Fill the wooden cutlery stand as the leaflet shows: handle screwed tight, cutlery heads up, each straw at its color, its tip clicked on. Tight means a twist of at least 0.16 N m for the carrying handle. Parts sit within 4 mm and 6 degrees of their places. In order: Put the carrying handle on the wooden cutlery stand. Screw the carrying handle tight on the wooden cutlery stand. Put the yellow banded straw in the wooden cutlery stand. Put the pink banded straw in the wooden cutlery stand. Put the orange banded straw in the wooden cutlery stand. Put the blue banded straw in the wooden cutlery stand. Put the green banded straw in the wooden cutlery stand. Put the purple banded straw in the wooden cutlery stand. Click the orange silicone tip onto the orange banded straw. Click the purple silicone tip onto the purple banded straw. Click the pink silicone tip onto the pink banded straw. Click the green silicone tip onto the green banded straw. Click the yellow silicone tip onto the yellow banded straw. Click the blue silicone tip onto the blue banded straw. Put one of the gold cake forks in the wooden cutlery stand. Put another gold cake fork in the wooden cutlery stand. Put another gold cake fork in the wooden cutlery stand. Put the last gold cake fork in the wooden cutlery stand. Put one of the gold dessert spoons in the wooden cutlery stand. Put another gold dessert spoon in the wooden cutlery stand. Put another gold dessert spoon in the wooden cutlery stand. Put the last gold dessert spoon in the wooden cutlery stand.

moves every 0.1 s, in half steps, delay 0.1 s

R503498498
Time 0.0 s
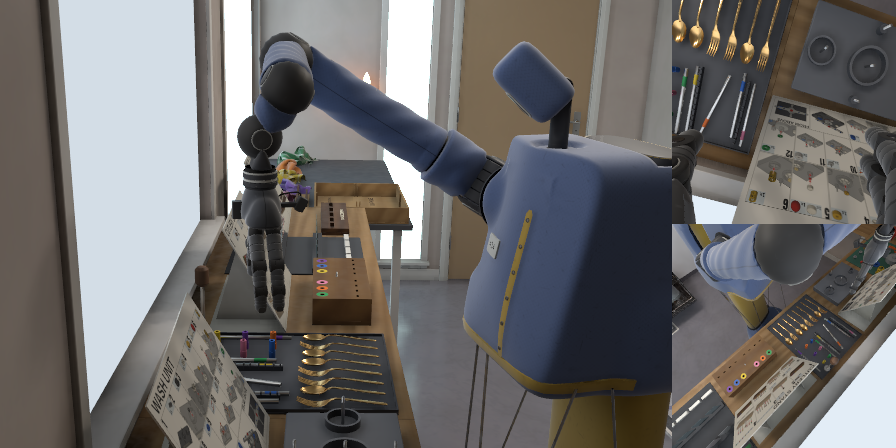C515 R466614573500600500526500403152t500408677i515590678m485590678e472523681

R503496498
R503490498e497496500
R504480499e497486500
R504472499e497478500
R503466498e497472500
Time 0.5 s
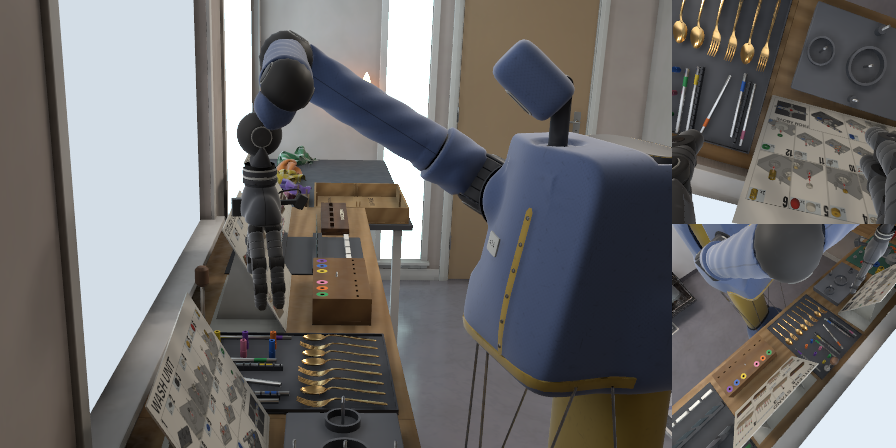C515 R466613573500600500526500403152t500408677i515590678m485590678e472522681

R502460499e497464500
R502452499e497458500
R503444498e500454500
R503444498e502456499
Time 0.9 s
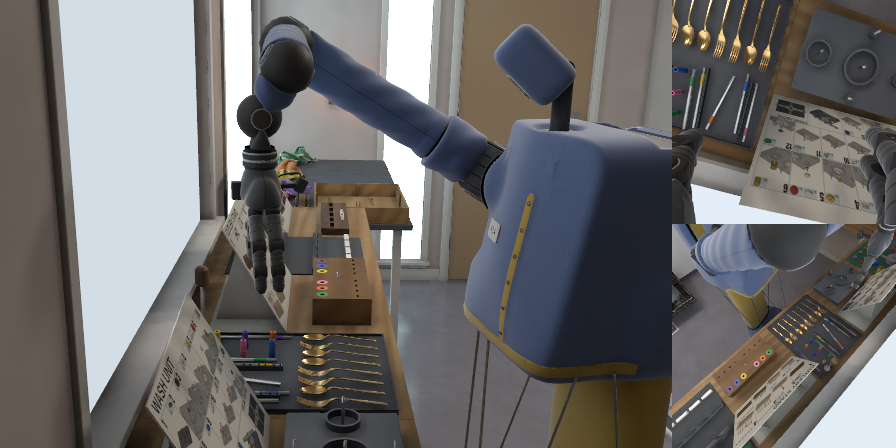C515 R466605573500600500526500403152t500408677i515590678m485590678e472513681

R503450498e500458500
R503452498e497460500
R503452498e497458500
R504452499e497458500
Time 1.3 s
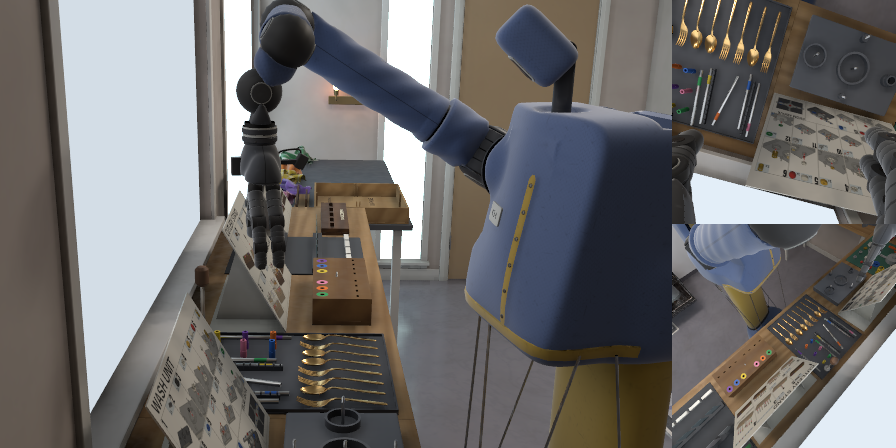C515 R466594573500600500526500403152t500408677i515590678m485590678e473504681

R504454499e497460500
R503452498e497458500
R503452498e499458498
R503454498e497460500
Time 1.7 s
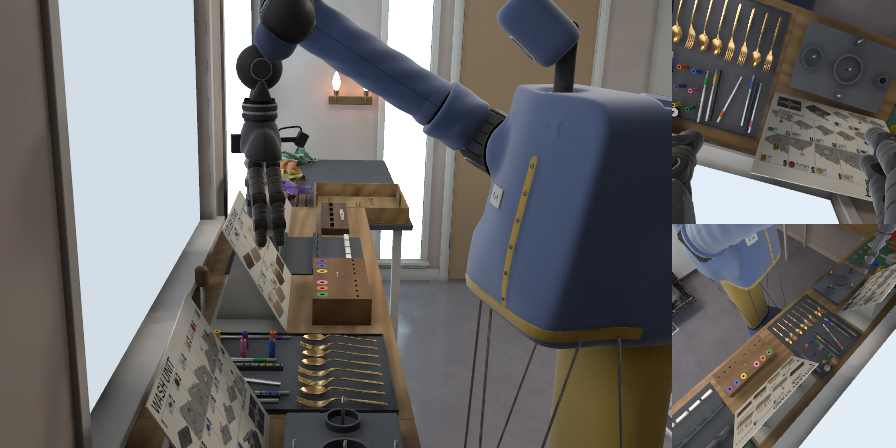C515 R466586573500600500526500403152t500408677i515590678m485590678e473494681

R502456499e497462500
R502458499e497462500
R503454498e497460500
R504450499e497458500
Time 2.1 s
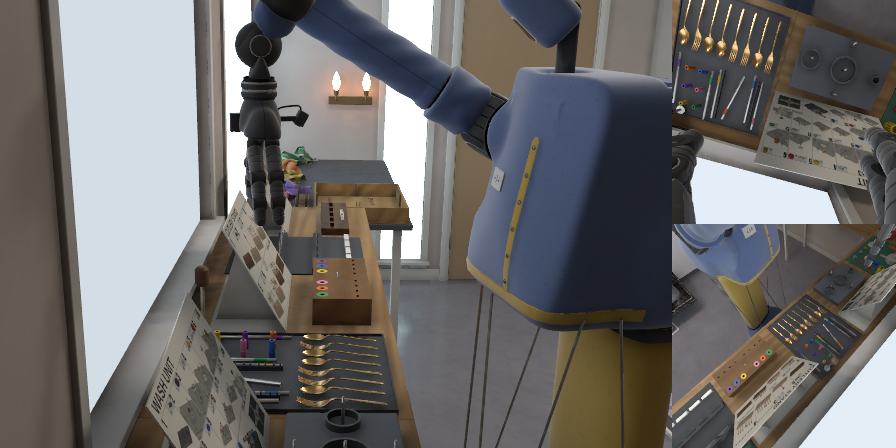C515 R466575573500600500526500403152t500408677i515590678m485590678e473485681

R504454499e497460500
R503456498e497460500
R503454498e499460498
R503454498e497460500
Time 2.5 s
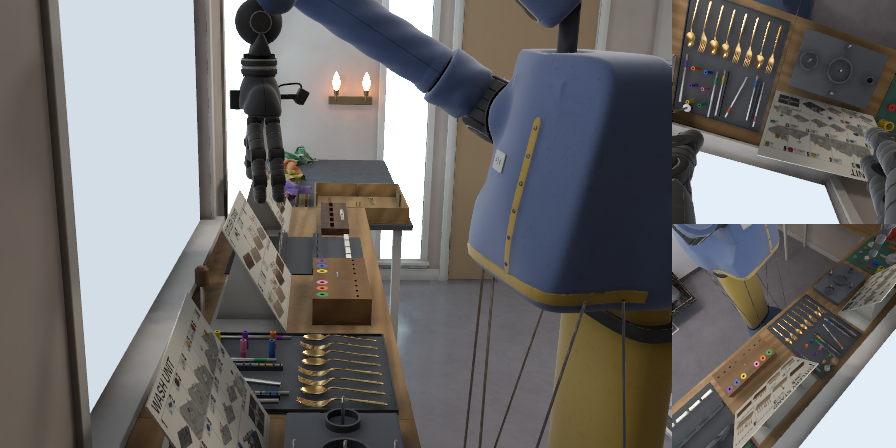C515 R466566573500600500526500403152t500408677i515590678m485590678e473476681

R503456498e497462500
R503454498e497460500
R504456499e497462500
R504454499e497460500
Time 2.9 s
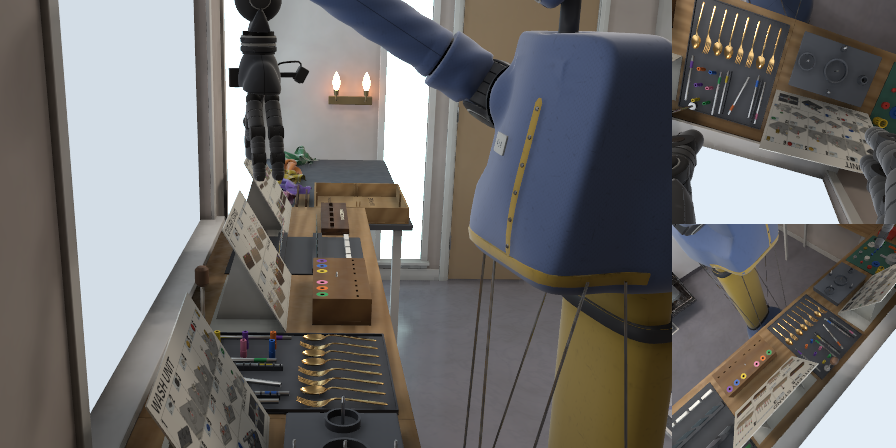C515 R466557573500600500526500403152t500408677i515590678m485590678e473467681

R503454498e497460500
R503454498e497460500
R505456497e497460500
R503452498e497460500
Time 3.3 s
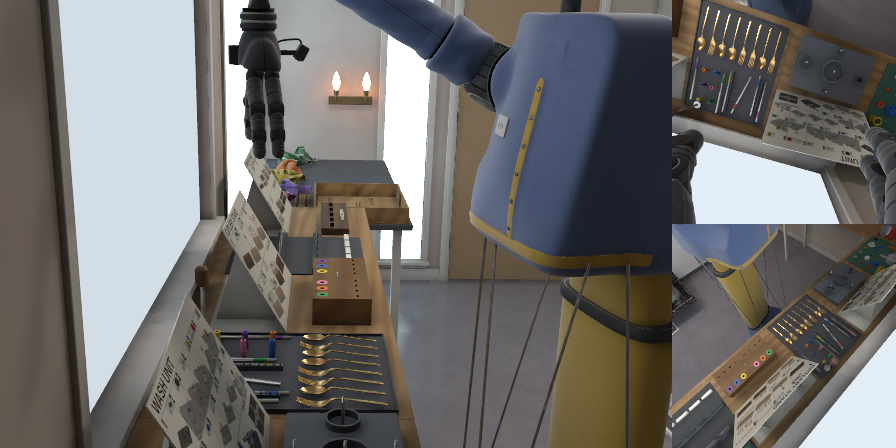C515 R466548573500600500526500403152t500408677i515590678m485590678e473457681

R503452498e497458500
R504458499e496462501
R504468499e494466499
R503476498e494478499
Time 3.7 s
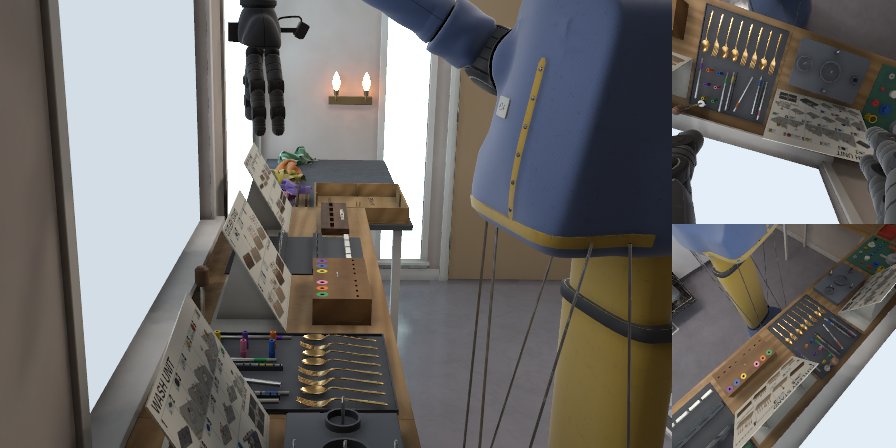C515 R466539573500600500526500403152t500408677i515590678m485590678e472448681

R503484498e497488500
hold
hold
hold
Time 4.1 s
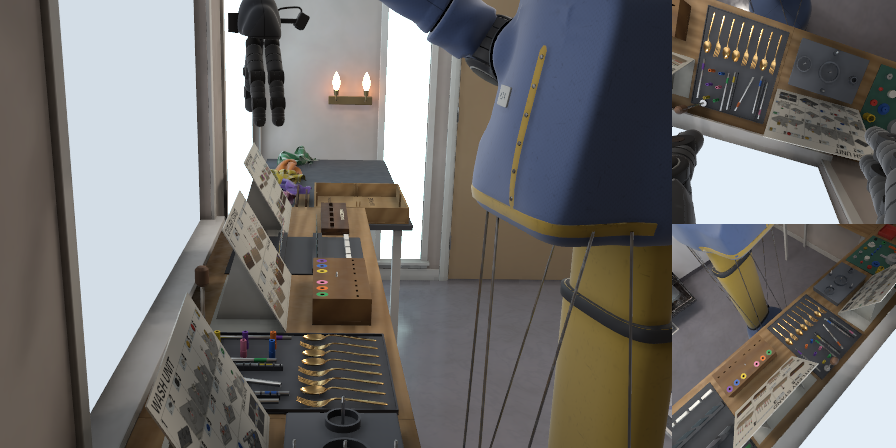C515 R466536573500600500526500403152t500408677i515590678m485590678e472445681

hold
B498502501
B492508503
R507496495 B484515505
B477523508
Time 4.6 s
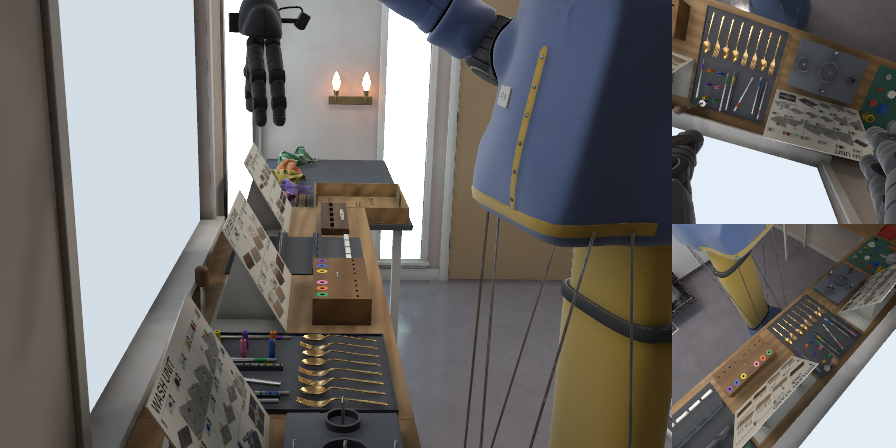C515 R467536572500600499526499404152t500408677i515590678m485590678e474444680

B469530510
B463537512
B458541514
B454545516
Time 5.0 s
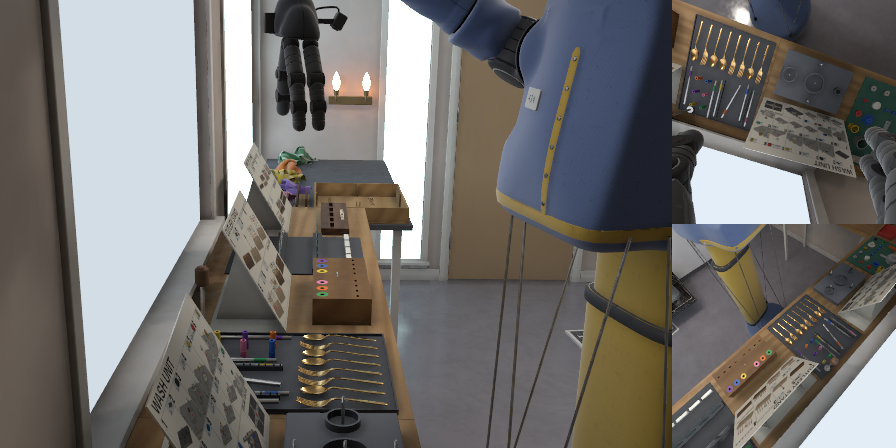C515 R485536559500600500529500404152t500408677i515590678m485590678e488444666

B450548517
B450548517
B450548517
B451547517
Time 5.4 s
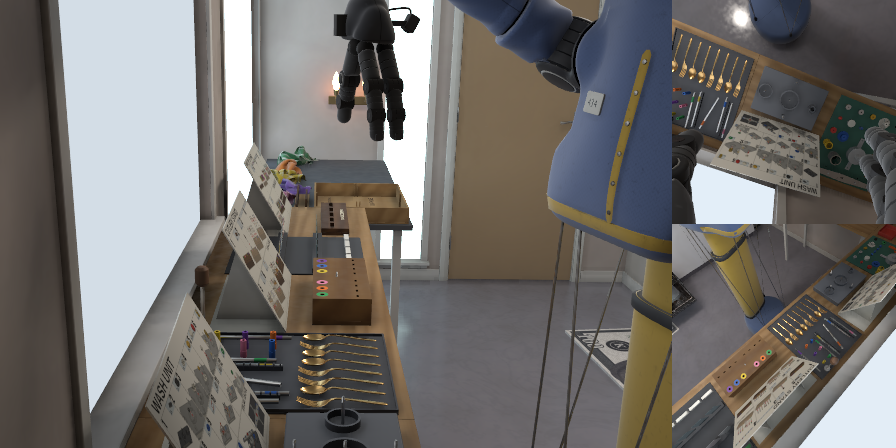C515 R513536539500600500534500406152t500408677i515590678m485590678e510444648

B455544515
B460539513
B465534512
B471528510
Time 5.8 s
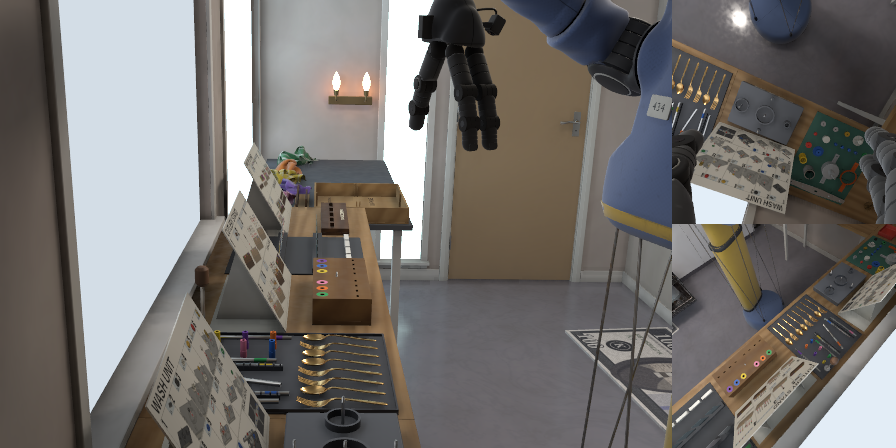C515 R541536521500600500538500407152t500408677i515590678m485590678e533444630

B479521507
B487512504
hold
hold
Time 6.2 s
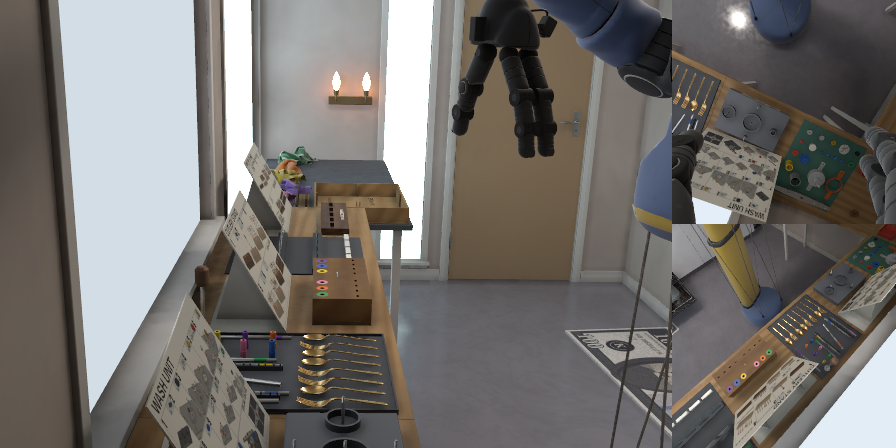C515 R554536513500600500540500408152t500408677i515590678m485590678e544445622

hold
hold
hold
hold
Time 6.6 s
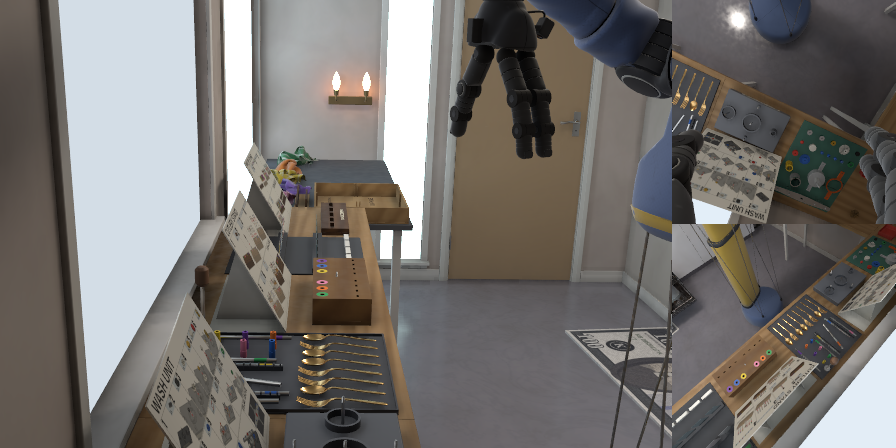C515 R553536514500600499540499408152t500408677i515590678m485590678e544445622

hold
hold
hold
hold
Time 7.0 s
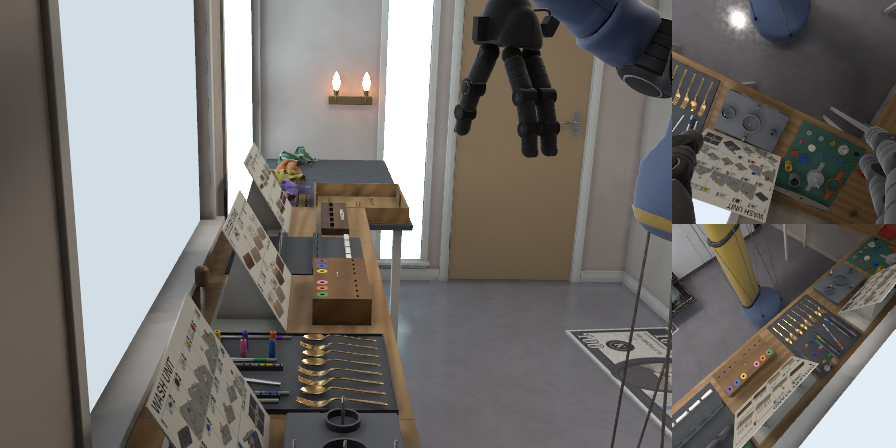C515 R554536513500600500540500408152t500408677i515590678m485590678e544444622

R486510500488488494500t500501500i500499500m500499500e493502539
R466526507478474486500t500510500i500490500m500490500e488500580
R433542530474466484500t500512500i500488500m500488500e475520611
R411556551472464485500t500511499i500489499m500489499e461554618
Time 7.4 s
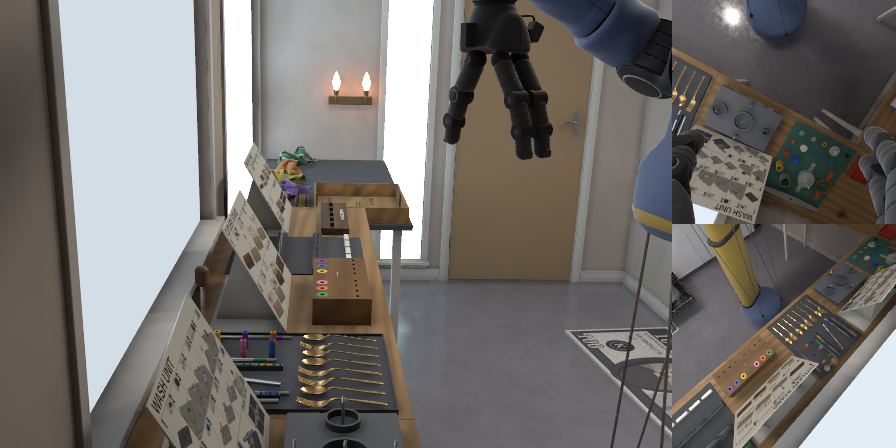C515 R550539514505600493547492412152t500411677i515587679m485587679e544444629

R401564565478468489500t500508499i500490499m500490499e460570609
R401564572484476492500t500507500i500489500m500489500e468564594
R407558573489484495500t500506500i500488500m500488500e478552579
R411556575493488497500t500506500i500488500m500488500e481552570
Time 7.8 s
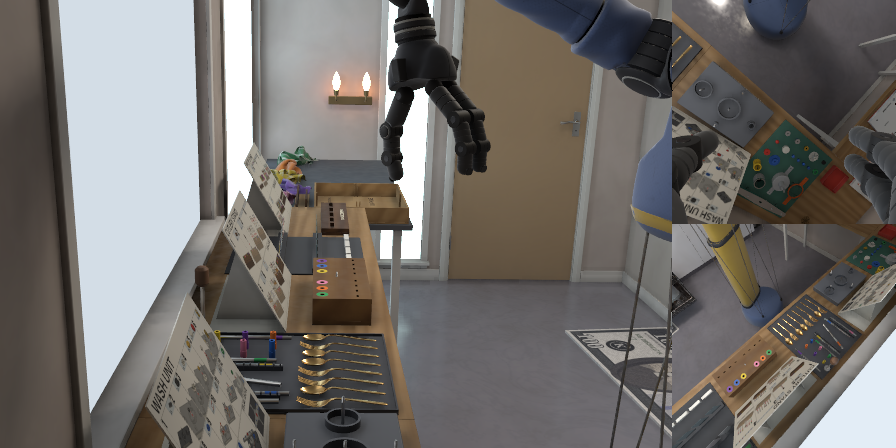C515 R531551526517597481564474428125t500424677i515572678m485572678e537454650

R413556581496490498500t500507500i500488500m500488500e482558564
R413556586497494500500t500508500i500488500m500488500e486552556
R413556588500496500500t500508500i500488500m500488500e490540549
R415554587500496500500t500509500i500488500m500488500e494532541
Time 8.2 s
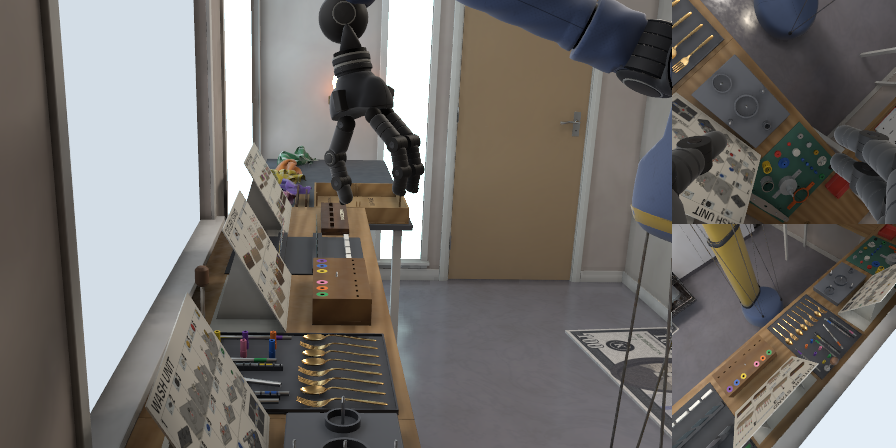C515 R511563543521595478569470434102t500433677i515557678m485557678e534465664

R416554589t500509500i500488500m500488500e497528537
R417554590t500510500i500495500m500495500e497530534
R420550591t500510500i500495500m500495500e496528530
R422552594502502503500t500510500i500496500m500496500e495532528
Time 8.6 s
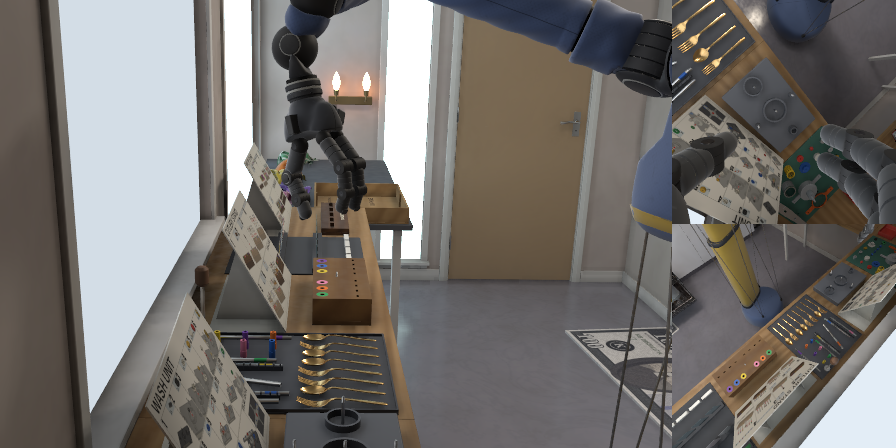C515 R493575562522595478570469436079t500443677i515544678m485544678e533471673

R423550596502504503500t500511500e496526522
R423552596502504503500t500504500i500495500m500495500
R424548597503504505500t500502500i500499500m500499500
R426550599506506505500t500504500i500497500m500497500
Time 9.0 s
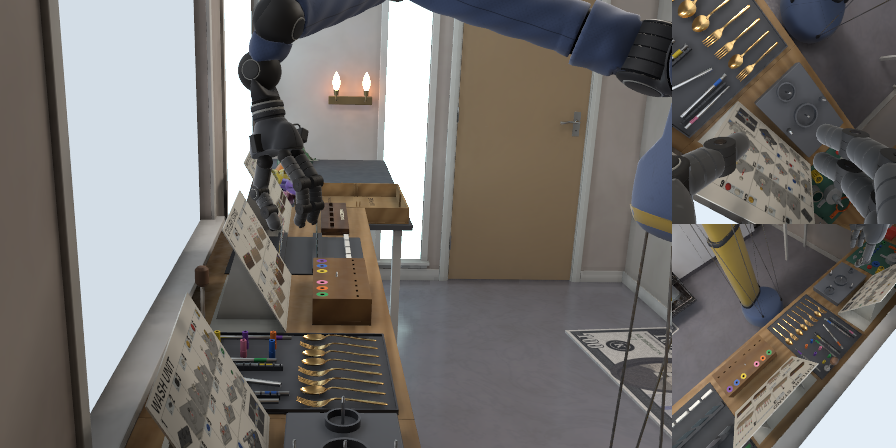C515 R476587582521595478569470434063t500455677i515541678m485541678e533476680

R427548601506506505500t500511498i500493499m500493499e491544511
R428546600507506507500t500502500i500499500m500499500e490548510
R431546603507506507500t500499500i500503500m500503500e491542504
R432548604509506509500e492534499
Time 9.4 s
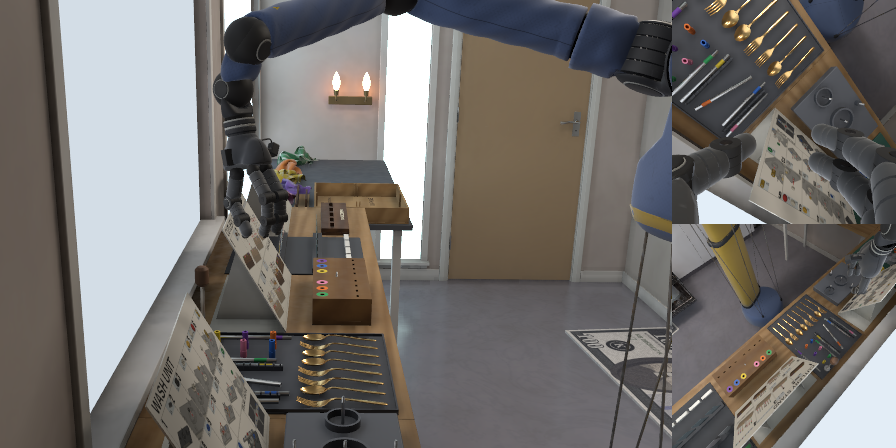C515 R460597603518596480567473431052t500462676i515536678m485536678e532484684

R433548603509508509500
R435546605511508509500m500501500
R435544605512508511500
R437546605512508511500e486560490
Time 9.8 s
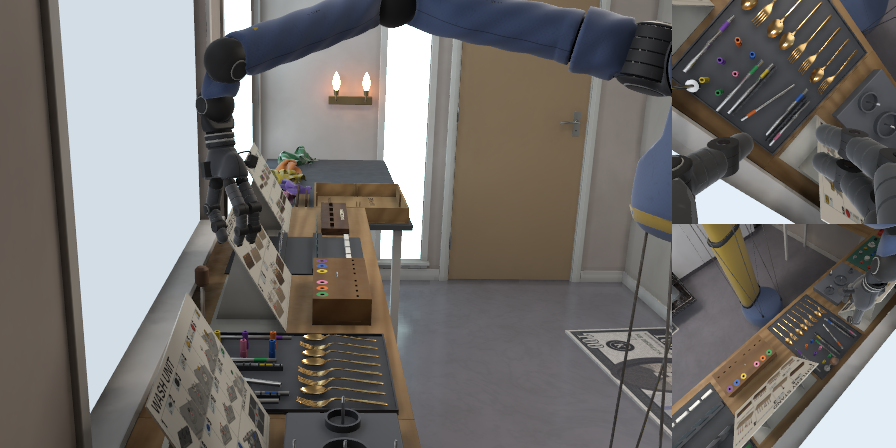C515 R445608626513598485565480426060t500458676i515540678m485540678e531490685

R439546604514508512500e486566490
R440550606515506511500e486560480
R443550599515504511500e484566474
R452552588514504512500
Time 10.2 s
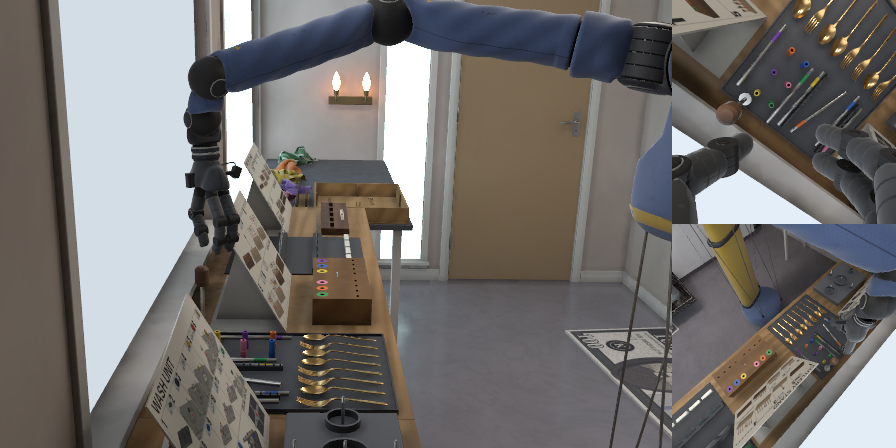C515 R431619649506600493562491422060t500458676i515541678m485540678e529500684

R469552561511504509500
R486546529
R498526504
R503508498502500503500
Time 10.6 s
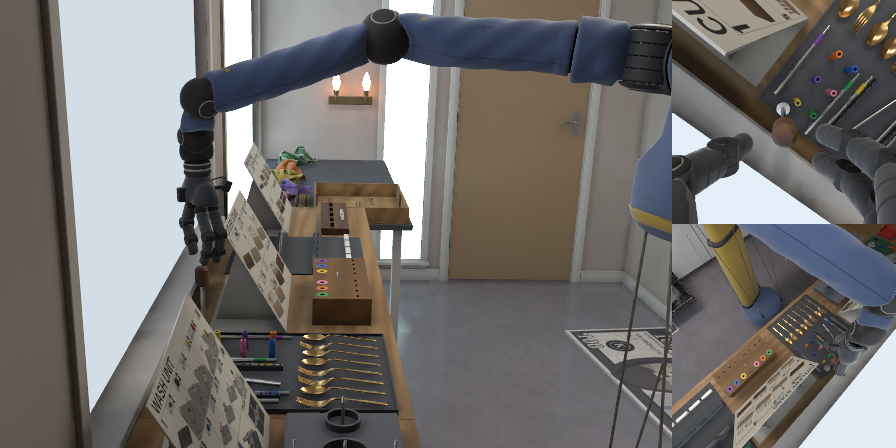C515 R423630663501600499560498420060t500458676i515541678m485540678e527510681

hold
hold
hold
hold
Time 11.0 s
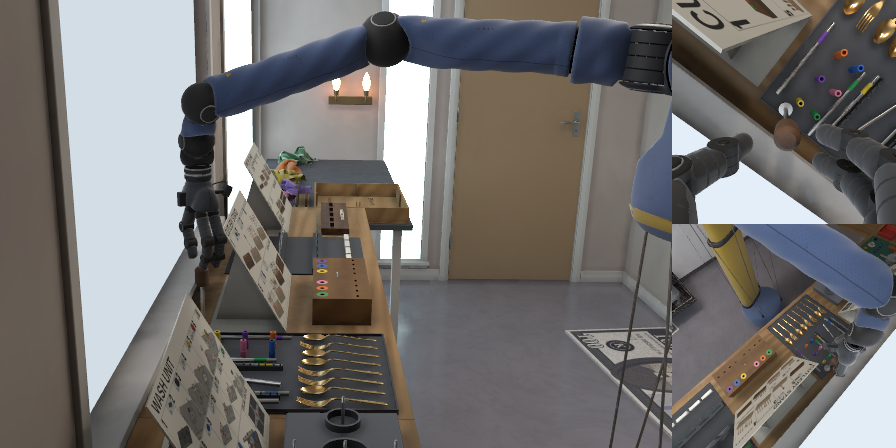C515 R423632663500600500560500420060t500458676i515541678m485540678e527511682

R505496497
R509494496
hold
R507494500
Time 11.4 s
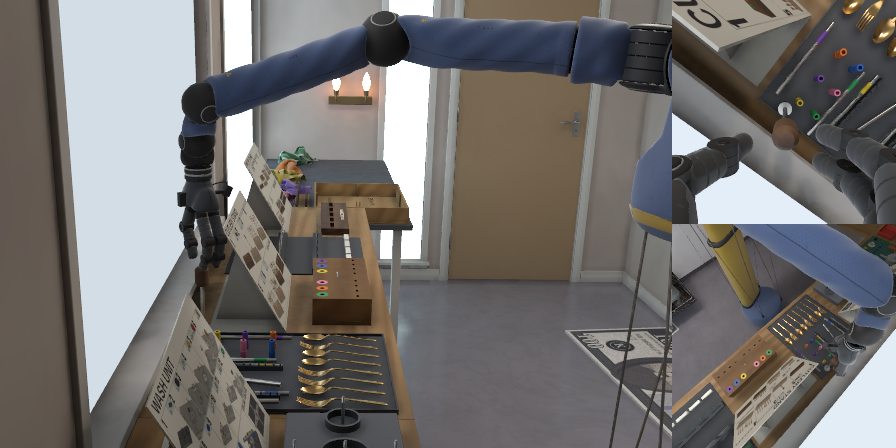C515 R423632662500600500560500420060t500458676i515541678m485540678e528510682

hold
hold
R502512496t500505500i500495500m500495500
R501526494
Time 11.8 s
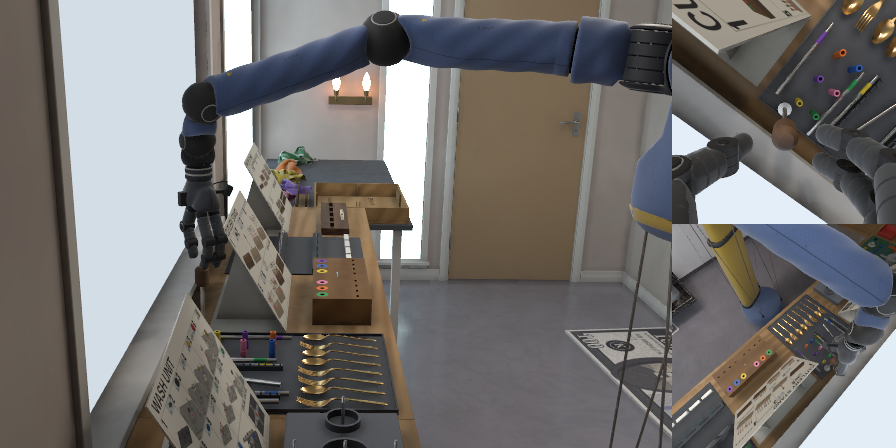C515 R423631662500600500560500420060t500458676i515541678m485540678e528510683

R504536495t500505500e492558471
R505536497t500505500i500495500m500495500
R507530500t500503500i500498500m500498500
R504518499t500509498i500493499m500493499
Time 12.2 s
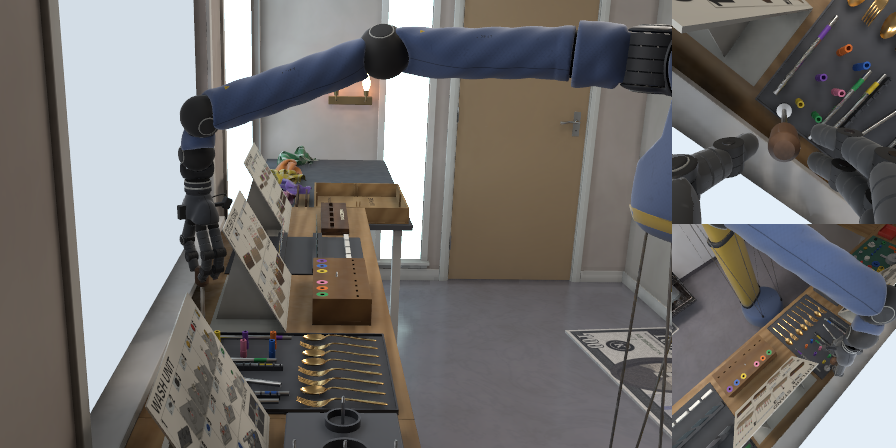C515 R423639662500600500560500420050t500463677i515536678m485535678e527517681

Rt500502500i500498500m500499500
R506500498t500507499i500495499m500495499
Rt500497501i500501501m500501501
hold
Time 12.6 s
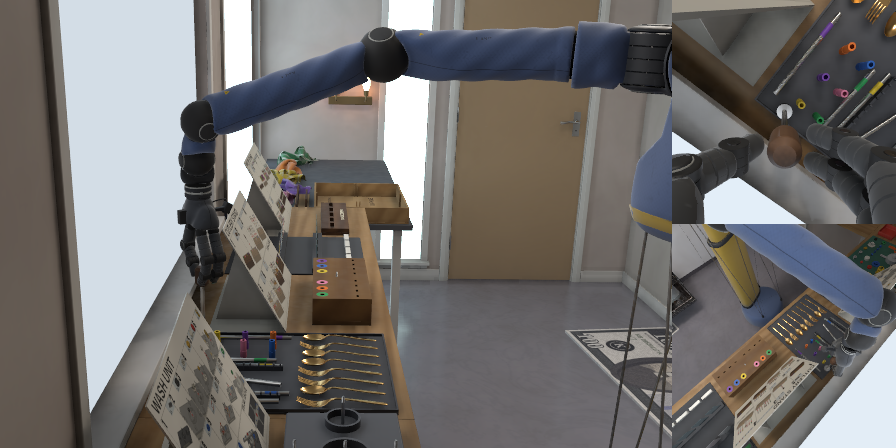C515 R422642662500600500560500420038t500470676i515531677m485531677e527519680

Rt500502501i500497501m500497501
Ri500495500m500495500
Ri500494500m500494500
Rt500505500i500494500m500494500
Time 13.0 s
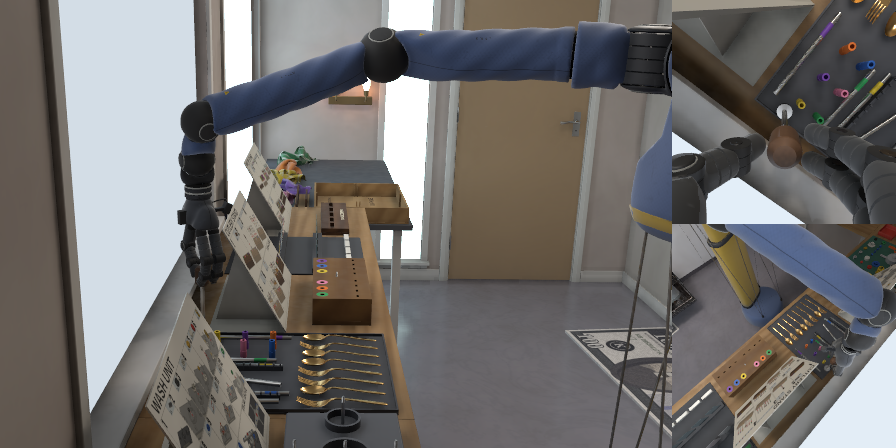C515 R422642662500600500560500420034t500471677i515528678m485528678e527519680

Rt500505500i500495500m500495500
Rt500505500i500494500m500494500
Rt500505500i500494500m500494500
Rt500500499i500499500m500494500
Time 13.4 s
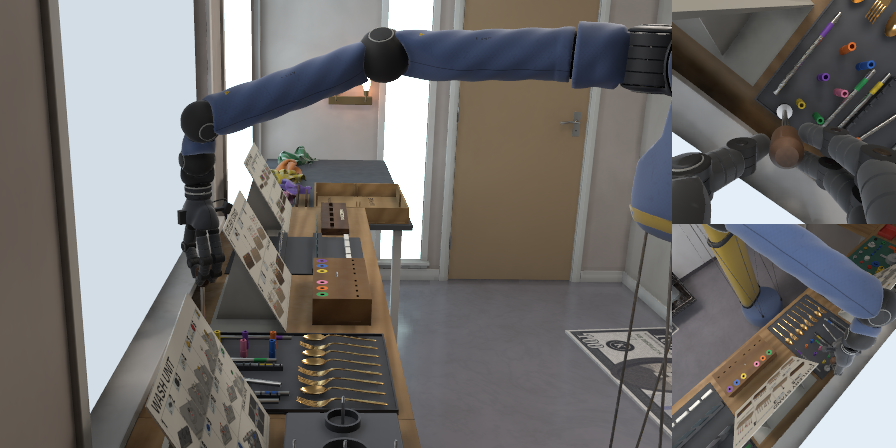C515 R422642662500600500560500420024t500476677i515523679m485522678e527519680

Rt500502499i500498499m500499499
Rt500510496i500493497m500495497
Rt500517494i500488496m500491496
hold
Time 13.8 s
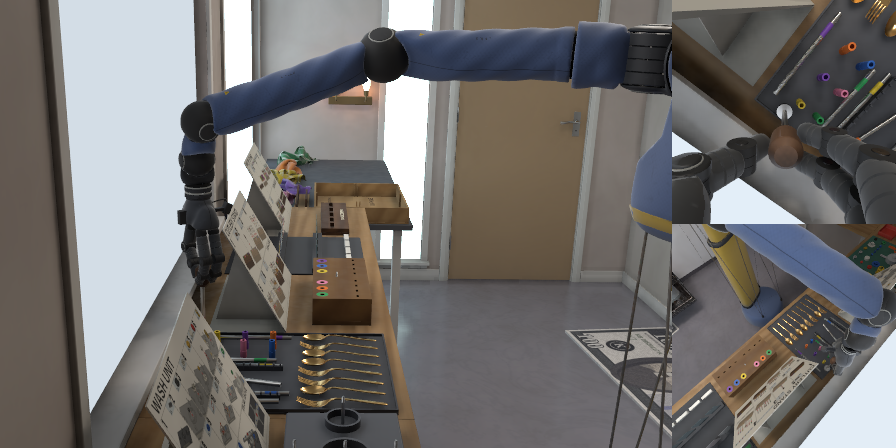C515 R422642662500600500560500420022t500477676i515522678m485520678e527519680

R506492498t500514495i500488496m500491497
R506480498m500490497
R504462499t500514495i500487496
R508440504500494503500t500515495
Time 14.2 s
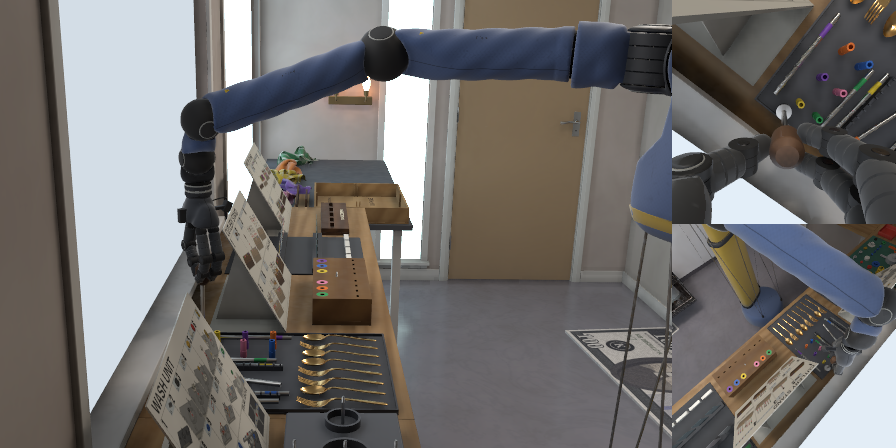C515 R422640662500600500560500420021t500478676i515522678m485519678e527518681

R514428510499484506500
R531432520498464511500t500516494i500486495m500489496
R546444524499444516500t500517493i500484494m500488495
R562458529495434518500t500519492i500483494m500486495e558448621
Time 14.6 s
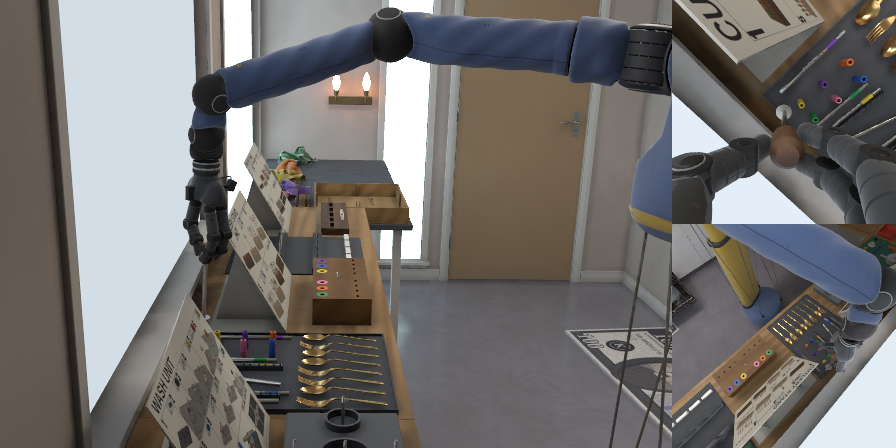C515 R426627664494600499574504432020t500478676i515522678m485519678e531508693

R573472527490436517500e570462627
R580482527485440518500e576490628
R577490529480454517500e584514629
R571496531473474514500e588530621
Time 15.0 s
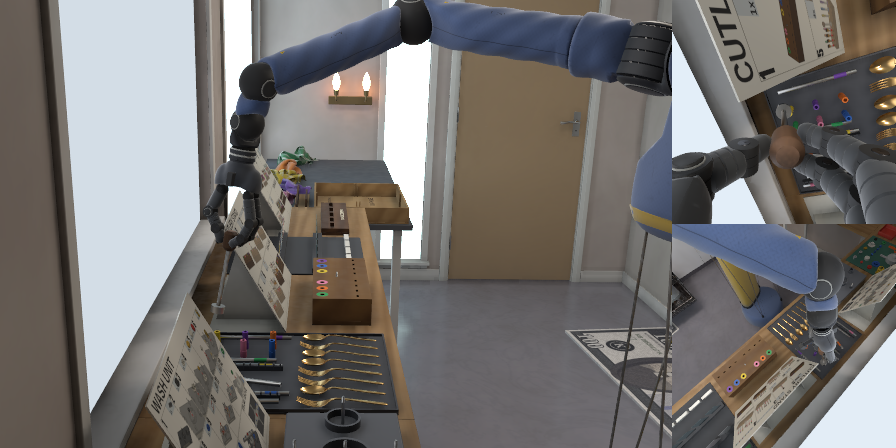C515 R440622670483598488595513471020t500478676i515522678m485519677e547500721

R567498533469486512500
R567496536469490512500
R567494543468494513500
R566494552466500511500
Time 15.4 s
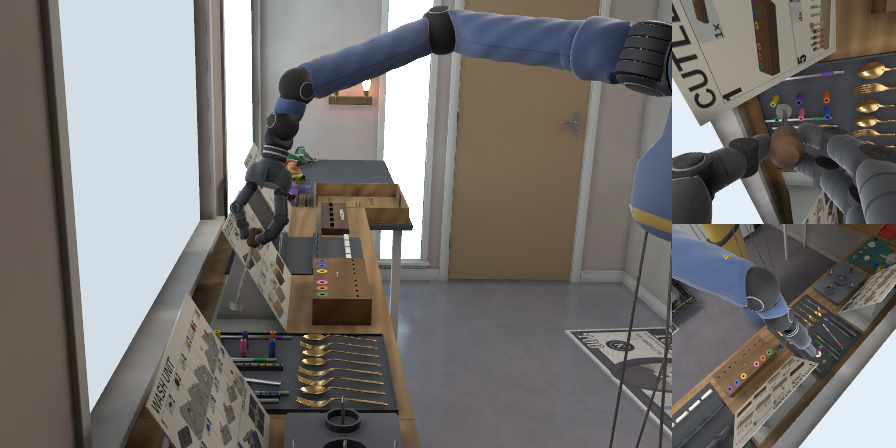C515 R453622676476591467596518478020t500478676i515522678m485519677e567506746

R569494559465502510500
R572492571470496514500
R577486585481482521500
R579484598495468528500
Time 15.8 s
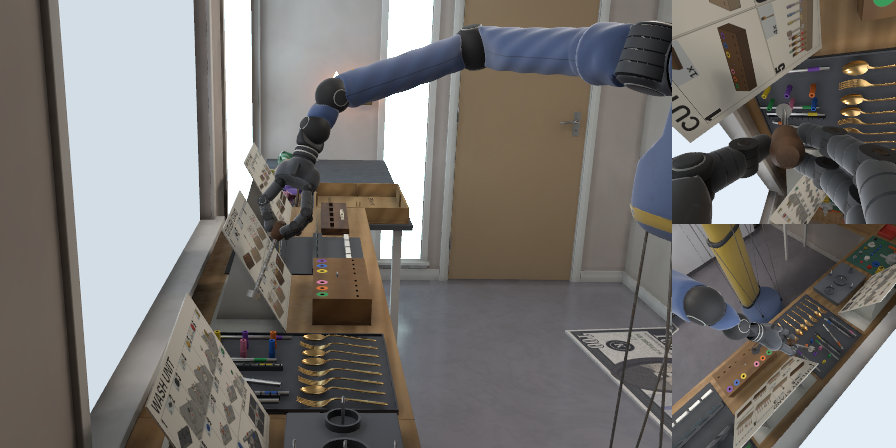C515 R467620689468580449595522476020t500478676i515522678m485519677e592517765

R572482596515454531500
R565482592530444535500e568526528
R552482581540436533500e539516514
R546482575547432528500e519502506
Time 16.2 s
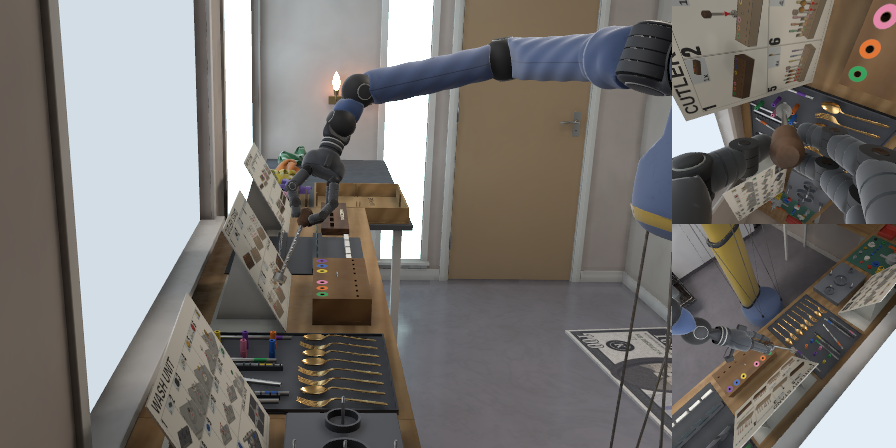C515 R481617709467579448588545513020t500478676i515522678m485519677e614525776

R541484569551428523500e493490500
R540484567555422520500e485484496
R539482563558416513500e466480490
R541486562559414505500e455478485
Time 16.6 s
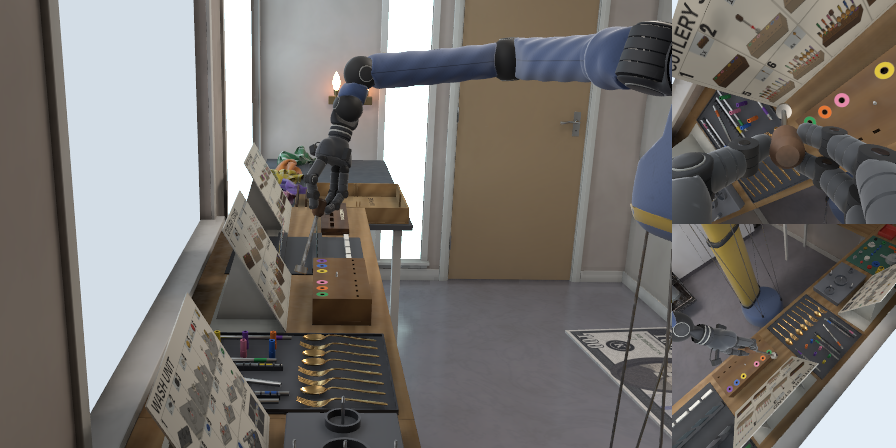C515 R490615724475590465557543570020t500478676i515522678m485519677e618525777

R531490544545436498500e460482484
R516494523524466495500e469488488
R507496507511486495500
R505496504507492495500
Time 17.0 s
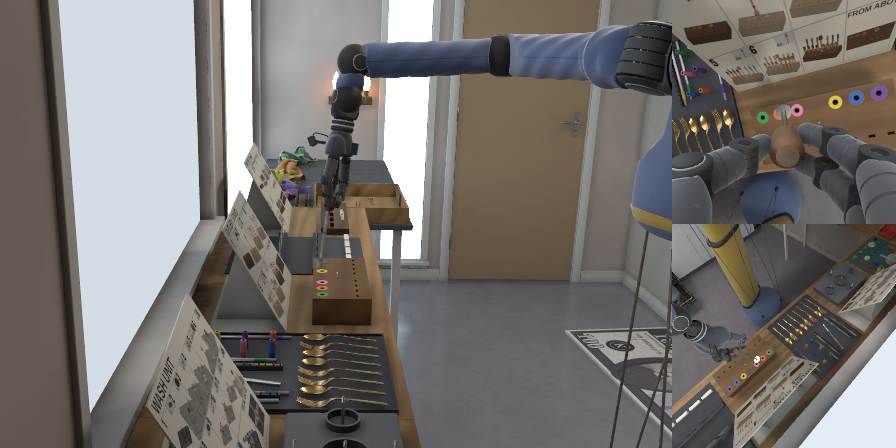C515 R495614732485597481525522594020t500478676i515522678m485519677e614523776

R507496503505494497500
R507494503504496499500
R507494503506494498500
R507496503505494497500
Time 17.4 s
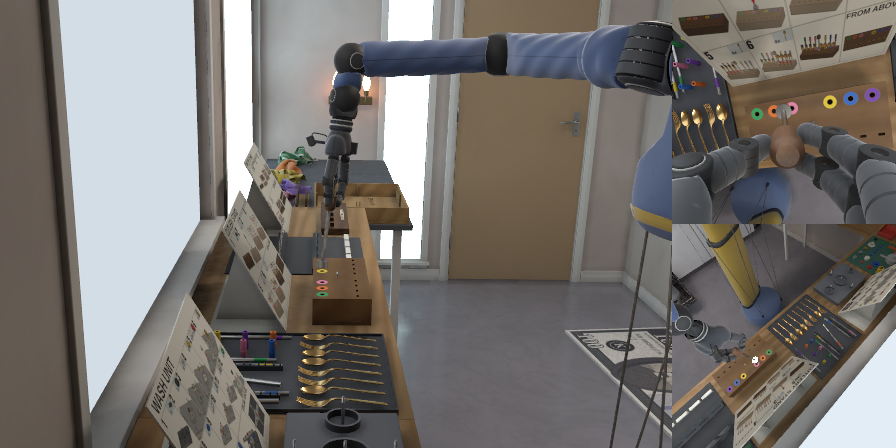C515 R496614733488598484521518596020t500478676i515522678m485519677e611522775

R507496503503494498500
R507496503504494499500
R507496503504494499500
R508496501503494498500
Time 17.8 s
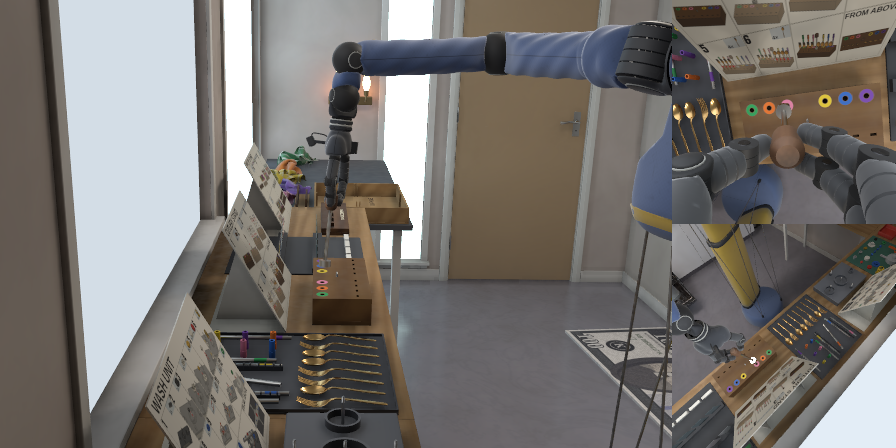C515 R497614734490599487517515597020t500478676i515522678m485519677e610521774

R508498501503494498500
R507496503506494498500
R507496503506492498500
R507496503503492498500t500518493i500482493m500488496
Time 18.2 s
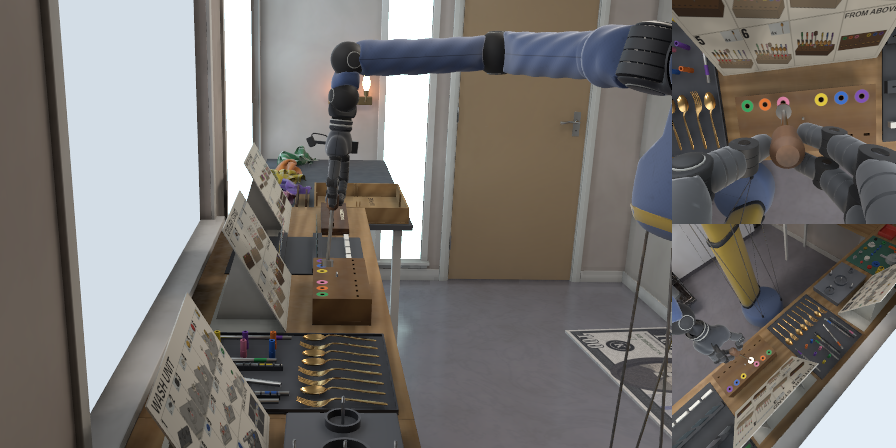C515 R498614735492599489512512599020t500478676i515522678m485519677e609521774

R508498504503494498500
R508496504504494499500
R507496503504494499500
R507496503503494498500
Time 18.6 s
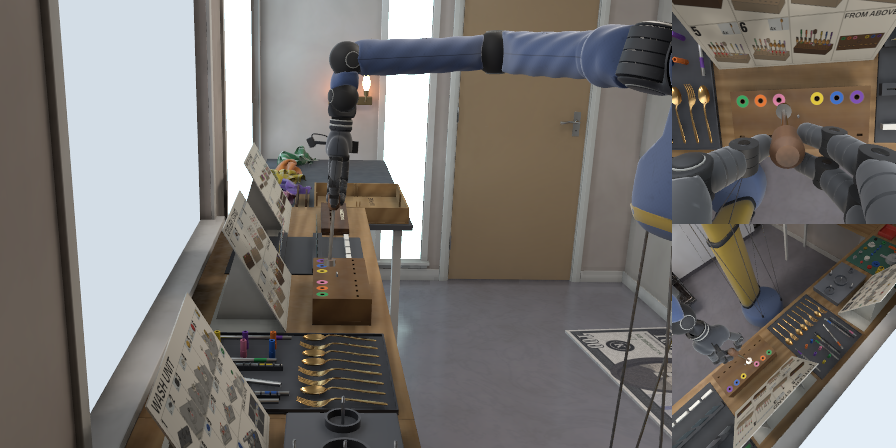C515 R499614736493599492508509599020t500478676i515522678m485519677e608520773

R507496503503494498500
R507496503504494499500
R507496503506494498500
R508494504506494498500
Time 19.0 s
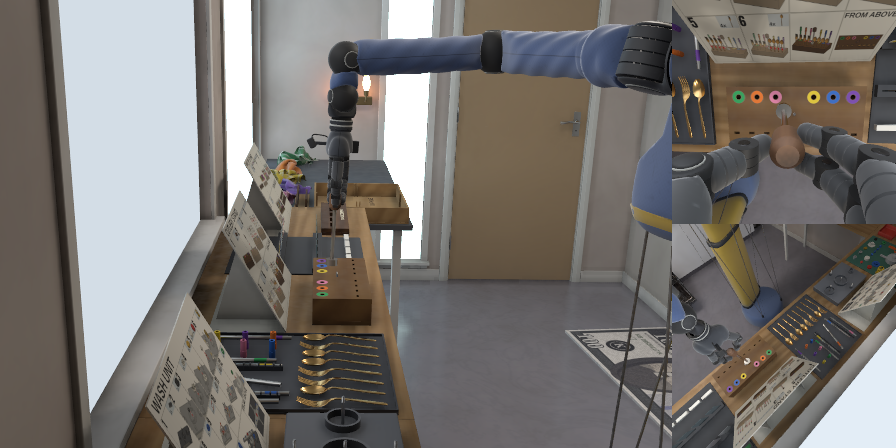C515 R499615737495600494503506600020t500478676i515522678m485519677e607520773

R507494503504494499500e492488499
R508500501503494498500
R511518502505492494500
R512530504507490493500
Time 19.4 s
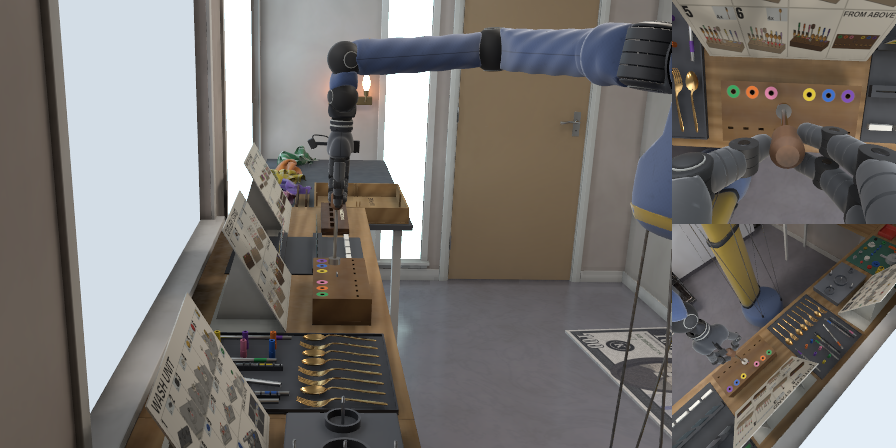C515 R500615738497600497499503600020t500478676i515522678m485519678e606519773

R508520501
R506506501
hold
hold
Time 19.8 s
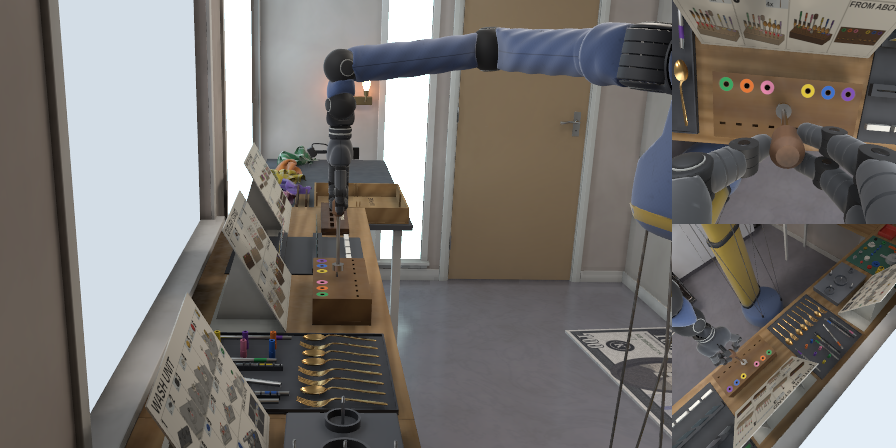C515 R501620739500600500495500600020t500478676i515522678m485519678e604518771

hold
hold
hold
R502494499
hold
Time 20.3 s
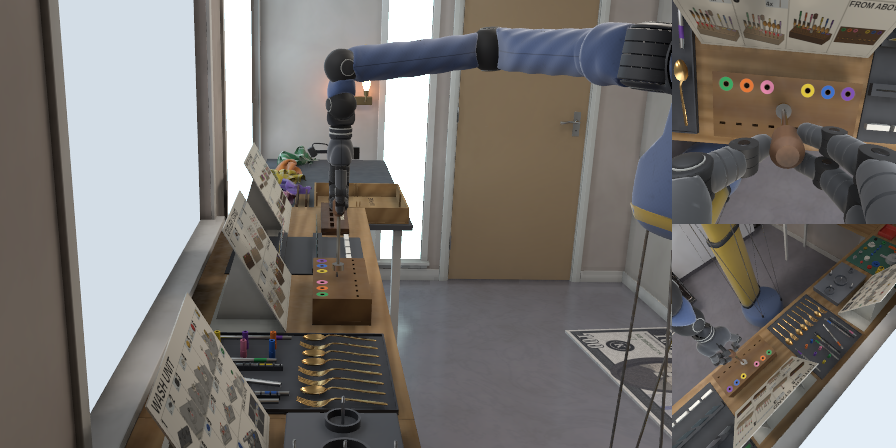C515 R501619739500600500495500600020t500478676i515522678m485519678e604518771

hold
hold
R503494500
R501498502
R501502504
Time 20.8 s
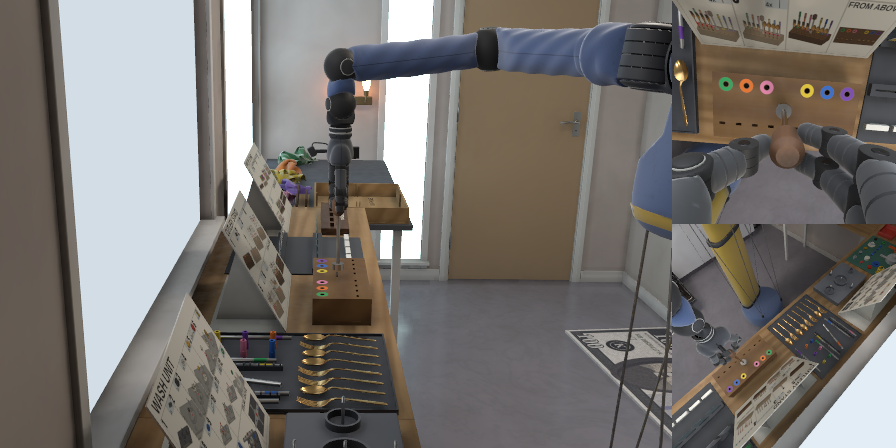C515 R501619739500600500495500600020t500478676i515522678m485519678e604518771

R501504502503500500500
R502504496
R506504491504498502500
R505504494
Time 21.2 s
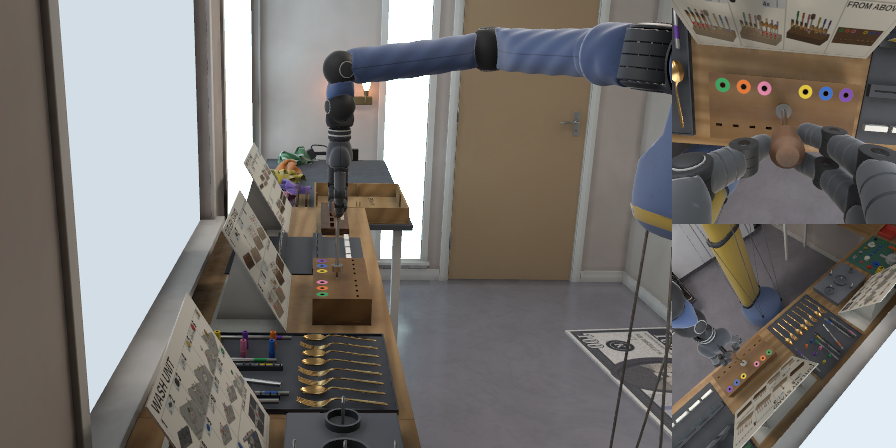C515 R501621739500600501495499600020t500478676i515522678m485519678e603518771

R505506497503500500500
R503508498
R503506498
R502504499
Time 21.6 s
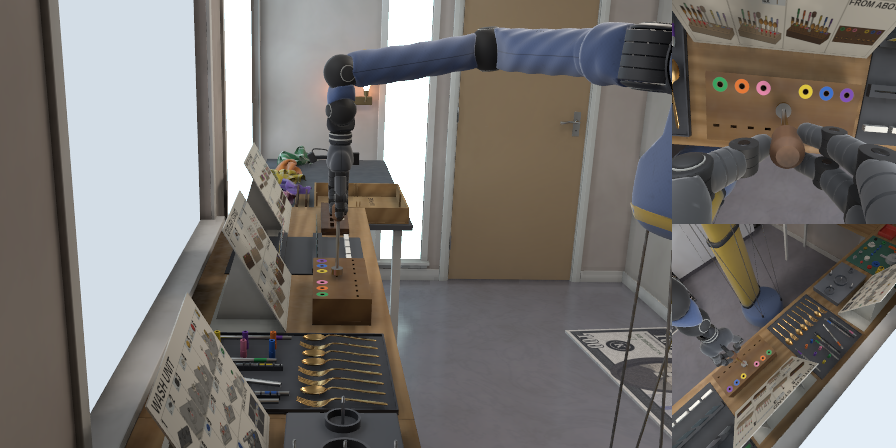C515 R501623739499600503495497600020t500478676i515522678m485519678e602518771

R503502498
R503500498
R503494498
R503492498
hold
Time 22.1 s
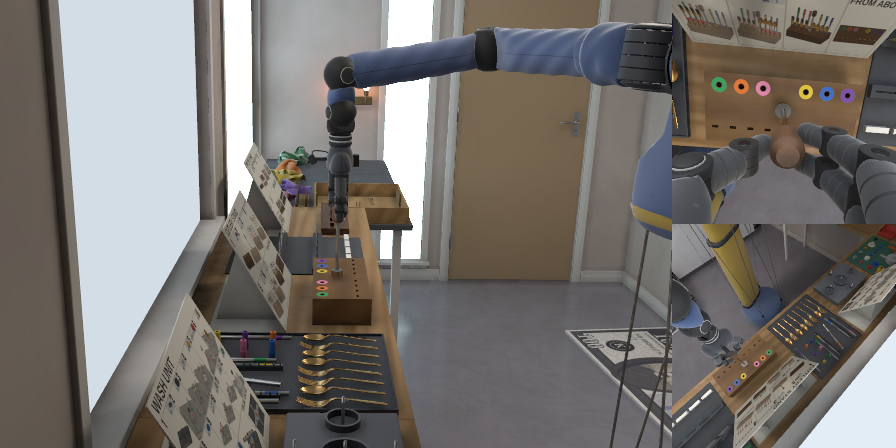C515 R501624739499600502495498600020t500478676i515522678m485519678e602518771

hold
hold
hold
R502492496500540500500
R500492497500578500500t500516494i500483494m500490497
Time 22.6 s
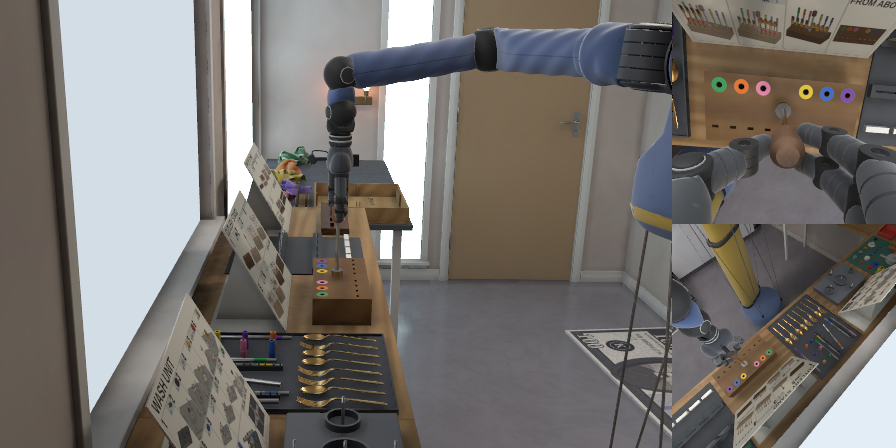C515 R501624739499600502495498600020t500478676i515522678m485519678e603518771

R500496497501596502500
R500496500501600502500t500515495i500484494m500491497
R500496500500602500500t500514495i500485494
R500496500500602500500
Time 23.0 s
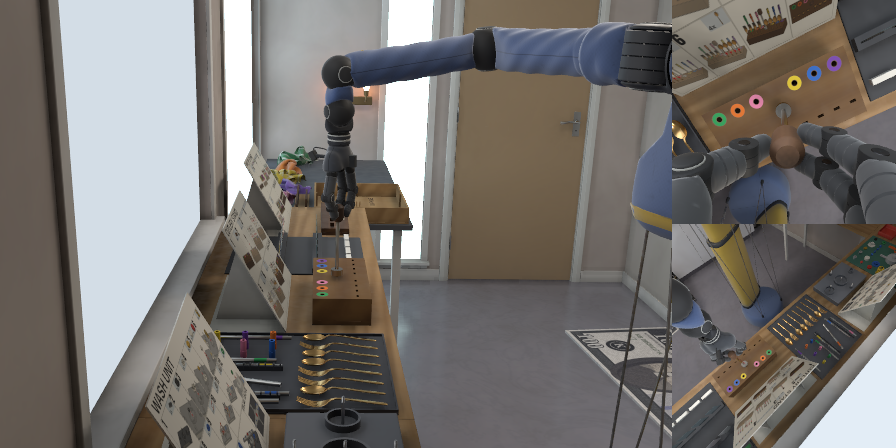C515 R501623739501600502555498584020t500478676i515522678m485519678e601518770

R502496499501600502500
R503496500501600502500m500492497
R503496500500600500500
R501496502500604500500
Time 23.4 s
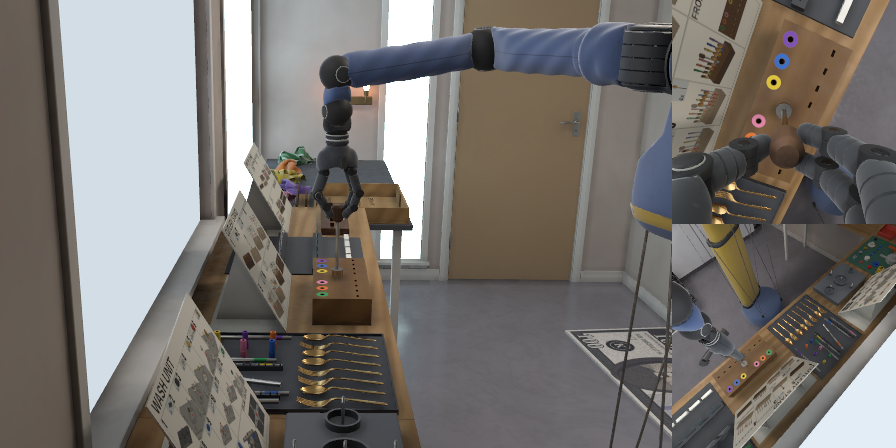C515 R500624739502600501597498526020t500478676i515522678m485519678e600518770

R501496502500602500500
R504496502500602500500
R504496502500602500500
R504496502501602502500
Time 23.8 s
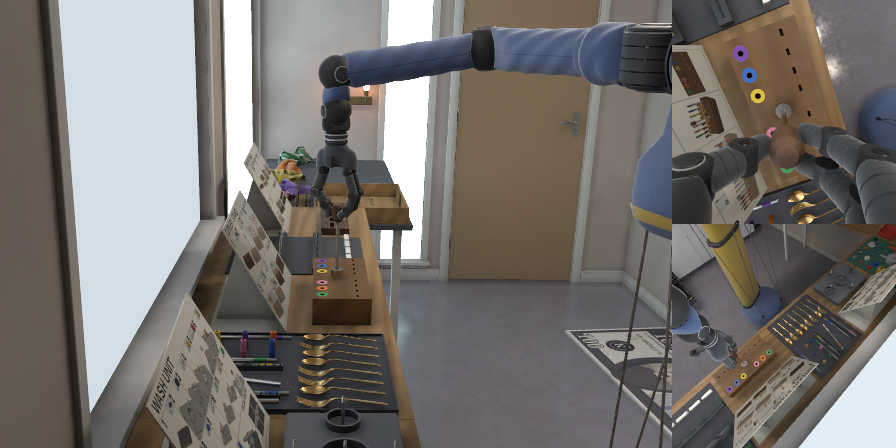C515 R500624740502600499588498453020t500478676i515522678m485519678e601518770

R506496501501602502500
R506496501500600500500
R504496499500598500500
R504496499500598500500
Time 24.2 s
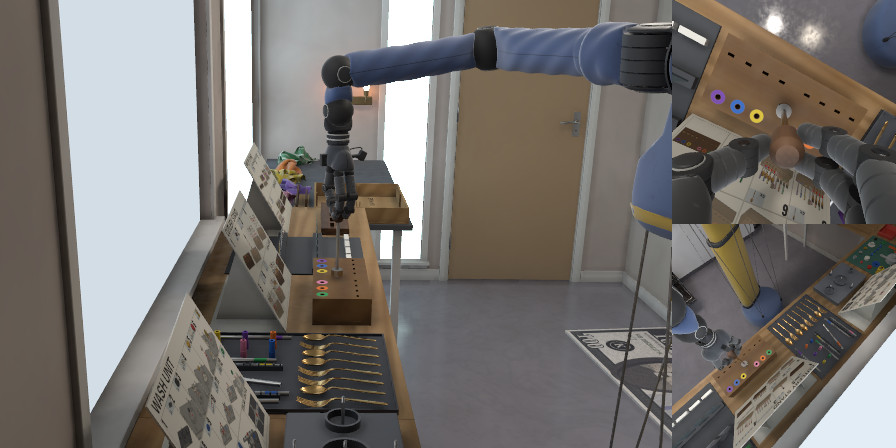C515 R500624740500600498535498406020t500478676i515522678m485519678e602518771

R506496498500596500500
R507496500498596501500e504506502
R506494498498598501500
R506494498500598500500
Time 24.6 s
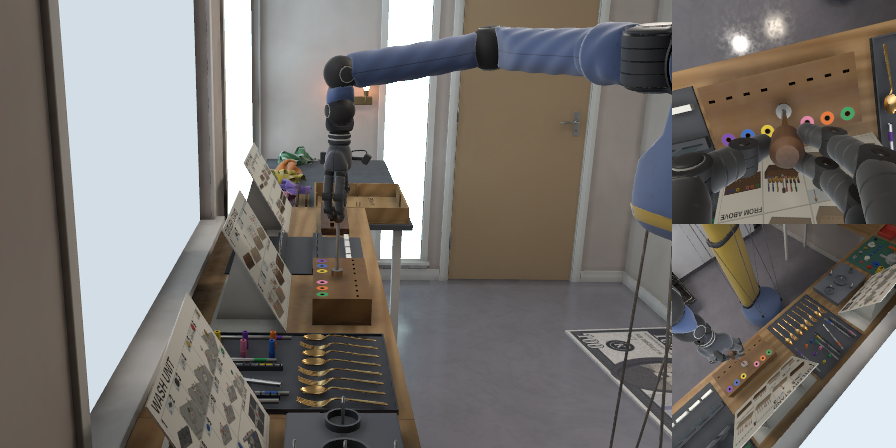C515 R501624740499600498466498406020t500478676i515522678m485519678e604518772

R508494497500598500500
R507494495500598500500
R507494495498596501500
R507494495500598500500
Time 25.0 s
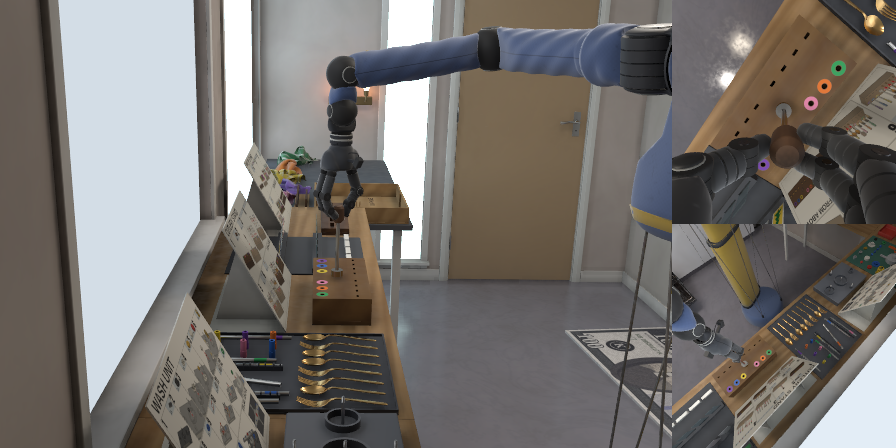C515 R501624740498600499413497451020t500478676i515522678m485519678e605518772

R507494495500598500500
R505494494500598500500
R504494495500596500500
R504494495500596500500
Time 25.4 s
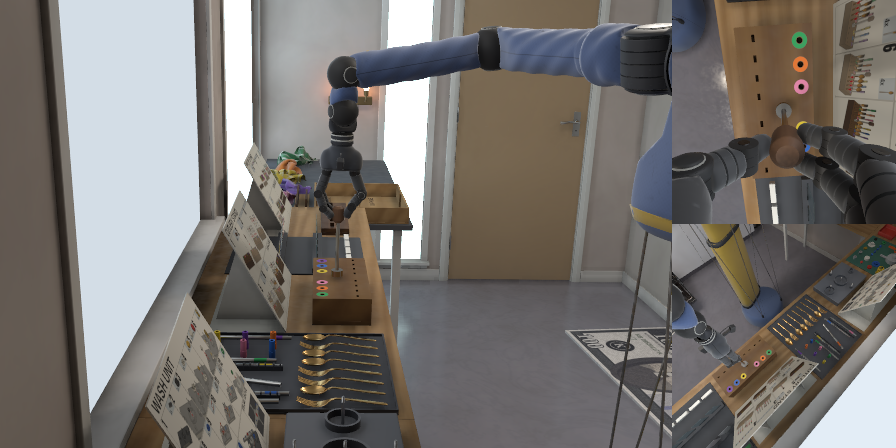C515 R501624740497600500402498519020t500478676i515522678m485519678e605518772

R503494493501596502500
R504494495501580502500
R504494495498544501500
hold
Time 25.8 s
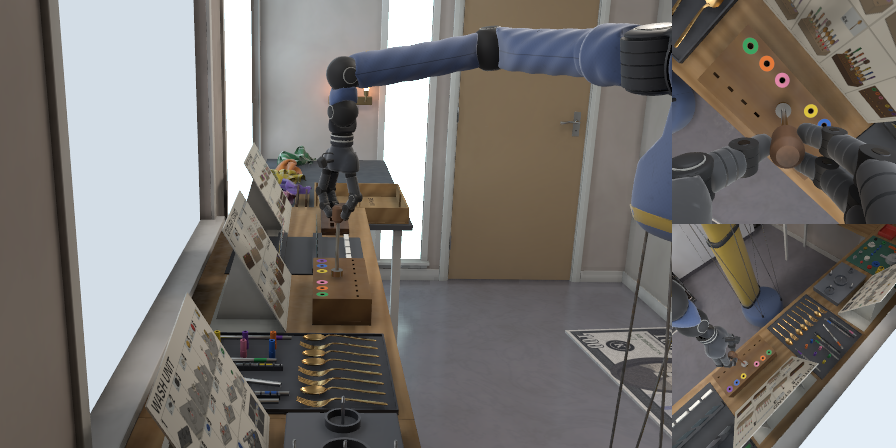C515 R501624740498600502434497575020t500478676i515522678m485519678e604518772

R503494498500500500500
hold
hold
R503498498501502502500t500507497i500492497m500495498
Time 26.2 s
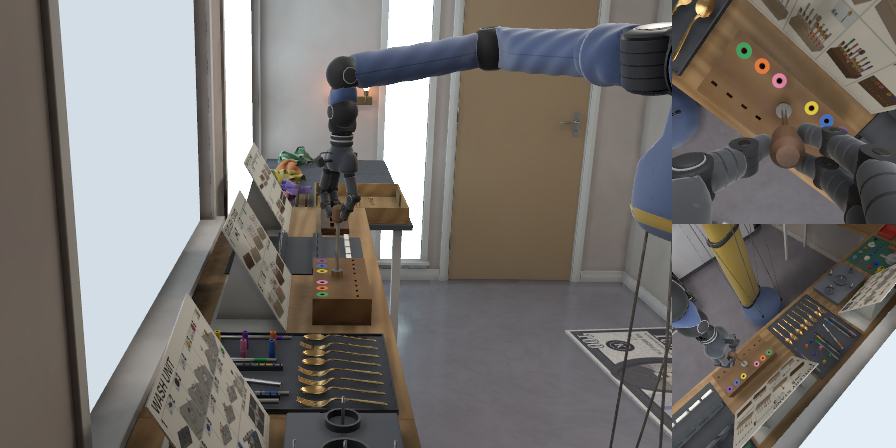C515 R501624739498600501439498579020t500478676i515522678m485519678e604518772

Rt500501500i500499500m500499500
R503498498500500500500t500499500i500501500m500501500
Rt500497500i500502500m500503500
Rt500496500i500503500m500504500
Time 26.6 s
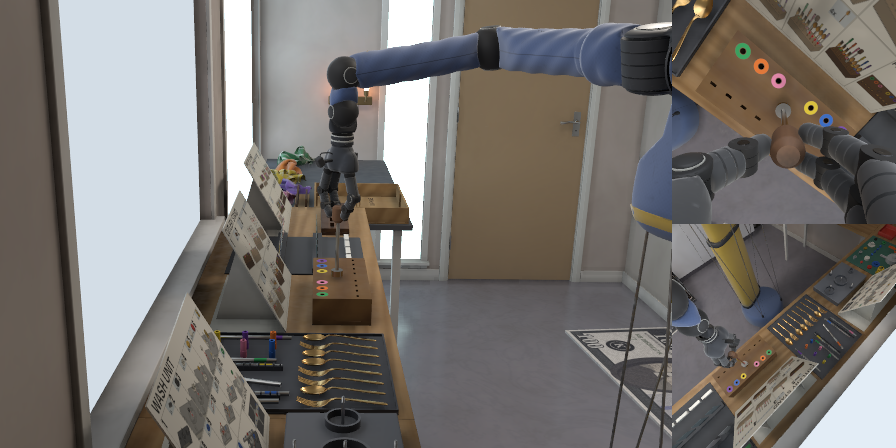C515 R502624739498600502439497579022t500477677i515524678m485520678e604518772

Rt500493500i500507500m500508500
Rt500492500i500508500m500511500
Ri500505500m500508500
Rm500504500
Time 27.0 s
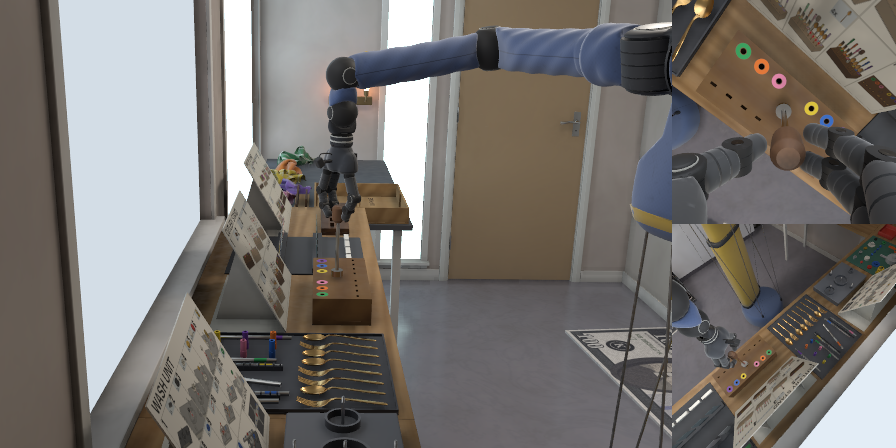C515 R501624739498600502439498579033t500472677i515528678m485526678e604518772

hold
hold
hold
R503496498500482500500
R504496499500446500500
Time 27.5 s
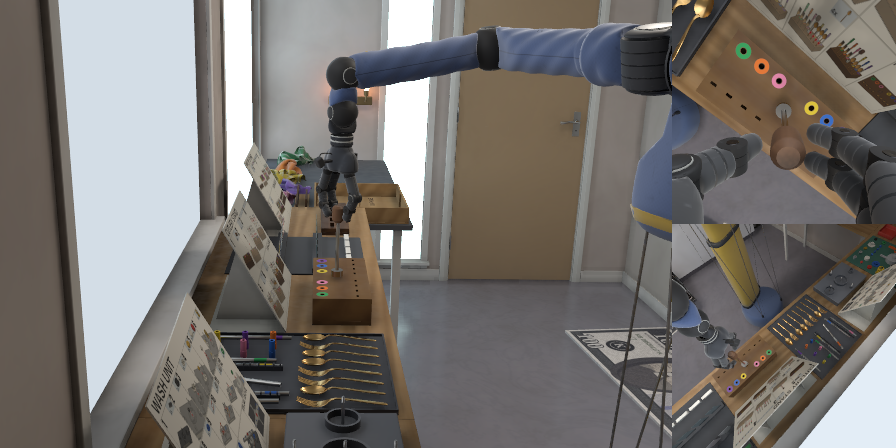C515 R501624739498600502438497579042t500467677i515532678m485532678e604518772

R504496502500416500500
R502496503500402500500
R502496503500402500500
R502496503499402498500
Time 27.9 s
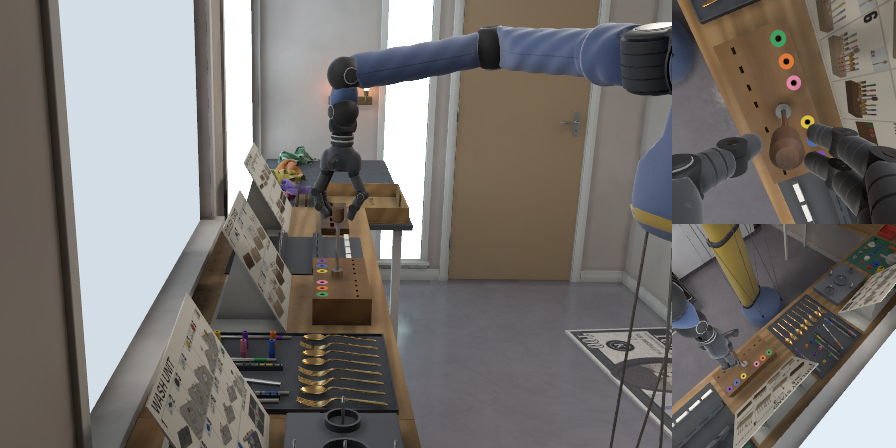C515 R501624740497600500405497530042t500467677i515532678m485532678e605517772

R501496502499404498500
R501496502500402500500
R501496502500402500500
R501496502500402500500
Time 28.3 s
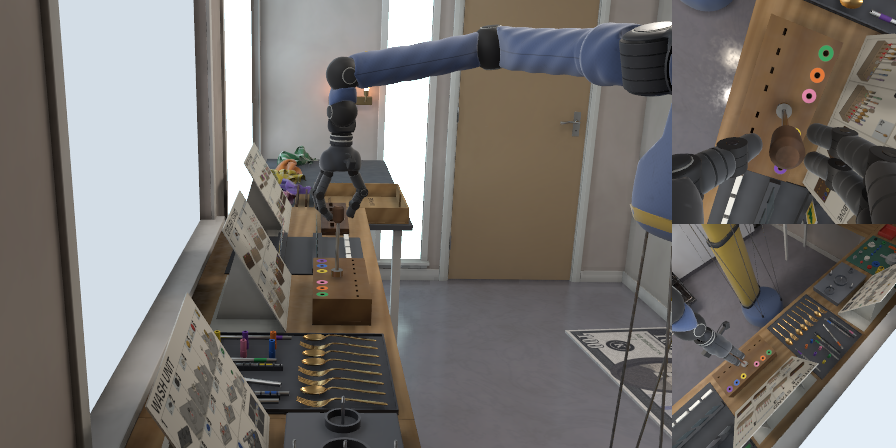C515 R501624741498600499408498461042t500467677i515532678m485532678e605517772

R500496500500402500500
R500496500500402500500
R499496498500402500500
R499496498500402500500
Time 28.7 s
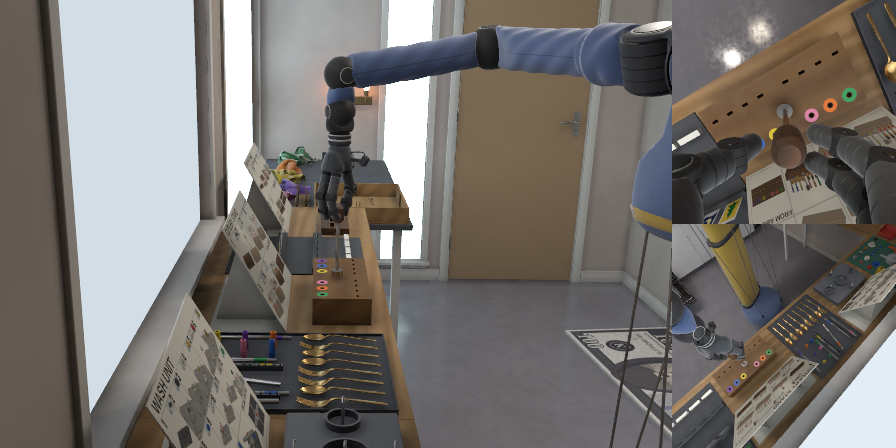C515 R500624741499600498456498410042t500467677i515532678m485532678e604517772

R500496497500402500500
R500496497500402500500
R499496496500404500500
R500496497500404500500
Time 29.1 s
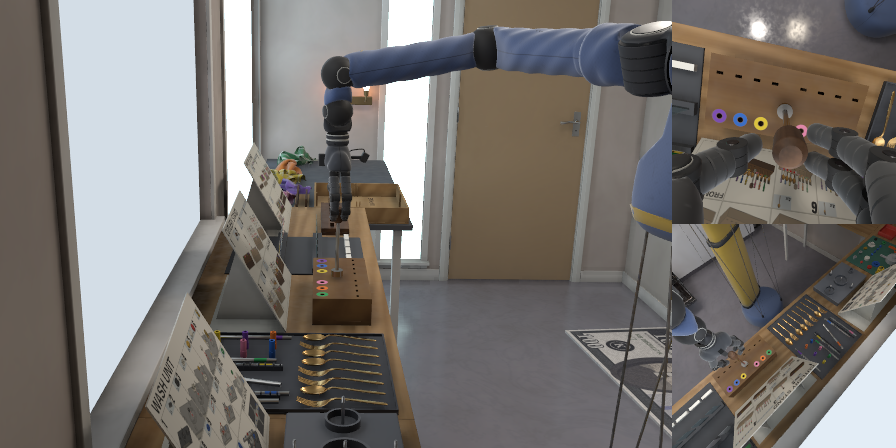C515 R500624741501600498525498403042t500467677i515532678m485532678e602518771

R502498496500402500500
R502496496500402500500
R502496496498402501500
R502496496498400501500
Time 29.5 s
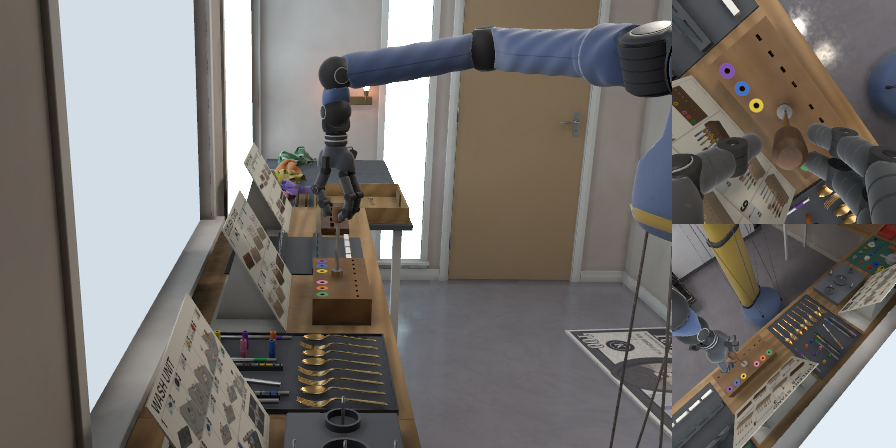C515 R499624740502600499582498442042t500467677i515532678m485532678e601518770

R503496498500400500500
R504496495500400500500
R504496495500398500500
R505496497498398501500
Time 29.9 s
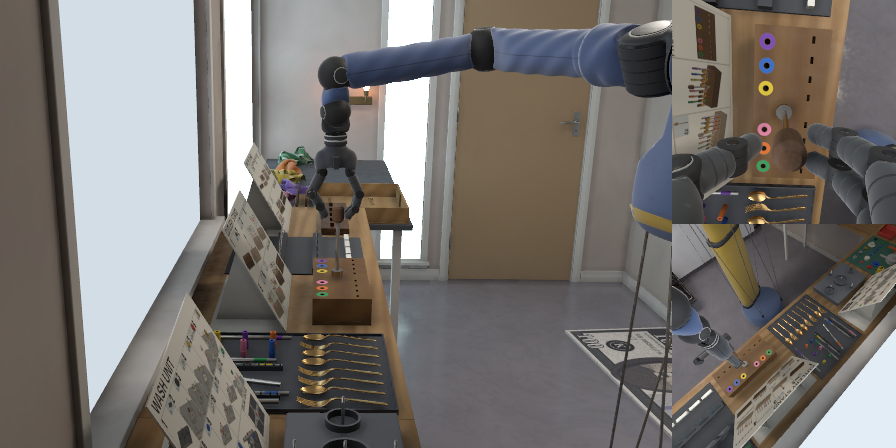C515 R499624740502600500599498512042t500467677i515532678m485532678e600518770

R505496497498398501500
R508496497498398501500
R508496497498400501500
R507496500498402501500
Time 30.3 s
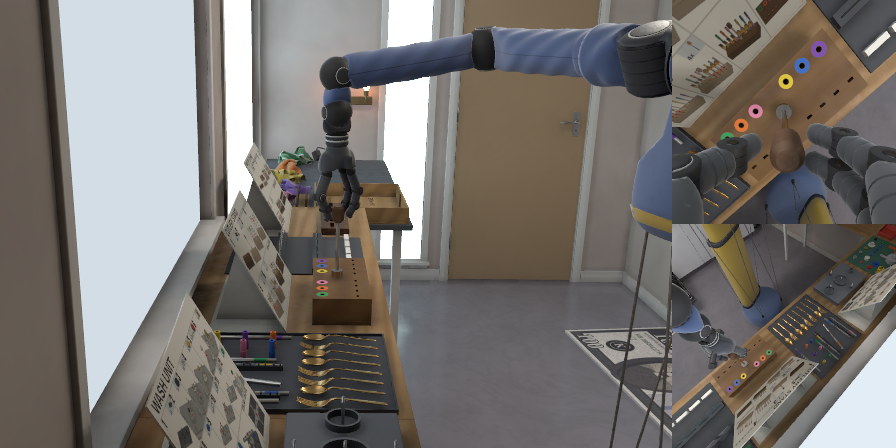C515 R500624740501600501566499575042t500467677i515532678m485532678e601518770

R507496500498404501500
R506496498498404501500
R504496499498422501500
R503496498501460502500
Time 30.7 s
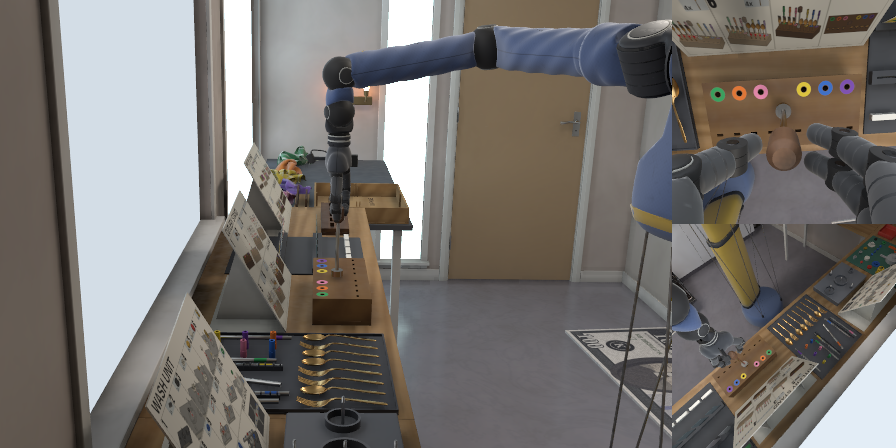C515 R501624740500600500502500600042t500467677i515532678m485532678e602517771

hold
R503496498500500500500
hold
hold
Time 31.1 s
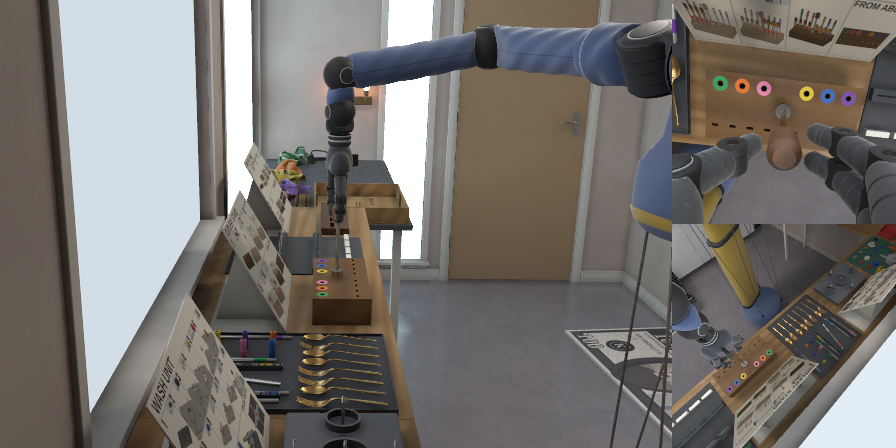C515 R501624740500600501492499600042t500467677i515532678m485532678e602517771

Rt500505500i500494500m500495500
hold
Rt500505500i500494500m500495500
Rt500505500i500494500m500495500
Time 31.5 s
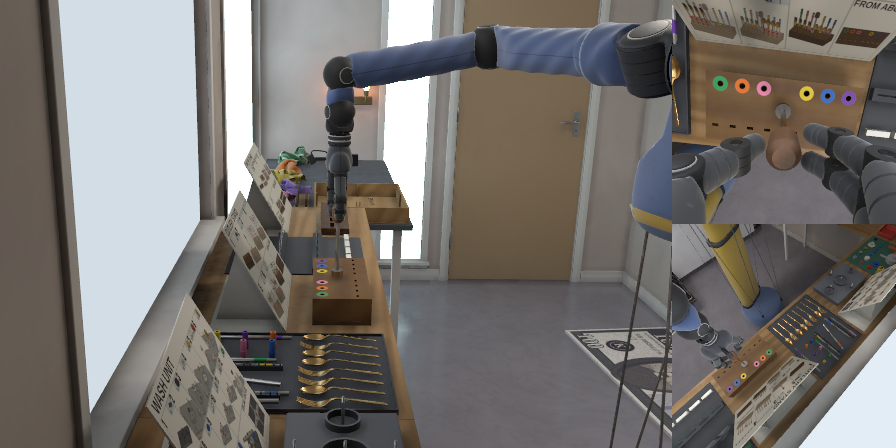C515 R501624740500600500492499600034t500471676i515527678m485528678e602517771

Rt500505500i500494500m500495500
Rt500501500i500494500m500495500
Rt500499500i500494500m500495500
Ri500494500m500495500
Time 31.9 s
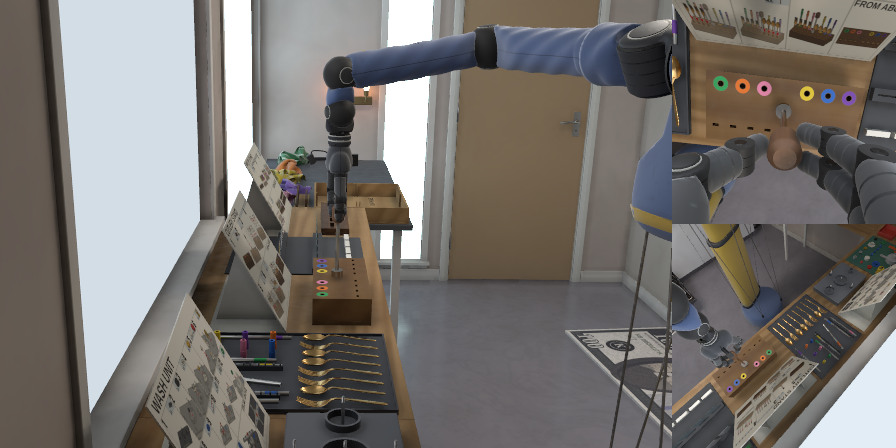C515 R501624740500600500492500600026t500474677i515521679m485522678e602517771

Ri500499499m500495500
Rm500495500
Rt500504499i500495498m500498499
Rt500509497i500491498m500495498
R503498498500522500500t500512496i500489497m500493497
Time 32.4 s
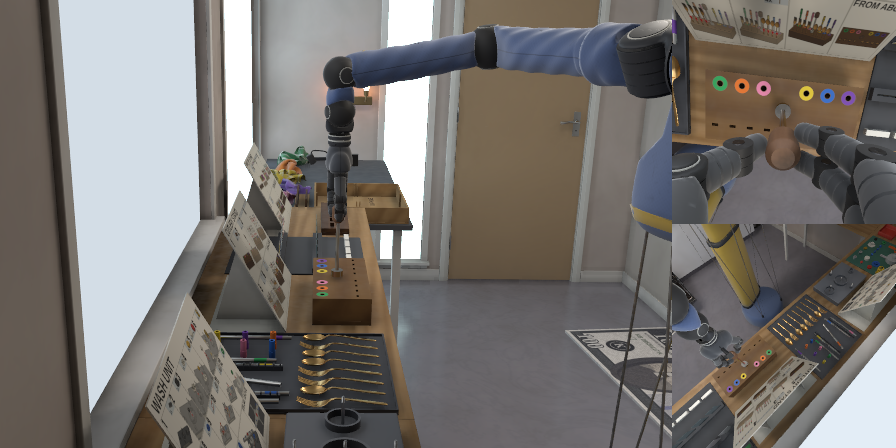C515 R501624740500600501492499600023t500473677i515519678m485519678e602517771

R503496498500560500500
R503496498500588500500m500493497
R503496498500598500500t500512497i500489497m500492497
R502496499501598502500t500514496i500488496m500490497
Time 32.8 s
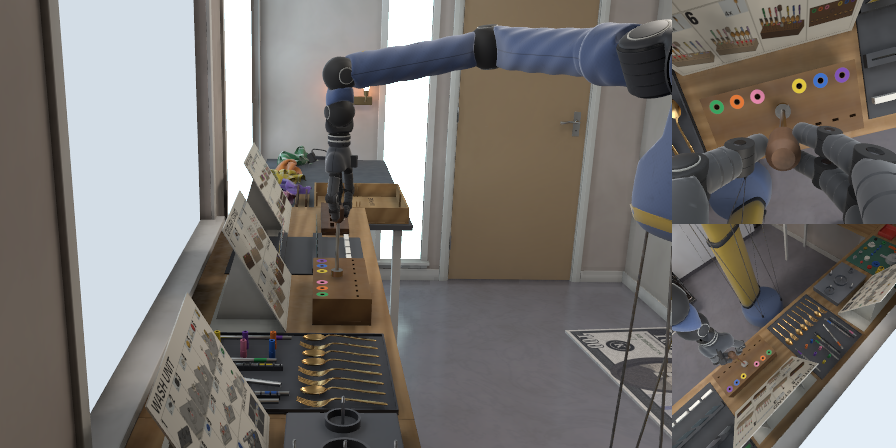C515 R501624740500600500536500593021t500474676i515518678m485518678e602517771

R502496499501598502500t500514495m500490496
R502496499500598500500i500487495
R502496499500598500500
R502496499500600500500
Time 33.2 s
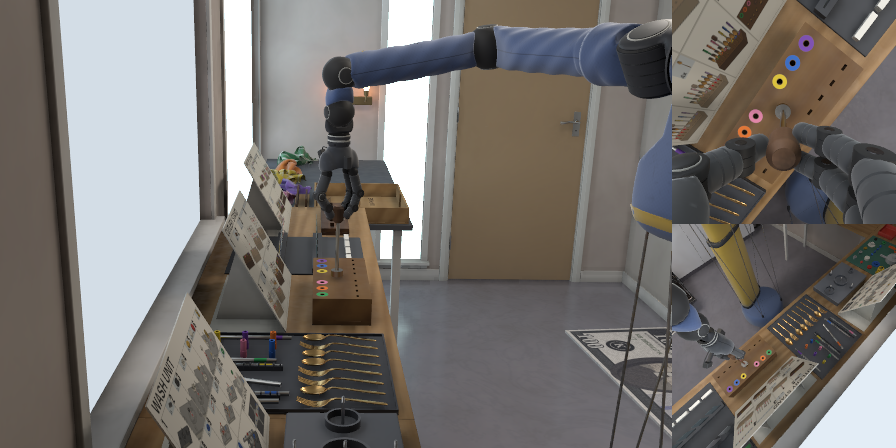C515 R501624740501600500588499547021t500475676i515518678m485518678e602517771

R503496500500598500500
R503496500500598500500
R503496500501596502500
R503496500501598502500
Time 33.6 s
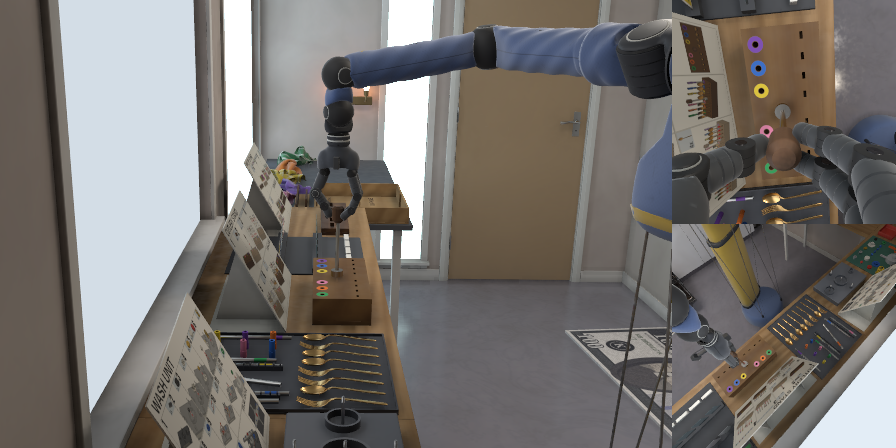C515 R501624740501600499598499478021t500475676i515518678m485518678e602517771

R503496500500600500500
R503496500500598500500
R503496500500598500500
R503496500500598500500
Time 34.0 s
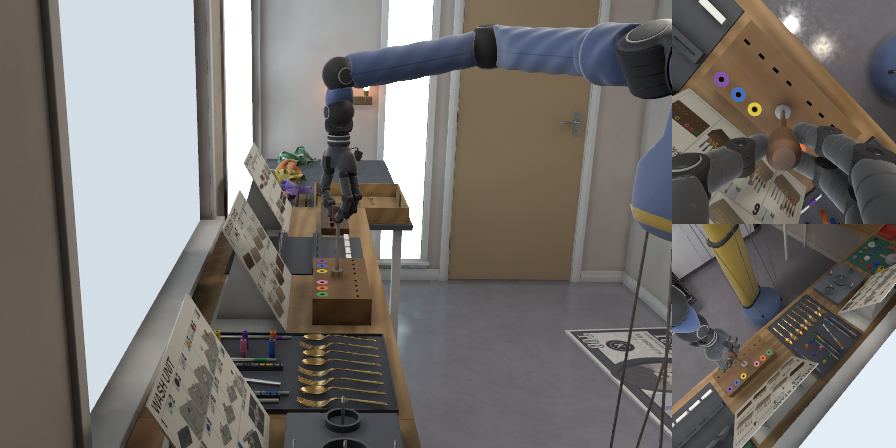C515 R501624740501600499567499425021t500475676i515518678m485518678e602517771

R503496500502598499500
R503496500502600499500
R504496499501598502500
R506496501501596502500
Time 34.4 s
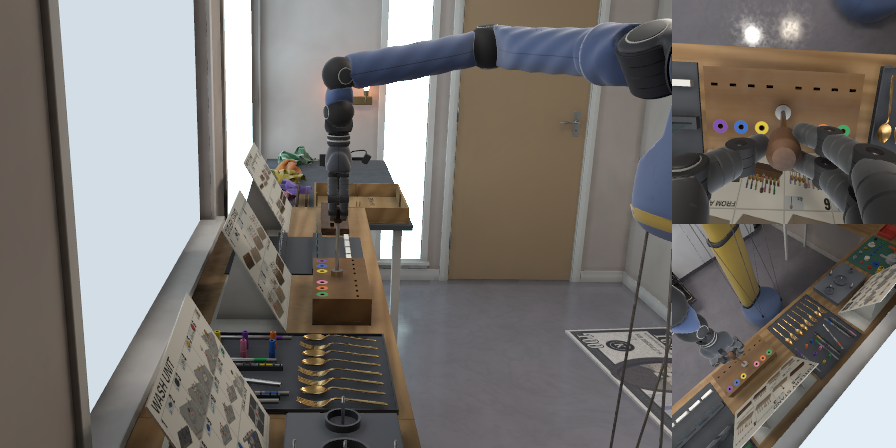C515 R501624740500600499492499400021t500475676i515518678m485518678e602517771

R506496501500598500500
R504496499500598500500
R504496499502598499500
R504496499502598499500
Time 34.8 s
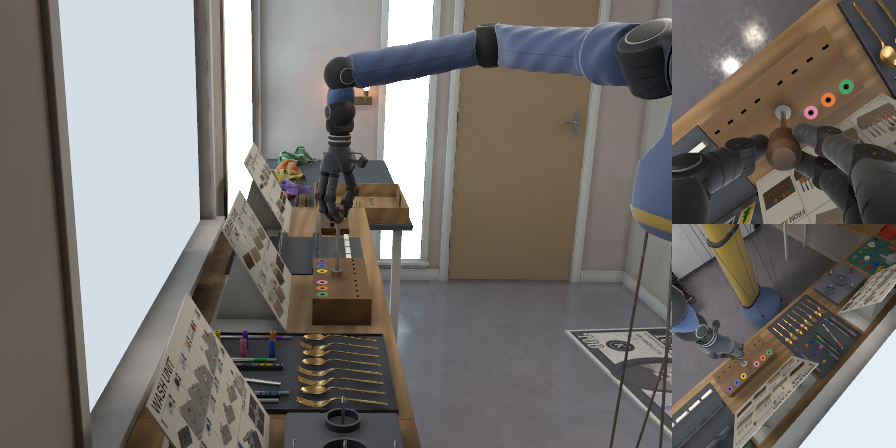C515 R501624740499600499430499429021t500475676i515518678m485518678e603516771

R504496499500598500500
R504496499501598502500
R504496499500598500500
R504496499500598500500
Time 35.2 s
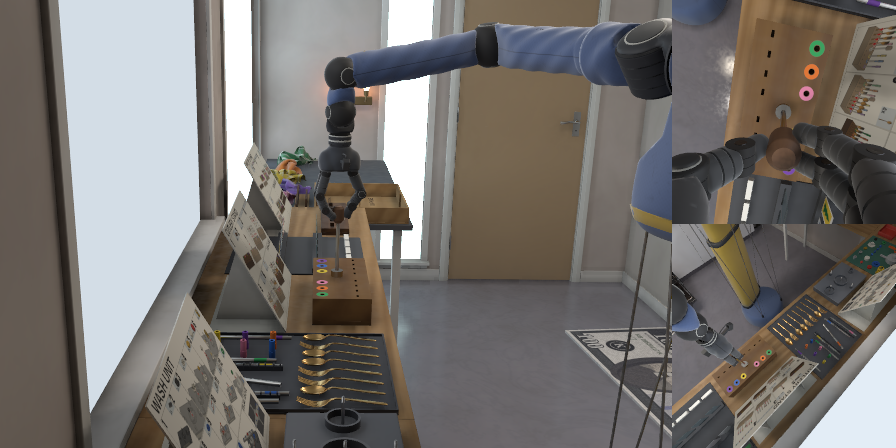C515 R501625740499600499400499492021t500475676i515518678m485518678e603516771

R504498499502598499500
R504496499502598499500
R503496498500598500500
R503498498500584500500
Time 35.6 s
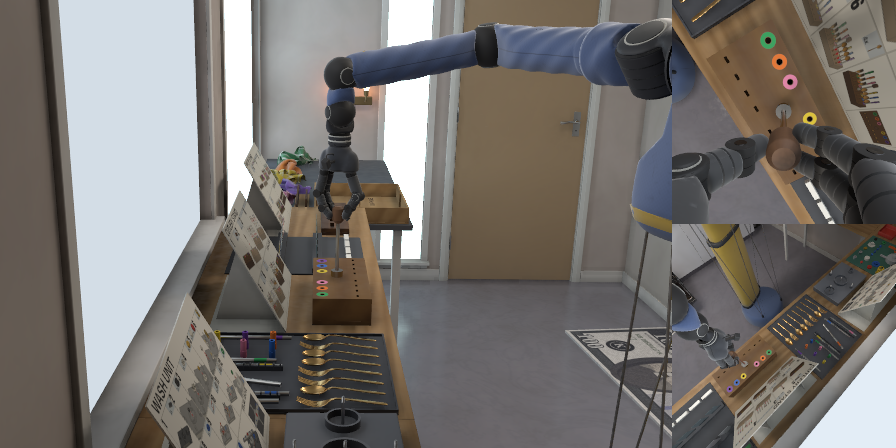C515 R501625740499600500420499559021t500475676i515517678m485518677e603516771

R504496499500548500500
hold
hold
Rt500512496i500490497m500491497
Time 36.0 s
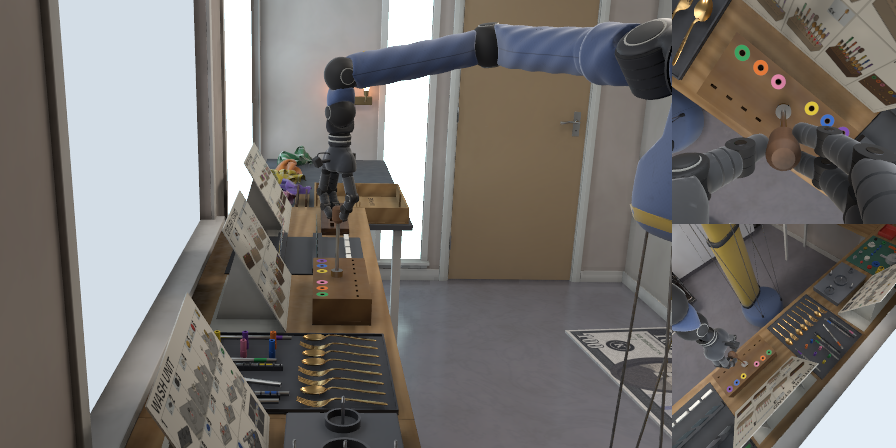C515 R501625740499600500441500581021t500475676i515517678m485518677e603516771

Rt500505499i500496499m500496499
Rt500499500i500501500m500501500
Rt500498500i500502500m500502500
R503498498t500497500i500503500m500503500
Rt500496500i500503500m500504500
Rt500492500i500513499m500511500
Rt500495500
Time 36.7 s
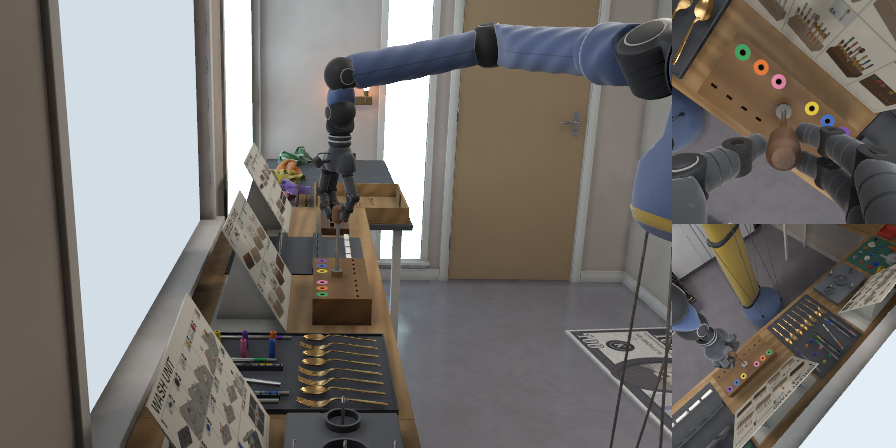C515 R501625740499600500441500580028t500471677i515521679m485521678e603516771

Rt500498500i500509500
Ri500503500
hold
hold
R503496498500498500500
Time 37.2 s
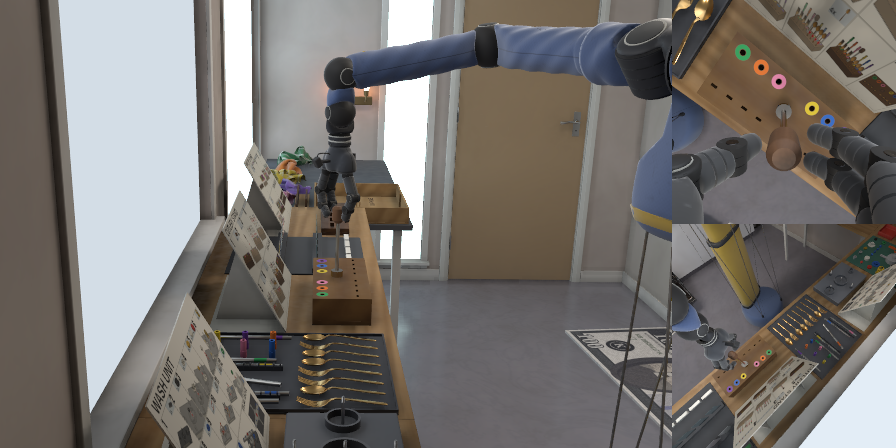C515 R501625740499600500441500580042t500467677i515532678m485531678e603516771

R503496498500468500500
R503496498500430500500
R504496499500408500500
R504496499500402500500
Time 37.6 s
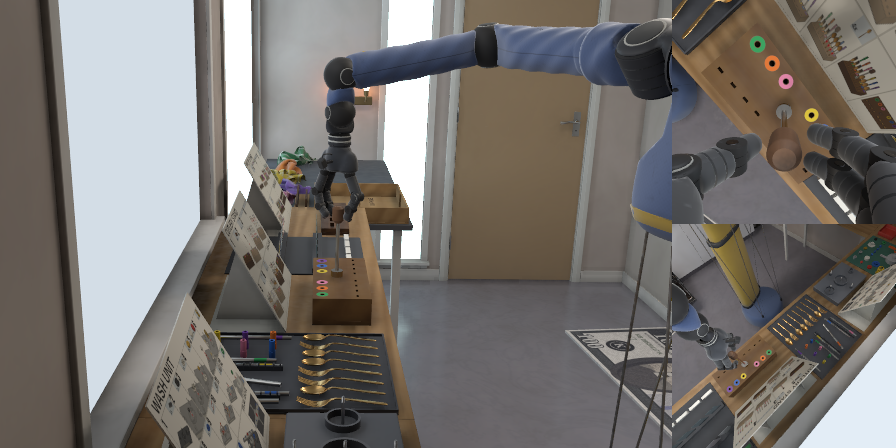C515 R501625740499600500418500557042t500467677i515532678m485531678e603516771

R504496499500402500500
R503496498499400498500
R502496499499402498500
R502496499499402498500
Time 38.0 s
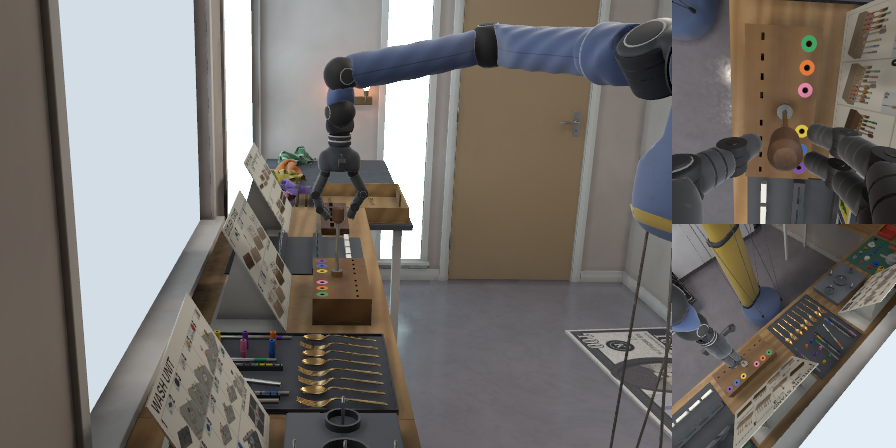C515 R501625740500600499401500490042t500467677i515532678m485531678e603516771

R504496499500402500500
R503496498500402500500
R503496498500402500500
R503496498499402498500
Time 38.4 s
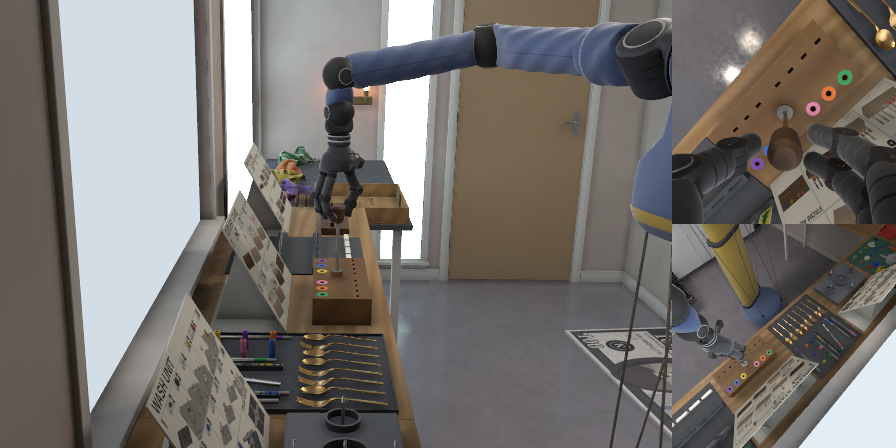C515 R501625740501600499431500427042t500467677i515532678m485531678e602516771

R504498499499402498500
R502498499499402498500
R502496499500402500500
R503496498500402500500
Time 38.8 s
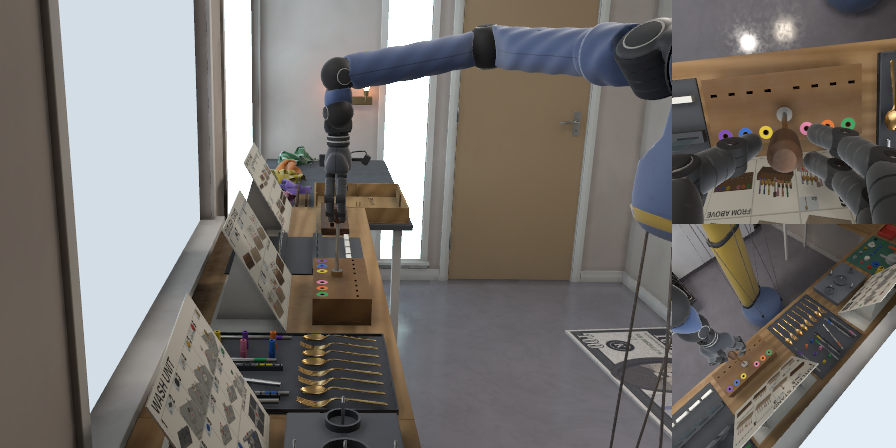C515 R501625740502600500495500400042t500467677i515532678m485531678e601517770

R504496499500402500500
R504496499497402500500
R502496499497402500500
R502496499500402500500
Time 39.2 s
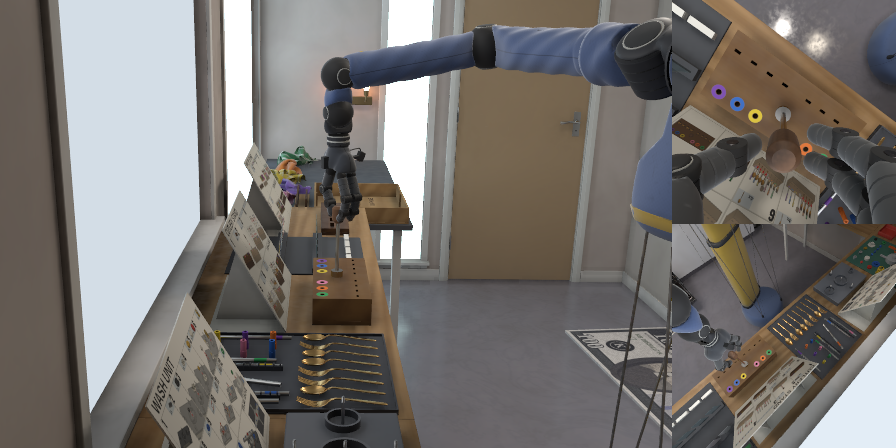C515 R501625740502600500561499421042t500467677i515532678m485531678e601517770

R503496498500402500500
R504496499499402498500
R504496499499402498500
R503496498498402501500
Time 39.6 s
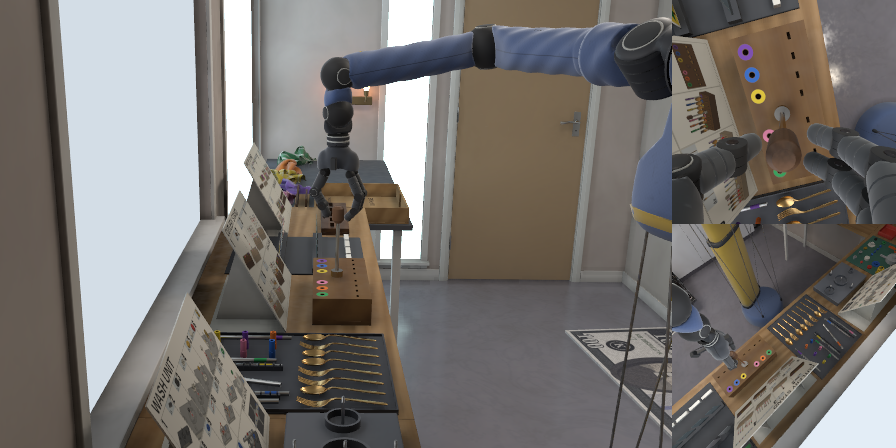C515 R501625740502600501598498480042t500467677i515532678m485531678e601517770

R503496498498402501500
R503496498497402500500
R503496498499402498500
R502496499500402500500
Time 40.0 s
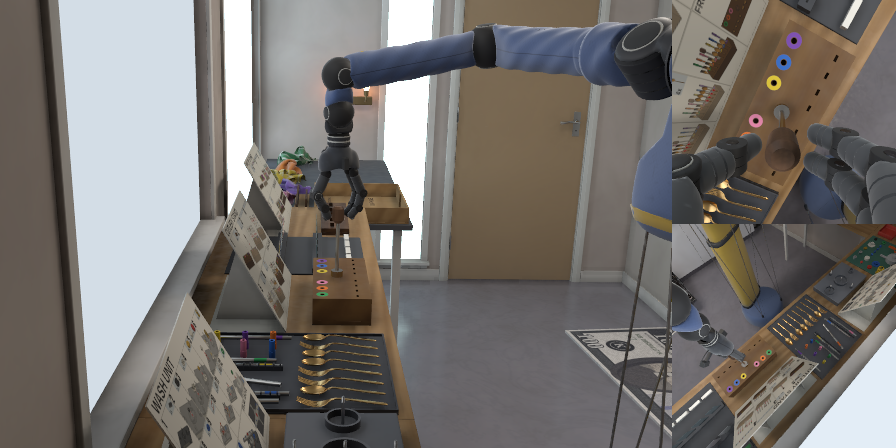C515 R501625740501600501587499549042t500467677i515532678m485531678e601516770

R503496498498402501500
R503496498497402500500
R503496498497404500500
R503496498499404498500
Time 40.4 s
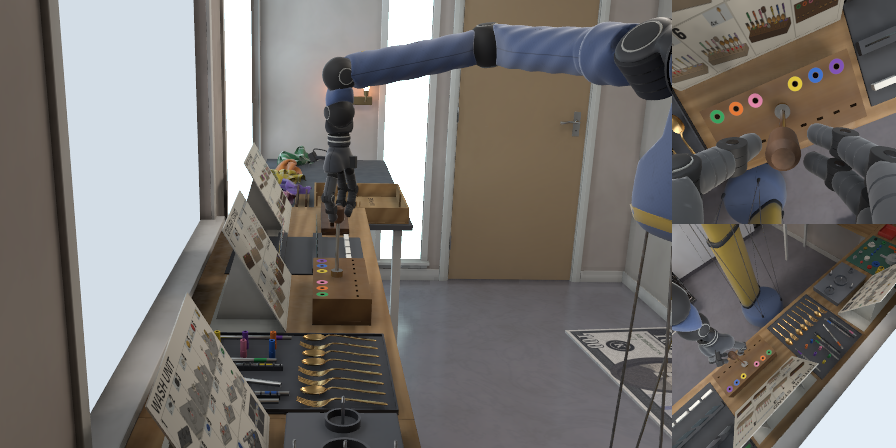C515 R501625740500600501542499591042t500467677i515532678m485531678e602516771

R503496498500426500500
R503496498500464500500
hold
hold
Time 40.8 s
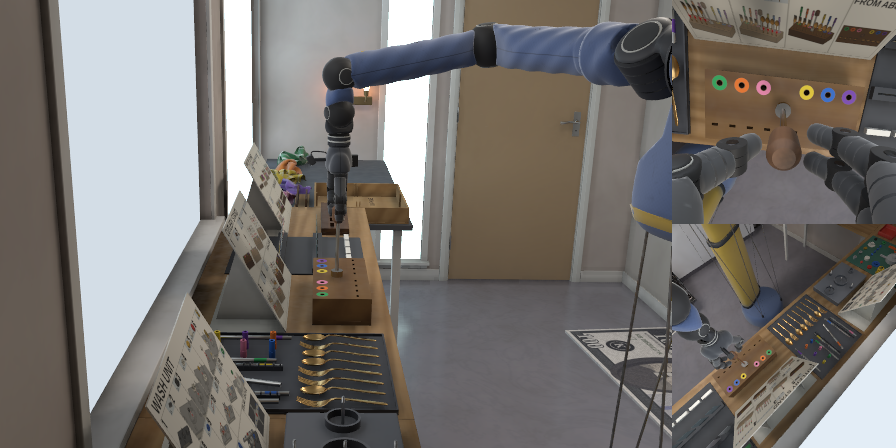C515 R501625740500600501492499600042t500467677i515532678m485531678e602516771

Rt500501500i500499500
Rt500505500i500495500m500496500
hold
Rt500505500i500495500m500496500
Rt500505500i500495500m500496500
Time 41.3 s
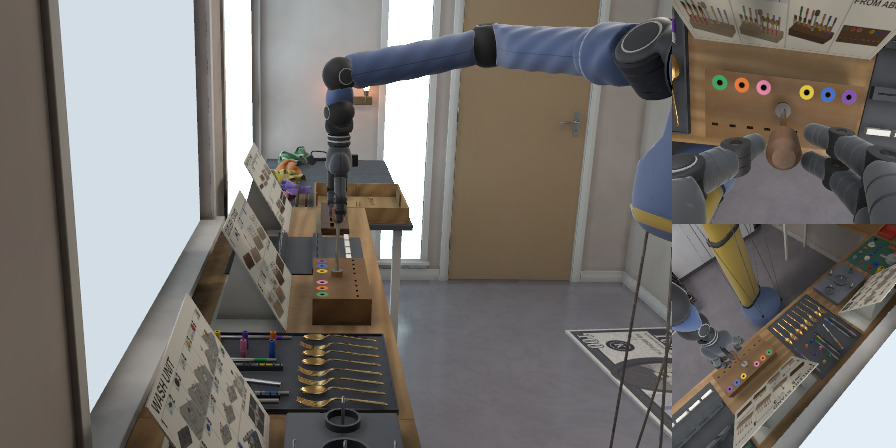C515 R501625740501600501493499600035t500471677i515528678m485528678e602516771

Rt500505500i500495500m500496500
Rt500505500i500495500m500496500
Rt500499500i500495500m500496500
Ri500495500m500496500
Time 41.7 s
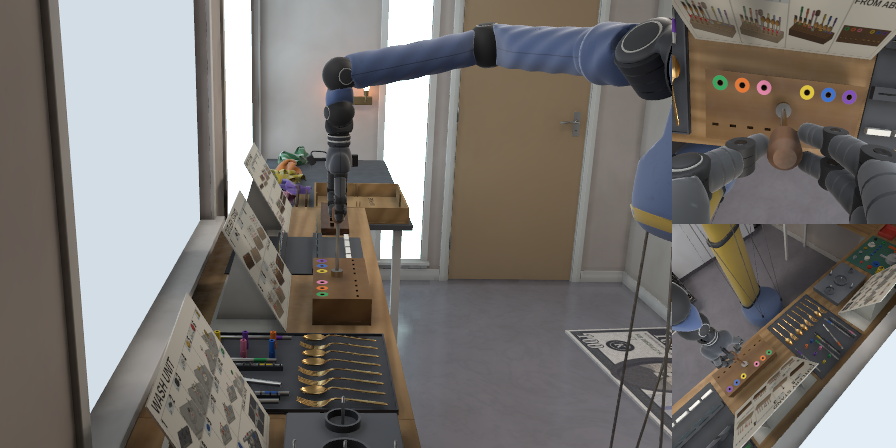C515 R501625740501600501493499600026t500475677i515522678m485524678e602516771

Ri500495500m500496500
Ri500501500m500496501
Rm500496501
Rm500495500
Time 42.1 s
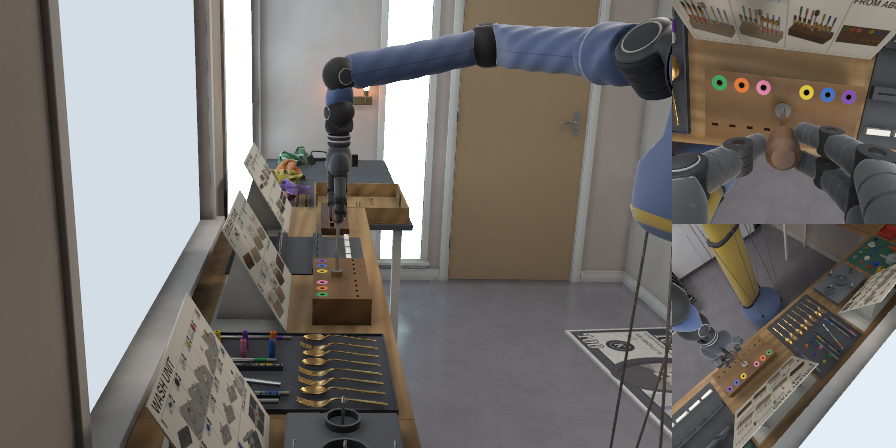C515 R501625740500600501493499600025t500472677i515520678m485520678e602516771

Rt500502499i500498499m500498499
Rt500506498i500495499m500496498
R503498498498524501500t500508497i500493498m500495497
R503496498500562500500t500508498m500494498
R503496498500590500500t500509497i500493498m500492497
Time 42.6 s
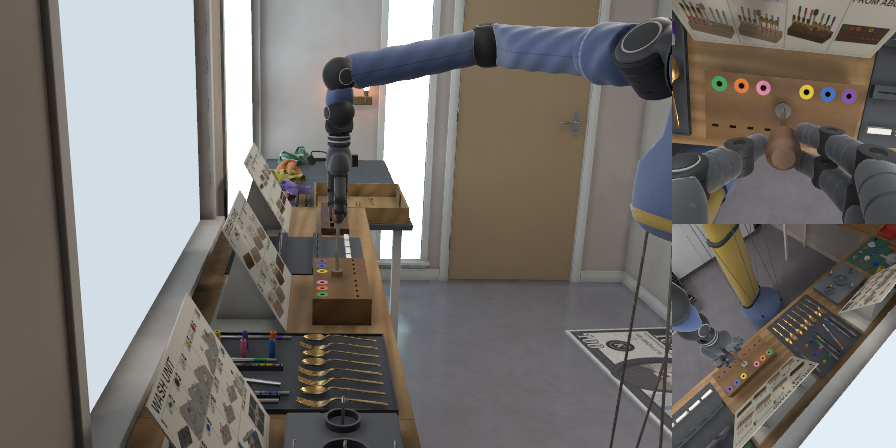C515 R501625740500600500499500600022t500474676i515519678m485518678e602516771

R502496499501598502500t500511497i500492498m500491497
R502496499501598502500t500512496i500491497
R502496499500600500500t500513496i500490497m500489497
R502496499500600500500t500514495i500489496m500489496
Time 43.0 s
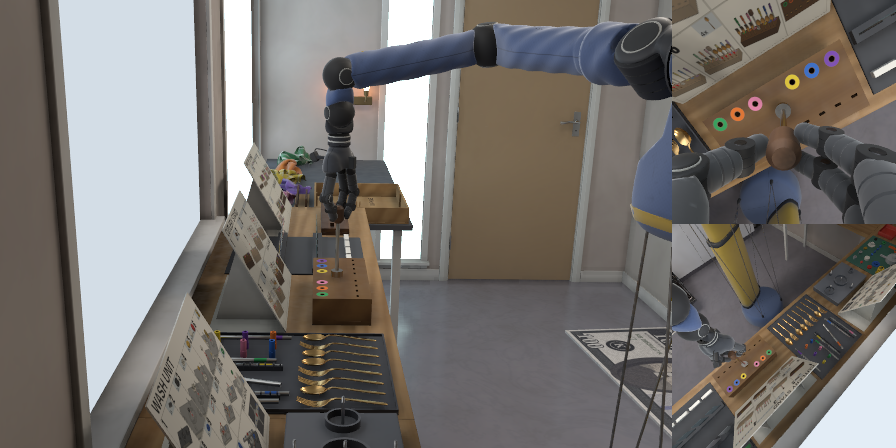C515 R501625740500600500561500579021t500475676i515519678m485518678e602516771

R503496500500598500500
R503496500501596502500
R503496500501596502500
R503496500500598500500
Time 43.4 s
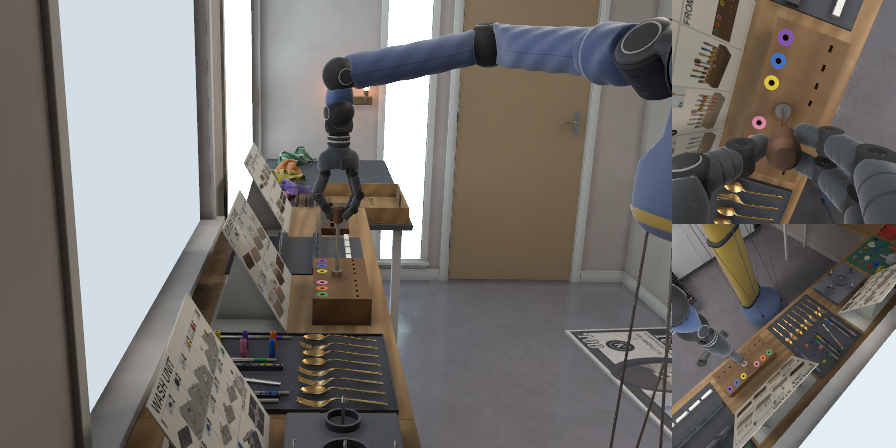C515 R501625740500600499598500520021t500475676i515519678m485517678e602515771

R503496500500598500500
R503496500501598502500
R503496500501598502500
R503496500500598500500
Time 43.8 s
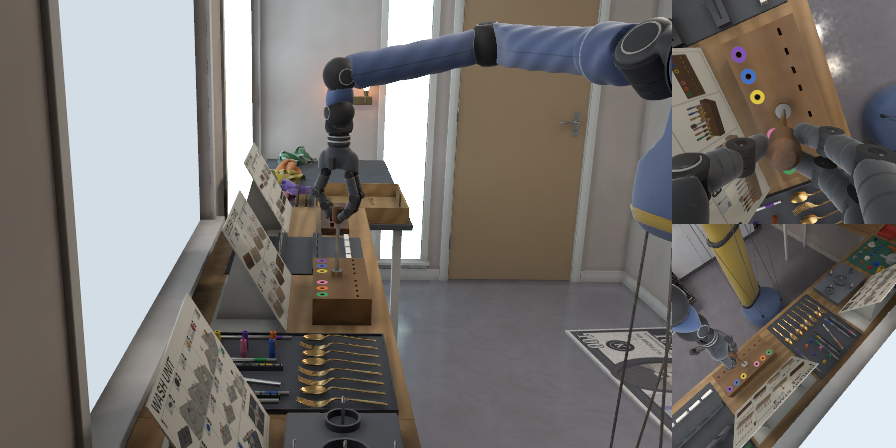C515 R501625740500600499587500451021t500475676i515519678m485517678e602515771

R504496502500600500500
R504496502500598500500
R504496502501598502500
R506496501501598502500
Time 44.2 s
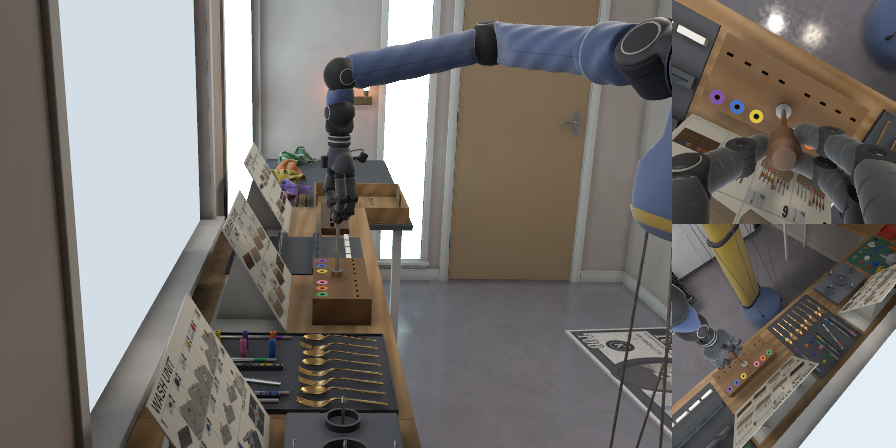C515 R500625740500600499535499406021t500475676i515519678m485518678e602515771

R506496501500598500500
R506496501500600500500
R506496501500598500500
R504496499502596499500
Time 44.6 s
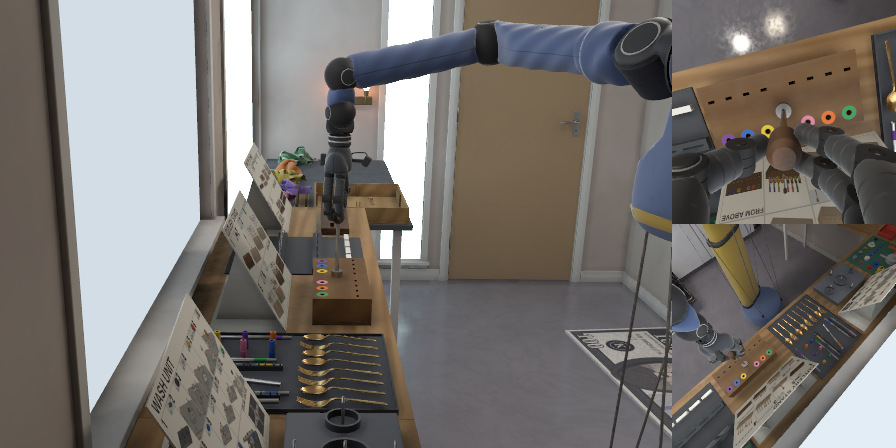C515 R500625740499600499464499407021t500475676i515519678m485517678e603514771

R504496499502598499500
R504496499500598500500
R504496499501598502500
R506496498500598500500
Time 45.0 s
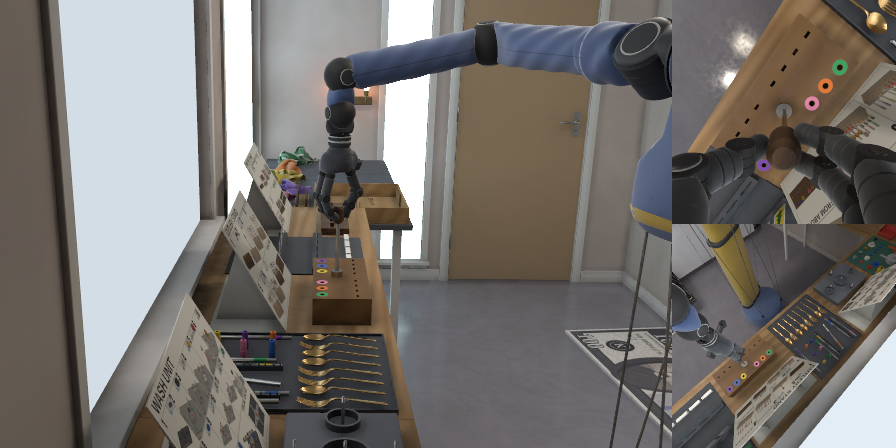C515 R500625740499600500412499452020t500475676i515519678m485517678e603514771

R504496499500598500500
R504496499500598500500
R503496498500598500500
R503496498500598500500
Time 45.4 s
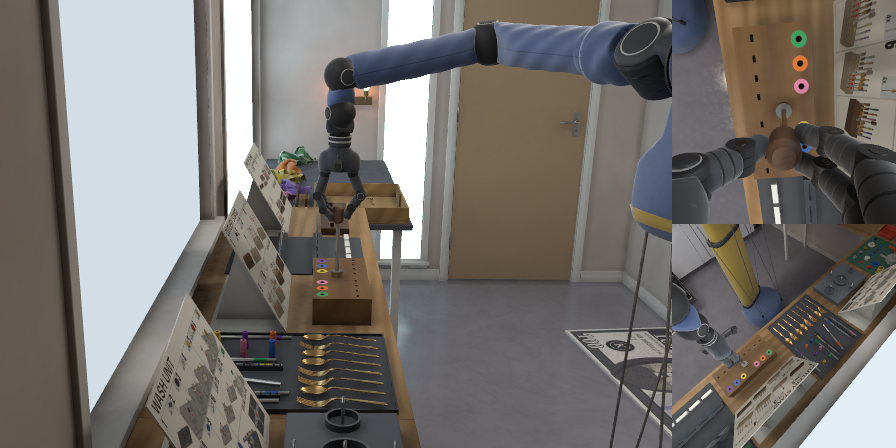C515 R501625740499600500402499521020t500475676i515519678m485517678e603514771

R503496498500598500500
R503496498500580500500
R503496498500544500500
hold
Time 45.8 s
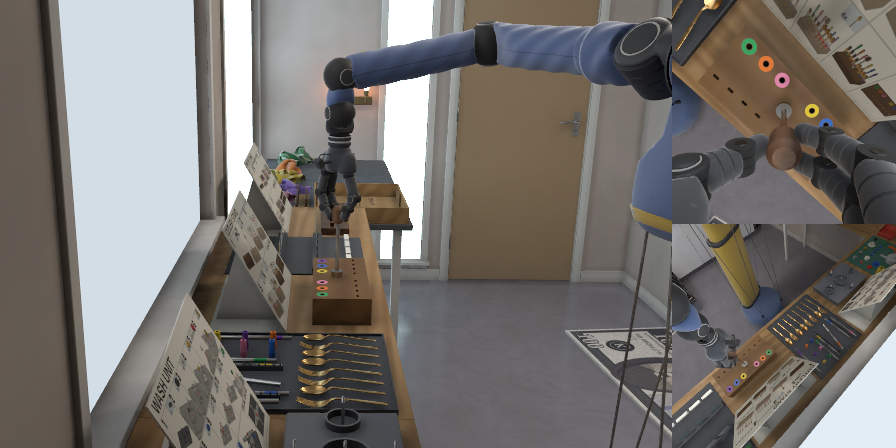C515 R501625740500600500436500577020t500475676i515519678m485517678e602515771

Rt500511497i500490497m500491497
Rt500508497i500492497m500493497
Rt500505499i500496499m500496499
Rt500501500i500499500m500499500
Rt500499500i500501500m500501500
Rt500498500i500503500m500503500
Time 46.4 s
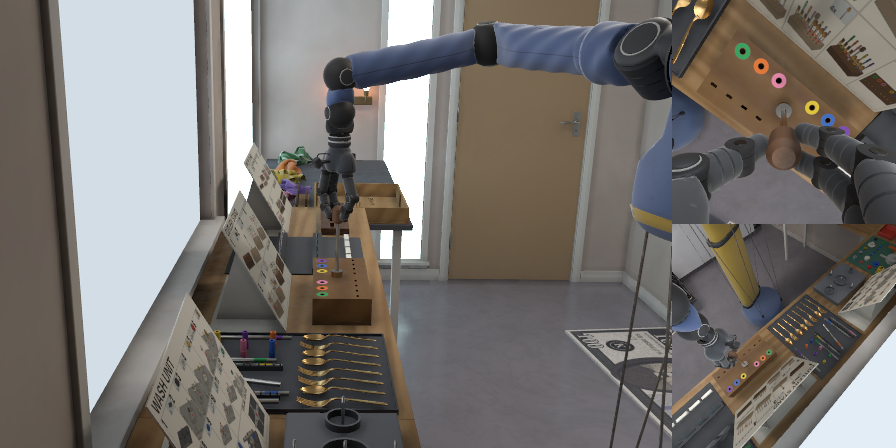C515 R501625740500600500440500580024t500473677i515520678m485519678e602515771

Rt500497500i500504500m500504500
Rt500493500i500509500m500511500
Rt500493500i500510500m500512500
Rt500497500m500509500
Ri500504500
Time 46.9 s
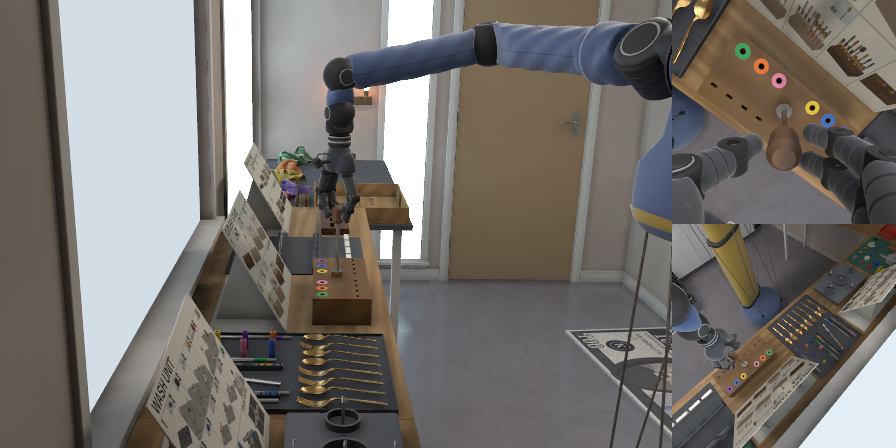C515 R501625740500600500440500580040t500467677i515529678m485529678e602515771

hold
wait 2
R504496499500482500500
R503496500500444500500
R502496499500416500500
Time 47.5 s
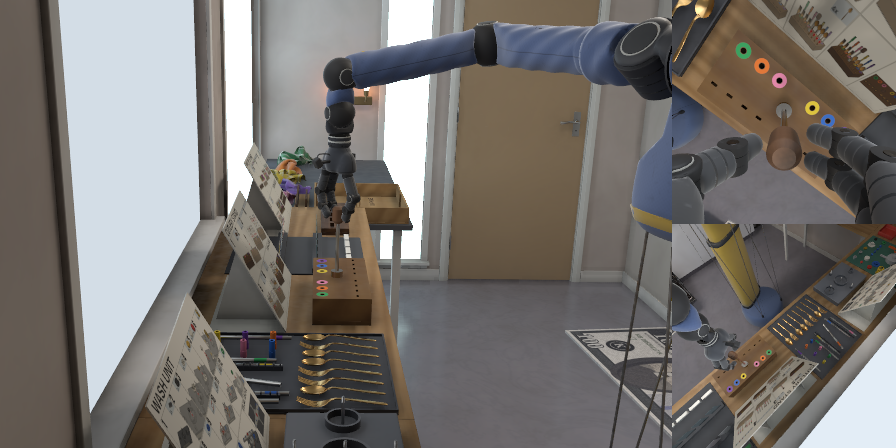C515 R501625740500600500440500580042t500467677i515531678m485532678e602515771

R502498499500404500500
R503498498500402500500
R504496499500402500500
R502494499500402500500
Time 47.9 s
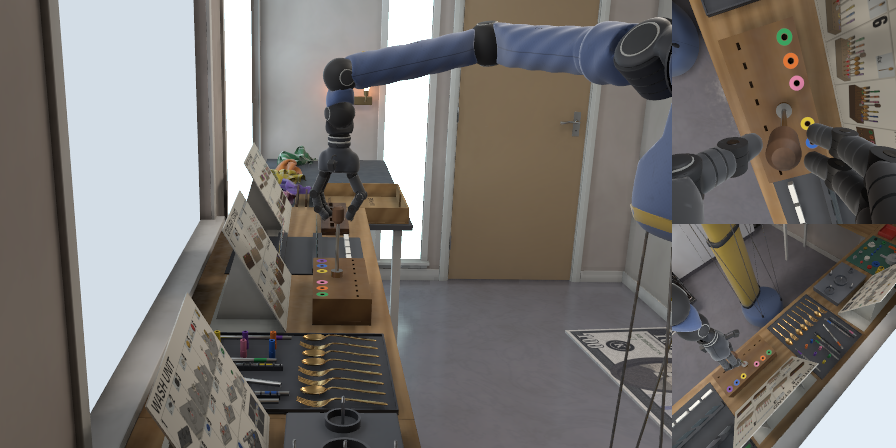C515 R501625740500600500403500523042t500467677i515531678m485532678e602515771

R502496499500402500500
R502496499500402500500
R502496499500402500500
R502496499500404500500
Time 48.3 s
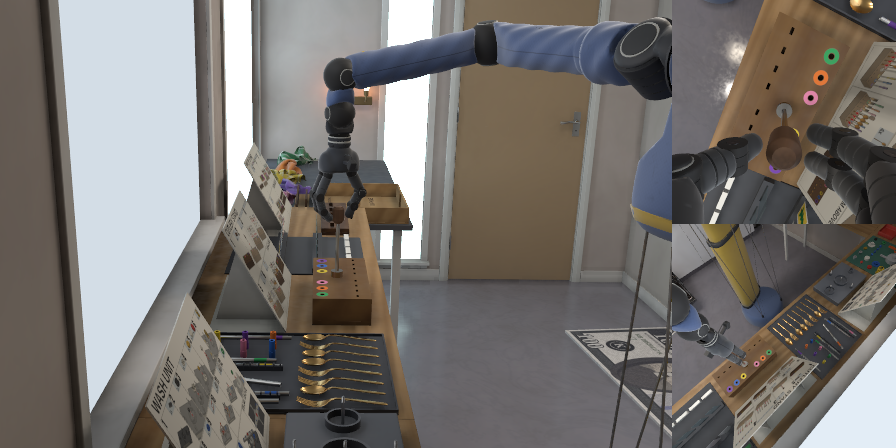C515 R500625740499600500411500454042t500467677i515531678m485532678e602514771

R503498498500402500500
R503496498500402500500
R503496498500400500500
R503496498500402500500
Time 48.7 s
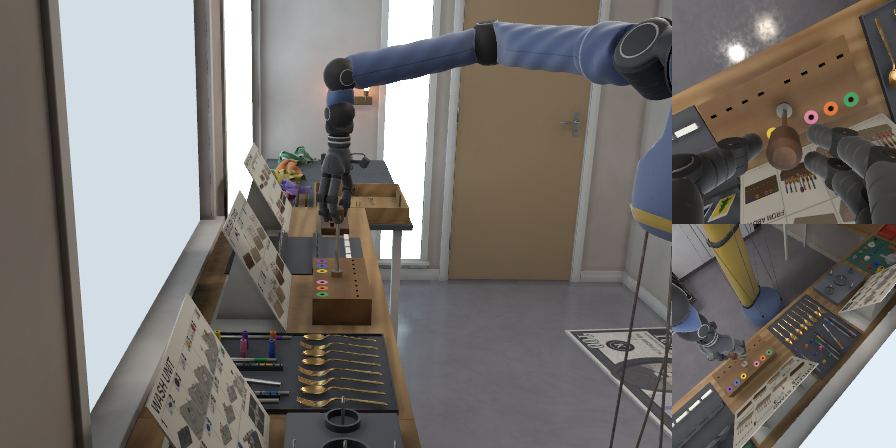C515 R500625740499600500462500407042t500467677i515531678m485532678e602514771

R503496498500402500500
R503496498500402500500
R503496498500402500500
R503496498500402500500
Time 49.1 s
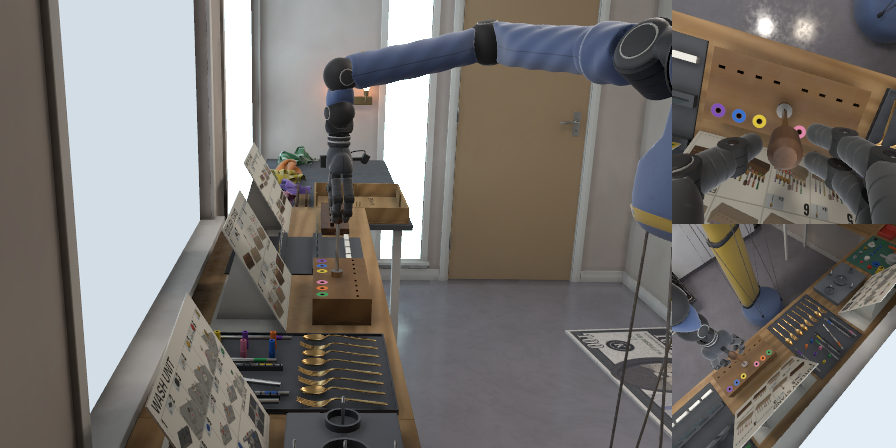C515 R500625740499600500532500405042t500467677i515531678m485532678e602514771

R503496498500402500500
R503496498500402500500
R503496498500400500500
R503496498500400500500
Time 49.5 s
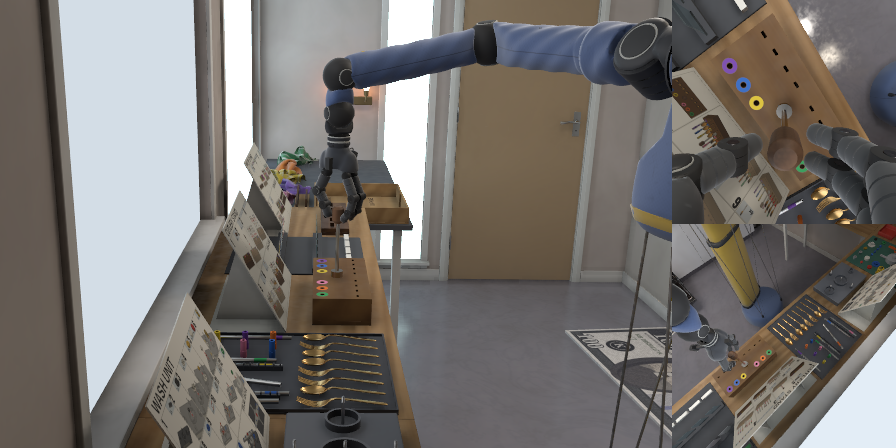C515 R500625740500600499586500448042t500467677i515531678m485532678e602514771

R503496498500402500500
R503496498500402500500
R504496499500402500500
R504496499500402500500
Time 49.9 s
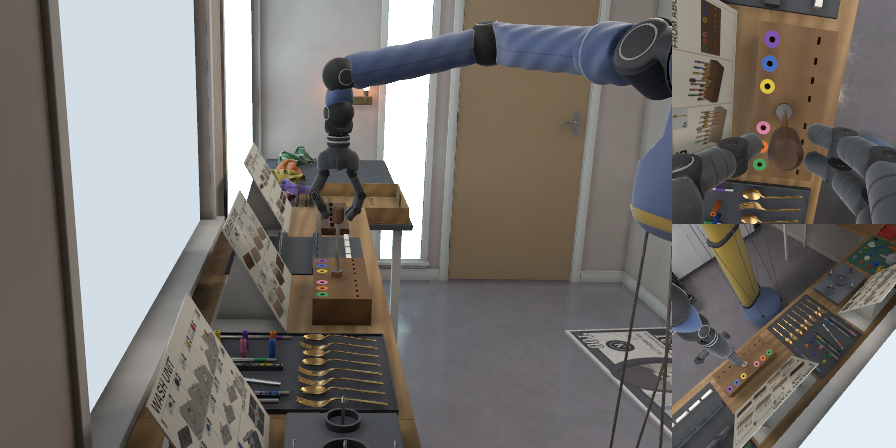C515 R500625740500600500598500517042t500467677i515531678m485532678e601515770

R503496498500400500500
R503496498500402500500
R504496499500402500500
R504496499500402500500
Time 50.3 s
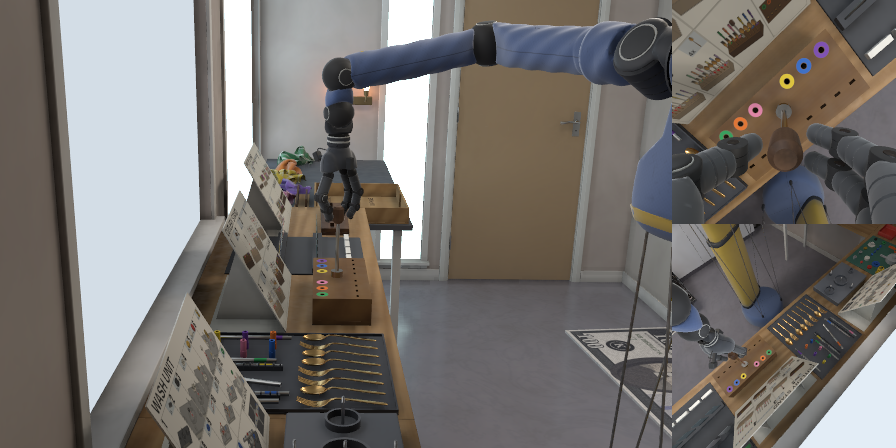C515 R500625740500600500563500577042t500467677i515531678m485532678e601515770

R504498499500402500500
R503498500498414501500
R503496500498448501500
Re496516498
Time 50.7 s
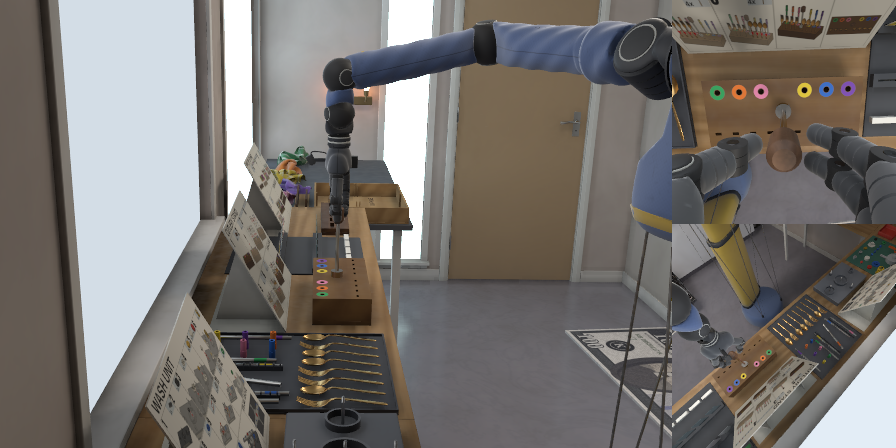C515 R501625740500600500500500600042t500467677i515531678m485532678e602514771

R503496498500498500500
hold
hold
Rt500505500i500495500m500494500
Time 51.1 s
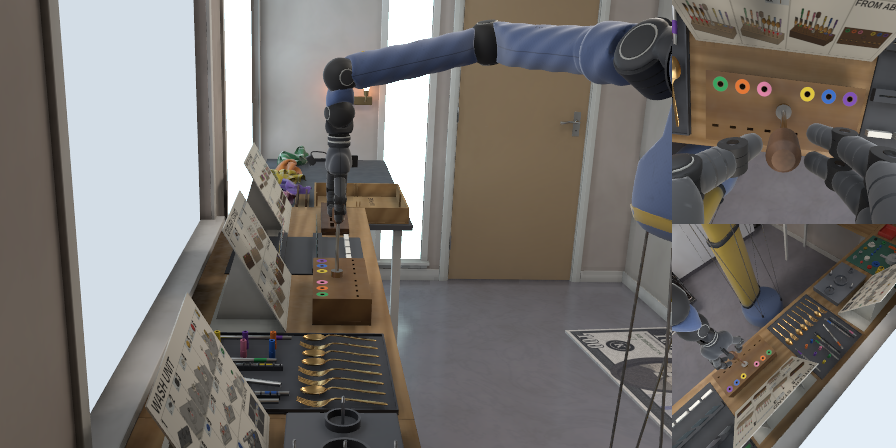C515 R500625740500600500492500600042t500467677i515531678m485532678e602514771

hold
Rt500505500i500495500
Rt500505500i500495500m500494500
Rt500505500i500495500m500494500
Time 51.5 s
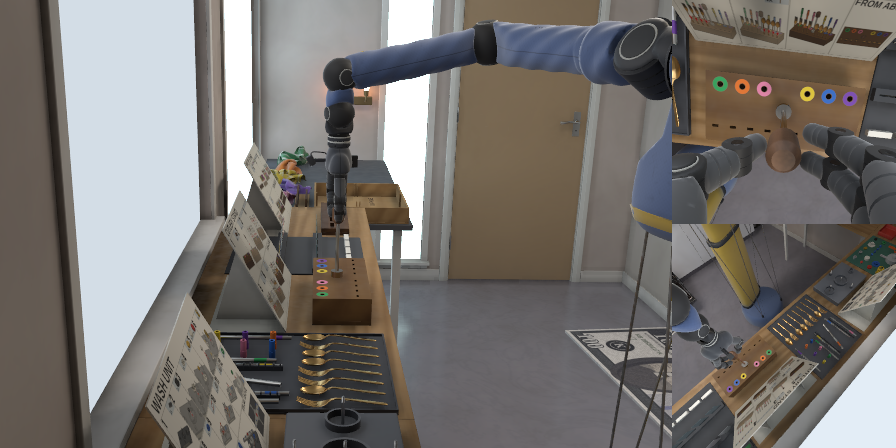C515 R500625740500600500492500600032t500472677i515527678m485527678e602514771

Rt500501500i500495500m500494500
Rt500499500i500495500m500494500
Ri500495500m500494500
Ri500495500m500500499
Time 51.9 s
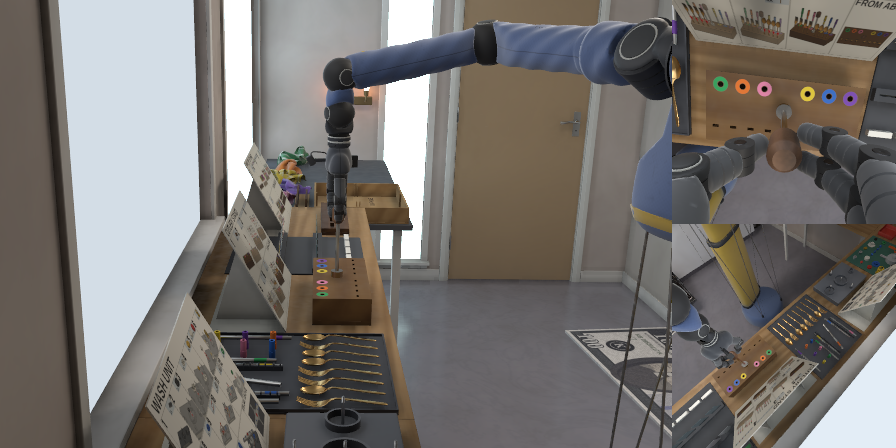C515 R500625740500600500492500600025t500473677i515522678m485521679e602514771

Ri500495500
Rt500502499i500499500m500497499
Rt500508498i500496499m500493499
R503496498500512500500t500510497i500494497m500491498
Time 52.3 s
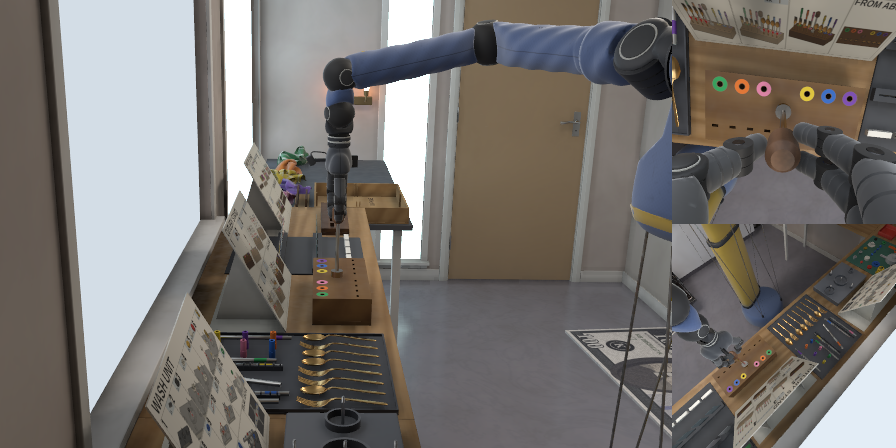C515 R500625740500600500492500600024t500473677i515518679m485519678e602514771

R503496498500548500500t500511496i500492496m500491497
R503496498501580502500i500492497m500491497
R504496499501594502500t500511496m500490497
R504494499501598502500t500512496i500491497m500489496
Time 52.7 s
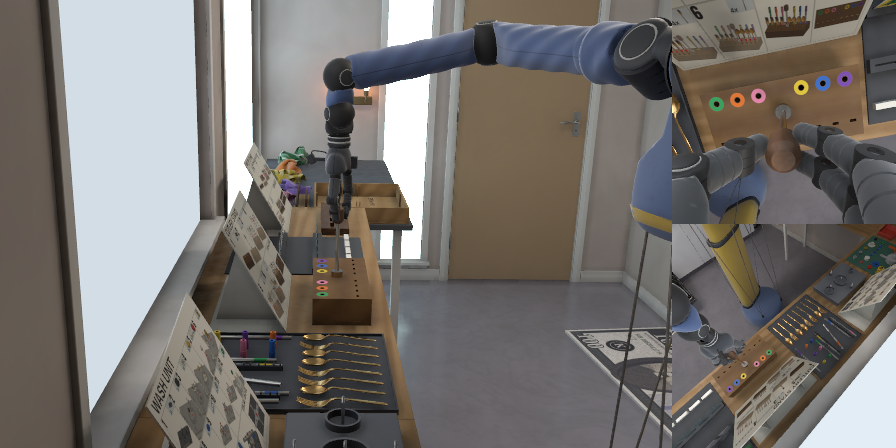C515 R501625740500600500531500595021t500474676i515518678m485518678e602514771

R503494498501600502500t500513496i500490497m500488496
R503496498501598502500t500514495i500489496
R503496498500598500500m500487495
R504494499500598500500
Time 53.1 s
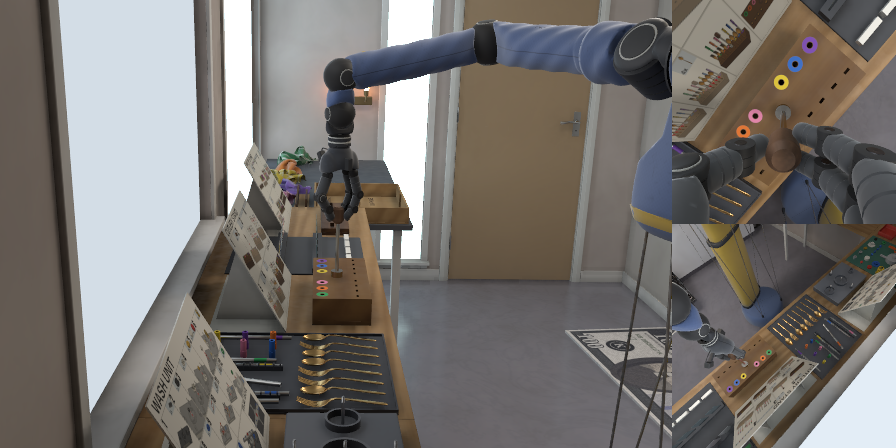C515 R501625740500600501581500559021t500475676i515518678m485518678e602514771

R503494498501600502500
R503496498501598502500
R503494498501598502500
R502494499501598502500
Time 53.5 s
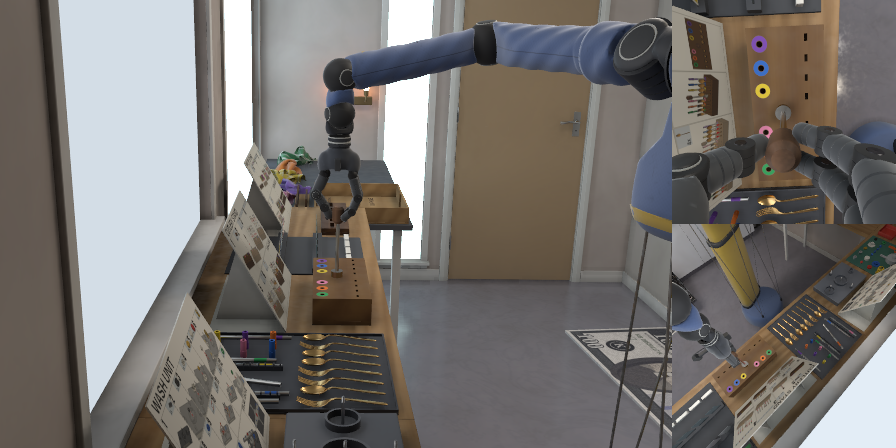C515 R501625740500600501599500483021t500475676i515517678m485518678e602514771

R502496499501598502500
R503496498501598502500
R504494499501598502500
R503496500500598500500
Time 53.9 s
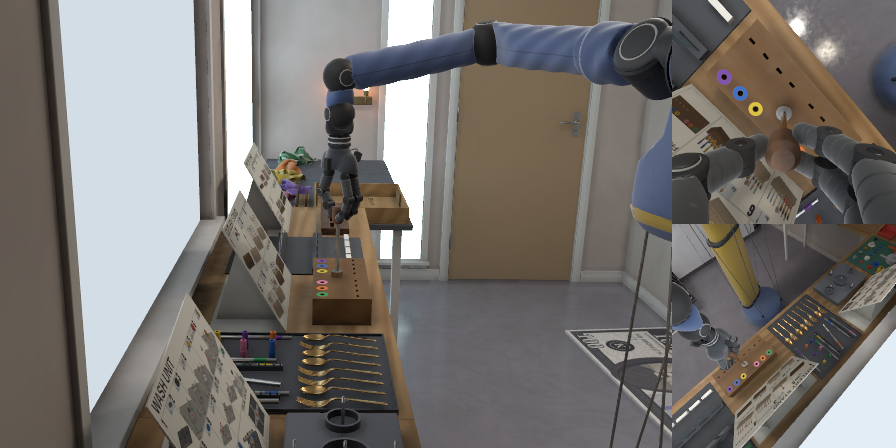C515 R501625740500600501564501423021t500475676i515517678m485518678e602515770

R502496499500598500500
R503494498501598502500
R504496499501598502500
R504496499501598502500
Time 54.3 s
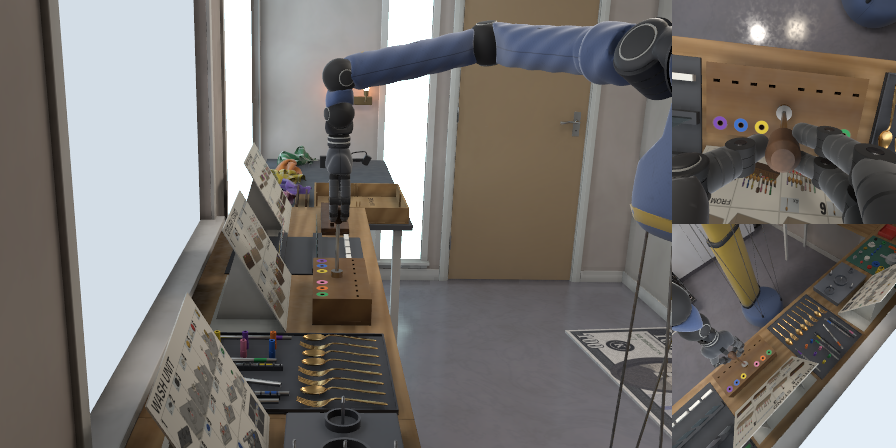C515 R501625740500600500499500400021t500475676i515517678m485518678e601515770

R503494500502600499500
R503496500502598499500
R503496498501598502500
R504496499501598502500
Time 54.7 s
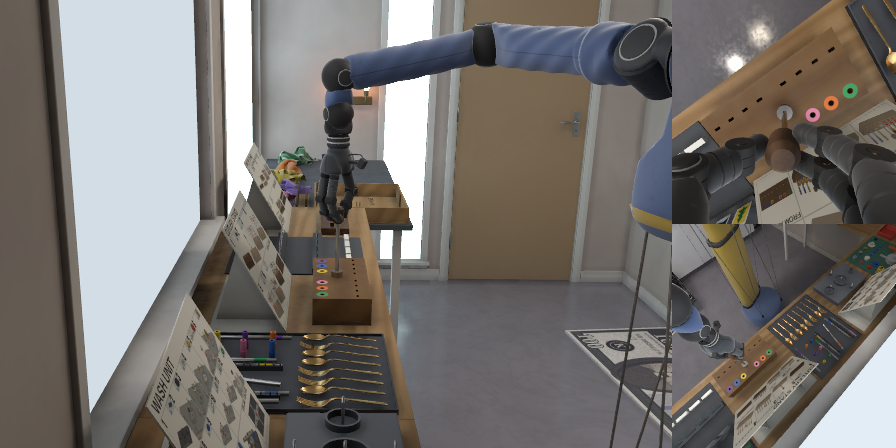C515 R501625740501600500434501425020t500475676i515517678m485518678e601515770

R504496499501598502500
R504496499500600500500
R504496499500598500500
R504496499500598500500
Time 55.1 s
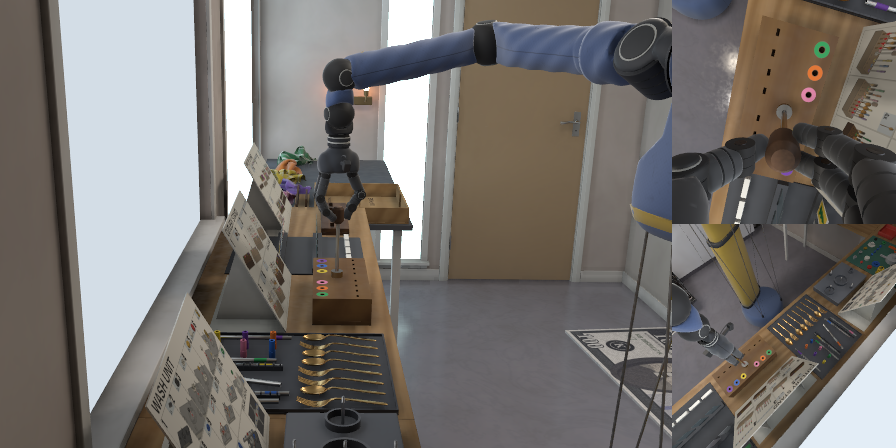C515 R500625740500600500401500487020t500475676i515517678m485518678e602514770

R504496499503598500500
R504496499503598500500
R503496498500598500500
R504496499500592500500
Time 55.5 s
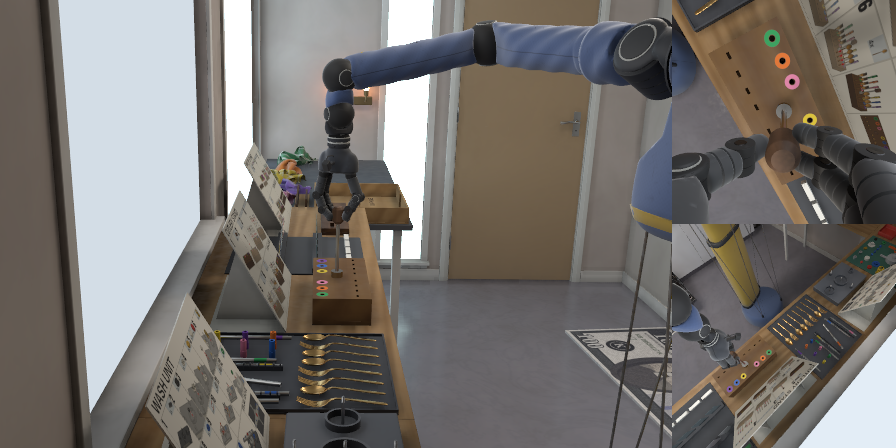C515 R500625740500600500416500555020t500475676i515517678m485518678e601515770

R504496499500560500500
hold
hold
Rt500509497i500493497m500490496
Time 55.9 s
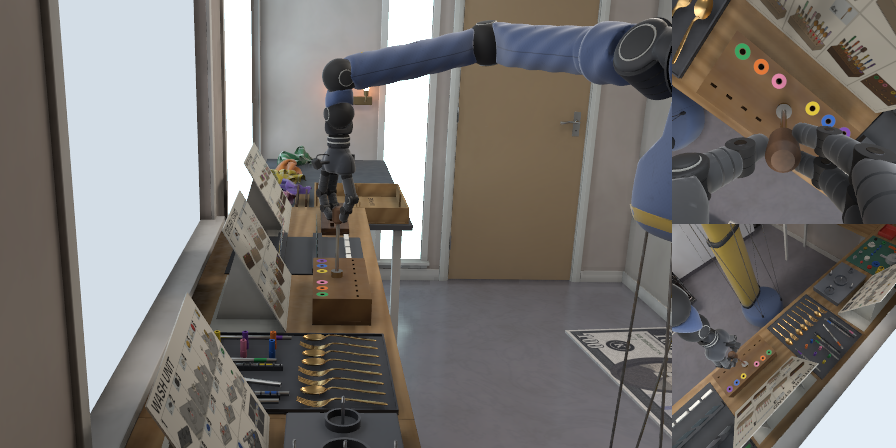C515 R500625740500600500440500580020t500475676i515517678m485518678e601515770

Rt500507498i500495498m500493497
Rt500502499i500498499m500497499
Rt500499500i500501500m500501500
Rt500498500i500502500m500502500
Rt500497500i500503500m500503500
R503496498t500496500i500504500m500504500
Rt500492500i500513500m500512500
Rt500496500m500510500
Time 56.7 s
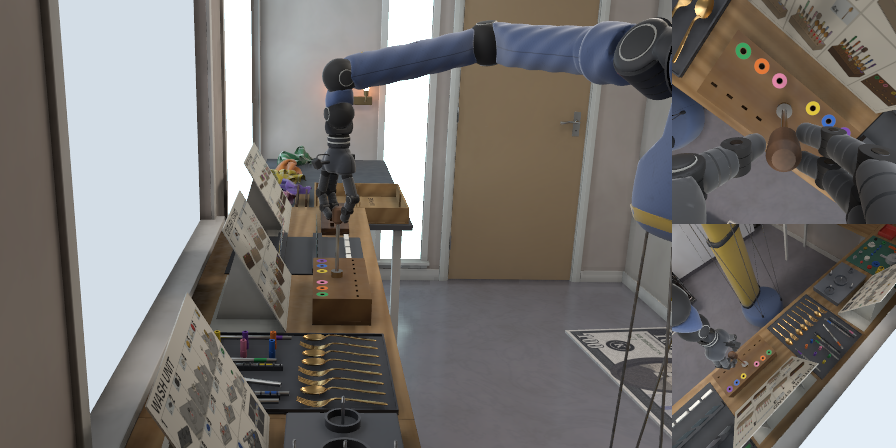C515 R501625740500600500440500580030t500470676i515522678m485522678e601515770

Ri500508500
Rt500501500
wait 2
R503496498501494502500
R503496498500460500500
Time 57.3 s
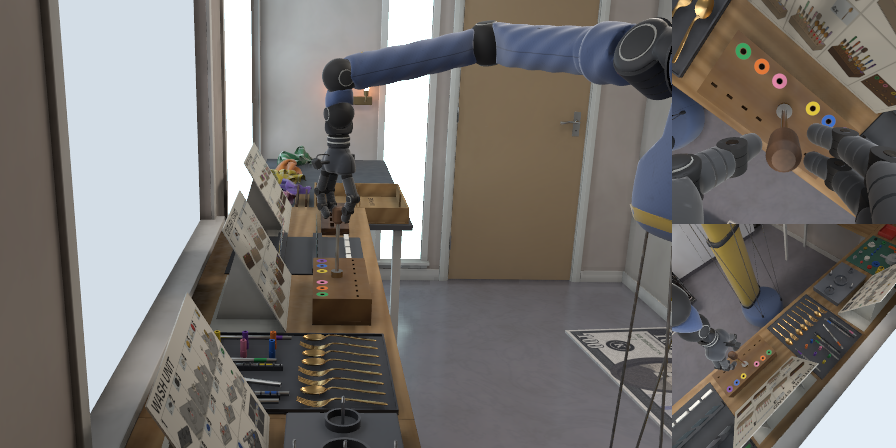C515 R501625740500600500440500580042t500467677i515532678m485531678e601515770

R504496499500424500500
R504496499500404500500
R503496498500398500500
R503496498500398500500
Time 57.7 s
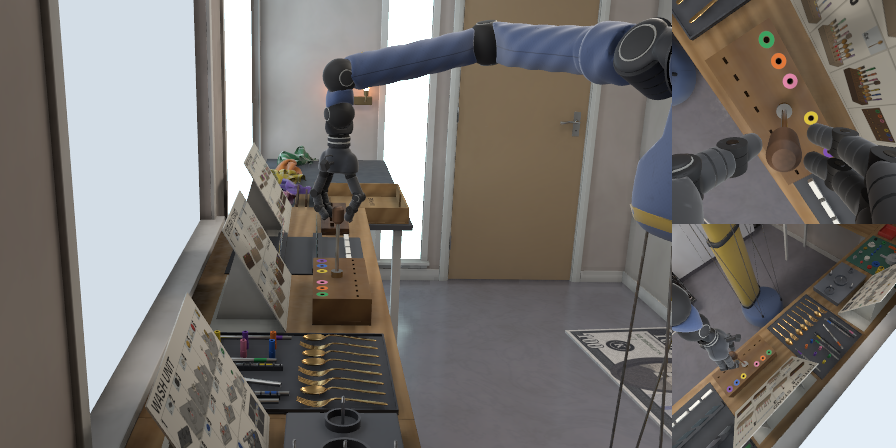C515 R501625740500600500411500546042t500467677i515532678m485531678e602514770

R503496498500400500500
R504496499500400500500
R506496498500400500500
R506496498502400499500
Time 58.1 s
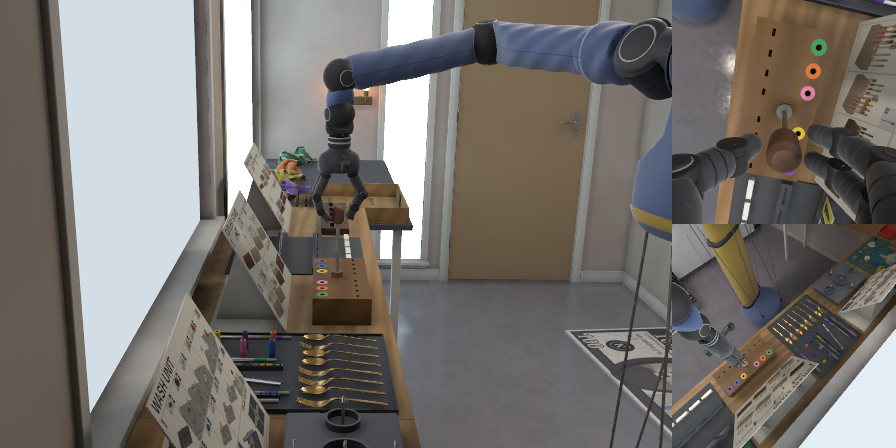C515 R501626740500600500403500475042t500467677i515532678m485531678e602514771

R504496499502400499500
R503496500499402498500
R503496500499398498500
R504496499500400500500
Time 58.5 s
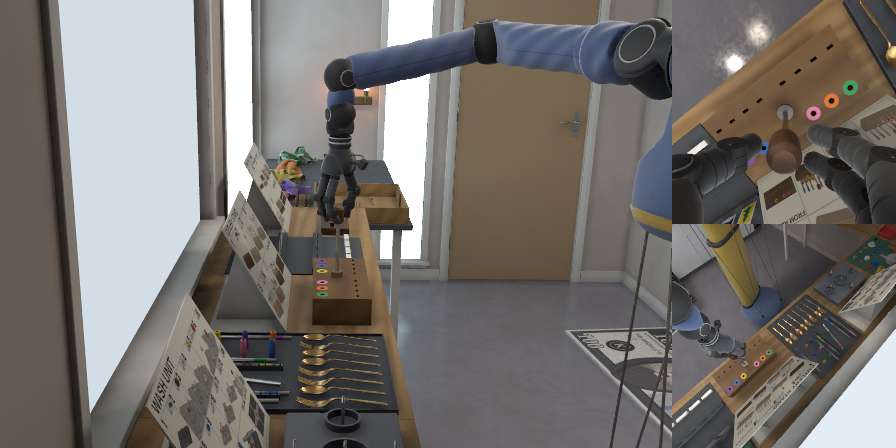C515 R501625740500600501444501417042t500467677i515532678m485531678e602514771

R506496498500398500500
R504494499500400500500
R504496499500402500500
R502496499500400500500
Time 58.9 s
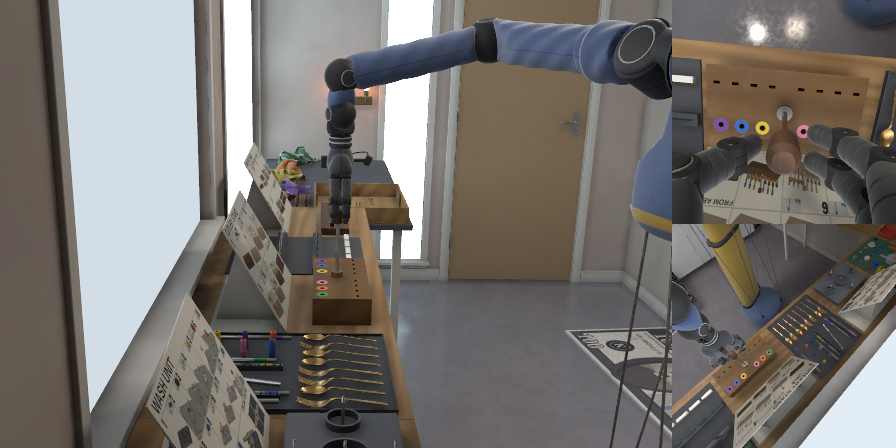C515 R501625740500600501514501401042t500467677i515532678m485531678e602513771

R502496499500400500500
R502496499500398500500
R504496499500398500500
R504498499500400500500
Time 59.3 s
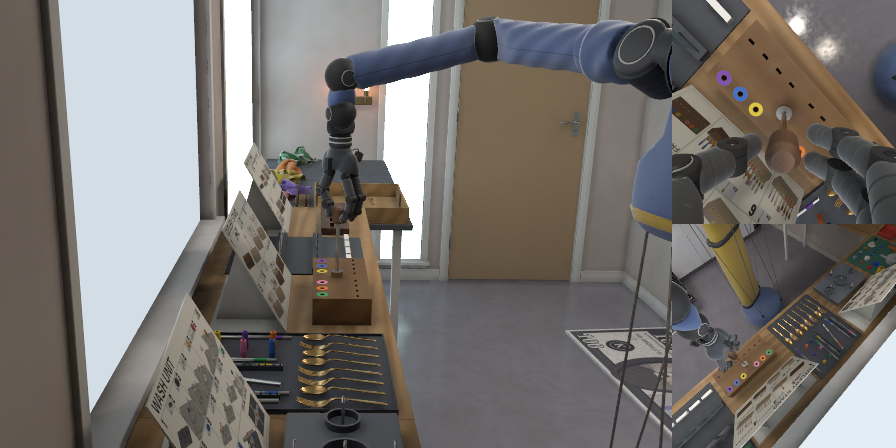C515 R501625740499600500576501435042t500467677i515532678m485531678e602512771

R503498498500402500500e496520501
R502496499500400500500
R500494497500398500500
R503496500502398499500
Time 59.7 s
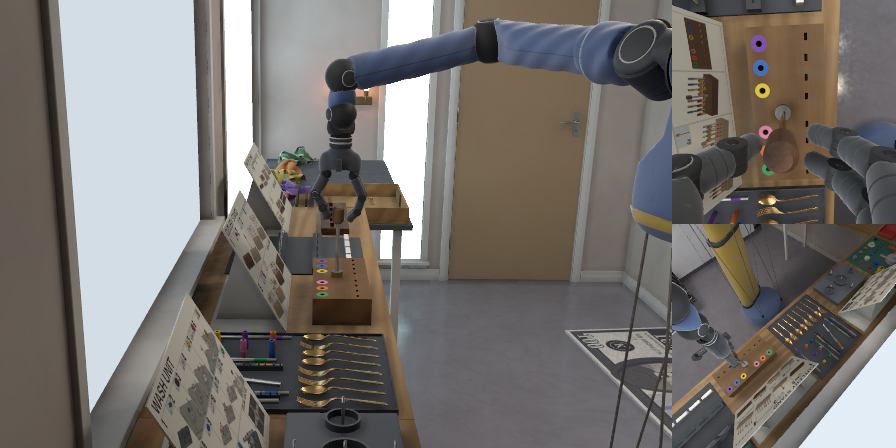C515 R501625740499600500600501502042t500467677i515532678m485531678e603513771

R503498498502400499500
R503496498500400500500
R503496498500400500500
R502496499500400500500
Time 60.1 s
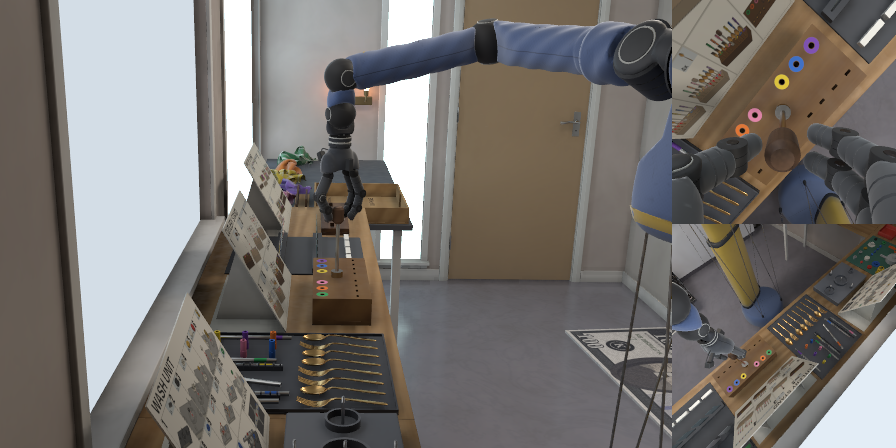C515 R501626740499600500574500568042t500467677i515532678m485531678e602513771

R503496498499400498500
R503496498499410498500
R503496498500448500500
hold
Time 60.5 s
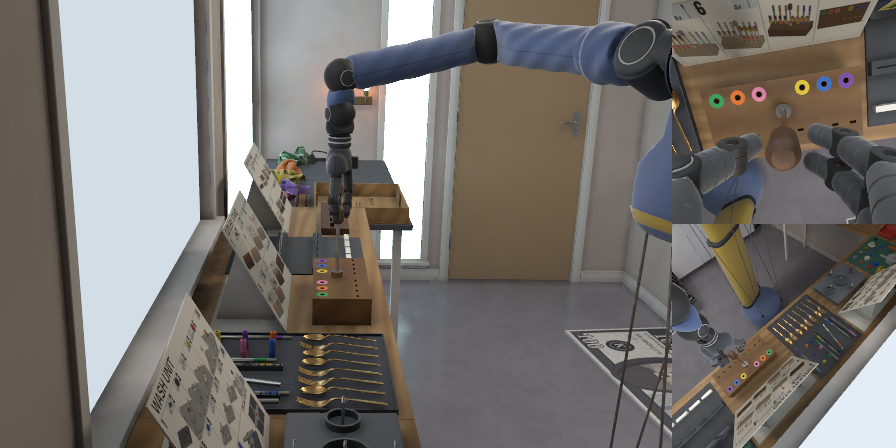C515 R501625740500600500512500599042t500467677i515532678m485531678e602514771

hold
hold
R503496498500500500500t500505500i500495500m500495500
hold
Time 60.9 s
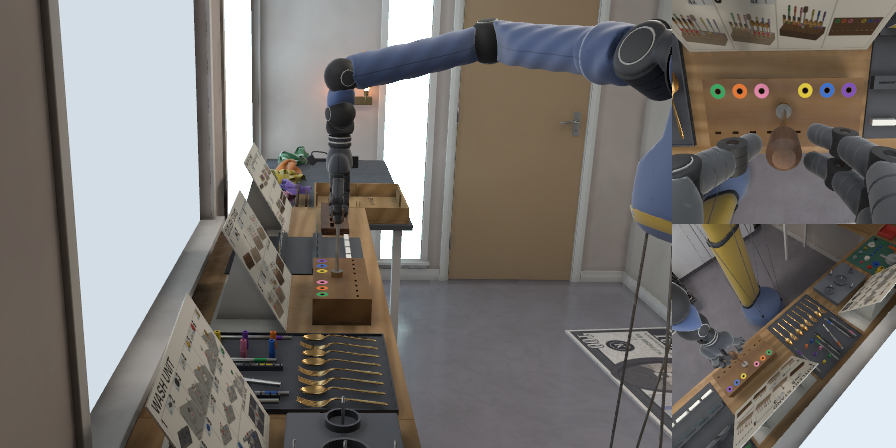C515 R501625740500600500505500600042t500467677i515532678m485531678e602513771

Rt500505500i500495500m500495500
R503496500t500505500i500495500m500495500
Rt500505500i500495500m500495500
Rt500501500i500495500m500495500
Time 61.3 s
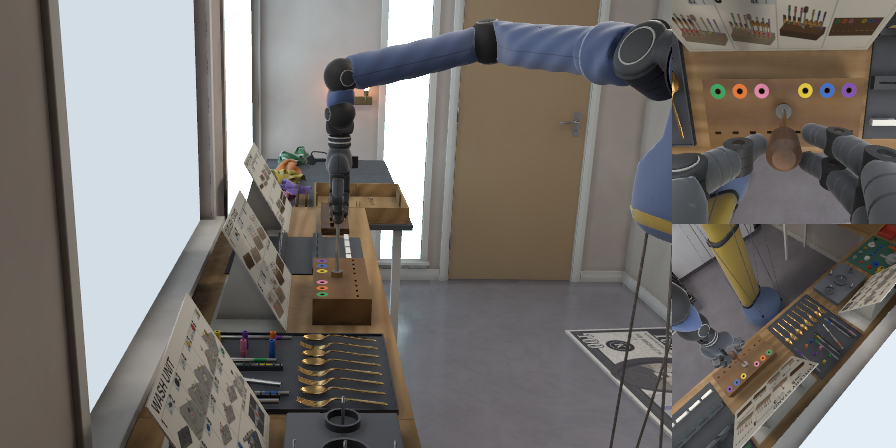C515 R501625740500600500505500600030t500473677i515525678m485525678e602514771

Rt500499500i500495500m500495500
Ri500495500m500495500
Ri500495500m500495500
Ri500495500m500495500
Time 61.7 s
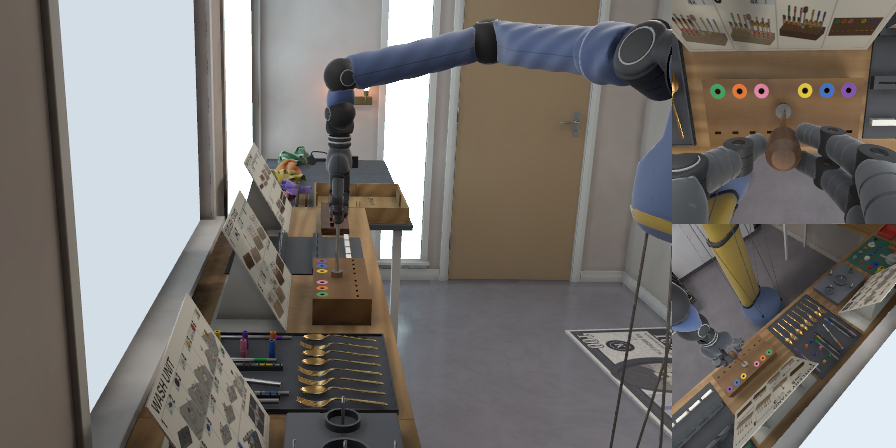C515 R501625740500600500505500600025t500472677i515520678m485519678e602513771

Rt500503499i500499499m500499499
Rt500510497i500494498m500495498
Rt500517494i500490495m500490495
Rt500519493i500486495m500486495
R503496498500512500500
R503496498501548502500i500486495
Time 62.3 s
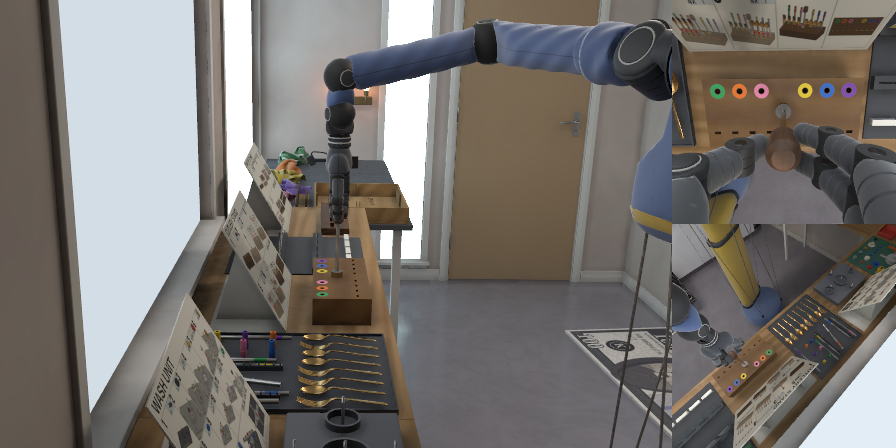C515 R501626740500600500505500600021t500475676i515518678m485518678e602514771

R503496498501580502500
R503496498500596500500
R502496499500600500500
R502496499501600502500
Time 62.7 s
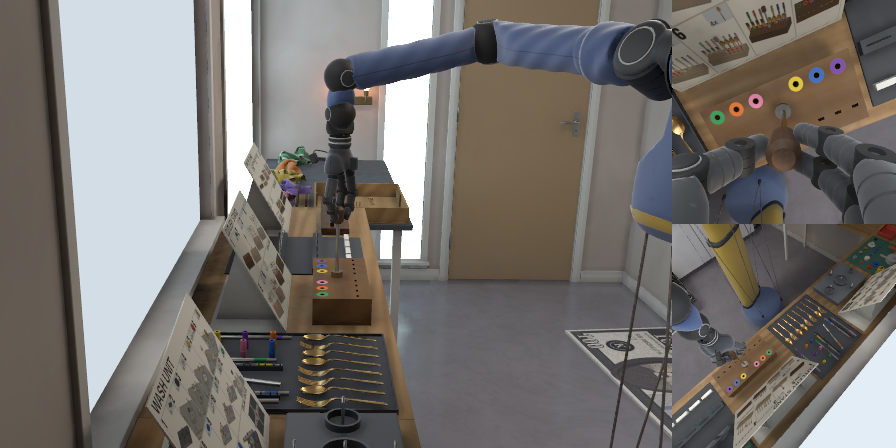C515 R501626740500600500550500586020t500475676i515518678m485517678e602514771

R502496499501598502500
R503496500501598502500
R503496500501600502500
R503496500501594502500
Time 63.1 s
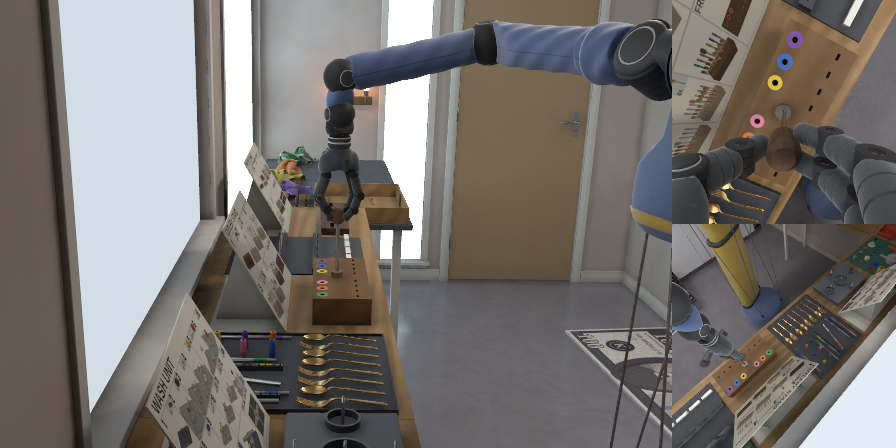C515 R501626740500600501595500532020t500475676i515518678m485517678e602514770

R503496500500580500500
R503496500500566500500
R503496500501562502500
R503496500501562502500
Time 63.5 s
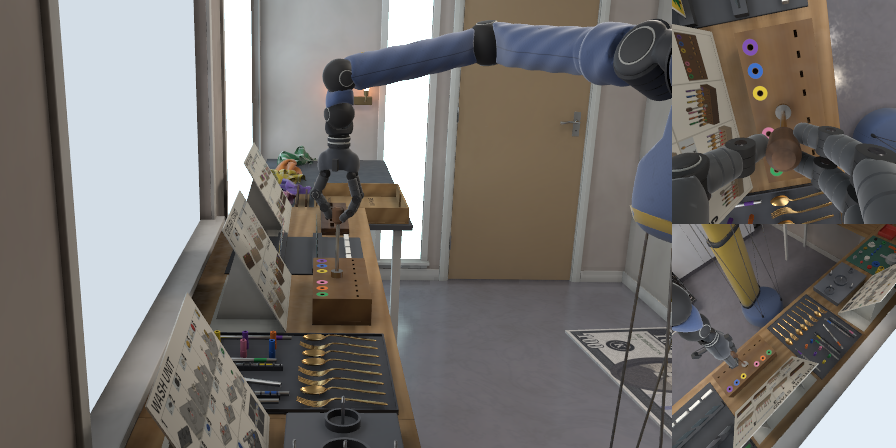C515 R501626740500600500596500473020t500475676i515518678m485517678e601515770

R503496500501562502500
R503496500500564500500
R503496500502564499500
R503496500503562500500
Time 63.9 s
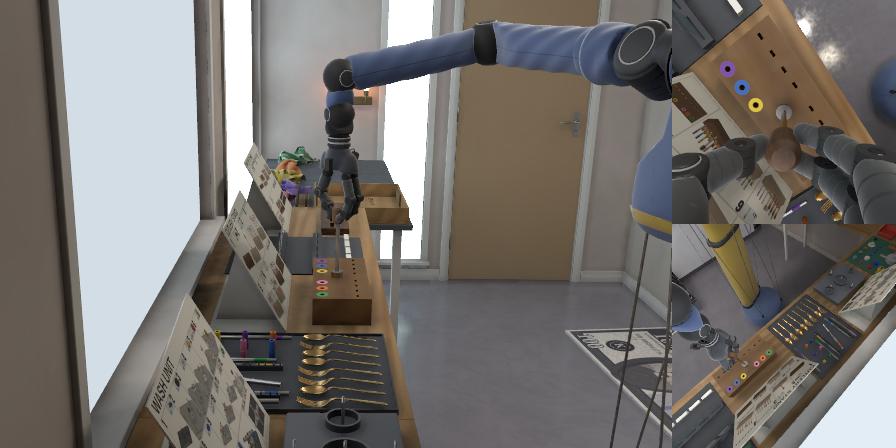C515 R501626740500600500575500433020t500475676i515518678m485517678e601514770

R503496500501562502500
R504496502501560502500
R504494502500562500500
R504494502500564500500
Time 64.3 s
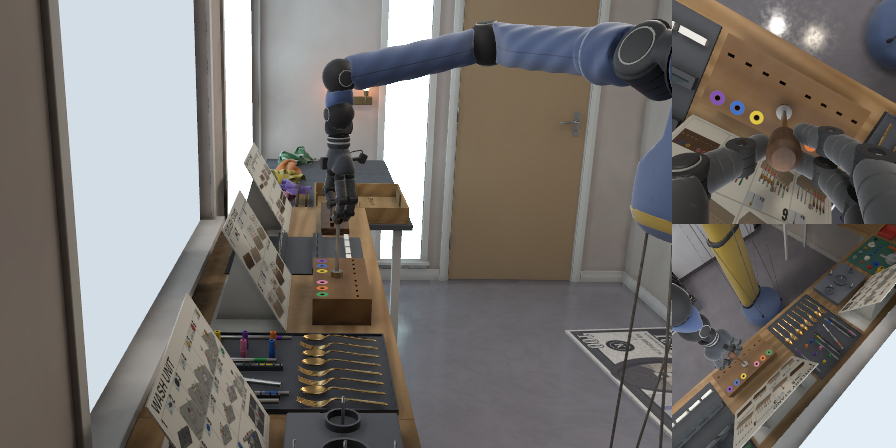C515 R500626740500600500539500408020t500475676i515518678m485517678e601515770

R504496502501564502500
R506496501503562500500
R506494501503562500500
R503496500502562499500
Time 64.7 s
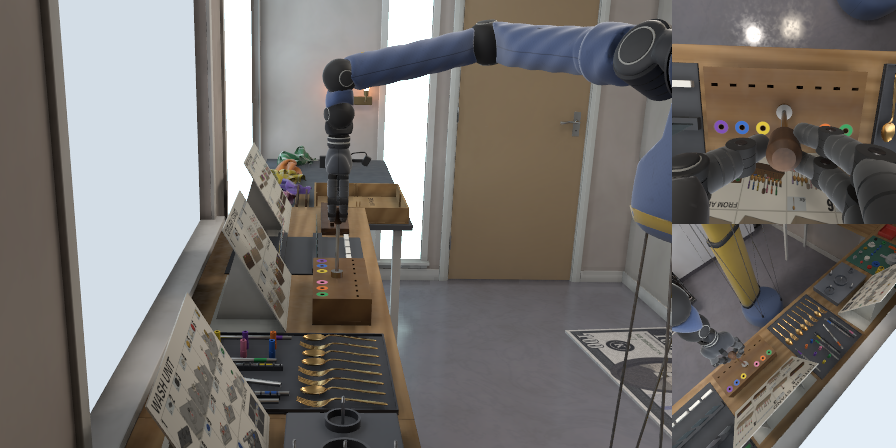C515 R500626740500600500494500400020t500475676i515518678m485517678e601514770

R504496502500562500500
R506494501501562502500
R506494501503564500500
R506496501502562499500
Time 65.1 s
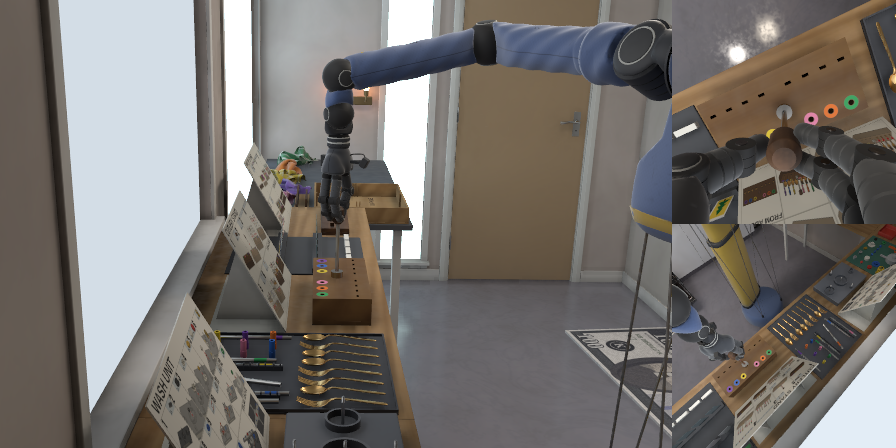C515 R500626740500600500451500413020t500475676i515518678m485517678e602514771

R504496499500562500500
R506494501501562502500
R506494501503562500500
R504494499502564499500
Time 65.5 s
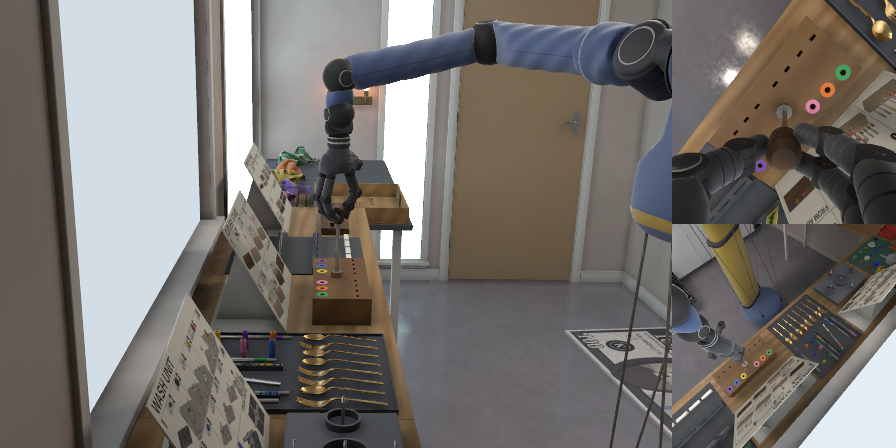C515 R501626740500600500418500443020t500475676i515519678m485518678e602514771

R504494499500564500500
R504496499500562500500
R506494501500562500500
R504494499500562500500
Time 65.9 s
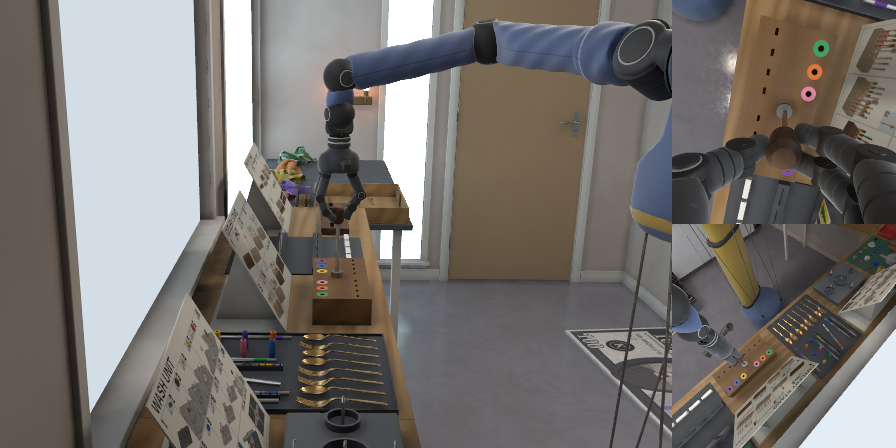C515 R501626740500600500401500485020t500475676i515518678m485517678e602514771

R504496499502562499500
R504494499502550499500
R504494499500528500500
hold
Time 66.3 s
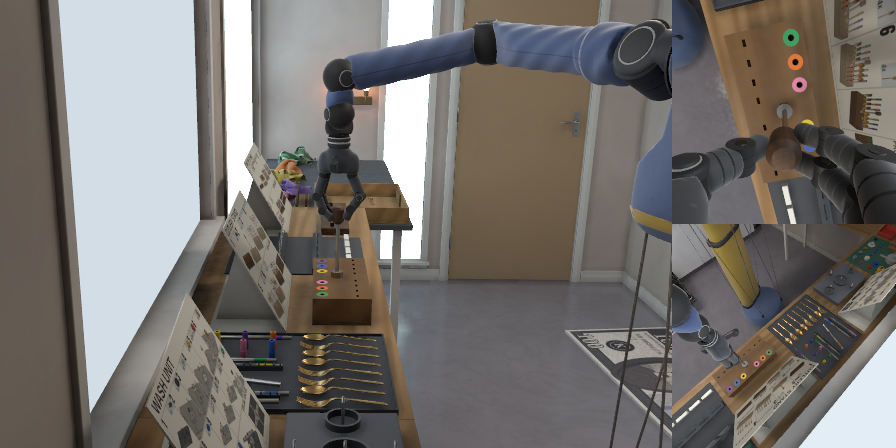C515 R501626740500600500404500527020t500475676i515518678m485517678e602514771

hold
Rt500513496i500488496m500489496
Rt500505499i500495499m500496499
Rt500499500i500501500m500501500
Rt500498500i500502500m500502500
Rt500497500i500503500m500503500
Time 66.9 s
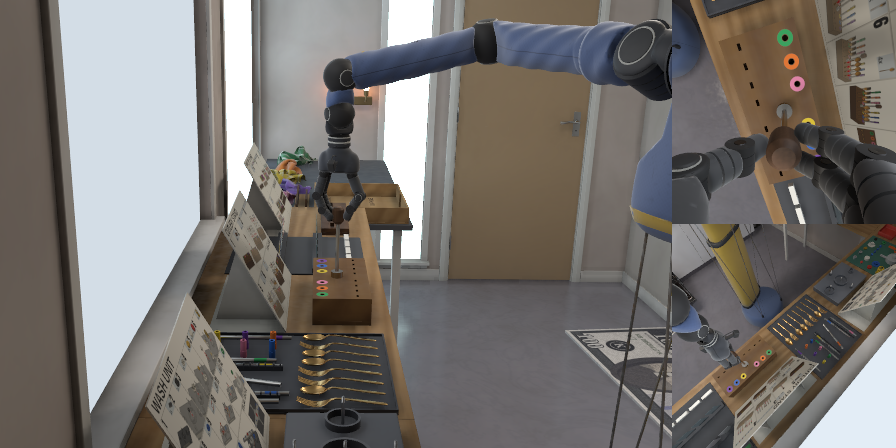C515 R501625740500600499405500531023t500474677i515520678m485519678e602513771

Rt500496500i500503500m500504500
Rt500492500i500511500m500512500
Rt500495500i500512499
Rt500498500i500508500
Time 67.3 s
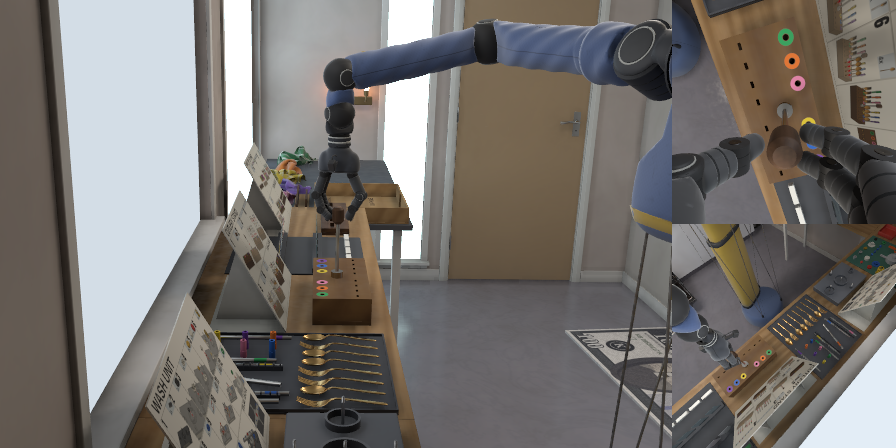C515 R501625740500600499405500531036t500468677i515527678m485526678e602514771

hold
Ri500499500
Ri500499500
R503496498501496502500
R503496498500464500500
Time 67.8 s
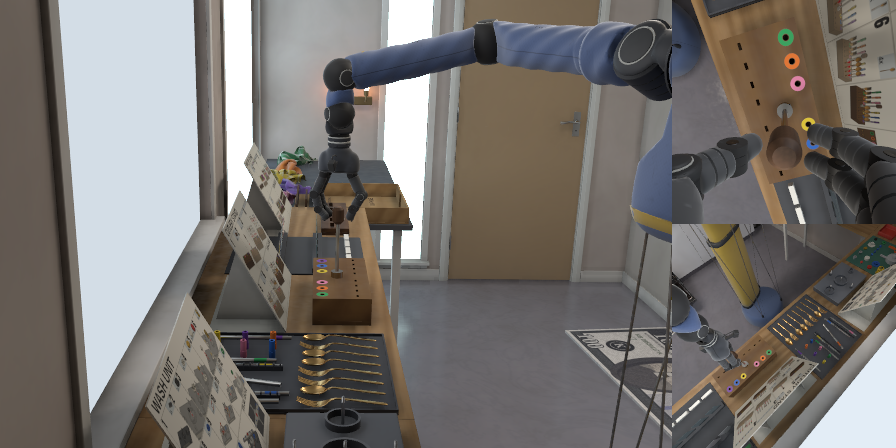C515 R501625740500600500405500531042t500467677i515532678m485532678e602514771

R504496499500426500500
R503498500500406500500
R503496500500404500500
R503496498499402498500
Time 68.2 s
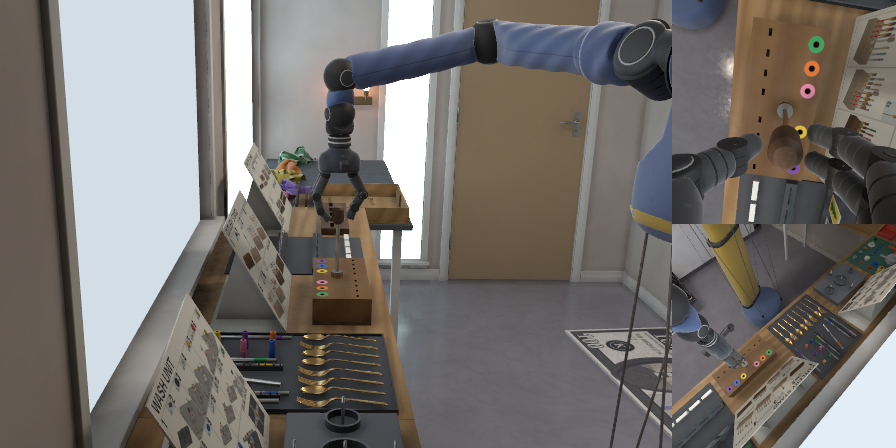C515 R501626740500600500402500479042t500467677i515532678m485532678e602513771

R503496498499402498500
R502496499500402500500
R502496499500402500500
R502496499500402500500
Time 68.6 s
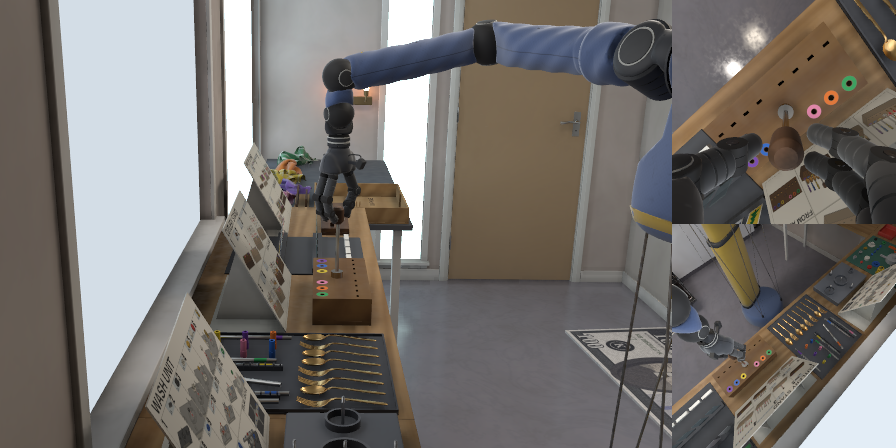C515 R501625740501600500439500421042t500467677i515532678m485532678e601514770

R503496498500402500500
R503496498500404500500
R503496498500402500500
R503496498499402498500
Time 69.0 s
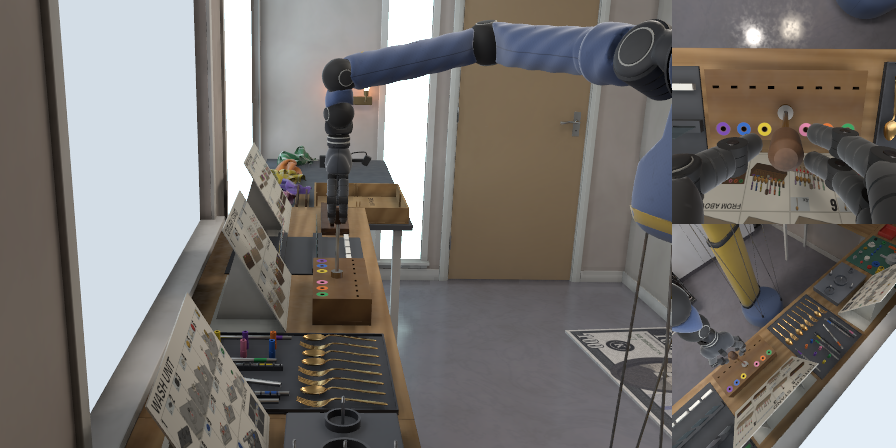C515 R501625740501600500506500400042t500467677i515532678m485532678e601514770

R503496498499402498500
R503496498500402500500
R503496498498404501500
R503496498498404501500
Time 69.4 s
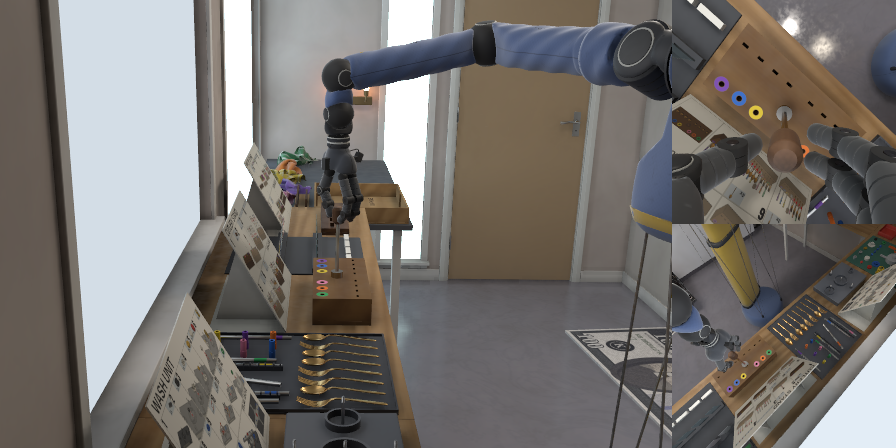C515 R501625740501600501569500428042t500467677i515532678m485532678e601515770

R503496498500402500500
R504496499500402500500
R504496499500430500500
R504496499500470500500
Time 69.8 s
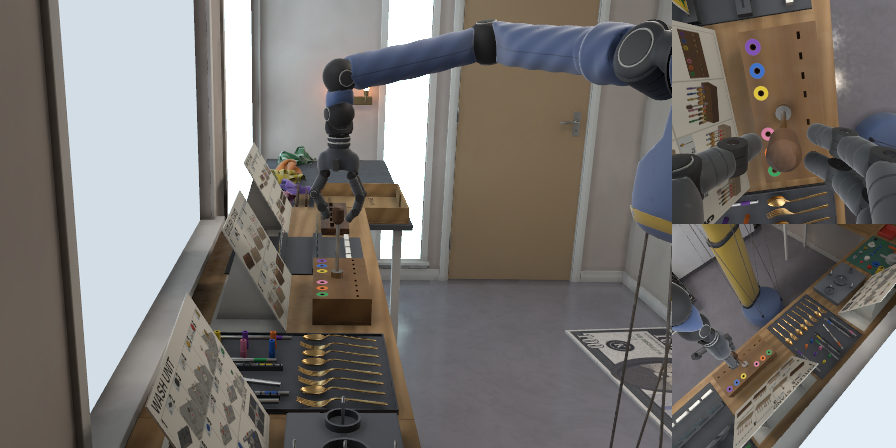C515 R501625740500600501598500482042t500467677i515532678m485532678e601514770

R503496498
R503496498500500500500
hold
Rt500502500i500498500m500498500
Rt500505500i500495500m500495500
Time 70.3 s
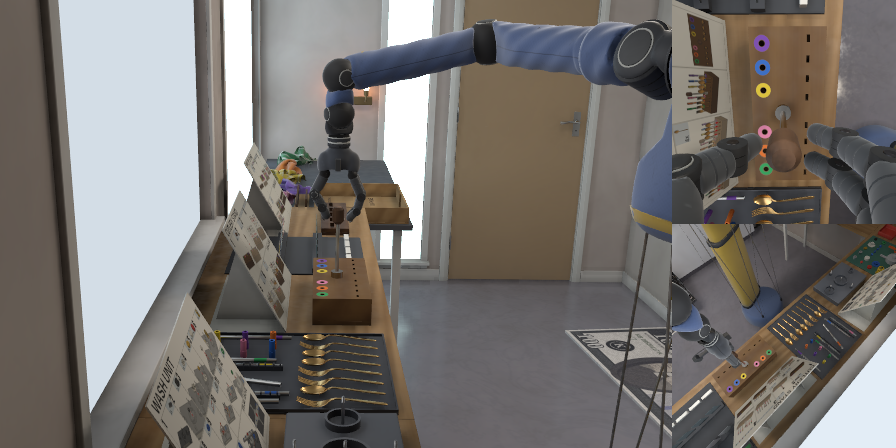C515 R501625740500600501600500496042t500467677i515532678m485532678e601514770

Rt500505500i500495500m500495500
Rt500505500i500495500m500495500
Rt500505500i500495500m500495500
Rt500505500i500495500m500495500
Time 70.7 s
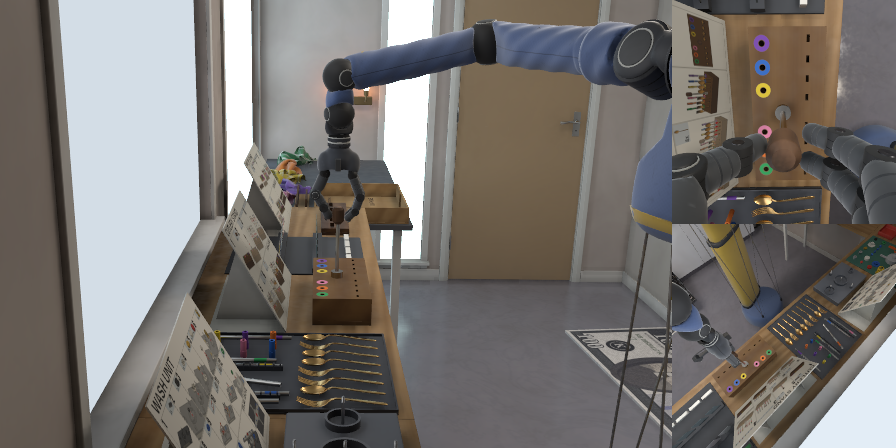C515 R501625740500600501600500495031t500473677i515526678m485526678e601514770

Rt500499500i500495500m500495500
Rt500499500i500495500m500495500
Ri500495500m500495500
Ri500495500m500495500
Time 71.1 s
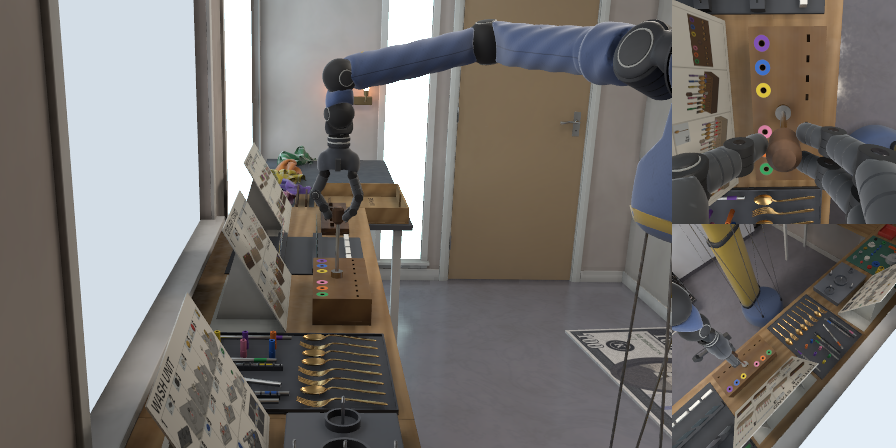C515 R501625740500600501600500495025t500473677i515520678m485520678e601514770

Ri500495500m500499500
Rt500503499i500498499m500498499
Rt500512496i500493497m500492497
Rt500519493i500488495m500486495
Rt500516495i500489496m500488496
R503496498500518500500t500515495m500487495
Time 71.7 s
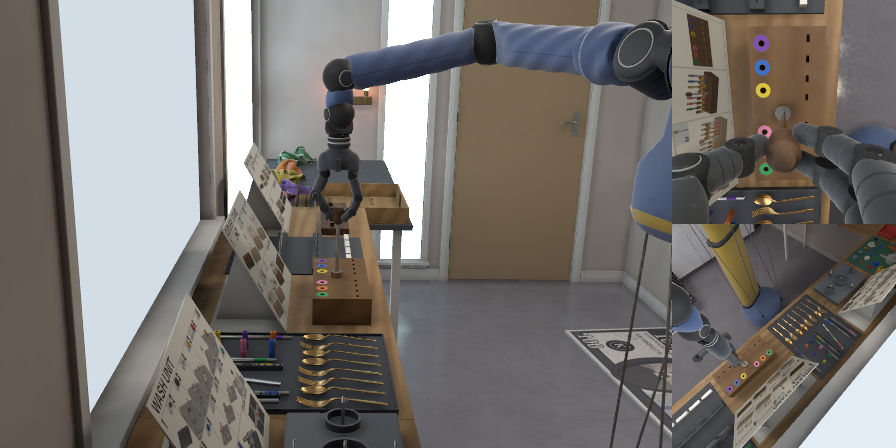C515 R501626740500600501600500495021t500475676i515517678m485519678e601514770

R503496498500542500500t500515495i500489496
R503496498501558502500t500516494
R503496498501564502500t500517494i500487495m500485495
R503496498500564500500t500519493i500486495m500484494
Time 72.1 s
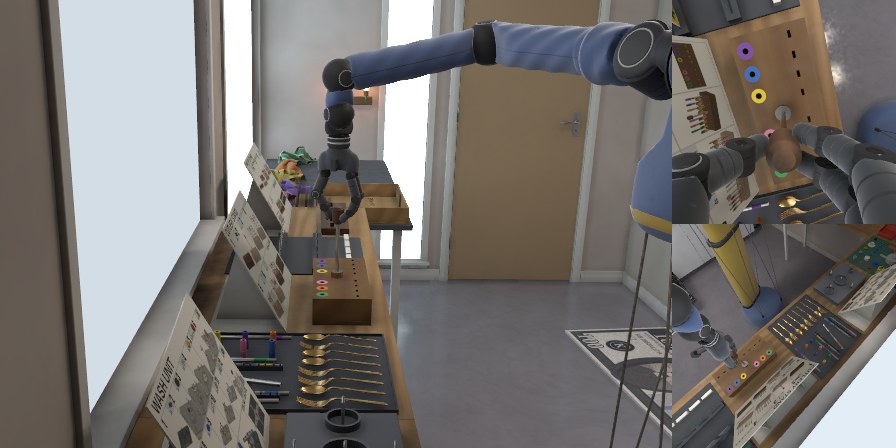C515 R501626740501600501594500465021t500475676i515517678m485519678e601514770

R502496499500562500500t500521492i500485494m500483493
R502496499501562502500
R503496498501562502500
R503494498500562500500
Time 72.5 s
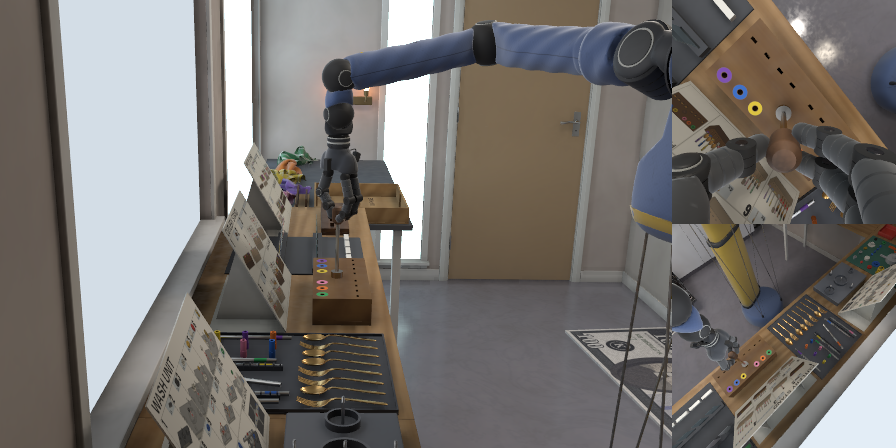C515 R501626740501600500569500427020t500476676i515517678m485519678e601514770

R502494499500562500500
R500496497500552500500
R500494497501536502500
R503496498500498500500
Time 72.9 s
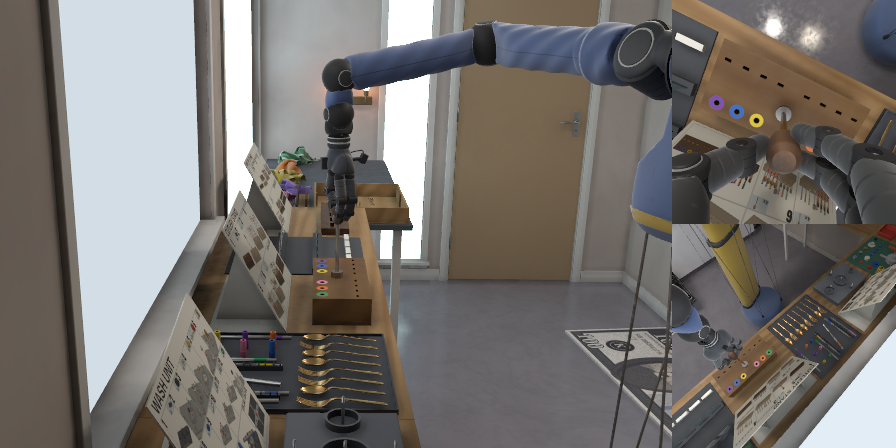C515 R501626740501600500536499407019t500476676i515515677m485520678e601515770

Ri500488495m500480493
hold
hold
hold
R502496499500506500500
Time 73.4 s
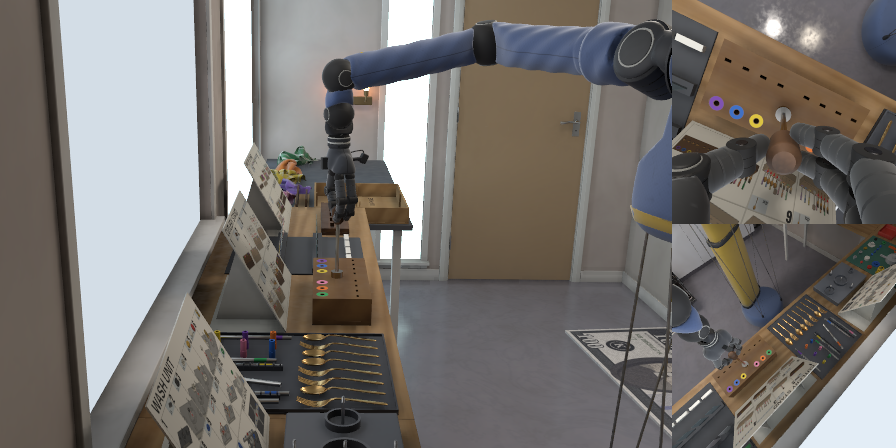C515 R501626740501600500539499408019t500476676i515515677m485520678e601514770

R500496497500514500500
R500496497501520502500
R500496497501522502500
R500496497500522500500
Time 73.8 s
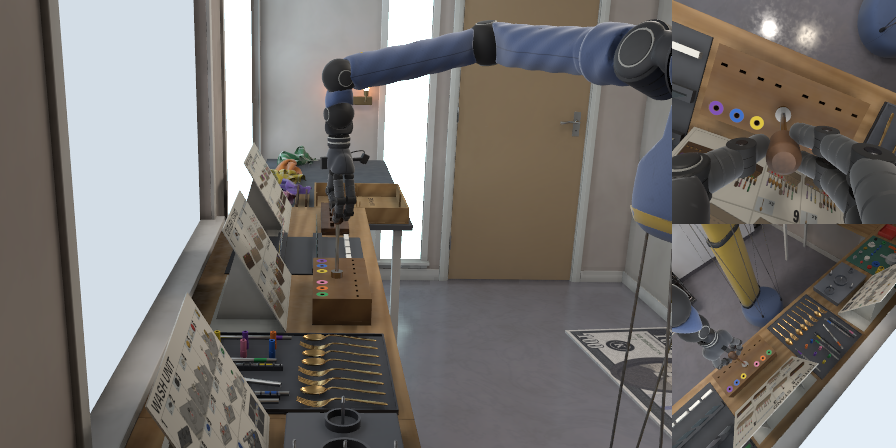C515 R501626740501600500531499405019t500476676i515514677m485520678e601514770

R500496497500522500500
hold
Ri500491496m500479492
hold
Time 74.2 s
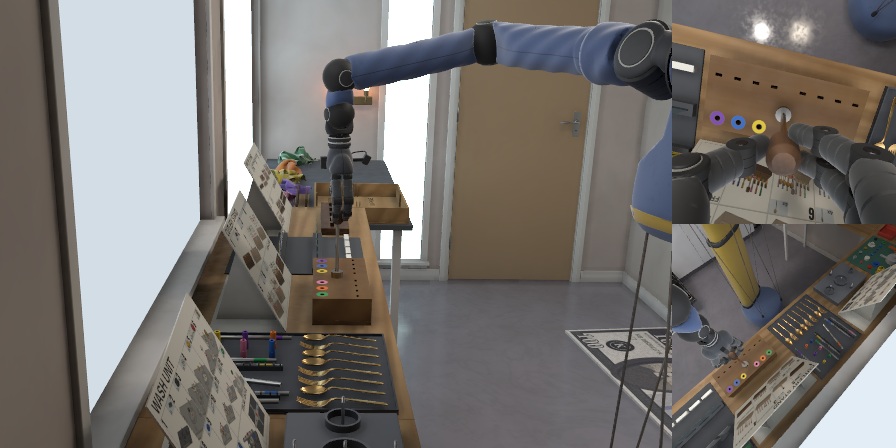C515 R501626740501600500518499402019t500476676i515513677m485520679e601514770

hold
R503496498500500500500
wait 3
R504496499500500500500
hold
hold
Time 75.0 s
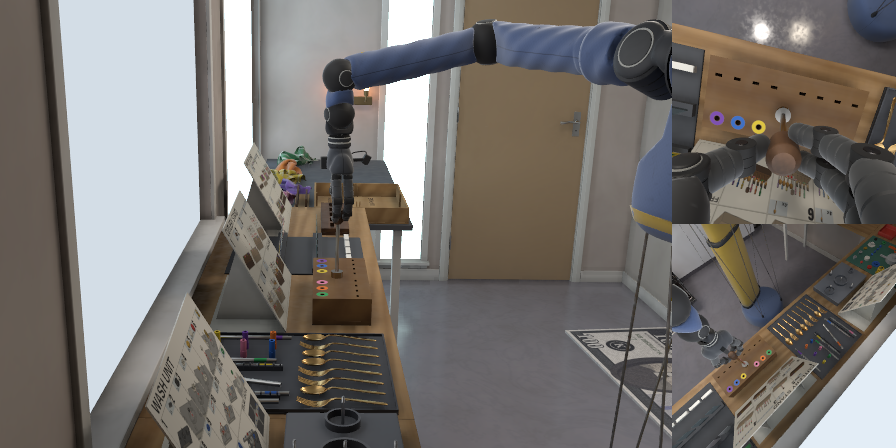C515 R502626740502600499519499402019t500476676i515513677m485520679e601514770

R503496498
Rt500514495i500494498m500485494
Rt500504499i500498500m500495499
Rt500499500i500501500m500501500
Rt500498500i500502500m500502500
Rt500497500i500504500m500503500
Rt500496500i500506500m500505500
Rt500487499i500521500m500514499
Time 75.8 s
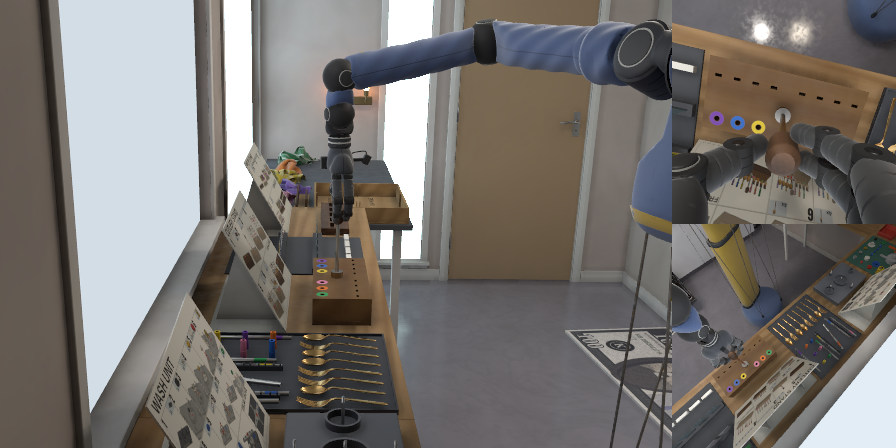C515 R502626740502600499518499402024t500472677i515516677m485523679e601514770

Rt500487500i500521500m500515499
Rt500492500m500511499
Rm500505500
hold
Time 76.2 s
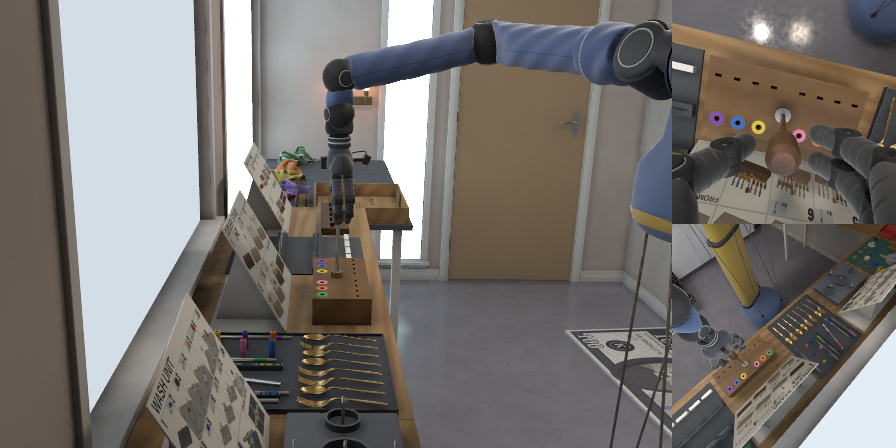C515 R502626740502600499518499402054t500460676i515536677m485537678e601514770

Ri500501501
R502490499
R502470499501502502500
R499448498
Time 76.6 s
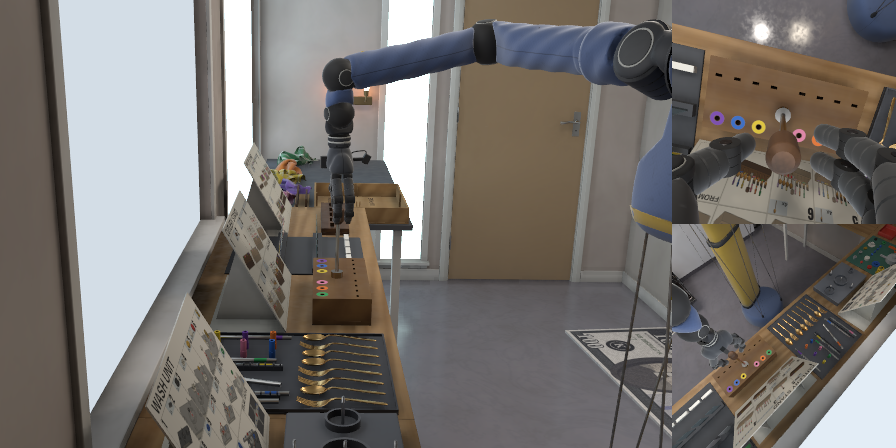C515 R501625740502600499518499402056t500460677i515539678m485538678e601514770

R502438499
R503442498
R503462498
hold
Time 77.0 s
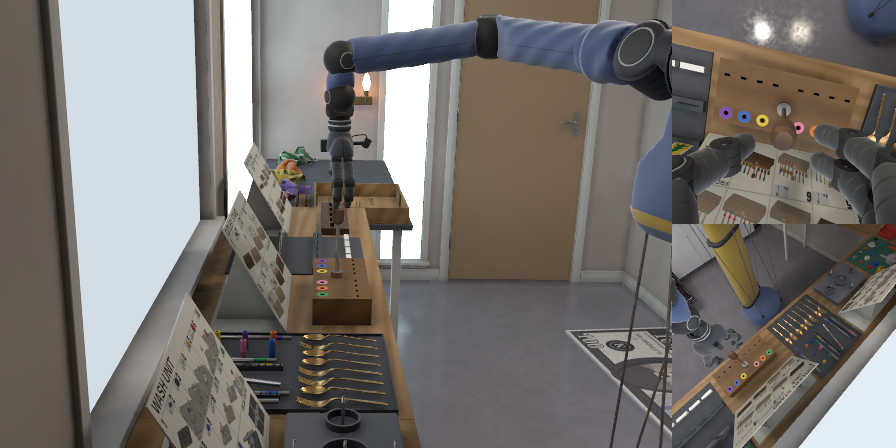C515 R501613740501600500517500402056t500460677i515539678m485538678e603510771

hold
hold
Rt500499500m500501500
R503494498t500486503i500514502m500514502
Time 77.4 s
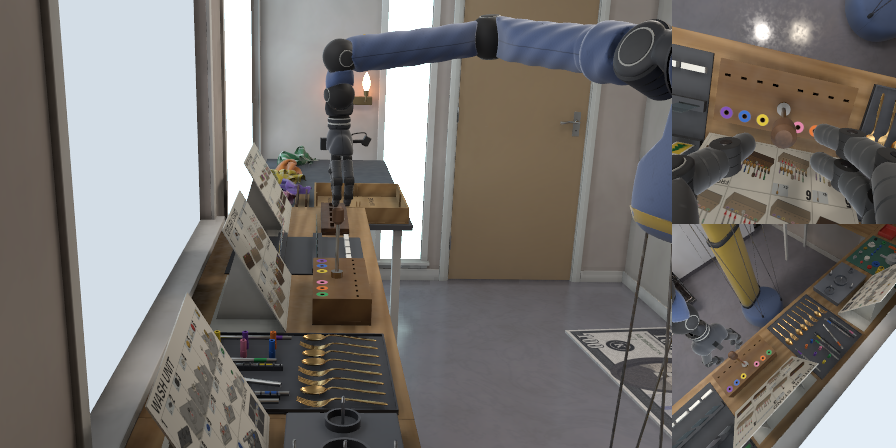C515 R501613740501600500517500402056t500460676i515539678m485538678e603510771

Rt500458500i500536499m500542499
Rt500437490i500562491m500557493
Rt500440481i500558485m500555486
Rt500460480i500543483m500542483
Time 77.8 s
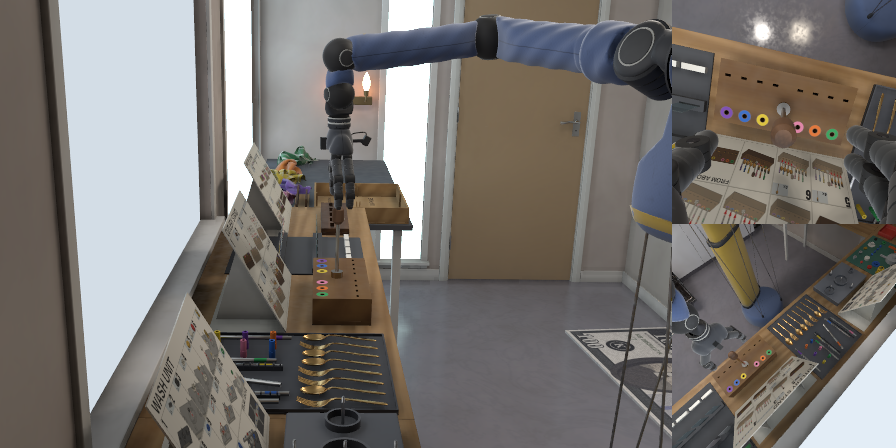C515 R501613740501600500517500402150t500411675i515584677m485583677e603511771

Rt500480487i500525486m500527486
Ri500513492
hold
Rt500498498
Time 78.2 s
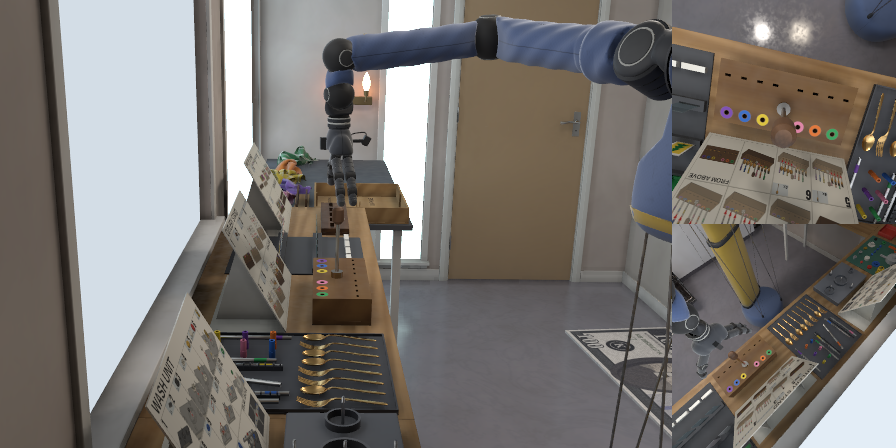C515 R501613740501600500517500402152t500382658i515618661m485618661e602511771

R502494499500502503500
R493482493499502508500t500500499e506476501
R477472482495502518500e514452502
R443474457492506530500e514458502
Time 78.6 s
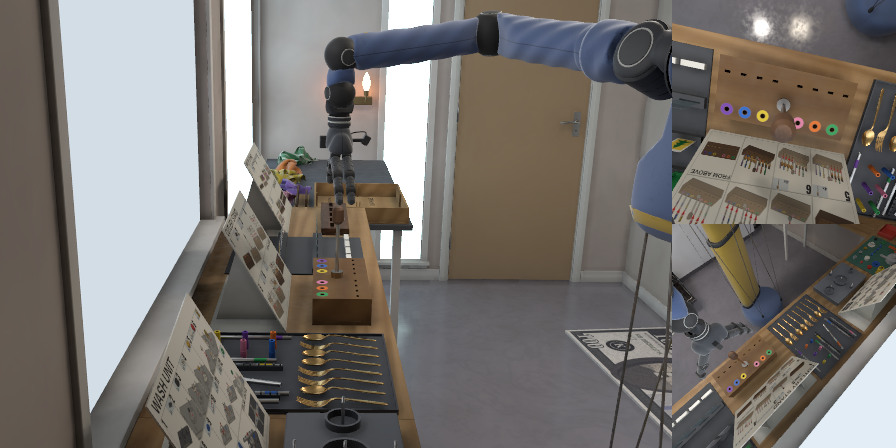C515 R499611739497600499516500401152t500381657i515618660m485618661e603508771

R415486435490514541500e510488503
R398494418486522546500e501512502
R396498412482530544500e496524501
R398502408476536542500
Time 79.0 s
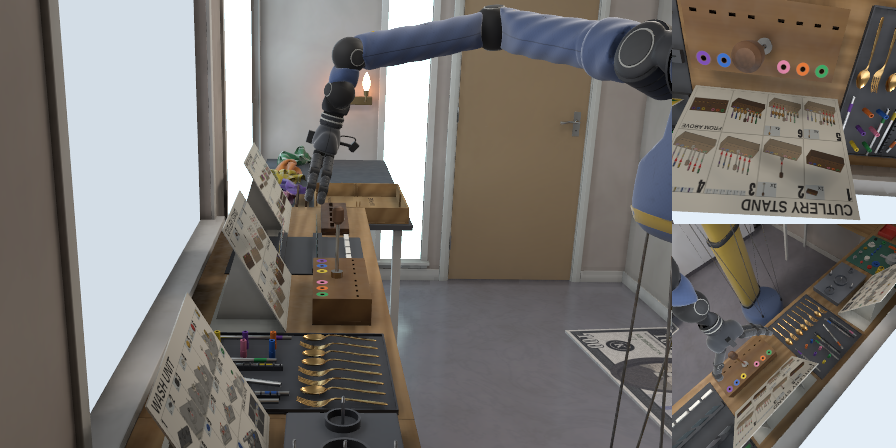C515 R481609726471595494505496400152t500381656i515618660m485618661e605505771

R401500406471540542500
R404502399463546541500
R409502398456552538500
R412502393448558537500
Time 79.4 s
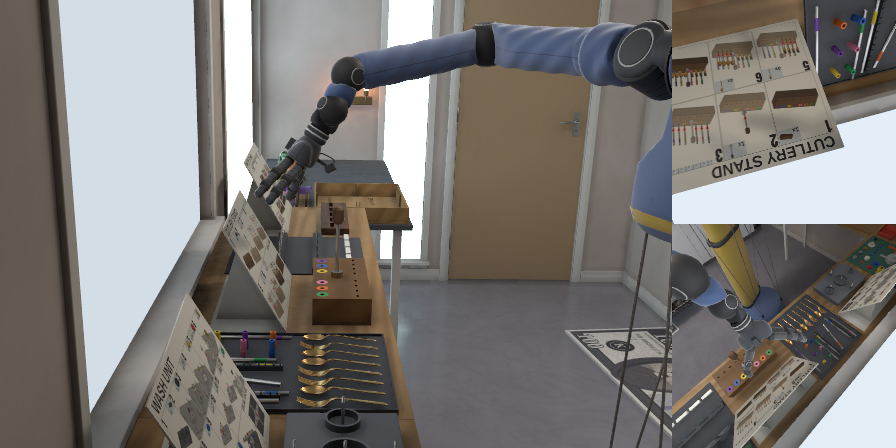C515 R459610707444582488478472406152t500381656i515618660m485618661e601515770

R417502392441562534500
R425504394433564530500
R433506395426566527500
R446506403424566524500
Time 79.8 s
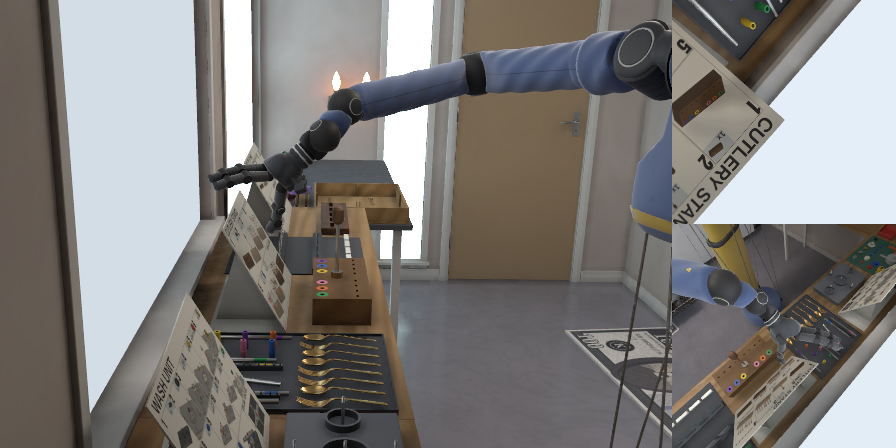C515 R441611685424563487453432444152t500381656i515618660m485618661e594534765

R456506406421568519500
R468508413420566515500
R477510418419566510500
R487514426424564507500e479630425
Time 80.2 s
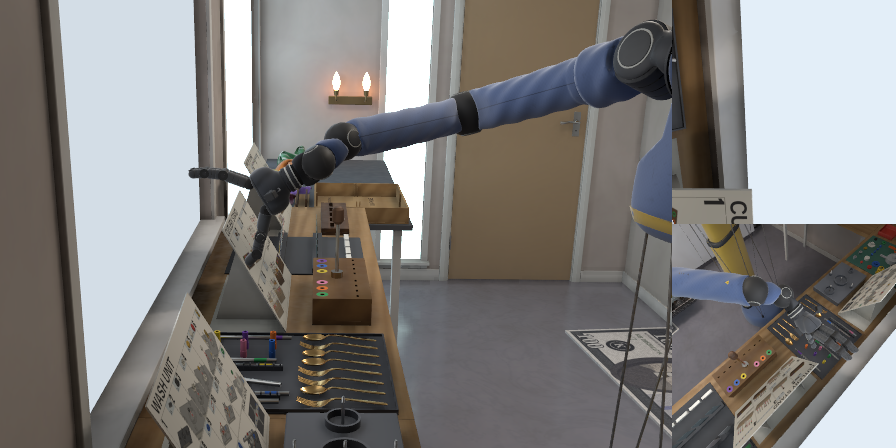C515 R431612667413549495451414514152t500381656i515618660m485618660e587560755

R493514431426562503500e482628415
R502516440434558500500e488624410
R509520447442556497500e494620404
R515520452445554495500e496618397
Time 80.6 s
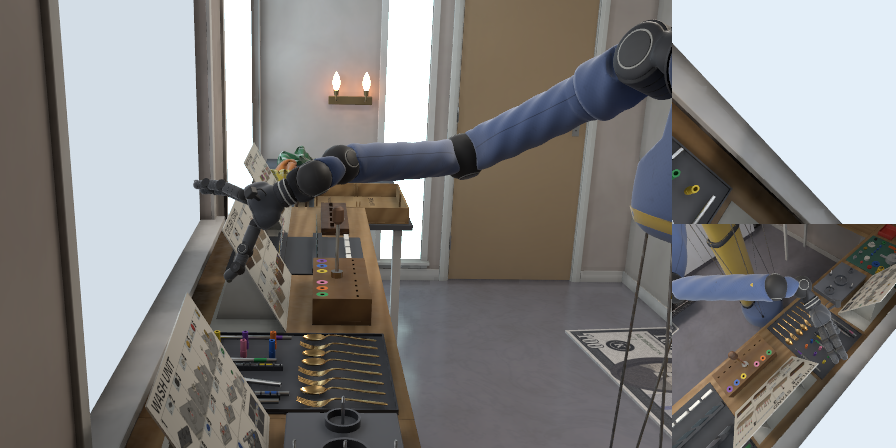C515 R430616655413549507470437571152t500381656i515618660m485618660e584586739

R519522457451550493500e502614391
R521526461453548489500e506612381
R523528464458546488500e508600377
R526530467458546486500e510592373
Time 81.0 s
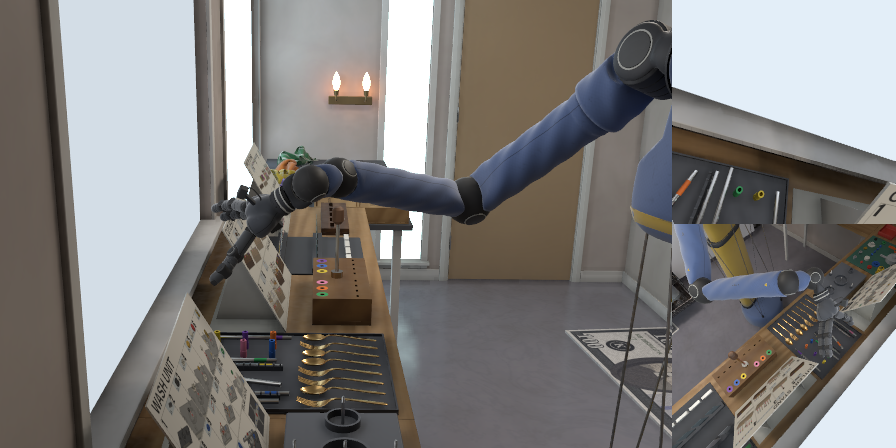C515 R433622648421559516496469595152t500381656i515618660m485618660e585610716

R528534470460546484500e511582370
R529534472460546484500
R534540471457548481500
R538544473456552480500
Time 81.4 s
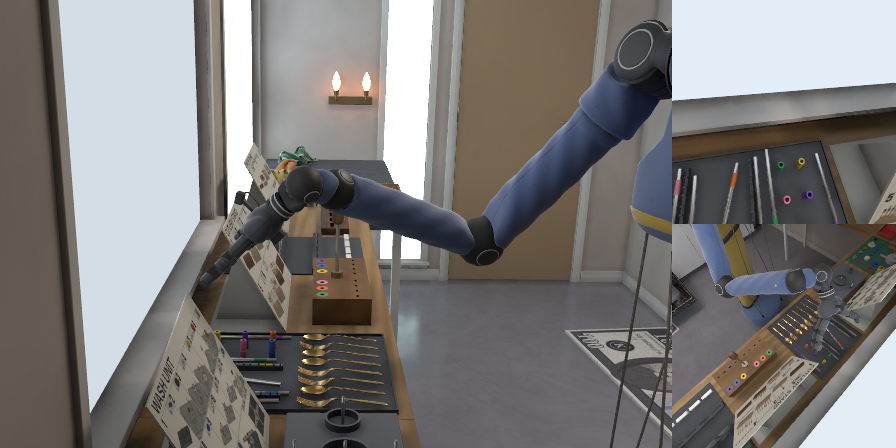C515 R439630643434573519525498597152t500381656i515618660m485618660e589629689

R540548474455554478500
R548554474450560474500e511530380
R552558473448564471500e507522382
R559562473446570465500
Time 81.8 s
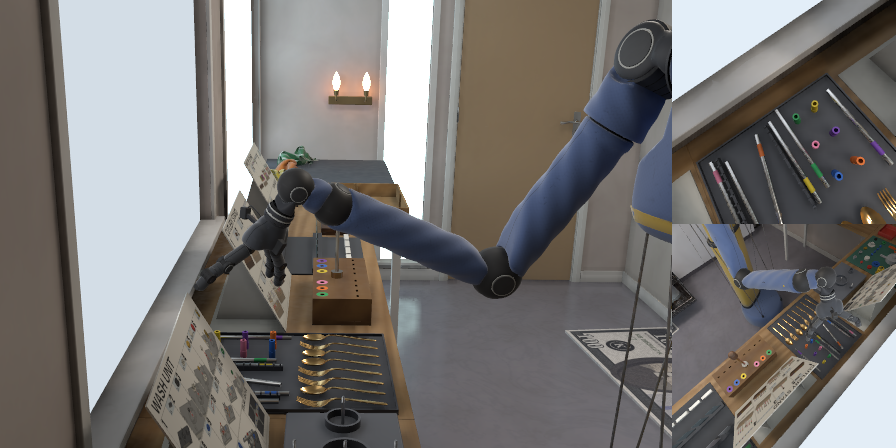C515 R448642639454588511561522576152t500381656i515618660m485618660e593639661

R563562475447576459500
R567554477453576455500
R567542480460574450500
R553524485470558458500
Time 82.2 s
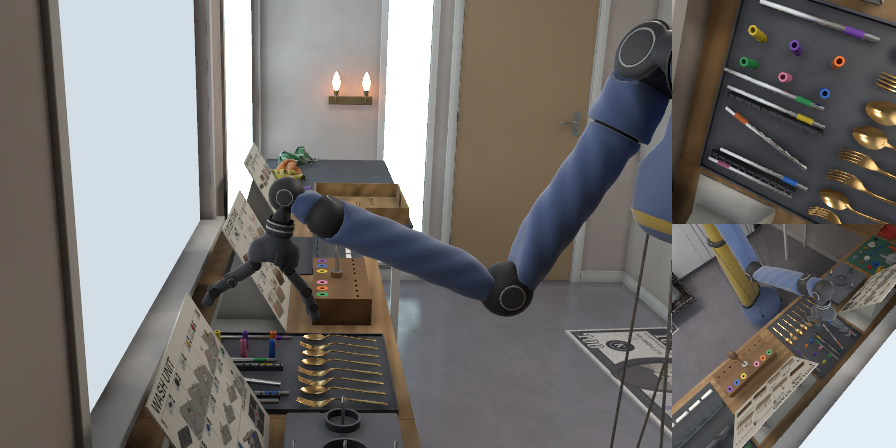C515 R461656634483598492595519524152t500381656i515618660m485618660e594641640

R535506490484536470500
R520498493491522480500e481486479
R512498496496512488500e486488463
Re491492470
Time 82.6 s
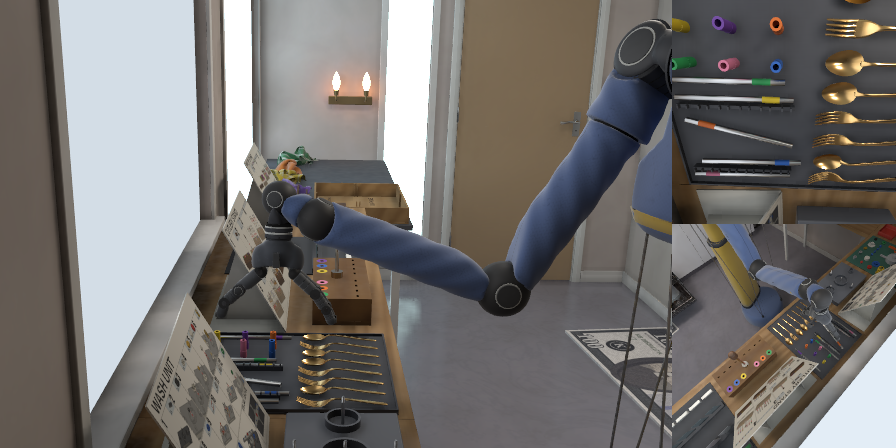C515 R468658632499598481600501497152t500381656i515618660m485618660e591639635

hold
R502496499500500500500
hold
R499498498501492504500t500508507i500491505m500491505
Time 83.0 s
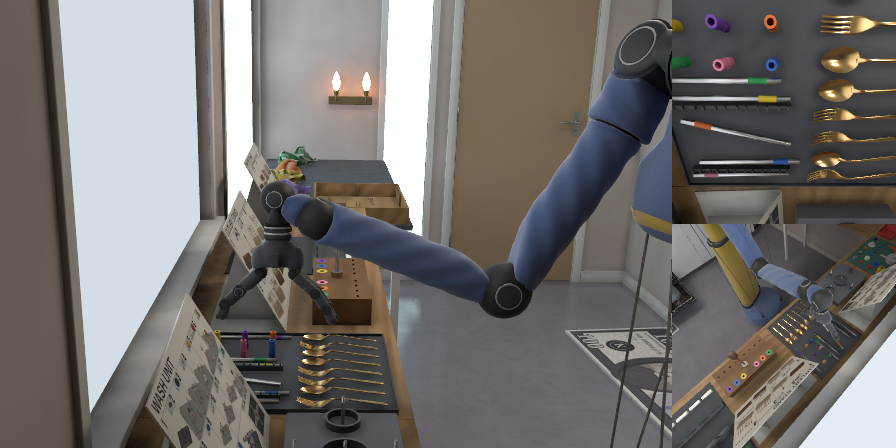C515 R468658632500598481600499496152t500381656i515618660m485618660e591638631

R494500499502476513500t500512510i500487508m500487508e504502512
R488502501506454523500t500511510i500488508e510508517
R485502506512436531500t500510508i500490507m500491506e516510506
R483500507514422534500t500511508i500488509m500487509
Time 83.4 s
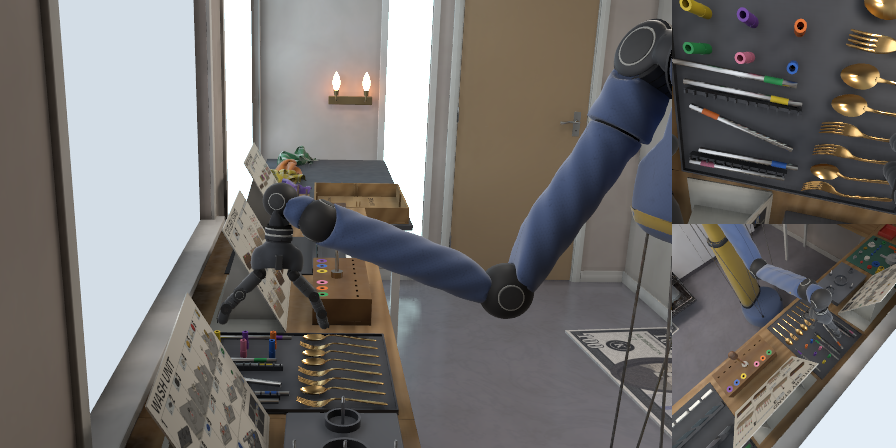C515 R466659632493598484598510520152t500392666i515607668m485607668e592639633

R485498506519412533500t500512508i500488508m500488508
R486498508522408531500t500511507i500488507m500488507
R487498509524406527500t500511504i500487504m500487504
R490496510527406525500t500509502i500494502m500495502
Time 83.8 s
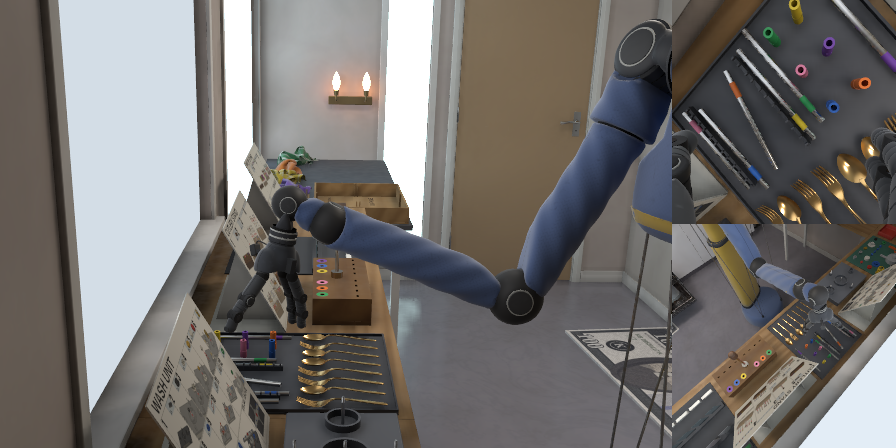C515 R462660634481597488568522570152t500404674i515595676m485595676e597642631

R491494509529404524500t500506501i500496501m500497501
R493494507529404521500t500494498i500498501m500498501
R495494506530406518500t500499501i500492503m500490503e495498493
R495494506533406519500t500501500i500499500m500499500e493496497
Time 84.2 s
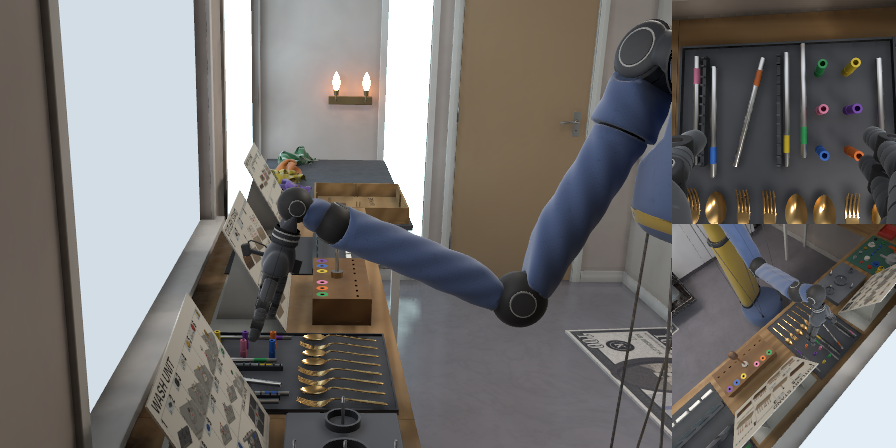C515 R459659636471595492496507600152t500409676i515587678m485588678e599643629

R495492506534406517500t500511504i500495502m500496502
R496492505535406515500t500516504i500492502m500493502
R497492502536406513500t500501500i500502499m500501499
R497492502535408512500t500501500i500499500m500499500
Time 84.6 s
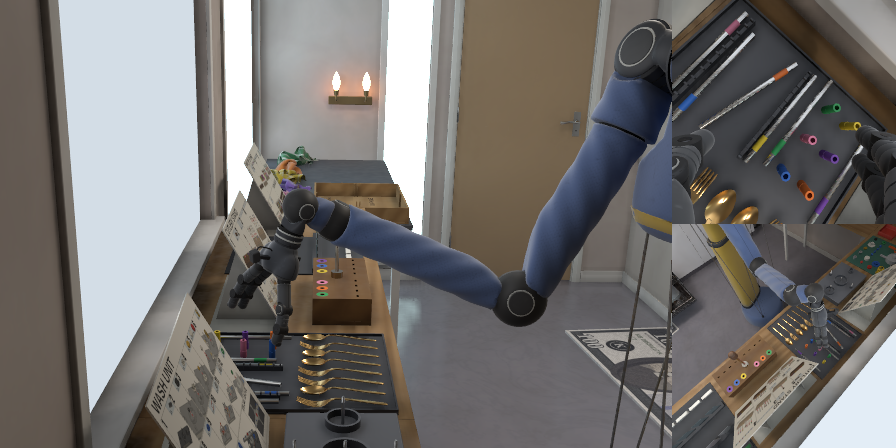C515 R457658638465593495434479572137t500421680i515580681m485580680e598642630

R497494502535408512500t500492497i500506498m500506498
R496494498537406511500
R497494495539408510500
R497492495539410510500m500501499e466484514
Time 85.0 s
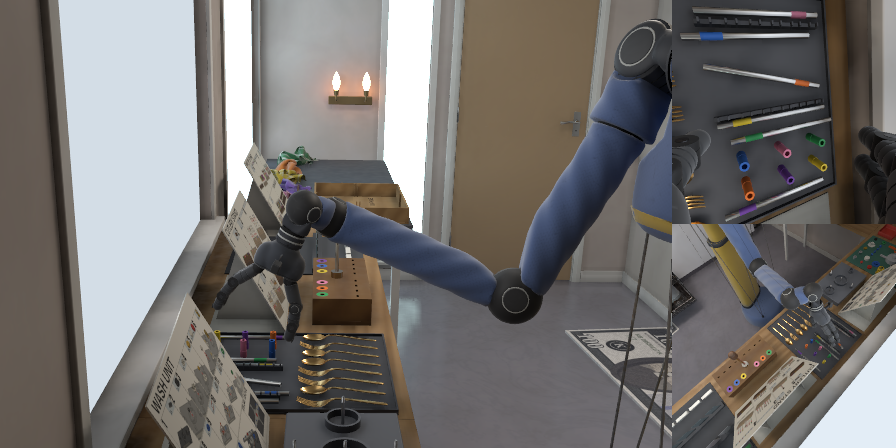C515 R456658638460592495408460507148t500414677i515584679m485585679e596642631

R497496495536412509500i500501499e464482518
R494498495535414507500e473486521
R491498491536416506500e481488525
R492500489538418505500e482490527
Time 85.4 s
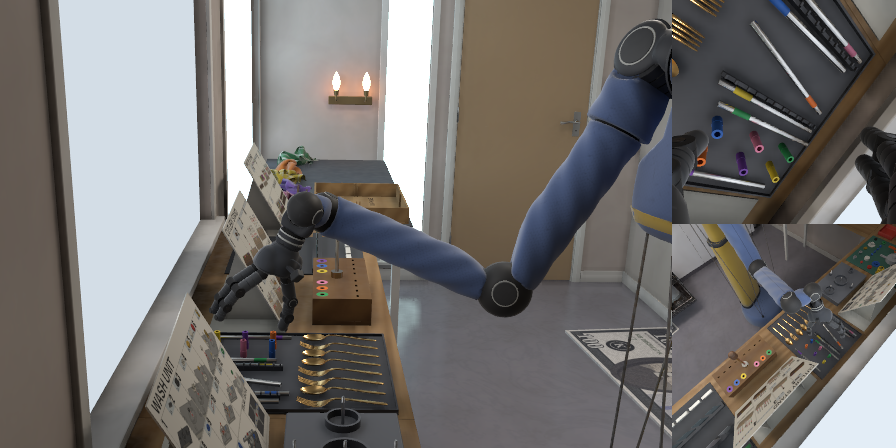C515 R454658637457590494428462441150t500413677i515585678m485585678e592639635

R491502487537416503500e478492525
R486504483537416503500e477486526
R483510483537416501500e468480527
R481514484539416497500e463476521
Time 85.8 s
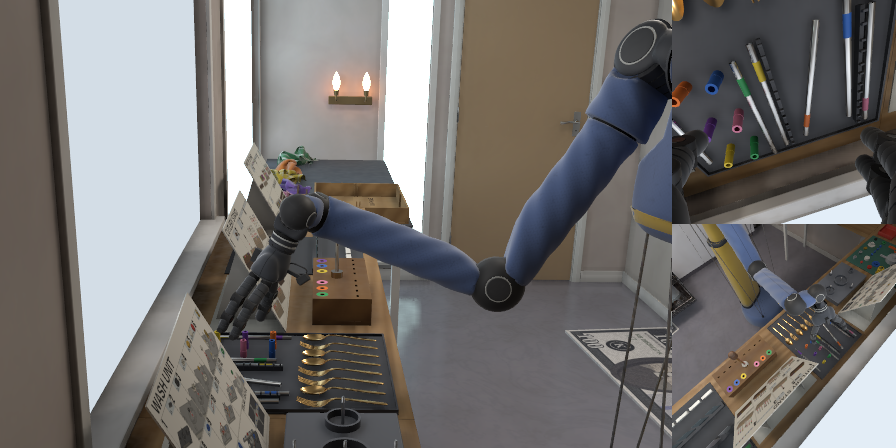C515 R451659634459591493478483404150t500413677i515586678m485585678e588638638

R478516483536416492500e456470507
R478518483534418489500e443458499
R481520487533418484500e431448492
R480522492530414476500e415430480
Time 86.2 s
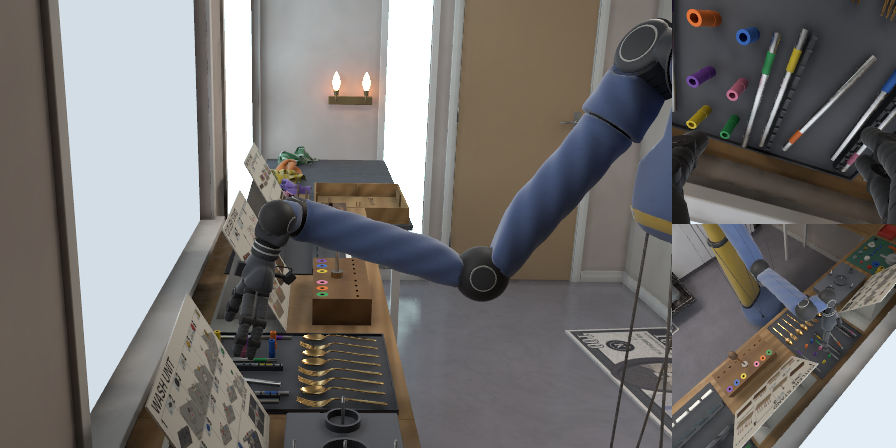C515 R447664631467594495530505405150t500413677i515586678m485585678e580632638

R480522497525414470500e406414474
R487520502517418466500e404406482
R493518505512422462500e412410503
R494504509505426462500e421412527
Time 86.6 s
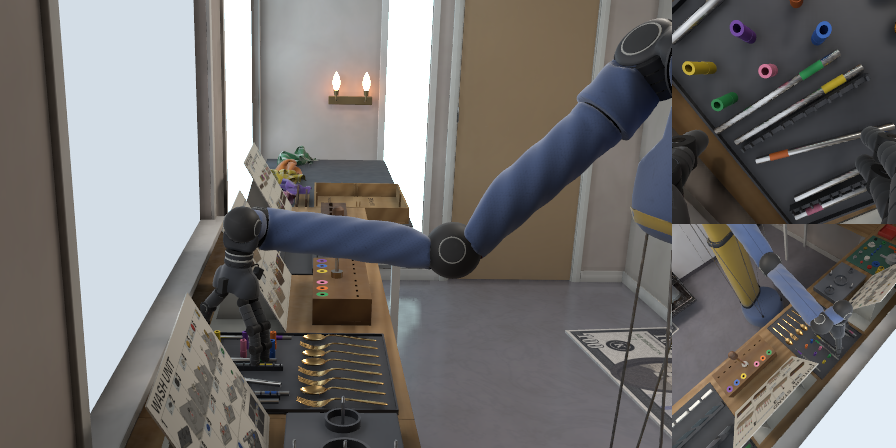C515 R443671631492600497585505448150t500413677i515586678m485585678e563616631

R496488515499430464500e427416542
R497482517496438471500e437420549
R501488509498454480500e451436549
R505496507499474488500e468456542
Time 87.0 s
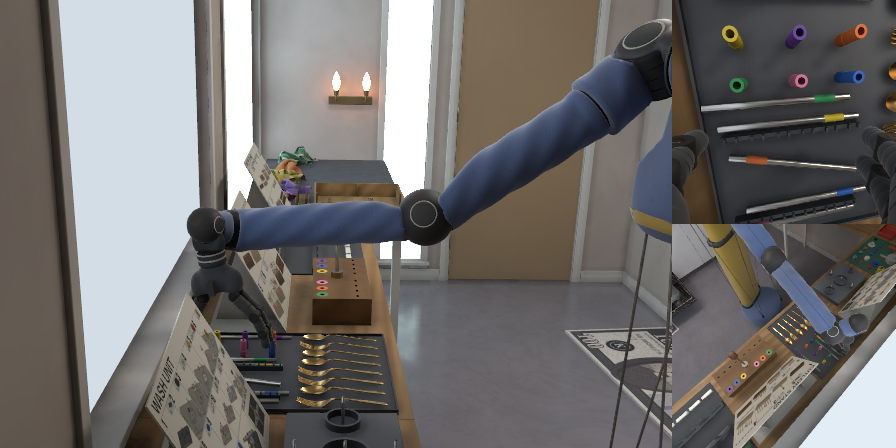C515 R441670633517598499598483494150t500413677i515586678m485585678e548599635

hold
hold
R507492495498500501500
hold
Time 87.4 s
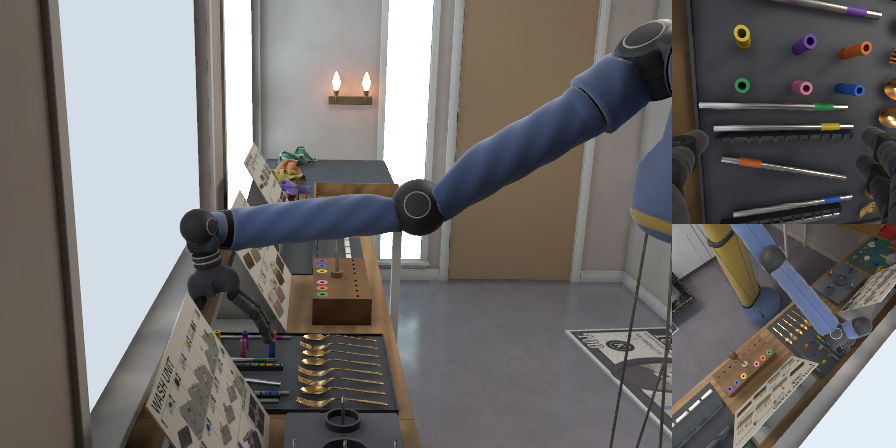C515 R441671634521598500598479501150t500413677i515586678m485585678e545595638

R506492498
R506496501
R507500500
R507504500
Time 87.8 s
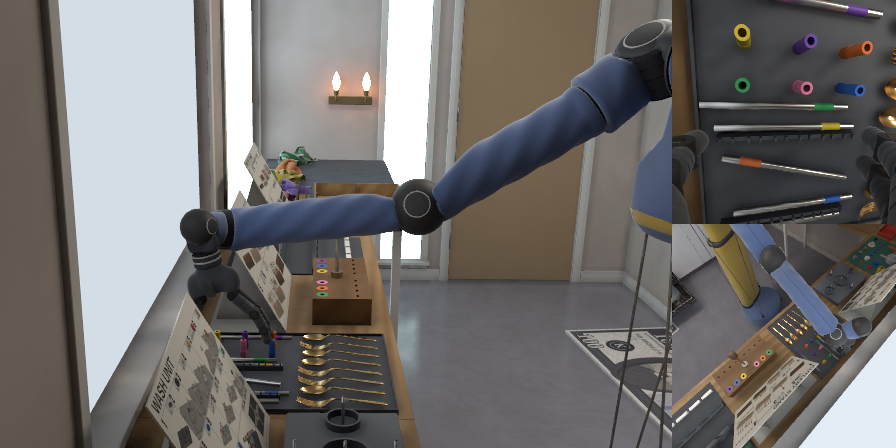C515 R441671634521598500598479502150t500413677i515586678m485585678e545595639

R507506500
R507504500501500502500
R506504498
R508504497
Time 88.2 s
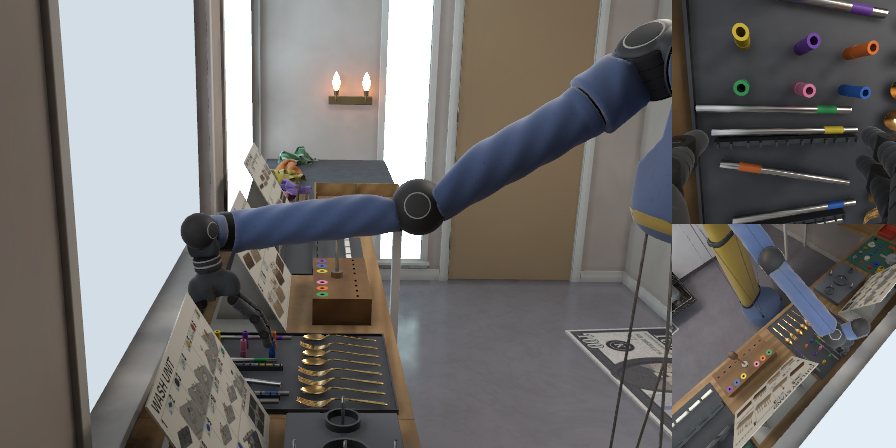C515 R441674634521598500598479501150t500413677i515586678m485585678e545595640

R507506500
R506506498
R506506498
R506504498
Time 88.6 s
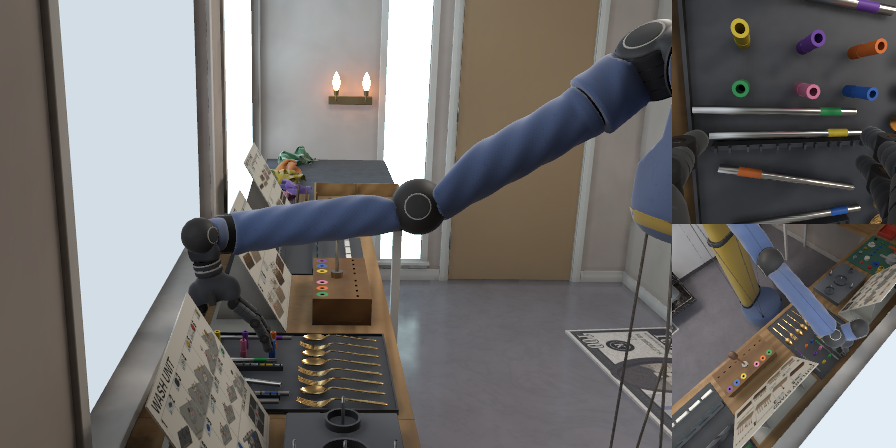C515 R441676634521598500598479502150t500413677i515586678m485585678e545596642

R507494500
hold
hold
hold
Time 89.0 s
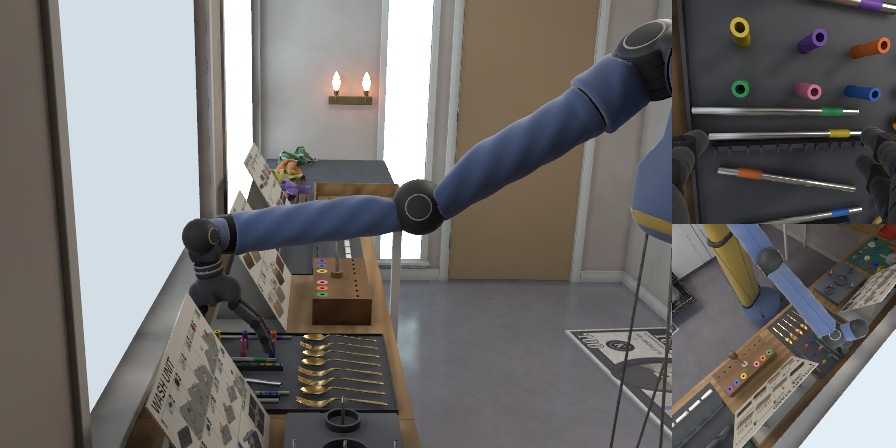C515 R441676634520598500598480502150t500413677i515586678m485585678e545596642

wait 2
R508494497
R509494496
R512492496
R519492496
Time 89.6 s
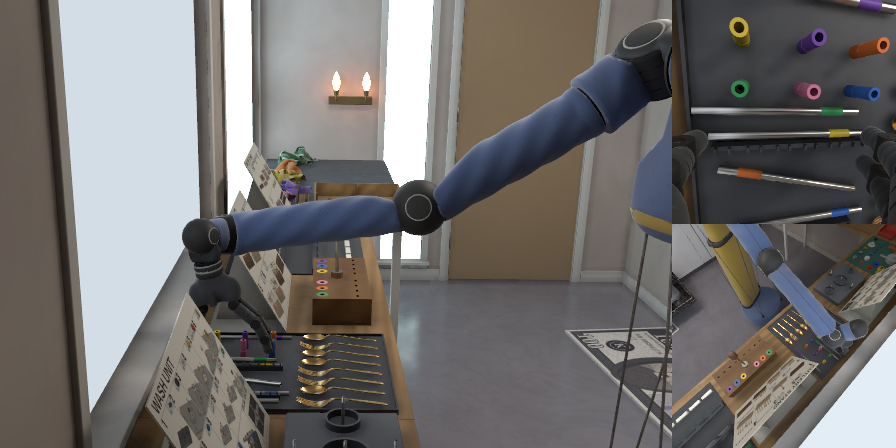C515 R442676634520598500598480501150t500413677i515586678m485585678e546596642

R525492497e512516489
R522494497e510514493
R512492496
R505486497
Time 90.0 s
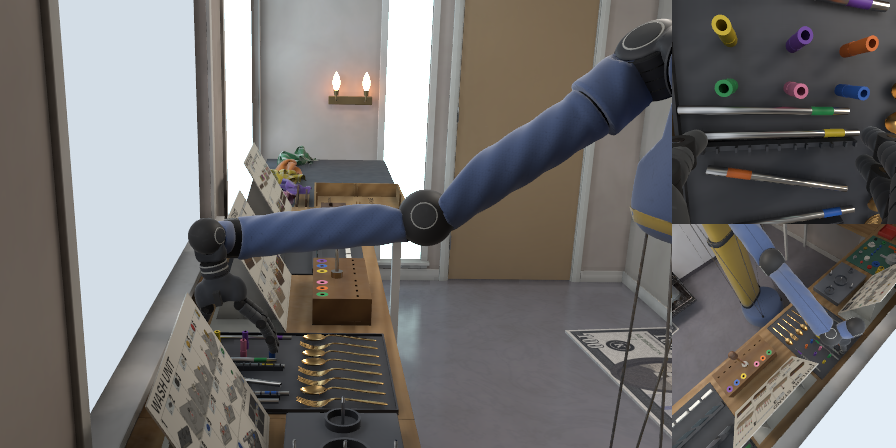C515 R445676634520598500598480501151t500412676i515586678m485585678e549600638

R502480499e494492509
R502472496500498500500e497496500
R503470498e499498498
R505478497
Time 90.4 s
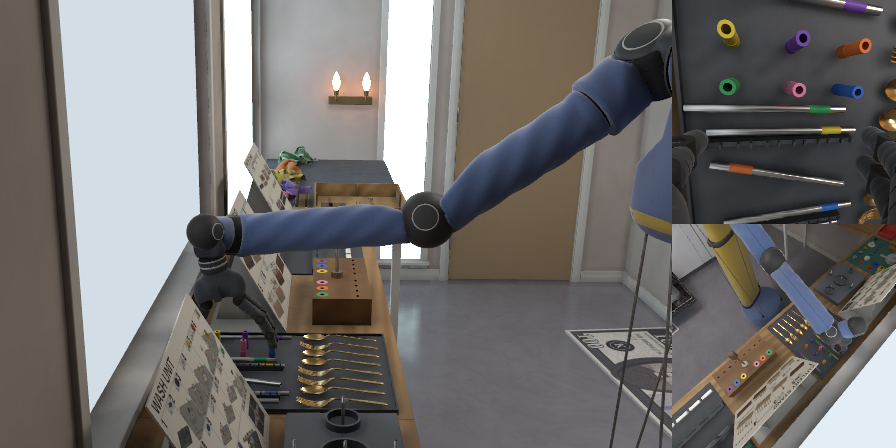C515 R444673634521598500598479502150t500413677i515586678m485585678e549601636

hold
hold
hold
hold
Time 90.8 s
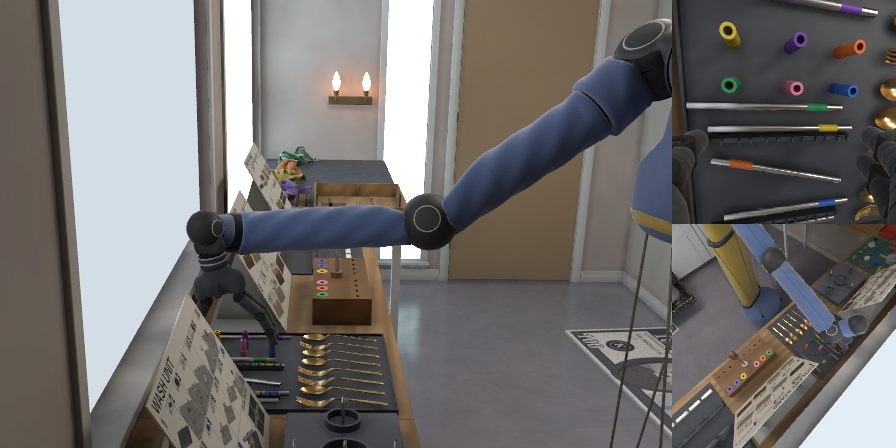C515 R444672634521598500598479502150t500413677i515586678m485585678e550602634

R506492498
R506490498
hold
hold
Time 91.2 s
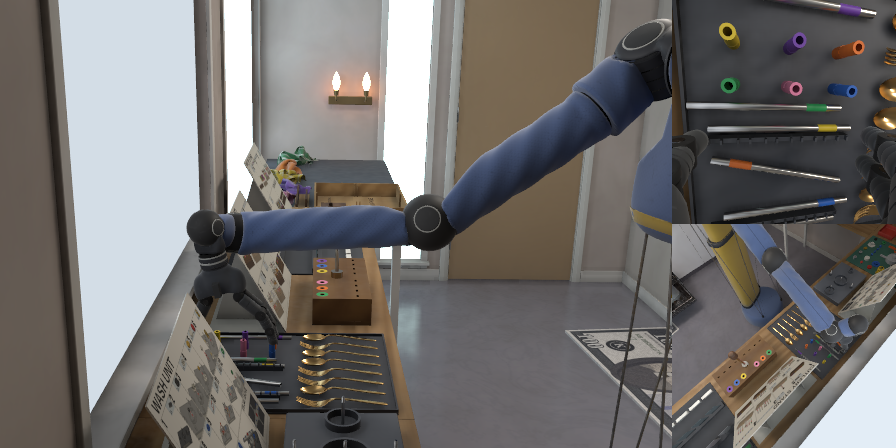C515 R444671634521598500598479502150t500413677i515586678m485585678e550602633

hold
R503502493496514508500t500496500i500504500m500504500
R502508486493532515500t500492498i500512496m500512496
R508508473491552521500t500481491i500519490m500520490
R515498462490562527500t500482489i500518489m500518489
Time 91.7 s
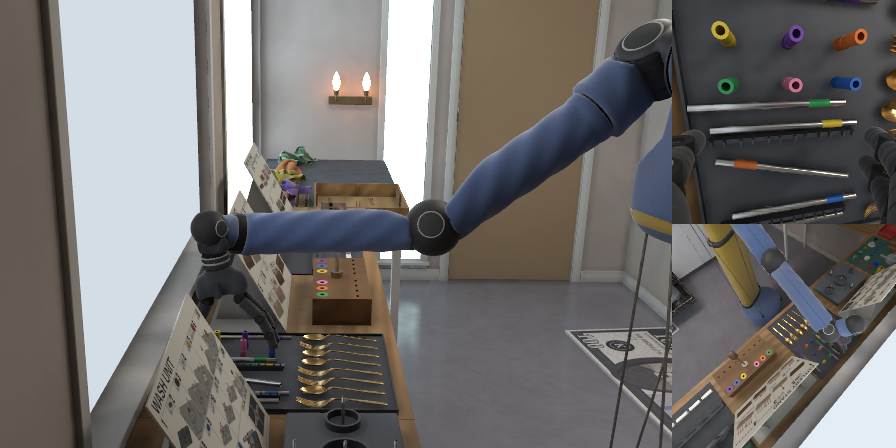C515 R444673633516599496598484492152t500409676i515590677m485590677e553606632

R528494470488548525500t500486491
R535494490488522521500t500493495
R527512525489476512500
R514530544491442504500m500501499
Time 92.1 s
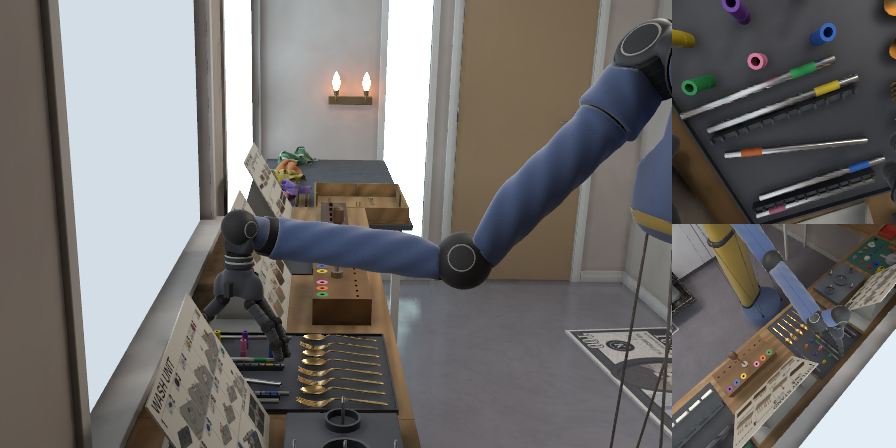C515 R448673628496599486592498461152t500391665i515608667m485607667e568620623

R499536530494444499500
R496528501498466497500e477486548
R500514490500486497500e493498532
R504500492
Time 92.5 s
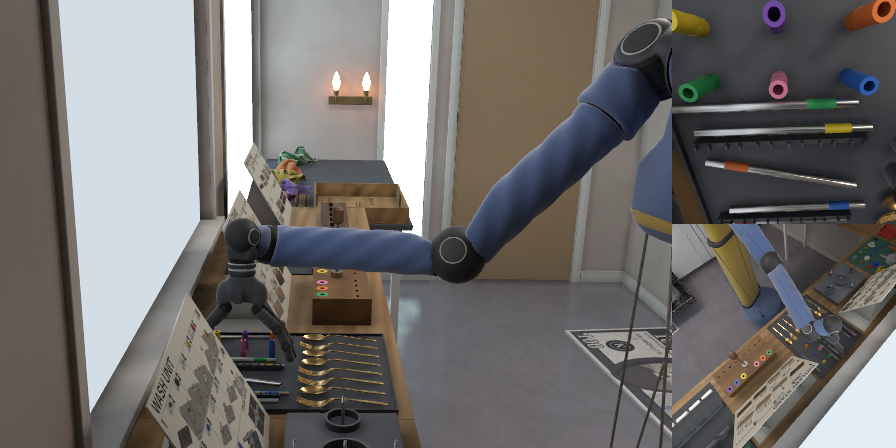C515 R448680633501598481600498494152t500390665i515608666m485608666e564618628

hold
hold
hold
hold
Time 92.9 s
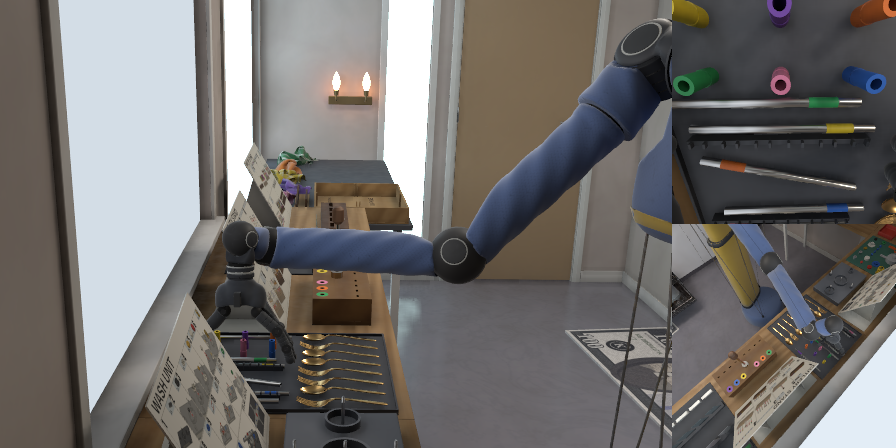C515 R448681632501598481600498495152t500390665i515608666m485608666e565618628

R503496500
R503496500
R503496500
hold
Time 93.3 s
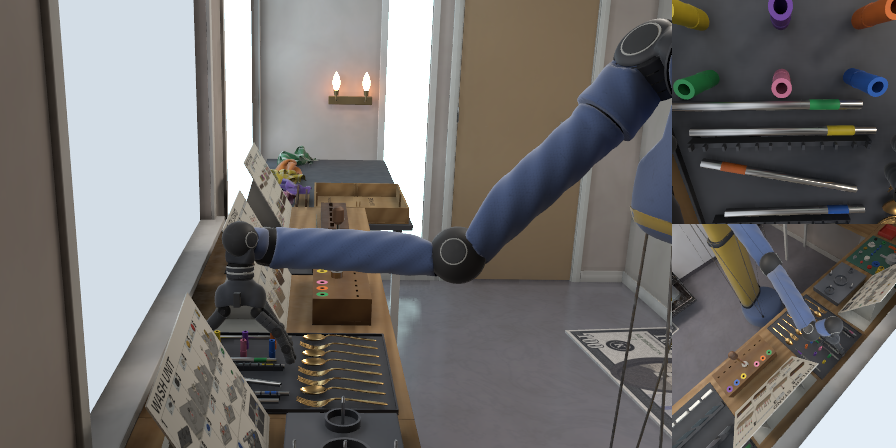C515 R448681633501598481600498495152t500390665i515608666m485608666e565618629

hold
R503496498
R506500498
R506504498
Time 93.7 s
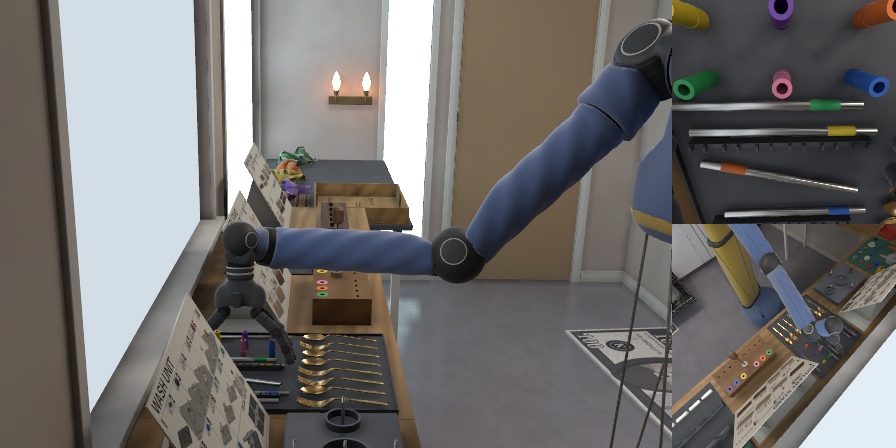C515 R448681633501598481600498495152t500390665i515608666m485608666e565618629

R506506498
R503506498
R504506499
R503506500
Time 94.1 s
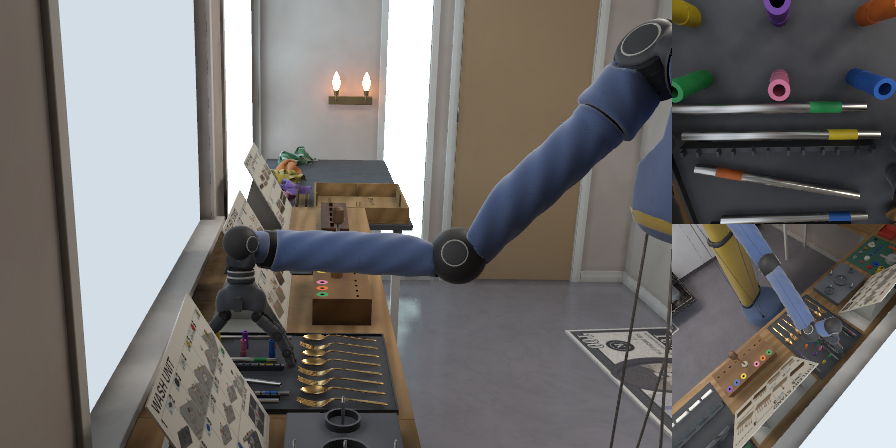C515 R449684632501598481600498495152t500390665i515608666m485608666e565619631

R504508499
R504494499t500501500
hold
hold
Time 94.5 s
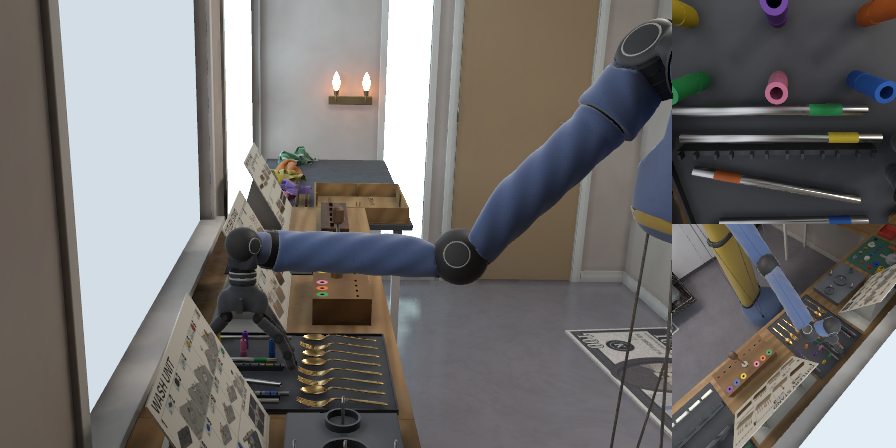C515 R449684633500598481600499495152t500390664i515608666m485608666e566620632

hold
hold
hold
R503488498
R502480499t500501501e497496502
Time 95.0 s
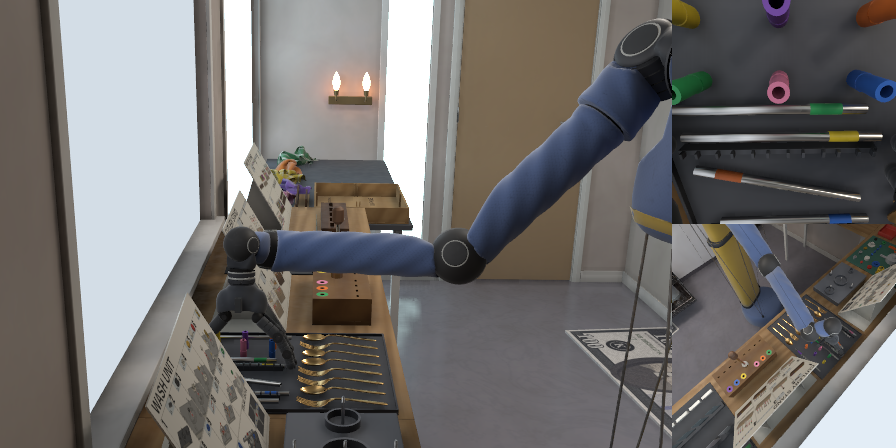C515 R449684633501598481600498495152t500390664i515608666m485608666e566619631

R502472499e498498494
R503468498
R505476497
hold
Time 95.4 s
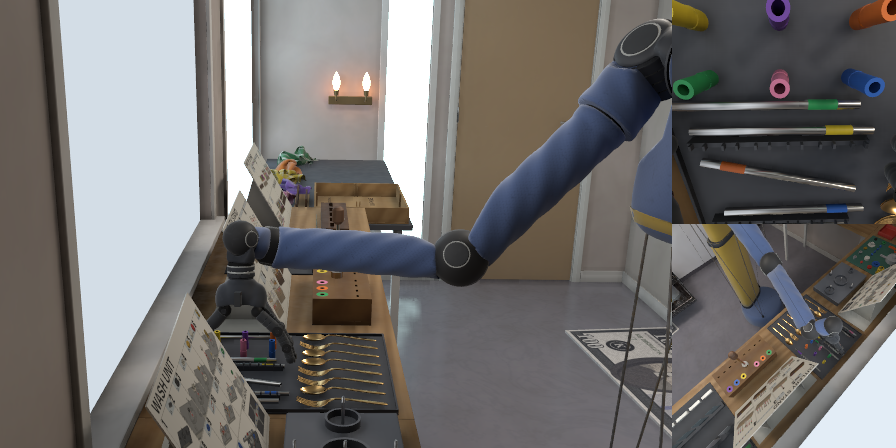C515 R449680633501598481600498495152t500391665i515608666m485608666e566619627

hold
Rt500499500
hold
R503500498
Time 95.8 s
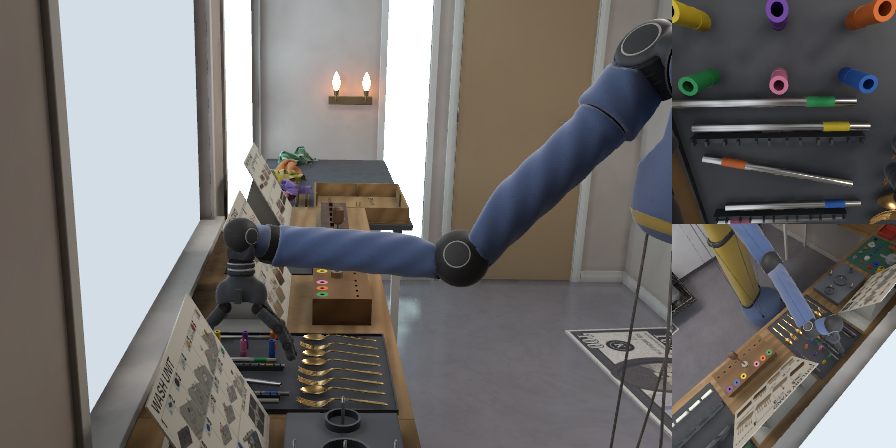C515 R449679633501598481600498495152t500390665i515608666m485608666e566619626

R503504498
R503506500
R503506500
R504508499
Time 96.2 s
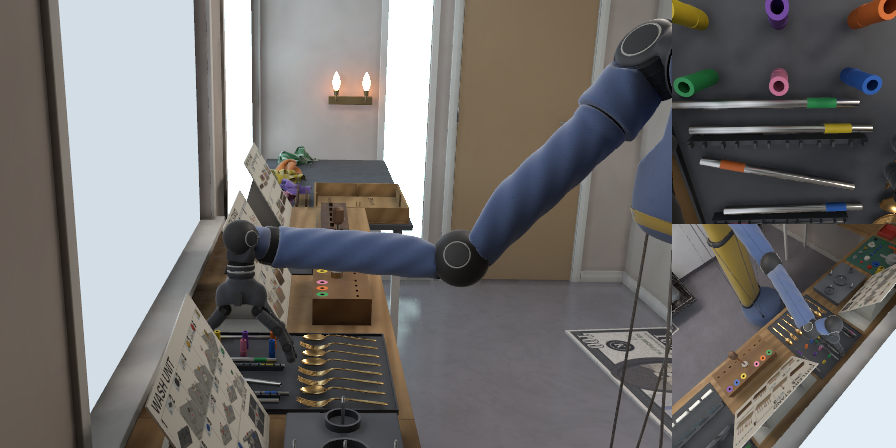C515 R449680633501598481600498495152t500390665i515608666m485608666e566619628

R503508498
R503508498
R504506499
R504508499
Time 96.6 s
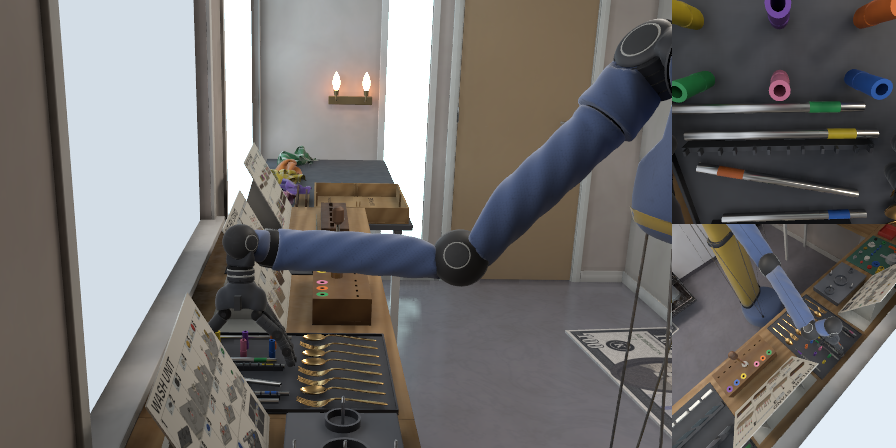C515 R449683633501598481600498495152t500390665i515608666m485608666e567620630

R504508499
R504494499t500501500
hold
hold
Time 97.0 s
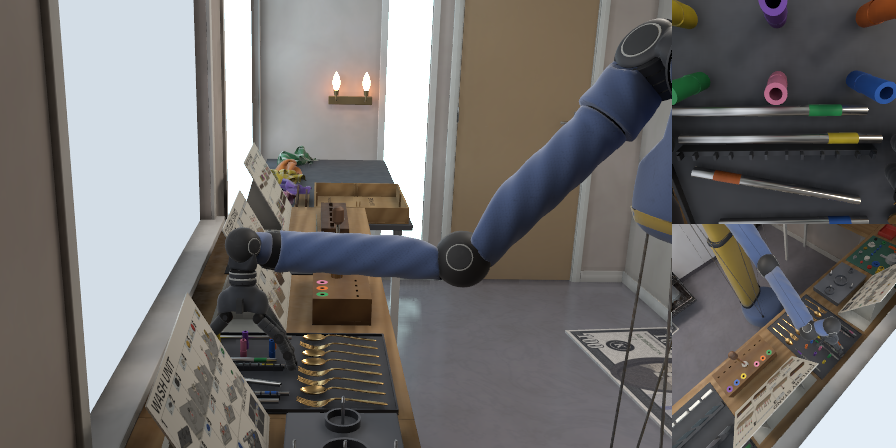C515 R449684633500598481600499495152t500389664i515608666m485608666e568621631

hold
hold
hold
R503490498
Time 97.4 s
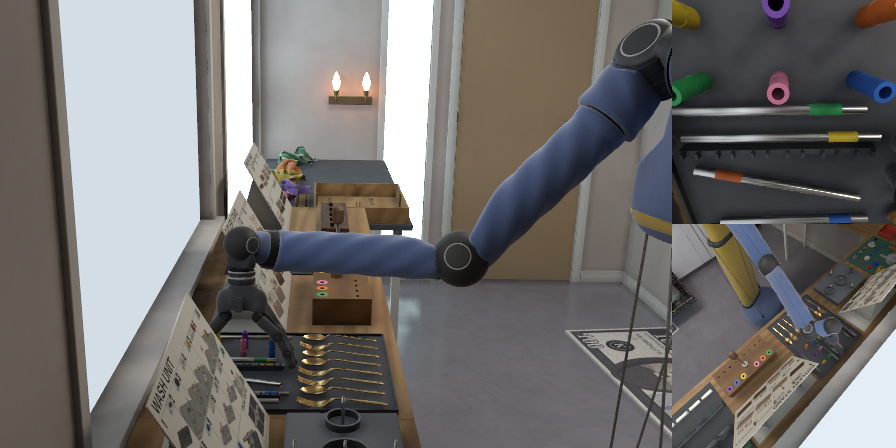C515 R449684633501598481600498495152t500390665i515608666m485608666e567621630

R502482499
R502472499
R503468498
R503476498
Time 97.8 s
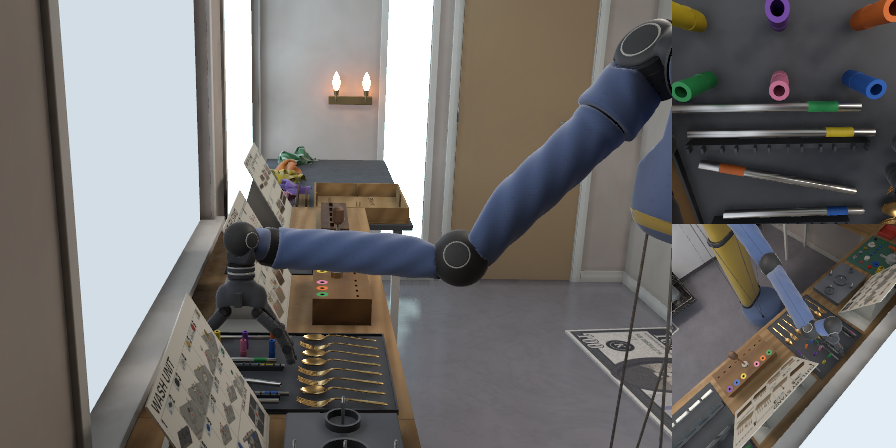C515 R449681633501598481600498495152t500390665i515608666m485608666e566620628

R503488498
hold
hold
hold
R502500499
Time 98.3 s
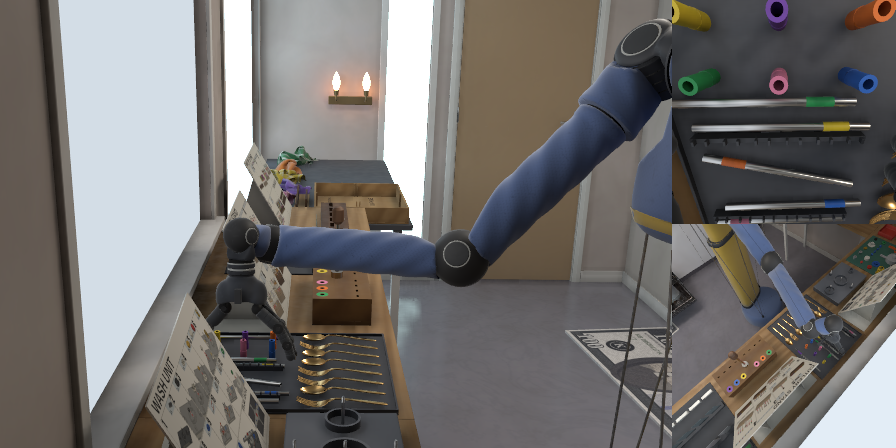C515 R449679633501598481600498495152t500390665i515608666m485608666e566619626

R502504499
R504506499
R504506499
R504508499
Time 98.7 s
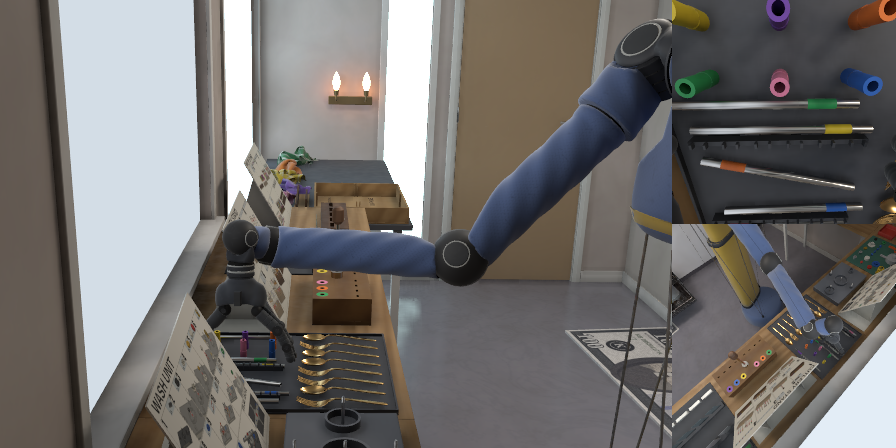C515 R449680633501598481600498495152t500390665i515608666m485608666e566619628

R504508499
R503508498
R503506498
R504508499
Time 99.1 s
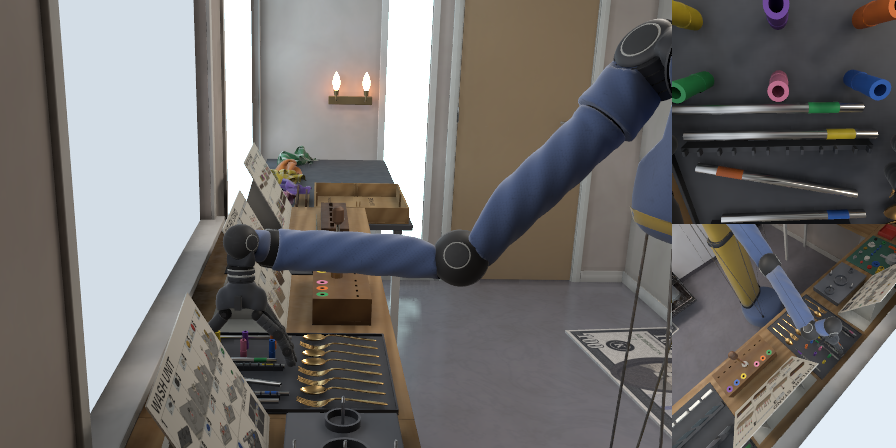C515 R449683633501598481600498495152t500390665i515608666m485608666e567620630

R504508499
R504494499
hold
hold
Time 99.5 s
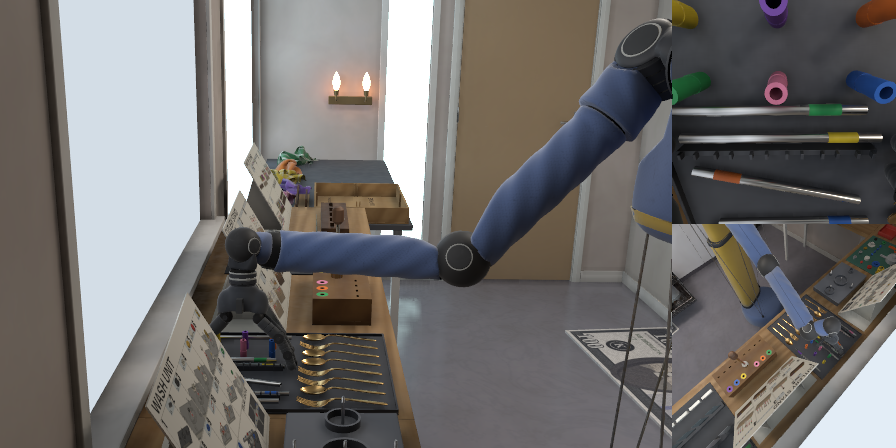C515 R449684633500598481600499495152t500389664i515608666m485608666e568621631

hold
hold
hold
hold
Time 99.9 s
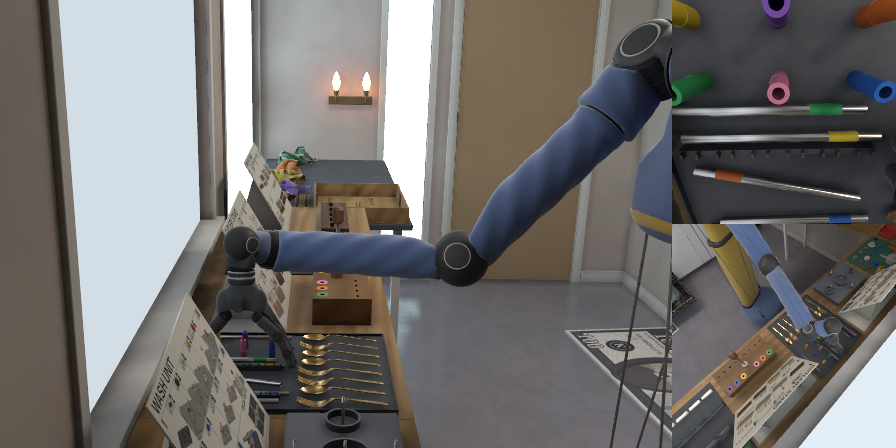C515 R449684633501598481600498495152t500390665i515608666m485608666e567620630

hold
R503496498500498500500
R503498498
R504502499
R504506499
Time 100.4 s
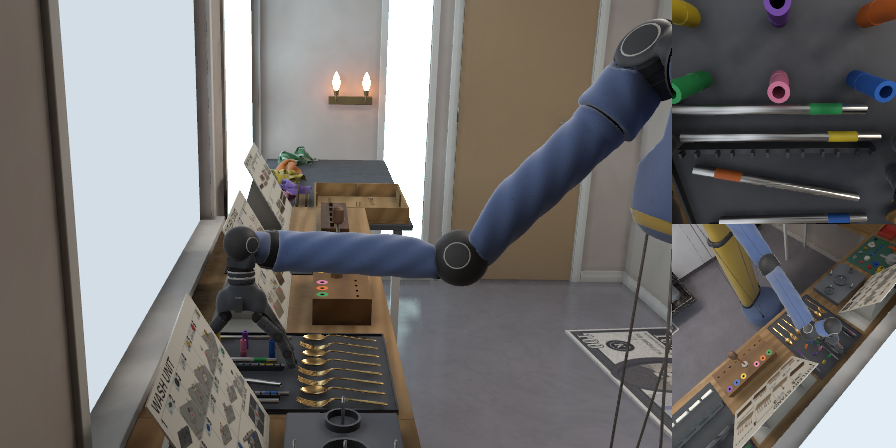C515 R449684633501598481600498496152t500390665i515608666m485608666e567620630

R504496499
hold
hold
R502494499
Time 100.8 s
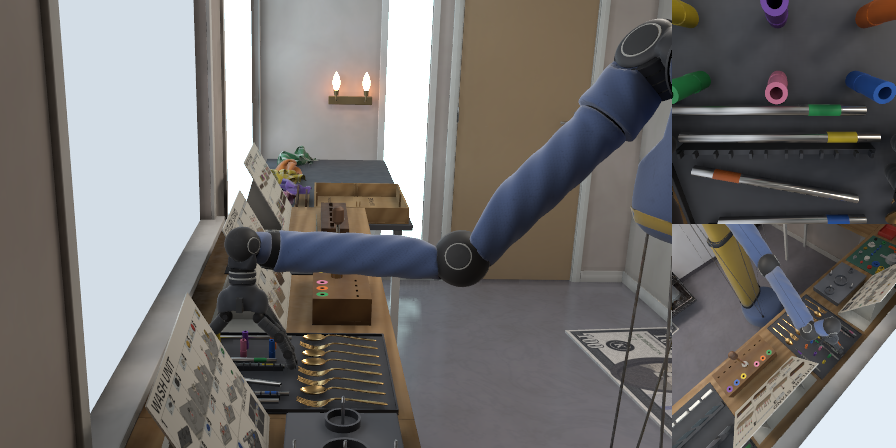C515 R449684633501598481600498496152t500390664i515608666m485608666e567621631

hold
hold
R503490498
R503482498
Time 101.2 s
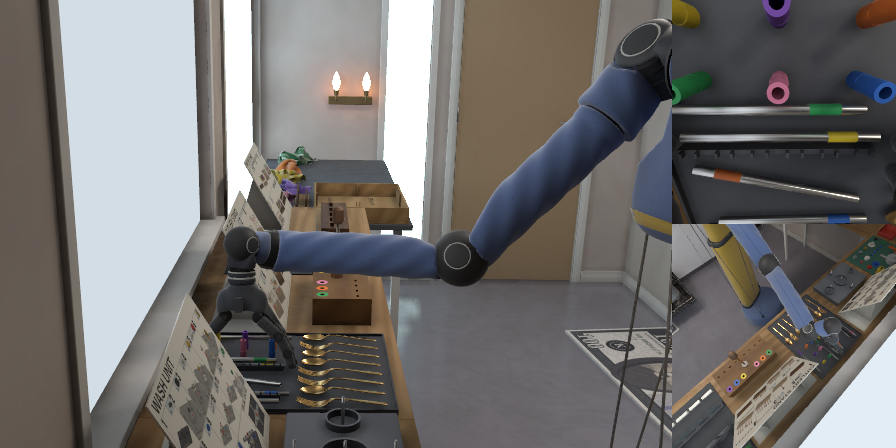C515 R449684633501598481600498496152t500390664i515608666m485608666e567620630

R503472498
R503468498
R503474498
hold
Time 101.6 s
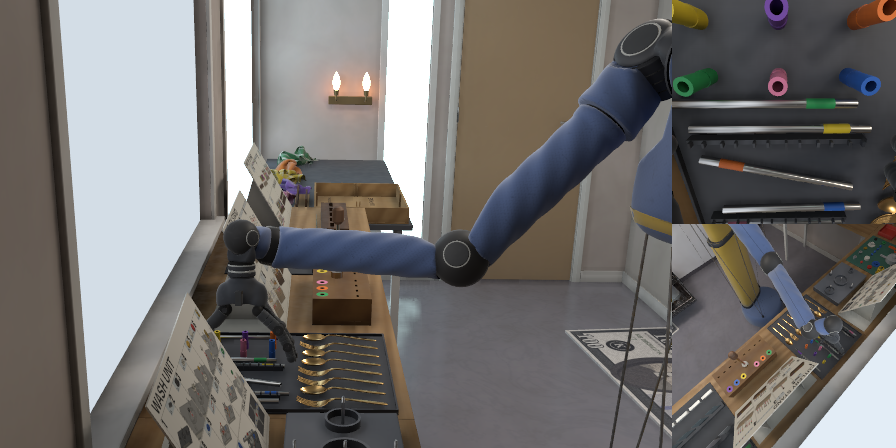C515 R449679632501598481600498496152t500390665i515608666m485608666e566619627

hold
hold
R502498499
R504502499
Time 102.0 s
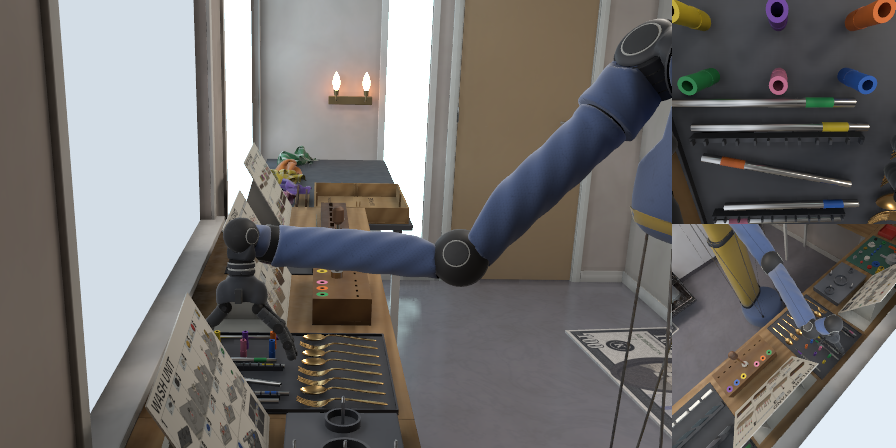C515 R449679633502598481600498496152t500390665i515608666m485608666e566619626

R504506499
R504508499
R504508499
R506506501
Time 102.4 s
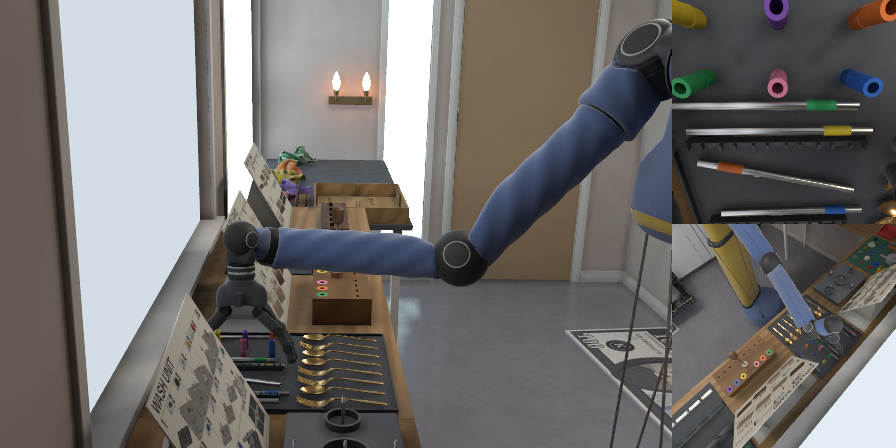C515 R449681633502598481600498496152t500390665i515608666m485608666e566619628

R504506499
R504506499
R506506498
R506504498
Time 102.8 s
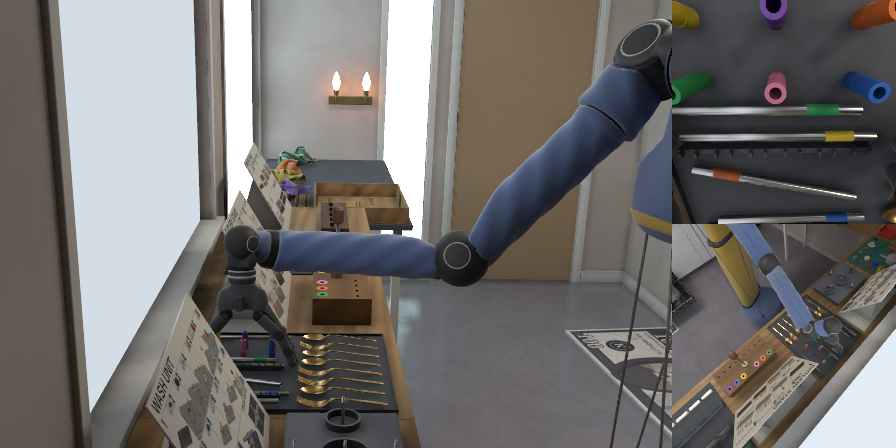C515 R449684633502598481600498496152t500390665i515608666m485608666e567620630

R506502498
R509500499
hold
R502498499
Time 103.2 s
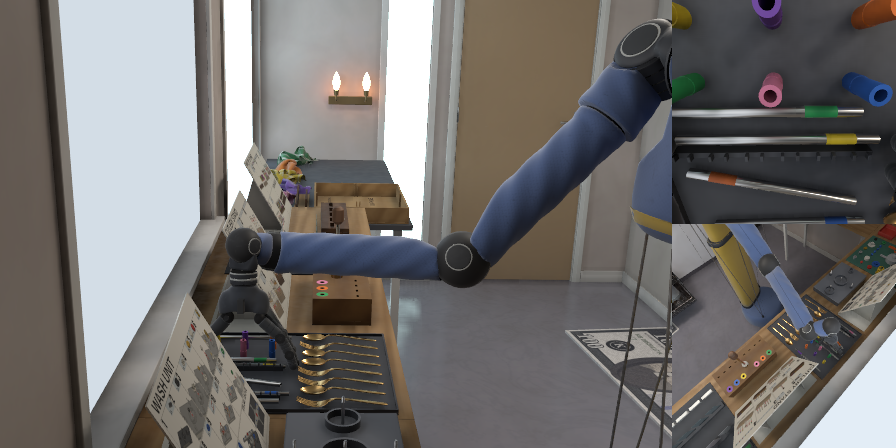C515 R450685633501598481600498496152t500389664i515608666m485608666e568621630

R499500498502500499500
R502504499
hold
R504496499t500502501
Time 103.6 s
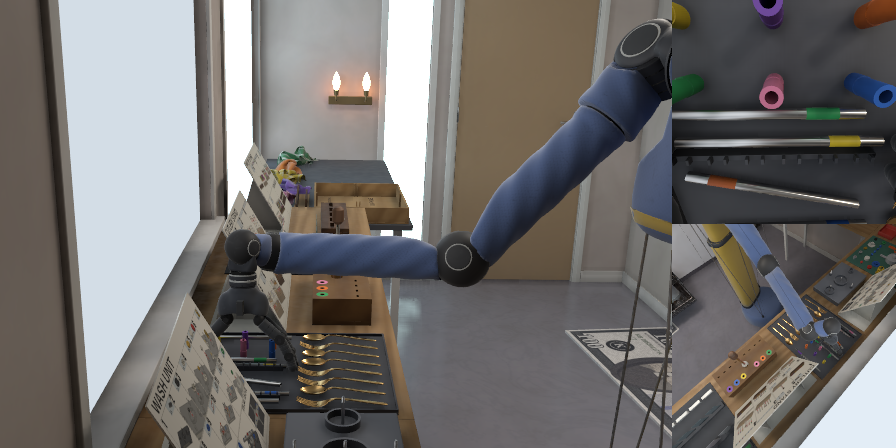C515 R450686633501598482600498496152t500389664i515608666m485608666e567621631

hold
hold
R502496499
Rt500502502
Rt500502502
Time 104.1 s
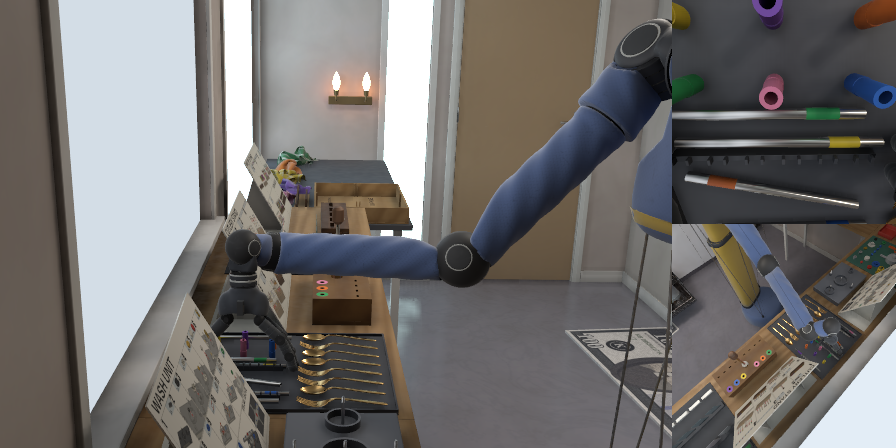C515 R450686633501598482600498496152t500390664i515608666m485608666e568621631

Rt500502502
R503496498
R502496496t500502501
hold
Rt500502501
hold
R505496497
Rt500503502i500499501
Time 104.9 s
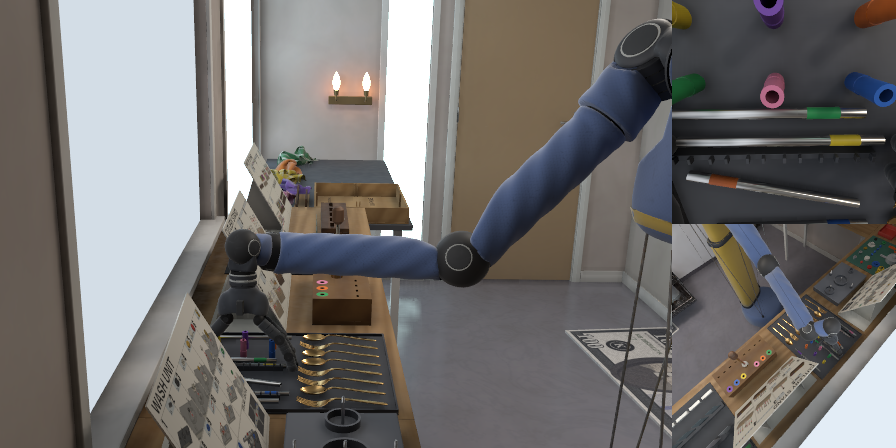C515 R450685633501598482600498495152t500390665i515608666m485608666e568621631

R503498498t500506504i500495504m500496503
R503500498
R505502497i500494504m500496503
Rt500506504i500494504m500497503
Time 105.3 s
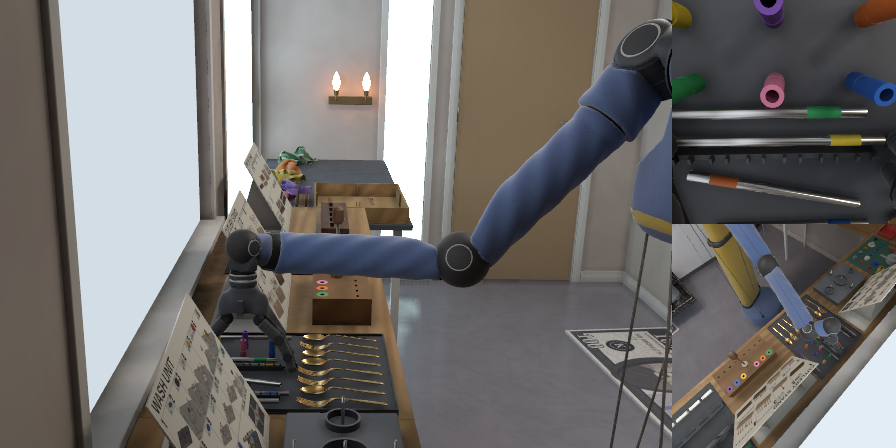C515 R450685633501598482600498495152t500391665i515606669m485605668e568621631

Rm500497503
Rm500496503
R505500497t500507505
R505498497
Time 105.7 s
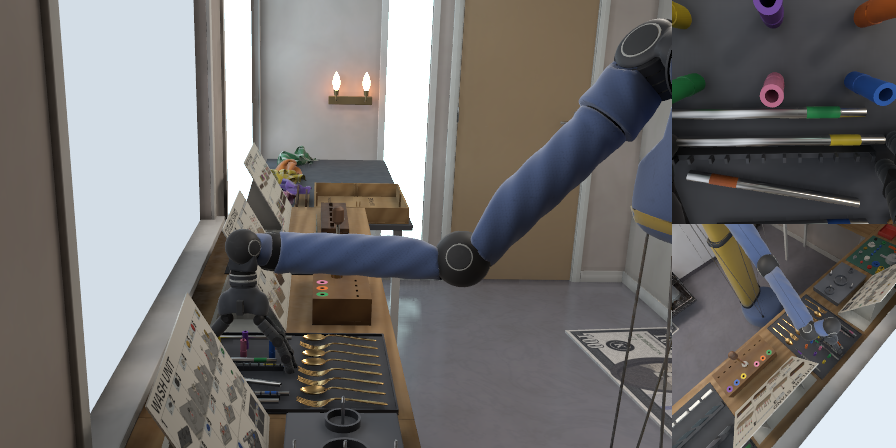C515 R450685633501598482600498495152t500391666i515605669m485602671e568621632

R505494497t500504502
R505492497t500507504i500492504m500496502
R505488497t500510505i500491504m500494503
R505482497t500511507i500490505m500492504
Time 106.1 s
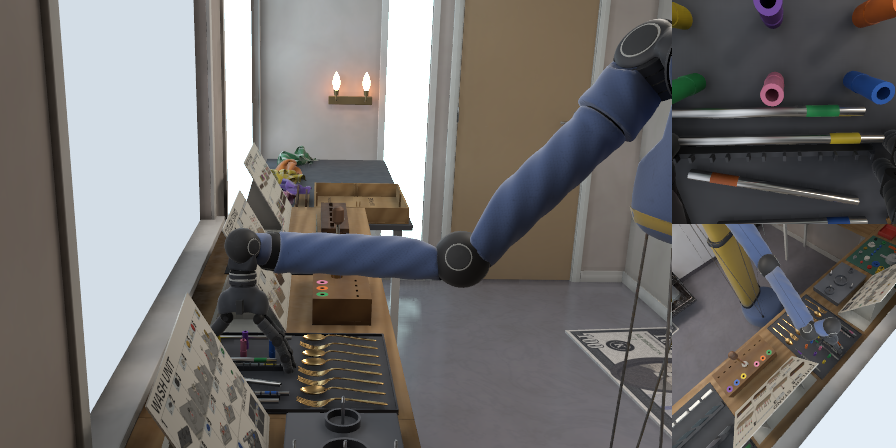C515 R450685633501598482600498495152t500392667i515602671m485599673e567621631

R505482497t500511506i500492504
Rt500509505
hold
Rt500505503i500492504m500501500
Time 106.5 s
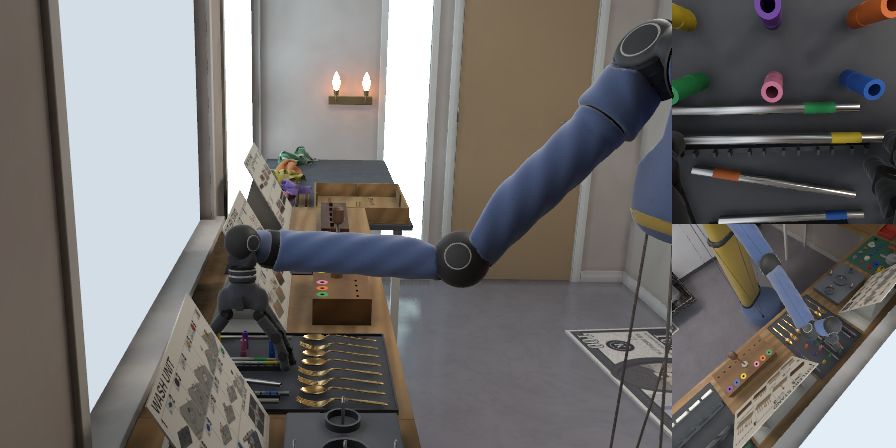C515 R450683633502598481600497495152t500395669i515602671m485593676e567620629

Rt500503502i500493504m500503499
R505490497t500502501i500494503
R503484498498500501500m500503499
R499468496498506501500m500502499
R497448492500514503500i500495502m500502499
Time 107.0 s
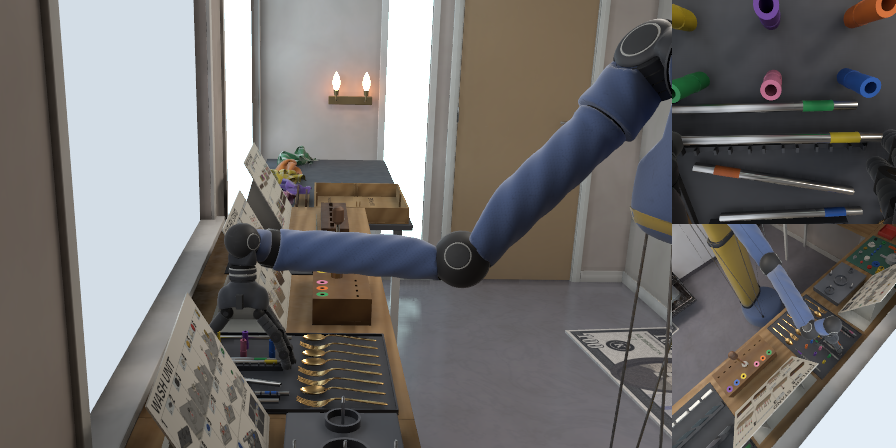C515 R450681633502598481600497494152t500394668i515602672m485596675e567620628

R493440476501540502500i500496502
R487446453503574498500
R483458434504598495500
R483470427507606495500
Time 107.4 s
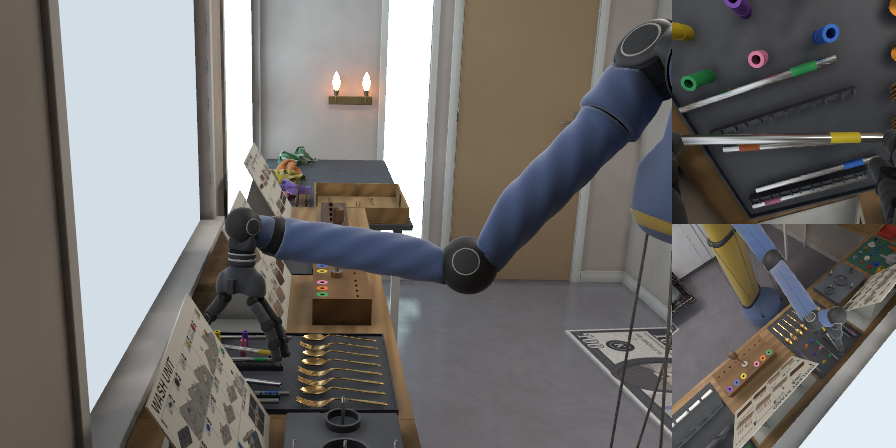C515 R447671626495598482590496457152t500394668i515602671m485597674e569621621

R483488431506608498500
R482500444506608501500
R480522468502600506500
R474544491498590511500
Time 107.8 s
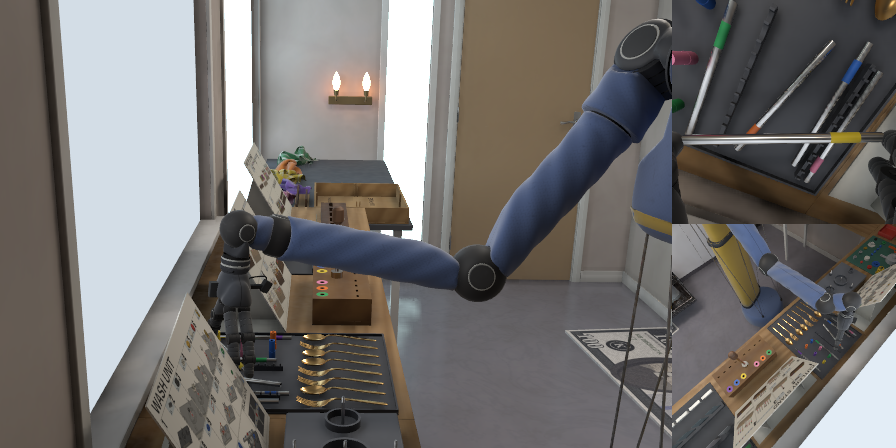C515 R442669614488599494533498406152t500394668i515602671m485597674e575627626

R479556508498564511500
R490554510499532508500
R499536506
hold
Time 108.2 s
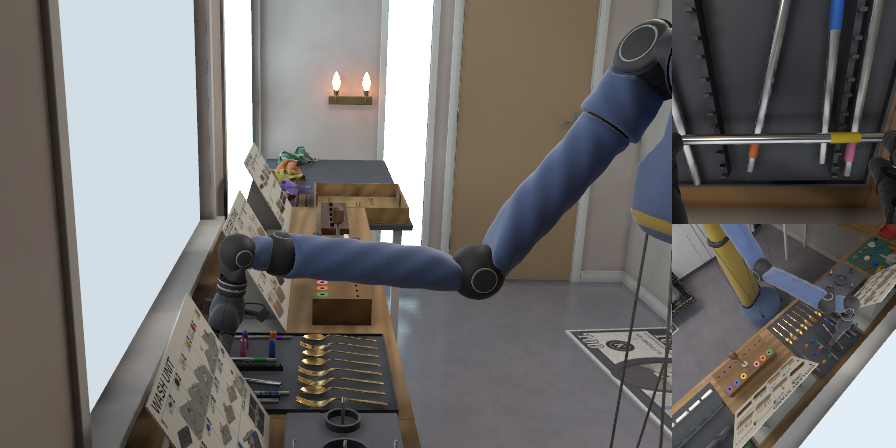C515 R438680614482598499495498400152t500394668i515602671m485597674e577630636

hold
hold
R502498499501500502500
Rt500501501i500498501
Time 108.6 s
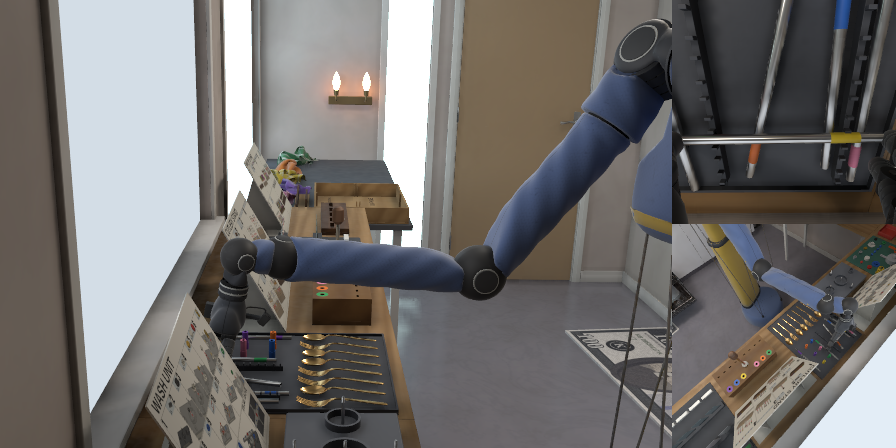C515 R438681614481598499496498400152t500394668i515602671m485597674e578630637

Rt500499500i500501500
Rt500498499i500502499m500502499
Rt500497498i500503498m500504498
R503496500t500496496i500503497m500505497
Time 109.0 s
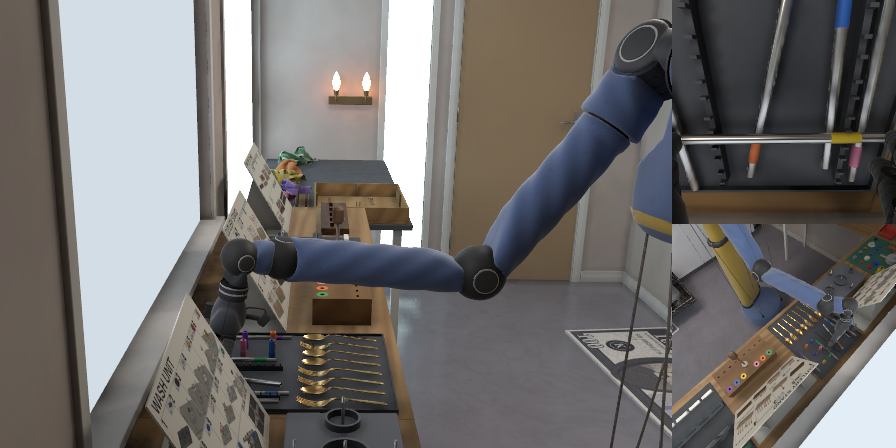C515 R438681614480598499496498400152t500393668i515604671m485598674e578631637

Rt500492493i500508493m500512491
Rt500495494i500508493m500512490
Rt500497497i500506495
Ri500502498m500505496
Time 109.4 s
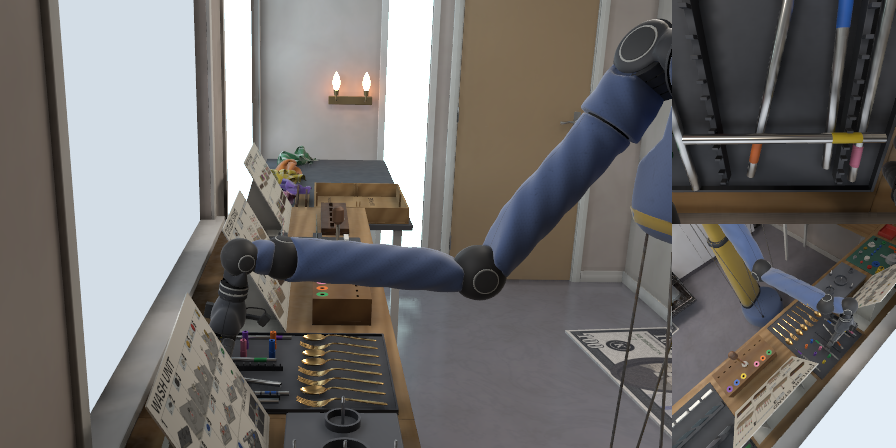C515 R438681615480598499496498400152t500386661i515611664m485609666e578631637

hold
hold
R502492499
R502484499
R503474498
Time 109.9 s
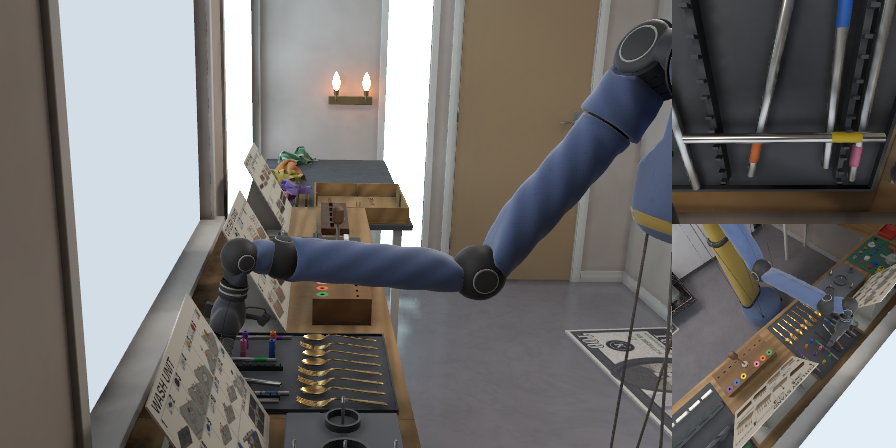C515 R438681615480598499496498400152t500386661i515612663m485612663e578631637

R503470498
R502468499
R503474500
hold
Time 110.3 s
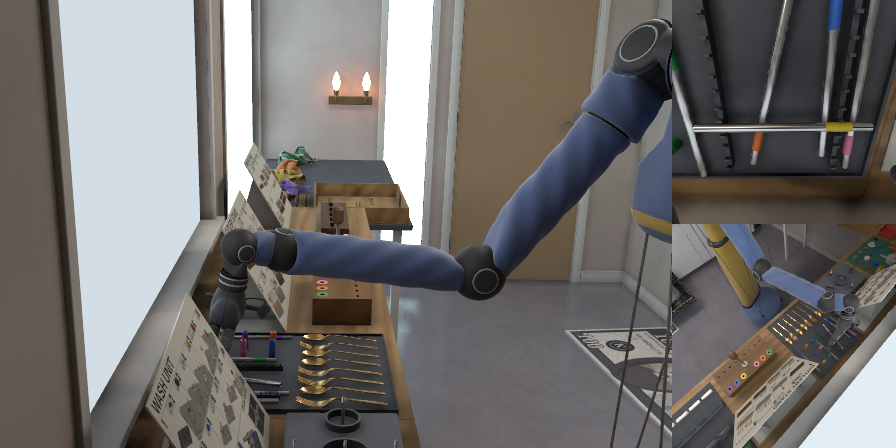C515 R438675614480598499496498400152t500386661i515612663m485612663e578630636

hold
R502496499t500501501i500499500m500499501
R502490499502500499500t500510508i500491507m500490508
R504486499503500498500t500513510i500488509m500488509
R507482500507502495500t500513510i500489509m500487510
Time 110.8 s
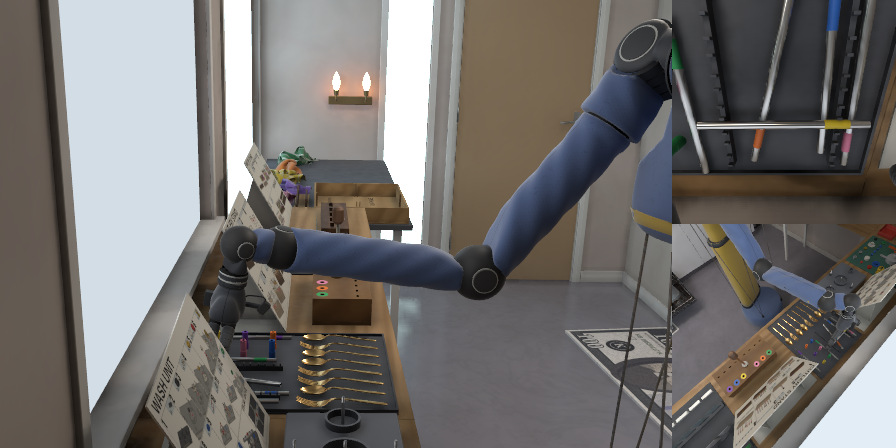C515 R438674614481598499496499400152t500388663i515610665m485610665e577630636

R508480501508506494500t500513508i500488508m500487508
R510480500507512493500t500513506i500487507m500487507
R512484499504518492500t500513504i500486505m500486504
R512484496503522493500t500508502i500488503m500488502
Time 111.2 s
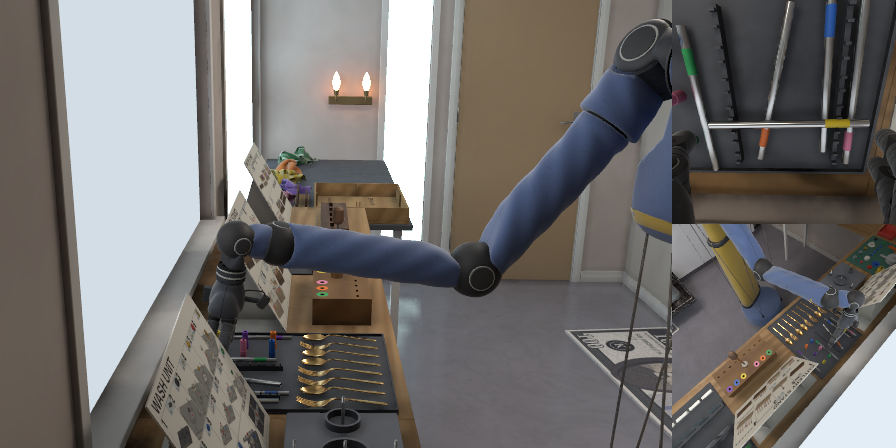C515 R439671615485599505492503400152t500405675i515596675m485594676e575628636

R512486496503526493500t500502500i500489501m500488500
R515488497503530493500i500488500m500488500
R514490495503534493500t500503500i500489500m500488500
R513492494501534494500t500511500i500489500m500488500
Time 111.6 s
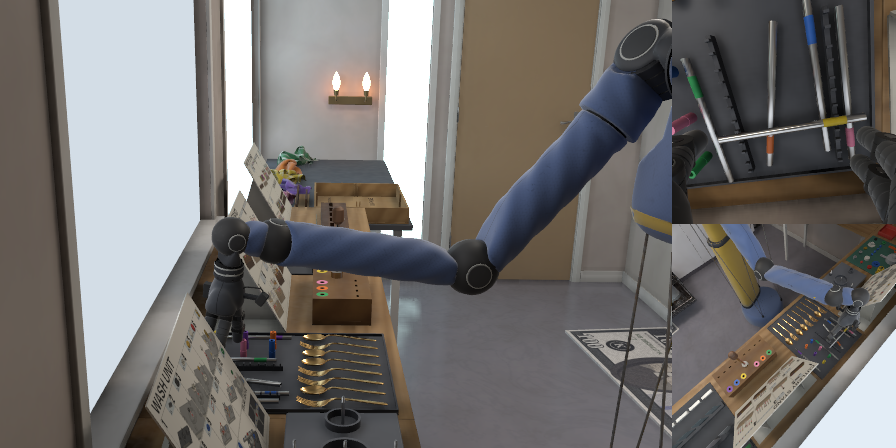C515 R441669615491599508474506404144t500412676i515580678m485578678e573627635

R509492496499532496500t500512500i500489500m500488500
R508492494498532497500t500511500i500489500m500488500
R507492495499532498500t500509500i500489500m500488500
R505492494499534498500t500509500i500488500m500488500
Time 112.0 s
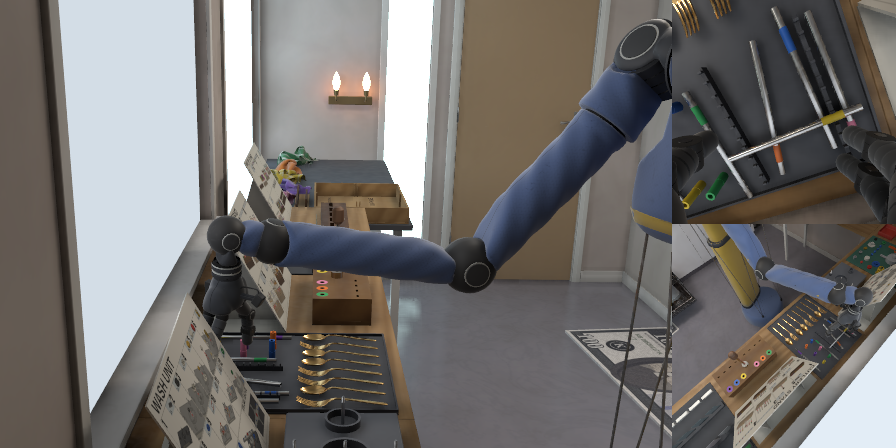C515 R443668614497599509451507413118t500424677i515566678m485563678e572625634

R504494495497534500500t500509500i500488500m500488500
R502494496497534500500t500510500i500488500m500488500
R500496497498532501500t500510500i500488500m500488500
R498496497498532501500t500510500i500488500m500488500
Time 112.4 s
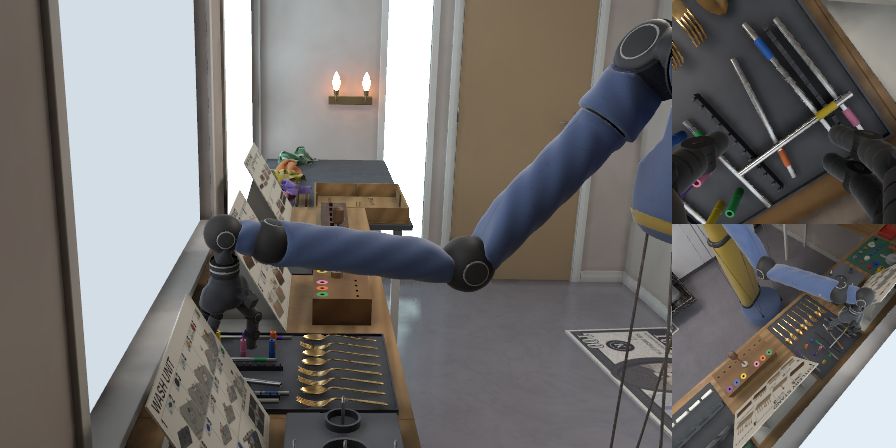C515 R443668613500600508431506428093t500435677i515552678m485549678e571624634

R499496496497532502500t500510500i500488500m500488500
R499496496497532502500t500510500i500488500m500488500
R498498497496534501500t500511500i500488500m500488500
R496500498496534501500t500512500i500488500m500488500
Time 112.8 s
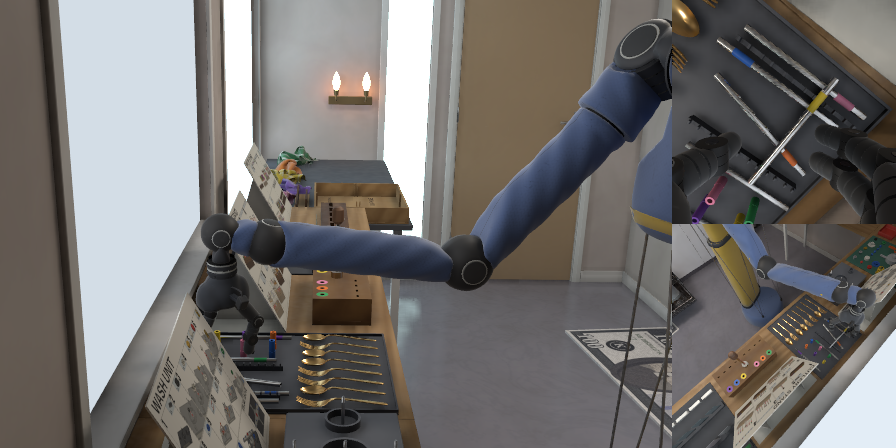C515 R443668612501600506416504445066t500448677i515538678m485535678e570624633

R498500497497532502500t500512500i500488500m500495500
R498502497497532502500t500512500i500494500m500495500
R496504498497532502500t500513500i500495500m500497500
R496508498497534502500t500513500
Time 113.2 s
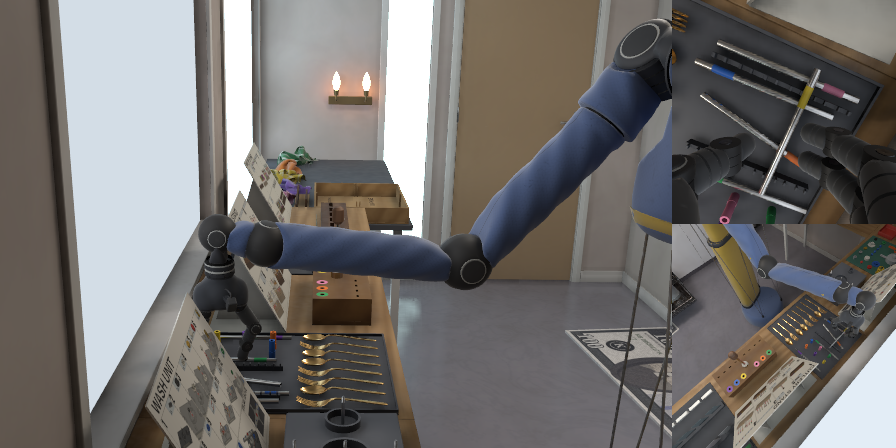C515 R441669612501600502406502467041t500462677i515525678m485525678e569623632

R496514498498532501500t500502499i500497499m500498499
R496522498498530501500t500507497i500493498m500493498
R496526498498524501500t500503499i500499499m500499499
R500528497498514501500t500509498i500496499m500496499
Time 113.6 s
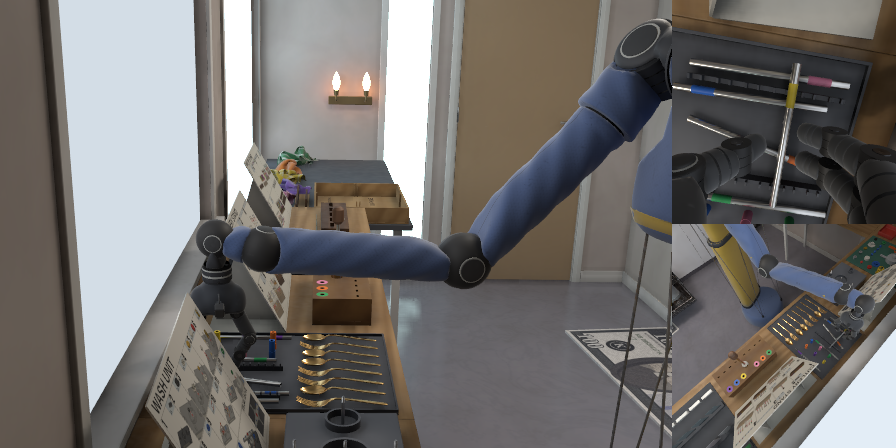C515 R440673611501600500401501490027t500471676i515521678m485521677e568622631

R502524499t500512497i500493498m500493498
R504520499t500511497m500492498
R504516499t500496503i500505502m500505502
R503512498t500492504
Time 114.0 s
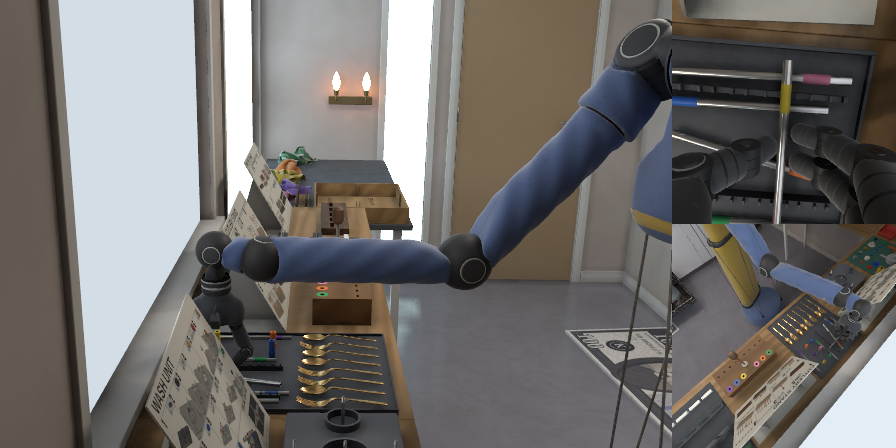C515 R439679611501600499400501496008t500484673i515514676m485515676e569622630

R503506498t500492503i500508502
hold
R503498500m500501500
hold
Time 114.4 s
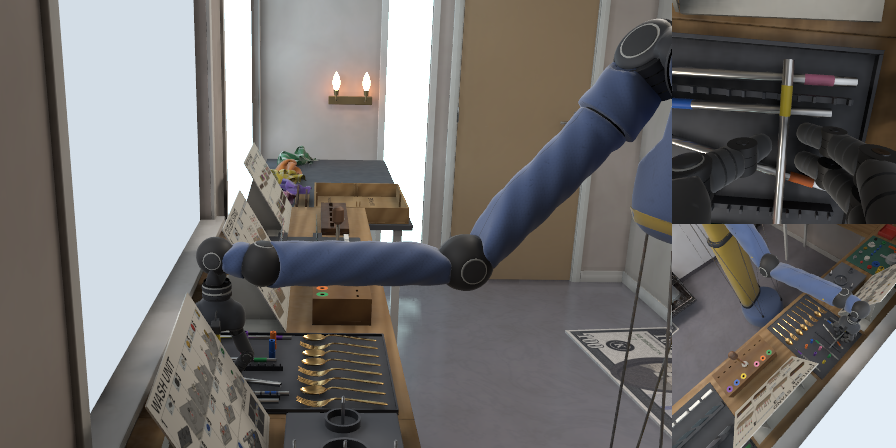C515 R440681611500600499400500496024t500476676i515522678m485522678e569622629

hold
Rt500504500i500496500m500496500
Rt500505500i500495500m500495500
Rm500495500
Rt500505500i500495500m500495500
Rt500505500i500495500m500495500
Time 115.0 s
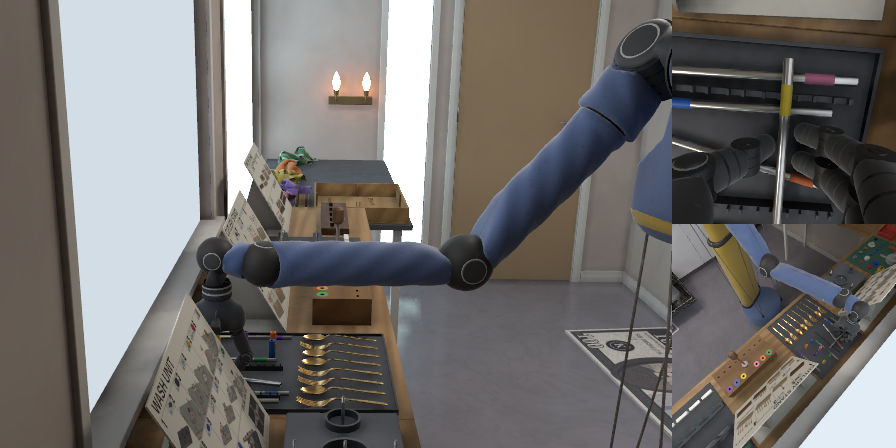C515 R439681611500600499400500496016t500480676i515518678m485518678e569622629

Ri500495500m500495500
Rt500505500i500495500m500495500
Rt500501500i500499500m500499500
Rt500506498i500496498m500496498
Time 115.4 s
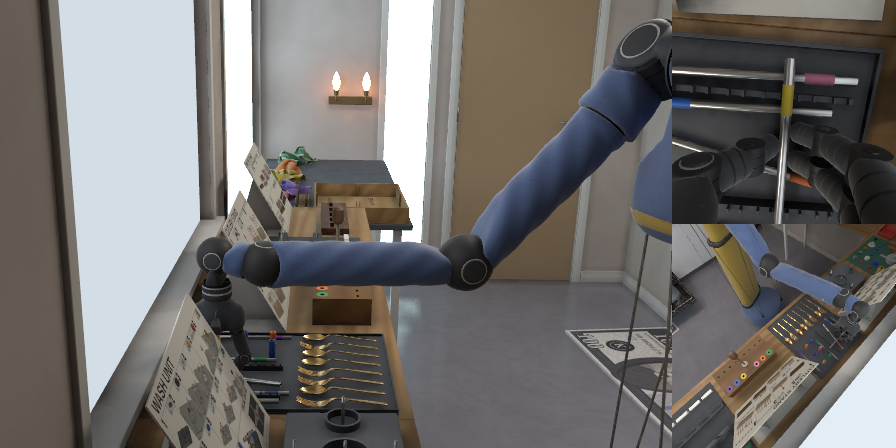C515 R439681611500600499400500496007t500484677i515514678m485514679e569622629

Rt500510495i500492496m500492496
Rt500514493i500490495m500490495
Rt500513494i500491496
Ri500490496m500490496
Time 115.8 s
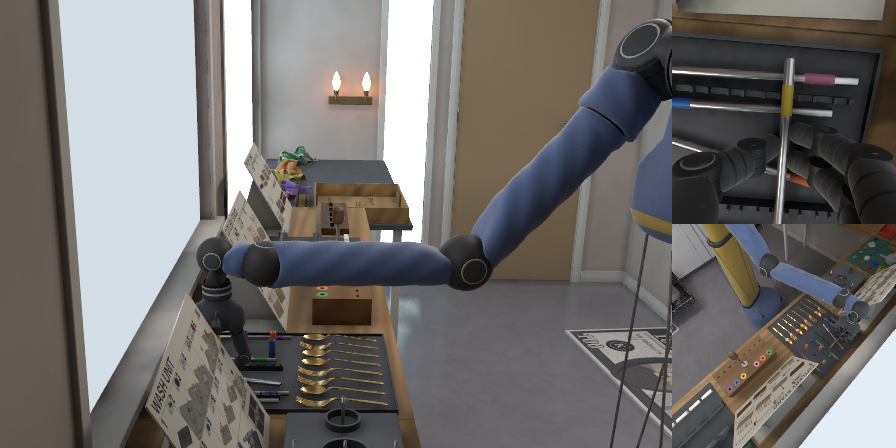C515 R439681611500600499400500496005t500486676i515513678m485513678e569622629

hold
R503492498
R503476498
R504454502500502503500
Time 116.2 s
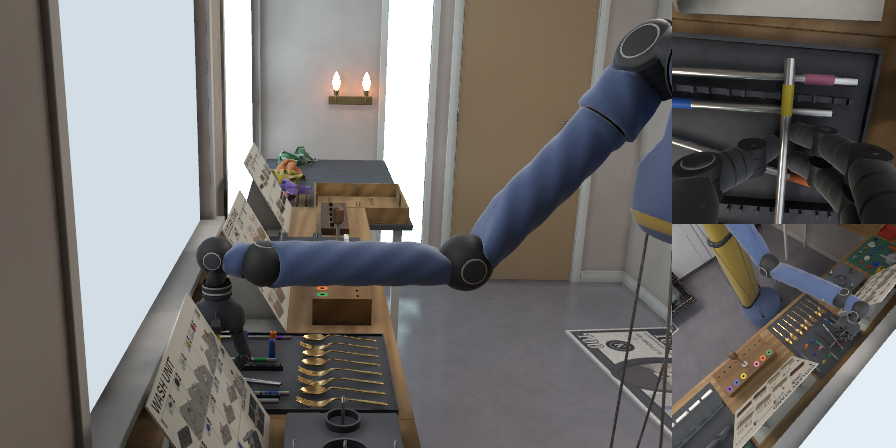C515 R440681611500600499400500496005t500486676i515513677m485513678e569622629

R511430526500508514500
R521424554500516527500
R537438579498524538500
R546456593497530544500
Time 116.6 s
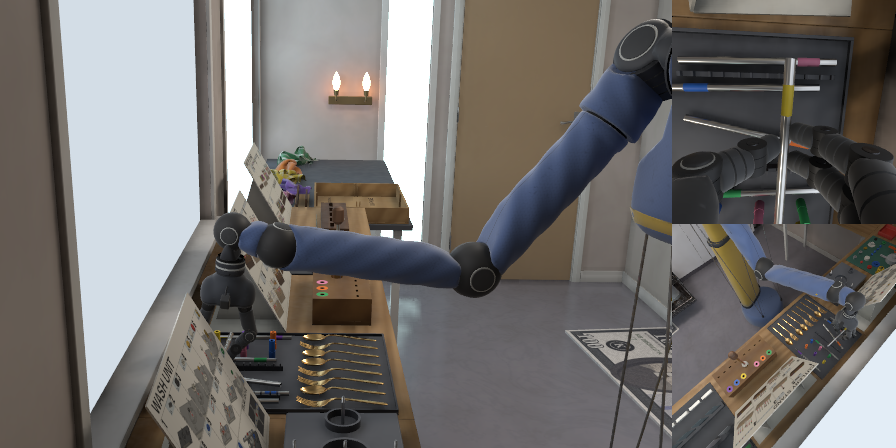C515 R442667618487599499401487504005t500486676i515513677m485513678e575628635

R555474598496530547500
R558480599499528547500
R565486599502526548500e631564533
R568486604505524548500e639558520
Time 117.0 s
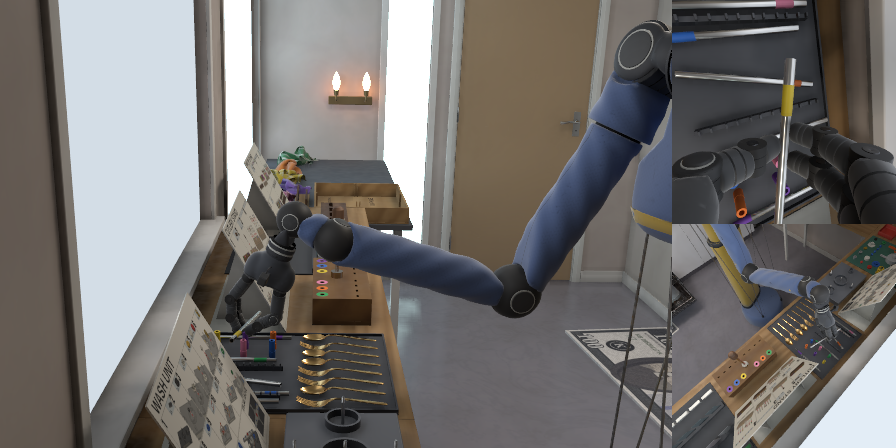C515 R452662639456590503413456524005t500486676i515513677m485513678e600644646

R576488608507522549500e650552504
R581486612511522546500e654544499
R585486614513520547500e656534493
R587484613513518547500e653524495
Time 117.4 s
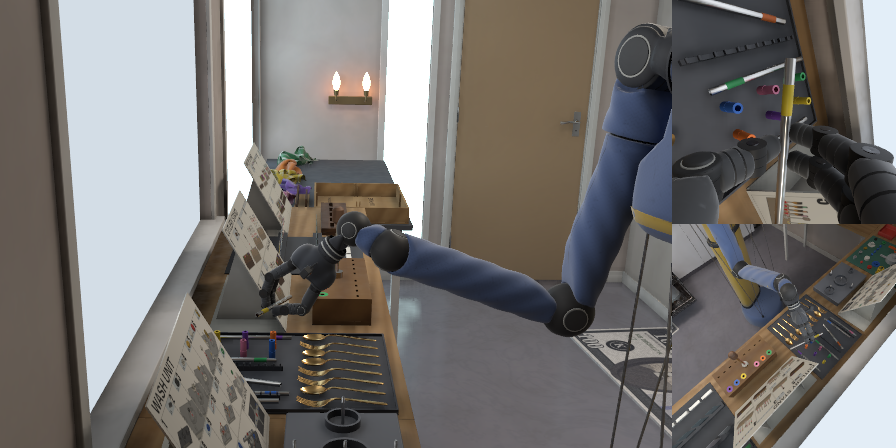C515 R467658661431570515436430533005t500486676i515513677m485513678e630655646

R590486613512518545500e653516505
R588484611510516545500
R587484613506514547500
R588484611500510549500
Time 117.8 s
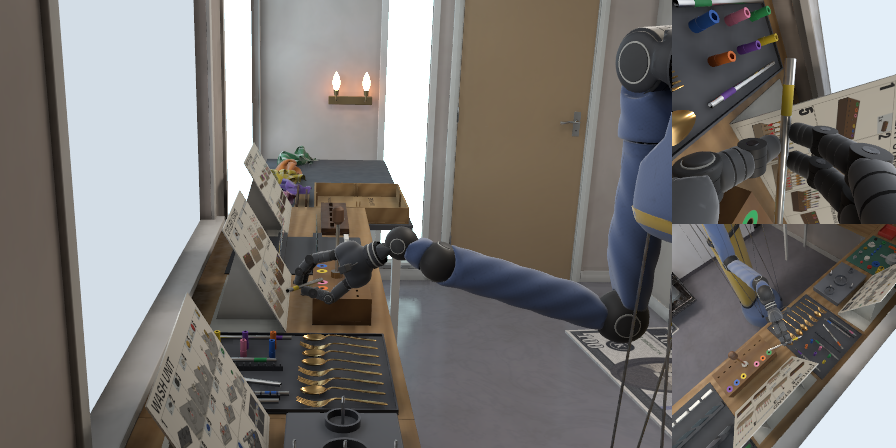C515 R484655685415545528465412533005t500486676i515513677m485513678e661659647

R586482608496506547500
R578484599490502541500e607480576
R568484589488498538500e589476584
R562484591484494536500e576474581
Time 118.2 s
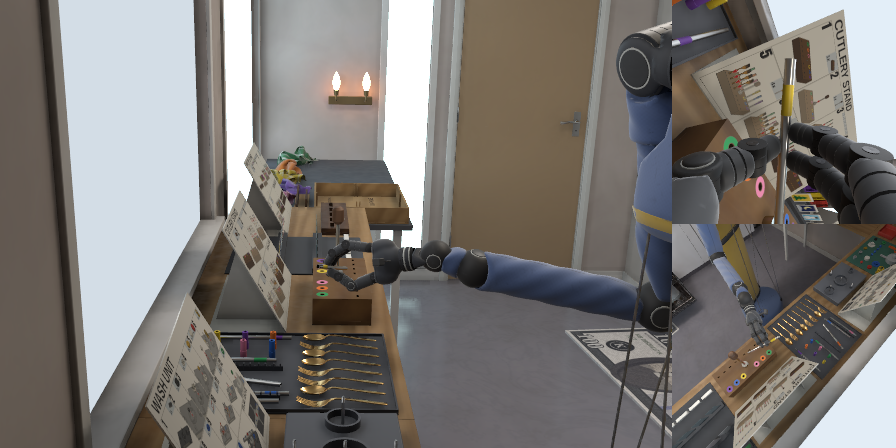C515 R499651704407522531490408537005t500486676i515513677m485513678e686656657

R567482605476486539500e572468589
R564478619467476540500e563460610
R553474627457466536500
R536472627449456529500
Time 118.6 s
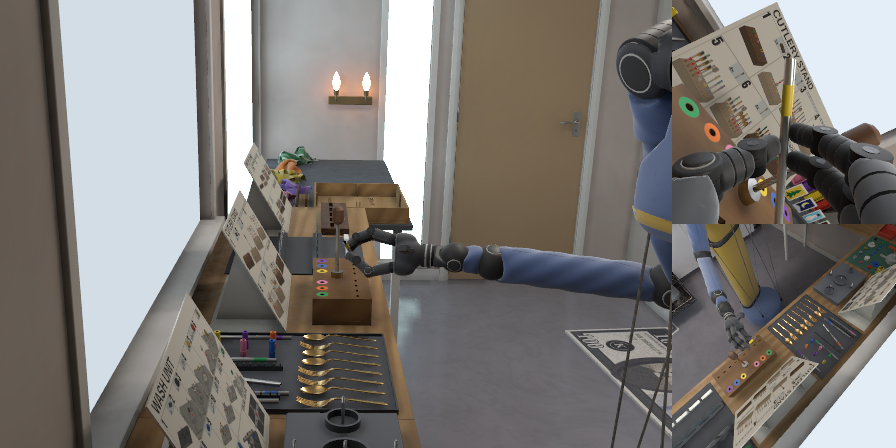C515 R513646727402499517511418556005t500486676i515513677m485513678e701650675

R510470615444452515500
R491470605439448504500
R468472579441452493500e421450641
R450472555447456484500e400454622
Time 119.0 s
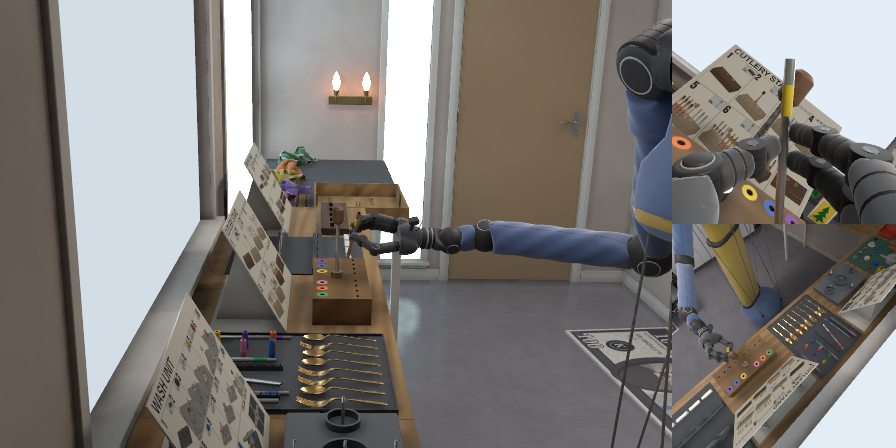C515 R514641750401490486493448585005t500486676i515513677m485513678e699640705

R438472537452460477500
R428476516454460473500
R421482492457458467500
R431496478466464470500
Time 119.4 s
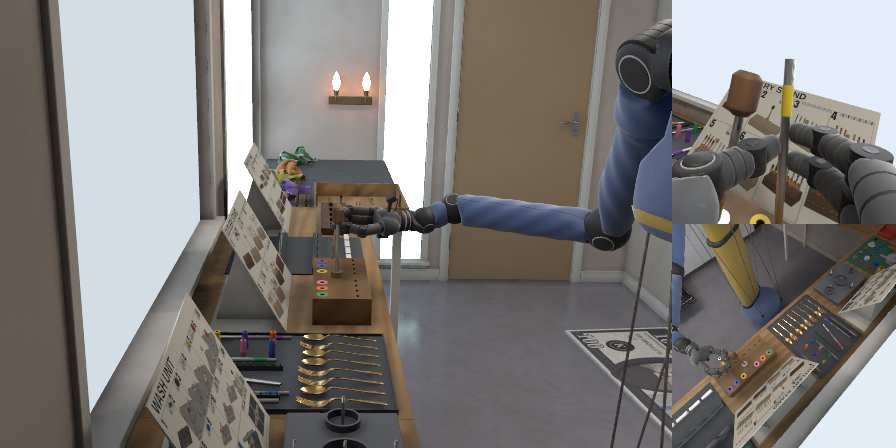C515 R500637755408495460461484591005t500486676i515513677m485513678e678630727

R462520485482480481500
R491532491
R504518495
hold
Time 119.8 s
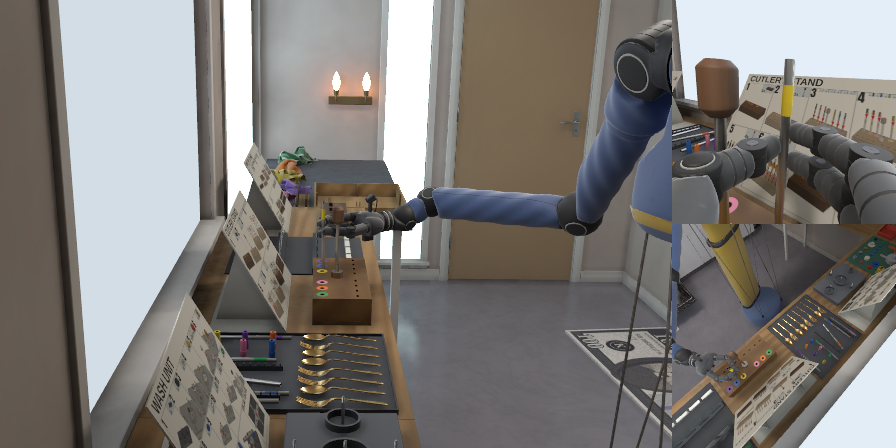C515 R493641752414499449449500586005t500486676i515513677m485513678e663623738

hold
hold
hold
R502498499
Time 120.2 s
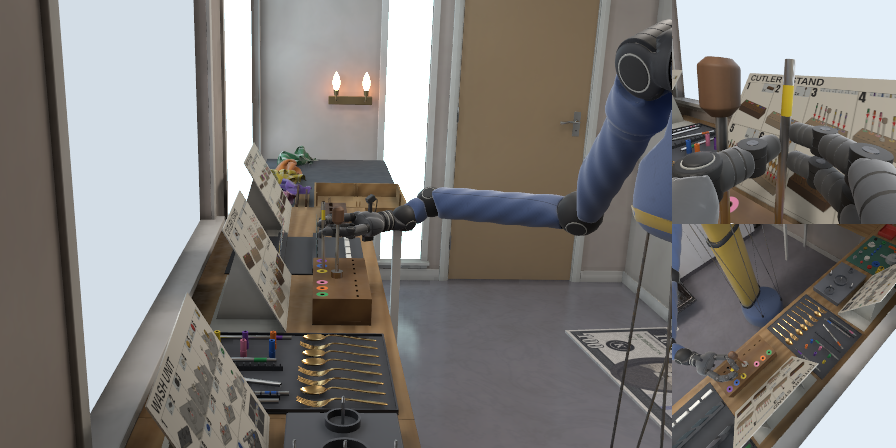C515 R493641752414500449449500586005t500486676i515513677m485513678e663623738

hold
R502498496
hold
hold
R502496499
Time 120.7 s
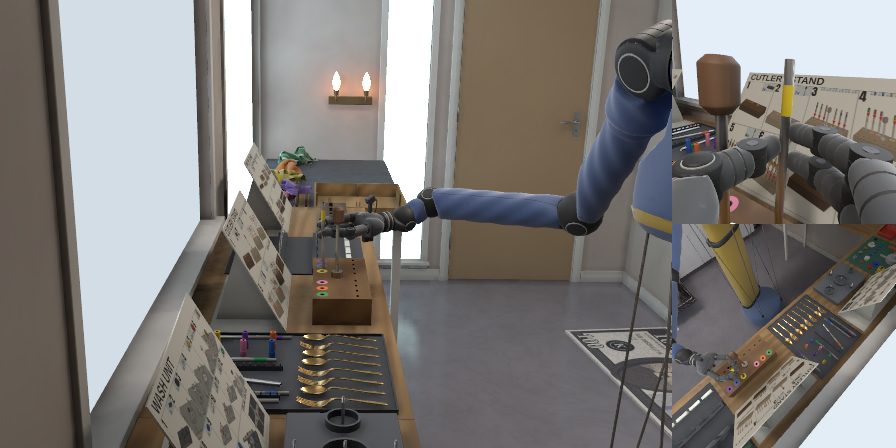C515 R493642752414500449449500586005t500486676i515513677m485513678e663623738

hold
R501496502501500502500
R501498504501500504500
R500502503
R502504499501500502500
R500502497
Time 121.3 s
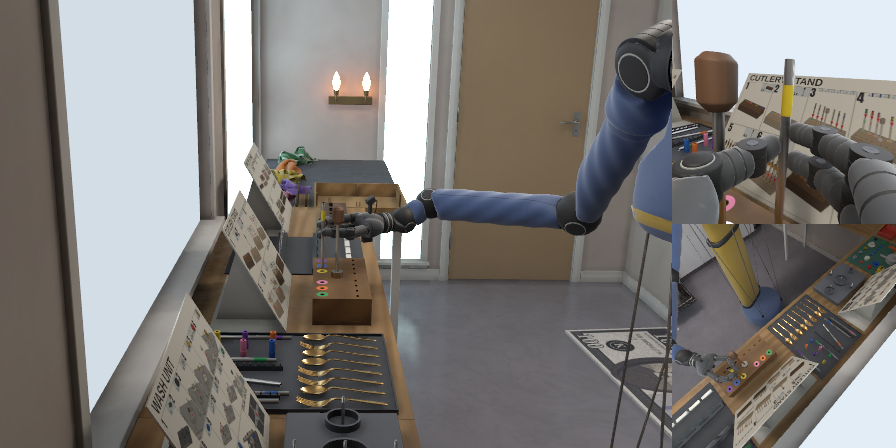C515 R493642753414498449449499586005t500486676i515513677m485513678e662623738

R503502498
R503500498
R503502498
R502502499
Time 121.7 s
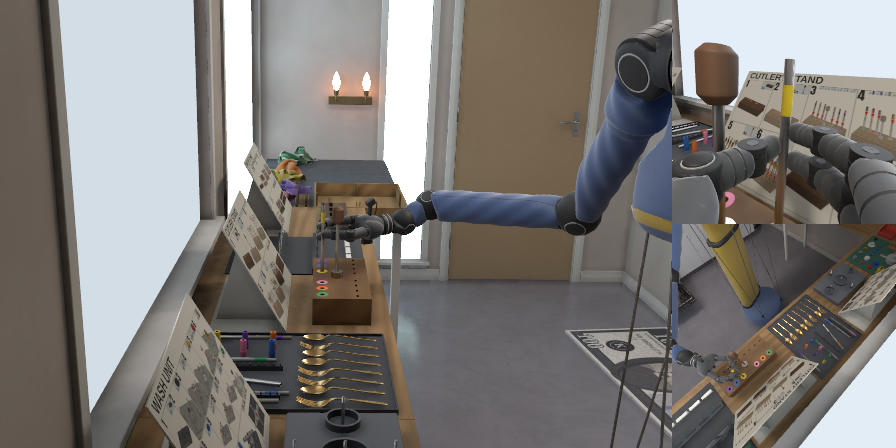C515 R493643753414499449449498586005t500486676i515513677m485513678e662623738

R502502499
R502502499
R502502499
hold
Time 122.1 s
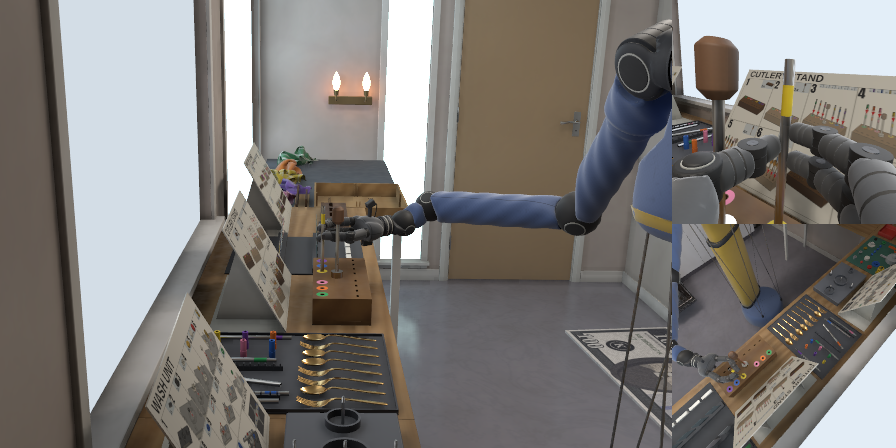C515 R493645753414499449449498586005t500486676i515513677m485513678e662623738

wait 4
R503496498
hold
hold
hold
R502512499
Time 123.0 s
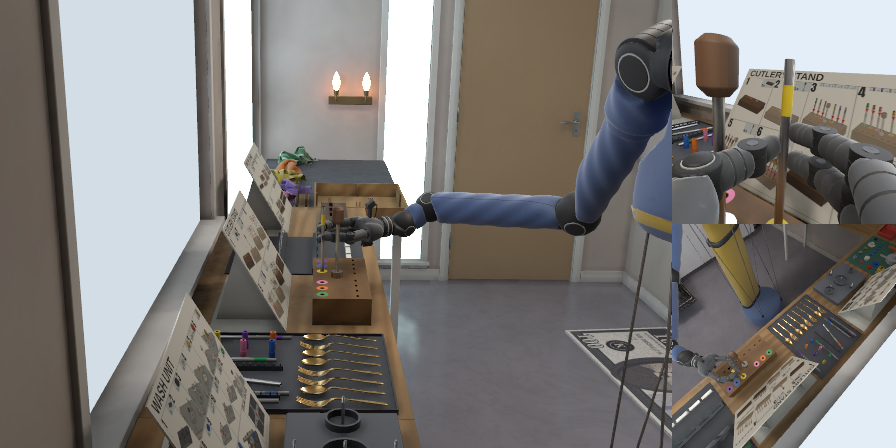C515 R493645753414499449449498586005t500486676i515513677m485513678e662623738

R502528499
R500540497
R500542497
R503538498
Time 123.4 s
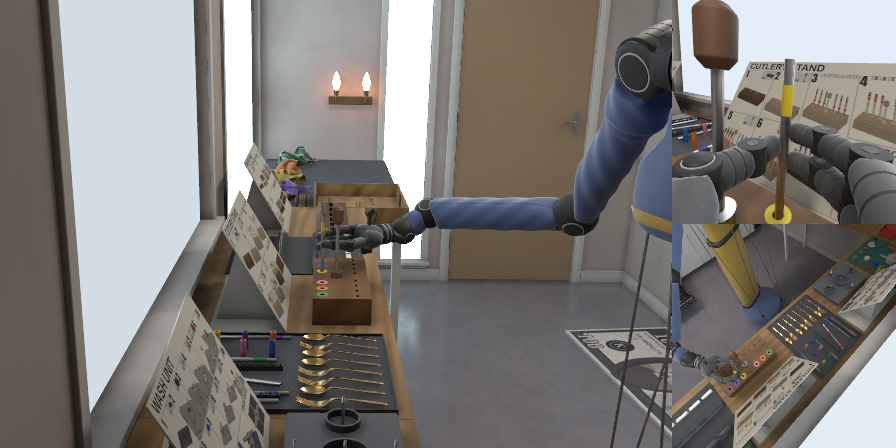C515 R493652753414498449449498586005t500486676i515513677m485513678e660623737

R504530499
R503520498
R502512499
hold
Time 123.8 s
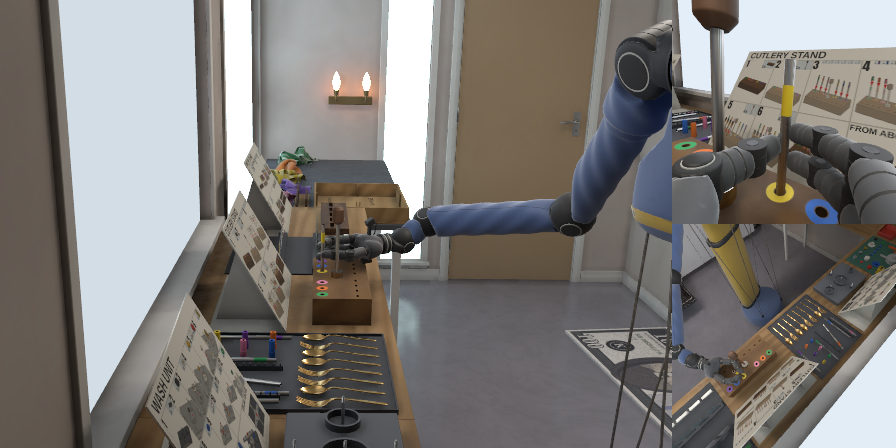C515 R493658753414498449449498586005t500486676i515513677m485513678e659623737

hold
hold
Rt500507497i500495498m500495498
Rt500499500i500499500m500499500
Rt500498500i500502500m500502500
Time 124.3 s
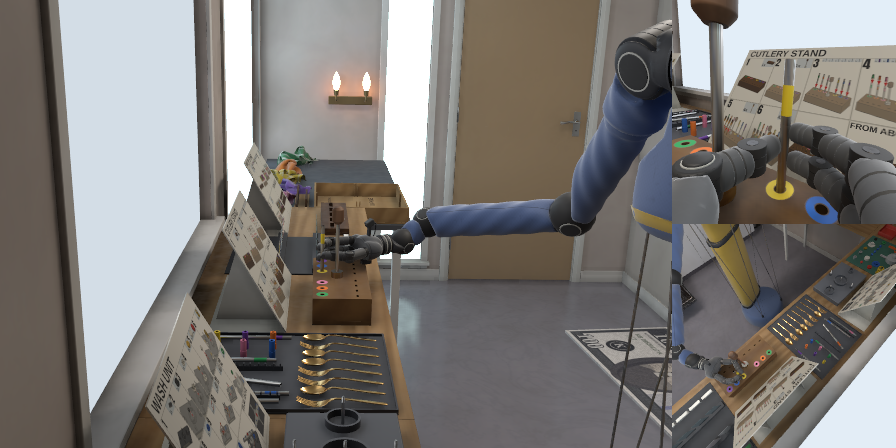C515 R493658753414499449449498586005t500486676i515513677m485513678e658623737

Rt500498500i500503500m500503500
Rt500497500i500504500m500504500
hold
Rt500497500m500503500
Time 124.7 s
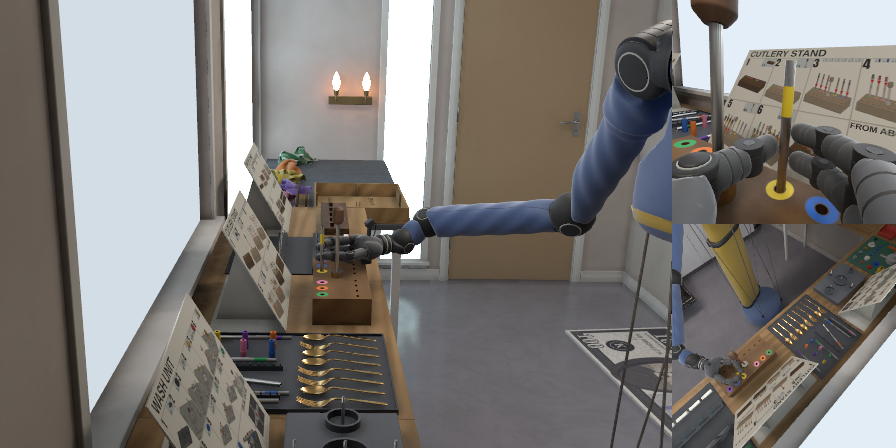C515 R493658753414499449449498586012t500482676i515517678m485516678e658623737

Ri500502500
Rm500502500
Rt500499500
R511496502
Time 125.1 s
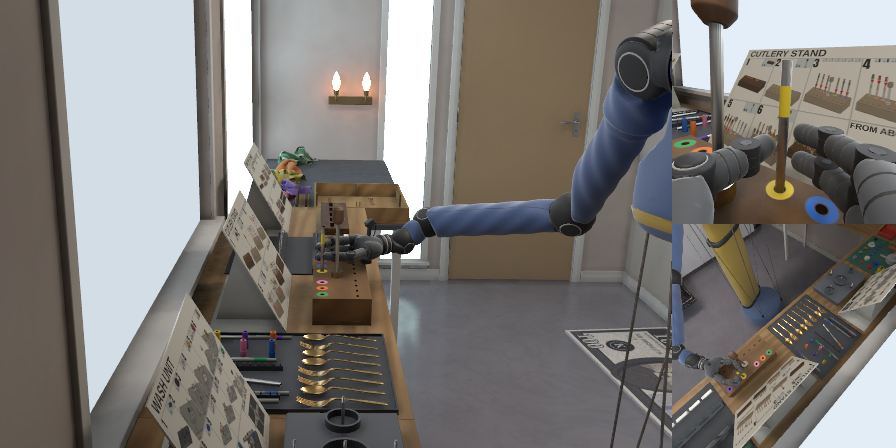C515 R493658753414499449449498586016t500480676i515519678m485519678e658623737

R528496512
R552498529
R578496545
R598496556
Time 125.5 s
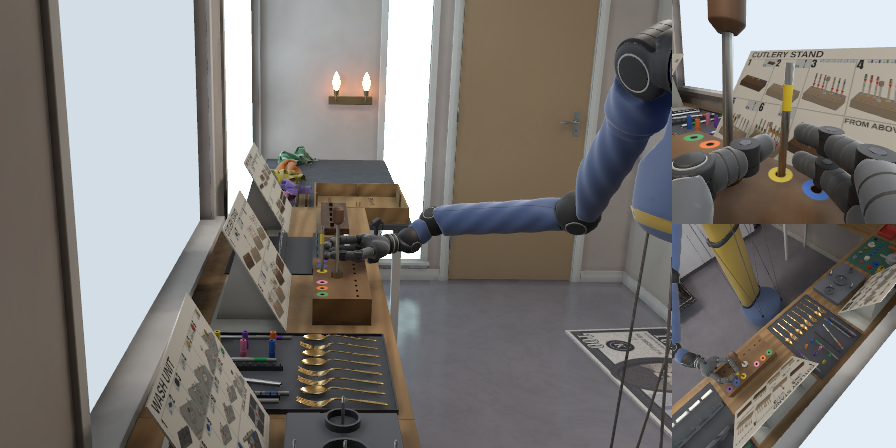C515 R500659757414499449449498586017t500479676i515519678m485519678e662622738

R603496559
R591498553
R568498540
R539498521
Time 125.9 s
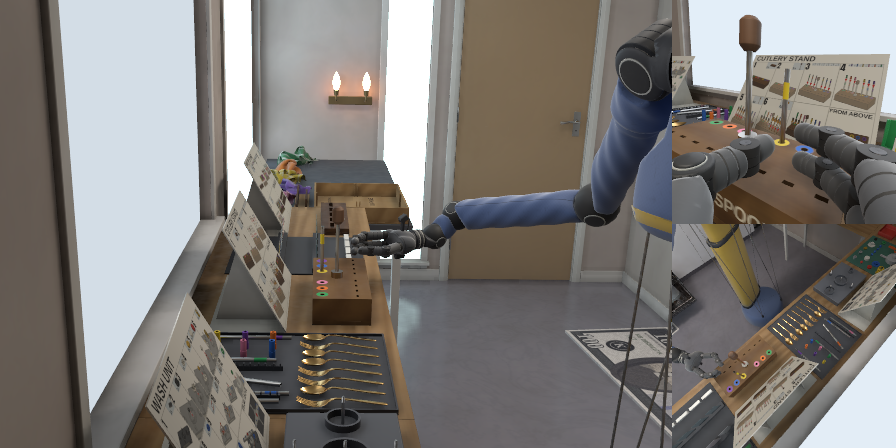C515 R519659769414499449449498586017t500479676i515519678m485519678e675618742

R516498506
hold
hold
hold
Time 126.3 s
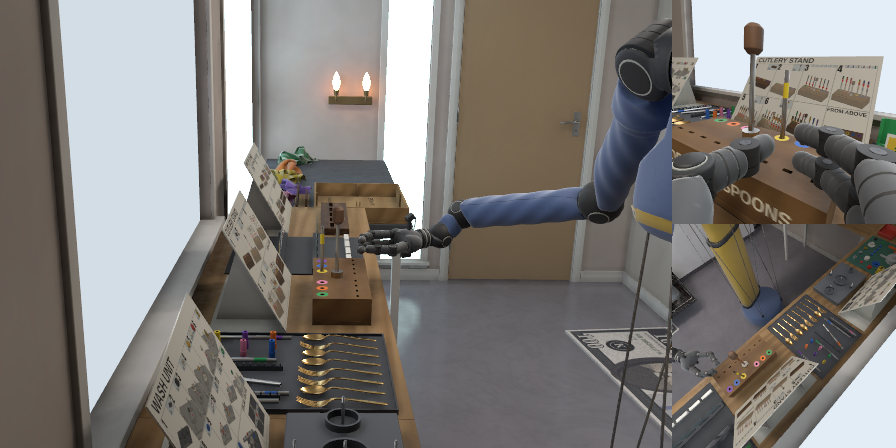C515 R523659771414499449449498586017t500479676i515519678m485519678e678616744

hold
R500498497
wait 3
R499474498t500491500i500509500m500509500
R498448494502500503500t500483500i500518500m500517500
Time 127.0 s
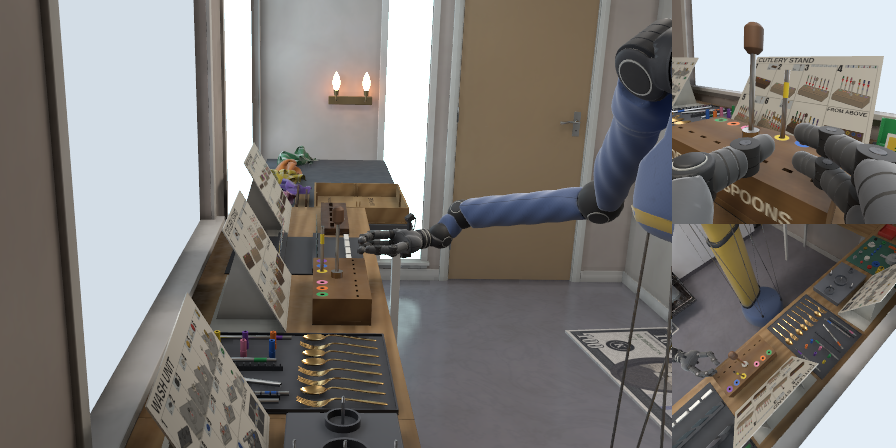C515 R523659771414499449449498586018t500479676i515519678m485519678e678616744

R501426470525502519500t500476500i500524500m500523500
R501420443551506537500t500473500i500527500m500526500e557510480
R499430422571512552500t500473500i500528500m500528500
R495450410581518560500t500472500i500528500m500529500
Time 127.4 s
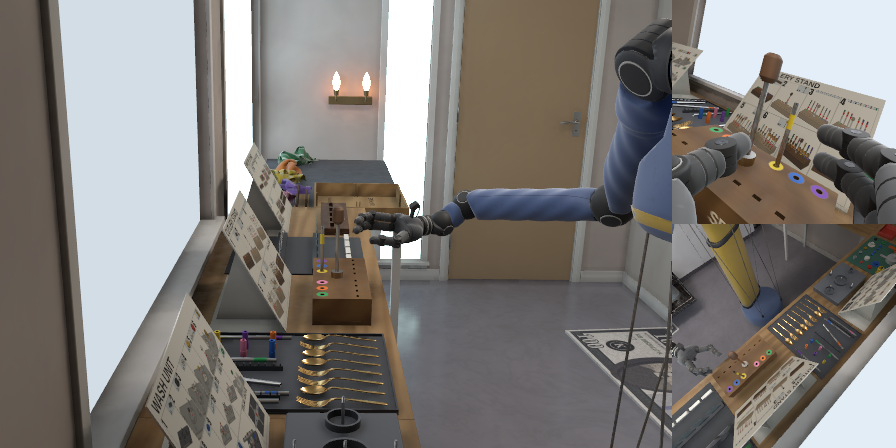C515 R522644764413496451454469583072t500451677i515546678m485545678e686617741

R492470405586522559500t500476500i500528500m500529500
R486480404586526557500t500476500i500522500m500522500
R481486401589532553500t500485500i500514500m500514500
R476490400591538549500t500491500i500510499m500510499
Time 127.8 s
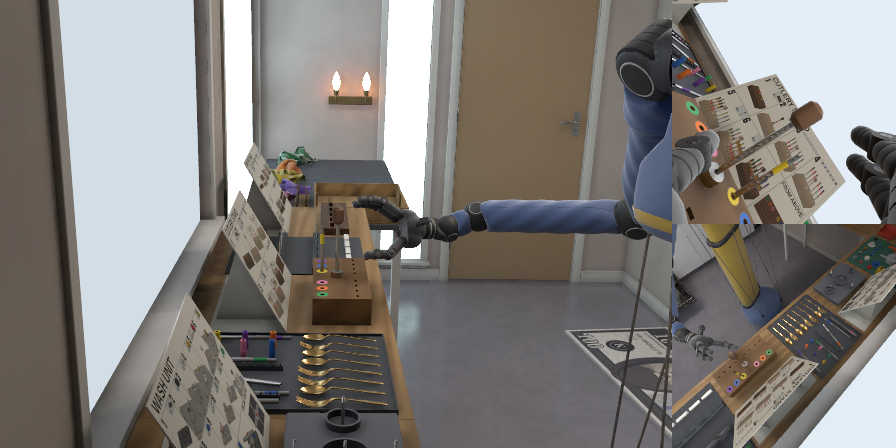C515 R520638745409488461490414549136t500420677i515578679m485578679e698623731

R468494400588540538500t500496500
R462498404582542530500t500496500i500503500
R456504406581542521500t500498499m500501500
R453512406578544513500
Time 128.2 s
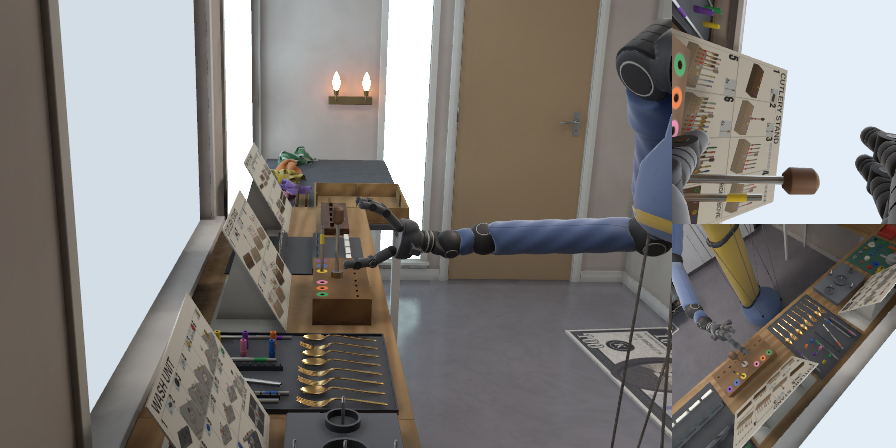C515 R513637726404483479520403487150t500413677i515586678m485586678e703630718

R449514406576542503500
R445518404573540493500e459538456
R439516403570538485500e446534465
R437520400569534476500
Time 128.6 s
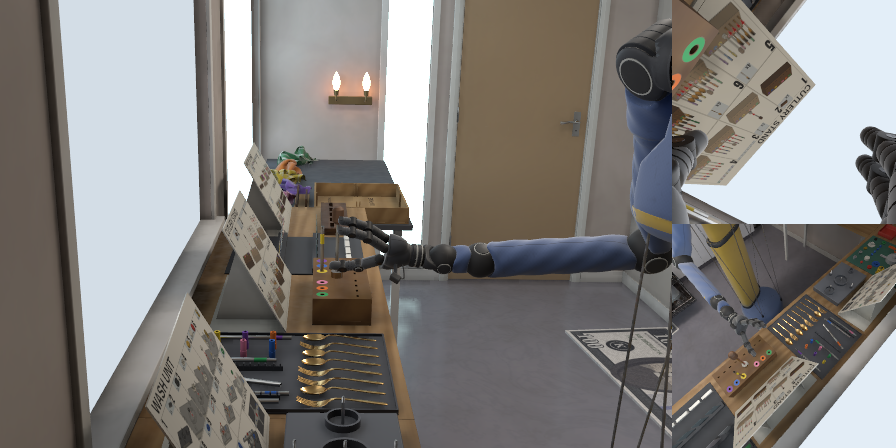C515 R501640708401489499509425434150t500413676i515585678m485586678e699639707

R435524397565528467500
R430528388562520459500
R428530384556512451500
R428528384547504445500
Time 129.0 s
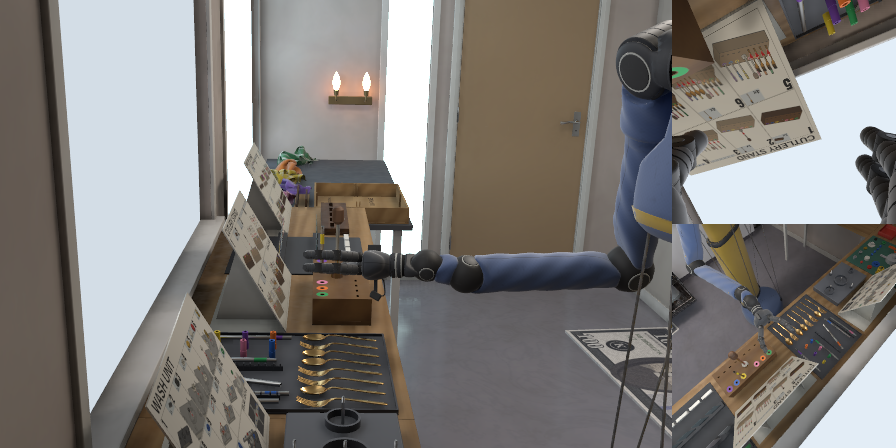C515 R487647687402509517481464409150t500413676i515585678m485586678e682647697

R427526383537496442500
R431528385526488440500
R434526385516482440500
R442522389509480440500e358498448
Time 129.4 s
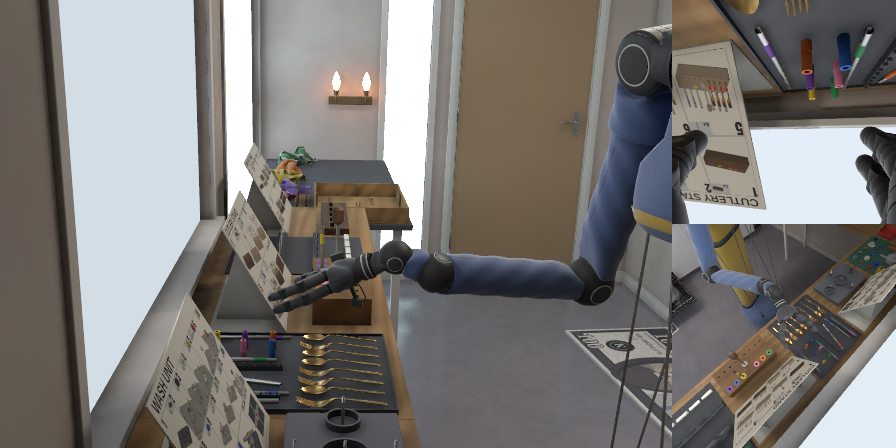C515 R473653666410539520476494403150t500413676i515585678m485586678e655652686

R446520396504478443500e366498418
R451518400504474443500e378500383
R457514408506470447500e386496360
R459510407509464447500e385486344
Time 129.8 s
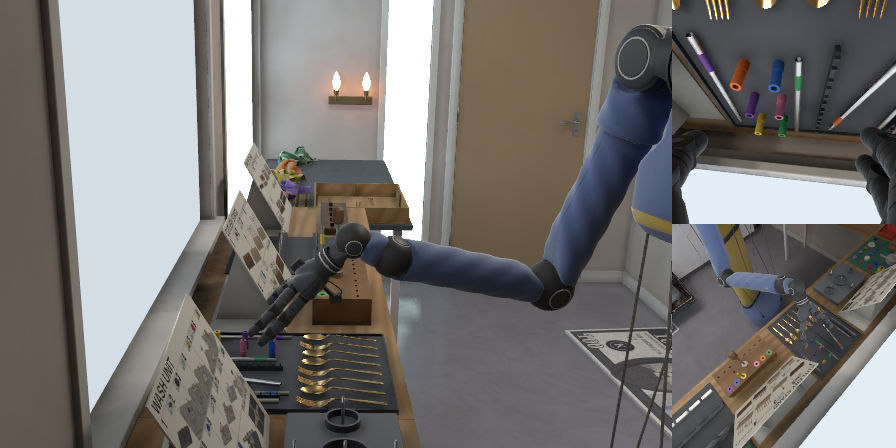C515 R460660642433573509495508400150t500413676i515585678m485586678e628651674

R463512409510456449500e383472341
R465510409514448446500e377456350
R470508416516440447500e373440372
R472506415516430450500e372426387
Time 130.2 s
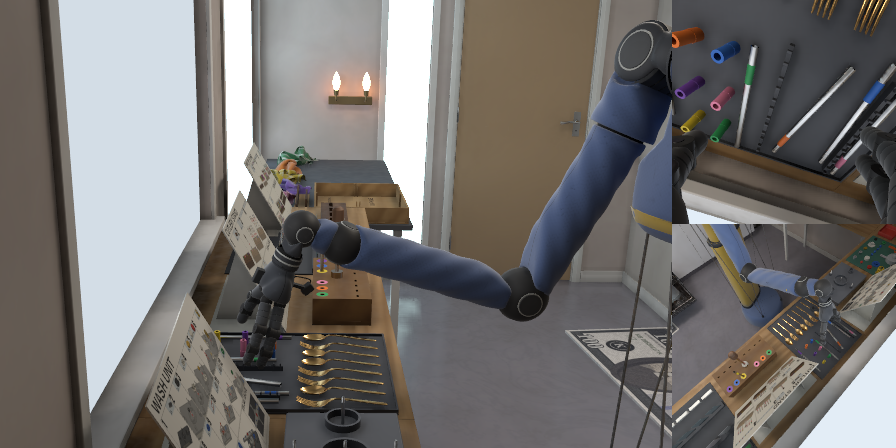C515 R453664623463593500533513406150t500413676i515585678m485586678e604646646

R473506421515424452500
R476506421512416455500
R477504423508408455500
R479506432501406460500
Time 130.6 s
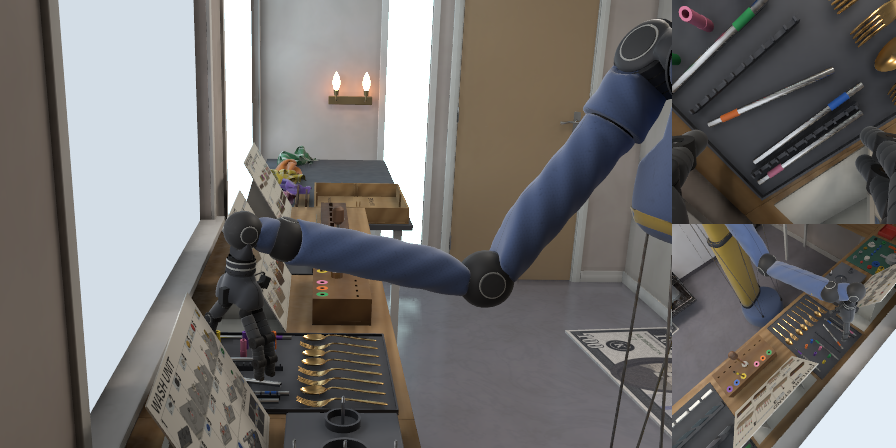C515 R448667606497600498581502442150t500413676i515585678m485586678e579630625

R477506443497412468500
R478514459494428477500
R485522476492452486500
R493524490494476492500
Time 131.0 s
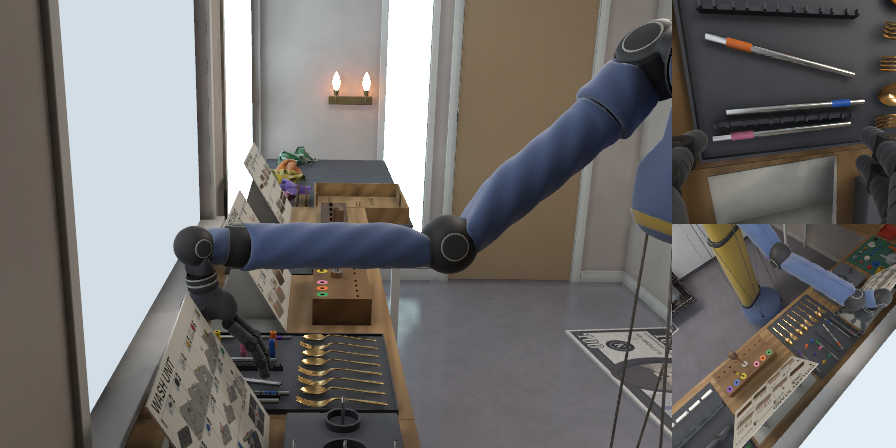C515 R443671595519598502598481497150t500413676i515585678m485586678e558609618

R498512497
R502500499
hold
R504496499500500503500
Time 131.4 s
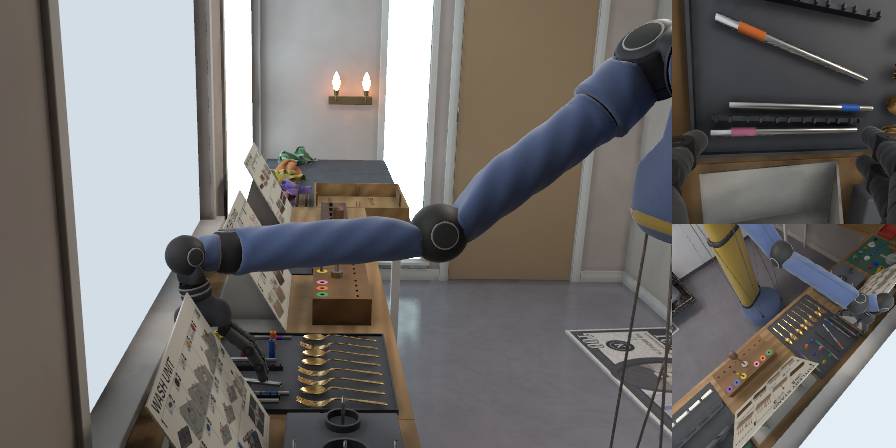C515 R442673594522598501598478504150t500413676i515585678m485586678e553603619

hold
hold
R503498498
R503502498
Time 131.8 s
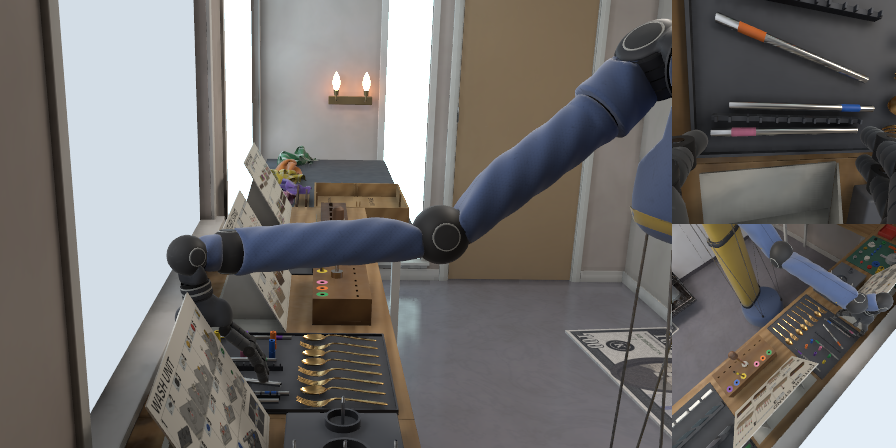C515 R442674594521598501598479504150t500413676i515585678m485586678e554604619

R506506498
R506506498
R506508498
R504506499
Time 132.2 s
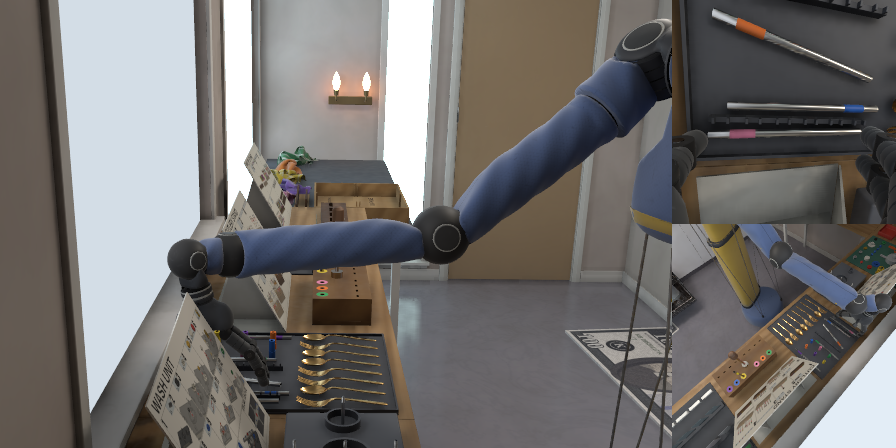C515 R443676594521598501598479504150t500413676i515585678m485586678e554604619

R504506499
R504508499
R504508499
R504494499t500500501
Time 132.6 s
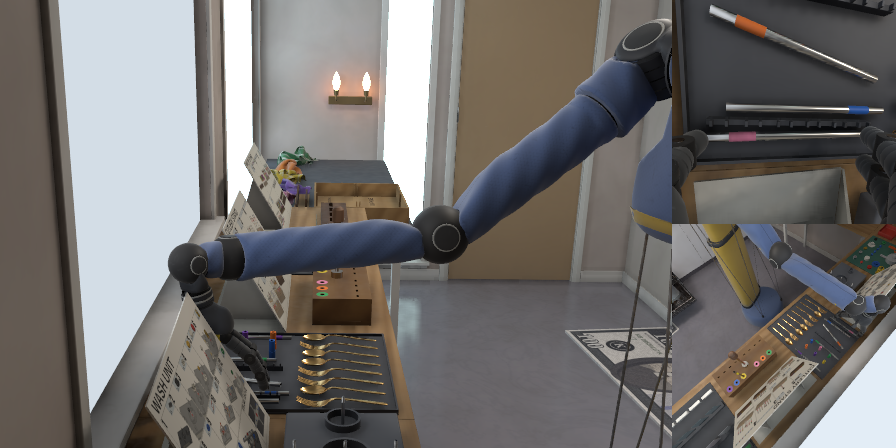C515 R443678594520598501598480504150t500413676i515585678m485586678e554604620

hold
hold
hold
hold
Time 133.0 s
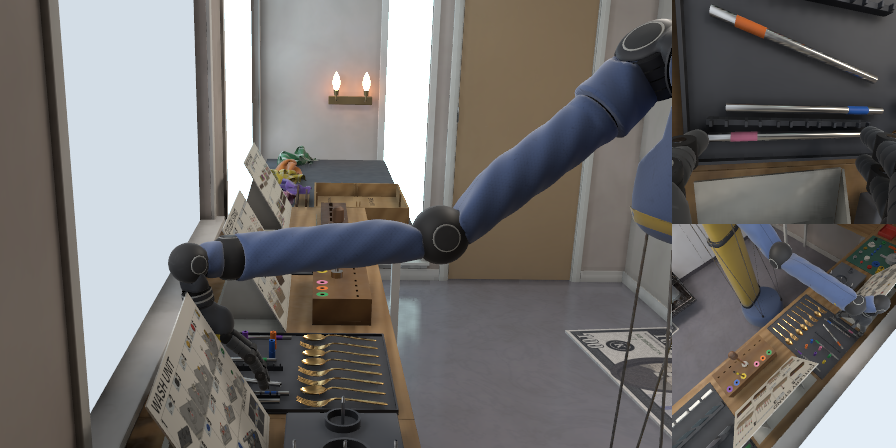C515 R443677594520598501598480504150t500413677i515585678m485586678e554605620

R504496499t500500499
R506496498
R513496498
R522494499
R519496499
R510496500
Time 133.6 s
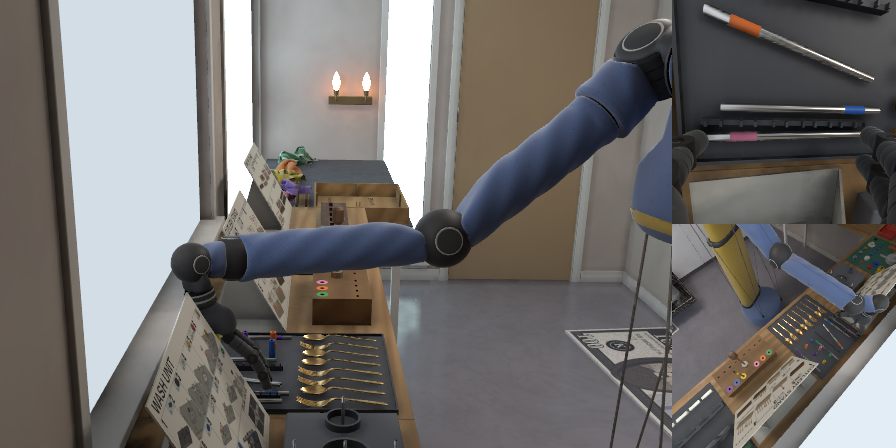C515 R444677594520598501598480504150t500413676i515585678m485586678e556607619

R502490499
R500482500
R500474500
R502472499
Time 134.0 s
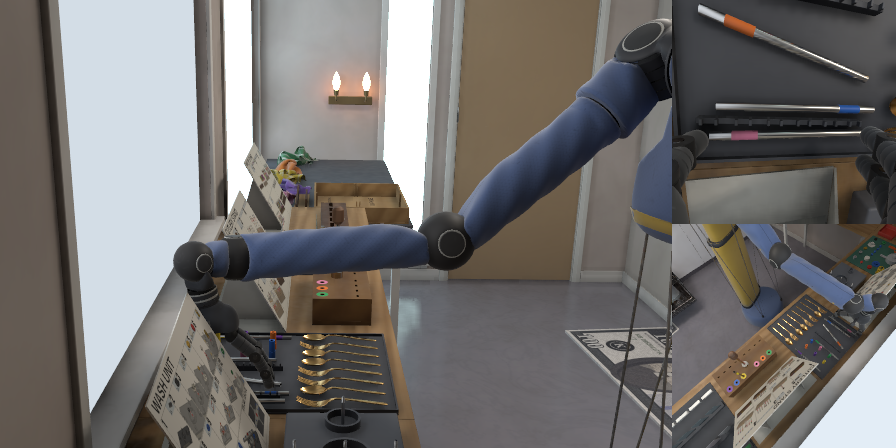C515 R445676594521598501598479504150t500413676i515585678m485586678e557607618

R503480498
hold
R504496499
hold
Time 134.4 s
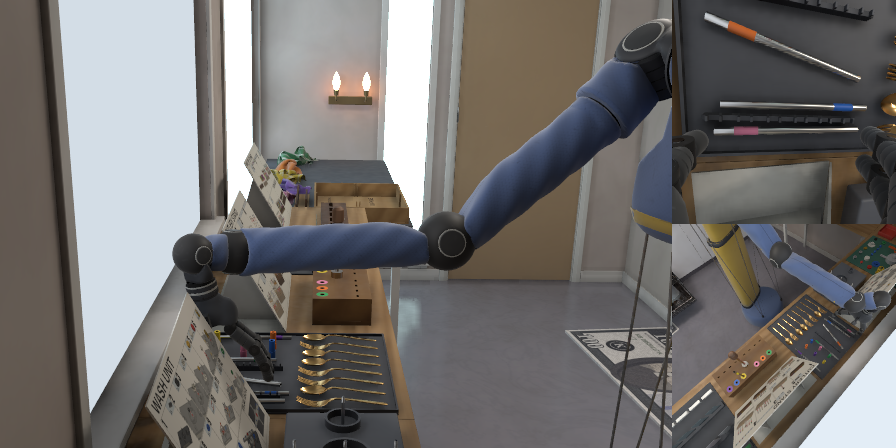C515 R445673595521598501598479504150t500413676i515585678m485586678e557607617

hold
hold
R506494498
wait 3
R508490501502506506500t500496501i500504500m500504500
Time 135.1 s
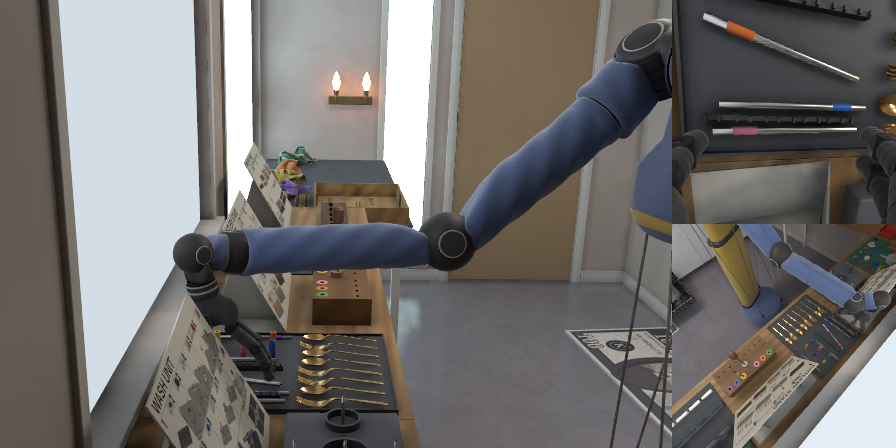C515 R445673594521598501598479504150t500413676i515585678m485586678e557607617

R516484508503518515500t500488497i500512496m500512496
R526484526506542525500t500482492i500520490m500520490
R532486549509568530500t500481488i500518488m500518488
R523488577512588528500m500512491
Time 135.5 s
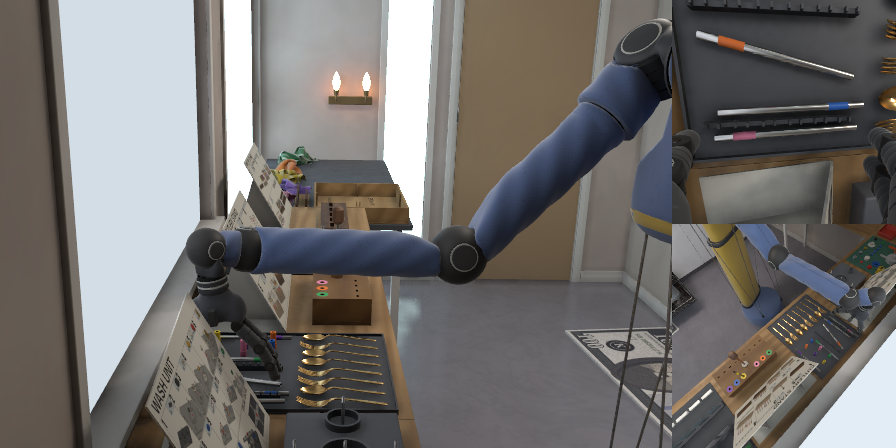C515 R447671597511599501599489489152t500402674i515596675m485596675e566616617

R506488591512600521500
R494488585506606513500t500498498
R489488561499608506500m500501500
R493486535492604503500i500501500
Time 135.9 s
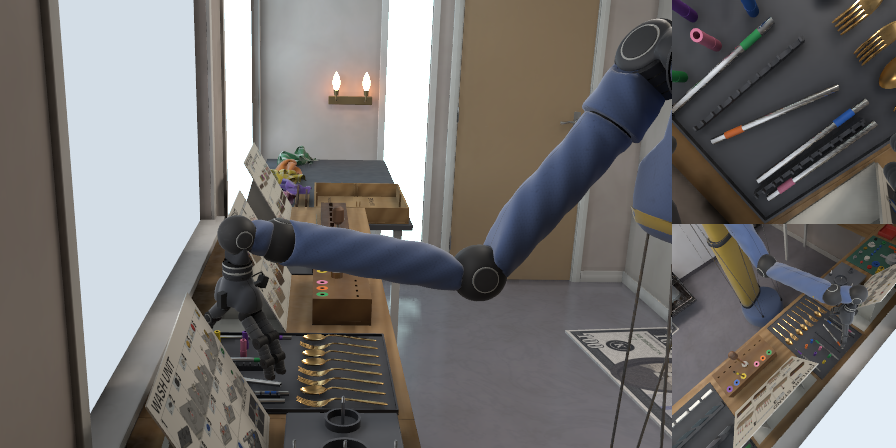C515 R449669614498600505569505428152t500389664i515608666m485608666e576628630

R497486520488604501500
R502494503486602498500
R503498493484602494500
R506502481483604490500
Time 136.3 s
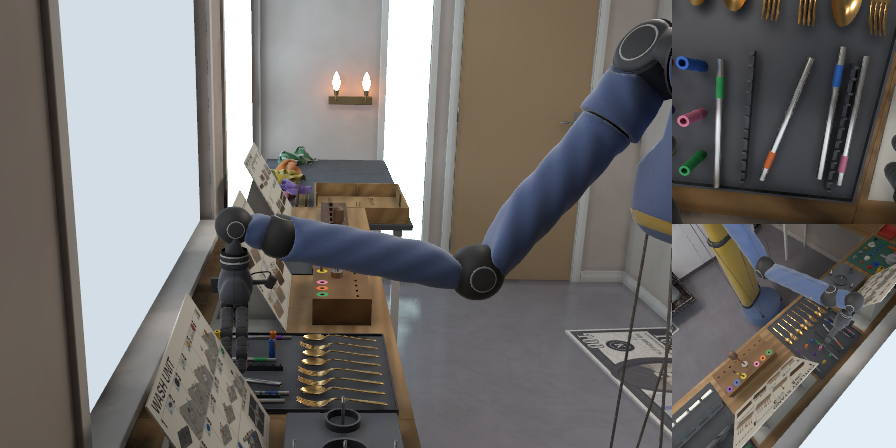C515 R447667619500600497499497400152t500390664i515609666m485609666e576628631

R510508469481602487500
R514516451479602481500
R518522436477598477500
R519526416474594474500
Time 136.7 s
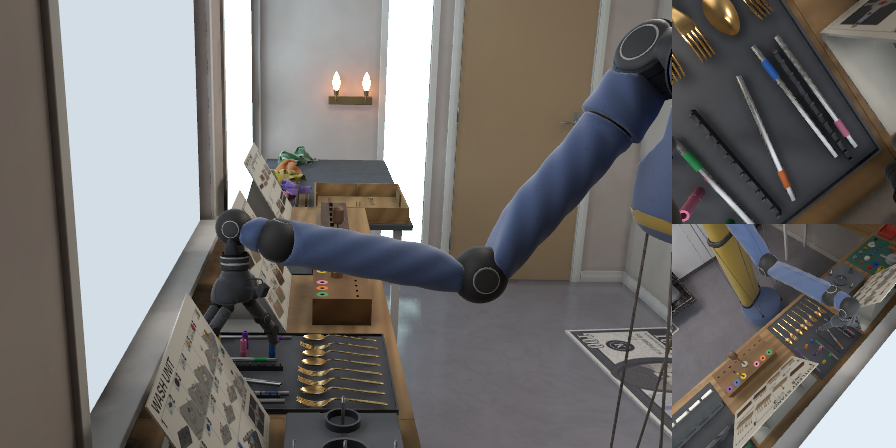C515 R449670613503598481430488429152t500390664i515609666m485608666e576628624

R516532408475584476500
R510536424483562483500
R505536452491536491500
R502522479
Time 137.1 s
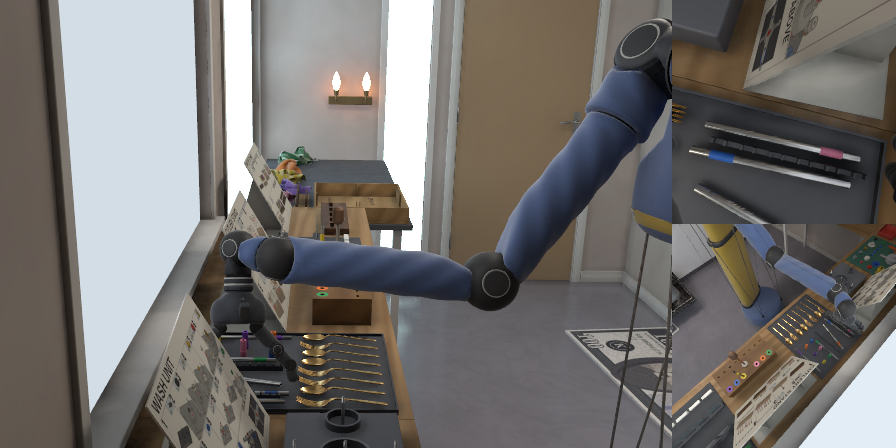C515 R451677595502593462401495484152t500390664i515609666m485608666e579626610

hold
R502496499501500502500
hold
R502496499
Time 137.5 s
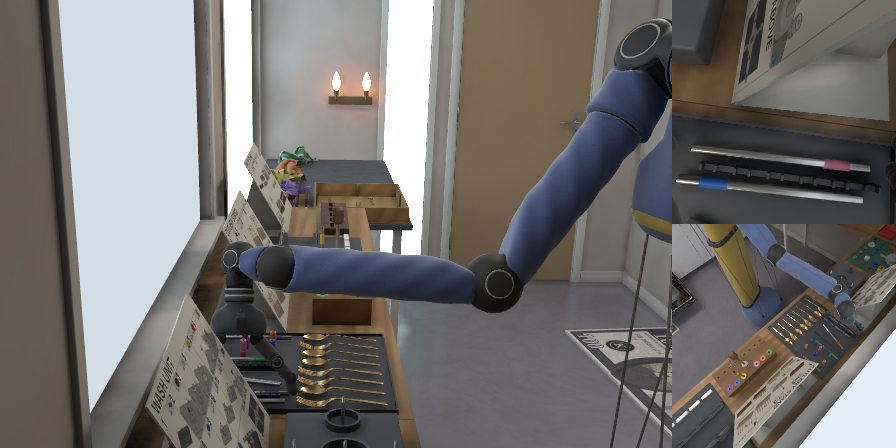C515 R451680593501592461401496490152t500390664i515609666m485608666e579625607

R498498501
R495502503
R495504503
R498504504
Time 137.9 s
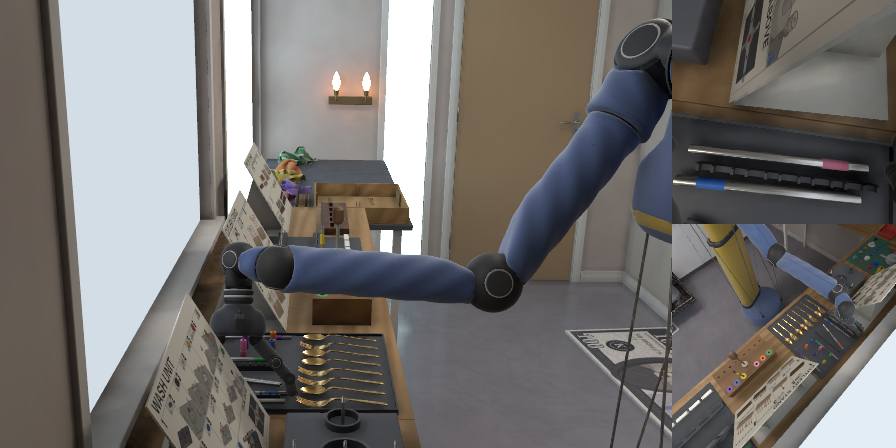C515 R450681593500592461401496490152t500390664i515609666m485608666e579625607

R501506502
R502508499
R503508498
R503508498
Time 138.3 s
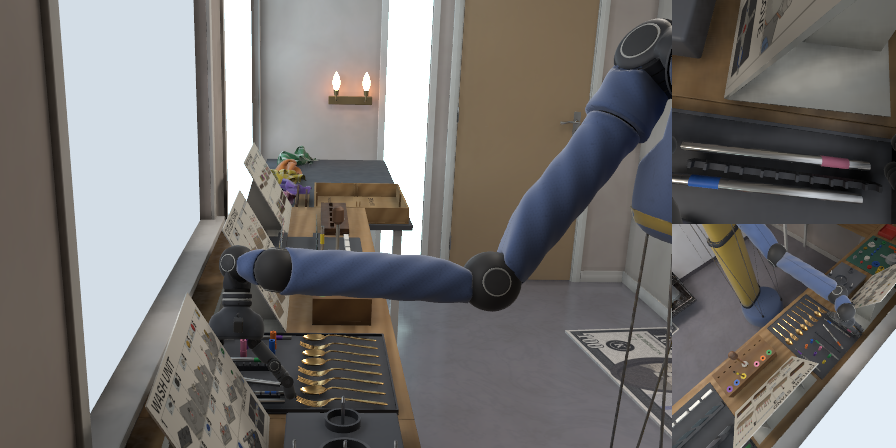C515 R450683593500592461401496490152t500390664i515609666m485608666e578625607

R504508499
R503496500
hold
hold
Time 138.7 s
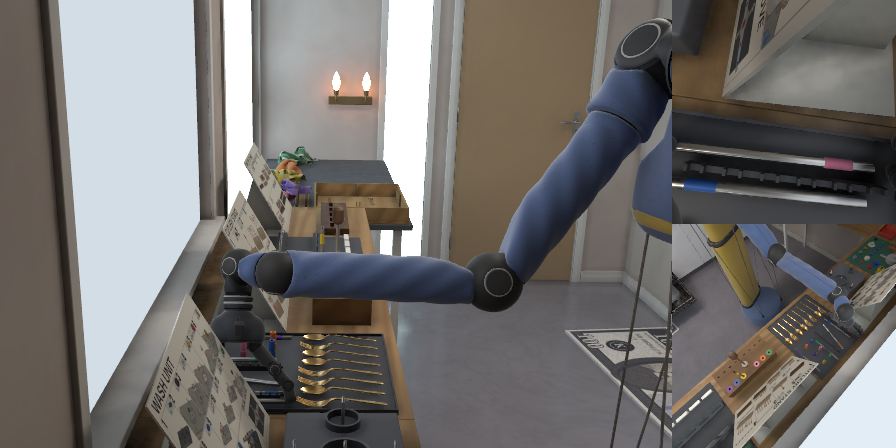C515 R450684593500592461401495490152t500390664i515609666m485609666e579625606

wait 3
Rt500501501i500499501m500498502
hold
R504494499t500505503i500495503m500494503
R506494498t500510506i500491505m500490505
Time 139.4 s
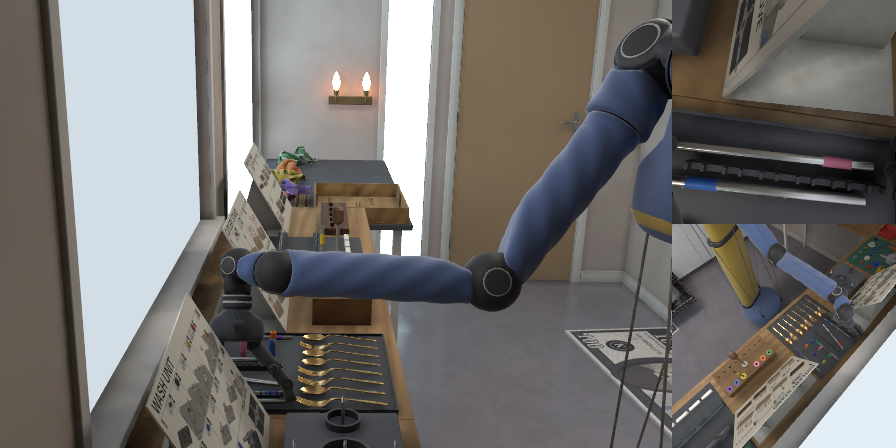C515 R450684593500592461401496490152t500390665i515608666m485609667e578625607

Rt500509505i500493504m500492504
R505498497t500505503m500496502
R503502498t500496498i500505498m500504498
R503504498t500494497m500505497
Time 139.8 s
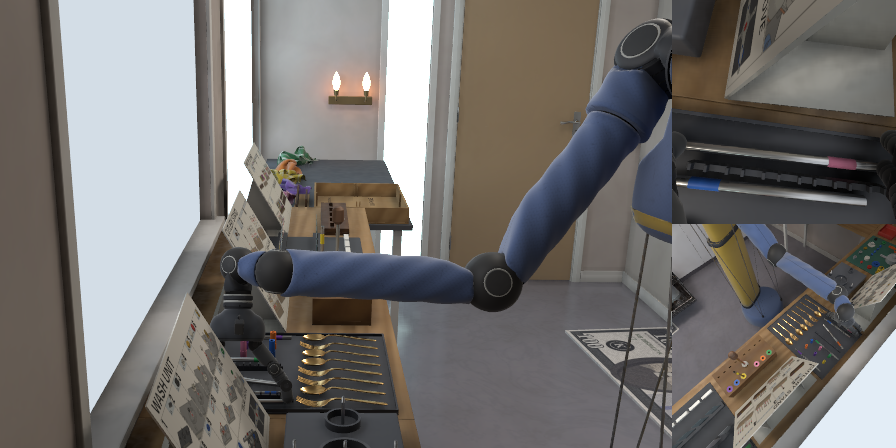C515 R450684593500592461401496490152t500396668i515601671m485603670e579625607

R503506500m500505498
Rt500498499m500502499
R503498500
Rm500498501
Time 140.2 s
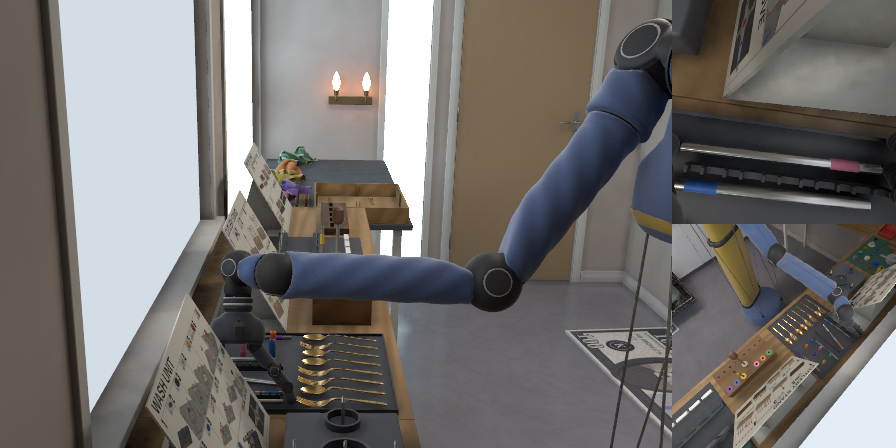C515 R450685593501592461401497490152t500391666i515606668m485608667e579625607

hold
Rt500503502i500497502m500497502
Rt500507505i500494504m500494504
R502500499
Rm500494504
R502502499i500498501m500496502
Rt500509505i500495502m500493504
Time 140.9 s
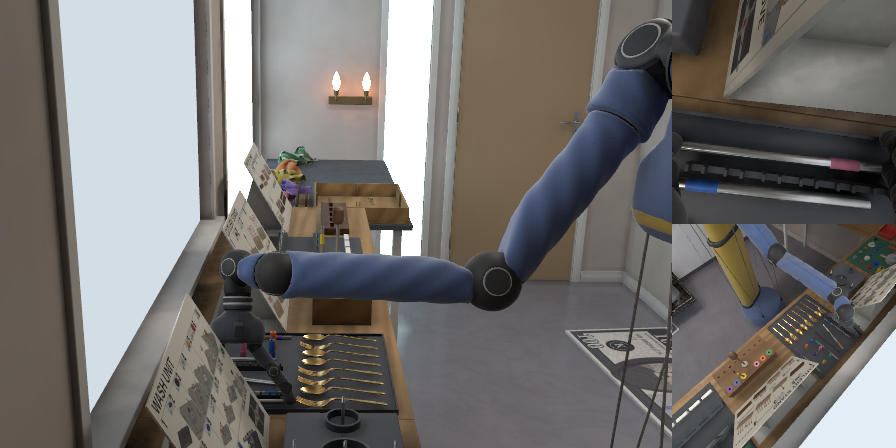C515 R450685593501592461401497490152t500393668i515601672m485606669e578625607

Rt500512506i500493503m500491504
R503500498
R503498498
R503496498m500492504
R503492498
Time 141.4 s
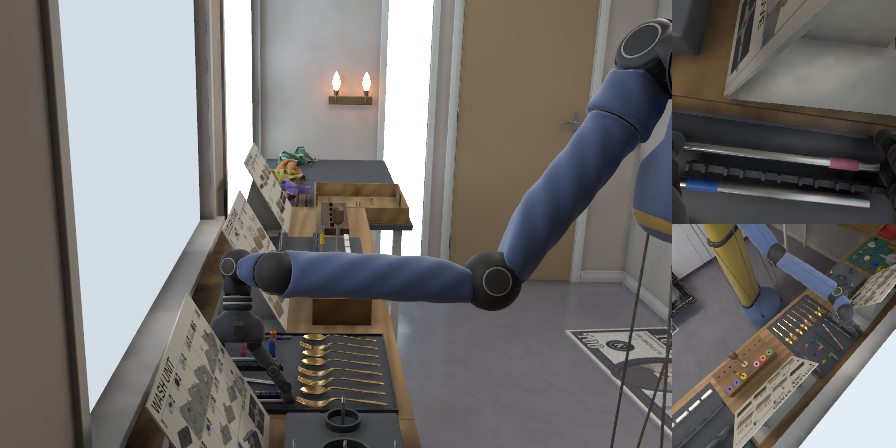C515 R450684593501592461401497490152t500395669i515596674m485604670e578624607

R503486498
R503482498
R503484498
Rt500506503
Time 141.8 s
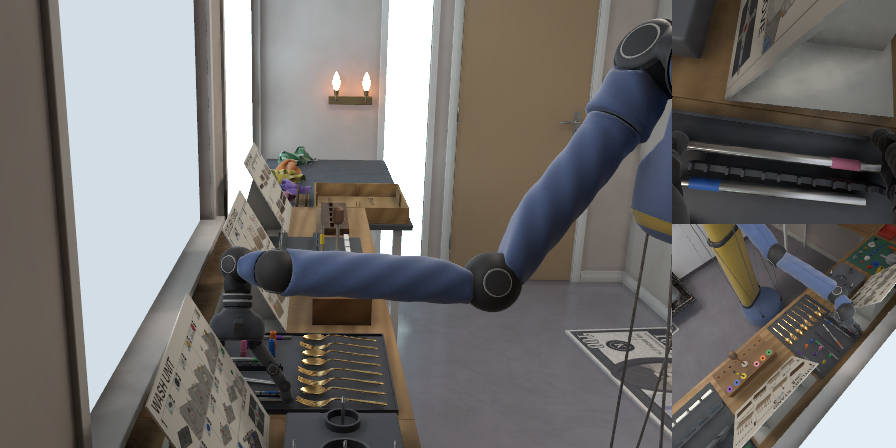C515 R450683593501592461401496490152t500398670i515594675m485605669e579625607

R503494500t500504502i500502499m500493504
Rt500502501i500503499m500494503
Rm500493504
Rt500505503i500499500m500490505
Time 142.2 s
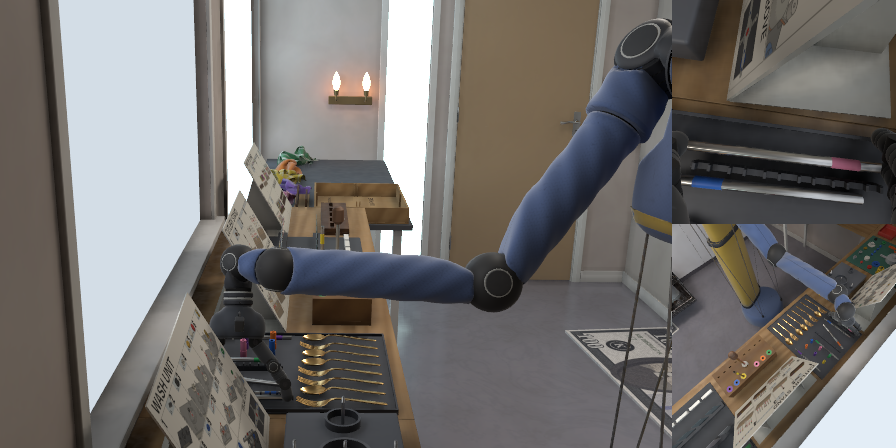C515 R450682593500592461401496490152t500397670i515596674m485605669e579625607

Rt500507504i500497501m500489505
Rt500508504m500490505
hold
Rt500506503m500492504
Rt500504502i500502500m500493504
Rt500502501i500503499
R501490502i500503499m500494503
R502470506502496499500t500503502i500501500m500492504
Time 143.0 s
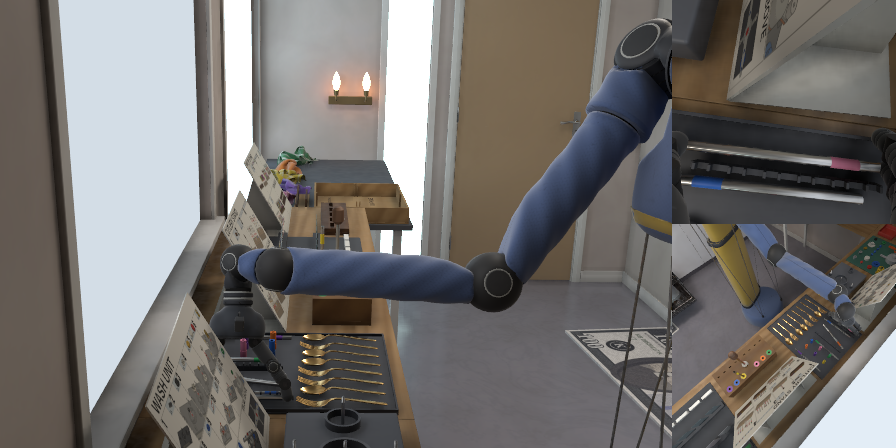C515 R450682593500592461401496490152t500397670i515596675m485605670e579625607

R500452517507486500500t500504502
R497450541515462504500
R492460562523436508500t500504502m500494503
R481470570526420513500i500500499
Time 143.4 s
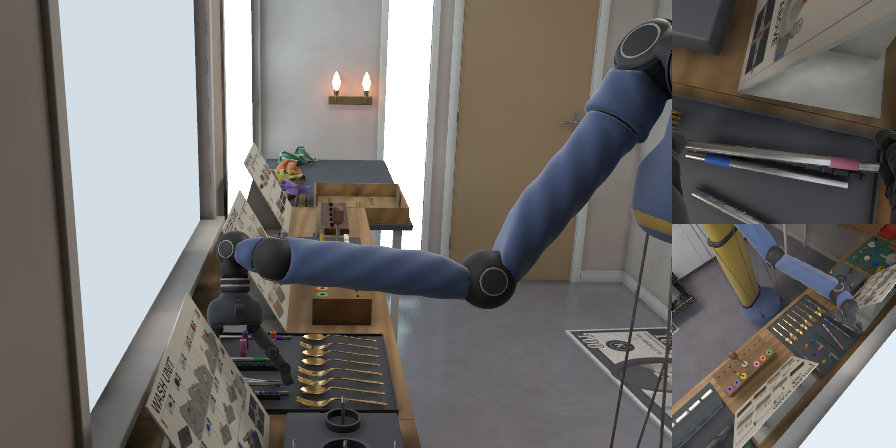C515 R450675597504594467403496477152t500396669i515597675m485604670e576625613

R470476565523410515500
R464480553518408512500m500493503
R463480541513406508500
R467486533508406501500
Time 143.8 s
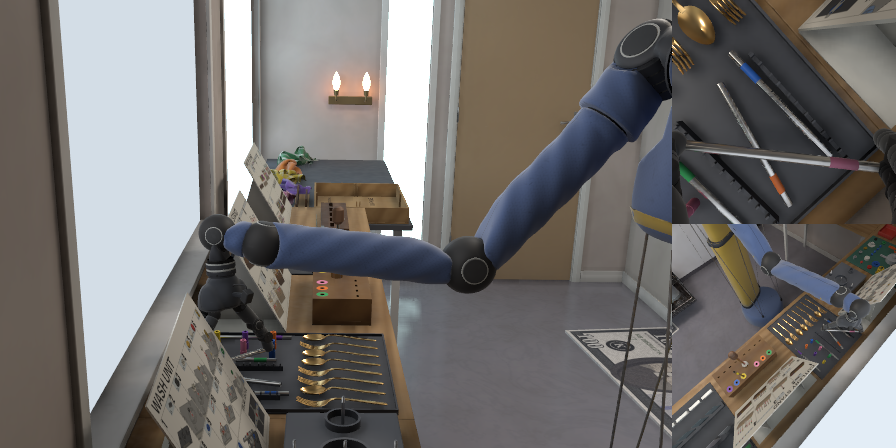C515 R444670611509599489435497424152t500396669i515597674m485604670e568621626

R476500525504410495500t500505503i500500501
R496534512498422487500
R513558501494442485500
R517558496495468489500
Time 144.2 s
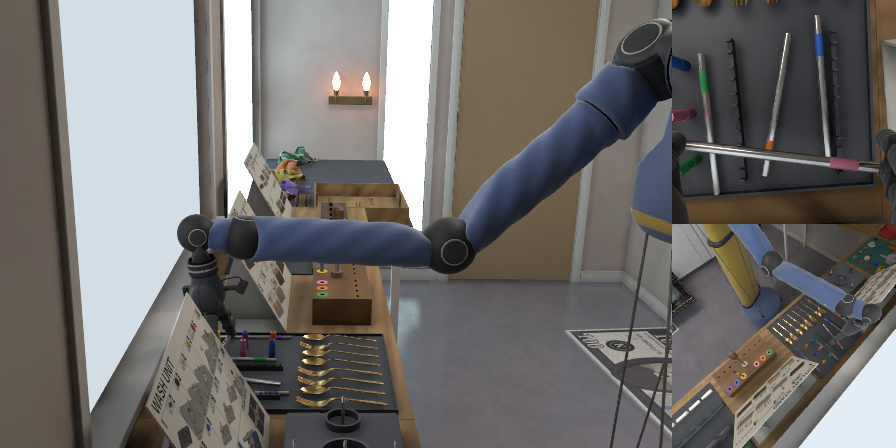C515 R439672617516599500494501400152t500396669i515597674m485604670e559613630

R509538496498488497500
R506516498t500504501i500500499m500494503
Rt500503502i500501499m500495503
Rm500494503
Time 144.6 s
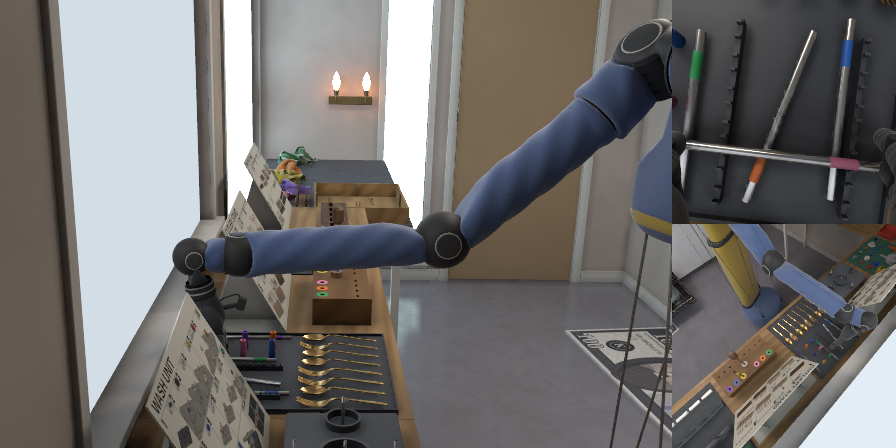C515 R440681616521598501510499400152t500396669i515597675m485604670e557610631

Rt500505503i500499500m500493504
R502498499t500503501i500499500m500496502
Rt500501500m500499500
Rt500499499i500502499m500501499
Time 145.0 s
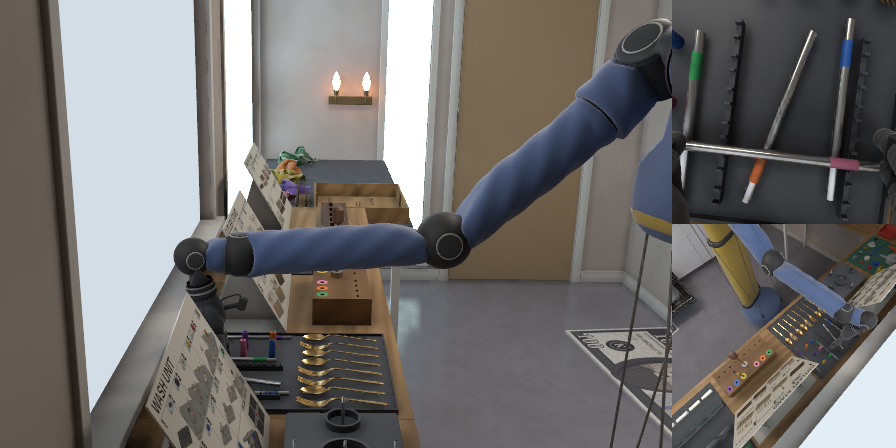C515 R440682616521598501509499400152t500396669i515596674m485604670e557611631

Rt500497498i500504498m500503498
Rt500496497i500505497m500504497
Rt500495496i500508495m500505496
Rt500493494i500512492m500507495
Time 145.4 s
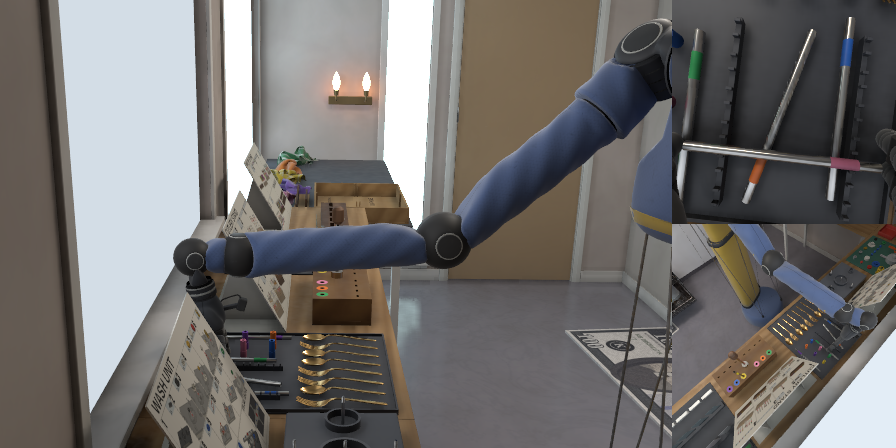C515 R440682616521598500509498400152t500393667i515599672m485607668e557611631

Ri500511493m500504497
hold
Ri500503497
hold
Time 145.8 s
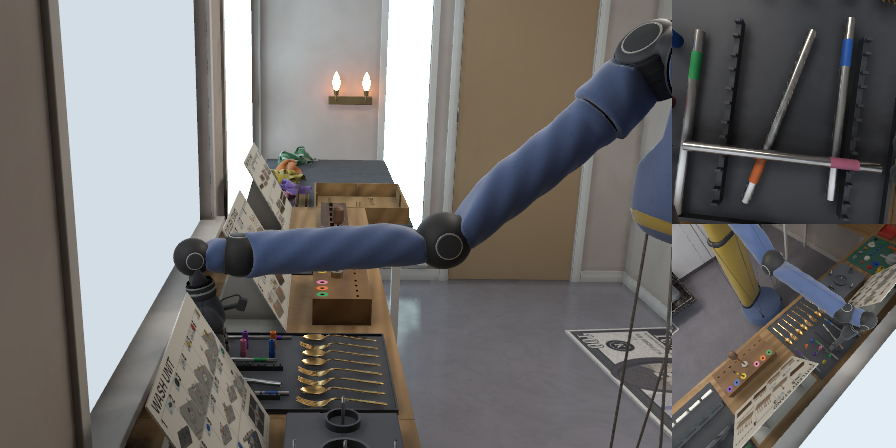C515 R440682616521598500509498400152t500387662i515611665m485612664e557611631

R504492499i500501499
R504488499
R502480499
R502472499
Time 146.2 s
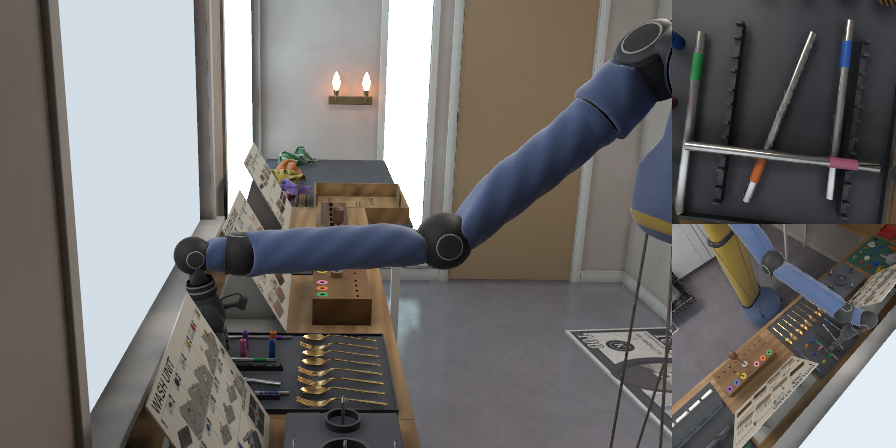C515 R441681616521598500509498400152t500386661i515612663m485612664e558611630

R503466498
R504470499
hold
R502492499
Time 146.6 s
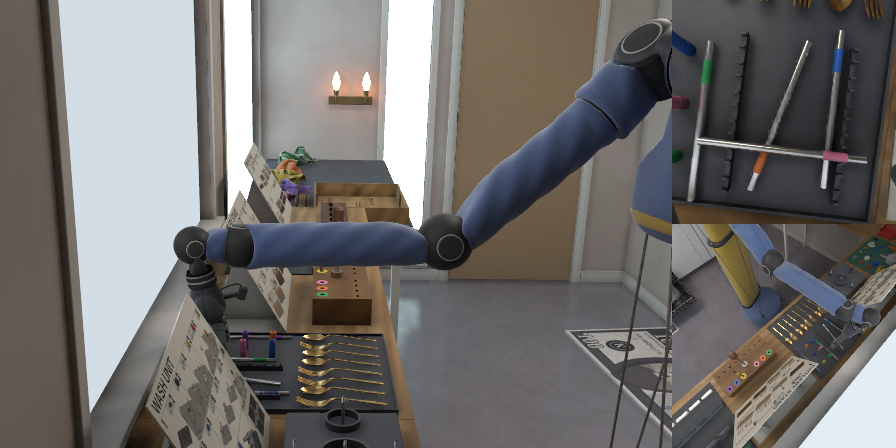C515 R441675616520598500509498400152t500386661i515612663m485612664e558611630

hold
hold
R501494502501502502500t500506505i500494505m500495504
R499490506500506503500t500512509i500488509m500489508
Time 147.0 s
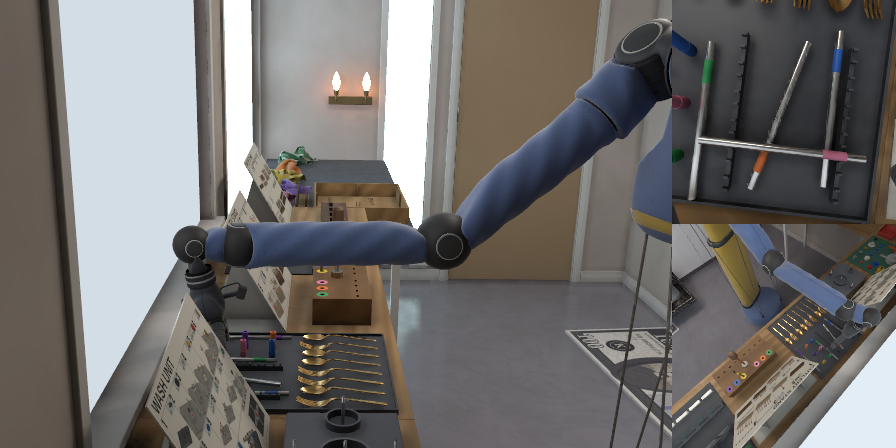C515 R440675616521598500509499400152t500386661i515612663m485612664e558611630

R497486510501510504500t500512509i500489508
R497484510503512505500t500512508i500486509m500486509
R497482510505516507500t500511507i500487508m500488508
R499484508505520507500t500510506i500488506m500488507
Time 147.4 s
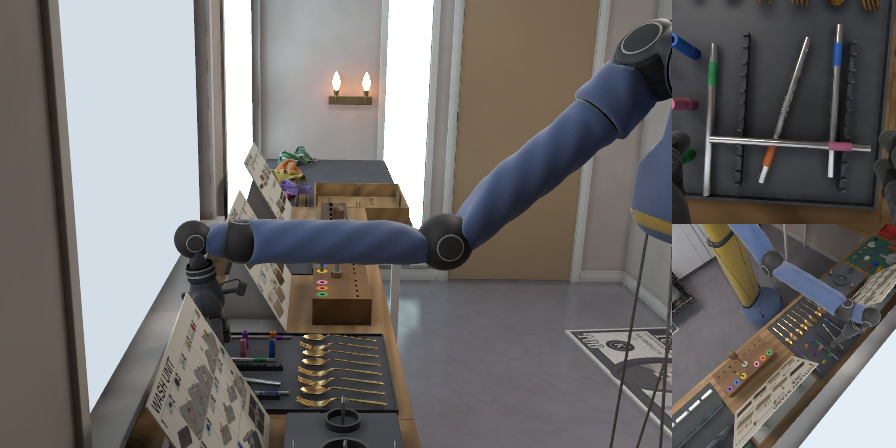C515 R439673618518598500502500400152t500400672i515598673m485599673e558612631

R502484506506526508500t500509504i500488503m500488504
R504484502507528507500t500509502i500488501m500487502
R509486499506530505500i500488500m500488500
R512490496506534505500t500505500i500489500m500489500
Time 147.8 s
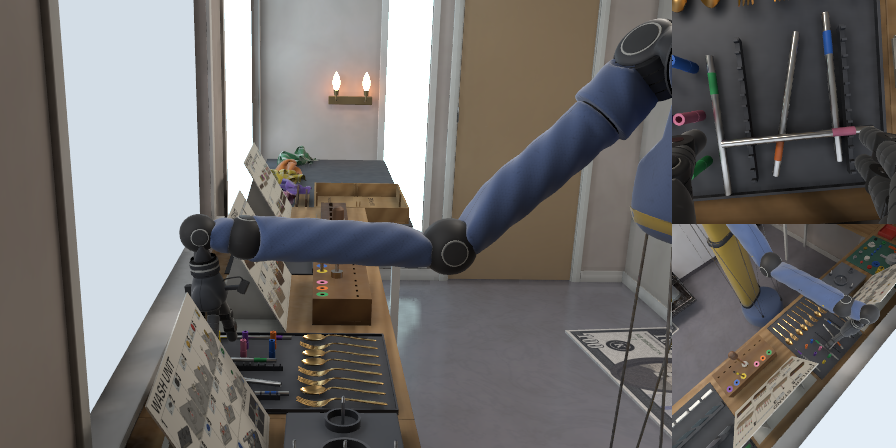C515 R439670620513599502483504402148t500412677i515582678m485583679e561614632

R514494492505534507500t500508500i500488500m500490500
R515496490505534507500t500509500i500488500m500489500
R516496488506534505500t500509500i500488500m500489500
R515496487505532504500t500508499i500488500m500489500
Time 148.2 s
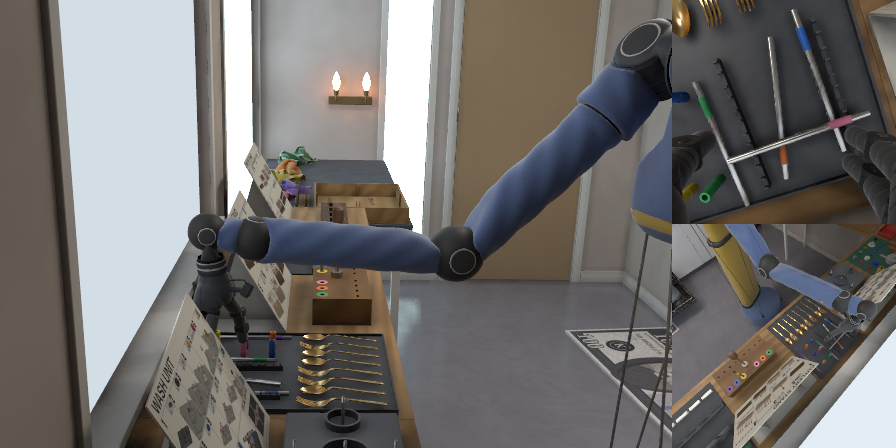C515 R441670618509600502458506409124t500422677i515568678m485570679e565618633

R511496488502534503500t500508499i500488500m500489500
R508494487502534503500t500509500i500488500m500489500
R506496488502534503500t500509500i500488500m500489500
R503496490501534504500t500510500i500488500m500489500
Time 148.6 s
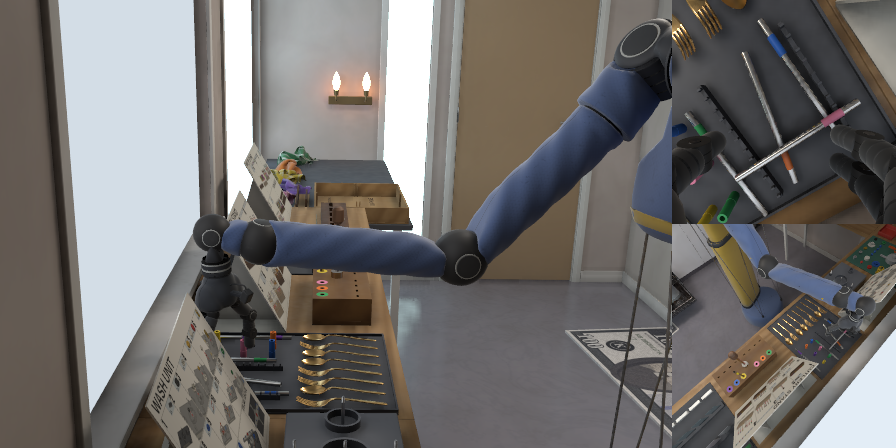C515 R443670616507600503438507422100t500432677i515553678m485556678e567621633

R501496492501534504500t500510500i500488500m500489500
R500494493501534504500t500510500i500488500m500488500
R498494494501534504500t500510500i500488500m500488500
R497496492500534503500t500510500i500488500m500488500
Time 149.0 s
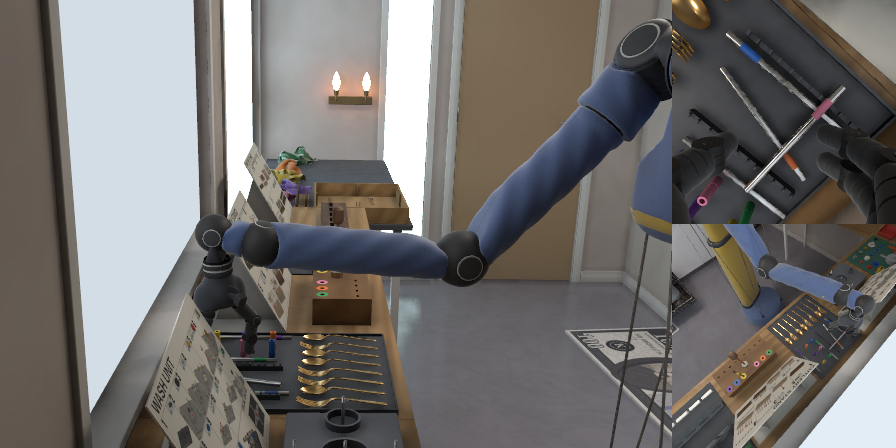C515 R442670614505600501422505438078t500443677i515541678m485545678e567621633

R497496492500534503500t500511500i500488500m500487500
R497498492500534503500t500512500i500488500m500487500
R497500495501534504500t500512500i500495500m500488500
R495502493501534504500t500512500i500495500m500494500
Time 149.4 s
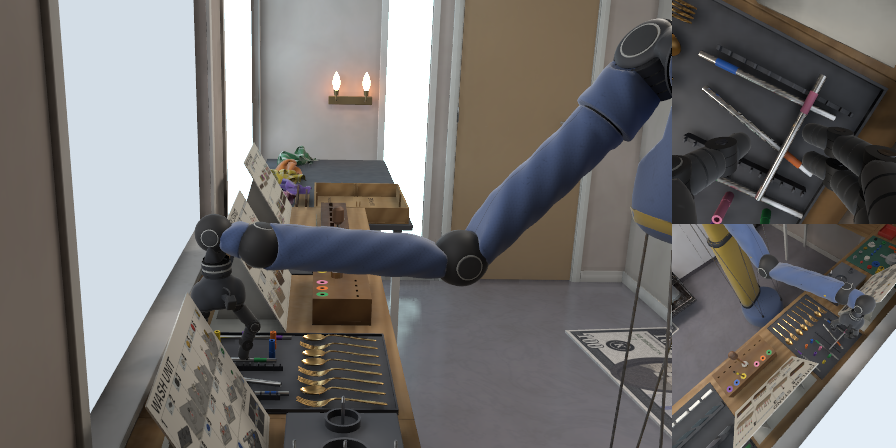C515 R441670613503600500408503462047t500458677i515525678m485528679e567621632

R495504493500534503500t500513500i500498500m500496500
R497508492500534503500t500513500
R497514495500532503500t500503499i500497499m500496499
R498522497501528502500t500507497i500493497m500493497
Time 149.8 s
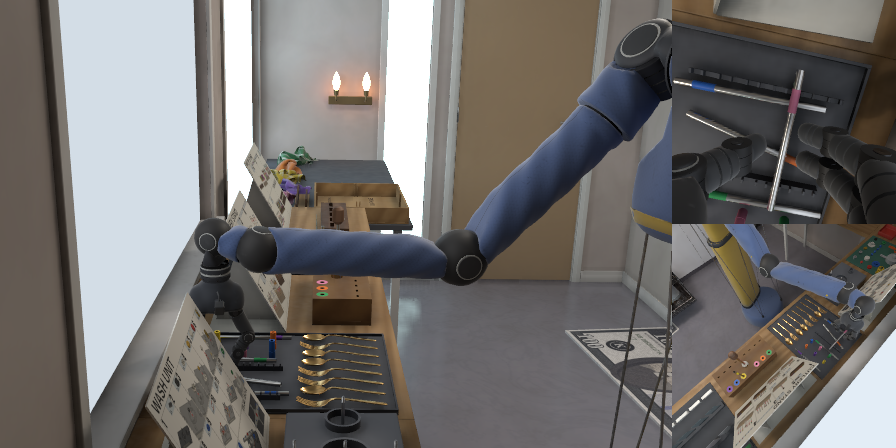C515 R439672612501600499401501486028t500473677i515523678m485523679e566620631

R499526498501518502500t500503500i500500499m500500499
R500526497i500502501m500502501e491490484
R503522498e492490486
R503514498501500502500m500502501
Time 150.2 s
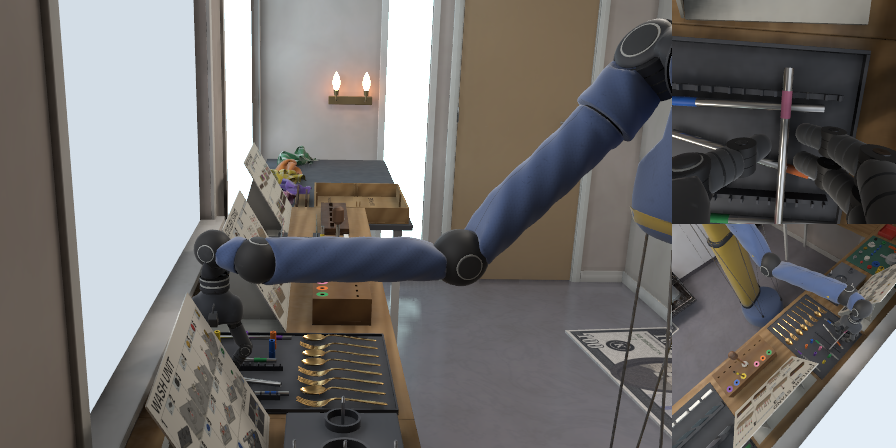C515 R438678611501600499400501497023t500476677i515521677m485521678e566619629

R503510500
R503508500
hold
hold
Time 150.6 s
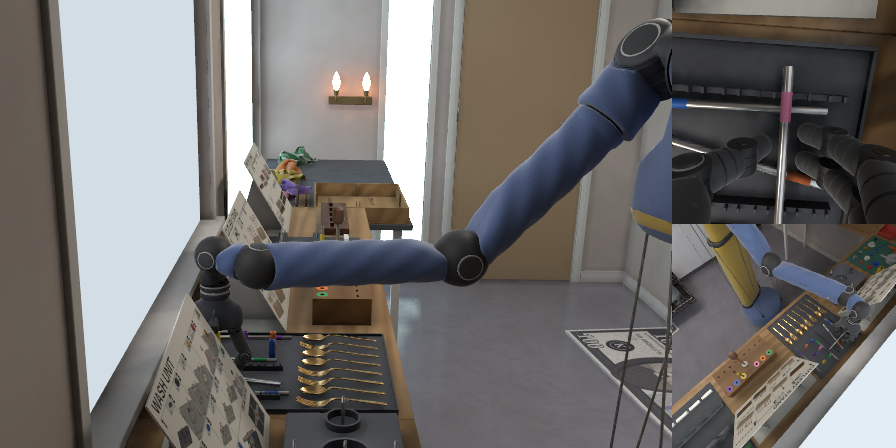C515 R438681611500600499400500497024t500476677i515522678m485523678e566619628

hold
Rt500505500i500495500m500494500
hold
Rt500505500i500495500
Rt500505500i500494500m500494500
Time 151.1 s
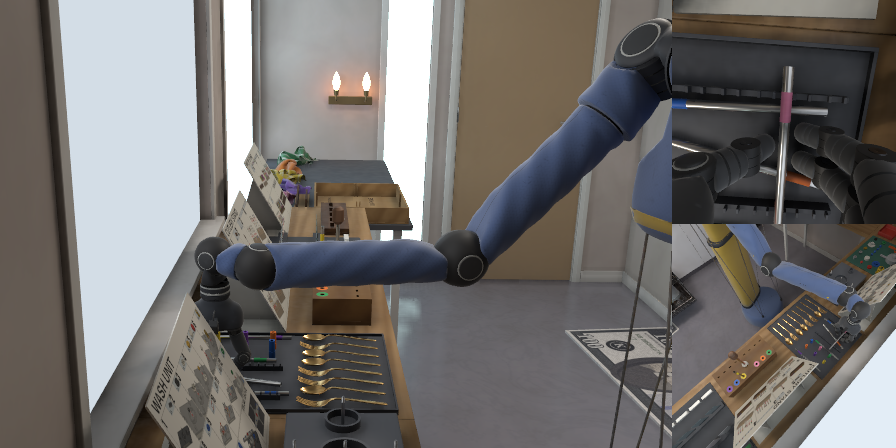C515 R438681611500600499400500497016t500480677i515519678m485518678e566620628

Rt500505500i500495500m500494500
Rt500505500i500494500m500494500
Rt500503500i500494500m500497500
Rt500503499i500497499m500497499
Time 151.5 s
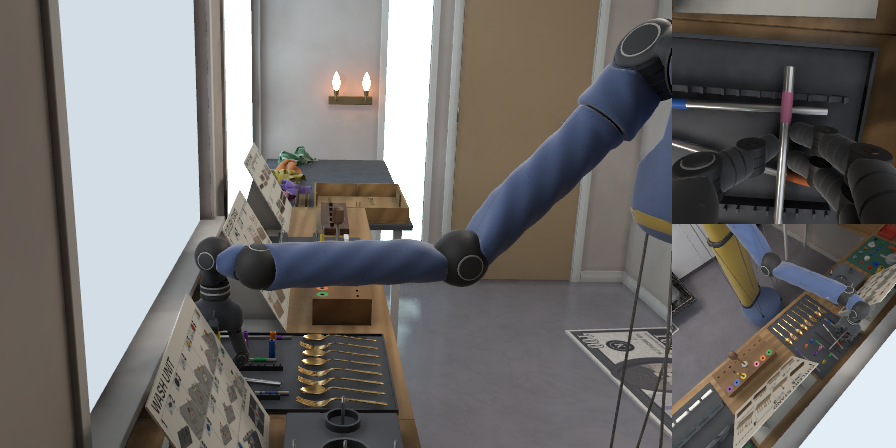C515 R438681611500600499400500497007t500484677i515514679m485514679e566620628

Rt500508496i500494497m500493497
Rt500513494i500491495m500489495
Rt500514493i500490495m500489495
Rt500514494i500489495m500488495
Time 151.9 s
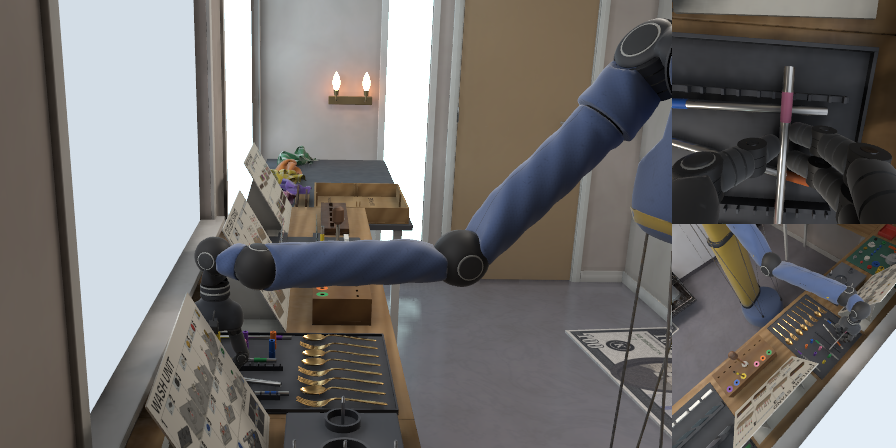C515 R438681611500600499400500497005t500486676i515513678m485513678e566620628

Ri500489496
hold
R504484499
R504464499
R504438517500514507500
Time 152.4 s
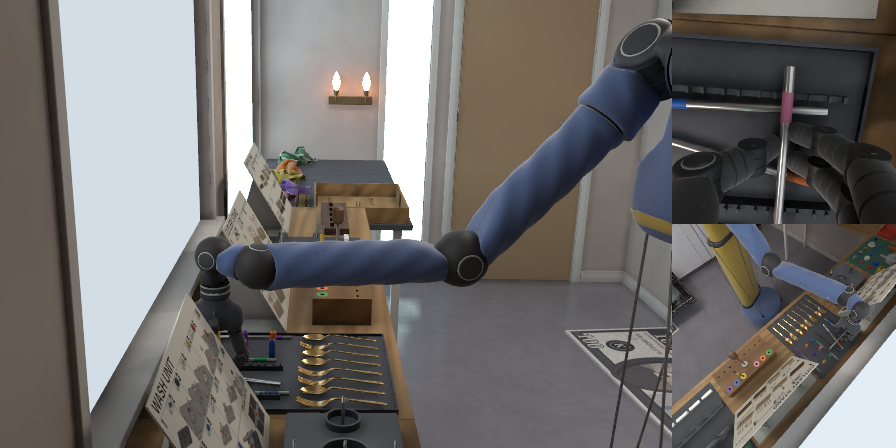C515 R439680611500600499400500497004t500486676i515513678m485513678e566620628

R507418549502540520500
R515414587500566534500
R527428611498582546500
R536442624495584552500
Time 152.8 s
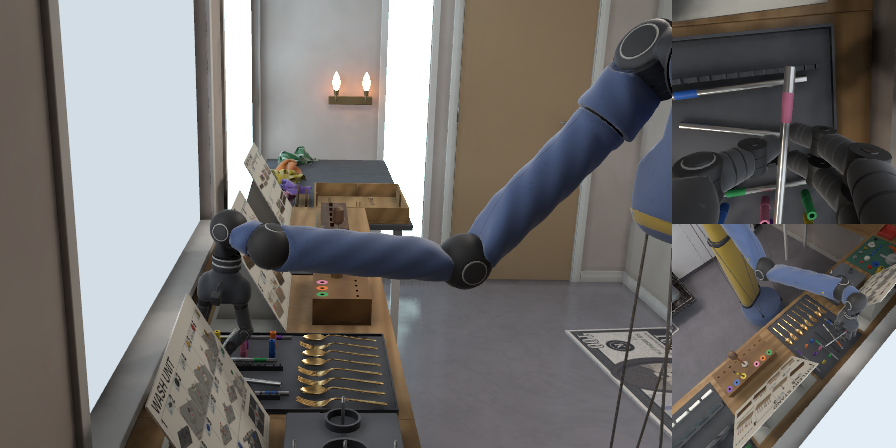C515 R439666621486599501403486522004t500486676i515513678m485512678e572626639

R542452625495578555500
R549458625496568554500
R555460623501560553500e597554530
R559460622505552553500e604554502
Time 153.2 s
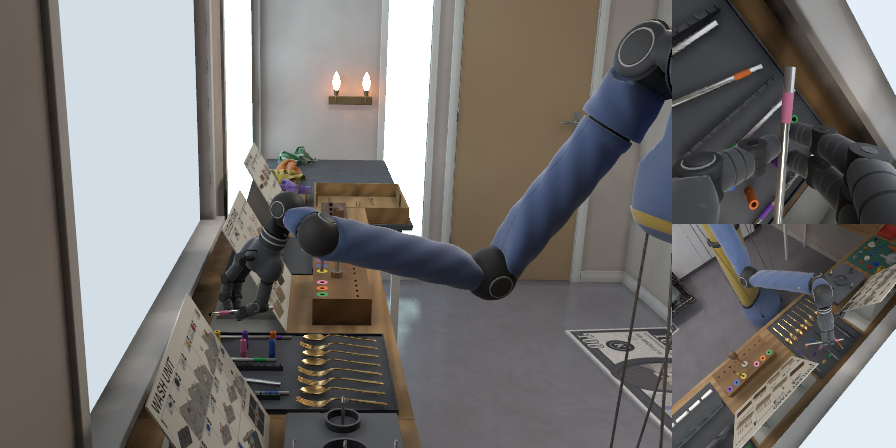C515 R445656644457590511435461565004t500486676i515513678m485512678e591639656

R564462621507548551500e612554492
R566462622509544550500e619550495
R571462621508542553500e622544500
R573462620505540555500e626538509
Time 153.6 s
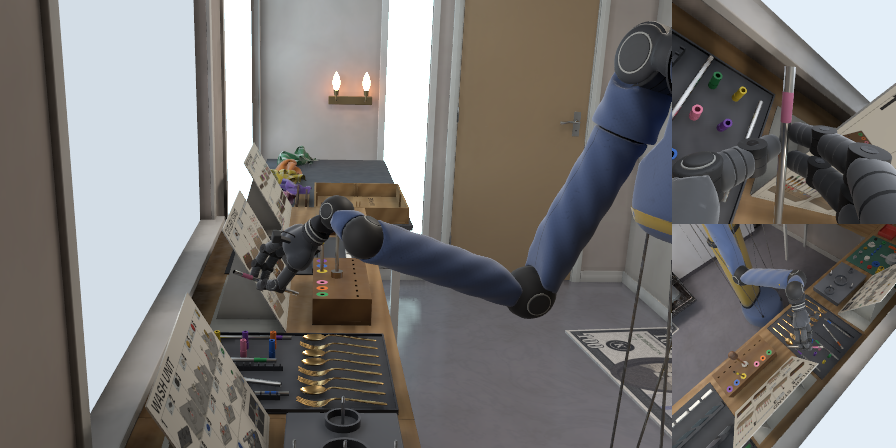C515 R459647673434566534484443581004t500486676i515513678m485512678e614650656

R575464616498538560500e625530517
R577462619492536565500e629524527
R580466617486532571500e631516533
R578470614479524574500e624514506
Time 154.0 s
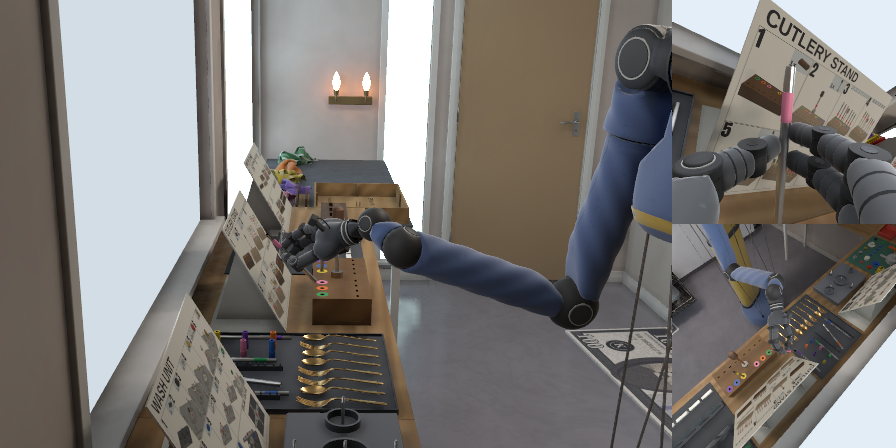C515 R473638698424539553529448580004t500486676i515513678m485512678e640656658

R577476609474516574500e618510490
R569488598474508567500e603504503
R557502580478502555500
R539520558483498539500
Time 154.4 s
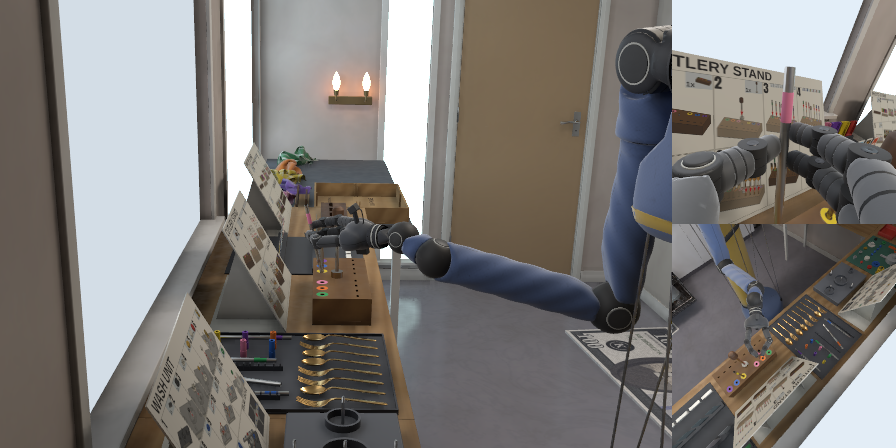C515 R488633720420510559557484581004t500486676i515513678m485512678e663658659

R521536529492498520500
R507534507
R504518499
R503502498501500502500
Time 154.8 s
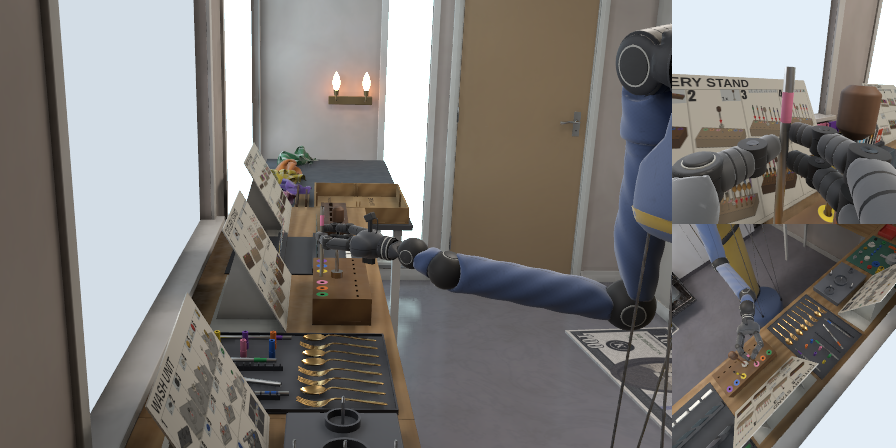C515 R493639728418501557557500582004t500486676i515513678m485512678e671658661

hold
hold
R504498502
R507502503
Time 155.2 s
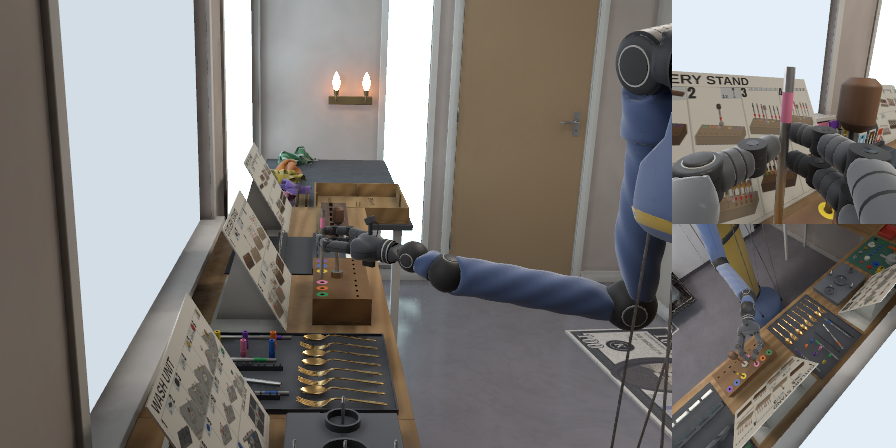C515 R493639728418500557557500582004t500486676i515513678m485512678e671658661

R507504503503500500500
R506506501
R504506499
R504504499
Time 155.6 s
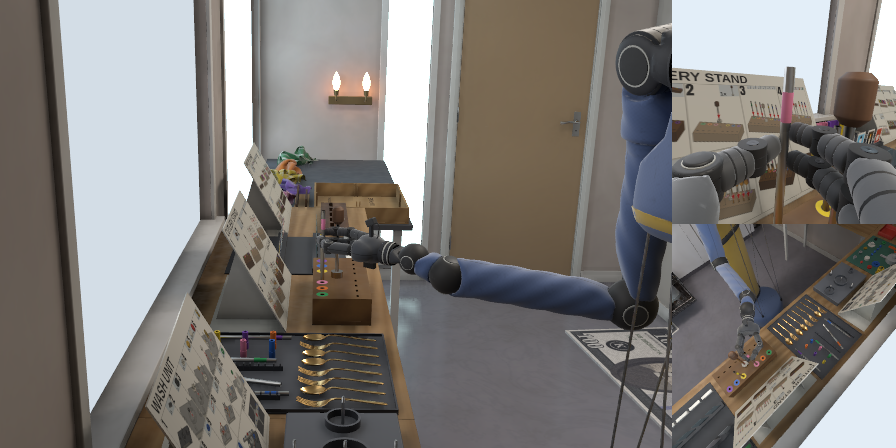C515 R493641728418499557557499582004t500486676i515513678m485512678e672657662

R502502499
R502500499
R502500499
R504502499
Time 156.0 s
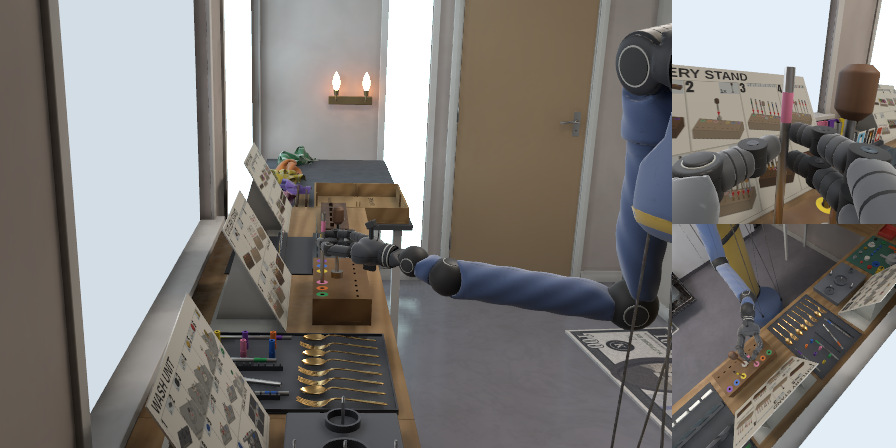C515 R493642728418499557557499582004t500486676i515513678m485512678e672658662

R504502499
R503502498
R502502499
Rt500512495
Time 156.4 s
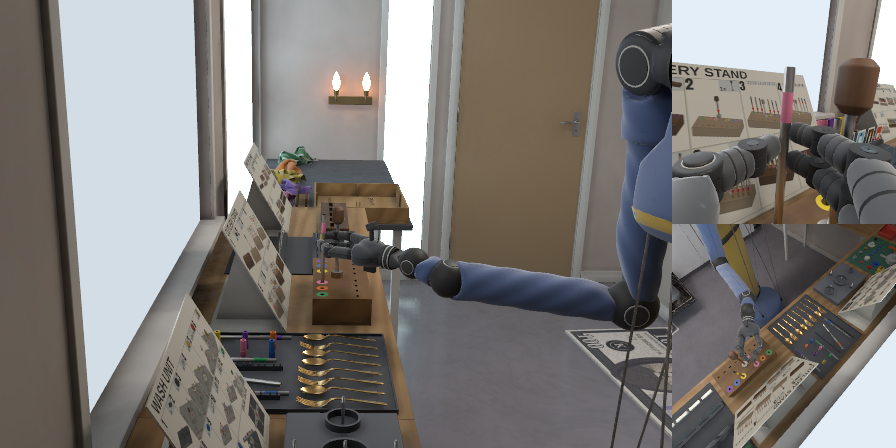C515 R494643728418499557557499582004t500486676i515513678m485512678e673658661

hold
hold
R503510498
R503526498498500501500
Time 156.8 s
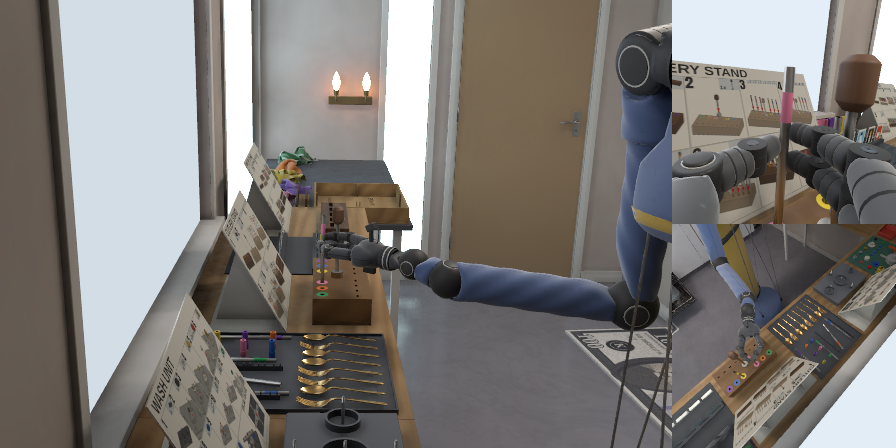C515 R493644728418499557557499582004t500486676i515513678m485512678e672658661

R502538499e500500503
R502540499e498500504
R502536499e497500502
R503530498
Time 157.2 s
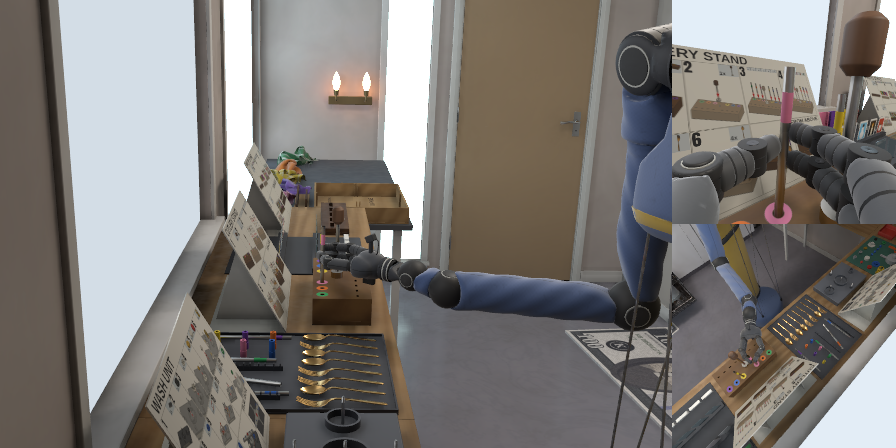C515 R493653728418499557557500582004t500486676i515513678m485512678e673658661

R503520498
R503512498
R502502499
hold
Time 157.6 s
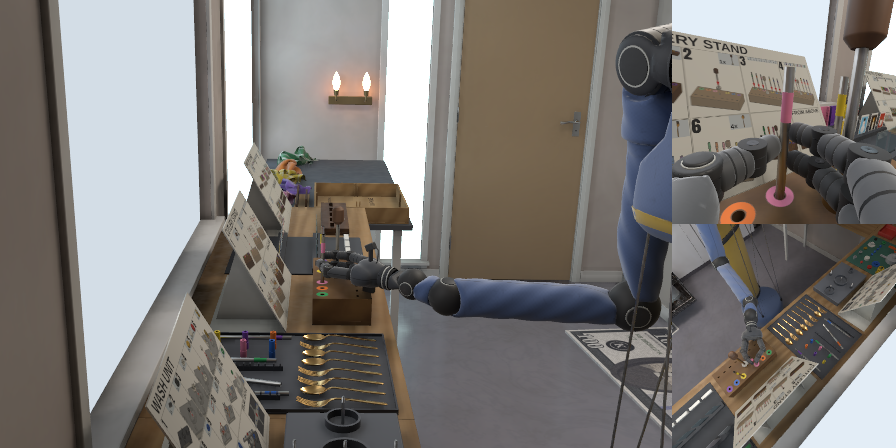C515 R493657728418499557557500582004t500486676i515513678m485512678e673658660

hold
Rt500509496i500491496m500491496
Rt500503499i500497499m500497499
Rt500499500i500501500m500501500
Rt500498500i500502500m500502500
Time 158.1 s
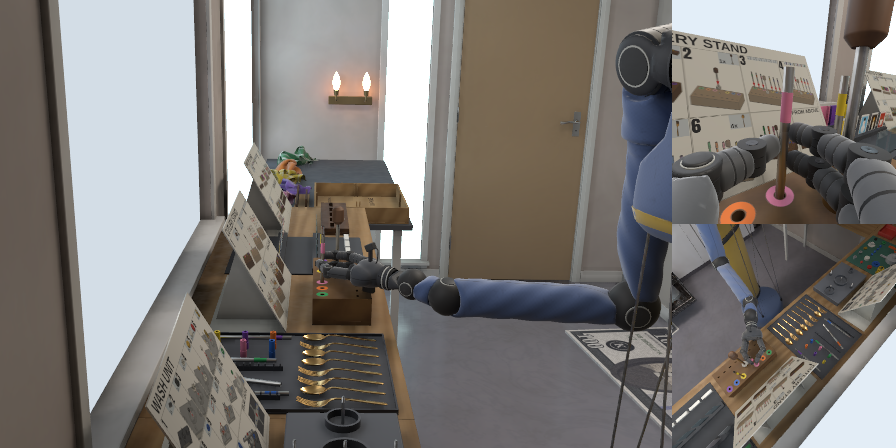C515 R493657728418499557557500582006t500485676i515513678m485513678e673658660

Rt500497500i500504500m500503500
Rt500496500i500504500m500504500
Rt500495500i500505500m500505500
Rt500497500i500503500
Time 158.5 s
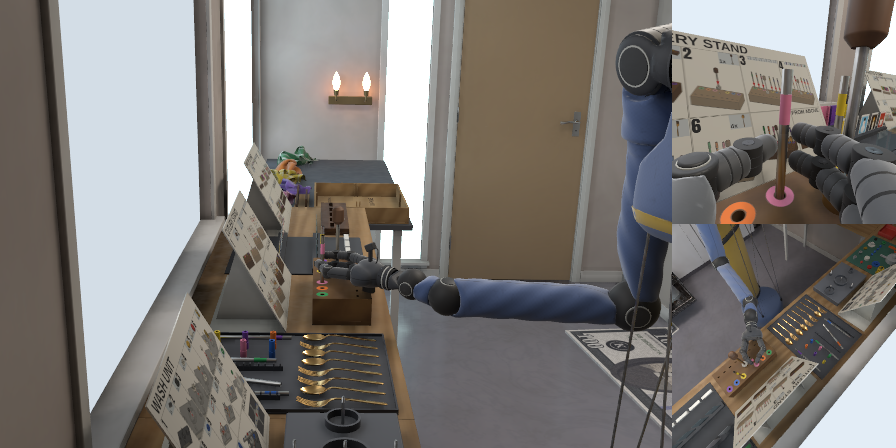C515 R493657728418499557557500582013t500481677i515517678m485516679e673658660

hold
hold
hold
hold
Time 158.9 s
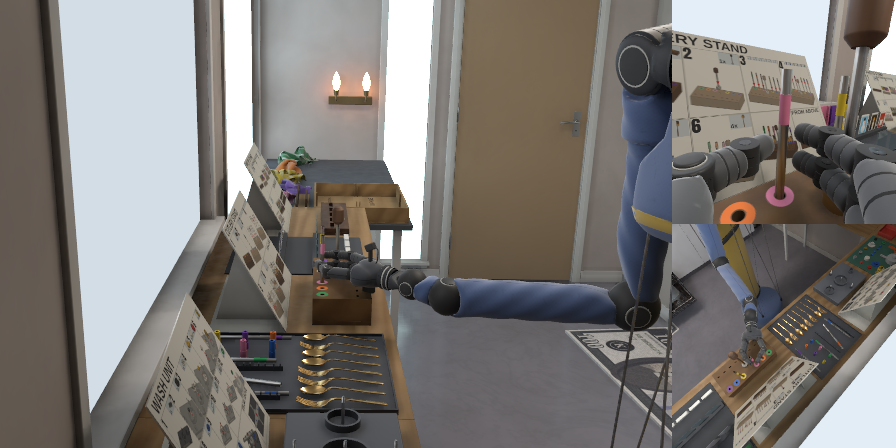C515 R493657728418499557557500582018t500479677i515519678m485519679e673658660

R505496497
R518496487
R534498479
R542498473
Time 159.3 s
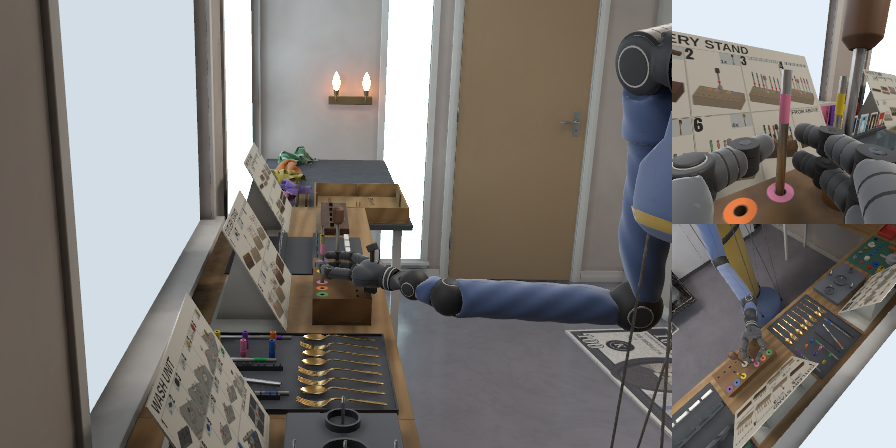C515 R495657727418499557557500582018t500479677i515519678m485520679e674658660

R542498473
R525496483
R510498493
hold
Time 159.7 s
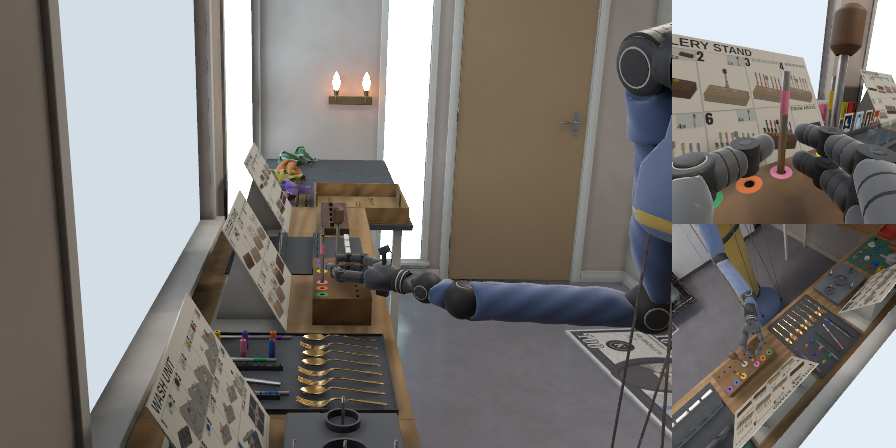C515 R502657722418499557557500582018t500479677i515519678m485520679e681657656

hold
R502492486515498487500t500496500i500504500m500504500
R498486470532494473500t500488500i500512500m500512500e506496533
R484480450547492455500t500480500i500520500m500520500e493496542
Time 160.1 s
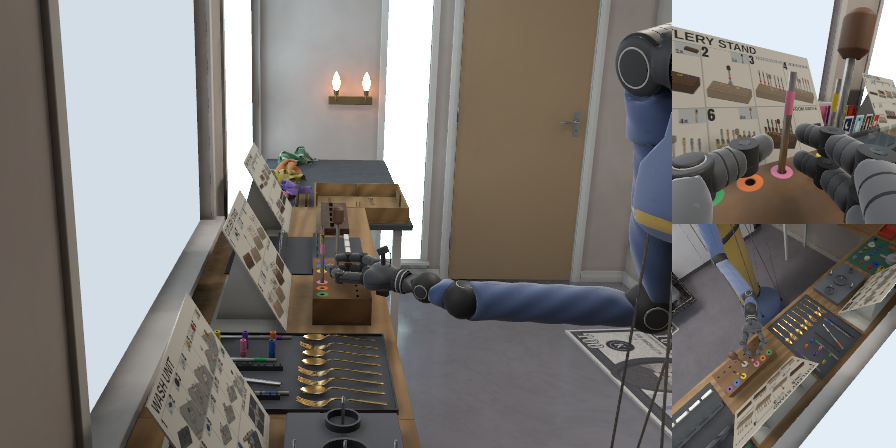C515 R501657721418500557556491582022t500477677i515521678m485521679e681657656

R468478434555490442500t500475500i500524500m500523500e472498540
R454476425557488435500t500473500i500527500m500527500e449500531
R449480424553486433500t500473500i500528500m500528500e430502522
R443482420551480430500t500476499i500529499m500529499
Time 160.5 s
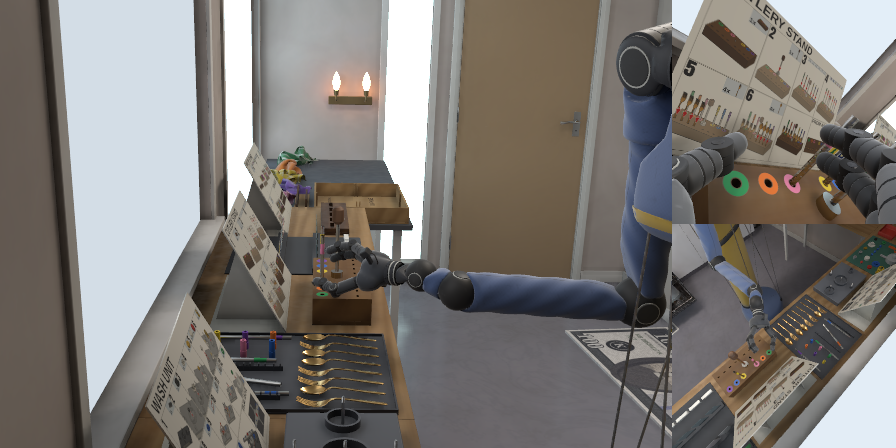C515 R494653707416514553536441572079t500448677i515549679m485549679e677657664

R436484413547472428500t500473499i500527499m500524499
R430490405540462425500t500472499i500527499m500523500
R423494398536454423500t500475497i500527495m500524496e358486539
R418502391535444424500t500474490i500527489m500530489
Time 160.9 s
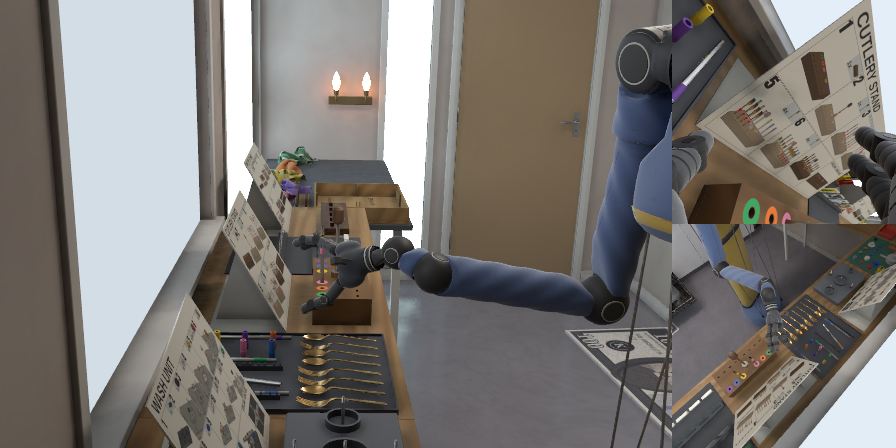C515 R479652688420541543482415549147t500413676i515585678m485582679e657657667

R421510392529438426500t500481489i500520489m500523488
R430512400529434430500t500490493i500512492
R437512407534428434500t500494496
R449512421538424439500
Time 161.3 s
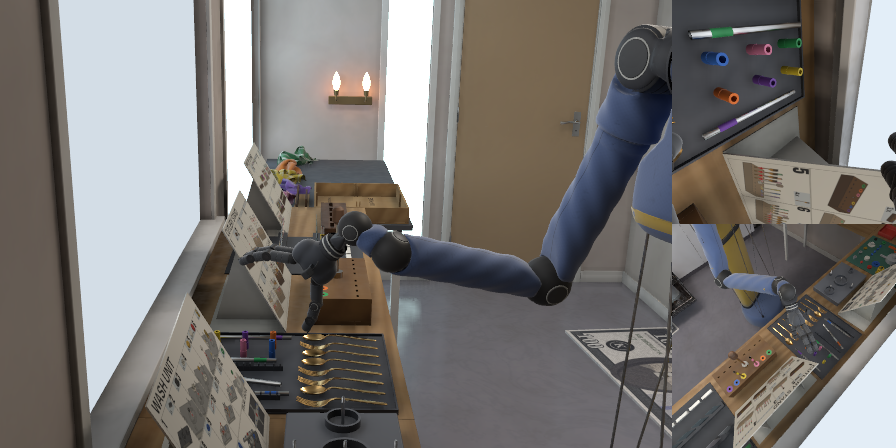C515 R463657666434571525429431508152t500393666i515607667m485607667e627650679

R455508426540420442500
R464508435537418449500
R470510440535416453500
R476512448535414456500
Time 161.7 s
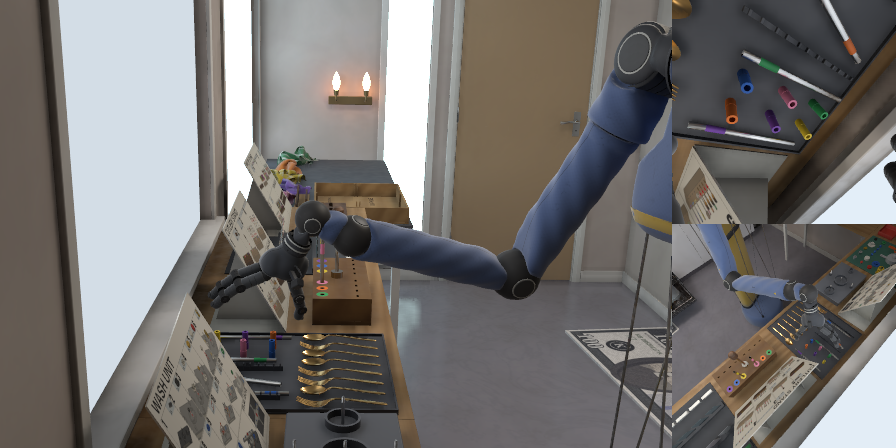C515 R454660652455587518421469447152t500390665i515608666m485608666e607644673

R478512452533412457500
R483512455530412459500
R487512453527410462500
R488512459525410463500
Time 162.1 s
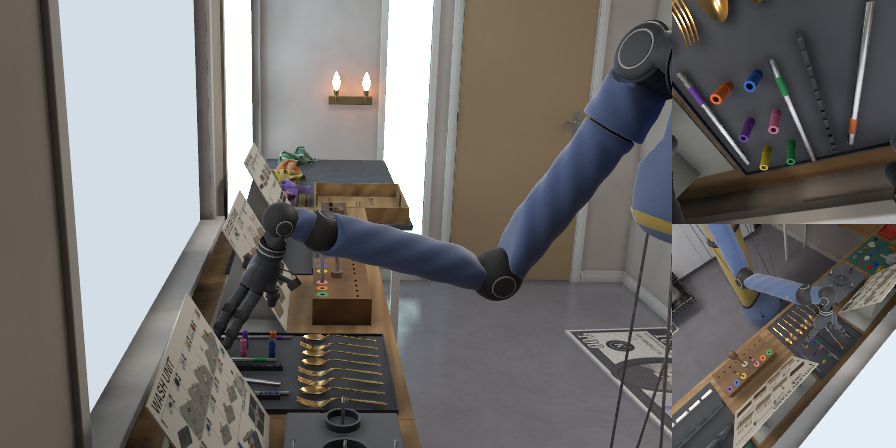C515 R451664643470594517459503409152t500390665i515608666m485608666e593639659

R489512456524408461500
R493512459520408462500
R494514457517406461500
R499520457514406461500
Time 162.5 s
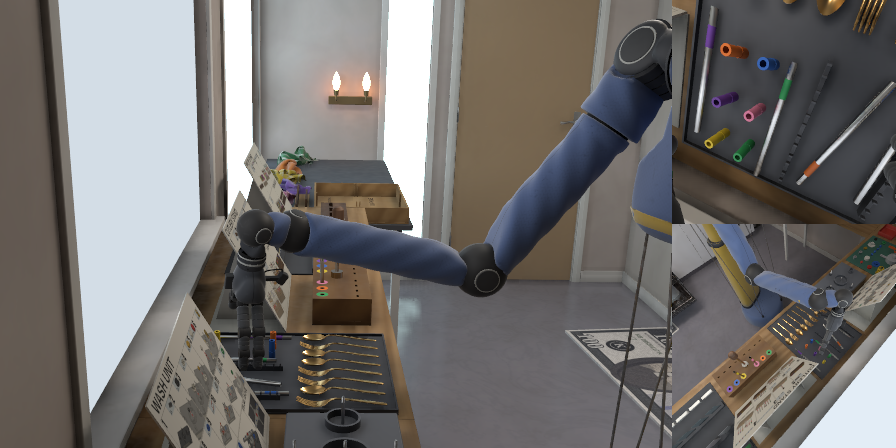C515 R448668633487597519537523410152t500390665i515608666m485608666e581633648

R500522458512408462500
R503526456510410461500
R506532457507412461500
R505536469504432468500
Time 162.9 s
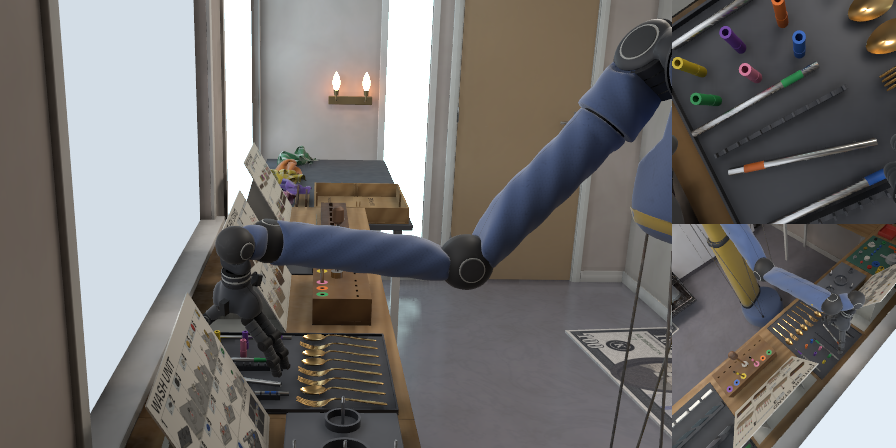C515 R448674624500597523590510457152t500390665i515608666m485608666e571625637

R505536482501458477500
R503524493500482490500
R503506498
R504496499498500501500
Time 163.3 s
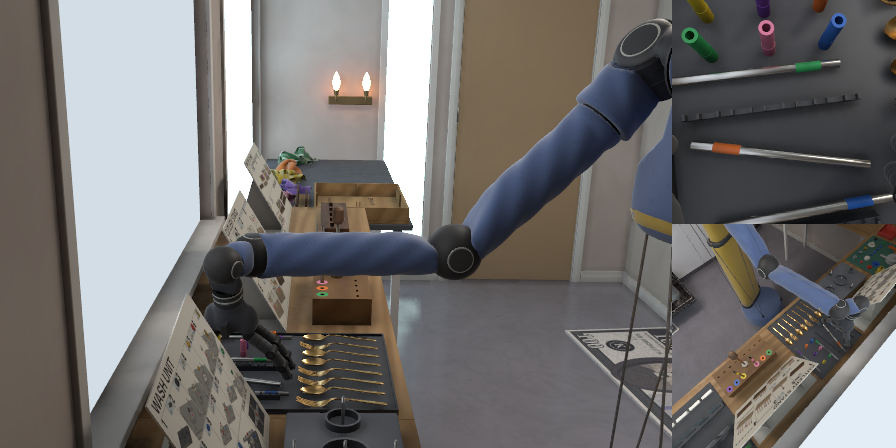C515 R448681621507596526599497483152t500390665i515608666m485608666e564618634

R504494499
R503496498500500500500
R505498497
R508498494499500498500
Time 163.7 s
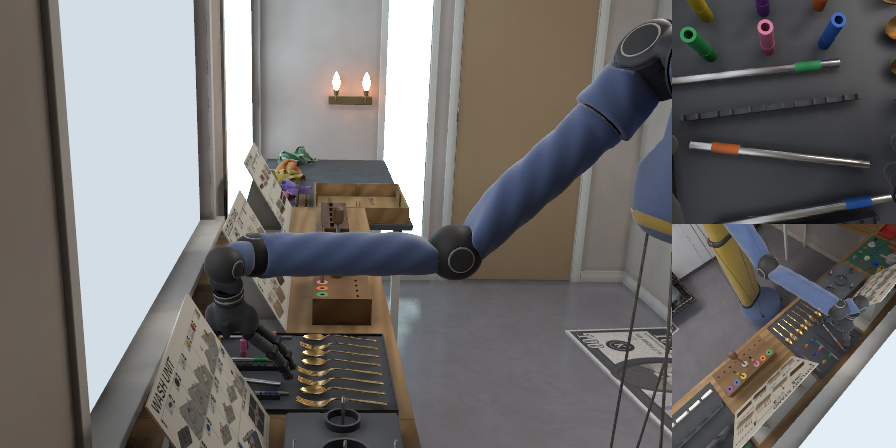C515 R449681621507597525599497483152t500390665i515608666m485608666e564618634

R508502494
R507504495
R505506497
R503508498
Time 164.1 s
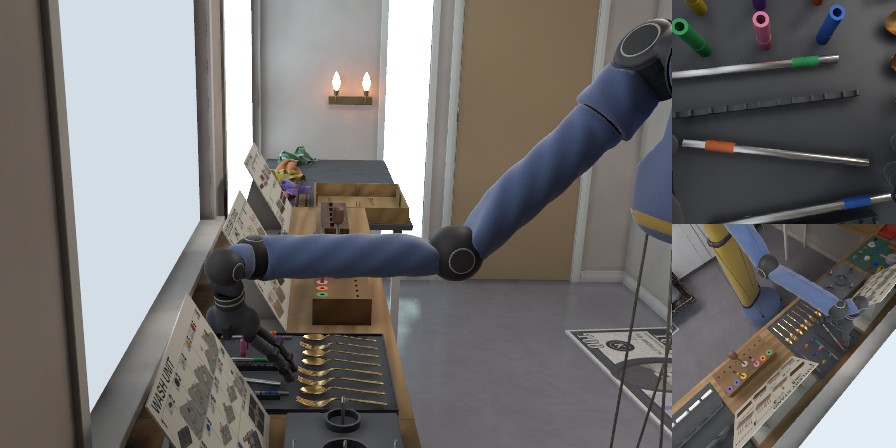C515 R450682620508597525599497483152t500390665i515608666m485608666e565619634

R503508500
R503508500
R503506498
hold
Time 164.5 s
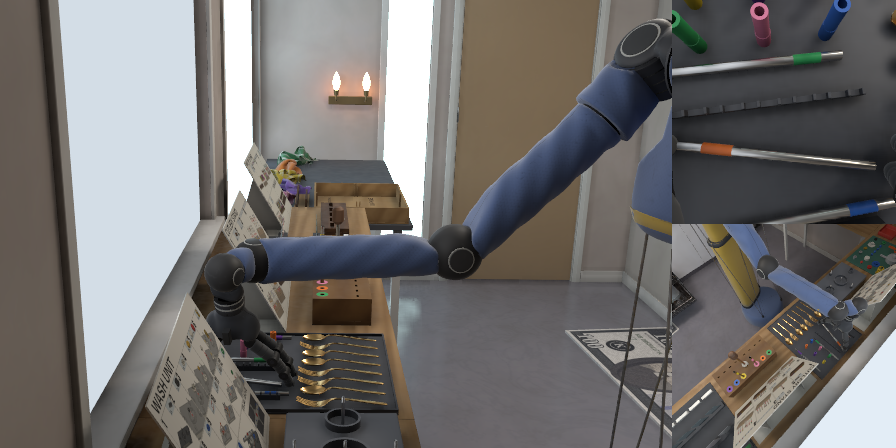C515 R449685620508597525599497483152t500390665i515608666m485608666e564618635

R504498499500498500500
hold
Rt500501500
hold
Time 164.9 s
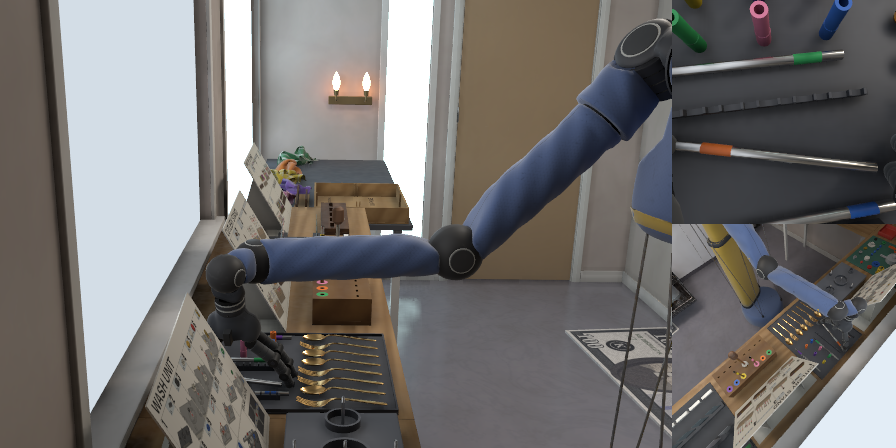C515 R449685620507597525599497484152t500390664i515608666m485608666e565619636

Rt500503502i500499501m500499501
Rt500505504i500495504m500495504
R503498498e493494507
R503500498500498500500t500507505i500494504m500494504
Rt500504503i500498501m500497502
Rt500506503i500497501m500496502
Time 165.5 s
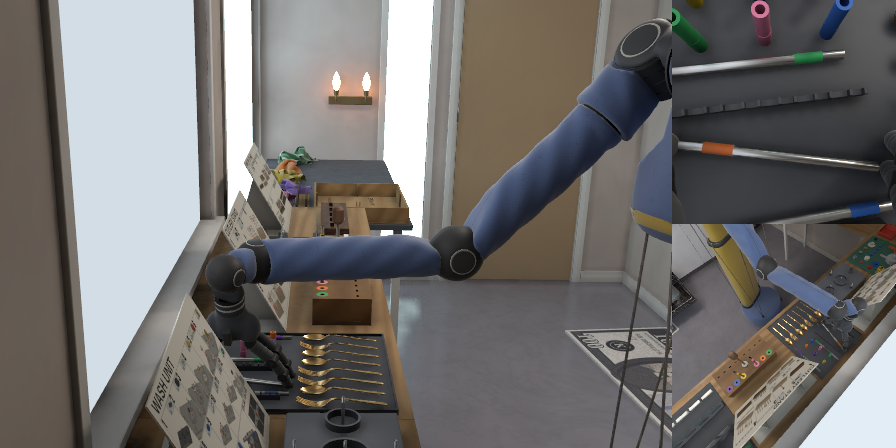C515 R449685620506597525599498484152t500391666i515604670m485606669e565619636

Rt500509505i500495503m500493504
R503500498t500511506i500494503m500491505
R504496499
R506494498
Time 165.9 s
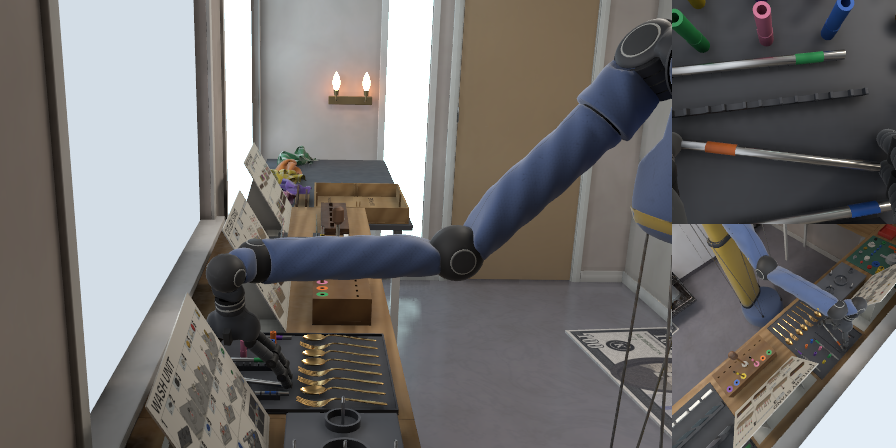C515 R449685620506597525599498484152t500394668i515598673m485604670e565619636

R506492498i500498501
R504488499m500492504
R504482499
R503482498
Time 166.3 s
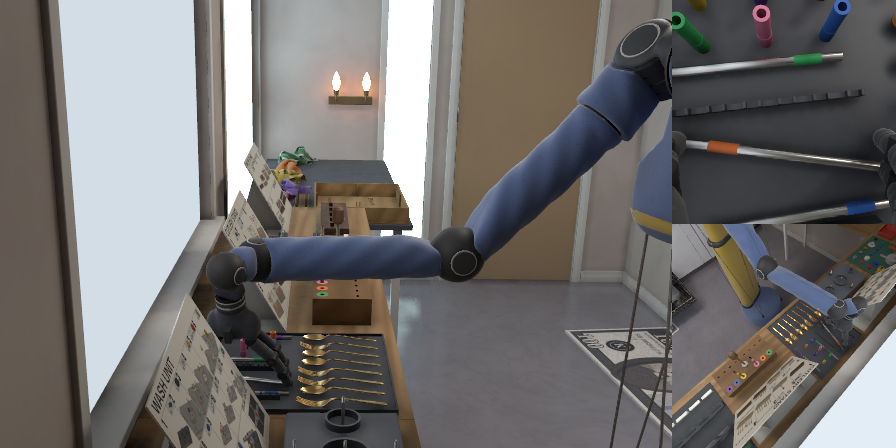C515 R449683620506597525599497485152t500396669i515596674m485604670e566620635

hold
hold
R503496500
Rm500490505
R500480500498504504500t500505503m500492504
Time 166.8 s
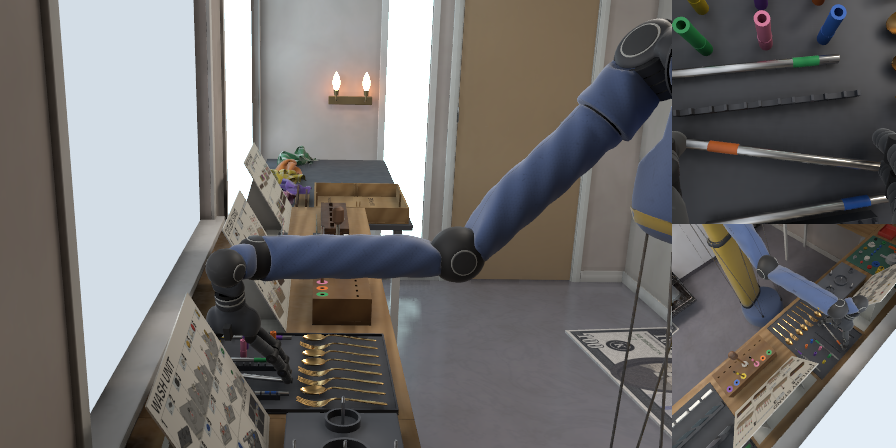C515 R449682620507597525599497485152t500396669i515595674m485604670e566620635

R496456498494512509500i500501500
R487440499488538518500t500504502
R480438502484572526500m500493504
R471448504485596523500i500501500
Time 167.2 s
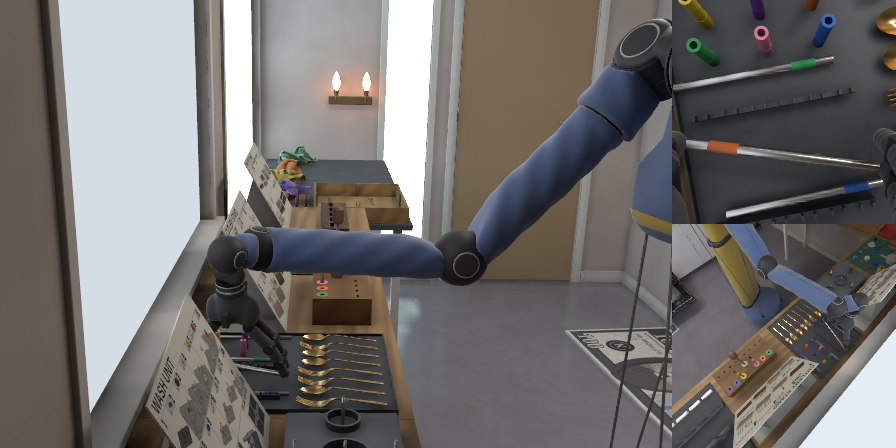C515 R448675620503598520596503472152t500396669i515596674m485604670e568621633

R468460500486604515500t500504502m500492504
R468472493489608505500t500503502
R475486488493608497500
R487514485495586486500i500500499m500493503
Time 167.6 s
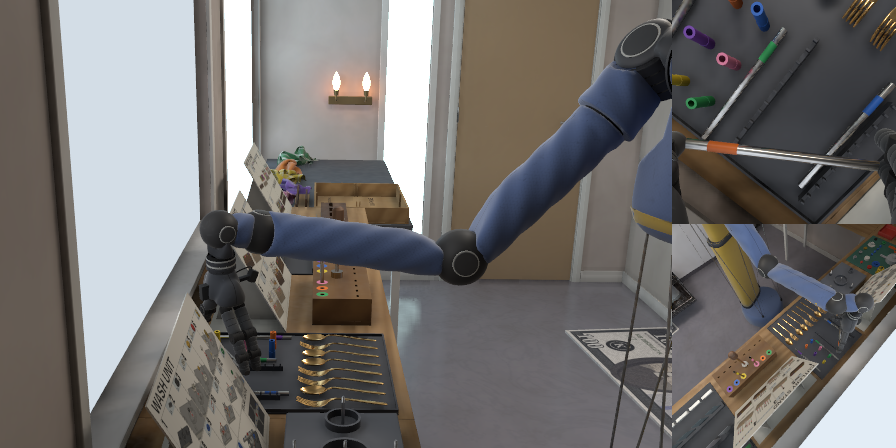C515 R442668620501600509560506420152t500396669i515597674m485604670e566620632

R505552482497556475500
R514568485498526477500t500504502i500501499m500495502
R511560492499508488500
R509536496498498497500m500494503
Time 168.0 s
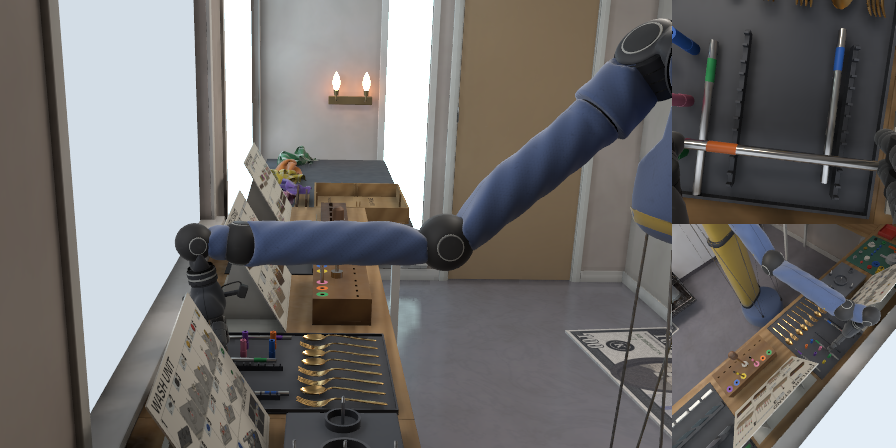C515 R440676617520598501508499400152t500395669i515597673m485603671e558611630

R505510497t500504502
hold
hold
hold
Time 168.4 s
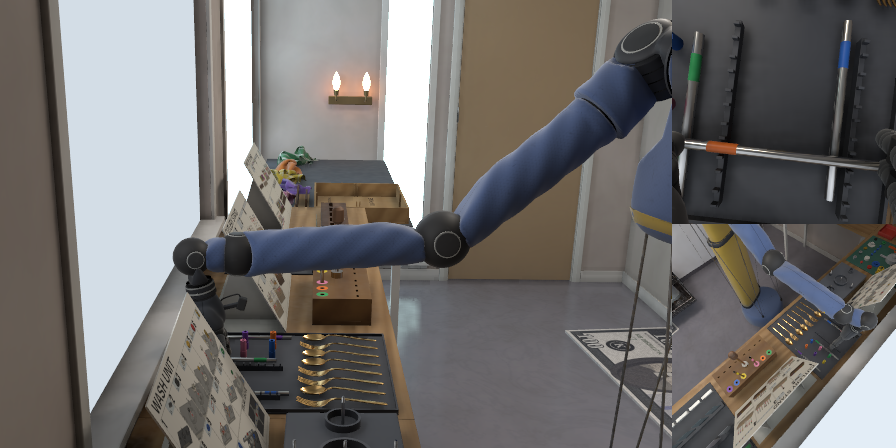C515 R441681616521598500509498400152t500395669i515598673m485603670e557610630

Rt500502501m500497502
Rt500499500m500501500
Rt500498499i500502499m500502499
Rt500497498i500504498m500502498
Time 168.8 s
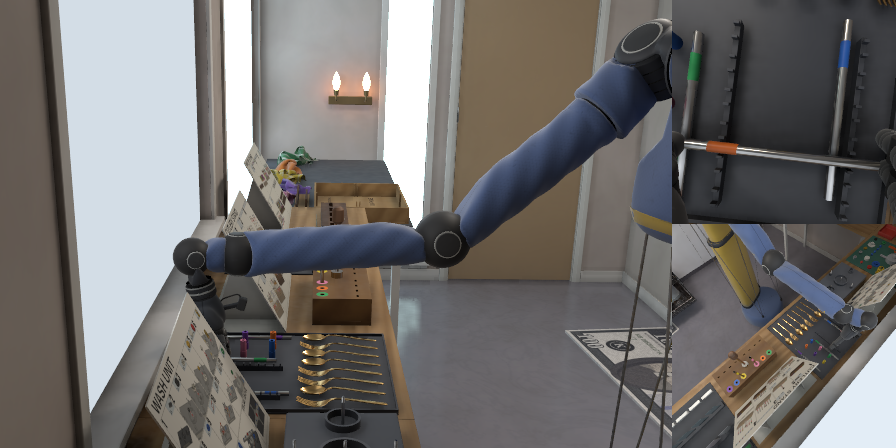C515 R441681616521598500509498400152t500395669i515598673m485604670e557610630

Rt500496496i500505496m500504496
Rt500492493i500510492m500507493
Rt500494495i500510493m500506495
hold
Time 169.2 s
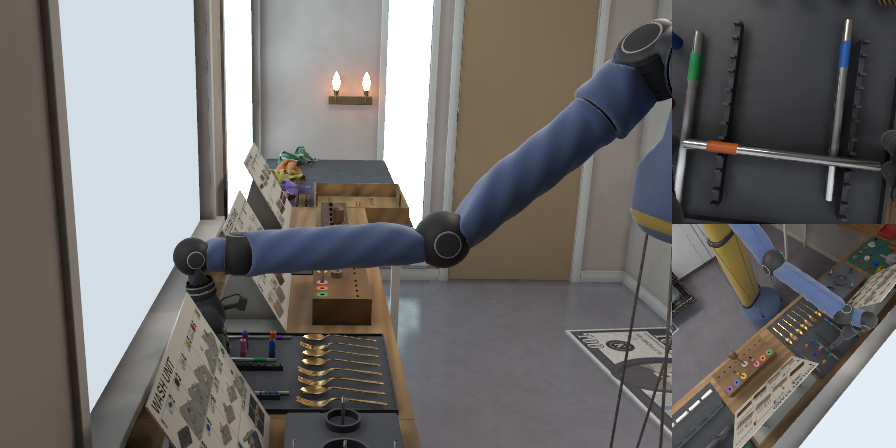C515 R441681616521598500509498400152t500390665i515603669m485608666e557610630

Ri500505497
hold
hold
R504492499
R504484499
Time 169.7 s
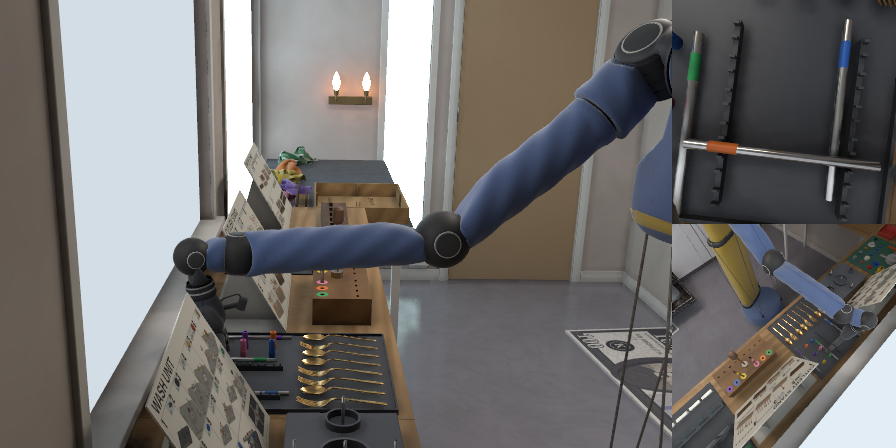C515 R441681616521598500509498400152t500386662i515612664m485612664e557610630

R503476498
R503470498
R503466498
R503474500
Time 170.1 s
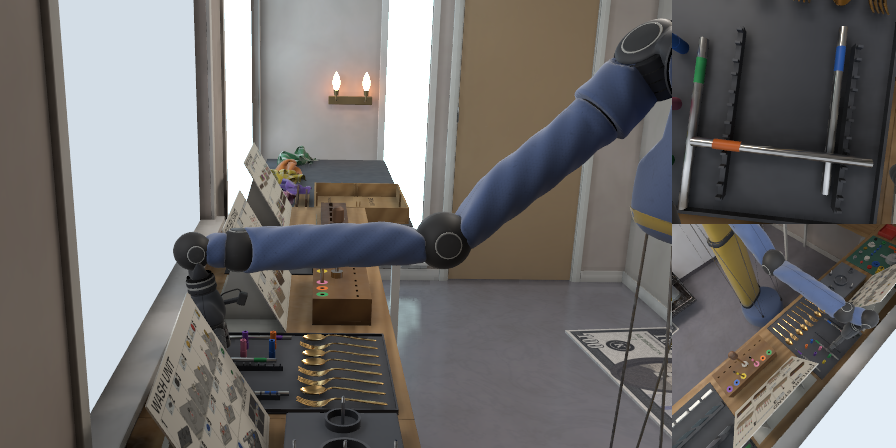C515 R441678616521598500509498400152t500386662i515612664m485612664e557611630

hold
R503494500
hold
Rt500503502i500499501m500499501
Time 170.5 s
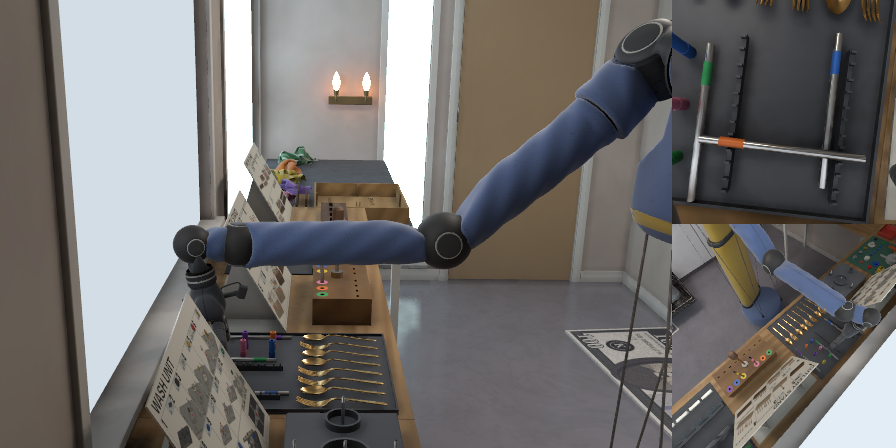C515 R441675616521598500509498400152t500386662i515612664m485612664e557610629

R502494499501502502500t500511508i500491507m500491507
R500490503501504504500t500513510i500488509m500488509
R496486505500506507500t500512508i500487509m500487509
R494480509501508509500t500512507i500487508m500487508
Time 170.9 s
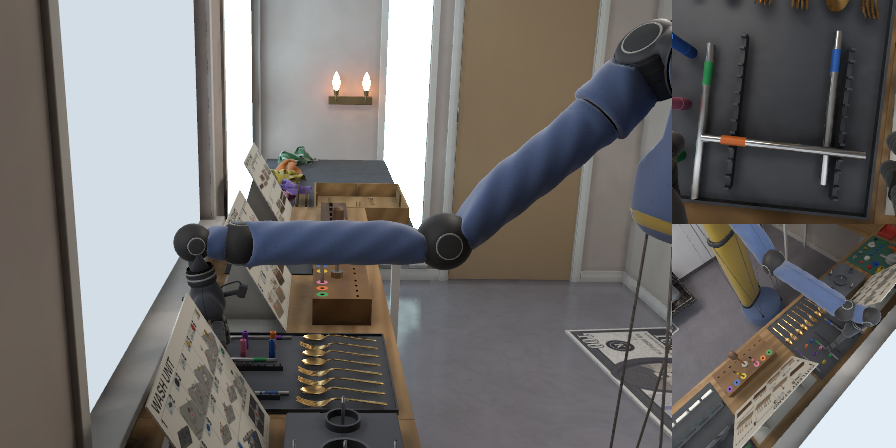C515 R440674617519598500507498400152t500397670i515604670m485604670e558611629

R494474509500504510500t500512506i500488507m500488507
R495470511498496511500i500489504m500489504
R499470508496484512500t500506502i500489502m500489502
R500474507495474511500t500505501i500488501m500488501
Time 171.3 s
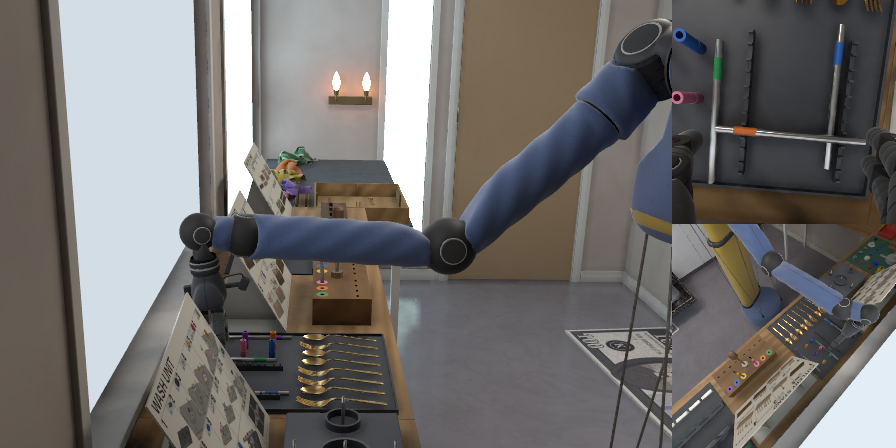C515 R438669619512599499507498400152t500409676i515589678m485589678e560614630

R503482505494466509500t500504500i500487500m500487500
R505488504495464506500t500506500i500488500m500488500
R507494503496464505500t500510500i500488500m500488500
R506494501496462505500t500510500i500488500m500488500
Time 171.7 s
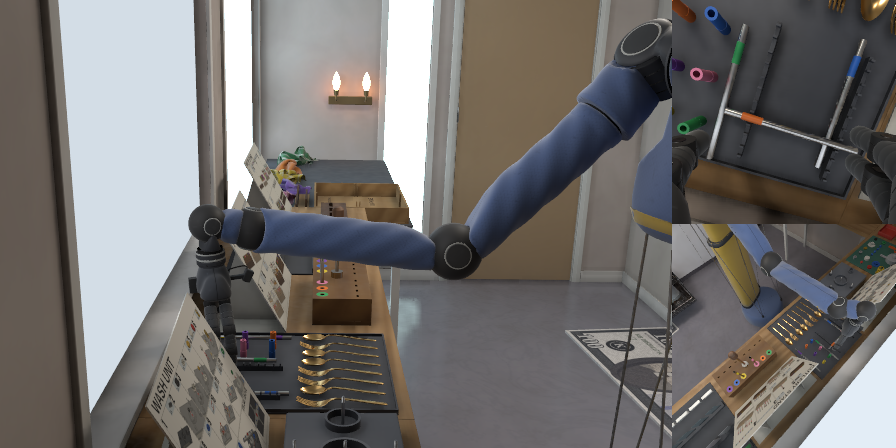C515 R438667620506600497531496405135t500416677i515573678m485573678e563616629

R507494500497462502500t500509499i500488500m500488500
R506494498497464502500t500508499i500488500m500488500
R504496499500464503500t500509500i500488500m500488500
R504498499500464503500t500509500i500488500m500488500
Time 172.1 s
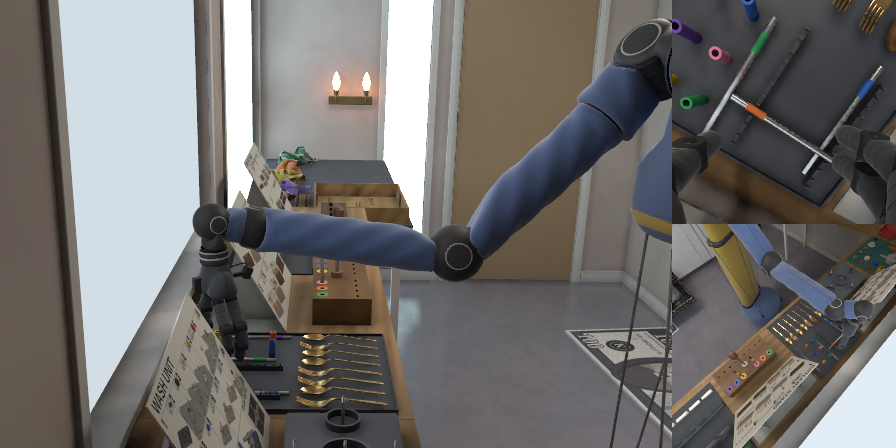C515 R439666620504600497556495417108t500428676i515559678m485559678e564617628

R503498500500462503500t500510500i500488500m500488500
R504498499500462503500t500511500i500488500m500488500
R504498499500462503500t500511500i500488500m500488500
R504498499500464503500t500511500i500488500m500488500
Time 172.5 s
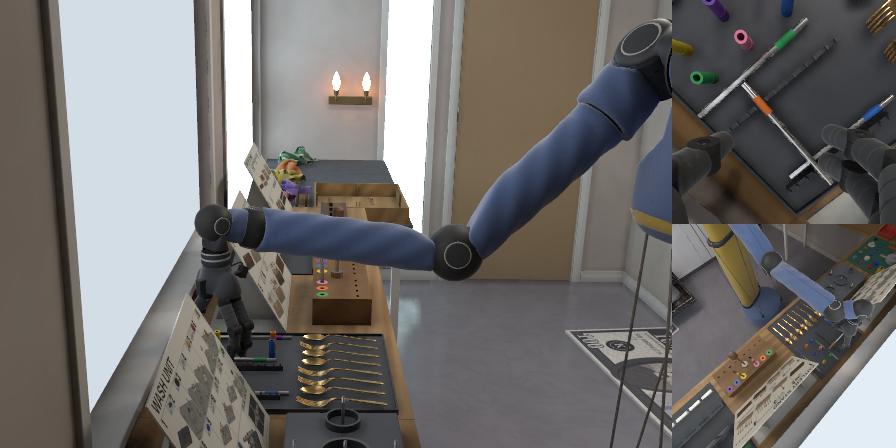C515 R439667620503600498576497435082t500440677i515545678m485545678e563616628

R502500499500462503500t500510500i500488500m500488500
R502500499501462502500t500512500i500488500m500488500
R503502498501462502500t500512500i500488500m500488500
R504504499501462502500t500512500i500494500m500495500
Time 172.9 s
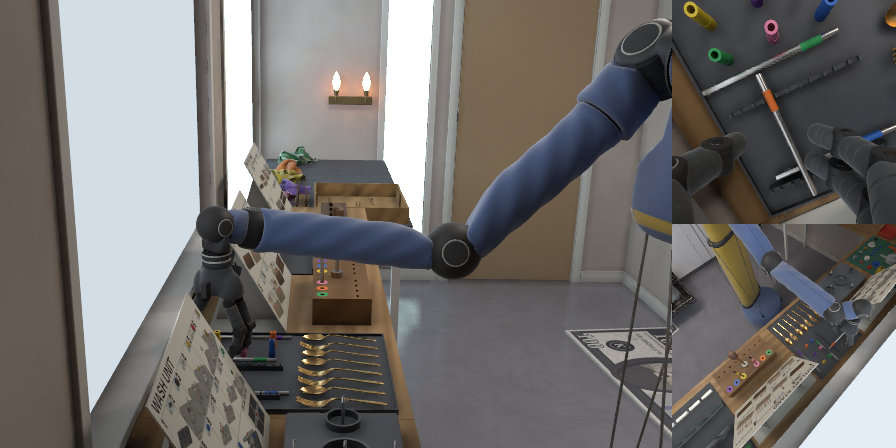C515 R439668620501600499591498458054t500454677i515531678m485531678e562616629

R504508499501462502500t500512500i500495500m500495500
R503508498498464501500t500512500i500496500m500496500
R503514498498464501500t500512500
R502520499501464502500t500503499i500497499m500497499
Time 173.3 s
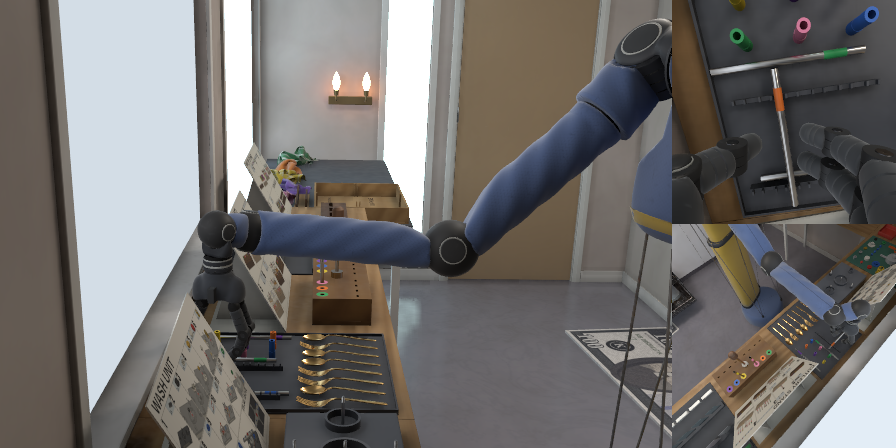C515 R439670620501600499599499484033t500469677i515524678m485524678e561615630

R502526499501472502500t500508497i500492498m500492498
R504530499500484500500t500502500i500499500m500499500e493496532
R504528499498492501500t500508499i500496499m500495499
R504524499498498501500t500500502i500504501m500504501
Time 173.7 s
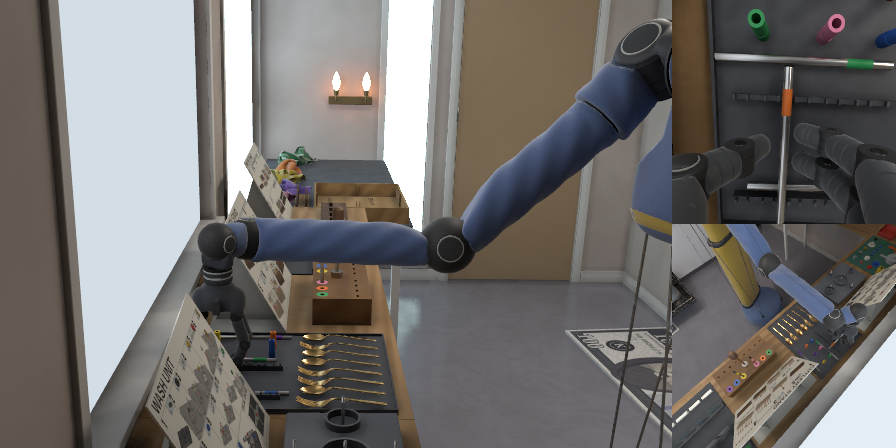C515 R439677620500600500600500502022t500475675i515519677m485519677e560614634

R503516500t500500501m500503501
R504510499
R503504498
hold
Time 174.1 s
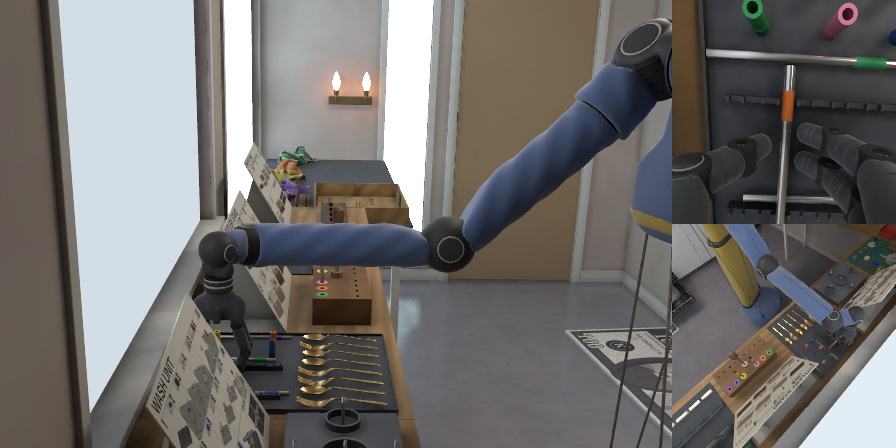C515 R439681620500600500600500502023t500476677i515522678m485522678e561615637

hold
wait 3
R506494498
hold
hold
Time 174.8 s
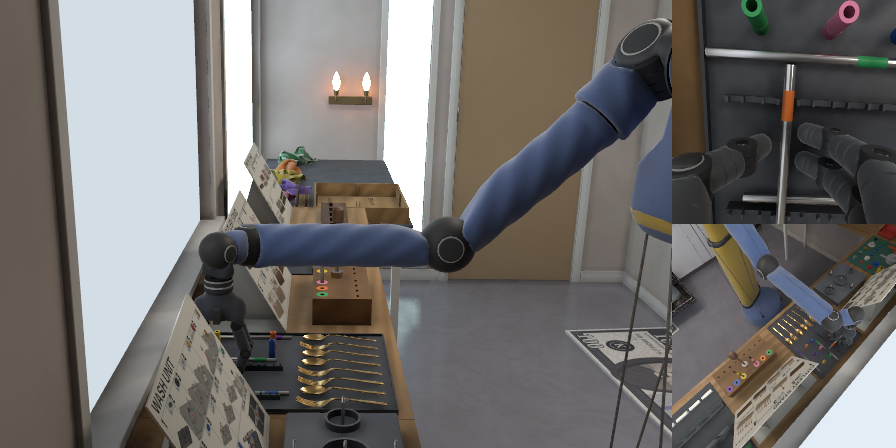C515 R439681620500600500600500502024t500476677i515522678m485522678e561615637

R503496498
hold
Rt500505500i500496500m500495500
hold
Rt500505500i500495500m500495500
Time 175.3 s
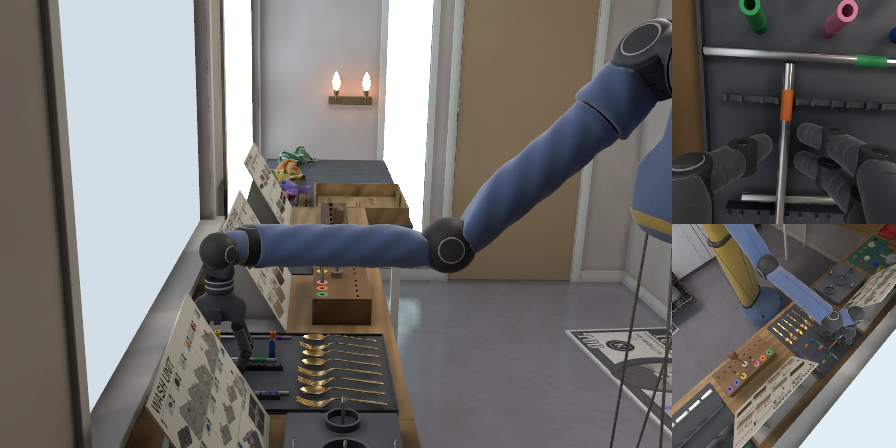C515 R439681620500600500600500502020t500478677i515521678m485520678e561615637

Rt500505500i500495500m500495500
Rt500505500i500495500m500495500
Rt500505500i500495500m500495500
Rt500505500i500495500m500494500
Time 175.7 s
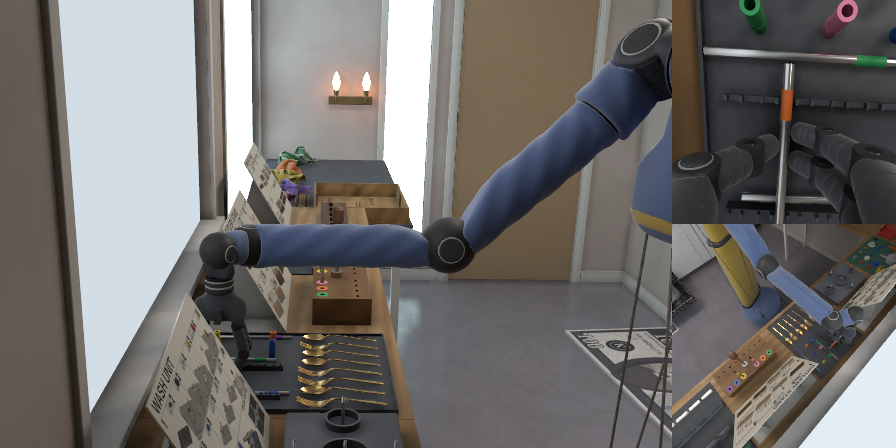C515 R439681620500600500600500502008t500484677i515515678m485515678e561615637

Rt500499500i500499500m500499500
Rt500506497i500497498m500495497
Rt500511495i500493497m500492496
Rt500515493i500490496m500489495
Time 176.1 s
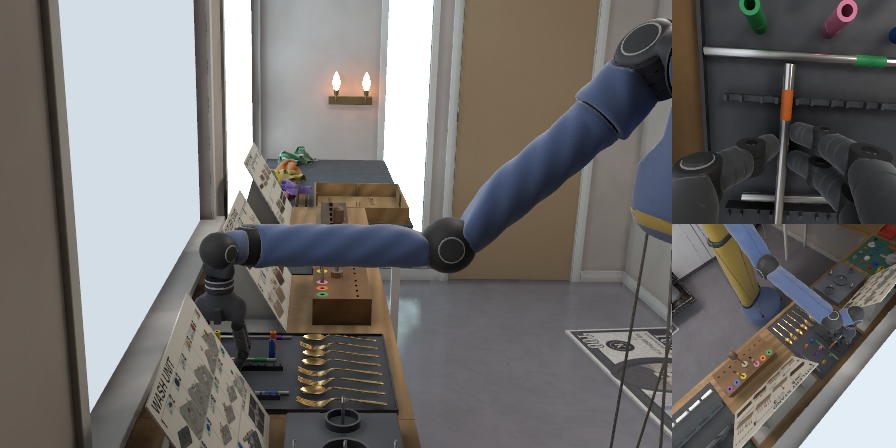C515 R439681620500600500600500502006t500485677i515514678m485513678e561615637

Rt500514494
hold
hold
R503488498
R503468498
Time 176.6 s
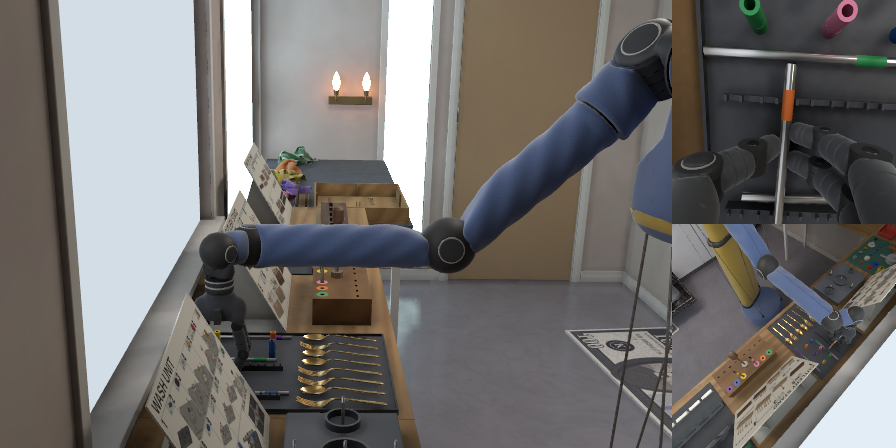C515 R439681620500600500600500502005t500486676i515513678m485513678e561615637

R503446500501508502500
R509426513509538509500
R518420526515570514500
R525432532514592520500
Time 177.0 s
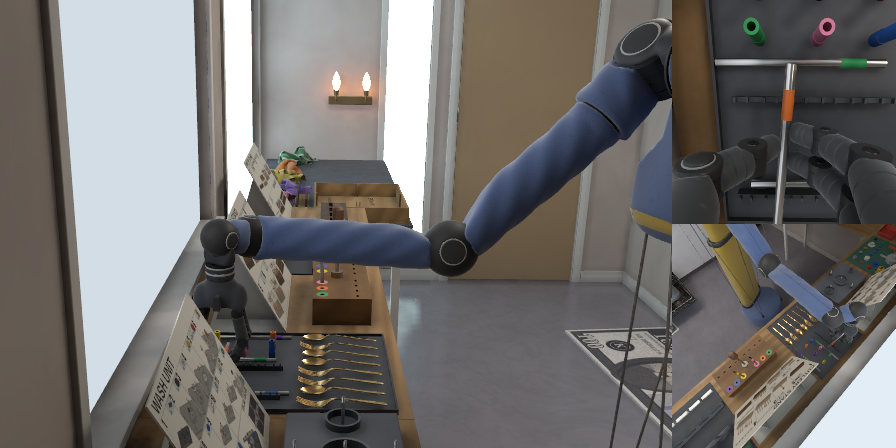C515 R439672622497600501600503491004t500486676i515513678m485513678e563617632

R525450536509600523500
R527466538502602528500
R525472539497602531500
R525476536493600535500
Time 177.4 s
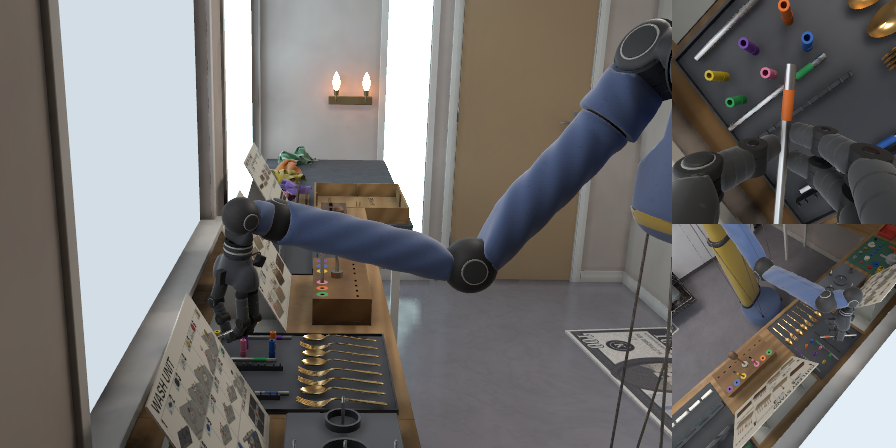C515 R444661629487598513569518430004t500486676i515513678m485513678e574627638

R524476534488598535500
R527476535482598540500
R527476538477594541500
R529478541473592541500
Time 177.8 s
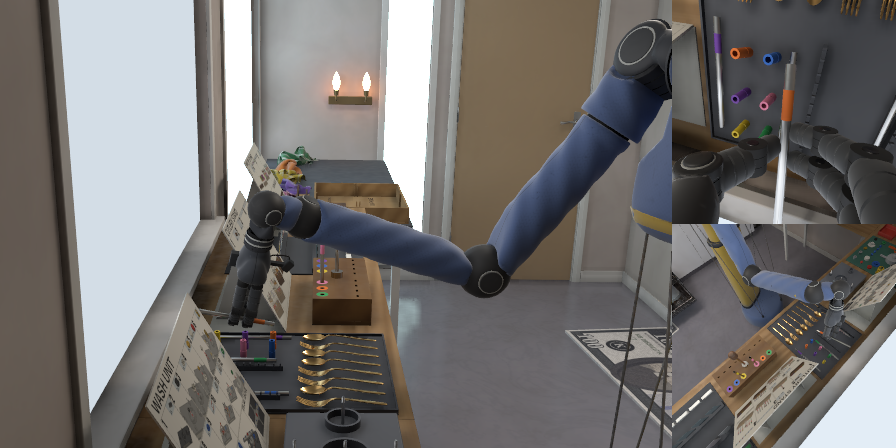C515 R448656637474595519501520402004t500486676i515513678m485513678e585635653

R529478541470590544500
R529480541465590547500
R530478545460588548500
R533476550454584549500
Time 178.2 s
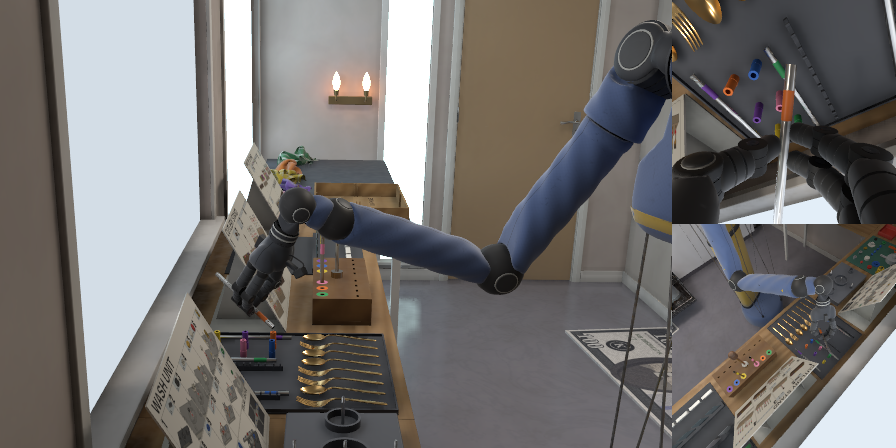C515 R453652646458588521438489422004t500486676i515513678m485513678e597640671

R535474553453578551500
R539474558450576555500
R543472568450572557500e585514558
R549468583449564563500e609530526
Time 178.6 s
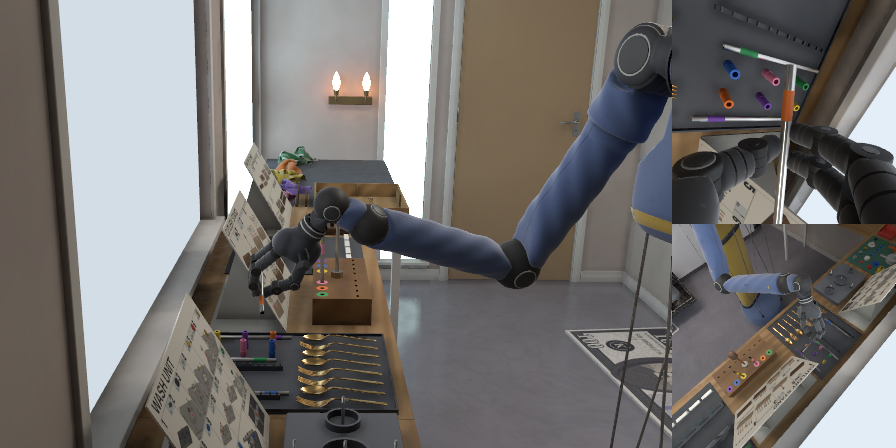C515 R459647657440577522420444479004t500486676i515513678m485513678e612642688

R557464594452560568500e634544489
R563460603456550570500e650548463
R566460610462544571500e656542454
R564464609458536569500e649530461
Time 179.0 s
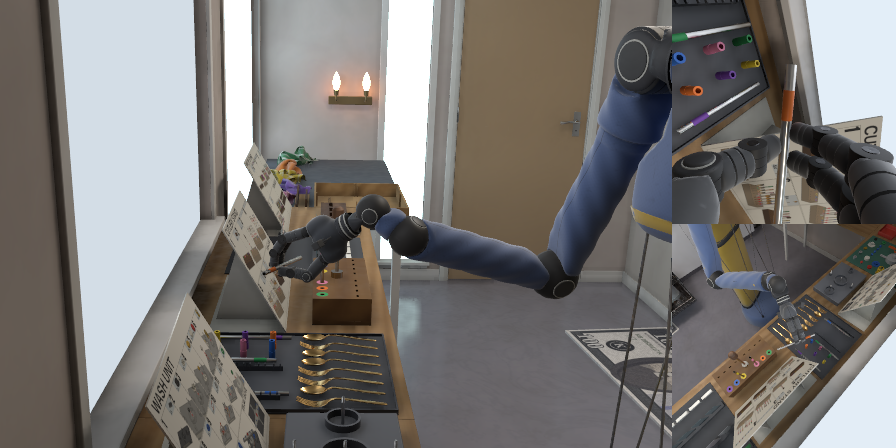C515 R470639676420553527456417533004t500486676i515514678m485513678e638650686

R559468598451528566500e629516468
R552476588445522564500e613508476
R547482577443514558500
R543488568438508551500
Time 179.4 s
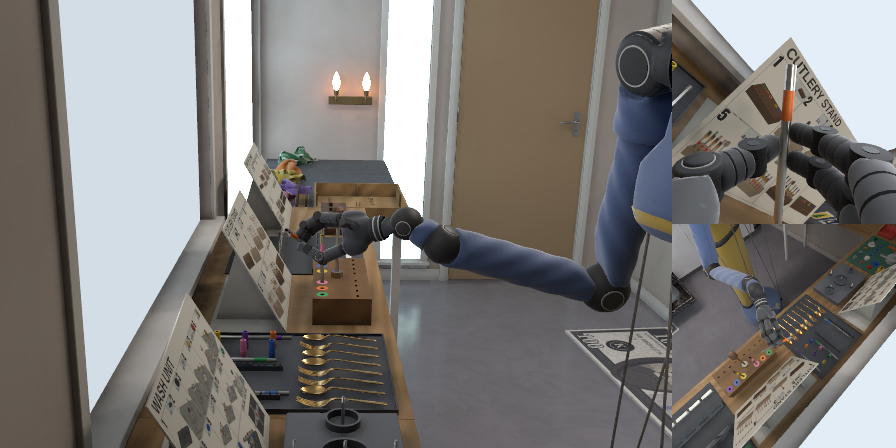C515 R482632697409524533505426567004t500486676i515514678m485513678e665654680

R539494563436502548500
R537502559435498543500
R536516558432494538500
R529530548441492532500e539494507
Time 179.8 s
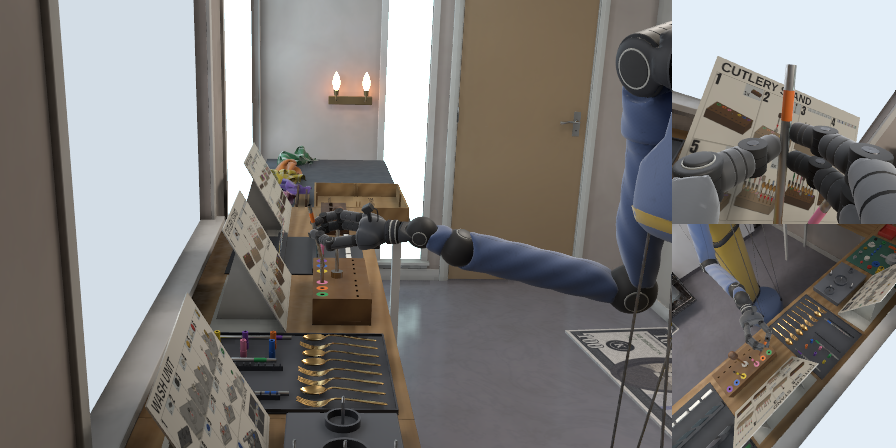C515 R490630711405507529526469591004t500486676i515514678m485513678e679654678

R518546529465494517500e523496505
R508544511487496506500
R504526499497498502500
R503506498
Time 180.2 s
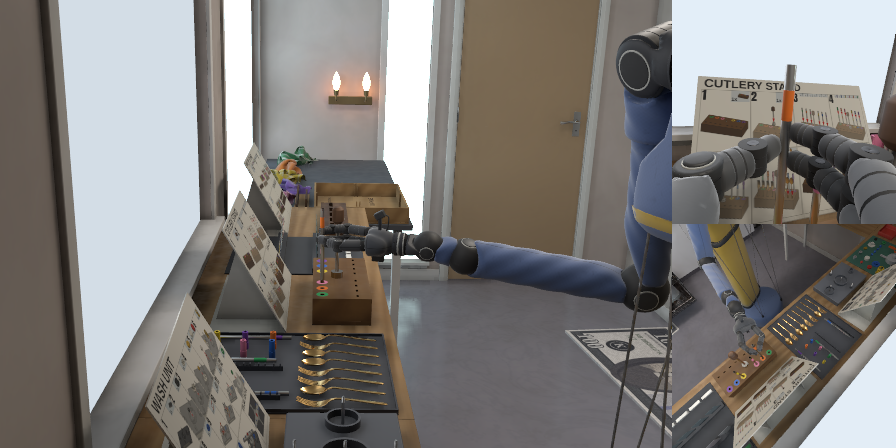C515 R493638718403500524524500597004t500486676i515514678m485513678e685653678

hold
hold
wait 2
R500498500
hold
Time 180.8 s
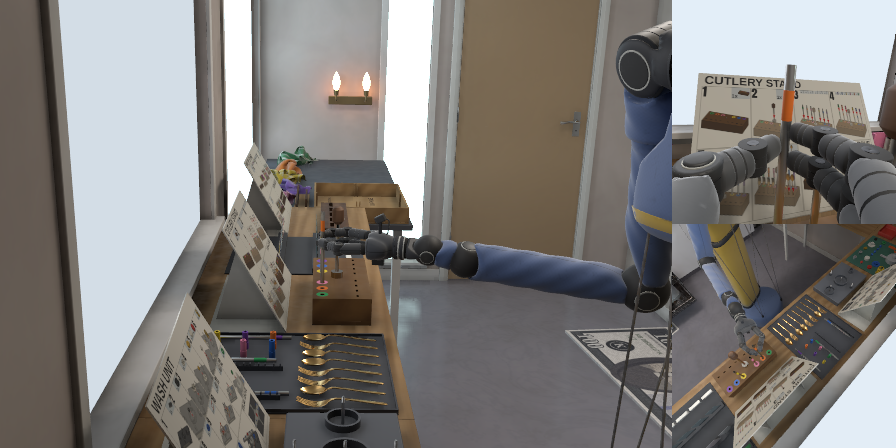C515 R493639718403500524524500597004t500486676i515514678m485513678e685653677

Rt500512495i500489496
hold
hold
R503498498
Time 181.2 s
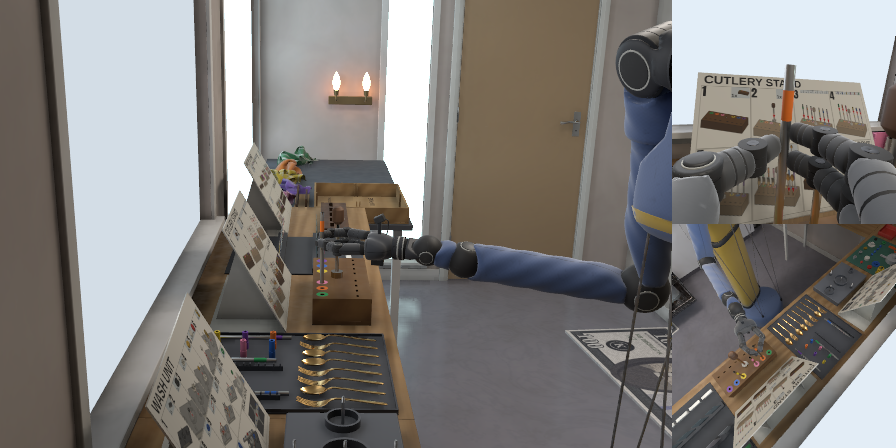C515 R493639718403500524524500597004t500486676i515513678m485513678e685653677

R506502498501500502500
R508506497502500503500
R508506497
R506506498
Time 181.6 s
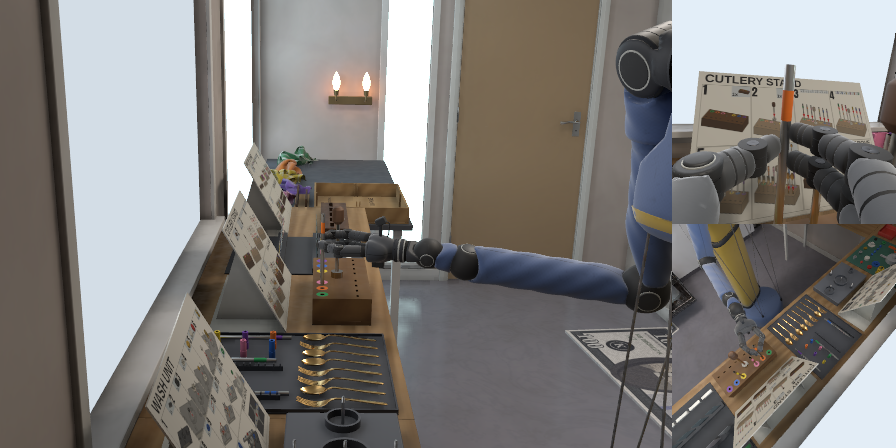C515 R494641717403499524524499597004t500486676i515513678m485513678e686653677

R503504500501500502500
R502504499
R502502499
R503502498
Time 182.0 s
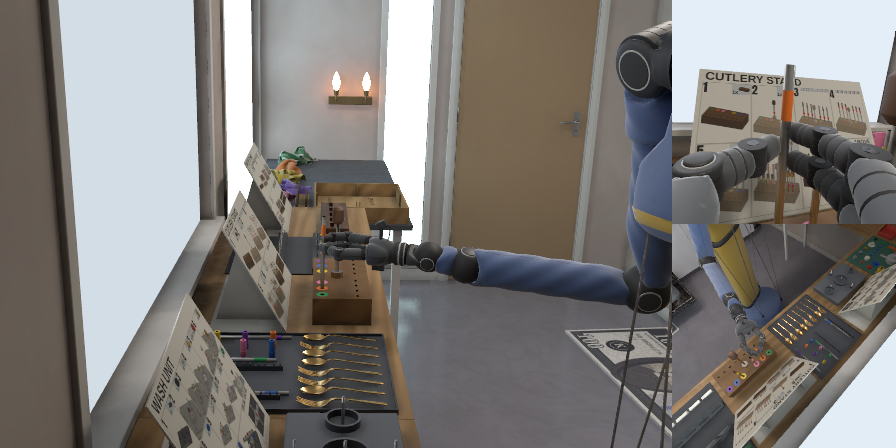C515 R494642717403498524524499597004t500486676i515513678m485513678e686653676

R503502500
hold
R502500499
R503502498
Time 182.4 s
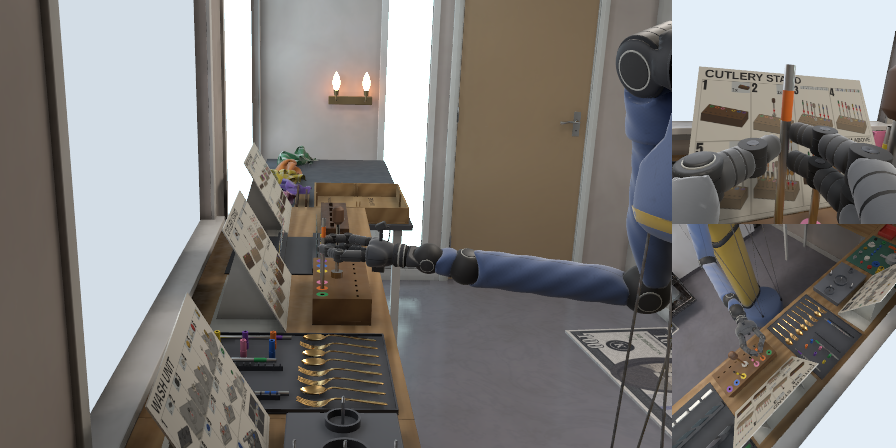C515 R494643718403498524524499597004t500486676i515513678m485513678e686653676

R503502498
hold
hold
R503512500
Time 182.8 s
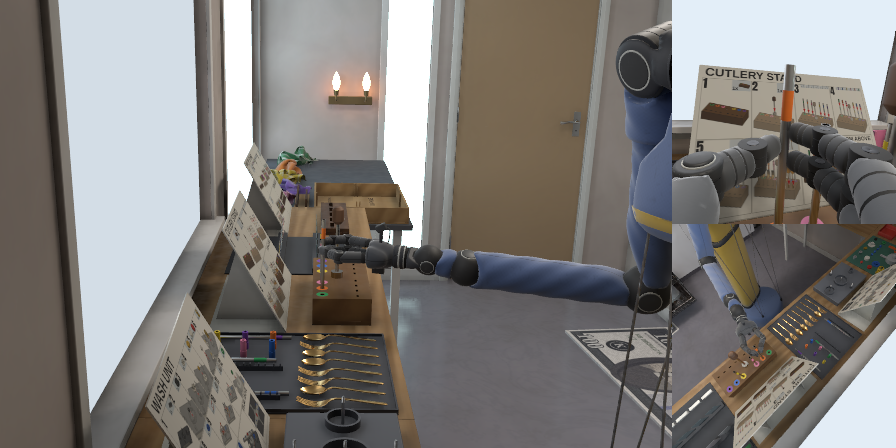C515 R494644718403498524524499597004t500486676i515513678m485513678e686653676

R503530500
R502540499
R502542499
R502538499502502499500
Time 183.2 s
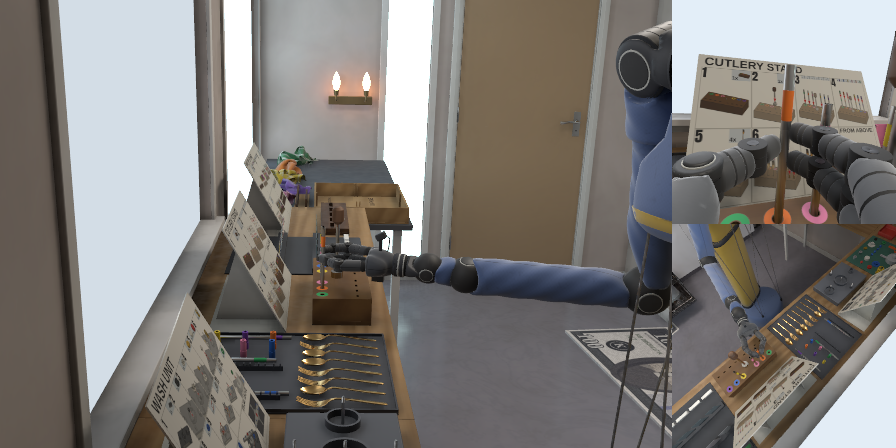C515 R494650718403498524524499597004t500486676i515513678m485513678e686653675

R504532499
R503520498
R503512500
hold
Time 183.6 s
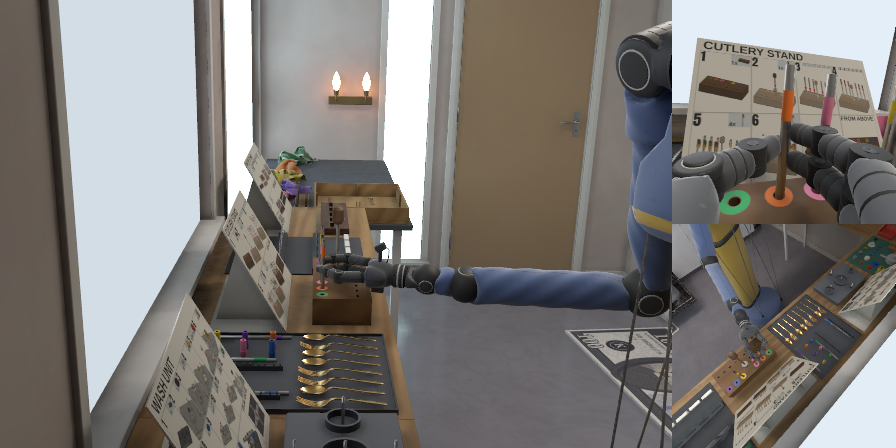C515 R494657718403498525525498597004t500486676i515513678m485513678e685654673

hold
R503496498
hold
hold
hold
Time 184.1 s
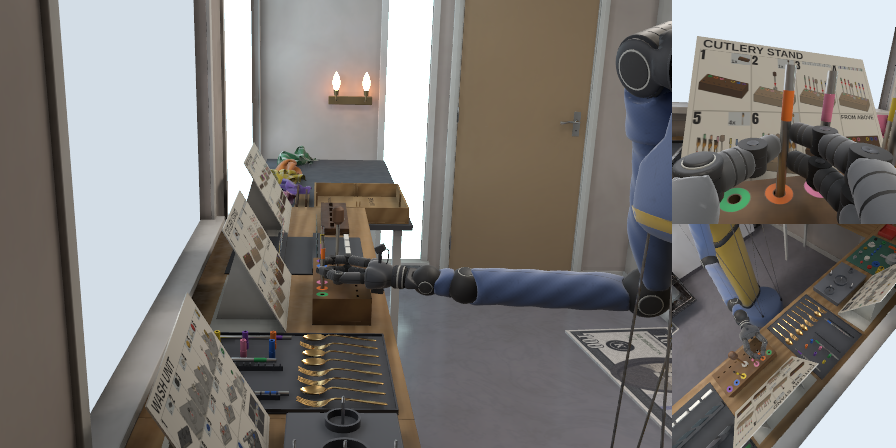C515 R494658718403498525525498597004t500486676i515513678m485513678e685654673

Rt500506498i500494498m500495499
Rt500501500i500499500m500499500
Rt500499500i500502500m500501500
Rt500497500i500503500m500503500
Rt500496499i500504499m500504499
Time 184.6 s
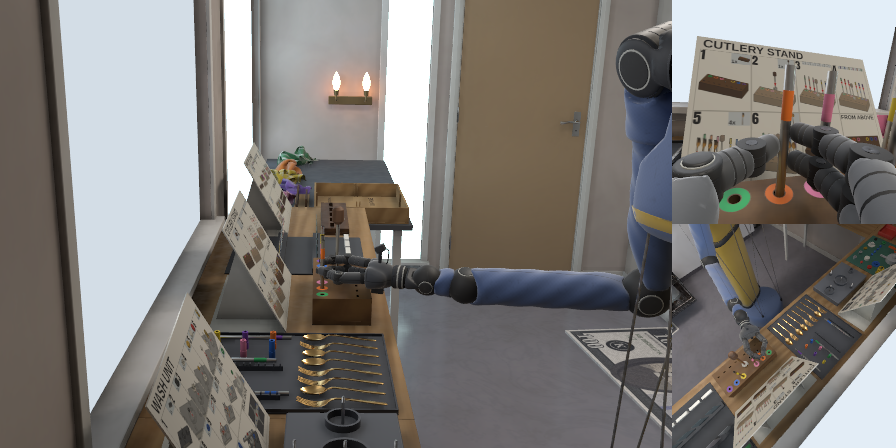C515 R494658718403498525525498597008t500484677i515515678m485514678e685654673

Rt500495500i500504500m500505500
Rm500504500
hold
hold
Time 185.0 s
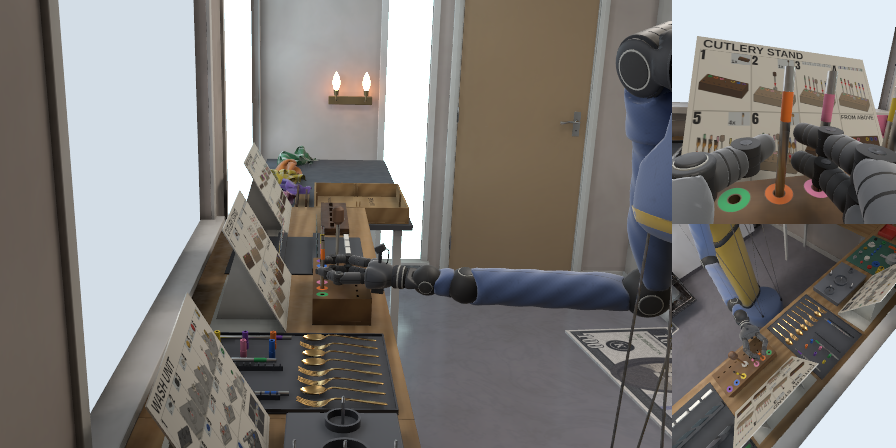C515 R494658718403498525525498597017t500480677i515519678m485519678e685654673

hold
R512496496
R530496494
R545498490
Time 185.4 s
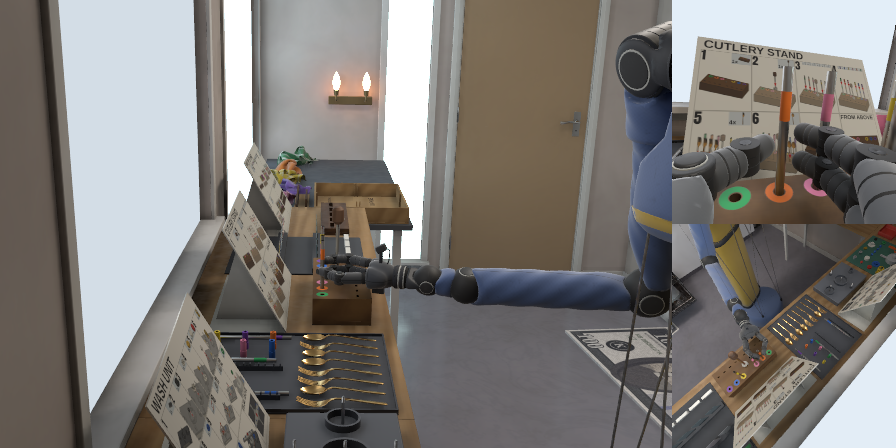C515 R495658717403498525525498597017t500479677i515519678m485519678e686654673

R551498489e544490500
R542498490e537492503
Re514496502
R505498497
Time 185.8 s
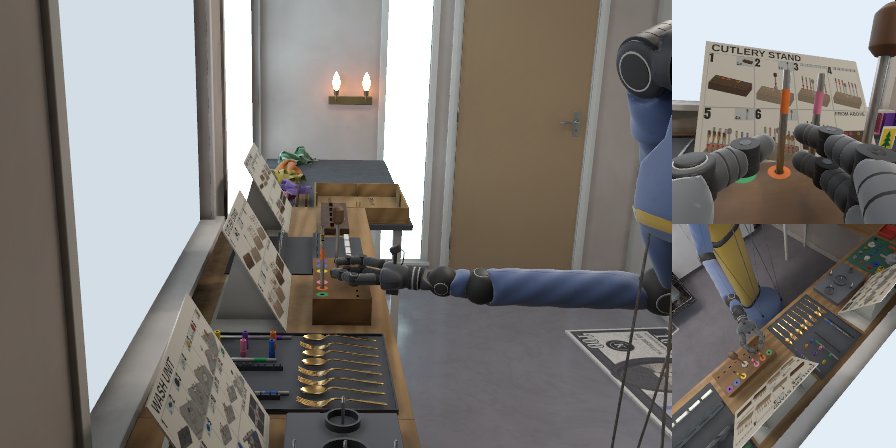C515 R504658715403498525525498597017t500479677i515519678m485519678e695652672

hold
hold
hold
R505494472510496493500t500496500i500504500m500504500
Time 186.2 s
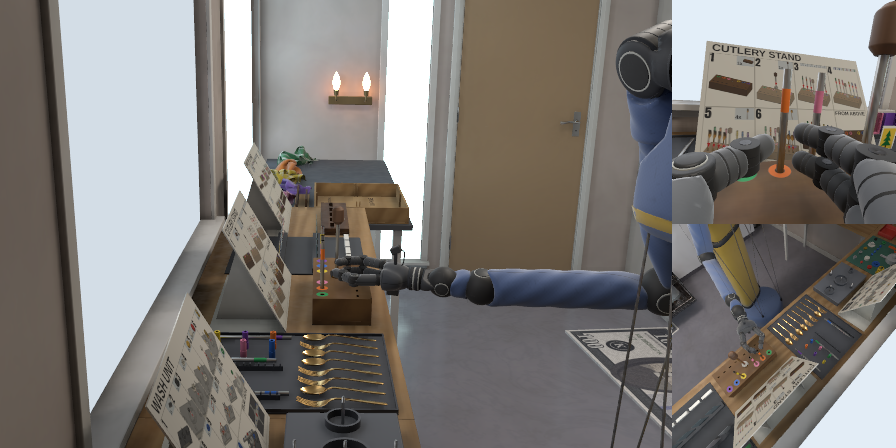C515 R503658715403498525525498597017t500479677i515519678m485519678e695652671

R507494441522492482500t500488500i500513500m500512500
R498494404529490472500t500480500i500520500m500520500
R485496378530488466500t500475500i500524500m500524500
R469500365530486462500t500473500i500527500m500527500
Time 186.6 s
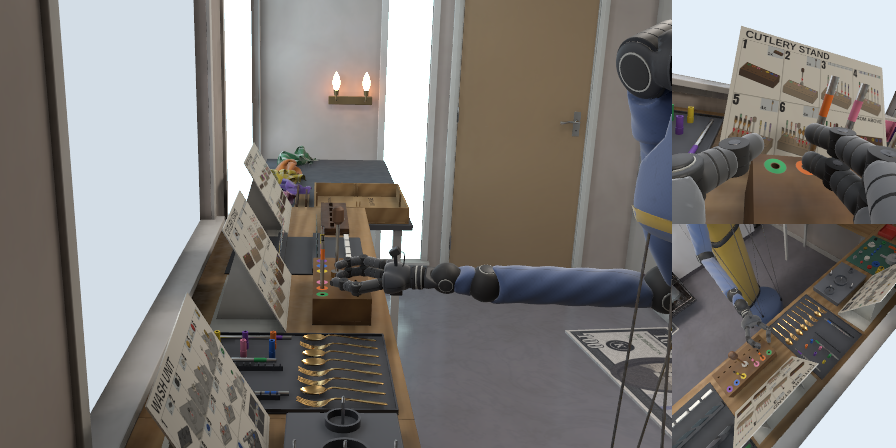C515 R503658701402509520518480596046t500465677i515533678m485533678e697651672

R455502363526482460500t500473500i500528500m500528500
R440502366520480459500t500476500i500529500m500529500e412516503
R436500371518480460500t500473499i500528499m500526499e394516506
R432500372517476458500t500478500i500517500m500523499
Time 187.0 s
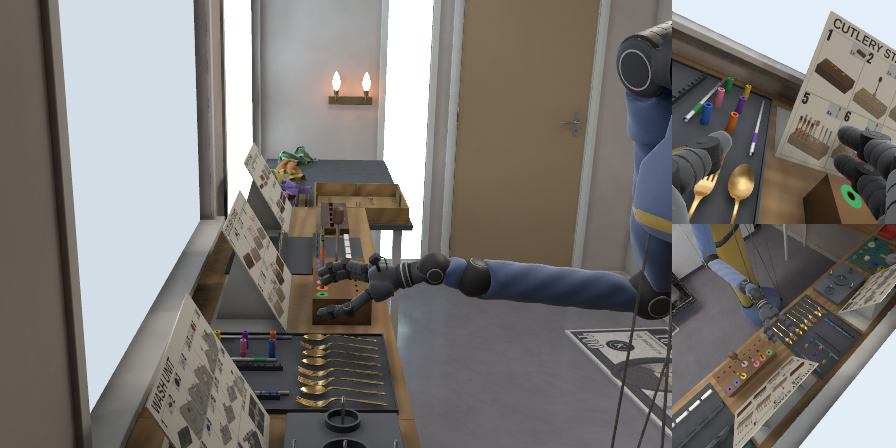C515 R492659673406533512498461592112t500433677i515567679m485567679e686654670

R433500374516474457500i500514499m500514499
R432496372518472456500t500493500
R434496372522470455500
R437496380525468456500e335486482
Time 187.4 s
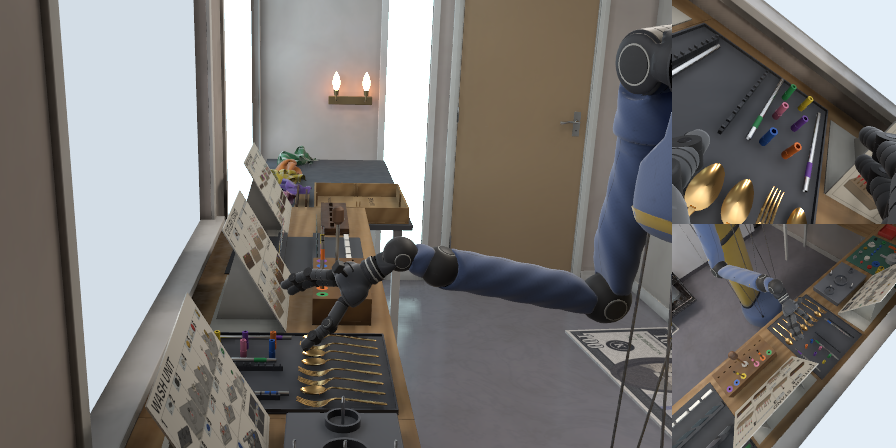C515 R478661646419558502469454583149t500414677i515585678m485585678e659657669

R443498388529464458500e339480467
R449498396536458457500
R455502397542452456500
R460504398548446457500
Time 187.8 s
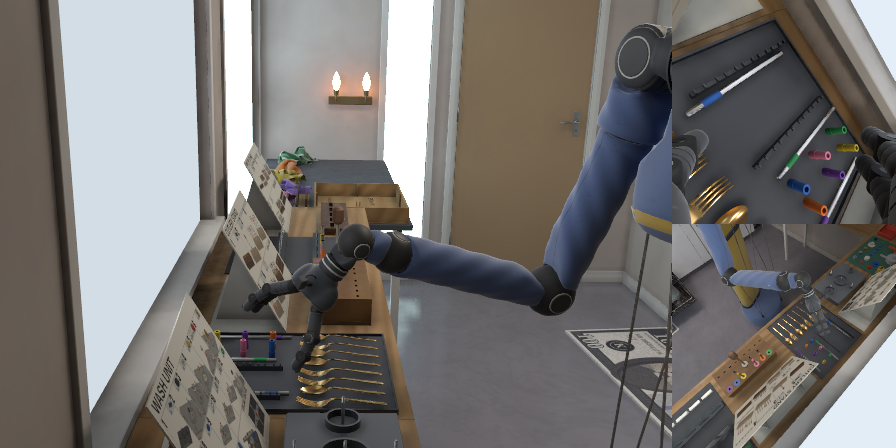C515 R466662624439580501436451559150t500413677i515585678m485585678e626652668

R463512399552438456500
R469520411553436458500
R482526439539452468500
R493528466523470481500
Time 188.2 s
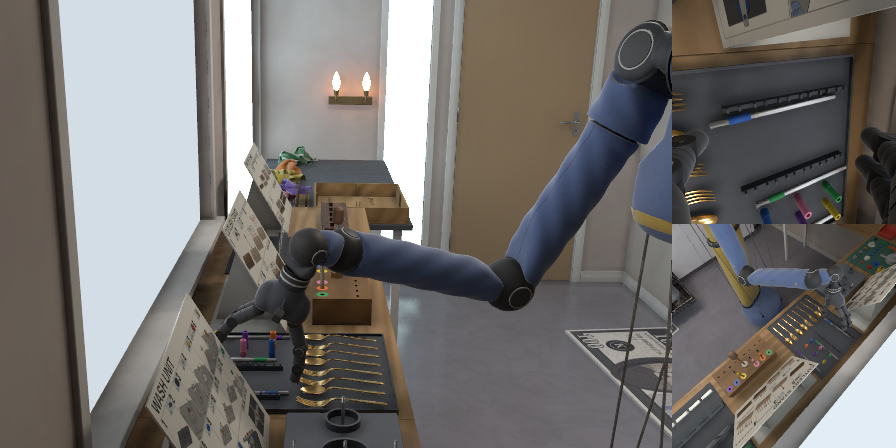C515 R459667605463592513408462507150t500413677i515585678m485585678e598643653

R502520489509486491500
hold
hold
hold
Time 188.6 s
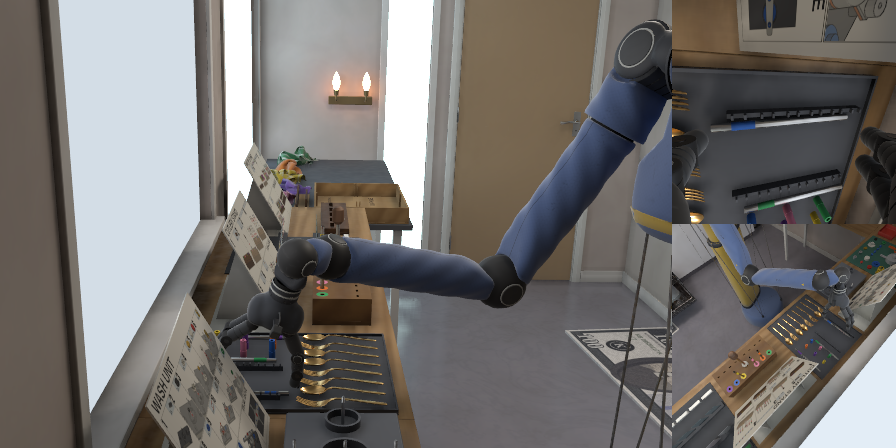C515 R459671603467593516406467496150t500413677i515585678m485585678e592640650

hold
hold
R500496500
R498496504503502500500
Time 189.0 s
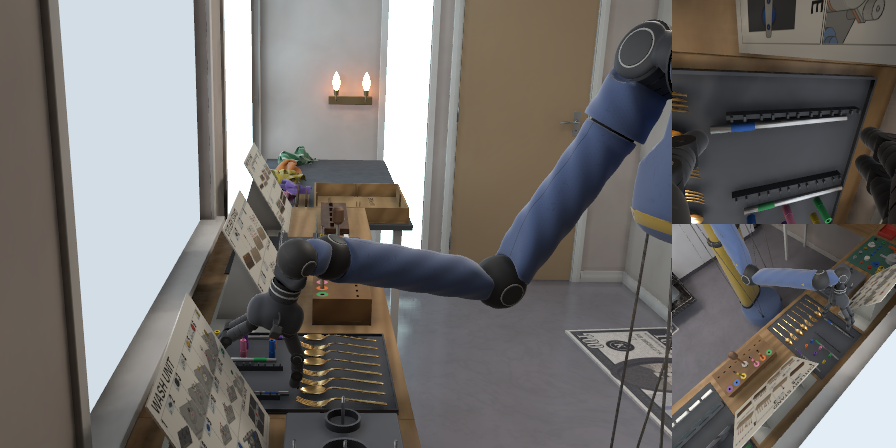C515 R459671602467593515406467496150t500413677i515585678m485585678e592640649

R496498505
R500504503
R502508499
R504510499
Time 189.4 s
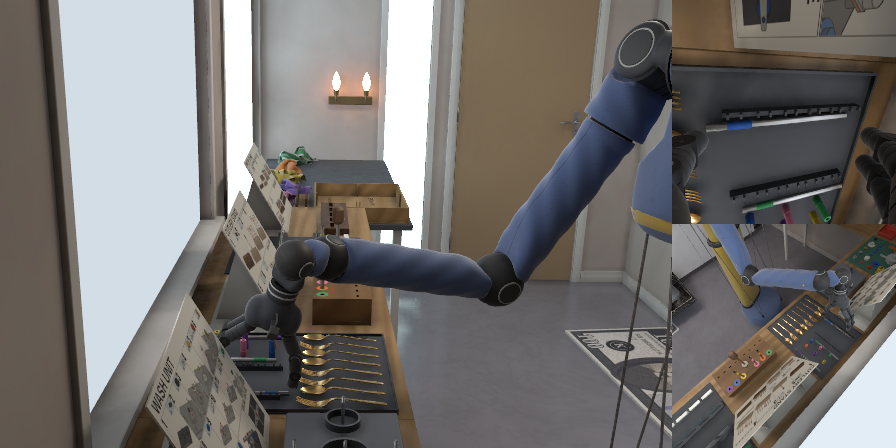C515 R458672603467593517406467497150t500413677i515585678m485585678e591639650

R503508500
R504508499
R502508499
R503508498
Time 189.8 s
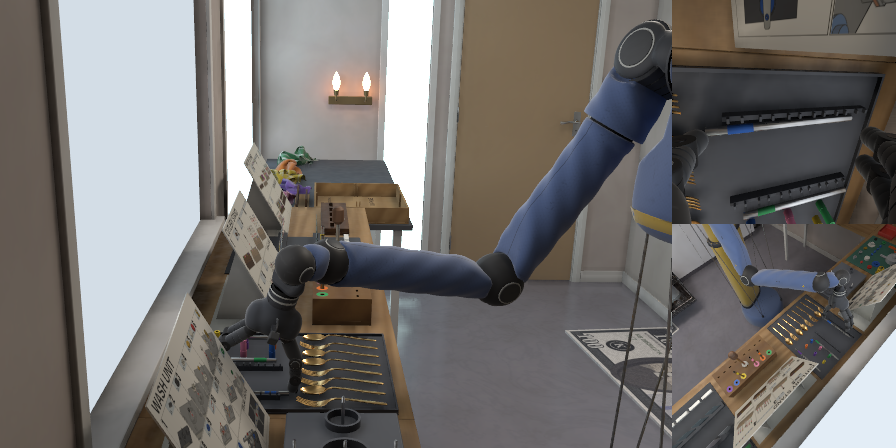C515 R458674603467593517406467497150t500413677i515585678m485585678e592639651

R502508499
R502506499
R503496498
hold
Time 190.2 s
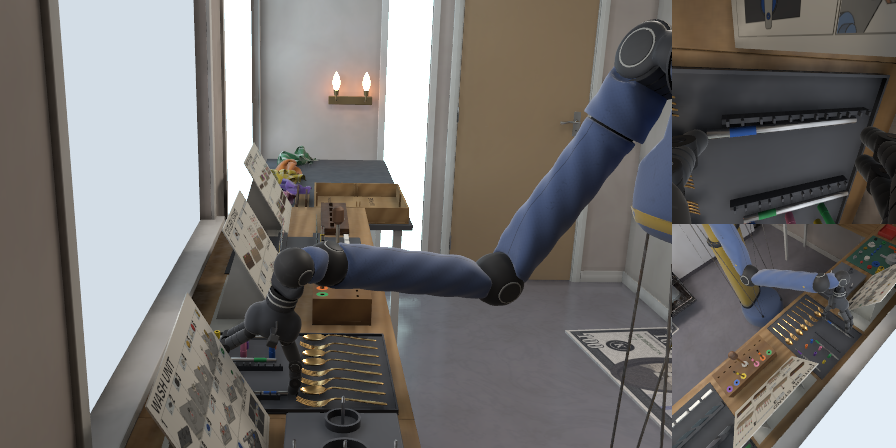C515 R458675603468593517405468497150t500413677i515585678m485585678e591639651

R503496500
hold
hold
hold
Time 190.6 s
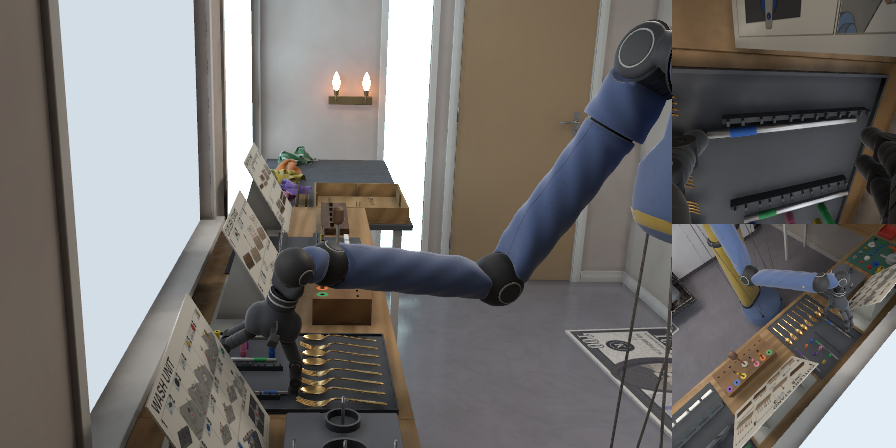C515 R458675603468593517405468497150t500413677i515585678m485585678e592639651

R493496497
R486496498t500501499
R489496498
hold
R504488499t500499500
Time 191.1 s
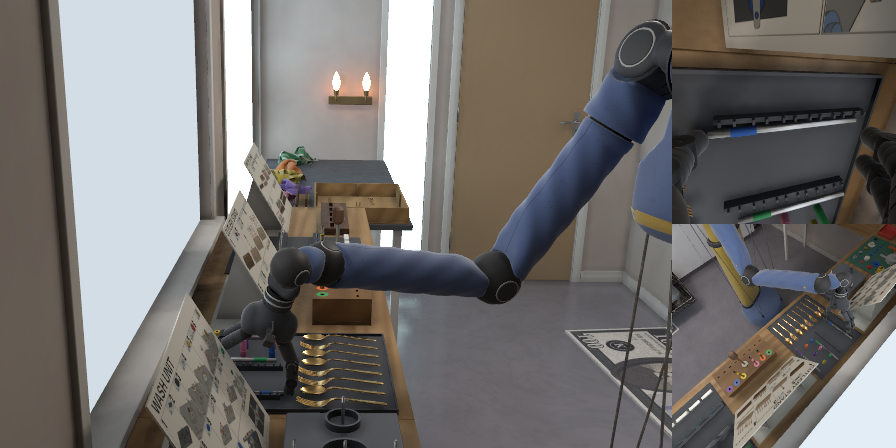C515 R456675603467593517405468497149t500414676i515585678m485585678e590638651

R507482500
R504476499
R503474498
R502480499
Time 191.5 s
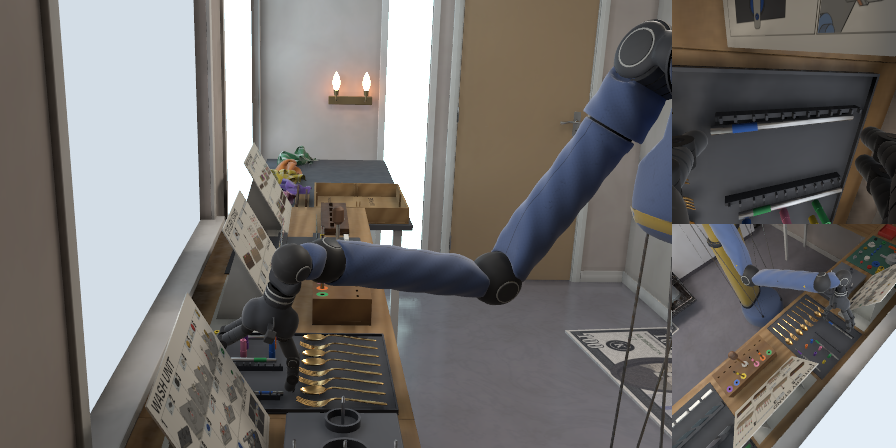C515 R456673603467593517406467497150t500412676i515585678m485585678e590639651

hold
hold
hold
R501484512499518498500t500494500i500508499m500508499
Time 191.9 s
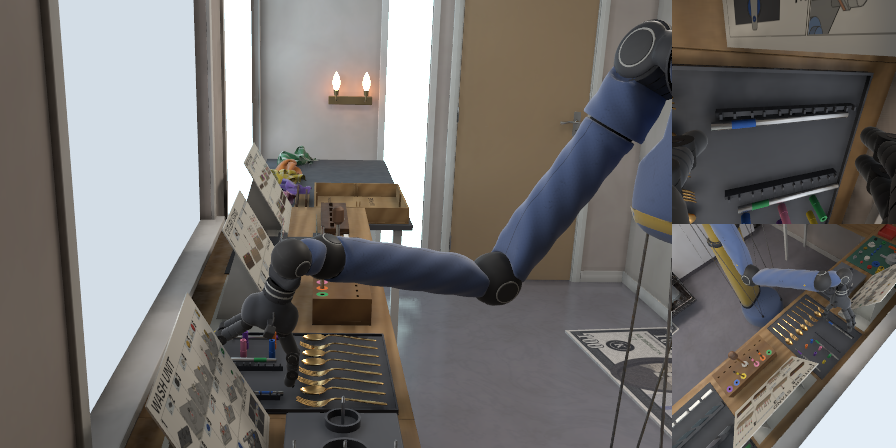C515 R456671603467593517406467497150t500412676i515585678m485585678e590639650

R497472524497538500500t500488495i500516493m500517493
R494464536491562501500t500483490i500521488m500521488
R492464545488582504500t500483489i500516490
R489472547486592505500t500489493
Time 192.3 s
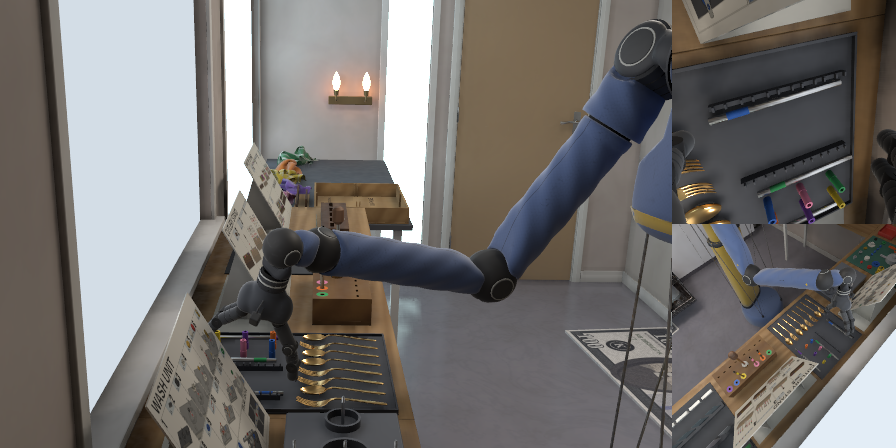C515 R455666609474594522410468529152t500399670i515602670m485602670e587637650

R486482542486596508500t500495497
R485492535484598512500t500498499
R487500526485594513500m500501500
R487504519486596515500
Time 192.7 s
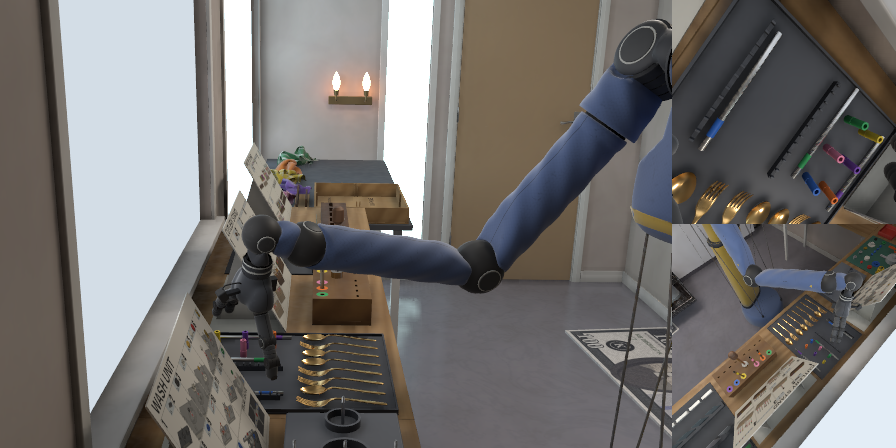C515 R452663618485596524453471583152t500390665i515608666m485608666e580632651

R486508512489596515500
R487510499489594515500
R489512488489594515500
R491516477490594517500
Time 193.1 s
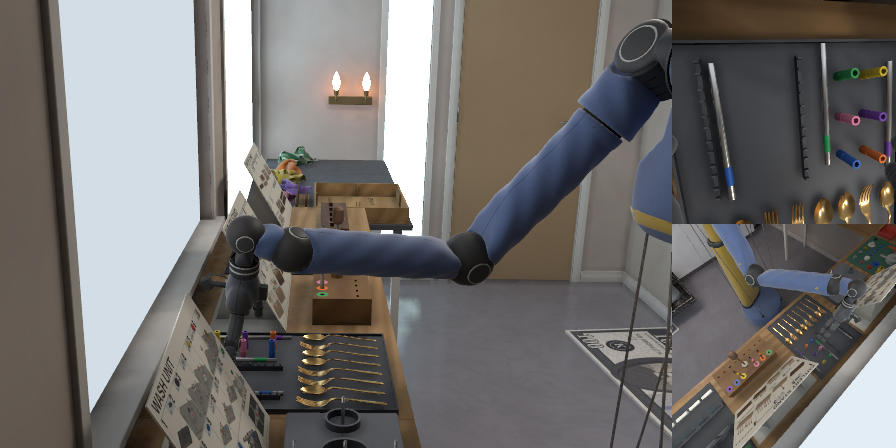C515 R449666619492597523521479596152t500390665i515608666m485609666e574627651

R493516469493594517500
R494516460493594517500
R492516454491594519500e476478448
R489518454492590520500e481482442
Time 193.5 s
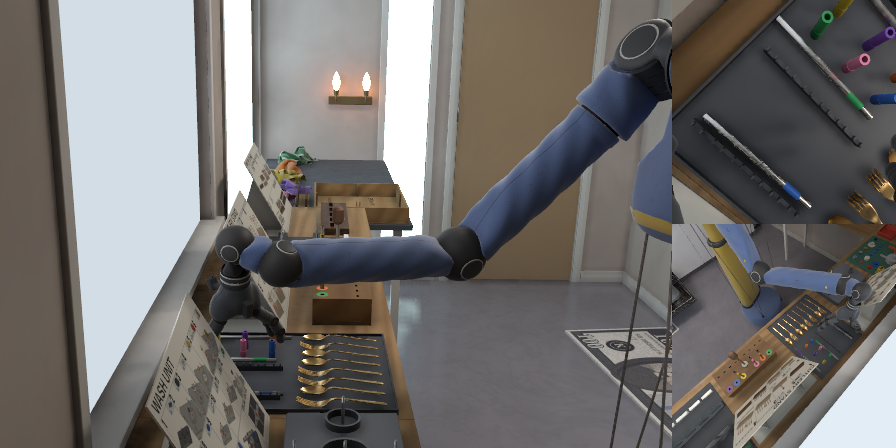C515 R447670613495598520580491560152t500390665i515608666m485609666e569623646

R488518455495582521500
R489518466497558517500
R495520482498532511500
R500512493499512506500
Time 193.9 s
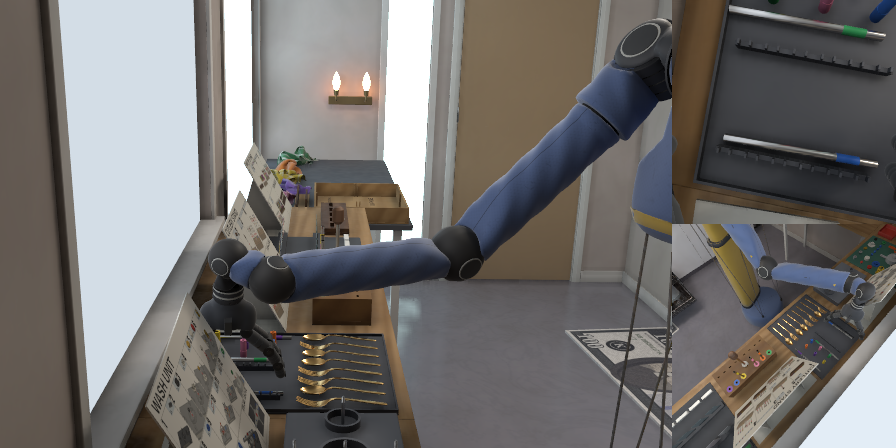C515 R444675605493598519599504513152t500390665i515608666m485609666e565619636

R502500499
hold
hold
R503506498501498502500
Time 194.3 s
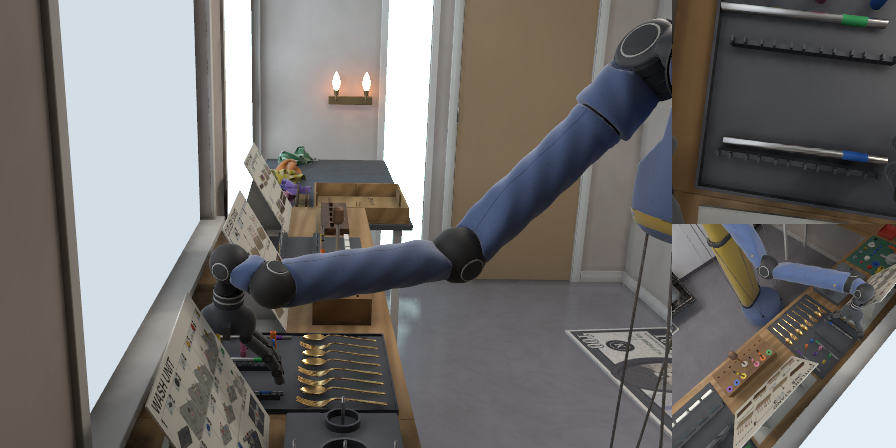C515 R444677604492598519599506510152t500390665i515608666m485609666e566620634

R503514498
R503518498
R502512499
R503508500
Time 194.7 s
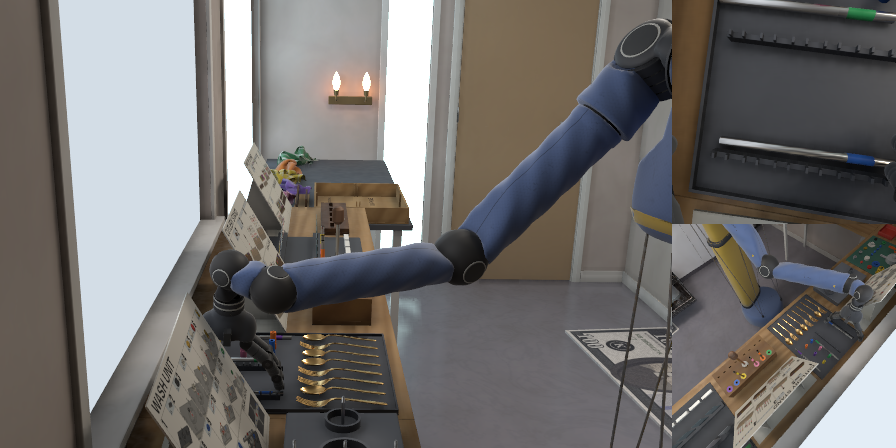C515 R444680604492598519599506511152t500390665i515608666m485609666e567620632

hold
R502498503
R503496508
R502496510
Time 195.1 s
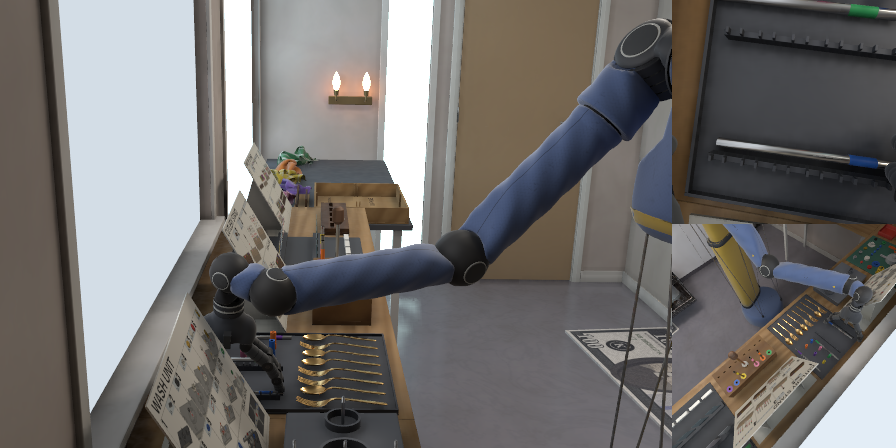C515 R444681605492598519599506511152t500390665i515608666m485609666e567621632

R501496512
R501496509
R503496508m500499501
hold
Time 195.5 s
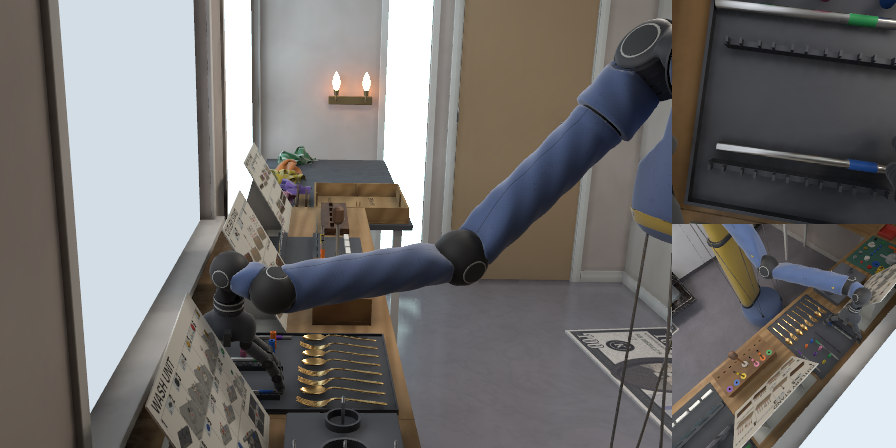C515 R443681607492598519599506511152t500390665i515608666m485609666e567621633

Rm500498501
R503492498
R503484498
R503478500
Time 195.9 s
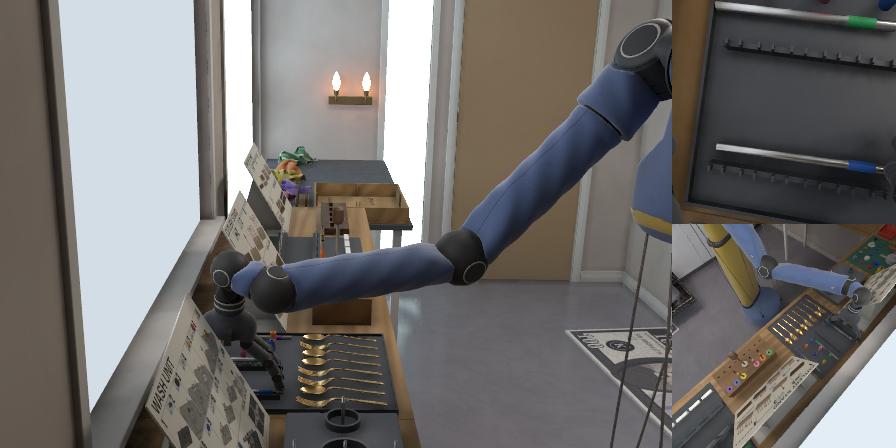C515 R443681607492598519599506511152t500390665i515608666m485608666e567621633

R503476500m500501500
R503482500
hold
hold
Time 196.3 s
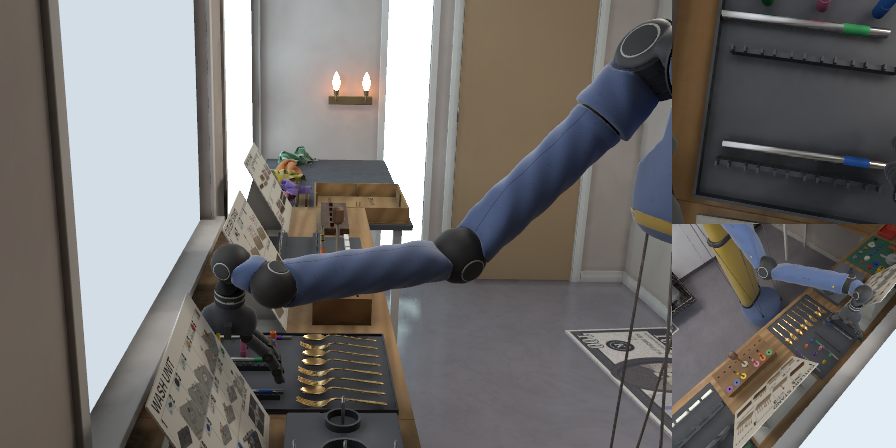C515 R443677607492598519599506511152t500390665i515608666m485609666e566621635

hold
R525490497500500493500
R543488494500500486500
R535510497498500487500
R520534498499500491500
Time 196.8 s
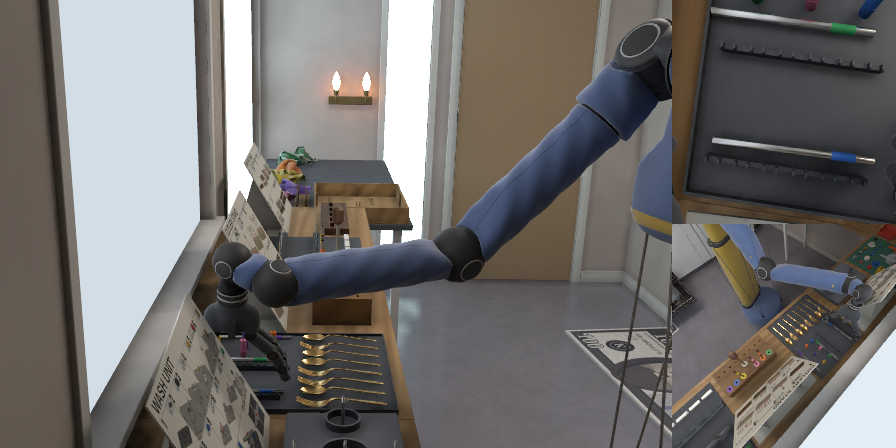C515 R446677607495598519599503511152t500390665i515608666m485609666e566621638

R510532498
hold
hold
hold
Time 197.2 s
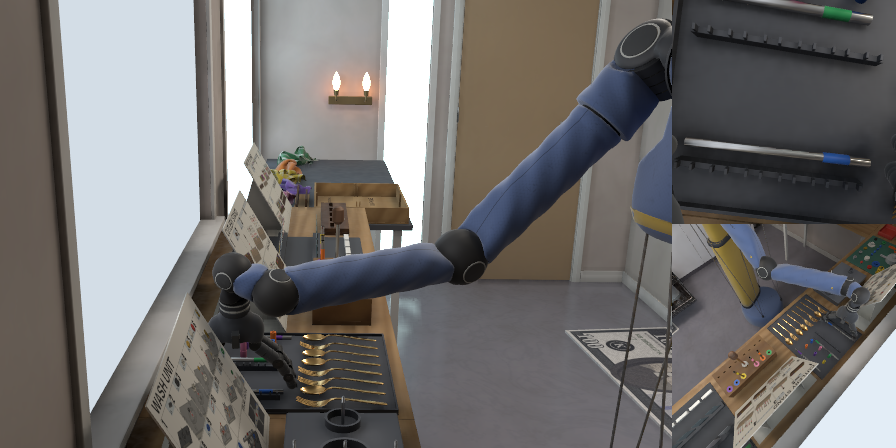C515 R450682606500598519599498511152t500390665i515609666m485609666e567621635

hold
hold
R502498499
R502504499
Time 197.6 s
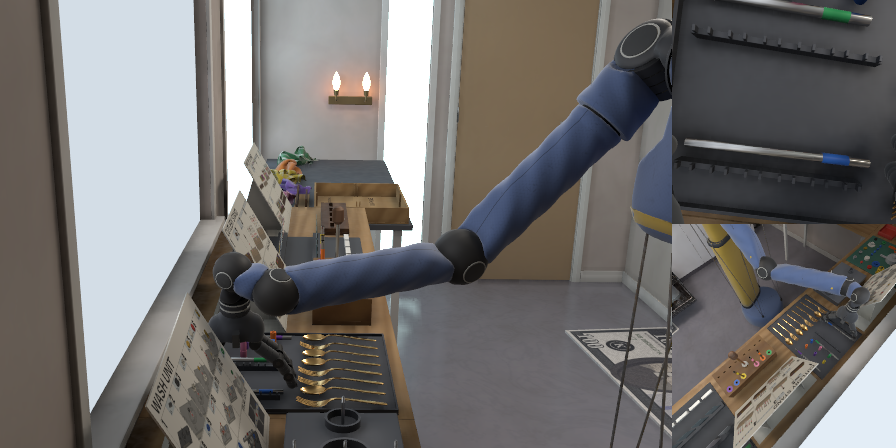C515 R450682607500598519599498511152t500390665i515609666m485609666e567621636

R503506500502500499500
R503508500
R502506499
R503506498
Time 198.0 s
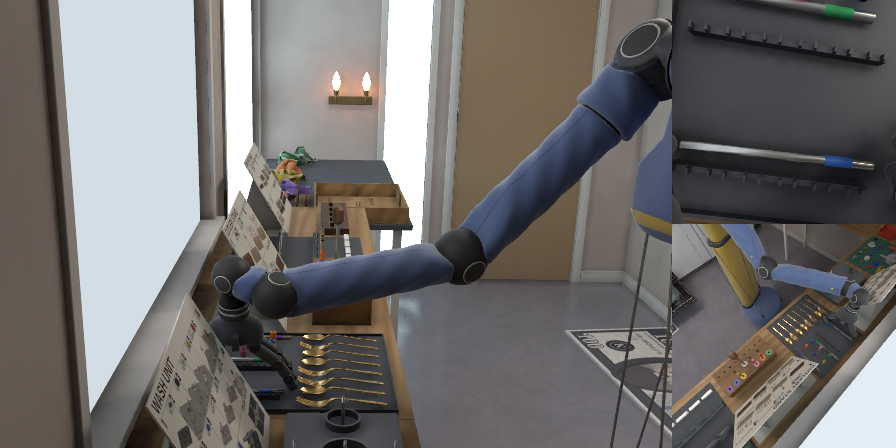C515 R450684607501598519599497511152t500390665i515609666m485609666e567621635

hold
hold
R503498500
hold
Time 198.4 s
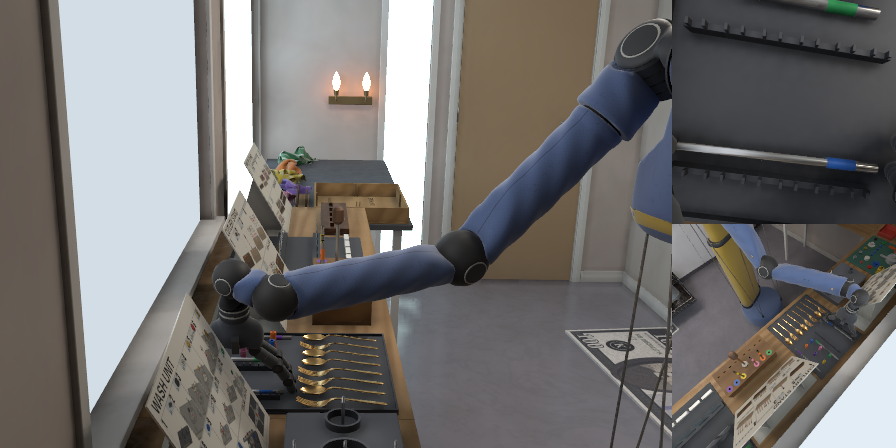C515 R450685606500598519599498511152t500390665i515609666m485609666e568621634

Rt500501500
hold
hold
hold
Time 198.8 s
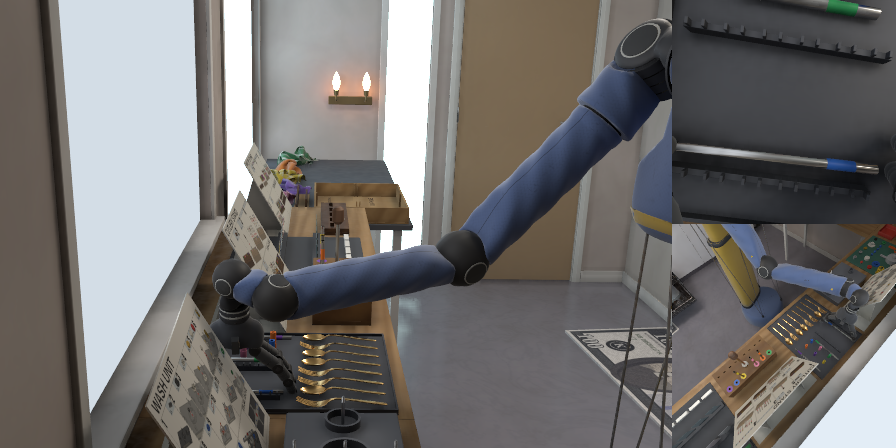C515 R450685607500598519599498511152t500390664i515609666m485609666e568622634

R503496498500502500500
hold
R503496498
Rt500501501
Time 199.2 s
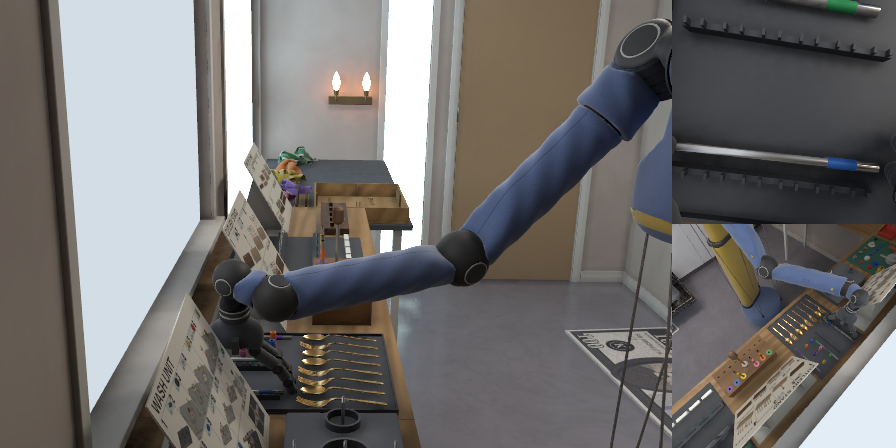C515 R450685606500598519599498510152t500390664i515609666m485609666e568622634

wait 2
R504496499501498502500t500505504i500494504m500493505
hold
R503498500t500505504i500494504m500493505
Rt500507505i500495503m500493504
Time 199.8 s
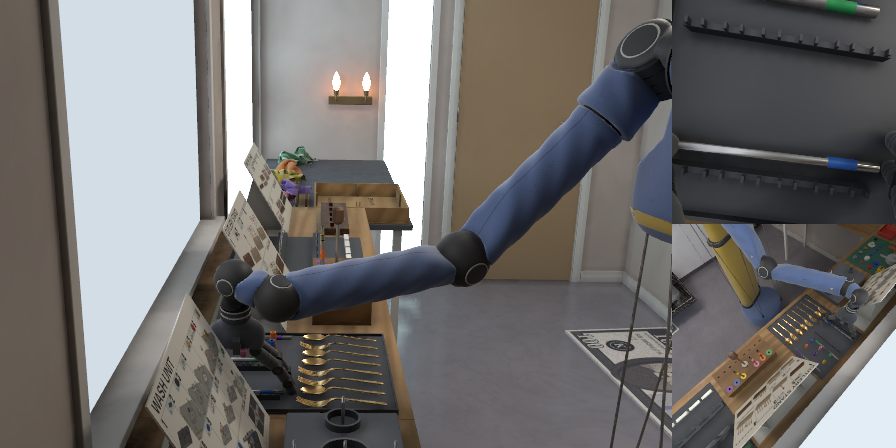C515 R450685606499598519599499511152t500392666i515604670m485606669e568622634

Rt500504502i500499500m500495503
Rt500506503i500498501m500492504
R503498500t500510505i500496502m500489505
R503494500t500511506i500495503m500489506
R503492500500500500500
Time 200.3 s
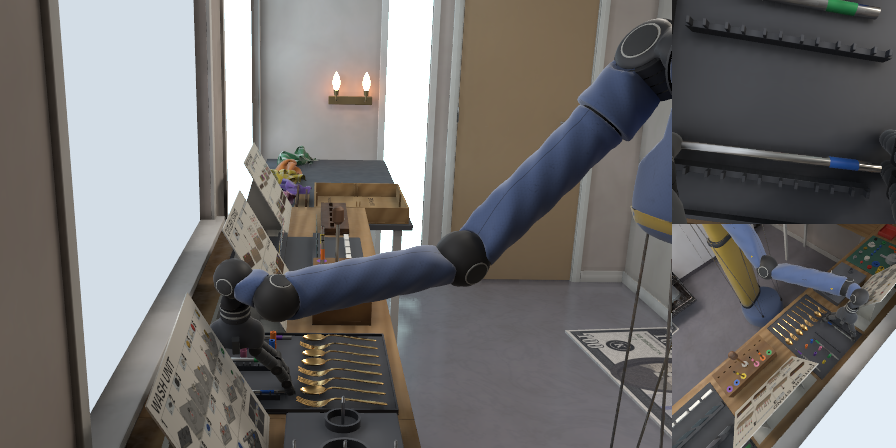C515 R450685606499598519599499511152t500394668i515600671m485605670e568622634

R504488499
R504484499t500507504m500490505
R503480500
hold
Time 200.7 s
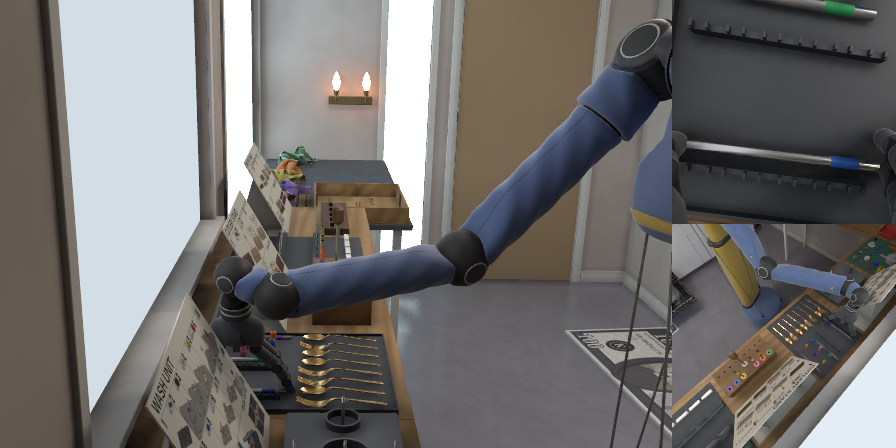C515 R450683606499598519599499511152t500397669i515596674m485604670e568622635

hold
hold
hold
R501472502500494500500t500505503
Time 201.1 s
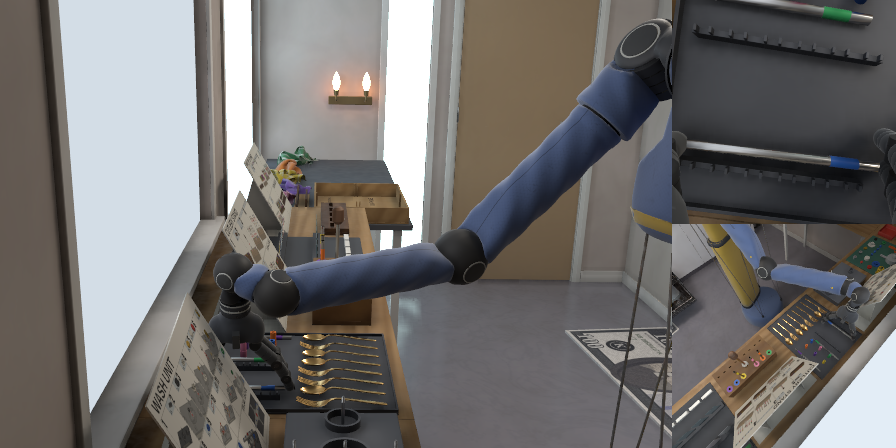C515 R450682606499598519599499511152t500397670i515596674m485604670e567621636

R498448504499484498500m500490505
R487434516498456497500t500504502i500501499m500491504
R480440527498428494500
R474448536498408494500
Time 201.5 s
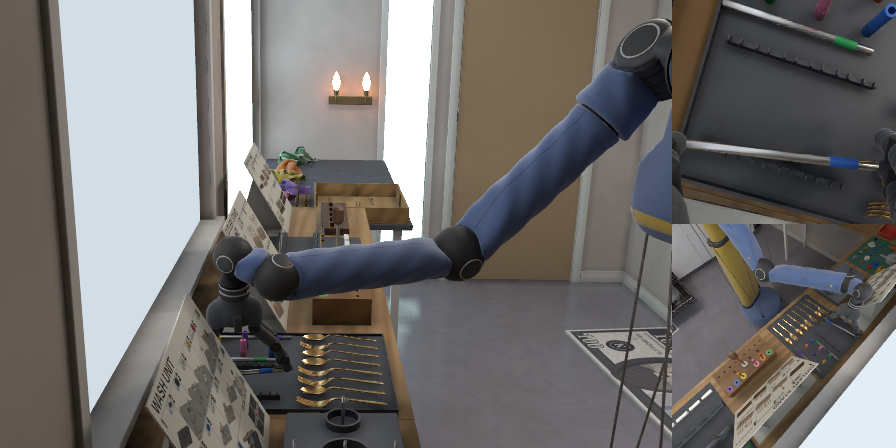C515 R448673608497598518595497532152t500396669i515596674m485603671e567621640

R473456534498402494500i500501500
R476470532499402496500
R475480527499402498500
R475498517500400503500
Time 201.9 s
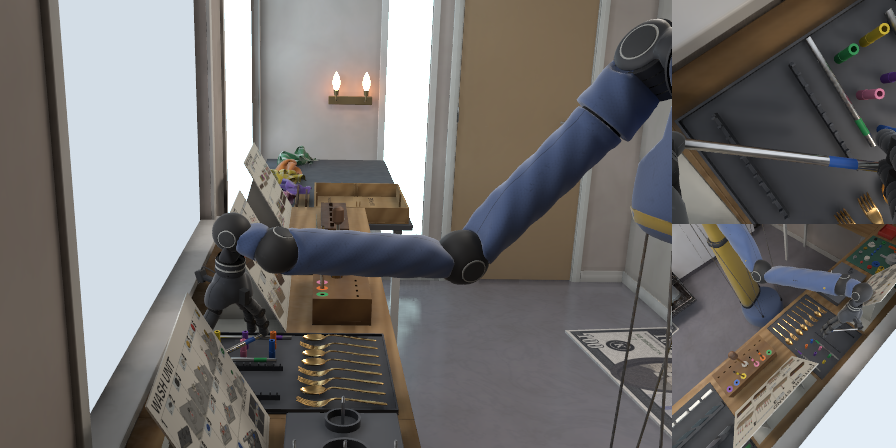C515 R442665615490599513551494586152t500395669i515598673m485603671e570624643

R477518506499406506500
R488548486496432508500
R498566472493460507500
R503566473495484503500
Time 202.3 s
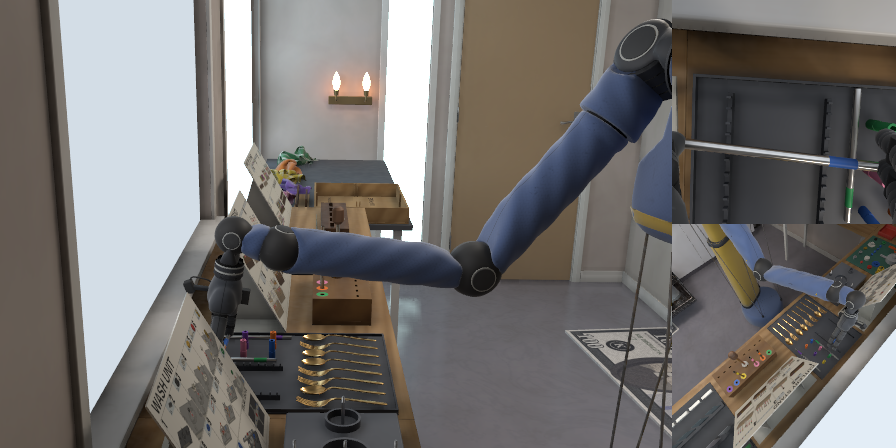C515 R437672615483598502495497600152t500395669i515598673m485603671e575628636

R504548488
R504524495500502503500
hold
hold
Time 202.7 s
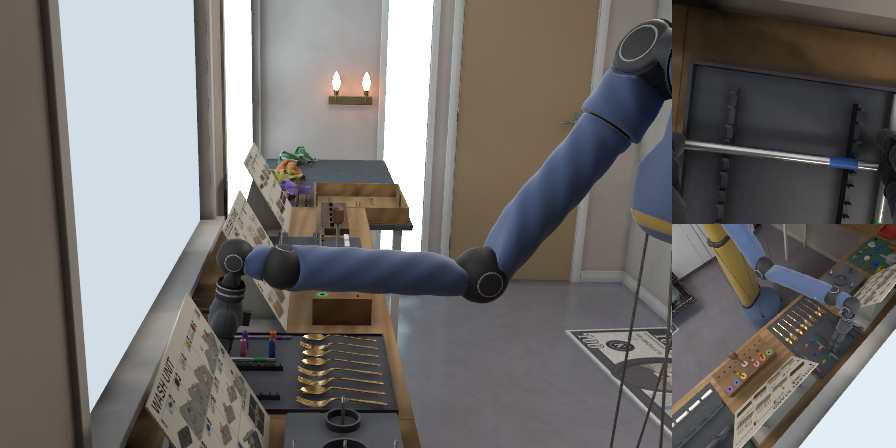C515 R437681613481598500491498600152t500395669i515598673m485603671e578630632

hold
Rt500503502m500494503
Rt500501501m500498501
Rt500499499i500501499m500501499
Rt500498498i500503498m500502498
Rt500497497i500504497m500503497
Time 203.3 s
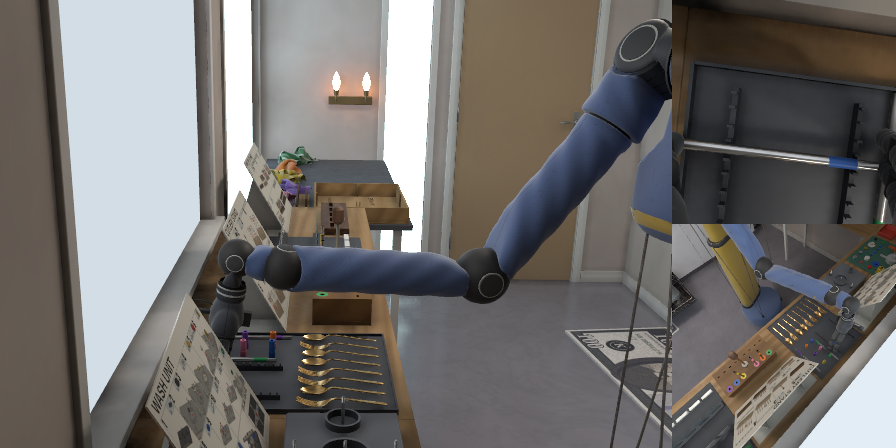C515 R437681613481598500491498600152t500394669i515598673m485604670e579631632

Rt500496497i500505497m500505497
Rt500493494i500511493m500508494
Ri500510493
Rt500496497
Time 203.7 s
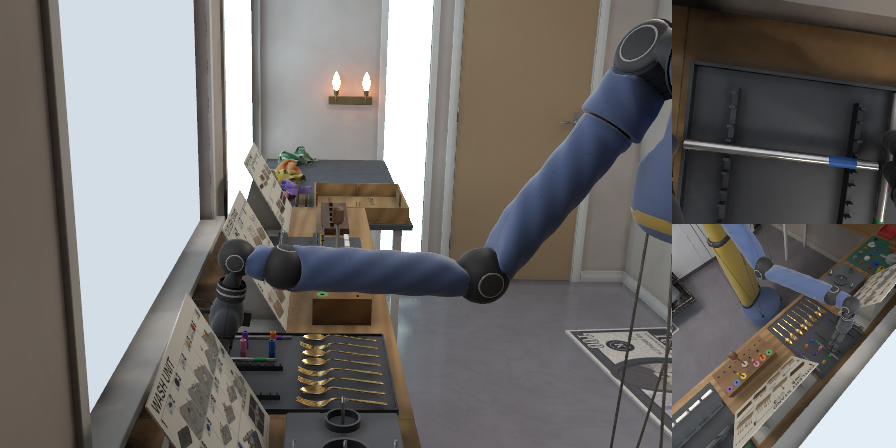C515 R437681613481598500491498600152t500390665i515604669m485609667e579631632

Rt500499499i500504497
hold
R503494500
R503490500
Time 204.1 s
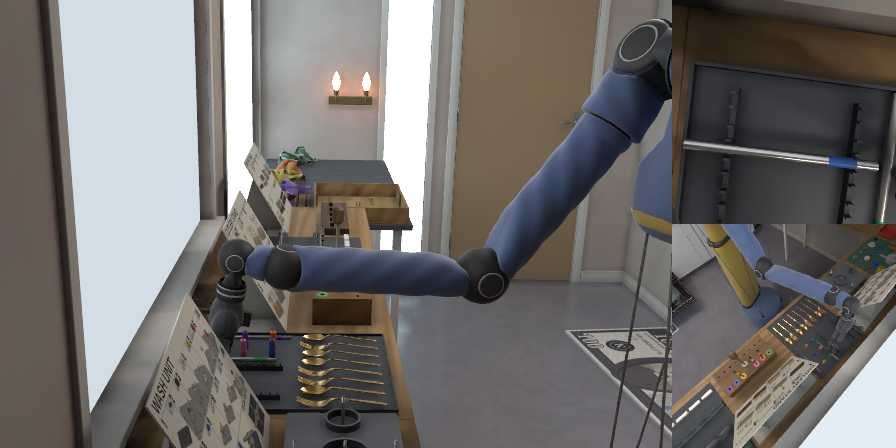C515 R437681613481598500491498600152t500387662i515611664m485613663e579631632

R503482500
R503472498
R503468498
R502468499
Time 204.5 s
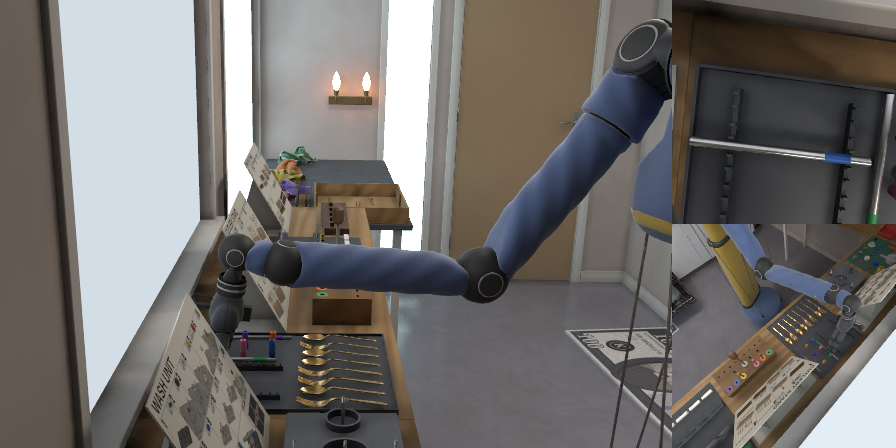C515 R437677613481598500491498600152t500387661i515612664m485613663e579630633

R502480499
R502490499
hold
hold
R504492502t500503503i500496503m500496503
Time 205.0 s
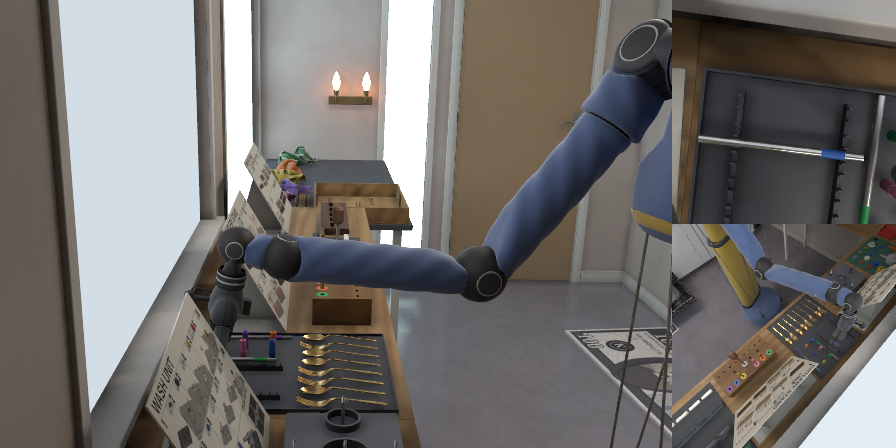C515 R437674613481598500491498600152t500387661i515612664m485613663e578630633

R503486505502502499500t500511509i500488509m500488509
R505482507502506499500t500512509i500487509
R505478507500510497500t500513509i500488509m500487509
R504478509502514496500t500513508i500488507m500487508
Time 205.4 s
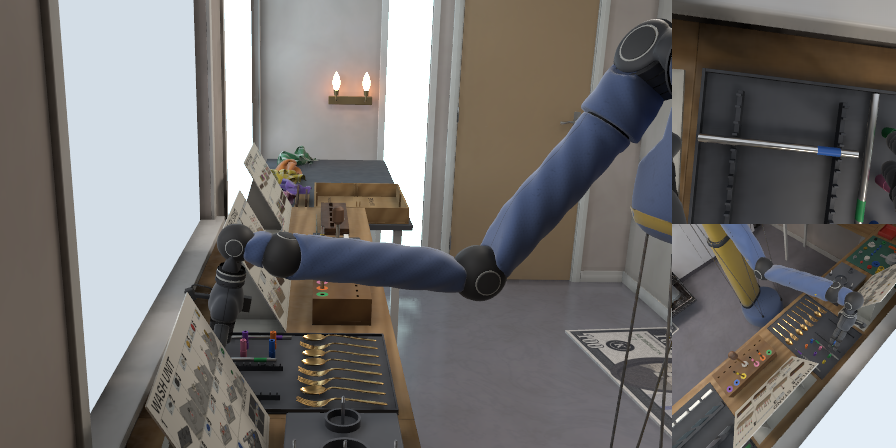C515 R437673614482598501493498600152t500395668i515603670m485604670e577630634

R505476511501518494500t500511506i500489505m500487506
R509480509501522494500t500510504i500487504m500488504
R510480507500526493500t500508502i500490502m500489502
R512484506500530493500i500486501m500487501
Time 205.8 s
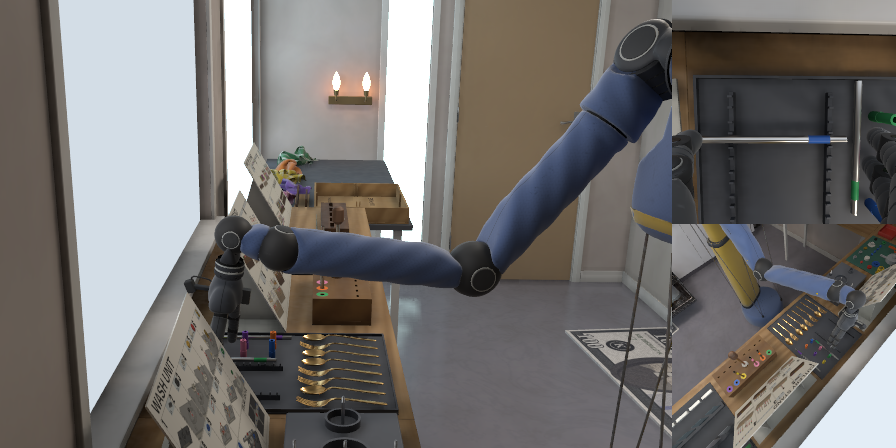C515 R438669616485599503506497600152t500409676i515589677m485589677e575628636

R512486506500534493500t500504500i500488500m500488500
R512490504498536494500t500507499i500489499m500489499
R511490502498536494500t500509499i500490499m500489499
R510492500498534494500t500509500i500489500m500489500e485486496
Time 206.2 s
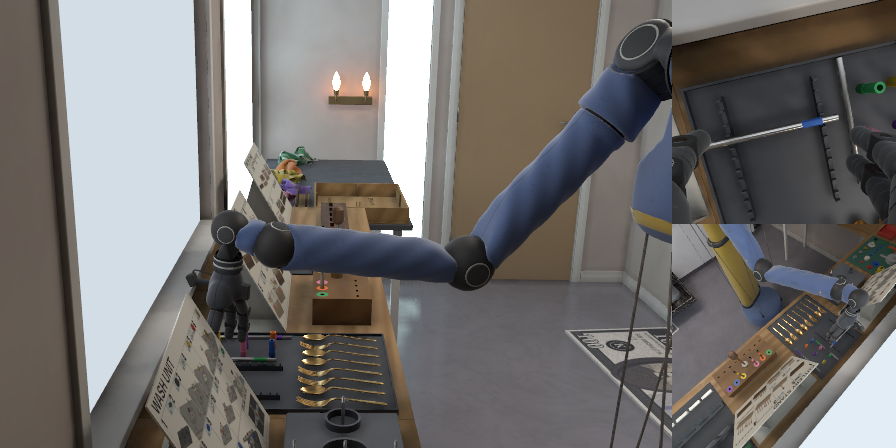C515 R440667617491599505529498596135t500416677i515573678m485574678e572625638

R509492499498534494500t500509500i500488500m500487500e484486494
R507492500499536496500t500509499i500487500m500487500e484486494
R507492500499536496500t500509499i500488500m500488500e482484495
R504496499498534497500t500509500i500488500m500487500e482482495
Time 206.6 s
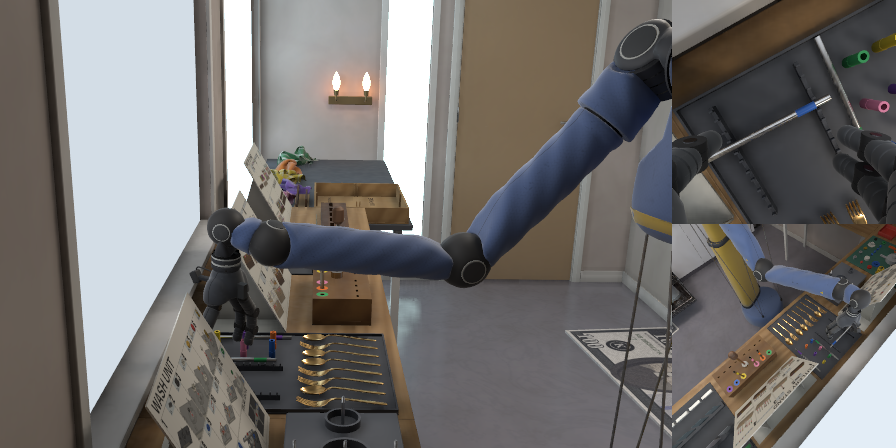C515 R442666617496600506553497585109t500428677i515560678m485559678e570624639

R503498500497534500500t500510500i500488500m500488500
R503498500497536500500t500510500i500488500m500488500
R500496500499536498500t500511500i500488500m500488500
R499498498499536498500t500510500i500488500m500488500
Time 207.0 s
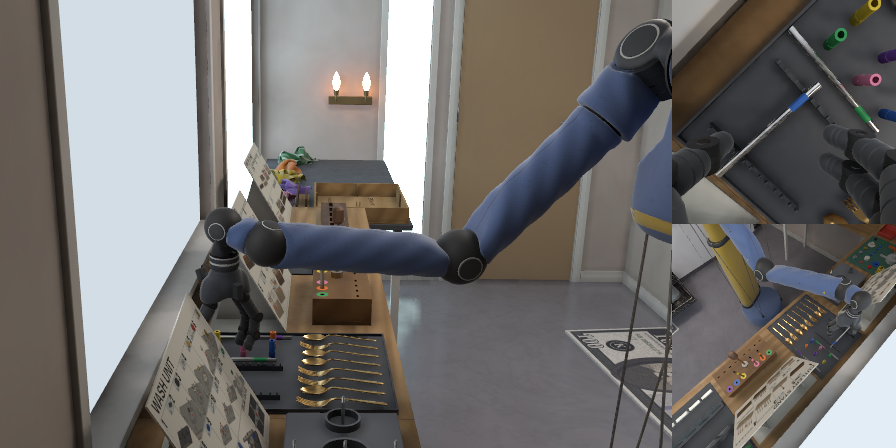C515 R442666617499600504573498569083t500440676i515545678m485545678e568622639

R497498500498536501500t500510500i500488500m500488500
R498500501498534501500t500512500i500488500m500488500
R498502501498534501500t500512500i500488500m500488500
R497504500498536501500t500512500i500495500m500495500
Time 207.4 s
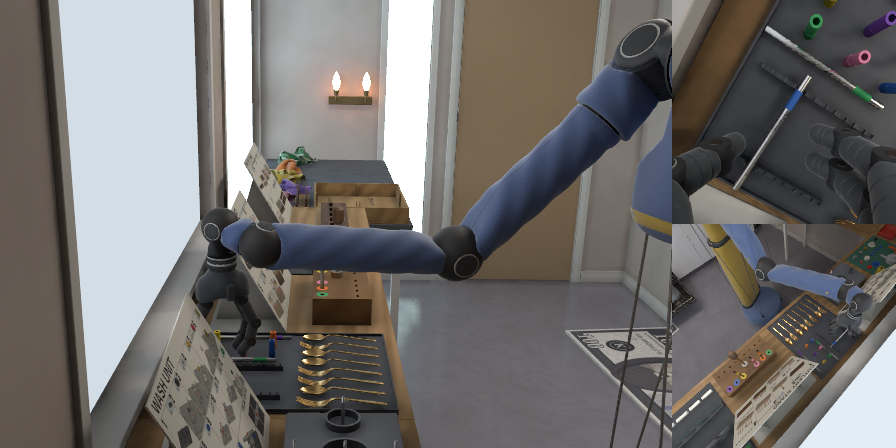C515 R441667617500600503588499548056t500452676i515531678m485531678e565620638

R496506498498536501500t500512500i500495500m500495500
R496508498498536501500t500512500i500497500
R497512500498536501500t500512500
R497522500500532500500t500502499i500497499m500497499
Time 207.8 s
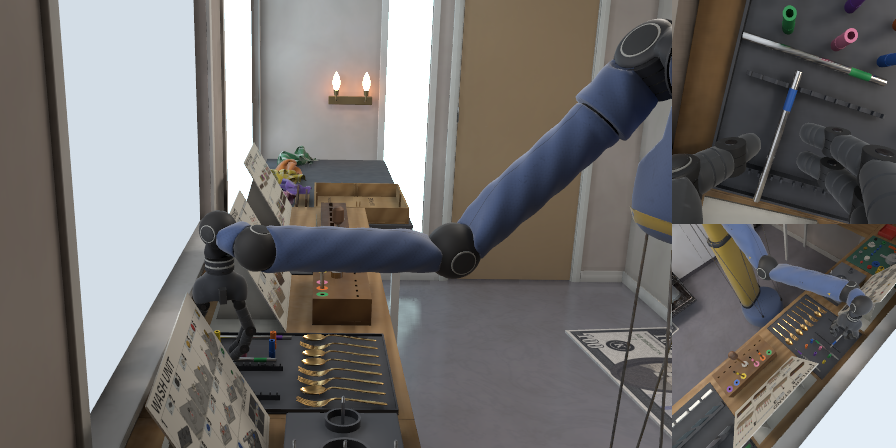C515 R440669617500600501597500523034t500467677i515524678m485524678e564618636

R497528500500528500500t500507498i500492498m500493498
R499530498500518500500t500502500i500499500m500499500
R502528499501510502500t500508498i500496499m500496499
R503522500t500500501i500504501m500504501
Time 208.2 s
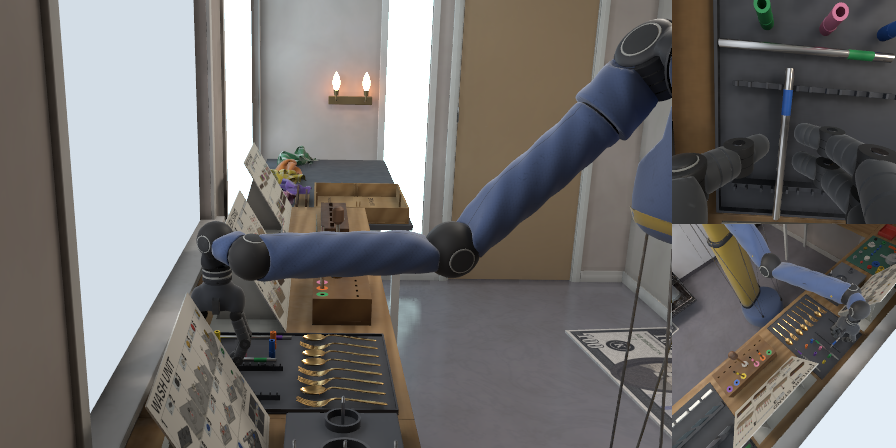C515 R439675617501600500600499504021t500475675i515519677m485519677e562616632

R504518499501500502500t500500501
R502512499
R503508498
R503502500
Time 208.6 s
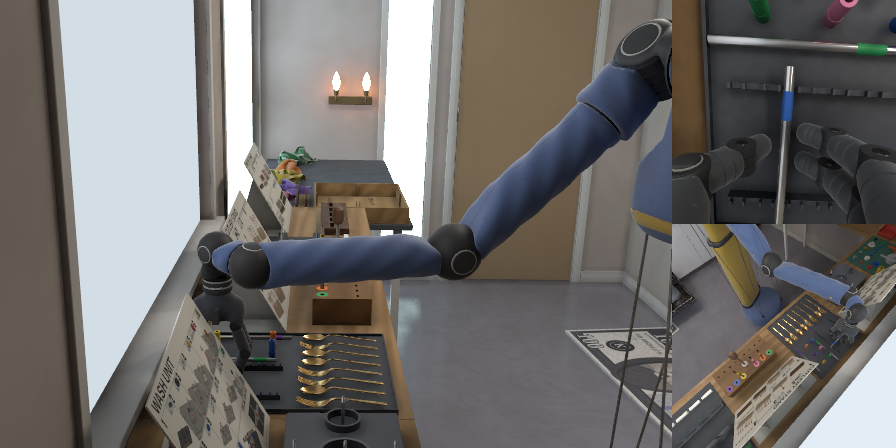C515 R439680617500600500600500502023t500476676i515522678m485522678e563616629

hold
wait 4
R504494499
hold
hold
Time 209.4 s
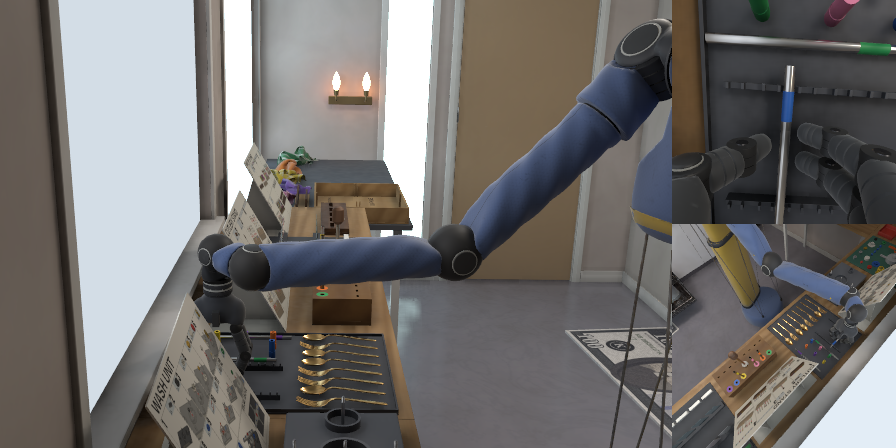C515 R439681617500600500600500503024t500476676i515522678m485522678e563617629

hold
Rt500505500i500496500m500496500
hold
Rt500505500i500496500m500496500
Rt500505500i500496500m500496500
Rt500505500i500496500m500496500
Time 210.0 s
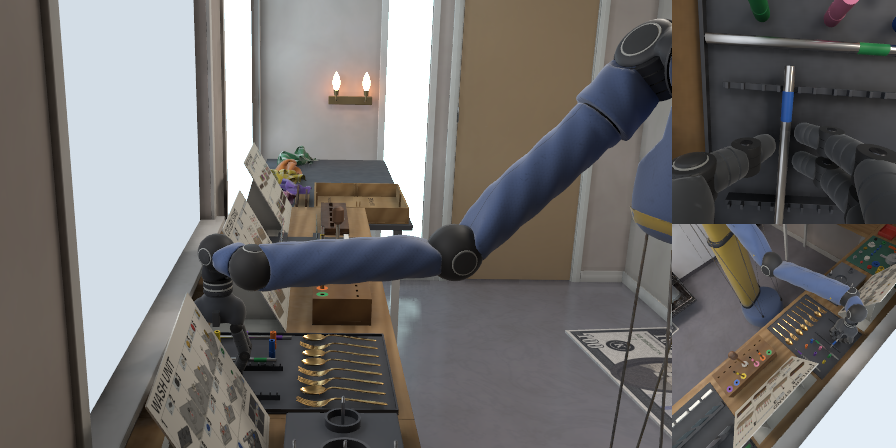C515 R439681617500600500600500503016t500481676i515519678m485519678e563617629

Rt500505500i500496500m500496500
Rt500505500i500496500m500496500
Rt500499500i500495500m500496500
Rt500502499i500499500m500499500
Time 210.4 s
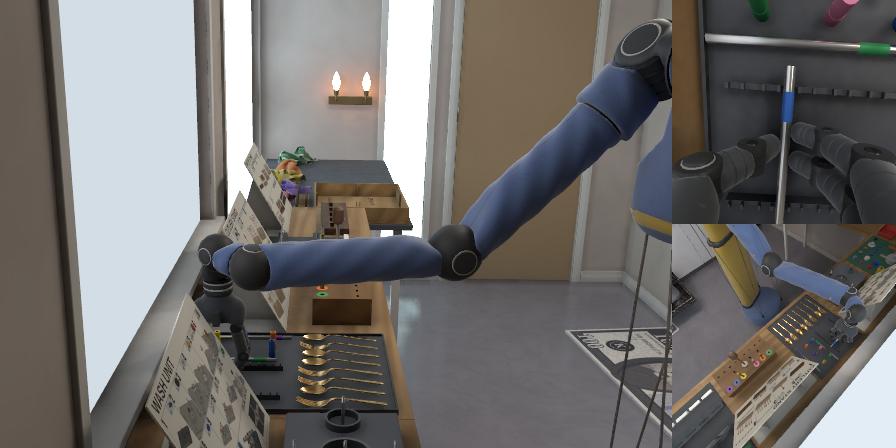C515 R439681617500600500600500503007t500485677i515515678m485515678e563617629

Rt500508497i500495498m500496498
R503496500t500514494i500493496m500493497
Rt500514494i500491496m500491496
R503484500t500514494i500490496m500490496
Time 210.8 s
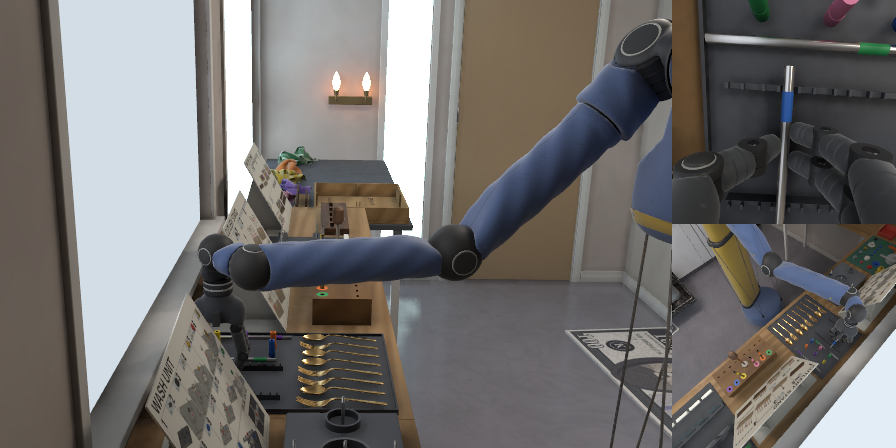C515 R439681617500600500600500503005t500486676i515514678m485514678e563617629

R503462498
R509444513499494506500
R521438537498484518500
R536442565502476530500
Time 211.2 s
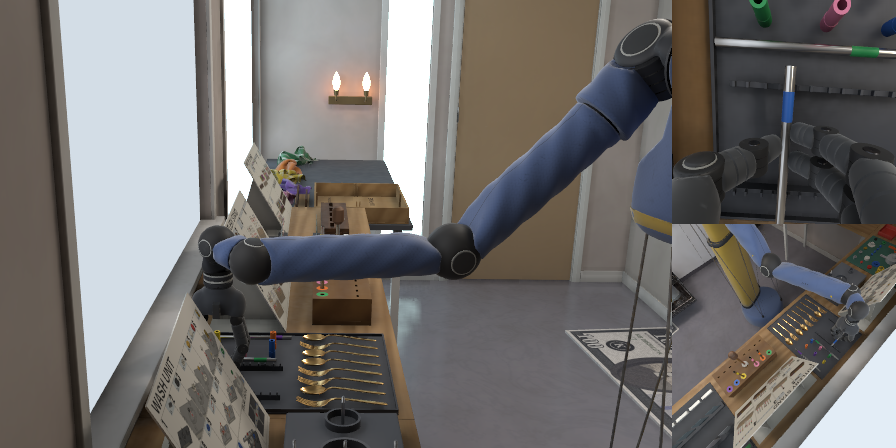C515 R439675618498600500600502504004t500487676i515514678m485514678e564618633

R550450582506470540500
R560458592513468542500e607582552
R565466592520472542500e614576537
R566468590524476542500e625572517
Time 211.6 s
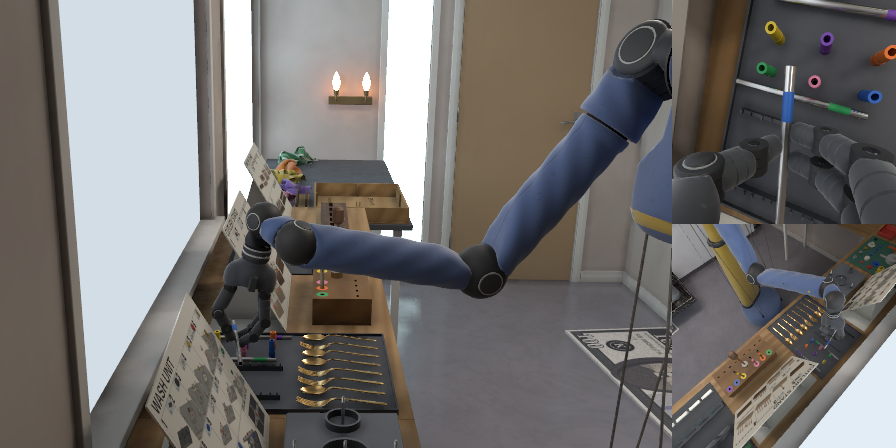C515 R448665634472596501593527524004t500487676i515514678m485514678e584635647

R574470595529480541500
R580466600532482541500
R585464604536486541500e662560469
R589466606538492540500e666550468
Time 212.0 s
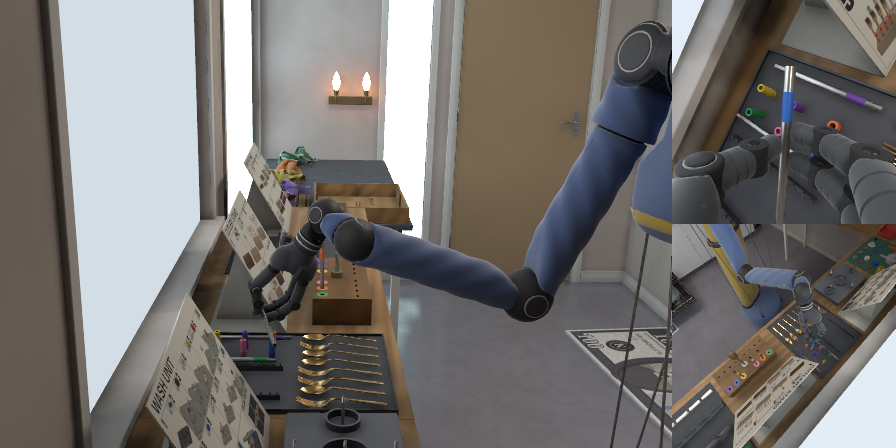C515 R461658653445583511577545545004t500487676i515514678m485514678e612649648

R589466609538496540500e666538476
R591466607535498539500e666528488
R589466606532500539500e659518517
R588468604529500538500e653508544
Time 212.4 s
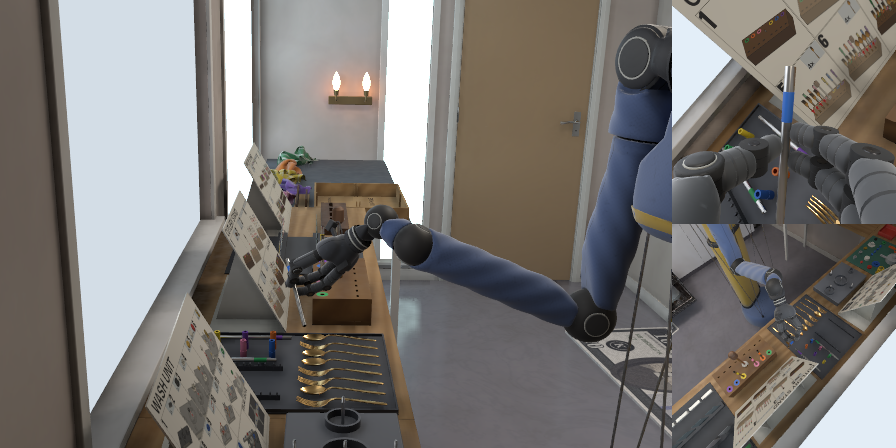C515 R479650676425561526562550560004t500487676i515514678m485514678e646658644

R586468608528500536500e649498566
R587468610528498536500e644486582
R583470608529494534500e636476595
R578474607529492531500e625468600
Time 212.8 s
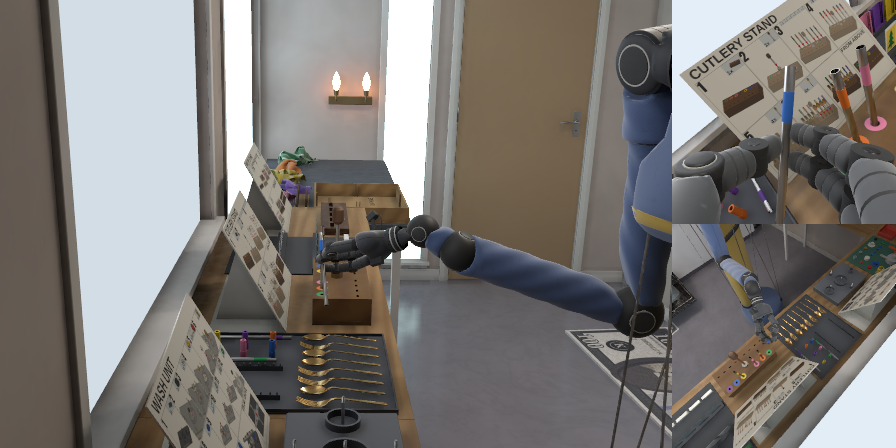C515 R496643698414536536550551570004t500487676i515514678m485514678e676658656

R571476611530488528500e613458611
R564480611532484524500e599450619
R557484619535478522500e588438639
R548488627540472518500e572424655
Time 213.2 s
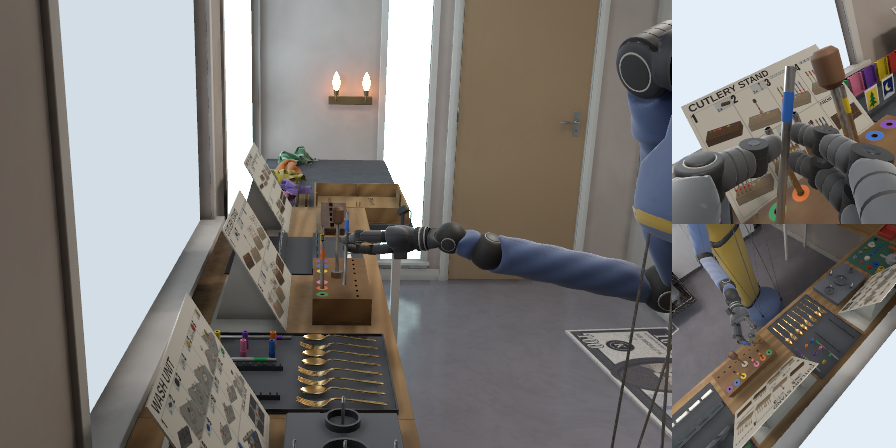C515 R510638720406512533535542584004t500487676i515514678m485514678e699650677

R527492628539466514500e542414671
R506492623539462510500
R470490614535456505500e456428653
R433486603533452501500e400456622
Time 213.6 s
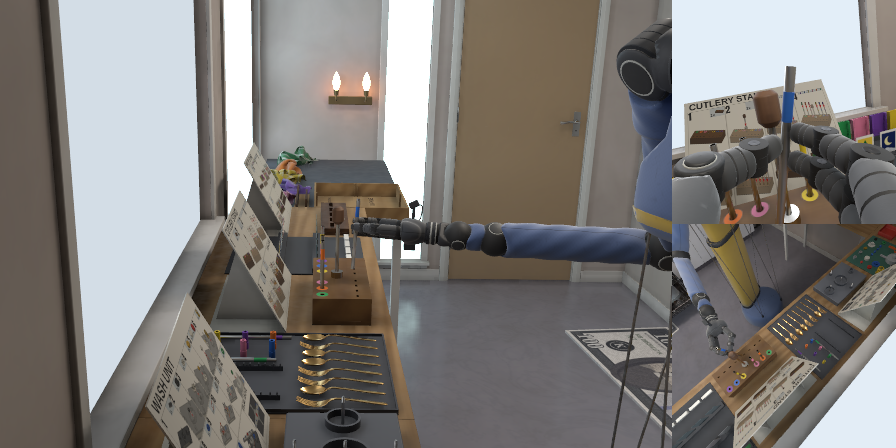C515 R516636745401495512511520597004t500487676i515514678m485514678e709634710

R406486581525454497500e352478592
R392492559519458492500e329482577
R415508533510470490500e359482553
R458530513505484494500e422488528
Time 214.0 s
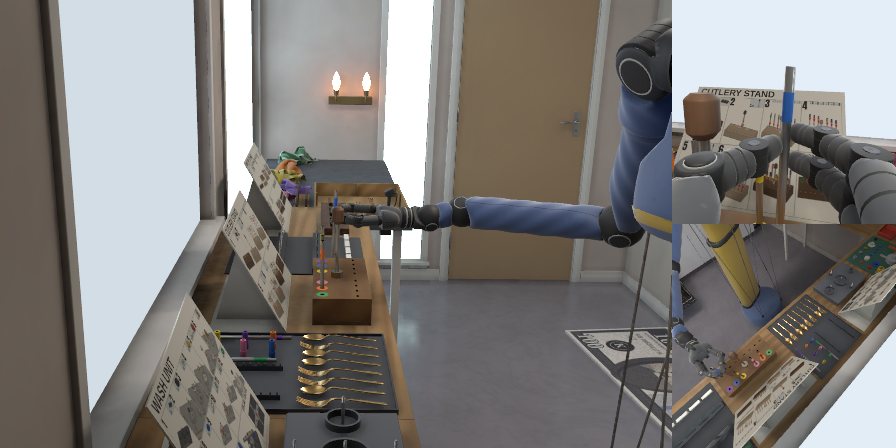C515 R498634763402496479479501598004t500487676i515514678m485514678e683627730

R493532500e469494512
Re487498506
hold
R502498499
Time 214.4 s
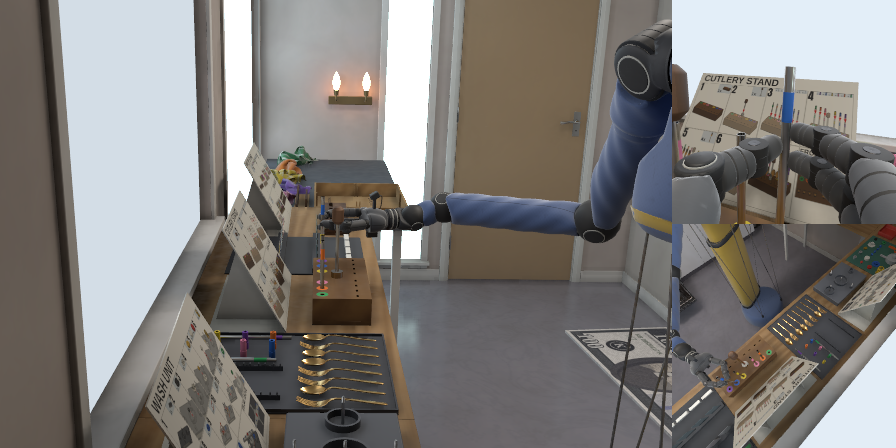C515 R493639764404499472472500596004t500487676i515514678m485514678e674626733

hold
hold
hold
R500498497
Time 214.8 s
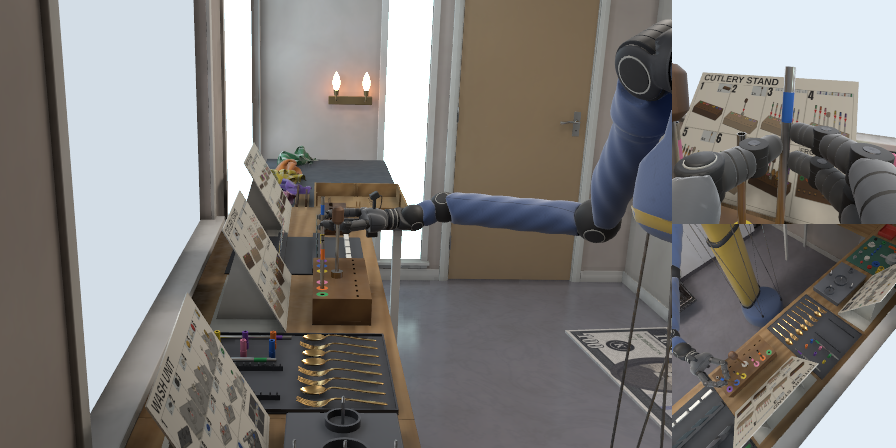C515 R493640764404500472472500596004t500487676i515514678m485514678e674626733

R500498497t500512495m500489496
R500498497
hold
hold
hold
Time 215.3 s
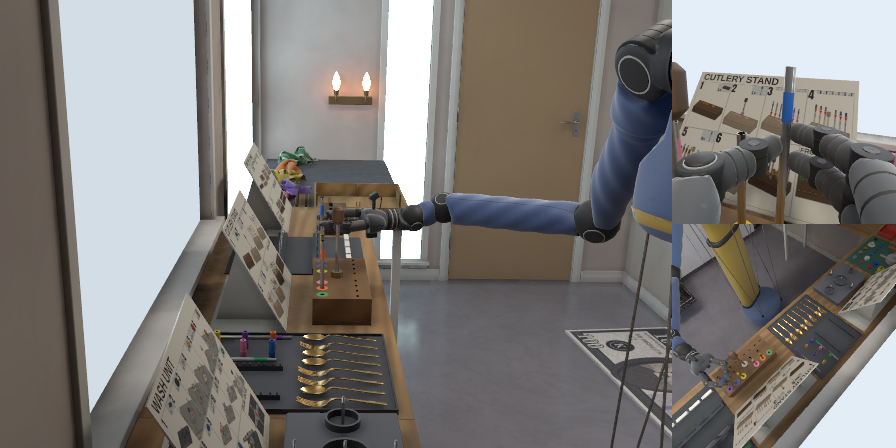C515 R493640764404500472472500596004t500487676i515514678m485514678e673626733

R504498495
R505502494
R505504494501500502500
R502504496
R500504497
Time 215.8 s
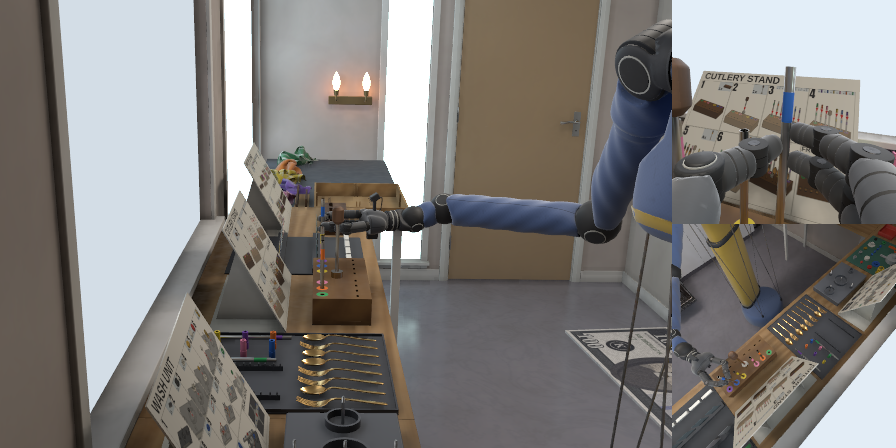C515 R493641763404499472472499596004t500487676i515514678m485514678e674627733

R502502499
R503502498
hold
R500500497
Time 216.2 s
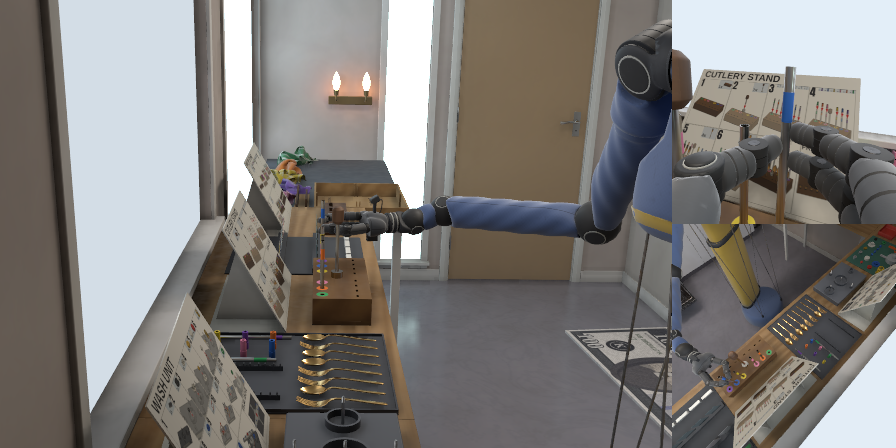C515 R493642763404499472472499596004t500487676i515514678m485514678e674627732

R502502499
R502504499
R502504499
hold
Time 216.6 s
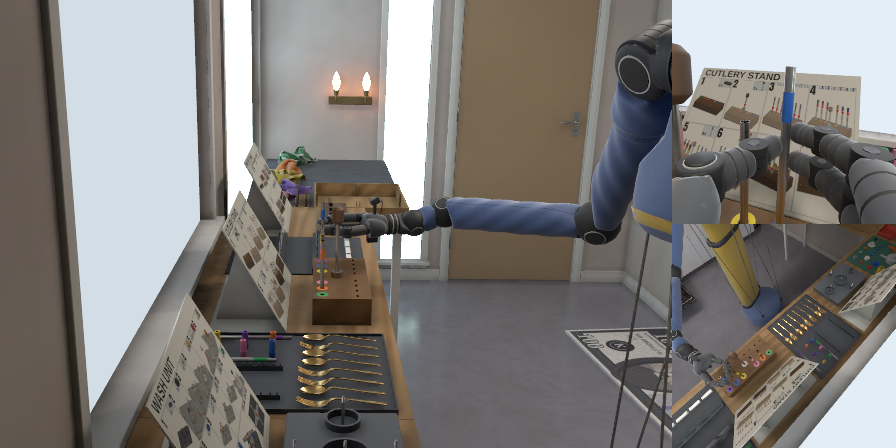C515 R493643763404499472472499596004t500487676i515514678m485514678e673627732

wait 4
R503496498
hold
R503496498
hold
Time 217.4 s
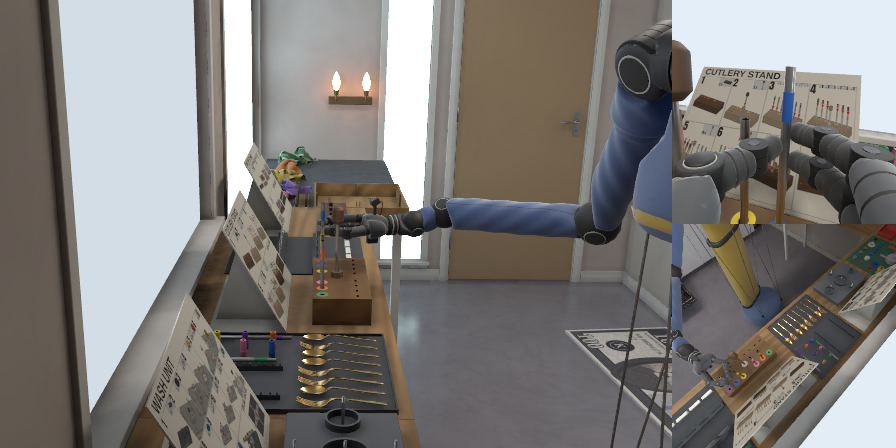C515 R493644763404499472472499596004t500487676i515514678m485514678e673627732

hold
R500512497
R500528497
R500540497
R502542499
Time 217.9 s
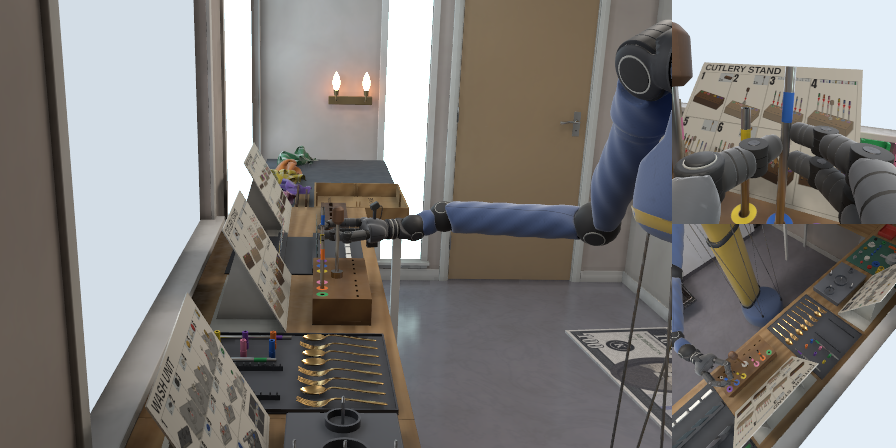C515 R493648763404499472472499596004t500487676i515514678m485514678e673628732

R502536499
R500528497
R500520497
R502512499
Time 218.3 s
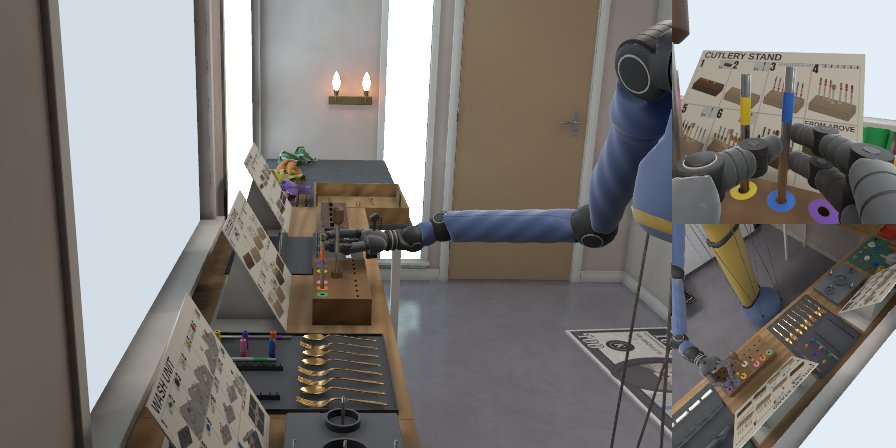C515 R493656763404499472472499596004t500487676i515514678m485514678e671629730

hold
hold
hold
Rt500506498i500495498m500494498
Rt500501500i500499500m500499500
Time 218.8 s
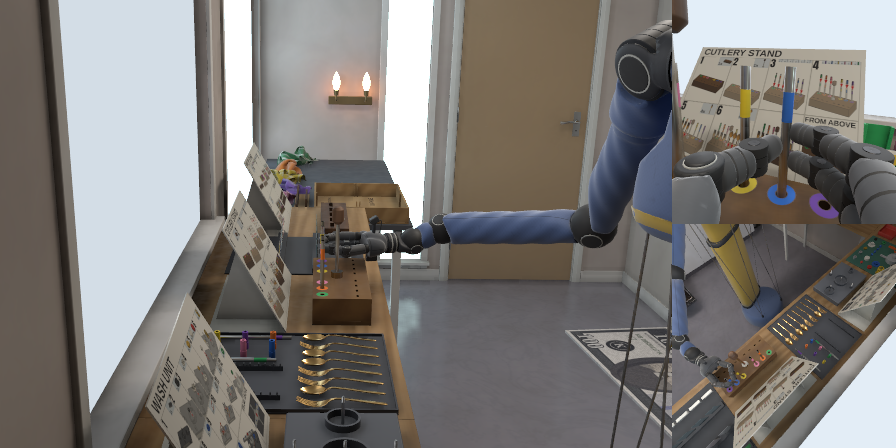C515 R493657763404499472472499596004t500487676i515514678m485514678e670629730

Rt500499500i500502500m500502500
Rt500497500i500503500m500503500
Rt500496499i500504499m500504499
Ri500504500m500504500
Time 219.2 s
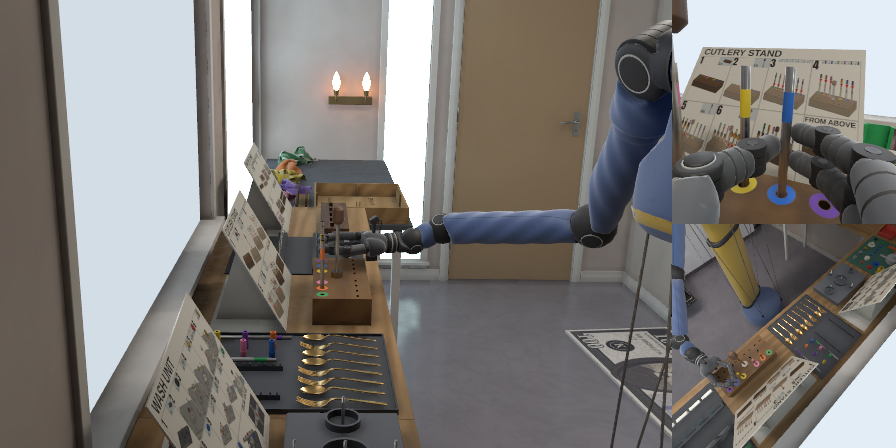C515 R493657763404499472472499596009t500485677i515516678m485516678e670629730

Rt500496500i500502500m500502500
hold
Rt500498500
hold
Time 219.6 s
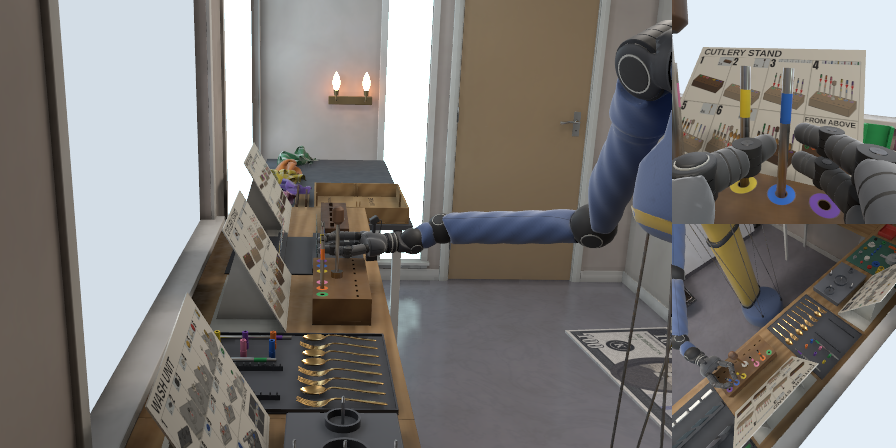C515 R493657763404499472472499596016t500481676i515519678m485519678e670629730

R511498502t500499500m500501500
R529498506
R544496510
R547494511
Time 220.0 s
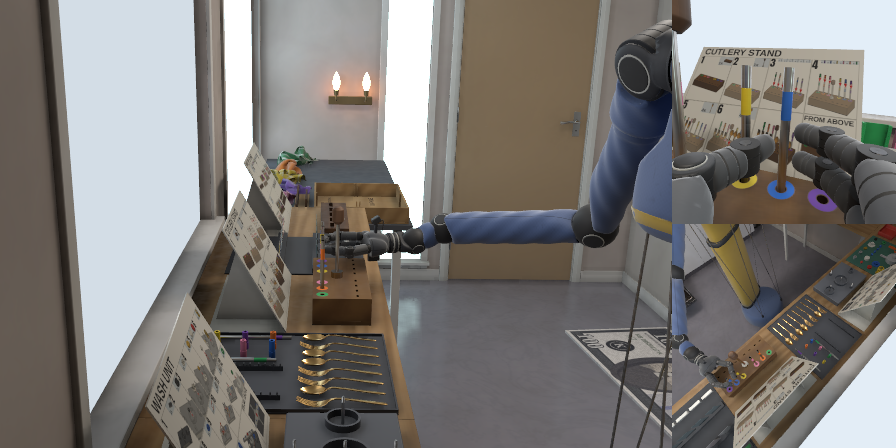C515 R495657764404499472472499596017t500480676i515519678m485519678e673629730

R539496507
R520498503e509492509
R504498499
hold
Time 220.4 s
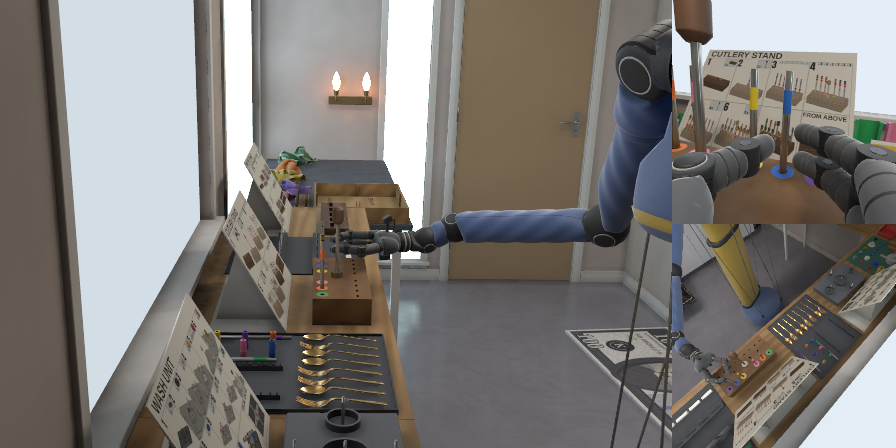C515 R503657766404499472472499596018t500479676i515519678m485520678e679628730

hold
hold
R520494486502506496500t500495500i500505500m500505500
R538494471506514491500t500486500i500514500m500513500
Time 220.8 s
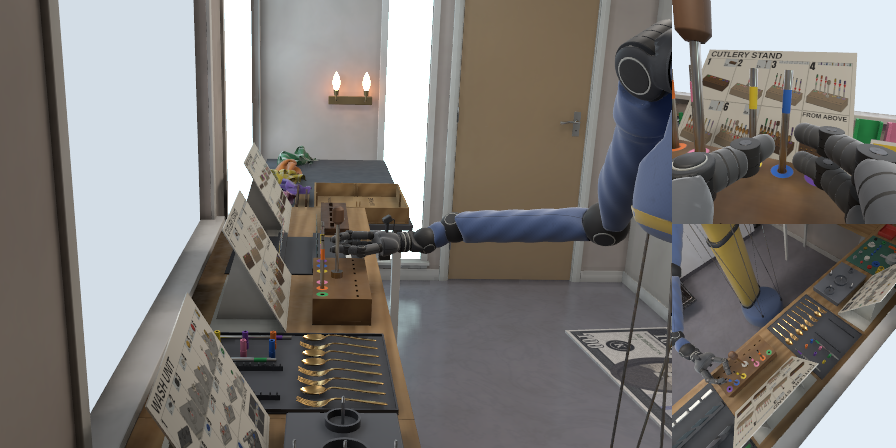C515 R502657766404499472472499596018t500479676i515519678m485520678e679628731

R554494445506526484500t500479500i500521500m500521500e594524439
R556490424504536478500t500475500i500525500m500525500e602532416
R544490410500540473500t500473500i500527500m500527500
R527492403495542472500t500473500i500528500m500528500
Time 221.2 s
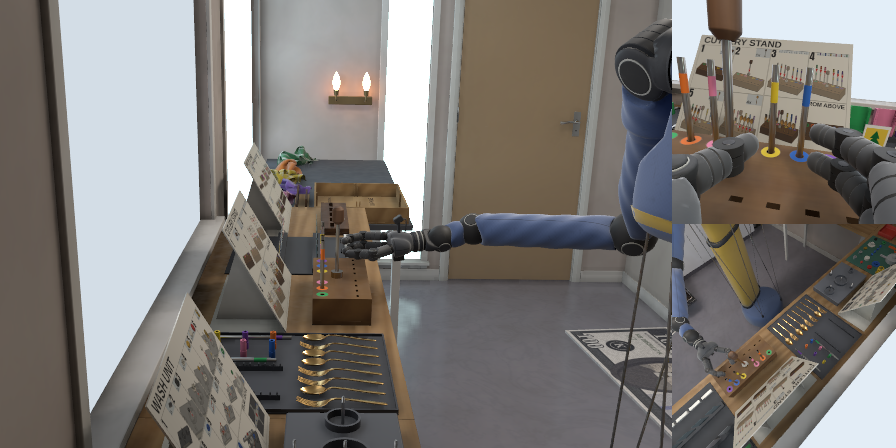C515 R512657757401511489488498599056t500460677i515538678m485539678e696632719

R507492399492540471500t500473500i500527500m500527500
R496494400488538469500t500475500i500526500m500526500
R483492397487536468500t500473499i500526499m500526499
R474492394486532466500t500475496i500528494m500528494e431546424
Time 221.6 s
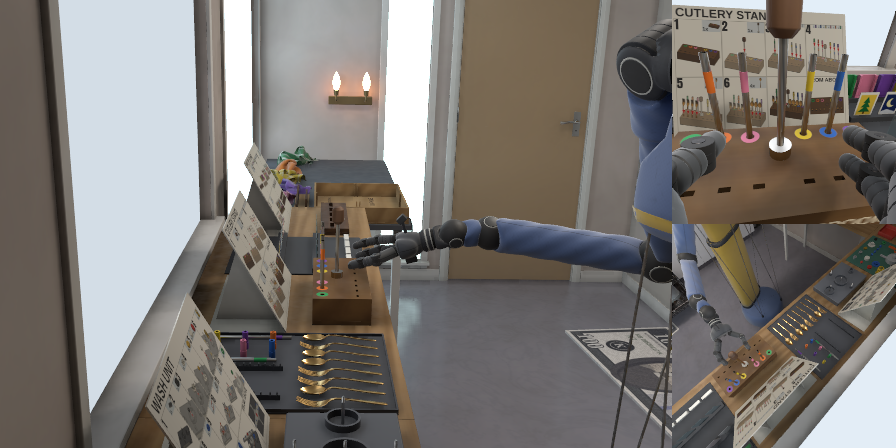C515 R515656738407532515517503598123t500426677i515572679m485572679e702643696

R462490387483526463500t500477491i500528488m500528488e402542442
R451490383480522461500t500481489i500520489m500519489e373540452
R440490381478518459500
R433488381480514458500
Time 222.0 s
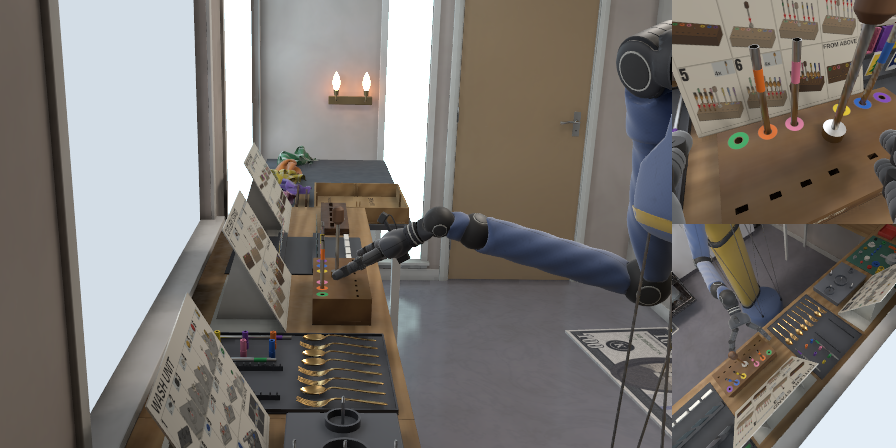C515 R509656716422557527537508592152t500397670i515604669m485604669e685652682

R429492386484508457500
R424498389486504456500
R419504393492500454500
R414508392495496452500
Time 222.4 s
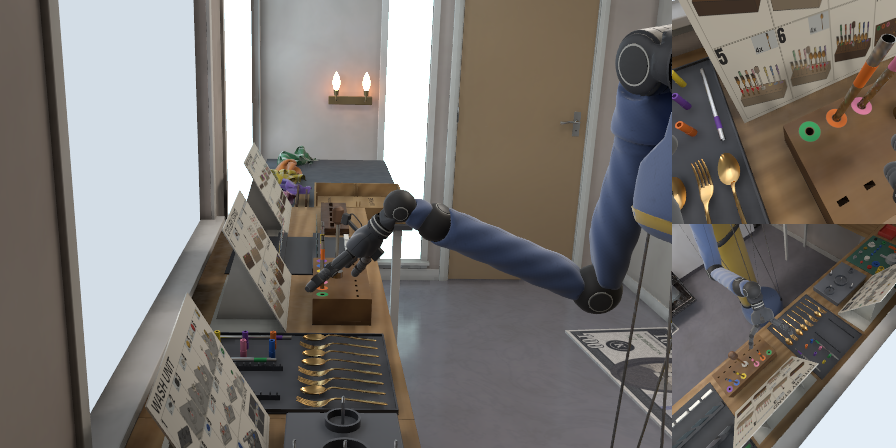C515 R495656692444579523547507588152t500390665i515609666m485608666e653655677

R411514399499492454500e320466463
R407518399500490456500e327456463
R406522405504492460500e336444472
R403524412506494467500
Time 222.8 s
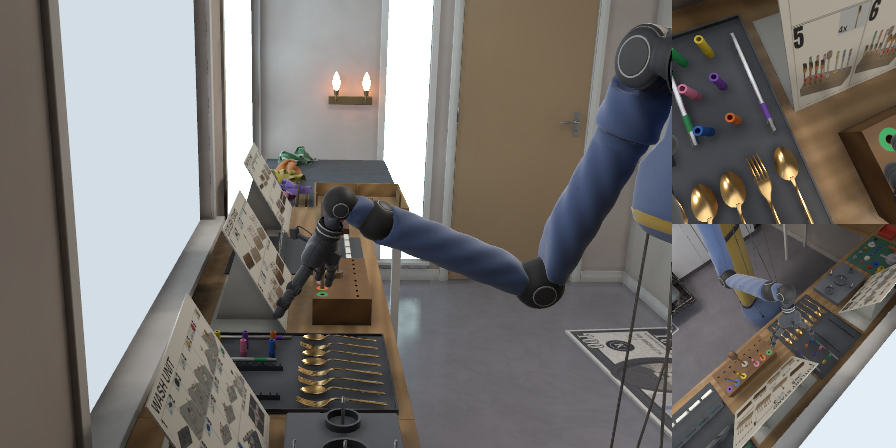C515 R477660670471593521543493590152t500390665i515609666m485608666e617648673

R404526416506500474500
R406526422505510479500
R412524427503520483500
R426516440502536486500
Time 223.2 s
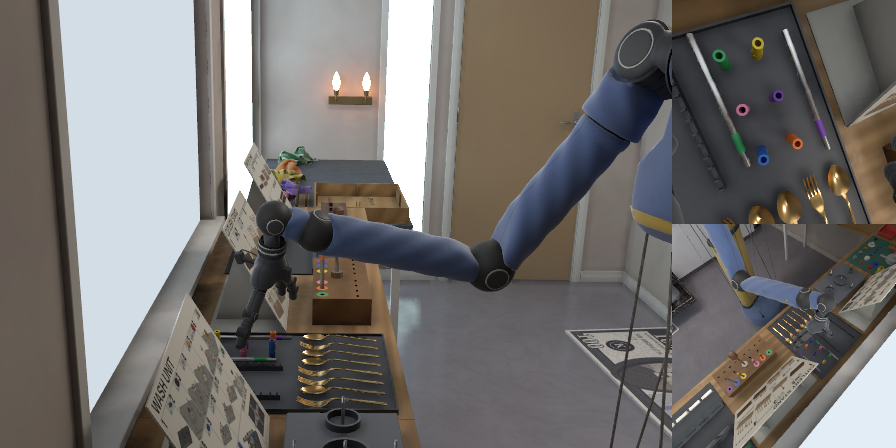C515 R460666655490596525540481590152t500390665i515609666m485608666e587635665

R441508451505552487500
R458500468508568487500
R475492481509586489500
R491486494512596489500
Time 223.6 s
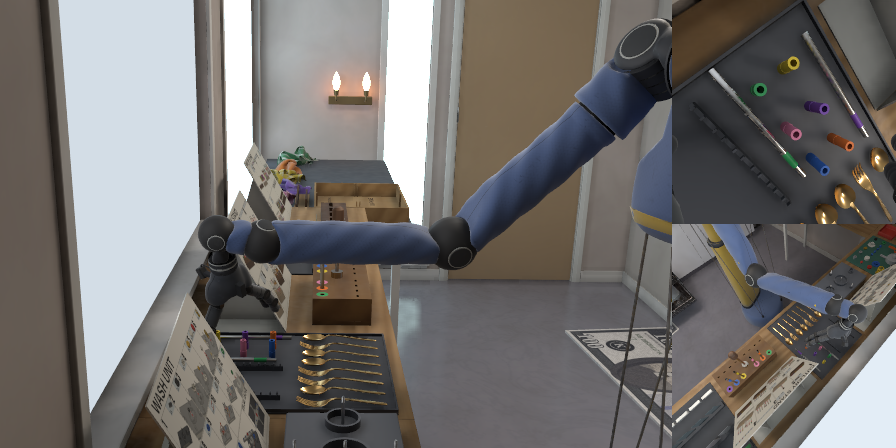C515 R444670642514595528567470568152t500390665i515609666m485608666e563617653

R502482503516596491500
R507486507513576494500
R506498505509546496500e455438468
R506504501506520498500e468452471
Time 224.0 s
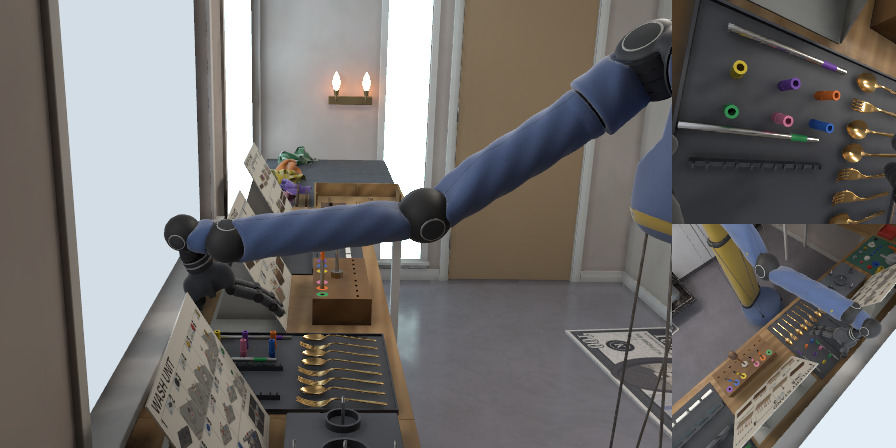C515 R444668642537591520591460511152t500390665i515609666m485608666e548600645

hold
R504496499500500500500
hold
hold
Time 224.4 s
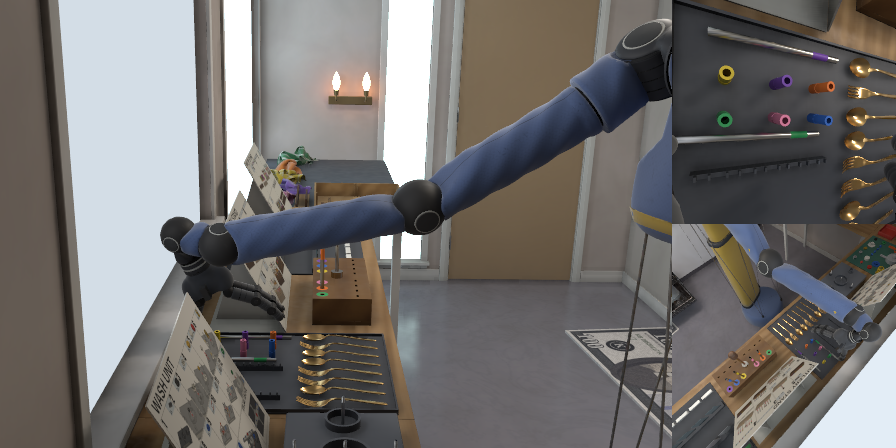C515 R444669642540590518591459501152t500390665i515609666m485608666e546596643

R506496501
R506500501501498502500
R506504501e490484485
R504504499e486478480
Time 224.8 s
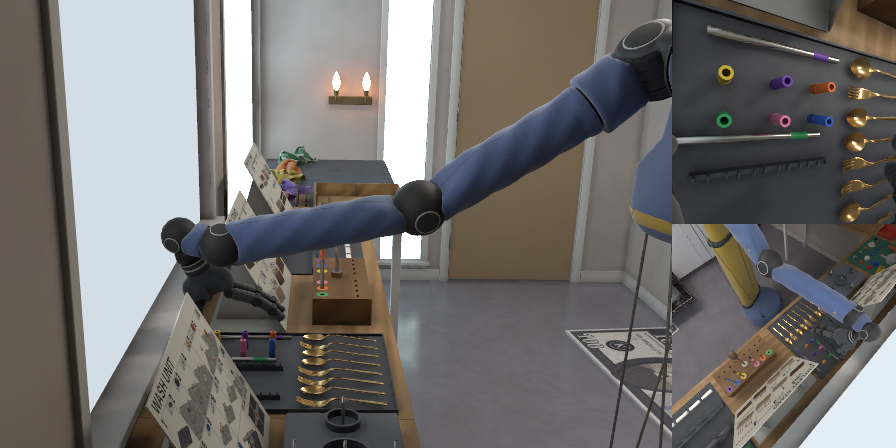C515 R444670642540590518591459502152t500390665i515609666m485608666e546596643

R504504499e483476480
R506508501e485476479
R506508501e485476479
R506504501e485474479
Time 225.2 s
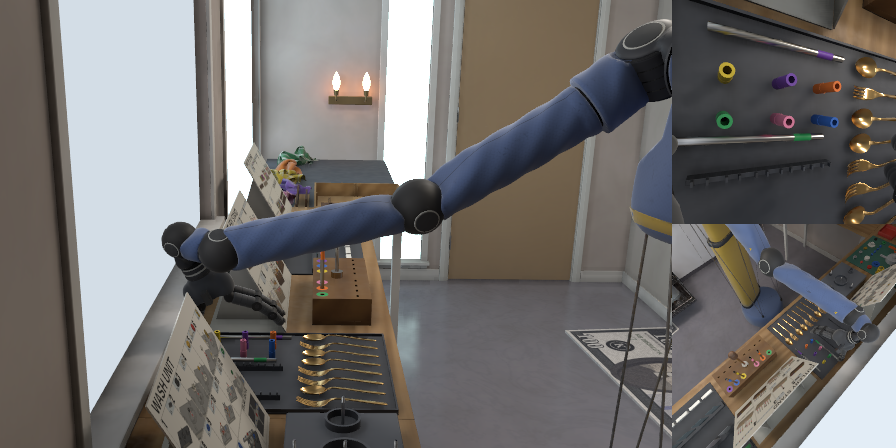C515 R444672642540590518591459502152t500390665i515609666m485608666e545595642

R506496498e491484487
Re490484490
hold
hold
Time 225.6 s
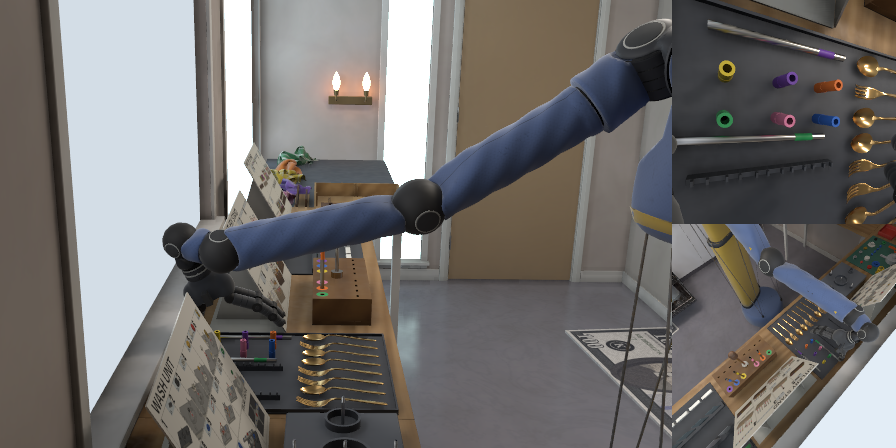C515 R444673642539590518592460502152t500390665i515609666m485608666e545596641

hold
Rt500501500
hold
R511496502
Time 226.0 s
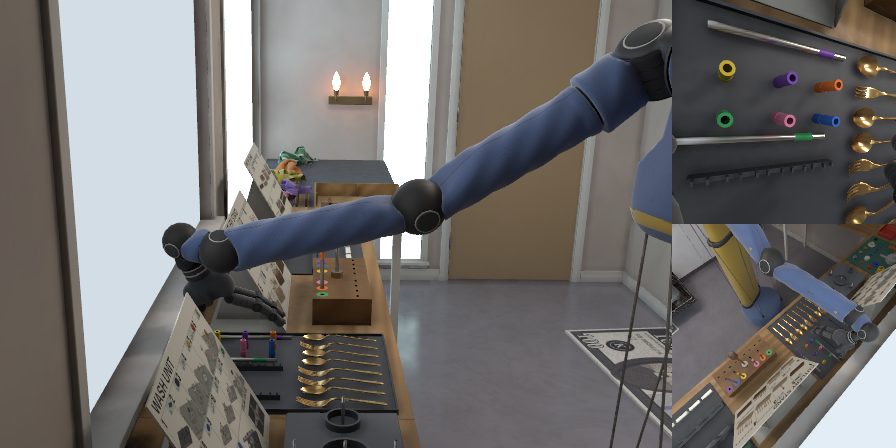C515 R444673642539590518592460502152t500390664i515609666m485608666e545595641

R520498501
R525502497499500498500e491488487
R525502494498500497500e466446455
R524496500t500506504e452416431
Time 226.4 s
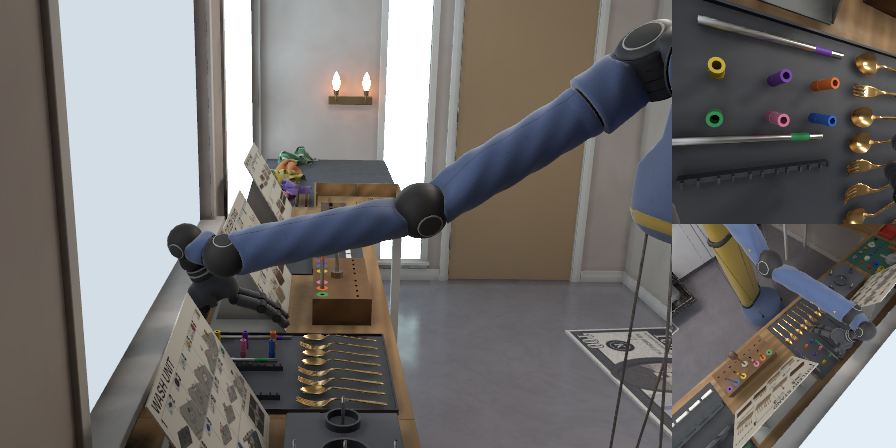C515 R447673641538591518592461502152t500385661i515609666m485608666e547598643

R528492505502498496500t500508506e453410426
R533490509t500511508e462424432
R532490507503500493500t500509506e475448451
Rt500508505e489472474
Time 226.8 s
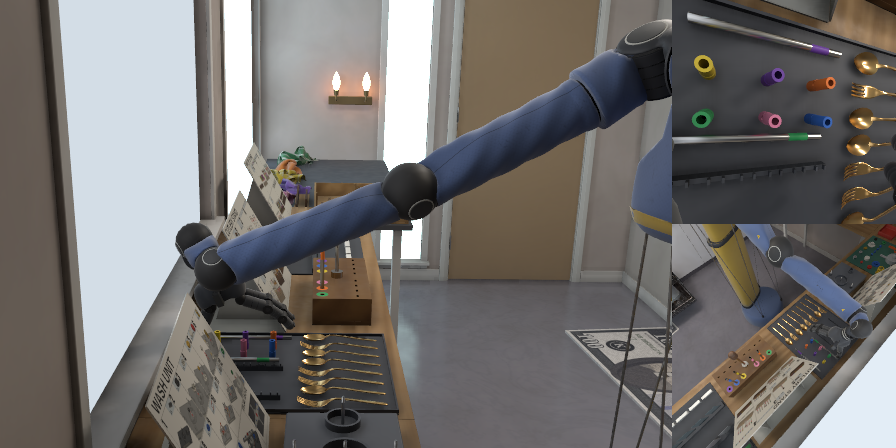C515 R450674642536591518593463503152t500389664i515609666m485608666e539585633

R514488502
R510482500e491480487
R510474500e486468480
R510468498t500502501e485464479
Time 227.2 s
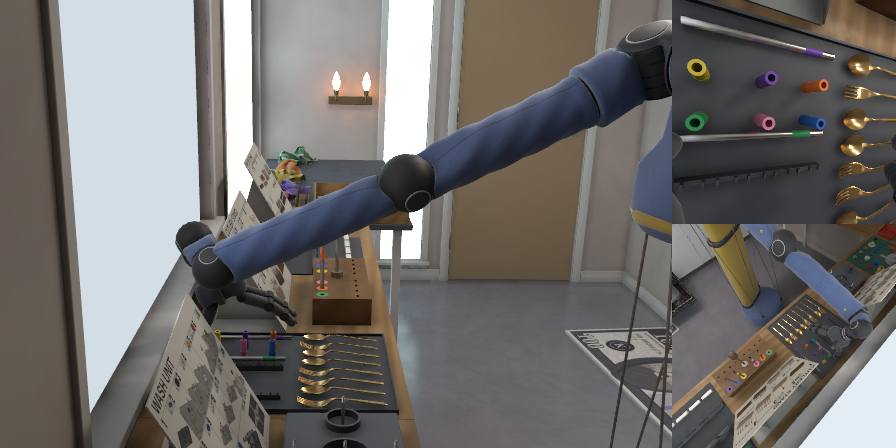C515 R450672642538591518592461503152t500394667i515609666m485608666e537580629

R510472498t500497498
Rt500495497
hold
hold
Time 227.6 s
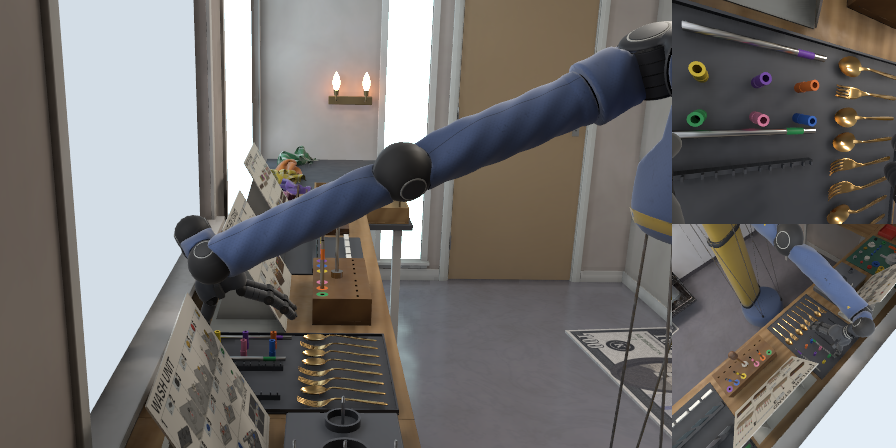C515 R451669642539590518591460502152t500392666i515609666m485608666e535573624

hold
hold
R509492499
R513490498
hold
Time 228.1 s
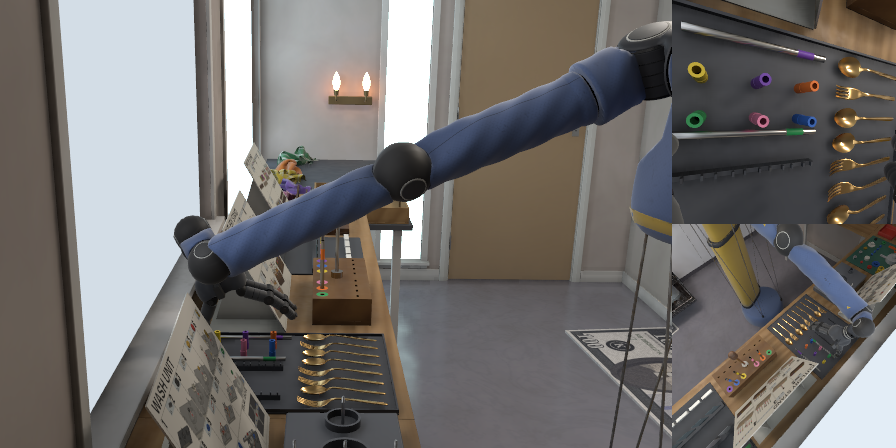C515 R451669642540590518591459502152t500391665i515609666m485608666e535573624

R513492498
hold
R509494499
hold
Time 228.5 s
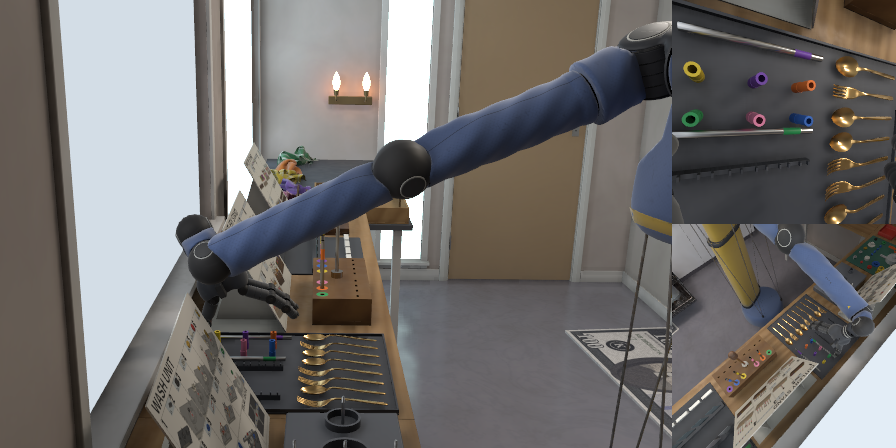C515 R452668642539590518591460502152t500391665i515609666m485608666e534572623

R504494499
R502494499
R498494501
R497494500
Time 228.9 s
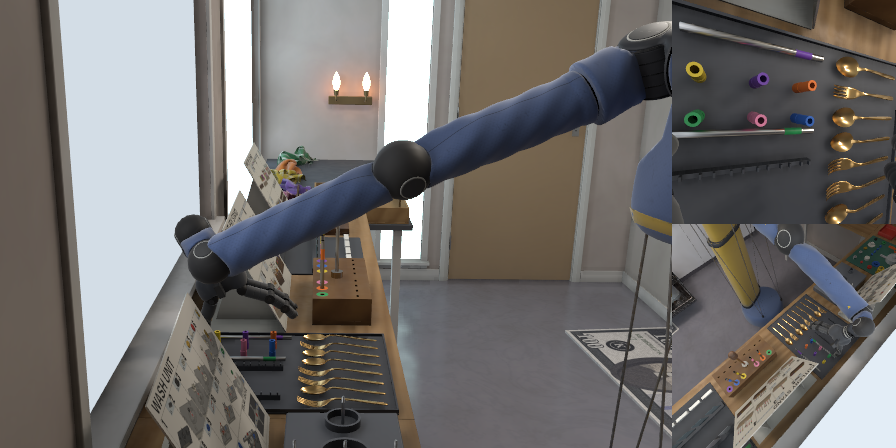C515 R451668642540590518591459502152t500391665i515609666m485608666e534572624

R496494501
R496494501500502500500
R497494502
R498496501
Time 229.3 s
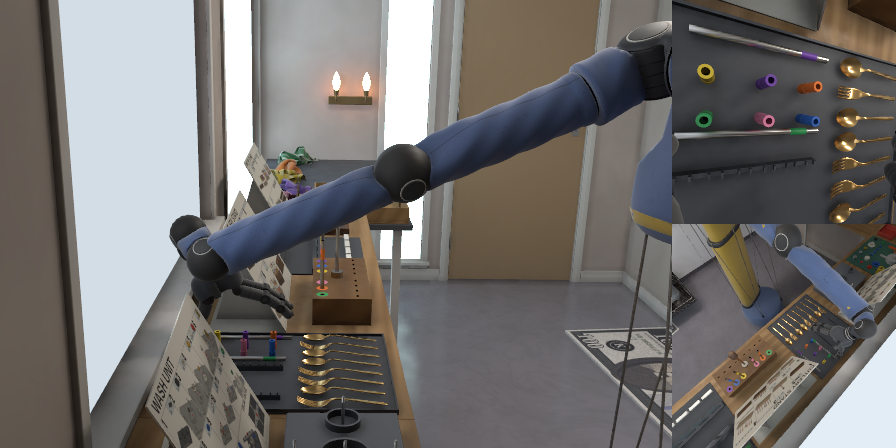C515 R449668642540590518591459502152t500391665i515609666m485608666e535574626

R502500499
R506504498
R509506499
R510506500
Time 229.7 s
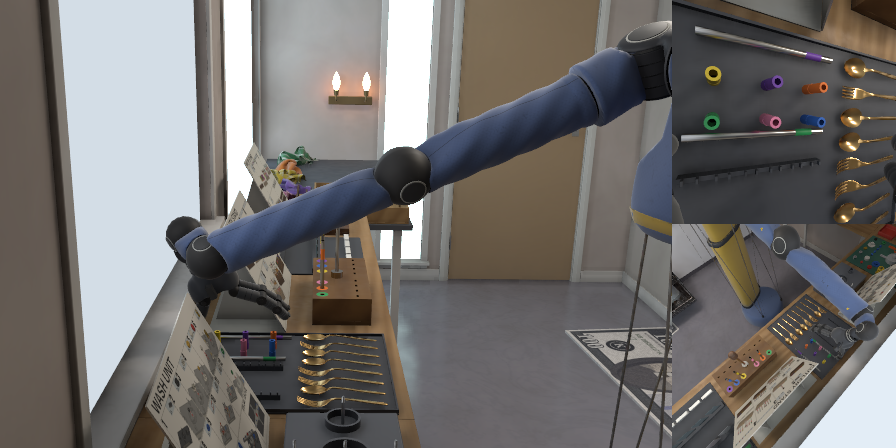C515 R447670642540590518591459501152t500391665i515609666m485608666e535576628

R510506500501500502500
R509504499
R509504499
R509504499
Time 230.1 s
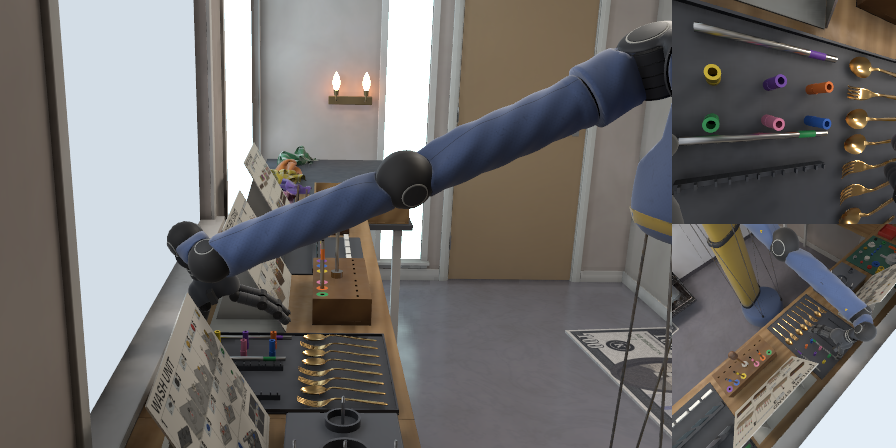C515 R447672642540590518591459501152t500391665i515609666m485608666e536578628

R510506500
R509506499
R510506500
R510492500t500499499
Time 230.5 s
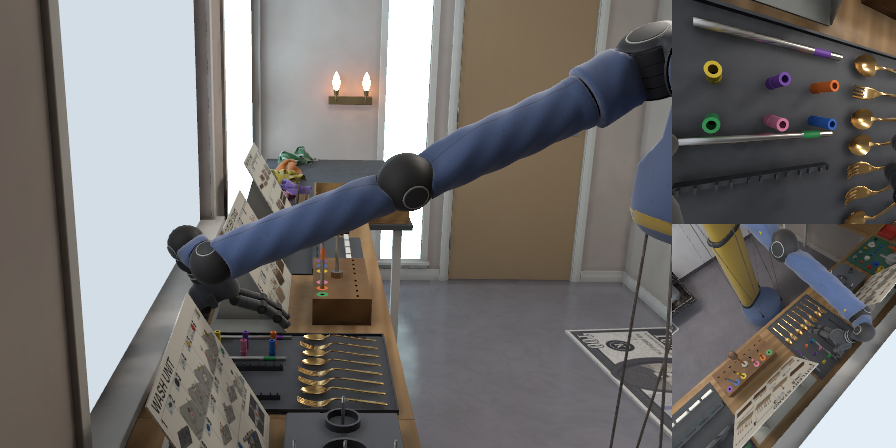C515 R447674642539590518592460501152t500391665i515609666m485608666e537580629

Rt500498499
hold
hold
hold
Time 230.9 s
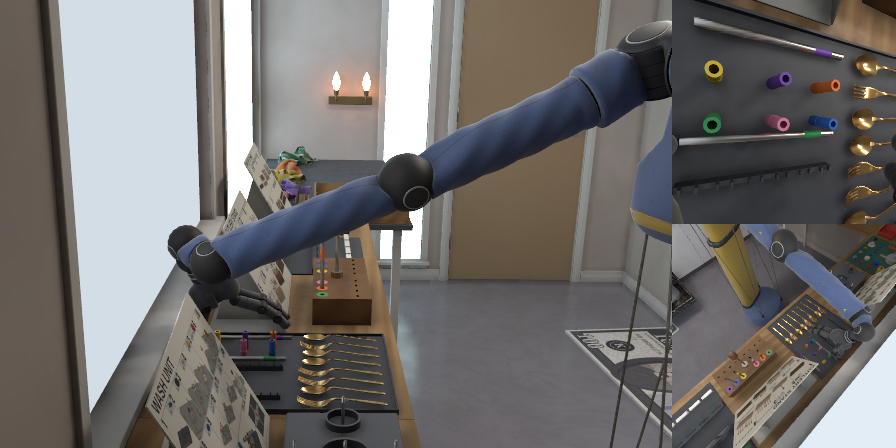C515 R447674642539590518592460501152t500390665i515609666m485608666e537579629

hold
R516492501
R520494501
R517494500
R512492499
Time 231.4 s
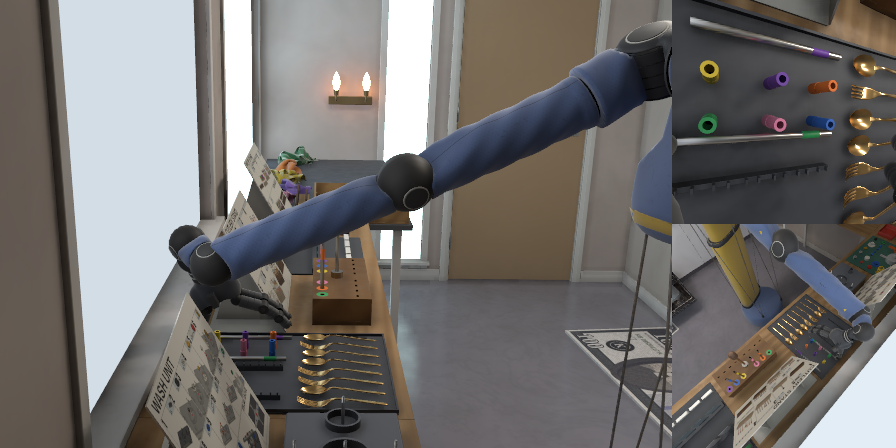C515 R448674642539590518592460501152t500390665i515609666m485608666e537580628

R509486499
R507478500
R506472501
R507470500
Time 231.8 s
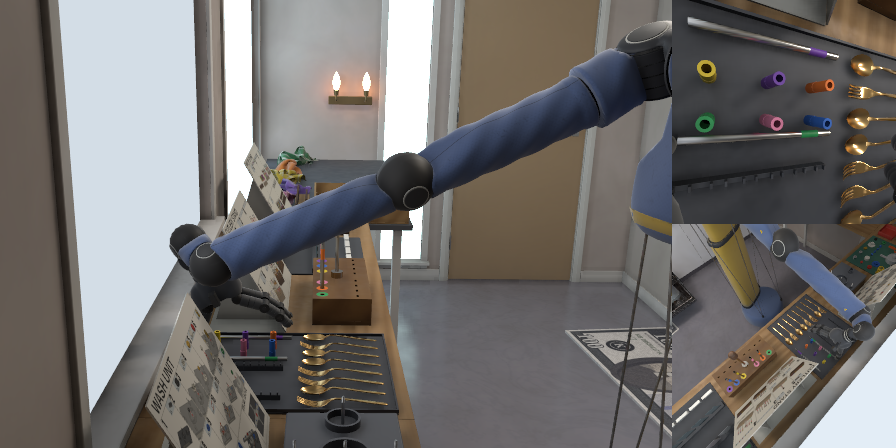C515 R448673642540590518591460501152t500389664i515609666m485608666e536578628

R509478499500500500500
R509486499
hold
hold
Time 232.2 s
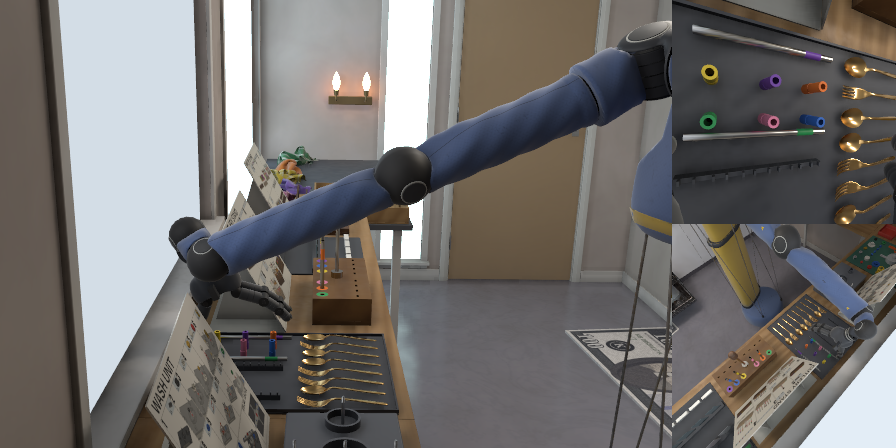C515 R448670642539590518592460501152t500389664i515609666m485608666e535576627

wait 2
R510492500
hold
R510492500
R510494500
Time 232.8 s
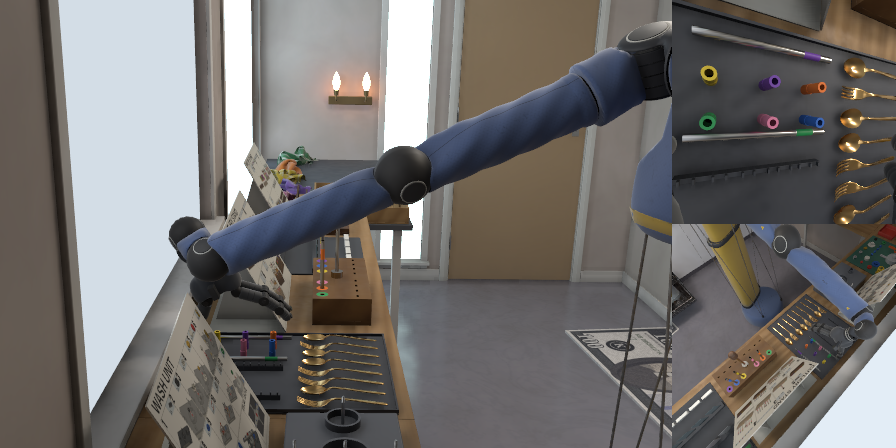C515 R448669642539590518591460501152t500389664i515609666m485608666e535575627

hold
hold
R508496497506518505500
R506502491512540511500
R500508483518564519500
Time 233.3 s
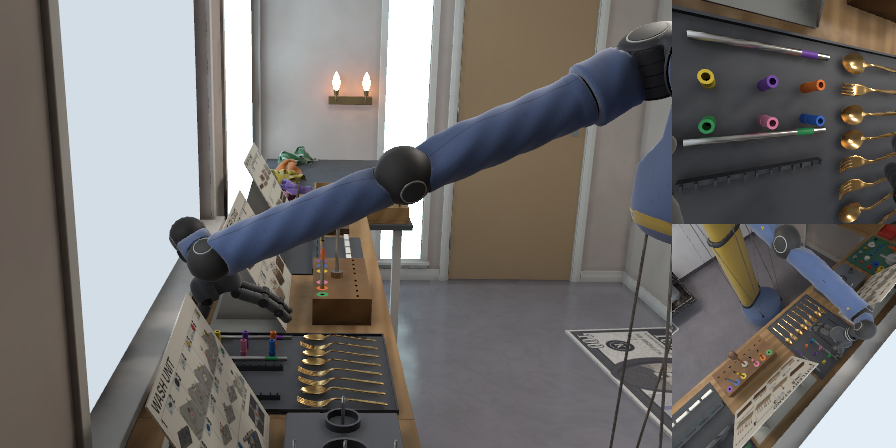C515 R448670642539590517592462492152t500389664i515609666m485608666e535575627

R495514476521580527500e511530509
R486516466513584532500e521546512
R481516462502574538500e532566511
R486508473489548537500e543584523
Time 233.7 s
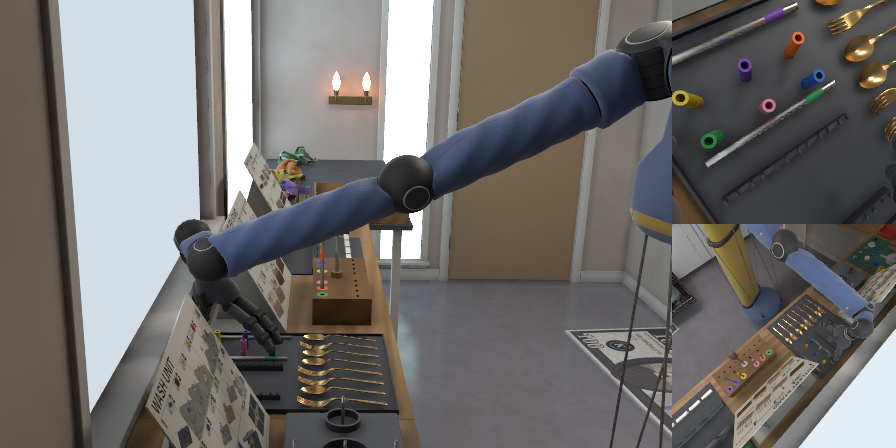C515 R444674636528596508578482441152t500389664i515609666m485608666e537580627

R500502490481518533500e559608542
R516494508482492527500e572616564
R527492518489478522500e576608566
R533490523496468522500
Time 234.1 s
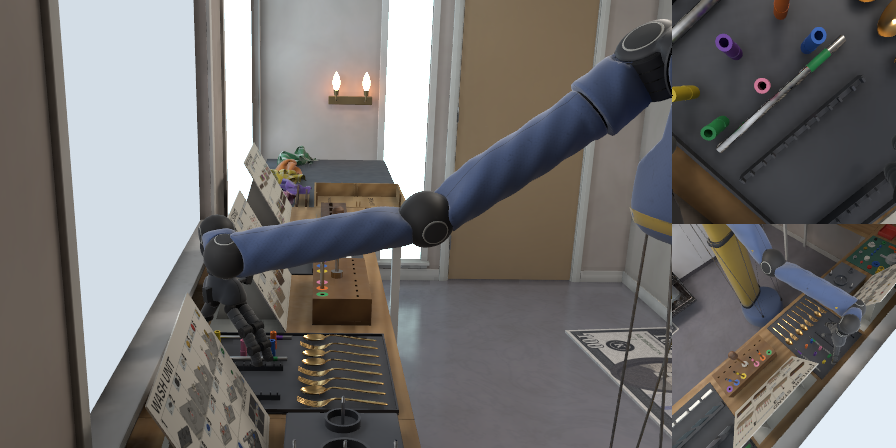C515 R442676634507600496574493434152t500389664i515609666m485608666e549601637

R536482526502450520500e575586555
R538476527512432516500e581580553
R534488530525418504500e557552546
R521508529533412491500
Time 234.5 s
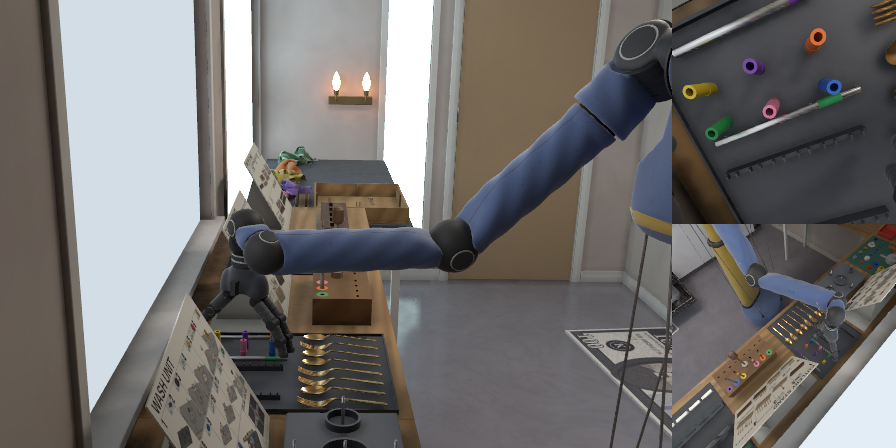C515 R449673640494600501594506466152t500389664i515609666m485608666e566621653

R506530523530432484500
R498540511520462483500
R498528504510484490500
R501508502
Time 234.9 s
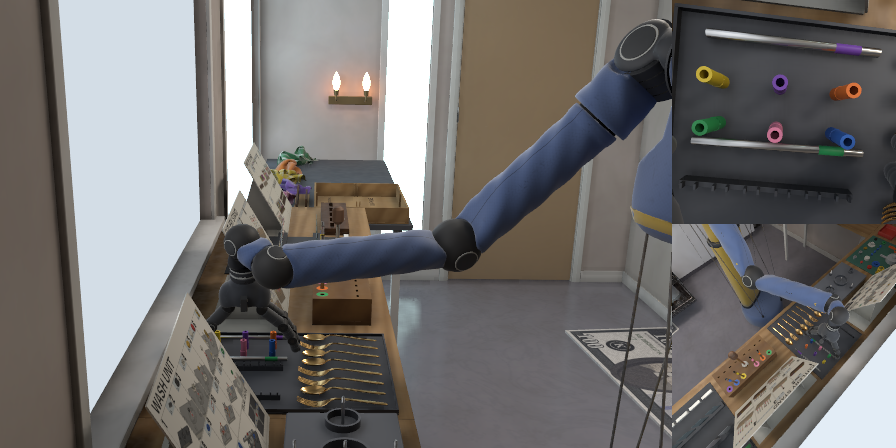C515 R450680645501598519600497508152t500389664i515609666m485608666e568622658

hold
hold
hold
hold
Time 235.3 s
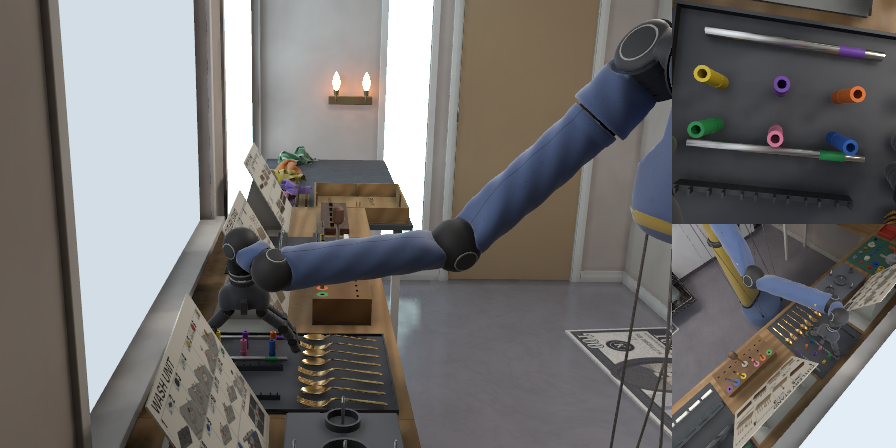C515 R450680645501598519600497509152t500389664i515609666m485608666e568622657

R500496497
R498498497
R496498498
hold
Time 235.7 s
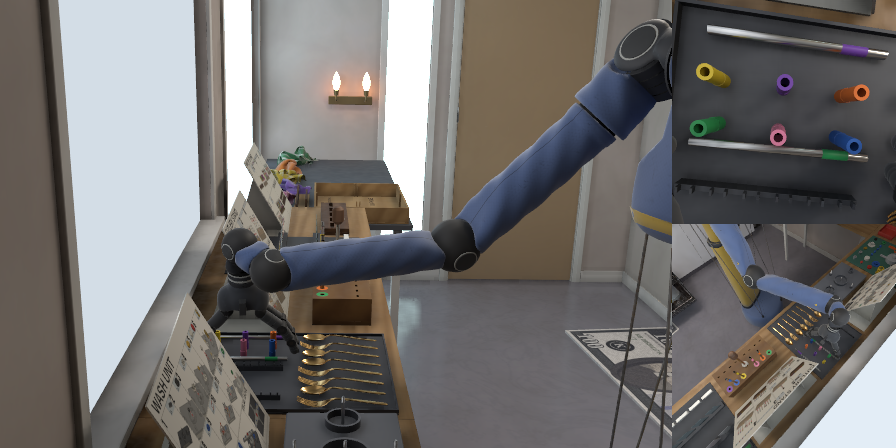C515 R449681645501598519600497509152t500389664i515609666m485608666e568621656

hold
hold
R506496501
R508498501500498503500
R508502501500496503500
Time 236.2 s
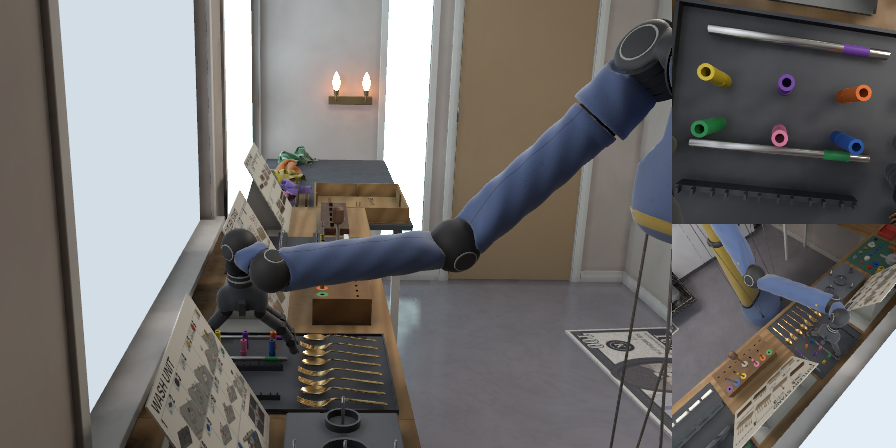C515 R449681645501598519600497509152t500389664i515609666m485608666e568621656

R506506501
R503506500
R503506500
R504506499
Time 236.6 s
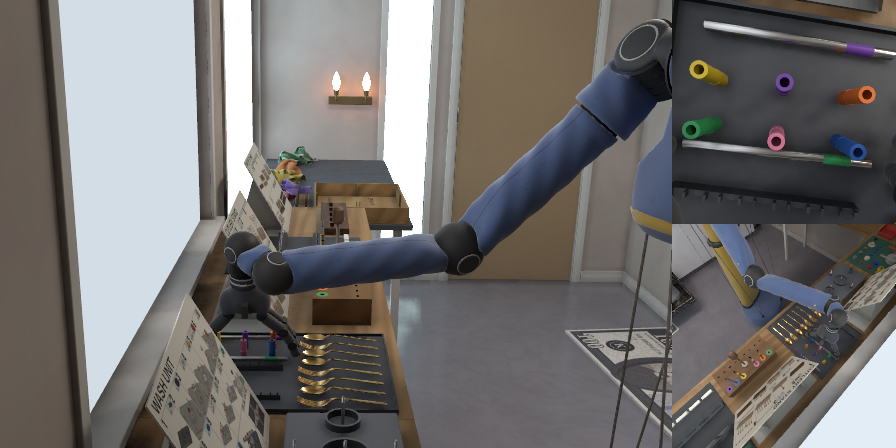C515 R450683645500598519599498510152t500389664i515609666m485608666e569623655

R503506498
R502504499
R502500499
hold
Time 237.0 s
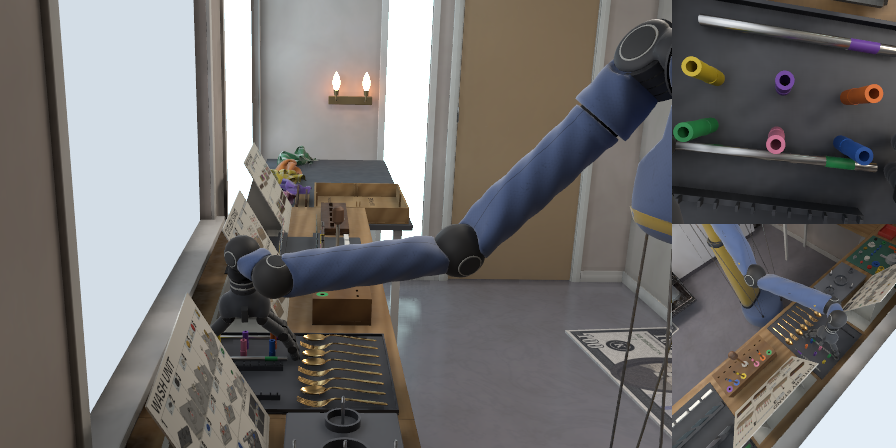C515 R450685645500598519599498510152t500389664i515609666m485608666e570623654

Rt500501500
hold
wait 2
R506494501
hold
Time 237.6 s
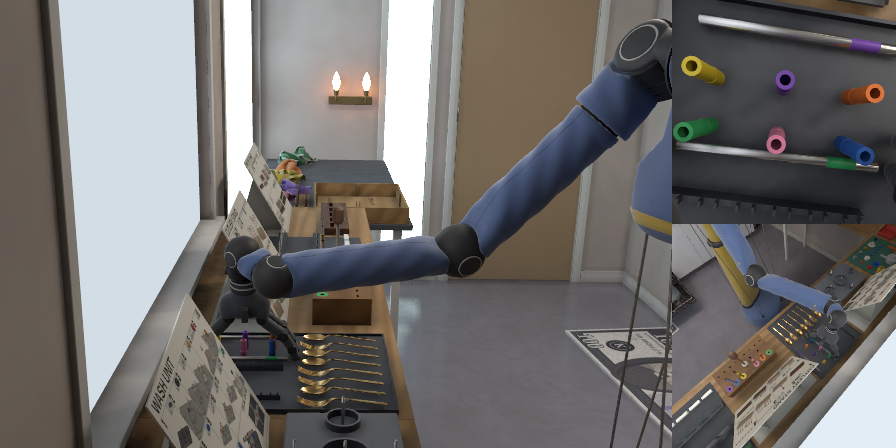C515 R450685645500598519599498510152t500390664i515609666m485608666e570624654

hold
hold
R502498499t500506505i500494505m500495504
R502500499t500508507
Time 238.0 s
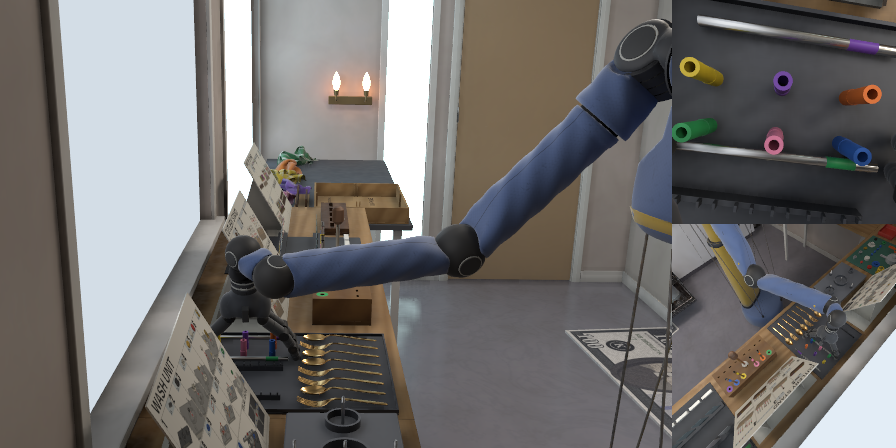C515 R450685645500598519599498510152t500390664i515609666m485608666e570624654

R502500499502498499500t500504503i500494505m500495504
R504500499t500506504i500495503m500493504
Rt500506503i500495502m500495502
Rt500509505i500494502m500494503
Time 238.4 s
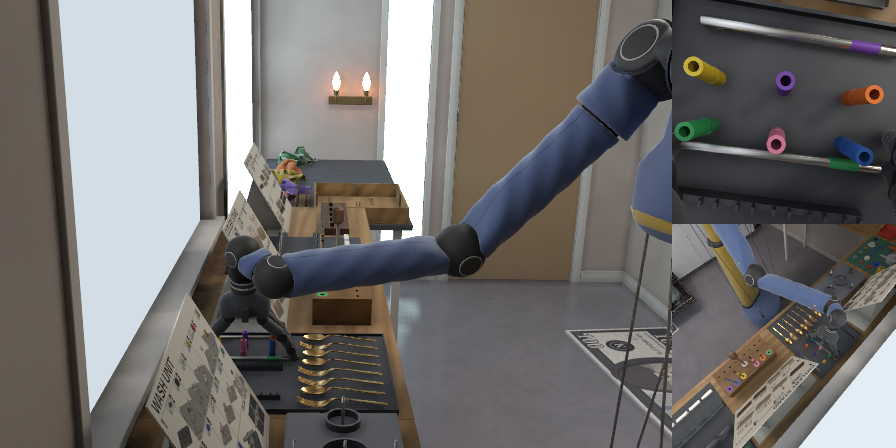C515 R450685645499598519599499511152t500393667i515602671m485606669e570624654

R504498499t500512506i500493503m500492504
R504496499
R506494501
R506490501
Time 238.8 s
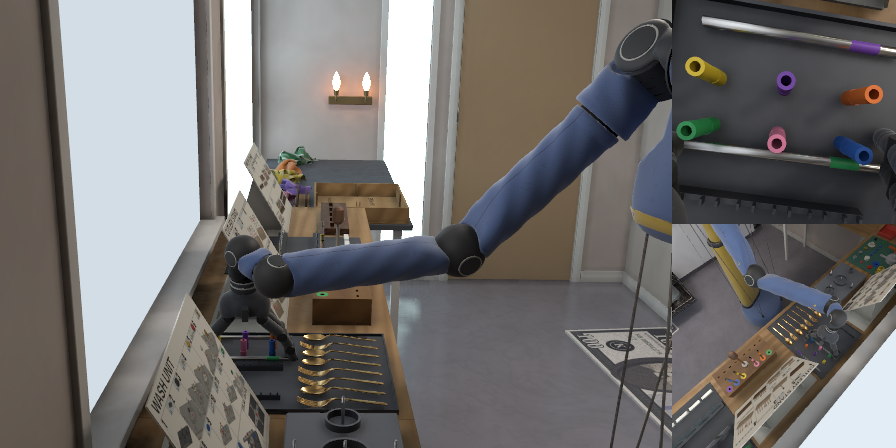C515 R450685645499598519599499511152t500395669i515595674m485604670e570624654

R506484501
R504482499t500509506i500498502m500489506
R503484500t500506504i500499501m500491505
Rt500504503i500501500m500492505
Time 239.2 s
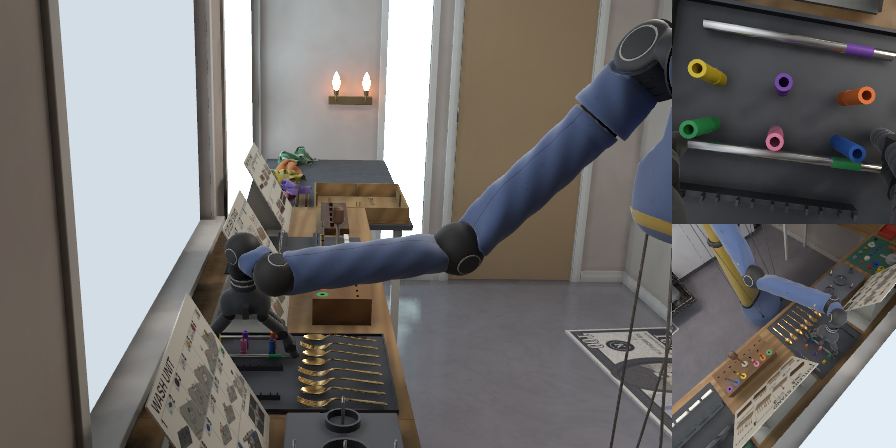C515 R450683645500598520599498511152t500398670i515594675m485605669e569623656

hold
Rt500503501i500503499
R503492498t500503501m500493503
R504476495498498501500i500503499m500494503
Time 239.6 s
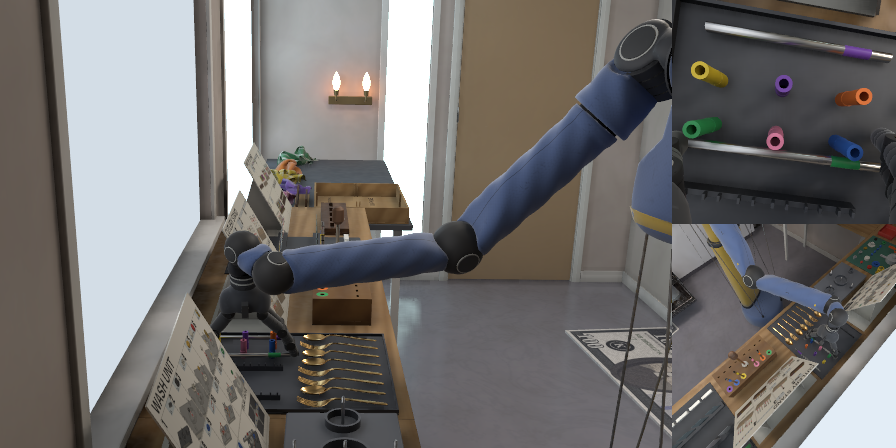C515 R450682645500598520599498511152t500397671i515595675m485605670e569623656

R504454492500492503500t500503502
R511438480499470506500t500503502i500501499m500495503
R513434466500444507500m500495502
R506442457501420504500m500496502
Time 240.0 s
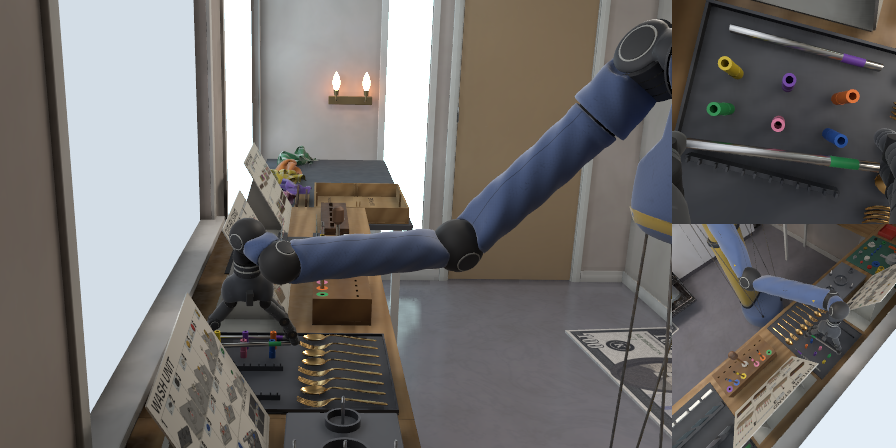C515 R451673642494598519597501526152t500396670i515597674m485605670e570623662

R490452448503402498500
R475468440505394494500
R463482433507394495500
R456500423505396497500
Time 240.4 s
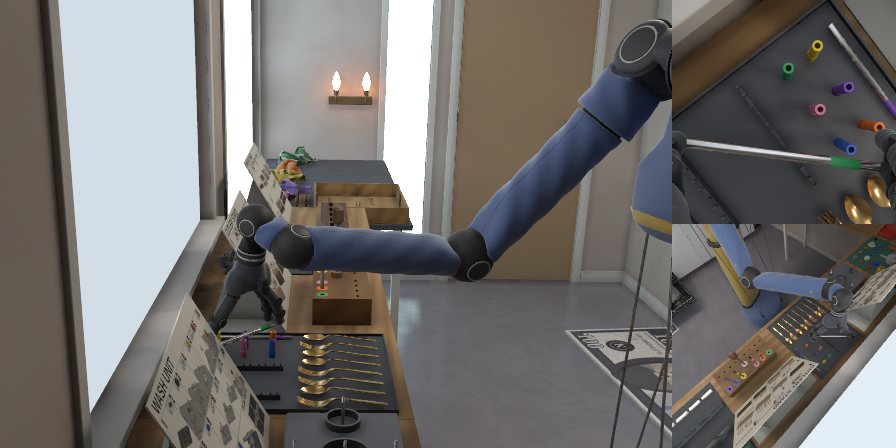C515 R447665631484598514557497582152t500396670i515597674m485605670e575628658

R455518419503400498500
R467546425497424500500
R479568439491452501500
R493570463494478502500
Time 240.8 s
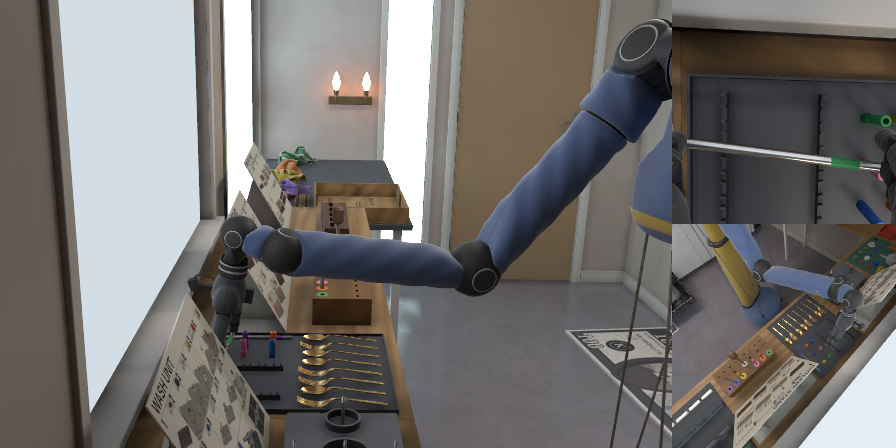C515 R438671616482598503498496600152t500396670i515597674m485605670e576629638

R500552483497492502500
R505528497
R504508499
hold
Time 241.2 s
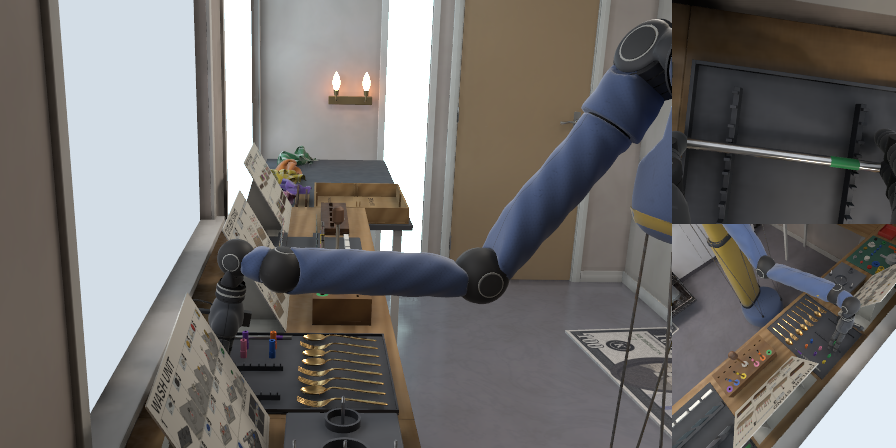C515 R437681613481598499491499600152t500396670i515597674m485605670e578630630

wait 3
Rt500501501m500498501
Rt500501500m500499500
Rt500499499i500502499m500502499
Rt500497498i500503498m500503498
Rt500496497i500505497m500504497
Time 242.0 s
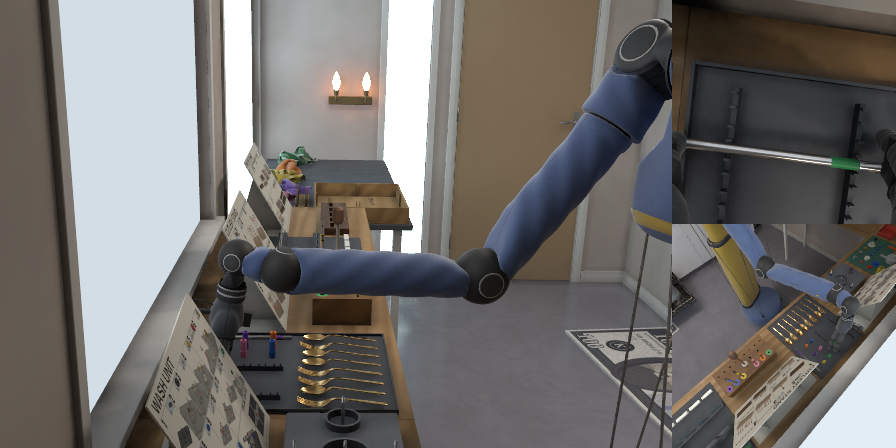C515 R437681613481598499491499600152t500396669i515598674m485606669e578630630

Rt500492494i500510493m500507494
Rt500492492i500512491m500507494
Rt500494495m500503497
hold
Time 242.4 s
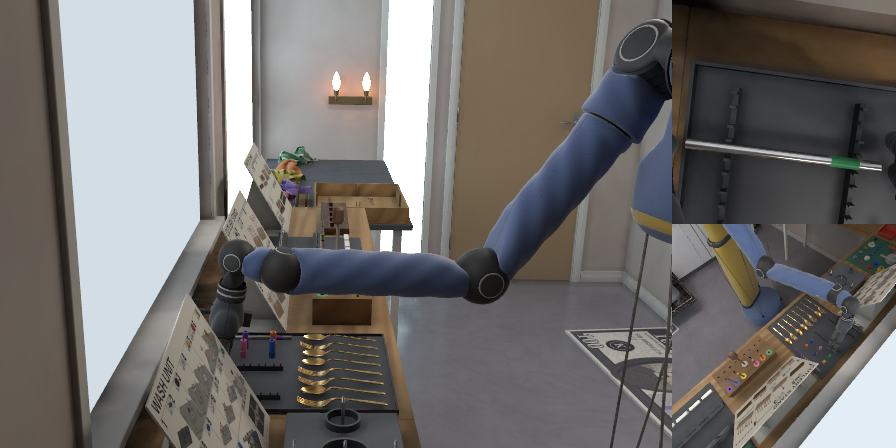C515 R437681613481598500491499600152t500389664i515606668m485612664e578630630

hold
hold
R502494499t500501500
R502486499
R502476499
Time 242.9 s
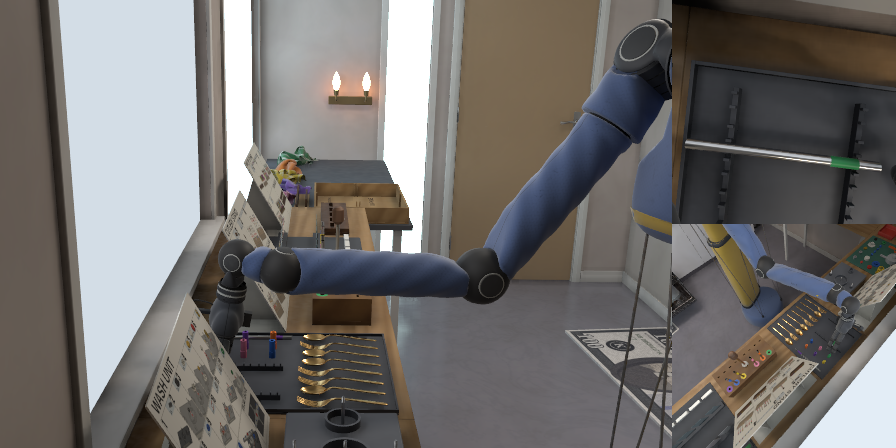C515 R437681613481598500491499600152t500386662i515612664m485613663e578630630

R502468499
R503466500
R504474499
hold
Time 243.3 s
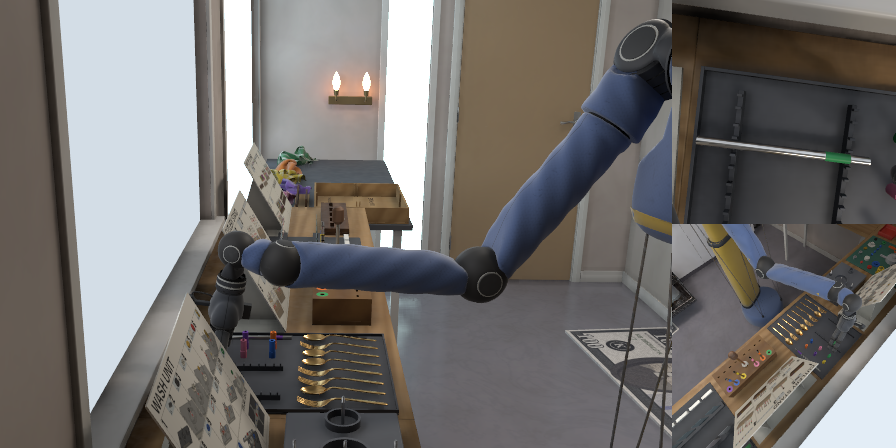C515 R437676613481598500491499600152t500387662i515612663m485613663e577629631

hold
R502496499
hold
R503492500t500507506i500492507m500491507
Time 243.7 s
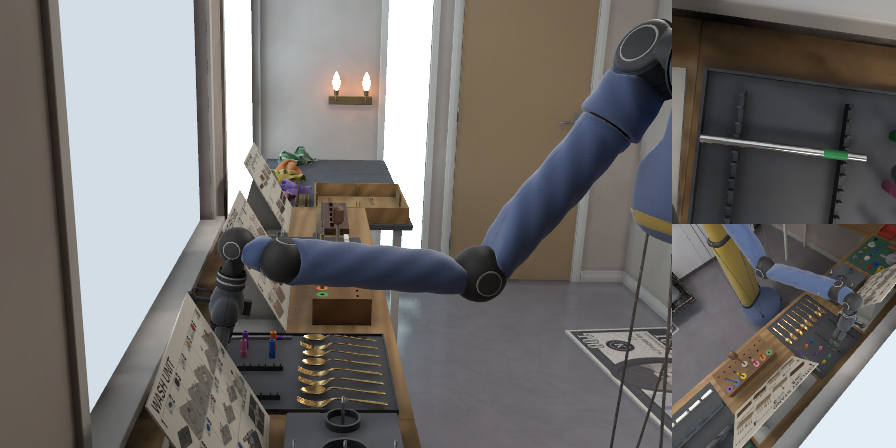C515 R437675613481598500491499600152t500387662i515612663m485613663e577629631

R503488500501502502500t500511509i500488509m500488509
R502484503503504500500t500511509i500487510m500488509
R502482506502508499500t500512508i500486509m500487509
R503480508502512499500t500513507i500487507m500487507
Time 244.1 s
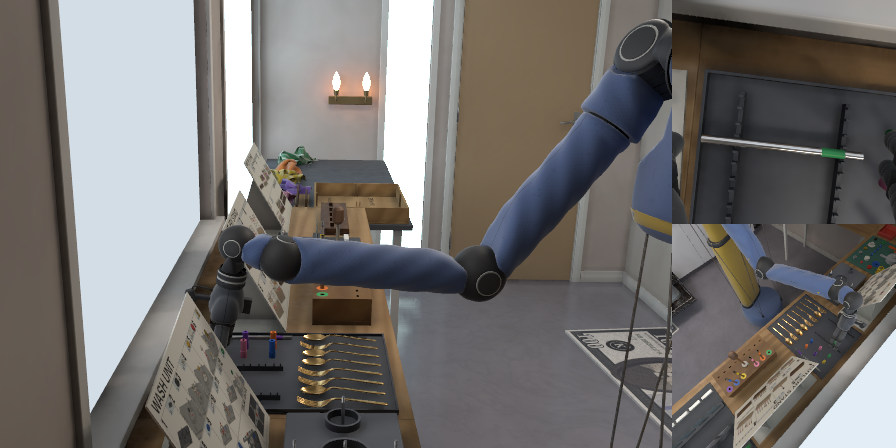C515 R437674613480598500492498600152t500394668i515604670m485604670e577629632

R504478509502516499500t500513505i500486504m500486505
R505478511502520496500t500509503i500487502m500486503
R507482510501524494500t500505501i500488500m500489501
R509488506499528496500i500488500m500488500
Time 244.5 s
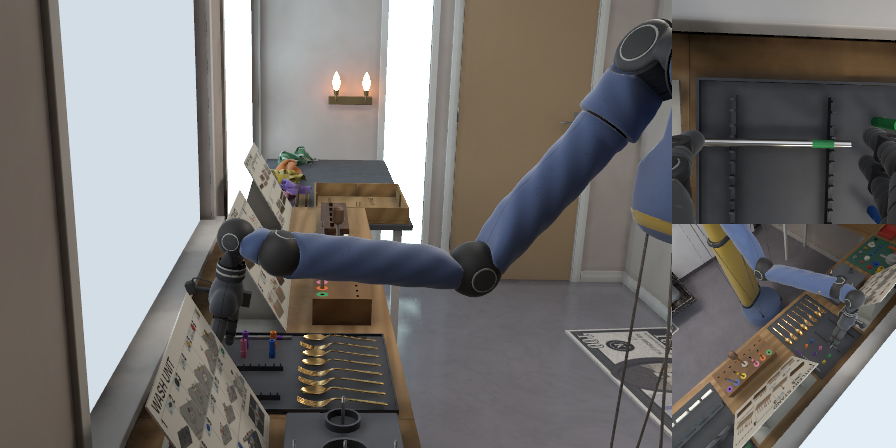C515 R438670615482598504504497600152t500411676i515585678m485586678e574628636

R513492505499532496500t500504500i500488500m500489500
R512492504499534496500t500511500i500488500m500489500
R513494501501534494500t500511500i500488500m500489500
R510496500499536496500t500511500i500488500m500489500
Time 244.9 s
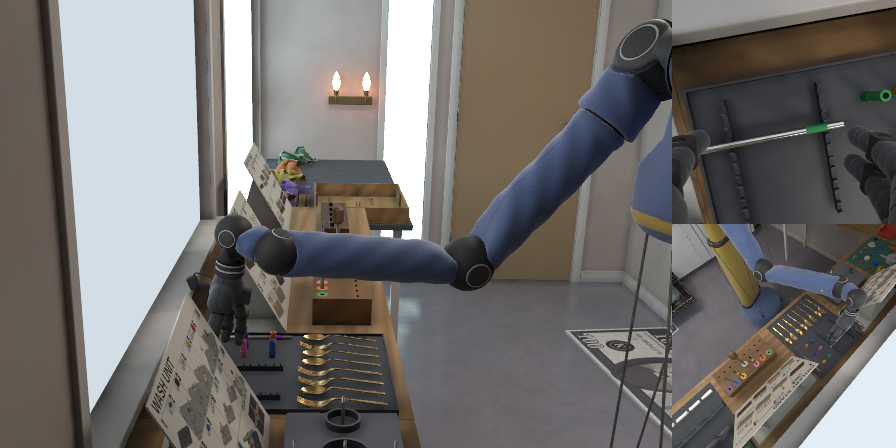C515 R439669616487599507526497597132t500417677i515570678m485572678e572625639

R510498500499536496500t500509500i500488500m500489500
R507498500498536497500t500509500i500488500m500489500
R507498500498536497500t500509500i500488500m500489500
R506498498496534498500t500510500i500488500m500488500
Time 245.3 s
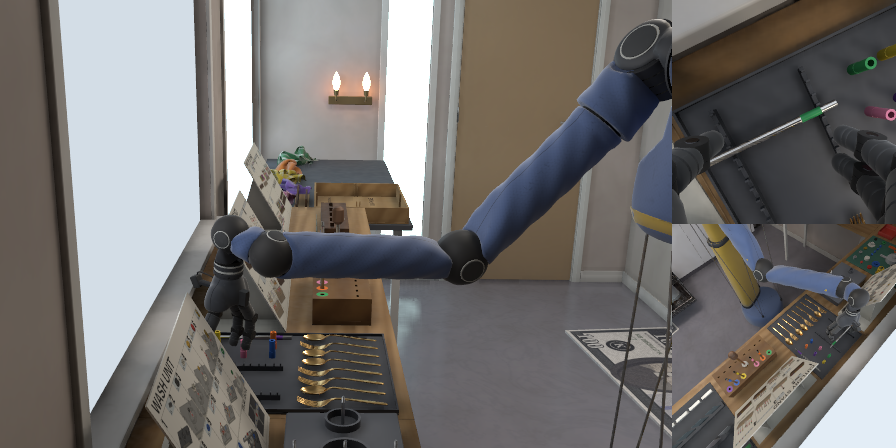C515 R441669617491599508550497587105t500430677i515556678m485559678e568623640

R503496500496534498500t500510500i500488500m500488500
R500494500497536500500t500510500i500488500m500488500e485486486
R500494500497536500500t500510500i500488500m500488500
R502496499497536500500t500510500i500488500m500488500
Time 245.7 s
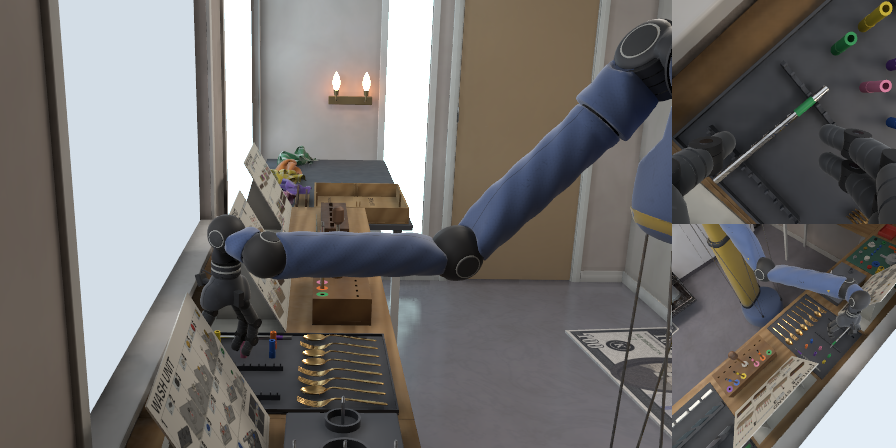C515 R441669617495600507570498571079t500442677i515542678m485545678e566620639

R500496500496536501500t500511500i500488500m500488500
R498498501496536501500t500512500i500488500m500487500
R498496501496534501500t500512500i500495500m500488500
R498496501497534500500t500512500i500495500m500494500
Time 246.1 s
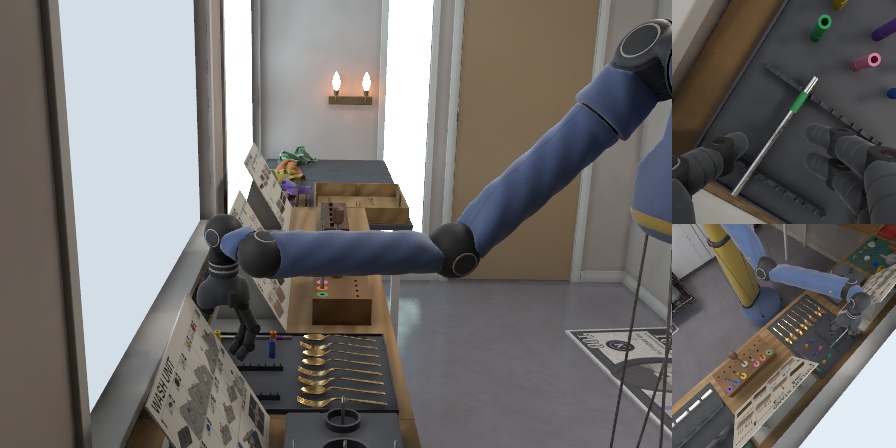C515 R441669617497600505586500550052t500455677i515528678m485531678e564618638

R498498501497536500500t500513500m500496500
R497500502497536500500t500513500
R497504502496536498500t500503499i500497499m500496499
R498510501496534498500t500507497i500493498m500492498
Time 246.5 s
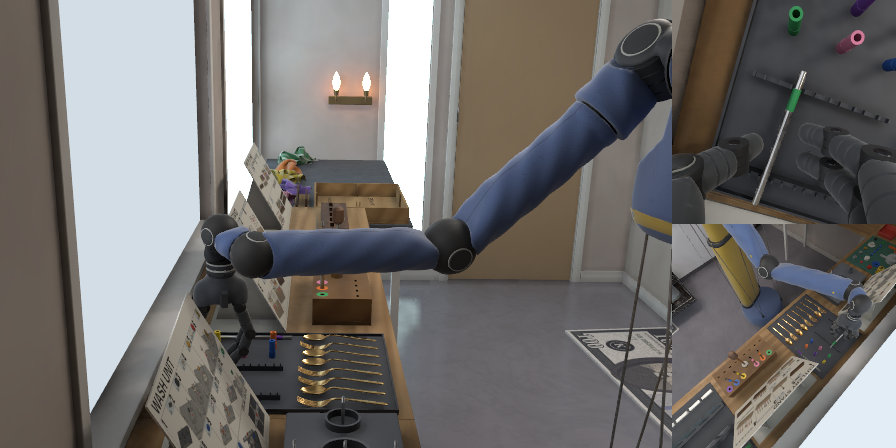C515 R440670617498600503596501526031t500470677i515523678m485524678e561615636

R498518501496532498500t500503499i500499499m500498499
R501524502497526500500t500509498i500496499m500496499
R502526499500514500500t500511497i500494498m500494498
R504526499501506502500t500500501i500503501m500504501
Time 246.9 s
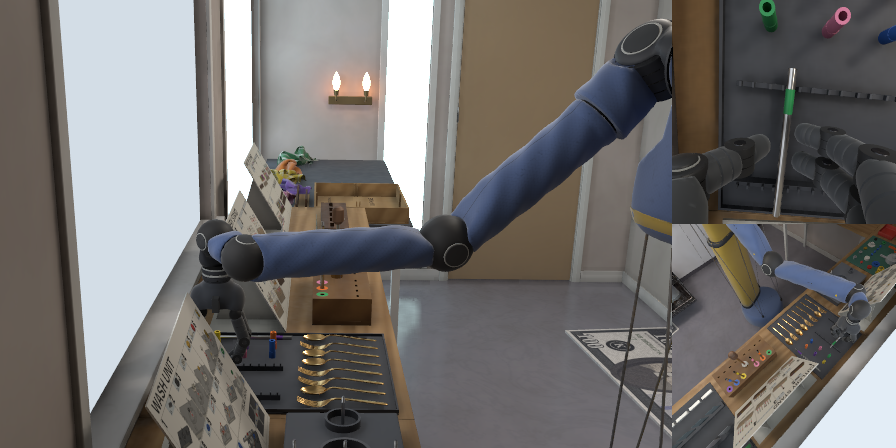C515 R439674617500600500600500504021t500476675i515520677m485519677e559612630

R503520500
R504516499
R503510500
R503504500
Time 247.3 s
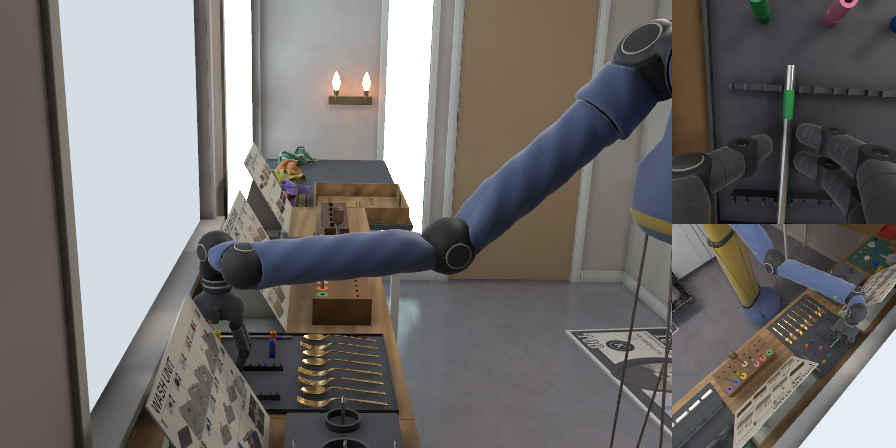C515 R439680617500600500600500501022t500477676i515522678m485522678e559612626

hold
hold
hold
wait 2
R504494502
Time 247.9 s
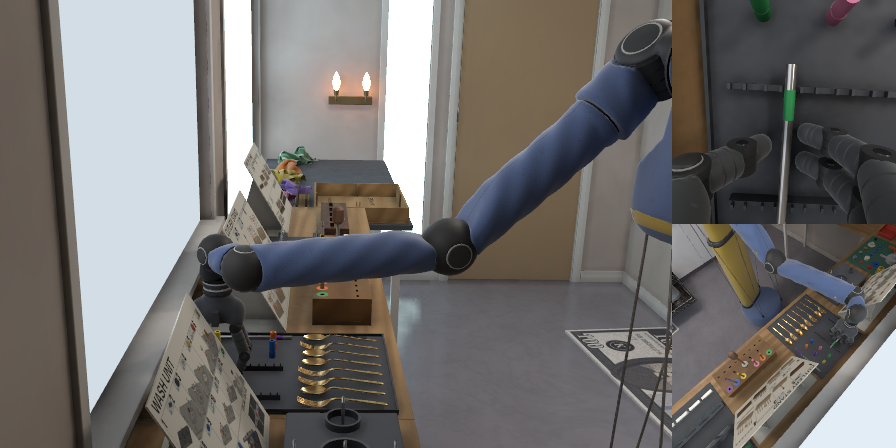C515 R438681617500600500600500501024t500476676i515522678m485523678e560613626

hold
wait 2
Rt500504500i500496500m500495500
hold
Rt500504500i500496500m500495500
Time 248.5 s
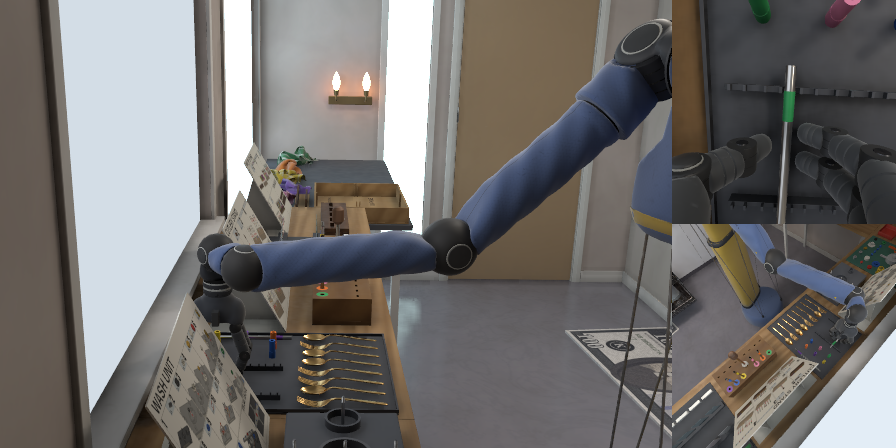C515 R439681618499600500600501501023t500477676i515522678m485522678e560613626

Rt500504500i500496500m500495500
Rt500504500i500496500m500495500
Rt500504500i500496500m500495500
Rt500504500i500496500m500495500
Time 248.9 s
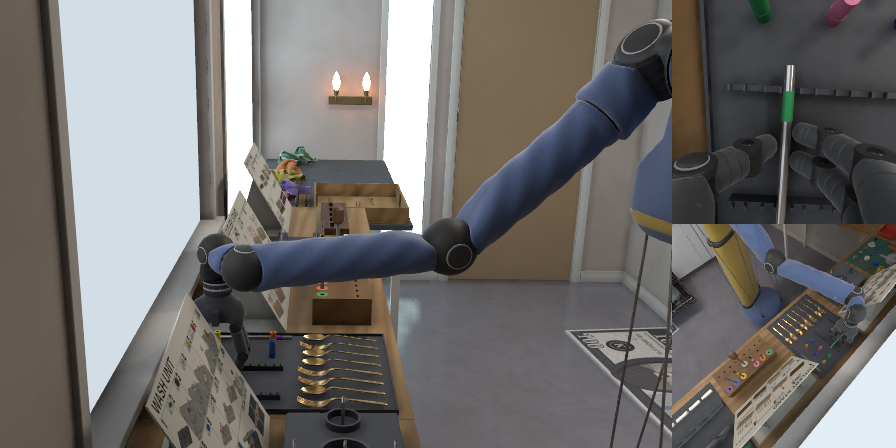C515 R439681618500600500600500501011t500482676i515517678m485516678e560613626

Rt500504501i500496501m500499500
Rt500499500i500496500m500500499
Rt500502499i500498499m500496498
Rt500508496i500495497m500491497
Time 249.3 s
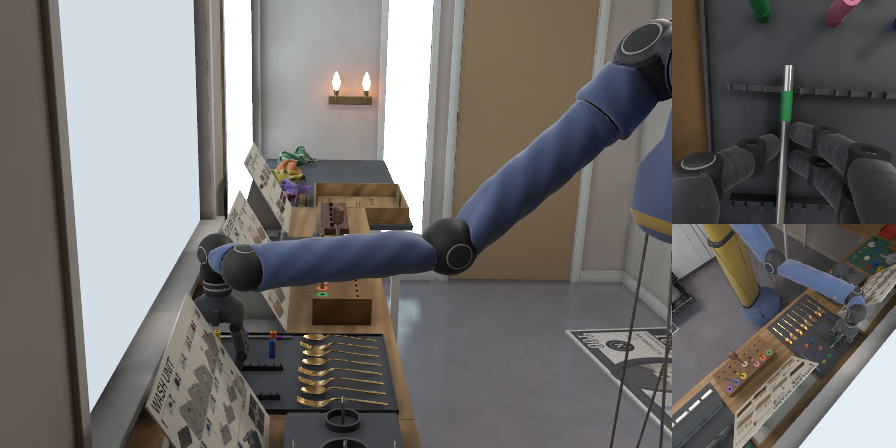C515 R439681618500600500600500501008t500484677i515514679m485515678e560613626

Rt500513494i500491496m500488496
Rt500513494i500491496
Ri500491496m500489496
Rt500512495
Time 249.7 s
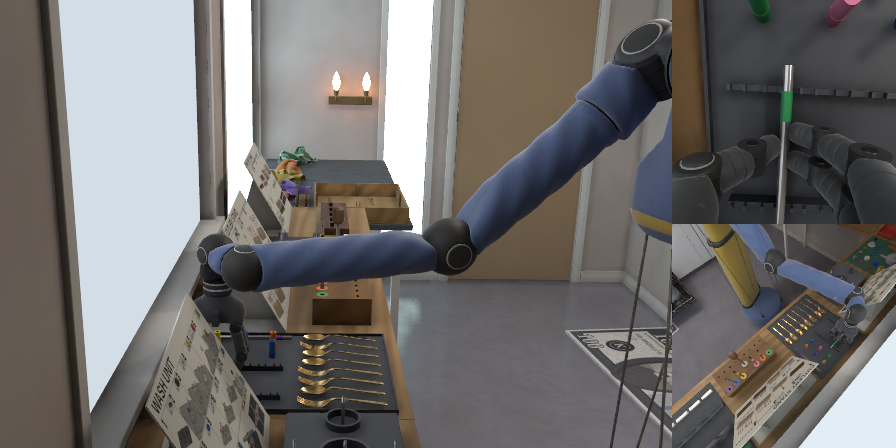C515 R439681618500600500600500502005t500486676i515513678m485513678e560613626

hold
R504484499
R504464499
R504436512501492504500
R505414531504478512500
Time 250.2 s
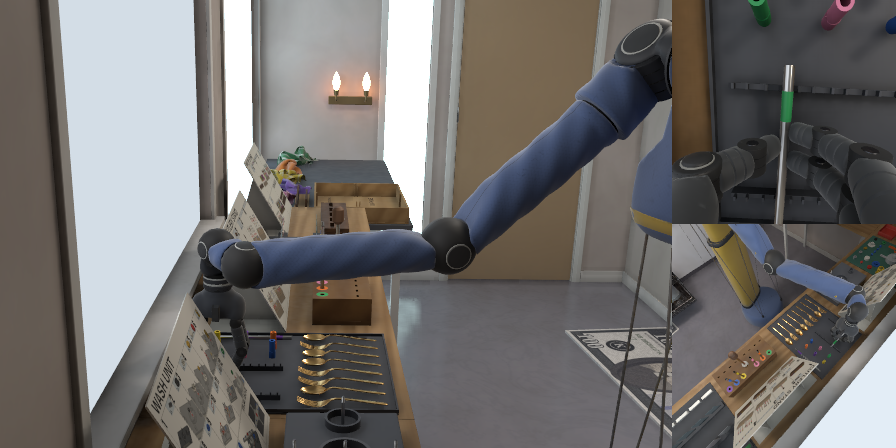C515 R439677618499600500600501502004t500486676i515513677m485513678e559613628

R512412552509462523500
R524424572516446533500
R532438583525440539500
R538446588533440540500e594572571
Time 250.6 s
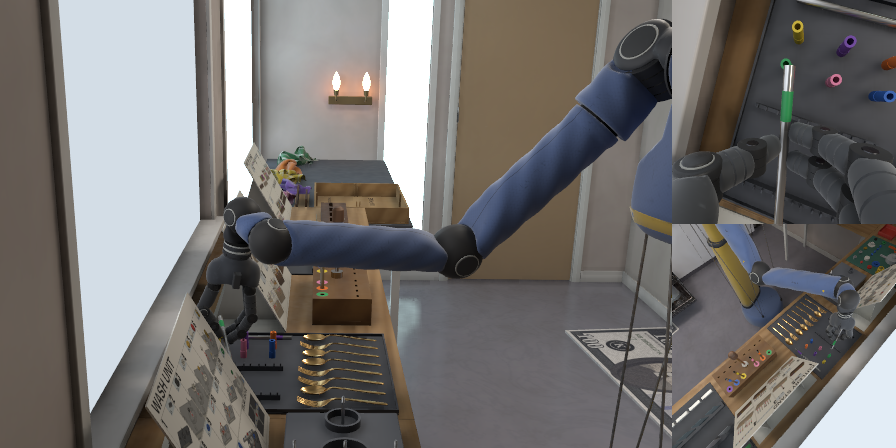C515 R440662627483598505595515527004t500486676i515513677m485513678e567622647

R542454590539442541500e606574550
R547458591545448539500e615576524
R553460590547454538500e632582485
R556456590547464538500e646578458
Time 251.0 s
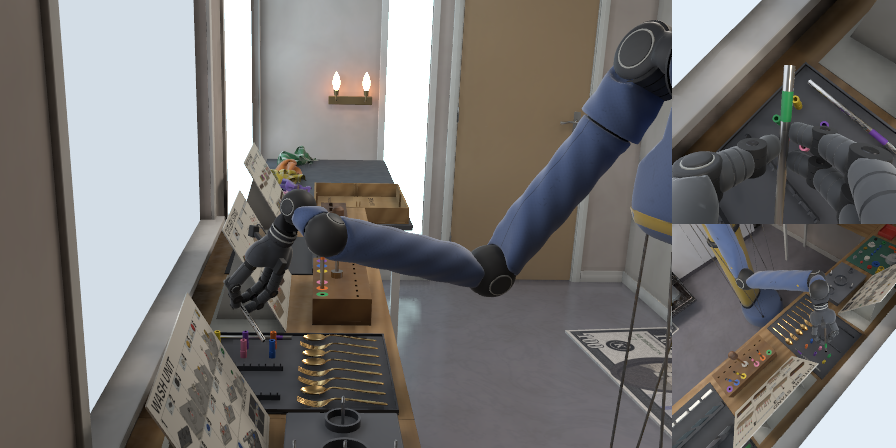C515 R449651649448584517565526571004t500486676i515513677m485513678e589637660

R562460591547474538500e657572465
R566458590545480539500e662560493
R572460591540484540500e666550517
R572458589534488542500e664540500
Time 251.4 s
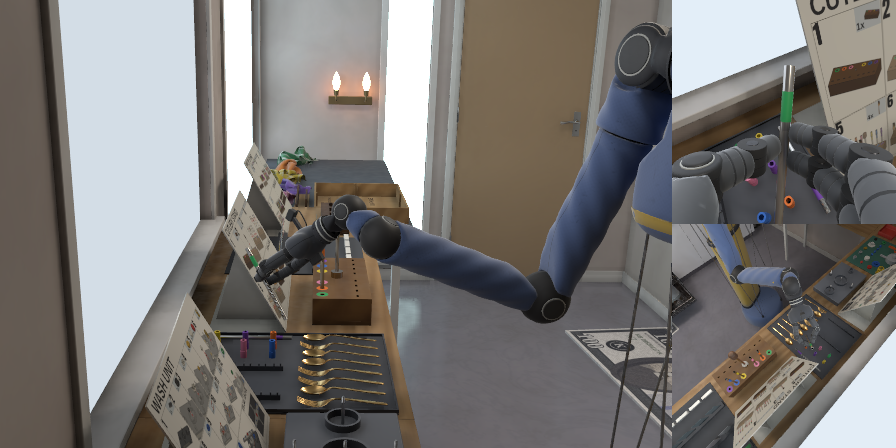C515 R461642668426561528545514588004t500486676i515513677m485513678e620652656

R575458589531490544500e661532472
R577458585527490545500e652522444
R584462588524490544500e642512458
R588468590523490543500e640502518
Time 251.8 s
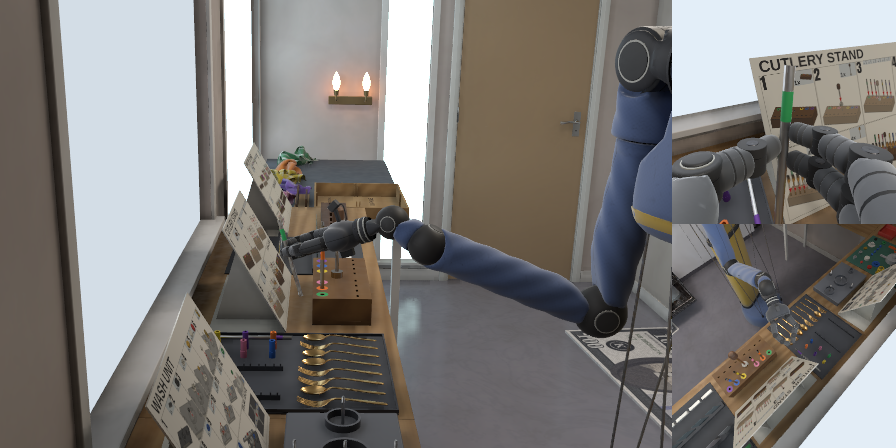C515 R475633686411532531535507593004t500486676i515513677m485513678e651658652

R585486589520488539500
R578510587520486535500
R560534568516486526500
R531548534509492516500
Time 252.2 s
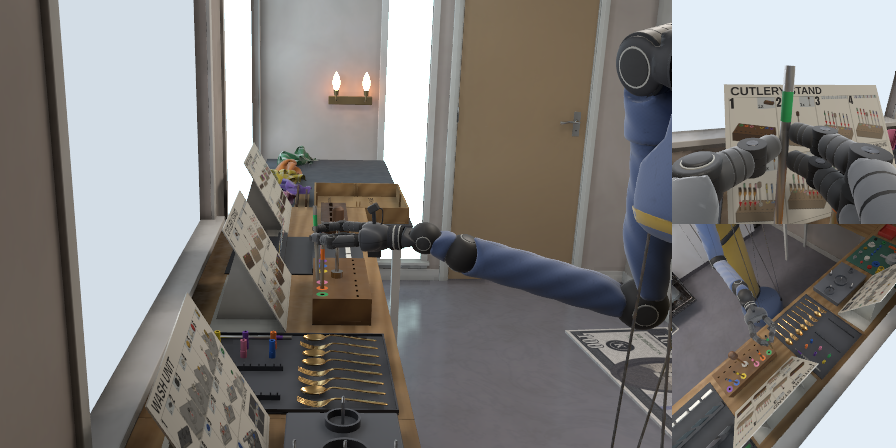C515 R491632704404505526526501596004t500486676i515513678m485513678e678657662

R509540506
R502520496501500502500
hold
R503498500
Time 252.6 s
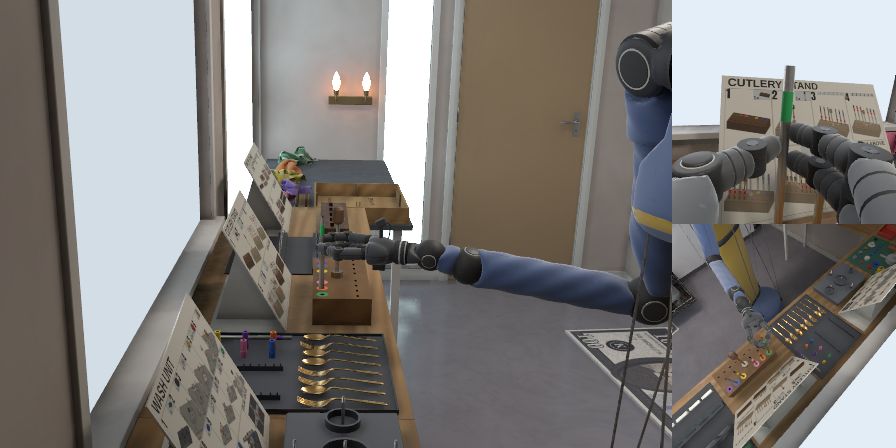C515 R493638706403500524524500597004t500486676i515513678m485513678e685656665

hold
hold
hold
R500498497
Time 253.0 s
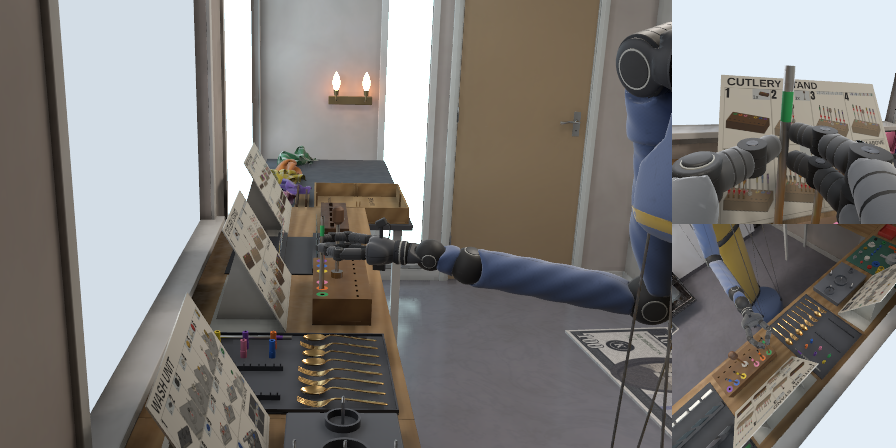C515 R493639706403500524524500597004t500486676i515513678m485513678e685656665

hold
hold
hold
R507496500
R510498500
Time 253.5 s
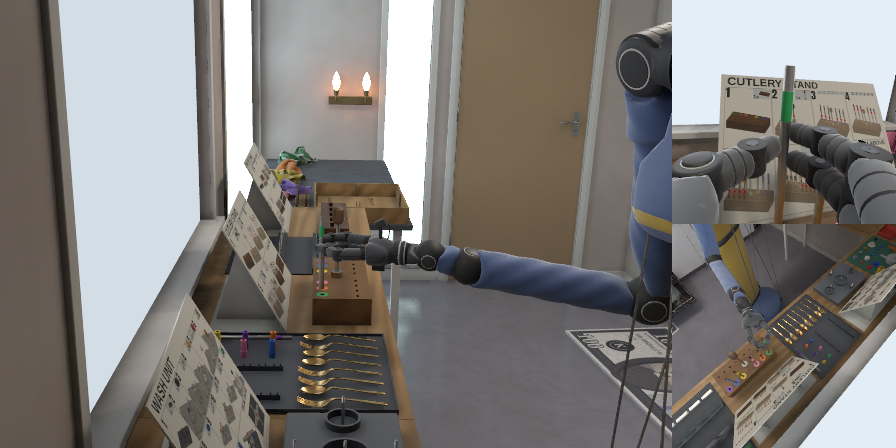C515 R493639706403500524524500597004t500486676i515513678m485513678e684656665

R510502500502500499500
R507504500
R504508499
R504508499
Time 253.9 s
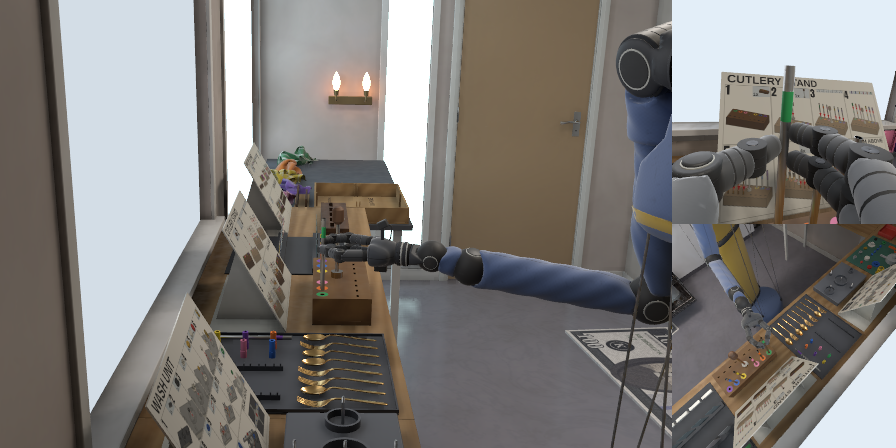C515 R494640706403501524524499597004t500486676i515513678m485513678e686655665

R502506499
R502502499
R503502498
R504502499
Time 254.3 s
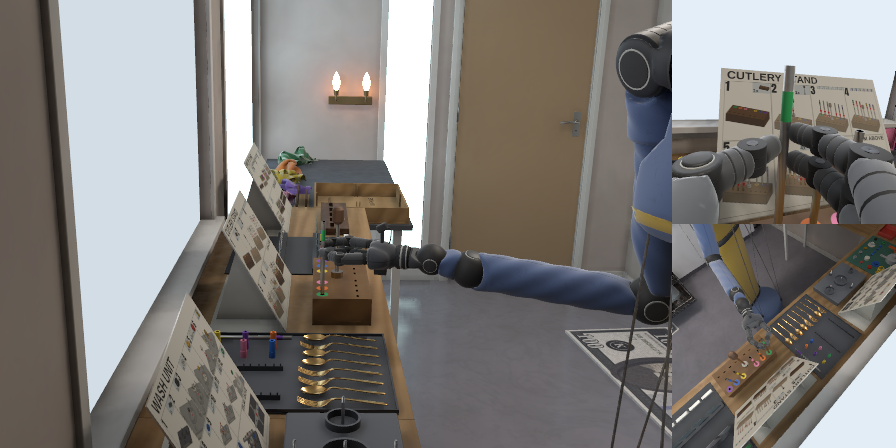C515 R494642706403501524524499597004t500486676i515513678m485513678e686655665

hold
R502500499
R502502499
R503504498
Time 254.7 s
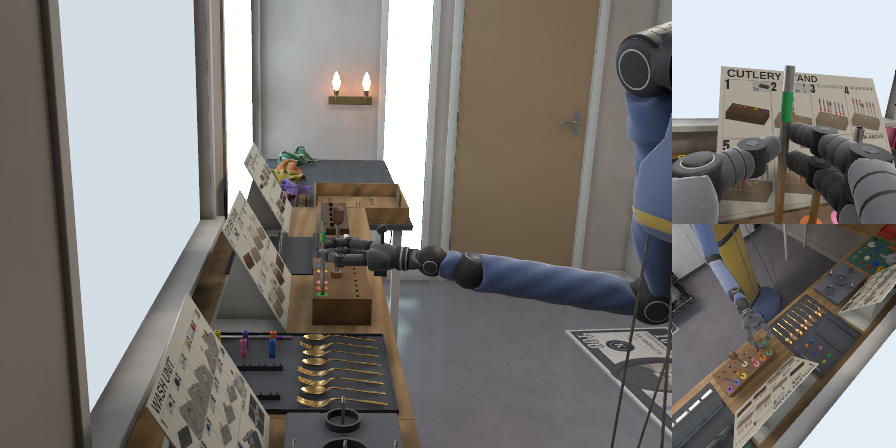C515 R494643706403501524524499597004t500486676i515513678m485513678e686655665

hold
hold
hold
R503512500i500490496
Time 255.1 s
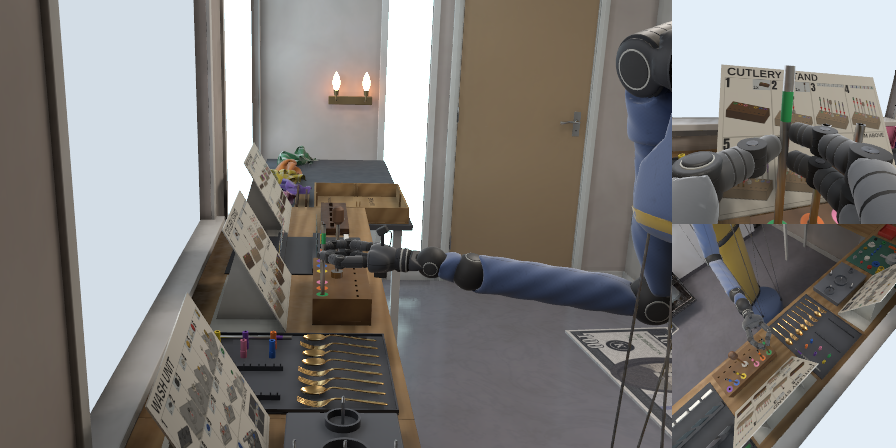C515 R494644706403501524524499597004t500486676i515513677m485513678e686655665

R501528502497500500500
R502540499
R502540499500500500500
R502538499
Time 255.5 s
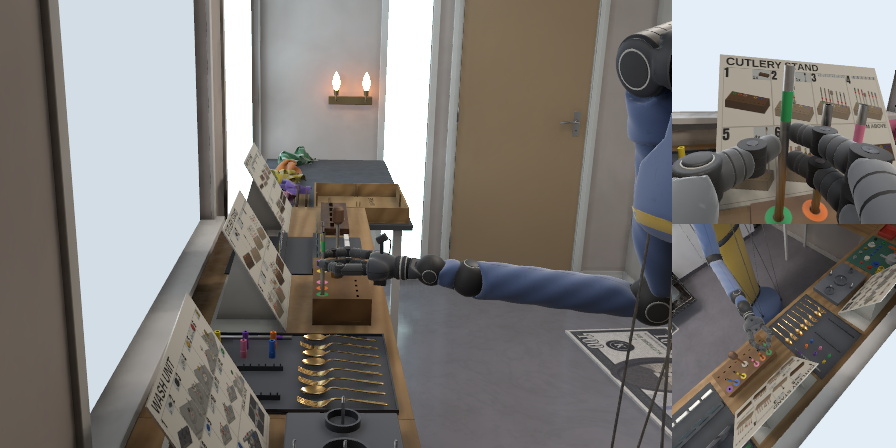C515 R494650706403501524524500597004t500486676i515513677m485513678e686656664

R502530499
R503520498
R503510498
hold
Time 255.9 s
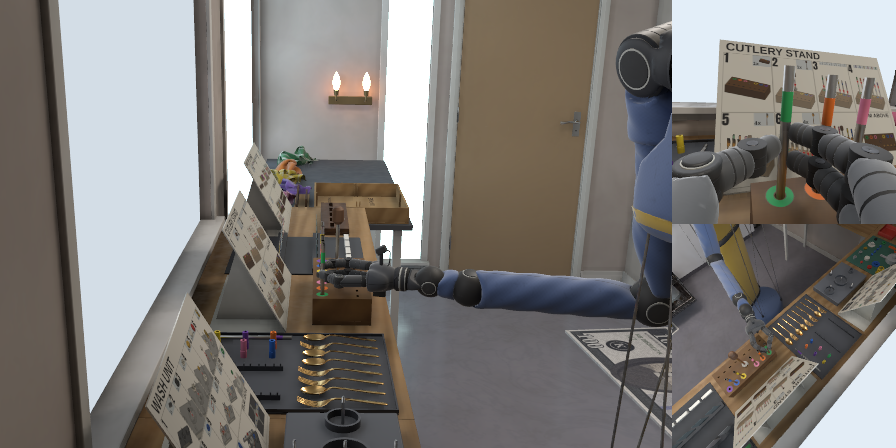C515 R494657706403501524524500597004t500486676i515513677m485513678e686656663

R503498500
hold
hold
Rt500509497i500492497m500492497
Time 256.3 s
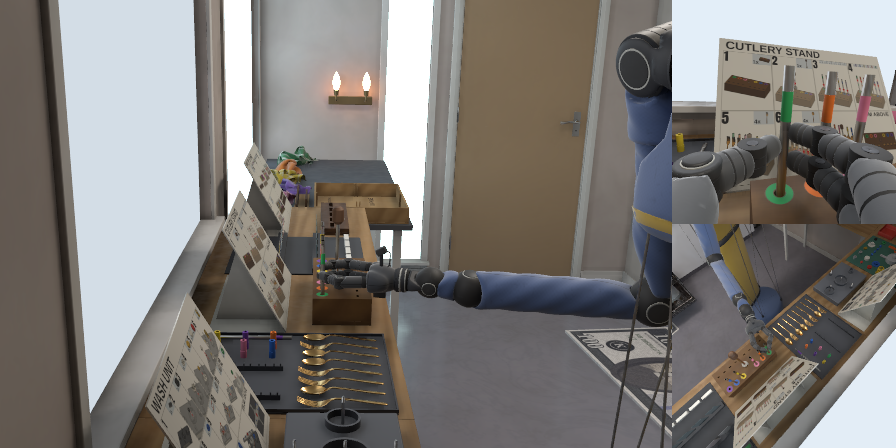C515 R494657707403501524524500597004t500486676i515513677m485513678e686656663

Rt500503499i500497499m500497499
Rt500499500i500501500m500501500
Rt500498500i500502500m500502500
Rt500497500i500504500m500503500
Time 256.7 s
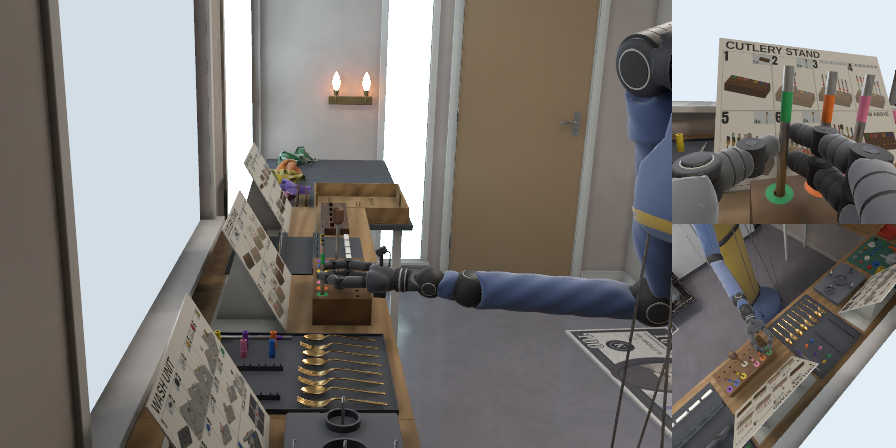C515 R494657707403501524524500597007t500484676i515514678m485514678e686656663

Rt500497500i500504500m500504500
hold
Rt500498500i500502500m500504500
Rt500498500
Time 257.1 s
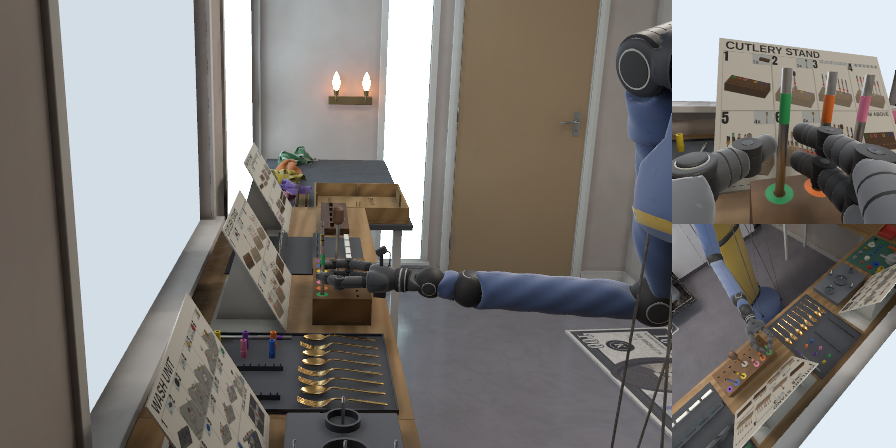C515 R494657707403501524524500597014t500481676i515518678m485518678e686656663

Ri500501500
hold
hold
R505496497
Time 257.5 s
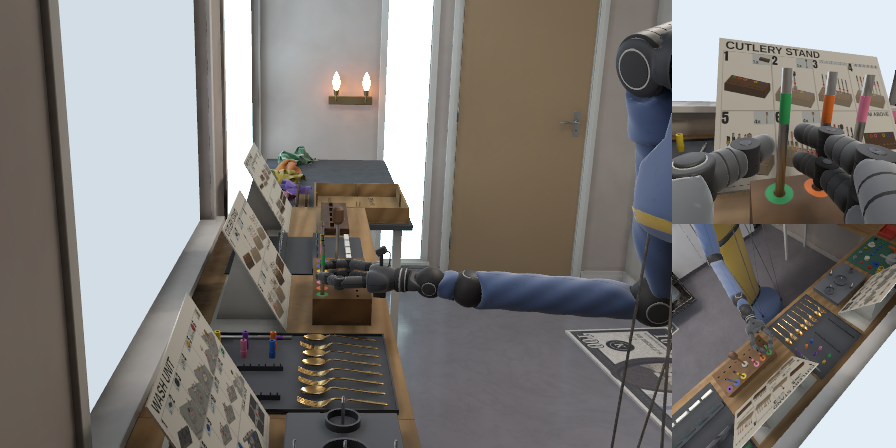C515 R494657707403501524524500597017t500480676i515519678m485520678e686656663

R520496493e518496505
R539496490
R551496489
R548496488e545490512
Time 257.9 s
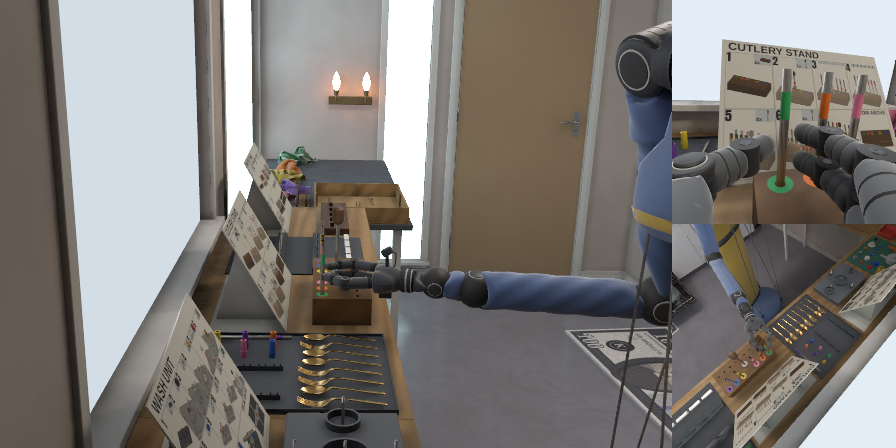C515 R499657705403502524524500597017t500479676i515519678m485520678e690655663

R530496491e529492521
Re509496516
hold
hold
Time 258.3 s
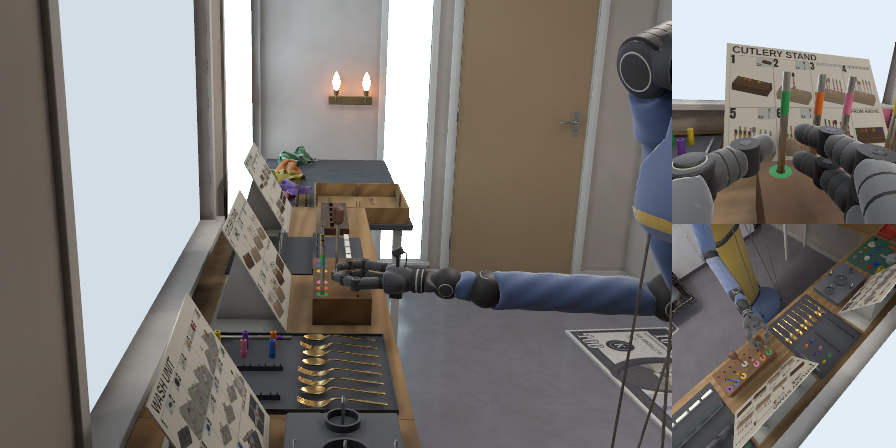C515 R504657704403501524524500597018t500479676i515519678m485520678e696653664

R502498499
hold
R506496491508498494500t500491500i500509500m500508499
R508494477521494485500t500483500i500517500m500516499
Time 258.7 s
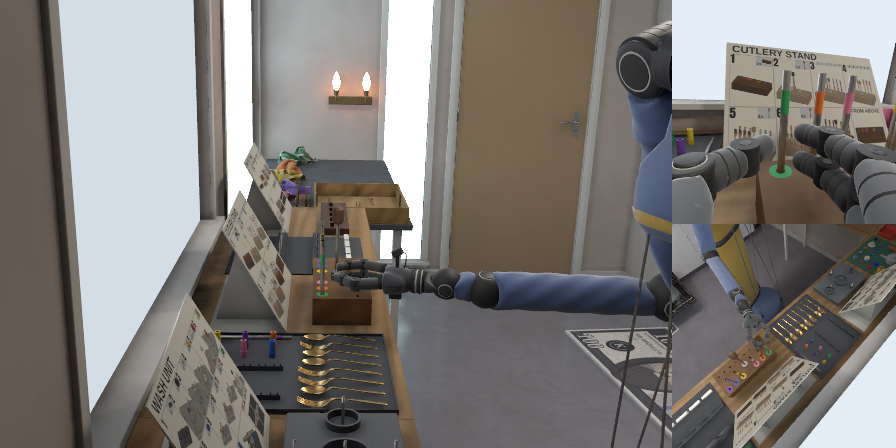C515 R504657704403502524524499597018t500479676i515519678m485520678e696653664

R511492453538490471500t500476500i500523500m500523500
R510488424557484455500t500474500i500526500m500527500
R504486402564478445500t500473500i500528500m500528500
R497486395562476442500t500472500i500529500m500529500
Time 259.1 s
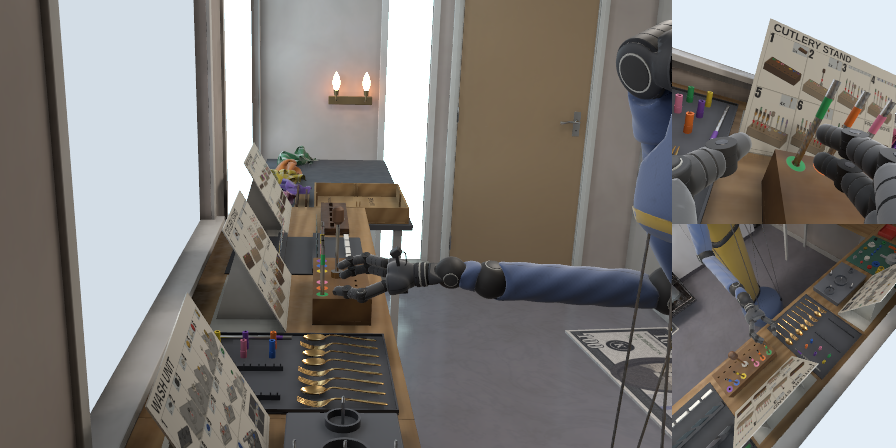C515 R505656692404519519511464593071t500452677i515545678m485546678e699652670

R481490401553474440500t500474500i500525500m500524500e423506547
R466494414545472442500t500473500i500528500m500528500
R449496428538472443500t500473497i500528497m500528497
R435498443535472441500t500476493i500529491m500529491
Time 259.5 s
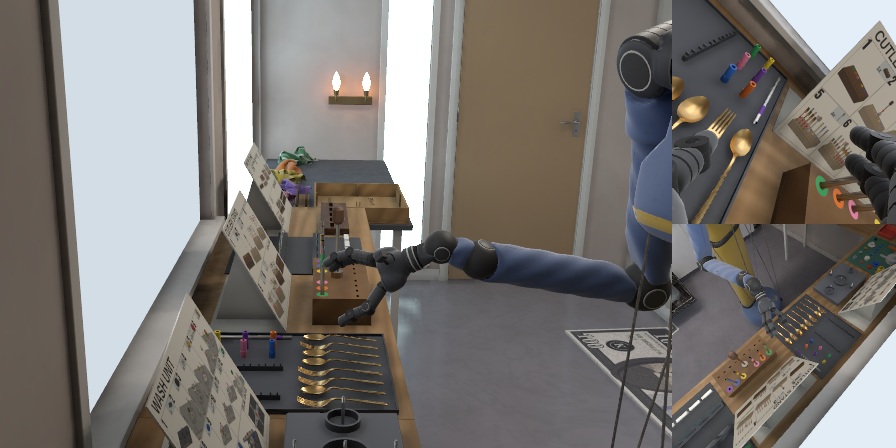C515 R501656673415550514474436572140t500418677i515580679m485580679e686652679

R427500456533474443500t500478489i500523488m500523488e311496538
R424502473535474446500t500484490e318492509
R422504484535474449500t500491494e327494460
R420506488534472447500t500496497
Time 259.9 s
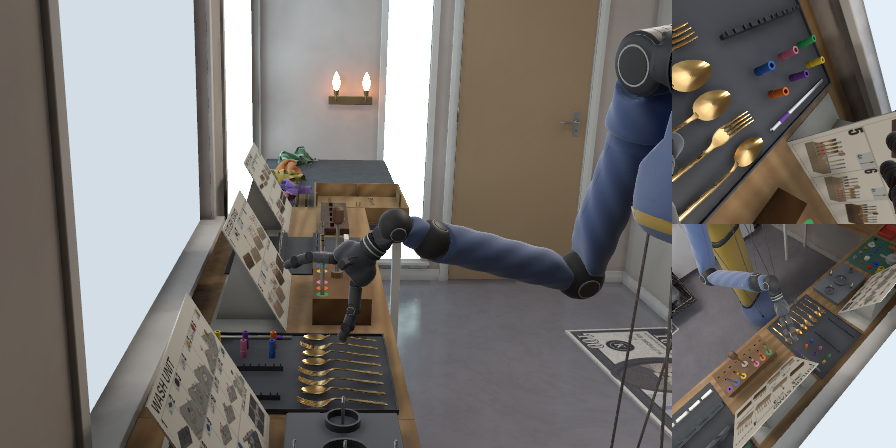C515 R486659665437575517438437547152t500392666i515607668m485607668e651650692

R419514493532472448500
R420518500533472450500e344466459
R420526512530474449500e349450480
R419534520527476449500e351442476
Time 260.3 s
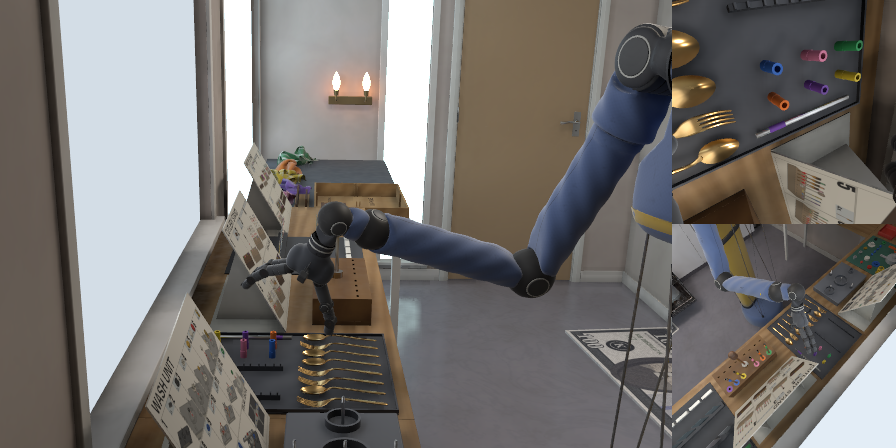C515 R470663665463589527411458518152t500390665i515608666m485608666e618646682

R421540527524482451500
R425544536518490456500
R437546539510496466500
R464544528505500479500
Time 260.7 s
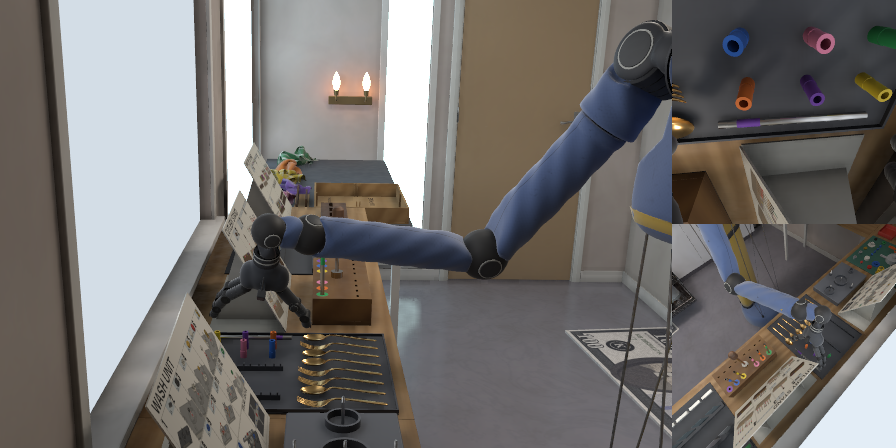C515 R454674672492592538401490503152t500390665i515608666m485608666e588633677

R484534516501502492500
R499518506
hold
hold
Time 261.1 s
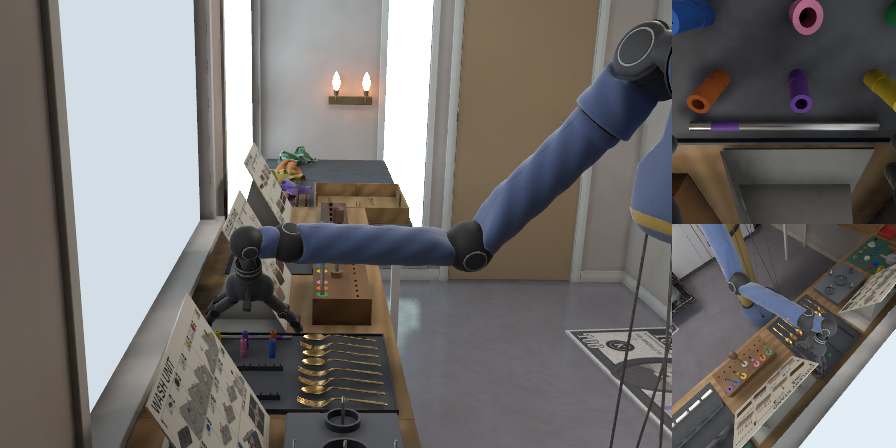C515 R450680675499592539400497504152t500390665i515608666m485608666e579627675

hold
hold
hold
R500498500500502500500
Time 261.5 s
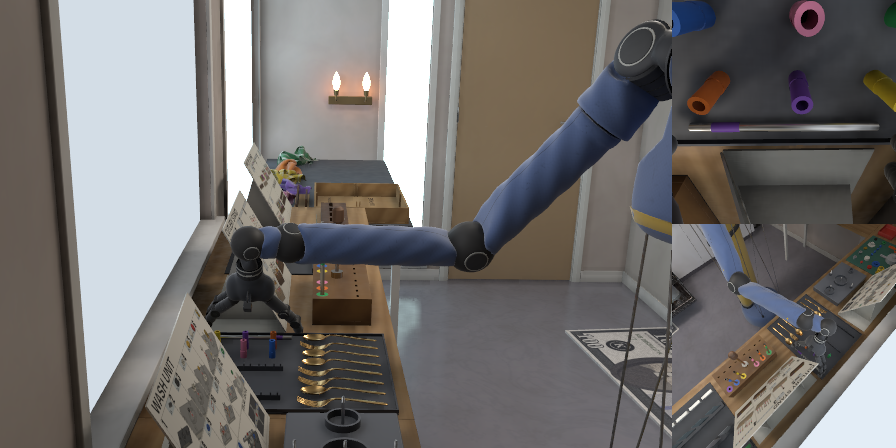C515 R450680675498592539400496504152t500390665i515608666m485608666e580628675

R496500498
R494502499500502503500
R499504498500502503500
R502508499
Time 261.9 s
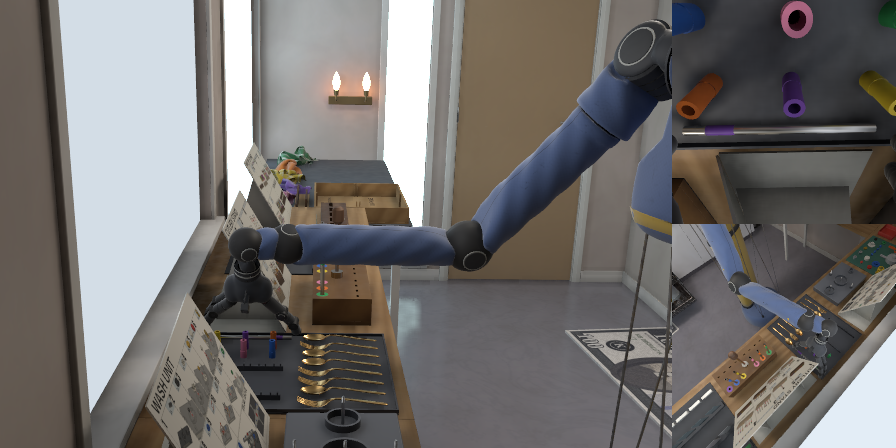C515 R449681675498592539400496505152t500390665i515608666m485608666e579627674

R503508498
R503508500
R503508500
R502506499
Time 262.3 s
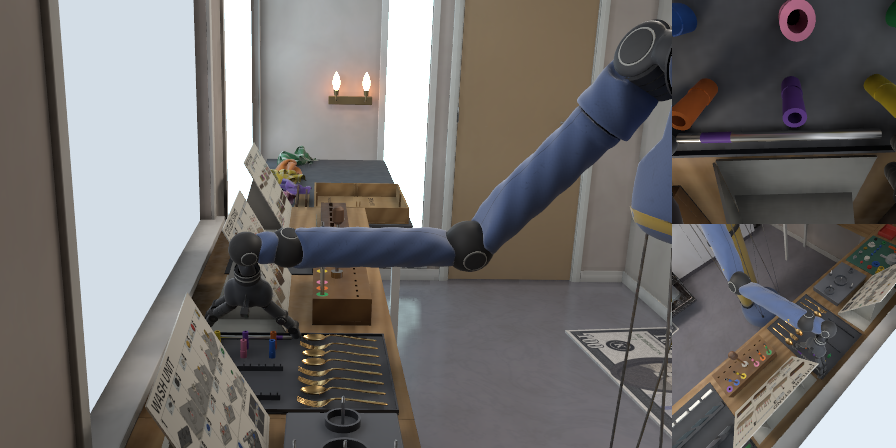C515 R449684675498592539400496506152t500390665i515608666m485608666e579627674

hold
hold
hold
R503498498500500500500t500505504i500495504m500495504
hold
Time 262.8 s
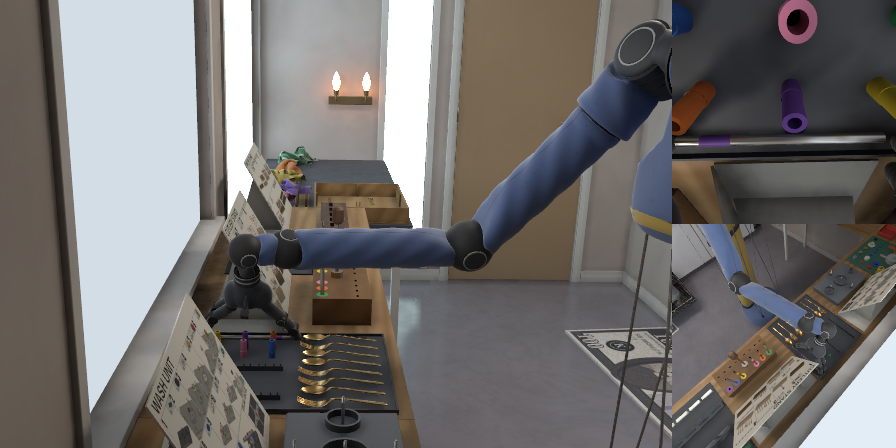C515 R449685675499592539400496505152t500390664i515608666m485608666e579627674

R503498498500500500500t500506504i500494504m500495504
Rt500507505i500493505m500494504
Rt500505503i500495503m500498501
Rt500508505i500493504m500496502
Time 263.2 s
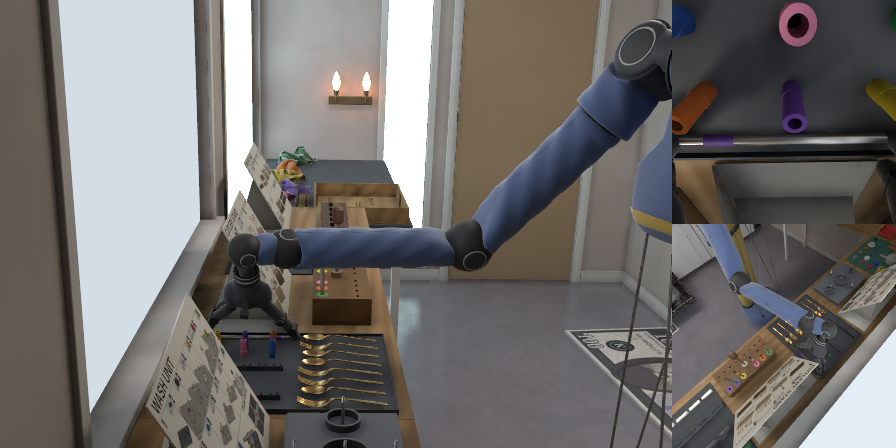C515 R449685674499592539400497505152t500392667i515606669m485602671e578627674

R503498500t500512506i500489505m500494503
R503496500m500494503
R503494500
R504490499t500509505
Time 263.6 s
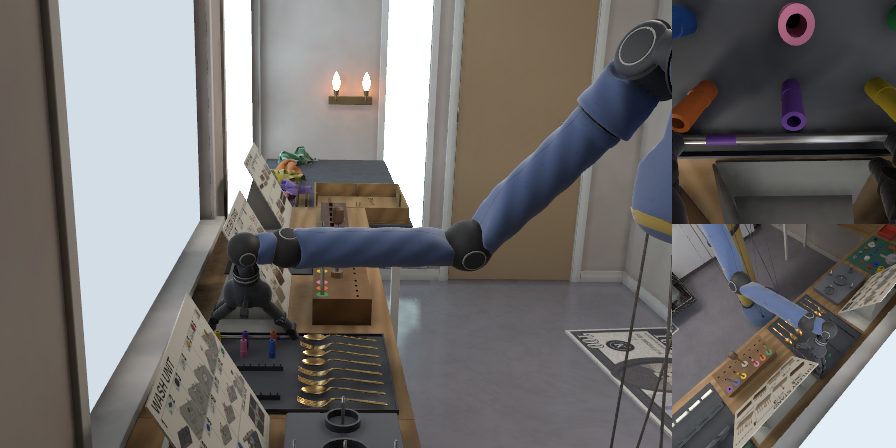C515 R449684674499592539400497505152t500396669i515604670m485596674e578627673

R504486499t500508504
R504482499t500507504i500490505
R503484500
hold
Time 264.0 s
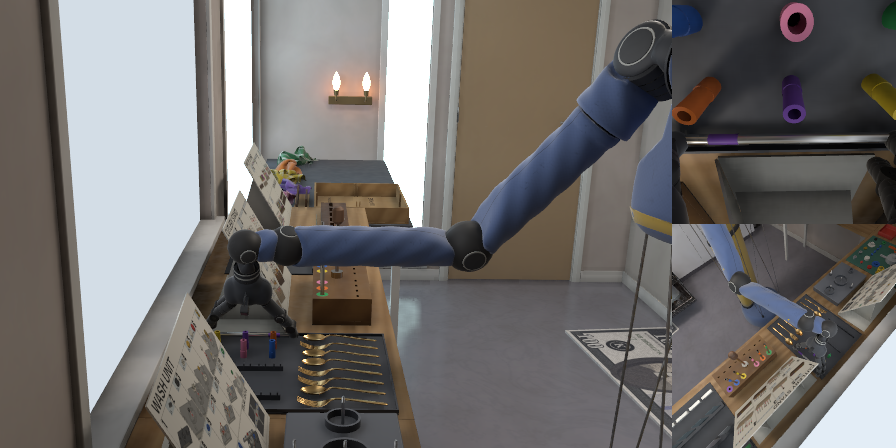C515 R449682674499592539400497505152t500397670i515604670m485595674e578627674

hold
Rt500506502
R502494499t500505502i500491505
R503478498t500504502m500501500
R503460493
R503442483501498502500t500503502m500501499
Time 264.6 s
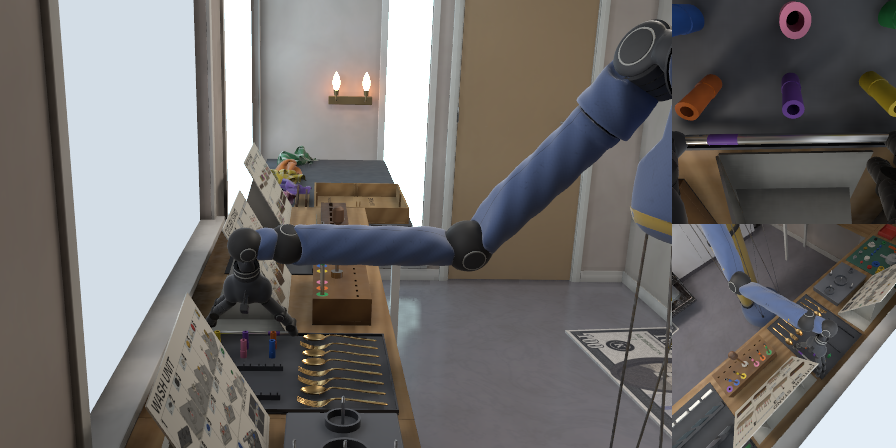C515 R449681674499592539400497505152t500397669i515604670m485596674e578627674

R501434467499502506500i500492503m500501499
R498430442494524516500
R496432422486550525500i500494503
R488450410479570529500
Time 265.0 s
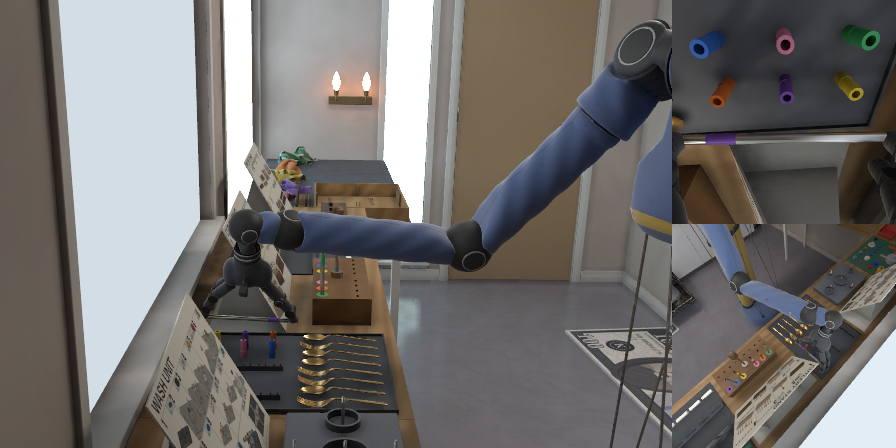C515 R448668668496593537401491511152t500395669i515603670m485597674e578627672

R480470406476582529500
R474486404476588525500
R471492400475592520500
R471498400476592515500
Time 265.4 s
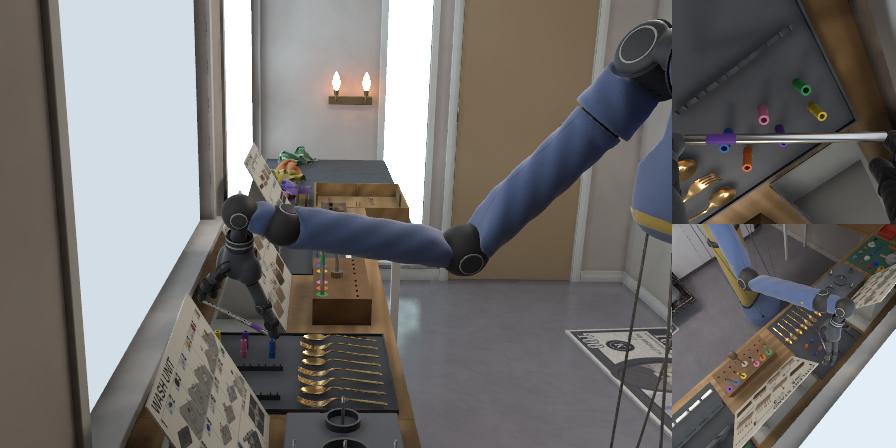C515 R444662648495597524427480565152t500396669i515604670m485597673e573625660

R473504396477594506500
R482518395481590494500
R493534400486582483500
R508560428490550475500
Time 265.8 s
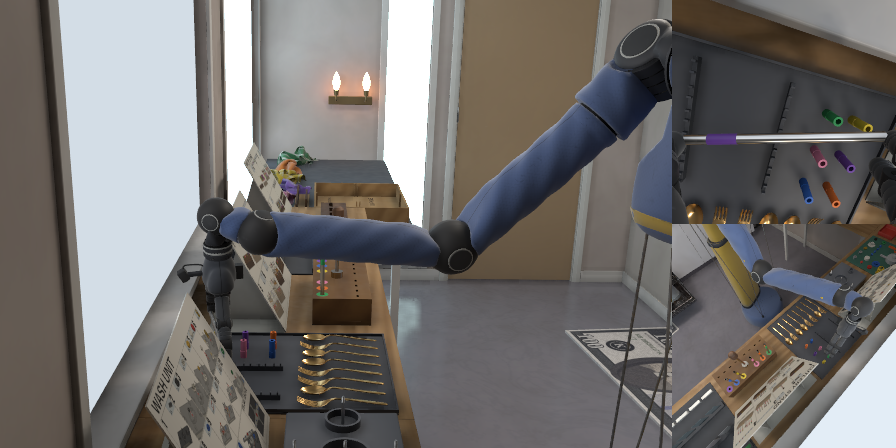C515 R438664627503600509485491599152t500396669i515603670m485597673e563617643

R518574460492514474500
R520568483496498483500
R511544495498496494500
R507520500
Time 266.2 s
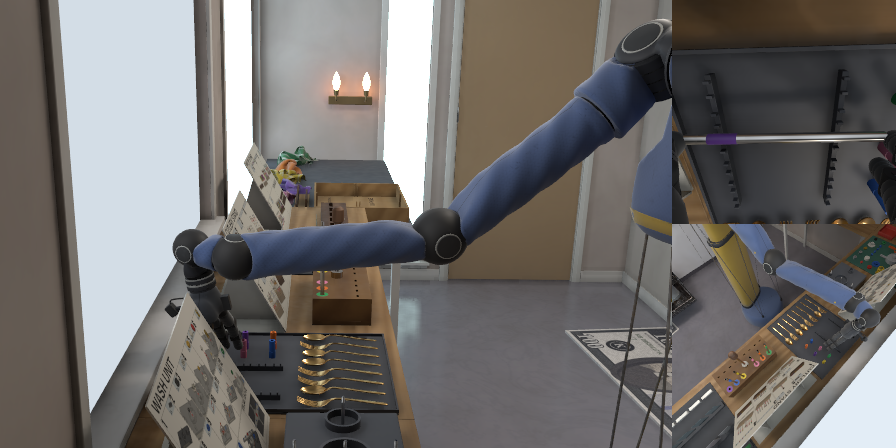C515 R440678616521598501506498600152t500396669i515603670m485597673e555608630

hold
hold
R503498500
hold
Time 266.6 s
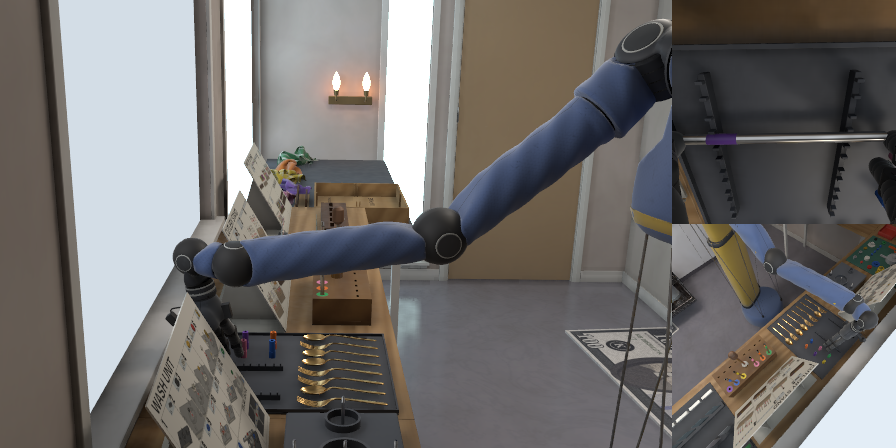C515 R441681616521598501505498600152t500395669i515604670m485597673e555608629

hold
Rt500502501i500496502
Rt500501500i500500501
Rt500498499i500502499m500502499
Rt500497498i500503498m500503498
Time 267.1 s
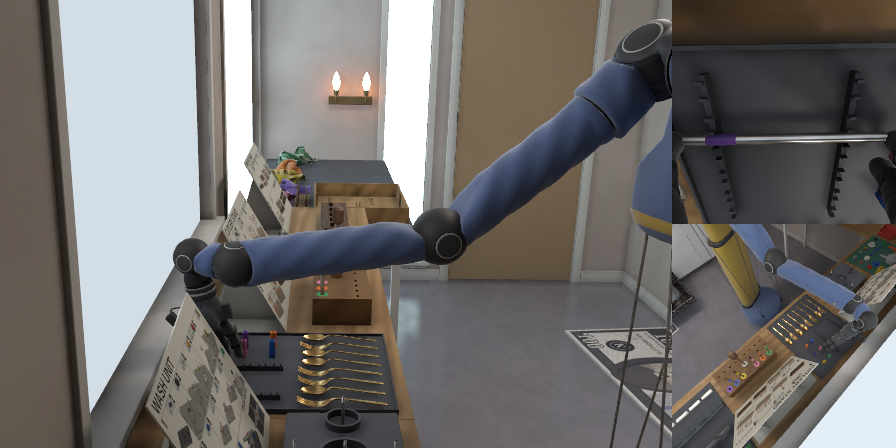C515 R441682616521598500505498600152t500395668i515605670m485597673e555608629

Rt500496497i500504497m500505497
Rt500493494i500507494m500510493
Ri500506494m500511492
Ri500504496m500509494
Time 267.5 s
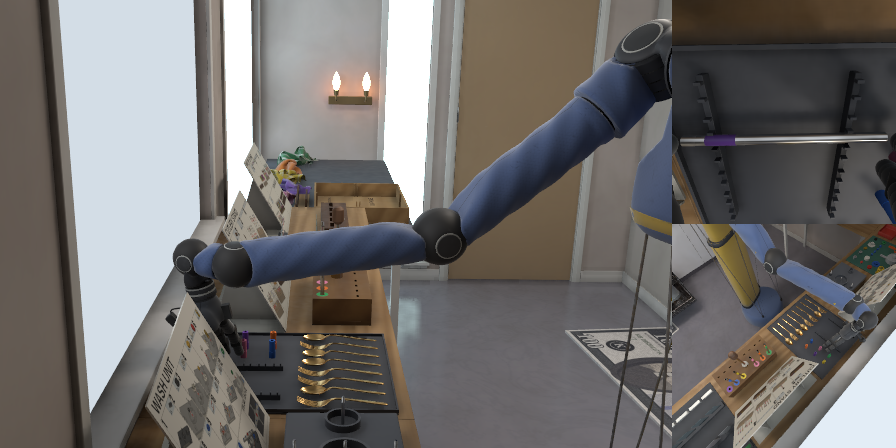C515 R441682616521598501505498600152t500389664i515610666m485604669e555608629

Rm500506496
hold
R503494500
R503492500
R503486500
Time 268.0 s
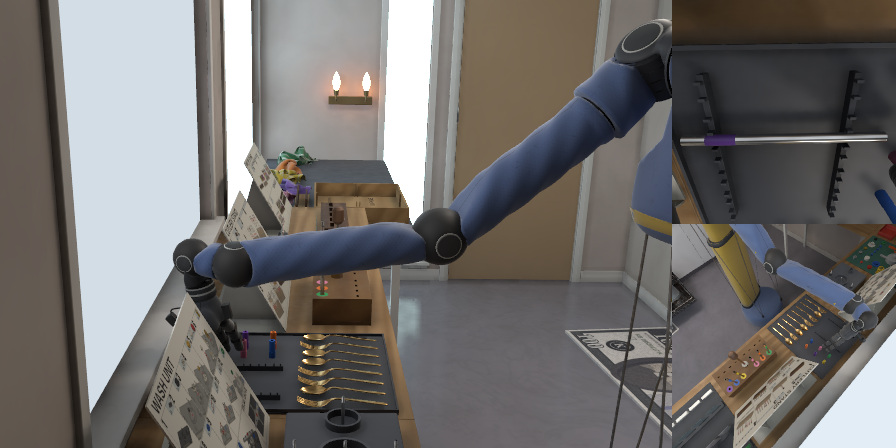C515 R441682616521598501505498600152t500387662i515612664m485612664e555608629

R504476499
R504468499
R504468499
R503474500
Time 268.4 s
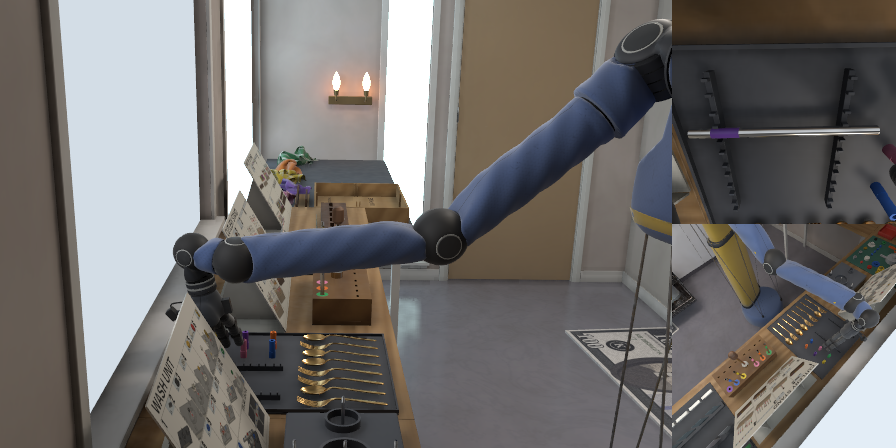C515 R441678616521598501505498600152t500387662i515612664m485612664e555609630

hold
hold
R503496498
hold
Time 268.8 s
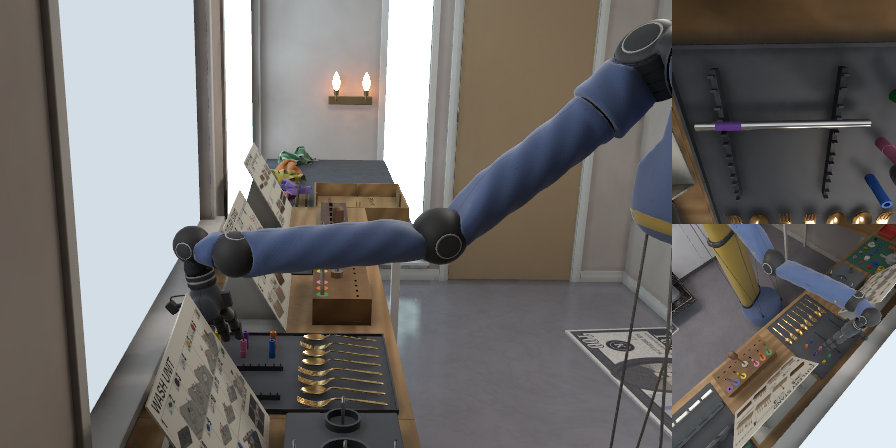C515 R441675616521598501505498600152t500387662i515612664m485612664e555608631

hold
R503494500501502504500t500505504i500496503m500496503
R501492502502504506500t500513510i500488509m500488509
R501488504501504509500i500489508m500488509
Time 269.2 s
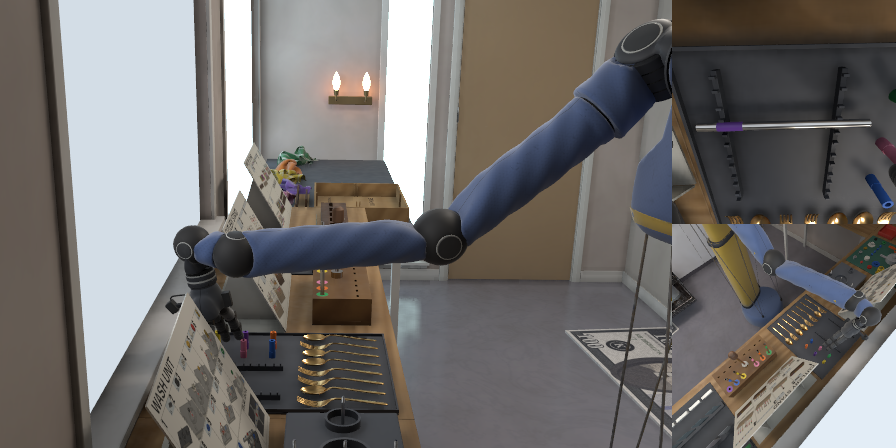C515 R441675616520598501506498600152t500389664i515611665m485610665e556609631

R497482507501506509500t500513509i500487509m500488509
R497476510501506512500t500513507i500487508m500487508
R495472511499502513500t500512505i500488506m500487506
R498470511496488512500t500510503i500487504m500486504
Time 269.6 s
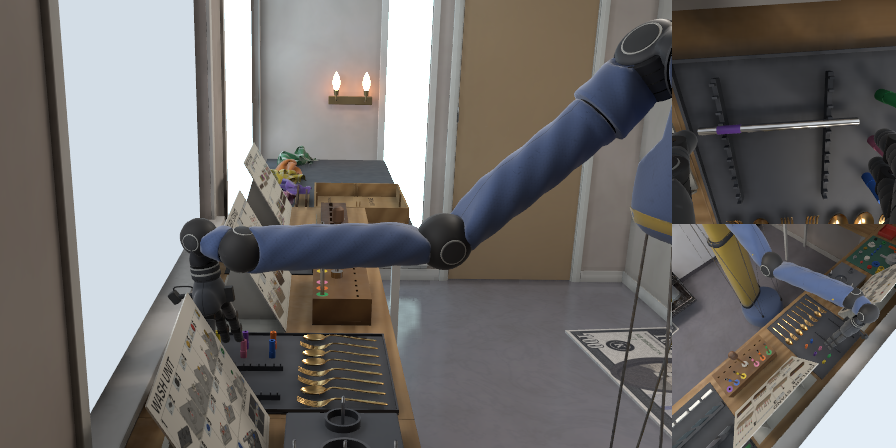C515 R439672618513599501510498599152t500406675i515595676m485595676e558612633

R500468510494476512500i500488502m500488501
R505476507494468509500t500502500i500487500m500488500
R506484501495464506500t500502500i500489500m500489500
R507490495495462503500t500507500i500489500m500489500
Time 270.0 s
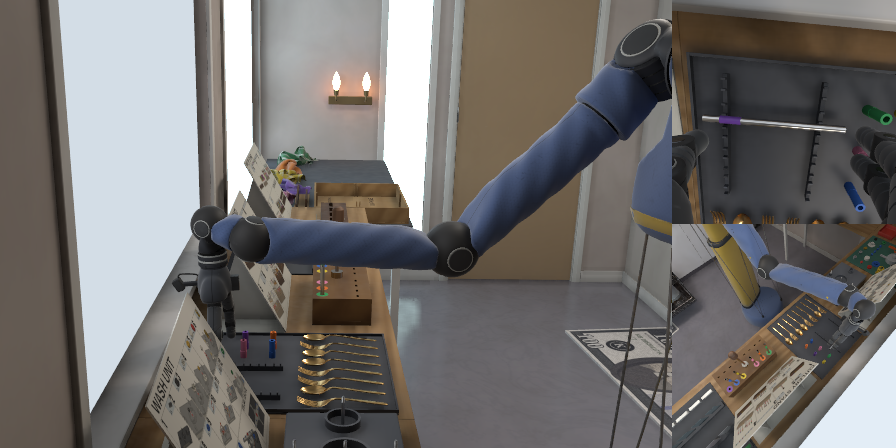C515 R439667619505600499492502600143t500413677i515579678m485578678e563617635

R507492495497460502500t500510500i500489500m500489500
R507492493498462501500t500510500i500489500m500489500
R505492494498462501500t500509500i500489500m500489500
R505496494497462502500t500509500i500489500m500489500
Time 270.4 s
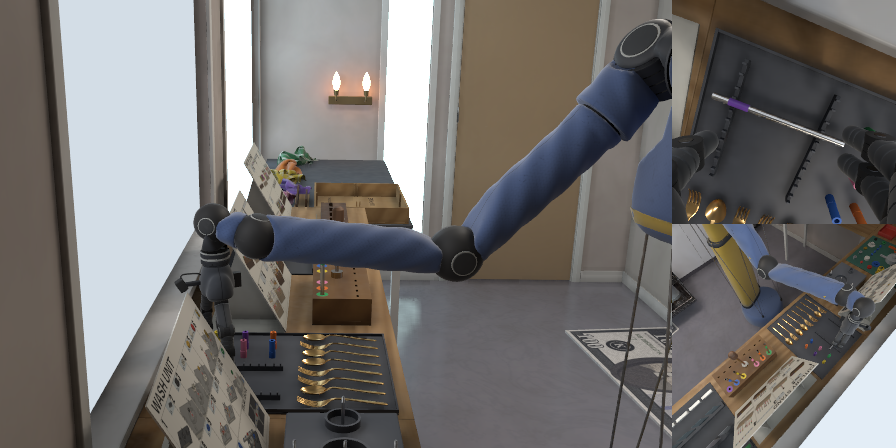C515 R440666618504600498464504593119t500424677i515565678m485565678e565619635

R505496494497462502500t500509500i500489500m500489500
R504496492498462501500t500509499i500489500m500489500
R503496490500462503500t500509499i500488500m500488500
R503498490500462503500t500510500i500488500m500488500
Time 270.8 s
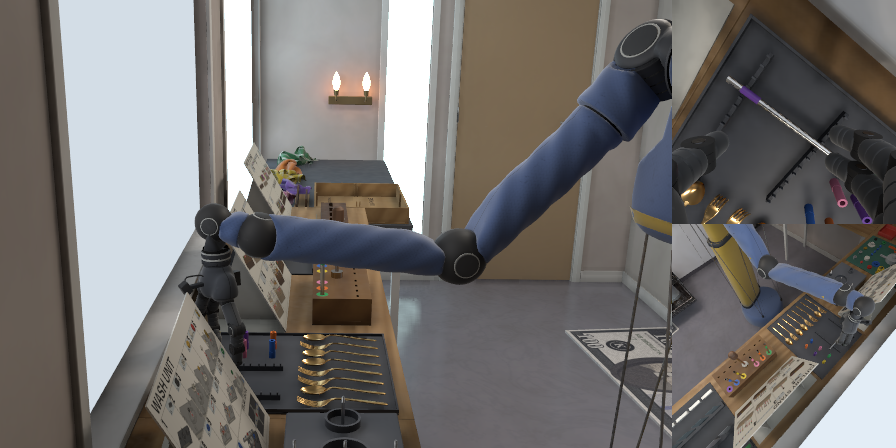C515 R440666617504600497440504580095t500435677i515552678m485552678e566620633

R504500492500462503500t500510500i500488500m500488500
R504500492500460500500t500510500i500488500m500488500
R503500490500460500500t500510500i500488500m500488500
R501500492500462503500t500511500i500488500m500487500
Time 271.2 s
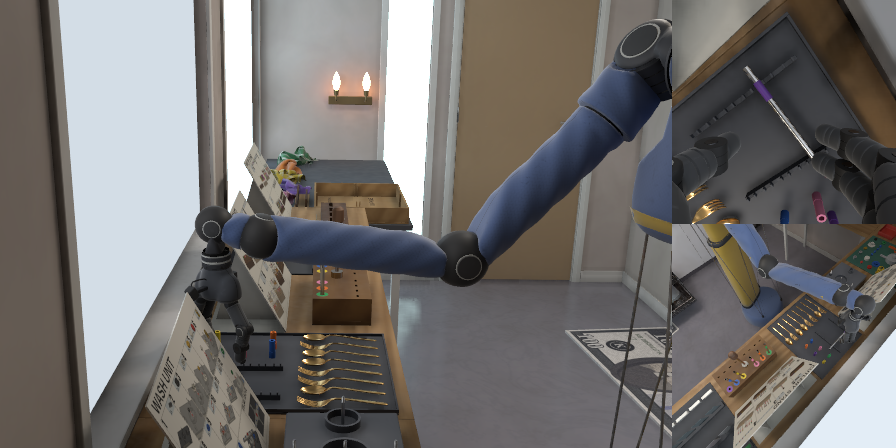C515 R440666615503600498419503559069t500447677i515538678m485538678e567621632

R501502492500462503500t500512500i500487500m500487500
R501504492500462503500t500512500i500494500m500494500
R501506492500462503500t500512500i500494500m500494500
R501510492500462503500t500512500i500496500
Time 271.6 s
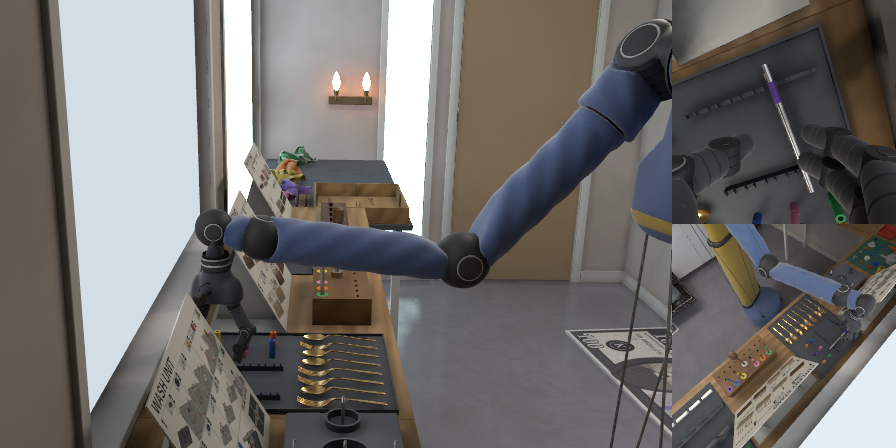C515 R440668614502600499406502535042t500461677i515526678m485526678e568621631

R501512492500462503500t500512500
R500516490501462502500t500503499i500496499m500497499
R501524492501464502500t500508497i500493497m500493497
R501528494500474503500t500502500i500499500m500499500
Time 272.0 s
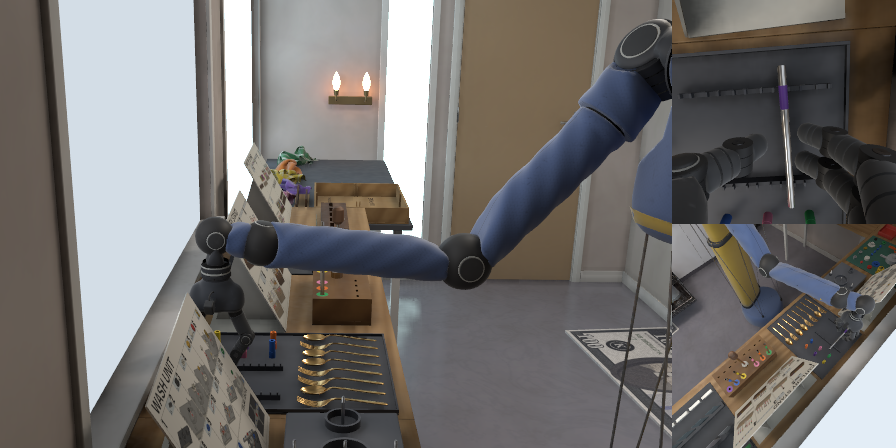C515 R439671612501600500401501511028t500472677i515522678m485522678e568622630

R502532496498484501500t500507499i500497499m500497499
R503528498t500509498i500495499m500495499
R502520499t500500501i500503501m500503501
R503516500
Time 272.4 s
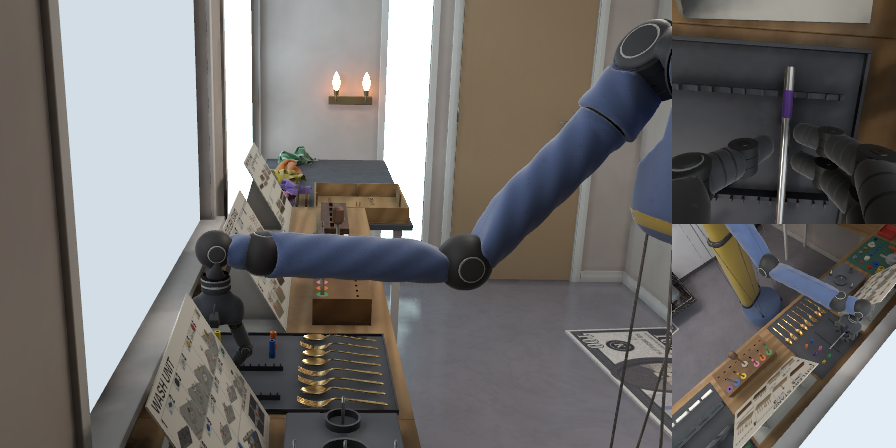C515 R439678612500600499400500497014t500480674i515517676m485517677e569622630

R502510499
hold
Rm500501500
hold
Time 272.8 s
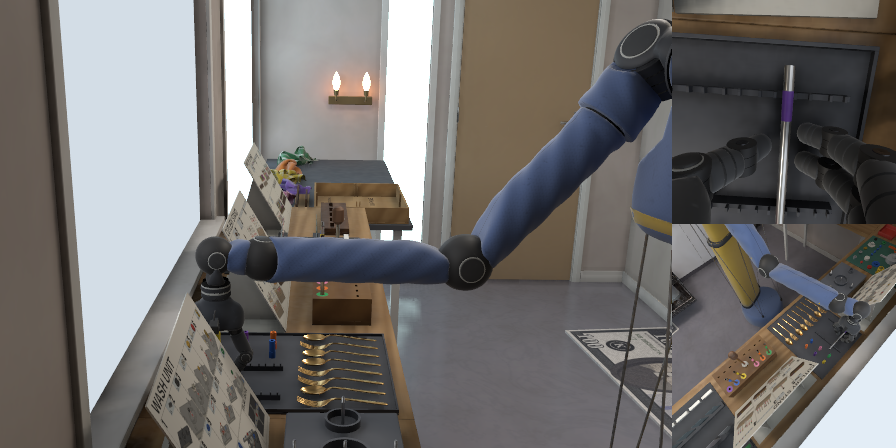C515 R439681611500600499400500497024t500476677i515522678m485522678e569622630

R504496499
Rt500504500i500495500m500495500
Rt500505500
Rt500505500i500495500m500495500
Rt500505500i500494500m500495500
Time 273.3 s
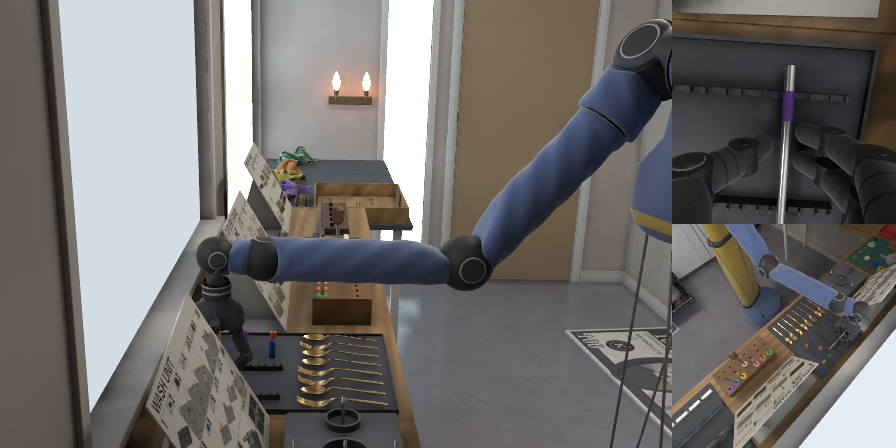C515 R439681612500600499400500497018t500479677i515519678m485519678e569623630

Rt500505500i500495500m500495500
Rt500505500i500494500m500495500
Rt500505500i500494500m500494500
Rt500501499i500498499m500499499
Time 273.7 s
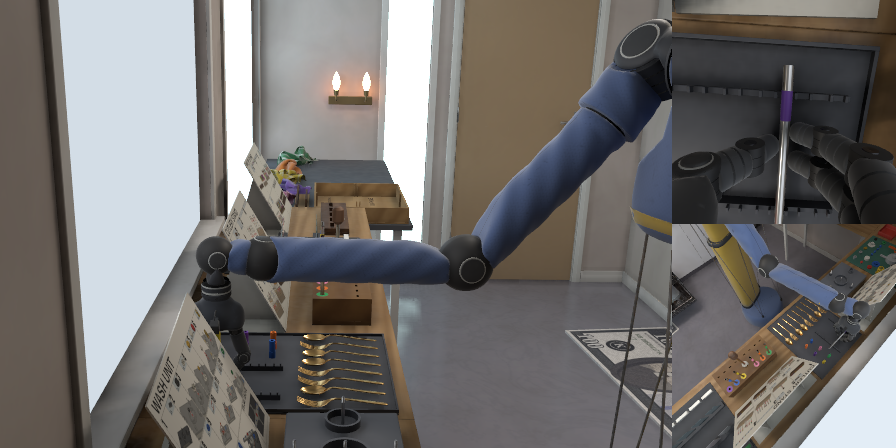C515 R439681612500600499400500497008t500484677i515514679m485514678e569623630

Rt500506497i500495497m500496497
Rt500511495i500492496m500492496
Rt500514494i500490496m500490496
hold
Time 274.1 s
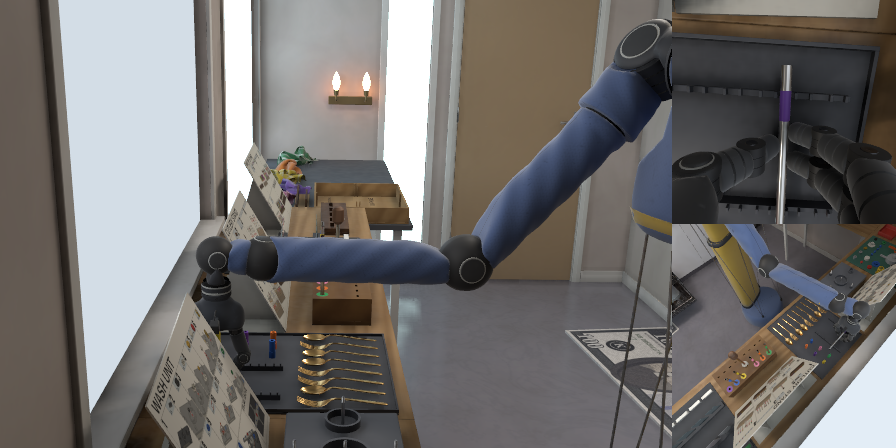C515 R439681612500600499400500497005t500485676i515513678m485513678e569623630

hold
Ri500490496m500490496
R502492499
R502472499
R503446505500504503500
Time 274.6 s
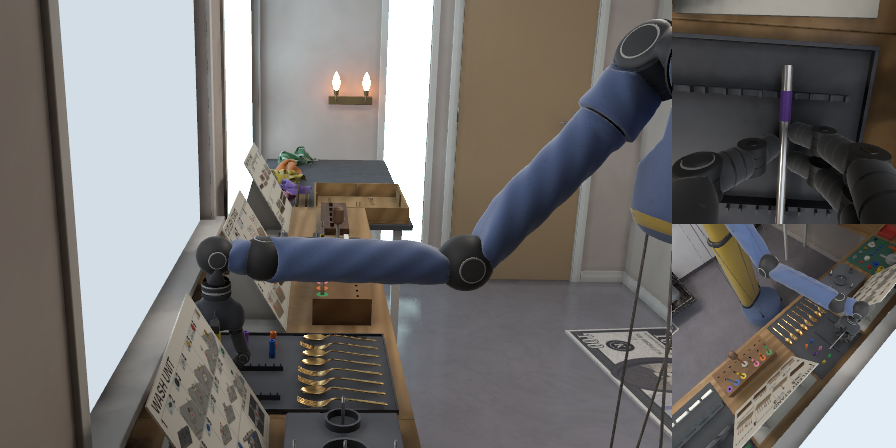C515 R439681612500600499400500497005t500486676i515513678m485513678e569623630

R507420534501520512500
R511404568499538520500
R515400594497552527500
R518404609496558532500
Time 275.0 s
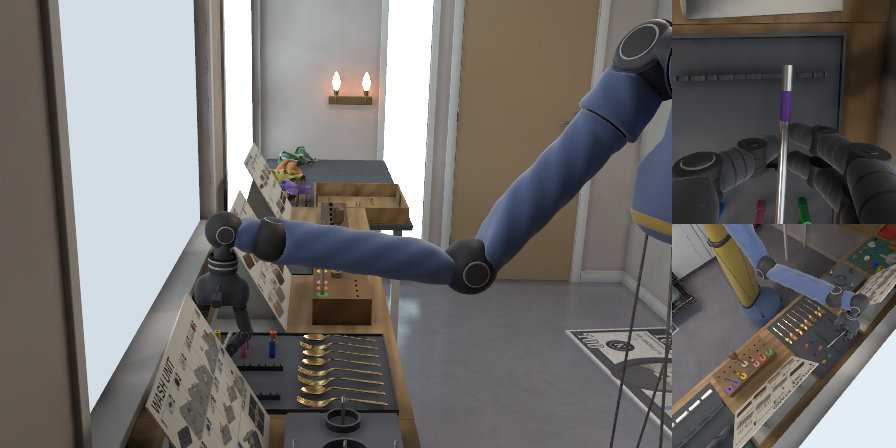C515 R440666618492600500401492511005t500486676i515513678m485513678e573626633

R520412615495556535500
R523416619494554536500
R525422619492548537500
R527424621493542539500
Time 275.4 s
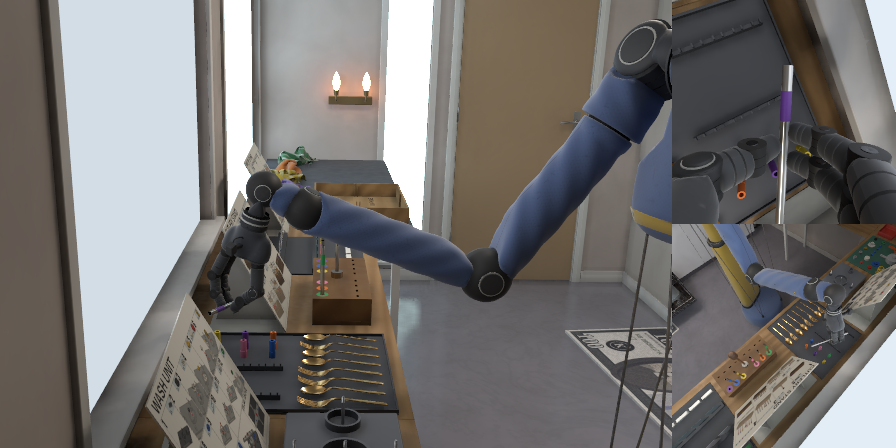C515 R442650639471596502415473545005t500486676i515513678m485513678e585636647

R528426622496538540500
R529428621499534540500
R530434623500528539500
R530438626503522539500e563524541
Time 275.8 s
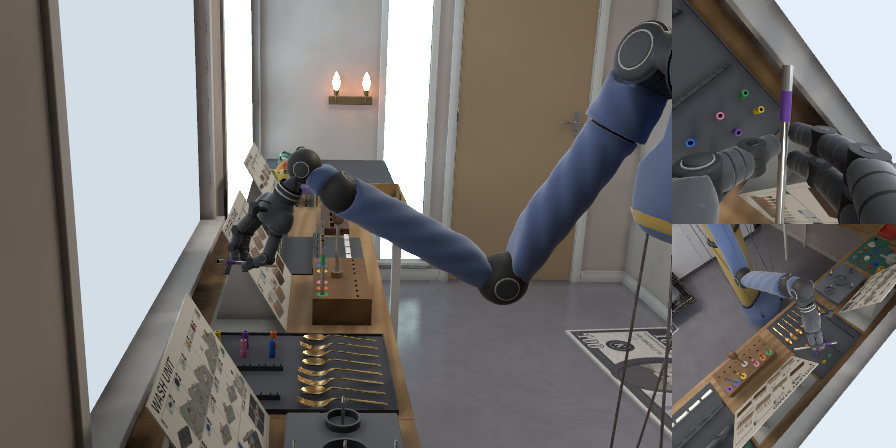C515 R448633667445583511445455570005t500486676i515513678m485513678e598642660

R529442624507516537500e562524532
R531442627511514536500e560522526
R532444632515510536500e555520512
R533448633520506535500
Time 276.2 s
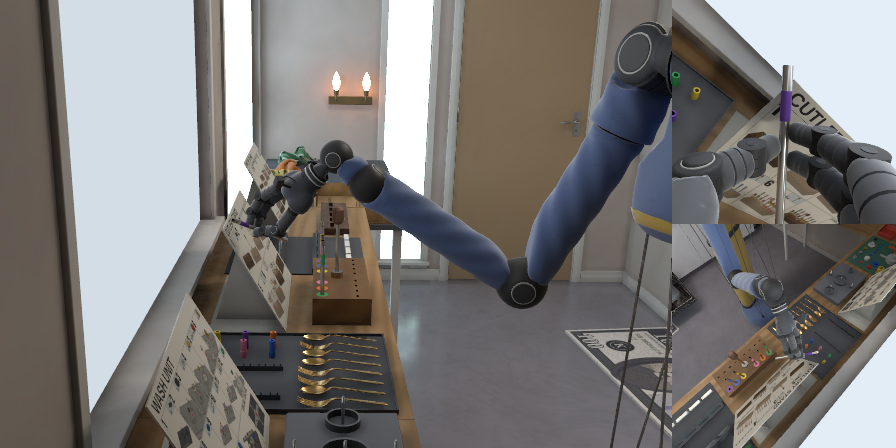C515 R454620693428566521467441574005t500486676i515513678m485513678e610647666

R535454632521504534500
R536456634522502531500e535514490
R541462638517500532500e527510496
R546470641513496532500e523506508
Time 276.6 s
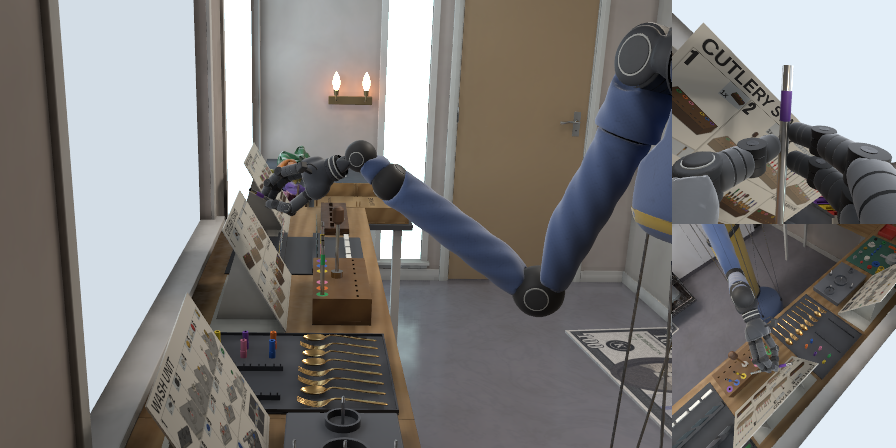C515 R460610721416545531484426565005t500486676i515513678m485513678e619651663

R550484636501494533500e518502522
R555494633488492535500e514498541
R560514624468486535500
R567536616449480536500
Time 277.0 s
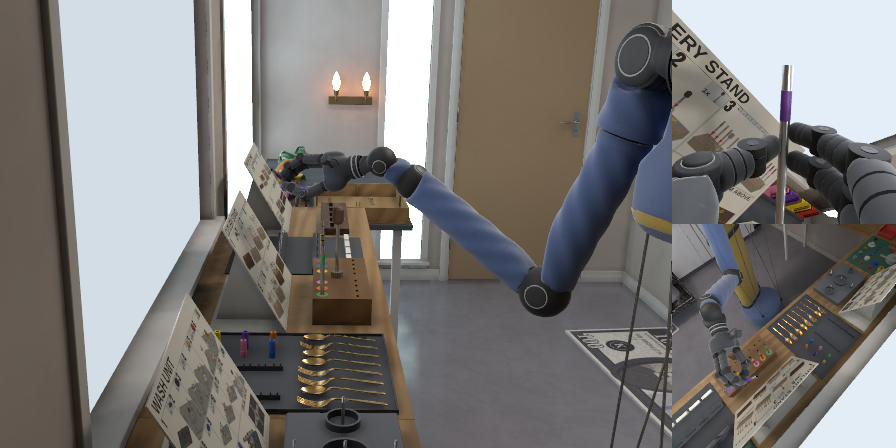C515 R469606749407524528500423564005t500486676i515513678m485513678e623652667

R576566601428476534500
R578588579415474528500
R574602556413474522500
R563604537421476517500
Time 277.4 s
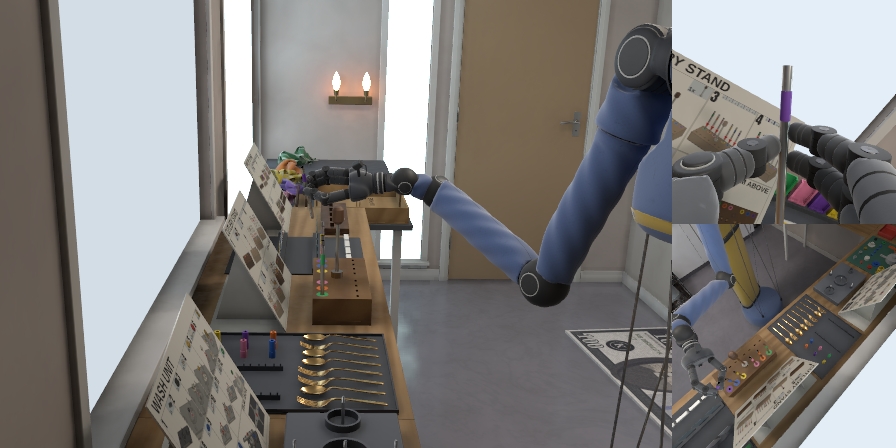C515 R484619770401509506503461592005t500486676i515513678m485513678e626650679

R542590517446484511500
R520568508473492504500
R504536499
R502512499
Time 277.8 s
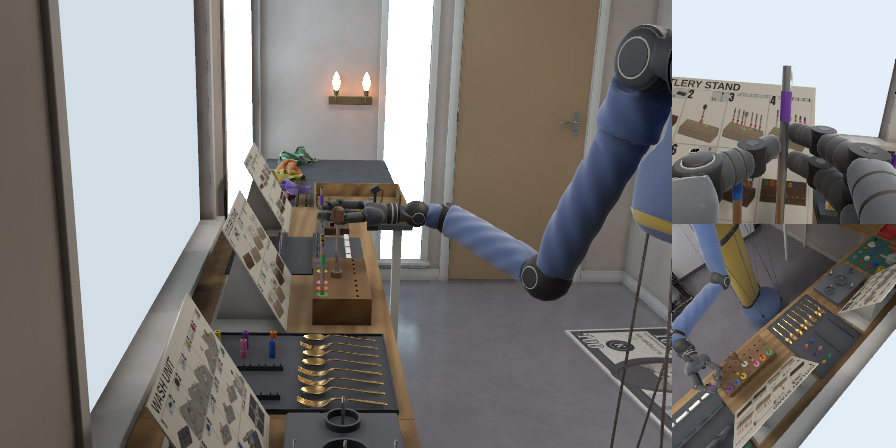C515 R493637774400499493493499600005t500486676i515513678m485513678e629649685

hold
hold
R504496499
R504500499
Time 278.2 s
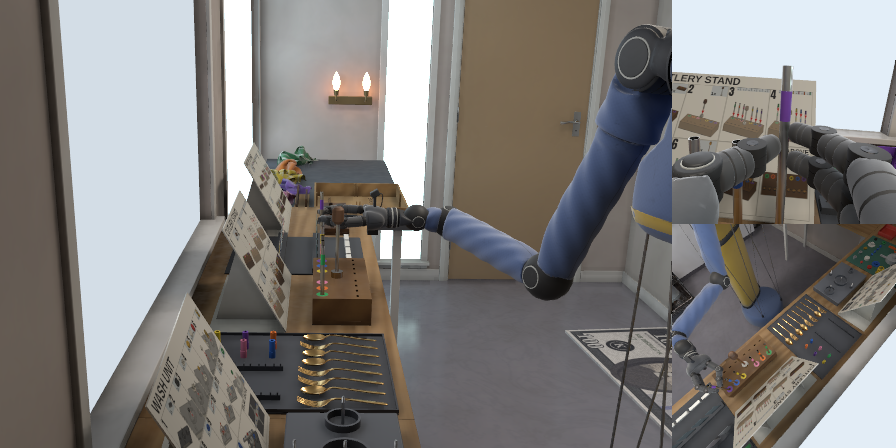C515 R493639775400500493493500600005t500486676i515513678m485513678e630649685

R504506499499500498500
R503508498
R503506498499500498500
R503506498e492496503
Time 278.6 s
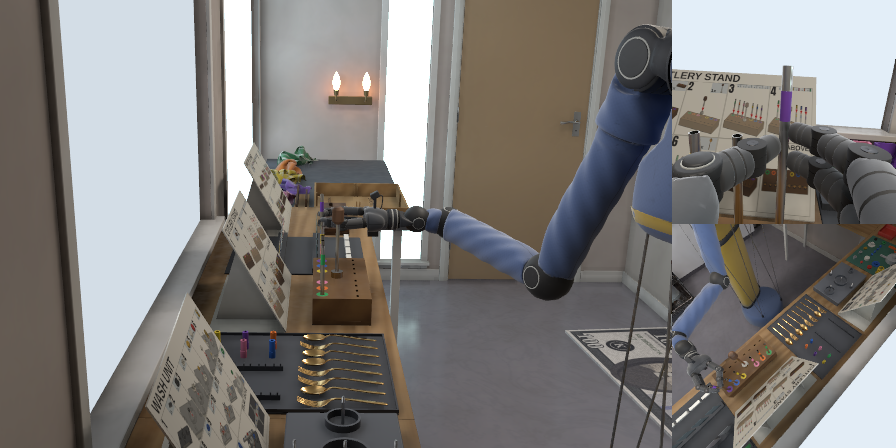C515 R493641774400500493493501600005t500486676i515513678m485513678e630649685

R504504499
R503502498
R504500499
R503500500
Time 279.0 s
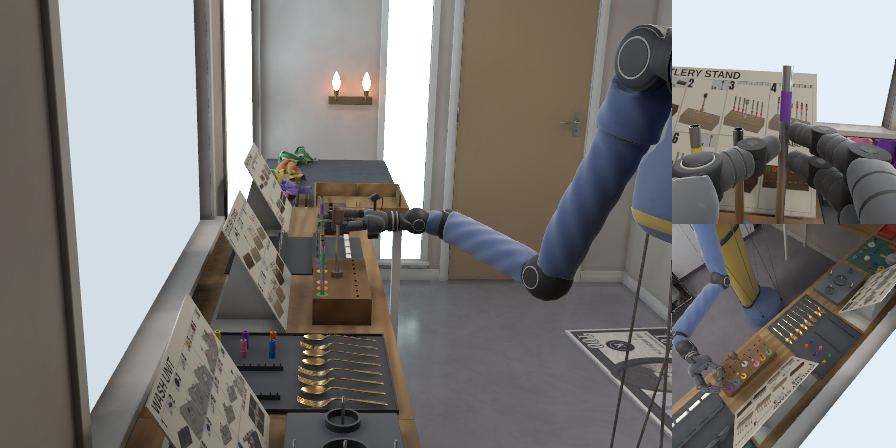C515 R493642774400501493493501600005t500486676i515513678m485513678e629649685

R503502500
R502502499
R503502498
R503500498
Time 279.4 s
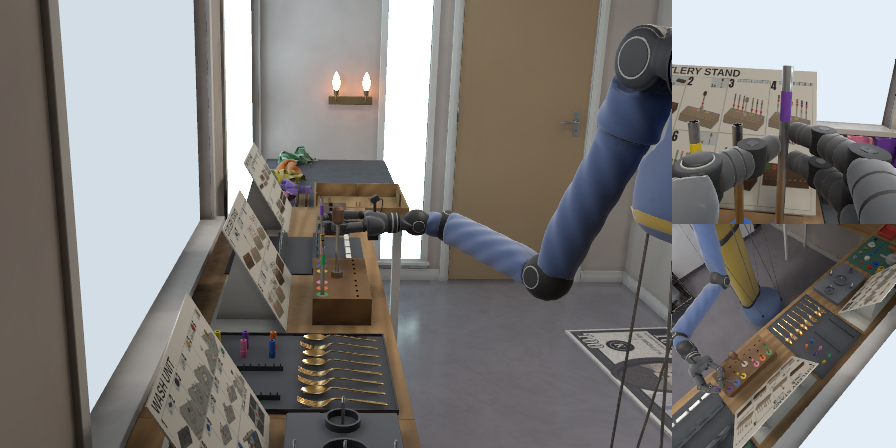C515 R493644775400501493493501600005t500486676i515513678m485513678e630649685

R503500498
hold
hold
hold
R503510500
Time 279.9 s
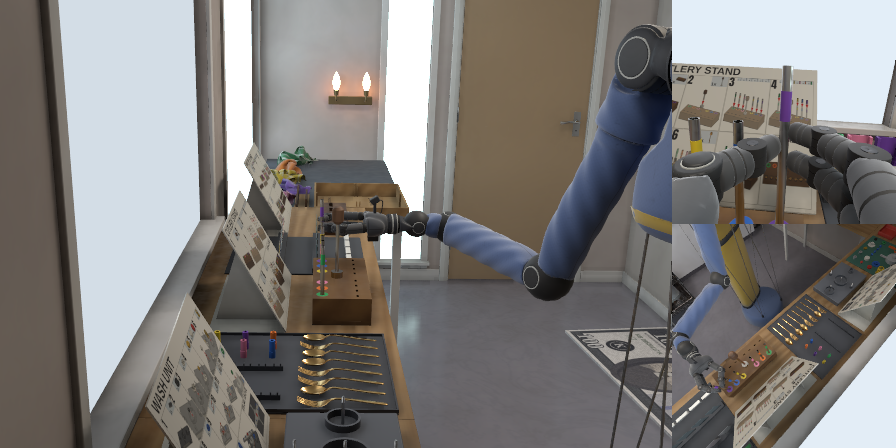C515 R493644774400501493493501600005t500486676i515513678m485513678e630649685

R503526500
R503538500500500503500
R502540499
R502538499
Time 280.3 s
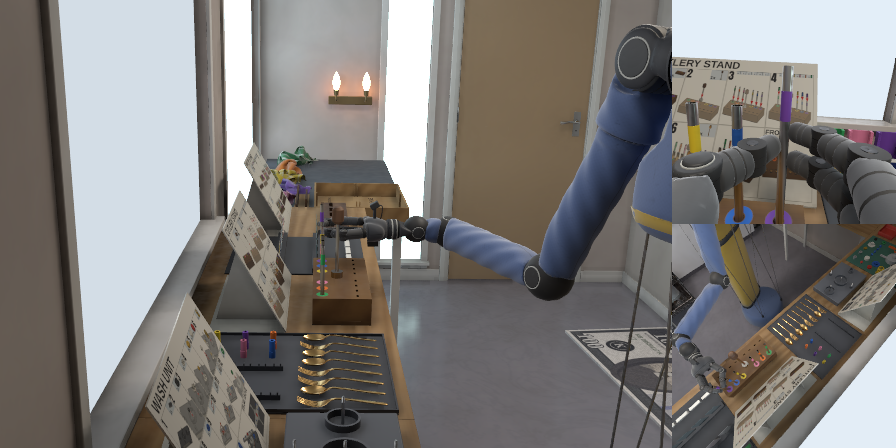C515 R493649775400500493493501600005t500486676i515513678m485513678e631649685

R503528498
R503520498
R503510498
hold
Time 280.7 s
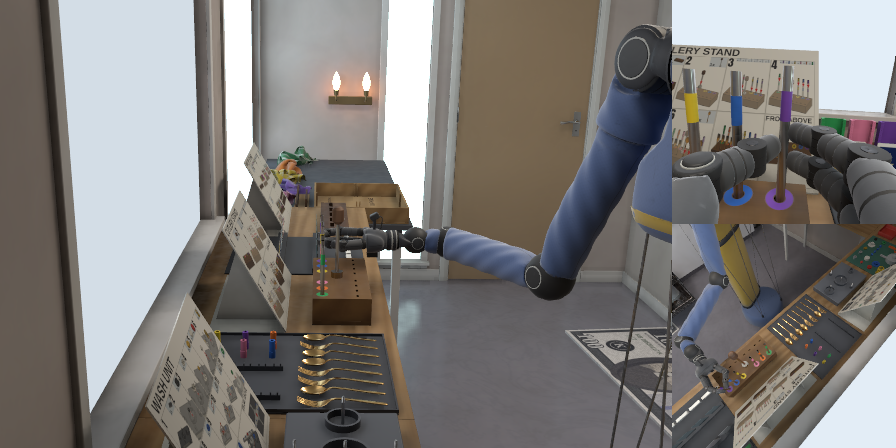C515 R493656775400500493493501600004t500486676i515513678m485513677e631649686

R502498499
hold
hold
Rt500510496i500492497m500493498
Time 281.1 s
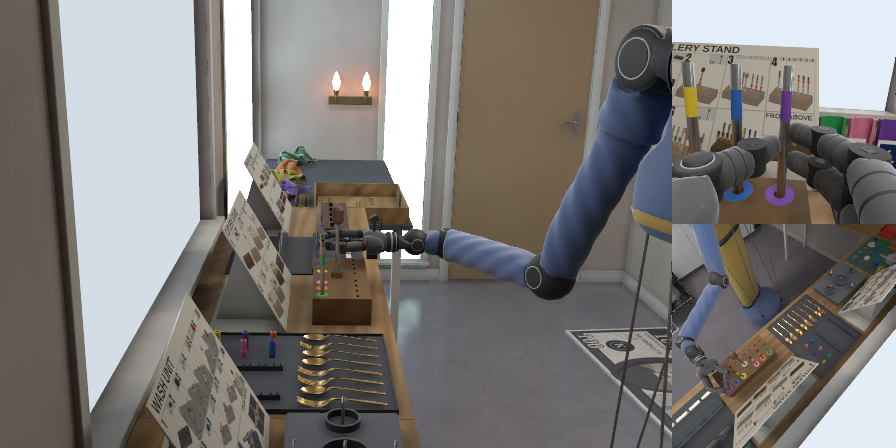C515 R493658775400500493493501600005t500486676i515513678m485513677e631649686

Rt500503499i500497499m500498499
Rt500499500i500501500m500501500
Rt500498500i500502500m500502500
Rt500497500i500503500m500503500
Rt500496500i500504500m500504500
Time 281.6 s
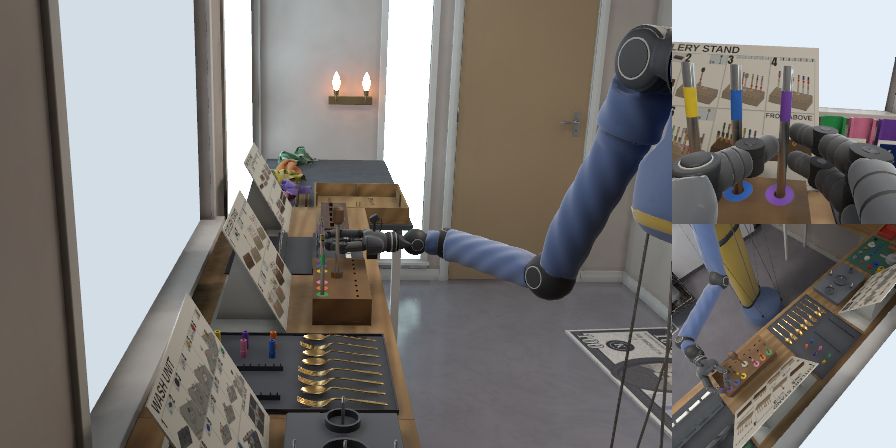C515 R493658775400500493493501600009t500483677i515514678m485515678e631649686

Rt500494500i500507500m500506500
hold
Rm500504500
hold
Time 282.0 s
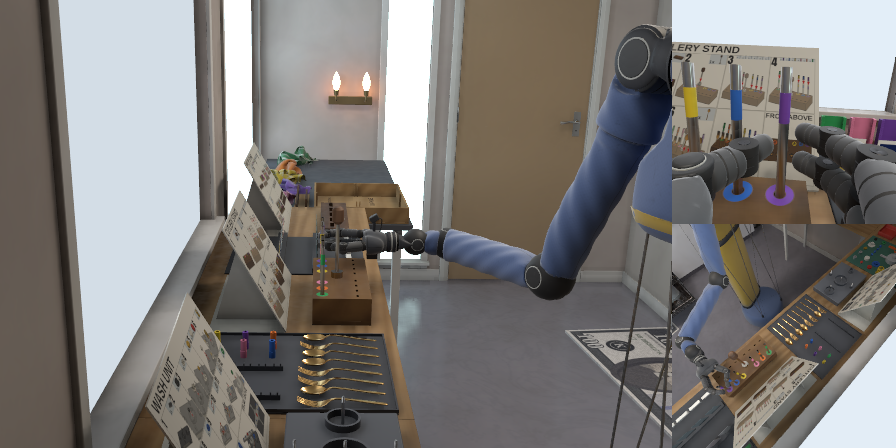C515 R493657775400500493493501600020t500478677i515521678m485520678e631649686

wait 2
R507496500
R527496500
R550496501e522506497
R564494494506500498500e534510493
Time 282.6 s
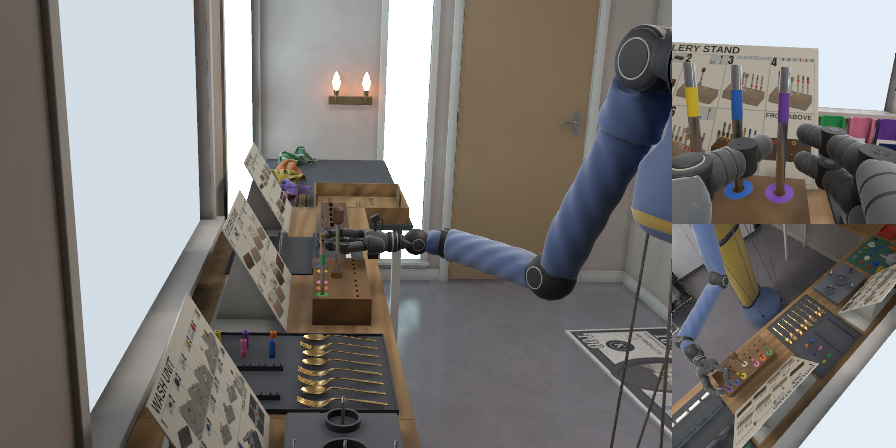C515 R495657775400500493493501600022t500477677i515522678m485521678e633649686

R569492480517496496500e550512491
R573492444541490488500e576516486
R569488407564482484500e593518479
R556488378579476481500e599514477
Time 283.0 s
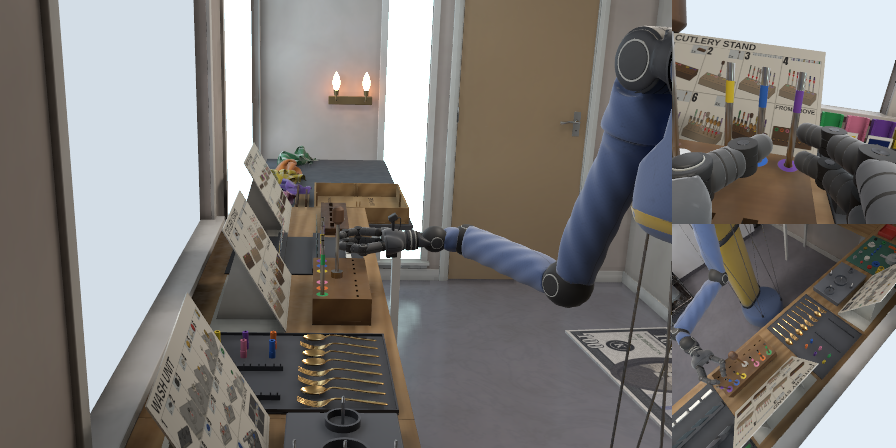C515 R508657770401506491490487599022t500477676i515522678m485522678e644653681

R540486362585470479500e591510483
R521486356585466482500e572504488
R505488354581464482500e555502495
R489490356577462485500e536498502
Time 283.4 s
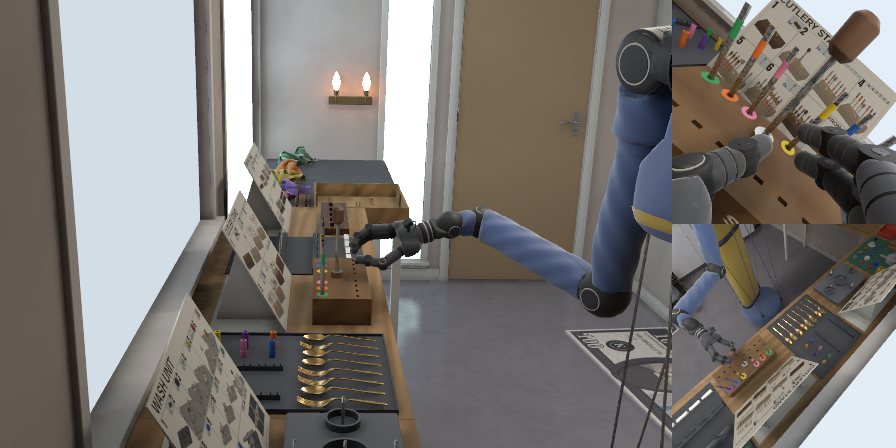C515 R516655746405526484471444577022t500477676i515522678m485522678e663656675

R479494356573462485500e516498506
R467494357568462486500e496498508
R456496362564462487500e476498512
R442500369560466485500e452498515
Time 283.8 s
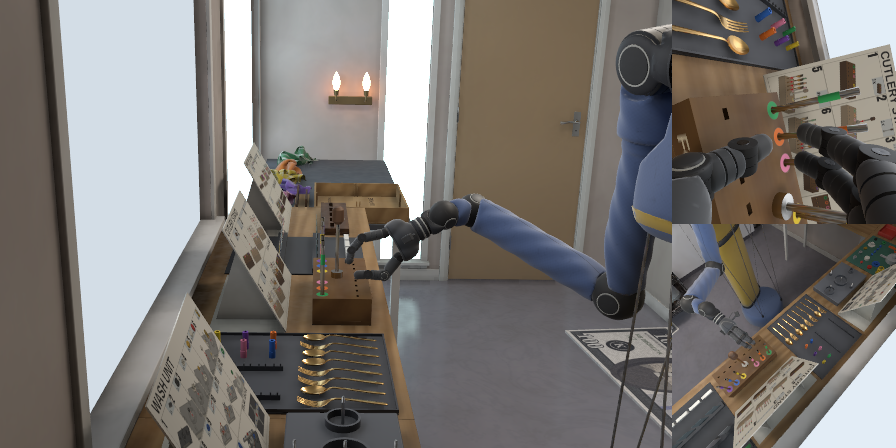C515 R512655713415550481447418521022t500477677i515522678m485522678e668656673

R431504378553470482500e429496514
R416508385549474480500e404494514
R405510393545478478500e383488514
R394516398542486473500e360482513
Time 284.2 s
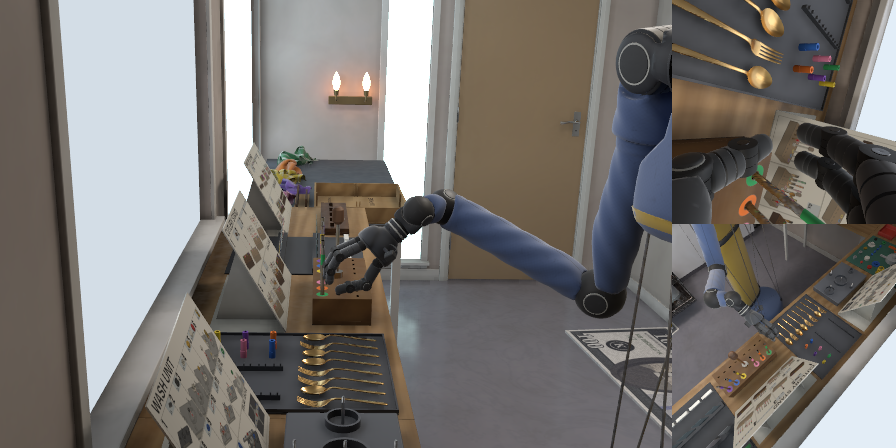C515 R498657688426567487437426476022t500477676i515522678m485522678e655655674

R391518408540492470500e344470507
R388522415539496465500e330460498
R395524425539498465500e336454483
R426530447528500473500e386460497
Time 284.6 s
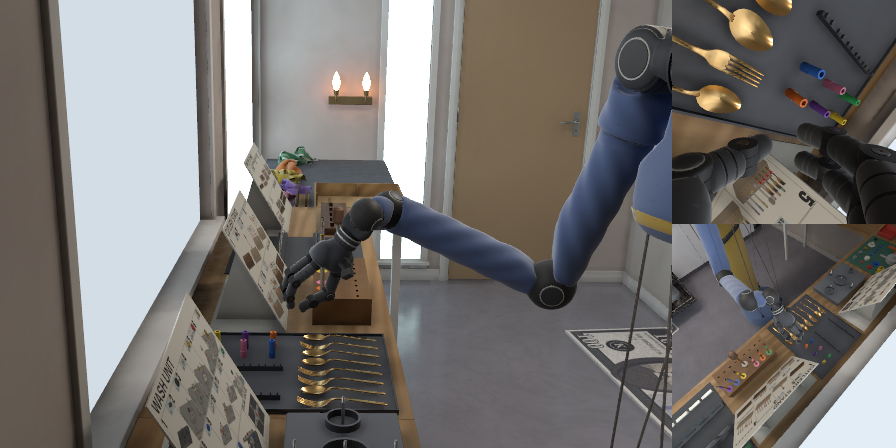C515 R475662669444583504426452452022t500477676i515522678m485522678e624650676

R461534469516500484500e436468523
R489524491508500494500e475480535
R500506500502500499500e491492521
R504498499
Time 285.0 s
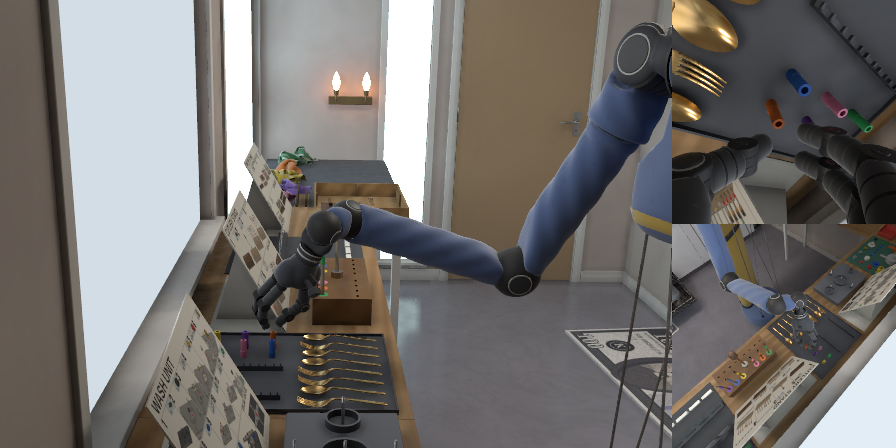C515 R463669662456588517421471446022t500477676i515522678m485522678e608644678

hold
hold
hold
R504512502
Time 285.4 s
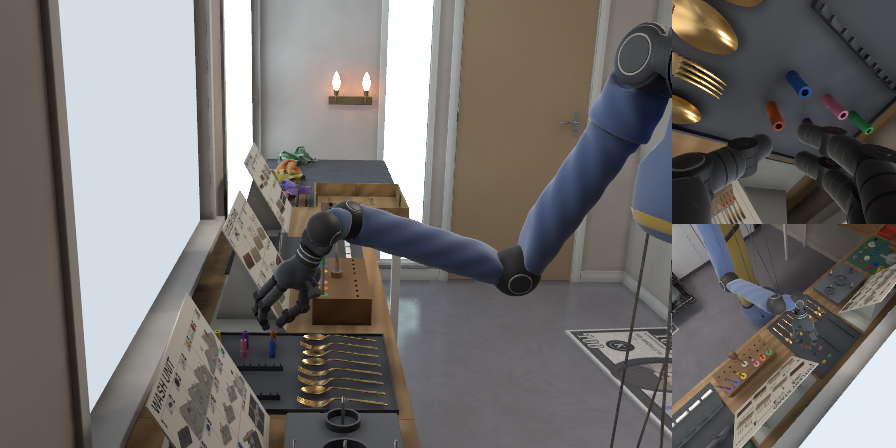C515 R464669661456588517421471446022t500477676i515522678m485522678e608644678

R505528504
R505532504
R503526500500500503500
R503520498
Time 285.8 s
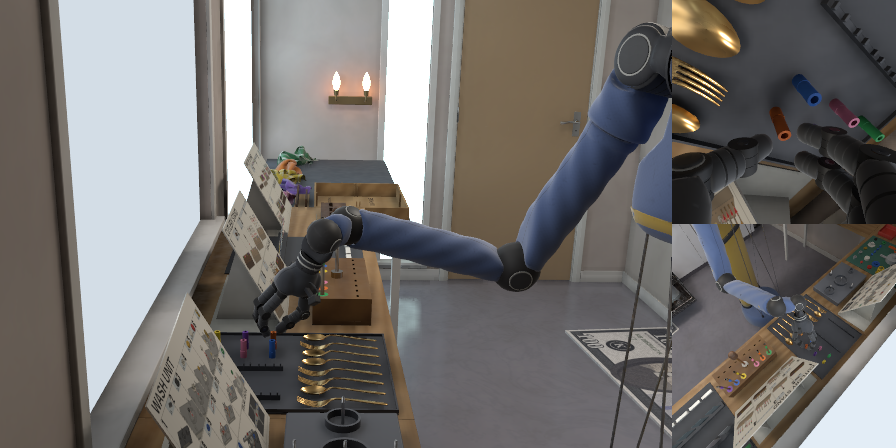C515 R464674662456588517421471447022t500477676i515522678m485522678e609642684

R504512499
hold
hold
hold
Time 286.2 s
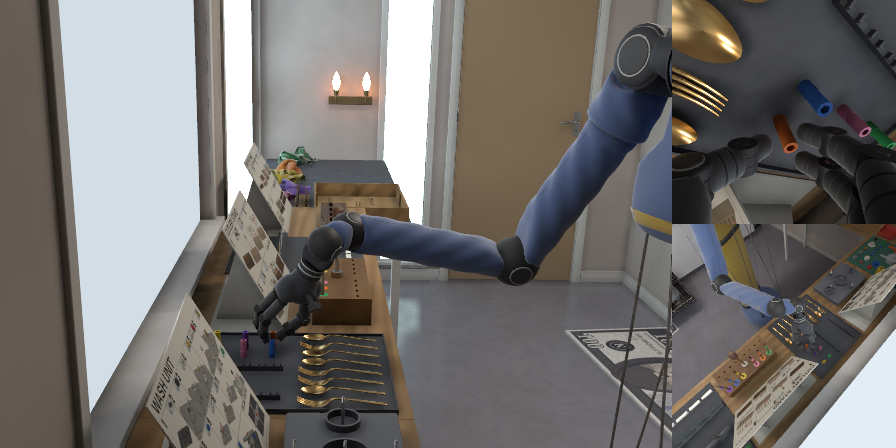C515 R464678662455588517421470447022t500477676i515522678m485522678e610641689

hold
Rt500505500i500495500m500496500
hold
Rt500505500i500495500m500496500
R502496499t500505500i500494500m500496500
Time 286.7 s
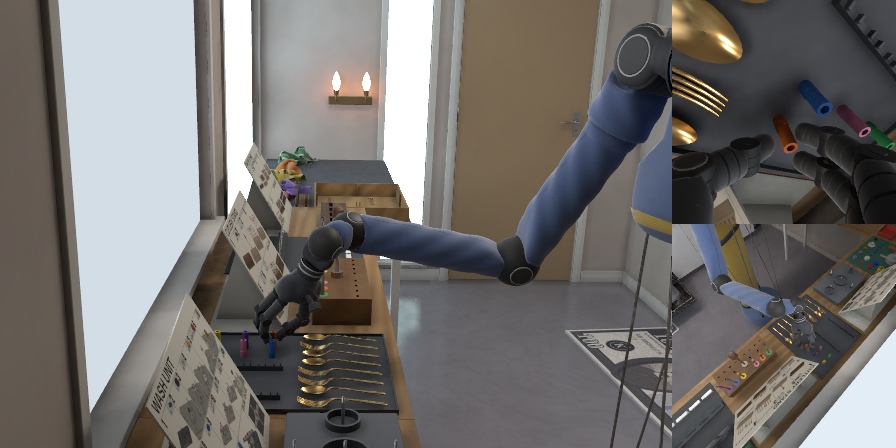C515 R464678662455588517421470447016t500480677i515519678m485519678e610641689

Rt500505500i500494500m500496500
Rt500505500i500494500m500496500
Rt500499500i500499499m500495500
Rt500499500
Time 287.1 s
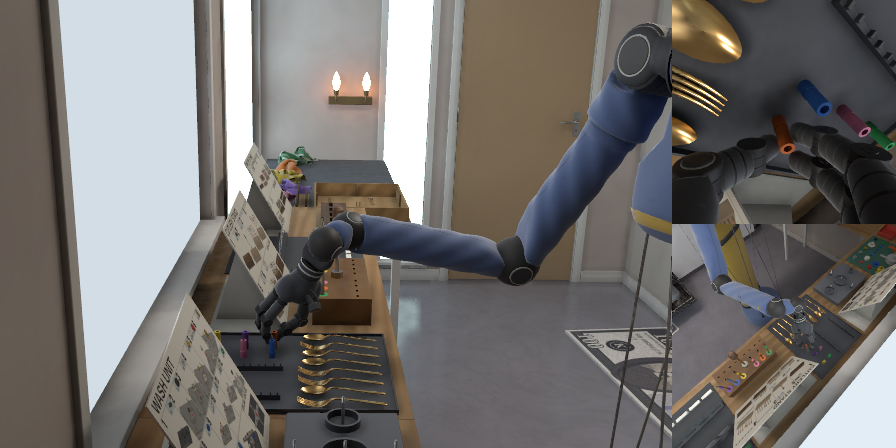C515 R464678662455588516421470447007t500485677i515514679m485515678e610641689

Rm500495500
Rm500495500
Rm500495500
Rt500505498i500497499m500499499
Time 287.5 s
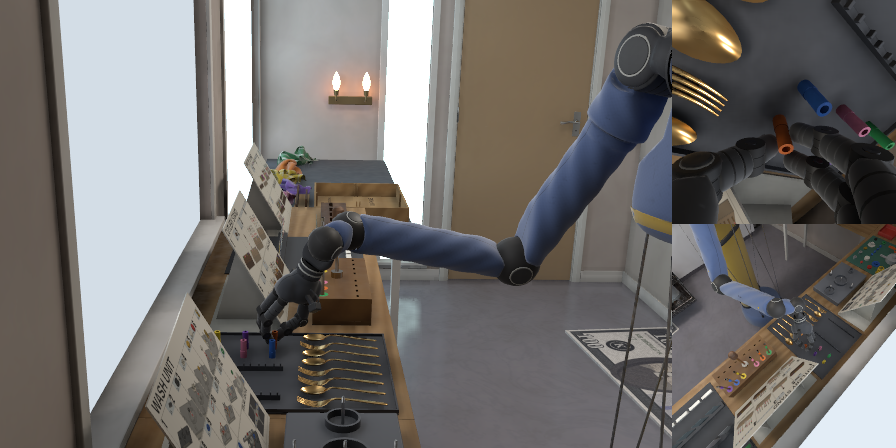C515 R464678662455588516421470447006t500484677i515514678m485510678e610641689

R502488499t500508497i500495498m500498498
R502472499t500506498i500496499m500500499
R503446505498502501500i500494499m500499500
R507420520500510503500i500494498
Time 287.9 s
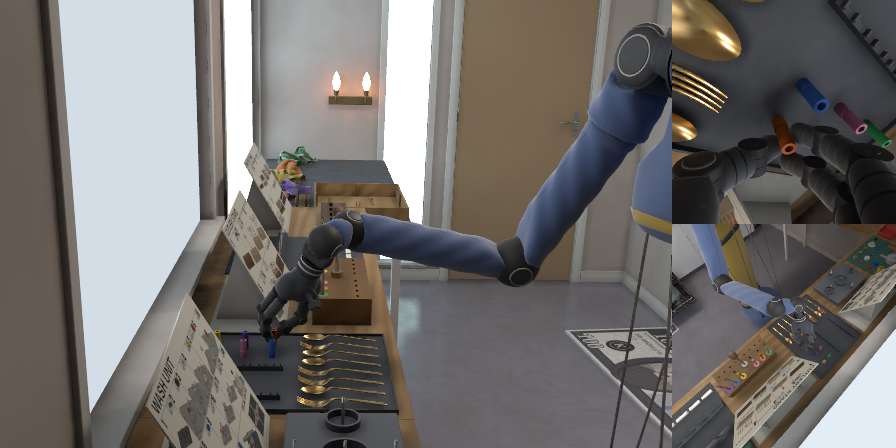C515 R464676662455588516421470446001t500487676i515514678m485507677e610642687

R514400541499518506500t500504498i500492497m500499499
R522390565497526507500t500506498i500492497m500498499
R529390582496530508500t500507497i500491496m500497498
R534396593496530508500t500508497i500490496m500497499
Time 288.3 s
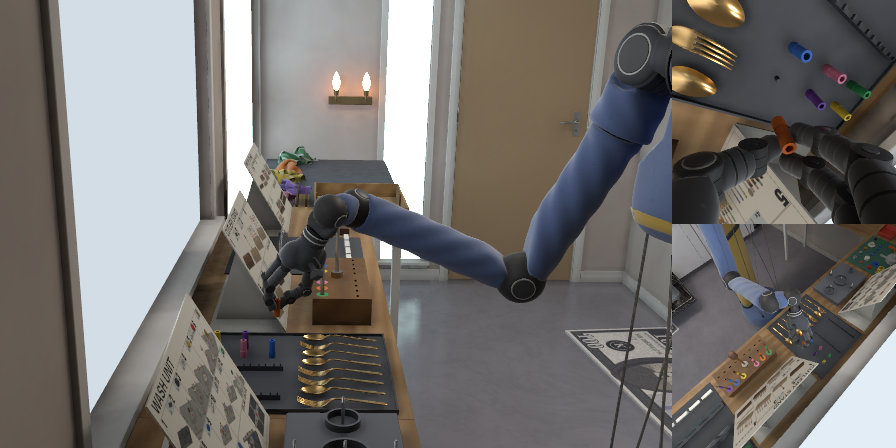C515 R466657671454587519417465456000t500487676i515514678m485506676e610646670

R539402597497528507500t500509497i500489496m500497499
R544406601499524506500t500509496e471492452
R551410604501518504500m500498499e463488450
R555414606501514502500i500488495e457482457
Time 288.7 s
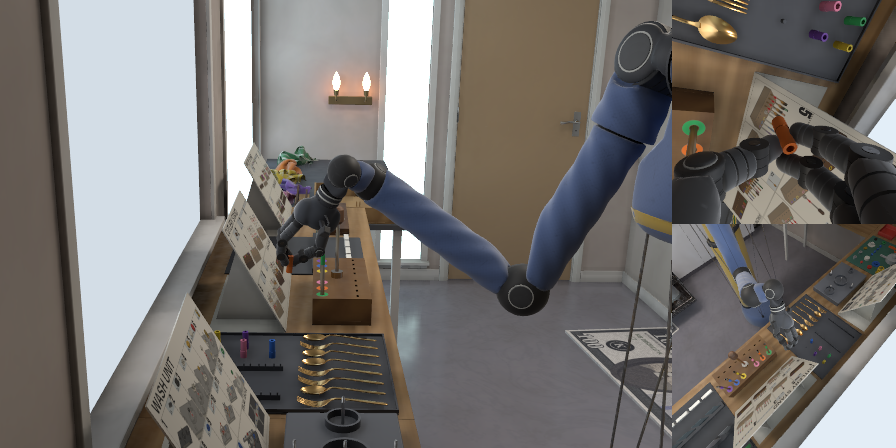C515 R474638691453585524413460473000t500488676i515514678m485503675e606647654

R562424605503510498500e453478465
R571436607504504492500e448474471
R564468587505500489500e463482489
R540508550503500490500
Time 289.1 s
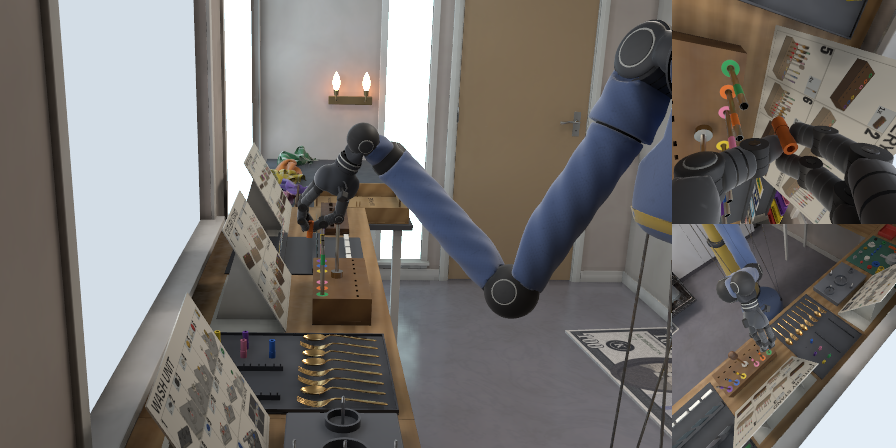C515 R487624713455586526411460478000t500488676i515514678m485503675e596642641

R522524521503502493500
R510514507502502496500
hold
hold
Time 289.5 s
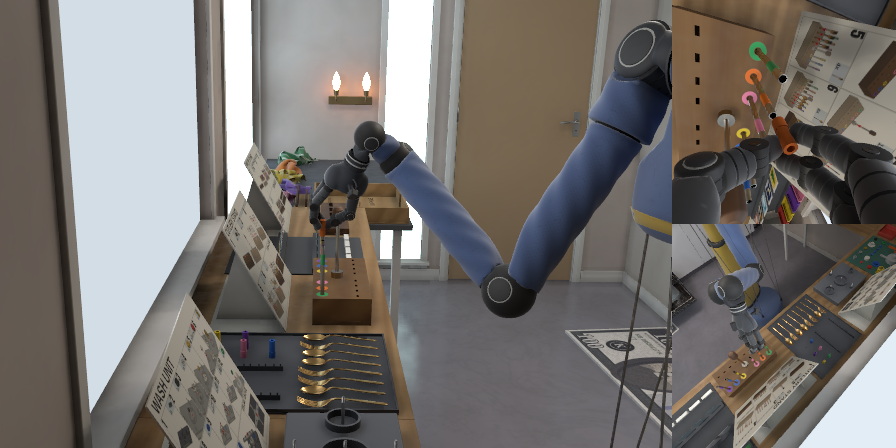C515 R492627720459587527409464477000t500488676i515514678m485503675e596642641

hold
R503498498
R504504499499500498500
R504508499498500497500t500508497i500487495
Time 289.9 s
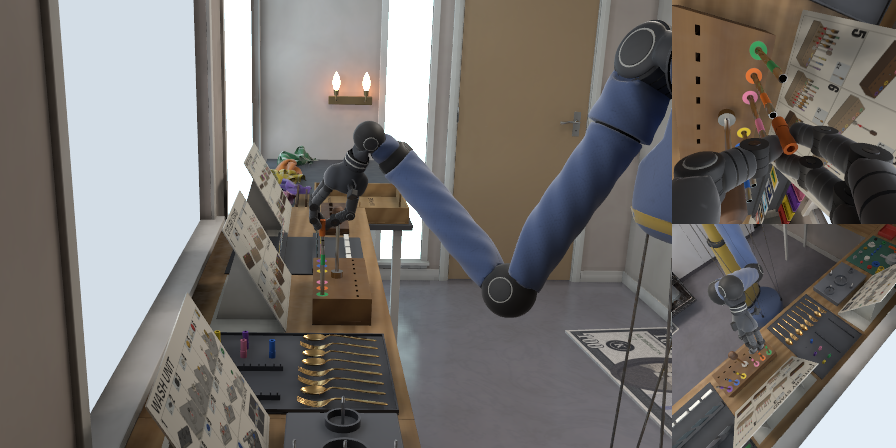C515 R492627720459587527409465477000t500488676i515514678m485503675e596643642

R504506499498500497500
R504504499
R504502499
R503502498
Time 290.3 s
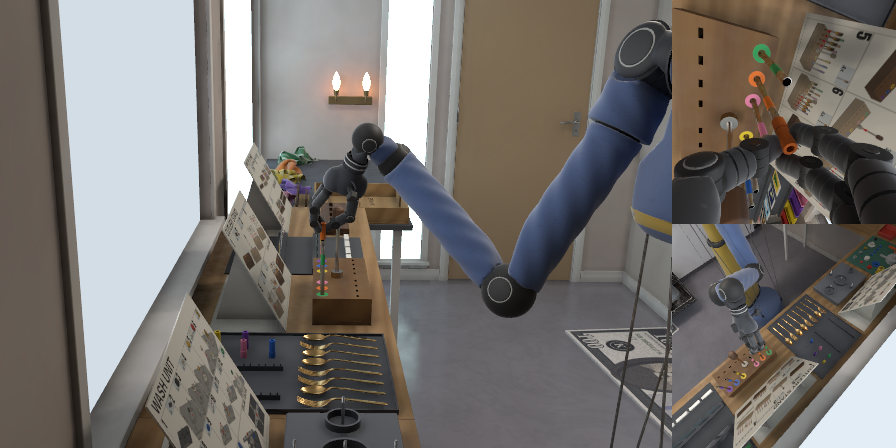C515 R492629720461589526408466478000t500488676i515514678m485503675e596642641

R503500498
R503500500
R503500500
R504502499
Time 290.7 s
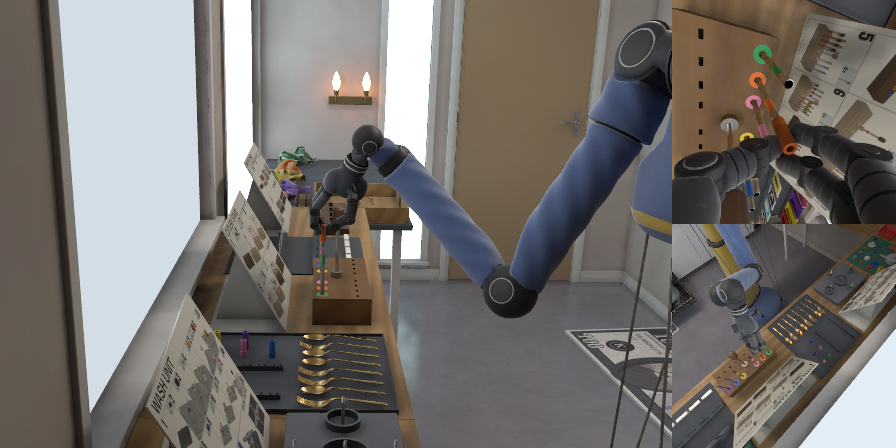C515 R492630720461589526408466478000t500488676i515514678m485503675e597643642

R503502498
hold
hold
hold
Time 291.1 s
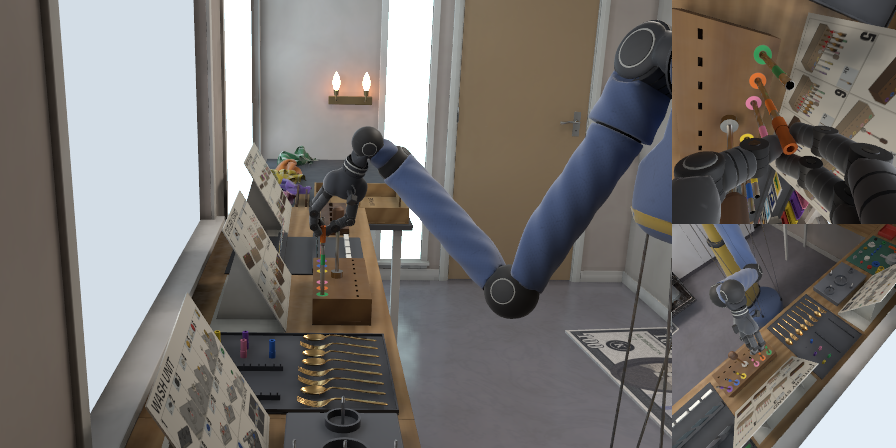C515 R492631720461588526408466478000t500488676i515514678m485503675e598643642

R504500499
R504504499i500486494
R504508499
R503510500
R503512500
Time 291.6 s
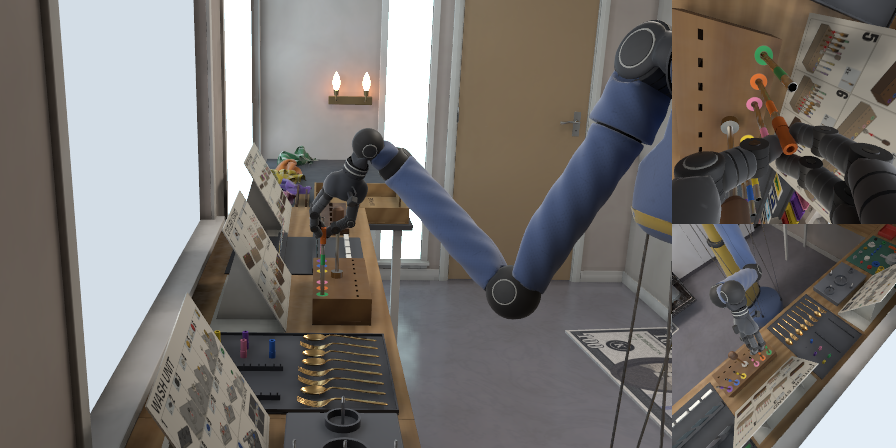C515 R493632720461588526408466478000t500488676i515514678m485503675e599644643

R503510498
R503512498
Rt500507498
hold
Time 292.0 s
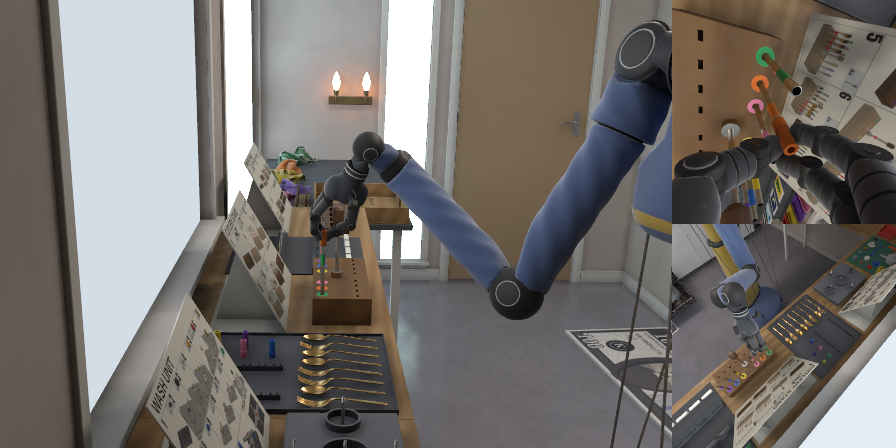C515 R493634720461588526408466478000t500488676i515514678m485503675e601645644

hold
R502496499
hold
hold
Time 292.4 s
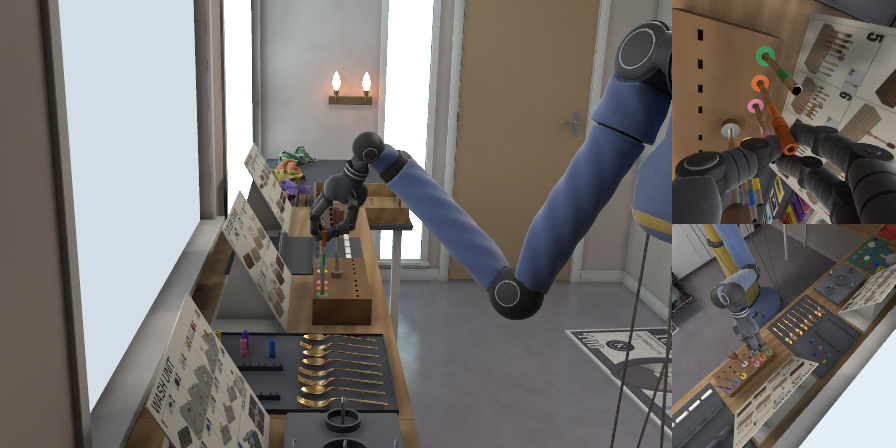C515 R493634720461589526408466478000t500488676i515514678m485503675e601645644

R504498499
hold
R503496498
hold
R502496499
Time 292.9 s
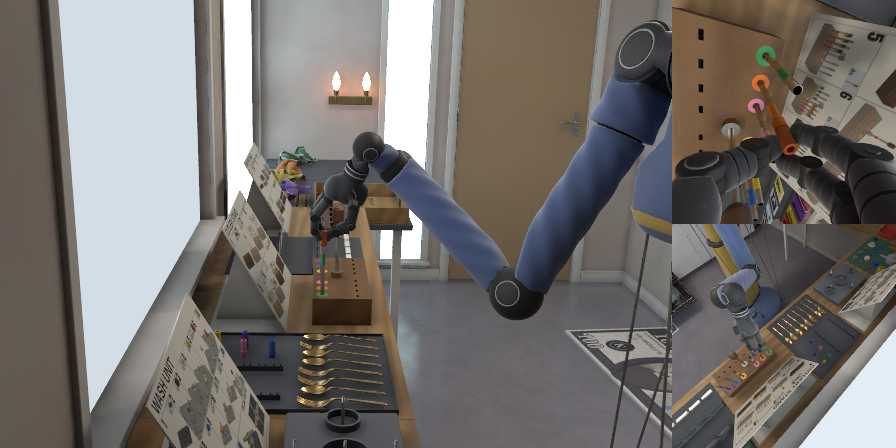C515 R493634720461589526408466478000t500488676i515514678m485503675e601645644

hold
Rt500507497
Rt500503499i500493498m500499500
Rt500499500i500501500m500501500
Rt500498500i500502500m500502500
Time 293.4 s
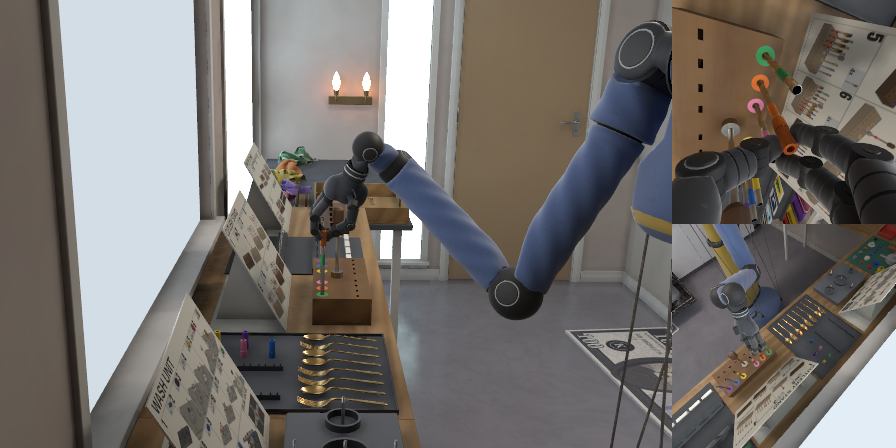C515 R493634720461589526408466478000t500488676i515515678m485503675e600645644

Rt500497500i500503500m500503500
Rt500496500i500503499m500505500
Rt500491500i500508499m500513501
Ri500506500m500514502
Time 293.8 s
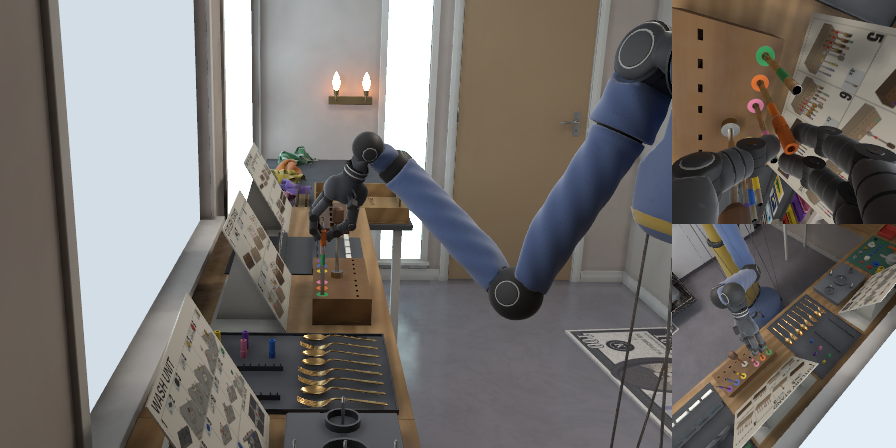C515 R493634720461589526408466478004t500485676i515518678m485505675e601645644

Ri500502500
Rm500507502
hold
hold
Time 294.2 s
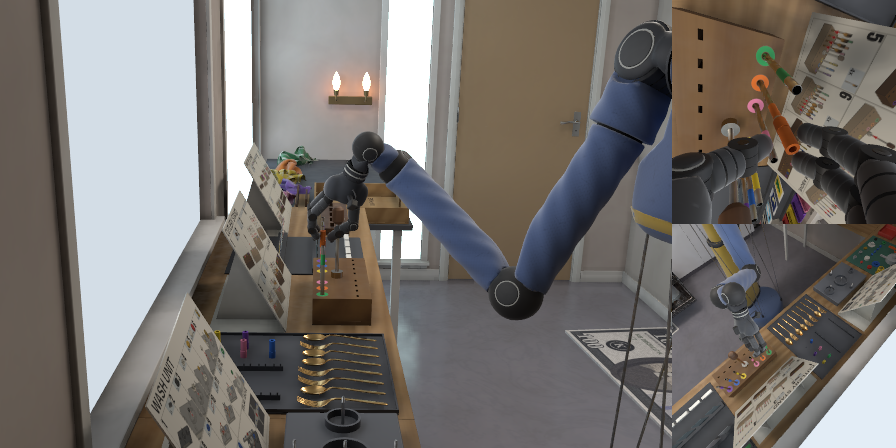C515 R493634720461588526408466478021t500477676i515522678m485520677e601645644

hold
R502488499
R502474499
R499452496501500502500
R494432492503496505500
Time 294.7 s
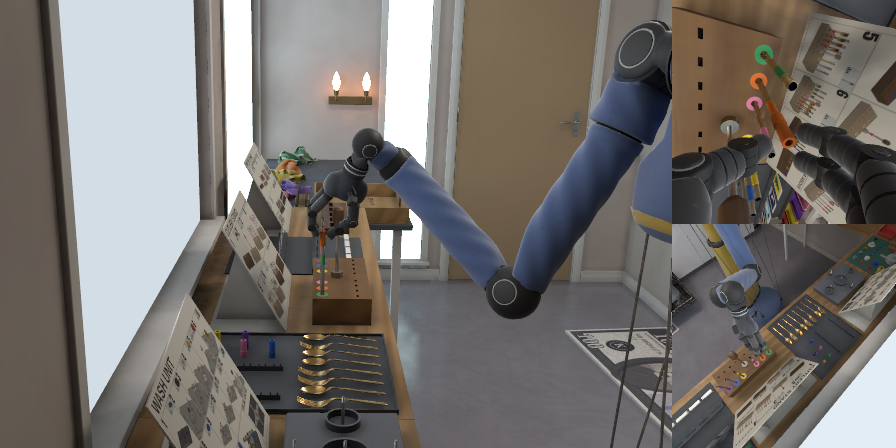C515 R492631720461588526409466478021t500477676i515521678m485521678e599644643

R473432472509488509500e469484497
R445444443514480512500e488494514
R427480417514478510500e509506537
R422520401511476502500
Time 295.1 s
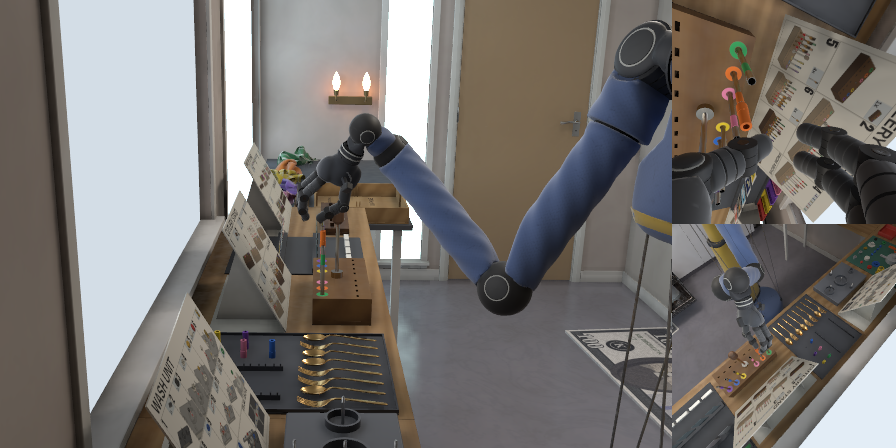C515 R486620714454585527413463469021t500477676i515521678m485521678e593641641

R424552392507478495500
R429568393503480493500
R437578397500484493500m500501500
R440586398498486494500
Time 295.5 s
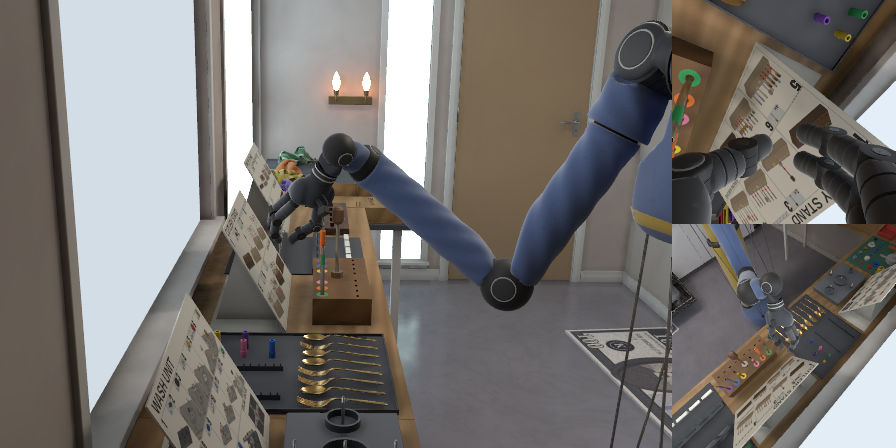C515 R467630690453584526418468453022t500477676i515521678m485521678e597643652

R443590406497488495500
R445596412494488495500
R448602419490490497500
R451608424489492498500
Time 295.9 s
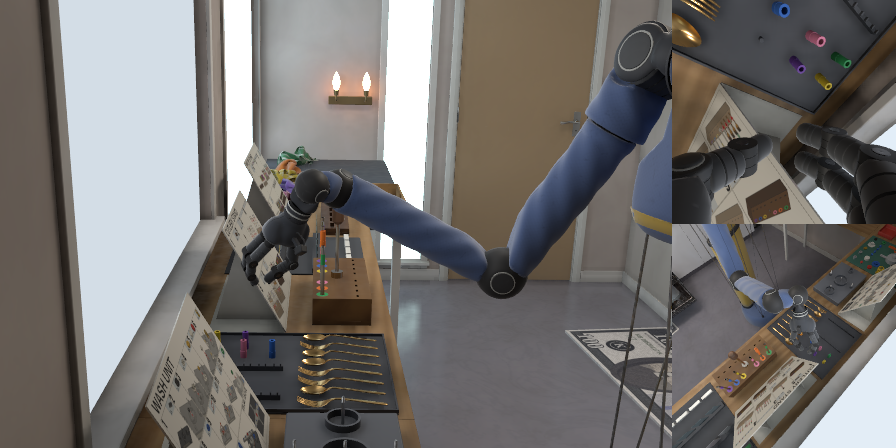C515 R455649671455587521420472448022t500477676i515521678m485522678e597641667

R465600447492494499500
R481580469e492478562
R496550488e499486547
Re502494523
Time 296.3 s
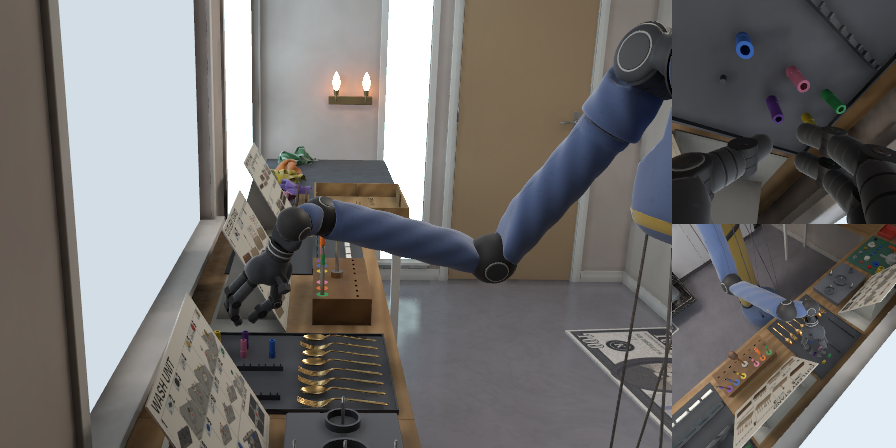C515 R447668662456588518421471446022t500477676i515521678m485522678e594636680

R504504499
hold
hold
hold
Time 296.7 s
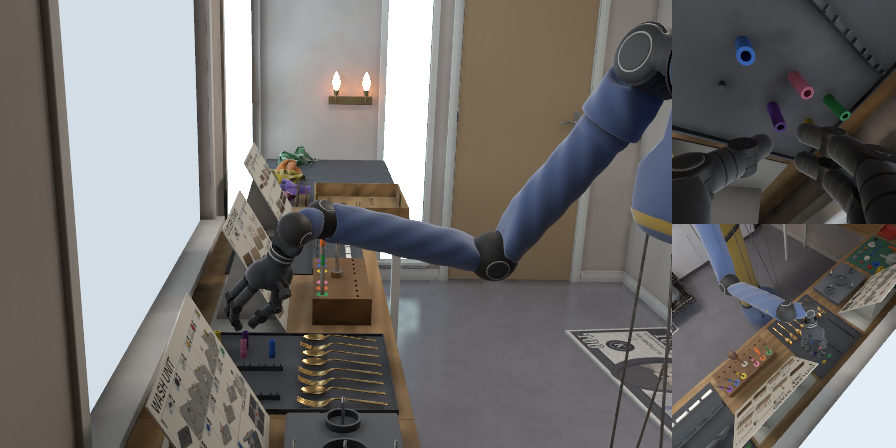C515 R448670661456588516421470446022t500477676i515521678m485522678e595636682

R503510500
R503522500
R504528502
R503522500
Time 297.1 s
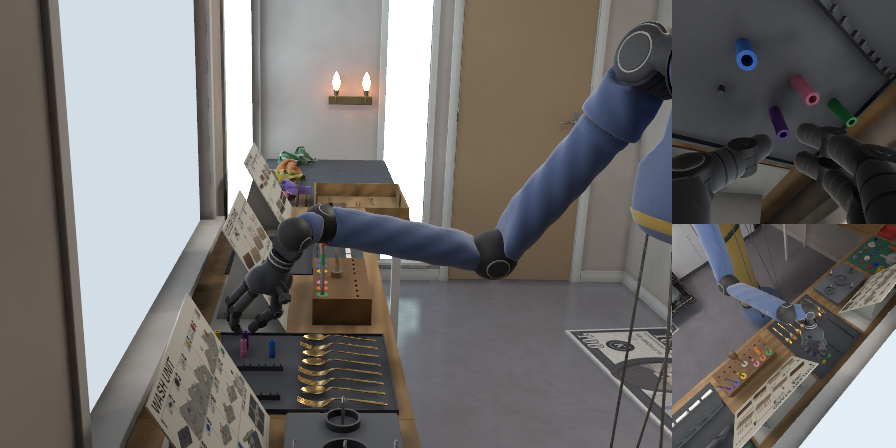C515 R447674662456588516421470446022t500477676i515521678m485522678e596636684

R504518499
R503512498
hold
hold
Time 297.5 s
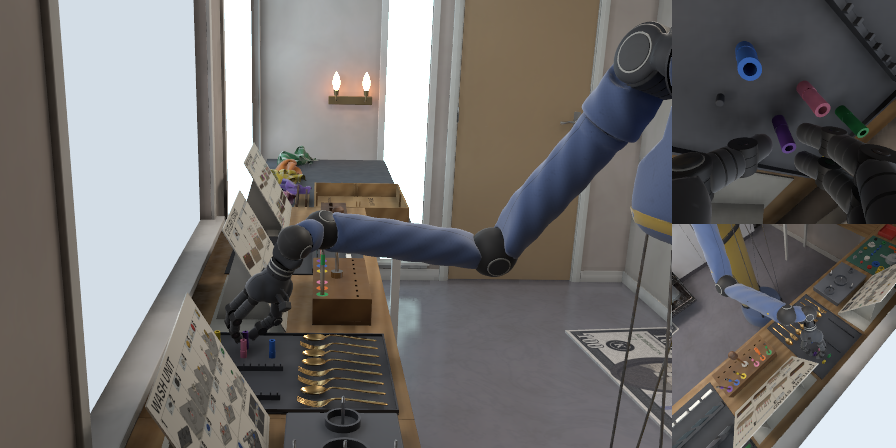C515 R447678661456588516421470446022t500477676i515521678m485522678e596635687

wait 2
Rt500504500i500497500m500497500
Ri500496500m500496500
Rt500505500i500496500
Rt500505500i500496500m500496500
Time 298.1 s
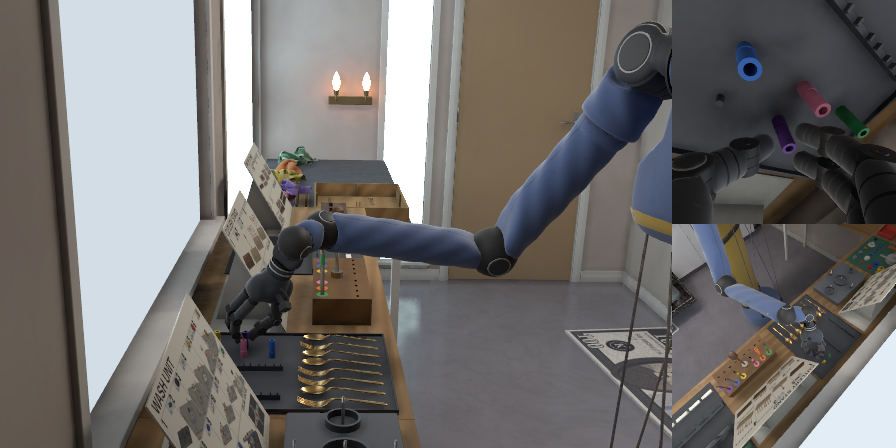C515 R447678662456588516421470446017t500480676i515519678m485520678e596635687

Rt500504500i500496500m500496500
Rt500504500i500496500m500496500
Rt500504500i500496500m500496500
Rt500499500i500501500m500496500
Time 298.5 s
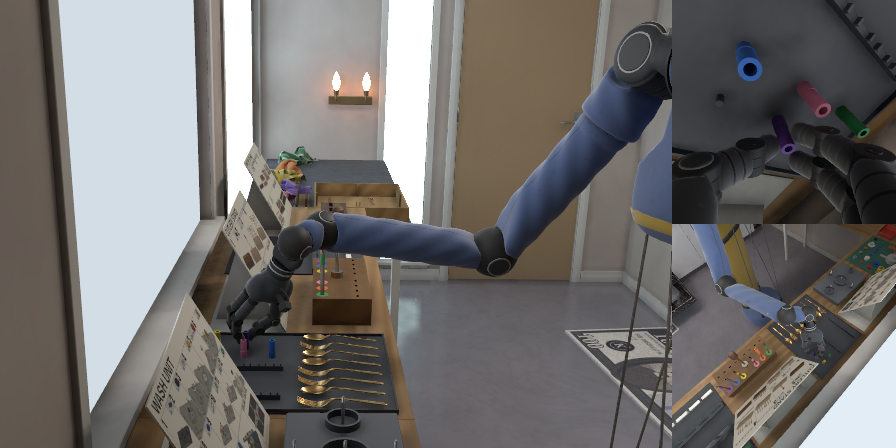C515 R447678662456588516421470446008t500484676i515515678m485515678e596635687

Rt500499500i500501500m500496500
Rm500496501
Rm500496500
Rt500501500i500499500m500500499
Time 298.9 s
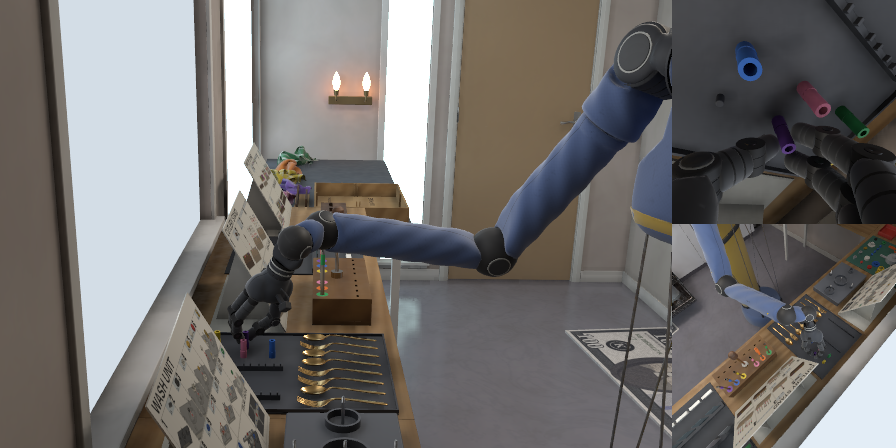C515 R447678662456588516421470446007t500484677i515516678m485511678e596635687

R504494499t500506498i500495498m500497498
R504480499t500510496i500492497m500495497
R504460499t500512495i500490496m500493497
R512430504503498500500t500510496
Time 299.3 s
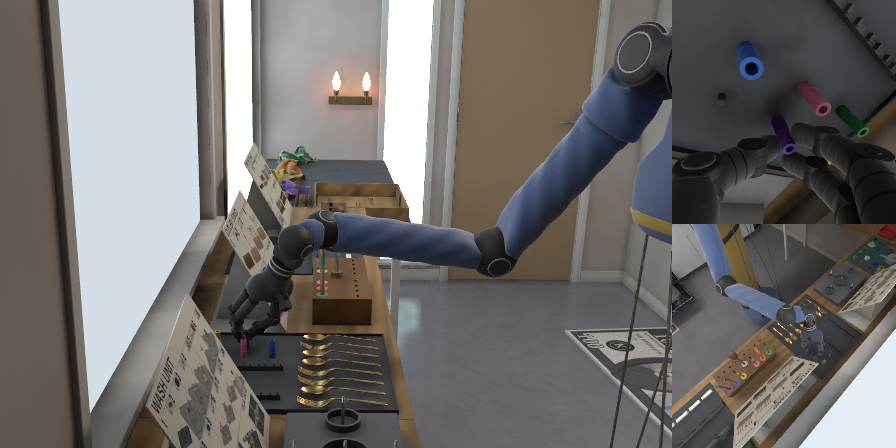C515 R448677662456588516421470446002t500487676i515515678m485508676e596635687

R524406513508498501500
R536390533516500501500t500508497i500489497
R547386553519502499500
R547396574518504497500i500489496m500498500
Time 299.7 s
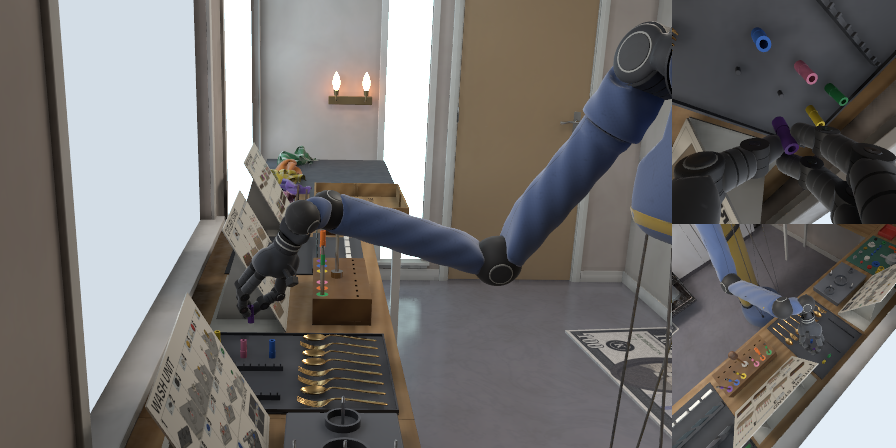C515 R452660665454587520422472444000t500489675i515515678m485503675e598638679

R543412585516508498500
R538420603513512498500
R535430612510516498500
R534434621506518498500e481488501
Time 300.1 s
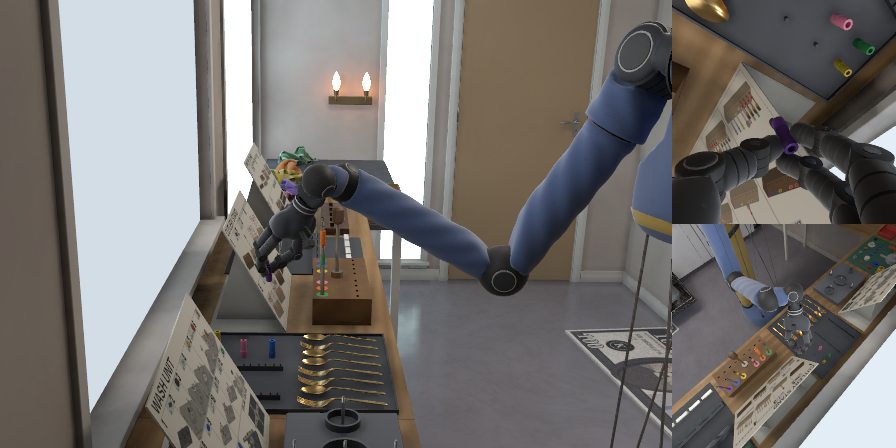C515 R461641683456585530420478445000t500488676i515515678m485503675e599641670

R534440625503518498500
R535444629500518500500
R535450629498520501500
R536454631498522501500
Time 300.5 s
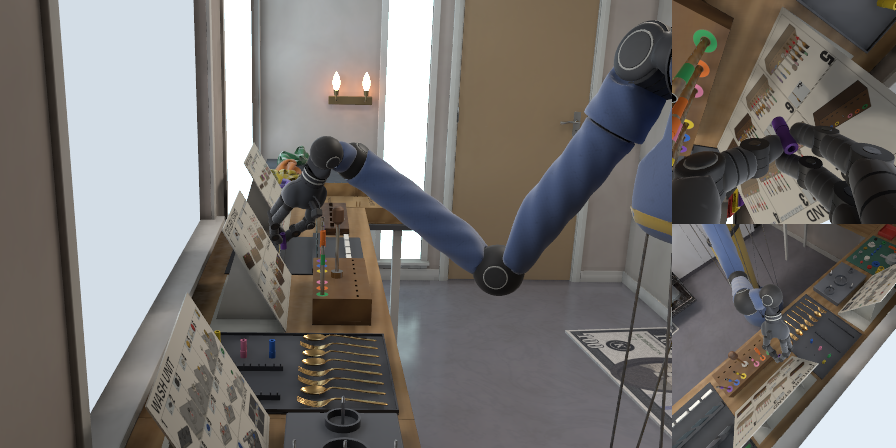C515 R468630710461585536414479454000t500488676i515515678m485503675e595640668

R539456634495522503500e477478536
R540462633493522505500
R546466634492522506500i500488495m500498499
R549476632489522505500
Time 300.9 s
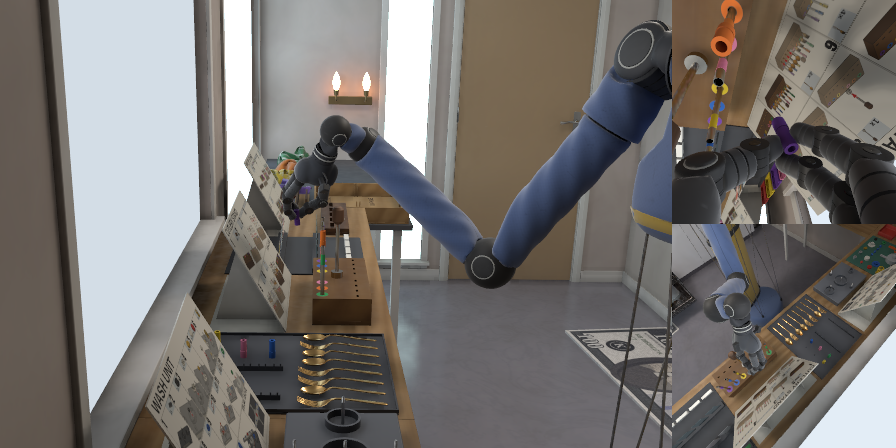C515 R476622737464586537408475468000t500488676i515515678m485503675e591636672

R553484631489522508500
R557496629487524509500
R556510617489522508500
R539526580493516507500
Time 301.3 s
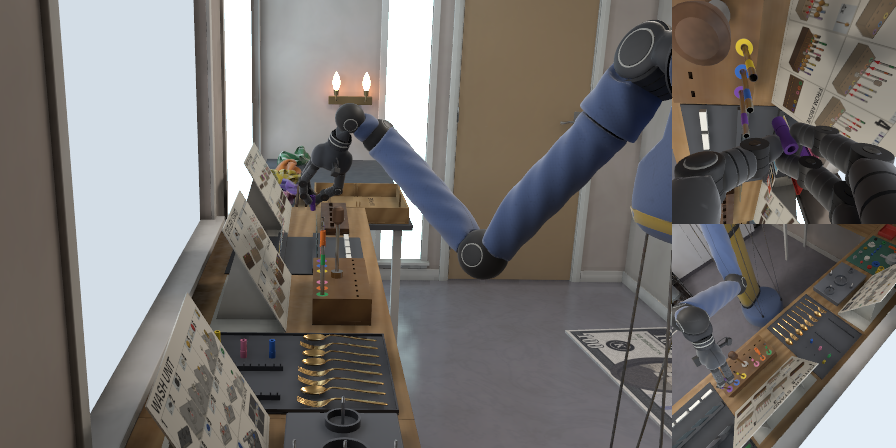C515 R486621764465587534406468485000t500488676i515515678m485503675e588633678

R522534541498508504500
R510524510
hold
R503498498
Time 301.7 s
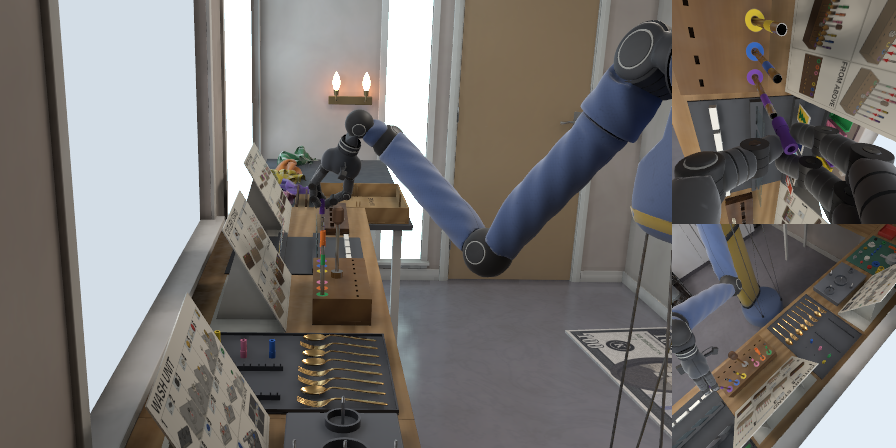C515 R492627776465588533406465493000t500488676i515515678m485502675e593634683

Re498496511
hold
hold
hold
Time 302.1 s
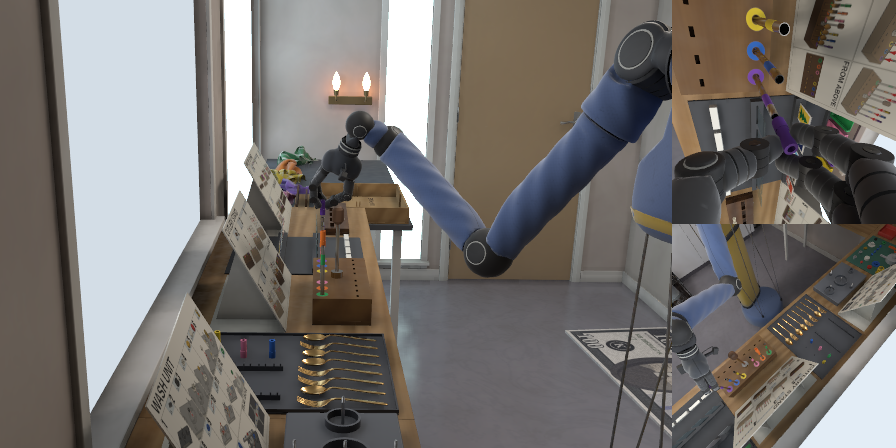C515 R492627776465588533407465493000t500488676i515515678m485502675e592634683

R503498498
R505502497
R505504497
R503502498
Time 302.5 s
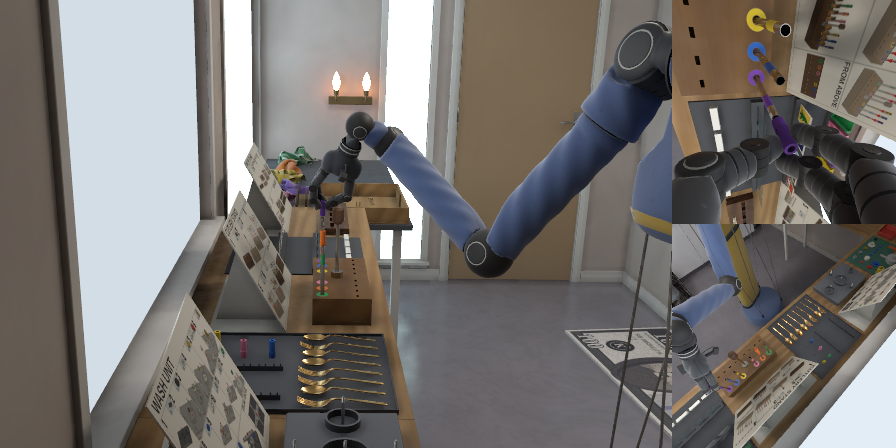C515 R492628775465588533406465493000t500488676i515515678m485502675e593634683

R503502498
R504502499
hold
R504500499
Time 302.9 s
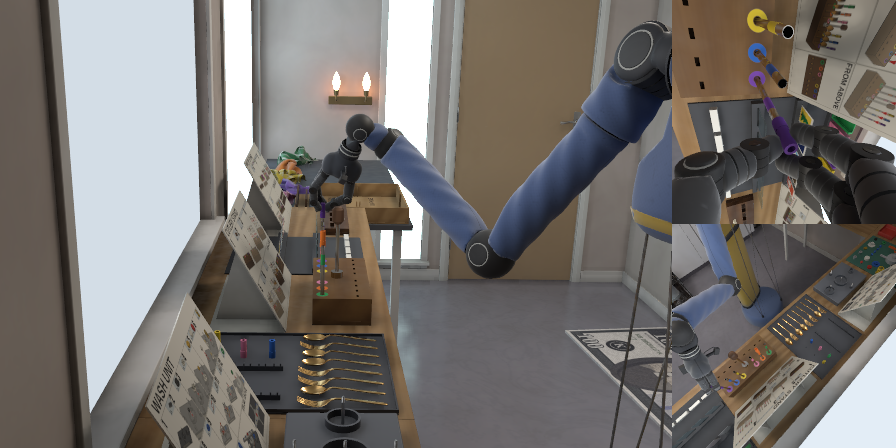C515 R492629775465588533407465493000t500488676i515515678m485502675e594635683

R503502498
R503504498
hold
hold
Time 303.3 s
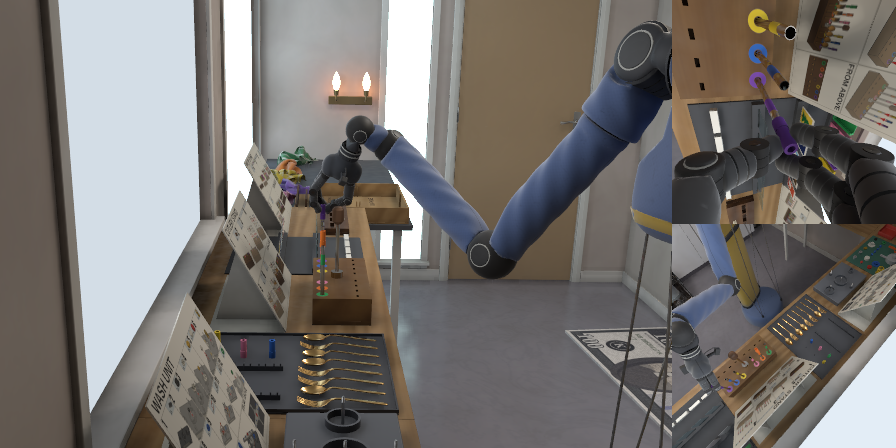C515 R492631775465588533406465493000t500488676i515515678m485502675e595635684

R502496499
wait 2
R503500498
R503506498
R503510498
R502510499
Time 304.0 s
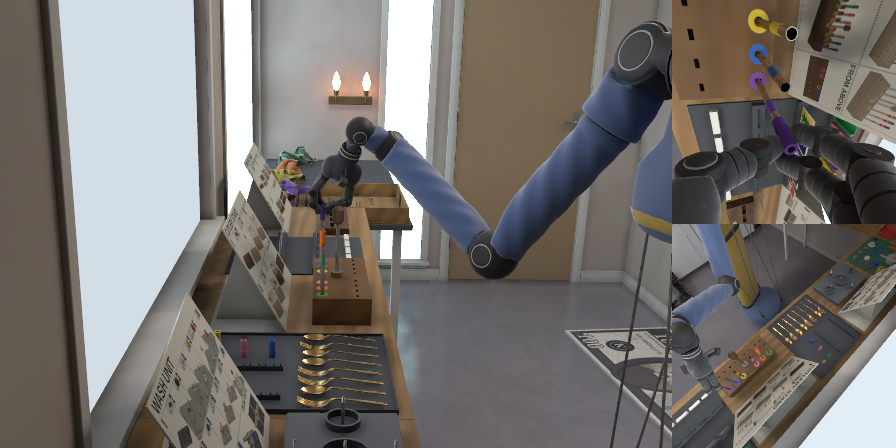C515 R492632775465588533406465493000t500488676i515515678m485502675e596636684

R502508499
R502510499
R502510499
R502508499
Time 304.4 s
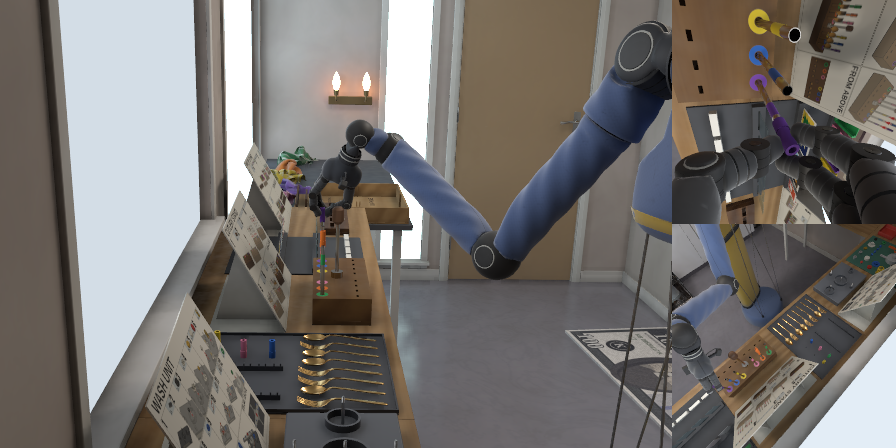C515 R492633775465588533407465493000t500489675i515515678m485503675e598636685

hold
hold
R503496498i500486495
hold
hold
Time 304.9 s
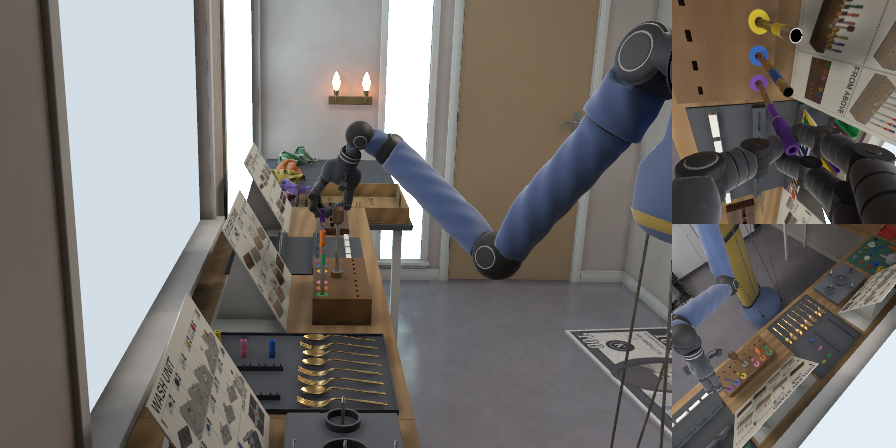C515 R492634775465588533407465493000t500489675i515515678m485503675e598636685

hold
hold
R503496498
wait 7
Rt500506498i500489496
Rt500502500i500496499m500499500
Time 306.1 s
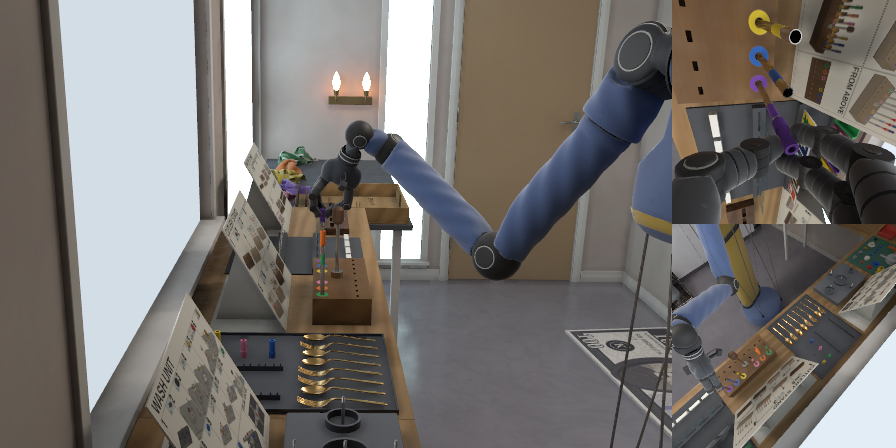C515 R492634775465588533407465493000t500489676i515515678m485502675e598636685

Rt500499500i500501500m500501500
Rt500498500i500502500m500502500
Rt500497500i500503500m500504500
Rt500496499i500503499m500505500
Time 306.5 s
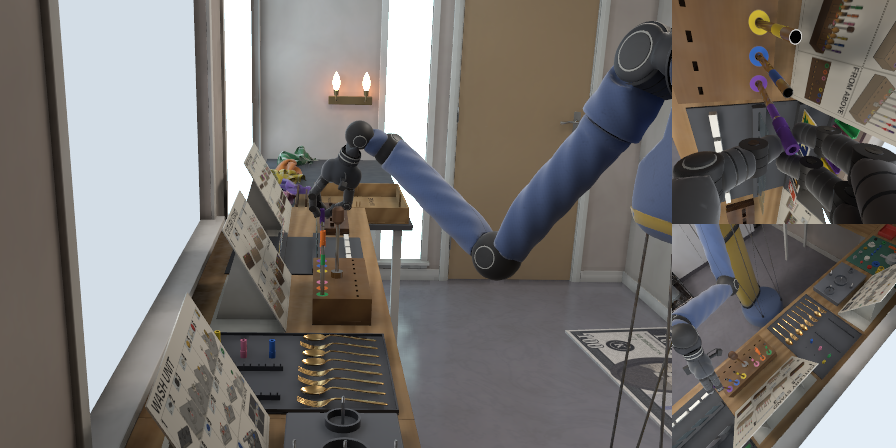C515 R492634775465588533406465493001t500487676i515517678m485504675e598636685

Rt500491500i500508500m500514502
Ri500505500m500514502
Ri500501500m500512502
hold
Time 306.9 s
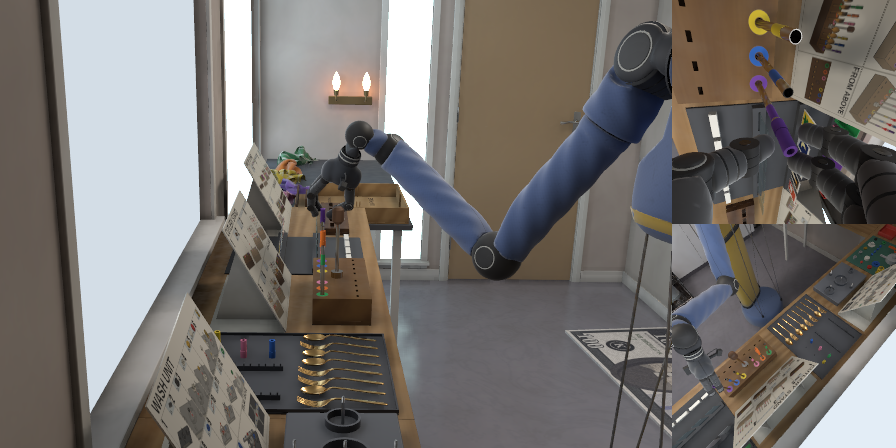C515 R492634775465588533406465493019t500478676i515523678m485517677e598636685

Rm500503501
hold
R503494498
R504482499m500501500
R502466499
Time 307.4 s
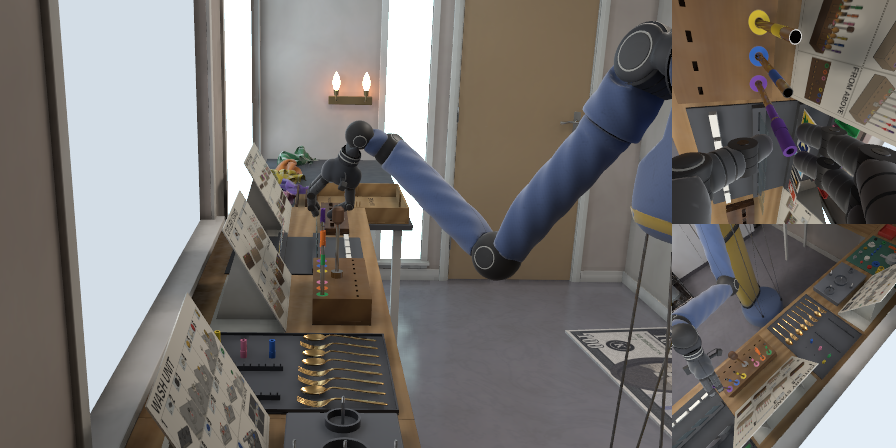C515 R492633775465588533406465493021t500477676i515522678m485521678e598636685

R499448491502498499500
R494434477505494497500
R482438444513482491500
R470450409521470485500
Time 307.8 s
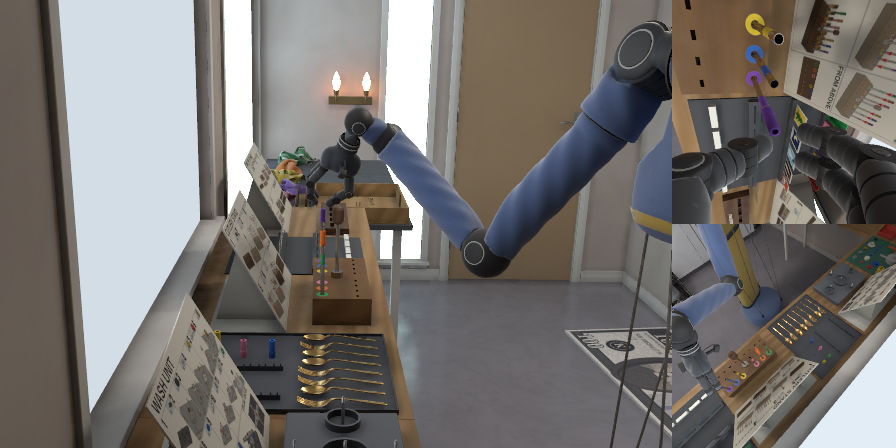C515 R491623772465587534406467489022t500477676i515521678m485522678e591634682

R458474385525464483500e498504484
R453490374526462484500e507508485
R452510370522464487500
R454518369516464488500
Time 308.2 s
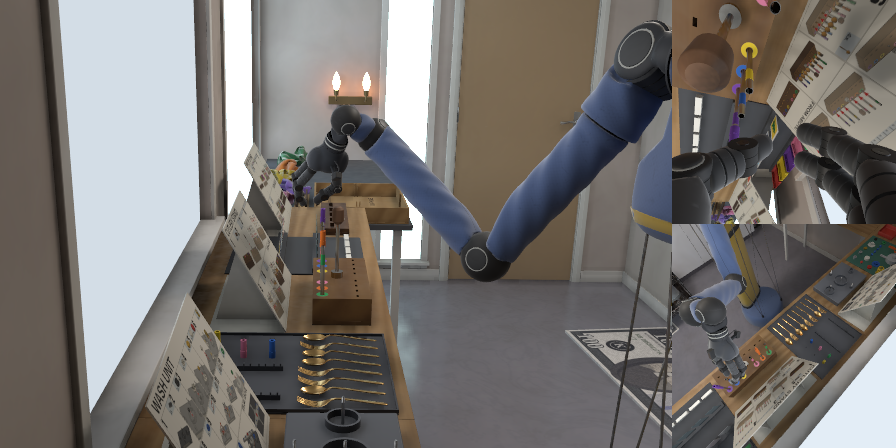C515 R481619748466584541410482461022t500477676i515521678m485522678e590634676

R458528371513468491500
R459532372511472495500
R462538373508474497500
R464542376502476499500e511508495
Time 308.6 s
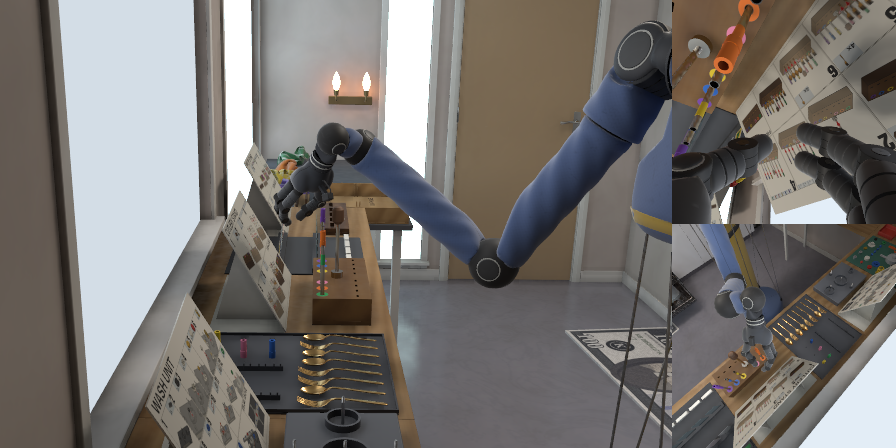C515 R471625722462582543419493442022t500477676i515521678m485522678e594638674

R466546375498478501500e510506498
R467548374495482503500e511504509
R470550377492484506500e511502522
R471554383490486507500e506496530
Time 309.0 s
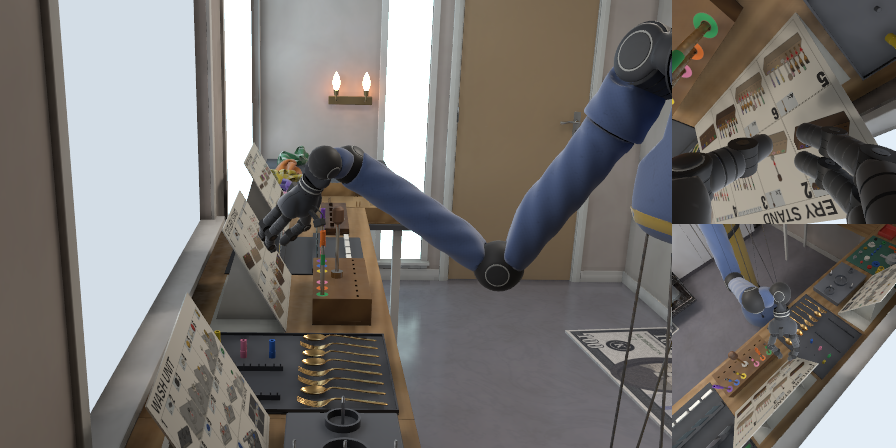C515 R463634696456582537428493431022t500477676i515521678m485522678e597639674

R472556390486490508500e503492539
R471558396483492507500e501488543
R469564397479494508500e499484554
R469572394477496509500
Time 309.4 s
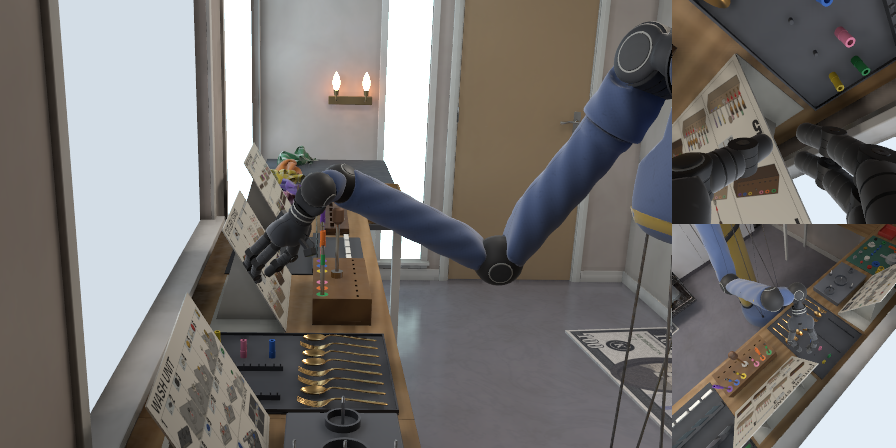C515 R457645676451582529432485428022t500477676i515521678m485522678e598638681

R470578401475498510500
R470582409474500511500
R479574439480500509500
R491558467487498506500
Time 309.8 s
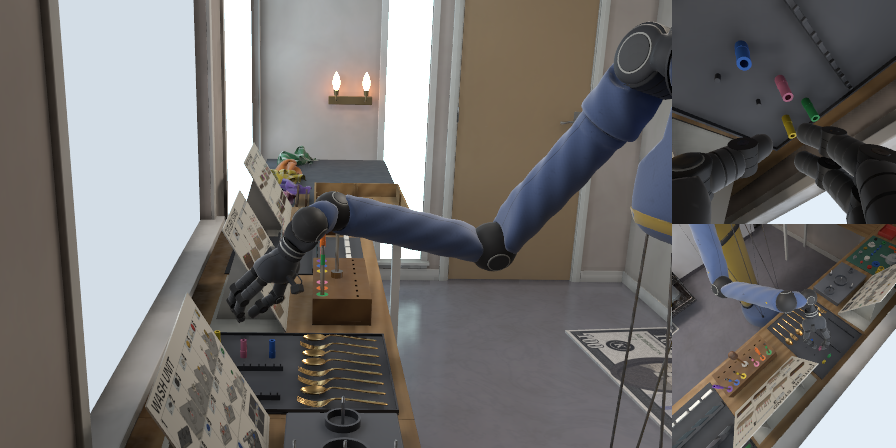C515 R449663652445582515434469432022t500477676i515521678m485522678e597633692

R499532488
hold
hold
hold
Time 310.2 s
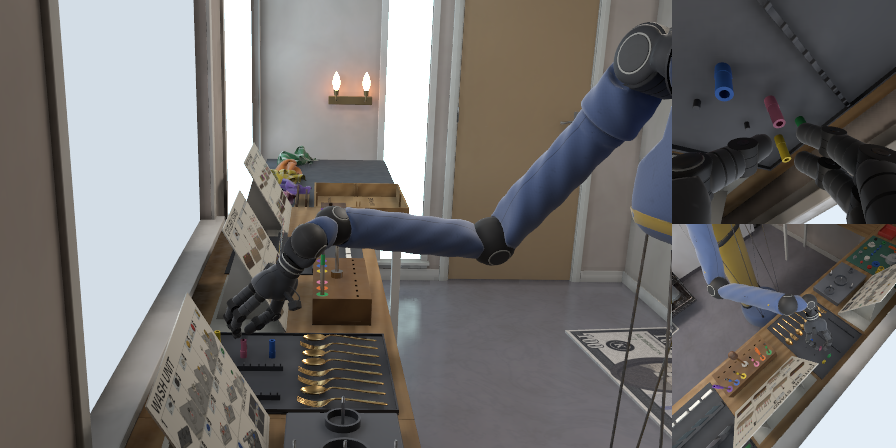C515 R448669650444582512435465432022t500477676i515521678m485522678e597631698

R502512499
R503526500498500501500
R504532499
R503526500
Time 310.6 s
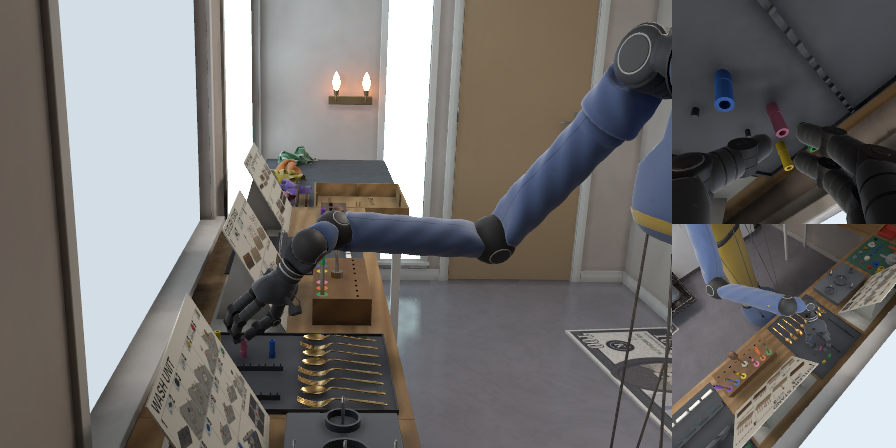C515 R448673650443582512435465432022t500477676i515521678m485522678e598631699

R503518500
R503508500
R503502498
hold
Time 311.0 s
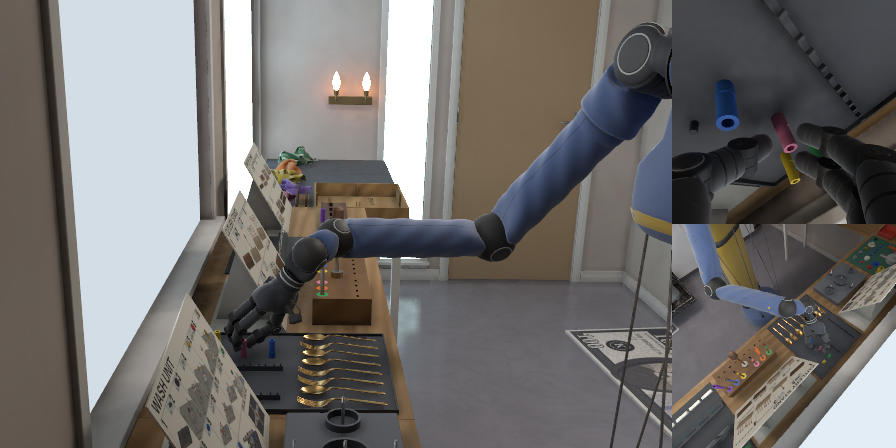C515 R448677650443582511435465432022t500477676i515521678m485522678e598630701

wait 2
Rt500504500i500495500m500496500
hold
Ri500495500m500496500
Rt500504500i500495500m500495500
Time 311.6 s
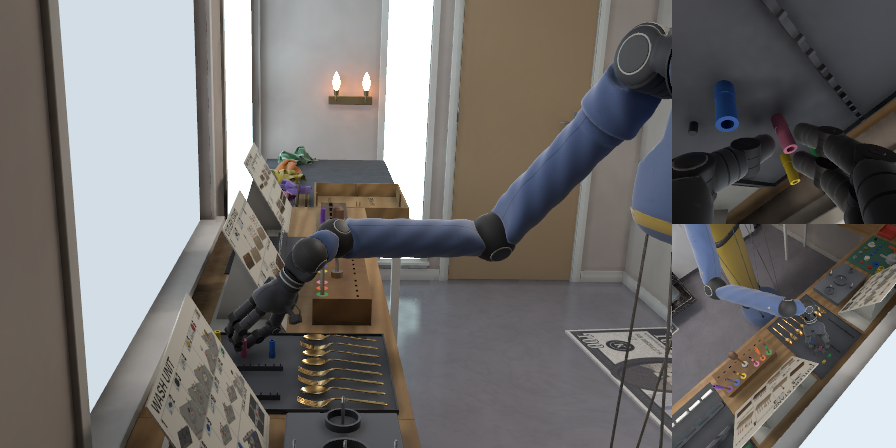C515 R448677650443582511435464432015t500481676i515518678m485519678e598630701

Ri500495500
Rt500504500i500495500m500495500
Rt500504500i500495500m500495500
Rt500499500i500500499m500495500
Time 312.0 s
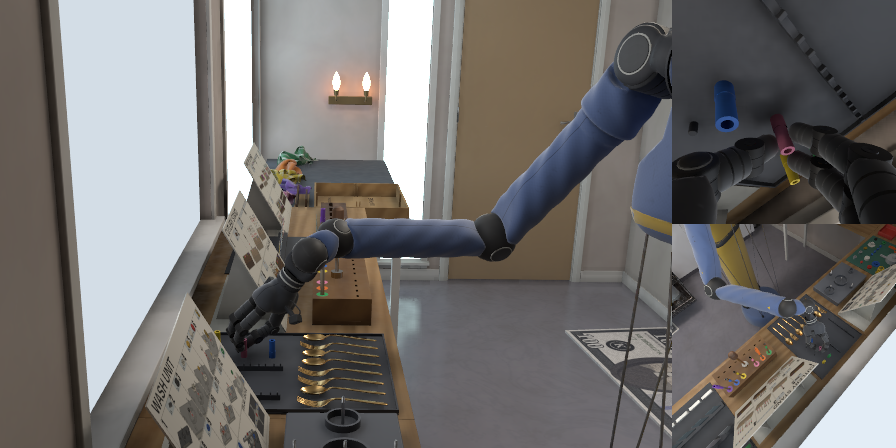C515 R448677650443582511435464432008t500484676i515514679m485514678e598630701

Ri500500499m500495500
Rm500495500
Rt500505499i500495499m500498499
Rt500510497i500492498m500497498
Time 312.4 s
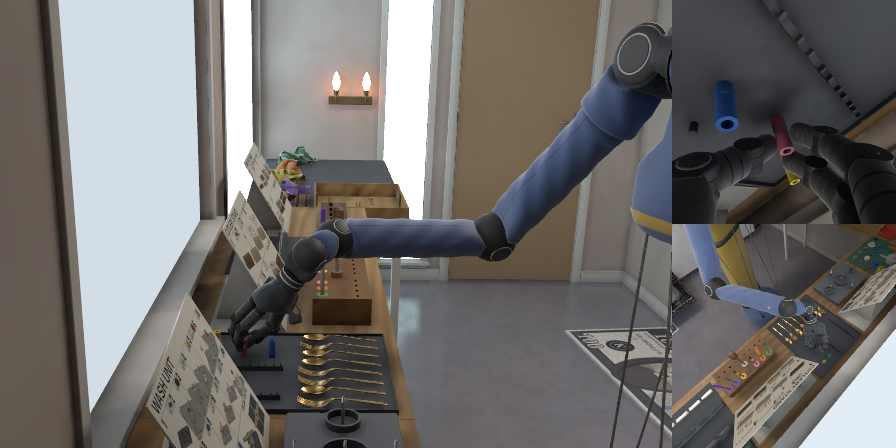C515 R448677650443582511435464432006t500482676i515514678m485508678e598630701

R503488498t500513495i500489496m500495496
R503472498t500510496i500489496
R505448507500502500500i500487495
R511424522500508500500m500498500
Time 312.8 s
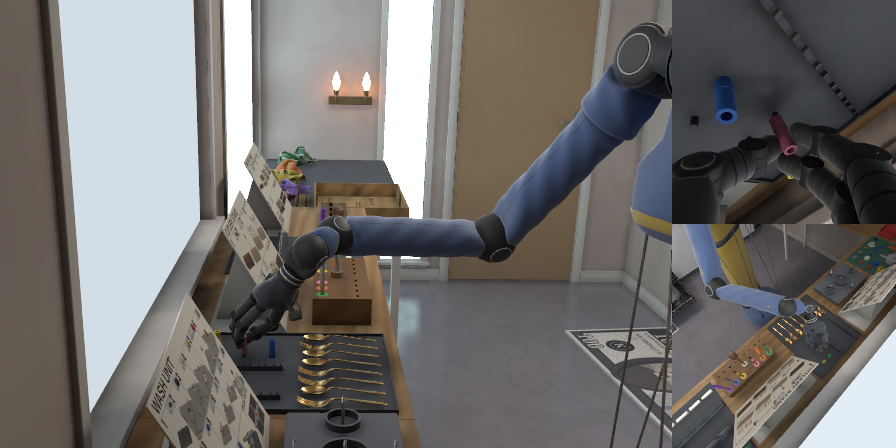C515 R448674650443582511435464432000t500487675i515514679m485504674e598630701

R520408545501516502500
R528402568502522503500
R534402586502528503500
R541408596502530503500
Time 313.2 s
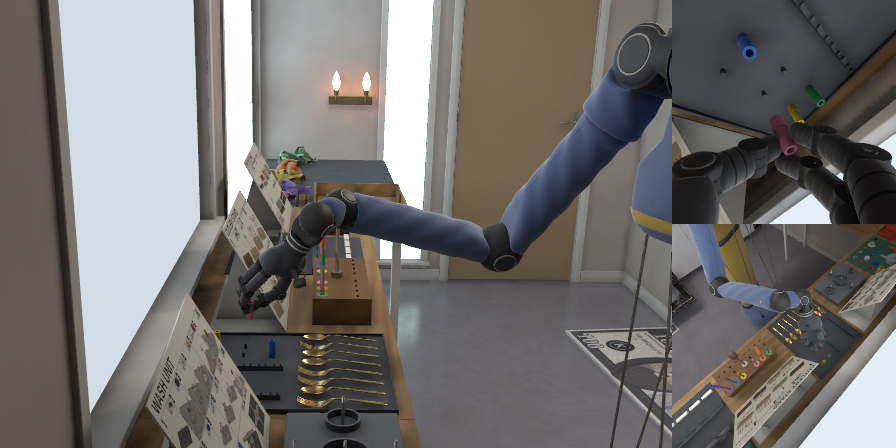C515 R452656661443580518429463440000t500487675i515514679m485503675e601634695

R542416598502530503500
R545420603502530503500
R548424606502530503500
R552428608500530503500
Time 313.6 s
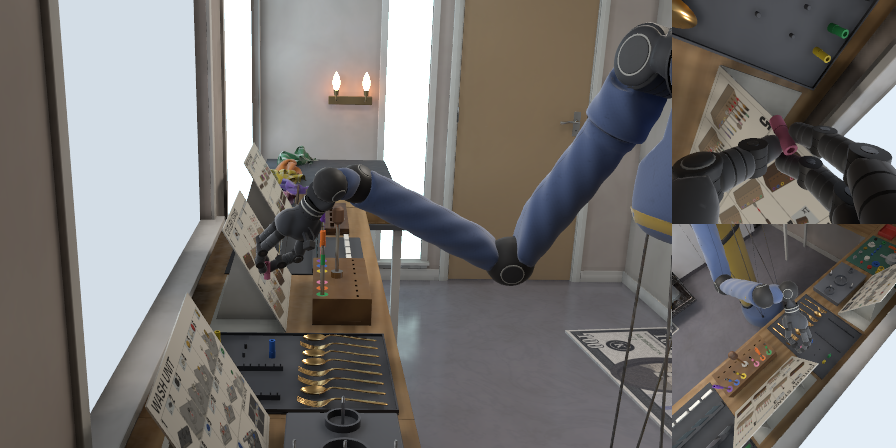C515 R461640683446579528419461456000t500487675i515514679m485502675e606640687

R554430608500530503500
R559434608500528503500
R563438610500528503500
R568446611497526502500e500504486
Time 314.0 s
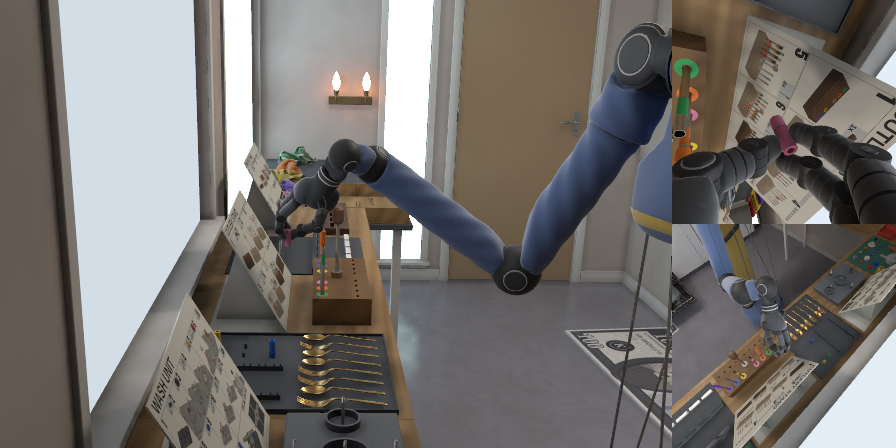C515 R473627705450579537413458473000t500487675i515514679m485502675e609644680

R578462607497524500500e503504483
R584484595498522497500e513508491
R574506573498518494500e527508510
R545530539e537508528
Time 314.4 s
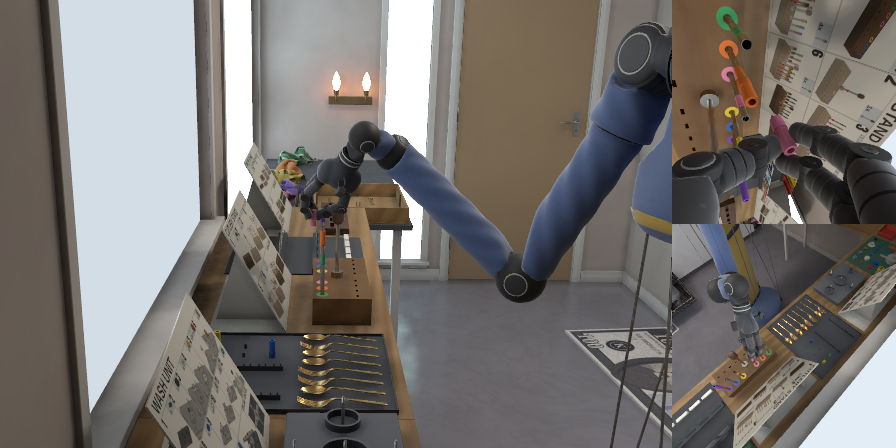C515 R488621727457580541410457488000t500487675i515514679m485502675e610646673

R520534515502504496500t500507497i500486494e535504536
R508520504
hold
R503496498
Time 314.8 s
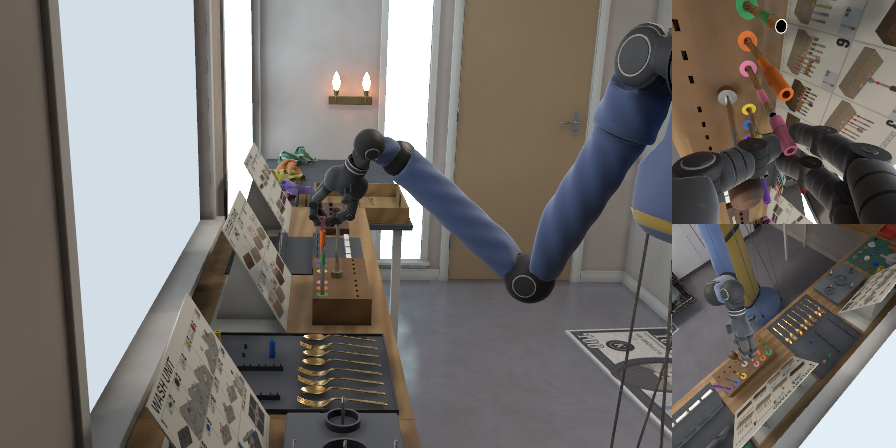C515 R492627730460581542409460491000t500487675i515513678m485502675e616647676

hold
hold
hold
R504500499
R503504498
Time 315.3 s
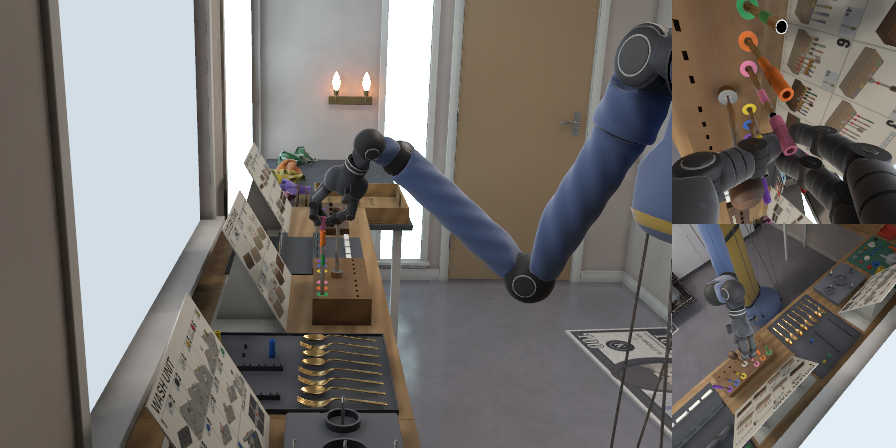C515 R492627730460581542409460491000t500487675i515513678m485502675e616647676

R503504498
R503502498
R504502499
R503502500
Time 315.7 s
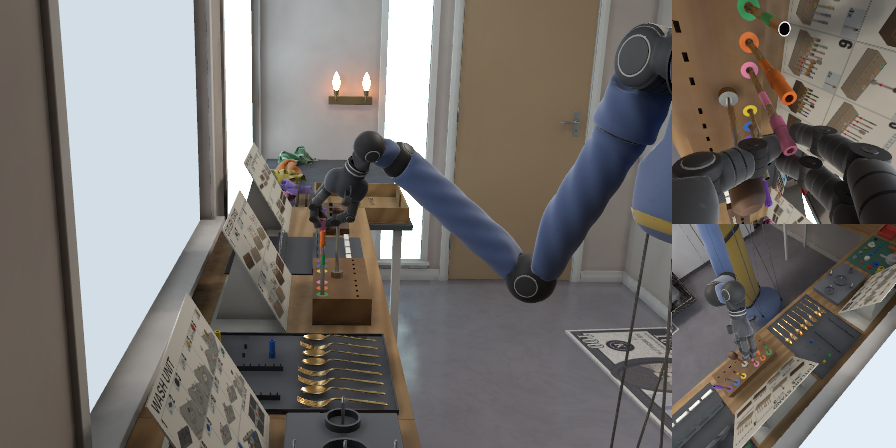C515 R492628730460581542409460491000t500487675i515513678m485502675e618647677

R503500500
R503500498
R503502498
R503504498
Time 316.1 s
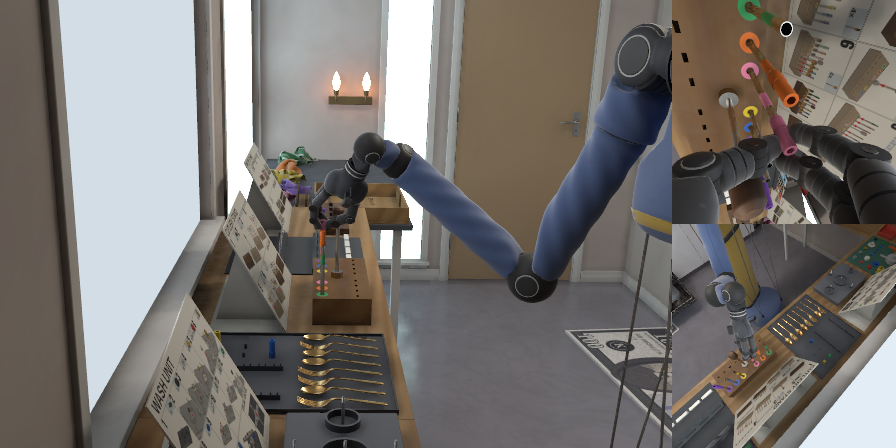C515 R492629730460581542409460491000t500487675i515513678m485502675e618648678

hold
hold
hold
R502500499
R503504500t500507498i500485494
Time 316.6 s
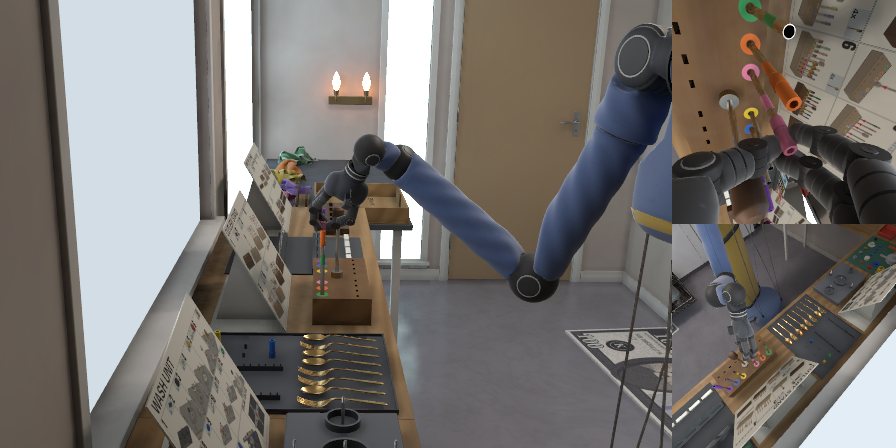C515 R492630730460581542409460491000t500487675i515513678m485502675e619648678

R503508500
R504510499
R504510499
R502510499
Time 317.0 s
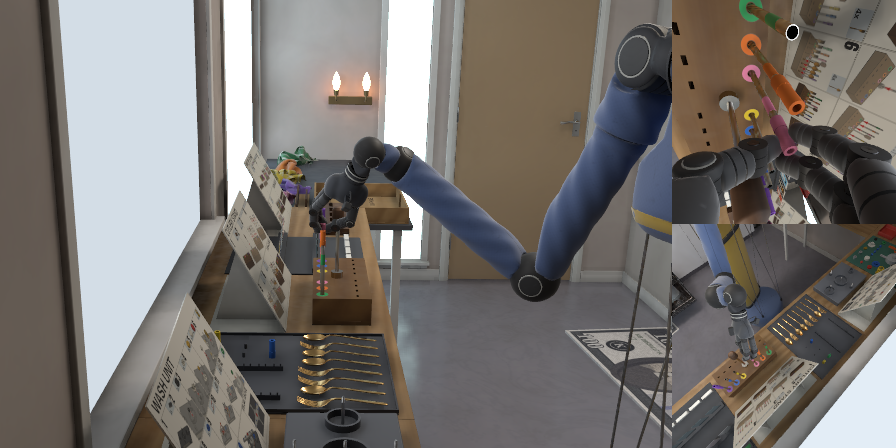C515 R492632730460581542409460491000t500487676i515513678m485502675e621648680

R502512499
hold
R503506500
hold
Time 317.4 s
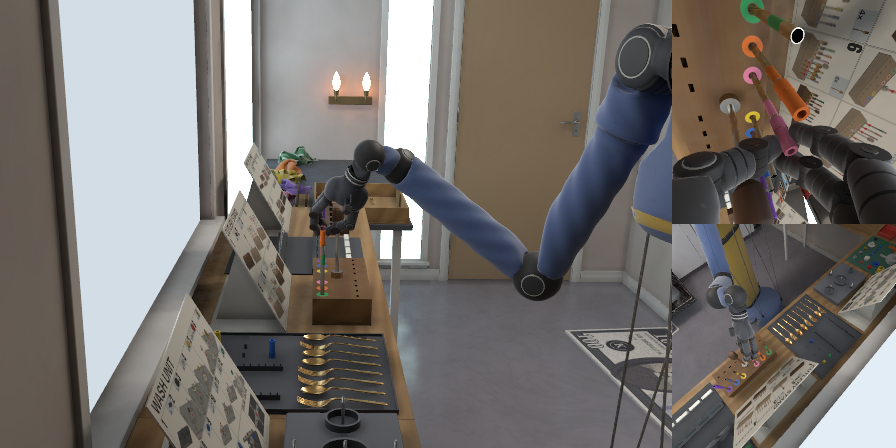C515 R493633730460581542409460491000t500487676i515514678m485503675e622648681

hold
R502496499
hold
hold
R504498499
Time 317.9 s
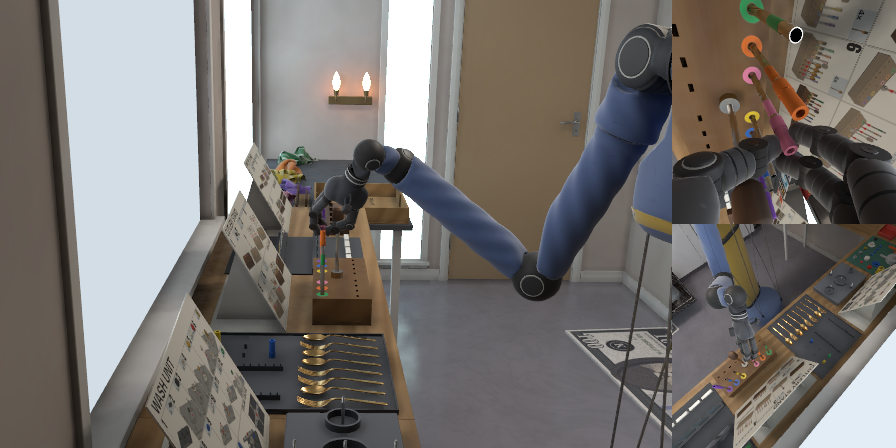C515 R492633730460581542409460491000t500487676i515513678m485503675e622648681

hold
R503496498
hold
R502496499
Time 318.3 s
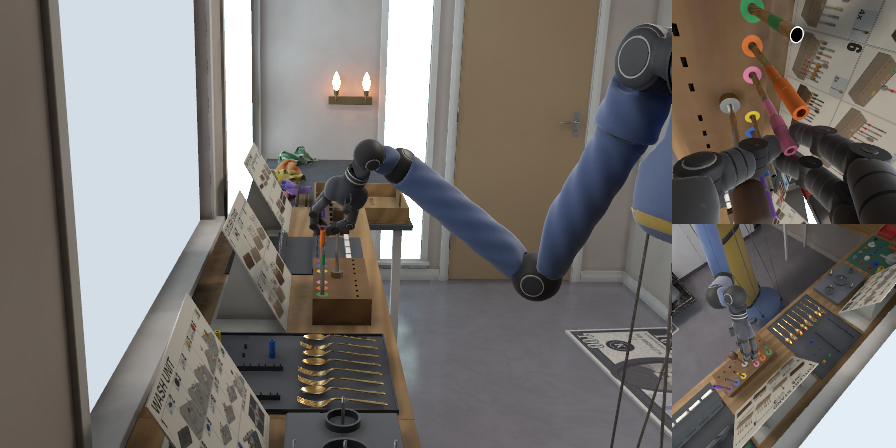C515 R492633730460581542409460491000t500487676i515513678m485503675e622648681

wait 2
Rt500503499i500492497
Rt500501500i500499500
Rt500498500i500501500m500502500
Rt500497500i500503500m500503500
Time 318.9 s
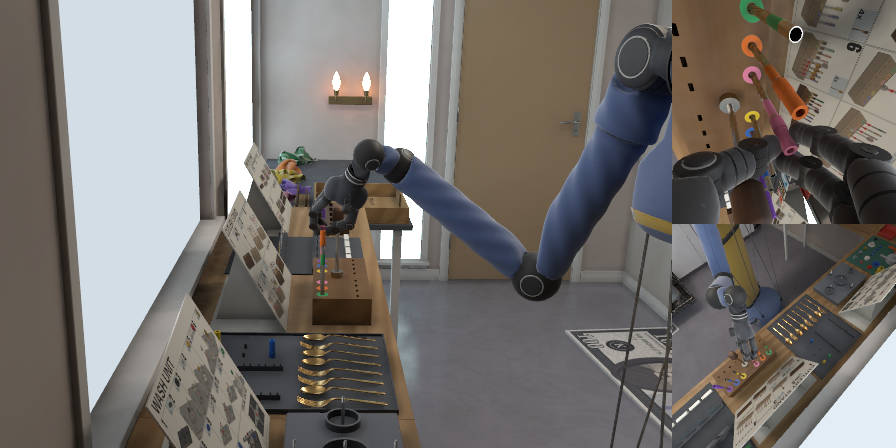C515 R492633730460581542409460491000t500487676i515514679m485502675e622648681

Rt500496500i500503499m500505500
Rt500492500i500507499m500513501
Rt500493500m500514502
Ri500504500m500512503
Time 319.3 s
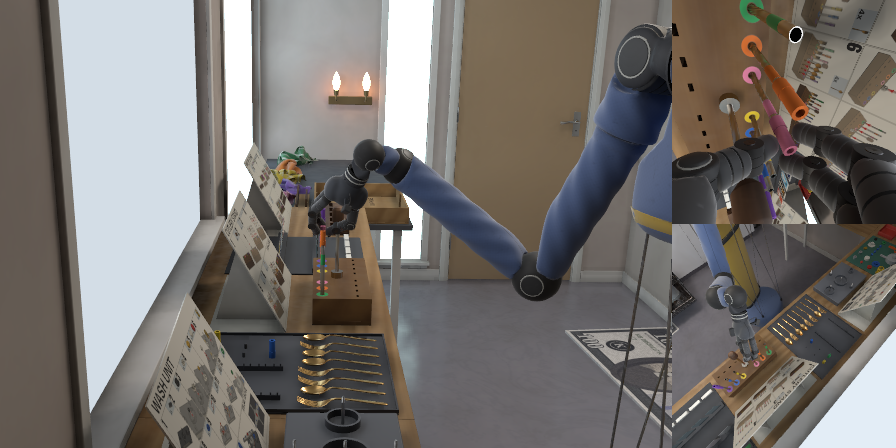C515 R492633730460581542409460491008t500482676i515518678m485508675e622648681

Rm500507502
Rm500504501
hold
hold
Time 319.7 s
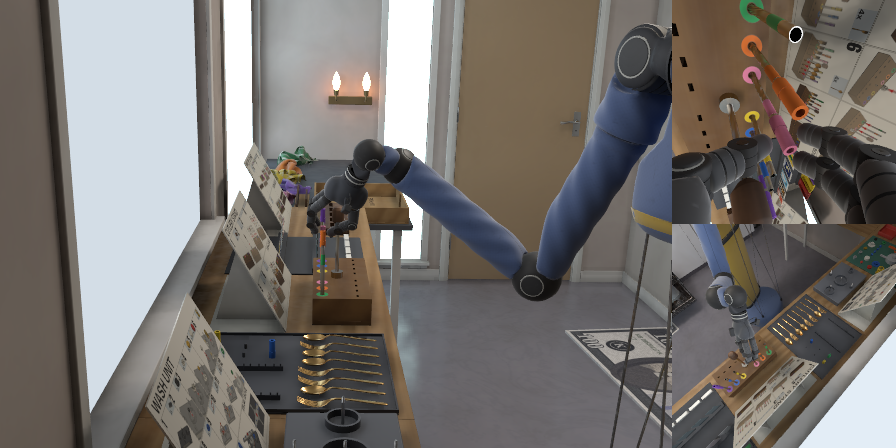C515 R492633730460581542409460491022t500477676i515522678m485520678e622648681

R504488499
R504474499
R501456494
R495438486502498499500
R482436464506492498500
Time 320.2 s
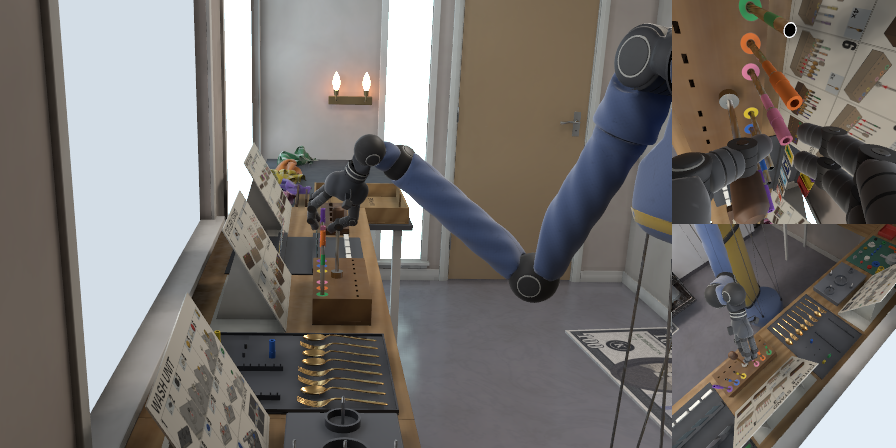C515 R492629730459581542409460490022t500477676i515522678m485521678e618648677

R462444436509484496500
R444466410511478492500e447480491
R432492396510476490500e452480495
R427516390509476491500e461482503
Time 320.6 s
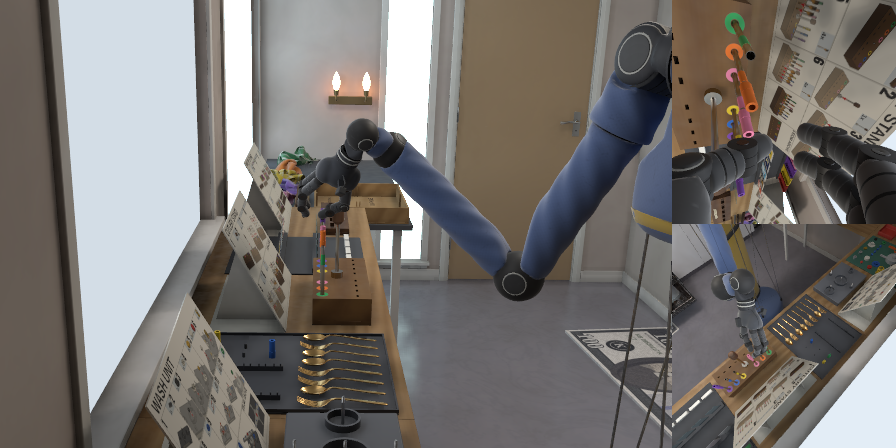C515 R485619718458580542409463479022t500477676i515522678m485521678e607645673

R428532391507476493500e470484509
R431540392504476495500e470482514
R432548394501478494500
R433554398499480496500
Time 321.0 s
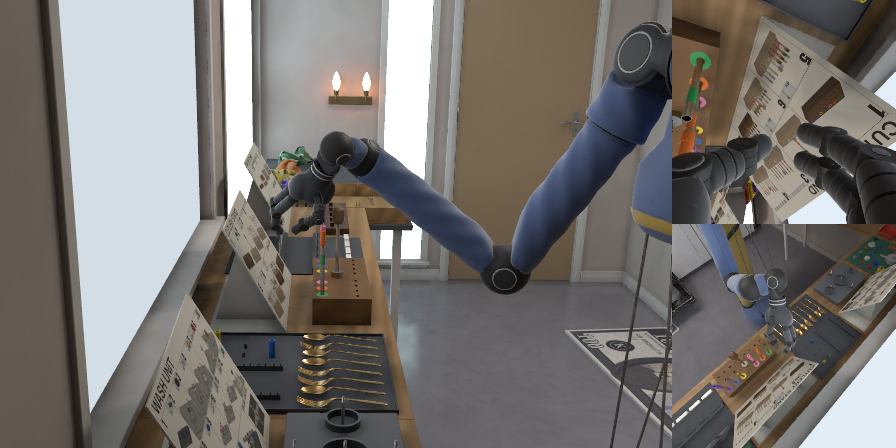C515 R469625696456580541412471462022t500477676i515522678m485521678e600641675

R432558401499482498500
R435564404496484501500
R435570408491486501500
R434574414490486502500
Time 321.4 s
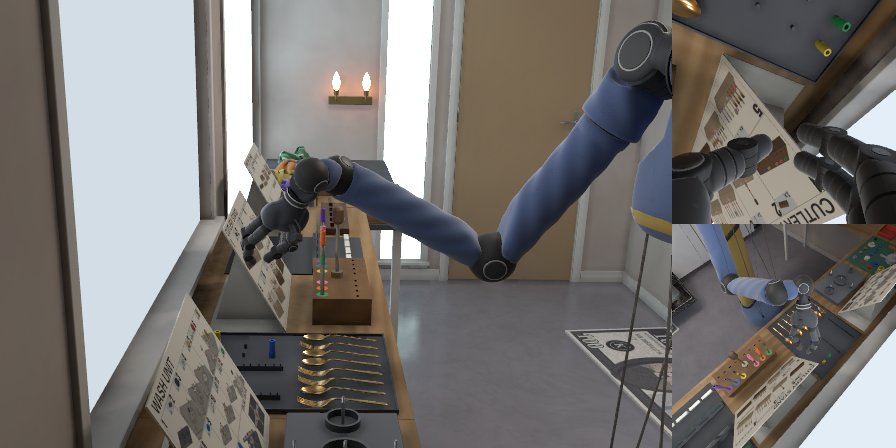C515 R454637675454581536416474452022t500477676i515522678m485521678e593635681

R433580415489486505500
R437586425489488505500
R440592432487488506500
R455584451489490505500
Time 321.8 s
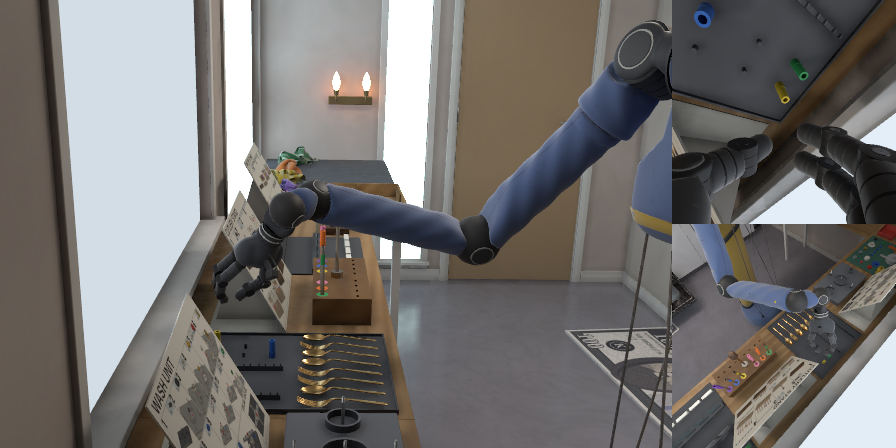C515 R439654657450582528421470447022t500477676i515522678m485521678e584626689

R476566473493492505500
R492544486
R500518497
R503502498497498502500
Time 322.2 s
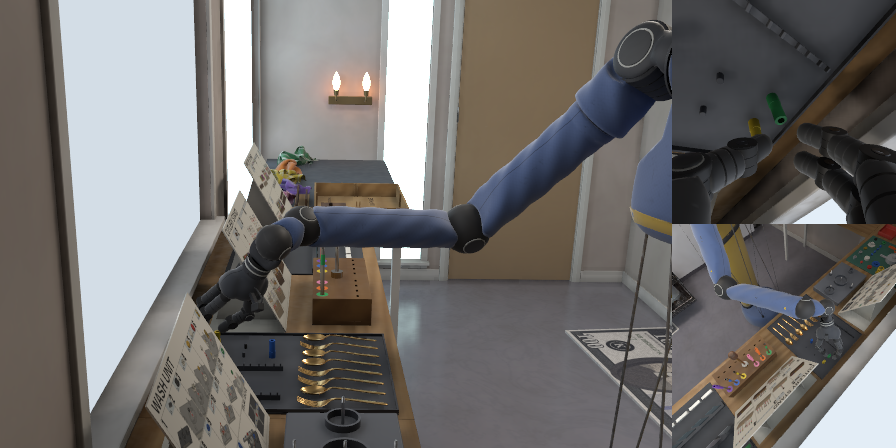C515 R432669650448582523424467445022t500477676i515522678m485521678e580622693

hold
hold
hold
R503508498
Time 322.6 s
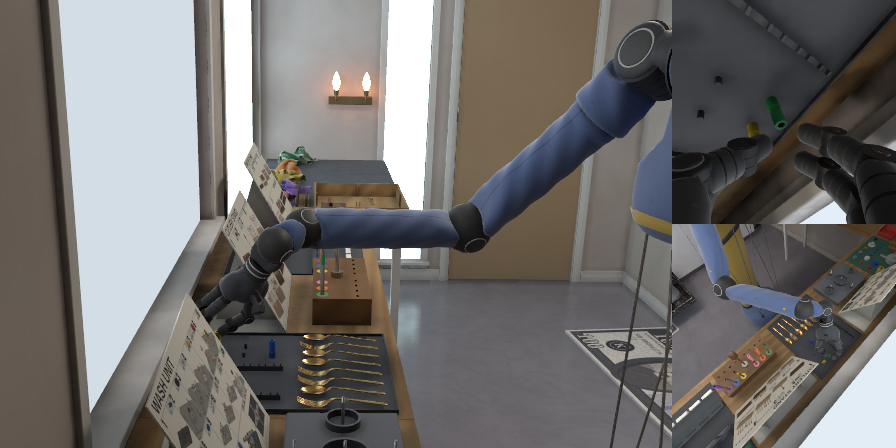C515 R432670650447582522424466444022t500477676i515522678m485521678e581622693

R502520496
R503526498498500501500
R502524499
R504520499
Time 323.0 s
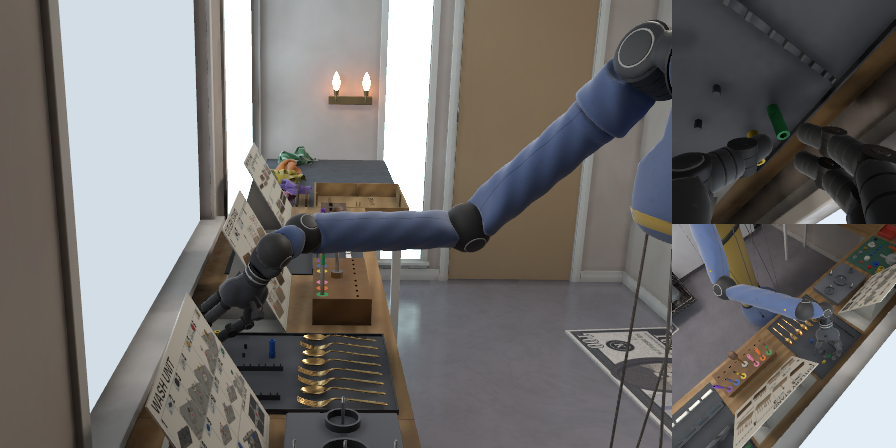C515 R431673649447582522424465444022t500477676i515522678m485521678e581621694

R502510499
R504502499
hold
hold
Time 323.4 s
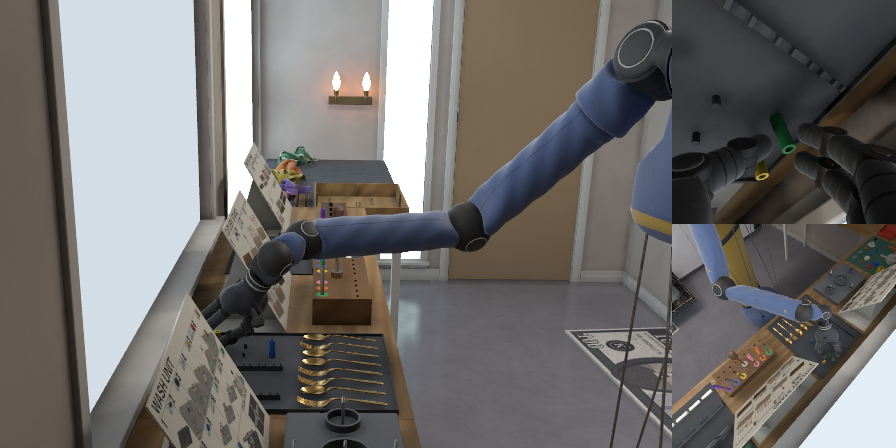C515 R432677649446582521424465445022t500477676i515522678m485521678e581621694

R502496499
R502496499t500503501i500495500m500497501
Rt500504501m500496501
Rt500504500i500494500m500496500
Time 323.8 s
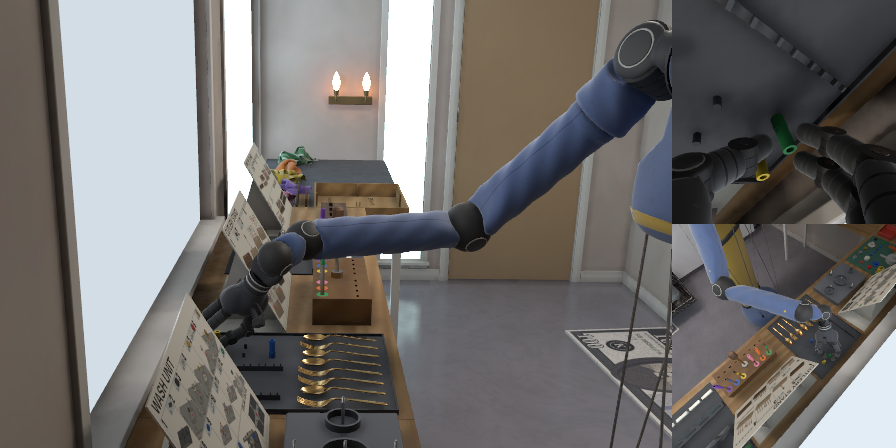C515 R432678650446582521425465445019t500478677i515520678m485520678e581621695

Rt500506500i500494500m500494500
Rt500506500i500494500m500494500
Rt500505500i500494500m500495500
Rt500501500i500499500m500494500
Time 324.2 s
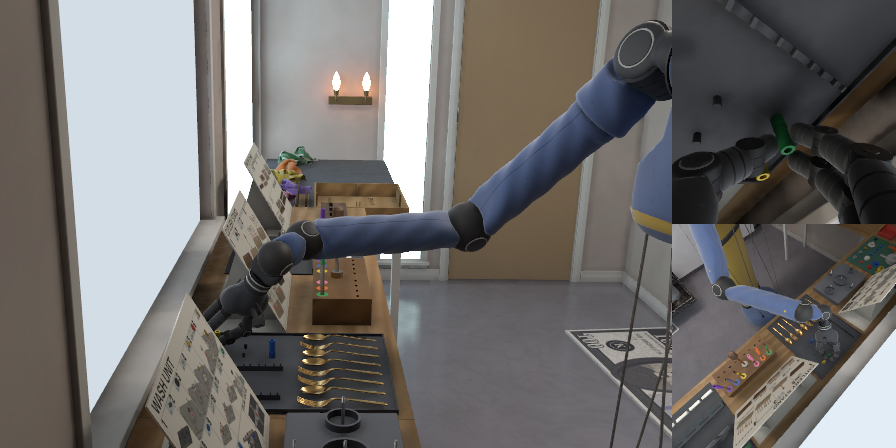C515 R432677649446582521425465445007t500484677i515514679m485514678e581621695

Rm500494499
Rt500503499i500497499m500499500
Rt500507497i500493497m500498498
Rt500511495i500490496m500496497
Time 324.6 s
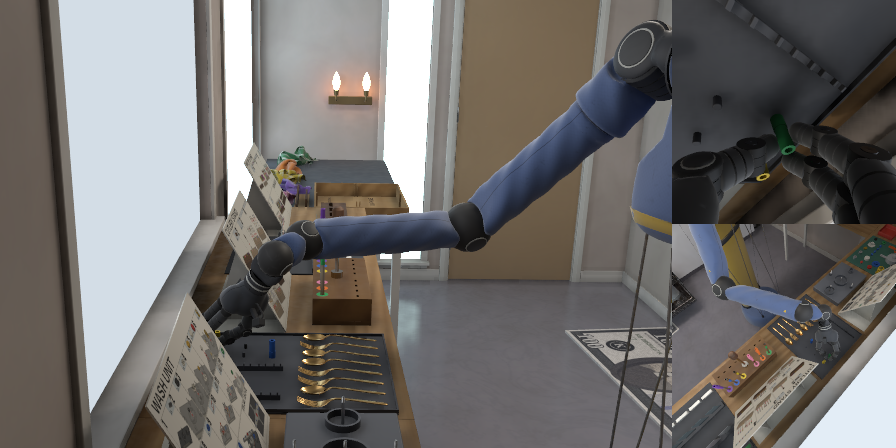C515 R432677649446582521425465445004t500485677i515514679m485509678e581621695

Rt500513495i500488496m500493497
R502492499i500488496m500495498
R502478499t500510496i500487495
R504458499
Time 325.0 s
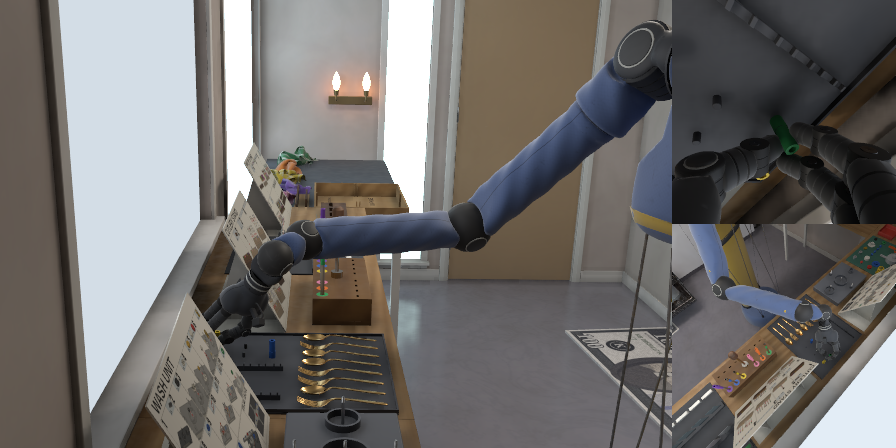C515 R431677650446582521425465445000t500488676i515514679m485504675e581621695

R514430510500506500500
R528408522497512500500
R546394541494520499500
R562394559494524499500
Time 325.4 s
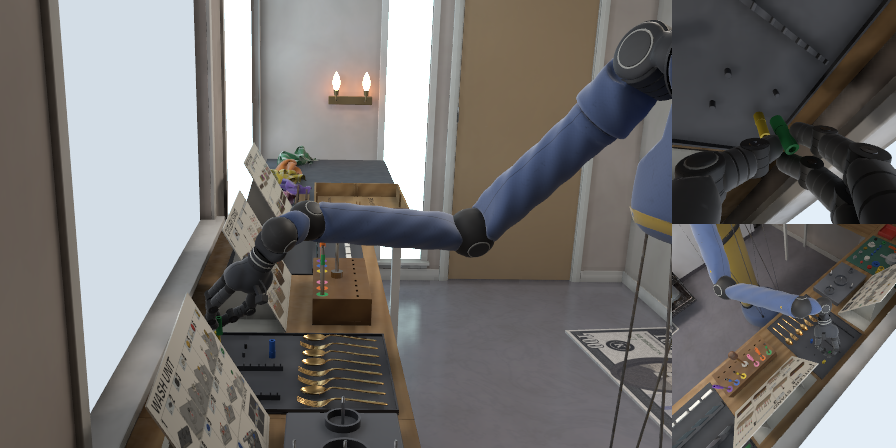C515 R435662653447582522422464449000t500488676i515514679m485504675e584624692

R575400575496522498500
R579406581496518498500
R583416583498514497500
R587420585500512497500e527536413
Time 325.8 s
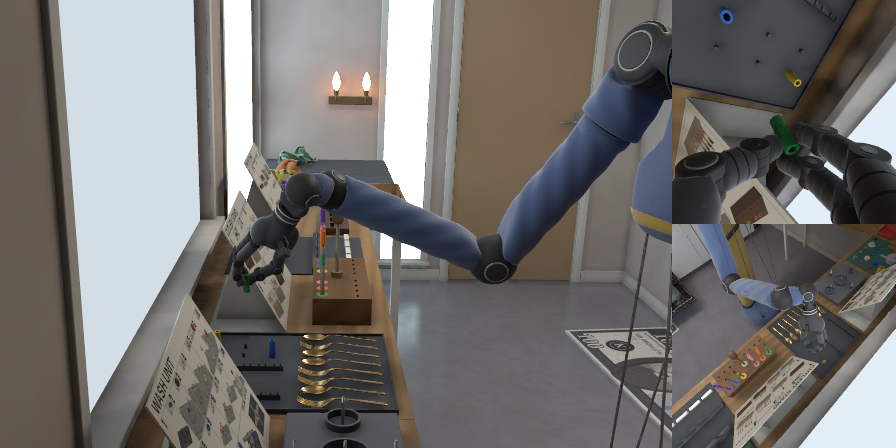C515 R451643669451584524416462462000t500488676i515514679m485504675e594636678

R591428587502508499500
R592432589
R598436590503502500500
R599442589504500502500
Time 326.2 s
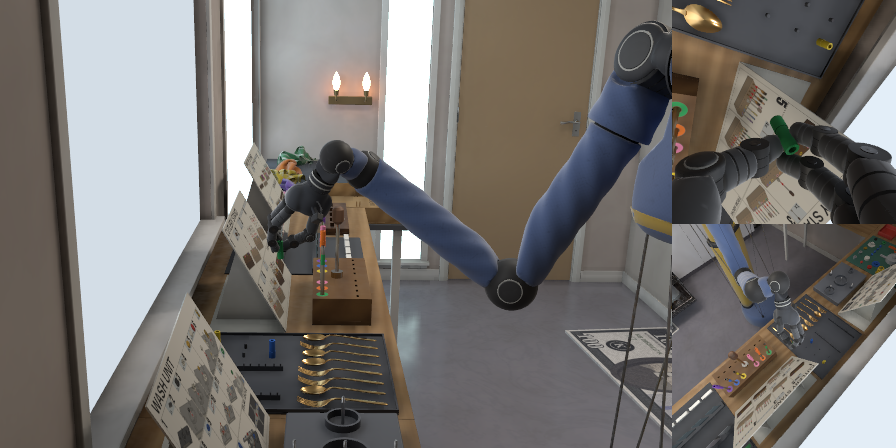C515 R470629688452584525415461465000t500488676i515514679m485504675e601644657

R605456590505498504500e512508430
R599472584508496504500
R572500560507496503500
R539524531t500508497i500485494
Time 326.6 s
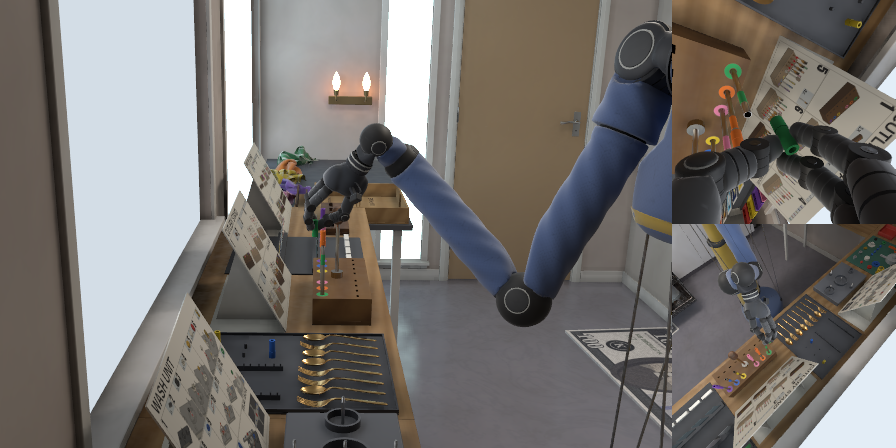C515 R490622706448581525418459461000t500488676i515514679m485504675e603646638

R515526511
hold
R503498498502500499500
hold
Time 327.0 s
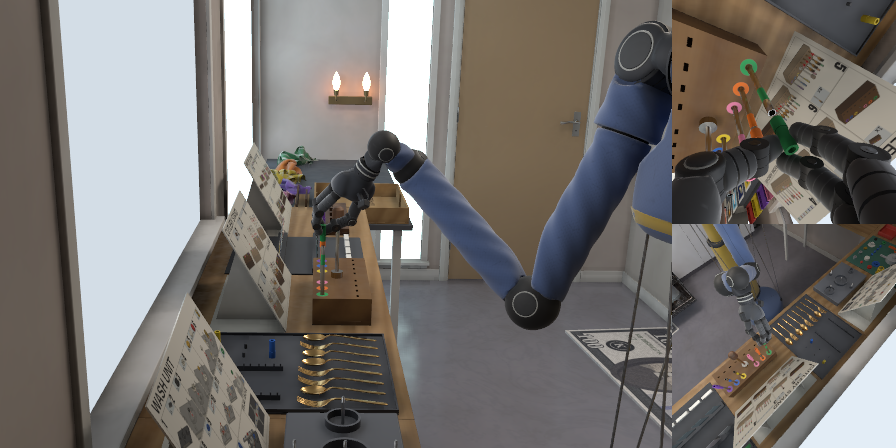C515 R492626708448581526417460460000t500488676i515514679m485504675e609648639

hold
R506500498
R506504498
R505506497
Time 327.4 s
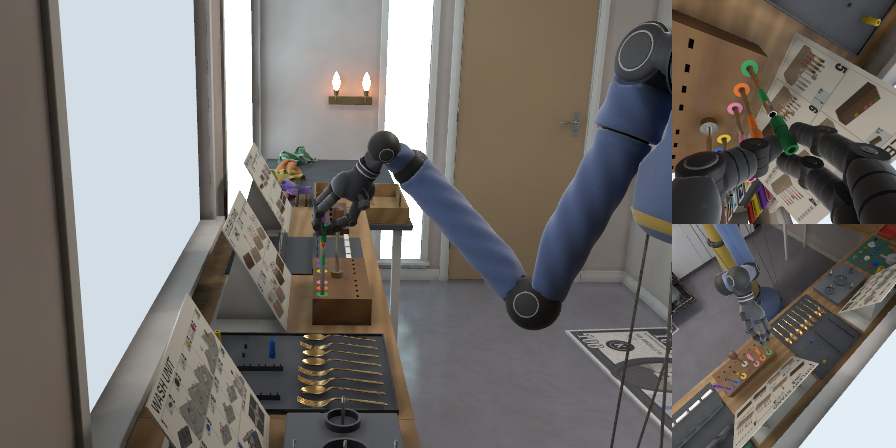C515 R493627708448581527417460460000t500488676i515514679m485504675e609649640

R503504498
R503504498
R504502499
R504502499
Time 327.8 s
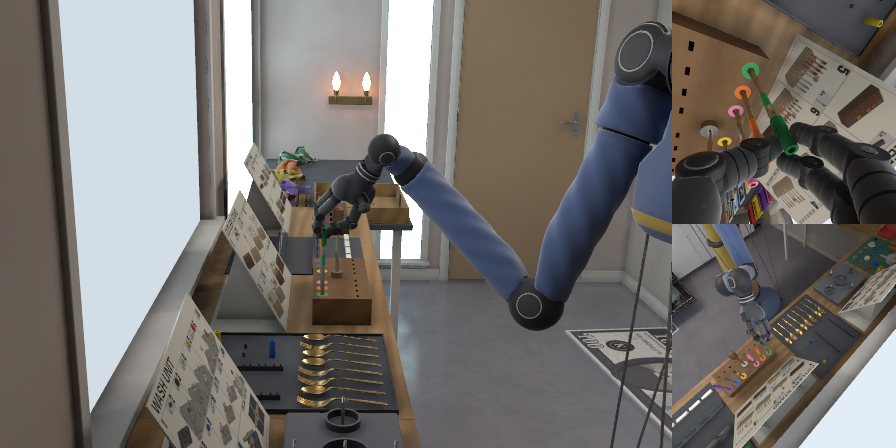C515 R493629707448581527417460460000t500488676i515514679m485504675e611649641

hold
R502502499
R502502499
R503502498
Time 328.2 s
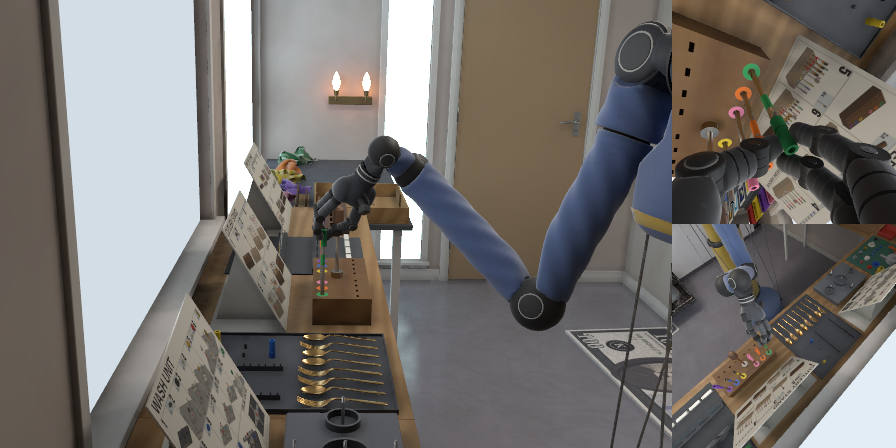C515 R493630707448581527417460460000t500488676i515514679m485504675e612650642

R503496498
hold
hold
hold
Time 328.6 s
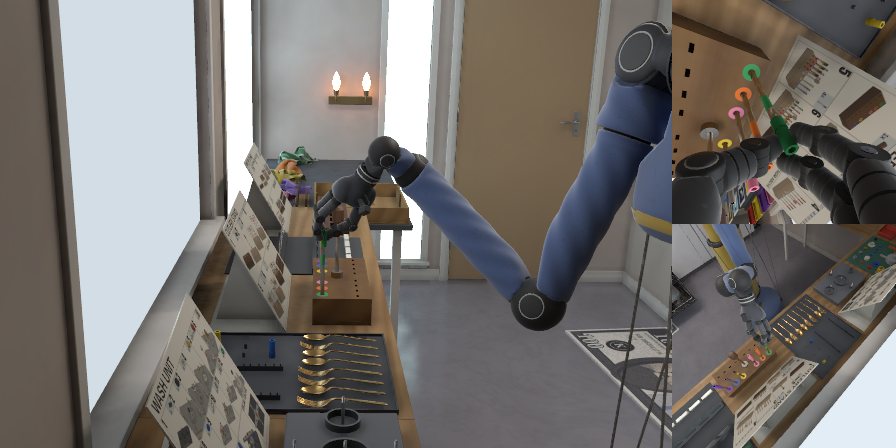C515 R493630707448581527417460460000t500488676i515514679m485504675e613650642

hold
hold
hold
R503494500
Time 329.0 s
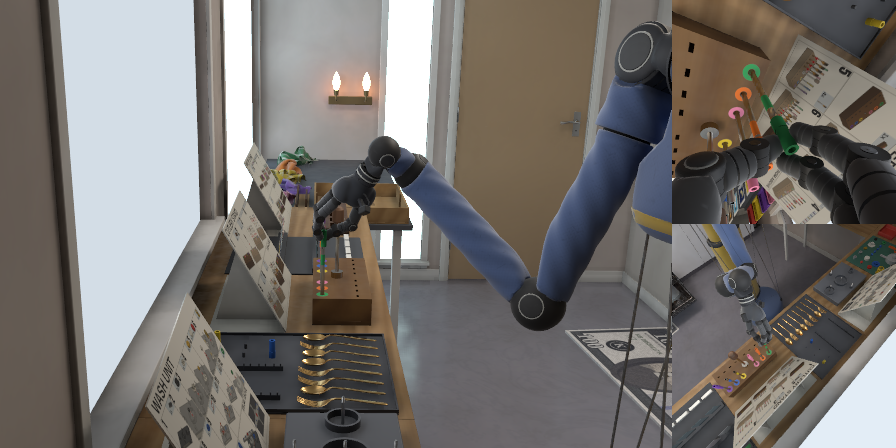C515 R493630707448581526417460460000t500488676i515514679m485504675e613650642

R503492500
R501492502
R500494503
hold
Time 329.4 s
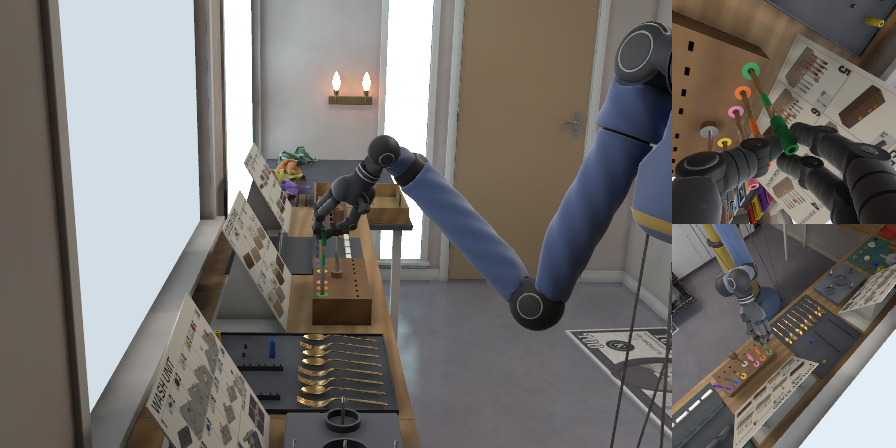C515 R493629708448581526417460460000t500488676i515514679m485504675e612650641

R501498502
hold
R504500499
R503500498t500508497i500484493
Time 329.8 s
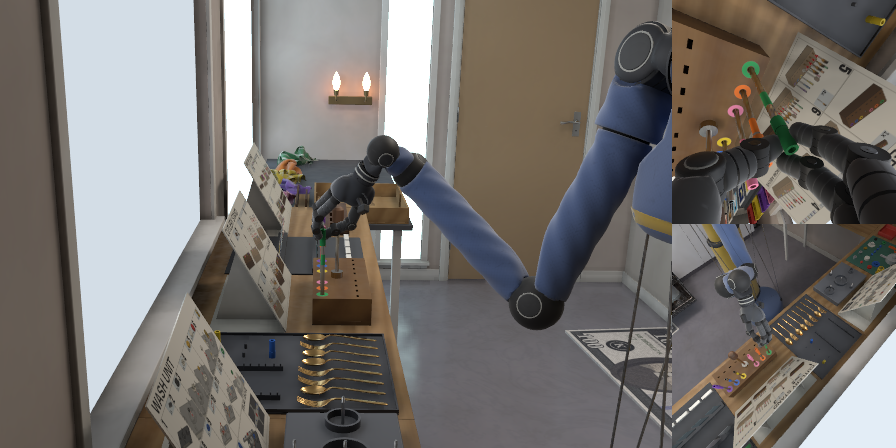C515 R492629708448581526417460460000t500488676i515514679m485504675e612650642

R503502498
R502502499
R502496499
hold
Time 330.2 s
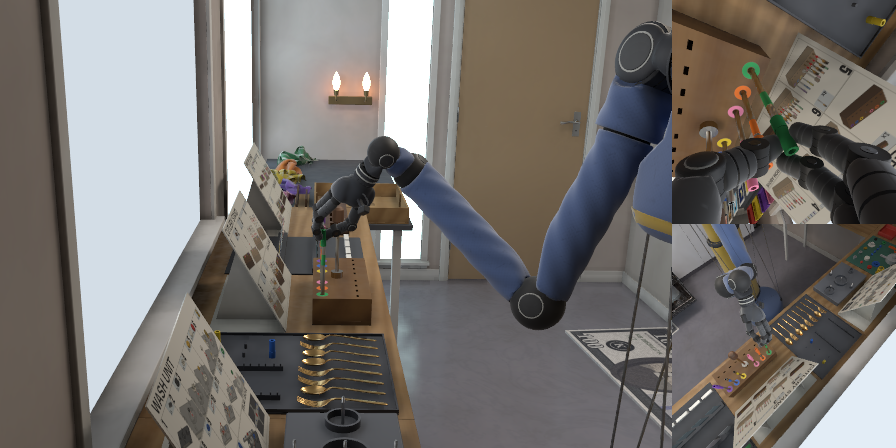C515 R492630708448581526417460460000t500488676i515514679m485504675e613650643

hold
R504498499
hold
hold
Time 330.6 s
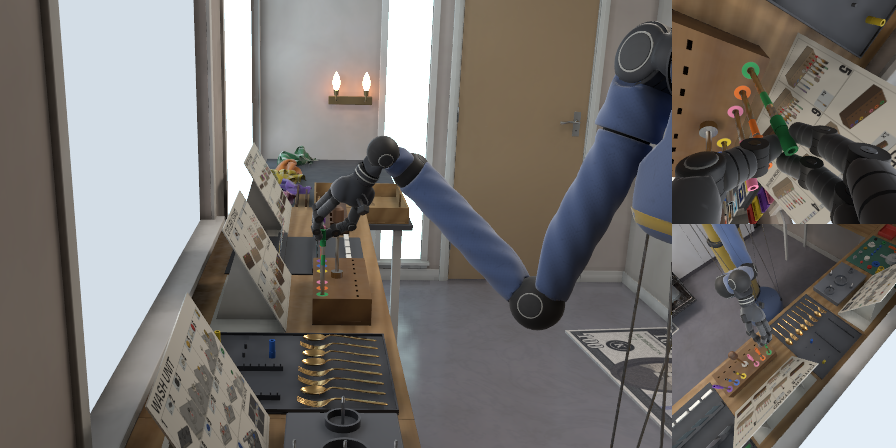C515 R492630708448581526417460460000t500488677i515514679m485503675e612650642

hold
R503496500
R503492500
hold
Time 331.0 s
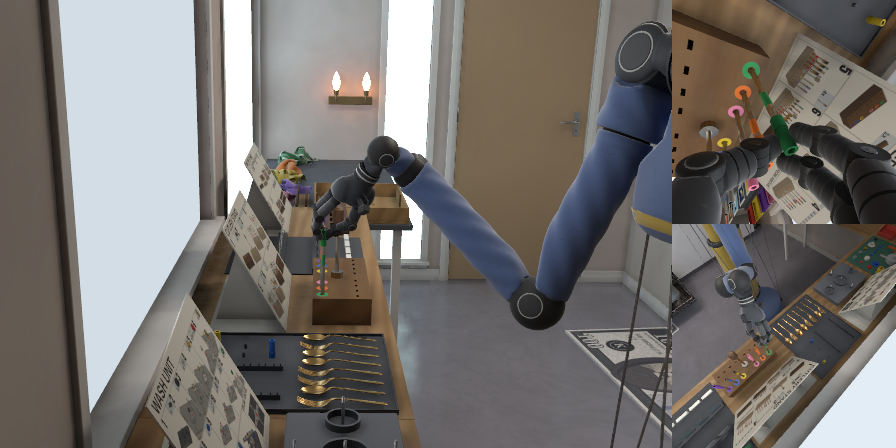C515 R493630708448581526417460460000t500488677i515514679m485503675e612650642

R503494498
R505496497
hold
R503498498
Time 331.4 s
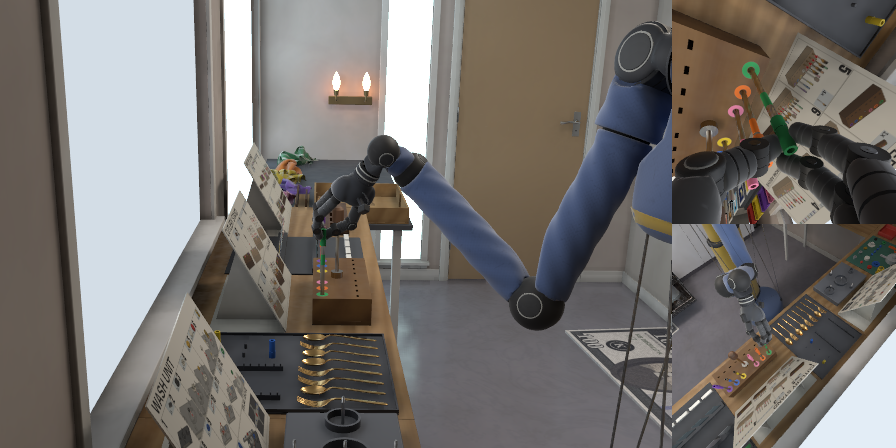C515 R493629708448581527417460460000t500487677i515514679m485503675e612650642

R502500499
R503502500
hold
R503496498
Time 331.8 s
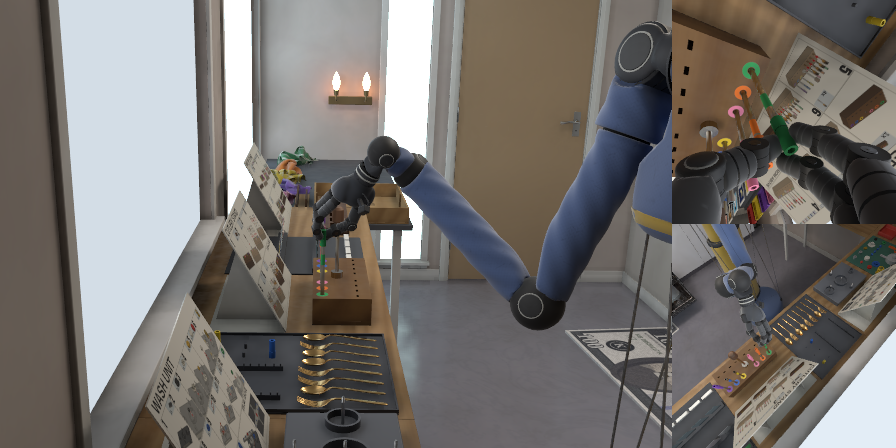C515 R493630708448581527417460460000t500488677i515514679m485503675e612650643

hold
hold
hold
hold
hold
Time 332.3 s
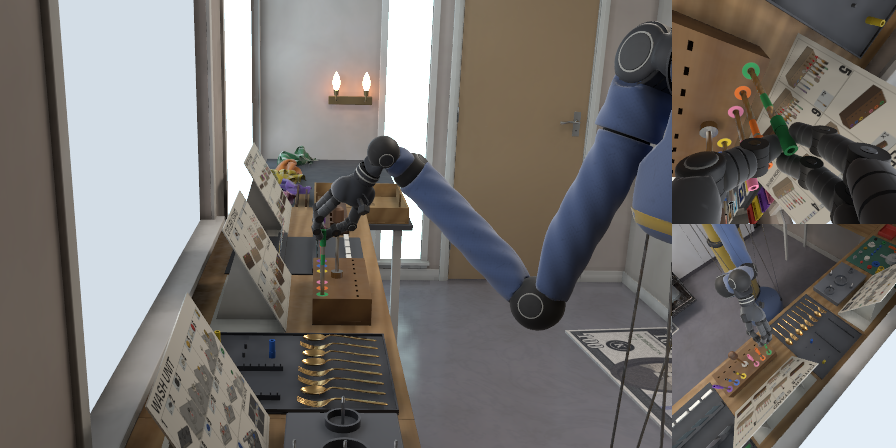C515 R493630708448581526417460460000t500488677i515514679m485503675e612650642

hold
R503494500
R503492500
R501492502499500498500
R501494502498500497500
R501496502498500497500
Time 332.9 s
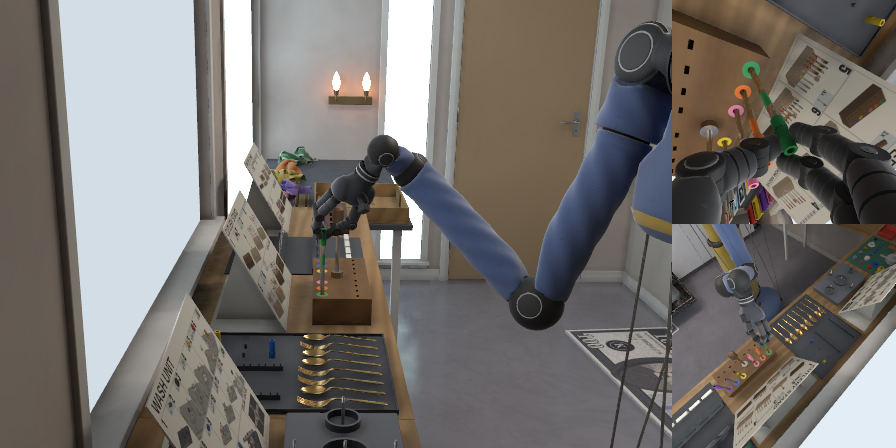C515 R493629708449582526417461460000t500487677i515514679m485503675e611649641

hold
R503498498
R503500498
R504502499
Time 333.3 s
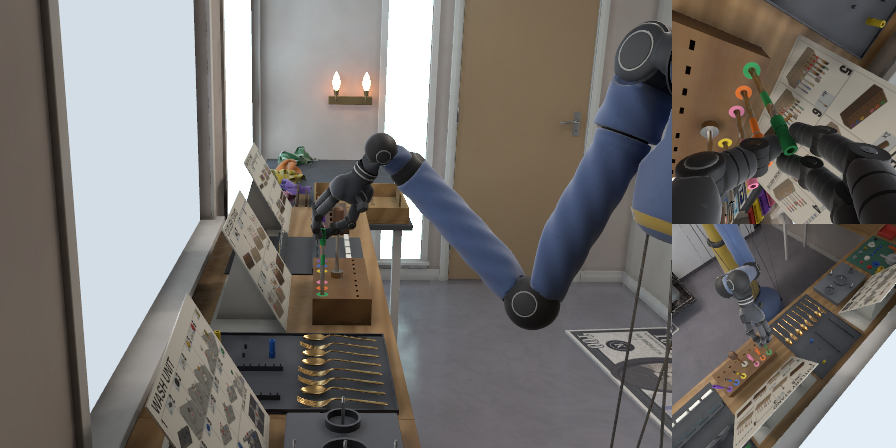C515 R492629708450583525417461461000t500487677i515514679m485503675e609648639

hold
R503502498
R502504499
hold
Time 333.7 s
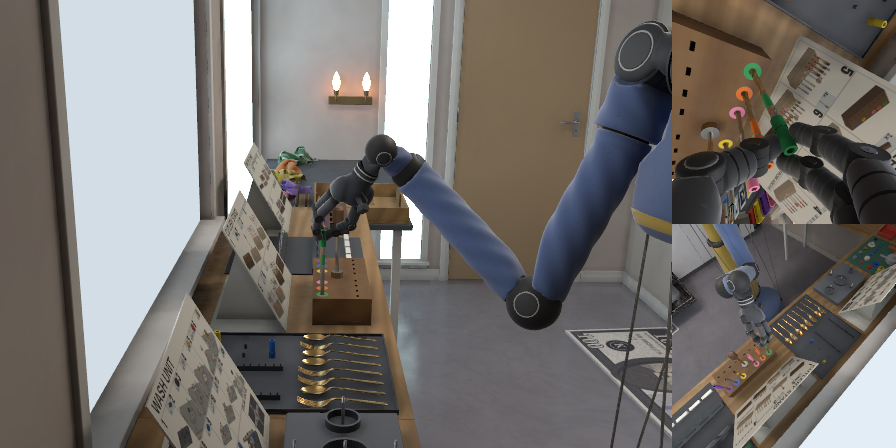C515 R492630708450583525417461461000t500487677i515514679m485503675e610649640

hold
hold
R503500498
R503504498502500499500
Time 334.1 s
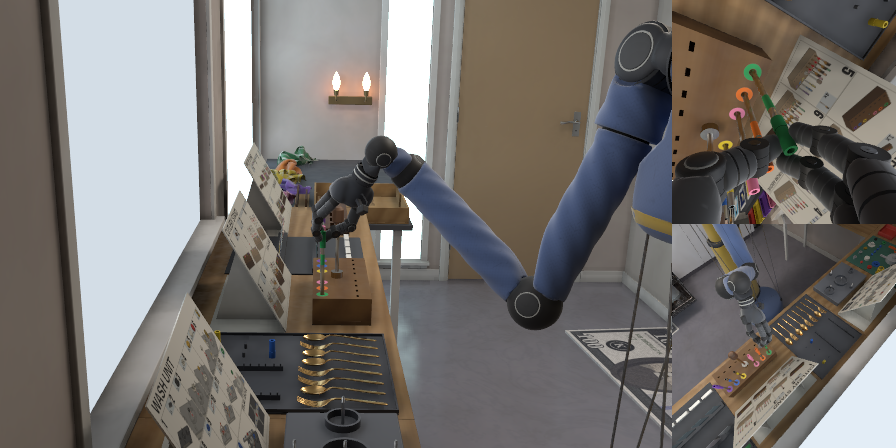C515 R492631709450583525417461461000t500488677i515514679m485503675e610649641

R504508499
R504510499
R503510500
R502510499
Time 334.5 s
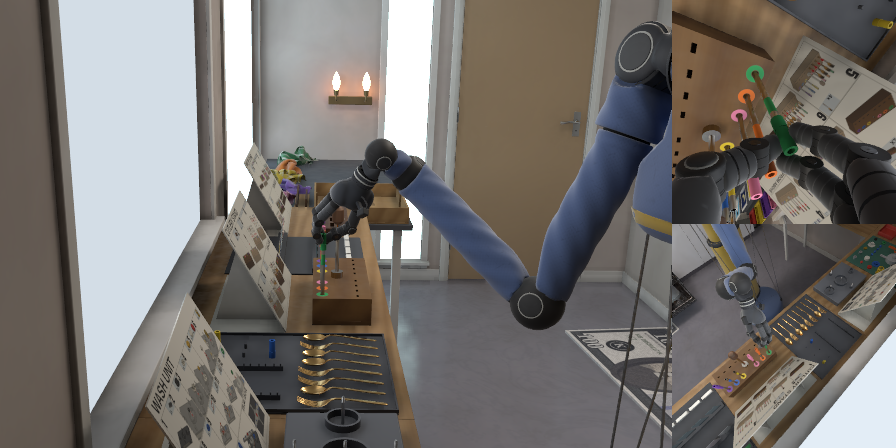C515 R493633708450583526416462460000t500488677i515514679m485503675e612650643

R502512499
R502510499
hold
hold
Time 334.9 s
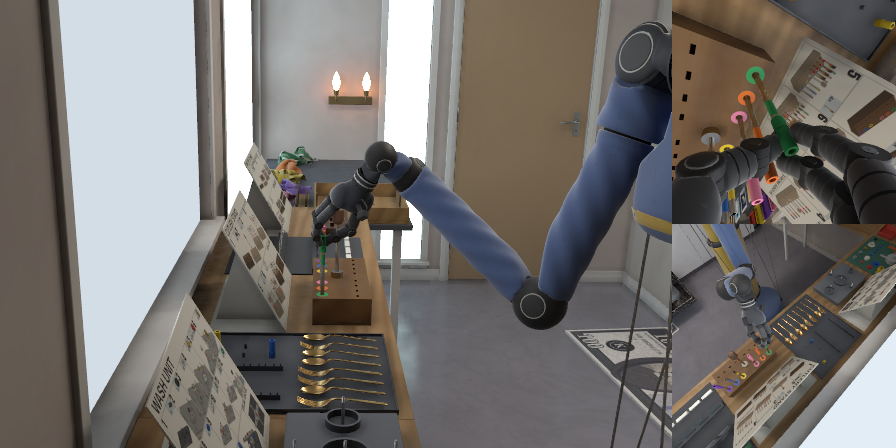C515 R493634708450583526416462460000t500488676i515514679m485503675e614651645

R502496499
hold
hold
R504498499
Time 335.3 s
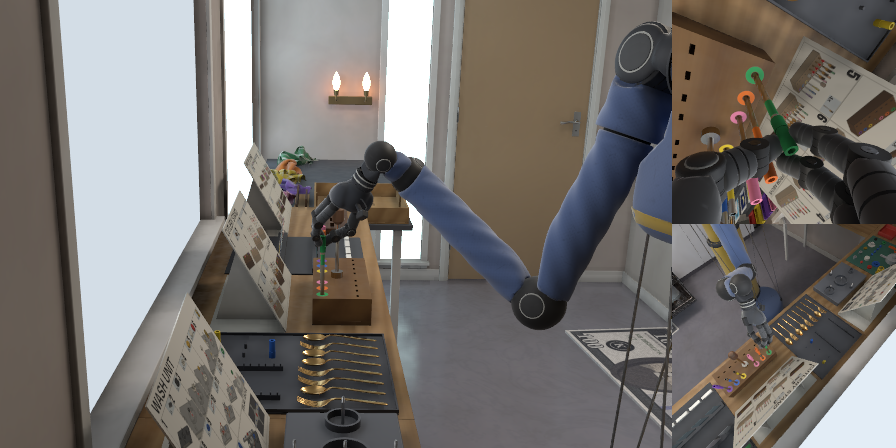C515 R492634709450583526416462460000t500488676i515514679m485503675e613650644

hold
R503496498
R502496499
hold
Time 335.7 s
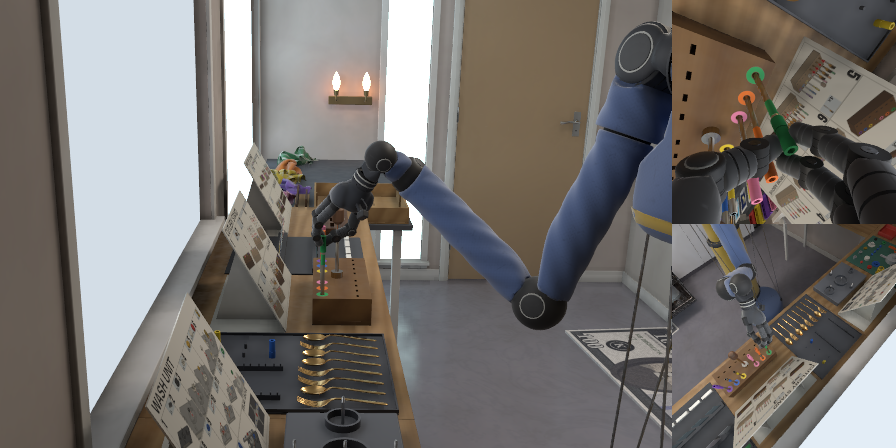C515 R493634708450583526416462460000t500488677i515514679m485503675e614650644

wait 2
Rt500507497
Rt500503499i500493497
Rt500499500i500501500m500501500
Rt500498500i500502500m500502500
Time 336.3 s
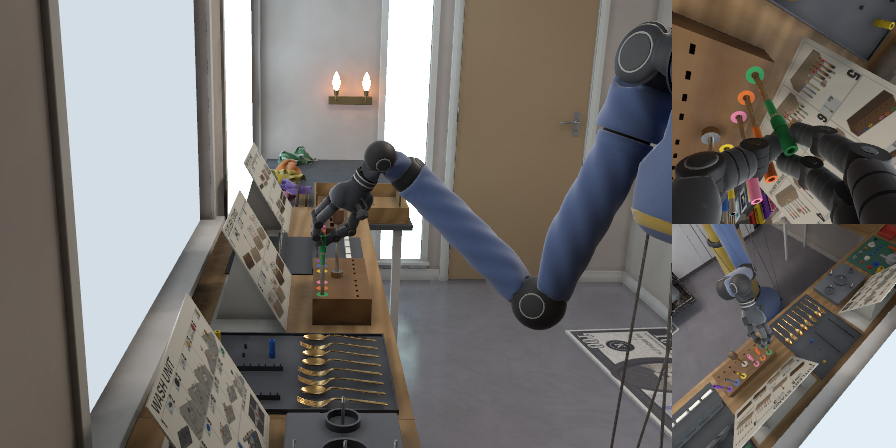C515 R492634708450583526416462460000t500487677i515514679m485503675e614650644

Rt500497500i500503500m500504500
Rt500496500i500503500m500505501
Rt500491500i500508500m500512502
Ri500505499m500513502
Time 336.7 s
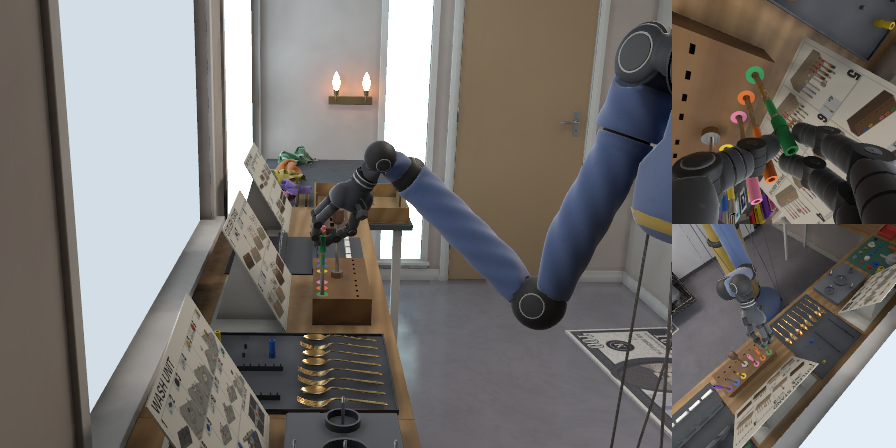C515 R492634708450583526416462460005t500484677i515517679m485507675e614650644

Rt500495500i500503499m500511502
hold
Rm500504501
hold
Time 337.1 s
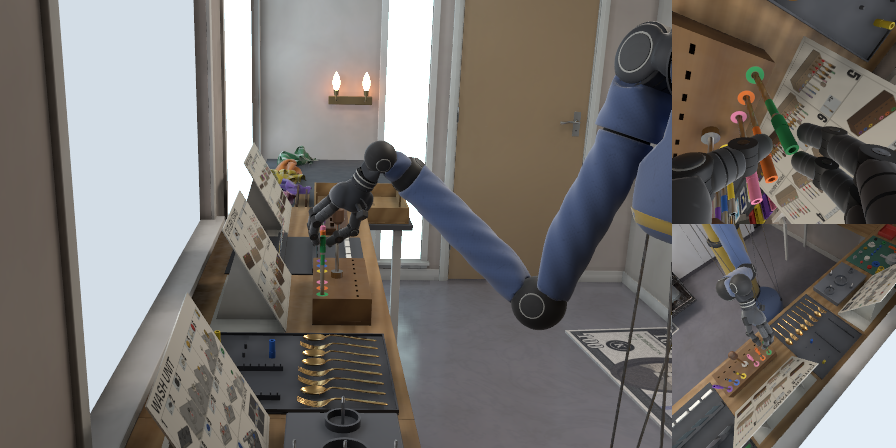C515 R492634708450583526416462460021t500477677i515522678m485519677e614650644

hold
R504488499
R504476499
R500458497500498500500
R494438495503496500500
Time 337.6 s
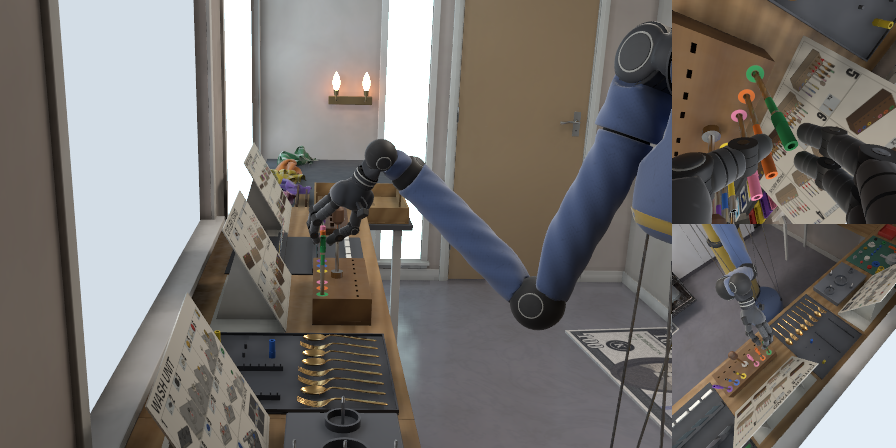C515 R493632709450583526416462460022t500477677i515522678m485521678e612650642

R475434481506488498500
R448444461510476498500
R424472441512468496500e448474502
R412504427509466496500e464482515
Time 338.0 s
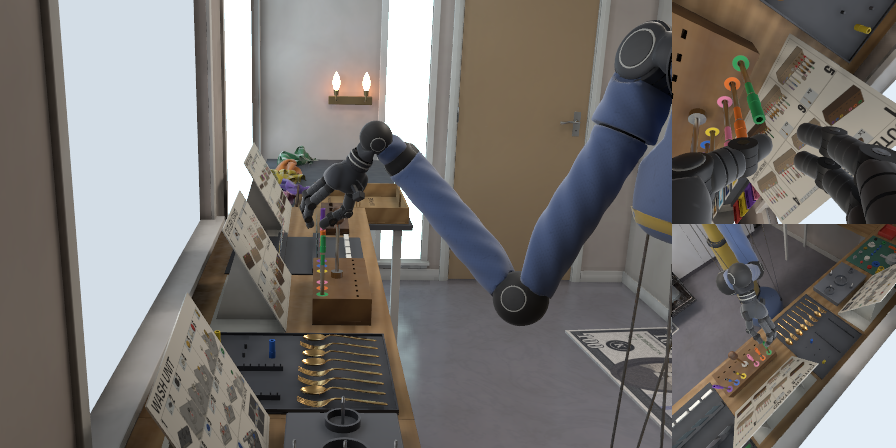C515 R486620704448582524420464451022t500477677i515522678m485521678e600644636

R408532418505468497500e477488523
R411548416500472497500e485494530
R417558417497474500500e490496539
R421566419494476499500
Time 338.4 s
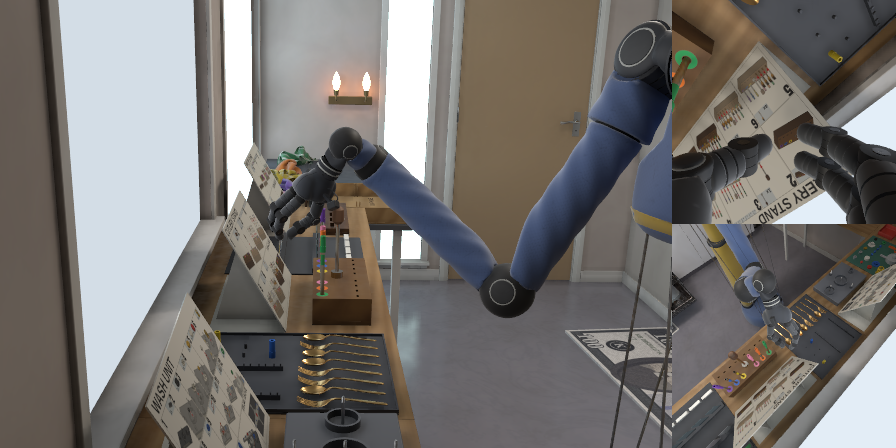C515 R467626689447583516432470433022t500477677i515522678m485521678e594641640

R425570421493478500500
R426574423491478501500
R430578429492478503500
R428586433491478504500
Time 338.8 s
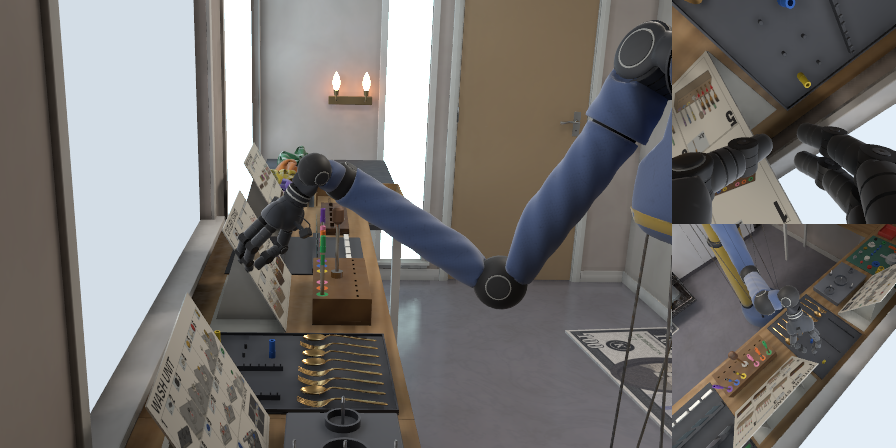C515 R450640672447584506442469424022t500477677i515522678m485521678e593640651

R433594450493476505500
R437598466497474507500
R455586485499478508500
R477570499500486507500
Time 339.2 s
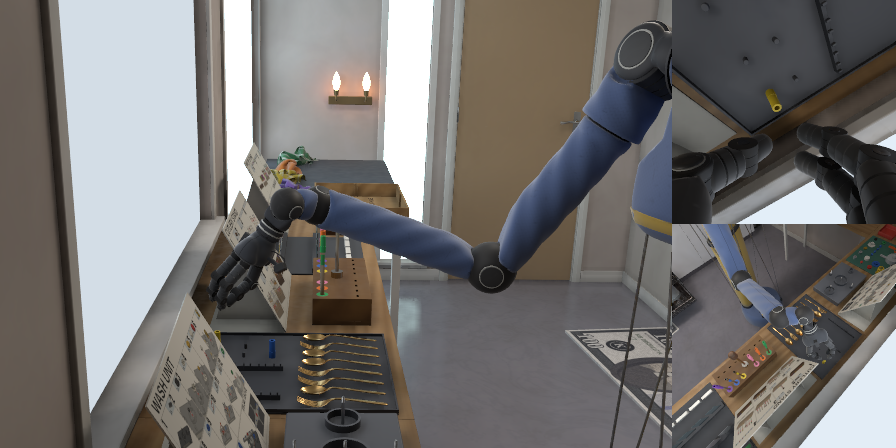C515 R434659661446584495456466417022t500477677i515522678m485521678e591637668

R495540503499492506500e510498527
R503516500e505500511
Re501500504
R503498500
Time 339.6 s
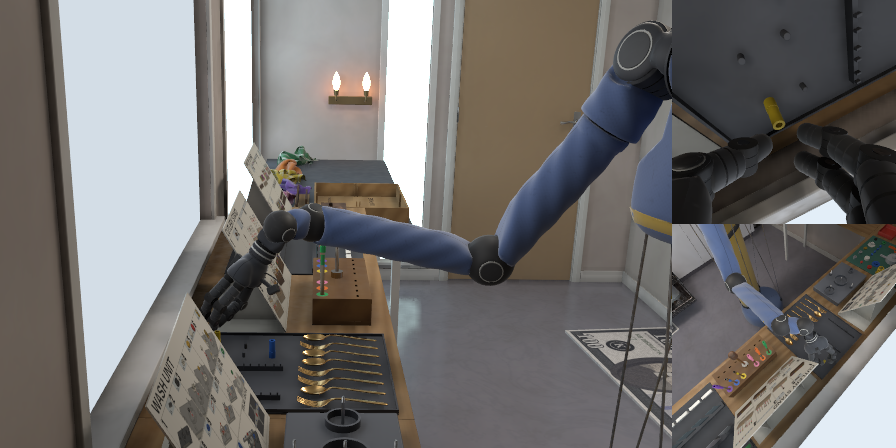C515 R431670661444582491463465414022t500477677i515522678m485521678e592636675

hold
hold
R503510500501502502500
R501522502
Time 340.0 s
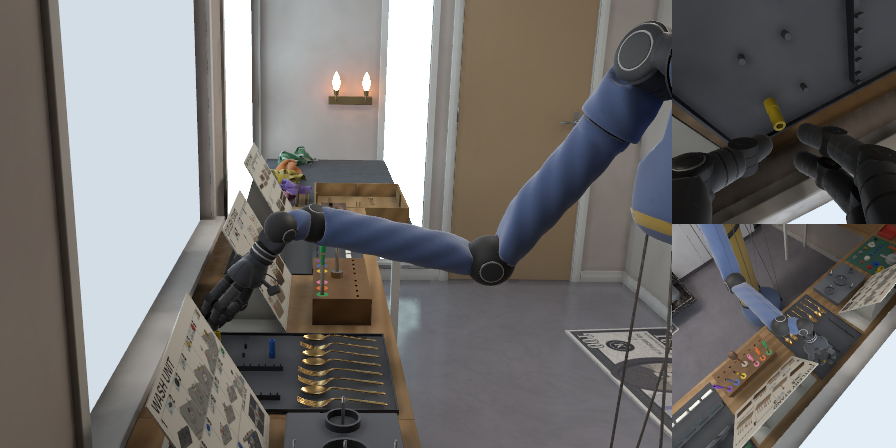C515 R431670661444582491463465414022t500477677i515522678m485521678e592636675

R503528500
R503522500501500502500
R503518498
R502510499
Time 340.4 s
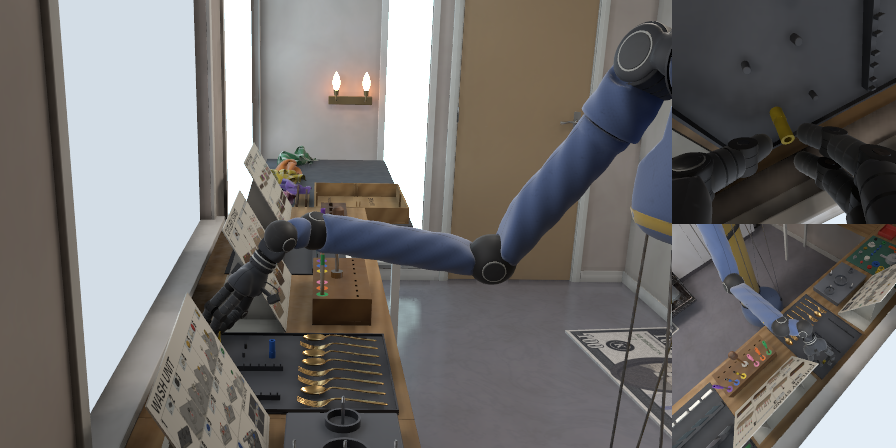C515 R431676662443582492462465414022t500477677i515522678m485521678e594636678

hold
R504498499
hold
hold
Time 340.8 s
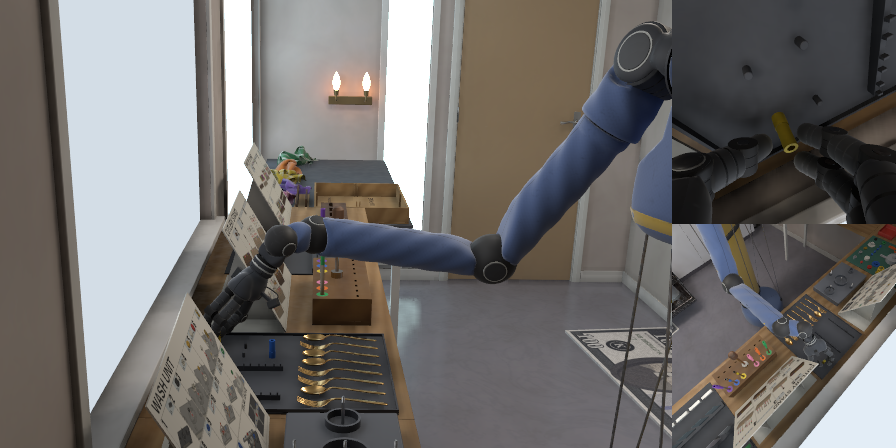C515 R430678662443582492462465414022t500477677i515522678m485521678e594636679

Rt500505500i500496500m500496500
Ri500495500
R502496499t500506500i500495500m500495500
Rt500506500i500495500m500495500
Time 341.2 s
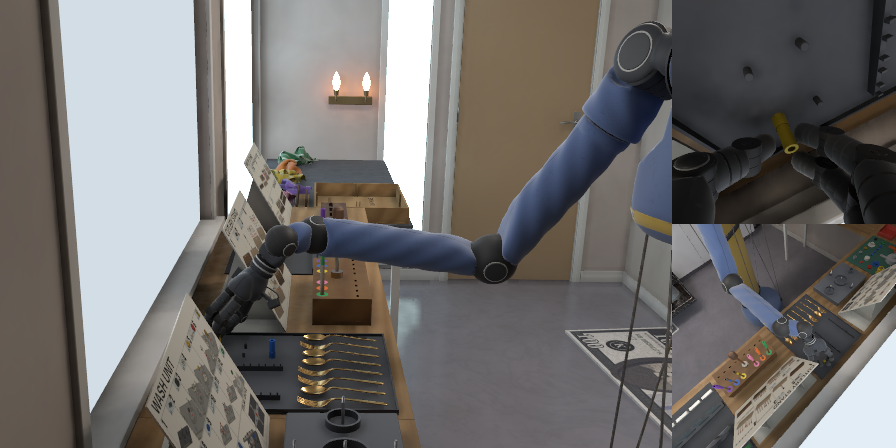C515 R431678662443582492462465414015t500481677i515519678m485518678e594637679

Rt500505500i500495500m500495500
Rt500505500i500495500m500495500
Rt500501500i500499500m500495500
Rm500495500
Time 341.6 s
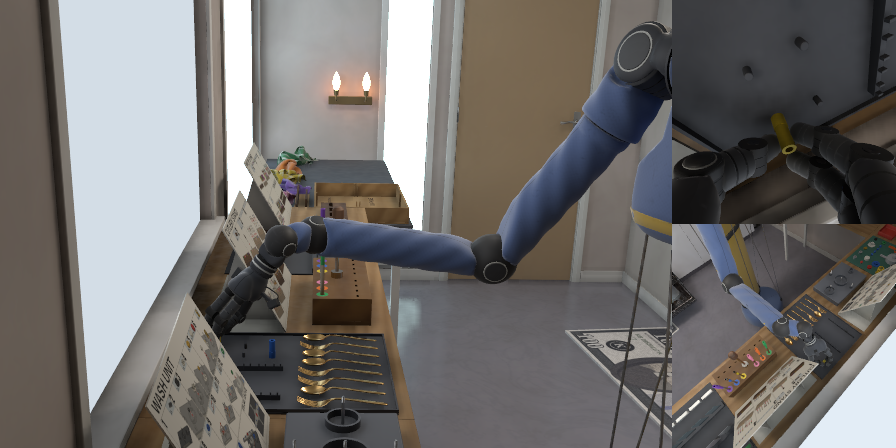C515 R430678662443582492462465414005t500486677i515515679m485513678e594636679

Rm500495500
Rt500503499i500497499m500499500
Rt500507497i500494498m500498498
hold
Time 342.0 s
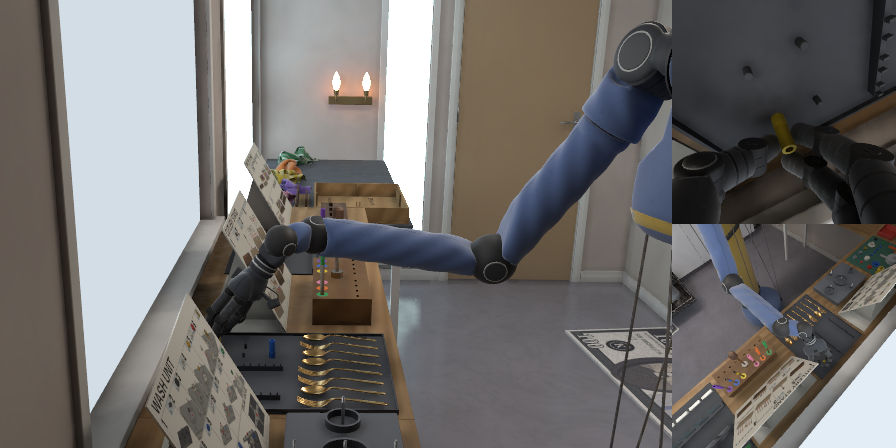C515 R431678662443582492462465414003t500486677i515515679m485509678e594636679

R502494499i500494498
R502480499i500493498m500499500
R504460499t500505498
R514434500500504500500
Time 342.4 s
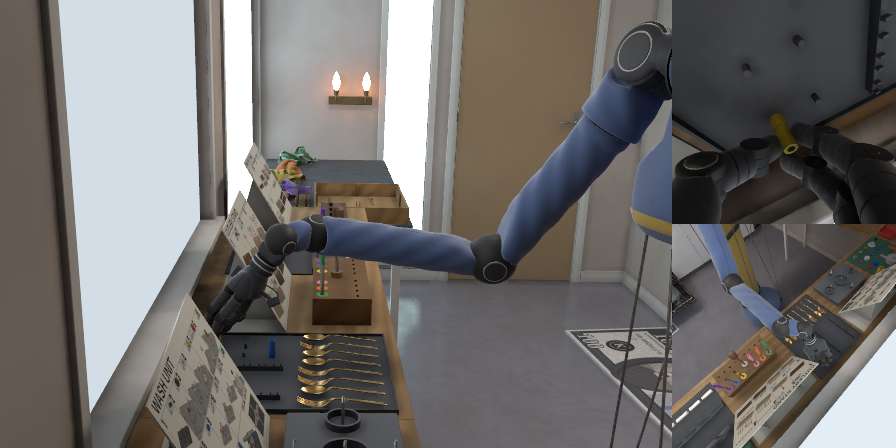C515 R430676662443582492462465414000t500488676i515515679m485507676e594636679

R524414500500510500500t500505498i500493497
R543394506502516499500t500506498i500492497m500499499e504512458
R559386517503522498500t500507497i500491496m500498499e506516442
R569386535503522498500t500508497i500490496m500497499
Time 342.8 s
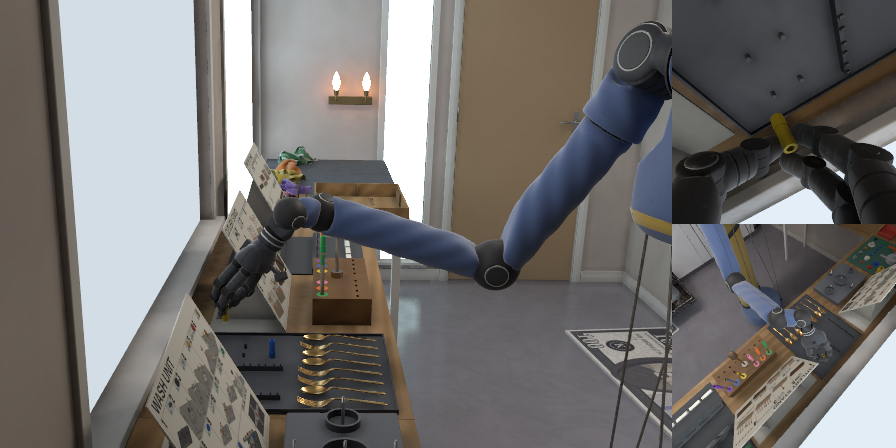C515 R437658663442582497456466417000t500489676i515515678m485506676e595638673

R571394552505522497500t500509497i500489496m500497499
R567410568505518494500t500509496m500497499
R564422580504514492500t500509496i500488495
R556434593503512493500i500487495
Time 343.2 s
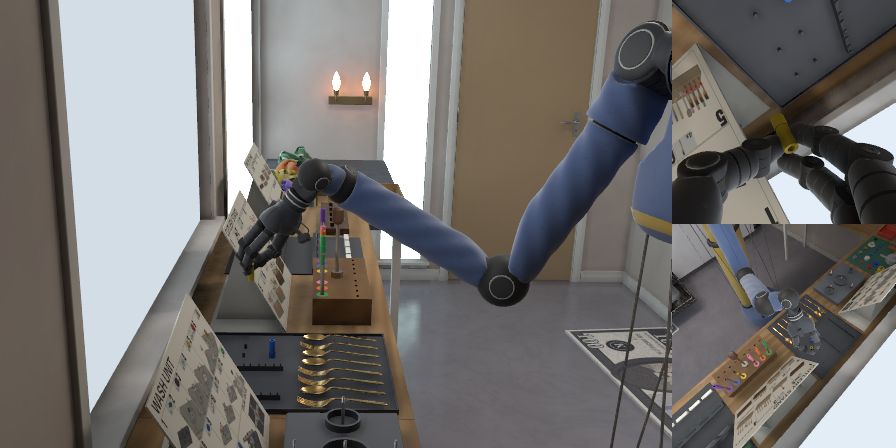C515 R451638675444583506444468423000t500490676i515515679m485504675e596642656

R554440604503510493500
R554446614503508493500
R553450620503506493500
R553456624501502494500
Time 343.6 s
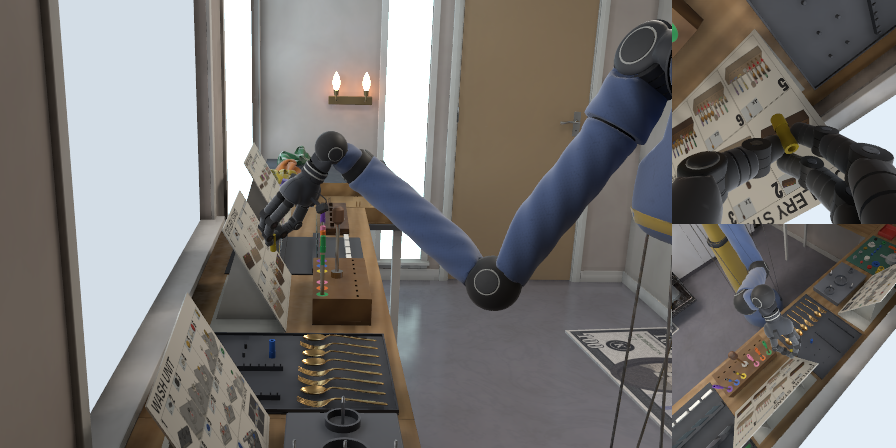C515 R462628697447584509440470426000t500490676i515515679m485504675e586637637

R554460626500500497500
R557466626500498500500
R559470625498498501500
R560476624496496505500e425434526
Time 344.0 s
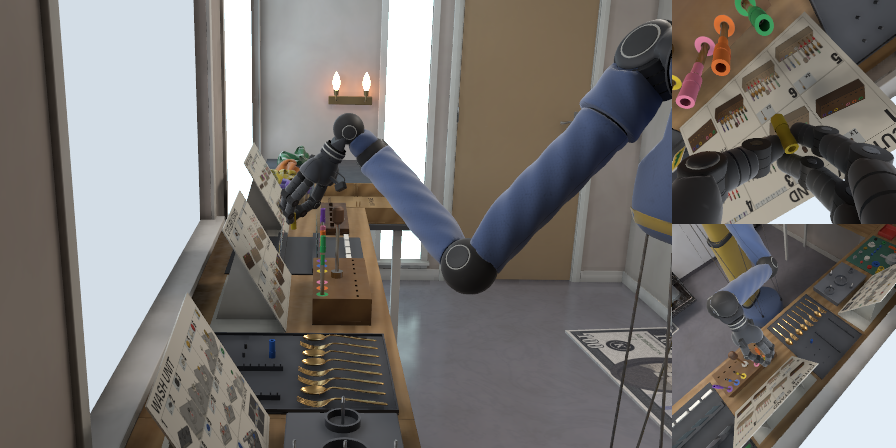C515 R473622723447585507441469425000t500490676i515515679m485504675e572625631

R565484623495496506500e423428537
R569496618495494506500e429426548
R571508607495494506500
R552524571495494503500
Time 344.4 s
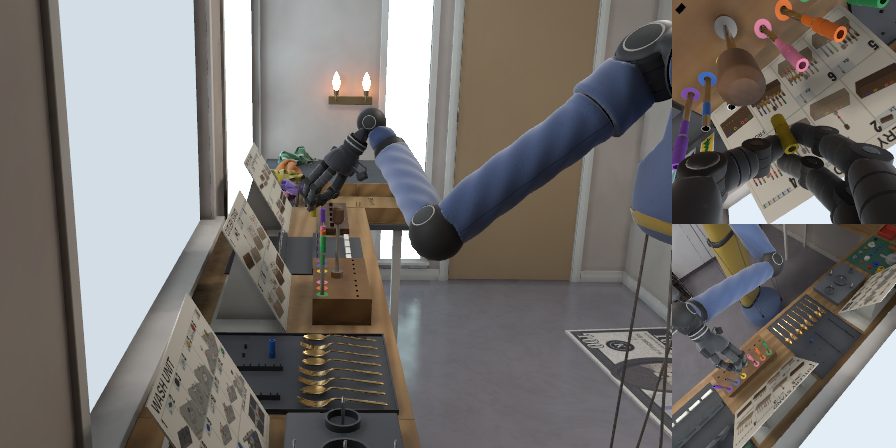C515 R486621747442582500446462425000t500490676i515515679m485504675e554608634

R529534534
R511522509
R507506500502500499500
hold
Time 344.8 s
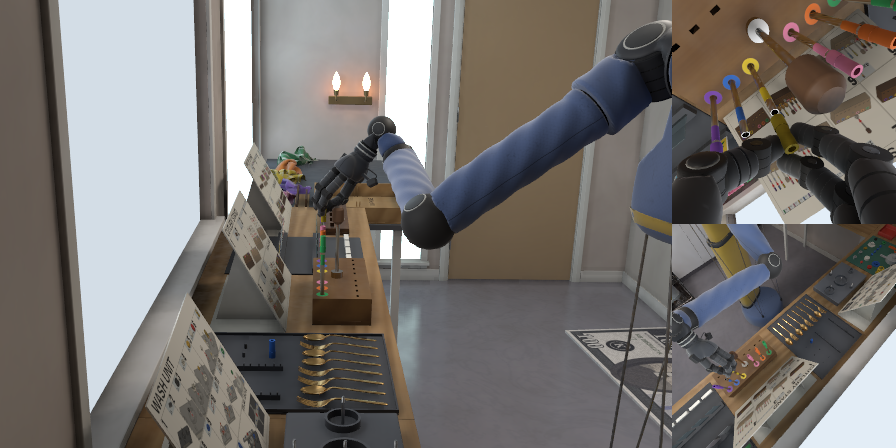C515 R491627754441581497449460424000t500490676i515515679m485504675e550603640

hold
R503498500
R501502502
R500504500
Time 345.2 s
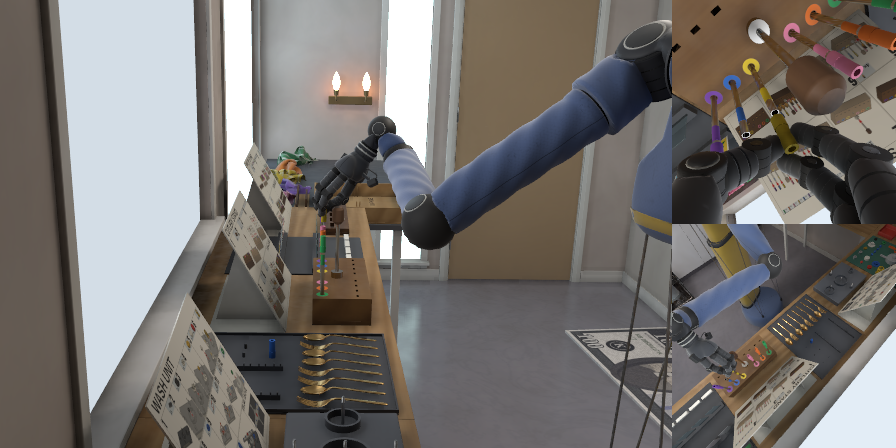C515 R491627754442581497449460424000t500490676i515515679m485504675e551604640

R502506499
R503506498
R503504498
R503502498
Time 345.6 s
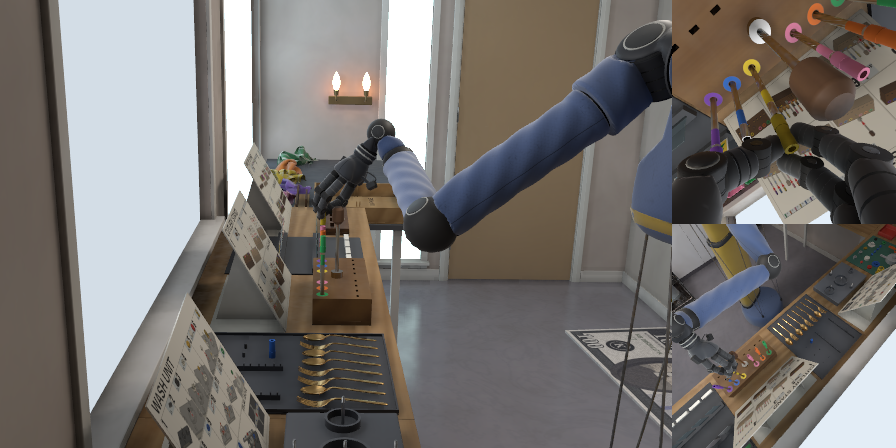C515 R491629754442581497449460424000t500490676i515515679m485504675e552605640

R504500499
R504500499t500508497i500486494m500498499
R503500500
R502502499
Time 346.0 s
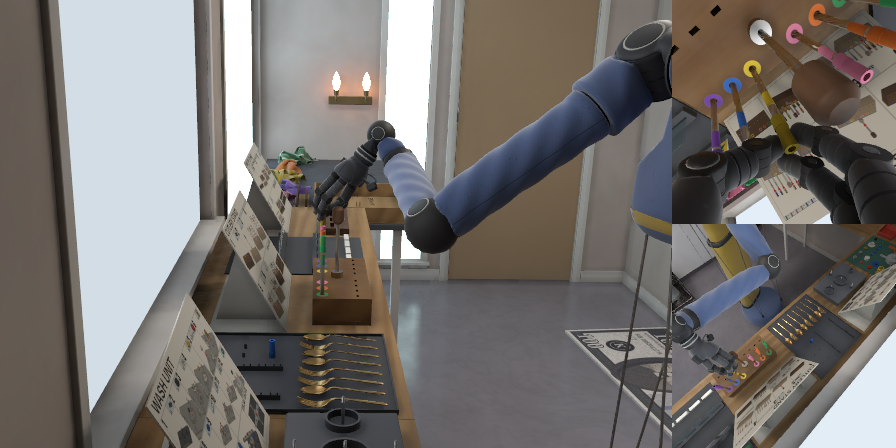C515 R491630754442581497449460424000t500490676i515515678m485504675e552606640

R503502498
R503496498
hold
hold
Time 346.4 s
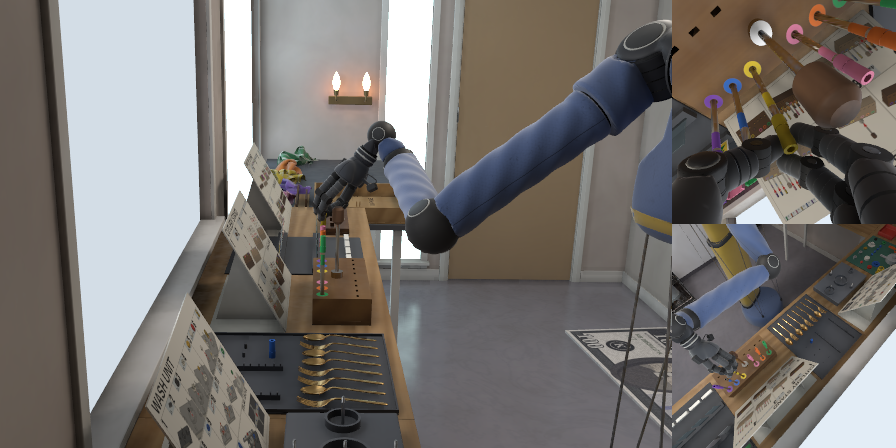C515 R491630754441581497449460424000t500490676i515514678m485504675e553606640

hold
hold
hold
R503494498
R503492498
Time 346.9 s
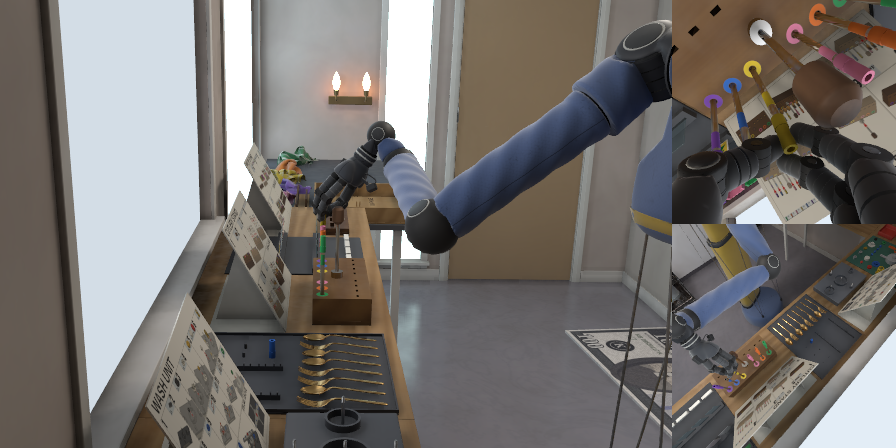C515 R491630754442581497449460424000t500489676i515514678m485504675e553606640

R502490499
R500492500
R498496501
hold
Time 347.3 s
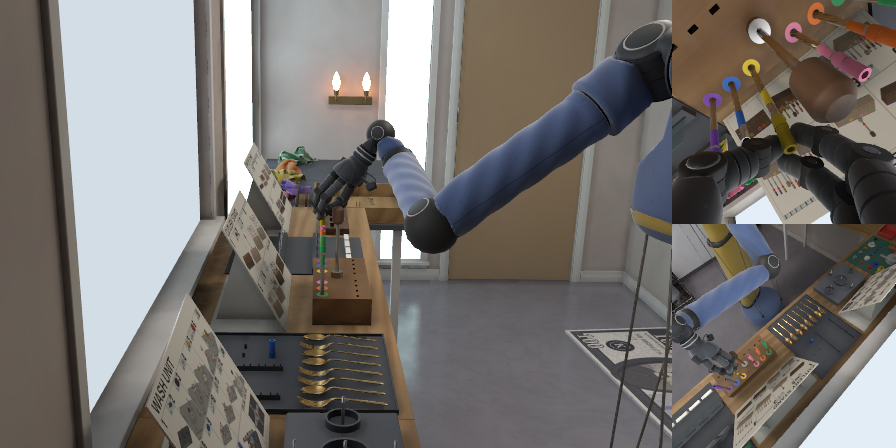C515 R490629754442581497449460424000t500489676i515514678m485504675e552606640

hold
R503498498
R503500498
R504502499
R504502499
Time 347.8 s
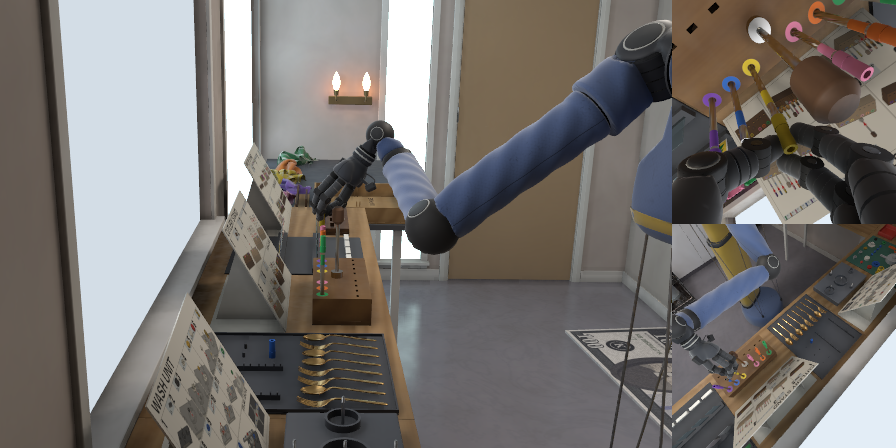C515 R490630754442581497449460424000t500490676i515514678m485504675e553606641

R504496499
hold
R502496499
hold
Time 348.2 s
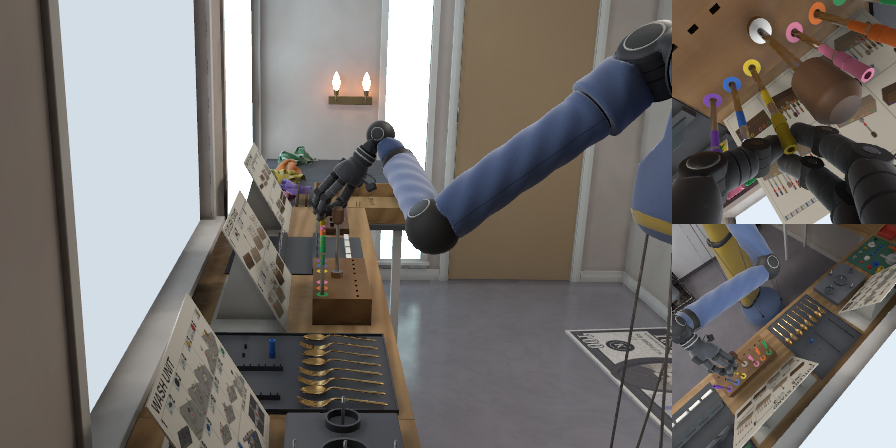C515 R490630754442581497449460424000t500490676i515514678m485504675e553606641

hold
hold
hold
R503494498
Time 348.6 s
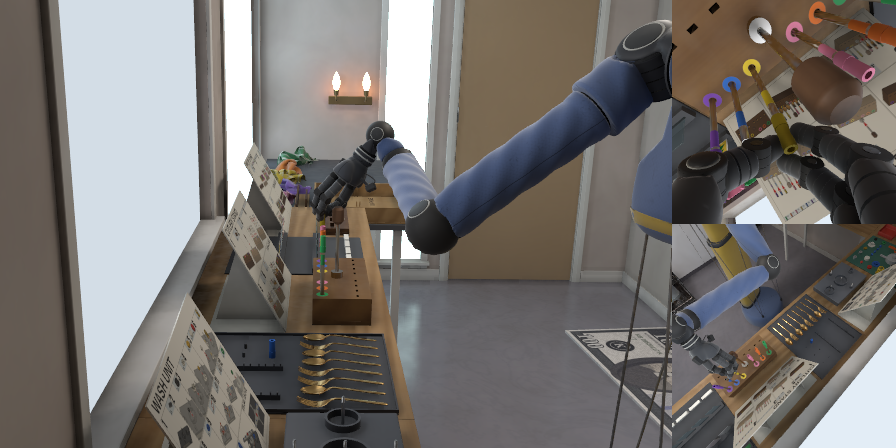C515 R490630754442581497449460424000t500490676i515514678m485504675e553607641

R502492499
R502490499502500499500
R499492498502500496500
R500496497504500495500
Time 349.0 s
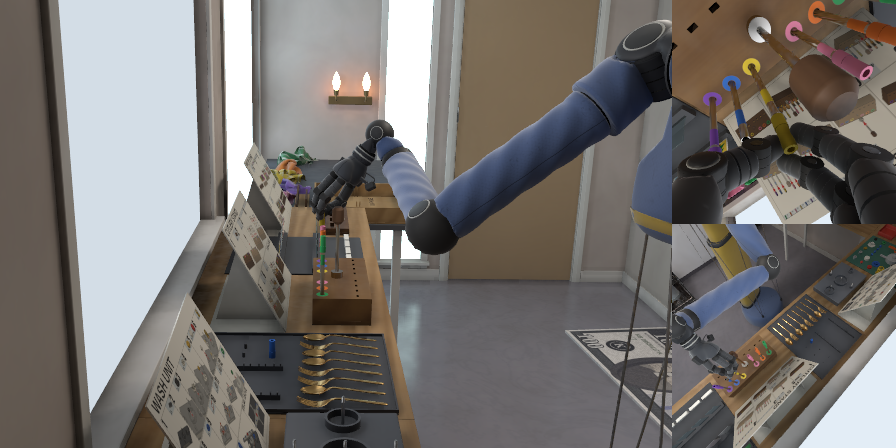C515 R490629754442582498448461424000t500490676i515514678m485504675e553607641

R502498499
R503500498500500500500
R502498499
R502500499
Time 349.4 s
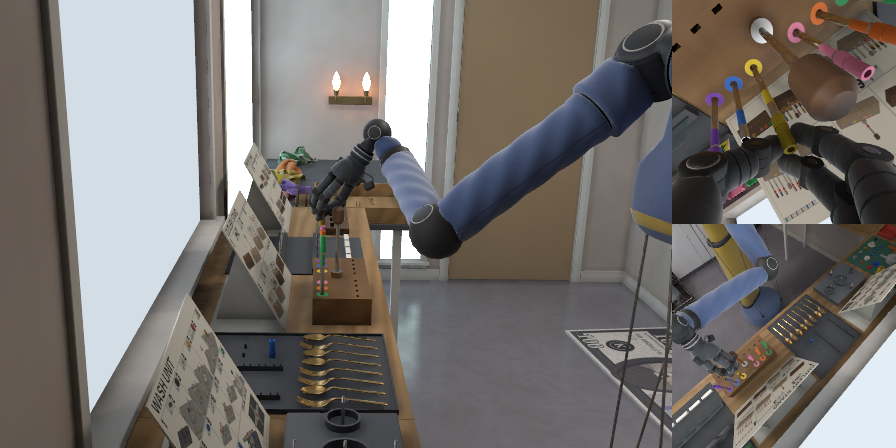C515 R490630754444583498447463424000t500490676i515514678m485504675e555609642

R504500499
R503502498
R503504498
R504496499
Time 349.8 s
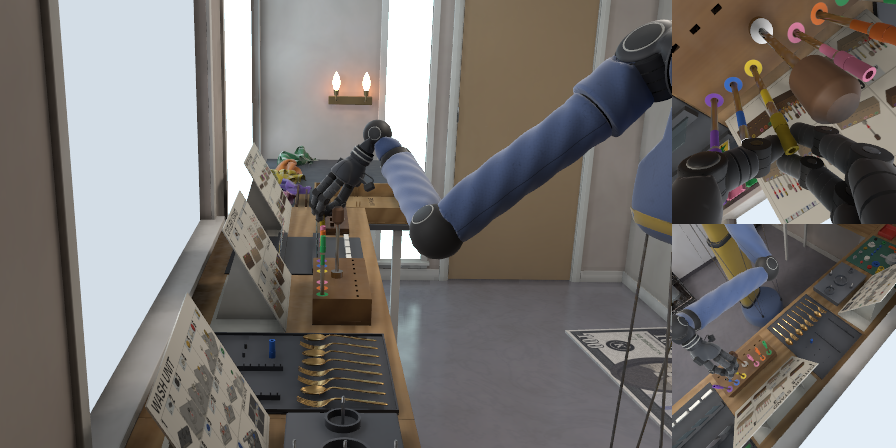C515 R490630754444583498447463424000t500490676i515514678m485504675e555609642

R504492499
hold
hold
hold
hold
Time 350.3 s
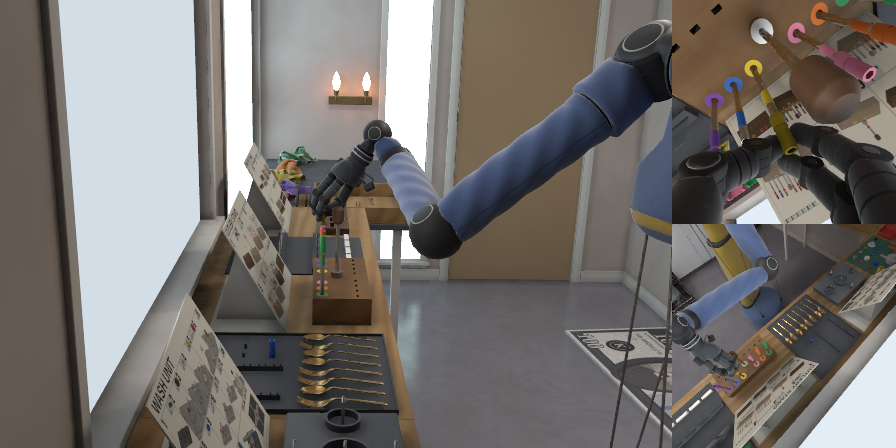C515 R490630754444583498447463424000t500490676i515514678m485504675e555609642

R502496499
R502494499
R502490499
R504490499502500506500
R506494498502500510500
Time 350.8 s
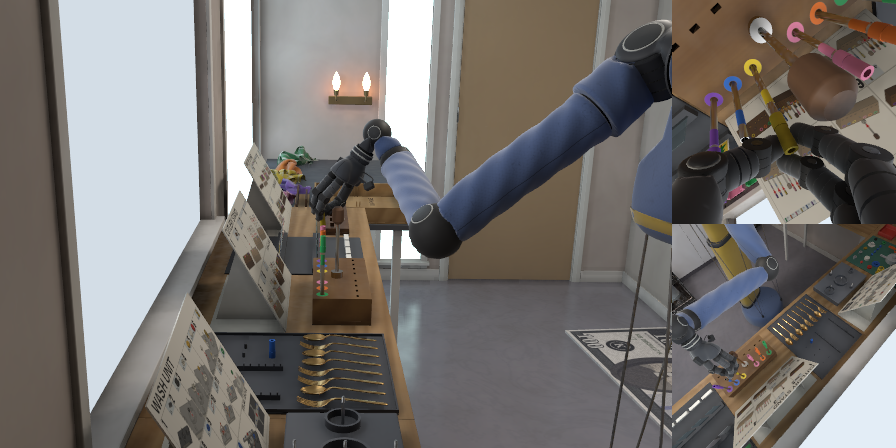C515 R489630754443582499448463423000t500490676i515514678m485504675e555609642

R506498498501500509500
hold
R504498499501500502500
R504500499
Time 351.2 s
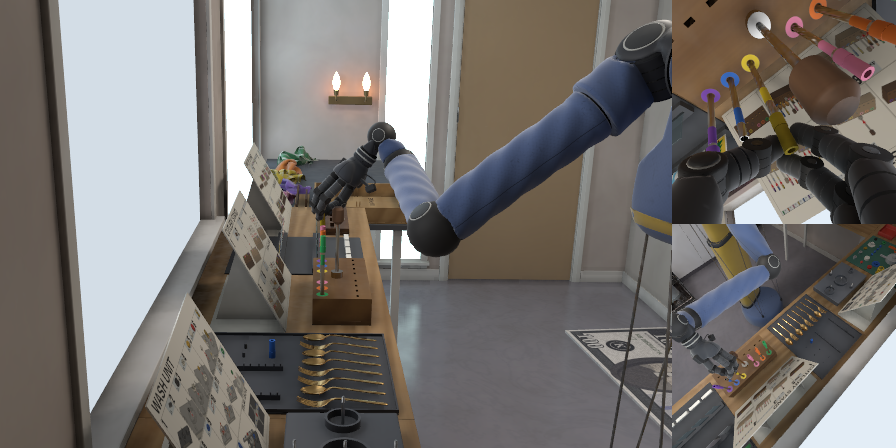C515 R490630754439580499450461423000t500490676i515514678m485504675e554607639

R503502498
R503500498
R504502499
R504502499
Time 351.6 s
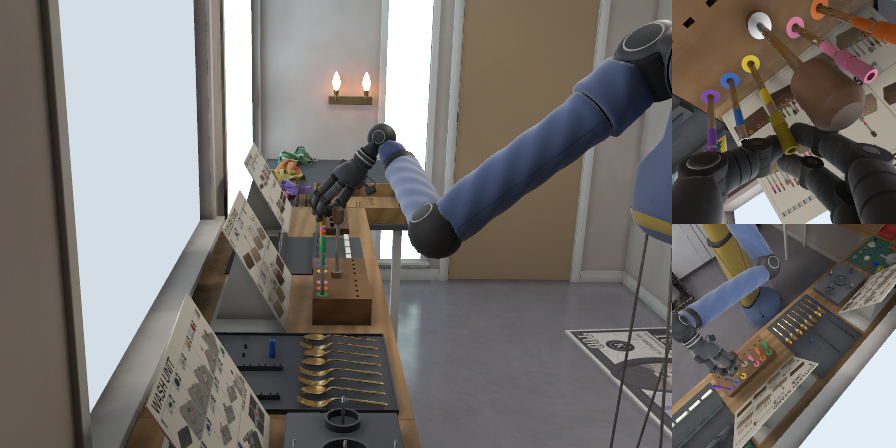C515 R490631753439579500450461423000t500490676i515514678m485504675e554608639

hold
hold
hold
R503500500
R503504500
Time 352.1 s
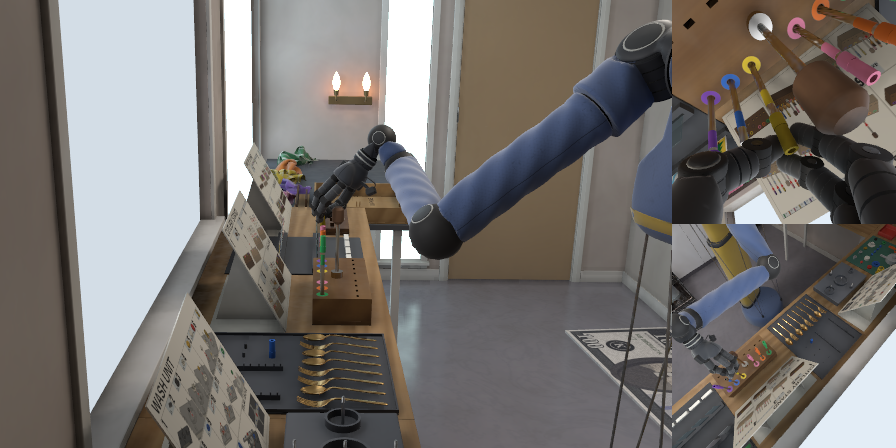C515 R490631753439579499450461423000t500490676i515514678m485504675e555609639

R504508499
R503510498
R500512497
R502510499t500508496i500495499m500497499
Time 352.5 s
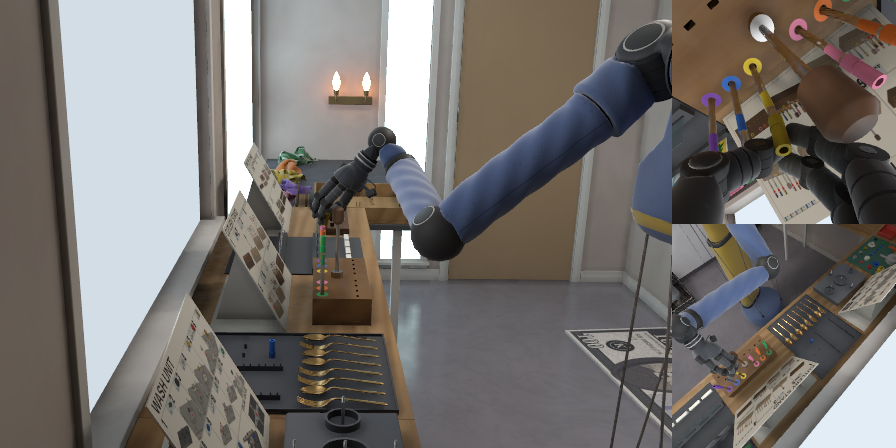C515 R490633753439579499450461423000t500493675i515508675m485505675e556610639

R504508499m500496499
R507504500
R506500498
hold
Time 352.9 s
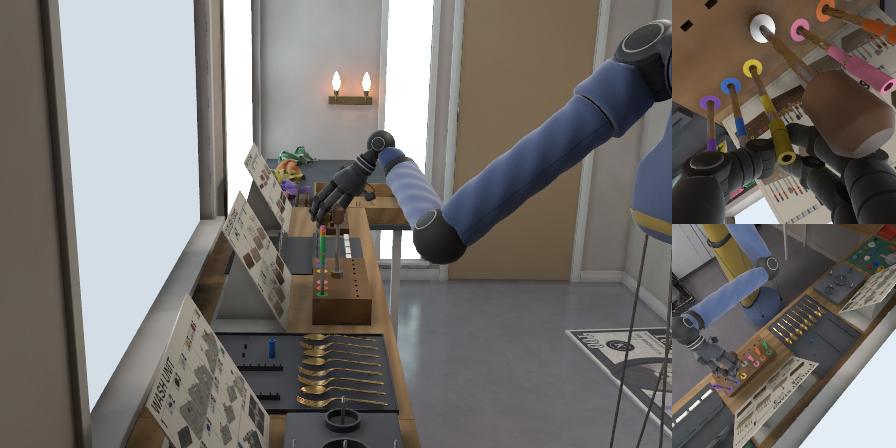C515 R489635753439579499450461423000t500494674i515509676m485505676e557612640

hold
hold
R504502499
R504506499
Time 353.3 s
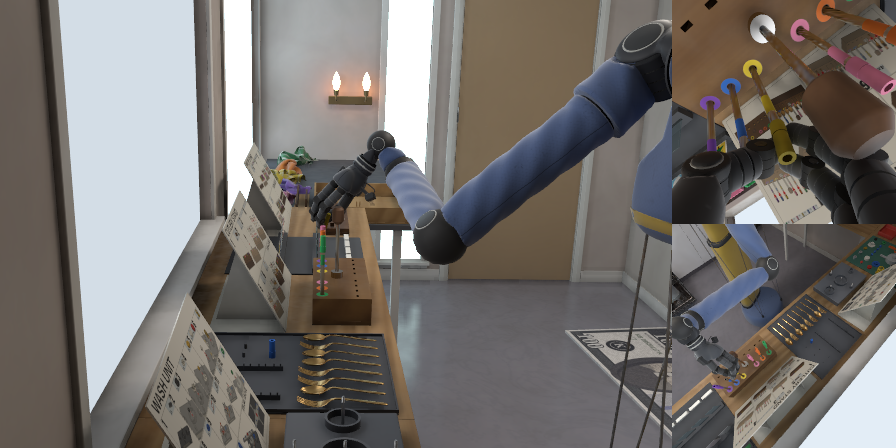C515 R489635753439579500450461423000t500495674i515509677m485505676e557612639

hold
hold
R506500498
hold
R504496499
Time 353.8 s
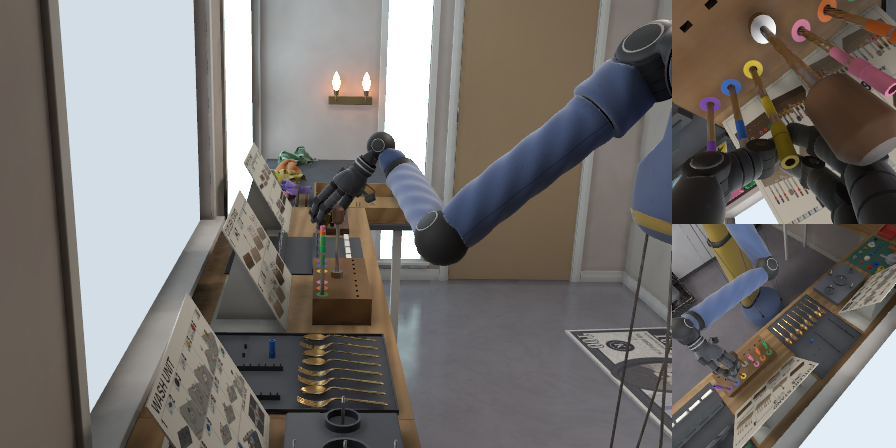C515 R489636753439579500450461423000t500495674i515509677m485505676e558612640

hold
hold
hold
R503496498
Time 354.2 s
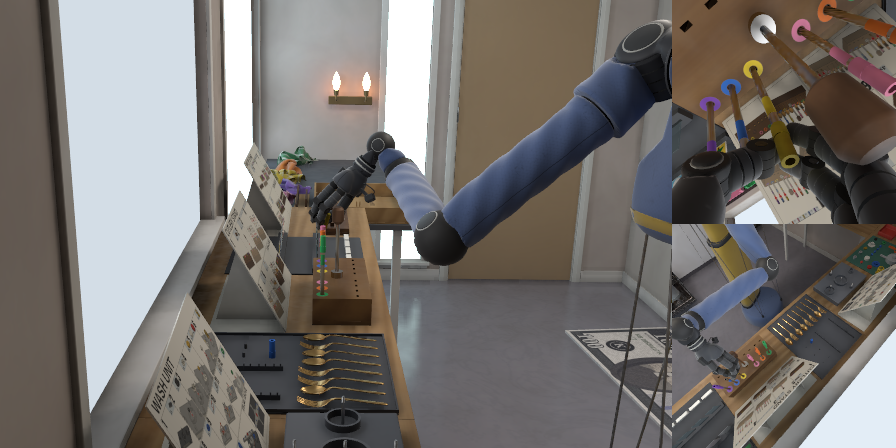C515 R489636753439579499450461423000t500495674i515509677m485505676e558612640

hold
R504496499
hold
hold
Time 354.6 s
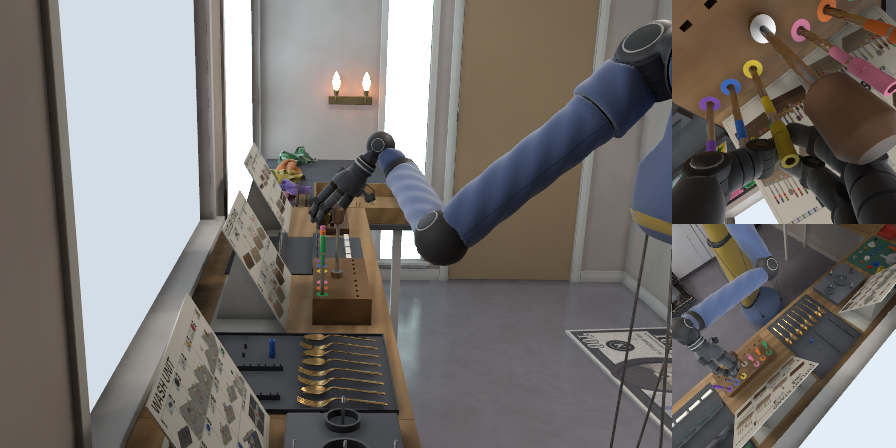C515 R489636753439579500450461423000t500495674i515509677m485505676e558612640

Rt500504498i500495498m500497499
Rt500495501i500503500m500505501
Rt500485502i500511501m500514502
Rt500484502i500513501
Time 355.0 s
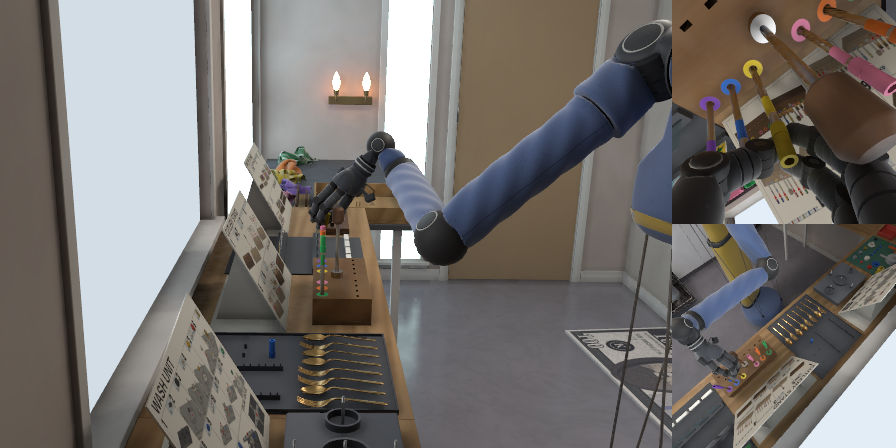C515 R489636753439579500450461423000t500492675i515510677m485507676e558612640

Rt500485501i500512501m500513501
Rt500493501i500506501
hold
hold
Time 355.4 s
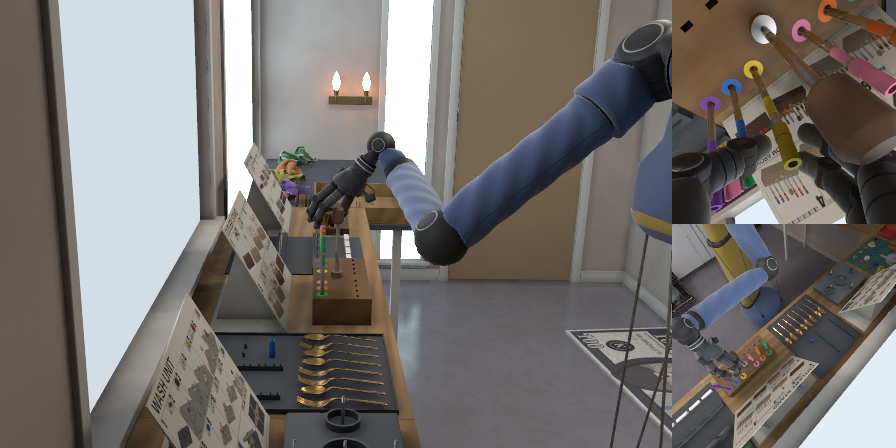C515 R489636753439579500450461423024t500476677i515523678m485522678e558612640

hold
hold
R504494499
R504490499
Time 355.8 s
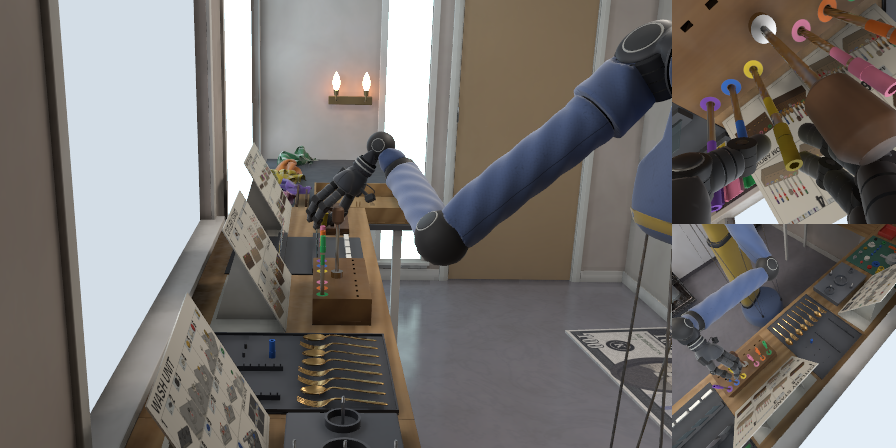C515 R489636753439579500450461423025t500476677i515523678m485522678e558612640

R506486498
R510482498503500498500
R512482496504500495500
R514484495504500495500
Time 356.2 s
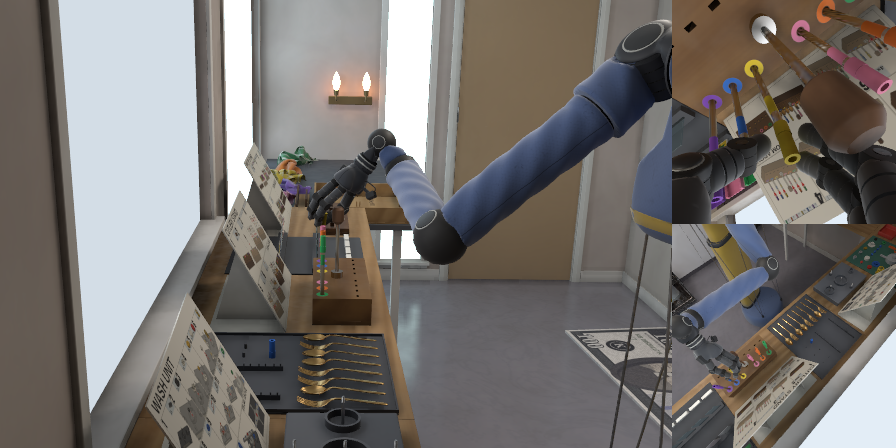C515 R490634753440580501449463422025t500476677i515523678m485522678e557612639

R509488496502500496500
hold
hold
R506492501500500507500
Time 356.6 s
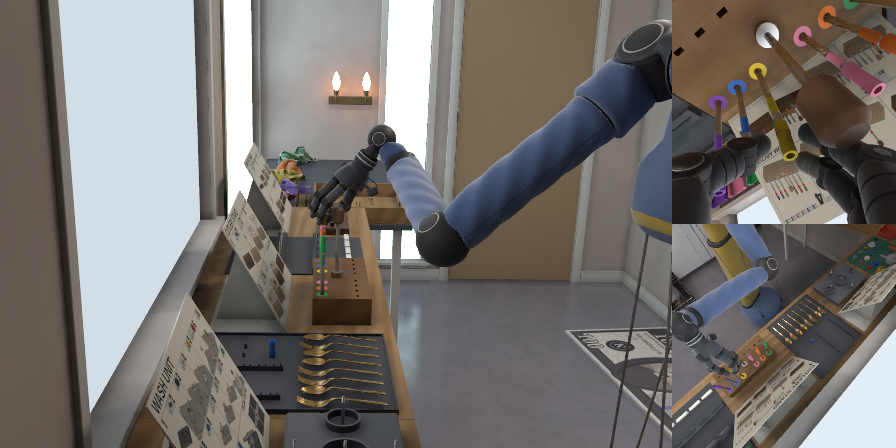C515 R492632753442582502448465422024t500476677i515523678m485522678e558613639

R508488501498500514500
R508486501497500517500
R507488500499500516500
R507492500500500510500
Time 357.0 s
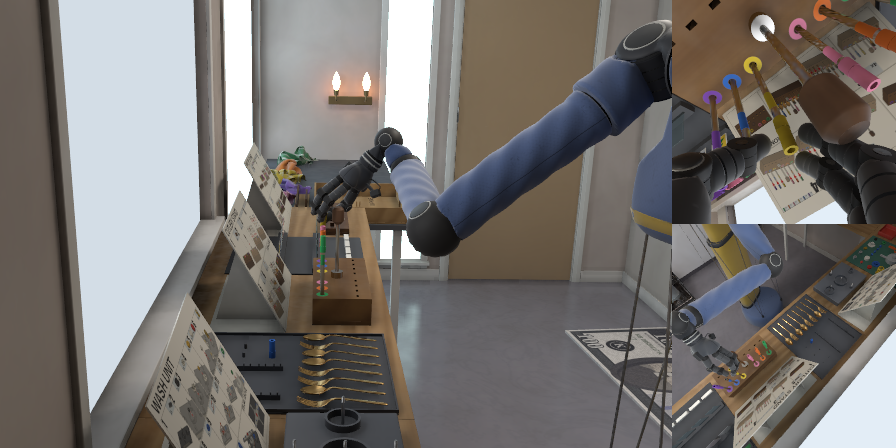C515 R492631753435576500452459423024t500476677i515523678m485522678e553606636

R504494499
hold
hold
Rt500506500i500494500m500495500
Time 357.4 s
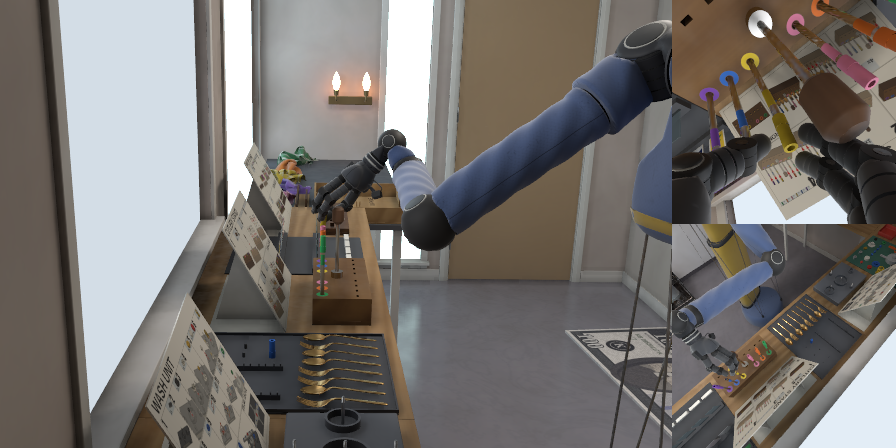C515 R492631753433574500453458423024t500476677i515523678m485522678e550603635

hold
Rt500506499i500494499
Rt500506500i500494500m500495500
Rt500505500i500494500m500495500
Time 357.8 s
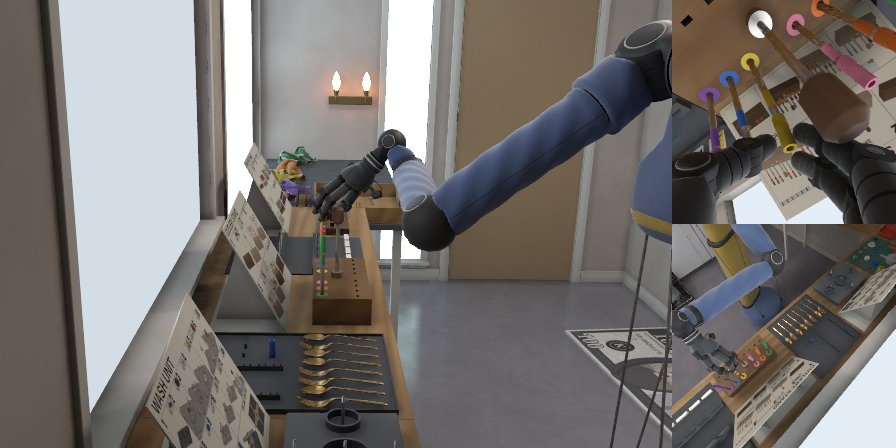C515 R492631753433574500453458423013t500482677i515517678m485518678e550603635

Rt500505500m500495500
Rt500501500i500499500m500495500
Rm500495500
Rm500495500
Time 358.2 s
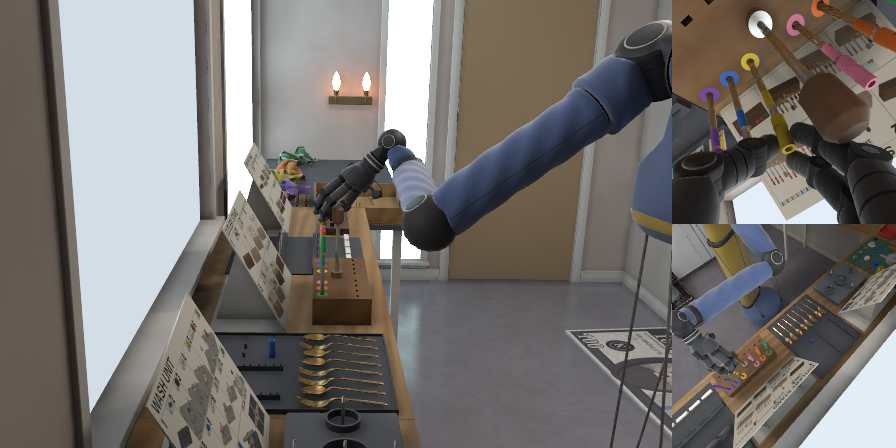C515 R492631753433574500453458423006t500485677i515515679m485512678e550603635

Rt500502499i500497499m500498500
Rt500506498i500494498m500498499
Rt500509497i500492497m500496498
R502496499501500494500t500509497i500492497
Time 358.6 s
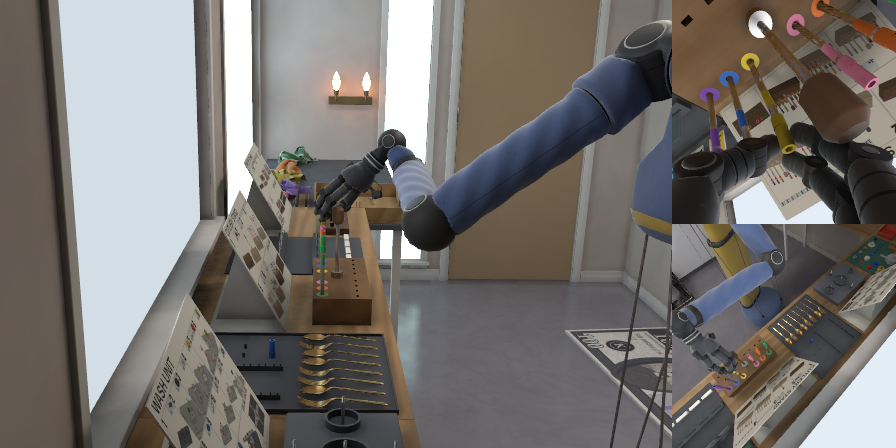C515 R492631753433574500453458423003t500486677i515515679m485508678e550603635

R499496498502500486500t500509496i500490496m500496498
R496496498503500480500t500508497
R495496496502500479500i500489496
R498496497501500484500t500508497i500488496
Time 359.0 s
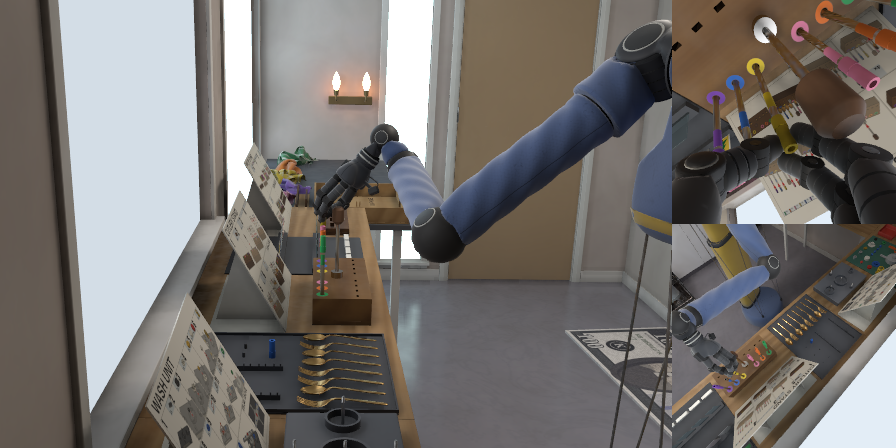C515 R491631753441581502449464422000t500488676i515515679m485505676e556610638

Rt500509496m500498499
Ri500487495
R503496498t500509496
Rm500498499
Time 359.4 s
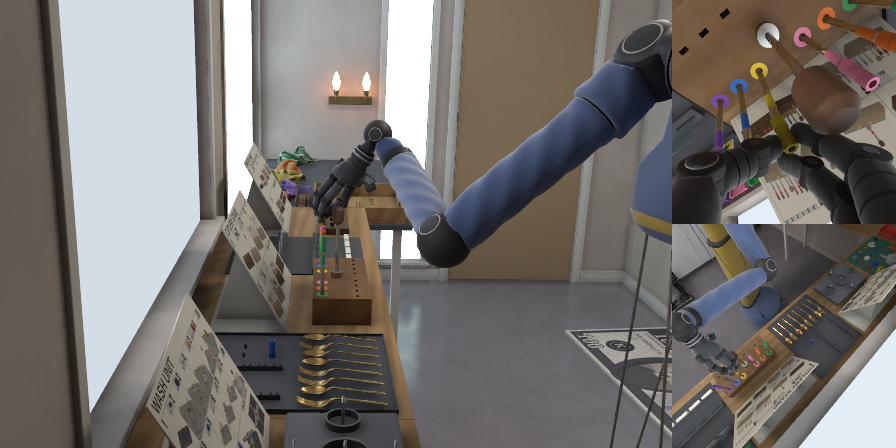C515 R491631753445584502447467422000t500489676i515515679m485504675e559614641

R503496500498500501500t500510496i500486495
R504496502491500501500
R504498502490500502500
R502502499
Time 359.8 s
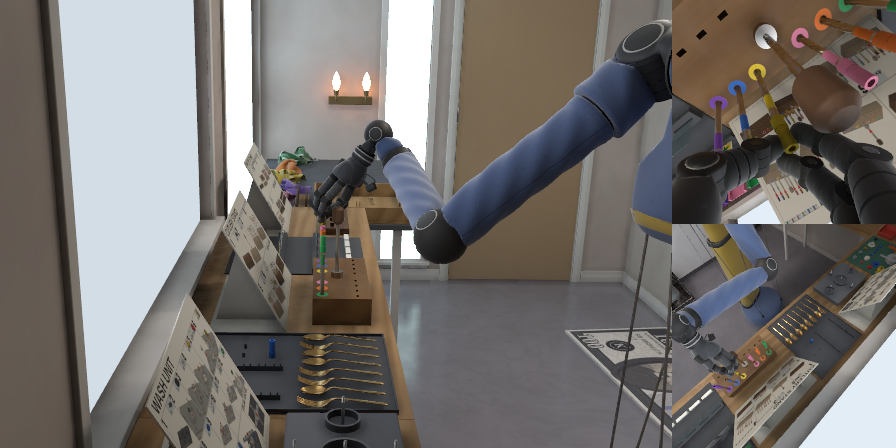C515 R491631753445583499447464423000t500489676i515515679m485503675e557612641

R500506497
R502508496
R503508498
R503510498
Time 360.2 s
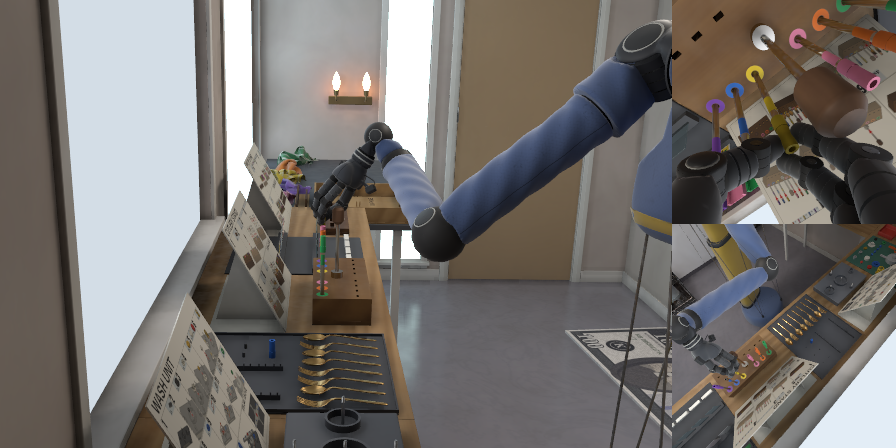C515 R491632753444583498447463424000t500489676i515515679m485503675e556611641

R502512499
hold
hold
Rt500508497i500485494
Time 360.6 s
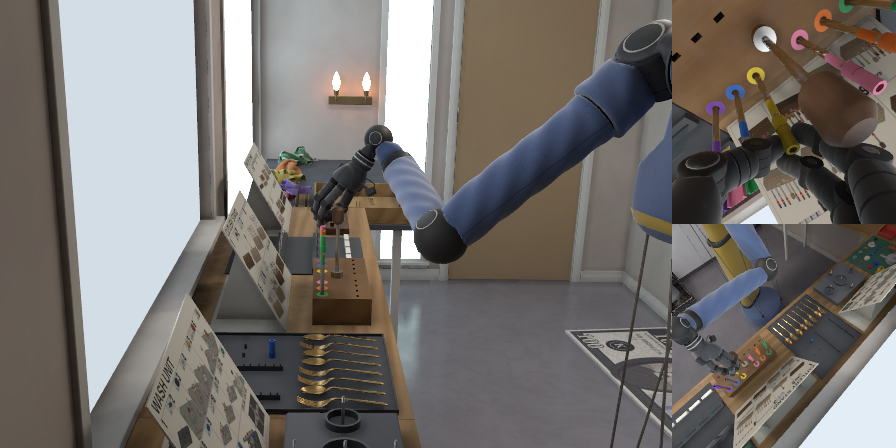C515 R491634753444583498447462424000t500490676i515515679m485503675e557612641

R503500498
R503496498
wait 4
R503496498
hold
hold
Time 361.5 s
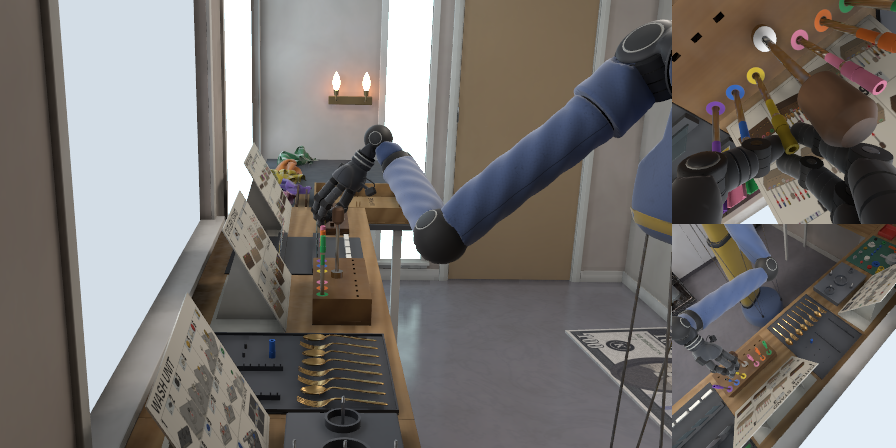C515 R491634753444583498447463424000t500489676i515515679m485503675e557612641

hold
Rt500506498i500489496
Rt500502499i500497499m500499500
Rt500499500i500501500m500501500
Rt500498500i500502500m500503500
Rt500496500i500503500m500504500
Rt500495500i500504499m500506500
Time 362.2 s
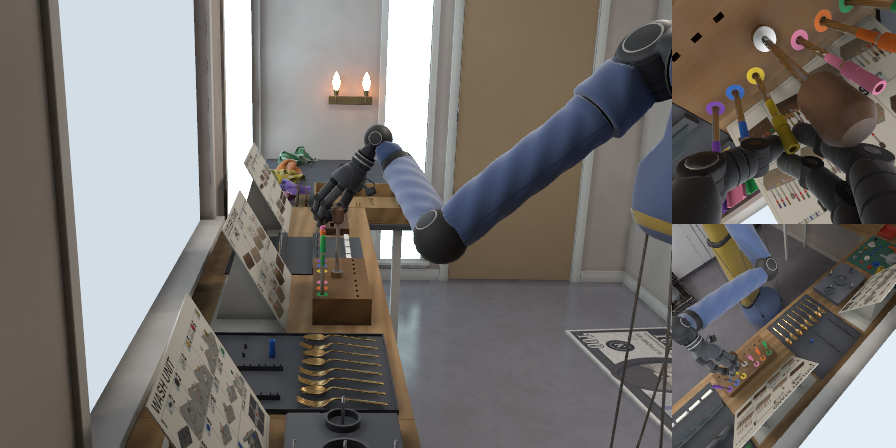C515 R491634753444583498447463424000t500488676i515518680m485504675e557612641

Rt500489500i500507499m500513502
Rt500492500i500503499m500513502
Rm500510502
Rm500506501
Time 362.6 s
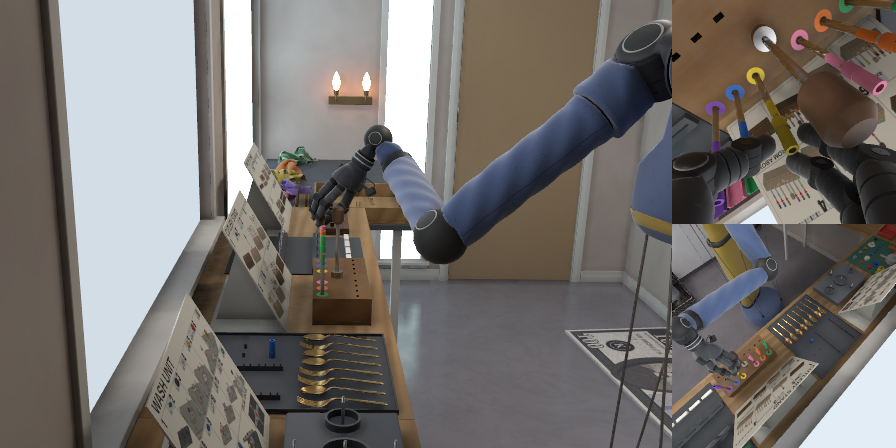C515 R491634753444583498447463424018t500479676i515523679m485515676e557612641

Rm500503501
hold
R504492499i500499500
R504478499
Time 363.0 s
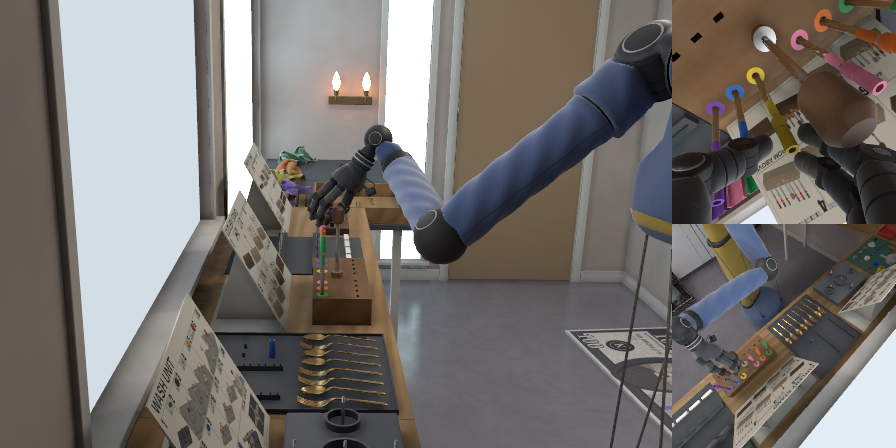C515 R491634753444583498447463424022t500477676i515522678m485521678e557612641

R500460497
R493442493504500502500
R481434479510500503500
R459444446517498500500
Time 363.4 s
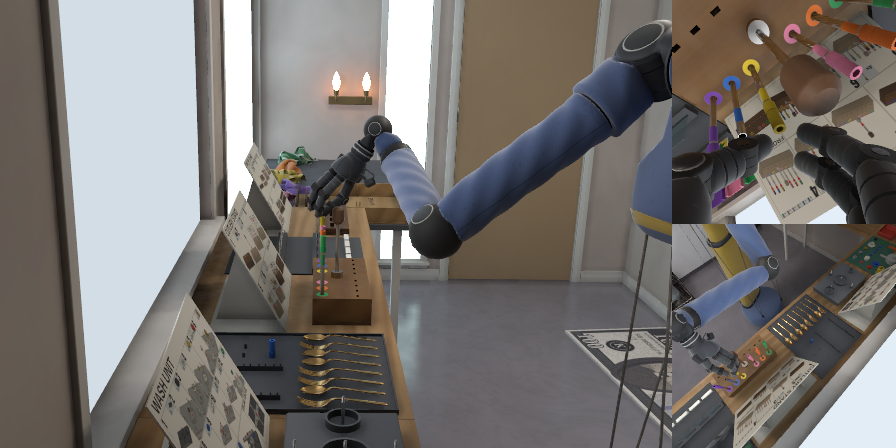C515 R489625752444583499447464423022t500477676i515522678m485521678e555609640

R442468411519496496500e564570487
R438498385518496495500e585586492
R443524374513498494500
R452542370508498494500
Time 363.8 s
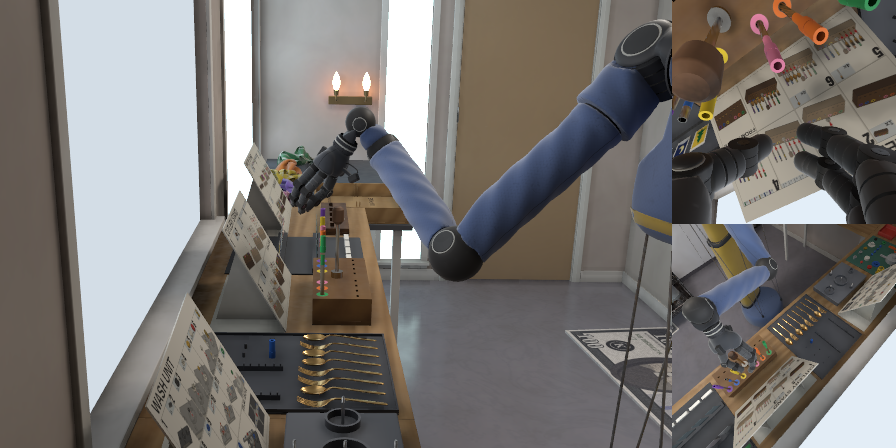C515 R478621734447584510447476418022t500477676i515522678m485521678e565620636

R462550373505498497500
R466554372
R472556373498498501500
R477560374
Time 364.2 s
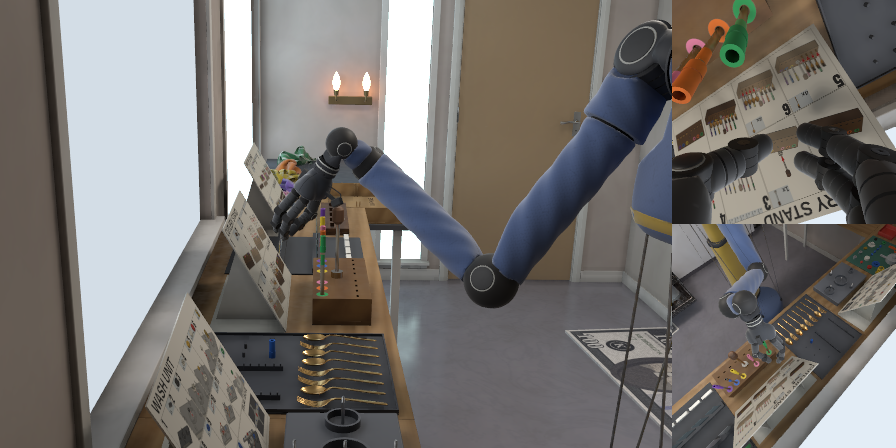C515 R469631708450586513446482418022t500477676i515522678m485521678e586636640

R483564375493500505500
R488568376492500506500
R494568377490500507500
R497572375487500509500
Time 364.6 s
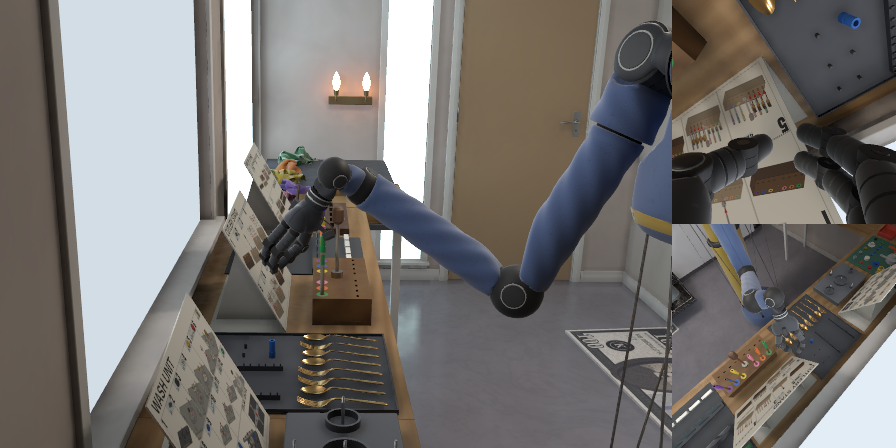C515 R464644682449585512446479419022t500477676i515522678m485521678e602646649

R500574378485500510500
R505578386484498509500
R507578399486498508500
R508568431490498507500
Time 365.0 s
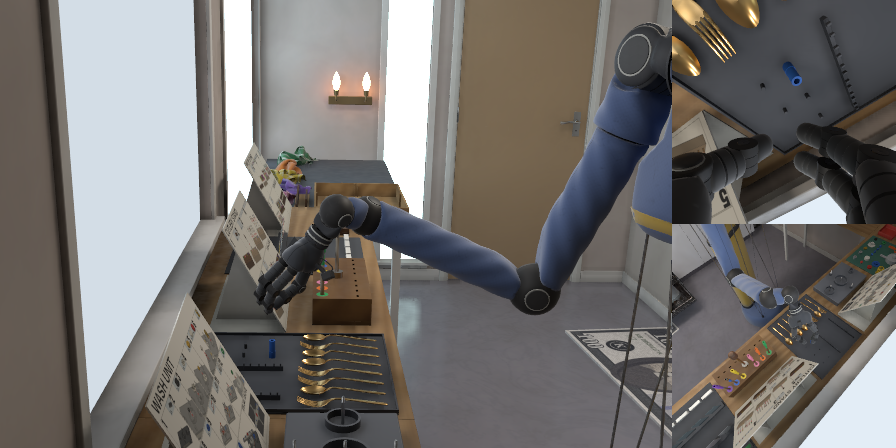C515 R464660657445583505446470421022t500477676i515522678m485521678e616650664

R507554465
R505530489
R503510498497498502500
hold
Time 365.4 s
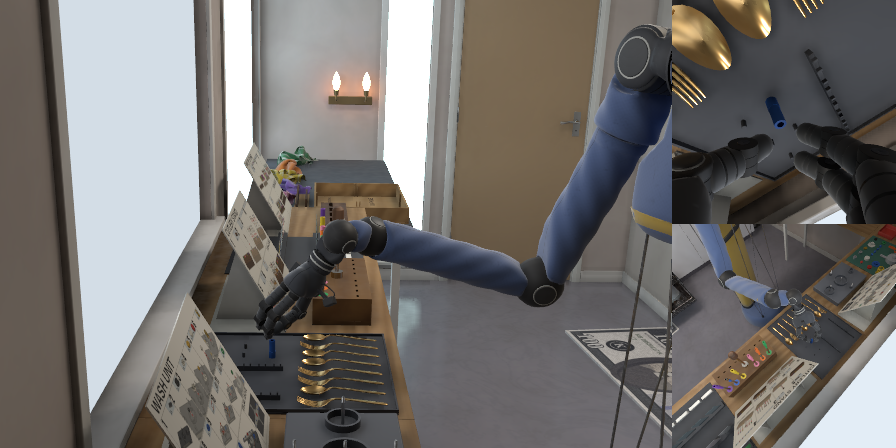C515 R464670651443582503448466422022t500477676i515522678m485521678e622649675

hold
R500510500
R500524500500500503500e501492533
R501530502e504492537
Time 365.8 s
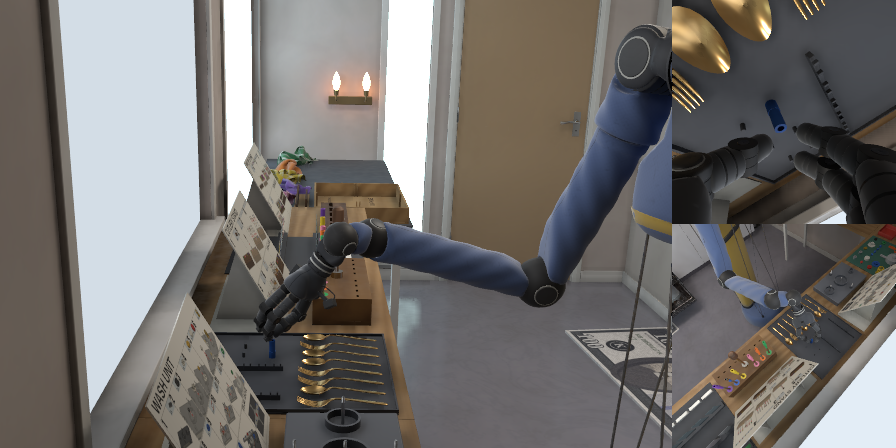C515 R464672650443582502448465422022t500477676i515522678m485521678e622650675

R503526500e503494525
R504518499e500496514
R505510497e499498508
R503502498e497498502
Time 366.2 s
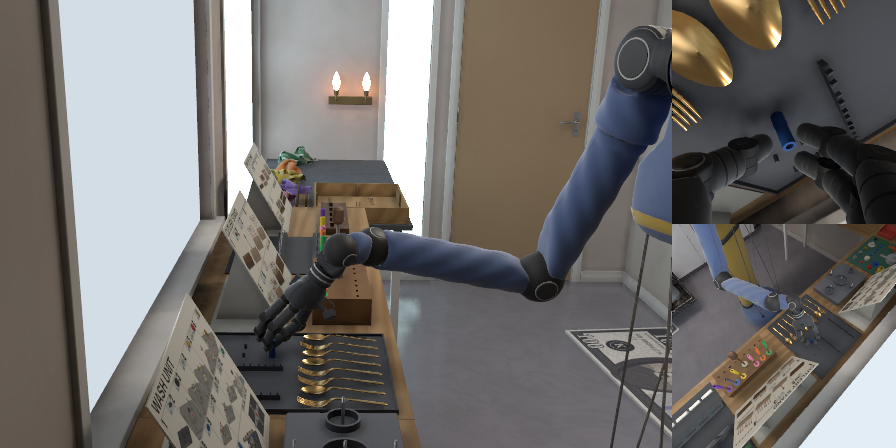C515 R464677651442581502448465422022t500477676i515522678m485521678e624648682

Re496498498
hold
hold
Rt500504500i500495500m500496500
Ri500494500
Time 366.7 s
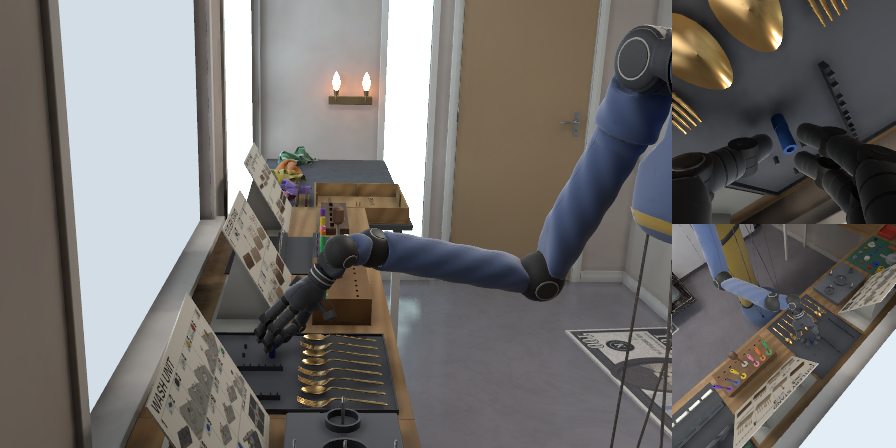C515 R464678651442581502448465422021t500477676i515521678m485521678e624648682

Rt500504500m500495500
Rt500504500i500494499m500495500
Rt500504500i500494499m500496500
Rt500504500i500495500m500495500
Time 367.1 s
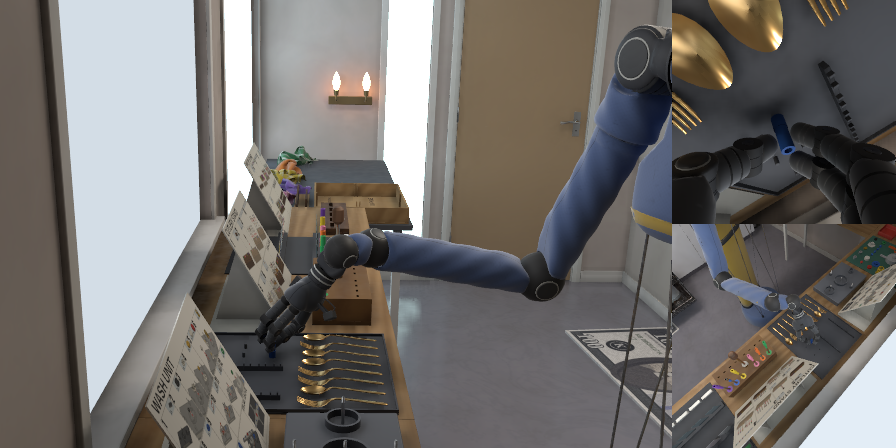C515 R464678651442581502448465422010t500483676i515515678m485516678e624648682

Rt500499500i500501500m500495500
Rt500499500i500501500m500495500
Rm500495500
Rt500502499i500498499m500499499
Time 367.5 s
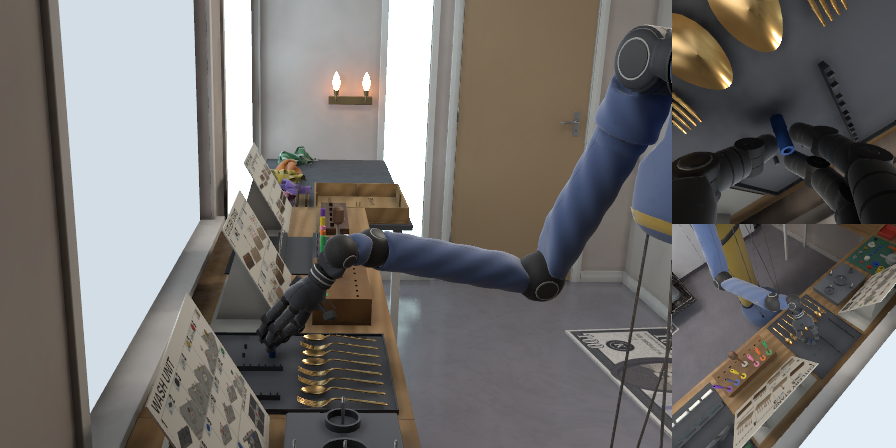C515 R464678651442581502448465422007t500483677i515514678m485510678e624648682

Rt500507498i500494498m500497498
Rt500511496i500491497m500495497
R502494499t500511496i500490497m500494498
R502480499i500489496m500495498
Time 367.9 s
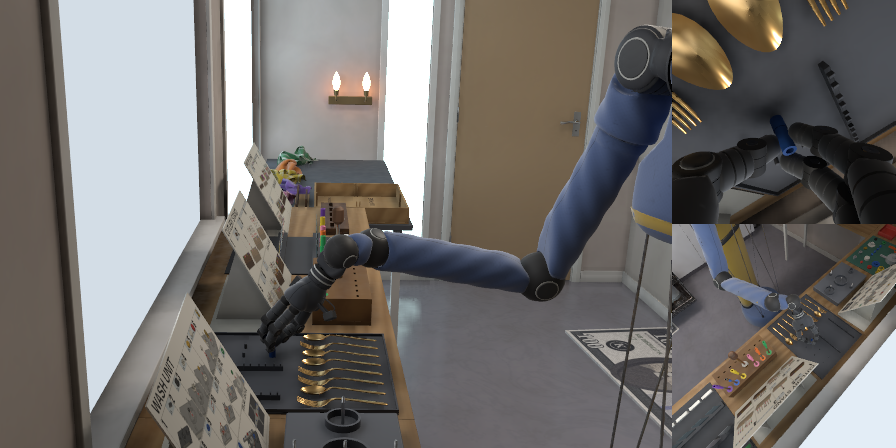C515 R464678651442581502448465422001t500487676i515514678m485506676e624648682

R503462500
R502440516500502500500i500488496
R499424537503504500500
R496410567507510500500i500488495
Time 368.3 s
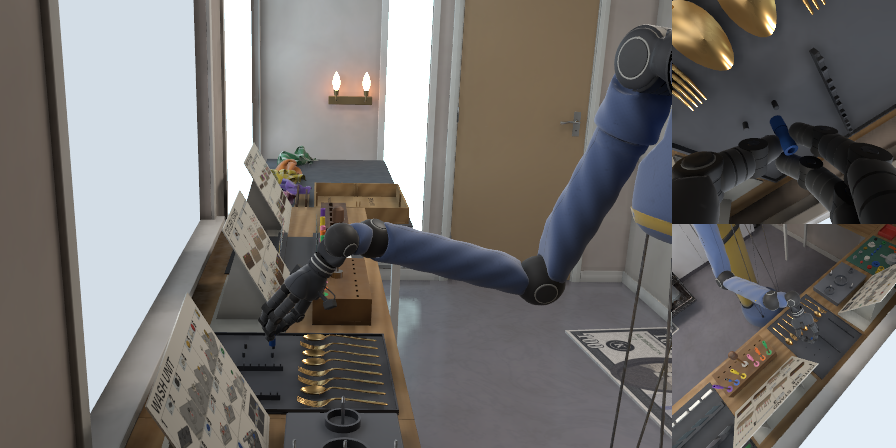C515 R464669653442581502448465422000t500487675i515514678m485503675e623649678

R496410588508514501500
R498412604508514501500
R501414612508516501500
R504420610508518501500
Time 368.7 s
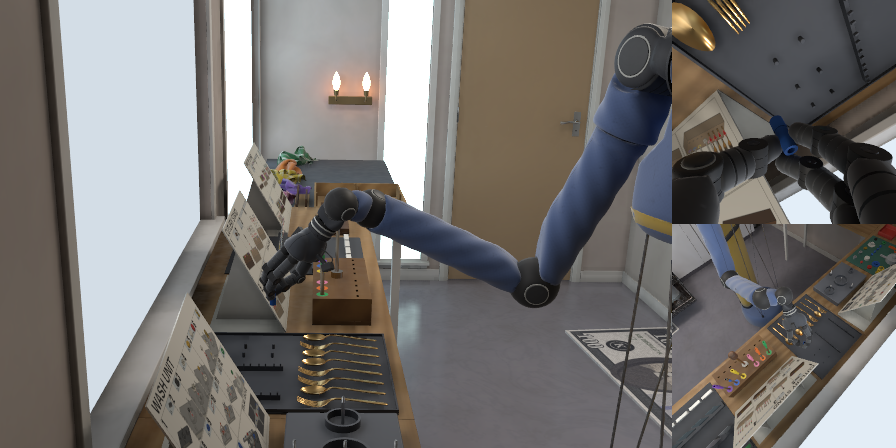C515 R463651672441580511442468425000t500487675i515514678m485503675e618649673

R506424613507518500500
R510426615506518501500
R514428617504520502500
R521434617504522502500
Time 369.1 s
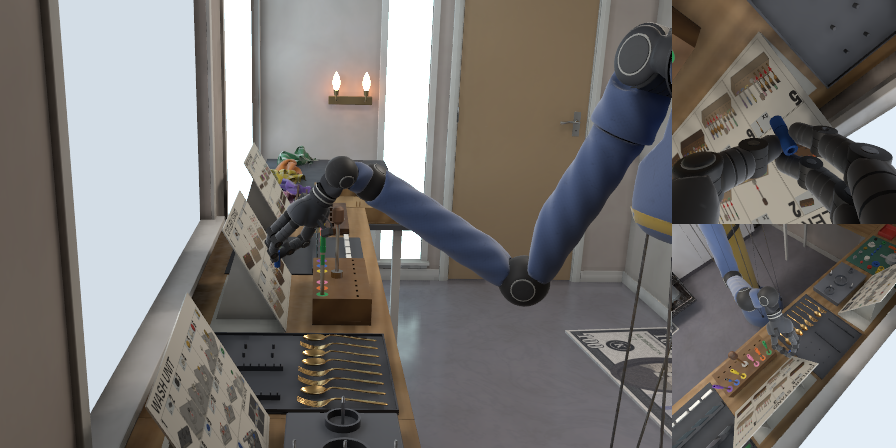C515 R465637696443579521433470432000t500487675i515514678m485503675e612647671

R527438621501522502500
R532440625500522503500
R535444622498524504500
R540448623497526502500
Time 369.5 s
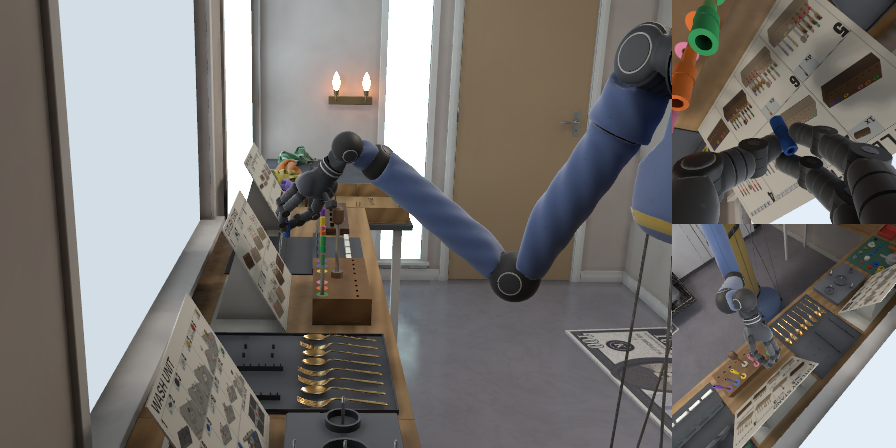C515 R470626722445579528425468443000t500487675i515514678m485503675e606645671

R545454623495526503500
R553466624493526505500
R561478621491528504500
R567500609488528504500
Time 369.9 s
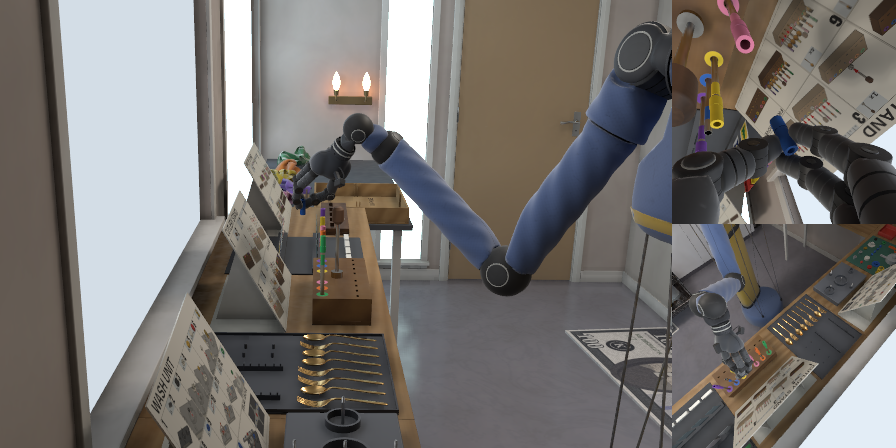C515 R480619747448579533417463458000t500487675i515514678m485503675e601642673

R566522593488526501500
R549540559493518500500i500487495
R527542528
R512528506
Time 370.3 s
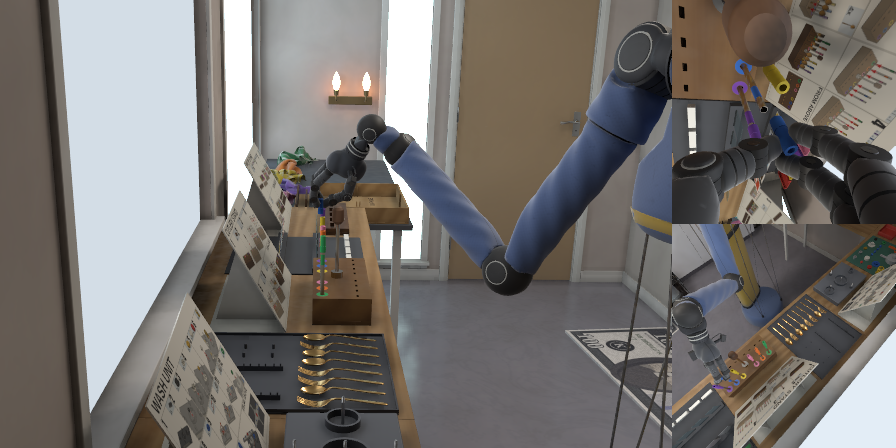C515 R491625763452581534412459474000t500487675i515513678m485503675e603642675

R506508501502502499500
hold
hold
hold
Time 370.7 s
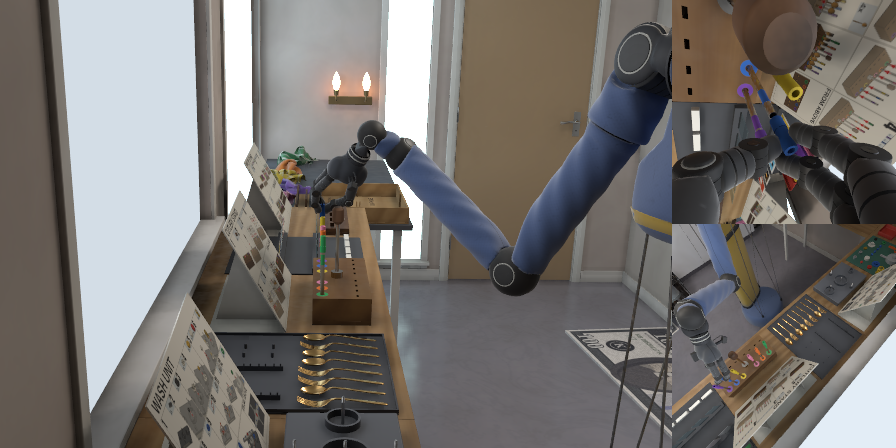C515 R492627764453581535412460475000t500487675i515513678m485503675e608644678

R503498498
R505502497
R506504498
R504502499
R502502499
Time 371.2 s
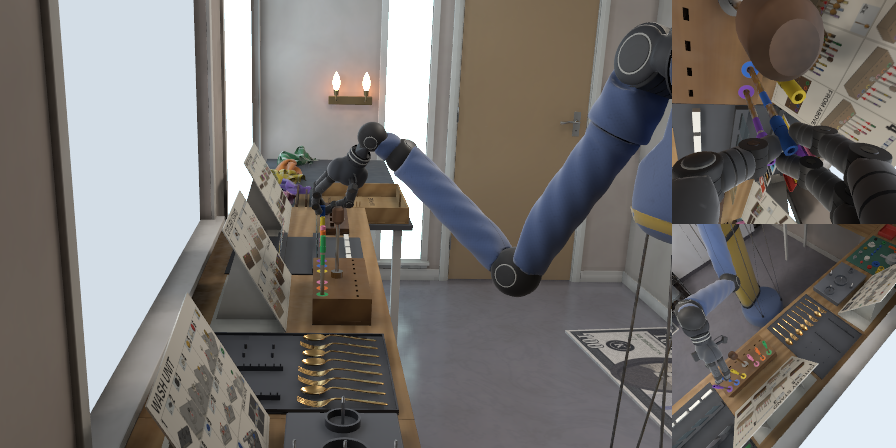C515 R492628764453581535412460475000t500487675i515513678m485503675e609644678

hold
R503500498
R504500499
R504502499
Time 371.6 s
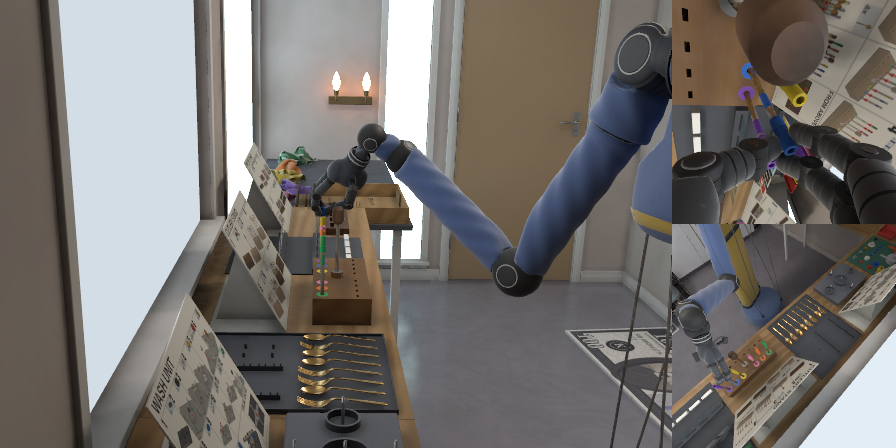C515 R492629764453581535412460475000t500487675i515513678m485503675e610644678

R502502499
hold
hold
R504498499t500507498
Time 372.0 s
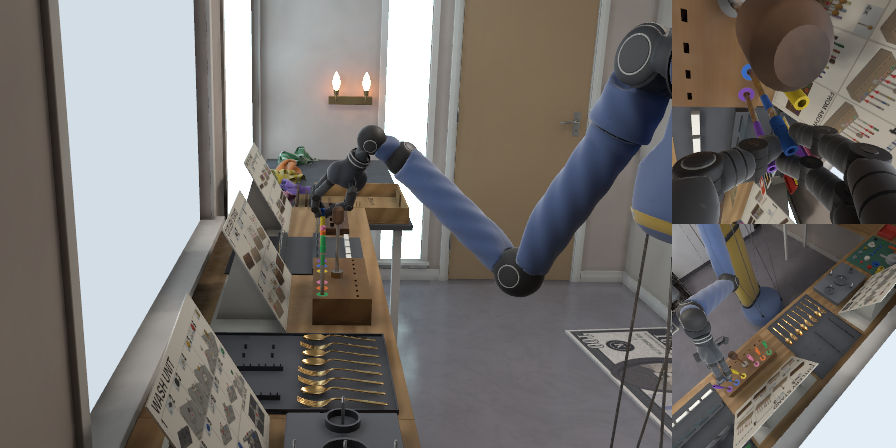C515 R492630764453581535412460475000t500487675i515513678m485503675e610645679

hold
hold
hold
hold
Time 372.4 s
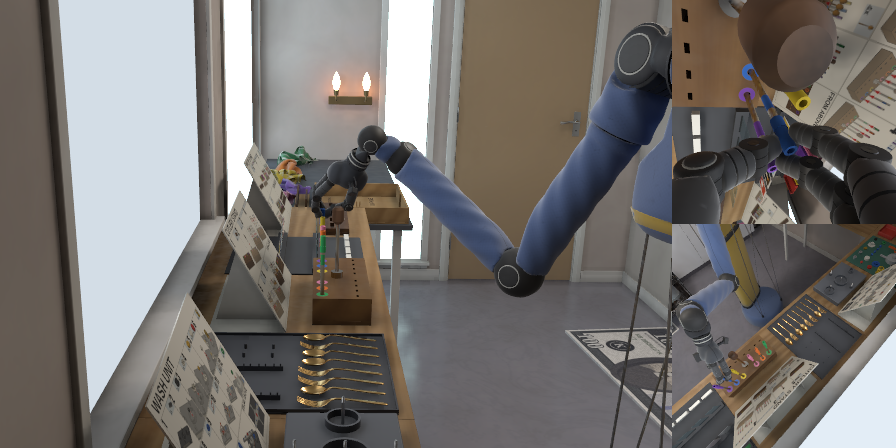C515 R492630764453581535412460475000t500487676i515513678m485503675e611645679

R504502499
R504508499t500507497i500486494m500499500
R504510499
R503510500
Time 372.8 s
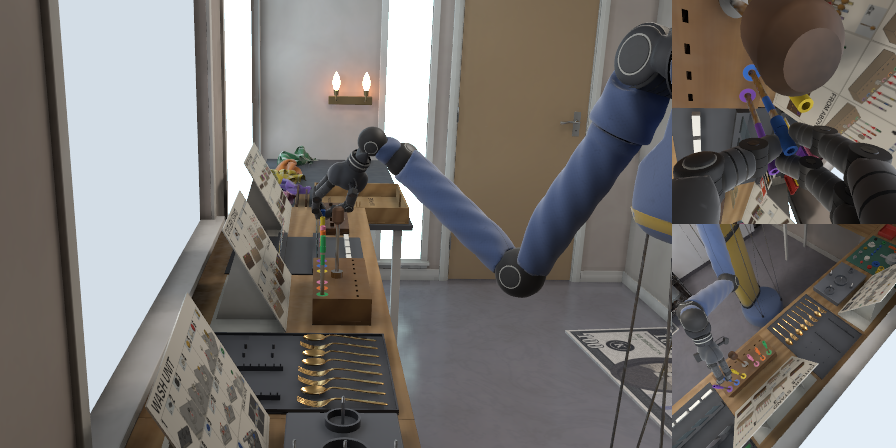C515 R492632764453581535412460475000t500487676i515513678m485503675e611645679

R503510500
R502512499
hold
R502506499
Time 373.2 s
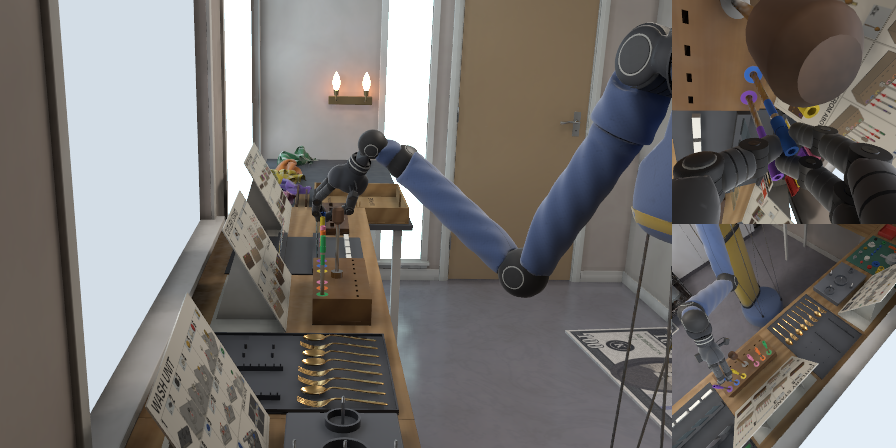C515 R492633764453581535412460475000t500488676i515514678m485503675e613645680

hold
hold
R502496499
hold
hold
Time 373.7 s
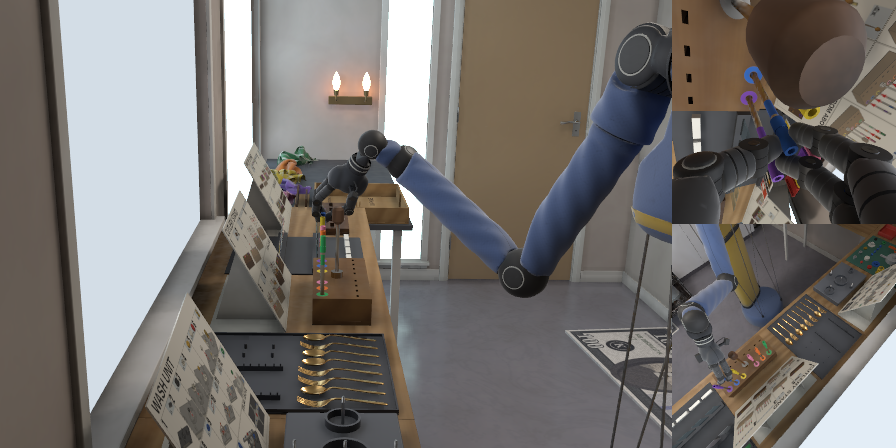C515 R492633764453581535412460475000t500487676i515514678m485502675e613645680

hold
hold
R503496498
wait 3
Rt500504498i500490496
Rt500501500i500497499
Rt500499500i500501500m500501500
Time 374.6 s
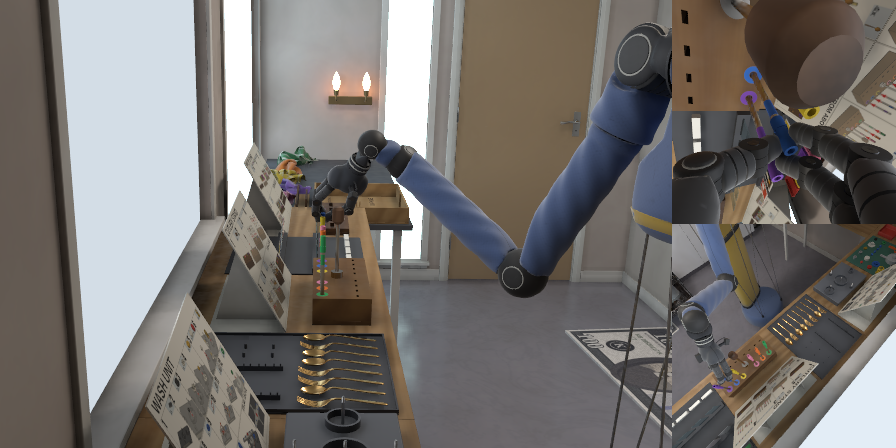C515 R492633764453581535412460475000t500487676i515514678m485502675e613645680

Rt500498500i500502500m500503500
Rt500497500i500503500m500504500
R503496500t500495500i500504500m500507501
Rt500491500i500507499m500514502
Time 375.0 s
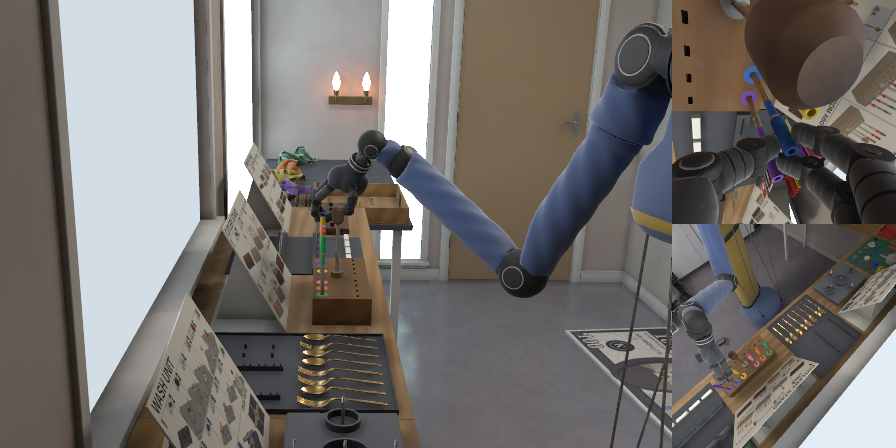C515 R492634764453581535412460475003t500485676i515516678m485504675e613645680

Rt500494500i500505499m500514502
Ri500503500m500511502
hold
Rm500503501
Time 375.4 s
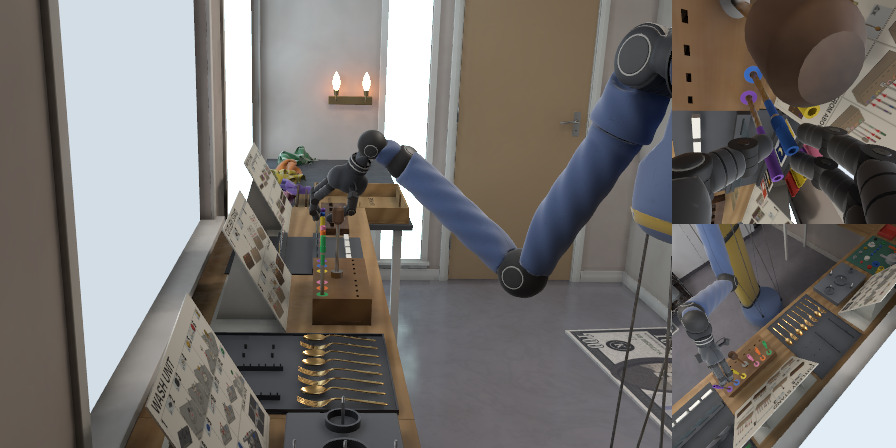C515 R492633764453581535412460475020t500478676i515522678m485518677e613645680

Ri500499500
R503492498
R503482498
R503470498
R503460498
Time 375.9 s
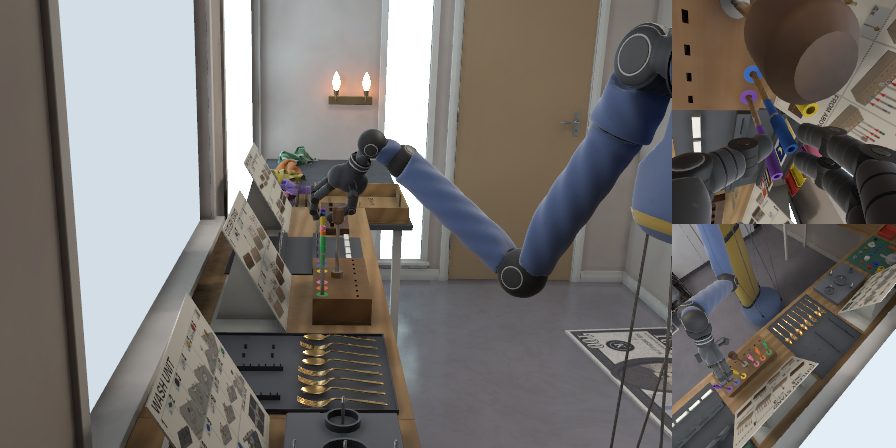C515 R492632764453581535412460475021t500478676i515522678m485521678e612645679

R503460498
R502472499
hold
hold
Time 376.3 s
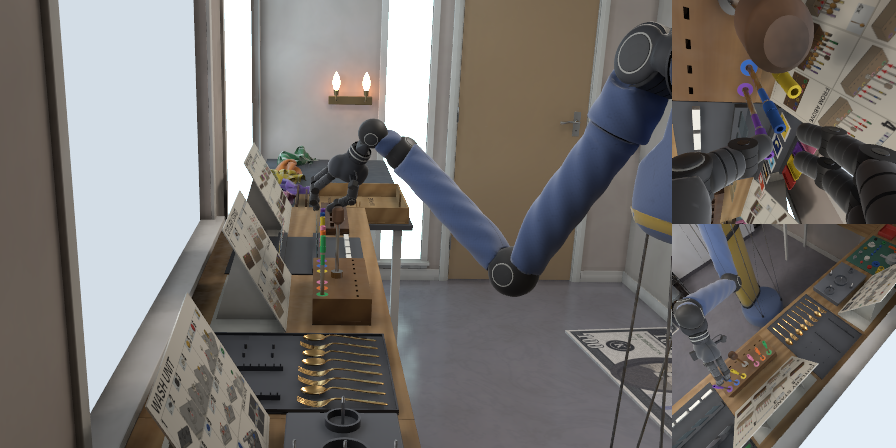C515 R492626764453581535412460475021t500478676i515521678m485521678e607643677

hold
Rt500499501i500501500m500501501
Rt500488505i500512504m500512504
Rt500467507i500529505m500535506
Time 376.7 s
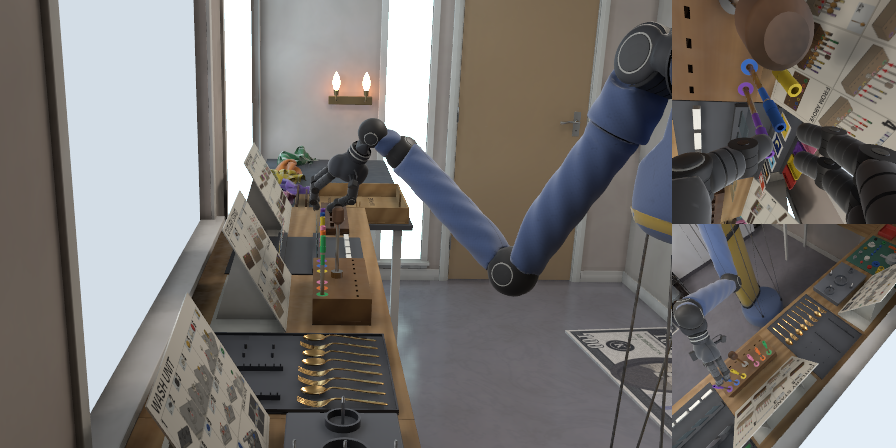C515 R492626764453581535412460475022t500477676i515522678m485521678e607643677

Rt500447504i500550504m500548504
Rt500443496i500550499m500548499
Rt500462493i500538495m500540493
Rt500481494i500524494m500524494
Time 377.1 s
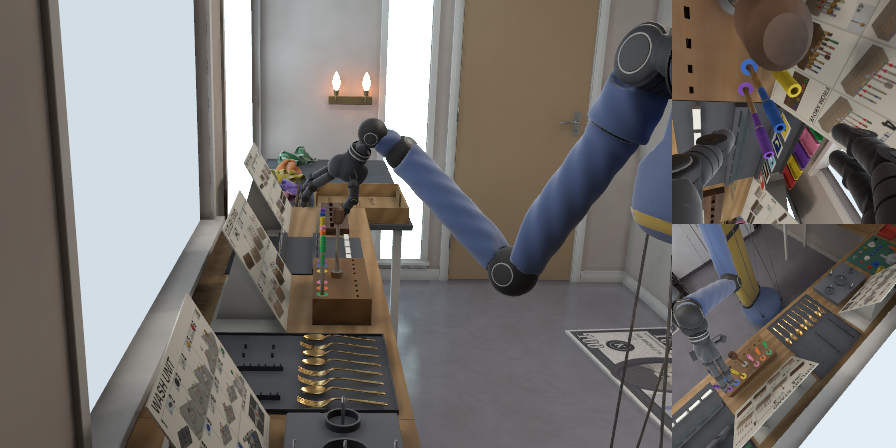C515 R492626764453581535412460475117t500427683i515567684m485567684e607643677

Rt500493497i500512496
hold
R505494497t500504500i500496500m500496500
R508482487501502502500t500512500i500489500m500488500
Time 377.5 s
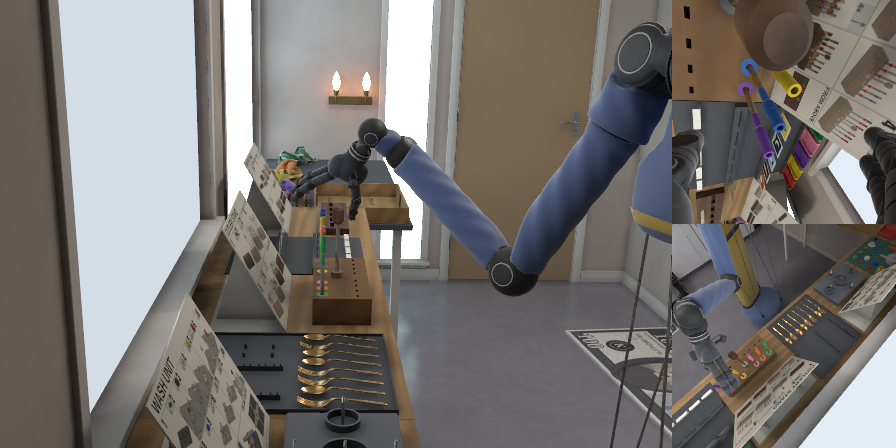C515 R492626764453581535412460475152t500408677i515590678m485590678e607643677

R514468475501506502500t500512500i500489500
R523454457501512504500t500510499i500490499m500490499
R531446439499516506500t500507499i500490499m500490499
R533446423496520508500t500506500i500489500m500489500
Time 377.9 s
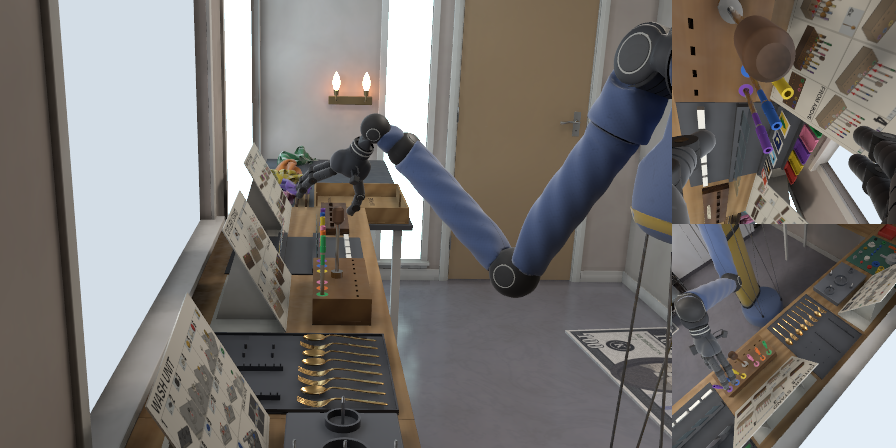C515 R494621759454580538411459478134t500421677i515577679m485577678e608644676

R533454411493524510500t500506500i500488500m500488500
R528474402486528512500t500507500i500488500m500488500e528514485
R522494399480530514500t500507500i500489500m500488500e526516474
R516512398474530516500t500508500i500488500m500488500e527518466
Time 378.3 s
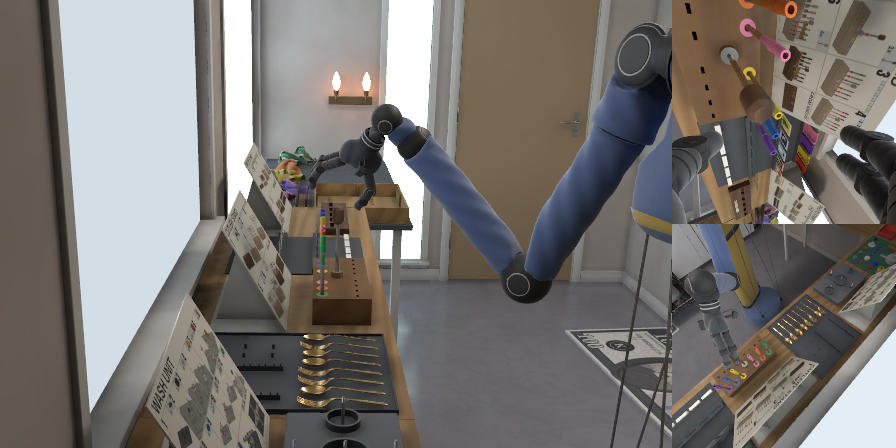C515 R500612741455579542413452496112t500429677i515563678m485563678e615647674

R513526398470530514500t500508500i500488500m500488500
R513536400469530512500t500509500i500488497m500488496
R510540403469530512500t500509500i500488491m500488491
R509548405468532510500t500510500i500488486m500487485
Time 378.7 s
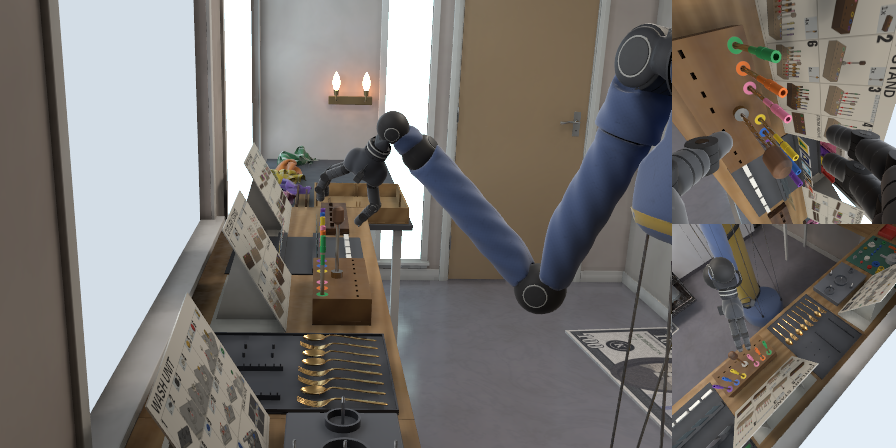C515 R503617720455581536420445524088t500439677i515549678m485549677e622651667

R508552411466534507500t500509500i500488485m500488486
R506558415465534505500t500511494i500489490m500489490
R503562414466534504500t500512489i500490495m500490496e518510446
R502564420467536501500t500512485i500491499m500490499e517508454
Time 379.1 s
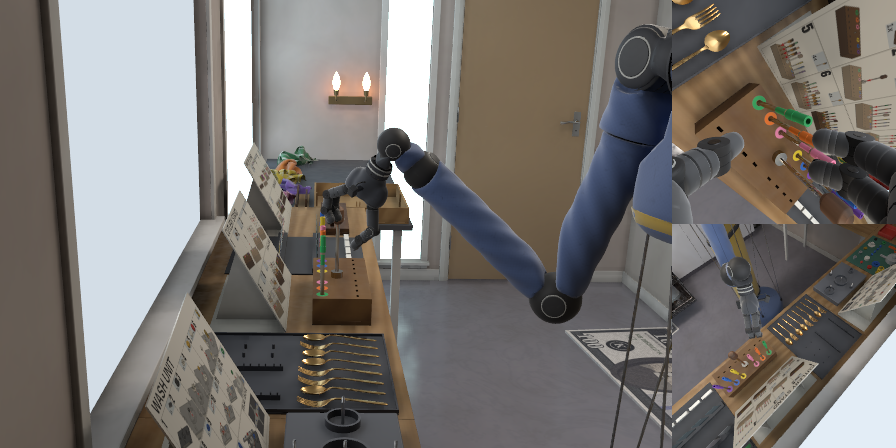C515 R504628701458586527434450555059t500451676i515533661m485532661e629654660

R502568423467536499500t500513487i500488500m500488500e516506457
R501572428468538496500t500510492i500490500m500495500e514506461
R500574431469538495500t500508497i500495500m500495500e511506463
R500576431470540492500t500505499i500497500m500497500
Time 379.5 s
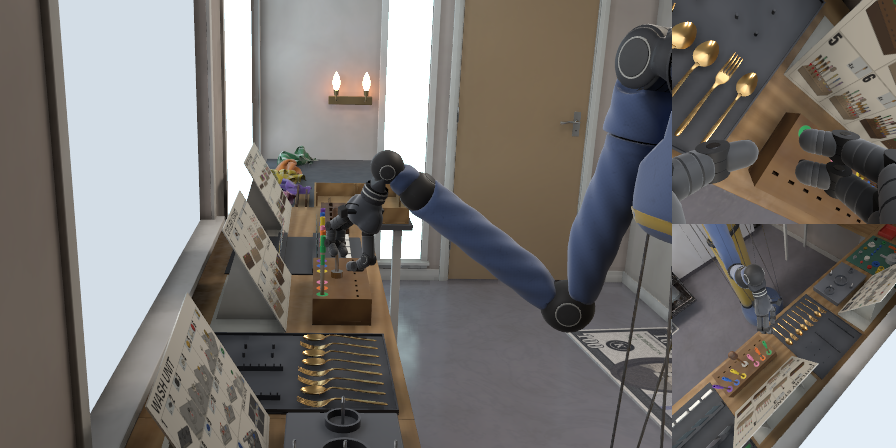C515 R503643685464592517452466581031t500467659i515521660m485521660e633656653

R502578433471540491500t500505500i500498500
R503580434474540487500t500508500m500498500
R505582441477540485500
R505576448480536482500t500506500
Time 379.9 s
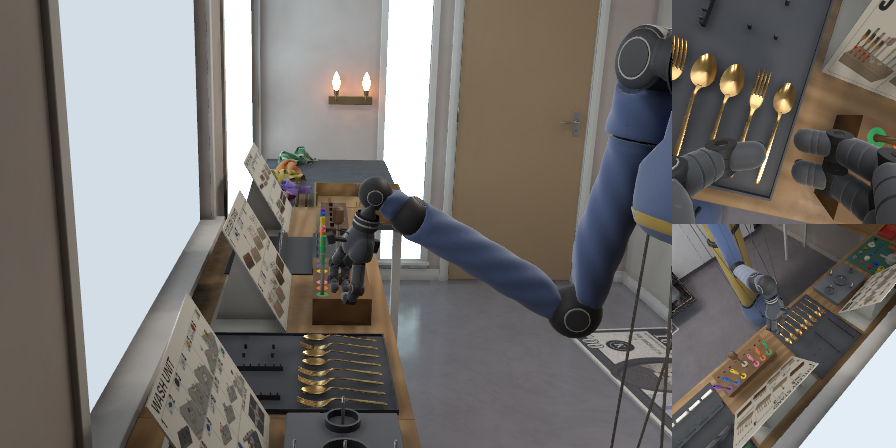C515 R503661671474596507477487596021t500474659i515517660m485518660e635657647

R507570458484530484500t500505500
R506554474490518490500t500501499i500498499m500498499
R505536489497508495500t500502500i500501500m500499500
R503514498i500501500
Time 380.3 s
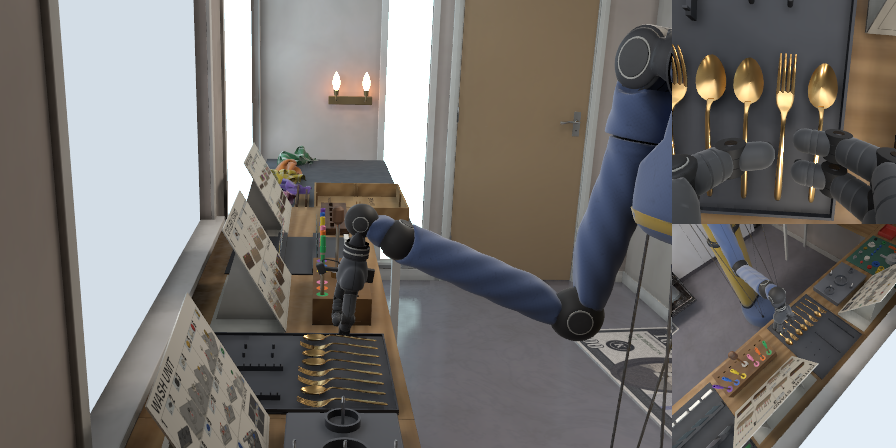C515 R504676662486599500497500600014t500481659i515517660m485517660e635657644

Ri500501500m500501500
hold
hold
R502498499t500505500i500495500m500495500
R503502500m500495500
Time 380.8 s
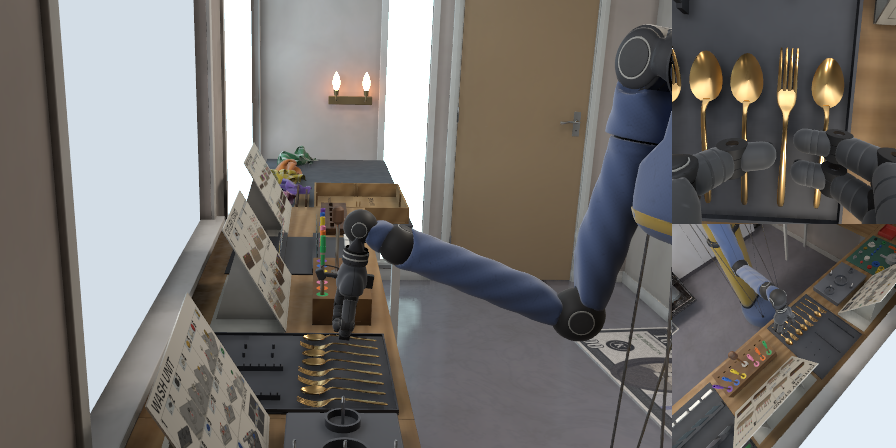C515 R504678662487599500498500600013t500481659i515517660m485517660e635657644

R503506500t500505500
R503508500500498500500t500504500i500495500m500495500
R504510499t500504500i500495500m500495500
R504510499t500504500i500495500
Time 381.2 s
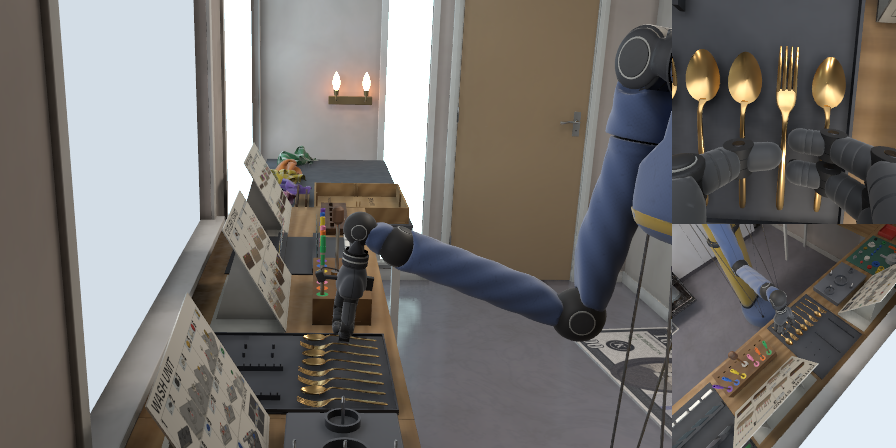C515 R504680662487599499498500600002t500487659i515512660m485512660e636657644

R504508499t500499500i500499500m500500501
R503508500t500502498i500498499m500498499
R502508499t500504497i500496498m500496498
R502508499t500507496i500494497m500494497
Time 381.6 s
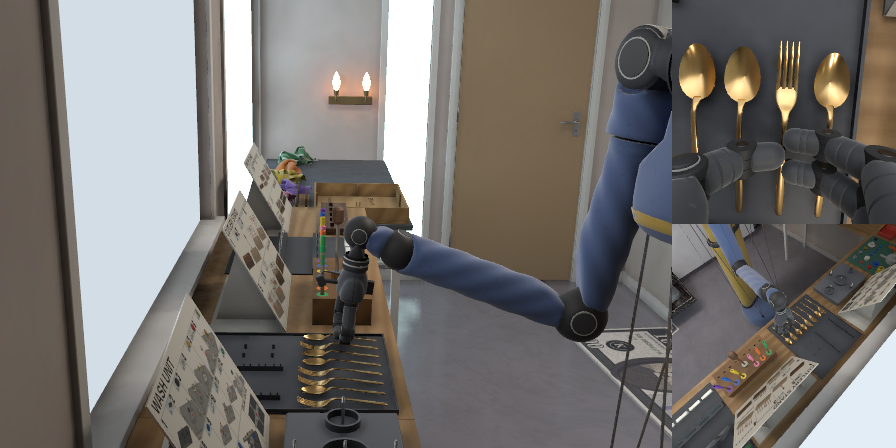C515 R504683662487599499497500600000t500489659i515508660m485509660e637657643

R502508499
R504510499t500505498m500496498
R504508499
R502496499
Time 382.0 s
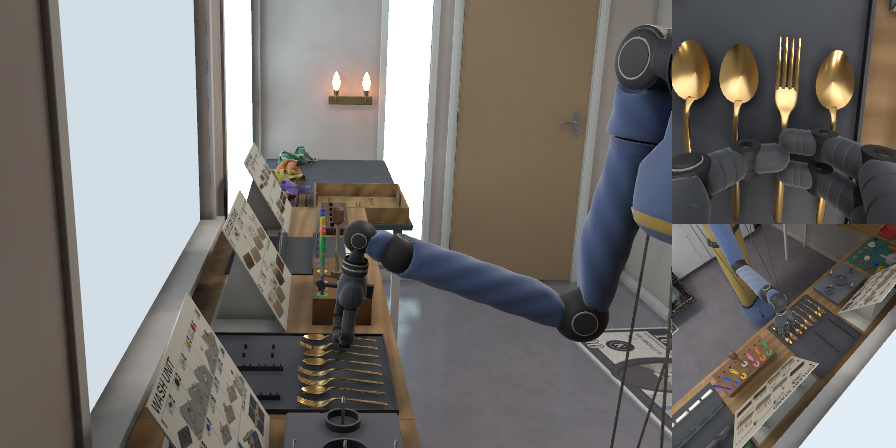C515 R504685662487599499497500600000t500493656i515505658m485505658e637657644

R502496499
hold
Ri500496499m500496499
hold
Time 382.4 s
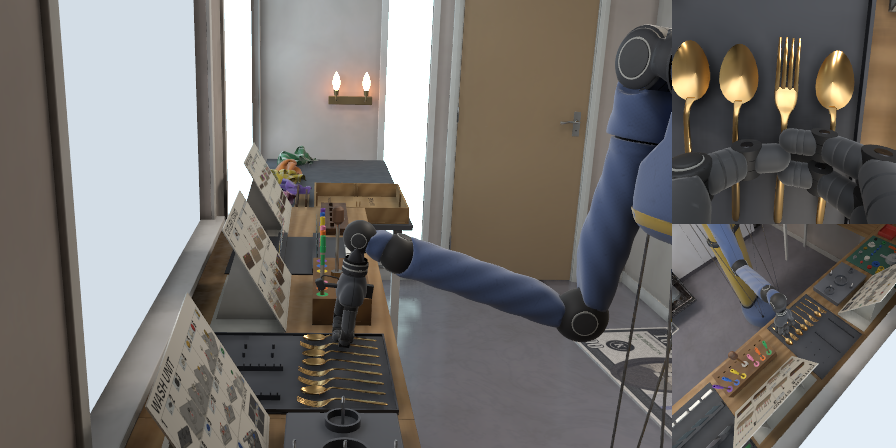C515 R504685662487599499497500600000t500494656i515505658m485505658e637657644

hold
R503498498501500502500i500497498
Rt500500499i500501499m500501499
Rt500493501i500507501m500507501
Rt500489502i500511501m500511501
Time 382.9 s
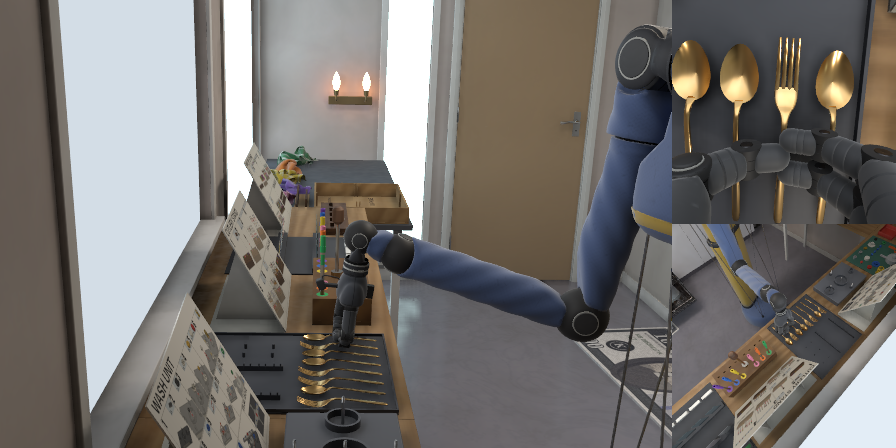C515 R504685662486599500497500600000t500493657i515506659m485506658e638657644

R503498500m500510502
Rt500493502i500508502m500508502
Rt500497501i500503501m500503501
Rt500499500
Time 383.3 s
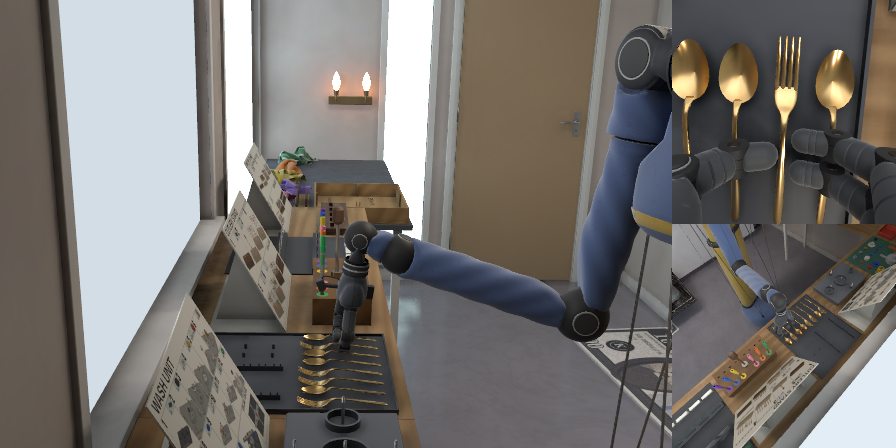C515 R504685662486599500497500600011t500482659i515516660m485516660e638657644

R503496498t500506500i500496500m500496500
Ri500495500m500495500
Ri500495500m500495500
Rt500504500i500495500m500495500
Rt500504500i500495500m500495500
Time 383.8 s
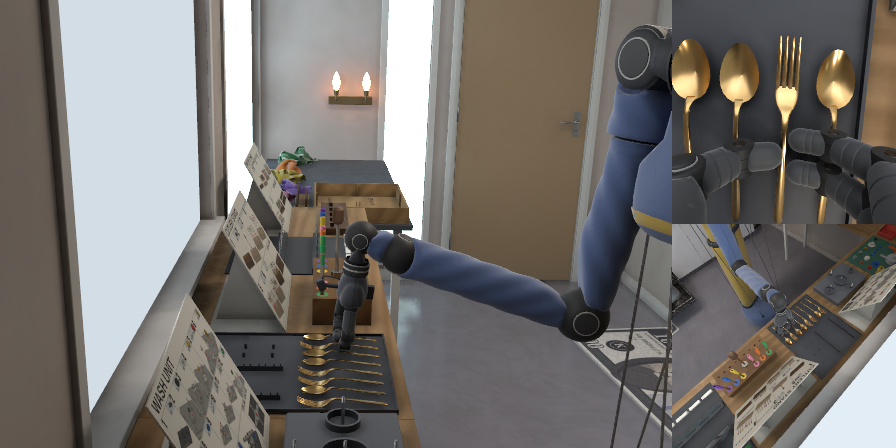C515 R504685662486599500497500600003t500487659i515512660m485512660e638657644

Rt500504500i500495500m500495500
Rt500501498i500499498m500498498
Rt500504496i500497497m500496497
Rt500506494i500495495m500494495
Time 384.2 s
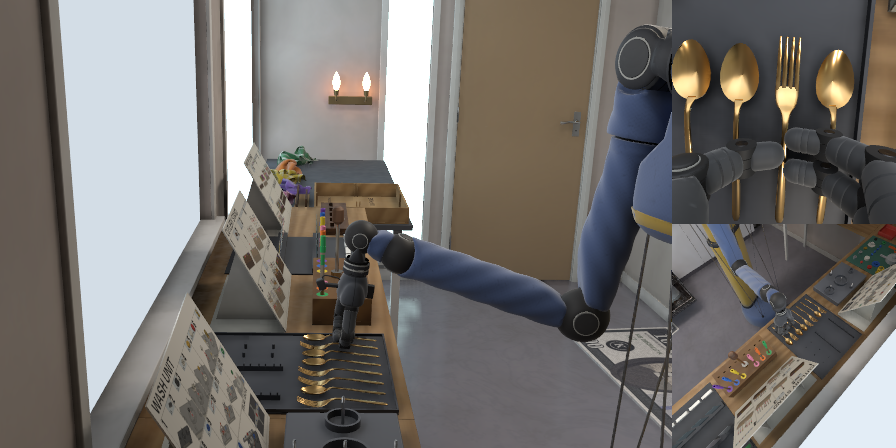C515 R504685662486599500497500600000t500489660i515510661m485510661e638657644

Ri500495497m500495497
Rt500508495i500494497m500494497
hold
hold
R502470499
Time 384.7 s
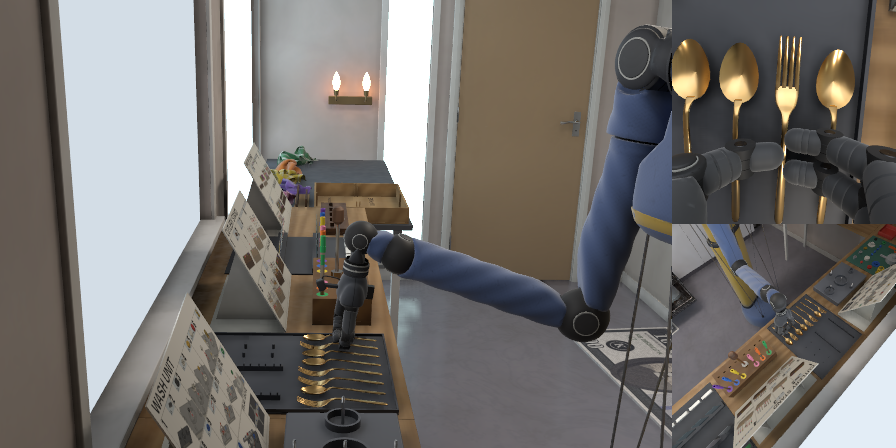C515 R504685662486599500497500600000t500488659i515510660m485510660e638657644

R502442503502506503500
R506418515504534517500
R508412529507562531500
R513424535503566539500
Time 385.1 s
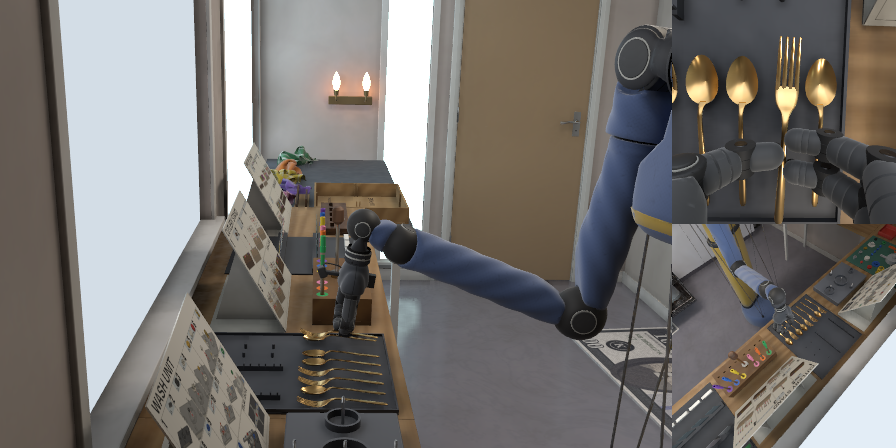C515 R504675663482598503507498600000t500488659i515510660m485510660e639657649

R514446534498558543500
R512460531495552545500
R513462535494544551500
R516458543494532558500
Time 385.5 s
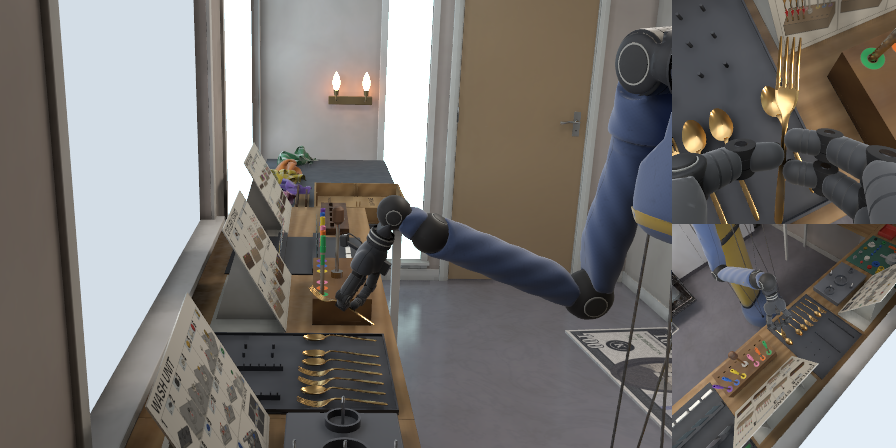C515 R506663671458589517549506587000t500488659i515510660m485510660e652655677

R519456548497520561500e614474574
R521454554509502562500e631480533
R523456560524486562500e648478515
R522458563536474558500e647462538
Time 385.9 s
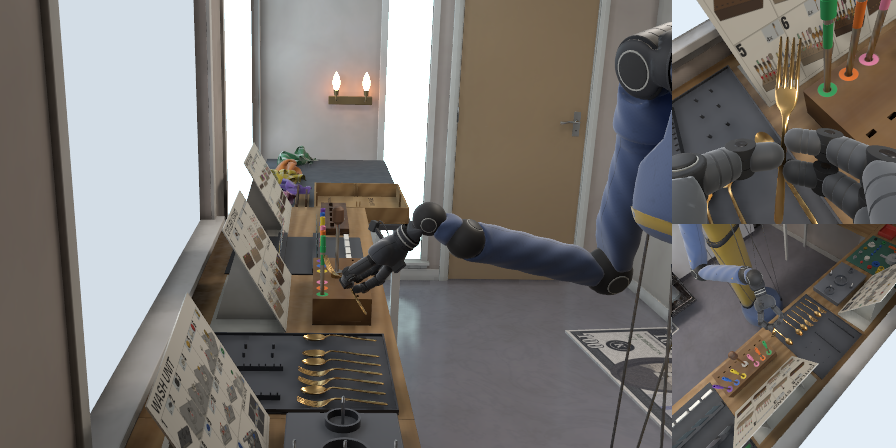C515 R508654681429566524554529579000t500488659i515510660m485510660e673649697

R521462564540468553500e626442570
R520468567543464550500e602424597
R518474568541464547500e579416606
R519484562537462545500
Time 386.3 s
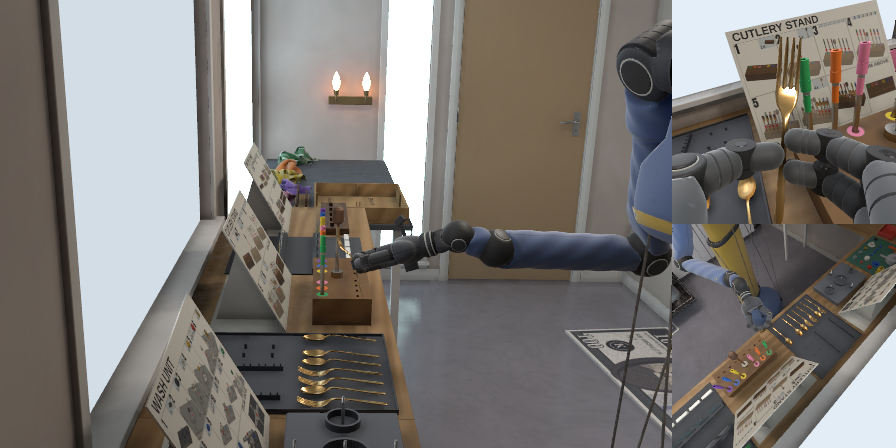C515 R511645694407530520526520594000t500489659i515509660m485510660e698638709

R518496553533464540500
R515520536522474528500
R508534519512486514500
R502526506
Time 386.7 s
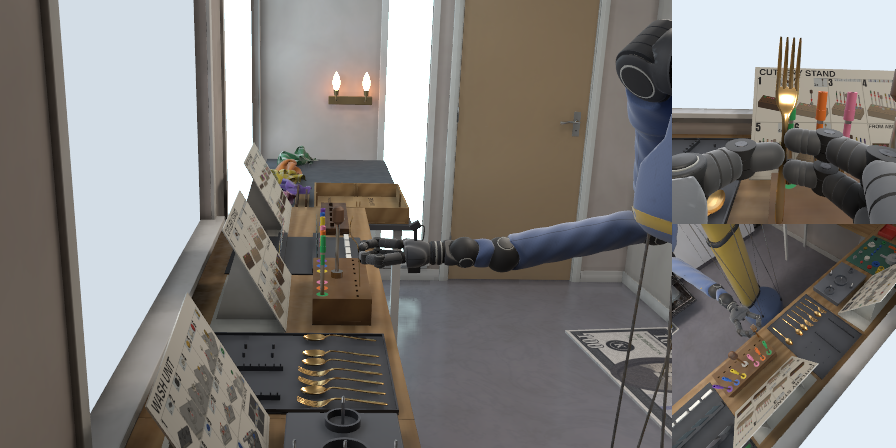C515 R514644704400503500501502600000t500489659i515509660m485510660e707624725

R500508500502498503500
R502498499501500502500
hold
R500498500
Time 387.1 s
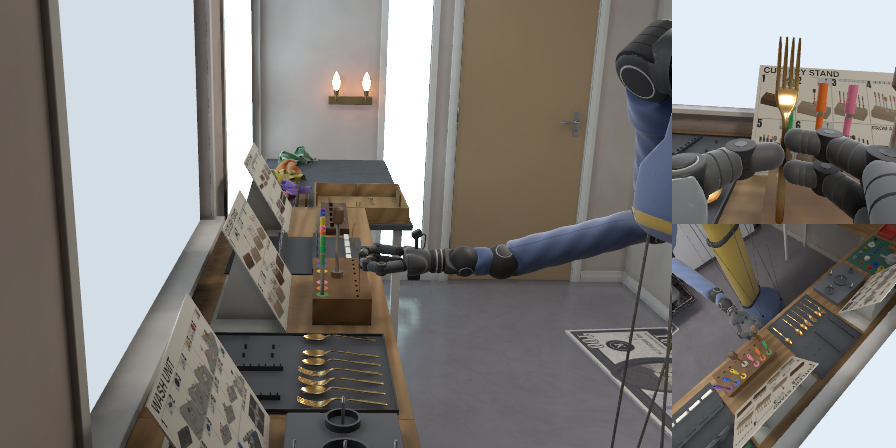C515 R515647705400500498498500600000t500488659i515510660m485510660e707624725

R494500499
R492502499498500501500
R493504497
R499508498
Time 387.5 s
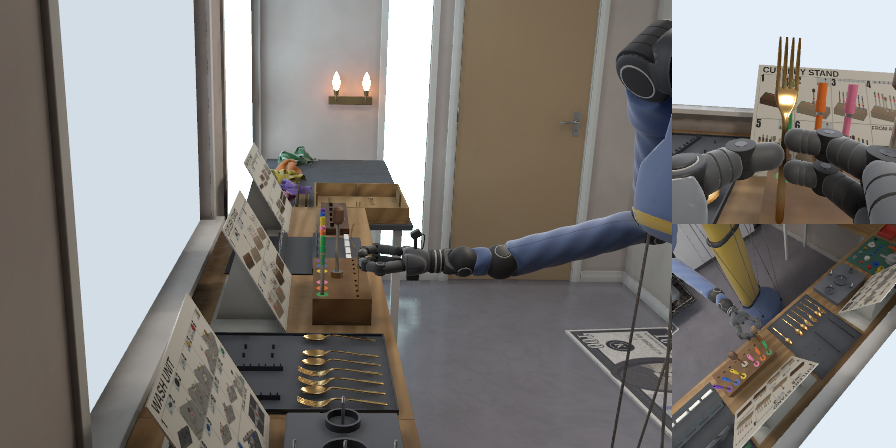C515 R514648705400500498498500600000t500488659i515510660m485510660e706625725

R502506499
hold
R502500499
R500502497
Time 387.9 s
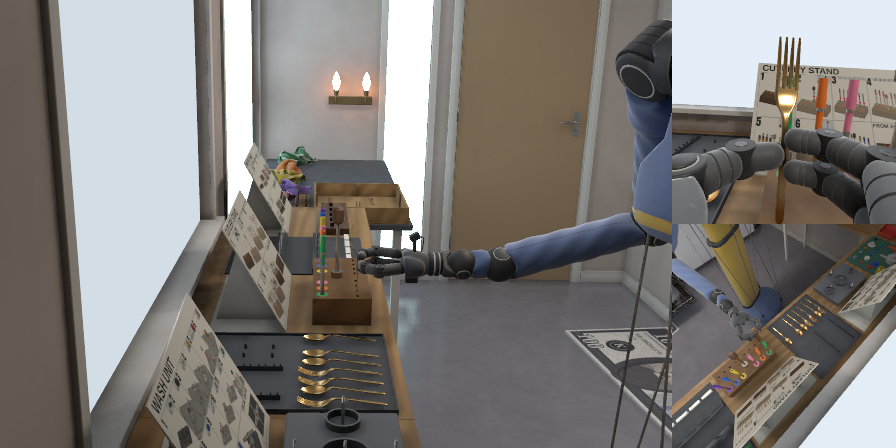C515 R513649705400500498498501600000t500488659i515510660m485510660e706626724

R500502497
R500500497
R502500499
R502502499
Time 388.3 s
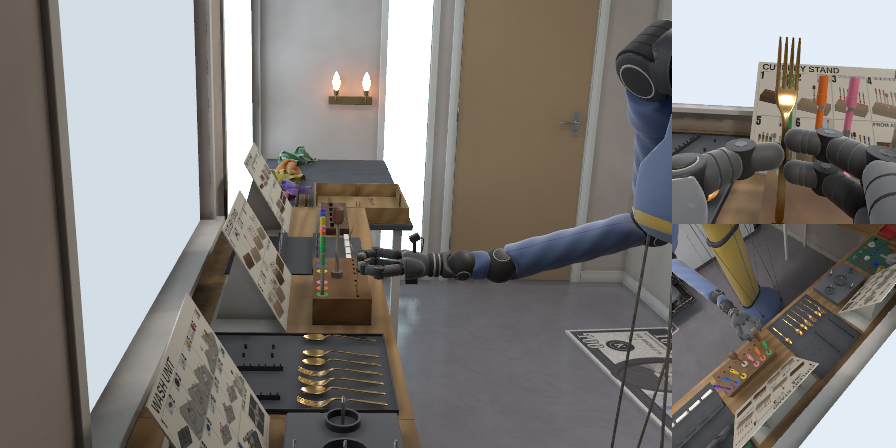C515 R513650705400500498498501600000t500488659i515510660m485510660e706626724

hold
R500498497
hold
hold
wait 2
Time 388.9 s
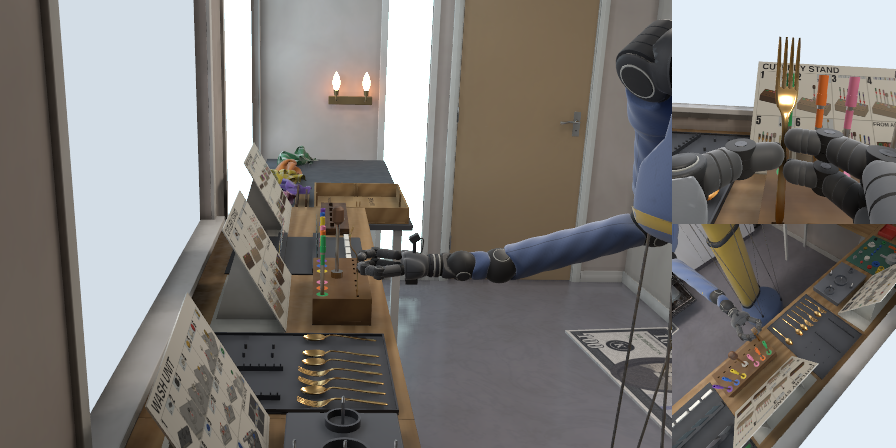C515 R513650705400500498498501600000t500488659i515510660m485510660e706626724

hold
R502492496
R502486496501500502500
R502488496
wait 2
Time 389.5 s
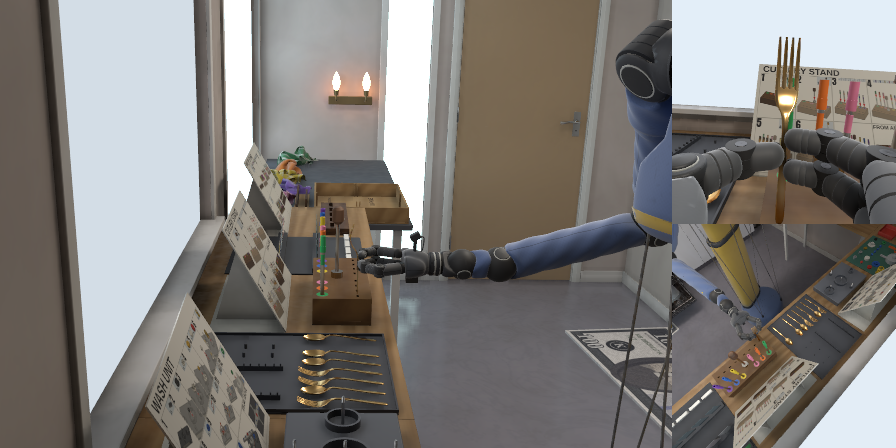C515 R514649705400499498498500600000t500488659i515510660m485510660e706626724

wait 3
Ri500495497m500493496
R500498497
hold
hold
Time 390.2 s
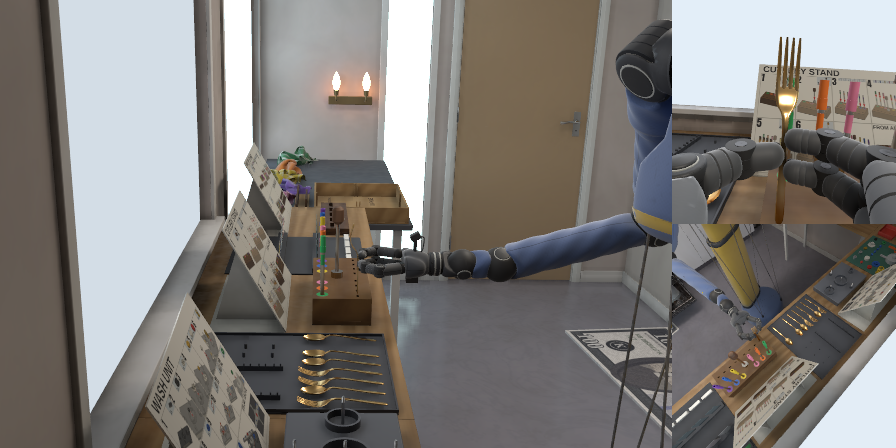C515 R514649705400499498498500600000t500488659i515510660m485510660e706626724

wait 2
R500500500500500497500
hold
R500500500
R500502497
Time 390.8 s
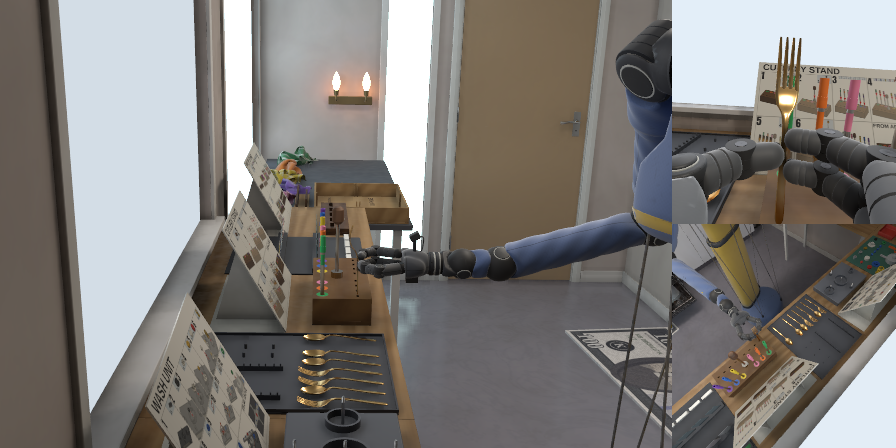C515 R513649705400500498498500600000t500488659i515510660m485510660e706625724

hold
R500500497
R502500499
R502502499
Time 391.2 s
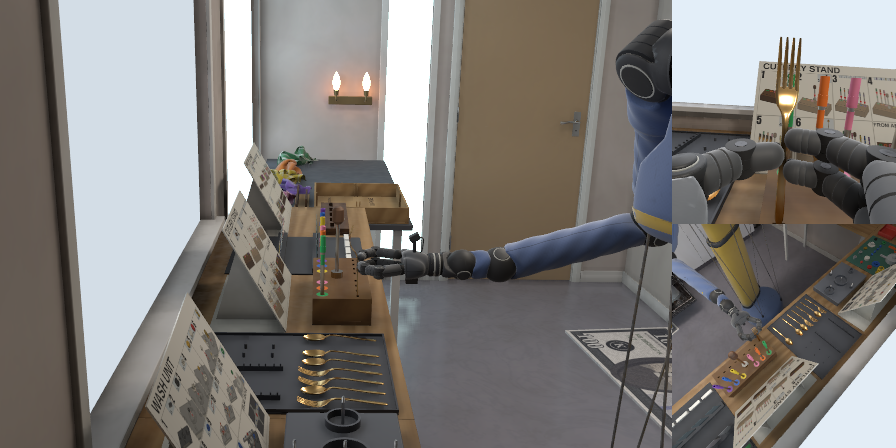C515 R513650705400500498498500600000t500488659i515510660m485510660e706626724

R502502499
R500502497
R500502497
hold
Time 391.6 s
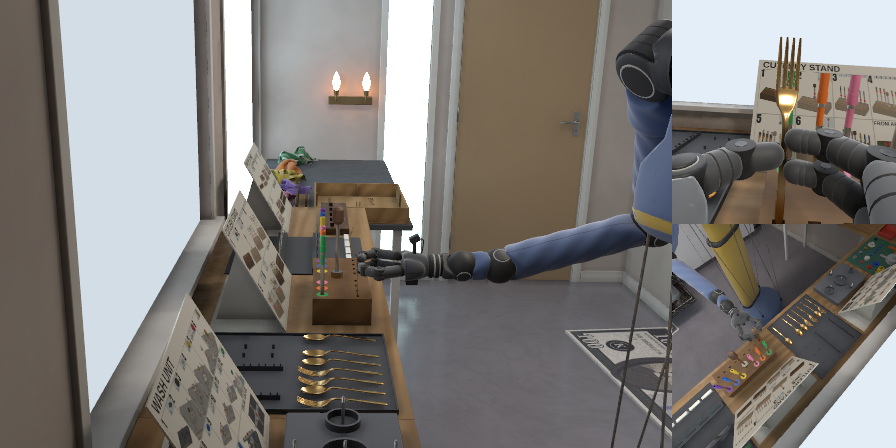C515 R513651705400500498498500600000t500488659i515510660m485510660e706626724

hold
hold
R503506498
R503514498
R502524499
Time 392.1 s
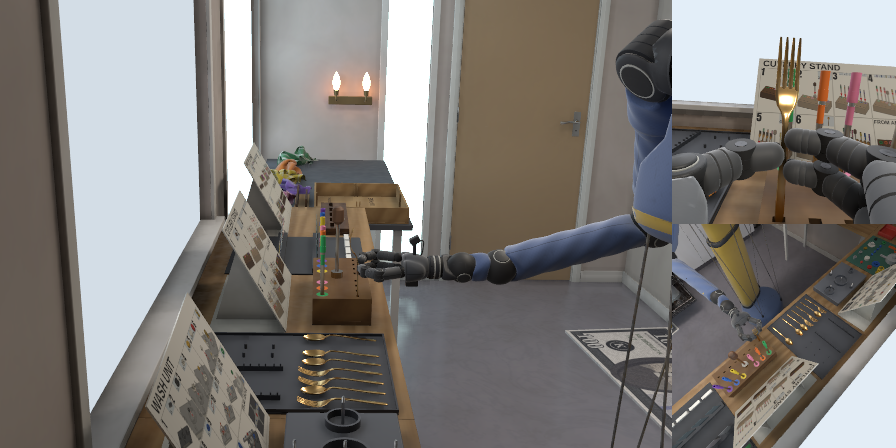C515 R514652705400500498498500600000t500488659i515510660m485510660e706626724

R500530497
R500534497
R500532497
R502530499e491508494
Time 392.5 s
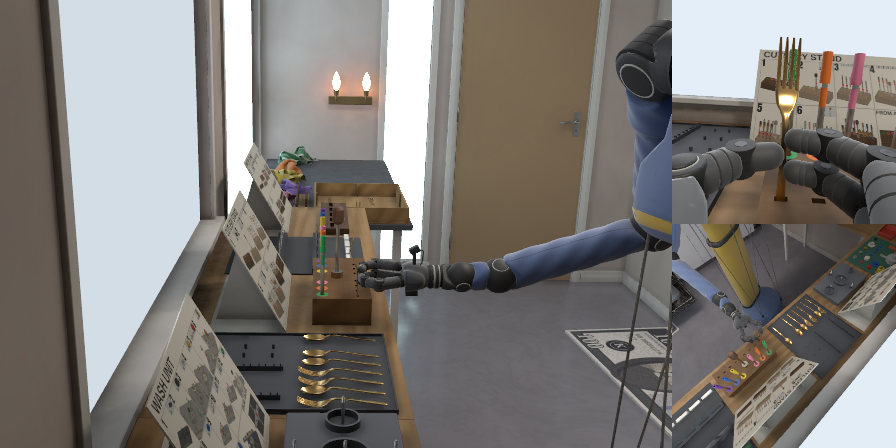C515 R514659705400500498498500600000t500488659i515510660m485510660e705628721

R502524499e490506497
R502518499e492504499
R502510499e493504497
R502504499e494502499
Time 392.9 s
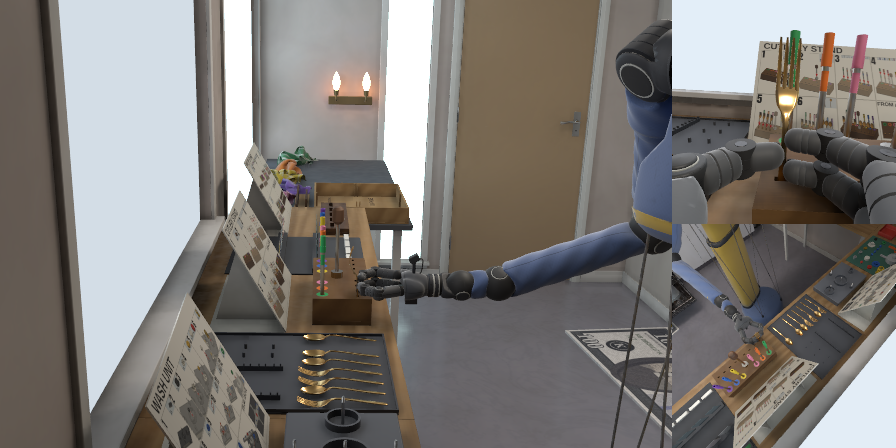C515 R514664705400500498498500600000t500488659i515510660m485510660e704629720

Re496500501
R500498497
hold
Rt500506496i500496498m500495497
Rt500502499i500499500m500498499
Rt500499500i500501500m500501500
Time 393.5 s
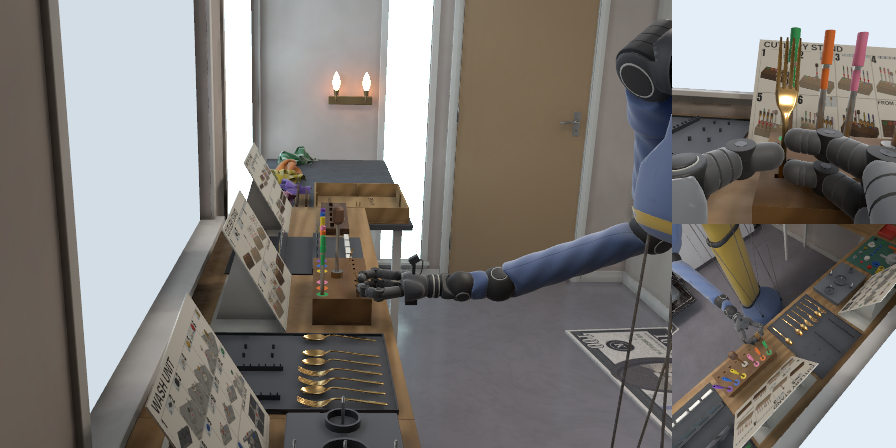C515 R514664705400500498498500600000t500488659i515510660m485510660e704630720

Rt500498500i500502500m500502500
Rt500496500i500504500m500504500
Rt500495500i500505500m500505500
Rt500495500i500506500m500507500
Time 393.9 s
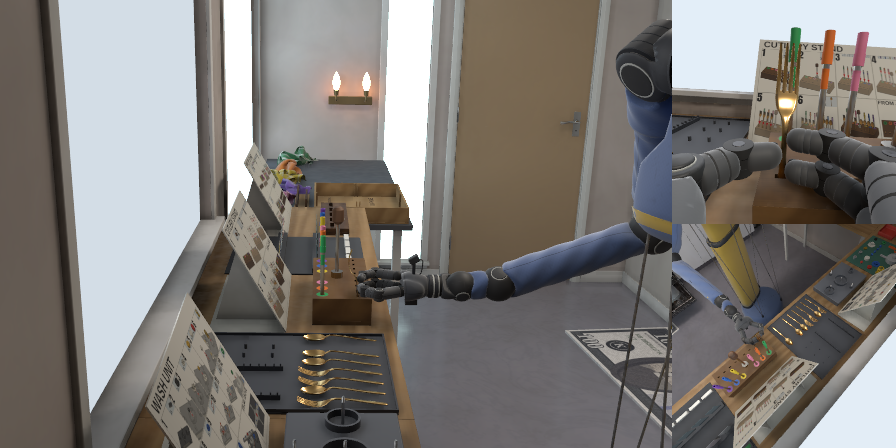C515 R514664705400500498498500600004t500486659i515512660m485513660e704630720

Rm500506500
Ri500502500m500505500
hold
hold
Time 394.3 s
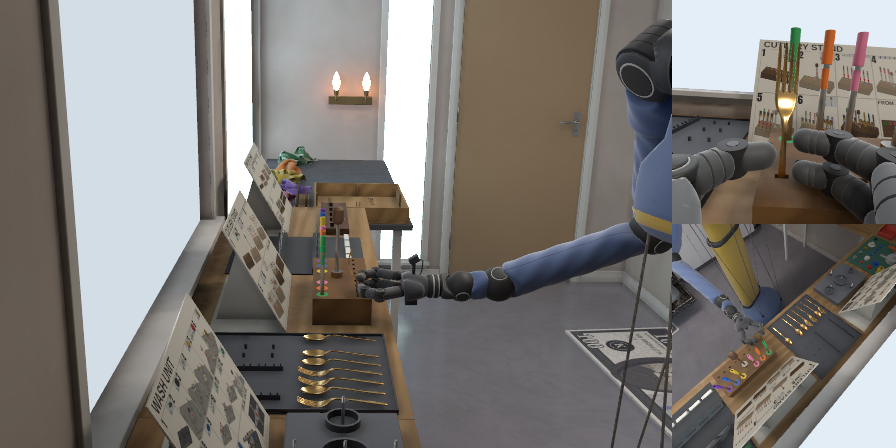C515 R514664705400500498498500600014t500482659i515517660m485519660e704630720

hold
R504498499m500499500
R517498500
R533498499
R545498498m500499500
R547496494500502500500m500499500
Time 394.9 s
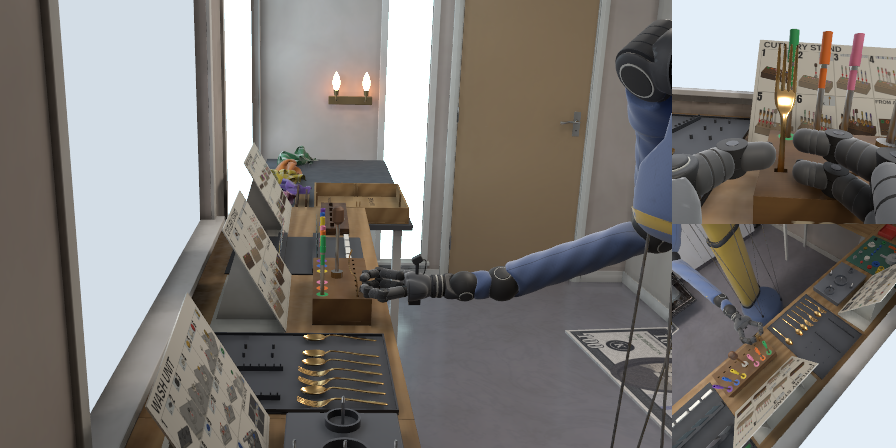C515 R517664705400501498498500600014t500481659i515517660m485519660e707628720

R551496471501510492500m500499500e545494480
R546494443502516482500m500499500
R522498413501522470500m500499500
R495504399500522458500
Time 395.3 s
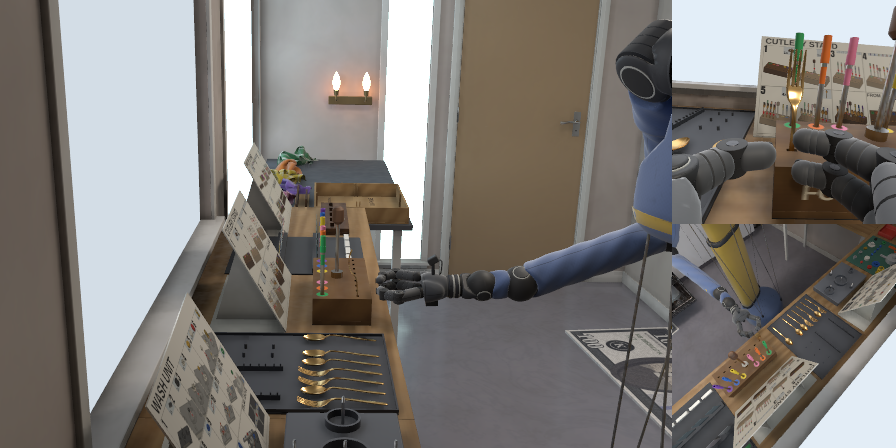C515 R527664700400507504504499600013t500481659i515517660m485518660e717627715

R473508392497518453500e447564425
R460510391493514449500e416568430
R453512396489508446500
R453510396486504446500
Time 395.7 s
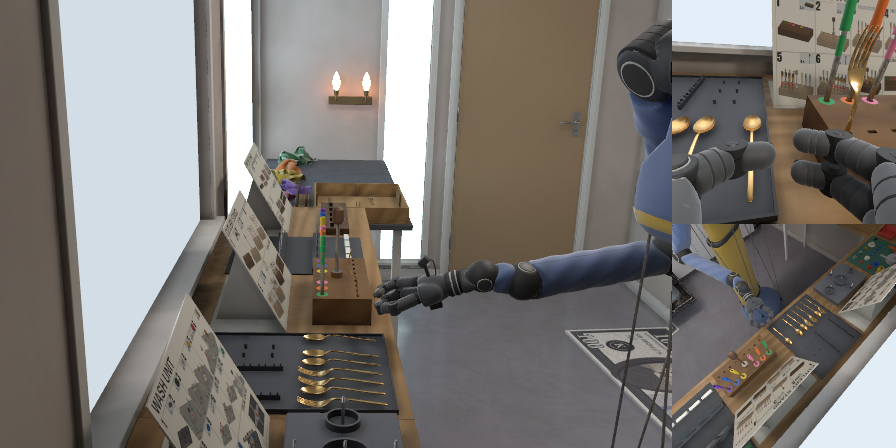C515 R523667679409537516517498599013t500482659i515517660m485517660e709640699

R456508403488502448500
R460506408486500449500e359542460
R463504413487498450500e364540439
R466502424493496451500e379542387
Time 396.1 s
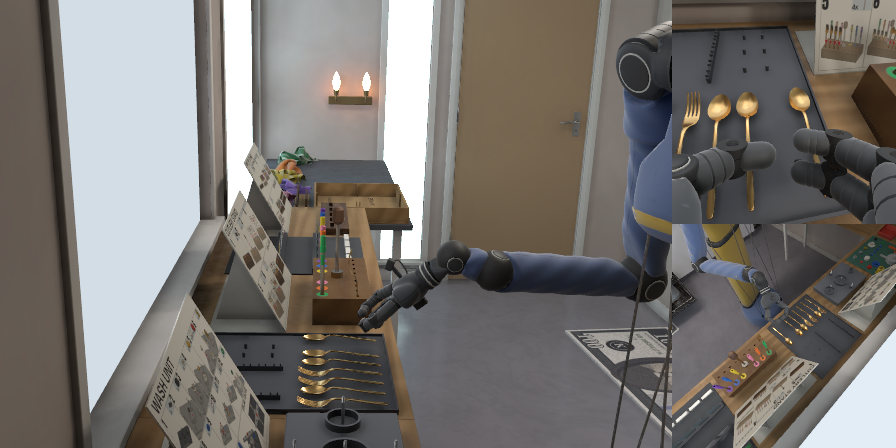C515 R514671659428569512519501598013t500482659i515517660m485517660e683651687

R469500424493492451500e389544336
R471500420494488450500e384534325
R476504424498482448500e372514363
R477506426498478448500e366500389
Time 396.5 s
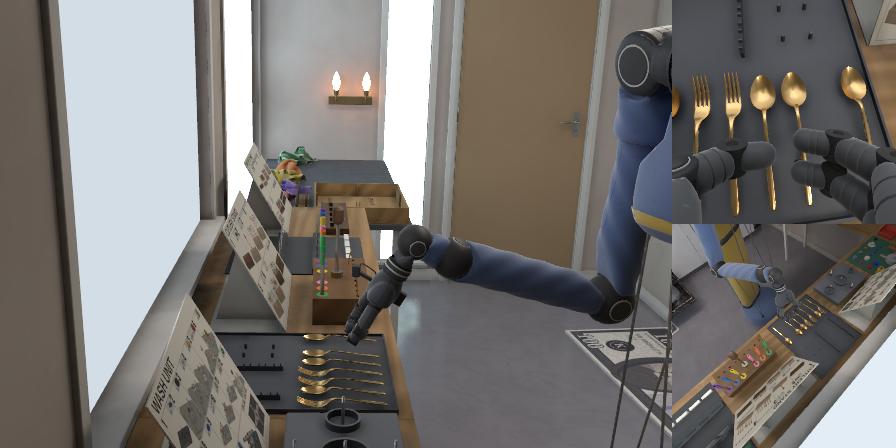C515 R508673643455589506514501599013t500482659i515517660m485517660e659658666

R481516438498480455500
R487530460500486468500
R495526479499492481500
R500512493
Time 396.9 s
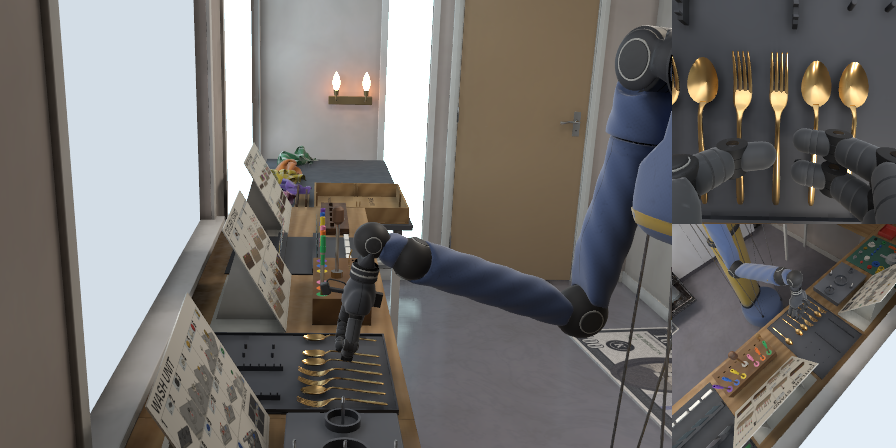C515 R505677630483599500500500600013t500482659i515517660m485517660e638657649

hold
hold
hold
hold
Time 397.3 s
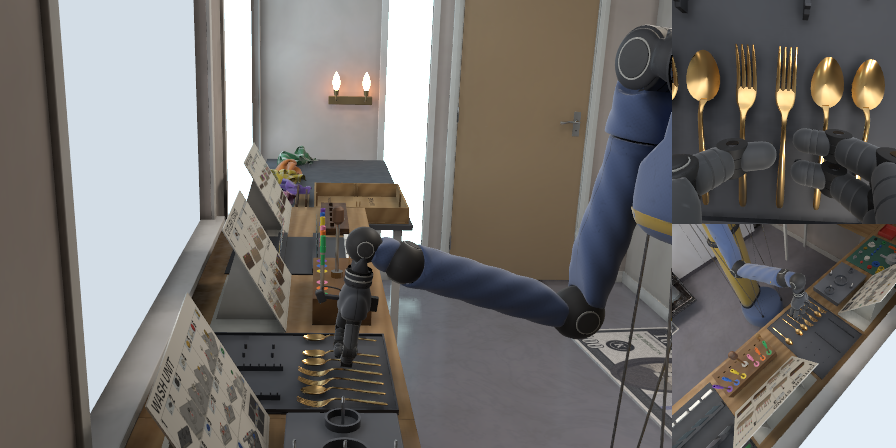C515 R505679629486599499499500600013t500482659i515517660m485517660e636657647

hold
R503496500
R503496500
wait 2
R502498499t500505500i500494500m500495500
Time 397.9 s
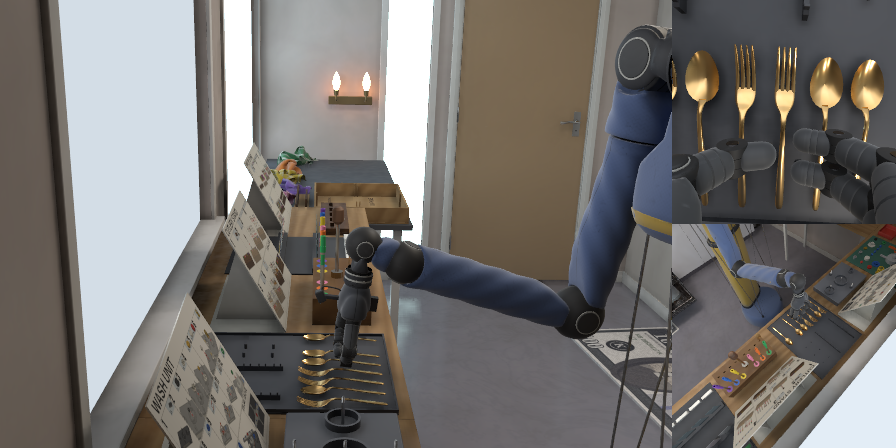C515 R505679629486599500499500600013t500482659i515517660m485517660e636657647

R503504498500498500500
R504508499t500505500m500495500
R504508499t500504500i500494500m500495500
R503508498502498499500t500504500i500495500m500495500
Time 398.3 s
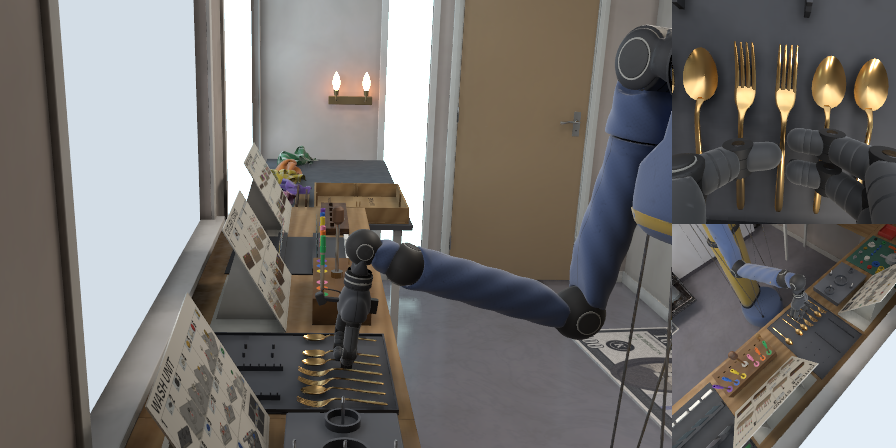C515 R505681629487599499498500600003t500487659i515511660m485512660e637657647

R503508498t500504500m500495500
R503508498t500500499i500499499m500499499
R503510500t500503498i500497498m500498499
R502510499t500505496i500495497m500496497
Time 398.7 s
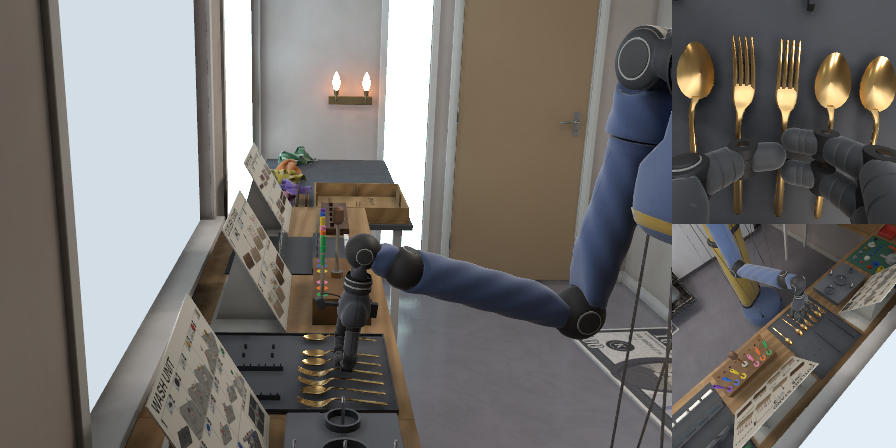C515 R505683629487599500497500600000t500490659i515507660m485508660e637657647

R502508499t500507496i500494497m500494497
R503508498
R502496499
R503496498m500497499
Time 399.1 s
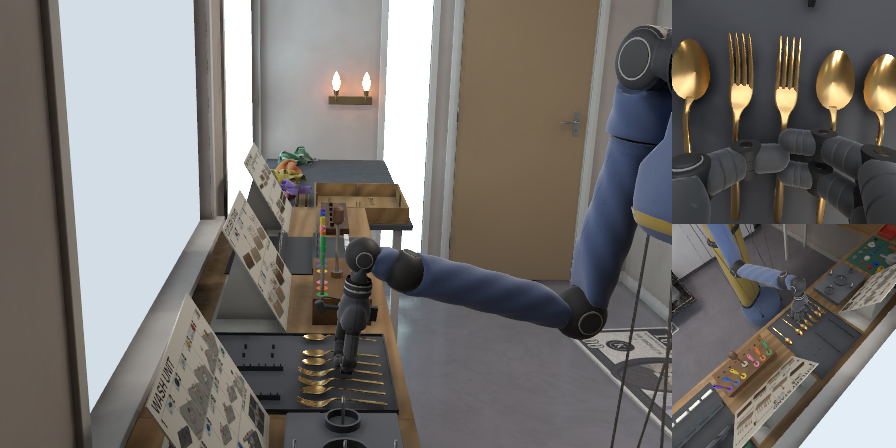C515 R505685629487599500497500600000t500493656i515505658m485505658e637657647

hold
hold
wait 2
R503496500
R503496500500502503500t500502499i500499499m500499499
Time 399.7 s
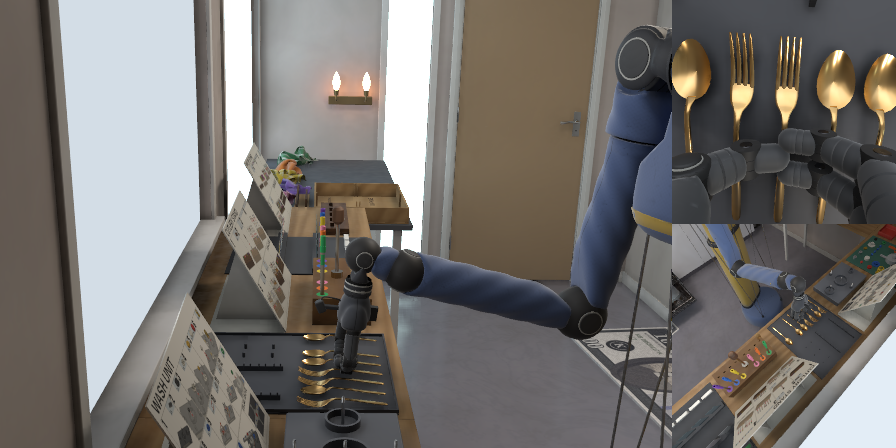C515 R505685629487599500497500600000t500493656i515504658m485505658e637657647

R502498499t500496501i500505501m500505501
Rt500491502i500510502m500510502
R502498499t500490502i500511502m500510502
Rt500492502i500509502m500509502
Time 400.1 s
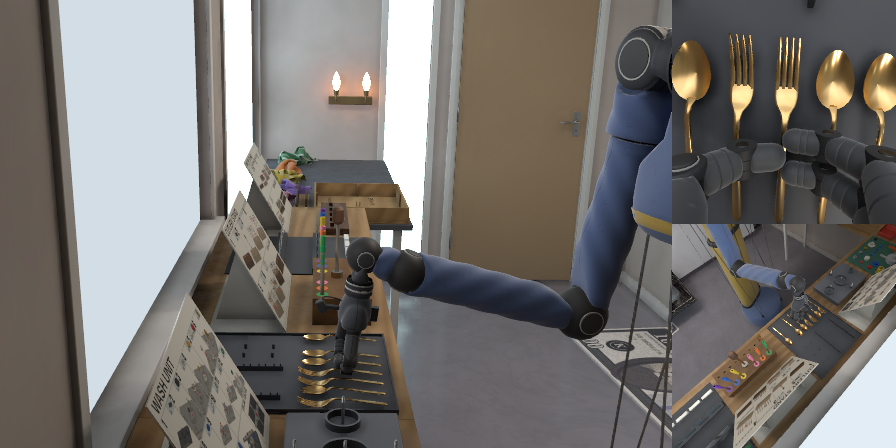C515 R505684629486599500498500600000t500488657i515510659m485510659e638657647

hold
Ri500501500m500502500
hold
Rm500499500
R503496498t500501500
hold
R504496499
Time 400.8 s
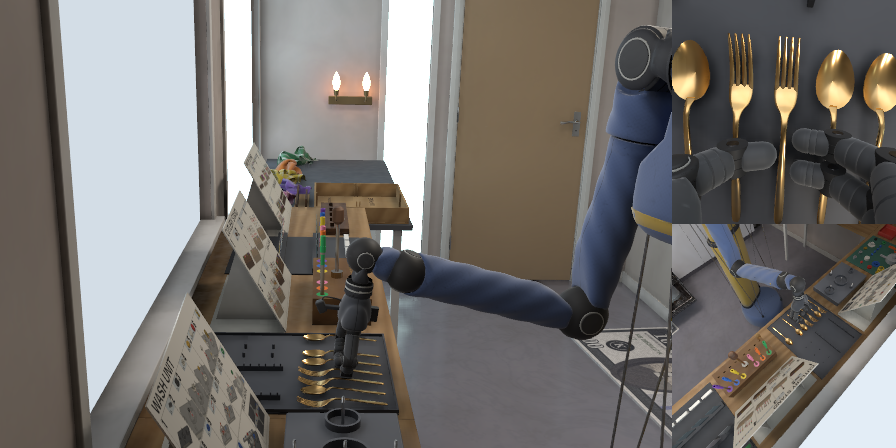C515 R505685629486599500498500600012t500482659i515516661m485516660e638657647

R504496499
hold
hold
Rt500505500i500494500m500495500
hold
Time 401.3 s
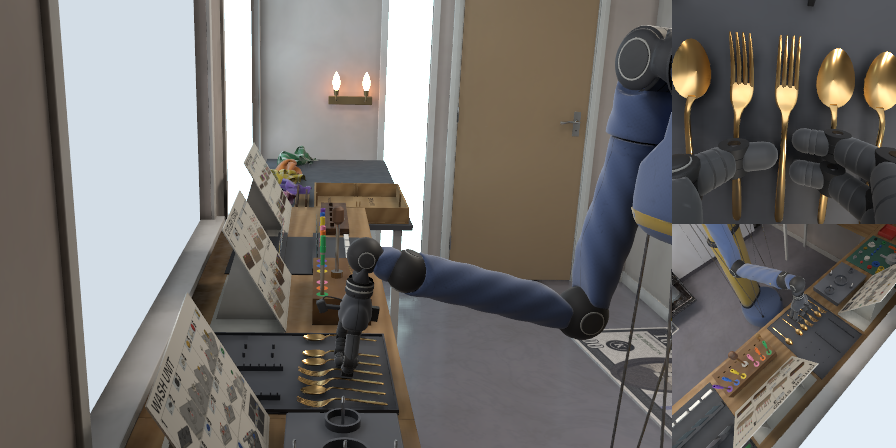C515 R505685629486599500498500600011t500483659i515516660m485516660e638657647

Rt500505500m500495500
Rt500504500i500494500m500495500
Rt500504500m500495500
Rt500500499i500499499m500499499
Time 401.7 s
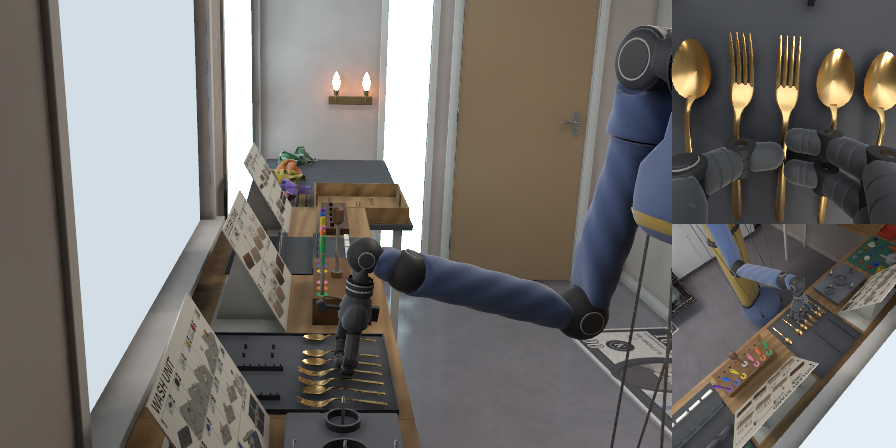C515 R505685629486599500498500600000t500488659i515510661m485510661e638657647

R502498499t500502497i500498497m500498497
Rt500505495i500496496m500496496
Rt500507495i500495497m500495497
hold
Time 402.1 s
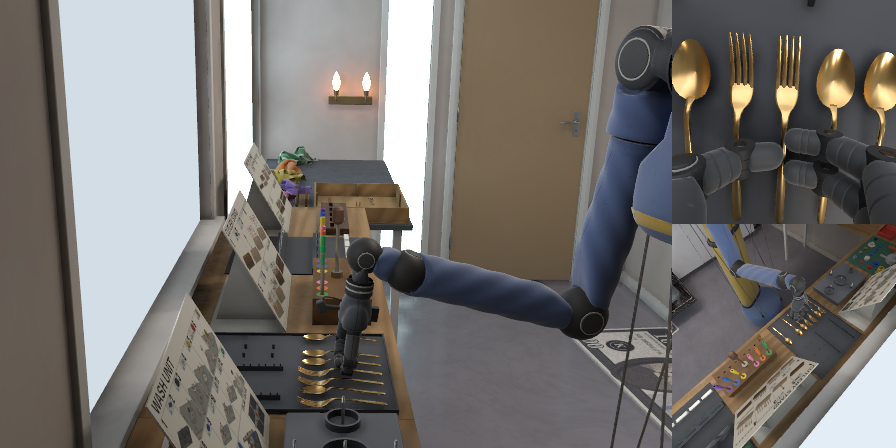C515 R505685629486599500498500600000t500488659i515509660m485510660e638657647

Rm500494497
R503482500
R503456500
R505430521500502514500
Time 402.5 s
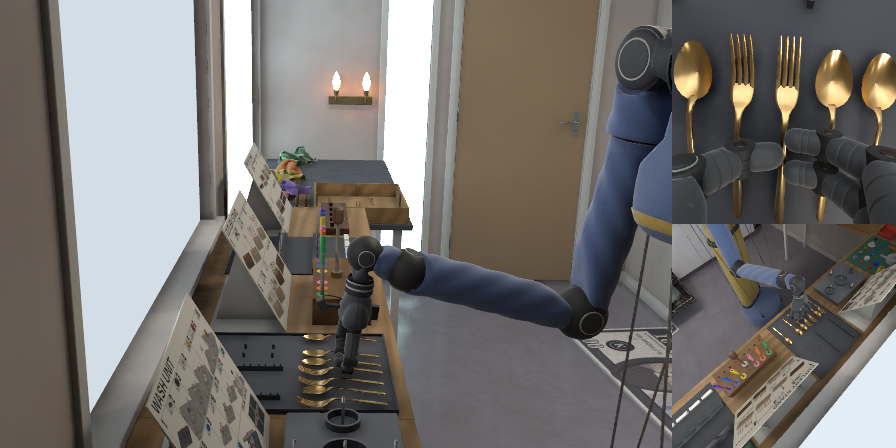C515 R505683629486599500498500600000t500488659i515509660m485510660e638657647

R512412558501506536500
R520412594502508552500
R524426610507508561500
R528436620512506565500
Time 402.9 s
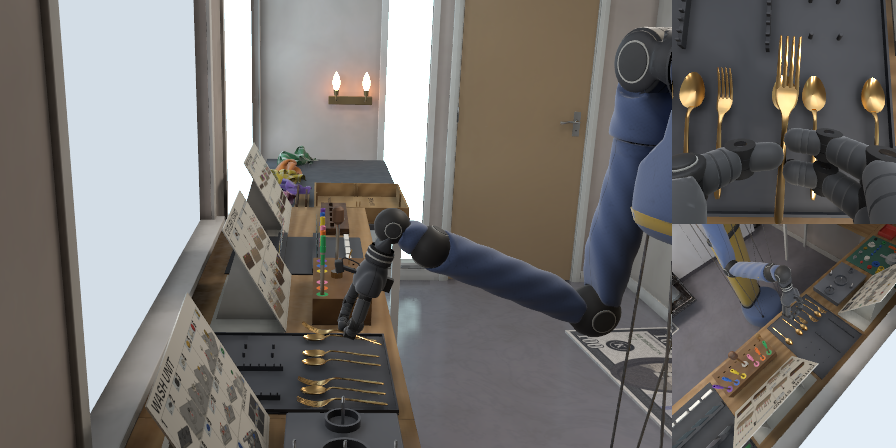C515 R507666643461592502502499600000t500488659i515509660m485510660e648658654

R532442625516504564500e660494529
R533444626519502562500
R534448628519502562500e653478522
R538450630517502562500e647466545
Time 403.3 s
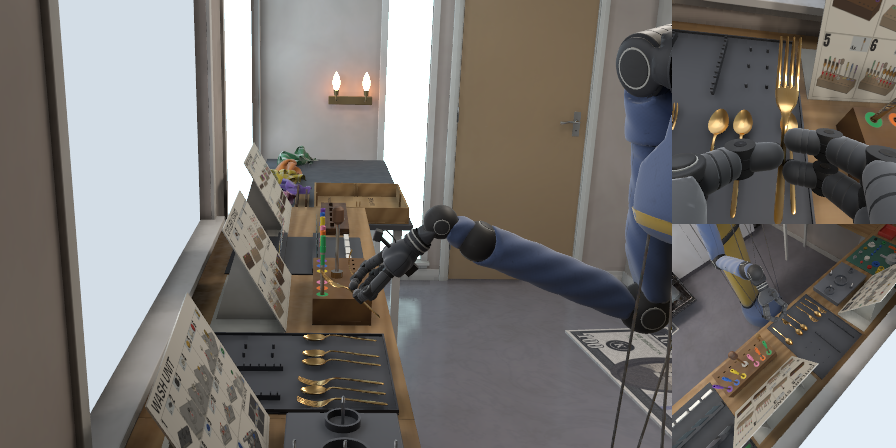C515 R512653669426566512507489599000t500488659i515509660m485510660e679658658

R541450630512500562500e638458567
R538454627505496560500
R529462624499492557500
R510476615491486553500
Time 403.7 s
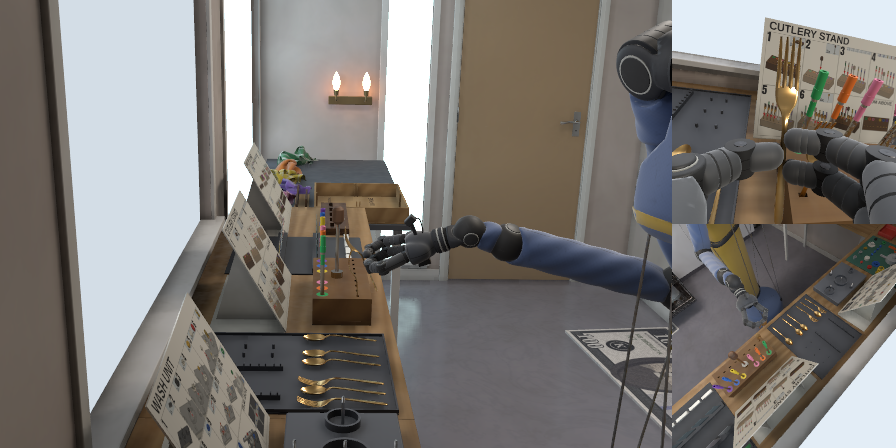C515 R518643695406531515511487598000t500488658i515509660m485510660e705650670

R485494604486480549500
R471516577485478538500
R473536538489484522500
R485538510494490509500
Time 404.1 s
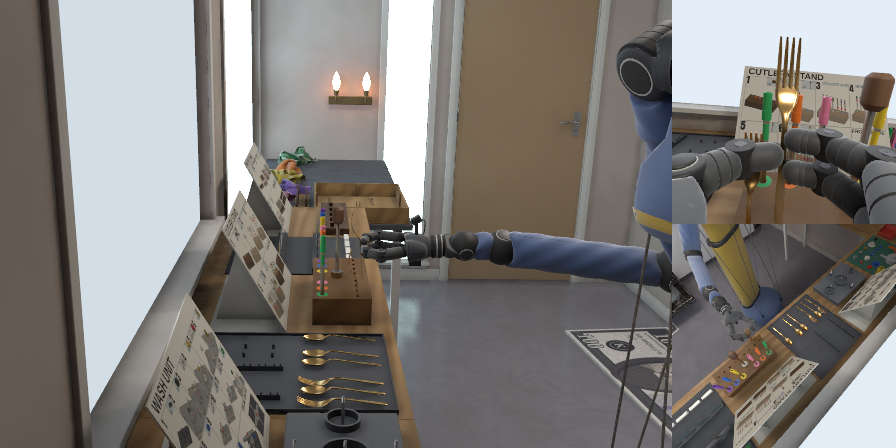C515 R515643714400503500500498600000t500488658i515509660m485510660e709645686

R493520497498496504500
R500504497
hold
hold
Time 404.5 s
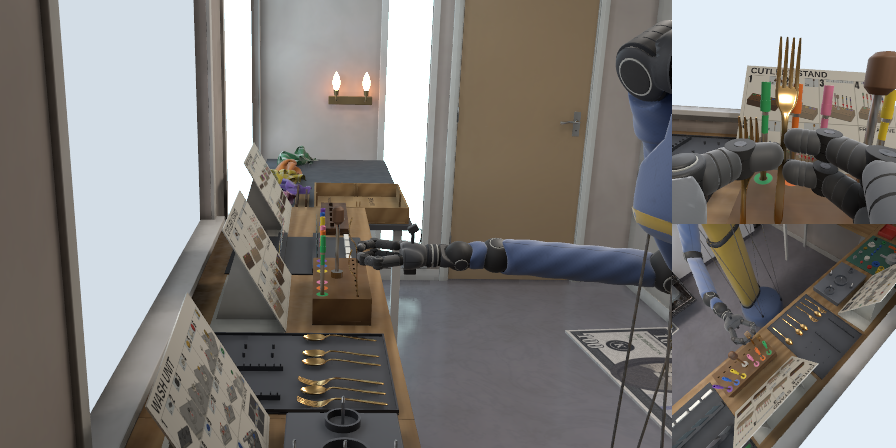C515 R514647714400500498498500600000t500488659i515509660m485510660e707645688

hold
hold
R499498498
R498498497
hold
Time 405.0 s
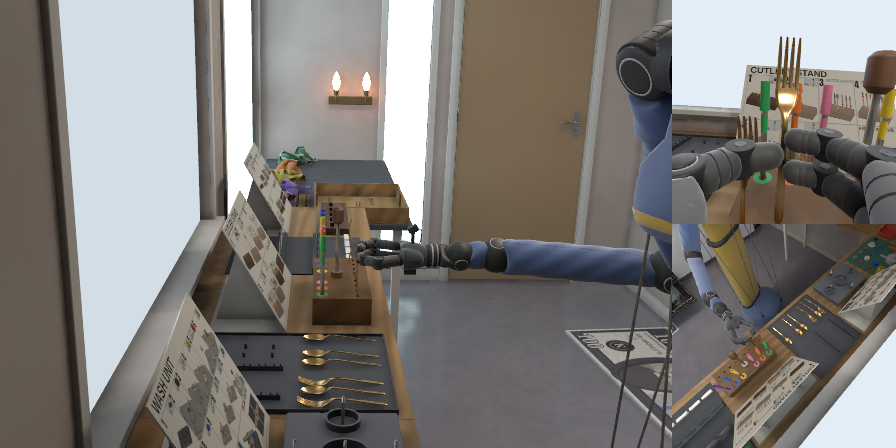C515 R513647715400500498498500600000t500488659i515509660m485510660e706645688

hold
R502498499
hold
R504502499501500502500
R507506500
R507508500501500502500
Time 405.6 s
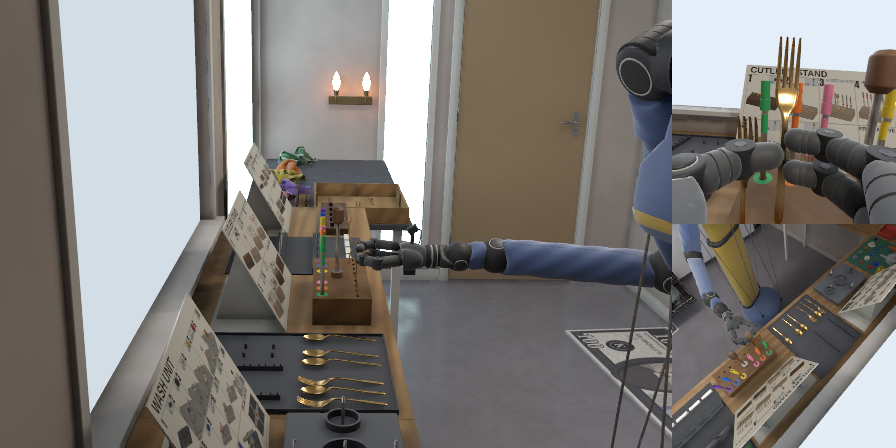C515 R513647715400500498498500600000t500488659i515509660m485510660e706645688

R504506499
R502504499500500503500
R500502497
R500502497
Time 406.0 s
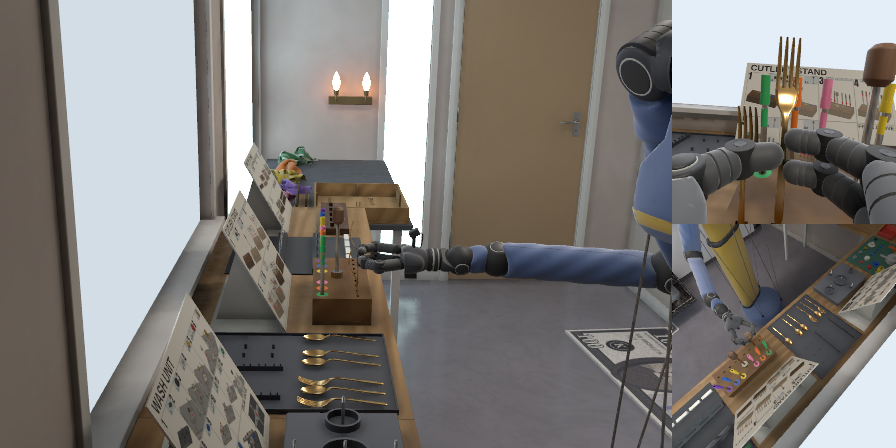C515 R514649715400498498498499600000t500488659i515509660m485510660e707645687

hold
R500500500
R500502500
R502502499
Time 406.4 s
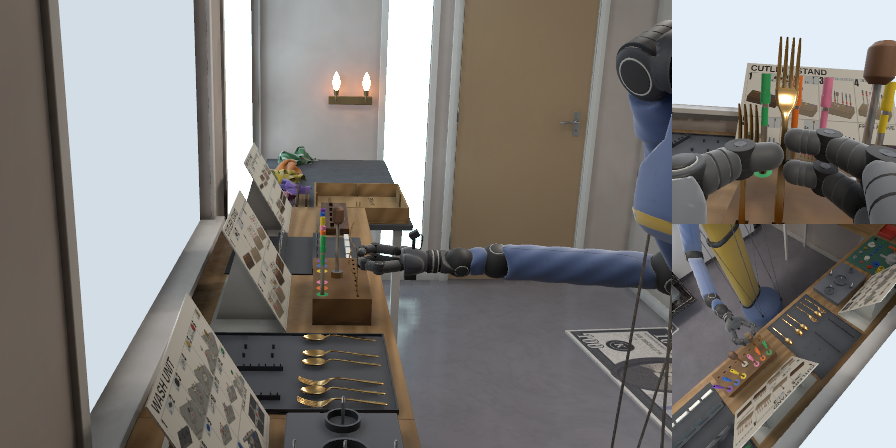C515 R514650715400498498498500600000t500488659i515509660m485510660e707645687

hold
R502500499
R502502499
hold
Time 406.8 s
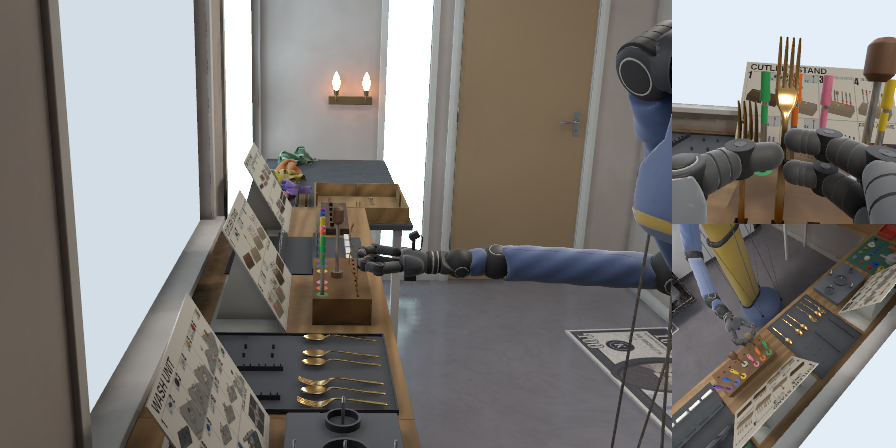C515 R514651715400498498498500600000t500488659i515509660m485510660e706646686

hold
R500498497
hold
Ri500494497m500495498
hold
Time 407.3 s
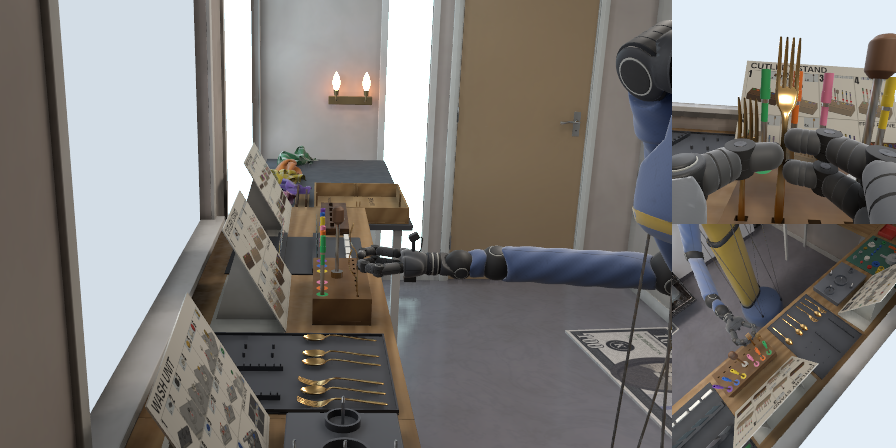C515 R514652715400498498498500600000t500488659i515509660m485510660e706646686

hold
R503496498
hold
hold
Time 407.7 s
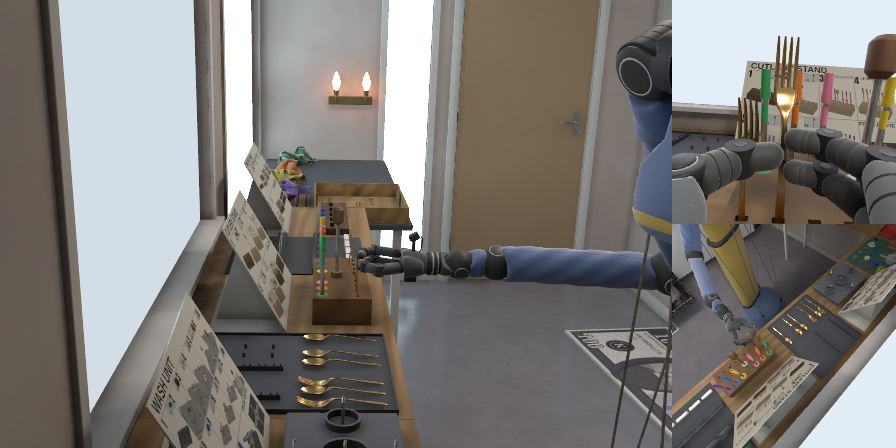C515 R514651715400498498498500600000t500488659i515509660m485510660e706646686

hold
R499504498502500499500e493490500
R499512498e493490500
R500520500
R502530499
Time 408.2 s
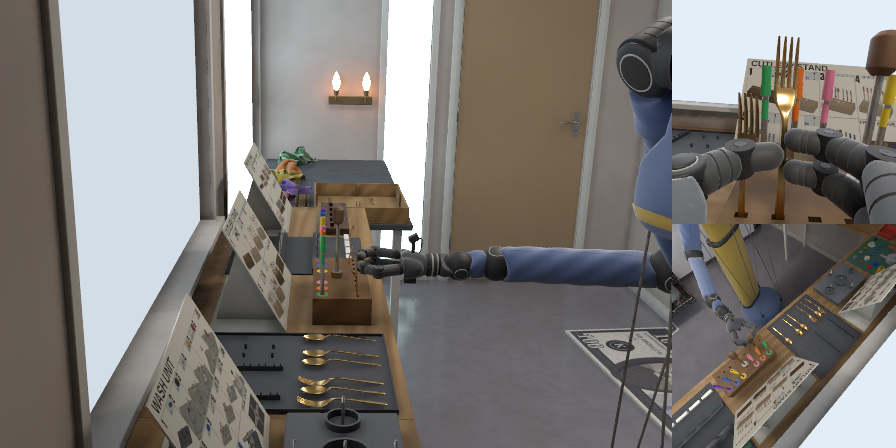C515 R514653715400498497498499600000t500488659i515509660m485510660e706644686

R500532500
R502532499
R502530499
R500526497
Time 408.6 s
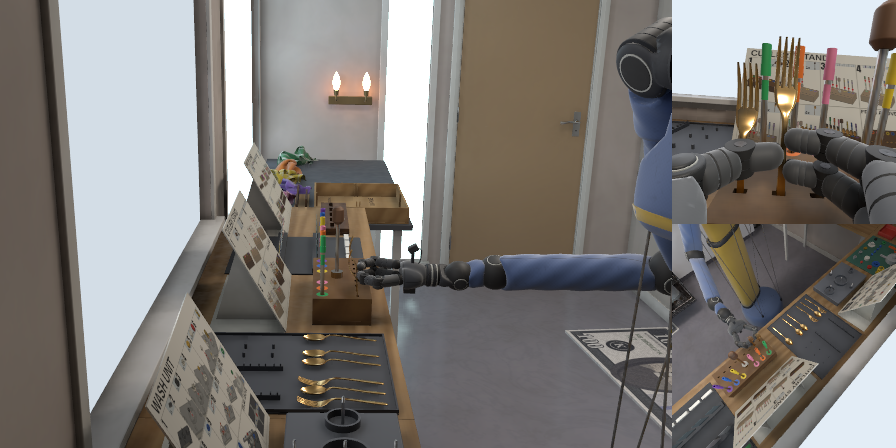C515 R514661715400499498498499600000t500488659i515509660m485510660e705645685

R500516497
R500510497
hold
hold
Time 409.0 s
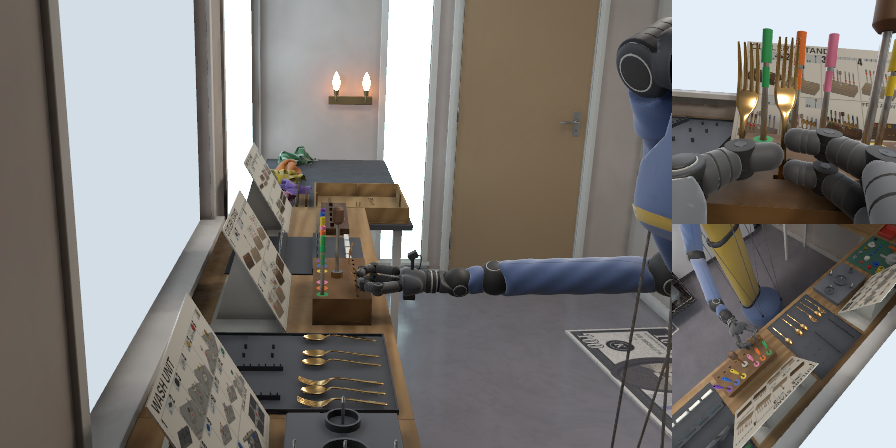C515 R514664715400499498498499600000t500488659i515509660m485510660e704645684

hold
Rt500504498i500497498m500497499
Rt500499500i500499500m500499500
Rt500498500i500502500m500502500
Rt500497500i500503500m500503500
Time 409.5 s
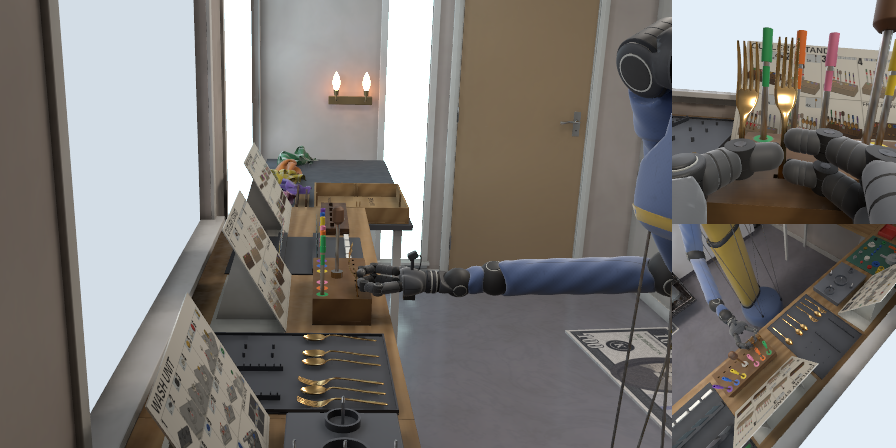C515 R514664715400499498498499600000t500488659i515509660m485510660e704645684

R502498499t500496500i500505500m500505500
Rt500495500i500507500m500506500
hold
Rm500504500
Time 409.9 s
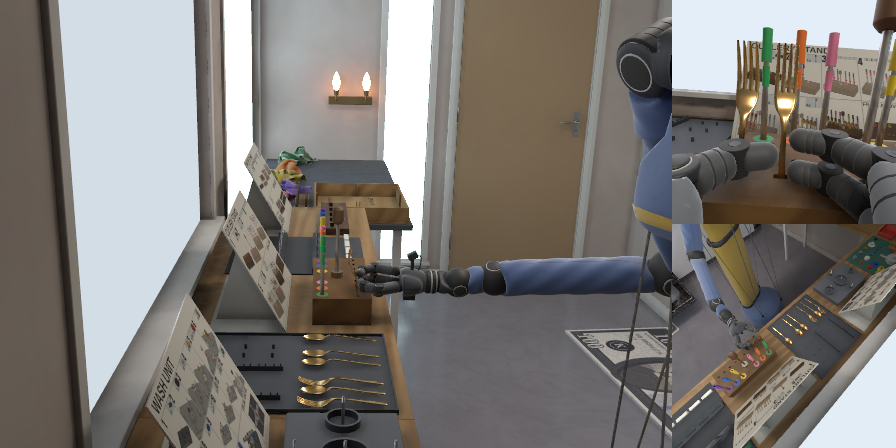C515 R514664715400499498498499600010t500483659i515515660m485515660e704645684

hold
hold
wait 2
R509498499m500500499
R524498500
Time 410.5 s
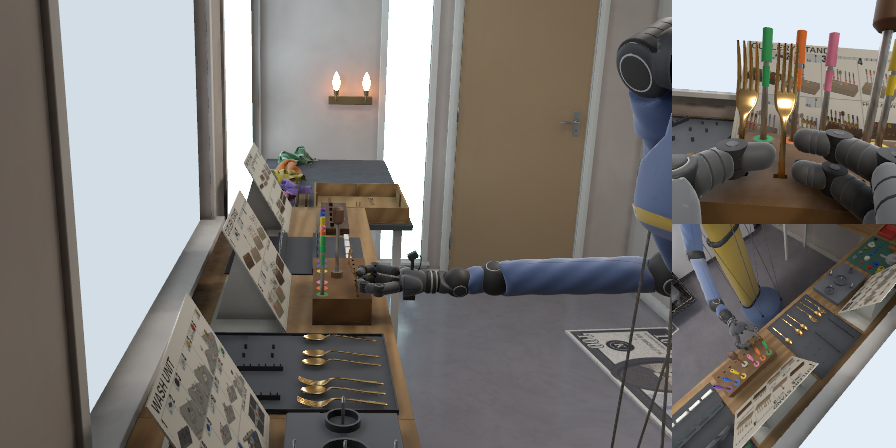C515 R514664715400499498498499600014t500482659i515517661m485518660e704645684

R537498501
R544498500
R542492487505500497500
R535480463512500489500
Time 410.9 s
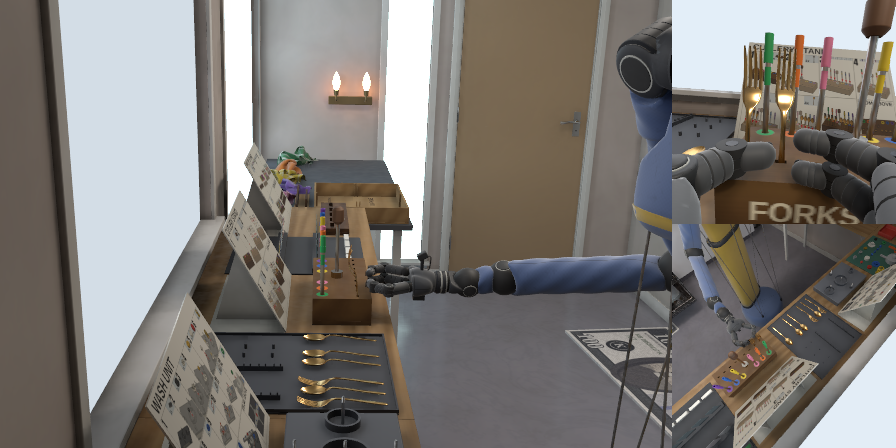C515 R521665715400499498498499600014t500481659i515517661m485518659e710644683

R518470431519500479500m500499501
R494468404525500470500
R475474388525502463500e484510494
R464488383517502458500e456522487
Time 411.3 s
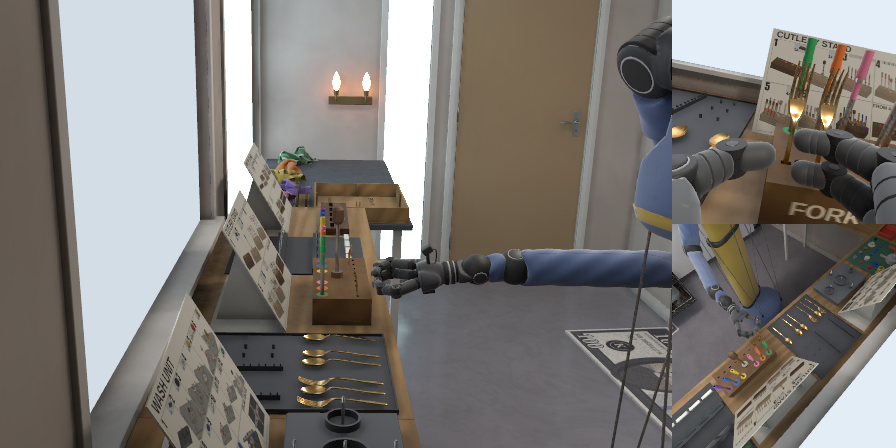C515 R523660700401516499497484599014t500481659i515517661m485517660e717642681

R459500380512502455500
R457508381508502453500
R460512381503504452500
R463516379499504450500
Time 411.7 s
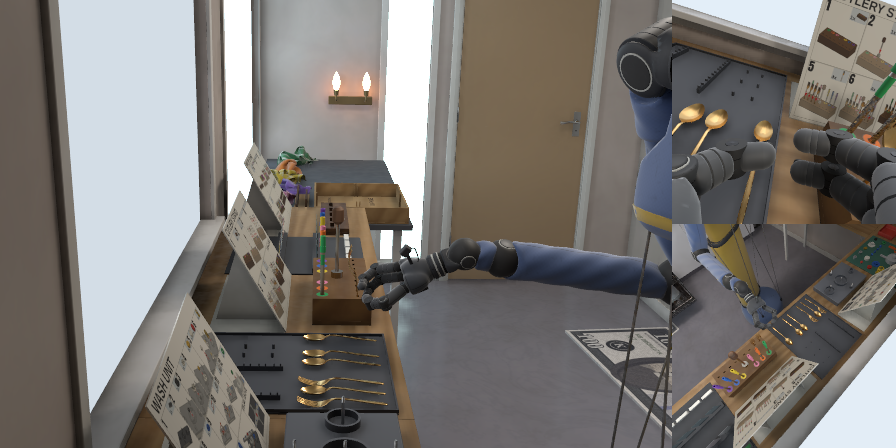C515 R515661676411546503492478597013t500481659i515517661m485517660e705648675

R467518377495504447500
R469518373491506445500
R471520376488508442500
R476522375488510438500
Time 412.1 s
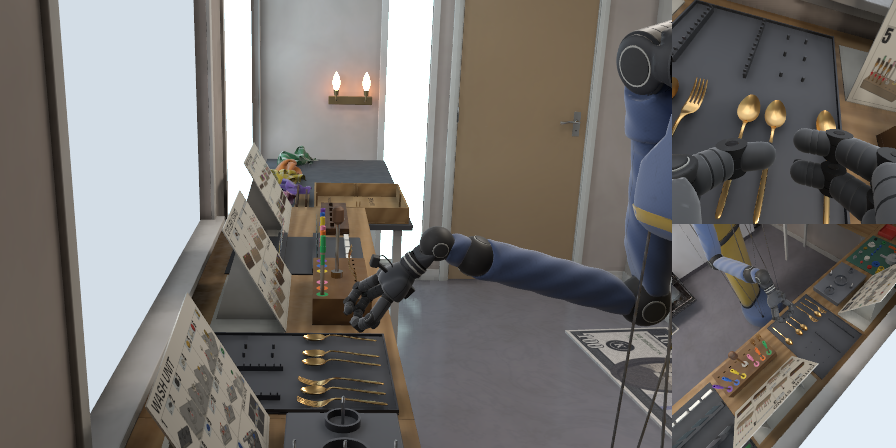C515 R508667650434575503490487599013t500481659i515517661m485517660e680656663

R481522379489512436500
R485526378490514434500
R490530392493514439500
R496534429497510458500
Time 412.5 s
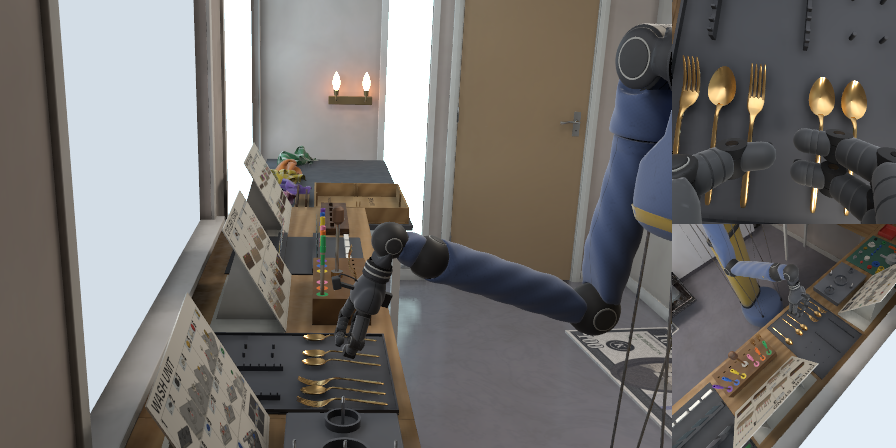C515 R505673625472596500495498600013t500481659i515517661m485517660e647657652

R501532470499504478500
R504520492499502491500
hold
hold
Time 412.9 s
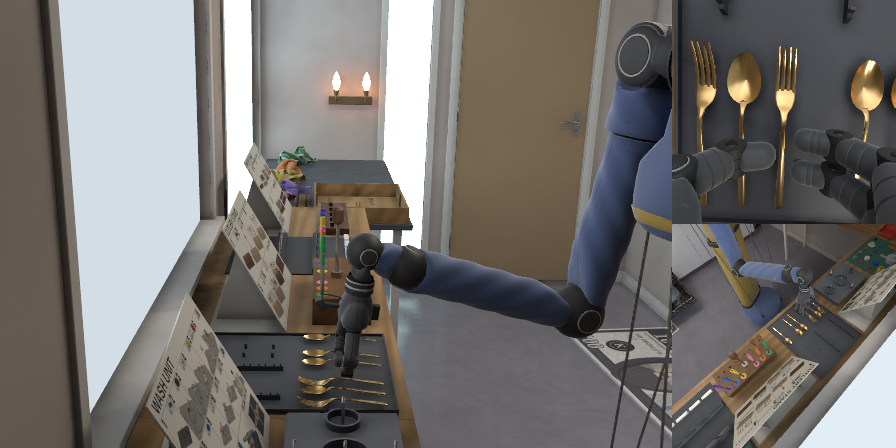C515 R505679618486599500498499600013t500481659i515517661m485517660e635655645

hold
hold
Rt500502500i500497500m500497500
R502500499t500505500i500494500m500495500
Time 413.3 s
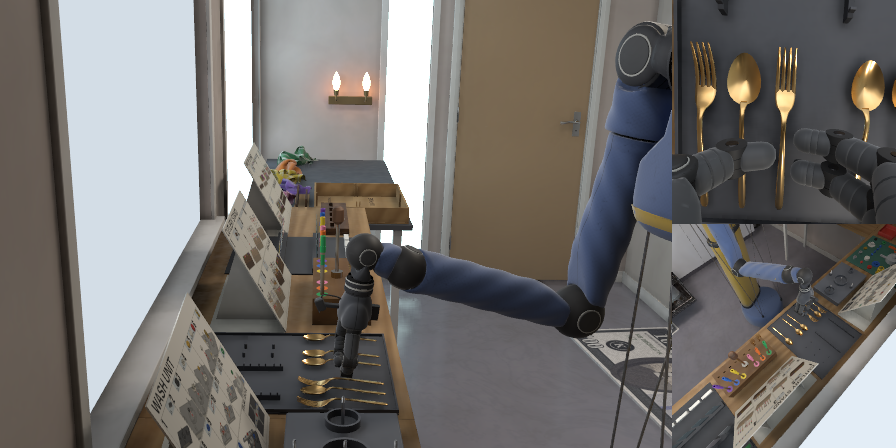C515 R505679618487599500499500600013t500481659i515517661m485517660e635655645

R504504499m500495500
R504508499t500504500i500494500m500495500
R503510498498498501500t500504500i500494500m500495500
R502510499t500504500m500495500
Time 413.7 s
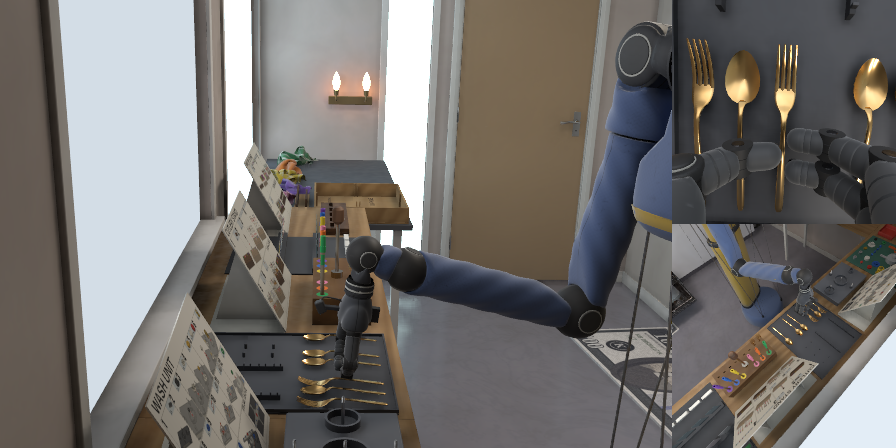C515 R505681618487599500498500600002t500486659i515511661m485511660e636655645

R503510498t500504500
R504508499t500500499i500499499m500499499
R503508500t500502498i500497498m500497498
R502508499t500504497i500495497m500495497
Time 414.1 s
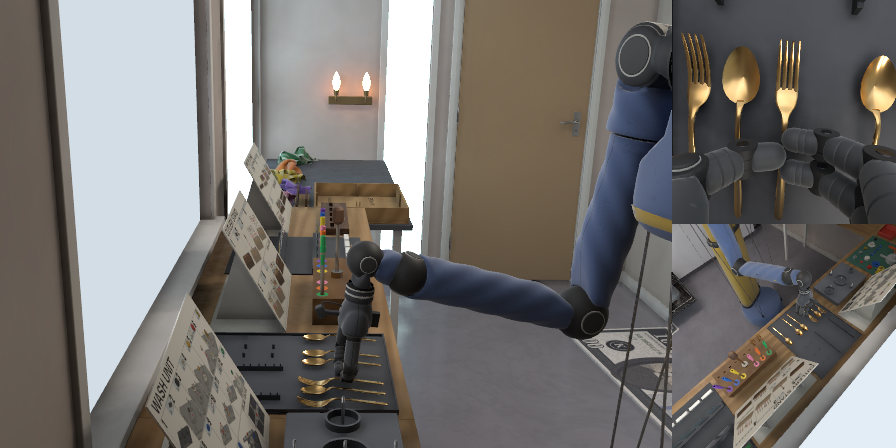C515 R505683618486599499498500600000t500490658i515507660m485507660e637656644

R502508499t500506496i500494497m500494497
R503508498t500505497
R502496499
R503496498
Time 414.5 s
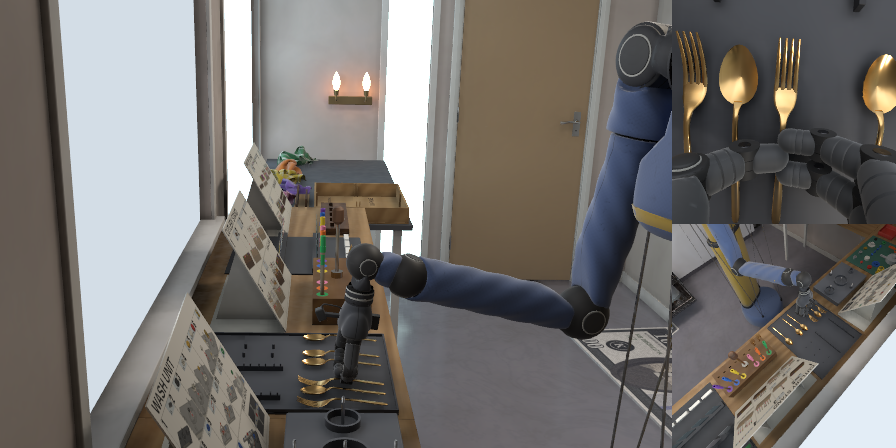C515 R505685618486599499498500600000t500492656i515504658m485504658e637656644

hold
hold
hold
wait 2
R502496499502502499500t500501500i500501500m500501500
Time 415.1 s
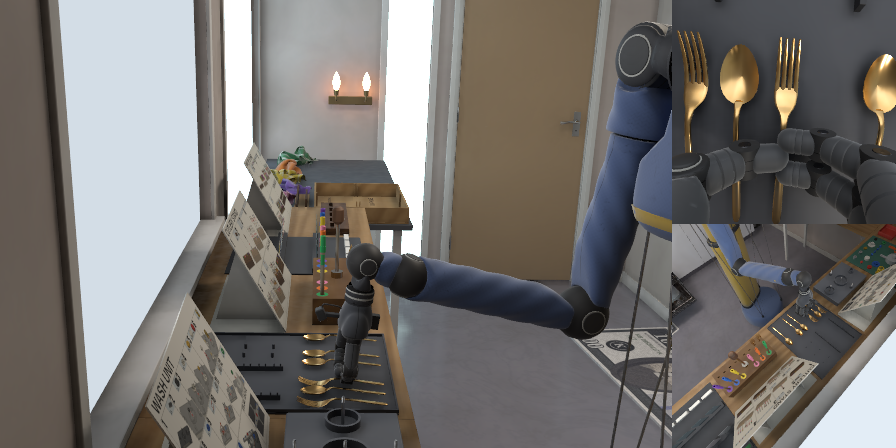C515 R505685618486599499498500600000t500492656i515504658m485504658e637656644

R502498499t500495501i500507501m500507501
Rt500491502i500511502m500511502
Rt500491502i500511502m500510502
Rt500493502i500510502m500509502
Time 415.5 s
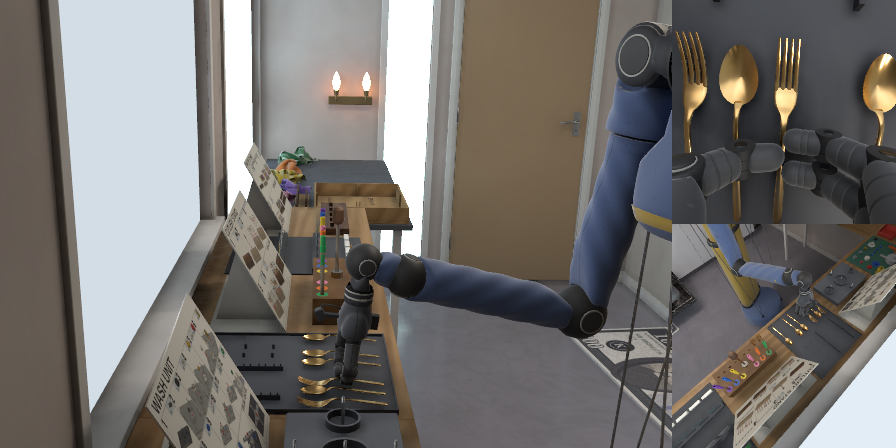C515 R505685618487599500498500600001t500487657i515511659m485511659e637656645

Rt500495502i500504501m500504501
Rt500499501i500501500
Rt500506500i500495500m500495500
hold
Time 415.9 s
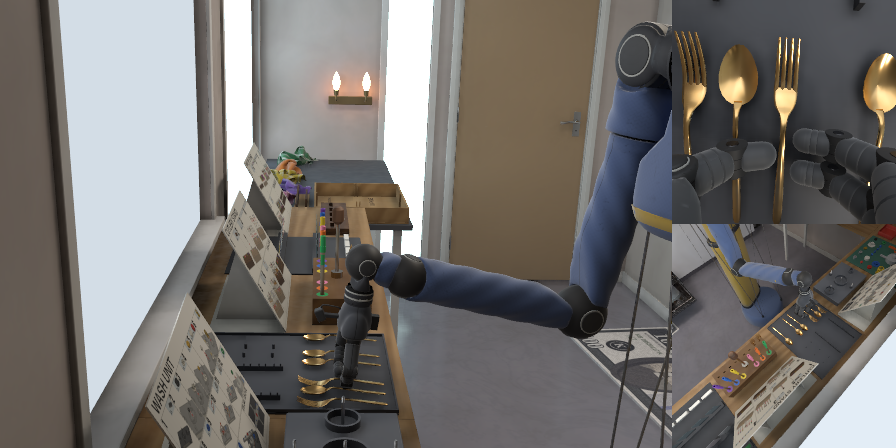C515 R505685618487599500499500600012t500482659i515517660m485516660e637656645

Ri500495500m500495500
Rt500504500i500494500m500495500
Rt500503500i500495500m500495500
R503498500t500501500i500495500
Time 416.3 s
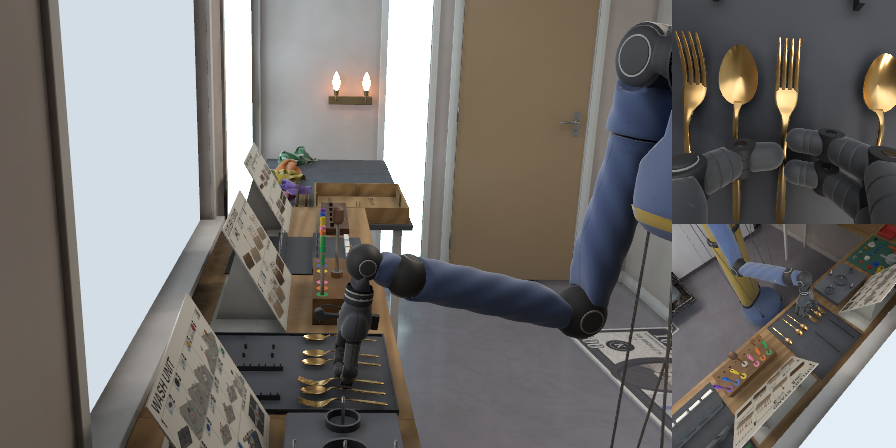C515 R505685618487599500499500600000t500488659i515510661m485511661e637656645

Rt500501498i500499498m500498498
Rt500504496i500497497m500496497
Rt500507495i500496496m500495496
hold
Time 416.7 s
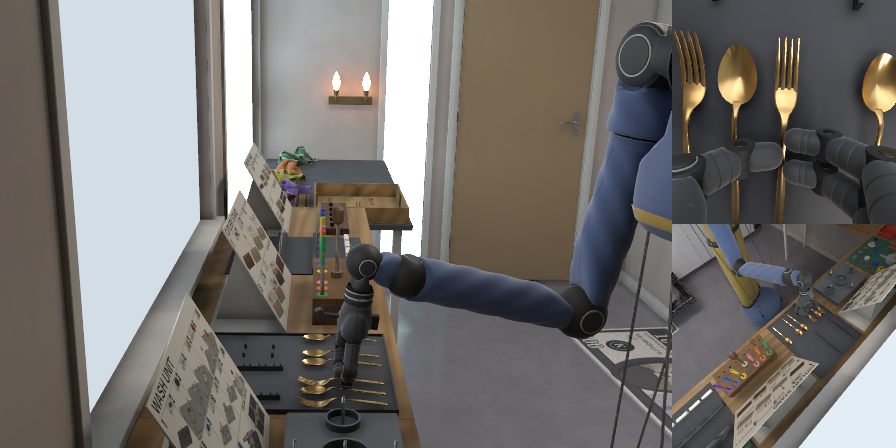C515 R505685618487599500499500600000t500488659i515509660m485510660e637656645

Rt500508496m500494497
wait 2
R502470499
R503442508500500503500
R507418541498504521500
R514416578497506541500
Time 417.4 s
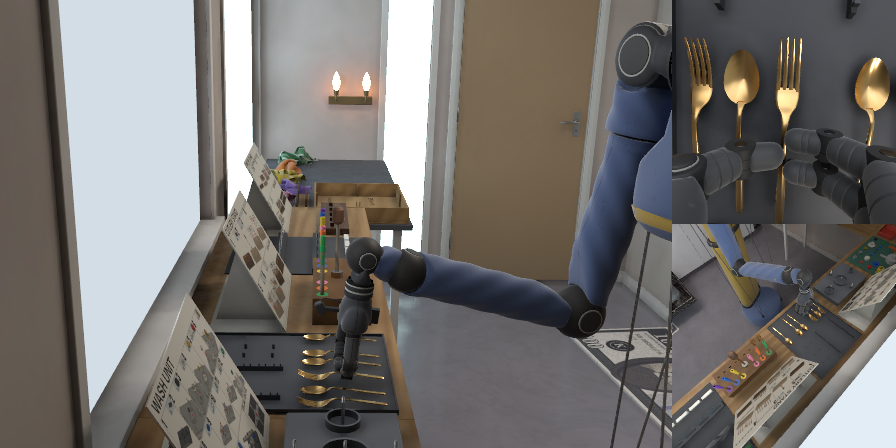C515 R505679619486599500498500600000t500488659i515510660m485510660e636655645

R521420610501508553500
R524430625504508558500
R526442631508506560500
R528448630513504560500e651494526
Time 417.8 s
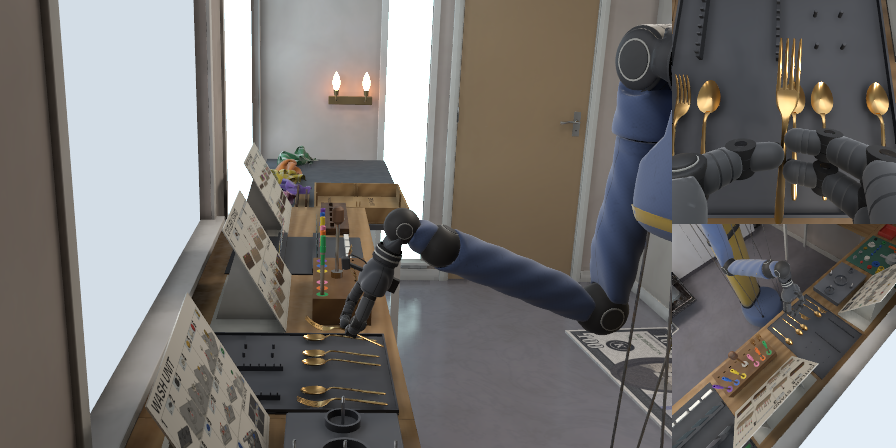C515 R507663639455589501503500600000t500488659i515510660m485510660e656657655

R532450632516504557500e648488518
R533450633518504556500e639480534
R535452637516502554500e631472557
R535454637512502552500e621464564
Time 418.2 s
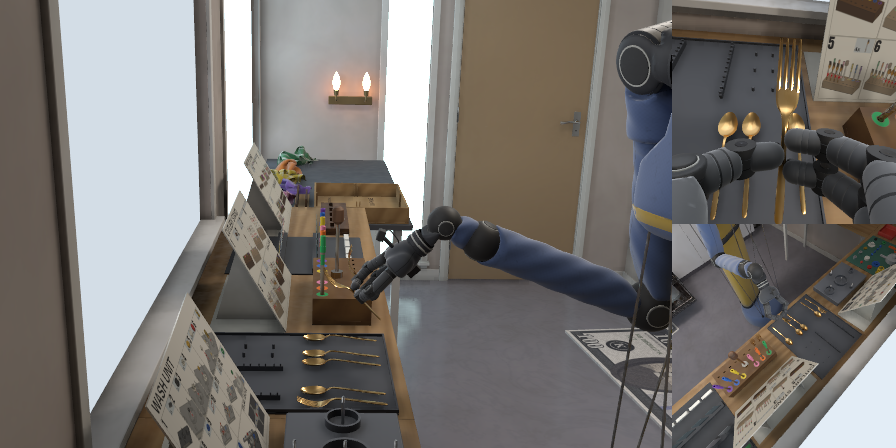C515 R512653666425565510507493599000t500488659i515510660m485510660e685656659

R534458635510500552500
R532460639507498551500
R523468640503494549500
R510480640499490547500
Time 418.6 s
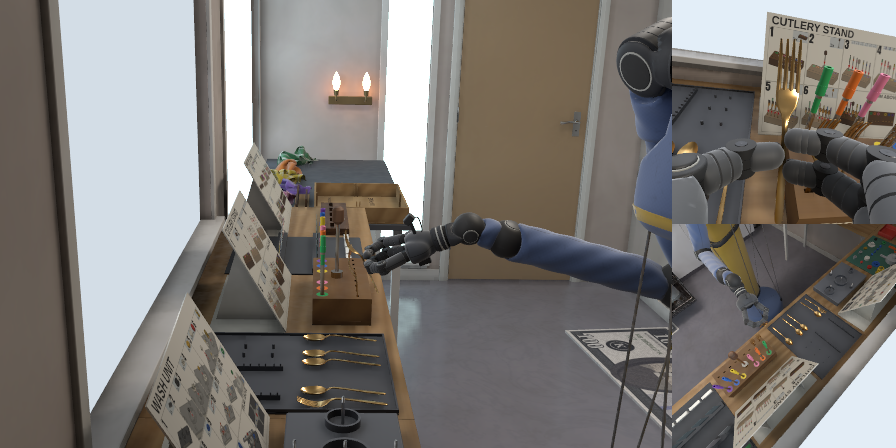C515 R519643695407535514511489599000t500489659i515510660m485510660e706648673

R487498631492484545500
R468514611484478540500
R466532570487482526500
R478542528492490513500
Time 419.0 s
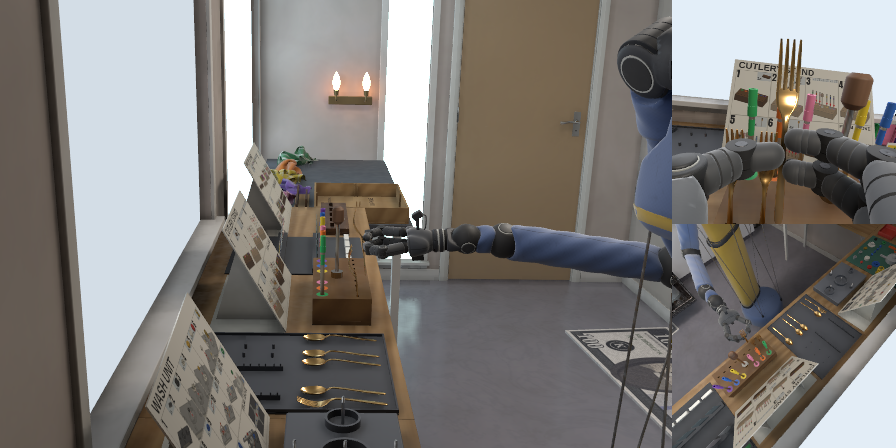C515 R516642721400506503502497600000t500489659i515510660m485510660e709642690

R490528502
hold
hold
hold
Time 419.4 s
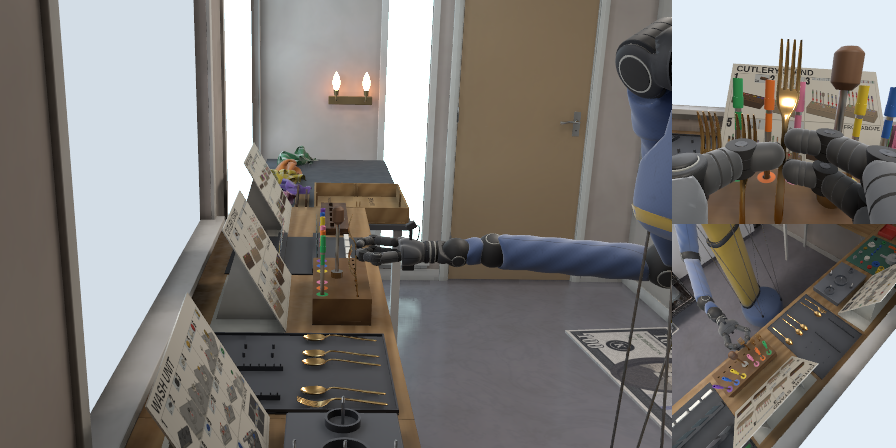C515 R513647724400500498498500600000t500489659i515510660m485510660e705643692

hold
hold
R500498500
Rt500507494i500495498
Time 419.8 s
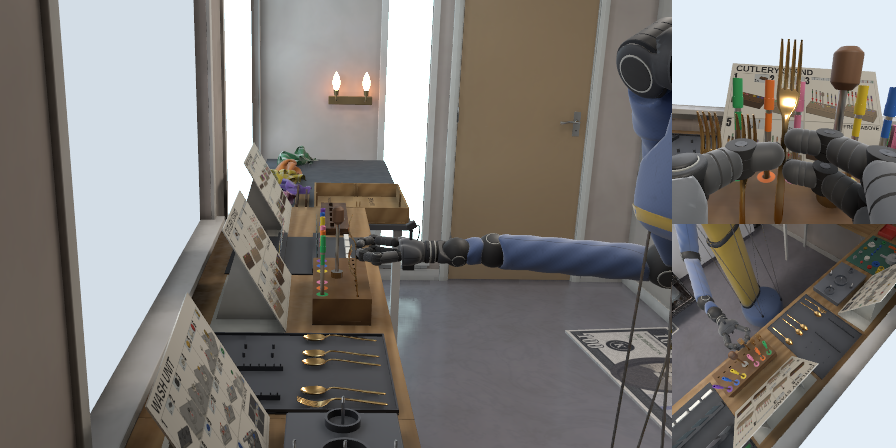C515 R513648724400500498498500600000t500488659i515510660m485510660e705643692

R500498497
hold
hold
hold
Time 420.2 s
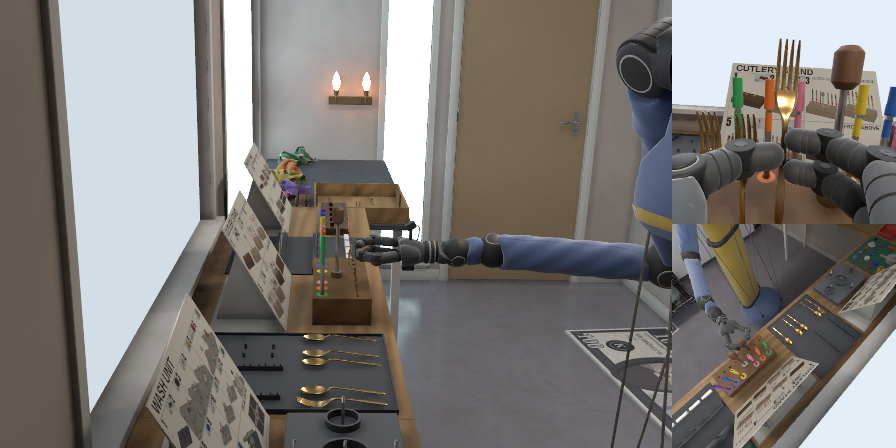C515 R513648724400500498498500600000t500488659i515510660m485510661e705643692

R502498499
R506498498501500502500e501496509
R508500497
R505504497
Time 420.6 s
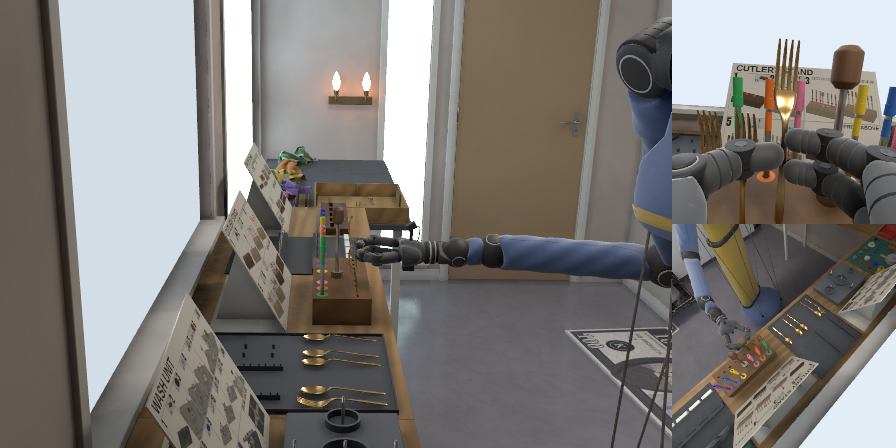C515 R514648724400500498498500600000t500488658i515510660m485510661e705642692

R500504497
R500504497
hold
R502502499
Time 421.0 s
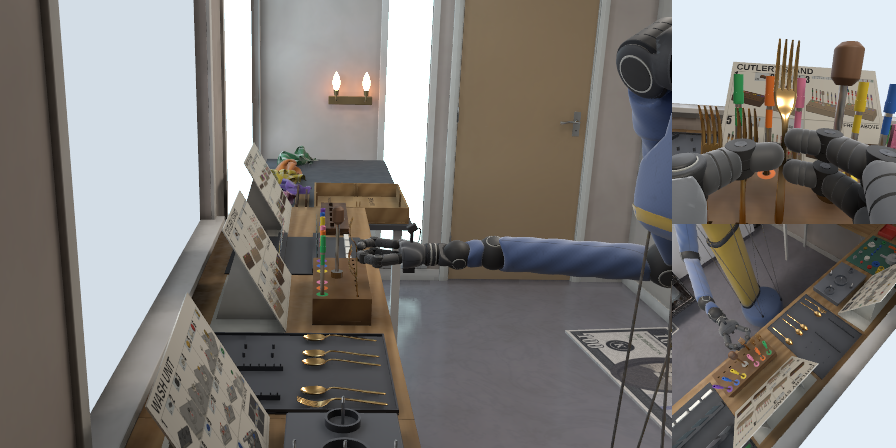C515 R514649724400499498498500600000t500488658i515510660m485510661e705642692

R502500499
R500500497
R500500497
R500502497
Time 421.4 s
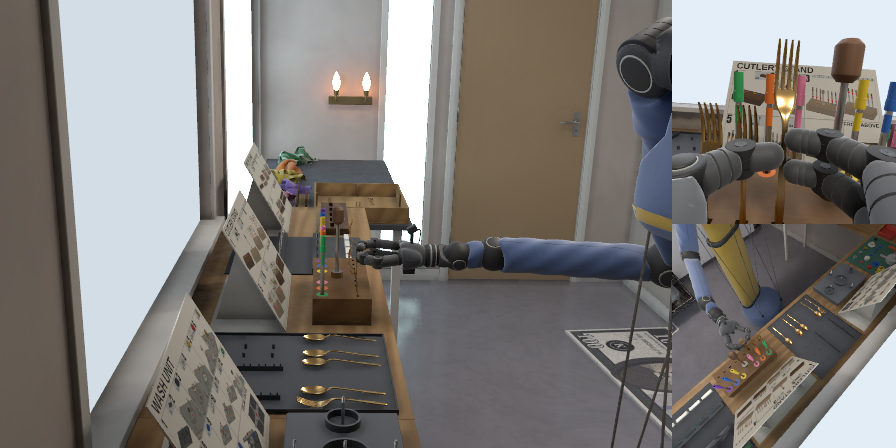C515 R514650724400499498498500600000t500488658i515510660m485510661e705642692

R502502499
R502502499
hold
hold
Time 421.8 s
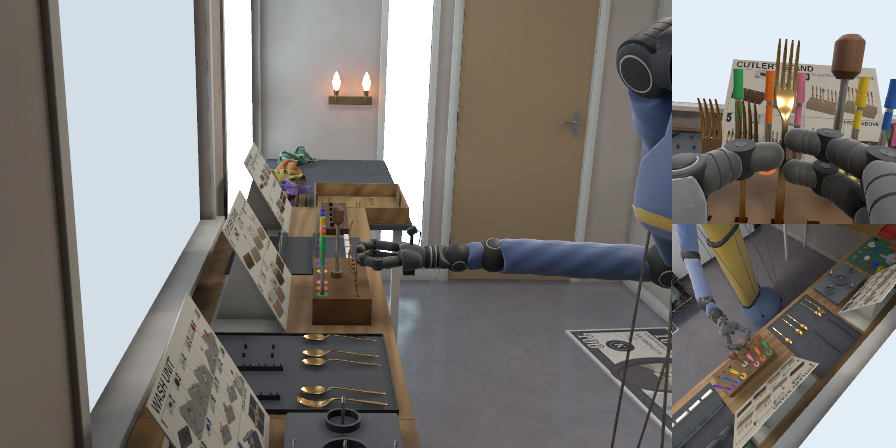C515 R514651724400499498498500600000t500488658i515510660m485510661e705642692

hold
hold
Rt500507495m500493495
R502496496
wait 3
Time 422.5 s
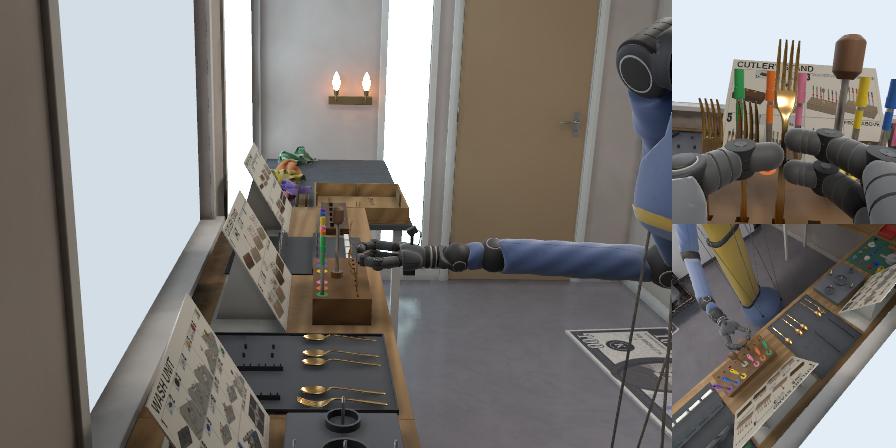C515 R514651724400499498498500600000t500488659i515510660m485510660e705643692

R500504500
R500514500501500502500
R499524498
R500530497
R502532499
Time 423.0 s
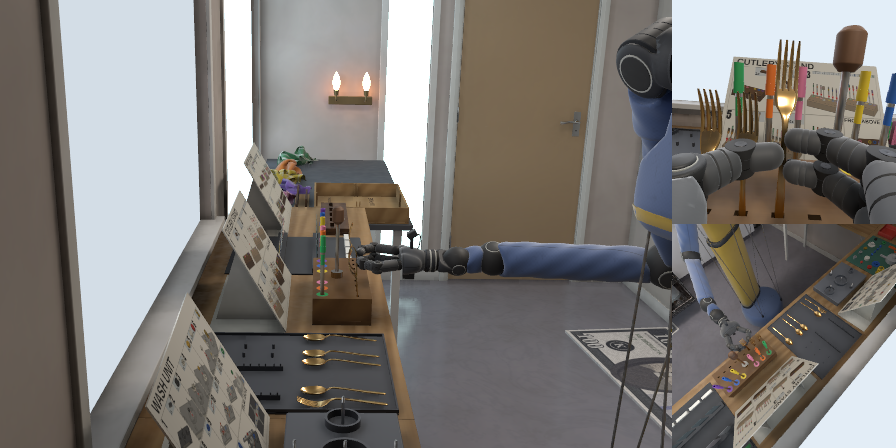C515 R514653724400499498498499600000t500488659i515510660m485510660e705643691

R502532499
R502530499
R502526499
R502520499
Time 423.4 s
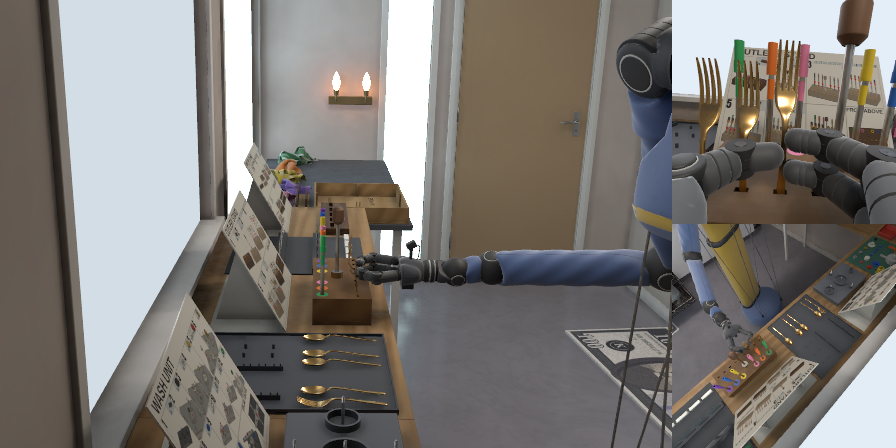C515 R514661724400499498498499600000t500488659i515510660m485510660e704644690

R502510499
hold
R502500499
hold
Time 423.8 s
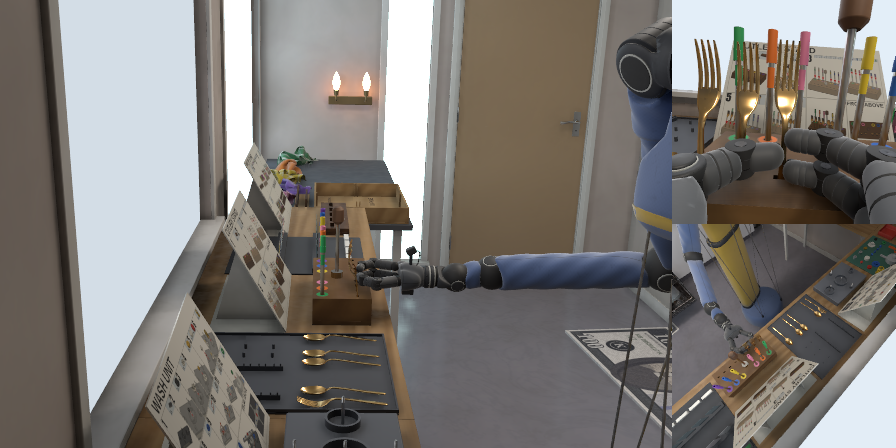C515 R514664724400499498498499600000t500488659i515510660m485510660e703644689

hold
hold
Rt500506496i500497498m500495497
Rt500502499i500499500m500498499
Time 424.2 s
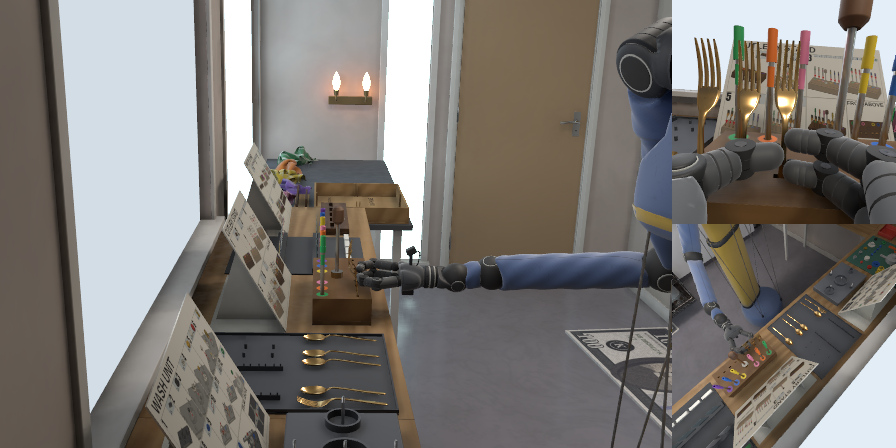C515 R514664724400499498498499600000t500488659i515510660m485510660e703644689

Rt500499500i500501500m500501500
Rt500497500i500502500m500502500
Rt500496500i500504500m500504500
Rt500495500i500505500m500505500
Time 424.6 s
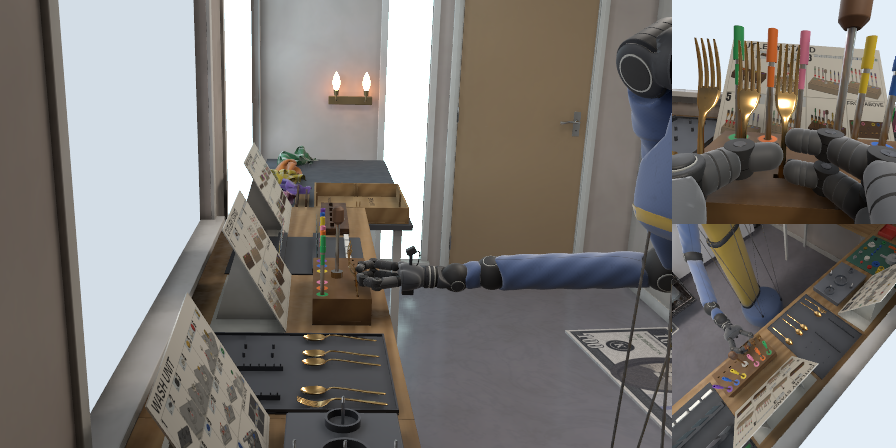C515 R514664724400499498498499600002t500487659i515511660m485511660e703644689

Rt500496500i500506500m500505500
Rt500497500
hold
hold
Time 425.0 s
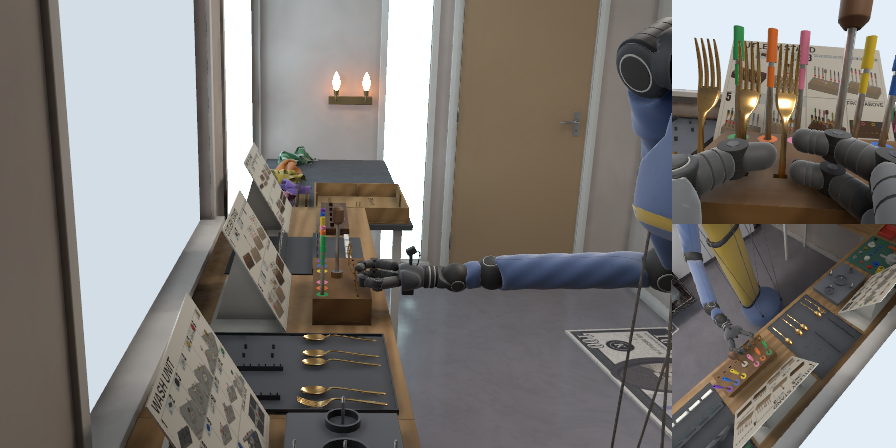C515 R514664724400499498498499600012t500482658i515517660m485516660e703644689

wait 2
R503496498
R516496498
R533498499
R546498499
R549494493502500499500
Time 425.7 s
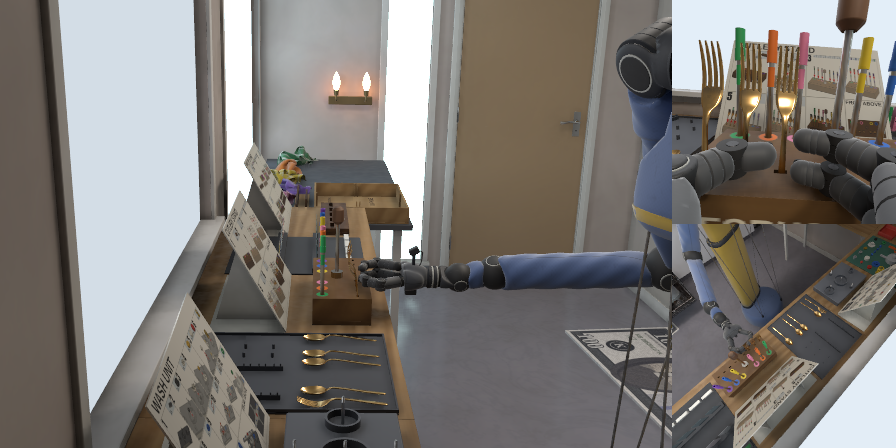C515 R517664724400499498498499600013t500482659i515517661m485517660e706643689

R541482464507500493500
R526470430513500484500
R504466394514500475500e527494486
R484474374512500469500e503504483
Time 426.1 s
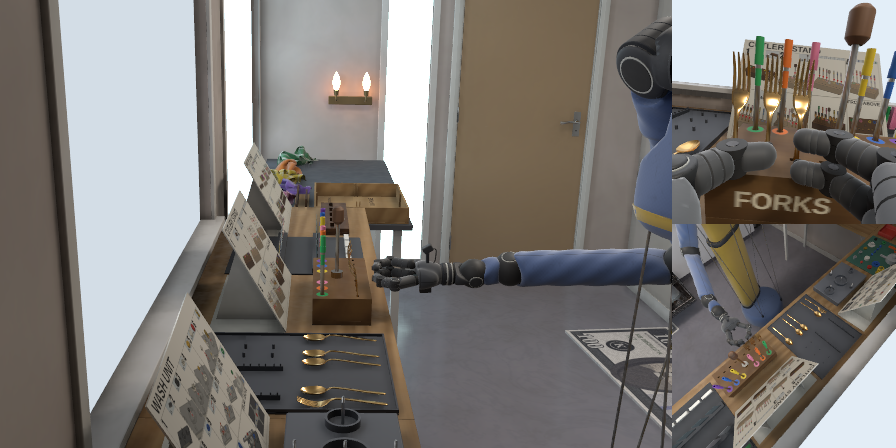C515 R525662717400505498498495600013t500482659i515517661m485517660e715641686

R469484363512500465500
R462496360510500461500
R461504358507498461500
R460508357503498459500
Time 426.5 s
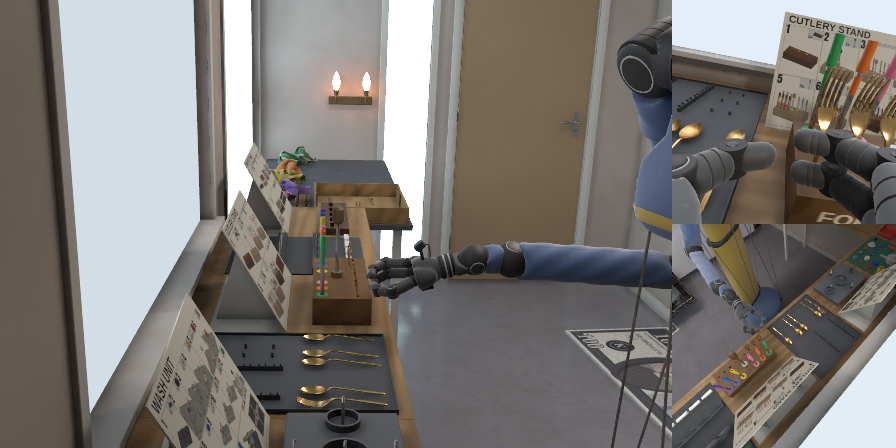C515 R520659691404529500496487599013t500482659i515517661m485517660e712644679

R464512359502498457500
R466514358502496454500e390538455
R470516360499496454500e380534455
R470518357497498451500e367532450
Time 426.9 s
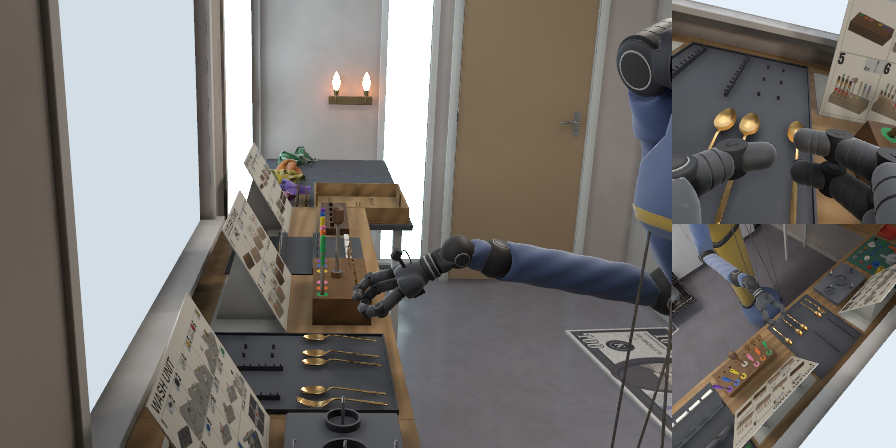C515 R512663662417555500491487599013t500482659i515517661m485517660e695652668

R476518358496500449500e359526443
R477516357495502447500e350518437
R483518358492506444500e347510422
R487518353493508441500e345502401
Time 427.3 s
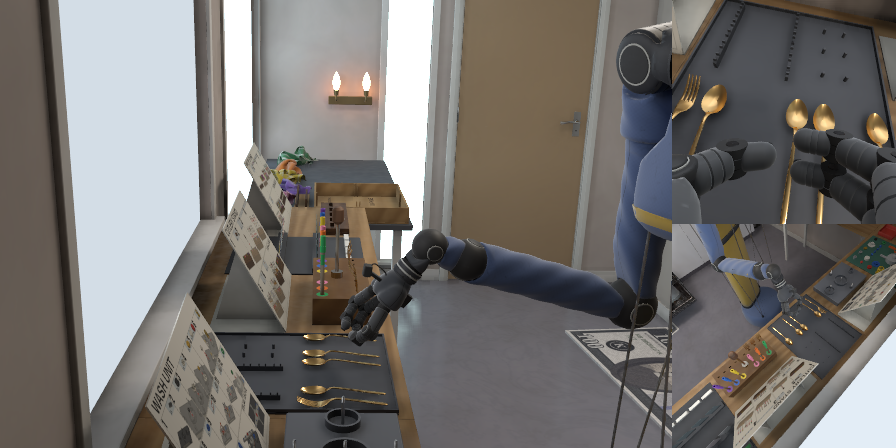C515 R507668632440580497488494599013t500482659i515517661m485517660e667657661

R492520357497512441500e346490400
R495524364501514443500e360482398
R499532405503512456500e403482422
R502536447502506474500e450490450
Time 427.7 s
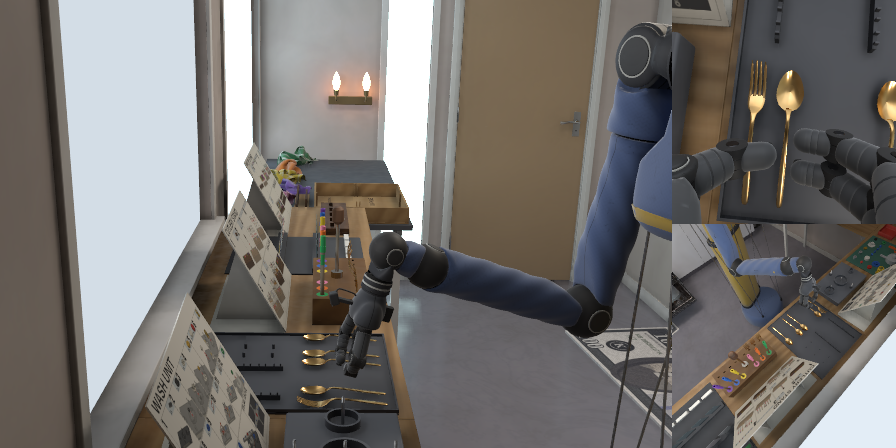C515 R505673606471596498494500600013t500482659i515517661m485517660e637656645

R505526482500502490500e484496474
Re494498485
hold
hold
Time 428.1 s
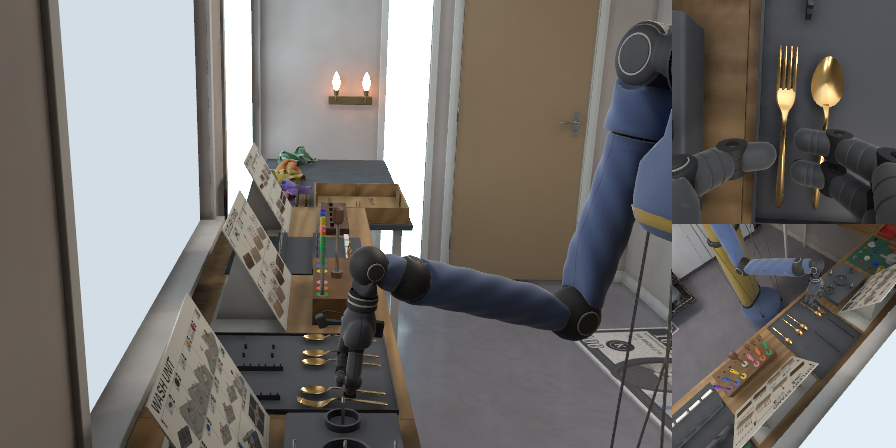C515 R506679596486599500498500600013t500482659i515517660m485517660e631654639

R500500497500500500500
hold
hold
R503498500
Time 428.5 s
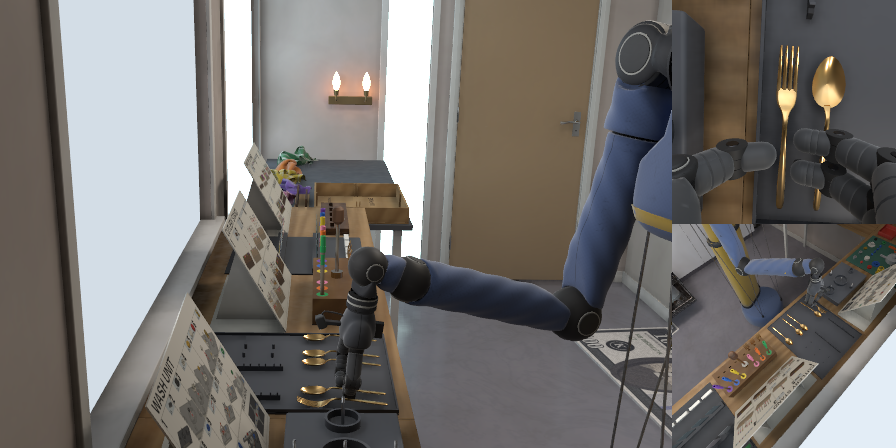C515 R505679596487599500498500600013t500482659i515517660m485517660e631654639

hold
hold
hold
R502500499t500506500i500494500m500495500
R502504499
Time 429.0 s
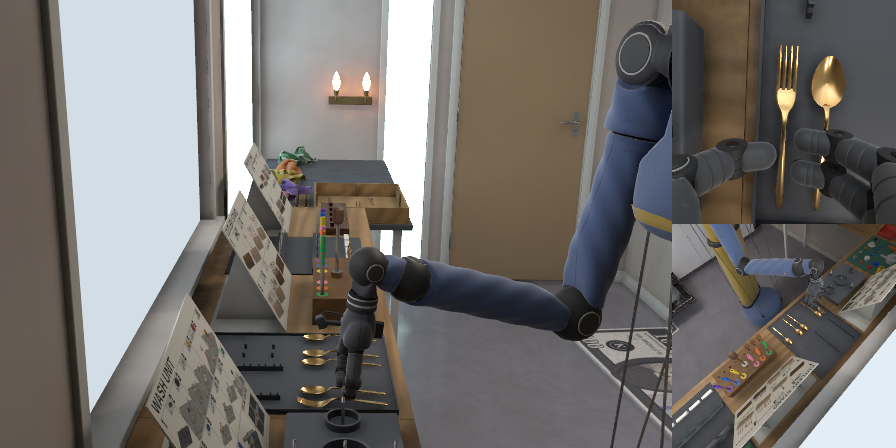C515 R505680596487599500498500600013t500482659i515517660m485517660e632654639

R503508500t500506500m500495500
R503508500t500504500i500494500m500495500
R503508500t500503500i500494500m500495500
R503508500t500503500m500495500
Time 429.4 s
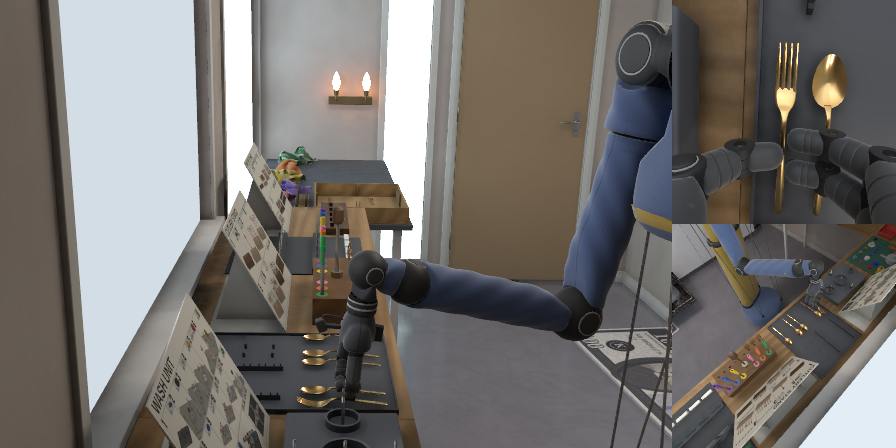C515 R505682596487599500498500600001t500488659i515511661m485511660e632655639

R502508499t500500499i500499499m500499499
R502508499t500503498i500497498m500497498
R502508499t500506497i500495497m500496498
R504508499t500507496i500494497m500495497
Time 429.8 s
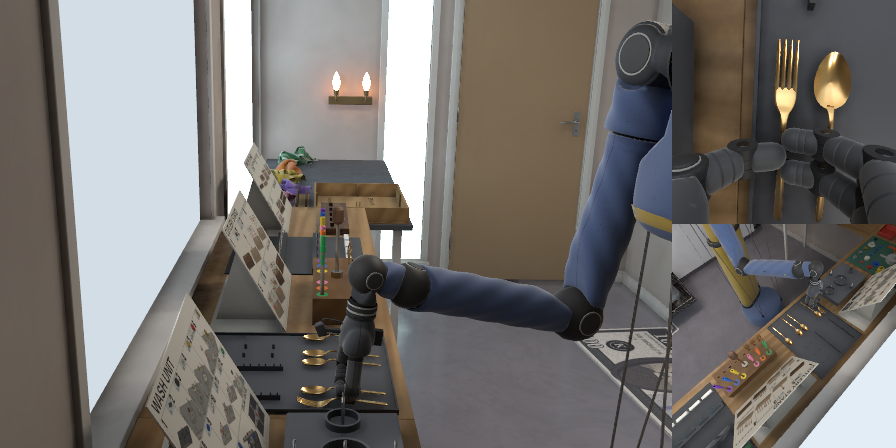C515 R505684596487599500498500600000t500490658i515507660m485507659e632655639

R504506499t500505497m500496498
R502496499
hold
R502496499
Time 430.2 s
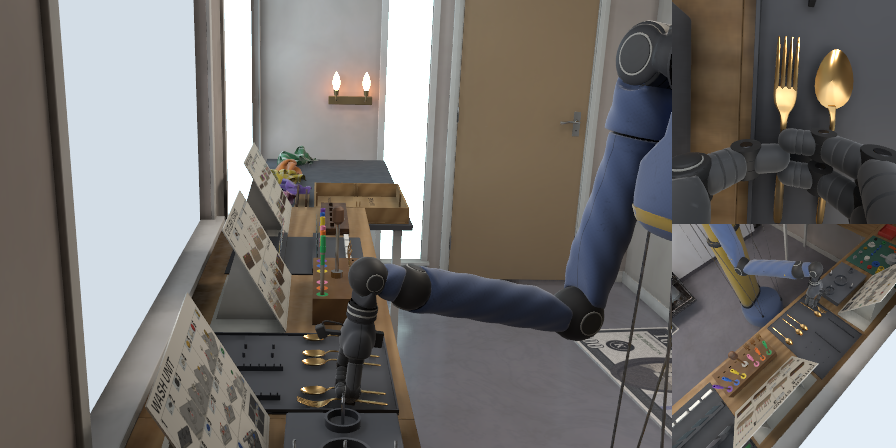C515 R505685596487599500498500600000t500493656i515504658m485505658e633655640

Rt500504498
hold
hold
R502496499500502500500t500503498i500498499m500498499
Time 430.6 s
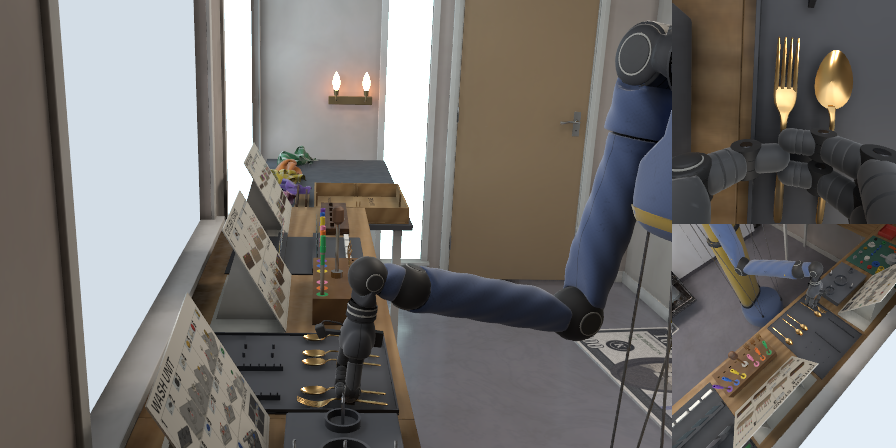C515 R505684596487599500498500600000t500493657i515504659m485505658e633655640

Rt500497500i500503500m500503500
R502498499t500491501i500509501m500509501
R503500500t500490502i500511501m500510502
hold
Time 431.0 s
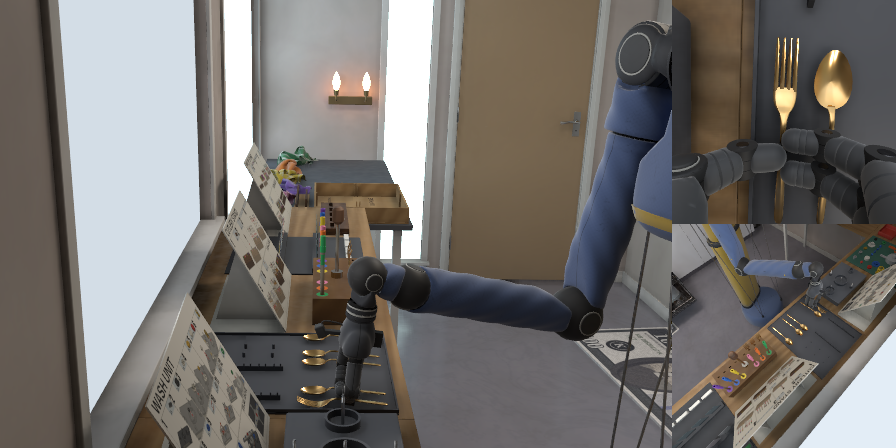C515 R505684596487599500499500600000t500488657i515509659m485510659e633655640

Rt500495502m500505501
Rt500496502
Rt500499500m500501500
hold
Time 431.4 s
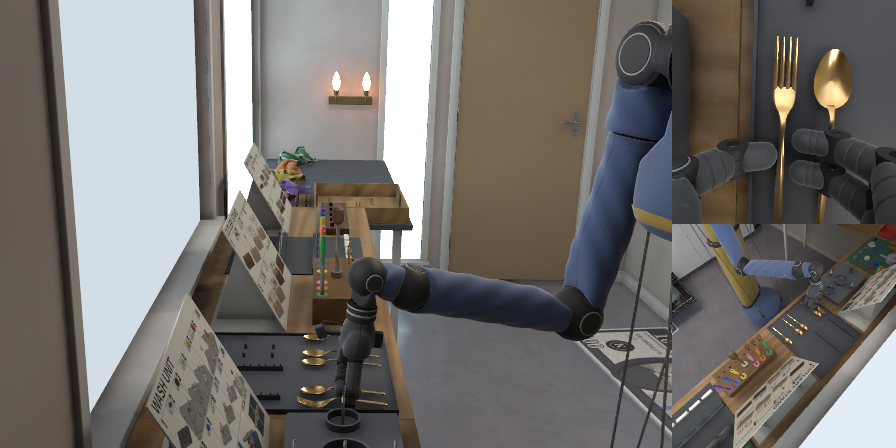C515 R505685596487599500499500600012t500482659i515516660m485516660e633655640

hold
R504496499
R504494499
hold
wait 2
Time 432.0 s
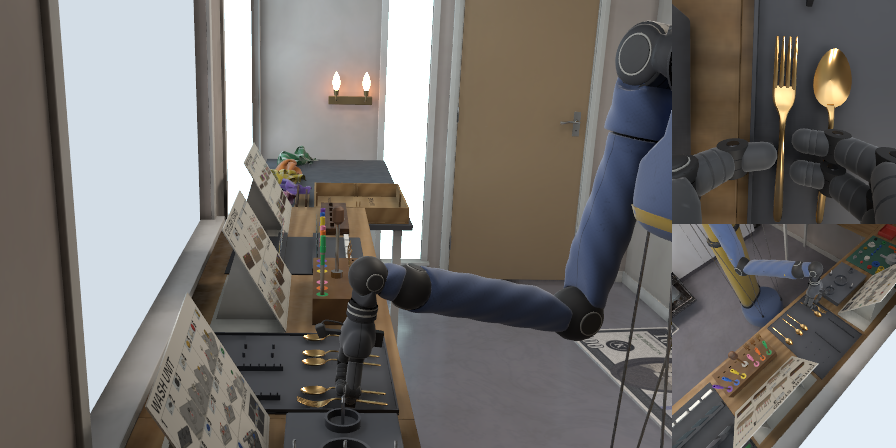C515 R506684596487599500499500600012t500482658i515516660m485516660e633655640

R502498499
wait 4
Rt500505500i500495500m500495500
R504498499
Rt500505500m500495500
R502498499t500504500i500495500m500495500
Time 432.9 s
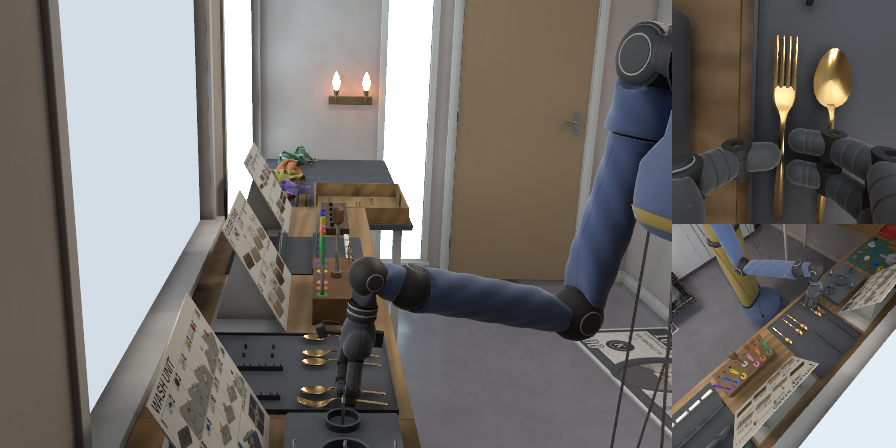C515 R506685596487599500499500600004t500486658i515512660m485512660e633655640

Rt500503500i500495500m500495500
Rt500504500
Rt500501498i500500499m500498498
Rt500504497i500498498m500496497
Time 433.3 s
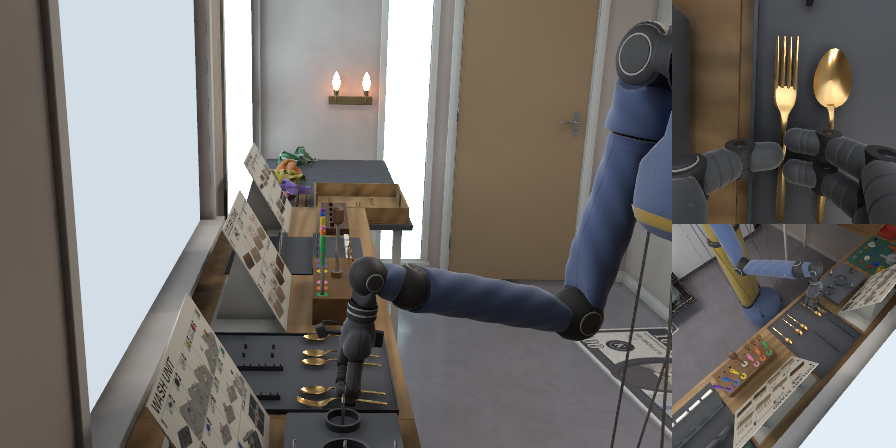C515 R506685596487599500499500600000t500488659i515509661m485510661e633655640

Rt500506495i500496497m500494496
hold
Rt500507495i500495497
Rt500507496m500493497
hold
R503482500
R503458500
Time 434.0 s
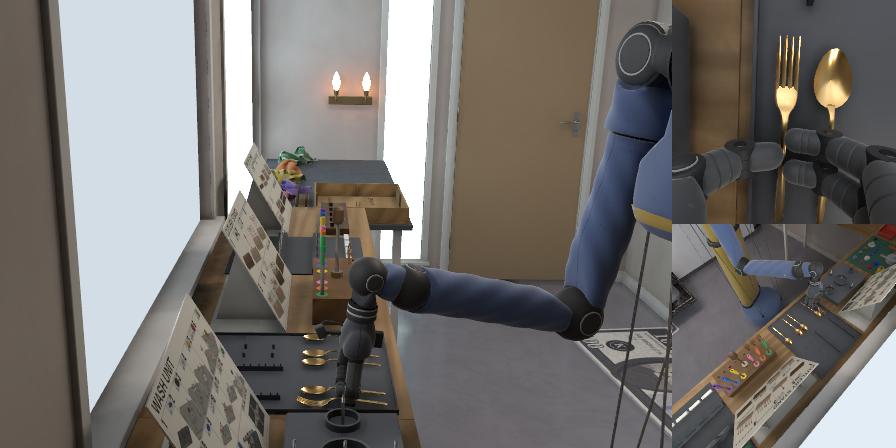C515 R506685596487599500499500600000t500488659i515509660m485510660e633655640

R503434525497500510500
R506422567494502526500
R511426605493506539500
R516436623493506546500
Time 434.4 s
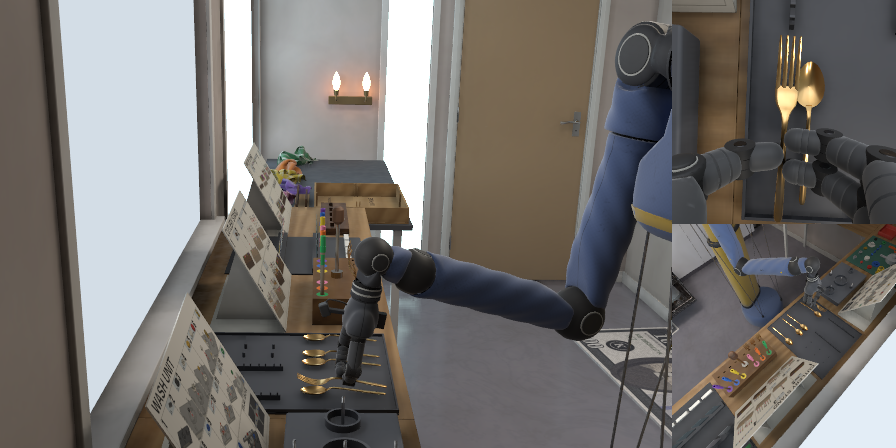C515 R505673603479598498499502600000t500488659i515509660m485510661e636655642

R517446632497506548500
R519456631500506549500
R520458633505506548500e626498550
R523460633509506547500e625492552
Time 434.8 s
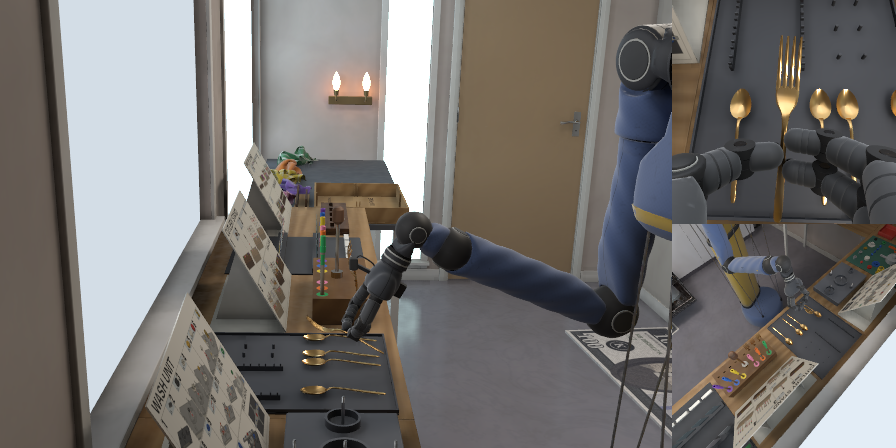C515 R508662629448586496502505600000t500488659i515509660m485509661e660658650

R525460636511506546500e619486551
R529462639511506546500e618482542
R529460639512506545500e611474566
R529462639513504542500e603470569
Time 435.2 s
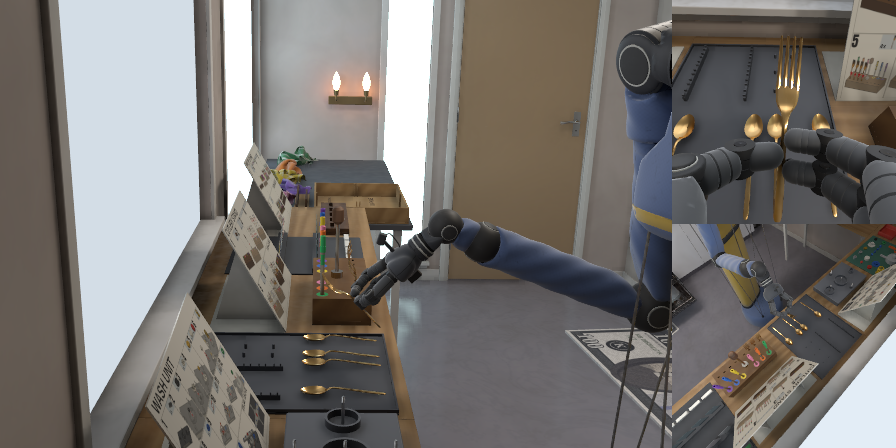C515 R512653657425566504505500600000t500488659i515509660m485509661e684656658

R530464636512504541500e593466566
R530466636510502539500
R527468635512500538500
R524472635511498536500
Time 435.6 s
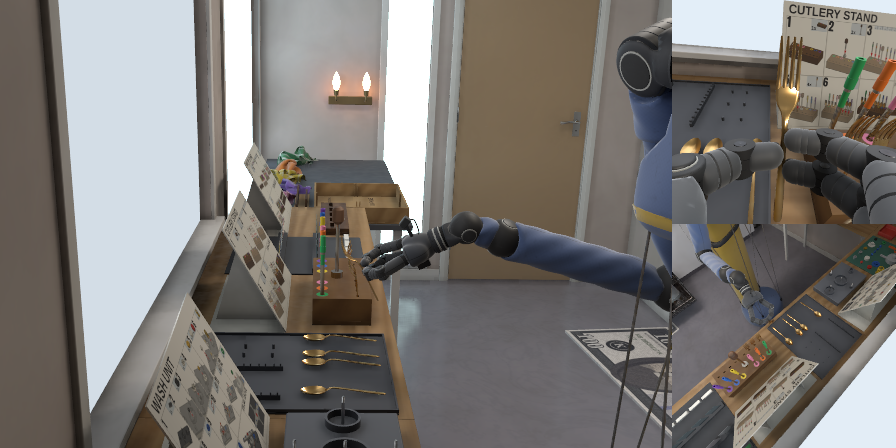C515 R517646686410542510508494599000t500488659i515509660m485509661e703649673

R518480637507496534500
R510486642504494534500
R492498638497490534500
R468512625489486532500
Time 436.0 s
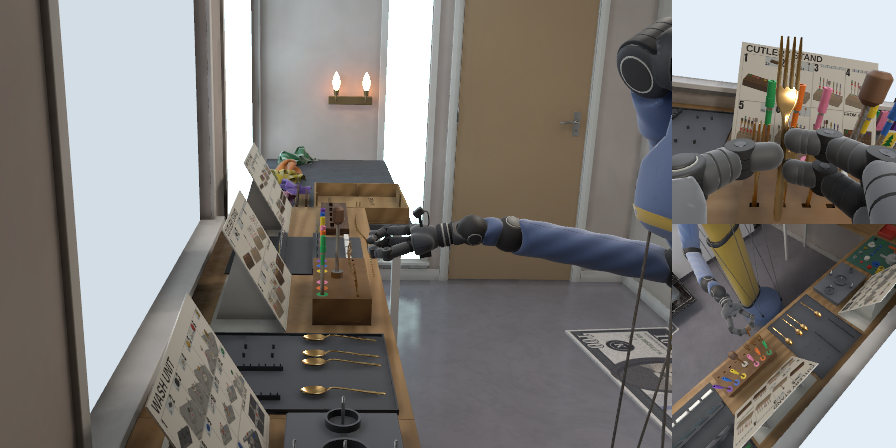C515 R521640714402519509507491599000t500488659i515509660m485509661e712642687

R461526594485486528500
R469540549489490515500e455500534
R484536512495494506500
R496516498
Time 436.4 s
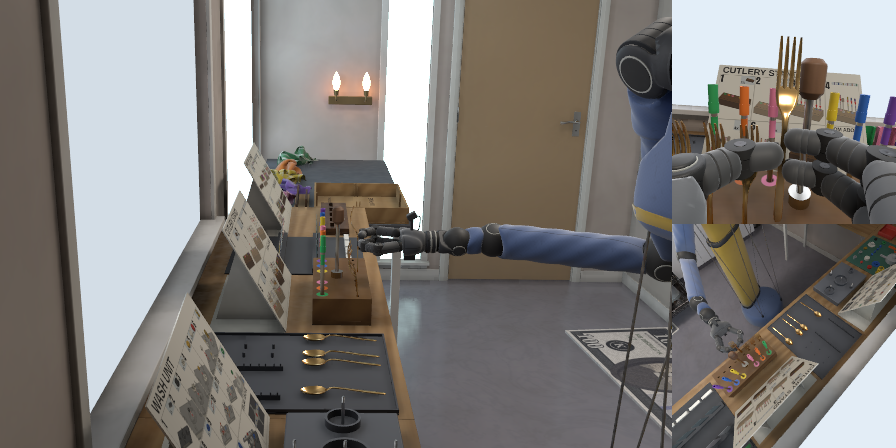C515 R514645734400501498498500600000t500488659i515509660m485509661e705640698

hold
R502498499500502500500
hold
R500502497
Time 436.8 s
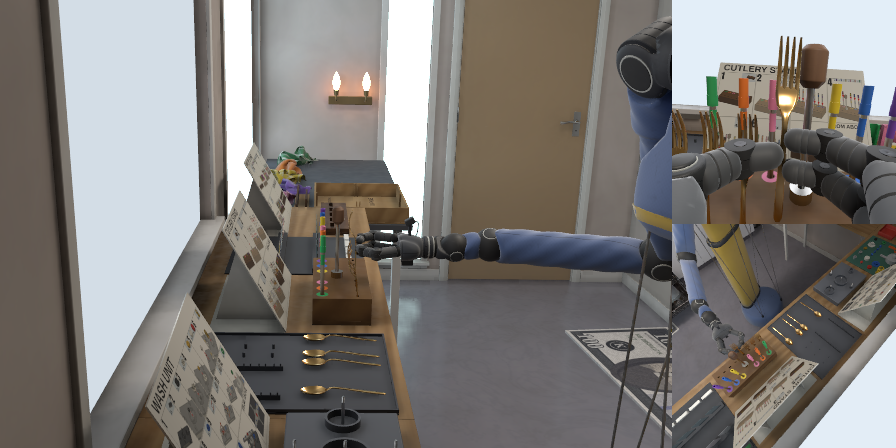C515 R513648734400500498498500600000t500488659i515509660m485509661e704640698

R502504496503500500500t500508495i500496498m500494496
R502506496
R502506496503500500500
R502504496
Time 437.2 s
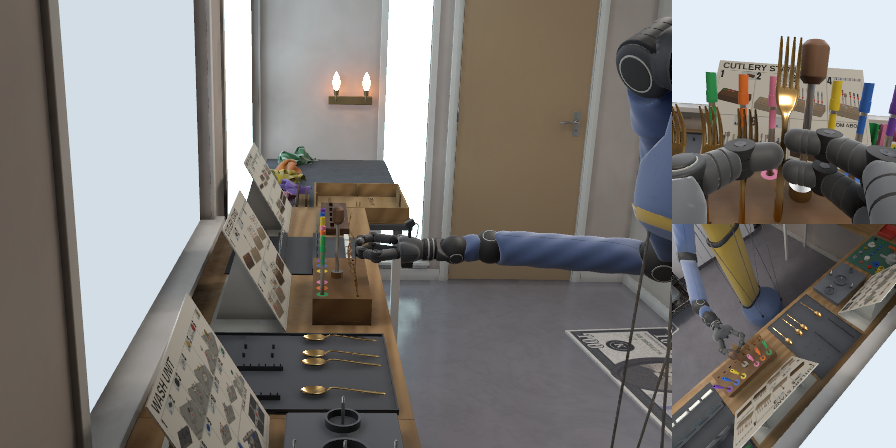C515 R513649734400500498498499600000t500488659i515509660m485510661e704641697

R502502499
R502502499
hold
R500502497
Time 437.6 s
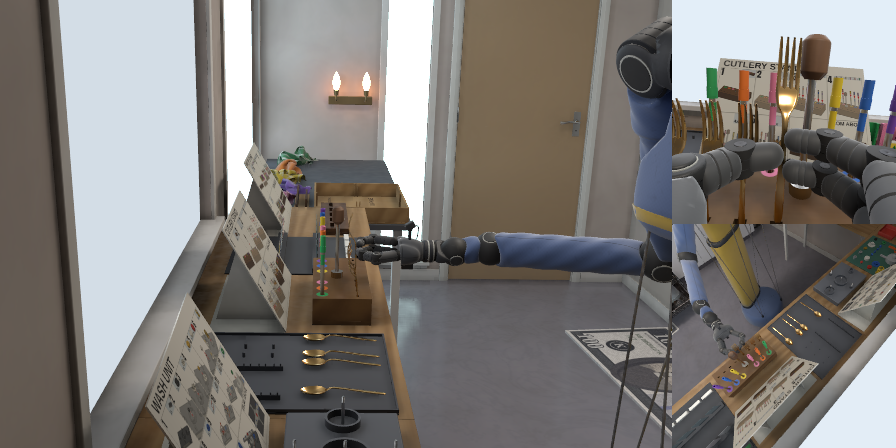C515 R514650734400500498498498600000t500488659i515509660m485510660e704641697

hold
R500502497
hold
R502502499
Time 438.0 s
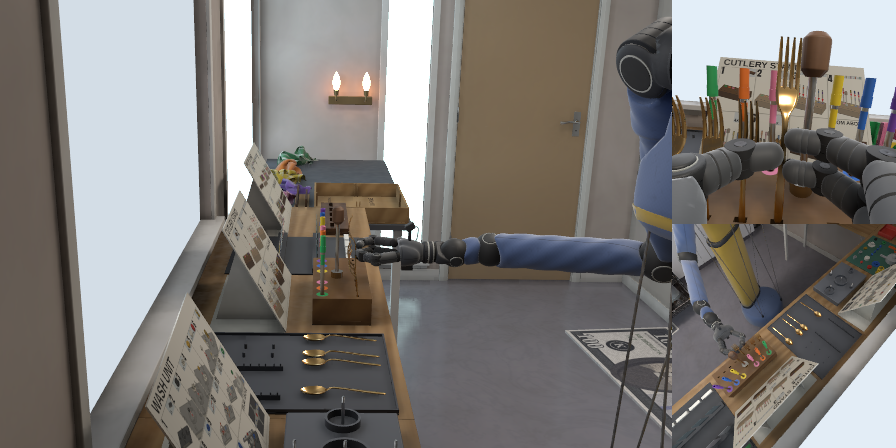C515 R513651734400500498498498600000t500488659i515509660m485510660e703641697

hold
R502500499
hold
hold
R500498497
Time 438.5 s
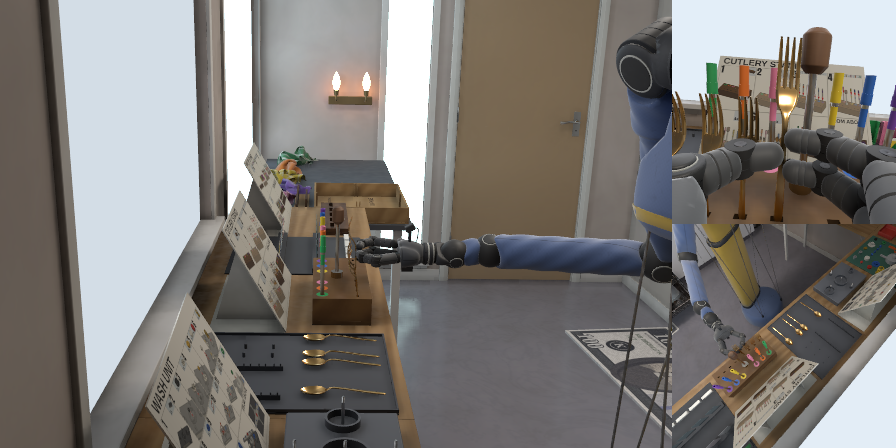C515 R513652734400500498498498600000t500488659i515509660m485510660e703641697

hold
hold
hold
R500498497
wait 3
R502504499
R502510499500498500500
R502520499
R500528497
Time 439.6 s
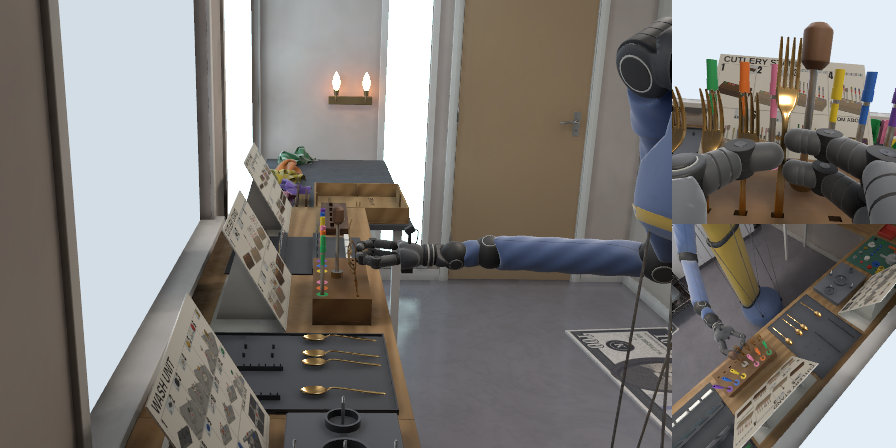C515 R513653734400500498498499600000t500488659i515509660m485510660e703641697

R500534497
R502532499
R502528499
R502522499
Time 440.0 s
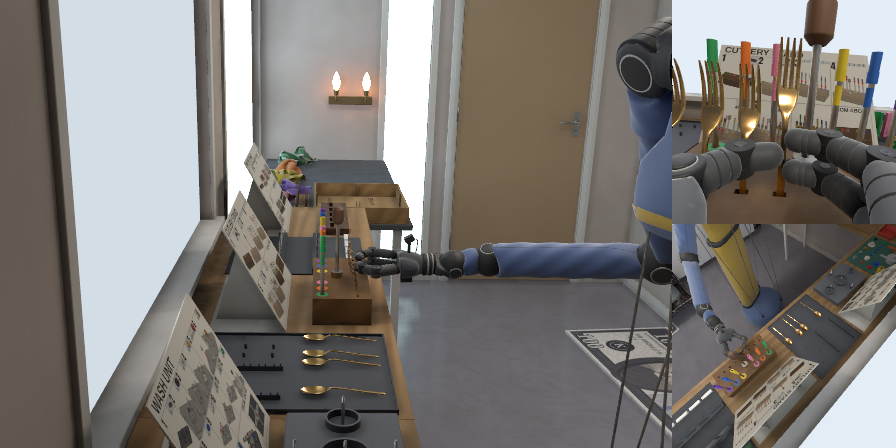C515 R513660734400500497497499600000t500488659i515509660m485510660e702642696

R500514497
R502508499
R500504500
hold
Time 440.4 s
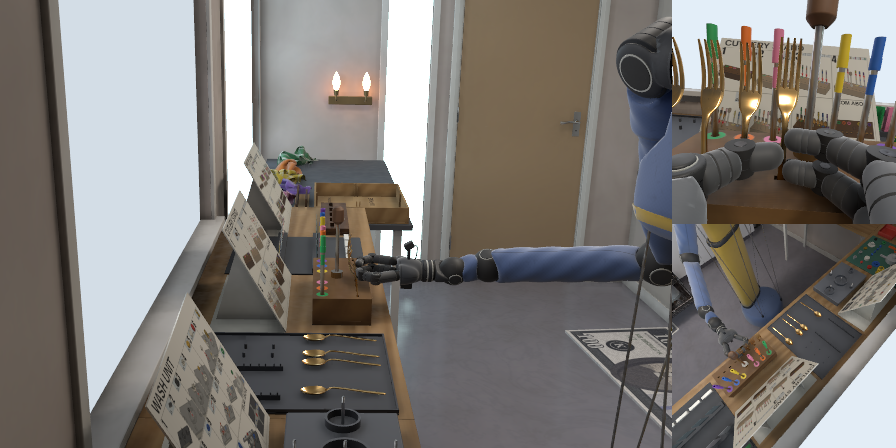C515 R513664734400500497497499600000t500488659i515510660m485510660e701642695

hold
hold
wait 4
Rt500507495i500496499m500494497
Rt500503498i500498500m500498499
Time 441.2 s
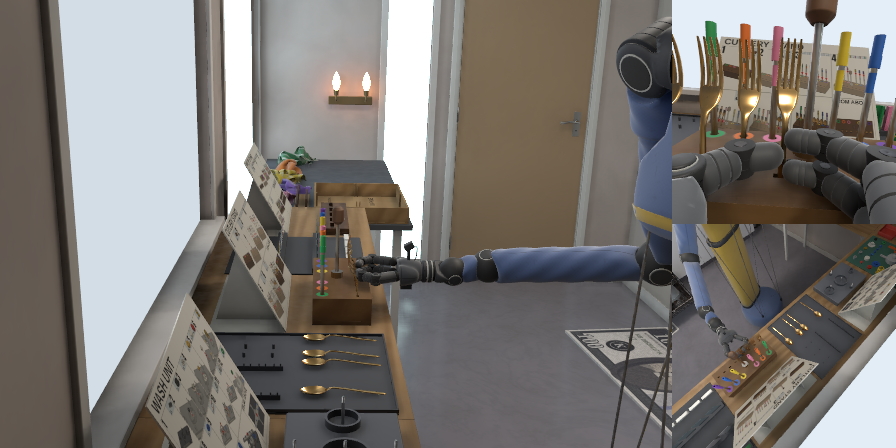C515 R513664734400500497497499600000t500488659i515510660m485510660e701642695

Rt500499500i500501500m500501500
Rt500498500i500502499m500502500
Rt500496500i500504499m500504500
Rt500495500i500505500m500505500
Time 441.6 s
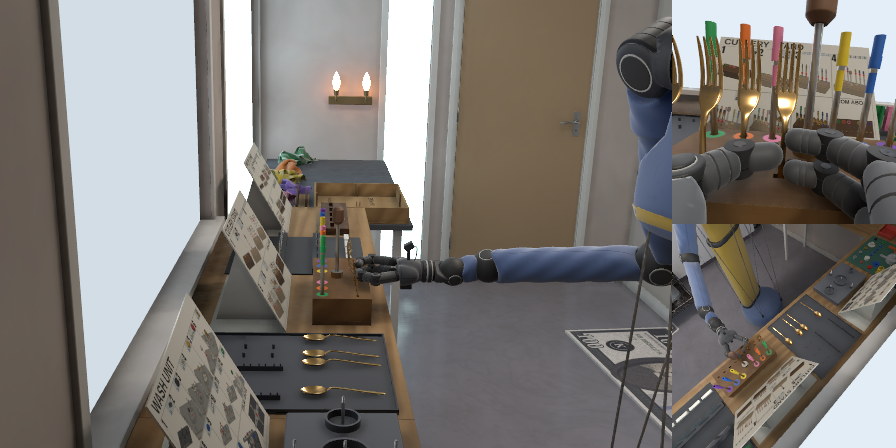C515 R513664734400500497497499600001t500487659i515510660m485511660e701642695

Rt500495500i500506500m500506500
hold
hold
hold
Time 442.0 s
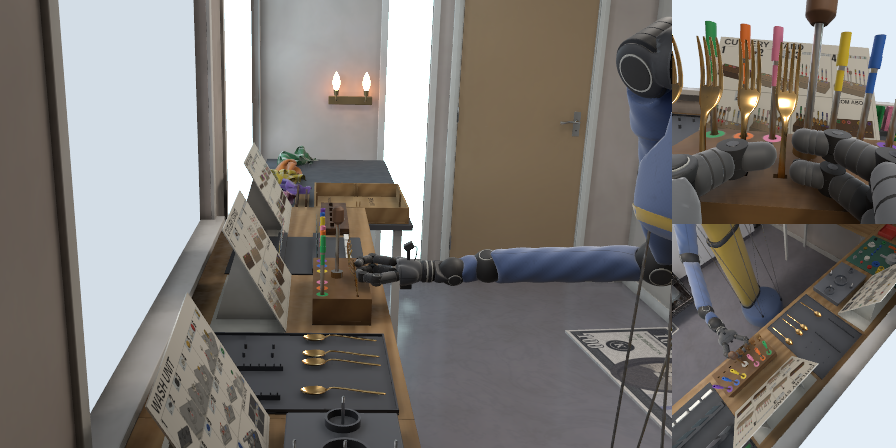C515 R513664734400500497497499600013t500481659i515517660m485517660e701642695

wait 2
R503498498
R513498498
R529498499
R539496500
R543496499
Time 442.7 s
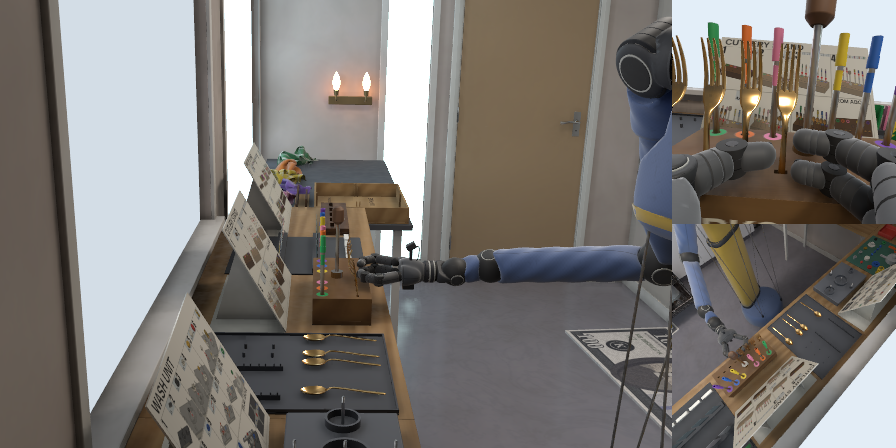C515 R516665734400500497497499600013t500481659i515517660m485517660e703642695

R543492484508504494500
R545488466520508486500e555484488
R532482441532510475500
R516478422537514466500
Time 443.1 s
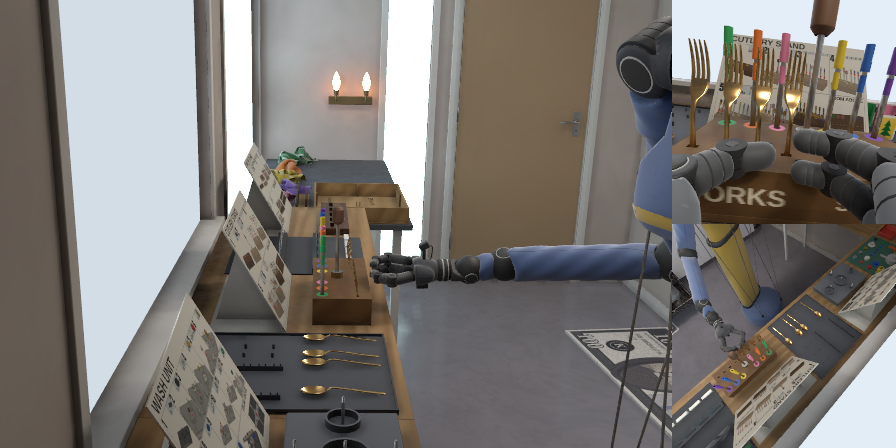C515 R525664731400505500500492600013t500481659i515517660m485517660e713639692

R498478411536514460500
R489480408530512456500
R485486410522510455500
R482490412515510455500
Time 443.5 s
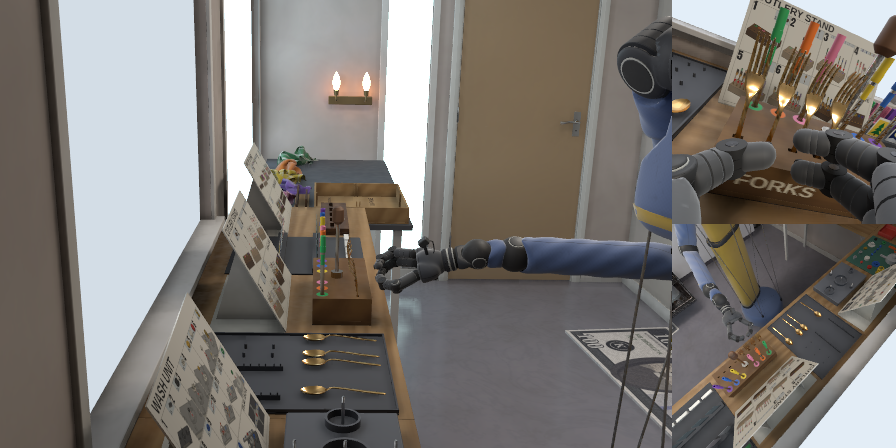C515 R526660714406530513503467595013t500481659i515517660m485517660e717640686

R479494412505510455500
R474498411497510453500
R472504419488512455500
R468508427483514458500e372536482
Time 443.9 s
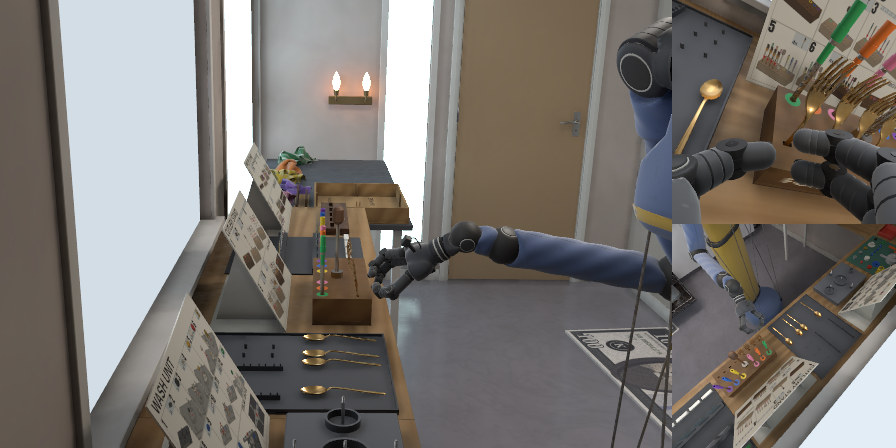C515 R522661697420557521498463593013t500481659i515517660m485517660e703648678

R467512440481516459500e367534461
R467514453482514461500e364536412
R467514460483510465500e366534376
R467516460483510465500e370524386
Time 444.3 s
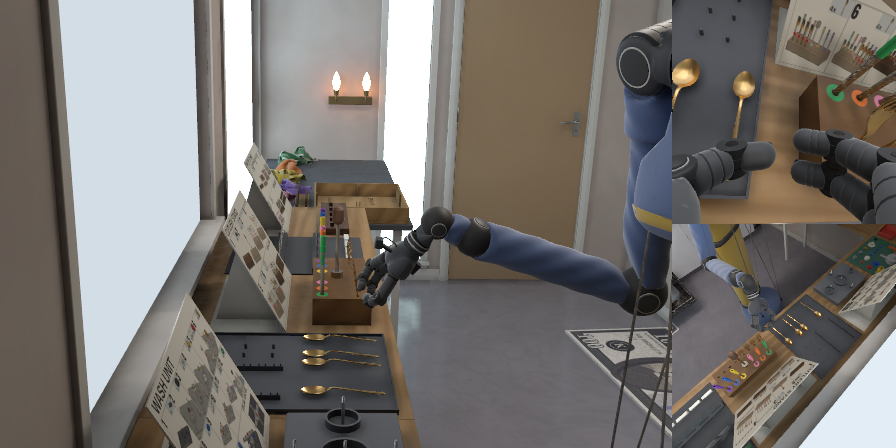C515 R516664685441579519499475597013t500481659i515517660m485517660e679654671

R465520468482508461500e366510414
R459528466479506456500e352502426
R453534467479504453500e348490472
R461538479481502459500e377484499
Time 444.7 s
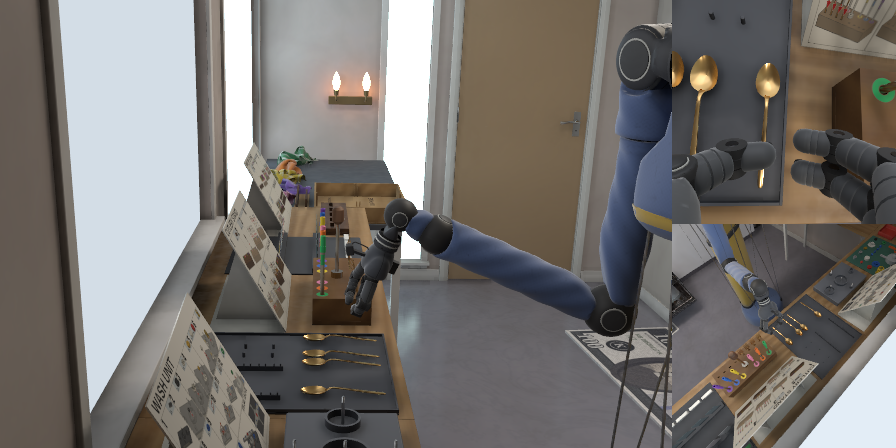C515 R510670676465593510498489599013t500481659i515517660m485517660e652657651

R475540488486502473500e421486495
R490534493492500486500
R499514496498500494500
hold
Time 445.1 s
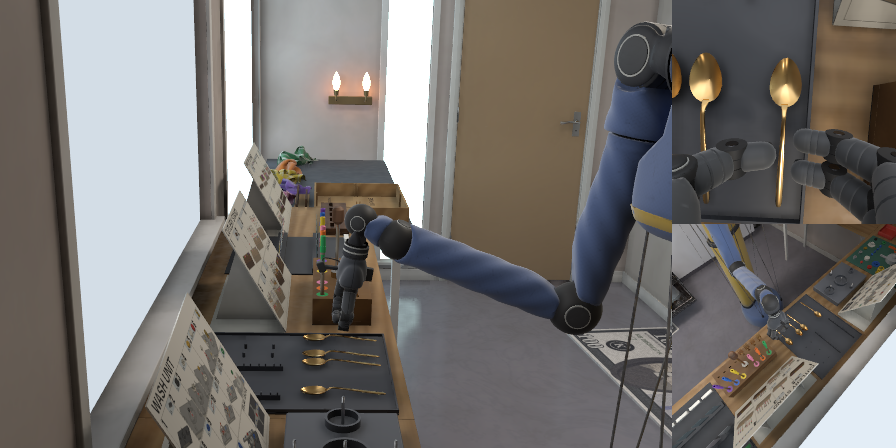C515 R504679673486599500498500600013t500481659i515517660m485517660e635655649

R502496499
hold
R500498500
hold
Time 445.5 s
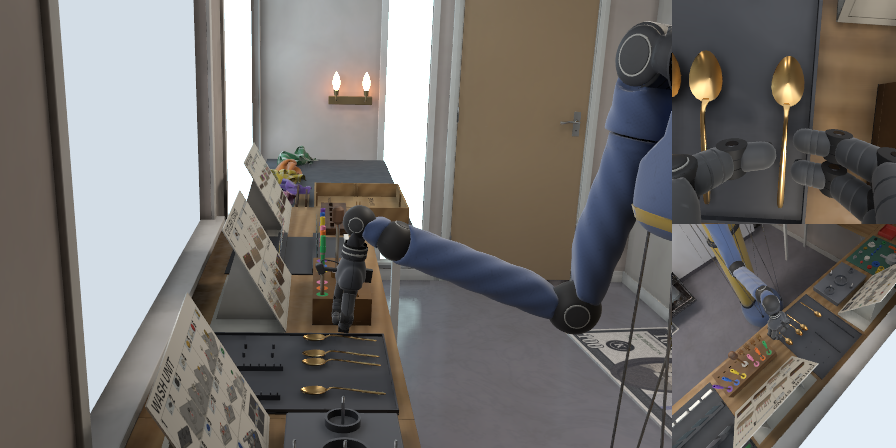C515 R504679673486599500498500600013t500481659i515517660m485517660e635655649

R501496502
hold
hold
hold
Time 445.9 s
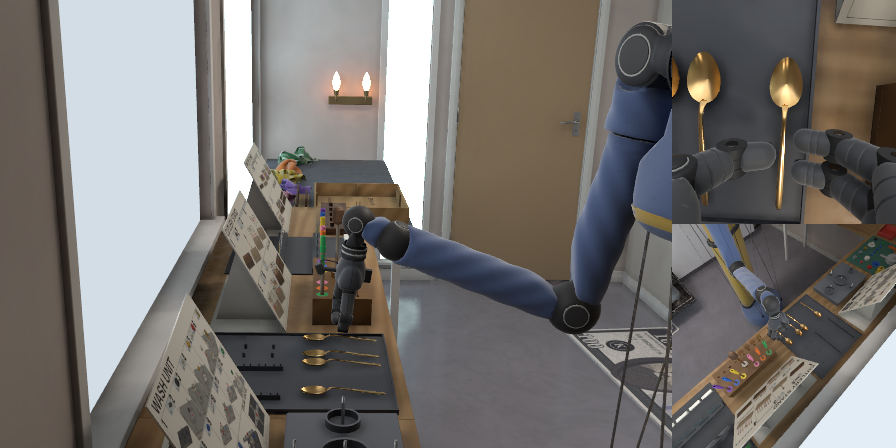C515 R504679673486599500498500600013t500481659i515517660m485517660e635655649

R503500500t500507500i500495500m500495500
R504504499
R504508499i500495500m500495500
R506508498t500504500i500495500m500495500
R507508500t500503500i500495500m500495500
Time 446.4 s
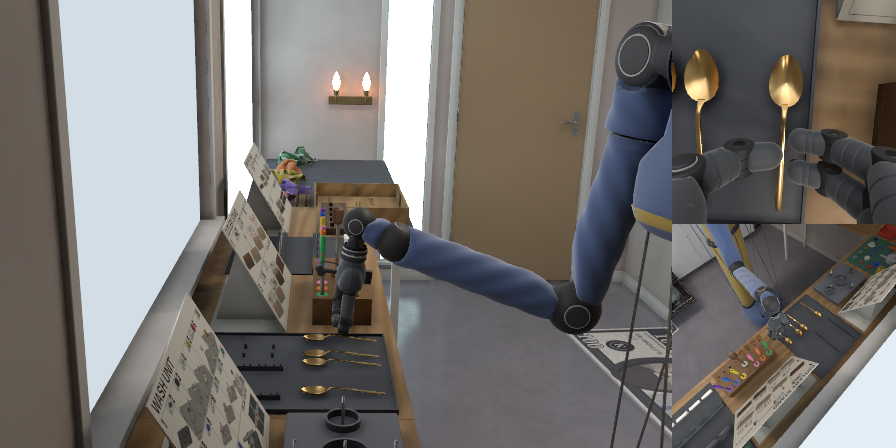C515 R504680673486599500498500600003t500488659i515513660m485513660e635655649

R506508501t500503500i500495500m500495500
R503508500t500501499i500499499m500498499
R502508499t500503498i500497499m500497498
R503508498t500506496i500496497m500495497
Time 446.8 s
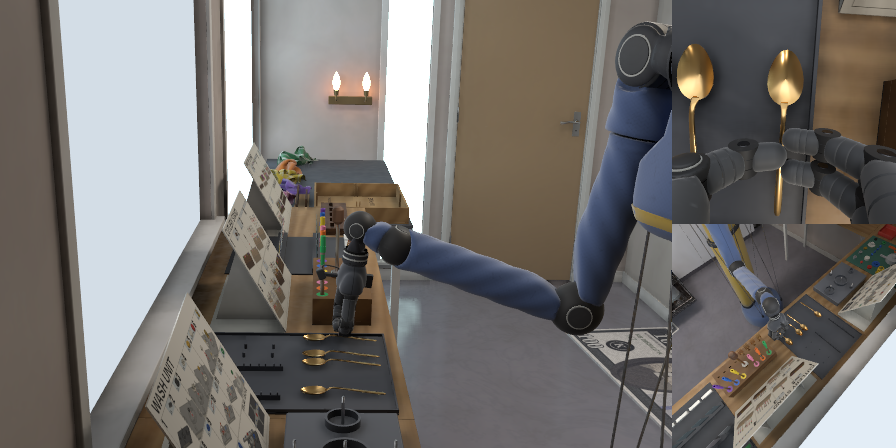C515 R504683673486599500498500600000t500491659i515508660m485508660e636655649

R503508498t500506496i500495497m500495497
R503510498t500505497i500496498
R503506500
R502496499
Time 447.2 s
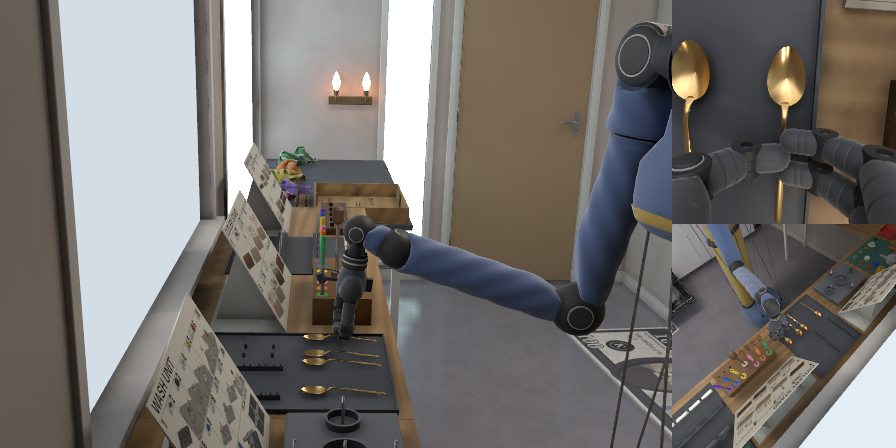C515 R504685673486599500498500600000t500494656i515506658m485505658e637655649

R502496499m500497499
hold
hold
hold
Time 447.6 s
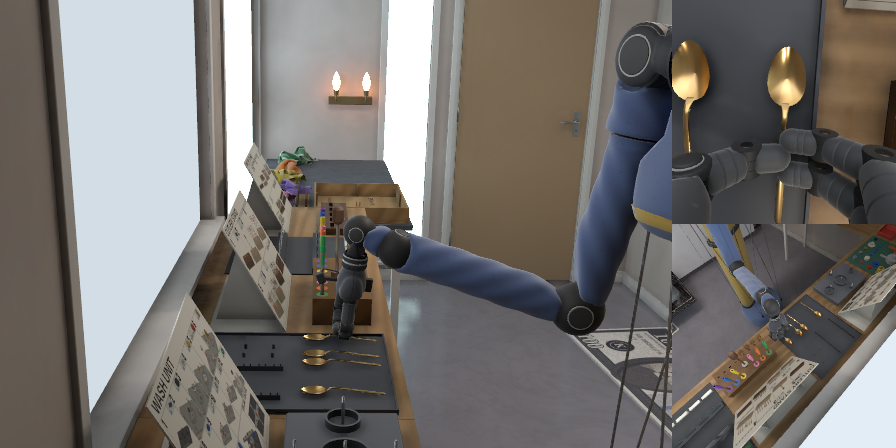C515 R504685673486599500498500600000t500494656i515505658m485505658e637655649

hold
hold
Rt500501499i500499499m500499499
Rt500495501i500505501m500505501
R503498500t500490502i500510502m500510502
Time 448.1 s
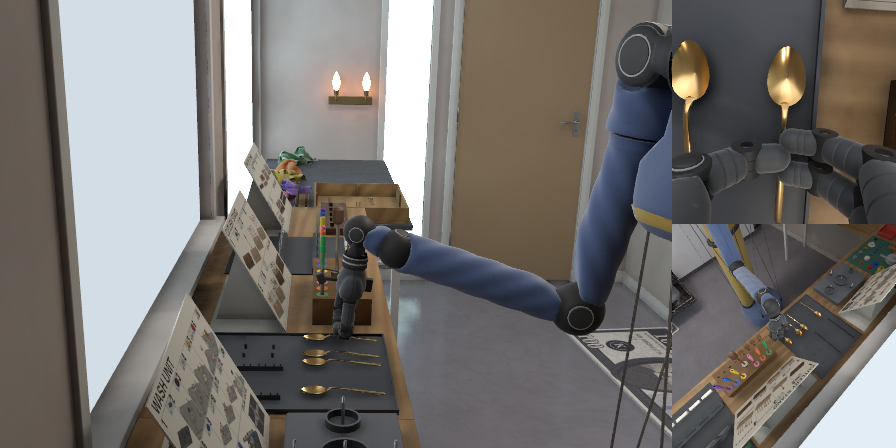C515 R504685673486599500498500600000t500494656i515506658m485505658e637655649

Rt500490502i500510502m500510502
Rt500492502i500508502m500509502
Rt500494502m500504501
R503500498t500495502i500501500m500501500
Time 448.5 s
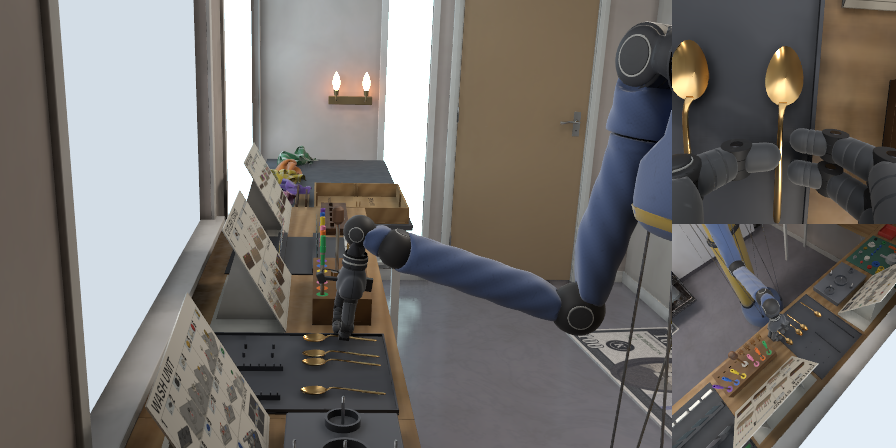C515 R504685673486599500498500600008t500485657i515515660m485515660e637655649

hold
hold
Rt500498503
R502500499t500501501
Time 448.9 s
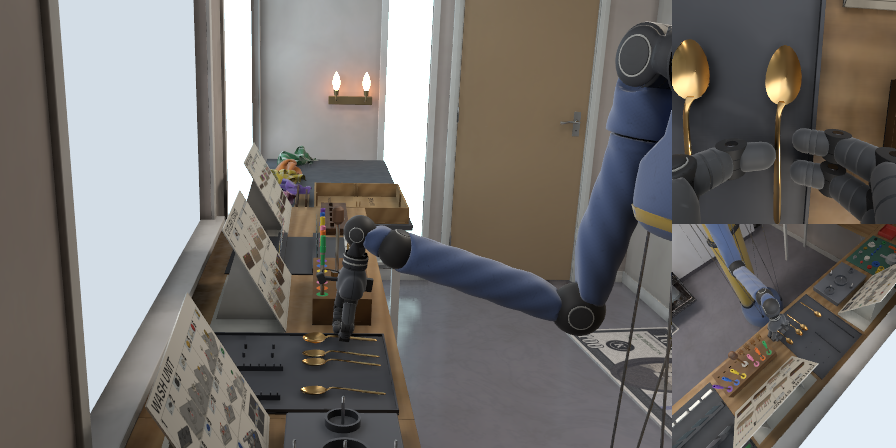C515 R504685673486599500498500600013t500481659i515516660m485516660e637656648

Rt500502500
Rt500502499
hold
Rt500501499
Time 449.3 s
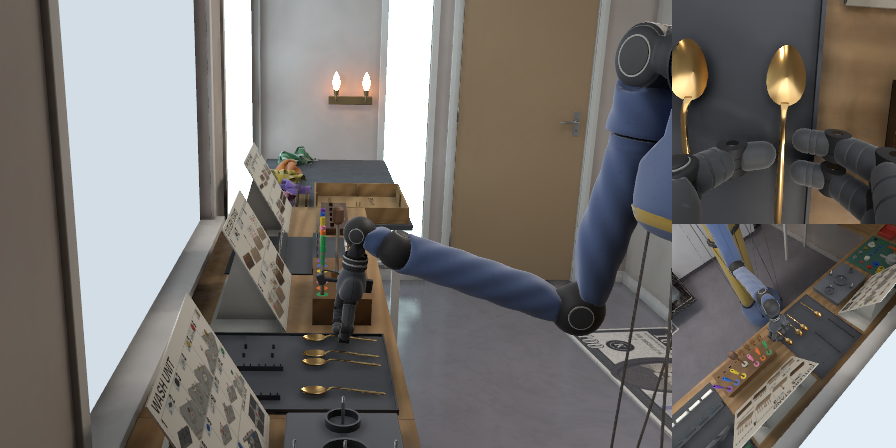C515 R504685673486599500498500600012t500481659i515516660m485516660e637656648

hold
hold
hold
hold
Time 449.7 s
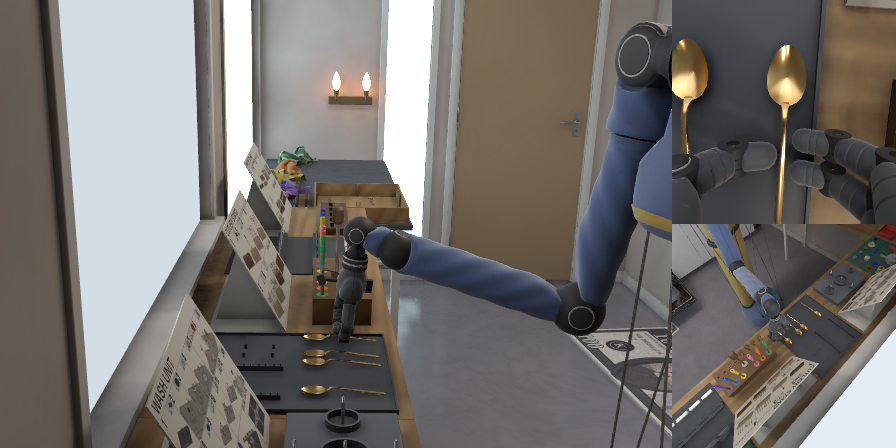C515 R504685673486599500498500600012t500482659i515516660m485516660e637656648

R503496498
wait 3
Rt500505500i500495500m500495500
R504494499
Ri500495500m500495500
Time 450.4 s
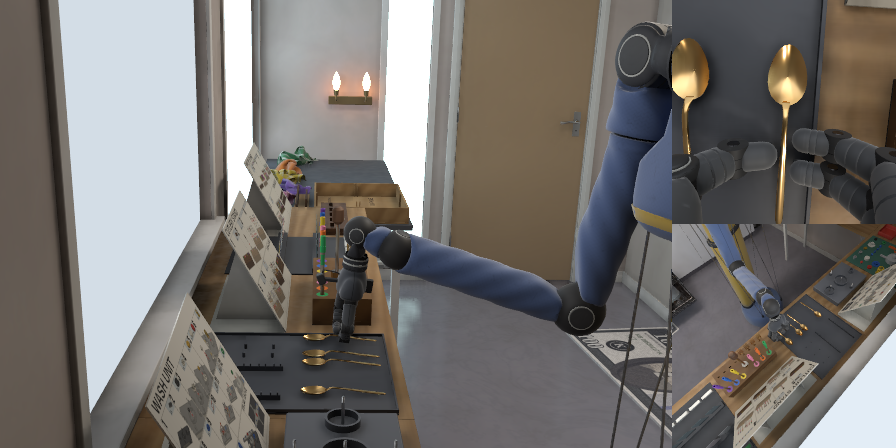C515 R504685673486599500498500600010t500483659i515516660m485516660e637656648

Rt500504500i500495500m500495500
R502498499t500504500i500495500m500495500
Rt500504500
Rt500500499i500499499m500499499
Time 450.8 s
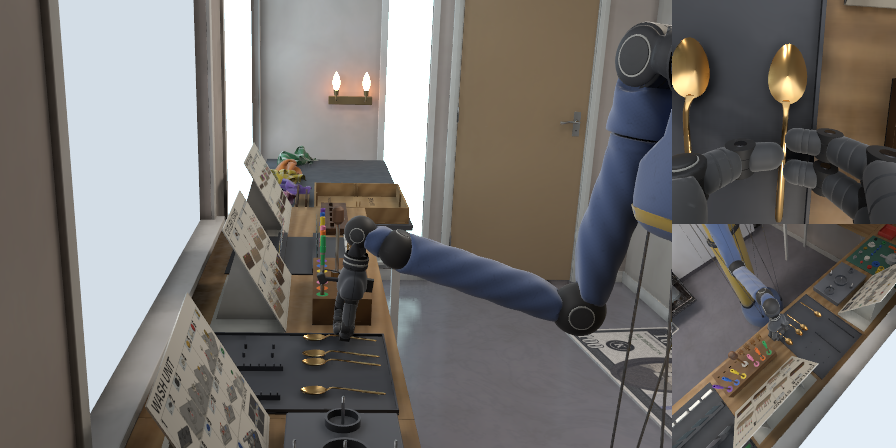C515 R505685673486599500498500600000t500488659i515509661m485510660e637656648

Rt500503497i500497498m500497498
Rt500506495i500495496m500495496
Rm500494497
Rt500508496i500494497
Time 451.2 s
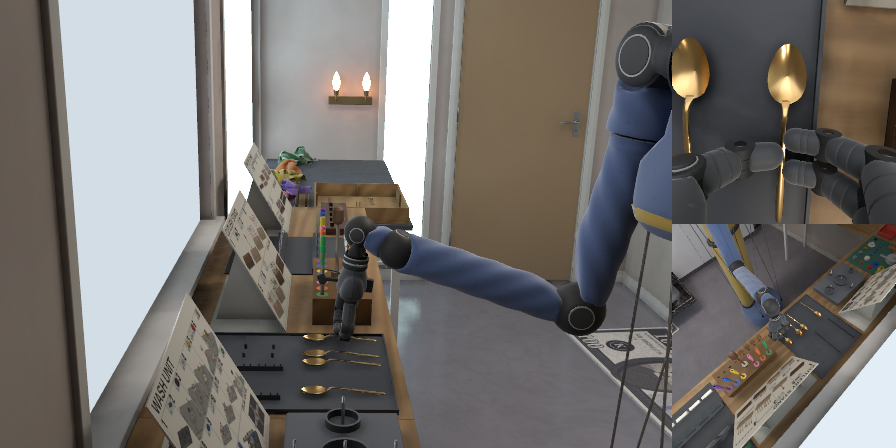C515 R505685673486599500498500600000t500488659i515509660m485509660e637656649

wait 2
R502474499
R506450501502498503500
R526434516514488517500e541506520
R552432532527478532500e602512541
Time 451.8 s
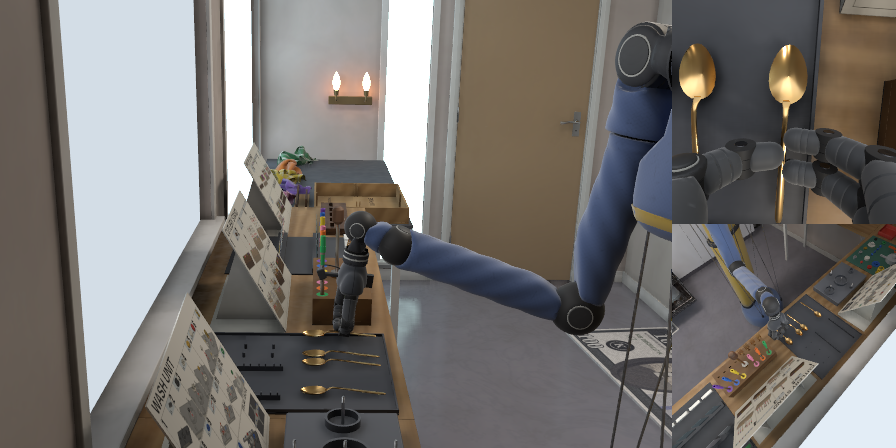C515 R505680673485599500497499600000t500488659i515509661m485510660e637655649

R566440542532472539500e636510554
R564456545531472537500
R557470550530472535500
R556476558532470539500e653484534
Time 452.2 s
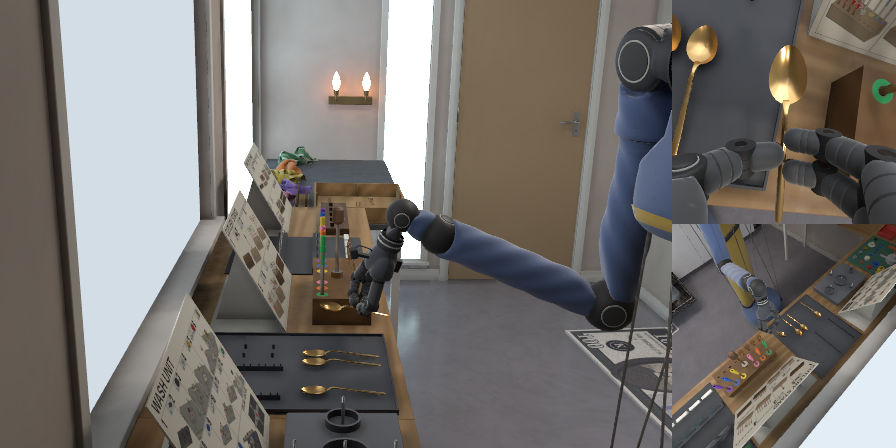C515 R515669681462591516483476596000t500488659i515509661m485510660e662657661

R564472573537464542500e669480496
R564470580534468542500e658476477
R553472575525476539500e634466516
R541476569517482535500e610460545
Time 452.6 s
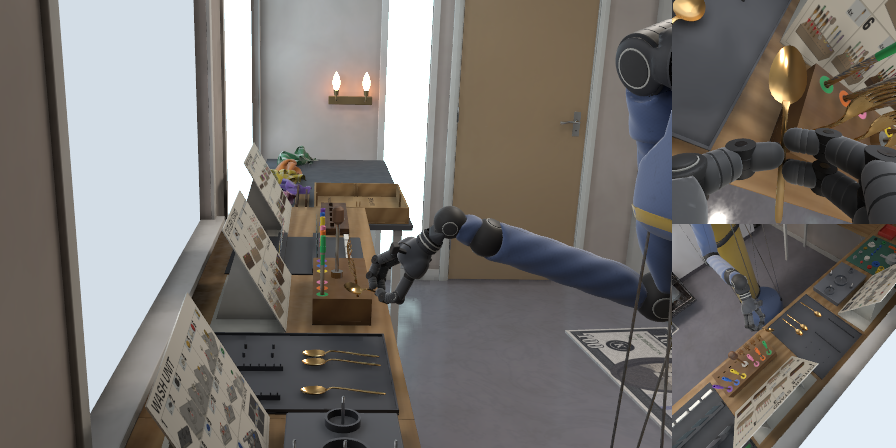C515 R526663696435572524473448581000t500488659i515509661m485509660e694653665

R531476576509486537500e594458556
R522470590497490544500e580458554
R508462602481494550500e556462558
R490454607466498553500e522474558
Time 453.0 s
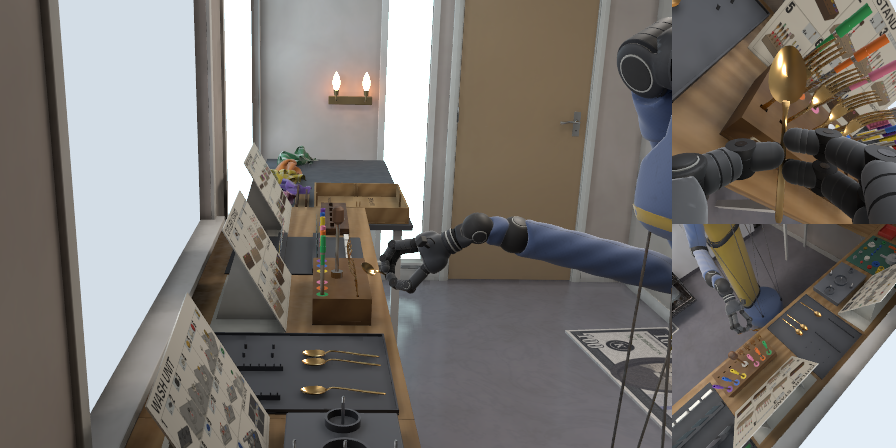C515 R533657712417551521480437575000t500488659i515509661m485509660e713645674

R469450612450498555500
R451450608438496554500
R436456604430494550500
R423470591428492544500
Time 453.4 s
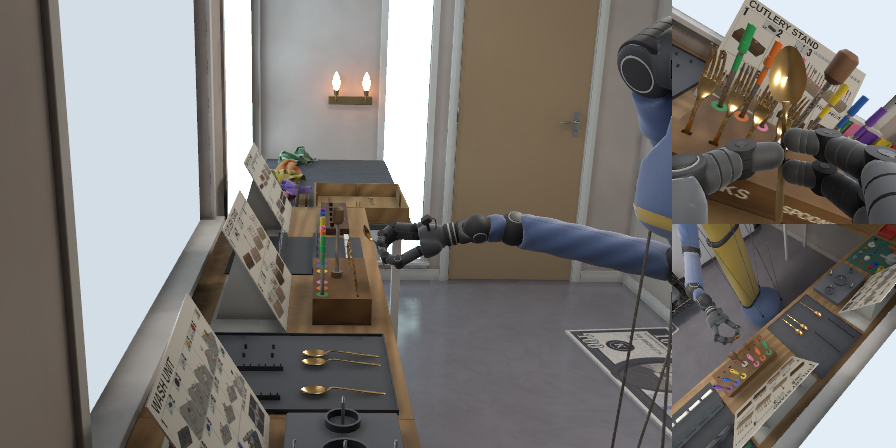C515 R527647734403522508499460592000t500488659i515509661m485509660e712642686

R433492564443492530500
R457518533468496517500
R484526509489500505500
R499514498498500501500
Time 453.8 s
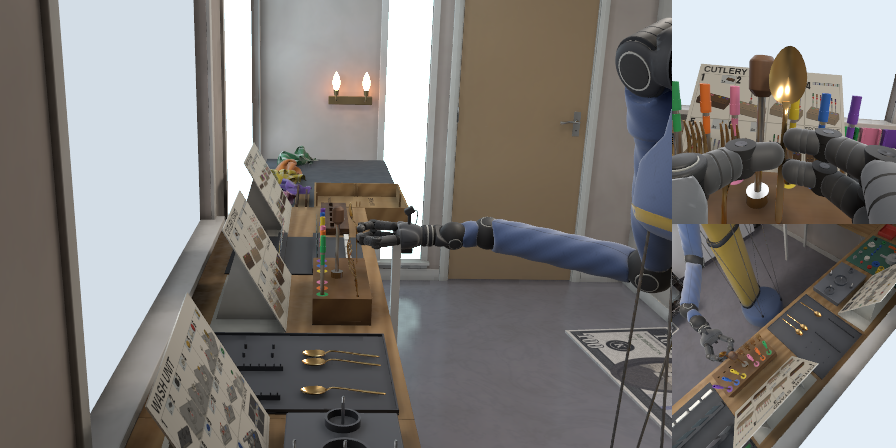C515 R514645749400500498498499600000t500488659i515509661m485509660e694646691

hold
hold
hold
R499498498
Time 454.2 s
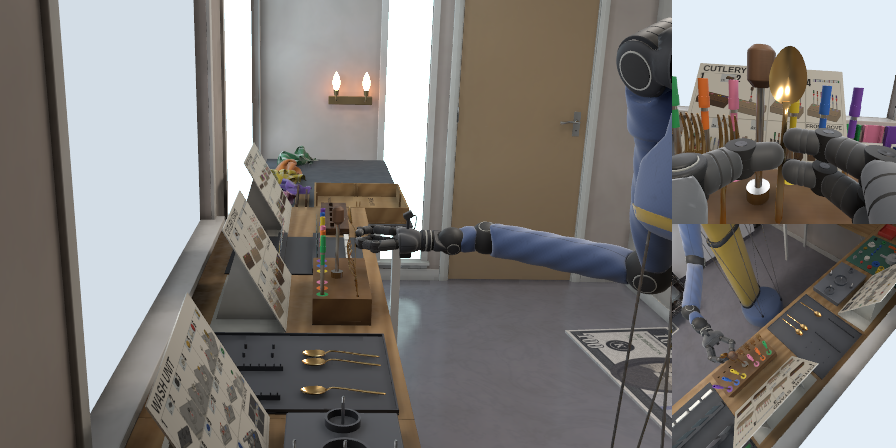C515 R514647749400499498498500600000t500488659i515509661m485509660e693646691

hold
R498498497
hold
hold
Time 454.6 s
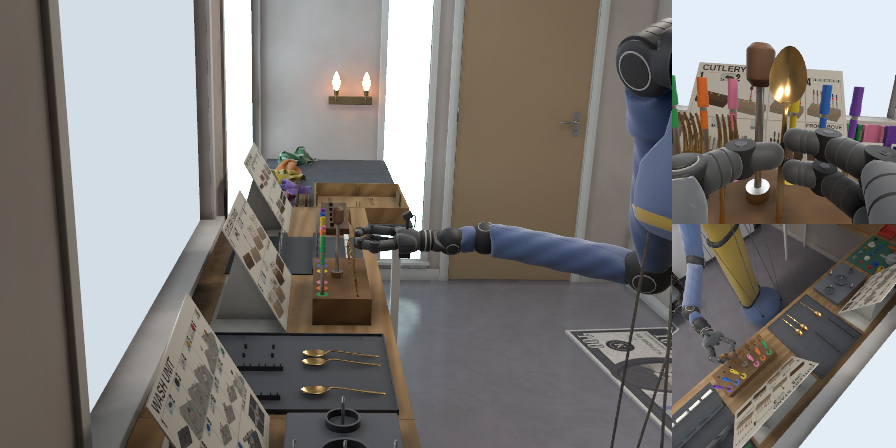C515 R513647749400500498498500600000t500488659i515509661m485509660e693646691

hold
R502500499500498500500
R503504500500494500500t500508494
R504506502498490501500
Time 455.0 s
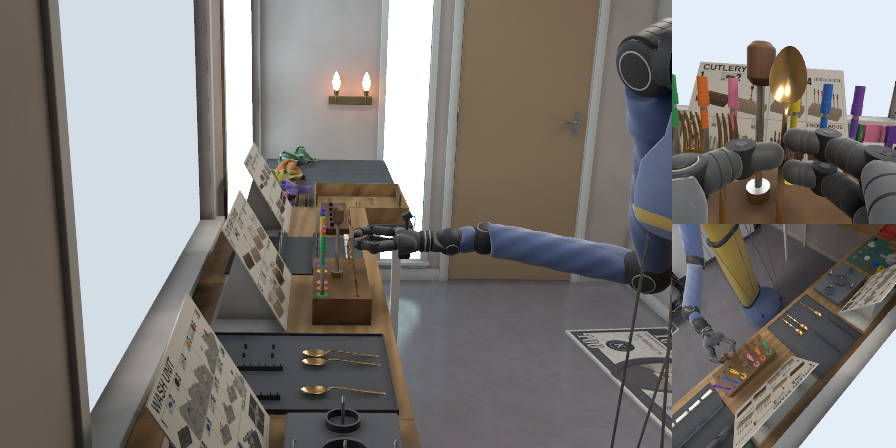C515 R513648748400500497497500600000t500488659i515509661m485509660e693646691

R504506502
R503506500
R502504496
R500502497
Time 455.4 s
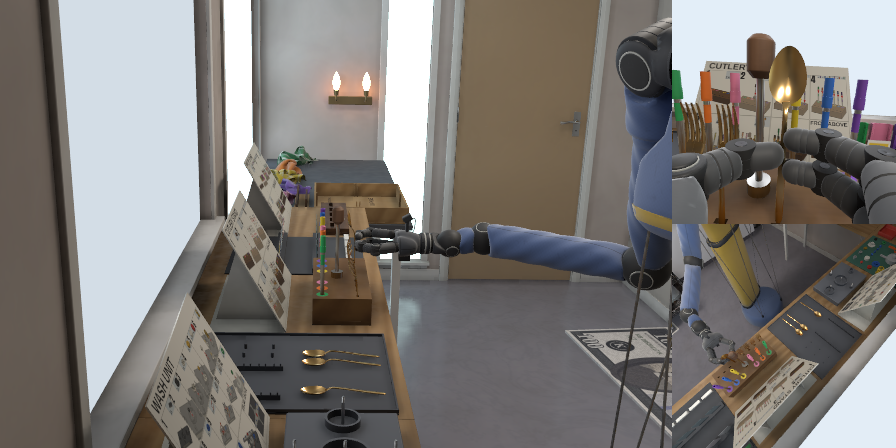C515 R513650749400499493493501600000t500488659i515509661m485509660e693645695

hold
R502500499
R502500499
R502502499
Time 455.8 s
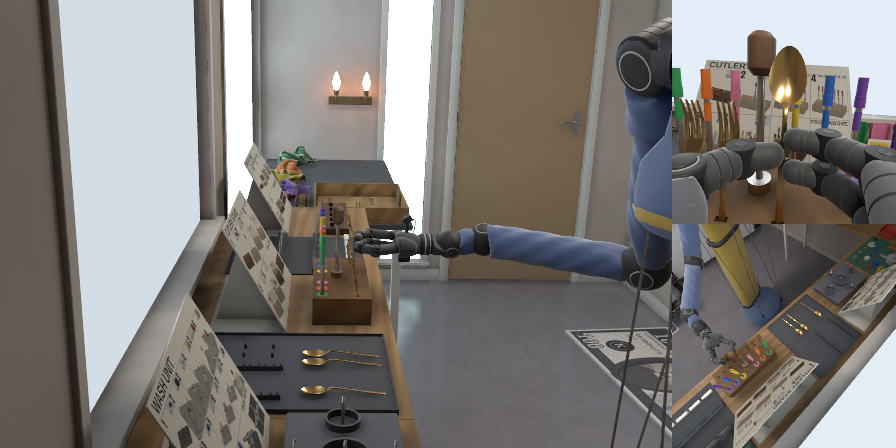C515 R513650749400499493493501600000t500488659i515509661m485509660e693645695

hold
R500500497
R500500497
R502502499
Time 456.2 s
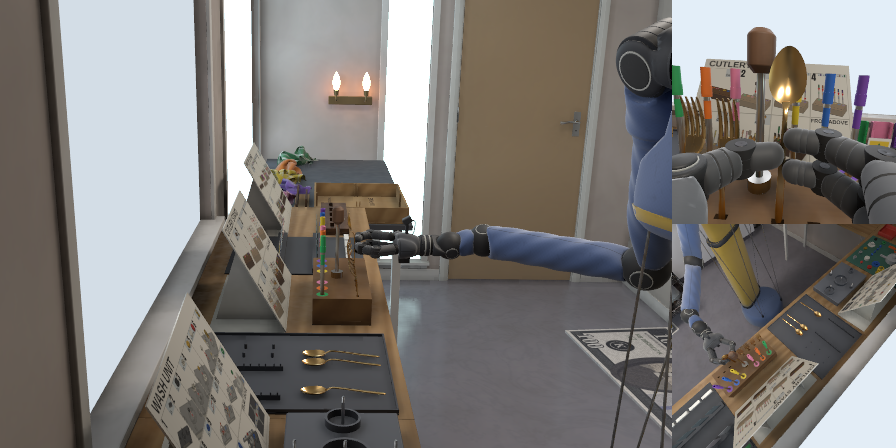C515 R513651749400499493493501600000t500488659i515509661m485509660e692645694

hold
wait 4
R503496498
hold
hold
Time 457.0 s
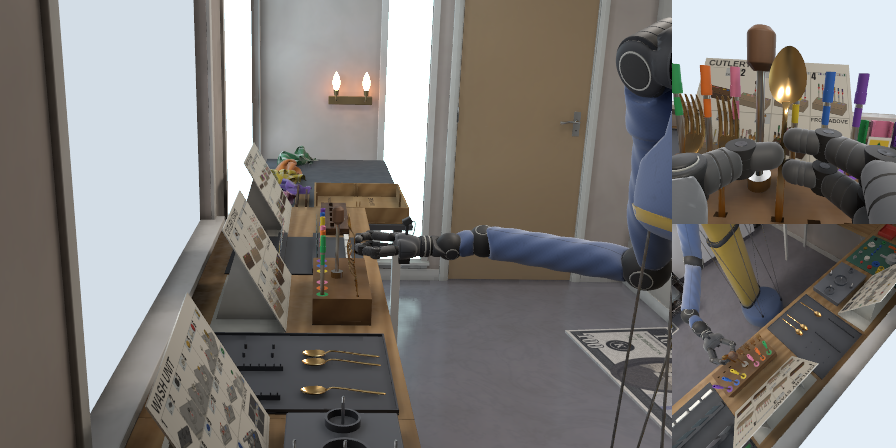C515 R513652749400499493493501600000t500488659i515509661m485509660e693645694

hold
R500504497
R500514497501500502500
R500524497
R500530497
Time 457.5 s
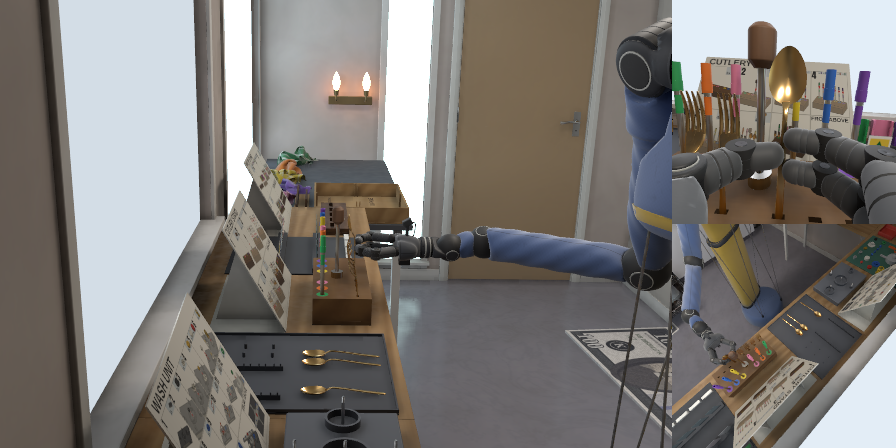C515 R513653749400499493493500600000t500488659i515509661m485509660e692645694

R500532497
R502532499
R502526499
R502524499
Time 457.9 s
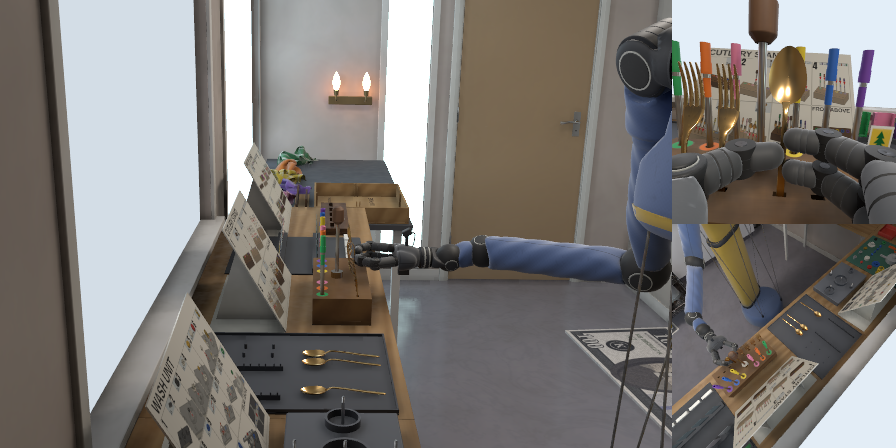C515 R513659749400498493493500600000t500488659i515509661m485509660e691646693

R502516499
R502508499
R502502499
hold
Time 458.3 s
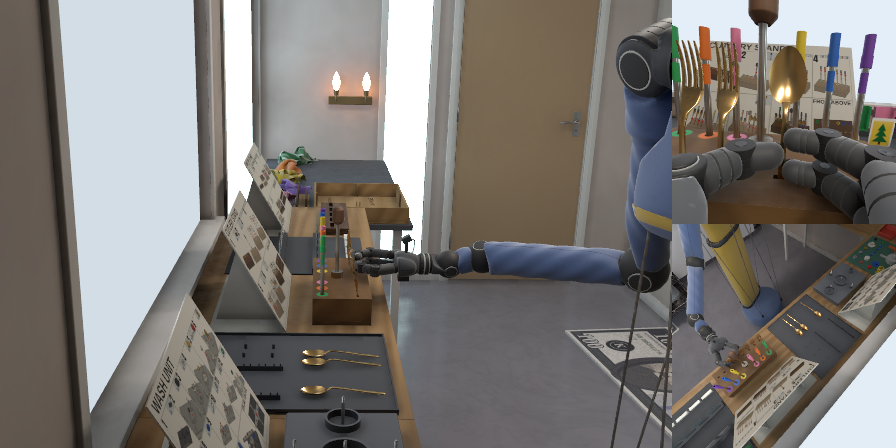C515 R513664749400498493493500600000t500488659i515509661m485509660e691646693

hold
hold
Rt500504497i500497499m500497499
Rt500501500i500499500m500499500
Rt500498500i500502500m500502500
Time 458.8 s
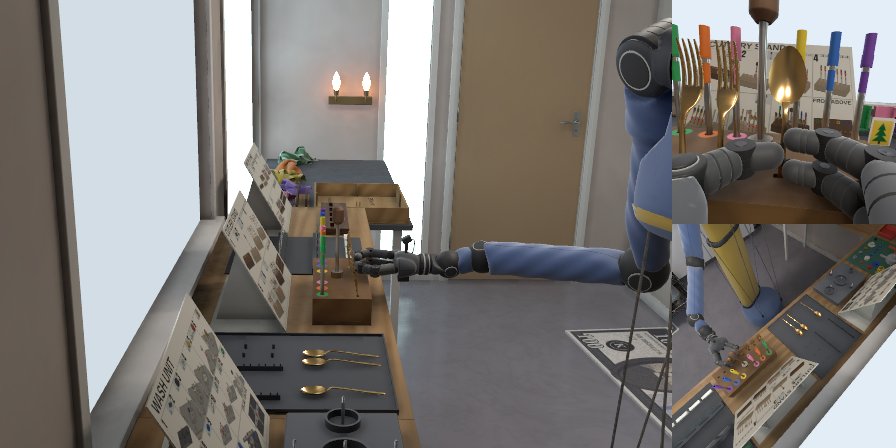C515 R513664749400499493493500600000t500488659i515509661m485509661e691646693

Rt500497500i500503500m500503500
Rt500495500i500505500m500505500
Rt500494500i500508500m500508500
Rm500508500
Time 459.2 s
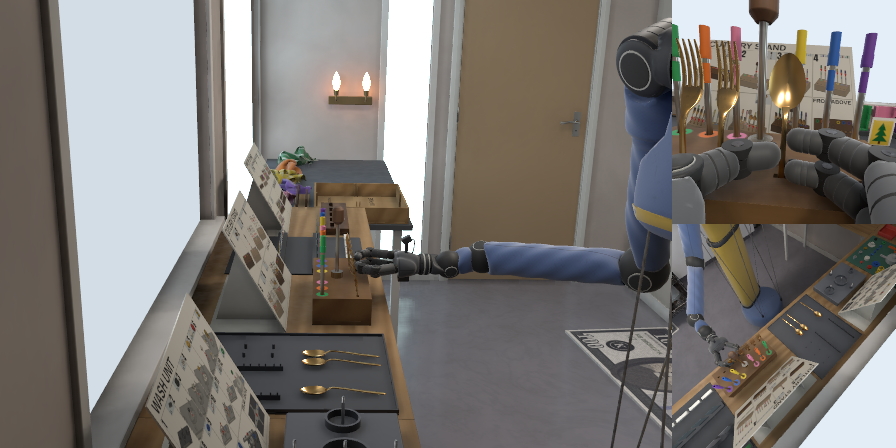C515 R513664749400499493493500600005t500485659i515512661m485512660e691646693

Rt500498499i500504499
Rm500504499
Rm500502500
hold
hold
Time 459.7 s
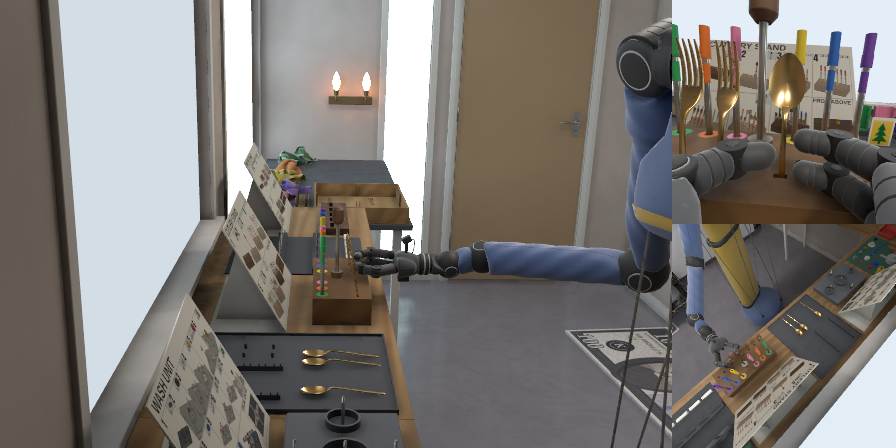C515 R513664749400499493493500600014t500481658i515517660m485519660e691646693

R510498498
R524498500m500499500
R538498502
R546498502
R548494485508500494500m500499500
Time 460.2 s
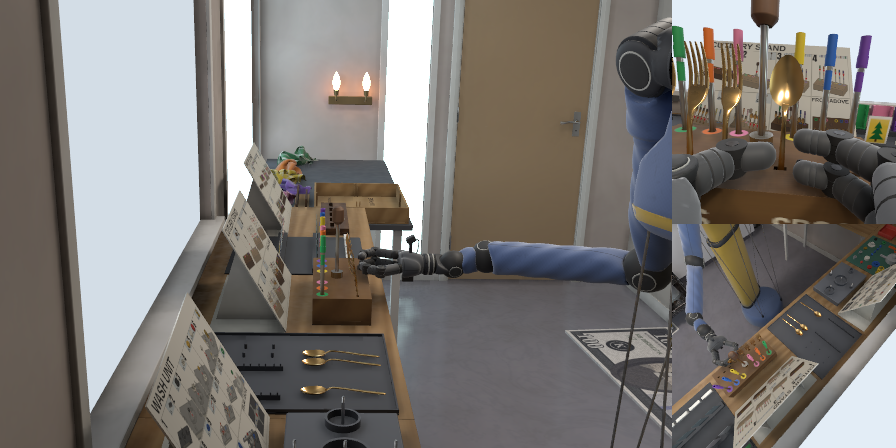C515 R517665749400499493493500600014t500481658i515517660m485519660e694645692

R549488458524502485500m500499500
R539482426542502476500
R523482398553504465500m500499500
R506480381556504458500
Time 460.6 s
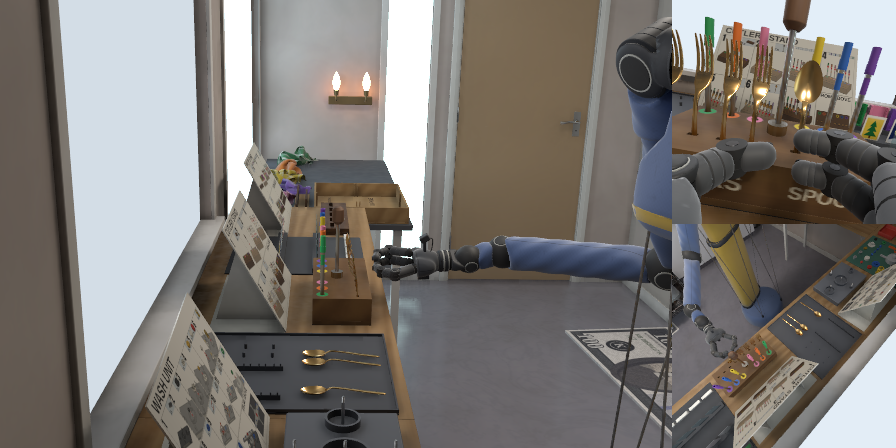C515 R527663742401510495494485599014t500482658i515517660m485518660e707643689

R496482373552504456500
R489486373543504457500
R484490377532504458500
R478494376520506456500
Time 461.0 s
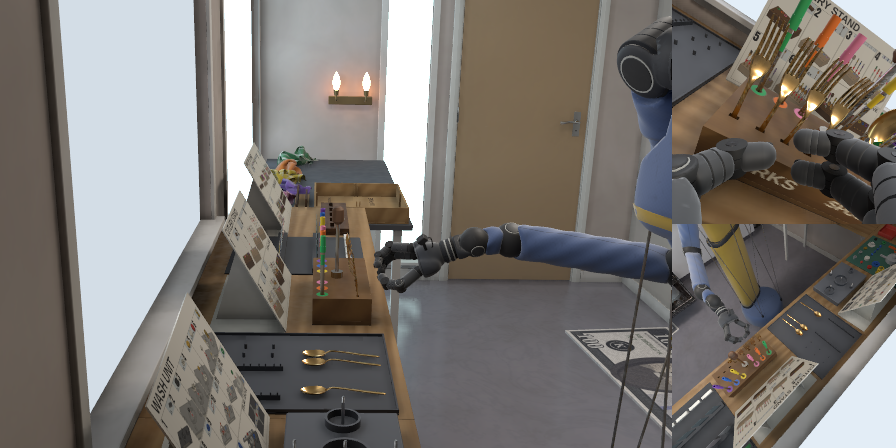C515 R527661717408539507487453587013t500482658i515517660m485517660e713643683

R473500375509508454500
R466506379498512455500e389540468
R462512387486516456500e373536480
R459516397480520458500e359536453
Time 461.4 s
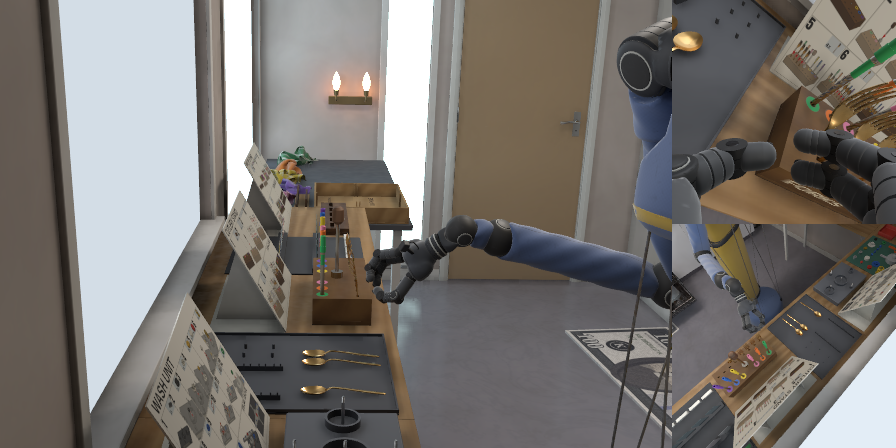C515 R522662692425564516477451584013t500482658i515517660m485517660e698650673

R460518408478522459500
R461518417476522463500
R463518421476524463500e366522386
R459524411472528456500e353508427
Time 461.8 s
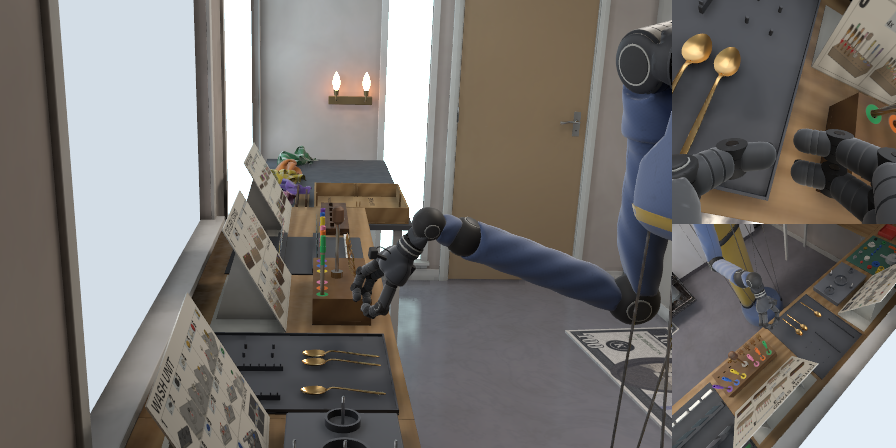C515 R514667673447584514479471593013t500482658i515517660m485517660e671656662

R453534399469534446500e331494465
R459542414473530451500e356486477
R474544450484520467500
R489534478493510483500
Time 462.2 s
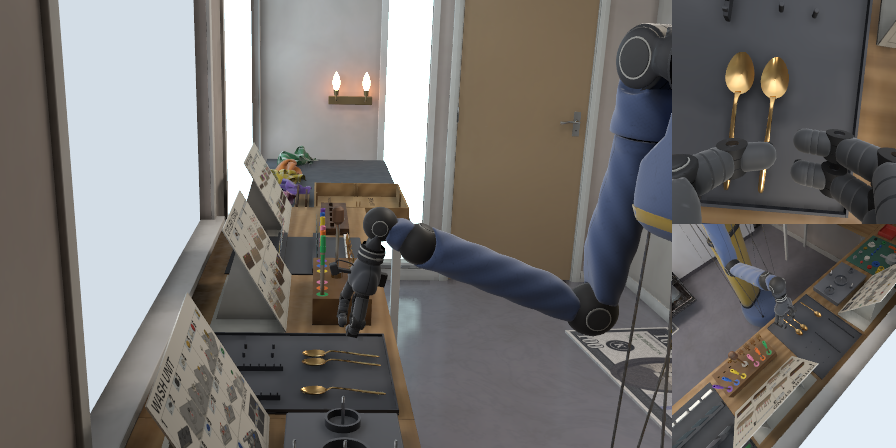C515 R506674654479598502493496600013t500482658i515517660m485517660e643656651

R500514493
hold
hold
hold
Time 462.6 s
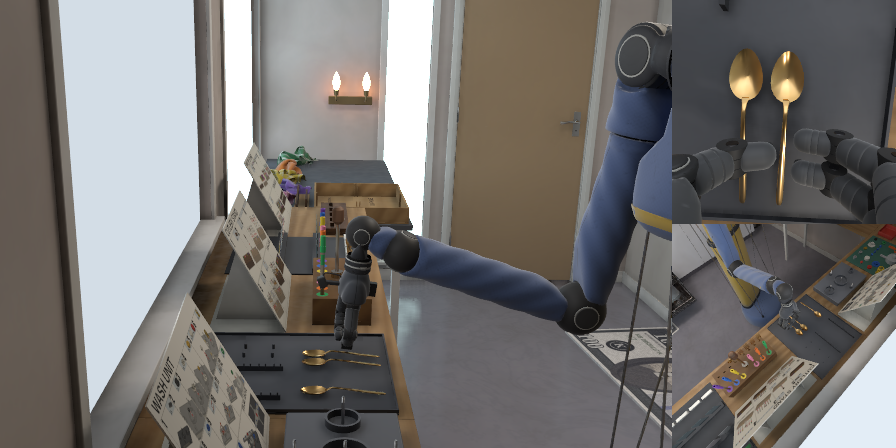C515 R505679651487599500497500600013t500482658i515517660m485517660e638656650

hold
hold
R501498502
hold
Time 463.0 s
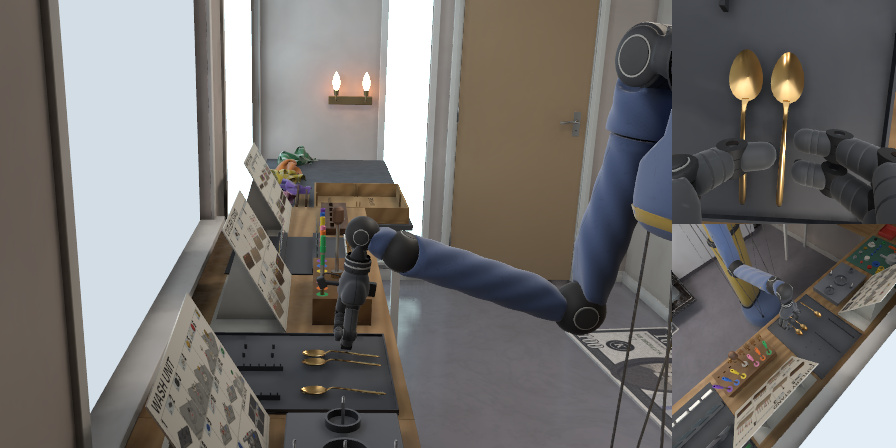C515 R505679651487599500497500600013t500482658i515517660m485517660e638656650

hold
Ri500499500
R502500499t500505500i500495500m500495500
R502504499
R502508499498500501500i500495500m500495500
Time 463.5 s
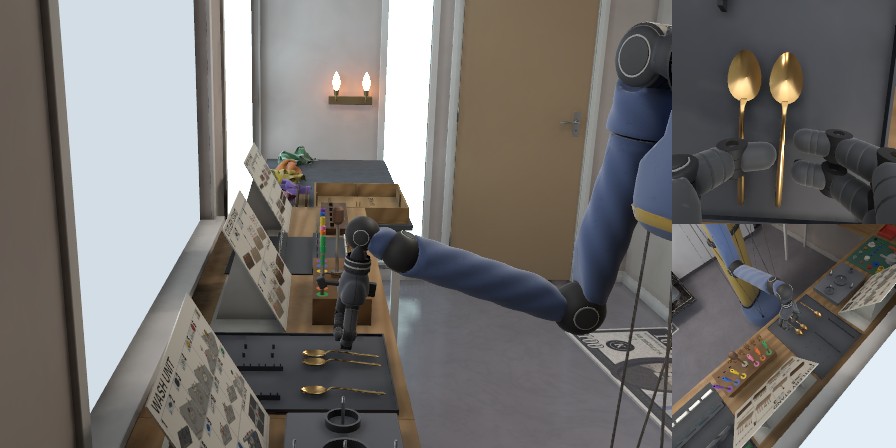C515 R505679651486599500497500600012t500482658i515516660m485517660e638656650

R502508499t500504500i500495500m500495500
R502508496i500495500m500495500
R502508496t500503500i500495500m500495500
R502508499t500504500
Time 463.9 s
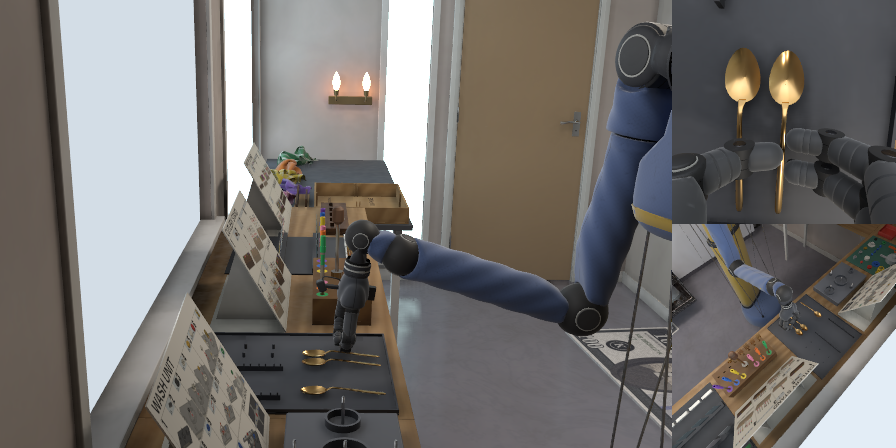C515 R505682651486599499497500600000t500488659i515510660m485510660e639656648

R503508500500502500500t500501499i500499499m500499499
R502508499t500503498i500497499m500497499
R503508498t500505496i500495497m500495497
R502508499t500506497i500495498m500495498
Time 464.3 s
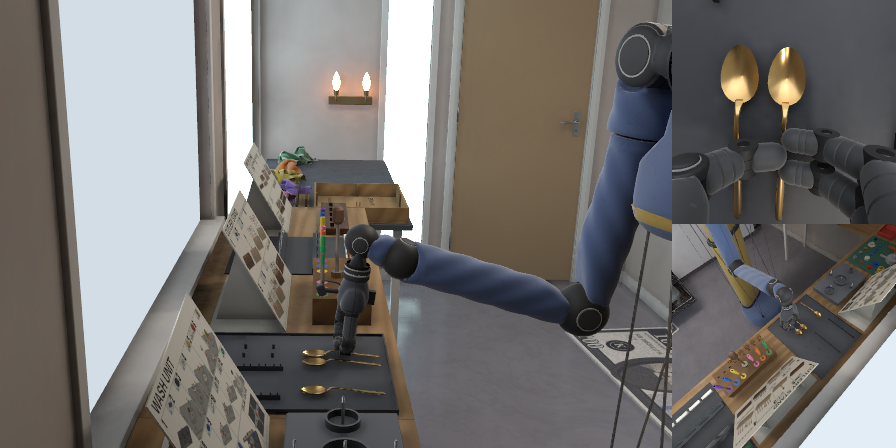C515 R505684651486599499498501600000t500491658i515507660m485507660e639656648

R502496499i500496498
hold
Rt500504498m500496499
hold
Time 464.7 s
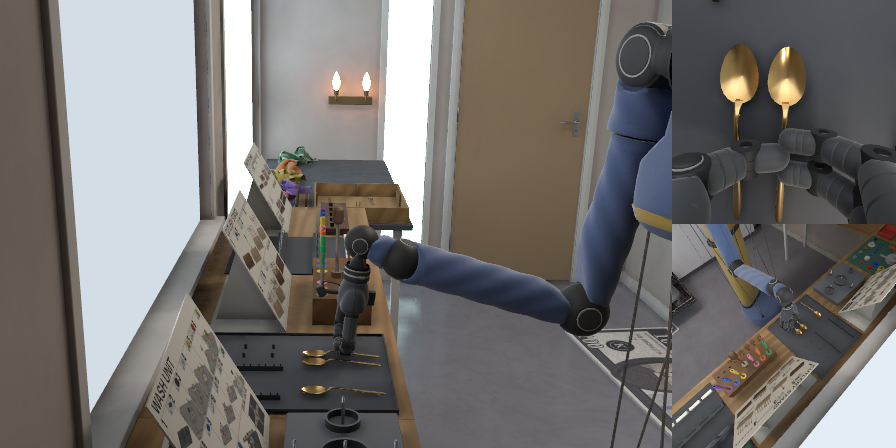C515 R505684651486599499498500600000t500493657i515505658m485505659e639656648

hold
Rt500504498
Ri500497499m500497499
R503496498t500502499i500498499m500498499
Rt500497500i500503500m500504500
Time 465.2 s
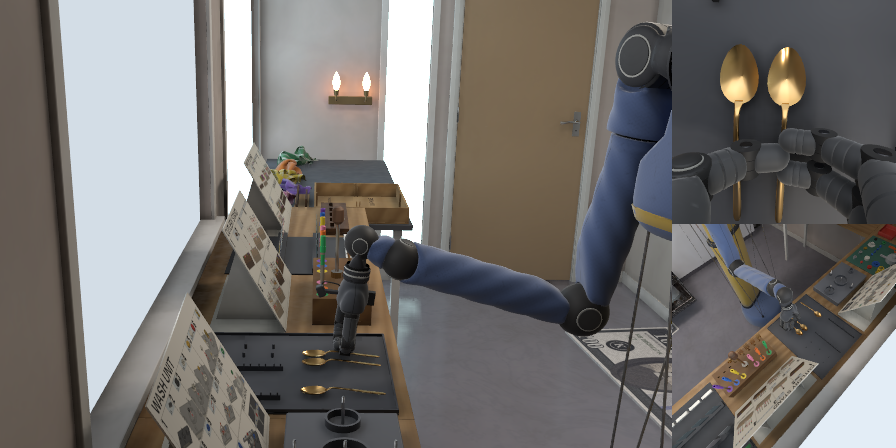C515 R504684651486599499498500600000t500493657i515505659m485504659e639656648

Rt500492501i500509501m500509501
R503498500501498502500t500490501i500511501m500511501
hold
Rt500496501m500506501
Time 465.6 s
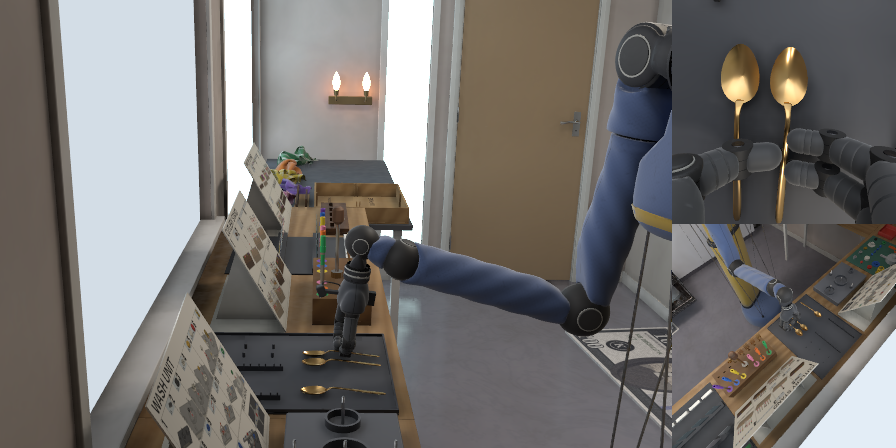C515 R505684651486599500497500600006t500485658i515513659m485513659e639656648

Rm500502501
hold
hold
hold
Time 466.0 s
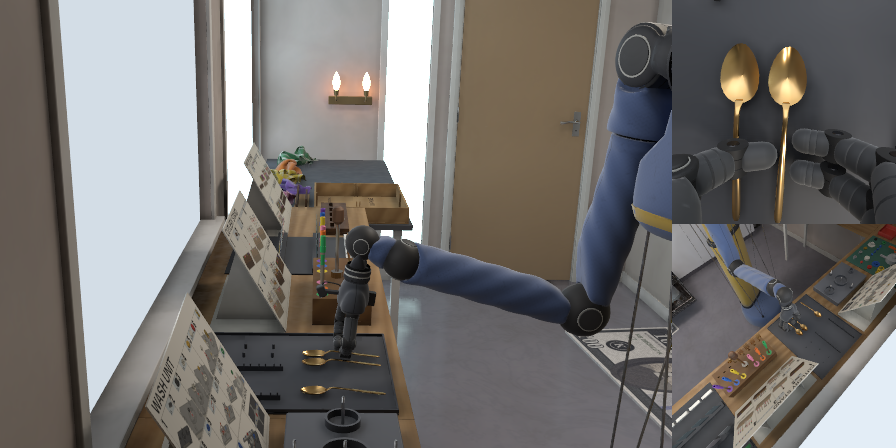C515 R505684651486599500497500600012t500482659i515516660m485516660e640656649

hold
R503496498
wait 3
R504498499t500506500i500495501m500494500
hold
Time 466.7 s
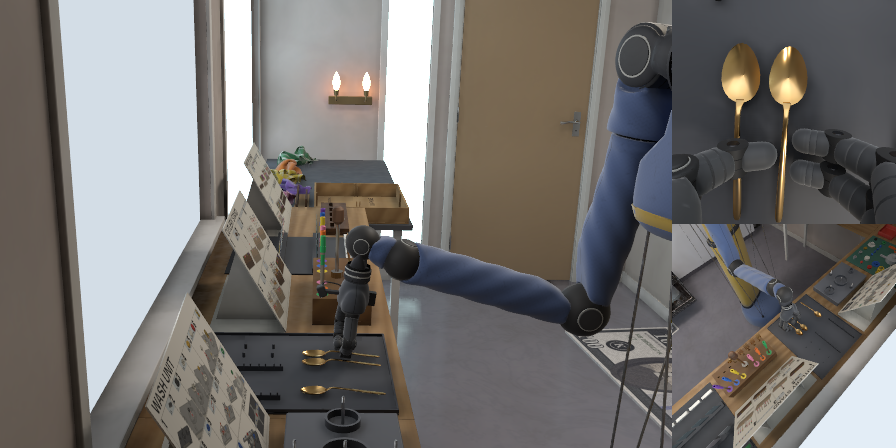C515 R505684651486599500497500600012t500482659i515516660m485516661e640656649

Ri500495500
Rt500504500i500494500m500494500
Rt500504500
Rt500501500i500499500m500499500
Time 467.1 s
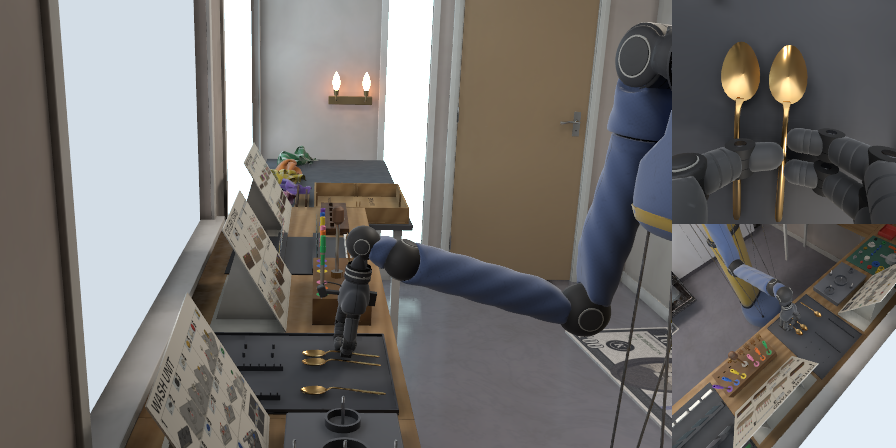C515 R505685651486599500497500600000t500488659i515511660m485510661e640656649

Rt500502498i500499498m500498498
R502498499t500504496i500497497m500495496
Rt500506495i500495497m500494496
Ri500495497
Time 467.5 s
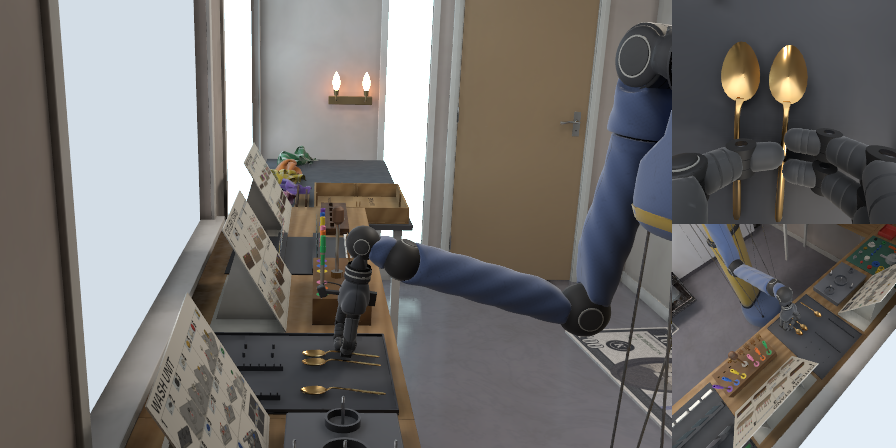C515 R505685651486599500497500600000t500488659i515509660m485510661e640656649

Rt500507495i500494497m500493496
R502482499
R503458500
R518440519504502509500
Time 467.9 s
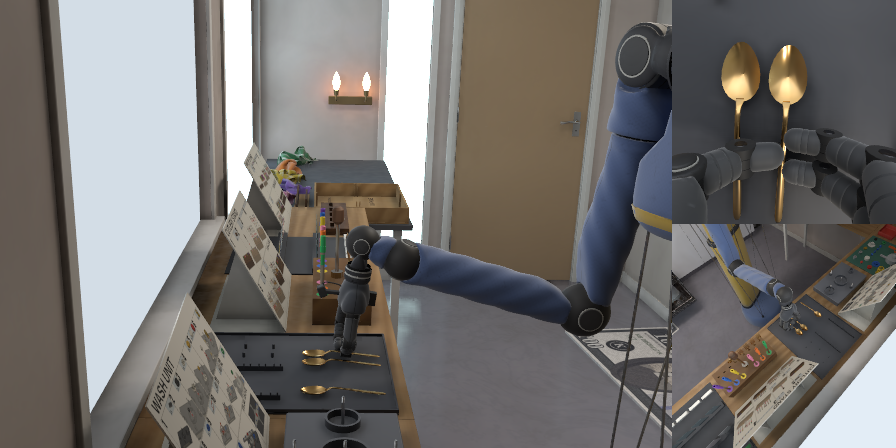C515 R505684651486599500497500600000t500488659i515509660m485509661e640656649

R547434550511504526500
R570444578515504538500e628510557
R576460586517502542500e649504549
R573474586519500541500e655492552
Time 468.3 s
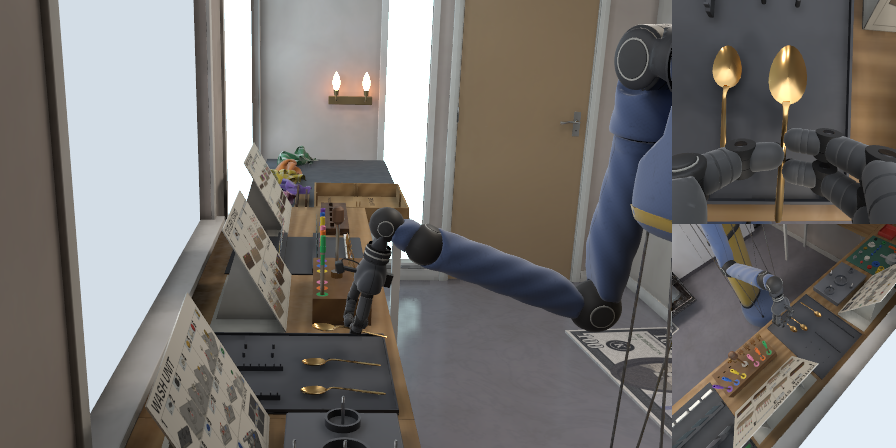C515 R512672660471595506500493600000t500488659i515509660m485509661e653657658

R568478586520496539500e654482562
R565480592522494538500e651476540
R563478603525494539500e652474500
R560474612527492542500e651466492
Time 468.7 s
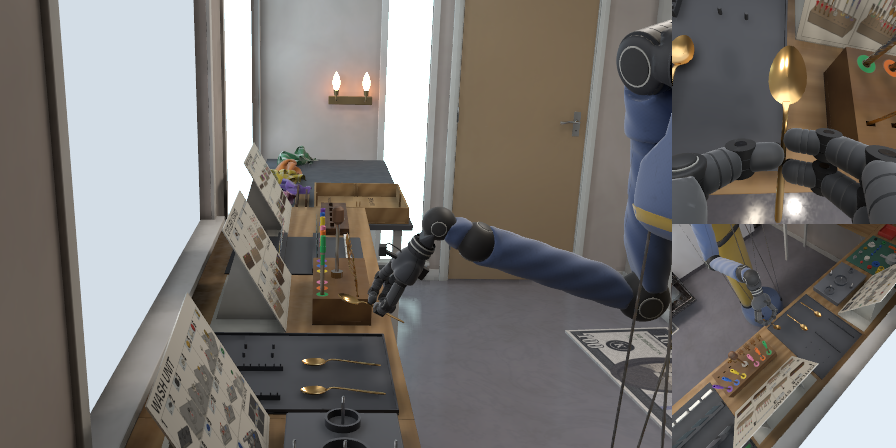C515 R525667679446582518502480598000t500488659i515509660m485509661e685654668

R552468622528492544500e642456517
R540466626522494545500e621450547
R520462625515494546500e592450565
R503460625509492547500e564454573
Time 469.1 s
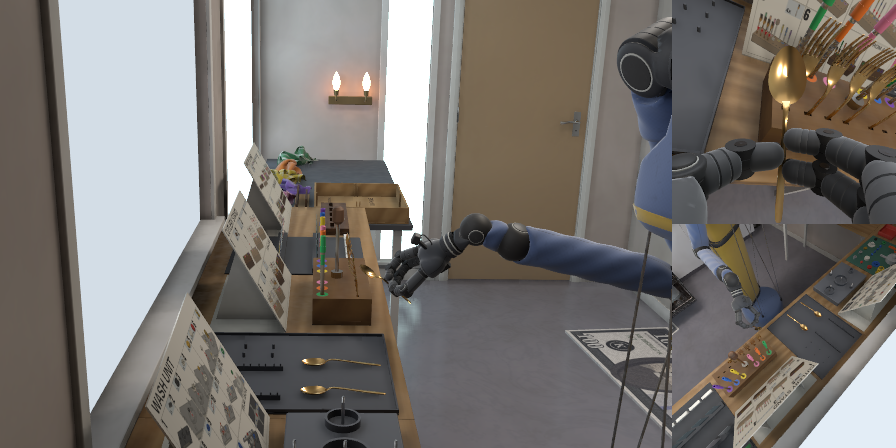C515 R534661700427563527504465593000t500488659i515509660m485509661e712646671

R483458625500490549500e532460580
R469456622492488547500e506470584
R456452622486486546500e479476591
R448454620478482545500
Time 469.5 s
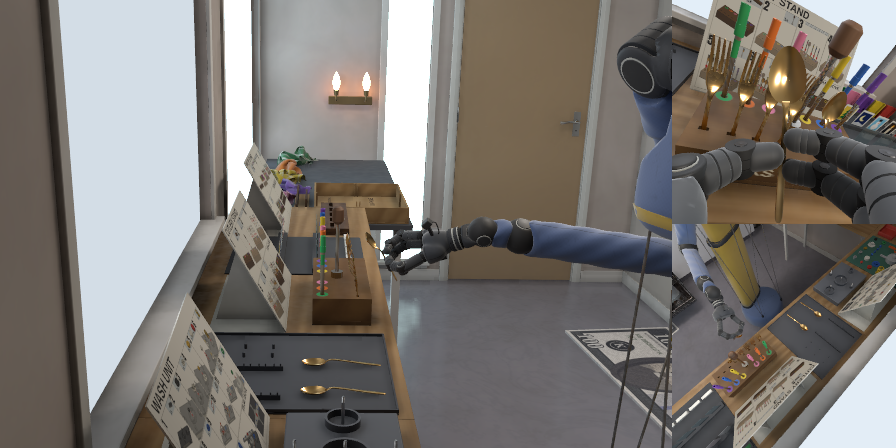C515 R532651729408532523511466593000t500488659i515509660m485509661e720638688

R438462613467478540500
R428474607459476536500
R438496578465480527500
R463522541479488515500
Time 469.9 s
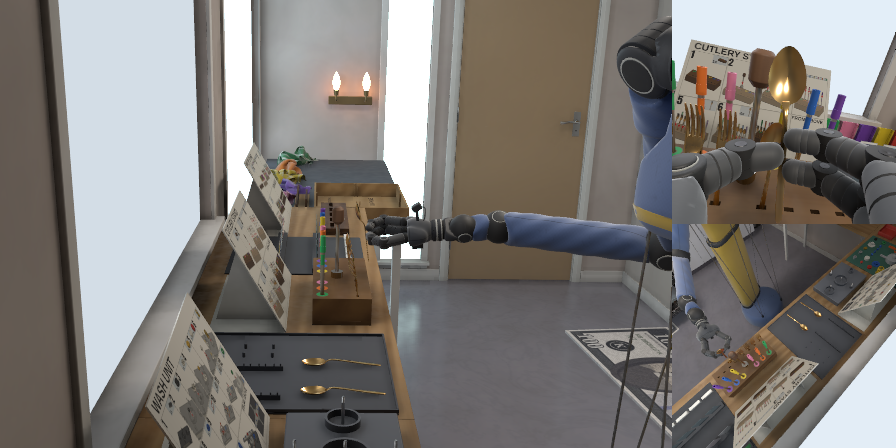C515 R519643753400507505504489599000t500488659i515509660m485509661e707635706

R485526513489494505500
R497512500
hold
hold
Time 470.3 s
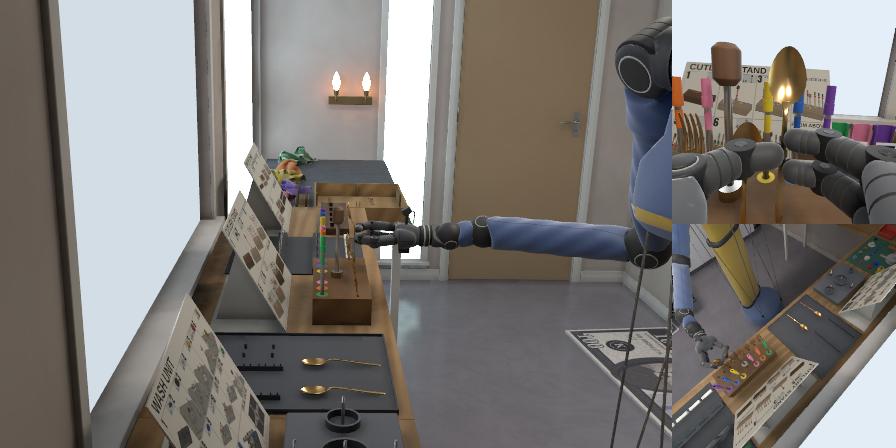C515 R513647758400500498498500600000t500488659i515509660m485509661e699636710

hold
hold
hold
R498498497
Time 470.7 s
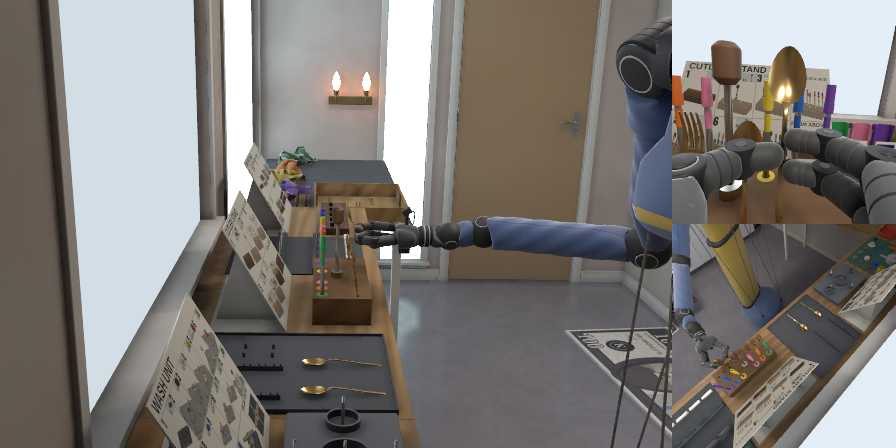C515 R514647758400500498498500600000t500488659i515509660m485509661e699636710

hold
R499498498
hold
hold
R502498499
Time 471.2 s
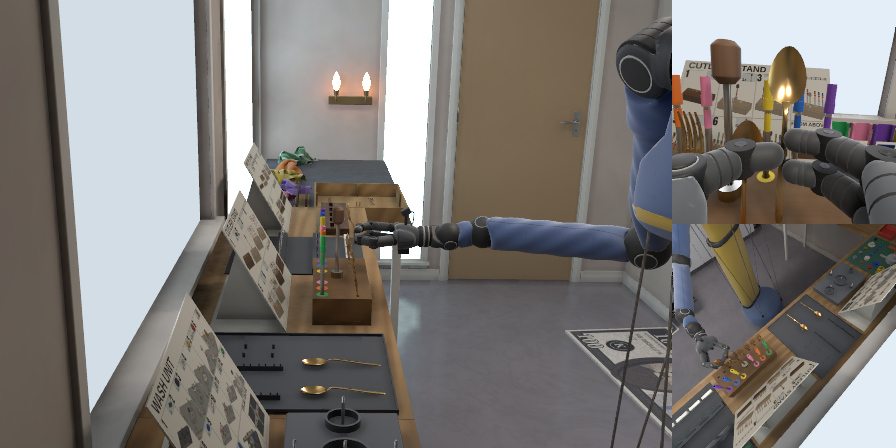C515 R513647758400500498498500600000t500488659i515509660m485509661e698636710

R502502496501500502500
R502508496501500504500
R502508496501500504500
R502506499
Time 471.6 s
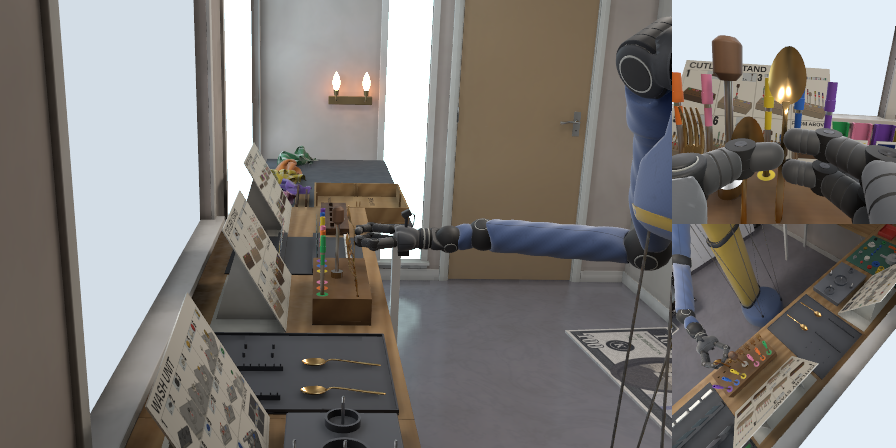C515 R513649758400499498498500600000t500488659i515509660m485509661e698637709

R502504499
R502504499
hold
R500500497
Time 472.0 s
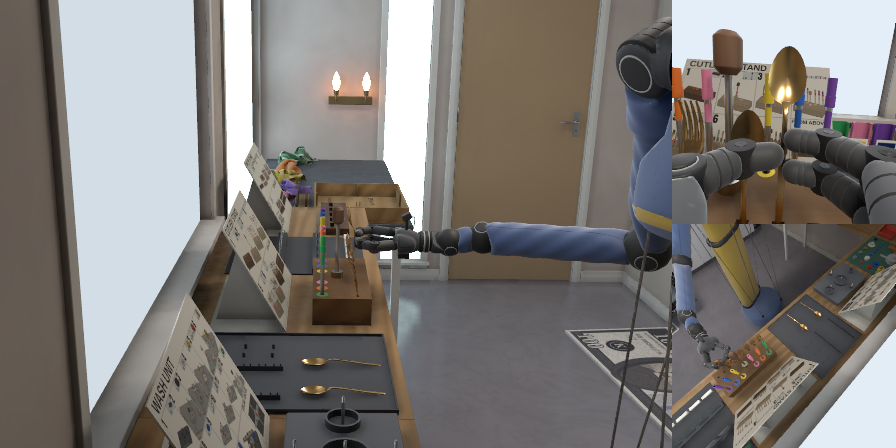C515 R513650758400498498498500600000t500488659i515509660m485509661e698637708

R500500497
R499500498
R499500498
R500500497
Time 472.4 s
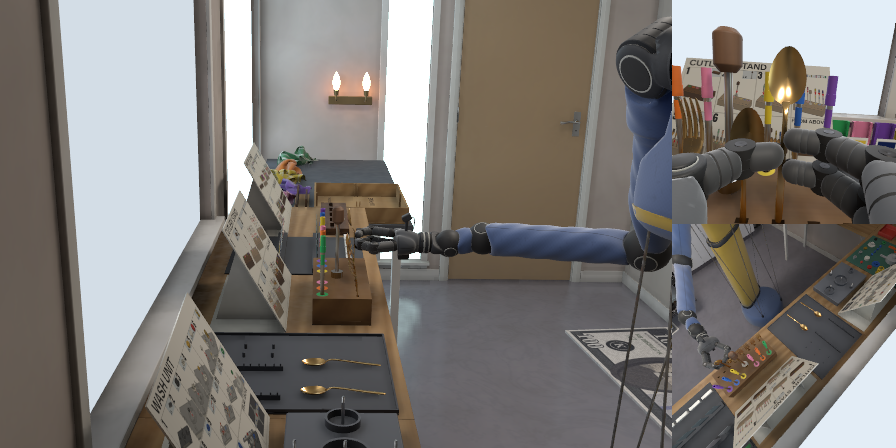C515 R513651758400498498498500600000t500488659i515509660m485509661e698637708

R502502499t500508495i500495498
hold
R500500497
hold
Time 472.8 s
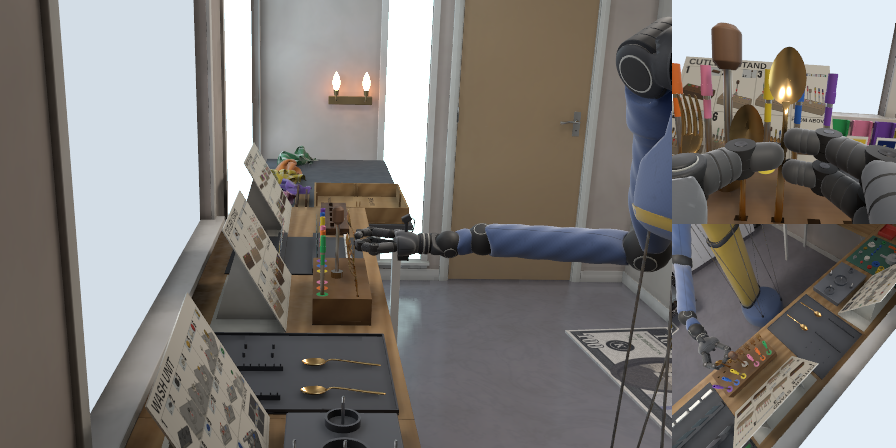C515 R513651758400498498498500600000t500488659i515509661m485509661e697637708

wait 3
R502496499
hold
R502494496
R502496496
hold
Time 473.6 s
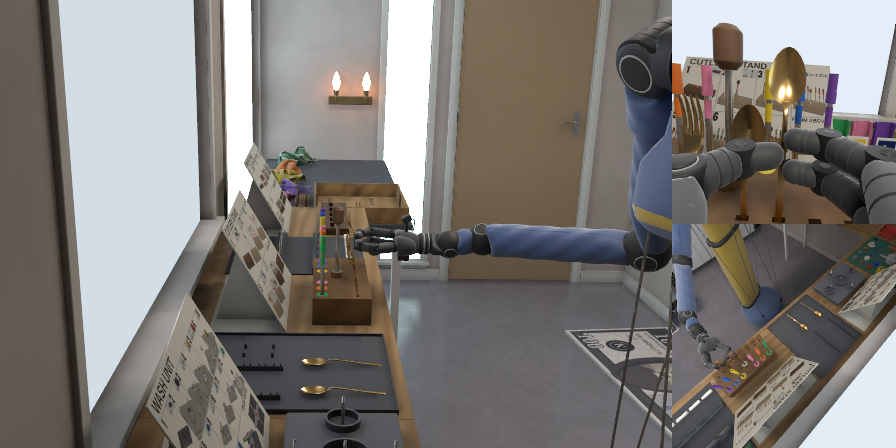C515 R513651758400498498498500600000t500488659i515509661m485509661e698638708

hold
R500504500
R498512501502500499500
R497522500
R499530498
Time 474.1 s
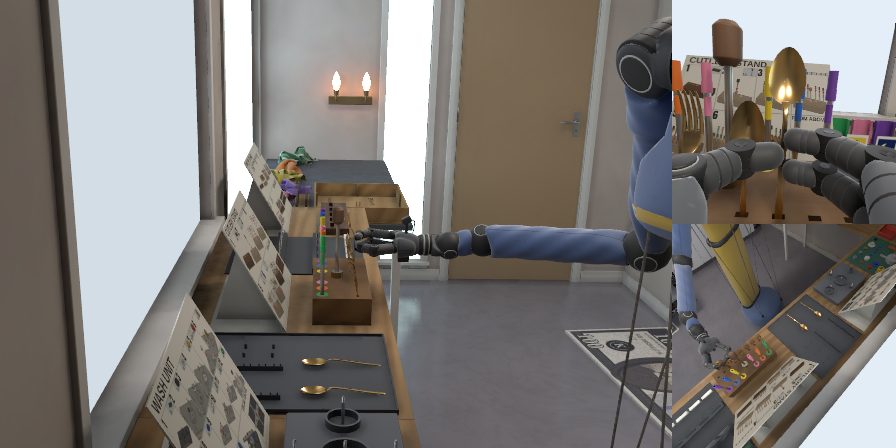C515 R513652758400498498498500600000t500488659i515509661m485509661e697638708

R500534497e491502501
R502532499e490502502
R502528499e488502501
R502524499e489502498
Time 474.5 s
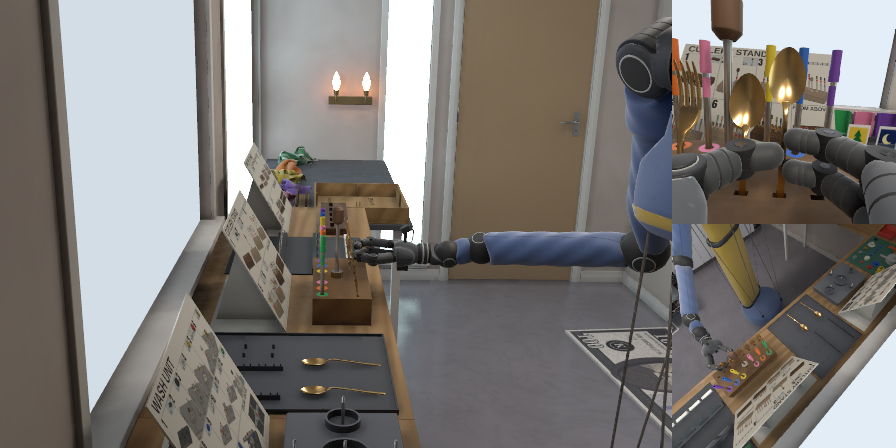C515 R513660758400499498498499600000t500488659i515509661m485509661e696638708

R502516499e491502501
R500510497e492502503
Re495500503
hold
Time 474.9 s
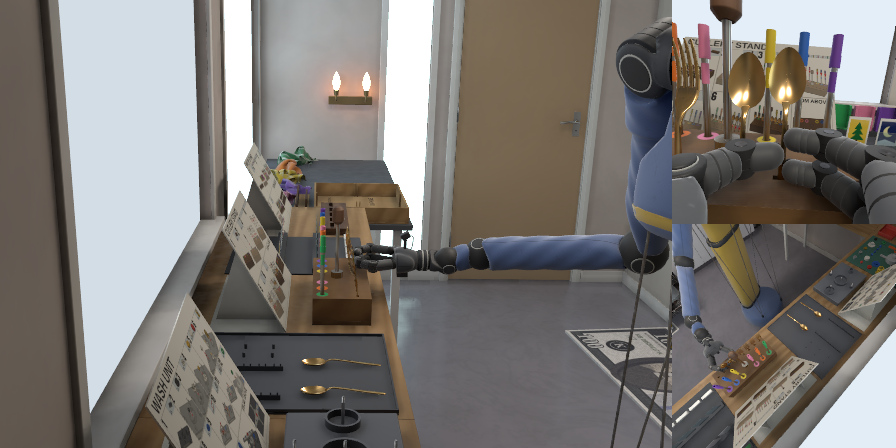C515 R513664758400499498498499600000t500488659i515509661m485509660e695639707

R502498499
hold
Rt500506496i500496498m500495498
Rt500502499i500499499m500498499
Rt500499500i500501500m500501500
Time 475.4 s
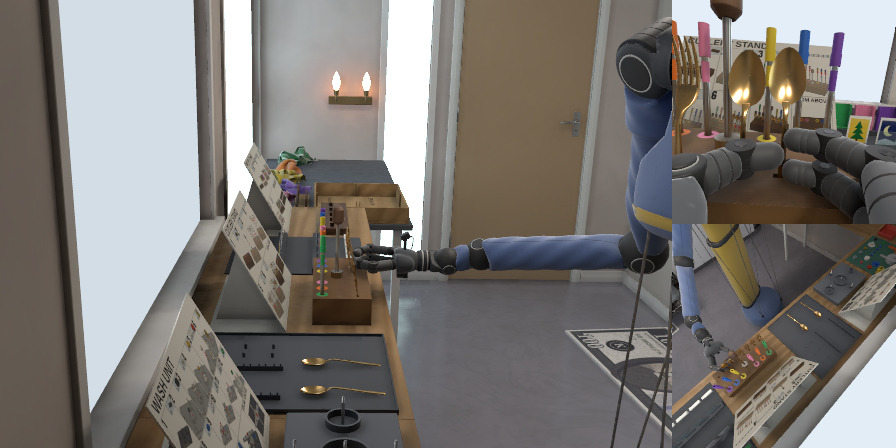C515 R513664758400499498498499600000t500488659i515509661m485509661e695639707

Rt500498500i500502500m500502500
Rt500496500i500504500m500504500
Rt500495500i500505500m500505500
Rt500495500i500507500m500508500
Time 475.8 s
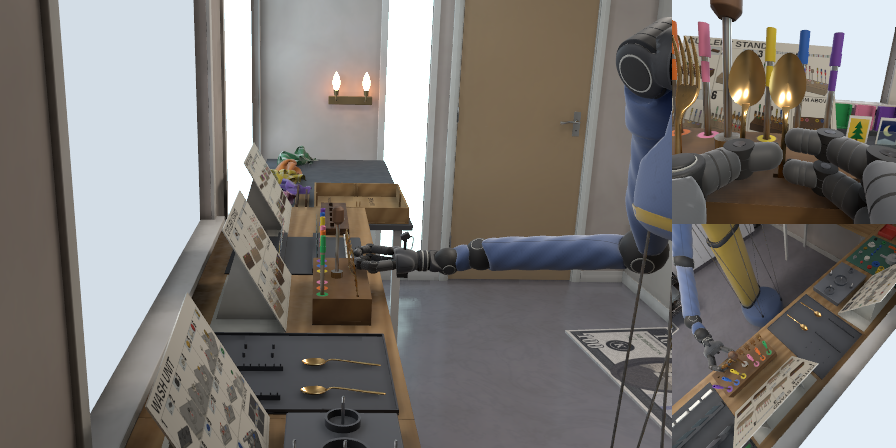C515 R513664758400499498498499600002t500486659i515511661m485511661e695639707

Rm500507500
Ri500503500m500506500
hold
Rm500502499
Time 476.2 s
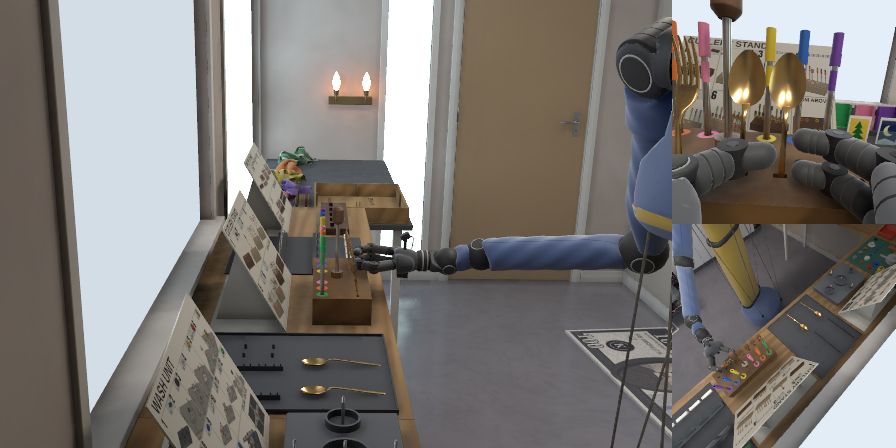C515 R513664758400499498498499600014t500482659i515517661m485518660e695639707

Ri500500499
R503498498m500500499
R516498498m500499500
R533498499m500498500
R543498499
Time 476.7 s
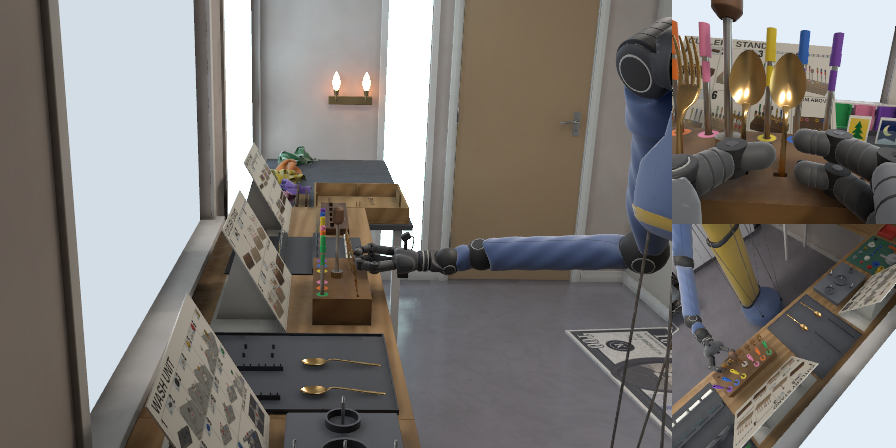C515 R514664758400499498498499600015t500481659i515517660m485520659e696638707

R547496494502502499500m500498500
R546492472510506493500m500498501
R542484441520508486500
R528478404527512476500
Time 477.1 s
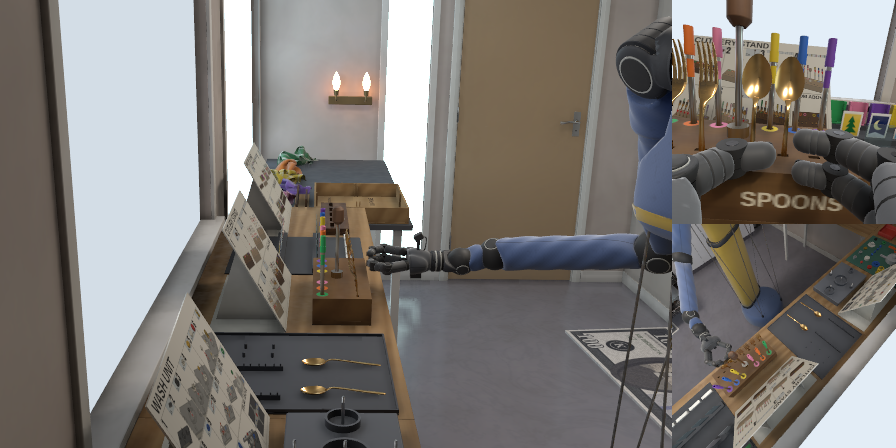C515 R523664756400501500500496600014t500481659i515517660m485518660e705637703

R515480379529514468500e550502450
R499480366526516464500e526512447
R491482362522514462500e502520444
R484486359514512458500
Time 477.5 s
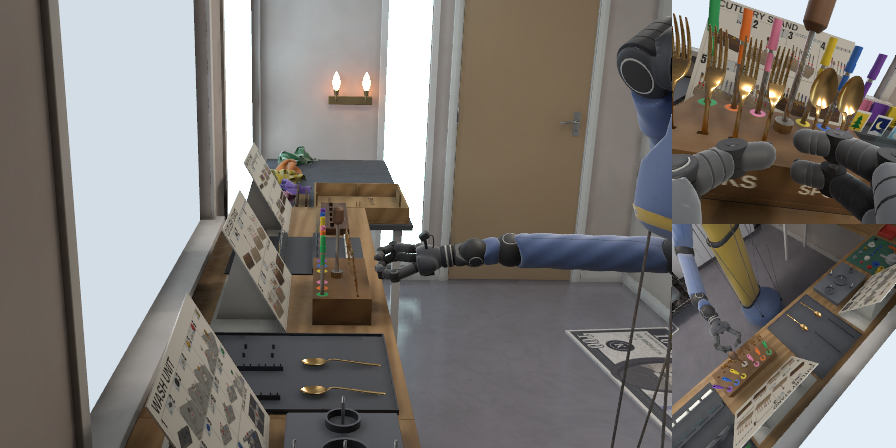C515 R527661734403521512507476597013t500481659i515517660m485517660e716638693

R482488361507510458500
R478494361499506457500
R474498359493506456500
R469506363488506455500
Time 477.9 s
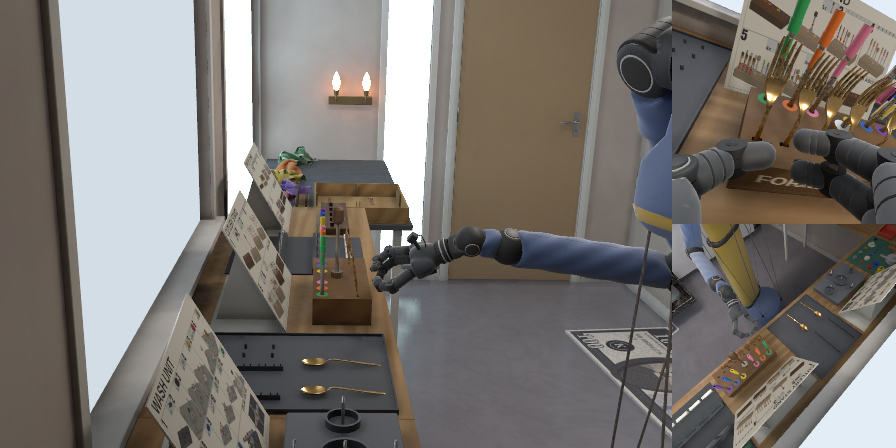C515 R524660706414547520505469595013t500481659i515517660m485517660e709645679

R463512364482506454500e372544453
R461516376480506455500e363536465
R461518386479506456500e357534437
R461520393479506456500
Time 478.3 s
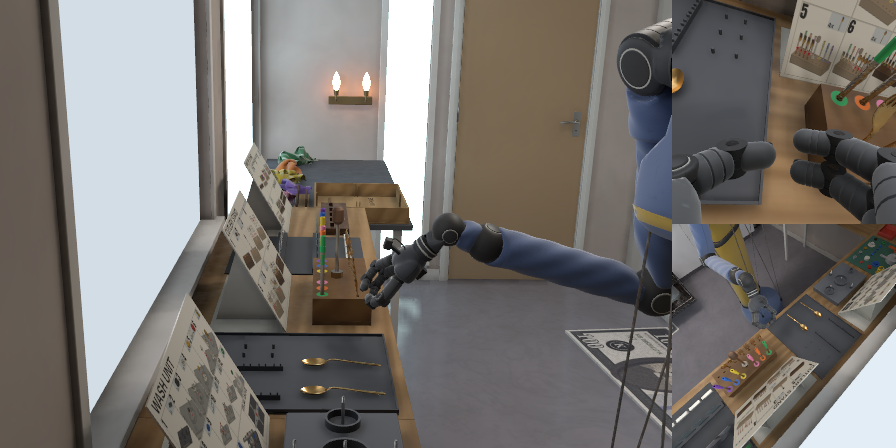C515 R517663679434573517501478598013t500481659i515517660m485517660e686653671

R459520394480504455500e353524381
R459524387481504452500e349512396
R460532384483502448500
R462538397486500449500
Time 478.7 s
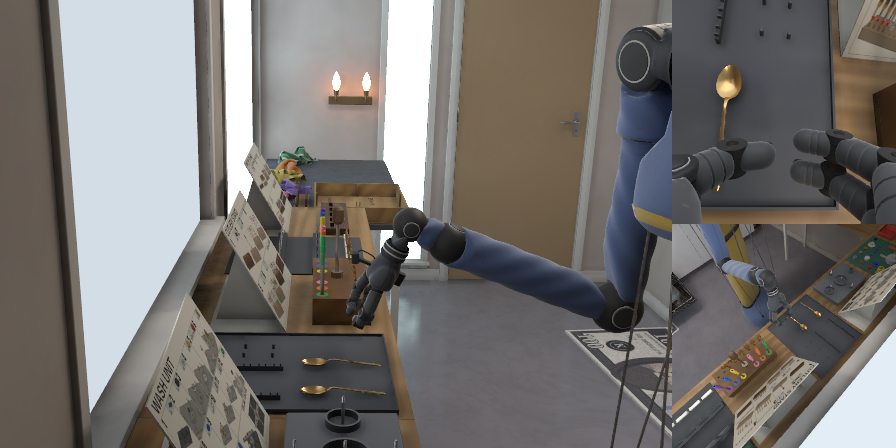C515 R510669656460591507500492600013t500481659i515517660m485517660e658657655

R472542429491498463500
R487538465495498479500
R498522490
hold
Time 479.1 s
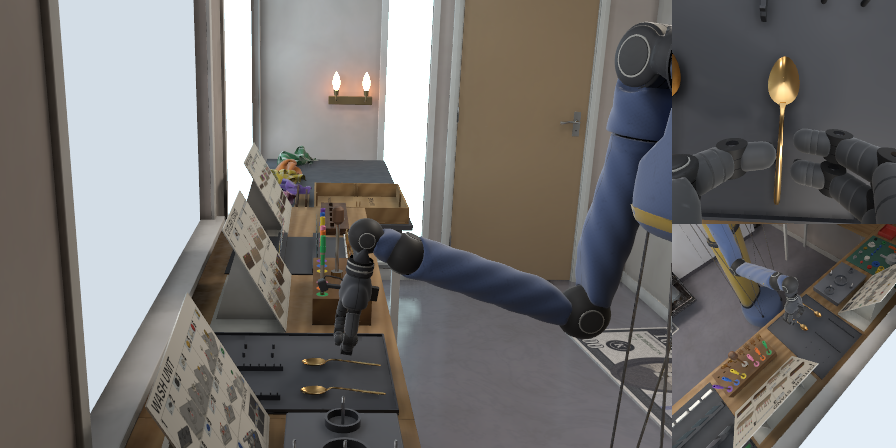C515 R505678640485599500498500600013t500481659i515517660m485517660e639656645

R503498500
hold
hold
hold
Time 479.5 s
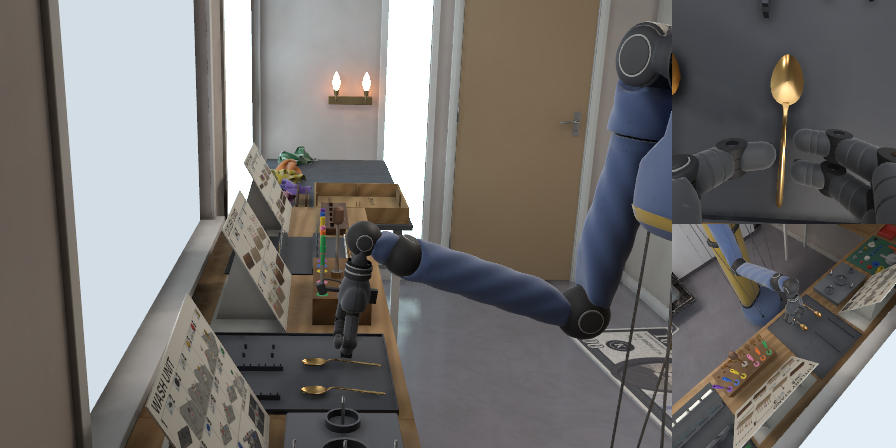C515 R505679640486599499498500600013t500481659i515517660m485517660e638656644

hold
R501498502
hold
R503496500
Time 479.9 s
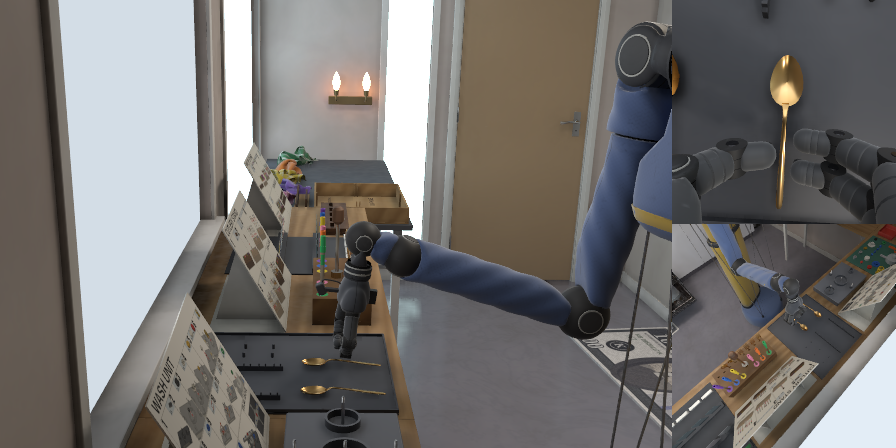C515 R504679640486599499498500600013t500481659i515517660m485517660e638656644

hold
Rt500502500i500499501m500498500
R503500498t500505500i500495501m500495500
R503506498i500495500m500494500
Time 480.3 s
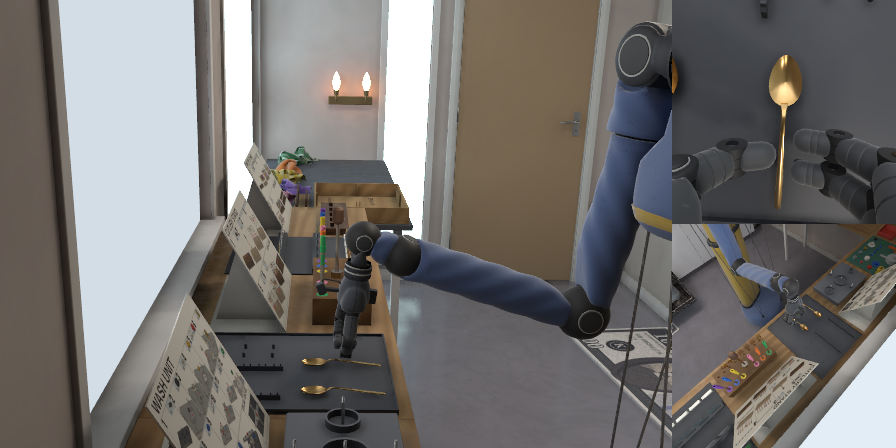C515 R505679640486599499498500600013t500482659i515517660m485516660e638656644

R503508498t500505500i500494500m500494500
R504508499t500504500i500494500m500494500
R504508499502500499500t500504500i500495500
R503508498t500504500i500496500
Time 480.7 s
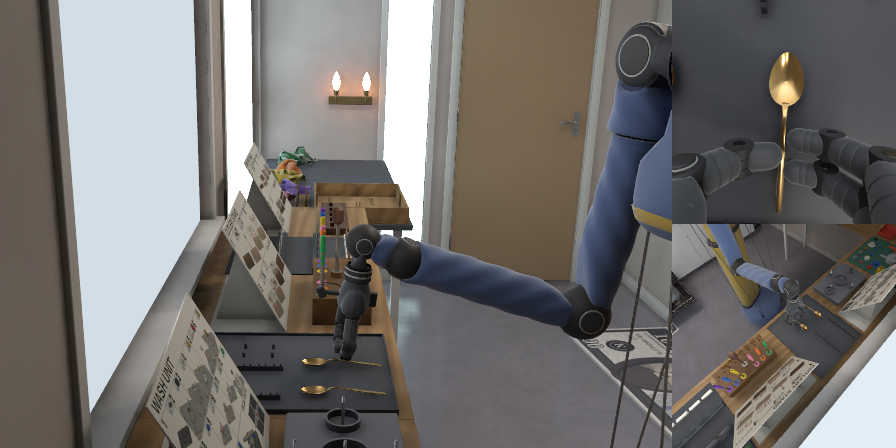C515 R505681640486599499498500600000t500488659i515511661m485510661e639656644

R502508499t500501499i500498499m500498499
R502508499t500503498i500497498m500496498
R502508499t500505496i500495497m500495497
R503508498t500506496i500494497m500494497
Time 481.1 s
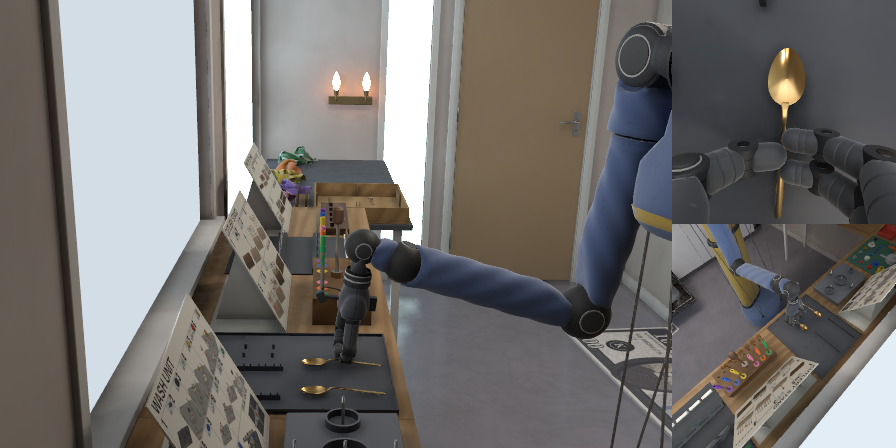C515 R505684640487599500498500600000t500491658i515507660m485506660e639656645

R504508499
R502496499
hold
R502496499
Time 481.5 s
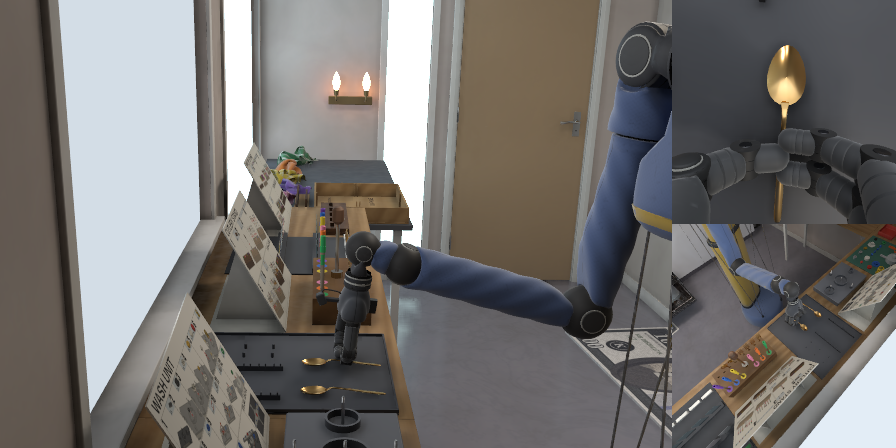C515 R505685640487599500498500600000t500493656i515504658m485504658e639656645

Ri500497499m500497499
Rt500504498
hold
Rt500503499m500498499
Ri500498499
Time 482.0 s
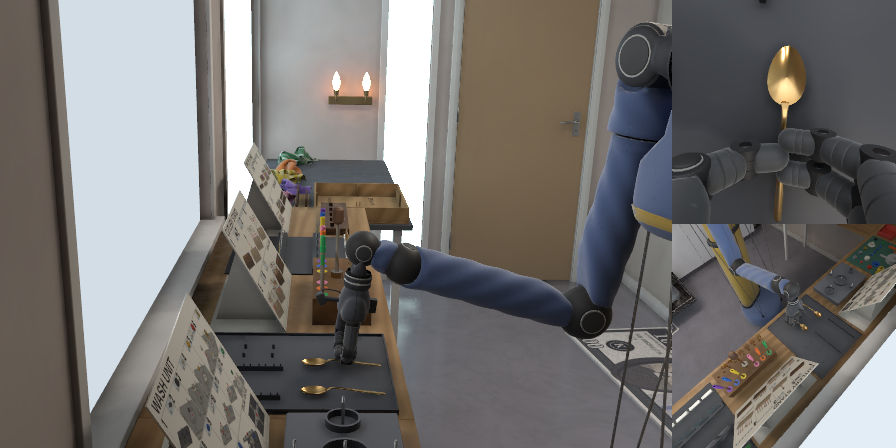C515 R505684640487599500498500600000t500493657i515504659m485504659e639656645

R502496499498500501500t500499500i500503500m500503500
Rt500493501i500509501m500509501
R502498499t500490502i500511501m500511501
Rt500492501m500509501
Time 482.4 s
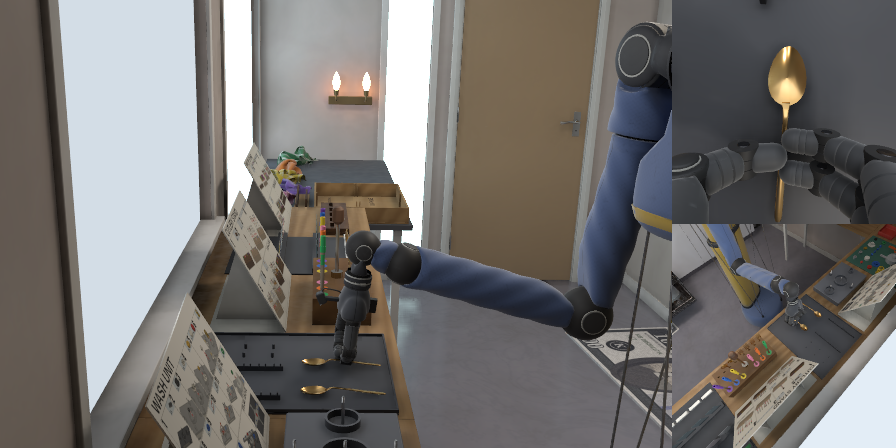C515 R505684640486599499498500600000t500491657i515507659m485507659e640656644

Rt500495501
Rt500496501
hold
hold
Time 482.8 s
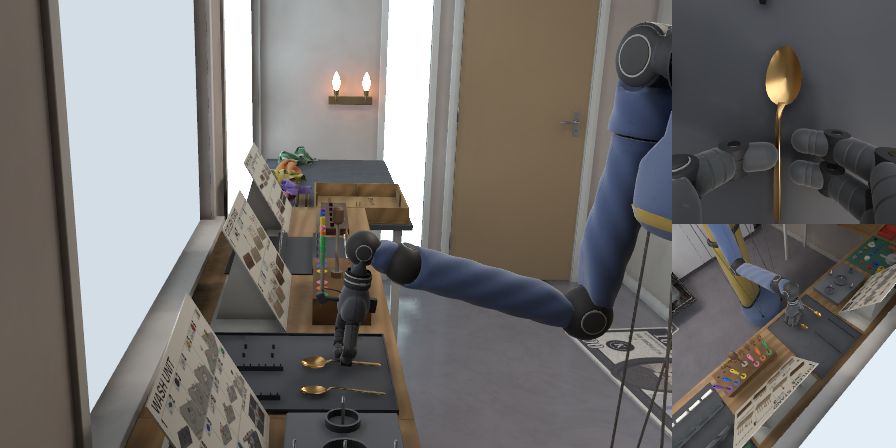C515 R505684640486599499498500600011t500483658i515516660m485516660e640656644

hold
Rt500499501
R502500499
Rt500501500
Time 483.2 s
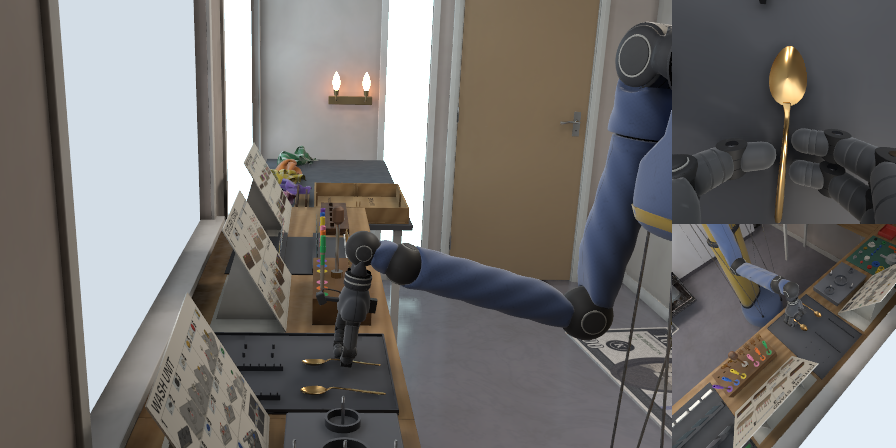C515 R505685640486599499498500600012t500481659i515516660m485516660e640656644

hold
R504496499
hold
hold
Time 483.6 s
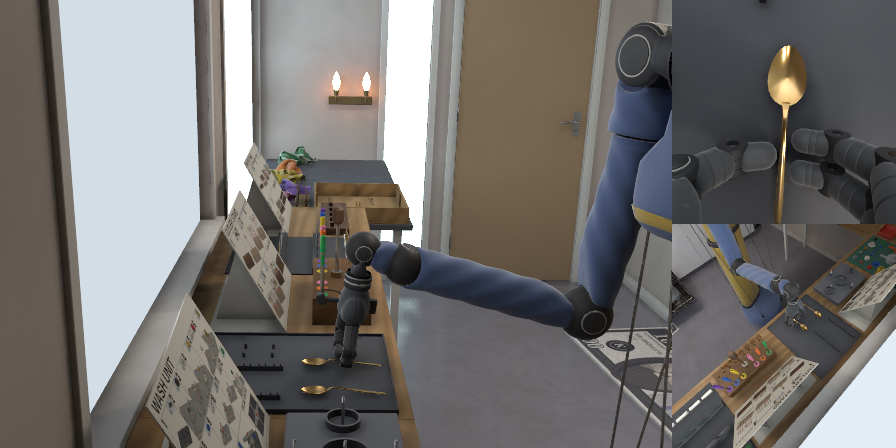C515 R505685640486599499498500600011t500482659i515516660m485516660e640656644

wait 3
R503496498
hold
hold
R502496499
hold
Rt500504500i500496500m500496500
Rt500505500i500495500m500495500
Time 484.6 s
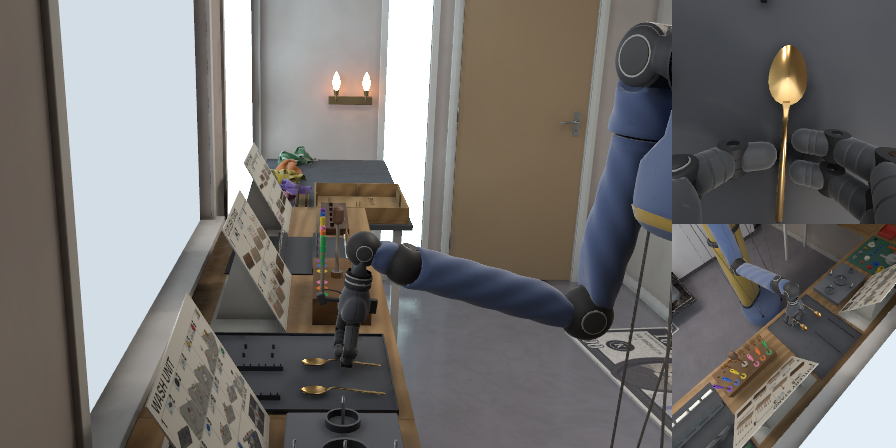C515 R505685640486599499498500600011t500482659i515516660m485516660e640656644

Rt500505500i500495500m500495500
Rt500504500i500495500m500495500
Rt500504500i500495500m500495500
Rt500504500
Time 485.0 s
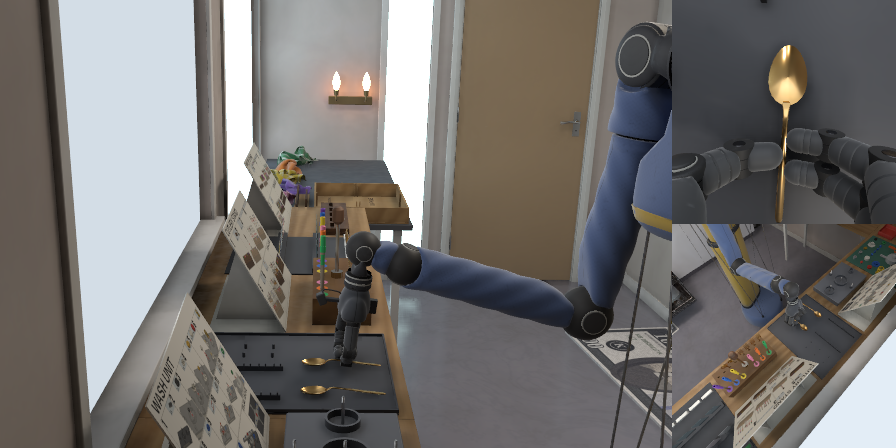C515 R505685640486599499498500600001t500488659i515511660m485511660e640656644

Rt500500499i500499499m500499499
Rt500503497i500497498m500497498
Rt500506495i500495496m500495496
Rt500507495
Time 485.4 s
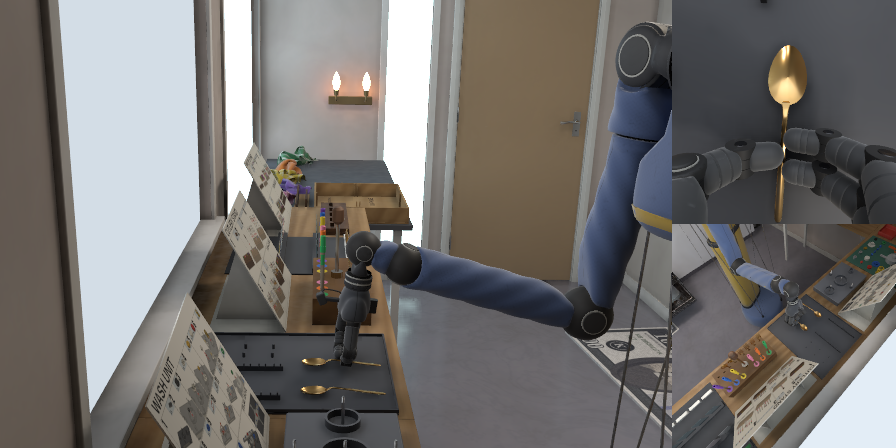C515 R505685640486599499498500600000t500488659i515509660m485509660e640656644

Rt500508495i500494497m500494497
hold
hold
R503470500
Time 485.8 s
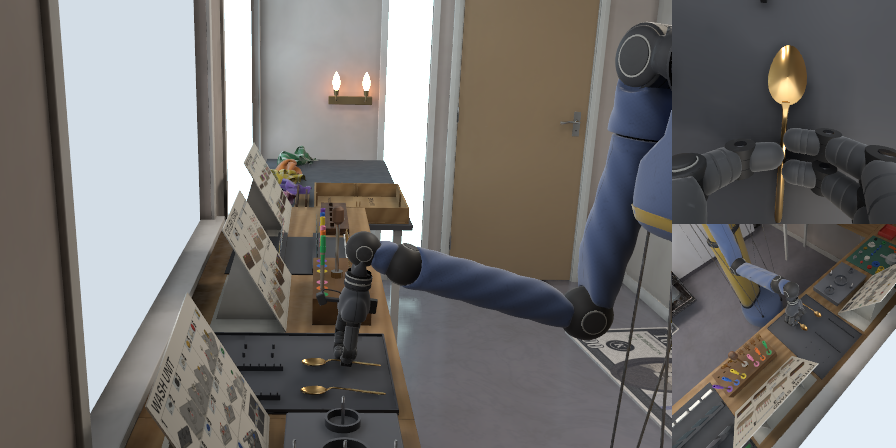C515 R505685640486599499498500600000t500488659i515509660m485509660e640656644

R507444507501500504500
R528432539505500518500
R551440576513498532500
R568456599518496539500e629508565
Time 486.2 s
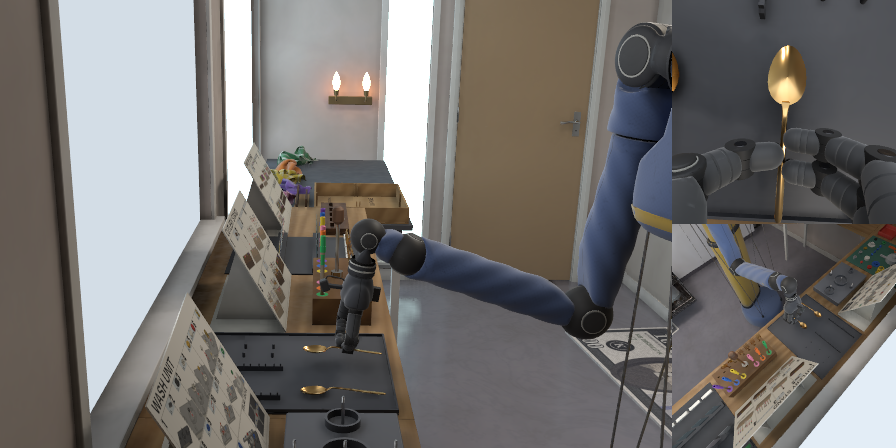C515 R507676643481598501498499600000t500488659i515509660m485509660e643656647

R569468605518496539500e645500564
R565480603518494539500e649490569
R561482604519492538500e650480573
R562484608521490537500e652474549
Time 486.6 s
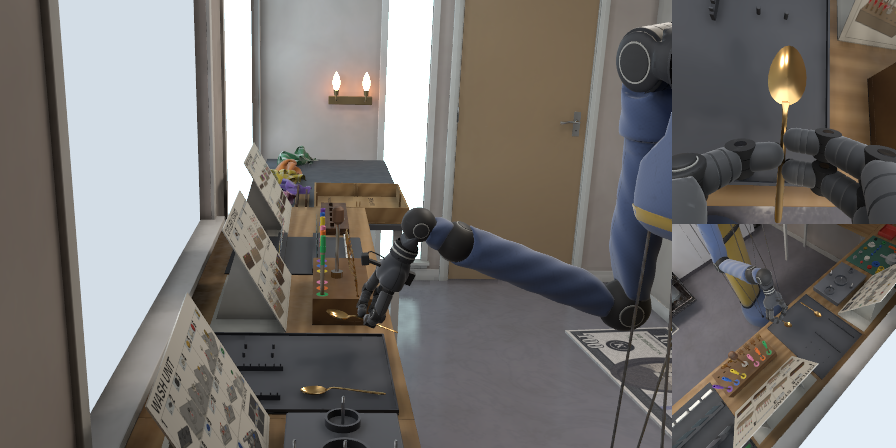C515 R519669664456589512497486599000t500488659i515509660m485509660e670657661

R561480618525490539500e651468523
R558476623525490539500e643462526
R553472631523492540500e633454546
R541470635519492541500
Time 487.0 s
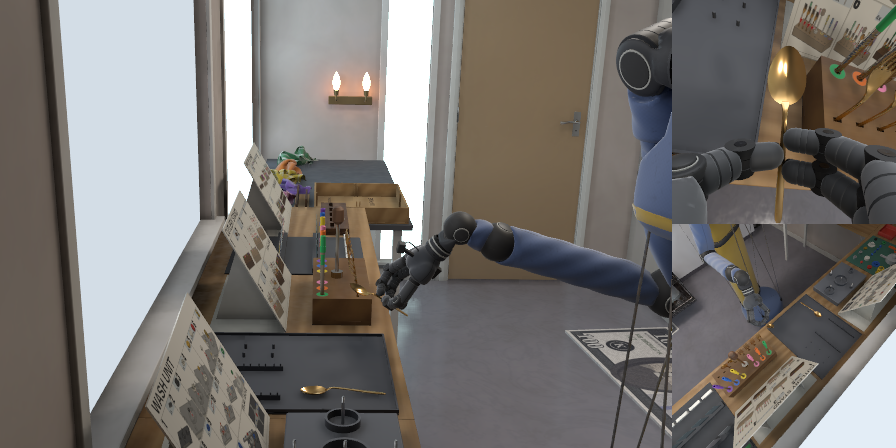C515 R530664688434572520496469595000t500488659i515509660m485509660e700651668

R525468632513494540500
R509466631507494541500
R493462629502494540500
R481460629494492541500e513468577
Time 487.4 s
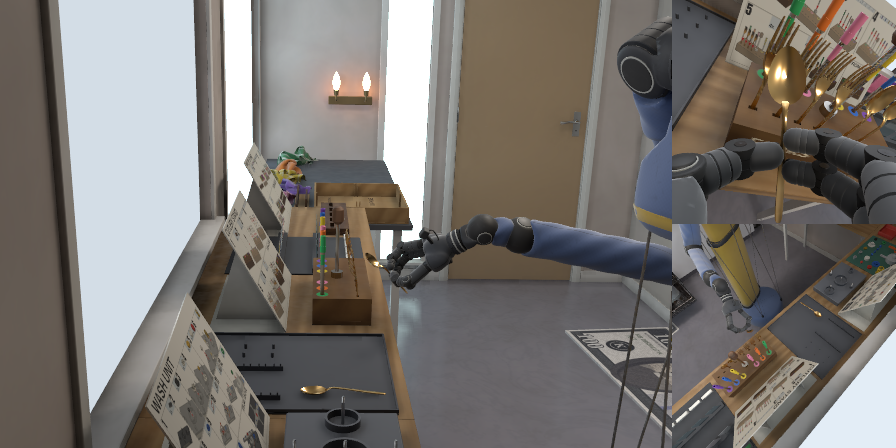C515 R535657716416550523501460591000t500488659i515509660m485509660e718641680

R469456630490492541500e488474580
R461458628482490540500
R453460624476488539500
R443466621469486536500
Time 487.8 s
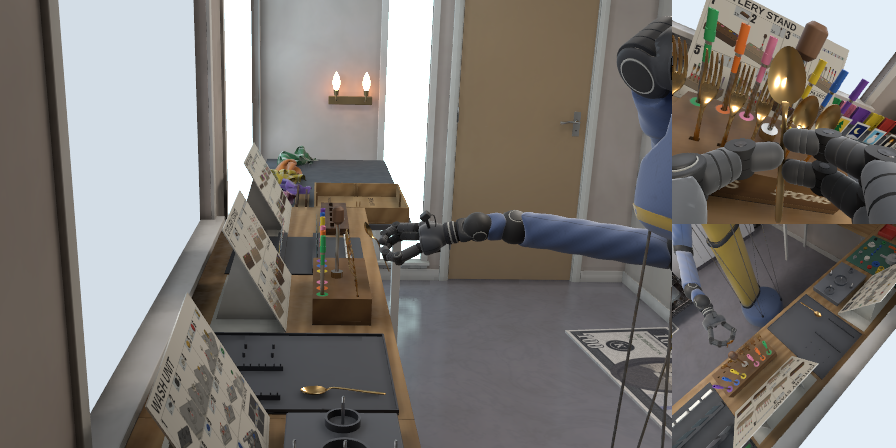C515 R529648742405526515506468594000t500488659i515509660m485509660e717636696

R435474612461484535500
R437490588462486529500
R459518549473492517500
R478528518486496508500
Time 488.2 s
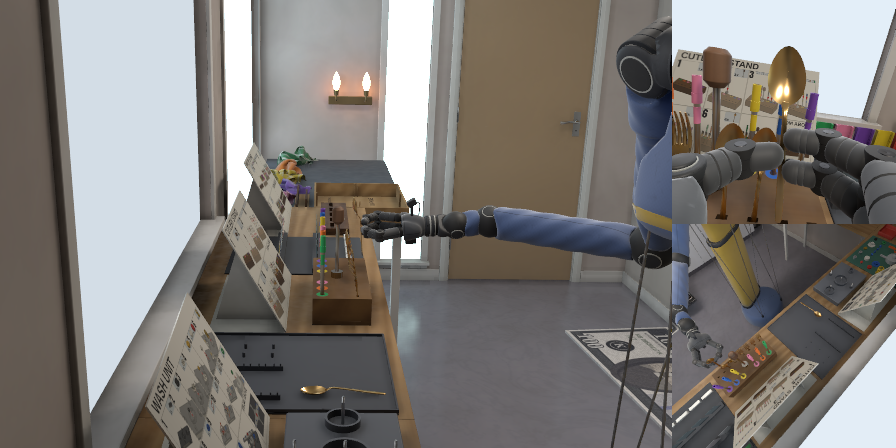C515 R517643765400503501500494600000t500488659i515509660m485509660e699636710

R496518501
hold
hold
hold
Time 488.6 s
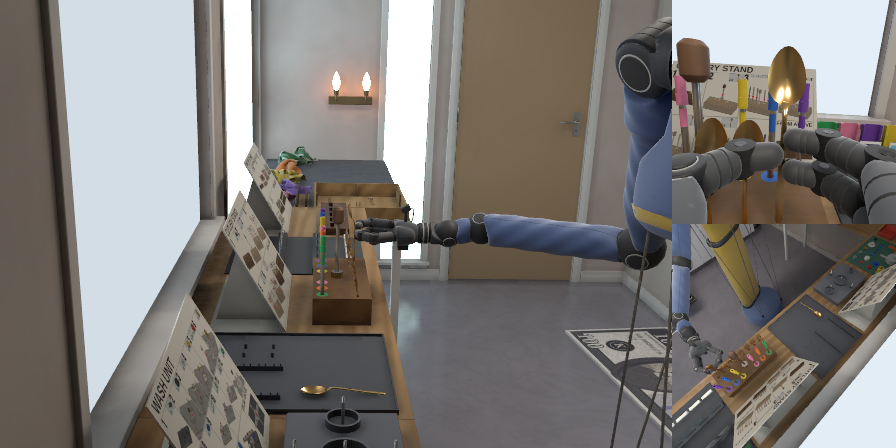C515 R514647768400500499499500600000t500488659i515509660m485509660e695637710

hold
hold
R499498498
hold
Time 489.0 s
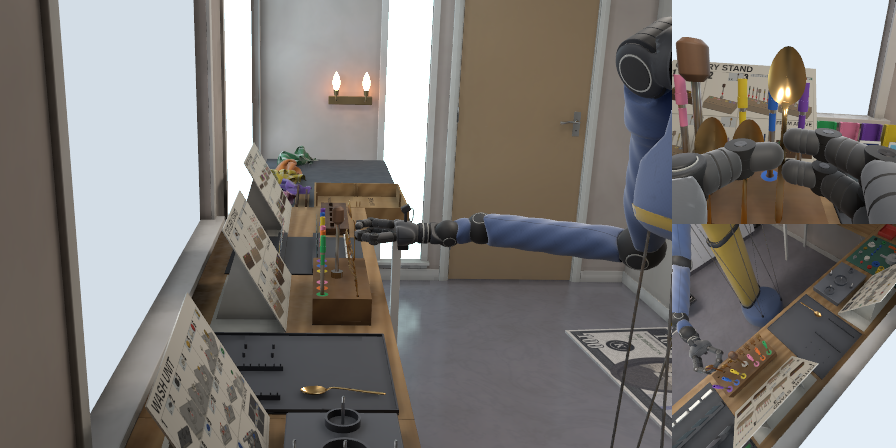C515 R514647768400500499499500600000t500488659i515509660m485509660e694637710

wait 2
R499498498
R496504498498500501500
R496506498
R499508498
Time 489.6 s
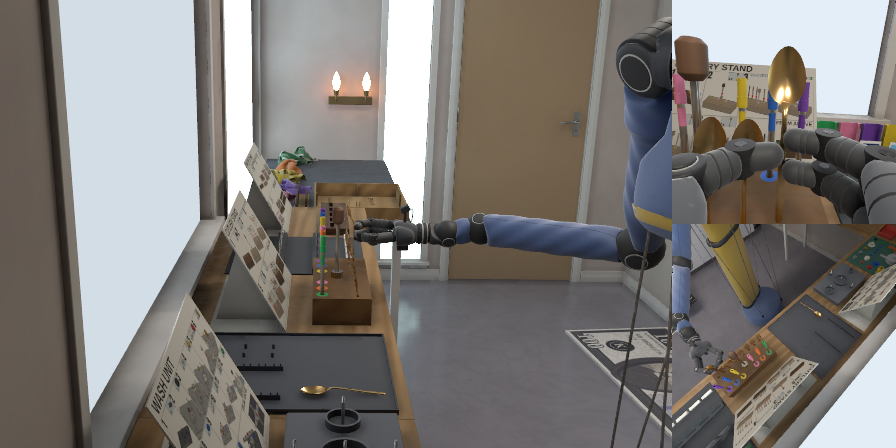C515 R513648768400500499499500600000t500488659i515509660m485509660e694637710

R502504499
R502502499
R500500497
R500500497
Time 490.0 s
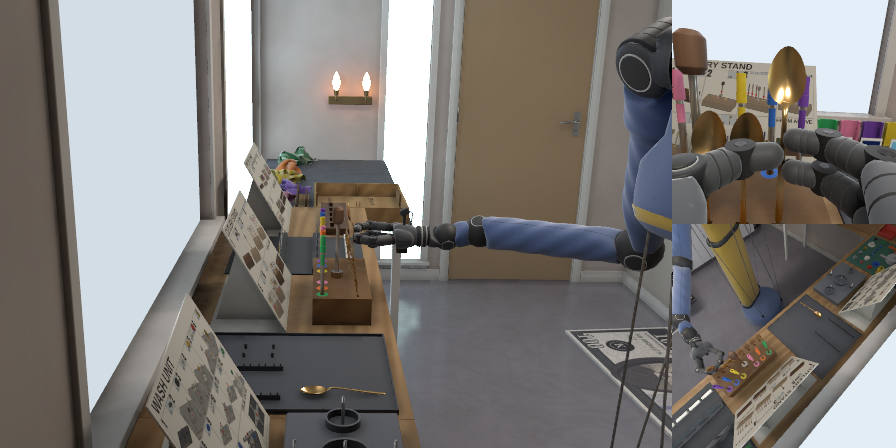C515 R513650768400499499499501600000t500488659i515509660m485509660e693638710

R500502497
hold
R502500499
R502500499
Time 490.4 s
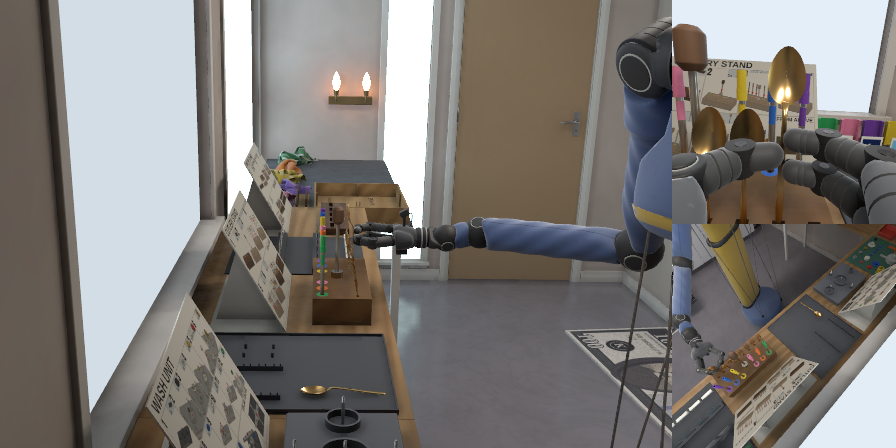C515 R513650768400499499499501600000t500488659i515509660m485509660e693638709

hold
R500500497
R500500497
hold
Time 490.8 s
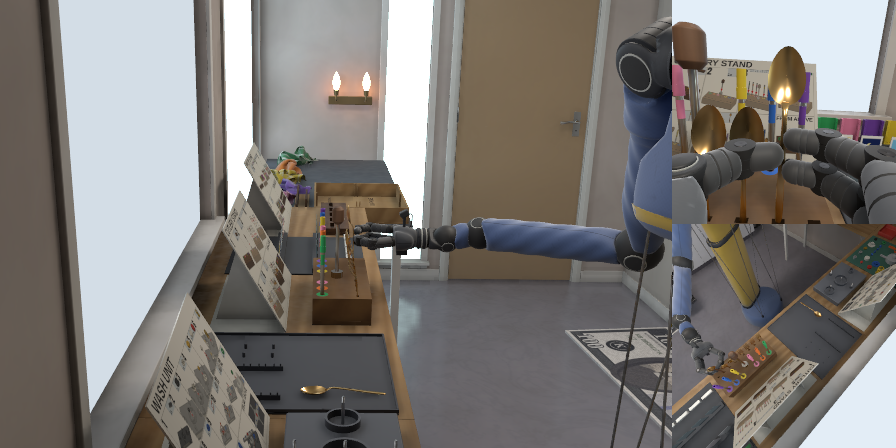C515 R513651768400499499499501600000t500488659i515509660m485509660e693638709

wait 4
R503496498
hold
hold
hold
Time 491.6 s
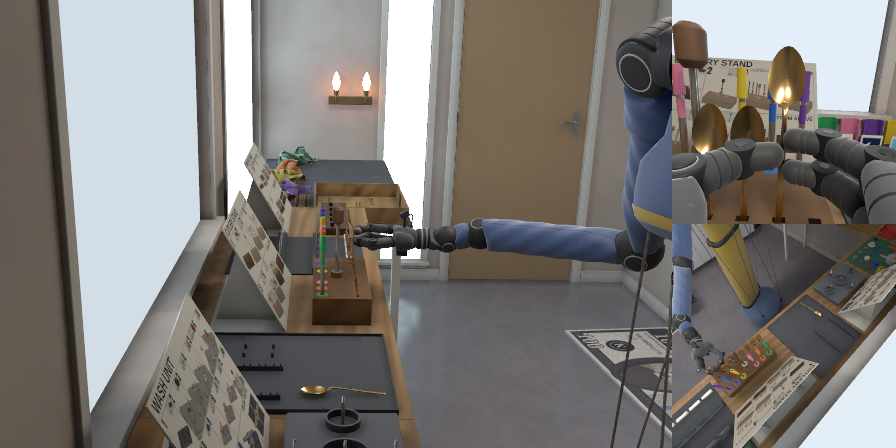C515 R513651768400499499499501600000t500488659i515509660m485509660e693638709

R499504498501500502500
R499514498
R500524500
R502530499
R500532497
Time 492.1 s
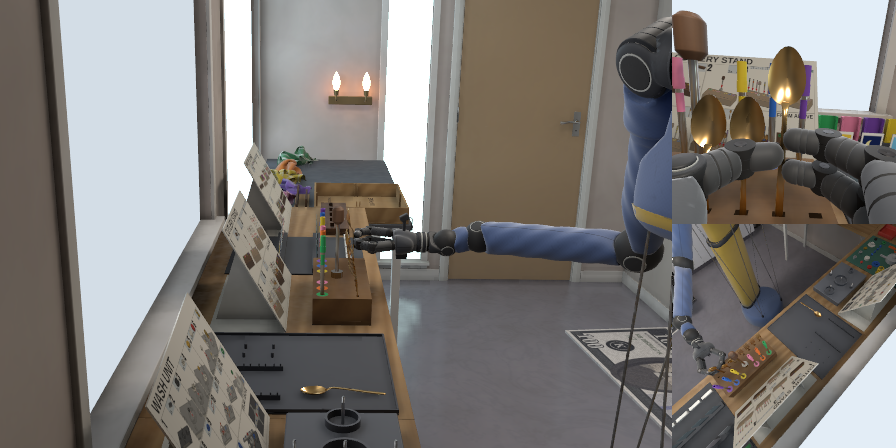C515 R513654768400499499499500600000t500488659i515509660m485509660e692638709

R500532497
R502530499
R502524499
R502516499
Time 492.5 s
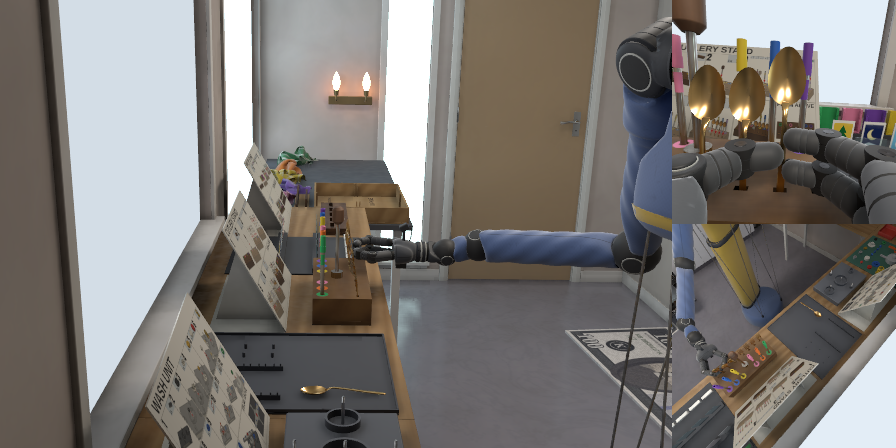C515 R513661768400499499499500600000t500488659i515509660m485509660e691639708

R500508497
hold
hold
R500498500
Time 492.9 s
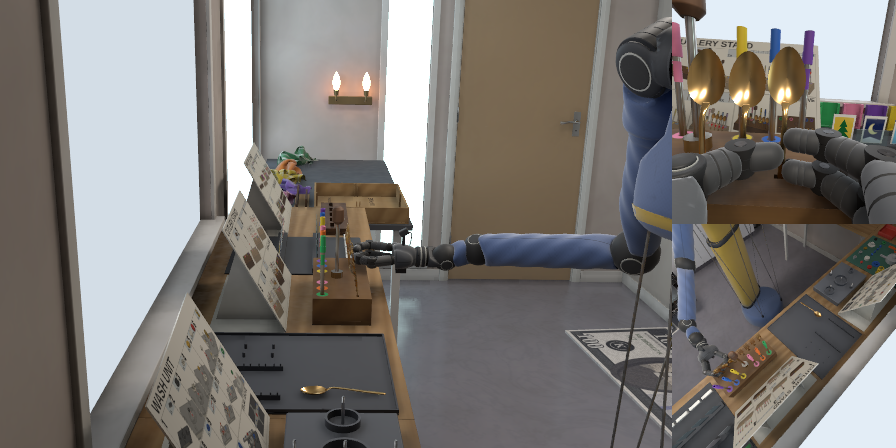C515 R513664768400499499499500600000t500488659i515509660m485509660e690640707

Re498494514
hold
hold
Rt500506496i500496497m500495497
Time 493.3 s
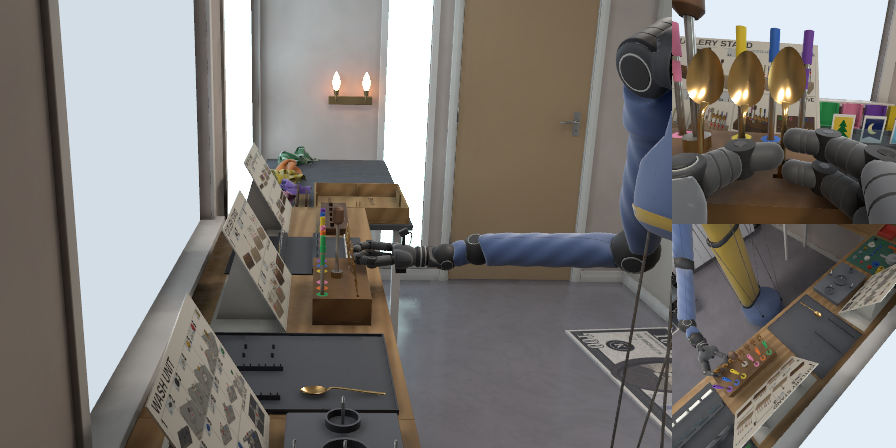C515 R513664768400499499499500600000t500488659i515509660m485509660e691639709

Rt500502499i500498499m500498499
Rt500499500i500501500m500501500
Rt500498500i500502500m500502500
Rt500496500i500504500m500504500
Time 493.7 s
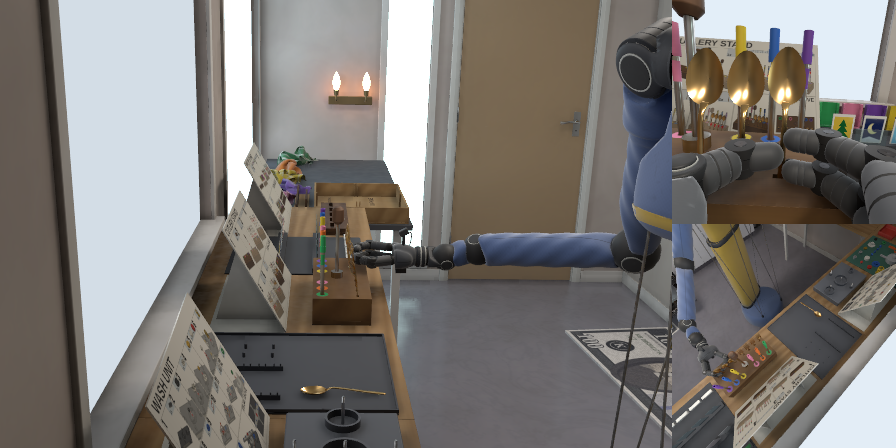C515 R513664768400499499499500600000t500488659i515509660m485509660e691639709

Rt500495500i500505500m500505500
Rt500495500i500507500m500508500
Rm500507500
Rm500506500
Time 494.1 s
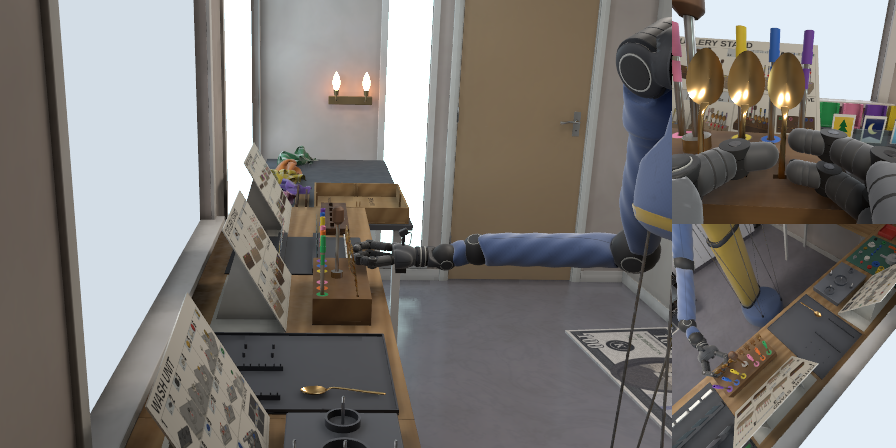C515 R513664768400499499499500600009t500483659i515514660m485514660e691639709

Rm500504500
hold
Rm500501500
R503498498
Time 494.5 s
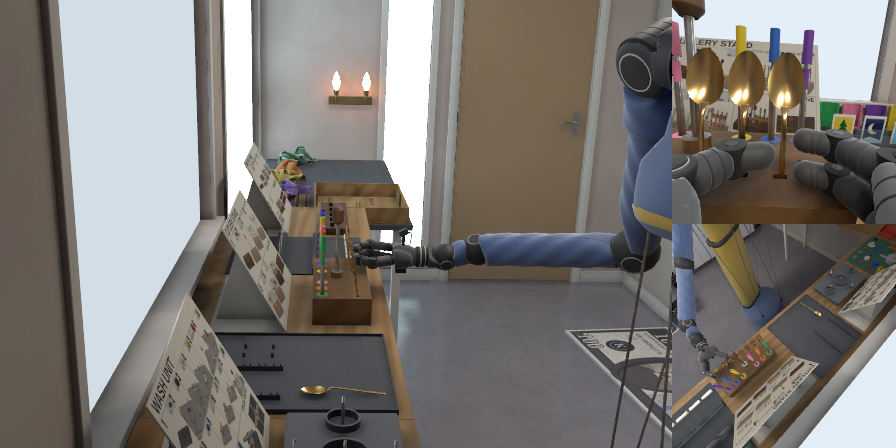C515 R513664768400499499499500600015t500481659i515517660m485520660e691639709

R518498497m500499500
R533498499m500498500
R543498499
R545496495502500499500m500498500
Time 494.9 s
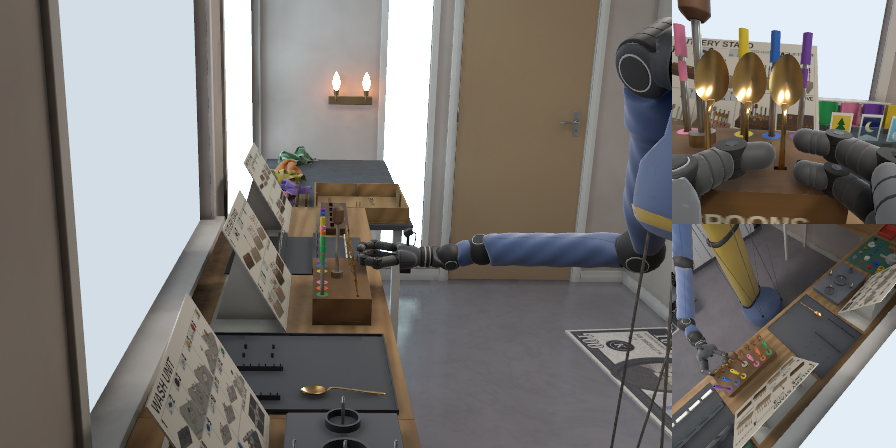C515 R517664768400499499499500600015t500481659i515517660m485519660e693638708

R550496474505500494500m500498500
R548494447512500489500
R543498411516500481500
R533502384519502475500
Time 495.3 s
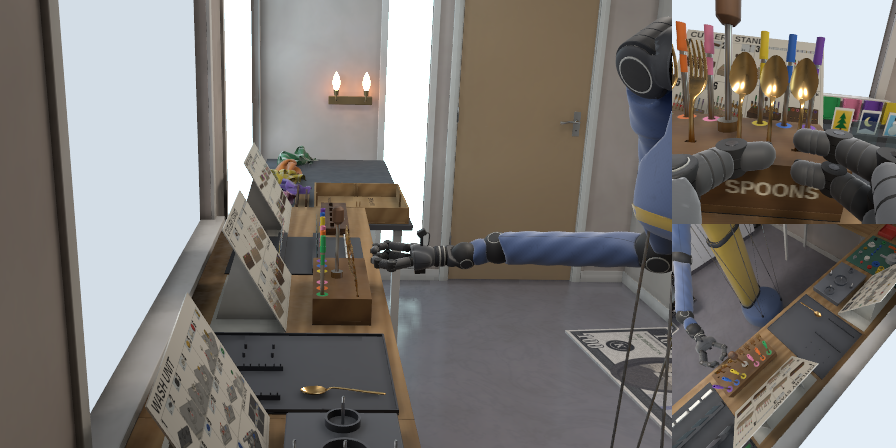C515 R527664761400505499499494600014t500481659i515517660m485517660e704637705

R523506366519502472500
R514506360518502470500
R507506361515502470500
R502506361512502469500
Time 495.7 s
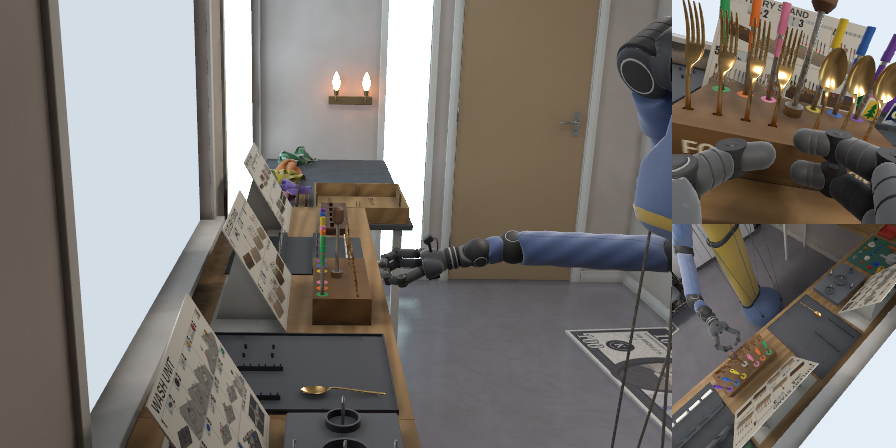C515 R531666733403526503498482598014t500481659i515517660m485517660e717637694

R496506359510502469500e497516461
R492506361507500468500
R488506364505500469500
R484506369504500470500
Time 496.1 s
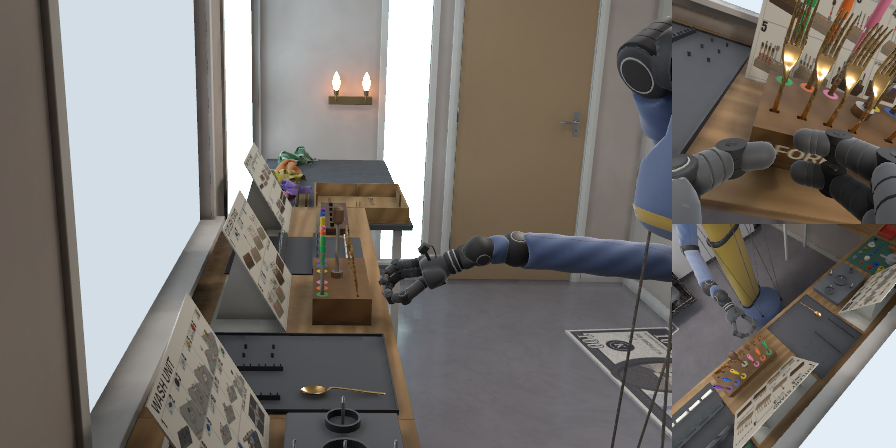C515 R530669705412546507495476597014t500481659i515517660m485517660e718640684

R479506373501500470500
R473504368500498468500
R468506368497498468500
R465506368496500466500e397538458
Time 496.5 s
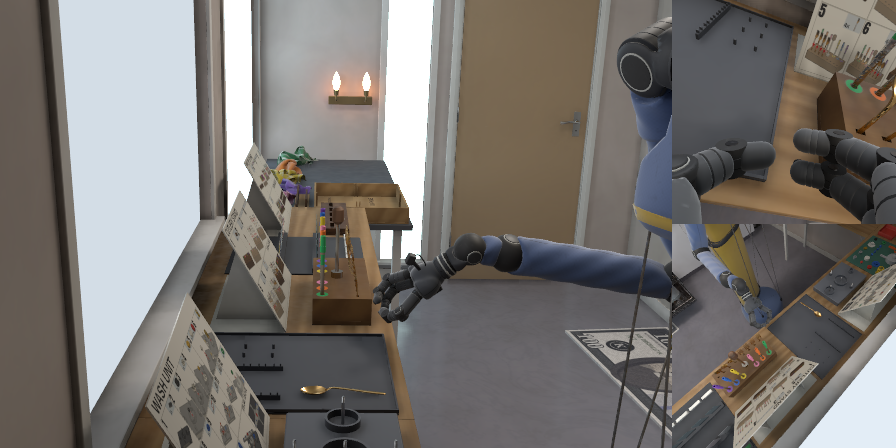C515 R526671678423564507490477597014t500481659i515517660m485517660e707648673

R463504364493500466500e382536458
R459502362491502463500e371532456
R458502364488506462500e360528447
R458500364488508459500
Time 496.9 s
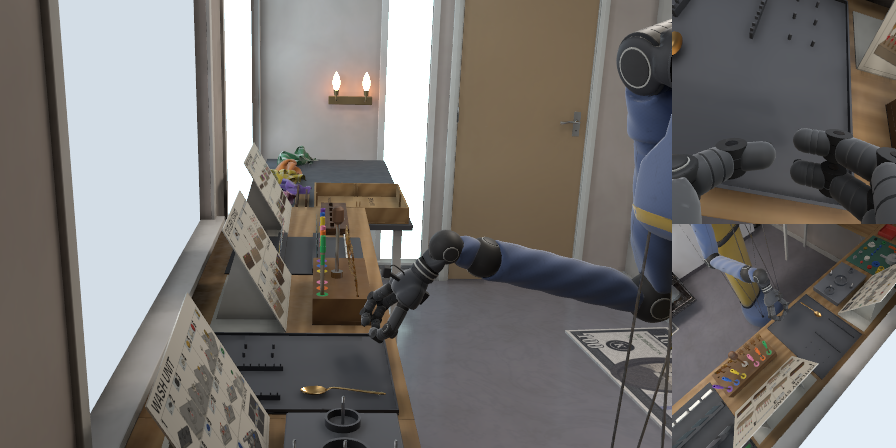C515 R518673651441581504486485598014t500481659i515517660m485517660e685654666

R459500365488510459500
R459498365489510456500
R460502364492514454500e347496388
R464504373495514455500e357486398
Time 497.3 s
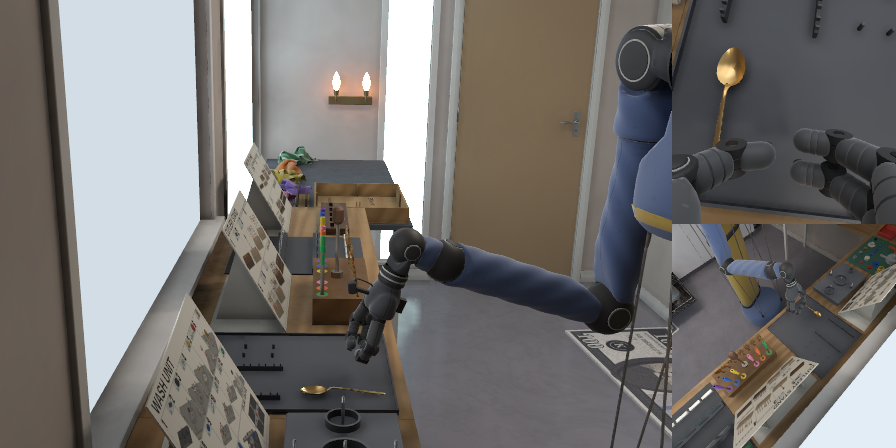C515 R510674623467594500491497600014t500481659i515517660m485517660e655657655

R474516415497510468500
R487526453497506482500
R498522484
hold
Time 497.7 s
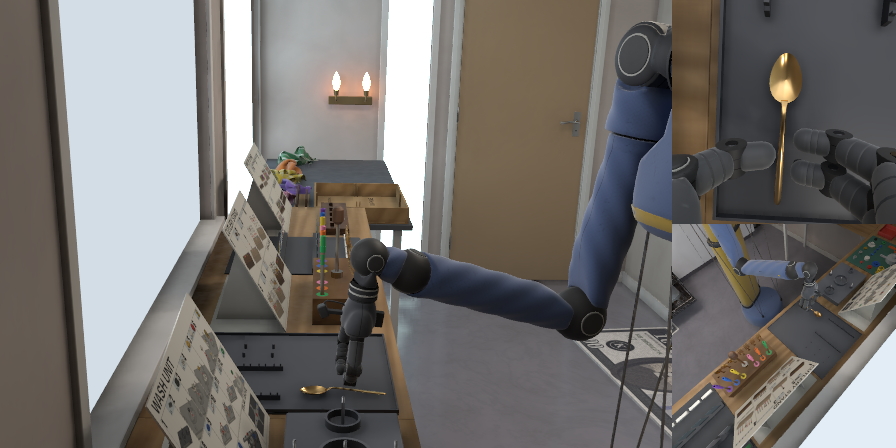C515 R506679607486599500497499600014t500481659i515517660m485517660e635655641

R503498500500500500500
hold
hold
hold
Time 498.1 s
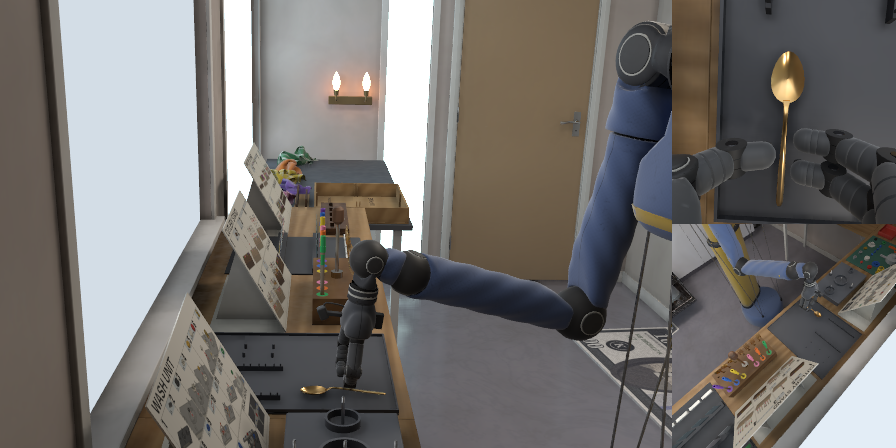C515 R506679607486599500497499600014t500481659i515517660m485517660e635655641

hold
hold
R503498500
R503498500
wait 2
R502498499t500505500i500494500m500495500
R502504499
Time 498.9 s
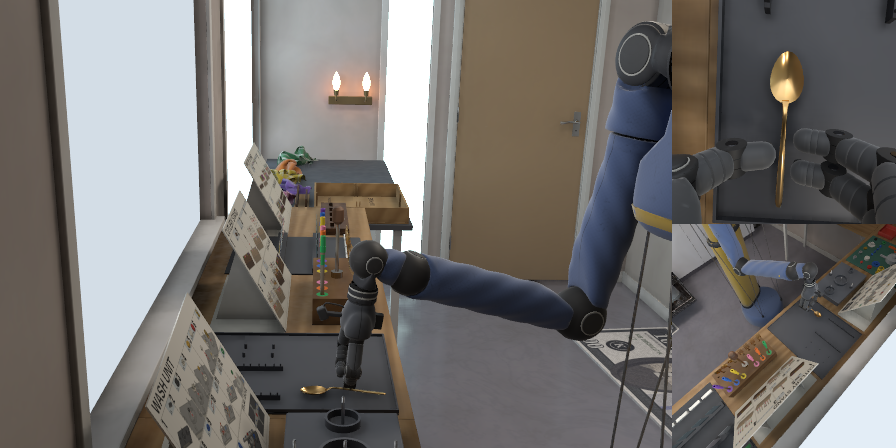C515 R506679607486599500497499600014t500481659i515517660m485517660e635655641

R500508500t500505500m500495500
R500508500t500504500i500494500m500495500
R500508500497502500500t500504500i500494500m500495500
R502508499t500504500m500495500
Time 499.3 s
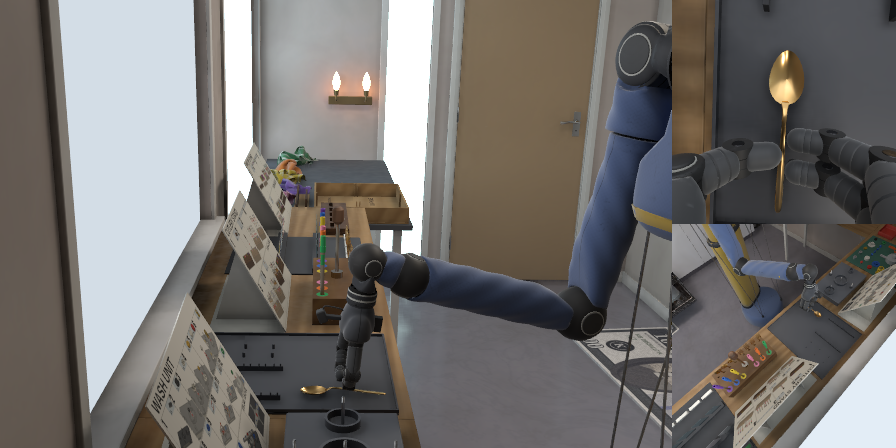C515 R505681607486599500497499600002t500487659i515511661m485511660e635655641

R502508499500500500500t500500499i500499499m500499500
R502508499t500502498i500498498m500498499
R503508500t500504497i500496498m500496498
R503508500t500507496i500494497m500494497
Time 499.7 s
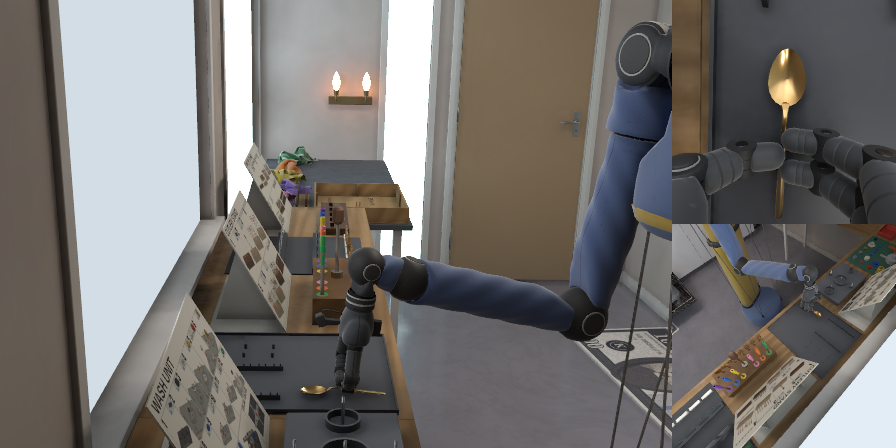C515 R505684607487599499498500600000t500489658i515507660m485508660e635655640

R502506499
R503496498
hold
hold
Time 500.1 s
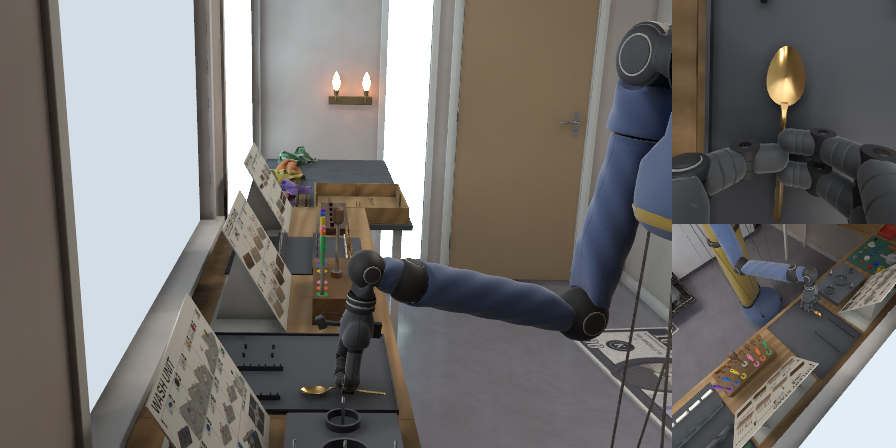C515 R505685607487599499498500600000t500492656i515504658m485504658e636655641

Rt500504498
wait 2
R502496499
Rt500500499i500501500m500501500
Rt500494501i500508501m500507501
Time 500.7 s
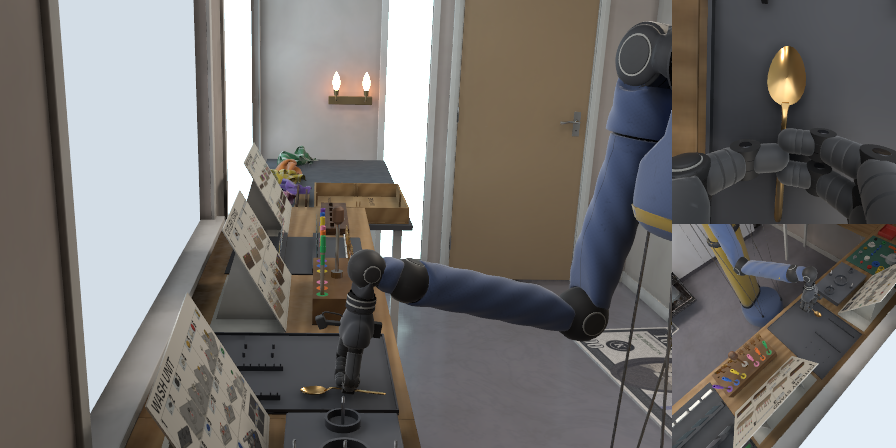C515 R505684607487599499498500600000t500493656i515504658m485504658e636655641

R502498499t500490502i500511501m500511501
Ri500510501m500510501
Ri500506501m500507501
Rt500497502m500503501
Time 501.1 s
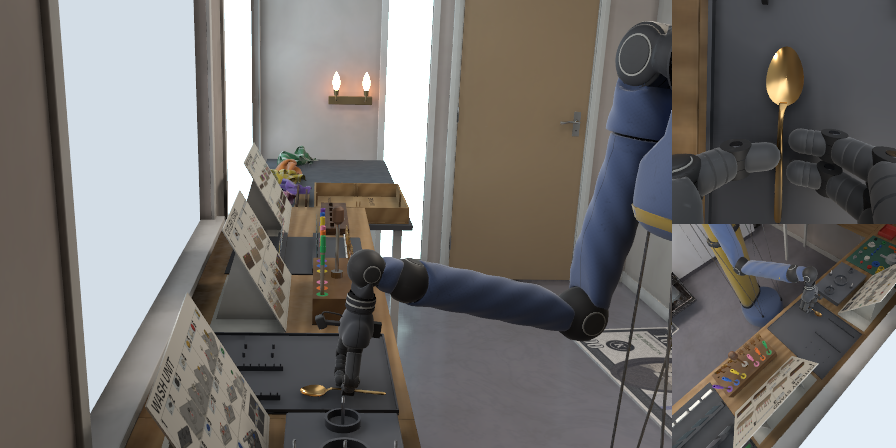C515 R505684607487599499498500600008t500484658i515514659m485514659e636655641

Rt500497501
hold
R503500500t500498501
hold
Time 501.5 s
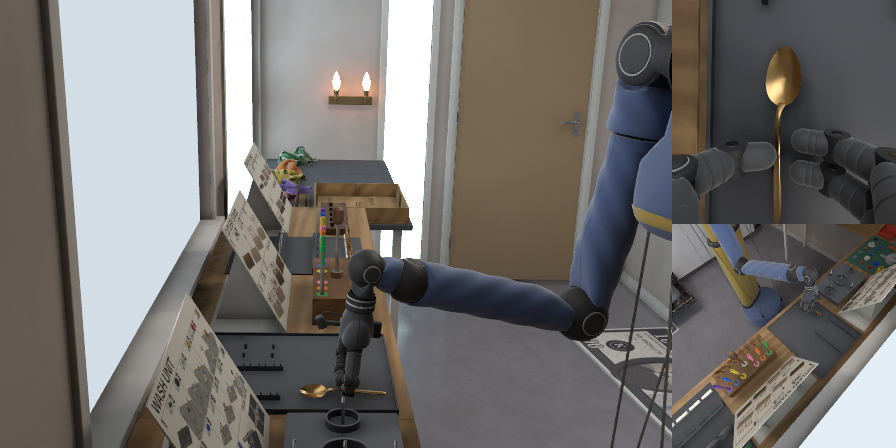C515 R505685607487599499498500600012t500481658i515516660m485516660e636655640

R502498499t500501500
hold
hold
Rt500501500
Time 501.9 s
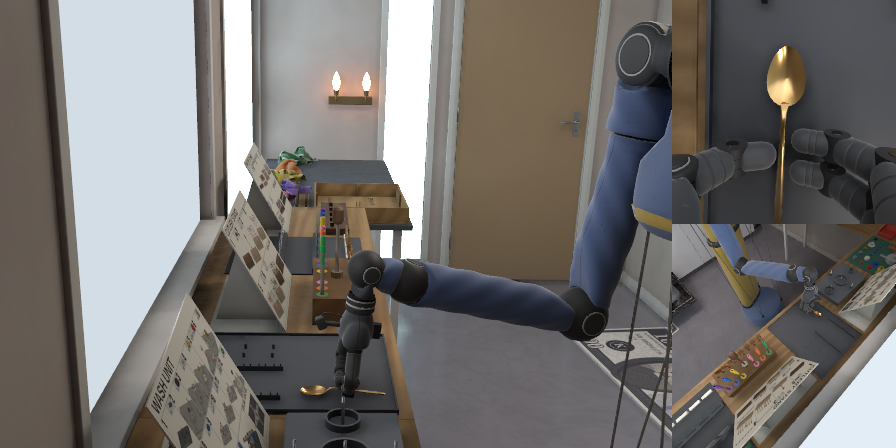C515 R505685607487599499498500600012t500482659i515516660m485516660e636655641

hold
hold
hold
Rt500505500i500495500m500495500
hold
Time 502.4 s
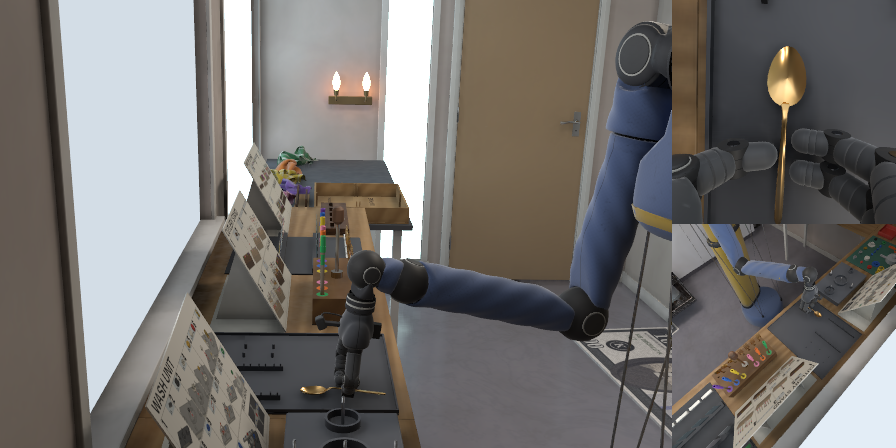C515 R505685607487599499498500600011t500482659i515516660m485516660e636655641

Rt500505500m500495500
Rt500504500i500495500m500495500
Rt500504500i500495500m500495500
Rt500504500
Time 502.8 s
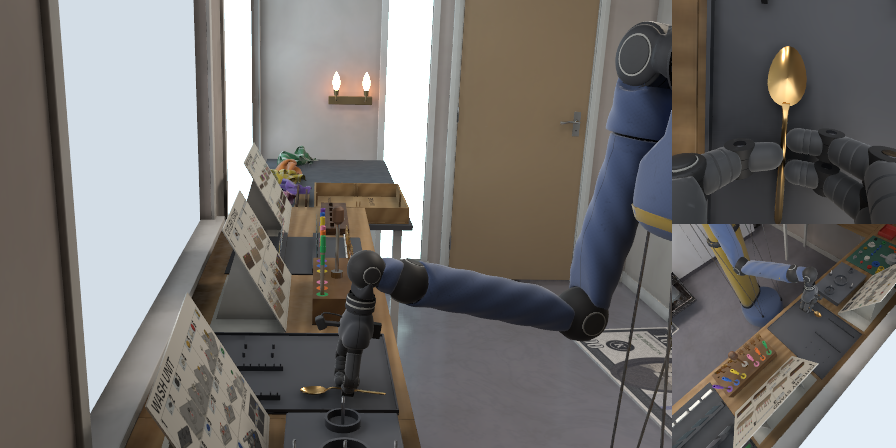C515 R505685607487599499498500600000t500488659i515510660m485511660e636655641

Rt500501498i500499499m500498498
Rt500502497i500499498
hold
Rt500504498i500497499m500497499
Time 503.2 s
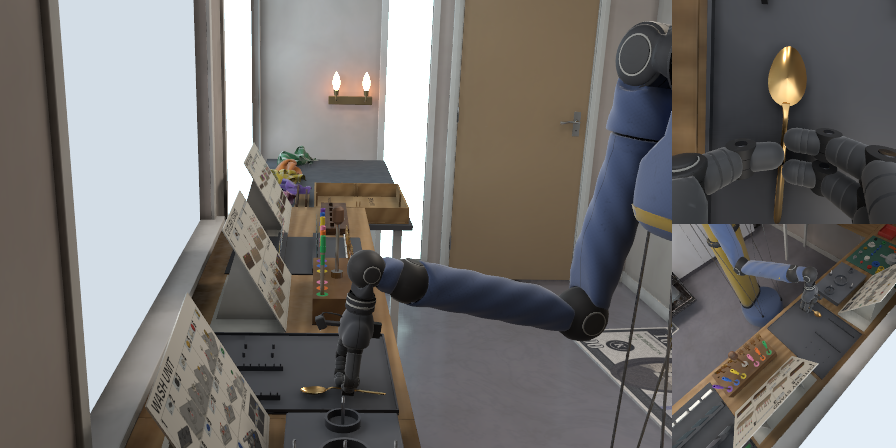C515 R505685607487599499498500600000t500488659i515509660m485509660e636655641

hold
hold
R504496499501500502500t500502499i500498499m500499499
Rt500500499i500500499m500500499
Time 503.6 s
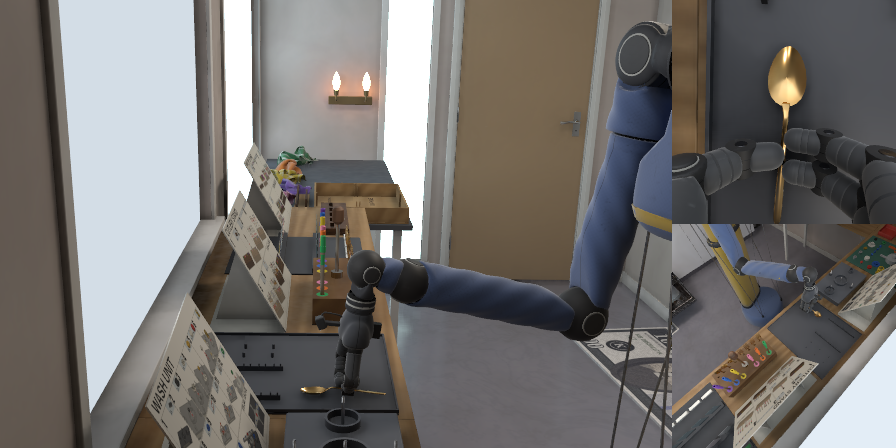C515 R505685607487599499498500600000t500489659i515509660m485509660e636655641

R504496499t500498499i500502499m500502499
Rt500497500i500503500m500503500
Rt500495500i500505500m500505500
Ri500505500m500505500
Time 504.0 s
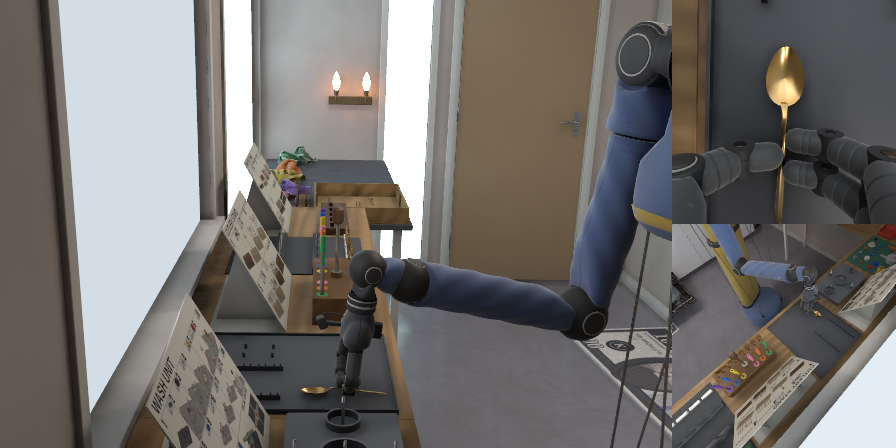C515 R506685607486599500498500600001t500487658i515511660m485511659e636655642

Rt500497500i500504500m500504500
hold
hold
Rt500506500i500495500m500496500
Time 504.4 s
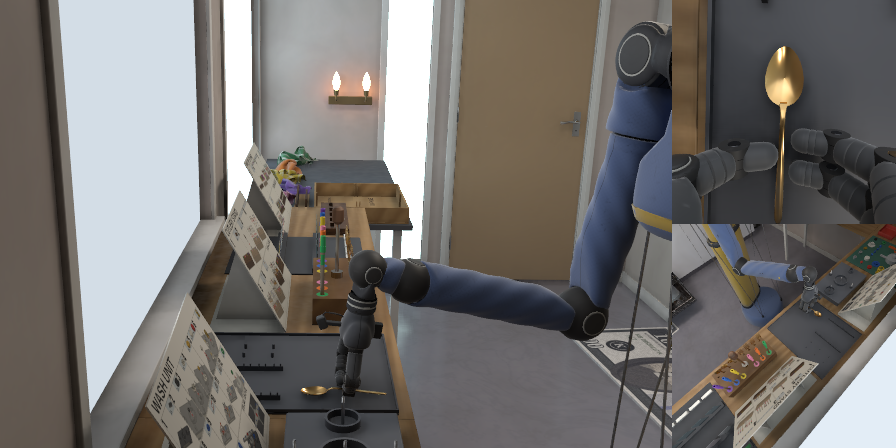C515 R506685607486599500498500600010t500483658i515515660m485516660e636655641

Ri500495500
Ri500495500m500495500
Rt500504500i500495500m500495500
Rt500503500i500495500m500496500
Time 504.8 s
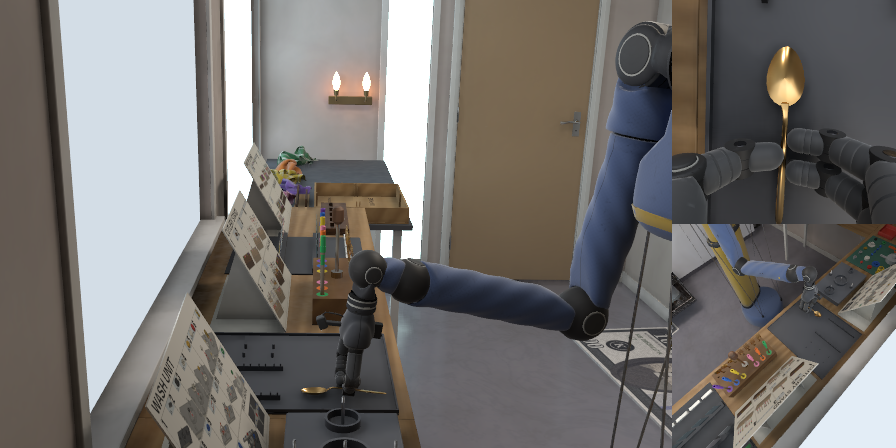C515 R506685607486599500498500600001t500488658i515511660m485512660e636655641

Rt500499500i500500499m500500499
Rt500502497i500498498m500498498
Rt500505496i500497497m500496497
Rt500506496i500496498m500495498
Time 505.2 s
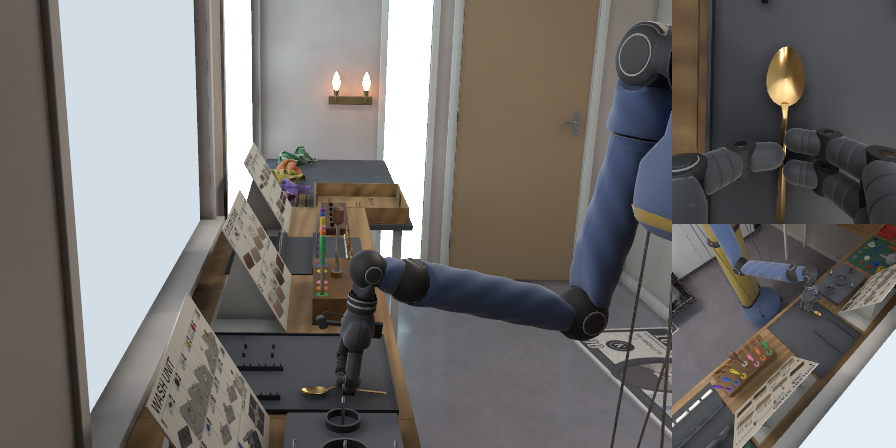C515 R506685607486599500498500600000t500488659i515509660m485510660e636655641

hold
Rt500507496i500495498
R503488500
R503464500
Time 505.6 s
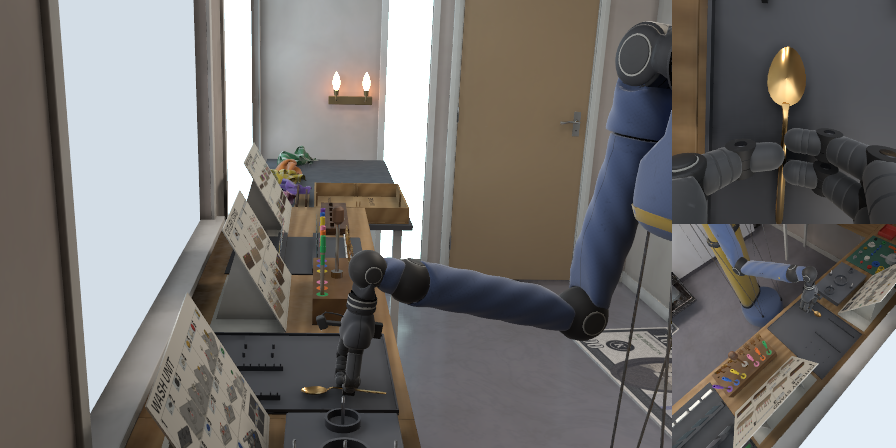C515 R506685607486599500498500600000t500488658i515509660m485510660e636655641

R503438515499500508500
R508422553498498526500
R514420596498498543500
R521428620500498552500
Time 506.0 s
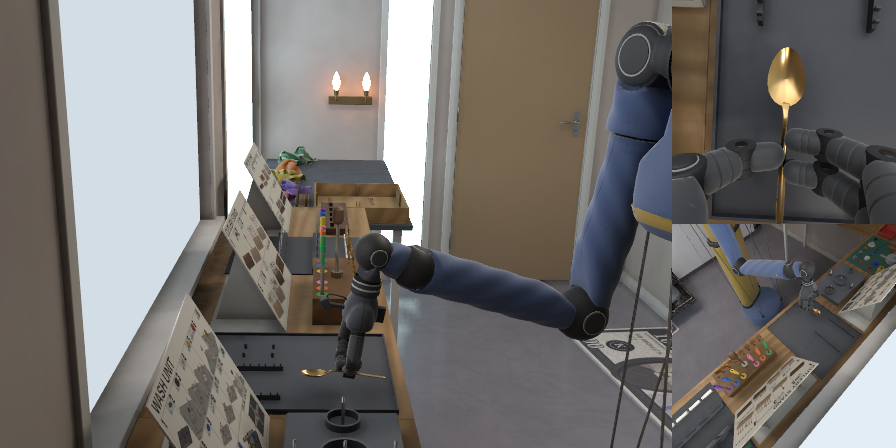C515 R506674612478598499497500600000t500489659i515509660m485510660e639656644

R525440629504498554500
R525448632508498553500
R525450632510498552500e633492560
R527452635513500550500e633484563
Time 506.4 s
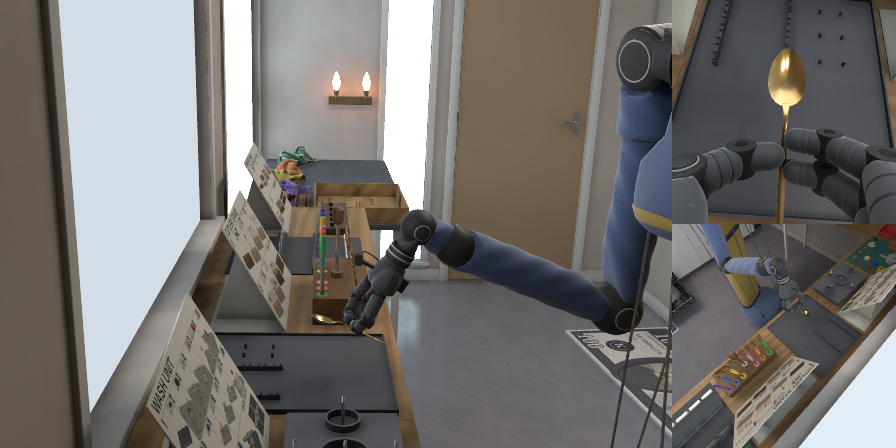C515 R509661638445584500496497600000t500489659i515509660m485510660e664657655

R530454636515500548500e627476572
R532456639515502546500e621470574
R532458639516500543500i500494497m500494498
R530458640516500540500
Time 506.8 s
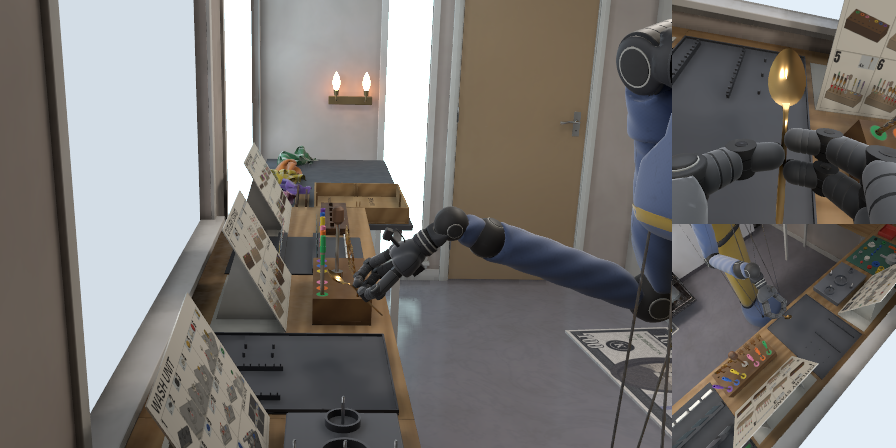C515 R514651666422562507498487599000t500489659i515510660m485510660e689653668

R528462637515500538500
R528466640513500535500
R525472639512498531500e565456572
R520476643511498529500e550456575
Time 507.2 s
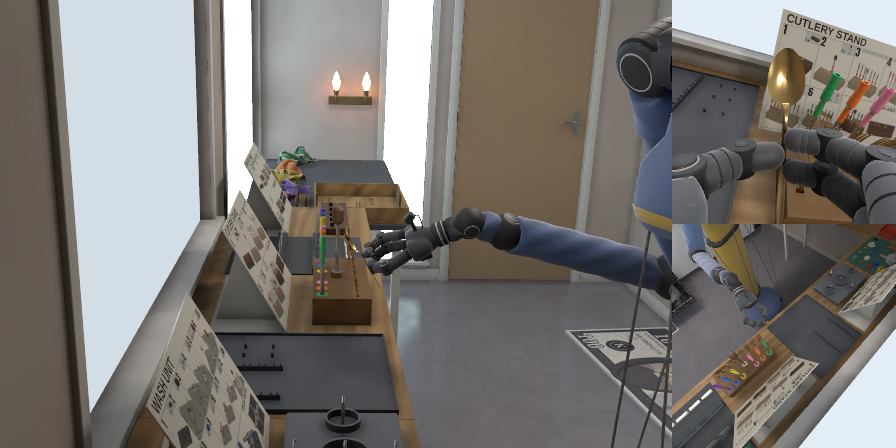C515 R519643694409539511502477597000t500489659i515509660m485510661e706645682

R515482643508498526500
R511486647505496524500
R505490646502496520500
R501496646498496518500
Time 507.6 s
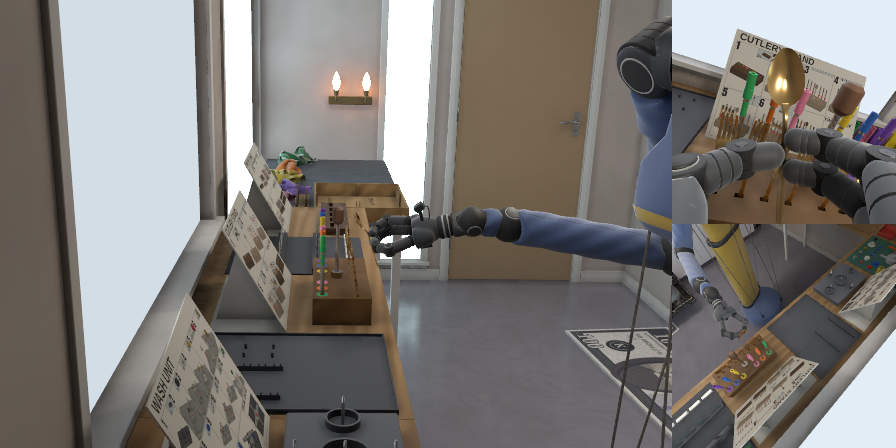C515 R522638724403522511504472596000t500489659i515509660m485510661e714636698

R495498643494494519500
R490504642489494515500e465474571
R480510639482494515500e448478571
R465518627472492515500e423490561
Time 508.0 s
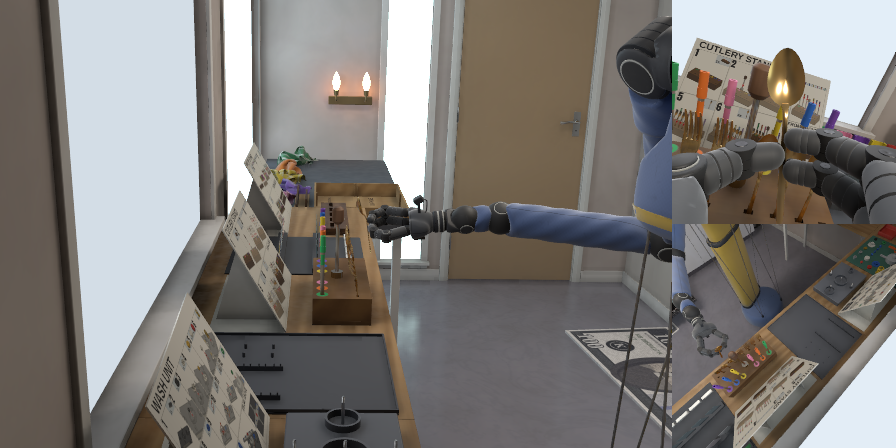C515 R521638755401509506503477597000t500489659i515509660m485510661e711631712

R457528606468492513500
R463538563476494507500
R477540523485498503500
R491522501
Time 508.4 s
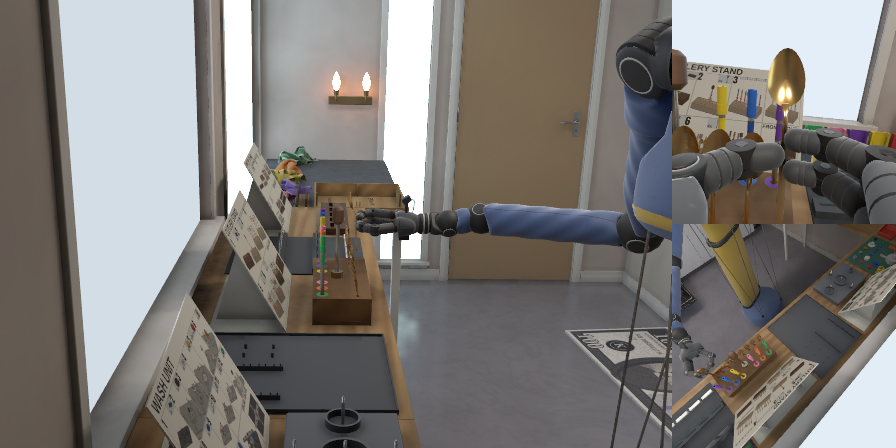C515 R514644777400500498498497600000t500489659i515509660m485510661e696630722

hold
hold
hold
hold
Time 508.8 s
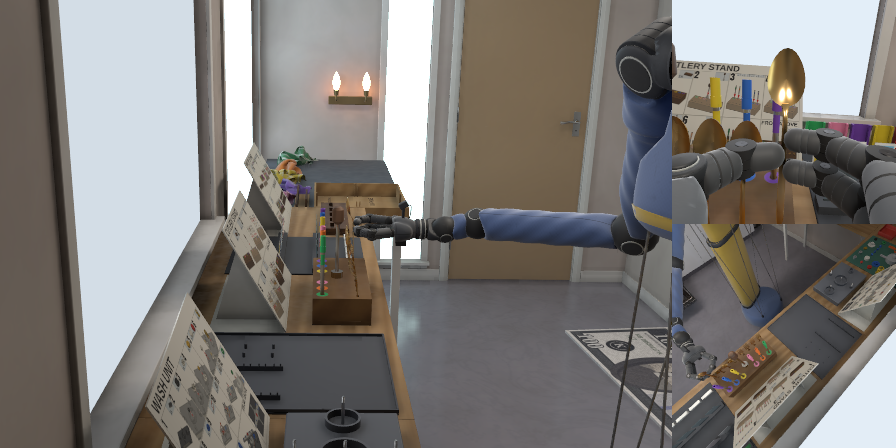C515 R513647777400500498499500600000t500489659i515509660m485510661e694631721

hold
R499498496
R498498494m500494496
hold
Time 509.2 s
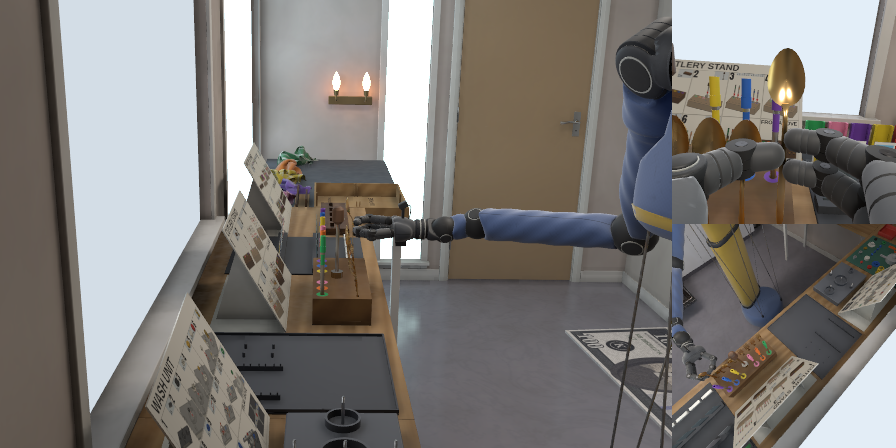C515 R513647777400500499499500600000t500489659i515509660m485510661e694631721

hold
hold
R502500499498500501500
R503502500498498504500
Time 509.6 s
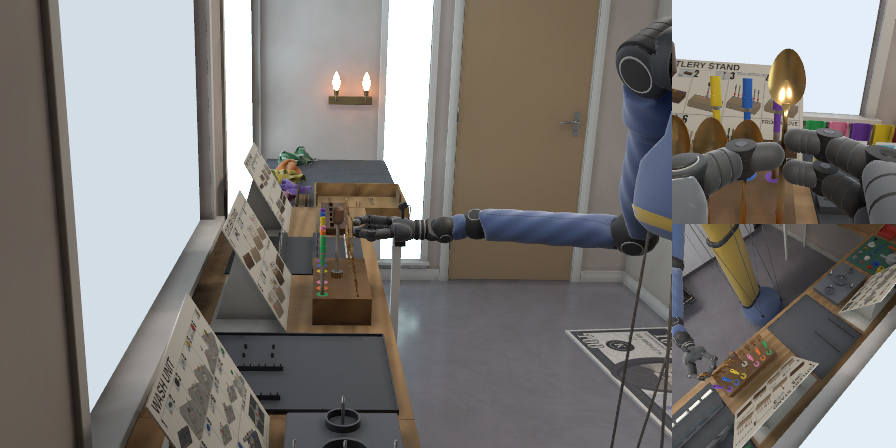C515 R512647777400500499499500600000t500489659i515509660m485510660e694631721

R503504498499500506500
R502504499500500503500
R500506497
hold
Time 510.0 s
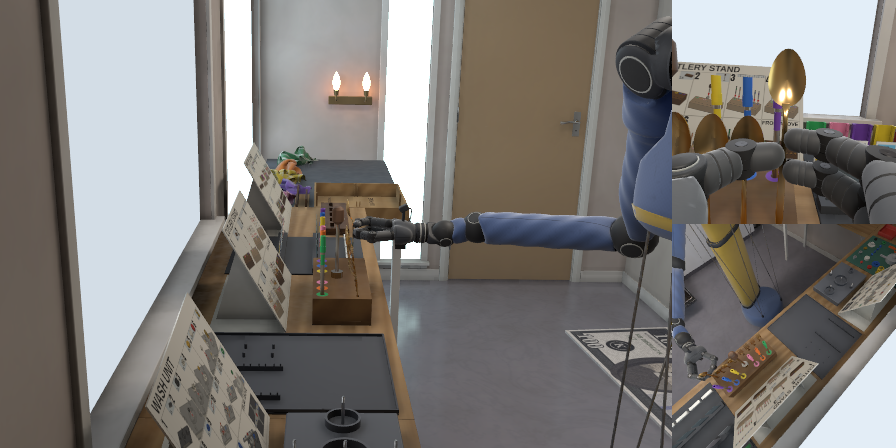C515 R513649777400498498498501600000t500489659i515509660m485510660e693632719

R500502497
hold
R500500497
R500500497
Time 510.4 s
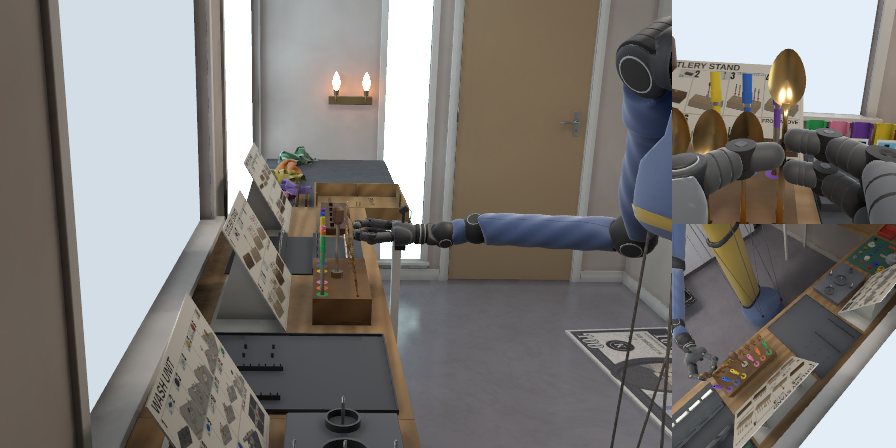C515 R513650777400498498498501600000t500489659i515509660m485510660e693632719

R502502499
R502500499
R500500497
R500500497
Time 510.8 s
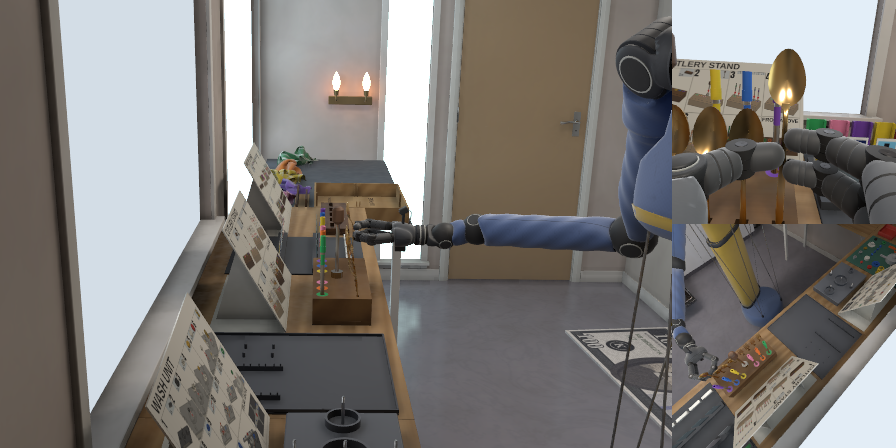C515 R513651777400498498498501600000t500489659i515509660m485510660e693632719

hold
R502498499
hold
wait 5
R502504496
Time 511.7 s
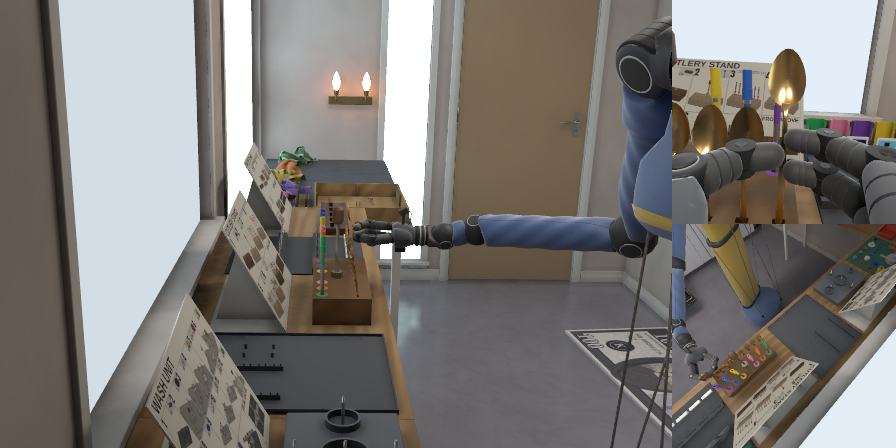C515 R513651777400498498498501600000t500489659i515509660m485510660e693632719

R502512496
R500522497
R499528498
R500534497
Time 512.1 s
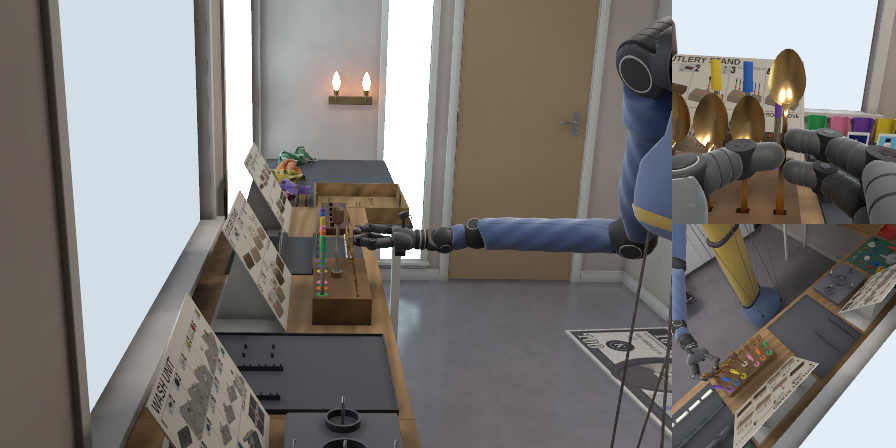C515 R513655777400498498498501600000t500489659i515509660m485510660e692633719

R502532499
R500530497
R500526497
R500518497
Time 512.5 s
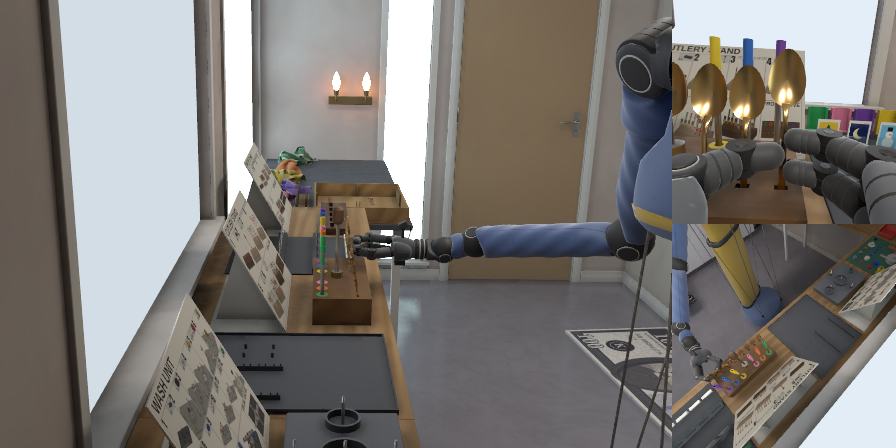C515 R513662777400498498498501600000t500489659i515509660m485510660e690634718

R500508500
R500502500
hold
hold
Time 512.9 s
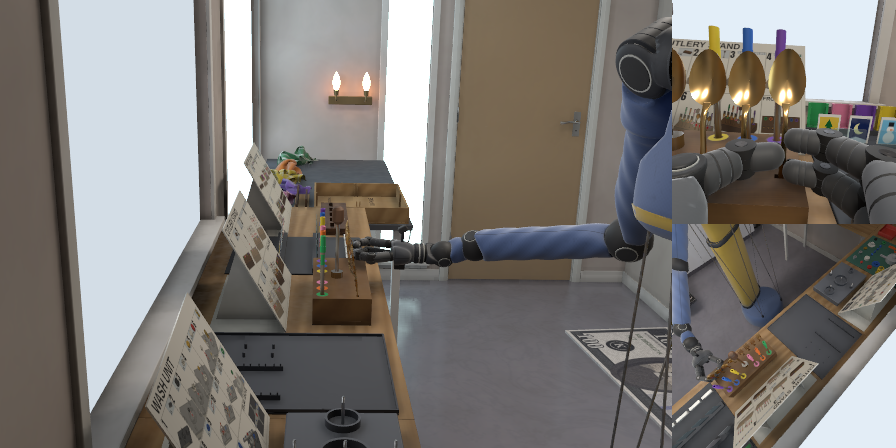C515 R513664777400498498498501600000t500489659i515509660m485510660e689634717

Rt500506497i500496498m500495497
Rt500502499i500499499m500498499
Rt500499500i500501500m500501500
Rt500498500i500502500m500503500
Rt500496500i500504500m500504500
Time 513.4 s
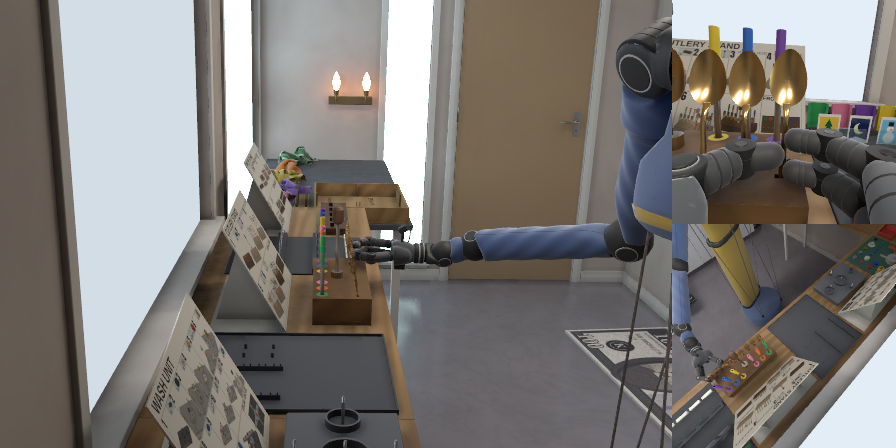C515 R513664777400498498498501600000t500489659i515510660m485510660e689634717

Rt500492500i500509500m500508500
hold
Ri500505500
hold
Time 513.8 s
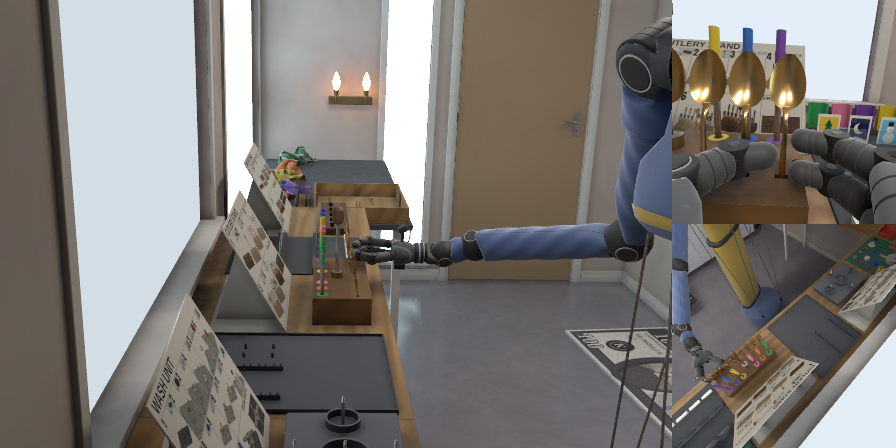C515 R513664777400498498498501600012t500482659i515517660m485517660e689634717

hold
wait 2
R505498497
R520498498
R540498498
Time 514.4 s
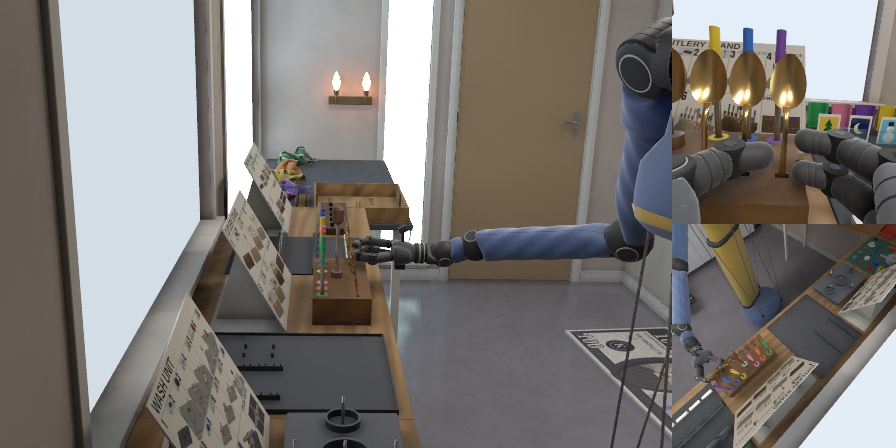C515 R513664777400498498498501600016t500480659i515518660m485518660e689634717

R570498499e553490495
R595496499501500502500e574484490
R615488500e587480485
R618474500e591476483
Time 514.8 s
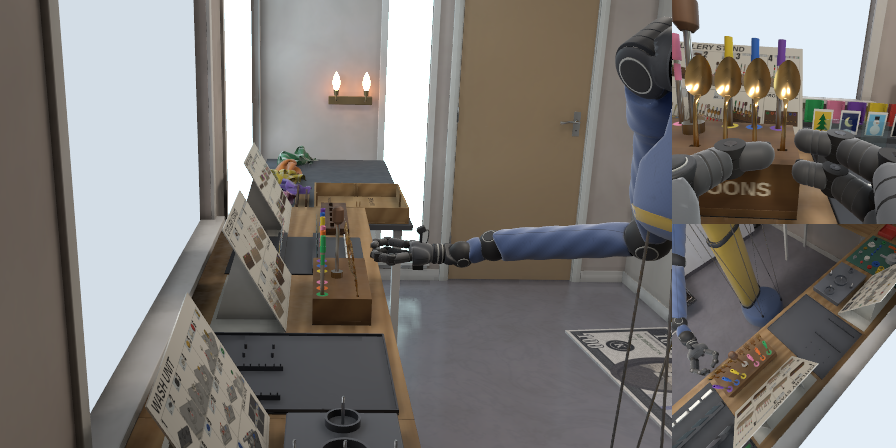C515 R529664777400498499499500600016t500480659i515518660m485518660e701632715

R612460502e589472484
R598450500e580470485
R572454498e560474492
R547464497e537482496
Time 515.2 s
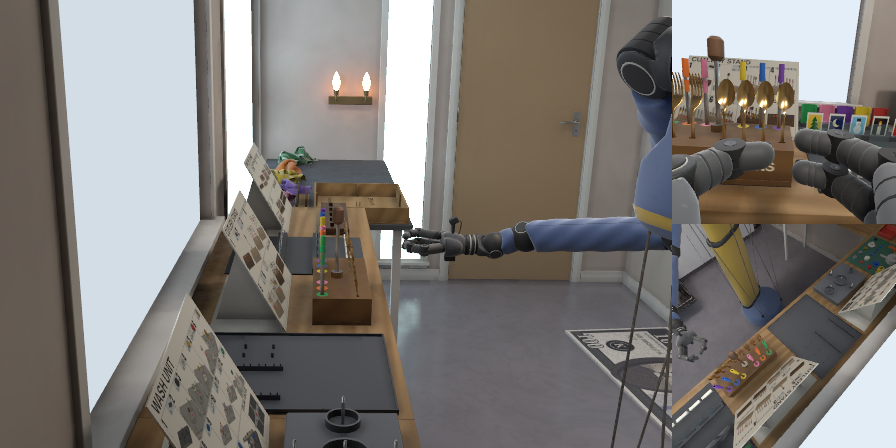C515 R551656777400498499499500600016t500480659i515518660m485518660e721627710

R519480496e513492501
Re500498503
hold
R499498498
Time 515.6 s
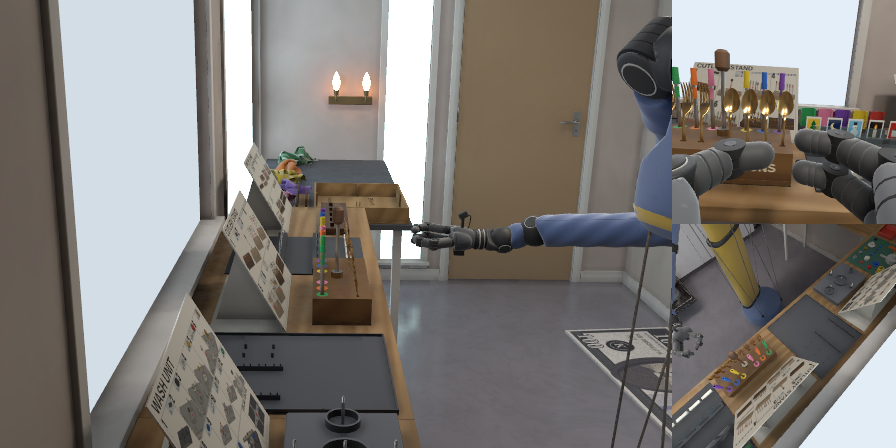C515 R555653777400498498498500600016t500480659i515518660m485518660e727624709

hold
hold
hold
hold
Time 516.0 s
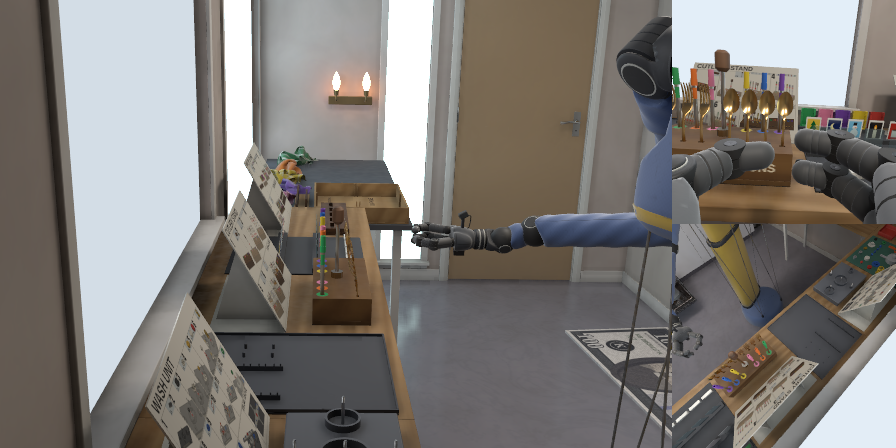C515 R556653777400497498498500600016t500480659i515518660m485518660e727624709

hold
hold
hold
hold
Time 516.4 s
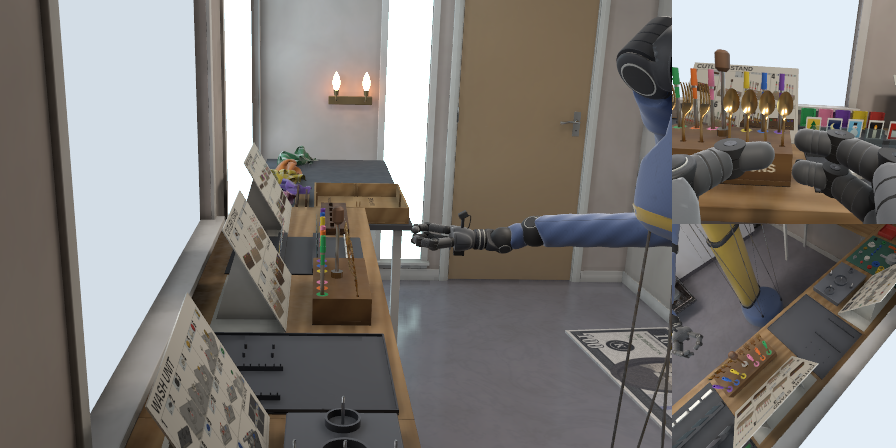C515 R556653777400497498498500600016t500480659i515518660m485518660e727624709

hold
hold
hold
hold
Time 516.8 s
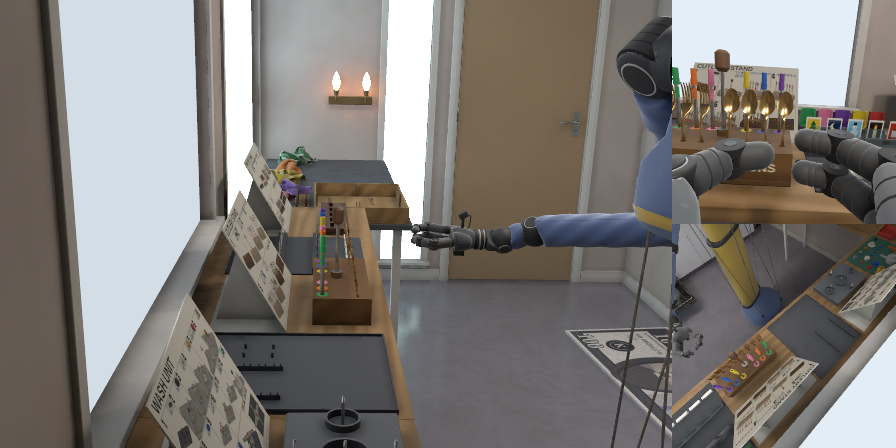C515 R556653777400497498498500600016t500480659i515518660m485518660e727624709

done
